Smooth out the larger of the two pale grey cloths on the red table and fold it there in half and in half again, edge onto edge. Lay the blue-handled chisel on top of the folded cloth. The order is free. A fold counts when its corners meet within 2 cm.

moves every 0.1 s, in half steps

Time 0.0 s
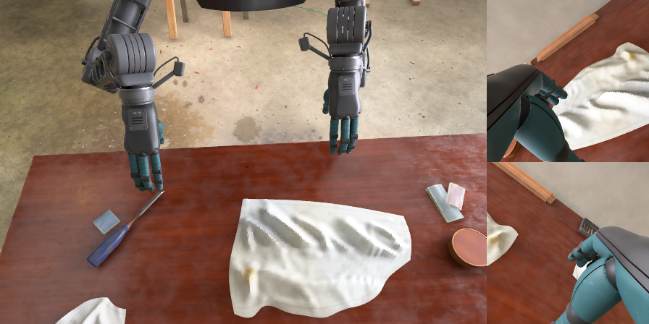C556 R451656353500600500505500400096t515488623i521606624m504606625r487607622e403663432 L546661377500600500495500600096t515512623i521394624m504394625r487393622e574683450

hold
B505500500
B518500500
B535500501
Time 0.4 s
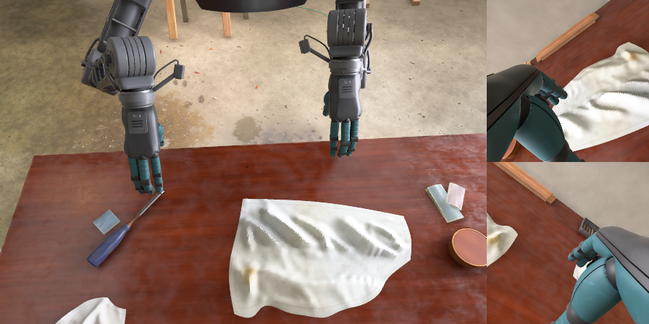C556 R452657350500600500505500400096t515488623i521606624m504606625r487607622e404663429 L546661374500600500495500600096t515512623i521394624m504394625r487393622e574683447

B548500501
B554500501
B552500501
B542500501
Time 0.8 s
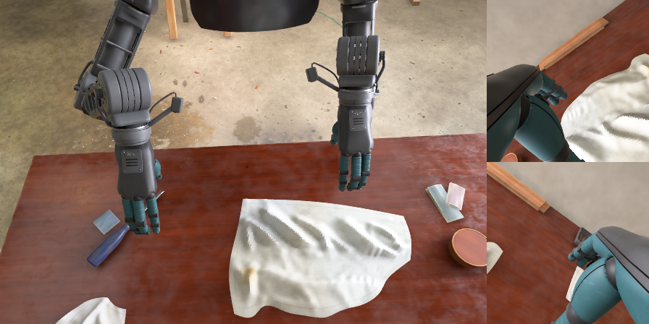C556 R453656327500600500505500400096t515488623i521606624m504606625r487607622e405663409 L547661352500600500495500600096t515512623i521394624m504394625r487393622e575683427

B525500500
hold
hold
hold
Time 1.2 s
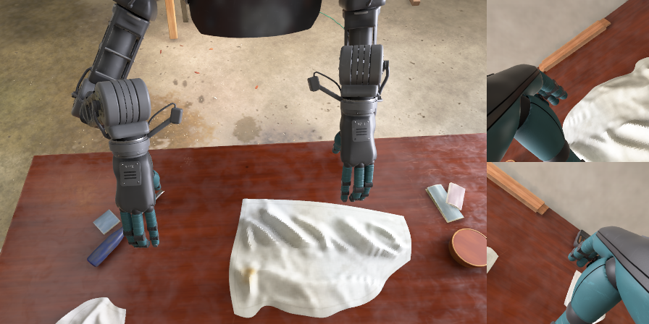C556 R453656324500600500505500400096t515488623i521606624m504606625r487607622e405663402 L548661349500600500495500600096t515512623i521394624m504394625r487393622e575683421

hold
hold
hold
hold
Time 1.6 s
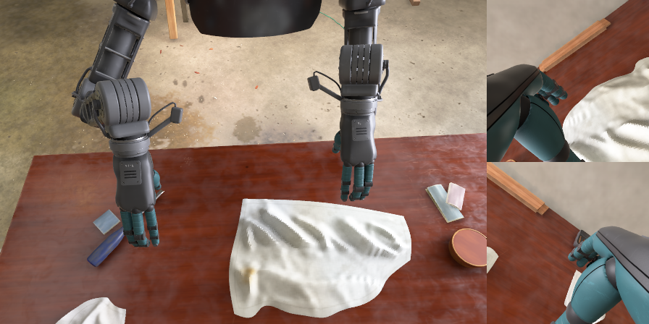C556 R453656324500600500505500400096t515488623i521606624m504606625r487607622e405663402 L548661349500600500495500600096t515512623i521394624m504394625r487393622e575683421

hold
hold
R512510508t500503501i500499501m500499500r500495500 L513510500500502500500t500497501i500501501m500501500r500505500e525500508
R525522519500502500500t500511503i500494502m500497501r500494500 L525520500t500489503i500506502m500503501r500506500e551500517
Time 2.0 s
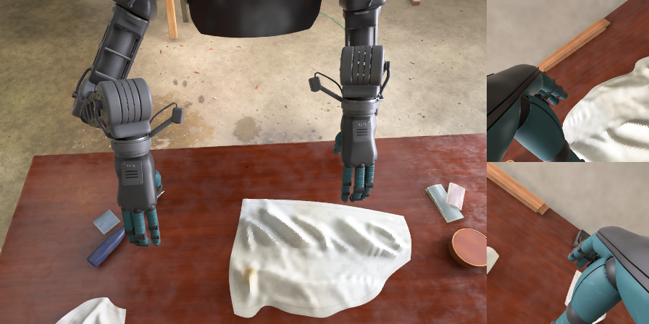C556 R454657325500600500505500400096t515489624i521605625m504606625r488604622e405664403 L549662348500600500496500600096t515511624i521395625m504394625r488396622e577683422

R539534530t500505501i500495501m500495500 L542532499500504500500t500495501i500505501m500505500e575498527
R544540533500502500500t500509501i500493501m500490500r500491500 L549536499500506500500t500491501i500507501m500510500r500509500e570500536
R551546538500502500500t500506499i500491499m500489499r500495500 L554544497500508500500t500494499i500509499m500511499r500505500
R556552542500504500500t500507500i500495499m500489500r500491500 L558546498500508500500t500493500i500505499m500511500r500510500
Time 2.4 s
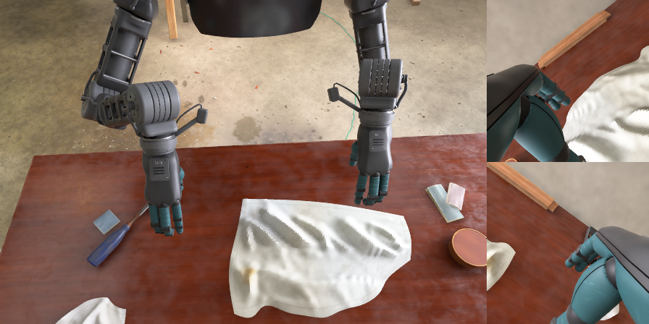C556 R464665332500600500503500400078t515500625i521593627m504595625r488596622e408668406 L559670348500600500500500600078t515500625i521407627m504405625r488404622e590683428

R561560545t500507499i500496498m500495500r500495500 L565550496500508500500t500493499i500504498m500505500r500505500
R566564547500504500500t500508500i500492499m500490500r500490500 L569552495500508500500t500492500i500508499m500510500r500510500
R568564548t500508500i500491500m500495500r500495500 L569554495500508500500t500492500i500509500m500505500r500505500
R570562549500504500500t500508500i500492500m500490500r500490500 L568554497500508500500t500492500i500508500m500510500r500510500
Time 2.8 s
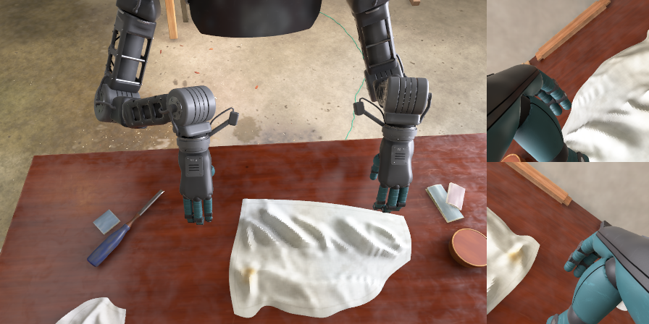C556 R477678341500600500501500400061t515509625i521584626m504586625r488587622e412675412 L573680347500600500506500600061t515491625i521416626m504414625r488414622e597684439

R566562549t500503500i500499500m500499500r500494500 L568556497500508500500t500496500i500501500m500501500r500506500
R564560549501504498500t501511499i500495500m500496500r500494500 L568556497500508500500t500489499i500505500m500504500r500506500
R558560547t500503500m500495500r500495500 L565554496498508499500t500497500m500505500r500505500
R557556544502504501500t500503500m500495500 L561550495498506499500t500497500m500505500
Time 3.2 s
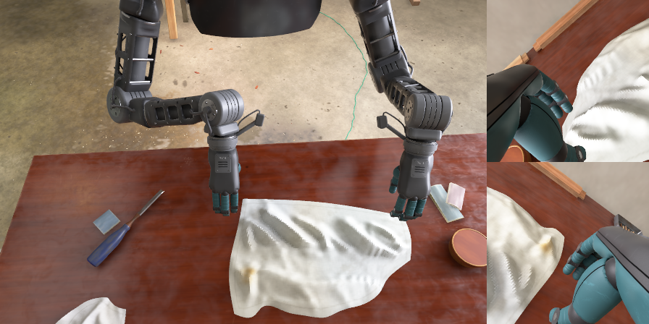C556 R490690351500600500498500400048t515517624i521579626m504580625r488579622e418681418 L586691346500600500512500599048t515483624i521421626m504420625r488421622e602684448

R551552538t499500500i500496500m500495500 L556546496500506500500i500504500m500505500
R547546535500502500500t500509499i500495499m500499499 L552540496500506500500t500491499i500505499m500501499
R539538528t500499500i500499500m500499500 L542532499500506500500t500501500i500501500m500501500
R530530523500502500500t500499500i501500500m500499500e514508509 L532524500t500501500i501500500m500501500
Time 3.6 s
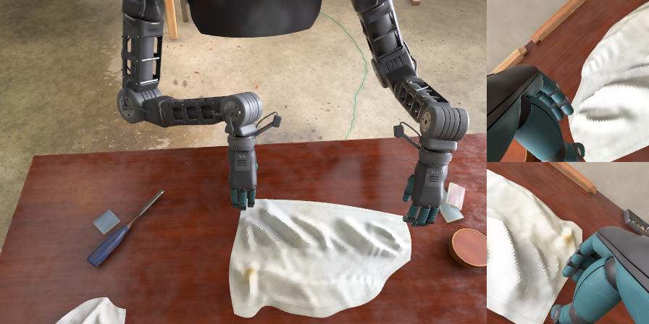C556 R498698357500600500497500400040t515521624i521575625m504577625r488577622e424684422 L595699346500600500515500599040t515479624i521425625m504423625r488423622e605683453

R517518512i500501500 L519514500i500499500
Lt500501500
hold
hold
hold
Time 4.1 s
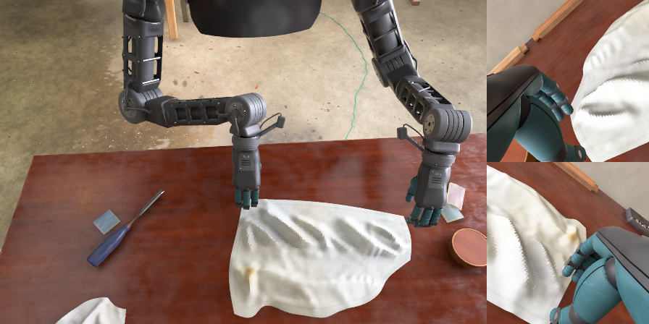C556 R500701359500600500496500400044t515517624i521576625m504576625r488577622e425685422 L597700346500600500516500599044t515483624i521424625m504424625r488423622e606682454

R500508500 L501510498
R499518497 L499520496
R497526497 L499530496
R497530497 L499532496
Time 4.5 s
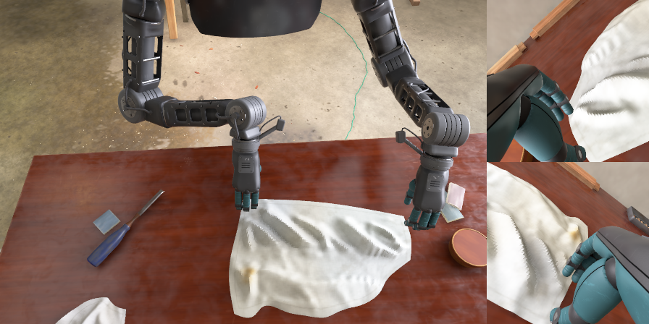C556 R500704358500600500496500400044t515517624i521576625m504576625r488577622e424685423 L597704345500600500516500599044t515483624i521424625m504424625r488423622e605683454

R499536497 L500538494
R499538496 L500540494
R498538493 L500540494
R498536493 L498536493
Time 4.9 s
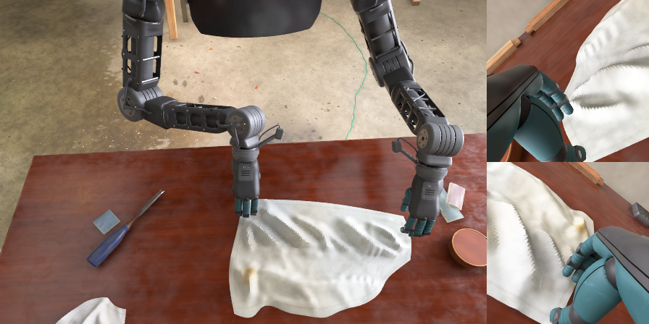C556 R500711357500600500496500400044t515517624i521576625m504576625r488577622e423685425 L597712344500600500516500599044t515483624i521424625m504424625r488423622e604684455

R497530495 L500530494
R499524497 L501522496
L501512498
R500506500
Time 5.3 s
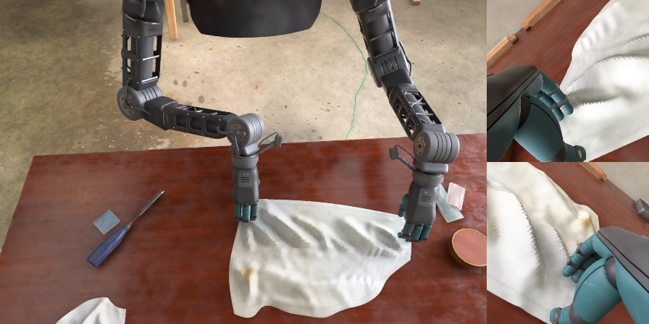C556 R500716357500600500496500400044t515517624i521576625m504576625r488577622e423686426 L597716343500600500516500599044t515483624i521424625m504424625r488423622e603684455

L500500500
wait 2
L500502500
R500502500 L500504500
R500506500 L500508500
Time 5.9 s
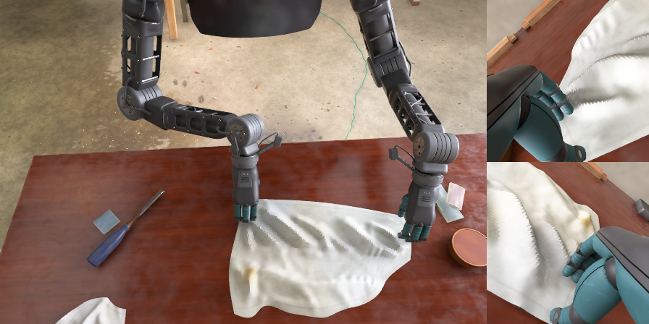C556 R500716357500600500496500400044t515517624i521576625m504576625r488577622e423686426 L597717343500600500516500599044t515483624i521424625m504424625r488423622e603684455

R500508500 L500508500
R500508500 L500508500
R500508500 L500508500
R500508500 L500508500
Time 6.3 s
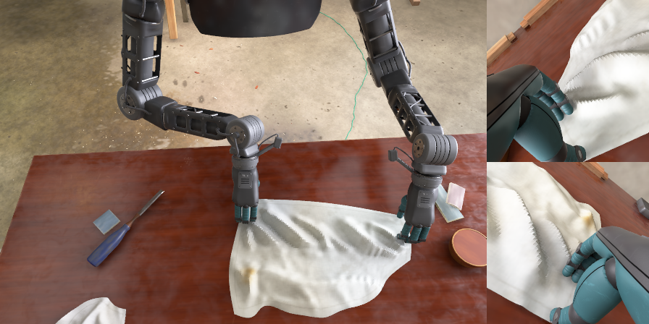C556 R500718357500600500496500400044t515517624i521576625m504576625r488577622e422686427 L597718343500600500516500599044t515483624i521424625m504424625r488423622e602684455

R499506502 L500508500
R500506500 L500506500
R500508500 L499508502
R500508500
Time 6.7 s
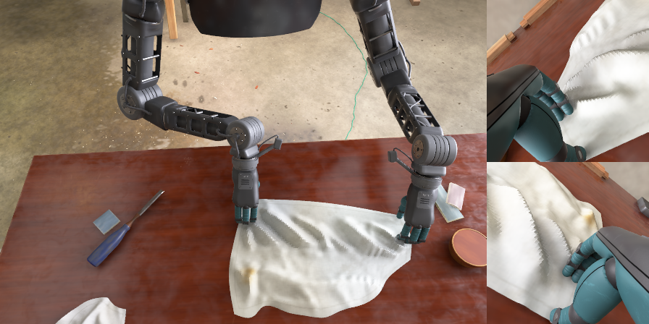C556 R500719356500600500496500400044t515516624i521576625m504576625r488577622e422686427 L597719343500600500516500599044t515483624i521424625m504424625r488423622e602684455

R499510502
Lt500499500i500499501m500499501
Rt501502500 Lm500498501
Rm500501501
Ri501501501 Lt500498500
Rm500502501
Rt501505500i500498500m500498500r500497500 Lt500499500i500501500m500499500r500505500
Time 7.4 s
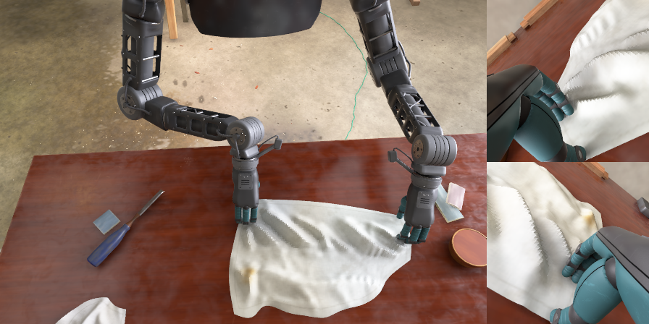C556 R500719356500600500496500400044t515516624i521575626m504575625r488577622e422686427 L597719343500600500516500599044t515483624i521425626m504424625r488423622e602684455

R499508504t501511499i500495499m500497499r500493500 Lt500491499i500506499m500502499r500508500
Rt502521496i500489498m500494499 Lt501483497i500510498m500505499
R497506501t502526494i500486497m500493498r500495500 L499506504t502478495i500513497m500507498
R497506501t502523493i499487497m500492498r500496500 Lt502479495i500513498m500508499r500503500
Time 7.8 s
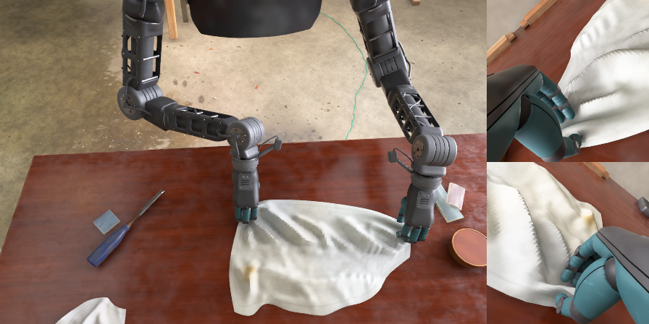C556 R500719356500600500496500400013t516538620i521564623m504569623r488570622e422686427 L597719343500600500516500599018t516466621i521435623m504430624r488431622e602684455

Rt501512496i499491498m500493499r500495500 L499506502t501485496i500511498m500507499r500504500
Rt500500501i500497500r500494500 Lt500495499i500506499r500505500
R499504502t499493504i500501501m500498501r500495500 L499506502t499503502i500502500m500503501r500506500
R499506502t499491505i500502502m500500502r500495500 Lt499507503i500499501r500505500
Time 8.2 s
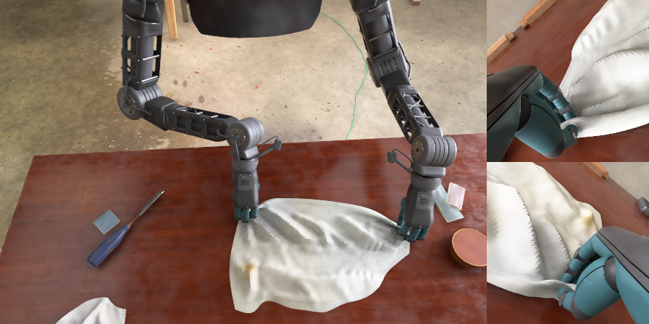C556 R499719356500600500496500400004t517542620i520559623m504563623r488564622e422686427 L597719343500600500516500599004t517458619i521442623m504436623r488436622e602684455

Rt499492503m500500502r500496500 Lt499508504i500498502m500500502r500504500
R501508504t499494502r500496500 L501508504t499506503r500503500
Rm500500501r500497500 Lt499505502r500503500
Rt500495502i501503501 Lm500500501
R499508504t500494502i501504501m500501501r500501500 Lt499506501i500497501m500498501r500499500
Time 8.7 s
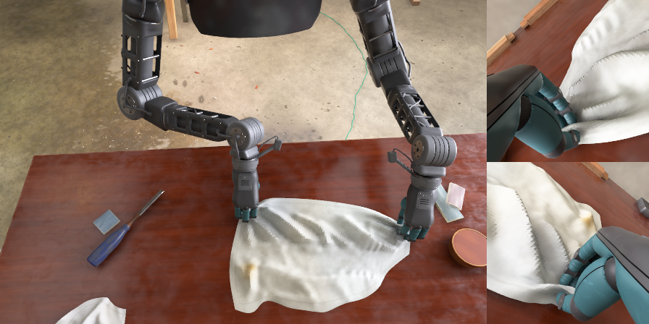C556 R500719356500600499496499400009t516537622i520559624m504562624r488559622e422686427 L597719343500600500516500599009t516463623i521441624m504438624r488441622e602684455

Rt499492502i501506501m500504501r500506500 L501508504t499508501i500494501m500496501r500494500
R498508506t499491502i500507501m500505501r500508500 Lt499509501i500492501m500495501r500492500
Rt499490502i500506501m500505501r500507500 Lt499508501i500492501r500493500
R498508506t500490502i500505501m500504501 Lt499507502i500493502m499496502
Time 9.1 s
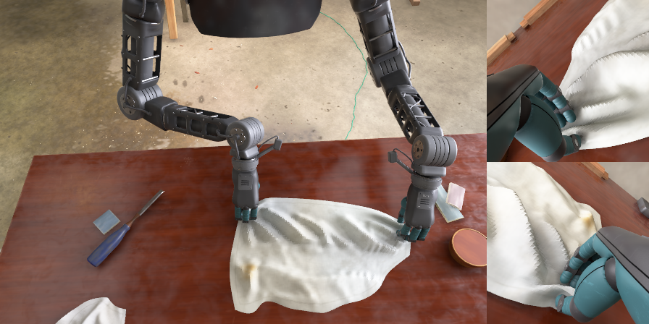C556 R500719356500600500496500400016t515533623i521564624m504565625r488565622e422686427 L598719343500600500516500599017t515469623i521437624m504436624r488435622e602684455

Rt500495502i500500501m500499501r500498500 L499508504t500504501i500496501m499498501r500503500
R498508506t501504500i500499500m500499500r500495500 Lt501494499i500501500m500501500r500506500
Rt501512497i500495499m500497499 L498508506t502484496i500507498m500504499
R499508504t502518494i500491497m500495498r500496500 Lt502479493i500511497m500505498
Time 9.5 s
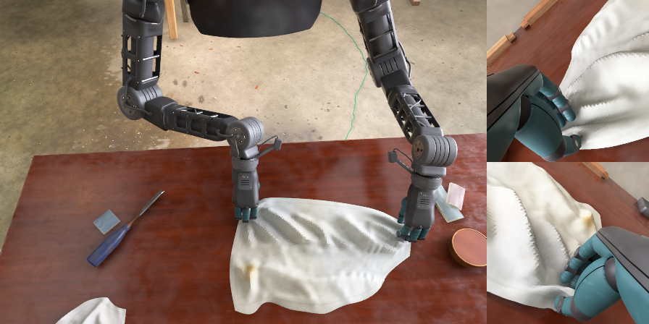C556 R500719356500600500496500400016t515534623i521564625m504565625r488563622e422686427 L597719343500600500516500599015t516466623i521436624m504436624r488438622e602684455

R499506502t502517494i500491497m500495498 Lt502480493i500511497m500506498
Rt502517493i499490497m500494499 Lt501485494i500510497m500505499r500501500
R501504504t501514494i499491497m500495499r500499500 Lt501487495m500504499r500502500
R499506504m500495499r500499500 L499506502i499510497m500503500r500503500
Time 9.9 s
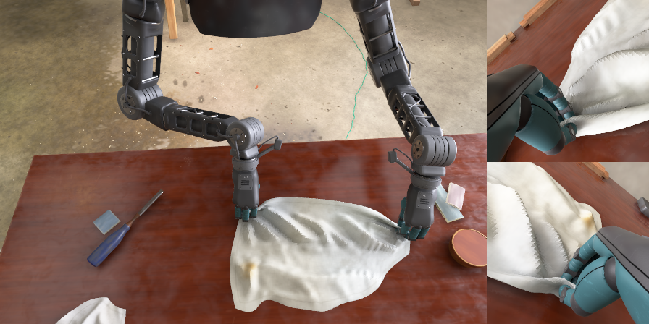C556 R500719356500600500496500400000t516545620i521559623m504561624r488561622e422686427 L597719343500600500516500599000t516454620i521441623m504442623r488439622e602684455

Rt501512495i500491497r500498500 L499508502t501490496m500503500r500503500
Rt501509496i500492498 Lt501493497i499508498m500501500r500503500
R499508502t501511495i500491497m500496499r500498500 Lt501491497i500509498m500502500
Rt502515493i500488496m500495498 Lt502487494i500511496m501503499r500502500
Rt502516492i500488496m500495498 Lt502485493i499512496m501504499
Rr500499500 L499508504t502483492i499514495m500504499r500502500
R499506504i499487496m501495498 L499506504
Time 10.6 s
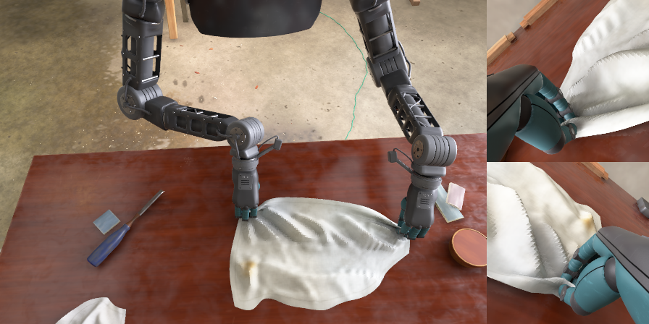C556 R500719356500600499496499400000t517546620i521559624m504558623r488558622e422686427 L597719343500600500516500599000t516455620i521442624m504445623r488444622e602684455

Rt501517492 Lt502482492m500504499
Rr500499500 Li499515494r500501500
Lt502481491m501504498r500501500
Ri500486495m500495498r500499500 Lm500505498
Rt502518491 Lr500501500
hold
Li499516494
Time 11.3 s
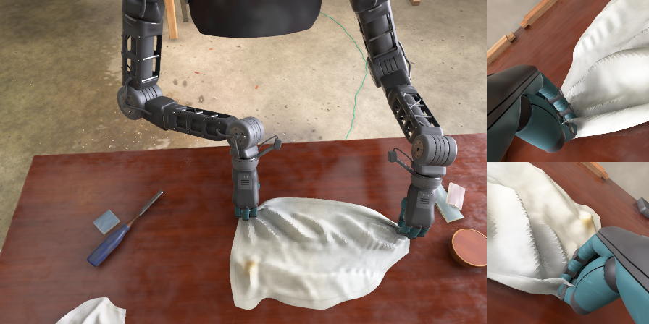C556 R500719356500600499496499400000t517546621i521559624m504557623r488556622e422686427 L598719343500600500516500599000t517454621i522442625m504446623r488447622e602684455

Rm500495498
hold
R499502502r500499500 L497502503500500500500t502481491r500501500
R498490499500500500500m500495498 L497492503
R499476497498500499500 L497480501497500501500i497516494m501505498
R498464493496500499500 L499468497
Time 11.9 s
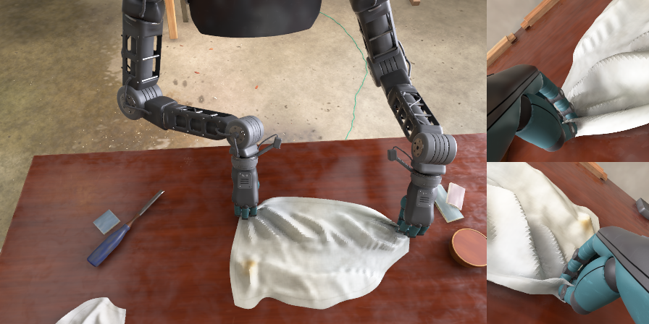C556 R499717356500600499496499400000t517546621i522559624m504556623r488555622e422686427 L597717343500600499516501599000t517454621i522442625m504446624r488448622e603684456

R499458491496500501500 L499462496496498501500t502481490i498517493
R497454489496500501500t501518491i498485494 L497458495496498501500i499518493r500501500
R496450486496500501500m501495498 L497456495496498501500
R495450484496500501500 L498452493496498501500t502480490
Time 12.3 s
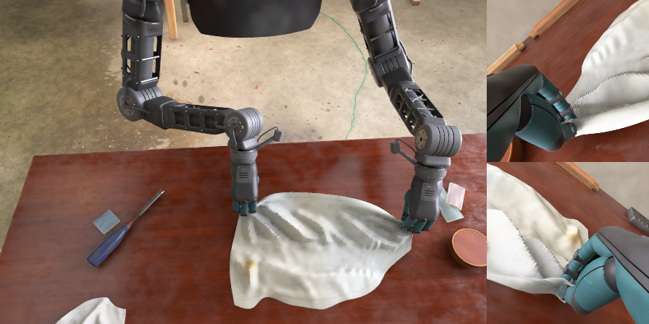C556 R499709354500600496496496400000t517546621i521559624m504556623r488555622e423685424 L597710342499600496515504599000t516454621i521442625m505446624r488448622e603684455

R495448484494500500500 L497448489493498502500
R494444481494500500500e497488476 L496446488493498502500m500505498
R490444480494498500500 L493446489493498502500
R489442475491498501500 L494444487492496499500
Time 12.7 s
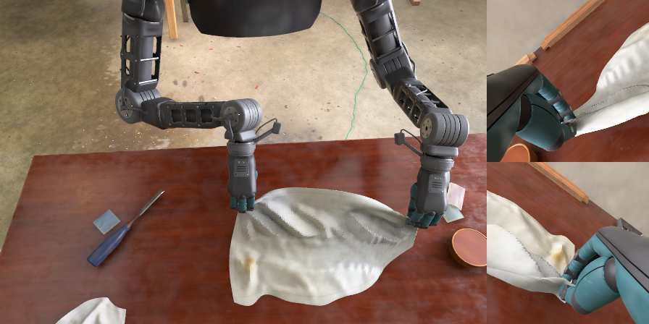C556 R498697350500600492497492400000t516546621i520560624m504556624r488555622e423683420 L596698340498600491513509599000t516454621i520442626m504447624r488449622e604683452

R488442473489498501500 L490442484491496501500
R489440469489498501500 L490438480491496501500
R485442463489498501500 L489438475489496501500
R485442457490498499500 L488438473489494501500
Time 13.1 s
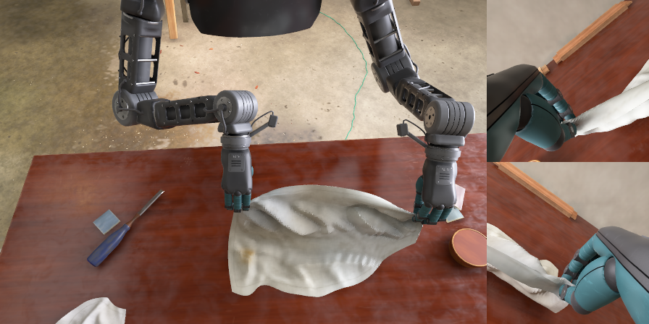C556 R495685344500599484498484401000t516546621i520560625m504556624r488555622e423680415 L594686336498599485510515598000t516454621i520442626m504447624r488449622e604682447

R484442454490498499500 L488438473489494501500
R484440454489498501500 L489438471489496501500e490498459
R483440456489498501500e492476466 L489438469489496501500
R484444454489498501500t502518491 L488440466489494501500
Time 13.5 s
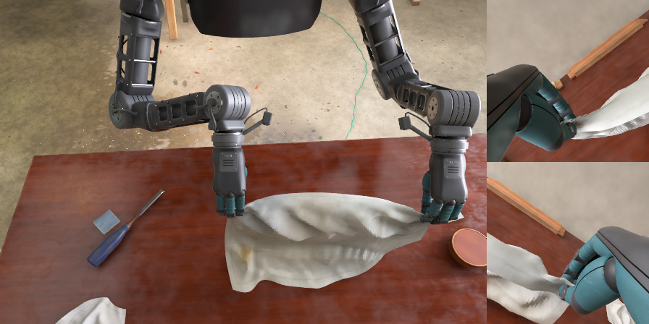C556 R492673334500597477500477403000t516546621i520560625m504556624r488555622e422676408 L592673330498597477506523597000t516454621i520442626m504447624r488449622e603681439

R484444454489498501500 L487442468489494501500
R485444455489498501500 L484442472489494501500
R487442456488496498500 L485440474487496500500
R485442455488498498500 L484442473487496500500
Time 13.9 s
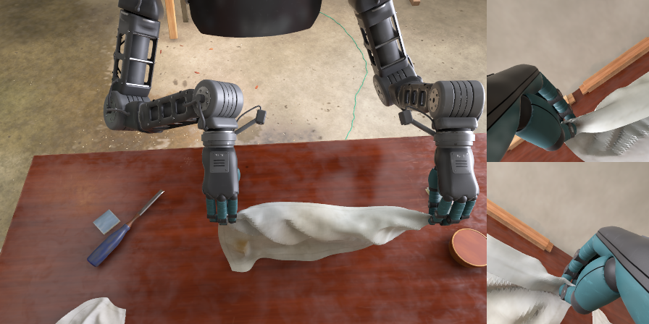C556 R489661325501595470501470405000t516547621i520560625m504556624r488555622e422672402 L589661323499595470502530595000t516454621i520442626m504447624r488449622e601679430

R487444458487498500500 L486444472487496500500
R490444461487498500500 L484446472489496501500
R491446463489498501500 L488446473489496501500
R491448463490498499500 L487450475489498501500m500506497
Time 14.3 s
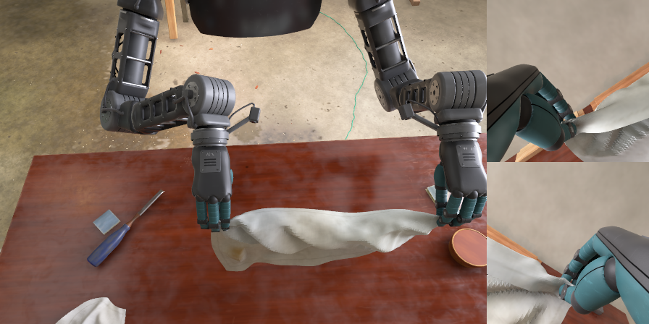C556 R487651317501593463502463407000t516547621i520560625m504557624r488555622e422667397 L586651318500593463500537593000t516454621i520442626m504447624r488449622e600676422

R491450463490498499500 L489452475489498501500
R490454465490498499500e497474478 L489454477490496499500
R490456467492498499500 L489456477492496499500
R490460467492500499500t502518491 L489460477492498499500
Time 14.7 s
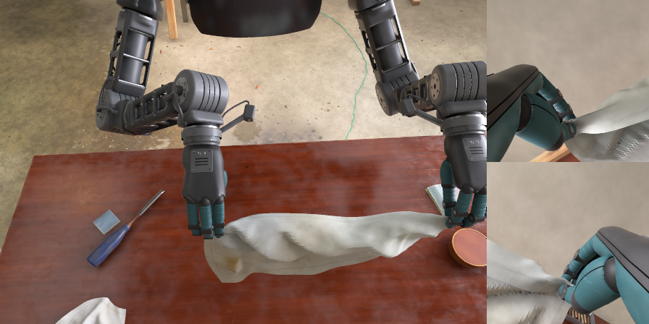C556 R484640309502590457504457410000t516547621i520560625m504557624r488555622e422662393 L583640312501590456498544590000t515454621i520442626m503447624r488449622e598672416

R491464470492500499500 L492466479491498501500
R494468473492498499500 L494468481492498499500
R495470477494498500500 L493472483494498500500
R494476479494500500500 L492474485494498500500
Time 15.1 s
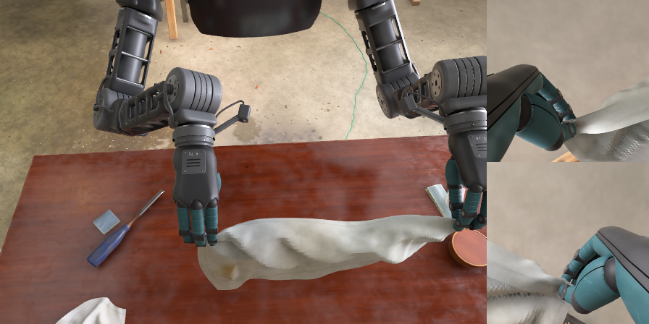C556 R483633303503588452504452412000t516547621i520560625m504557624r488555622e422659390 L582633308502588452497548587000t515454621i520442626m503447624r488449622e597670411

R496482486i500484494 L496482488
Lt503480490
Rr500499500
hold
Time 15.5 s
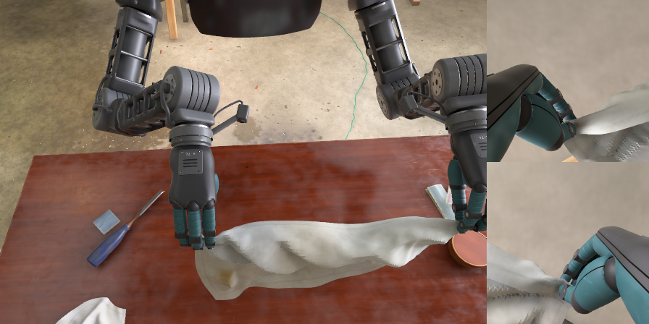C556 R482631301503587451504451413000t517547621i521560625m505557624r488555622e423658389 L581631307502587450496550587000t515453621i520442626m503447624r488449622e596669410

R500500500
Lr500501500
hold
hold
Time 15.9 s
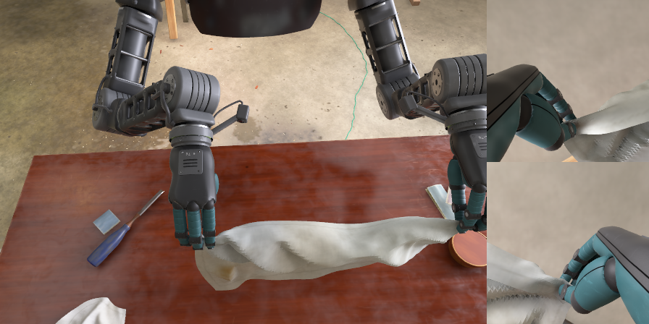C556 R482631301503587451504451413000t517547621i521560625m505557624r488554622e423658389 L581631307502587450496550587000t515453621i520442626m503447624r488449622e596669410

hold
hold
hold
hold
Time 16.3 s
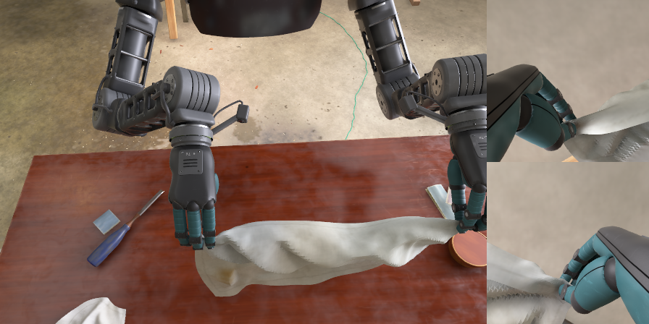C556 R482631301503587451504451413000t517547621i521560625m505557624r488554622e423658389 L581631307502587450496550587000t515453621i520442626m503447624r488449622e596669410

hold
hold
hold
hold
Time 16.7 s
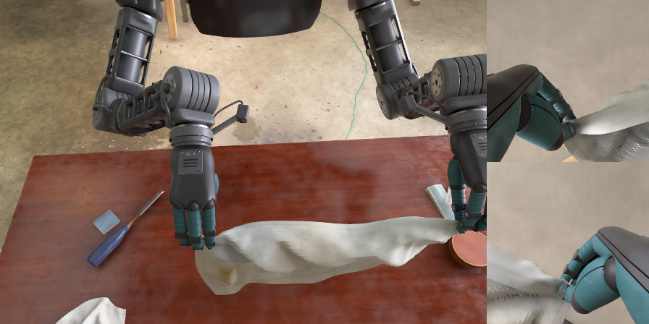C556 R482631301503587451504451413000t517547621i521560625m505557624r488554622e423658389 L581631307502587450496550587000t515453621i520442626m503447624r488449622e596669410

hold
hold
hold
hold
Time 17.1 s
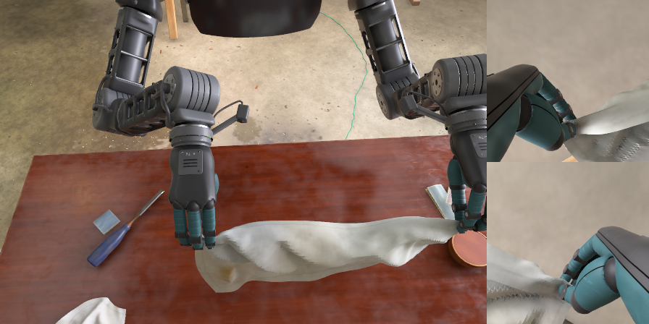C556 R482631301503587451504451413000t517547621i521560625m505557624r488554622e423658389 L581631307502587450496550587000t515453621i520442626m503447624r488449622e596669410

R498500499 L502498501
R496500501 L504498499
R494500500 L506498500
R494500500 L506500500
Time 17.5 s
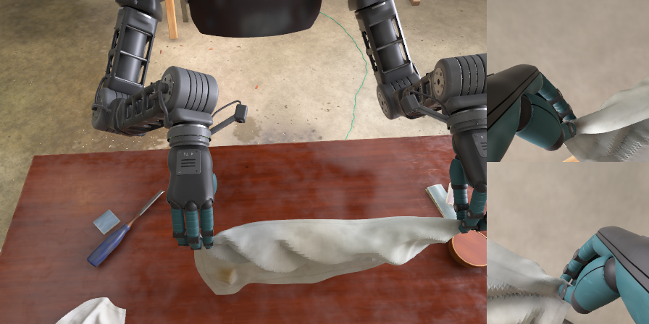C556 R482631301503587451504451413000t517547621i521560625m505557624r488554622e422658389 L582631307502587450496550587000t515453621i520442626m503447624r488449622e596669410

R494502500 L506500500
R494502500 L506498500
R494500500 L506498500
R494500500 L506498500
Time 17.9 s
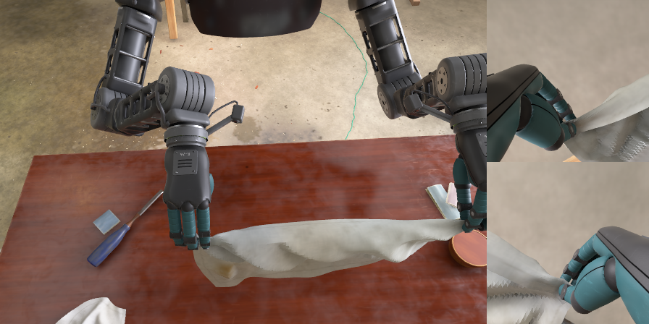C556 R480631301503587451504451413000t517547621i521560625m505557624r488554622e421658390 L583630307502587450496550587000t515453621i520442626m503447624r488449622e597668410

R494500498 L506500500
R494500498 L506500502
R494500500 L506500502
R494500500 L506500502
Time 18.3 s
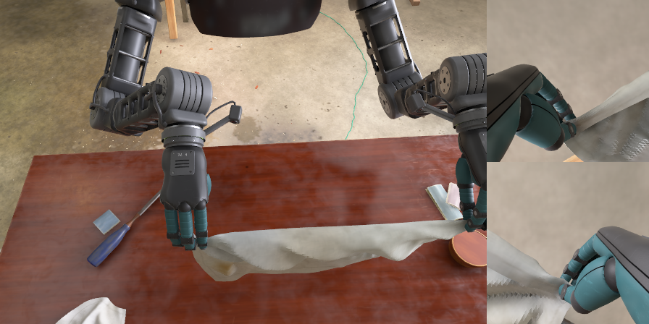C556 R479631301503587451504451413000t517547621i521560625m505557624r488554622e421658390 L584630307502587450496550587000t515453621i520442626m503447624r488449622e597668410

R494500500
hold
hold
hold
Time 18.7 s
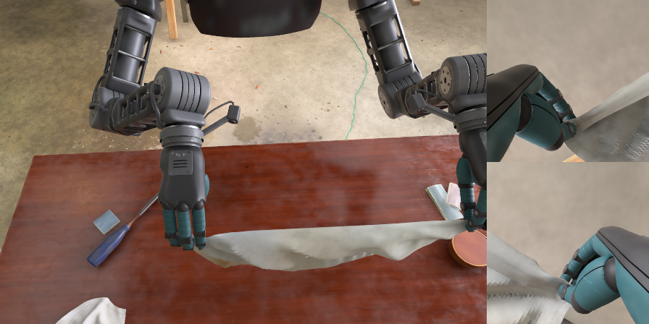C556 R479631301503587451504451413000t517547621i521560625m505557624r488554622e420658390 L584630307502587450496550587000t515453621i520442626m503447624r488449622e597668410

hold
hold
hold
hold
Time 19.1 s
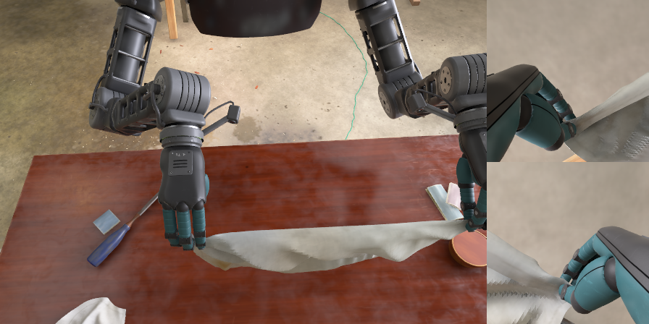C556 R479631301503587451504451413000t517547621i521560625m505557624r488554622e420658390 L585630307502587450496550587000t515453621i520442626m503447624r488449622e597668410

hold
hold
hold
hold
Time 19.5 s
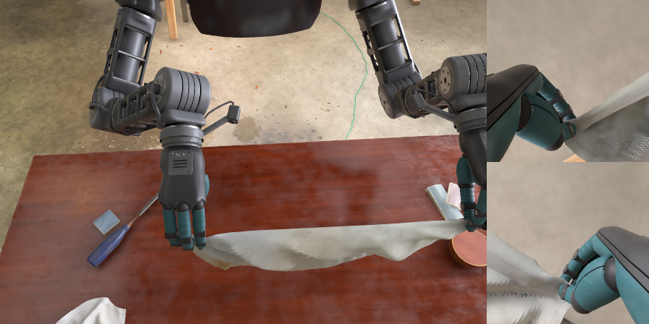C556 R479631301503587451504451413000t517547621i521560625m505557624r488554622e420658390 L585630307502587450496550587000t515453621i520442626m503447624r488449622e597668410

hold
hold
hold
hold
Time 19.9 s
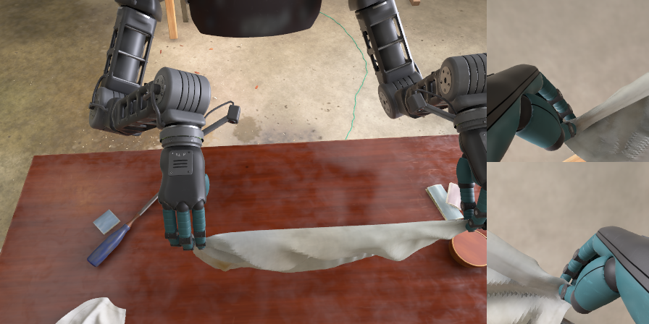C556 R479631301503587451504451413000t517547621i521560625m505557624r488554622e420658390 L585630307502587450496550587000t515453621i520442626m503447624r488449622e597668410

hold
hold
hold
hold
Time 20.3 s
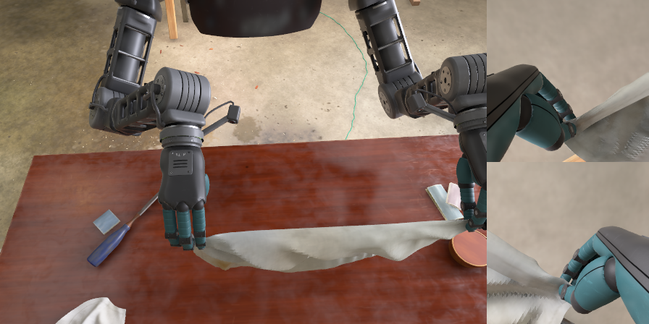C556 R479631301503587451504451413000t517547621i521560625m505557624r488554622e420658390 L585630307502587450496550587000t515453621i520442626m503447624r488449622e597668410

hold
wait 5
L502500501
R498500499 L504500499
R496500499
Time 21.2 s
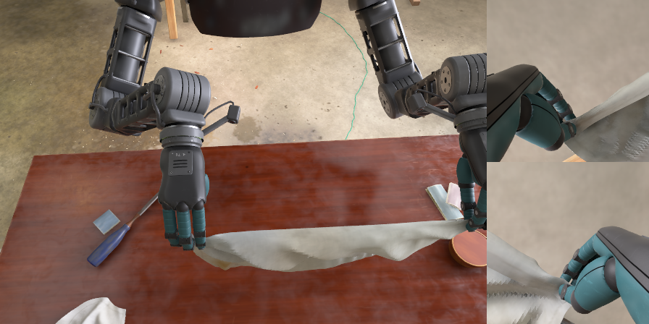C556 R479631301503587451504451413000t517547621i521560625m505557624r488554622e420658390 L585630307502587450496550587000t515453621i520442626m503447624r488449622e598668410

R494500500 L506500500
R494500500
R494500500 L506500500
R494500500 L506500500i500519492
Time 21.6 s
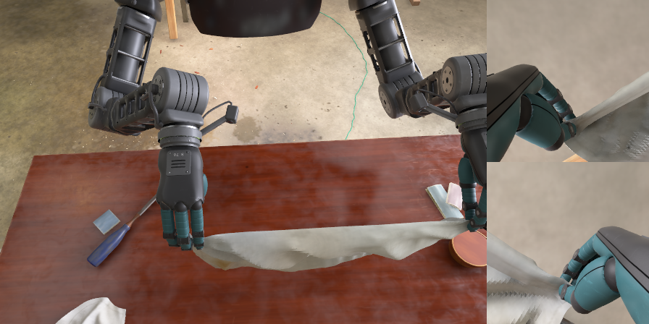C556 R478631301503587451504451413000t517547621i521560625m505557624r488554622e420658390 L585631307502587450496550587000t515453621i520442626m503447624r488449622e598668410

R494500500
R494500500 L506500500
R492500499 L508498501t502480490
L509500499
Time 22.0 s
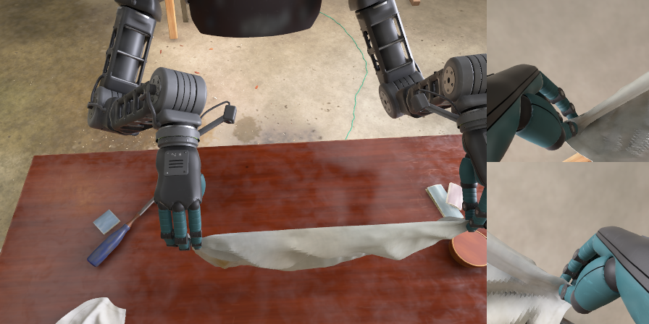C556 R477631301503587451504451413000t517547621i521560625m505557624r488554622e419658391 L586631307502587450496550587000t518453622i524442626m503448623r488449622e598668411

R494500500 Lt501479490
R500500500 L500500500500500500500
Lm501505498
hold
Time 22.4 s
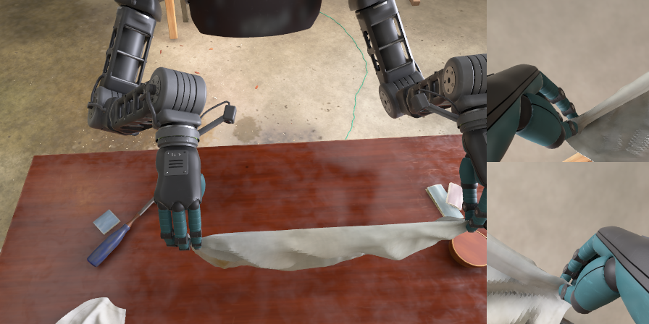C556 R477631301503587451504451413000t517547621i521560625m505557624r488554622e419658391 L586631307501587450497550587000t518453622i524441626m503448624r488449622e598668411

hold
L502500501t501479489
hold
hold
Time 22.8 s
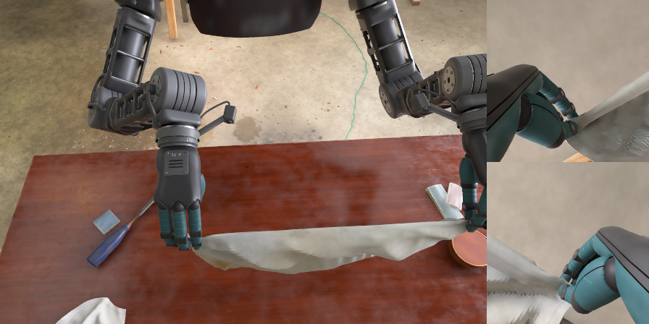C556 R477631301503587451504451413000t517547621i521560625m505557624r488554622e419658391 L586631307501587450497550587000t518453622i524441626m504448624r488449622e598668411

hold
R501514492 L499512489
R503528484502500501500 L498526480502498501500
R505538478504500501500 L494538475504498499500
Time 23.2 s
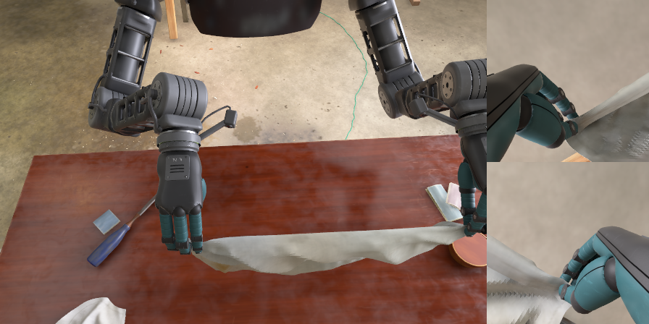C556 R478633300503587451504451413000t517547621i521560625m505557624r488554622e420659391 L585633305501587451496549587000t518453622i524441626m504448624r488449622e597669411

R507540479 L494538475
R506546481504500499500 L491542476504500499500
R505550485504500499500 L492546480
R505552485504500501500 L490550484504500501500
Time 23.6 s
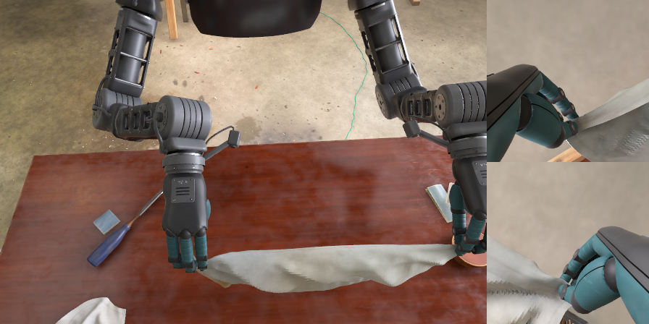C556 R479642296502589454504454412000t517547621i521560625m505557624r488554622e421661392 L584641301502588453496547588000t518453622i524441626m504448624r488450622e596670411

R506554487504500501500 L492552487504500501500
R505556491504500499500 L494552492504500499500
R501556496504500499500 L497556497506498500500
R501560503506500500500 L497560503506498500500
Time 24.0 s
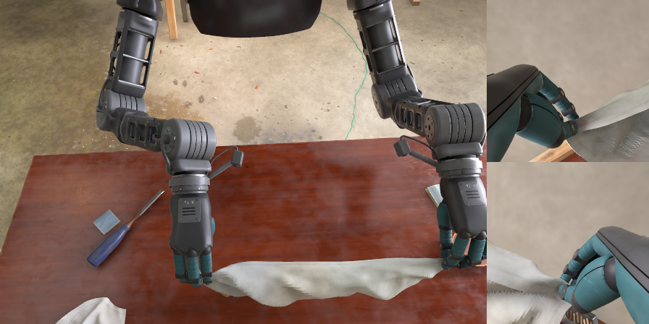C556 R480652294502590456504456410000t517547621i521560625m505557624r488554622e421664395 L583651299502590456496544590000t518453622i524441626m504448624r488450622e594673414

R501564511508500501500 L497562509508500501500
R502564520508500501500e489518522 L497566520508500501500
R499564527508500501500 L499568527508500501500
R497564535510500501500 L499568534508500501500
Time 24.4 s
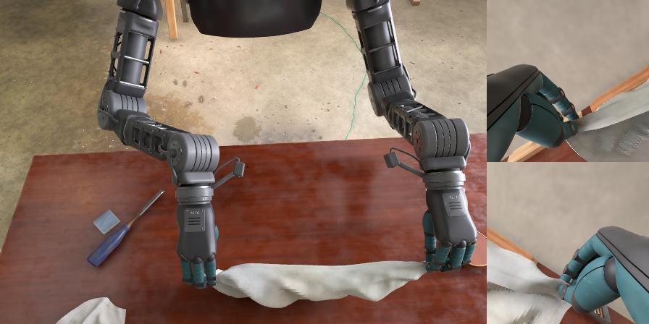C556 R480666297502592461504461408000t517547621i521560625m505557624r488554622e420668399 L582666303502592461495539592000t518453622i524441626m504448624r488450622e594677420

R498566539510500501500 L501564536511500499500
R499562540510500501500 L500560538511500499500
R499560542511500499500 L499558540510500501500
R496556545511500499500 L498558544510500501500
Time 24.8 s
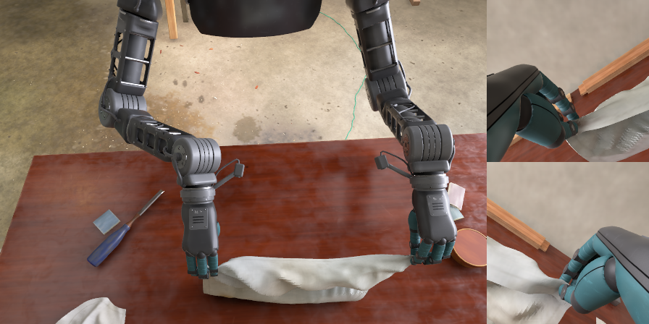C556 R479679306501595468504468405000t517547621i521560625m505557624r488554622e417673406 L582678310502595468495532595000t518453622i524441626m504448624r488450622e594681429

R496556549510500501500 L497558547510500501500
R498554550510500501500 L496556551511500499500
R498554552510500501500 L496554556511500499500
R494550555510500501500e477512537 L496550558510500501500
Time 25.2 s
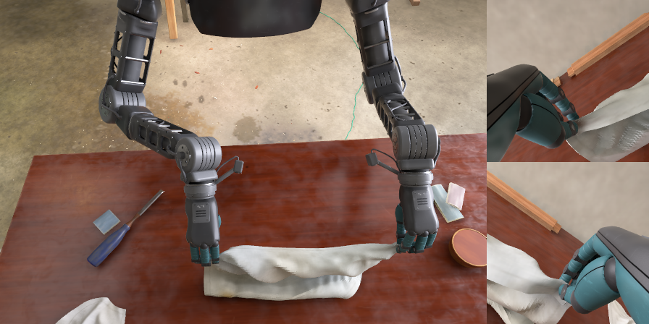C556 R479691316501597475505475403000t517547621i521560625m505557624r488554622e415677414 L581690321502597475495526597000t518453622i524441626m504448624r488450622e595685439

R495546559510500501500 L497548560510500501500
R497544560511500499500 L497546560510500501500
R499544561511500499500 L497544560511500499500
R499540561508500501500 L497540560510500501500
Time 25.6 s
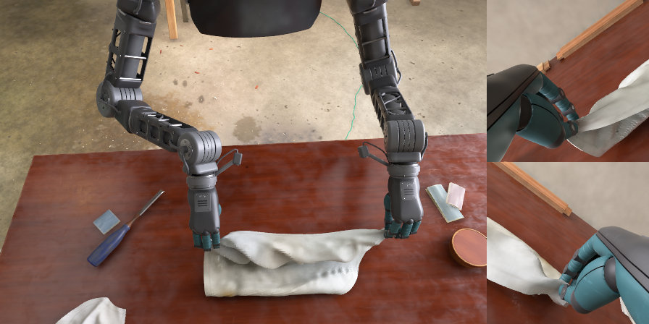C556 R478700329501598481505481402000t517547621i521560625m505557624r488554622e411679422 L581699334501598481495519598000t518453622i524441626m504448624r488450622e595687450

R497538560508500501500 L498538558510500501500
R496534558510500501500 L498536558508500501500
R499532554510500501500 L496532558509500499500
R499528552510500501500 L496530558511500499500
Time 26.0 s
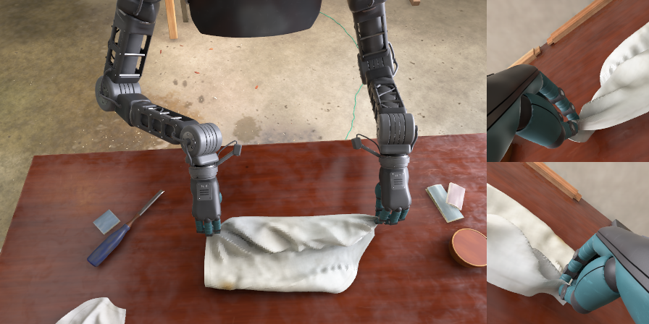C556 R477706339500599487505487401000t517547621i521560625m505557624r488554622e408681429 L580706344501599486495514599000t518453622i524442626m504448624r488450622e596687461

R498526552508500501500e482500528 L496528556510500501500
R498524552508500501500 L499526554508500501500
R499524554508500501500 L497524554508500501500
R499522554508500501500 L498520550508500501500
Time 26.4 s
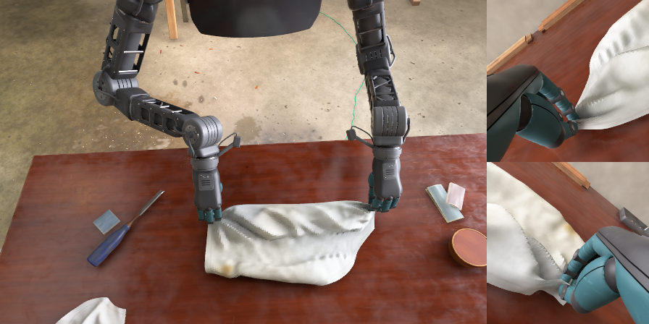C556 R477712352500600493505493400000t517547621i521560625m505557624r488554622e405681435 L579712357500600493495507600000t518453622i524442626m504448624r488450622e596686471

R498518550506500500500 L499518548508500501500
R498516546506500500500t502519491 L498516544506500500500
R496514543506500500500 L497514541506500500500
R496512539506500500500 L500510538506500500500
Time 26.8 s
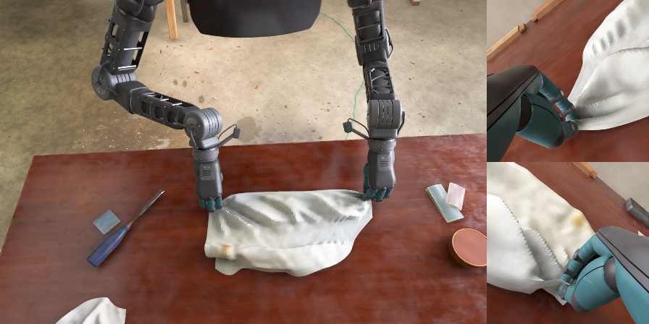C556 R477716362500600498505498400000t517547621i521560625m505557624r488554622e402681441 L579715367500600498495502600000t518453622i524442626m504448624r488450622e596685479

R496508532506500500500m500494498 L499508534
R498504518t502519490 L500506519
R500502506i499483494m500493497 L499504508502500501500
Rr500499500
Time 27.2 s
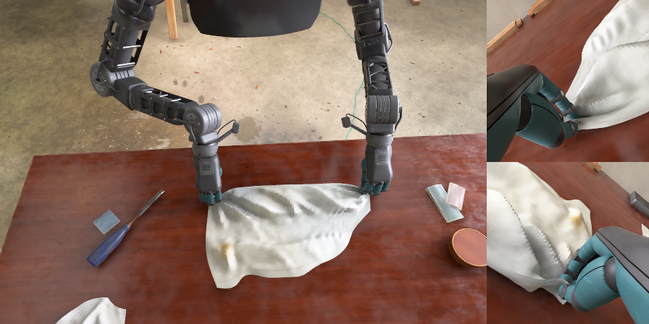C556 R476717366500600500505500400000t517547621i521560625m504557624r488554622e401681444 L579717371500600500495500600000t518453622i524442626m504448624r488450622e596683483

L501500498
Rt502520490
Ri499483493
hold
Rm500493497 L500502500t500482491i496518493m501504498
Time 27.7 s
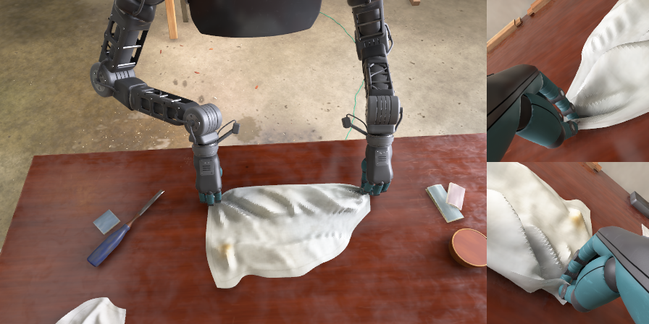C556 R476717366500600500505500400000t516547622i520560625m504556624r488553622e401681444 L579717371500600500495500600000t518453622i524442626m504448624r488450622e597683483

L500504500t499494497i497510496m500499500r500496500
L500506500t498514502i498496499m500488501r500487500
Lt498522502i499491499r500481501
Lt498524502i499489499m500485501r500486500
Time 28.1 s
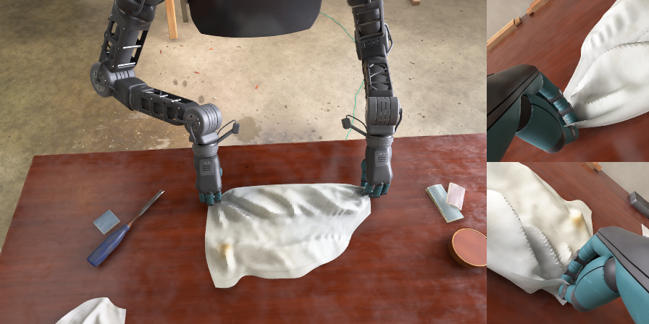C556 R476717366500600500505500400000t516547622i520560625m503556624r488553622e401681444 L579718371500600500495500600008t516463623i521439625m504439625r488438622e596683483

Lt499514501i500492500
Lt500504500i500497500m500496500
hold
Lt500507500i500493500m500493500r500492500
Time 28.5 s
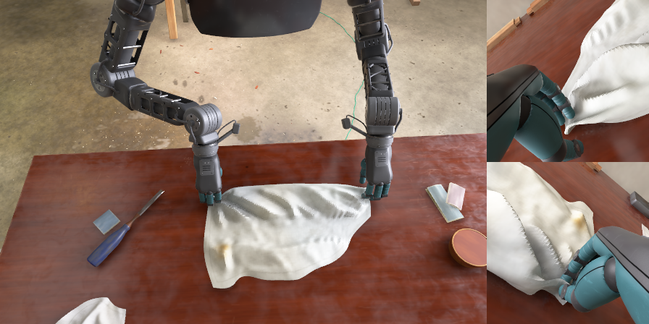C556 R476717366500600500505500400000t516547622i520560625m503556624r488553622e401681444 L579718371500600500495500600029t515475624i521431625m504431625r488431622e596683483

hold
Lr500493500
hold
Lm500499500
hold
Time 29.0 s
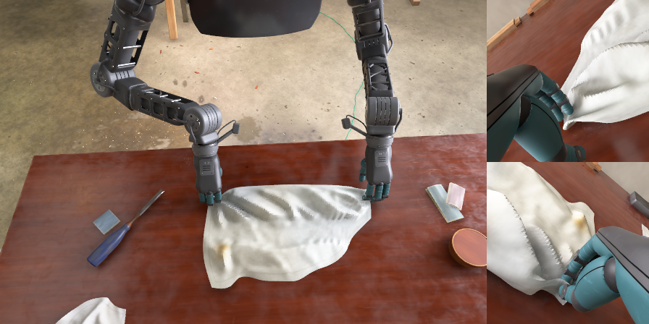C556 R476717366500600500505500400000t516547622i520560625m503556624r488553622e401681444 L579718371500600500495500600044t515483624i521424625m504424625r488423622e596683483

L499496497
L498492499
L500486500498498499500
L502484501500494500500
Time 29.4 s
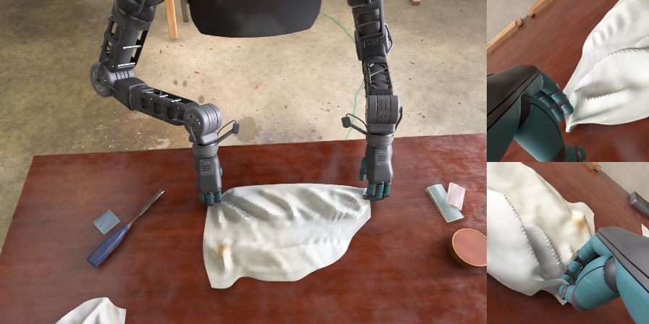C556 R476717366500600500505500400000t516547622i520560625m503556624r488553622e401681444 L579716371500600500494500600044t515483624i521424625m504424625r488423622e596683483

L501482498500490500500
L500480494500486500500
Ri500482493 L500476494500484500500
L501474492500482500500
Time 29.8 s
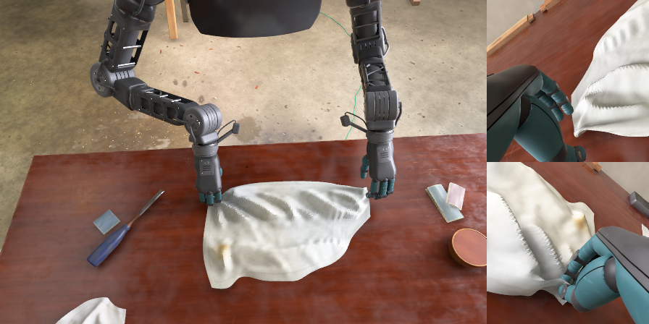C556 R476717366500600500505500400000t516547622i521559625m503556624r488553622e401681444 L579711370500600500484500599044t515483624i521424625m504424625r488423622e594685481

Rr500499500 L499476489500478500500
L498478487500474500500
L497480484500472500500
L498480480500470500500
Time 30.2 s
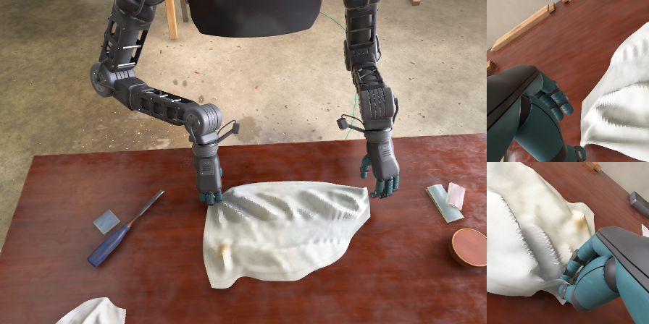C556 R476717366500600500505500400000t517547622i522559625m503555624r488552622e401681444 L579707367499600500466500594044t515483624i521424625m504424625r488423622e588688476

L499484478501470498500
L499484477501472498500e478510457
L499488478500476500500e496504461
L500490481500482500500e508502465
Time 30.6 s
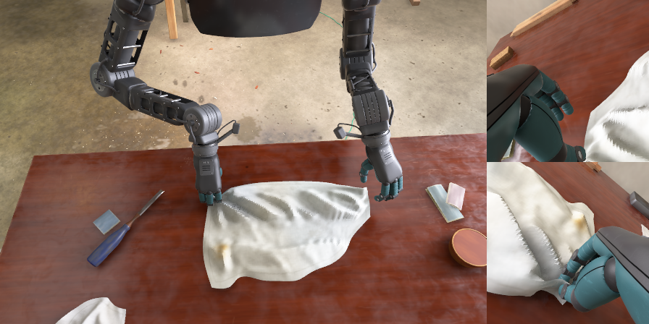C556 R476717366500600500505500400000t517547622i522559625m503555624r488552622e401681444 L578704363500600500449500586044t515483624i521424625m504424625r488423622e583690468

L501494485500488500500
L500498494500494500500
hold
hold
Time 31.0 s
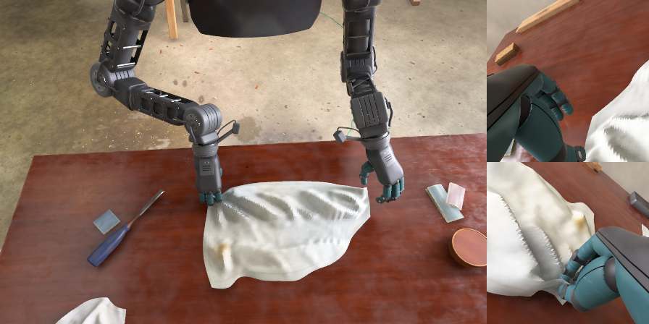C556 R476717366500600500505500400000t517547622i522559625m503555624r488552622e401681444 L578703362500600500446500584044t515483624i521424625m504424625r488423622e583691464

hold
L494504494500498500500
L487512487500496500500
L480518483500494500500e493502483
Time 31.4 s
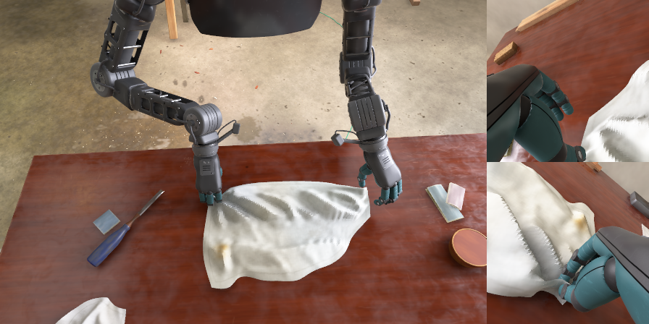C556 R476717366500600500505500400000t517547622i522559625m503555624r488552622e401681444 L577705360500600500444500583044t515483624i521424625m504424625r488423622e582691463

L480522483500494500500e508498482
L482526484500492500500e518496483
L487532487500492500500
L491534491500494500500
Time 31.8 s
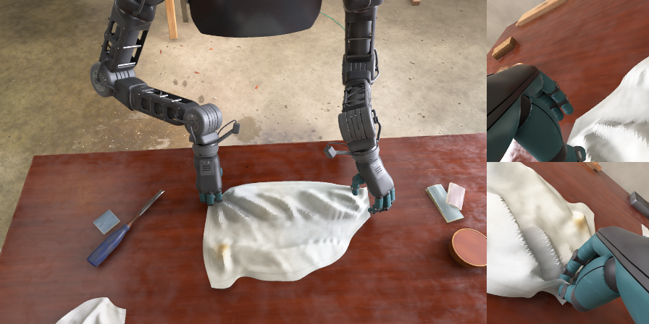C556 R476717366500600500505500400000t517547622i522559625m503555624r488552622e401681444 L574711357500600500440500580044t515483624i521424625m504424625r488423622e584691460

L491534495500496500500
L494530498
L498524499
L500514500
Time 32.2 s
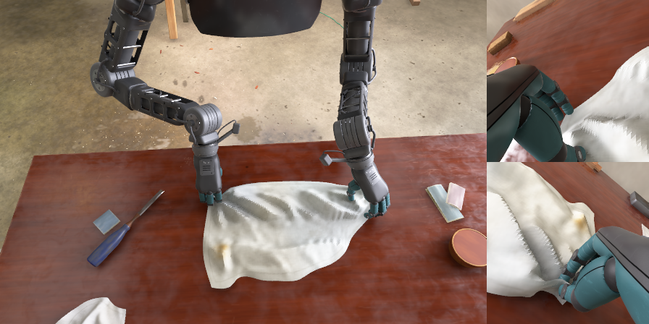C556 R476717366500600500505500400000t517547622i522559625m503555624r488552622e401681444 L573716357500600500439500579044t515483624i521424625m504424625r488423622e582691461

L500506500
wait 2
L500500500
L500504500
L500506500
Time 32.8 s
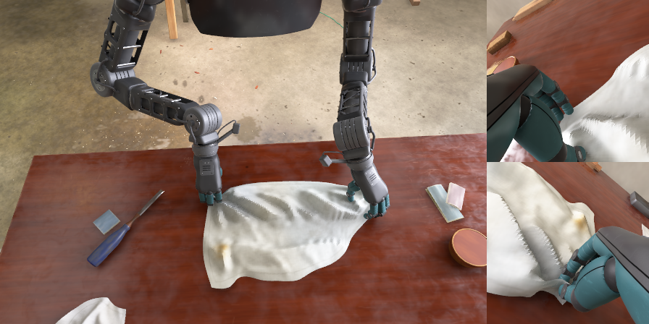C556 R476717366500600500505500400000t517547622i522559625m503555624r488552622e401681444 L573717357500600500439500579044t515483624i521424625m504424625r488423622e582691462

L500508500
L500508500
L500508500
L500506500
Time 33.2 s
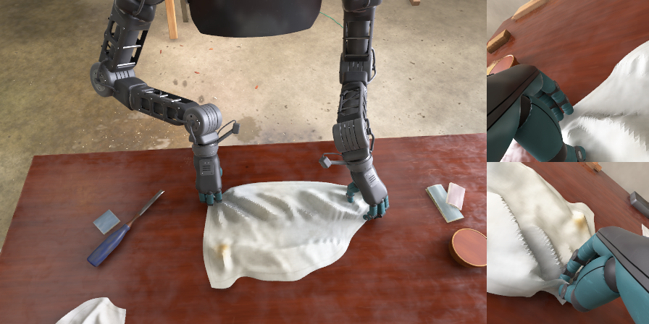C556 R476717366500600500505500400000t517547622i522559625m503555624r488552622e401681444 L573719356500600500439500579044t515483624i521424625m504424625r488423622e582691462

L500506500
L500508500
L499510502
Lt500494500i500502500m500501500r500506500
L499508502t501483498i500507500m500504500
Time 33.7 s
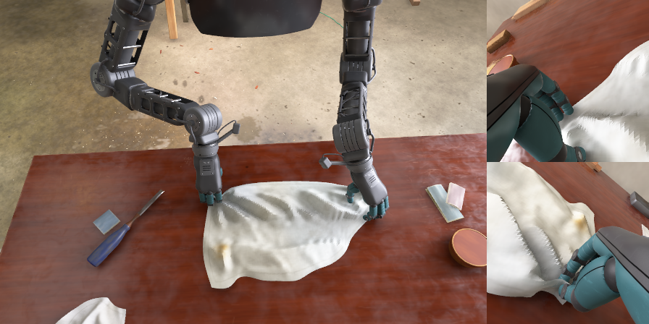C556 R476717366500600500505500400000t517547622i522559625m503555624r488552622e401681444 L573719356500600500439500579044t515484624i521425625m504424625r488424622e582691462

Lt502472494i500513498m500507499
L499506502t503472492i499515497m500508498r500503500
L499506504t502480493i499514497m500509498r500505500
Lt500494499i500507499m500506500r500506500
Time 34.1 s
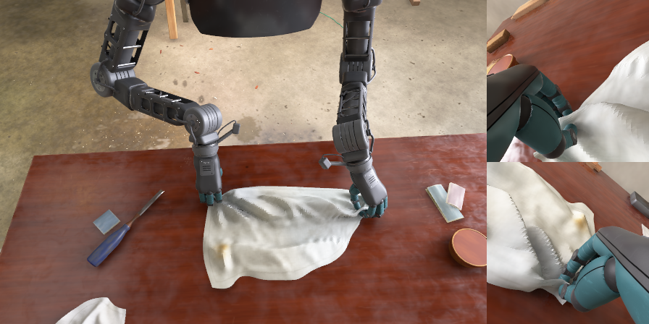C556 R476717366500600500505500400000t517547622i522559625m503555624r488552622e401681444 L573719356500600500439500579003t517455617i520440622m504433623r488430622e582691462

L500504500t499505503i500500501m500503501r500506500
L500506500t499508504r500505500
Lt499508504i500498502r500505500
Lt499507503i501496502m500499502
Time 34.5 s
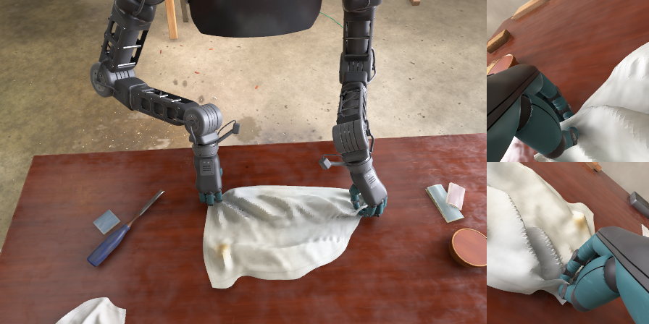C556 R476717366500600500505500400000t517547622i522559625m503555624r488552622e401681444 L573719356500600500439500579007t516461621i520442623m504437623r488437622e582691462

Lt499505502
Lt499507502i501494502m500498502r500498500
Lt499509502i500493502m500496502r500494500
Lt499510502i500493502r500494500
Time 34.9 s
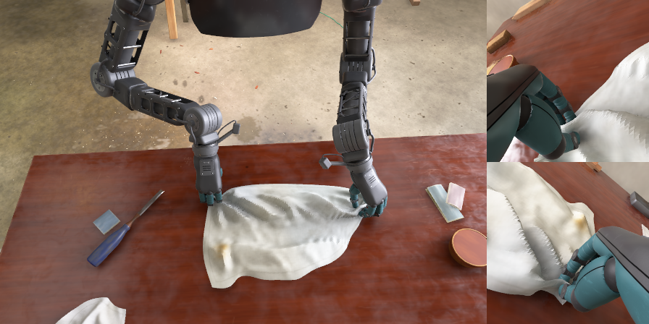C556 R476717366500600500505500400000t517547622i522559625m503555624r488552622e401681444 L573719356500600499439501579014t515466623i521438624m504436624r488436622e582691462

Lt500510501i500493501m500495501
L499508504t500509501i500493501r500498500
Lt500508501i500493501m500496501
L499506504m500497501
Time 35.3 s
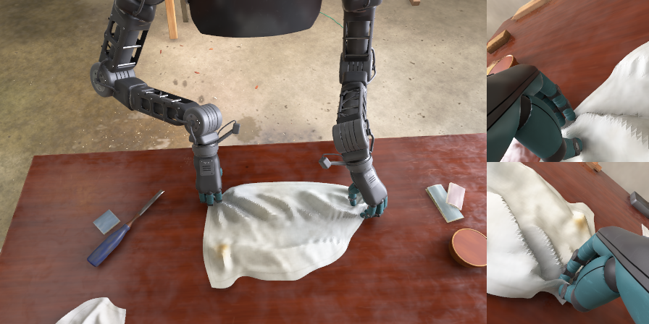C556 R476717366500600500505500400000t517547622i522559625m503555624r488552622e401681444 L573719356500600500439500579025t515473624i521434625m504433625r488433622e582691462

Lt500497500i500499500m500500501r500505500
Lt501484496i500508498m500504499
Lt503473492i500514496m500507498
Lt503474490i500515495m500508497
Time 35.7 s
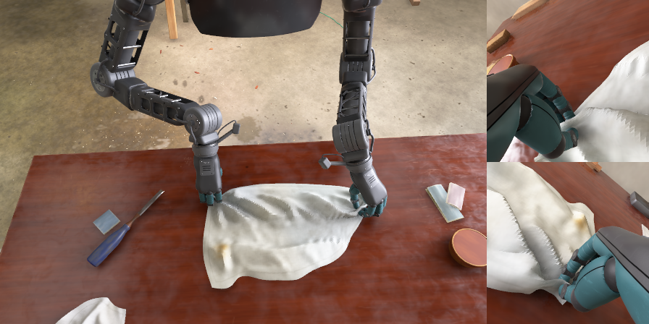C556 R476717366500600500505500400000t517547622i522559625m503555624r488552622e401681444 L573719356500600500439500579001t516456620i521442623m504438623r488437622e582691462

Lt502483493i499510497m500506498r500502500
L500504500i499509497m500504499r500503500
L500506500t501488495m500503500
Li500510497m500503500r500503500
Lt502489496
Lt501491497i500509498r500503500
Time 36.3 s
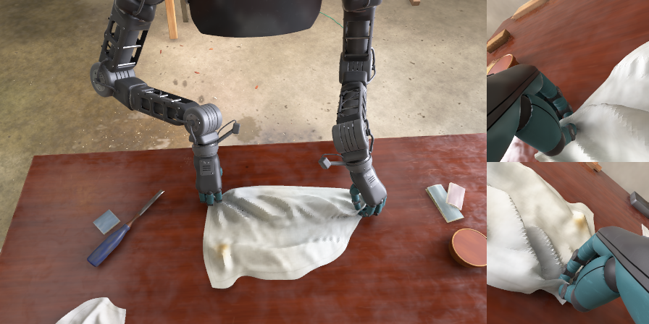C556 R476717366500600500505500400000t517547622i522559625m503555624r488552622e401681444 L573719356500600500439500579000t516455620i521442623m504443623r488442622e582691462

Lt502486494i499512496m500504499
Lt502485493r500502500
L499506502t502484493i499513496m501504499
Lr500501500
Lt502483492i500514495r500501500
Lt502482492i500514495m500505499r500502500
hold
Li499515494m500505498
Lt502481491m500505498r500502500
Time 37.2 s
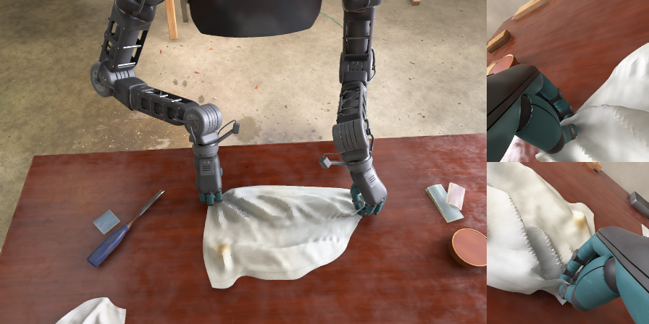C556 R476717366500600500505500400000t517547622i522559625m503555624r488552622e401681444 L573719356500600499439501579000t516455621i521443625m504445624r488446622e582691462

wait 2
Li499516494
hold
Lt502480491
L502500501m500505498
L504492499r500501500
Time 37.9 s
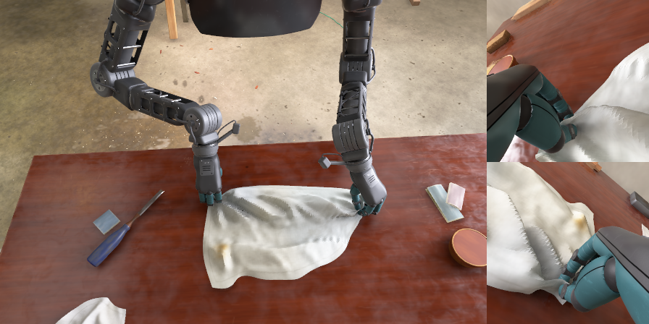C556 R476717366500600500505500400000t517547622i522559625m503555624r488552622e401681444 L573719356500600500439500579000t516455621i520442625m504446624r488447622e582691462

L505482497i500517493m500506497
L504476495t503480490i500518493
L504474493r500501500
L504476495m501506497
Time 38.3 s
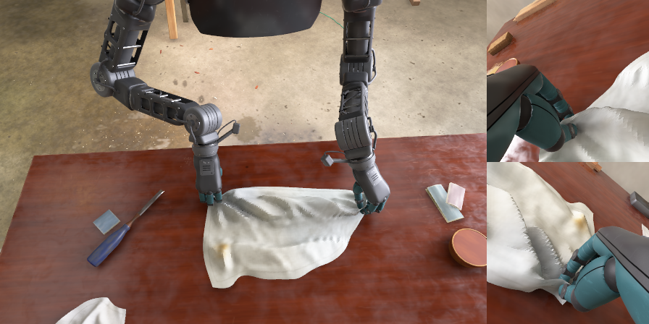C556 R476717366500600500505500400000t517547622i522559625m503555624r488552622e401681444 L573715356500600500439500579000t516455622i520442626m504446624r488448622e582691460

L503484497502498501500t502479490
hold
hold
Li500519492m500507497r500501500
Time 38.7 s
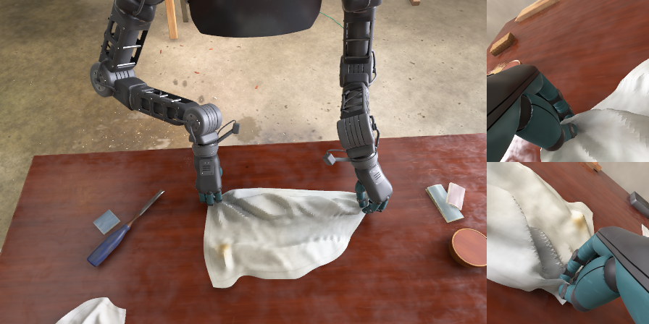C556 R476717366500600500505500400000t517547622i522559625m503555624r488552622e401681444 L574713355500600501438499579000t516455622i520442626m504446624r488449622e582691459

hold
Lt502479489
L501500498
L504500495
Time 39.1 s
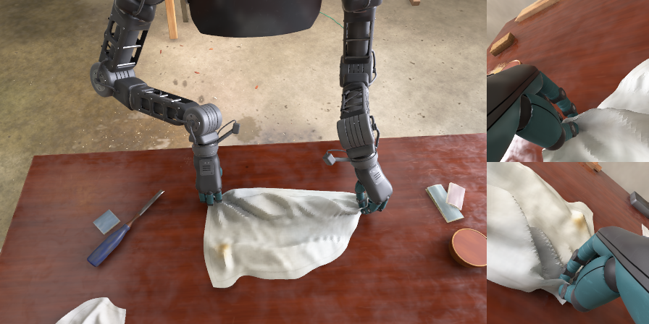C556 R476717366500600500505500400000t517547622i522559625m503555624r488552622e401681444 L574713355500600501438499579000t518454622i525443626m503448624r488450622e582691459

L507498492
L509498491
L508498490500498500500
L508498490
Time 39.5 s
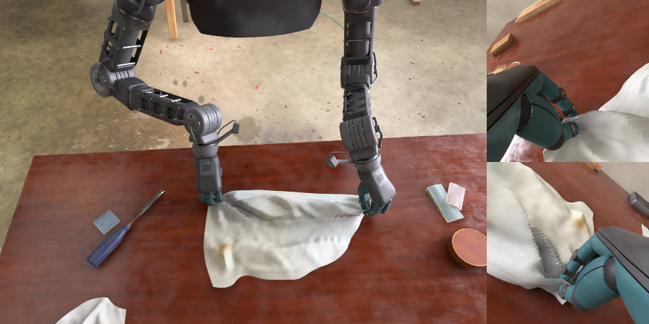C556 R476717366500600500505500400000t517547622i522559625m503555624r488552622e401681444 L575713353500600501438499578000t518454622i525443626m503448624r488450622e582691457

L506498489
L508498490
L508498490498498499500
L509498492
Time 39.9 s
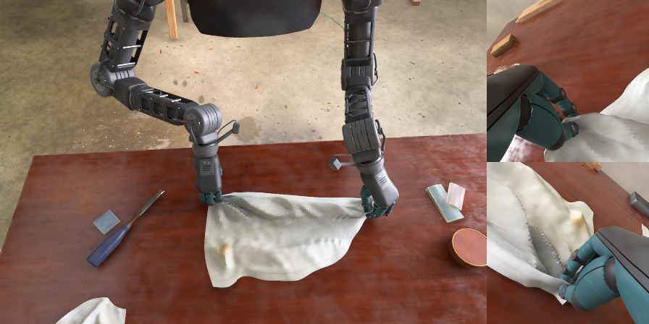C556 R476717366500600500505500400000t517547622i522559625m503555624r488552622e401681444 L577712351500600501437499578000t518454622i525443626m503448624r488450622e582691455

L507500492500498500500
L509500491
L508498488
L508498488500498500500
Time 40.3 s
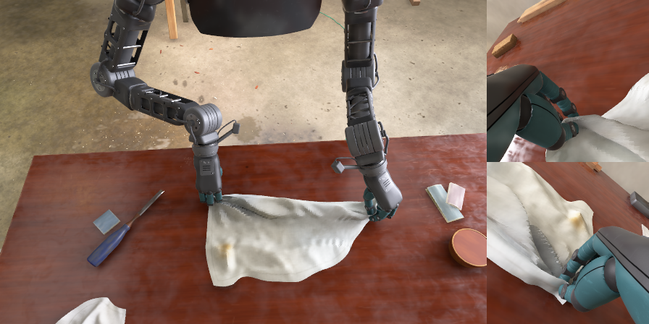C556 R476717366500600500505500400000t517547622i522559625m503555624r488552622e401681444 L578712349500600501437499577000t518454622i525443626m503448624r488450622e582691454

L508498490
L509500492
L509500492
L509498491500498500500
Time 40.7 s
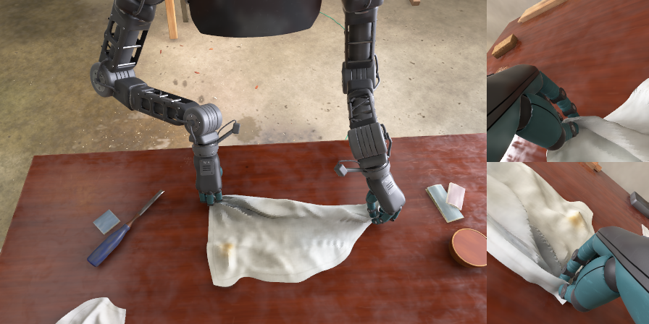C556 R476717366500600500505500400000t517547621i522559625m503556624r488552622e401681444 L579712348500600501436499577000t518454622i525443626m503448624r488450622e582691452

R500500500 L500500500500500500500
hold
Rt502520490
hold
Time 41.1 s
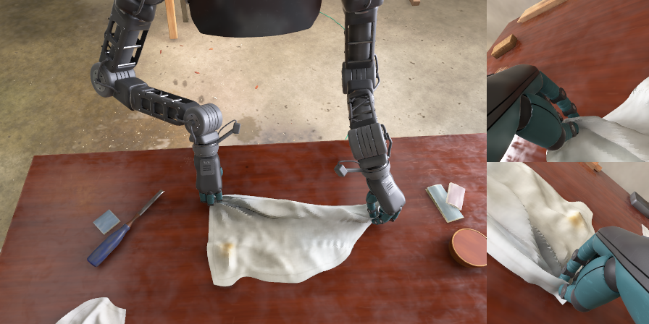C556 R476717366500600500505500400000t517547621i522559625m503555624r488552622e401681444 L579712348499600501436499577000t518454622i525443626m503448624r488450622e582691452

hold
Rm501493497
hold
L499502502
L497506503
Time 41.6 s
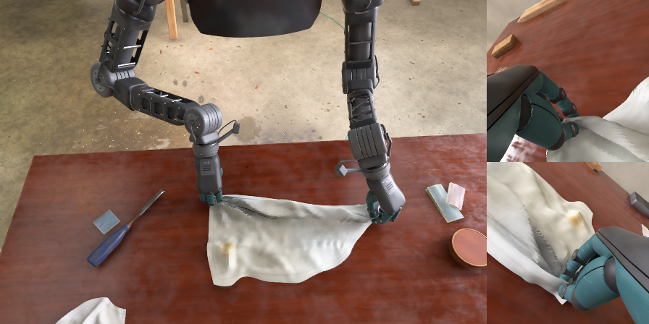C556 R476717366500600500505500400000t517547622i522559625m504556625r488552622e401681444 L579712348500600501436499577000t518454622i525443626m503448624r488450622e582691452

L492510504498500499500
L489514503498502499500
L486516504
L487518502500504500500
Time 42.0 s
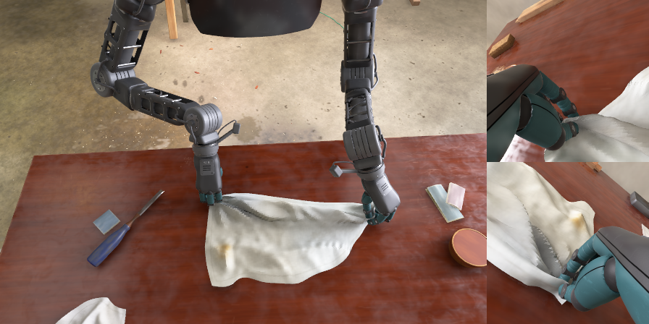C556 R476717366500600500505500400000t517547622i522559625m504555624r488552622e401681444 L577715348500600500437500578000t518454622i525443626m503448624r488450622e582691454

L489516503
L491514501e514498503
L493508502t500483492i495516494m501504498r500499500
L497504501t498496498i496508497m501498500r500494500
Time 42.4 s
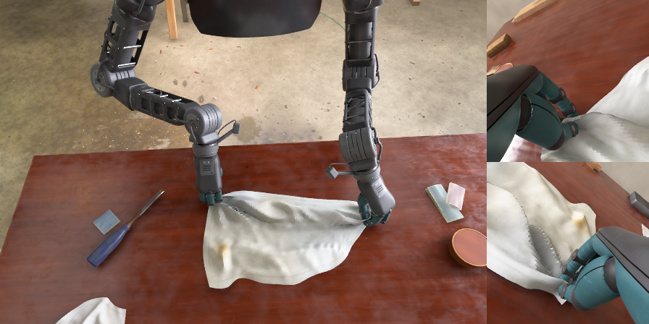C556 R476717366500600500505500400000t517547622i522559625m504555624r488552622e401681444 L575717349500600500438500578000t518454622i525443626m504448624r488450622e583691454

Lt497510502i497499499m500492501r500493500
Lt498514502i498496499m500491501r500493499
Lt498515503i498494500m500492501r500492500
Lt499509502i499495501m500496501
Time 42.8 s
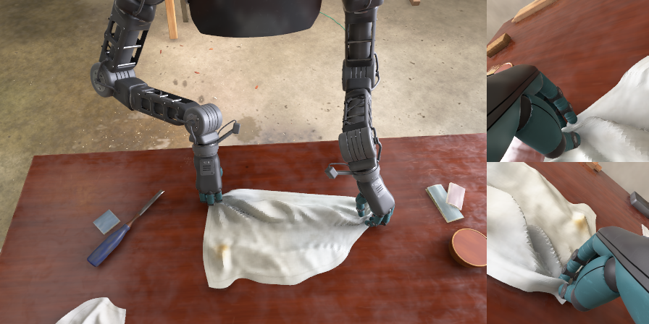C556 R476717366500600500505500400000t517547622i522559625m504555624r488552622e401681444 L575717349500600500438500578015t515468624i521439625m504438625r488440621e583691454

Lt500503500m500499500
Lr500498500
Lt500507500i500492500m500493500r500491500
Lm500492500
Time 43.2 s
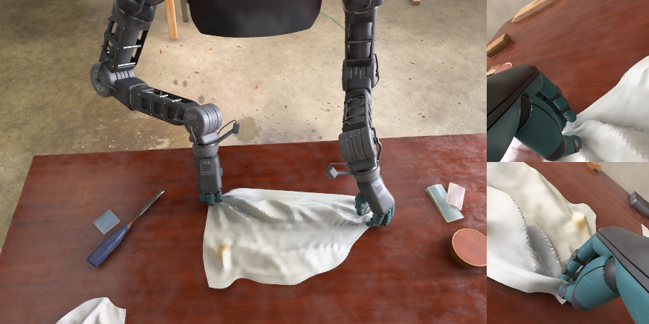C556 R476717366500600500505500400000t517547622i522559625m504555624r488552622e401681444 L575717349500600500438500578023t515472624i521434626m504434625r488433622e583691454

hold
Lr500498500
hold
Li500501500m500501500r500501500
Lt501507500i500494500m500494500r500494500
L500498500
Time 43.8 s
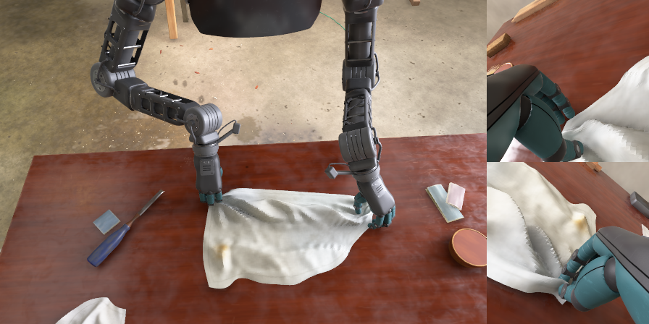C556 R476717366500600500505500400000t517547622i522559625m504555624r488552622e401681444 L575717349500600500438500578033t515477625i521429626m504429625r488428622e583691454

L501492498500502500500
L501482498500506500500t500502500
L499476497500508500500
L499472497500508500500
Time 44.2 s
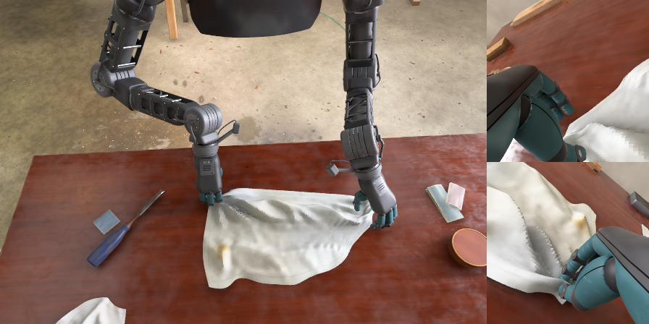C556 R476717366500600500505500400000t517547622i522559625m504555624r488552622e401681444 L575715349500600500440500580044t515483625i521424626m504424625r488423622e584691454

L497468497500510500500
L496466494500512500500
L492468491500516500500
L489470490500520500500
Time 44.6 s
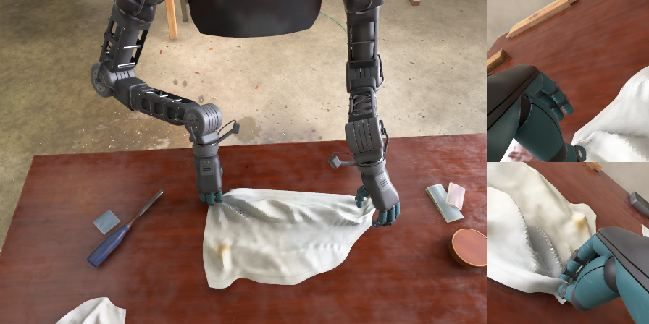C556 R476717366500600500505500400000t517547622i522559625m504555624r488552622e401681444 L574709348500600500446500584044t515483625i521424626m504424625r488423622e586690451

L485472487500524500500
L484474484500528500500
L481476481500528500500
L476478477500528500500
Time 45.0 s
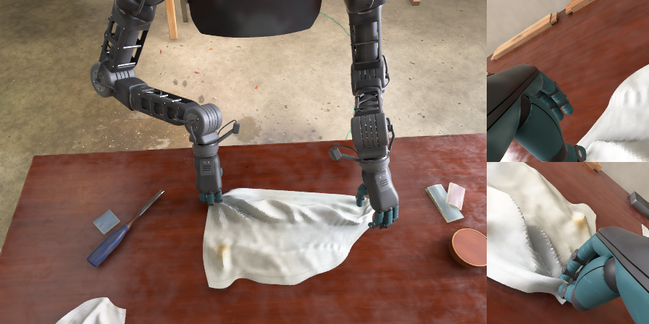C556 R476717366500600500505500400000t517547622i522559625m504555624r488552622e401681444 L571703344500600500464500593044t515483625i521424626m504424625r488423622e589689448

L475482475500526500500
L475484475500526500500
L478490478500522500500
L480492483500518500500
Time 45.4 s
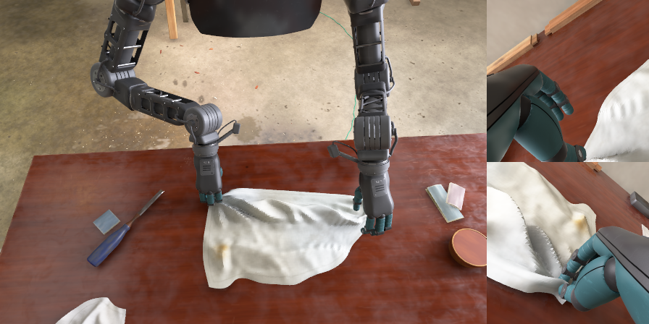C556 R476717366500600500505500400000t517547622i522559625m504555624r488552622e401681444 L566699339500600500481500598044t515483625i521424626m504424625r488423622e590687442

L485496489500510500500
hold
hold
hold
R500502500
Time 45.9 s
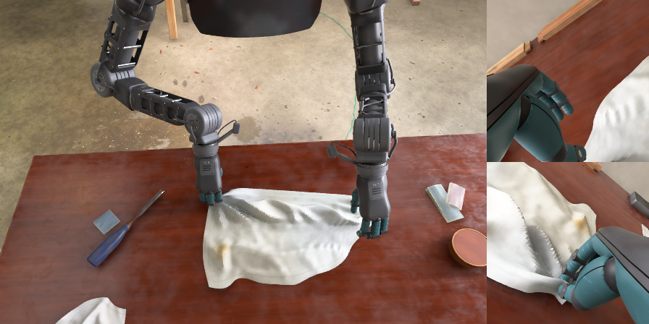C556 R476717366500600500505500400000t517547622i522559625m504555624r488552622e401681444 L564699338501600500485500599044t515483625i521424626m504424625r488423622e590687440

R500506500
R500508500
R500508500
R500506500
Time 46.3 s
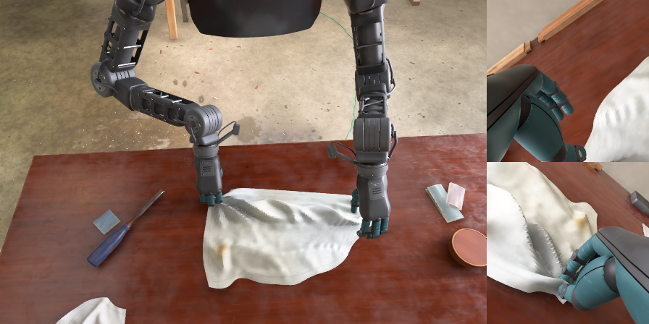C556 R476718366500600500505500400000t517547622i522559625m504555624r488552622e401681444 L564699338500600500485500599044t515483625i521424626m504424625r488423622e590687440

hold
hold
L500500500500502500500
hold
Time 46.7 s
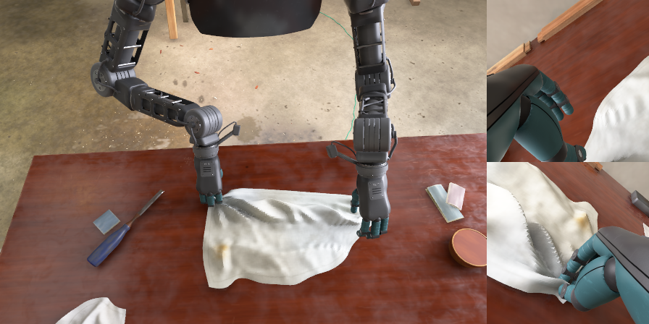C556 R476718366500600500505500400000t517547622i522559625m504555624r488552622e401681444 L564699338500600500486500599044t515483625i521424626m504424625r488423622e590687440

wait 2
R500502500
R500504500
hold
R500504500
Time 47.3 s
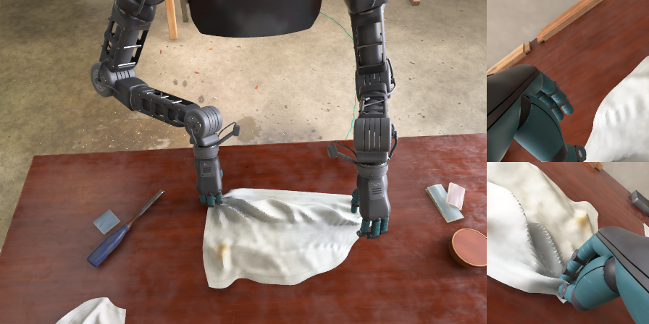C556 R476719366500600500505500400000t517547622i522559625m504555624r488552622e401681444 L564699338500600500486500599044t515483625i521424626m504424625r488423622e590687440

hold
Rt501518491i498484494m501494497
R499500502t500507497i498490497m500497499r500503500
Rt499490501i498500499m500504500r500508500
Rt498485503i499503500m500506501
R500502500t498484503m500507501r500507500
R500502500t499490502
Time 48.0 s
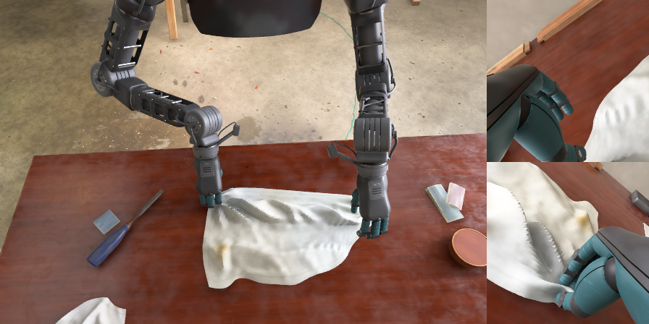C556 R476719366500600500505500400011t515535624i521560625m504560625r488560622e401681444 L564699338500600500486500599044t515483625i521424626m504424625r488423622e590687440

R500504500
hold
Rt500494500i500506500m500505500r500504500
Rm500506500
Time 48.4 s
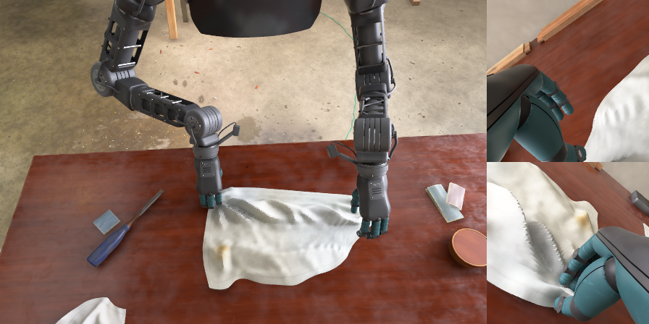C556 R476719366500600500505500400019t515530624i521563625m504564625r488564622e401681444 L564699338500600500486500599044t515483625i521424626m504424625r488423622e590687440

Rt501494500i499507500m500506500
hold
Rt501492500i499507500m500507500r500504500
Ri500507500
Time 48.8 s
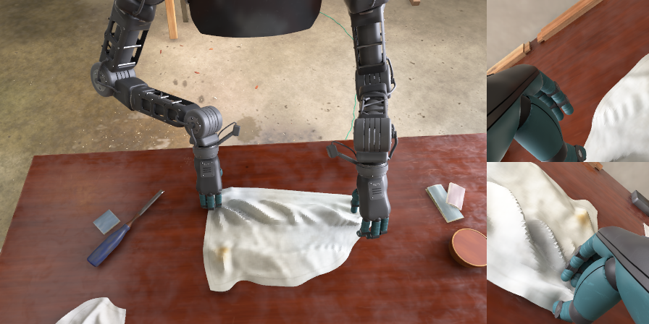C556 R476719366500600500505500400031t515524624i520569625m504570625r488568622e401681444 L564699338500600500486500599044t515483625i521424626m504424625r488423622e590687440

Rt500489500i500510500m501510500r500507500
Ri500508500
Rt500489500i500510500m501510501r500507500
Ri501508500
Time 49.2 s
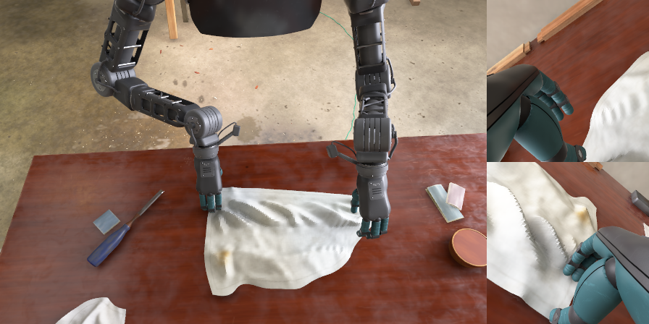C556 R476719366500600500505500400049t515515624i520579625m505578625r488575622e401681445 L564699338500600500486500599044t515483625i521424626m504424625r488423622e590687440

Rt500489500i501510500m500510501r500507500
Rt500496500i501503500m500509500
Rt500502500i500498500
Rt500505501i500495501m499504501
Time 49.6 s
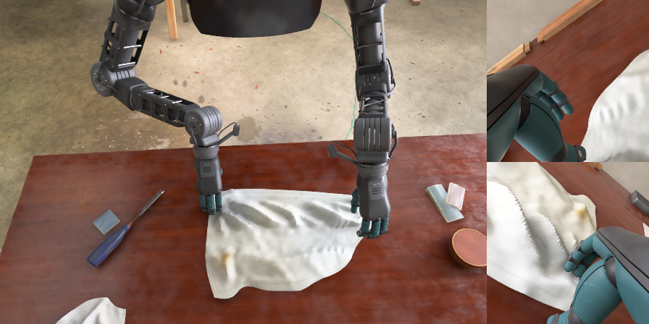C556 R476719366500600500505500400060t515510624i521584625m505586624r488581622e401681445 L564699338500600500486500599044t515483625i521424626m504424625r488423622e590687440

Rm499501501
Rt500503500i500497500m499499501
Ri500497500m499498501
Ri500497500m500497501
R499502502t500502500i500496500r500498500 Lt500498500i500501500r500502500
R502488501502498501500i500498500m500495500 L503502505500502500500t500494499i500504499m500501500
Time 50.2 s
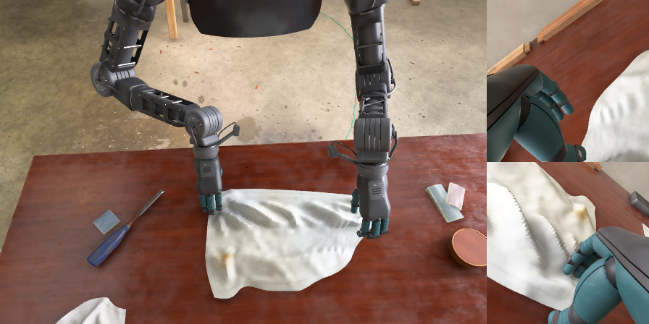C556 R476719366500600499505499400053t515514624i521579626m504585626r488580622e401681445 L564699338500600500486500599044t515482625i521424626m504424625r488423622e590687440

R504468501t500504500i500497500m500495500r500496500 L505502510500504500500t500496500i500504500m500504500r500504500e516498509
R508448496501496498500m500495500 L506502515500508500500t500494499i500504499m500502499
R510438495501494498500t500504500i500496500m500495500r500495500 L507500517500510500500t500498500i500503500m500503500r500504500
R513444492500490500500t499503500m500495500 L507500517500512500500t500497500m500501500
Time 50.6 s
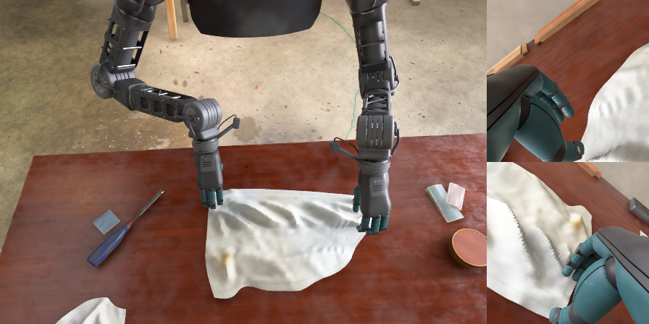C556 R477710365500600500508500400044t516518624i521576626m504578626r488576622e402681441 L565699341501600500491500600034t515477624i521429625m504426625r488427622e593686443

R520456490500488500500t500501500m500499500r500495500 L506500519500512500500t500491498i500505499m500503500r500503500
R531468483502484501500t500511498i500493499m500497499 L508502520500514500500t499500500i500500501m500500501
R542474476500478500500t500504500i500495500m500494500r500496500 L510500520500514500500t500493498i500505499m500503499r500503500
R558476465500474500500t500503500m500495500 L510500520500514500500t500502501i500501500m500503500
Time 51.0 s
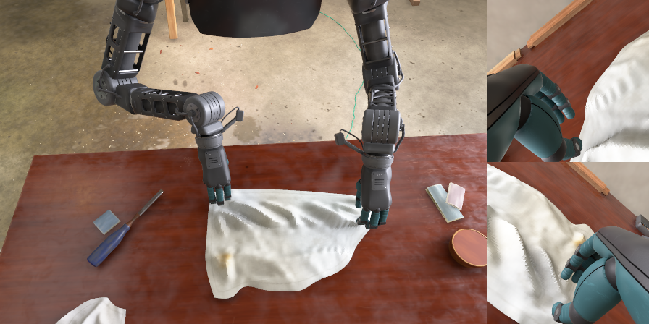C556 R483702362500600501519501402032t515525623i521569625m504574625r488571622e405681434 L567699345501600500500500600028t515473623i521431625m504428625r488431622e597686447

R572478454500474500500t500501501i500497500m500495500r500496500 L509500524500516500500t500498500i500503499m500502499r500504500
R587478447500474500500m500495500 L506500525500518500500t501491498i500505499m500503499
R596482445500472500500t500503500i500496500m500495500r500495500 L507500523502518501500t500498501i500502501m500504501r500504500
R596486445501472498500t500504500i500497500m500495500 L503500524501516503500i500502501m500503501
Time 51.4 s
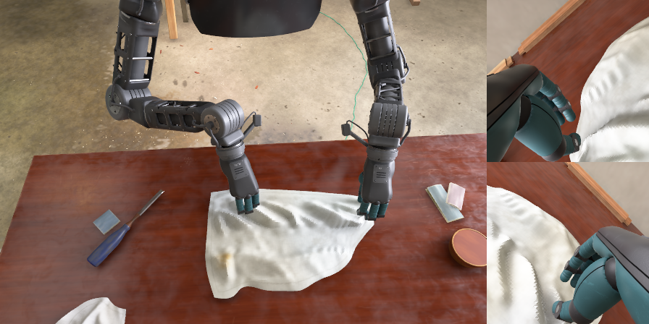C556 R497699354500600501535501406027t515525624i521567625m504568625r488568622e418682420 L568699349501600500510500599019t516467623i521436624m504431624r488434622e602684452

R591490442499472497500t500505499m500499499r500495500 L501502523499516502500t499502502i500501501m500503501r500503500
R588498445498472499500t500502500i500497500m500496500r500497500 L501506523500516500500i500503500m500505500
R584504450498474499500t500504500i500495500m500495500r500496500 L501508523500518500500t500494498i500504499m500503499r500504500
R583510454501476498500m500496500 L501510523500516500500t500497500i500503500m500503500r500503500
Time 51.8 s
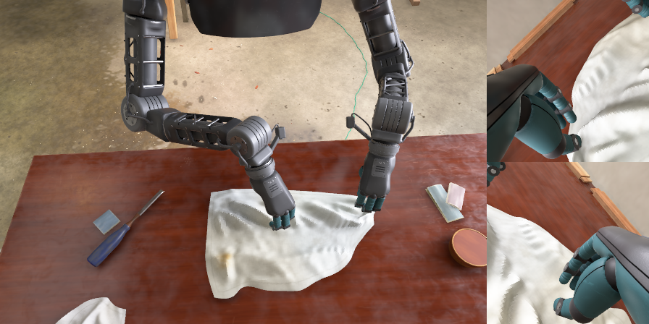C556 R518697341499600501554501416018t515530624i521562625m504563625r488562622e432678407 L568700354500600500524500597015t515468624i521438625m504437625r488438622e606683456

R580514455501478498500t500503500m500497500 L503512524500516500500t501494498i500503499m500501499
R578520456498480499500t499500500m500499500 L501512523500516500500t501486496i500507498m500504499
R573522459498482499500t500507498i500496499m500497499 L499514521500516500500t500499500i500501500m500501500
R568524461499482497500t500502500i500499500m500499500 L500514519500514500500t500494498i500504499m500502499
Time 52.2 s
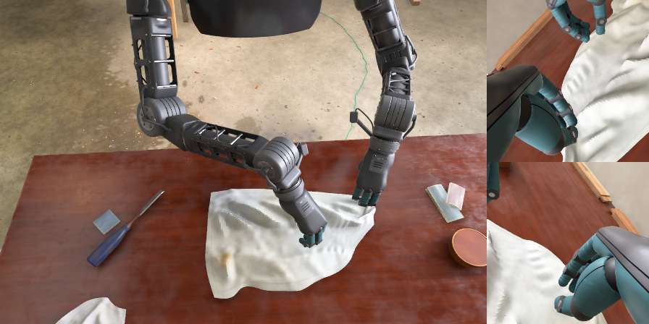C556 R534701332499600501566501425012t515533624i521559625m504560625r488560622e445673400 L568703359501600499534500594000t516457621i521444624m504440624r488440622e609681461

R563526464501482498500t501508498i500495499m500498499e549468472 L500514519502512501500t499506502i500497501m500499501
R557528468500484500500t500499501i500502500m500501500e542464470 L499512516502510501500t500497499i500502499m500501499
R550526470498486499500t500502500i500499500m500499500e536460468 L500512513500510500500t500505502i500497501m500499501
R542524476498488499500t499496502i500503501m500501501e528460472 L501512511500510500500t501498500i500501500m500501500
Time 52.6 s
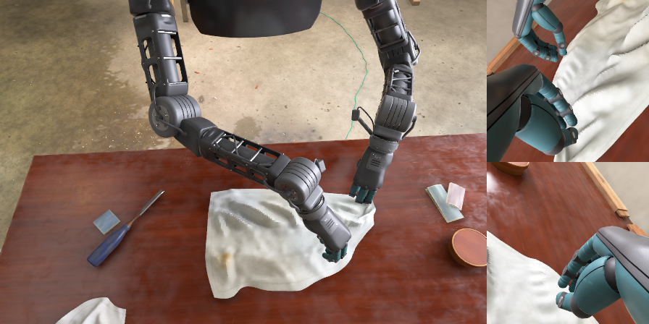C556 R545705326499600501574501433006t516537623i521557625m504559624r488560622e455666393 L568705362501600500541500591003t515459622i521443624m504440624r488440622e611679464

R534520480498490499500e525462475 L501512511500508500500t501495498i500503499m500502500
R519514487 Lt500505501i500498501m500501500
Lt499507502m500500501
R500502500501500498500
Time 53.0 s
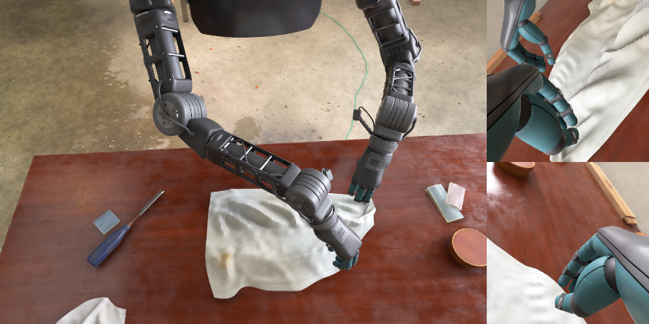C556 R551709323500600500578501437010t515534625i521559625m504559625r488560622e458661390 L568707363501600500545500589006t516462623i521442625m504441625r488440622e612678466

hold
hold
R502506501e499496496 L501508498
R502514501 L499516497
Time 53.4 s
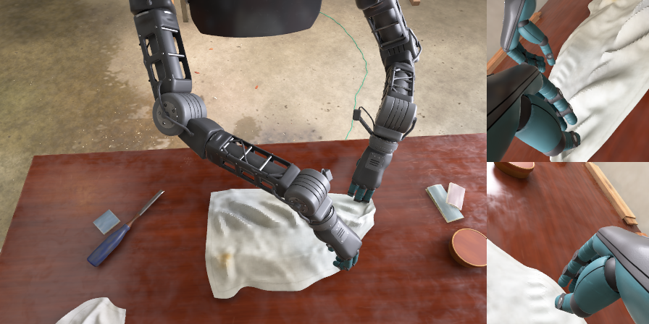C556 R551709323500600501578500437010t515534625i521559625m504559625r488560622e458660390 L568707363501600500545500589010t515465624i521441625m504440626r488440622e612678466

R504522499e502492494 L499524497
R506524500 L499528496
R506526500e506492496 L501532496
R506526502 L501530496
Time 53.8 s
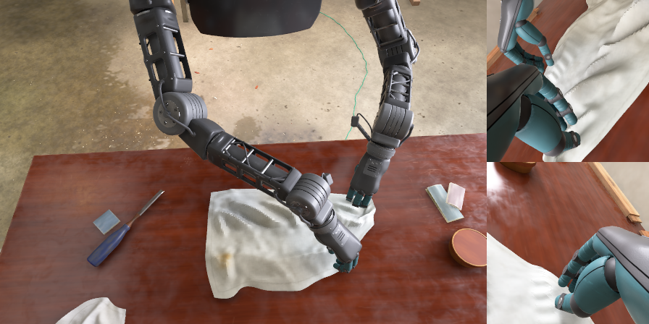C556 R552714323500600501578500437010t515534625i521559625m504559625r488560622e459659389 L568712362501600500545500589010t515465624i521441625m504440626r488440622e611679466

R504522499e506492496 L501526498
R506518502 L501520498
R504510499
hold
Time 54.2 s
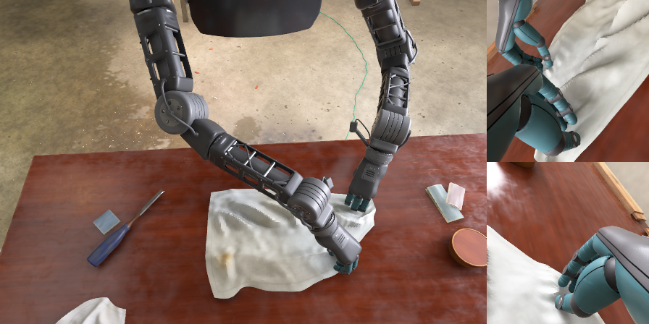C556 R553718323500600501578500437010t515534625i521559625m504559625r488560622e460658389 L568717362500600500545500589010t515465624i521441625m504440626r488440622e610679467

L500500500
hold
hold
R499502502 L500502500
R499506502 L500506500
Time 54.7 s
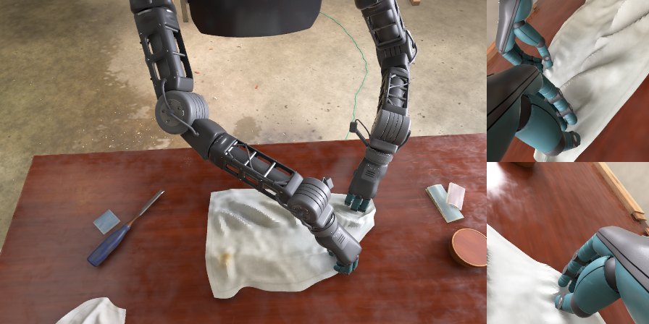C556 R553718323500600500578500437010t515534625i521559625m504559625r488560622e460658389 L568717362501600500545500589010t515465624i521441625m504440626r488440622e610680467

R500510500 L500508500
R500510500 L500510500
R500512500t500501499 L500510500
L500512500
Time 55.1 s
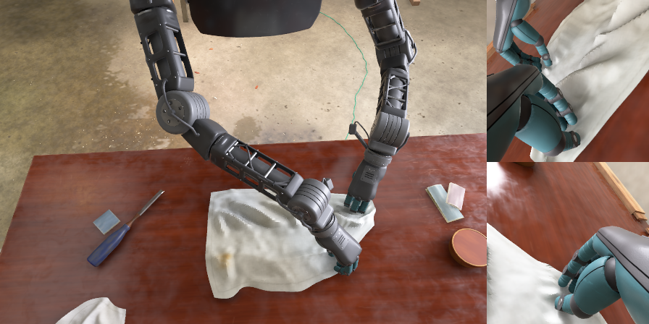C556 R553719323500600500578500437012t514532625i521559625m504559625r488560622e461659389 L568719362500600500545500589010t515466624i521441625m504441625r488440622e610680467

L501512503
Rt501503499 L501512503
Ri500501500
hold
Rt501502500 L500510506
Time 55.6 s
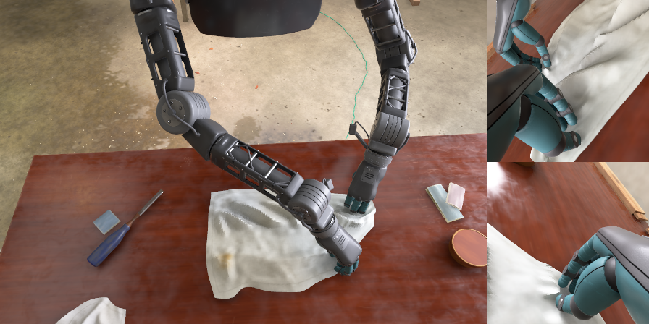C556 R553719323501600500578500437009t515534624i521558625m504559625r488560622e461659390 L568719362500600499545500589010t515466624i521441625m504441625r488440622e610680467

R496512499 L503510511
R497512497i500502501 L504508514m500499500
R496512494 L503510516t500501500i500499500
R496512494t500502500i500502501m500501501 L503510518
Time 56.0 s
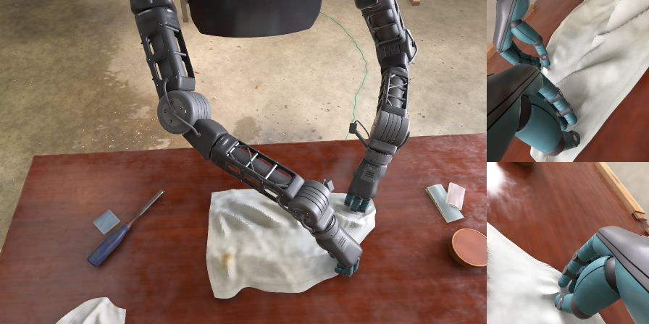C556 R554719322500600500578500437009t516534624i521558625m504559625r488560622e462658389 L569719363500600499545501589009t515465624i521440625m504440625r488440622e610679469

R496512494 L503510518
R495510496i500503501m500502501 L503510518t500502501
R495512496t499501500 L503510518i501500501
R496512494 L502512520t500503501m500501500
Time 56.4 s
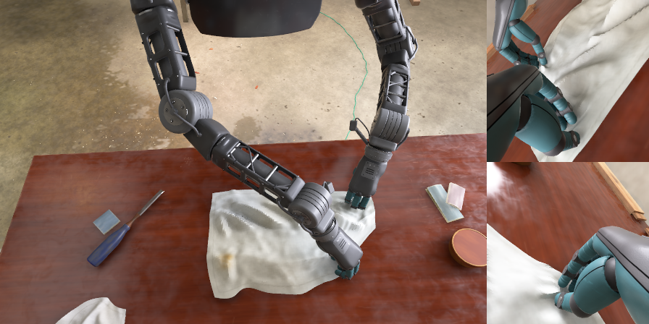C556 R554719321501600500578500437008t516535624i521558625m504559625r488560622e463657389 L569719365500600499545501589010t515464624i521440625m504440625r488440622e611678471

R496512494i500503500 L502512520i501501501
R495512496t498500500 L502512520i500502500
R494512498i500503500 L502512520t500502500
R495512496 L502512520t501500500i500503499
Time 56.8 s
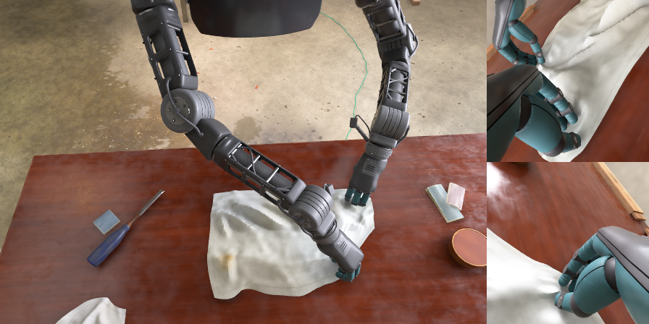C556 R554719319501600500578500437009t516535624i521560625m504559625r488560622e464656389 L570719367500600498545501589012t515467625i521439626m504441625r488440622e611678474

R496512494i500502501 L502512520t500499500
R494512494t498499500i500501501 L502512520
R493512496m500502501 L502512520i499502499
R495512496t497499500 L503512518
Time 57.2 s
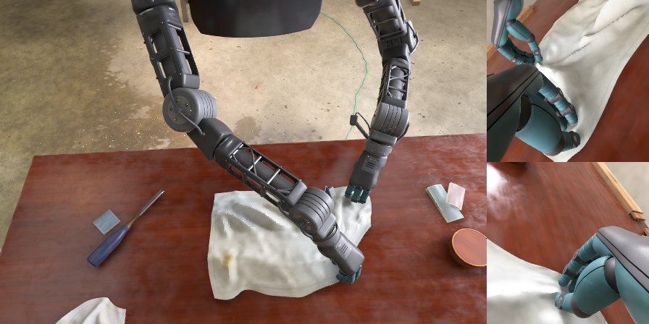C556 R554719318501600500578500437010t516535624i521560625m504559625r488560622e465656389 L570719369500600498545501589010t515465624i521440626m504441625r488440622e612677476

R494512498
hold
Lt501502500i500504499
Rm499502501
Li500505498
Lt501502500
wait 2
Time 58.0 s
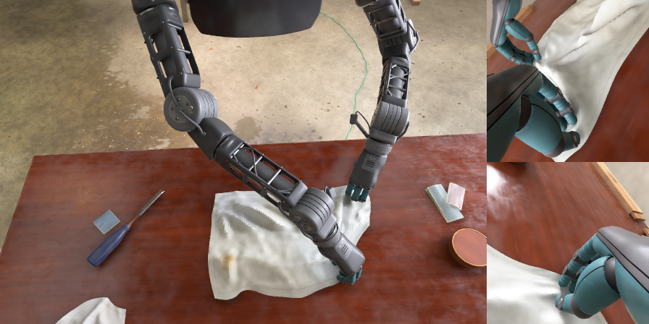C556 R554719317501600500578500437010t515534624i521559625m504559625r488560622e466655389 L571719370500600499545501589009t515465624i521441625m504441625r488440622e612676477

Rm500503501 L499510508i500501500r500505500
Rt498500500 L502510513t500497500i500502500m500501500
Ri501502501 L503512518t501492498i500504499m500502499
L503512522t501491498m500503499
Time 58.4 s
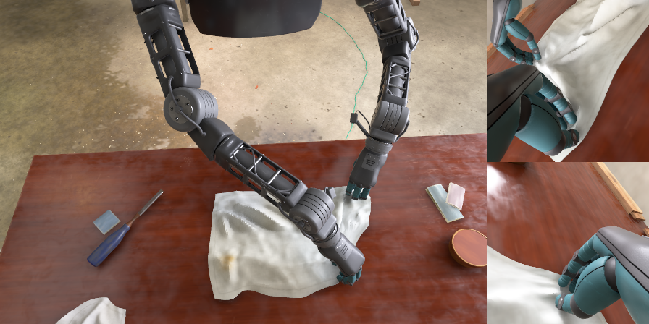C556 R554719317501600500578500437010t515534624i521559625m504560625r488560622e466655389 L571719371500600498545501589005t516460623i521439625m504442625r488445622e612676478

Rm500502501 L505514523t500495498r500501500
R493514502 L504512525t500501500i500505499
L504512525t499504501i500505499r500501500
Ri499503500 L504514527t500505502i500505499m500499501
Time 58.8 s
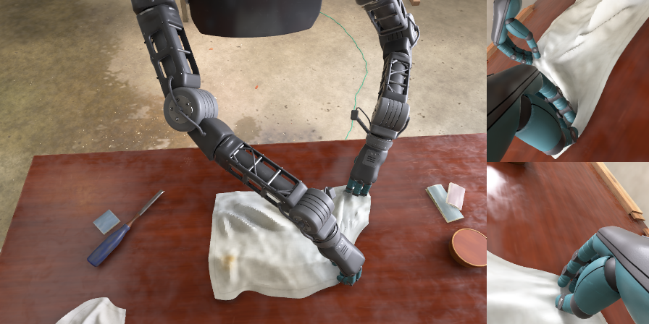C556 R554719317501600500578500437010t515534624i522558625m504560625r488560622e466655389 L572719374500600498545502589005t515460622i521436626m504444624r488446622e613674481

L504514525t499507502i500504499m500497501r500494500
Ri499504500m501501500 L506514527i500507499
R492512504i500503501 L506514527i500510498
Rt499501500 L505514529i500514497
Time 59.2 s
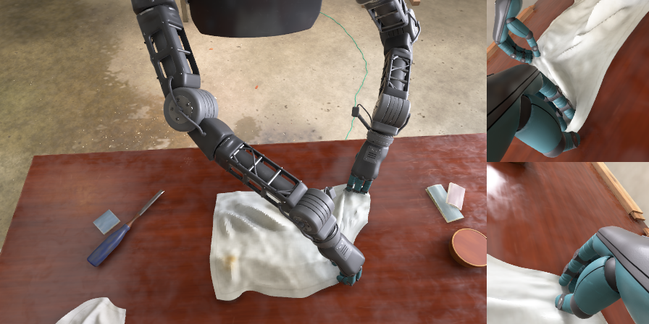C556 R554719317501600500578500437011t515534624i521561625m505560625r488560622e466655389 L573718376500600498545502590015t515465624i521430628m504441625r488440622e614673484

Rm500501501 L504514527i500517496
R492514504i500501501 L504514527i499519495
Rm499500501 L506514527i499520494
R493514502 L505514529i499522493
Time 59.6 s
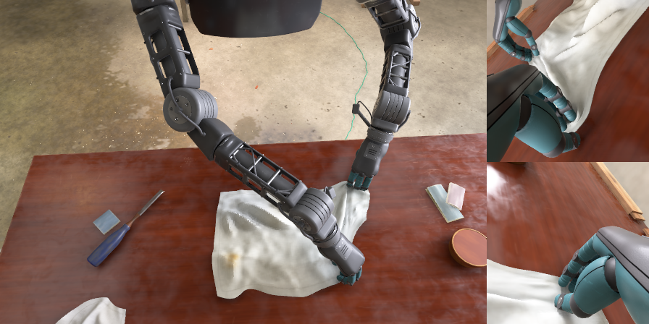C556 R554719317501600500578499437010t516534625i521559626m504560626r488560622e466655389 L574719379500600498544502590013t515466624i521434627m504441625r488440622e614671486

Rt497501500m499500500 L506514527i499520493
Ri500502500 L504512520504502499500i499517494
hold
L502512513
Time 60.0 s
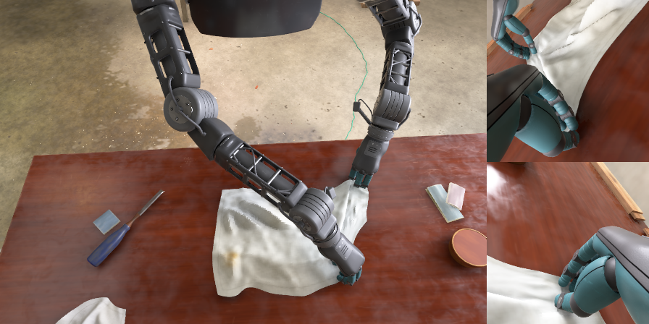C556 R554719317501600501578500437010t516535625i521559625m504560625r488560622e466655389 L574719381500600498545502589004t515464623i521450622m504440625r488440622e615670488

Rt497500499 L501514511t501503501i500497501
R493512502 L499514508t501503501i500490504
Li501489504
Rt497500500 Lt501504502m500503500
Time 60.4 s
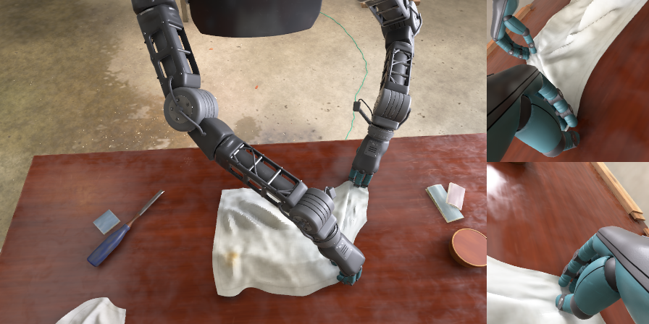C556 R554719317501600500578500437010t515534624i521559625m504559625r488560622e466655389 L574719381500600498545501589008t515464624i521443625m504439625r488440622e615670488

Rm500500501
Lt501505502i500498501m500503500
Lm500504500
R491504503 L499510508t501506501
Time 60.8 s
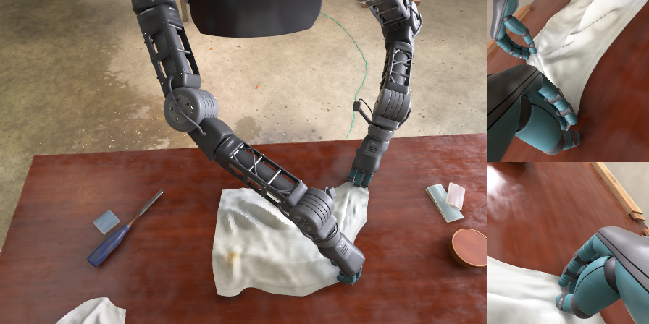C556 R554719317501600500578500437010t514534624i521559625m504559625r488560622e466655389 L574719381500600499545501589009t515464624i521441626m504440626r488440622e615670488

R491490503501504503500m501501500e483492488 L499500508
R491472503t499500500e473482479 L499490508504498499500
R493454502499506502500t502500500e468474475 L501478503504496501500m501502499
R488446504499508502500i500499500e461474477 L503468492502496501500t499498500m500499500
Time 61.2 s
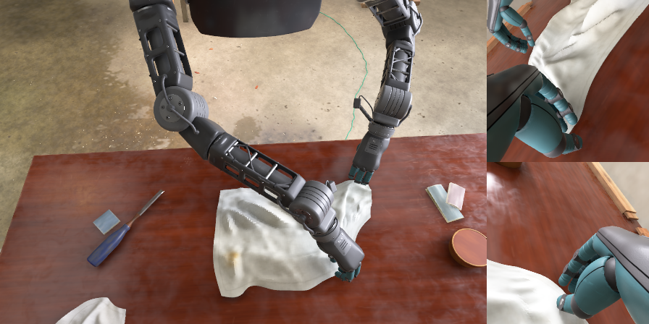C556 R552714318499600500576501435011t513534624i521561626m505560625r488560622e461653385 L574717382500600501544499590013t516469625i521440626m504443625r488440622e616670488

R484446510500510500500m499500500e455474477 L503464492502496501500t499497499m500498500
R475450517502510501500 L504464493502494501500
R469452523502512501500i500499500e444488484 L505462491500492500500t500498499
R461452527500514500500 L510464489501490498500
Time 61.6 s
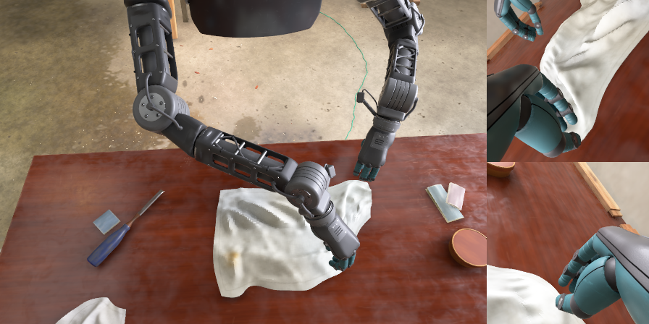C556 R547702322499600500570501428010t515534624i521560626m504560625r488560622e451649381 L575708380500600501540499592011t515466624i521440626m504441625r488440622e617670486

R456454532500514500500 L512466483501488498500
R451460532502512501500 L515468482500488500500
R451468534502510501500 L515472482500490500500
R452476530502508501500 L514476484500492500500
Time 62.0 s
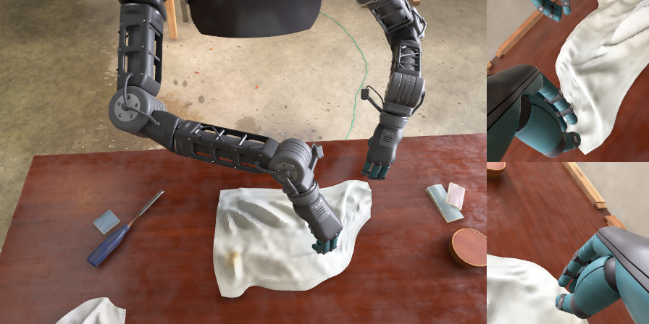C556 R537694328499600500564501423010t515534624i521559626m504560625r488560622e439649381 L578702377500600502533499595010t515466624i521440626m504441625r488440622e617671482

R457482528500508500500e456512513 L511482485500492500500
R470486520500506500500 L508488488500494500500
R485494512
L503500499
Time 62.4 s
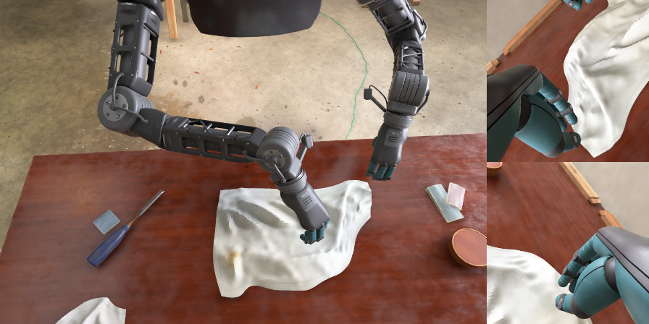C556 R532692332500600500561500421010t515534624i521559626m504560625r488560622e432651383 L580700375500600501529499596010t515466624i521440626m504441625r488440622e617671480

hold
hold
R496502507500502500500 L499498489500496500500
R489502513500504500500 L501496477500490500500
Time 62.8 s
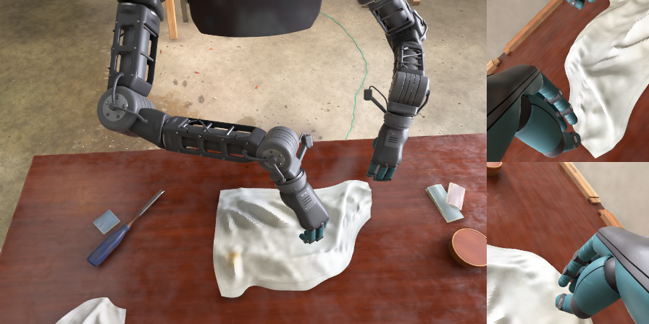C556 R532692333500600500560501420010t515534624i521559626m504560625r488560622e431651383 L580699374500600502528499596010t515466624i521440626m504441625r488440622e617672479

R485502520500506500500 L498496468500486500500
R482502523500508500500 L497494463498484499500
R482504530500508500500 L497494459498482499500
R479506533502510501500 L496496454500480500500
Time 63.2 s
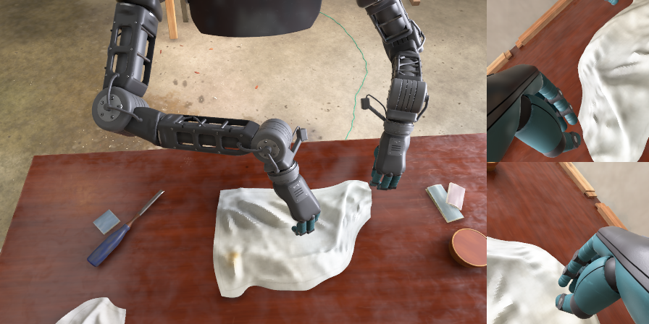C556 R528692338500600500556500417010t515534624i521559626m504560625r488560622e427653384 L580698366500600501516499599010t515466624i521440626m504441625r488440622e615675471

R478508535500510500500 L493498451500478500500
R476512534500510500500 L489498450498476499500
R477514539499510502500 L487498449498474499500
R478514541499512502500 L485500449498474499500
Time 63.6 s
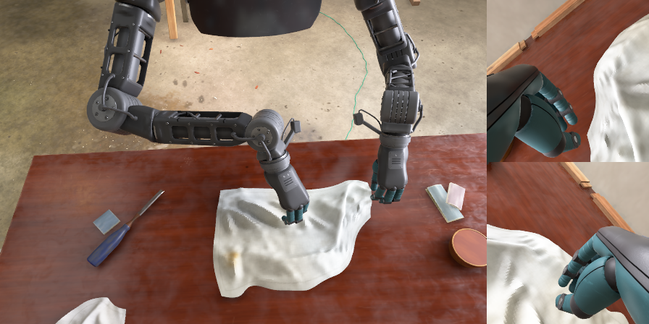C556 R523695345499600500550500413010t515534624i521559626m504560625r488560622e423655387 L577698356500600501499499600010t515466624i521440626m504441625r488440622e609680461

R479516546502514501500 L484500446498474499500
R477516545502514501500 L482500448500474500500
R476518547500512500500e478512516 L475504448500474500500
R479518546500512500500 L469510448500476500500
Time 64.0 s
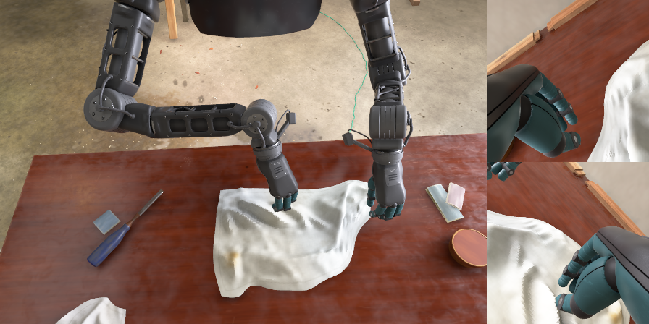C556 R519698355500600500541500409010t515534624i521559626m504560625r488560622e419659391 L573699345500600500481500598010t515466624i521440626m504441625r488440622e601684449

R480522548500512500500 L461514447498478499500
R482524549500510500500 L456518448498480499500
R483528545500510500500 L459522453500480500500
R485528537500510500500 L463524460500480500500
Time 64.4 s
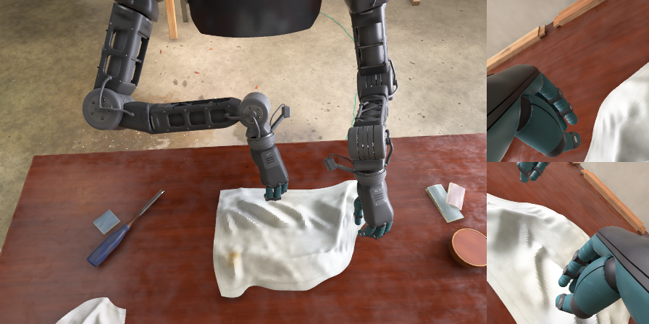C556 R515703364500600500534500406010t515534624i521559626m504560625r488560622e415662396 L565703335499600500466499594010t515466624i521440626m504441625r488440622e591686438

R491530528502510501500 L470524469501482498500
R494532519 L478526478499484497500
R496536511 L485530482498488499500
R495538509 L489536488500492500500
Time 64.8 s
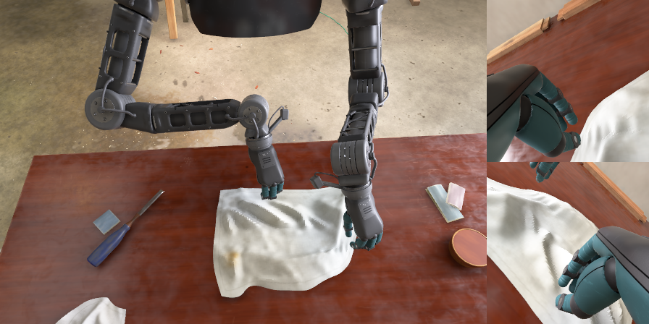C556 R513710367499600501531501405010t515534624i521559626m504560625r488560622e415666399 L561708330500600500457500590010t515466624i521440626m504441625r488440622e584686433

R498536506e497506508 L492540491500494500500
R499534504 L494540494500494500500
R498530499 L497536497
R498526499 L499530497500498500500
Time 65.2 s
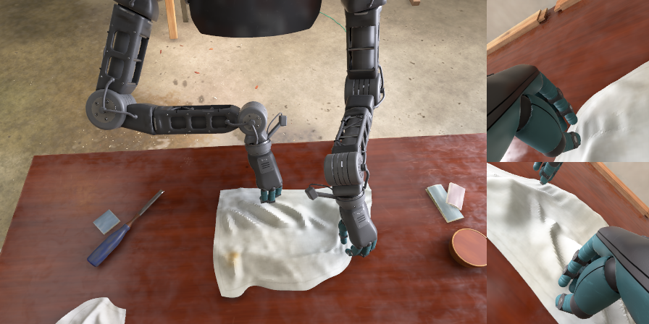C556 R513716368499600501531501405010t515534624i521559626m504560625r488560622e414667401 L560716329500600500454500589010t515466624i521440626m504441625r488440622e582687434

R500516500 L500518500
hold
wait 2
R500500500
R500504500 L502504501
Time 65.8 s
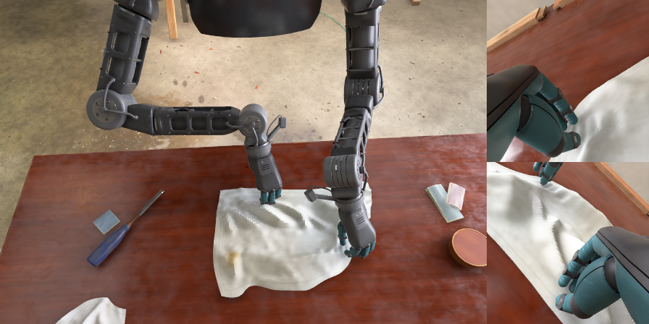C556 R513718368499600501531501405010t515534624i521559626m504560625r488560622e414668401 L559717329500600500454500589010t515466624i521440626m504441625r488440622e581687434

R498508499 L501508498
R500510500500502500500 L500512500
R500512500 L500510500
R499512502 L500510500
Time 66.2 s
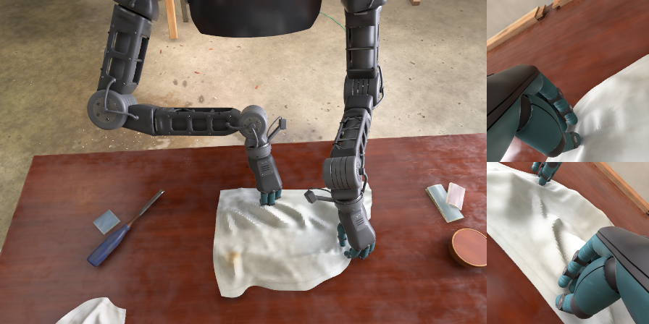C556 R513719368500600501530501405010t515534624i521558625m504560625r488560622e414668402 L560719329500600500454500589010t515466624i521441626m504441625r488440622e581687434

L499512502
Ri500502500 L499512504m500499500
Li500498500m500498500
Rt501501500
Ri501502500m501500500 L501512503
R497510501i501502500 L504510499i500498501m500499501
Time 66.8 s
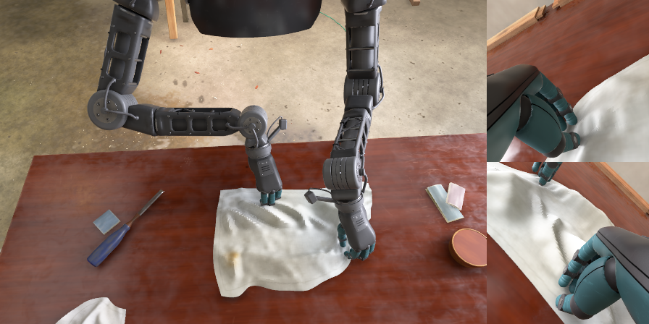C556 R513719368500600501530501405010t514534624i521559625m504559625r488560622e414668402 L560719328500600500454500589010t515466624i521441625m504441625r488440622e581687434

R497508501i501502501 L510510495500498500500
Rt501500500i500501501 L514510490
Rt501503499i499500500r500495500 L516510489i500497501
R499510502t501508498i499498499m499498499 L516510490t500498500
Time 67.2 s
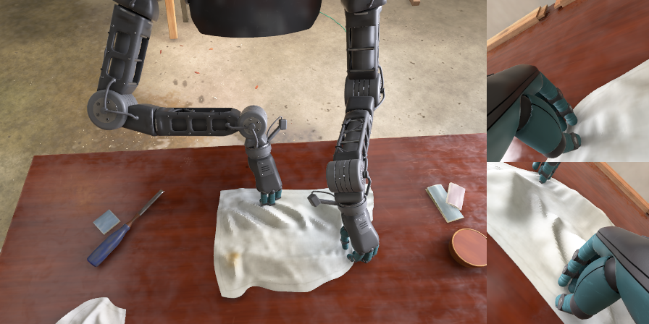C556 R513719368500600501530501405010t515534624i521559625m505559625r488559622e414668402 L561719326500600500453500588011t515467624i521441625m504441625r488440622e581687433

L516510490m500498501
L516510490t500497500
Ri500498500m500499500 L516510490
R498510506t500501500i500499500 L516512490i501497501
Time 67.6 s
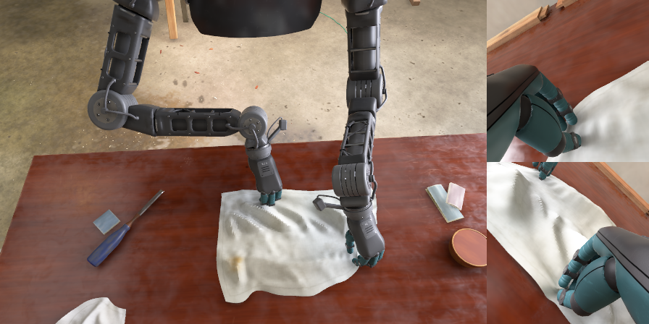C556 R513719367500600500530500405002t516541623i521558624m504557624r488555622e414668402 L564719324500600500453500588012t515467625i521441626m504440625r488440622e582686431

Rr500499500 L516512490
R498512506t500498500 L516512490t500496499
Rt500498501i500501501m500500501 L515510492t500495499i500498500
Rt500497501 L518510491t500494499
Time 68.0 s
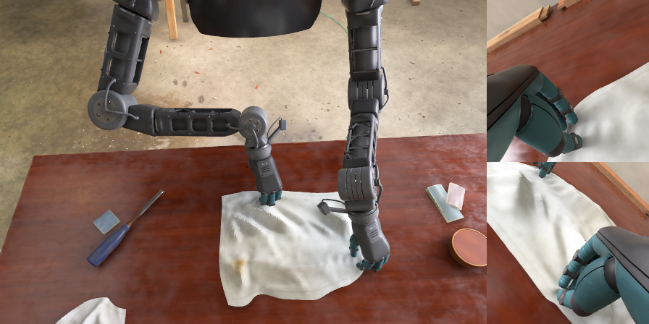C556 R513719367500600500530500405002t516541623i521557624m504557624r488555622e414668402 L566719321499600500453500588014t516469625i522440626m504440626r488440622e583685429

Rt500497501i500502501m500501501 L518510491
Rr500499500 L518512489t499492498i499500500
L518510489t498490498i500502500
Rt499497501 L518510489t498490497i500502500
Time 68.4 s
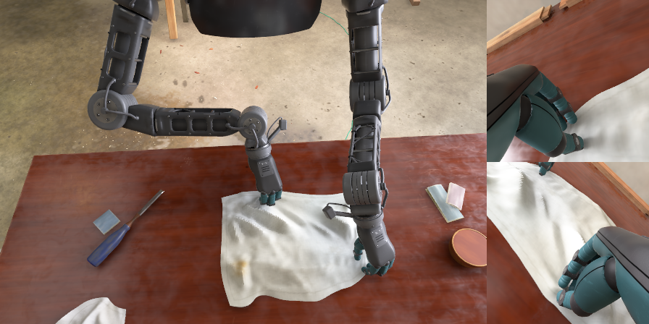C556 R513719367500600500530500405003t516539623i521558625m504557625r488554622e414668402 L568719319499600500453499588016t516471626i521439626m504440626r488440622e583684427

R496512505 L520510490t498488497m499500500
R496512505501500503500 L520510490t498487496
L520510490t497486496
L521510488t497484495m501500500
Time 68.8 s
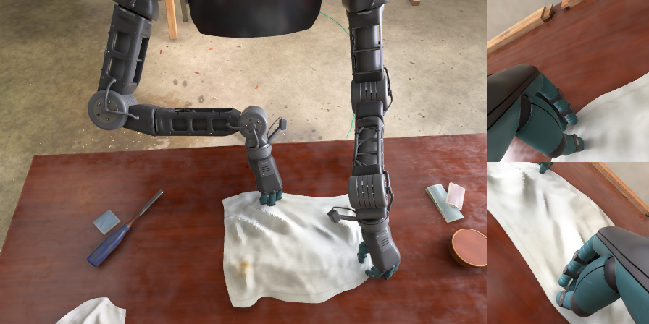C556 R513719367500600500531500405006t515538624i521560625m504559625r488554622e414668402 L571719316499600500453499588017t516472626i521441625m503440625r488440622e584683426

R496512507 L523510489t497482495m501500500
L523508487t497481494
L523508489t497479494
L513508492t498485495
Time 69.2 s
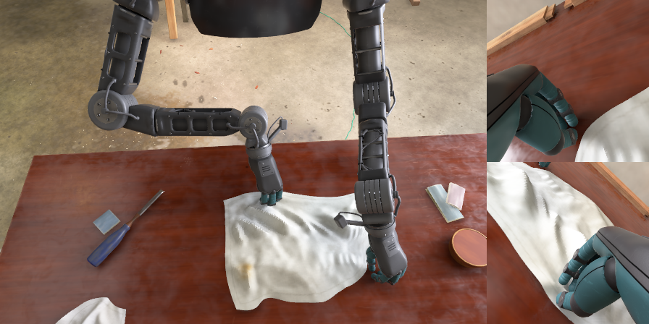C556 R514719367500600499531499405009t515537624i521562626m504559626r488554622e414668402 L574719314499600500453499588003t514460622i521443625m504440625r488440622e584682424

Lt501503501i500497500
L499508504t502511504
L499510504t502512504i500496501
Li500496501
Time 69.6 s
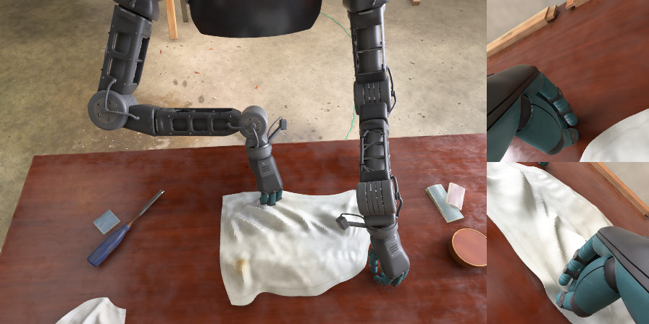C556 R514719367500600499530499405008t515537624i521561626m504558625r488554622e414668402 L575719313500600499453501588005t515461623i521442625m504441625r488440622e585682424

L498510506t500505501
Lt500506501m500498501
Lt500506502
Lt501507502i500496502m499498501
L497502508502502501500t501514502i499489501m499490501r500494500
L497490508502504501500t501516502i499488501m499489501
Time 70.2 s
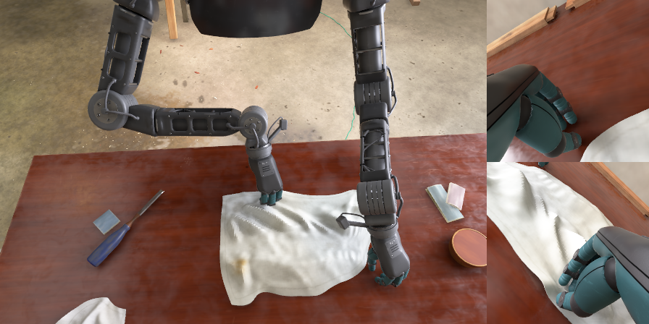C556 R513719367500600499530500405008t515537624i521561626m504558625r488554622e414668402 L575719313500600500454500589020t516470625i521435626m503436626r488437622e585682424

L499474508502506501500t500520500i499483500m500487500r500491500
L501458509502506501500t500509499i500492499m501493499r500491500
L504456514502508501500t499505499i501495499m501493499r500490500
L504460520502510501500t500503500i501496500m500493500r500490500
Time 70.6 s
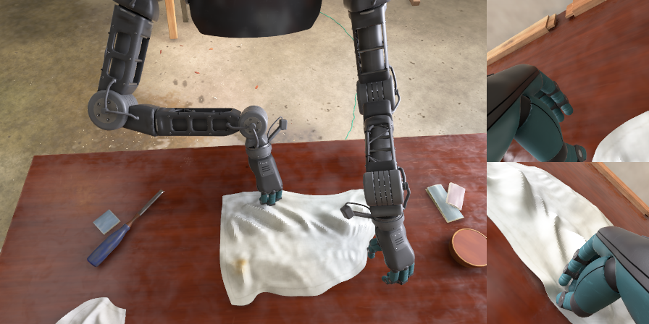C556 R513719367500600500530500405007t515537624i521561626m504558625r488554622e414668402 L575711315500600501458499591044t515483624i521424625m504425625r488426622e587682424

L507466530501512498500t500508500i501491500m500489500r500488500
L511468544500514500500t500509500i500491500m500490500r500489500
L514472559500516500500t500508500i500492500m500492500r500491500
L515476570502516501500t500510500i500490500m500491500r500490500
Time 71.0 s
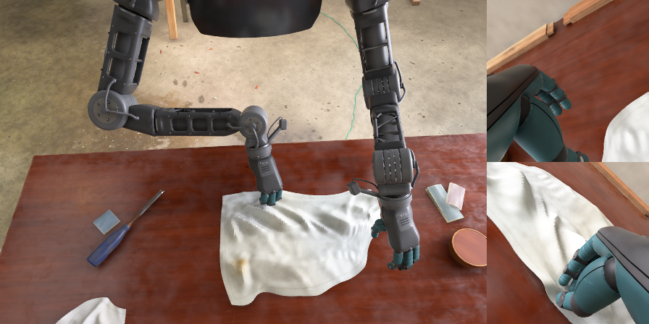C556 R513719367500600500530500405007t515537624i521561626m504558625r488554622e414668402 L578704324500600500468500595064t515493625i521413625m504413625r488413622e592683430

L513480574502516501500t500509500i500491500m500492500r500492500
L513486576502516501500t500512500i500490500m500488500r500489500
L511492575500516500500t500509500i500492500r500492499
L508498570500516500500t500511498i500489499m500488500r500488499
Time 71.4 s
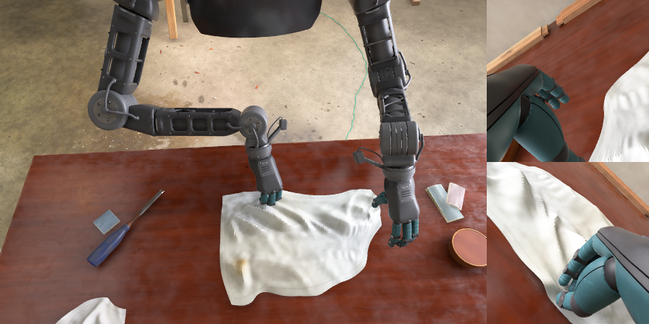C556 R513719367500600500530500405007t515537624i521561626m504558625r488554622e414668402 L580701339500600500479500598090t515506625i521401625m504401625r487401622e600684443

L506500565502516501500r500493500
L505502561502516501500r500494500
L504504558502514501500
L503506554500514500500t500501500e529486554
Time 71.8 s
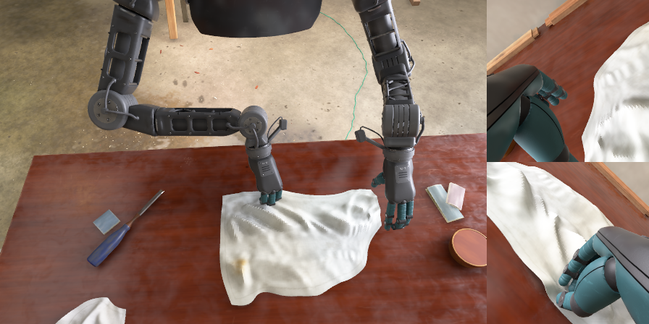C556 R513719367500600500530500405007t515537624i521561626m504558625r488554622e414668402 L581701350500600501488499599096t515512623i521394624m504394625r487394622e605683455

L504506546500512500500
R496512505 L503506541502510501500
L499506529502506501500
L499504515
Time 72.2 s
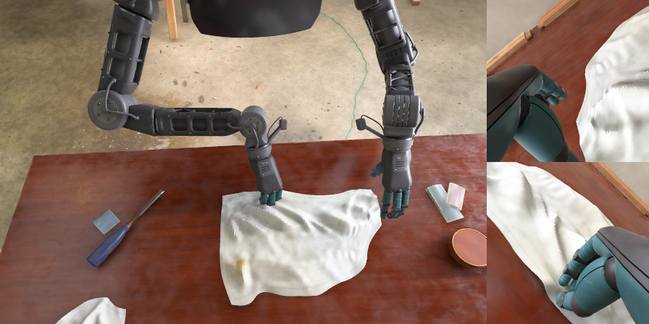C556 R513719367500600500530500405007t515537624i521561625m504558625r488554622e414668402 L582702358500600501495499600096t515512623i521394624m504394625r487393622e609680464

hold
hold
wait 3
L499502504
hold
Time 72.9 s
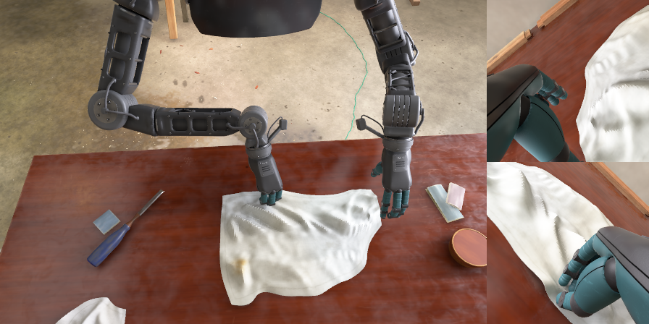C556 R513719367500600500530500405007t515537624i521560625m504558625r488554622e414668402 L582703358500600501495499600096t515512623i521394624m504394625r487393622e609680464

L497502503
hold
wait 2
Lt500501500i500498500m500499500
Lt500507497i500492496m500495497r500498499
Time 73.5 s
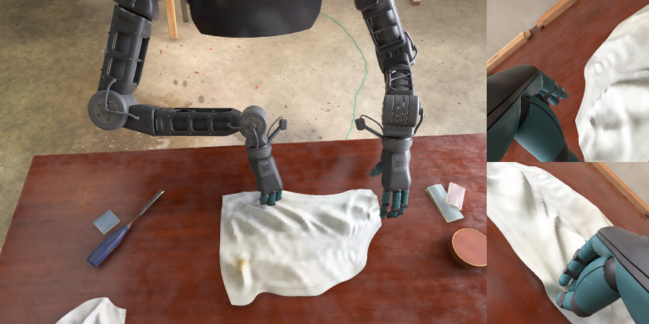C556 R513719367500600500530500405007t515537624i521560625m504558625r488554622e414668402 L582703358500600501495499600096t515513623i521394624m504394625r487393622e609680464

Lt500514492i500483490m500489493r500491495
Lt502520487i500480486m500481487r500487492
Lt501517486i500481485m500481486r500480485
Lt504511490
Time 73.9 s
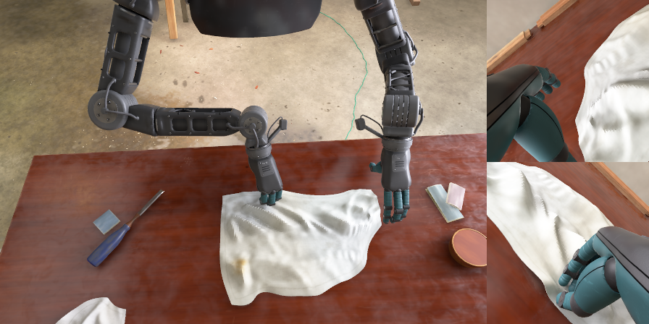C556 R513719367500600500530500405007t515537624i521560625m504558625r488554622e414668402 L582703358500600501495499600096t516534609i521374611m504374612r487376610e609680464

Lt499505495m500493495
Lr500496496
Lm500499499
L499504502t499495505i500505505m500506505r500504504
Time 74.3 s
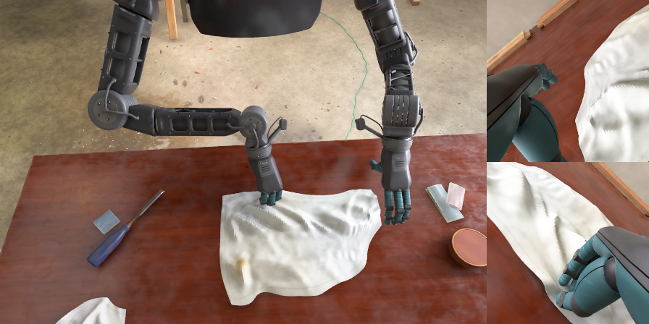C556 R513719367500600500530500405007t515537624i521560625m504558625r488554622e414668402 L582703358500600501495499600096t515536606i521370607m504370609r487370604e609680464

L499508502m500506505r500504504
L499514502t500488509i500513510m500512510r500511509
L499518502t500489507i500508505m500511508r500512509
L497522501t500491506i500514509m500513509r500511509
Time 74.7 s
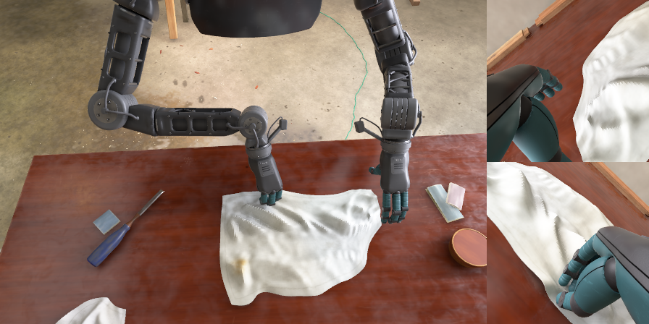C556 R513719367500600500530500405007t515537624i521560625m504558625r488554622e414668402 L582706358500600501495499600096t515525616i521382616m504382619r487382615e609681465

L497524501t500495503i500512508m500512507r500511507
L497524501t500497502i500511507m500513505r500512506
L500526500t500496502i500513505m500513503r500513504
L500528500t500494503i500513502m500512501r500511502
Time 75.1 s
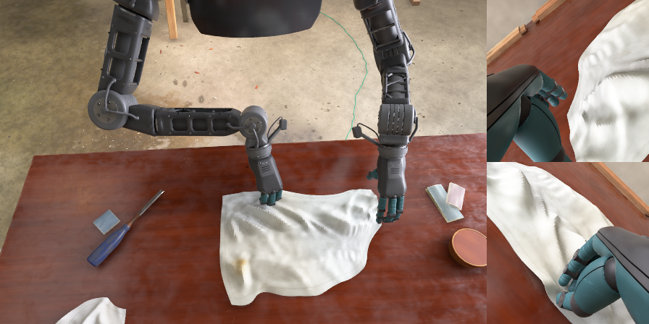C556 R513719367500600500530500405007t515537624i521560625m504558625r488554622e414668402 L582711358500600501495499600096t515519619i521397625m504398625r487396622e608681466

L500526500t500492504i500511501m500511500r500513500
L499524502t500490505i500504500m500505500r500504500
L499522502t500490503i500504500m500504500r500505500
L499520502t500490502
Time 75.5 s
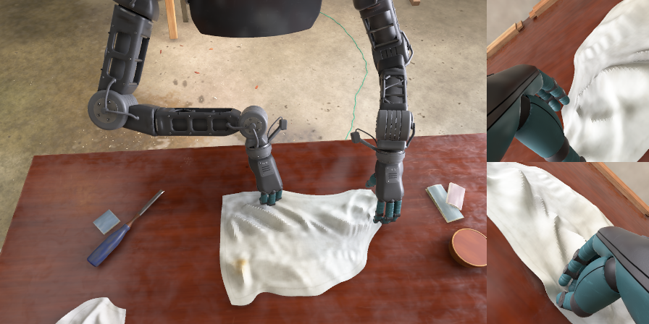C556 R513719367500600500530500405007t515537624i521561625m504558625r488554622e414668402 L582715358500600501495499600087t515508624i521406625m504406625r487405622e607681467

L499516502t500494501r500503500
L499512502
Lt500499499
Lt500497499
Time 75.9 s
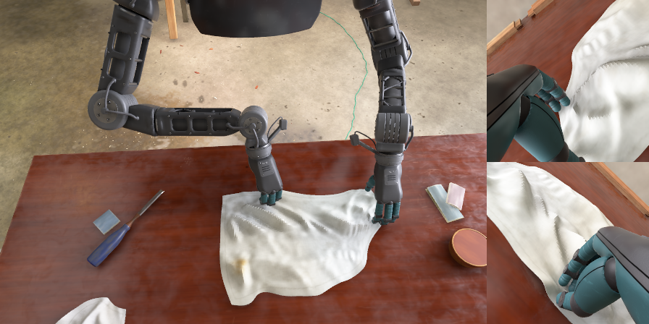C556 R513719367500600500530500405007t515537624i521560625m504558625r488554622e414668402 L582717358500600501495499600080t515503625i521408625m504407625r487407622e607682468

hold
Lt500499500i500501500m500501500
Lt500498500i501500500m500501500
L499506502i501500500m500501500
L499510502i500499500m500499500
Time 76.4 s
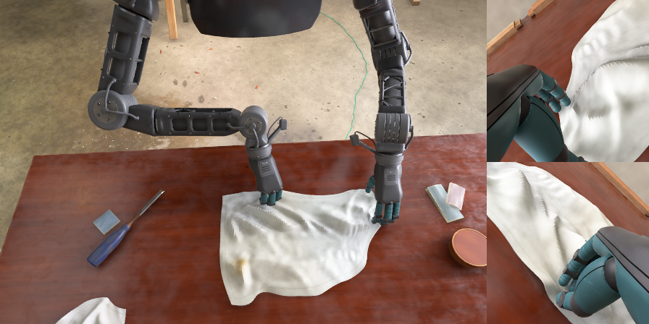C556 R513719367500600500530500405007t515537624i521560625m504558625r488554622e414668402 L582718358500600501495499600076t515499624i522408625m504408625r487407622e607682468

L499514504m500499500
L499514502
L499514502
L499516504
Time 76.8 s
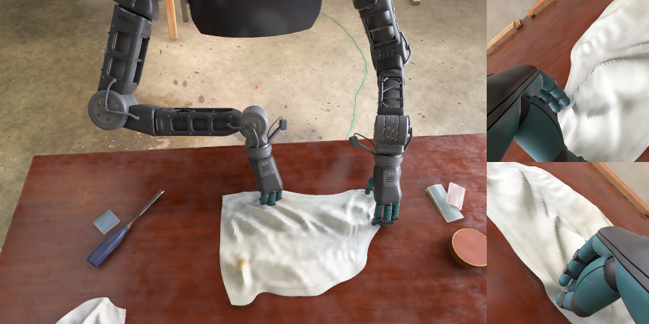C556 R513719367500600500530500405007t515537624i521560625m504558625r488554622e414668402 L582719357500600500495500600076t515499624i521407625m504409624r487407622e606682468

L498514506502500501500
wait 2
Lm500497501
Lm500497502
Lt499499501m500496502
Li500501500
hold
L500516506i500501500m501495501
Li500499500
Lm501494501
Lt499499499
Lt500499500i500503500m500500501r500507500
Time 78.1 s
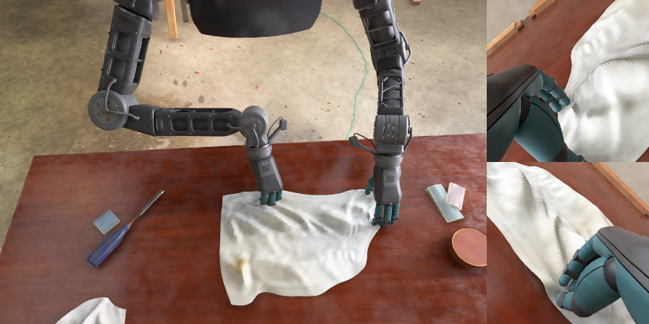C556 R513719367500600500530500405007t515537624i521560625m504558625r488554622e414668402 L582719357500600499495501600076t515499625i521407625m504409625r487407622e606682469

Li500502500m500500501
Lt500501500i500500501m500498500r500502500
Lt500502500i500496500m500497500r500494500
Lm500496500r500492500
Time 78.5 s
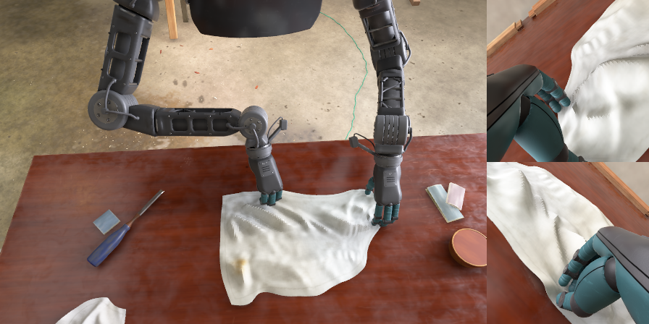C556 R513719367500600500530500405007t515537624i521560625m504558625r488554622e414668402 L582719357500600499495501600076t515500625i521408626m504409625r487412622e606682469

Lt500502500m500495501
Lt500502500i500497500
Lt500505500i500495500m499492501r500496500
Lt500506500i500495500m499491501r500497500
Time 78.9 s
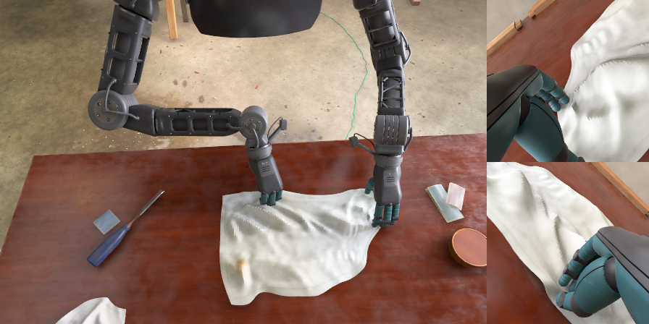C556 R513719367500600500530500405007t515537624i521560625m504558625r488554622e414668402 L582719357500600499495501600084t515503625i521402626m504406625r487403622e606682469

Lt500505499i500496499m499490501
Li501500500m500492501
L499514508t500505499i500499500m500489501r500497500
Lt500506499m500488500
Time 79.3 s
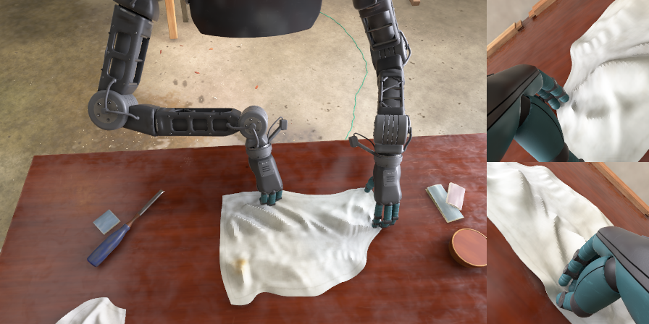C556 R513719367500600500530500405007t515537624i521560625m504558625r488554622e414668402 L582719357500600499495501600092t515507624i521400625m504401625r487401622e606682469

L498514506
Lm500491500
Lt501505499i500498500m500489500r500497500
hold
Lm500491499
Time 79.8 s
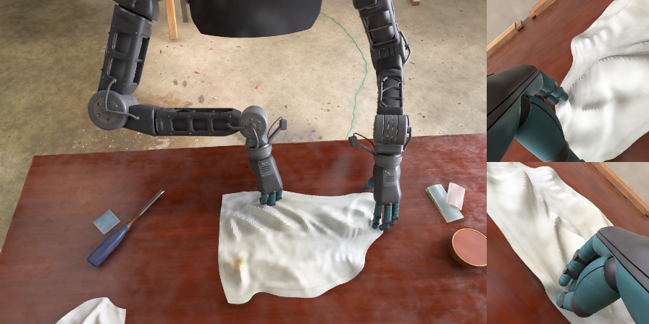C556 R513719367500600500530500405007t515537624i521560625m504558625r488554622e414668402 L582719357500600499495501600096t515512623i521398625m504392625r487398622e606682469

Lt500498501m500498500
Lt500497501m500502500
L501512504i500502501r500503500
L501514504t500489503i500507502m500509502r500505500
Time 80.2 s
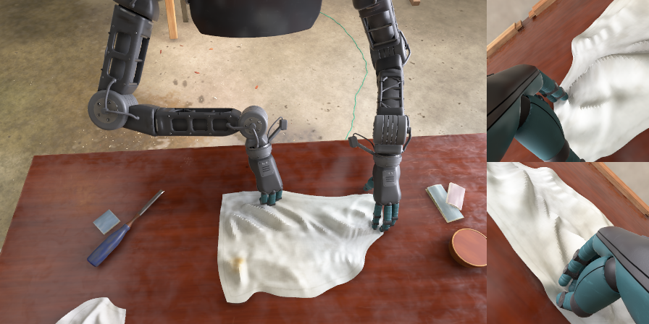C556 R513719367500600500530500405007t515537624i521560625m504558625r488554622e414668402 L582719357500600499496501600096t515511623i521397625m504388624r487397622e606682469

Lt500481504i500512503m500512502
Lt500484503i500509502m500510502r500501500
Lt500496501i500502500m500505501r500497500
L499518510t500510497i500490497m500497499r500491499
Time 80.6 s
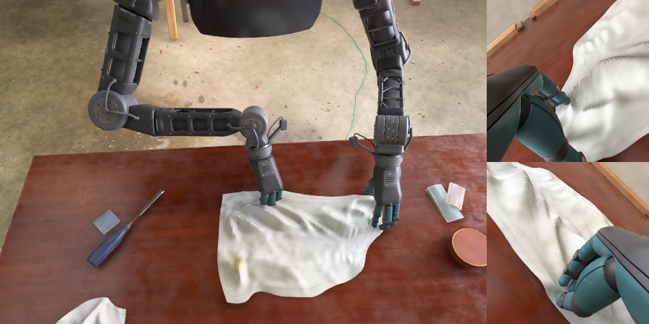C556 R513719367500600500530500405007t515537624i521560625m504558625r488554622e414668402 L582719357500600499496501600085t515500626i521405627m504396626r487400622e606682469

Lt500514496i500487496m500495499r500491498
L499516510t500515495i500486495m500495498
Lt500511496i501490495m500496499r500497499
Lt500507497i501492496m500497500
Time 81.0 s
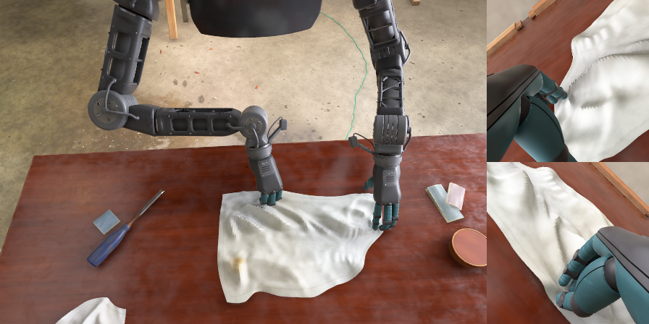C556 R513719367500600500530500405007t515537624i521560625m504558625r488554622e414668402 L582720358500600499496501600096t515516621i521394624m504391623r487391620e606682469

L499512504t500501500i501493496
L499512504t500500499i500488492m501496499r500497499
L499514504t500499500i500492496m501496499
Li500500499
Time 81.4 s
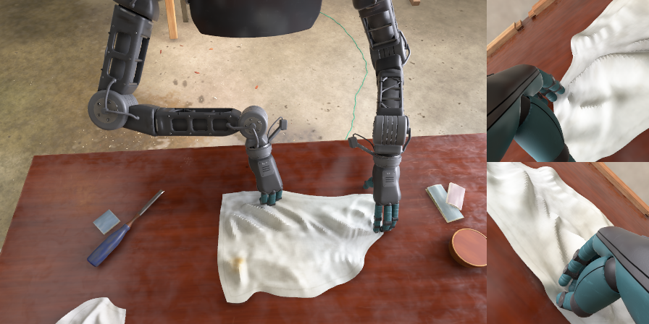C556 R513719367500600500530500405007t515537624i521560625m504558625r488554622e414668402 L582720357500600499495501600096t515517620i521384619m504387622r487389619e606682469

L501512504i500505502
L501512504t500503498i500502501m500497499r500497498
L500514506
Lt500506496i500496497m500495497r500495497
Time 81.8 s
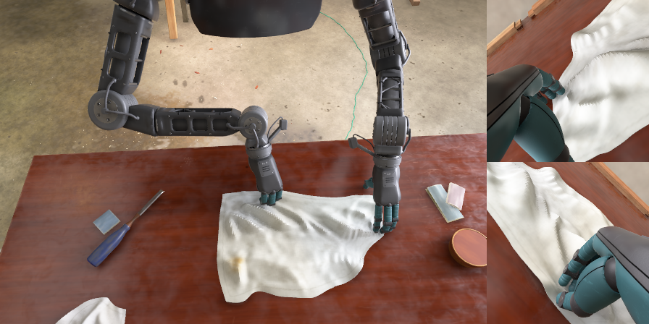C556 R513719367500600500530500405007t515537624i521560625m504558625r488554622e414668402 L582720357500600499495501600096t515520619i521386620m504383620r487386618e606682469

Lt499505497
L499512504t499504497i500498498
Lt500502499i500498499
L499512502t501502499i500496497m499498498r500497497
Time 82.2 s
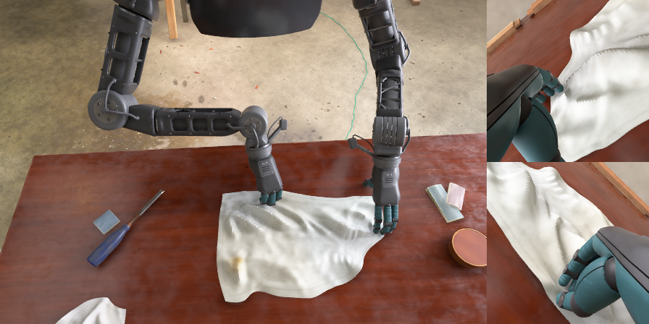C556 R513719367500600500530500405007t515537624i521560625m504558625r488554622e414668402 L582721358500600499495501600096t514525616i521383618m504379617r487383616e606682470

L499512504i500496497
L499512504t498504498i500493495m499496497r500495496
Lt499503498i500495497m500497498
L501510504t499505496i500496497m500496496r500495496
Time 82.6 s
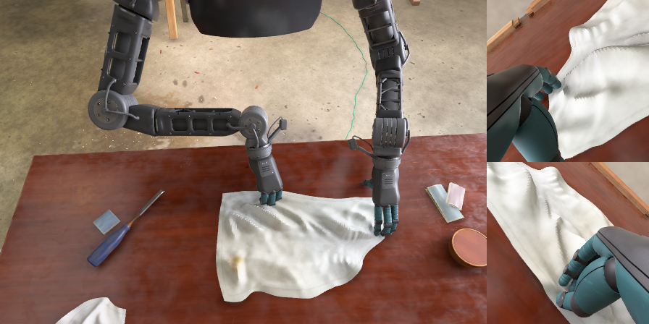C556 R513719367500600500530500405007t515537624i521560625m504558625r488554622e414668402 L582722358500600500496500600096t514528614i521377613m504375613r487378612e605682469

L501510504t500504496m500497497
L499510504t501504496
L499510504t501502497
L499510504t501502498i500498498m500498498r501497498
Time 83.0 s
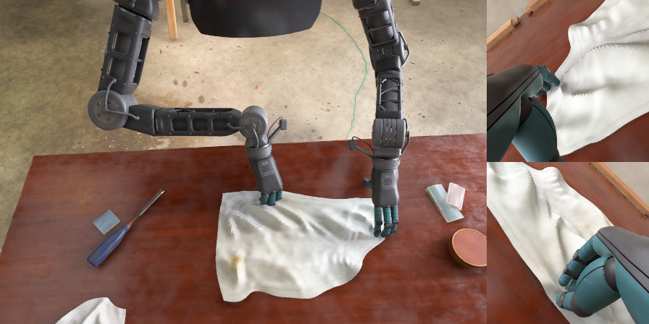C556 R513719367500600500530500405007t515537624i521560625m504558625r488554622e414668402 L582723358500600500496500600096t514533609i521374611m504372610r487375609e605682470

L501512504t501501499
Lt501503498i500495495m500496496r500495496
L501510503t501503498
L499510502t500502498i499496497
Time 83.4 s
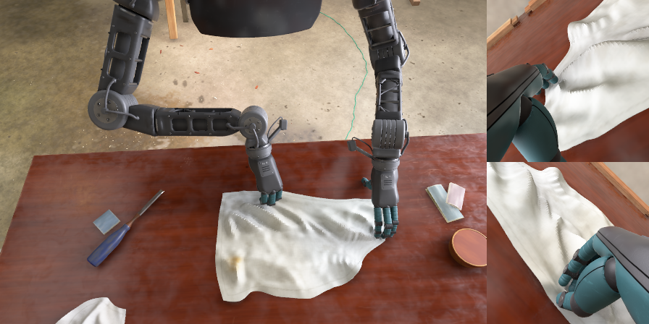C556 R513719367500600500530500405007t515537624i521560625m504558625r488554622e414668402 L582724358500600500496500600096t515536607i521370606m504368606r487370605e605682470

L499510504i499498498r500499499
L499510504t498500499
L499512504t500500499i500501500m500502502
Li500502502
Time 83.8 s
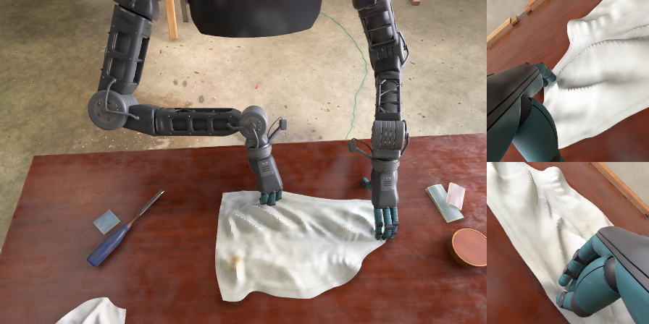C556 R513719367500600500530500405007t515537624i521560625m504558625r488554622e414668402 L582724357500600500495500600096t515537605i521368604m504366604r487369605e605682469

Lt500499500m500503503
L500510506t500499501i500502502m500504504
Li501503502m500505504
Lt500499502m500505505
R496510505 Li501503502m500506505
R499498504 L498514506i500502502m500506505
R502482501 Lt500499501i500502502m500507505
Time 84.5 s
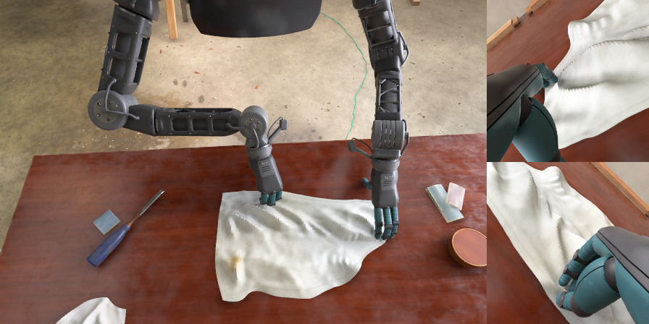C556 R513719367499600500530500405007t515537624i521560625m504558625r488554622e415668402 L582724357500600499496501600096t515537606i521370607m504367606r487369605e605682470

R510462495502498501500
R516452489t500498500m500502500r500506500 Lm500508505
R522456484 L500514506m500509506
R525466483500498500500m500501500
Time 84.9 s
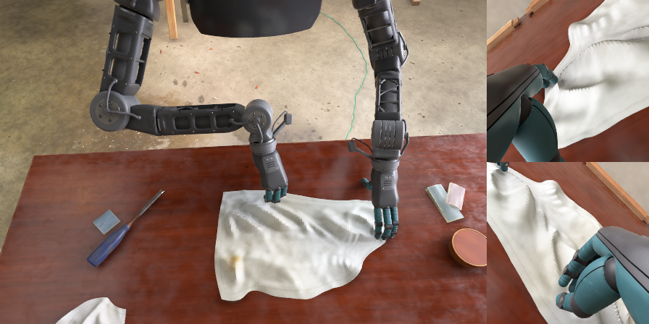C556 R516711365499600501531501405009t515535624i521559625m504559625r488558622e418667399 L582724357500600498496502600096t515537606i521371607m504367607r487369605e605682470

R535478478500496500500 Lm500509505
R544490475500496500500e542490476 Lt500498502m500510505
R557498468502496501500 Li500501501
R565498463500494500500 Lm500510505
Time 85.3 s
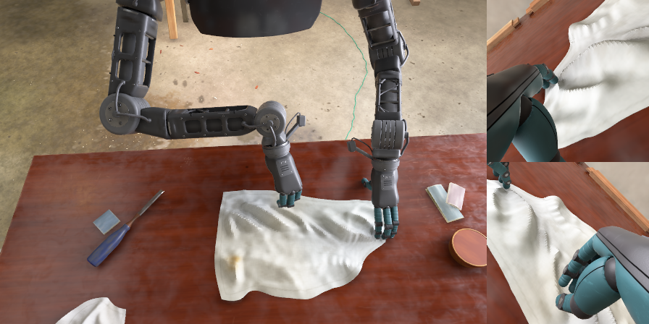C556 R525708360499600501534501406010t515535624i521559625m504559625r488560622e426665394 L582724357500600498496502600096t515537606i521371608m504368607r487369605e605682470

R568498459501494498500
R566498459501494498500 Lm500510505
R559500461
R551502466498496499500 Li499500500
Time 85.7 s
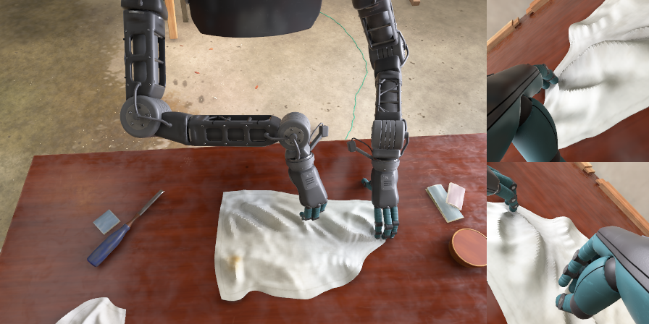C556 R539707351499600502537502407010t515535624i521559625m504559625r488560622e440664391 L582724357500600498496502600096t515537606i521371608m504369608r487369605e605682470

R538510475 Lm500510506
R525520481
R517536487e521500501 Lt499498502
R513546492 Li500500499m500511505
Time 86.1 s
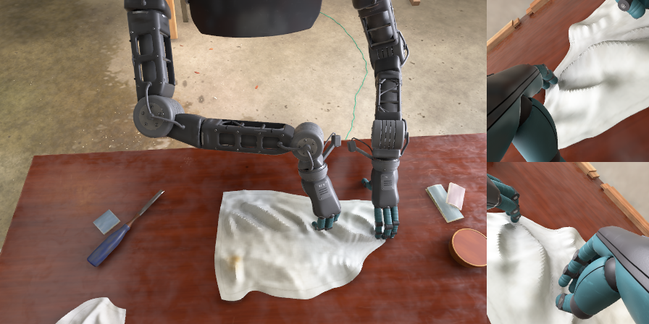C556 R545711346499600501538501408010t515535624i521559625m504559625r488560622e446663390 L582724357500600498496502600096t515537606i520371608m504369608r487369605e605682470

R510548495 Li501499499
R508542496
R504528499
hold
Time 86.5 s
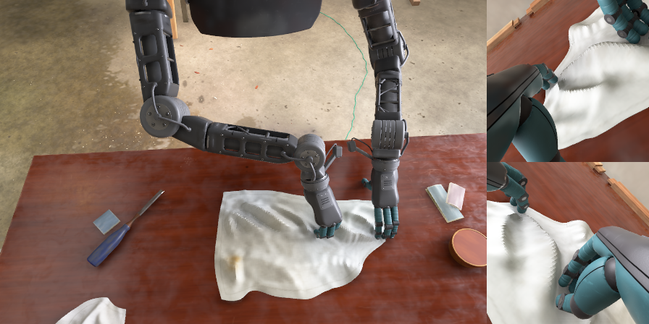C556 R547719345499600501538501408009t515535624i521559625m504559625r488560622e449664392 L582724357500600498496502600096t515537606i521370607m504370608r487369605e605682470

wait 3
R497506503t501499501i501501501
Lm500509505
Ri501502501
hold
Rt501500500
hold
Ri500503500
R490506505 Lm500508505
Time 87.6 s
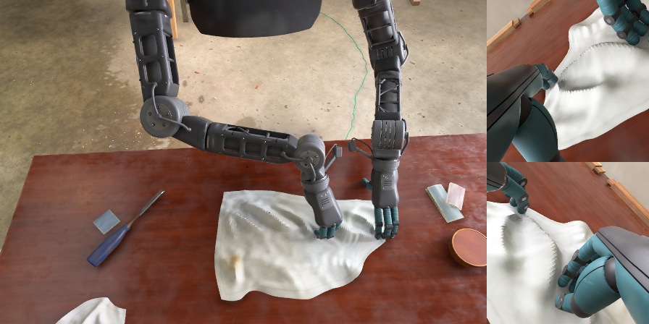C556 R547719345500600501538501408009t515534625i521558625m504559625r488560622e449664392 L582724357500600498496502600096t515537606i521370607m504370608r487369605e605682470

R477506507
R464506507i499502501
R458506507
R458508507t499498500i499500500
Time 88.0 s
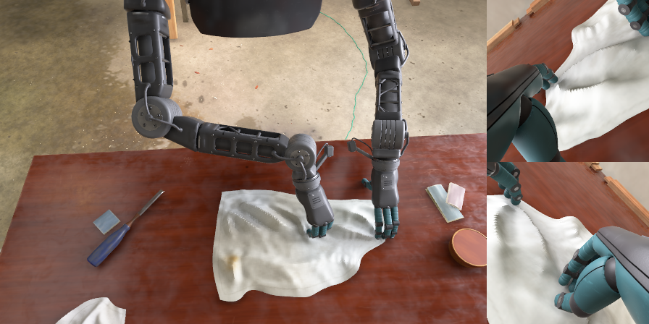C556 R542719345500600500539500408011t516535625i521562626m504559625r488560622e444665392 L582724357500600498496502600096t515536606i521370607m504370608r487369605e605682470

R458508507t499499500
R455508508i500498500
R453508508i500497500 Lm499508505
R453510508i499495499 L499516508t500498501m497507505
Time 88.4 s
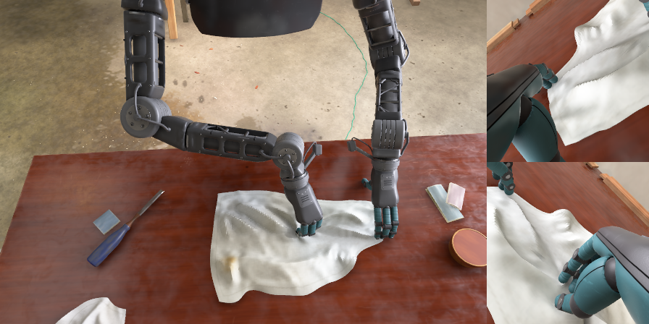C556 R535718346501600500539500408013t515534624i522566627m504559625r488560622e437666393 L581724357500600498496502600096t515536606i522370607m508371609r487369605e605682470

R451510507i499492498 Lm495507505
R449510506i498490497 L502516507m495506505
R451508507i499493498 Lm495506504
R456508506t499500500i499495498 Lm494506504
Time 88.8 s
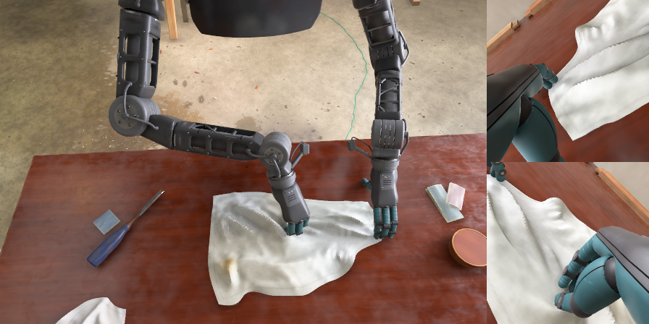C556 R527719347500600500539500408007t517536624i520557625m504560625r488560622e430666394 L581724357500600498497502600096t514536606i522370607m508371609r487369605e605682470

R454508506i500499500
R454508506t498498500i500503501 Lm493505503
R455508508 Lm492505503
R458508507t497496501 L504514508t501499501
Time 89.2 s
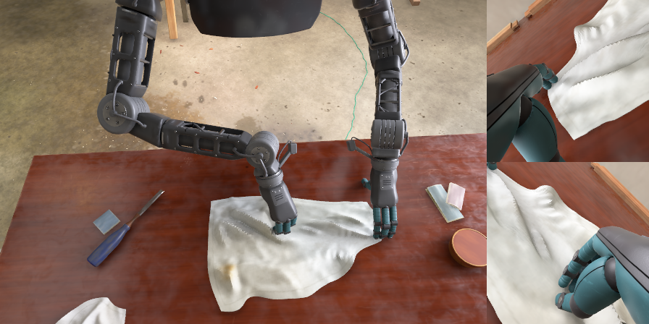C556 R520719348501600500539500408009t515535624i521559625m504559625r488560622e423666396 L581724357500600498497502600096t514536606i522370607m507371609r487369605e605682470

R456508506i501501500 Lm491504503
R453508508t499499500 L504516506t502499501
R453508508
R455508508t500499500i499498500 Lm491504502
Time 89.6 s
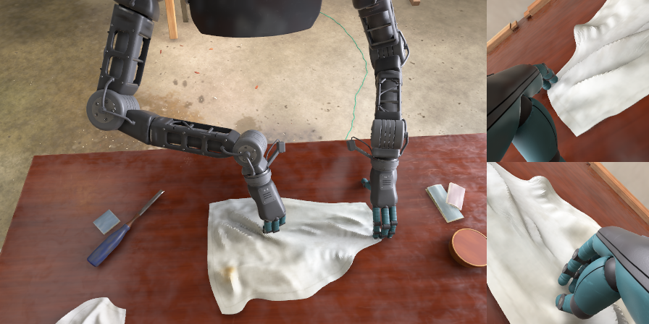C556 R513719349501600500539500408010t515535624i522561626m504559625r488562622e416665398 L581724357500600498498502600096t515536606i522370607m506371609r487369605e605682470

R454508506r499498499 L506514506t502499501
R448510504i499497499 Lm490504502
R446510505t500500501i499495498r499495498
R455508508 L502514507m495504502
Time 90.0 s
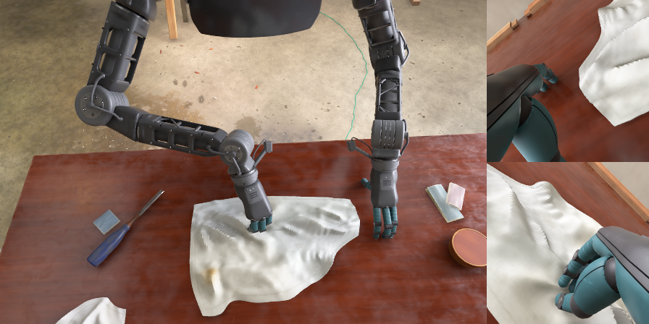C556 R505719349500600500539500408007t516536624i521558625m504559625r487559621e409664401 L581724357500600498497502600096t515536606i522370607m500370608r487369605e605682470

R460508508i500499500 Lt501500500
R460508508i500501501 Lm496504502
R459508510t498496500 Lm497504503
R459508510 L502514507
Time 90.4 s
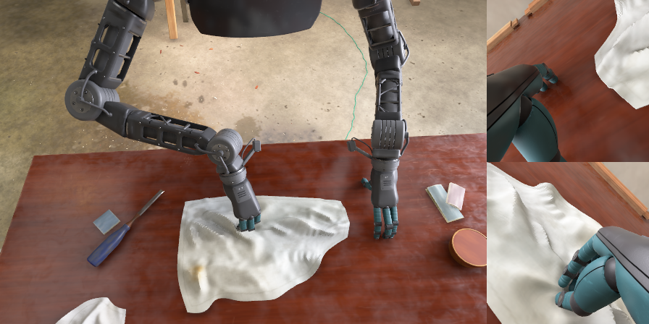C556 R498719350500600500538500408008t516536624i521558625m504559625r487559621e403663404 L581724357500600498497502600096t516536606i522370607m499370608r487369604e605682470

R459506510t498495500i500501500 Lm498504503
R458506507r500500501 Lm499504503
R460506508t499497501
R460506508r500501500 Lm500504503
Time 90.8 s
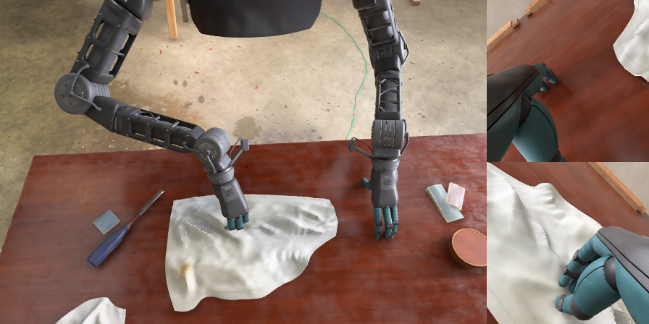C556 R491719351500600500538500408011t515533624i521559625m504559625r487559622e397660407 L581724357500600498496502600096t516536606i522370607m500370608r487369604e605682470

R459506510t500499501 Lt500501500m501504503
R458506507
R460506508 Lt499500500m502504503
R466506508 Lt498500500m502504503
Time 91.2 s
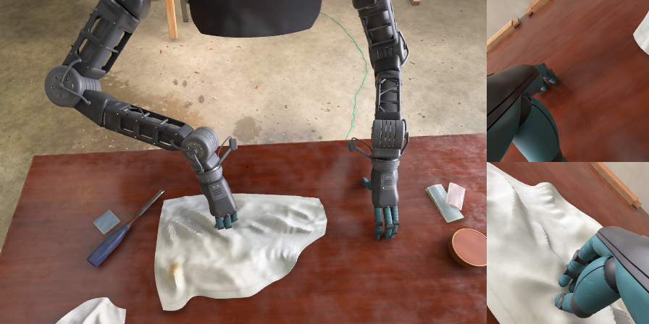C556 R483719352500600501538501408009t516535624i521559625m504559625r487560621e391658410 L582724357500600498496502600096t516537605i522370607m501370608r487369604e605682470

Ri501501500 Lm503504503
L498514506
Rt498497500r500500501 Lt498499500m503504503
L498514506t497499500m503504503
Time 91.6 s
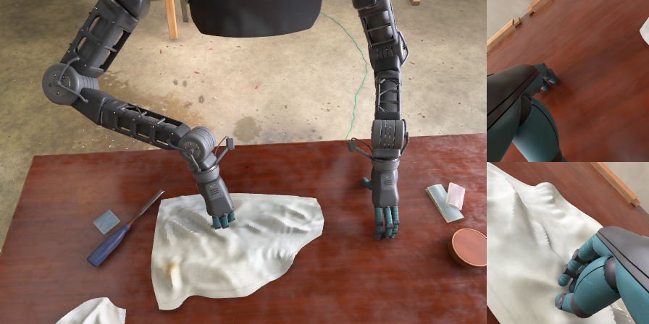C556 R482719352500600501538501408010t515535624i522560625m504559625r487560622e389657411 L582724357500600498495502600096t515537605i522370607m502369608r487369604e605682470

hold
Rt499497501i499500501 Lt499499500m504504503
L498512506
R495496503r500500499 L496502505m504504504
R494486504 L494490504t501500500
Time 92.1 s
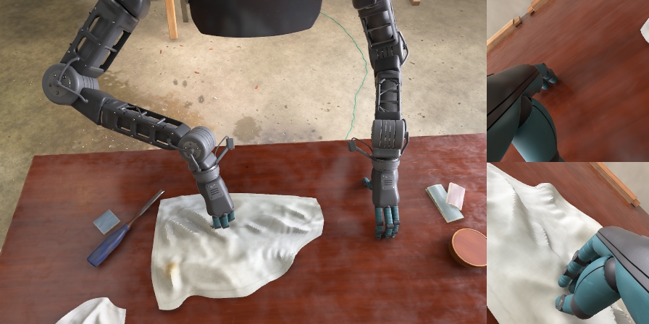C556 R482719352500600501538501408012t514532625i521559626m504559625r487560622e389657411 L582724358500600499495501600096t513536605i522370607m504369608r487369604e605682470

R495472503500502500500t501500500 L495476503m503505503
R498462499t501502499 L498464499t502500500
R499456497500504500500i500500499 L501454496t501500501m498498498
R499454497499504502500 L499452497502500501500m497496497
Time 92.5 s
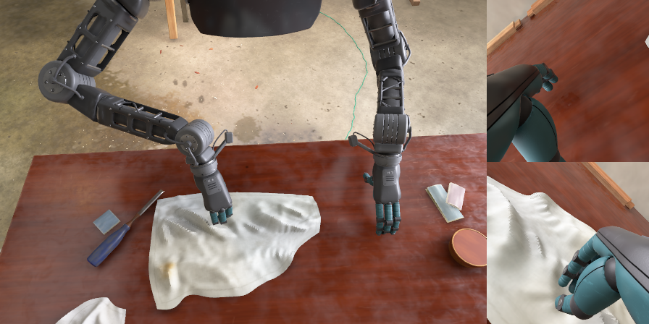C556 R481713352500600501537501407011t515533624i521560626m504559625r487560621e388655411 L581718358500600500495500600096t514536605i522370607m507374611r487369604e606682468

R496452499499508502500t500501500 L494452498
R494452498500510500500 L492454499502500501500
R489452496500510500500 L485458499
R482452496500512500500 L478460501
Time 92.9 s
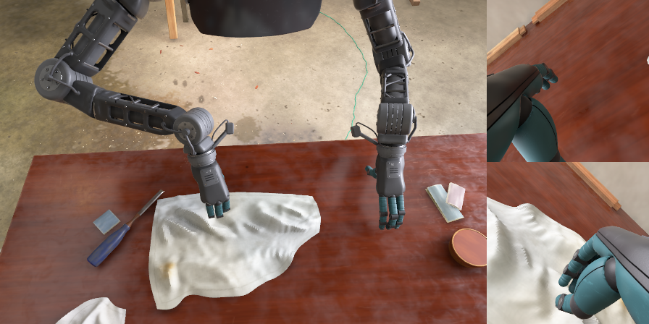C556 R480703352500600500532500405010t515534624i521560625m504559625r487560621e387652409 L580709358500600501495499600096t515536606i522370607m504370608r487369604e607681465

R478454497500512500500e487478496 L468464502
R476458496500512500500 L461468502
R474464496500510500500 L460472501
R472468495500510500500 L460474501
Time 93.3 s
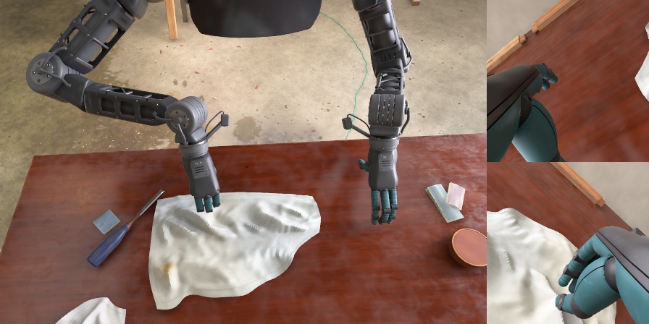C556 R476694351500600500524500403010t515534624i521560625m504559625r487560621e384648409 L574702358500600502495498600096t515536606i522370607m504370608r487369604e605683460

R476472496500508500500 L466480501
R480478496500506500500 L470486501
R488488498 L483494501
R496496499
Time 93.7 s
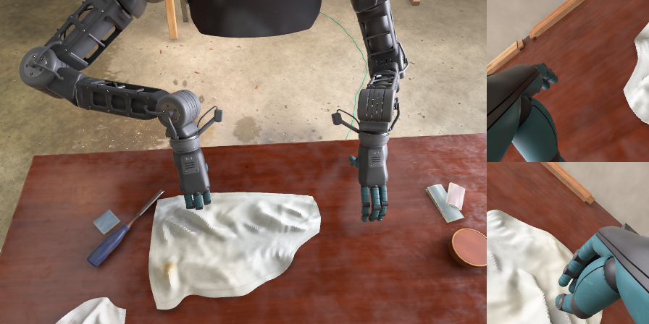C556 R471689350500600500519500402010t515534624i521560625m504559625r487560621e382646410 L567698358500600502495498600096t515536606i522370607m504370608r487369604e603684457

L500500500
hold
hold
hold
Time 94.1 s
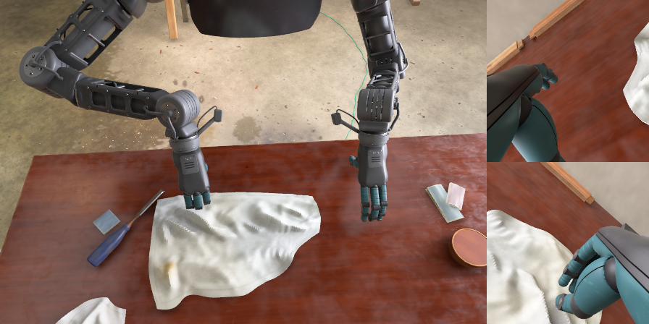C556 R471689350500600500519500402010t515534624i521560625m504559625r487560621e382646410 L567698358500600502495498600096t515536606i522370607m504370608r487369604e603684457

hold
hold
L501500498
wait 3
Li500501501
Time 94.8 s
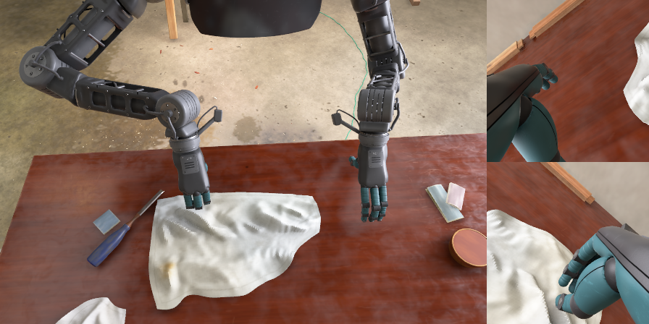C556 R471689350500600500519500402010t515534624i521560625m504559625r487560621e382646410 L567698358500600502495498600096t515536606i522370607m504370608r487369604e603684457

Lt500495505i499506507m500503503r500502501
Lt503488511i500513512m500511510r500507506
Lt501482514i500519514m500515512r500513511
Lt501481512i500519511m500516512r500516512
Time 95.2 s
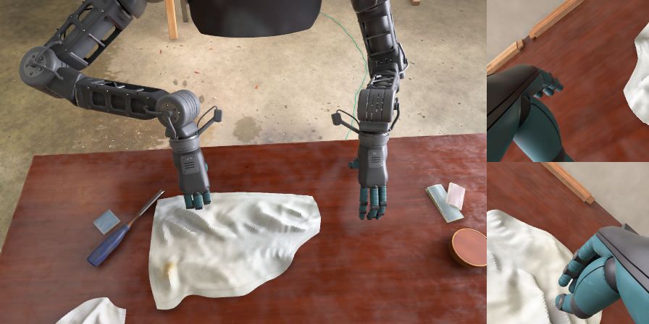C556 R471689350500600500519500402010t515534624i521560625m504559625r487560621e382646410 L567698358500600502495498600096t516523619i521385620m504381619r487378612e603684457

Lt502487507r500517511
Lt499493503m500510505
Li500502501r500507504
hold
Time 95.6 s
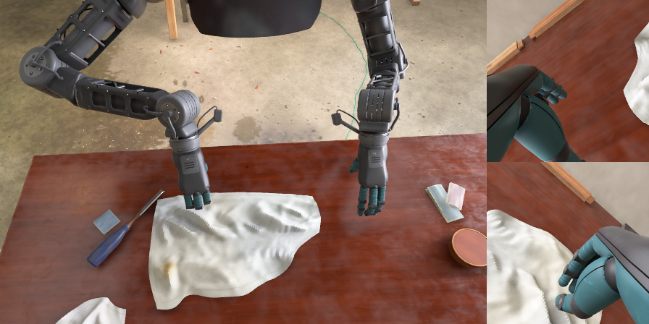C556 R471689350500600500519500402010t515534624i521560625m504559625r487560621e382646410 L567698358500600502495498600096t516513623i521393624m504393625r487392621e603684457

R506500496500498500500t500496500i500504500m500505500r500504500 L497502501500502500500t499497501i500505502m500502501r500505501
R518500489500494500500 L491504501500506500500t500491503i500508503m500503501r500504500
R534502480500490500500t500492500i500508500m500508500r500508500 L485506501500508500500t500494501i500504501m500505500r500505500
R545504473500486500500 L479506499500510500500i500502500r500504500
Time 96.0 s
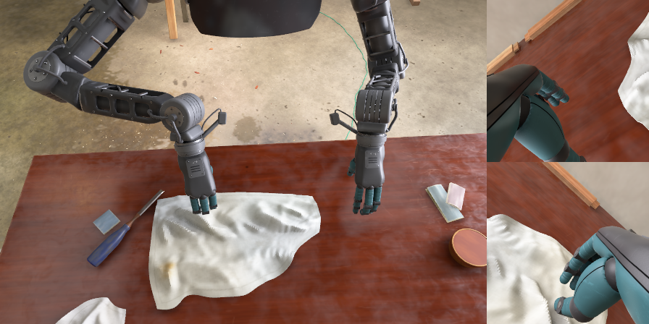C556 R475689348500600500523500403019t515530624i521564625m504564625r487565621e385647408 L565698358500600502499498600093t515506625i521400626m504396626r488397622e603684457

R551506468500484500500t500491500i500508500m500508500r500508500 L475508500500512500500t500497499i500503499m500504499r500505500
R556508466500482500500 L472508501500514500500m500505500r500504500
R562510466500480500500t500491500i500508500m500508500r500508500 L472510503500516500500t500495500i500504500m500505500r500505500
R567512463500478500500e551506460 L470510503499516502500i500503500m500506500r500504500
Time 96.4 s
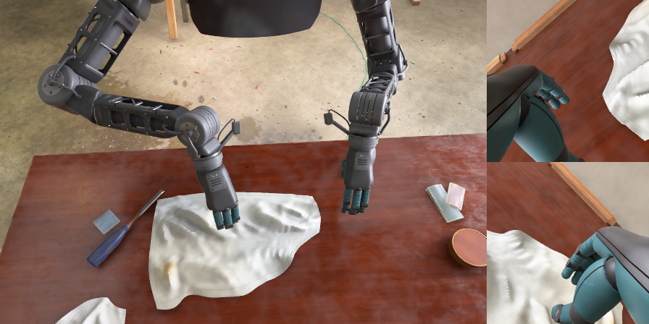C556 R487691341499600501537501407039t515520624i521574625m504574625r487575621e394650401 L559700359500600502510498600084t516502624i521404625m504403625r488403622e602684456

R569516464500478500500t500492500i500508500m500508500r500508500 L468508502499518502500t499494500i500506500m500505500r500505500
R568518461500478500500 L466508501499518502500m500505500r500505500
R567522463500480500500t500492500i500508500m500508500r500508500 L468510500500518500500t500494500i500505500m500505500r500505500
R569524464498484499500m500506500 L468510502500516500500i500504500m500505500r500505500
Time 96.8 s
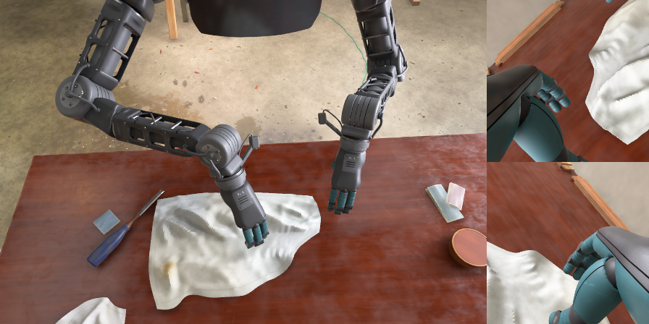C556 R500694334499600501549502413053t514513624i521581625m504581625r487581621e405652393 L553702359500600502520498598073t515497624i521410625m504408625r488409621e602684455

R566528467498486499500t501494500i500505500m500505500r500505500 L468508502500516500500t500496500i500504500m500505500r500504500
R561528470499488497500i500503500m500503500 L468508502499516502500t500494500m500501500r500503500
R554526471499488497500 L472508501499516502500t500488500i500506500m500502500
R551526475500490500500t500499500 L474508502502514501500t500500501i500501500
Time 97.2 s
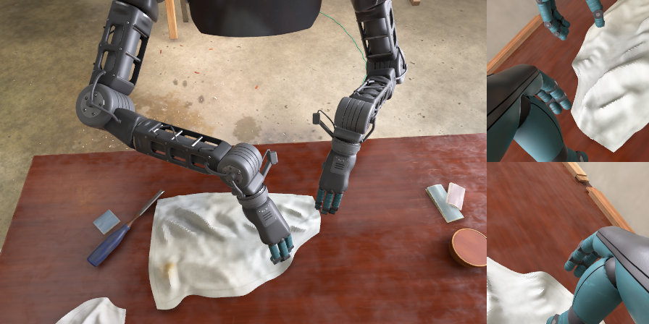C556 R512700327500600501557501418064t515508624i521586625m504586625r487586621e417654389 L547704359500600501531499595061t515489624i521414625m504412625r488413621e601684453

R543524478500490500500 L478508501502512501500t500503500
R535520482500492500500 L481506500500510500500
R521514488498494499500 L487504500
R512506496
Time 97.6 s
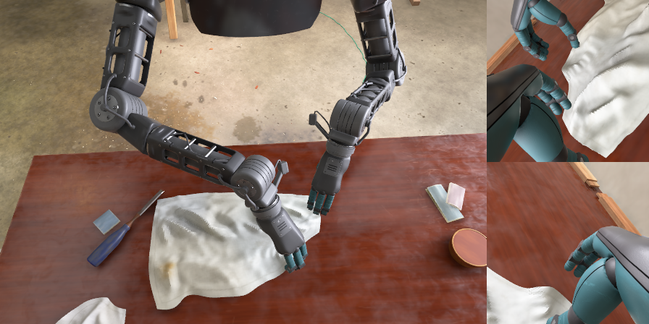C556 R520704324499600501561501421064t515507624i521586625m504586625r487586621e425654386 L543705359500600502538498593063t515492624i521414625m504413625r488413621e601684452

hold
L500500500
R500500500
Rt500501500i500499500r500498500 Lt500499500i500501500r500503500
R498508499t500507500i500496500m500498500 L496506501t500494500i500503500m500501500
R496516501500502500500t500505500i500495500m500495500r500496500 L491514503t500495500i500505500m500505500r500504500
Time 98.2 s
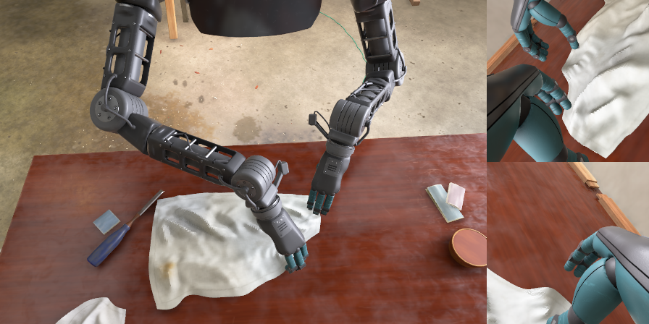C556 R520704323500600500562500421062t515508624i521585625m504586625r487585621e425655386 L543705359500600502538498593062t515491624i521415625m504413625r488415621e601685452

R493524502t500507500m500498500e495504503 L488524504r500503500
R492530504500502500500t501514499i500491500m500495500r500495500 L488528504t500497500i500505500m500505500r500505500
R492534504500502500500t500502500i500499500m500499500 L487530502t500499500i500501500m499500500
R492536504t500509499i500494500m500495500r500496500 L486532504t500492500i500504500m500502500r500504500
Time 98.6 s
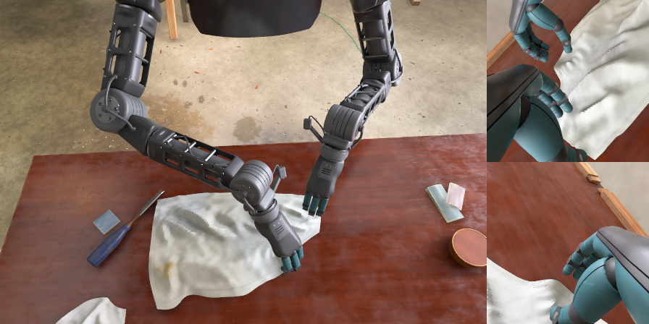C556 R519710324500600500561500420044t516520624i521577625m504581625r487580621e425656388 L540710360500600502538498593052t515487624i521421625m504418625r488420621e599686453

R492534504500504500500t499496500i501500500m500496500 L486534504t500497500i500502500m500504500
R492532504i500499500 L488532504t500492500i500505500m500503500
R497526503 L489526503t500501500i500501500m500503500
R497520501 L491520501
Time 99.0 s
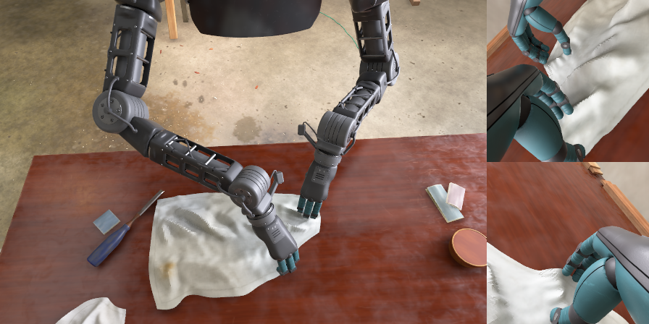C556 R517717325500600500559501419045t515517624i521577625m504577625r487578621e424659389 L538717361500600502538498593043t515480624i521424625m504421625r488422622e597687455

L494510500
Li500499500
R500500500
L500500500500502500500
hold
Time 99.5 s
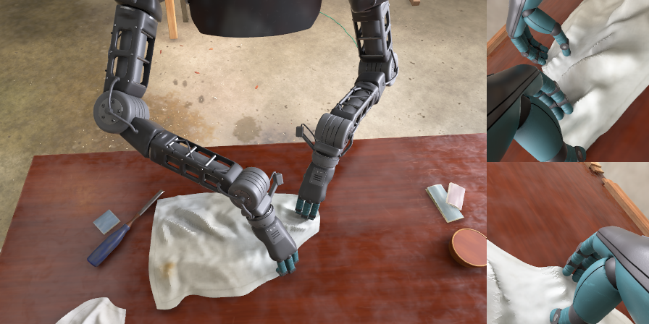C556 R517718325500600500559500419046t515516624i521577625m504577625r487578621e424659390 L537718361500600502538498592046t515483624i521423625m504422625r488422622e597687455

hold
R500502500 L500502500
R500506500 L500506500
R500508500 L500508500
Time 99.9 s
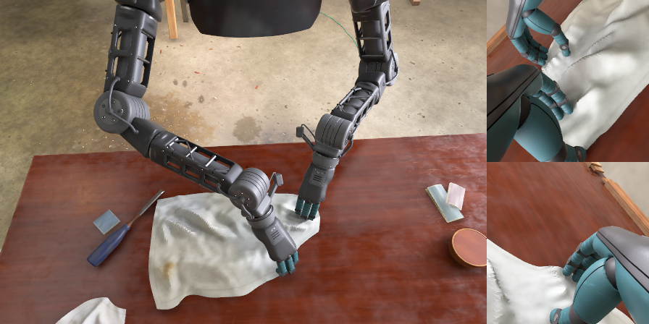C556 R517719325500600500559500419046t515516624i521577625m504577625r487578621e425660390 L537719361500600502538499592045t515483624i521423625m504423625r488422622e597687455

R500508500 L500508500
R499508502 L502510501
R499510502 L501510503
R499510504502502501500 Li500498501
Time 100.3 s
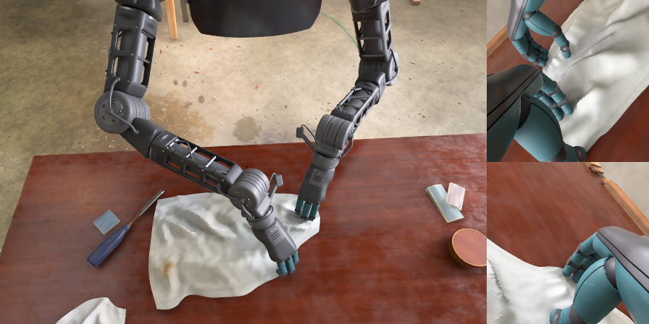C556 R517719324500600500559500419045t515516624i521576625m504576625r487578621e425660390 L537719360499600501539500592044t515483624i521425625m504424625r488422622e597687456

Ri500502501m500502501 Li500497501m500498501
hold
R497508503t501501501 Lm500498501
Rt501505500i500498500m500499500r500493500 L501508503t500496500i500502500m500501500r500507500
Rt501515498i500492499m500496499 Lt501488498i500507499m500503499
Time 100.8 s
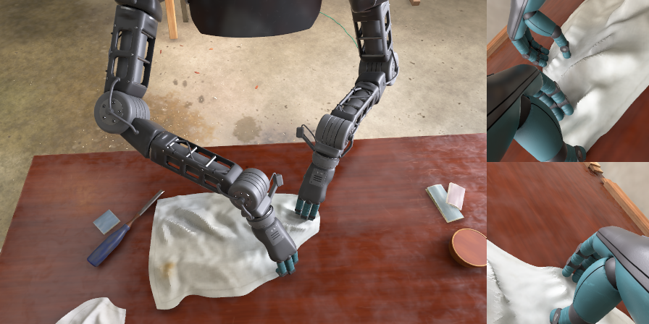C556 R517719324500600500559500419043t515517624i521576626m504576625r487575621e425660390 L537719360499600501539500592042t515482624i521425625m504424625r488425622e597687456

Rt502524494i500486497m500492498r500493500 Lt501480496i500511498m500505499r500506500
Rt502521495i500486497r500496500 L503508505t501482496i500511498m500506499r500504500
Rt502518495i500487497m500492499r500495500 Lt501481495i500513498m500508499r500504500
R499506504t500507499i500493499r500495500 L500508506t501489497r500505500
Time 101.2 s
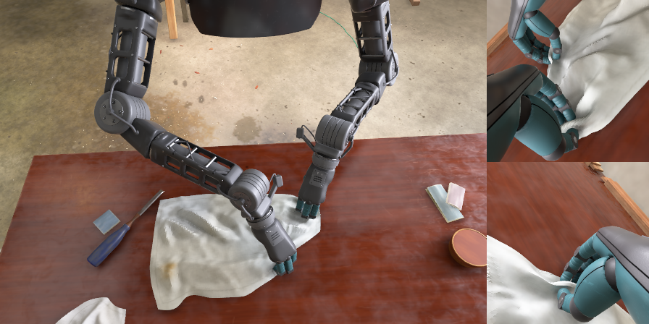C556 R517719324500600500558500419006t517542619i521560622m504567623r487568621e425660390 L537719360500600501538499592009t516459619i521439623m504432623r488431622e597687456

R499508504t499499502i500498501m500497501r500495500 Lt500498500i500504499m500504500r500505500
Rt499493503i500501501m500499501r500495500 Lt499505503i500500501m500502501r500506500
R499508504t499492503i500502502m500499502r500495500 L501508504t499508504i500498502
R499510504t499494502i500503502r500495500 Lt499508503i500497502m500500502r500504500
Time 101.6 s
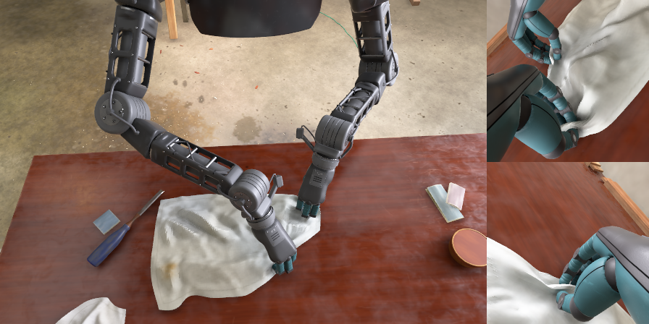C556 R517719324500600500559500419009t516537622i521558623m504564623r487562622e425660390 L537719360500600501538499592009t516463622i521442623m504436623r488438622e597687456

Rt499494502 L501510504r500503500
Rr500497500 Lt500504501m500500501r500503500
Ri500504501r500499500 Lt500504501r500501500
Rt499494501i500506501m500503501r500503500 Lt500505501i500495501m500498501r500497500
R497510508t499492502i500508502m500504502r500508500 L502510507t500508502i500492502m500496502r500493500
Rt499492502i500508502m500505502r500508500 Lt500508502i500492502r500492500
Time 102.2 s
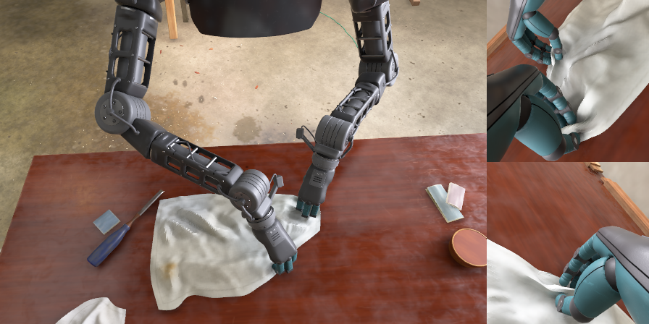C556 R517719324500600500559500419014t515533623i521561624m504563624r487562622e425660390 L537719360500600501539499592014t515467623i521440624m504436624r488437622e597687455

Rt500492502i500508502r500506500 L502508507t500508502i500492502m499495502
Rt500493501i501507501m500505501 Lt499507501i500492501
R496510505t500493501i501507501m500505501 Lt499507501i500492501m499495501
Rt500493501i501506501 Lm500496501
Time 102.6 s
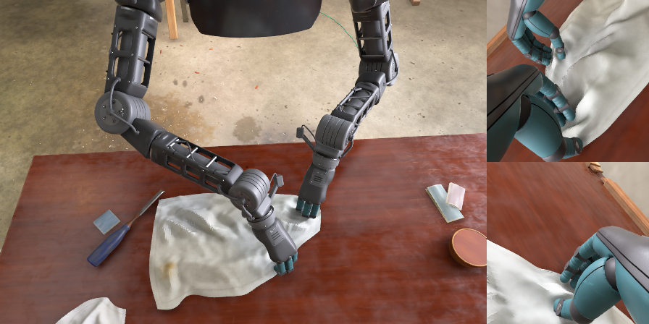C556 R517719324500600500559500419024t515528624i521566625m504567625r487568622e425660390 L537719360500600501539499592025t515473624i521433625m504434625r488432622e597687455

Rt500503500i500499500m500499500r500494500 L501510504t500496500i500499501m500500501r500506500
Rt501514497i499493499m500496499 Lt501486497i500506499m500504499
R499508504t502524493i499487497m500493498 L501508504t502475492i500512497m500507498
Rt503526491i499486496m500492498 Lt503474490i500514495m501508497
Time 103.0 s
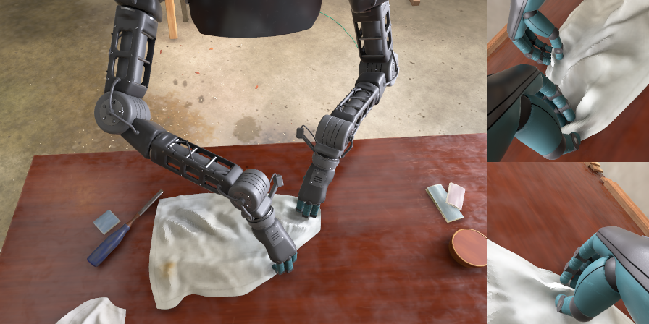C556 R517719324500600500558500419010t516538622i521561624m504564624r487562622e425660390 L537719360500600501538499592010t516462622i521438624m504436624r488437622e597687455

R498508506t502519492i500488496m500493498r500498500 L500508506t502481492i500512496m501506498r500502500
Ri500491497m500494499r500497500 Lm500504499
R499508504t501512495r500497500 L499508504i499510498m500503500r500502500
Rt501510496r500497500 Lr500502500
R499510504t500507497i500492498r500497500 Lt501490496i499509498m500502500r500503500
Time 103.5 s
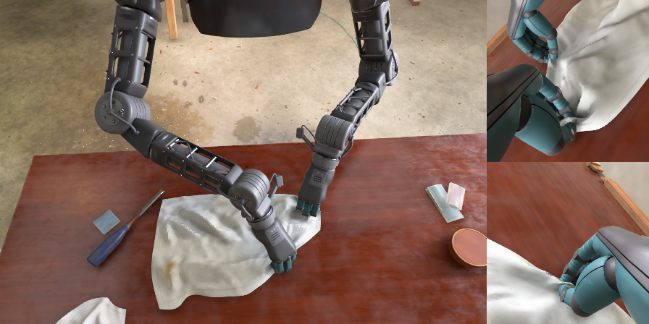C556 R517719324500600500558500419000t517546620i521558623m504559624r487559622e425660390 L537719360500600501538499592000t516454620i520442624m504443623r488440622e597687456

Rt500504499i500494499m501498500 Lt501492498i500507498r500503500
Rt501512495i499490497m501496499 Lt502486494i500511496m500503499
Rt501515493i499488496m500495498 Lt502485493i500512496m500504499r500502500
R498510506t501517492m500494498r500499500 Lt502484492
Ri500488495 L499508504i499513495
Rt502518492i500487495r500498500 Lt502483492m500503499r500501500
Rm500494498 Li499514495r500501500
R499508504i499486495
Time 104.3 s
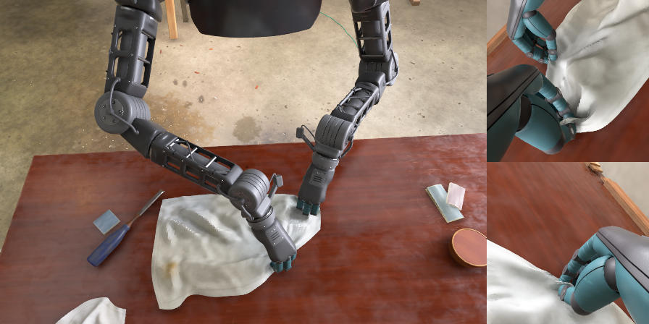C556 R517719324500600500558500419000t517546621i521558624m504557624r487555622e425660390 L537719360500600501539499592000t516454620i520442624m504445623r488444622e597687456

Rt502518491r500499500 Lm500504499r500501500
Ri499485494m501493497r500498500 Lt503482492
Rt502519491 Lr500501500
R498510506i499485494 Li500515495r500501500
Lt503482491m501504498r500502500
R498508506 L501508503t503481491
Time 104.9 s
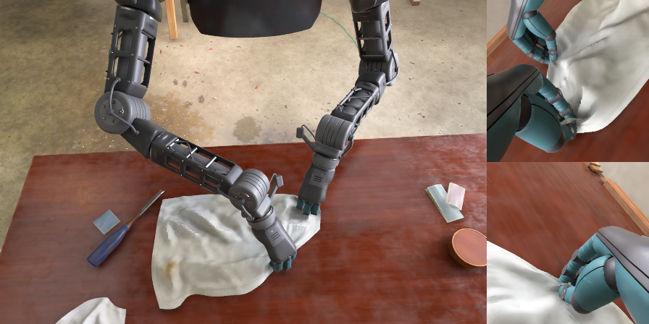C556 R517719324500600500558500419000t516546621i522557625m504557625r487553622e425660390 L537719360500600501538499592000t516455621i521442625m504446623r488446622e597687456

R501502504m500492497 L503502505i499516494m501505498
R503492505501504503500i498484494 L504492508
R505478504500506500500t503520490r500499500 L506478508
R509466499500506500500 L508466507500498500500t503480490r500501500
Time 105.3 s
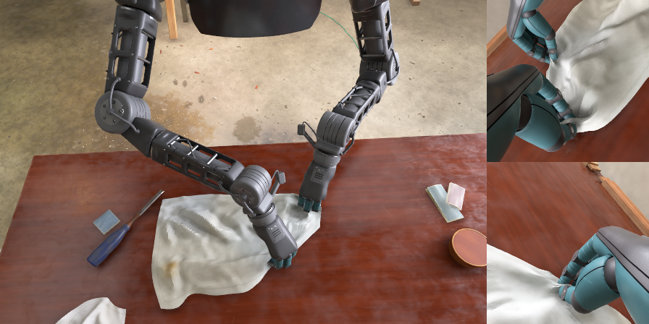C556 R518716325500600500556500417000t515546622i521557625m503556625r487553622e425660390 L538716362500600502538498592000t516454621i520442625m504446624r488446622e598686455

R508462494500508500500t503521490i499483493m501493497r500499500 L511460506498498499500i500517493
R507464498500508500500r500499500 L511462506
R506470500500506500500m501492497 L511468506
R504476499500504500500t503522489m501491496r500499500 L507474504m500506498
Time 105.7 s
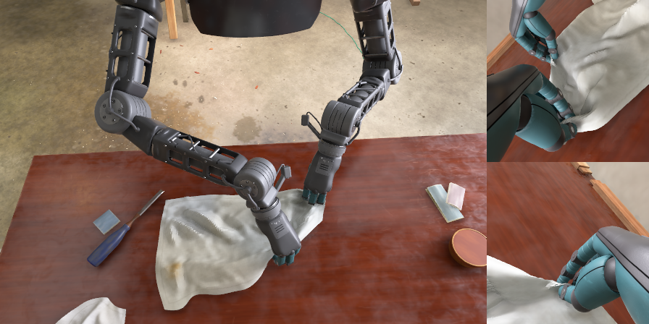C556 R519710325500600501553501415000t516546622i523557625m503556625r487552622e426659389 L539710363500600501538499593000t516454621i521442625m504446624r488447622e599686455

R503484499i497482493r500499500 L504486501
R501494498500502500500 L502494501
R498500499r500499500 Lr500501499
Ri498482492
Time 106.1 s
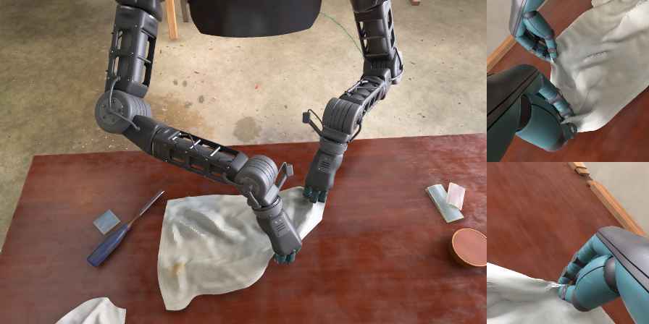C556 R519708325500600501551501414000t516546622i521557626m503555625r487551622e426658388 L540708363500600501538499593000t516454621i521442625m504446624r488447622e600685455

hold
Rt503523489i499481492 Lr500501500
R500500500
hold
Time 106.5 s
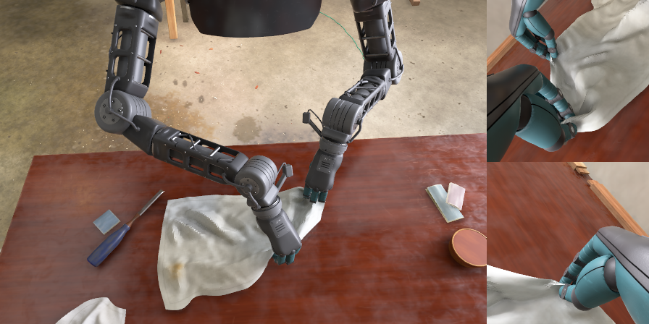C556 R519708324500600501551501414000t515546622i519558626m503555625r487550622e426658388 L540708363500600501538499593000t516454621i521442625m504446624r488448621e600685455

Rm501491496r500499500
Rt503523488i501479491
hold
Rr500499500
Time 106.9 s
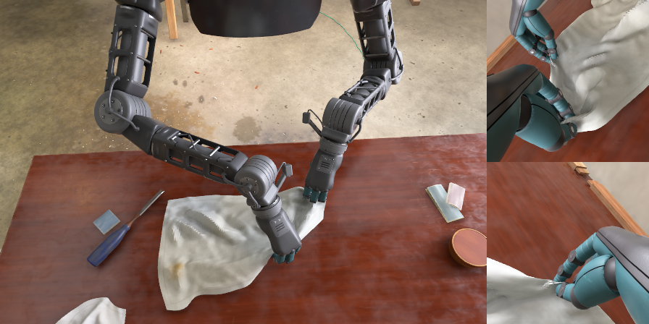C556 R519708325500600501551501414000t519547623i528555626m504553625r487549622e426658388 L540708363500600501538499593000t516454621i521442625m504446624r488448621e600685455

R500500500i493482492m501492496
R500500500t500523488i491484493
hold
Ri494482492
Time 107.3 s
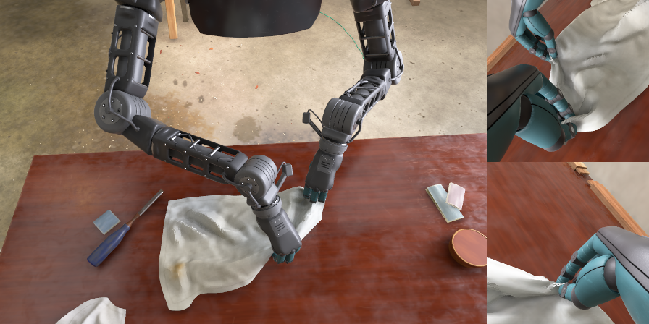C556 R519708325500600501551501414000t516548622i522557626m503553625r487549622e426658388 L540708363500600501538499593000t516454621i521442625m504446624r488448621e600685455

hold
Rt503522488i498479491
hold
hold
hold
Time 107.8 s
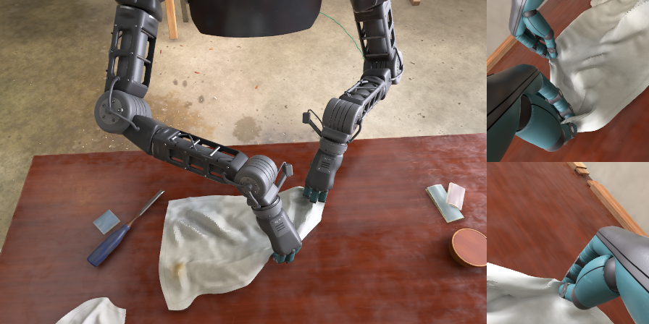C556 R519708325500600501551501414000t516547622i516559627m503553625r487549622e426658388 L540708363500600501538499593000t516454621i521442625m504446624r488448621e600685455

hold
hold
hold
hold
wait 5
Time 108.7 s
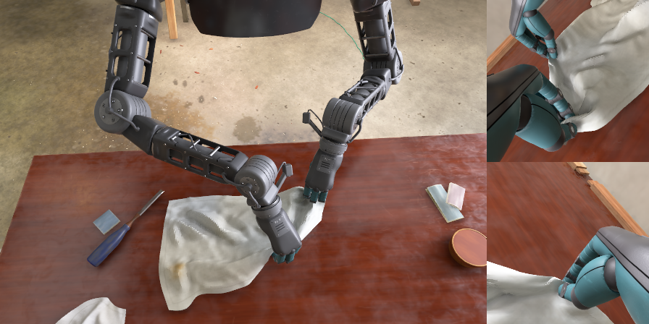C556 R519708325500600501551501414000t517547622i516559627m504552625r487549622e426658388 L540708363500600501538499593000t516454621i521442625m504446624r488448621e600685455

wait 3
R499500496 L501500503
R498500493 L504500506
R497500491 L504500508
R496500492 L504500508
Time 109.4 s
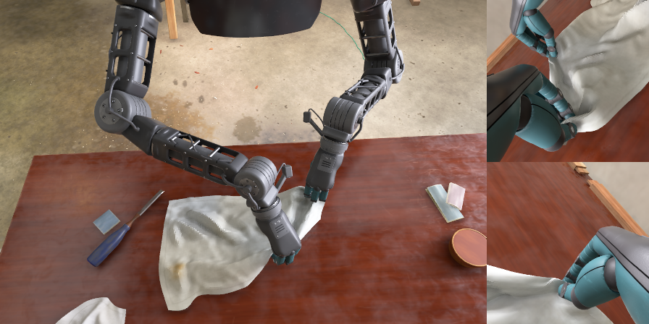C556 R519708324500600501551501414000t517547622i516559627m504552625r487549622e426658388 L540708364500600501538499593000t516454621i521441625m504446624r488448621e601685456

R496500494 Lt502480490
hold
hold
R499500497 Lt502480490i499518493
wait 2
Lt502480490m500507497
hold
Lr500501500
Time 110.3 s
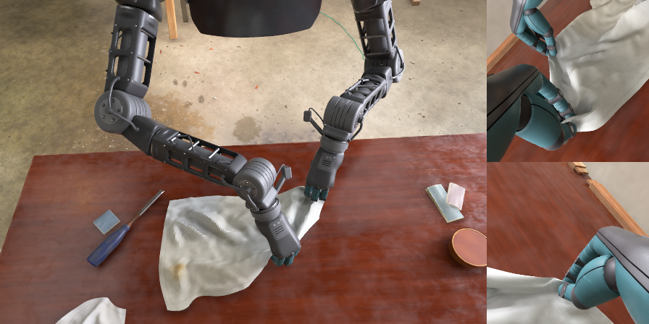C556 R519708323500600501551501414000t517547622i516559627m504552625r487549622e426658388 L541708364500600501538499593000t516453621i521441626m503445625r488448622e601685456

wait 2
R497500495 L503500505i499519492
R494500492 L504500508
R494498492 L505502510
R494498492 L504502508t503480490m501508496
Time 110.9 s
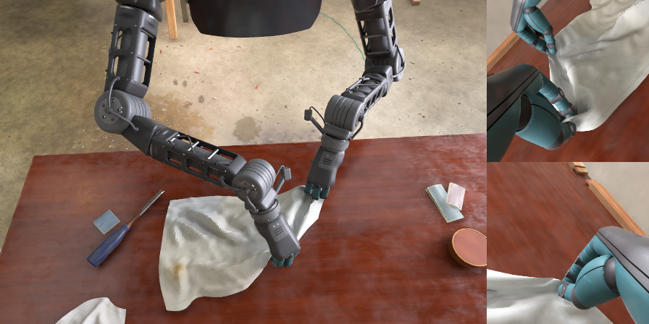C556 R518708322500600501552501414000t517547622i516559627m504552625r487549622e426658388 L541708365500600501538499593000t516452621i523441626m503445625r488448622e601685457

R494500492
L503500505r500501500
hold
L501502503
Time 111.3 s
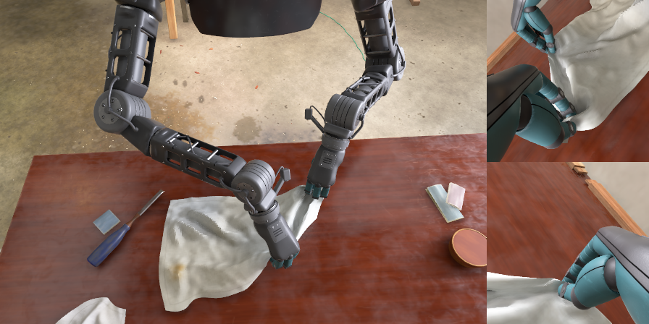C556 R518708322500600501552501414000t517547622i516559627m504552625r487549622e426657388 L541707366500600501538500593000t516452621i523441626m503445625r488449622e602685458

R497500497
hold
hold
R496500494 L503502505
R494500492 L505502510
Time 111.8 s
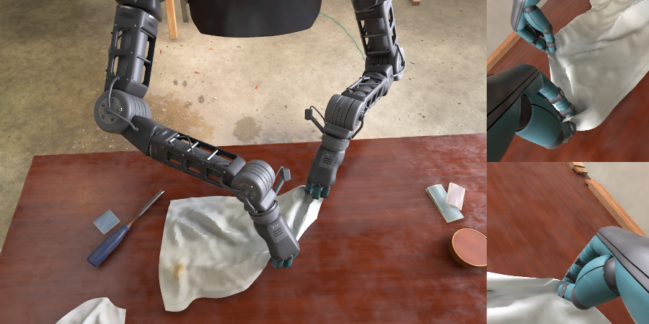C556 R518708322500600501552501414000t517547622i516559627m504552625r487549622e426657388 L542708366500600501538500593000t516452621i523441626m503445625r488449622e602685458

R493500489 L506502513
R493500489 L504502512
L504502508
hold
hold
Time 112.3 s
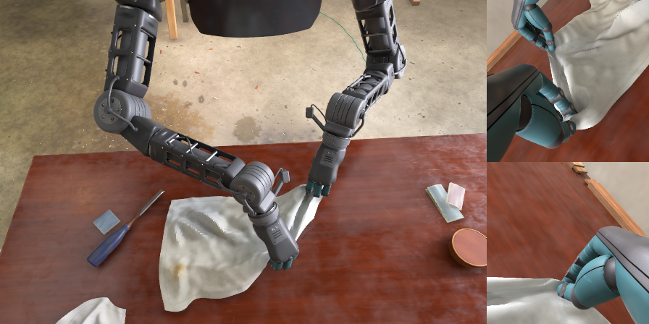C556 R517708321500600501552501415000t518547622i516559627m504552625r487549622e426657388 L542708367500600500538500593000t516451621i523440626m503444625r488449622e603684460

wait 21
R495500496 L500502500
R498500499 L499502497
R499500502 L497502497
R501500504 L497500497
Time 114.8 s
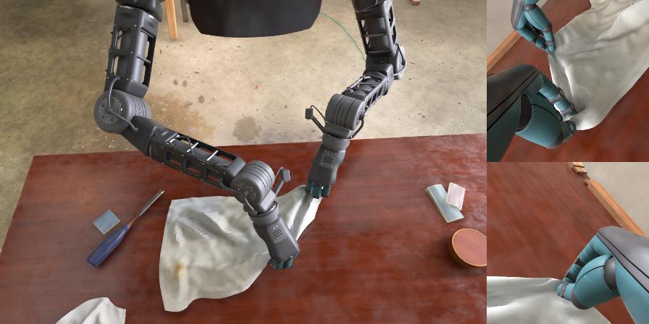C556 R518708321500600501552501414000t518547622i516559627m504552625r487549622e426657388 L542708366500600501538499593000t516451621i523440626m503444625r488449622e602684459

R501500504 L497500495
R501500504 L496502494
L497502495
hold
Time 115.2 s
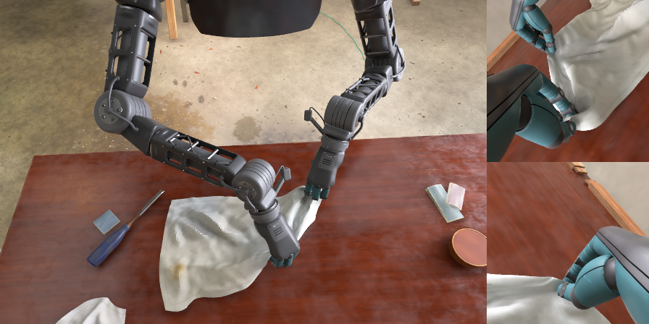C556 R518708322500600501551501414000t518547622i516559626m504552625r487549622e426658388 L541708365500600501538499593000t516451621i523441626m503445625r488449622e601685457

R500502500
hold
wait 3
R501500503 L499500497
R503500505 L497498495
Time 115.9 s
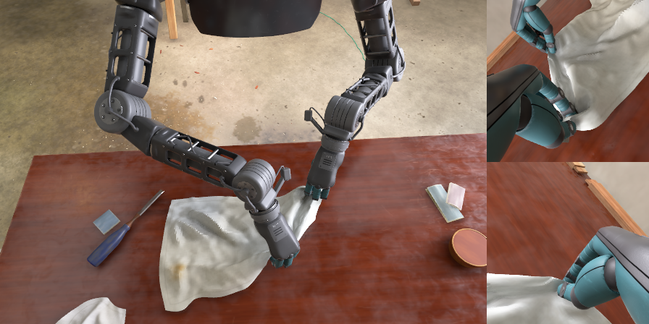C556 R518708322500600501551501414000t518547622i516559626m504552625r487549622e426658388 L541708365500600501538499593000t516451621i523441626m503445625r488449622e601685457

R504500508 L496498494
R504500508 L496500494
R506500508 L496500492
R504500508 L496500492
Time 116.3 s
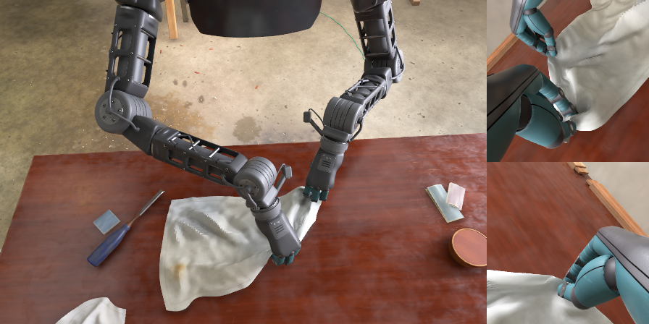C556 R519708324500600501551501414000t518547622i516559626m504552625r487549622e426658388 L540708363500600501538499593000t516451621i523441626m503445625r488449622e601685456

R503500505
hold
hold
hold
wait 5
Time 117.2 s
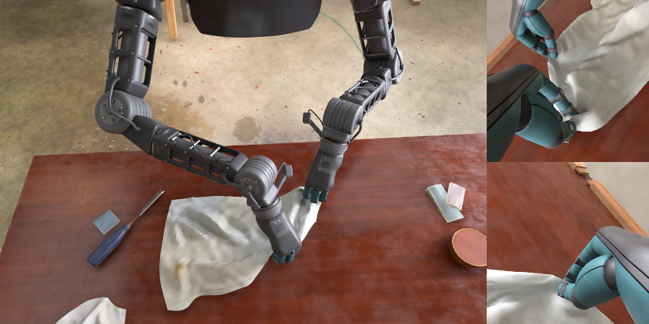C556 R519708324500600501551501414000t518547622i516559627m504551624r487549622e426658389 L540708363500600501538499593000t516451621i523441626m503445625r488449622e600685455

hold
hold
hold
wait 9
R508498503 L506500502
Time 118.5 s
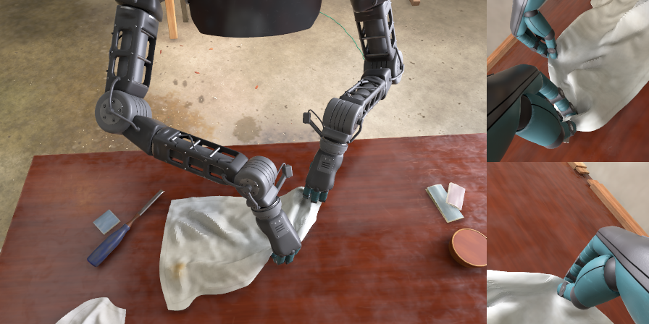C556 R519708324500600501551501414000t519548622i516560627m504550624r487549622e426658389 L540708363500600501538499593000t516451621i523441626m503445625r488449622e600685455

R515498507 L513500504500498500500
R521500507 L521500507
R525500508500498500500 L525500508500498500500
R527502509 L527502509
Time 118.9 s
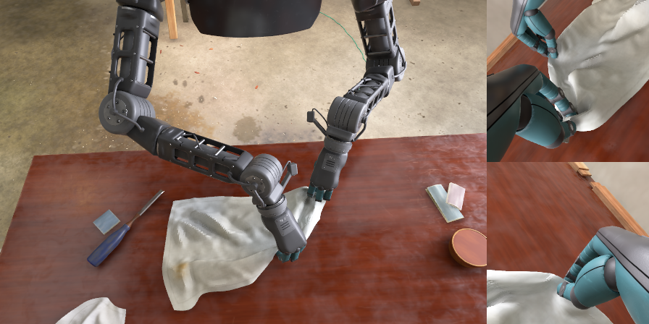C556 R522708326500600501551501414000t519548622i516560627m504550624r487549622e429659388 L543708364500600501537499593000t516451621i523441626m503445625r488449622e603684457

R528502509498498499500 L528504509498498499500
R532506511 L530506510
R534508511500498500500 L532506511500496500500
R534508511 L534506511500496500500
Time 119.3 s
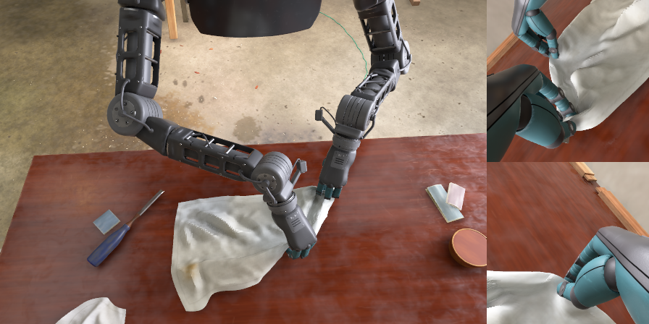C556 R529709328500600500553500415000t520548622i516560627m504549623r487549622e433660388 L550709366500600500535500594000t516451621i523441626m503445625r488449622e607682462

R534506511500498500500 L536506512500496500500
R533510509498498499500t499521489 L535508514
R535510509498496499500 L535508514500496500500
R535510509e527496496 L536510512
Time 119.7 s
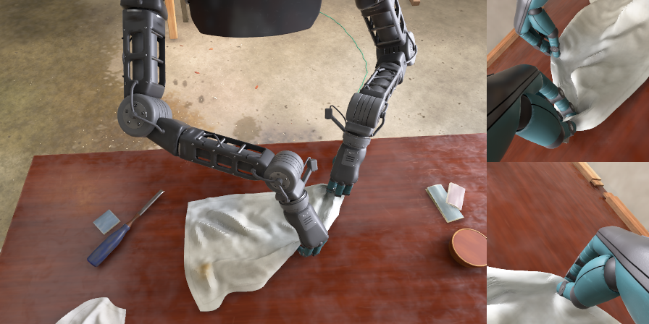C556 R536711330500600499554500416000t520548622i516560627m504549623r487549622e439661388 L557710368500600500533500594000t516451621i523441626m503445625r488449622e611679467

R533512509500496500500 L534514513500496500500
R531512508 L532516511500494500500
R531516508500496500500 L528516509500494500500
R529516508 L526518511500496500500
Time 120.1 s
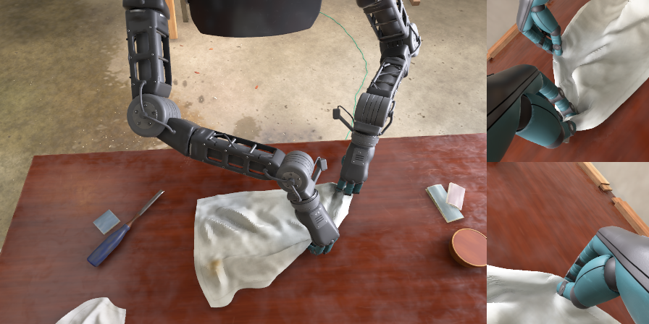C556 R541713331500600500556500417000t520548622i516560627m504549623r487549622e445660388 L563713370500600500530500595000t516451621i523441626m503445625r488449622e614676473

R527516507500498500500 L524518510500496500500
R523516506500498500500 L523518508500496500500
R522516505500496500500 L521516507500496500500
R518514504 L517514506
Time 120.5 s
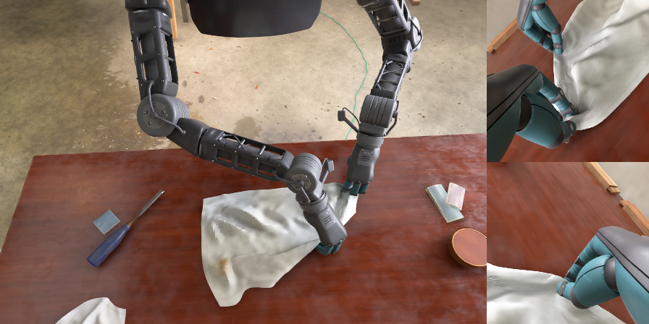C556 R547717333500600500558500418000t520548622i516560627m504549623r487549622e450661389 L568717372500600500527500596000t516451621i523441626m503445625r488449622e615674477

R513512504 L513510506500498500500
R507508504 L505506504
hold
R500502500
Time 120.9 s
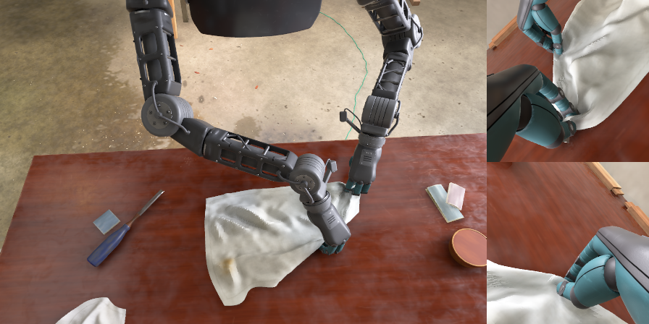C556 R549718333500600500558500419000t520548622i516560627m504549623r487549622e451661389 L569718373500600500526500597000t516451621i523441626m503445625r488449622e615674478

hold
L502500501
hold
L502502501
L500504500
R500504500 L499504502
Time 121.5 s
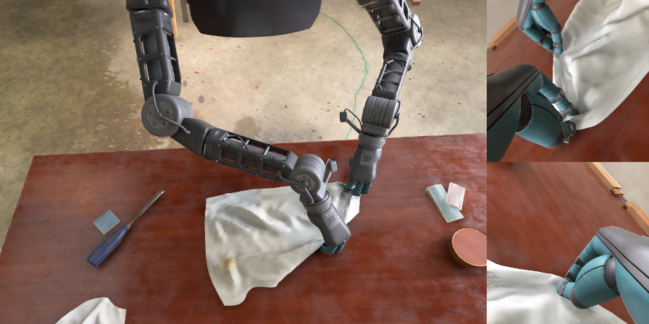C556 R549718333500600500558500419000t520548622i516560627m504549623r487549622e451661389 L570718373500600500526500597000t516451621i523441626m503445625r488449622e615674478

L500504500
hold
R499502502t498518491i504479492m501497499r500501500 Lt502484491i497518493m501507496
Rt497506497i504485495m500502500r500504500 L499498502t501495497i497511496m501503498r500496500
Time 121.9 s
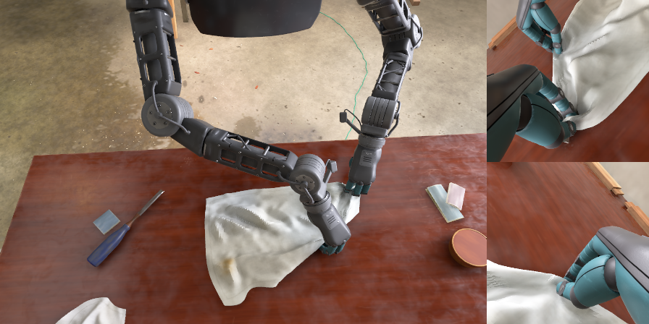C556 R549718333500600500558500419000t521548622i517560627m504550624r487549622e451661389 L570719373500600500526500596000t516451621i523441626m503445625r488449622e615674478

Rt495492501i504494497m500507501r500507500 Lt499508502i498504499m501498500r500493500
Rt494487503i503498499m500509502r501507500 Lt499513503i499501499m500496500r500492500
Rt492486503i502499499m500508502r500507500 L500498500t500514503m500496500r500495500
R500500500t494489502m500506502r500504500 L500498500t500510502
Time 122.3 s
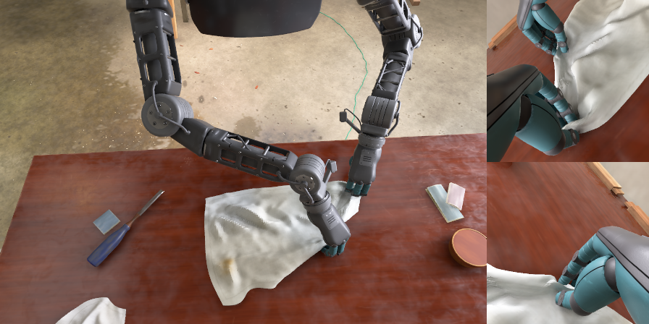C556 R549719333500600500558500419007t515536625i521558626m504557625r488557622e451661389 L569718373500600500526500597007t515464624i521442625m504442625r488441622e615674478

Rt498492500i501505499m500509501r500506500 Lt500507501i500495501m500495501r500496500
R500502500t500496500m500509501 L500502500m500496500r500496500
Rt501499500i500503500 Lt500502500
Rt501500500 L500504500i500499500
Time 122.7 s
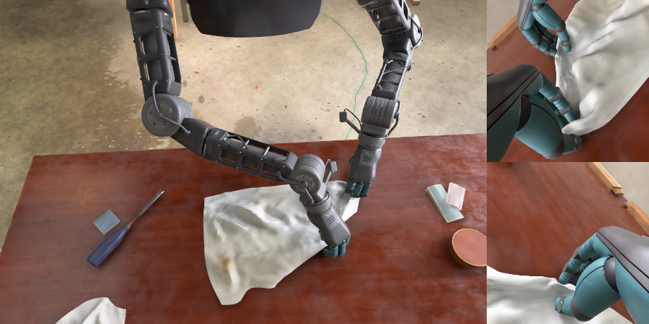C556 R549719333500600500558500419018t514531625i522563625m504565625r488562622e451661390 L569718373500600500526500597016t515469624i521438626m504437625r488437622e615674478

R500502500t501496500i499504501m500507501r500505500 L500504500t500504500i500496500m500496500r500496500
Rm500507500 L500504500r500496500
L500504500i500495500
Ri500502500m499504500r500501500
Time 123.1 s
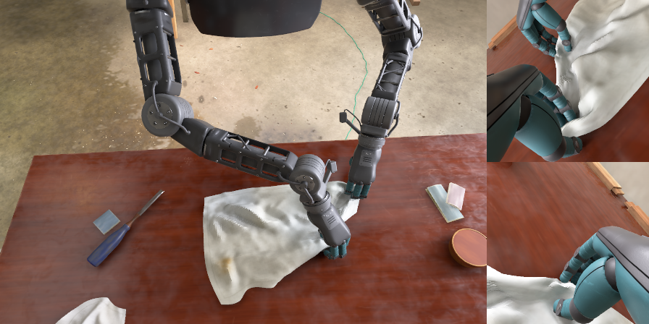C556 R549719333500600500558500419025t515528624i521566626m504570625r488567622e451661390 L570719373500600500526500597022t515472624i521435625m504434625r488434622e615674478

R500504500t500494500i500506499m499506500r500504500 Lt500506500i500491500m500496500r500495500
Rt500493500i500506499 Lt500507500i500491500m500496500
Ri500505500 Lt500507500i500492500
Rt501494500i500501500m500502501 Lt500505500i500495500r500499500
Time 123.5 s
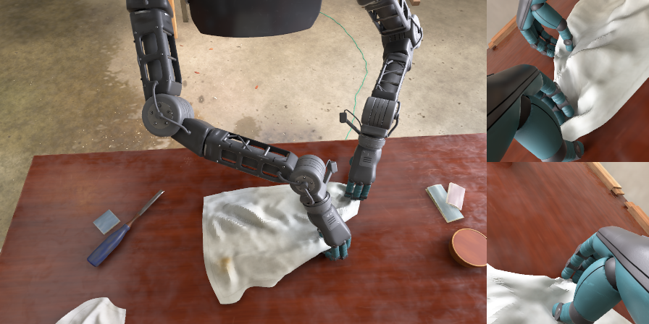C556 R550719333500600500558500419035t515523624i521572625m503575625r488571622e452661390 L570719373500600500526500597034t515478624i521427625m504430625r487429622e615674478

Rt501491500i500503501m501505501r500504500 Lt500508500i500493500m500494501r500496500
Ri500502500r500504500 L499504502i500493500
Rt500493500m501504501 Lt501506500m500494500
R497502501i500501500 Li500498500m500495500
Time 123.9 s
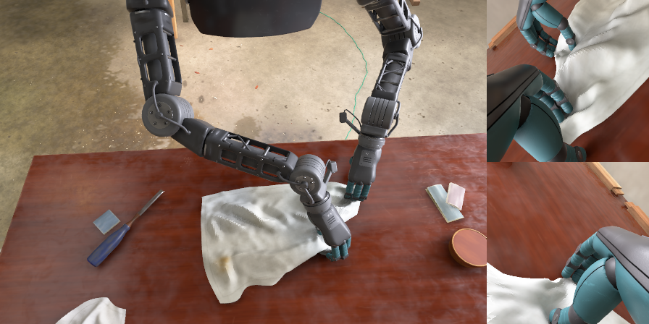C556 R549719333500600499558500419045t515515624i521574625m504577625r488574622e452661390 L570719373500600500526500597046t515484624i521421625m504426625r487425622e615674478

Rt500494500i500506500m500507501r500505500 Lt501506500i500495500m501491500r500496500
Ri500507500 L499502502m501491501
hold
Rt500501500i500501500r500501500 Lt499500500i499499500
Rt500506500i500497500m499500500r500495500 Lt499497500i500503500
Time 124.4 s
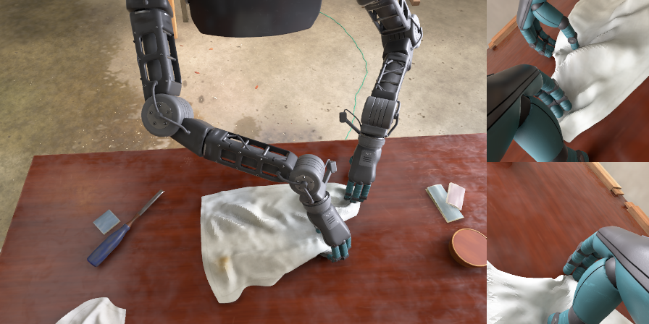C556 R549719333500600499558499419055t515511624i521580625m504581625r488579622e451661390 L570719373500600500526500597057t516489624i521417625m505419625r487422622e615674478

Rt500513500i500493500m500497500 Lt499496500i500505500m499498500
Rt501518498i500490499m500494499 Lm499499500
Rt501516497i500490498m500494499r500498500 Lt500498500
Rt500507499i500495499m500495500r500496500 Lm500501501
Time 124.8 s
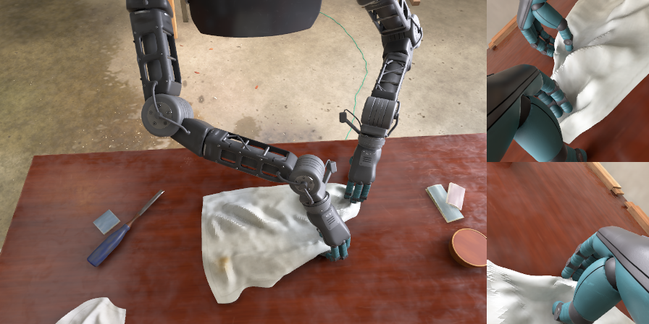C556 R549719333500600499558500419031t516528623i521571624m504576624r488574622e451662390 L570719373500600500526500597052t515486624i521421625m504418625r487422622e615674478

R501488503t500499500i500498500m500496500r500494500 L500498500t500498500
R499472502t499496502i500500501m500498501 L500494500501498498500i500501501m500502501
R497456501500502500500t499489502i500506501m500502501r500503500 L499488502
R496448501500504500500t499488502i500509501m500506501r500510500 L500484500500498500500m500502500
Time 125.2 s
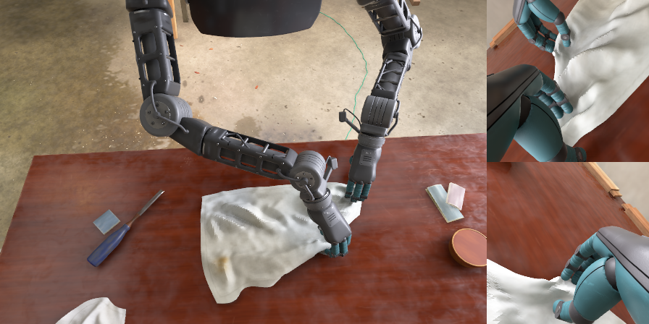C556 R549714334500600500558500418032t515525624i521570625m504573625r488569622e450661389 L570718373501600500525500597049t515484624i521422626m504420626r487422622e615674478

R500508500500500500500 L500502500500500500500
R503530499t500495500m500503500
hold
L500500500
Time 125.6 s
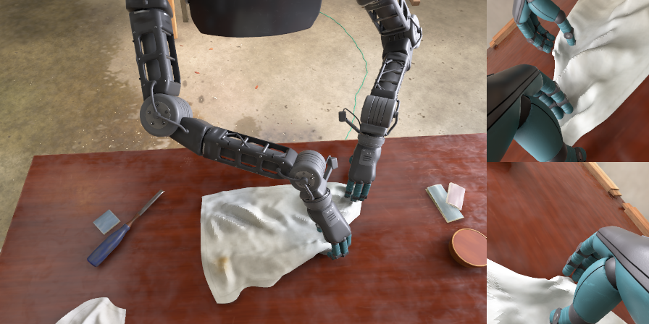C556 R549715334500600500558500418047t515516625i521578625m504578625r488579622e451661389 L570718374501600500525500597048t515484624i521422626m504421626r487422622e615674478

hold
R500498500
R497484501 L500494500
R493468502500502500500 L500486500
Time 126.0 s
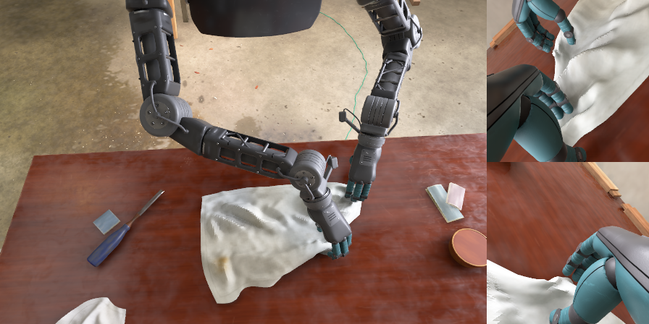C556 R549714334500600500558500418048t515515624i521578625m504578625r488579622e450661389 L570718373501600500525500597048t515484624i521422626m504421626r487422622e615674478

R489454503500504500500 L500480500500498500500
R484454505500504500500 L500476500
R476460509500508500500 L502474501499498502500
R466468512500512500500e468496496 L502470501499498502500
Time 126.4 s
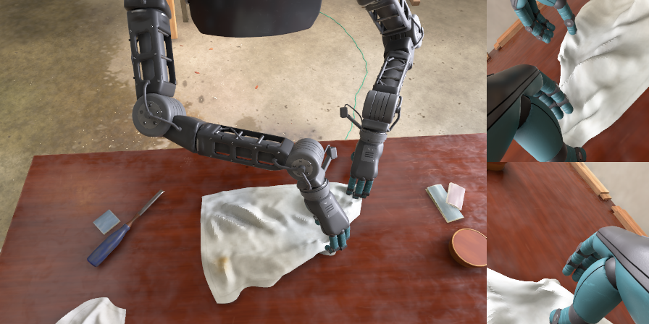C556 R546706335500600500556500417048t515515624i521578625m504578625r488579622e446660388 L570714373501600500524500597048t515484624i521422626m504421626r487422622e616673478

R454472518502514501500 L506468502500494500500
R441472525502514501500 L506468502500492500500
R428474533502516501500 L506470500500488500500
R420478539500516500500 L510472501500488500500
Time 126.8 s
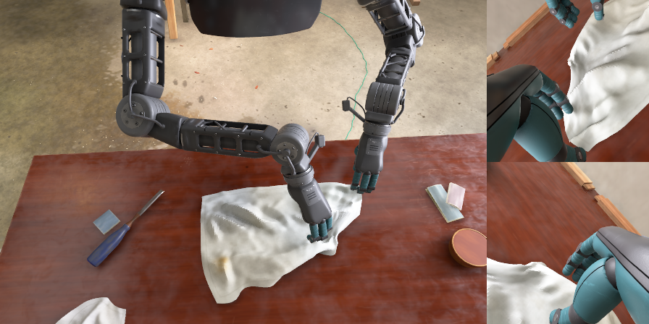C556 R534699339500600500546500411048t515515624i521578625m504578625r488579622e436661389 L571707373500600500519500598048t515484624i521422626m504421626r487422622e616673478

R411482540500518500500 L513472500500488500500
R406486541500518500500e417502523 L512476502500488500500
R404492542501518503500 L510480501500490500500
R406496542501518503500 L508486503500492500500
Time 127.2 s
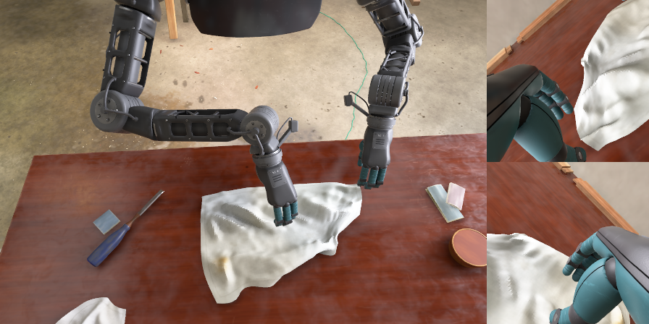C556 R516696348500600499535499406048t515515624i521578625m504578625r488579622e419662394 L573702374500600499511501599048t515484624i521422626m504421626r487422622e615674478

R412500538502518501500 L506492502
R417502536502518501500
R420504532502518501500
R425506530500518500500
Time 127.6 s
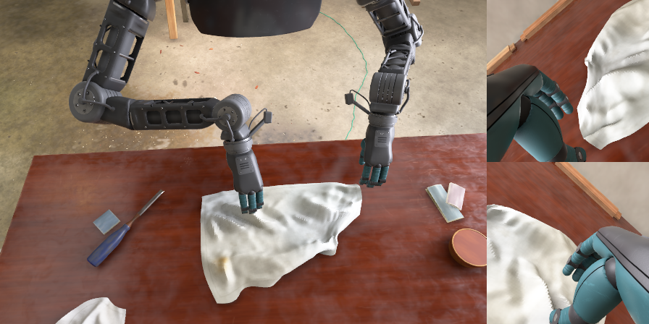C556 R498696355500600500522500403048t515515624i521578625m504578625r488579622e405662402 L574701374500600499509501600048t515484624i521422626m504421626r487422622e615674478

R432508528500516500500e444488534
R438508528501516503500
R443508525501514503500
R448508523500512500500
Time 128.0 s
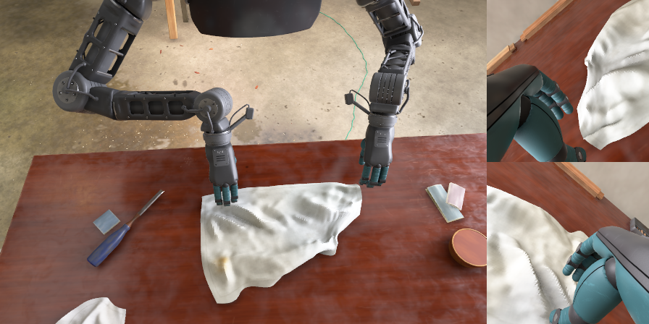C556 R485698361500600500511500401048t515515624i521578625m504578625r488579622e394660409 L574701374500600499509501600048t515484624i521422626m504421626r487422622e615674478

R455510521500510500500
R463510515500508500500
R479506508500506500500
hold
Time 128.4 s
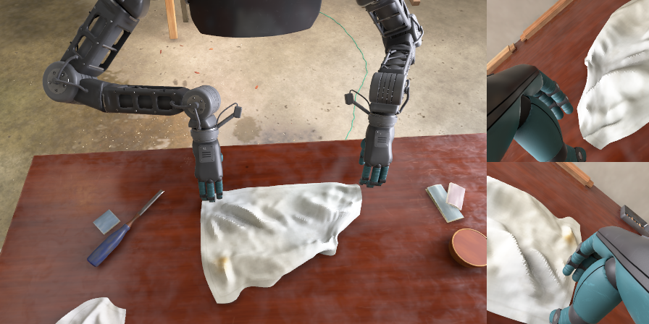C556 R478699364500600500505500400048t515515624i521578625m504578625r488579622e388658414 L574701374500600499509501600048t515484624i521422626m504421626r487422622e615674478

hold
hold
R497508497t500501500i500499500m500499500r500498500 L499508497t500497500i500503499m500502499r500501500
R493516496500498500500t500502500r500497500 L495516496500498500500t501493499i500506499m500503499r500503500
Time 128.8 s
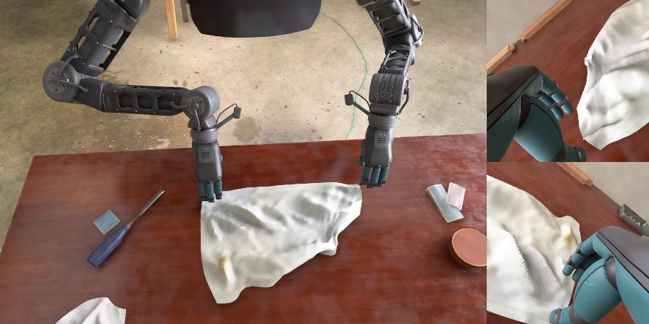C556 R477700364500600500505500400047t515516624i521578626m504578625r488578622e388658415 L574702374500600499509501600045t515483624i521424625m504422625r487422622e615674478

R491526495500496500500t501507500i500497500m500498500 L494522494500496500500t500497500i500503500m500502500
R491530495500496500500t500504500i500496500m500496500r500497500 L492526493500496500500t501491499i500505500m500503500r500503500
R489534494500494500500t501508499i500495499m500497499 L493530489501496498500t500499500i500501500m500501500
R490536492500494500500t500501500i500497500m500496500r500497500 L491530489500496500500t500493499i500505499m500503499r500503500
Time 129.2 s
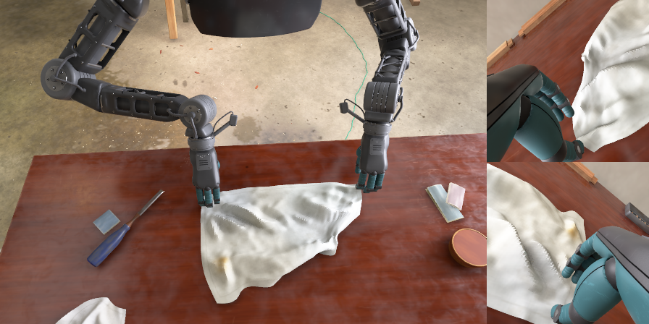C556 R475707363500600500509500400036t515522624i521573625m504574625r488575622e386658417 L573707372500600500506500600035t516477624i521428625m504425625r487425622e613676477

R487536494500494500500t500505499i500497500m500499500 L492532487500494500500t499501501i500501500m500501500
R488536492500496500500t499499500i500499500m500498500r500498500 L493534489500494500500t500496500i500504500m500502500
R490534492500496500500t500503500i500498500e492494504 L495534490500494500500t500502501i500499501m500499501
R492532493500496500500t500498500i500501500m500499500 L494530492500496500500t500503500i500498500m500502500
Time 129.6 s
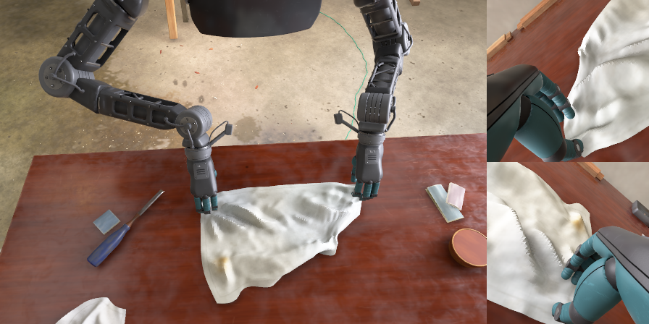C556 R473714361500600500512500401033t515524624i521571625m504572625r488573622e385658419 L571714370500600500502500600032t515475624i521430626m504426625r487427622e609679476

R491524495500496500500i500501500 L494524492500496500500
R493520496i500501500 L494520494
R496512499500498500500 Lm500501500
L501504498
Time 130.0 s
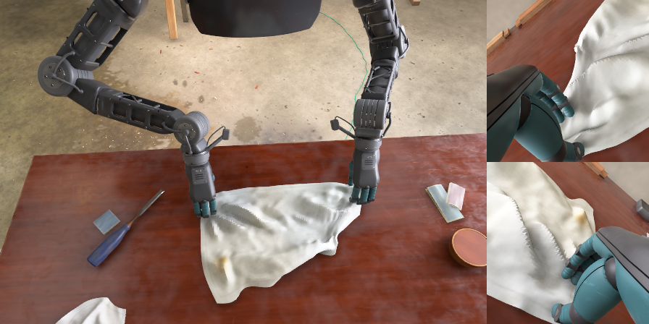C556 R472717360500600500514500401035t515522624i521572625m504572625r488572622e384657419 L570717369500600500501500600036t515478624i521428625m504428625r487427622e607680476

hold
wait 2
R500502500 L500502500
R500504500 L500504500
R500508500 L499508502
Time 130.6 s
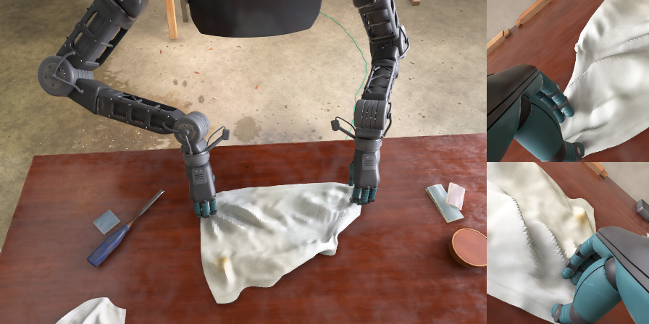C556 R472718360500600500514500401035t515522624i521572625m504572625r488572622e384657419 L570717368500600500501500600035t515478624i521428625m504428625r487427622e607680476

R500508500 L499508502
R500508500 L500508500
R500508500 L500508500
R500510500 L500508500
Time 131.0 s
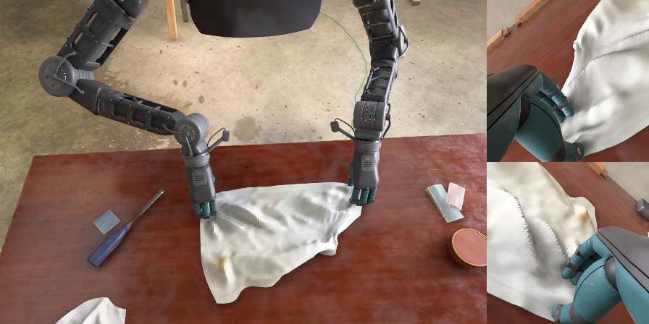C556 R472719360500600500514500401035t515522624i521572625m504572625r488572622e384658420 L570719368500600500501500600036t515479624i521428625m504428625r487427622e607680476

L500510500
Rt500501501 Lr500504500
R499508502t500503500i500499500r500494500 L499508502t500494500i500502500m500501500r500506500
Rt501511498i500495499m500498499 Lt501486498i500506499m500503499
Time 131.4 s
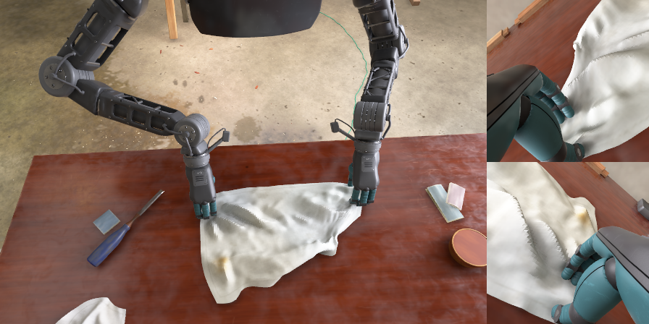C556 R472719360500600500514500401035t515521624i521571625m504571625r488571622e384658420 L570719368500600500501500600036t515480624i521429625m504429625r487431622e606680476

R499506502t502521495i500489498m500494499 Lt502476494i500511497m500506498
Rt503527492i500486496m500492498 L499506502t503472491i500515496m500508498r500502500
Rt502519494i500488497m500493499r500498500 Lt502483495i500510498r500503500
R499504504t501512496i500491498m500494499r500496500 Lt501491497i500507499m500505500r500504500
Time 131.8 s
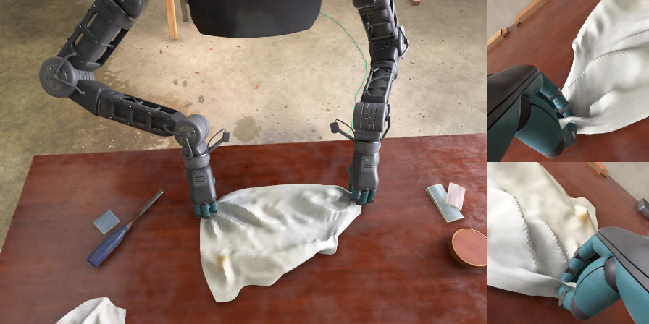C556 R472719360500600500514500401002t517545618i521559622m504564623r488566622e385658420 L570719368500600500501500600001t517455618i521441622m504436623r488434622e606680476

R499504502t500503500i500495500m500496500r500495500 L499504502t500497500r500504500
R499506502t500500501i500496500r500495500 L499506502t500500501i500503500m500503501r500505500
Rt499497502i500498500m500499501r500496500 L499508502t499504502i500501501m500501501
Rt499495503i500500501m500499501r500496500 Lt499505503i500500501r500504500
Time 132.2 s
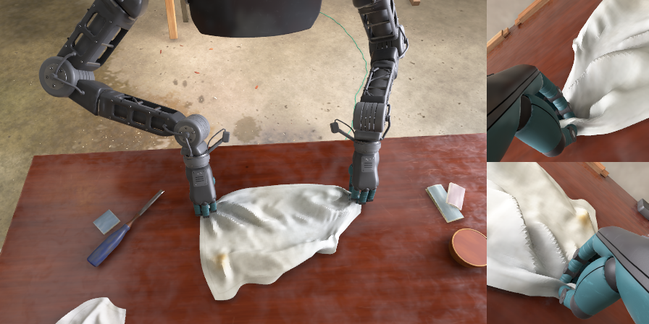C556 R472719360500600500514500401001t516543620i521558623m504561623r488560622e384658420 L570719368500600499501501600001t516457620i521443623m504440623r488440622e606680476

R501508504t499494503i500501501m500500501 Lt499506502i500498501
Rt500495502i500502501 Lt499505502m500499501
Rt500494502i500504502m500502502r500502500 Lt499506502i500496502m500498502r500498500
Rt500496502r500499500 Lt500504502i500495502m500497502r500500499
Rt500502500i500501501m500501501r500499500 Lt500496499i500500501m500500501
R498508506t501510497i500496499m500498500 Lt501487496i500505498m500502499r500502500
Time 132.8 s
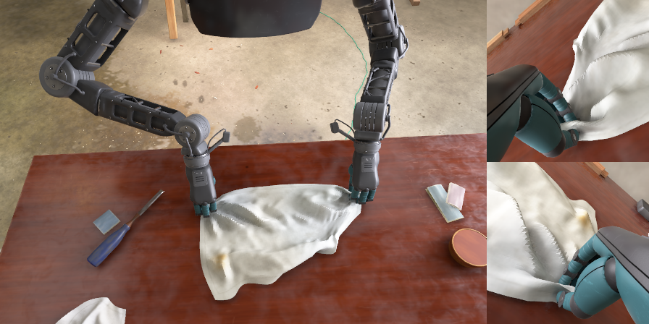C556 R472719360500600499514499401005t516539623i521557624m504560624r488558622e385658420 L570719368500600499501501600005t515461622i521443624m504440624r488442621e606680476

Rr500499500 L501508504m500503499
Rt502515494i500492497m500496498r500499500 Lt502484493i500509496m500505498r500502500
Rt502518492i500490496m500495498 Lt503482491i499511496m500505498r500501500
Rt502519491i499488495m500494498r500499500 Lt503482491
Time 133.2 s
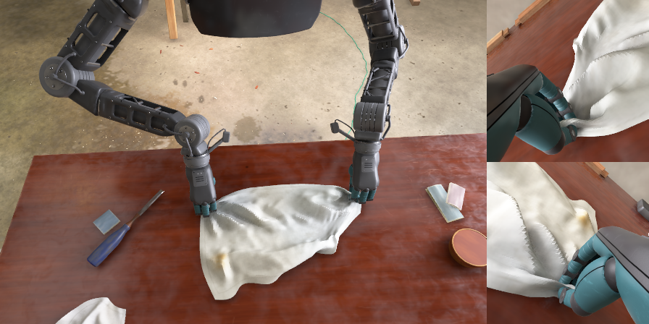C556 R472719360500600499514499401000t516543621i521557624m504558624r488557622e384658420 L570719368500600499501501600000t516456621i521443623m504443623r487443621e606680476

Rt502519491 Lt502482491m500503499r500501500
Rt502519491i499487495r500499500 L501508504t503481491i500512496m500503499
Rm500495498r500499500 Lm500504499
Rt503520491r500499500 Li499513495r500501500
Rr500499500 Lt502481491r500501500
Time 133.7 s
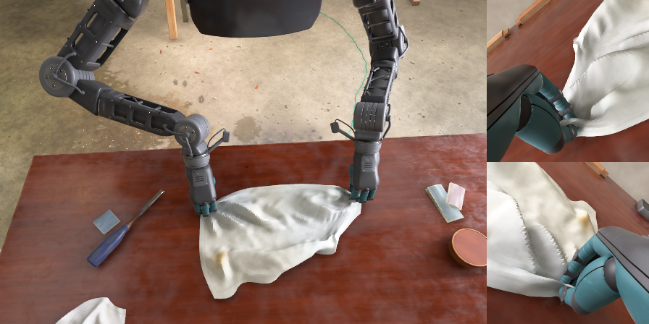C556 R472719360500600499514499401000t515544621i521557624m504557624r488555622e384658420 L570719368500600499501501600000t516456621i521443624m504445623r487444621e606680476

Ri499486495m501494498 Lt502480491i499514495m501503499
Rr500499500 Lr500501500
Rt503520490
Ri500485494m500494497r500499500 Lm500504499r500501500
R497506503 L499508504t502479490r500501500
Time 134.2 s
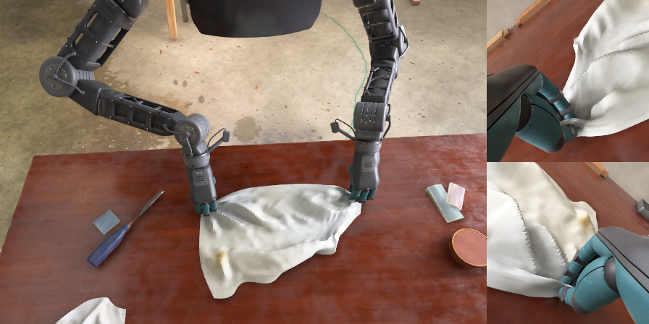C556 R472719360500600499514499401000t515544622i520557624m504557624r488554622e384658420 L570719368500600499501501600000t516456622i522443624m504445623r487446621e606680476

R497494503500500500500 L499496502500498500500i498515495
R499480502498502499500 L500482500498498499500m500504498r500501500
R499464497496502501500 L501466496496498499500i499516494m500505498r500501500
R501454492494502500500 L503454491494500498500t503478489r500502500
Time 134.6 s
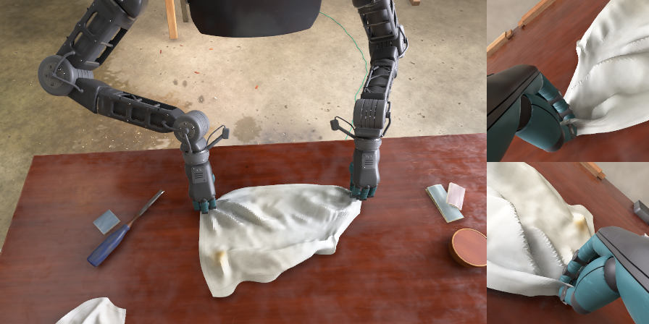C556 R472716360500600498513498401000t515545621i521557624m504557624r488554622e384657420 L570716368500600498500502600000t515456622i520443625m504446623r487447622e606680476

R501450490494502500500 L504448487494500500500i500517493
R501446490494504500500 L502444488494498500500m501505498
R502440488494504500500 L502440488494498500500
R505436485492504499500t503520490 L503436484492498499500
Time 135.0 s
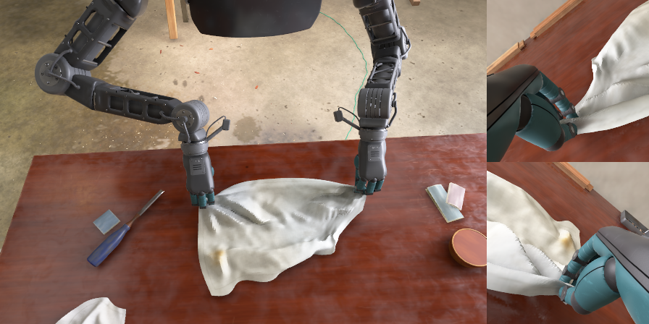C556 R472704358500600494511494401000t515545621i521557624m504557624r488554622e383655418 L571705366500600493499507600000t516454622i524443625m504446624r487448621e607680473

R504436482492502499500e500484481 L504434480490498499500
R504434480490502499500 L503432478490498499500
R502432475487502500500 L504432474489498501500
R505430472487502500500 L504430470487498500500
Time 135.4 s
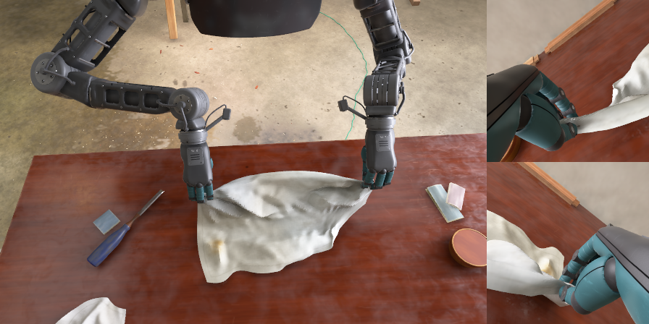C556 R473691354501599486509486401000t515545621i521557624m504557624r488554622e384653415 L572691361501599486498514599000t516454622i524443625m504446624r487448621e608681467

R507430466488502498500 L505430466487498500500
R508428463488502498500 L504426461487498500500
R505428460487502500500e512484470 L506426458487498500500
R504428457487502500500 L508426456487498500500
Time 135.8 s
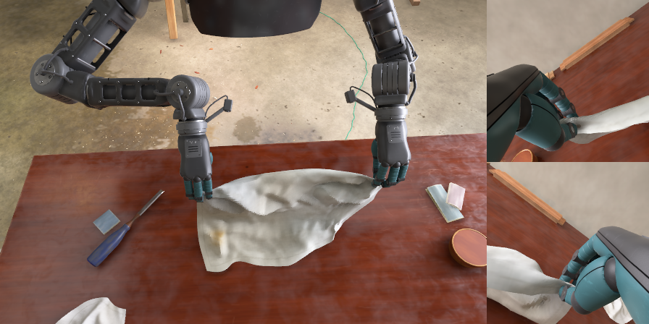C556 R474676346501597478508478403000t515545621i521557624m504557624r488554622e386650409 L573676353501597477496523597000t516454622i524443625m504446624r487448621e608681456

R504428455486502497500 L509428454485498499500
R506428456486502497500 L507430454485498499500
R506428458485502499500 L505430453486500497500
R503428459485502499500 L506430451488500498500
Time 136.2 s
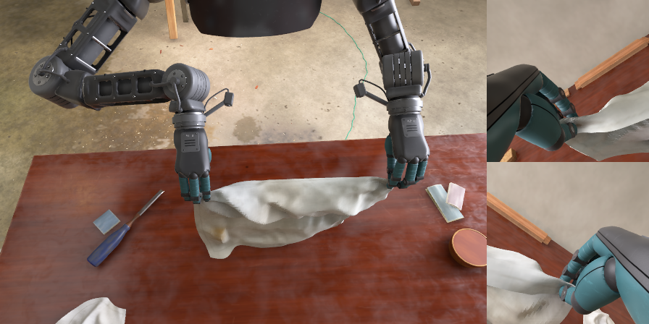C556 R475661337502595469506469405000t515545621i521557624m504557624r488554622e389648404 L574661343502595468495532595000t516454622i524443625m504446624r487448621e608679444

R502430461485500499500e511476474 L505432453487500500500
R501432460487500500500 L504432455485500501500
R502434461487500500500 L503436459485500499500
R504438461488502498500 L503438459485500499500
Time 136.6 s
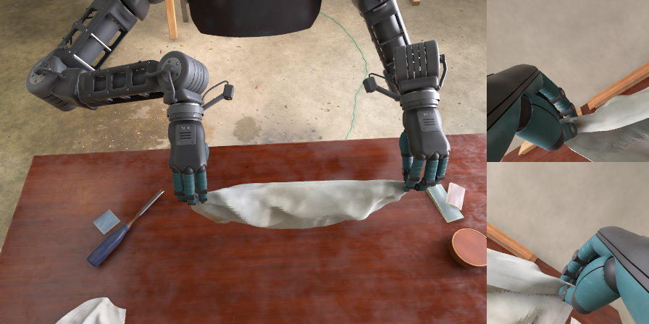C556 R476647328502592460506460408000t515545621i521557624m504557624r488554622e391643398 L575647334502591460495540591000t516454622i524443625m504446624r487448621e608676432

R504440461486502497500 L502444461488500498500
R502442463488502498500 L502446463488500498500
R501448466489500501500 L502450467490500499500
R500452468489500501500 L504452468489500501500
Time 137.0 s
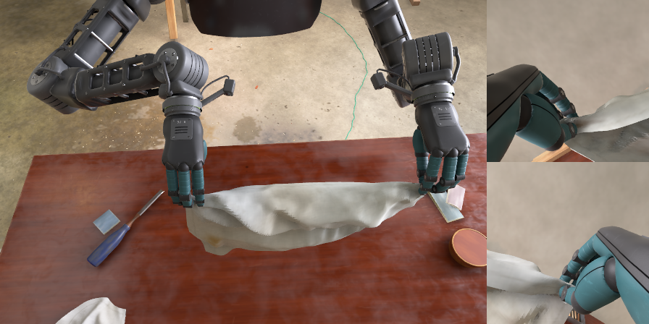C556 R476635321502588453505453412000t515545621i521557624m504557624r488554622e395640394 L576636326503588452496548588000t516454622i524443625m504446624r487448621e607671423

R501460473490500499500 L506458470491500501500
R502464475492500499500e506484487 L505464472491500501500
R501470477492500499500 L502468475492500499500
R503474480 L501472479
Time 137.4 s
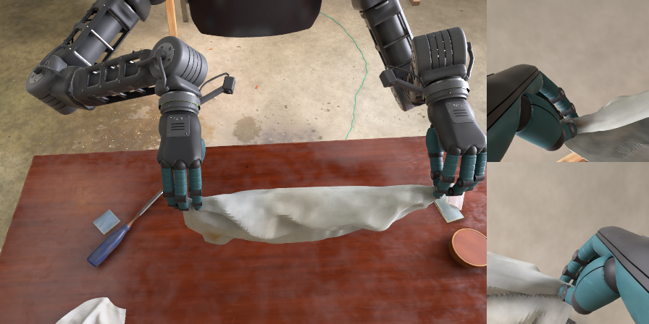C556 R477628316502586448505448415000t515545621i521557624m504557624r488554622e396638391 L576629320503585448496552585000t516454622i524443625m504446624r487448621e606668417

R502486488496502499500 L502482488496500499500
R501494496 L501494496
hold
hold
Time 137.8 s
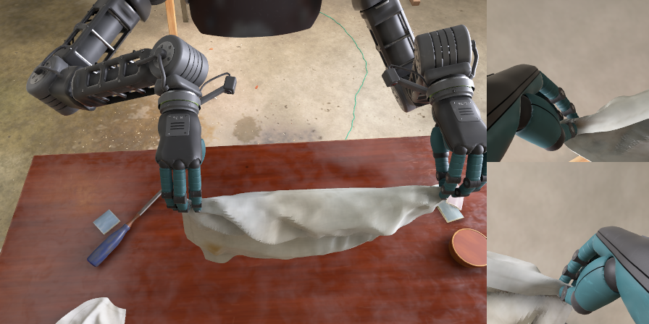C556 R477626314502584446504446416000t515545621i521557624m504557624r488554622e397637390 L577626318503584446496554584000t516454622i524443625m504446624r487448621e606667415

hold
hold
hold
hold
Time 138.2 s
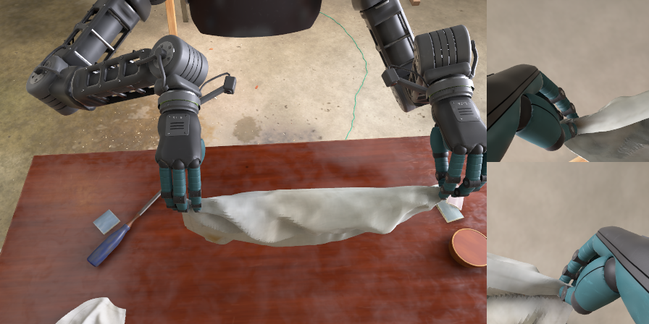C556 R477626314502584446504446416000t515545621i521557624m504557624r488554622e397637390 L577626318503584446496554584000t516454622i524443625m504446624r487448621e606667415

hold
R501448473 L502448475
R501414454 L503414459
R499480483e502488494 L503482486e506486489
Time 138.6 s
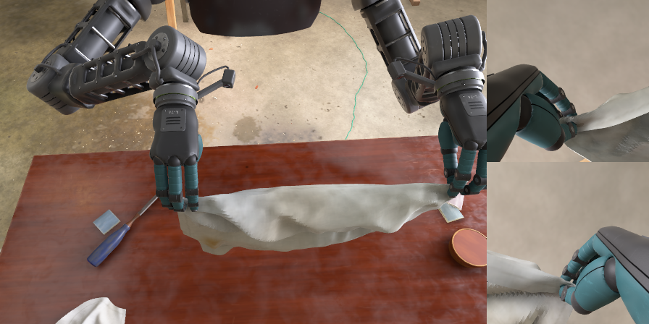C556 R477617309502584446504446416000t515545621i521557624m504557624r488554622e400633387 L577617314503584446496554584000t516454622i524443625m504446624r488448621e605661408

R496600539 L499604540e531556590
R492674582 L498678583e566570657
R498580546 L499584546e523536575
R507432473 L504434470e432498433
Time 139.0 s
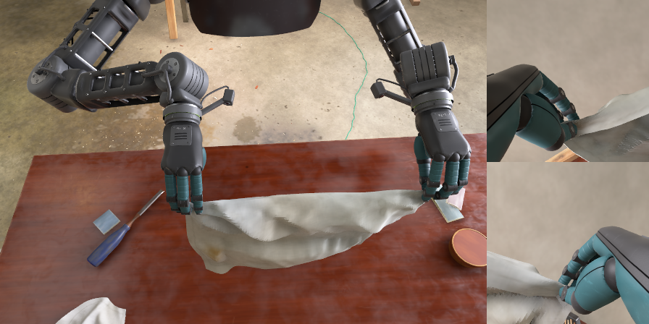C556 R476638319502585447504447416000t515545621i521557624m504557624r488554622e394642395 L577639325504584447496554584000t516454622i524443625m504446624r488448621e612670427

R510324419 L502328412e372456333
R506394451 L495398446e424464399
R505546523 L496546520e515520537
R503666573 L499664573503498499500e550580641
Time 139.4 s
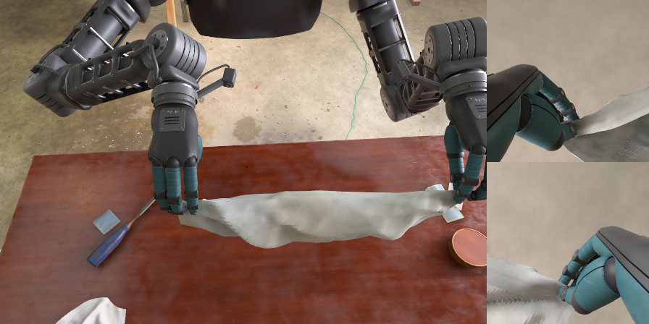C556 R477616308502584446503446416000t515545621i521557625m504557624r488554622e399635388 L577618313503584445496555584000t516454622i524443625m504446624r488448621e599668411

R499634561 L494632563e544556620
R496498499 L493498502
R501410458 L499410460
R506424464 L502424463
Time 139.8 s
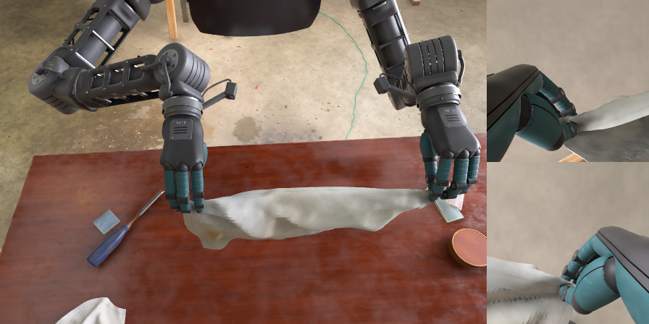C556 R477628314502584445503445416000t515545621i521557625m504557624r488554622e397638391 L576629319503584445495555584000t516454622i524443625m504446624r488448621e604670418

R500480494502498501500 L500480494
hold
hold
hold
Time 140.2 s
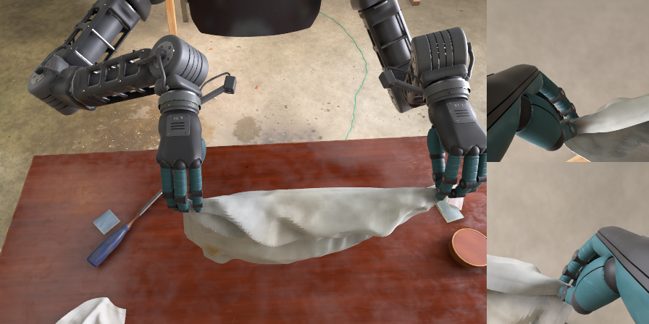C556 R477626313503584446504446416000t515545621i521557625m504557624r488554622e398637390 L576627318503584446495554584000t516454622i524443625m504446624r488448621e604668415

hold
hold
hold
hold
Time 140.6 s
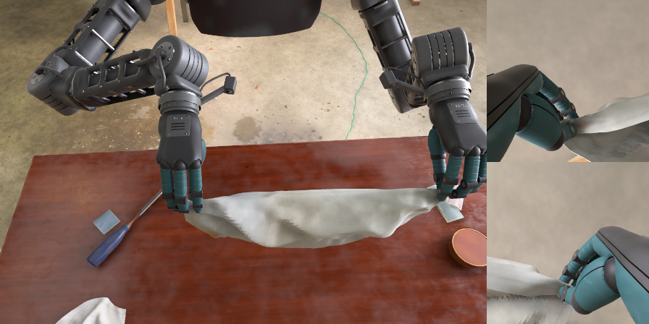C556 R477626313503584446504446416000t515545621i521557625m504557624r488554622e398637390 L576627318503584446495554584000t516454622i524443625m504446624r488448621e604668415

hold
hold
hold
hold
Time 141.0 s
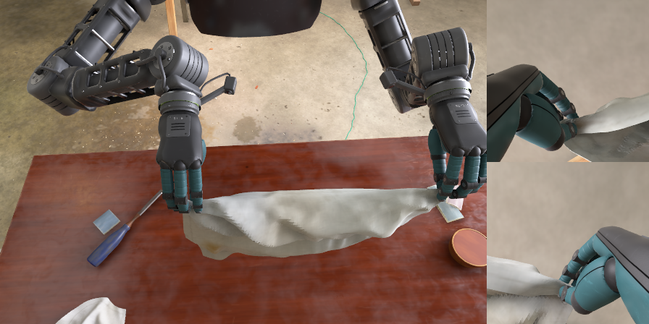C556 R477626313503584446504446416000t515545621i521557625m504557624r488554622e398637390 L576627318503584446495554584000t516454622i524443625m504446624r488448621e604668415

hold
hold
hold
hold
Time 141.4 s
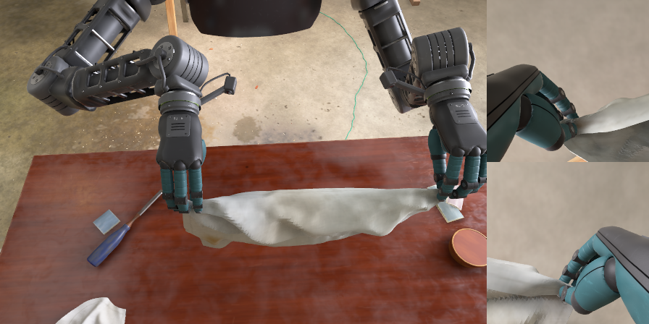C556 R477626313503584446504446416000t515545621i521557625m504557624r488554622e398637390 L576627318503584446495554584000t516454622i524443625m504446624r488448621e604668415

hold
hold
hold
hold
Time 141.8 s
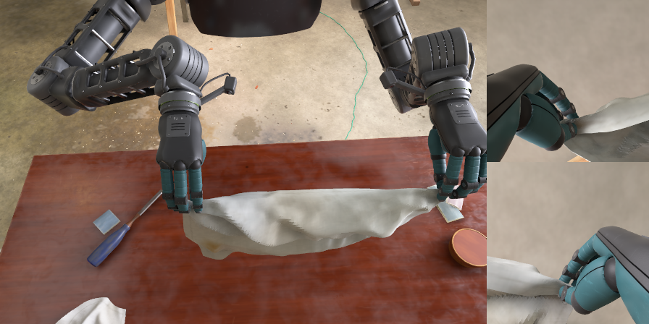C556 R477626313503584446504446416000t515545621i521557625m504557624r488554622e398637390 L576627318503584446495554584000t516454622i524443625m504446624r488448621e604668415

hold
hold
hold
hold
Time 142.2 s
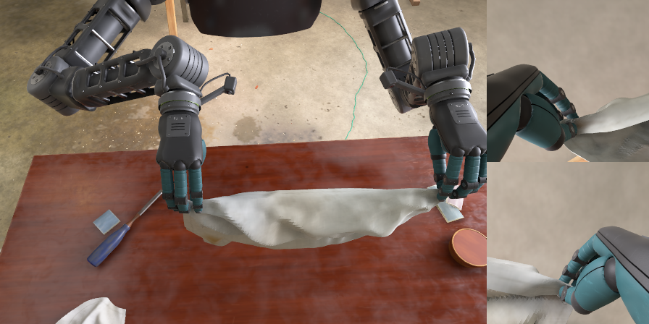C556 R477626313503584446504446416000t515545621i521557625m504557624r488554622e398637390 L576627318503584446495554584000t516454622i524443625m504446624r488448621e604668415

hold
hold
hold
hold
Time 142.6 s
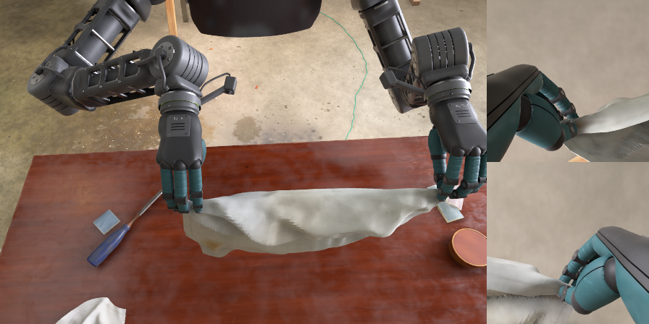C556 R477626313503584446504446416000t515545621i521557625m504557624r488554622e398637390 L576627318503584446495554584000t516454622i524443625m504446624r488448621e604668415

hold
hold
hold
hold
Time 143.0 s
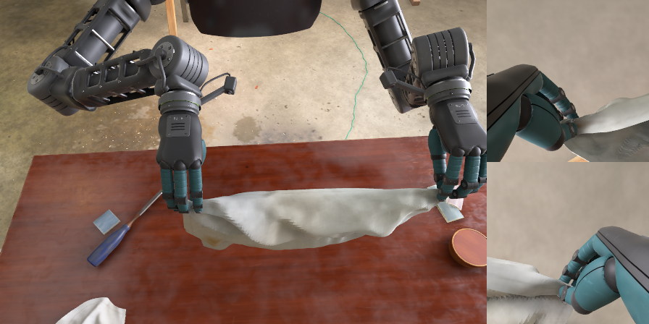C556 R477626313503584446504446416000t515545621i521557625m504557624r488554622e398637390 L576627318503584446495554584000t516454622i524443625m504446624r488448621e604668415

hold
hold
hold
hold
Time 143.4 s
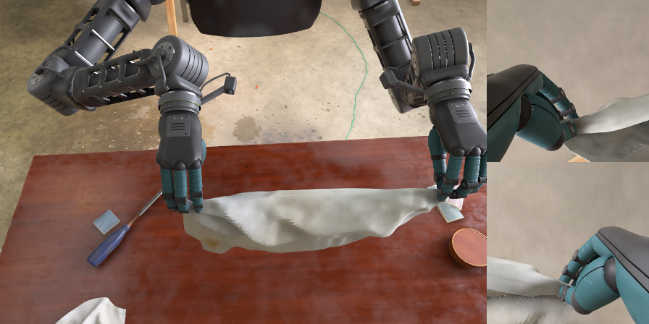C556 R477626313503584446504446416000t515545621i521557625m504557624r488554622e398637390 L576627318503584446495554584000t516454622i524443625m504446624r488448621e604668415

hold
hold
hold
hold
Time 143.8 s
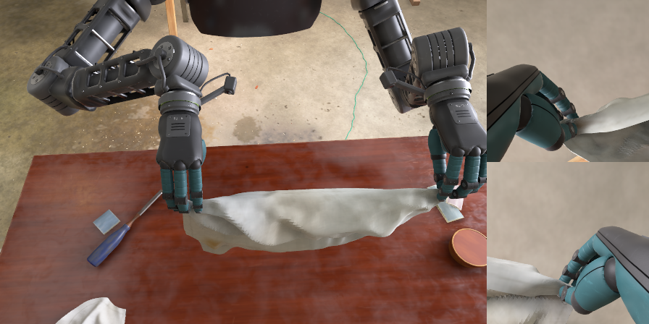C556 R477626313503584446504446416000t515545621i521557625m504557624r488554622e398637390 L576627318503584446495554584000t516454622i524443625m504446624r488448621e604668415

hold
hold
hold
hold
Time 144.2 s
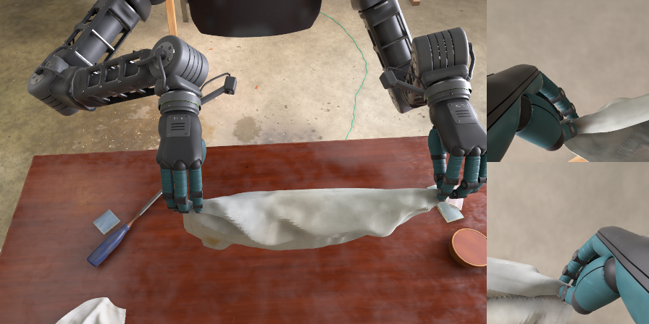C556 R477626313503584446504446416000t515545621i521557625m504557624r488554622e398637390 L576627318503584446495554584000t516454622i524443625m504446624r488448621e604668415

hold
hold
hold
hold
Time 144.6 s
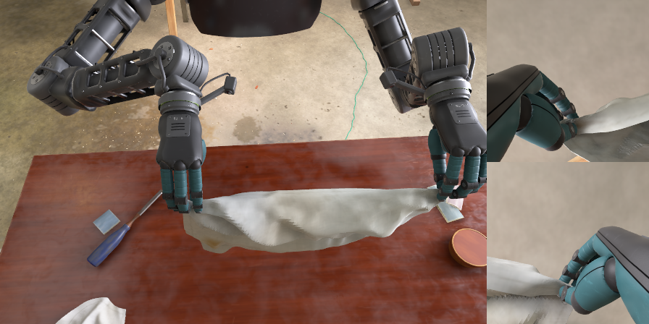C556 R477626313503584446504446416000t515545621i521557625m504557624r488554622e398637390 L576627318503584446495554584000t516454622i524443625m504446624r488448621e604668415

hold
hold
hold
hold
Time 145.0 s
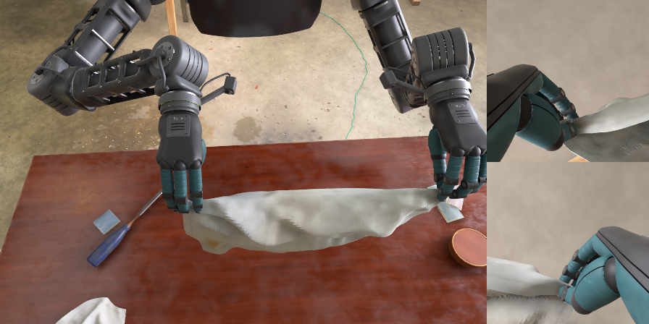C556 R477626313503584446504446416000t515545621i521557625m504557624r488554622e398637390 L576627318503584446495554584000t516454622i524443625m504446624r488448621e604668415

hold
hold
hold
hold
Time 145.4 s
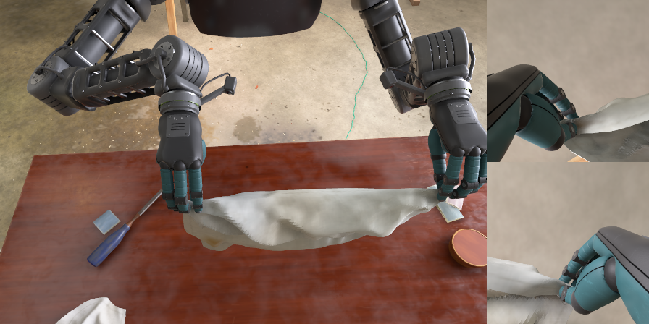C556 R477626313503584446504446416000t515545621i521557625m504557624r488554622e398637390 L576627318503584446495554584000t516454622i524443625m504446624r488448621e604668415

hold
R500510481502500501500 L502508482502500501500
R501522465 L504516463
R501530452504500501500 L503524453504502501500
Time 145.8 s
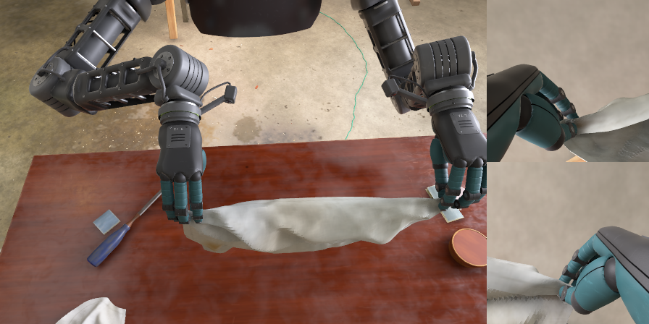C556 R477628308502585447504447415000t515545621i521557625m504557624r488554622e399638390 L577629313503585447495553585000t516454622i524443625m504446624r488448621e603668414

R501532454 L503526453504502499500
R501534454504500499500 L505532453504500499500
R500538456504500499500e510504495 L506536456504500499500
R499542458504500499500 L505538460504500501500
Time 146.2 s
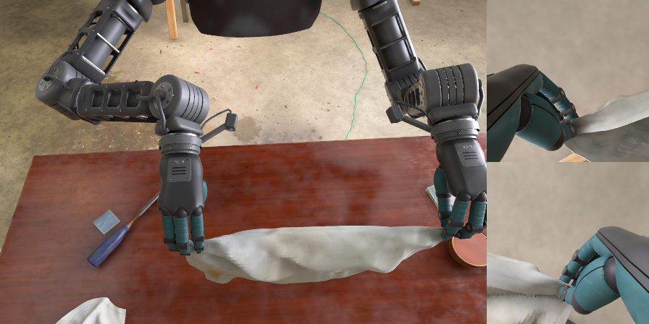C556 R478636299502587450504450413000t515545621i521557625m504557624r488554622e401639388 L578636304503587450496550587000t516454622i524443625m504446624r488448621e601667412

R501542460504500499500 L504540461504500501500
R501546466504500499500 L502546467506500500500
R499550470504500499500 L502550473506500500500
R498556480506500500500 L501554484506500500500
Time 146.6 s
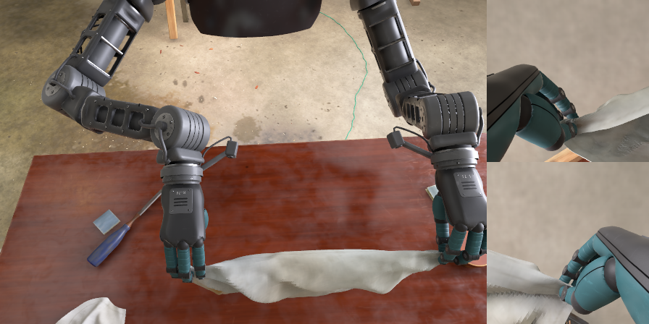C556 R478646293502588453504453412000t515545621i521557625m504557624r488554622e404642388 L578645298502589454496546589000t516454622i524443625m504446624r488448621e600667411

R499558489506500500500 L501558492506500500500
R499562502506500500500e499516508 L499560502506500500500
R500568513508500501500 L499564510508500501500
R497572522510500501500 L499570523510500501500
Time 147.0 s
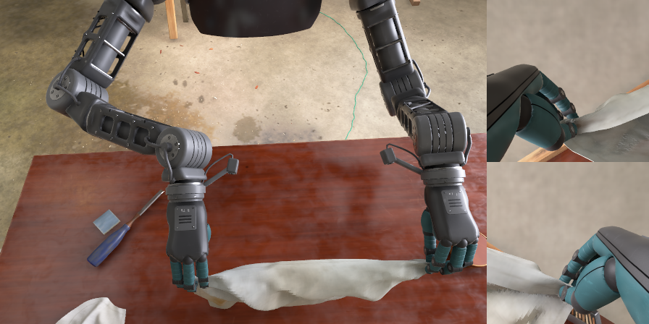C556 R478657293502590457505457410000t515545621i521557625m504557624r488554622e404645390 L578656298502591458496542591000t516454622i524443625m504446624r488448621e599671414

R496574530510502501500 L500574532510500501500
R496574537510502501500 L499574540510500501500
R499574542510500501500e484520524 L498572544510500501500
R499570542511500499500 L498568546511500499500
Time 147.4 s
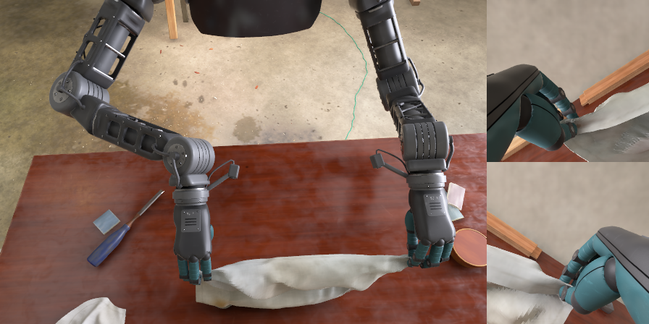C556 R477674301501594465504465407000t515545621i521557625m504557624r488554622e402650394 L578673307501594465495535594000t516454622i524443625m504446624r488448621e600676423

R498564544511500499500 L498562546511500499500
R499562546511500499500 L496560549511500499500
R498562552510500501500 L499558554512500502500
R496560558512500502500 L498556558512500502500
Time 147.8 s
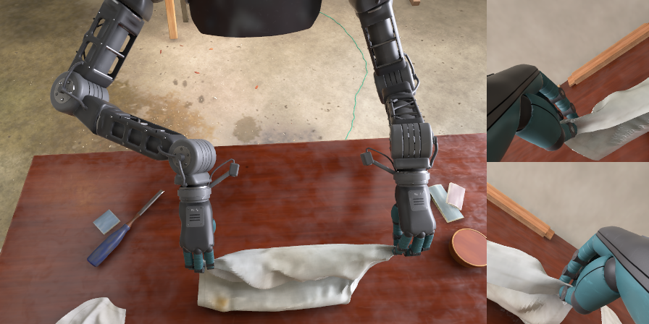C556 R476687312501596472504472404000t515545621i521557625m504557624r488554622e399654399 L577685318501596472495528596000t516454622i524443625m504446624r488448621e601680433

R494556561512500502500 L499554559510500501500
R496552564511500499500e479508527 L499552561511500499500
R496548564511500499500 L499550565511500499500
R496544564510500501500 L499548565511500499500
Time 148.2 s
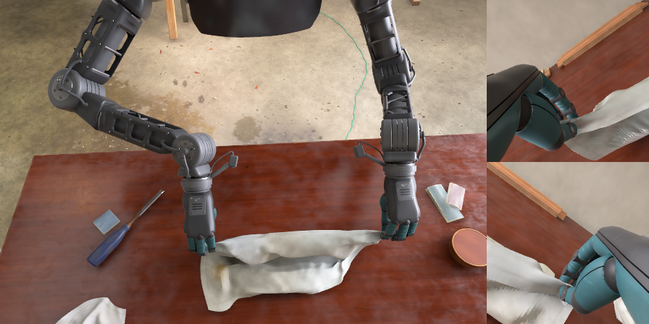C556 R476697325501598479504479402000t515545621i521557625m504556624r488554622e395657405 L577696331501598479495521598000t516454622i524443625m504446624r488448621e603682445

R498542563510500501500 L499546565510500501500
R498540565510500501500 L498540563510500501500e516498554
R497536566510500501500 L496534562510500501500
R498534565510500501500 L495532559511500499500
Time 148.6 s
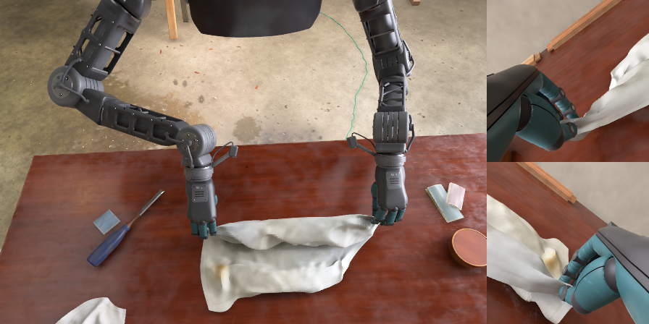C556 R475705338500599485504485401000t515545621i521557625m504556624r488554622e392659411 L576704344500599486495514599000t516454622i524443625m504446624r488448621e606682456

R498532563511500499500 L495530559511500499500
R497530560511500499500 L497528560508500501500
R497526560508500501500e485500520 L498524558508500501500
R498524558508500501500 L498524556508500501500
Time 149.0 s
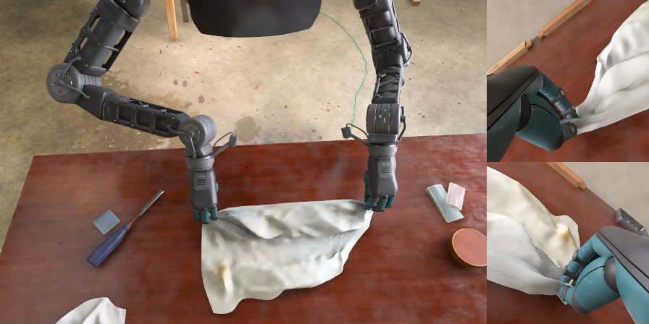C556 R475711351500600492504492400000t515545621i521557625m504557624r488554622e389660416 L576709356500600492495508600000t516454622i524443625m504446624r488448621e607682466

R499524554508500501500 L499522554508500501500
R498522552508500501500 L498520552508500501500
R499520552506500500500 L498518552506500500500
R496518549506500502500 L499516548506500500500
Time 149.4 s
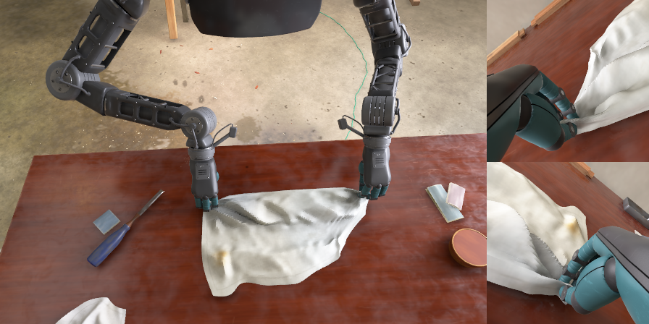C556 R474714361500600496504496400000t515546621i521557625m504557624r488554622e387661420 L575713366500600496495504600000t516454622i524443625m504446624r488448621e608679476

R498516546506500502500 L498516546506500500500
R499512540506500500500 L497512541506500500500
R499508534 L497510535
R499506521 L499506523504500501500
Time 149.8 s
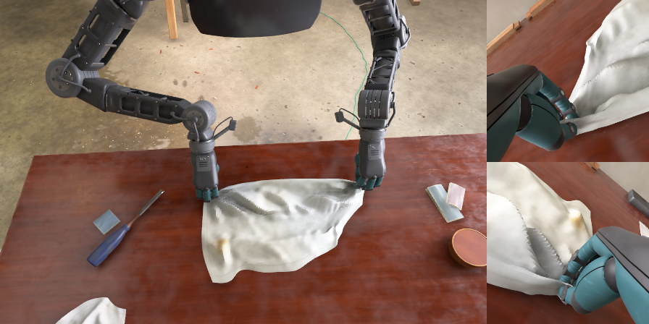C556 R474717369500600500504500400000t515546621i521557625m504557624r488554622e386661423 L575715375500600500495500600000t516454622i524443625m504446624r488448621e608677483

R499502510502500501500 L499502508
R500500500
hold
hold
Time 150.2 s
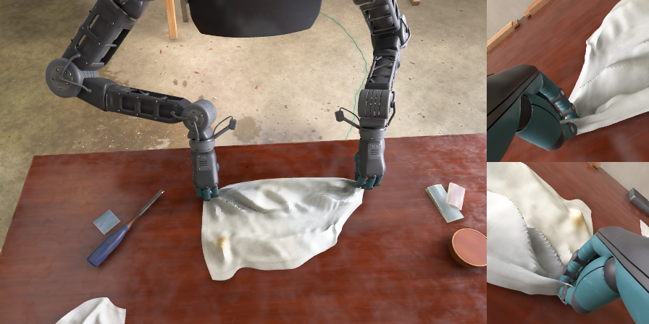C556 R474717370500600500504500400000t515546621i521557625m504557624r488554622e385661424 L575715375500600501495499600000t516454622i524443625m504446624r488448621e608677483

hold
hold
hold
R500502500 L498506499498500499500
R500506500 L499510497
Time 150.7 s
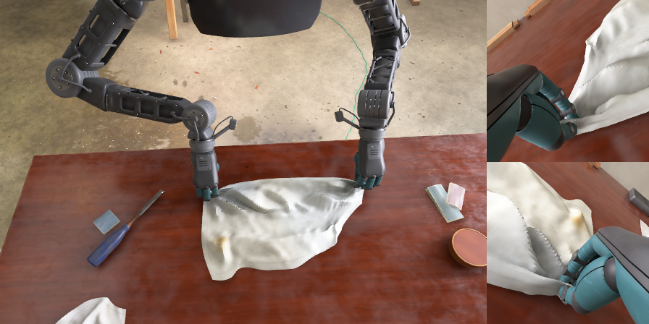C556 R474718370500600500504500400000t515546621i521557625m504557624r488554622e385662424 L574716375500600500495500600000t516454622i524443625m504446624r488448621e608677484

R499508502 L497514497
R500506500 L497512495
R500504500
Re499496496
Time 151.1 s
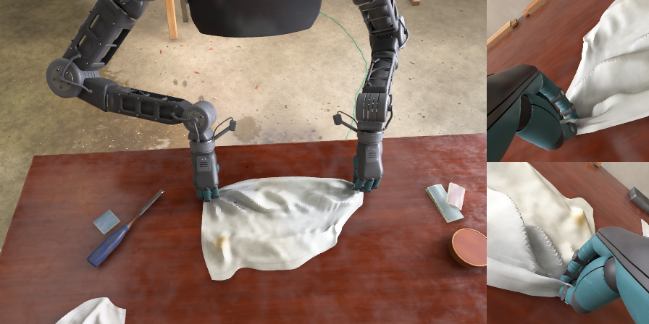C556 R474719370500600501505501400000t515546621i521557625m504557624r488554622e386662424 L574718375500600500495500600000t516454622i524443625m504446624r488448621e607677483

L500500500
hold
R500500500
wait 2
R500502500
hold
R500504500
R500504500t503518492i499486495m501494498
Rt502508497i499491497m501497499r500502500
Rt500493502i500501500m500503501r500507500
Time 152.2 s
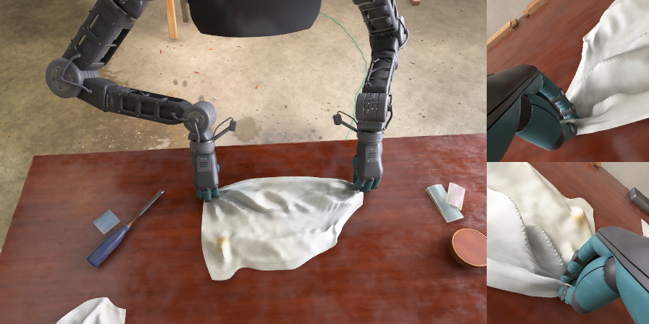C556 R474719370500600500505500400000t515545622i521557625m504556624r488554622e386661423 L574718375500600500495500600000t516454622i524443625m504446624r488448621e607677483

R499504502500500500500t500487503i500505501m500505501r500508500
Rt500486503m500505501
R499502502t500489502i500506501m500505501
Rt500492501i500505501m500504501
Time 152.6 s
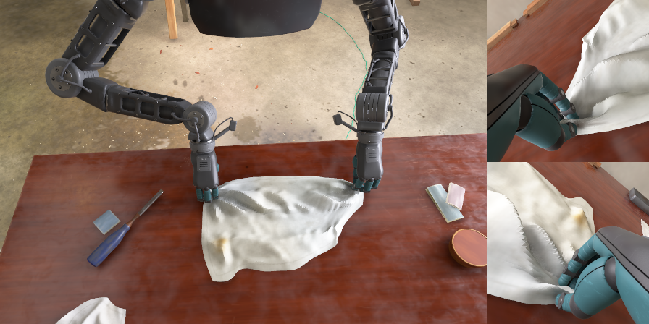C556 R474719370500600500505500400012t515534624i521560625m504561625r488562622e385661423 L574718375500600500495500600000t516454622i524443625m504446624r488448621e607677483

Rt500494501
Rt500491500i499506500m500506500r500504500
Rt500492500i499507500
Rt500493500m500505500
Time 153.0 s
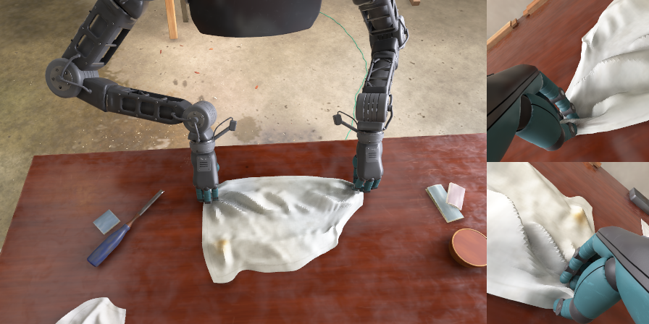C556 R474719370500600500505500400022t515528624i521565625m504565625r488564622e386661423 L574718375500600500495500600000t516454622i524443625m504446624r488448621e607677483

hold
R499502502t500493500i500506500m500505500r500504500
Rm500505500
Rt500491500i501509500m500509500r500507500
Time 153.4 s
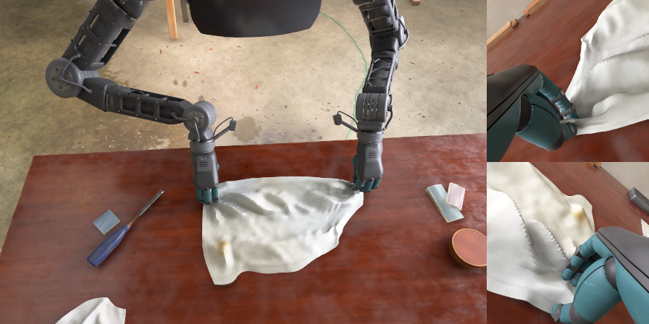C556 R474719370500600500505500400035t515521624i520571625m504571625r488568622e385661423 L574718375500600500495500600000t516454622i524443625m504446624r488448621e607677483

R500502500
Rr500503500
Rt501505500i500499500m500499500r500497500
Rt501517498i500491499m500495499
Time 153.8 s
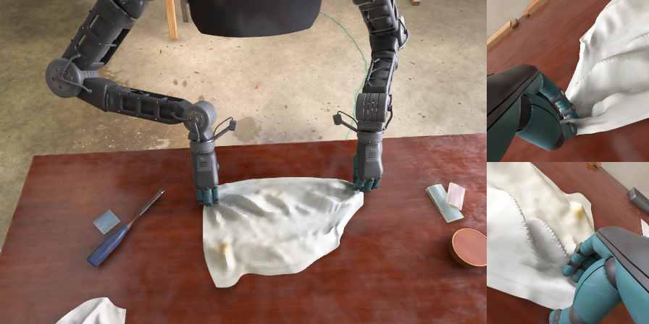C556 R474719370500600500505500400045t515516624i521576625m504576625r488572622e385661423 L574718375500600500495500600000t516454622i524443625m504446624r488448621e607677483

Rt500505500i500497500m500497500r500501500
Rt500507499i500496500m500498500r500499500
Rt501513497i500492499m500495500r500498500
hold
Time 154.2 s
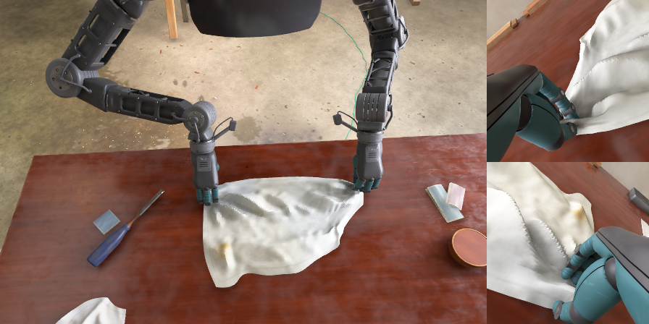C556 R474719370500600500505500400031t515526623i521571625m504573625r488571622e386661423 L574718375500600500495500600000t516454622i524443625m504446624r488448621e607677483

R502492501t501509498i500494499r500497500
R502476501500498500500t500501501m500497500r500496500
R503462497500496500500t499496501i500501500m500499500r500498500
R504458495500494500500t499491502i500504501m500502500r500502500
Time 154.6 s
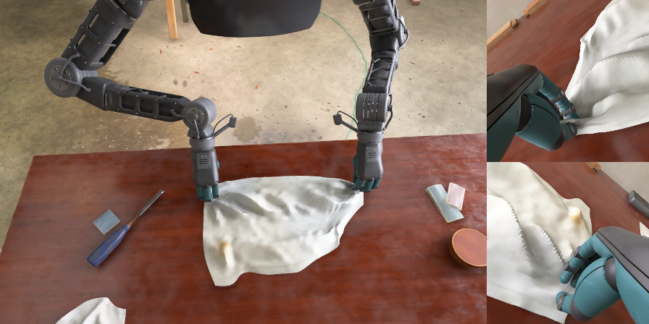C556 R474715370500600500506500400014t516536622i521564624m504567624r488566622e385660423 L574718375500600500495500600000t516454622i524443625m504446624r488448621e607677483

R506462496500494500500t499487503i500507502m500504501r500506500
R510468495500494500500t499489502 L500500500501502498500
R521474494500492500500
R534476492500492500500i500501500
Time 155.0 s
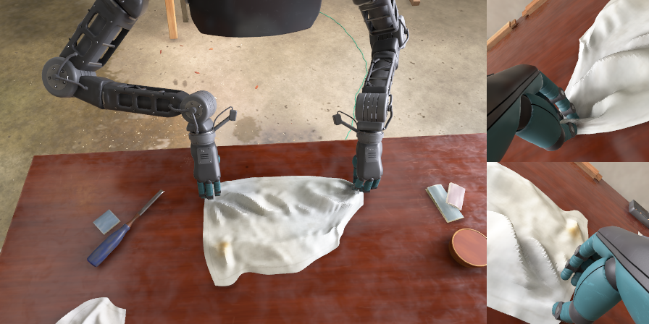C556 R476708369500600500510500401032t515524624i521570626m504571625r488571622e386660420 L574718375501600500496500600000t516454622i524443625m504446624r488448621e608677483

R549480491500490500500
R563482494500490500500r500499500
R576484494500490500500e561526457
R585486492500490500500i500499500
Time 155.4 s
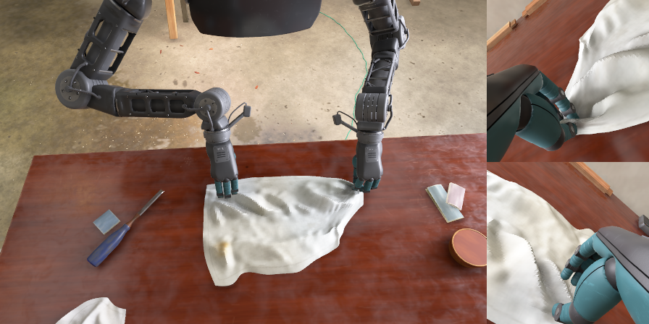C556 R488704368500600500517500401033t515523624i521571626m504571625r488571622e395664414 L574718375501600500496500600000t516454622i524443625m504446624r488448621e608677483

R588488489500490500500m500499500
R589490492500490500500t500501500
R586494495500490500500e573516463
R583496496499488497500m500499500
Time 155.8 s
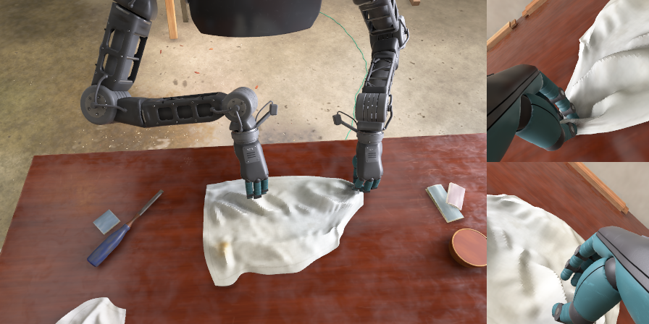C556 R506702366499600500524501403031t515523624i521570626m504570625r488571622e411669405 L574718375501600500496500600000t516454622i524443625m504446624r488448621e607677483

R582502494501488498500
R583506492500488500500r500499500 L500500500499500502500
R585508492500490500500
R580508495498490499500e566502480
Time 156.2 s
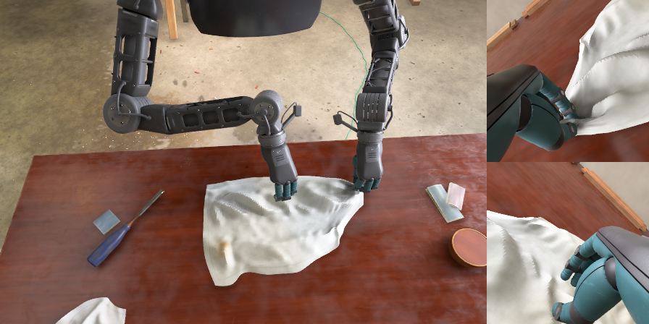C556 R523703365499600501532501405031t515524624i521570626m504569625r488570622e426671400 L574718375500600500496500600000t516454622i524443625m504446624r488448621e608677483

R566512497498490499500
R551516498500490500500
R537520497
R523524499501496498500
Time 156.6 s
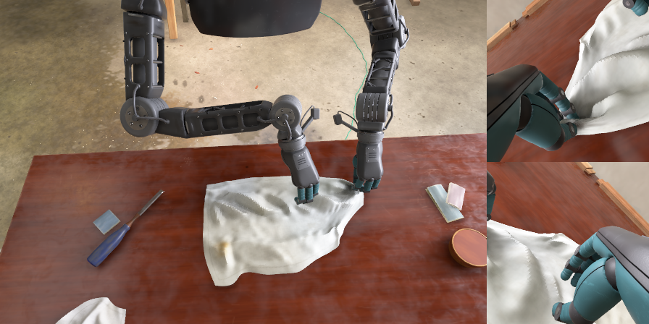C556 R534706364499600500538501407031t515524624i521570626m504569625r488570622e435671398 L574718375500600500496500600000t516454622i524443625m504446624r488448621e608677483

R513534500
R506542500
R504546499
R504540499
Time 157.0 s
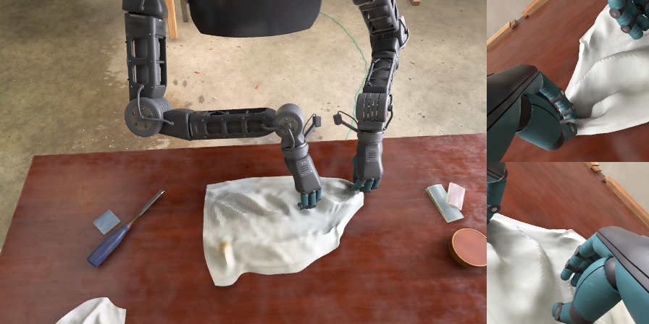C556 R536713364500600500538500408031t515524624i521570626m504569625r488570622e436673400 L574718375500600500496500600000t516454622i524443625m504446624r488448621e608677483

R502526501
hold
R500502500
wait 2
R500500500
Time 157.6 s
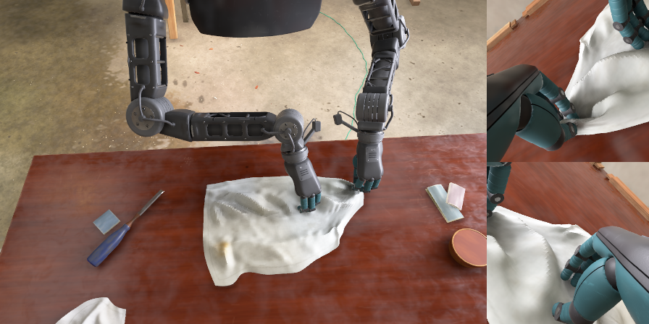C556 R537717364500600500538500408031t515524624i521570626m504569625r488570622e437674401 L574718375500600500496500600000t516454622i524443625m504446624r488448621e608677483

R500504500
R500506500
R500508500
R500508500
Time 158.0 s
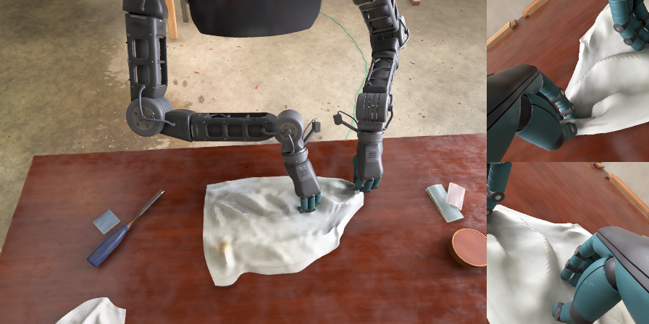C556 R537718364500600500538500408031t515524624i521570626m504569625r488570622e437674401 L574718375500600500496500600000t516454622i524443625m504446624r488448621e608677483

R500508500
R500508500
hold
R493508502t500501500
R479508499
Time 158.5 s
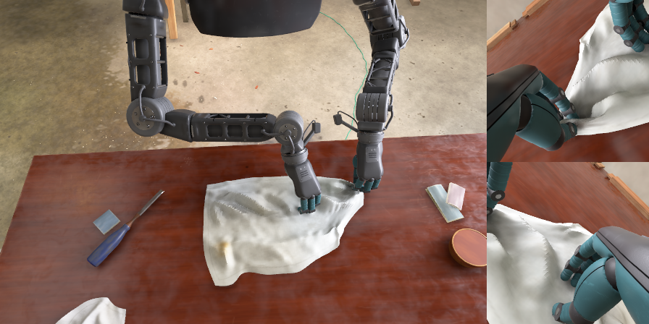C556 R537719364501600500538500408030t515524624i521569625m504569625r488570622e436674402 L574718375500600500496500600000t516454622i524443625m504446624r488448621e608677483

R467508498
R457508496
R456508498
R456508498t499499501
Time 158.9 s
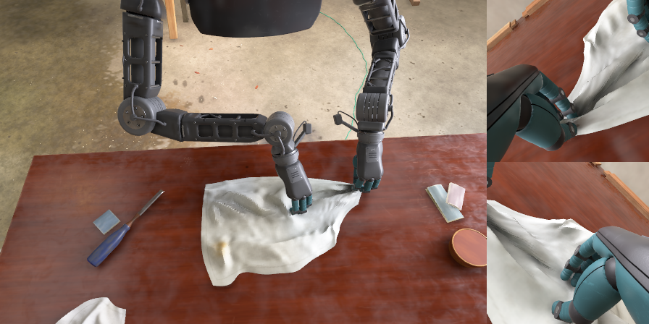C556 R532719363501600500538500408029t516525624i521569625m504569625r488570622e430674403 L574718375500600500496500600000t516454622i524443625m504446624r488448621e608677483

R457508496i499500500
R455508496t498499501 Lm500506497
R455508496t495497501
R455508496
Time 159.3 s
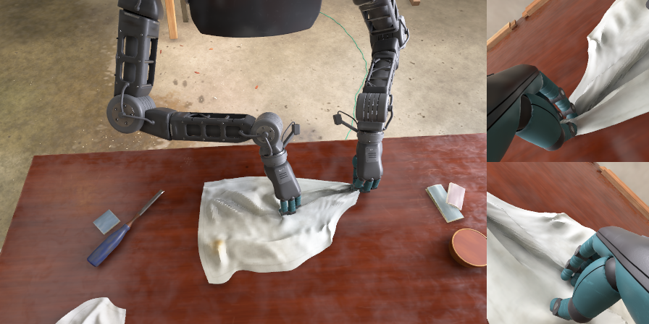C556 R523719362501600500539500408027t519528625i521570625m504569625r488570622e423673404 L574718375500600500496500600000t516454622i524443625m504446624r488448621e608677483

R455510496t493495500
R456510498t493495500
R454510498t493495500
R453508497t493495500 Li496517493
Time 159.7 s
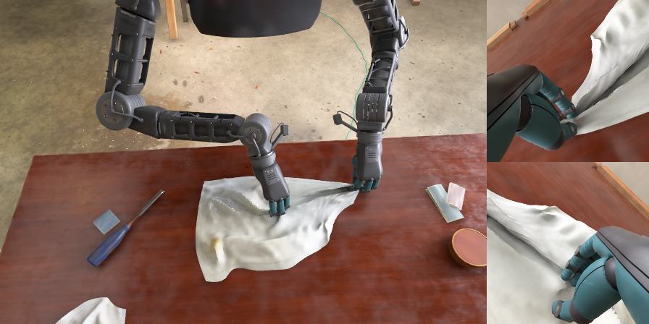C556 R516719362501600500539500408029t515525624i521570625m504569625r488570622e417672406 L573718375499600500496500600000t516454622i524443625m504447624r488448621e607677483

R453510495i500499500
R453510495t496496500
R455510496t499498500 Lr500501500
R456508498t497497500 Lt503479490
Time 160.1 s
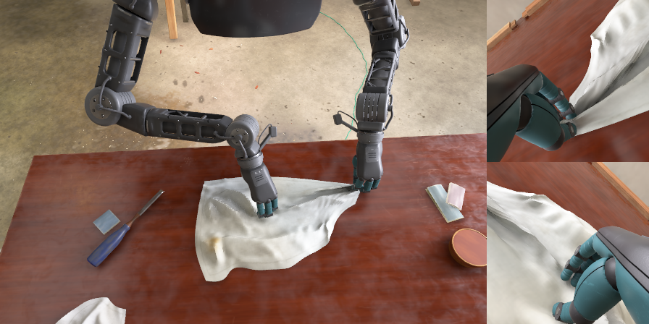C556 R509719361501600500539500408030t515524624i521569625m504569625r488570622e410671408 L574718375500600500496500600000t516454621i523443625m504447624r487448621e608677483

R454508498
R454508498
R455508496t496497500 Lt503479489
R457508496
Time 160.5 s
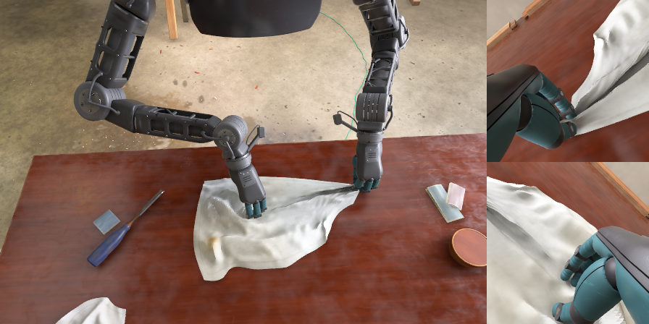C556 R501719360501600500539500408031t514523624i521569625m504569625r488570622e403668410 L574718375499600500496500600000t516453622i523442626m504446624r488449621e608677483

R455508496
R454508498t498499501
R454508498
R451508494
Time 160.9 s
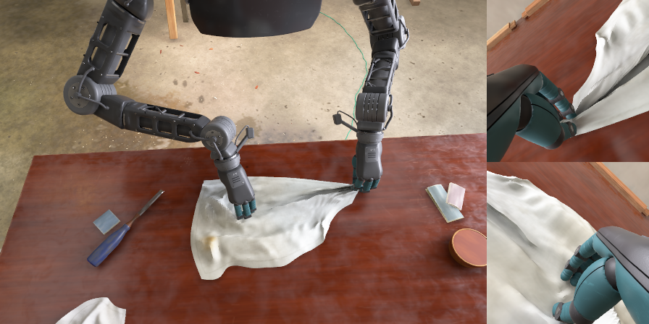C556 R494719360501600500539500408029t517525625i521569625m504570625r488570622e397666412 L573718375499600500496500600000t516453622i523442626m504446624r488449621e607677483

R453510495 L504502501
R457508496t493496500
R454508498
R453508497t490494500i500501500
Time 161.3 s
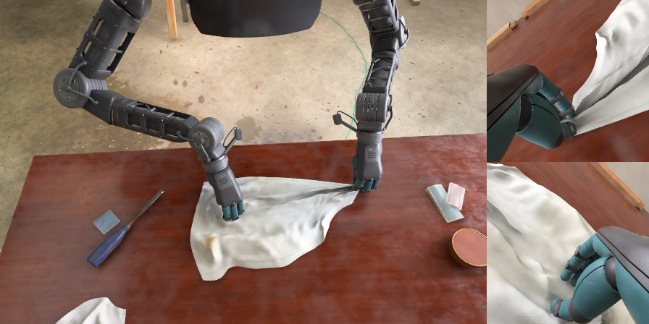C556 R487719359501600500538500408027t518527624i521569625m504569625r488570622e391662415 L573718375499600500496500600000t516453622i523442626m504446624r488449621e607677483

R453508497
R455508496t492494500
R455508496
R454508498r499501500
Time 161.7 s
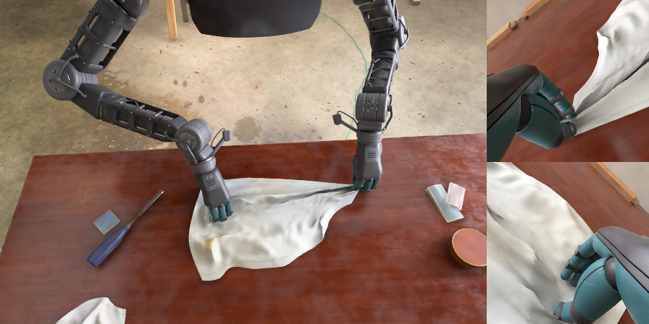C556 R479719358501600500539500408029t514525624i521570625m504569625r488569622e386659418 L573718375499600500496500600000t516453622i523442626m504446624r488449621e607677483

R454508498t495495500i500499500
R453508497
R453508497t493493501
R454508498r500499500
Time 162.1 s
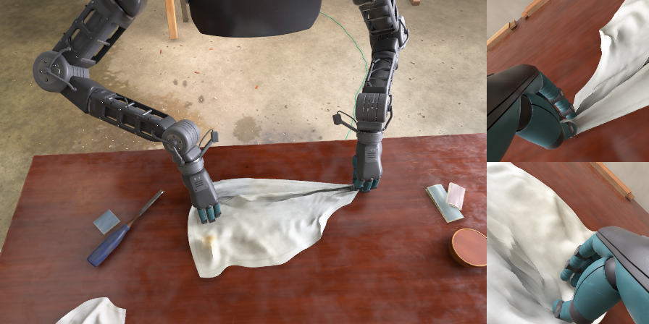C556 R472719357501600500538500408027t517527624i521569625m504569625r487570622e381654421 L573718375499600500496500600000t516453622i523442626m504446624r488449621e607677483

R458510499t492492501
Rt490490501
R487508500499498502500t492492500
hold
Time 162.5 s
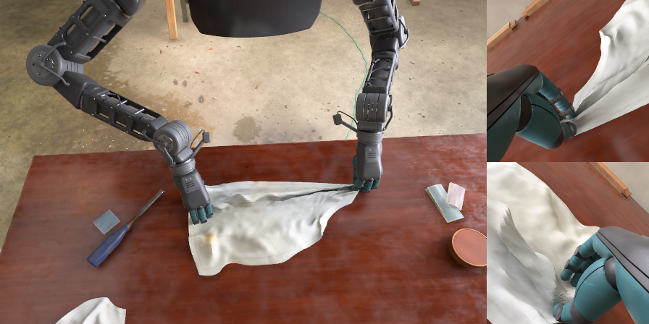C556 R467719357501600500539500408031t513523624i521569625m504569625r487570622e379652422 L574718375500600500496500600000t516453622i523442626m504446624r488449621e608677483

R493508502
Rt496496500
hold
Rt497497500
R487508502i499501500
R480506502t497498501
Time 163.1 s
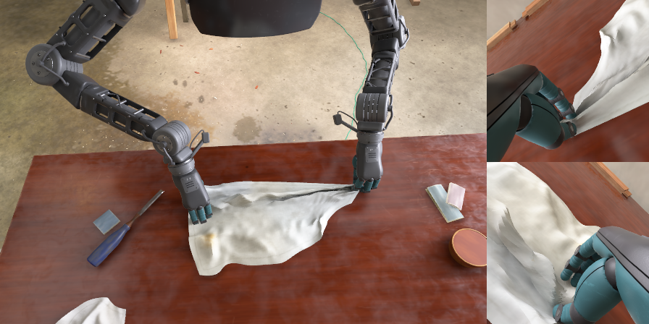C556 R467719357501600500539500408032t513522624i521569625m504569625r487570622e378652423 L574718375500600500496500600000t516453622i523442626m504446624r488449621e607677483

R475506500t498497501r500499500
R473506499t501504500i500497500m500499500r500494500
R473508498t501508498i500494499m500497499
R473506498t499505498i500495499r500495500
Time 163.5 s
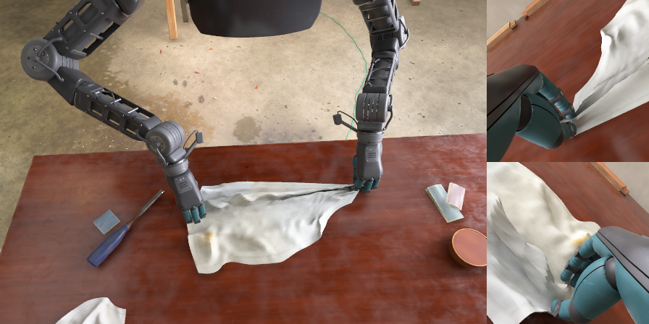C556 R463719357501600500539500408024t518528624i521567625m504568625r487564622e376649424 L574718375500600500496500600000t516453622i523442626m504446624r488449621e607677483

R473506499t498502500m500498500r500497500
R475504500t498498500i500499500
R481504500t499497501m500500501
Rr500499500
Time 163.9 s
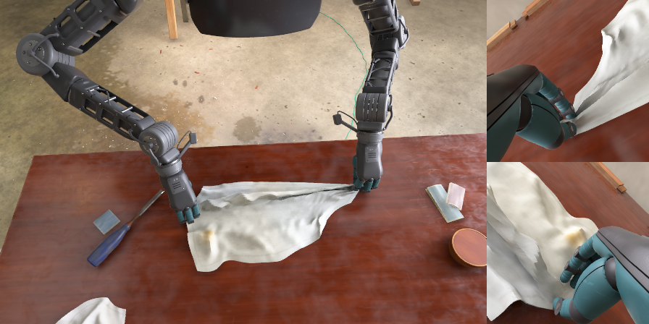C556 R459719356500600500539500408022t517529623i521565625m504566625r487562622e374647426 L574718375500600500496500600000t516453622i523442626m504446624r488449621e608677483

hold
hold
R496494501500502500500
R496482501500504500500r500499500
R496468499500504500500t499496500i500504500m500503500r500508500
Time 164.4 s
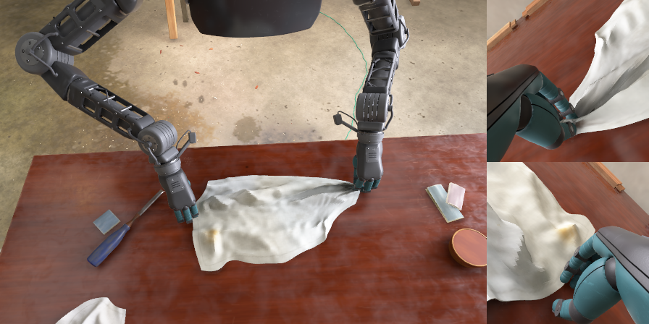C556 R458717357500600500538500407024t516527624i521565625m504566625r487561622e374646426 L574718375500600500496500600000t515453622i522442626m504446624r488449621e608677483

R499460497499504502500t499497500
R501454496499506502500
R503452497500508500500
R508452496500508500500
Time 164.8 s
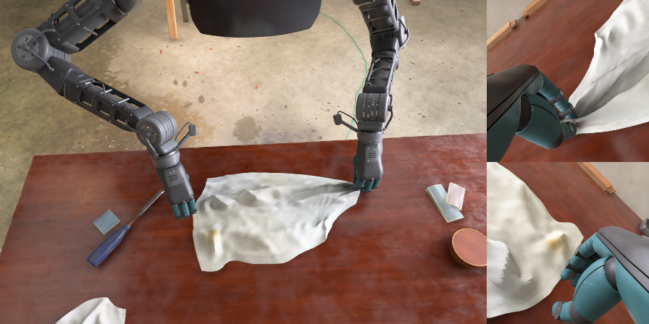C556 R458709356500600500534500406030t515524624i521569625m504569625r487569622e373644426 L574718375500600500496500600000t515453622i522442626m504446624r488449621e608677483

R512454496500510500500
R518456496500510500500
R523462495502508501500
R521468494500506500500
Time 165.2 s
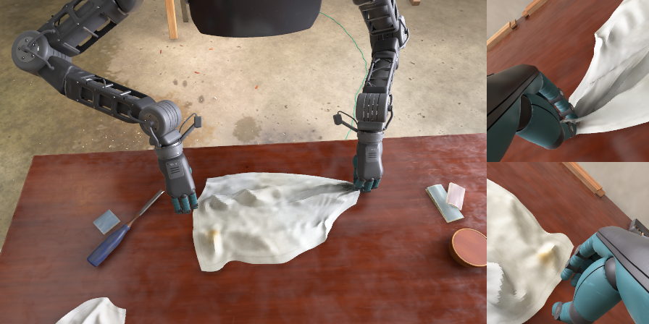C556 R462700355500600500528500404030t515524624i521569625m504569625r487570622e374644423 L574718375500600500496500600000t515453622i522442626m504446624r488449621e608677483

R516476495500506500500
R509486499
hold
R500500500
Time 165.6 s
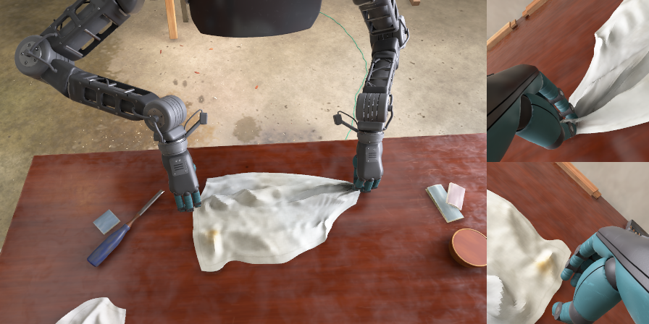C556 R464696355500600500525500403030t515524624i521569625m504569625r487570622e376645420 L574718375500600500496500600000t515453622i522442626m504446624r488449621e608677483

hold
hold
R512500502t500502500r500499500
R526500504500498500500t500507499i500497500m500498500r500498500
R538500506500496500500t500503500i500500501m500499500
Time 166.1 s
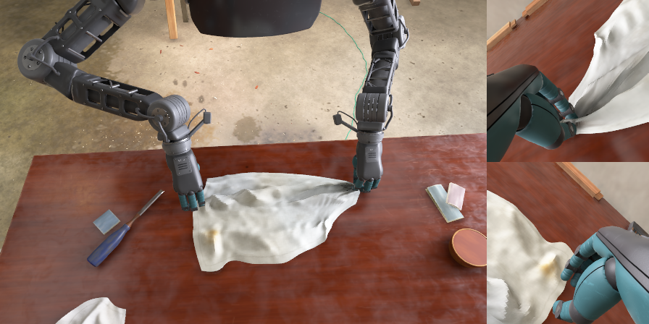C556 R467696355500600500526500403026t515528624i521568625m504568625r487568622e377647419 L574718375500600500496500600000t515453622i522442626m504446624r488449621e608677483

R544502508500494500500t501510498i500495499m500497499r500498500e525518477
R549504510500494500500t500501500i500499500m500499500
R554504509500494500500t501508498i500495498m500497499r500498500
R560504509500494500500t500499500i500500501m500500501
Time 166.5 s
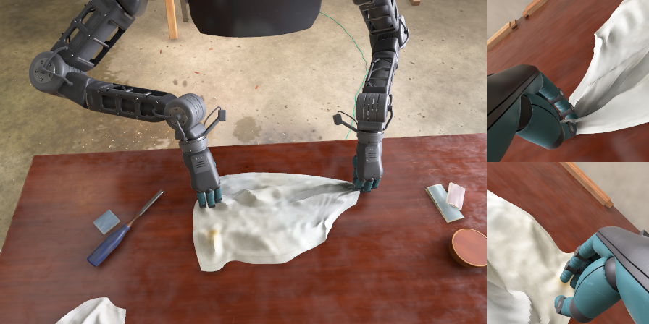C556 R477697357500600500530500405017t516533623i521565624m504566625r487566622e383652414 L574718375500600500496500600000t515453622i522442626m504446624r488449621e608677483

R565504509500494500500t500507498i500496499m500498499r500497500
R568506512500494500500t499494502i500501501m500500501
R570506513500492500500t500503500i500498500m500498500r500497500
R569510514500492500500t499496502i500499501m500497501
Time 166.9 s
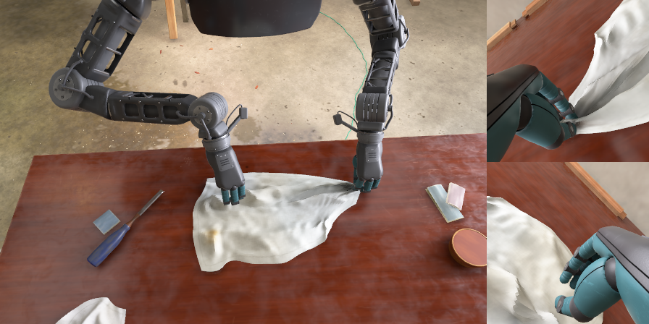C556 R489698359500600500534500406017t515532623i521564625m504565625r487564622e393659409 L574718375500600500496500600000t515453622i522442626m504446624r488449621e608677483

R567510514500492500500t500504499i500497499m500498499r500498500e551524473
R571512515500492500500t500499501i500498500m500497500
R574512512500492500500t500505499i500497499m500498499r500498500
R578516513500492500500t500500501i500498501m500497501
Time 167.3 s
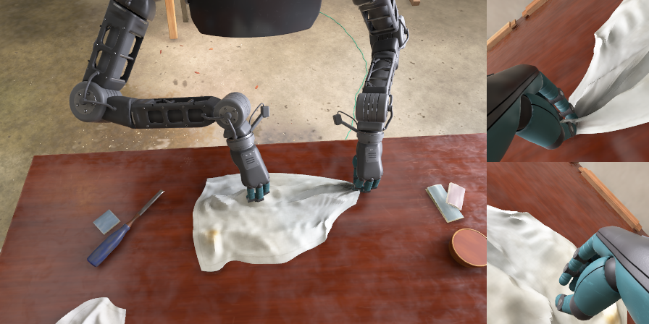C556 R506701362499600500540501408011t515535623i521561624m504562625r487561622e405664403 L574718375500600500496500600000t515453622i522442626m504446624r488449621e608677483

R578520513500492500500t500504499i500499500m500499500r500498500
R571526513500492500500t501511497i500495499m500497499e558516485
R560530509501492498500t500501500i500499500m500499500
R540532505499494497500t501506498i500496499m500497499
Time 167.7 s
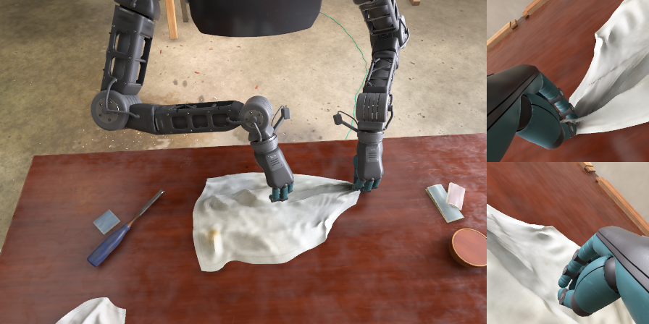C556 R519706364500600501545501411003t516541622i521558625m504559625r487560622e417668400 L574718375500600500496500600000t515453622i522442626m504446624r488449621e608677483

R524536504500496500500t499496501i500501500m500501500
R512538502500498500500t499494502i500501501m500500501
R508542501m500501501
R504542499
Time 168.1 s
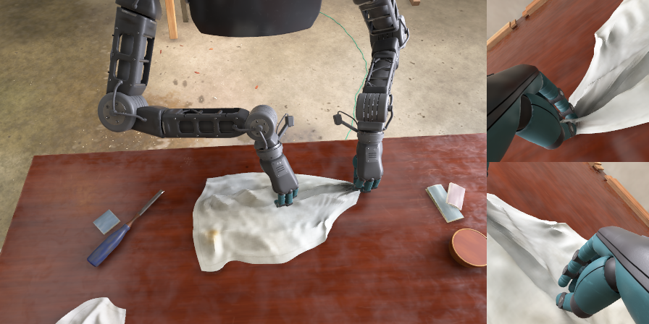C556 R522714364499600501546501411009t515535624i521559625m504560625r487560622e420670402 L574718375500600500496500600000t515453622i522442626m504446624r488449621e608677483

R503536499
R500522500
hold
hold
R500500500
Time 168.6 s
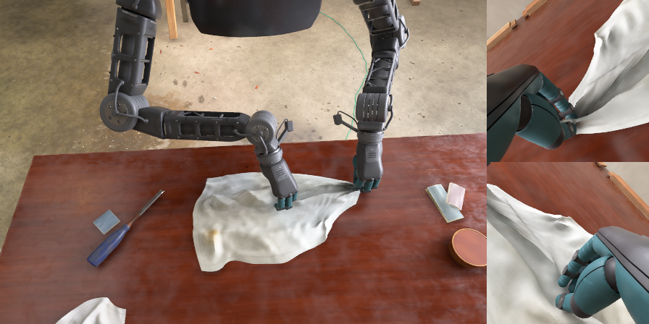C556 R522718364500600500546501411009t515535624i521559626m504559625r487560622e420672403 L574718375500600500496500600000t515453622i522442626m504446624r488449621e608677483

hold
R500502500
R500504500
R500506500
R500508500
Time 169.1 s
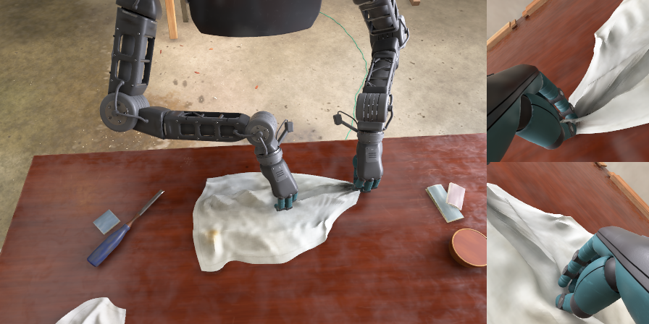C556 R522719364500600500546500411009t515535624i521558625m504559625r487560622e421672403 L574718375500600500496500600000t515453622i522442626m504446624r488449621e608677483

R500508500i500501500
hold
Rt501500500
hold
R491508501
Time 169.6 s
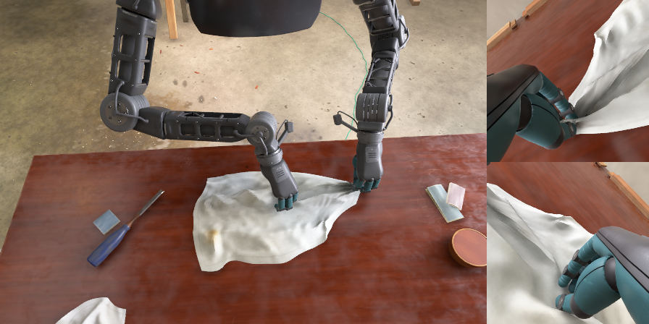C556 R522719364500600500546500411010t514534624i521558625m504559625r487560622e421672403 L574718375500600500496500600000t515453622i522442626m504446624r488449621e608677483

R477508499i500502500
R465506497
R457506496
R457506496
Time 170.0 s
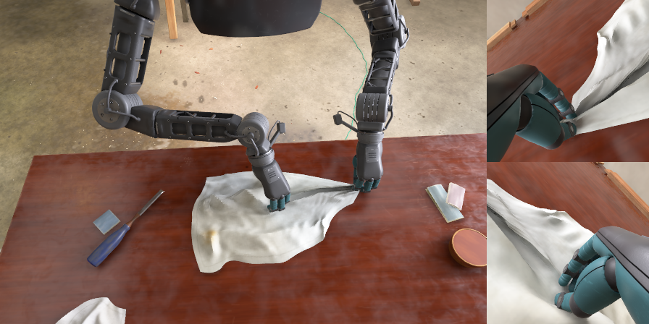C556 R516719364500600500546500411009t517536624i521560625m504559625r487560622e416671405 L574718375500600500496500600000t515453622i523442626m504446624r488449621e608677483

R457508496t499498500
R459508497t497497501i500500501
R457508496
R455508496t498499500r500497500
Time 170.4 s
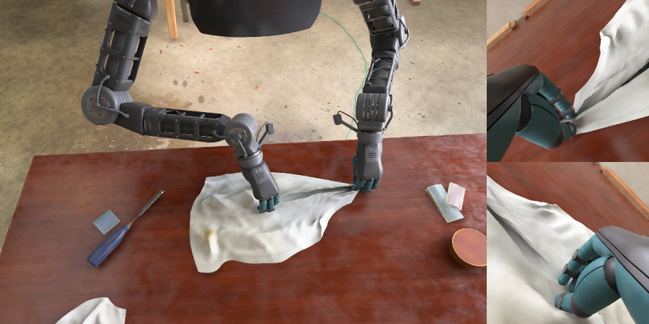C556 R510719363501600500547500412012t515534625i522562626m504559625r487560622e409669407 L574718375500600500496500600000t516453622i523442626m504446624r488449621e607677483

R453510495t500506498i499495498m500498499r500494500
R453510495i499495498
R455508496t500504500m500498500
R457508496
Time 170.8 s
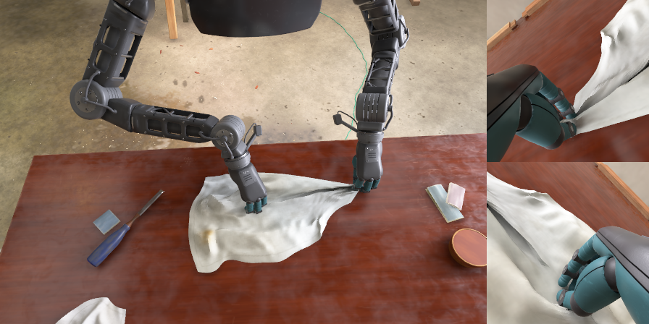C556 R502719362501600500546500411003t516540623i521558625m504557625r487554622e402667409 L574718375500600500496500600000t516453622i523442626m504446624r488449621e607677483

R457508496t499500500
R457508496t499499500
R456508498t498497500r500499500
R456508498t499497501i500500501
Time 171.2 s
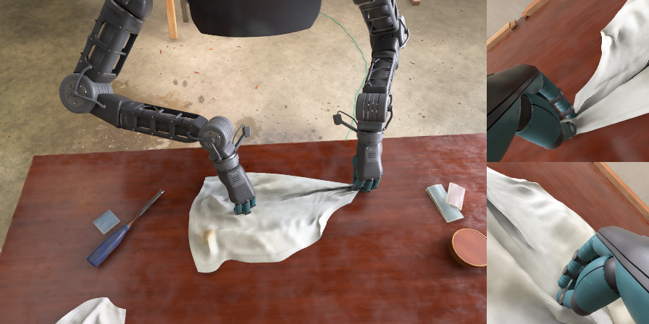C556 R494719361501600500546500411002t516540623i521557625m504557625r487553622e397664412 L574718375499600500496500600000t516453622i523442626m504446624r488449621e607677483

R457508496
R455508496i500501501
R453510497t499498501
R453510497i499499499
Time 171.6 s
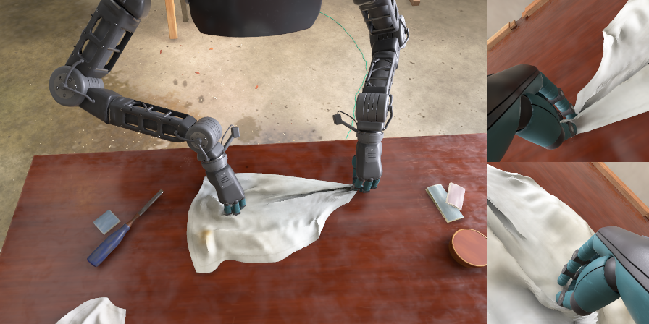C556 R488719360502600500547499412006t516538624i523562626m504557625r487553622e391661414 L573718375499600500496500600000t516453622i523442626m504446624r488449621e607677483

R451510494i499497499r500499500
R451510494m500499500
R453508497
R454508498
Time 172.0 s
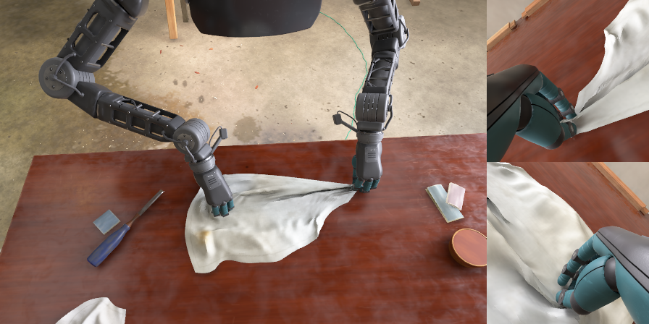C556 R480719359501600500547499412004t516539624i522560626m504556625r487552622e385657417 L573718375499600500496500600000t516453622i523442626m504446624r488449621e607677483

R451510494
R453508495
R449510494
R451510496
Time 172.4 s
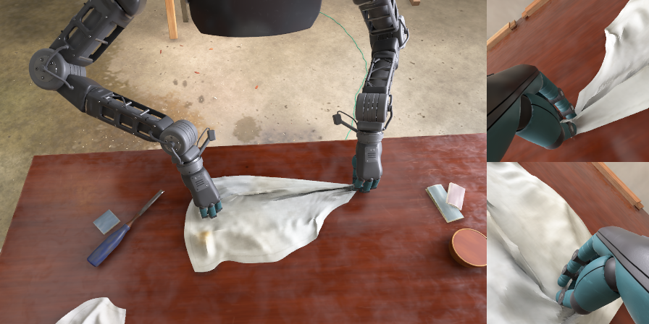C556 R473719358501600500547499412003t516539624i522559626m504556625r487552622e381653420 L573718375499600500496500600000t516453622i523442626m504446625r488449621e607677483

R454508498
R451508496
R447510495
R451510494
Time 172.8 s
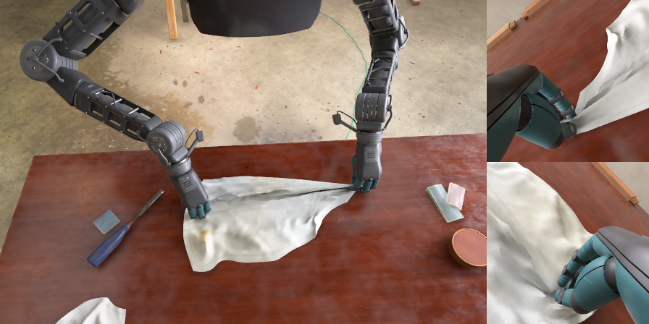C556 R465719358501600500547499412003t517540624i522559626m504556625r487552622e377648423 L573718375499600500496500600000t516453622i523442626m504446625r488449621e607677483

R453510495
R456508498
R454508498
R453508497
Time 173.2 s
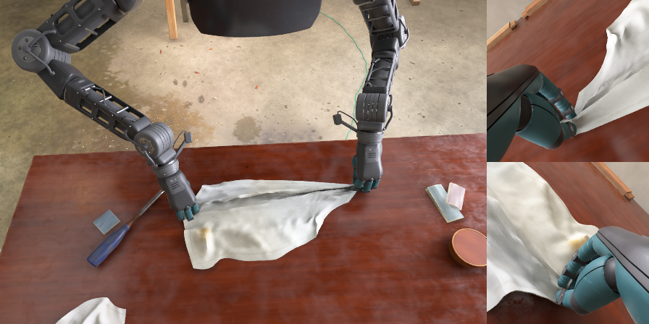C556 R458719357501600500547500412003t516539624i522559625m504556625r487552622e373644426 L573718375499600500496500600000t516453622i523442626m504446625r488449621e607677483

R455508496
R461508496
hold
hold
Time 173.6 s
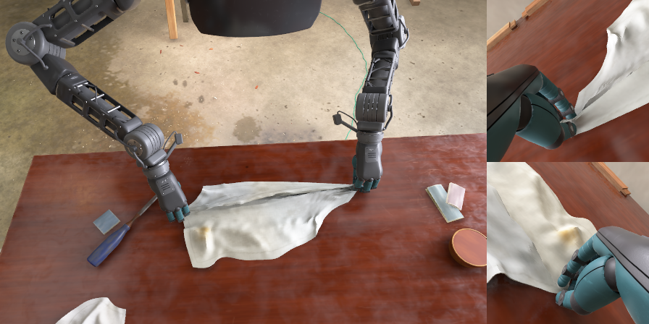C556 R453719356501600500547500411004t516538624i522559625m504556625r487552622e371641428 L573718375499600500496500600000t516453622i523442626m504446625r488449621e607677483

R493508502t499496500i499501500m500503500r500508500
Rt499495500
R493506502
R491492501t500496500
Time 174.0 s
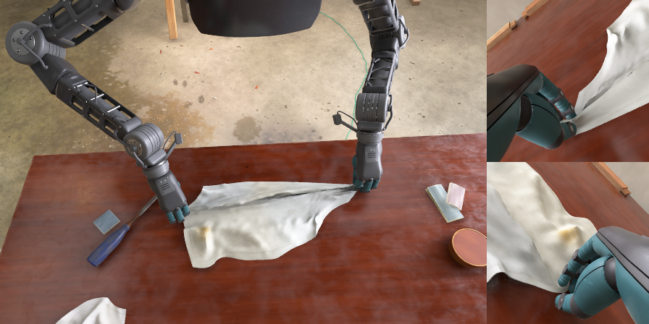C556 R452719356501600500546500411011t515534624i521560625m504559625r487559622e371640428 L573718375500600500496500600000t516453622i523442626m504446625r488449621e607677483

R491474501t500499500i499500500
R494458498499500502500t500501500
R499452497
R506456496
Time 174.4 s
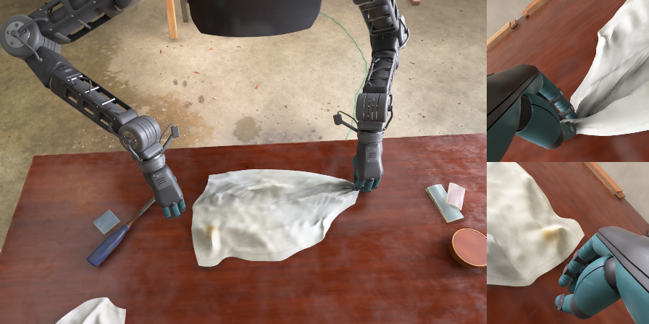C556 R451711356499600500546500411011t515534624i521560625m504559625r487560622e369637428 L574718375500600500496500600000t515453622i522442626m504446624r488449621e608677483

R516460495499498502500
R535464495
R554464497500498500500
R574466493501498498500
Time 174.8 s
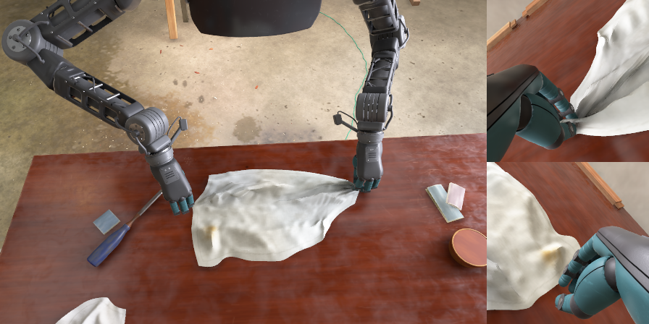C556 R459703355499600500547500412010t515534624i521560625m504559625r487560622e371638425 L574718375500600500496500600000t515453622i522442626m504446624r488449621e608677483

R587470491500498500500
R601474489500498500500e558552433
R604480490500498500500
R600488491500496500500
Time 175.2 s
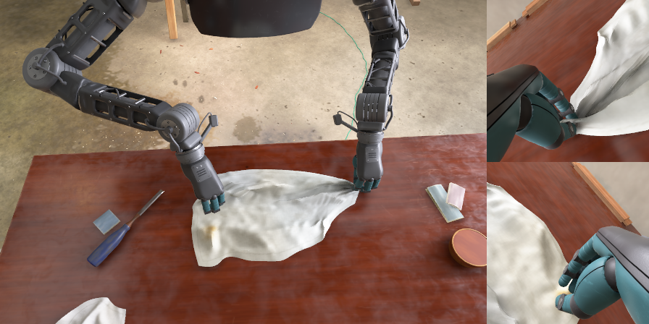C556 R479698353499600500549501413010t515534624i521560625m504559625r487560622e382648413 L574718375500600500496500600000t515453622i522442626m504446624r488449621e608678483

R595494494
R589500494500496500500
R584502494
R578504494500496500500e566522461
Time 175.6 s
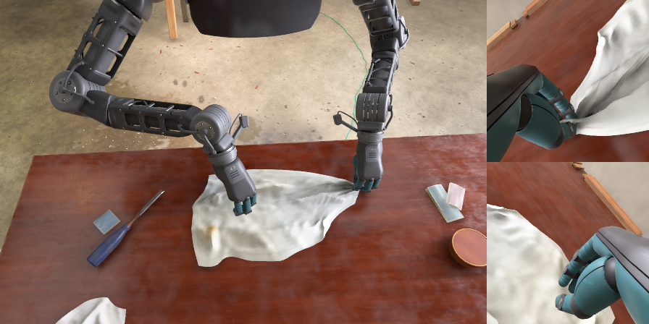C556 R497698352499600500551501414010t515534624i521560625m504559625r487560622e397656403 L574718375500600500496500600000t515453622i522442626m504446624r488449621e608678483

R577504496
R573506497498496499500
R570508498
R562510497500498500500
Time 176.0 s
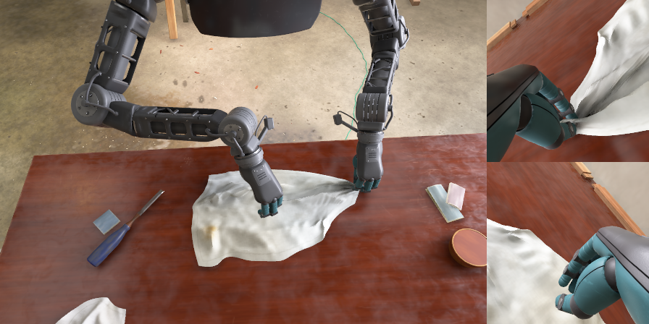C556 R512700351499600500553500415010t515534624i521560625m504559625r487560622e409660397 L574718375500600500496500600000t515453622i522442626m504446624r488449621e608678483

R556510497500498500500
R547512497
R540512499500498500500
R523508499
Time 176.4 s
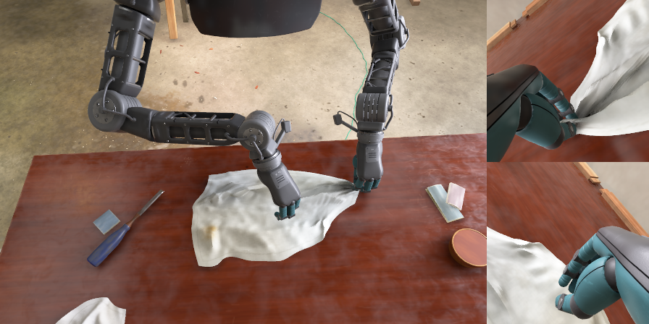C556 R521702351499600500554501416010t515534624i521560625m504559625r487560622e419663394 L574718375500600500496500600000t515453622i522442626m504446624r488449621e608678483

R508502501
hold
hold
hold
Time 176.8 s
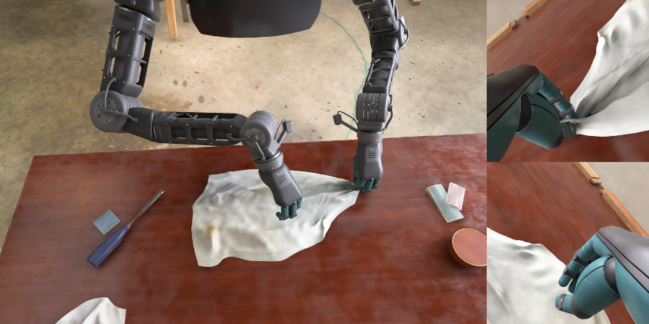C556 R521702351499600500554501416010t515534624i521560625m504559625r487560622e420663394 L574718375500600500496500600000t515453622i522442626m504446624r488449621e608678483

R499512502
R499524502e496502505
R499536504
R499540502499500497500
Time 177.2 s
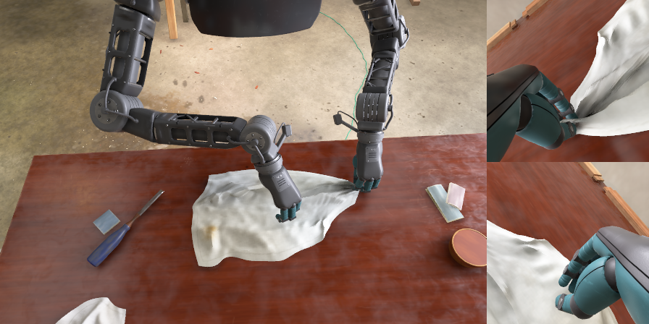C556 R521707351499600500554501416010t515534624i521560625m504559625r487560622e420663395 L574718375500600500496500600000t515453622i522442626m504446624r488449621e608677483

R497546501
R497546501
R497538501
R501530503
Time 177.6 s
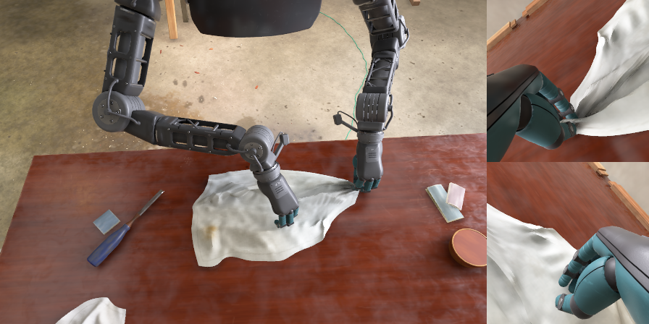C556 R521715351500600500554500416010t515534624i521560625m504559625r487560622e419666398 L574718375500600500496500600000t515453622i522442626m504446624r488449621e608677483

R499518502
R500508500
hold
hold
hold
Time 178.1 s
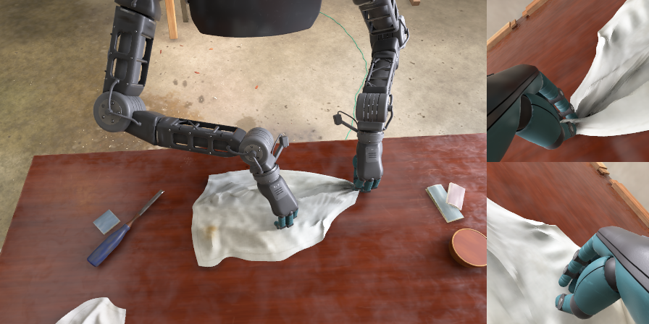C556 R521717351500600500554500416010t515534624i521560625m504559625r487560622e420667398 L574718375500600500496500600000t515453622i522442626m504446624r488449621e608677483

hold
R500504500
R500506500
R500508500
R500506500
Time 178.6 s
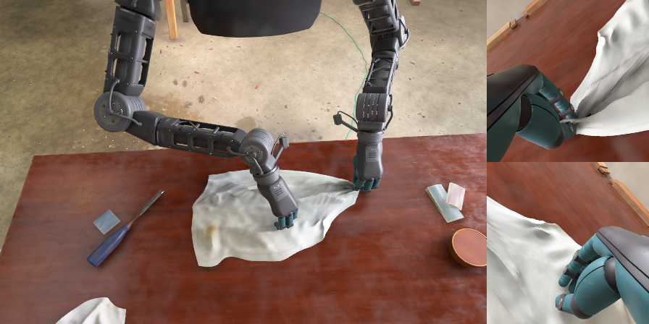C556 R521718351500600500554500416010t515534624i521560625m504559625r487560622e420667399 L574718375500600500496500600000t515453622i522442626m504446624r488449621e608677483

R500506500
R500506500
R500506500
R492508499500498500500i501500500
R479508493
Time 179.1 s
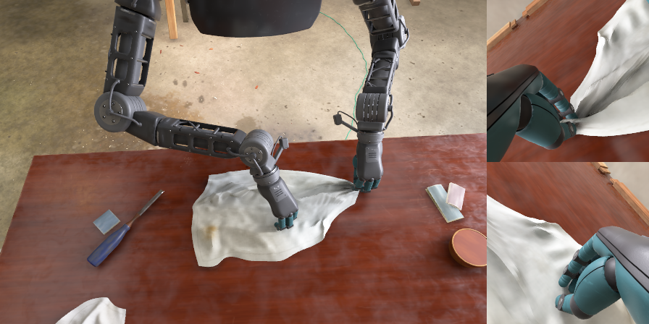C556 R521719351500600500554500416010t515534624i521559625m504559625r487560622e419667399 L574718375500600500496500600000t515453622i522442626m504446624r488449621e608677483

R468508489500500500500
R460506487
R460506487
R459506484
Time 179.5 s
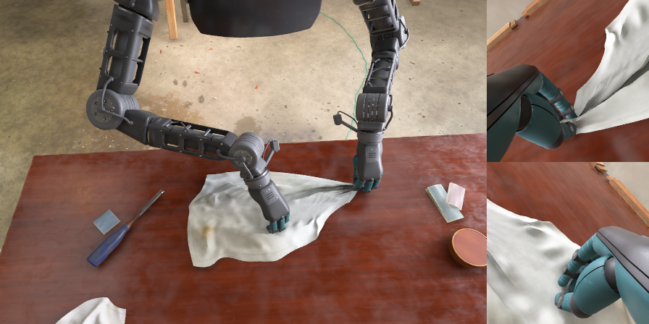C556 R516719349501600500555499416008t517536624i522559625m504559625r487560622e414666400 L574718375500600500496500600000t515453622i522442626m504446624r488449621e608677483

R461508485t498498501
R458508486t497498501
R458508486t496497501i499500500
R456508486t495496501
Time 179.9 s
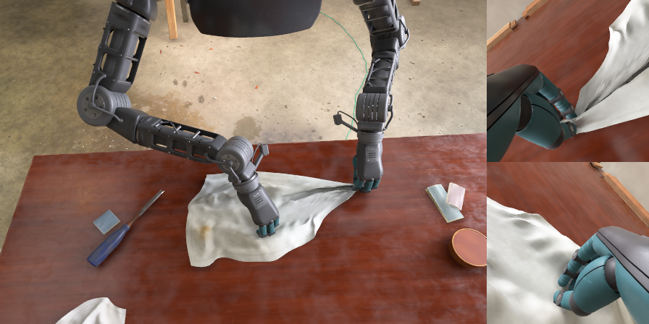C556 R508719346501600500555499416007t519537624i521559625m504559625r487560622e409664401 L574718375500600500496500600000t515453622i522442626m504446624r488449621e607677483

R458508486t493495501
R458508486t493494501
R458508486t493494501i500500501
R456508486t492493501
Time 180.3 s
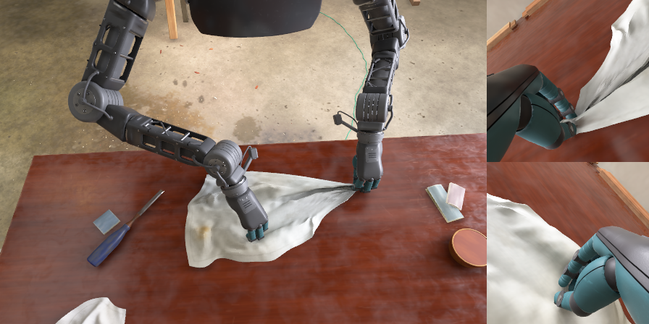C556 R501719344501600500555499416008t517536624i521559625m504559625r487560622e405662402 L574718375500600500496500600000t515453622i522442626m504446624r488449621e607677483

R455508483
R456508486
R456508486i500501499
R456508486
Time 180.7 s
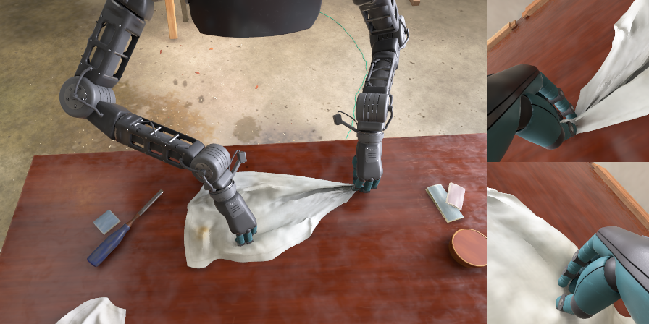C556 R494719341501600500555499416010t514534625i521559626m504559625r487560622e400660404 L574718375500600500496500600000t515453622i522442626m504446624r488449621e607677483

R456508486
R458508486
R458508486
R457508484t494496500i500499500
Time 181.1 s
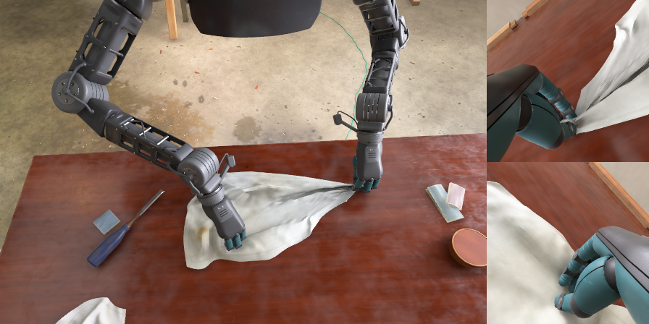C556 R488719338501600500554499416010t516534625i521560625m504559625r487560622e396658405 L574718375500600500496500600000t516453622i523442626m504446625r488449621e607677483

R457508484
R456506486
R458506486
R458506486t494496500
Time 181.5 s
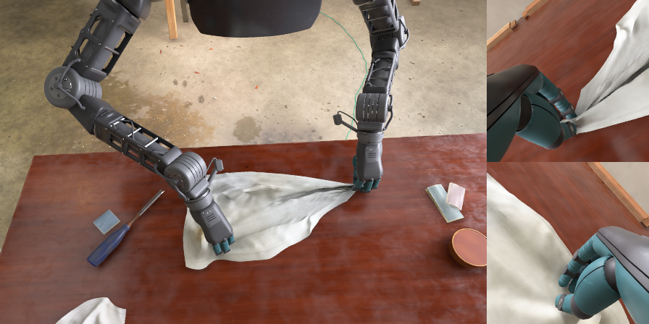C556 R480719335501600500554499416010t515534624i521559625m504559625r487560622e392656406 L574718375500600500496500600000t515453622i522442626m504446624r488449621e607677483

R459506484
R458506486
R458506486
R460506487t496497501
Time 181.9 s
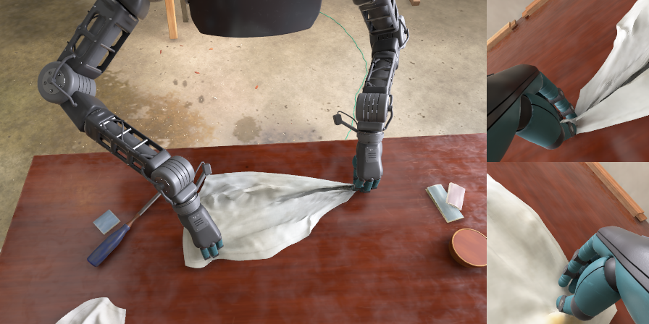C556 R474719332501600500554499416011t513533624i521559625m504559625r487560622e389653408 L574718375500600500496500600000t515453622i522442626m504446624r488449621e608677483

R459506484t497497501
R458506486t497497501
R458508486
R458508486t496497501
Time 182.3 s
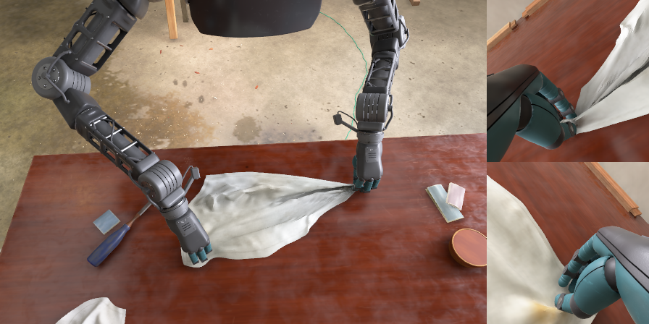C556 R468719330501600500554499416009t516534624i521559625m504559625r487560622e387651409 L574718375500600500496500600000t516453622i522442626m504446625r488449621e607677483

R454506485
R456506486t492496501
R454508485t491495501
R453508484t489494501
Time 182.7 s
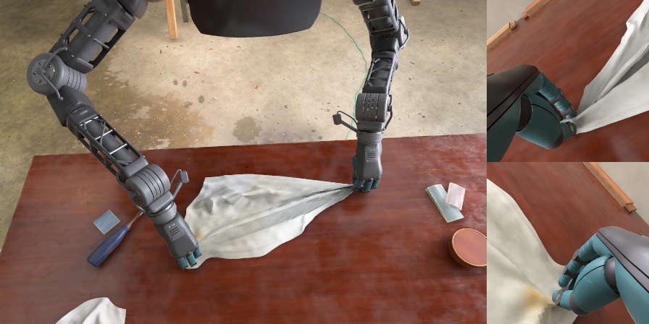C556 R461719327501600500555499416007t521537624i521559625m504559625r487560622e385649410 L573718375499600500496500600000t516453622i523442626m504445625r488449621e607677483

R458508486t486492501
Rt485491500
R490508499t489492500
R493508502
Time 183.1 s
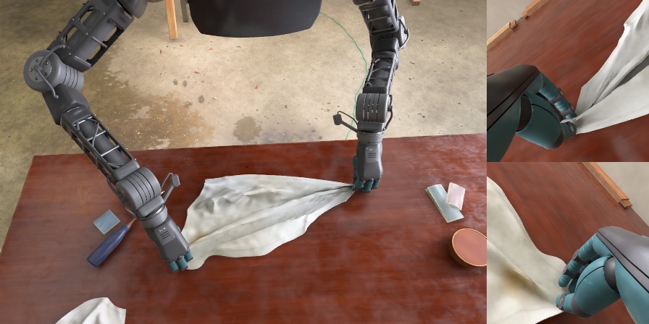C556 R456719325501600500554499416009t514535624i521559625m504559625r487560622e383648410 L574718375500600500496500600000t515453622i523442626m504445625r488449621e608677483

hold
R491504501
R487490500
R484474499t494494500
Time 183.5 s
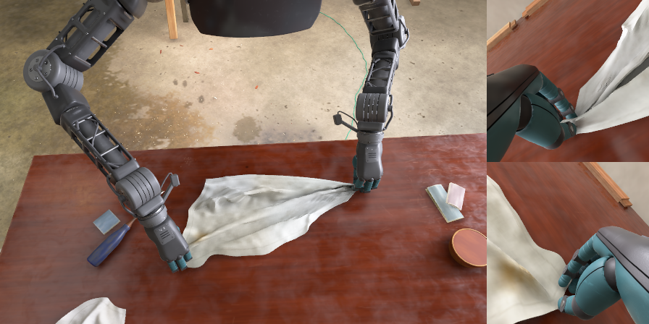C556 R455718325500600500554500416013t508531624i521559625m504559625r487560622e383647411 L574718375500600500496500600000t515453622i522442626m504445625r488449621e608677483

R490458499499500502500t503500500
R494454500t507504500
R503460503t508505500
R511468506500498500500
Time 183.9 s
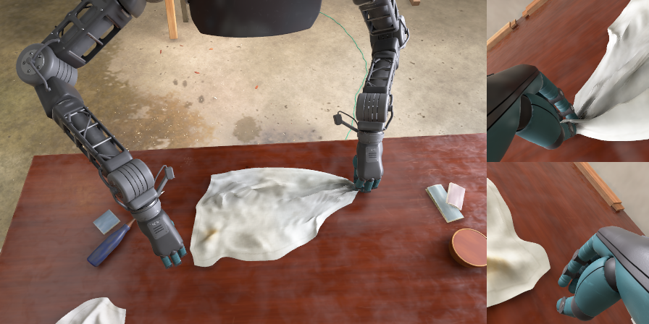C556 R454711325499600500554500416013t511531625i521559625m504559625r487560622e381644411 L574718375500600500496500600000t515453622i522442626m504445625r488449621e608677483

R527472509
R543472510500498500500
R565474515500496500500
R580476520
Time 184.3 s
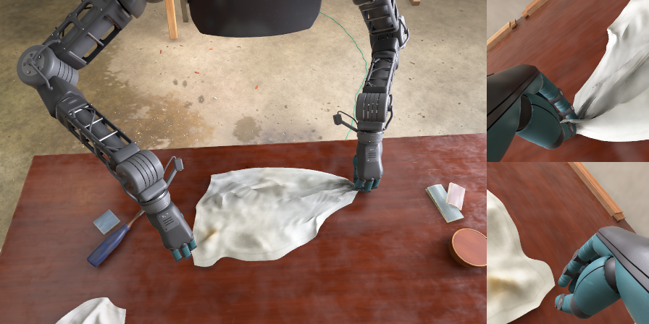C556 R462704328499600499556500417010t515534624i521559625m504559625r487560622e383645409 L574718375500600500496500600000t515453622i522442626m504445625r488449621e608677483

R593476525500496500500
R601476525500496500500e545516460
R607482527500496500500
R607488527500496500500
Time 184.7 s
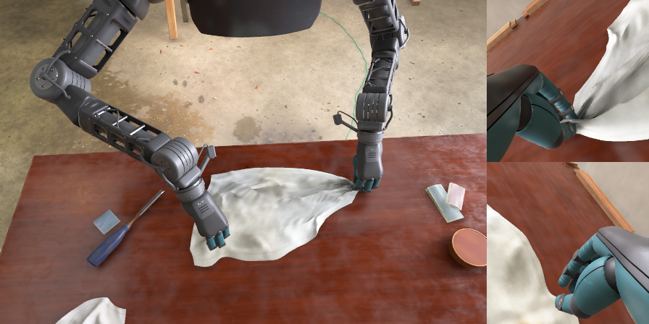C556 R482700333499600499558500418010t515534624i521559625m504559625r487560622e391648402 L574718375500600500496500600000t515453622i522442626m504445625r488449621e608677483

R602494528502496501500
R597496524500496500500
R599504525500496500500
R603510526500494500500
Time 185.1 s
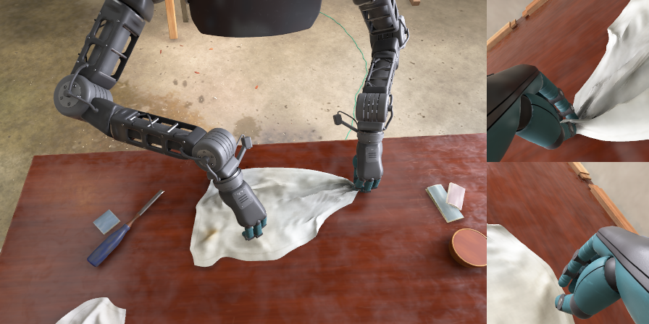C556 R502699338499600500560500420010t515534624i521559625m504559625r487560622e405654395 L574718375500600500496500600000t515453622i522442626m504445625r488449621e608677483

R606512531e579520471
R603514532500496500500
R593516531500496500500
R584520528500496500500
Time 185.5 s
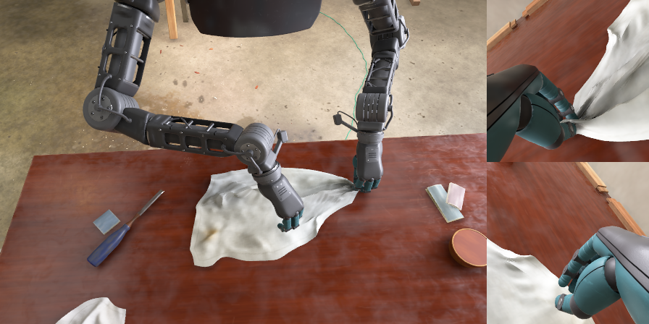C556 R523702344499600500563501422010t515534624i521559625m504559625r487560622e421658390 L574718375500600500496500600000t515453622i522442626m504445625r488449621e608677483

R566522522498496499500
R553526518498496499500
R537528510500496500500
R525530508
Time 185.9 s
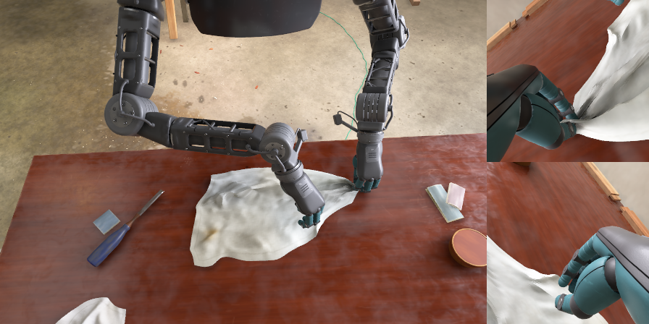C556 R535707348499600500565501424010t515534624i521559625m504559625r487560622e431662390 L574718375500600500496500600000t515453622i522442626m504445625r488449621e608677483

R513538504
R506546502e506510506
R504548499
R503540499
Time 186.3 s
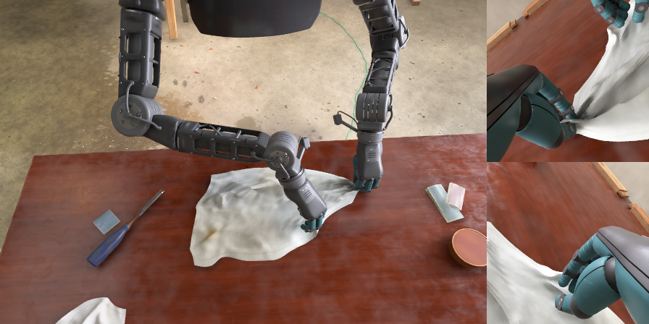C556 R537716348499600500565501424010t515534624i521559625m504559625r487560622e433664391 L574718375500600500496500600000t515453622i522442626m504445625r488449621e608677483

R501526498
R500510500
hold
hold
Rt500501500
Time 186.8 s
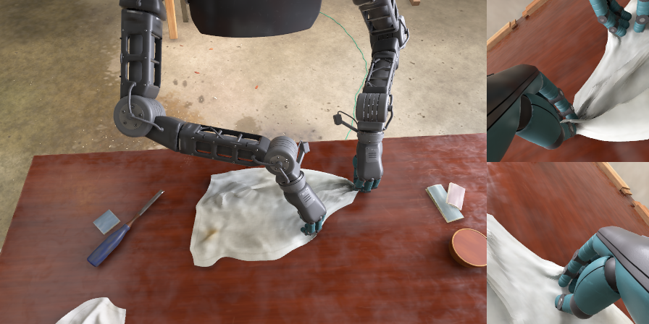C556 R537719348499600500565501424010t515534624i521559625m504559625r487560622e434665392 L574718375500600500496500600000t515453622i522442626m504445625r488449621e608677483

hold
R498504499
hold
R500506500
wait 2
Ri500501501
hold
R493506496
R481506487
R470506482t500501500
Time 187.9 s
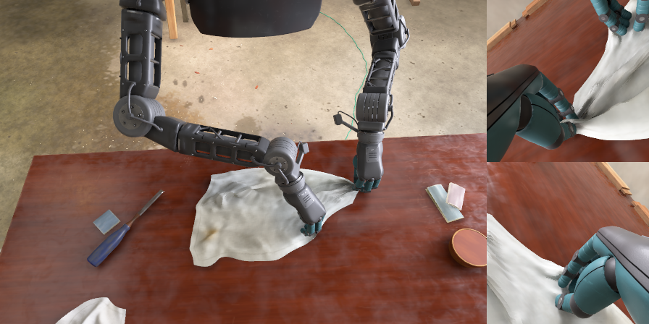C556 R536719347499600500565500424009t515535624i521558625m504559625r487560622e433665392 L574718375500600500496500600000t515453622i522442626m504445625r488449621e608677483

R465506478i500502500
R465506478i500502500
R465506478i500502500
R463506477t498499500
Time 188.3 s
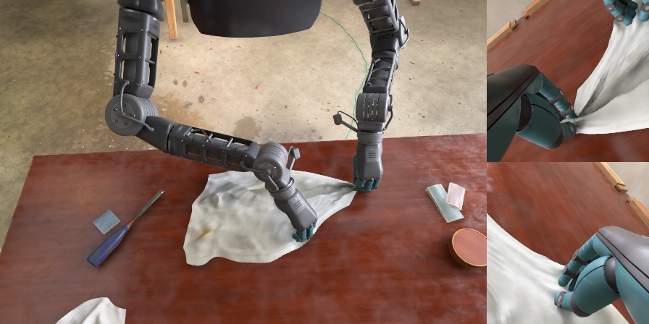C556 R530719343500600500565500424008t517536624i521559625m504559625r487560622e428664392 L574718375500600500496500600000t515453622i522442626m504445625r488449621e608677483

R464506475
R464506475t497498500
R464506475t497497500
R463506477t497497500
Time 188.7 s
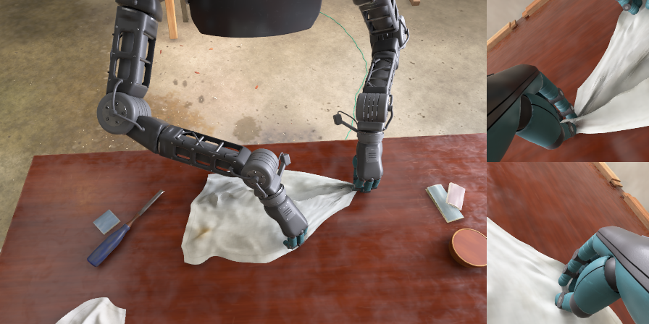C556 R524719339500600500565500424009t516535624i521560625m504559625r487560622e424662392 L574718375500600500496500600000t515453622i522442626m504445625r488449621e608677483

R463506477
R463506477
R466506476
R466506476i499500501
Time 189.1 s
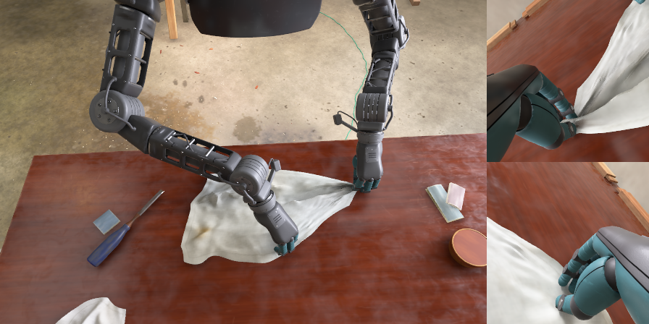C556 R518719334500600500565500424011t514534624i521560625m504559625r487560622e421661392 L574718375500600500496500600000t515453622i522442626m504445625r488449621e608677483

R464506475
R463508477
R461508477t501501500
R463508479
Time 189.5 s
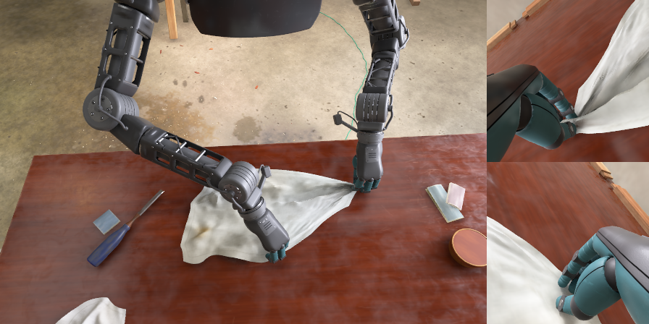C556 R513719330500600500566500424011t514533624i521559626m504559625r487560622e417659392 L574718375500600500496500600000t515453622i522442626m504445625r488449621e608677483

R461508477
R461506477
R460506474
R460508474i499501499
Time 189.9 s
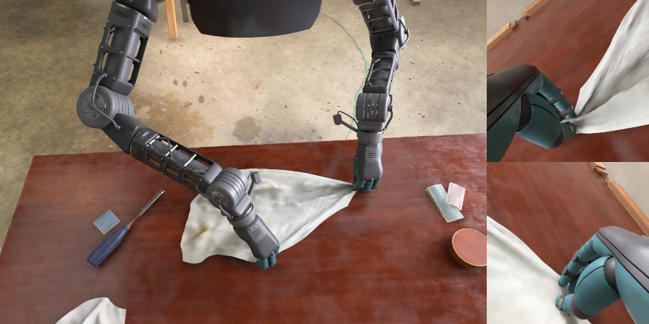C556 R507719326500600500566500424010t515534624i521559626m504559625r487560622e414658392 L574718375500600500496500600000t515453622i522442626m504445625r488449621e607678483

R463508477
R463506477
R463506477
R465506478
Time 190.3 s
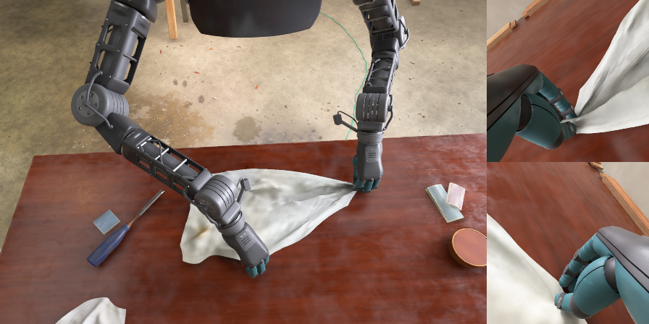C556 R501719322499600500565500424009t517535624i520559625m504559625r487560622e412657393 L574718375500600500496500600000t515453622i522442626m504445625r488449621e608677483

R465506478t497498501i501500501
R465506478t495497501
R463506477t494496501
R472506484t494497501
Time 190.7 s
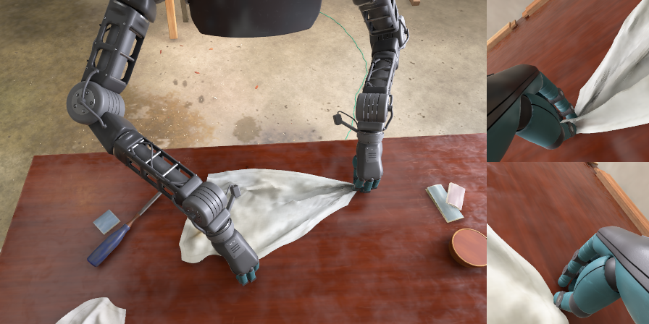C556 R494719317499600500565500424009t517535624i521559626m504559625r487560622e410655393 L574718375500600500496500600000t515453622i522442626m504445625r488449621e608677483

R482506492
Rt501500500i500501500
hold
Rt501500500
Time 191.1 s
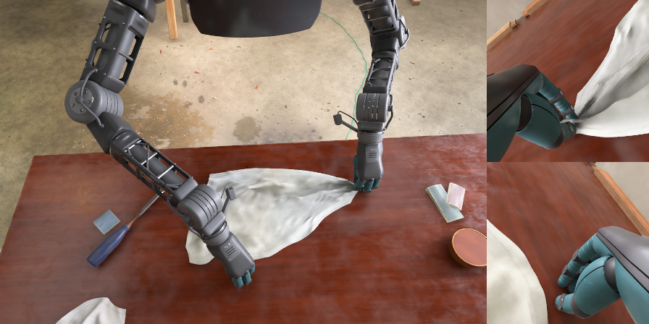C556 R492719316499600500565500424010t514534625i521559625m504559625r487560622e409655393 L574718375500600500496500600000t515453622i522442626m504445625r488449621e608677483

R496504501t501499500i499502500m500502501r500502500
R496492501i499503500
R496476501500502500500t500497500i499504500m500503500r500503500
R496458499500504500500i500503500
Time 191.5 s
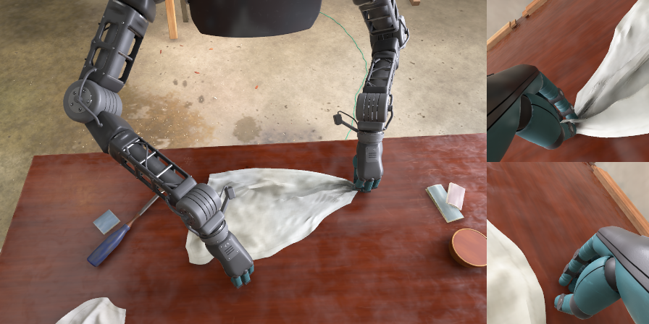C556 R492717316499600500565501424013t515533625i520562625m504561626r487562622e408654393 L574718375500600500496500600000t515453622i522442626m504445625r488449621e608677483

R496452499500506500500t500497500i501502500m500503500r500502500
R495454503500510500500
R492462510500514500500t500497500i500502500m500503500r500503500
R487466525500518500500i500502500
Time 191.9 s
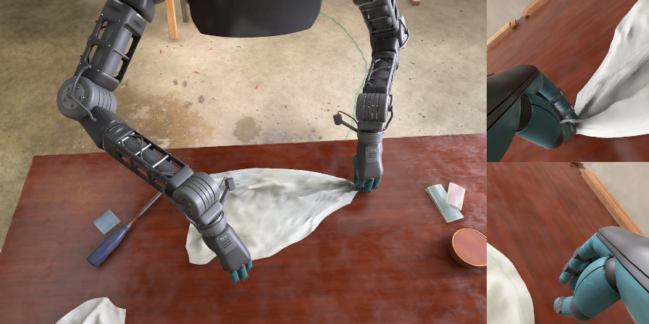C556 R491708317499600500560500420019t515530625i521564625m504564625r487564622e406652393 L574718375500600500496500600000t515453622i522442626m504445625r488449621e608677483

R484466543500520500500t500497500i500503500m500503500r500503500
R475468561500522500500
R473470575500524500500t500497500i500503500m500503500r500503500e451494534
R470474583500524500500
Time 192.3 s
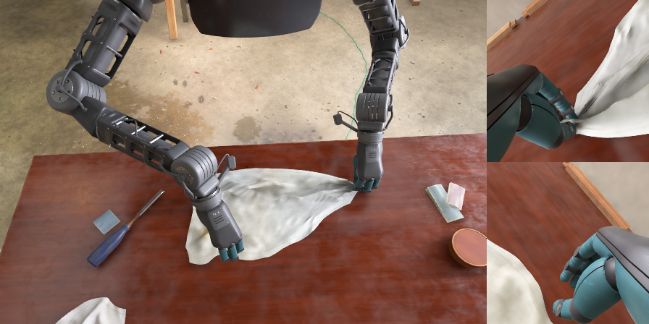C556 R486701328499600499546500411025t515527625i521567625m504567625r487567622e397651398 L574718375500600500496500600000t515453622i522442626m504445625r488449621e608677483

R471478587500524500500t500497500i500503500m500503500r500503500
R473486588502524501500
R475492587502522501500t500497500i500503500m500503500r500503500
R479500582502520501500
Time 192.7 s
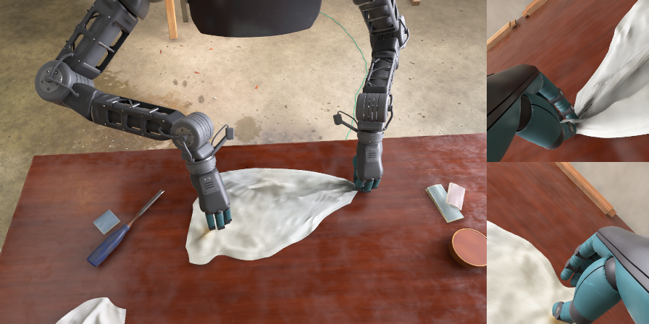C556 R481698346500600499531500405031t515524625i521570625m504570625r487570622e389652407 L574718375500600500496500600000t515453622i522442626m504445625r488449621e608677483

R481504576500520500500t500498500e477502530
R484506573500518500500
R487508571502516501500
R486508567502516501500
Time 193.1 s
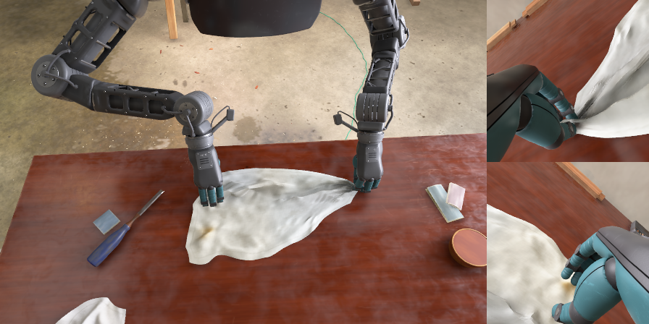C556 R477699361500600499518499402034t515522625i521571625m504572625r487572622e385652413 L574718375500600500496500600000t515453622i522442626m504445625r488449621e608677483

R488508561502514501500
R490508556500514500500
R491510552500512500500
R492512544500510500500
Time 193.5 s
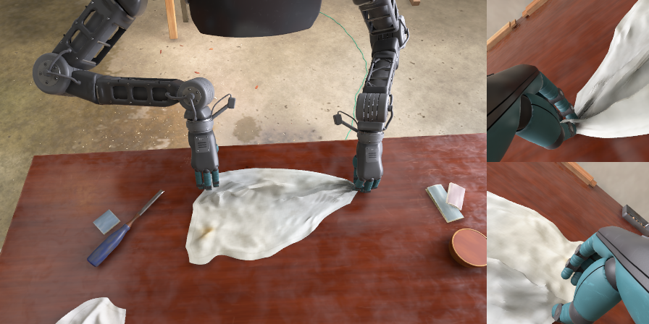C556 R475700371500600499509499400034t515522625i521571625m504572625r487572622e383654418 L574718375500600500496500600000t515453622i522442626m504445625r488449621e608677483

R493512534501508503500
R496508518 L500500500
R500502506500502500500
Re497494495
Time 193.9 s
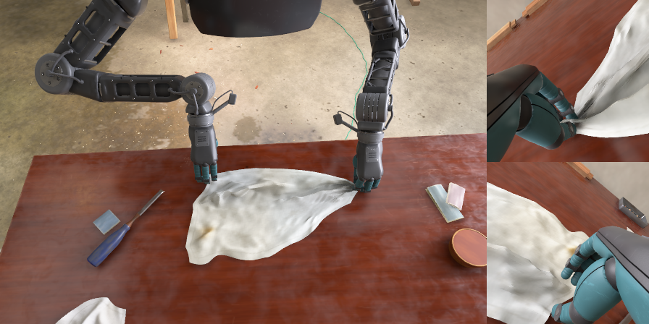C556 R474702377499600500505500400034t515522625i521571625m504572625r487572622e383656420 L574718375500600500496500600000t515453622i522442626m504445625r488449621e608677483

hold
hold
hold
R502510501500498500500
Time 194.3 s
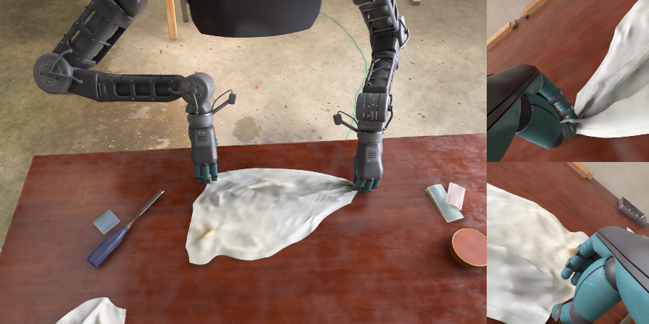C556 R474702377500600500505500400034t515522625i521571625m504572625r487572622e382655419 L574718375500600500496500600000t515453622i522442626m504445625r488449621e608677483

R502518501
R503528503500498500500
R505532504500496500500
R504538506
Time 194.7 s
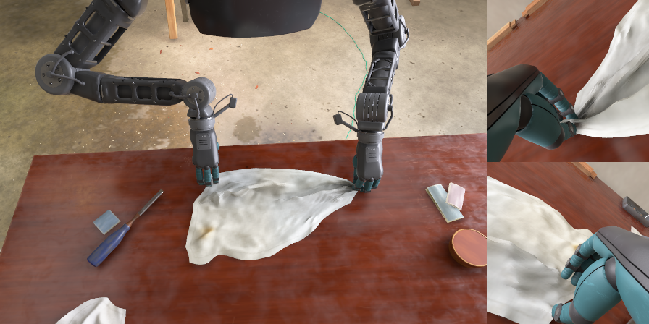C556 R475707378500600500507500400034t515522625i521571625m504572625r487572622e383656420 L574718375500600500496500600000t515453622i522442626m504445625r488449621e608677483

R502540507500496500500
R502538507500496500500
R500536506
R501532504500498500500
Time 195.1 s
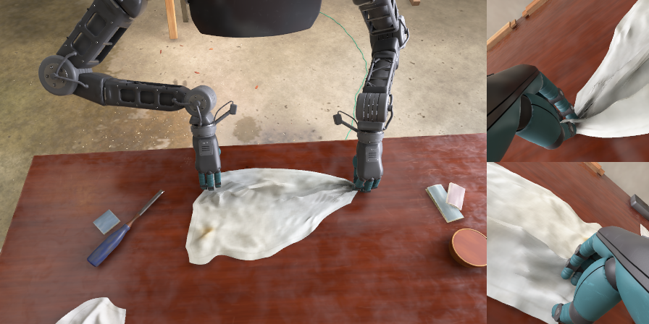C556 R475714379499600500509500400034t515522625i521571625m504572625r487572622e383658422 L574718375500600500496500600000t515453622i522442626m504445625r488449621e608677483

R501526503500498500500
R502514501
hold
hold
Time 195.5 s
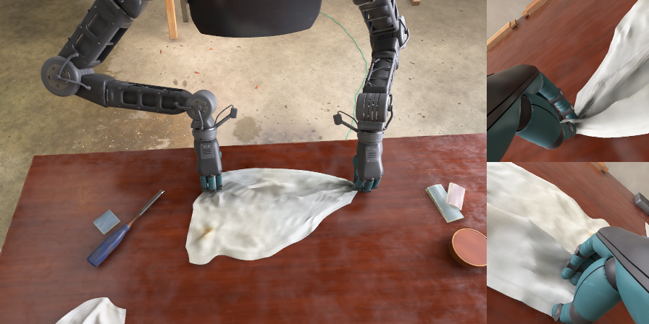C556 R475718379499600500510500400034t515522625i521571625m504572625r487572622e384659423 L574718375500600500496500600000t515453622i522442626m504445625r488449621e608677483

hold
R498502499
R498504499
R500508500
R500508500
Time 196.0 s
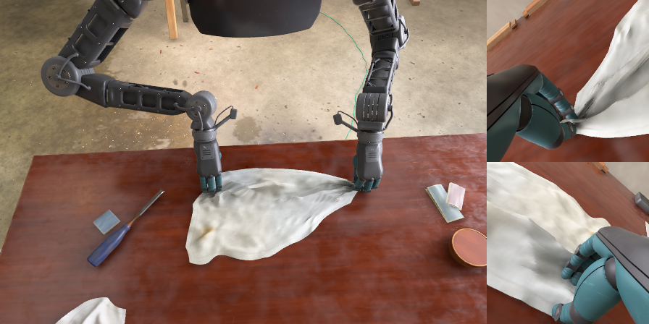C556 R475719379499600500510500400034t514522624i521571625m504571625r487572622e384659423 L574718375500600500496500600000t515453622i522442626m504445625r488449621e608677483

R499508502
R499510502t501500500
R499508502
Rt502500500m500501500
hold
R499506502i500501500
Rt501505500i500498500m500499500r500494500
Rt502514497i500493499m500496499
Rt503523494i499487497m500493498
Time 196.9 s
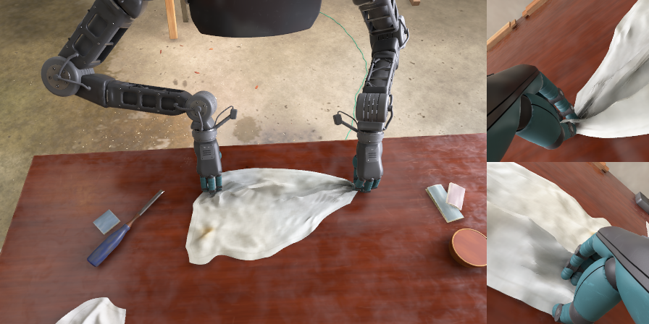C556 R475719379499600500510500400030t514525624i521570625m504570625r487568622e384659423 L574718375500600500496500600000t515453622i522442626m504445625r488449621e608677483

Rt503524493i499487497m500493498r500497500
Rt502519493i500488496m500493498r500497500
R499504502t501509497i500493498m500495499r500496500
R499506502t500502500i500496499m500497500r500496500
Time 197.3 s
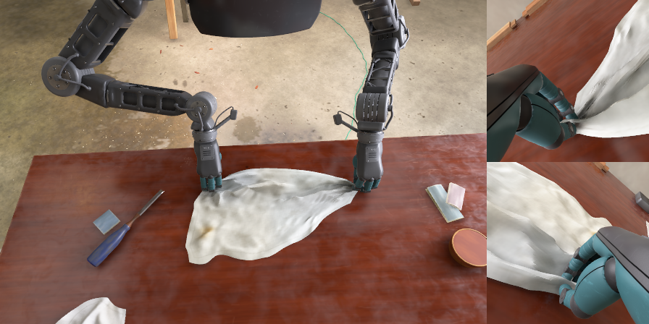C556 R475719379499600500510500400000t517546618i521559622m504562622r487564622e384659423 L574718375500600500496500600000t515453622i522442626m504445625r488449621e608677483

Rt499498502i500498500m500499501r500497500
Rt499495503i500499501r500497500
R499508502t499494503i500500501m500500501r500497500
hold
Rt499496501r500498500
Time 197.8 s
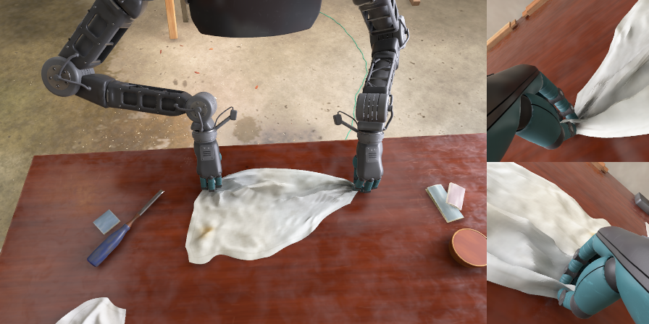C556 R475719379500600499510499400003t516541621i520557623m504560623r487559622e384659424 L574718375500600500496500600000t515453622i522442626m504445625r488449621e608677483

Rt500502500i500499501m500499501
R501506504t501510497i500494499m500497500
Rt502517493i500490497m500495499
Rt502518492i500489496m500494498r500498500
Rt502518491i500488495m500494498
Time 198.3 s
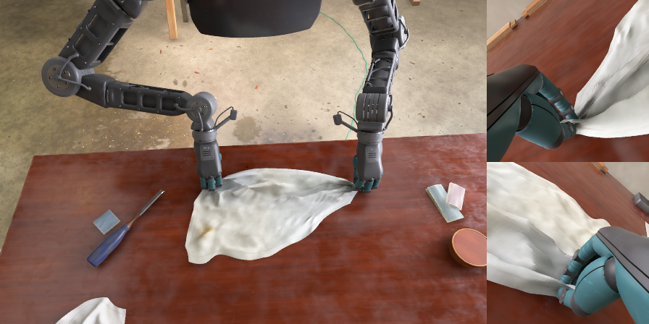C556 R475719379499600499510499400000t516543621i521557624m504557623r487558622e384660423 L574718375500600500496500600000t515453622i522442626m504445625r488449621e608677483

R501508504t502518491r500498500
Rt502519491r500498500
Ri498487495
Rm500494498
hold
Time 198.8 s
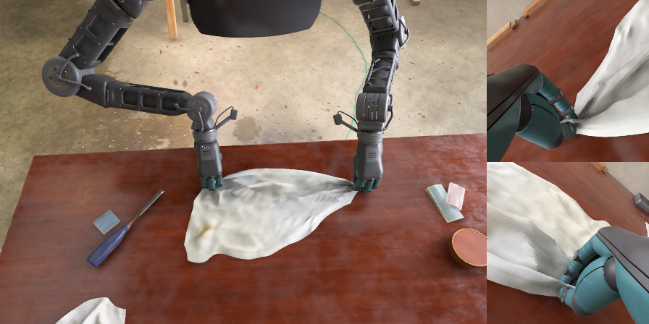C556 R476719379500600499510499401000t515544621i520557624m504557624r487555622e384660424 L574718375500600500496500600000t515453622i522442626m504445625r488449621e608677483

Rr500499500
Ri500486495
hold
R497508503
Rt503519491m501494498
Rr500499500 L501504503
Ri499486495
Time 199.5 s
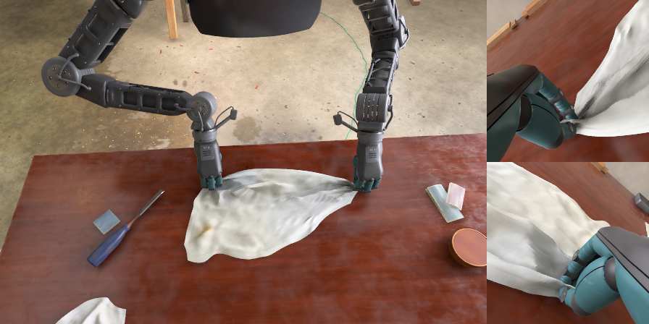C556 R475719379500600499510499401000t515544621i521556624m504556624r487554622e384660424 L574718375500600500496500600000t515453622i522442626m504445625r488449621e608677483

Rt503520491 L499504502
L500500500t502487494i498514495m501505498r500498500
Ri500486494m500494497 L499498502t501500500i498506498m501500500r500495500
Rt504521490i500485494r500499500 Lt500510502i499501499m500497500r500493500
Rm501493497 Lt500512502i499500499m500496500r500494500
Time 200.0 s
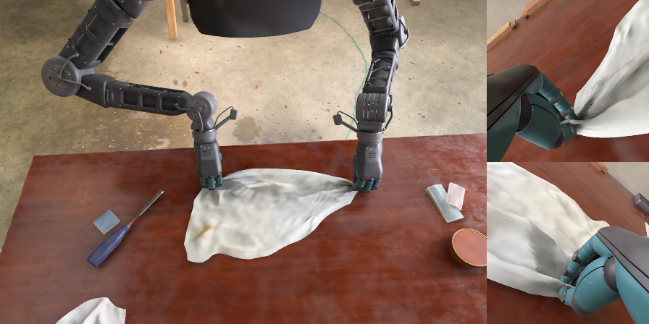C556 R475719379500600499510499401000t515544621i521556624m504556624r487553622e384659424 L574718375500600500496500600000t515454622i522442626m504445625r488446621e608677483

Rm501493497 Lt500512502
Lt500510501i500495500m500495500r500495500
Lt500505501i500496501
L502502501t500502500
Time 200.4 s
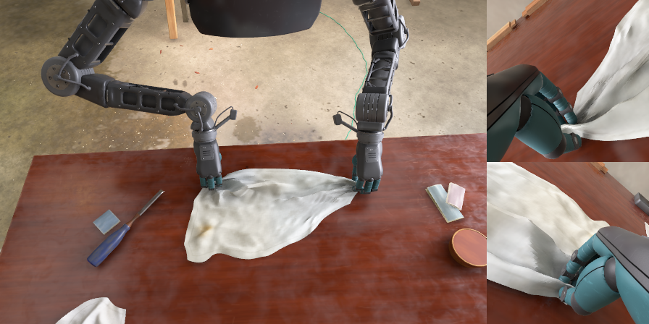C556 R475719379500600499510499400000t515544621i522555624m504556624r487553622e384659424 L574718375500600500496500600013t515468624i521441625m504440625r488440621e608677483

L502504501
Lt500503500i500496500m500496501r500495500
L499504502
L501506503i500495500m500497500
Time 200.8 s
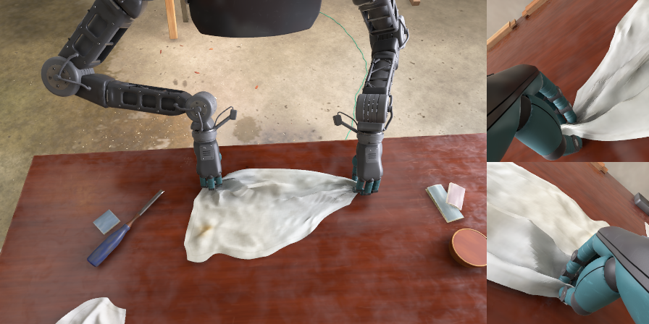C556 R475719379500600499510499400000t515544621i522555624m504556624r487553622e384659424 L574719375500600500496500600020t515471624i521437625m504436625r487435621e607677483

L501504503i500496500r500499500
Lt500505500i500492500m500494500r500496500
Lt500506500
Lt500507500i499493500m500496500
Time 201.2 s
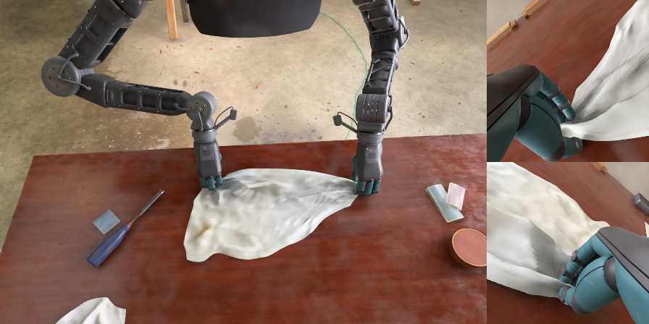C556 R475719379500600499510499400000t515544621i522555624m504556624r487552622e384659424 L574719375500600500496500600027t515473624i521431625m504431625r487431621e607677484

Lt500506500
Lt500508500i500493500m500495500r500496500
L501504503t500508500i500494500m500495501
Lm500495501
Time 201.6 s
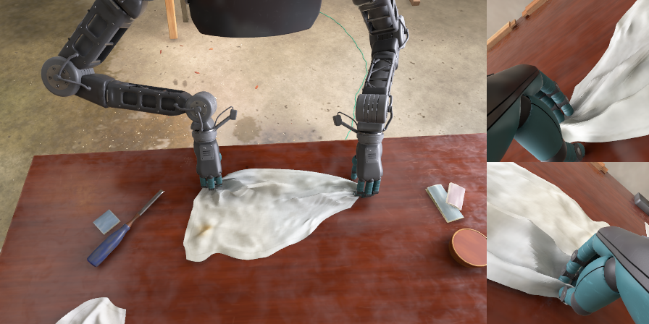C556 R475719379500600499510499400000t515544621i522555624m504556624r487552622e384659424 L574719375500600500496500600038t515480624i520426625m504428625r487428621e607677484

Lm500497501
Li500499501
Lt500500501i501500501m500497501
Lt500499500i501501501
Lt500496500i501501500
Lt500495500i500502500
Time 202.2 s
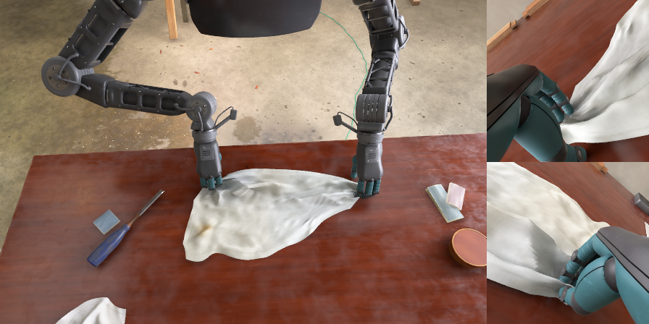C556 R475719379500600499510499400000t515544621i522555624m504556624r487552622e384659424 L574719374500600499496501600043t515483624i521424626m504425625r487426621e607677484

L499500502i500502500m500499500
L501490504i500502500
L501478504i500502500m500500501
L501468503501498498500m500502500
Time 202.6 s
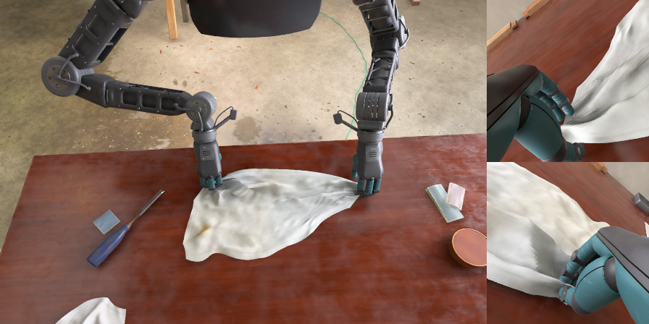C556 R475719379500600499510499400000t515544621i523555624m504556624r487552622e384659424 L574717375500600500496500600039t515479625i521426626m504424626r487426621e608677483

L499464502
L497462501
L495464503502498501500
L489466503502494501500
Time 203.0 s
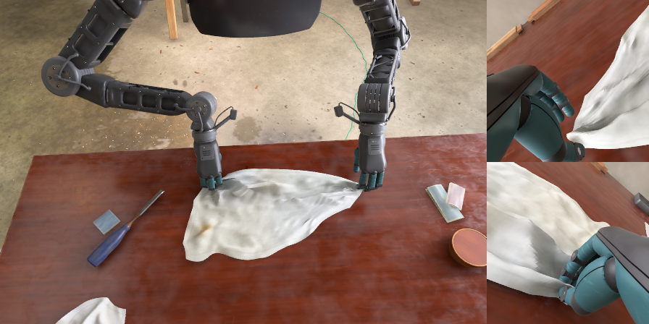C556 R475719379500600499510499400000t515544621i522555624m504556624r487552622e384659424 L573709375501600500495500600038t515479625i521427626m504426626r487426621e608678482

L480468504500492500500
L473470506500492500500
L468472506500494500500
L466476508500494500500
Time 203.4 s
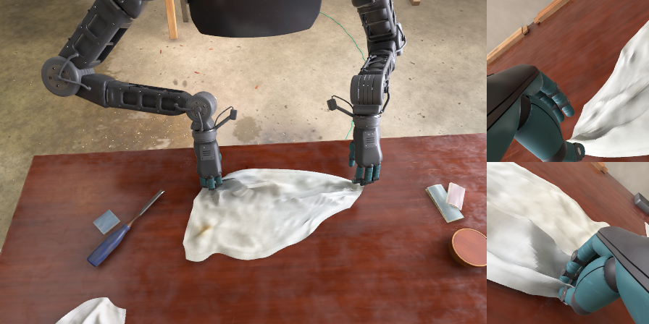C556 R475719379500600499510499400000t515544621i522555624m504556624r487552622e384659424 L568703376500600500489500599038t515479625i521427626m504426626r487426621e605681479

L468480508500496500500
L470486507500496500500
L477492505
hold
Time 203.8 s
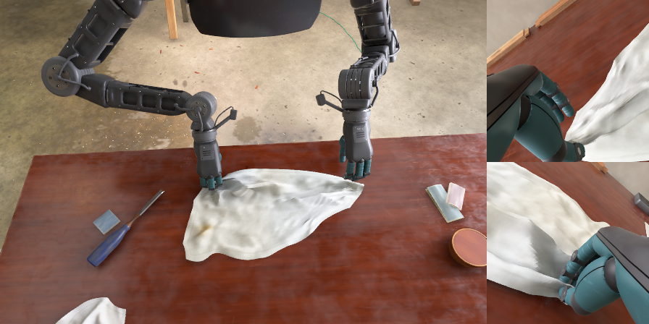C556 R475719379500600499510499400000t515544621i523555624m504556624r487552622e384659424 L562700377500600500487500599038t515479625i521427626m504426626r487426621e601683476

hold
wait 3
L501502503
hold
hold
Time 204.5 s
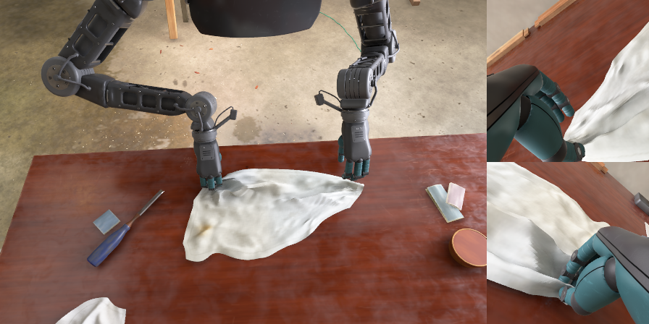C556 R475719379500600499510499400000t515544621i523555624m504556624r487552622e384659424 L562700377500600500487500599038t515479625i521427626m504426626r487426621e601683476

hold
L490500499502502501500t500496499i500503499m500501499r500502500
L477500494502508501500t500492498i500505499m500503499r500504500
L463500490500512500500t500496500i500503500m500501500
L460502489498514499500t501491498i500505499m500503499r500504500
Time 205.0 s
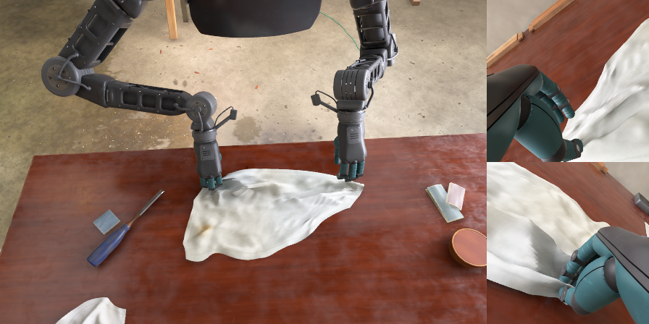C556 R475719379500600499510499400000t515544621i523555624m504556624r487552622e384659424 L558700376500600501491499600029t515474623i521431625m504428625r487429621e600684473

L452502486500516500500t500502500i500499500m500500501
L446502484500516500500t500494499i500504500m500503500r500503500
L441502480500518500500t499502502i500501501m500503501
L437504479500520500500t500500501i500503500m500505500r500503500
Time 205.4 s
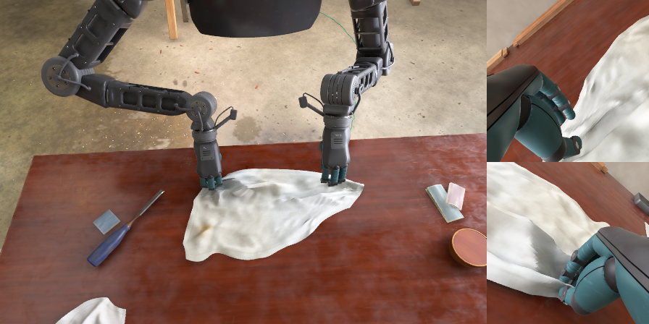C556 R475719379500600499510499400000t515544621i522555624m504556624r487552622e384659424 L549700373501600500501500600025t515471623i521433625m504430625r487432621e596687466

L436504477500522500500t500500501i500502500m500505500
L436502477499522502500t500495499i500503499m500501499r500504500
L436504477501522503500t501486496i500508498m500503499
Rr500499500 L434506476500522500500t500497500i500503500m500504500r500504500
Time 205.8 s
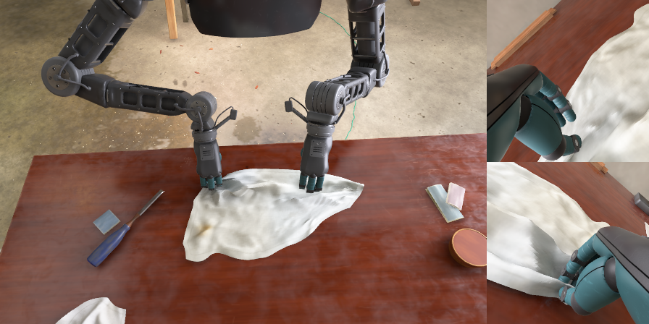C556 R475719379500600499510499400000t515544621i523555624m504556624r487552622e384659424 L536701368500600500516500599019t515469624i521436625m504434625r487436621e591689456

L429512472500522500500i500501501m500503501
L426518469500522500500t499503503i500500502m500504501r500503500
L430522468499522502500t500501500i500499500m500501500
L438526471499520502500t501489497i500506498m500504499
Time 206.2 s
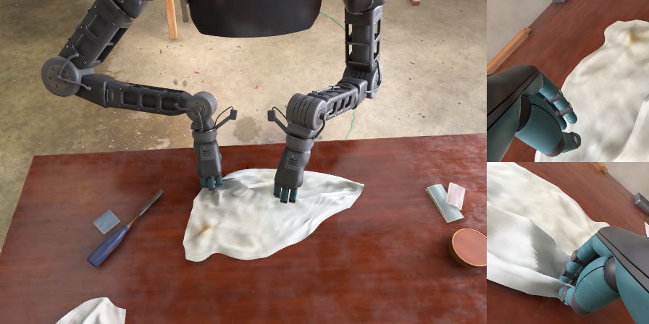C556 R475719379500600499510499400000t515544621i523555624m504556624r487552622e384660424 L519704361501600500533499594012t515466625i521439626m504439625r487440621e584690447

L456532481499518502500t500499500i500502500m500502500
L472534491500514500500
L488538498500508500500
L494542500
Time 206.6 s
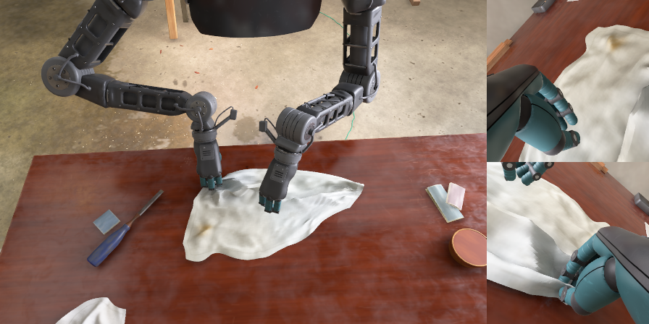C556 R475719379500600499510499400000t515544621i523555624m504556624r487552622e384659424 L512711358501600500542499591009t515464624i521441625m504441625r488440621e581690443

L499542502t500501500
L499536502
L502522501
hold
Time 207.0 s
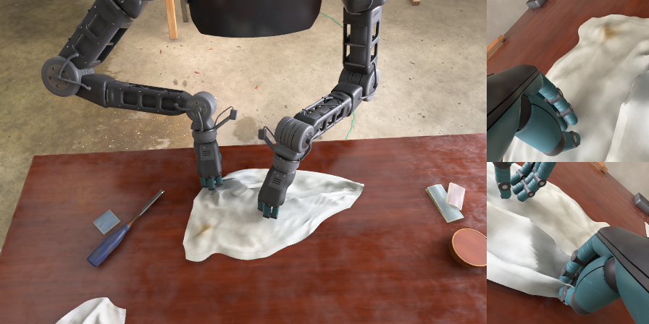C556 R475719379500600499510499400000t515544621i523555624m504556624r487552622e384659424 L512718358500600500542499591009t515465624i521441626m504441625r488440621e582690445

hold
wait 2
L499502502
L499504502
L501506503
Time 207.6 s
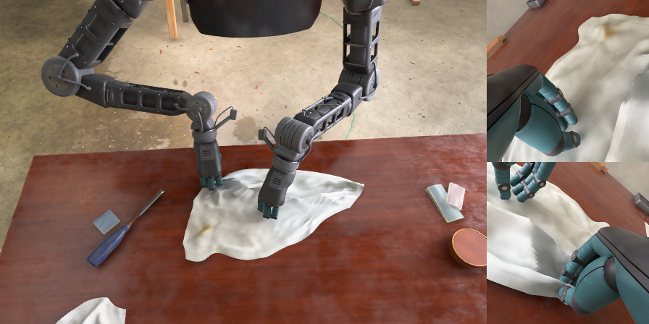C556 R475719379500600499510499400000t515544621i523555624m504556624r487552622e384659424 L512718358500600500542500591010t515465624i521441626m504441625r488440621e582690446

L501506503
L502506501
L501508503
Li500499500
L504506501
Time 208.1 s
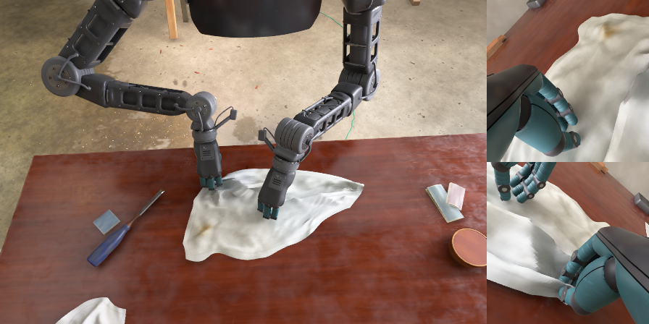C556 R475719379500600499510499400000t515544621i523555624m504556624r487552622e384659424 L512719358500600500542500591009t515466624i521442625m504441625r488440621e582690446

L514506496
L525506489
L532506485i500499500m500499500
L532506485
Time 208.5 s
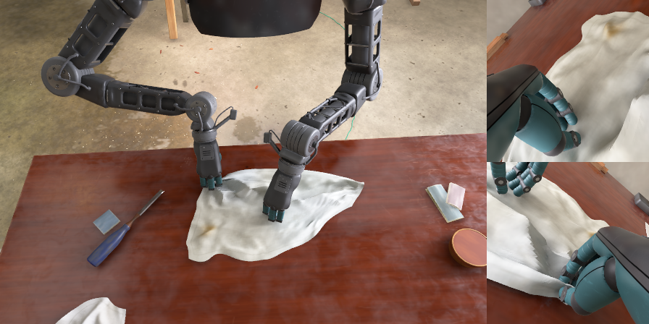C556 R475719379500600499510499400000t515544621i523555624m504556624r487552622e384659424 L516719356500600500542500591009t516465624i521441625m504441625r488440621e584690445

L534504486t499501500i500498500
L534504486
L535504484m499499500
L533504484i500500501
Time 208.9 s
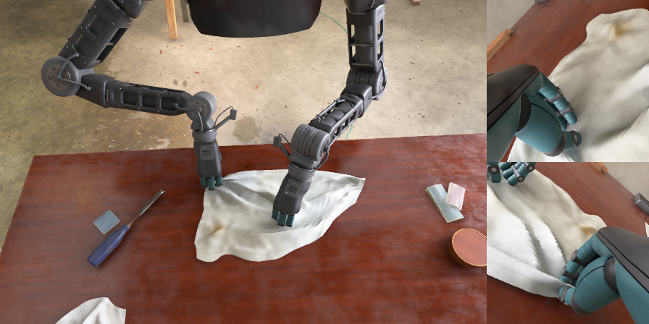C556 R475719379500600499510499401000t515544621i523555624m504556624r487552622e384659424 L521719353500600500542500591010t516465624i521440625m504440625r488440621e587689444

L533504484t498502500
L535504484t499498499m500501500r500504500
L537506485t500493498i499502499m501503499r500505500
L535506484
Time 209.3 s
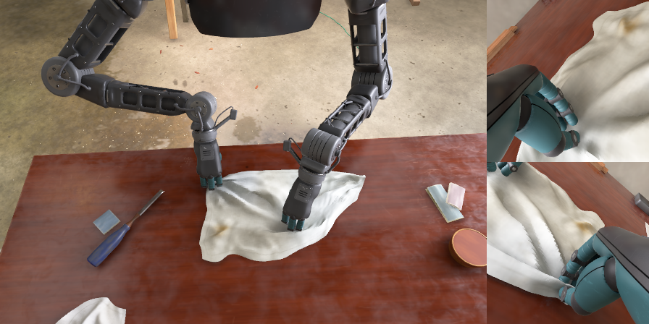C556 R475719379500600499510499401000t515544621i523555624m504556624r487552622e384660424 L527719349500600500542500591005t515462623i521443625m504442625r487444621e590688443

L535504484
L535504484t500499500i500499500
L533504484m500499500
L533504484m500499501
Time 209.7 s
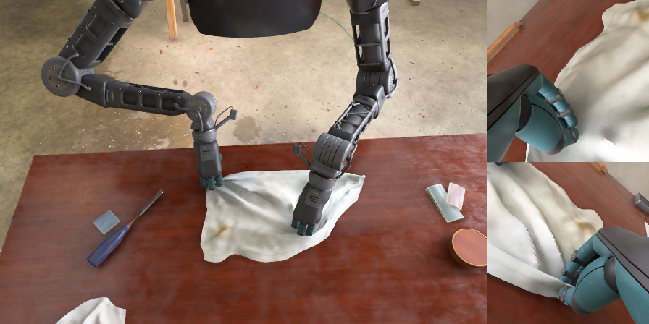C556 R475719379500600499510499401000t515544621i523555624m504556624r487552622e384660424 L533719346500600500542500591001t516459623i521444624m504443624r488445621e593686442

L535504484t500501501i500497501
L535504484t499502501
L535504484
L535506484t498503501r500501500
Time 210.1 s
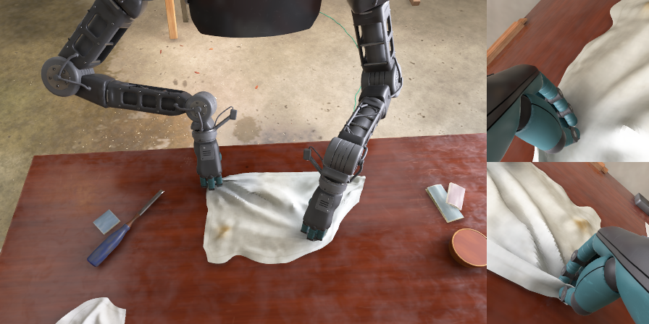C556 R475719379500600499510499401000t515544621i523555624m504556624r487552622e384660424 L539719343500600500542500591003t517460623i521443624m504443624r488445621e596685441

L535506484
L535506484
L537504483t498503501i500498501
L539504484
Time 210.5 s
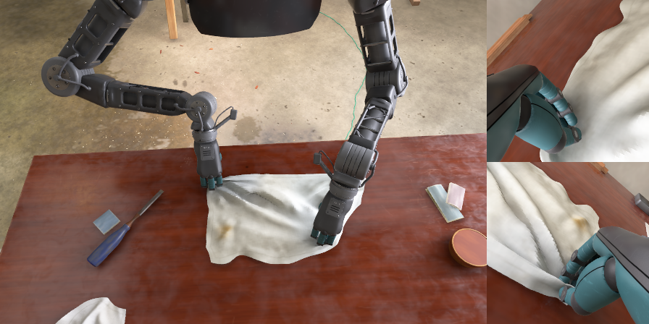C556 R475719379500600499510499401000t515544621i523555624m504556624r487552622e384660423 L545719339500600500542500591004t518461624i521442625m504442625r488446621e598684440

L537504485
L534506486
L535506484
L535506484
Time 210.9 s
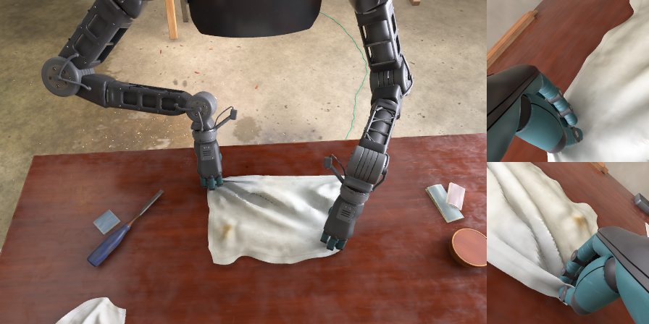C556 R475719379500600499510499401000t515544621i523555624m504556624r487552622e384660423 L550719336500600500542500591005t519462624i521442625m504442625r488446621e601682438

L527504490
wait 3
L504506501
L504504501
L504492501
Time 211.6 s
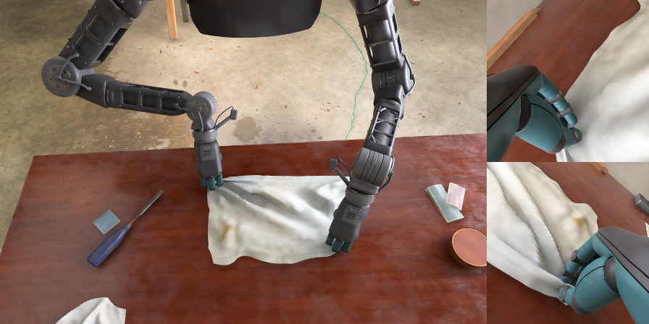C556 R476719379500600499510499401000t515544621i523555624m504556624r487552622e384660423 L553719335500600500542500591005t518462624i521441625m504443625r488446621e602681438

L506478502
L504466499
L505460497500502500500
L504462499
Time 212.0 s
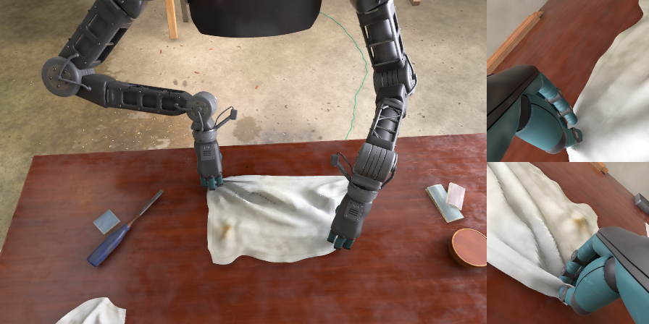C556 R476719379500600499510499401000t515544621i523555624m504556624r487552622e384660423 L553713335500600501543499590007t519463624i521441625m504442625r488446621e603681437

L503464503t495503500m500499500r500494500
L494468513t494504500
L485470520
L473476535t494503499
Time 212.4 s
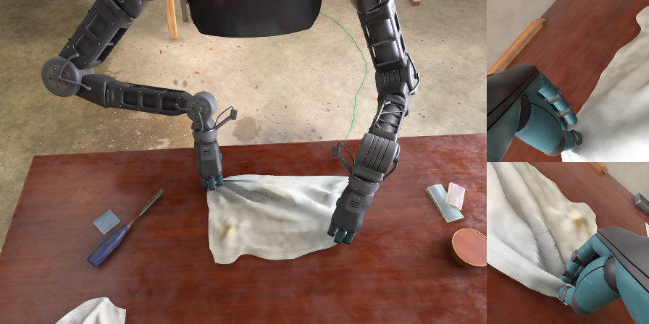C556 R476719379500600499510499401000t515544621i523555624m504556624r487552622e384660423 L552707337500600500543500590010t518466625i521441625m504441625r488441621e604680436

L463480547t494502499
L453482558
L446484562t498500500
L443488563500500500500t502498500
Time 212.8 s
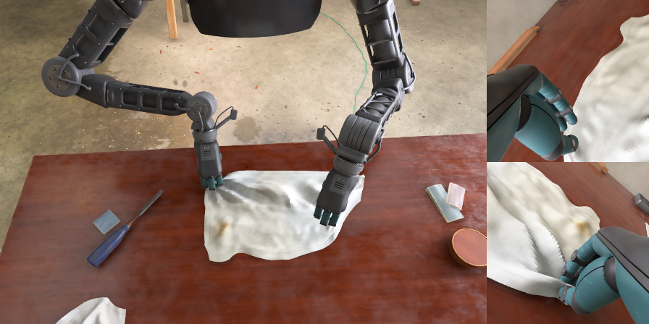C556 R476719379500600499510499401000t515544621i523555624m504556624r487552622e384660423 L543703348500600500543500590012t511468624i521441625m504441625r488440621e602682441

L446494562t503498501
L449500559
L450506555
L449512553t501500500
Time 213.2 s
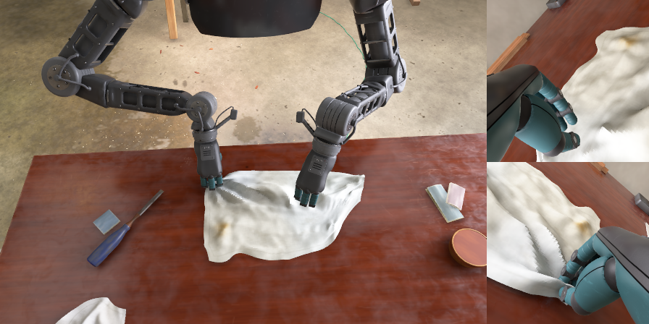C556 R476719379500600499510499401000t515544621i523555624m504556624r487552622e384660423 L532702360500600500543500590010t514466625i521441625m504441625r488440621e599685446

L448518550t501500500
L452522543
L461526535
L473528525
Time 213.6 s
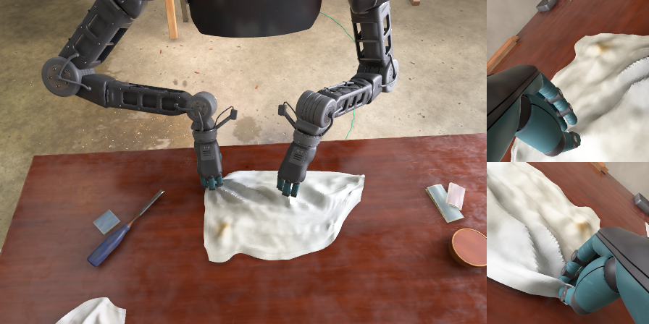C556 R476719379500600499510499401000t515544621i523555624m504556624r487552622e384660423 L523707368500600500543500590010t515466625i521441625m504441625r488440621e595687451

L483530513
L491534508
L496540505
L499538504
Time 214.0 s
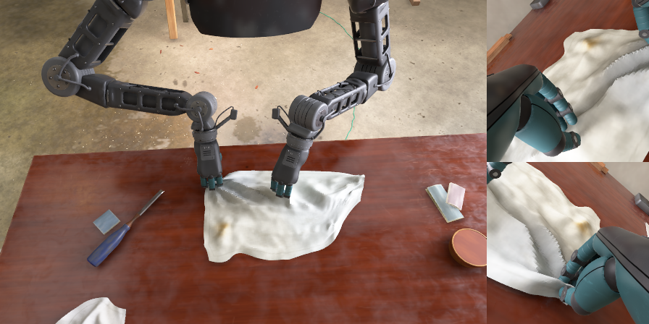C556 R476719379500600499510499401000t515544621i523555624m504556624r487552622e384660423 L520713370500600500543500590010t515466625i521441625m504441625r488440621e594688454

L499534502
L499520502
hold
hold
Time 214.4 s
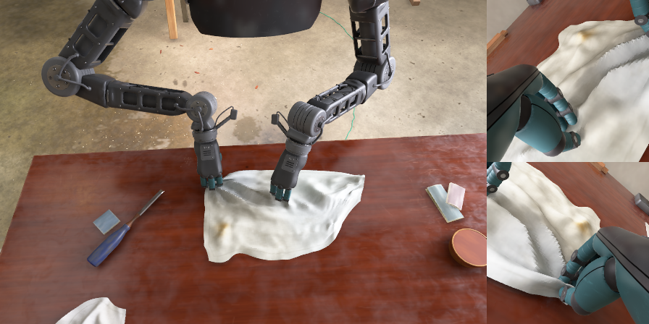C556 R476719379500600499510499401000t515544621i523555624m504556624r487552622e384660423 L520718370500600500543500590010t515466625i521441625m504441625r488440621e594688455

hold
hold
hold
L500498500
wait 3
L499502502
hold
L499504502
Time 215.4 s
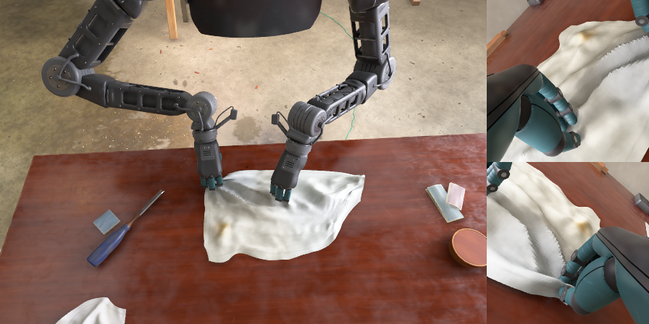C556 R476719379500600499510499401000t515544621i523555624m504556624r487552622e384660423 L520718370500600500543500590010t515466625i521441625m504441625r488440621e594688455

L499506502
L499506502
L499506502
L499506502
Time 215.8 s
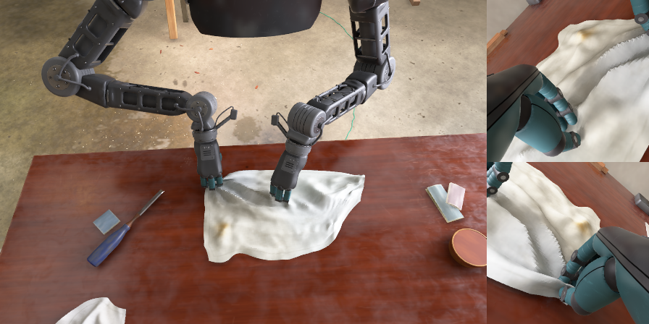C556 R476719379500600499510499401000t515544621i523555624m504556624r487552622e384660423 L520719370500600500543500590010t515466625i521441625m504441625r488440621e594688455

L499506502
L504506501
L515506501
L528506499
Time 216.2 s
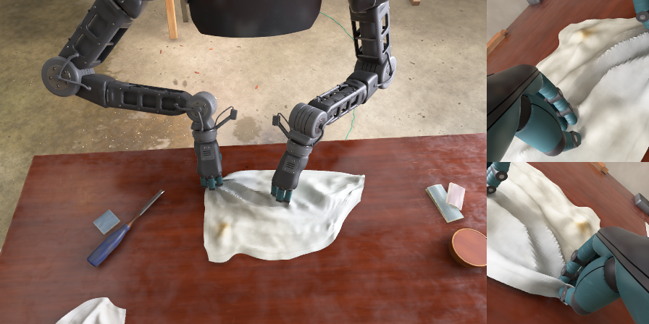C556 R476719379500600499510499401000t515544621i523555624m504556624r487552622e384660424 L522719370500600500543500590009t516465624i521441625m504441625r488440621e595688455

L537506497t499500500
L541504497
L541504497
L540506499t498502500
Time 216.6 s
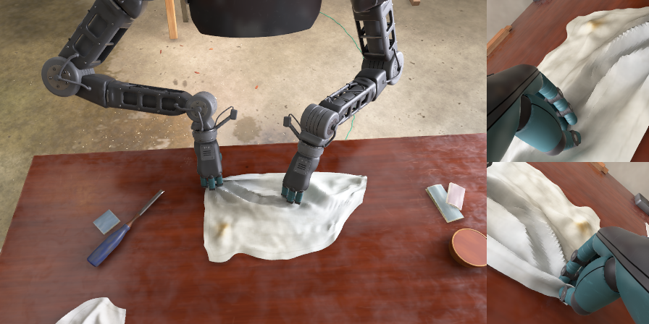C556 R476719379500600499510499401000t515544621i523555624m504556624r487552622e384660423 L529719369500600500543500590009t516464624i521441625m504441625r488440621e600686456

L539506498t498502500
L541506497
L544506496
L543506497
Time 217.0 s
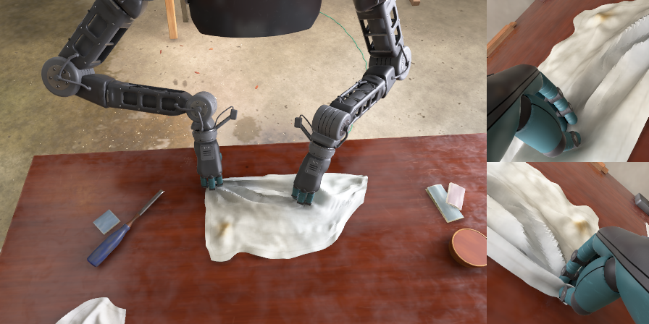C556 R476719379500600499510499401000t515544621i523555624m504556624r487552622e384660423 L536719368499600500543500590010t515465624i521440625m504441625r488440621e605683458

L543506497
L543506497t498502501
L546506496i499502500
L548506495
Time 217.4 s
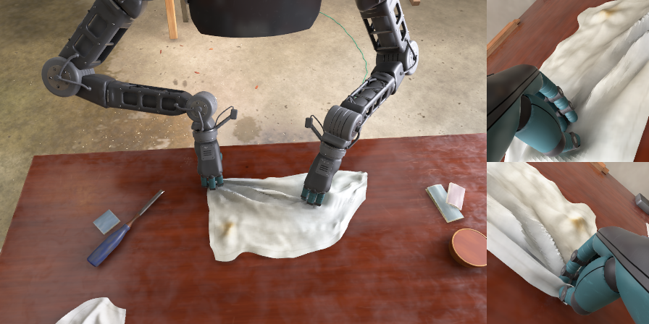C556 R476719379500600499510499401000t515544621i523555624m504556624r487552622e384660423 L542719367499600500543501590012t514466625i522437626m504441625r488440621e610680459

L548506495i498505499
L548506495t500499500i498507499
L551506494i497509498
L556508491i497511497
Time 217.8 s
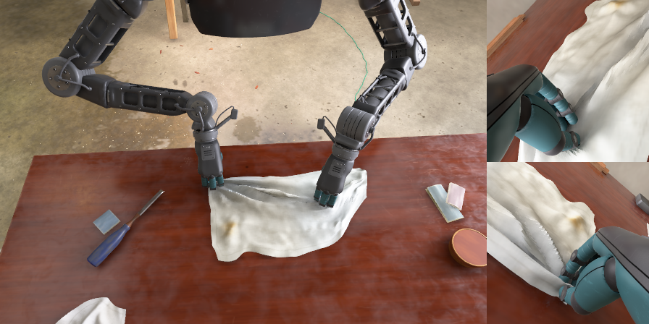C556 R476719379500600499510499401000t515545621i523556625m504556624r487552622e384660423 L549719366499600500543501590010t514466625i521440626m504441625r488440621e615677460

Ri497485494 L544506496i498506498
L539504498t499502500i500501499
L541504497t497503500i501497500
Rm500492497 L541504497t495504500i501496501
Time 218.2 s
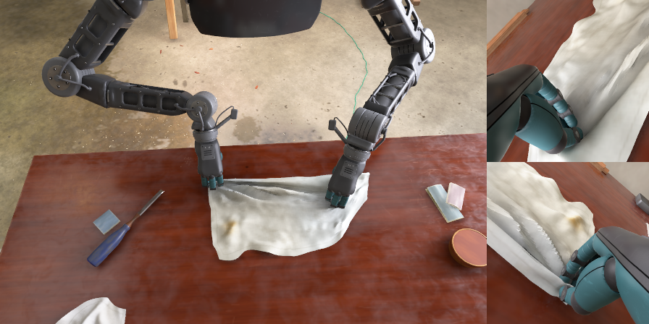C556 R476719379500600499510499401000t515545621i523556625m504556625r487552622e384660423 L557719366499600500543500590004t521461623i521444624m504441625r488440621e619673461

L544504494t493506501
L546506494t490508502i500498501
Rt503521490 L551506494t487509502
Ri497484493 L552506494t483511502i500499500r499499501
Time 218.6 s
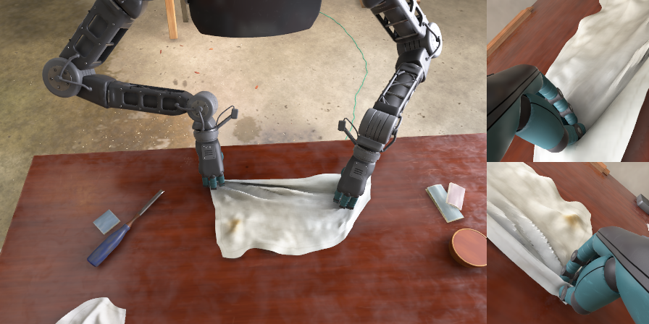C556 R477719379501600499511499401000t515545621i523556625m504556625r487552622e384660423 L562719365498600500543501590003t526459623i521441625m504441625r488440621e623670462

L557506494t480512502m499499501
Rr500499499 L559506492t477514502
Ri498482493 L562506491t474515502
Rm501491496 L564506490t471517501
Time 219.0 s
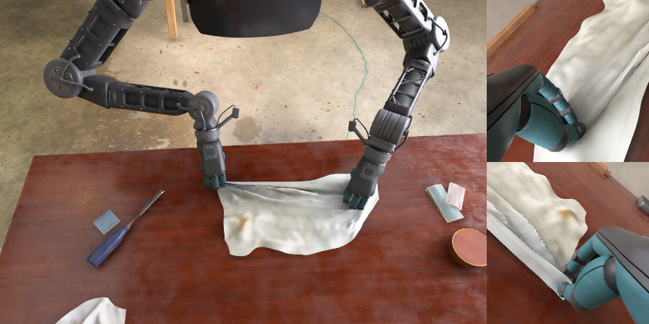C556 R478719379502600499511499401000t521550620i523562627m504555625r487551621e385660423 L569719364497600500543501590003t527459622i521441625m504441625r488440622e627666463

Rt499517491 L564506490t469518501
Ri497476491 L564506490t467519500
Rr500499500 L566506490t465520499
Rt494511494 L568506491t463521499i500499501m500498501
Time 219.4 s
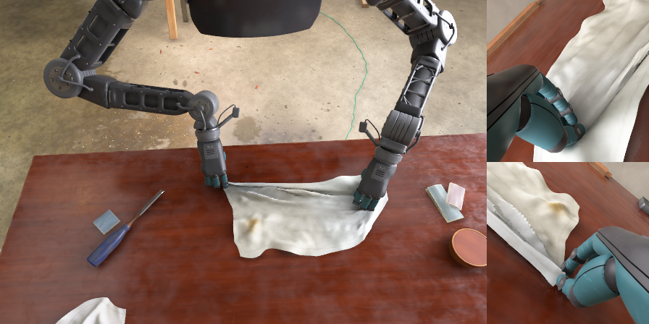C556 R478719379501600499512498401000t522556617i524561627m505548621r487550621e385660423 L577719363498600500543501590008t516464624i521441625m504441625r487440622e630662464

Rm500499500 L571506490t463522498i500499500
Rt499510495 L542506499t485512497
L523506501t495508500
R497500503500500500500 L489502503500500500500t500504501m501497501r501500499
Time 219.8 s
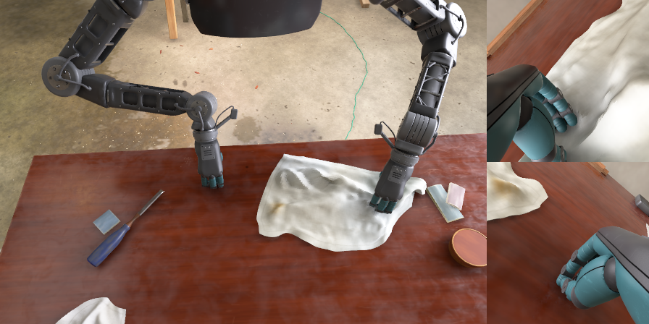C556 R476719379501600499510498401000t519555618i523559626m505547622r487550621e384659423 L585719362500600500543500590018t493475622i521442624m504442625r487440622e633657464

Rt500511494i497479491r500501500 Lt504502502
Lt508499502i501497502
Lt512496502m500497501
R503500499 L502502501t515494501
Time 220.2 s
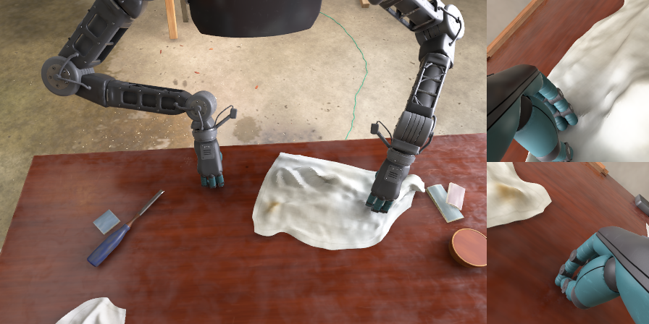C556 R476719379501600498511498401000t518555618i525558626m505547622r487550621e383659424 L583719362500600500543501590019t503475625i521441626m505439626r488440621e633659464

Ri495480492 L501502503t513492500m499500500
R500500500 Lt511494500i500495500m500499500r500498501
Rt501511494 L504496501t507496500i500495500
Rm500499500 L508488501500498500500t505499500i500493500m500497500r500496500
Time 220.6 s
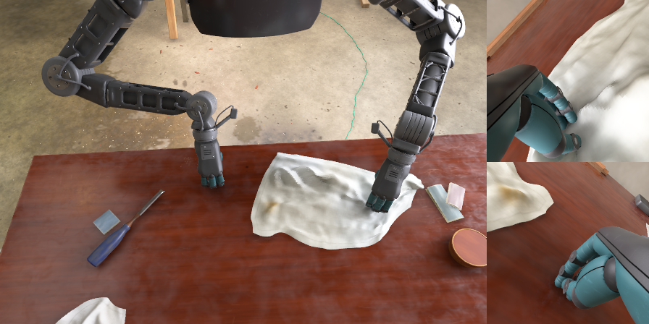C556 R476719379501600499511498401000t517555618i525556626m505547622r487551621e384660424 L583718362500600500543500590016t516468625i522437626m504438626r488439622e633658464

L511476499500496500500t503501500
L513470500500494500500t500503500i499499500m500498500r500497500
Rt502512494 L511468499500494500500t498504500i499500500m500497500r500497500
Ri495482492 L510468501502494501500r500497500
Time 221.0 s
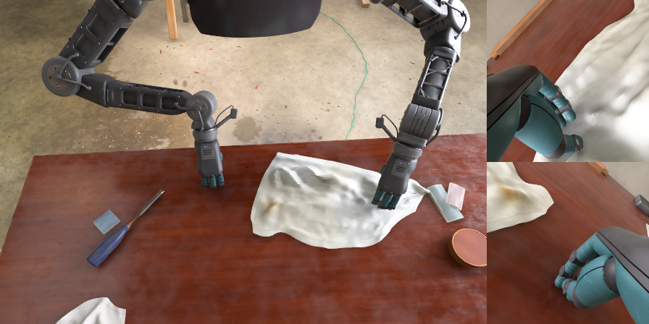C556 R476719379501600499511498401000t517555618i525556626m505546622r487551621e384660424 L586712362500600500539500592021t516471625i521434626m504435626r488435621e635655465

L508468503503490499500t499504500i500498500m500496500r500496500
Ri495481492 L503468505500486500500m500498500r500498500
L500472513500482500500t500505500i500496500m500496500r500496500
L497474522500480500500t500502500i500498500m500498500r500498500
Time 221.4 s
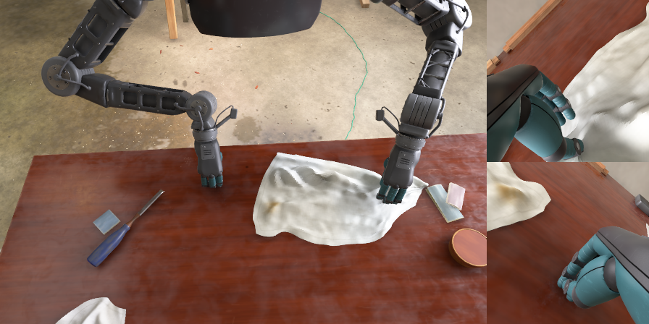C556 R476719379501600499511498401000t515555619i520558627m505546622r487551621e384659424 L586706364500600500529500596029t515475625i521431626m504431626r488431621e636653467

L496474530500480500500t500504500i500496500m500496500r500496500
Rt503513493 L496476537500480500500
L498480539500482500500
L497484541501484498500
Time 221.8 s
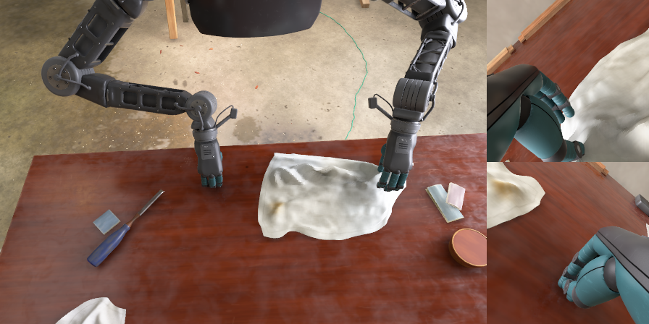C556 R476719379501600499511498401000t515555619i520558627m505546622r487551621e384659424 L586702370500600500517500598035t515478625i521428626m504428626r488428621e635653474

L494490536501486498500
L494494530500488500500
L496496518502492501500
hold
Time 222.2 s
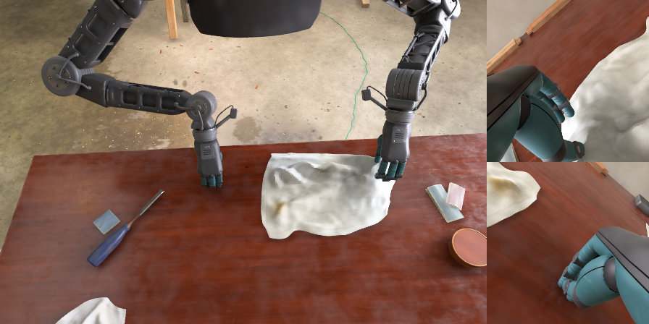C556 R476719379501600498511498401000t515555619i520559627m505546622r487551621e384659424 L585700377500600500509500600035t515478625i521428626m504428626r488428621e633654480

L500500500
hold
hold
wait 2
R502486501500498500500t502510495i500480492 L500500500499500502500
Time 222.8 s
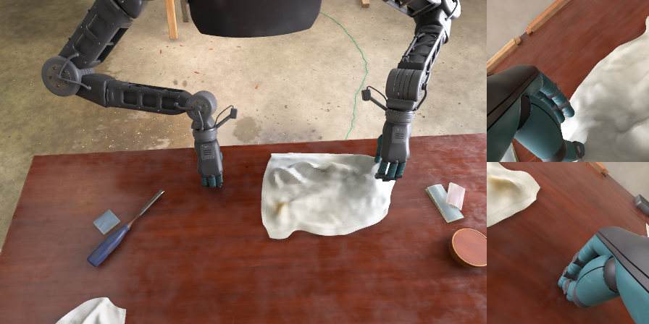C556 R476719379501600499511498401000t515555619i520558627m505546622r487551621e384659424 L585700377500600501509499600035t515478625i521428626m504428626r488428621e633654479

R502468501500496500500t502507497i500482493m500501501 L498498499499500504500
R504454499500496500500t501502499i499485494m500503501r500502500 L497498501500500506500
R506450500502494501500t500491503i498493497m500506502r500504501 L497496501502500507500
R512454502503492499500t499484505i498498499m500509503r500505500 L500496500501500509500
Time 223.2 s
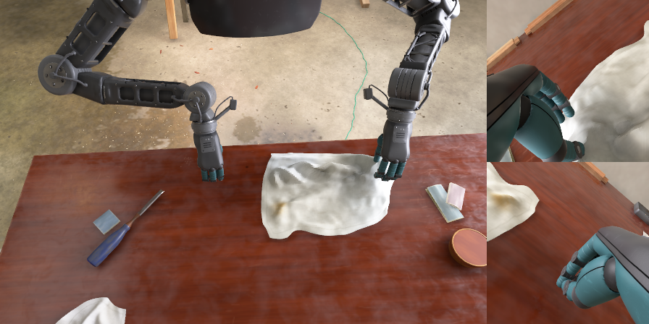C556 R477709379501600499514499401000t516553619i522558626m505547622r487553622e383658422 L584699377496600501509499600035t515478625i521428626m504428626r488428621e633654480

R516460501502492501500t499484505i499499499r500505500 L498496499501500509500
R527468502500490500500m499508503 L496496501501500509500
R539472502500488500500t499491503 L496494499501500511500
R553474505500488500500m500502500e537518466 L499494497501500511500
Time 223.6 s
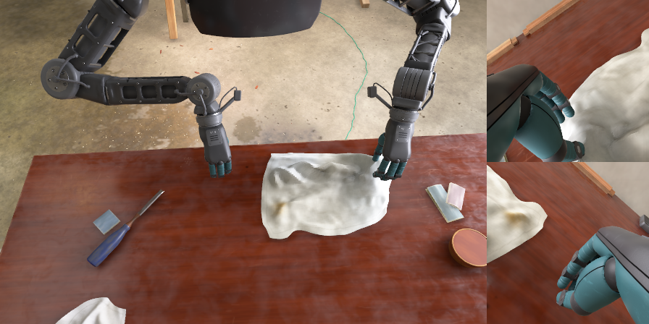C556 R483703380501600500522499402003t515538624i521556625m504556625r487557621e386658419 L583698377488599502509500600035t515478625i521428626m504428626r488428621e633653481

R563476506500488500500t500498500i500501500r500501500 L496496499501500511500
R578478507500486500500t500499500m500501500 L496494499501500511500
R590482507500484500500t500499500i500501500m500501500 L496494501500500513500
R599484507500484500500e590534452 L496492501502500513500
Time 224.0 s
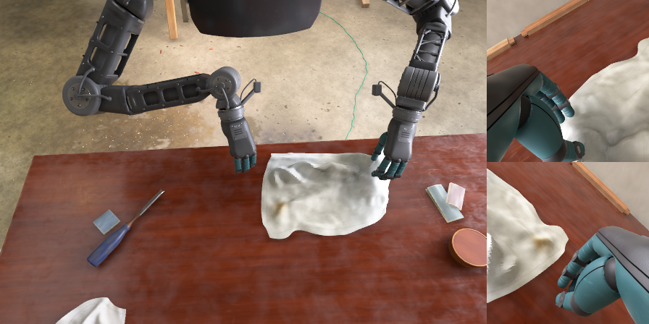C556 R500699381501600500531499405006t515536624i521557625m504557625r487558621e398665410 L582697376480598502509500600035t515478625i521428626m504428626r488428621e632653482

R599486507500486500500t500499500i500501500m500501500r500501500 L496492501502500513500
R595490506500486500500 L496494499502500513500
R592496507500484500500t500499500i500501500m500501500 L496496501500500513500
R592504509500484500500e581510472 L496496501500500513500
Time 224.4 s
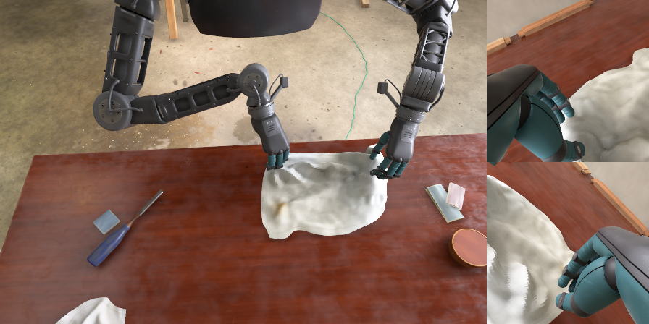C556 R519697383500600500541500409008t515535624i521558625m504558625r487559621e417670403 L581696377472596503509500600035t515478625i521428626m504428626r488428621e632653483

R594508508499484497500t500499500i500501500m500501500r500501500 L494494500500500513500
R591512505499486497500 L496494501502500513500
R584516507500486500500 L496494501502500513500
R568518506500486500500 L496494501501500511500
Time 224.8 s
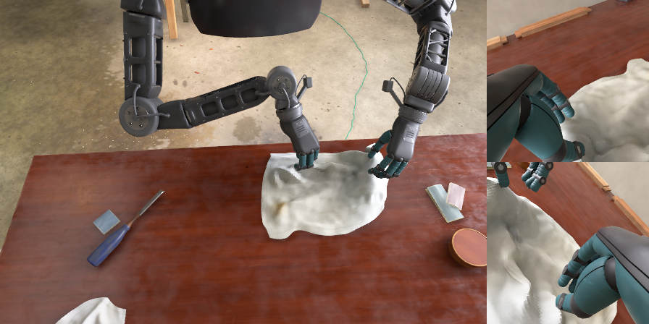C556 R537700384500600500550500414009t515535624i521559625m504559625r487560621e433672399 L579695377463593504509500600035t515478625i521428626m504428626r488428621e631654484

R552522502500488500500 L496496499501500511500
R529530501501492498500e515500499 L496498499501500511500
R515536501 L496498501501500509500
R504544501500498500500 L496496501501498509500
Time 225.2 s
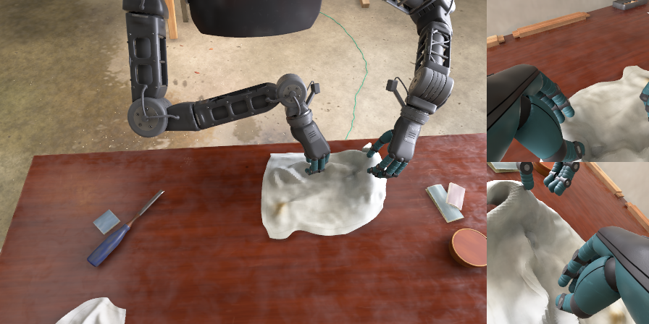C556 R543706384501600500554500416009t515535624i521559625m504559625r487560621e438672399 L578694377458590504509500600035t515478625i521428626m504428626r488428621e631654484

R503550503 L496498501502500507500
R503550503 L497498501500500506500
R503544503 L498498499501500504500
R501526503
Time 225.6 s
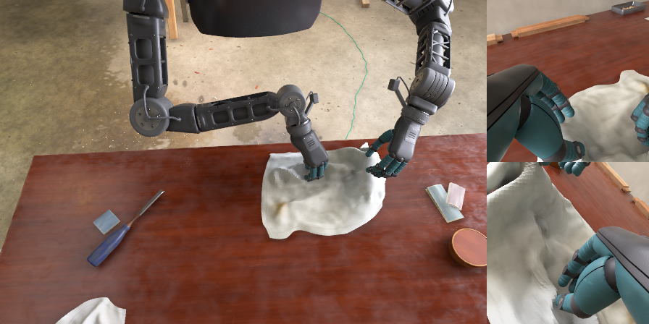C556 R543715385500600500555500416009t515535624i521559625m504559625r487560621e438674402 L578693377454589504509500600035t515478625i521428626m504428626r488428621e630655485

R500510500 L500500500499500502500
hold
L500500500
hold
hold
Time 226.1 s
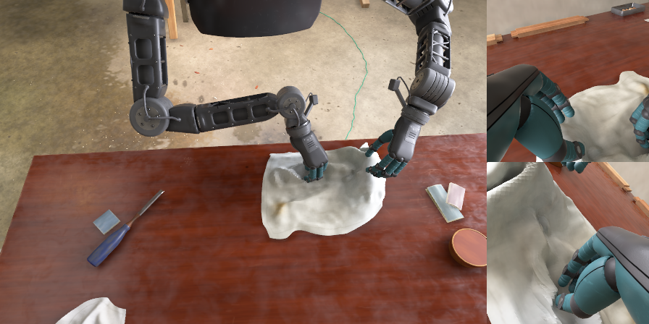C556 R543716385501600500555500416009t515535624i521559625m504559625r487560621e438675402 L578693377453588504509500600035t515478625i521428626m504428626r488428621e630655485

R500502500
R500506500
R500508500
R500510500
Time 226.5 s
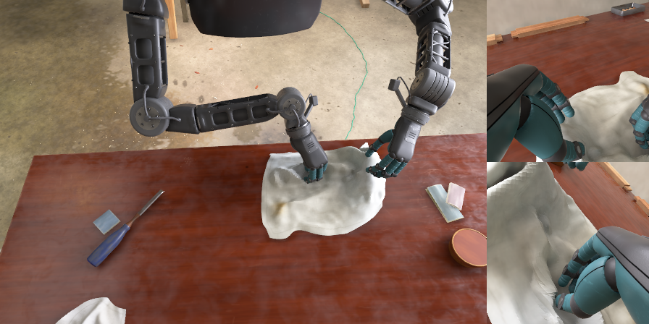C556 R543717385501600500555500416009t515535624i521559625m504559625r487560621e438675402 L578693377453588504509500600035t515478625i521428626m504428626r488428621e630655485

R500510500
R500510500
R500510500
R500512500
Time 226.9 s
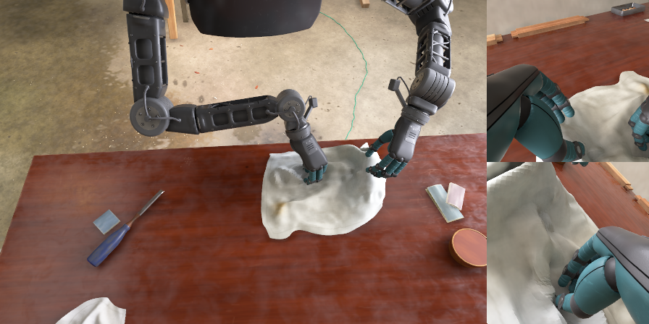C556 R543719385501600500555499416009t514535624i521559625m504559625r487560621e437675403 L578693377453588504509500600035t515478625i521428626m504428626r488428621e630655485

R499512502t501499500
R499512502500500500500
hold
R497510501
hold
Rt502500501
hold
Ri500501501
Ri500501500
Rt503499500
hold
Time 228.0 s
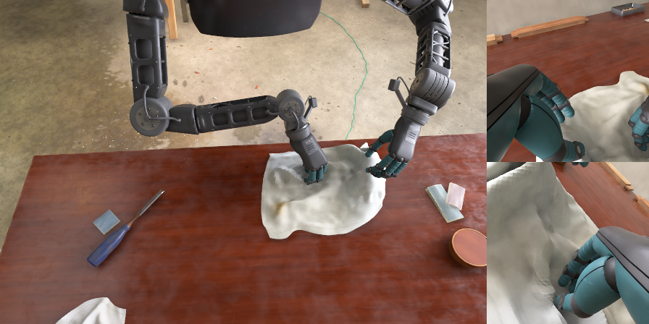C556 R543719385501600500555499417010t515535624i521559625m504559625r487560621e437675403 L578693376453588504509500600035t515478625i521428626m504428626r488428621e630655485

R499508502
R499508502
Rt503499501
R499510502
hold
R499510502
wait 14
Rt504499500
hold
hold
R499508502
hold
R499510502t503499501i500499500
hold
hold
hold
hold
Ri500501500
hold
Rt502499500
hold
hold
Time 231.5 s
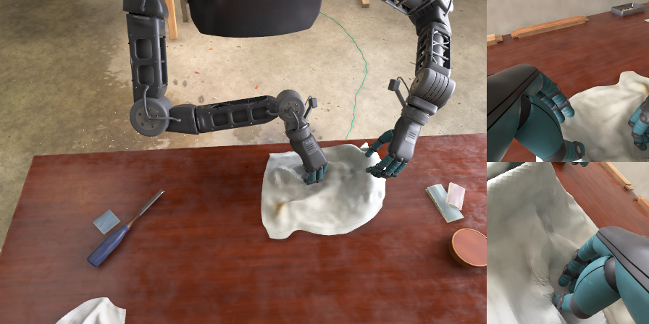C556 R543719385501600500555499417010t515534624i521559625m504559625r487560621e437675403 L578693376453588504509500600035t515478625i521428626m504428626r488428621e630655485

R499508502t501499501
hold
R499510502
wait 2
L502496501501500503500
L502490501
L502488501501500504500
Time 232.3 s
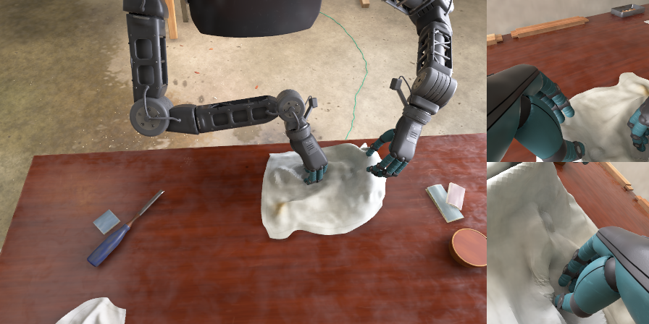C556 R543719385501600500555499417010t515534625i521560625m504559625r487560621e437675403 L578692376452588505509500600035t515478625i521428626m504428626r488428621e630655485

L502488501
L502488501501500504500
L502488501501500504500
Rt501498500 L502488501501500504500
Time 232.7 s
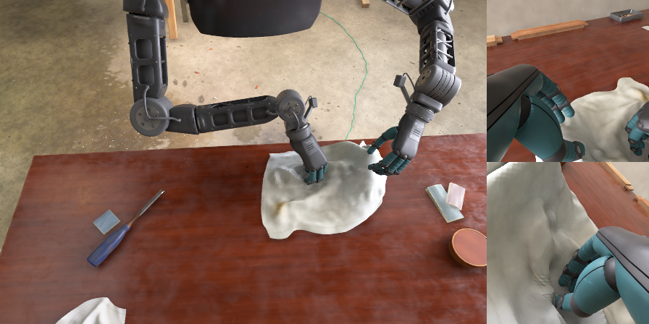C556 R543719385501600500555499417010t515534625i521560625m504559625r487560621e437675403 L578690376449586505509500600035t515478625i521428626m504428626r488428621e630655485

L502488501501500504500
L502488501501500504500
L502490501501500504500
R497508501 L502490501501500504500
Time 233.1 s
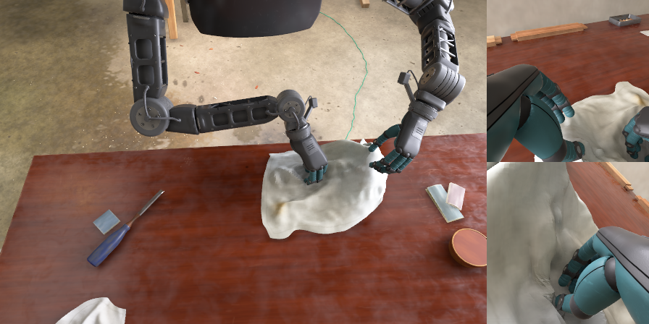C556 R543719385501600500555499416010t515534624i521559625m504559625r487560621e437675403 L578687376447585505509500600035t515478625i521428626m504428626r488428621e630655485

L502488501
R499510502 L502488501501500504500
L501488503501500504500
Rt501499501 L503488503501500504500
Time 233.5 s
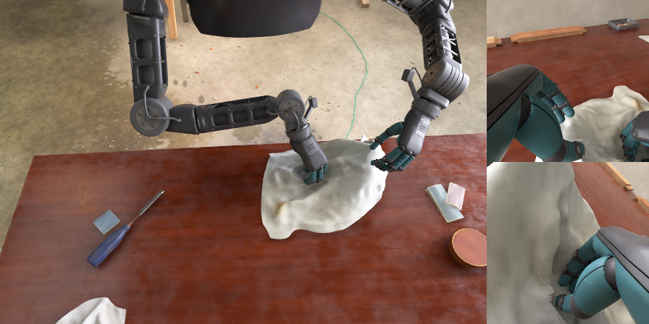C556 R544719385501600500555499416010t515534624i521560625m504559625r487560621e437675403 L578685377445583505509500600035t515478625i521428626m504428626r488428621e630655485

L501488503501500504500
L502488501501500504500
R497510501 L502488501501500504500
L502488501501500504500
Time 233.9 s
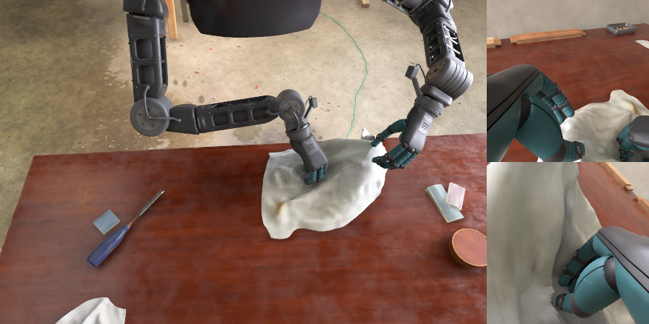C556 R544719385501600500555499417010t515534625i521560625m504559625r487560621e438675403 L579682377442581506509500600035t515478625i521428626m504428626r488428621e630655486

L502488501t499500499i500500499
Ri500499500 L502488501501500504500
L502486501501500504500
L502488501501500504500
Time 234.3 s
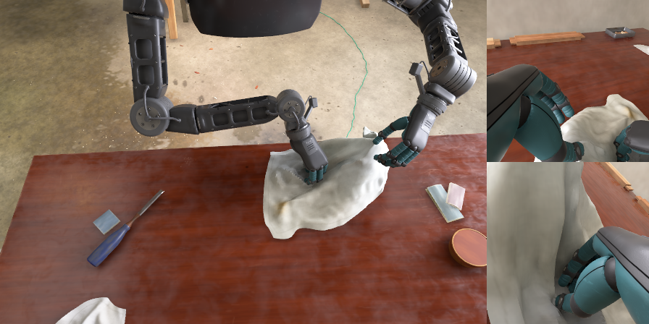C556 R544719385501600500555499417010t515534625i521559625m504559625r487560621e437675403 L579680377440580506509500600035t515478624i521428625m504428626r488428621e630655486

L502488501
Rt502499500 L502492501499500502500
hold
Rr501500500 Lt500500501
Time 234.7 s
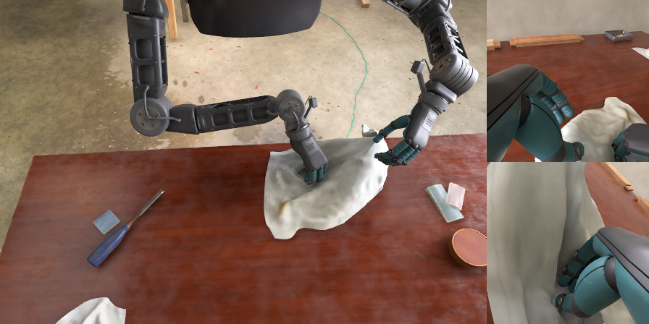C556 R544719385501600500555499417009t515534624i521559625m504559625r487560621e437675403 L579678377439579505509500600035t515478624i521428625m504428626r488428621e629656486

Ri499500501m500501501
hold
Ri499501501
hold
Ri500502500
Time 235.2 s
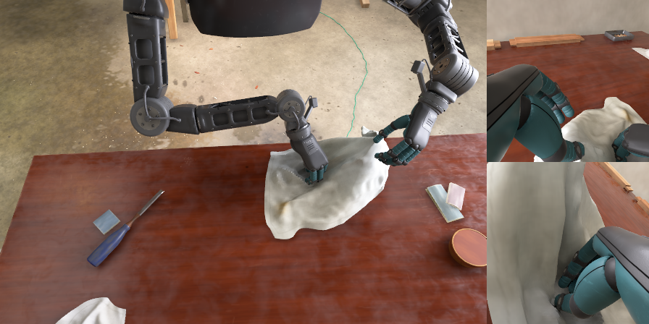C556 R544719385502600499555499417009t516534624i520558626m504559625r488560621e437675403 L579678377439579505509500600035t515478625i521428625m504428626r488428621e629656486

hold
Rt500499501r499500500 Lt500500499
Ri501502500
hold
Rm500501500 Lt500501500
Rt499498500
Rr500499500
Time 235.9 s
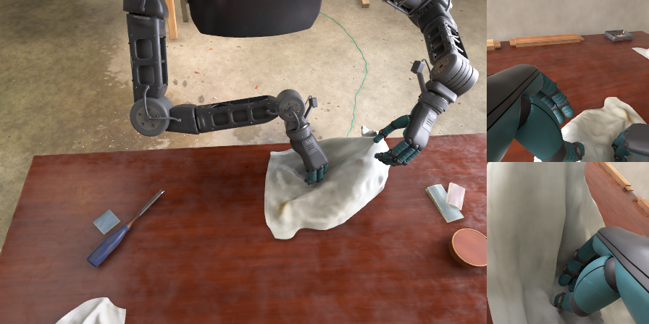C556 R544719385501600500555499417010t516535625i521560625m504560625r487560621e437675403 L579678377439579505509500600036t515479624i521428625m504428626r488428621e629656486

Ri500499500
hold
hold
Rt499498500 Lt499499500
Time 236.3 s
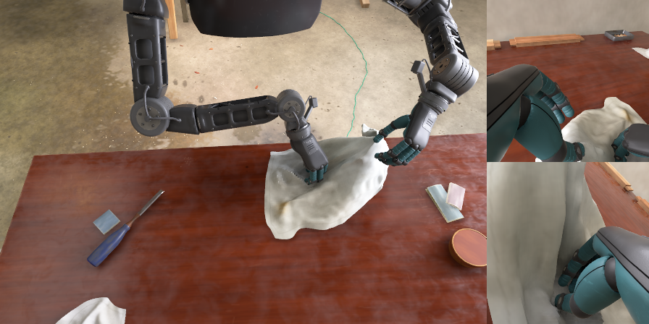C556 R544719385501600500555499417010t516534624i521560625m504560625r487560622e437675403 L579678377439579505509500600036t515479624i521428625m504428626r488428621e629656486

Rr501499500
Rt498498500
hold
Rt498499501
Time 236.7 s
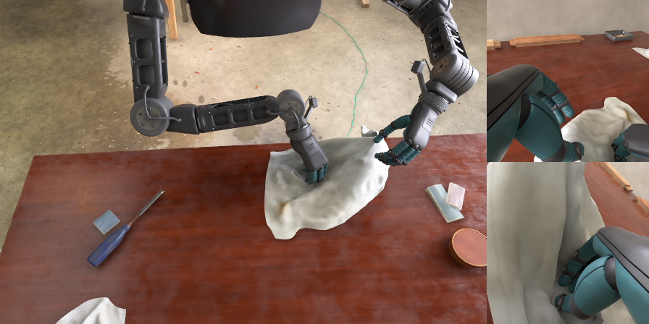C556 R544719385502600499555499417011t515534624i521559625m504560625r488560622e437675403 L579678377439579505509500600035t515478624i521428625m504428626r488428621e629656486

Ri499500500
hold
R496512501r499500500
Rm499500500 Lt501500500
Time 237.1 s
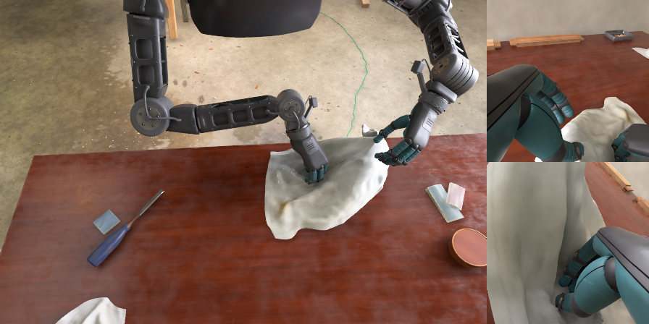C556 R544719385502600500555499417010t515535624i520559625m504560625r488560622e438675403 L579678377439579505509500600035t515478624i521428625m504428626r488428621e629656486

R496510501
hold
Ri501500500
Rt499497500m501500500
Rr500499499
R496512501 Lt499501500
R496514501
R496516501t499497501
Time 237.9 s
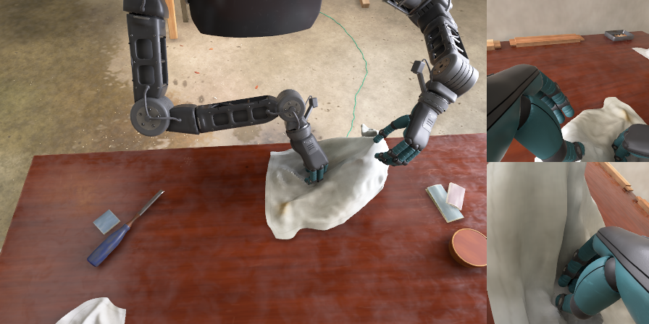C556 R544719385502600500555499417010t515534624i521559625m504559625r487560621e438676403 L579678377439579505509500600036t515479624i521428625m504428626r488428621e629655486

hold
L502500501
hold
hold
Lt500499500
Rm500501501r500500501
Ri499501501
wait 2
R494518500t499498501r501500499 L500498500t500502500i500499501m500499500r500499500
L503496499502500501500
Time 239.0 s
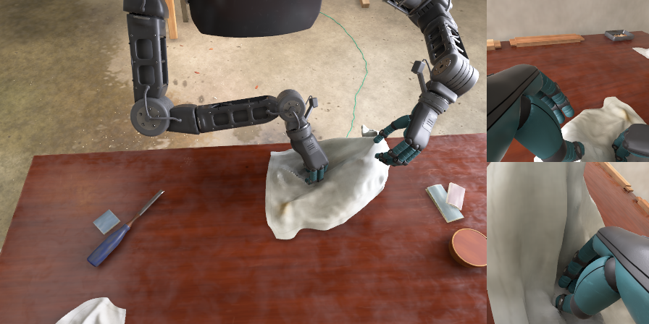C556 R544719385502600500555499417010t514534624i520558626m504559625r487560622e438676403 L579678377439579505509500600035t515478624i521428625m504428626r488428621e629656486

L503494499501500503500t499504499i500498500m500498499r500497500
R494516500i501502500 L504494499m500498500
Rt500498501m500502500 L504494499501500503500t499504500i500497500m500497500r500497500
Rr499499500 L506492500501500503500t500503500i500498500
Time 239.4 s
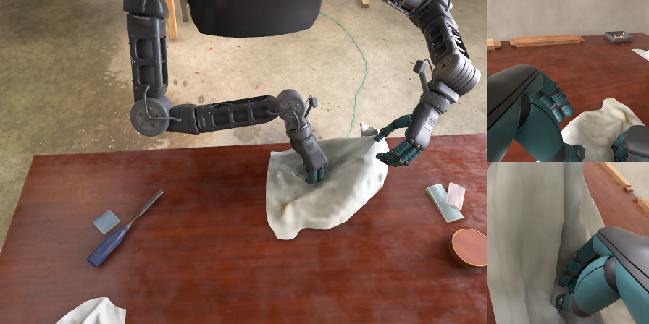C556 R544719385502600500555499417010t515535625i521560626m504559625r488560621e438676403 L579678377437578506509500600041t515482624i521426625m504425625r488425621e629656486

Rt500497501 L507490498t500504500i500497500m500497500r500498500
L506492500499502502500t500504500
L500500500500500500500m500499500
hold
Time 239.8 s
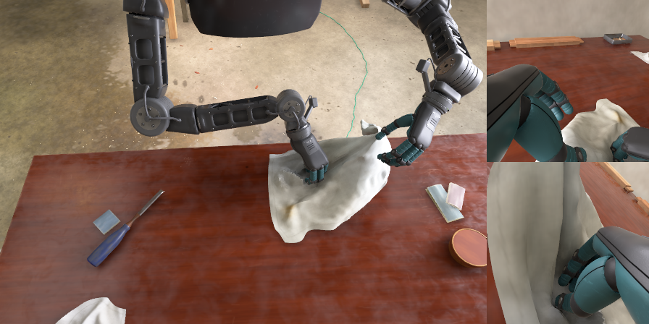C556 R544719385502600500555499417011t515534625i522560626m504560625r487560621e438676403 L580677376437577505508500600047t515485624i521423625m504423625r488423621e629656486

Rm500499500 Lt500501500
Ri499500500 L502498501
Ri499499500
Lt500499500
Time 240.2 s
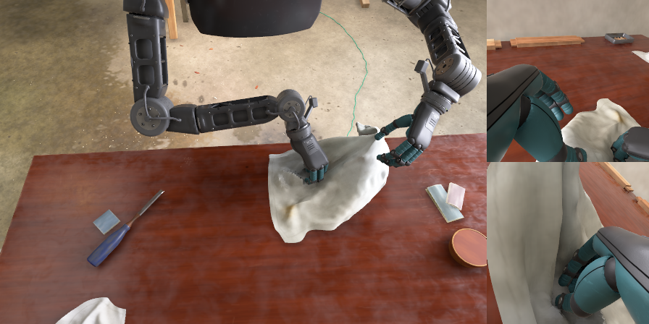C556 R544719385502600500555499417010t515534625i521560626m504560625r487559621e438676403 L580678376437577505508500600048t515486624i521423625m504423625r488423621e629656486

Rt500497500
hold
Lt500499500
Ri500500499
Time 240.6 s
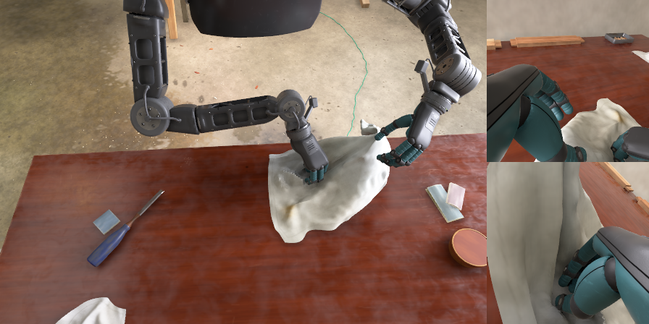C556 R544719385502600500555499417010t515534624i521559626m504559625r487559621e438676403 L580678376437577505508500600047t515484624i521423625m504423625r488423621e629656486

hold
R493518502
Rt500498501i500501500
Rt500503499i500500501m500499499r500496500 Lt499500500
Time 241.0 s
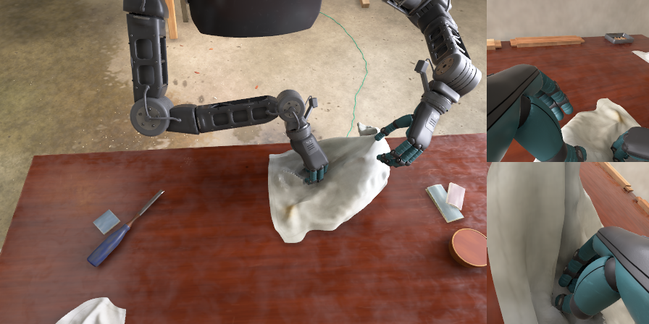C556 R544719385502600500555499417010t515534624i521559624m504559625r487559621e437676403 L580677376437577505508500600046t515484624i521423625m504423625r488423621e629656486

Rt501508498i500498500m500498499
Rt501510497i500496499m500497499
hold
Rt500504499r500499500
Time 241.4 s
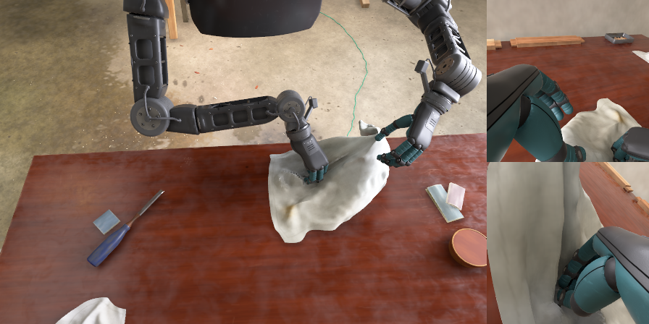C556 R544719385502600499555498417001t516541622i521558624m504557624r487556621e437676403 L580678376437577505508500600046t515483625i521423625m504423625r488423621e629656486

Rt499500500i500499500
R493518502t499499501r500499500
Rt499498501m500500501
Rt499497501i500501501m500501501r500499500 Lt500501499
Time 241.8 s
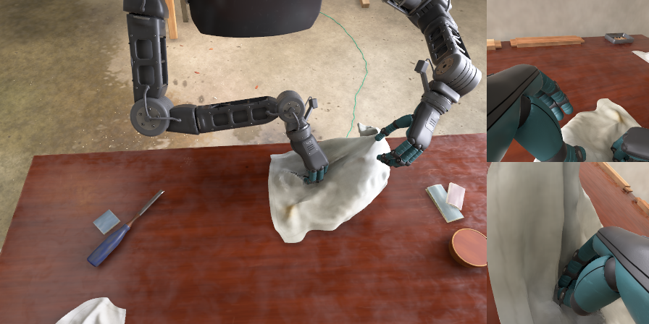C556 R544719385502600499555498417000t516542622i521557624m504556624r487555621e437676403 L580677376437577505508500600046t515483625i521423625m504423625r488423621e629656486

R492518504t499496501
Rt499495502r500499500
Ri500502501 Lt500501500
Rt499495502
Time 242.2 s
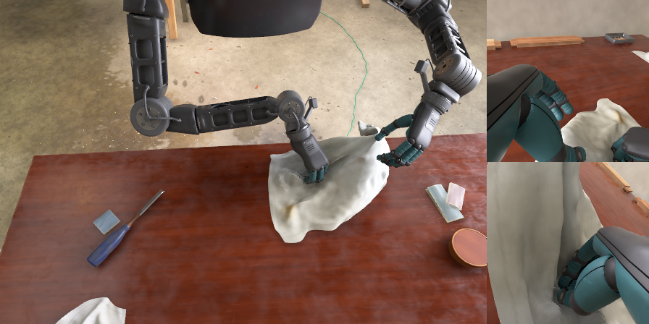C556 R544719385502600499555498417000t516541623i521557624m504556624r487554622e437676403 L580678376437577505508500600046t515484624i521423625m504423625r488423621e629656486

Rr500499500
Rm500501501
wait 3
Lt501500501
hold
hold
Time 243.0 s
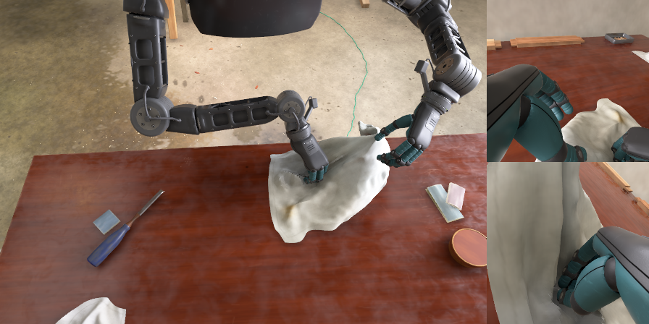C556 R544719385502600499555498417000t516541623i521557625m504556624r487553622e437676403 L580677376437577505508500600046t516484625i521423625m504423625r488423621e629656486

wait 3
Lt499500499
hold
L502496501502502501500
L504492499
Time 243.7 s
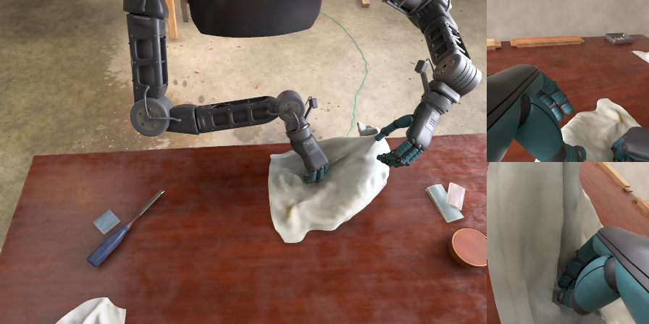C556 R544719385502600499555498417000t516541623i521557625m504556624r487553622e437676403 L580677376437577505508500600045t515483624i521423625m504423625r488423621e629656486

L507490498
L509490499t500501500
L509490499
hold
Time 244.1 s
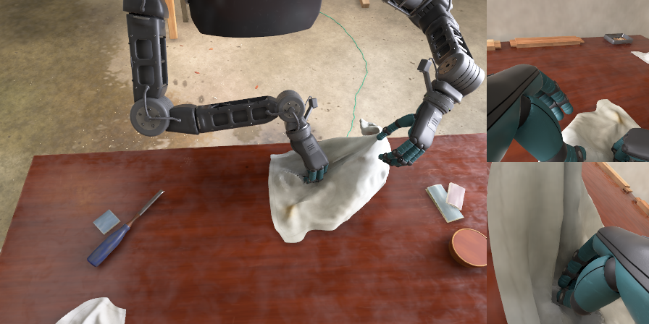C556 R544719385502600499555498417002t516540623i521558625m504556625r487553622e437676403 L580676376436577506509500600045t515483624i521423625m504423625r488423621e630656485

Rr500499500
R493518502 Lt499501500
hold
hold
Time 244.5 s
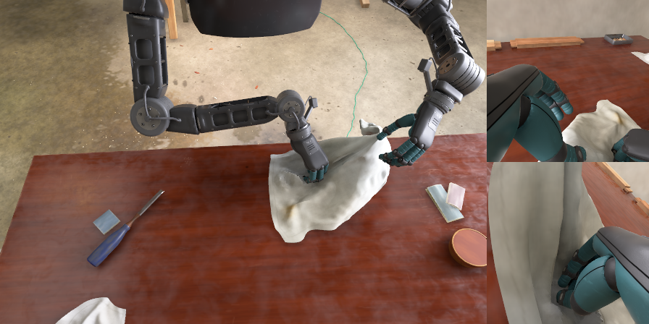C556 R544719385503600499555498417003t516539623i521558625m504557625r487553622e438676403 L580676376436577505509500600046t515483624i521423625m504423625r488423621e630656485

hold
Lt500501500
L506494500
L508492501
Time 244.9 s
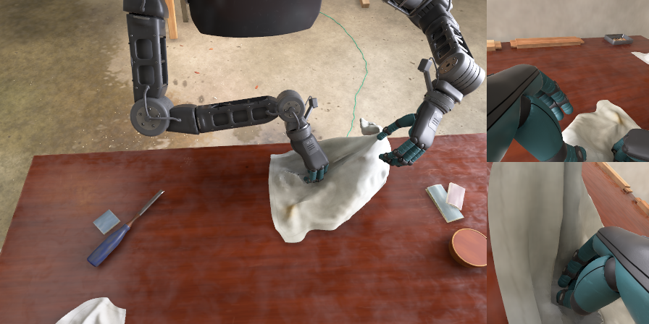C556 R544719385503600499555498417003t516539623i521558625m504557625r487553622e438676403 L581676376436577505509500600046t515484625i521423625m504423625r488423621e630656485

L511488499
L514484496
L515484494t499502499
L512486496
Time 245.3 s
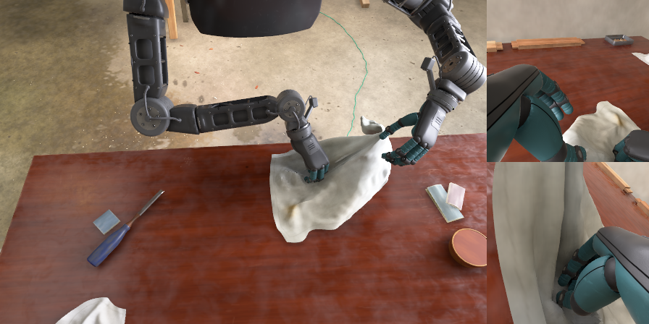C556 R545719385503600499555498417005t516538624i522560625m504557625r487553622e438676403 L582675376436577505509500600046t515483624i521423625m504423625r488423621e630656485

hold
hold
hold
Lt500501500
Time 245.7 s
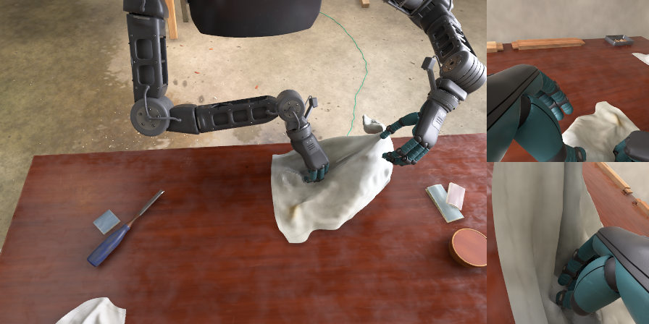C556 R545719385503600499555497417005t516538624i522561626m504557625r487553622e438676403 L582675376436577505508500600046t515484624i521423625m504423625r488423621e630656485

hold
hold
hold
hold
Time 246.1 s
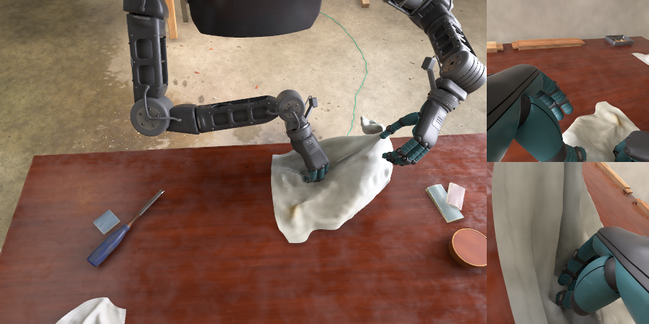C556 R545719385503600499555497417005t516538624i522561626m504557625r487553622e438676403 L582675376436577505508500600046t515484624i521423625m504423625r488423621e630656485

hold
hold
hold
hold
Lt500501500
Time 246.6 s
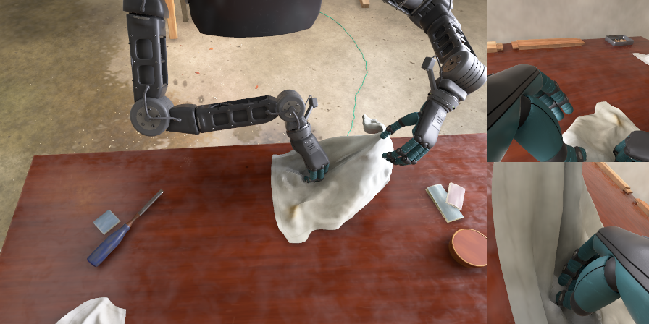C556 R545719385503600499555497417005t516538624i522561626m504557625r487553622e437676403 L582675376436577505508500600046t515484624i521423625m504423625r488423621e630656485

R489520501 Lt500500499
Lt500500499
hold
Lt500501500
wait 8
Lt499501500
hold
hold
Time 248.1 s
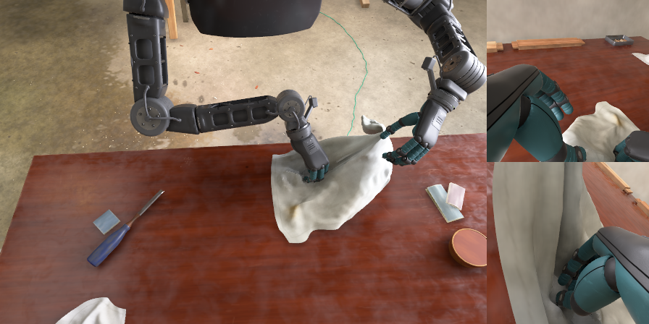C556 R545719385503600499555497417006t516538624i522561626m504557625r487553622e437676403 L582675375436577505508500600046t515484624i521423625m504423625r488423621e630656485

L507498498501502515500
L507504498504502531500
L509506499506500540500t500501500
L511504499506500540500
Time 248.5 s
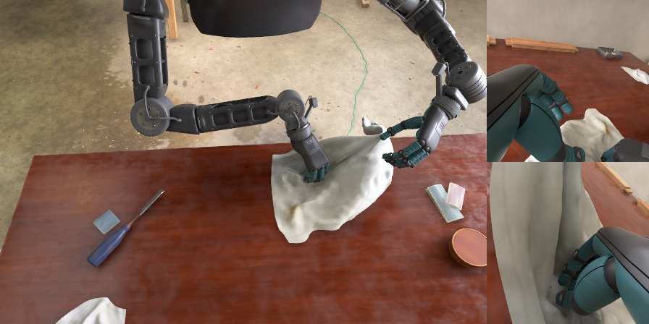C556 R545719385503600499555497417006t516538624i522561626m504557625r487553622e437676404 L582676375422563506508500600046t513484624i521423625m504423625r488423621e626660485

L508504501506502540500
L506504500506502540500t502500500
L507504498504500539500t503500500
L506506500506500540500t504500500
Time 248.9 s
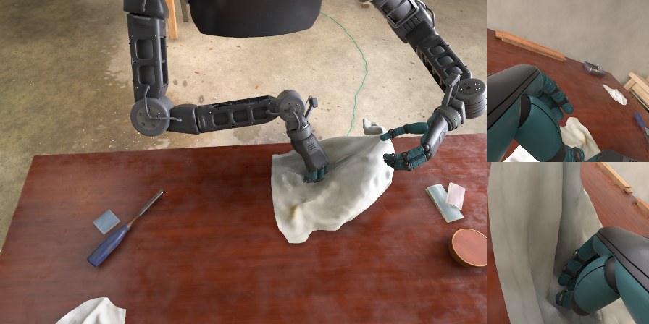C556 R545719385503600499555497417006t516538624i522560626m504557625r487553622e437676403 L583676375408539507508500600046t512484624i521423625m504423625r488423621e620667485

L506506502505500542500t505500500
L504506501505502542500
L502508501503502541500t506500500
L500508500504502539500
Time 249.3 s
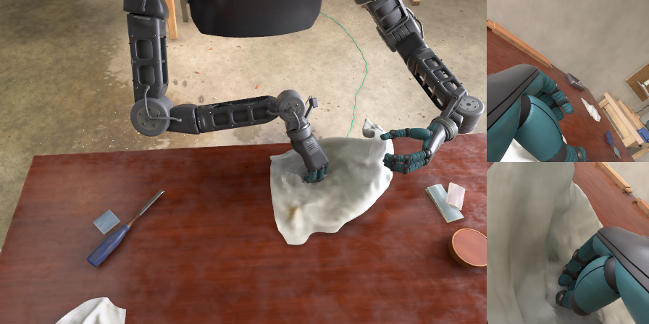C556 R545719385503600499555498417005t516538624i521559625m504557625r487553622e437676403 L583676375401512509509501600046t517484624i521423625m504423625r488423621e613673483

L499510502505500535500t502500500
L497508501504500531500t498500500e481516494
L497506501502500520500
hold
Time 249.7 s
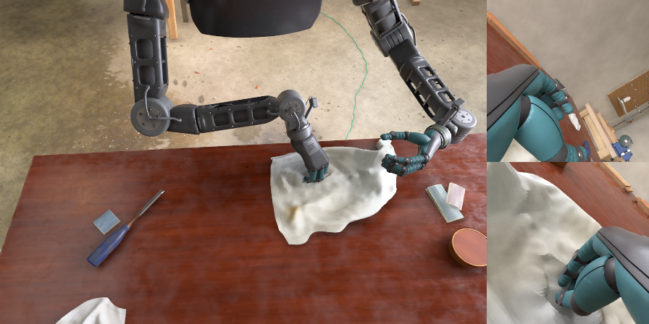C556 R544719385502600499555498417004t517538624i521559625m504557625r487553622e438676403 L583677375401494509509500600046t516484624i521423625m504423625r488423621e609677482

hold
L499500502
hold
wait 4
L496502501
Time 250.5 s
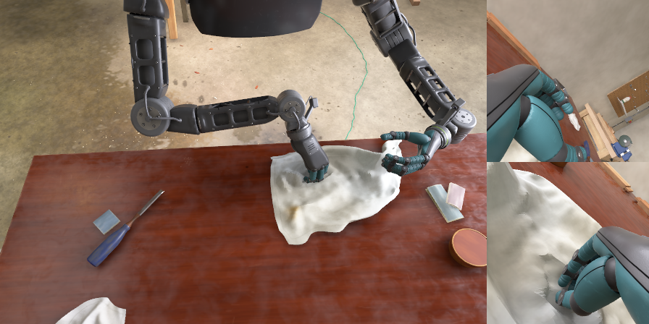C556 R544719385502600499555498417004t517538624i521559625m504557625r487553622e438676403 L583677375401494509509500600046t516484624i521423625m504423625r488423621e609677482

hold
hold
hold
L497500501500500494500t499502500i500498500m500498500r500498500
L498500499500500487500t499501500i500499500
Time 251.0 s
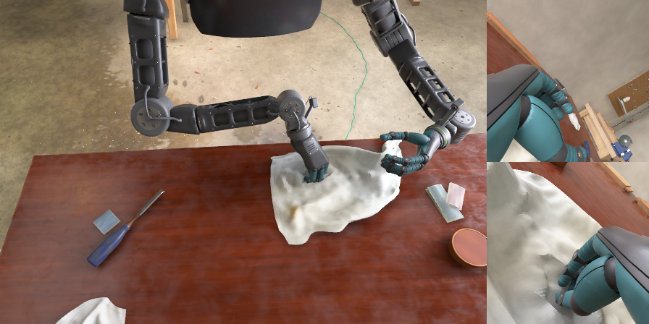C556 R544719385502600499555498417004t517538624i521559625m504557625r487553622e438676403 L583677375401494509509500600046t516484624i521423625m504423625r488423621e609677482

L496502499498500480500i500499500m500499500
L494502498497500476500
L494502498499500472500
L495502496497500470500
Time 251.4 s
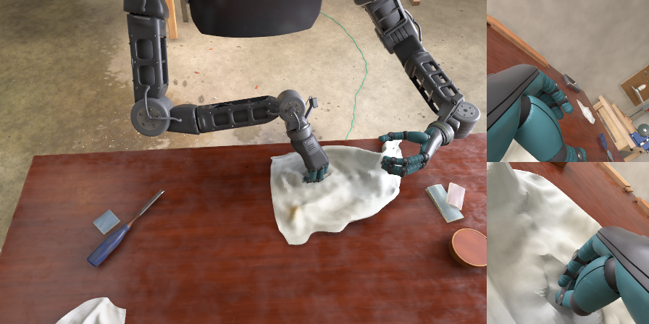C556 R544719385502600499555498417004t517539624i521559625m504557625r487553622e438676403 L582678375401511509509500600048t515485624i521422625m504421625r488421621e613674482

L493502496497500470500
L492502497496500467500t500499500i500501500m500501500r500501500
L493502496497500463500
L491502495496500461500t500498500
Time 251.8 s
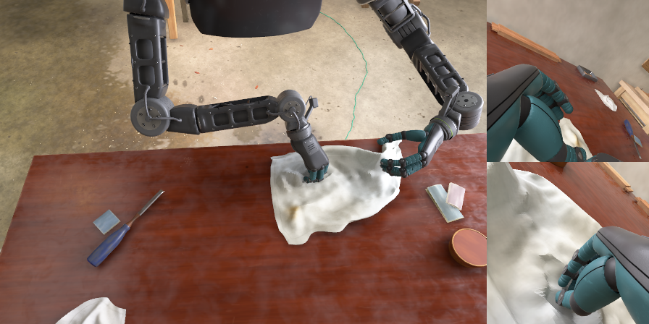C556 R544719385502600499555498417004t517539624i521559625m504557625r487553622e438676403 L581679374405531509509500600048t515484624i521422625m504422625r488421621e618669483

L491504495496500461500t500499500
L489506496496500461500
L489504496497500459500
L489504496496502456500t500499500i500501500m500501500r500501500
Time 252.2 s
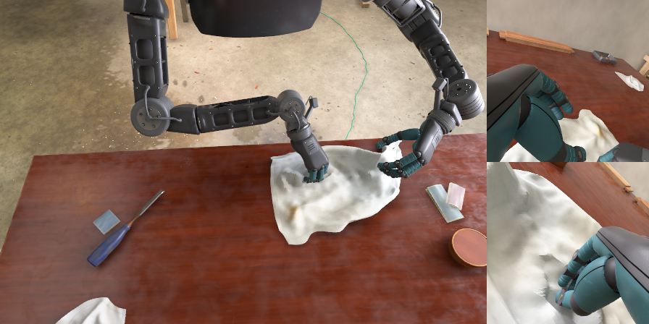C556 R544719385502600499555498417004t517539624i521559625m504557625r487553622e438676403 L580681372420559508509500600046t515483624i521422625m504422625r488422621e625663483

L491504497496502456500t501500500
L489504496495500458500t500499500
L487504496497500459500
L487506496497500459500t500499500i500501500
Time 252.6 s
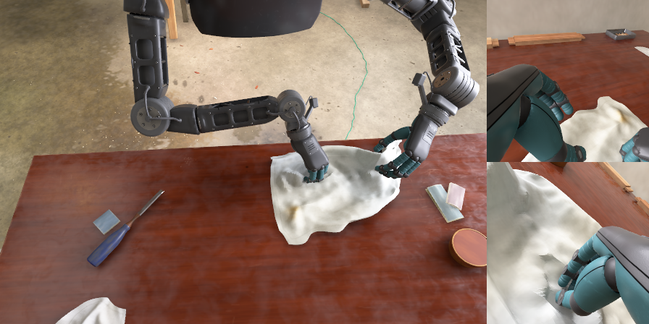C556 R544719385502600499555498417004t517539624i521559625m504557625r487553622e438676403 L579683371441581506510500600045t515483624i521423625m504423625r488423621e632656480

L489506496497500459500e532460473
L486506497496500461500
L487506496496500463500
L489506496497500465500
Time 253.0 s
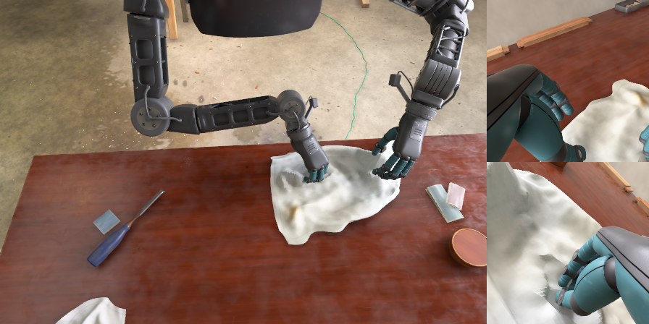C556 R544719385502600499555498417004t517539624i521559625m504557625r487553622e438676403 L578684370463593504510500600044t515482624i521424625m504423625r488423621e637649474

L491506497496500467500
L490506499497502470500
L488506498497502472500
L491506497498500474500
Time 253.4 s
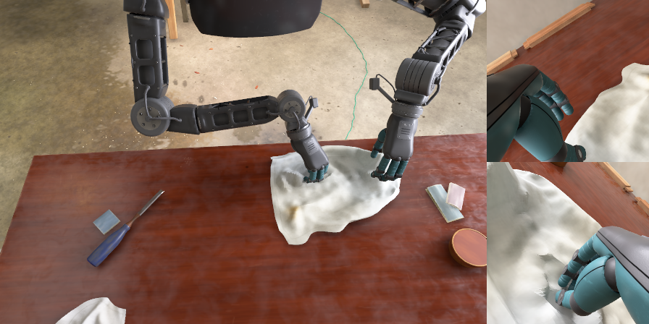C556 R544719385502600499555498417004t517539624i521559625m504557625r487553622e438676403 L577686370485599502510499599044t515482624i521424625m504423625r488423621e640645466

L491504497499500478500
L492504499499500483500
L496504501499500489500
L497502501
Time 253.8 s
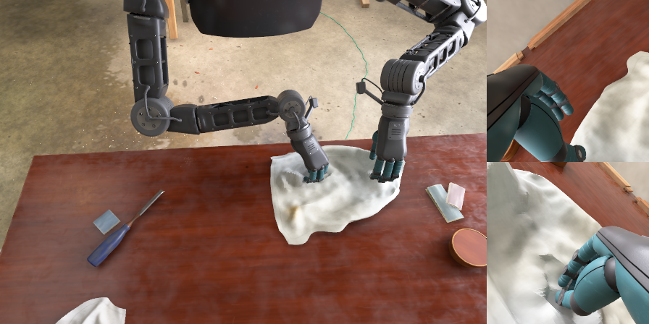C556 R544719385502600499555498417004t517539624i521559625m504557625r487553622e438676403 L576687369500600501510499600044t515482624i521424625m504423625r488423621e640647461

hold
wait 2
R487516500
R482512496
R475510492
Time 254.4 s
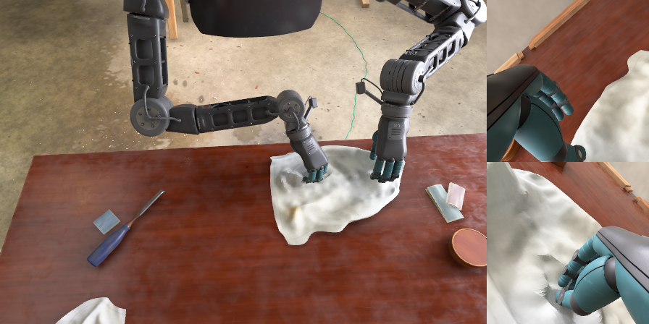C556 R544719385502600500555498417004t517539624i521558625m504557625r487553622e437676403 L576687369500600501510499600044t515482624i521424625m504423625r488423621e640647461

R471508486
R470508484499502502500
R468508481
R465506480
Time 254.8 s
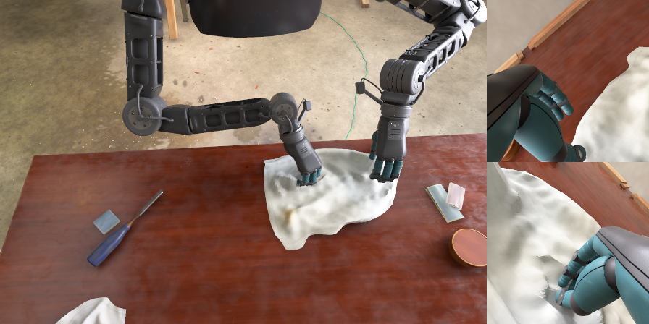C556 R539719382502600499554498416004t517539624i521558625m504557625r487553622e432675403 L576687369500600501510499600044t515482624i521424625m504423625r488423621e640647461

R461506479501502503500
R461506479
R461506479
R459506476499502502500
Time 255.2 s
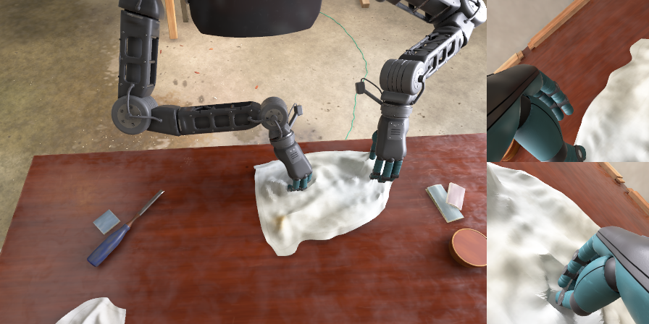C556 R532719378501600500554499416004t516538624i521558625m504557625r487553622e426673403 L576687369500600501510499600044t515482624i521424625m504423625r488423621e640647461

R456506475
R456506475
R456506475
R458506473499502502500
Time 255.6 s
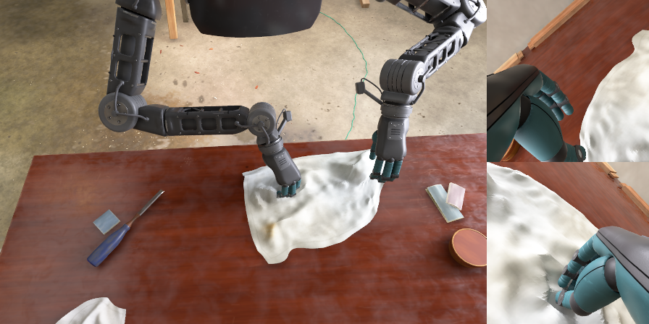C556 R524719373501600500553499415004t516538624i521558625m504557625r487553622e419671403 L576687369500600501510499600044t515482624i521424625m504423625r488423621e640647461

R458506475
R458506475501502503500
R458506475
R458506475
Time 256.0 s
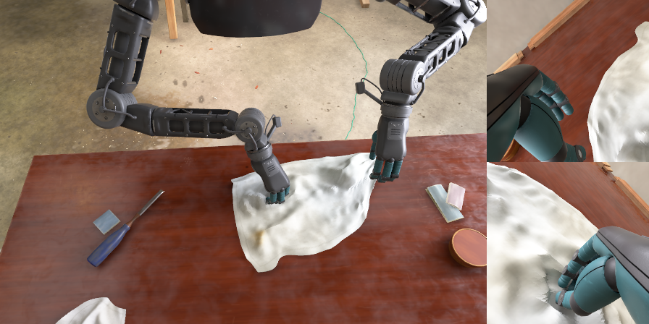C556 R516719368500600500552500415005t516538624i521558625m504557625r487553622e412669404 L576687369500600501510499600044t515482624i521424625m504423625r488423621e640647461

R461506479
R463506479499502502500
R465506480
R466506480
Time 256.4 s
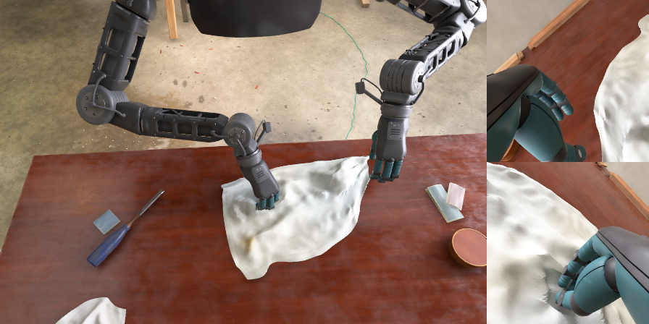C556 R510719364500600500552500414005t516538624i521558625m504557625r487553622e407666405 L576687369500600501510499600044t515482624i521424625m504423625r488423621e640647461

R470506484
R473504485
R477506488500502500500
R482506490
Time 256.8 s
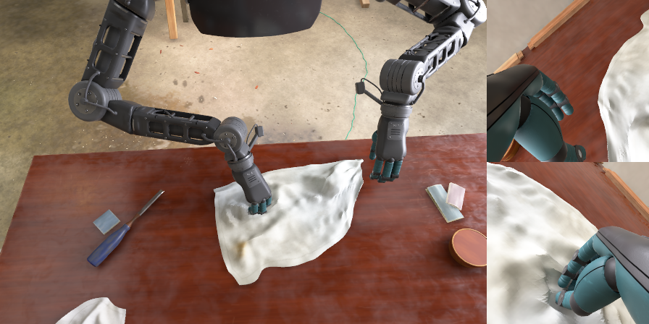C556 R504719361500600500551500414005t516538624i521558625m504557625r487553622e403664405 L576687369500600501510499600044t515482624i521424625m504423625r488423621e640647461

hold
hold
hold
R496496501
R496486501
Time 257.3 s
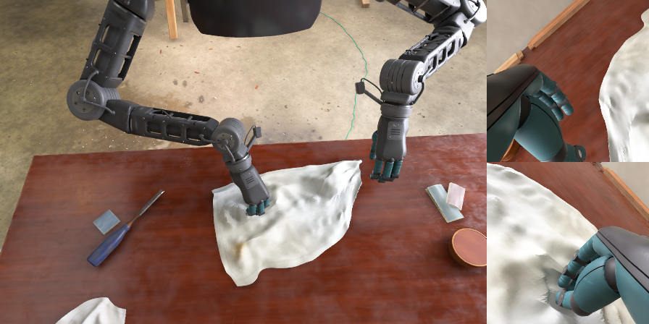C556 R503719360500600500551500414005t516537624i521558625m504557625r487553622e402664406 L576687369500600501510499600044t515482624i521424625m504423625r488423621e640647461

R498474499
R501466498
R501464498501500503500
R503466499t500498500i500501500m500502500r500507500
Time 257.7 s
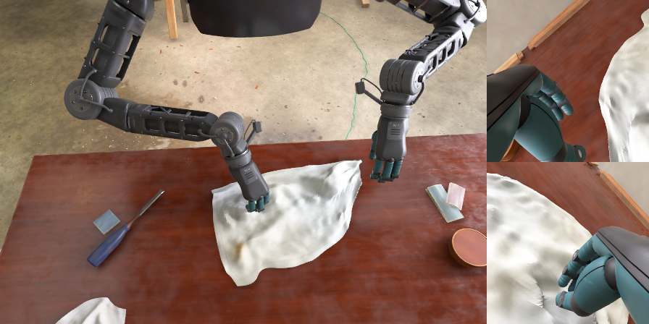C556 R503713360500600500551500414006t515537624i521559625m504557625r487553622e402663404 L576687369500600501510499600044t515482624i521424625m504423625r488423621e640647461

R503470499
R502476501
R500486500
R500496500
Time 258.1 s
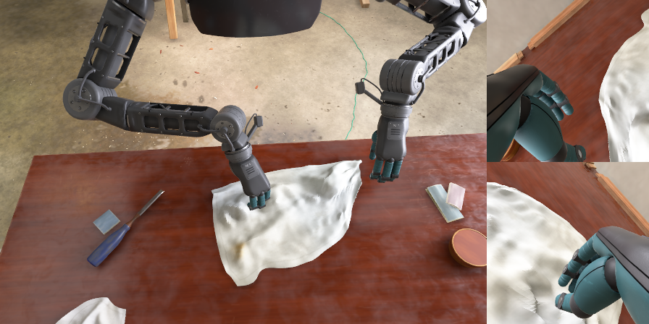C556 R504708360499600500551501414009t515535624i521559625m504559625r487559622e402661403 L576687369500600501510499600044t515482624i521424625m504423625r488423621e640647461

R500500500
hold
hold
R493494502500502500500t500497500i500502500m500503500r500503500 L500504506m500501500r500501500
R485488501500504500500t500495500i500504500m500505500r500505500 L502510513500498500500i500501500r500502500
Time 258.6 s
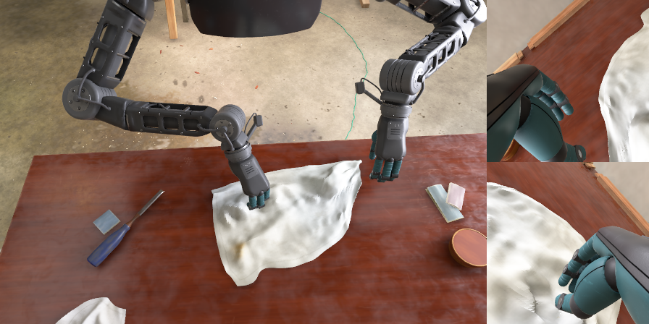C556 R503707360499600500550501413012t515533624i521560625m504560625r487561622e402661403 L576687370500600501510499600044t515482624i521424625m504424625r488423621e640647461

R478484503500506500500 L504514520500496500500t500495500i500503500m500502500
R475484506500508500500t500495500i500505500m500505500r500505500 L505516523500496500500t500499500i500501500m500501500r500502500
R470482507500510500500e477486507 L506518525500494500500t500495499i500503499m500502499e506482525
R466482506500512500500t500496500i500505500m500504500r500504500 L508520528500494500500t500501500i500501500m500501500r500502500
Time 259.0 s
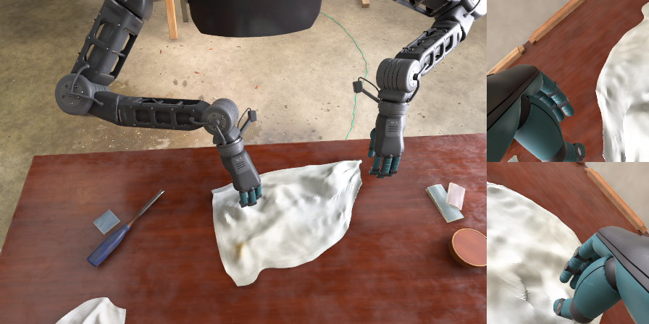C556 R498704361499600500546501411022t515528624i521565625m504566625r487566622e398659405 L577690374500600501507499600039t515480624i521426625m504425625r488425621e641644466

R464484507500512500500t500497500 L506522527500494500500t500496500i500503500m500501500
R463488509500512500500 L504516518t500493499i500504500m500502500
R476494509 Lt500501500i500499500m500501500
R491498503 Li500498500
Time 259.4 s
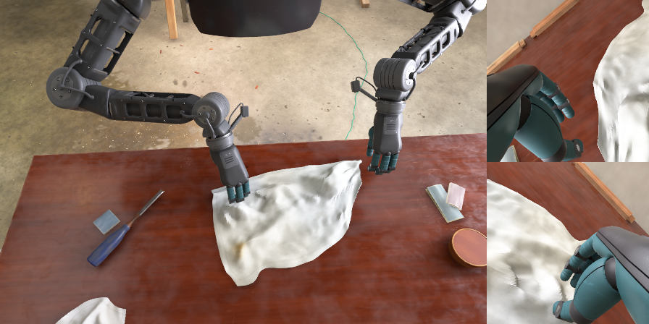C556 R491701363499600500539500408028t515526624i521569625m504568625r487569622e393657407 L578693378500600501504499600033t515476624i521429625m504427625r488426621e641643470

hold
hold
hold
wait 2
L501500498
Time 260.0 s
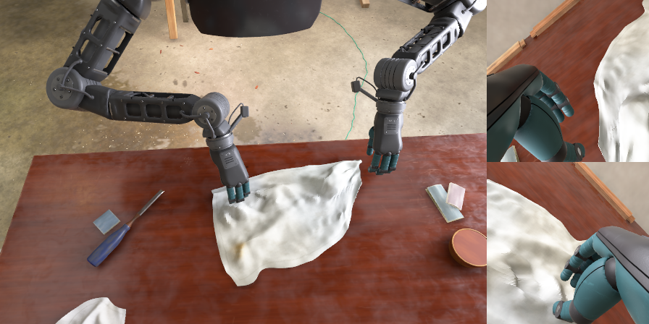C556 R491701363499600500539500408028t515526624i521569625m504568625r487569622e393657408 L578693377500600501504499600038t515480624i521427625m504427625r488426621e641643470

hold
hold
L502500501
hold
hold
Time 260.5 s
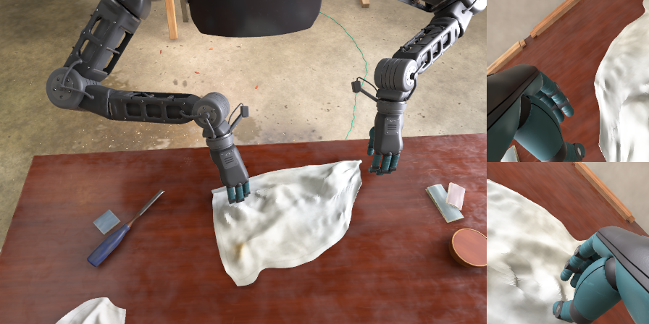C556 R491701363499600500539500408028t515526624i521569625m504568625r487569622e393657408 L578693377500600501504499600038t515480624i521427625m504427625r488426621e641643470

B495500500
B483500500
B468500500
B458500499
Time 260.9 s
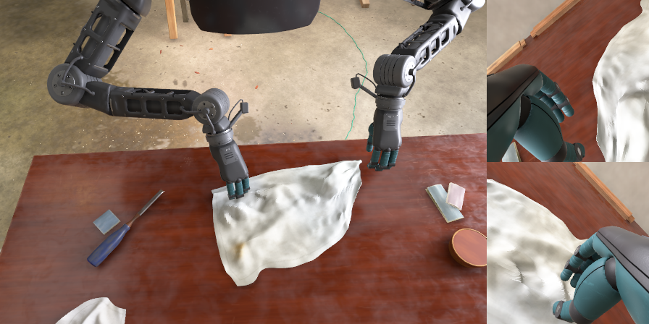C556 R491701368499600500539500408028t515526624i521569625m504568625r487569622e393657413 L578693382500600500504500600038t515480624i521427625m504427625r488426621e640643476

B459500499
B471500500
hold
hold
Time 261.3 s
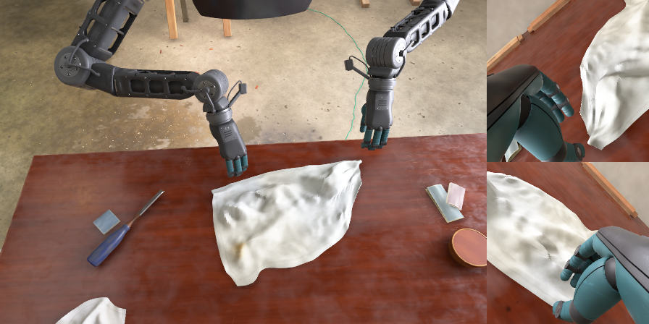C556 R490702382499600500539501408028t515526624i521569625m504568625r487569622e392657426 L577693397500600501504499600038t515480624i521427625m504427625r488426621e640643488

hold
hold
hold
hold
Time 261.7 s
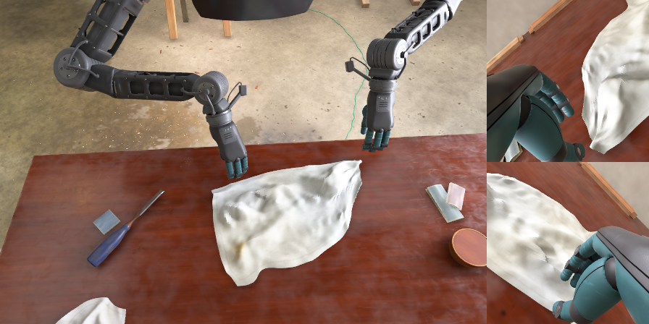C556 R490701381499600500539500408028t515526624i521569625m504568625r487569622e392657425 L577693395500600501504499600038t515480624i521427625m504427625r488426621e640643487

hold
hold
hold
R492502491500502500500t500496500i500503500m500504500r500504500 L497508497500498500500t500498500i500501500r500501500
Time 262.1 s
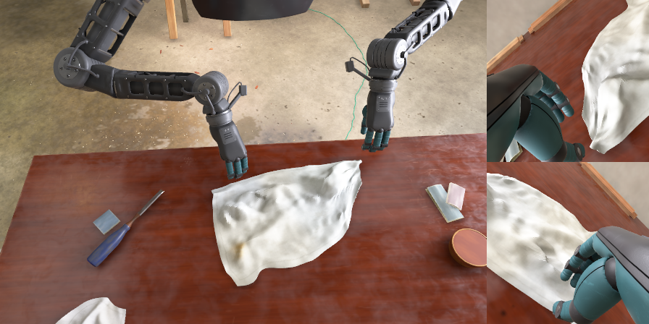C556 R490701380499600500539500408028t515526624i521569625m504568625r487569622e392657425 L577693395500600501504499600038t515480624i521427625m504427625r488426621e640643487

R483502482500504500500 L494516492500494500500t500493499i500503500m500502500
R473504472500506500500 L492526487500492500500t500497500i500501500m500501500
R470506471500506500500 L492530487500492500500t500493499i500504500m500503500
R470514469500508500500 L494536487500490500500t500503501i500499500m500501500
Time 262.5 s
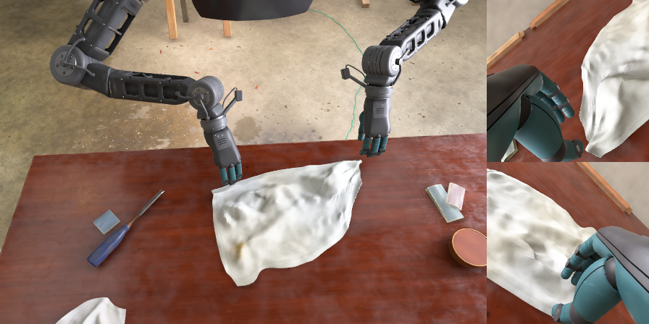C556 R486702376499600500536500407035t515522624i521571625m504572625r487573622e390656426 L576697393500600501500499600031t515475624i521429625m504428625r488427621e637649486

R473518472501508498500r500499500 L494540487500488500500i500499500r500501500
R478522476501510498500 L493542489498488499500
R482524479500510500500 L494542492498490499500
R489528488 L499542496500492500500
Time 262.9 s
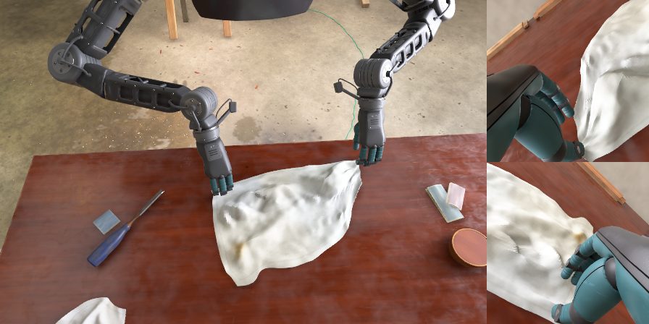C556 R481706371500600501530501405035t515522624i521572625m504572625r487572622e389656428 L575706391500600500492500600034t515478625i521428625m504429625r488428621e632657485

R494532492498504499500 L501540496
R497536497 L501540498500496500500
R497538497500502500500 L500538500
R498534499 L499532502
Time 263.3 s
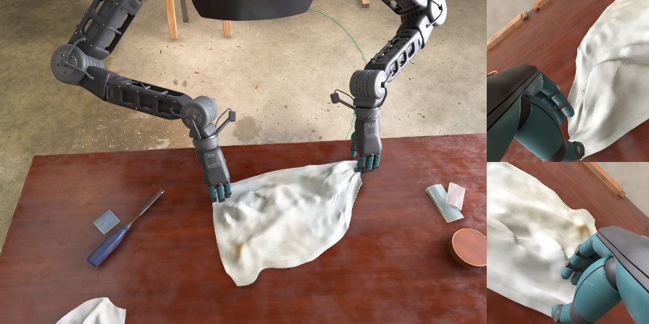C556 R480712370500600500528500404035t515522624i521572625m504572625r487572622e389658429 L575713390500600500489500599034t515478625i521428625m504429625r488428621e629661487

R501528498 L499526502
R502516501 L500514500
L500506500
hold
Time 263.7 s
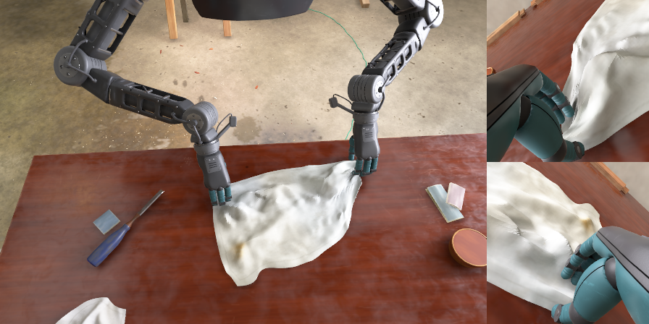C556 R480717369500600500528500404035t515522624i521572625m504572625r487572622e390659430 L575717390500600500489500599034t515478625i521428625m504429625r488428621e628663487

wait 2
R498502499 L500502500
R498504499 L500504500
R500508500 L500508500
R500508500 L500508500
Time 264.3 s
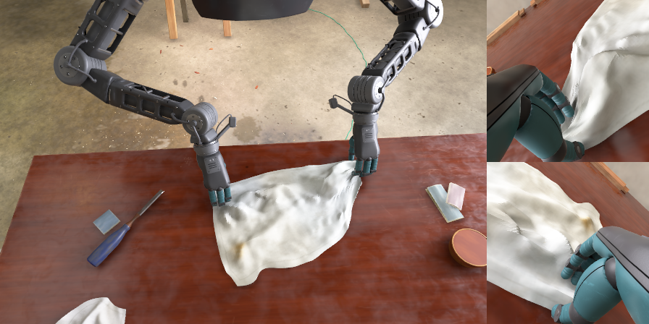C556 R480718369500600500528500404035t515522624i521572625m504572625r487572622e390659430 L575718390500600500489500599034t515478625i521428625m504429625r488428621e628663487

R502508501 L500508500
R500508500 L500508500
R500508500 L499510502m500499500
R499510502 L499510502
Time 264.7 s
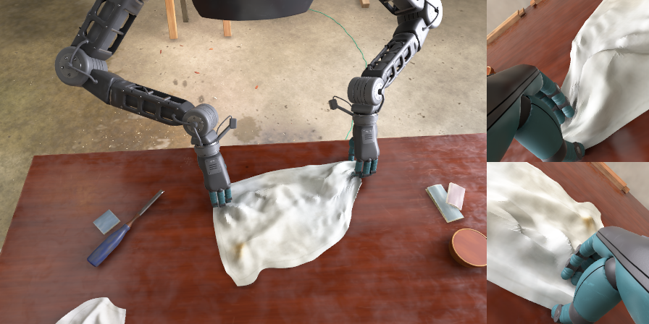C556 R480719369500600500528500404035t515521624i521571625m504572625r487572622e390660430 L575719390500600500489500599035t515479625i521429625m504429625r488428621e627663488

Rt500501500 Lt500499500m500499501
Rm500500501 L499508502m500499501
Rt501505499i500499500m500499500r500495500 Lt501494499i500501500m500500501r500505500
R499508504t502517497i500493499m500496499 L501506504t501484497i500507499m500503500
Rt503528492i499487497m500493498 Lt502474493i500512497m500505498
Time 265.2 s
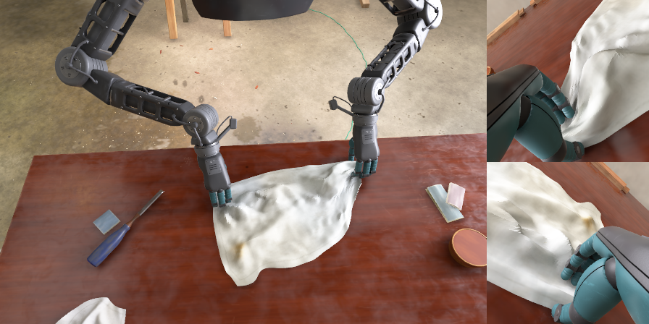C556 R480719369500600500528500404029t515526624i521569625m504570625r487568622e390660430 L575719390500600500489500599029t515474624i521430625m504430625r488432621e627663488

R499506504t503527491i499485496m500492498r500498500 Lt502477493i500513497m500506498r500503500
R498506506t502518493i499487496m500493498r500496500 L499506504t502482493i500511497m500507498r500504500
Rt500507498i500493498m500495499r500495500 Lt501492498i500506499m500505500
R497506501t500503500i500495499m500497500 L499506502t500497500i500504500r500504500
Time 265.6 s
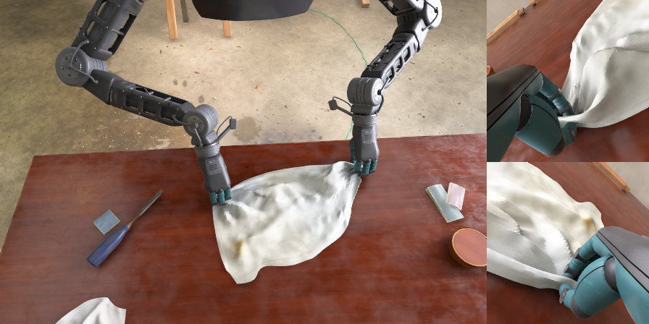C556 R480719369500600500528500404000t517546618i520559622m504562622r487564622e390660431 L575719390500600500489500599000t517455619i521441623m504438623r488436621e627663488

Rt499499501i500497500m500499501r500496500 L499506502t500501501i500502500m500501501r500503500
R499508502t499496503i500498501r500497500 Lt499503502i500501500m500501501r500504500
Rt499494503i500500501m500500501r500497500 L499508504t499505502i500499501m500500501
Ri500500501r500497500
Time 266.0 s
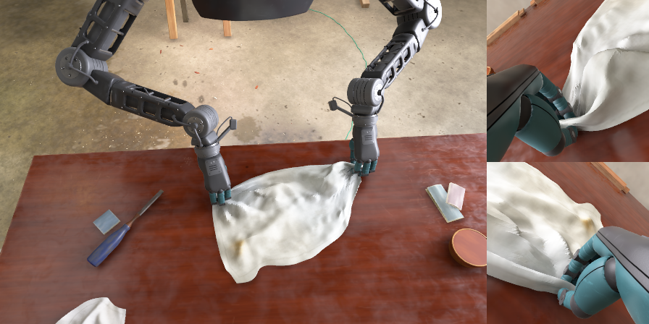C556 R480719369500600500528500404003t516541622i520557623m504560623r487559622e390660431 L575719390500600499489501599002t516459621i521443623m504440623r488441621e627663488

Rt500497501m500500501 Lt500504502r500502500
Rt500503499i500499500m500499501r500498500 Lt501497499i500501500m500501500
Rt501510497i500495499m500497500 Lt501488496i500505499m500503500
Rt502518493i500491497m500495499 Lt502481492i499510497m500505499
Rt502518492i500489497m500495499r500499500 Lt502482492m500505499r500501500
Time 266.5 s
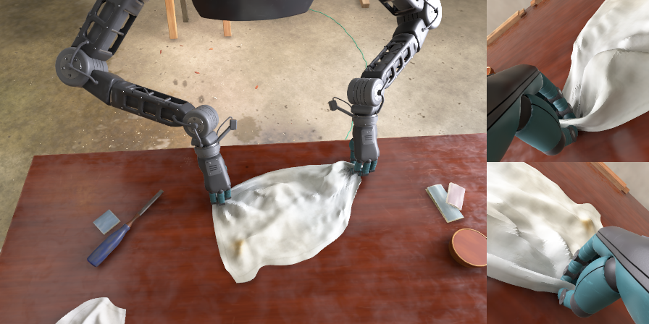C556 R481719368500600499528499404000t516542621i520556623m504558623r487557622e390660430 L575719389500600499489501599000t516457621i521444623m504442623r488442621e627663488

Rt502519491i500489496m500494498r500498500 Lt502482491i499511496m500505498r500502500
Rt502519491i499488496 Lt503481491i500512496m500504499
Rt502520491i499487495m500494498r500497500 Lr500502500
hold
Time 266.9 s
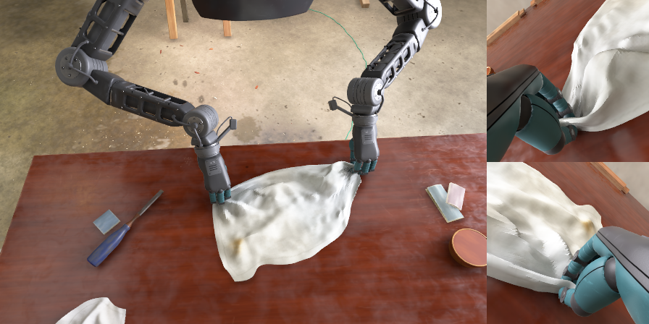C556 R481719369500600499528499404000t515543621i520556624m504555623r487555622e390660430 L575719390500600499489501599000t516457621i521443624m504445623r488444621e627663488

Lt502480490i499513495m500503499r500502500
Rt503520491i500486495m501495499r500499500 Lm500503499
Rt503520490m501495498
R498510506r500499500 Li500514495
Rt503521490i498485494m500494498r500498500
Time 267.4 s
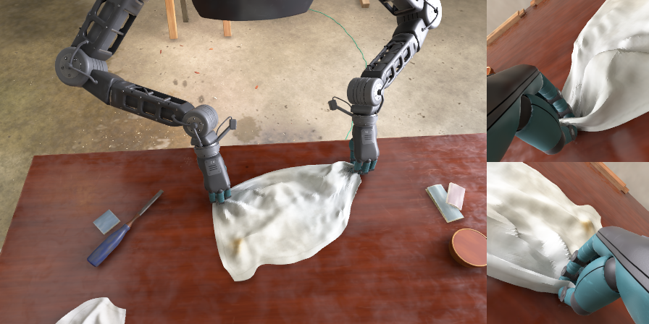C556 R480719368500600499528499404000t516544622i522555624m504555624r487553622e390660431 L575719390500600499489501599000t516457621i520444624m504446623r488446621e627663488

Ri498486494 Lm501503499
R497504508e501496503 L501502504t503479490e497496501
R498490506i499485494e501482503 L498490506e497482501
R499472504m501494497e502466501 L499472504m500504499r500501500e498466499
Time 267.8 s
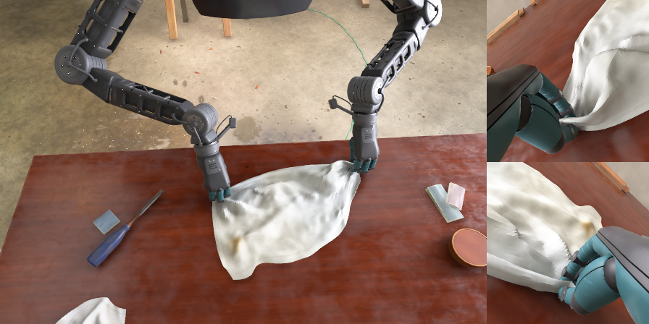C556 R480718370500600500528500404000t515544622i522555625m504554624r487551622e390659431 L575718391500600500489500599000t516456622i521443624m505446623r488446621e627662488

R500452500t503522490e501454498 L500452500t502479490i499515494e501454498
R499440497r500499500e496450499 L503440497e503450499
R500446500t503522489m500493497e498452499 L500446500r500501500e503452499
R500454500t503522489i498484493e501456498 L499454502t502479490m500505498e500454500
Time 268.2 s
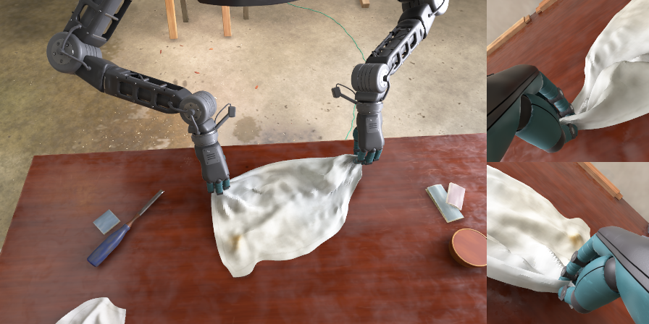C556 R480707369500600500528500404000t516544622i522555625m504554624r487551622e390649431 L575707390500600500489500599000t516456622i522443625m504446624r488447621e627653488

R500458500e500456500 L500458500i498516494e500456500
R501456498e500456500 L501458498e500456500
R500456500r500499500e500456500 L501456498r500501500e500456500
R500458500e500456500 L500458500t502478489i499517493e500456500
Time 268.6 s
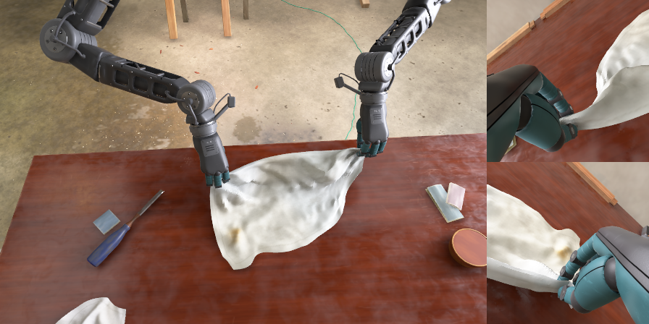C556 R480698369500600500528500404000t516544622i524555625m504554624r487550622e390640430 L575698390500600500489500599000t516456622i521443625m504447624r488448622e627644488

R500456500e500456500 L500456500m501505498e500456500
R500458500t502523489e500456500 L500458500e500456500
R500460500e500458500 L500458500t502478489e499458502
R500468500m501493497e502460501 L500468500e497460503
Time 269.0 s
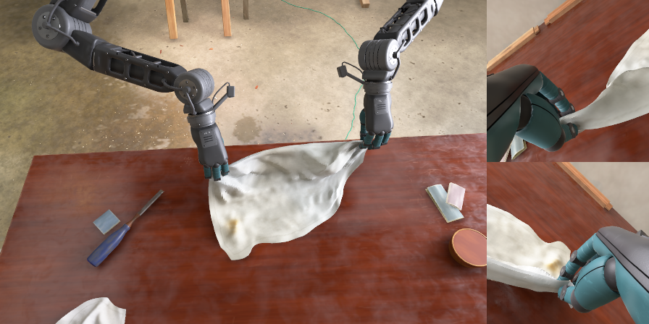C556 R480690369500600500528500404000t516545622i524555625m504554624r487550622e390631430 L575690390500600500489500599000t517455622i523443625m505447624r488448621e627635488

R500480500i496483493e501472503 L500480500e497472503
Lr500501500
L499500502
hold
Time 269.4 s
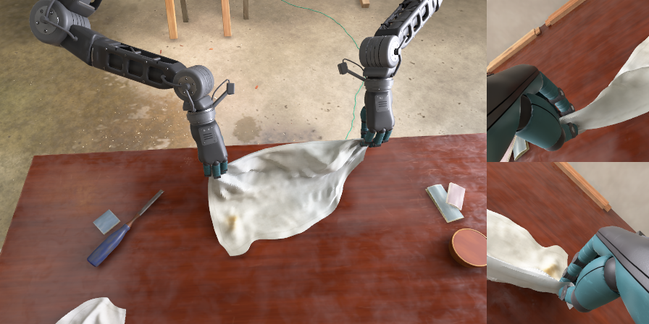C556 R480688369500600500528500404000t515545623i520555625m504554624r487549622e390628431 L575688390500600500489500599000t517455622i523443625m505447624r488449621e627631488

hold
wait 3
R500490500498502499500 L502490494498500499500
R499480497496504499500 L503478491496500501500
R499468496494506498500 L505468485494500500500
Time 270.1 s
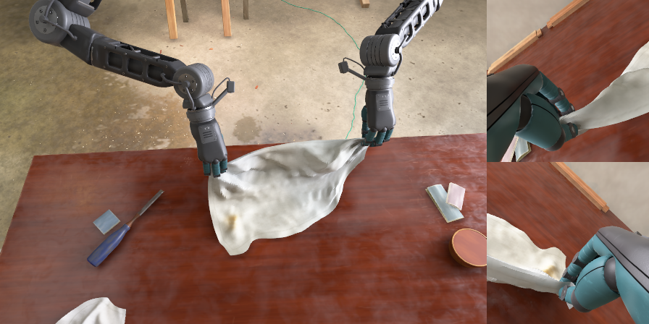C556 R480687369500600500527500404000t515545623i520555625m504554624r487549622e390628431 L575687390500600499489501599000t517455622i523443625m505447624r488449621e627631488

R500462494492506499500 L506464483492502499500
R502456494490506499500 L506456481490502499500
R502452494491506497500 L506452481490502499500
R502448494491508497500 L507448479490502499500
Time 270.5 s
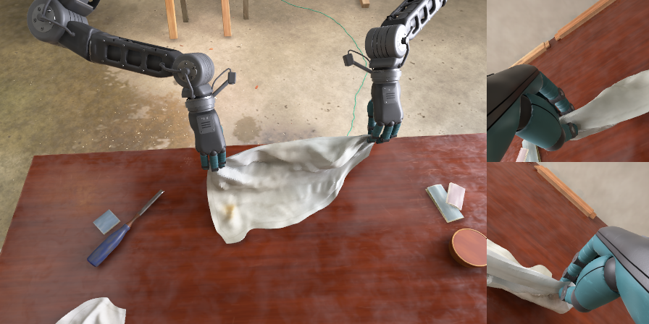C556 R480678368502600493522493403000t515545623i520555625m504554624r487549622e389627431 L576677386501600493490507599000t517455622i523443625m505447624r488449621e629629487

R501444492488508498500 L506446475490502499500
R502442494488508498500e497490491 L506442475488502498500m500506497e513486485
R501442498488508498500 L506442475488502498500
R502440501488508498500 L506442477487502500500
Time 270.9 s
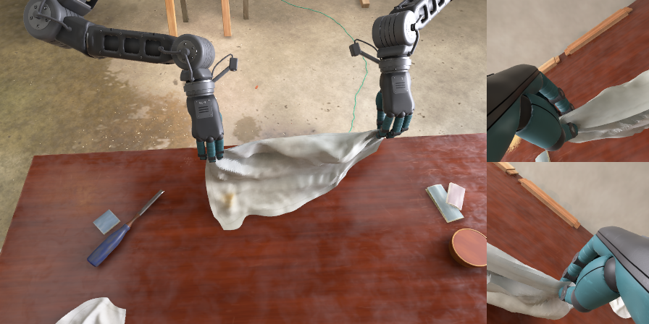C556 R480666366503599485516485403000t515544623i520555625m504554625r487549622e389625429 L578666380502599485491515598000t517455622i523443625m504447624r488449621e631626484

R502440501488508498500 L508440477487502500500
R500442500488508498500 L509440478485502499500
R498444499487508500500 L507442479486502497500
R500446500487508500500 L504446482488502498500
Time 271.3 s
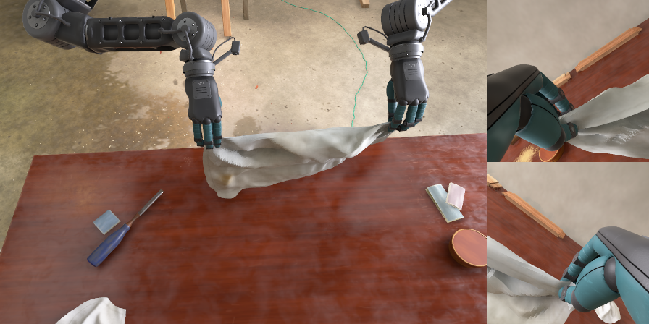C556 R481656366503597477511477403000t515544623i520555625m504554625r487549622e389625428 L579655376502597477493524597000t517455622i523443625m504447624r488449621e633624482

R500450500488508498500e504492489 L503448484490502499500e509484491
R500456500490506499500i500482492 L503452484489502501500
R500460500492504499500 L502458488489502501500
R499464502492504499500 L501466492492502499500
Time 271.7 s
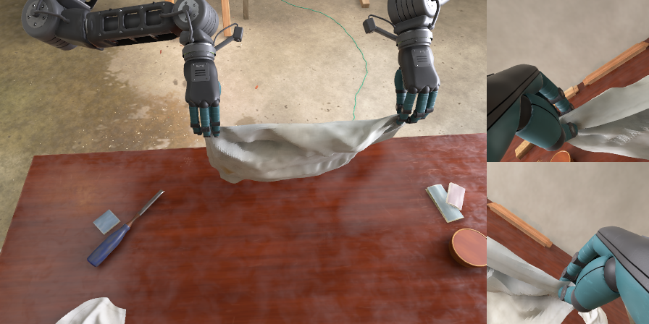C556 R480646366502595470506469405000t515544623i521555625m504554625r487549622e390623426 L580645372502595469494531595000t517455622i523443625m504447624r488449621e635621481

R501472503494504500500m500492496 L502472494494502498500
R502484501 L501484496
L501494498
Rt503524488r500499500
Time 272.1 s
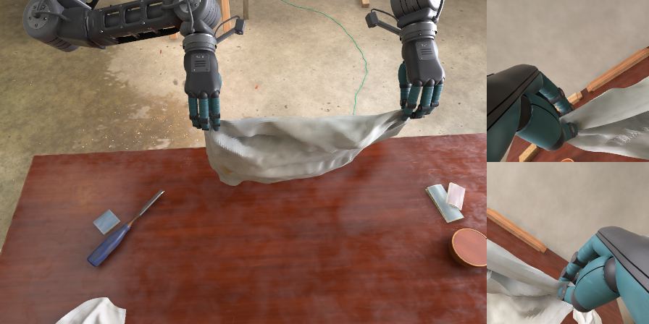C556 R481641366502594466504466406000t516544623i522555625m503553625r487549622e391623425 L580640371502594466495534594000t517455622i523443625m504447624r488449621e635620480

R500500500498500499500 L500500500
R500500500
hold
hold
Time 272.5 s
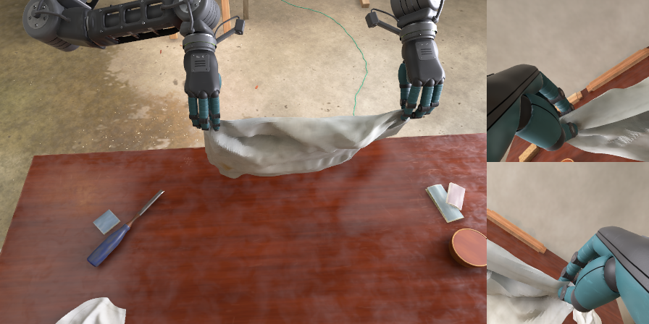C556 R481641366502594465504465406000t516544623i522555625m503553624r487549622e391623425 L580640371502594466495534594000t517455622i523443625m504447624r488449621e635620480

hold
hold
hold
hold
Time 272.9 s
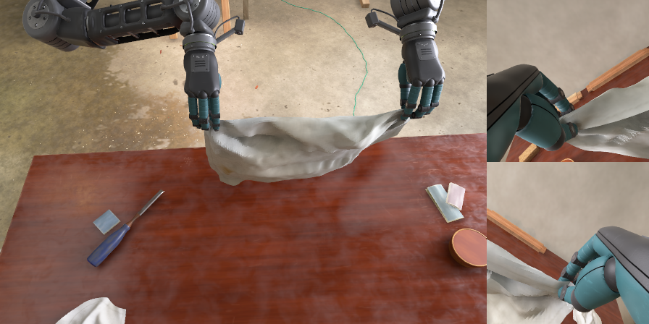C556 R481641366502594465504465406000t516544623i522555625m503553624r487549622e391623425 L580640371502594466495534594000t517455622i523443625m504447624r488449621e635620480

hold
hold
hold
hold
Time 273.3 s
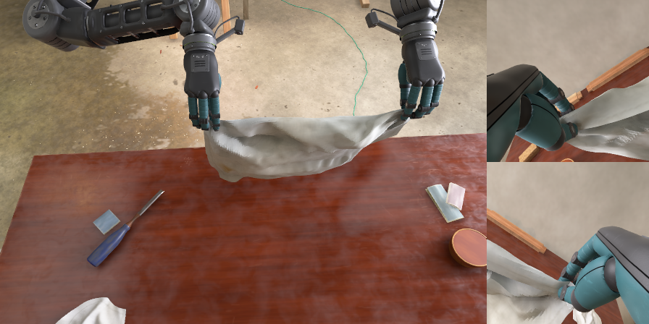C556 R481641366502594465504465406000t516544623i522555625m503553624r487549622e391623425 L580640371502594466495534594000t517455622i523443625m504447624r488449621e635620480

hold
hold
hold
R502510507502500501500 L504512508
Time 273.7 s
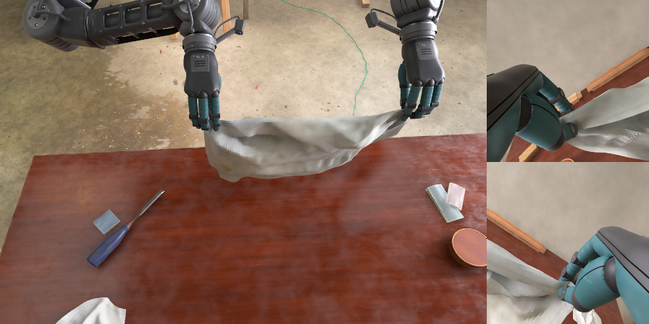C556 R481641366502594465504465406000t516544623i522555625m503553624r487549622e391623425 L580640371502594466495534594000t517455622i523443625m504447624r488449621e635620480

R502522513504500501500 L506524515502500501500
R504532518504500499500 L506534519504500501500
R507534517504500499500 L506536519504500501500
R510534514506500500500 L509540518506500500500
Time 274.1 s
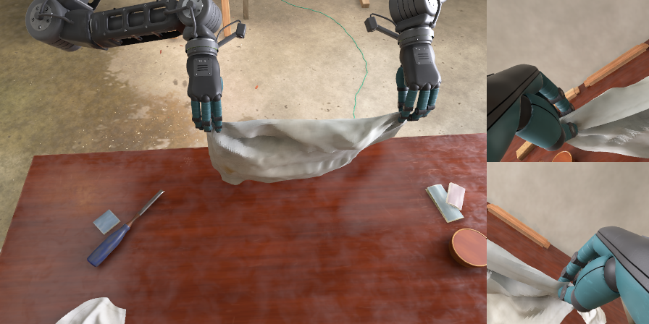C556 R481646369502595468504468405000t516544623i522555625m503553624r487549622e391625427 L581646374501595468495532595000t517455622i523443625m504447624r488449621e635620485

R511536512 L509542518506500500500
R509540509506500500500e508510503 L508542515506500500500e501496517
R506542508506500500500 L504544512506500500500
R505544504506500500500 L504544508506500500500
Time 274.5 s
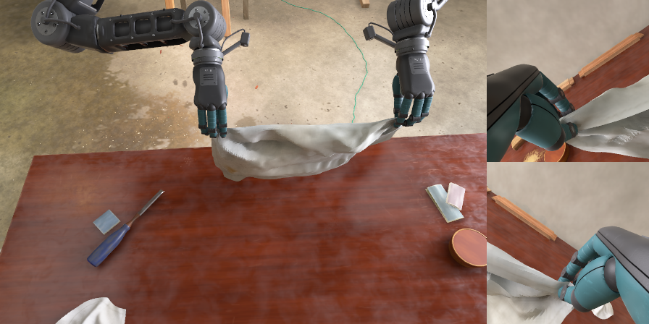C556 R483654371502596472504472404000t516544623i522555625m503553624r487549622e392628428 L583655378502596472495528596000t517455622i523443625m504447624r488449621e635620489

R502546501506498500500 L502546501506498500500
R501548492508498501500 L499548496508498501500
R499546483508496503500 L499550489508496501500
R501546471506496500500 L502550482506496500500
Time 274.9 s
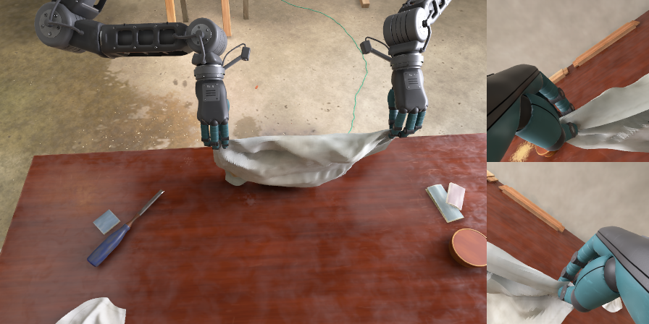C556 R484662371502597477505477403000t516544623i522555625m503553624r487549622e393630430 L583663378502597477494524597000t517455622i523443625m504447624r488449621e632624488

R501546465506496500500e505498491 L501550477506496502500
R500548456508496501500 L498548474508496503500
R499548451508496501500 L499548470508496501500
R500550449506496500500 L499550470506496500500
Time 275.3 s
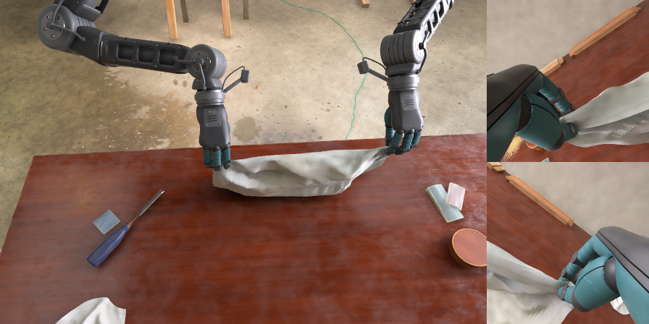C556 R484672363501598482509482402000t516545623i522555625m503553624r487549622e395630428 L583674373501598482491519598000t517455622i523443625m504447624r488449621e628631483

R500550449506496500500 L497552472506496500500
R502548448506496500500 L497548472508496501500
R501544448506496500500 L498544468506496500500
R501544446504494499500 L497544463506494502500
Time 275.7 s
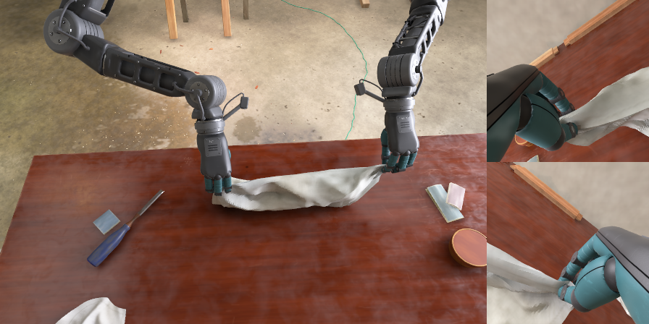C556 R484683352502599487512487402000t516545623i522555625m503553624r487549622e399631425 L582685366502599487488513598000t517455622i523443625m504447624r488449621e622637477

R497544444504496501500e524498478 L496548463506494502500
R497544444506496502500 L494546460506496500500
R498540442504496499500 L495544458506496500500
R500540443504496499500 L495540458506496502500
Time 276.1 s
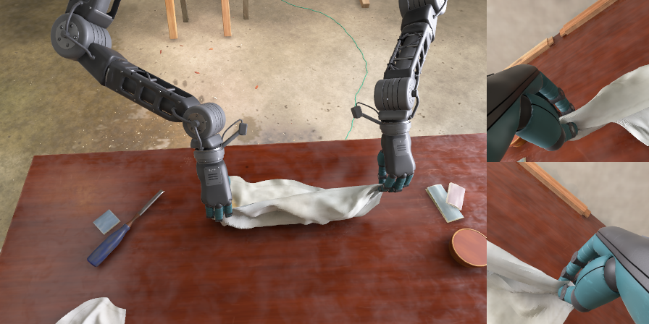C556 R484692340501600491515491402000t516545623i522555626m503553624r487549622e405631420 L581694359501600492484508598000t517455622i523443625m504447624r488449621e615642470

R498538442504496499500 L495538458506496502500
R499534445504496501500 L497534459506496500500
R496532448504496501500 L496532461504496499500
R497530453502496501500 L496530463504496501500
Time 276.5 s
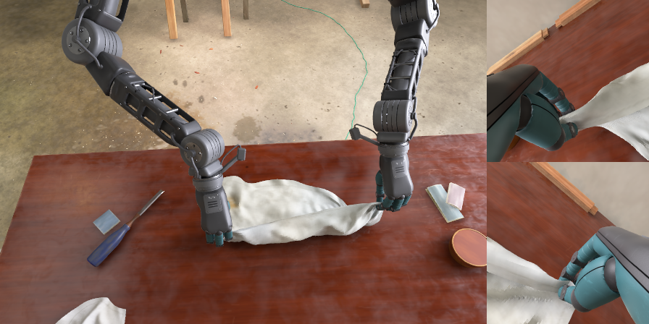C556 R484700329501600494518494402000t516545623i522555626m503553624r487549622e412631416 L580702350501600496482504598000t517455622i523443625m504447624r488449621e609645461

R497530457 L495530465
R499528460500498500500 L497526465502496501500
R497524459500496500500 L496526467e480500466
R496524461 L496524469
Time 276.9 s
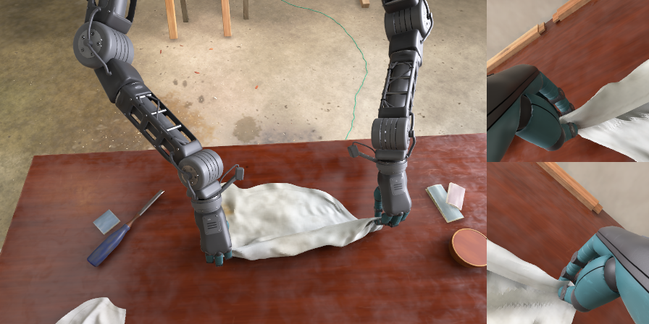C556 R483706321501600495520495402000t516545623i522555626m503553624r487549622e420630412 L580707343500600498479502598000t517455622i523443625m504447624r488449621e604647454

R497522463498498499500 L497522470500498500500
R501522466498498499500 L499518472502496501500
R498522468 L496518473
R498518468500498500500 L496516473502498501500
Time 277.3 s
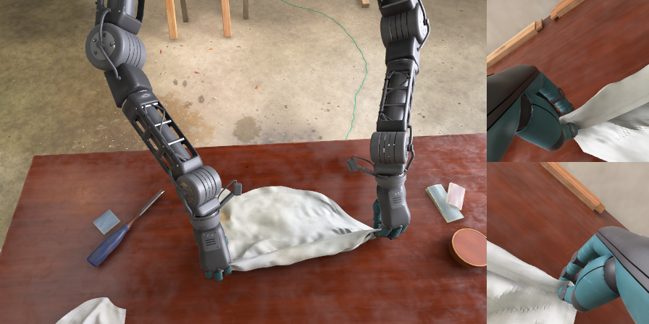C556 R483710313502600495522495403000t516545623i522555626m503553624r487549622e428629409 L579712338500600499477501597000t517455622i523443625m504447624r488449621e600646448

R499514472500498500500 L497514476
R497512476500498500500 L499510478500498500500
R499510478 L497508482500498500500
L499506489
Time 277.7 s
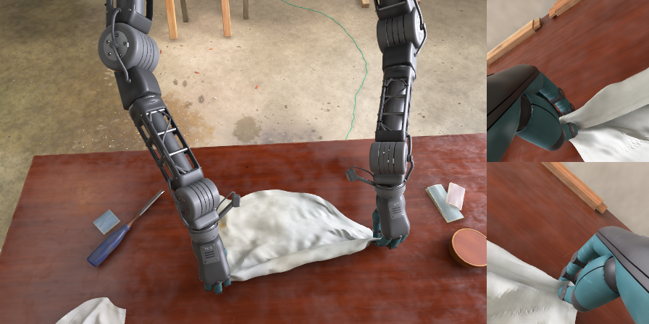C556 R482713308502600495523495403000t516545623i522555626m503553624r487549622e436628406 L578714333500600500476500597000t517455622i523443625m504447624r488449621e596646443

hold
hold
hold
hold
hold
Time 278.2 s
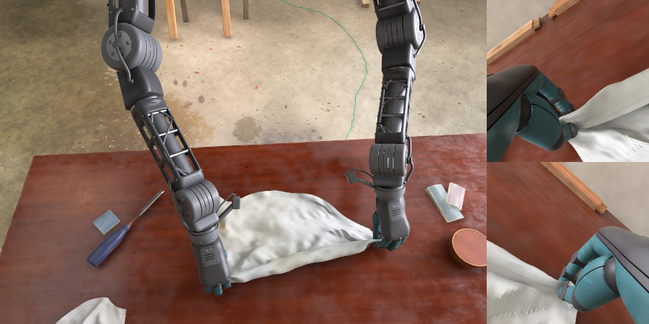C556 R482713308502600495523495403000t516545623i522555626m503553624r487549622e437627406 L579714333500600500476500597000t517455622i523443625m504447624r488449621e596646443

R499494502 L500498500
R499486504 L500498500500502500500
R498482506502502501500e473494498 L498496499
R497480508 L498494499500502500500
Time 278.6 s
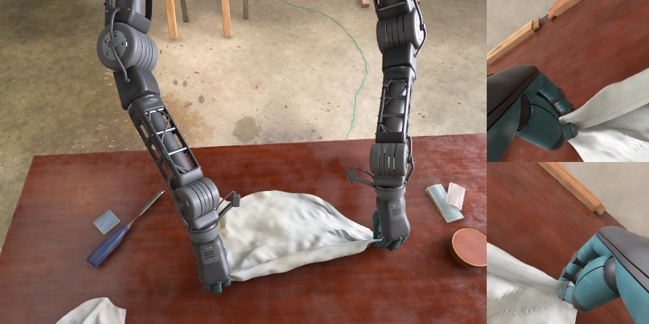C556 R482711308501600495522495403000t516545623i522555626m503553624r487549622e434627406 L579714333500600500477500597000t517455622i523443625m504447624r488449621e596646443

R499476510504504501500 L498492499500504500500
R496474511 L500492500
R497474514502504501500 L499494502500504500500
R496476518504504501500 L499494504500504500500
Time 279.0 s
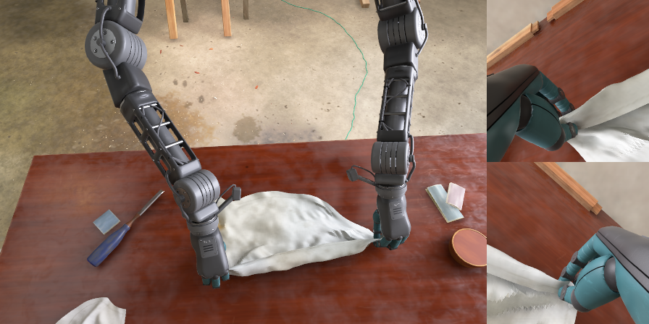C556 R482706311501600497520497402000t516545623i522555626m503553624r487549622e428627406 L578712333500600499479501598000t517455622i523443625m504447624r488449621e597646443

R497476522504506499500 L497496503500506500500
R496476524504506499500 L497494503500506500500
R493478527502506501500 L497494503500506500500
R492478531502508501500 L494496504500508500500
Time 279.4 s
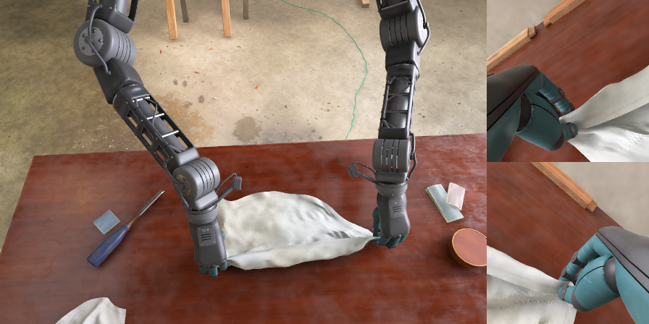C556 R481701316500600499516499401000t516545623i522555626m503553624r487549622e421627408 L578711333500600499483501599000t517455622i523443625m504447624r488449621e598645444

R492480535502510501500 L494498504500510500500
R493480540502510501500 L494496504500512500500
R494480544500510500500 L497496503500512500500
R492482550500512500500 L496496505502510501500
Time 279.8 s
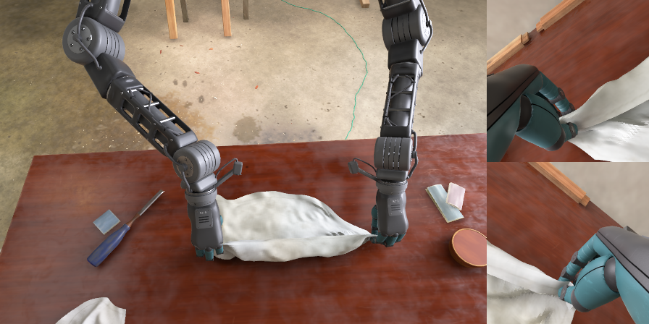C556 R479697324500600500509500400000t516545623i522555626m503553624r487549622e414628412 L577711334500600499491501600000t517455622i523443625m504447624r488449621e600645444

R489486551500512500500e464500520 L494498504502510501500
R487492551502512501500 L492498504500512500500
R488498549502512501500 L494500504500512500500
R491506547502512501500 L496500505500512500500
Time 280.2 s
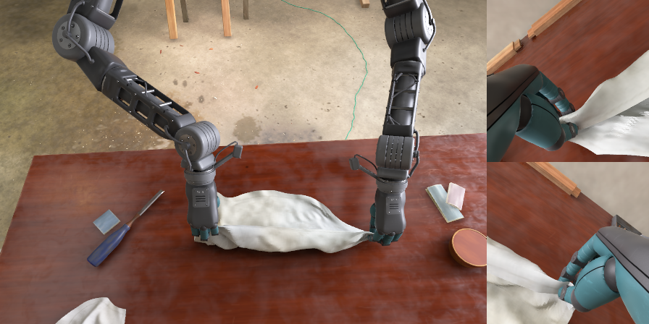C556 R477695334500600500500500400000t516545623i522555626m503553624r487549622e407628416 L575710335500600500499500600000t517454622i523443625m504447624r488449621e602644445

R491514547500510500500 L496502505500512500500
R489516545500510500500 L494502504500512500500
R489520545500510500500 L494504504500510500500
R492522544500512500500 L494504504500510500500
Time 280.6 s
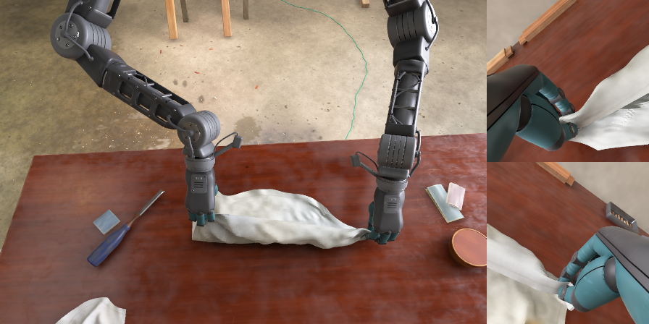C556 R475697342500600500494500400000t516545623i522555626m503553624r487549622e404631421 L574711336500600500506500600000t517454622i523443625m504447624r488449621e603643445

R493522540502512501500 L496504505500510500500
R493522534502510501500 L497504503500510500500
R492524529500508500500 L497504501500508500500
R493524527500506500500e494506513 L497504501500506500500
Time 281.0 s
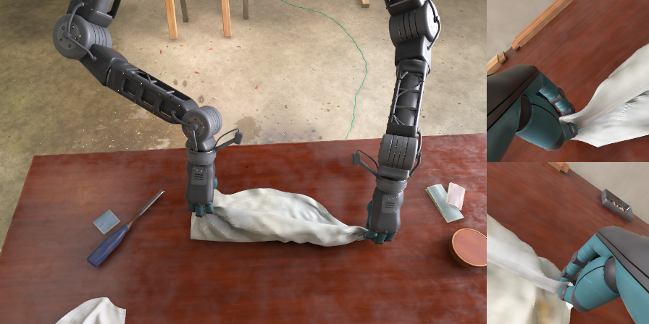C556 R474702350500600500487500401000t516545623i522555626m503553624r487549622e402634425 L574711337500600500513500599000t517454622i523443625m504447624r488449621e604642445

R494528525500506500500 L497506503500506500500
R494528519 L497506503
R494530519500504500500 L497506501500504500500
R494530517500504500500 L497506501500504500500
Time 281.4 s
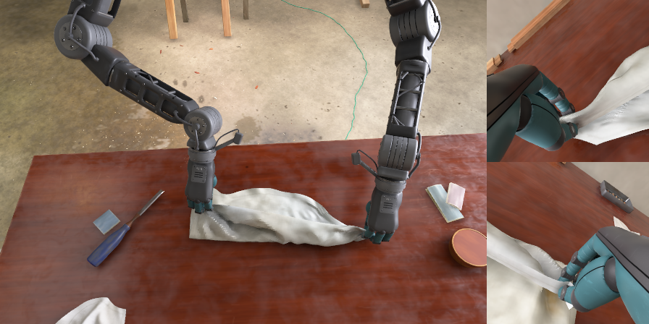C556 R472708355500600500483500402000t516545623i522555626m503553624r487549622e402635428 L573713337500600500517500599000t517454622i523443625m504447624r488449621e604642445

R497528516500504500500 L498506499500504500500
R500524513500504500500 L500504500500504500500
R499522510 L500504500
R498518506 L502504501500502500500
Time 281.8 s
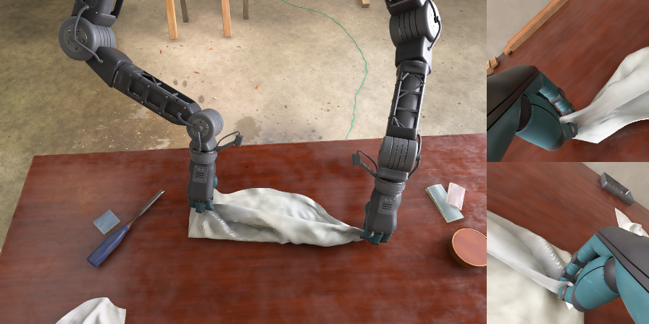C556 R472713358500600500480500402000t516545623i522555626m503553624r487549622e403638430 L572713337500600500519500598000t517454622i523443625m504447624r488449621e604642444

R499512504500502500500
hold
L502500501
hold
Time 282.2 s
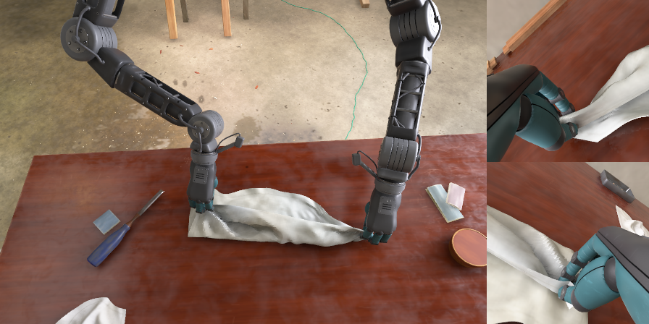C556 R472715358500600500479500402000t516545623i522555626m503553624r487549622e404638430 L573714337500600500520500598000t517454622i523443625m504447624r488449621e604642444

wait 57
R497498501 L498502499
L496502501
R494498504 L491504501
R494500506 L491504501
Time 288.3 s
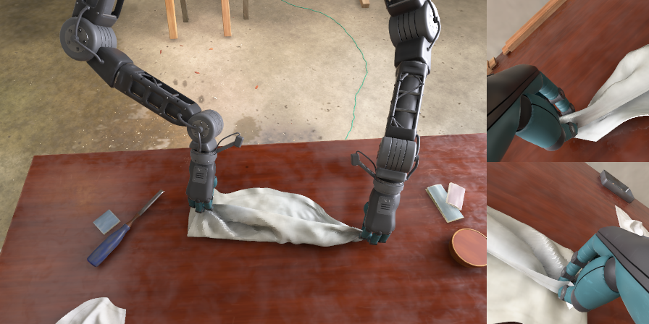C556 R472714358500600500479500402000t516545623i522555626m503553624r487549622e403638430 L572714337500600500520500598000t517454622i523443625m504447624r488449621e604642444

R495500509 L489506503
R496500507 L489506503
R496500507 L489506503
R494500506 L489506501
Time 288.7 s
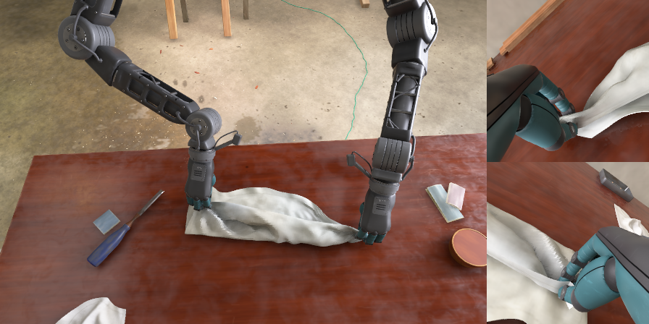C556 R471714360500600500479500402000t516545623i522555626m503553624r487549622e402638431 L570716338500600500520500598000t517454622i523443625m504447624r488449621e603643444

R496498507500498500500 L487506502
R496498507 L487504502
R495500509e492494499 L487504502
R493500508 L491504501
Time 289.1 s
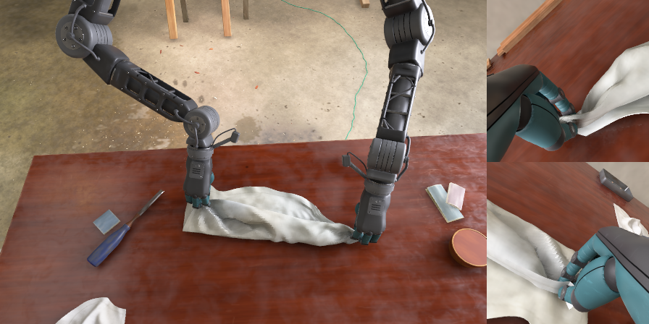C556 R470714361500600500480500402000t516545623i522555626m503553624r487549622e400637432 L567716338500600500520500598000t517454622i523443625m504447624r488449621e601644444

R496500505 L492504499
R499500504 L494502500
hold
hold
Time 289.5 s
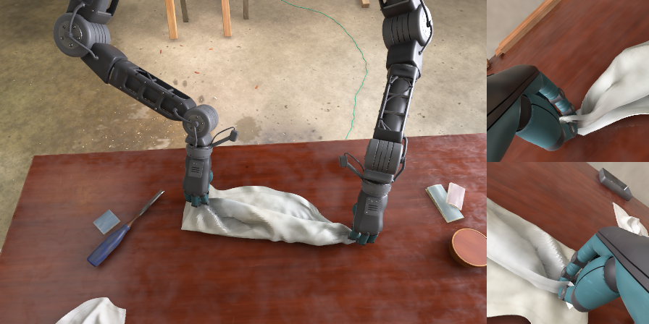C556 R469714363500600500480500402000t516545623i522555626m503553624r487549622e399637432 L566717338500600500520500598000t517454622i523443625m504447624r488449621e600644444

hold
L500502500
L500504500t501487494i497513495m500502499r499497500
Lt499502500i498503498m500495500r499492500
Lt498513503i498496500m500491502r500490500
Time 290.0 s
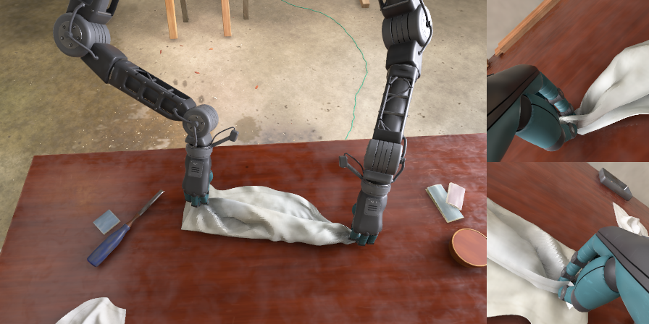C556 R469714363500600500480500402000t516545623i522555626m503553624r487549622e399637432 L566718338500600500520500598000t516455622i522442625m504445624r487445621e600644444

Lt499515503i499495500m500490502r500492500
Lt499515502r500494500
Lt500506500m500498500
Lt500501500
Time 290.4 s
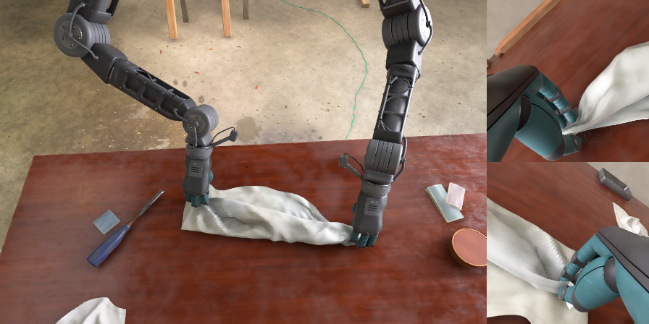C556 R469714363500600500480500402000t516545623i522555626m503553624r487549622e399637432 L566718338500600500520500598017t515470624i521437625m504437625r487437621e600644444

hold
Lt500504500i500495500m500495500r500495500
hold
Lm500496500
hold
Lt500504500i500496500m500496500r500496500
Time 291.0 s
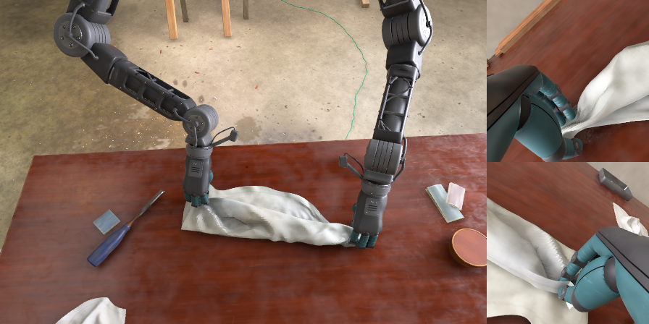C556 R469714363500600500480500402000t516545623i522555626m503553624r487549622e399637432 L566718338500600500520500598026t515474624i521433625m504433625r487432621e600644444

Lt500504500
L498496499
hold
hold
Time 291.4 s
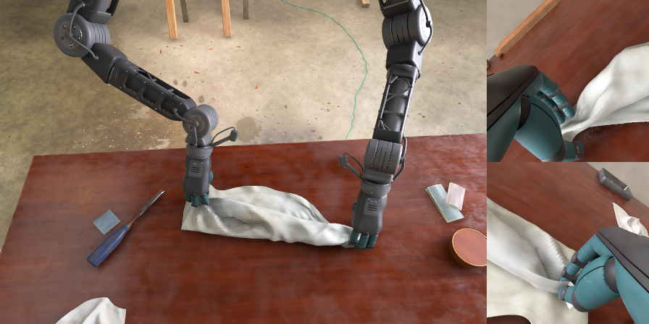C556 R469714363500600500480500402000t516545623i522555626m503553624r487549622e399637432 L566717338500600500520500598033t515477624i521429625m504429625r487429621e600644444

hold
L500492500
L500482500
L502472501
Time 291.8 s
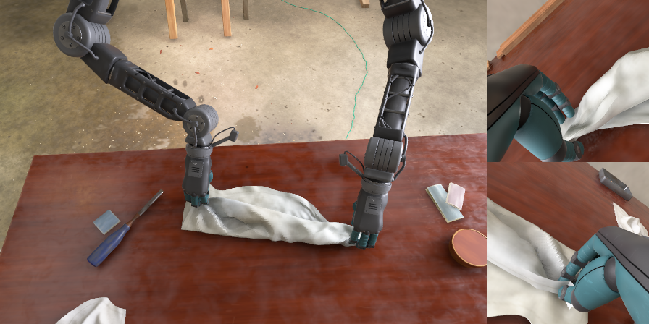C556 R469714363500600500480500402000t516545623i522555626m503553624r487549622e399637432 L566715338500600500520500598033t515477624i521429625m504429625r487428621e601644444

L504470501
L502466501
L499462502
L499462502500502500500
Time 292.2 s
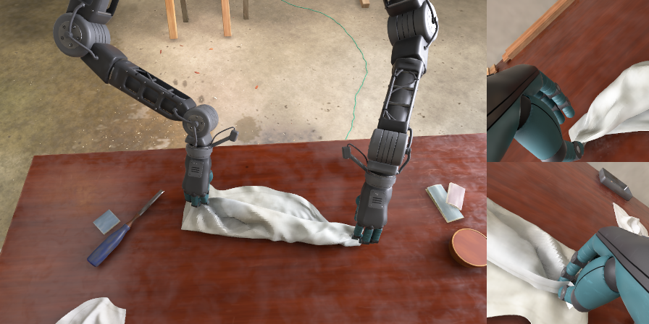C556 R469714363500600500480500402000t516545623i522555626m503553624r487549622e399637432 L566708339500600500520500598033t515477624i521429625m504429625r487428621e603643445

L503464503
L508468507500504500500
L511470510
L511474512
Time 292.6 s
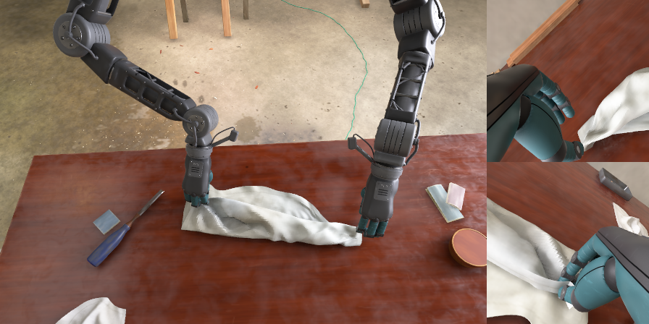C556 R469714363500600500480500402000t516545623i522555626m503553624r487549622e399637432 L568701340500600499522501598033t515477624i521429625m504429625r487428621e607641447

L507480511502502501500
L503490505
hold
hold
hold
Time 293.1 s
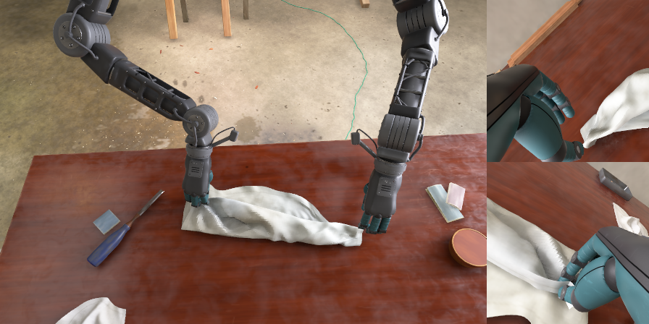C556 R469714362500600500480500402000t516545623i522555626m503553624r487549622e399637432 L568699341500600500523500597033t515477624i521429625m504429625r487428621e609641447

L490496505500506500500e509494499
L480494510500512500500
L472492514498516499500
L467492516500518500500
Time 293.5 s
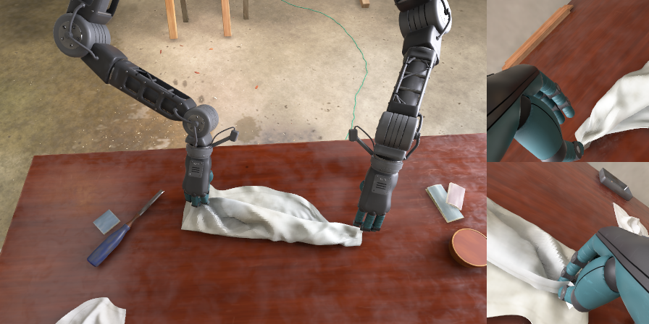C556 R469714363500600500480500402000t516545623i522555626m503553624r487549622e399637432 L565698343500600500529500596033t515477624i521429625m504429625r487428621e611640447

L462492519500520500500
L460492520500522500500
L454494523500526500500
L452494524500528500500
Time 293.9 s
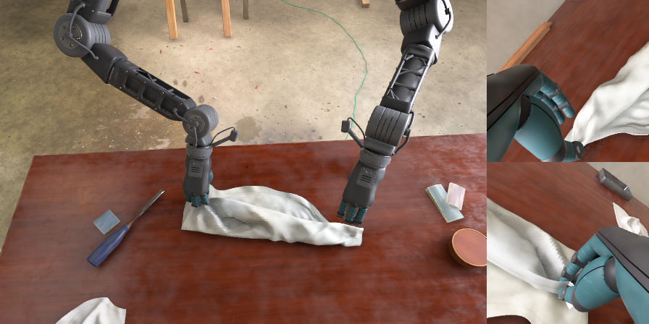C556 R469714362500600500480500402000t516545623i522555626m503553624r487549622e399637432 L558697346500600499541500591033t515477624i521429625m504429625r487428621e611639447

L449494525500528500500
L446494529502530501500t500498500i500501500m500501500r500501500
L442496527502532501500t500499500
L441498527500532500500
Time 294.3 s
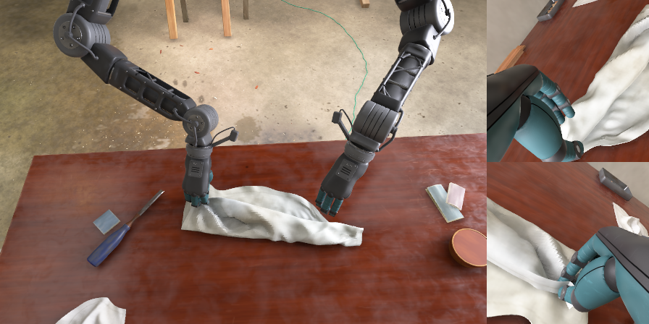C556 R469714363500600500480500402000t516545623i522555626m503553624r487549622e399637432 L546696352501600500562500579032t515476624i521430625m504430625r487429621e610639445

L436500527499530502500
L430502532499528502500
L427506535502526501500
L425508536500526500500
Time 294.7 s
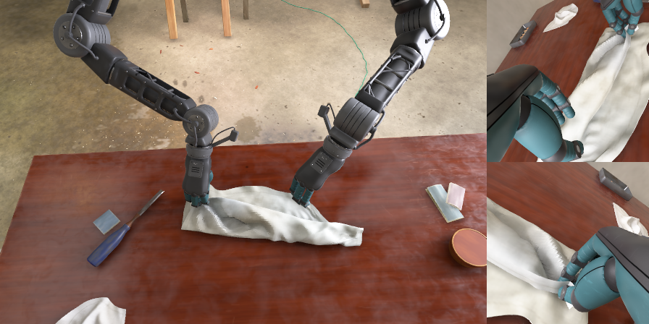C556 R469714363500600500480500402000t516545623i522555626m503553624r487549622e399637432 L534696358500600499575501566031t515476624i521430625m504430625r487429621e607640443

L425508536500526500500
L427510535500528500500i500501500r500501500
L433512530500526500500m500501500
L441514527500526500500
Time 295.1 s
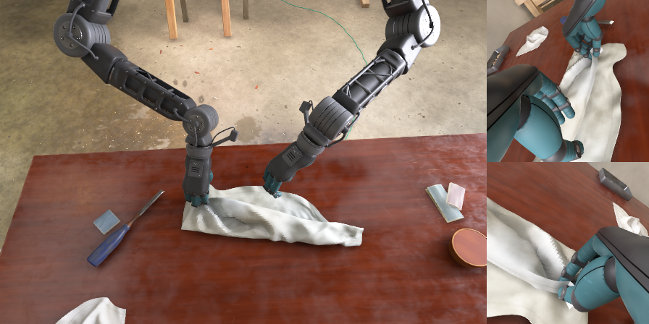C556 R469714363500600500480500402000t516545623i522555626m503553624r487549622e399637432 L517698365500600499587500549031t515476624i521431625m504430625r487430621e601642440

L451516522500526500500
L461518515502524501500
L473522510502518501500
L484524505500512500500
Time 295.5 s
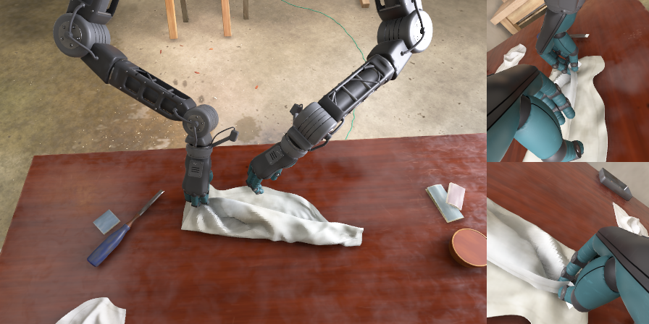C556 R469714362500600500480500402000t516545623i522555626m503553624r487549622e399637432 L509702369500600500594500534031t515476624i521431625m504431625r487430621e596643437

L489532503500508500500
L489542501500506500500
L491546501
L493546502
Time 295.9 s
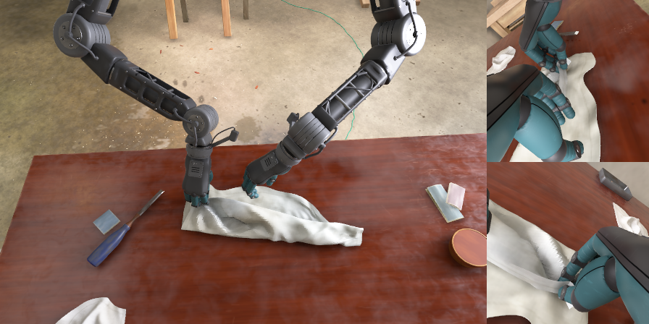C556 R469714362500600500480500402000t516545623i522555626m503553624r487549622e399637432 L507710369500600500595500530031t515476624i521431625m504431625r487430621e592644437

L497544501500502500500
L496536501
L498520499
hold
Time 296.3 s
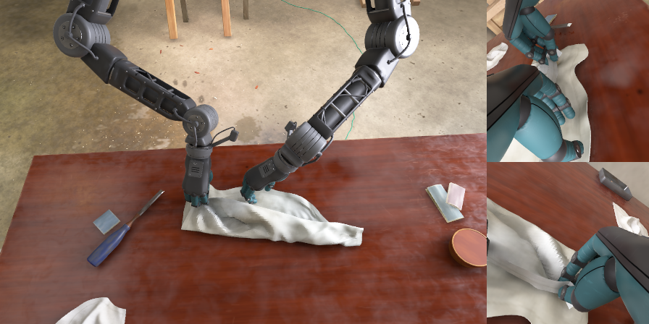C556 R469714363500600500480500402000t516545623i522555626m503553624r487549622e399637432 L506717369500600500596500529031t515476624i521431625m504431625r487430621e589646437

hold
L500500500
hold
L500502500
L500504500
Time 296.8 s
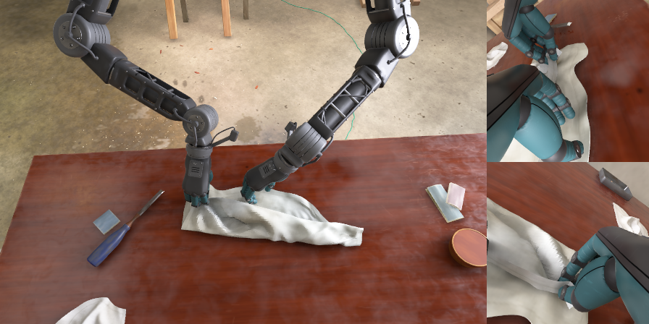C556 R469714363500600500480500402000t516545623i522555626m503553624r487549622e399637432 L506717369500600500596500529031t515476624i521431625m504431625r487430621e589646437

L500508500
L499508502
L500508500
L500508500
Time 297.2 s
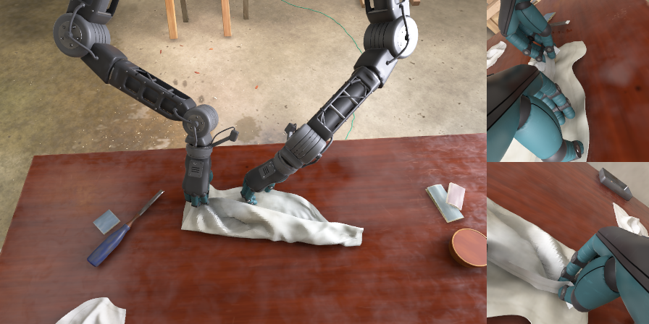C556 R469714363500600500480500402000t516545623i522555626m503553624r487549622e399637432 L506719369500600500596500529031t515476624i521431625m504431625r487430621e588646437

L500508500
L500510500
Lt500499500i500499500
Lm500499500
Li500498500
Lt500498500
Li500498501
Lt500497500i499500500r500505500
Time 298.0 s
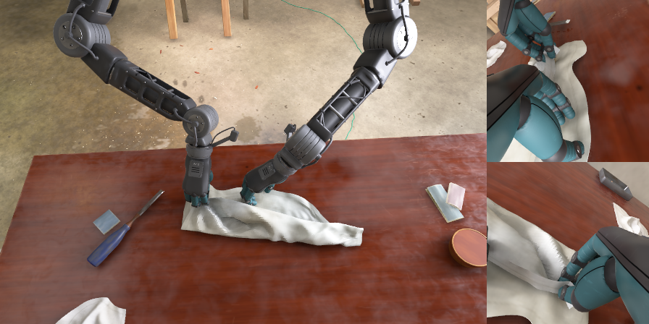C556 R469714362500600500480500402000t516545623i522555626m503553624r487549622e399637432 L506719369500600500596500529031t515477624i521431625m504431625r487430621e588646437

Lt500492499i500503500m500502500
Lr500505500
Lt500494499
R499498504 L503508503t500498500i500502500m500502500r500502500
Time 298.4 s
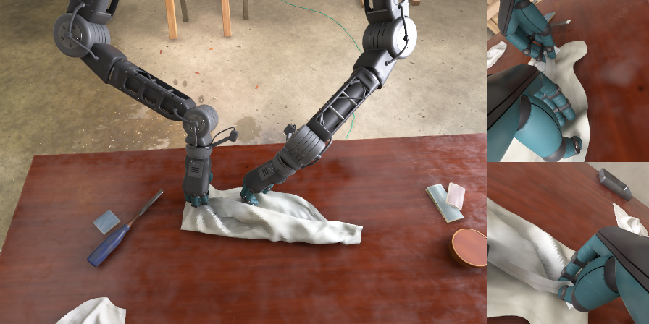C556 R469714362500600500480500402000t516545623i522555626m503553624r487549622e399637432 L505719369500600500596500529022t515471623i521434625m504433625r487436621e588646437

R497498508 Lt500501500r500502500
R494496511500502500500
R492496510 Lr500502500
R492496512500504500500
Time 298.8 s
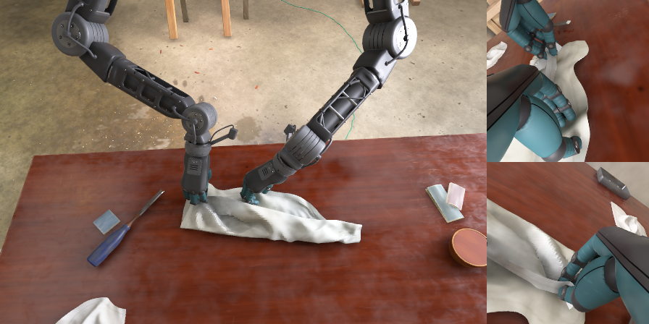C556 R468713364500600500479500402000t516545623i522555626m503553624r487549622e398636433 L505719369499600500596501529022t515471623i521434625m504434625r487438621e588646437

R493498515 L505510504t500502501i500499500
R492500516500504500500
R492500516
R492502518500504500500
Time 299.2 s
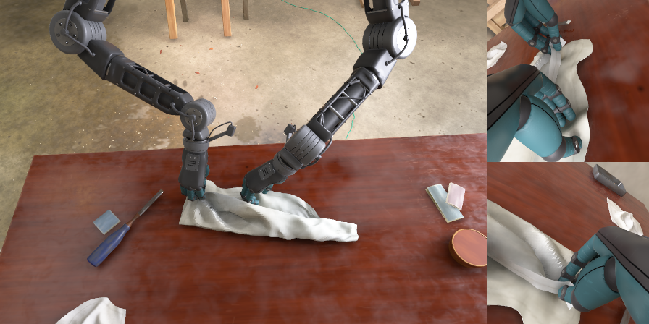C556 R466713367500600500477500403000t516545623i522555626m503553624r487549622e396636435 L505719369499600500596501529022t515470624i521434625m504434625r487439621e588646437

R492502518
R492506516502504501500
R493506515
R496506513500502500500 L505508504
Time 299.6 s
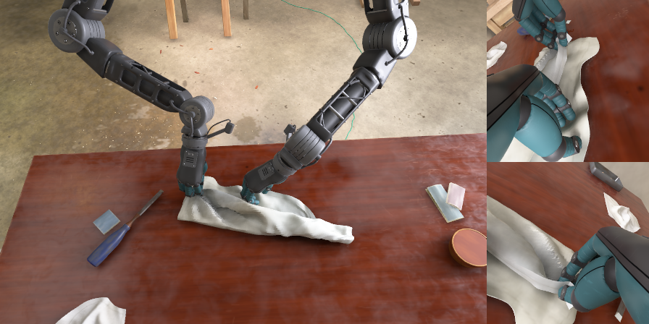C556 R465714370500600500475500403000t516545623i522555626m503553624r487549622e395636437 L505719369500600500596500529022t515470624i521434625m504434625r487439621e588646437

R496506511500502500500
R497508509
R497508508500502500500
hold
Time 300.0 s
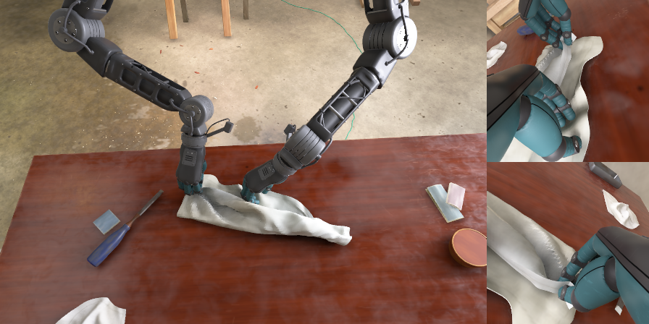C556 R464715371500600500474500403000t516545623i522555626m503553624r487549622e395637438 L505719369500600500596500529022t515470624i521434625m504434625r487439621e588646437

R501502504 L505510504
hold
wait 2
R499504502
R500510500
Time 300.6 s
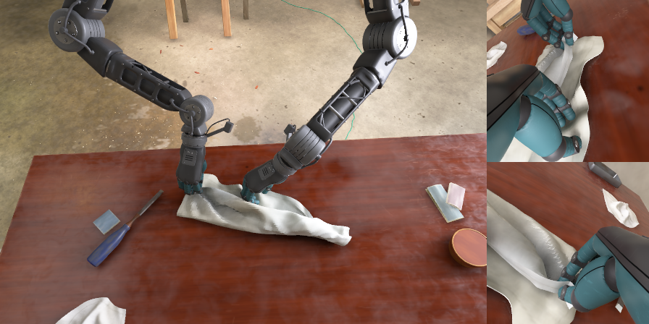C556 R464716372500600500474500404000t516545623i522555626m503553624r487549622e395637438 L505719369500600500596501529022t515470624i521434625m504434625r487439621e588646437

R500512500
R502510501
hold
R501504503
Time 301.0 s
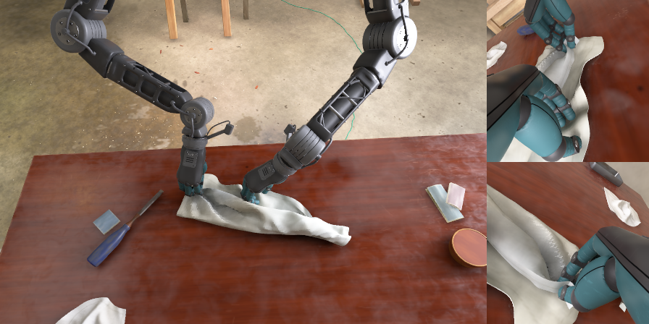C556 R464717372500600500474500404000t516545623i522555626m503553624r487549622e395638438 L505719369500600500596500529022t515470624i521434625m504434625r487439621e588646437

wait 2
R500500500
hold
R500502500
R499504502
R501506503
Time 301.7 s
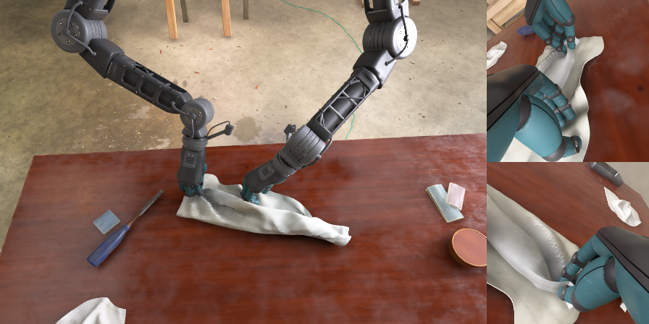C556 R464718372500600500474500404000t516545623i522555626m503553624r487549622e395638438 L505719369500600500596500529022t515470624i521434625m504434625r487439621e588646437

R501506503
R502506501
R499506502
R499504502
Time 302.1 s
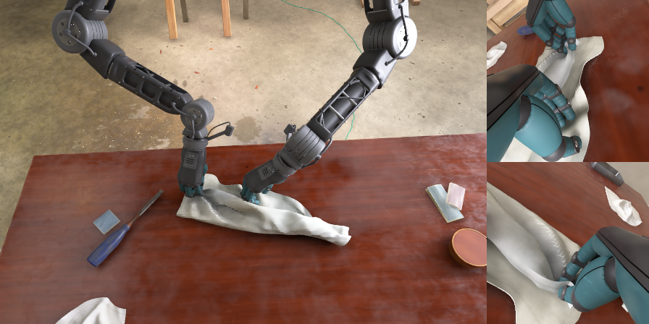C556 R464719372500600500474500404000t516545623i522555625m503553624r487549622e396638438 L505719369500600500596500529022t515470624i521434625m504434625r487439621e588646437

R499502504t503521490i498484493m501494497r500501500
R500496506t501510496i498491497m501498499r500504500
R501496509t500494500i499501499m501505500r501507500
R502496507t499489502i499505500m501507501r500512501
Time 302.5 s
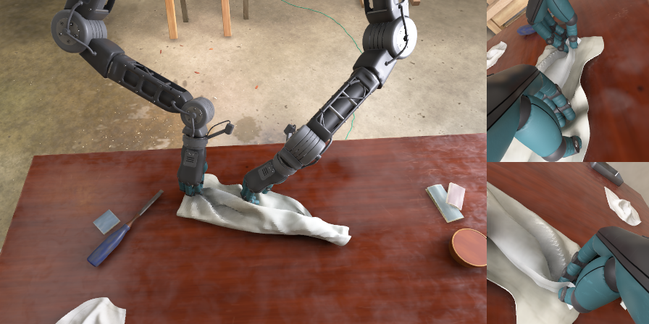C556 R464718372500600500474500404000t515544623i521556626m504554625r487552622e395638439 L505719369500600500596501529022t515470624i521434625m504434625r487439621e588646437

R502498507t500485502i500508500m500510501r500509500
R502498507t500488502i500508500m500507501r500508500
R502500507t500492500i500507500m500506500r500507499 L505508504
R502500507i500504500
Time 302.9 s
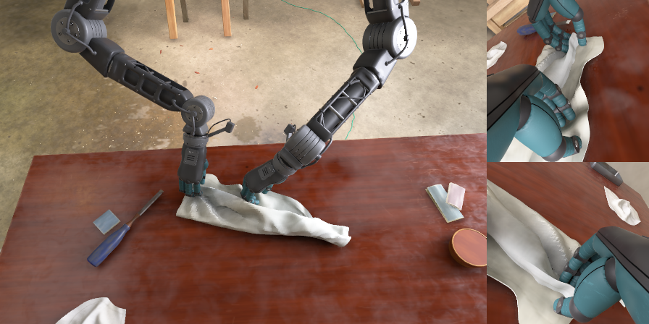C556 R464718374500600500474500404021t515529624i521565625m504565625r487564622e395638439 L506719369500600500596500529022t515470624i521434625m504434625r487439621e588646437

R502500507t500496500i500505500m500505500r500506500
R502500507i500503500 L503510503
R502500507t500495500i500505500m500505500r500506500
R502502507t500496500r500504500
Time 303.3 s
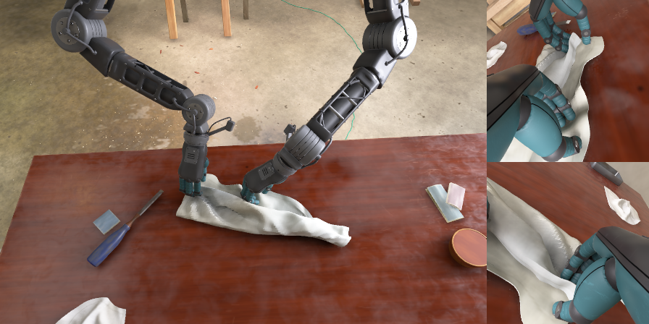C556 R465717375500600500474500404029t515525624i521569625m504569625r487569622e395638440 L505719369500600500596500529022t515471624i521434625m504434625r487439621e588646437

R502502507t500494500i500505500m500505500r500506500
R502500507m500504500 L505508504
R502500507t500494500i500506500m500506500r500505500
R502500507i500504500
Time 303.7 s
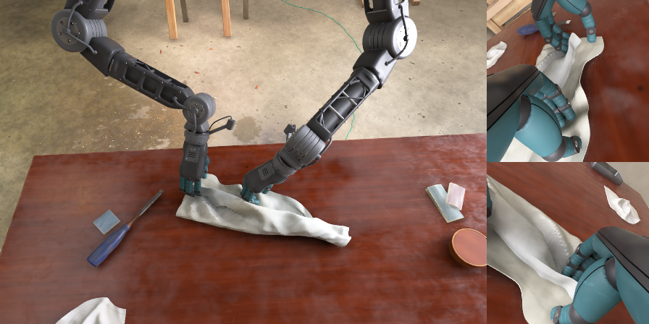C556 R465718376500600500474500404042t515518624i521576625m504576625r487576622e395638440 L505719369500600500596500529022t515470624i521434625m504434625r487439621e588646437

hold
Rr500501500
R501502503 L503510503
hold
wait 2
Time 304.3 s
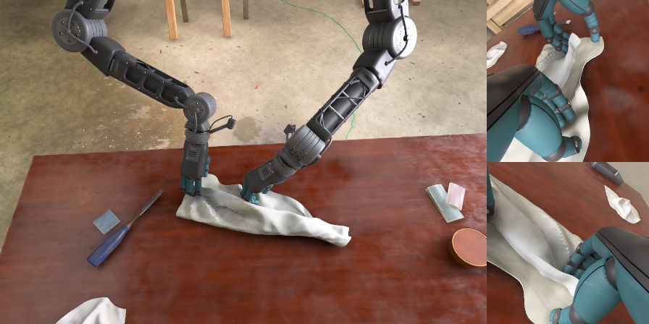C556 R465718376500600500474500404046t515516624i521577625m504577625r487578622e395638440 L505719369500600500596500529022t515471624i521434625m504434625r487439621e588646437

R500492500t500501500m500499500 L505508504
R500486500t500502500i500499500r500496500
R500480500500502500500t500501500r500499500
R502478501t500501500r500497500
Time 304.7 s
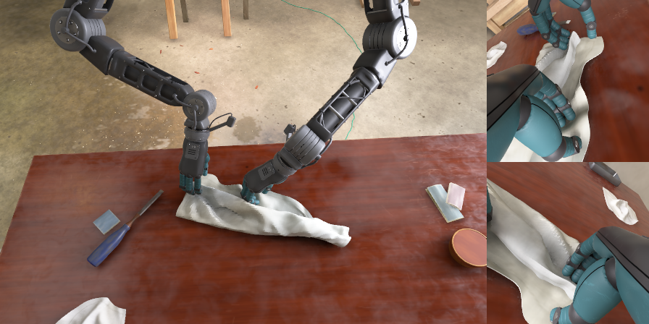C556 R465715376500600500473500404044t515518624i521577625m504577625r487575622e394638440 L505719369500600500596500529022t515471624i521434625m504434625r487439621e588646437

R500476500i500499500m500499500r500501500
R498478499r500498500
R498482499500502500500t500505500i500497500m500498500r500496500 L503510503
R499484497t500501500i499500500m500499500r500499500
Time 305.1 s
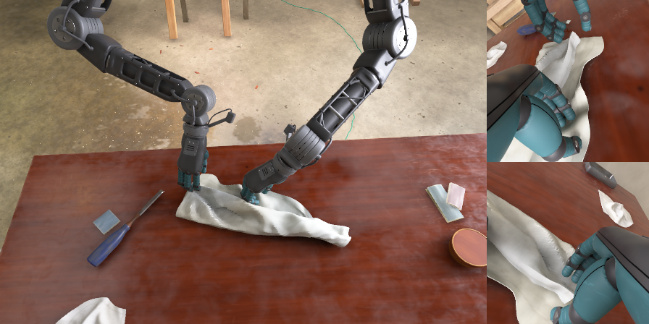C556 R465710376500600500472500404040t515520624i521575625m504575625r487573622e393637440 L505719369500600500596500529022t515471624i521434625m504434625r487439621e588646437

R498490493t500505500i500497500m500498500r500501500
R494494485502502501500t500501500i500499500m500499500r500502500
R489498475t500499500 L505508504
R487498468500502500500t500499500m500499500r500499500
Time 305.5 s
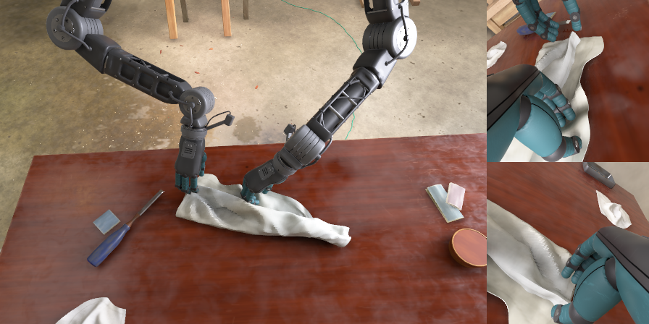C556 R464709372500600501471501404038t515521624i521573625m504574625r487574622e393636439 L506719369500600500596500529022t515471624i521434625m504434625r487439621e588646437

R485498470
R489500475t500501500i500499500
R493502483m500499500e501492490
R496506488t500501500
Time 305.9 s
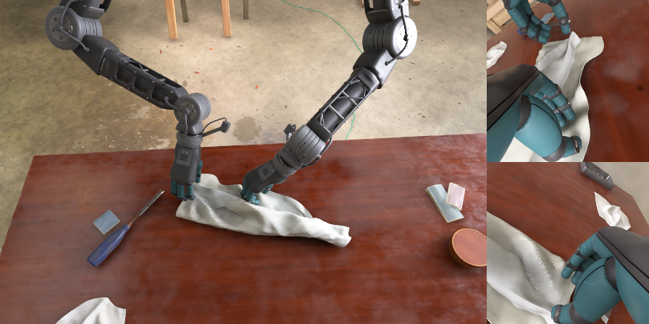C556 R462709367500600500471500404037t515521624i521573625m504573625r487573622e393635437 L506719369500600500596500529022t515470624i521433625m504434625r487439621e588646437

R496510492 L503510503
R497514495500502500500
R499516496
R497518495
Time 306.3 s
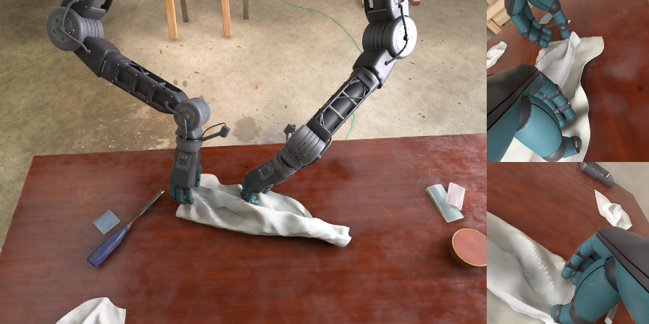C556 R461712366500600500470500405036t515521624i521572625m504572625r487573622e394636437 L505719369500600500596500529022t515471624i521434625m504434625r487439621e588646437

R499518497 L505508504
R500518500
R502516501
R502514501
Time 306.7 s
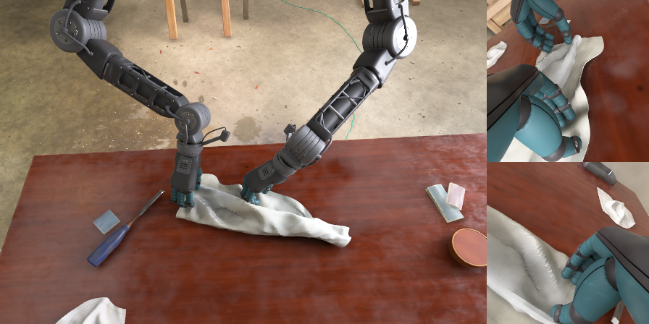C556 R461715366500600500470500405036t515521624i521572625m504572625r487573622e396637437 L506719369500600500596500529022t515471624i521434625m504434625r487439621e588646437

hold
L503510503
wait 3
L505508504
R500502500
R500504500
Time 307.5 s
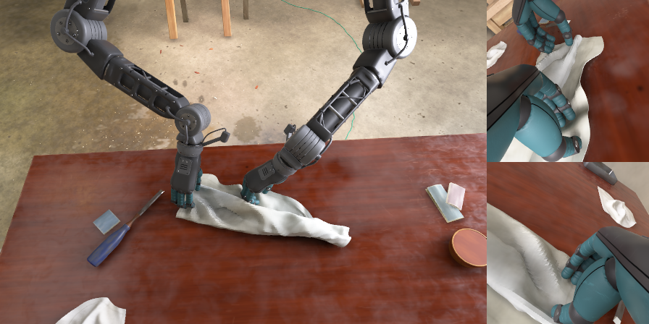C556 R461716365500600500470500405036t515521624i521572625m504572625r487573622e396637437 L505719369500600500596500529022t515471624i521434625m504434625r487439621e588646437

R502504501
R501506503
hold
R499506502 L503510503
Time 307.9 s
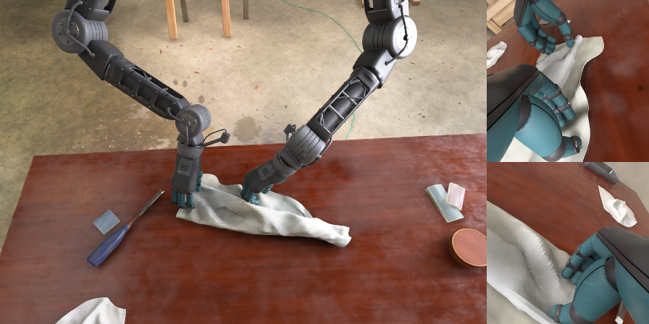C556 R461717366500600500470500405036t515521624i521572625m504572625r487573622e396637437 L506719369500600500596500529022t515471624i521434625m504434625r487439621e588646437

hold
R499506502
L505508504
R502504501
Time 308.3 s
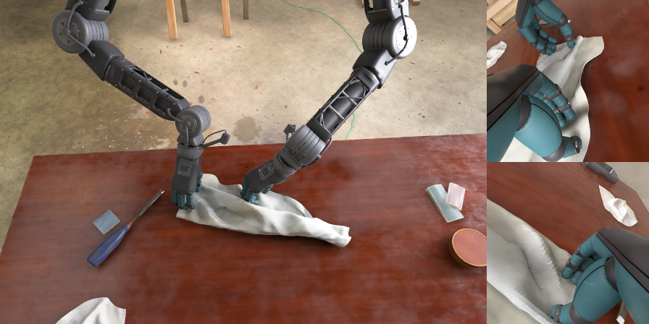C556 R461718366500600500470500405036t515521624i521572625m504572625r487573622e397638437 L505719369500600500596500529022t515471624i521434625m504434625r487439621e588646437

R502502501
hold
hold
R499494502t500501500r500495500 L503510503
R501488503r500496500
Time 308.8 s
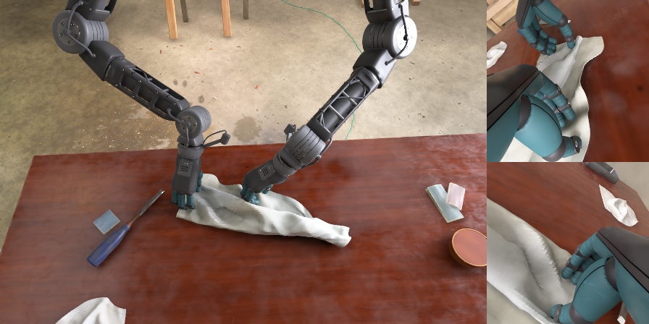C556 R461718366500600500470500405036t515521624i521572625m504572625r487573622e397638437 L505719369500600500596500529022t515471624i521434625m504434625r487439621e588646437

R501482503t500505499i500497500m500498500r500494500
R499482502500498500500t501510498i500495499m500497499
R499482502t501513497i500492499m500496499 L505508504
R501482504m500496499r500498500
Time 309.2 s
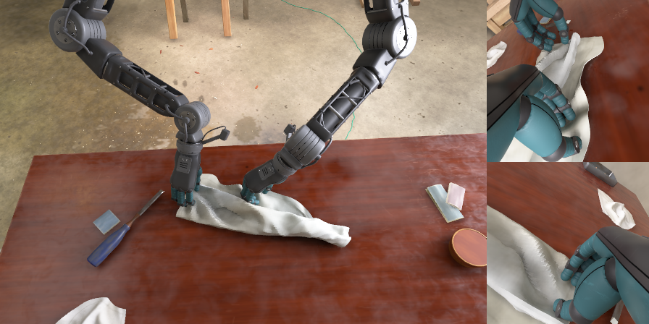C556 R461714366500600500471500404027t516528623i521569625m504570625r487567622e395636437 L505719369500600500596500529022t515471624i521434625m504434625r487439621e588646437

R502484507t499494502i500502501m500500501r500503500
R503490509i500504501m500501501
R504496518
R508496528t500497500m500499500r500501500
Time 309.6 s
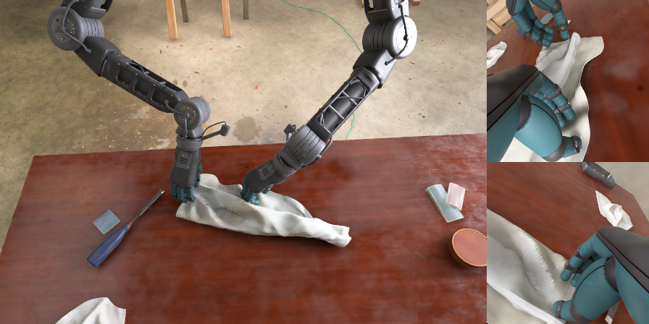C556 R462711368500600500471500404029t515525625i521569625m504569625r487569622e394636438 L506719369500600500596500529022t515471624i521434625m504434625r487439621e588646437

R508498534m500499500 L503510503
R507500536t500501500i500499500r500499500
R507500530
R505502523r500498500
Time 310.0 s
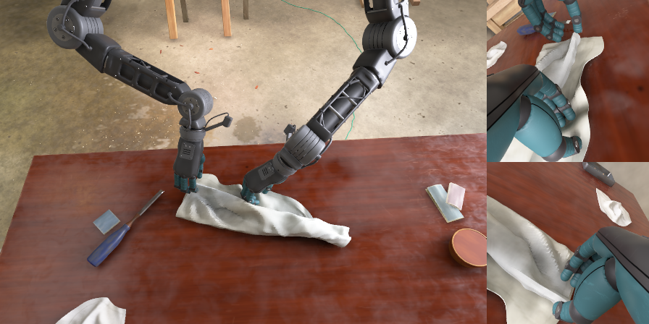C556 R463711374500600500471500404028t515525624i521568625m504568625r487569622e393637441 L505719369500600500596500529022t515471624i521434625m504434625r487439621e588646437

R503504511t501505499i500497500m500498500r500499500 L505508504
R500510506t500501500i500499500m500499500
R499514502
R499518502
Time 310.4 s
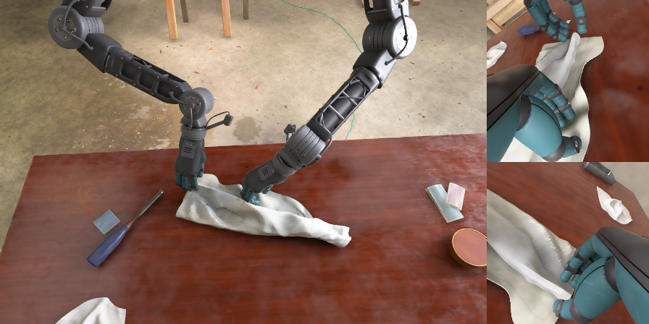C556 R463713376500600500471500404025t515527624i521567625m504567625r487568622e393637442 L506719369500600500596500529022t515471624i521434625m504434625r487439621e588646437

R499518502e503502497
R501518503
R500516500
R500514500 L503510503
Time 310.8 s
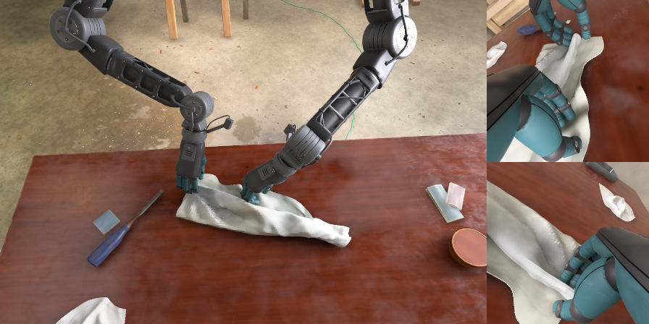C556 R463716376500600500471500404025t515527625i521567625m504567625r487568622e394638441 L506719369500600500596500529022t515471624i521434625m504434625r487439621e588646437

R502508501
R501504503
L505508504
hold
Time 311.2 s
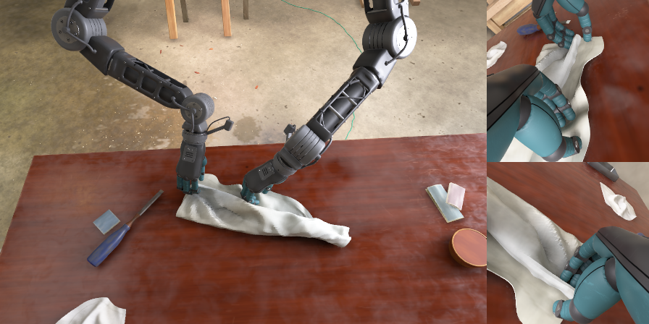C556 R463717376500600500471500404025t515527625i521567625m504567625r487568622e395638441 L506719369500600500596500529022t515471624i521434625m504434625r487439621e588646437

hold
Rt500503500i500498500m500499500r500494500
Rt501508498i500496499m500498499
Rt500502500i500499500m500499500
Rt500505499i500497500m500498500r500497500 L503510503
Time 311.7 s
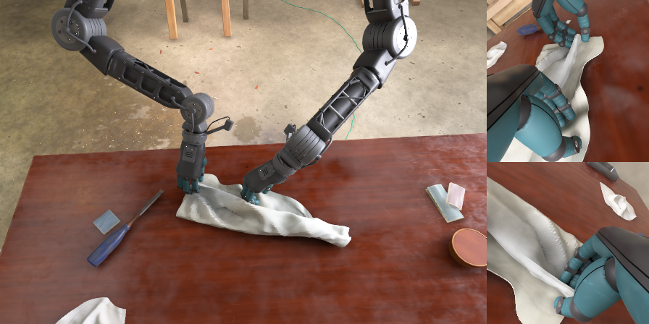C556 R463717376500600500471500404019t516531624i521564625m504566625r487563622e394638441 L506719369500600500596500529022t515471624i521434625m504434625r487439621e588646437

Rt499498500i500501500m500501500
Rt500504499i500497499m500499499
Rt500499500i500499500m499500500r500498500
Rt500504500i500497500m500498500 L505508504
Rt501507498i500496499m500497500
Rt501509498i500495499
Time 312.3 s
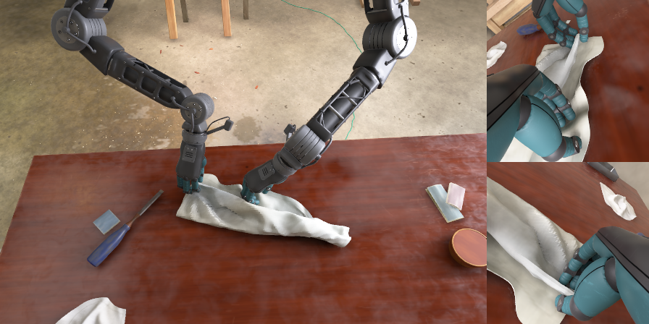C556 R463717376500600500471500404013t515535623i521561625m504564625r487559622e394638441 L506719369500600500596500529022t515471624i521434625m504434625r487439621e588646437

Rt500497501i500501501m500501501
Rt499498501i500500501m500501500r500499500
Rt500502500i500498500m500499500
Rt501508498i500494498m500497499r500498500 L503510503
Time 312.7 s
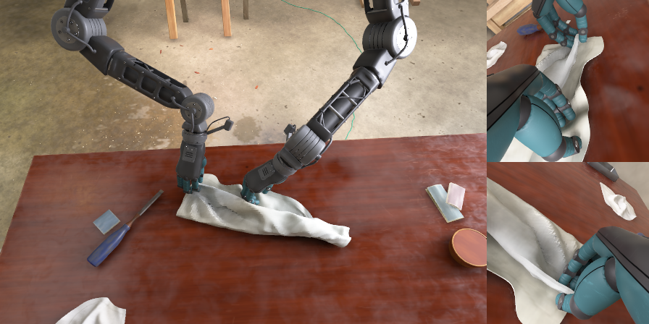C556 R463717376500600500471500404010t515536623i521560625m504564625r487559622e394638441 L506719369500600500596500529022t515471624i521434625m504434625r487439621e588646437

Rt501508498m500497499
Ri500496499m500497500r500498500
Rm500498500
Rt500504499 L505508504
Ri499497499m500498499r500499500
Rr500499500
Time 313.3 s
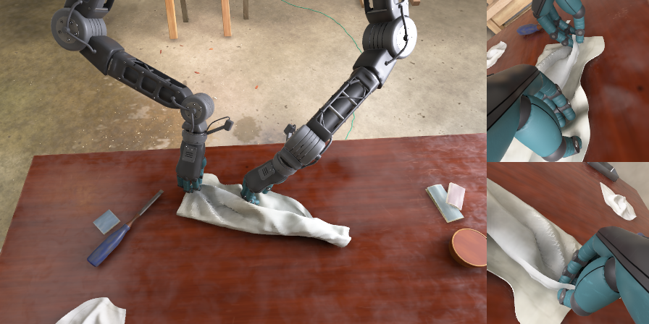C556 R463717376500600500471500404001t516542622i521556624m504559624r487556622e394638441 L506719369500600500596500529022t515471624i521434625m504434625r487439621e588646437

Rt500505499i500496499m500498500r500498500
Rr500499500
Ri500496499
Rt501506498i499495499m500498500r500499500 L503510503
hold
Rr500498500
Rt501507498i500494498m500498499
R500500500 L505508504
Rt500503499i500497499m500499500r500501500
R499500497t500495501i500503500m500504501r500507500
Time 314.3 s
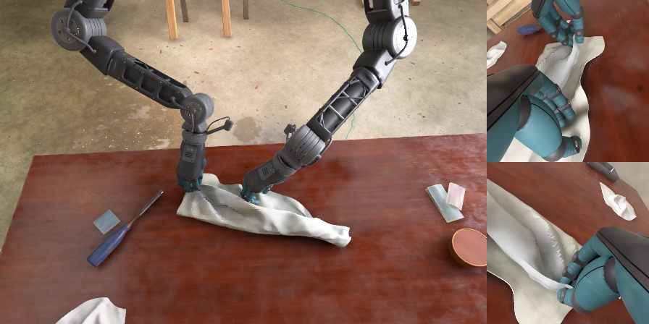C556 R463717376500600500471500404000t515542623i521556625m504557625r487553622e394638441 L506719369500600500596500529022t515471624i521434625m504434625r487439621e588646437

R499500496t500490501i500506500m500506501r500510500
R499500496t500489501i500507500
R501496498r500505500
R500494500t500497500 L503510503
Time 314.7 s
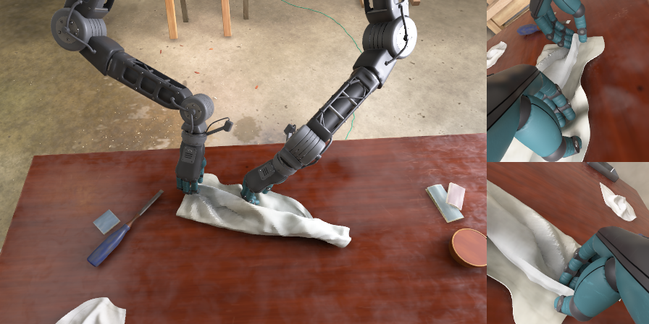C556 R463717375500600500471500404017t515531624i521563625m504563625r487563622e395638441 L506719369500600500596500529022t515471624i521434625m504434625r487439621e588646437

R501490498
R501490498
R499492497
R497494495 L505508504
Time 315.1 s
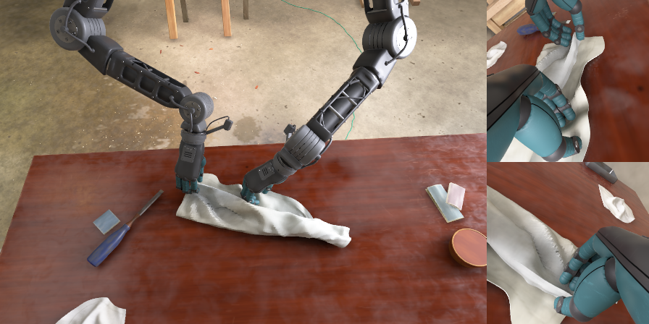C556 R463715374500600500471500404017t515531624i521563625m504563625r487563622e394638441 L505719369500600500596500529022t515471624i521434625m504434625r487439621e588646437

R497496491
R496498488
R496502488
R496502488
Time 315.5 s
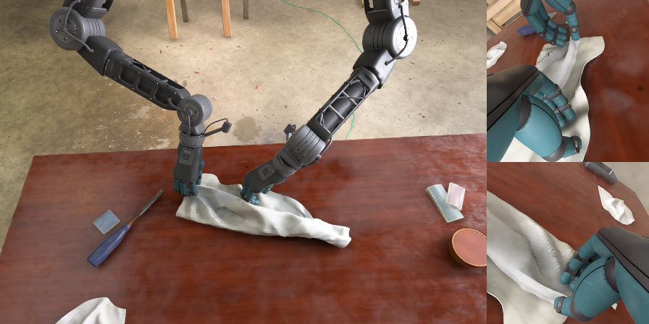C556 R462715372500600500471500404017t515531624i521563625m504563625r487563622e394637440 L506719369500600500596500529022t515471624i521434625m504434625r487439621e588646437

R496502488
R497504489 L503510503
R498504493
R499504496
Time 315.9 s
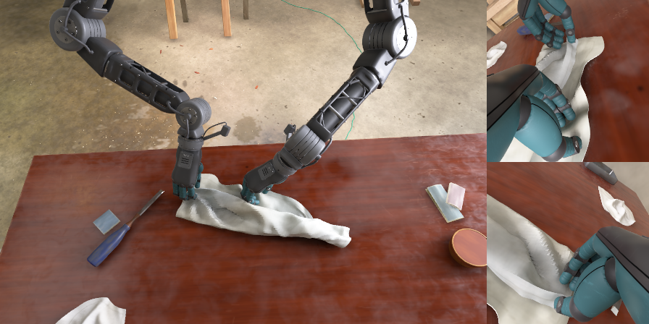C556 R461715370500600500471500404017t515531624i521563625m504563625r487563622e395637439 L505719369500600500596500529022t515471624i521434625m504434625r487439621e588646437

hold
L505508504
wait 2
R501504503
R501506503
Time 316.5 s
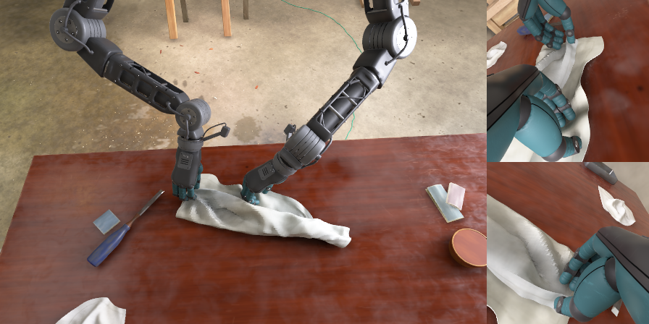C556 R461716369500600500471500404017t515531624i521563625m504563625r487563622e395637439 L506719369500600500596500529022t515471624i521434625m504434625r487439621e588646437

R501510503
R501510503 L503510503
R501510503
R501506503
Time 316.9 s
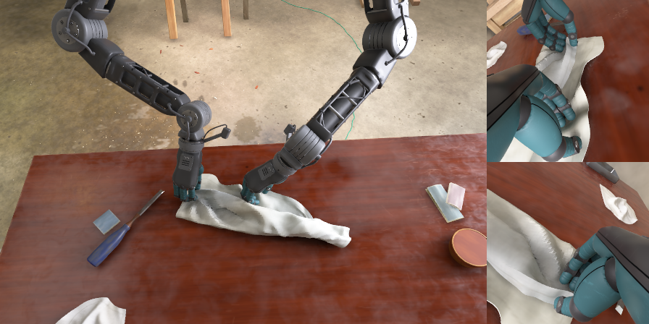C556 R462718370500600500471500404017t515531624i521563625m504563625r487563622e395638439 L505719369500600500596500529022t515471624i521434625m504434625r487439621e588646437

R499504502
L505508504
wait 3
R499502502
R499504502
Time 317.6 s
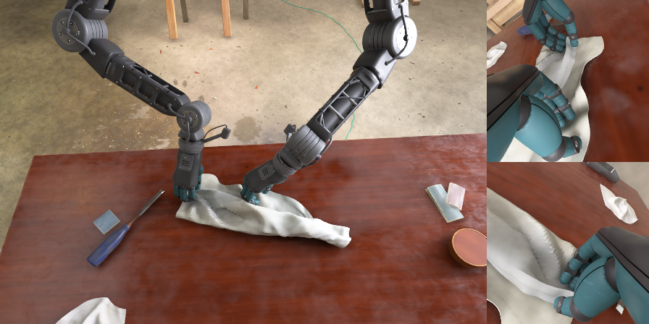C556 R461718370500600500471500404017t515531624i521563625m504563625r487563622e396638440 L506719369500600500596500529022t515471624i521434625m504434625r487439621e588646437

R499506502 L503510503
R502506501t500498500i500502500m500502500r500502500
R501506503
R503506505t500495500i500504500m500505500r500504500
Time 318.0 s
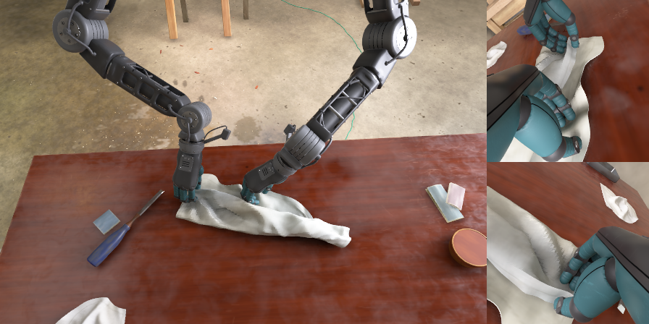C556 R461719370500600500471500404018t515530624i521564625m504563625r487565622e396638440 L505719369500600500596500529022t515471624i521434625m504434625r487439621e588646437

R502506507i500504501m500506501 L505508504
R503504509t500493501i500507501m500509501r500505500
R503504511i501507501m500509501
Rt500494501i501510501m500510501r500505500
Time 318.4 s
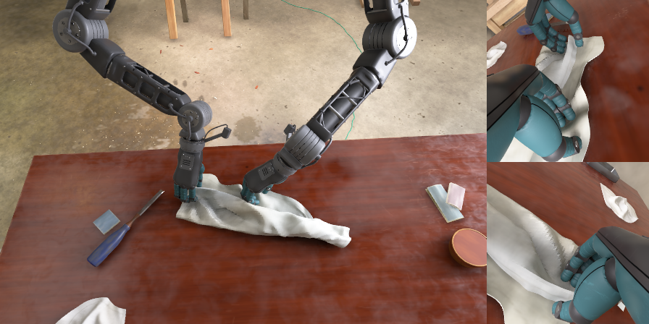C556 R462719371500600500471500404030t515525625i521569625m504570625r487570622e396639440 L505719369500600500596500529022t515471624i521434625m504434625r487439621e588646437

R501506509t500496500m500508501
R501506509t500493500i500510500m500509501r500505500
R501504509t500493500r500503500
R501504509t500493499i500509499m500508500r500505500
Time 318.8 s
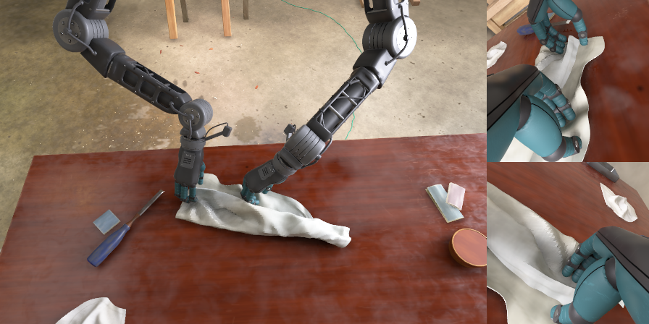C556 R462719372500600500471500404041t515520625i521576625m504576625r487574622e396639441 L506719369500600500596500529022t515471624i521434625m504434625r487439621e588646437

R502504507i500506500r500503500
R502504507t500496500i500506500m500508501r500504500
R502504507t500499500m500506501
R502504507i500502500m500504501
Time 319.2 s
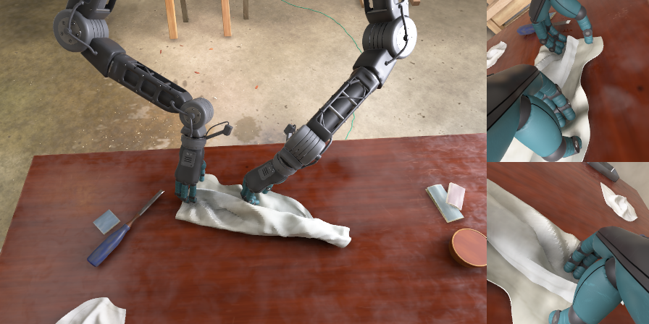C556 R463719373500600500471500404055t515514624i521584625m504583625r487579622e396639441 L506719369500600500596500529022t515471624i521434625m504434625r487439621e588646437

Rt500505500i500498500m500501500r500498500
R501504504t500509499i500494500m500497500
Rt501513499i500492500m500496500
Ri500493500m500496500
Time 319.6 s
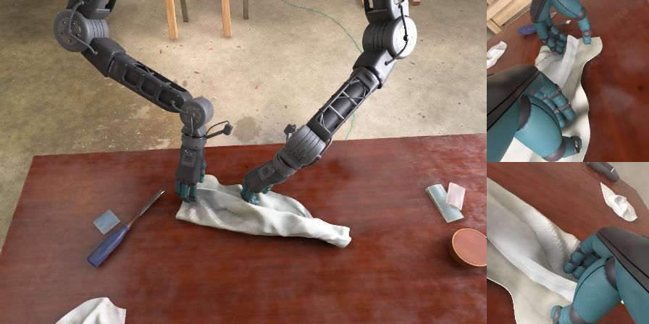C556 R463719373500600500471499404044t515522623i521580625m504582625r487577622e396639441 L506719369500600500596500529022t515471624i521434625m504434625r487439621e588646437

Rt500505500m500496501r500498500
Ri500496500m500497500r500496500
Rt499498501r500496500
R501502504i500498500m500498500
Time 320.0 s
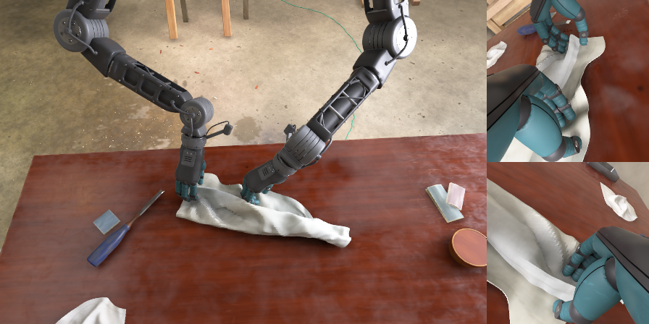C556 R463719373500600500471499404036t515526624i521576625m504577625r487574622e396639441 L506719369500600500596500529022t515471624i521434625m504434625r487439621e588646437

R501494504t500495501i500499500r500501500
R501486503t500499500m500501501r500499500
R500476500t500505499i500497499m500499500r500498500
R499474496t500510498i500495499m500498500
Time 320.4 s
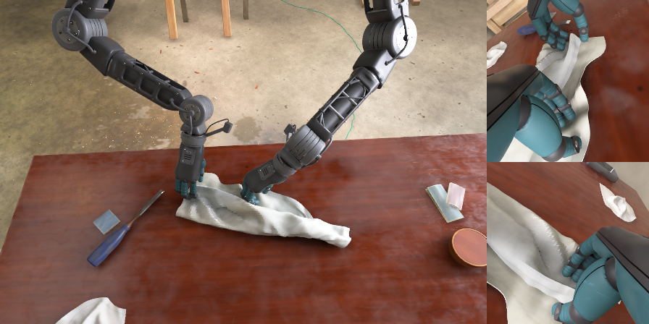C556 R463717374500600500471500404038t515524624i521576625m504577625r487573622e395638441 L506719369500600500596500529022t515470624i521434625m504434625r487439621e588646437

R497474491t501510498i500494499
R496480486t500500501i500492501m500490500r500494500
R495484484t500495501i500502501m500500501r500498500 L503510503
R494492485t500500501i500500501m500499500r500498500
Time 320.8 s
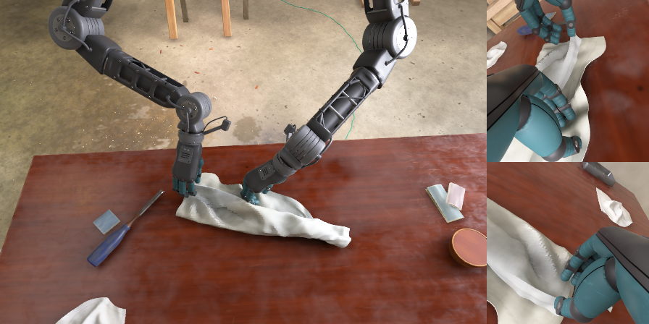C556 R462712371500600500471500404024t515530624i521568625m504570625r487568622e394637440 L506719369500600500596500529022t515471624i521434625m504434625r487439621e588646437

R494500487t500501501i500495500m500495500r500495500
R496506492i500495500m500494500
R499510497i500494500 L505508504
R500512500i500499500m500498500
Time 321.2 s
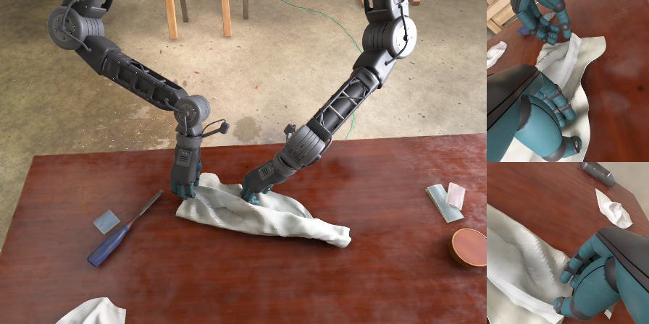C556 R461712369500600500471500404020t516531625i521565626m504567625r487564622e394637440 L506719369500600500596500529022t515471624i521434625m504434625r487439621e588646437

R500514500t500505498i500497499m500499499r500497500
R502514501t499500500i500499500m500496500r500500499
R502516501r500501500
R500516500 L503510503
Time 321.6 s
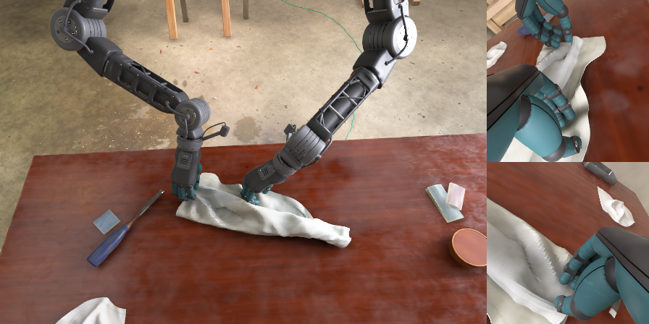C556 R461715369500600500471500404017t515532624i521563625m504564625r487563621e395638440 L506719369500600500596500529022t515471624i521434625m504434625r487439621e588646437

R501516498t500499500
R500514500
R500512500
R498510499 L505508504
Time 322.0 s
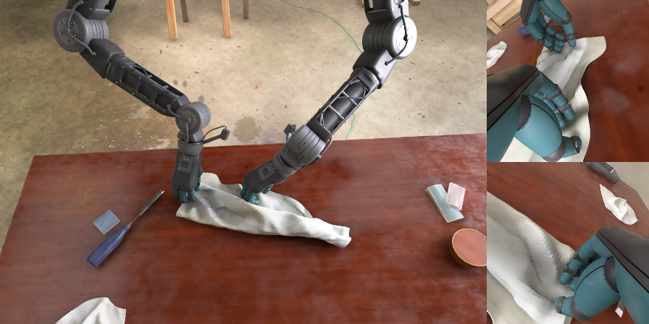C556 R461718369500600500471500404017t515531624i521563626m504563625r487564622e396639440 L505719369500600500596500529022t515471624i521434625m504434625r487439621e588646437

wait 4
R499504502
R499506502
hold
R501504503t500498500i500502500m500503500r500502500 L503510503
R501504504m500504500
R502504507t500495500i500504500m500506500r500503500
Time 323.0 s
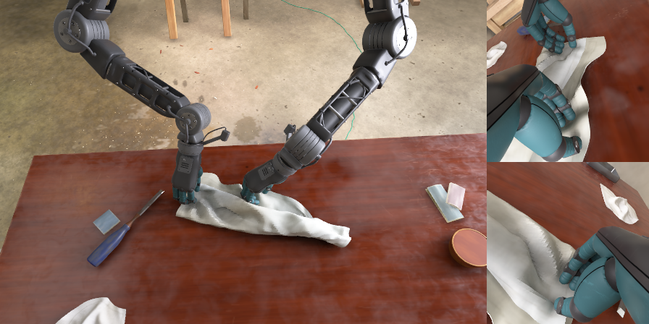C556 R461718368500600500471500404019t515530624i521564625m504564625r487565622e396639440 L505719369500600500596500529022t515471624i521434625m504434625r487439621e588646437

R501504509t500494501m499505500 L505508504
R501504509t500491501i500504500m499507500r500504500
R501504509t500491501i500503500
R501504509t500489501i500504500m500504500r500504500
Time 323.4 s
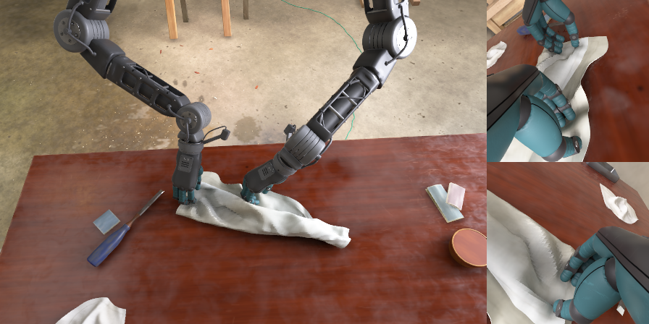C556 R461718369500600500471500404028t515526624i521568625m503571625r487569622e396639441 L506719369500600500596500529022t515471624i521434625m504434625r487439621e588646437

R503506509t500490500m501500500
R501506509t500489500i500504500m501501500r500504500
R503506509
R501506511t501490500i500505500m500503500r500504500 L503510503
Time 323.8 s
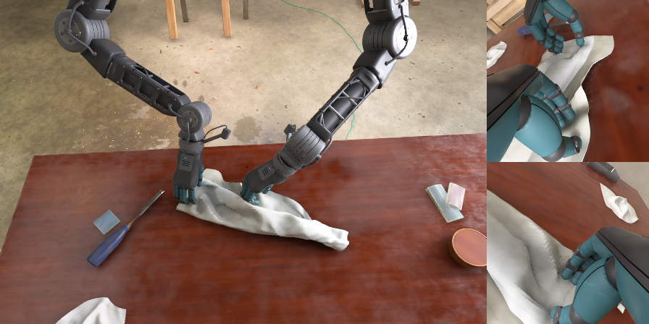C556 R462719370500600500471500404039t515518624i521572625m504572625r487573622e396639441 L506719369500600500596500529022t515471624i521434625m504434625r487439621e588646437

R503506511
Rt501492500i500505500m500504500r500504500 L505508504
R501506509
R501506511t500493500i500505500m500504500r500503500
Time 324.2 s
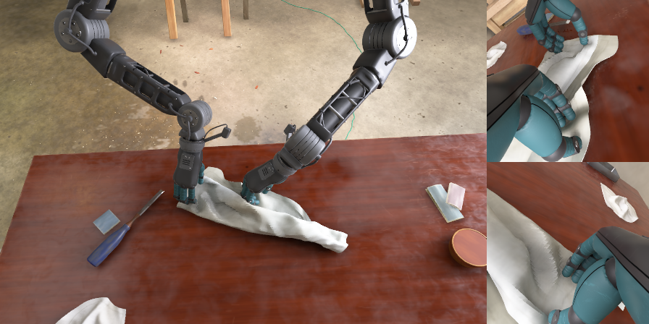C556 R462719371500600500471500404046t516514624i521575625m504575625r487576622e396639441 L506719369500600500596500529022t515471624i521434625m504434625r487439621e588646437

R503506511t499493501i500505500
Rt499494501i500505500
hold
Rt500499500i500501500r500497500
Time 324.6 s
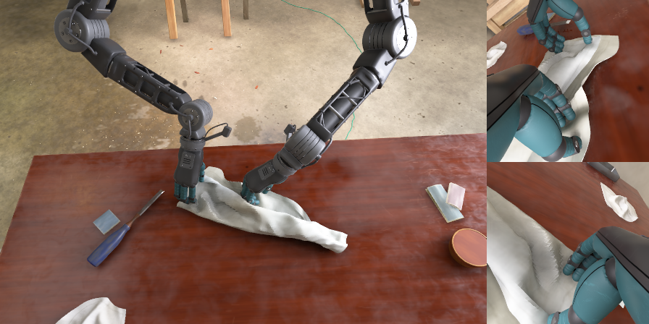C556 R462719372500600500471500404053t515511624i521579625m504578625r487578622e396639442 L506719369500600500596500529022t515471624i521434625m504434625r487439621e588646437

Rt500506500i500497500m500499500r500495500
Rt500512499i500494500m500498500
Rt500514499i500493500m500497500
Ri500494500m500497500r500498500
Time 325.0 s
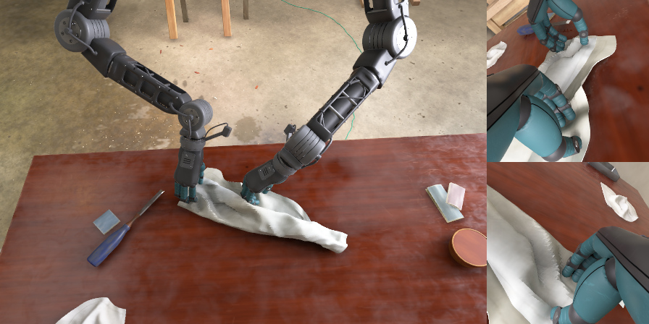C556 R462719372500600500471500404039t515521624i521574625m504576625r487574622e396639442 L506719369500600500596500529022t515471624i521434625m504434625r487439621e588646437

Ri500495499m500496500r500496500 L503510503
Rt500502500i500496500r500495500
Rt500499500m500497500r500495500 L505508504
R499504504
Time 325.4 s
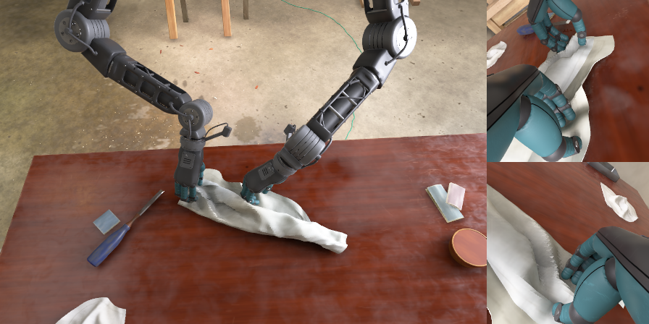C556 R462719372500600500471500404033t515523624i521571625m504572625r487568622e396639442 L506719369500600500596500529022t515471624i521434625m504434625r487439621e588646437

R499502504r500497500 L505506504
R499498504t500499501 L503502503
R499492504t500499501 L504496501
R500484500m500499501 L504488501
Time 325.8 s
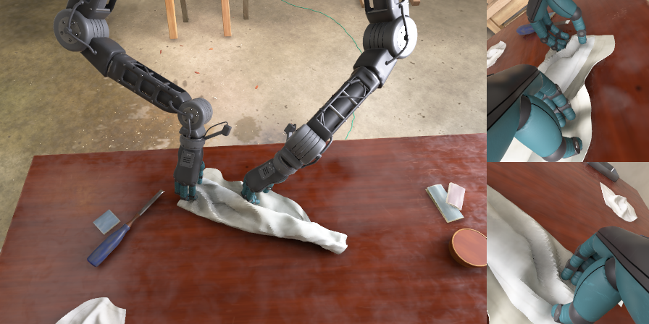C556 R462718372500600500471500404034t515522624i521570625m504572625r487566622e395639442 L506718369500600500596500529024t515472624i521433625m504434625r487439621e588646437

R501480498r500499500 L503482499i500501500
R501480498i500499500m500498500 L501480498
R499480502t500501500r500498500 L498478499t500497499i500502500m500501500
R499480502t500493500i500508500m500508500r501508500 L497478501t501493499i500504500m500502500
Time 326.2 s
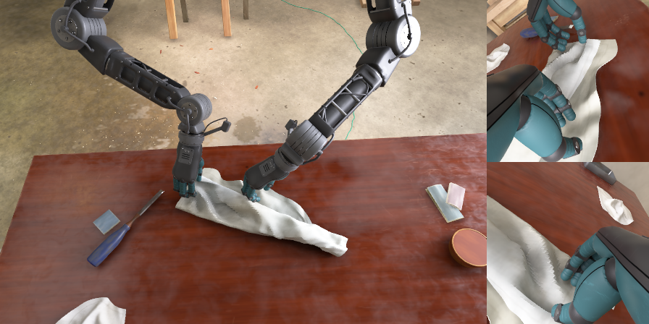C556 R462713372500600500471500404033t515522624i521569625m504570625r487565622e394638442 L506714369500600500596500529022t515471624i521435625m504435625r487439621e590645437

R501480503500502500500i500509500 L497478501t500498500i500500501r500496500
R501480509t500494500 L496480501t500497500i500501500m500501500r501500500
R503480518r499508500 L490480499t499502501m500501500r500498500
R503482528 L477480499t500498499i500503499
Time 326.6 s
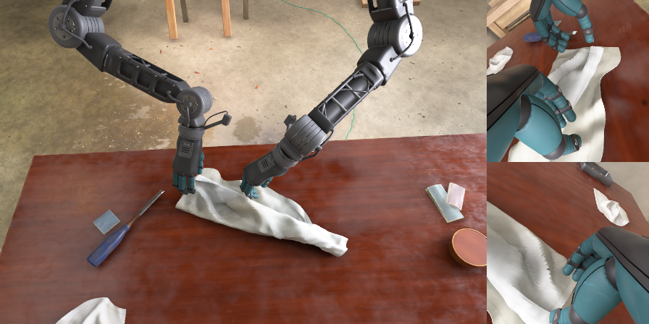C556 R462709375500600500470500405048t515515624i521578625m504579625r488576622e393637442 L505710369500600500596500529018t515469624i521436625m504436625r488437621e590645436

R504484533 L465480497t500500501i500501500m500501500r499500500
R505488535 L455484496t500497499i500501500r500501500
R505492535 L451488494t500500501i500500501m500501501r500502500
R504496533e492496506 L452494492t500495499i500502500m500501500
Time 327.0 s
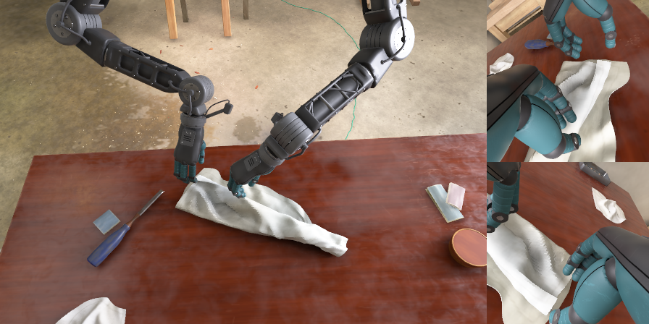C556 R463707381500600500470500405048t515515624i521578625m504579625r487578622e391637445 L497707368500600500596500529015t515467624i521437625m504437625r487438621e585645434

R503500528 L454498493t500500501i500501500m500502500r500502500
R504500527 L454500491t500495499i500503499m500502499
R504500525 L454500491t500501500i500502500m500502500
R504500527 L455502489t500497499i500502500m500501500r500501500
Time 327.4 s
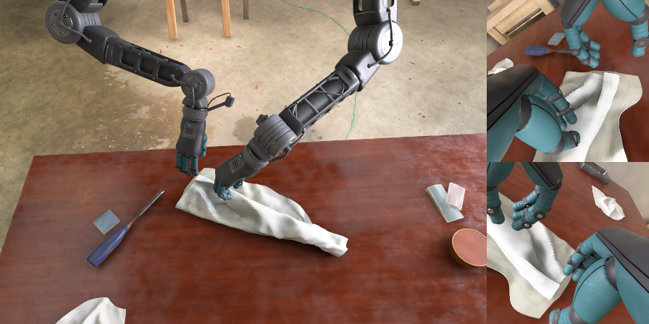C556 R464707386500600500470500405048t515515624i521578625m504579625r487579622e390637447 L488707367500600500596500529009t515464624i521440625m504439625r487440621e577644431

R503500524 L455502489t500502501i500500501m500501501
R503500524 L453502489t500498500i500501500m500501500
R503500522 L455502489t500502501
R504500520 L455502489
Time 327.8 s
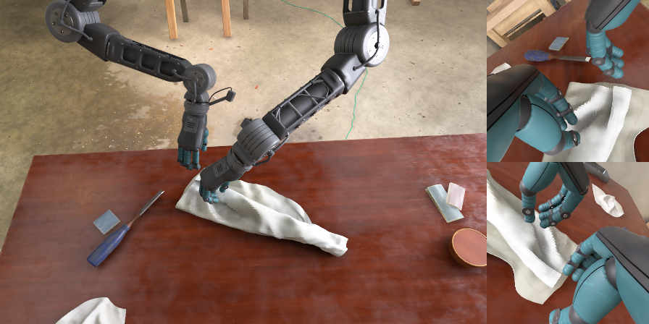C556 R465707392500600500470500405048t515515624i521578625m504579625r487579622e389637449 L477707364500600500596500529009t515464624i521441625m504440625r487440621e568643428

R503500518 L457502490
R504500514 L460502489
R502500513 L465502491
R503500511 L470502494e472484484
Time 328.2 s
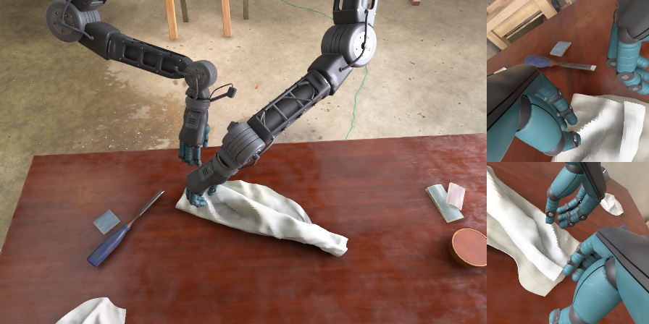C556 R465707395500600500470500405048t515515624i521578625m504579625r487579622e389637450 L469708362500600500596500529010t515466625i521441625m504440625r487440621e559641425

R503502509 L478502495
L487500496
hold
hold
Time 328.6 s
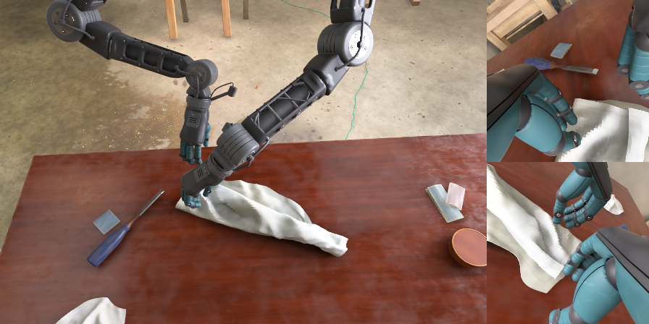C556 R466707396500600500470500405048t515515624i521578625m504579625r487579622e389637451 L467708362500600500596500529010t515466625i521441625m504440625r487440621e556639424

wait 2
Rt509505501i500508500m500502500
Rt537524495i502524498m500517502r500509501
Rt553546481i504546487m500542498r498529498
Rt544563463i505549479m500561485r497548489
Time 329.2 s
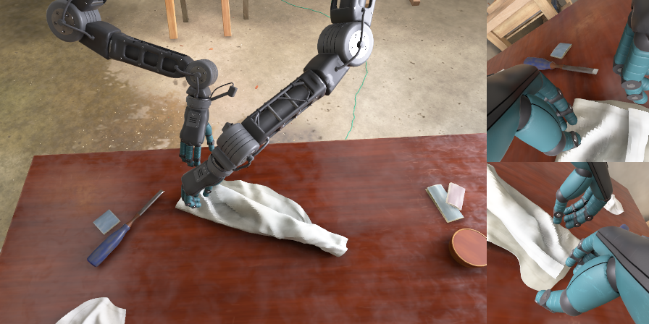C556 R466707396500600500470500405049t538527624i522594625m504588627r487583623e389637451 L467708362500600500596500529010t515466625i521441625m504440625r487440621e557639424

Rt508567454i504540475m500551480r496548482
Rt489548465i502521483r497537479
Rt493521483i501506494m500511491r499511493
Rt496505496i500497503m500502498r500503497
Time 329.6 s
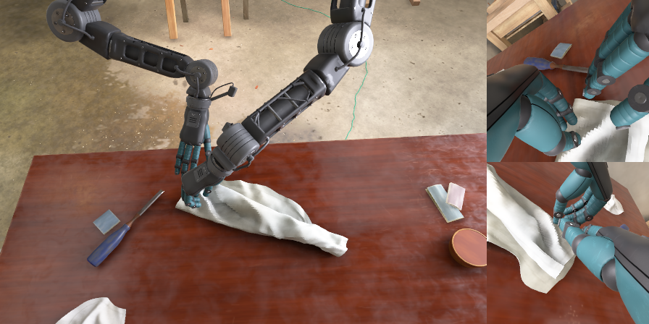C556 R466707396500600500470500405029t562601575i527641599m504648608r483640603e389637451 L467708362500600500596500529010t515466625i521441625m504440625r487440621e557639424

Rt497493509i502491508m500462518r501479513
Rt488487516i502480516m501409506r504431512
Rt478482517i502476516m501397463r507402477
Rt473485511m501432442r506423445
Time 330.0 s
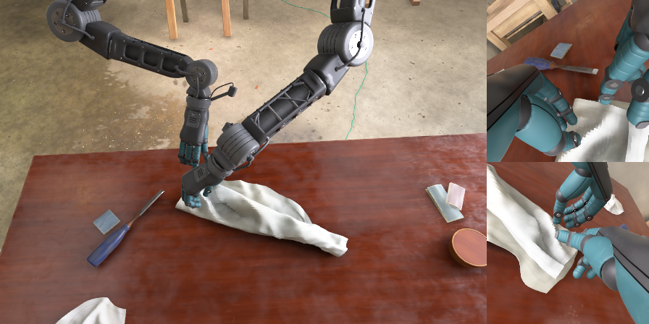C556 R466707396500600500470500405000t557591588i528627612m505583624r485593621e389637451 L467708362500600500596500529010t515466625i521441625m504440625r487440621e557639424

Rt482490502r503467443
Rt493494498i500494503m500498484
Rt499498499m500500493
Rt500498499m500501495r500501497
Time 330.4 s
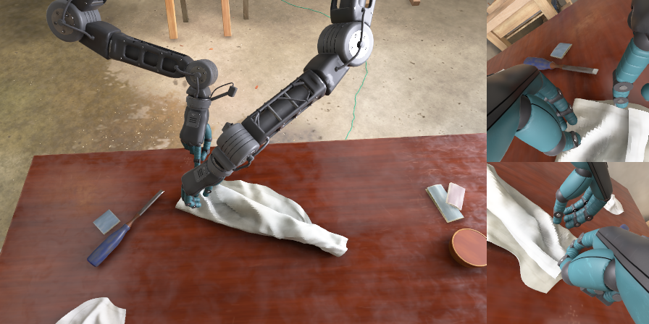C556 R466707396500600500470500405000t533581594i529612620m505539568r490537561e389637451 L467708362500600500596500529010t515466625i521441625m504440625r487440621e557639424

R500502500t500497500 L496502501
R499504502 L491502501e497492491
R501508503 L487504502
R501510503 L485504501e489488488
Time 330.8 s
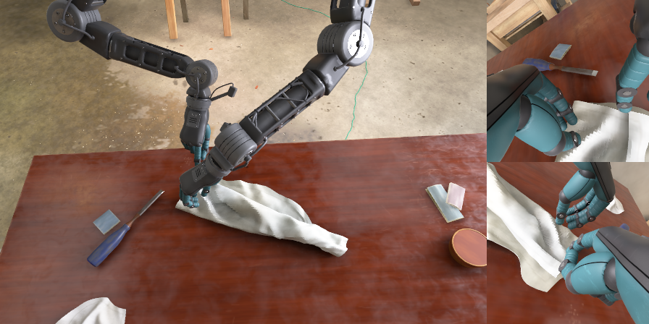C556 R466708396500600500470500405000t533578594i529610621m505540564r490538559e389638451 L466708362500600500596500529010t515466625i521441625m504440625r487440621e556638423

R502510501 L482508504
R499512502 L480508502e482488490
R500514500 L482512504501502498500
R502514501 L484512503e484488491
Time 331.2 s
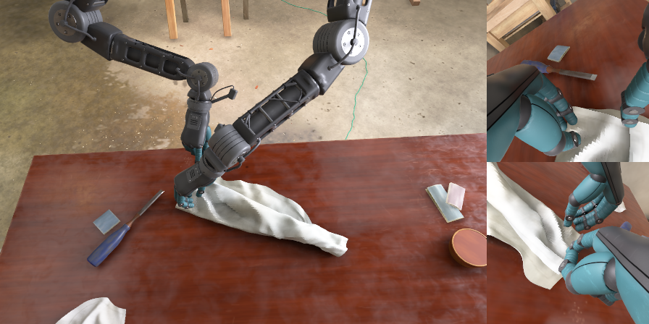C556 R466710396500600500470500405000t533578594i529610621m505540564r490538559e390638451 L462710362501600500596499529010t515466625i521441625m504440625r487440621e552636421

R502514501500498500500 L488514504500500500500
R501516503 L489514501e487492494
R499514502 L491516503
R500514500 L491516501
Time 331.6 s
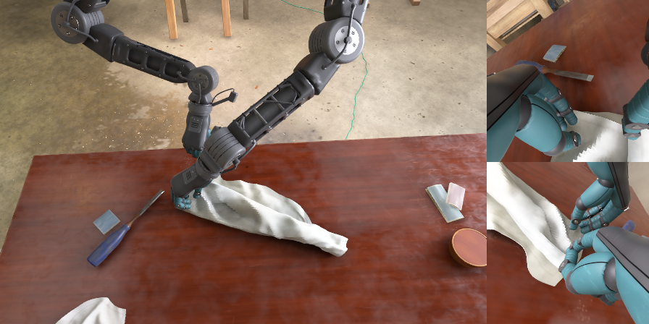C556 R466713396500600500471500404000t533578594i529610621m505540564r490538559e391639451 L459713363501600500596499529010t515466625i521441625m504440625r487440621e549634420

R502512501 L495518503e484492499
R502512501 L495518503
R500510500 L498516499e487490496
R500508500 L497514501
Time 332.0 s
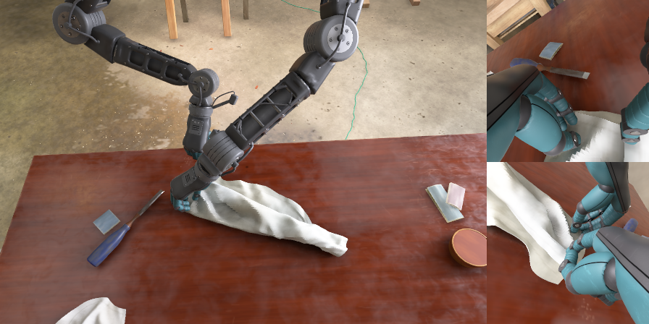C556 R466716396500600500471500404000t533578594i529610621m505540564r490538559e392640452 L458717364501600500596499529010t515466625i521441625m504440625r487440621e546633420

R501504503
R500502500
hold
hold
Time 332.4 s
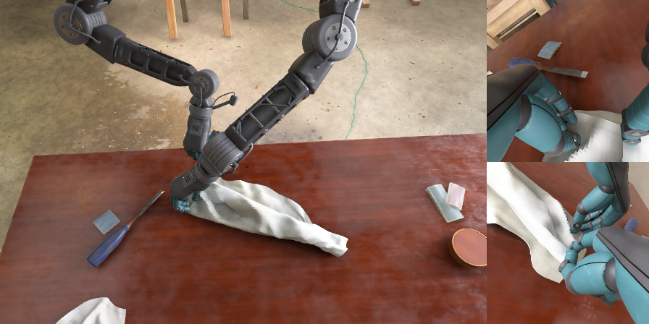C556 R466716397500600500471500404000t533578594i529610621m505540564r490538559e392640452 L458717364501600500596499529010t515466625i521441625m504440625r487440621e545633420

hold
L500502500
L500504500
L500506500
L500508500
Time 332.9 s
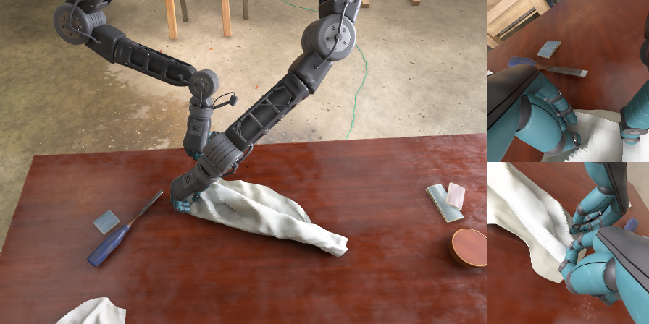C556 R466716396500600500471500404000t533578594i529610621m505540564r490538559e392640452 L458718364501600500596499529010t515466625i521441625m504440625r487440621e545633420

L500508500
L500508500i500499500
hold
Li500498501
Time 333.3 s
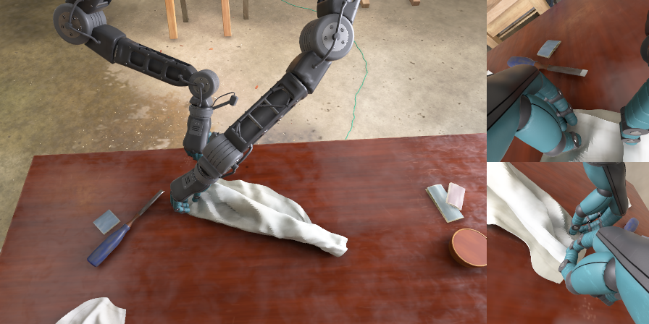C556 R466716396500600500471500404000t533578594i529610621m505540564r490538559e392640452 L458719363501600500596500529010t515466624i521442625m504441625r487440621e544633420

Lt499499499
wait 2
Lt500499500i500497501
Lm500500501
Li500496501
R501502503
R503506503 Li500495502m500499501
R503510505
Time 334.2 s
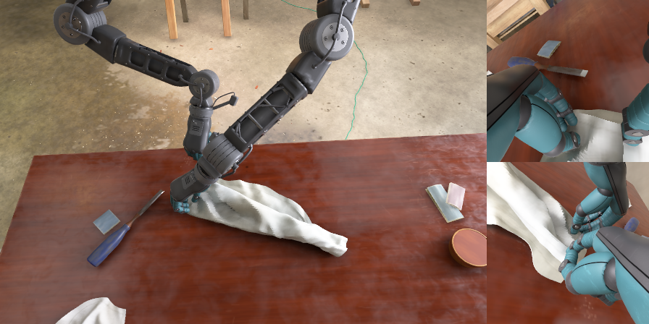C556 R466717397500600500471500404000t533578594i529610621m505540564r490538559e392640452 L458719363500600500596500529009t515466624i521442625m504441625r487440621e544633420

R503510505 L504506501
R503510505 Li501495501
R503508503 Lm499498500
R503506503 Li501494501
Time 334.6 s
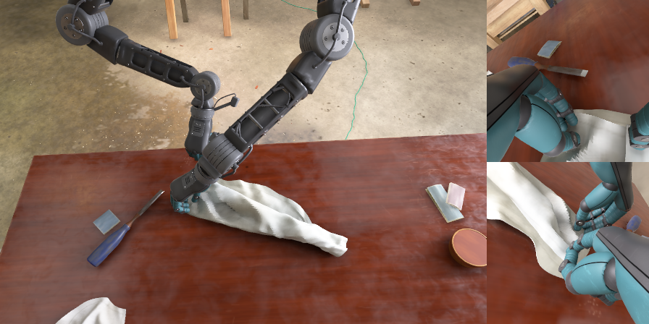C556 R467719397500600500471500404000t533578594i529610621m505540564r490538559e393641452 L458719363500600500596500529009t515465624i521442625m504441625r487440621e544633420

hold
Lt500501500
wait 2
Li500494502m501499501
R500502500
Lm501500501
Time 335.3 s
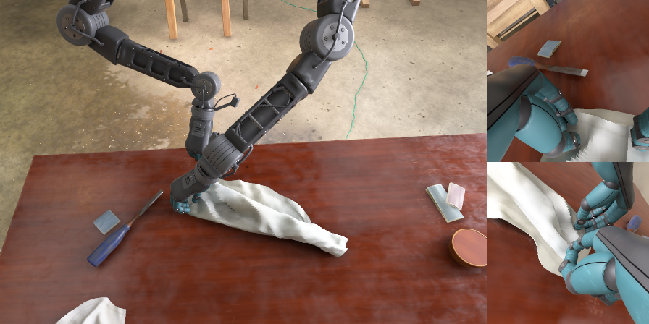C556 R467719398500600500471500404000t533578594i529610621m505540564r490538559e393641452 L458719363500600500596500529010t515466624i521441625m504440625r487440621e544633420

R500504500 L501506503
hold
R501504504
R502502507 Lm499499500
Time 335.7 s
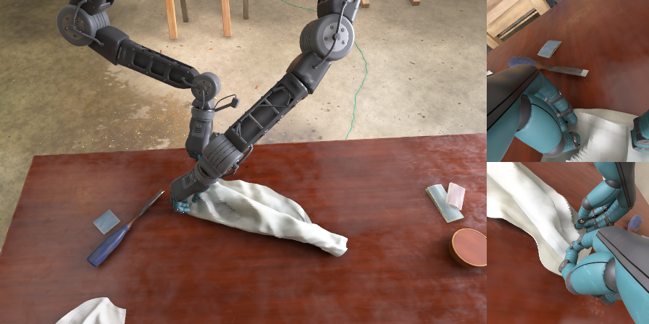C556 R467720397500600500471500404000t533578594i529610621m505540564r490538559e393641453 L458718363500600500596500529010t515466624i521441626m504441626r487440621e544633420

R504504508 Li500495501
R504504508
R504504508
R503504509
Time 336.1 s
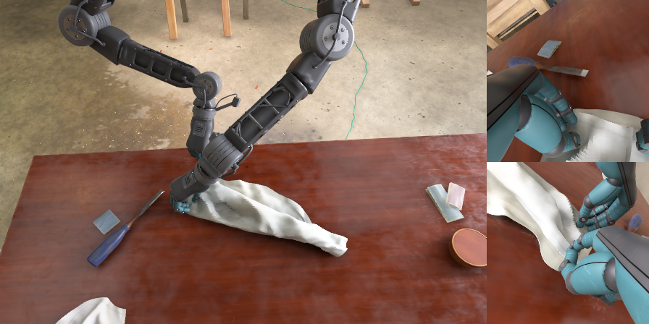C556 R468720399500600500471500404000t533578594i529612621m505540564r490538559e394642453 L458719363500600500596500529010t515466624i521441625m504440625r487440621e544633420

R504504508i500498501
R504502508i500497501
R506502508i500496502 Lm500500499
R505504510i500495502
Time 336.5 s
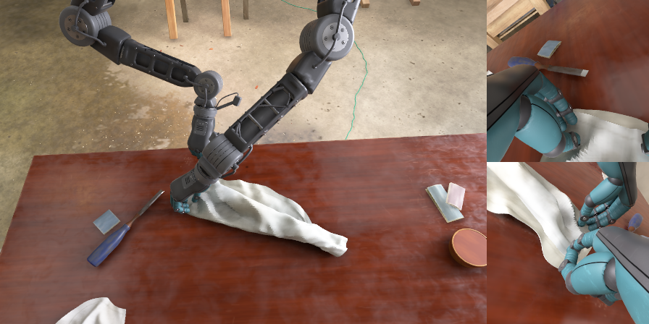C556 R468720400500600500471500404000t533578594i529612620m505540564r490538559e394642454 L458719363500600500596500529010t515466624i521441625m504440625r487440621e544633420

R503504509i500495502 Lm501500500
R503504509i500494502
Ri500493502
hold
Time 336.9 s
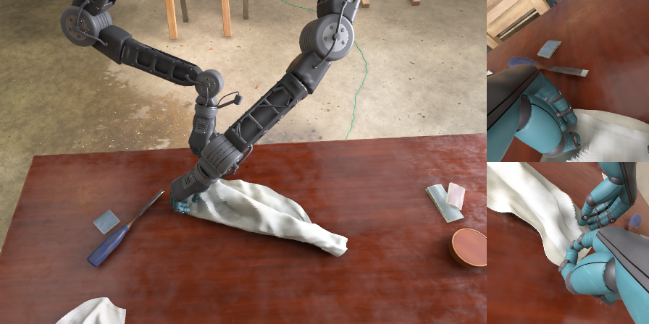C556 R469720401500600499471499404000t533578594i529611621m505540564r490538559e394643454 L458719363500600500596500529010t515466624i521441625m505440625r487440621e544633420

Ri500493502
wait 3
Ri500494502
Ri500494503
R501506504i500493503
hold
hold
L503500503
L503494503m499500500
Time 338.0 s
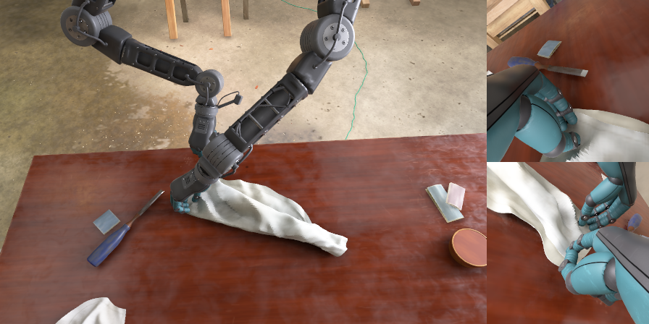C556 R469720401500600498471498404000t533578594i529610621m505540564r490538559e394643454 L458718363500600500596500529011t515466624i521439626m505440625r487440621e544633420

R501504504 L504488501e517494487
L502482501i500499500
L504480501i500504499
L501478503t500504500i500500499m500496500r500495500
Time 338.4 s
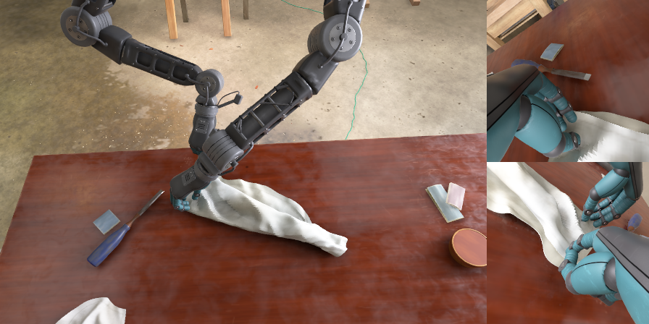C556 R469720401500600499471499404000t533578594i529609622m505540564r490538559e394643454 L459715363501600500596499529012t515466624i521438626m504440625r487440621e548632418

L504478501
L504476501t500504500m500495500r500495500
L512476502502496501500i500498500e530492487
R501506503i499494501 L516474501502492501500t500503500i500498500m500498500r500498500
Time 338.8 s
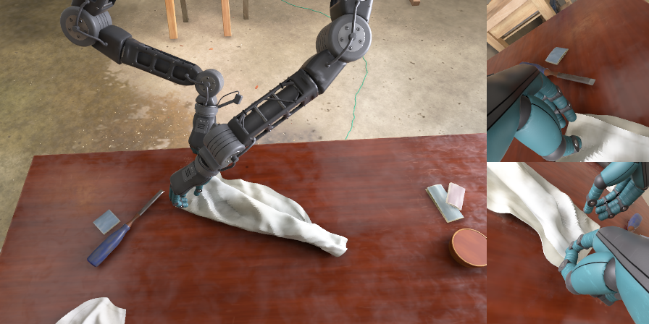C556 R469720401500600499471499404000t533578594i529609622m505540564r490538559e394643454 L459710364500600500596500530020t515470624i521436626m504435625r487435621e552631416

L528472497500488500500
L540472494500486500500t500503500i500498500m500498500r500498500
Ri499496501 L556472489500486500500
Ri499496502 L568470485500486500500t500502500i500498500m500498500r500498500
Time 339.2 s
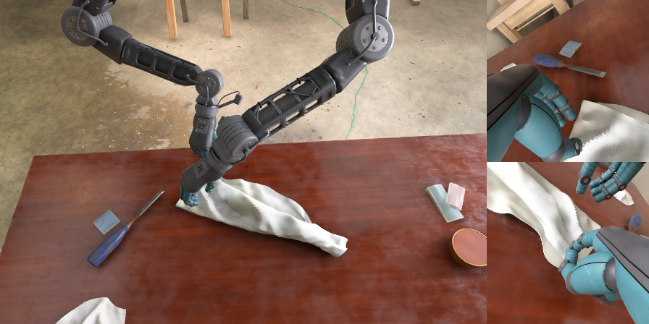C556 R469720401500600499471499404000t533578594i529609621m505540564r490538559e394643454 L469704362500600500592500539025t515473624i521434626m504433625r487433621e564630414

R499504502 L580468482500486500500
L588470483501486498500t501502500i500498500m500498500r500498500
Ri500496502 L595472479501486498500
Ri500497501 L598474478502484501500t500502500i500498500m500498500r500498500
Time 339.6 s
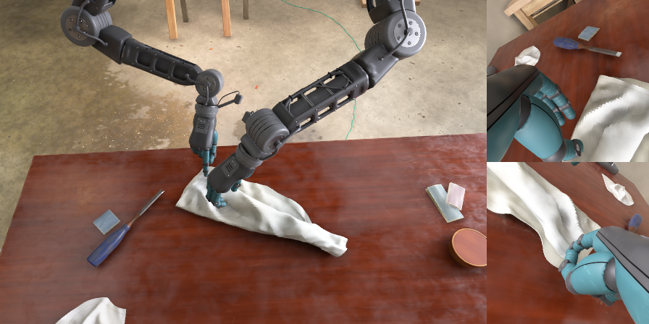C556 R469720401500600499471499404000t533578594i528609622m505540564r490538559e394643454 L484698358501600500588499547028t515475624i521432626m504431625r487431621e580629415

L600484478502484501500e580486514
R499504502 L601492483500482500500t500502500i500498500m500498500r500498500
L601498483500480500500
Ri500498501 L602500485500476500500t500503500i500498500m501498500r500498500
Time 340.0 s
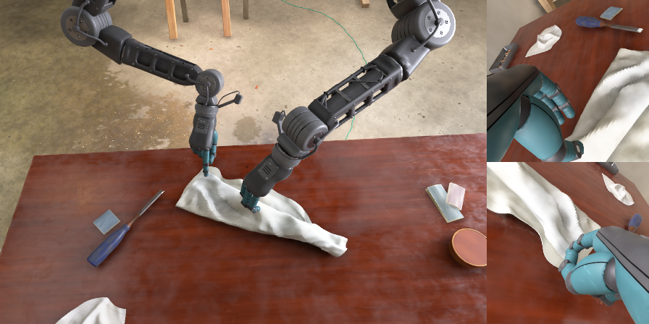C556 R469720401500600499471499404000t533578594i529609622m505540564r490538559e394643454 L507696354500600500580500560032t515477624i521429626m503429625r487429621e596627419

R499504502 L603502482500476500500
L606500480500476500500t500503500i500498500m500498500r500498500e560484528
L608502479500476500500i500498500
L608500479501476498500t500502500i500498500m500498500r500498500
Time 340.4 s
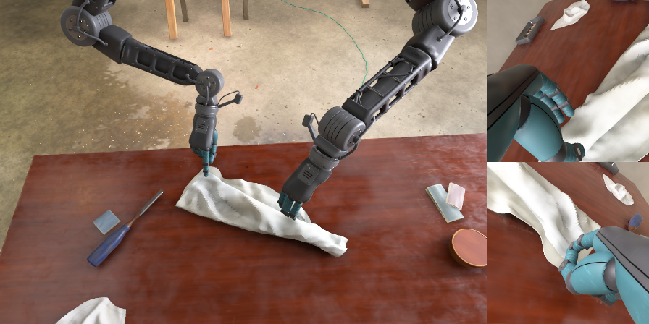C556 R469720401500600499471499404000t533578594i529609622m505540564r490538559e394643454 L529696350500600500569500573037t515480624i521427626m504427625r487427621e608625426

Ri500498501 L601500481500478500500i500498500m500498500
L592498482500480500500
L587500485500484500500
L581502485501486498500
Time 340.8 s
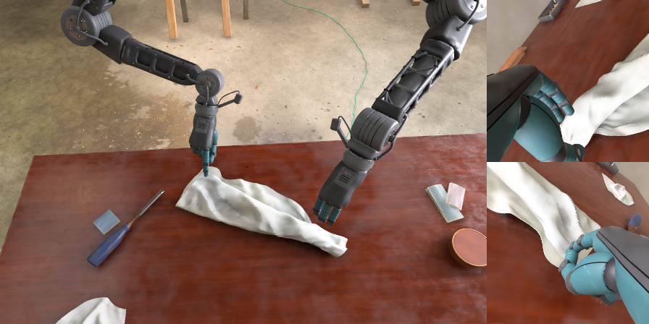C556 R469720401500600499471499404000t533578594i529609622m505540564r490538559e394643454 L548696346500600500559500581040t515480624i521426626m504426625r487426621e617622431

L575506485500488500500
Ri500498500 L569510489500490500500
L566510490500492500500
L560508490500492500500e516486508
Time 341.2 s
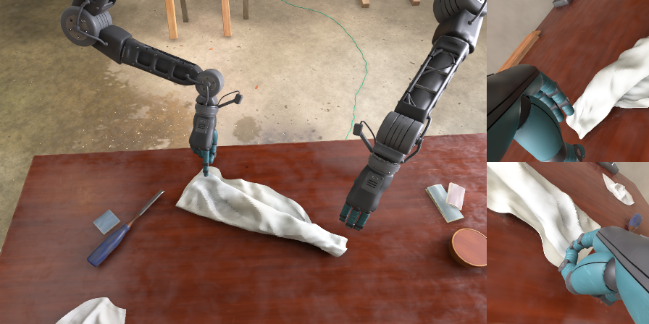C556 R469720401500600499471499404000t533578594i529610621m505540564r490538559e394643454 L562697344500600500553500585040t515480624i521426626m504425625r487426621e621620435

L554506490500492500500
Ri500498501 L549506493500492500500
L544508494500492500500
L540508494500494500500
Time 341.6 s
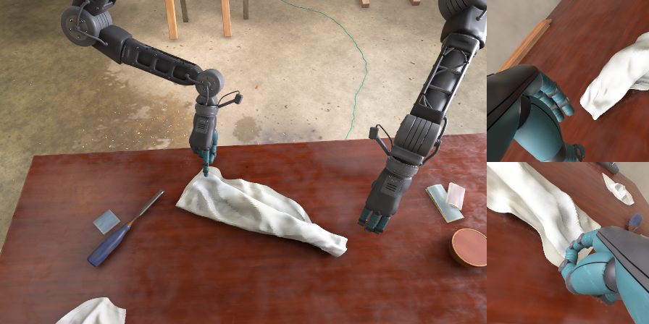C556 R469720401500600499471499404000t533578594i529610621m505540564r490538559e394643454 L571699342500600500548500588040t515480624i521426626m504425625r487426621e624618436

L534508492500494500500
L529506495
L518504497
L506500500501498498500
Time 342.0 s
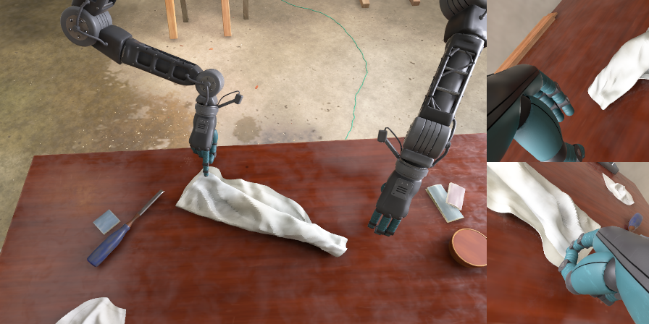C556 R469720401500600499471499404000t533578594i529610621m505540564r490538559e394643454 L576700341500600500546500589040t515480624i521426626m504425625r487426621e625617437

L500500500
L500500500500500500500
hold
L500500500
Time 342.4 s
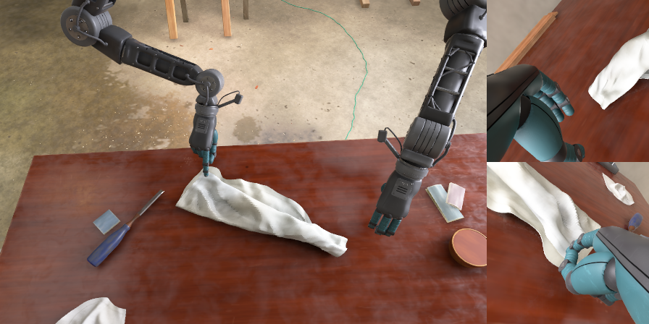C556 R469720401500600499471499404000t533578594i529610621m505540564r490538559e394643454 L576700341500600500546500589040t515480624i521426626m504425625r487426621e625617437

hold
hold
R500498500i499498501
R500490500
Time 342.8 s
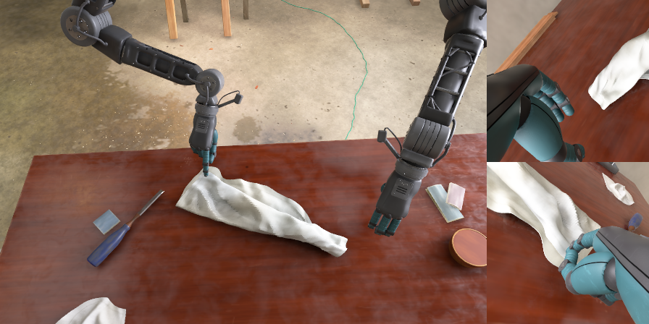C556 R469720401500600499471499404000t533578594i529609621m505540564r490538559e394643454 L576700341501600500546499589040t515480624i521426626m504425625r487426621e625617437

R500484500
R499478497i500500501
R499474497502500501500i501501500
R499472497i501501499
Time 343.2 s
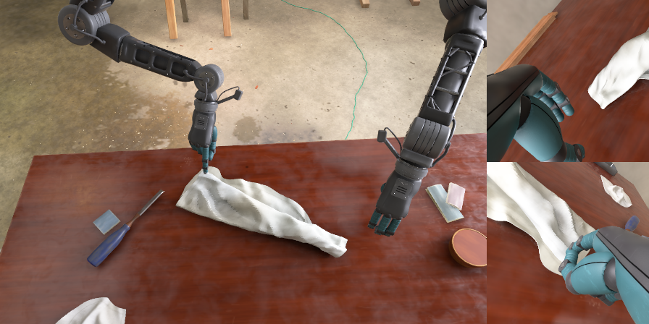C556 R469716401500600500471500404000t533578594i528609622m505540564r490538559e393642454 L576699341500600500546499589040t515480624i521426626m504425625r487426621e625617437

R501472498503496499500
R504470493503490499500i500501499
R515468480500482500500
R527466465500474500500
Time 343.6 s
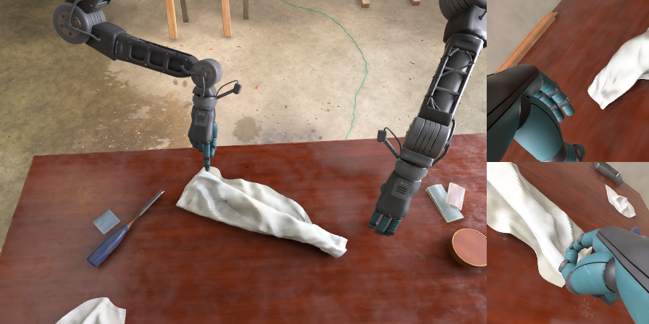C556 R471709399500600501479501402000t533578594i529610621m505540564r490538559e391640452 L576700341500600500546499589040t515480624i521426626m504425625r487426621e625617437

R539466452500470500500e506490458
R544468443500468500500
R549474442500468500500
R549482447501468498500
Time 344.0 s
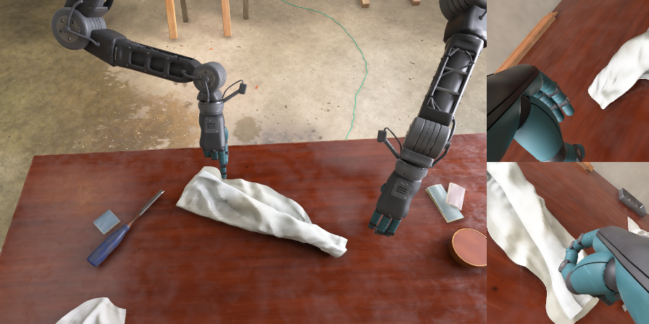C556 R480703388499600502502502400000t533578594i529610621m505540564r490538559e394639443 L576699341501600500546499589040t515480624i521426626m504425625r487426621e625617437

R546490450501468498500
R543494453499470497500
R540496456499470497500
R541496459500472500500
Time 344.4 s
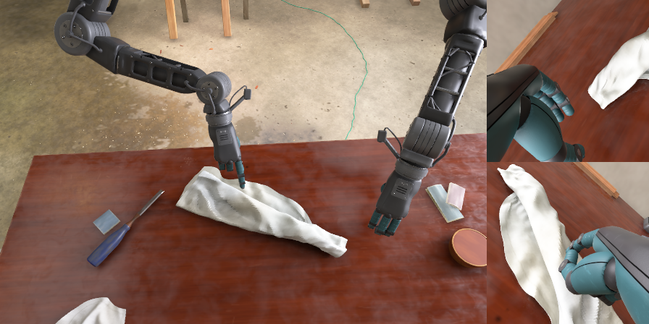C556 R489702378500600501523501403000t533578594i529610621m505540564r490538559e398638436 L576700341501600500546499589040t515480624i521426626m504425625r487426621e625617437

R539496460500474500500e522490459
R539498465500476500500
R536500468501478498500
R536500474501480498500
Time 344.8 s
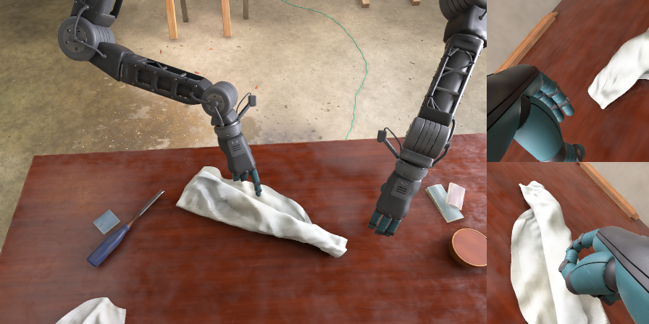C556 R497702371500600502539502408000t533578594i529610621m505540564r490538559e403637428 L576700341501600500546499589040t515480624i521426626m504425625r487426621e625617437

R531500477501482498500
R523498480498486499500
R513500487498492499500
hold
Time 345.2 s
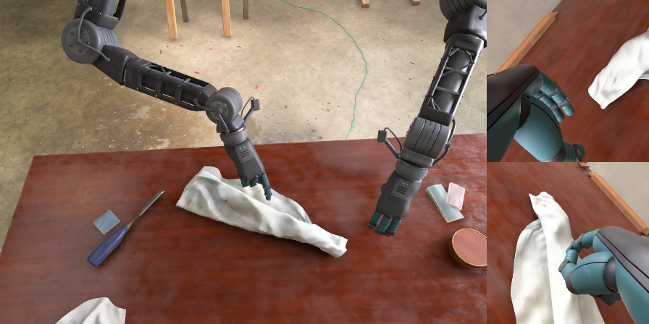C556 R501702368500600501547501412000t533578594i529610621m505540564r490538559e406636425 L576699341501600500546499589040t515480624i521426626m504425625r487426621e625617437

hold
hold
L501500503 B501500500
R501500504 L500500506 B502500500
R501500511 L501500511 B505500500
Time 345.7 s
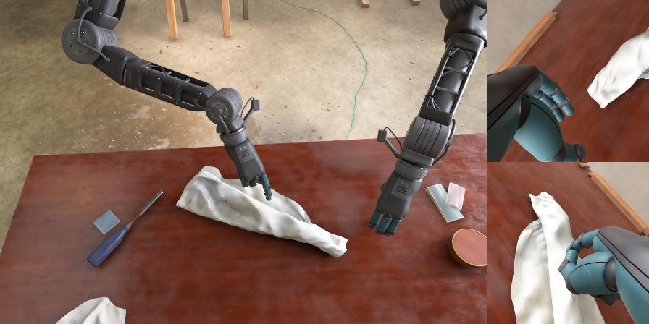C556 R501702368500600501546501411000t533578594i529610621m505540564r490538559e406636425 L576700341501600500546499589040t515480624i521426626m504425625r487426621e625617437

R499500516 L499500515 B507500500
R498500518 L498500518 B510500500
R499500523 L497498520 B512500500
R498500527 L500500525 B514500500
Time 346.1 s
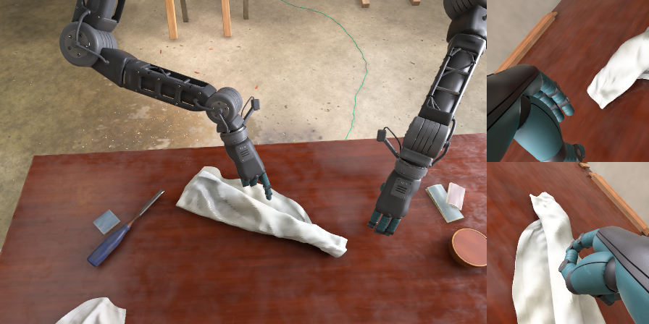C556 R501702368500600501546501411000t533578594i529610621m505540564r490538559e405637423 L576700341501600500546499589040t515480624i521426626m504425625r487426621e627617436

R499500529 L499500529 B515500500
R498500531 L498500533 B516500500
R499500534 L499500534 B516500500
R499500534e491500508 L500500532 B516500500
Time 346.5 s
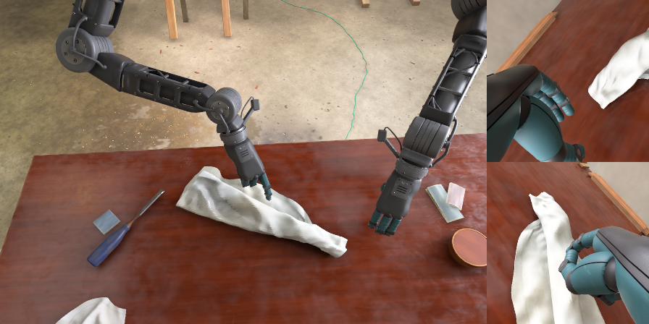C556 R501702368500600501546501411000t533578594i529610621m505540564r490538559e404638419 L576699341501600500546500589040t515480624i521426626m504425625r487426621e630616434

R499502534 L498502533 B516500500
R497500528 L496500530 B516500500
R498500527502500501500 L499500529 B515500500
R500500525 L500500525 B513500500
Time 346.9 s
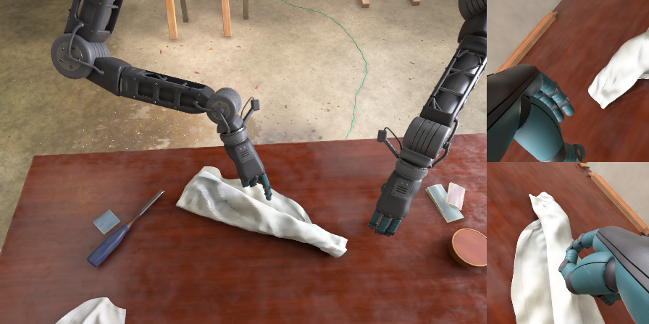C556 R501702368500600501546501411000t533578594i529610621m505540564r490538559e402638415 L576699341501600500546500589040t515480624i521426626m504425625r487426621e633615432

R501500523 L499500523 B511500500
R499500521 L500500519 B509500500
R497502514 L498500512 B506500500
R499502508 L499500508 B504500500
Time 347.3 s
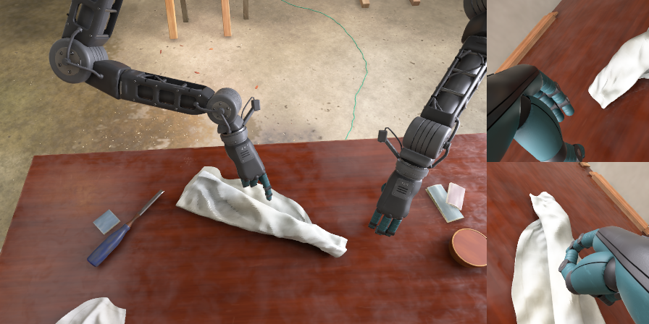C556 R501702368500600502546501411000t533578594i529610621m505540564r490538559e402638413 L576699341501600500546500589040t515480624i521426626m504425625r487426621e635614430

R501500504
R504500501 L505500504 B500500499
R507500498500498500500 L509500503500498500500 B500500496
R511500499500496500500 L514502509500496500500 B500500492
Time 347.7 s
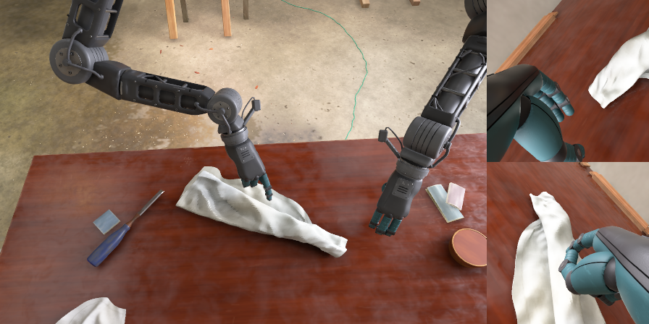C556 R501702368500600502546501411000t533578594i529610621m505540564r490538559e402639413 L577699341501600500546499589040t515480624i521426626m504425625r487426621e635614430

R513500500500496500500 L518500510500496500500 B500500489
R517500499500494500500 L523500514500494500500 B500500486
R523500501500494500500 L528500518500492500500 B500500484
R526498498500492500500 L532500519500492500500 B500500482
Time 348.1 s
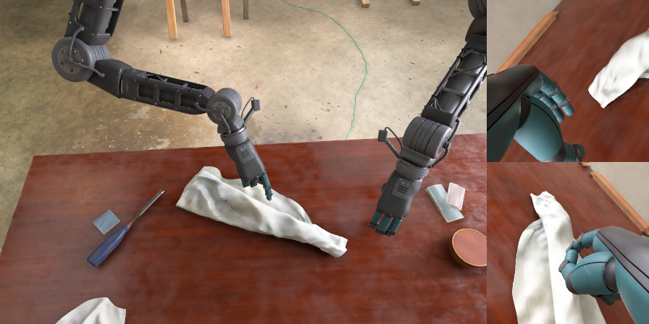C556 R501702368500600502547501412000t533578594i529610621m505540564r490538559e403639415 L577700341501600500545500589040t515480624i521426626m504425625r487426621e636612428

R528500499500492500500 L534500520500492500500 B500500480
R530500499500492500500 L537500523500492500500 B500500478
R530500499500490500500 L538500525500492500500 B500500476
R532500500500490500500 L540500526500490500500 B500500476
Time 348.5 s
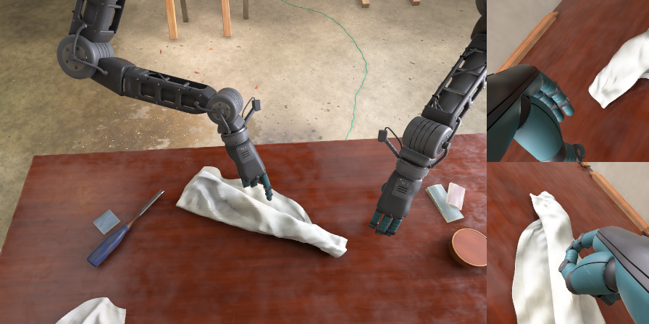C556 R501702368500600502546502411000t533578594i529610621m505540564r490538559e404640419 L577699341501600500546500589040t515480624i521426626m504425625r487426621e637608425

R532500500500490500500e518500483 L540500526500490500500 B500500475
R534500501500490500500 L540500526500490500500 B500500476
R530500499498490499500 L541500524500490500500 B500500476
R530500499500492500500 L539502523500492500500 B500500477
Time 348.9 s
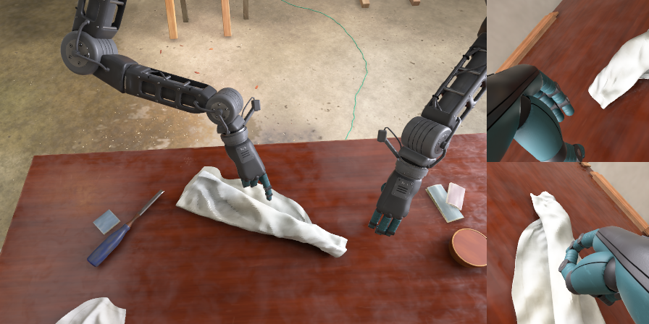C556 R501702368500600502547502412000t533578594i529610621m505540564r490538559e405641422 L576699341500600500545500589040t515480624i521426626m504425625r487426621e638604421

R527500501500492500500 L537500523500492500500 B500500478
R528498499500492500500 L534500520500492500500 B500500480
R523500499500492500500 L530500518500492500500 B500500482
R521500501500494500500 L526500517500494500500 B500500484
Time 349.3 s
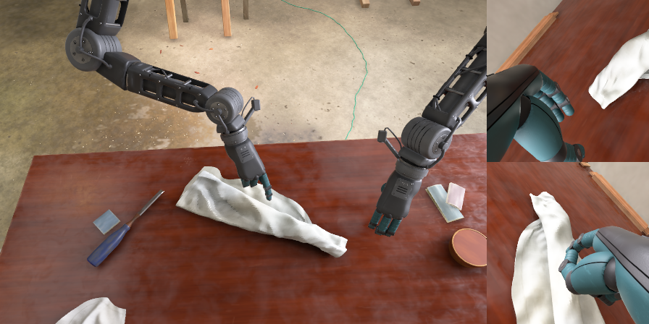C556 R501702368500600501547501412000t533578594i529610621m505540564r490538559e406641426 L576700341501600500546500589040t515480624i521426626m504425625r487426621e638599417

R517500499500496500500 L521500513500496500500 B500500487
R515500501500496500500 L518500510500496500500 B500500490
R509500499 L513500506 B500500493
L507500504 B500500495
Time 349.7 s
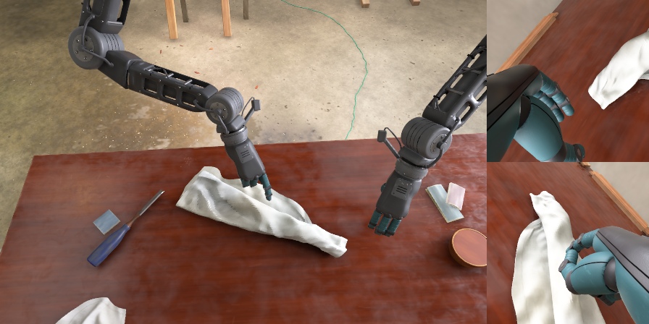C556 R501702368500600502546502411000t533578594i529610621m505540564r490538559e407642428 L576699341500600500546500589040t515480624i521426626m504425625r487426621e638597414

hold
hold
R502500501
hold
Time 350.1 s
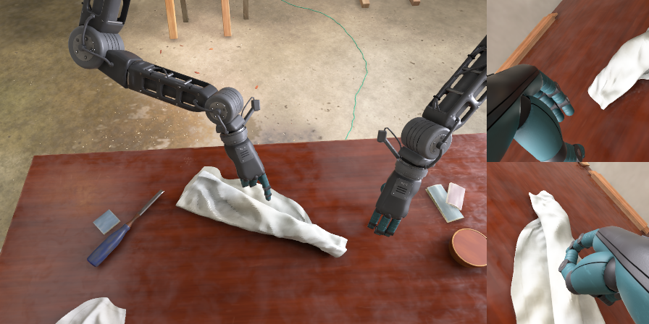C556 R501702368500600502546501411000t533578594i529610621m505540564r490538559e407642428 L576700341500600500546500589040t515480624i521426626m504425625r487426621e638596414

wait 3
R500498500 L500498500
Re497510497 Le504502501
Re495516496 Le505506504
Re496522494 Le505508504
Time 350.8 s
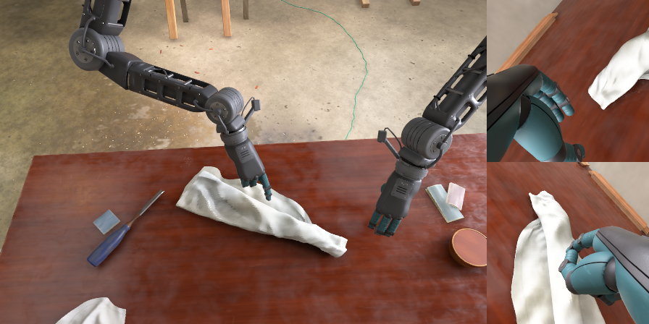C556 R501702368500600502546501411000t533578594i529610621m505540564r490538559e407644428 L576700341500600500546500589040t515480624i521426626m504425625r487426621e638597414

Re494522494 Le505506504
Re494528492 Le507510504
R500498500e495530490 Le506512506
Re495532490 Le506512506
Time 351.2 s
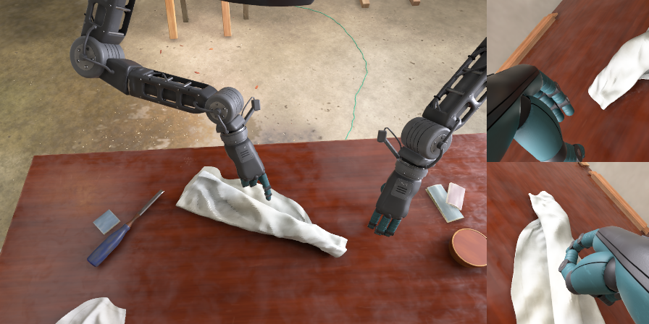C556 R501702368500600501546501411000t533578594i529610621m505540564r490538559e406649426 L576699341501600500546500589040t515480624i521426626m504425625r487426621e639599415

Re495534490 Le506512508
Re496534488 Le506514508
Re496534488 Le505514510
Re497534489 Le505514510
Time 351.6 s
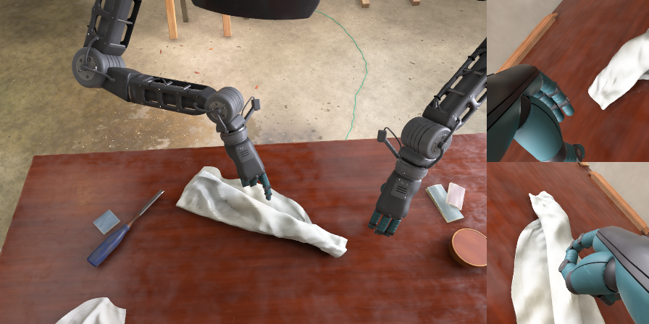C556 R501701368500600501546501411000t533578594i529610621m505540564r490538559e405656424 L576699341500600500546500589040t515480624i521426626m504425625r487426621e640602417

Re497534489 Le503514509
Re497532489 Le503514509
R500500500e499528489 Le503514509
R500502500e501522492 Le502512507
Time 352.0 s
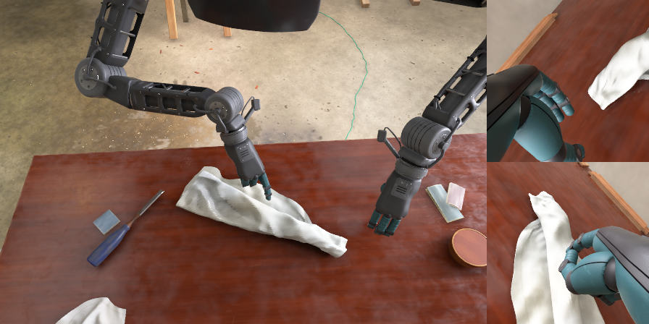C556 R501701368500600501546501411000t533578594i529610621m505540564r490538559e404662422 L576699341500600500546500589040t515480624i521426626m504425625r487426621e641605419

Re500516494 L500502500e501510504
Re500512494 Le501506503
hold
hold
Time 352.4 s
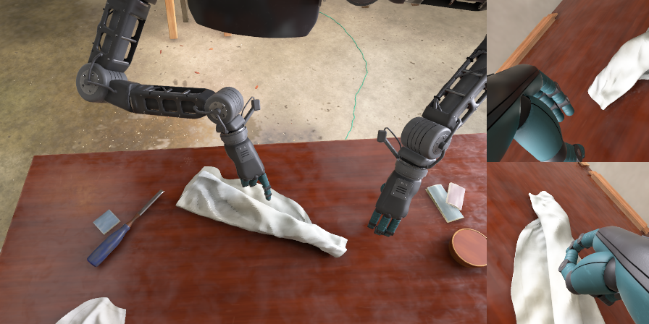C556 R501702368500600501546501411000t533578594i529610621m505540564r490538559e404665421 L576699341500600500546500589040t515480624i521426626m504425625r487426621e641606420

hold
hold
L503502499499506502500
L506502496499512502500
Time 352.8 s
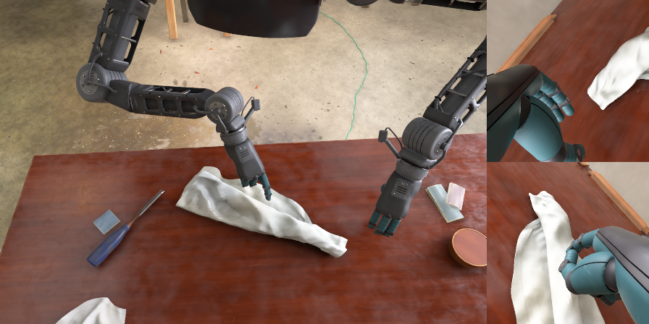C556 R501701368500600502546501411000t533578594i529610621m505540564r490538559e404665421 L576700341500600500549501587040t515480624i521426626m504425625r487426621e641606420

L508502490497516503500
L506502489497520503500
L506502487497522503500
L506502487497524503500
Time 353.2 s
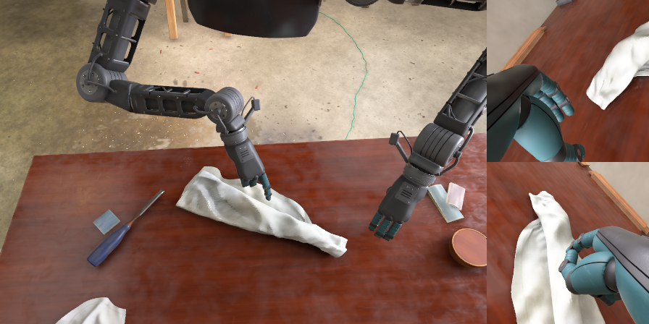C556 R501702368500600502546501411000t533578594i529610621m505540564r490538559e404665421 L578700338498600498560503580040t515480624i521426626m504425625r487426621e641606419

L507502485496526505500
L507502485496528505500
L508504484496530507500
L506504483496532507500
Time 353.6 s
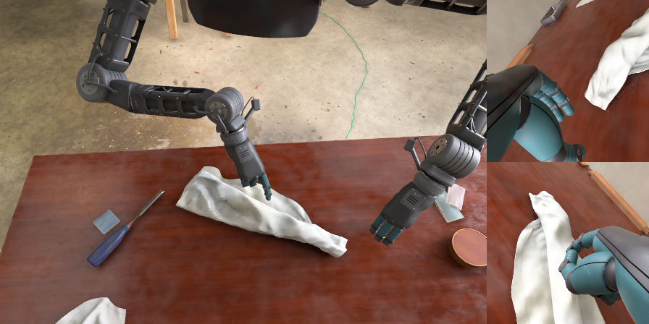C556 R501702368500600502546501411000t533578594i529610621m505540564r490538559e404665421 L579701335493600496575508566040t515480624i521426626m504425625r487426621e641608418

L505504485494534506500
L503504484494536506500
L503506486494536506500
L501506485494536506500
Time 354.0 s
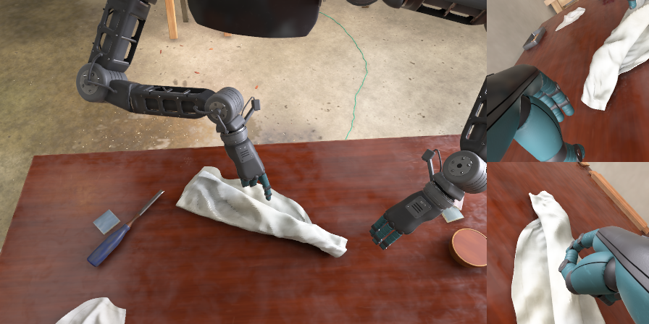C556 R501702368500600502546501411000t533578594i529610621m505540564r490538559e404665421 L579701332487599494588514546040t515480624i521426626m504425625r487426621e640614416

L503506486496536507500
L503508484497536508500
L501508484497532509500
L499510485499530510500
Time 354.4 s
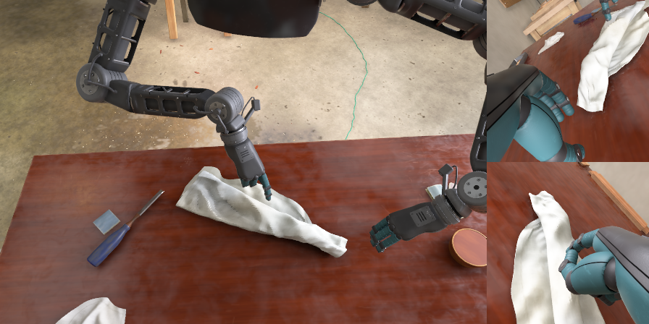C556 R501702368500600501546501411000t533578594i529610621m505540564r490538559e404665421 L579703329480598496595521523040t515480624i521426626m504425625r487426621e637623411

L499510485501528511500
L497510484501528511500
L496512486501526511500
L494512487501526511500
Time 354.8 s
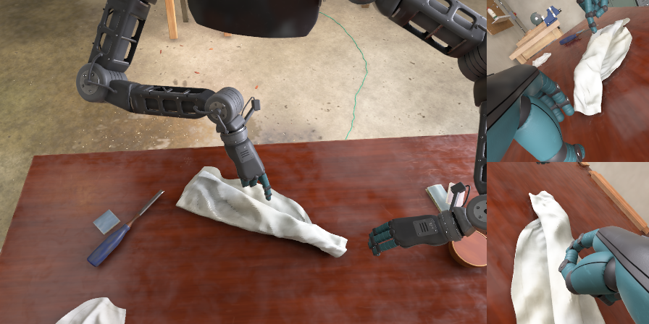C556 R501702368500600501546501411000t533578594i529610621m505540564r490538559e404665421 L578705326472596501596528504040t515480624i521426626m504425625r487426621e632633405

L491512489501526511500
L489512488499524508500
L491512489499522508500
L491512489499522508500e465520461
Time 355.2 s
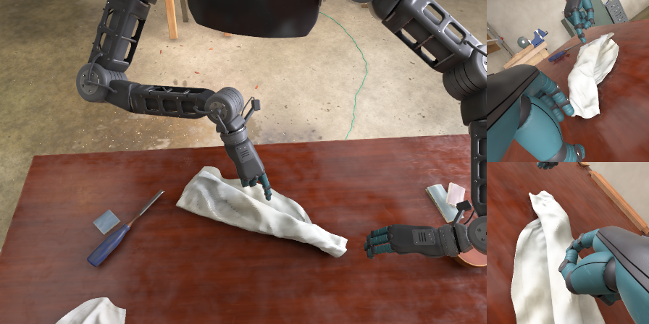C556 R501702368500600501546501411000t533578594i529610621m505540564r490538559e404665421 L576707324466594506593535488040t515480624i521426626m504425625r487426621e625640398

L491510491501522509500
L491508491500520506500
L494510494500518506500
L493512496500516506500
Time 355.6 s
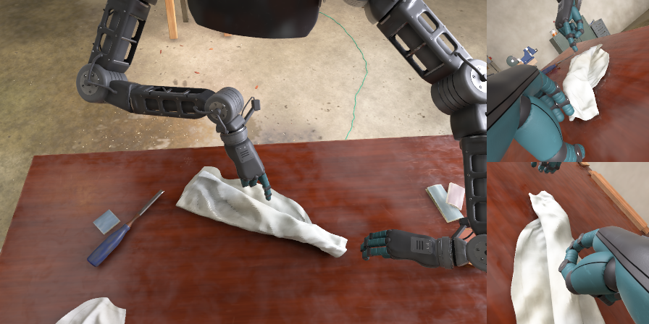C556 R501702368500600502546501411000t533578594i529610621m505540564r490538559e404665421 L575709323462592510589539477040t515480624i521426626m504425625r487426621e617644391

L493510496501514504500
L493506496501510504500
L497504497501506503500
hold
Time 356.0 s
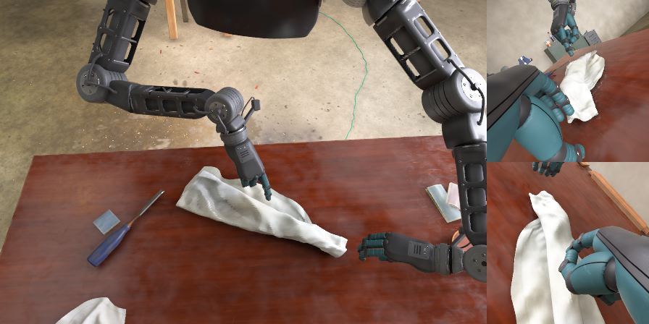C556 R501702368500600501546501411000t533578594i529610621m505540564r490538559e404665421 L573710322460590514585543470040t515480624i521426626m504425625r487426621e612646387

hold
L500500500
hold
R504500499 L497498501498500499500
R511500497 L493492502499500497500
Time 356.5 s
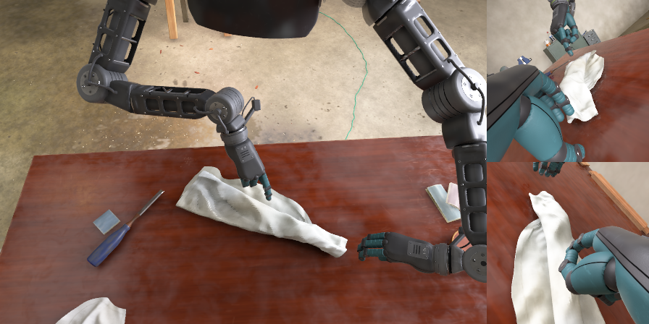C556 R501702368500600502546502411000t533578594i529610621m505540564r490538559e404665420 L573710322460591514586542470040t515480624i521426626m504425625r487426621e612646387

R520502498 L488488504497502495500
R522502497 L486486504498502493500
R525502496 L483484507498502493500
R527502496 L480480508496502492500
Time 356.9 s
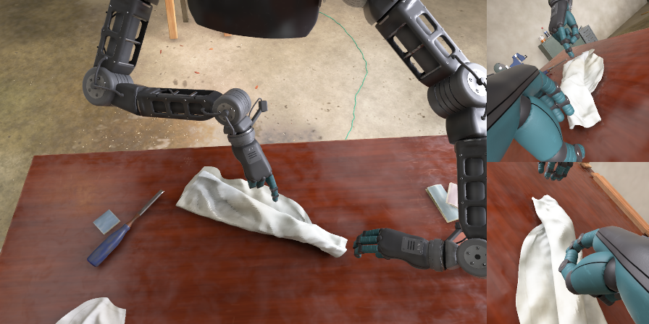C556 R506702367500600502546502411000t533578594i529610621m505540564r490538559e408666419 L570707324465593513587537468040t515480624i521426626m504425625r487426621e615644389

R531504496 L478478510497504491500
R532506494498500499500 L476478509497504491500
R530510493 L474482508497502491500
R529510495 L471486511495502490500
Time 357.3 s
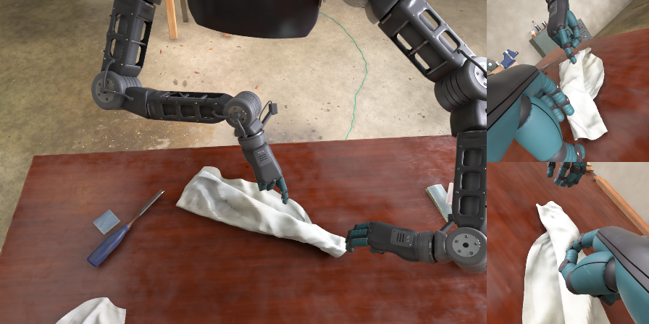C556 R512703366500600501546501411000t533578594i529610621m505540564r490538559e414667417 L565703325472595511589530466040t515480624i521426626m504425625r487426621e618642390

R529512495 L470490513495504490500
R529510495 L468494513497504491500
R525512494498498499500 L468498513497504491500
R525512496 L466500514495504490500
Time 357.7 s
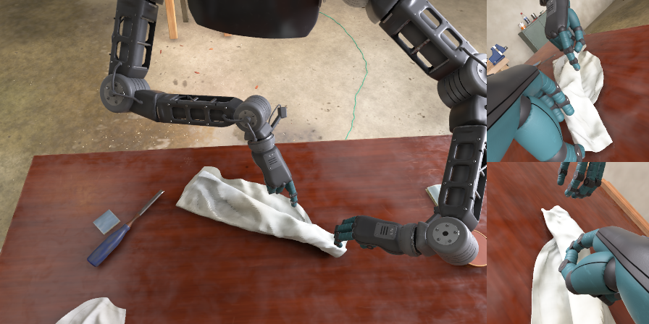C556 R518706365500600500547500412000t533578594i529610621m505540564r490538559e419669416 L559702328479597509590522462040t515480624i521426626m504425625r487426621e619641391

R520514496 L465500516495504490500
R518514497 L466498514496502492500e501492498
R514514496 L466498512496502492500
R511514497 L466500512494504492500
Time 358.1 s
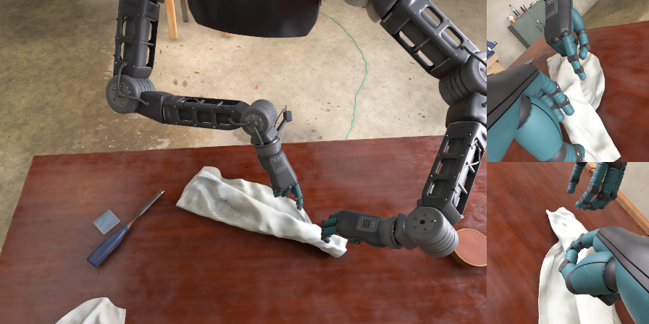C556 R521709364500600500547500412000t533578594i529610621m505540564r490538559e423669415 L552702331486599506590515460040t515480624i521426626m504425625r487426621e620639391

R509516499 L466502514495504490500
R507518498 L466500514497504491500
R505520497 L466502514496504492500
R505522497 L466502512496502492500
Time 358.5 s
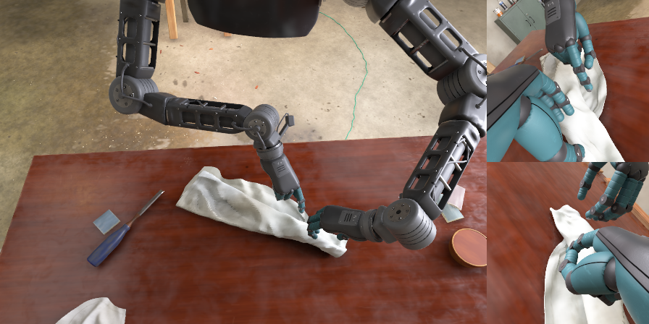C556 R522712364500600500547500412000t533578594i529610621m505540564r490538559e424670416 L546703333492600503590508457040t515480624i521426626m504425625r487426621e618640390

R504522499e502502501 L468502513496502492500
R504524501 L470502513498502493500
R503522499 L473502512497502495500
R502520501 L475502511497502495500
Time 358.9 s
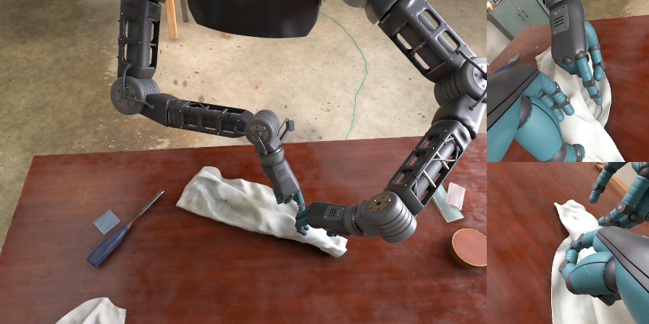C556 R523717363500600500547500412000t533578594i529610621m505540564r490538559e425671416 L540703336497600501590503456040t515480624i521426626m504425625r487426621e617641389

R500518500 L478502510497502495500
R500514500 L480504508497502495500
R501512498 L485502506
hold
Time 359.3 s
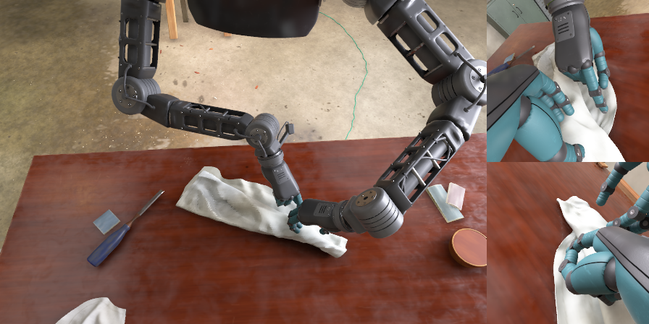C556 R523720363500600500547500412000t533578594i529610621m505540564r490538559e426671417 L537704337500600500589500455040t515480624i521426626m504425625r487426621e616641388

hold
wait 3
R500502500
R500504500
R500506500
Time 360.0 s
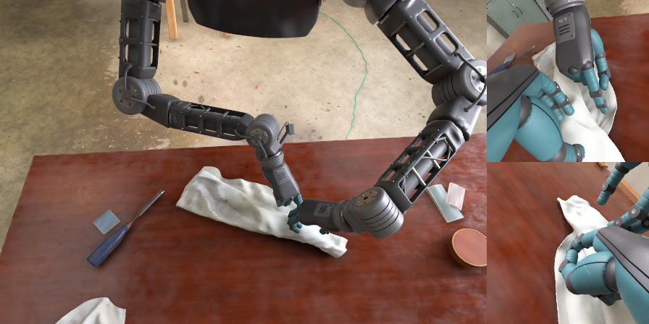C556 R523720363500600500547500412000t533578594i529610621m505540564r490538559e426672417 L537704337500600500589500455040t515480624i521426626m504425625r487426621e616641388

R500508500
hold
hold
hold
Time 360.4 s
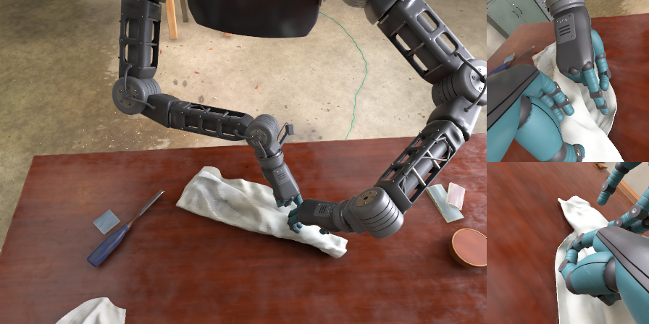C556 R523720363501600499547499412000t533578594i529610621m505540564r490538559e426672418 L537704337500600500589500455040t515480624i521426626m504425625r487426621e616641388

L500508500
Ri500499501 L500514500
L499520502
L499518502
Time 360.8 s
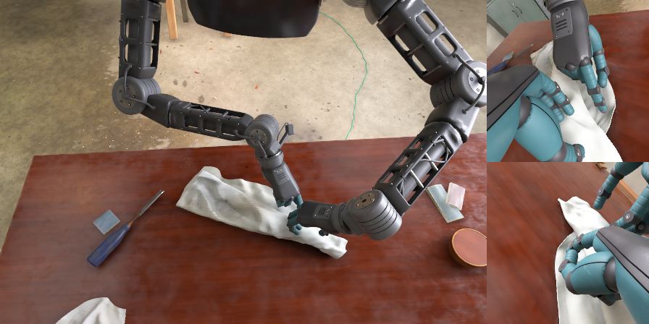C556 R523720363501600499547499412000t533578594i529610621m505540564r490538559e425672418 L537706337500600500589500455040t515480624i521426626m504425625r487426621e615642388

L500518500
L499516496
L497518495
L496518492
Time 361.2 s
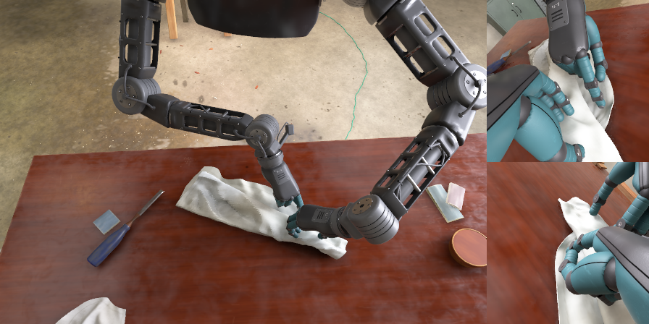C556 R523720363501600499547499412000t533578594i529610621m505540564r490538559e425672418 L536710336500600500589500455040t515480624i521426626m504426625r487426621e614644388

L496518492e491502491
L497516491
L494514492
L492514491
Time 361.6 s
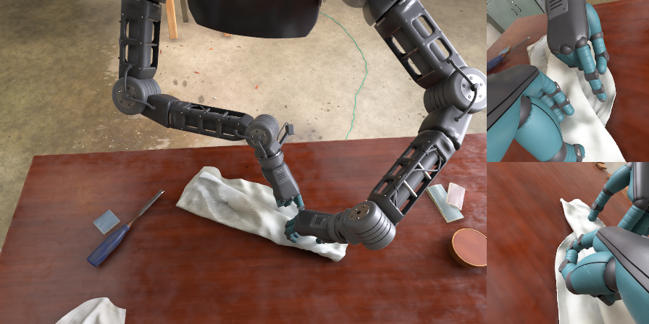C556 R523720363501600499547499412000t533578594i529610621m505540564r490538559e425672418 L536713335500600500589500455040t515480624i521426626m504426625r487426621e612645386

L492514491
L495512490
Ri499498501 L496508492
hold
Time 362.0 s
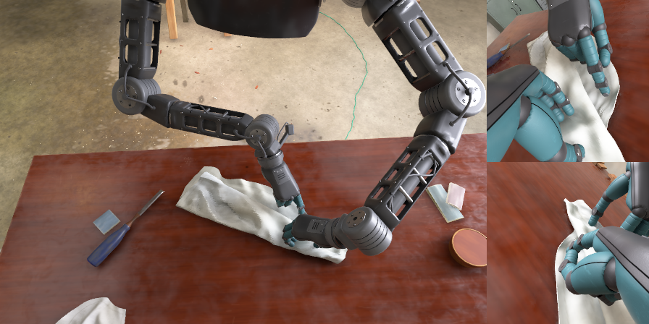C556 R523720363501600499547499412000t533578594i529610621m505540564r490538559e425672418 L534715333500600500589500455040t515481624i521426626m504426625r487426621e609646385

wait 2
Ri500498500 L501504498
L499510497
L497512497
L497510497
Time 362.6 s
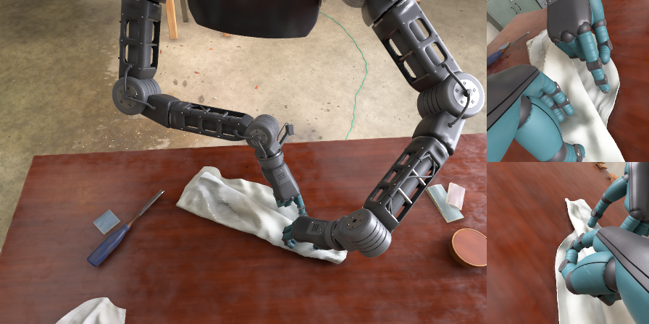C556 R524721363501600499547499412000t533578594i529610621m505540564r490538559e425672418 L534717332500600500589500455040t515481624i521426626m504426625r487426621e608647385

L497508497
R499506502 L499508497
hold
Ri500497501
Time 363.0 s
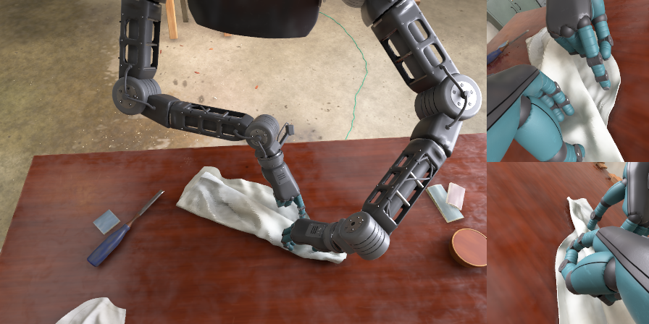C556 R524721363501600499547499412000t533578594i529610621m505540564r490538559e426672418 L534718332500600500589500455040t515481624i521426626m504426625r487426621e607647384

Ri500497502
hold
Lr501499500
R499508502 L500502500
hold
L499504502
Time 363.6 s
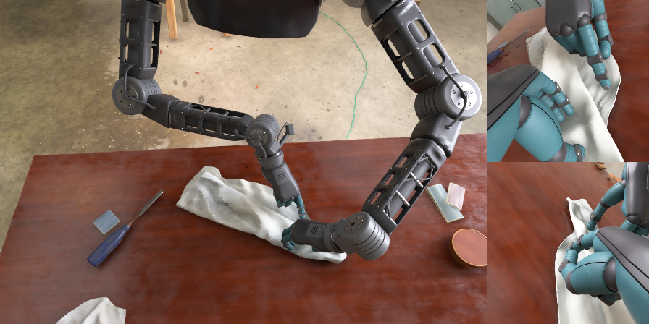C556 R524720363501600499547498412000t533578594i529609622m505540564r490538559e426672418 L534718332500600500589500455040t515481624i521426626m504426625r488425621e607647384

hold
R497506501 L500504500
Ri500498500 L499504496r499500501
L496502492
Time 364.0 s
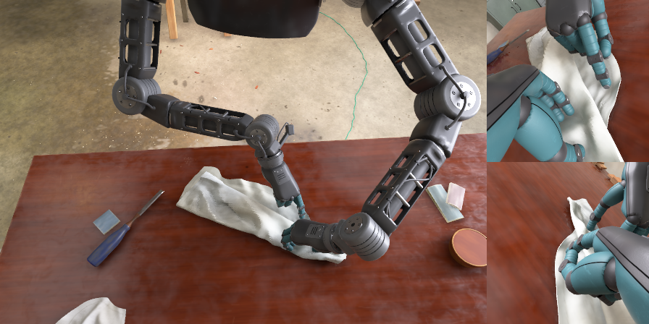C556 R524720363501600499547499412000t533578594i529610621m505540564r490538559e425672418 L534719331500600500589501455040t515481624i521426626m504426625r488425622e607648384

L494502492t500500501
R499506502 L494502492i499500500
L496504492
L494504492r500500499
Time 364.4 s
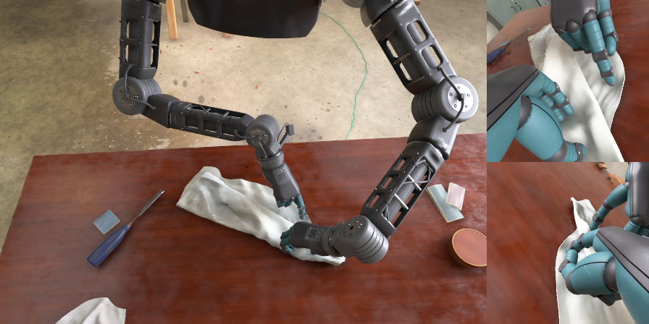C556 R524720363501600499547499412000t533578594i529610621m505540564r490538559e426672418 L533719329500600500589500455039t516480625i521426625m504426625r487425622e605648383

Ri500498501 L494502492t499501500
L494502492
L496504492
R499508502 L494502492t498501499
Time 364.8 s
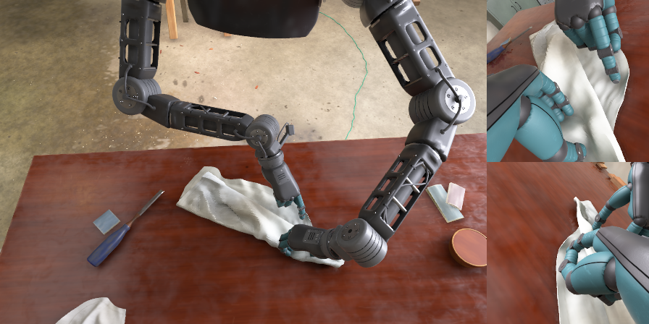C556 R524720363501600499547499412000t533578594i529610621m505540564r490538559e426672418 L532719328500600500589500455040t516480625i521426625m504426625r487425621e604648382

L494502492
R497506503 Li501500499
L499502497t498501500
hold
R499508502i499497502 Lt499500500i500499500r500504500
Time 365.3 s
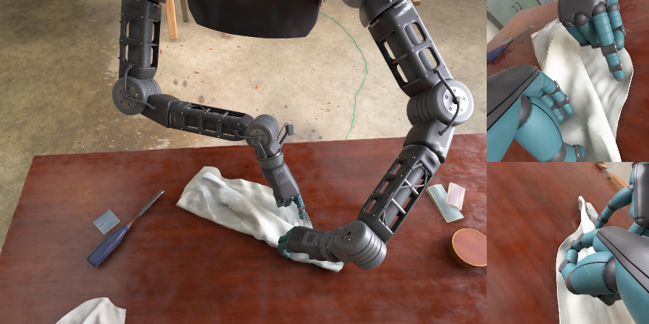C556 R523721363501600499547499412000t533578594i529611621m505540564r490538559e425672418 L531719327500600500589500455041t514481624i521426625m504426625r487425621e603648381

Lt501495500i500502501m500501500r500505500
R499506502 Lt501491499i499504500m500502500
Ri500497501 L498498499
L498492499m500503500r500503500
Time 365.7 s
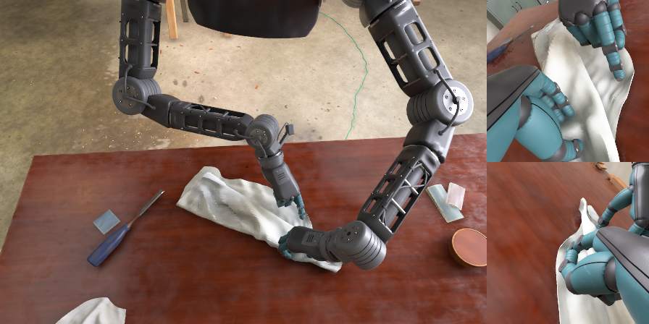C556 R524720363501600499547498412000t533578594i528610622m505540564r490538559e426672418 L531718327500600500589500455031t515474623i521429625m504427625r487430621e603648381

L497486501t500499500
L499482502t500501501r500503500
Ri500497501 L502480501t500502501m500501500
L503478499t500507501i501496501m500496500r500493500
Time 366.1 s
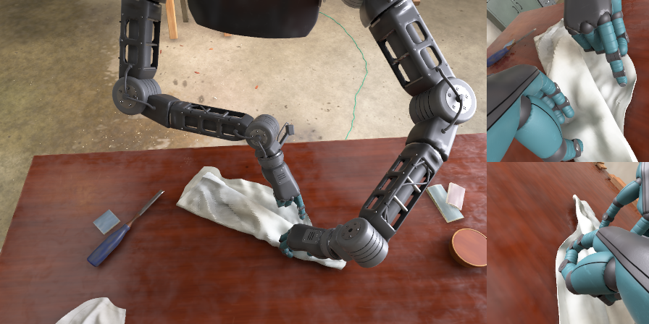C556 R524720363501600499547499412000t533578594i529610621m505540564r490538559e426672418 L531715327500600500589500455030t515475624i520429625m504429625r487433621e604647381

L500502500m500496500
hold
Ri500497501 Li500499500
hold
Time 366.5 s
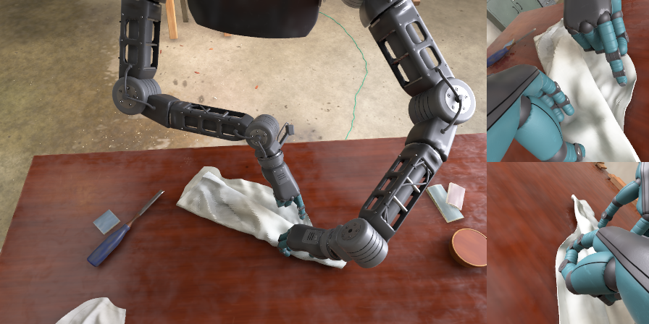C556 R524720363501600499547499412000t533578594i529610621m505540564r490538559e426672418 L531716327500600500589500455040t515480625i521425625m504425625r487425621e603647381

hold
L499492502
L499486502
L502480501
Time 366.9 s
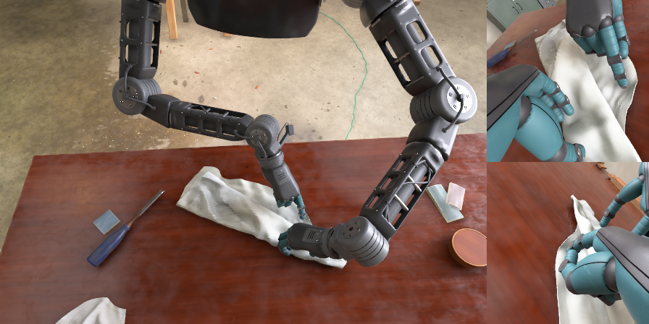C556 R524720363501600499547499412000t533578594i529610621m505540564r490538559e426672418 L531714327500600500589500455040t515480625i521425625m504425625r487425621e604647381

Ri500496501 L502478501
L503476499
L503476499
L508476496501500503500
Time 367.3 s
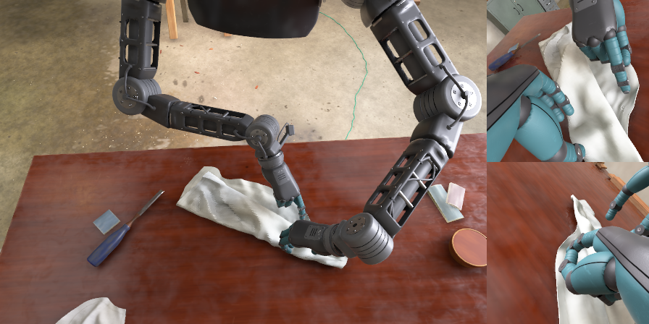C556 R524721363501600499547499412000t533578594i529610621m505540564r490538559e426672418 L532709327500600500589500455040t515480625i521425625m504425625r487425621e605645381

L515476494504498506500
L529476489505498510500
R499508502 L541478484506498513500
L553480480506498513500
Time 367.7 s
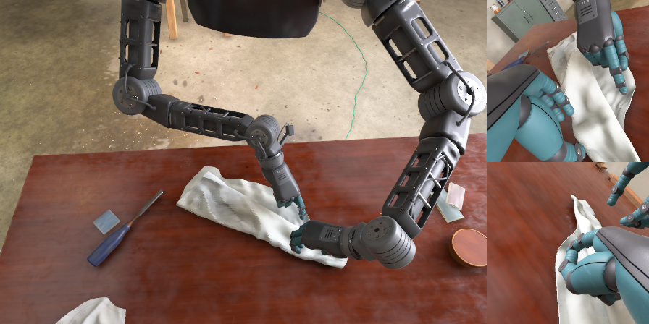C556 R524721363501600499547499412000t533578594i529610621m505540564r490538559e426672418 L538704324492600503589508456040t515480625i521425625m504425625r487425621e608644382

Ri500495502 L559484480508496513500
L561490480508496515500
L561498482508496515500
L559504482508498515500e501496498
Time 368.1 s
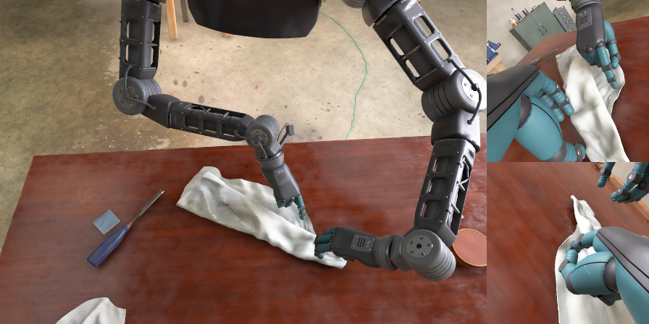C556 R524720363501600499547498412000t533578594i529609621m505540564r490538559e426672418 L550702320482598508589520459040t515480625i521425625m504425625r487425621e610644384

Ri499497502 L555508480508498515500
L555512480508496515500
R497508503 L552518483508496515500
R497508503i500497501 L545520485508498515500
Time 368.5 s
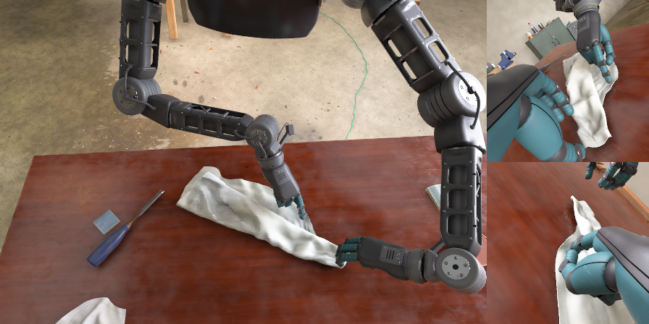C556 R524720363502600499547498412000t533578594i528610622m505540564r490538559e426672418 L560704316471595513587532462040t515480625i521425625m504425625r487425621e607644382

R497508503 L536520487506498515500
L525518489504498512500
L520518492502498507500
L515518494503498503500
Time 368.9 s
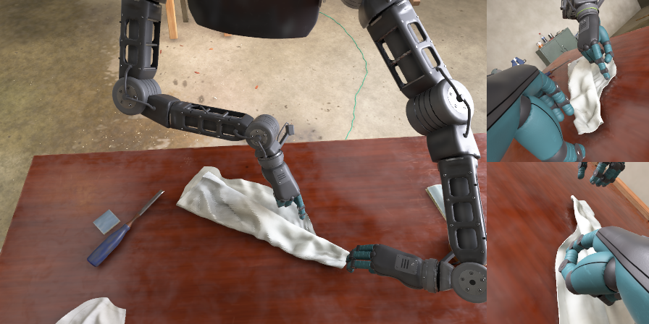C556 R524720363501600499547498412000t533578594i529610622m505540564r490538559e426672418 L565708314463592515585540464040t515480625i521425625m504425625r487425621e600646378

L511520497503498503500
Ri500496501 L507518498
L504516499501498503500
L503510499
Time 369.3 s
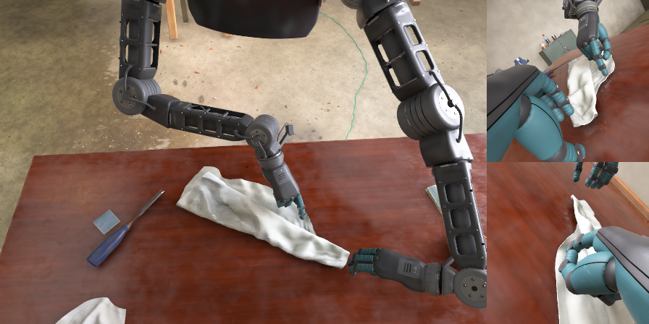C556 R524720363501600499547499412000t533578594i529610621m505540564r490538559e426672418 L567711314461591516584542466040t515480625i521425625m504425625r487425621e595646375

hold
hold
hold
L497498503499502497500i500501500m500501500
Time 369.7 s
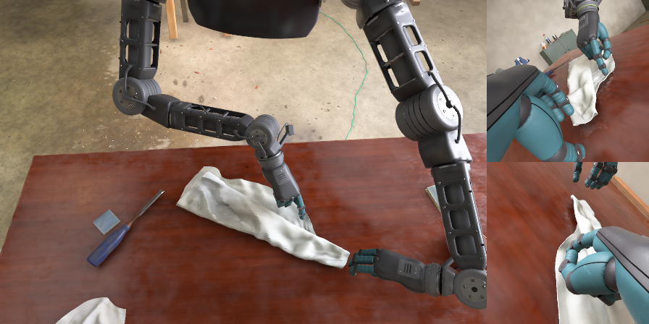C556 R524720363501600499547499412000t533578594i529610621m505540564r490538559e426672418 L567711314461591516584542466040t515480625i521425625m504425625r487425621e594646375

L491494508497504495500t500498500m500500501r500501500
L488494511496506492500t500499500m500501500
L487494513494506492500t500499500
L485494512495506490500i500501500m500502500
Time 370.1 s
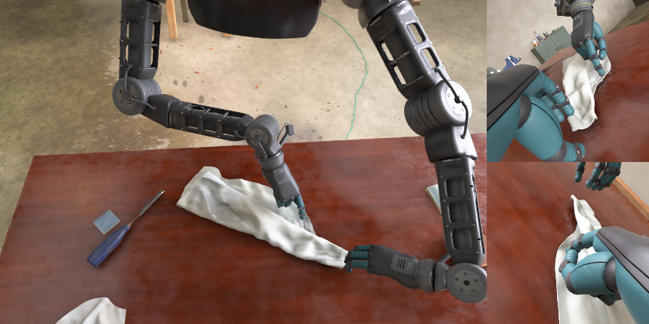C556 R524720363501600499547499412000t533578594i529610621m505540564r490538559e426672418 L565710315467593515585536462038t515479625i521426625m504426625r487426621e600646378

L482494515496506488500t500499500m500501500r500501500
L480496515494506487500t500494499i500503500m500501500
L481498513494508487500t500499500i500501500r500501500
L483500513494508487500m500501500
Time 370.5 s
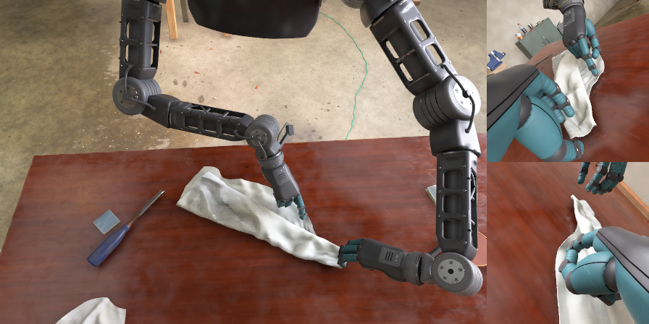C556 R524720363501600499547499412000t533578594i529610621m505540564r490538559e426672418 L561710318476596512586527456034t515476624i521428625m504427625r487427621e605646381

L482498511494508487500t500501500i500501500r500501500e514488503
L485502512494508487500i500501500m500501500
L485506512495506490500r500501500
L485516512496504492500m500501500
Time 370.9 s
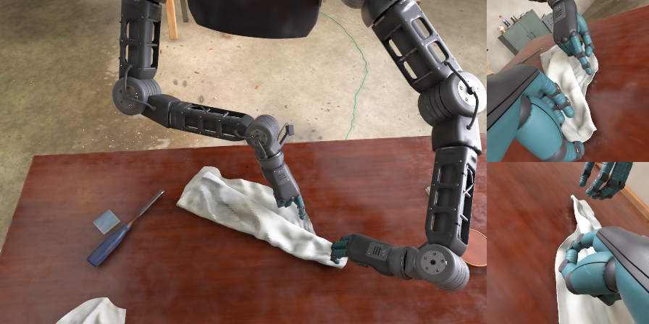C556 R524720363501600499547499412000t533578594i529610621m505540564r490538559e426672418 L559710320484598509585518451033t515477624i521429625m504428625r487428621e607644382

Ri499496502 L486522510496504494500r500501500
L487524506496504494500t500496500i500503500m500501500
L492522506496504494500t500501500i500501500
L497518503t499500500
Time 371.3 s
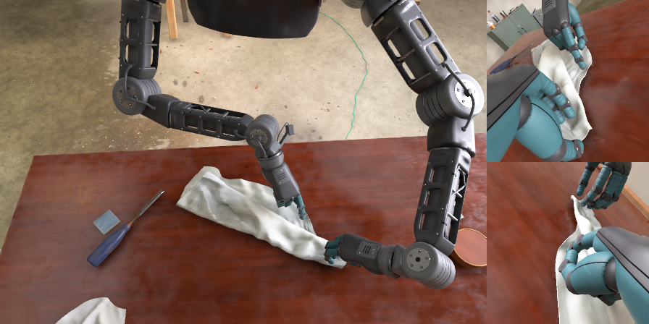C556 R524720363501600499547498412000t533578594i529610622m505540564r490538559e426672418 L556715321489599506585513448031t515476624i521431625m504429625r487429621e607645382

L499516502499502497500t500502500i500499500
L500514500
L497512501
L500510500
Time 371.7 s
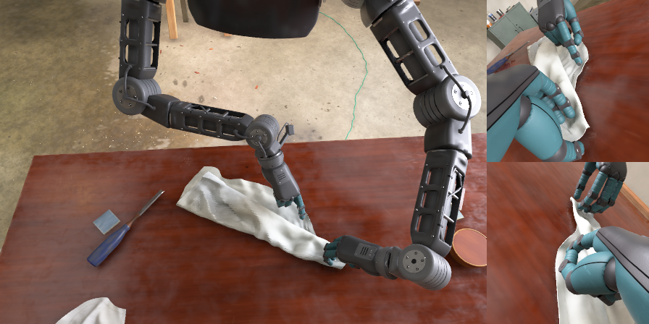C556 R524720363501600499547498412000t533578594i529610622m505540564r490538559e426672418 L556717321490599506584512448032t515477624i521430625m504429625r487429621e606646382

L500508500
hold
Ri500495501 L499502502
hold
Lt499500500
Ri500496501
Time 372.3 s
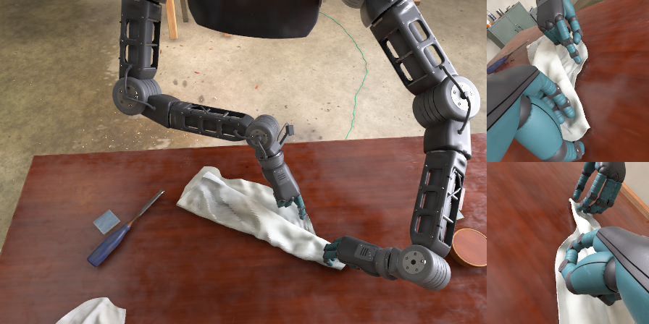C556 R524720363501600499547499412000t533578594i529610621m505540564r490538559e426672418 L557718321490599506584512448032t516477624i521430625m504429625r487429621e605647382

L501500503503500503500t499500501
L504496501506500508500
L503494499508500513500t500502501i500498500m500498500r500498500
R499508504 L501494498510500516500t500502500
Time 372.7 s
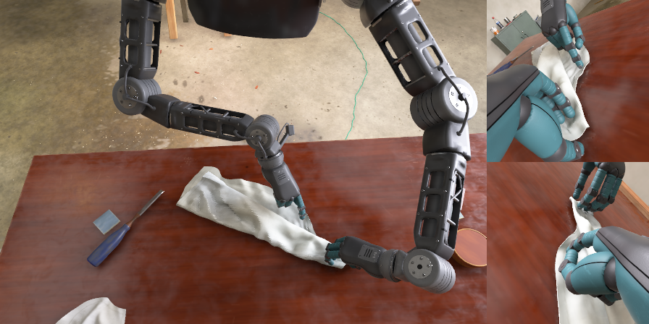C556 R524721363501600499547499412000t533578594i529610621m505540564r490538559e426672418 L557717321484598510583519448034t515478625i521429625m504429625r487428621e604647381

L497494497510500516500t500504499i500496500m500497500r500496500
Ri499494502 L497496497510500516500
Ri499494503 L496496499511500516500t501504500i500496500m500496500r500496500
L496496499511500516500r500498500
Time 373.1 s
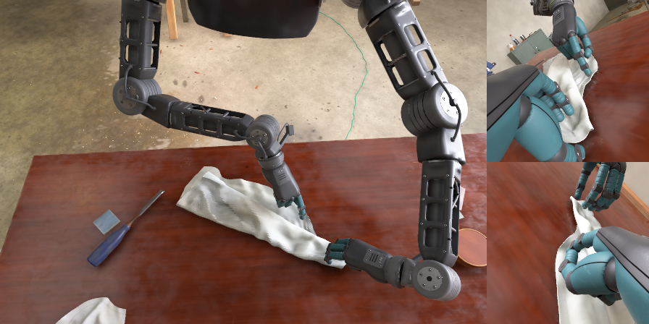C556 R524720363501600499547498412000t533578594i528610621m505540564r490538559e426672418 L556716321472594517580533450042t515482624i521425625m504425625r487424621e599648379

L496498499510500516500
Ri500495502 L499498497508500513500
L498498499507500511500
R497508503
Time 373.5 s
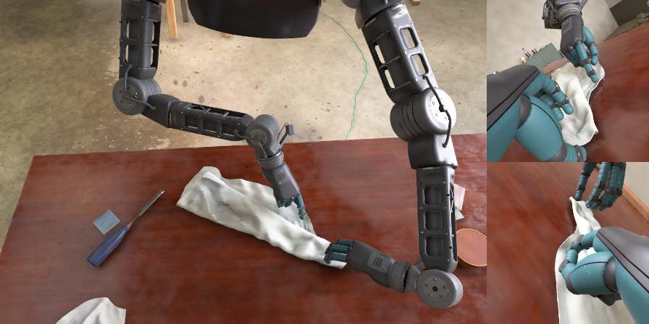C556 R524720363501600499547498412000t533578594i529609622m505540564r490538559e426672418 L555715320464591522577542453044t515483625i521424625m504423625r487423621e592649376

Ri500496501
hold
hold
L500504500
L497506501
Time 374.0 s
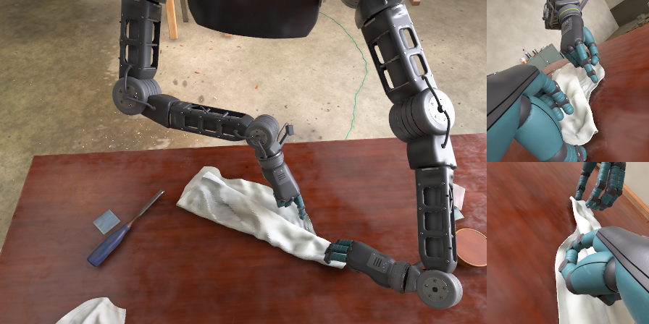C556 R524720363501600499547498412000t533578594i529610621m505540564r490538559e426672418 L555716320464591522577542452044t515483625i521424625m504423625r487423621e592649376

L495504503
L494504504t499500500
L494504506
L492502506
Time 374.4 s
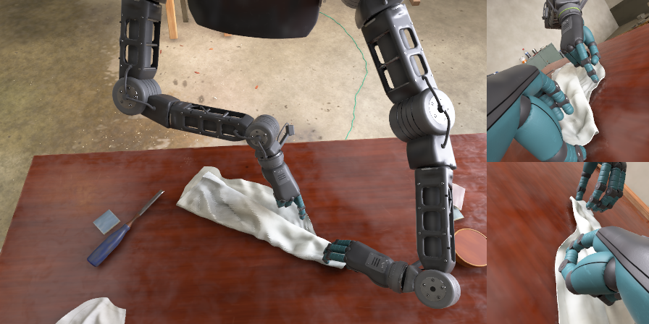C556 R524720363501600499547498412000t533578594i529610621m505540564r490538559e426672418 L554716320464591522577542452044t515482625i521424625m504423625r487423621e592649376

L491502508
L491500508
L494498506
L492494506t500500499
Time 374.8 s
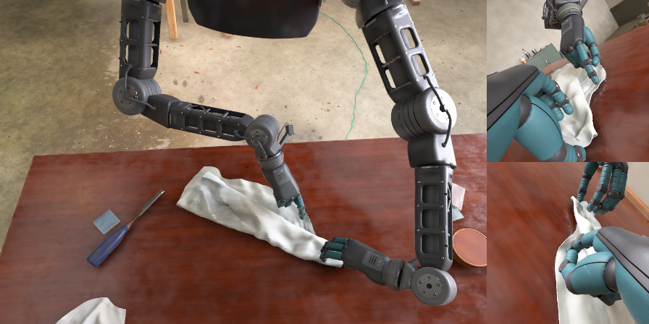C556 R524720363501600499547498412000t533578594i529610621m505540564r490538559e426672418 L553715321464591522577542452044t515483625i521424625m504423625r487423621e593650377

L494492504
L496492505t501500500
L499494504
Lt500500501
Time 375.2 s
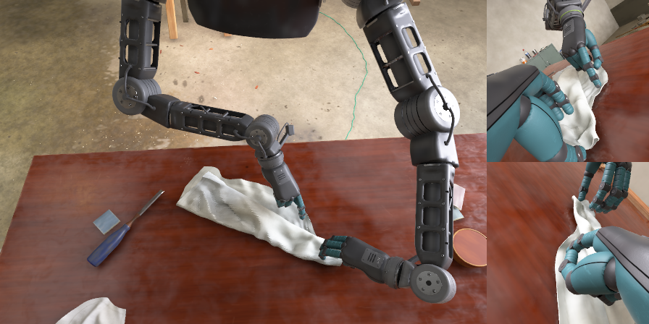C556 R524720363501600499547499412000t533578594i529610621m505540564r490538559e426672418 L552714322464591522577542452044t515483624i521424625m504423625r487423621e595650378

Ri499496502
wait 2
R497502501
R497494501
R497488501503500503500
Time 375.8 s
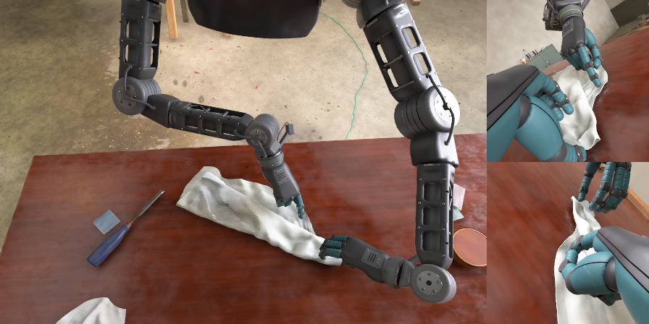C556 R523720363501600500547499412000t533578594i528607623m505540564r490538559e425672418 L552714322464591522577542452044t515483625i521424625m504423625r487423621e595650378

R499482502
R500478500i501502499
R498474499i501503498 L500500500
R496474501501500503500
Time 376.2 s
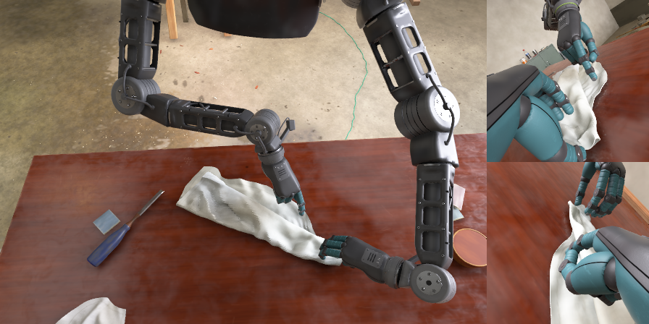C556 R523715363500600500547500412000t533578594i529608622m505540564r490538559e425671416 L552714322464591522577542452044t515483625i521424625m504423625r487423621e595650378

R492476499501498503500i500502499
R484478499502494501500
R471478499500490500500
R452480499500490500500
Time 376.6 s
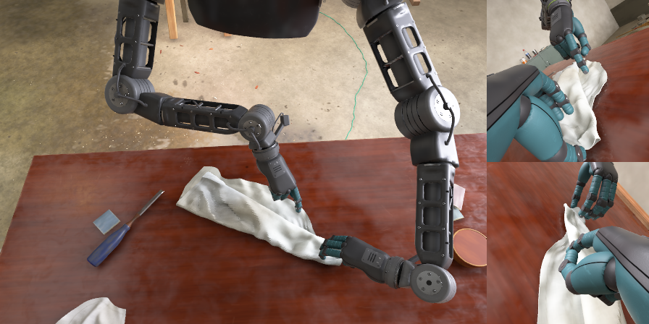C556 R520711363499600501550501413000t533578594i529610621m505540564r490538559e422669415 L552714322464591522577542452044t515483625i521424625m504423625r487423621e596650378

R437480498500488500500e437478505
R429486498502488501500
R429490498500486500500
R429498498500486500500
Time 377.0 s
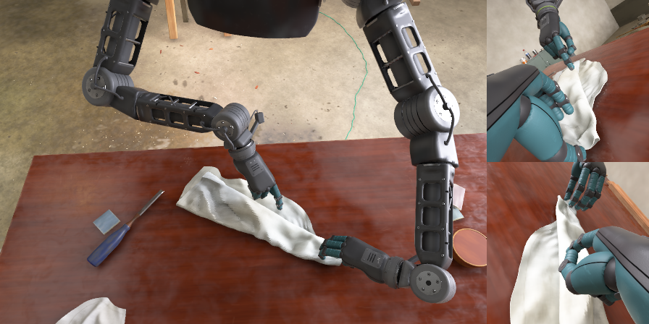C556 R506708363499600501557501418000t533578594i529610621m505540564r490538559e409665418 L552714322464591522577542452044t515483625i521424625m504423625r487423621e595650378

R427504499500486500500
R429512499502486501500
R437516500502486501500
R458516501501488498500
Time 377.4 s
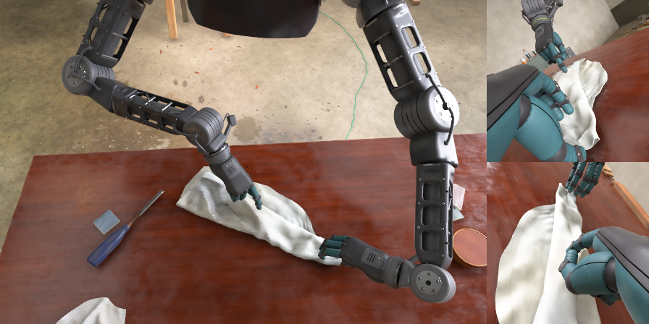C556 R491710363499600501566502425000t533578594i529610621m505540564r490538559e396661423 L552714322464591522577542452044t515483625i521424625m504423625r487423621e595650378

R477516501501492498500
R491520501
R497522501
R500524500e502502501
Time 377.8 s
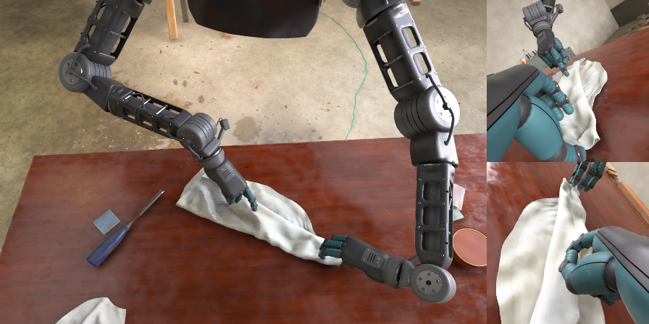C556 R489713363499600501568501427000t533578594i529610621m505540564r490538559e394660425 L552714322464591522577542452044t515483625i521424625m504423625r487423621e595650378

R500522500
R498522499
R497520501
R499518502
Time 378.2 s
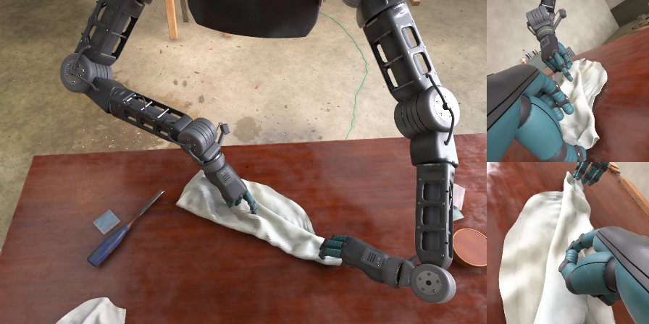C556 R489718363499600501568502427000t533578594i529610621m505540564r490538559e394661425 L552714322464591522577542452044t515483625i521424625m504423625r487423621e595650378

R500514500
hold
R500504500
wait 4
R500504500
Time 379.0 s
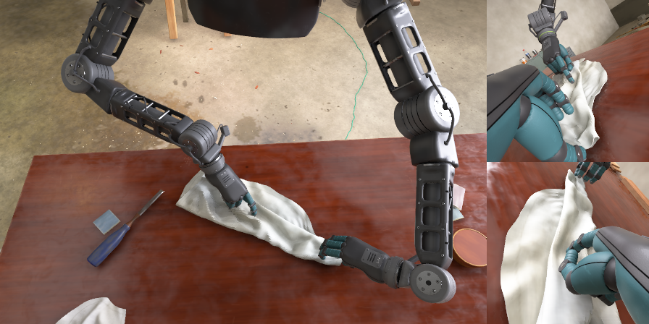C556 R489720363499600501568501427000t533578594i529610621m505540564r490538559e395662426 L552714322464591522577542452044t515483625i521424625m504423625r487423621e595650378

R500506500
R500506500
R500506500
R500506500
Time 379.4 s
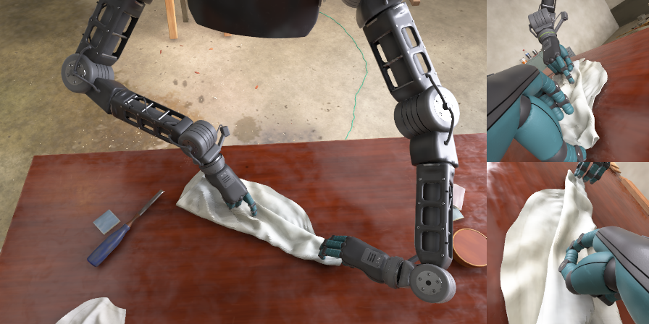C556 R489720363500600501568500427000t533578594i529610621m505540564r490538559e395662426 L552714322464591522577542452044t515483625i521424625m504423625r487423621e595650378

hold
R500506500501500503500
Ri500499501
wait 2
R499506502 L497496501
L497492503
L497488503
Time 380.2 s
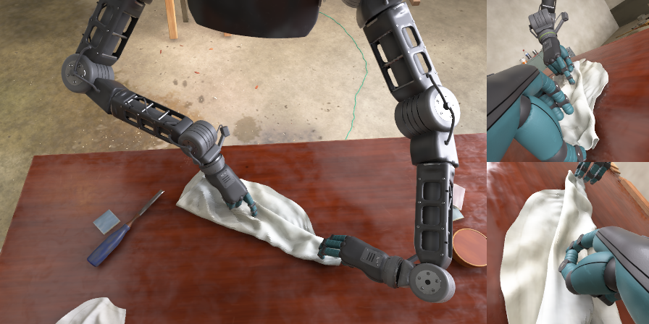C556 R489720363500600500568500427000t533578594i529610621m505540564r490538559e395662426 L551713322464591522577542452044t515483625i521424625m504423625r487423621e596650378

L499484502503500503500
L499480502504500506500
L497476501506500508500
L499474502505500510500
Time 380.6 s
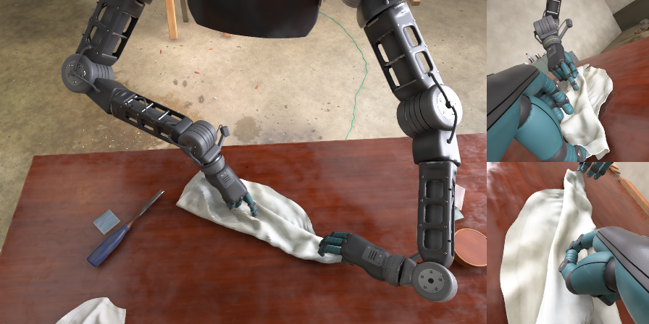C556 R489720363500600500568500427000t533578594i529610621m505540564r490538559e395662426 L551710323462589524576545453044t515483625i521424625m504423625r487423621e597650379

L499474502506500513500
L499476504508500515500
L495476503510500516500
Ri500498500 L495476503510500514500e492496493
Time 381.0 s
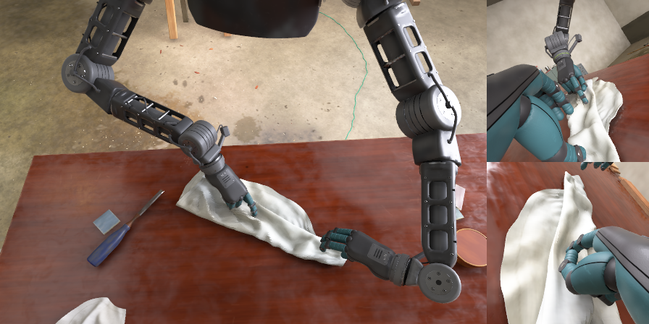C556 R489720363500600500568500427000t533578594i529610621m505540564r490538559e395662426 L550704324454584528571554456044t515483625i521424625m504423625r487423621e596650378

L495476503510500514500
L497478503509500511500
L495482503506500508500
L495490503503500505500
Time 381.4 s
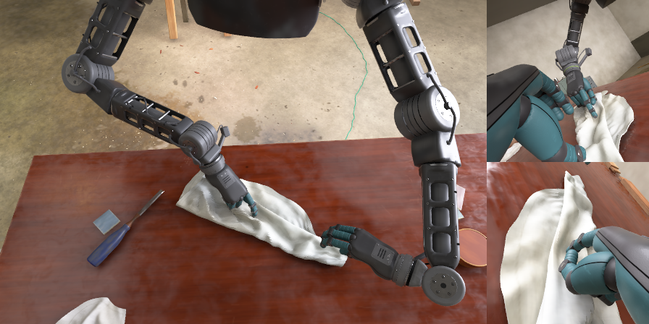C556 R489720363500600500568500427000t533578594i529610621m505540564r490538559e395662426 L549699324446577533566563460044t515483625i521424625m504423625r487423621e595649377

R499506502i499498501
hold
Ri499498502 L500500500
hold
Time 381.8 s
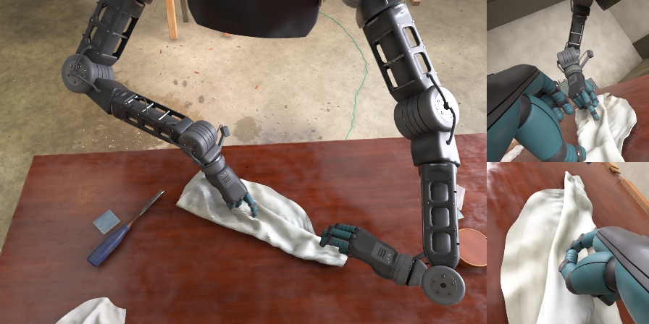C556 R489720363500600500568500427000t533578594i529610621m505540564r490538559e395662426 L549699324445577534565564460044t515483625i521424625m504423625r487423621e595649378

L503500499
Ri500497501 L505504497499500497500
L509508497497500495500
L513512494495500490500
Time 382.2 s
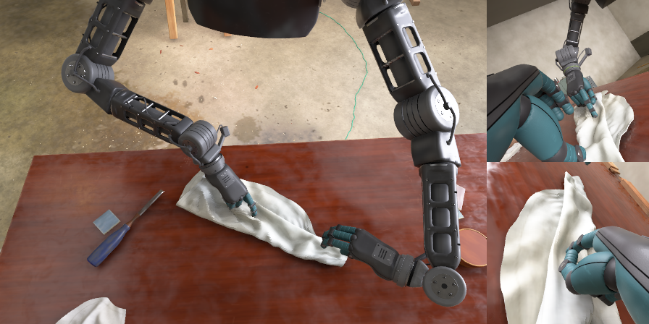C556 R489720363500600500568500427000t533578594i529610622m505540564r490538559e395662426 L550700324447578533567562459044t515483625i521424625m504423625r487423621e595649377

R499506502i500498500 L516518490492500487500
L518522489490500484500
L518526491490500484500
L516528490489500484500
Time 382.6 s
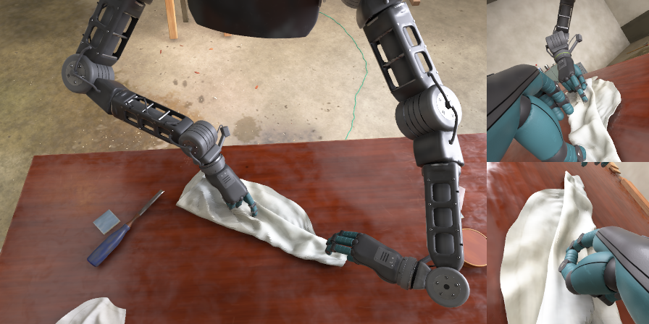C556 R489720363500600500568500427000t533578594i529610621m505540564r490538559e395662426 L554705321456585527573552455044t515483625i521424625m504423625r487423621e595648377

L513532492490500484500
L510534495492500487500
R499506502 L508534496494500492500
L505532497496500494500
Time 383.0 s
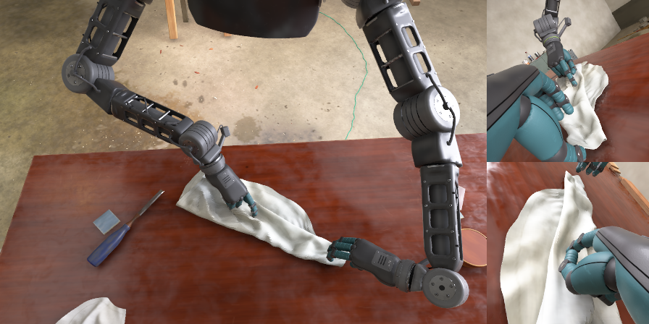C556 R489720363500600500568500427000t533578594i529610621m505540564r490538559e395662426 L556712320463590523577544453044t515483625i521424625m504423625r487423621e594648376

L503526499
L501520498
L500516500
Ri500498502 L498510499
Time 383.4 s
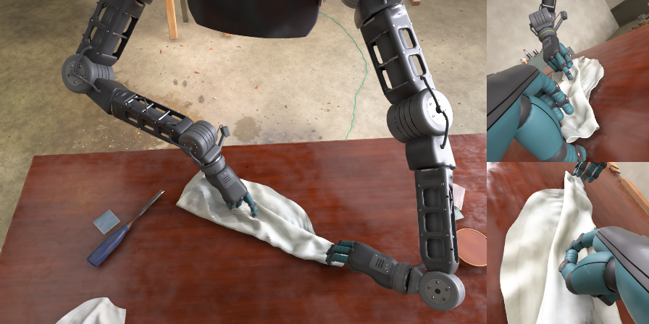C556 R489720363500600500568500427000t533578594i529610621m505540564r490538559e395662426 L556715320464590522577543453044t515483625i521424625m504423625r487423621e590649375

L499506502
hold
Lt500501499
Ri500499500
hold
Lt500501500
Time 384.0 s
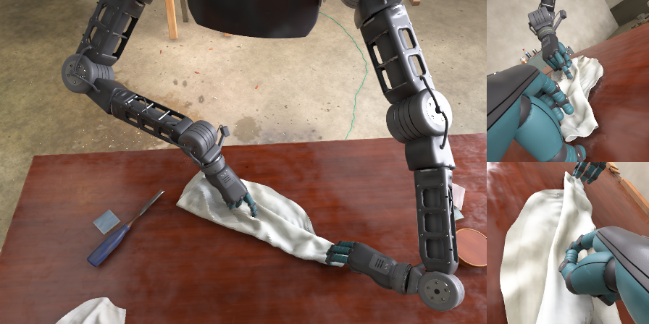C556 R489720363500600500568500427000t533578594i529610622m505540564r490538559e395662426 L556716320464591522577542452044t515482624i521424625m504423625r487423621e590649375

R499506504i499499500 L494502504
L490500505
L487500506
Ri500498500 L487502506
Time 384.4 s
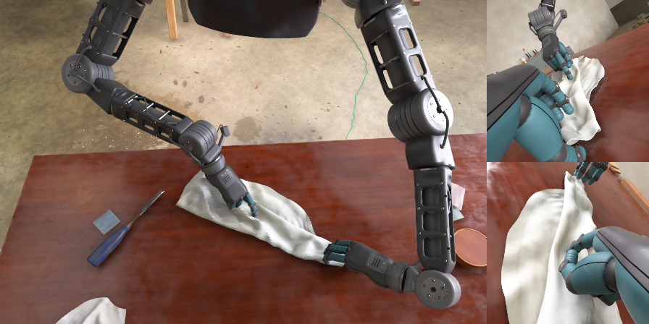C556 R489720363500600500568500427000t533578594i528611621m505540564r490538559e395662426 L554716320464591522577542452044t515483624i521424625m504423625r487423621e591649376

L489502507t500501501
L489502507
R497506501 L489500509
R497506501 L489500509t500499500i500501500r500502500
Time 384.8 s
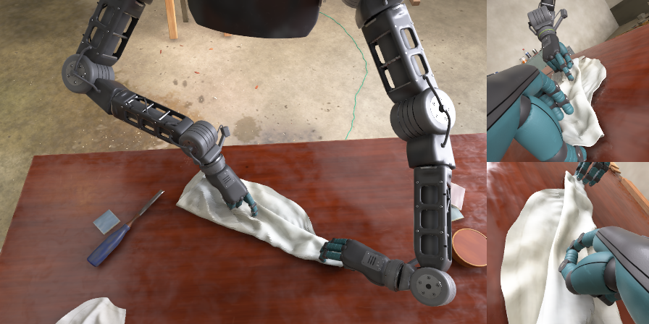C556 R489720363500600500568500427000t533578594i529610620m505540564r490538559e395662426 L552715321464591522577542452045t515483625i521424625m504423625r487423621e593650377

L494500506501500498500t500494499i500503499m500502499
Ri500497502 L499500504499500497500t501488498i500507499m500504499r500506500e514494503
L500498500496500494500t501480496i499511498m500506499
R499506502 L501496498494500492500t501480495i499511498m500506499r500505500
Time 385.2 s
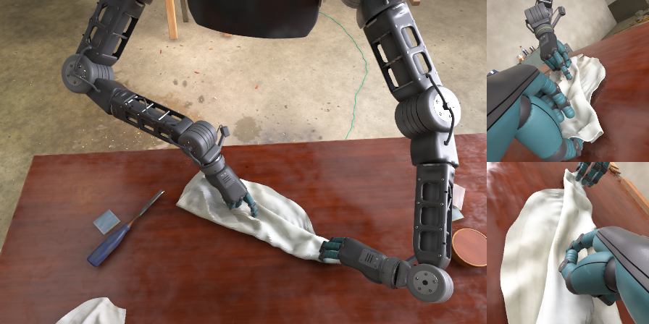C556 R489720363500600500568500427000t533578594i529610621m505540564r490538559e395662426 L552715322467592520578539452023t516469622i521433624m504428624r487429621e596650378

L500498500495500490500t499501501i500502501m500503501r500504500
L501500503493500489500t499506503i501499502m500503501r500504500
L499500502491500489500t499507504i501499502m500503501r500504500
Ri499497501 L499498502491500489500i500503500m500506500r500504500
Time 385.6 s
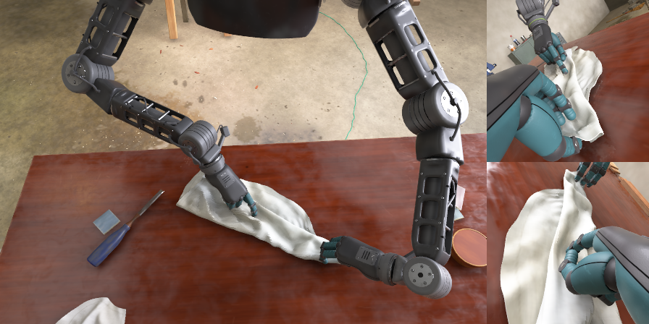C556 R489720363500600500568500427000t533578594i529610621m505540564r490538559e395662426 L552715322474595515581530450023t515471624i521434626m504432625r487434621e600649380

L499500502493500489500t500497500i500505500r500504500
L499500502495500490500t500495500i500505500m500505500r500504500
L499500502496500492500t500495500i500505500m500505500r500504500
L500500500496500492500t500496500i500505500r500504500
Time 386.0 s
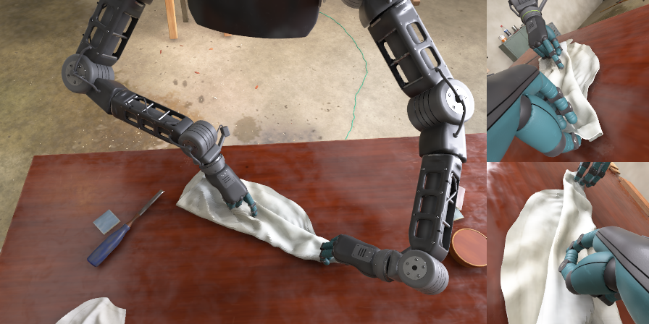C556 R489720363500600500568500427000t533578594i529610621m505540564r490538559e395662426 L552715322480597512583523449012t515466625i521440625m504439625r487439621e603648381

Lt500495500i500505500m500505500r500504500
L503500497t500495500i500505500m500505500r500504500
Lt500495500i500506500m500505500r500504500
Lt500495500i500506500m500505500r500505500
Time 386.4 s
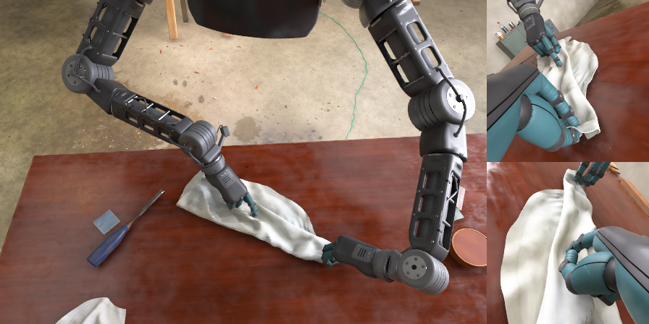C556 R489720363500600500568500427000t533578594i529610621m505540564r490538559e395662426 L552715321482598511583521449001t515461625i521446626m504444625r487444621e603647381

Lt500495500i500506500m500505500r500505500
Lt500494500i500507499m500505500r500505500
Lt500493499m500506500r500505500
Lt500497498m500506499r500505500
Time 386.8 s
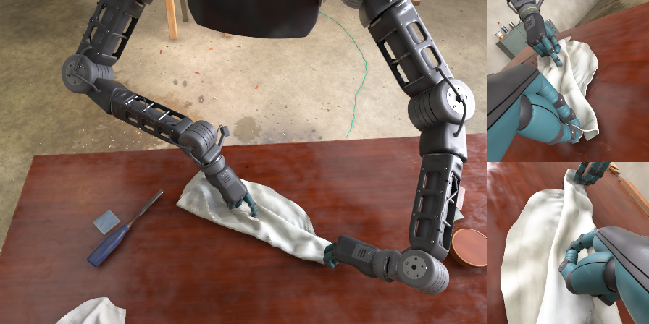C556 R489720363500600500568500427000t533578594i529610621m505540564r490538559e395662426 L552715321482598511583521449000t515460626i522448626m504449626r487450622e603647381

Lt501488496i498508497m500503498r500504500
Lt503476491i498514495m501505496
Lt504465485i497519492m501508495
Ri500496501 Lt504466484i497520491
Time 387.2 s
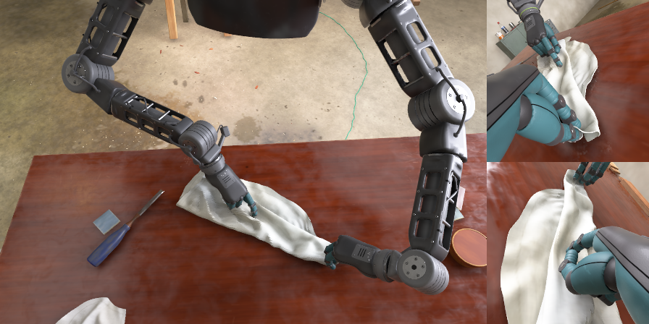C556 R489720363500600500568500427000t533578594i529610621m505540564r490538559e395662426 L552715321482598511583521449000t515459625i523449626m504449626r487453622e603647381

Lt504466484
hold
hold
hold
hold
hold
Ri500496502
hold
hold
hold
hold
hold
hold
hold
Ri499497501
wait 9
L499494502
L497486503
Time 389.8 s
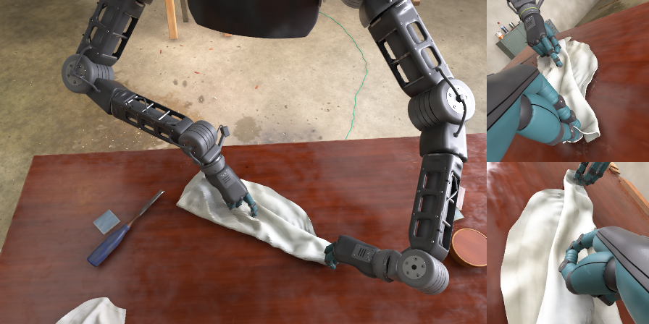C556 R489720363500600500568500427000t533578594i529610621m505540564r490538559e395662426 L552715321482598511583521449000t514459625i522449626m504450626r487453622e603647381

L497480503501500503500
L495478503
L494476504501500503500
L494474504503500503500
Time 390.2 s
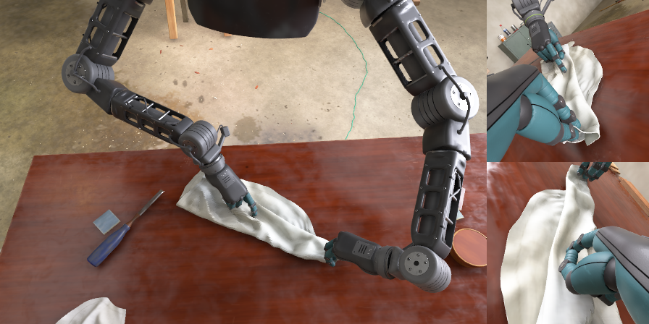C556 R489720363500600500568500427000t533578594i529610621m505540564r490538559e395662426 L551711322481597512583523449000t514459625i522449626m504450626r487453622e605646381

L496472507503500503500
L492470506503500505500
L490470505503500505500
L487470506503500505500
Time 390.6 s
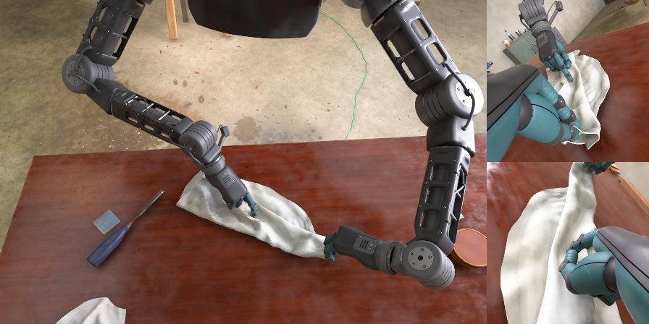C556 R489720363500600500568500427000t533578594i529610621m505540564r490538559e395662426 L550705323478597513582526449000t514459625i522449626m504450626r487453622e606645382

L487468508
L488466511501500503500
L486464510e512486502
Ri500496502 L484464511503500503500
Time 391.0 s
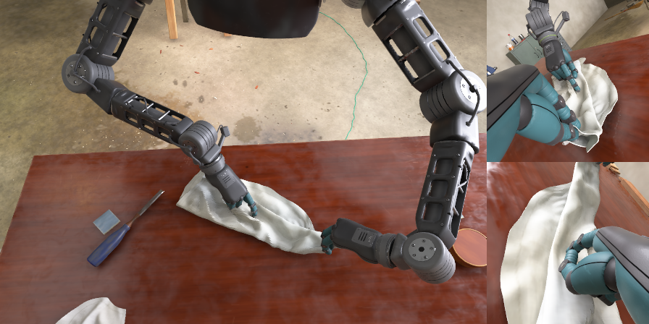C556 R489720363500600500568500427000t533578594i529610621m505540564r490538559e395662426 L547699325476596514582528449000t514459625i522449626m504450626r487453622e609643383

L481462513
L478464516
Ri500497501 L476462515501500503500
L473464516
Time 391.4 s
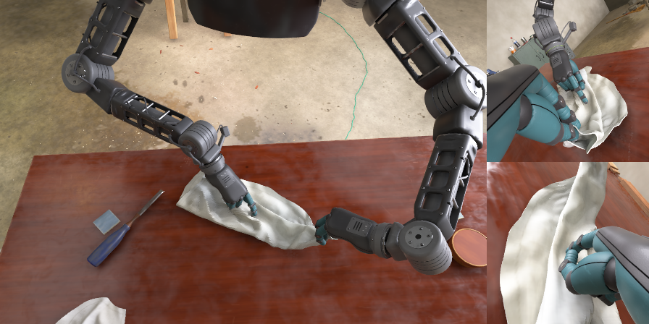C556 R489720363500600500568500427000t533578594i529610622m505540564r490538559e395662426 L543690328475596516581529450000t514459625i522449626m504450626r487453622e611642383

L473466516
R499506504 L473466518500502500500
L473466518499502497500
R499506502 L470466520497502497500
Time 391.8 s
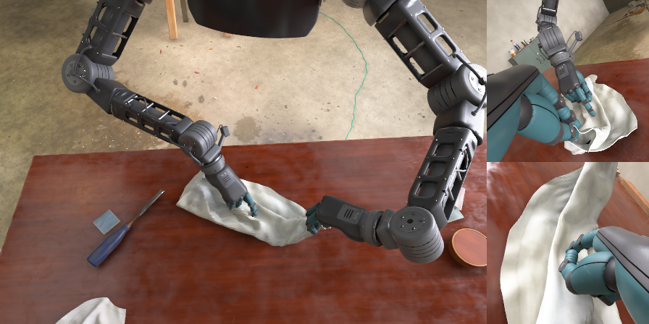C556 R489720363500600500568500427000t533578594i529610622m505540564r490538559e395662426 L537683331475596516581529449000t514459625i522449626m504450626r487453622e612640384

L468470521497502495500e504486495
L466472520
Ri499497501 L465474522499500497500
L465474524497500497500
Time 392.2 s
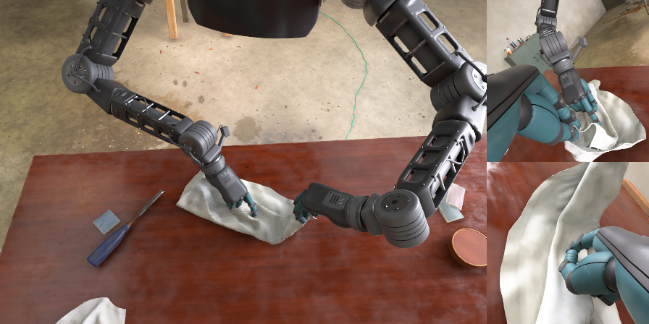C556 R489720363500600500568500427000t533578594i529609622m505540564r490538559e395662426 L530677335478597514581526448000t514459625i522449626m504450626r487453622e612638383

L467476525496502494500
L465478524496502492500
L463480523494502492500
Ri500497500 L463482523494502492500
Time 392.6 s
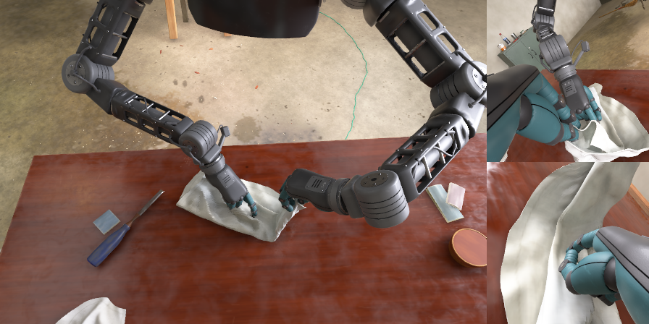C556 R489720363500600500568500427000t533578594i529610622m505540564r490538559e395662426 L523673340483598511582520446000t514459625i522449626m504450626r487453622e611637381

L463484523494500492500
L465488524496500492500
L465490524496502492500
R497506501i500497502 L465494524496502494500
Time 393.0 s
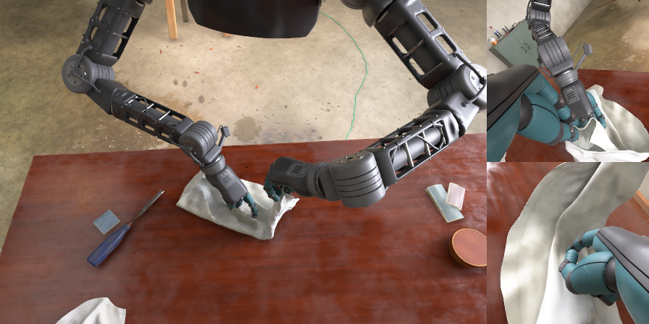C556 R489720363500600500568500427000t533578594i529610620m505540564r490538559e395662426 L516670344489599508582513445000t514459625i522449626m504450626r487453622e608637379

L465496522496502494500
L468500521494500494500e485494487
R499508504 L468500519496500492500
L473500518496502494500
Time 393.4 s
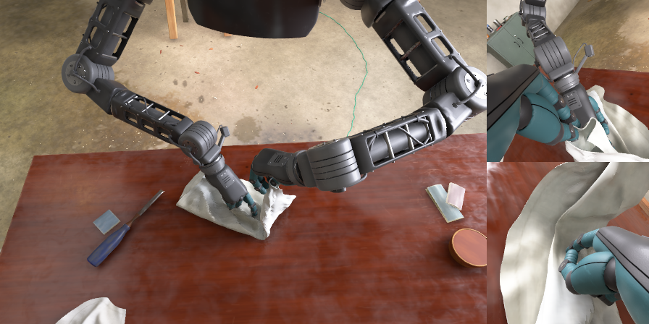C556 R489720363500600500568500427000t533578594i529610621m505540564r490538559e395662426 L510670348494600504583507444000t514459625i522449626m504450626r487453622e605636376

Ri499497501 L473500518496502494500
R499506502 L475500519496500494500
L479500518497500495500
L482500515497502497500
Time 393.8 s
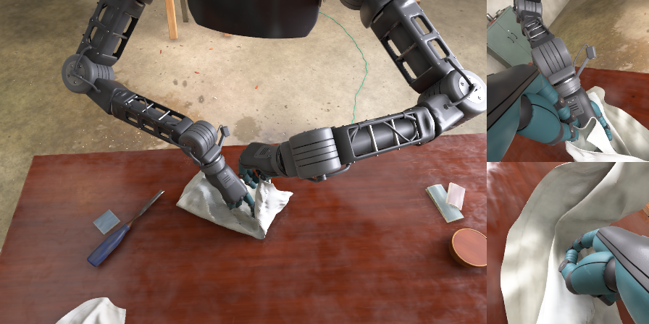C556 R489720363500600500568500427000t533578594i529610621m505540564r490538559e395662426 L505669352498600502582503443000t514459625i522449626m504450626r487453622e602636374

L483500513497502497500
L484500511
L491500508499500497500
hold
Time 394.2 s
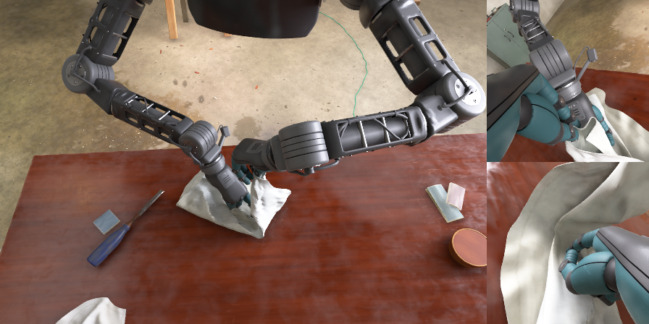C556 R489720363500600500568500427000t533578594i529610621m505540564r490538559e395662426 L502670354500600500582500443000t514459625i522449626m504450626r487453622e600637373

Ri500497502 L500500500
hold
hold
hold
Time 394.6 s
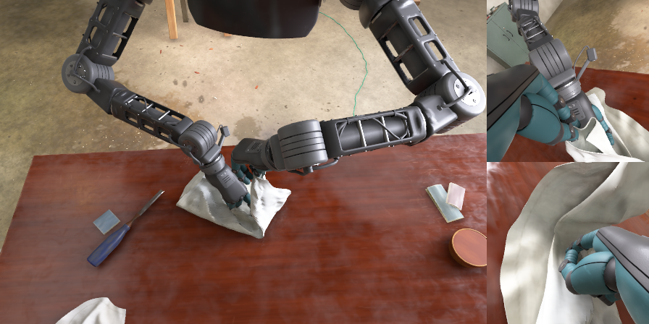C556 R489720363500600500568500427000t533578594i529609622m505540564r490538559e395662426 L502669354500600500582500443000t514459625i522449626m504450626r487453622e600637373

R499500504
R497494503i499498500
R497486503
R495480503
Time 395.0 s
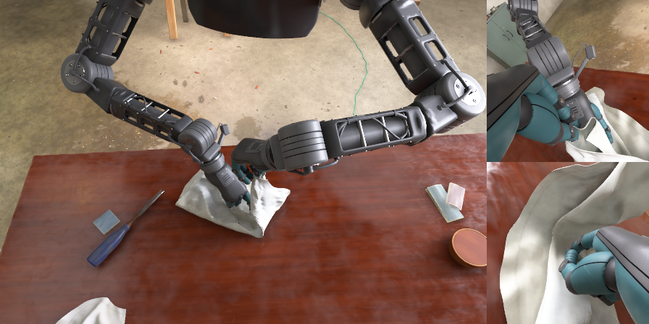C556 R489718363499600501568501427000t533578594i528607622m505540564r490538559e394662426 L502670354500600500582500443000t514459625i522449626m504450626r487453622e600637373

R494476504i500502499
R494476506i501502499
R491478509i501502499
R487480513
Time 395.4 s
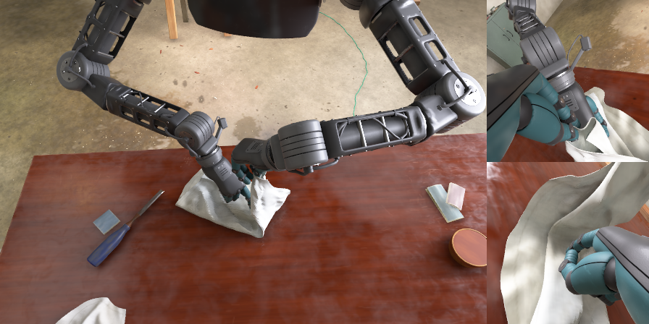C556 R487714365499600501568502427000t533578594i529609621m505540564r490538559e392660426 L502669354500600500582500443000t514459625i522449626m504450626r487453622e600637373

R477484520
R468486527
R459488535
R453488539
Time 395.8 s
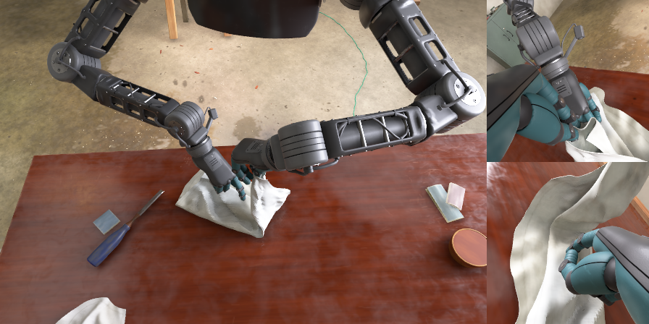C556 R480711371499600501568501427000t533578594i529610621m505540564r490538559e386657431 L502670354500600500582500443000t514459625i522449626m504450626r487453622e600637373

R453492541
R455494540500500500500
R458498539
R458500539
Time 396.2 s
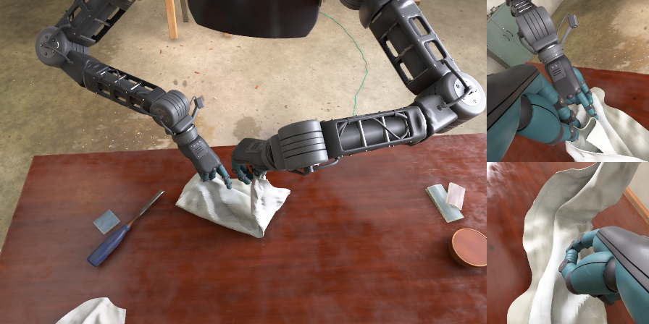C556 R471709379499600501568501426000t533578594i529610621m505540564r490538559e378653441 L502670354500600500582500443000t514459625i522449626m504450626r487453622e600637373

R460504537
R461506534e468468538
R465508530
R465508529
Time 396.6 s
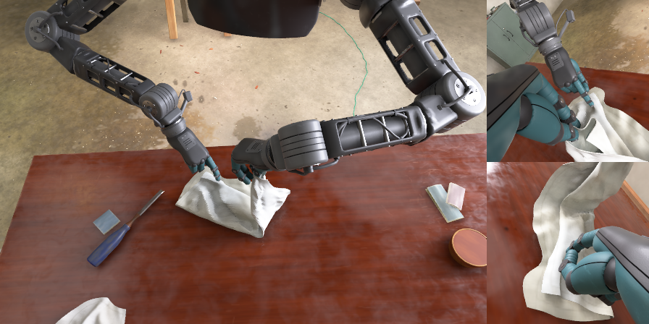C556 R463711385499600501568501426000t533578594i529610621m505540564r490538559e372647449 L502669354500600500582500443000t514459625i522449626m504450626r487453622e600636373

R470512526
R473512523
R477510518
R482508515
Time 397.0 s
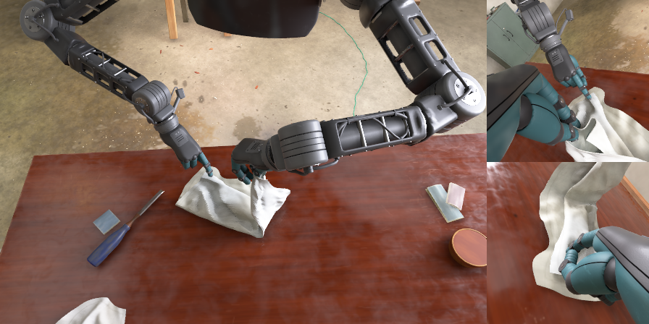C556 R458713390499600501568501427000t533578594i529610621m505540564r490538559e368643455 L502670354500600500582500443000t514459625i522449626m504450626r487453622e600636373

R491506509
R497502503
hold
hold
hold
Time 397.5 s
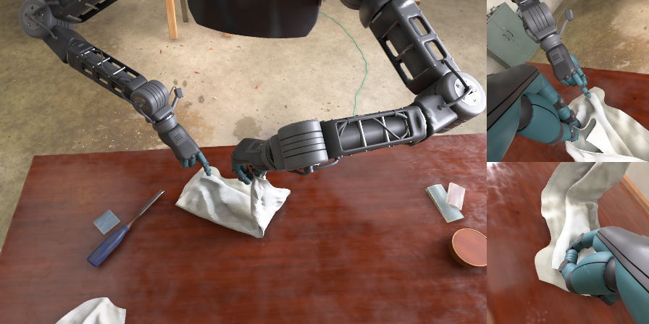C556 R457713391499600501568501427000t533578594i529610621m505540564r490538559e368642456 L502670354500600500582500443000t514459625i522449626m504450626r487453622e600636373

R492498499 L494500504
R484494499 L489502507
R473492499 L484504511
R468492500 L484504511499500497500
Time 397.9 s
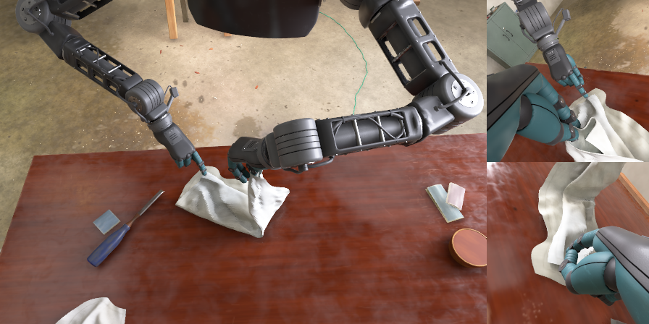C556 R454712390499600501568501426000t533578594i529610621m505540564r490538559e366640457 L500670356500600500582499443000t514459625i522449626m504450626r487453622e599637373

R462490500 L483506513
R458488499 L480506515499502497500
R454486498 L477506518
R452484499 L475506517498502499500
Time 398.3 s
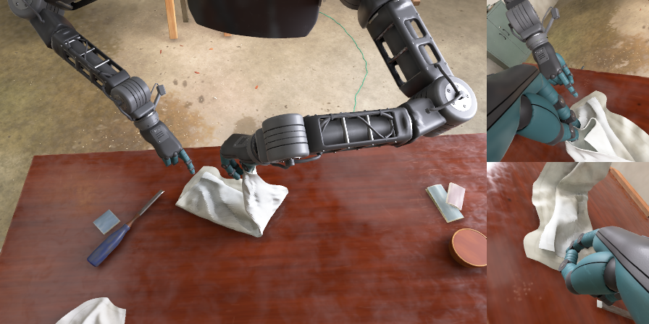C556 R445709390499600501568501427000t533578594i529610621m505540564r490538559e364633462 L496671359502600499581498442000t514459625i522449626m504450626r487453622e595638372

R448484498 L475508517498500499500
R448484498 L473510518499500497500
R448484498 L473510518499500497500
R451482496 L473510518499502497500
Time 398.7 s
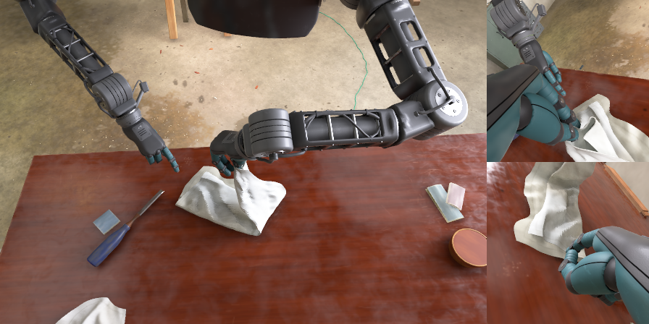C556 R435706390499600501568501427000t533578594i529610621m505540564r490538559e361625467 L490673362504600498581496442000t514459625i522449626m504450626r487453622e591639370

R452484499 L475512519497502497500
R454484499 L474516521
R454486499 L474518521497500497500e479500493
R456486500 L472520520
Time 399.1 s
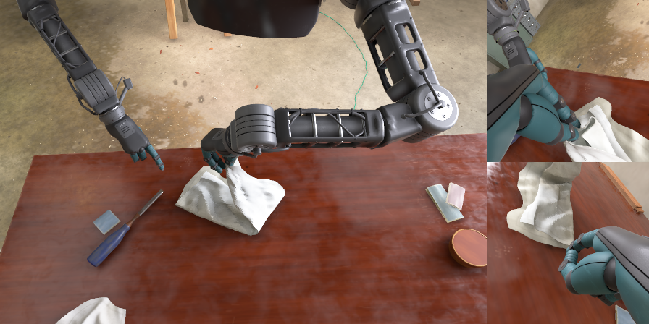C556 R425703390499600501568501427000t533578594i529610621m505540564r490538559e361619472 L485676366506600496581493441000t514459625i522449626m504450626r487453622e587640369

R460488499 L471520518497502497500
R464490501 L470522520497502497500
R471492499 L472524520497502497500
R477494499 L472526520497502497500
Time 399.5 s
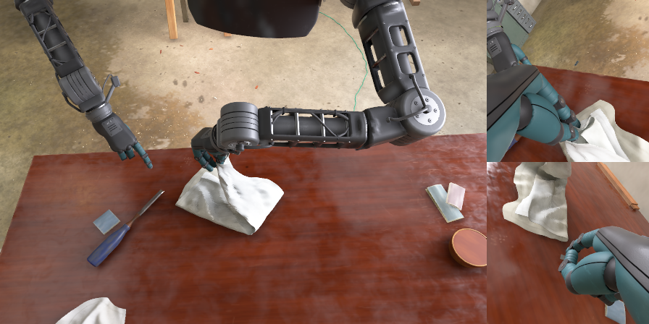C556 R419701390499600501568501427000t533578594i529610621m505540564r490538559e360614476 L480680370508600494580490440000t514459625i522449626m504450626r487453622e581641368

L475528519497500495500
L475528517497500497500
R500500500 L478530516497502497500
R500500500 L478530516497502497500
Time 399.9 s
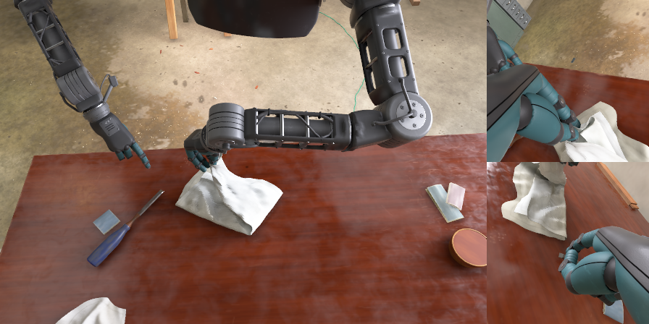C556 R418701390499600501568501427000t533578594i529610621m505540564r490538559e360614476 L475687374511599492579486440000t514459625i522449626m504450626r487453622e576644368

L478530516497502495500
L478530516497500495500
L480530515495502496500
L483532513497502497500
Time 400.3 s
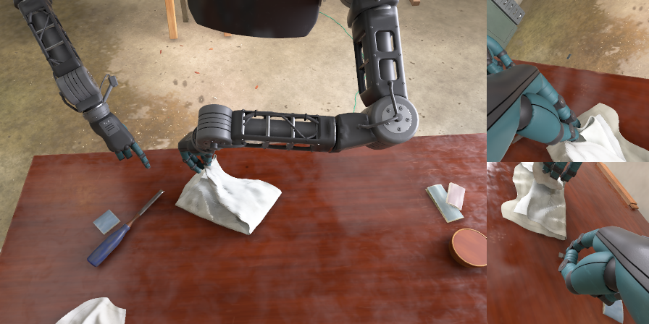C556 R417701389499600501568501427000t533578594i529610621m505540564r490538559e361614476 L470693377514598489578482439000t514459625i522449626m504450626r487453622e570646368

L485530514497500497500
L485530512497500497500
L485530512
L489530509499500497500
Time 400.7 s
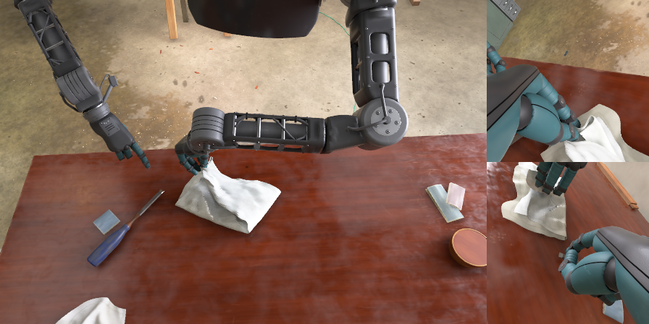C556 R417701389499600501568501427000t533578594i529610621m505540564r490538559e361614476 L468700379516598488577480440000t514458625i522449626m504450626r487453622e566648369

L489528509497500497500
L489526509
L489526507
L492524506499500497500
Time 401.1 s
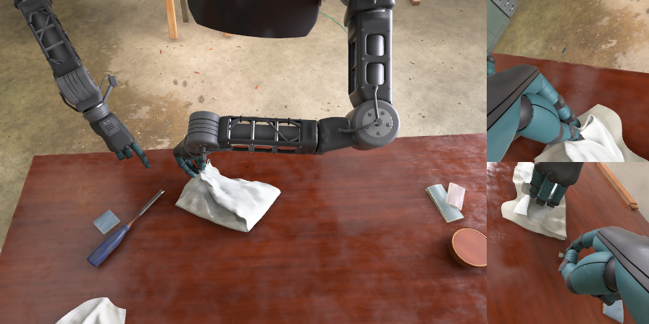C556 R417701390499600501568501427000t533578594i529610621m505540564r490538559e361614476 L466705380517598486577478440000t514458625i522449626m504449626r487453622e563650370

L492520506
L492518506499500497500
L494516504
L496514505498500499500
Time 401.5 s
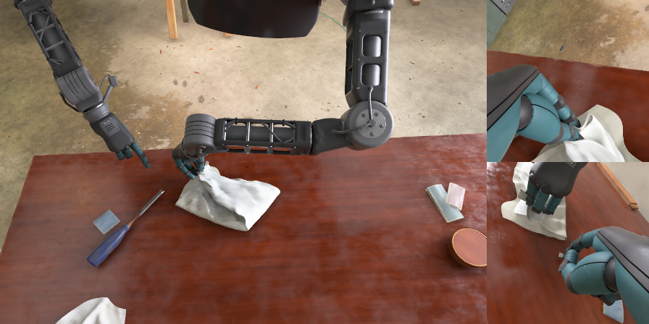C556 R417701390499600501568501427000t533578594i529610621m505540564r490538559e361614476 L464708381519597486576476440000t514458625i522449626m504449626r487453622e561652371

hold
hold
hold
L504500499
L511502499
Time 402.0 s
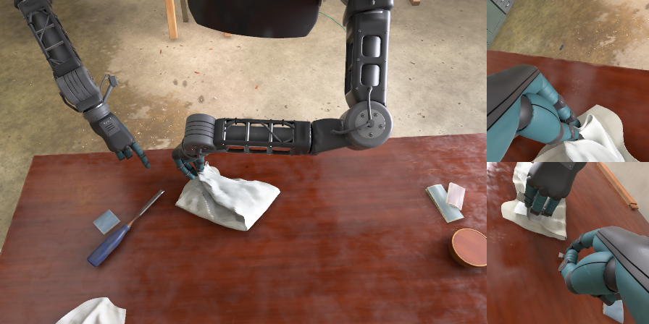C556 R417701389499600501568501427000t533578594i529610621m505540564r490538559e361614476 L464709382519597485576476440000t514458625i522449626m504449626r487453622e561652371

L517502499
L520502498
L522502499e518494496
L522504499
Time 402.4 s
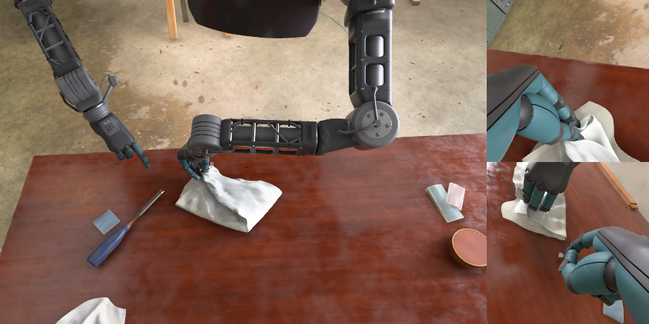C556 R417701390499600501568501427000t533578594i529610621m505540564r490538559e361614476 L468710382519597485576476440000t514458625i522449626m504449626r487453622e565652371

L522504499
L522506499
L519506500
L518508497
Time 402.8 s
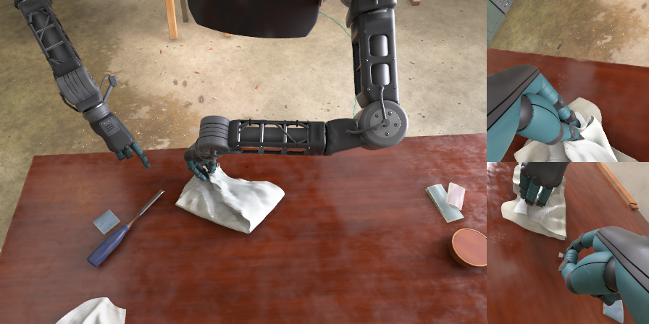C556 R417701390499600501568501427000t533578594i529610621m505540564r490538559e361614476 L472711381519597485576476440000t514458625i522449626m504449626r487453622e569651371

L515510499
L513512498
L511514499
L507516498
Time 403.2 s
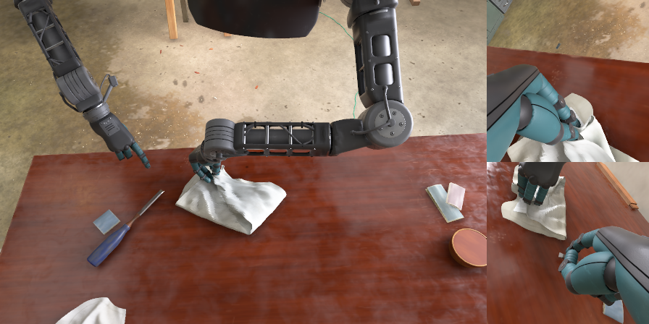C556 R418701390499600501568501427000t533578594i529610621m505540564r490538559e361614476 L475713381519597485576476440000t514458625i522449626m504449626r487453622e571652372

L504514499
L504512499
L500508500t503476489i497513494m500505496r500497500
L497506503t502490496i498504498m500500499r500494500
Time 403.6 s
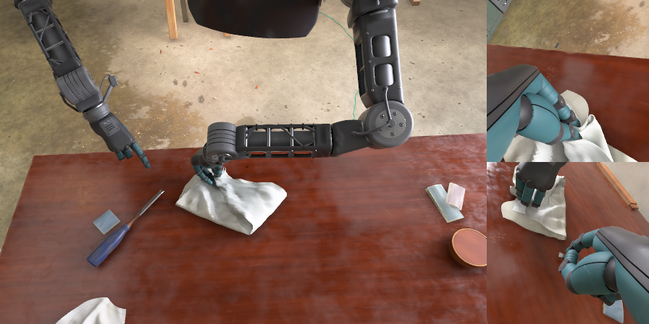C556 R417701390499600501568501427000t533578594i529610621m505540564r490538559e361614476 L476715381519597485576476440000t514458625i522449626m504449626r487453622e572653372

L492502504t501509499i500490500m500489500r500489500
L492502506t502505499i501496499m501495500r500493500
L492502506t502516500i501484500m501486500r501489500
L494502506i500489499r500491500
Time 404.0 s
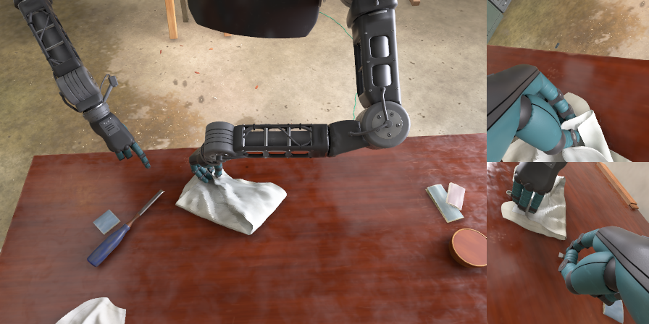C556 R418701389499600501568501427000t533578594i529610621m505540564r490538559e361614476 L474716382519597485576476440009t515465624i521441625m504441625r487442621e570653373

Lt500509500i500492500m500492500r500491500
Lt500502500i500499500
L500500500
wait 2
L497498501
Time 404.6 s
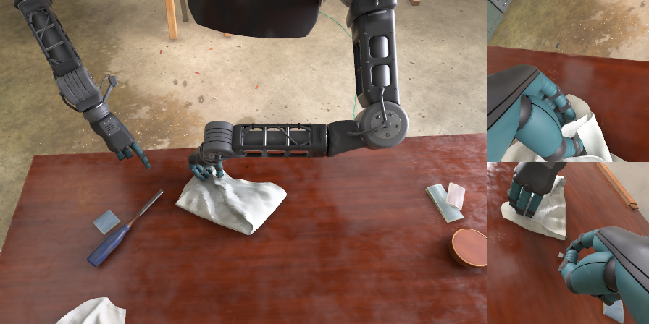C556 R417701390499600501568501427000t533578594i529610621m505540564r490538559e361614476 L474716382519597485576476440024t515473624i521434626m504433625r487433621e570654373

L497494501
L497490503
L497488503
L495488503
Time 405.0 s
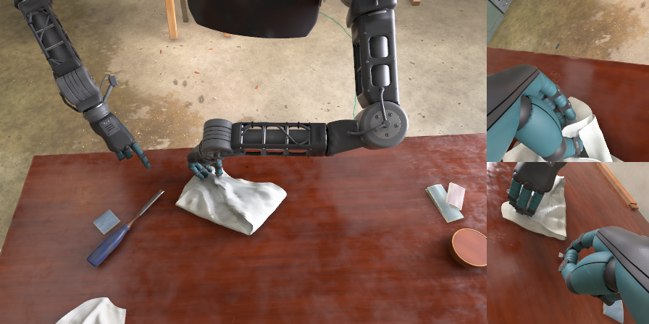C556 R418701389499600501568501427000t533578594i529610621m505540564r490538559e361614476 L473715383519597485576476440024t515473624i521434626m504433625r487433621e570653372

L495486503
L497484503
L499482504
L499478502502498501500
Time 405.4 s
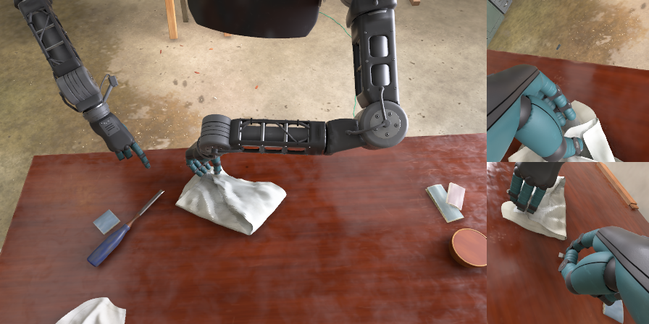C556 R417701390499600501568501427000t533578594i529610621m505540564r490538559e361614476 L473711383519597485576476440024t515473624i521434626m504433625r487433621e569652372

L500472500505496504500
L501470498506496506500
L503470497504496508500
L505474497504496508500
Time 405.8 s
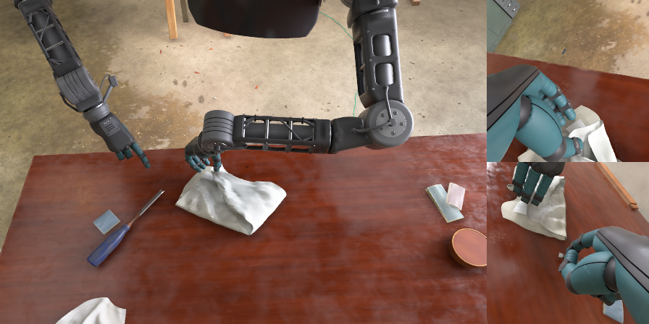C556 R418701389499600501568501427000t533578594i529610621m505540564r490538559e361614476 L473706383516598488578480441024t515473624i521434626m504433625r487433621e572651371

L508476496504494506500
L513478494504492506500
L520478492504492506500
L530480487504492508500
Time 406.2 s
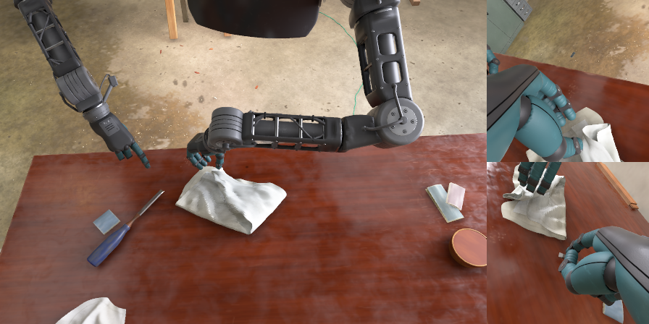C556 R417701390499600501568501427000t533578594i529610621m505540564r490538559e361614476 L475701382512599492582486445024t515473624i521434626m504433625r487433621e577650372

L537482483504492508500
L545482479504490508500
L551482479504490506500
L556484478504492506500
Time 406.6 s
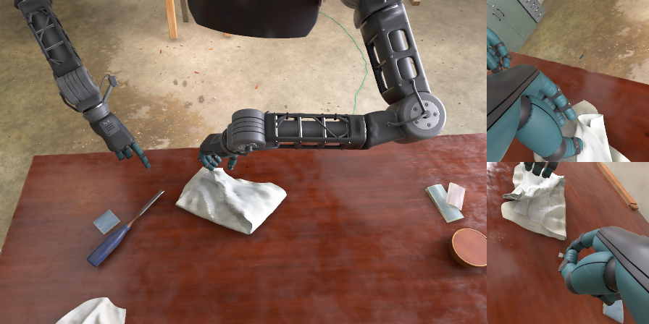C556 R417701389499600501568501427000t533578594i529610621m505540564r490538559e361614476 L483697379507600495586492450024t515473624i521434626m504433625r487433621e588649374

L558486477504494506500e564478517
L556488477504494506500
L556490477503492505500
L553494480503494503500
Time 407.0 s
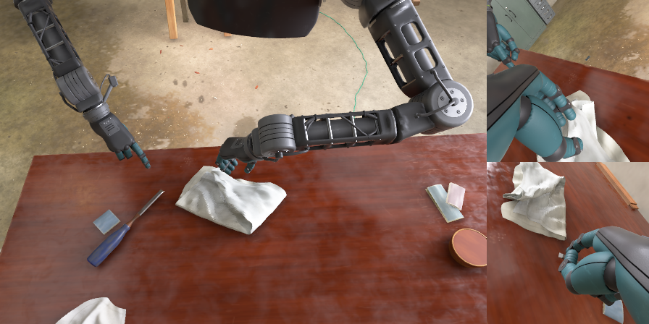C556 R418701389499600501568501427000t533578594i529610621m505540564r490538559e361614476 L495694374503600498589497454024t515473624i521434626m504433625r487433621e601645378

L551494479503494503500
L544496481503496503500
L537496485501496503500
L521498492
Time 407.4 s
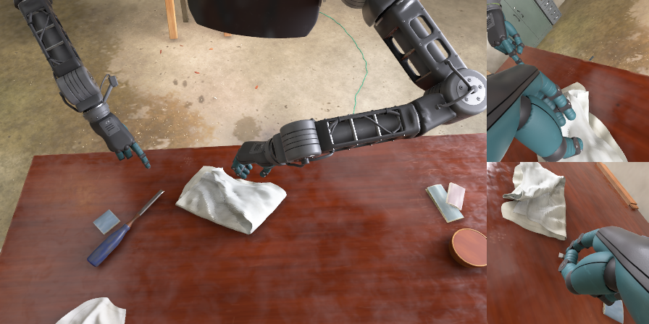C556 R418701389499600501568501427000t533578594i529610621m505540564r490538559e361614476 L504693370501600500590499457024t515473624i521434626m504433625r487433621e610642383

hold
hold
hold
hold
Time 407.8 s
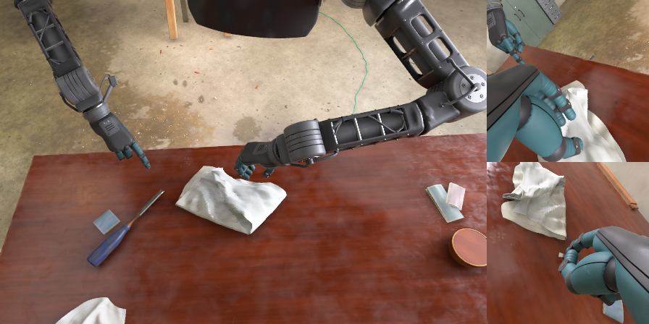C556 R417701390499600501568501427000t533578594i529610621m505540564r490538559e361614476 L505693370501600500591499458024t515473624i521434626m504433625r487433621e611642383

R512500502 L497502501499500502500t500501500i500499500r500499500
R522498505 L496504505497498503500t500502500i500498500m500498500r500498500
R532500506 L495508509492498504500
R536502506 L496510511491496503500t500503500i500498500m500498500r500498500
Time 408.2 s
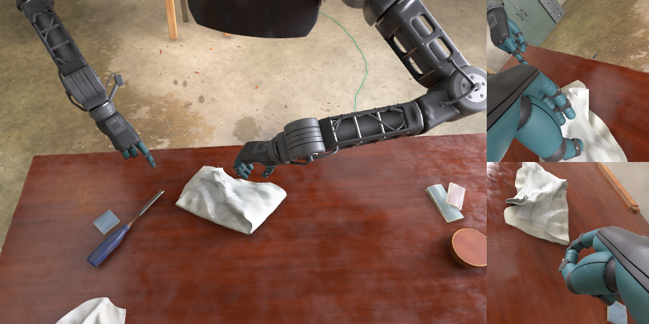C556 R422701390499600501568501426000t533578594i529610621m505540564r490538559e360615475 L504694371499600496591500459028t515474624i521432626m504432625r487432621e611642384

R540504507 L493512515491496503500
R542504508 L493512515491496503500t500502500i500498500m500498500r500498500
R544504508 L493514515488498504500
R546504507 L493514515487496506500t500502500i500498500m500498500r500498500
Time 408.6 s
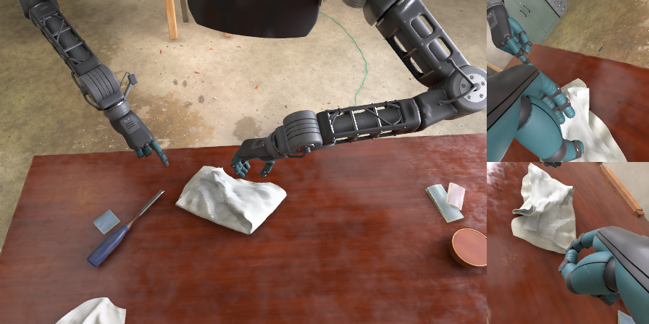C556 R431701392499600501568501427000t533578594i529610621m505540564r490538559e361618473 L503697374496599488592499461032t515476624i521430626m504430625r487430621e612643386

R548508508 L495518515487496506500
R549510506 L496518513487496506500t500502500i500498500m500498500r500498500
R549512506 L496520511485496506500
R545512504 L497520509485494506500t500502500i500498500m500498500r500498500
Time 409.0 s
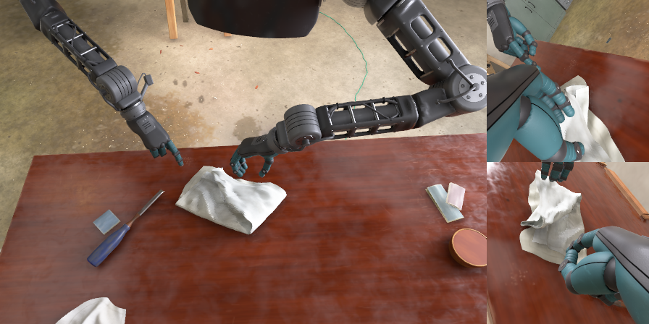C556 R439703393499600501568502426000t533578594i529610621m505540564r490538559e361624468 L502700376493598480593499464035t515478624i521428626m504428625r487428622e614645389

R542512506 L497522508488496504500
R538512506 L498522506490498505500t500503500i500498500m500498500r500498500
R535512503e506524477 L499522502t500502500
R531514502 L499522502496500501500t500502500i500498500m500498500r500498500
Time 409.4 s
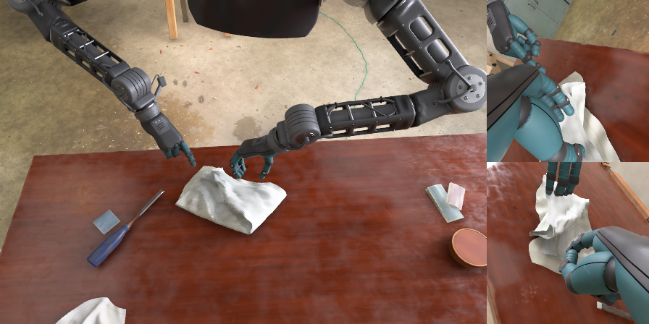C556 R448706394499600501568501427000t533578594i529610621m505540564r490538559e363630464 L501705377490596473594500465040t515481624i521426626m504426625r487425622e616647391

R525514500 L499522502496500501500
R520516503 L499522502t500502500i500498500m500498500r500498500
R518518502 L502524501497498501500
R517522499 L502524501497498501500
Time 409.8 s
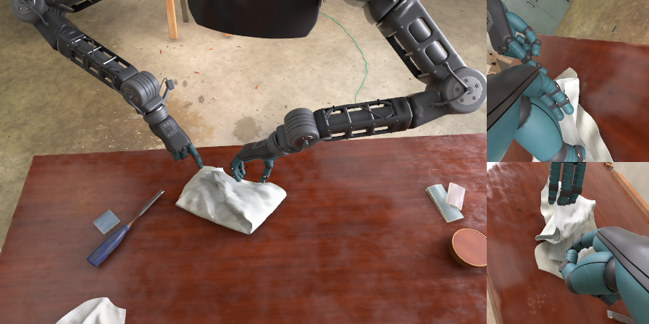C556 R452709394499600501568501426000t533578594i529610621m505540564r490538559e364635461 L501710377490595471594500466044t515482624i521424626m504424625r487424622e615649393

R515524499 L499524502497500501500
R515526501 L499522502497500501500
R510526501 L500520500497500501500
R510526501 L502520501497500501500e499500502
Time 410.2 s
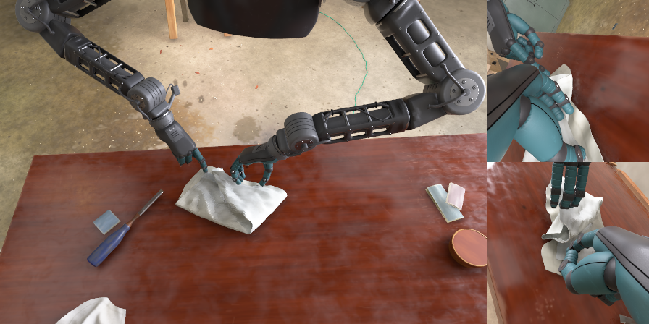C556 R455715394499600501568502427000t533578594i529610621m505540564r490538559e366639459 L501714377489595469594500466044t515482624i521424626m504423625r487423622e615650394

R506522500 L500518500
R504520499 L500516500497500501500
R503518499 L499516502
R503518499 L502512501
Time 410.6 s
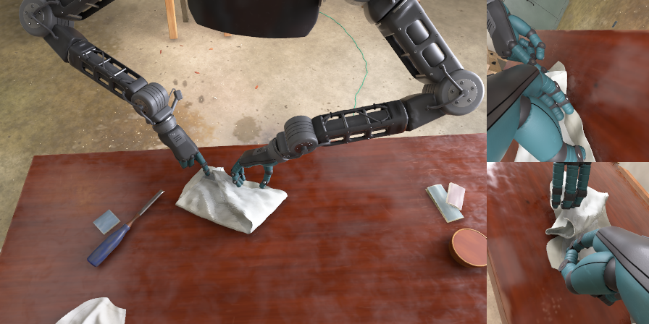C556 R456719394499600501568502427000t533578594i529610621m505540564r490538559e367642458 L501718377489594468594500466044t515482624i521424626m504423625r487423622e615651394

L500506500
hold
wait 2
L500502500
L501504498
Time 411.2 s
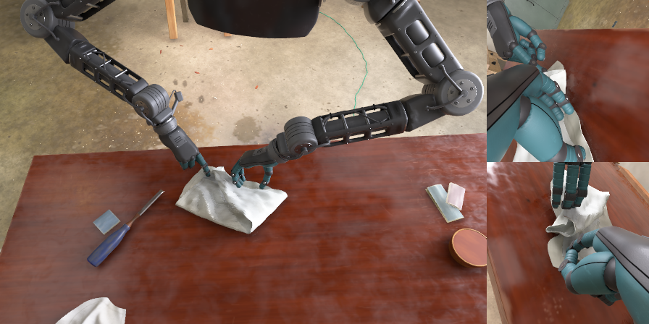C556 R456720394499600501568501427000t533578594i529610621m505540564r490538559e368642458 L501718377489594468594500466044t515482624i521424626m504423625r487423622e615651395

L501506498
L501508498498500499500i499500500
hold
Ri499501501
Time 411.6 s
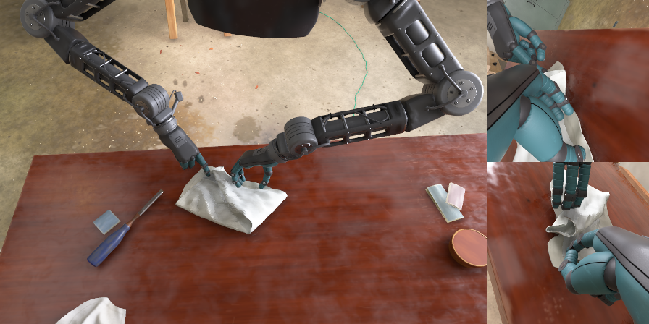C556 R456720394499600501568501427000t533578594i529610621m505540564r490538559e368642458 L501718377488594468594500466043t515483624i520425625m504424625r487423622e615651395

Li500498500
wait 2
Ri500499500
Li501498501
Ri500499499
hold
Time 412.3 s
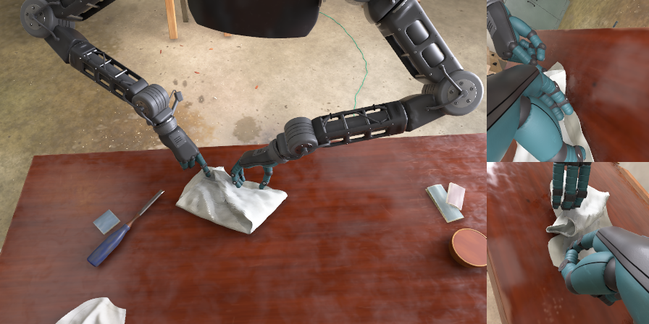C556 R456720394499600501568501427000t533578594i528611621m505540564r490538559e368642458 L501718377488594468594501466044t515483624i521424625m504424625r487423622e615651395

hold
R500502500
Ri501500500
R500502500
Li501497500
R497502503i500499501
R496502505
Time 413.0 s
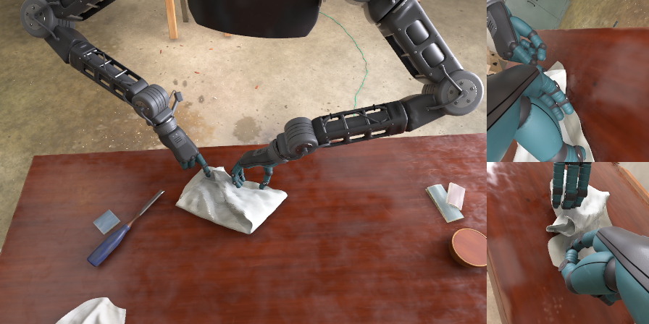C556 R456720394499600501568501426000t533578594i529611621m505540564r490538559e368642458 L501718377488594468594500466044t515483624i521424625m504423625r487423622e615651395

R496502507 Li501497501
R495502509
R493504508i500497501
R493504508 Li500497501
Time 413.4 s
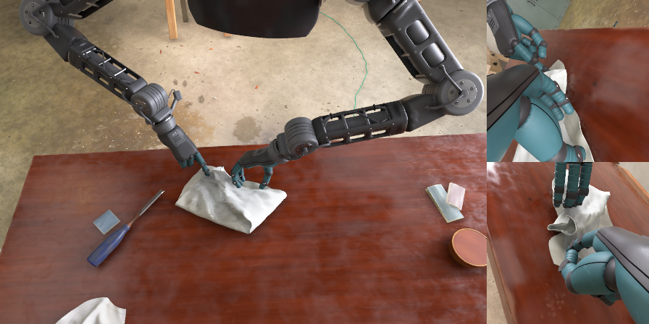C556 R455720395499600500568501426000t533578594i529612620m505540564r490538559e367641460 L501718377488594468594501466044t515483624i521424625m504423625r487423622e615651395

R494502506i500496501
R493502508i499495502
R493502508i499495502 L501508498
R494504506
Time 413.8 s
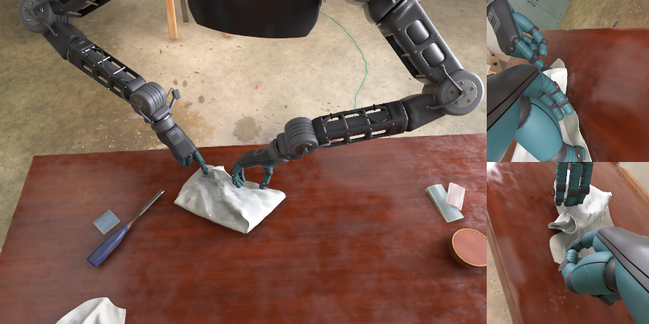C556 R454720396500600501568501427000t533578594i529611621m505540564r490538559e366640461 L501718377488594468594501466044t515483624i521424626m504423625r487423622e615651395

R494504506i500495502
R492502506 Li500497500
R491502508
R491504508i499494502
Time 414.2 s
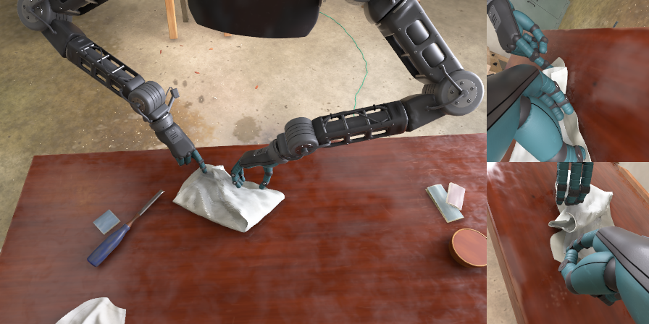C556 R453720397500600501568501427000t533578594i529611621m505540564r490538559e366639462 L501718377488594468594501466044t515483624i521424625m504423625r487423622e615651395

Ri499494502
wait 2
Ri499494502 L500506500
R495504503i499493502
R492504504 L500508500
R491504503
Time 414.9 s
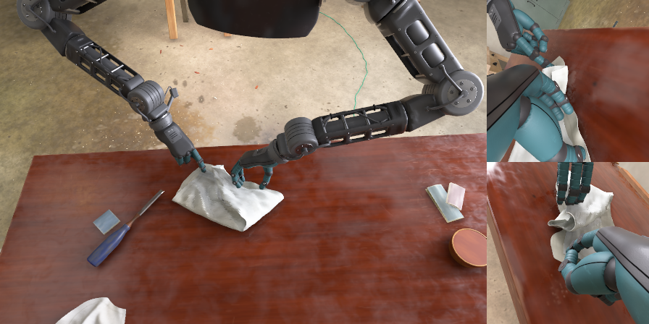C556 R452720398500600500568500427000t533578594i529610621m505540564r490538559e366639463 L501718377488594468594501466044t515483624i521423625m504423625r487423622e615651395

R491504503 Li501498500
R491504503
R490504505
R490504505i498495502
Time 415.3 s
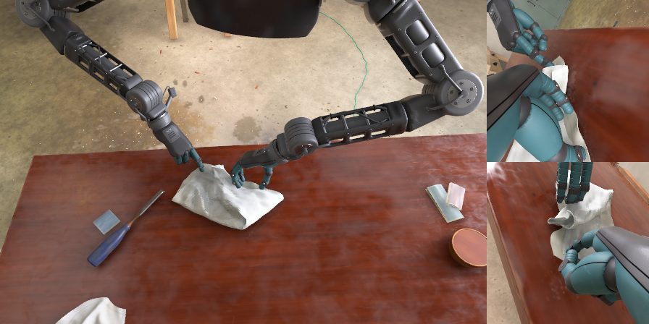C556 R451720398500600500568500427000t533578594i529609621m505540564r490538559e365638463 L501718377488594468594501466044t515483624i521423625m504423625r487423622e615651395

R490504505 Li501498501
R491504503
R491504503 Li501499501
R491504503
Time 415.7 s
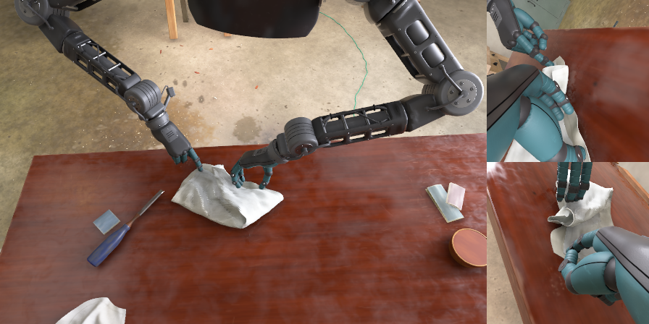C556 R450720399500600500568500427000t533578594i529610621m505540564r490538559e365637464 L501718377488594468594501466044t515483624i521424625m504423625r487423622e615651395

R490504505 Li500498501
R490504505501500503500
R491504503
R491504503
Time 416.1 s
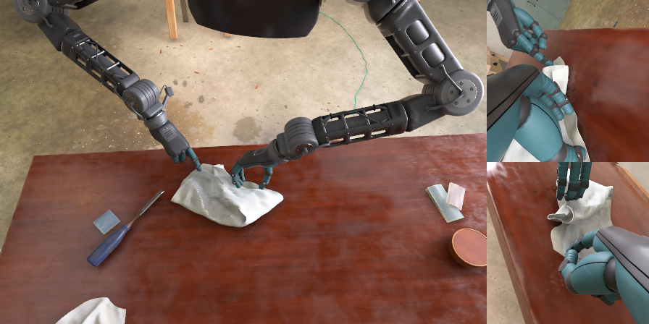C556 R449720399500600500568500427000t533578594i529610621m505540564r490538559e364636465 L501718377488594468594501466044t515483624i521424626m504423625r487423622e615651395

hold
Ri499493503
L503508499i501498500
hold
hold
Ri499493502
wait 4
L501502503i500499500
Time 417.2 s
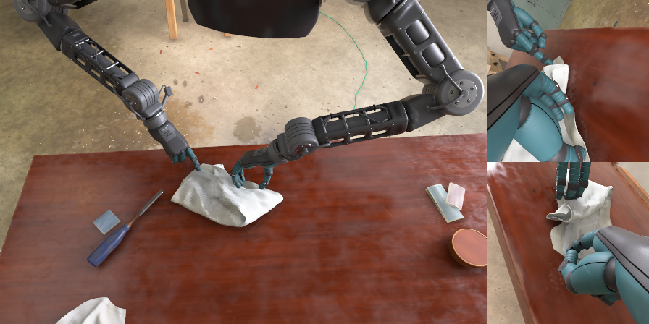C556 R449720399500600500568500427000t533578594i529610621m505540564r490538559e364635465 L501718377488594468594501466044t515483624i521423625m504423625r487423622e615651395

L501498503
L501492504
L499486504i500501500
L499482504
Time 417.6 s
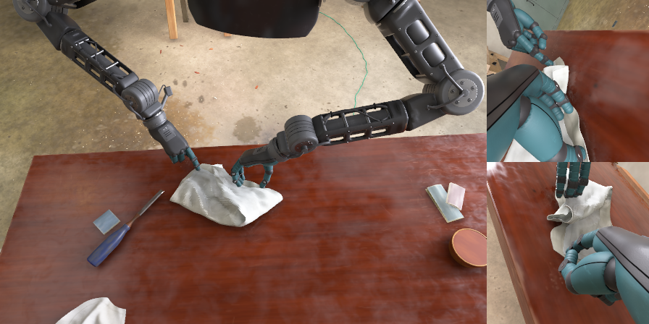C556 R448720399500600500568500427000t533578594i529609622m505540564r490538559e364635465 L501717377489594468594500466045t515483624i521422626m504423625r487423622e615651395

Ri499494501 L499482504
Ri499495501 L499482504i500501500
L499480502501500498500
L499478502
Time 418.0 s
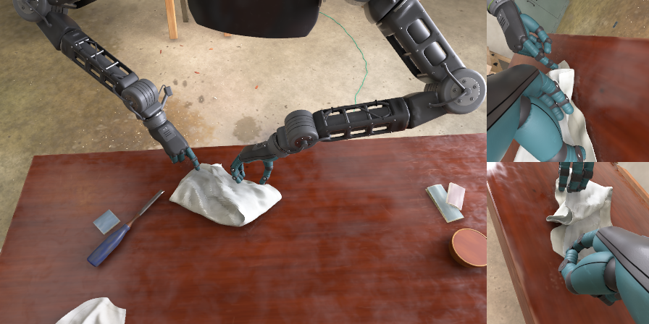C556 R448720399500600500568500427000t533578594i528608621m505540564r490538559e364635465 L501713378489594468594499466044t515483624i521423626m504423625r487423622e616650394

L497476501t500499500i500501500r500504500
Ri499497502 L493474502504496499500t500494500i500503500m500502500r500506500
L490472499507490498500t500496500i500504500m500504500r500503500
L480472496509488497500t501492499i500505499m500503499r500503500
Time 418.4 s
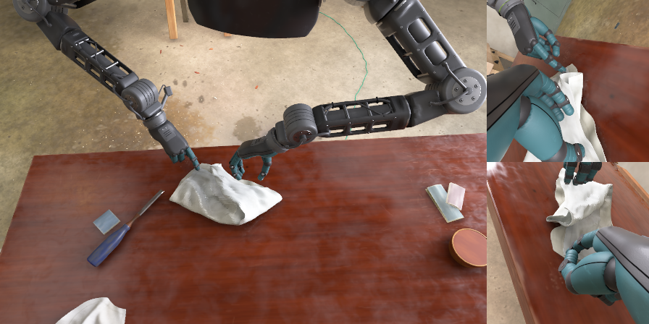C556 R448720399500600500568500427000t533578594i528608622m505540564r490538559e364635465 L500708378491595470595499469038t515479624i521426626m504425625r487428622e615649393

Ri500497501 L470472494509486497500t500498500i500504500m500504500r500501500
Ri500498501 L459472491511486497500t500496500i500503500m500501500r500504500
Ri500498500 L453472491511486497500t501490498i500506499m500503500r500502500
R499504502i500499500 L449476487511486497500t500499500i500501500m500501500
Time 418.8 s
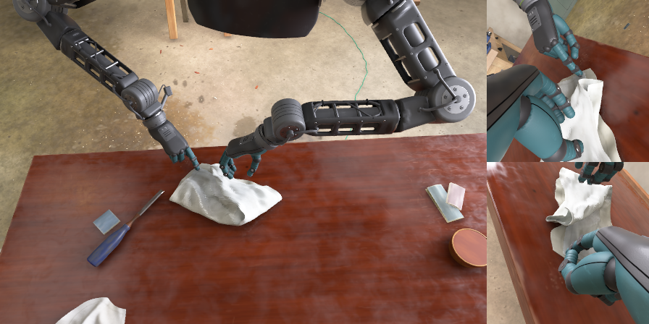C556 R448720399500600500568500427000t533578594i529608622m505540564r490538559e364635465 L493702377496597476598499478029t515473624i521431625m504428625r487431622e607653388

R500504500 L447480489511484497500t500493498i500505499m500503499r500502500
L444488490511484499500t499503501i500501500m500504500
L442494489511482499500t500498500m500501500r500504500
L439504486511480499500t501490498i500505499m500503500
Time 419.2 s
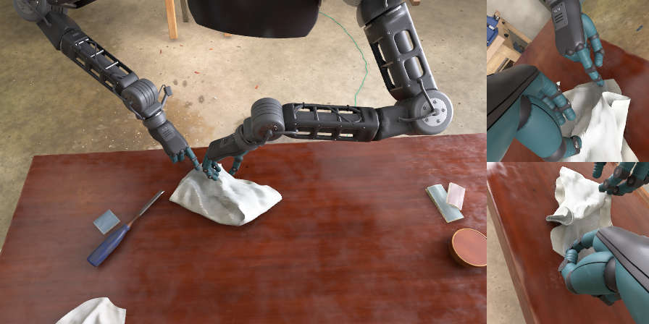C556 R448720399500600500568500427000t533578594i529609621m505540564r490538559e364635465 L482699374499599484599499490023t515471623i521434625m504432625r487433622e595657384

Ri500499501 L435510487511478499500t500499501i500502501m500504501r500504500
L432514488510478501500t499500501i500502501
L432516488510478501500t499504502i500501501m500504500
Ri500499500 L437520487508478501500t500497499i500502499m500501499
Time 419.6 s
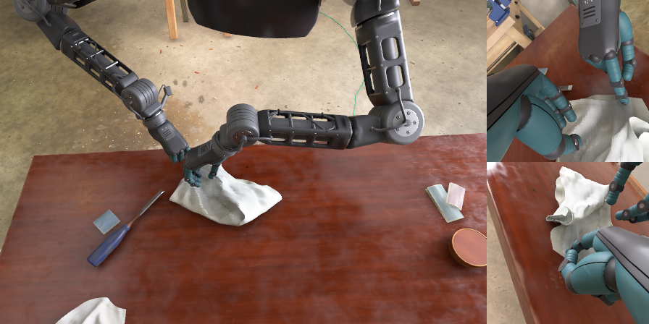C556 R448720399500600500568500427000t533578594i529609622m505540564r490538559e364635465 L470701372501600491600499503017t515468624i521437625m504435626r487437622e581662382

L443520487508480501500t500501500i500501500m500501500
L454522491510480501500t500501500m500501500
Ri499500500 L466522495510480501500
L478524497506486502500
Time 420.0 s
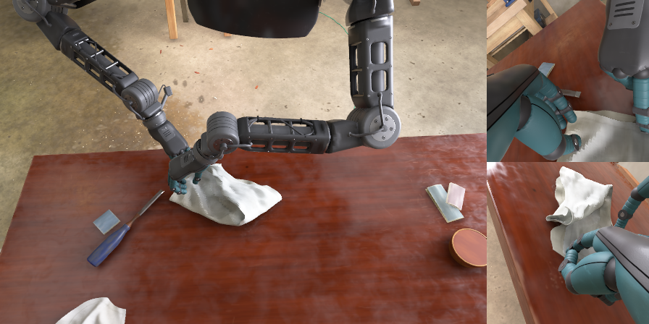C556 R448720399499600500568501427000t533578594i529609621m505540564r490538559e364635465 L459706370502600498598499518016t515468624i521438625m504437625r487437621e571666383

L486522497502494501500
L492522497500498500500
L492522499
L494524500
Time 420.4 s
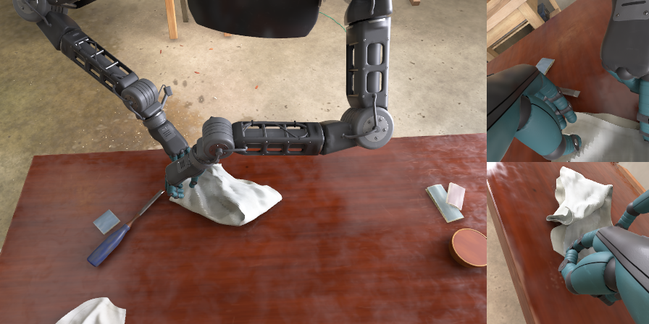C556 R448720399499600500568501427000t533578594i528610621m505540564r490538559e364635465 L456710370501600500597499522016t515469624i521438625m504437625r487437621e569668385

L494524500
Ri500499500 L496524501
L497524501
L498522499
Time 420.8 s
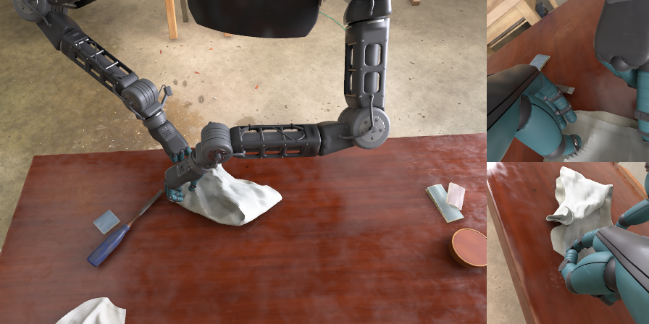C556 R448720399499600500568501427000t533578594i529610621m505540564r490538559e364635465 L455716370501600500597499522016t515469624i521438625m504437625r487437621e568669386

L498520499
L498518499
R500504500i500499501 L500514500
L502510501
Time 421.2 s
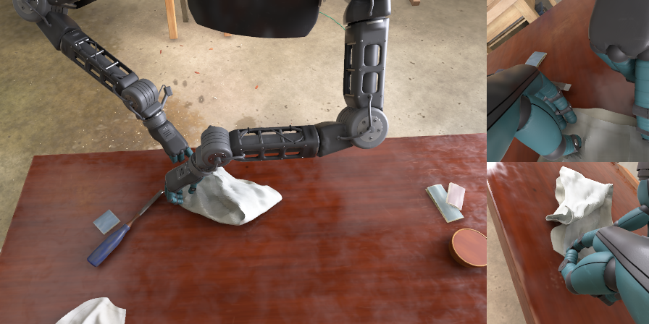C556 R448720399499600500568501427000t533578594i529610621m505540564r490538559e364635465 L454719370501600500597499522016t515469624i521439625m504438625r487438621e567670387

Ri500499501
hold
Li500497501
hold
Lt500499501r500499501
Li500496501
hold
Li500496501
Li500496501r500499500
L503508499
Lt500500499
Lt500501499i501496501
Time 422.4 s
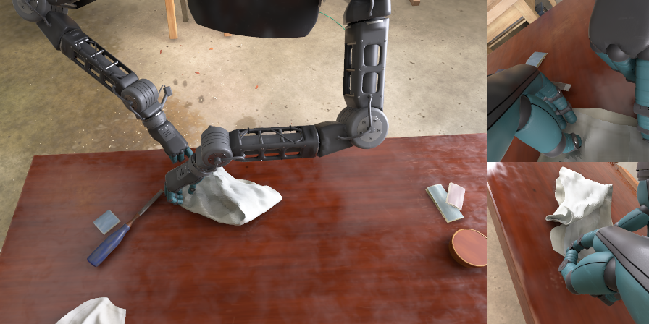C556 R448720399500600500568500427000t533578594i529610621m505540564r490538559e364635465 L454719370501600500598499522015t515468625i521438625m504438625r488437622e567670387

Lr500499500
R500502500 L504506501i501495502
Lr500498500
R502504501
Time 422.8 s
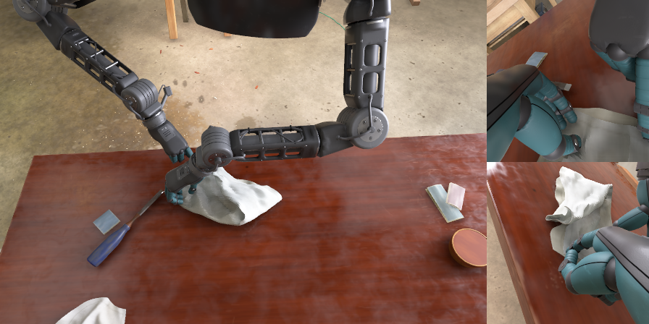C556 R448720399500600500568500427000t533578594i529610621m505540564r490538559e364635465 L454718370501600500598499522016t515469624i521438625m504438625r488437621e567670387

L502508501i500495501
hold
Lr500500501
R501504503
R501502504 Li500495501
R503502505
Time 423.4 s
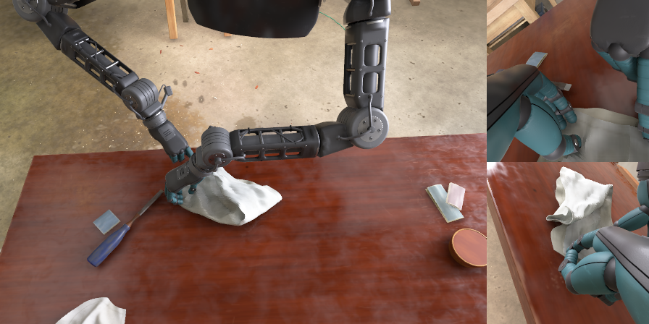C556 R448720400499600500568501427000t533578594i528611621m505540564r490538559e364635465 L454719370501600500598499522016t515469624i521438625m504438625r488437622e567670387

R503504505 Lr499500500
R504504506i500498501 Li500495501
R504502508
R504502508i501497501
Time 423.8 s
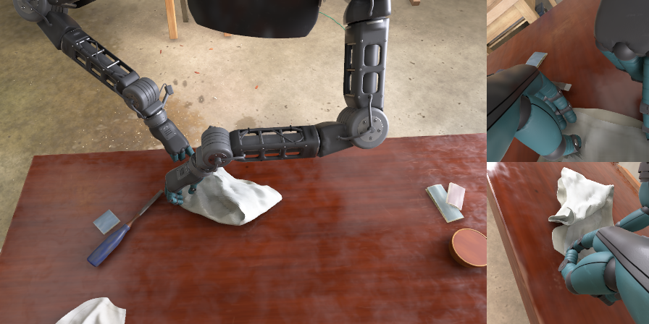C556 R449720400499600500568501427000t533578594i528611621m505540564r490538559e364635466 L454719370501600500598499522016t515469624i521438625m504438625r487437622e567670387

R502504507 Li500497501r500503500
R503504505 Lt501496499i500502500m500501500r500505500
R502504507 Lt501492498i500504499m500502499
Ri502496501 Li500504499
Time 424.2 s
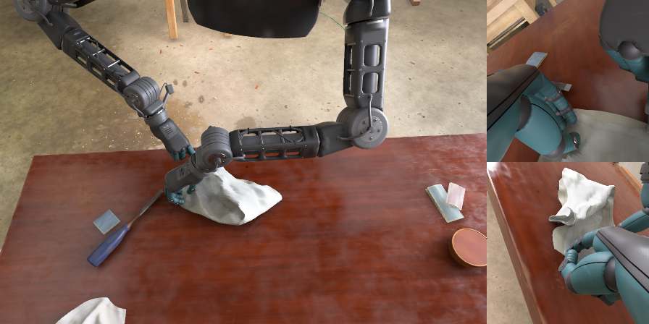C556 R449720401499600500568501427000t533578594i528611621m505540564r490538559e364635466 L454719370501600500598499522009t516464623i521440625m504439624r487442622e567670387

Lt500496499r500501500
L504508501i500501500r500501500
Ri501496501 Lt500502501i500499501m500500501
Lt500503501
L504508501t500504501i500498501r500501500
Ri501496502 L504510501
hold
Lt500502501
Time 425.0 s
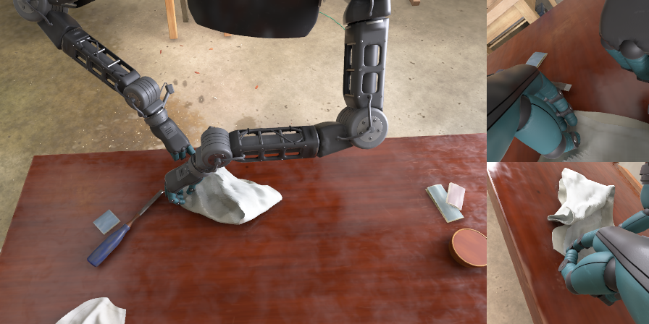C556 R449720401499600500568501427000t533578594i529610621m505540564r490538559e364635466 L454719370500600500598500522009t516465623i521443624m504441625r487444621e567670387

Li500497501
hold
Ri500496501
Lr500501500
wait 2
L505504504
R501506503i501495502 L505500504
L503494503
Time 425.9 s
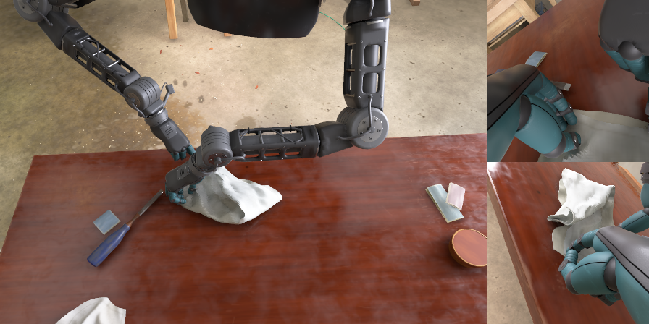C556 R449720401500600500568500427000t533578594i529610621m505540564r490538559e364635466 L454719370501600500597499522011t515466624i521441625m504440625r487445621e567670387

R499504502 L502486501
L502480501
L504478501
L506476502500502500500
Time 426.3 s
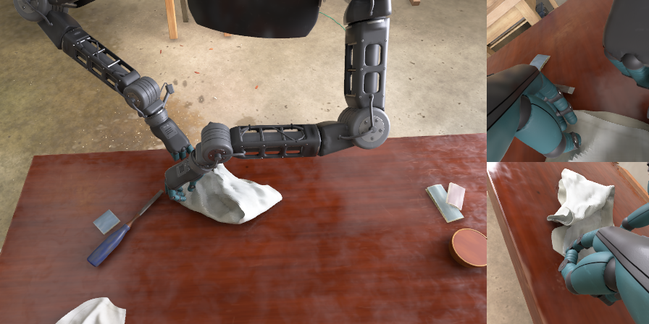C556 R449720401500600500568500427000t533578594i529609622m505540564r490538559e364635466 L455715370501600500598499522012t515467624i521440625m504440625r487445621e568669386

Ri500496501 L506474502501504503500t500502500i500498500m500498500r500492500
L510474501502512501500
Ri500497501 L514474503500518500500
L519474506500522500500
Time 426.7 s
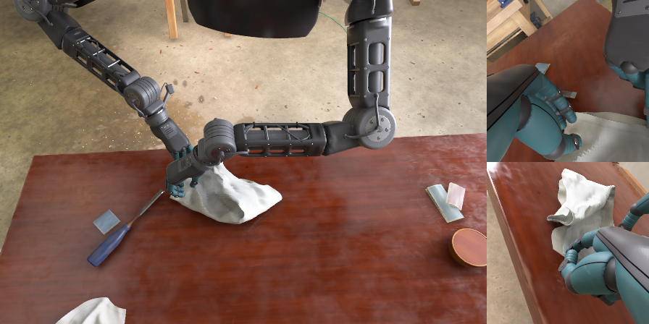C556 R449720401500600500568500427000t533578594i529609621m505540564r490538559e364635466 L457709370500600500599500513016t515469624i521438625m504438625r487438621e570667384

L525476508500524500500
L531478508500522500500
L533478509500520500500
L532480511502520501500
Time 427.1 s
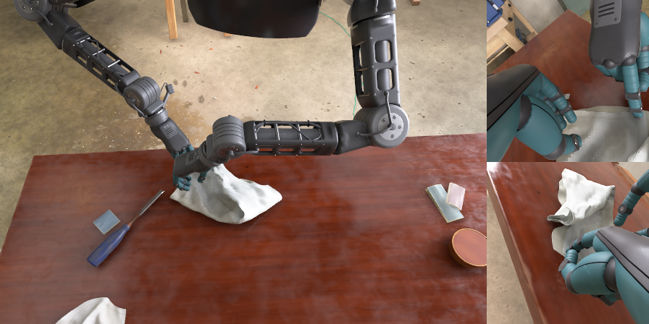C556 R449720401500600500568500427000t533578594i529609621m505540564r490538559e364635466 L463704372500600500600500498016t515469624i521438625m504438625r487437621e575664381

L528482509503518499500
L525486508501514498500
Ri499497501 L522488505500510500500
L513494504500506500500
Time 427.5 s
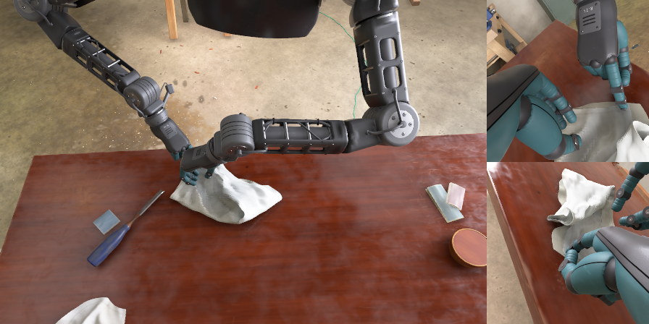C556 R449720401500600500568500427000t533578594i529609621m505540564r490538559e364635466 L467702373501600500599500489016t515469624i521438625m504438625r487437621e580661380

L506498502
hold
Ri500498501
hold
Lt504499500i500495501m500499501
Lt526488497i502474501m499487504r500494502
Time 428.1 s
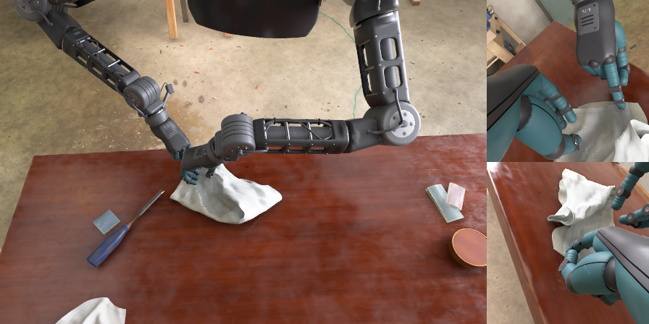C556 R449720402500600500568500427000t533578594i528610621m505540564r490538559e364635466 L468701374501600500599499488016t516468624i521437625m504438625r487437621e580661380

Lt545469485i504444492m499456504r498473503
Lt546453469i504437481m500428490r496442494
Lt523445458i504446472m501432480r496432480
Ri501498501 Lt497454463i502470478m501453475r497446473
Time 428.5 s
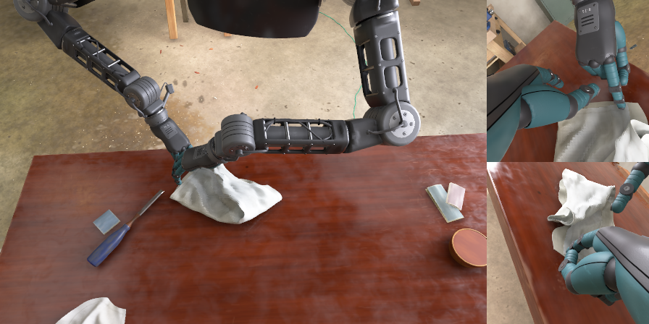C556 R449720402500600500568500427000t533578594i528610621m505540564r490538559e364635466 L468702374501600500599499488039t566434605i525378615m503381626r484396623e580661380

Lt488472476r499472479
Lt491489490i501498497m500494494
Lt496501503i501506506m500525516r501507506
Lt495512514i502516514m501580515r503555523
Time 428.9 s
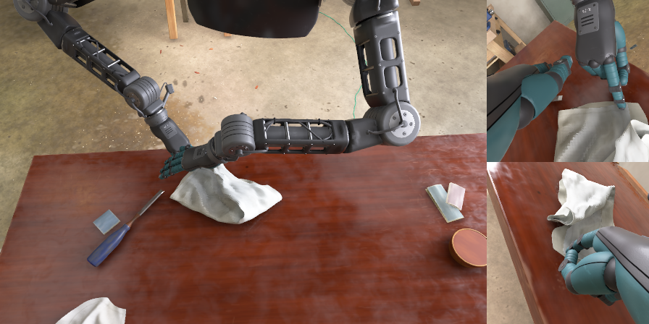C556 R449720402500600500568500427000t533578594i529610622m505540564r490538559e364635466 L468701374501600500599499488025t558398575i527359600m504355610r483357600e580661380

Ri500498501 Lt486518518i502522517m501605477r506598500
Lt478520514i502524516m501580441r507593457
Lt480513508i501517509r509553442
Lt489506503i500510505r504511458
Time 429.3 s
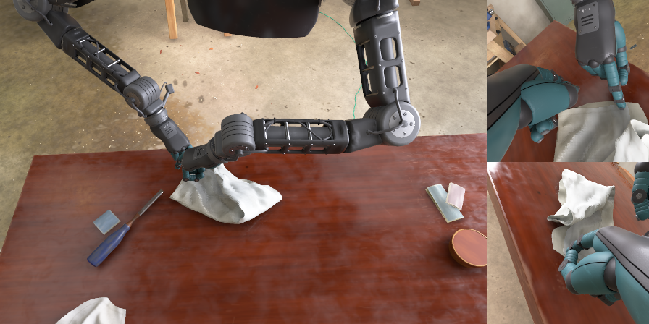C556 R449720402500600500568500427000t533578594i529610622m505540564r490538559e364635466 L468702374501600500599499488000t536418594i529386619m505461571r491463575e580661380

Lt495503502m500499493r499501488
Lt500503500r499499494
L500502500
L502506501t500502500
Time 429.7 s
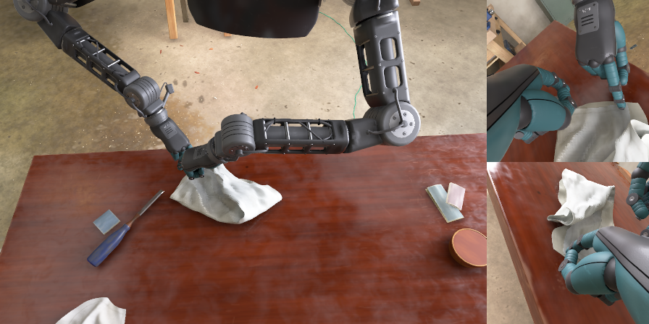C556 R449720402500600500568500427000t533578594i529610622m505540564r490538559e364635466 L468702374501600500599499488000t533422595i529390621m505460564r490462560e580661380

Ri500498500 L501512503
L501518503
R499504502 L501520503
L501520504500502500500
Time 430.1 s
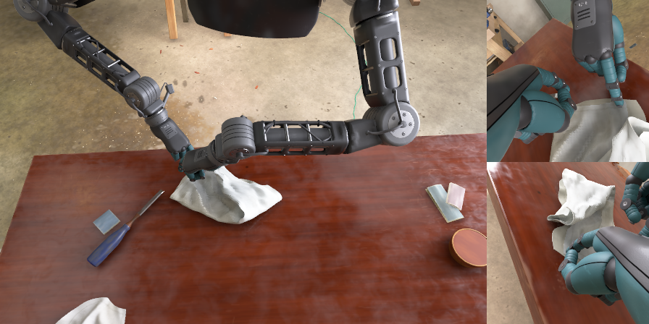C556 R449720402500600500568500427000t533578594i529610621m505540564r490538559e364635466 L468705374501600500599499488000t532422595i529390621m505460564r490462559e580662381

L501522504
R500504500 L501522504
L501524504
L501524504
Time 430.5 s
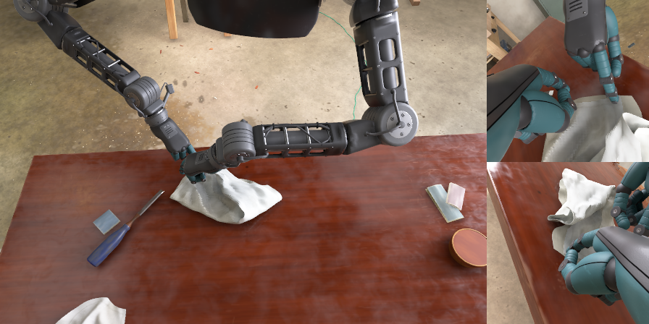C556 R449720402500600500568500427000t533578594i529610621m505540564r490538559e364635466 L468709375501600500599499487000t532422595i529390621m505460564r490462559e580663382

L501524504
L501522504499500502500
Ri500497502 L501520504
L501520503
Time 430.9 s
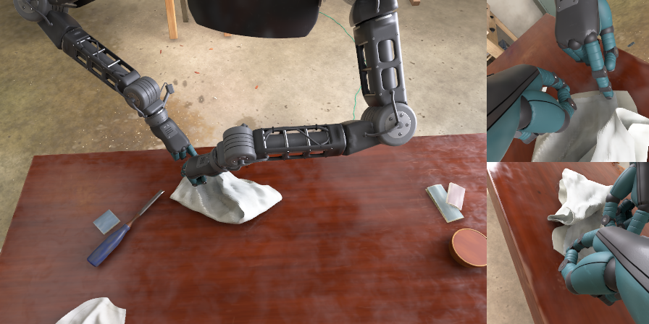C556 R449720402500600500568500427000t533578594i529610621m505540564r490538559e364635466 L468714375500600500599500487000t532422595i529390621m505460564r490462559e581665384

L499518502
L499516502
hold
L500504500
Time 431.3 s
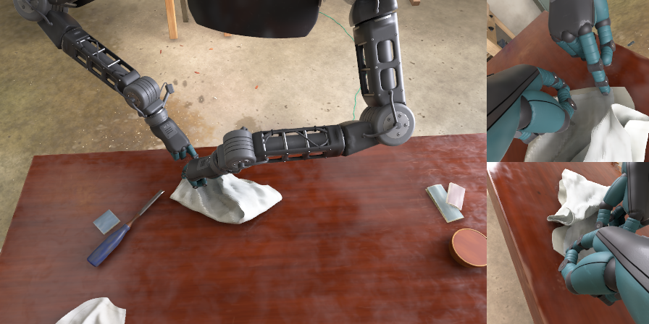C556 R449720402500600500568500427000t533578594i529610622m505540564r490538559e364635466 L468717376500600500599500487000t532422595i529390621m505460564r490462559e580666385

R500504500i500498500
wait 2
L499502502
L499506502
Ri500498501 L500508500
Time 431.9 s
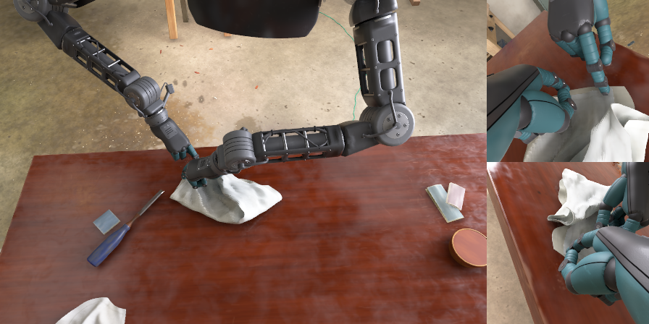C556 R449720402500600500568500427000t533578594i529610621m505540564r490538559e364635466 L468717376500600500599500487000t532422595i529390621m505460564r490462559e580666385

L500508500
L500508500
L499508502
L499508502
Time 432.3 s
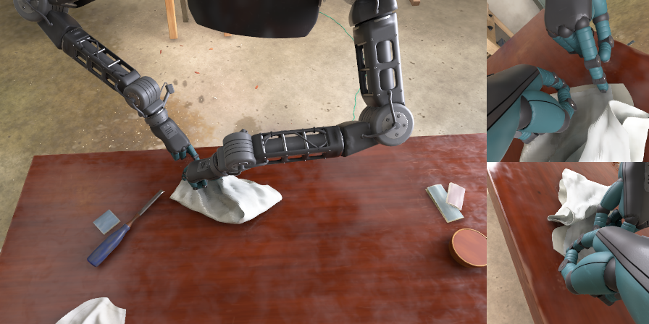C556 R449720402500600500568500427000t533578594i529610621m505540564r490538559e364635466 L468719376500600500599500487000t532422595i529390621m505460564r490462559e580666385

L499508502
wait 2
L500500500
Li500501500
hold
L500502500
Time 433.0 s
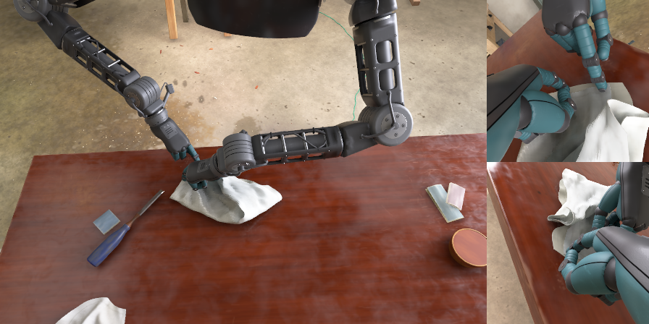C556 R449720402500600500568500427000t533578594i529610621m505540564r490538559e364635466 L468720376500600500599500487000t532422595i529390621m505460564r490462559e580667386

L500504500
L500506500i499500500
L500508500
hold
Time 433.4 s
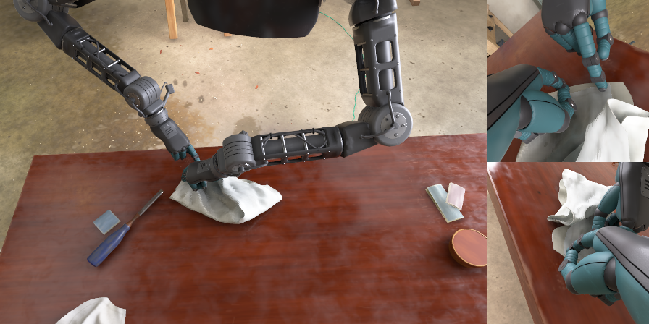C556 R449720402500600500568500427000t533578594i529610621m505540564r490538559e364635466 L467720376499600500599501487000t532422595i529390621m505460564r490462559e580667386

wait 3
R499504502 Li499501501
R501504504i501499501 L502508501
hold
R503504505
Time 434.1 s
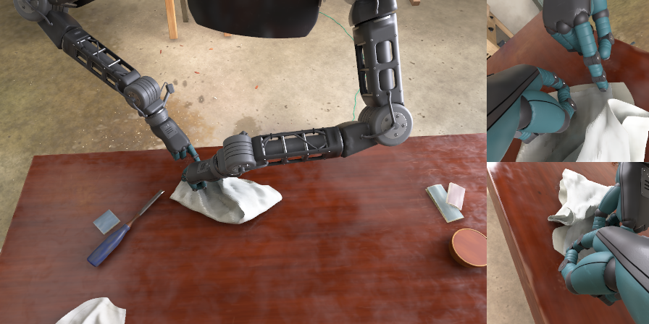C556 R449720402500600500568500427000t533578594i529610622m505540564r490538559e364635466 L467720376499600500599501487000t532422595i529390621m505460564r490462559e580667386

R503504505
R503504505
R502502507i501497500
R504502508
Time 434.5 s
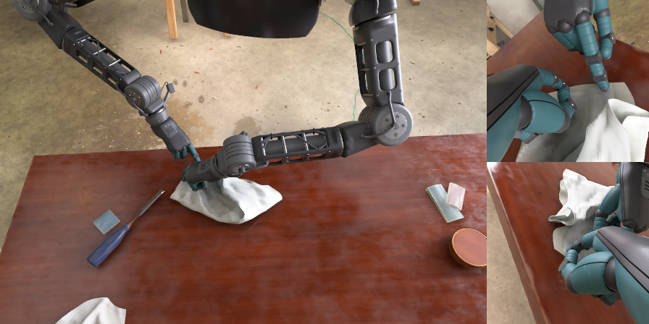C556 R449720402499600500568500427000t533578594i528611622m505540564r490538559e364635467 L467720376498600500599502487000t532422595i529390621m505460564r490462559e580667386

R504504508
R503504505
R503502505
R503502505
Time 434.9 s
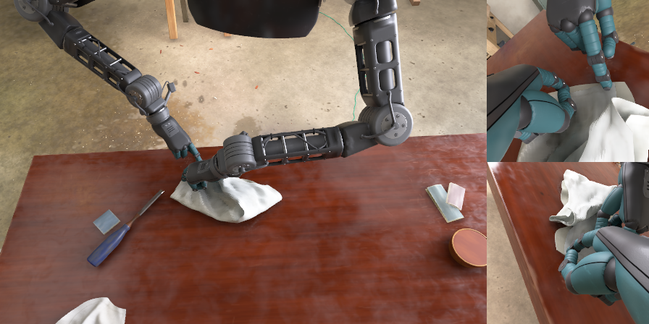C556 R450720403499600500568501426000t533578594i528610621m505540564r490538559e364635467 L467720376498600500599502487000t532422595i529390621m505460564r490462559e580667386

R503504505 Li499502500
Ri501497502
hold
Ri502497502 Li499502501
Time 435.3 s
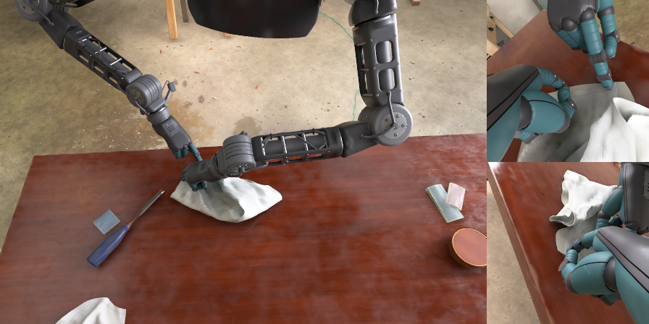C556 R450720403499600500568500426000t533578594i528610621m505540564r490538559e364635467 L467721376499600500599501487000t532422595i529390621m505460564r490462559e580667386

hold
Ri502497501
hold
R503504505
hold
R502504507 Li499502502
R504504508i502497500 L502508501
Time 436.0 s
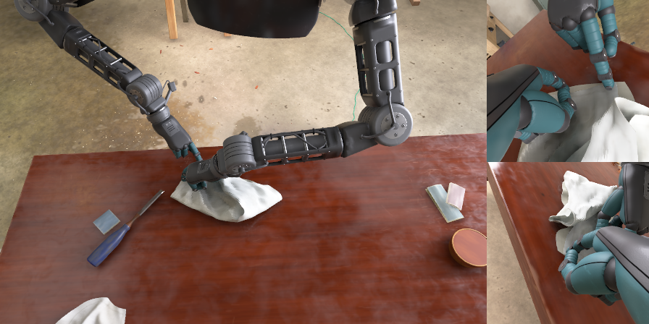C556 R450720404500600500568500426000t533578594i528610622m505540564r490538559e364635467 L467720376499600500599501487000t532422595i529390621m505460564r490462559e580667386

hold
R504504508
R502504507 L501508503i499501500
R502504507
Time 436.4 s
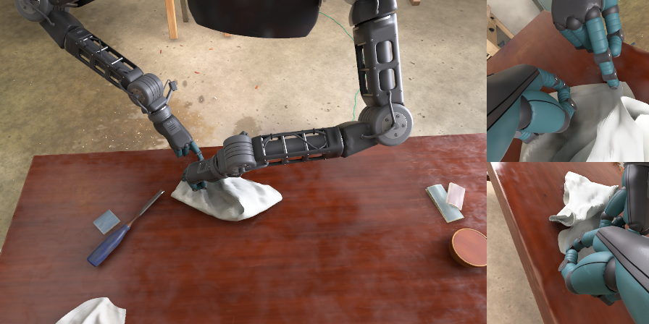C556 R451720405499600500568500426000t533578594i529610621m505540564r490538559e364636467 L467720376498600500599502487000t532422595i529390622m505460564r490462559e580667386

R503504505 Li499501500
R504504508i501497502 Li499502500
R504504508
hold
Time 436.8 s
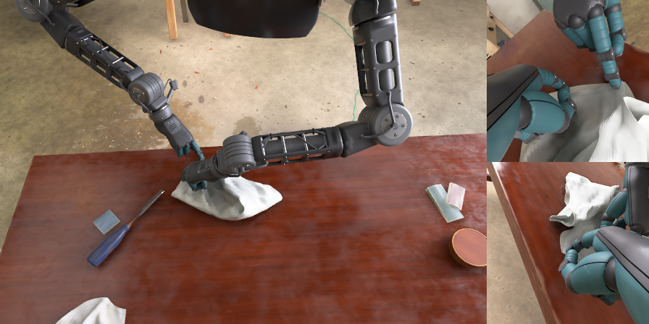C556 R451720405500600500568500426000t533578594i529610621m505540564r490538559e364636467 L467720376499600500599501487000t532422595i529390621m505460564r490462559e580667386

hold
Ri501496501 L504508501
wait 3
L504504501499502496500
L504498501499504496500
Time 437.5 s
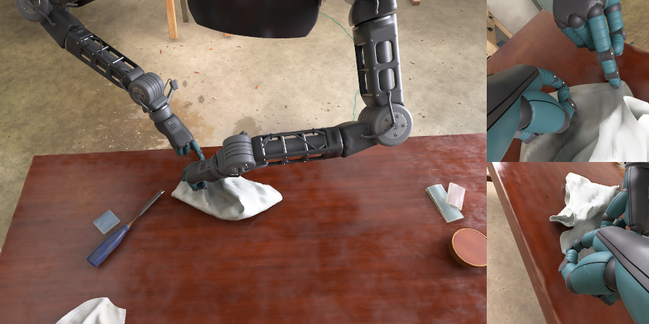C556 R452720405500600500568500426000t533578594i529610621m505540564r490538559e364636467 L467720376499600500599501486000t532422595i528390621m505460564r490462559e580667386

L503494499499504496500
L501488498499506497500
Ri501496502 L499486496499506497500i501501501
L499486496499508497500i501499500
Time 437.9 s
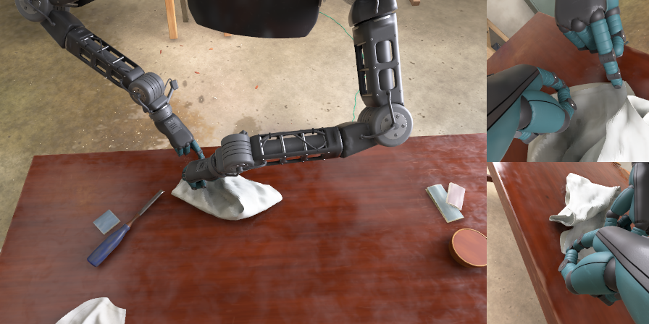C556 R452720405500600500568500427000t533578594i529610621m505540564r490538559e364636467 L468718375501600499598499482000t532422595i528392622m505460564r490462559e579666384

L504490495501516498500
L511490493500524500500
L516492490500528500500
L518494489500530500500
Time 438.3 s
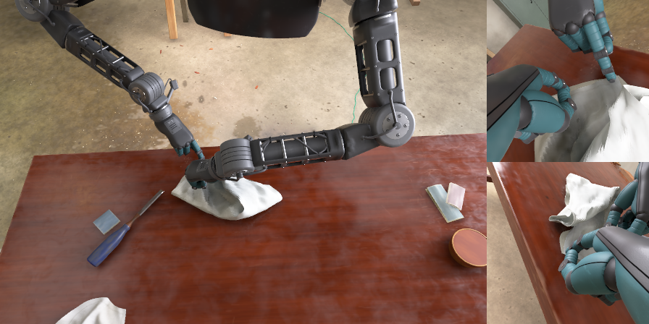C556 R452720405500600500568500427000t533578594i529610622m505540564r490538559e364636468 L469716374501600499595499469000t532422595i529391622m505460564r490462559e578663382

L512498489503526499500
L506500489503522499500
Ri500497501 L501506492500518500500
L501512492500514500500
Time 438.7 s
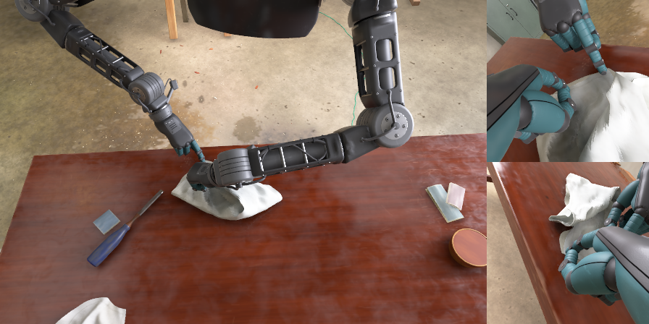C556 R452720405500600500568500427000t533578594i529610622m505540564r490538559e364636468 L471717371501600499588499452000t532422595i529391622m505460564r490462559e576661379

Ri500497500 L502518494500512500500
L501518496500510500500
R499504502 L501518498500508500500
L498516499500506500500
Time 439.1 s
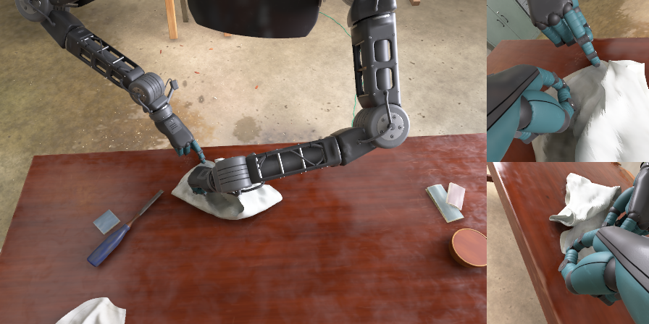C556 R452720406500600500568500427000t533578594i529610621m505540564r490538559e364636467 L471720370501600500585499447000t532422595i529390621m505460564r490462559e574662379

R499504502 L498510499500504500500
hold
Ri500497502 Li499500500
L501506503499500497500
hold
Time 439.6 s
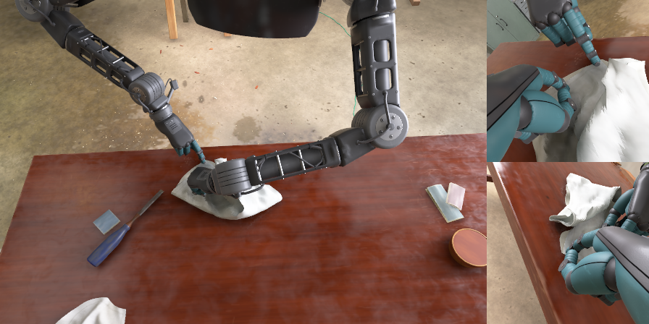C556 R452720406500600500568500427000t533578594i529609622m505540564r490538559e364636467 L470720370500600500584500445000t532422595i529389621m505460564r490462559e574662379

L501506503i499501501
hold
Li499502501
hold
Ri500498501
R499504502
Ri500498500 Li499502501
hold
Li499503501
hold
Li500503501
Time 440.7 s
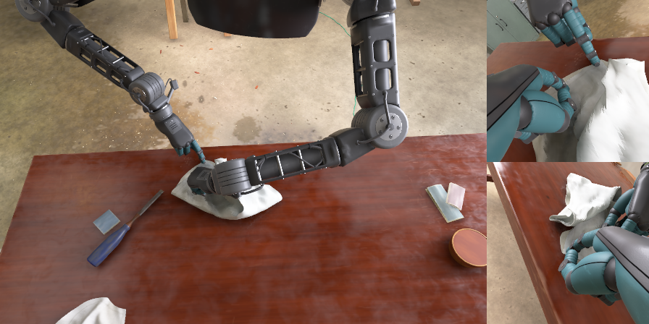C556 R452720406500600500568500427000t533578594i529610621m505540564r490538559e364636467 L470720370500600500584500445000t532422595i529390621m505460564r490462559e574662379

hold
R499498502
R500492500
R500486500i500498501
R501484498i500500501 Li500503501
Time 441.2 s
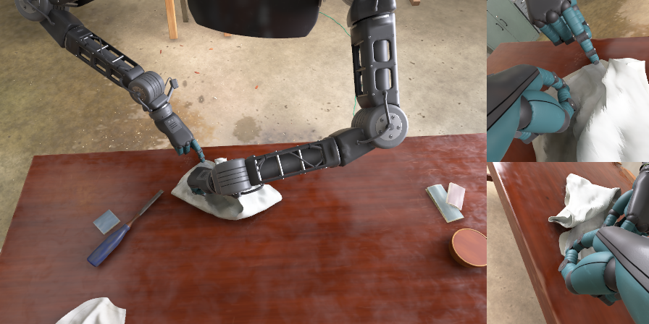C556 R452719406499600501568501427000t533578594i529608622m505540564r490538559e364635467 L470720370500600500584500445000t532422595i529390621m505460564r490462559e574662379

R499488496i500502500
R496494492 Li499504501
R493498483
R489500475
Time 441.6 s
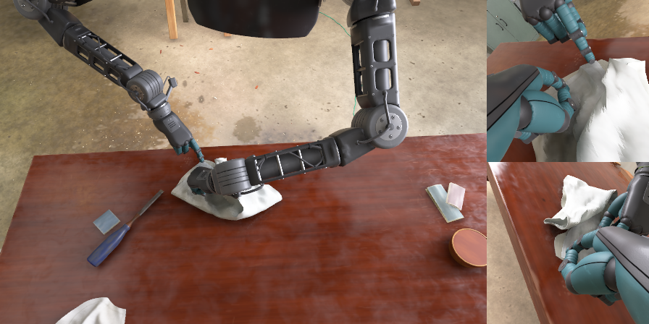C556 R451717404499600501568501427000t533578594i529610622m505540564r490538559e364635467 L470720370500600500584500445000t532422595i528390621m505460564r490462559e574662379

R489500475
R492504480
R492510487 Li500504502
R495514490
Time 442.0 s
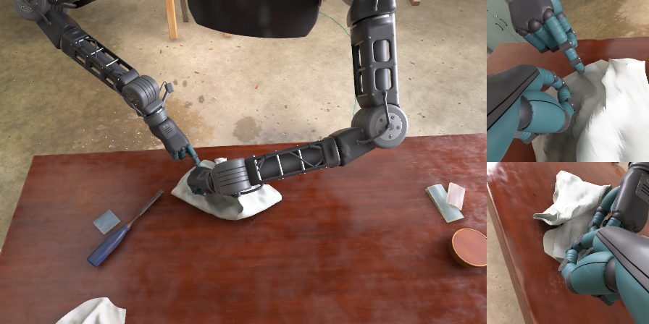C556 R449718400499600501568501427000t533578594i529610622m505540564r490538559e364635465 L470720370500600500584500445000t532422595i528390621m505460564r490462559e574662379

R497516495
R499516497
hold
R499506502500500500500
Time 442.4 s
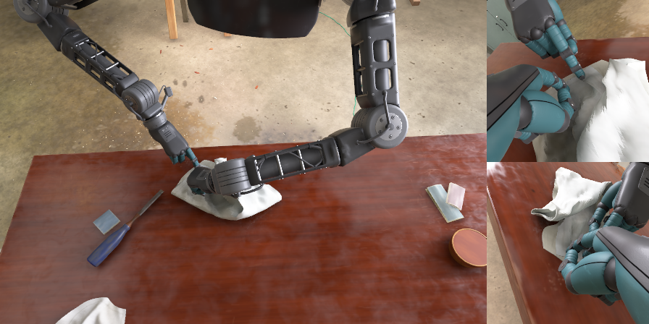C556 R449720399499600500568501427000t533578594i529610621m505540564r490538559e364636465 L470720370500600500584500445000t532422595i529390621m505460564r490462559e574662379

R499506502
hold
Ri500499500
hold
R499506502
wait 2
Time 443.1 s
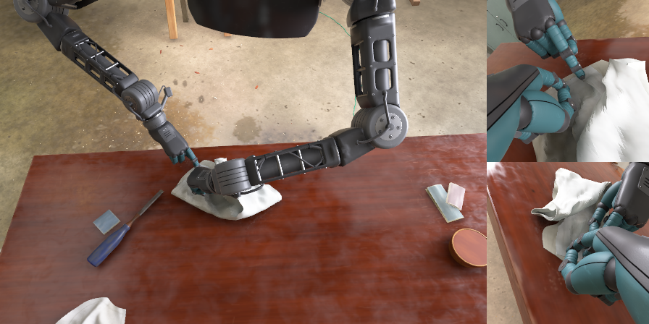C556 R449720399500600500568499427000t533578594i529611621m505540564r490538559e364636465 L470720370500600500584500445000t532422595i529390621m505460564r490462559e574662379

R499506502i499498501
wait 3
R501506503
R503506505
R504504506i500498501 Li499503501
R504504508
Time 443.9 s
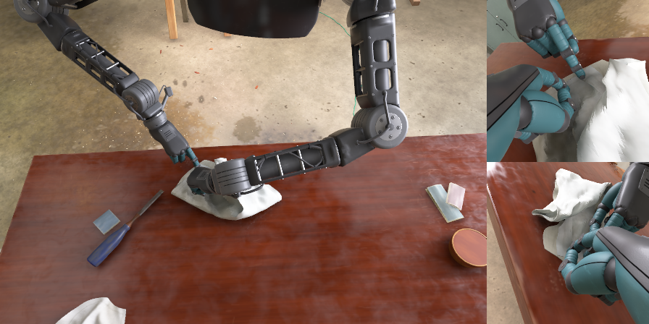C556 R449720399500600499568499427000t533578594i528610621m505540564r490538559e364636465 L470720370500600500584500445000t532422595i529390621m505460564r490462559e574662379

R506504508
R505504510i501497501
R505504510
R505504510
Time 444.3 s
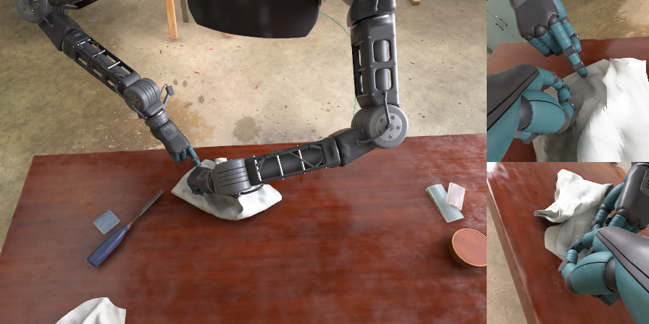C556 R450720400500600499568500427000t533578594i528611621m505540564r490538559e365636466 L470720370500600500584500445000t532422595i529390621m505460564r490462559e574662379

R507504511i502497501
R507504511
R507504511i502497501
R505504510i502497501
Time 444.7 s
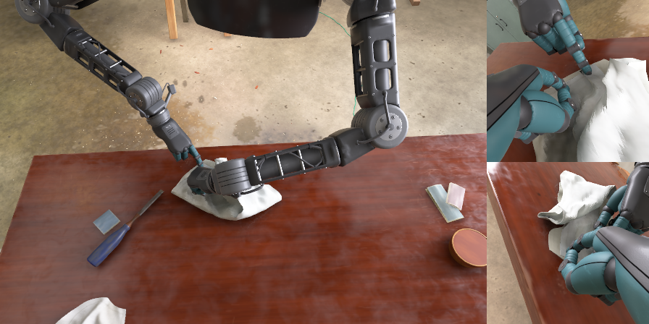C556 R451720401500600500568500427000t533578594i529610621m505540564r490538559e365637466 L470720370500600500584500445000t532422595i529390621m505460564r490462559e574662379

R506504508
R506504508
R505504510i501497501
R505504510
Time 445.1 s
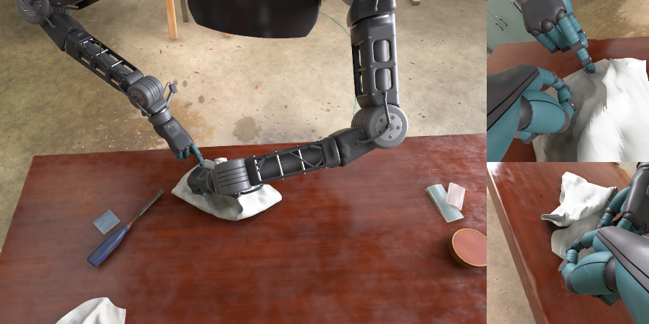C556 R452720402500600500568500427000t533578594i529610621m505540564r490538559e365637466 L470720370500600500584500445000t532422595i529390621m505460564r490462559e574662379

R505504510
R505504510
R505504510
hold
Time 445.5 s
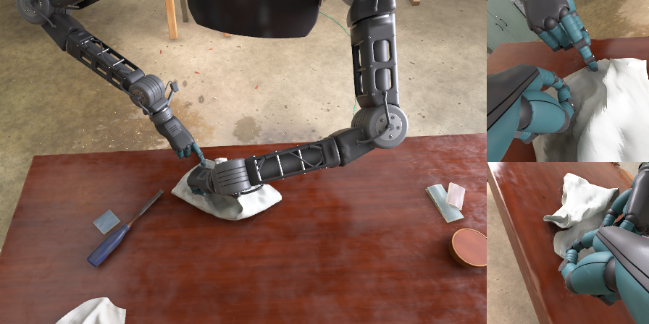C556 R452720403500600500568500427000t533578594i529610621m505540564r490538559e365637466 L470720370500600500584500445000t532422595i529390621m505460564r490462559e574662379

R503504505
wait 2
R503500505i501498501
R503494505
R503488503
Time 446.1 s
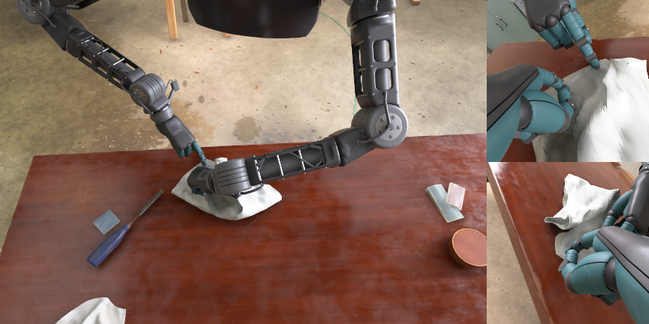C556 R453719404500600500568500427000t533578594i530609622m505540564r490538559e365637466 L470720370500600500584500445000t532422595i529390621m505460564r490462559e574662379

R502484501502498501500 Li500504502
R500482500i499502499
R500478500
R500478500
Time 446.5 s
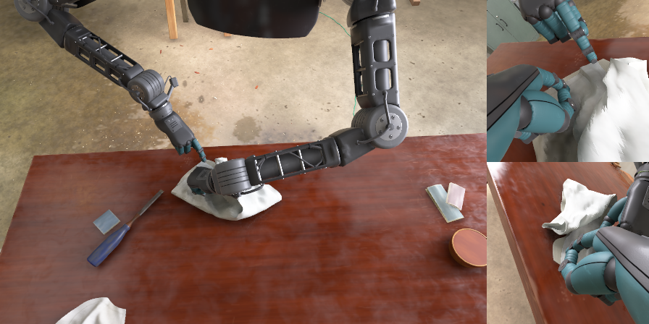C556 R453715404500600501569501427000t533578594i529609621m505540564r490538559e364636466 L470720370500600500584500445000t532422595i529390622m505460564r490462559e574662379

R499480497 Li499504501
R492486493
R488490485
R484494480 L502506501
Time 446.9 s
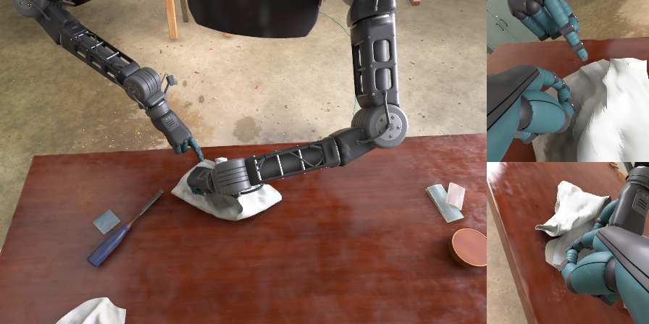C556 R451712402499600501569501427000t533578594i529610621m505540564r490538559e364633467 L470720370500600500584500445000t532422595i529390621m505460564r490462559e574662379

R484498478
R485506480
R489514482
R494520487
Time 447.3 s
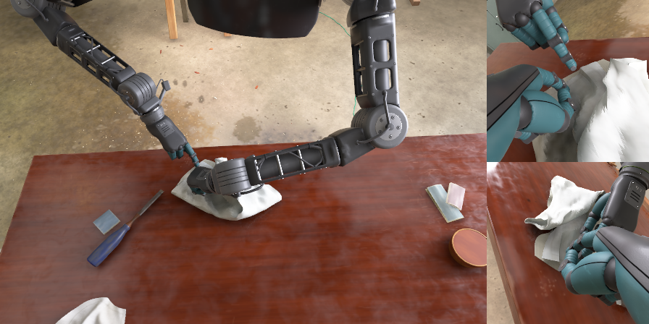C556 R448714398500600501569501427000t533578594i529610621m505540564r490538559e364633465 L470720370500600500584500445000t532422595i529390621m505460564r490462559e574662379

R496522492
R498522499
R497520501 Li500503501
R499518502
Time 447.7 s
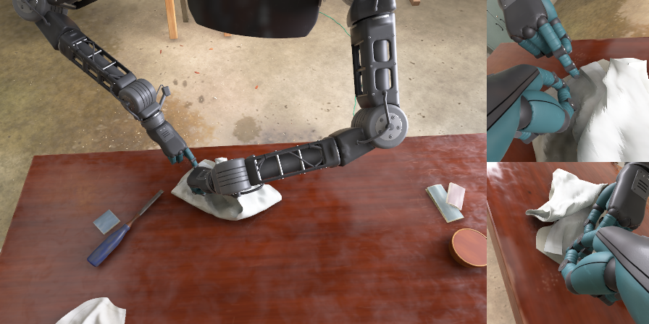C556 R448718397499600501569501427000t533578594i529610621m505540564r490538559e364635465 L470720370500600500584500445000t532422595i529390621m505460564r490462559e574662379

R500516500
R502514501
R501512503
R499508502
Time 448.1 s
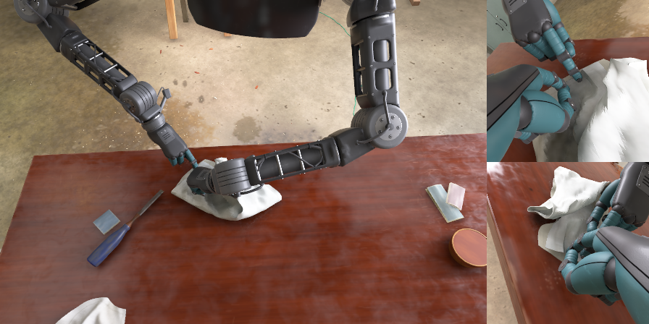C556 R448720397500600500569500427000t533578594i529610621m505540564r490538559e365636465 L470720370500600500584500445000t532422595i529390621m505460564r490462559e574662379

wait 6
Ri500499501
hold
hold
hold
L503506499
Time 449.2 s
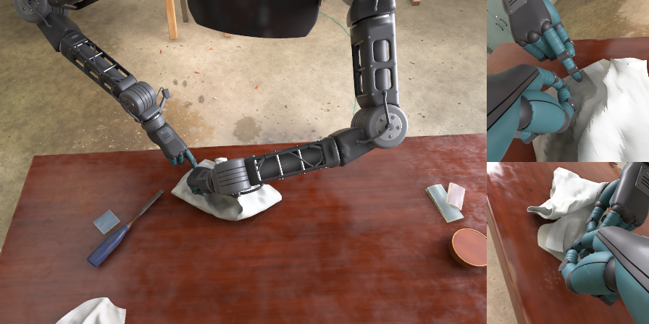C556 R448720397501600500569499427000t533578594i529610621m505540564r490538559e365636465 L470720370500600500584500445000t532422595i529390621m505460564r490462559e574662379

L500504494
L497504489
L494504485
L495504484i497503501
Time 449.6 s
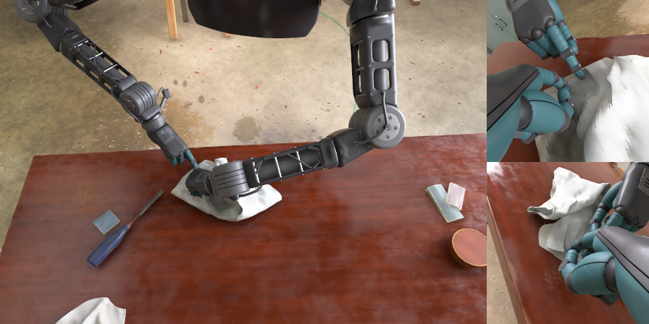C556 R448720397501600500569499427000t533578594i528611621m505540564r490538559e365636465 L469720368500600501583500445000t532422595i531390621m505460564r490462559e572662379

L495504484
L495504484
L495502484i496503502
R499504502503500503500i501497501 L493502483
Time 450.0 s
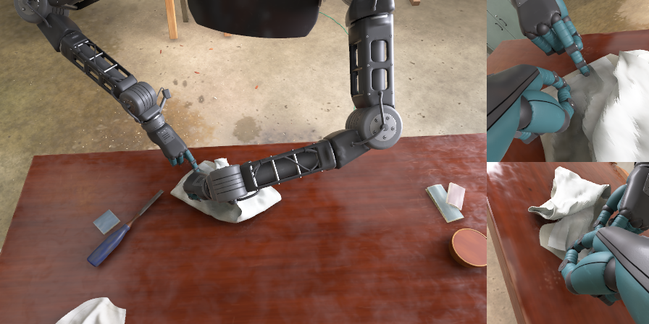C556 R448720397501600500568499427000t533578594i528612621m505540564r490538559e365636465 L468720366501600500583500445000t532422595i530390621m505460564r490462559e570661378

Ri502496501 L493504483i495504502
R501506504 L493504483
Ri502495502 L494504481
L492502480
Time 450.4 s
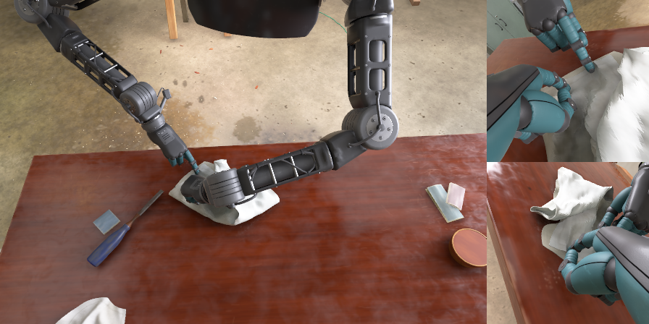C556 R448720397500600500568500427000t533578594i527612620m505540564r490538559e365636465 L467720363501600501583500444000t532422595i530389621m505460564r490462559e568661378

Ri503494502 L492502480i494505502
R501506504i503493502 L493504483
L496504486
L495504484i497504501
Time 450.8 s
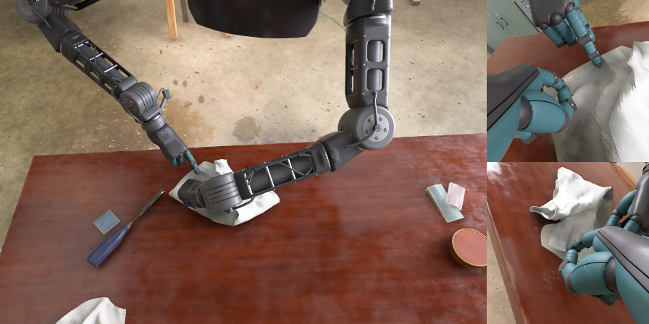C556 R448720397500600500568500427000t533578594i528612620m505540564r490538559e365636465 L465720361501600501583500444000t532422595i529390621m505460564r490462559e565660377

Ri503493503 L493504483
R500508506 L493504483
Ri502492503 L495504484
R502508507 L495504484
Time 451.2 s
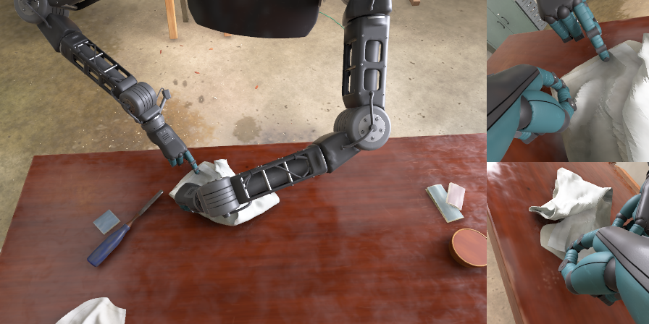C556 R448720397501600500568499427000t533578594i529611621m505540564r490538559e365636465 L464720357501600500583500445000t532422595i527391622m505460564r490462559e563660377

L494504485i498503501
L496504488
hold
Ri503492502 Li499503501
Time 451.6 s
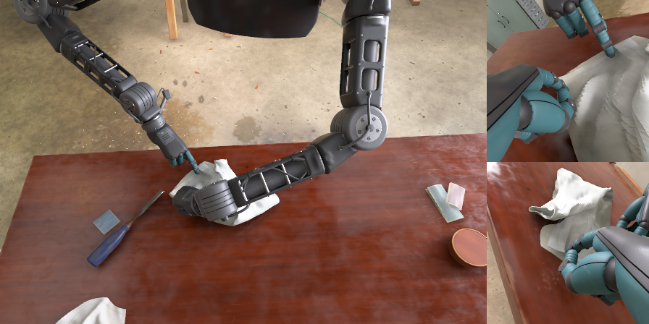C556 R448720396501600500568499427000t533578594i528610621m505540564r490538559e365636465 L463720356501600500583500445000t532422595i527391622m505460564r490462559e561659376

hold
Li499502501
hold
Li499502501
L502498501
L502490501
Ri501494502 L502484501
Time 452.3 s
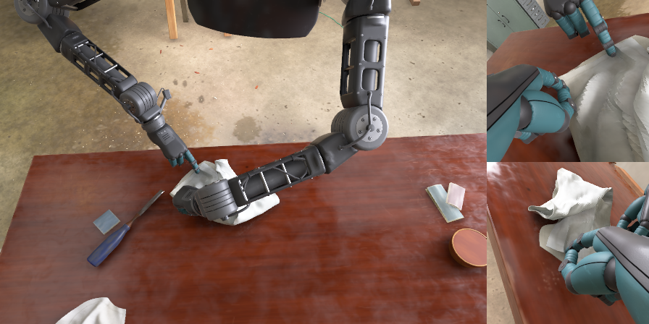C556 R448720397501600500568499427000t533578594i530609621m505540564r490538559e365637465 L463719355501600500584499445000t532422595i528392622m505460564r490462559e561659376

L500478500i501500500
L500474500i501498499
R498506506 L500470500
Ri500495502 L501470503i501498499
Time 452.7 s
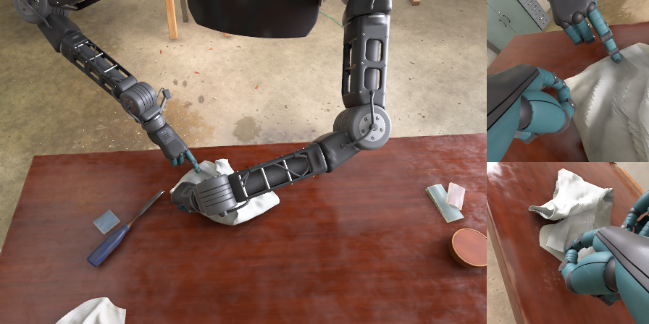C556 R448720397501600500568499427000t533578594i530609621m505540564r490538559e365636465 L463714355501600499584499445000t532422595i528391622m505460564r490462559e562657375

R498508506i499495502 L501470503
L503468503
R499508504i499496502 L509466503499500502500
L523466506
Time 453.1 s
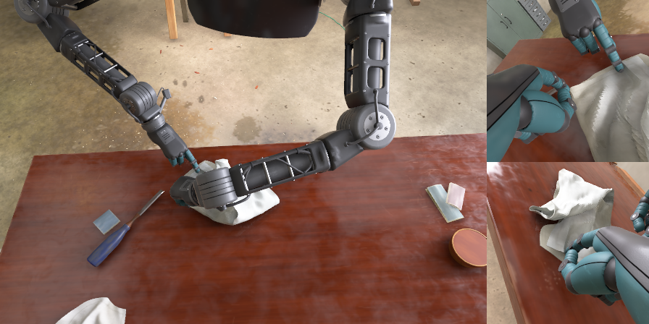C556 R448720397501600500569499427000t533578594i530609621m505540564r490538559e365636465 L463708356501600499584499445000t532422595i529390621m505460564r490462559e564656374

Ri499496502 L537466508
R499508504 L549464510
R499506504 L559464513
Ri499496501 L567468514
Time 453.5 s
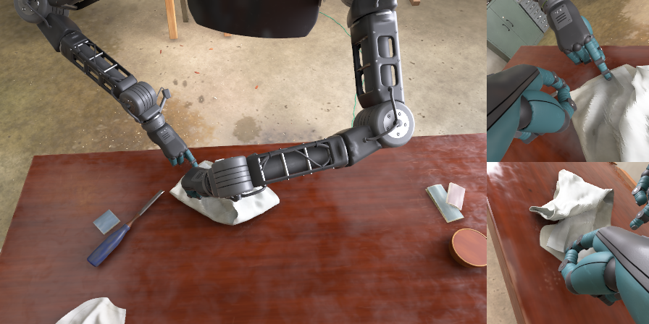C556 R448720397501600500569499427000t533578594i529609622m505540564r490538559e365636465 L473700358500600499584499445000t532422595i529390621m505460564r490462559e574654374

L573470514e571484507
L576472513
Ri499497501 L578476511503500499500
L574480512
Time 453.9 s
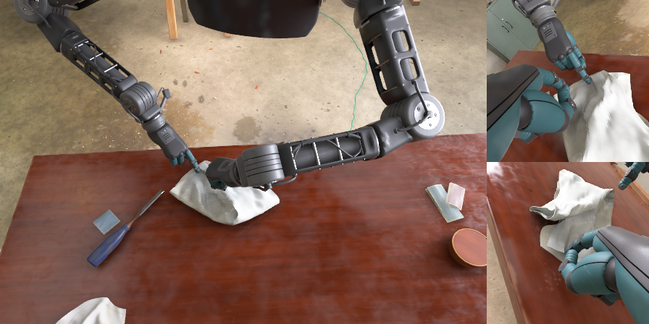C556 R448720397501600500569499427000t533578594i529609622m505540564r490538559e365636465 L488694360500600499584499446000t532422595i529390621m505460564r490462559e589651376

L570480513
L559482511
L549488510
L529494508
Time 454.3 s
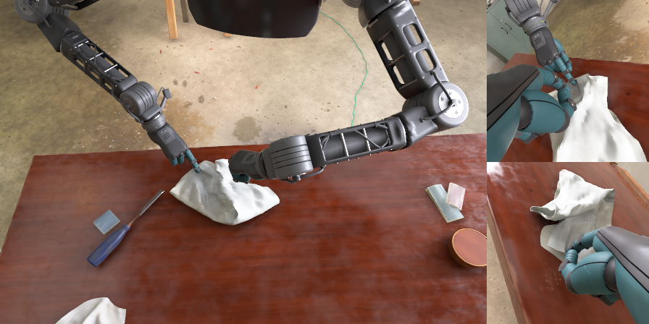C556 R448720397501600500569500427000t533578594i528609621m505540564r490538559e365636465 L500691362500600499584499446000t532422595i529390621m505460564r490462559e601648380

hold
L500500500
hold
hold
Lt500501502
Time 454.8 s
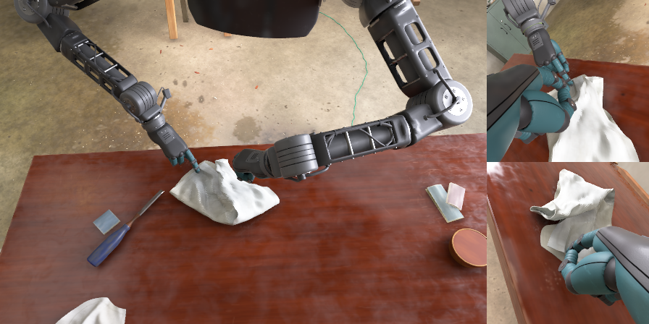C556 R448720397501600500569500427000t533578594i528610621m505540564r490538559e365636465 L502690363501600500584499446000t532422595i529390621m505460564r490462559e602648381

Ri500497501 Lt499515515i497501501m500502511r500502505
Lt494546530i495503502m500490540r500502527
Lt489573528i493504503m499459557r498480555
Lt487568515m499435547r498444557
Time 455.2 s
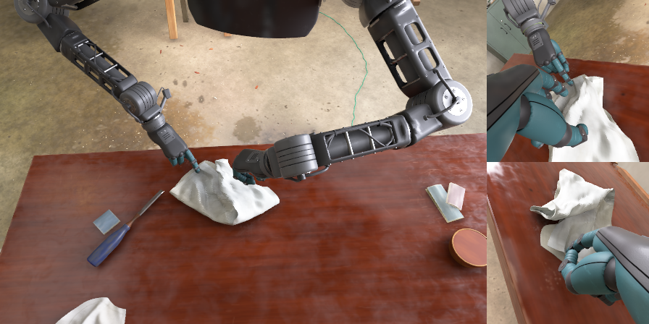C556 R448720397500600500569500427000t533578594i529610621m505540564r490538559e365636465 L502690363501600500584499446044t525475627i523392623m505440615r489458601e602648381

Lt487550500m499444522r498431535
Lt492526496
Lm500489499
Lr500492498
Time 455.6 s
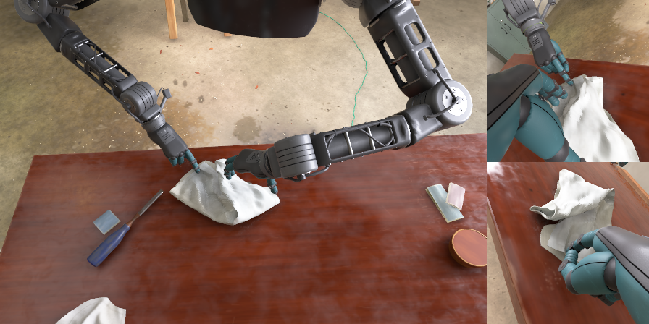C556 R448720397500600500569500427000t533578594i529610621m505540564r490538559e365636465 L502690363501600500584499445096t515512623i522394624m504395625r488397622e602648381

hold
L499502502t500495501i499505501m500505500r500503500
L499508504
L496516505500502500500t500491501i500507501m500506500r500506500
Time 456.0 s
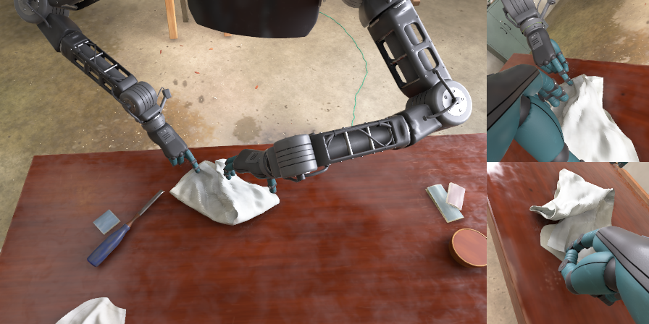C556 R448720397500600500569500427000t533578594i529610621m505540564r490538559e365636465 L502691363501600500584499445094t515507624i521399625m504399625r488398622e602648381

L496520505500504500500t500493500i500506500m500506500r499505500
Ri500498502 L496522505500506500500t500492501i500507501m500502501r499507500
L496524505t500491502m500504501r500507500
L494526504500504500500t500494500i500504500m500505500r500504500
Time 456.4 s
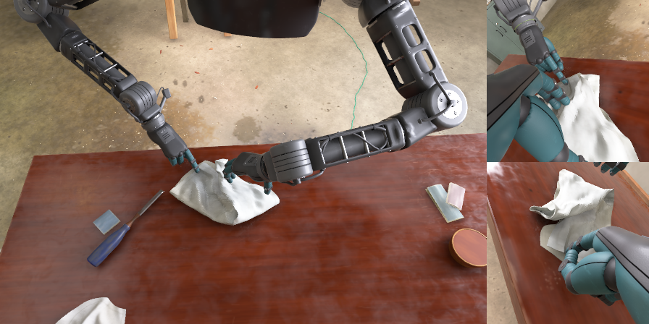C556 R448720397501600500569500427000t533578594i529610622m505540564r490538559e365636465 L500696364501600500582499443078t515497625i521406626m504403626r487406622e600650381

Ri500499500 L494526504499506502500t500491499i500509499m500511499r500512500
Ri500500499 L495526503499508502500t500494499i500509499m500511500r500512500
R499506502 L496526505500506500500t500491500i500510500m500512500r500512500
Ri499498500 L496526505500506500500t500496500i500505500m500505500r500505500
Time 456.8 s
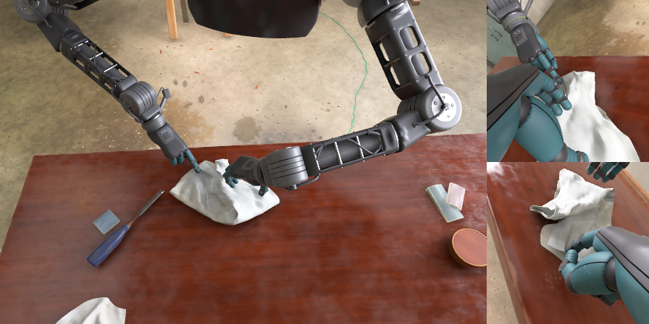C556 R448720397500600500569500427000t533578594i529611621m505540564r490538559e365636465 L499701365500600500579500439056t515488625i521417625m504417625r487419622e599652382

L494524504500506500500t500497500i500505500m500505500r500503500
L494524504500506500500t500498500i500504500m500504500
R500506500i500497501 L494524504t500495500i500504500m500502500
L496522505t500498500i500501500m500502500
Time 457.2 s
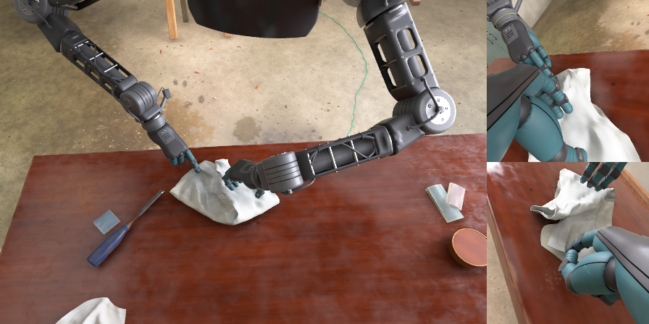C556 R448720397500600500569500427000t533578594i529610621m505540564r490538559e365636465 L498706366500600500577500437048t515484625i521422625m504421625r487421622e597654382

R497506501 L498520506t500492499i500505500m500503500
Ri500497501 L496518505500498500500t500501500i500499500m500501500
L494516504i500499500
Ri499497502 L490514505500496500500
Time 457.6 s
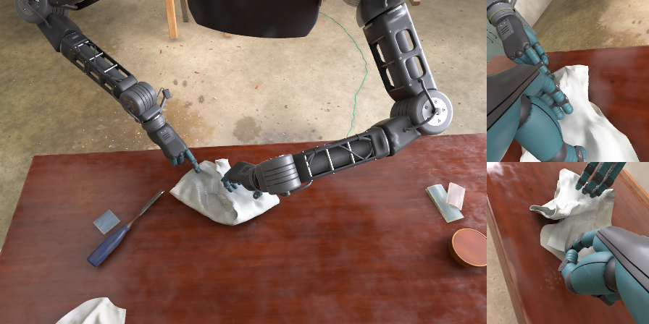C556 R448720397500600500569500427000t533578594i529610621m505540564r490538559e365636465 L497710366500600500578500437047t515484624i521422625m504422625r487421622e596656383

L487512508
L484510510500496500500
L487506508e495500496
L489506507500496500500
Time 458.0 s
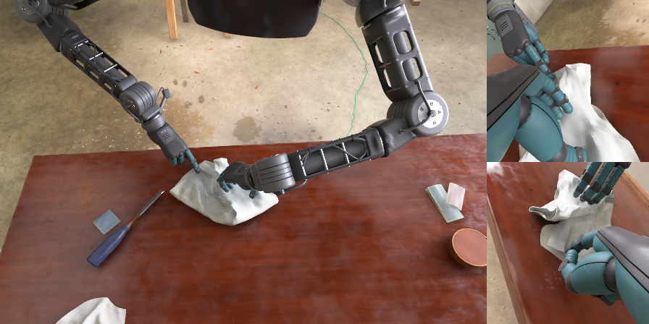C556 R448720397501600500569499427000t533578594i529610622m505540564r490538559e365636465 L494712368500600500579500439048t515485624i521422625m504422625r487421622e594657383

R499506502 L489506507
L489506507500496500500
L491506508
L494504506500498500500
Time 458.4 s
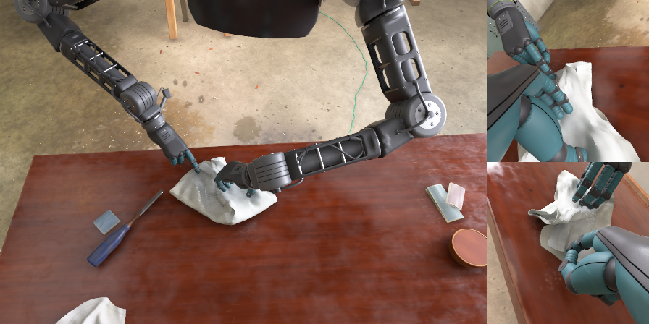C556 R448720397501600500569499427000t533578594i529610622m505540564r490538559e365636465 L492713369500600500581500441048t515485624i521422625m504422625r487421622e593657383

L494504506500498500500
Ri500497500 L492504504
L494504504500498500500
hold
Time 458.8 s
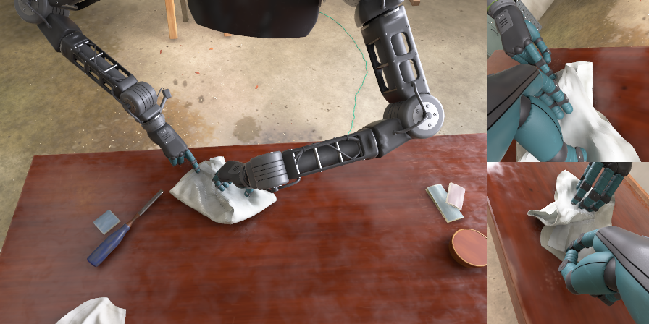C556 R448720397500600500569500427000t533578594i529610621m505540564r490538559e365636465 L491714370500600500582500442048t515485624i521422625m504422625r487421622e592658383

hold
L500500500
Ri499497502
R497506501
Ri499496502
L499504502
L499508502
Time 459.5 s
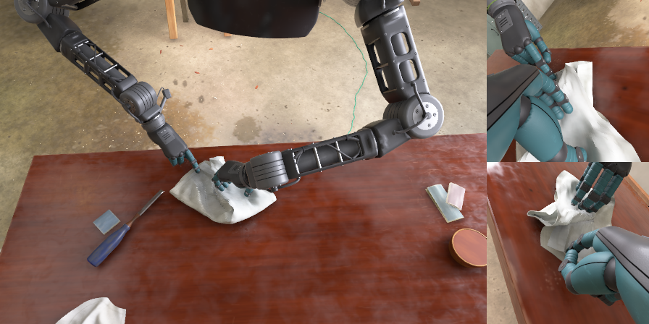C556 R448720397501600500569499427000t533578594i529610621m505540564r490538559e365636465 L491714370500600500582500442048t515485624i521422625m504422625r487421622e592658383

L497510501
L496510501500498500500
L495510503
L497508503
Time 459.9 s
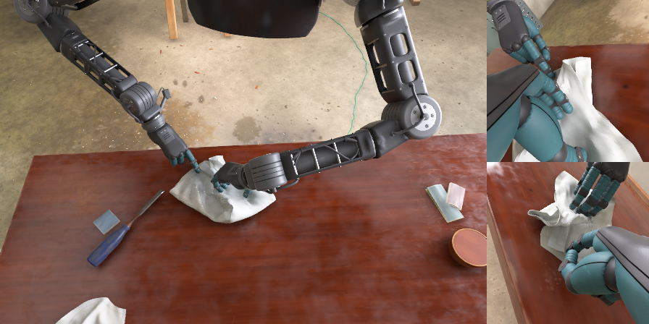C556 R448720397501600500569499427000t533578594i529610621m505540564r490538559e365636465 L490716370500600500582500443048t515485624i521422625m504422625r487421622e592659383

L499504502
hold
hold
Ri500497501
L500502500
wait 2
L499502502
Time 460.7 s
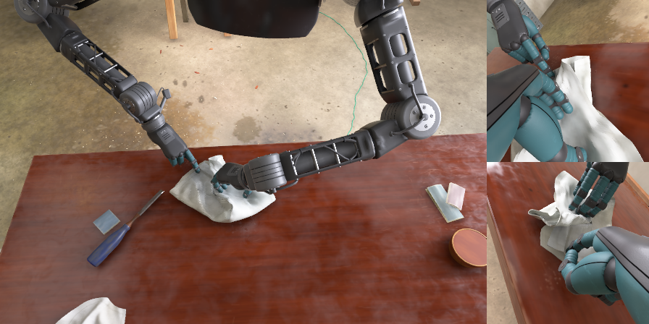C556 R448720397501600500569499427000t533578594i529610621m505540564r490538559e365636465 L490716371500600500582500443048t515485624i521422625m504422625r487421622e591659383

Ri499497502 L497504503
L497504503500498500500
L494502504
R499506502 L492502504500496500500
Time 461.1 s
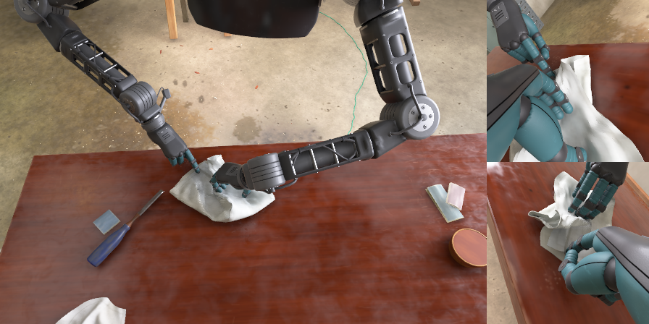C556 R448720397501600500569499427000t533578594i529610622m505540564r490538559e365636465 L489717371500600500583500444048t515485624i521422625m504422625r487421622e591660384

Ri499497501 L491502503
L491502503500496500500
L490502505
L490502505500496500500
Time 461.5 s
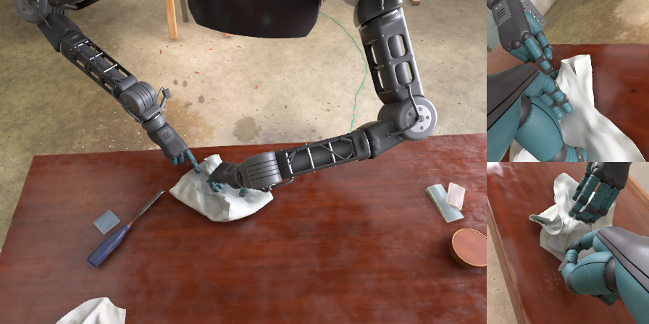C556 R448720397501600500569499427000t533578594i529609622m505540564r490538559e365636465 L487717372500600500584500446048t515485624i521422625m504422625r487421622e590660384

Ri499498500 L490502505
L492502506500496500500
L490502505500496500500
L490502505
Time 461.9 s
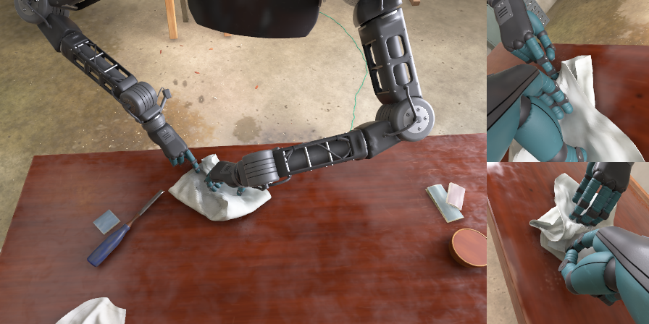C556 R448720397501600500569500427000t533578594i528610621m505540564r490538559e365636465 L485718373500600500585499448048t515485624i521422625m504422625r487421622e589661384

L490502505499498502500
L492502504500496500500
L495500503
L496500501
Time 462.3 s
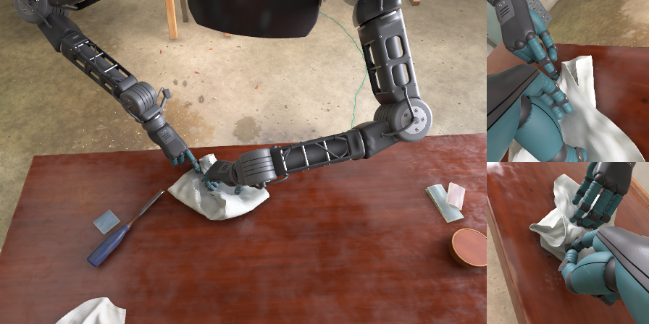C556 R448720397500600500569500427000t533578594i528610621m505540564r490538559e365636465 L484718373500600500586500450048t515485625i521422625m504422625r487421622e588662384

L497500501i501499500
R497506501i500497502
hold
Lt500499500
Li500499500
L500502500
L497502501
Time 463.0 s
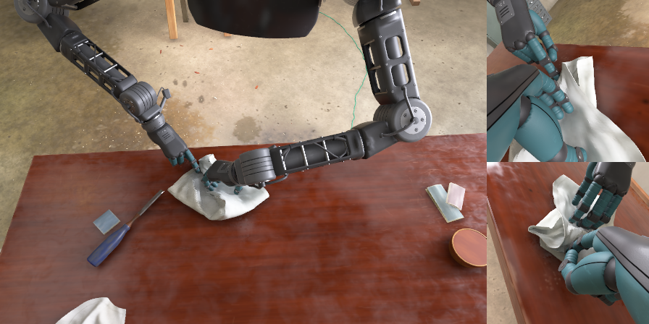C556 R448720397501600500569499427000t533578594i529609622m505540564r490538559e365636465 L483718374500600500586500450048t515485625i522422625m504422625r487421622e588662384

L497502503i499499500
R499506504i499498500 L494500504500498500500
L494502504
L492502506t499499499
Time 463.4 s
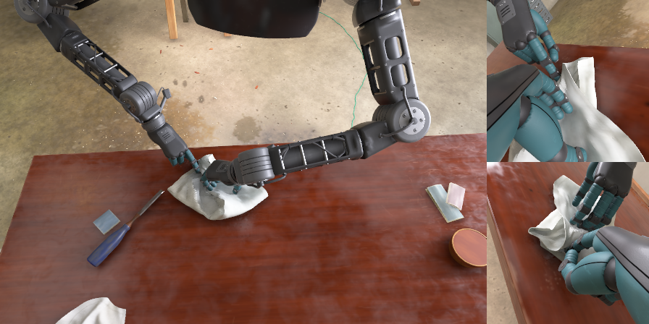C556 R448720397501600500569500427000t533578594i528610621m505540564r490538559e365636465 L482718374500600500587500450048t515485625i521421625m504422625r487421622e587662384

R497504501 L492502506501498503500
L492500506
R497506501 L494500504500498500500
L494502504
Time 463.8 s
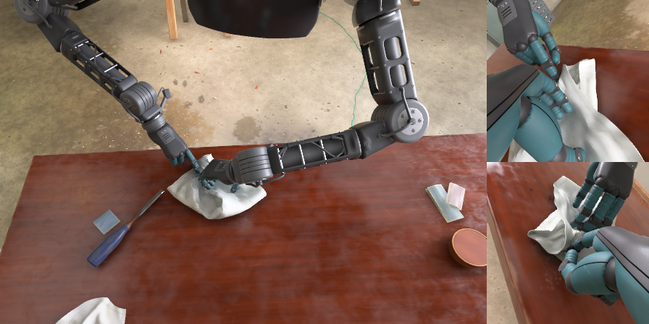C556 R448720397500600500569500427000t533578594i528610621m505540564r490538559e365636465 L481718375499600500587501451048t514484624i521421625m504422625r487421622e586663384

Ri500497502 L495502503t501500501i501500501
L495502503
L497500501
Li500499500
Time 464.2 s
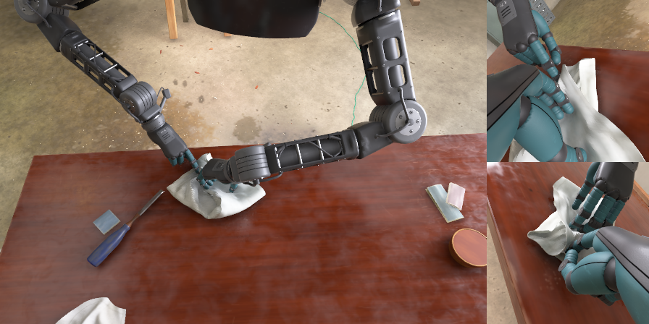C556 R448720397501600500569500427000t533578594i529610622m505540564r490538559e365636465 L480718375500600500588500452048t515485625i521422626m504422625r487421622e585663384

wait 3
R499506502 Li500499499
L500504500
Ri499498500
L501506503
hold
Lm499500500
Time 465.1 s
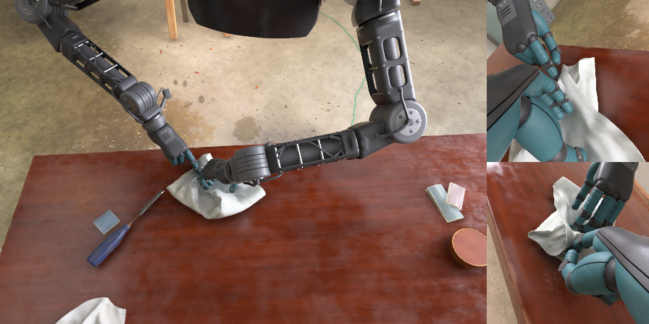C556 R448720397501600500569500427000t533578594i529610621m505540564r490538559e365636465 L480718375500600500588500452048t515485625i521422625m504422625r487421622e585663384

hold
Li499499501
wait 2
Li500499500m500499500
Ri500498502 L500506500t501499499
hold
R497502501
R497500501 L501506503i501499500
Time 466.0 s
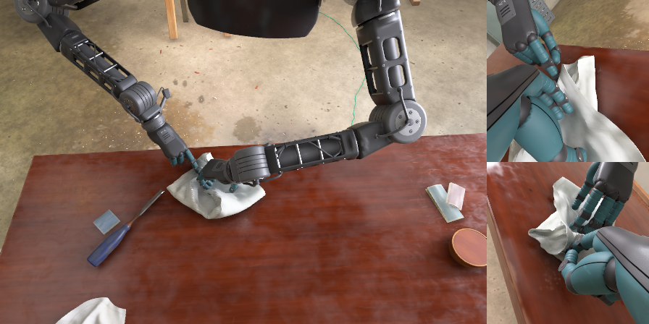C556 R448720397501600500569500427000t533578594i529610622m505540564r490538559e365636465 L480718375500600500587500451048t515485624i521422625m504422625r487421622e585663384

R497496501i499498500 Lm501499501
R497494501 Lt500499501
R499490502501502503500 Li500499500
R499488502i500501499
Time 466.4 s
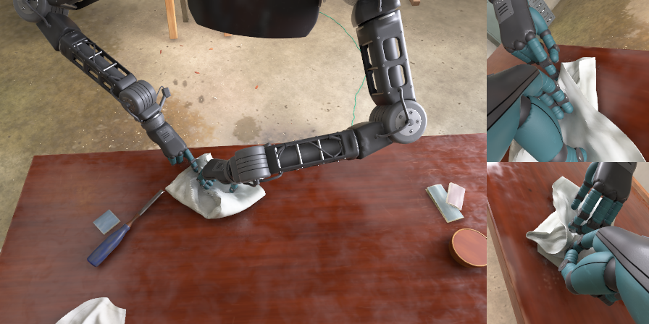C556 R448719397499600501568501427000t533578594i528607622m505540564r490538559e364636465 L480718375500600500588500452049t515485624i521422625m504421626r487421622e585663384

R499486504i501502499
R499486504
R501484504
R503484505i500501500 Lm499500500
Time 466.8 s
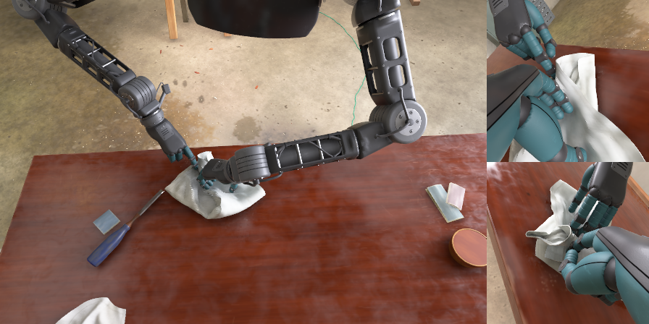C556 R448716398499600501568501427000t533578594i529609621m505540564r490538559e364634466 L480718375500600500588500452048t515485624i521421625m504421626r487421622e585663384

R506484508
R508488509
R509492509
R509496511
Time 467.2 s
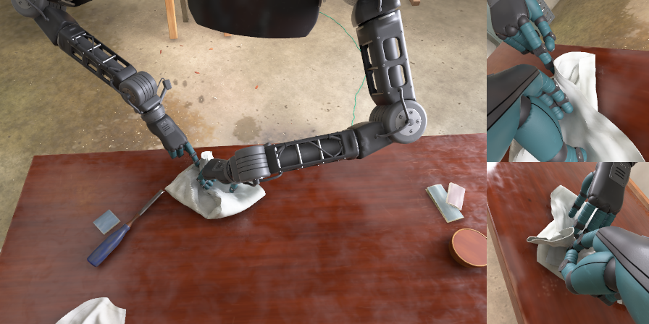C556 R449713399499600501568502427000t533578594i529610621m505540564r490538559e364633466 L480718375500600499588500452048t515485624i521421625m504422626r487421622e585663384

R512500515
R512502515 Lm500500499
R513504513
R511504512
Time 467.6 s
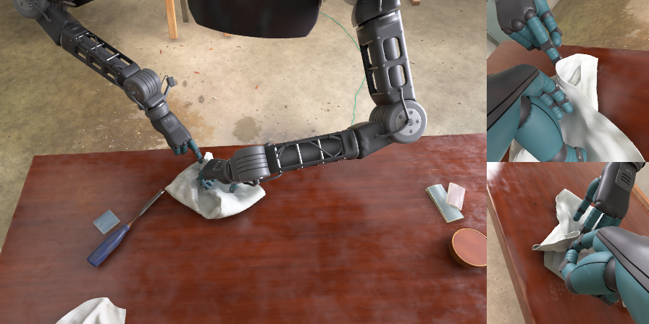C556 R451713402499600501568501427000t533578594i529610621m505540564r490538559e364634466 L480718375500600499588500452048t515485624i521421625m504422625r487421622e585663384

R510506514
R508508513 Lm500500501
R507510511
R506512508
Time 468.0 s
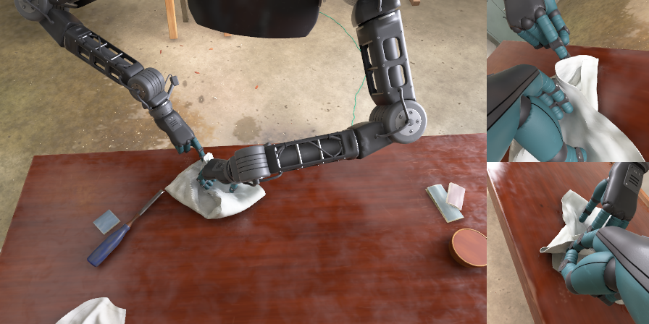C556 R453715404499600501568501427000t533578594i529610621m505540564r490538559e364636467 L480718375500600499588500452048t515485624i521421625m504422625r487421622e585663384

R506512508
R504512506
R503510505 Li500500501
R501510504 Lm501500500
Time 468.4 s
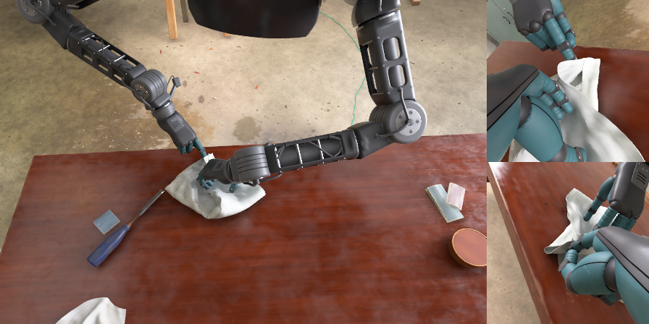C556 R454717405499600501568501427000t533578594i529610621m505540564r490538559e365637467 L480718375500600499588500452048t515485624i521422625m504422626r487421622e585663384

R501510504
R501508503 Li500499500
hold
Li500499499
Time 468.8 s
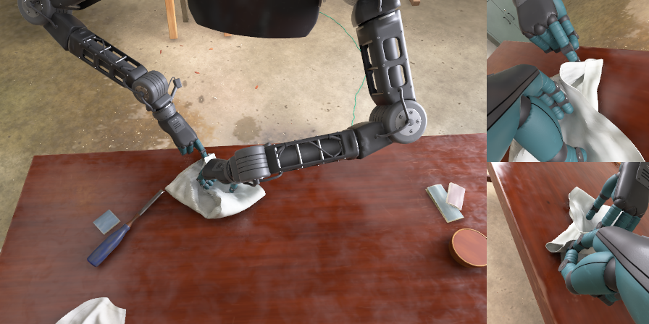C556 R454718406499600501568501427000t533578594i529610621m505540564r490538559e365638467 L480718375500600500588500452048t515485625i521422625m505422625r487421622e585663384

Lm500499499
hold
Lt500498500m499499500
hold
R500502500
R500504500
R500504500
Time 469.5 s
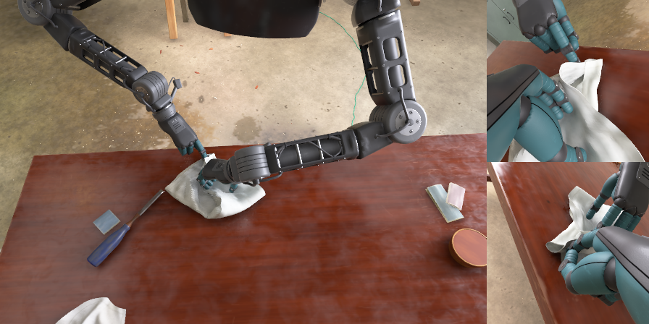C556 R454719405499600501568501427000t533578594i529610621m505540564r490538559e365638467 L480718375500600499588500452048t515485624i521422625m504421625r487421622e585663384

R499504502 Lt501499499
R499504502
R500506500 Lm501500501
hold
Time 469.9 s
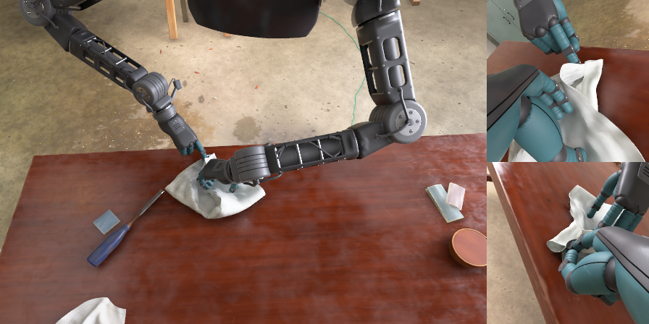C556 R454720405499600501568501427000t533578594i529610621m505540564r490538559e365639467 L480718375500600500587500452048t515485624i521422625m504422625r487421622e585663384

R502504501 Li500500501
Lt500498501
R499504502 L501508503
Li500499500
L501508503
Ri500499500 L501506503m499500499
L501506503502498501500
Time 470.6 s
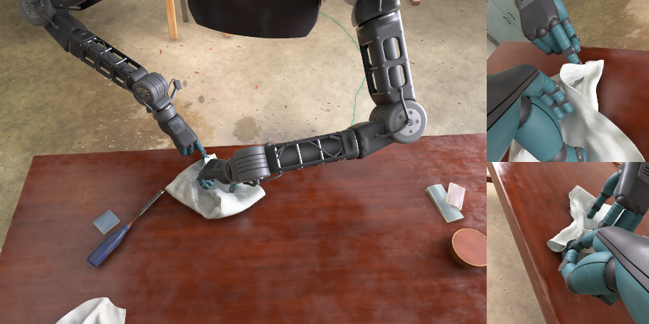C556 R454720405500600501568501427000t533578594i529611621m505540564r490538559e365639467 L480718375500600500588500452048t515485624i521422626m504422625r487421622e585663384

R497498501 L502506501503498503500
R496492501i501498501 L502506501504500506500
R494488498 L502506501504500508500
R492486497i500499500 L502506501506500508500
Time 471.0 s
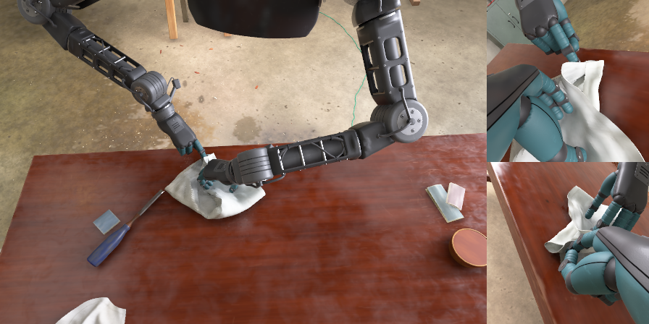C556 R453718405499600501568501427000t533578594i529609622m505540564r490538559e365638467 L480718375496600502588504452048t515484624i521421626m504422625r487421622e586663385

R491484497498500499500i500501500 L504506501507500511500
R489484496 L502504501506500513500
R487482494i500501500 L502504501506500513500
R486482491 L502504501508500513500
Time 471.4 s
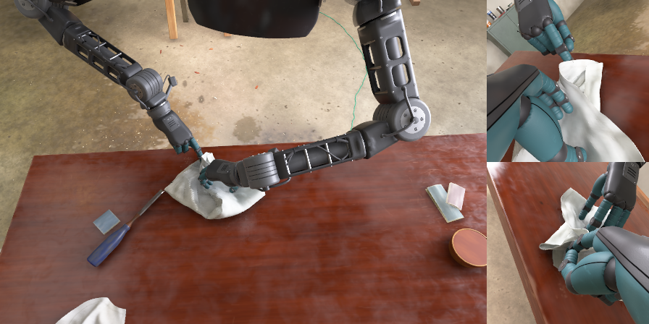C556 R451715404499600500568500427000t533578594i529610621m505540564r490538559e364634468 L480717375489599506587512453048t515484624i521421626m504422625r487421622e589664386

R487480489 L502504501508500513500t500499500
R491482491 L502504501508500513500t500499500
R494480492 L502504501508500513500
R498480493 L502504501508500513500
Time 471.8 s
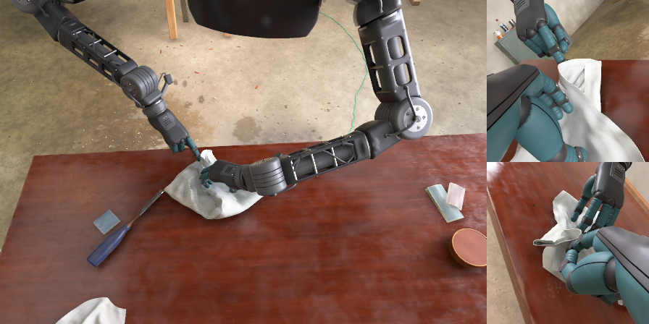C556 R450711402499600500568500427000t533578594i529610621m505540564r490538559e363632468 L480716375482598510586520453048t515484624i521421626m504422625r487421622e590665388

R500480494 L504504501508500513500
R499480496 L502504501508500513500
R499482496 L501504503506500513500
R499484496 L501506503505500510500t500501500
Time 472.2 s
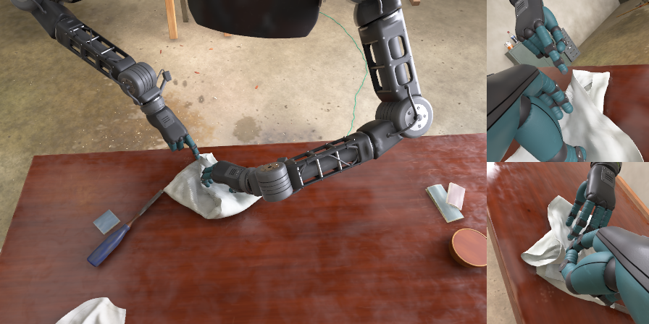C556 R450707401499600500568500427000t533578594i529610621m505540564r490538559e363630468 L481716375473595514584530454047t515483624i521421626m504422625r487421622e592666391

R501486498 L501506503506500508500
R501488498 L501506503504500506500
R500494500
L499506502501500503500t500502501
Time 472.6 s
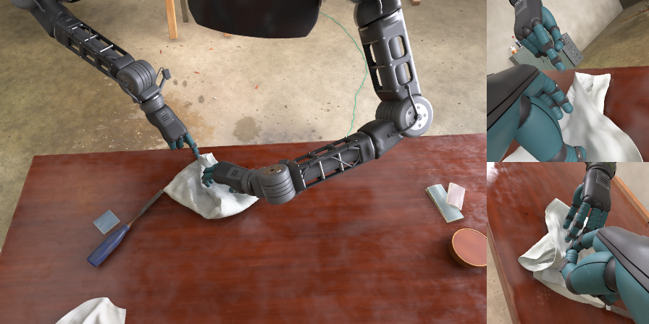C556 R450705400499600500568500427000t533578594i529610621m505540564r490538559e363630468 L481716374471594516583533455047t515483624i521421626m504422625r487421622e592667392

Lt500503501
hold
L499508504
hold
Lt500504500
L501506503
hold
Lt500504500
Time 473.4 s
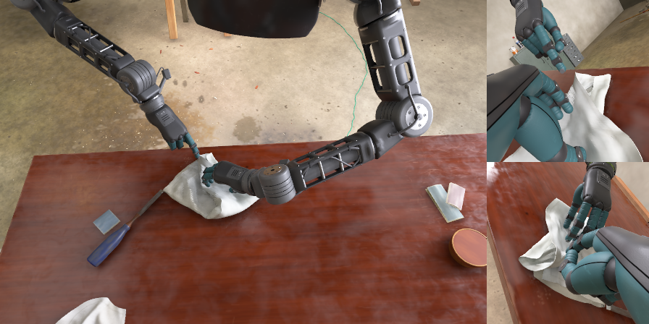C556 R450705400499600500568500427000t533578594i529610621m505540564r490538559e363630468 L481715375470594516583534455047t515484624i521421626m504422625r487421622e593667392

hold
hold
Lt500505500
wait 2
R504502499 Lt500505501
R507504498
R509504497
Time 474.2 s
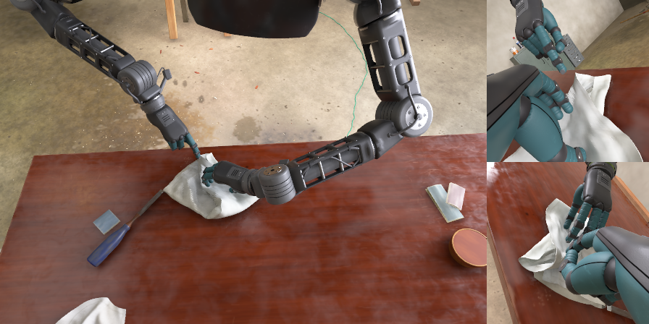C556 R450705400499600500568500427000t533578594i529610621m505540564r490538559e363631467 L481715375470594516583534455048t515484624i521421626m504422625r487421622e593667392

R509506497
R511506497
R511508497
R509508499
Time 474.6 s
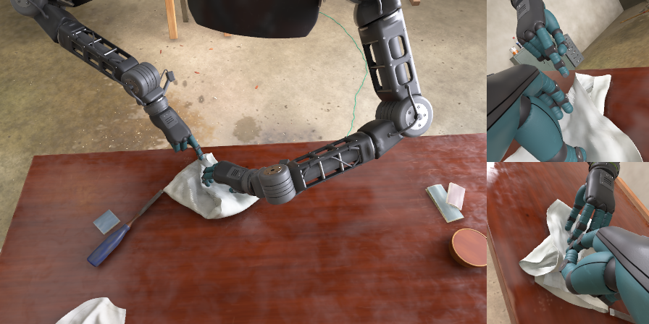C556 R452707399499600500568500427000t533578594i529610621m505540564r490538559e364633465 L481715375470594516583534455048t515484624i521421626m504422625r487421622e593667392

R506510500 Lt501505500
R506514500
R506518502 Lt501506500
R506518502
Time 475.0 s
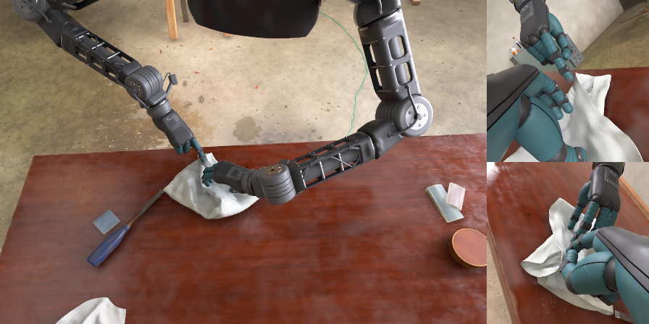C556 R454709399499600500568501427000t533578594i529610621m505540564r490538559e364636465 L481715375470594516583534455048t515484624i521421626m504422625r487421622e593667392

R504518501
R502518501
R503518503
R503518503
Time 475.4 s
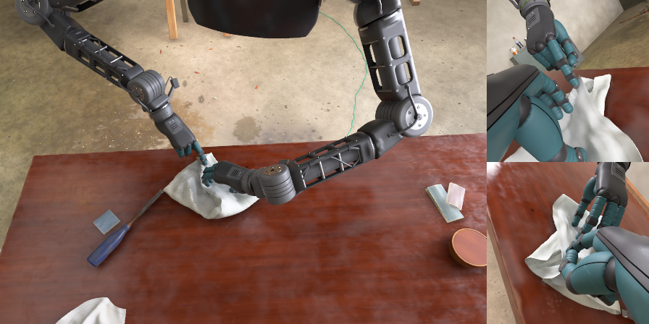C556 R454712399499600500568501427000t533578594i529610621m505540564r490538559e365638464 L481715375470594516583534455048t515485624i521421626m504422625r487421622e593667392

R503516503
R503516503 L502504501
R503514505 L502506501
R503514505
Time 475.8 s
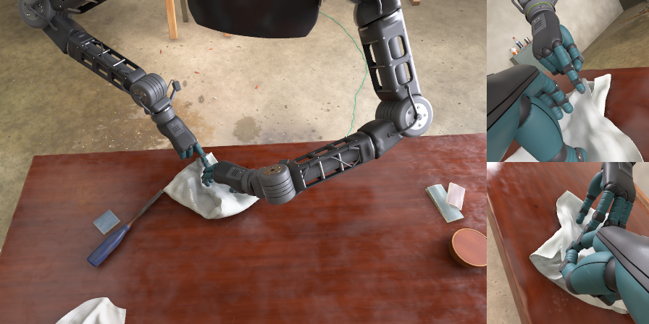C556 R455716400499600500568500427000t533578594i529610621m505540564r490538559e366640464 L481715375470594516583534455048t515485624i521421626m504422625r487421622e593667392

R501512503
R502510501
R500508500
Lt500505501
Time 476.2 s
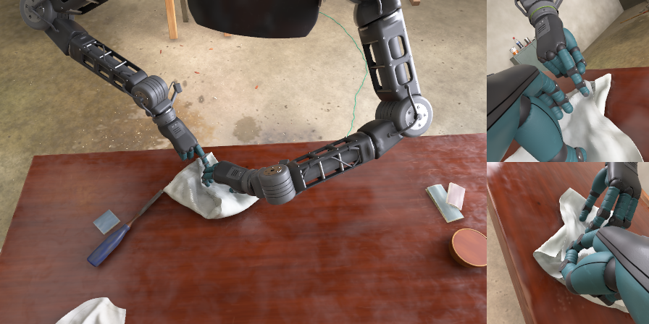C556 R455718400499600500568501427000t533578594i529610621m505540564r490538559e366641464 L481715375470594516583534455048t515485624i521421626m504422625r487421622e593667392

hold
hold
hold
R501502503
R502504501 Lt500506500
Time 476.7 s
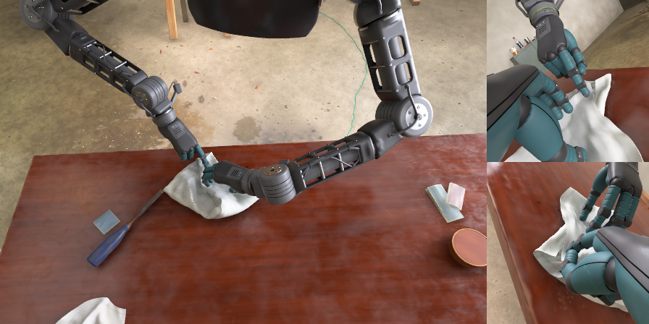C556 R455719400499600500568500427000t533578594i529610621m505540564r490538559e366641464 L481715375470594516583534455048t515484625i521421626m504422625r487421622e593667392

R502506501
hold
R500504500
R500504500 L501506503
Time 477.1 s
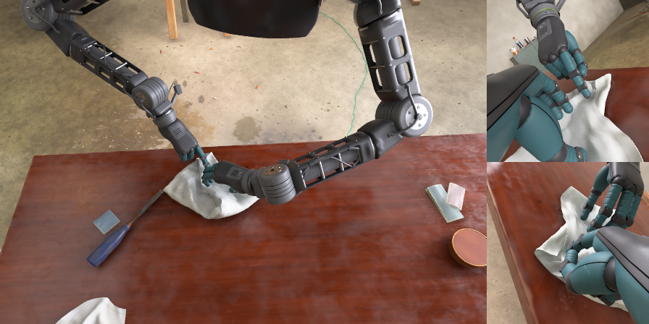C556 R455719400499600500568500427000t533578594i529610621m505540564r490538559e367641464 L481715375470594516583534455048t515485624i521421626m504422625r487421622e593667392

R502506501
hold
hold
Ri500499500
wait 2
R499504502 L502500501501500498500
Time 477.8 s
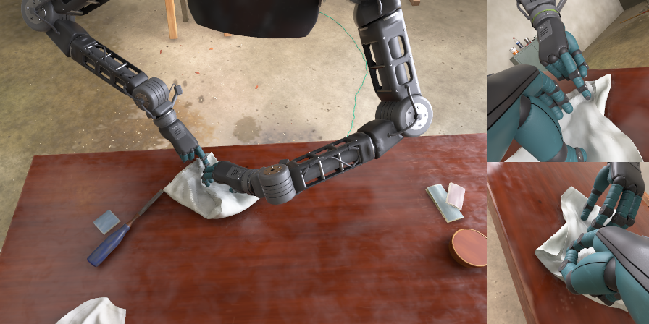C556 R455720400500600500568500427000t533578594i529610621m505540564r490538559e367642464 L481715375470594516583534455048t515485624i521421626m504422625r487421622e593667392

L501494503
L501486503499500497500t501505500
R500504500 L500480500497500497500t501502500
L498474499497500495500t500498500
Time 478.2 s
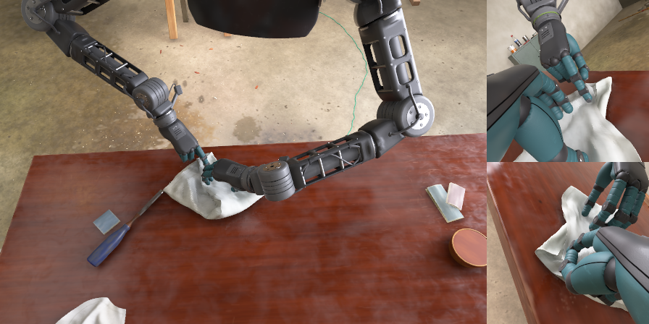C556 R455720400500600500568500427000t533578594i529611621m505540564r490538559e367641464 L481713375472595515583532455053t515490625i521421626m504422625r487421622e593666391

Ri500498501 L498474499496500492500t500496500
L498474499496502492500t499495500
L498478499496502492500
L496480499496502492500
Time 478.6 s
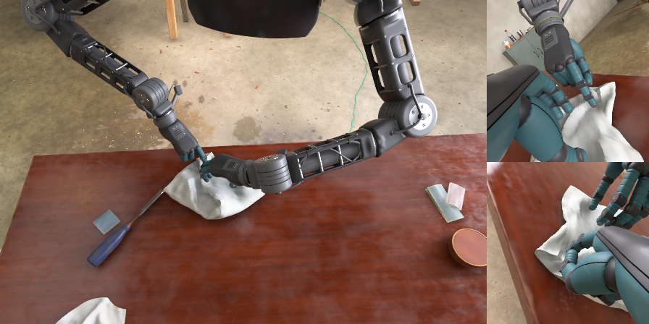C556 R455720400500600500568499427000t533578594i529610621m505540564r490538559e367641464 L481708375477596513584526453049t515485625i521421626m504422625r487421622e593664388

R499506502 L492480497493502489500
L480482489492504487500
R497504501 L466484482492506485500
R497504501 L457488477492506485500
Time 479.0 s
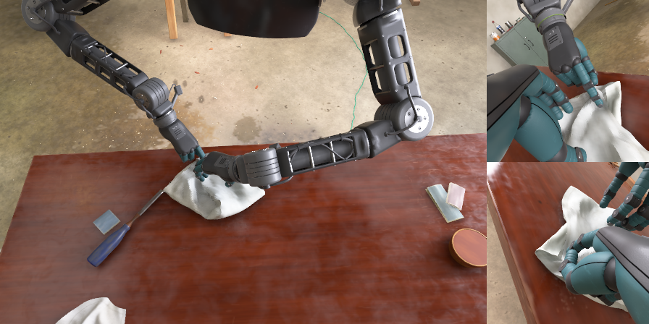C556 R455720400500600499568499427000t533578594i529610621m505540564r490538559e367641465 L477705372486599509585517450048t515485625i521421626m504422625r487421622e587661383

L454490479490504486500
L458498480491504489500
Ri500498501 L461506485493504489500
L465518486496502492500
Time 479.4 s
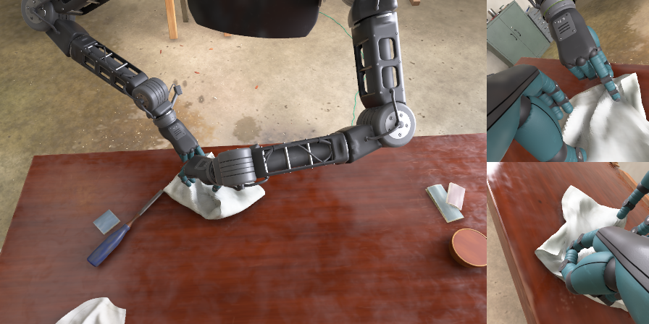C556 R455720400500600499568499427000t533578594i529610621m505540564r490538559e367641464 L469704368495600504584506447048t515485625i521421626m504422625r487421622e575659378

L468528489496502494500
L475534492496502494500
L482532496496502494500
L492530497
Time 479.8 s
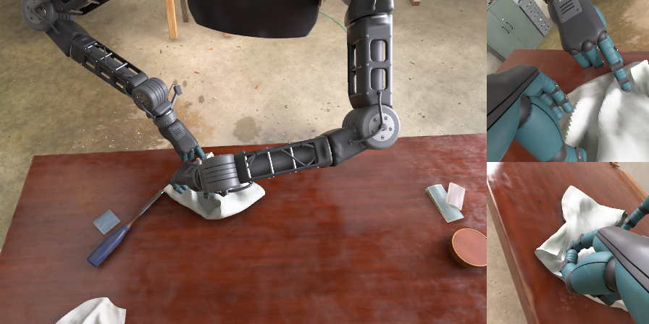C556 R455720400500600499568499427000t533578594i529610621m505540564r490538559e367641465 L463710366500600501584501445048t515485625i521421626m504422625r487421622e567660377

L497528501
Ri499497501 L501526503
L501524503
L501524503
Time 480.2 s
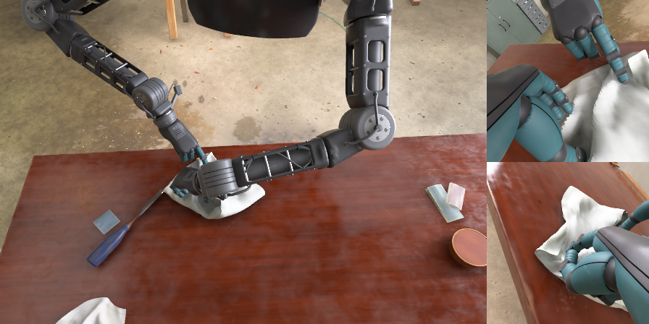C556 R455720400500600499568499427000t533578594i529610621m505540564r490538559e367641464 L463715366500600501584500445048t515485625i521421626m504422625r487421622e566661378

L500522500
L499518502i500501500
L500512500
L500508500
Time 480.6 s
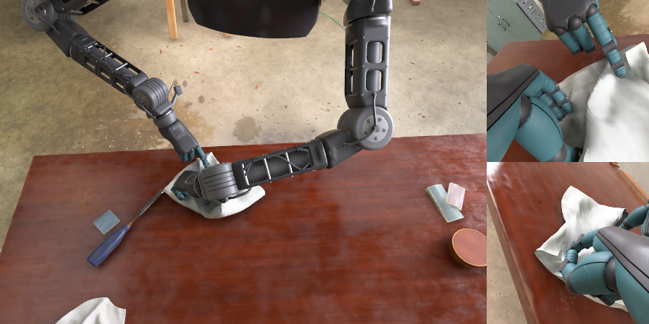C556 R455720400500600499568499427000t533578594i528610621m505540564r490538559e367641464 L463719366500600501584501445048t515485625i521422626m504422625r487421622e566662379

Ri500498501
hold
Lt500499500
hold
hold
Li500500499
Lt500499499
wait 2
Lt500498500m501499501
Li500500501
hold
Lm500499501
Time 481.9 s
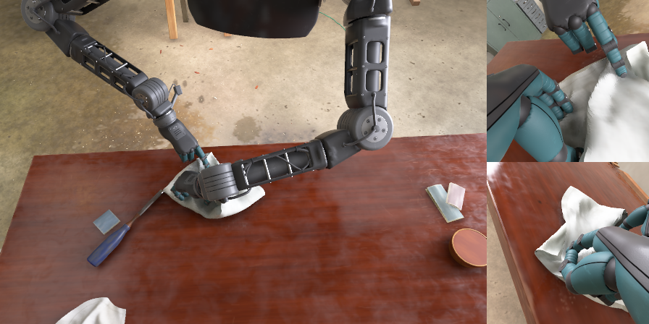C556 R455720400500600499568499427000t533578594i529610621m505540564r490538559e367641465 L463719366499600500584501445048t515484624i521422625m504422625r487421622e565662379

hold
Lt499499501
Li499499500
R499504502 L501508503
hold
R497502503
R494502504 Lm500498501
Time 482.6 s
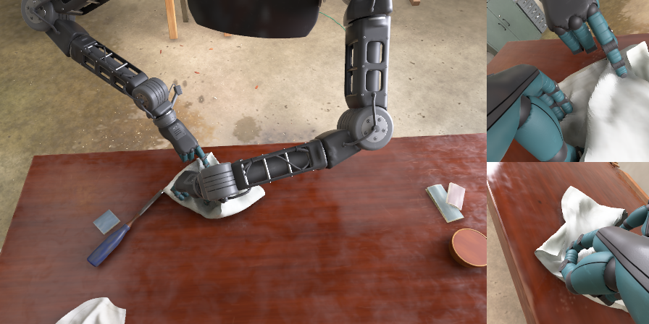C556 R455720400500600499568499427000t533578594i529610621m505540564r490538559e367641465 L463719366500600500584500445048t515484625i520421625m504422625r487421622e565662379

R494504504
R494504506
R494502506 Lt499500499i501500500
R494502506 L501508503
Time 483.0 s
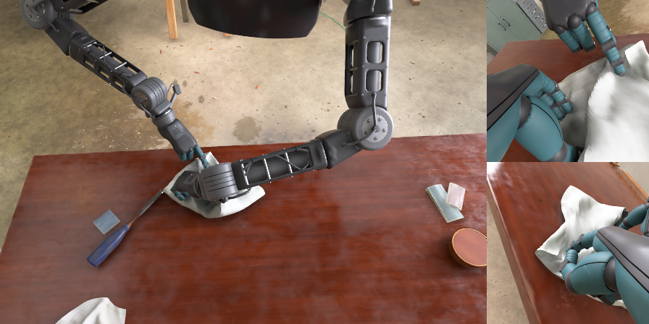C556 R454720401500600500568500427000t533578594i529611621m505540564r490538559e366640465 L463719366500600500584500445048t515484625i521421625m504422625r487421622e565662379

R494504506i500496501
R494504506
R494502506 Lm499497500
R494502506
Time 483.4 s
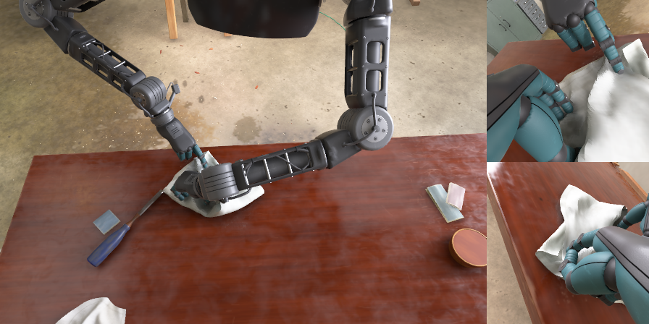C556 R453720401500600500568500427000t533578594i529611621m505540564r490538559e366639466 L463719366499600500584501445048t515484624i521422625m504422625r487421622e565663379

R494504506i499496501
R494504506
R494502506 L501508503t500500501
R494502506i499496502
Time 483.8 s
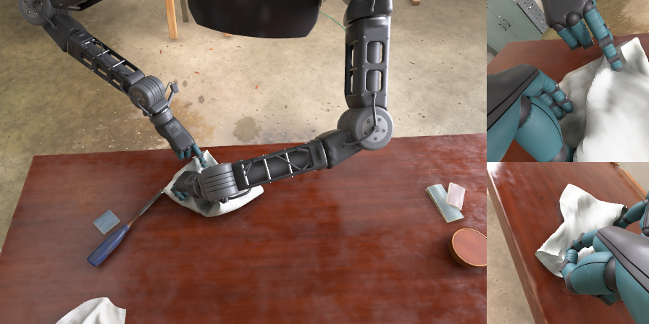C556 R452720402500600500568500427000t533578594i529610621m505540564r490538559e365638467 L463719366499600501584501445048t515484624i521421625m503421625r487421622e565662379

Li500501500m500499501
hold
Ri499495502 Lm501499501
Lm501499501
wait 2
R499500502
R499496502 Lt500501500
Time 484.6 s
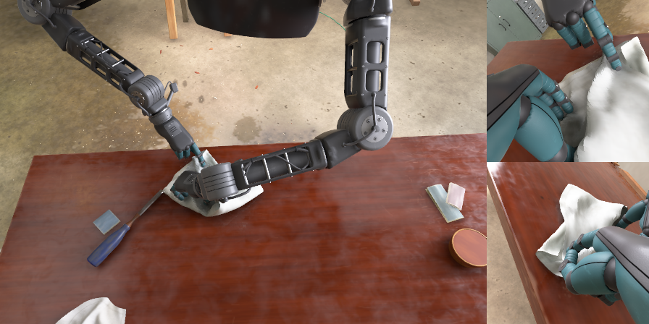C556 R452720402500600500568500427000t533578594i529610621m505540564r490538559e365638467 L463719366499600500584501445048t515485625i521422625m504421626r487421622e565662379

R497490501i500495502
R497484501 Li499500500m500499500
R500482500i500499500 L504510501
R502482501i500503499 Lt500500499m500499500
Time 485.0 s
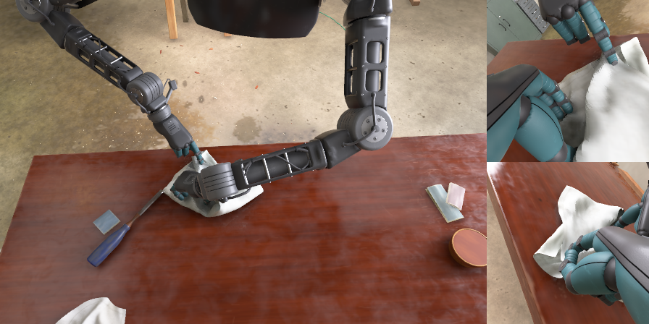C556 R452717403499600500568500427000t533578594i528605623m505540564r490538559e365636467 L463719366499600500584501445048t515485625i521422625m504421625r487421622e565662379

R504480501i500504498 L504508501
R503476503
R504476506
R506480508i500501500
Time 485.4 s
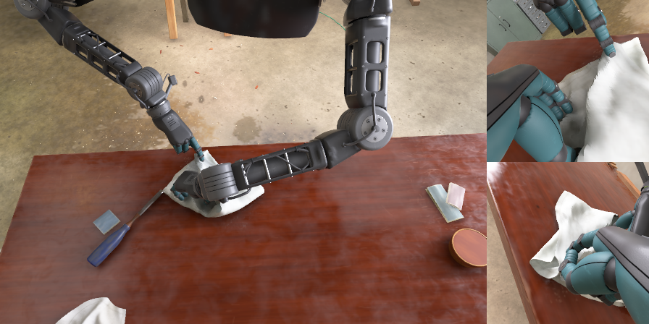C556 R452712403499600500568501427000t533578594i528609621m505540564r490538559e364635468 L463719366499600501584501445049t515485624i520422625m504421625r487421622e565663379

R508486509 L504508501t500500501i501500500m500500501
R507490511
R508492513
R510494516
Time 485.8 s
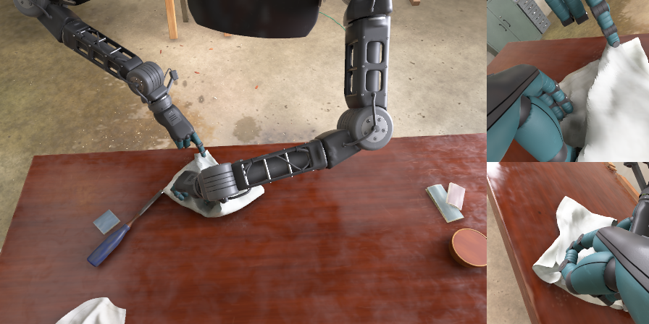C556 R454710405499600500568500427000t533578594i529610621m505540564r490538559e364634468 L463719366499600501584501445048t515485624i521422625m504421625r487421622e565662379

R511498516
R512502515
R509502511
hold
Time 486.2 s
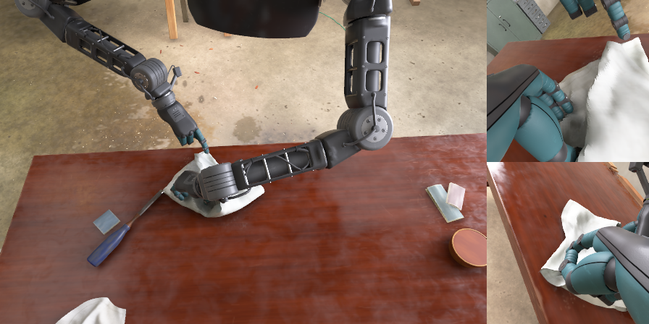C556 R456710408499600500568500427000t533578594i529610621m505540564r490538559e364635469 L463719366499600500584501445048t515485625i521422625m504421625r487421622e565662379

hold
hold
R501504504 Li499500500
R499506508501500498500
R500510513 Lm501500500
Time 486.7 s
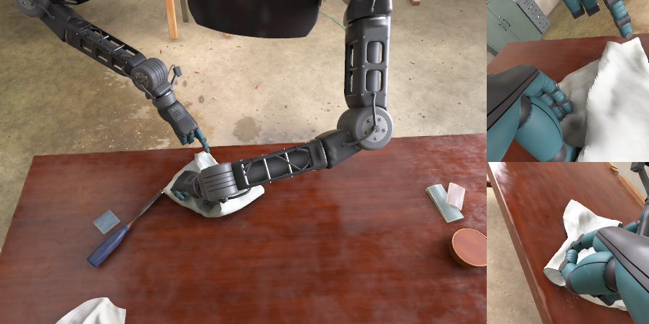C556 R455710409500600500568500427000t533578594i529610621m505540564r490538559e364634469 L463719366499600500584501445048t515485625i521422625m504421626r487421622e565662379

R501510515
R503512516 Li501500500
R503512511
R502516507
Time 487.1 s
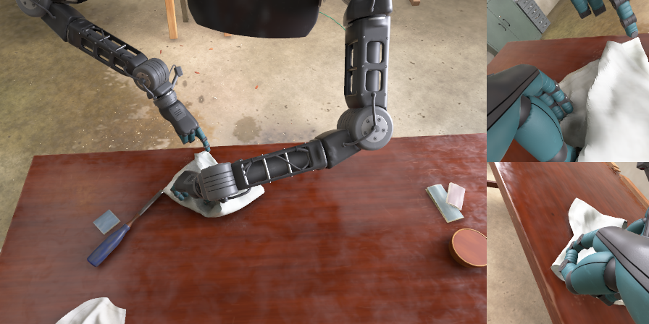C556 R456713411500600500568500427000t533578594i529610621m505540564r490538559e364634471 L463719366499600500584501445048t515485625i521422625m505422625r487421622e565662379

R503518505
R503520505 Lm499500500
R503518503
R501516503
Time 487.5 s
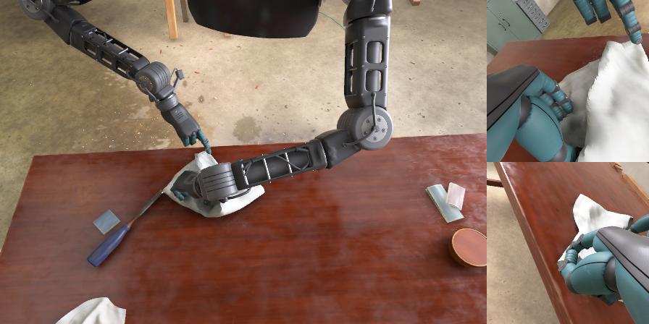C556 R456717412500600500568500427000t533578594i529610621m505540564r490538559e365636471 L463719366500600500584501445048t515485625i521422625m504422625r487421622e565662379

R502514501
hold
Lt500500499i499500500
hold
hold
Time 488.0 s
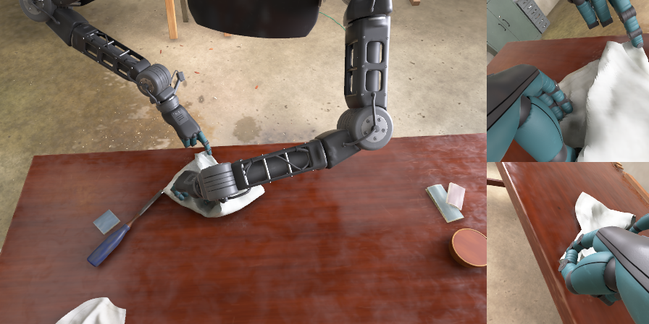C556 R456718412500600500568500427000t533578594i529610621m505540564r490538559e365637471 L463719367499600500584501445048t515485624i521422625m504422625r487421622e565662379

hold
R500502500
Lt501500501i500501500
R502504501
Lm501500501
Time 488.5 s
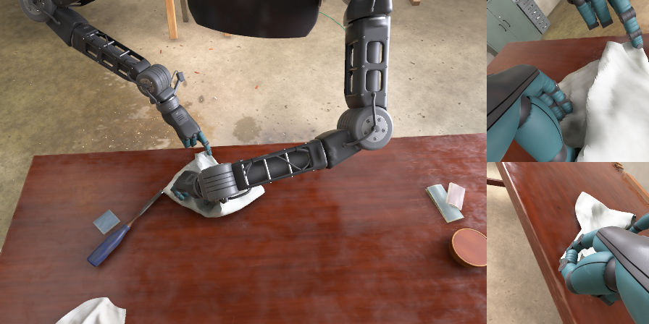C556 R456718412500600500568500427000t533578594i529610621m505540564r490538559e365638470 L463719366499600501584501445048t515485624i521422625m504422625r487421622e565662379

hold
R500502500
R500504500 Li501500500
hold
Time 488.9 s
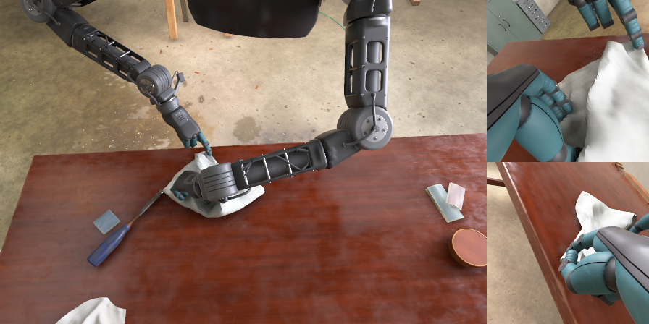C556 R456719412500600500568500427000t533578594i529610621m505540564r490538559e365638470 L463719366499600500584501445048t515485624i521422625m504422625r487421622e565662379

hold
Lm500499500
hold
Lm499499500
hold
R501502503
hold
R502504501 Li499500501m500500501
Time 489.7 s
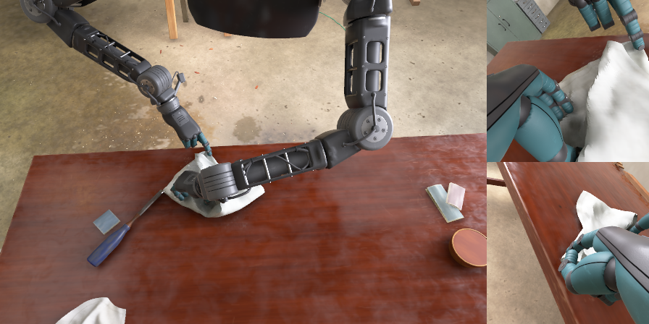C556 R456719412500600500568500427000t533578594i529610621m505540564r490538559e365638470 L463719366500600500584501445048t515485624i521422625m504421625r487421622e565662379

hold
hold
R499502502
Li500499499
hold
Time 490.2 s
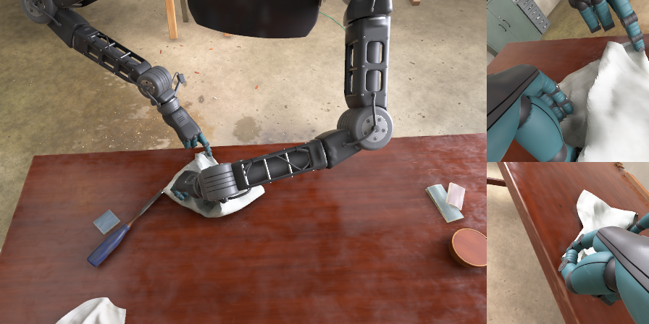C556 R456720412500600500568500427000t533578594i529610621m505540564r490538559e366638470 L463719366499600501584501445048t515485624i521422626m504422626r487421622e565662379

hold
Lm500499500
hold
R500502500
R496502499
R494502498
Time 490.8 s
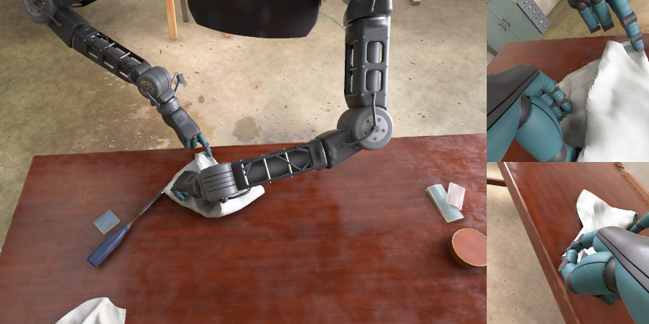C556 R456720412500600500568500427000t533578594i529610621m505540564r490538559e365638470 L463719366499600500584501445048t515484624i521421625m504421625r487421622e565662379

R492502499i500499500 Li500501500
R492502499 Lt500501500
R492502499
R492502499
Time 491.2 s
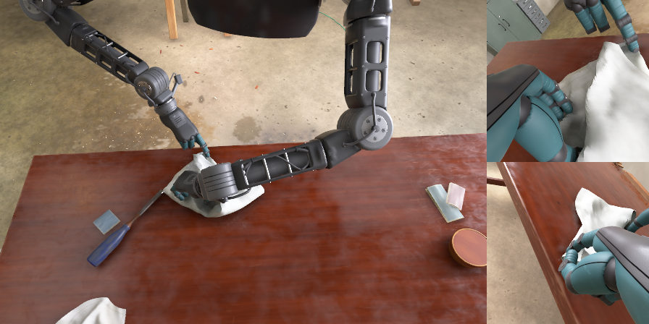C556 R454720411500600500568500427000t533578594i529610621m505540564r490538559e365637471 L463719366499600500584501445048t515485624i521422625m504421625r487421622e565662379

R492504499
R492502499 Li500500501
R492502499
R492502499 Lm501500501
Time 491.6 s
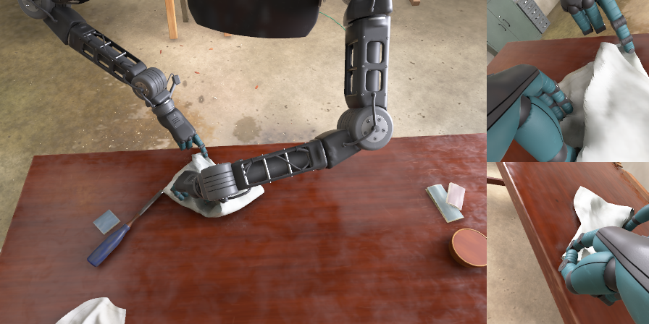C556 R453720411501600500568500427000t533578594i529611621m505540564r490538559e365636471 L463719366499600500584501445048t515485624i521422626m504421625r487421622e565662379

R492504499i499498501 Li501500500
R492504499i499497501
R490502499
R490502499i499496502
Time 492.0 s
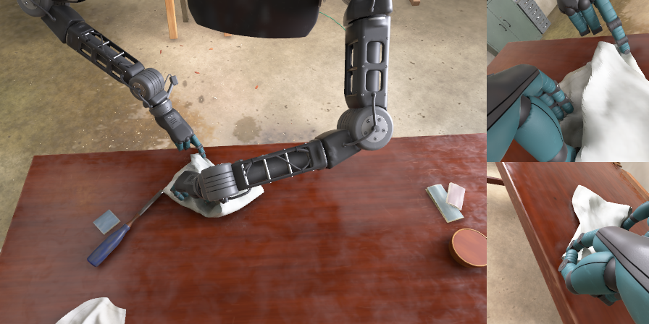C556 R451720410501600500568499427000t533578594i529610621m505540564r490538559e364634472 L463719366499600501584501445048t515485624i522422626m505422626r487421622e565662379

R491504501 Lm500499500
R493504502
hold
Li499500500m499500500
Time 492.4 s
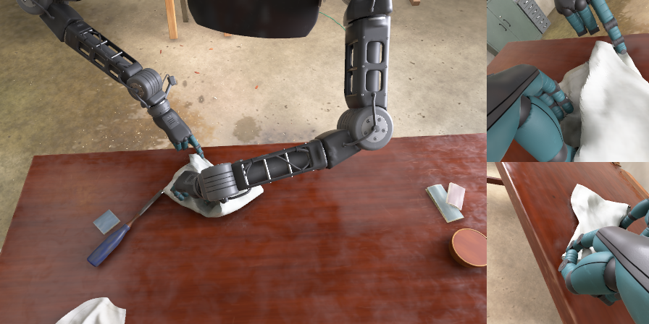C556 R450720410501600500568499427000t533578594i529611621m505540564r490538559e364633472 L463719366499600501584501445048t515485624i521422626m504422625r487421622e565662379

hold
Ri498496502 Li499500499
Ri498495502
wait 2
Li501500501
R499504502 Lt501501501
hold
Ri499496501
L502502501501498498500
L501494503m501500500
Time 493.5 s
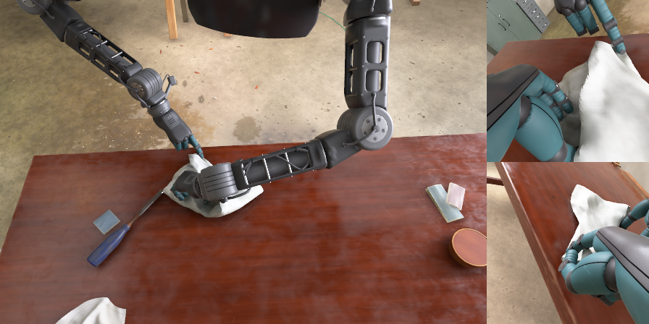C556 R450720410501600500568499427000t533578594i529610622m505540564r490538559e364633472 L463719366500600500584500445048t515484625i521422626m504421625r487421622e565662379

Ri499496501 L501484503500496500500
L500476500500496500500t500500499
L498474499500494500500
L498474499500494500500m499500500
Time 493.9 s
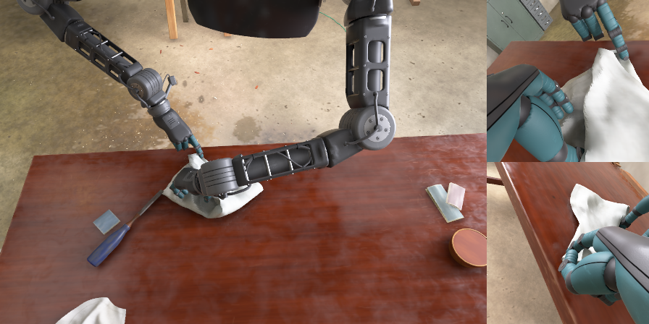C556 R450720410501600500568499427000t533578594i528609621m505540564r490538559e364633472 L463715366500600500585500448049t516485624i521422626m505421625r487421622e566661378

L500472500500494500500
L500472500500494500500
L498474499500494500500
Ri500497501 L498476499500494500500
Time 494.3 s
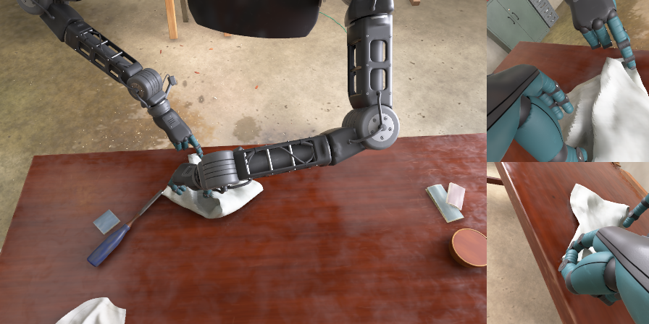C556 R450720410501600500568499427000t533578594i528609621m505540564r490538559e364633472 L463709366500600500588500452049t516485624i521422626m504421625r487421622e568660377

L500478500499490502500
L501480498499486502500
Ri500498501 L504482499501482504500
L507482498502478507500
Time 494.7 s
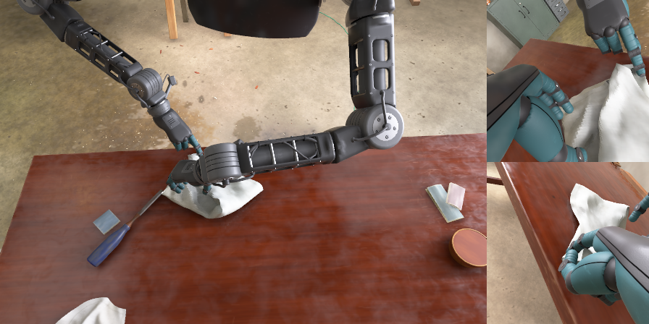C556 R450720410501600500568499427000t533578594i529609621m505540564r490538559e364633472 L463705366499600500592501460049t516485624i521422626m504421625r487421622e570660377

L511484499501476509500
L515486499501474509500
L517484499501474509500
L522484499501474509500
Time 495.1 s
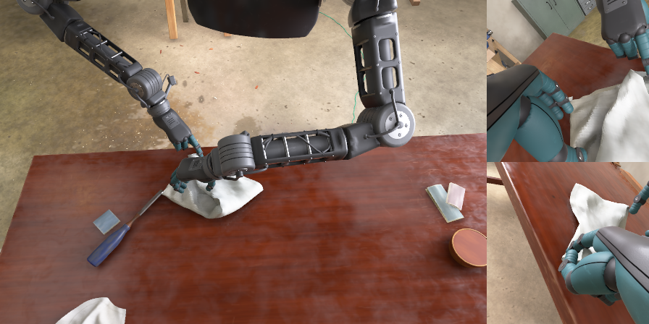C556 R450720410501600500568499427000t533578594i529610621m505540564r490538559e364633472 L465701366493600500597507477049t516485624i521422626m504421625r487421622e578661380

L525486500501474509500
L528488499501474509500
L528490499501474509500
L528492499501472509500
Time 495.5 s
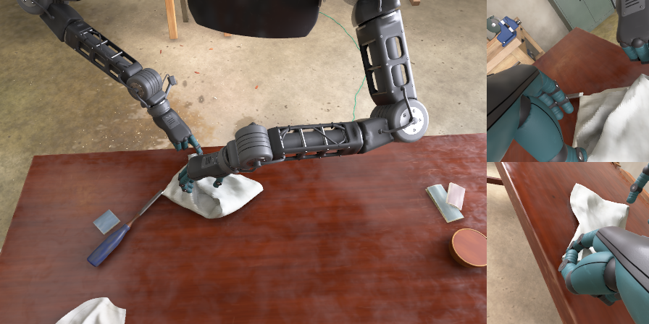C556 R450720410501600500568499427000t533578594i529609621m505540564r490538559e364633472 L470699365487599499599513495049t515485624i521422626m504421625r487421622e587663384

Ri500498501 L527494501501472511500
L527494501501472511500
L527498502499472510500
L525500502497472509500
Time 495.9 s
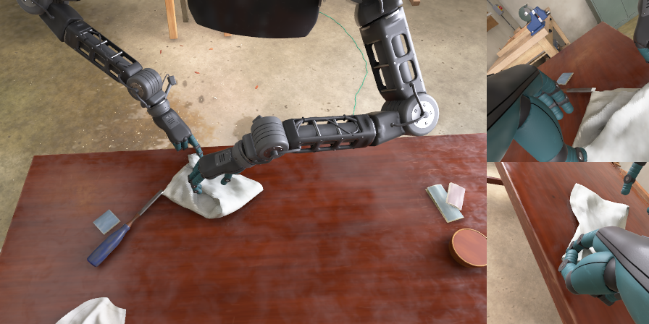C556 R450720410501600500568499427000t533578594i529610622m505540564r490538559e364633472 L475697365480598496597521515049t515485624i521422626m504421625r487421622e596665391

L524502504497474509500
L524502504495474509500
L526502504495472509500
L526502504495472509500
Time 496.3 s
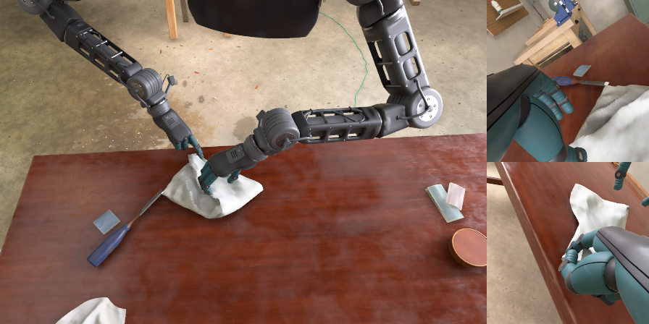C556 R450720410501600500568499427000t533578594i529609622m505540564r490538559e364633472 L480698366475596489590528533049t515485624i521422626m504421625r487421622e602668401

Ri500499501 L525502502495474509500
L523504501493474508500
L522504503493476508500e515516551
L523504506496476507500
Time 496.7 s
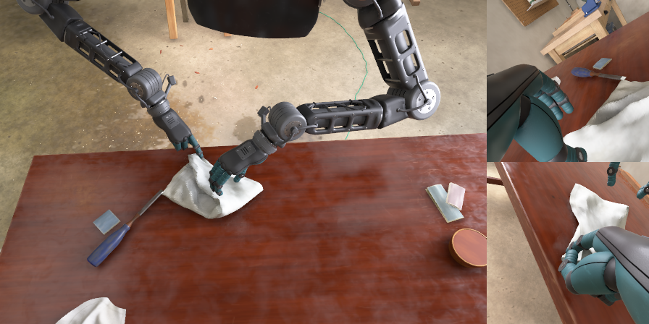C556 R450720410501600500568499427000t533578594i529610622m505540564r490538559e364633472 L485698366472594480581535547049t515485624i521422626m504421625r487421622e605672412

Ri500498500 L524502504496478507500
L522502505496478507500
L520504504496478507500
L520504504496480507500
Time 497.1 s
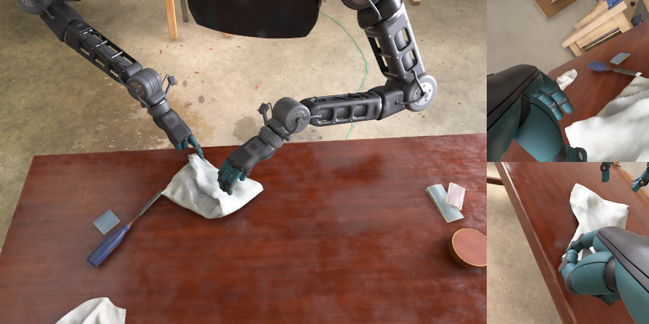C556 R450720410501600500568499427000t533578594i529610621m505540564r490538559e364633472 L489698366471592473571540558049t515485624i521422626m504421625r487421622e607675422

L520504503496482507500
L520504503496484505500
L516504503496484505500
L514504503497486503500
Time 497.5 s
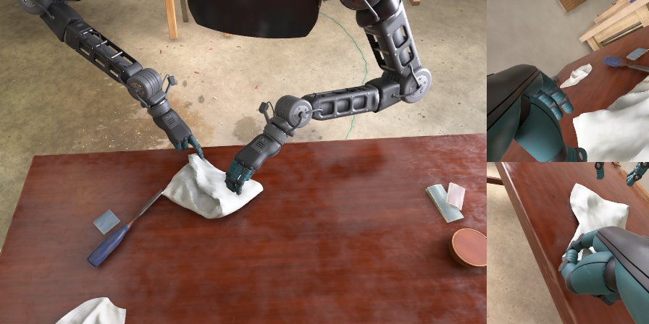C556 R450720410501600500568499427000t533578594i529610621m505540564r490538559e364633472 L493699366470590467562544565049t515485624i521422626m504421625r487421622e607677432

L512504502497486503500
L512504502497490503500
L506502502
L502502501500498500500
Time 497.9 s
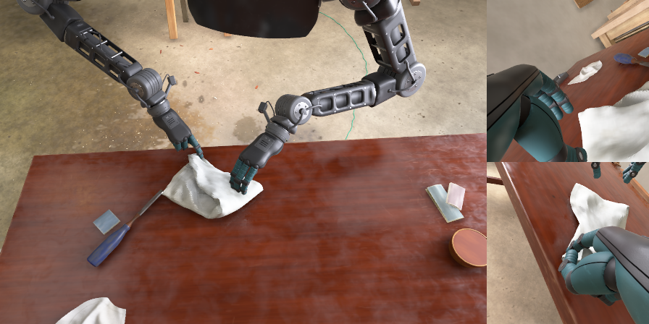C556 R450720410501600500568499427000t533578594i529610621m505540564r490538559e364633472 L495700367471588464556547568049t515485624i521422626m504421625r487421622e606678438

L501500498
hold
hold
Lt508496501i500494500m500498500
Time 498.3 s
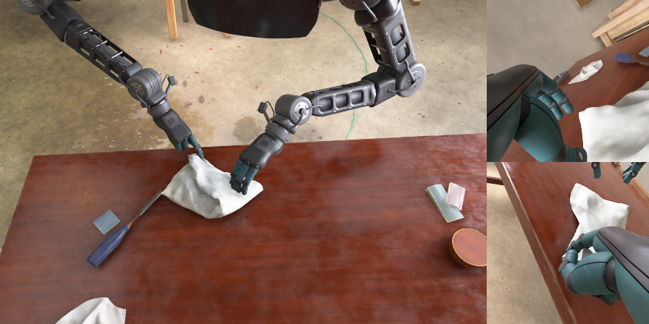C556 R450720410501600500568499427000t533578594i529610621m505540564r490538559e364633472 L495700367471588464556547569049t516485624i521422626m504421625r487421622e606678438

Lt533480497i501477497m500485502r500493501
Lt551457484i503457489m500460499r498473499
Lt545438466i504449479m501441487r496451489
Lt514432455i504462478m501444477r496450481
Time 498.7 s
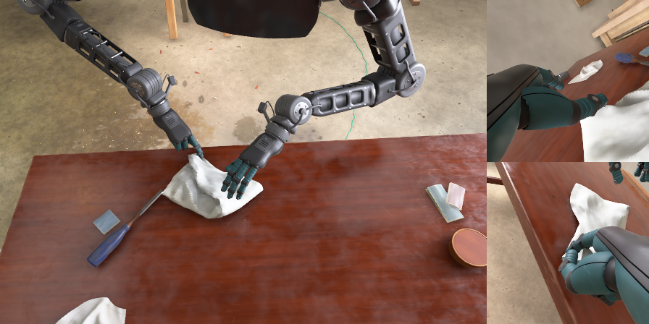C556 R450720410501600500568499427000t533578594i529610621m505540564r490538559e364633472 L495700367471588464556547569049t572436603i525372612m504372621r485384618e606678438

Lt490449463m501465478r497465481
Ri499498501 Lt485473480i501493493
Lt489490494i501494493m500495494r499491492
Lt495496498r500495494
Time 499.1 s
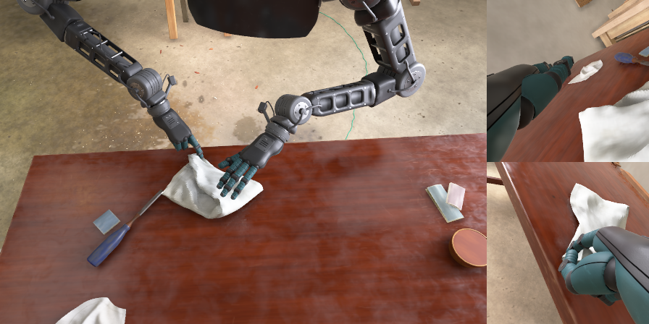C556 R450720410501600500568499427000t533578594i528610621m505540564r490538559e364633472 L495700367471588464556547569029t558397575i527359599m504348603r482357600e606678438

L500504500t496498500
Ri500498501 L498512499t498499500
L497518501499500502500t501501500
L499522502497500501500t501500500
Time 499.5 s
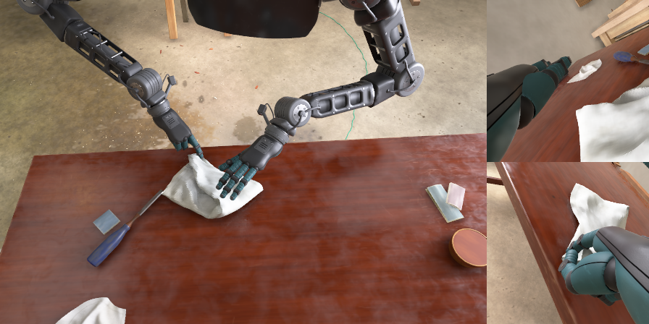C556 R450720410501600500568499427000t533578594i529610621m505540564r490538559e364633472 L495702367470588463556547568029t556396575i527357597m504347602r483356597e605678439

L502526501
L501528498497500501500t499499500
L501532498
L500534500
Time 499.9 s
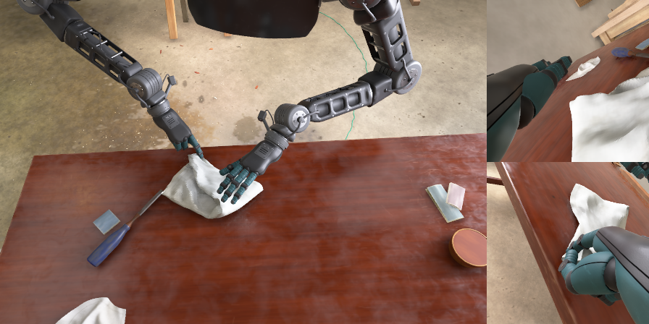C556 R450720410501600500568499427000t533578594i529610622m505540564r490538559e364633472 L495708366470587462555549568029t556396575i527357597m504347602r483356597e605678442

L502536501497500501500t498499500e496502511
L500536500t496499500
L502538501497500501500
L500538500497500503500t499500500
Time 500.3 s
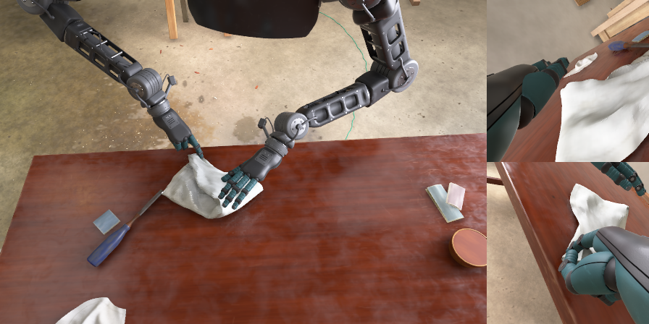C556 R450720410501600500568499427000t533578594i529610622m505540564r490538559e364633472 L495715366469586460555550567028t552395575i527357597m504347602r483356597e603679445

L502540501t503501500
L500540500
L501536498
L501534498
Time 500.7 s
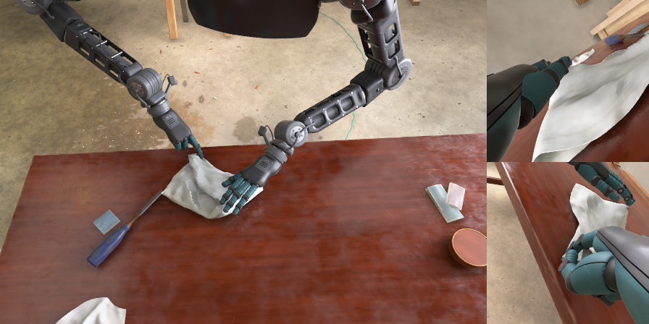C556 R450720410501600500568499427000t533578594i529610622m505540564r490538559e364633472 L495723366468586460554551566029t556396575i527357597m504347602r483356597e600680449

Ri500498500 L502534501
L503534499
L503532499
L501528498
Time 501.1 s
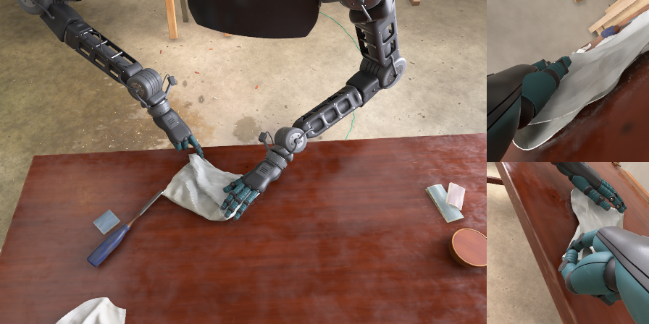C556 R450720410501600500568499427000t533578594i529610621m505540564r490538559e364633472 L495730366468586460554551566029t556396575i527357596m504347602r483355597e598682451

L500522500
L500520500
Ri500498501 L502514501
hold
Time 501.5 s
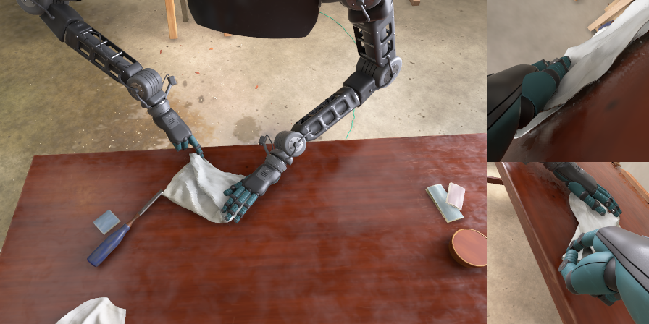C556 R450720410501600500568499427000t533578594i529610621m505540564r490538559e364633472 L496733366468586460554551566029t556396575i527357596m504347602r483356597e595682453

hold
Ri500497502
hold
L500502500
L500506500
L500512500
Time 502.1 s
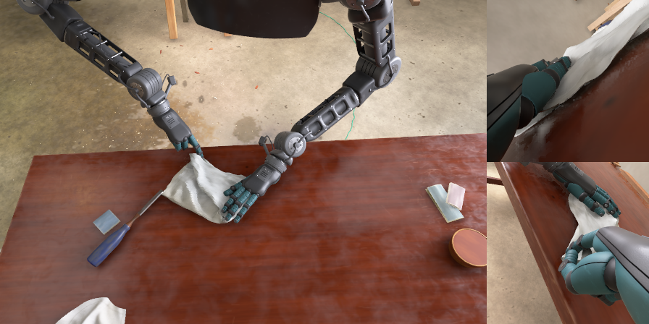C556 R450720410501600500568499427000t533578594i529609622m505540564r490538559e364633472 L495734366468586460554551566029t556396575i527357596m504347602r483356597e595682453

L500516500
Ri500498500 L500516500
L500514500
L502516501
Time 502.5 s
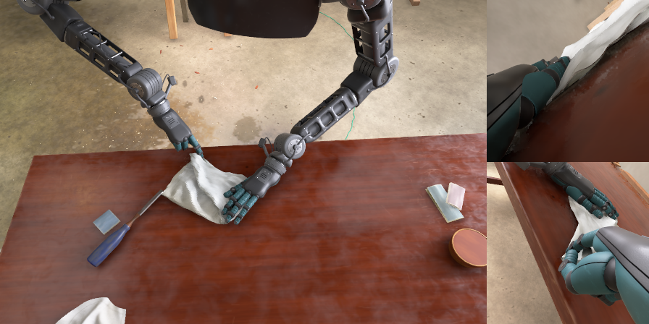C556 R450720410501600500568499427000t533578594i529609621m505540564r490538559e364633472 L495736366468586460554551567029t555396574i527357596m504347601r483356597e593683454

hold
Ri500499501
hold
Li500500501m500500501
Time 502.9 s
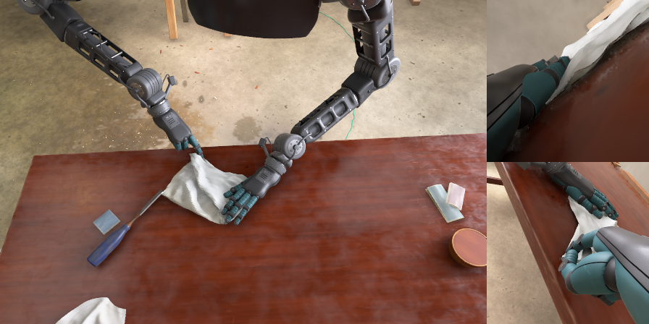C556 R450720410501600500568499427000t533578594i529610622m505540564r490538559e364633472 L495736366468586461554550567029t555396574i527357596m504347601r483356597e594683453

L500512500
Ri500499500
hold
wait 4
L502506501
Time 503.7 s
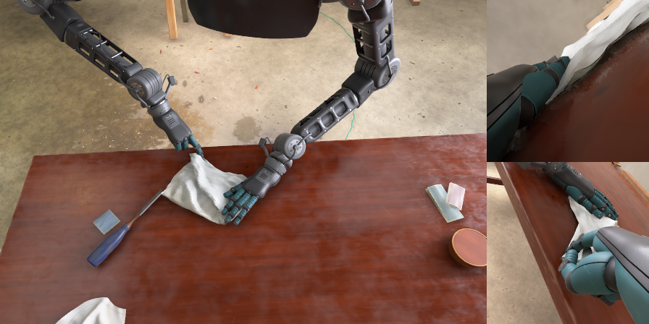C556 R450720410501600500568499427000t533578594i529610621m505540564r490538559e364633472 L495736366468586461554550567029t555396574i527356597m504346602r483356597e594683453

L502498501498502499500t501501501m500501500
L500490500
Ri499498501 L501482498497504501500
L498476499m500499500
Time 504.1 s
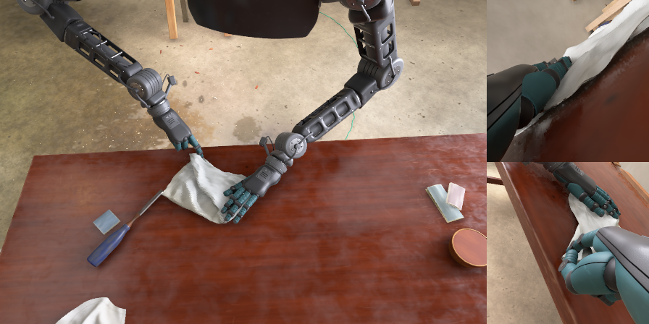C556 R450720410501600500568499427000t533578594i529610621m505540564r490538559e364633472 L495734366467586461556551566030t556397575i527357597m504347602r483356597e596682451

L500474500498504499500
L500472500498504499500t499499499
L502474501501504498500m500500499
L499476502500506500500m500501500
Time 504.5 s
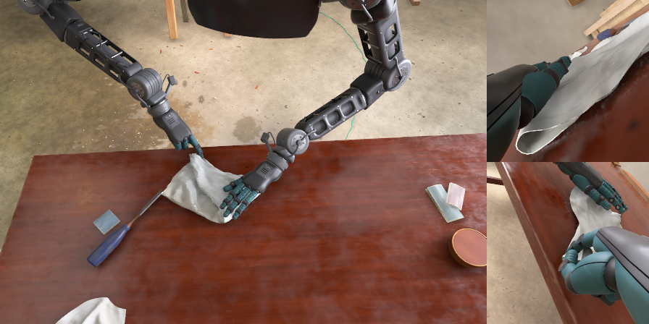C556 R450720410501600500568499427000t533578594i528610621m505540564r490538559e364633472 L495728366467586462558551564029t555396574i527357597m504346602r483356597e600681448

L498476499500508500500
L500478500500514500500
L499480502501522498500
L497480501501528498500
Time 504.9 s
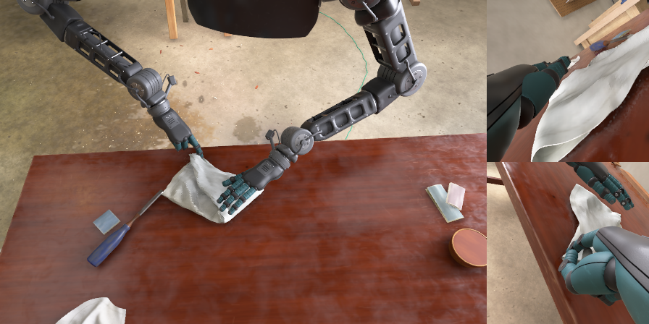C556 R450720410501600500568499427000t533578594i528610621m505540564r490538559e364633472 L495724366463586466565551557029t555396574i527357597m504347602r483355597e607677439

Ri500498501 L495480503500532500500
L492480506500534500500
L491480508503534499500
L489482509503534499500
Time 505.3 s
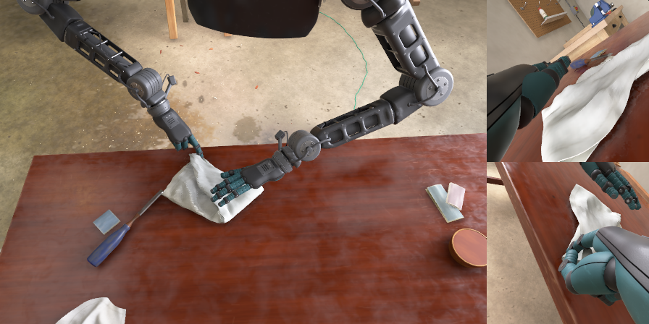C556 R450720410501600500568499427000t533578594i529610622m505540564r490538559e364633472 L493720368457587475577550540029t555396574i527357597m504347602r483355597e614668420

L487484508503536499500
Ri500498500 L484486511500536500500
L484488510500536500500
L485492512503536499500
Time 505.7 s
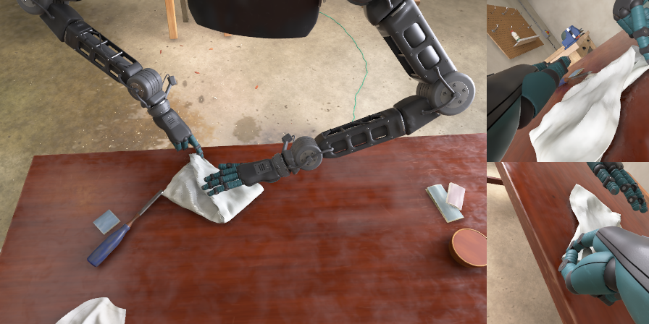C556 R450720410501600500568499427000t533578594i529610621m505540564r490538559e364633472 L489717370452587486585549520029t555396574i527357597m504347602r483355597e615657401

L485492508503536499500
L487496506501534498500
L487500508501532498500
Ri500498501 L488500511503530499500
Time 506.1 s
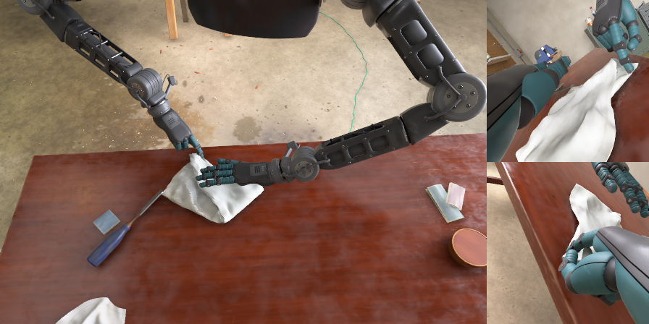C556 R450720410501600500568499427000t533578594i529610621m505540564r490538559e364633472 L487716373451587498587549500029t555396574i527357597m504347602r483355597e609643383

L489500509503530499500
L489500509500530500500
L487500508500528500500
Ri500498501 L488500511501528498500
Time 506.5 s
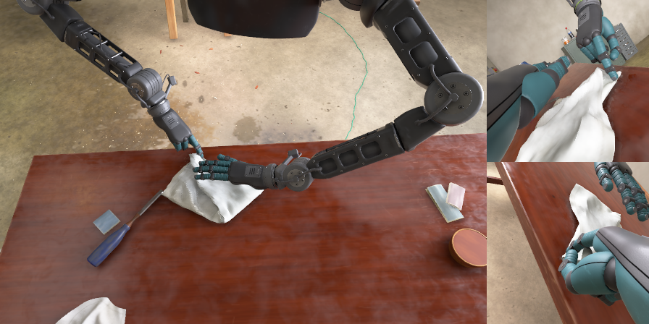C556 R450720410501600500568499427000t533578594i529610621m505540564r490538559e364633472 L484716375452587508586549483029t555396574i527357597m504347602r483355597e600634373

L489500509501528498500
L491502508501526498500
L491504508501524498500
Ri500498501 L491502509500522500500
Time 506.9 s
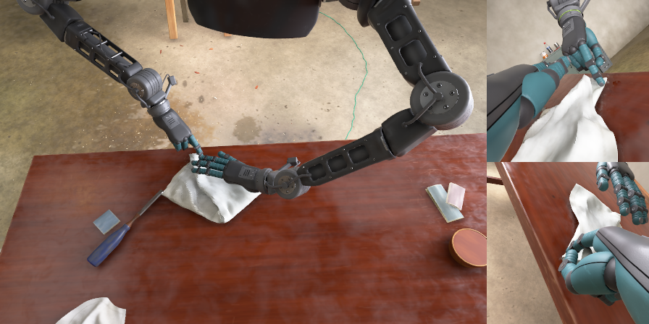C556 R450720410501600500568499427000t533578594i529610621m505540564r490538559e364633472 L483717377455588516582548467029t555396574i527357597m504347602r483355597e591628366

L491502509500522500500
L491502509500520500500
L491502508500520500500
L494502506501518498500
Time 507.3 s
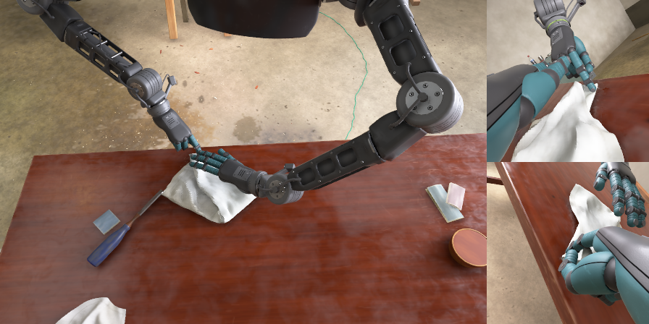C556 R450720410501600500568499427000t533578594i529610621m505540564r490538559e364633472 L481717378458588523576548456029t555396574i527357597m504347602r483355597e584626363

L494504504501516498500
L494502506500514500500
Ri499498501 L496502505500512500500
hold
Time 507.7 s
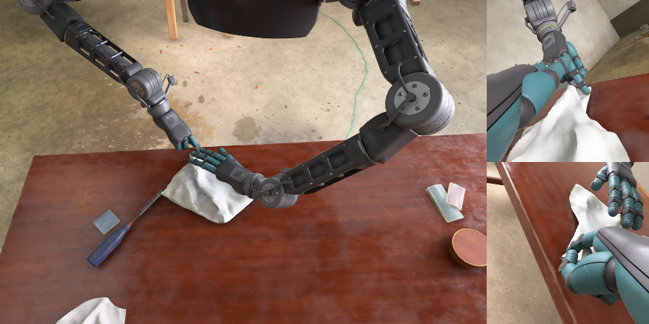C556 R450720410501600500568499427000t533578594i529610621m505540564r490538559e364633472 L480717379460588526572548449029t555396574i527357597m504347602r483355597e578625362

hold
hold
L497504501
Ri500498501 L493508502502500501500
L492512504
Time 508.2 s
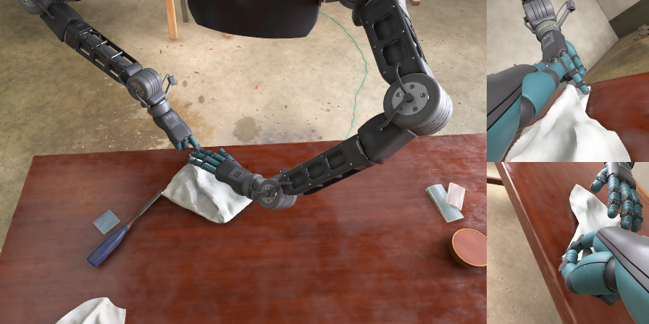C556 R450720410501600500568499427000t533578594i528610622m505540564r490538559e364633472 L479718380460588527572548449029t555396574i527357597m504347602r483355597e577626362

L493514502
L493516502
Ri500498500 L492516504
L492518506502500501500
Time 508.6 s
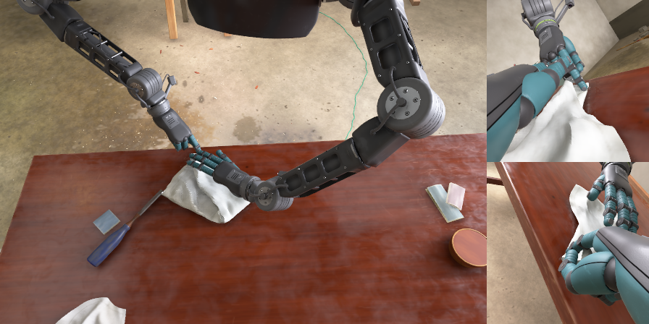C556 R450720410501600500568499427000t533578594i529610622m505540564r490538559e364633472 L478721380460588527571548449029t555396574i527357597m504347602r483355597e575629362

L494520504
L496522505
L499522504
L501522504
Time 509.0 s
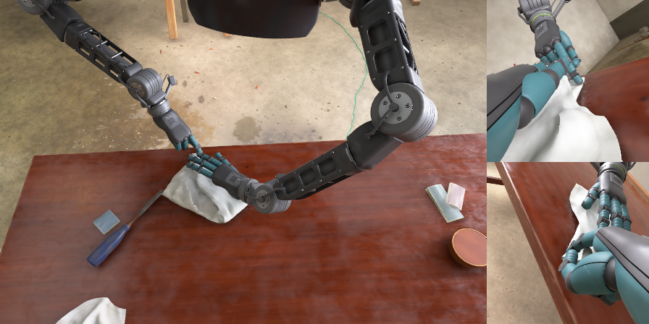C556 R450720410501600500568499427000t533578594i529610621m505540564r490538559e364633472 L477725381460587528571549450029t555396574i527357597m504347602r483355597e573633363

L501520504
L499518502
L499516502
L499514502
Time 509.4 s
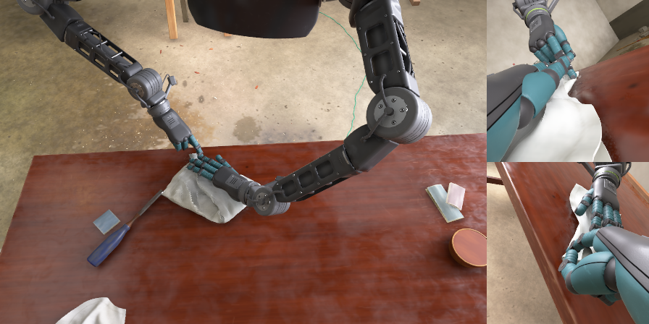C556 R450720410501600500568499427000t533578594i529610621m505540564r490538559e364633472 L477729382460587528571549450029t555396574i527357597m504347602r483355597e572636364

L499510502
Ri500497501 L499506502
hold
Ri500497502
hold
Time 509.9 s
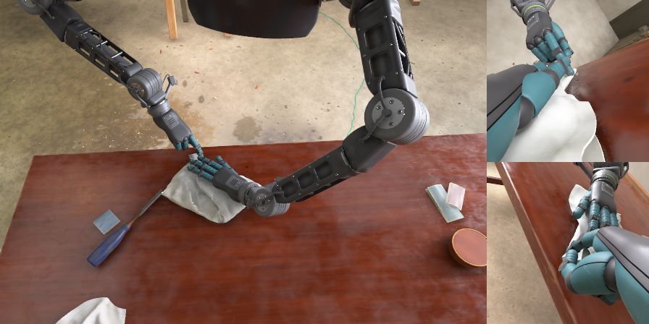C556 R450720410501600500568499427000t533578594i529610621m505540564r490538559e364633472 L477731382460587528571549450029t555396574i527357597m504347602r483355597e572637364

hold
Ri500498501
L502504501
L502508501
Ri500498500 L500512500
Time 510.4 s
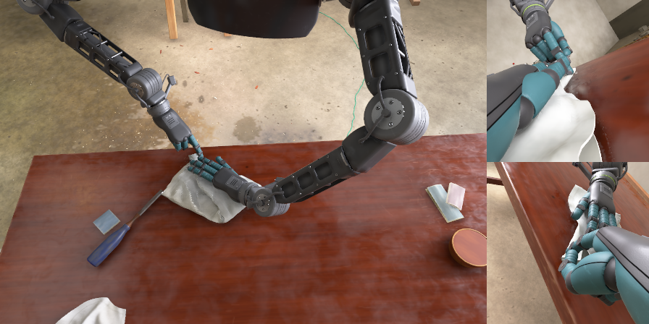C556 R450720410501600500568499427000t533578594i529609622m505540564r490538559e364633472 L477731382460587528571549450029t555396574i527357597m504347602r483355597e572637364

L500514500
L500514500
L499514502
Ri500498501 L499514502
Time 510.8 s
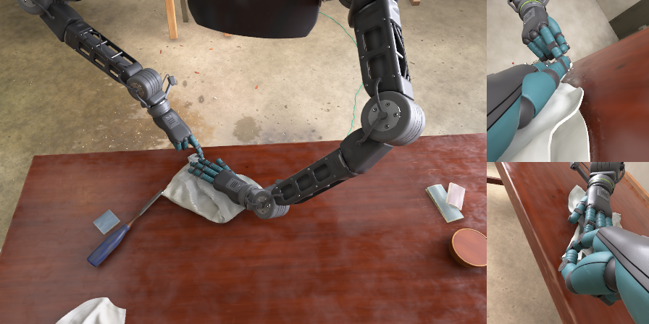C556 R450720410501600500568499427000t533578594i529610621m505540564r490538559e364633472 L477734382460587528571549450029t555396574i527357597m504347602r483355597e571639365

L499514502
L502514501
L502512501
L502512501
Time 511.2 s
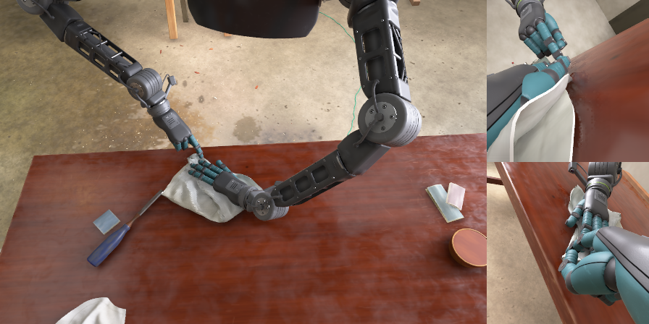C556 R450720410501600500568499427000t533578594i529610621m505540564r490538559e364633472 L476736382460587528571549450029t555396574i527357597m504347602r483355597e570641366

L502512501t501501501
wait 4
Ri499499500
Li499500500m500500501
hold
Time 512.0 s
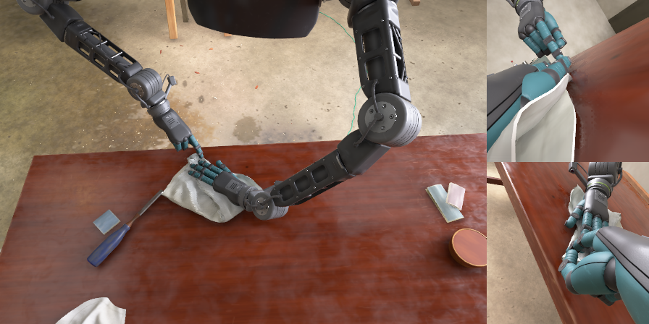C556 R450720410501600500568499427000t533578594i529610621m505540564r490538559e364633472 L477736382461588528572548450030t556396575i527356597m504346601r483355597e570641366

hold
hold
L502504501
Ri500498501 L504498501500500500500i500501500
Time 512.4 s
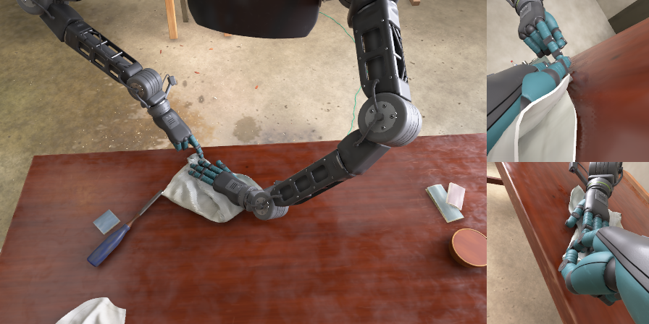C556 R450720410501600500568499427000t533578594i529610621m505540564r490538559e364633472 L477736382461588527572548450030t556396575i526356597m504346602r483355597e570640365

L504490499499500497500
L505482497i501500500
L504476495497502497500
L504474495497502497500
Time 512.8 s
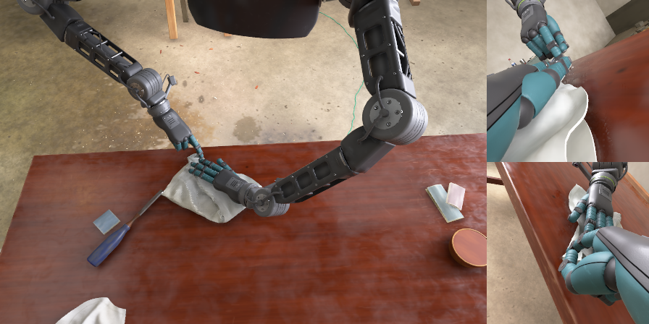C556 R450720410501600500568499427000t533578594i529610621m505540564r490538559e364633472 L478733381463589526573546449030t556397575i527356597m504347602r483355597e571637364

Ri500498501 L500472494497500495500
L501474492496500494500
L499476485493500489500
Ri500498501 L497476478490500486500
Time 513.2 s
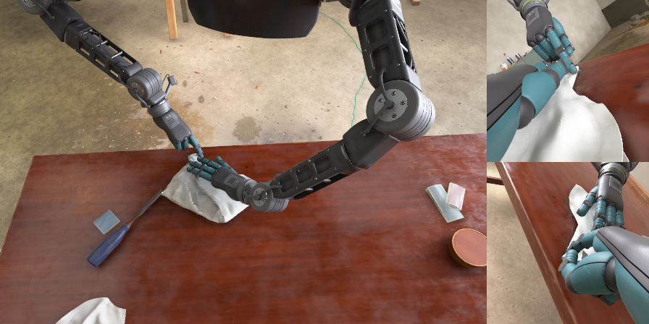C556 R450720410501600500568499427000t533578594i529610621m505540564r490538559e364633472 L478728379467592523575540447030t556397575i527357597m504347602r483355597e571630362

L494478468489500484500
L490478461489500484500
L490482461489500484500
L489484465489500484500
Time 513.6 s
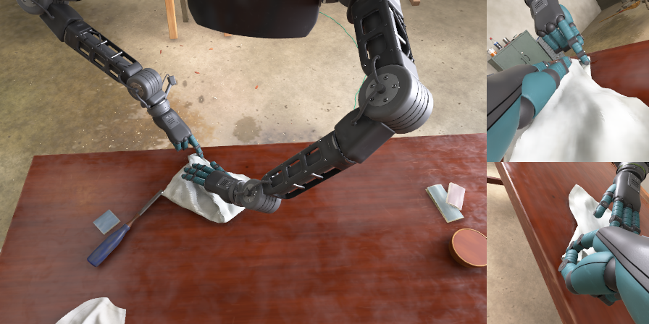C556 R450720410501600500568499427000t533578594i529610621m505540564r490538559e364633472 L476724372478596516579527445030t556397575i527357597m504347602r483355597e564619359

L492490474490500484500e465466497
L495496484492500487500
L497502491492500491500e485492499
L498506493494500494500
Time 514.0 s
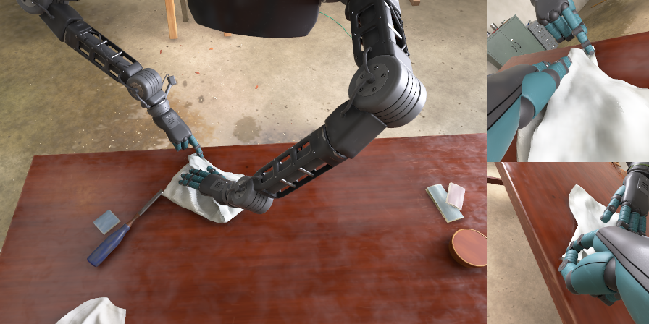C556 R450720410501600500568499427000t533578594i529610621m505540564r490538559e364633472 L475723367487599509581516443030t556397575i527357597m504347602r483355597e559614359

L499510496496500494500
L499510496497502495500e491506501
L499514497497500495500
L501514498497500497500
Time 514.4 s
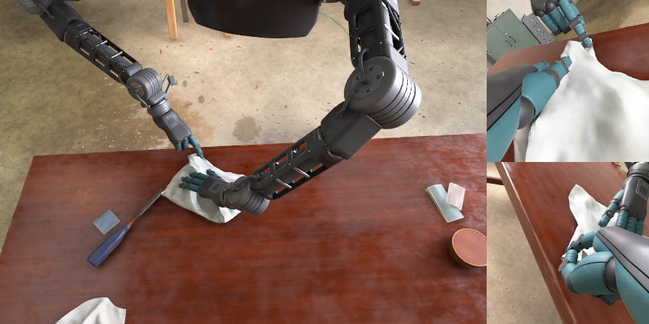C556 R450720410501600500568499427000t533578594i529610621m505540564r490538559e364633472 L475725366491599507581512443030t556397575i527357597m504347602r483355597e557615359

L500514500497500497500e497512501
L501512498
L500508500
hold
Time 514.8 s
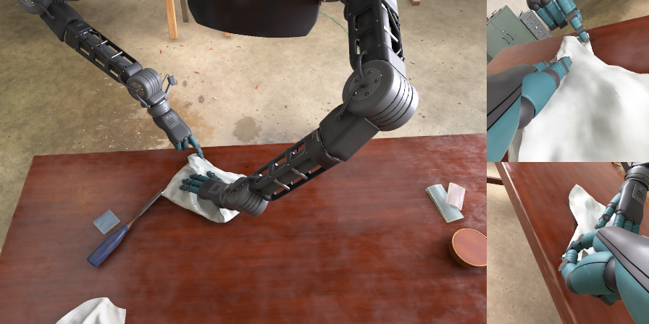C556 R450720410501600500568499427000t533578594i529610621m505540564r490538559e364633472 L475727366492599506581510442030t556397575i527357597m504346602r483355597e557617359

L500500500
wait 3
L500502500
L500504500
hold
L500504500m500501500
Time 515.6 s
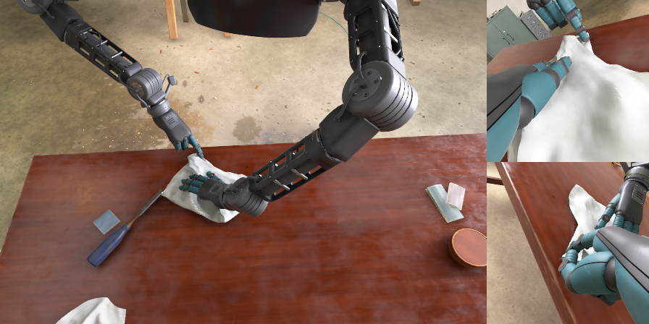C556 R450720410501600500568499427000t533578594i529610621m505540564r490538559e364633472 L475728366491599506581510442030t556397575i527357597m504346602r483355597e557617359

hold
Ri499498500
hold
L502502501m499501502
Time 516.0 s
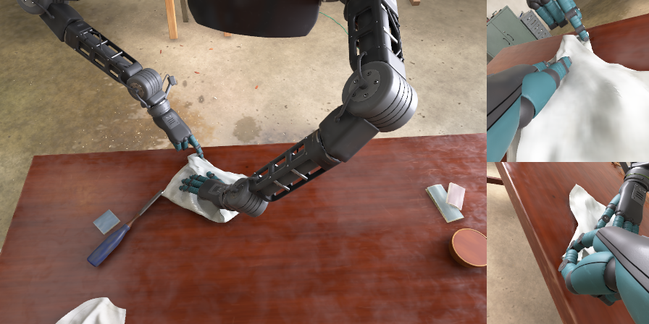C556 R450720410501600500568499427000t533578594i529610621m505540564r490538559e364633472 L475728366491599506581511442030t556397575i527357597m505346600r483355597e557618359

L499504502
Lm500502503
Ri500497501 L499502502
Lm500503504
Ri500497502 Lm500504504
hold
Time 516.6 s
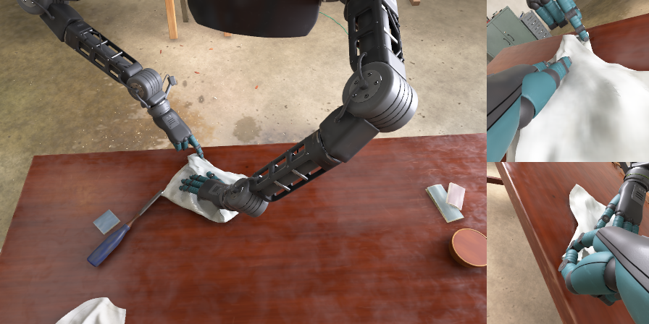C556 R450720410501600500568499427000t533578594i529610621m505540564r490538559e364633472 L475728366491599506581511442031t556397575i527357597m504345601r483355597e557618359

Lm500504504
L504504499
L506504500m500504504
L506504500m500504505
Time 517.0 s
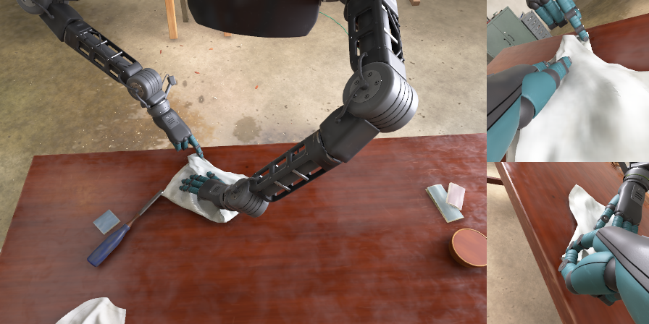C556 R450720410501600500568499427000t533578594i529610622m505540564r490538559e364633472 L475728366491599506581511443031t556397575i527356597m504346600r483355597e557618359

Ri499498501 L506504500
L509504499
L508504501
L508504501m501506506
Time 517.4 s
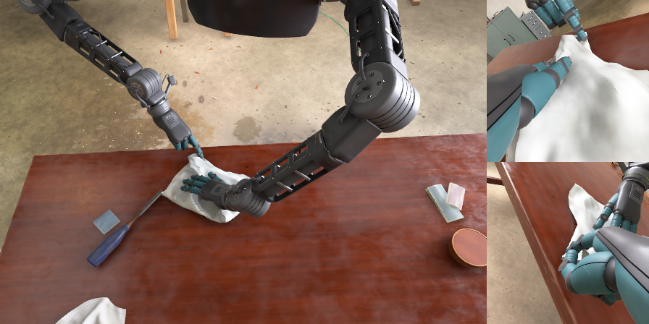C556 R450720410501600500568499427000t533578594i529610622m505540564r490538559e364633472 L476728366491599506581511443031t556397575i527356597m504345600r483355597e558618359

L508504501
L509504499m501506507
L509506499
Ri499497500 L509504499m501506507
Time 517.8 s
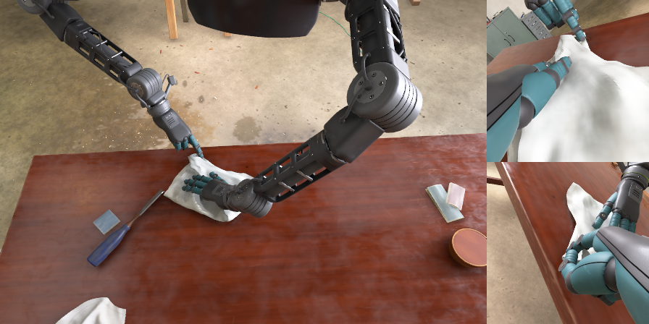C556 R450720410501600500568499427000t533578594i529610622m505540564r490538559e364633472 L477728366490599506581511443031t556397575i527356597m504345600r483355597e559618359

L508504501
Lm502507508
L504506499m502507508
Ri500498501
Lm502508508
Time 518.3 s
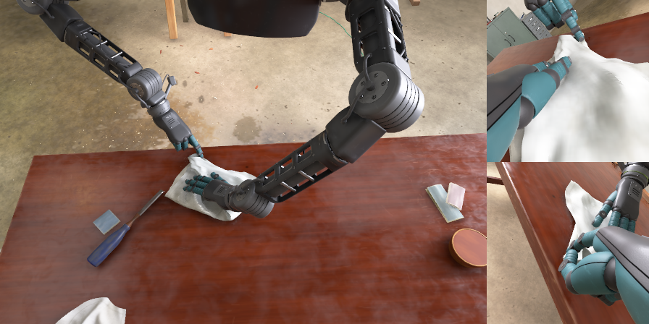C556 R450720410501600500568499427000t533578594i528610621m505540564r490538559e364633472 L478728366490599506581512443031t556397575i527356597m504345601r483355597e560618359

hold
hold
L504506501m501508508
R501500503
R501496503i499497502 Lm501508509
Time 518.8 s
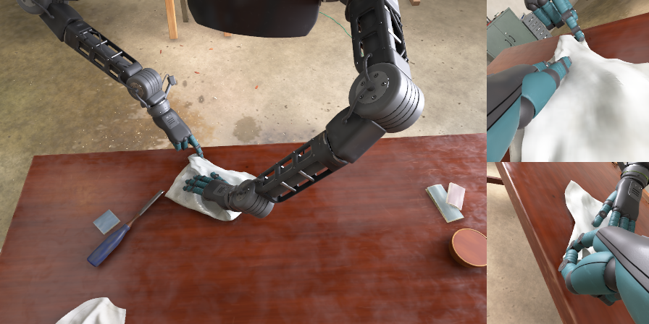C556 R450720410501600500568500427000t533578594i529610621m505540564r490538559e364633472 L478728366490599507581512443030t556397575i527356597m505346601r483355597e560618359

R501490503
R503486503 Lm501509509
R503482503501500503500i500501500
R503482505i501502499
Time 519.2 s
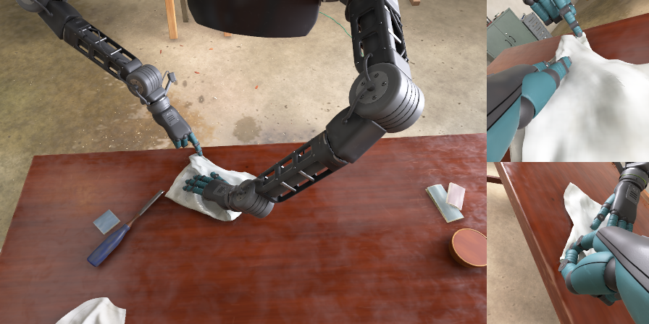C556 R450718411500600501568501427000t533578594i528608623m505540564r490538559e363632472 L478728366490599507581512443030t556397575i527356597m504346602r483355597e560618359

R501484504
R496486507
R493488508
R489490509
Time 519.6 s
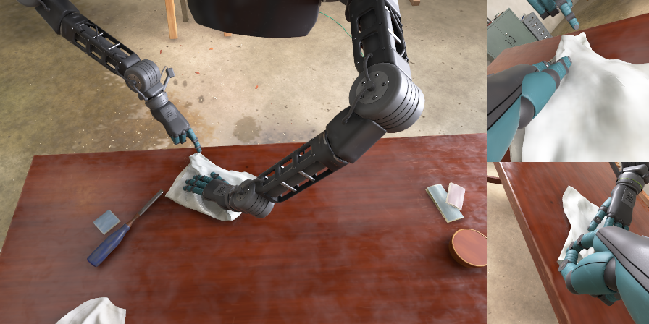C556 R449714412499600501568501427000t533578594i529609622m505540564r490538559e363629473 L478728366490599507581512443030t556397575i527356597m504347602r483355597e560618359

R487494508
R489496507
R492498506
Lm501509509
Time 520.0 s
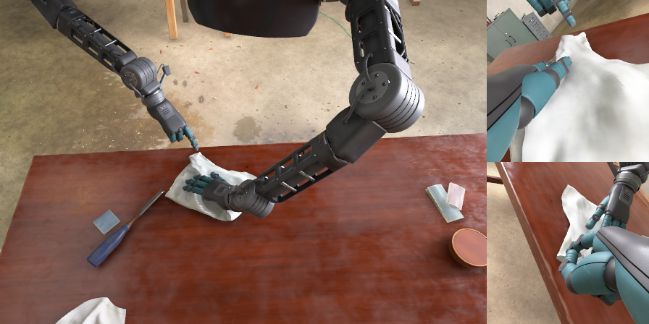C556 R446713413499600501568501427000t533578594i529609622m505540564r490538559e362625475 L478728366490599507581512443030t556397575i527356597m504347602r483355597e560618359

hold
R502500501
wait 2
R497504501
R495508503
R493512502
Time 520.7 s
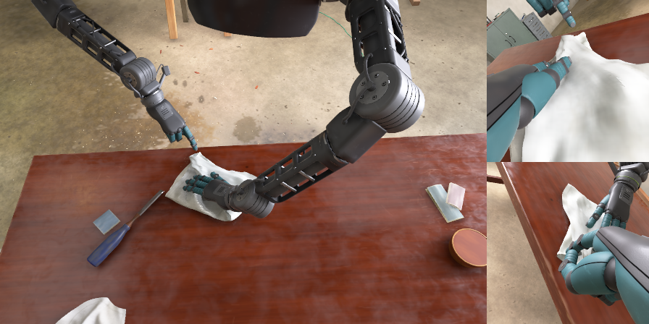C556 R446714414499600501568501427000t533578594i529609622m505540564r490538559e362625475 L478728366490599507581512443030t556397575i527356597m504347602r483355597e560618359

R495512503
R496516501
R497518501
R499518502
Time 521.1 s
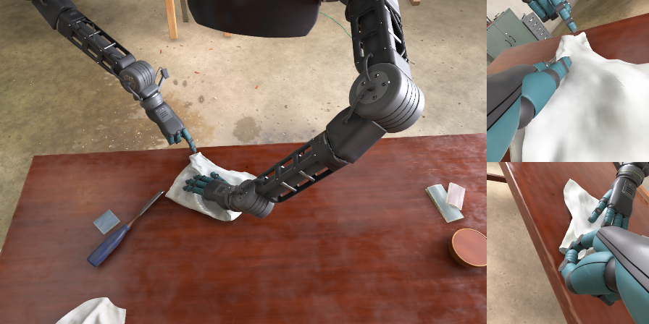C556 R445717414499600501568501427000t533578594i529609622m505540564r490538559e362626475 L478728366490599507581512443030t556397575i527356597m505347602r483355597e560618359

R500518500 Lm501508510
R501516498
R503512499
Lm500509509
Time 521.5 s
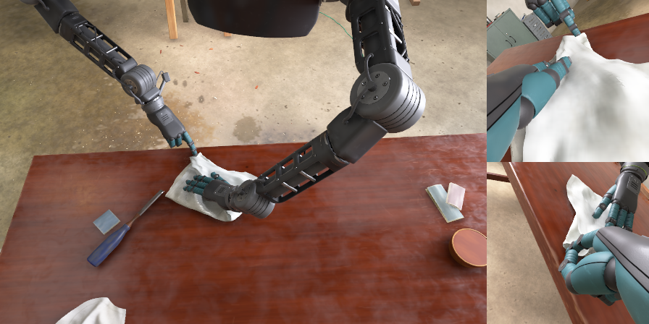C556 R445720413500600501568501427000t533578594i529610622m505540564r490538559e363628475 L478728366490599507581513443030t556397575i527356597m505347603r483355597e560618359

hold
Lm500509509
R500502500 Lm500509508
Lm500509508
Lm500509507
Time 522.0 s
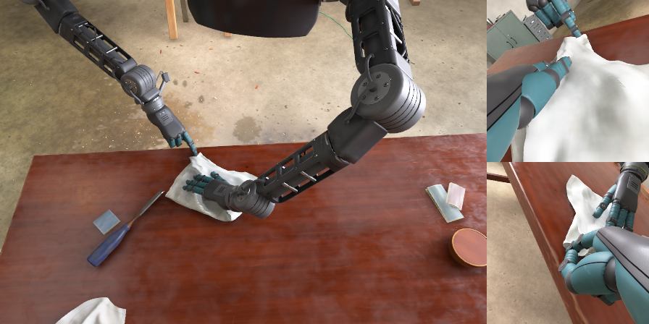C556 R445720414500600500568500427000t533578594i529610621m505540564r490538559e363628475 L478728366489599507581513443029t556397575i527356597m505349605r483355597e561619359

Ri499500500 Lm500508506
Lm500507504
Lm500505503
R500502500
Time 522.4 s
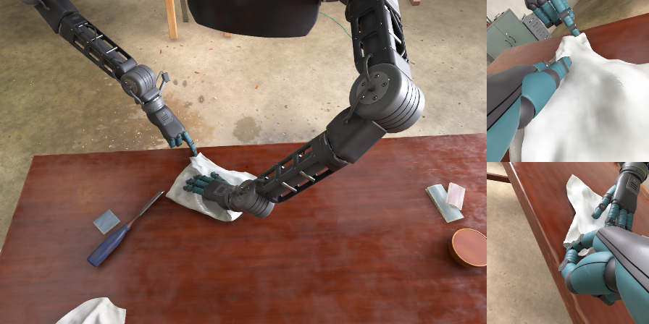C556 R445720414500600500568500427000t533578594i529611621m505540564r490538559e363628475 L478728366490599507581512443030t556397575i527356597m504347601r483355597e560619359

Ri500499500 Lm500507507
hold
Lm501508509
Ri499498500
Lm501508509
Ri499498501 Lm500507509
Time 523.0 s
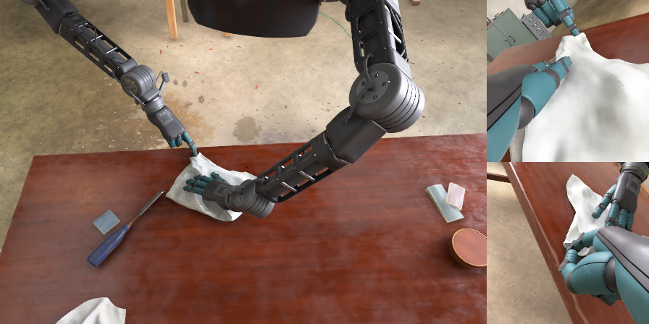C556 R445720414500600501568501427000t533578594i529610620m505540564r490538559e363628475 L478728366490599507581512443030t556397575i527356597m504347601r483355597e560618359

Lm500507508
Lm500507508
hold
R499500502
R499496502
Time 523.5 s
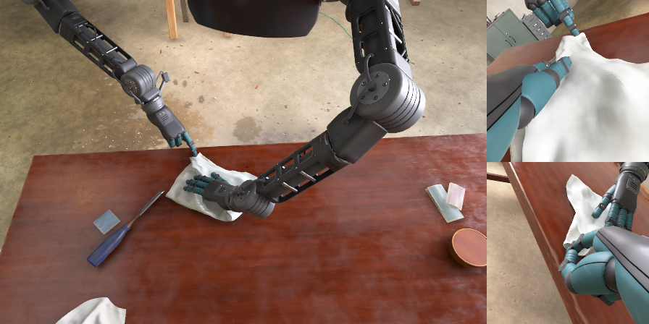C556 R445720414500600501568501427000t533578594i528610621m505540564r490538559e363627475 L478728366490599507581512443030t556397575i527356597m504346602r483355597e560618359

R499490502
R499486502i500499500
R499488502i501501500
R500490500
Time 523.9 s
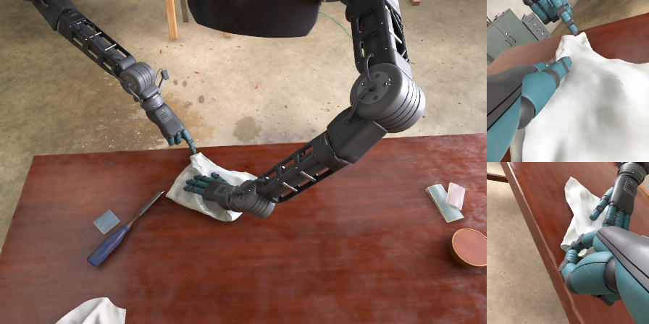C556 R445718414499600501568501427000t533578594i529609621m505540564r490538559e362626475 L478728366490599507581512443030t556397575i527356597m504347602r483355597e560618359

R503494499
R505496497
R510498495
R511500493
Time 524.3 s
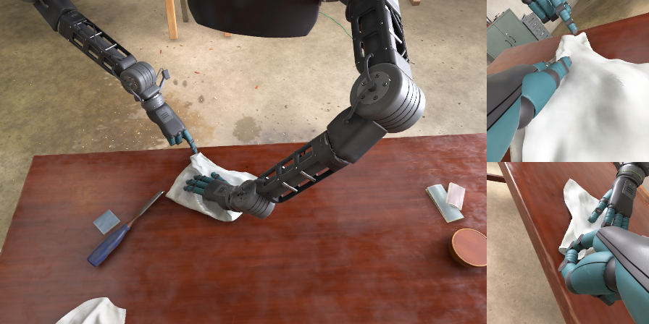C556 R446717413499600501568501427000t533578594i529610622m505540564r490538559e362626475 L478728366490599507581512443030t556397575i527356597m504347602r483355597e560618359

R508504494
R503506499
R500508500
R500512500
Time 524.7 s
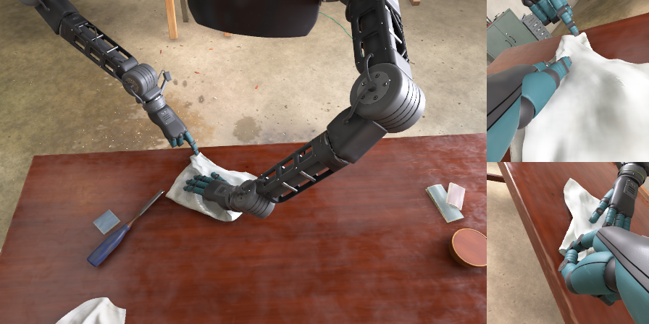C556 R446718412499600501568501427000t533578594i529610622m505540564r490538559e363628474 L478728366490599507581512443030t556397575i527356597m504347602r483355597e560618359

R500512500
R500510500
R500506500
hold
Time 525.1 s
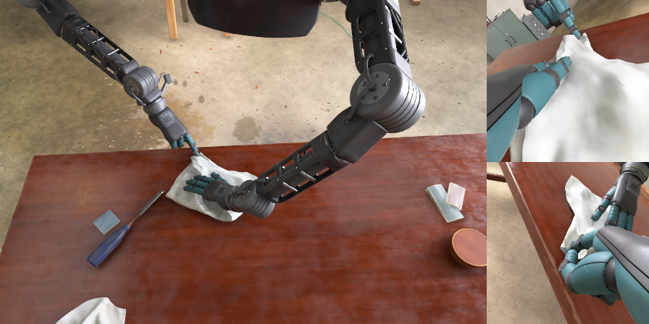C556 R447720412500600501568501427000t533578594i529610622m505540564r490538559e363630474 L478728366490599507581512443030t556397575i527356597m504347602r483355597e560618359

hold
hold
hold
R499502502
Ri499500500
hold
R500502500
Ri500499500
R500502500
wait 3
R499502502
R499504502
hold
R500502500i499498500
R496502501
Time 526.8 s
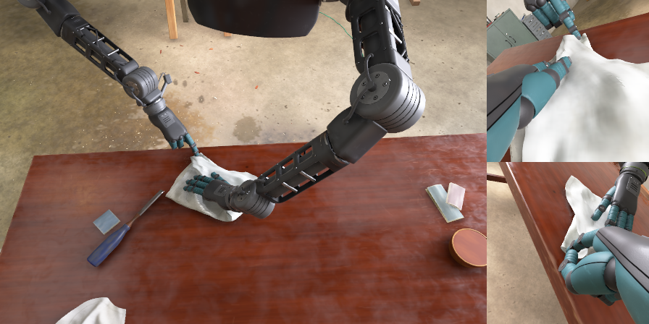C556 R446720412500600500568500427000t533578594i529610621m505540564r490538559e363630474 L478728366490599507581512443030t556397575i527356597m504346602r483355597e560618359

R494502500i499498501
R494502500
R494502500
R494502500
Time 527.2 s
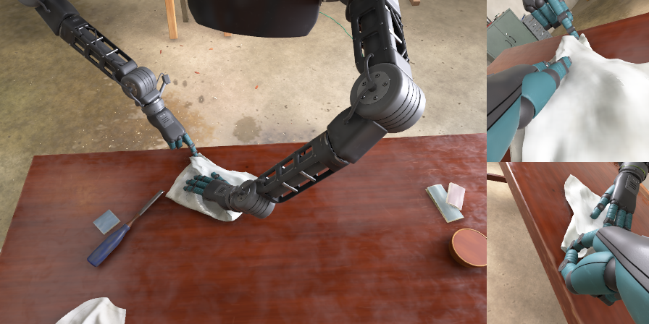C556 R445720412500600500568500427000t533578594i529611621m505540564r490538559e363629474 L478728366490599507581512443030t556397575i527356597m504346602r483355597e560618359

R494502500
R494502500i499497501
R494504500 Lm499508508
R494502500
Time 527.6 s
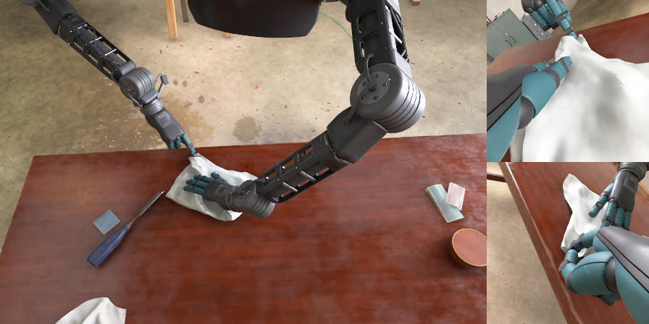C556 R444720411500600500568500427000t533578594i529611621m505540564r490538559e363628474 L478728366490599507581512443030t556397575i527356597m504347602r483355597e560618359

R494502500i499497502
R492502499i499496502 Lm500508508
R492504499
R492504499i499497501
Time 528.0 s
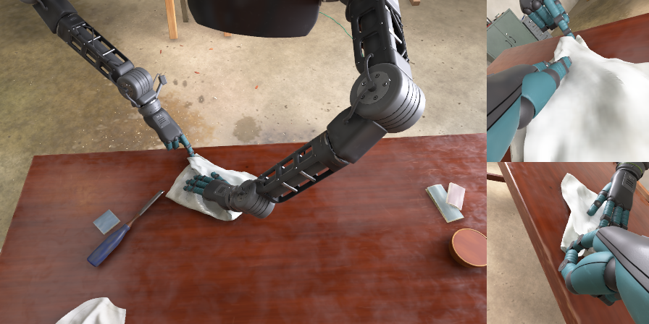C556 R443720411500600500568500427000t533578594i529610621m505540564r490538559e362627474 L478728366490599507581513443030t556397575i527356597m504347602r483355597e560618359

R493502502i499497501
R493502502i499496501
R496504501
Lm500507508
R497502501
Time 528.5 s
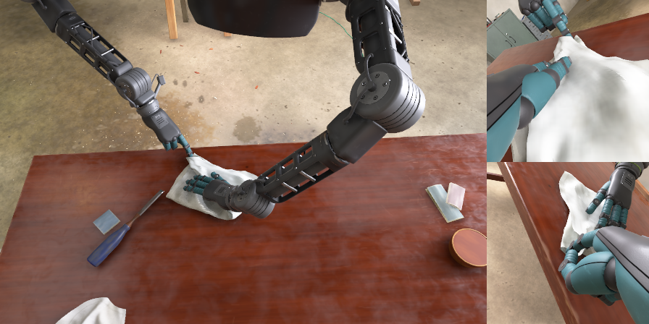C556 R442720411500600500568500427000t533578594i529610621m505540564r490538559e362626475 L478728366490599507581512443030t556397575i527356597m504347602r483355597e560618359

hold
hold
hold
L501504503499500491500
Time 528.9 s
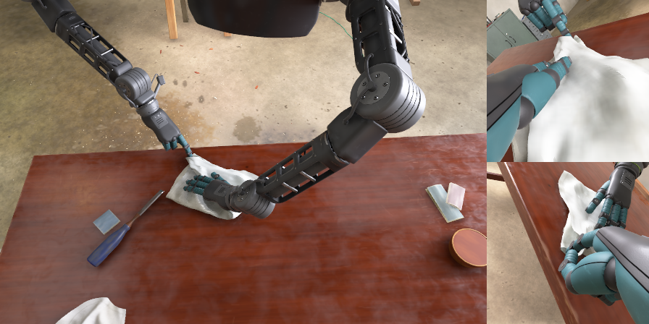C556 R442720411500600500568500427000t533578594i529609621m505540564r490538559e362626475 L478728366490599507581512443030t556397575i527356597m504346602r483355597e560618359

L502502501497500489500e482486498
L502500501498500487500m500508508
L501498503499500485500
Ri499498501 L501494503497500482500e468474500
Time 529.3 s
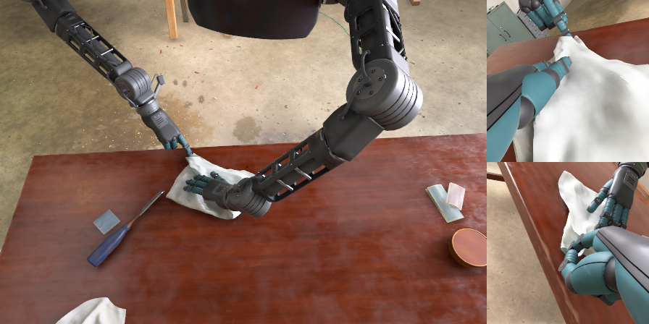C556 R442720411500600500568500427000t533578594i529609621m505540564r490538559e362627475 L478727366496600507582508443030t556397575i527356597m504347602r483355597e558616359

L502494501497500482500
L502496501498500480500
L502496501500500481500e465478503
L502494501499500483500
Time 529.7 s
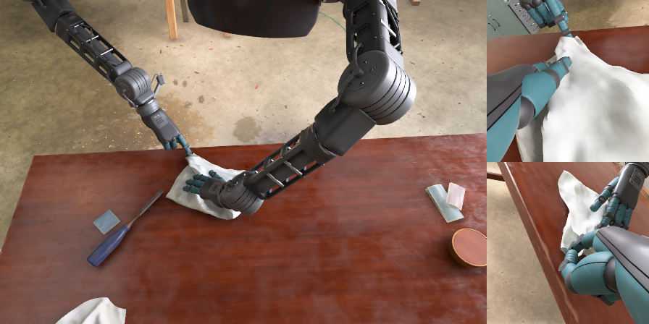C556 R441720411500600500568500427000t533578594i529609622m505540564r490538559e362626475 L479724366505600508582500443030t556397575i527356597m505347602r483355597e554612359

L504496501497500484500e474484502
L502498501497502484500
L503500503498500487500e482492503
hold
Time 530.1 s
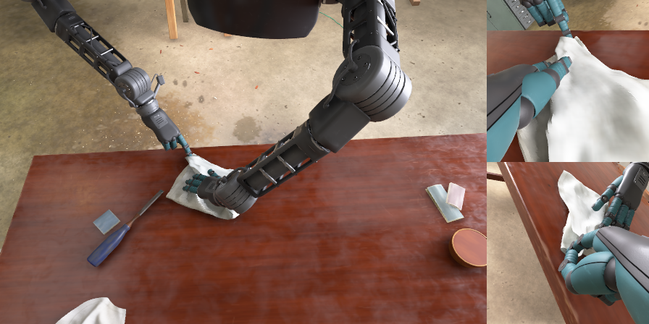C556 R442720411500600500568500427000t533578594i528609622m505540564r490538559e362626475 L479723366511599508582495443030t556397575i527356597m505347602r483355597e551610360

Ri500499501
Lm499507507
L504506501
Ri499500500 Lm499507507
R501502503i500499500
R503498505 Lm499507507
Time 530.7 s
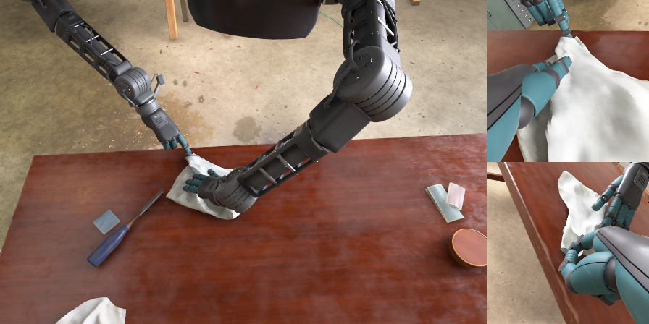C556 R442720411500600500568500427000t533578594i528610622m505540564r490538559e362626475 L479723366512599508582495443030t556397575i527356597m504347602r483355597e551610359

R502490507i501500500
R502484507
R501480503
R502478501
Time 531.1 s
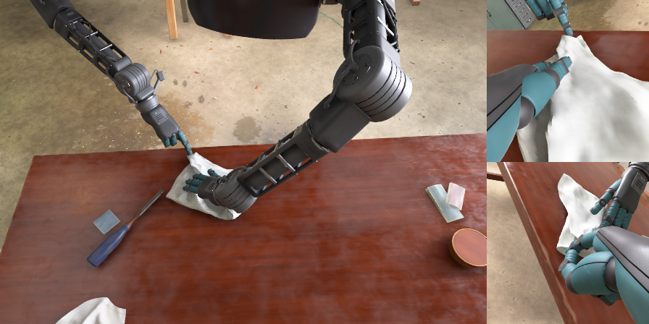C556 R442717412499600501568501427000t533578594i529610622m505540564r490538559e362624476 L479723366512599508582495443030t556397575i527356597m504347602r483355597e551610359

R503478499
R505476497
R511476491
R513478487
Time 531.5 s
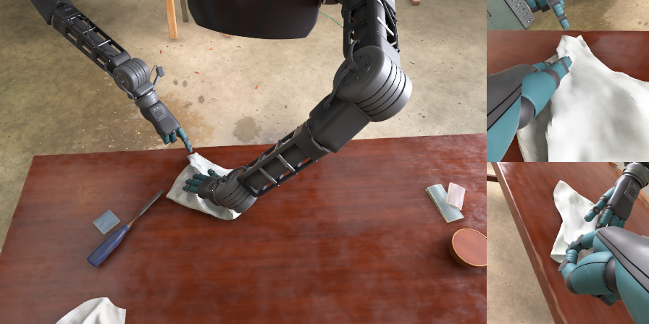C556 R443712411499600501568501427000t533578594i529610622m505540564r490538559e361622476 L479723366512599508582495443030t556397575i527356597m504347602r483355597e551610359

R518484485
R518490485
R518496485
R514500484 Lm499506507
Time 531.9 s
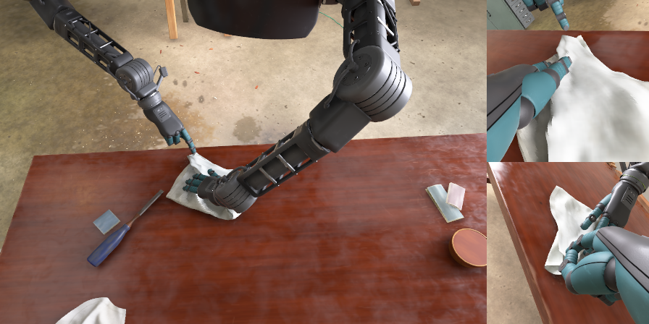C556 R446710408499600501568501427000t533578594i529610622m505540564r490538559e362626474 L479723366512599508582494443030t556397575i527356597m504347602r483355597e551610359

R514502484
R514502484
R513502485
R510502489 Lm500507508
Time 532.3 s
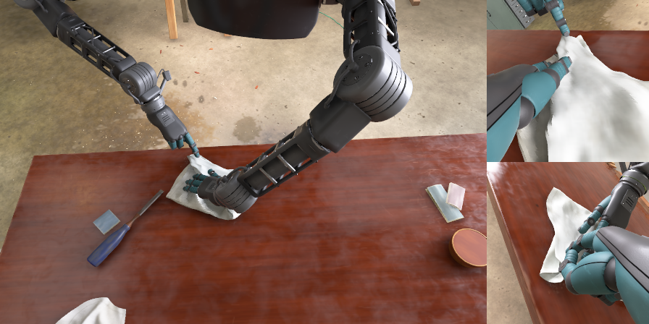C556 R449711404499600501568501427000t533578594i529610622m505540564r490538559e363630471 L479723366512599508582494443030t556397575i527356597m504346602r483355597e551610359

R507502492
hold
Lm499507507
Lm499506506
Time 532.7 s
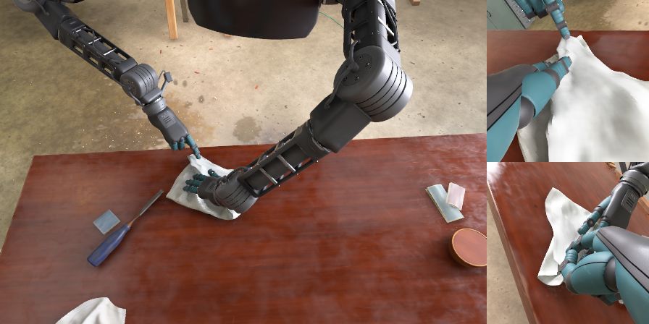C556 R449711403499600501568501427000t533578594i529610622m505540564r490538559e363632470 L479723366512599508582495443030t556397575i527356597m505346602r483355597e551610359

Lm499507506
R502502501
hold
R504504499
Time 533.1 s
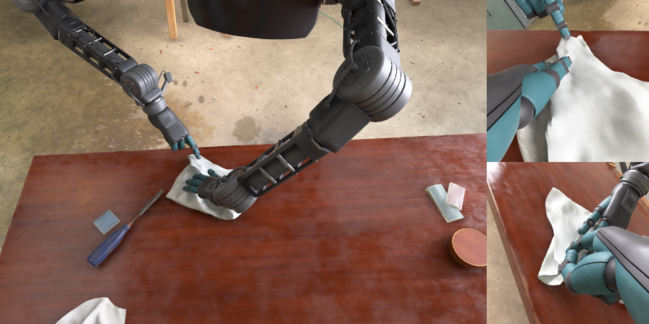C556 R449711404499600501568501427000t533578594i529610622m505540564r490538559e363632470 L479723366512599508582494443030t556397575i527356597m504347601r483355597e551610360

R506504500
R508506501
R506506502 Lm500507508
R506508502
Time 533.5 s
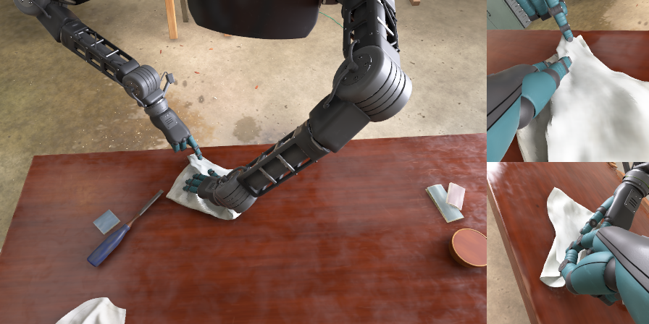C556 R451712404499600501568501427000t533578594i529610622m505540564r490538559e363634469 L479723366512599508582494443030t556397575i527356597m504346601r483355597e551610360

R506508500
R506510500
R502510501
R499510502
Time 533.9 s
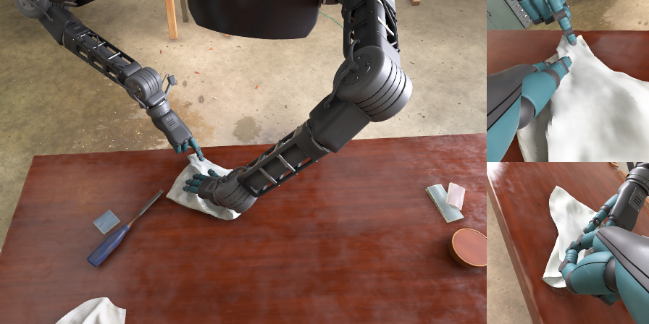C556 R451714404499600501568501427000t533578594i529610622m505540564r490538559e364635469 L479723366512599508582494443030t556397575i527356597m504346602r483355597e551610359

R500510500
R500510500
R500510500
R497510501
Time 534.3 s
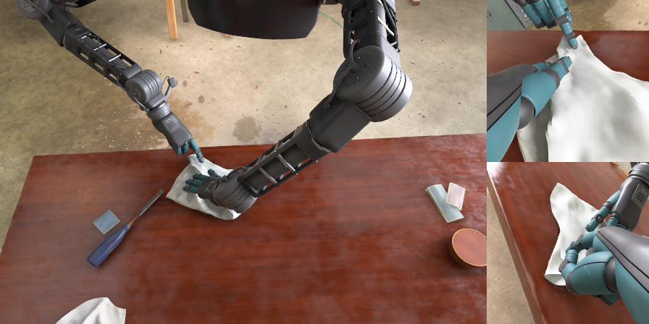C556 R451716404499600501568501427000t533578594i529610622m505540564r490538559e364636469 L479723366512599508582494443030t556397575i527356597m504347602r483355597e551610359

R494510498
R492508497
R491506497
R490504499
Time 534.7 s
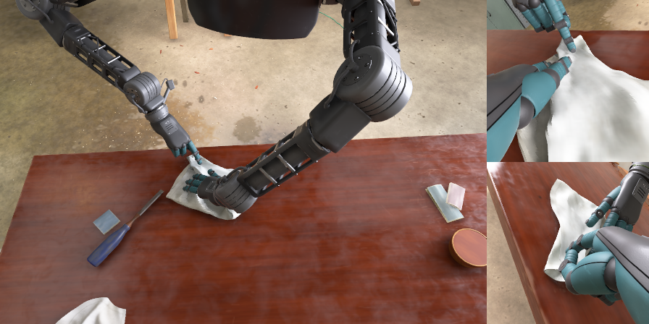C556 R450717403499600501568501427000t533578594i529610622m505540564r490538559e364636469 L479723366512599508582494443030t556397575i527356597m505347602r483355597e551610359

R492504499
R492504499
R494504500
R492502499 Lm499507508
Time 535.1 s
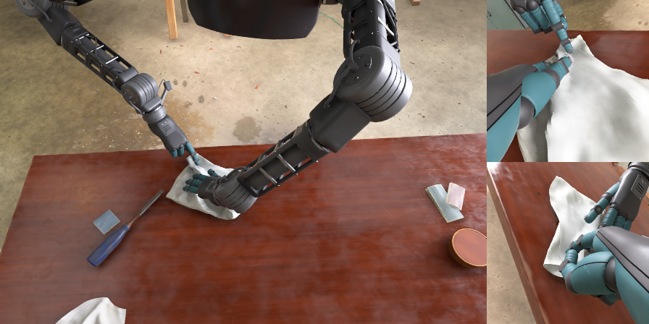C556 R448718403499600501568501427000t533578594i529610622m505540564r490538559e364635469 L479723366512599508582494443030t556397575i527356597m505347602r483355597e551610359

R492500497
R494500498
R496500499
hold
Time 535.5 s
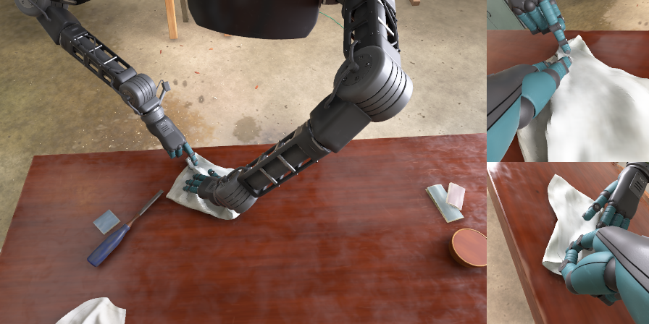C556 R447718402499600501568501427000t533578594i529610622m505540564r490538559e364634470 L479723366512599508582495443030t556397575i527356597m504346602r483355597e551610359

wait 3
R497500501 Lm499508507
R496500499
R496500499
R497500497
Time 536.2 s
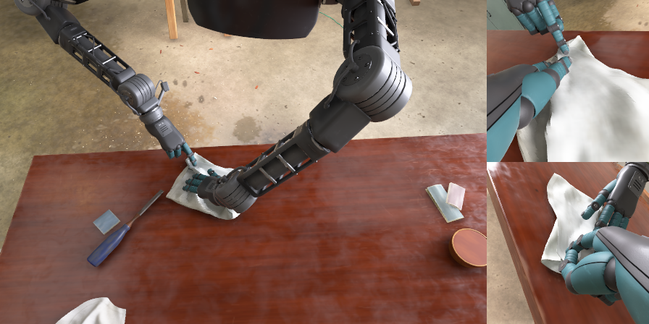C556 R446718402499600501568501427000t533578594i529610622m505540564r490538559e364634470 L479723366512599508582495443030t556397575i527356597m504347602r483355597e551610359

hold
R496500499 Lm500507507
R496500499
R497500497
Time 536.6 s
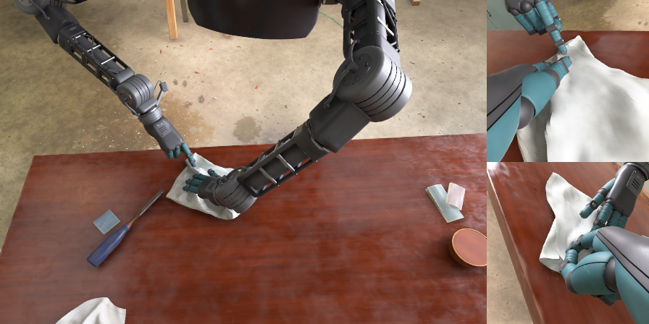C556 R445718402499600501568501427000t533578594i529610622m505540564r490538559e363633470 L479723366512599508582494443030t556397575i527356597m504347602r483355597e551610360

R497500497
hold
Lm500507507
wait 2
R502502501 Lm499506508
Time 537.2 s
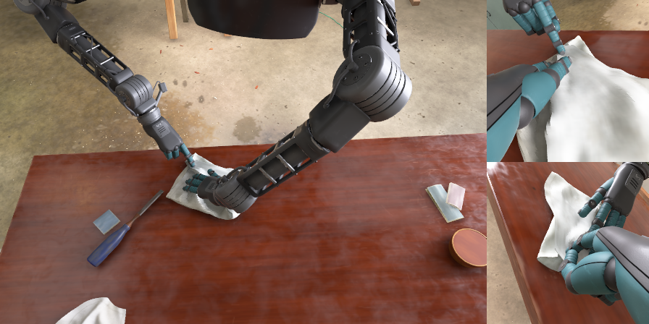C556 R445718401499600501568501427000t533578594i529610622m505540564r490538559e363633470 L479723366512599508582494443030t556397575i527356597m504347601r483355597e551610360

R502504501
R500506500
R499506502
R499504502 Lm499507507
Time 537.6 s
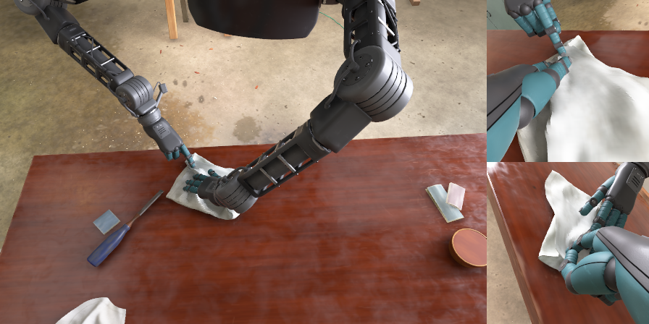C556 R445719401499600501568501427000t533578594i529610622m505540564r490538559e363633470 L479723366512599508582495443030t556397575i527356597m505347603r483355597e552610359

R501504503
R500506500i499500499 Lm499506506
R500506500 Lm499506506
hold
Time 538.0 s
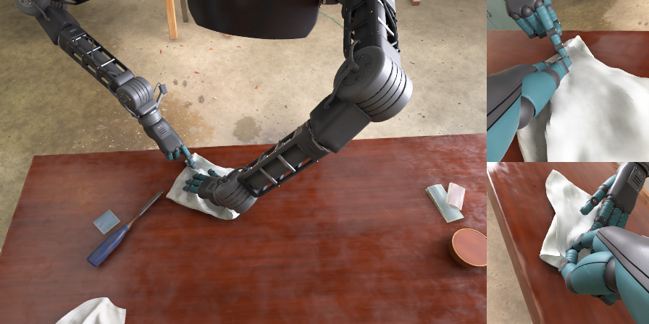C556 R445720401500600501568501427000t533578594i529610621m505540564r490538559e364634470 L479723366512599508582495443030t556397575i527356597m504347602r483355597e551610359

R499504502 Lm500506506
hold
hold
Ri500499501 L502500501499502497500
L501496498500502500500
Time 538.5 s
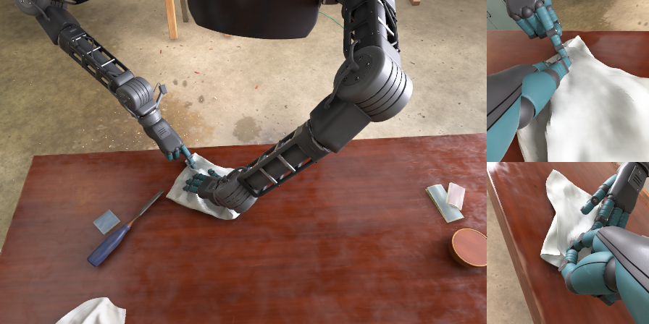C556 R445720401500600500568500427000t533578594i529611621m505540564r490538559e364634470 L479723366512599508582495443029t556397575i527356597m504348604r483355597e552610359

Re503502499 L501492498499502502500e513504498
Ri499498501 L501490496499502504500
L499488497500500506500m500501501e526510498
Ri499498501 L499490497501500509500m500497496
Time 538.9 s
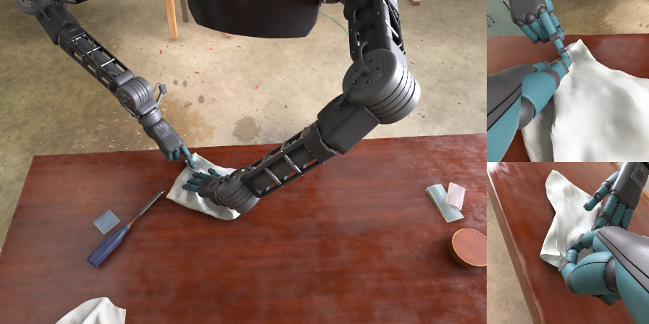C556 R445720401500600500568500427000t533578594i529610621m505540564r490538559e364633470 L479721365508599508582498442027t556397575i527356597m504352607r483355597e555611359

L498492499501500511500m500495495e534520499
L500496500502502513500
L505498504505500516500m500497498
L508502507506500519500
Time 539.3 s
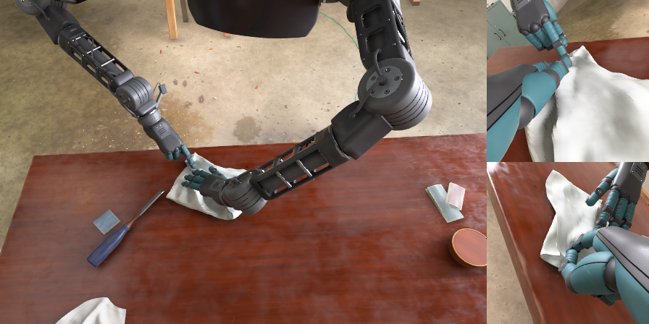C556 R445720401500600500568500427000t533578594i529610621m505540564r490538559e364633470 L478720366499600510581506442030t556397575i527356597m504347602r483355597e563616359

L512508515508498520500
L512514521510498520500m500499498
L515516524510498522500
L515518524510500522500
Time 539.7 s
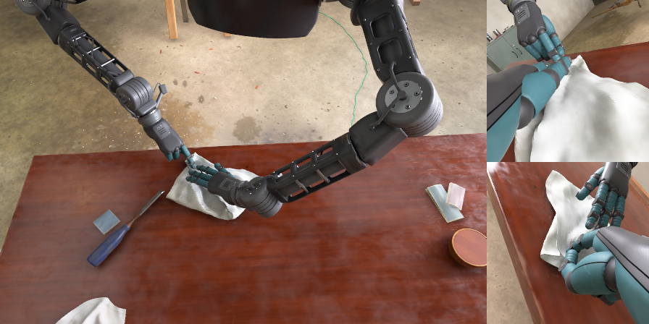C556 R445720401500600500568500427000t533578594i529610621m505540564r490538559e364633470 L481722370483597516579523444030t556397575i527356597m504348604r483355597e573625361

Ri500498501 L511518523510500522500m500499498
L508520520510498522500m500499498
L506520515509498518500m500498497
L505520510507500511500
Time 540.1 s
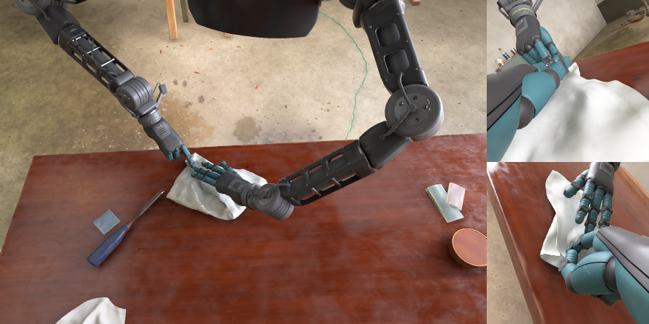C556 R445720401500600500568500427000t533578594i529610622m505540564r490538559e364633470 L482726374470593522576537446029t556397575i527356597m504349606r483355597e581636366

L499518510506500508500m500497496
L497520508504500506500
L499522508504500506500
L499520504504500506500
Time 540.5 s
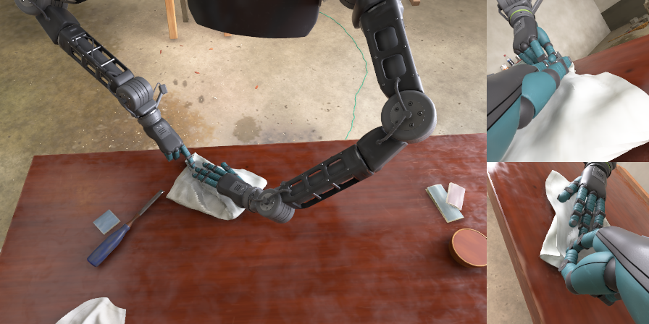C556 R445720401500600500568500427000t533578594i529610622m505540564r490538559e364633470 L482729375467591525574542447029t556397575i527356597m504349606r483355597e581641368

L498520506504500506500
L497518503504500506500
L497518501
Ri499498500 L500514500501500503500
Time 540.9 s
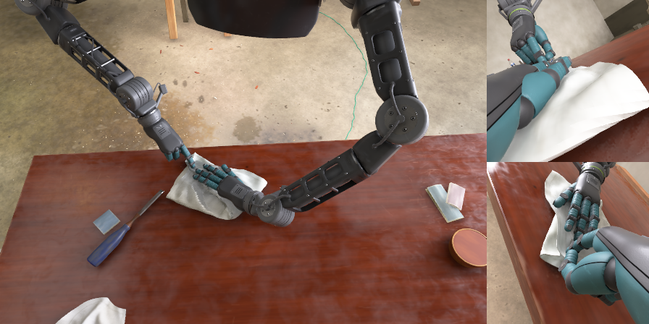C556 R445720401500600500568500427000t533578594i529610622m505540564r490538559e364633470 L481733376464589528572546448029t556397575i527356597m504349606r483355597e579646370

hold
hold
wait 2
L499504502
Ri499498501 L499510502
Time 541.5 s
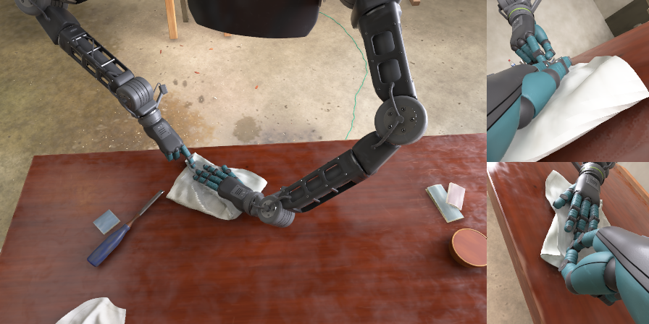C556 R445720401500600500568500427000t533578594i529610621m505540564r490538559e364634470 L481734376463589528572546448029t556397575i527356597m504349606r483355597e579647370

L499514502
L500516500t499499499
L500516500m500496495
Ri500498501 L500514500500500500500m500496495
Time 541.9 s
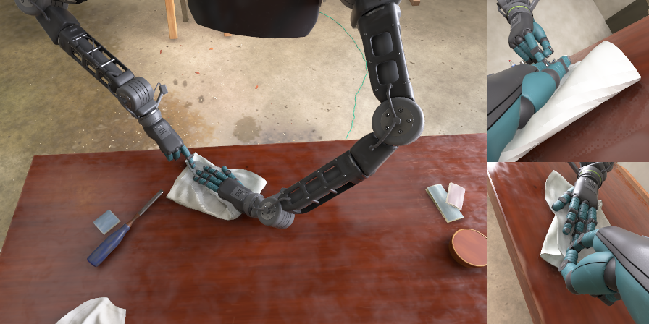C556 R445720401500600500568500427000t533578594i528610621m505540564r490538559e364633470 L481736376462588528572547449029t556396574i527356596m505348604r483355597e578648371

L502514501i499501501m500496494
L502516501t499500501m500497495
Lm500498497
Lm500499498
Lt499501501
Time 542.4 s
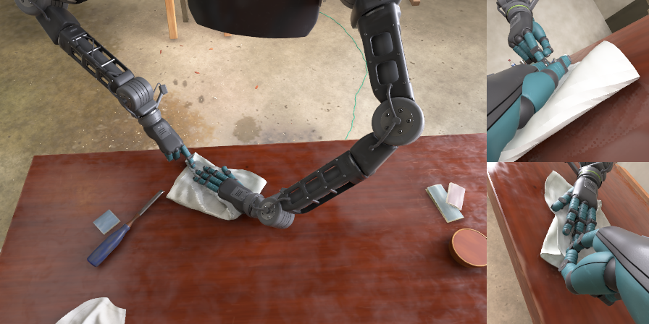C556 R445720401500600500568500427000t533578594i529609621m505540564r490538559e364633470 L481736376463588528572547449029t556396574i526356596m505347603r483355597e578648371

Lt500501502
Ri499499501 L502514501t499501502
Li500501502
Lt498500501m499498497
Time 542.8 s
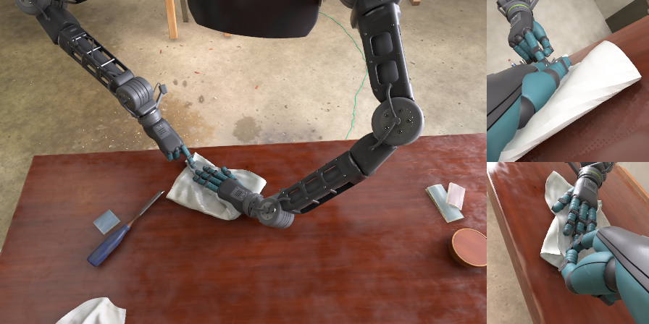C556 R445720401500600500568500427000t533578594i529610622m505540564r490538559e364633470 L481736376463588528572547449030t555396575i526356596m505347603r483355597e578648371

Lm499498496
Li500501501m499498496
Li501500500m499498495
Lm499497494
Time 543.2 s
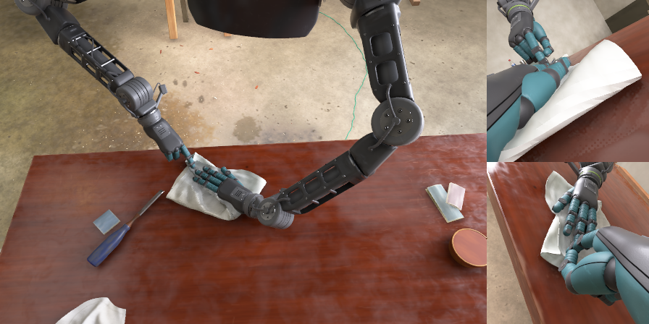C556 R445720401500600500568500427000t533578594i529610622m505540564r490538559e364633470 L481736376463588528572547449031t555396575i526356596m504346601r483355597e578648371

Li501500499m500497495
Lm500501501
Lt501500500m501502504
Li501500498
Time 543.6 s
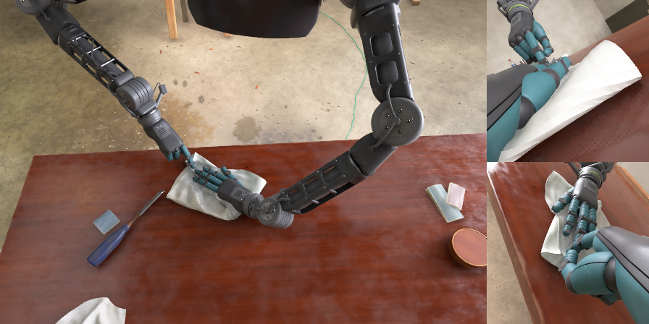C556 R445720401500600500568500427000t533578594i529610622m505540564r490538559e364633470 L481736376463588528572547449030t556396574i527356597m504346600r483355597e578648371

Li501500498
Ri500499500 Li501499497m500501501
Li501498495
R499498502 Lt498499500i501497494
R499490502 Li501496492
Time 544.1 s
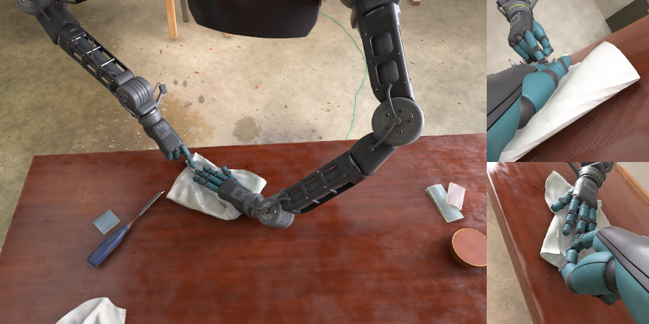C556 R445719401500600500568500427000t533578594i529610621m505540564r490538559e364633470 L481736376463589528572547449030t557396574i527355596m505347602r483355597e578648371

R500482500 Lt499500500i501496491
R502478501 Lt498500501i501496491
R502474501 Li500499496
R501472503i500501500 Li499504506
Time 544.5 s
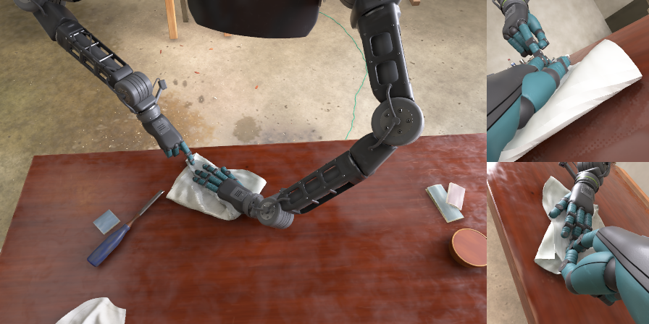C556 R445715401499600501568501427000t533578594i529609622m505540564r490538559e363631470 L481736376463589528572546449032t555396574i528352588m505346602r483355597e578648371

R498472499 L503516503i499505509
R496474499
R490476499
R485478501500502500500
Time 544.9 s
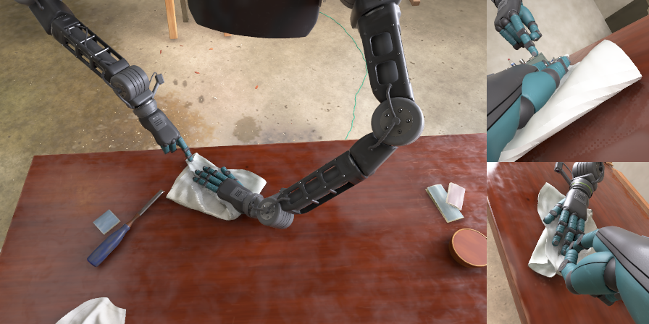C556 R443709401499600501568501426000t533578594i529610622m505540564r490538559e362628471 L481736376463589528572546449030t555396574i527356596m505346602r483355597e578648371

R479480499 Li500501501
R479484499
R479486499 Li500501502
R485490501
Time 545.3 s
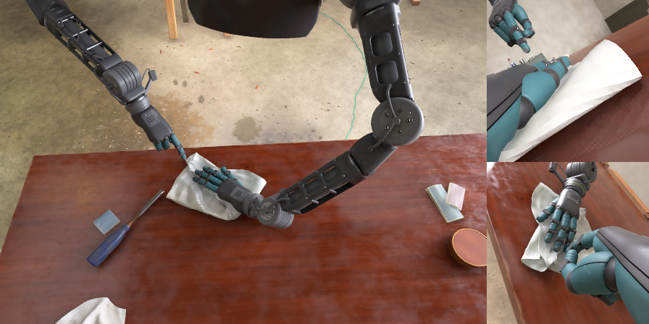C556 R439706401499600500567501426000t533578594i529610622m505540564r490538559e361623473 L481736376463589528572546449030t555396574i527356596m505346602r483355597e578648371

R491494501 Lt501501501
Li500501501
Li499500500
R500500500
Li500502501
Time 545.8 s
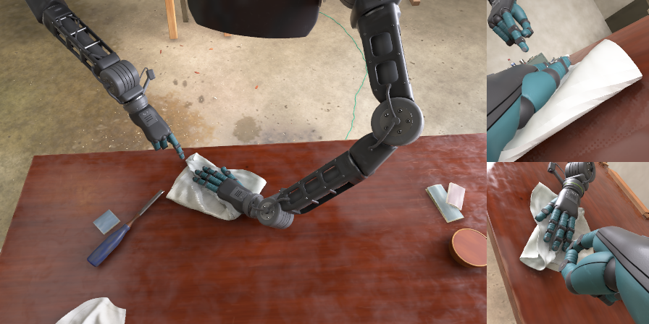C556 R439705400499600501567501426000t533578594i529610622m505540564r490538559e361621474 L481736376463589528572546449030t555396574i526355596m505346602r483355597e578648371

R499502497 Li500502501
R498504493 Li500502501
R497508489
R496510486
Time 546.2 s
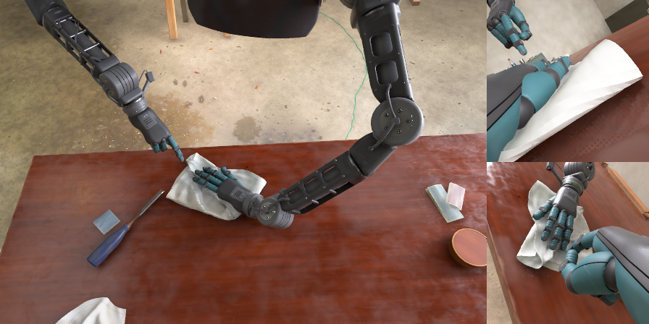C556 R438707399499600501567501426000t533578594i529610622m505540564r490538559e361622473 L481736376463589528572546449030t556396574i526357596m505346602r483355597e578648371

R497512484 Li500501502
R496512480
R496516480
R497518482
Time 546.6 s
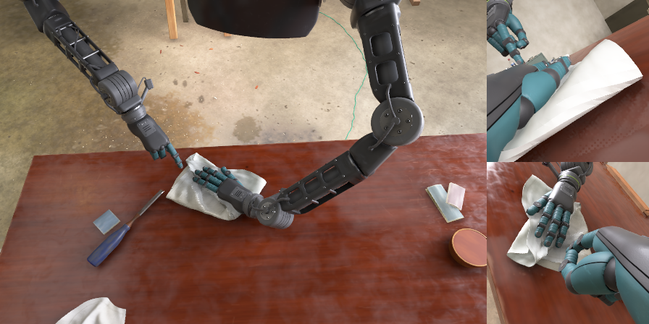C556 R438709394499600501567501426000t533578594i529610622m505540564r490538559e362626471 L481736376463589528572546449030t556396574i526357597m505346602r483355597e578648371

R499522485
R500522487
R501524490
R501524492 Li501501501
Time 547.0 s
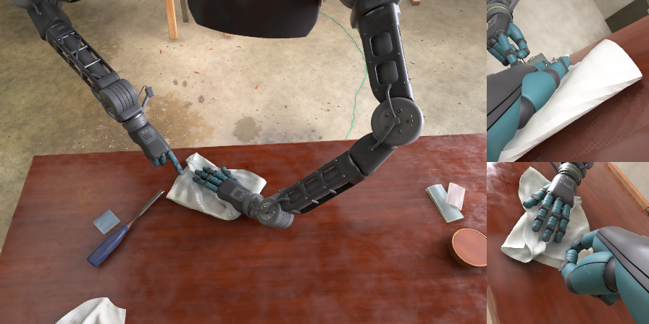C556 R438714392499600501567501426000t533578594i529610622m505540564r490538559e363630468 L481736376463589528572546449030t556396574i527357597m505346602r483355597e578648371

R503524492
R499522496
R501520498
R498518499 Lt501500500
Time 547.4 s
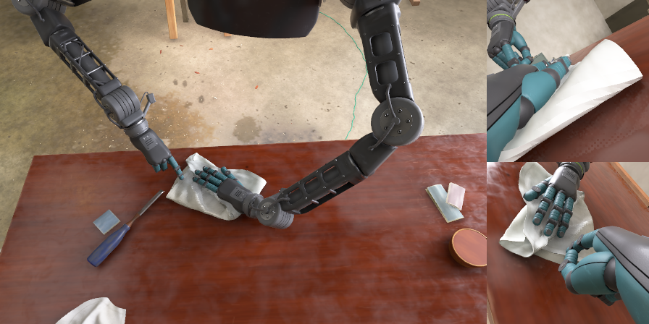C556 R438718391499600501567501426000t533578594i529610622m505540564r490538559e363633467 L480736376463589528572546449030t556396574i527357597m505346602r483355597e578648371

R500514500 Lt501500500
Lt499500500
Lt498500500
hold
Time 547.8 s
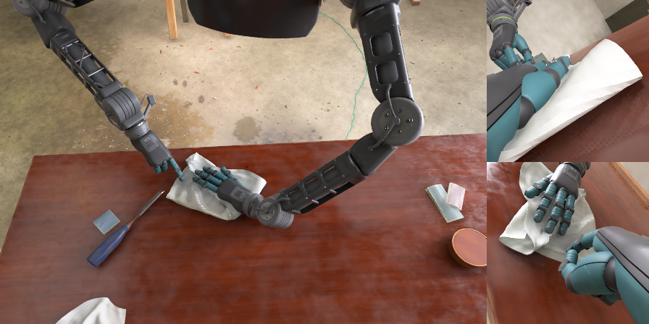C556 R437719390499600501567501426000t533578594i529610622m505540564r490538559e364634467 L480736376463589528572546449029t555396574i527357597m505346602r483355597e578648371

Li500501501
hold
Li499501501
hold
R501500503
Lt500501500
Lt499500500
R501502503 Lt498499500
Lt497499500i499500501
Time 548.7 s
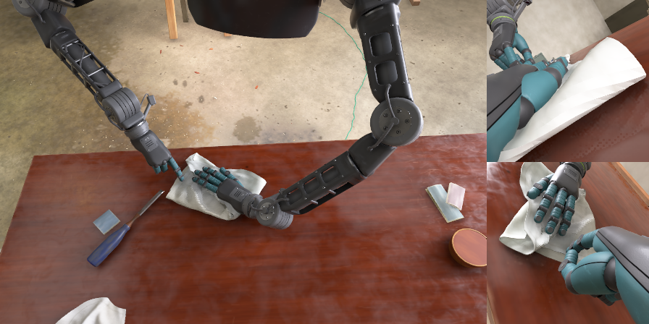C556 R438719390499600500567501426000t533578594i529610622m505540564r490538559e364634467 L480736376464589528572546449028t552395573i527357597m505346602r483355597e578648371

hold
R501502503 Lt499500501
R501504503 Lt499500501i500501501
R501506503 Li500500499
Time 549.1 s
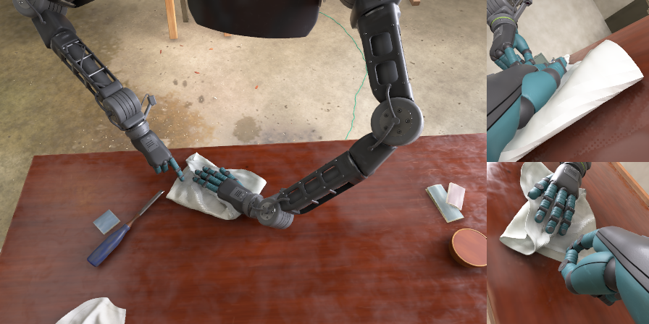C556 R438720390500600500567501426000t533578594i528610622m505540564r490538559e364634467 L481736376463589528572546449028t550394573i526356597m504346602r483355597e578648371

R499508502i500499500 Lt500500501i500500499
Li500501501
Lt501501501
Li500502502
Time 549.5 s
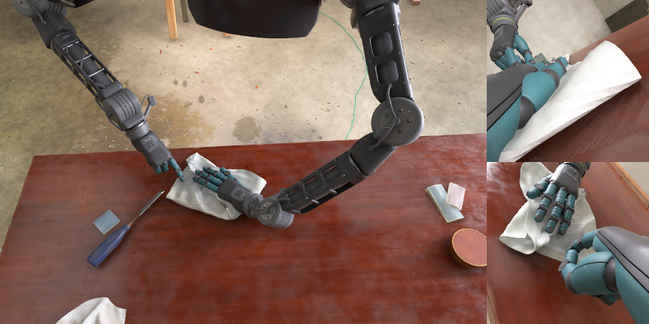C556 R438720390500600500567500426000t533578594i529610621m505540564r490538559e364634467 L481736376463589528572546449028t552395574i526356596m504346602r483355597e578648371

R499506502501500503500i501499500
hold
Li500501502
Lt499500501
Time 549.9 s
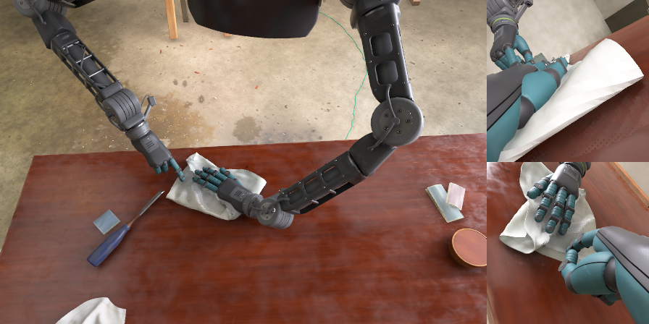C556 R438720390500600500567500426000t533578594i529610621m505540564r490538559e364634467 L480736376463589528572546449028t551395574i526357597m505346602r483355597e578648371

Ri500499501 Li501501502
Lt500500501
hold
Ri499498501 L504514501i500501501
L502510501
L502508501
L502504501
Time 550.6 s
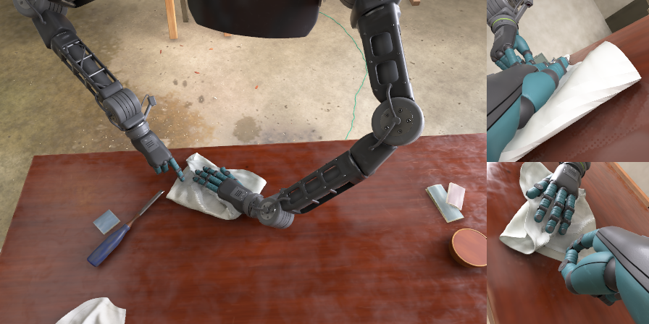C556 R438720390500600499567499426000t533578594i529610621m505540564r490538559e364634467 L481736376463589528572546449029t552395574i526356597m504346602r483355597e578648371

Lt500501500i501501501
L502504501
hold
Li500501500
Lt500499500
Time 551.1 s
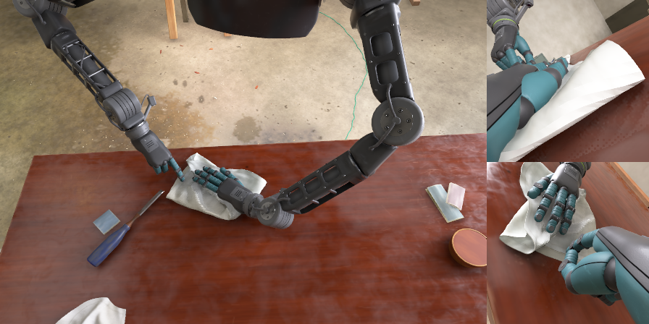C556 R438720390500600499567500426000t533578594i529610621m505540564r490538559e364634467 L480736376463588528572547449029t552396574i527357598m505347602r483355597e578648371

hold
Lt499499500
Lt499500500
hold
Ri500497501 Lt500501500
L502502501t501501500i500499500
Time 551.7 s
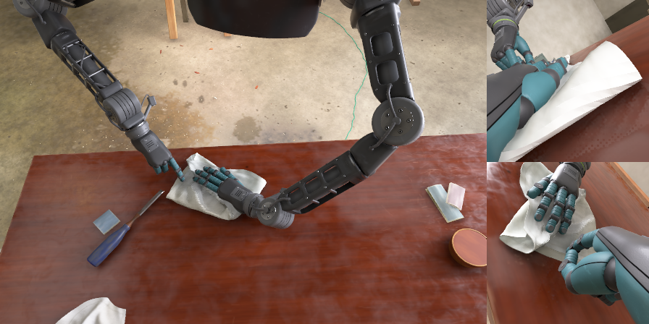C556 R438720390500600499567500426000t533578594i529610621m505540564r490538559e364634467 L481736376463588528572547449028t551395574i527357597m504347602r483355597e578648371

L502498501
L504496501t499499500
L503494503t498499500
hold
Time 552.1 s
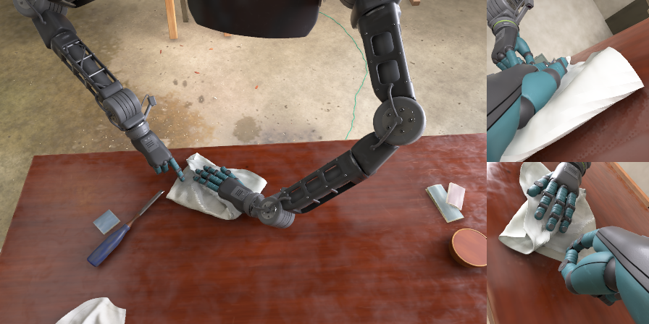C556 R438720390500600499567499426000t533578594i529610621m505540564r490538559e364634467 L481735376463588528572547449028t551395574i527356597m504347602r483355597e579648371

Lt503501501
Lt505501501
hold
hold
L497500501t502501500
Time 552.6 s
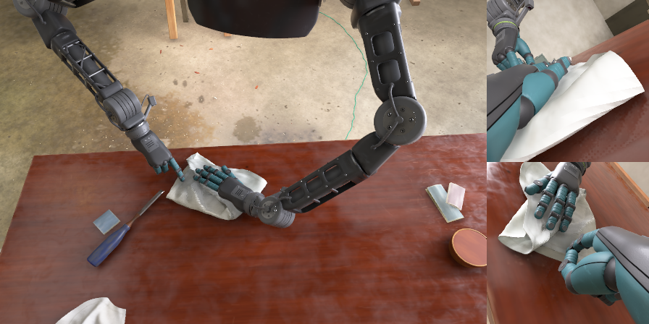C556 R438720390500600499567500426000t533578594i529610621m505540564r490538559e364634467 L481735376462588528572547449030t555396575i527356597m504347602r483355597e579648371

L495500503
L495502503t500500499
L495502503t499500500
L495502503
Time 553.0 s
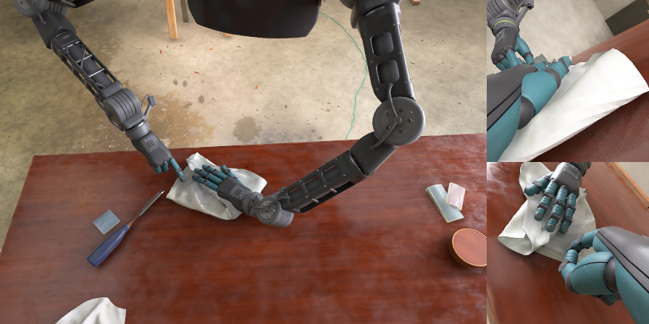C556 R438720390500600499567500426000t533578594i529610621m505540564r490538559e364634467 L480735377462588528572547449030t555396574i527356597m504347602r483355597e578648371

L494502504
L497502503
Ri500497501 L495500503
L495500503
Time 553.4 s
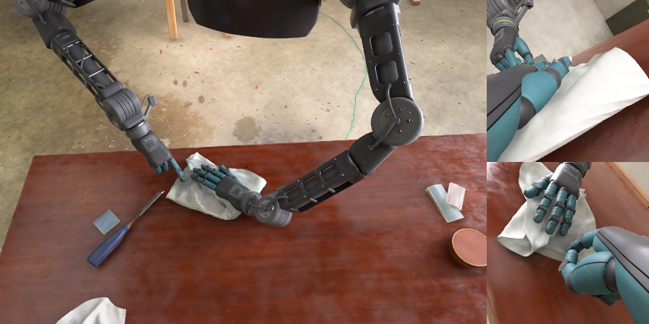C556 R438720390500600499567499426000t533578594i529610621m505540564r490538559e364634467 L479735377462588528572547449030t555396575i527356597m504347602r483355597e578648371

L495500503t501500500
L495500503
L493500502
L493500502
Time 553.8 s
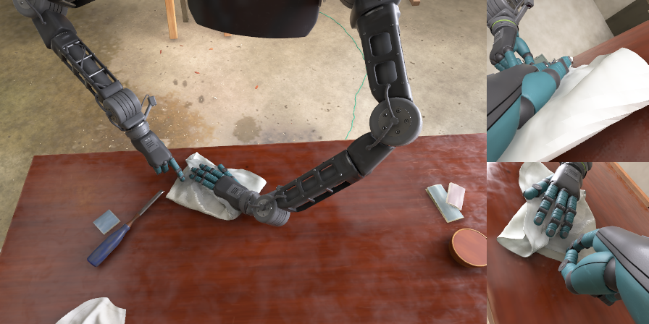C556 R438720390500600499567500426000t533578594i529610621m505540564r490538559e364634467 L478735377462588528572547449030t556396575i527356597m504347602r483355597e577648371

Lt499499500
hold
L499500502
Lt500500499
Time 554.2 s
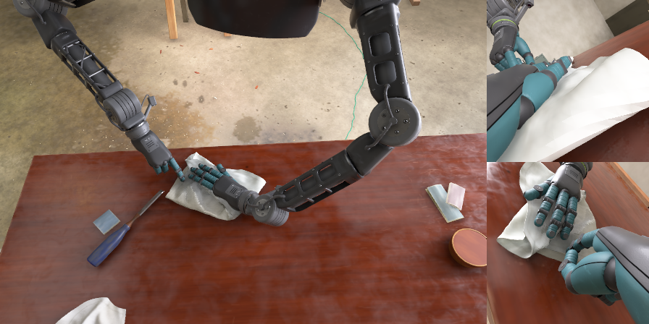C556 R438720390500600499567500426000t533578594i529610621m505540564r490538559e364634467 L477735378462588528572547449030t556396574i527356597m504347602r483355597e577648370

Lt499500500
hold
Lt498499500
Lt498499500
hold
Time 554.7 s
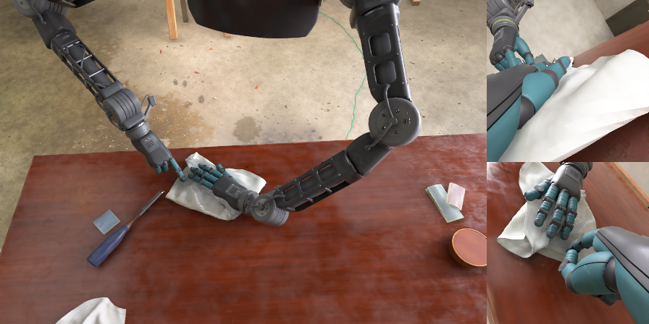C556 R438720390500600499567500426000t533578594i529610621m505540564r490538559e364634467 L477735378462588528572547449029t555396574i527356597m504347602r483355597e577648370

Lt501500500
L500502500
L500504500
Lt501501500
L499504502
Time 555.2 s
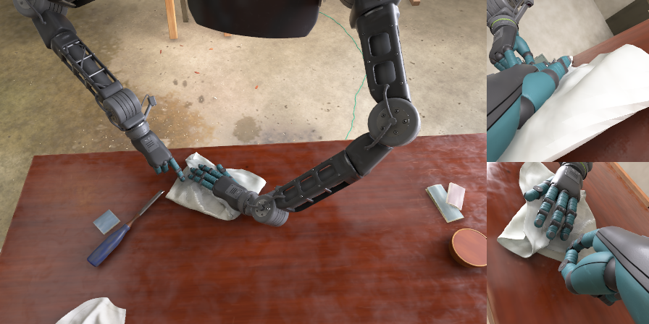C556 R438720390500600499567500426000t533578594i529610621m505540564r490538559e364634467 L477735378462588528572547449030t556396574i527356597m505347602r483355597e576649371

Lt500501500
L497504501
hold
L497502501t499499501
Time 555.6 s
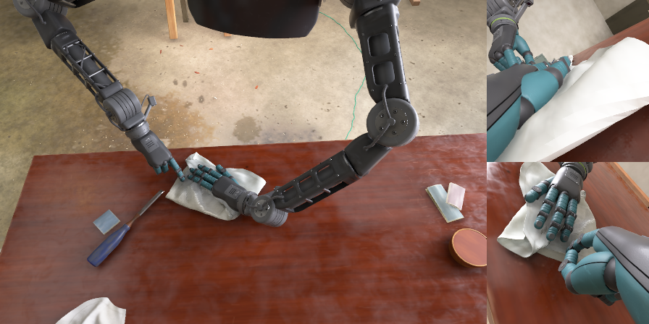C556 R438720390500600499567500426000t533578594i529610621m505540564r490538559e364634467 L477735378463588528572547448030t556397574i527356597m505347602r483355597e576649371

L497502501t498499501
L496502499t499499501
L496502499
L496502499
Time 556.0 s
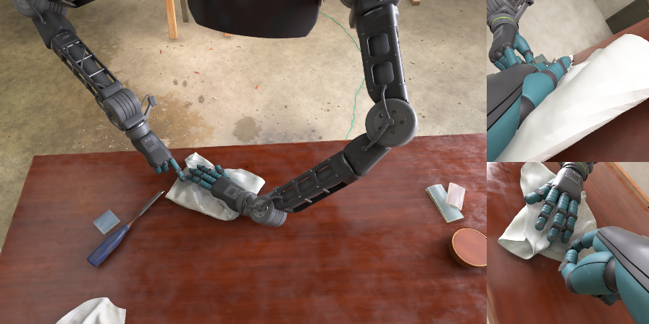C556 R438720390500600499567499426000t533578594i529610621m505540564r490538559e364634467 L476736377462588528572547448030t556396575i527356597m505347602r483355597e575649371

L496502501t499500500
Ri500498502 L496500501
Lt499500500
hold
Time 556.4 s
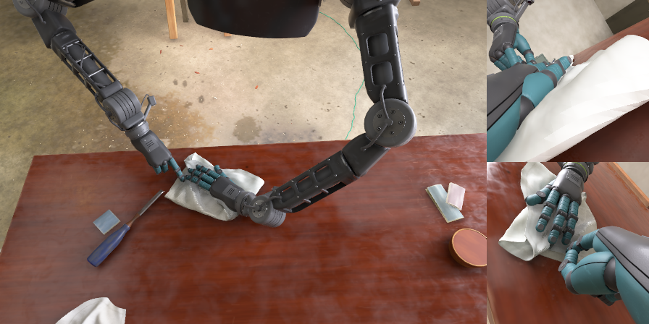C556 R438720390500600499567499426000t533578594i529610622m505540564r490538559e364634467 L475735377462588528572547448030t556396574i527356597m504347602r483355597e575649371

Ri500498500 Lt498499500
Ri500500499 L500502500t501500500
Ri500499500
Ri500498501 Lt501501500
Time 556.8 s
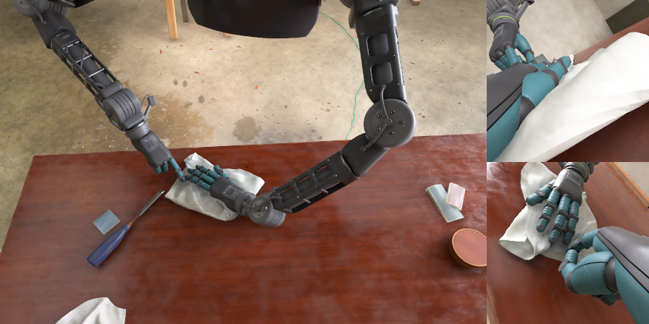C556 R438720390500600499567499426000t533578594i529610621m505540564r490538559e364634467 L475736377462588528572547449030t556396574i527356597m505347602r483355597e574649371

hold
hold
hold
L501504503
Ri500497500 L501510503
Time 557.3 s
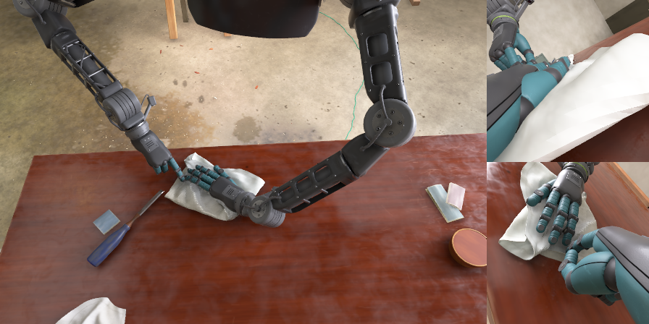C556 R438720390500600499567499426000t533578594i529610622m505540564r490538559e364634467 L475736377463588528572547449030t555396574i527356597m504347602r483355597e574649371

L501512503
L501514503
hold
R499504504i499498501 L503516503
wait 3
Ri500497502 Lt500500501
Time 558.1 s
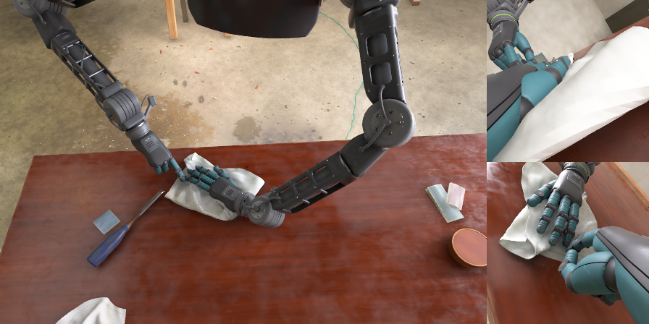C556 R438720390500600500567500426000t533578594i529610621m505540564r490538559e364634467 L475736377463589528572546449030t555396574i527356597m505346601r483355597e574649371

Lt499500501i499501500m500501501
Lt498500501
Lt497499502
Lt497499502
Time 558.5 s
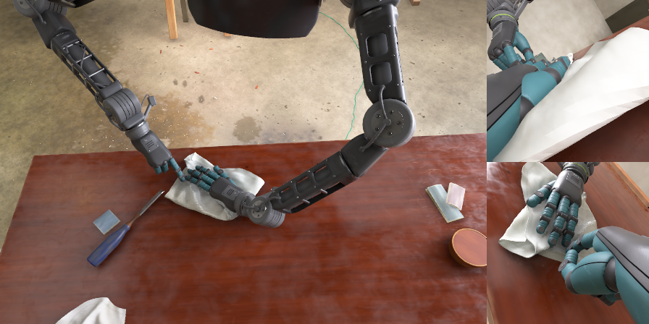C556 R438720390500600499567499426000t533578594i529609622m505540564r490538559e364634467 L475736377463589528572546449029t555396574i526357596m504347602r483355597e574649371

R499506504 L501514503t496499502
Lt496499501
Ri500498500 Lt495499501
Lt495499500m500501501
Lt497499500i501500501
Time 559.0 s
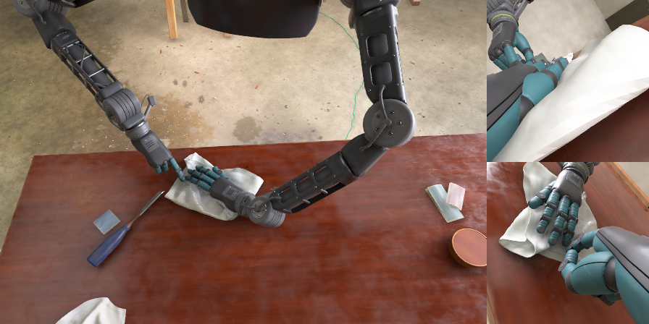C556 R438720390500600499567499426000t533578594i529610621m505540564r490538559e364634467 L475736377463589528572546449028t551395575i526357596m504347602r483355597e574649371

Lt501500500
Lt503501501
hold
hold
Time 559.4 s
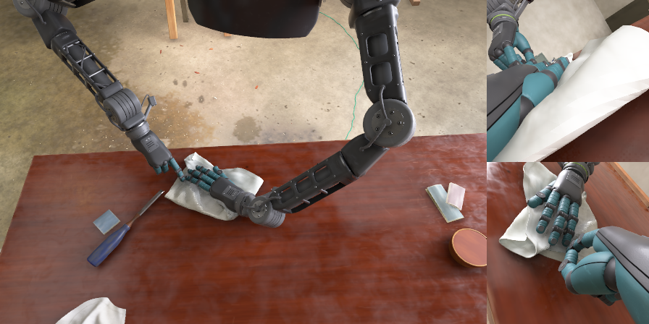C556 R438720390500600499567500426000t533578594i529610621m505540564r490538559e364634467 L475736377463589528572546449029t553395575i527356597m504347602r483355597e574649371

R497492503 Lt501501500
R494480504
R492470504502498501500 Lt502501500
R495464503i500501500 L503516503t504501501m500500501
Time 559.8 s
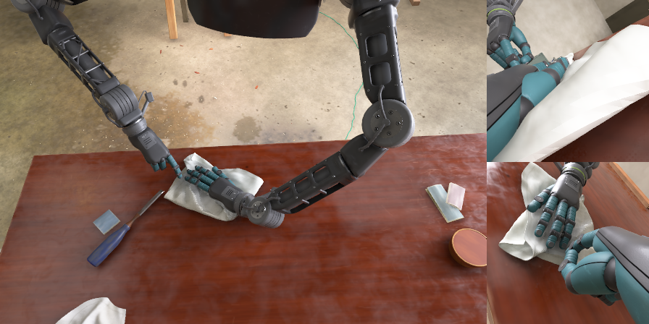C556 R437717391499600500568501426000t533578594i529608622m505540564r490538559e363632468 L475736377463589528572546449029t553395574i527356597m504347602r483355597e574649370

R492464499502498501500i500502500 L504516506
R487464494502496501500 Lt503502501
R480464483500496500500 Lt502501501i499501501
R476464471500496500500
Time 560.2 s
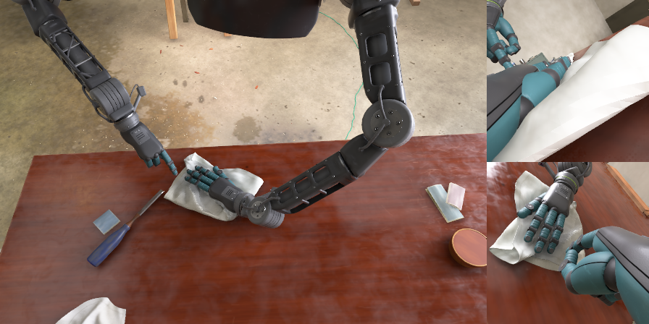C556 R434708388499600501570501428000t533578594i529610622m505540564r490538559e362627468 L475736377463589528572546449030t556396575i527357597m504346602r483355597e574649371

R471468461500496500500
R466470451500494500500
R461474445500494500500 Lt501501500
R462478443500494500500
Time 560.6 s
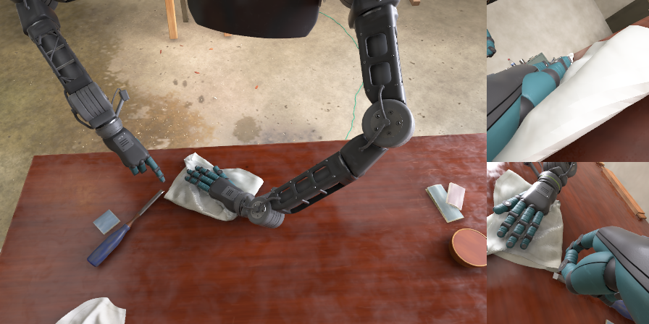C556 R427702378499600501572501431000t533578594i529610622m505540564r490538559e362627466 L475736377463589528572546449030t555396574i527357597m504346602r483355597e574649371

R464484444500494500500
R468490445
R471492446500496500500 Lm500501500
R471492446500496500500
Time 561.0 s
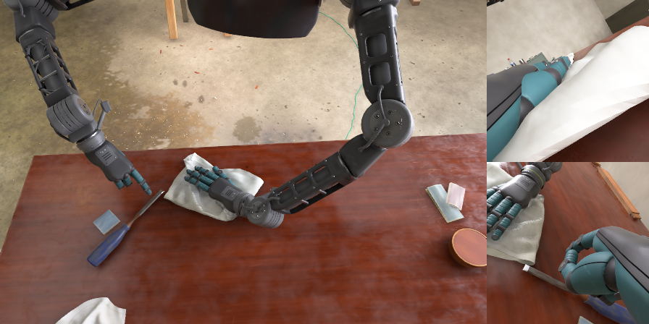C556 R420700366499600501575501433000t533578594i529610622m505540564r490538559e363630460 L475736377463589529572546449030t555396574i527357597m504347602r483355597e573649370

R470492444500496500500 Lt501501501i499500500
R472494444500496500500 Lt500500501
R474494445500496500500 Lt499500500
R477498448500496500500 Lt499500500
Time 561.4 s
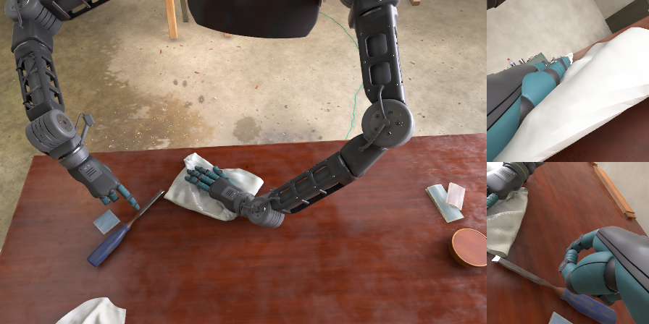C556 R414698355500600501577501436000t533578594i529610622m505540564r490538559e365634452 L475736377463589528572546449029t554396574i526357597m504347601r483355597e573649370

R477496448500496500500 Lt498500500i501500500
R478496451499496502500e514508458
R480498451499496502500 Lt499500500m501500501
R482502454 Lt499499500
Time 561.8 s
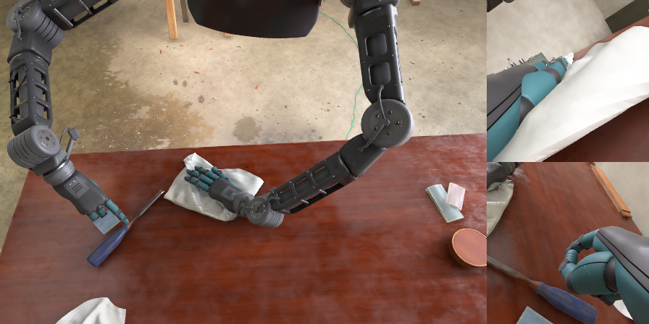C556 R409698344499600501578501438000t533578594i529610622m505540564r490538559e368636444 L475736377464589528572546449029t551395574i527356597m504346601r483355597e573649370

R485502457500498500500 L507518504t498499500
R485500461500498500500 Lt499500501
R486500466500498500500 Lt500501501
R490500473500498500500 Lm500501501
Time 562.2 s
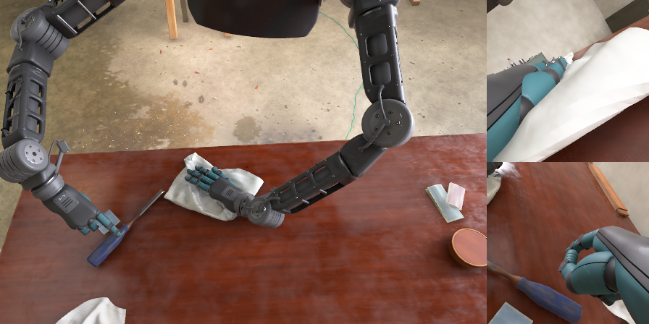C556 R407698336499600501579501439000t533578594i529610622m505540564r490538559e372638436 L475736377463589528572546449028t550395574i527356596m505346602r483355597e573649371

R496500486
R499500496 L504516506i500501501m500502501
Lt500500501
hold
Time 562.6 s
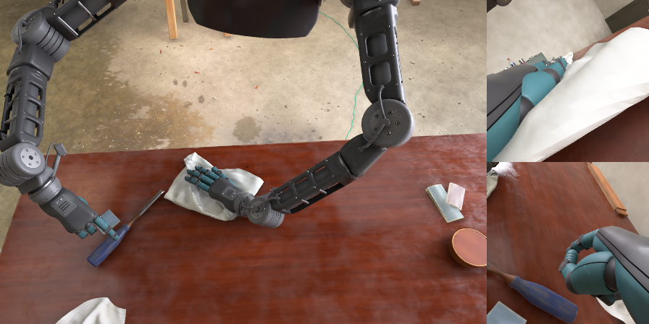C556 R406698335499600501580501439000t533578594i529610622m505540564r490538559e373639434 L475736377464589528572546449028t550395574i527357597m505347602r483355597e573649370

Lt500501501m500501502
Lt500501501
Rt500499502
Rt499487515i498499501m500498510r500498504 Li499500501
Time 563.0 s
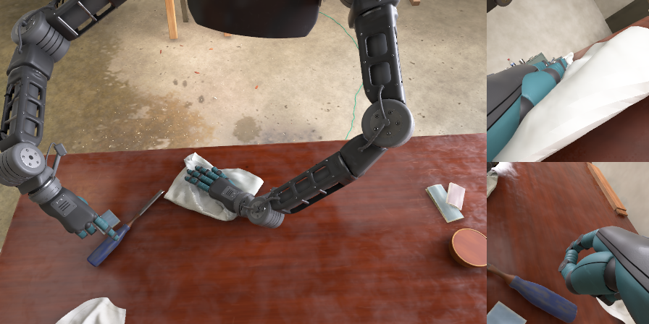C556 R406698335499600501580501439000t533577595i529610622m505540564r490538559e373639434 L475736377463589528572546449028t550395574i527357597m504347602r483355597e573649371

Rt494463528i495498502m500508538r500497523 Lt500500501m500501501
Rt486427529i493494503m499536557r498523556
Rt486431517i494496502m500559549r498561558 Lt501501500
Rt487446502i497498501m502553526r498565538
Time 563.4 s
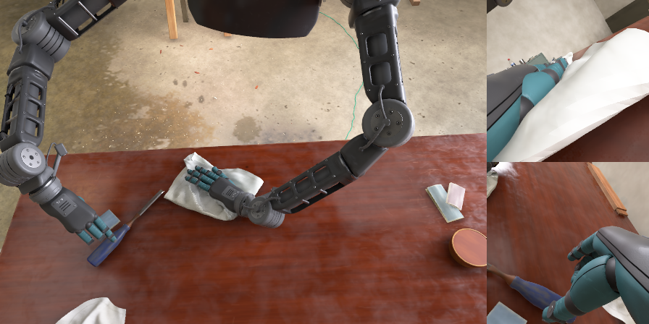C556 R406698335499600501580501439056t522516628i522606624m506569621r488555613e373639434 L475736377463589528572546449028t551395575i526356597m504347602r483355597e573649371

Rt493473495m498530505r500544510 Li500501500
Rt496486496m499516499r500516499 Lt500500501
Rm498510499r500510498 Lt501500501i500500499
Li500501499
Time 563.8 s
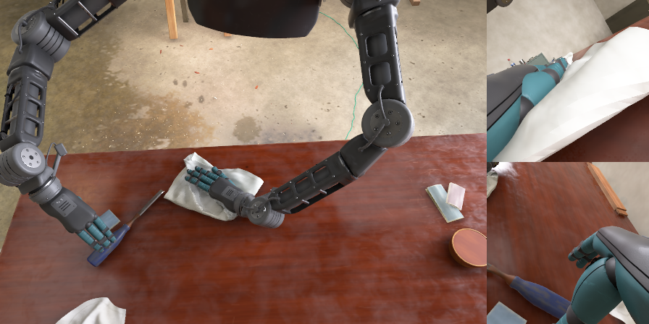C556 R406698335499600501580501439096t515488623i521606624m504604625r488601622e373639434 L475736377463588529572547449028t551395574i526357598m504347602r483355597e573649371

Li501501499
Li501501499
Li501501498
Lt500501500i502500497m501500500
Li502498494
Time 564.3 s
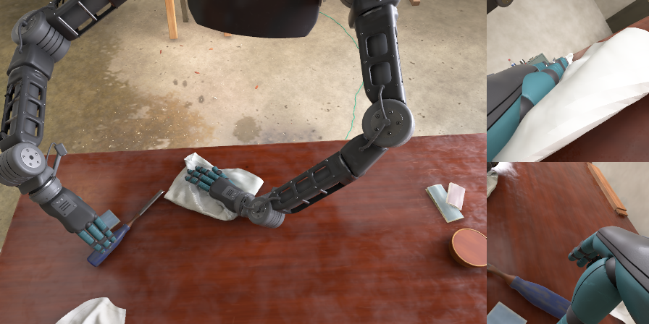C556 R406698335499600501580501439096t515487623i521606624m504607626r488606621e373639434 L475736377463588528572547449028t552395574i526357598m504347602r483355597e574649371

hold
Lt500499500i500498499
Lt499499500i499498500
Lt501500500i499499501
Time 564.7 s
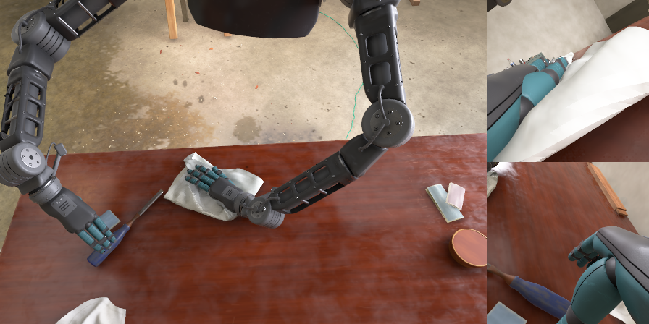C556 R406698335499600501580501439096t515487623i521606624m504607626r488606621e373639434 L475736377464589528572546449029t552394574i528354593m505346602r483355597e573649371

Li499502504m500501501
hold
Lt501501501
hold
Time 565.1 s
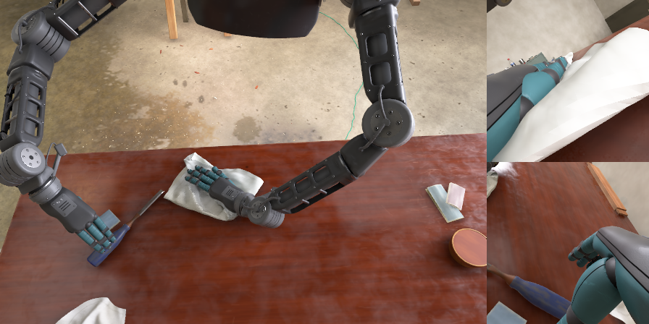C556 R406698335499600501580501439096t515487623i521606624m504607626r488606621e373639434 L475736377463589528572546449029t551395574i527356596m505347602r483355597e573649371

Li500501501m499501501
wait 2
Li500501500
hold
Lt500501500
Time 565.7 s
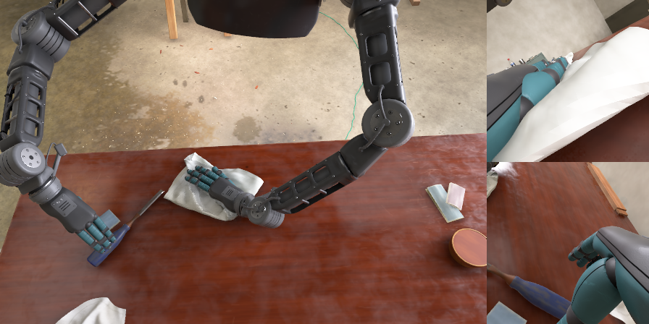C556 R406698335499600501580501439096t515487623i521606624m504607626r488606621e373639434 L475736377463589528572546449028t551395574i527357596m504347602r483355597e573649371

hold
hold
Li500500501m500500501
hold
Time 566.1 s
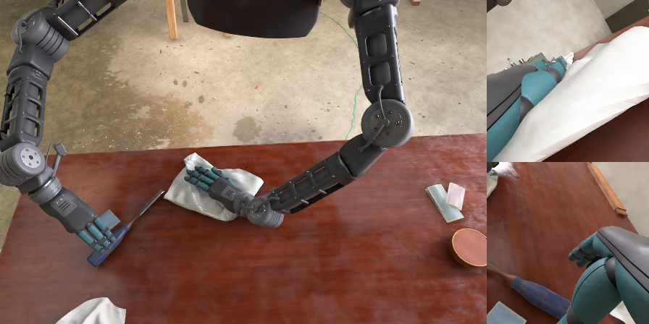C556 R406698335499600501580501439096t515487623i521606624m504607626r488606621e373639434 L475736377464589528572546449029t550395574i527356596m504346602r483355597e573649370

hold
hold
Li499501501m501501500
hold
Lm501500499
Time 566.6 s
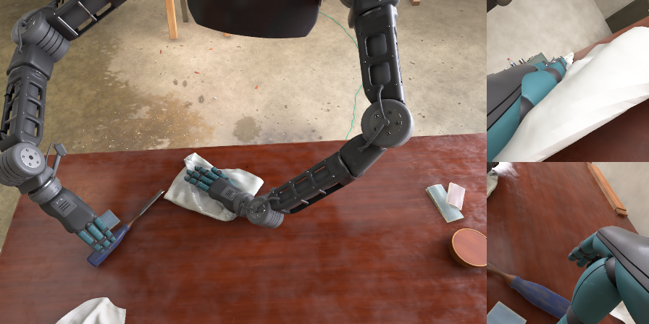C556 R406698335499600501580501439096t515487623i521606624m504607626r488606621e373639434 L474736377463589529572546449028t550395574i527357597m504347603r483355597e573649370

Lm501501499
Lm501501499
Lm501501499
Lm501501498
Lm501500497
Lm501498494
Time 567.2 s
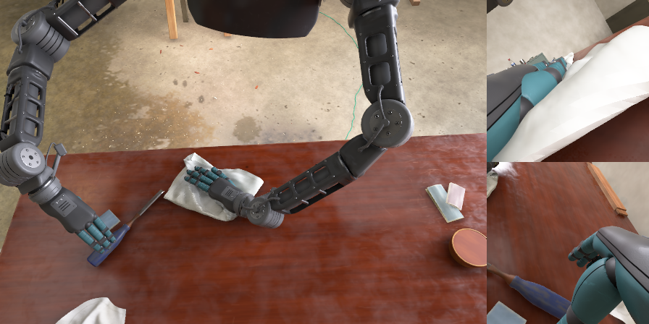C556 R406698335499600501580501439096t515487623i521606624m504607626r488606621e373639434 L474736377463589529572546449028t550395574i527357597m505348602r483355597e573649371

hold
Lm500498499
Lm499498500
Lm499499501
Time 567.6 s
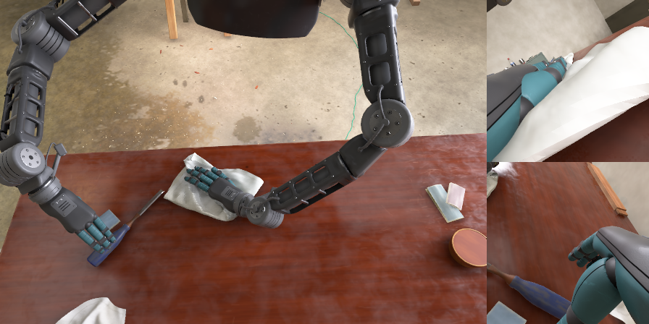C556 R406698335499600501580501439096t515487623i521606624m504607626r488606621e373639434 L475736377464589529572546449029t550395574i526357597m505344598r483355597e573649370

Li501500500m500502504
Lm500503504
hold
hold
Li499500500
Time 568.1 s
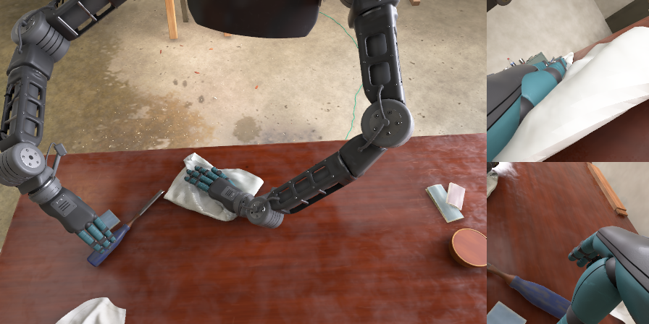C556 R406698335499600501580501439096t515487623i521606624m504607626r488606621e373639434 L475736377464589529572546449029t550395574i527356597m504346602r483355597e573649370

hold
Lt502500501
hold
hold
hold
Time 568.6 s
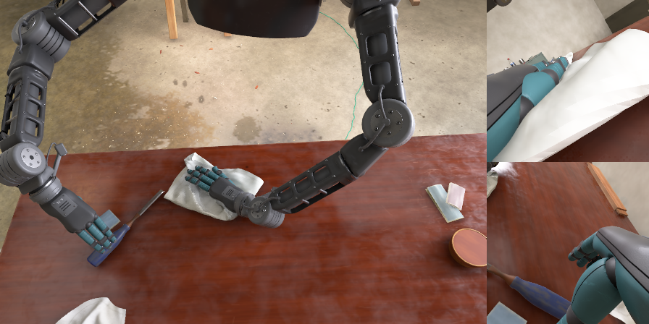C556 R406698335499600501580501439096t515487623i521606624m504607626r488606621e373639434 L475736377464589528572546449029t552395574i526356596m504346602r483355597e573649371

Li500501501
Lt499501501
Lt500501501
Li501500501
hold
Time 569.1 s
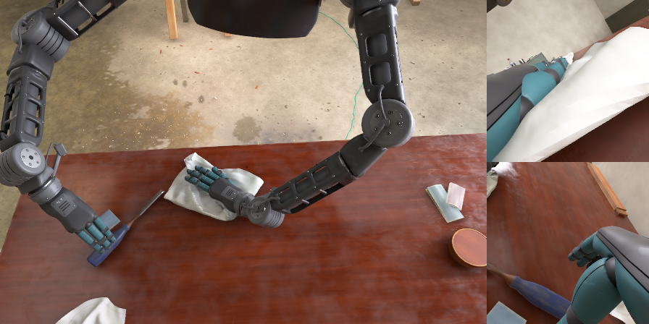C556 R406698335499600501580501439096t515487623i521606624m504607626r488606621e373639434 L475736377463589528572546449029t551395574i527356597m504346602r483355597e573649371

hold
Lt500501500i500501501
hold
Lt499500500i500501500
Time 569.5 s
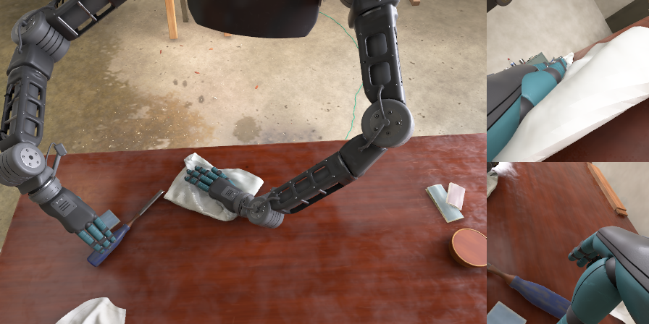C556 R406698335499600501580501439096t515487623i521606624m504607626r488606621e373639434 L475736377464589528572546449029t550395574i527356597m504346602r483355597e573649370

Lt500499500
Lt500499500
hold
Lt501501501
hold
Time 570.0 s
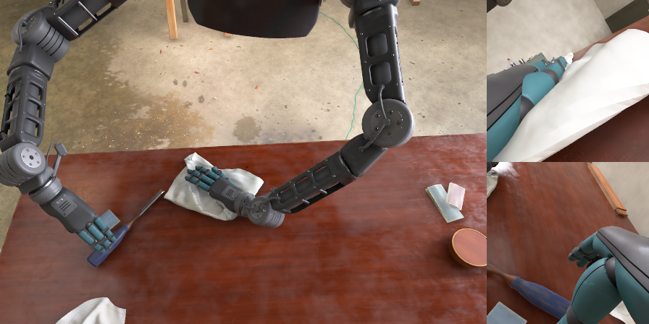C556 R406698335499600501580501439096t515487623i521606624m504607626r488606621e373639434 L475736377463589528572546449028t551394574i527357596m504346602r483355597e573649371

R501502503t500504501i500496501m500496499r500497500
R504508499
R507514498500498500500t500507502i500493501m500495500r500494500 Li499500501
R508516496i500498500m500499500r500495500
R508518494500498500500t500511502i500495501m500497501r500493500
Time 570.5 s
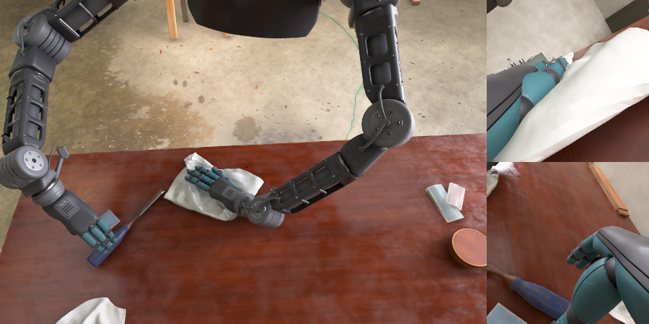C556 R407700334499600501580501440092t515494624i521599625m504602625r488600621e374640433 L475736377463589528572546449028t551395574i527356597m504346602r483355597e573649370

R508522494498498499500t500505500i500495500m500495500r500494500
R512524496m500489500r500494500
R509526497500498500500t500500499m500495500r500495500
R508528496500498500500t500504500i500496500m500494500r500494500
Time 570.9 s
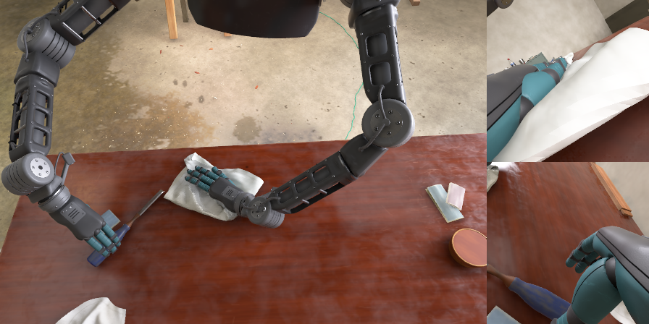C556 R409703333500600500581500441080t515499625i521594626m504594625r488594621e376642432 L475736377463589528572546449028t551395574i526356597m504346602r483355597e573649371

R503528499i500496500m500495500r500494500
R502528501t500511500i500489500m500489500r500494500 Li500501500
R499528502t500508500i500496500m500498500r500497500
R502528501t500500499i500499500m500498500r500497500
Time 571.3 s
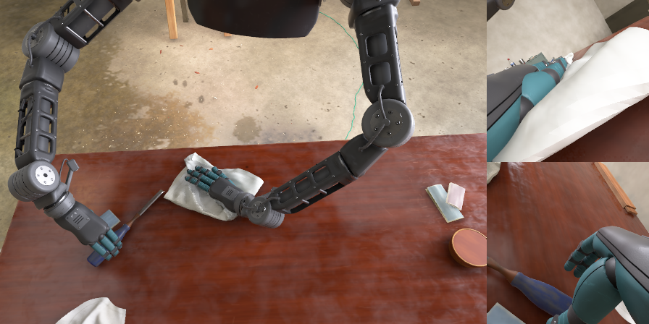C556 R410710332500600500581500442062t515508625i521585626m504585625r488586621e377644431 L475736377463589528572546449028t551395574i526357597m504346602r483355597e573649371

R502528501t500503500i500496500m500496500r499495500
R504526501t500503500i500496500m500495500
R501524503t500505500m500496500r500497500
R499520502t500505500i500498500e501502496 Li500501501
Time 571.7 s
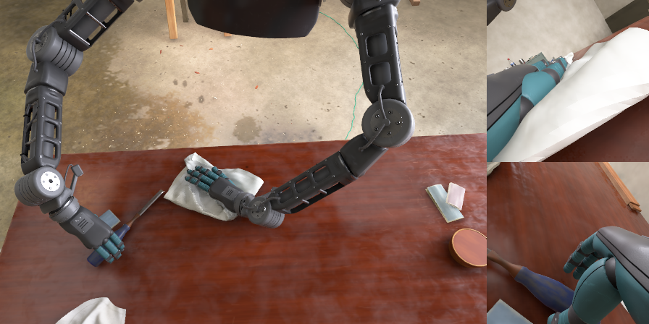C556 R410715332500600500581500442056t515511624i521583626m504582625r487582621e379647430 L475736377464589528572546449028t551395574i526357596m504346602r483355597e573649370

R499518502t501514498i500493499m500496499 Lt501500500
R499514502t500502500i500499500m500499500
Rt500497500 Li501500501
hold
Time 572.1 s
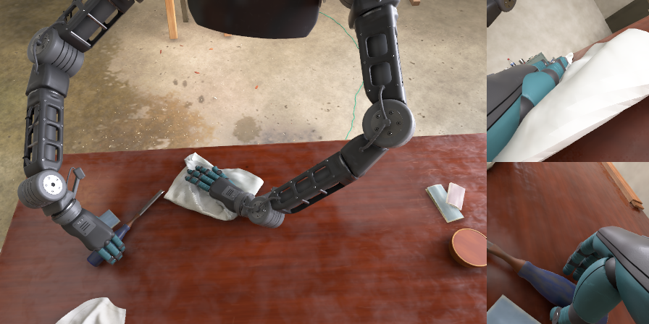C556 R410718332500600500581500442049t515516624i521580625m504580625r488582621e379647430 L475736377463589528572546449028t552394574i527357596m504346602r483355597e574649370

Rm500501500 Lt500501500
hold
Lt500501501i500501501
Lt500500501
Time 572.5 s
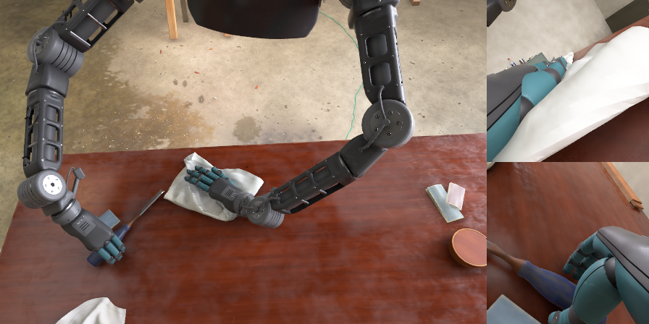C556 R410717332500600500581500442054t515513624i521581626m504581625r488582621e379647430 L475736377464589528572546449028t550395573i527357597m504346602r483355597e574649370

Lt499500501
Lt500500501
Lt501501501
R499502502t500505500i500495500m500495500r500495500 Li499501501
R499504504
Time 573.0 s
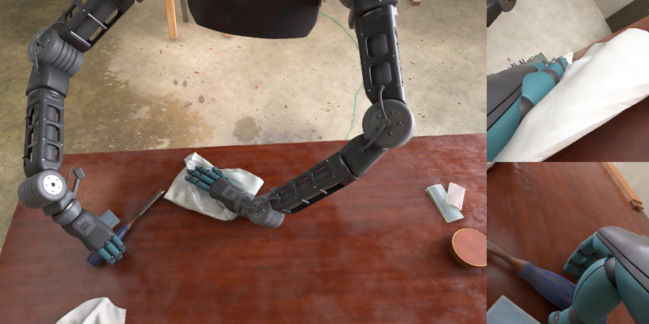C556 R410718332500600500581500442052t515513624i521580626m504581625r488581621e379647430 L475736377463589528572546449028t551395574i527357597m504346602r483355597e574649370

R499504504t500502500i500498500m500498500r500494500
Rt500509499i500496499m500498499r500495500
Rt500504500i500495500m500495500 Lt501500500
Rm500495500r500495500 Li500500501
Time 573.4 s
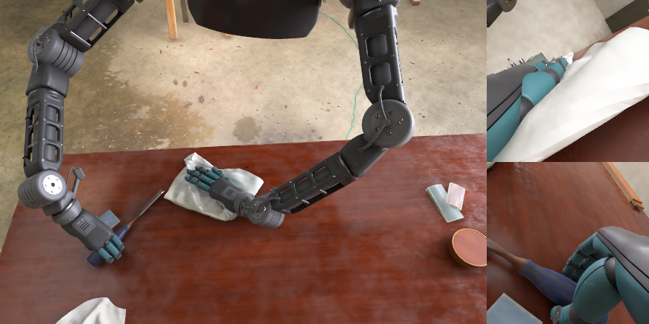C556 R410718332500600500581500442039t515521624i521575625m504576625r488574621e379647430 L475736377463589528572546449028t551395574i527357597m504346602r483355597e574649370

Rt500502500i500496500r500496500
Rt500503500i500496500m500496500
Rt500502500i500498500m500499500
Rt501512497i500492498m500496499 Li500501500
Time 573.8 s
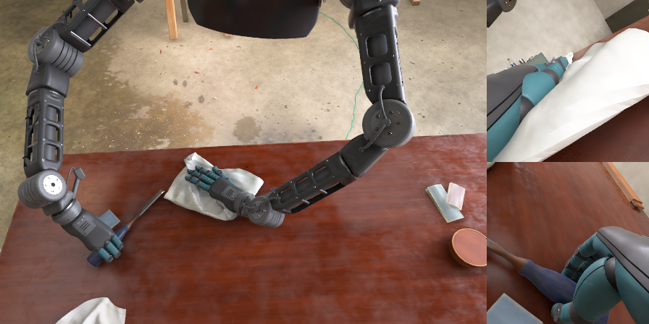C556 R410718332500600500581500442032t515523624i521570625m504571625r488570621e379647430 L475736377463589528572546449028t552395574i527356597m504346602r483355597e574649370

Rt500501500i500499500m500499500 Lt500501501
Rt500507499i500496499m500498500r500495500
Rt501515497i500490498m500496499 Li500501500
Rt503526491i499484495m500493497 Li500501499
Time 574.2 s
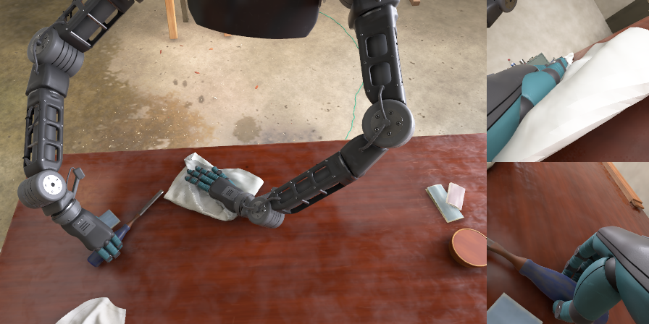C556 R409718332500600500581500442027t515526624i521568625m504569625r488568621e379647430 L475736377463588528572547449028t551395574i527357598m504346602r483355597e574650370

Rm500493498r500496499 Li500501499
Rt502526491i499483495m500492498r500495499 Li500501498
hold
Rm501493498 Li500499495
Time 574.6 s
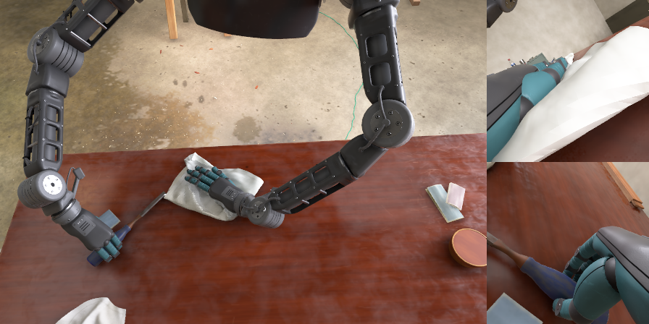C556 R409718332500600500581500442024t516528624i520567625m503567625r487566622e379647430 L475736377463589529572547449028t551395574i527358597m504347602r483355597e574650370

hold
Rt501524491i500484495m501494498 Li500497497
Rt500522493i500485496m500495499 Li500497499
Rt500521493i500486496
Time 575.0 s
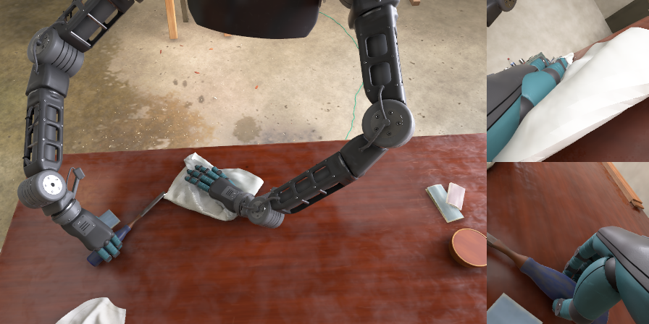C556 R409718332500600500581500442024t516528624i521567625m504567625r487566622e379647430 L475736377464589528572546449030t551395574i527354592m504347602r483355597e574649370

Lt501500500i500501503
Rt500520494i500487496 Li500503504
Rt499518494i500488496m500496498
R499498502500498500500t499517495
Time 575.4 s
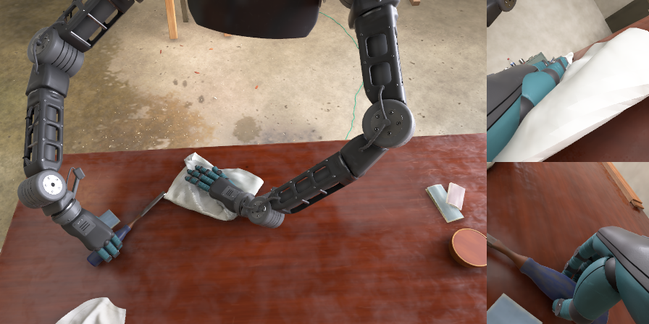C556 R410718332500600500581500442024t516527624i521566625m504567625r487566622e379647430 L475736377464589528572546449029t552395574i527356596m504346602r483355597e574649370

R499490502i499489497
R500482500t500520494i499487497
R500476500t500522493i499487496m501496499
R499474502i500486496
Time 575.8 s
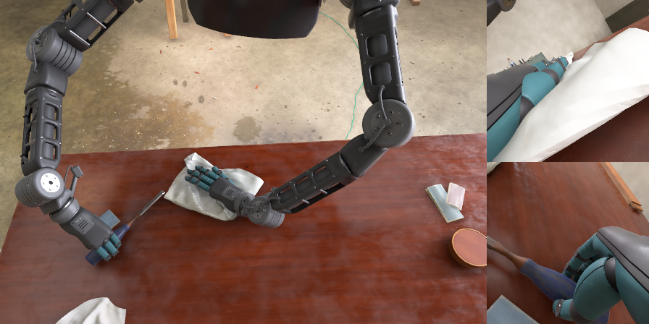C556 R410715332500600500582500442024t516527624i520566625m504567625r487566622e379646430 L475736377464589528572546449028t552395574i527356596m504346602r483355597e574649370

R499472502 Lt500501500
R500472500
R500472500
R501472503t500520494i499488496m500496499 Lt499500501
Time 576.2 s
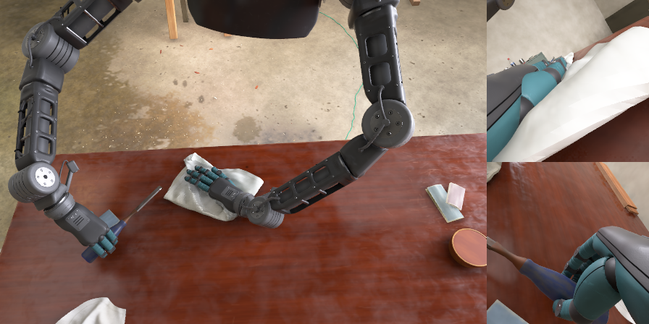C556 R409709332500600500582500442024t516527624i521566625m504567625r487566622e377644431 L475736377464589528572546449028t550395573i527356596m504346602r483355597e573649370

R501476503
R501480503
R501482503 Lt500500501
R501488503 Lt501501500
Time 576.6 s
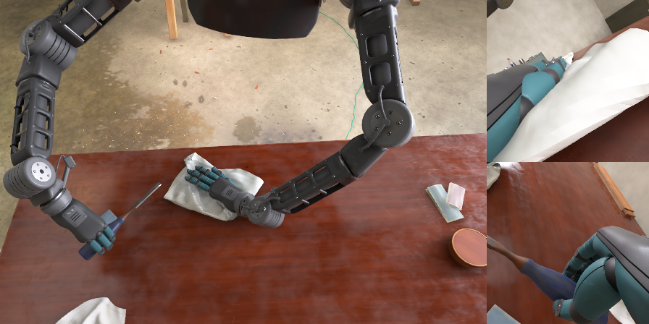C556 R409705332500600500582500442024t516527624i520566625m504567625r487566622e376643431 L475736377464589528572546449028t550394574i527356596m504346602r483355597e574649370

Lt502501500
hold
Lt502501501
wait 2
Lt500500501
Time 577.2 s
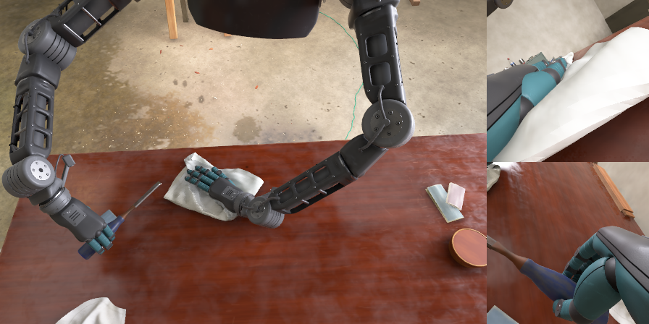C556 R409704332500600500582500442024t516527624i520566625m504567625r487566622e376642431 L475736377464589528572546449028t550395574i527356596m504346602r483355597e573649370

L504514506
L503508505t501501500
L501498504499498502500
L501490503
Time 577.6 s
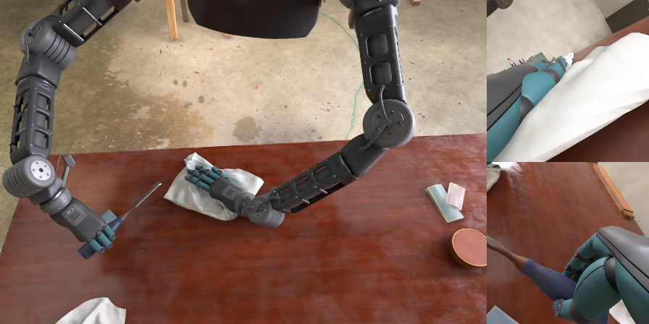C556 R409704332500600500582500442024t516527624i520566625m504567625r487566622e376642431 L475736377464589528573546449029t550395574i527356596m504347602r483355597e574649370

L501482503499498504500t500499500
Rt499520494 L500476500t501500500
L498472499497498501500t502500500
L498470499t503501500
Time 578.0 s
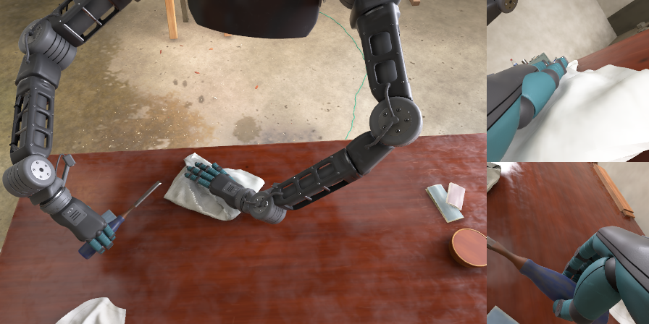C556 R410704332500600500582500442024t515527624i520566625m504567625r487566622e376642431 L475731377462589527573546449029t552395574i527356596m504347602r483355597e577647369

L500468500500498500500t504501500
L503468499500498500500
L504466499498496499500
L511466499498490499500t501500500
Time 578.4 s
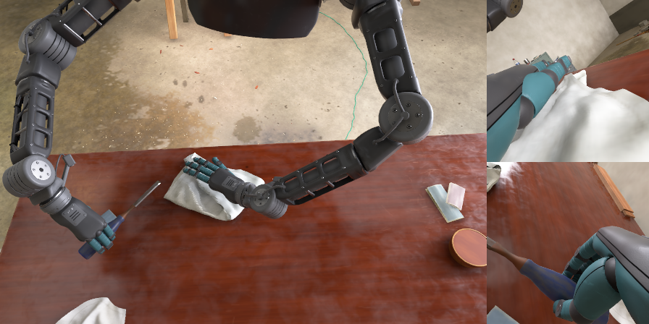C556 R410704333500600500582500442024t515527624i520566625m504567625r487566622e376642431 L475725377462589525574546450030t556396574i527356596m504347602r483355597e580642368

L525466502499484497500
R500500500 L546466502499482496500t499500500
L565464502497480495500t497499500
L582462500497480495500t496499500
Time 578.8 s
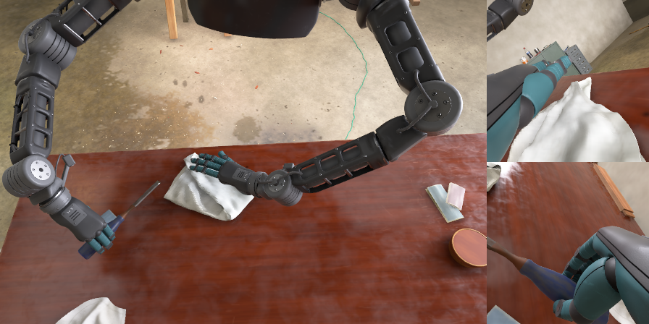C556 R409704333500600500582500442024t515527624i520566625m504567625r487566622e376642431 L482719377462590520580543458030t557397574i527356596m504347602r483355597e593635369

L592464501499480496500t496499500
L598470503499480496500t501501500
L597478505499480496500
L592482503499480496500
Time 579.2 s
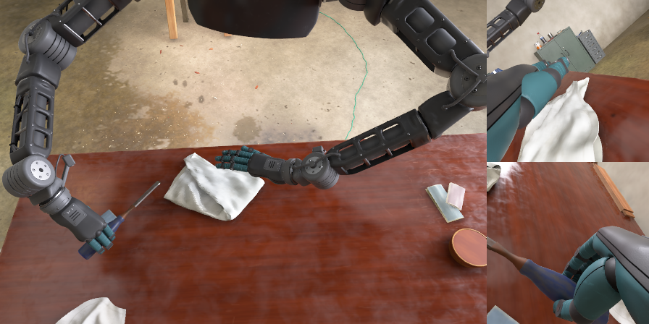C556 R409704332500600500582500442024t515527624i520566625m504567625r487566622e376642431 L503711378462592512587540471030t554396574i527356596m504347602r483355597e612626378

L585488503499480496500t501500500
L576492506499480497500
L569496508499480497500
L564500511501482498500
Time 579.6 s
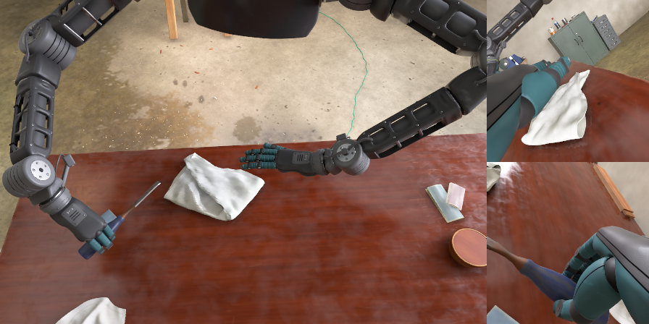C556 R410705332500600500582500442024t515527624i520566625m504567625r487566622e376642431 L519709379463593506591538484030t555396574i527356596m504347602r483355597e627621391

L561502512501482498500
L558500511501482498500
L555500512501482498500
L553500513501482498500
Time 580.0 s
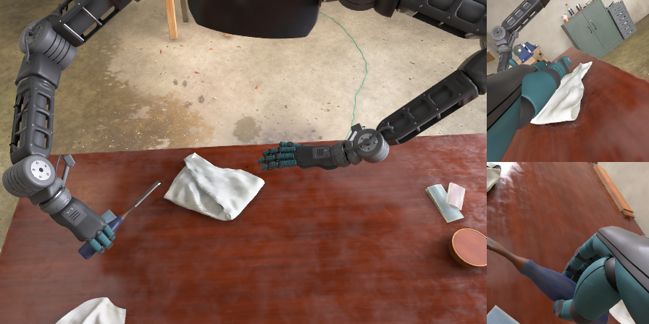C556 R409705333500600500582500442024t515527624i520566625m504567625r487566622e376642431 L530709380463593502593537494030t555396574i527356596m504347602r483355597e635618404

L549502516501484498500
L546502515501484498500
L542502514501486498500
L536502512500488500500
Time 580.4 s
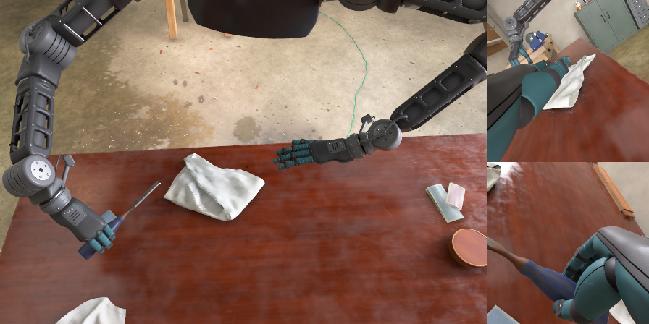C556 R409705333500600500582500442024t515527624i520566625m504567625r487566622e376642431 L541709384464593498593536506030t555396574i527356596m504347602r483355597e640616416

L531502508500490500500
L527500509500490500500
L521500507501492498500
hold
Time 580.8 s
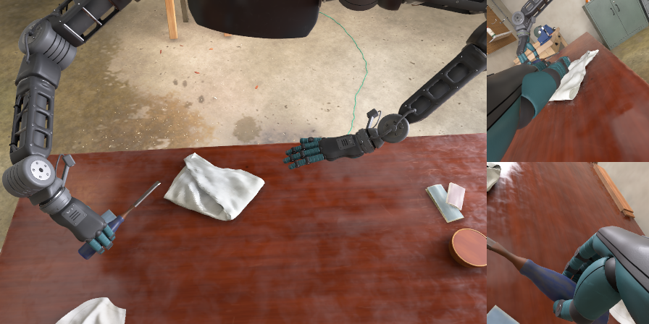C556 R409705333500600500582500442024t515527624i520566625m504567625r487566622e376642431 L546710385465594495593535513030t555396574i527356596m504347602r483355597e642613423

hold
hold
hold
R503496503500506500500
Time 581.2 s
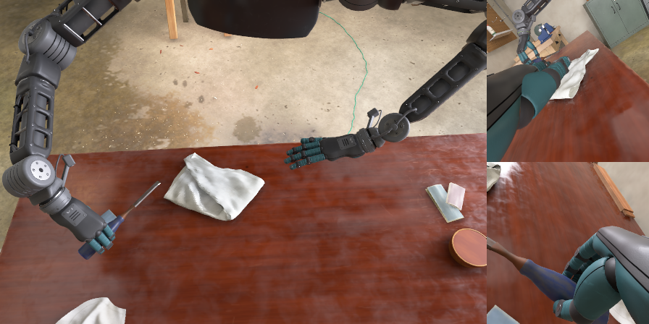C556 R409705332500600500582500442024t515527624i520566625m504567625r487566622e376642431 L547710385465594495593535513030t555396574i527356596m504347602r483355597e642613423

R508492509500510500500
R511494512500514500500 L500500500
R512496515500516500500
R514496515500516500500
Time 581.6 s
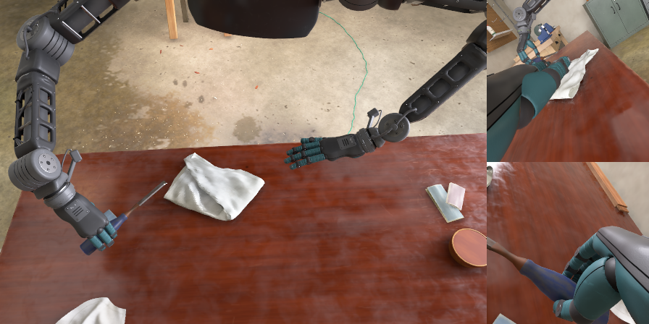C556 R411703334500600500576500435024t515527624i520566625m504567625r487566622e374642434 L547710385465594495593535513030t555396574i527356596m504347602r483355597e642613423

R515494518500518500500e484486522
R519492519500520500500
R521490520500522500500t500521493m499497499
R522492522501522498500
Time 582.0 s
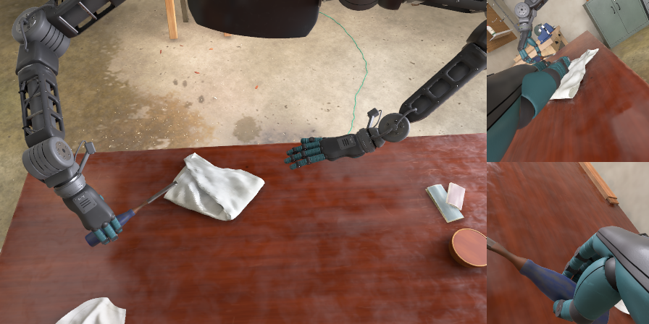C556 R415702338499600500566500425024t515527624i520566625m504567625r487566622e371639439 L547710385465594495593535513030t555396574i527356596m504347602r483355597e642613423

R520492521499524497500
R522494524500524500500
R523494525500526500500
R527496528500528500500
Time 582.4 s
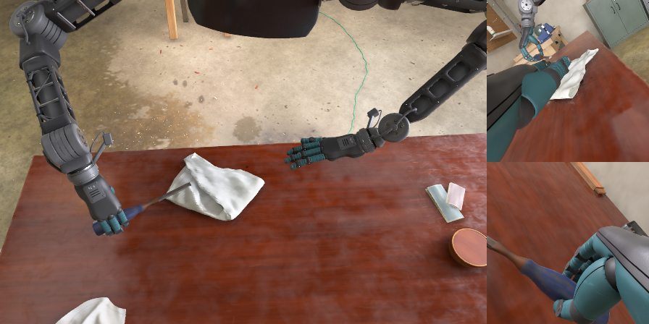C556 R420701343500600500553500415024t515527624i520566625m503567625r487566622e369638443 L547710385465594495593535513030t555396574i527356596m504347602r483355597e642613423

R528496528500528500500
R530494529500528500500
R530494529501530498500
R532494532501532498500
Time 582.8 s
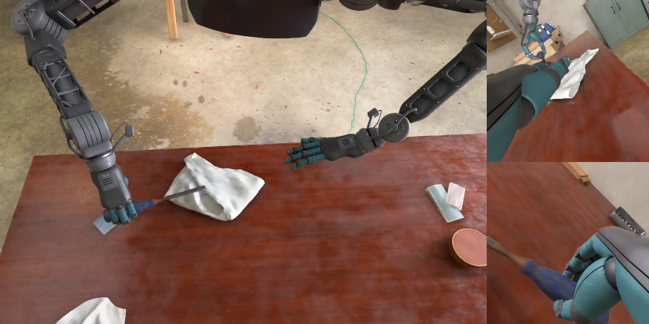C556 R425700349500600500534500406024t515527624i520566625m503567625r487566622e368639447 L547710385465594495593535513030t555396574i527356596m504347602r483355597e642613423

R534494532502532501500
R536494531500532500500
R538496532500532500500
R537500535500534500500
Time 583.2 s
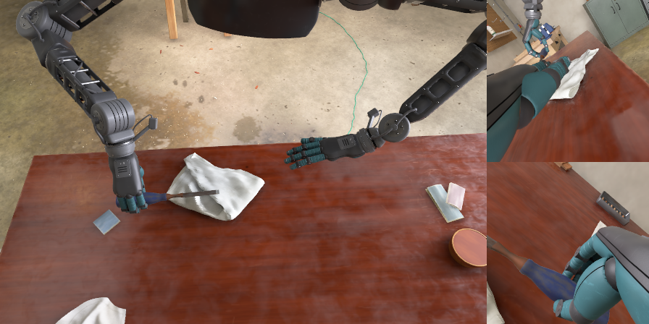C556 R433699356500600500512500401024t515527624i520566625m503567625r487566622e369642448 L547710385465594495593535513030t555396574i527356596m504347602r483355597e642613423

R539500536500536500500
R541502537500536500500e519530487
R541502537500536500500
R542502537500536500500
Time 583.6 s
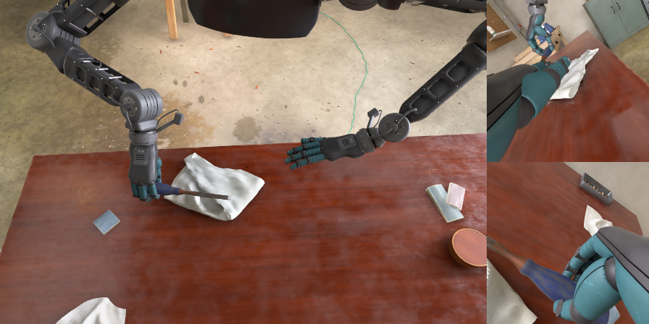C556 R440700363500600499487499401024t515527624i520566625m503567625r487566622e373648447 L547710385465594495593535513030t555396574i527356596m504347602r483355597e642613423

R544502540502536501500
R544504540502534501500
R542504537500534500500
R539504534500534500500
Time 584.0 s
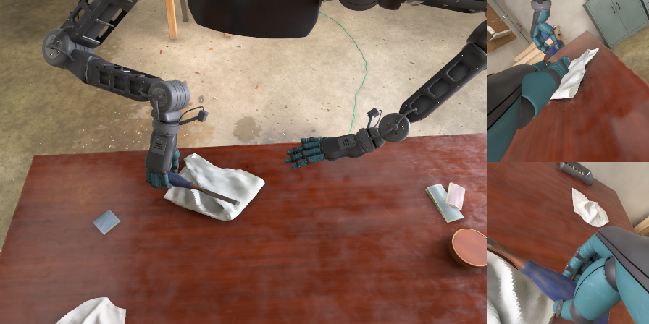C556 R449700371500600500463500407024t515527624i520566625m503567625r487566622e380658443 L547710385465594495593535513030t555396574i527356596m504347602r483355597e642613423

R537504533500534500500
R536506531502532501500e547538480
R534506530500530500500
R531506527500528500500
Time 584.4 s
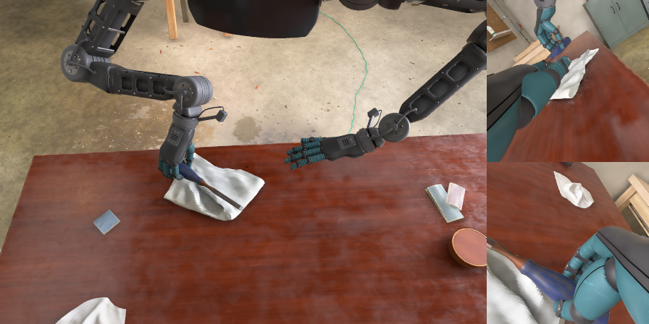C556 R456701377500600499442500418024t515527624i520566625m503567625r487566622e390666440 L547710385465594495593535513030t555396574i527356596m504347602r483355597e642613423

R530506525500522500500t499521493i501487496r501495498e537524483
R533506521501516498500e515486448
R526508517500514500500e495444414
R521508513502512501500r500496499e490420398
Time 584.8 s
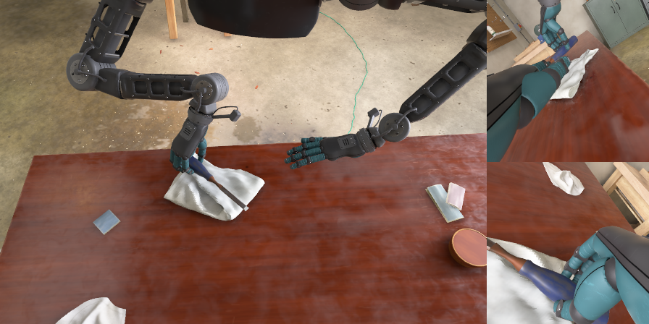C556 R463703382501600499432500427024t515527624i522566625m503567625r488566621e394664430 L547710386465594495593535513030t555396574i527356596m504347602r483355597e642613423

R515510513502512501500e499414403
R512512515502512501500e508436427
R510512514502512501500e514462452
R511510512503510499500e517480468
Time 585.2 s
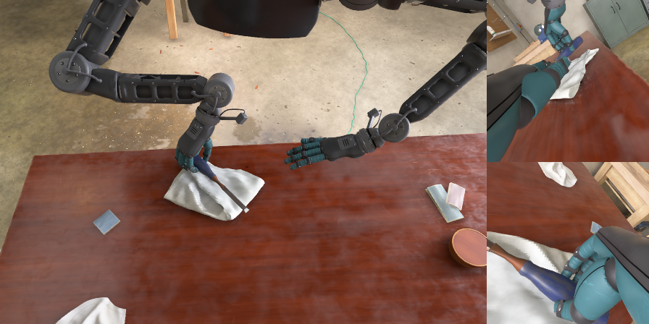C556 R465705385500600499426499433024t514528624i522566625m503567625r487567622e395651415 L547710385465594495593535513030t555396574i527356596m504347602r483355597e642613423

R512508508503508499500e516482472
R509506505500508500500t501520494i499488497e515484475
R507504504500506500500e515488480
R505502504
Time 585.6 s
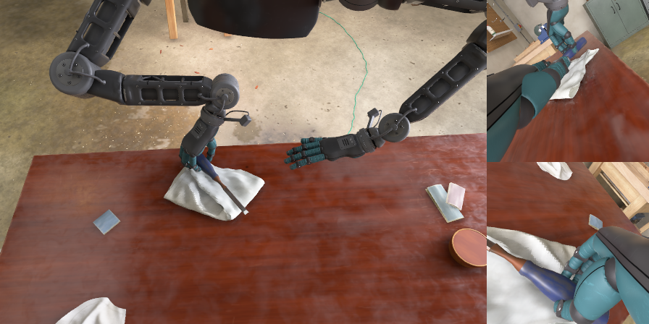C556 R467707386500600499422500437024t515528624i521566625m503567625r487567622e398648410 L547710385465594495593535513030t555396574i527356596m504347602r483355597e642613423

hold
hold
Rt500519494i500489496
R500500500
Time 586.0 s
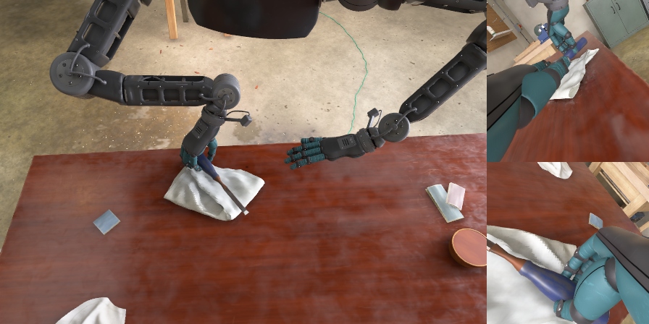C556 R468707387500600500422500437024t514527624i521566625m503567625r487567622e398648410 L547710385465594495593535513030t555396574i527356596m504347602r483355597e642614424

Rt500518495m501497500
Rt501519494
R500502500t501520493i499488496m501497499
R498504499i499488497
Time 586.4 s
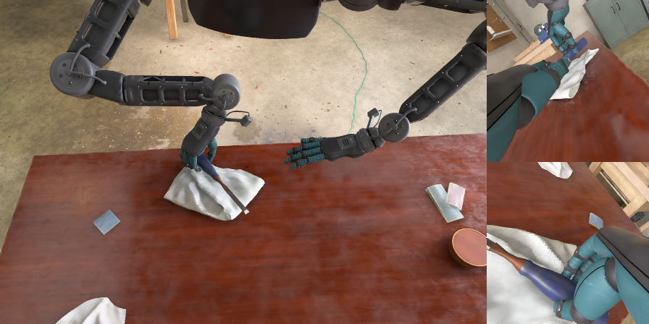C556 R468708387500600500422500437024t515528624i521566625m504567625r487567622e398648410 L547710385465594495593535513030t555396574i527356596m504347602r483355597e642614424

R498506499t501520494
R497506501t501521493m500496499
R497508501t501521493i500486496
R497510501500502500500
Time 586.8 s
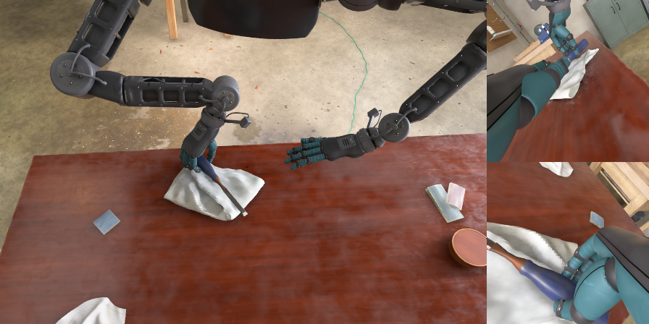C556 R467709387500600500422500437024t515528624i521566625m504567625r487567622e398649410 L547710385465594495593535513030t555396574i527356596m504347602r483355597e642614424

R497510501
R497510501t501519494i499488496
R497510501
R497510501499500502500
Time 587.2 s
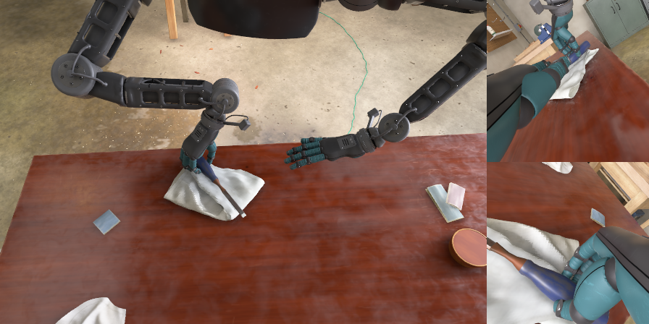C556 R467711387500600500422500438024t515528624i521566625m504567625r487567622e397650411 L547710385465594495593535513030t555396574i527356596m504347602r483355597e642614424

R496510501
R496510501
R496510501e497494501
R496508499
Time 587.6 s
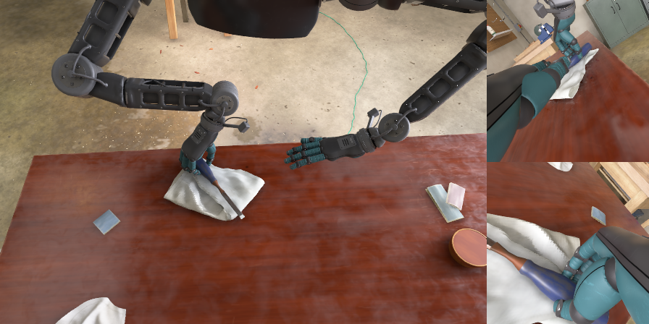C556 R466714387500600500422500438024t515528624i521566625m504567625r487566622e397650411 L547710386465594495593535513030t555396574i527356596m504347602r483355597e642613423

R496506499
R498506499
R497506501
R498504499
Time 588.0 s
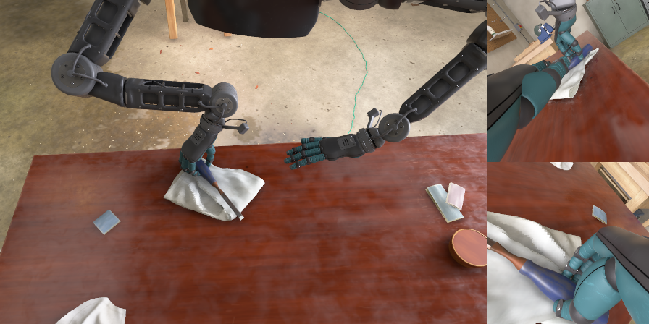C556 R465715387500600500422499438024t515528624i521566625m504567625r487566622e397650412 L547710385465594495593535513030t555396574i527356596m504347602r483355597e642613423

R496502499
R498500499
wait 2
R500500500
R500502500
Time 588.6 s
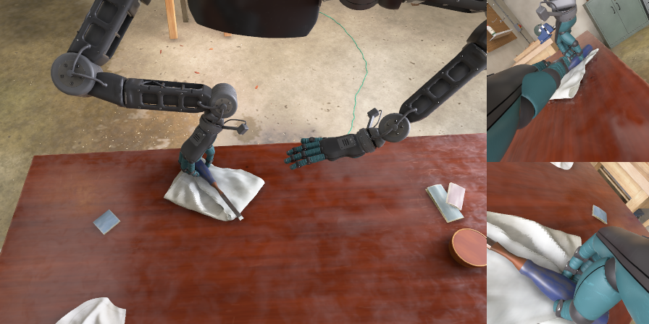C556 R465715387500600500422499438024t515528624i521566625m504567625r487566622e397650412 L547710385465594495593535513030t555396574i527356596m504347602r483355597e642613423

Rt502521494i500487497m501493498r500497499
R500502500
R500502500
R500504500
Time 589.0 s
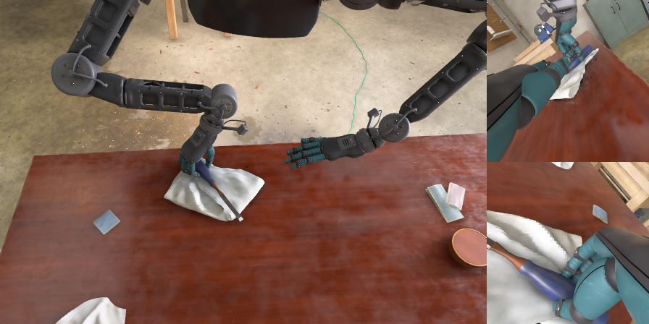C556 R465716387500600500422499438024t516527624i522566626m504566625r487566621e397650412 L547710385465594495593535513030t555396574i527356596m504347602r483355597e642613423

R500504500t501519494m500494498
Rt501518495i499488497
R500502500t501517496i499489497r500498500
R500502500t501516496m500495498
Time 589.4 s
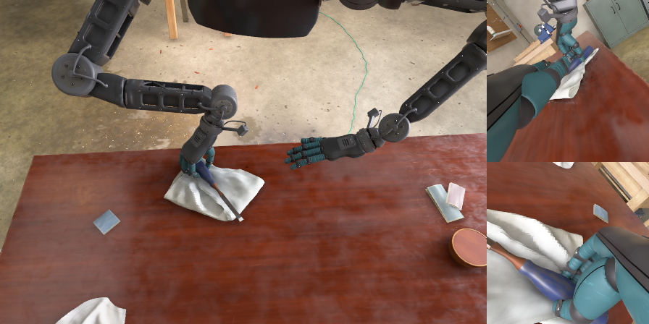C556 R465717387500600500422499438024t516527624i521566626m504566625r487566621e397650412 L547710385465594495593535513030t555396574i527356596m504347602r483355597e642613423

Rt501516496
R500502500t500515496i500490497
Rt500514497i500491498m500495499
Rt500513497m500496499
hold
Rt500513497
Rt500512497i499492498
Rt500511498
Rt500510498i499493498
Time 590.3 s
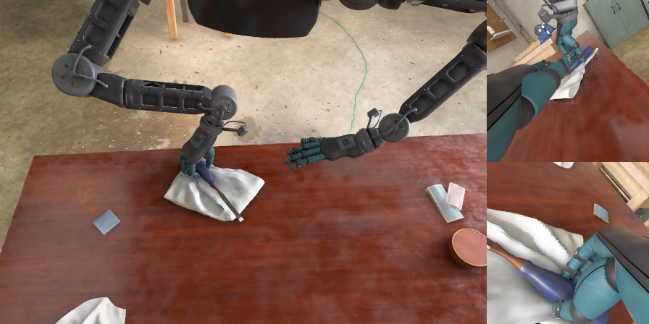C556 R465717387500600500422499438025t516526625i521566626m504566625r487566622e397650412 L547710385465594495593535513030t555396574i527356596m504347602r483355597e642613423

Ri500493498
hold
R501504503t500510498m500497499
Rt500507498i500497499m500499499r500500499
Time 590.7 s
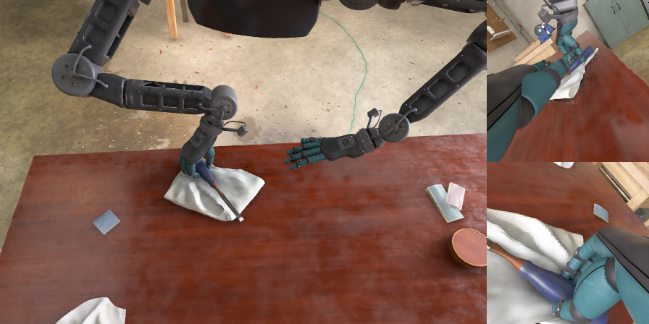C556 R465717387500600500422499438025t516526625i521565626m504566625r487566622e397650412 L547710385465594495593535513030t555396574i527356596m504347602r483355597e642613423

Rt500501499i500502499m500502499r500503500
R500502500t499497500i500505500m500504500r500505500
R500502500i500505500m500504500r500505500
Rt499497500m500504500
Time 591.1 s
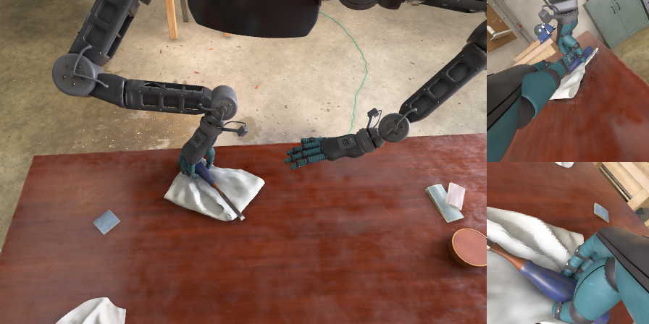C556 R465717387500600500422499438031t515524625i521570626m504570625r487571622e397650412 L547710385465594495593535513030t555396574i527356596m504347602r483355597e642613423

Rt500494500i500506500m500506500r500505500
Rt500493500i500506500m500506500r500506500
Rt500495500
hold
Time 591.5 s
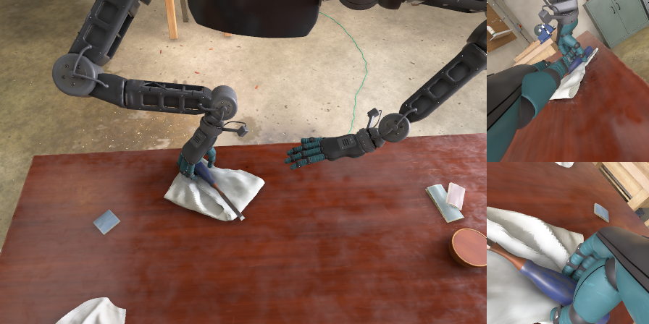C556 R465717387500600500422499438044t515518624i521576625m504577625r487577622e397650412 L547710385465594495593535513030t555396574i527356596m504347602r483355597e642613423

Rt500498500i500502500m500501500r500502500
hold
R500498500
hold
R500498500
R500498500
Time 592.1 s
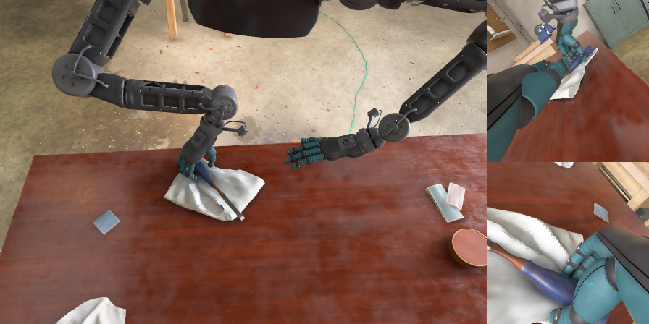C556 R465717387500600500422499438046t515516624i521577625m504577625r487578621e397650412 L547710385465594495593535513030t555396574i527356596m504347602r483355597e642613423

hold
hold
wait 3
R499500497
hold
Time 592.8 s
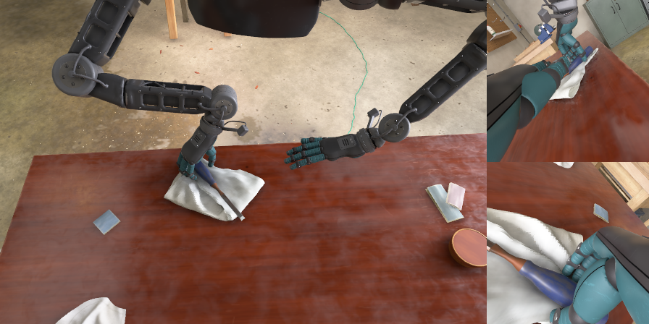C556 R465717387500600500422499438046t515516624i521577625m504577625r487578621e397650412 L547710385465594495593535513030t555396574i527356596m504347602r483355597e642613423

hold
hold
R500496500
R500490500
R500484500
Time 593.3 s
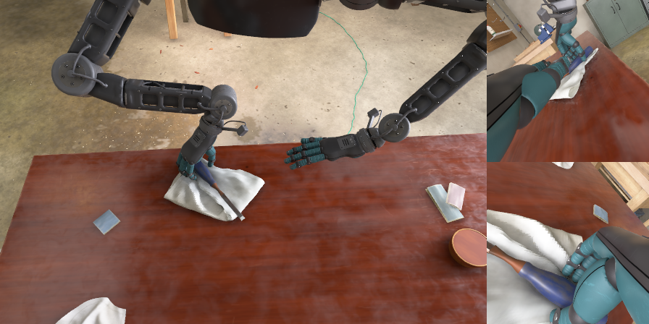C556 R465716387500600500422499438046t515516624i521577625m504577625r487578621e397650412 L547710385465594495593535513030t555396574i527356596m504347602r483355597e642613423

R500484500
R500482500
R500482500
R500480500
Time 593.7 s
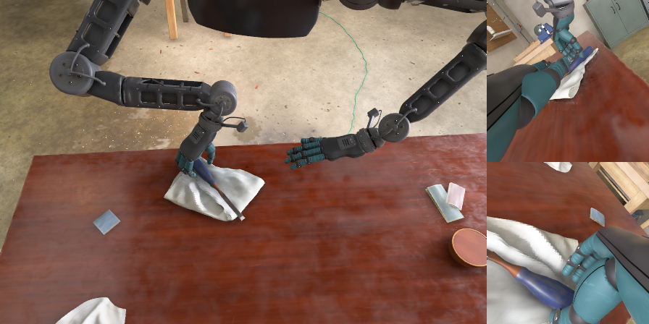C556 R465712387500600500422500438046t515516624i521577625m504577625r487578621e396649412 L547710385465594495593535513030t555396574i527356596m504347602r483355597e642613423

R500478500
R501476498501498498500
R501476498
R500478500502494501500
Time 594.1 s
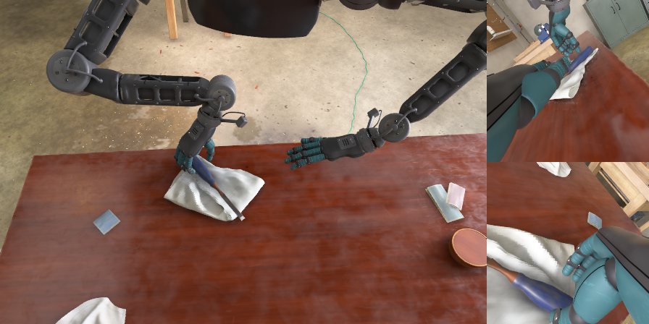C556 R465708387501600500422500437046t515516624i521577625m504577625r487578621e395648412 L547710385465594495593535513030t555396574i527356596m504347602r483355597e642613423

R499478502502490501500e492482493
R495480503500482500500
R491482501500476500500
R490482505500472500500
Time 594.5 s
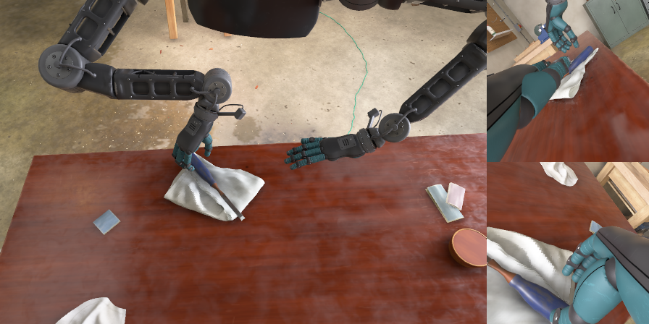C556 R464704387500600501430500429046t515516624i521577625m504577625r487578621e392643411 L547710385465594495593535513030t555396574i527356596m504347602r483355597e642613423

R487482506500474500500
R485484508500474500500
R480484508500476500500
R480486508500476500500e464466520
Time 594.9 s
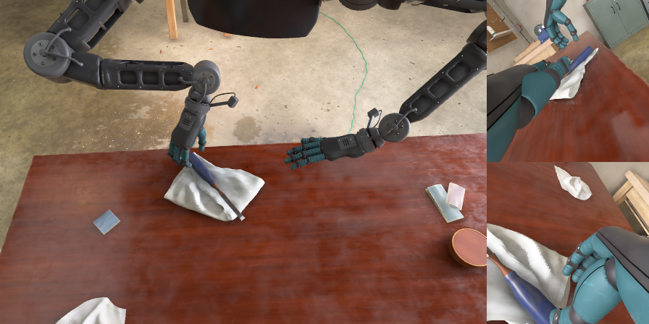C556 R461700388500600500444500417046t515516624i521577625m504577625r487578621e385638415 L547710385465594495593535513030t555396574i527356596m504347602r483355597e642613423

R482490509500478500500
R485490508500480500500
R484492510500482500500
R487492508501486498500
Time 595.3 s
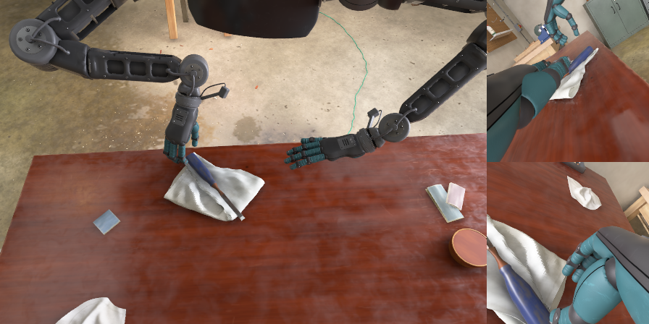C556 R458698390500600500457500410046t515516624i521577625m504577625r487578621e379632419 L547710385465594495593535513030t555396574i527356596m504347602r483355597e642613423

R489496507501488498500
R493496502
hold
hold
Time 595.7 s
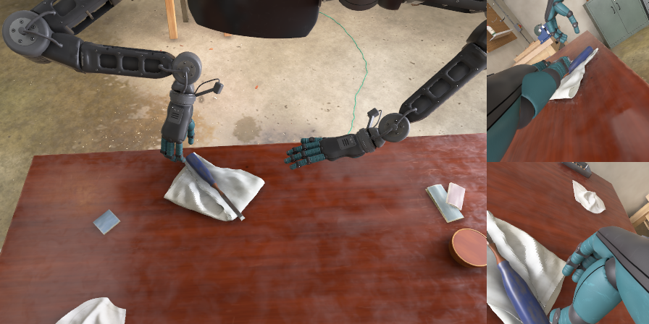C556 R456697391501600500462501408046t515516624i521577625m504577625r487578621e376630422 L547710385465594495593535513030t555396574i527356596m504347602r483355597e642613423

hold
R495500490500498500500t500497500i500503500m500504500r500503500 L503498497500498500500
R489498482t500494500i500505500m500506500r500505500 L506494496
R482496471499498502500i500506500m500506500r500506500e487480508 L509492492500496500500
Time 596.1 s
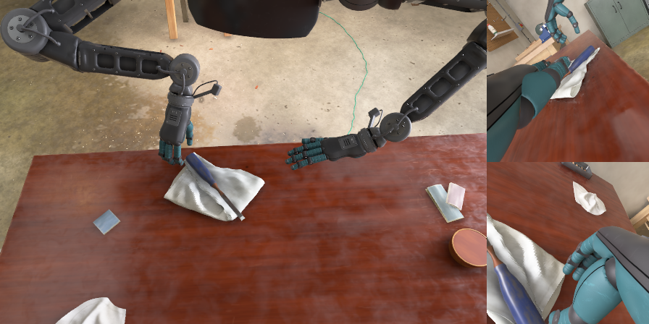C556 R455697389500600500463501407053t515513624i521581625m504581625r487582622e375629423 L547709385465594495593535514030t555396574i527356596m504347602r483355597e642613424

R480494466499496502500t500495500m500504500 L511492491498496499500
R475494462500496500500t500495500i500505500m500505500r500505500 L512492489498494499500
R471492461500496500500t500495500i500505500m500505500r500505500 L513492487500494500500
R467492460500494500500t500494500i500506500m500506500r500506500 L513490487500494500500
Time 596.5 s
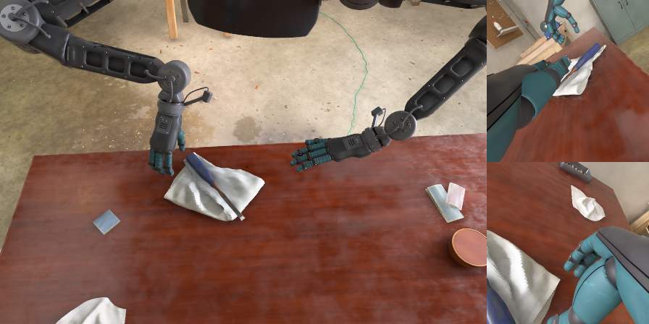C556 R449696381500600500466500406065t514507625i521587626m504587625r487588622e372625426 L550707383466594493592535517030t555396574i527356596m504347602r483355597e643612426

R467490460500494500500t500495500i500505500m500505500r500505500 L515488486500494500500
R465488461500494500500t501494500i500505500m500505500r500505500e482474523 L517486487500494500500
R459486463498494499500t501494500i500505500m500505500r500505500 L519484487500494500500
R456486462497494501500t500494500i500505500m500505500r500505500 L518484485500492500500
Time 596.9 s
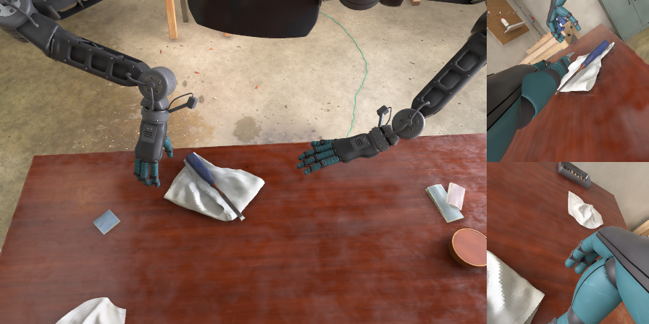C556 R443694374500600500469500405077t515501625i521593626m504593625r487593622e369620431 L553705380466594492591535521030t555396574i527356596m504347602r483355597e643610430

R458484463500492500500t500494500i500506500m500506500r500506500 L518486485500492500500
R455484464500492500500t500495500i500505500m500505500r501505500 L518488485500492500500
R452484467500492500500t500495500i500505500m500506500r501506500 L518486483500494500500
R451482471500492500500t500496500i499504500m500505500r500505500 L518486485500494500500
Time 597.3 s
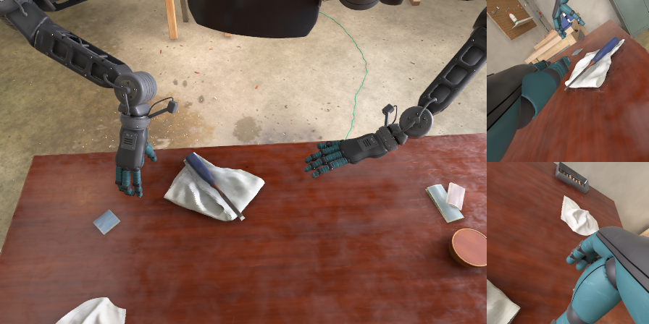C556 R432690366499600500475500403093t515493624i522601626m504600625r488601622e365617438 L557701376466594490590535526030t555396574i527356596m504347602r483355597e644608434

R451478471500492500500t500495499i500505499m500506500r500506500 L520484485500492500500
R451478471500494500500t500496499i500504499m500505500r500505500 L517486487500492500500
R451478475500494500500 L515486486500494500500
R453476478500494500500 L515486486500494500500
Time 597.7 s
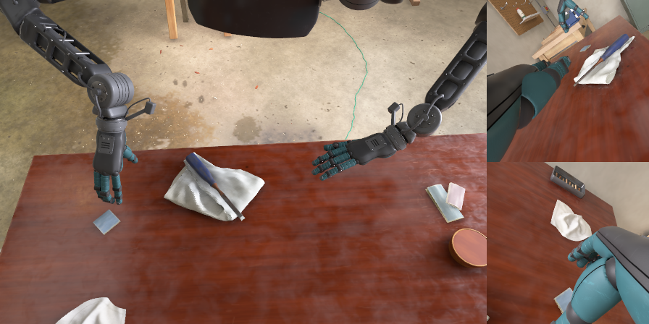C556 R423686360500600500480500402096t515489623i521605624m504606625r488607622e363614445 L561698373467594488589535530030t555396574i527356596m504347602r483355597e644607437

R453476482500492500500t500499500e490482530 L515486486501494498500
R453478484498494499500 L515488488500494500500
R454480485500494500500 L515490488500494500500
R460480487500494500500 L512490489500494500500
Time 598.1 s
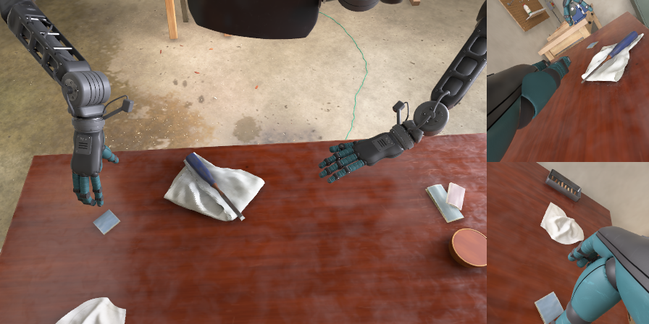C556 R413681357500600500485500401096t515488623i521605624m504606625r488607622e361611451 L563696371468594487587535534030t555396574i527356596m504347602r483355597e644606440

R465482486 L510490489
R469484492500496500500 L508492490500496500500
R474486496 L507494492
R484490497 L505498497
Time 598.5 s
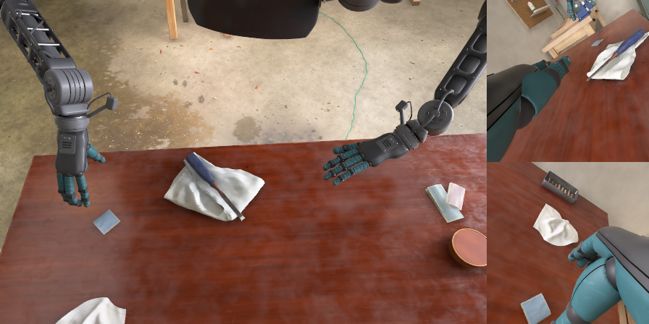C556 R407678356500600500487500401096t515488623i521605624m504606625r488607622e361610454 L565694369468594486587535536030t555396574i527356596m504347602r483355597e644605440

hold
hold
hold
hold
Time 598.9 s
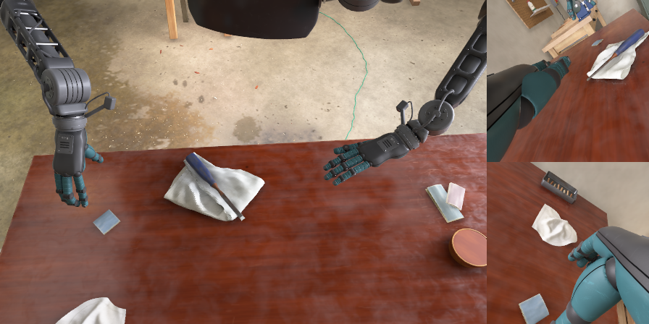C556 R407678355500600500487500401096t515488623i521605624m504606625r488607622e361610454 L565695369468594486587535536030t555396574i527356596m504347602r483355597e644605441

hold
hold
hold
hold
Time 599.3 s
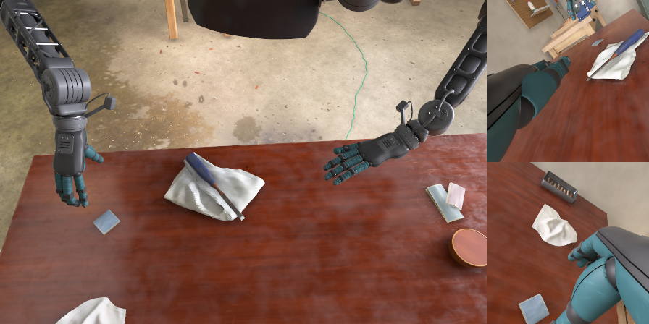C556 R407678355500600500487500401096t515488623i521605624m504606625r488607622e361610454 L565695369468594486587535536030t555396574i527356596m504347602r483355597e644605441

done
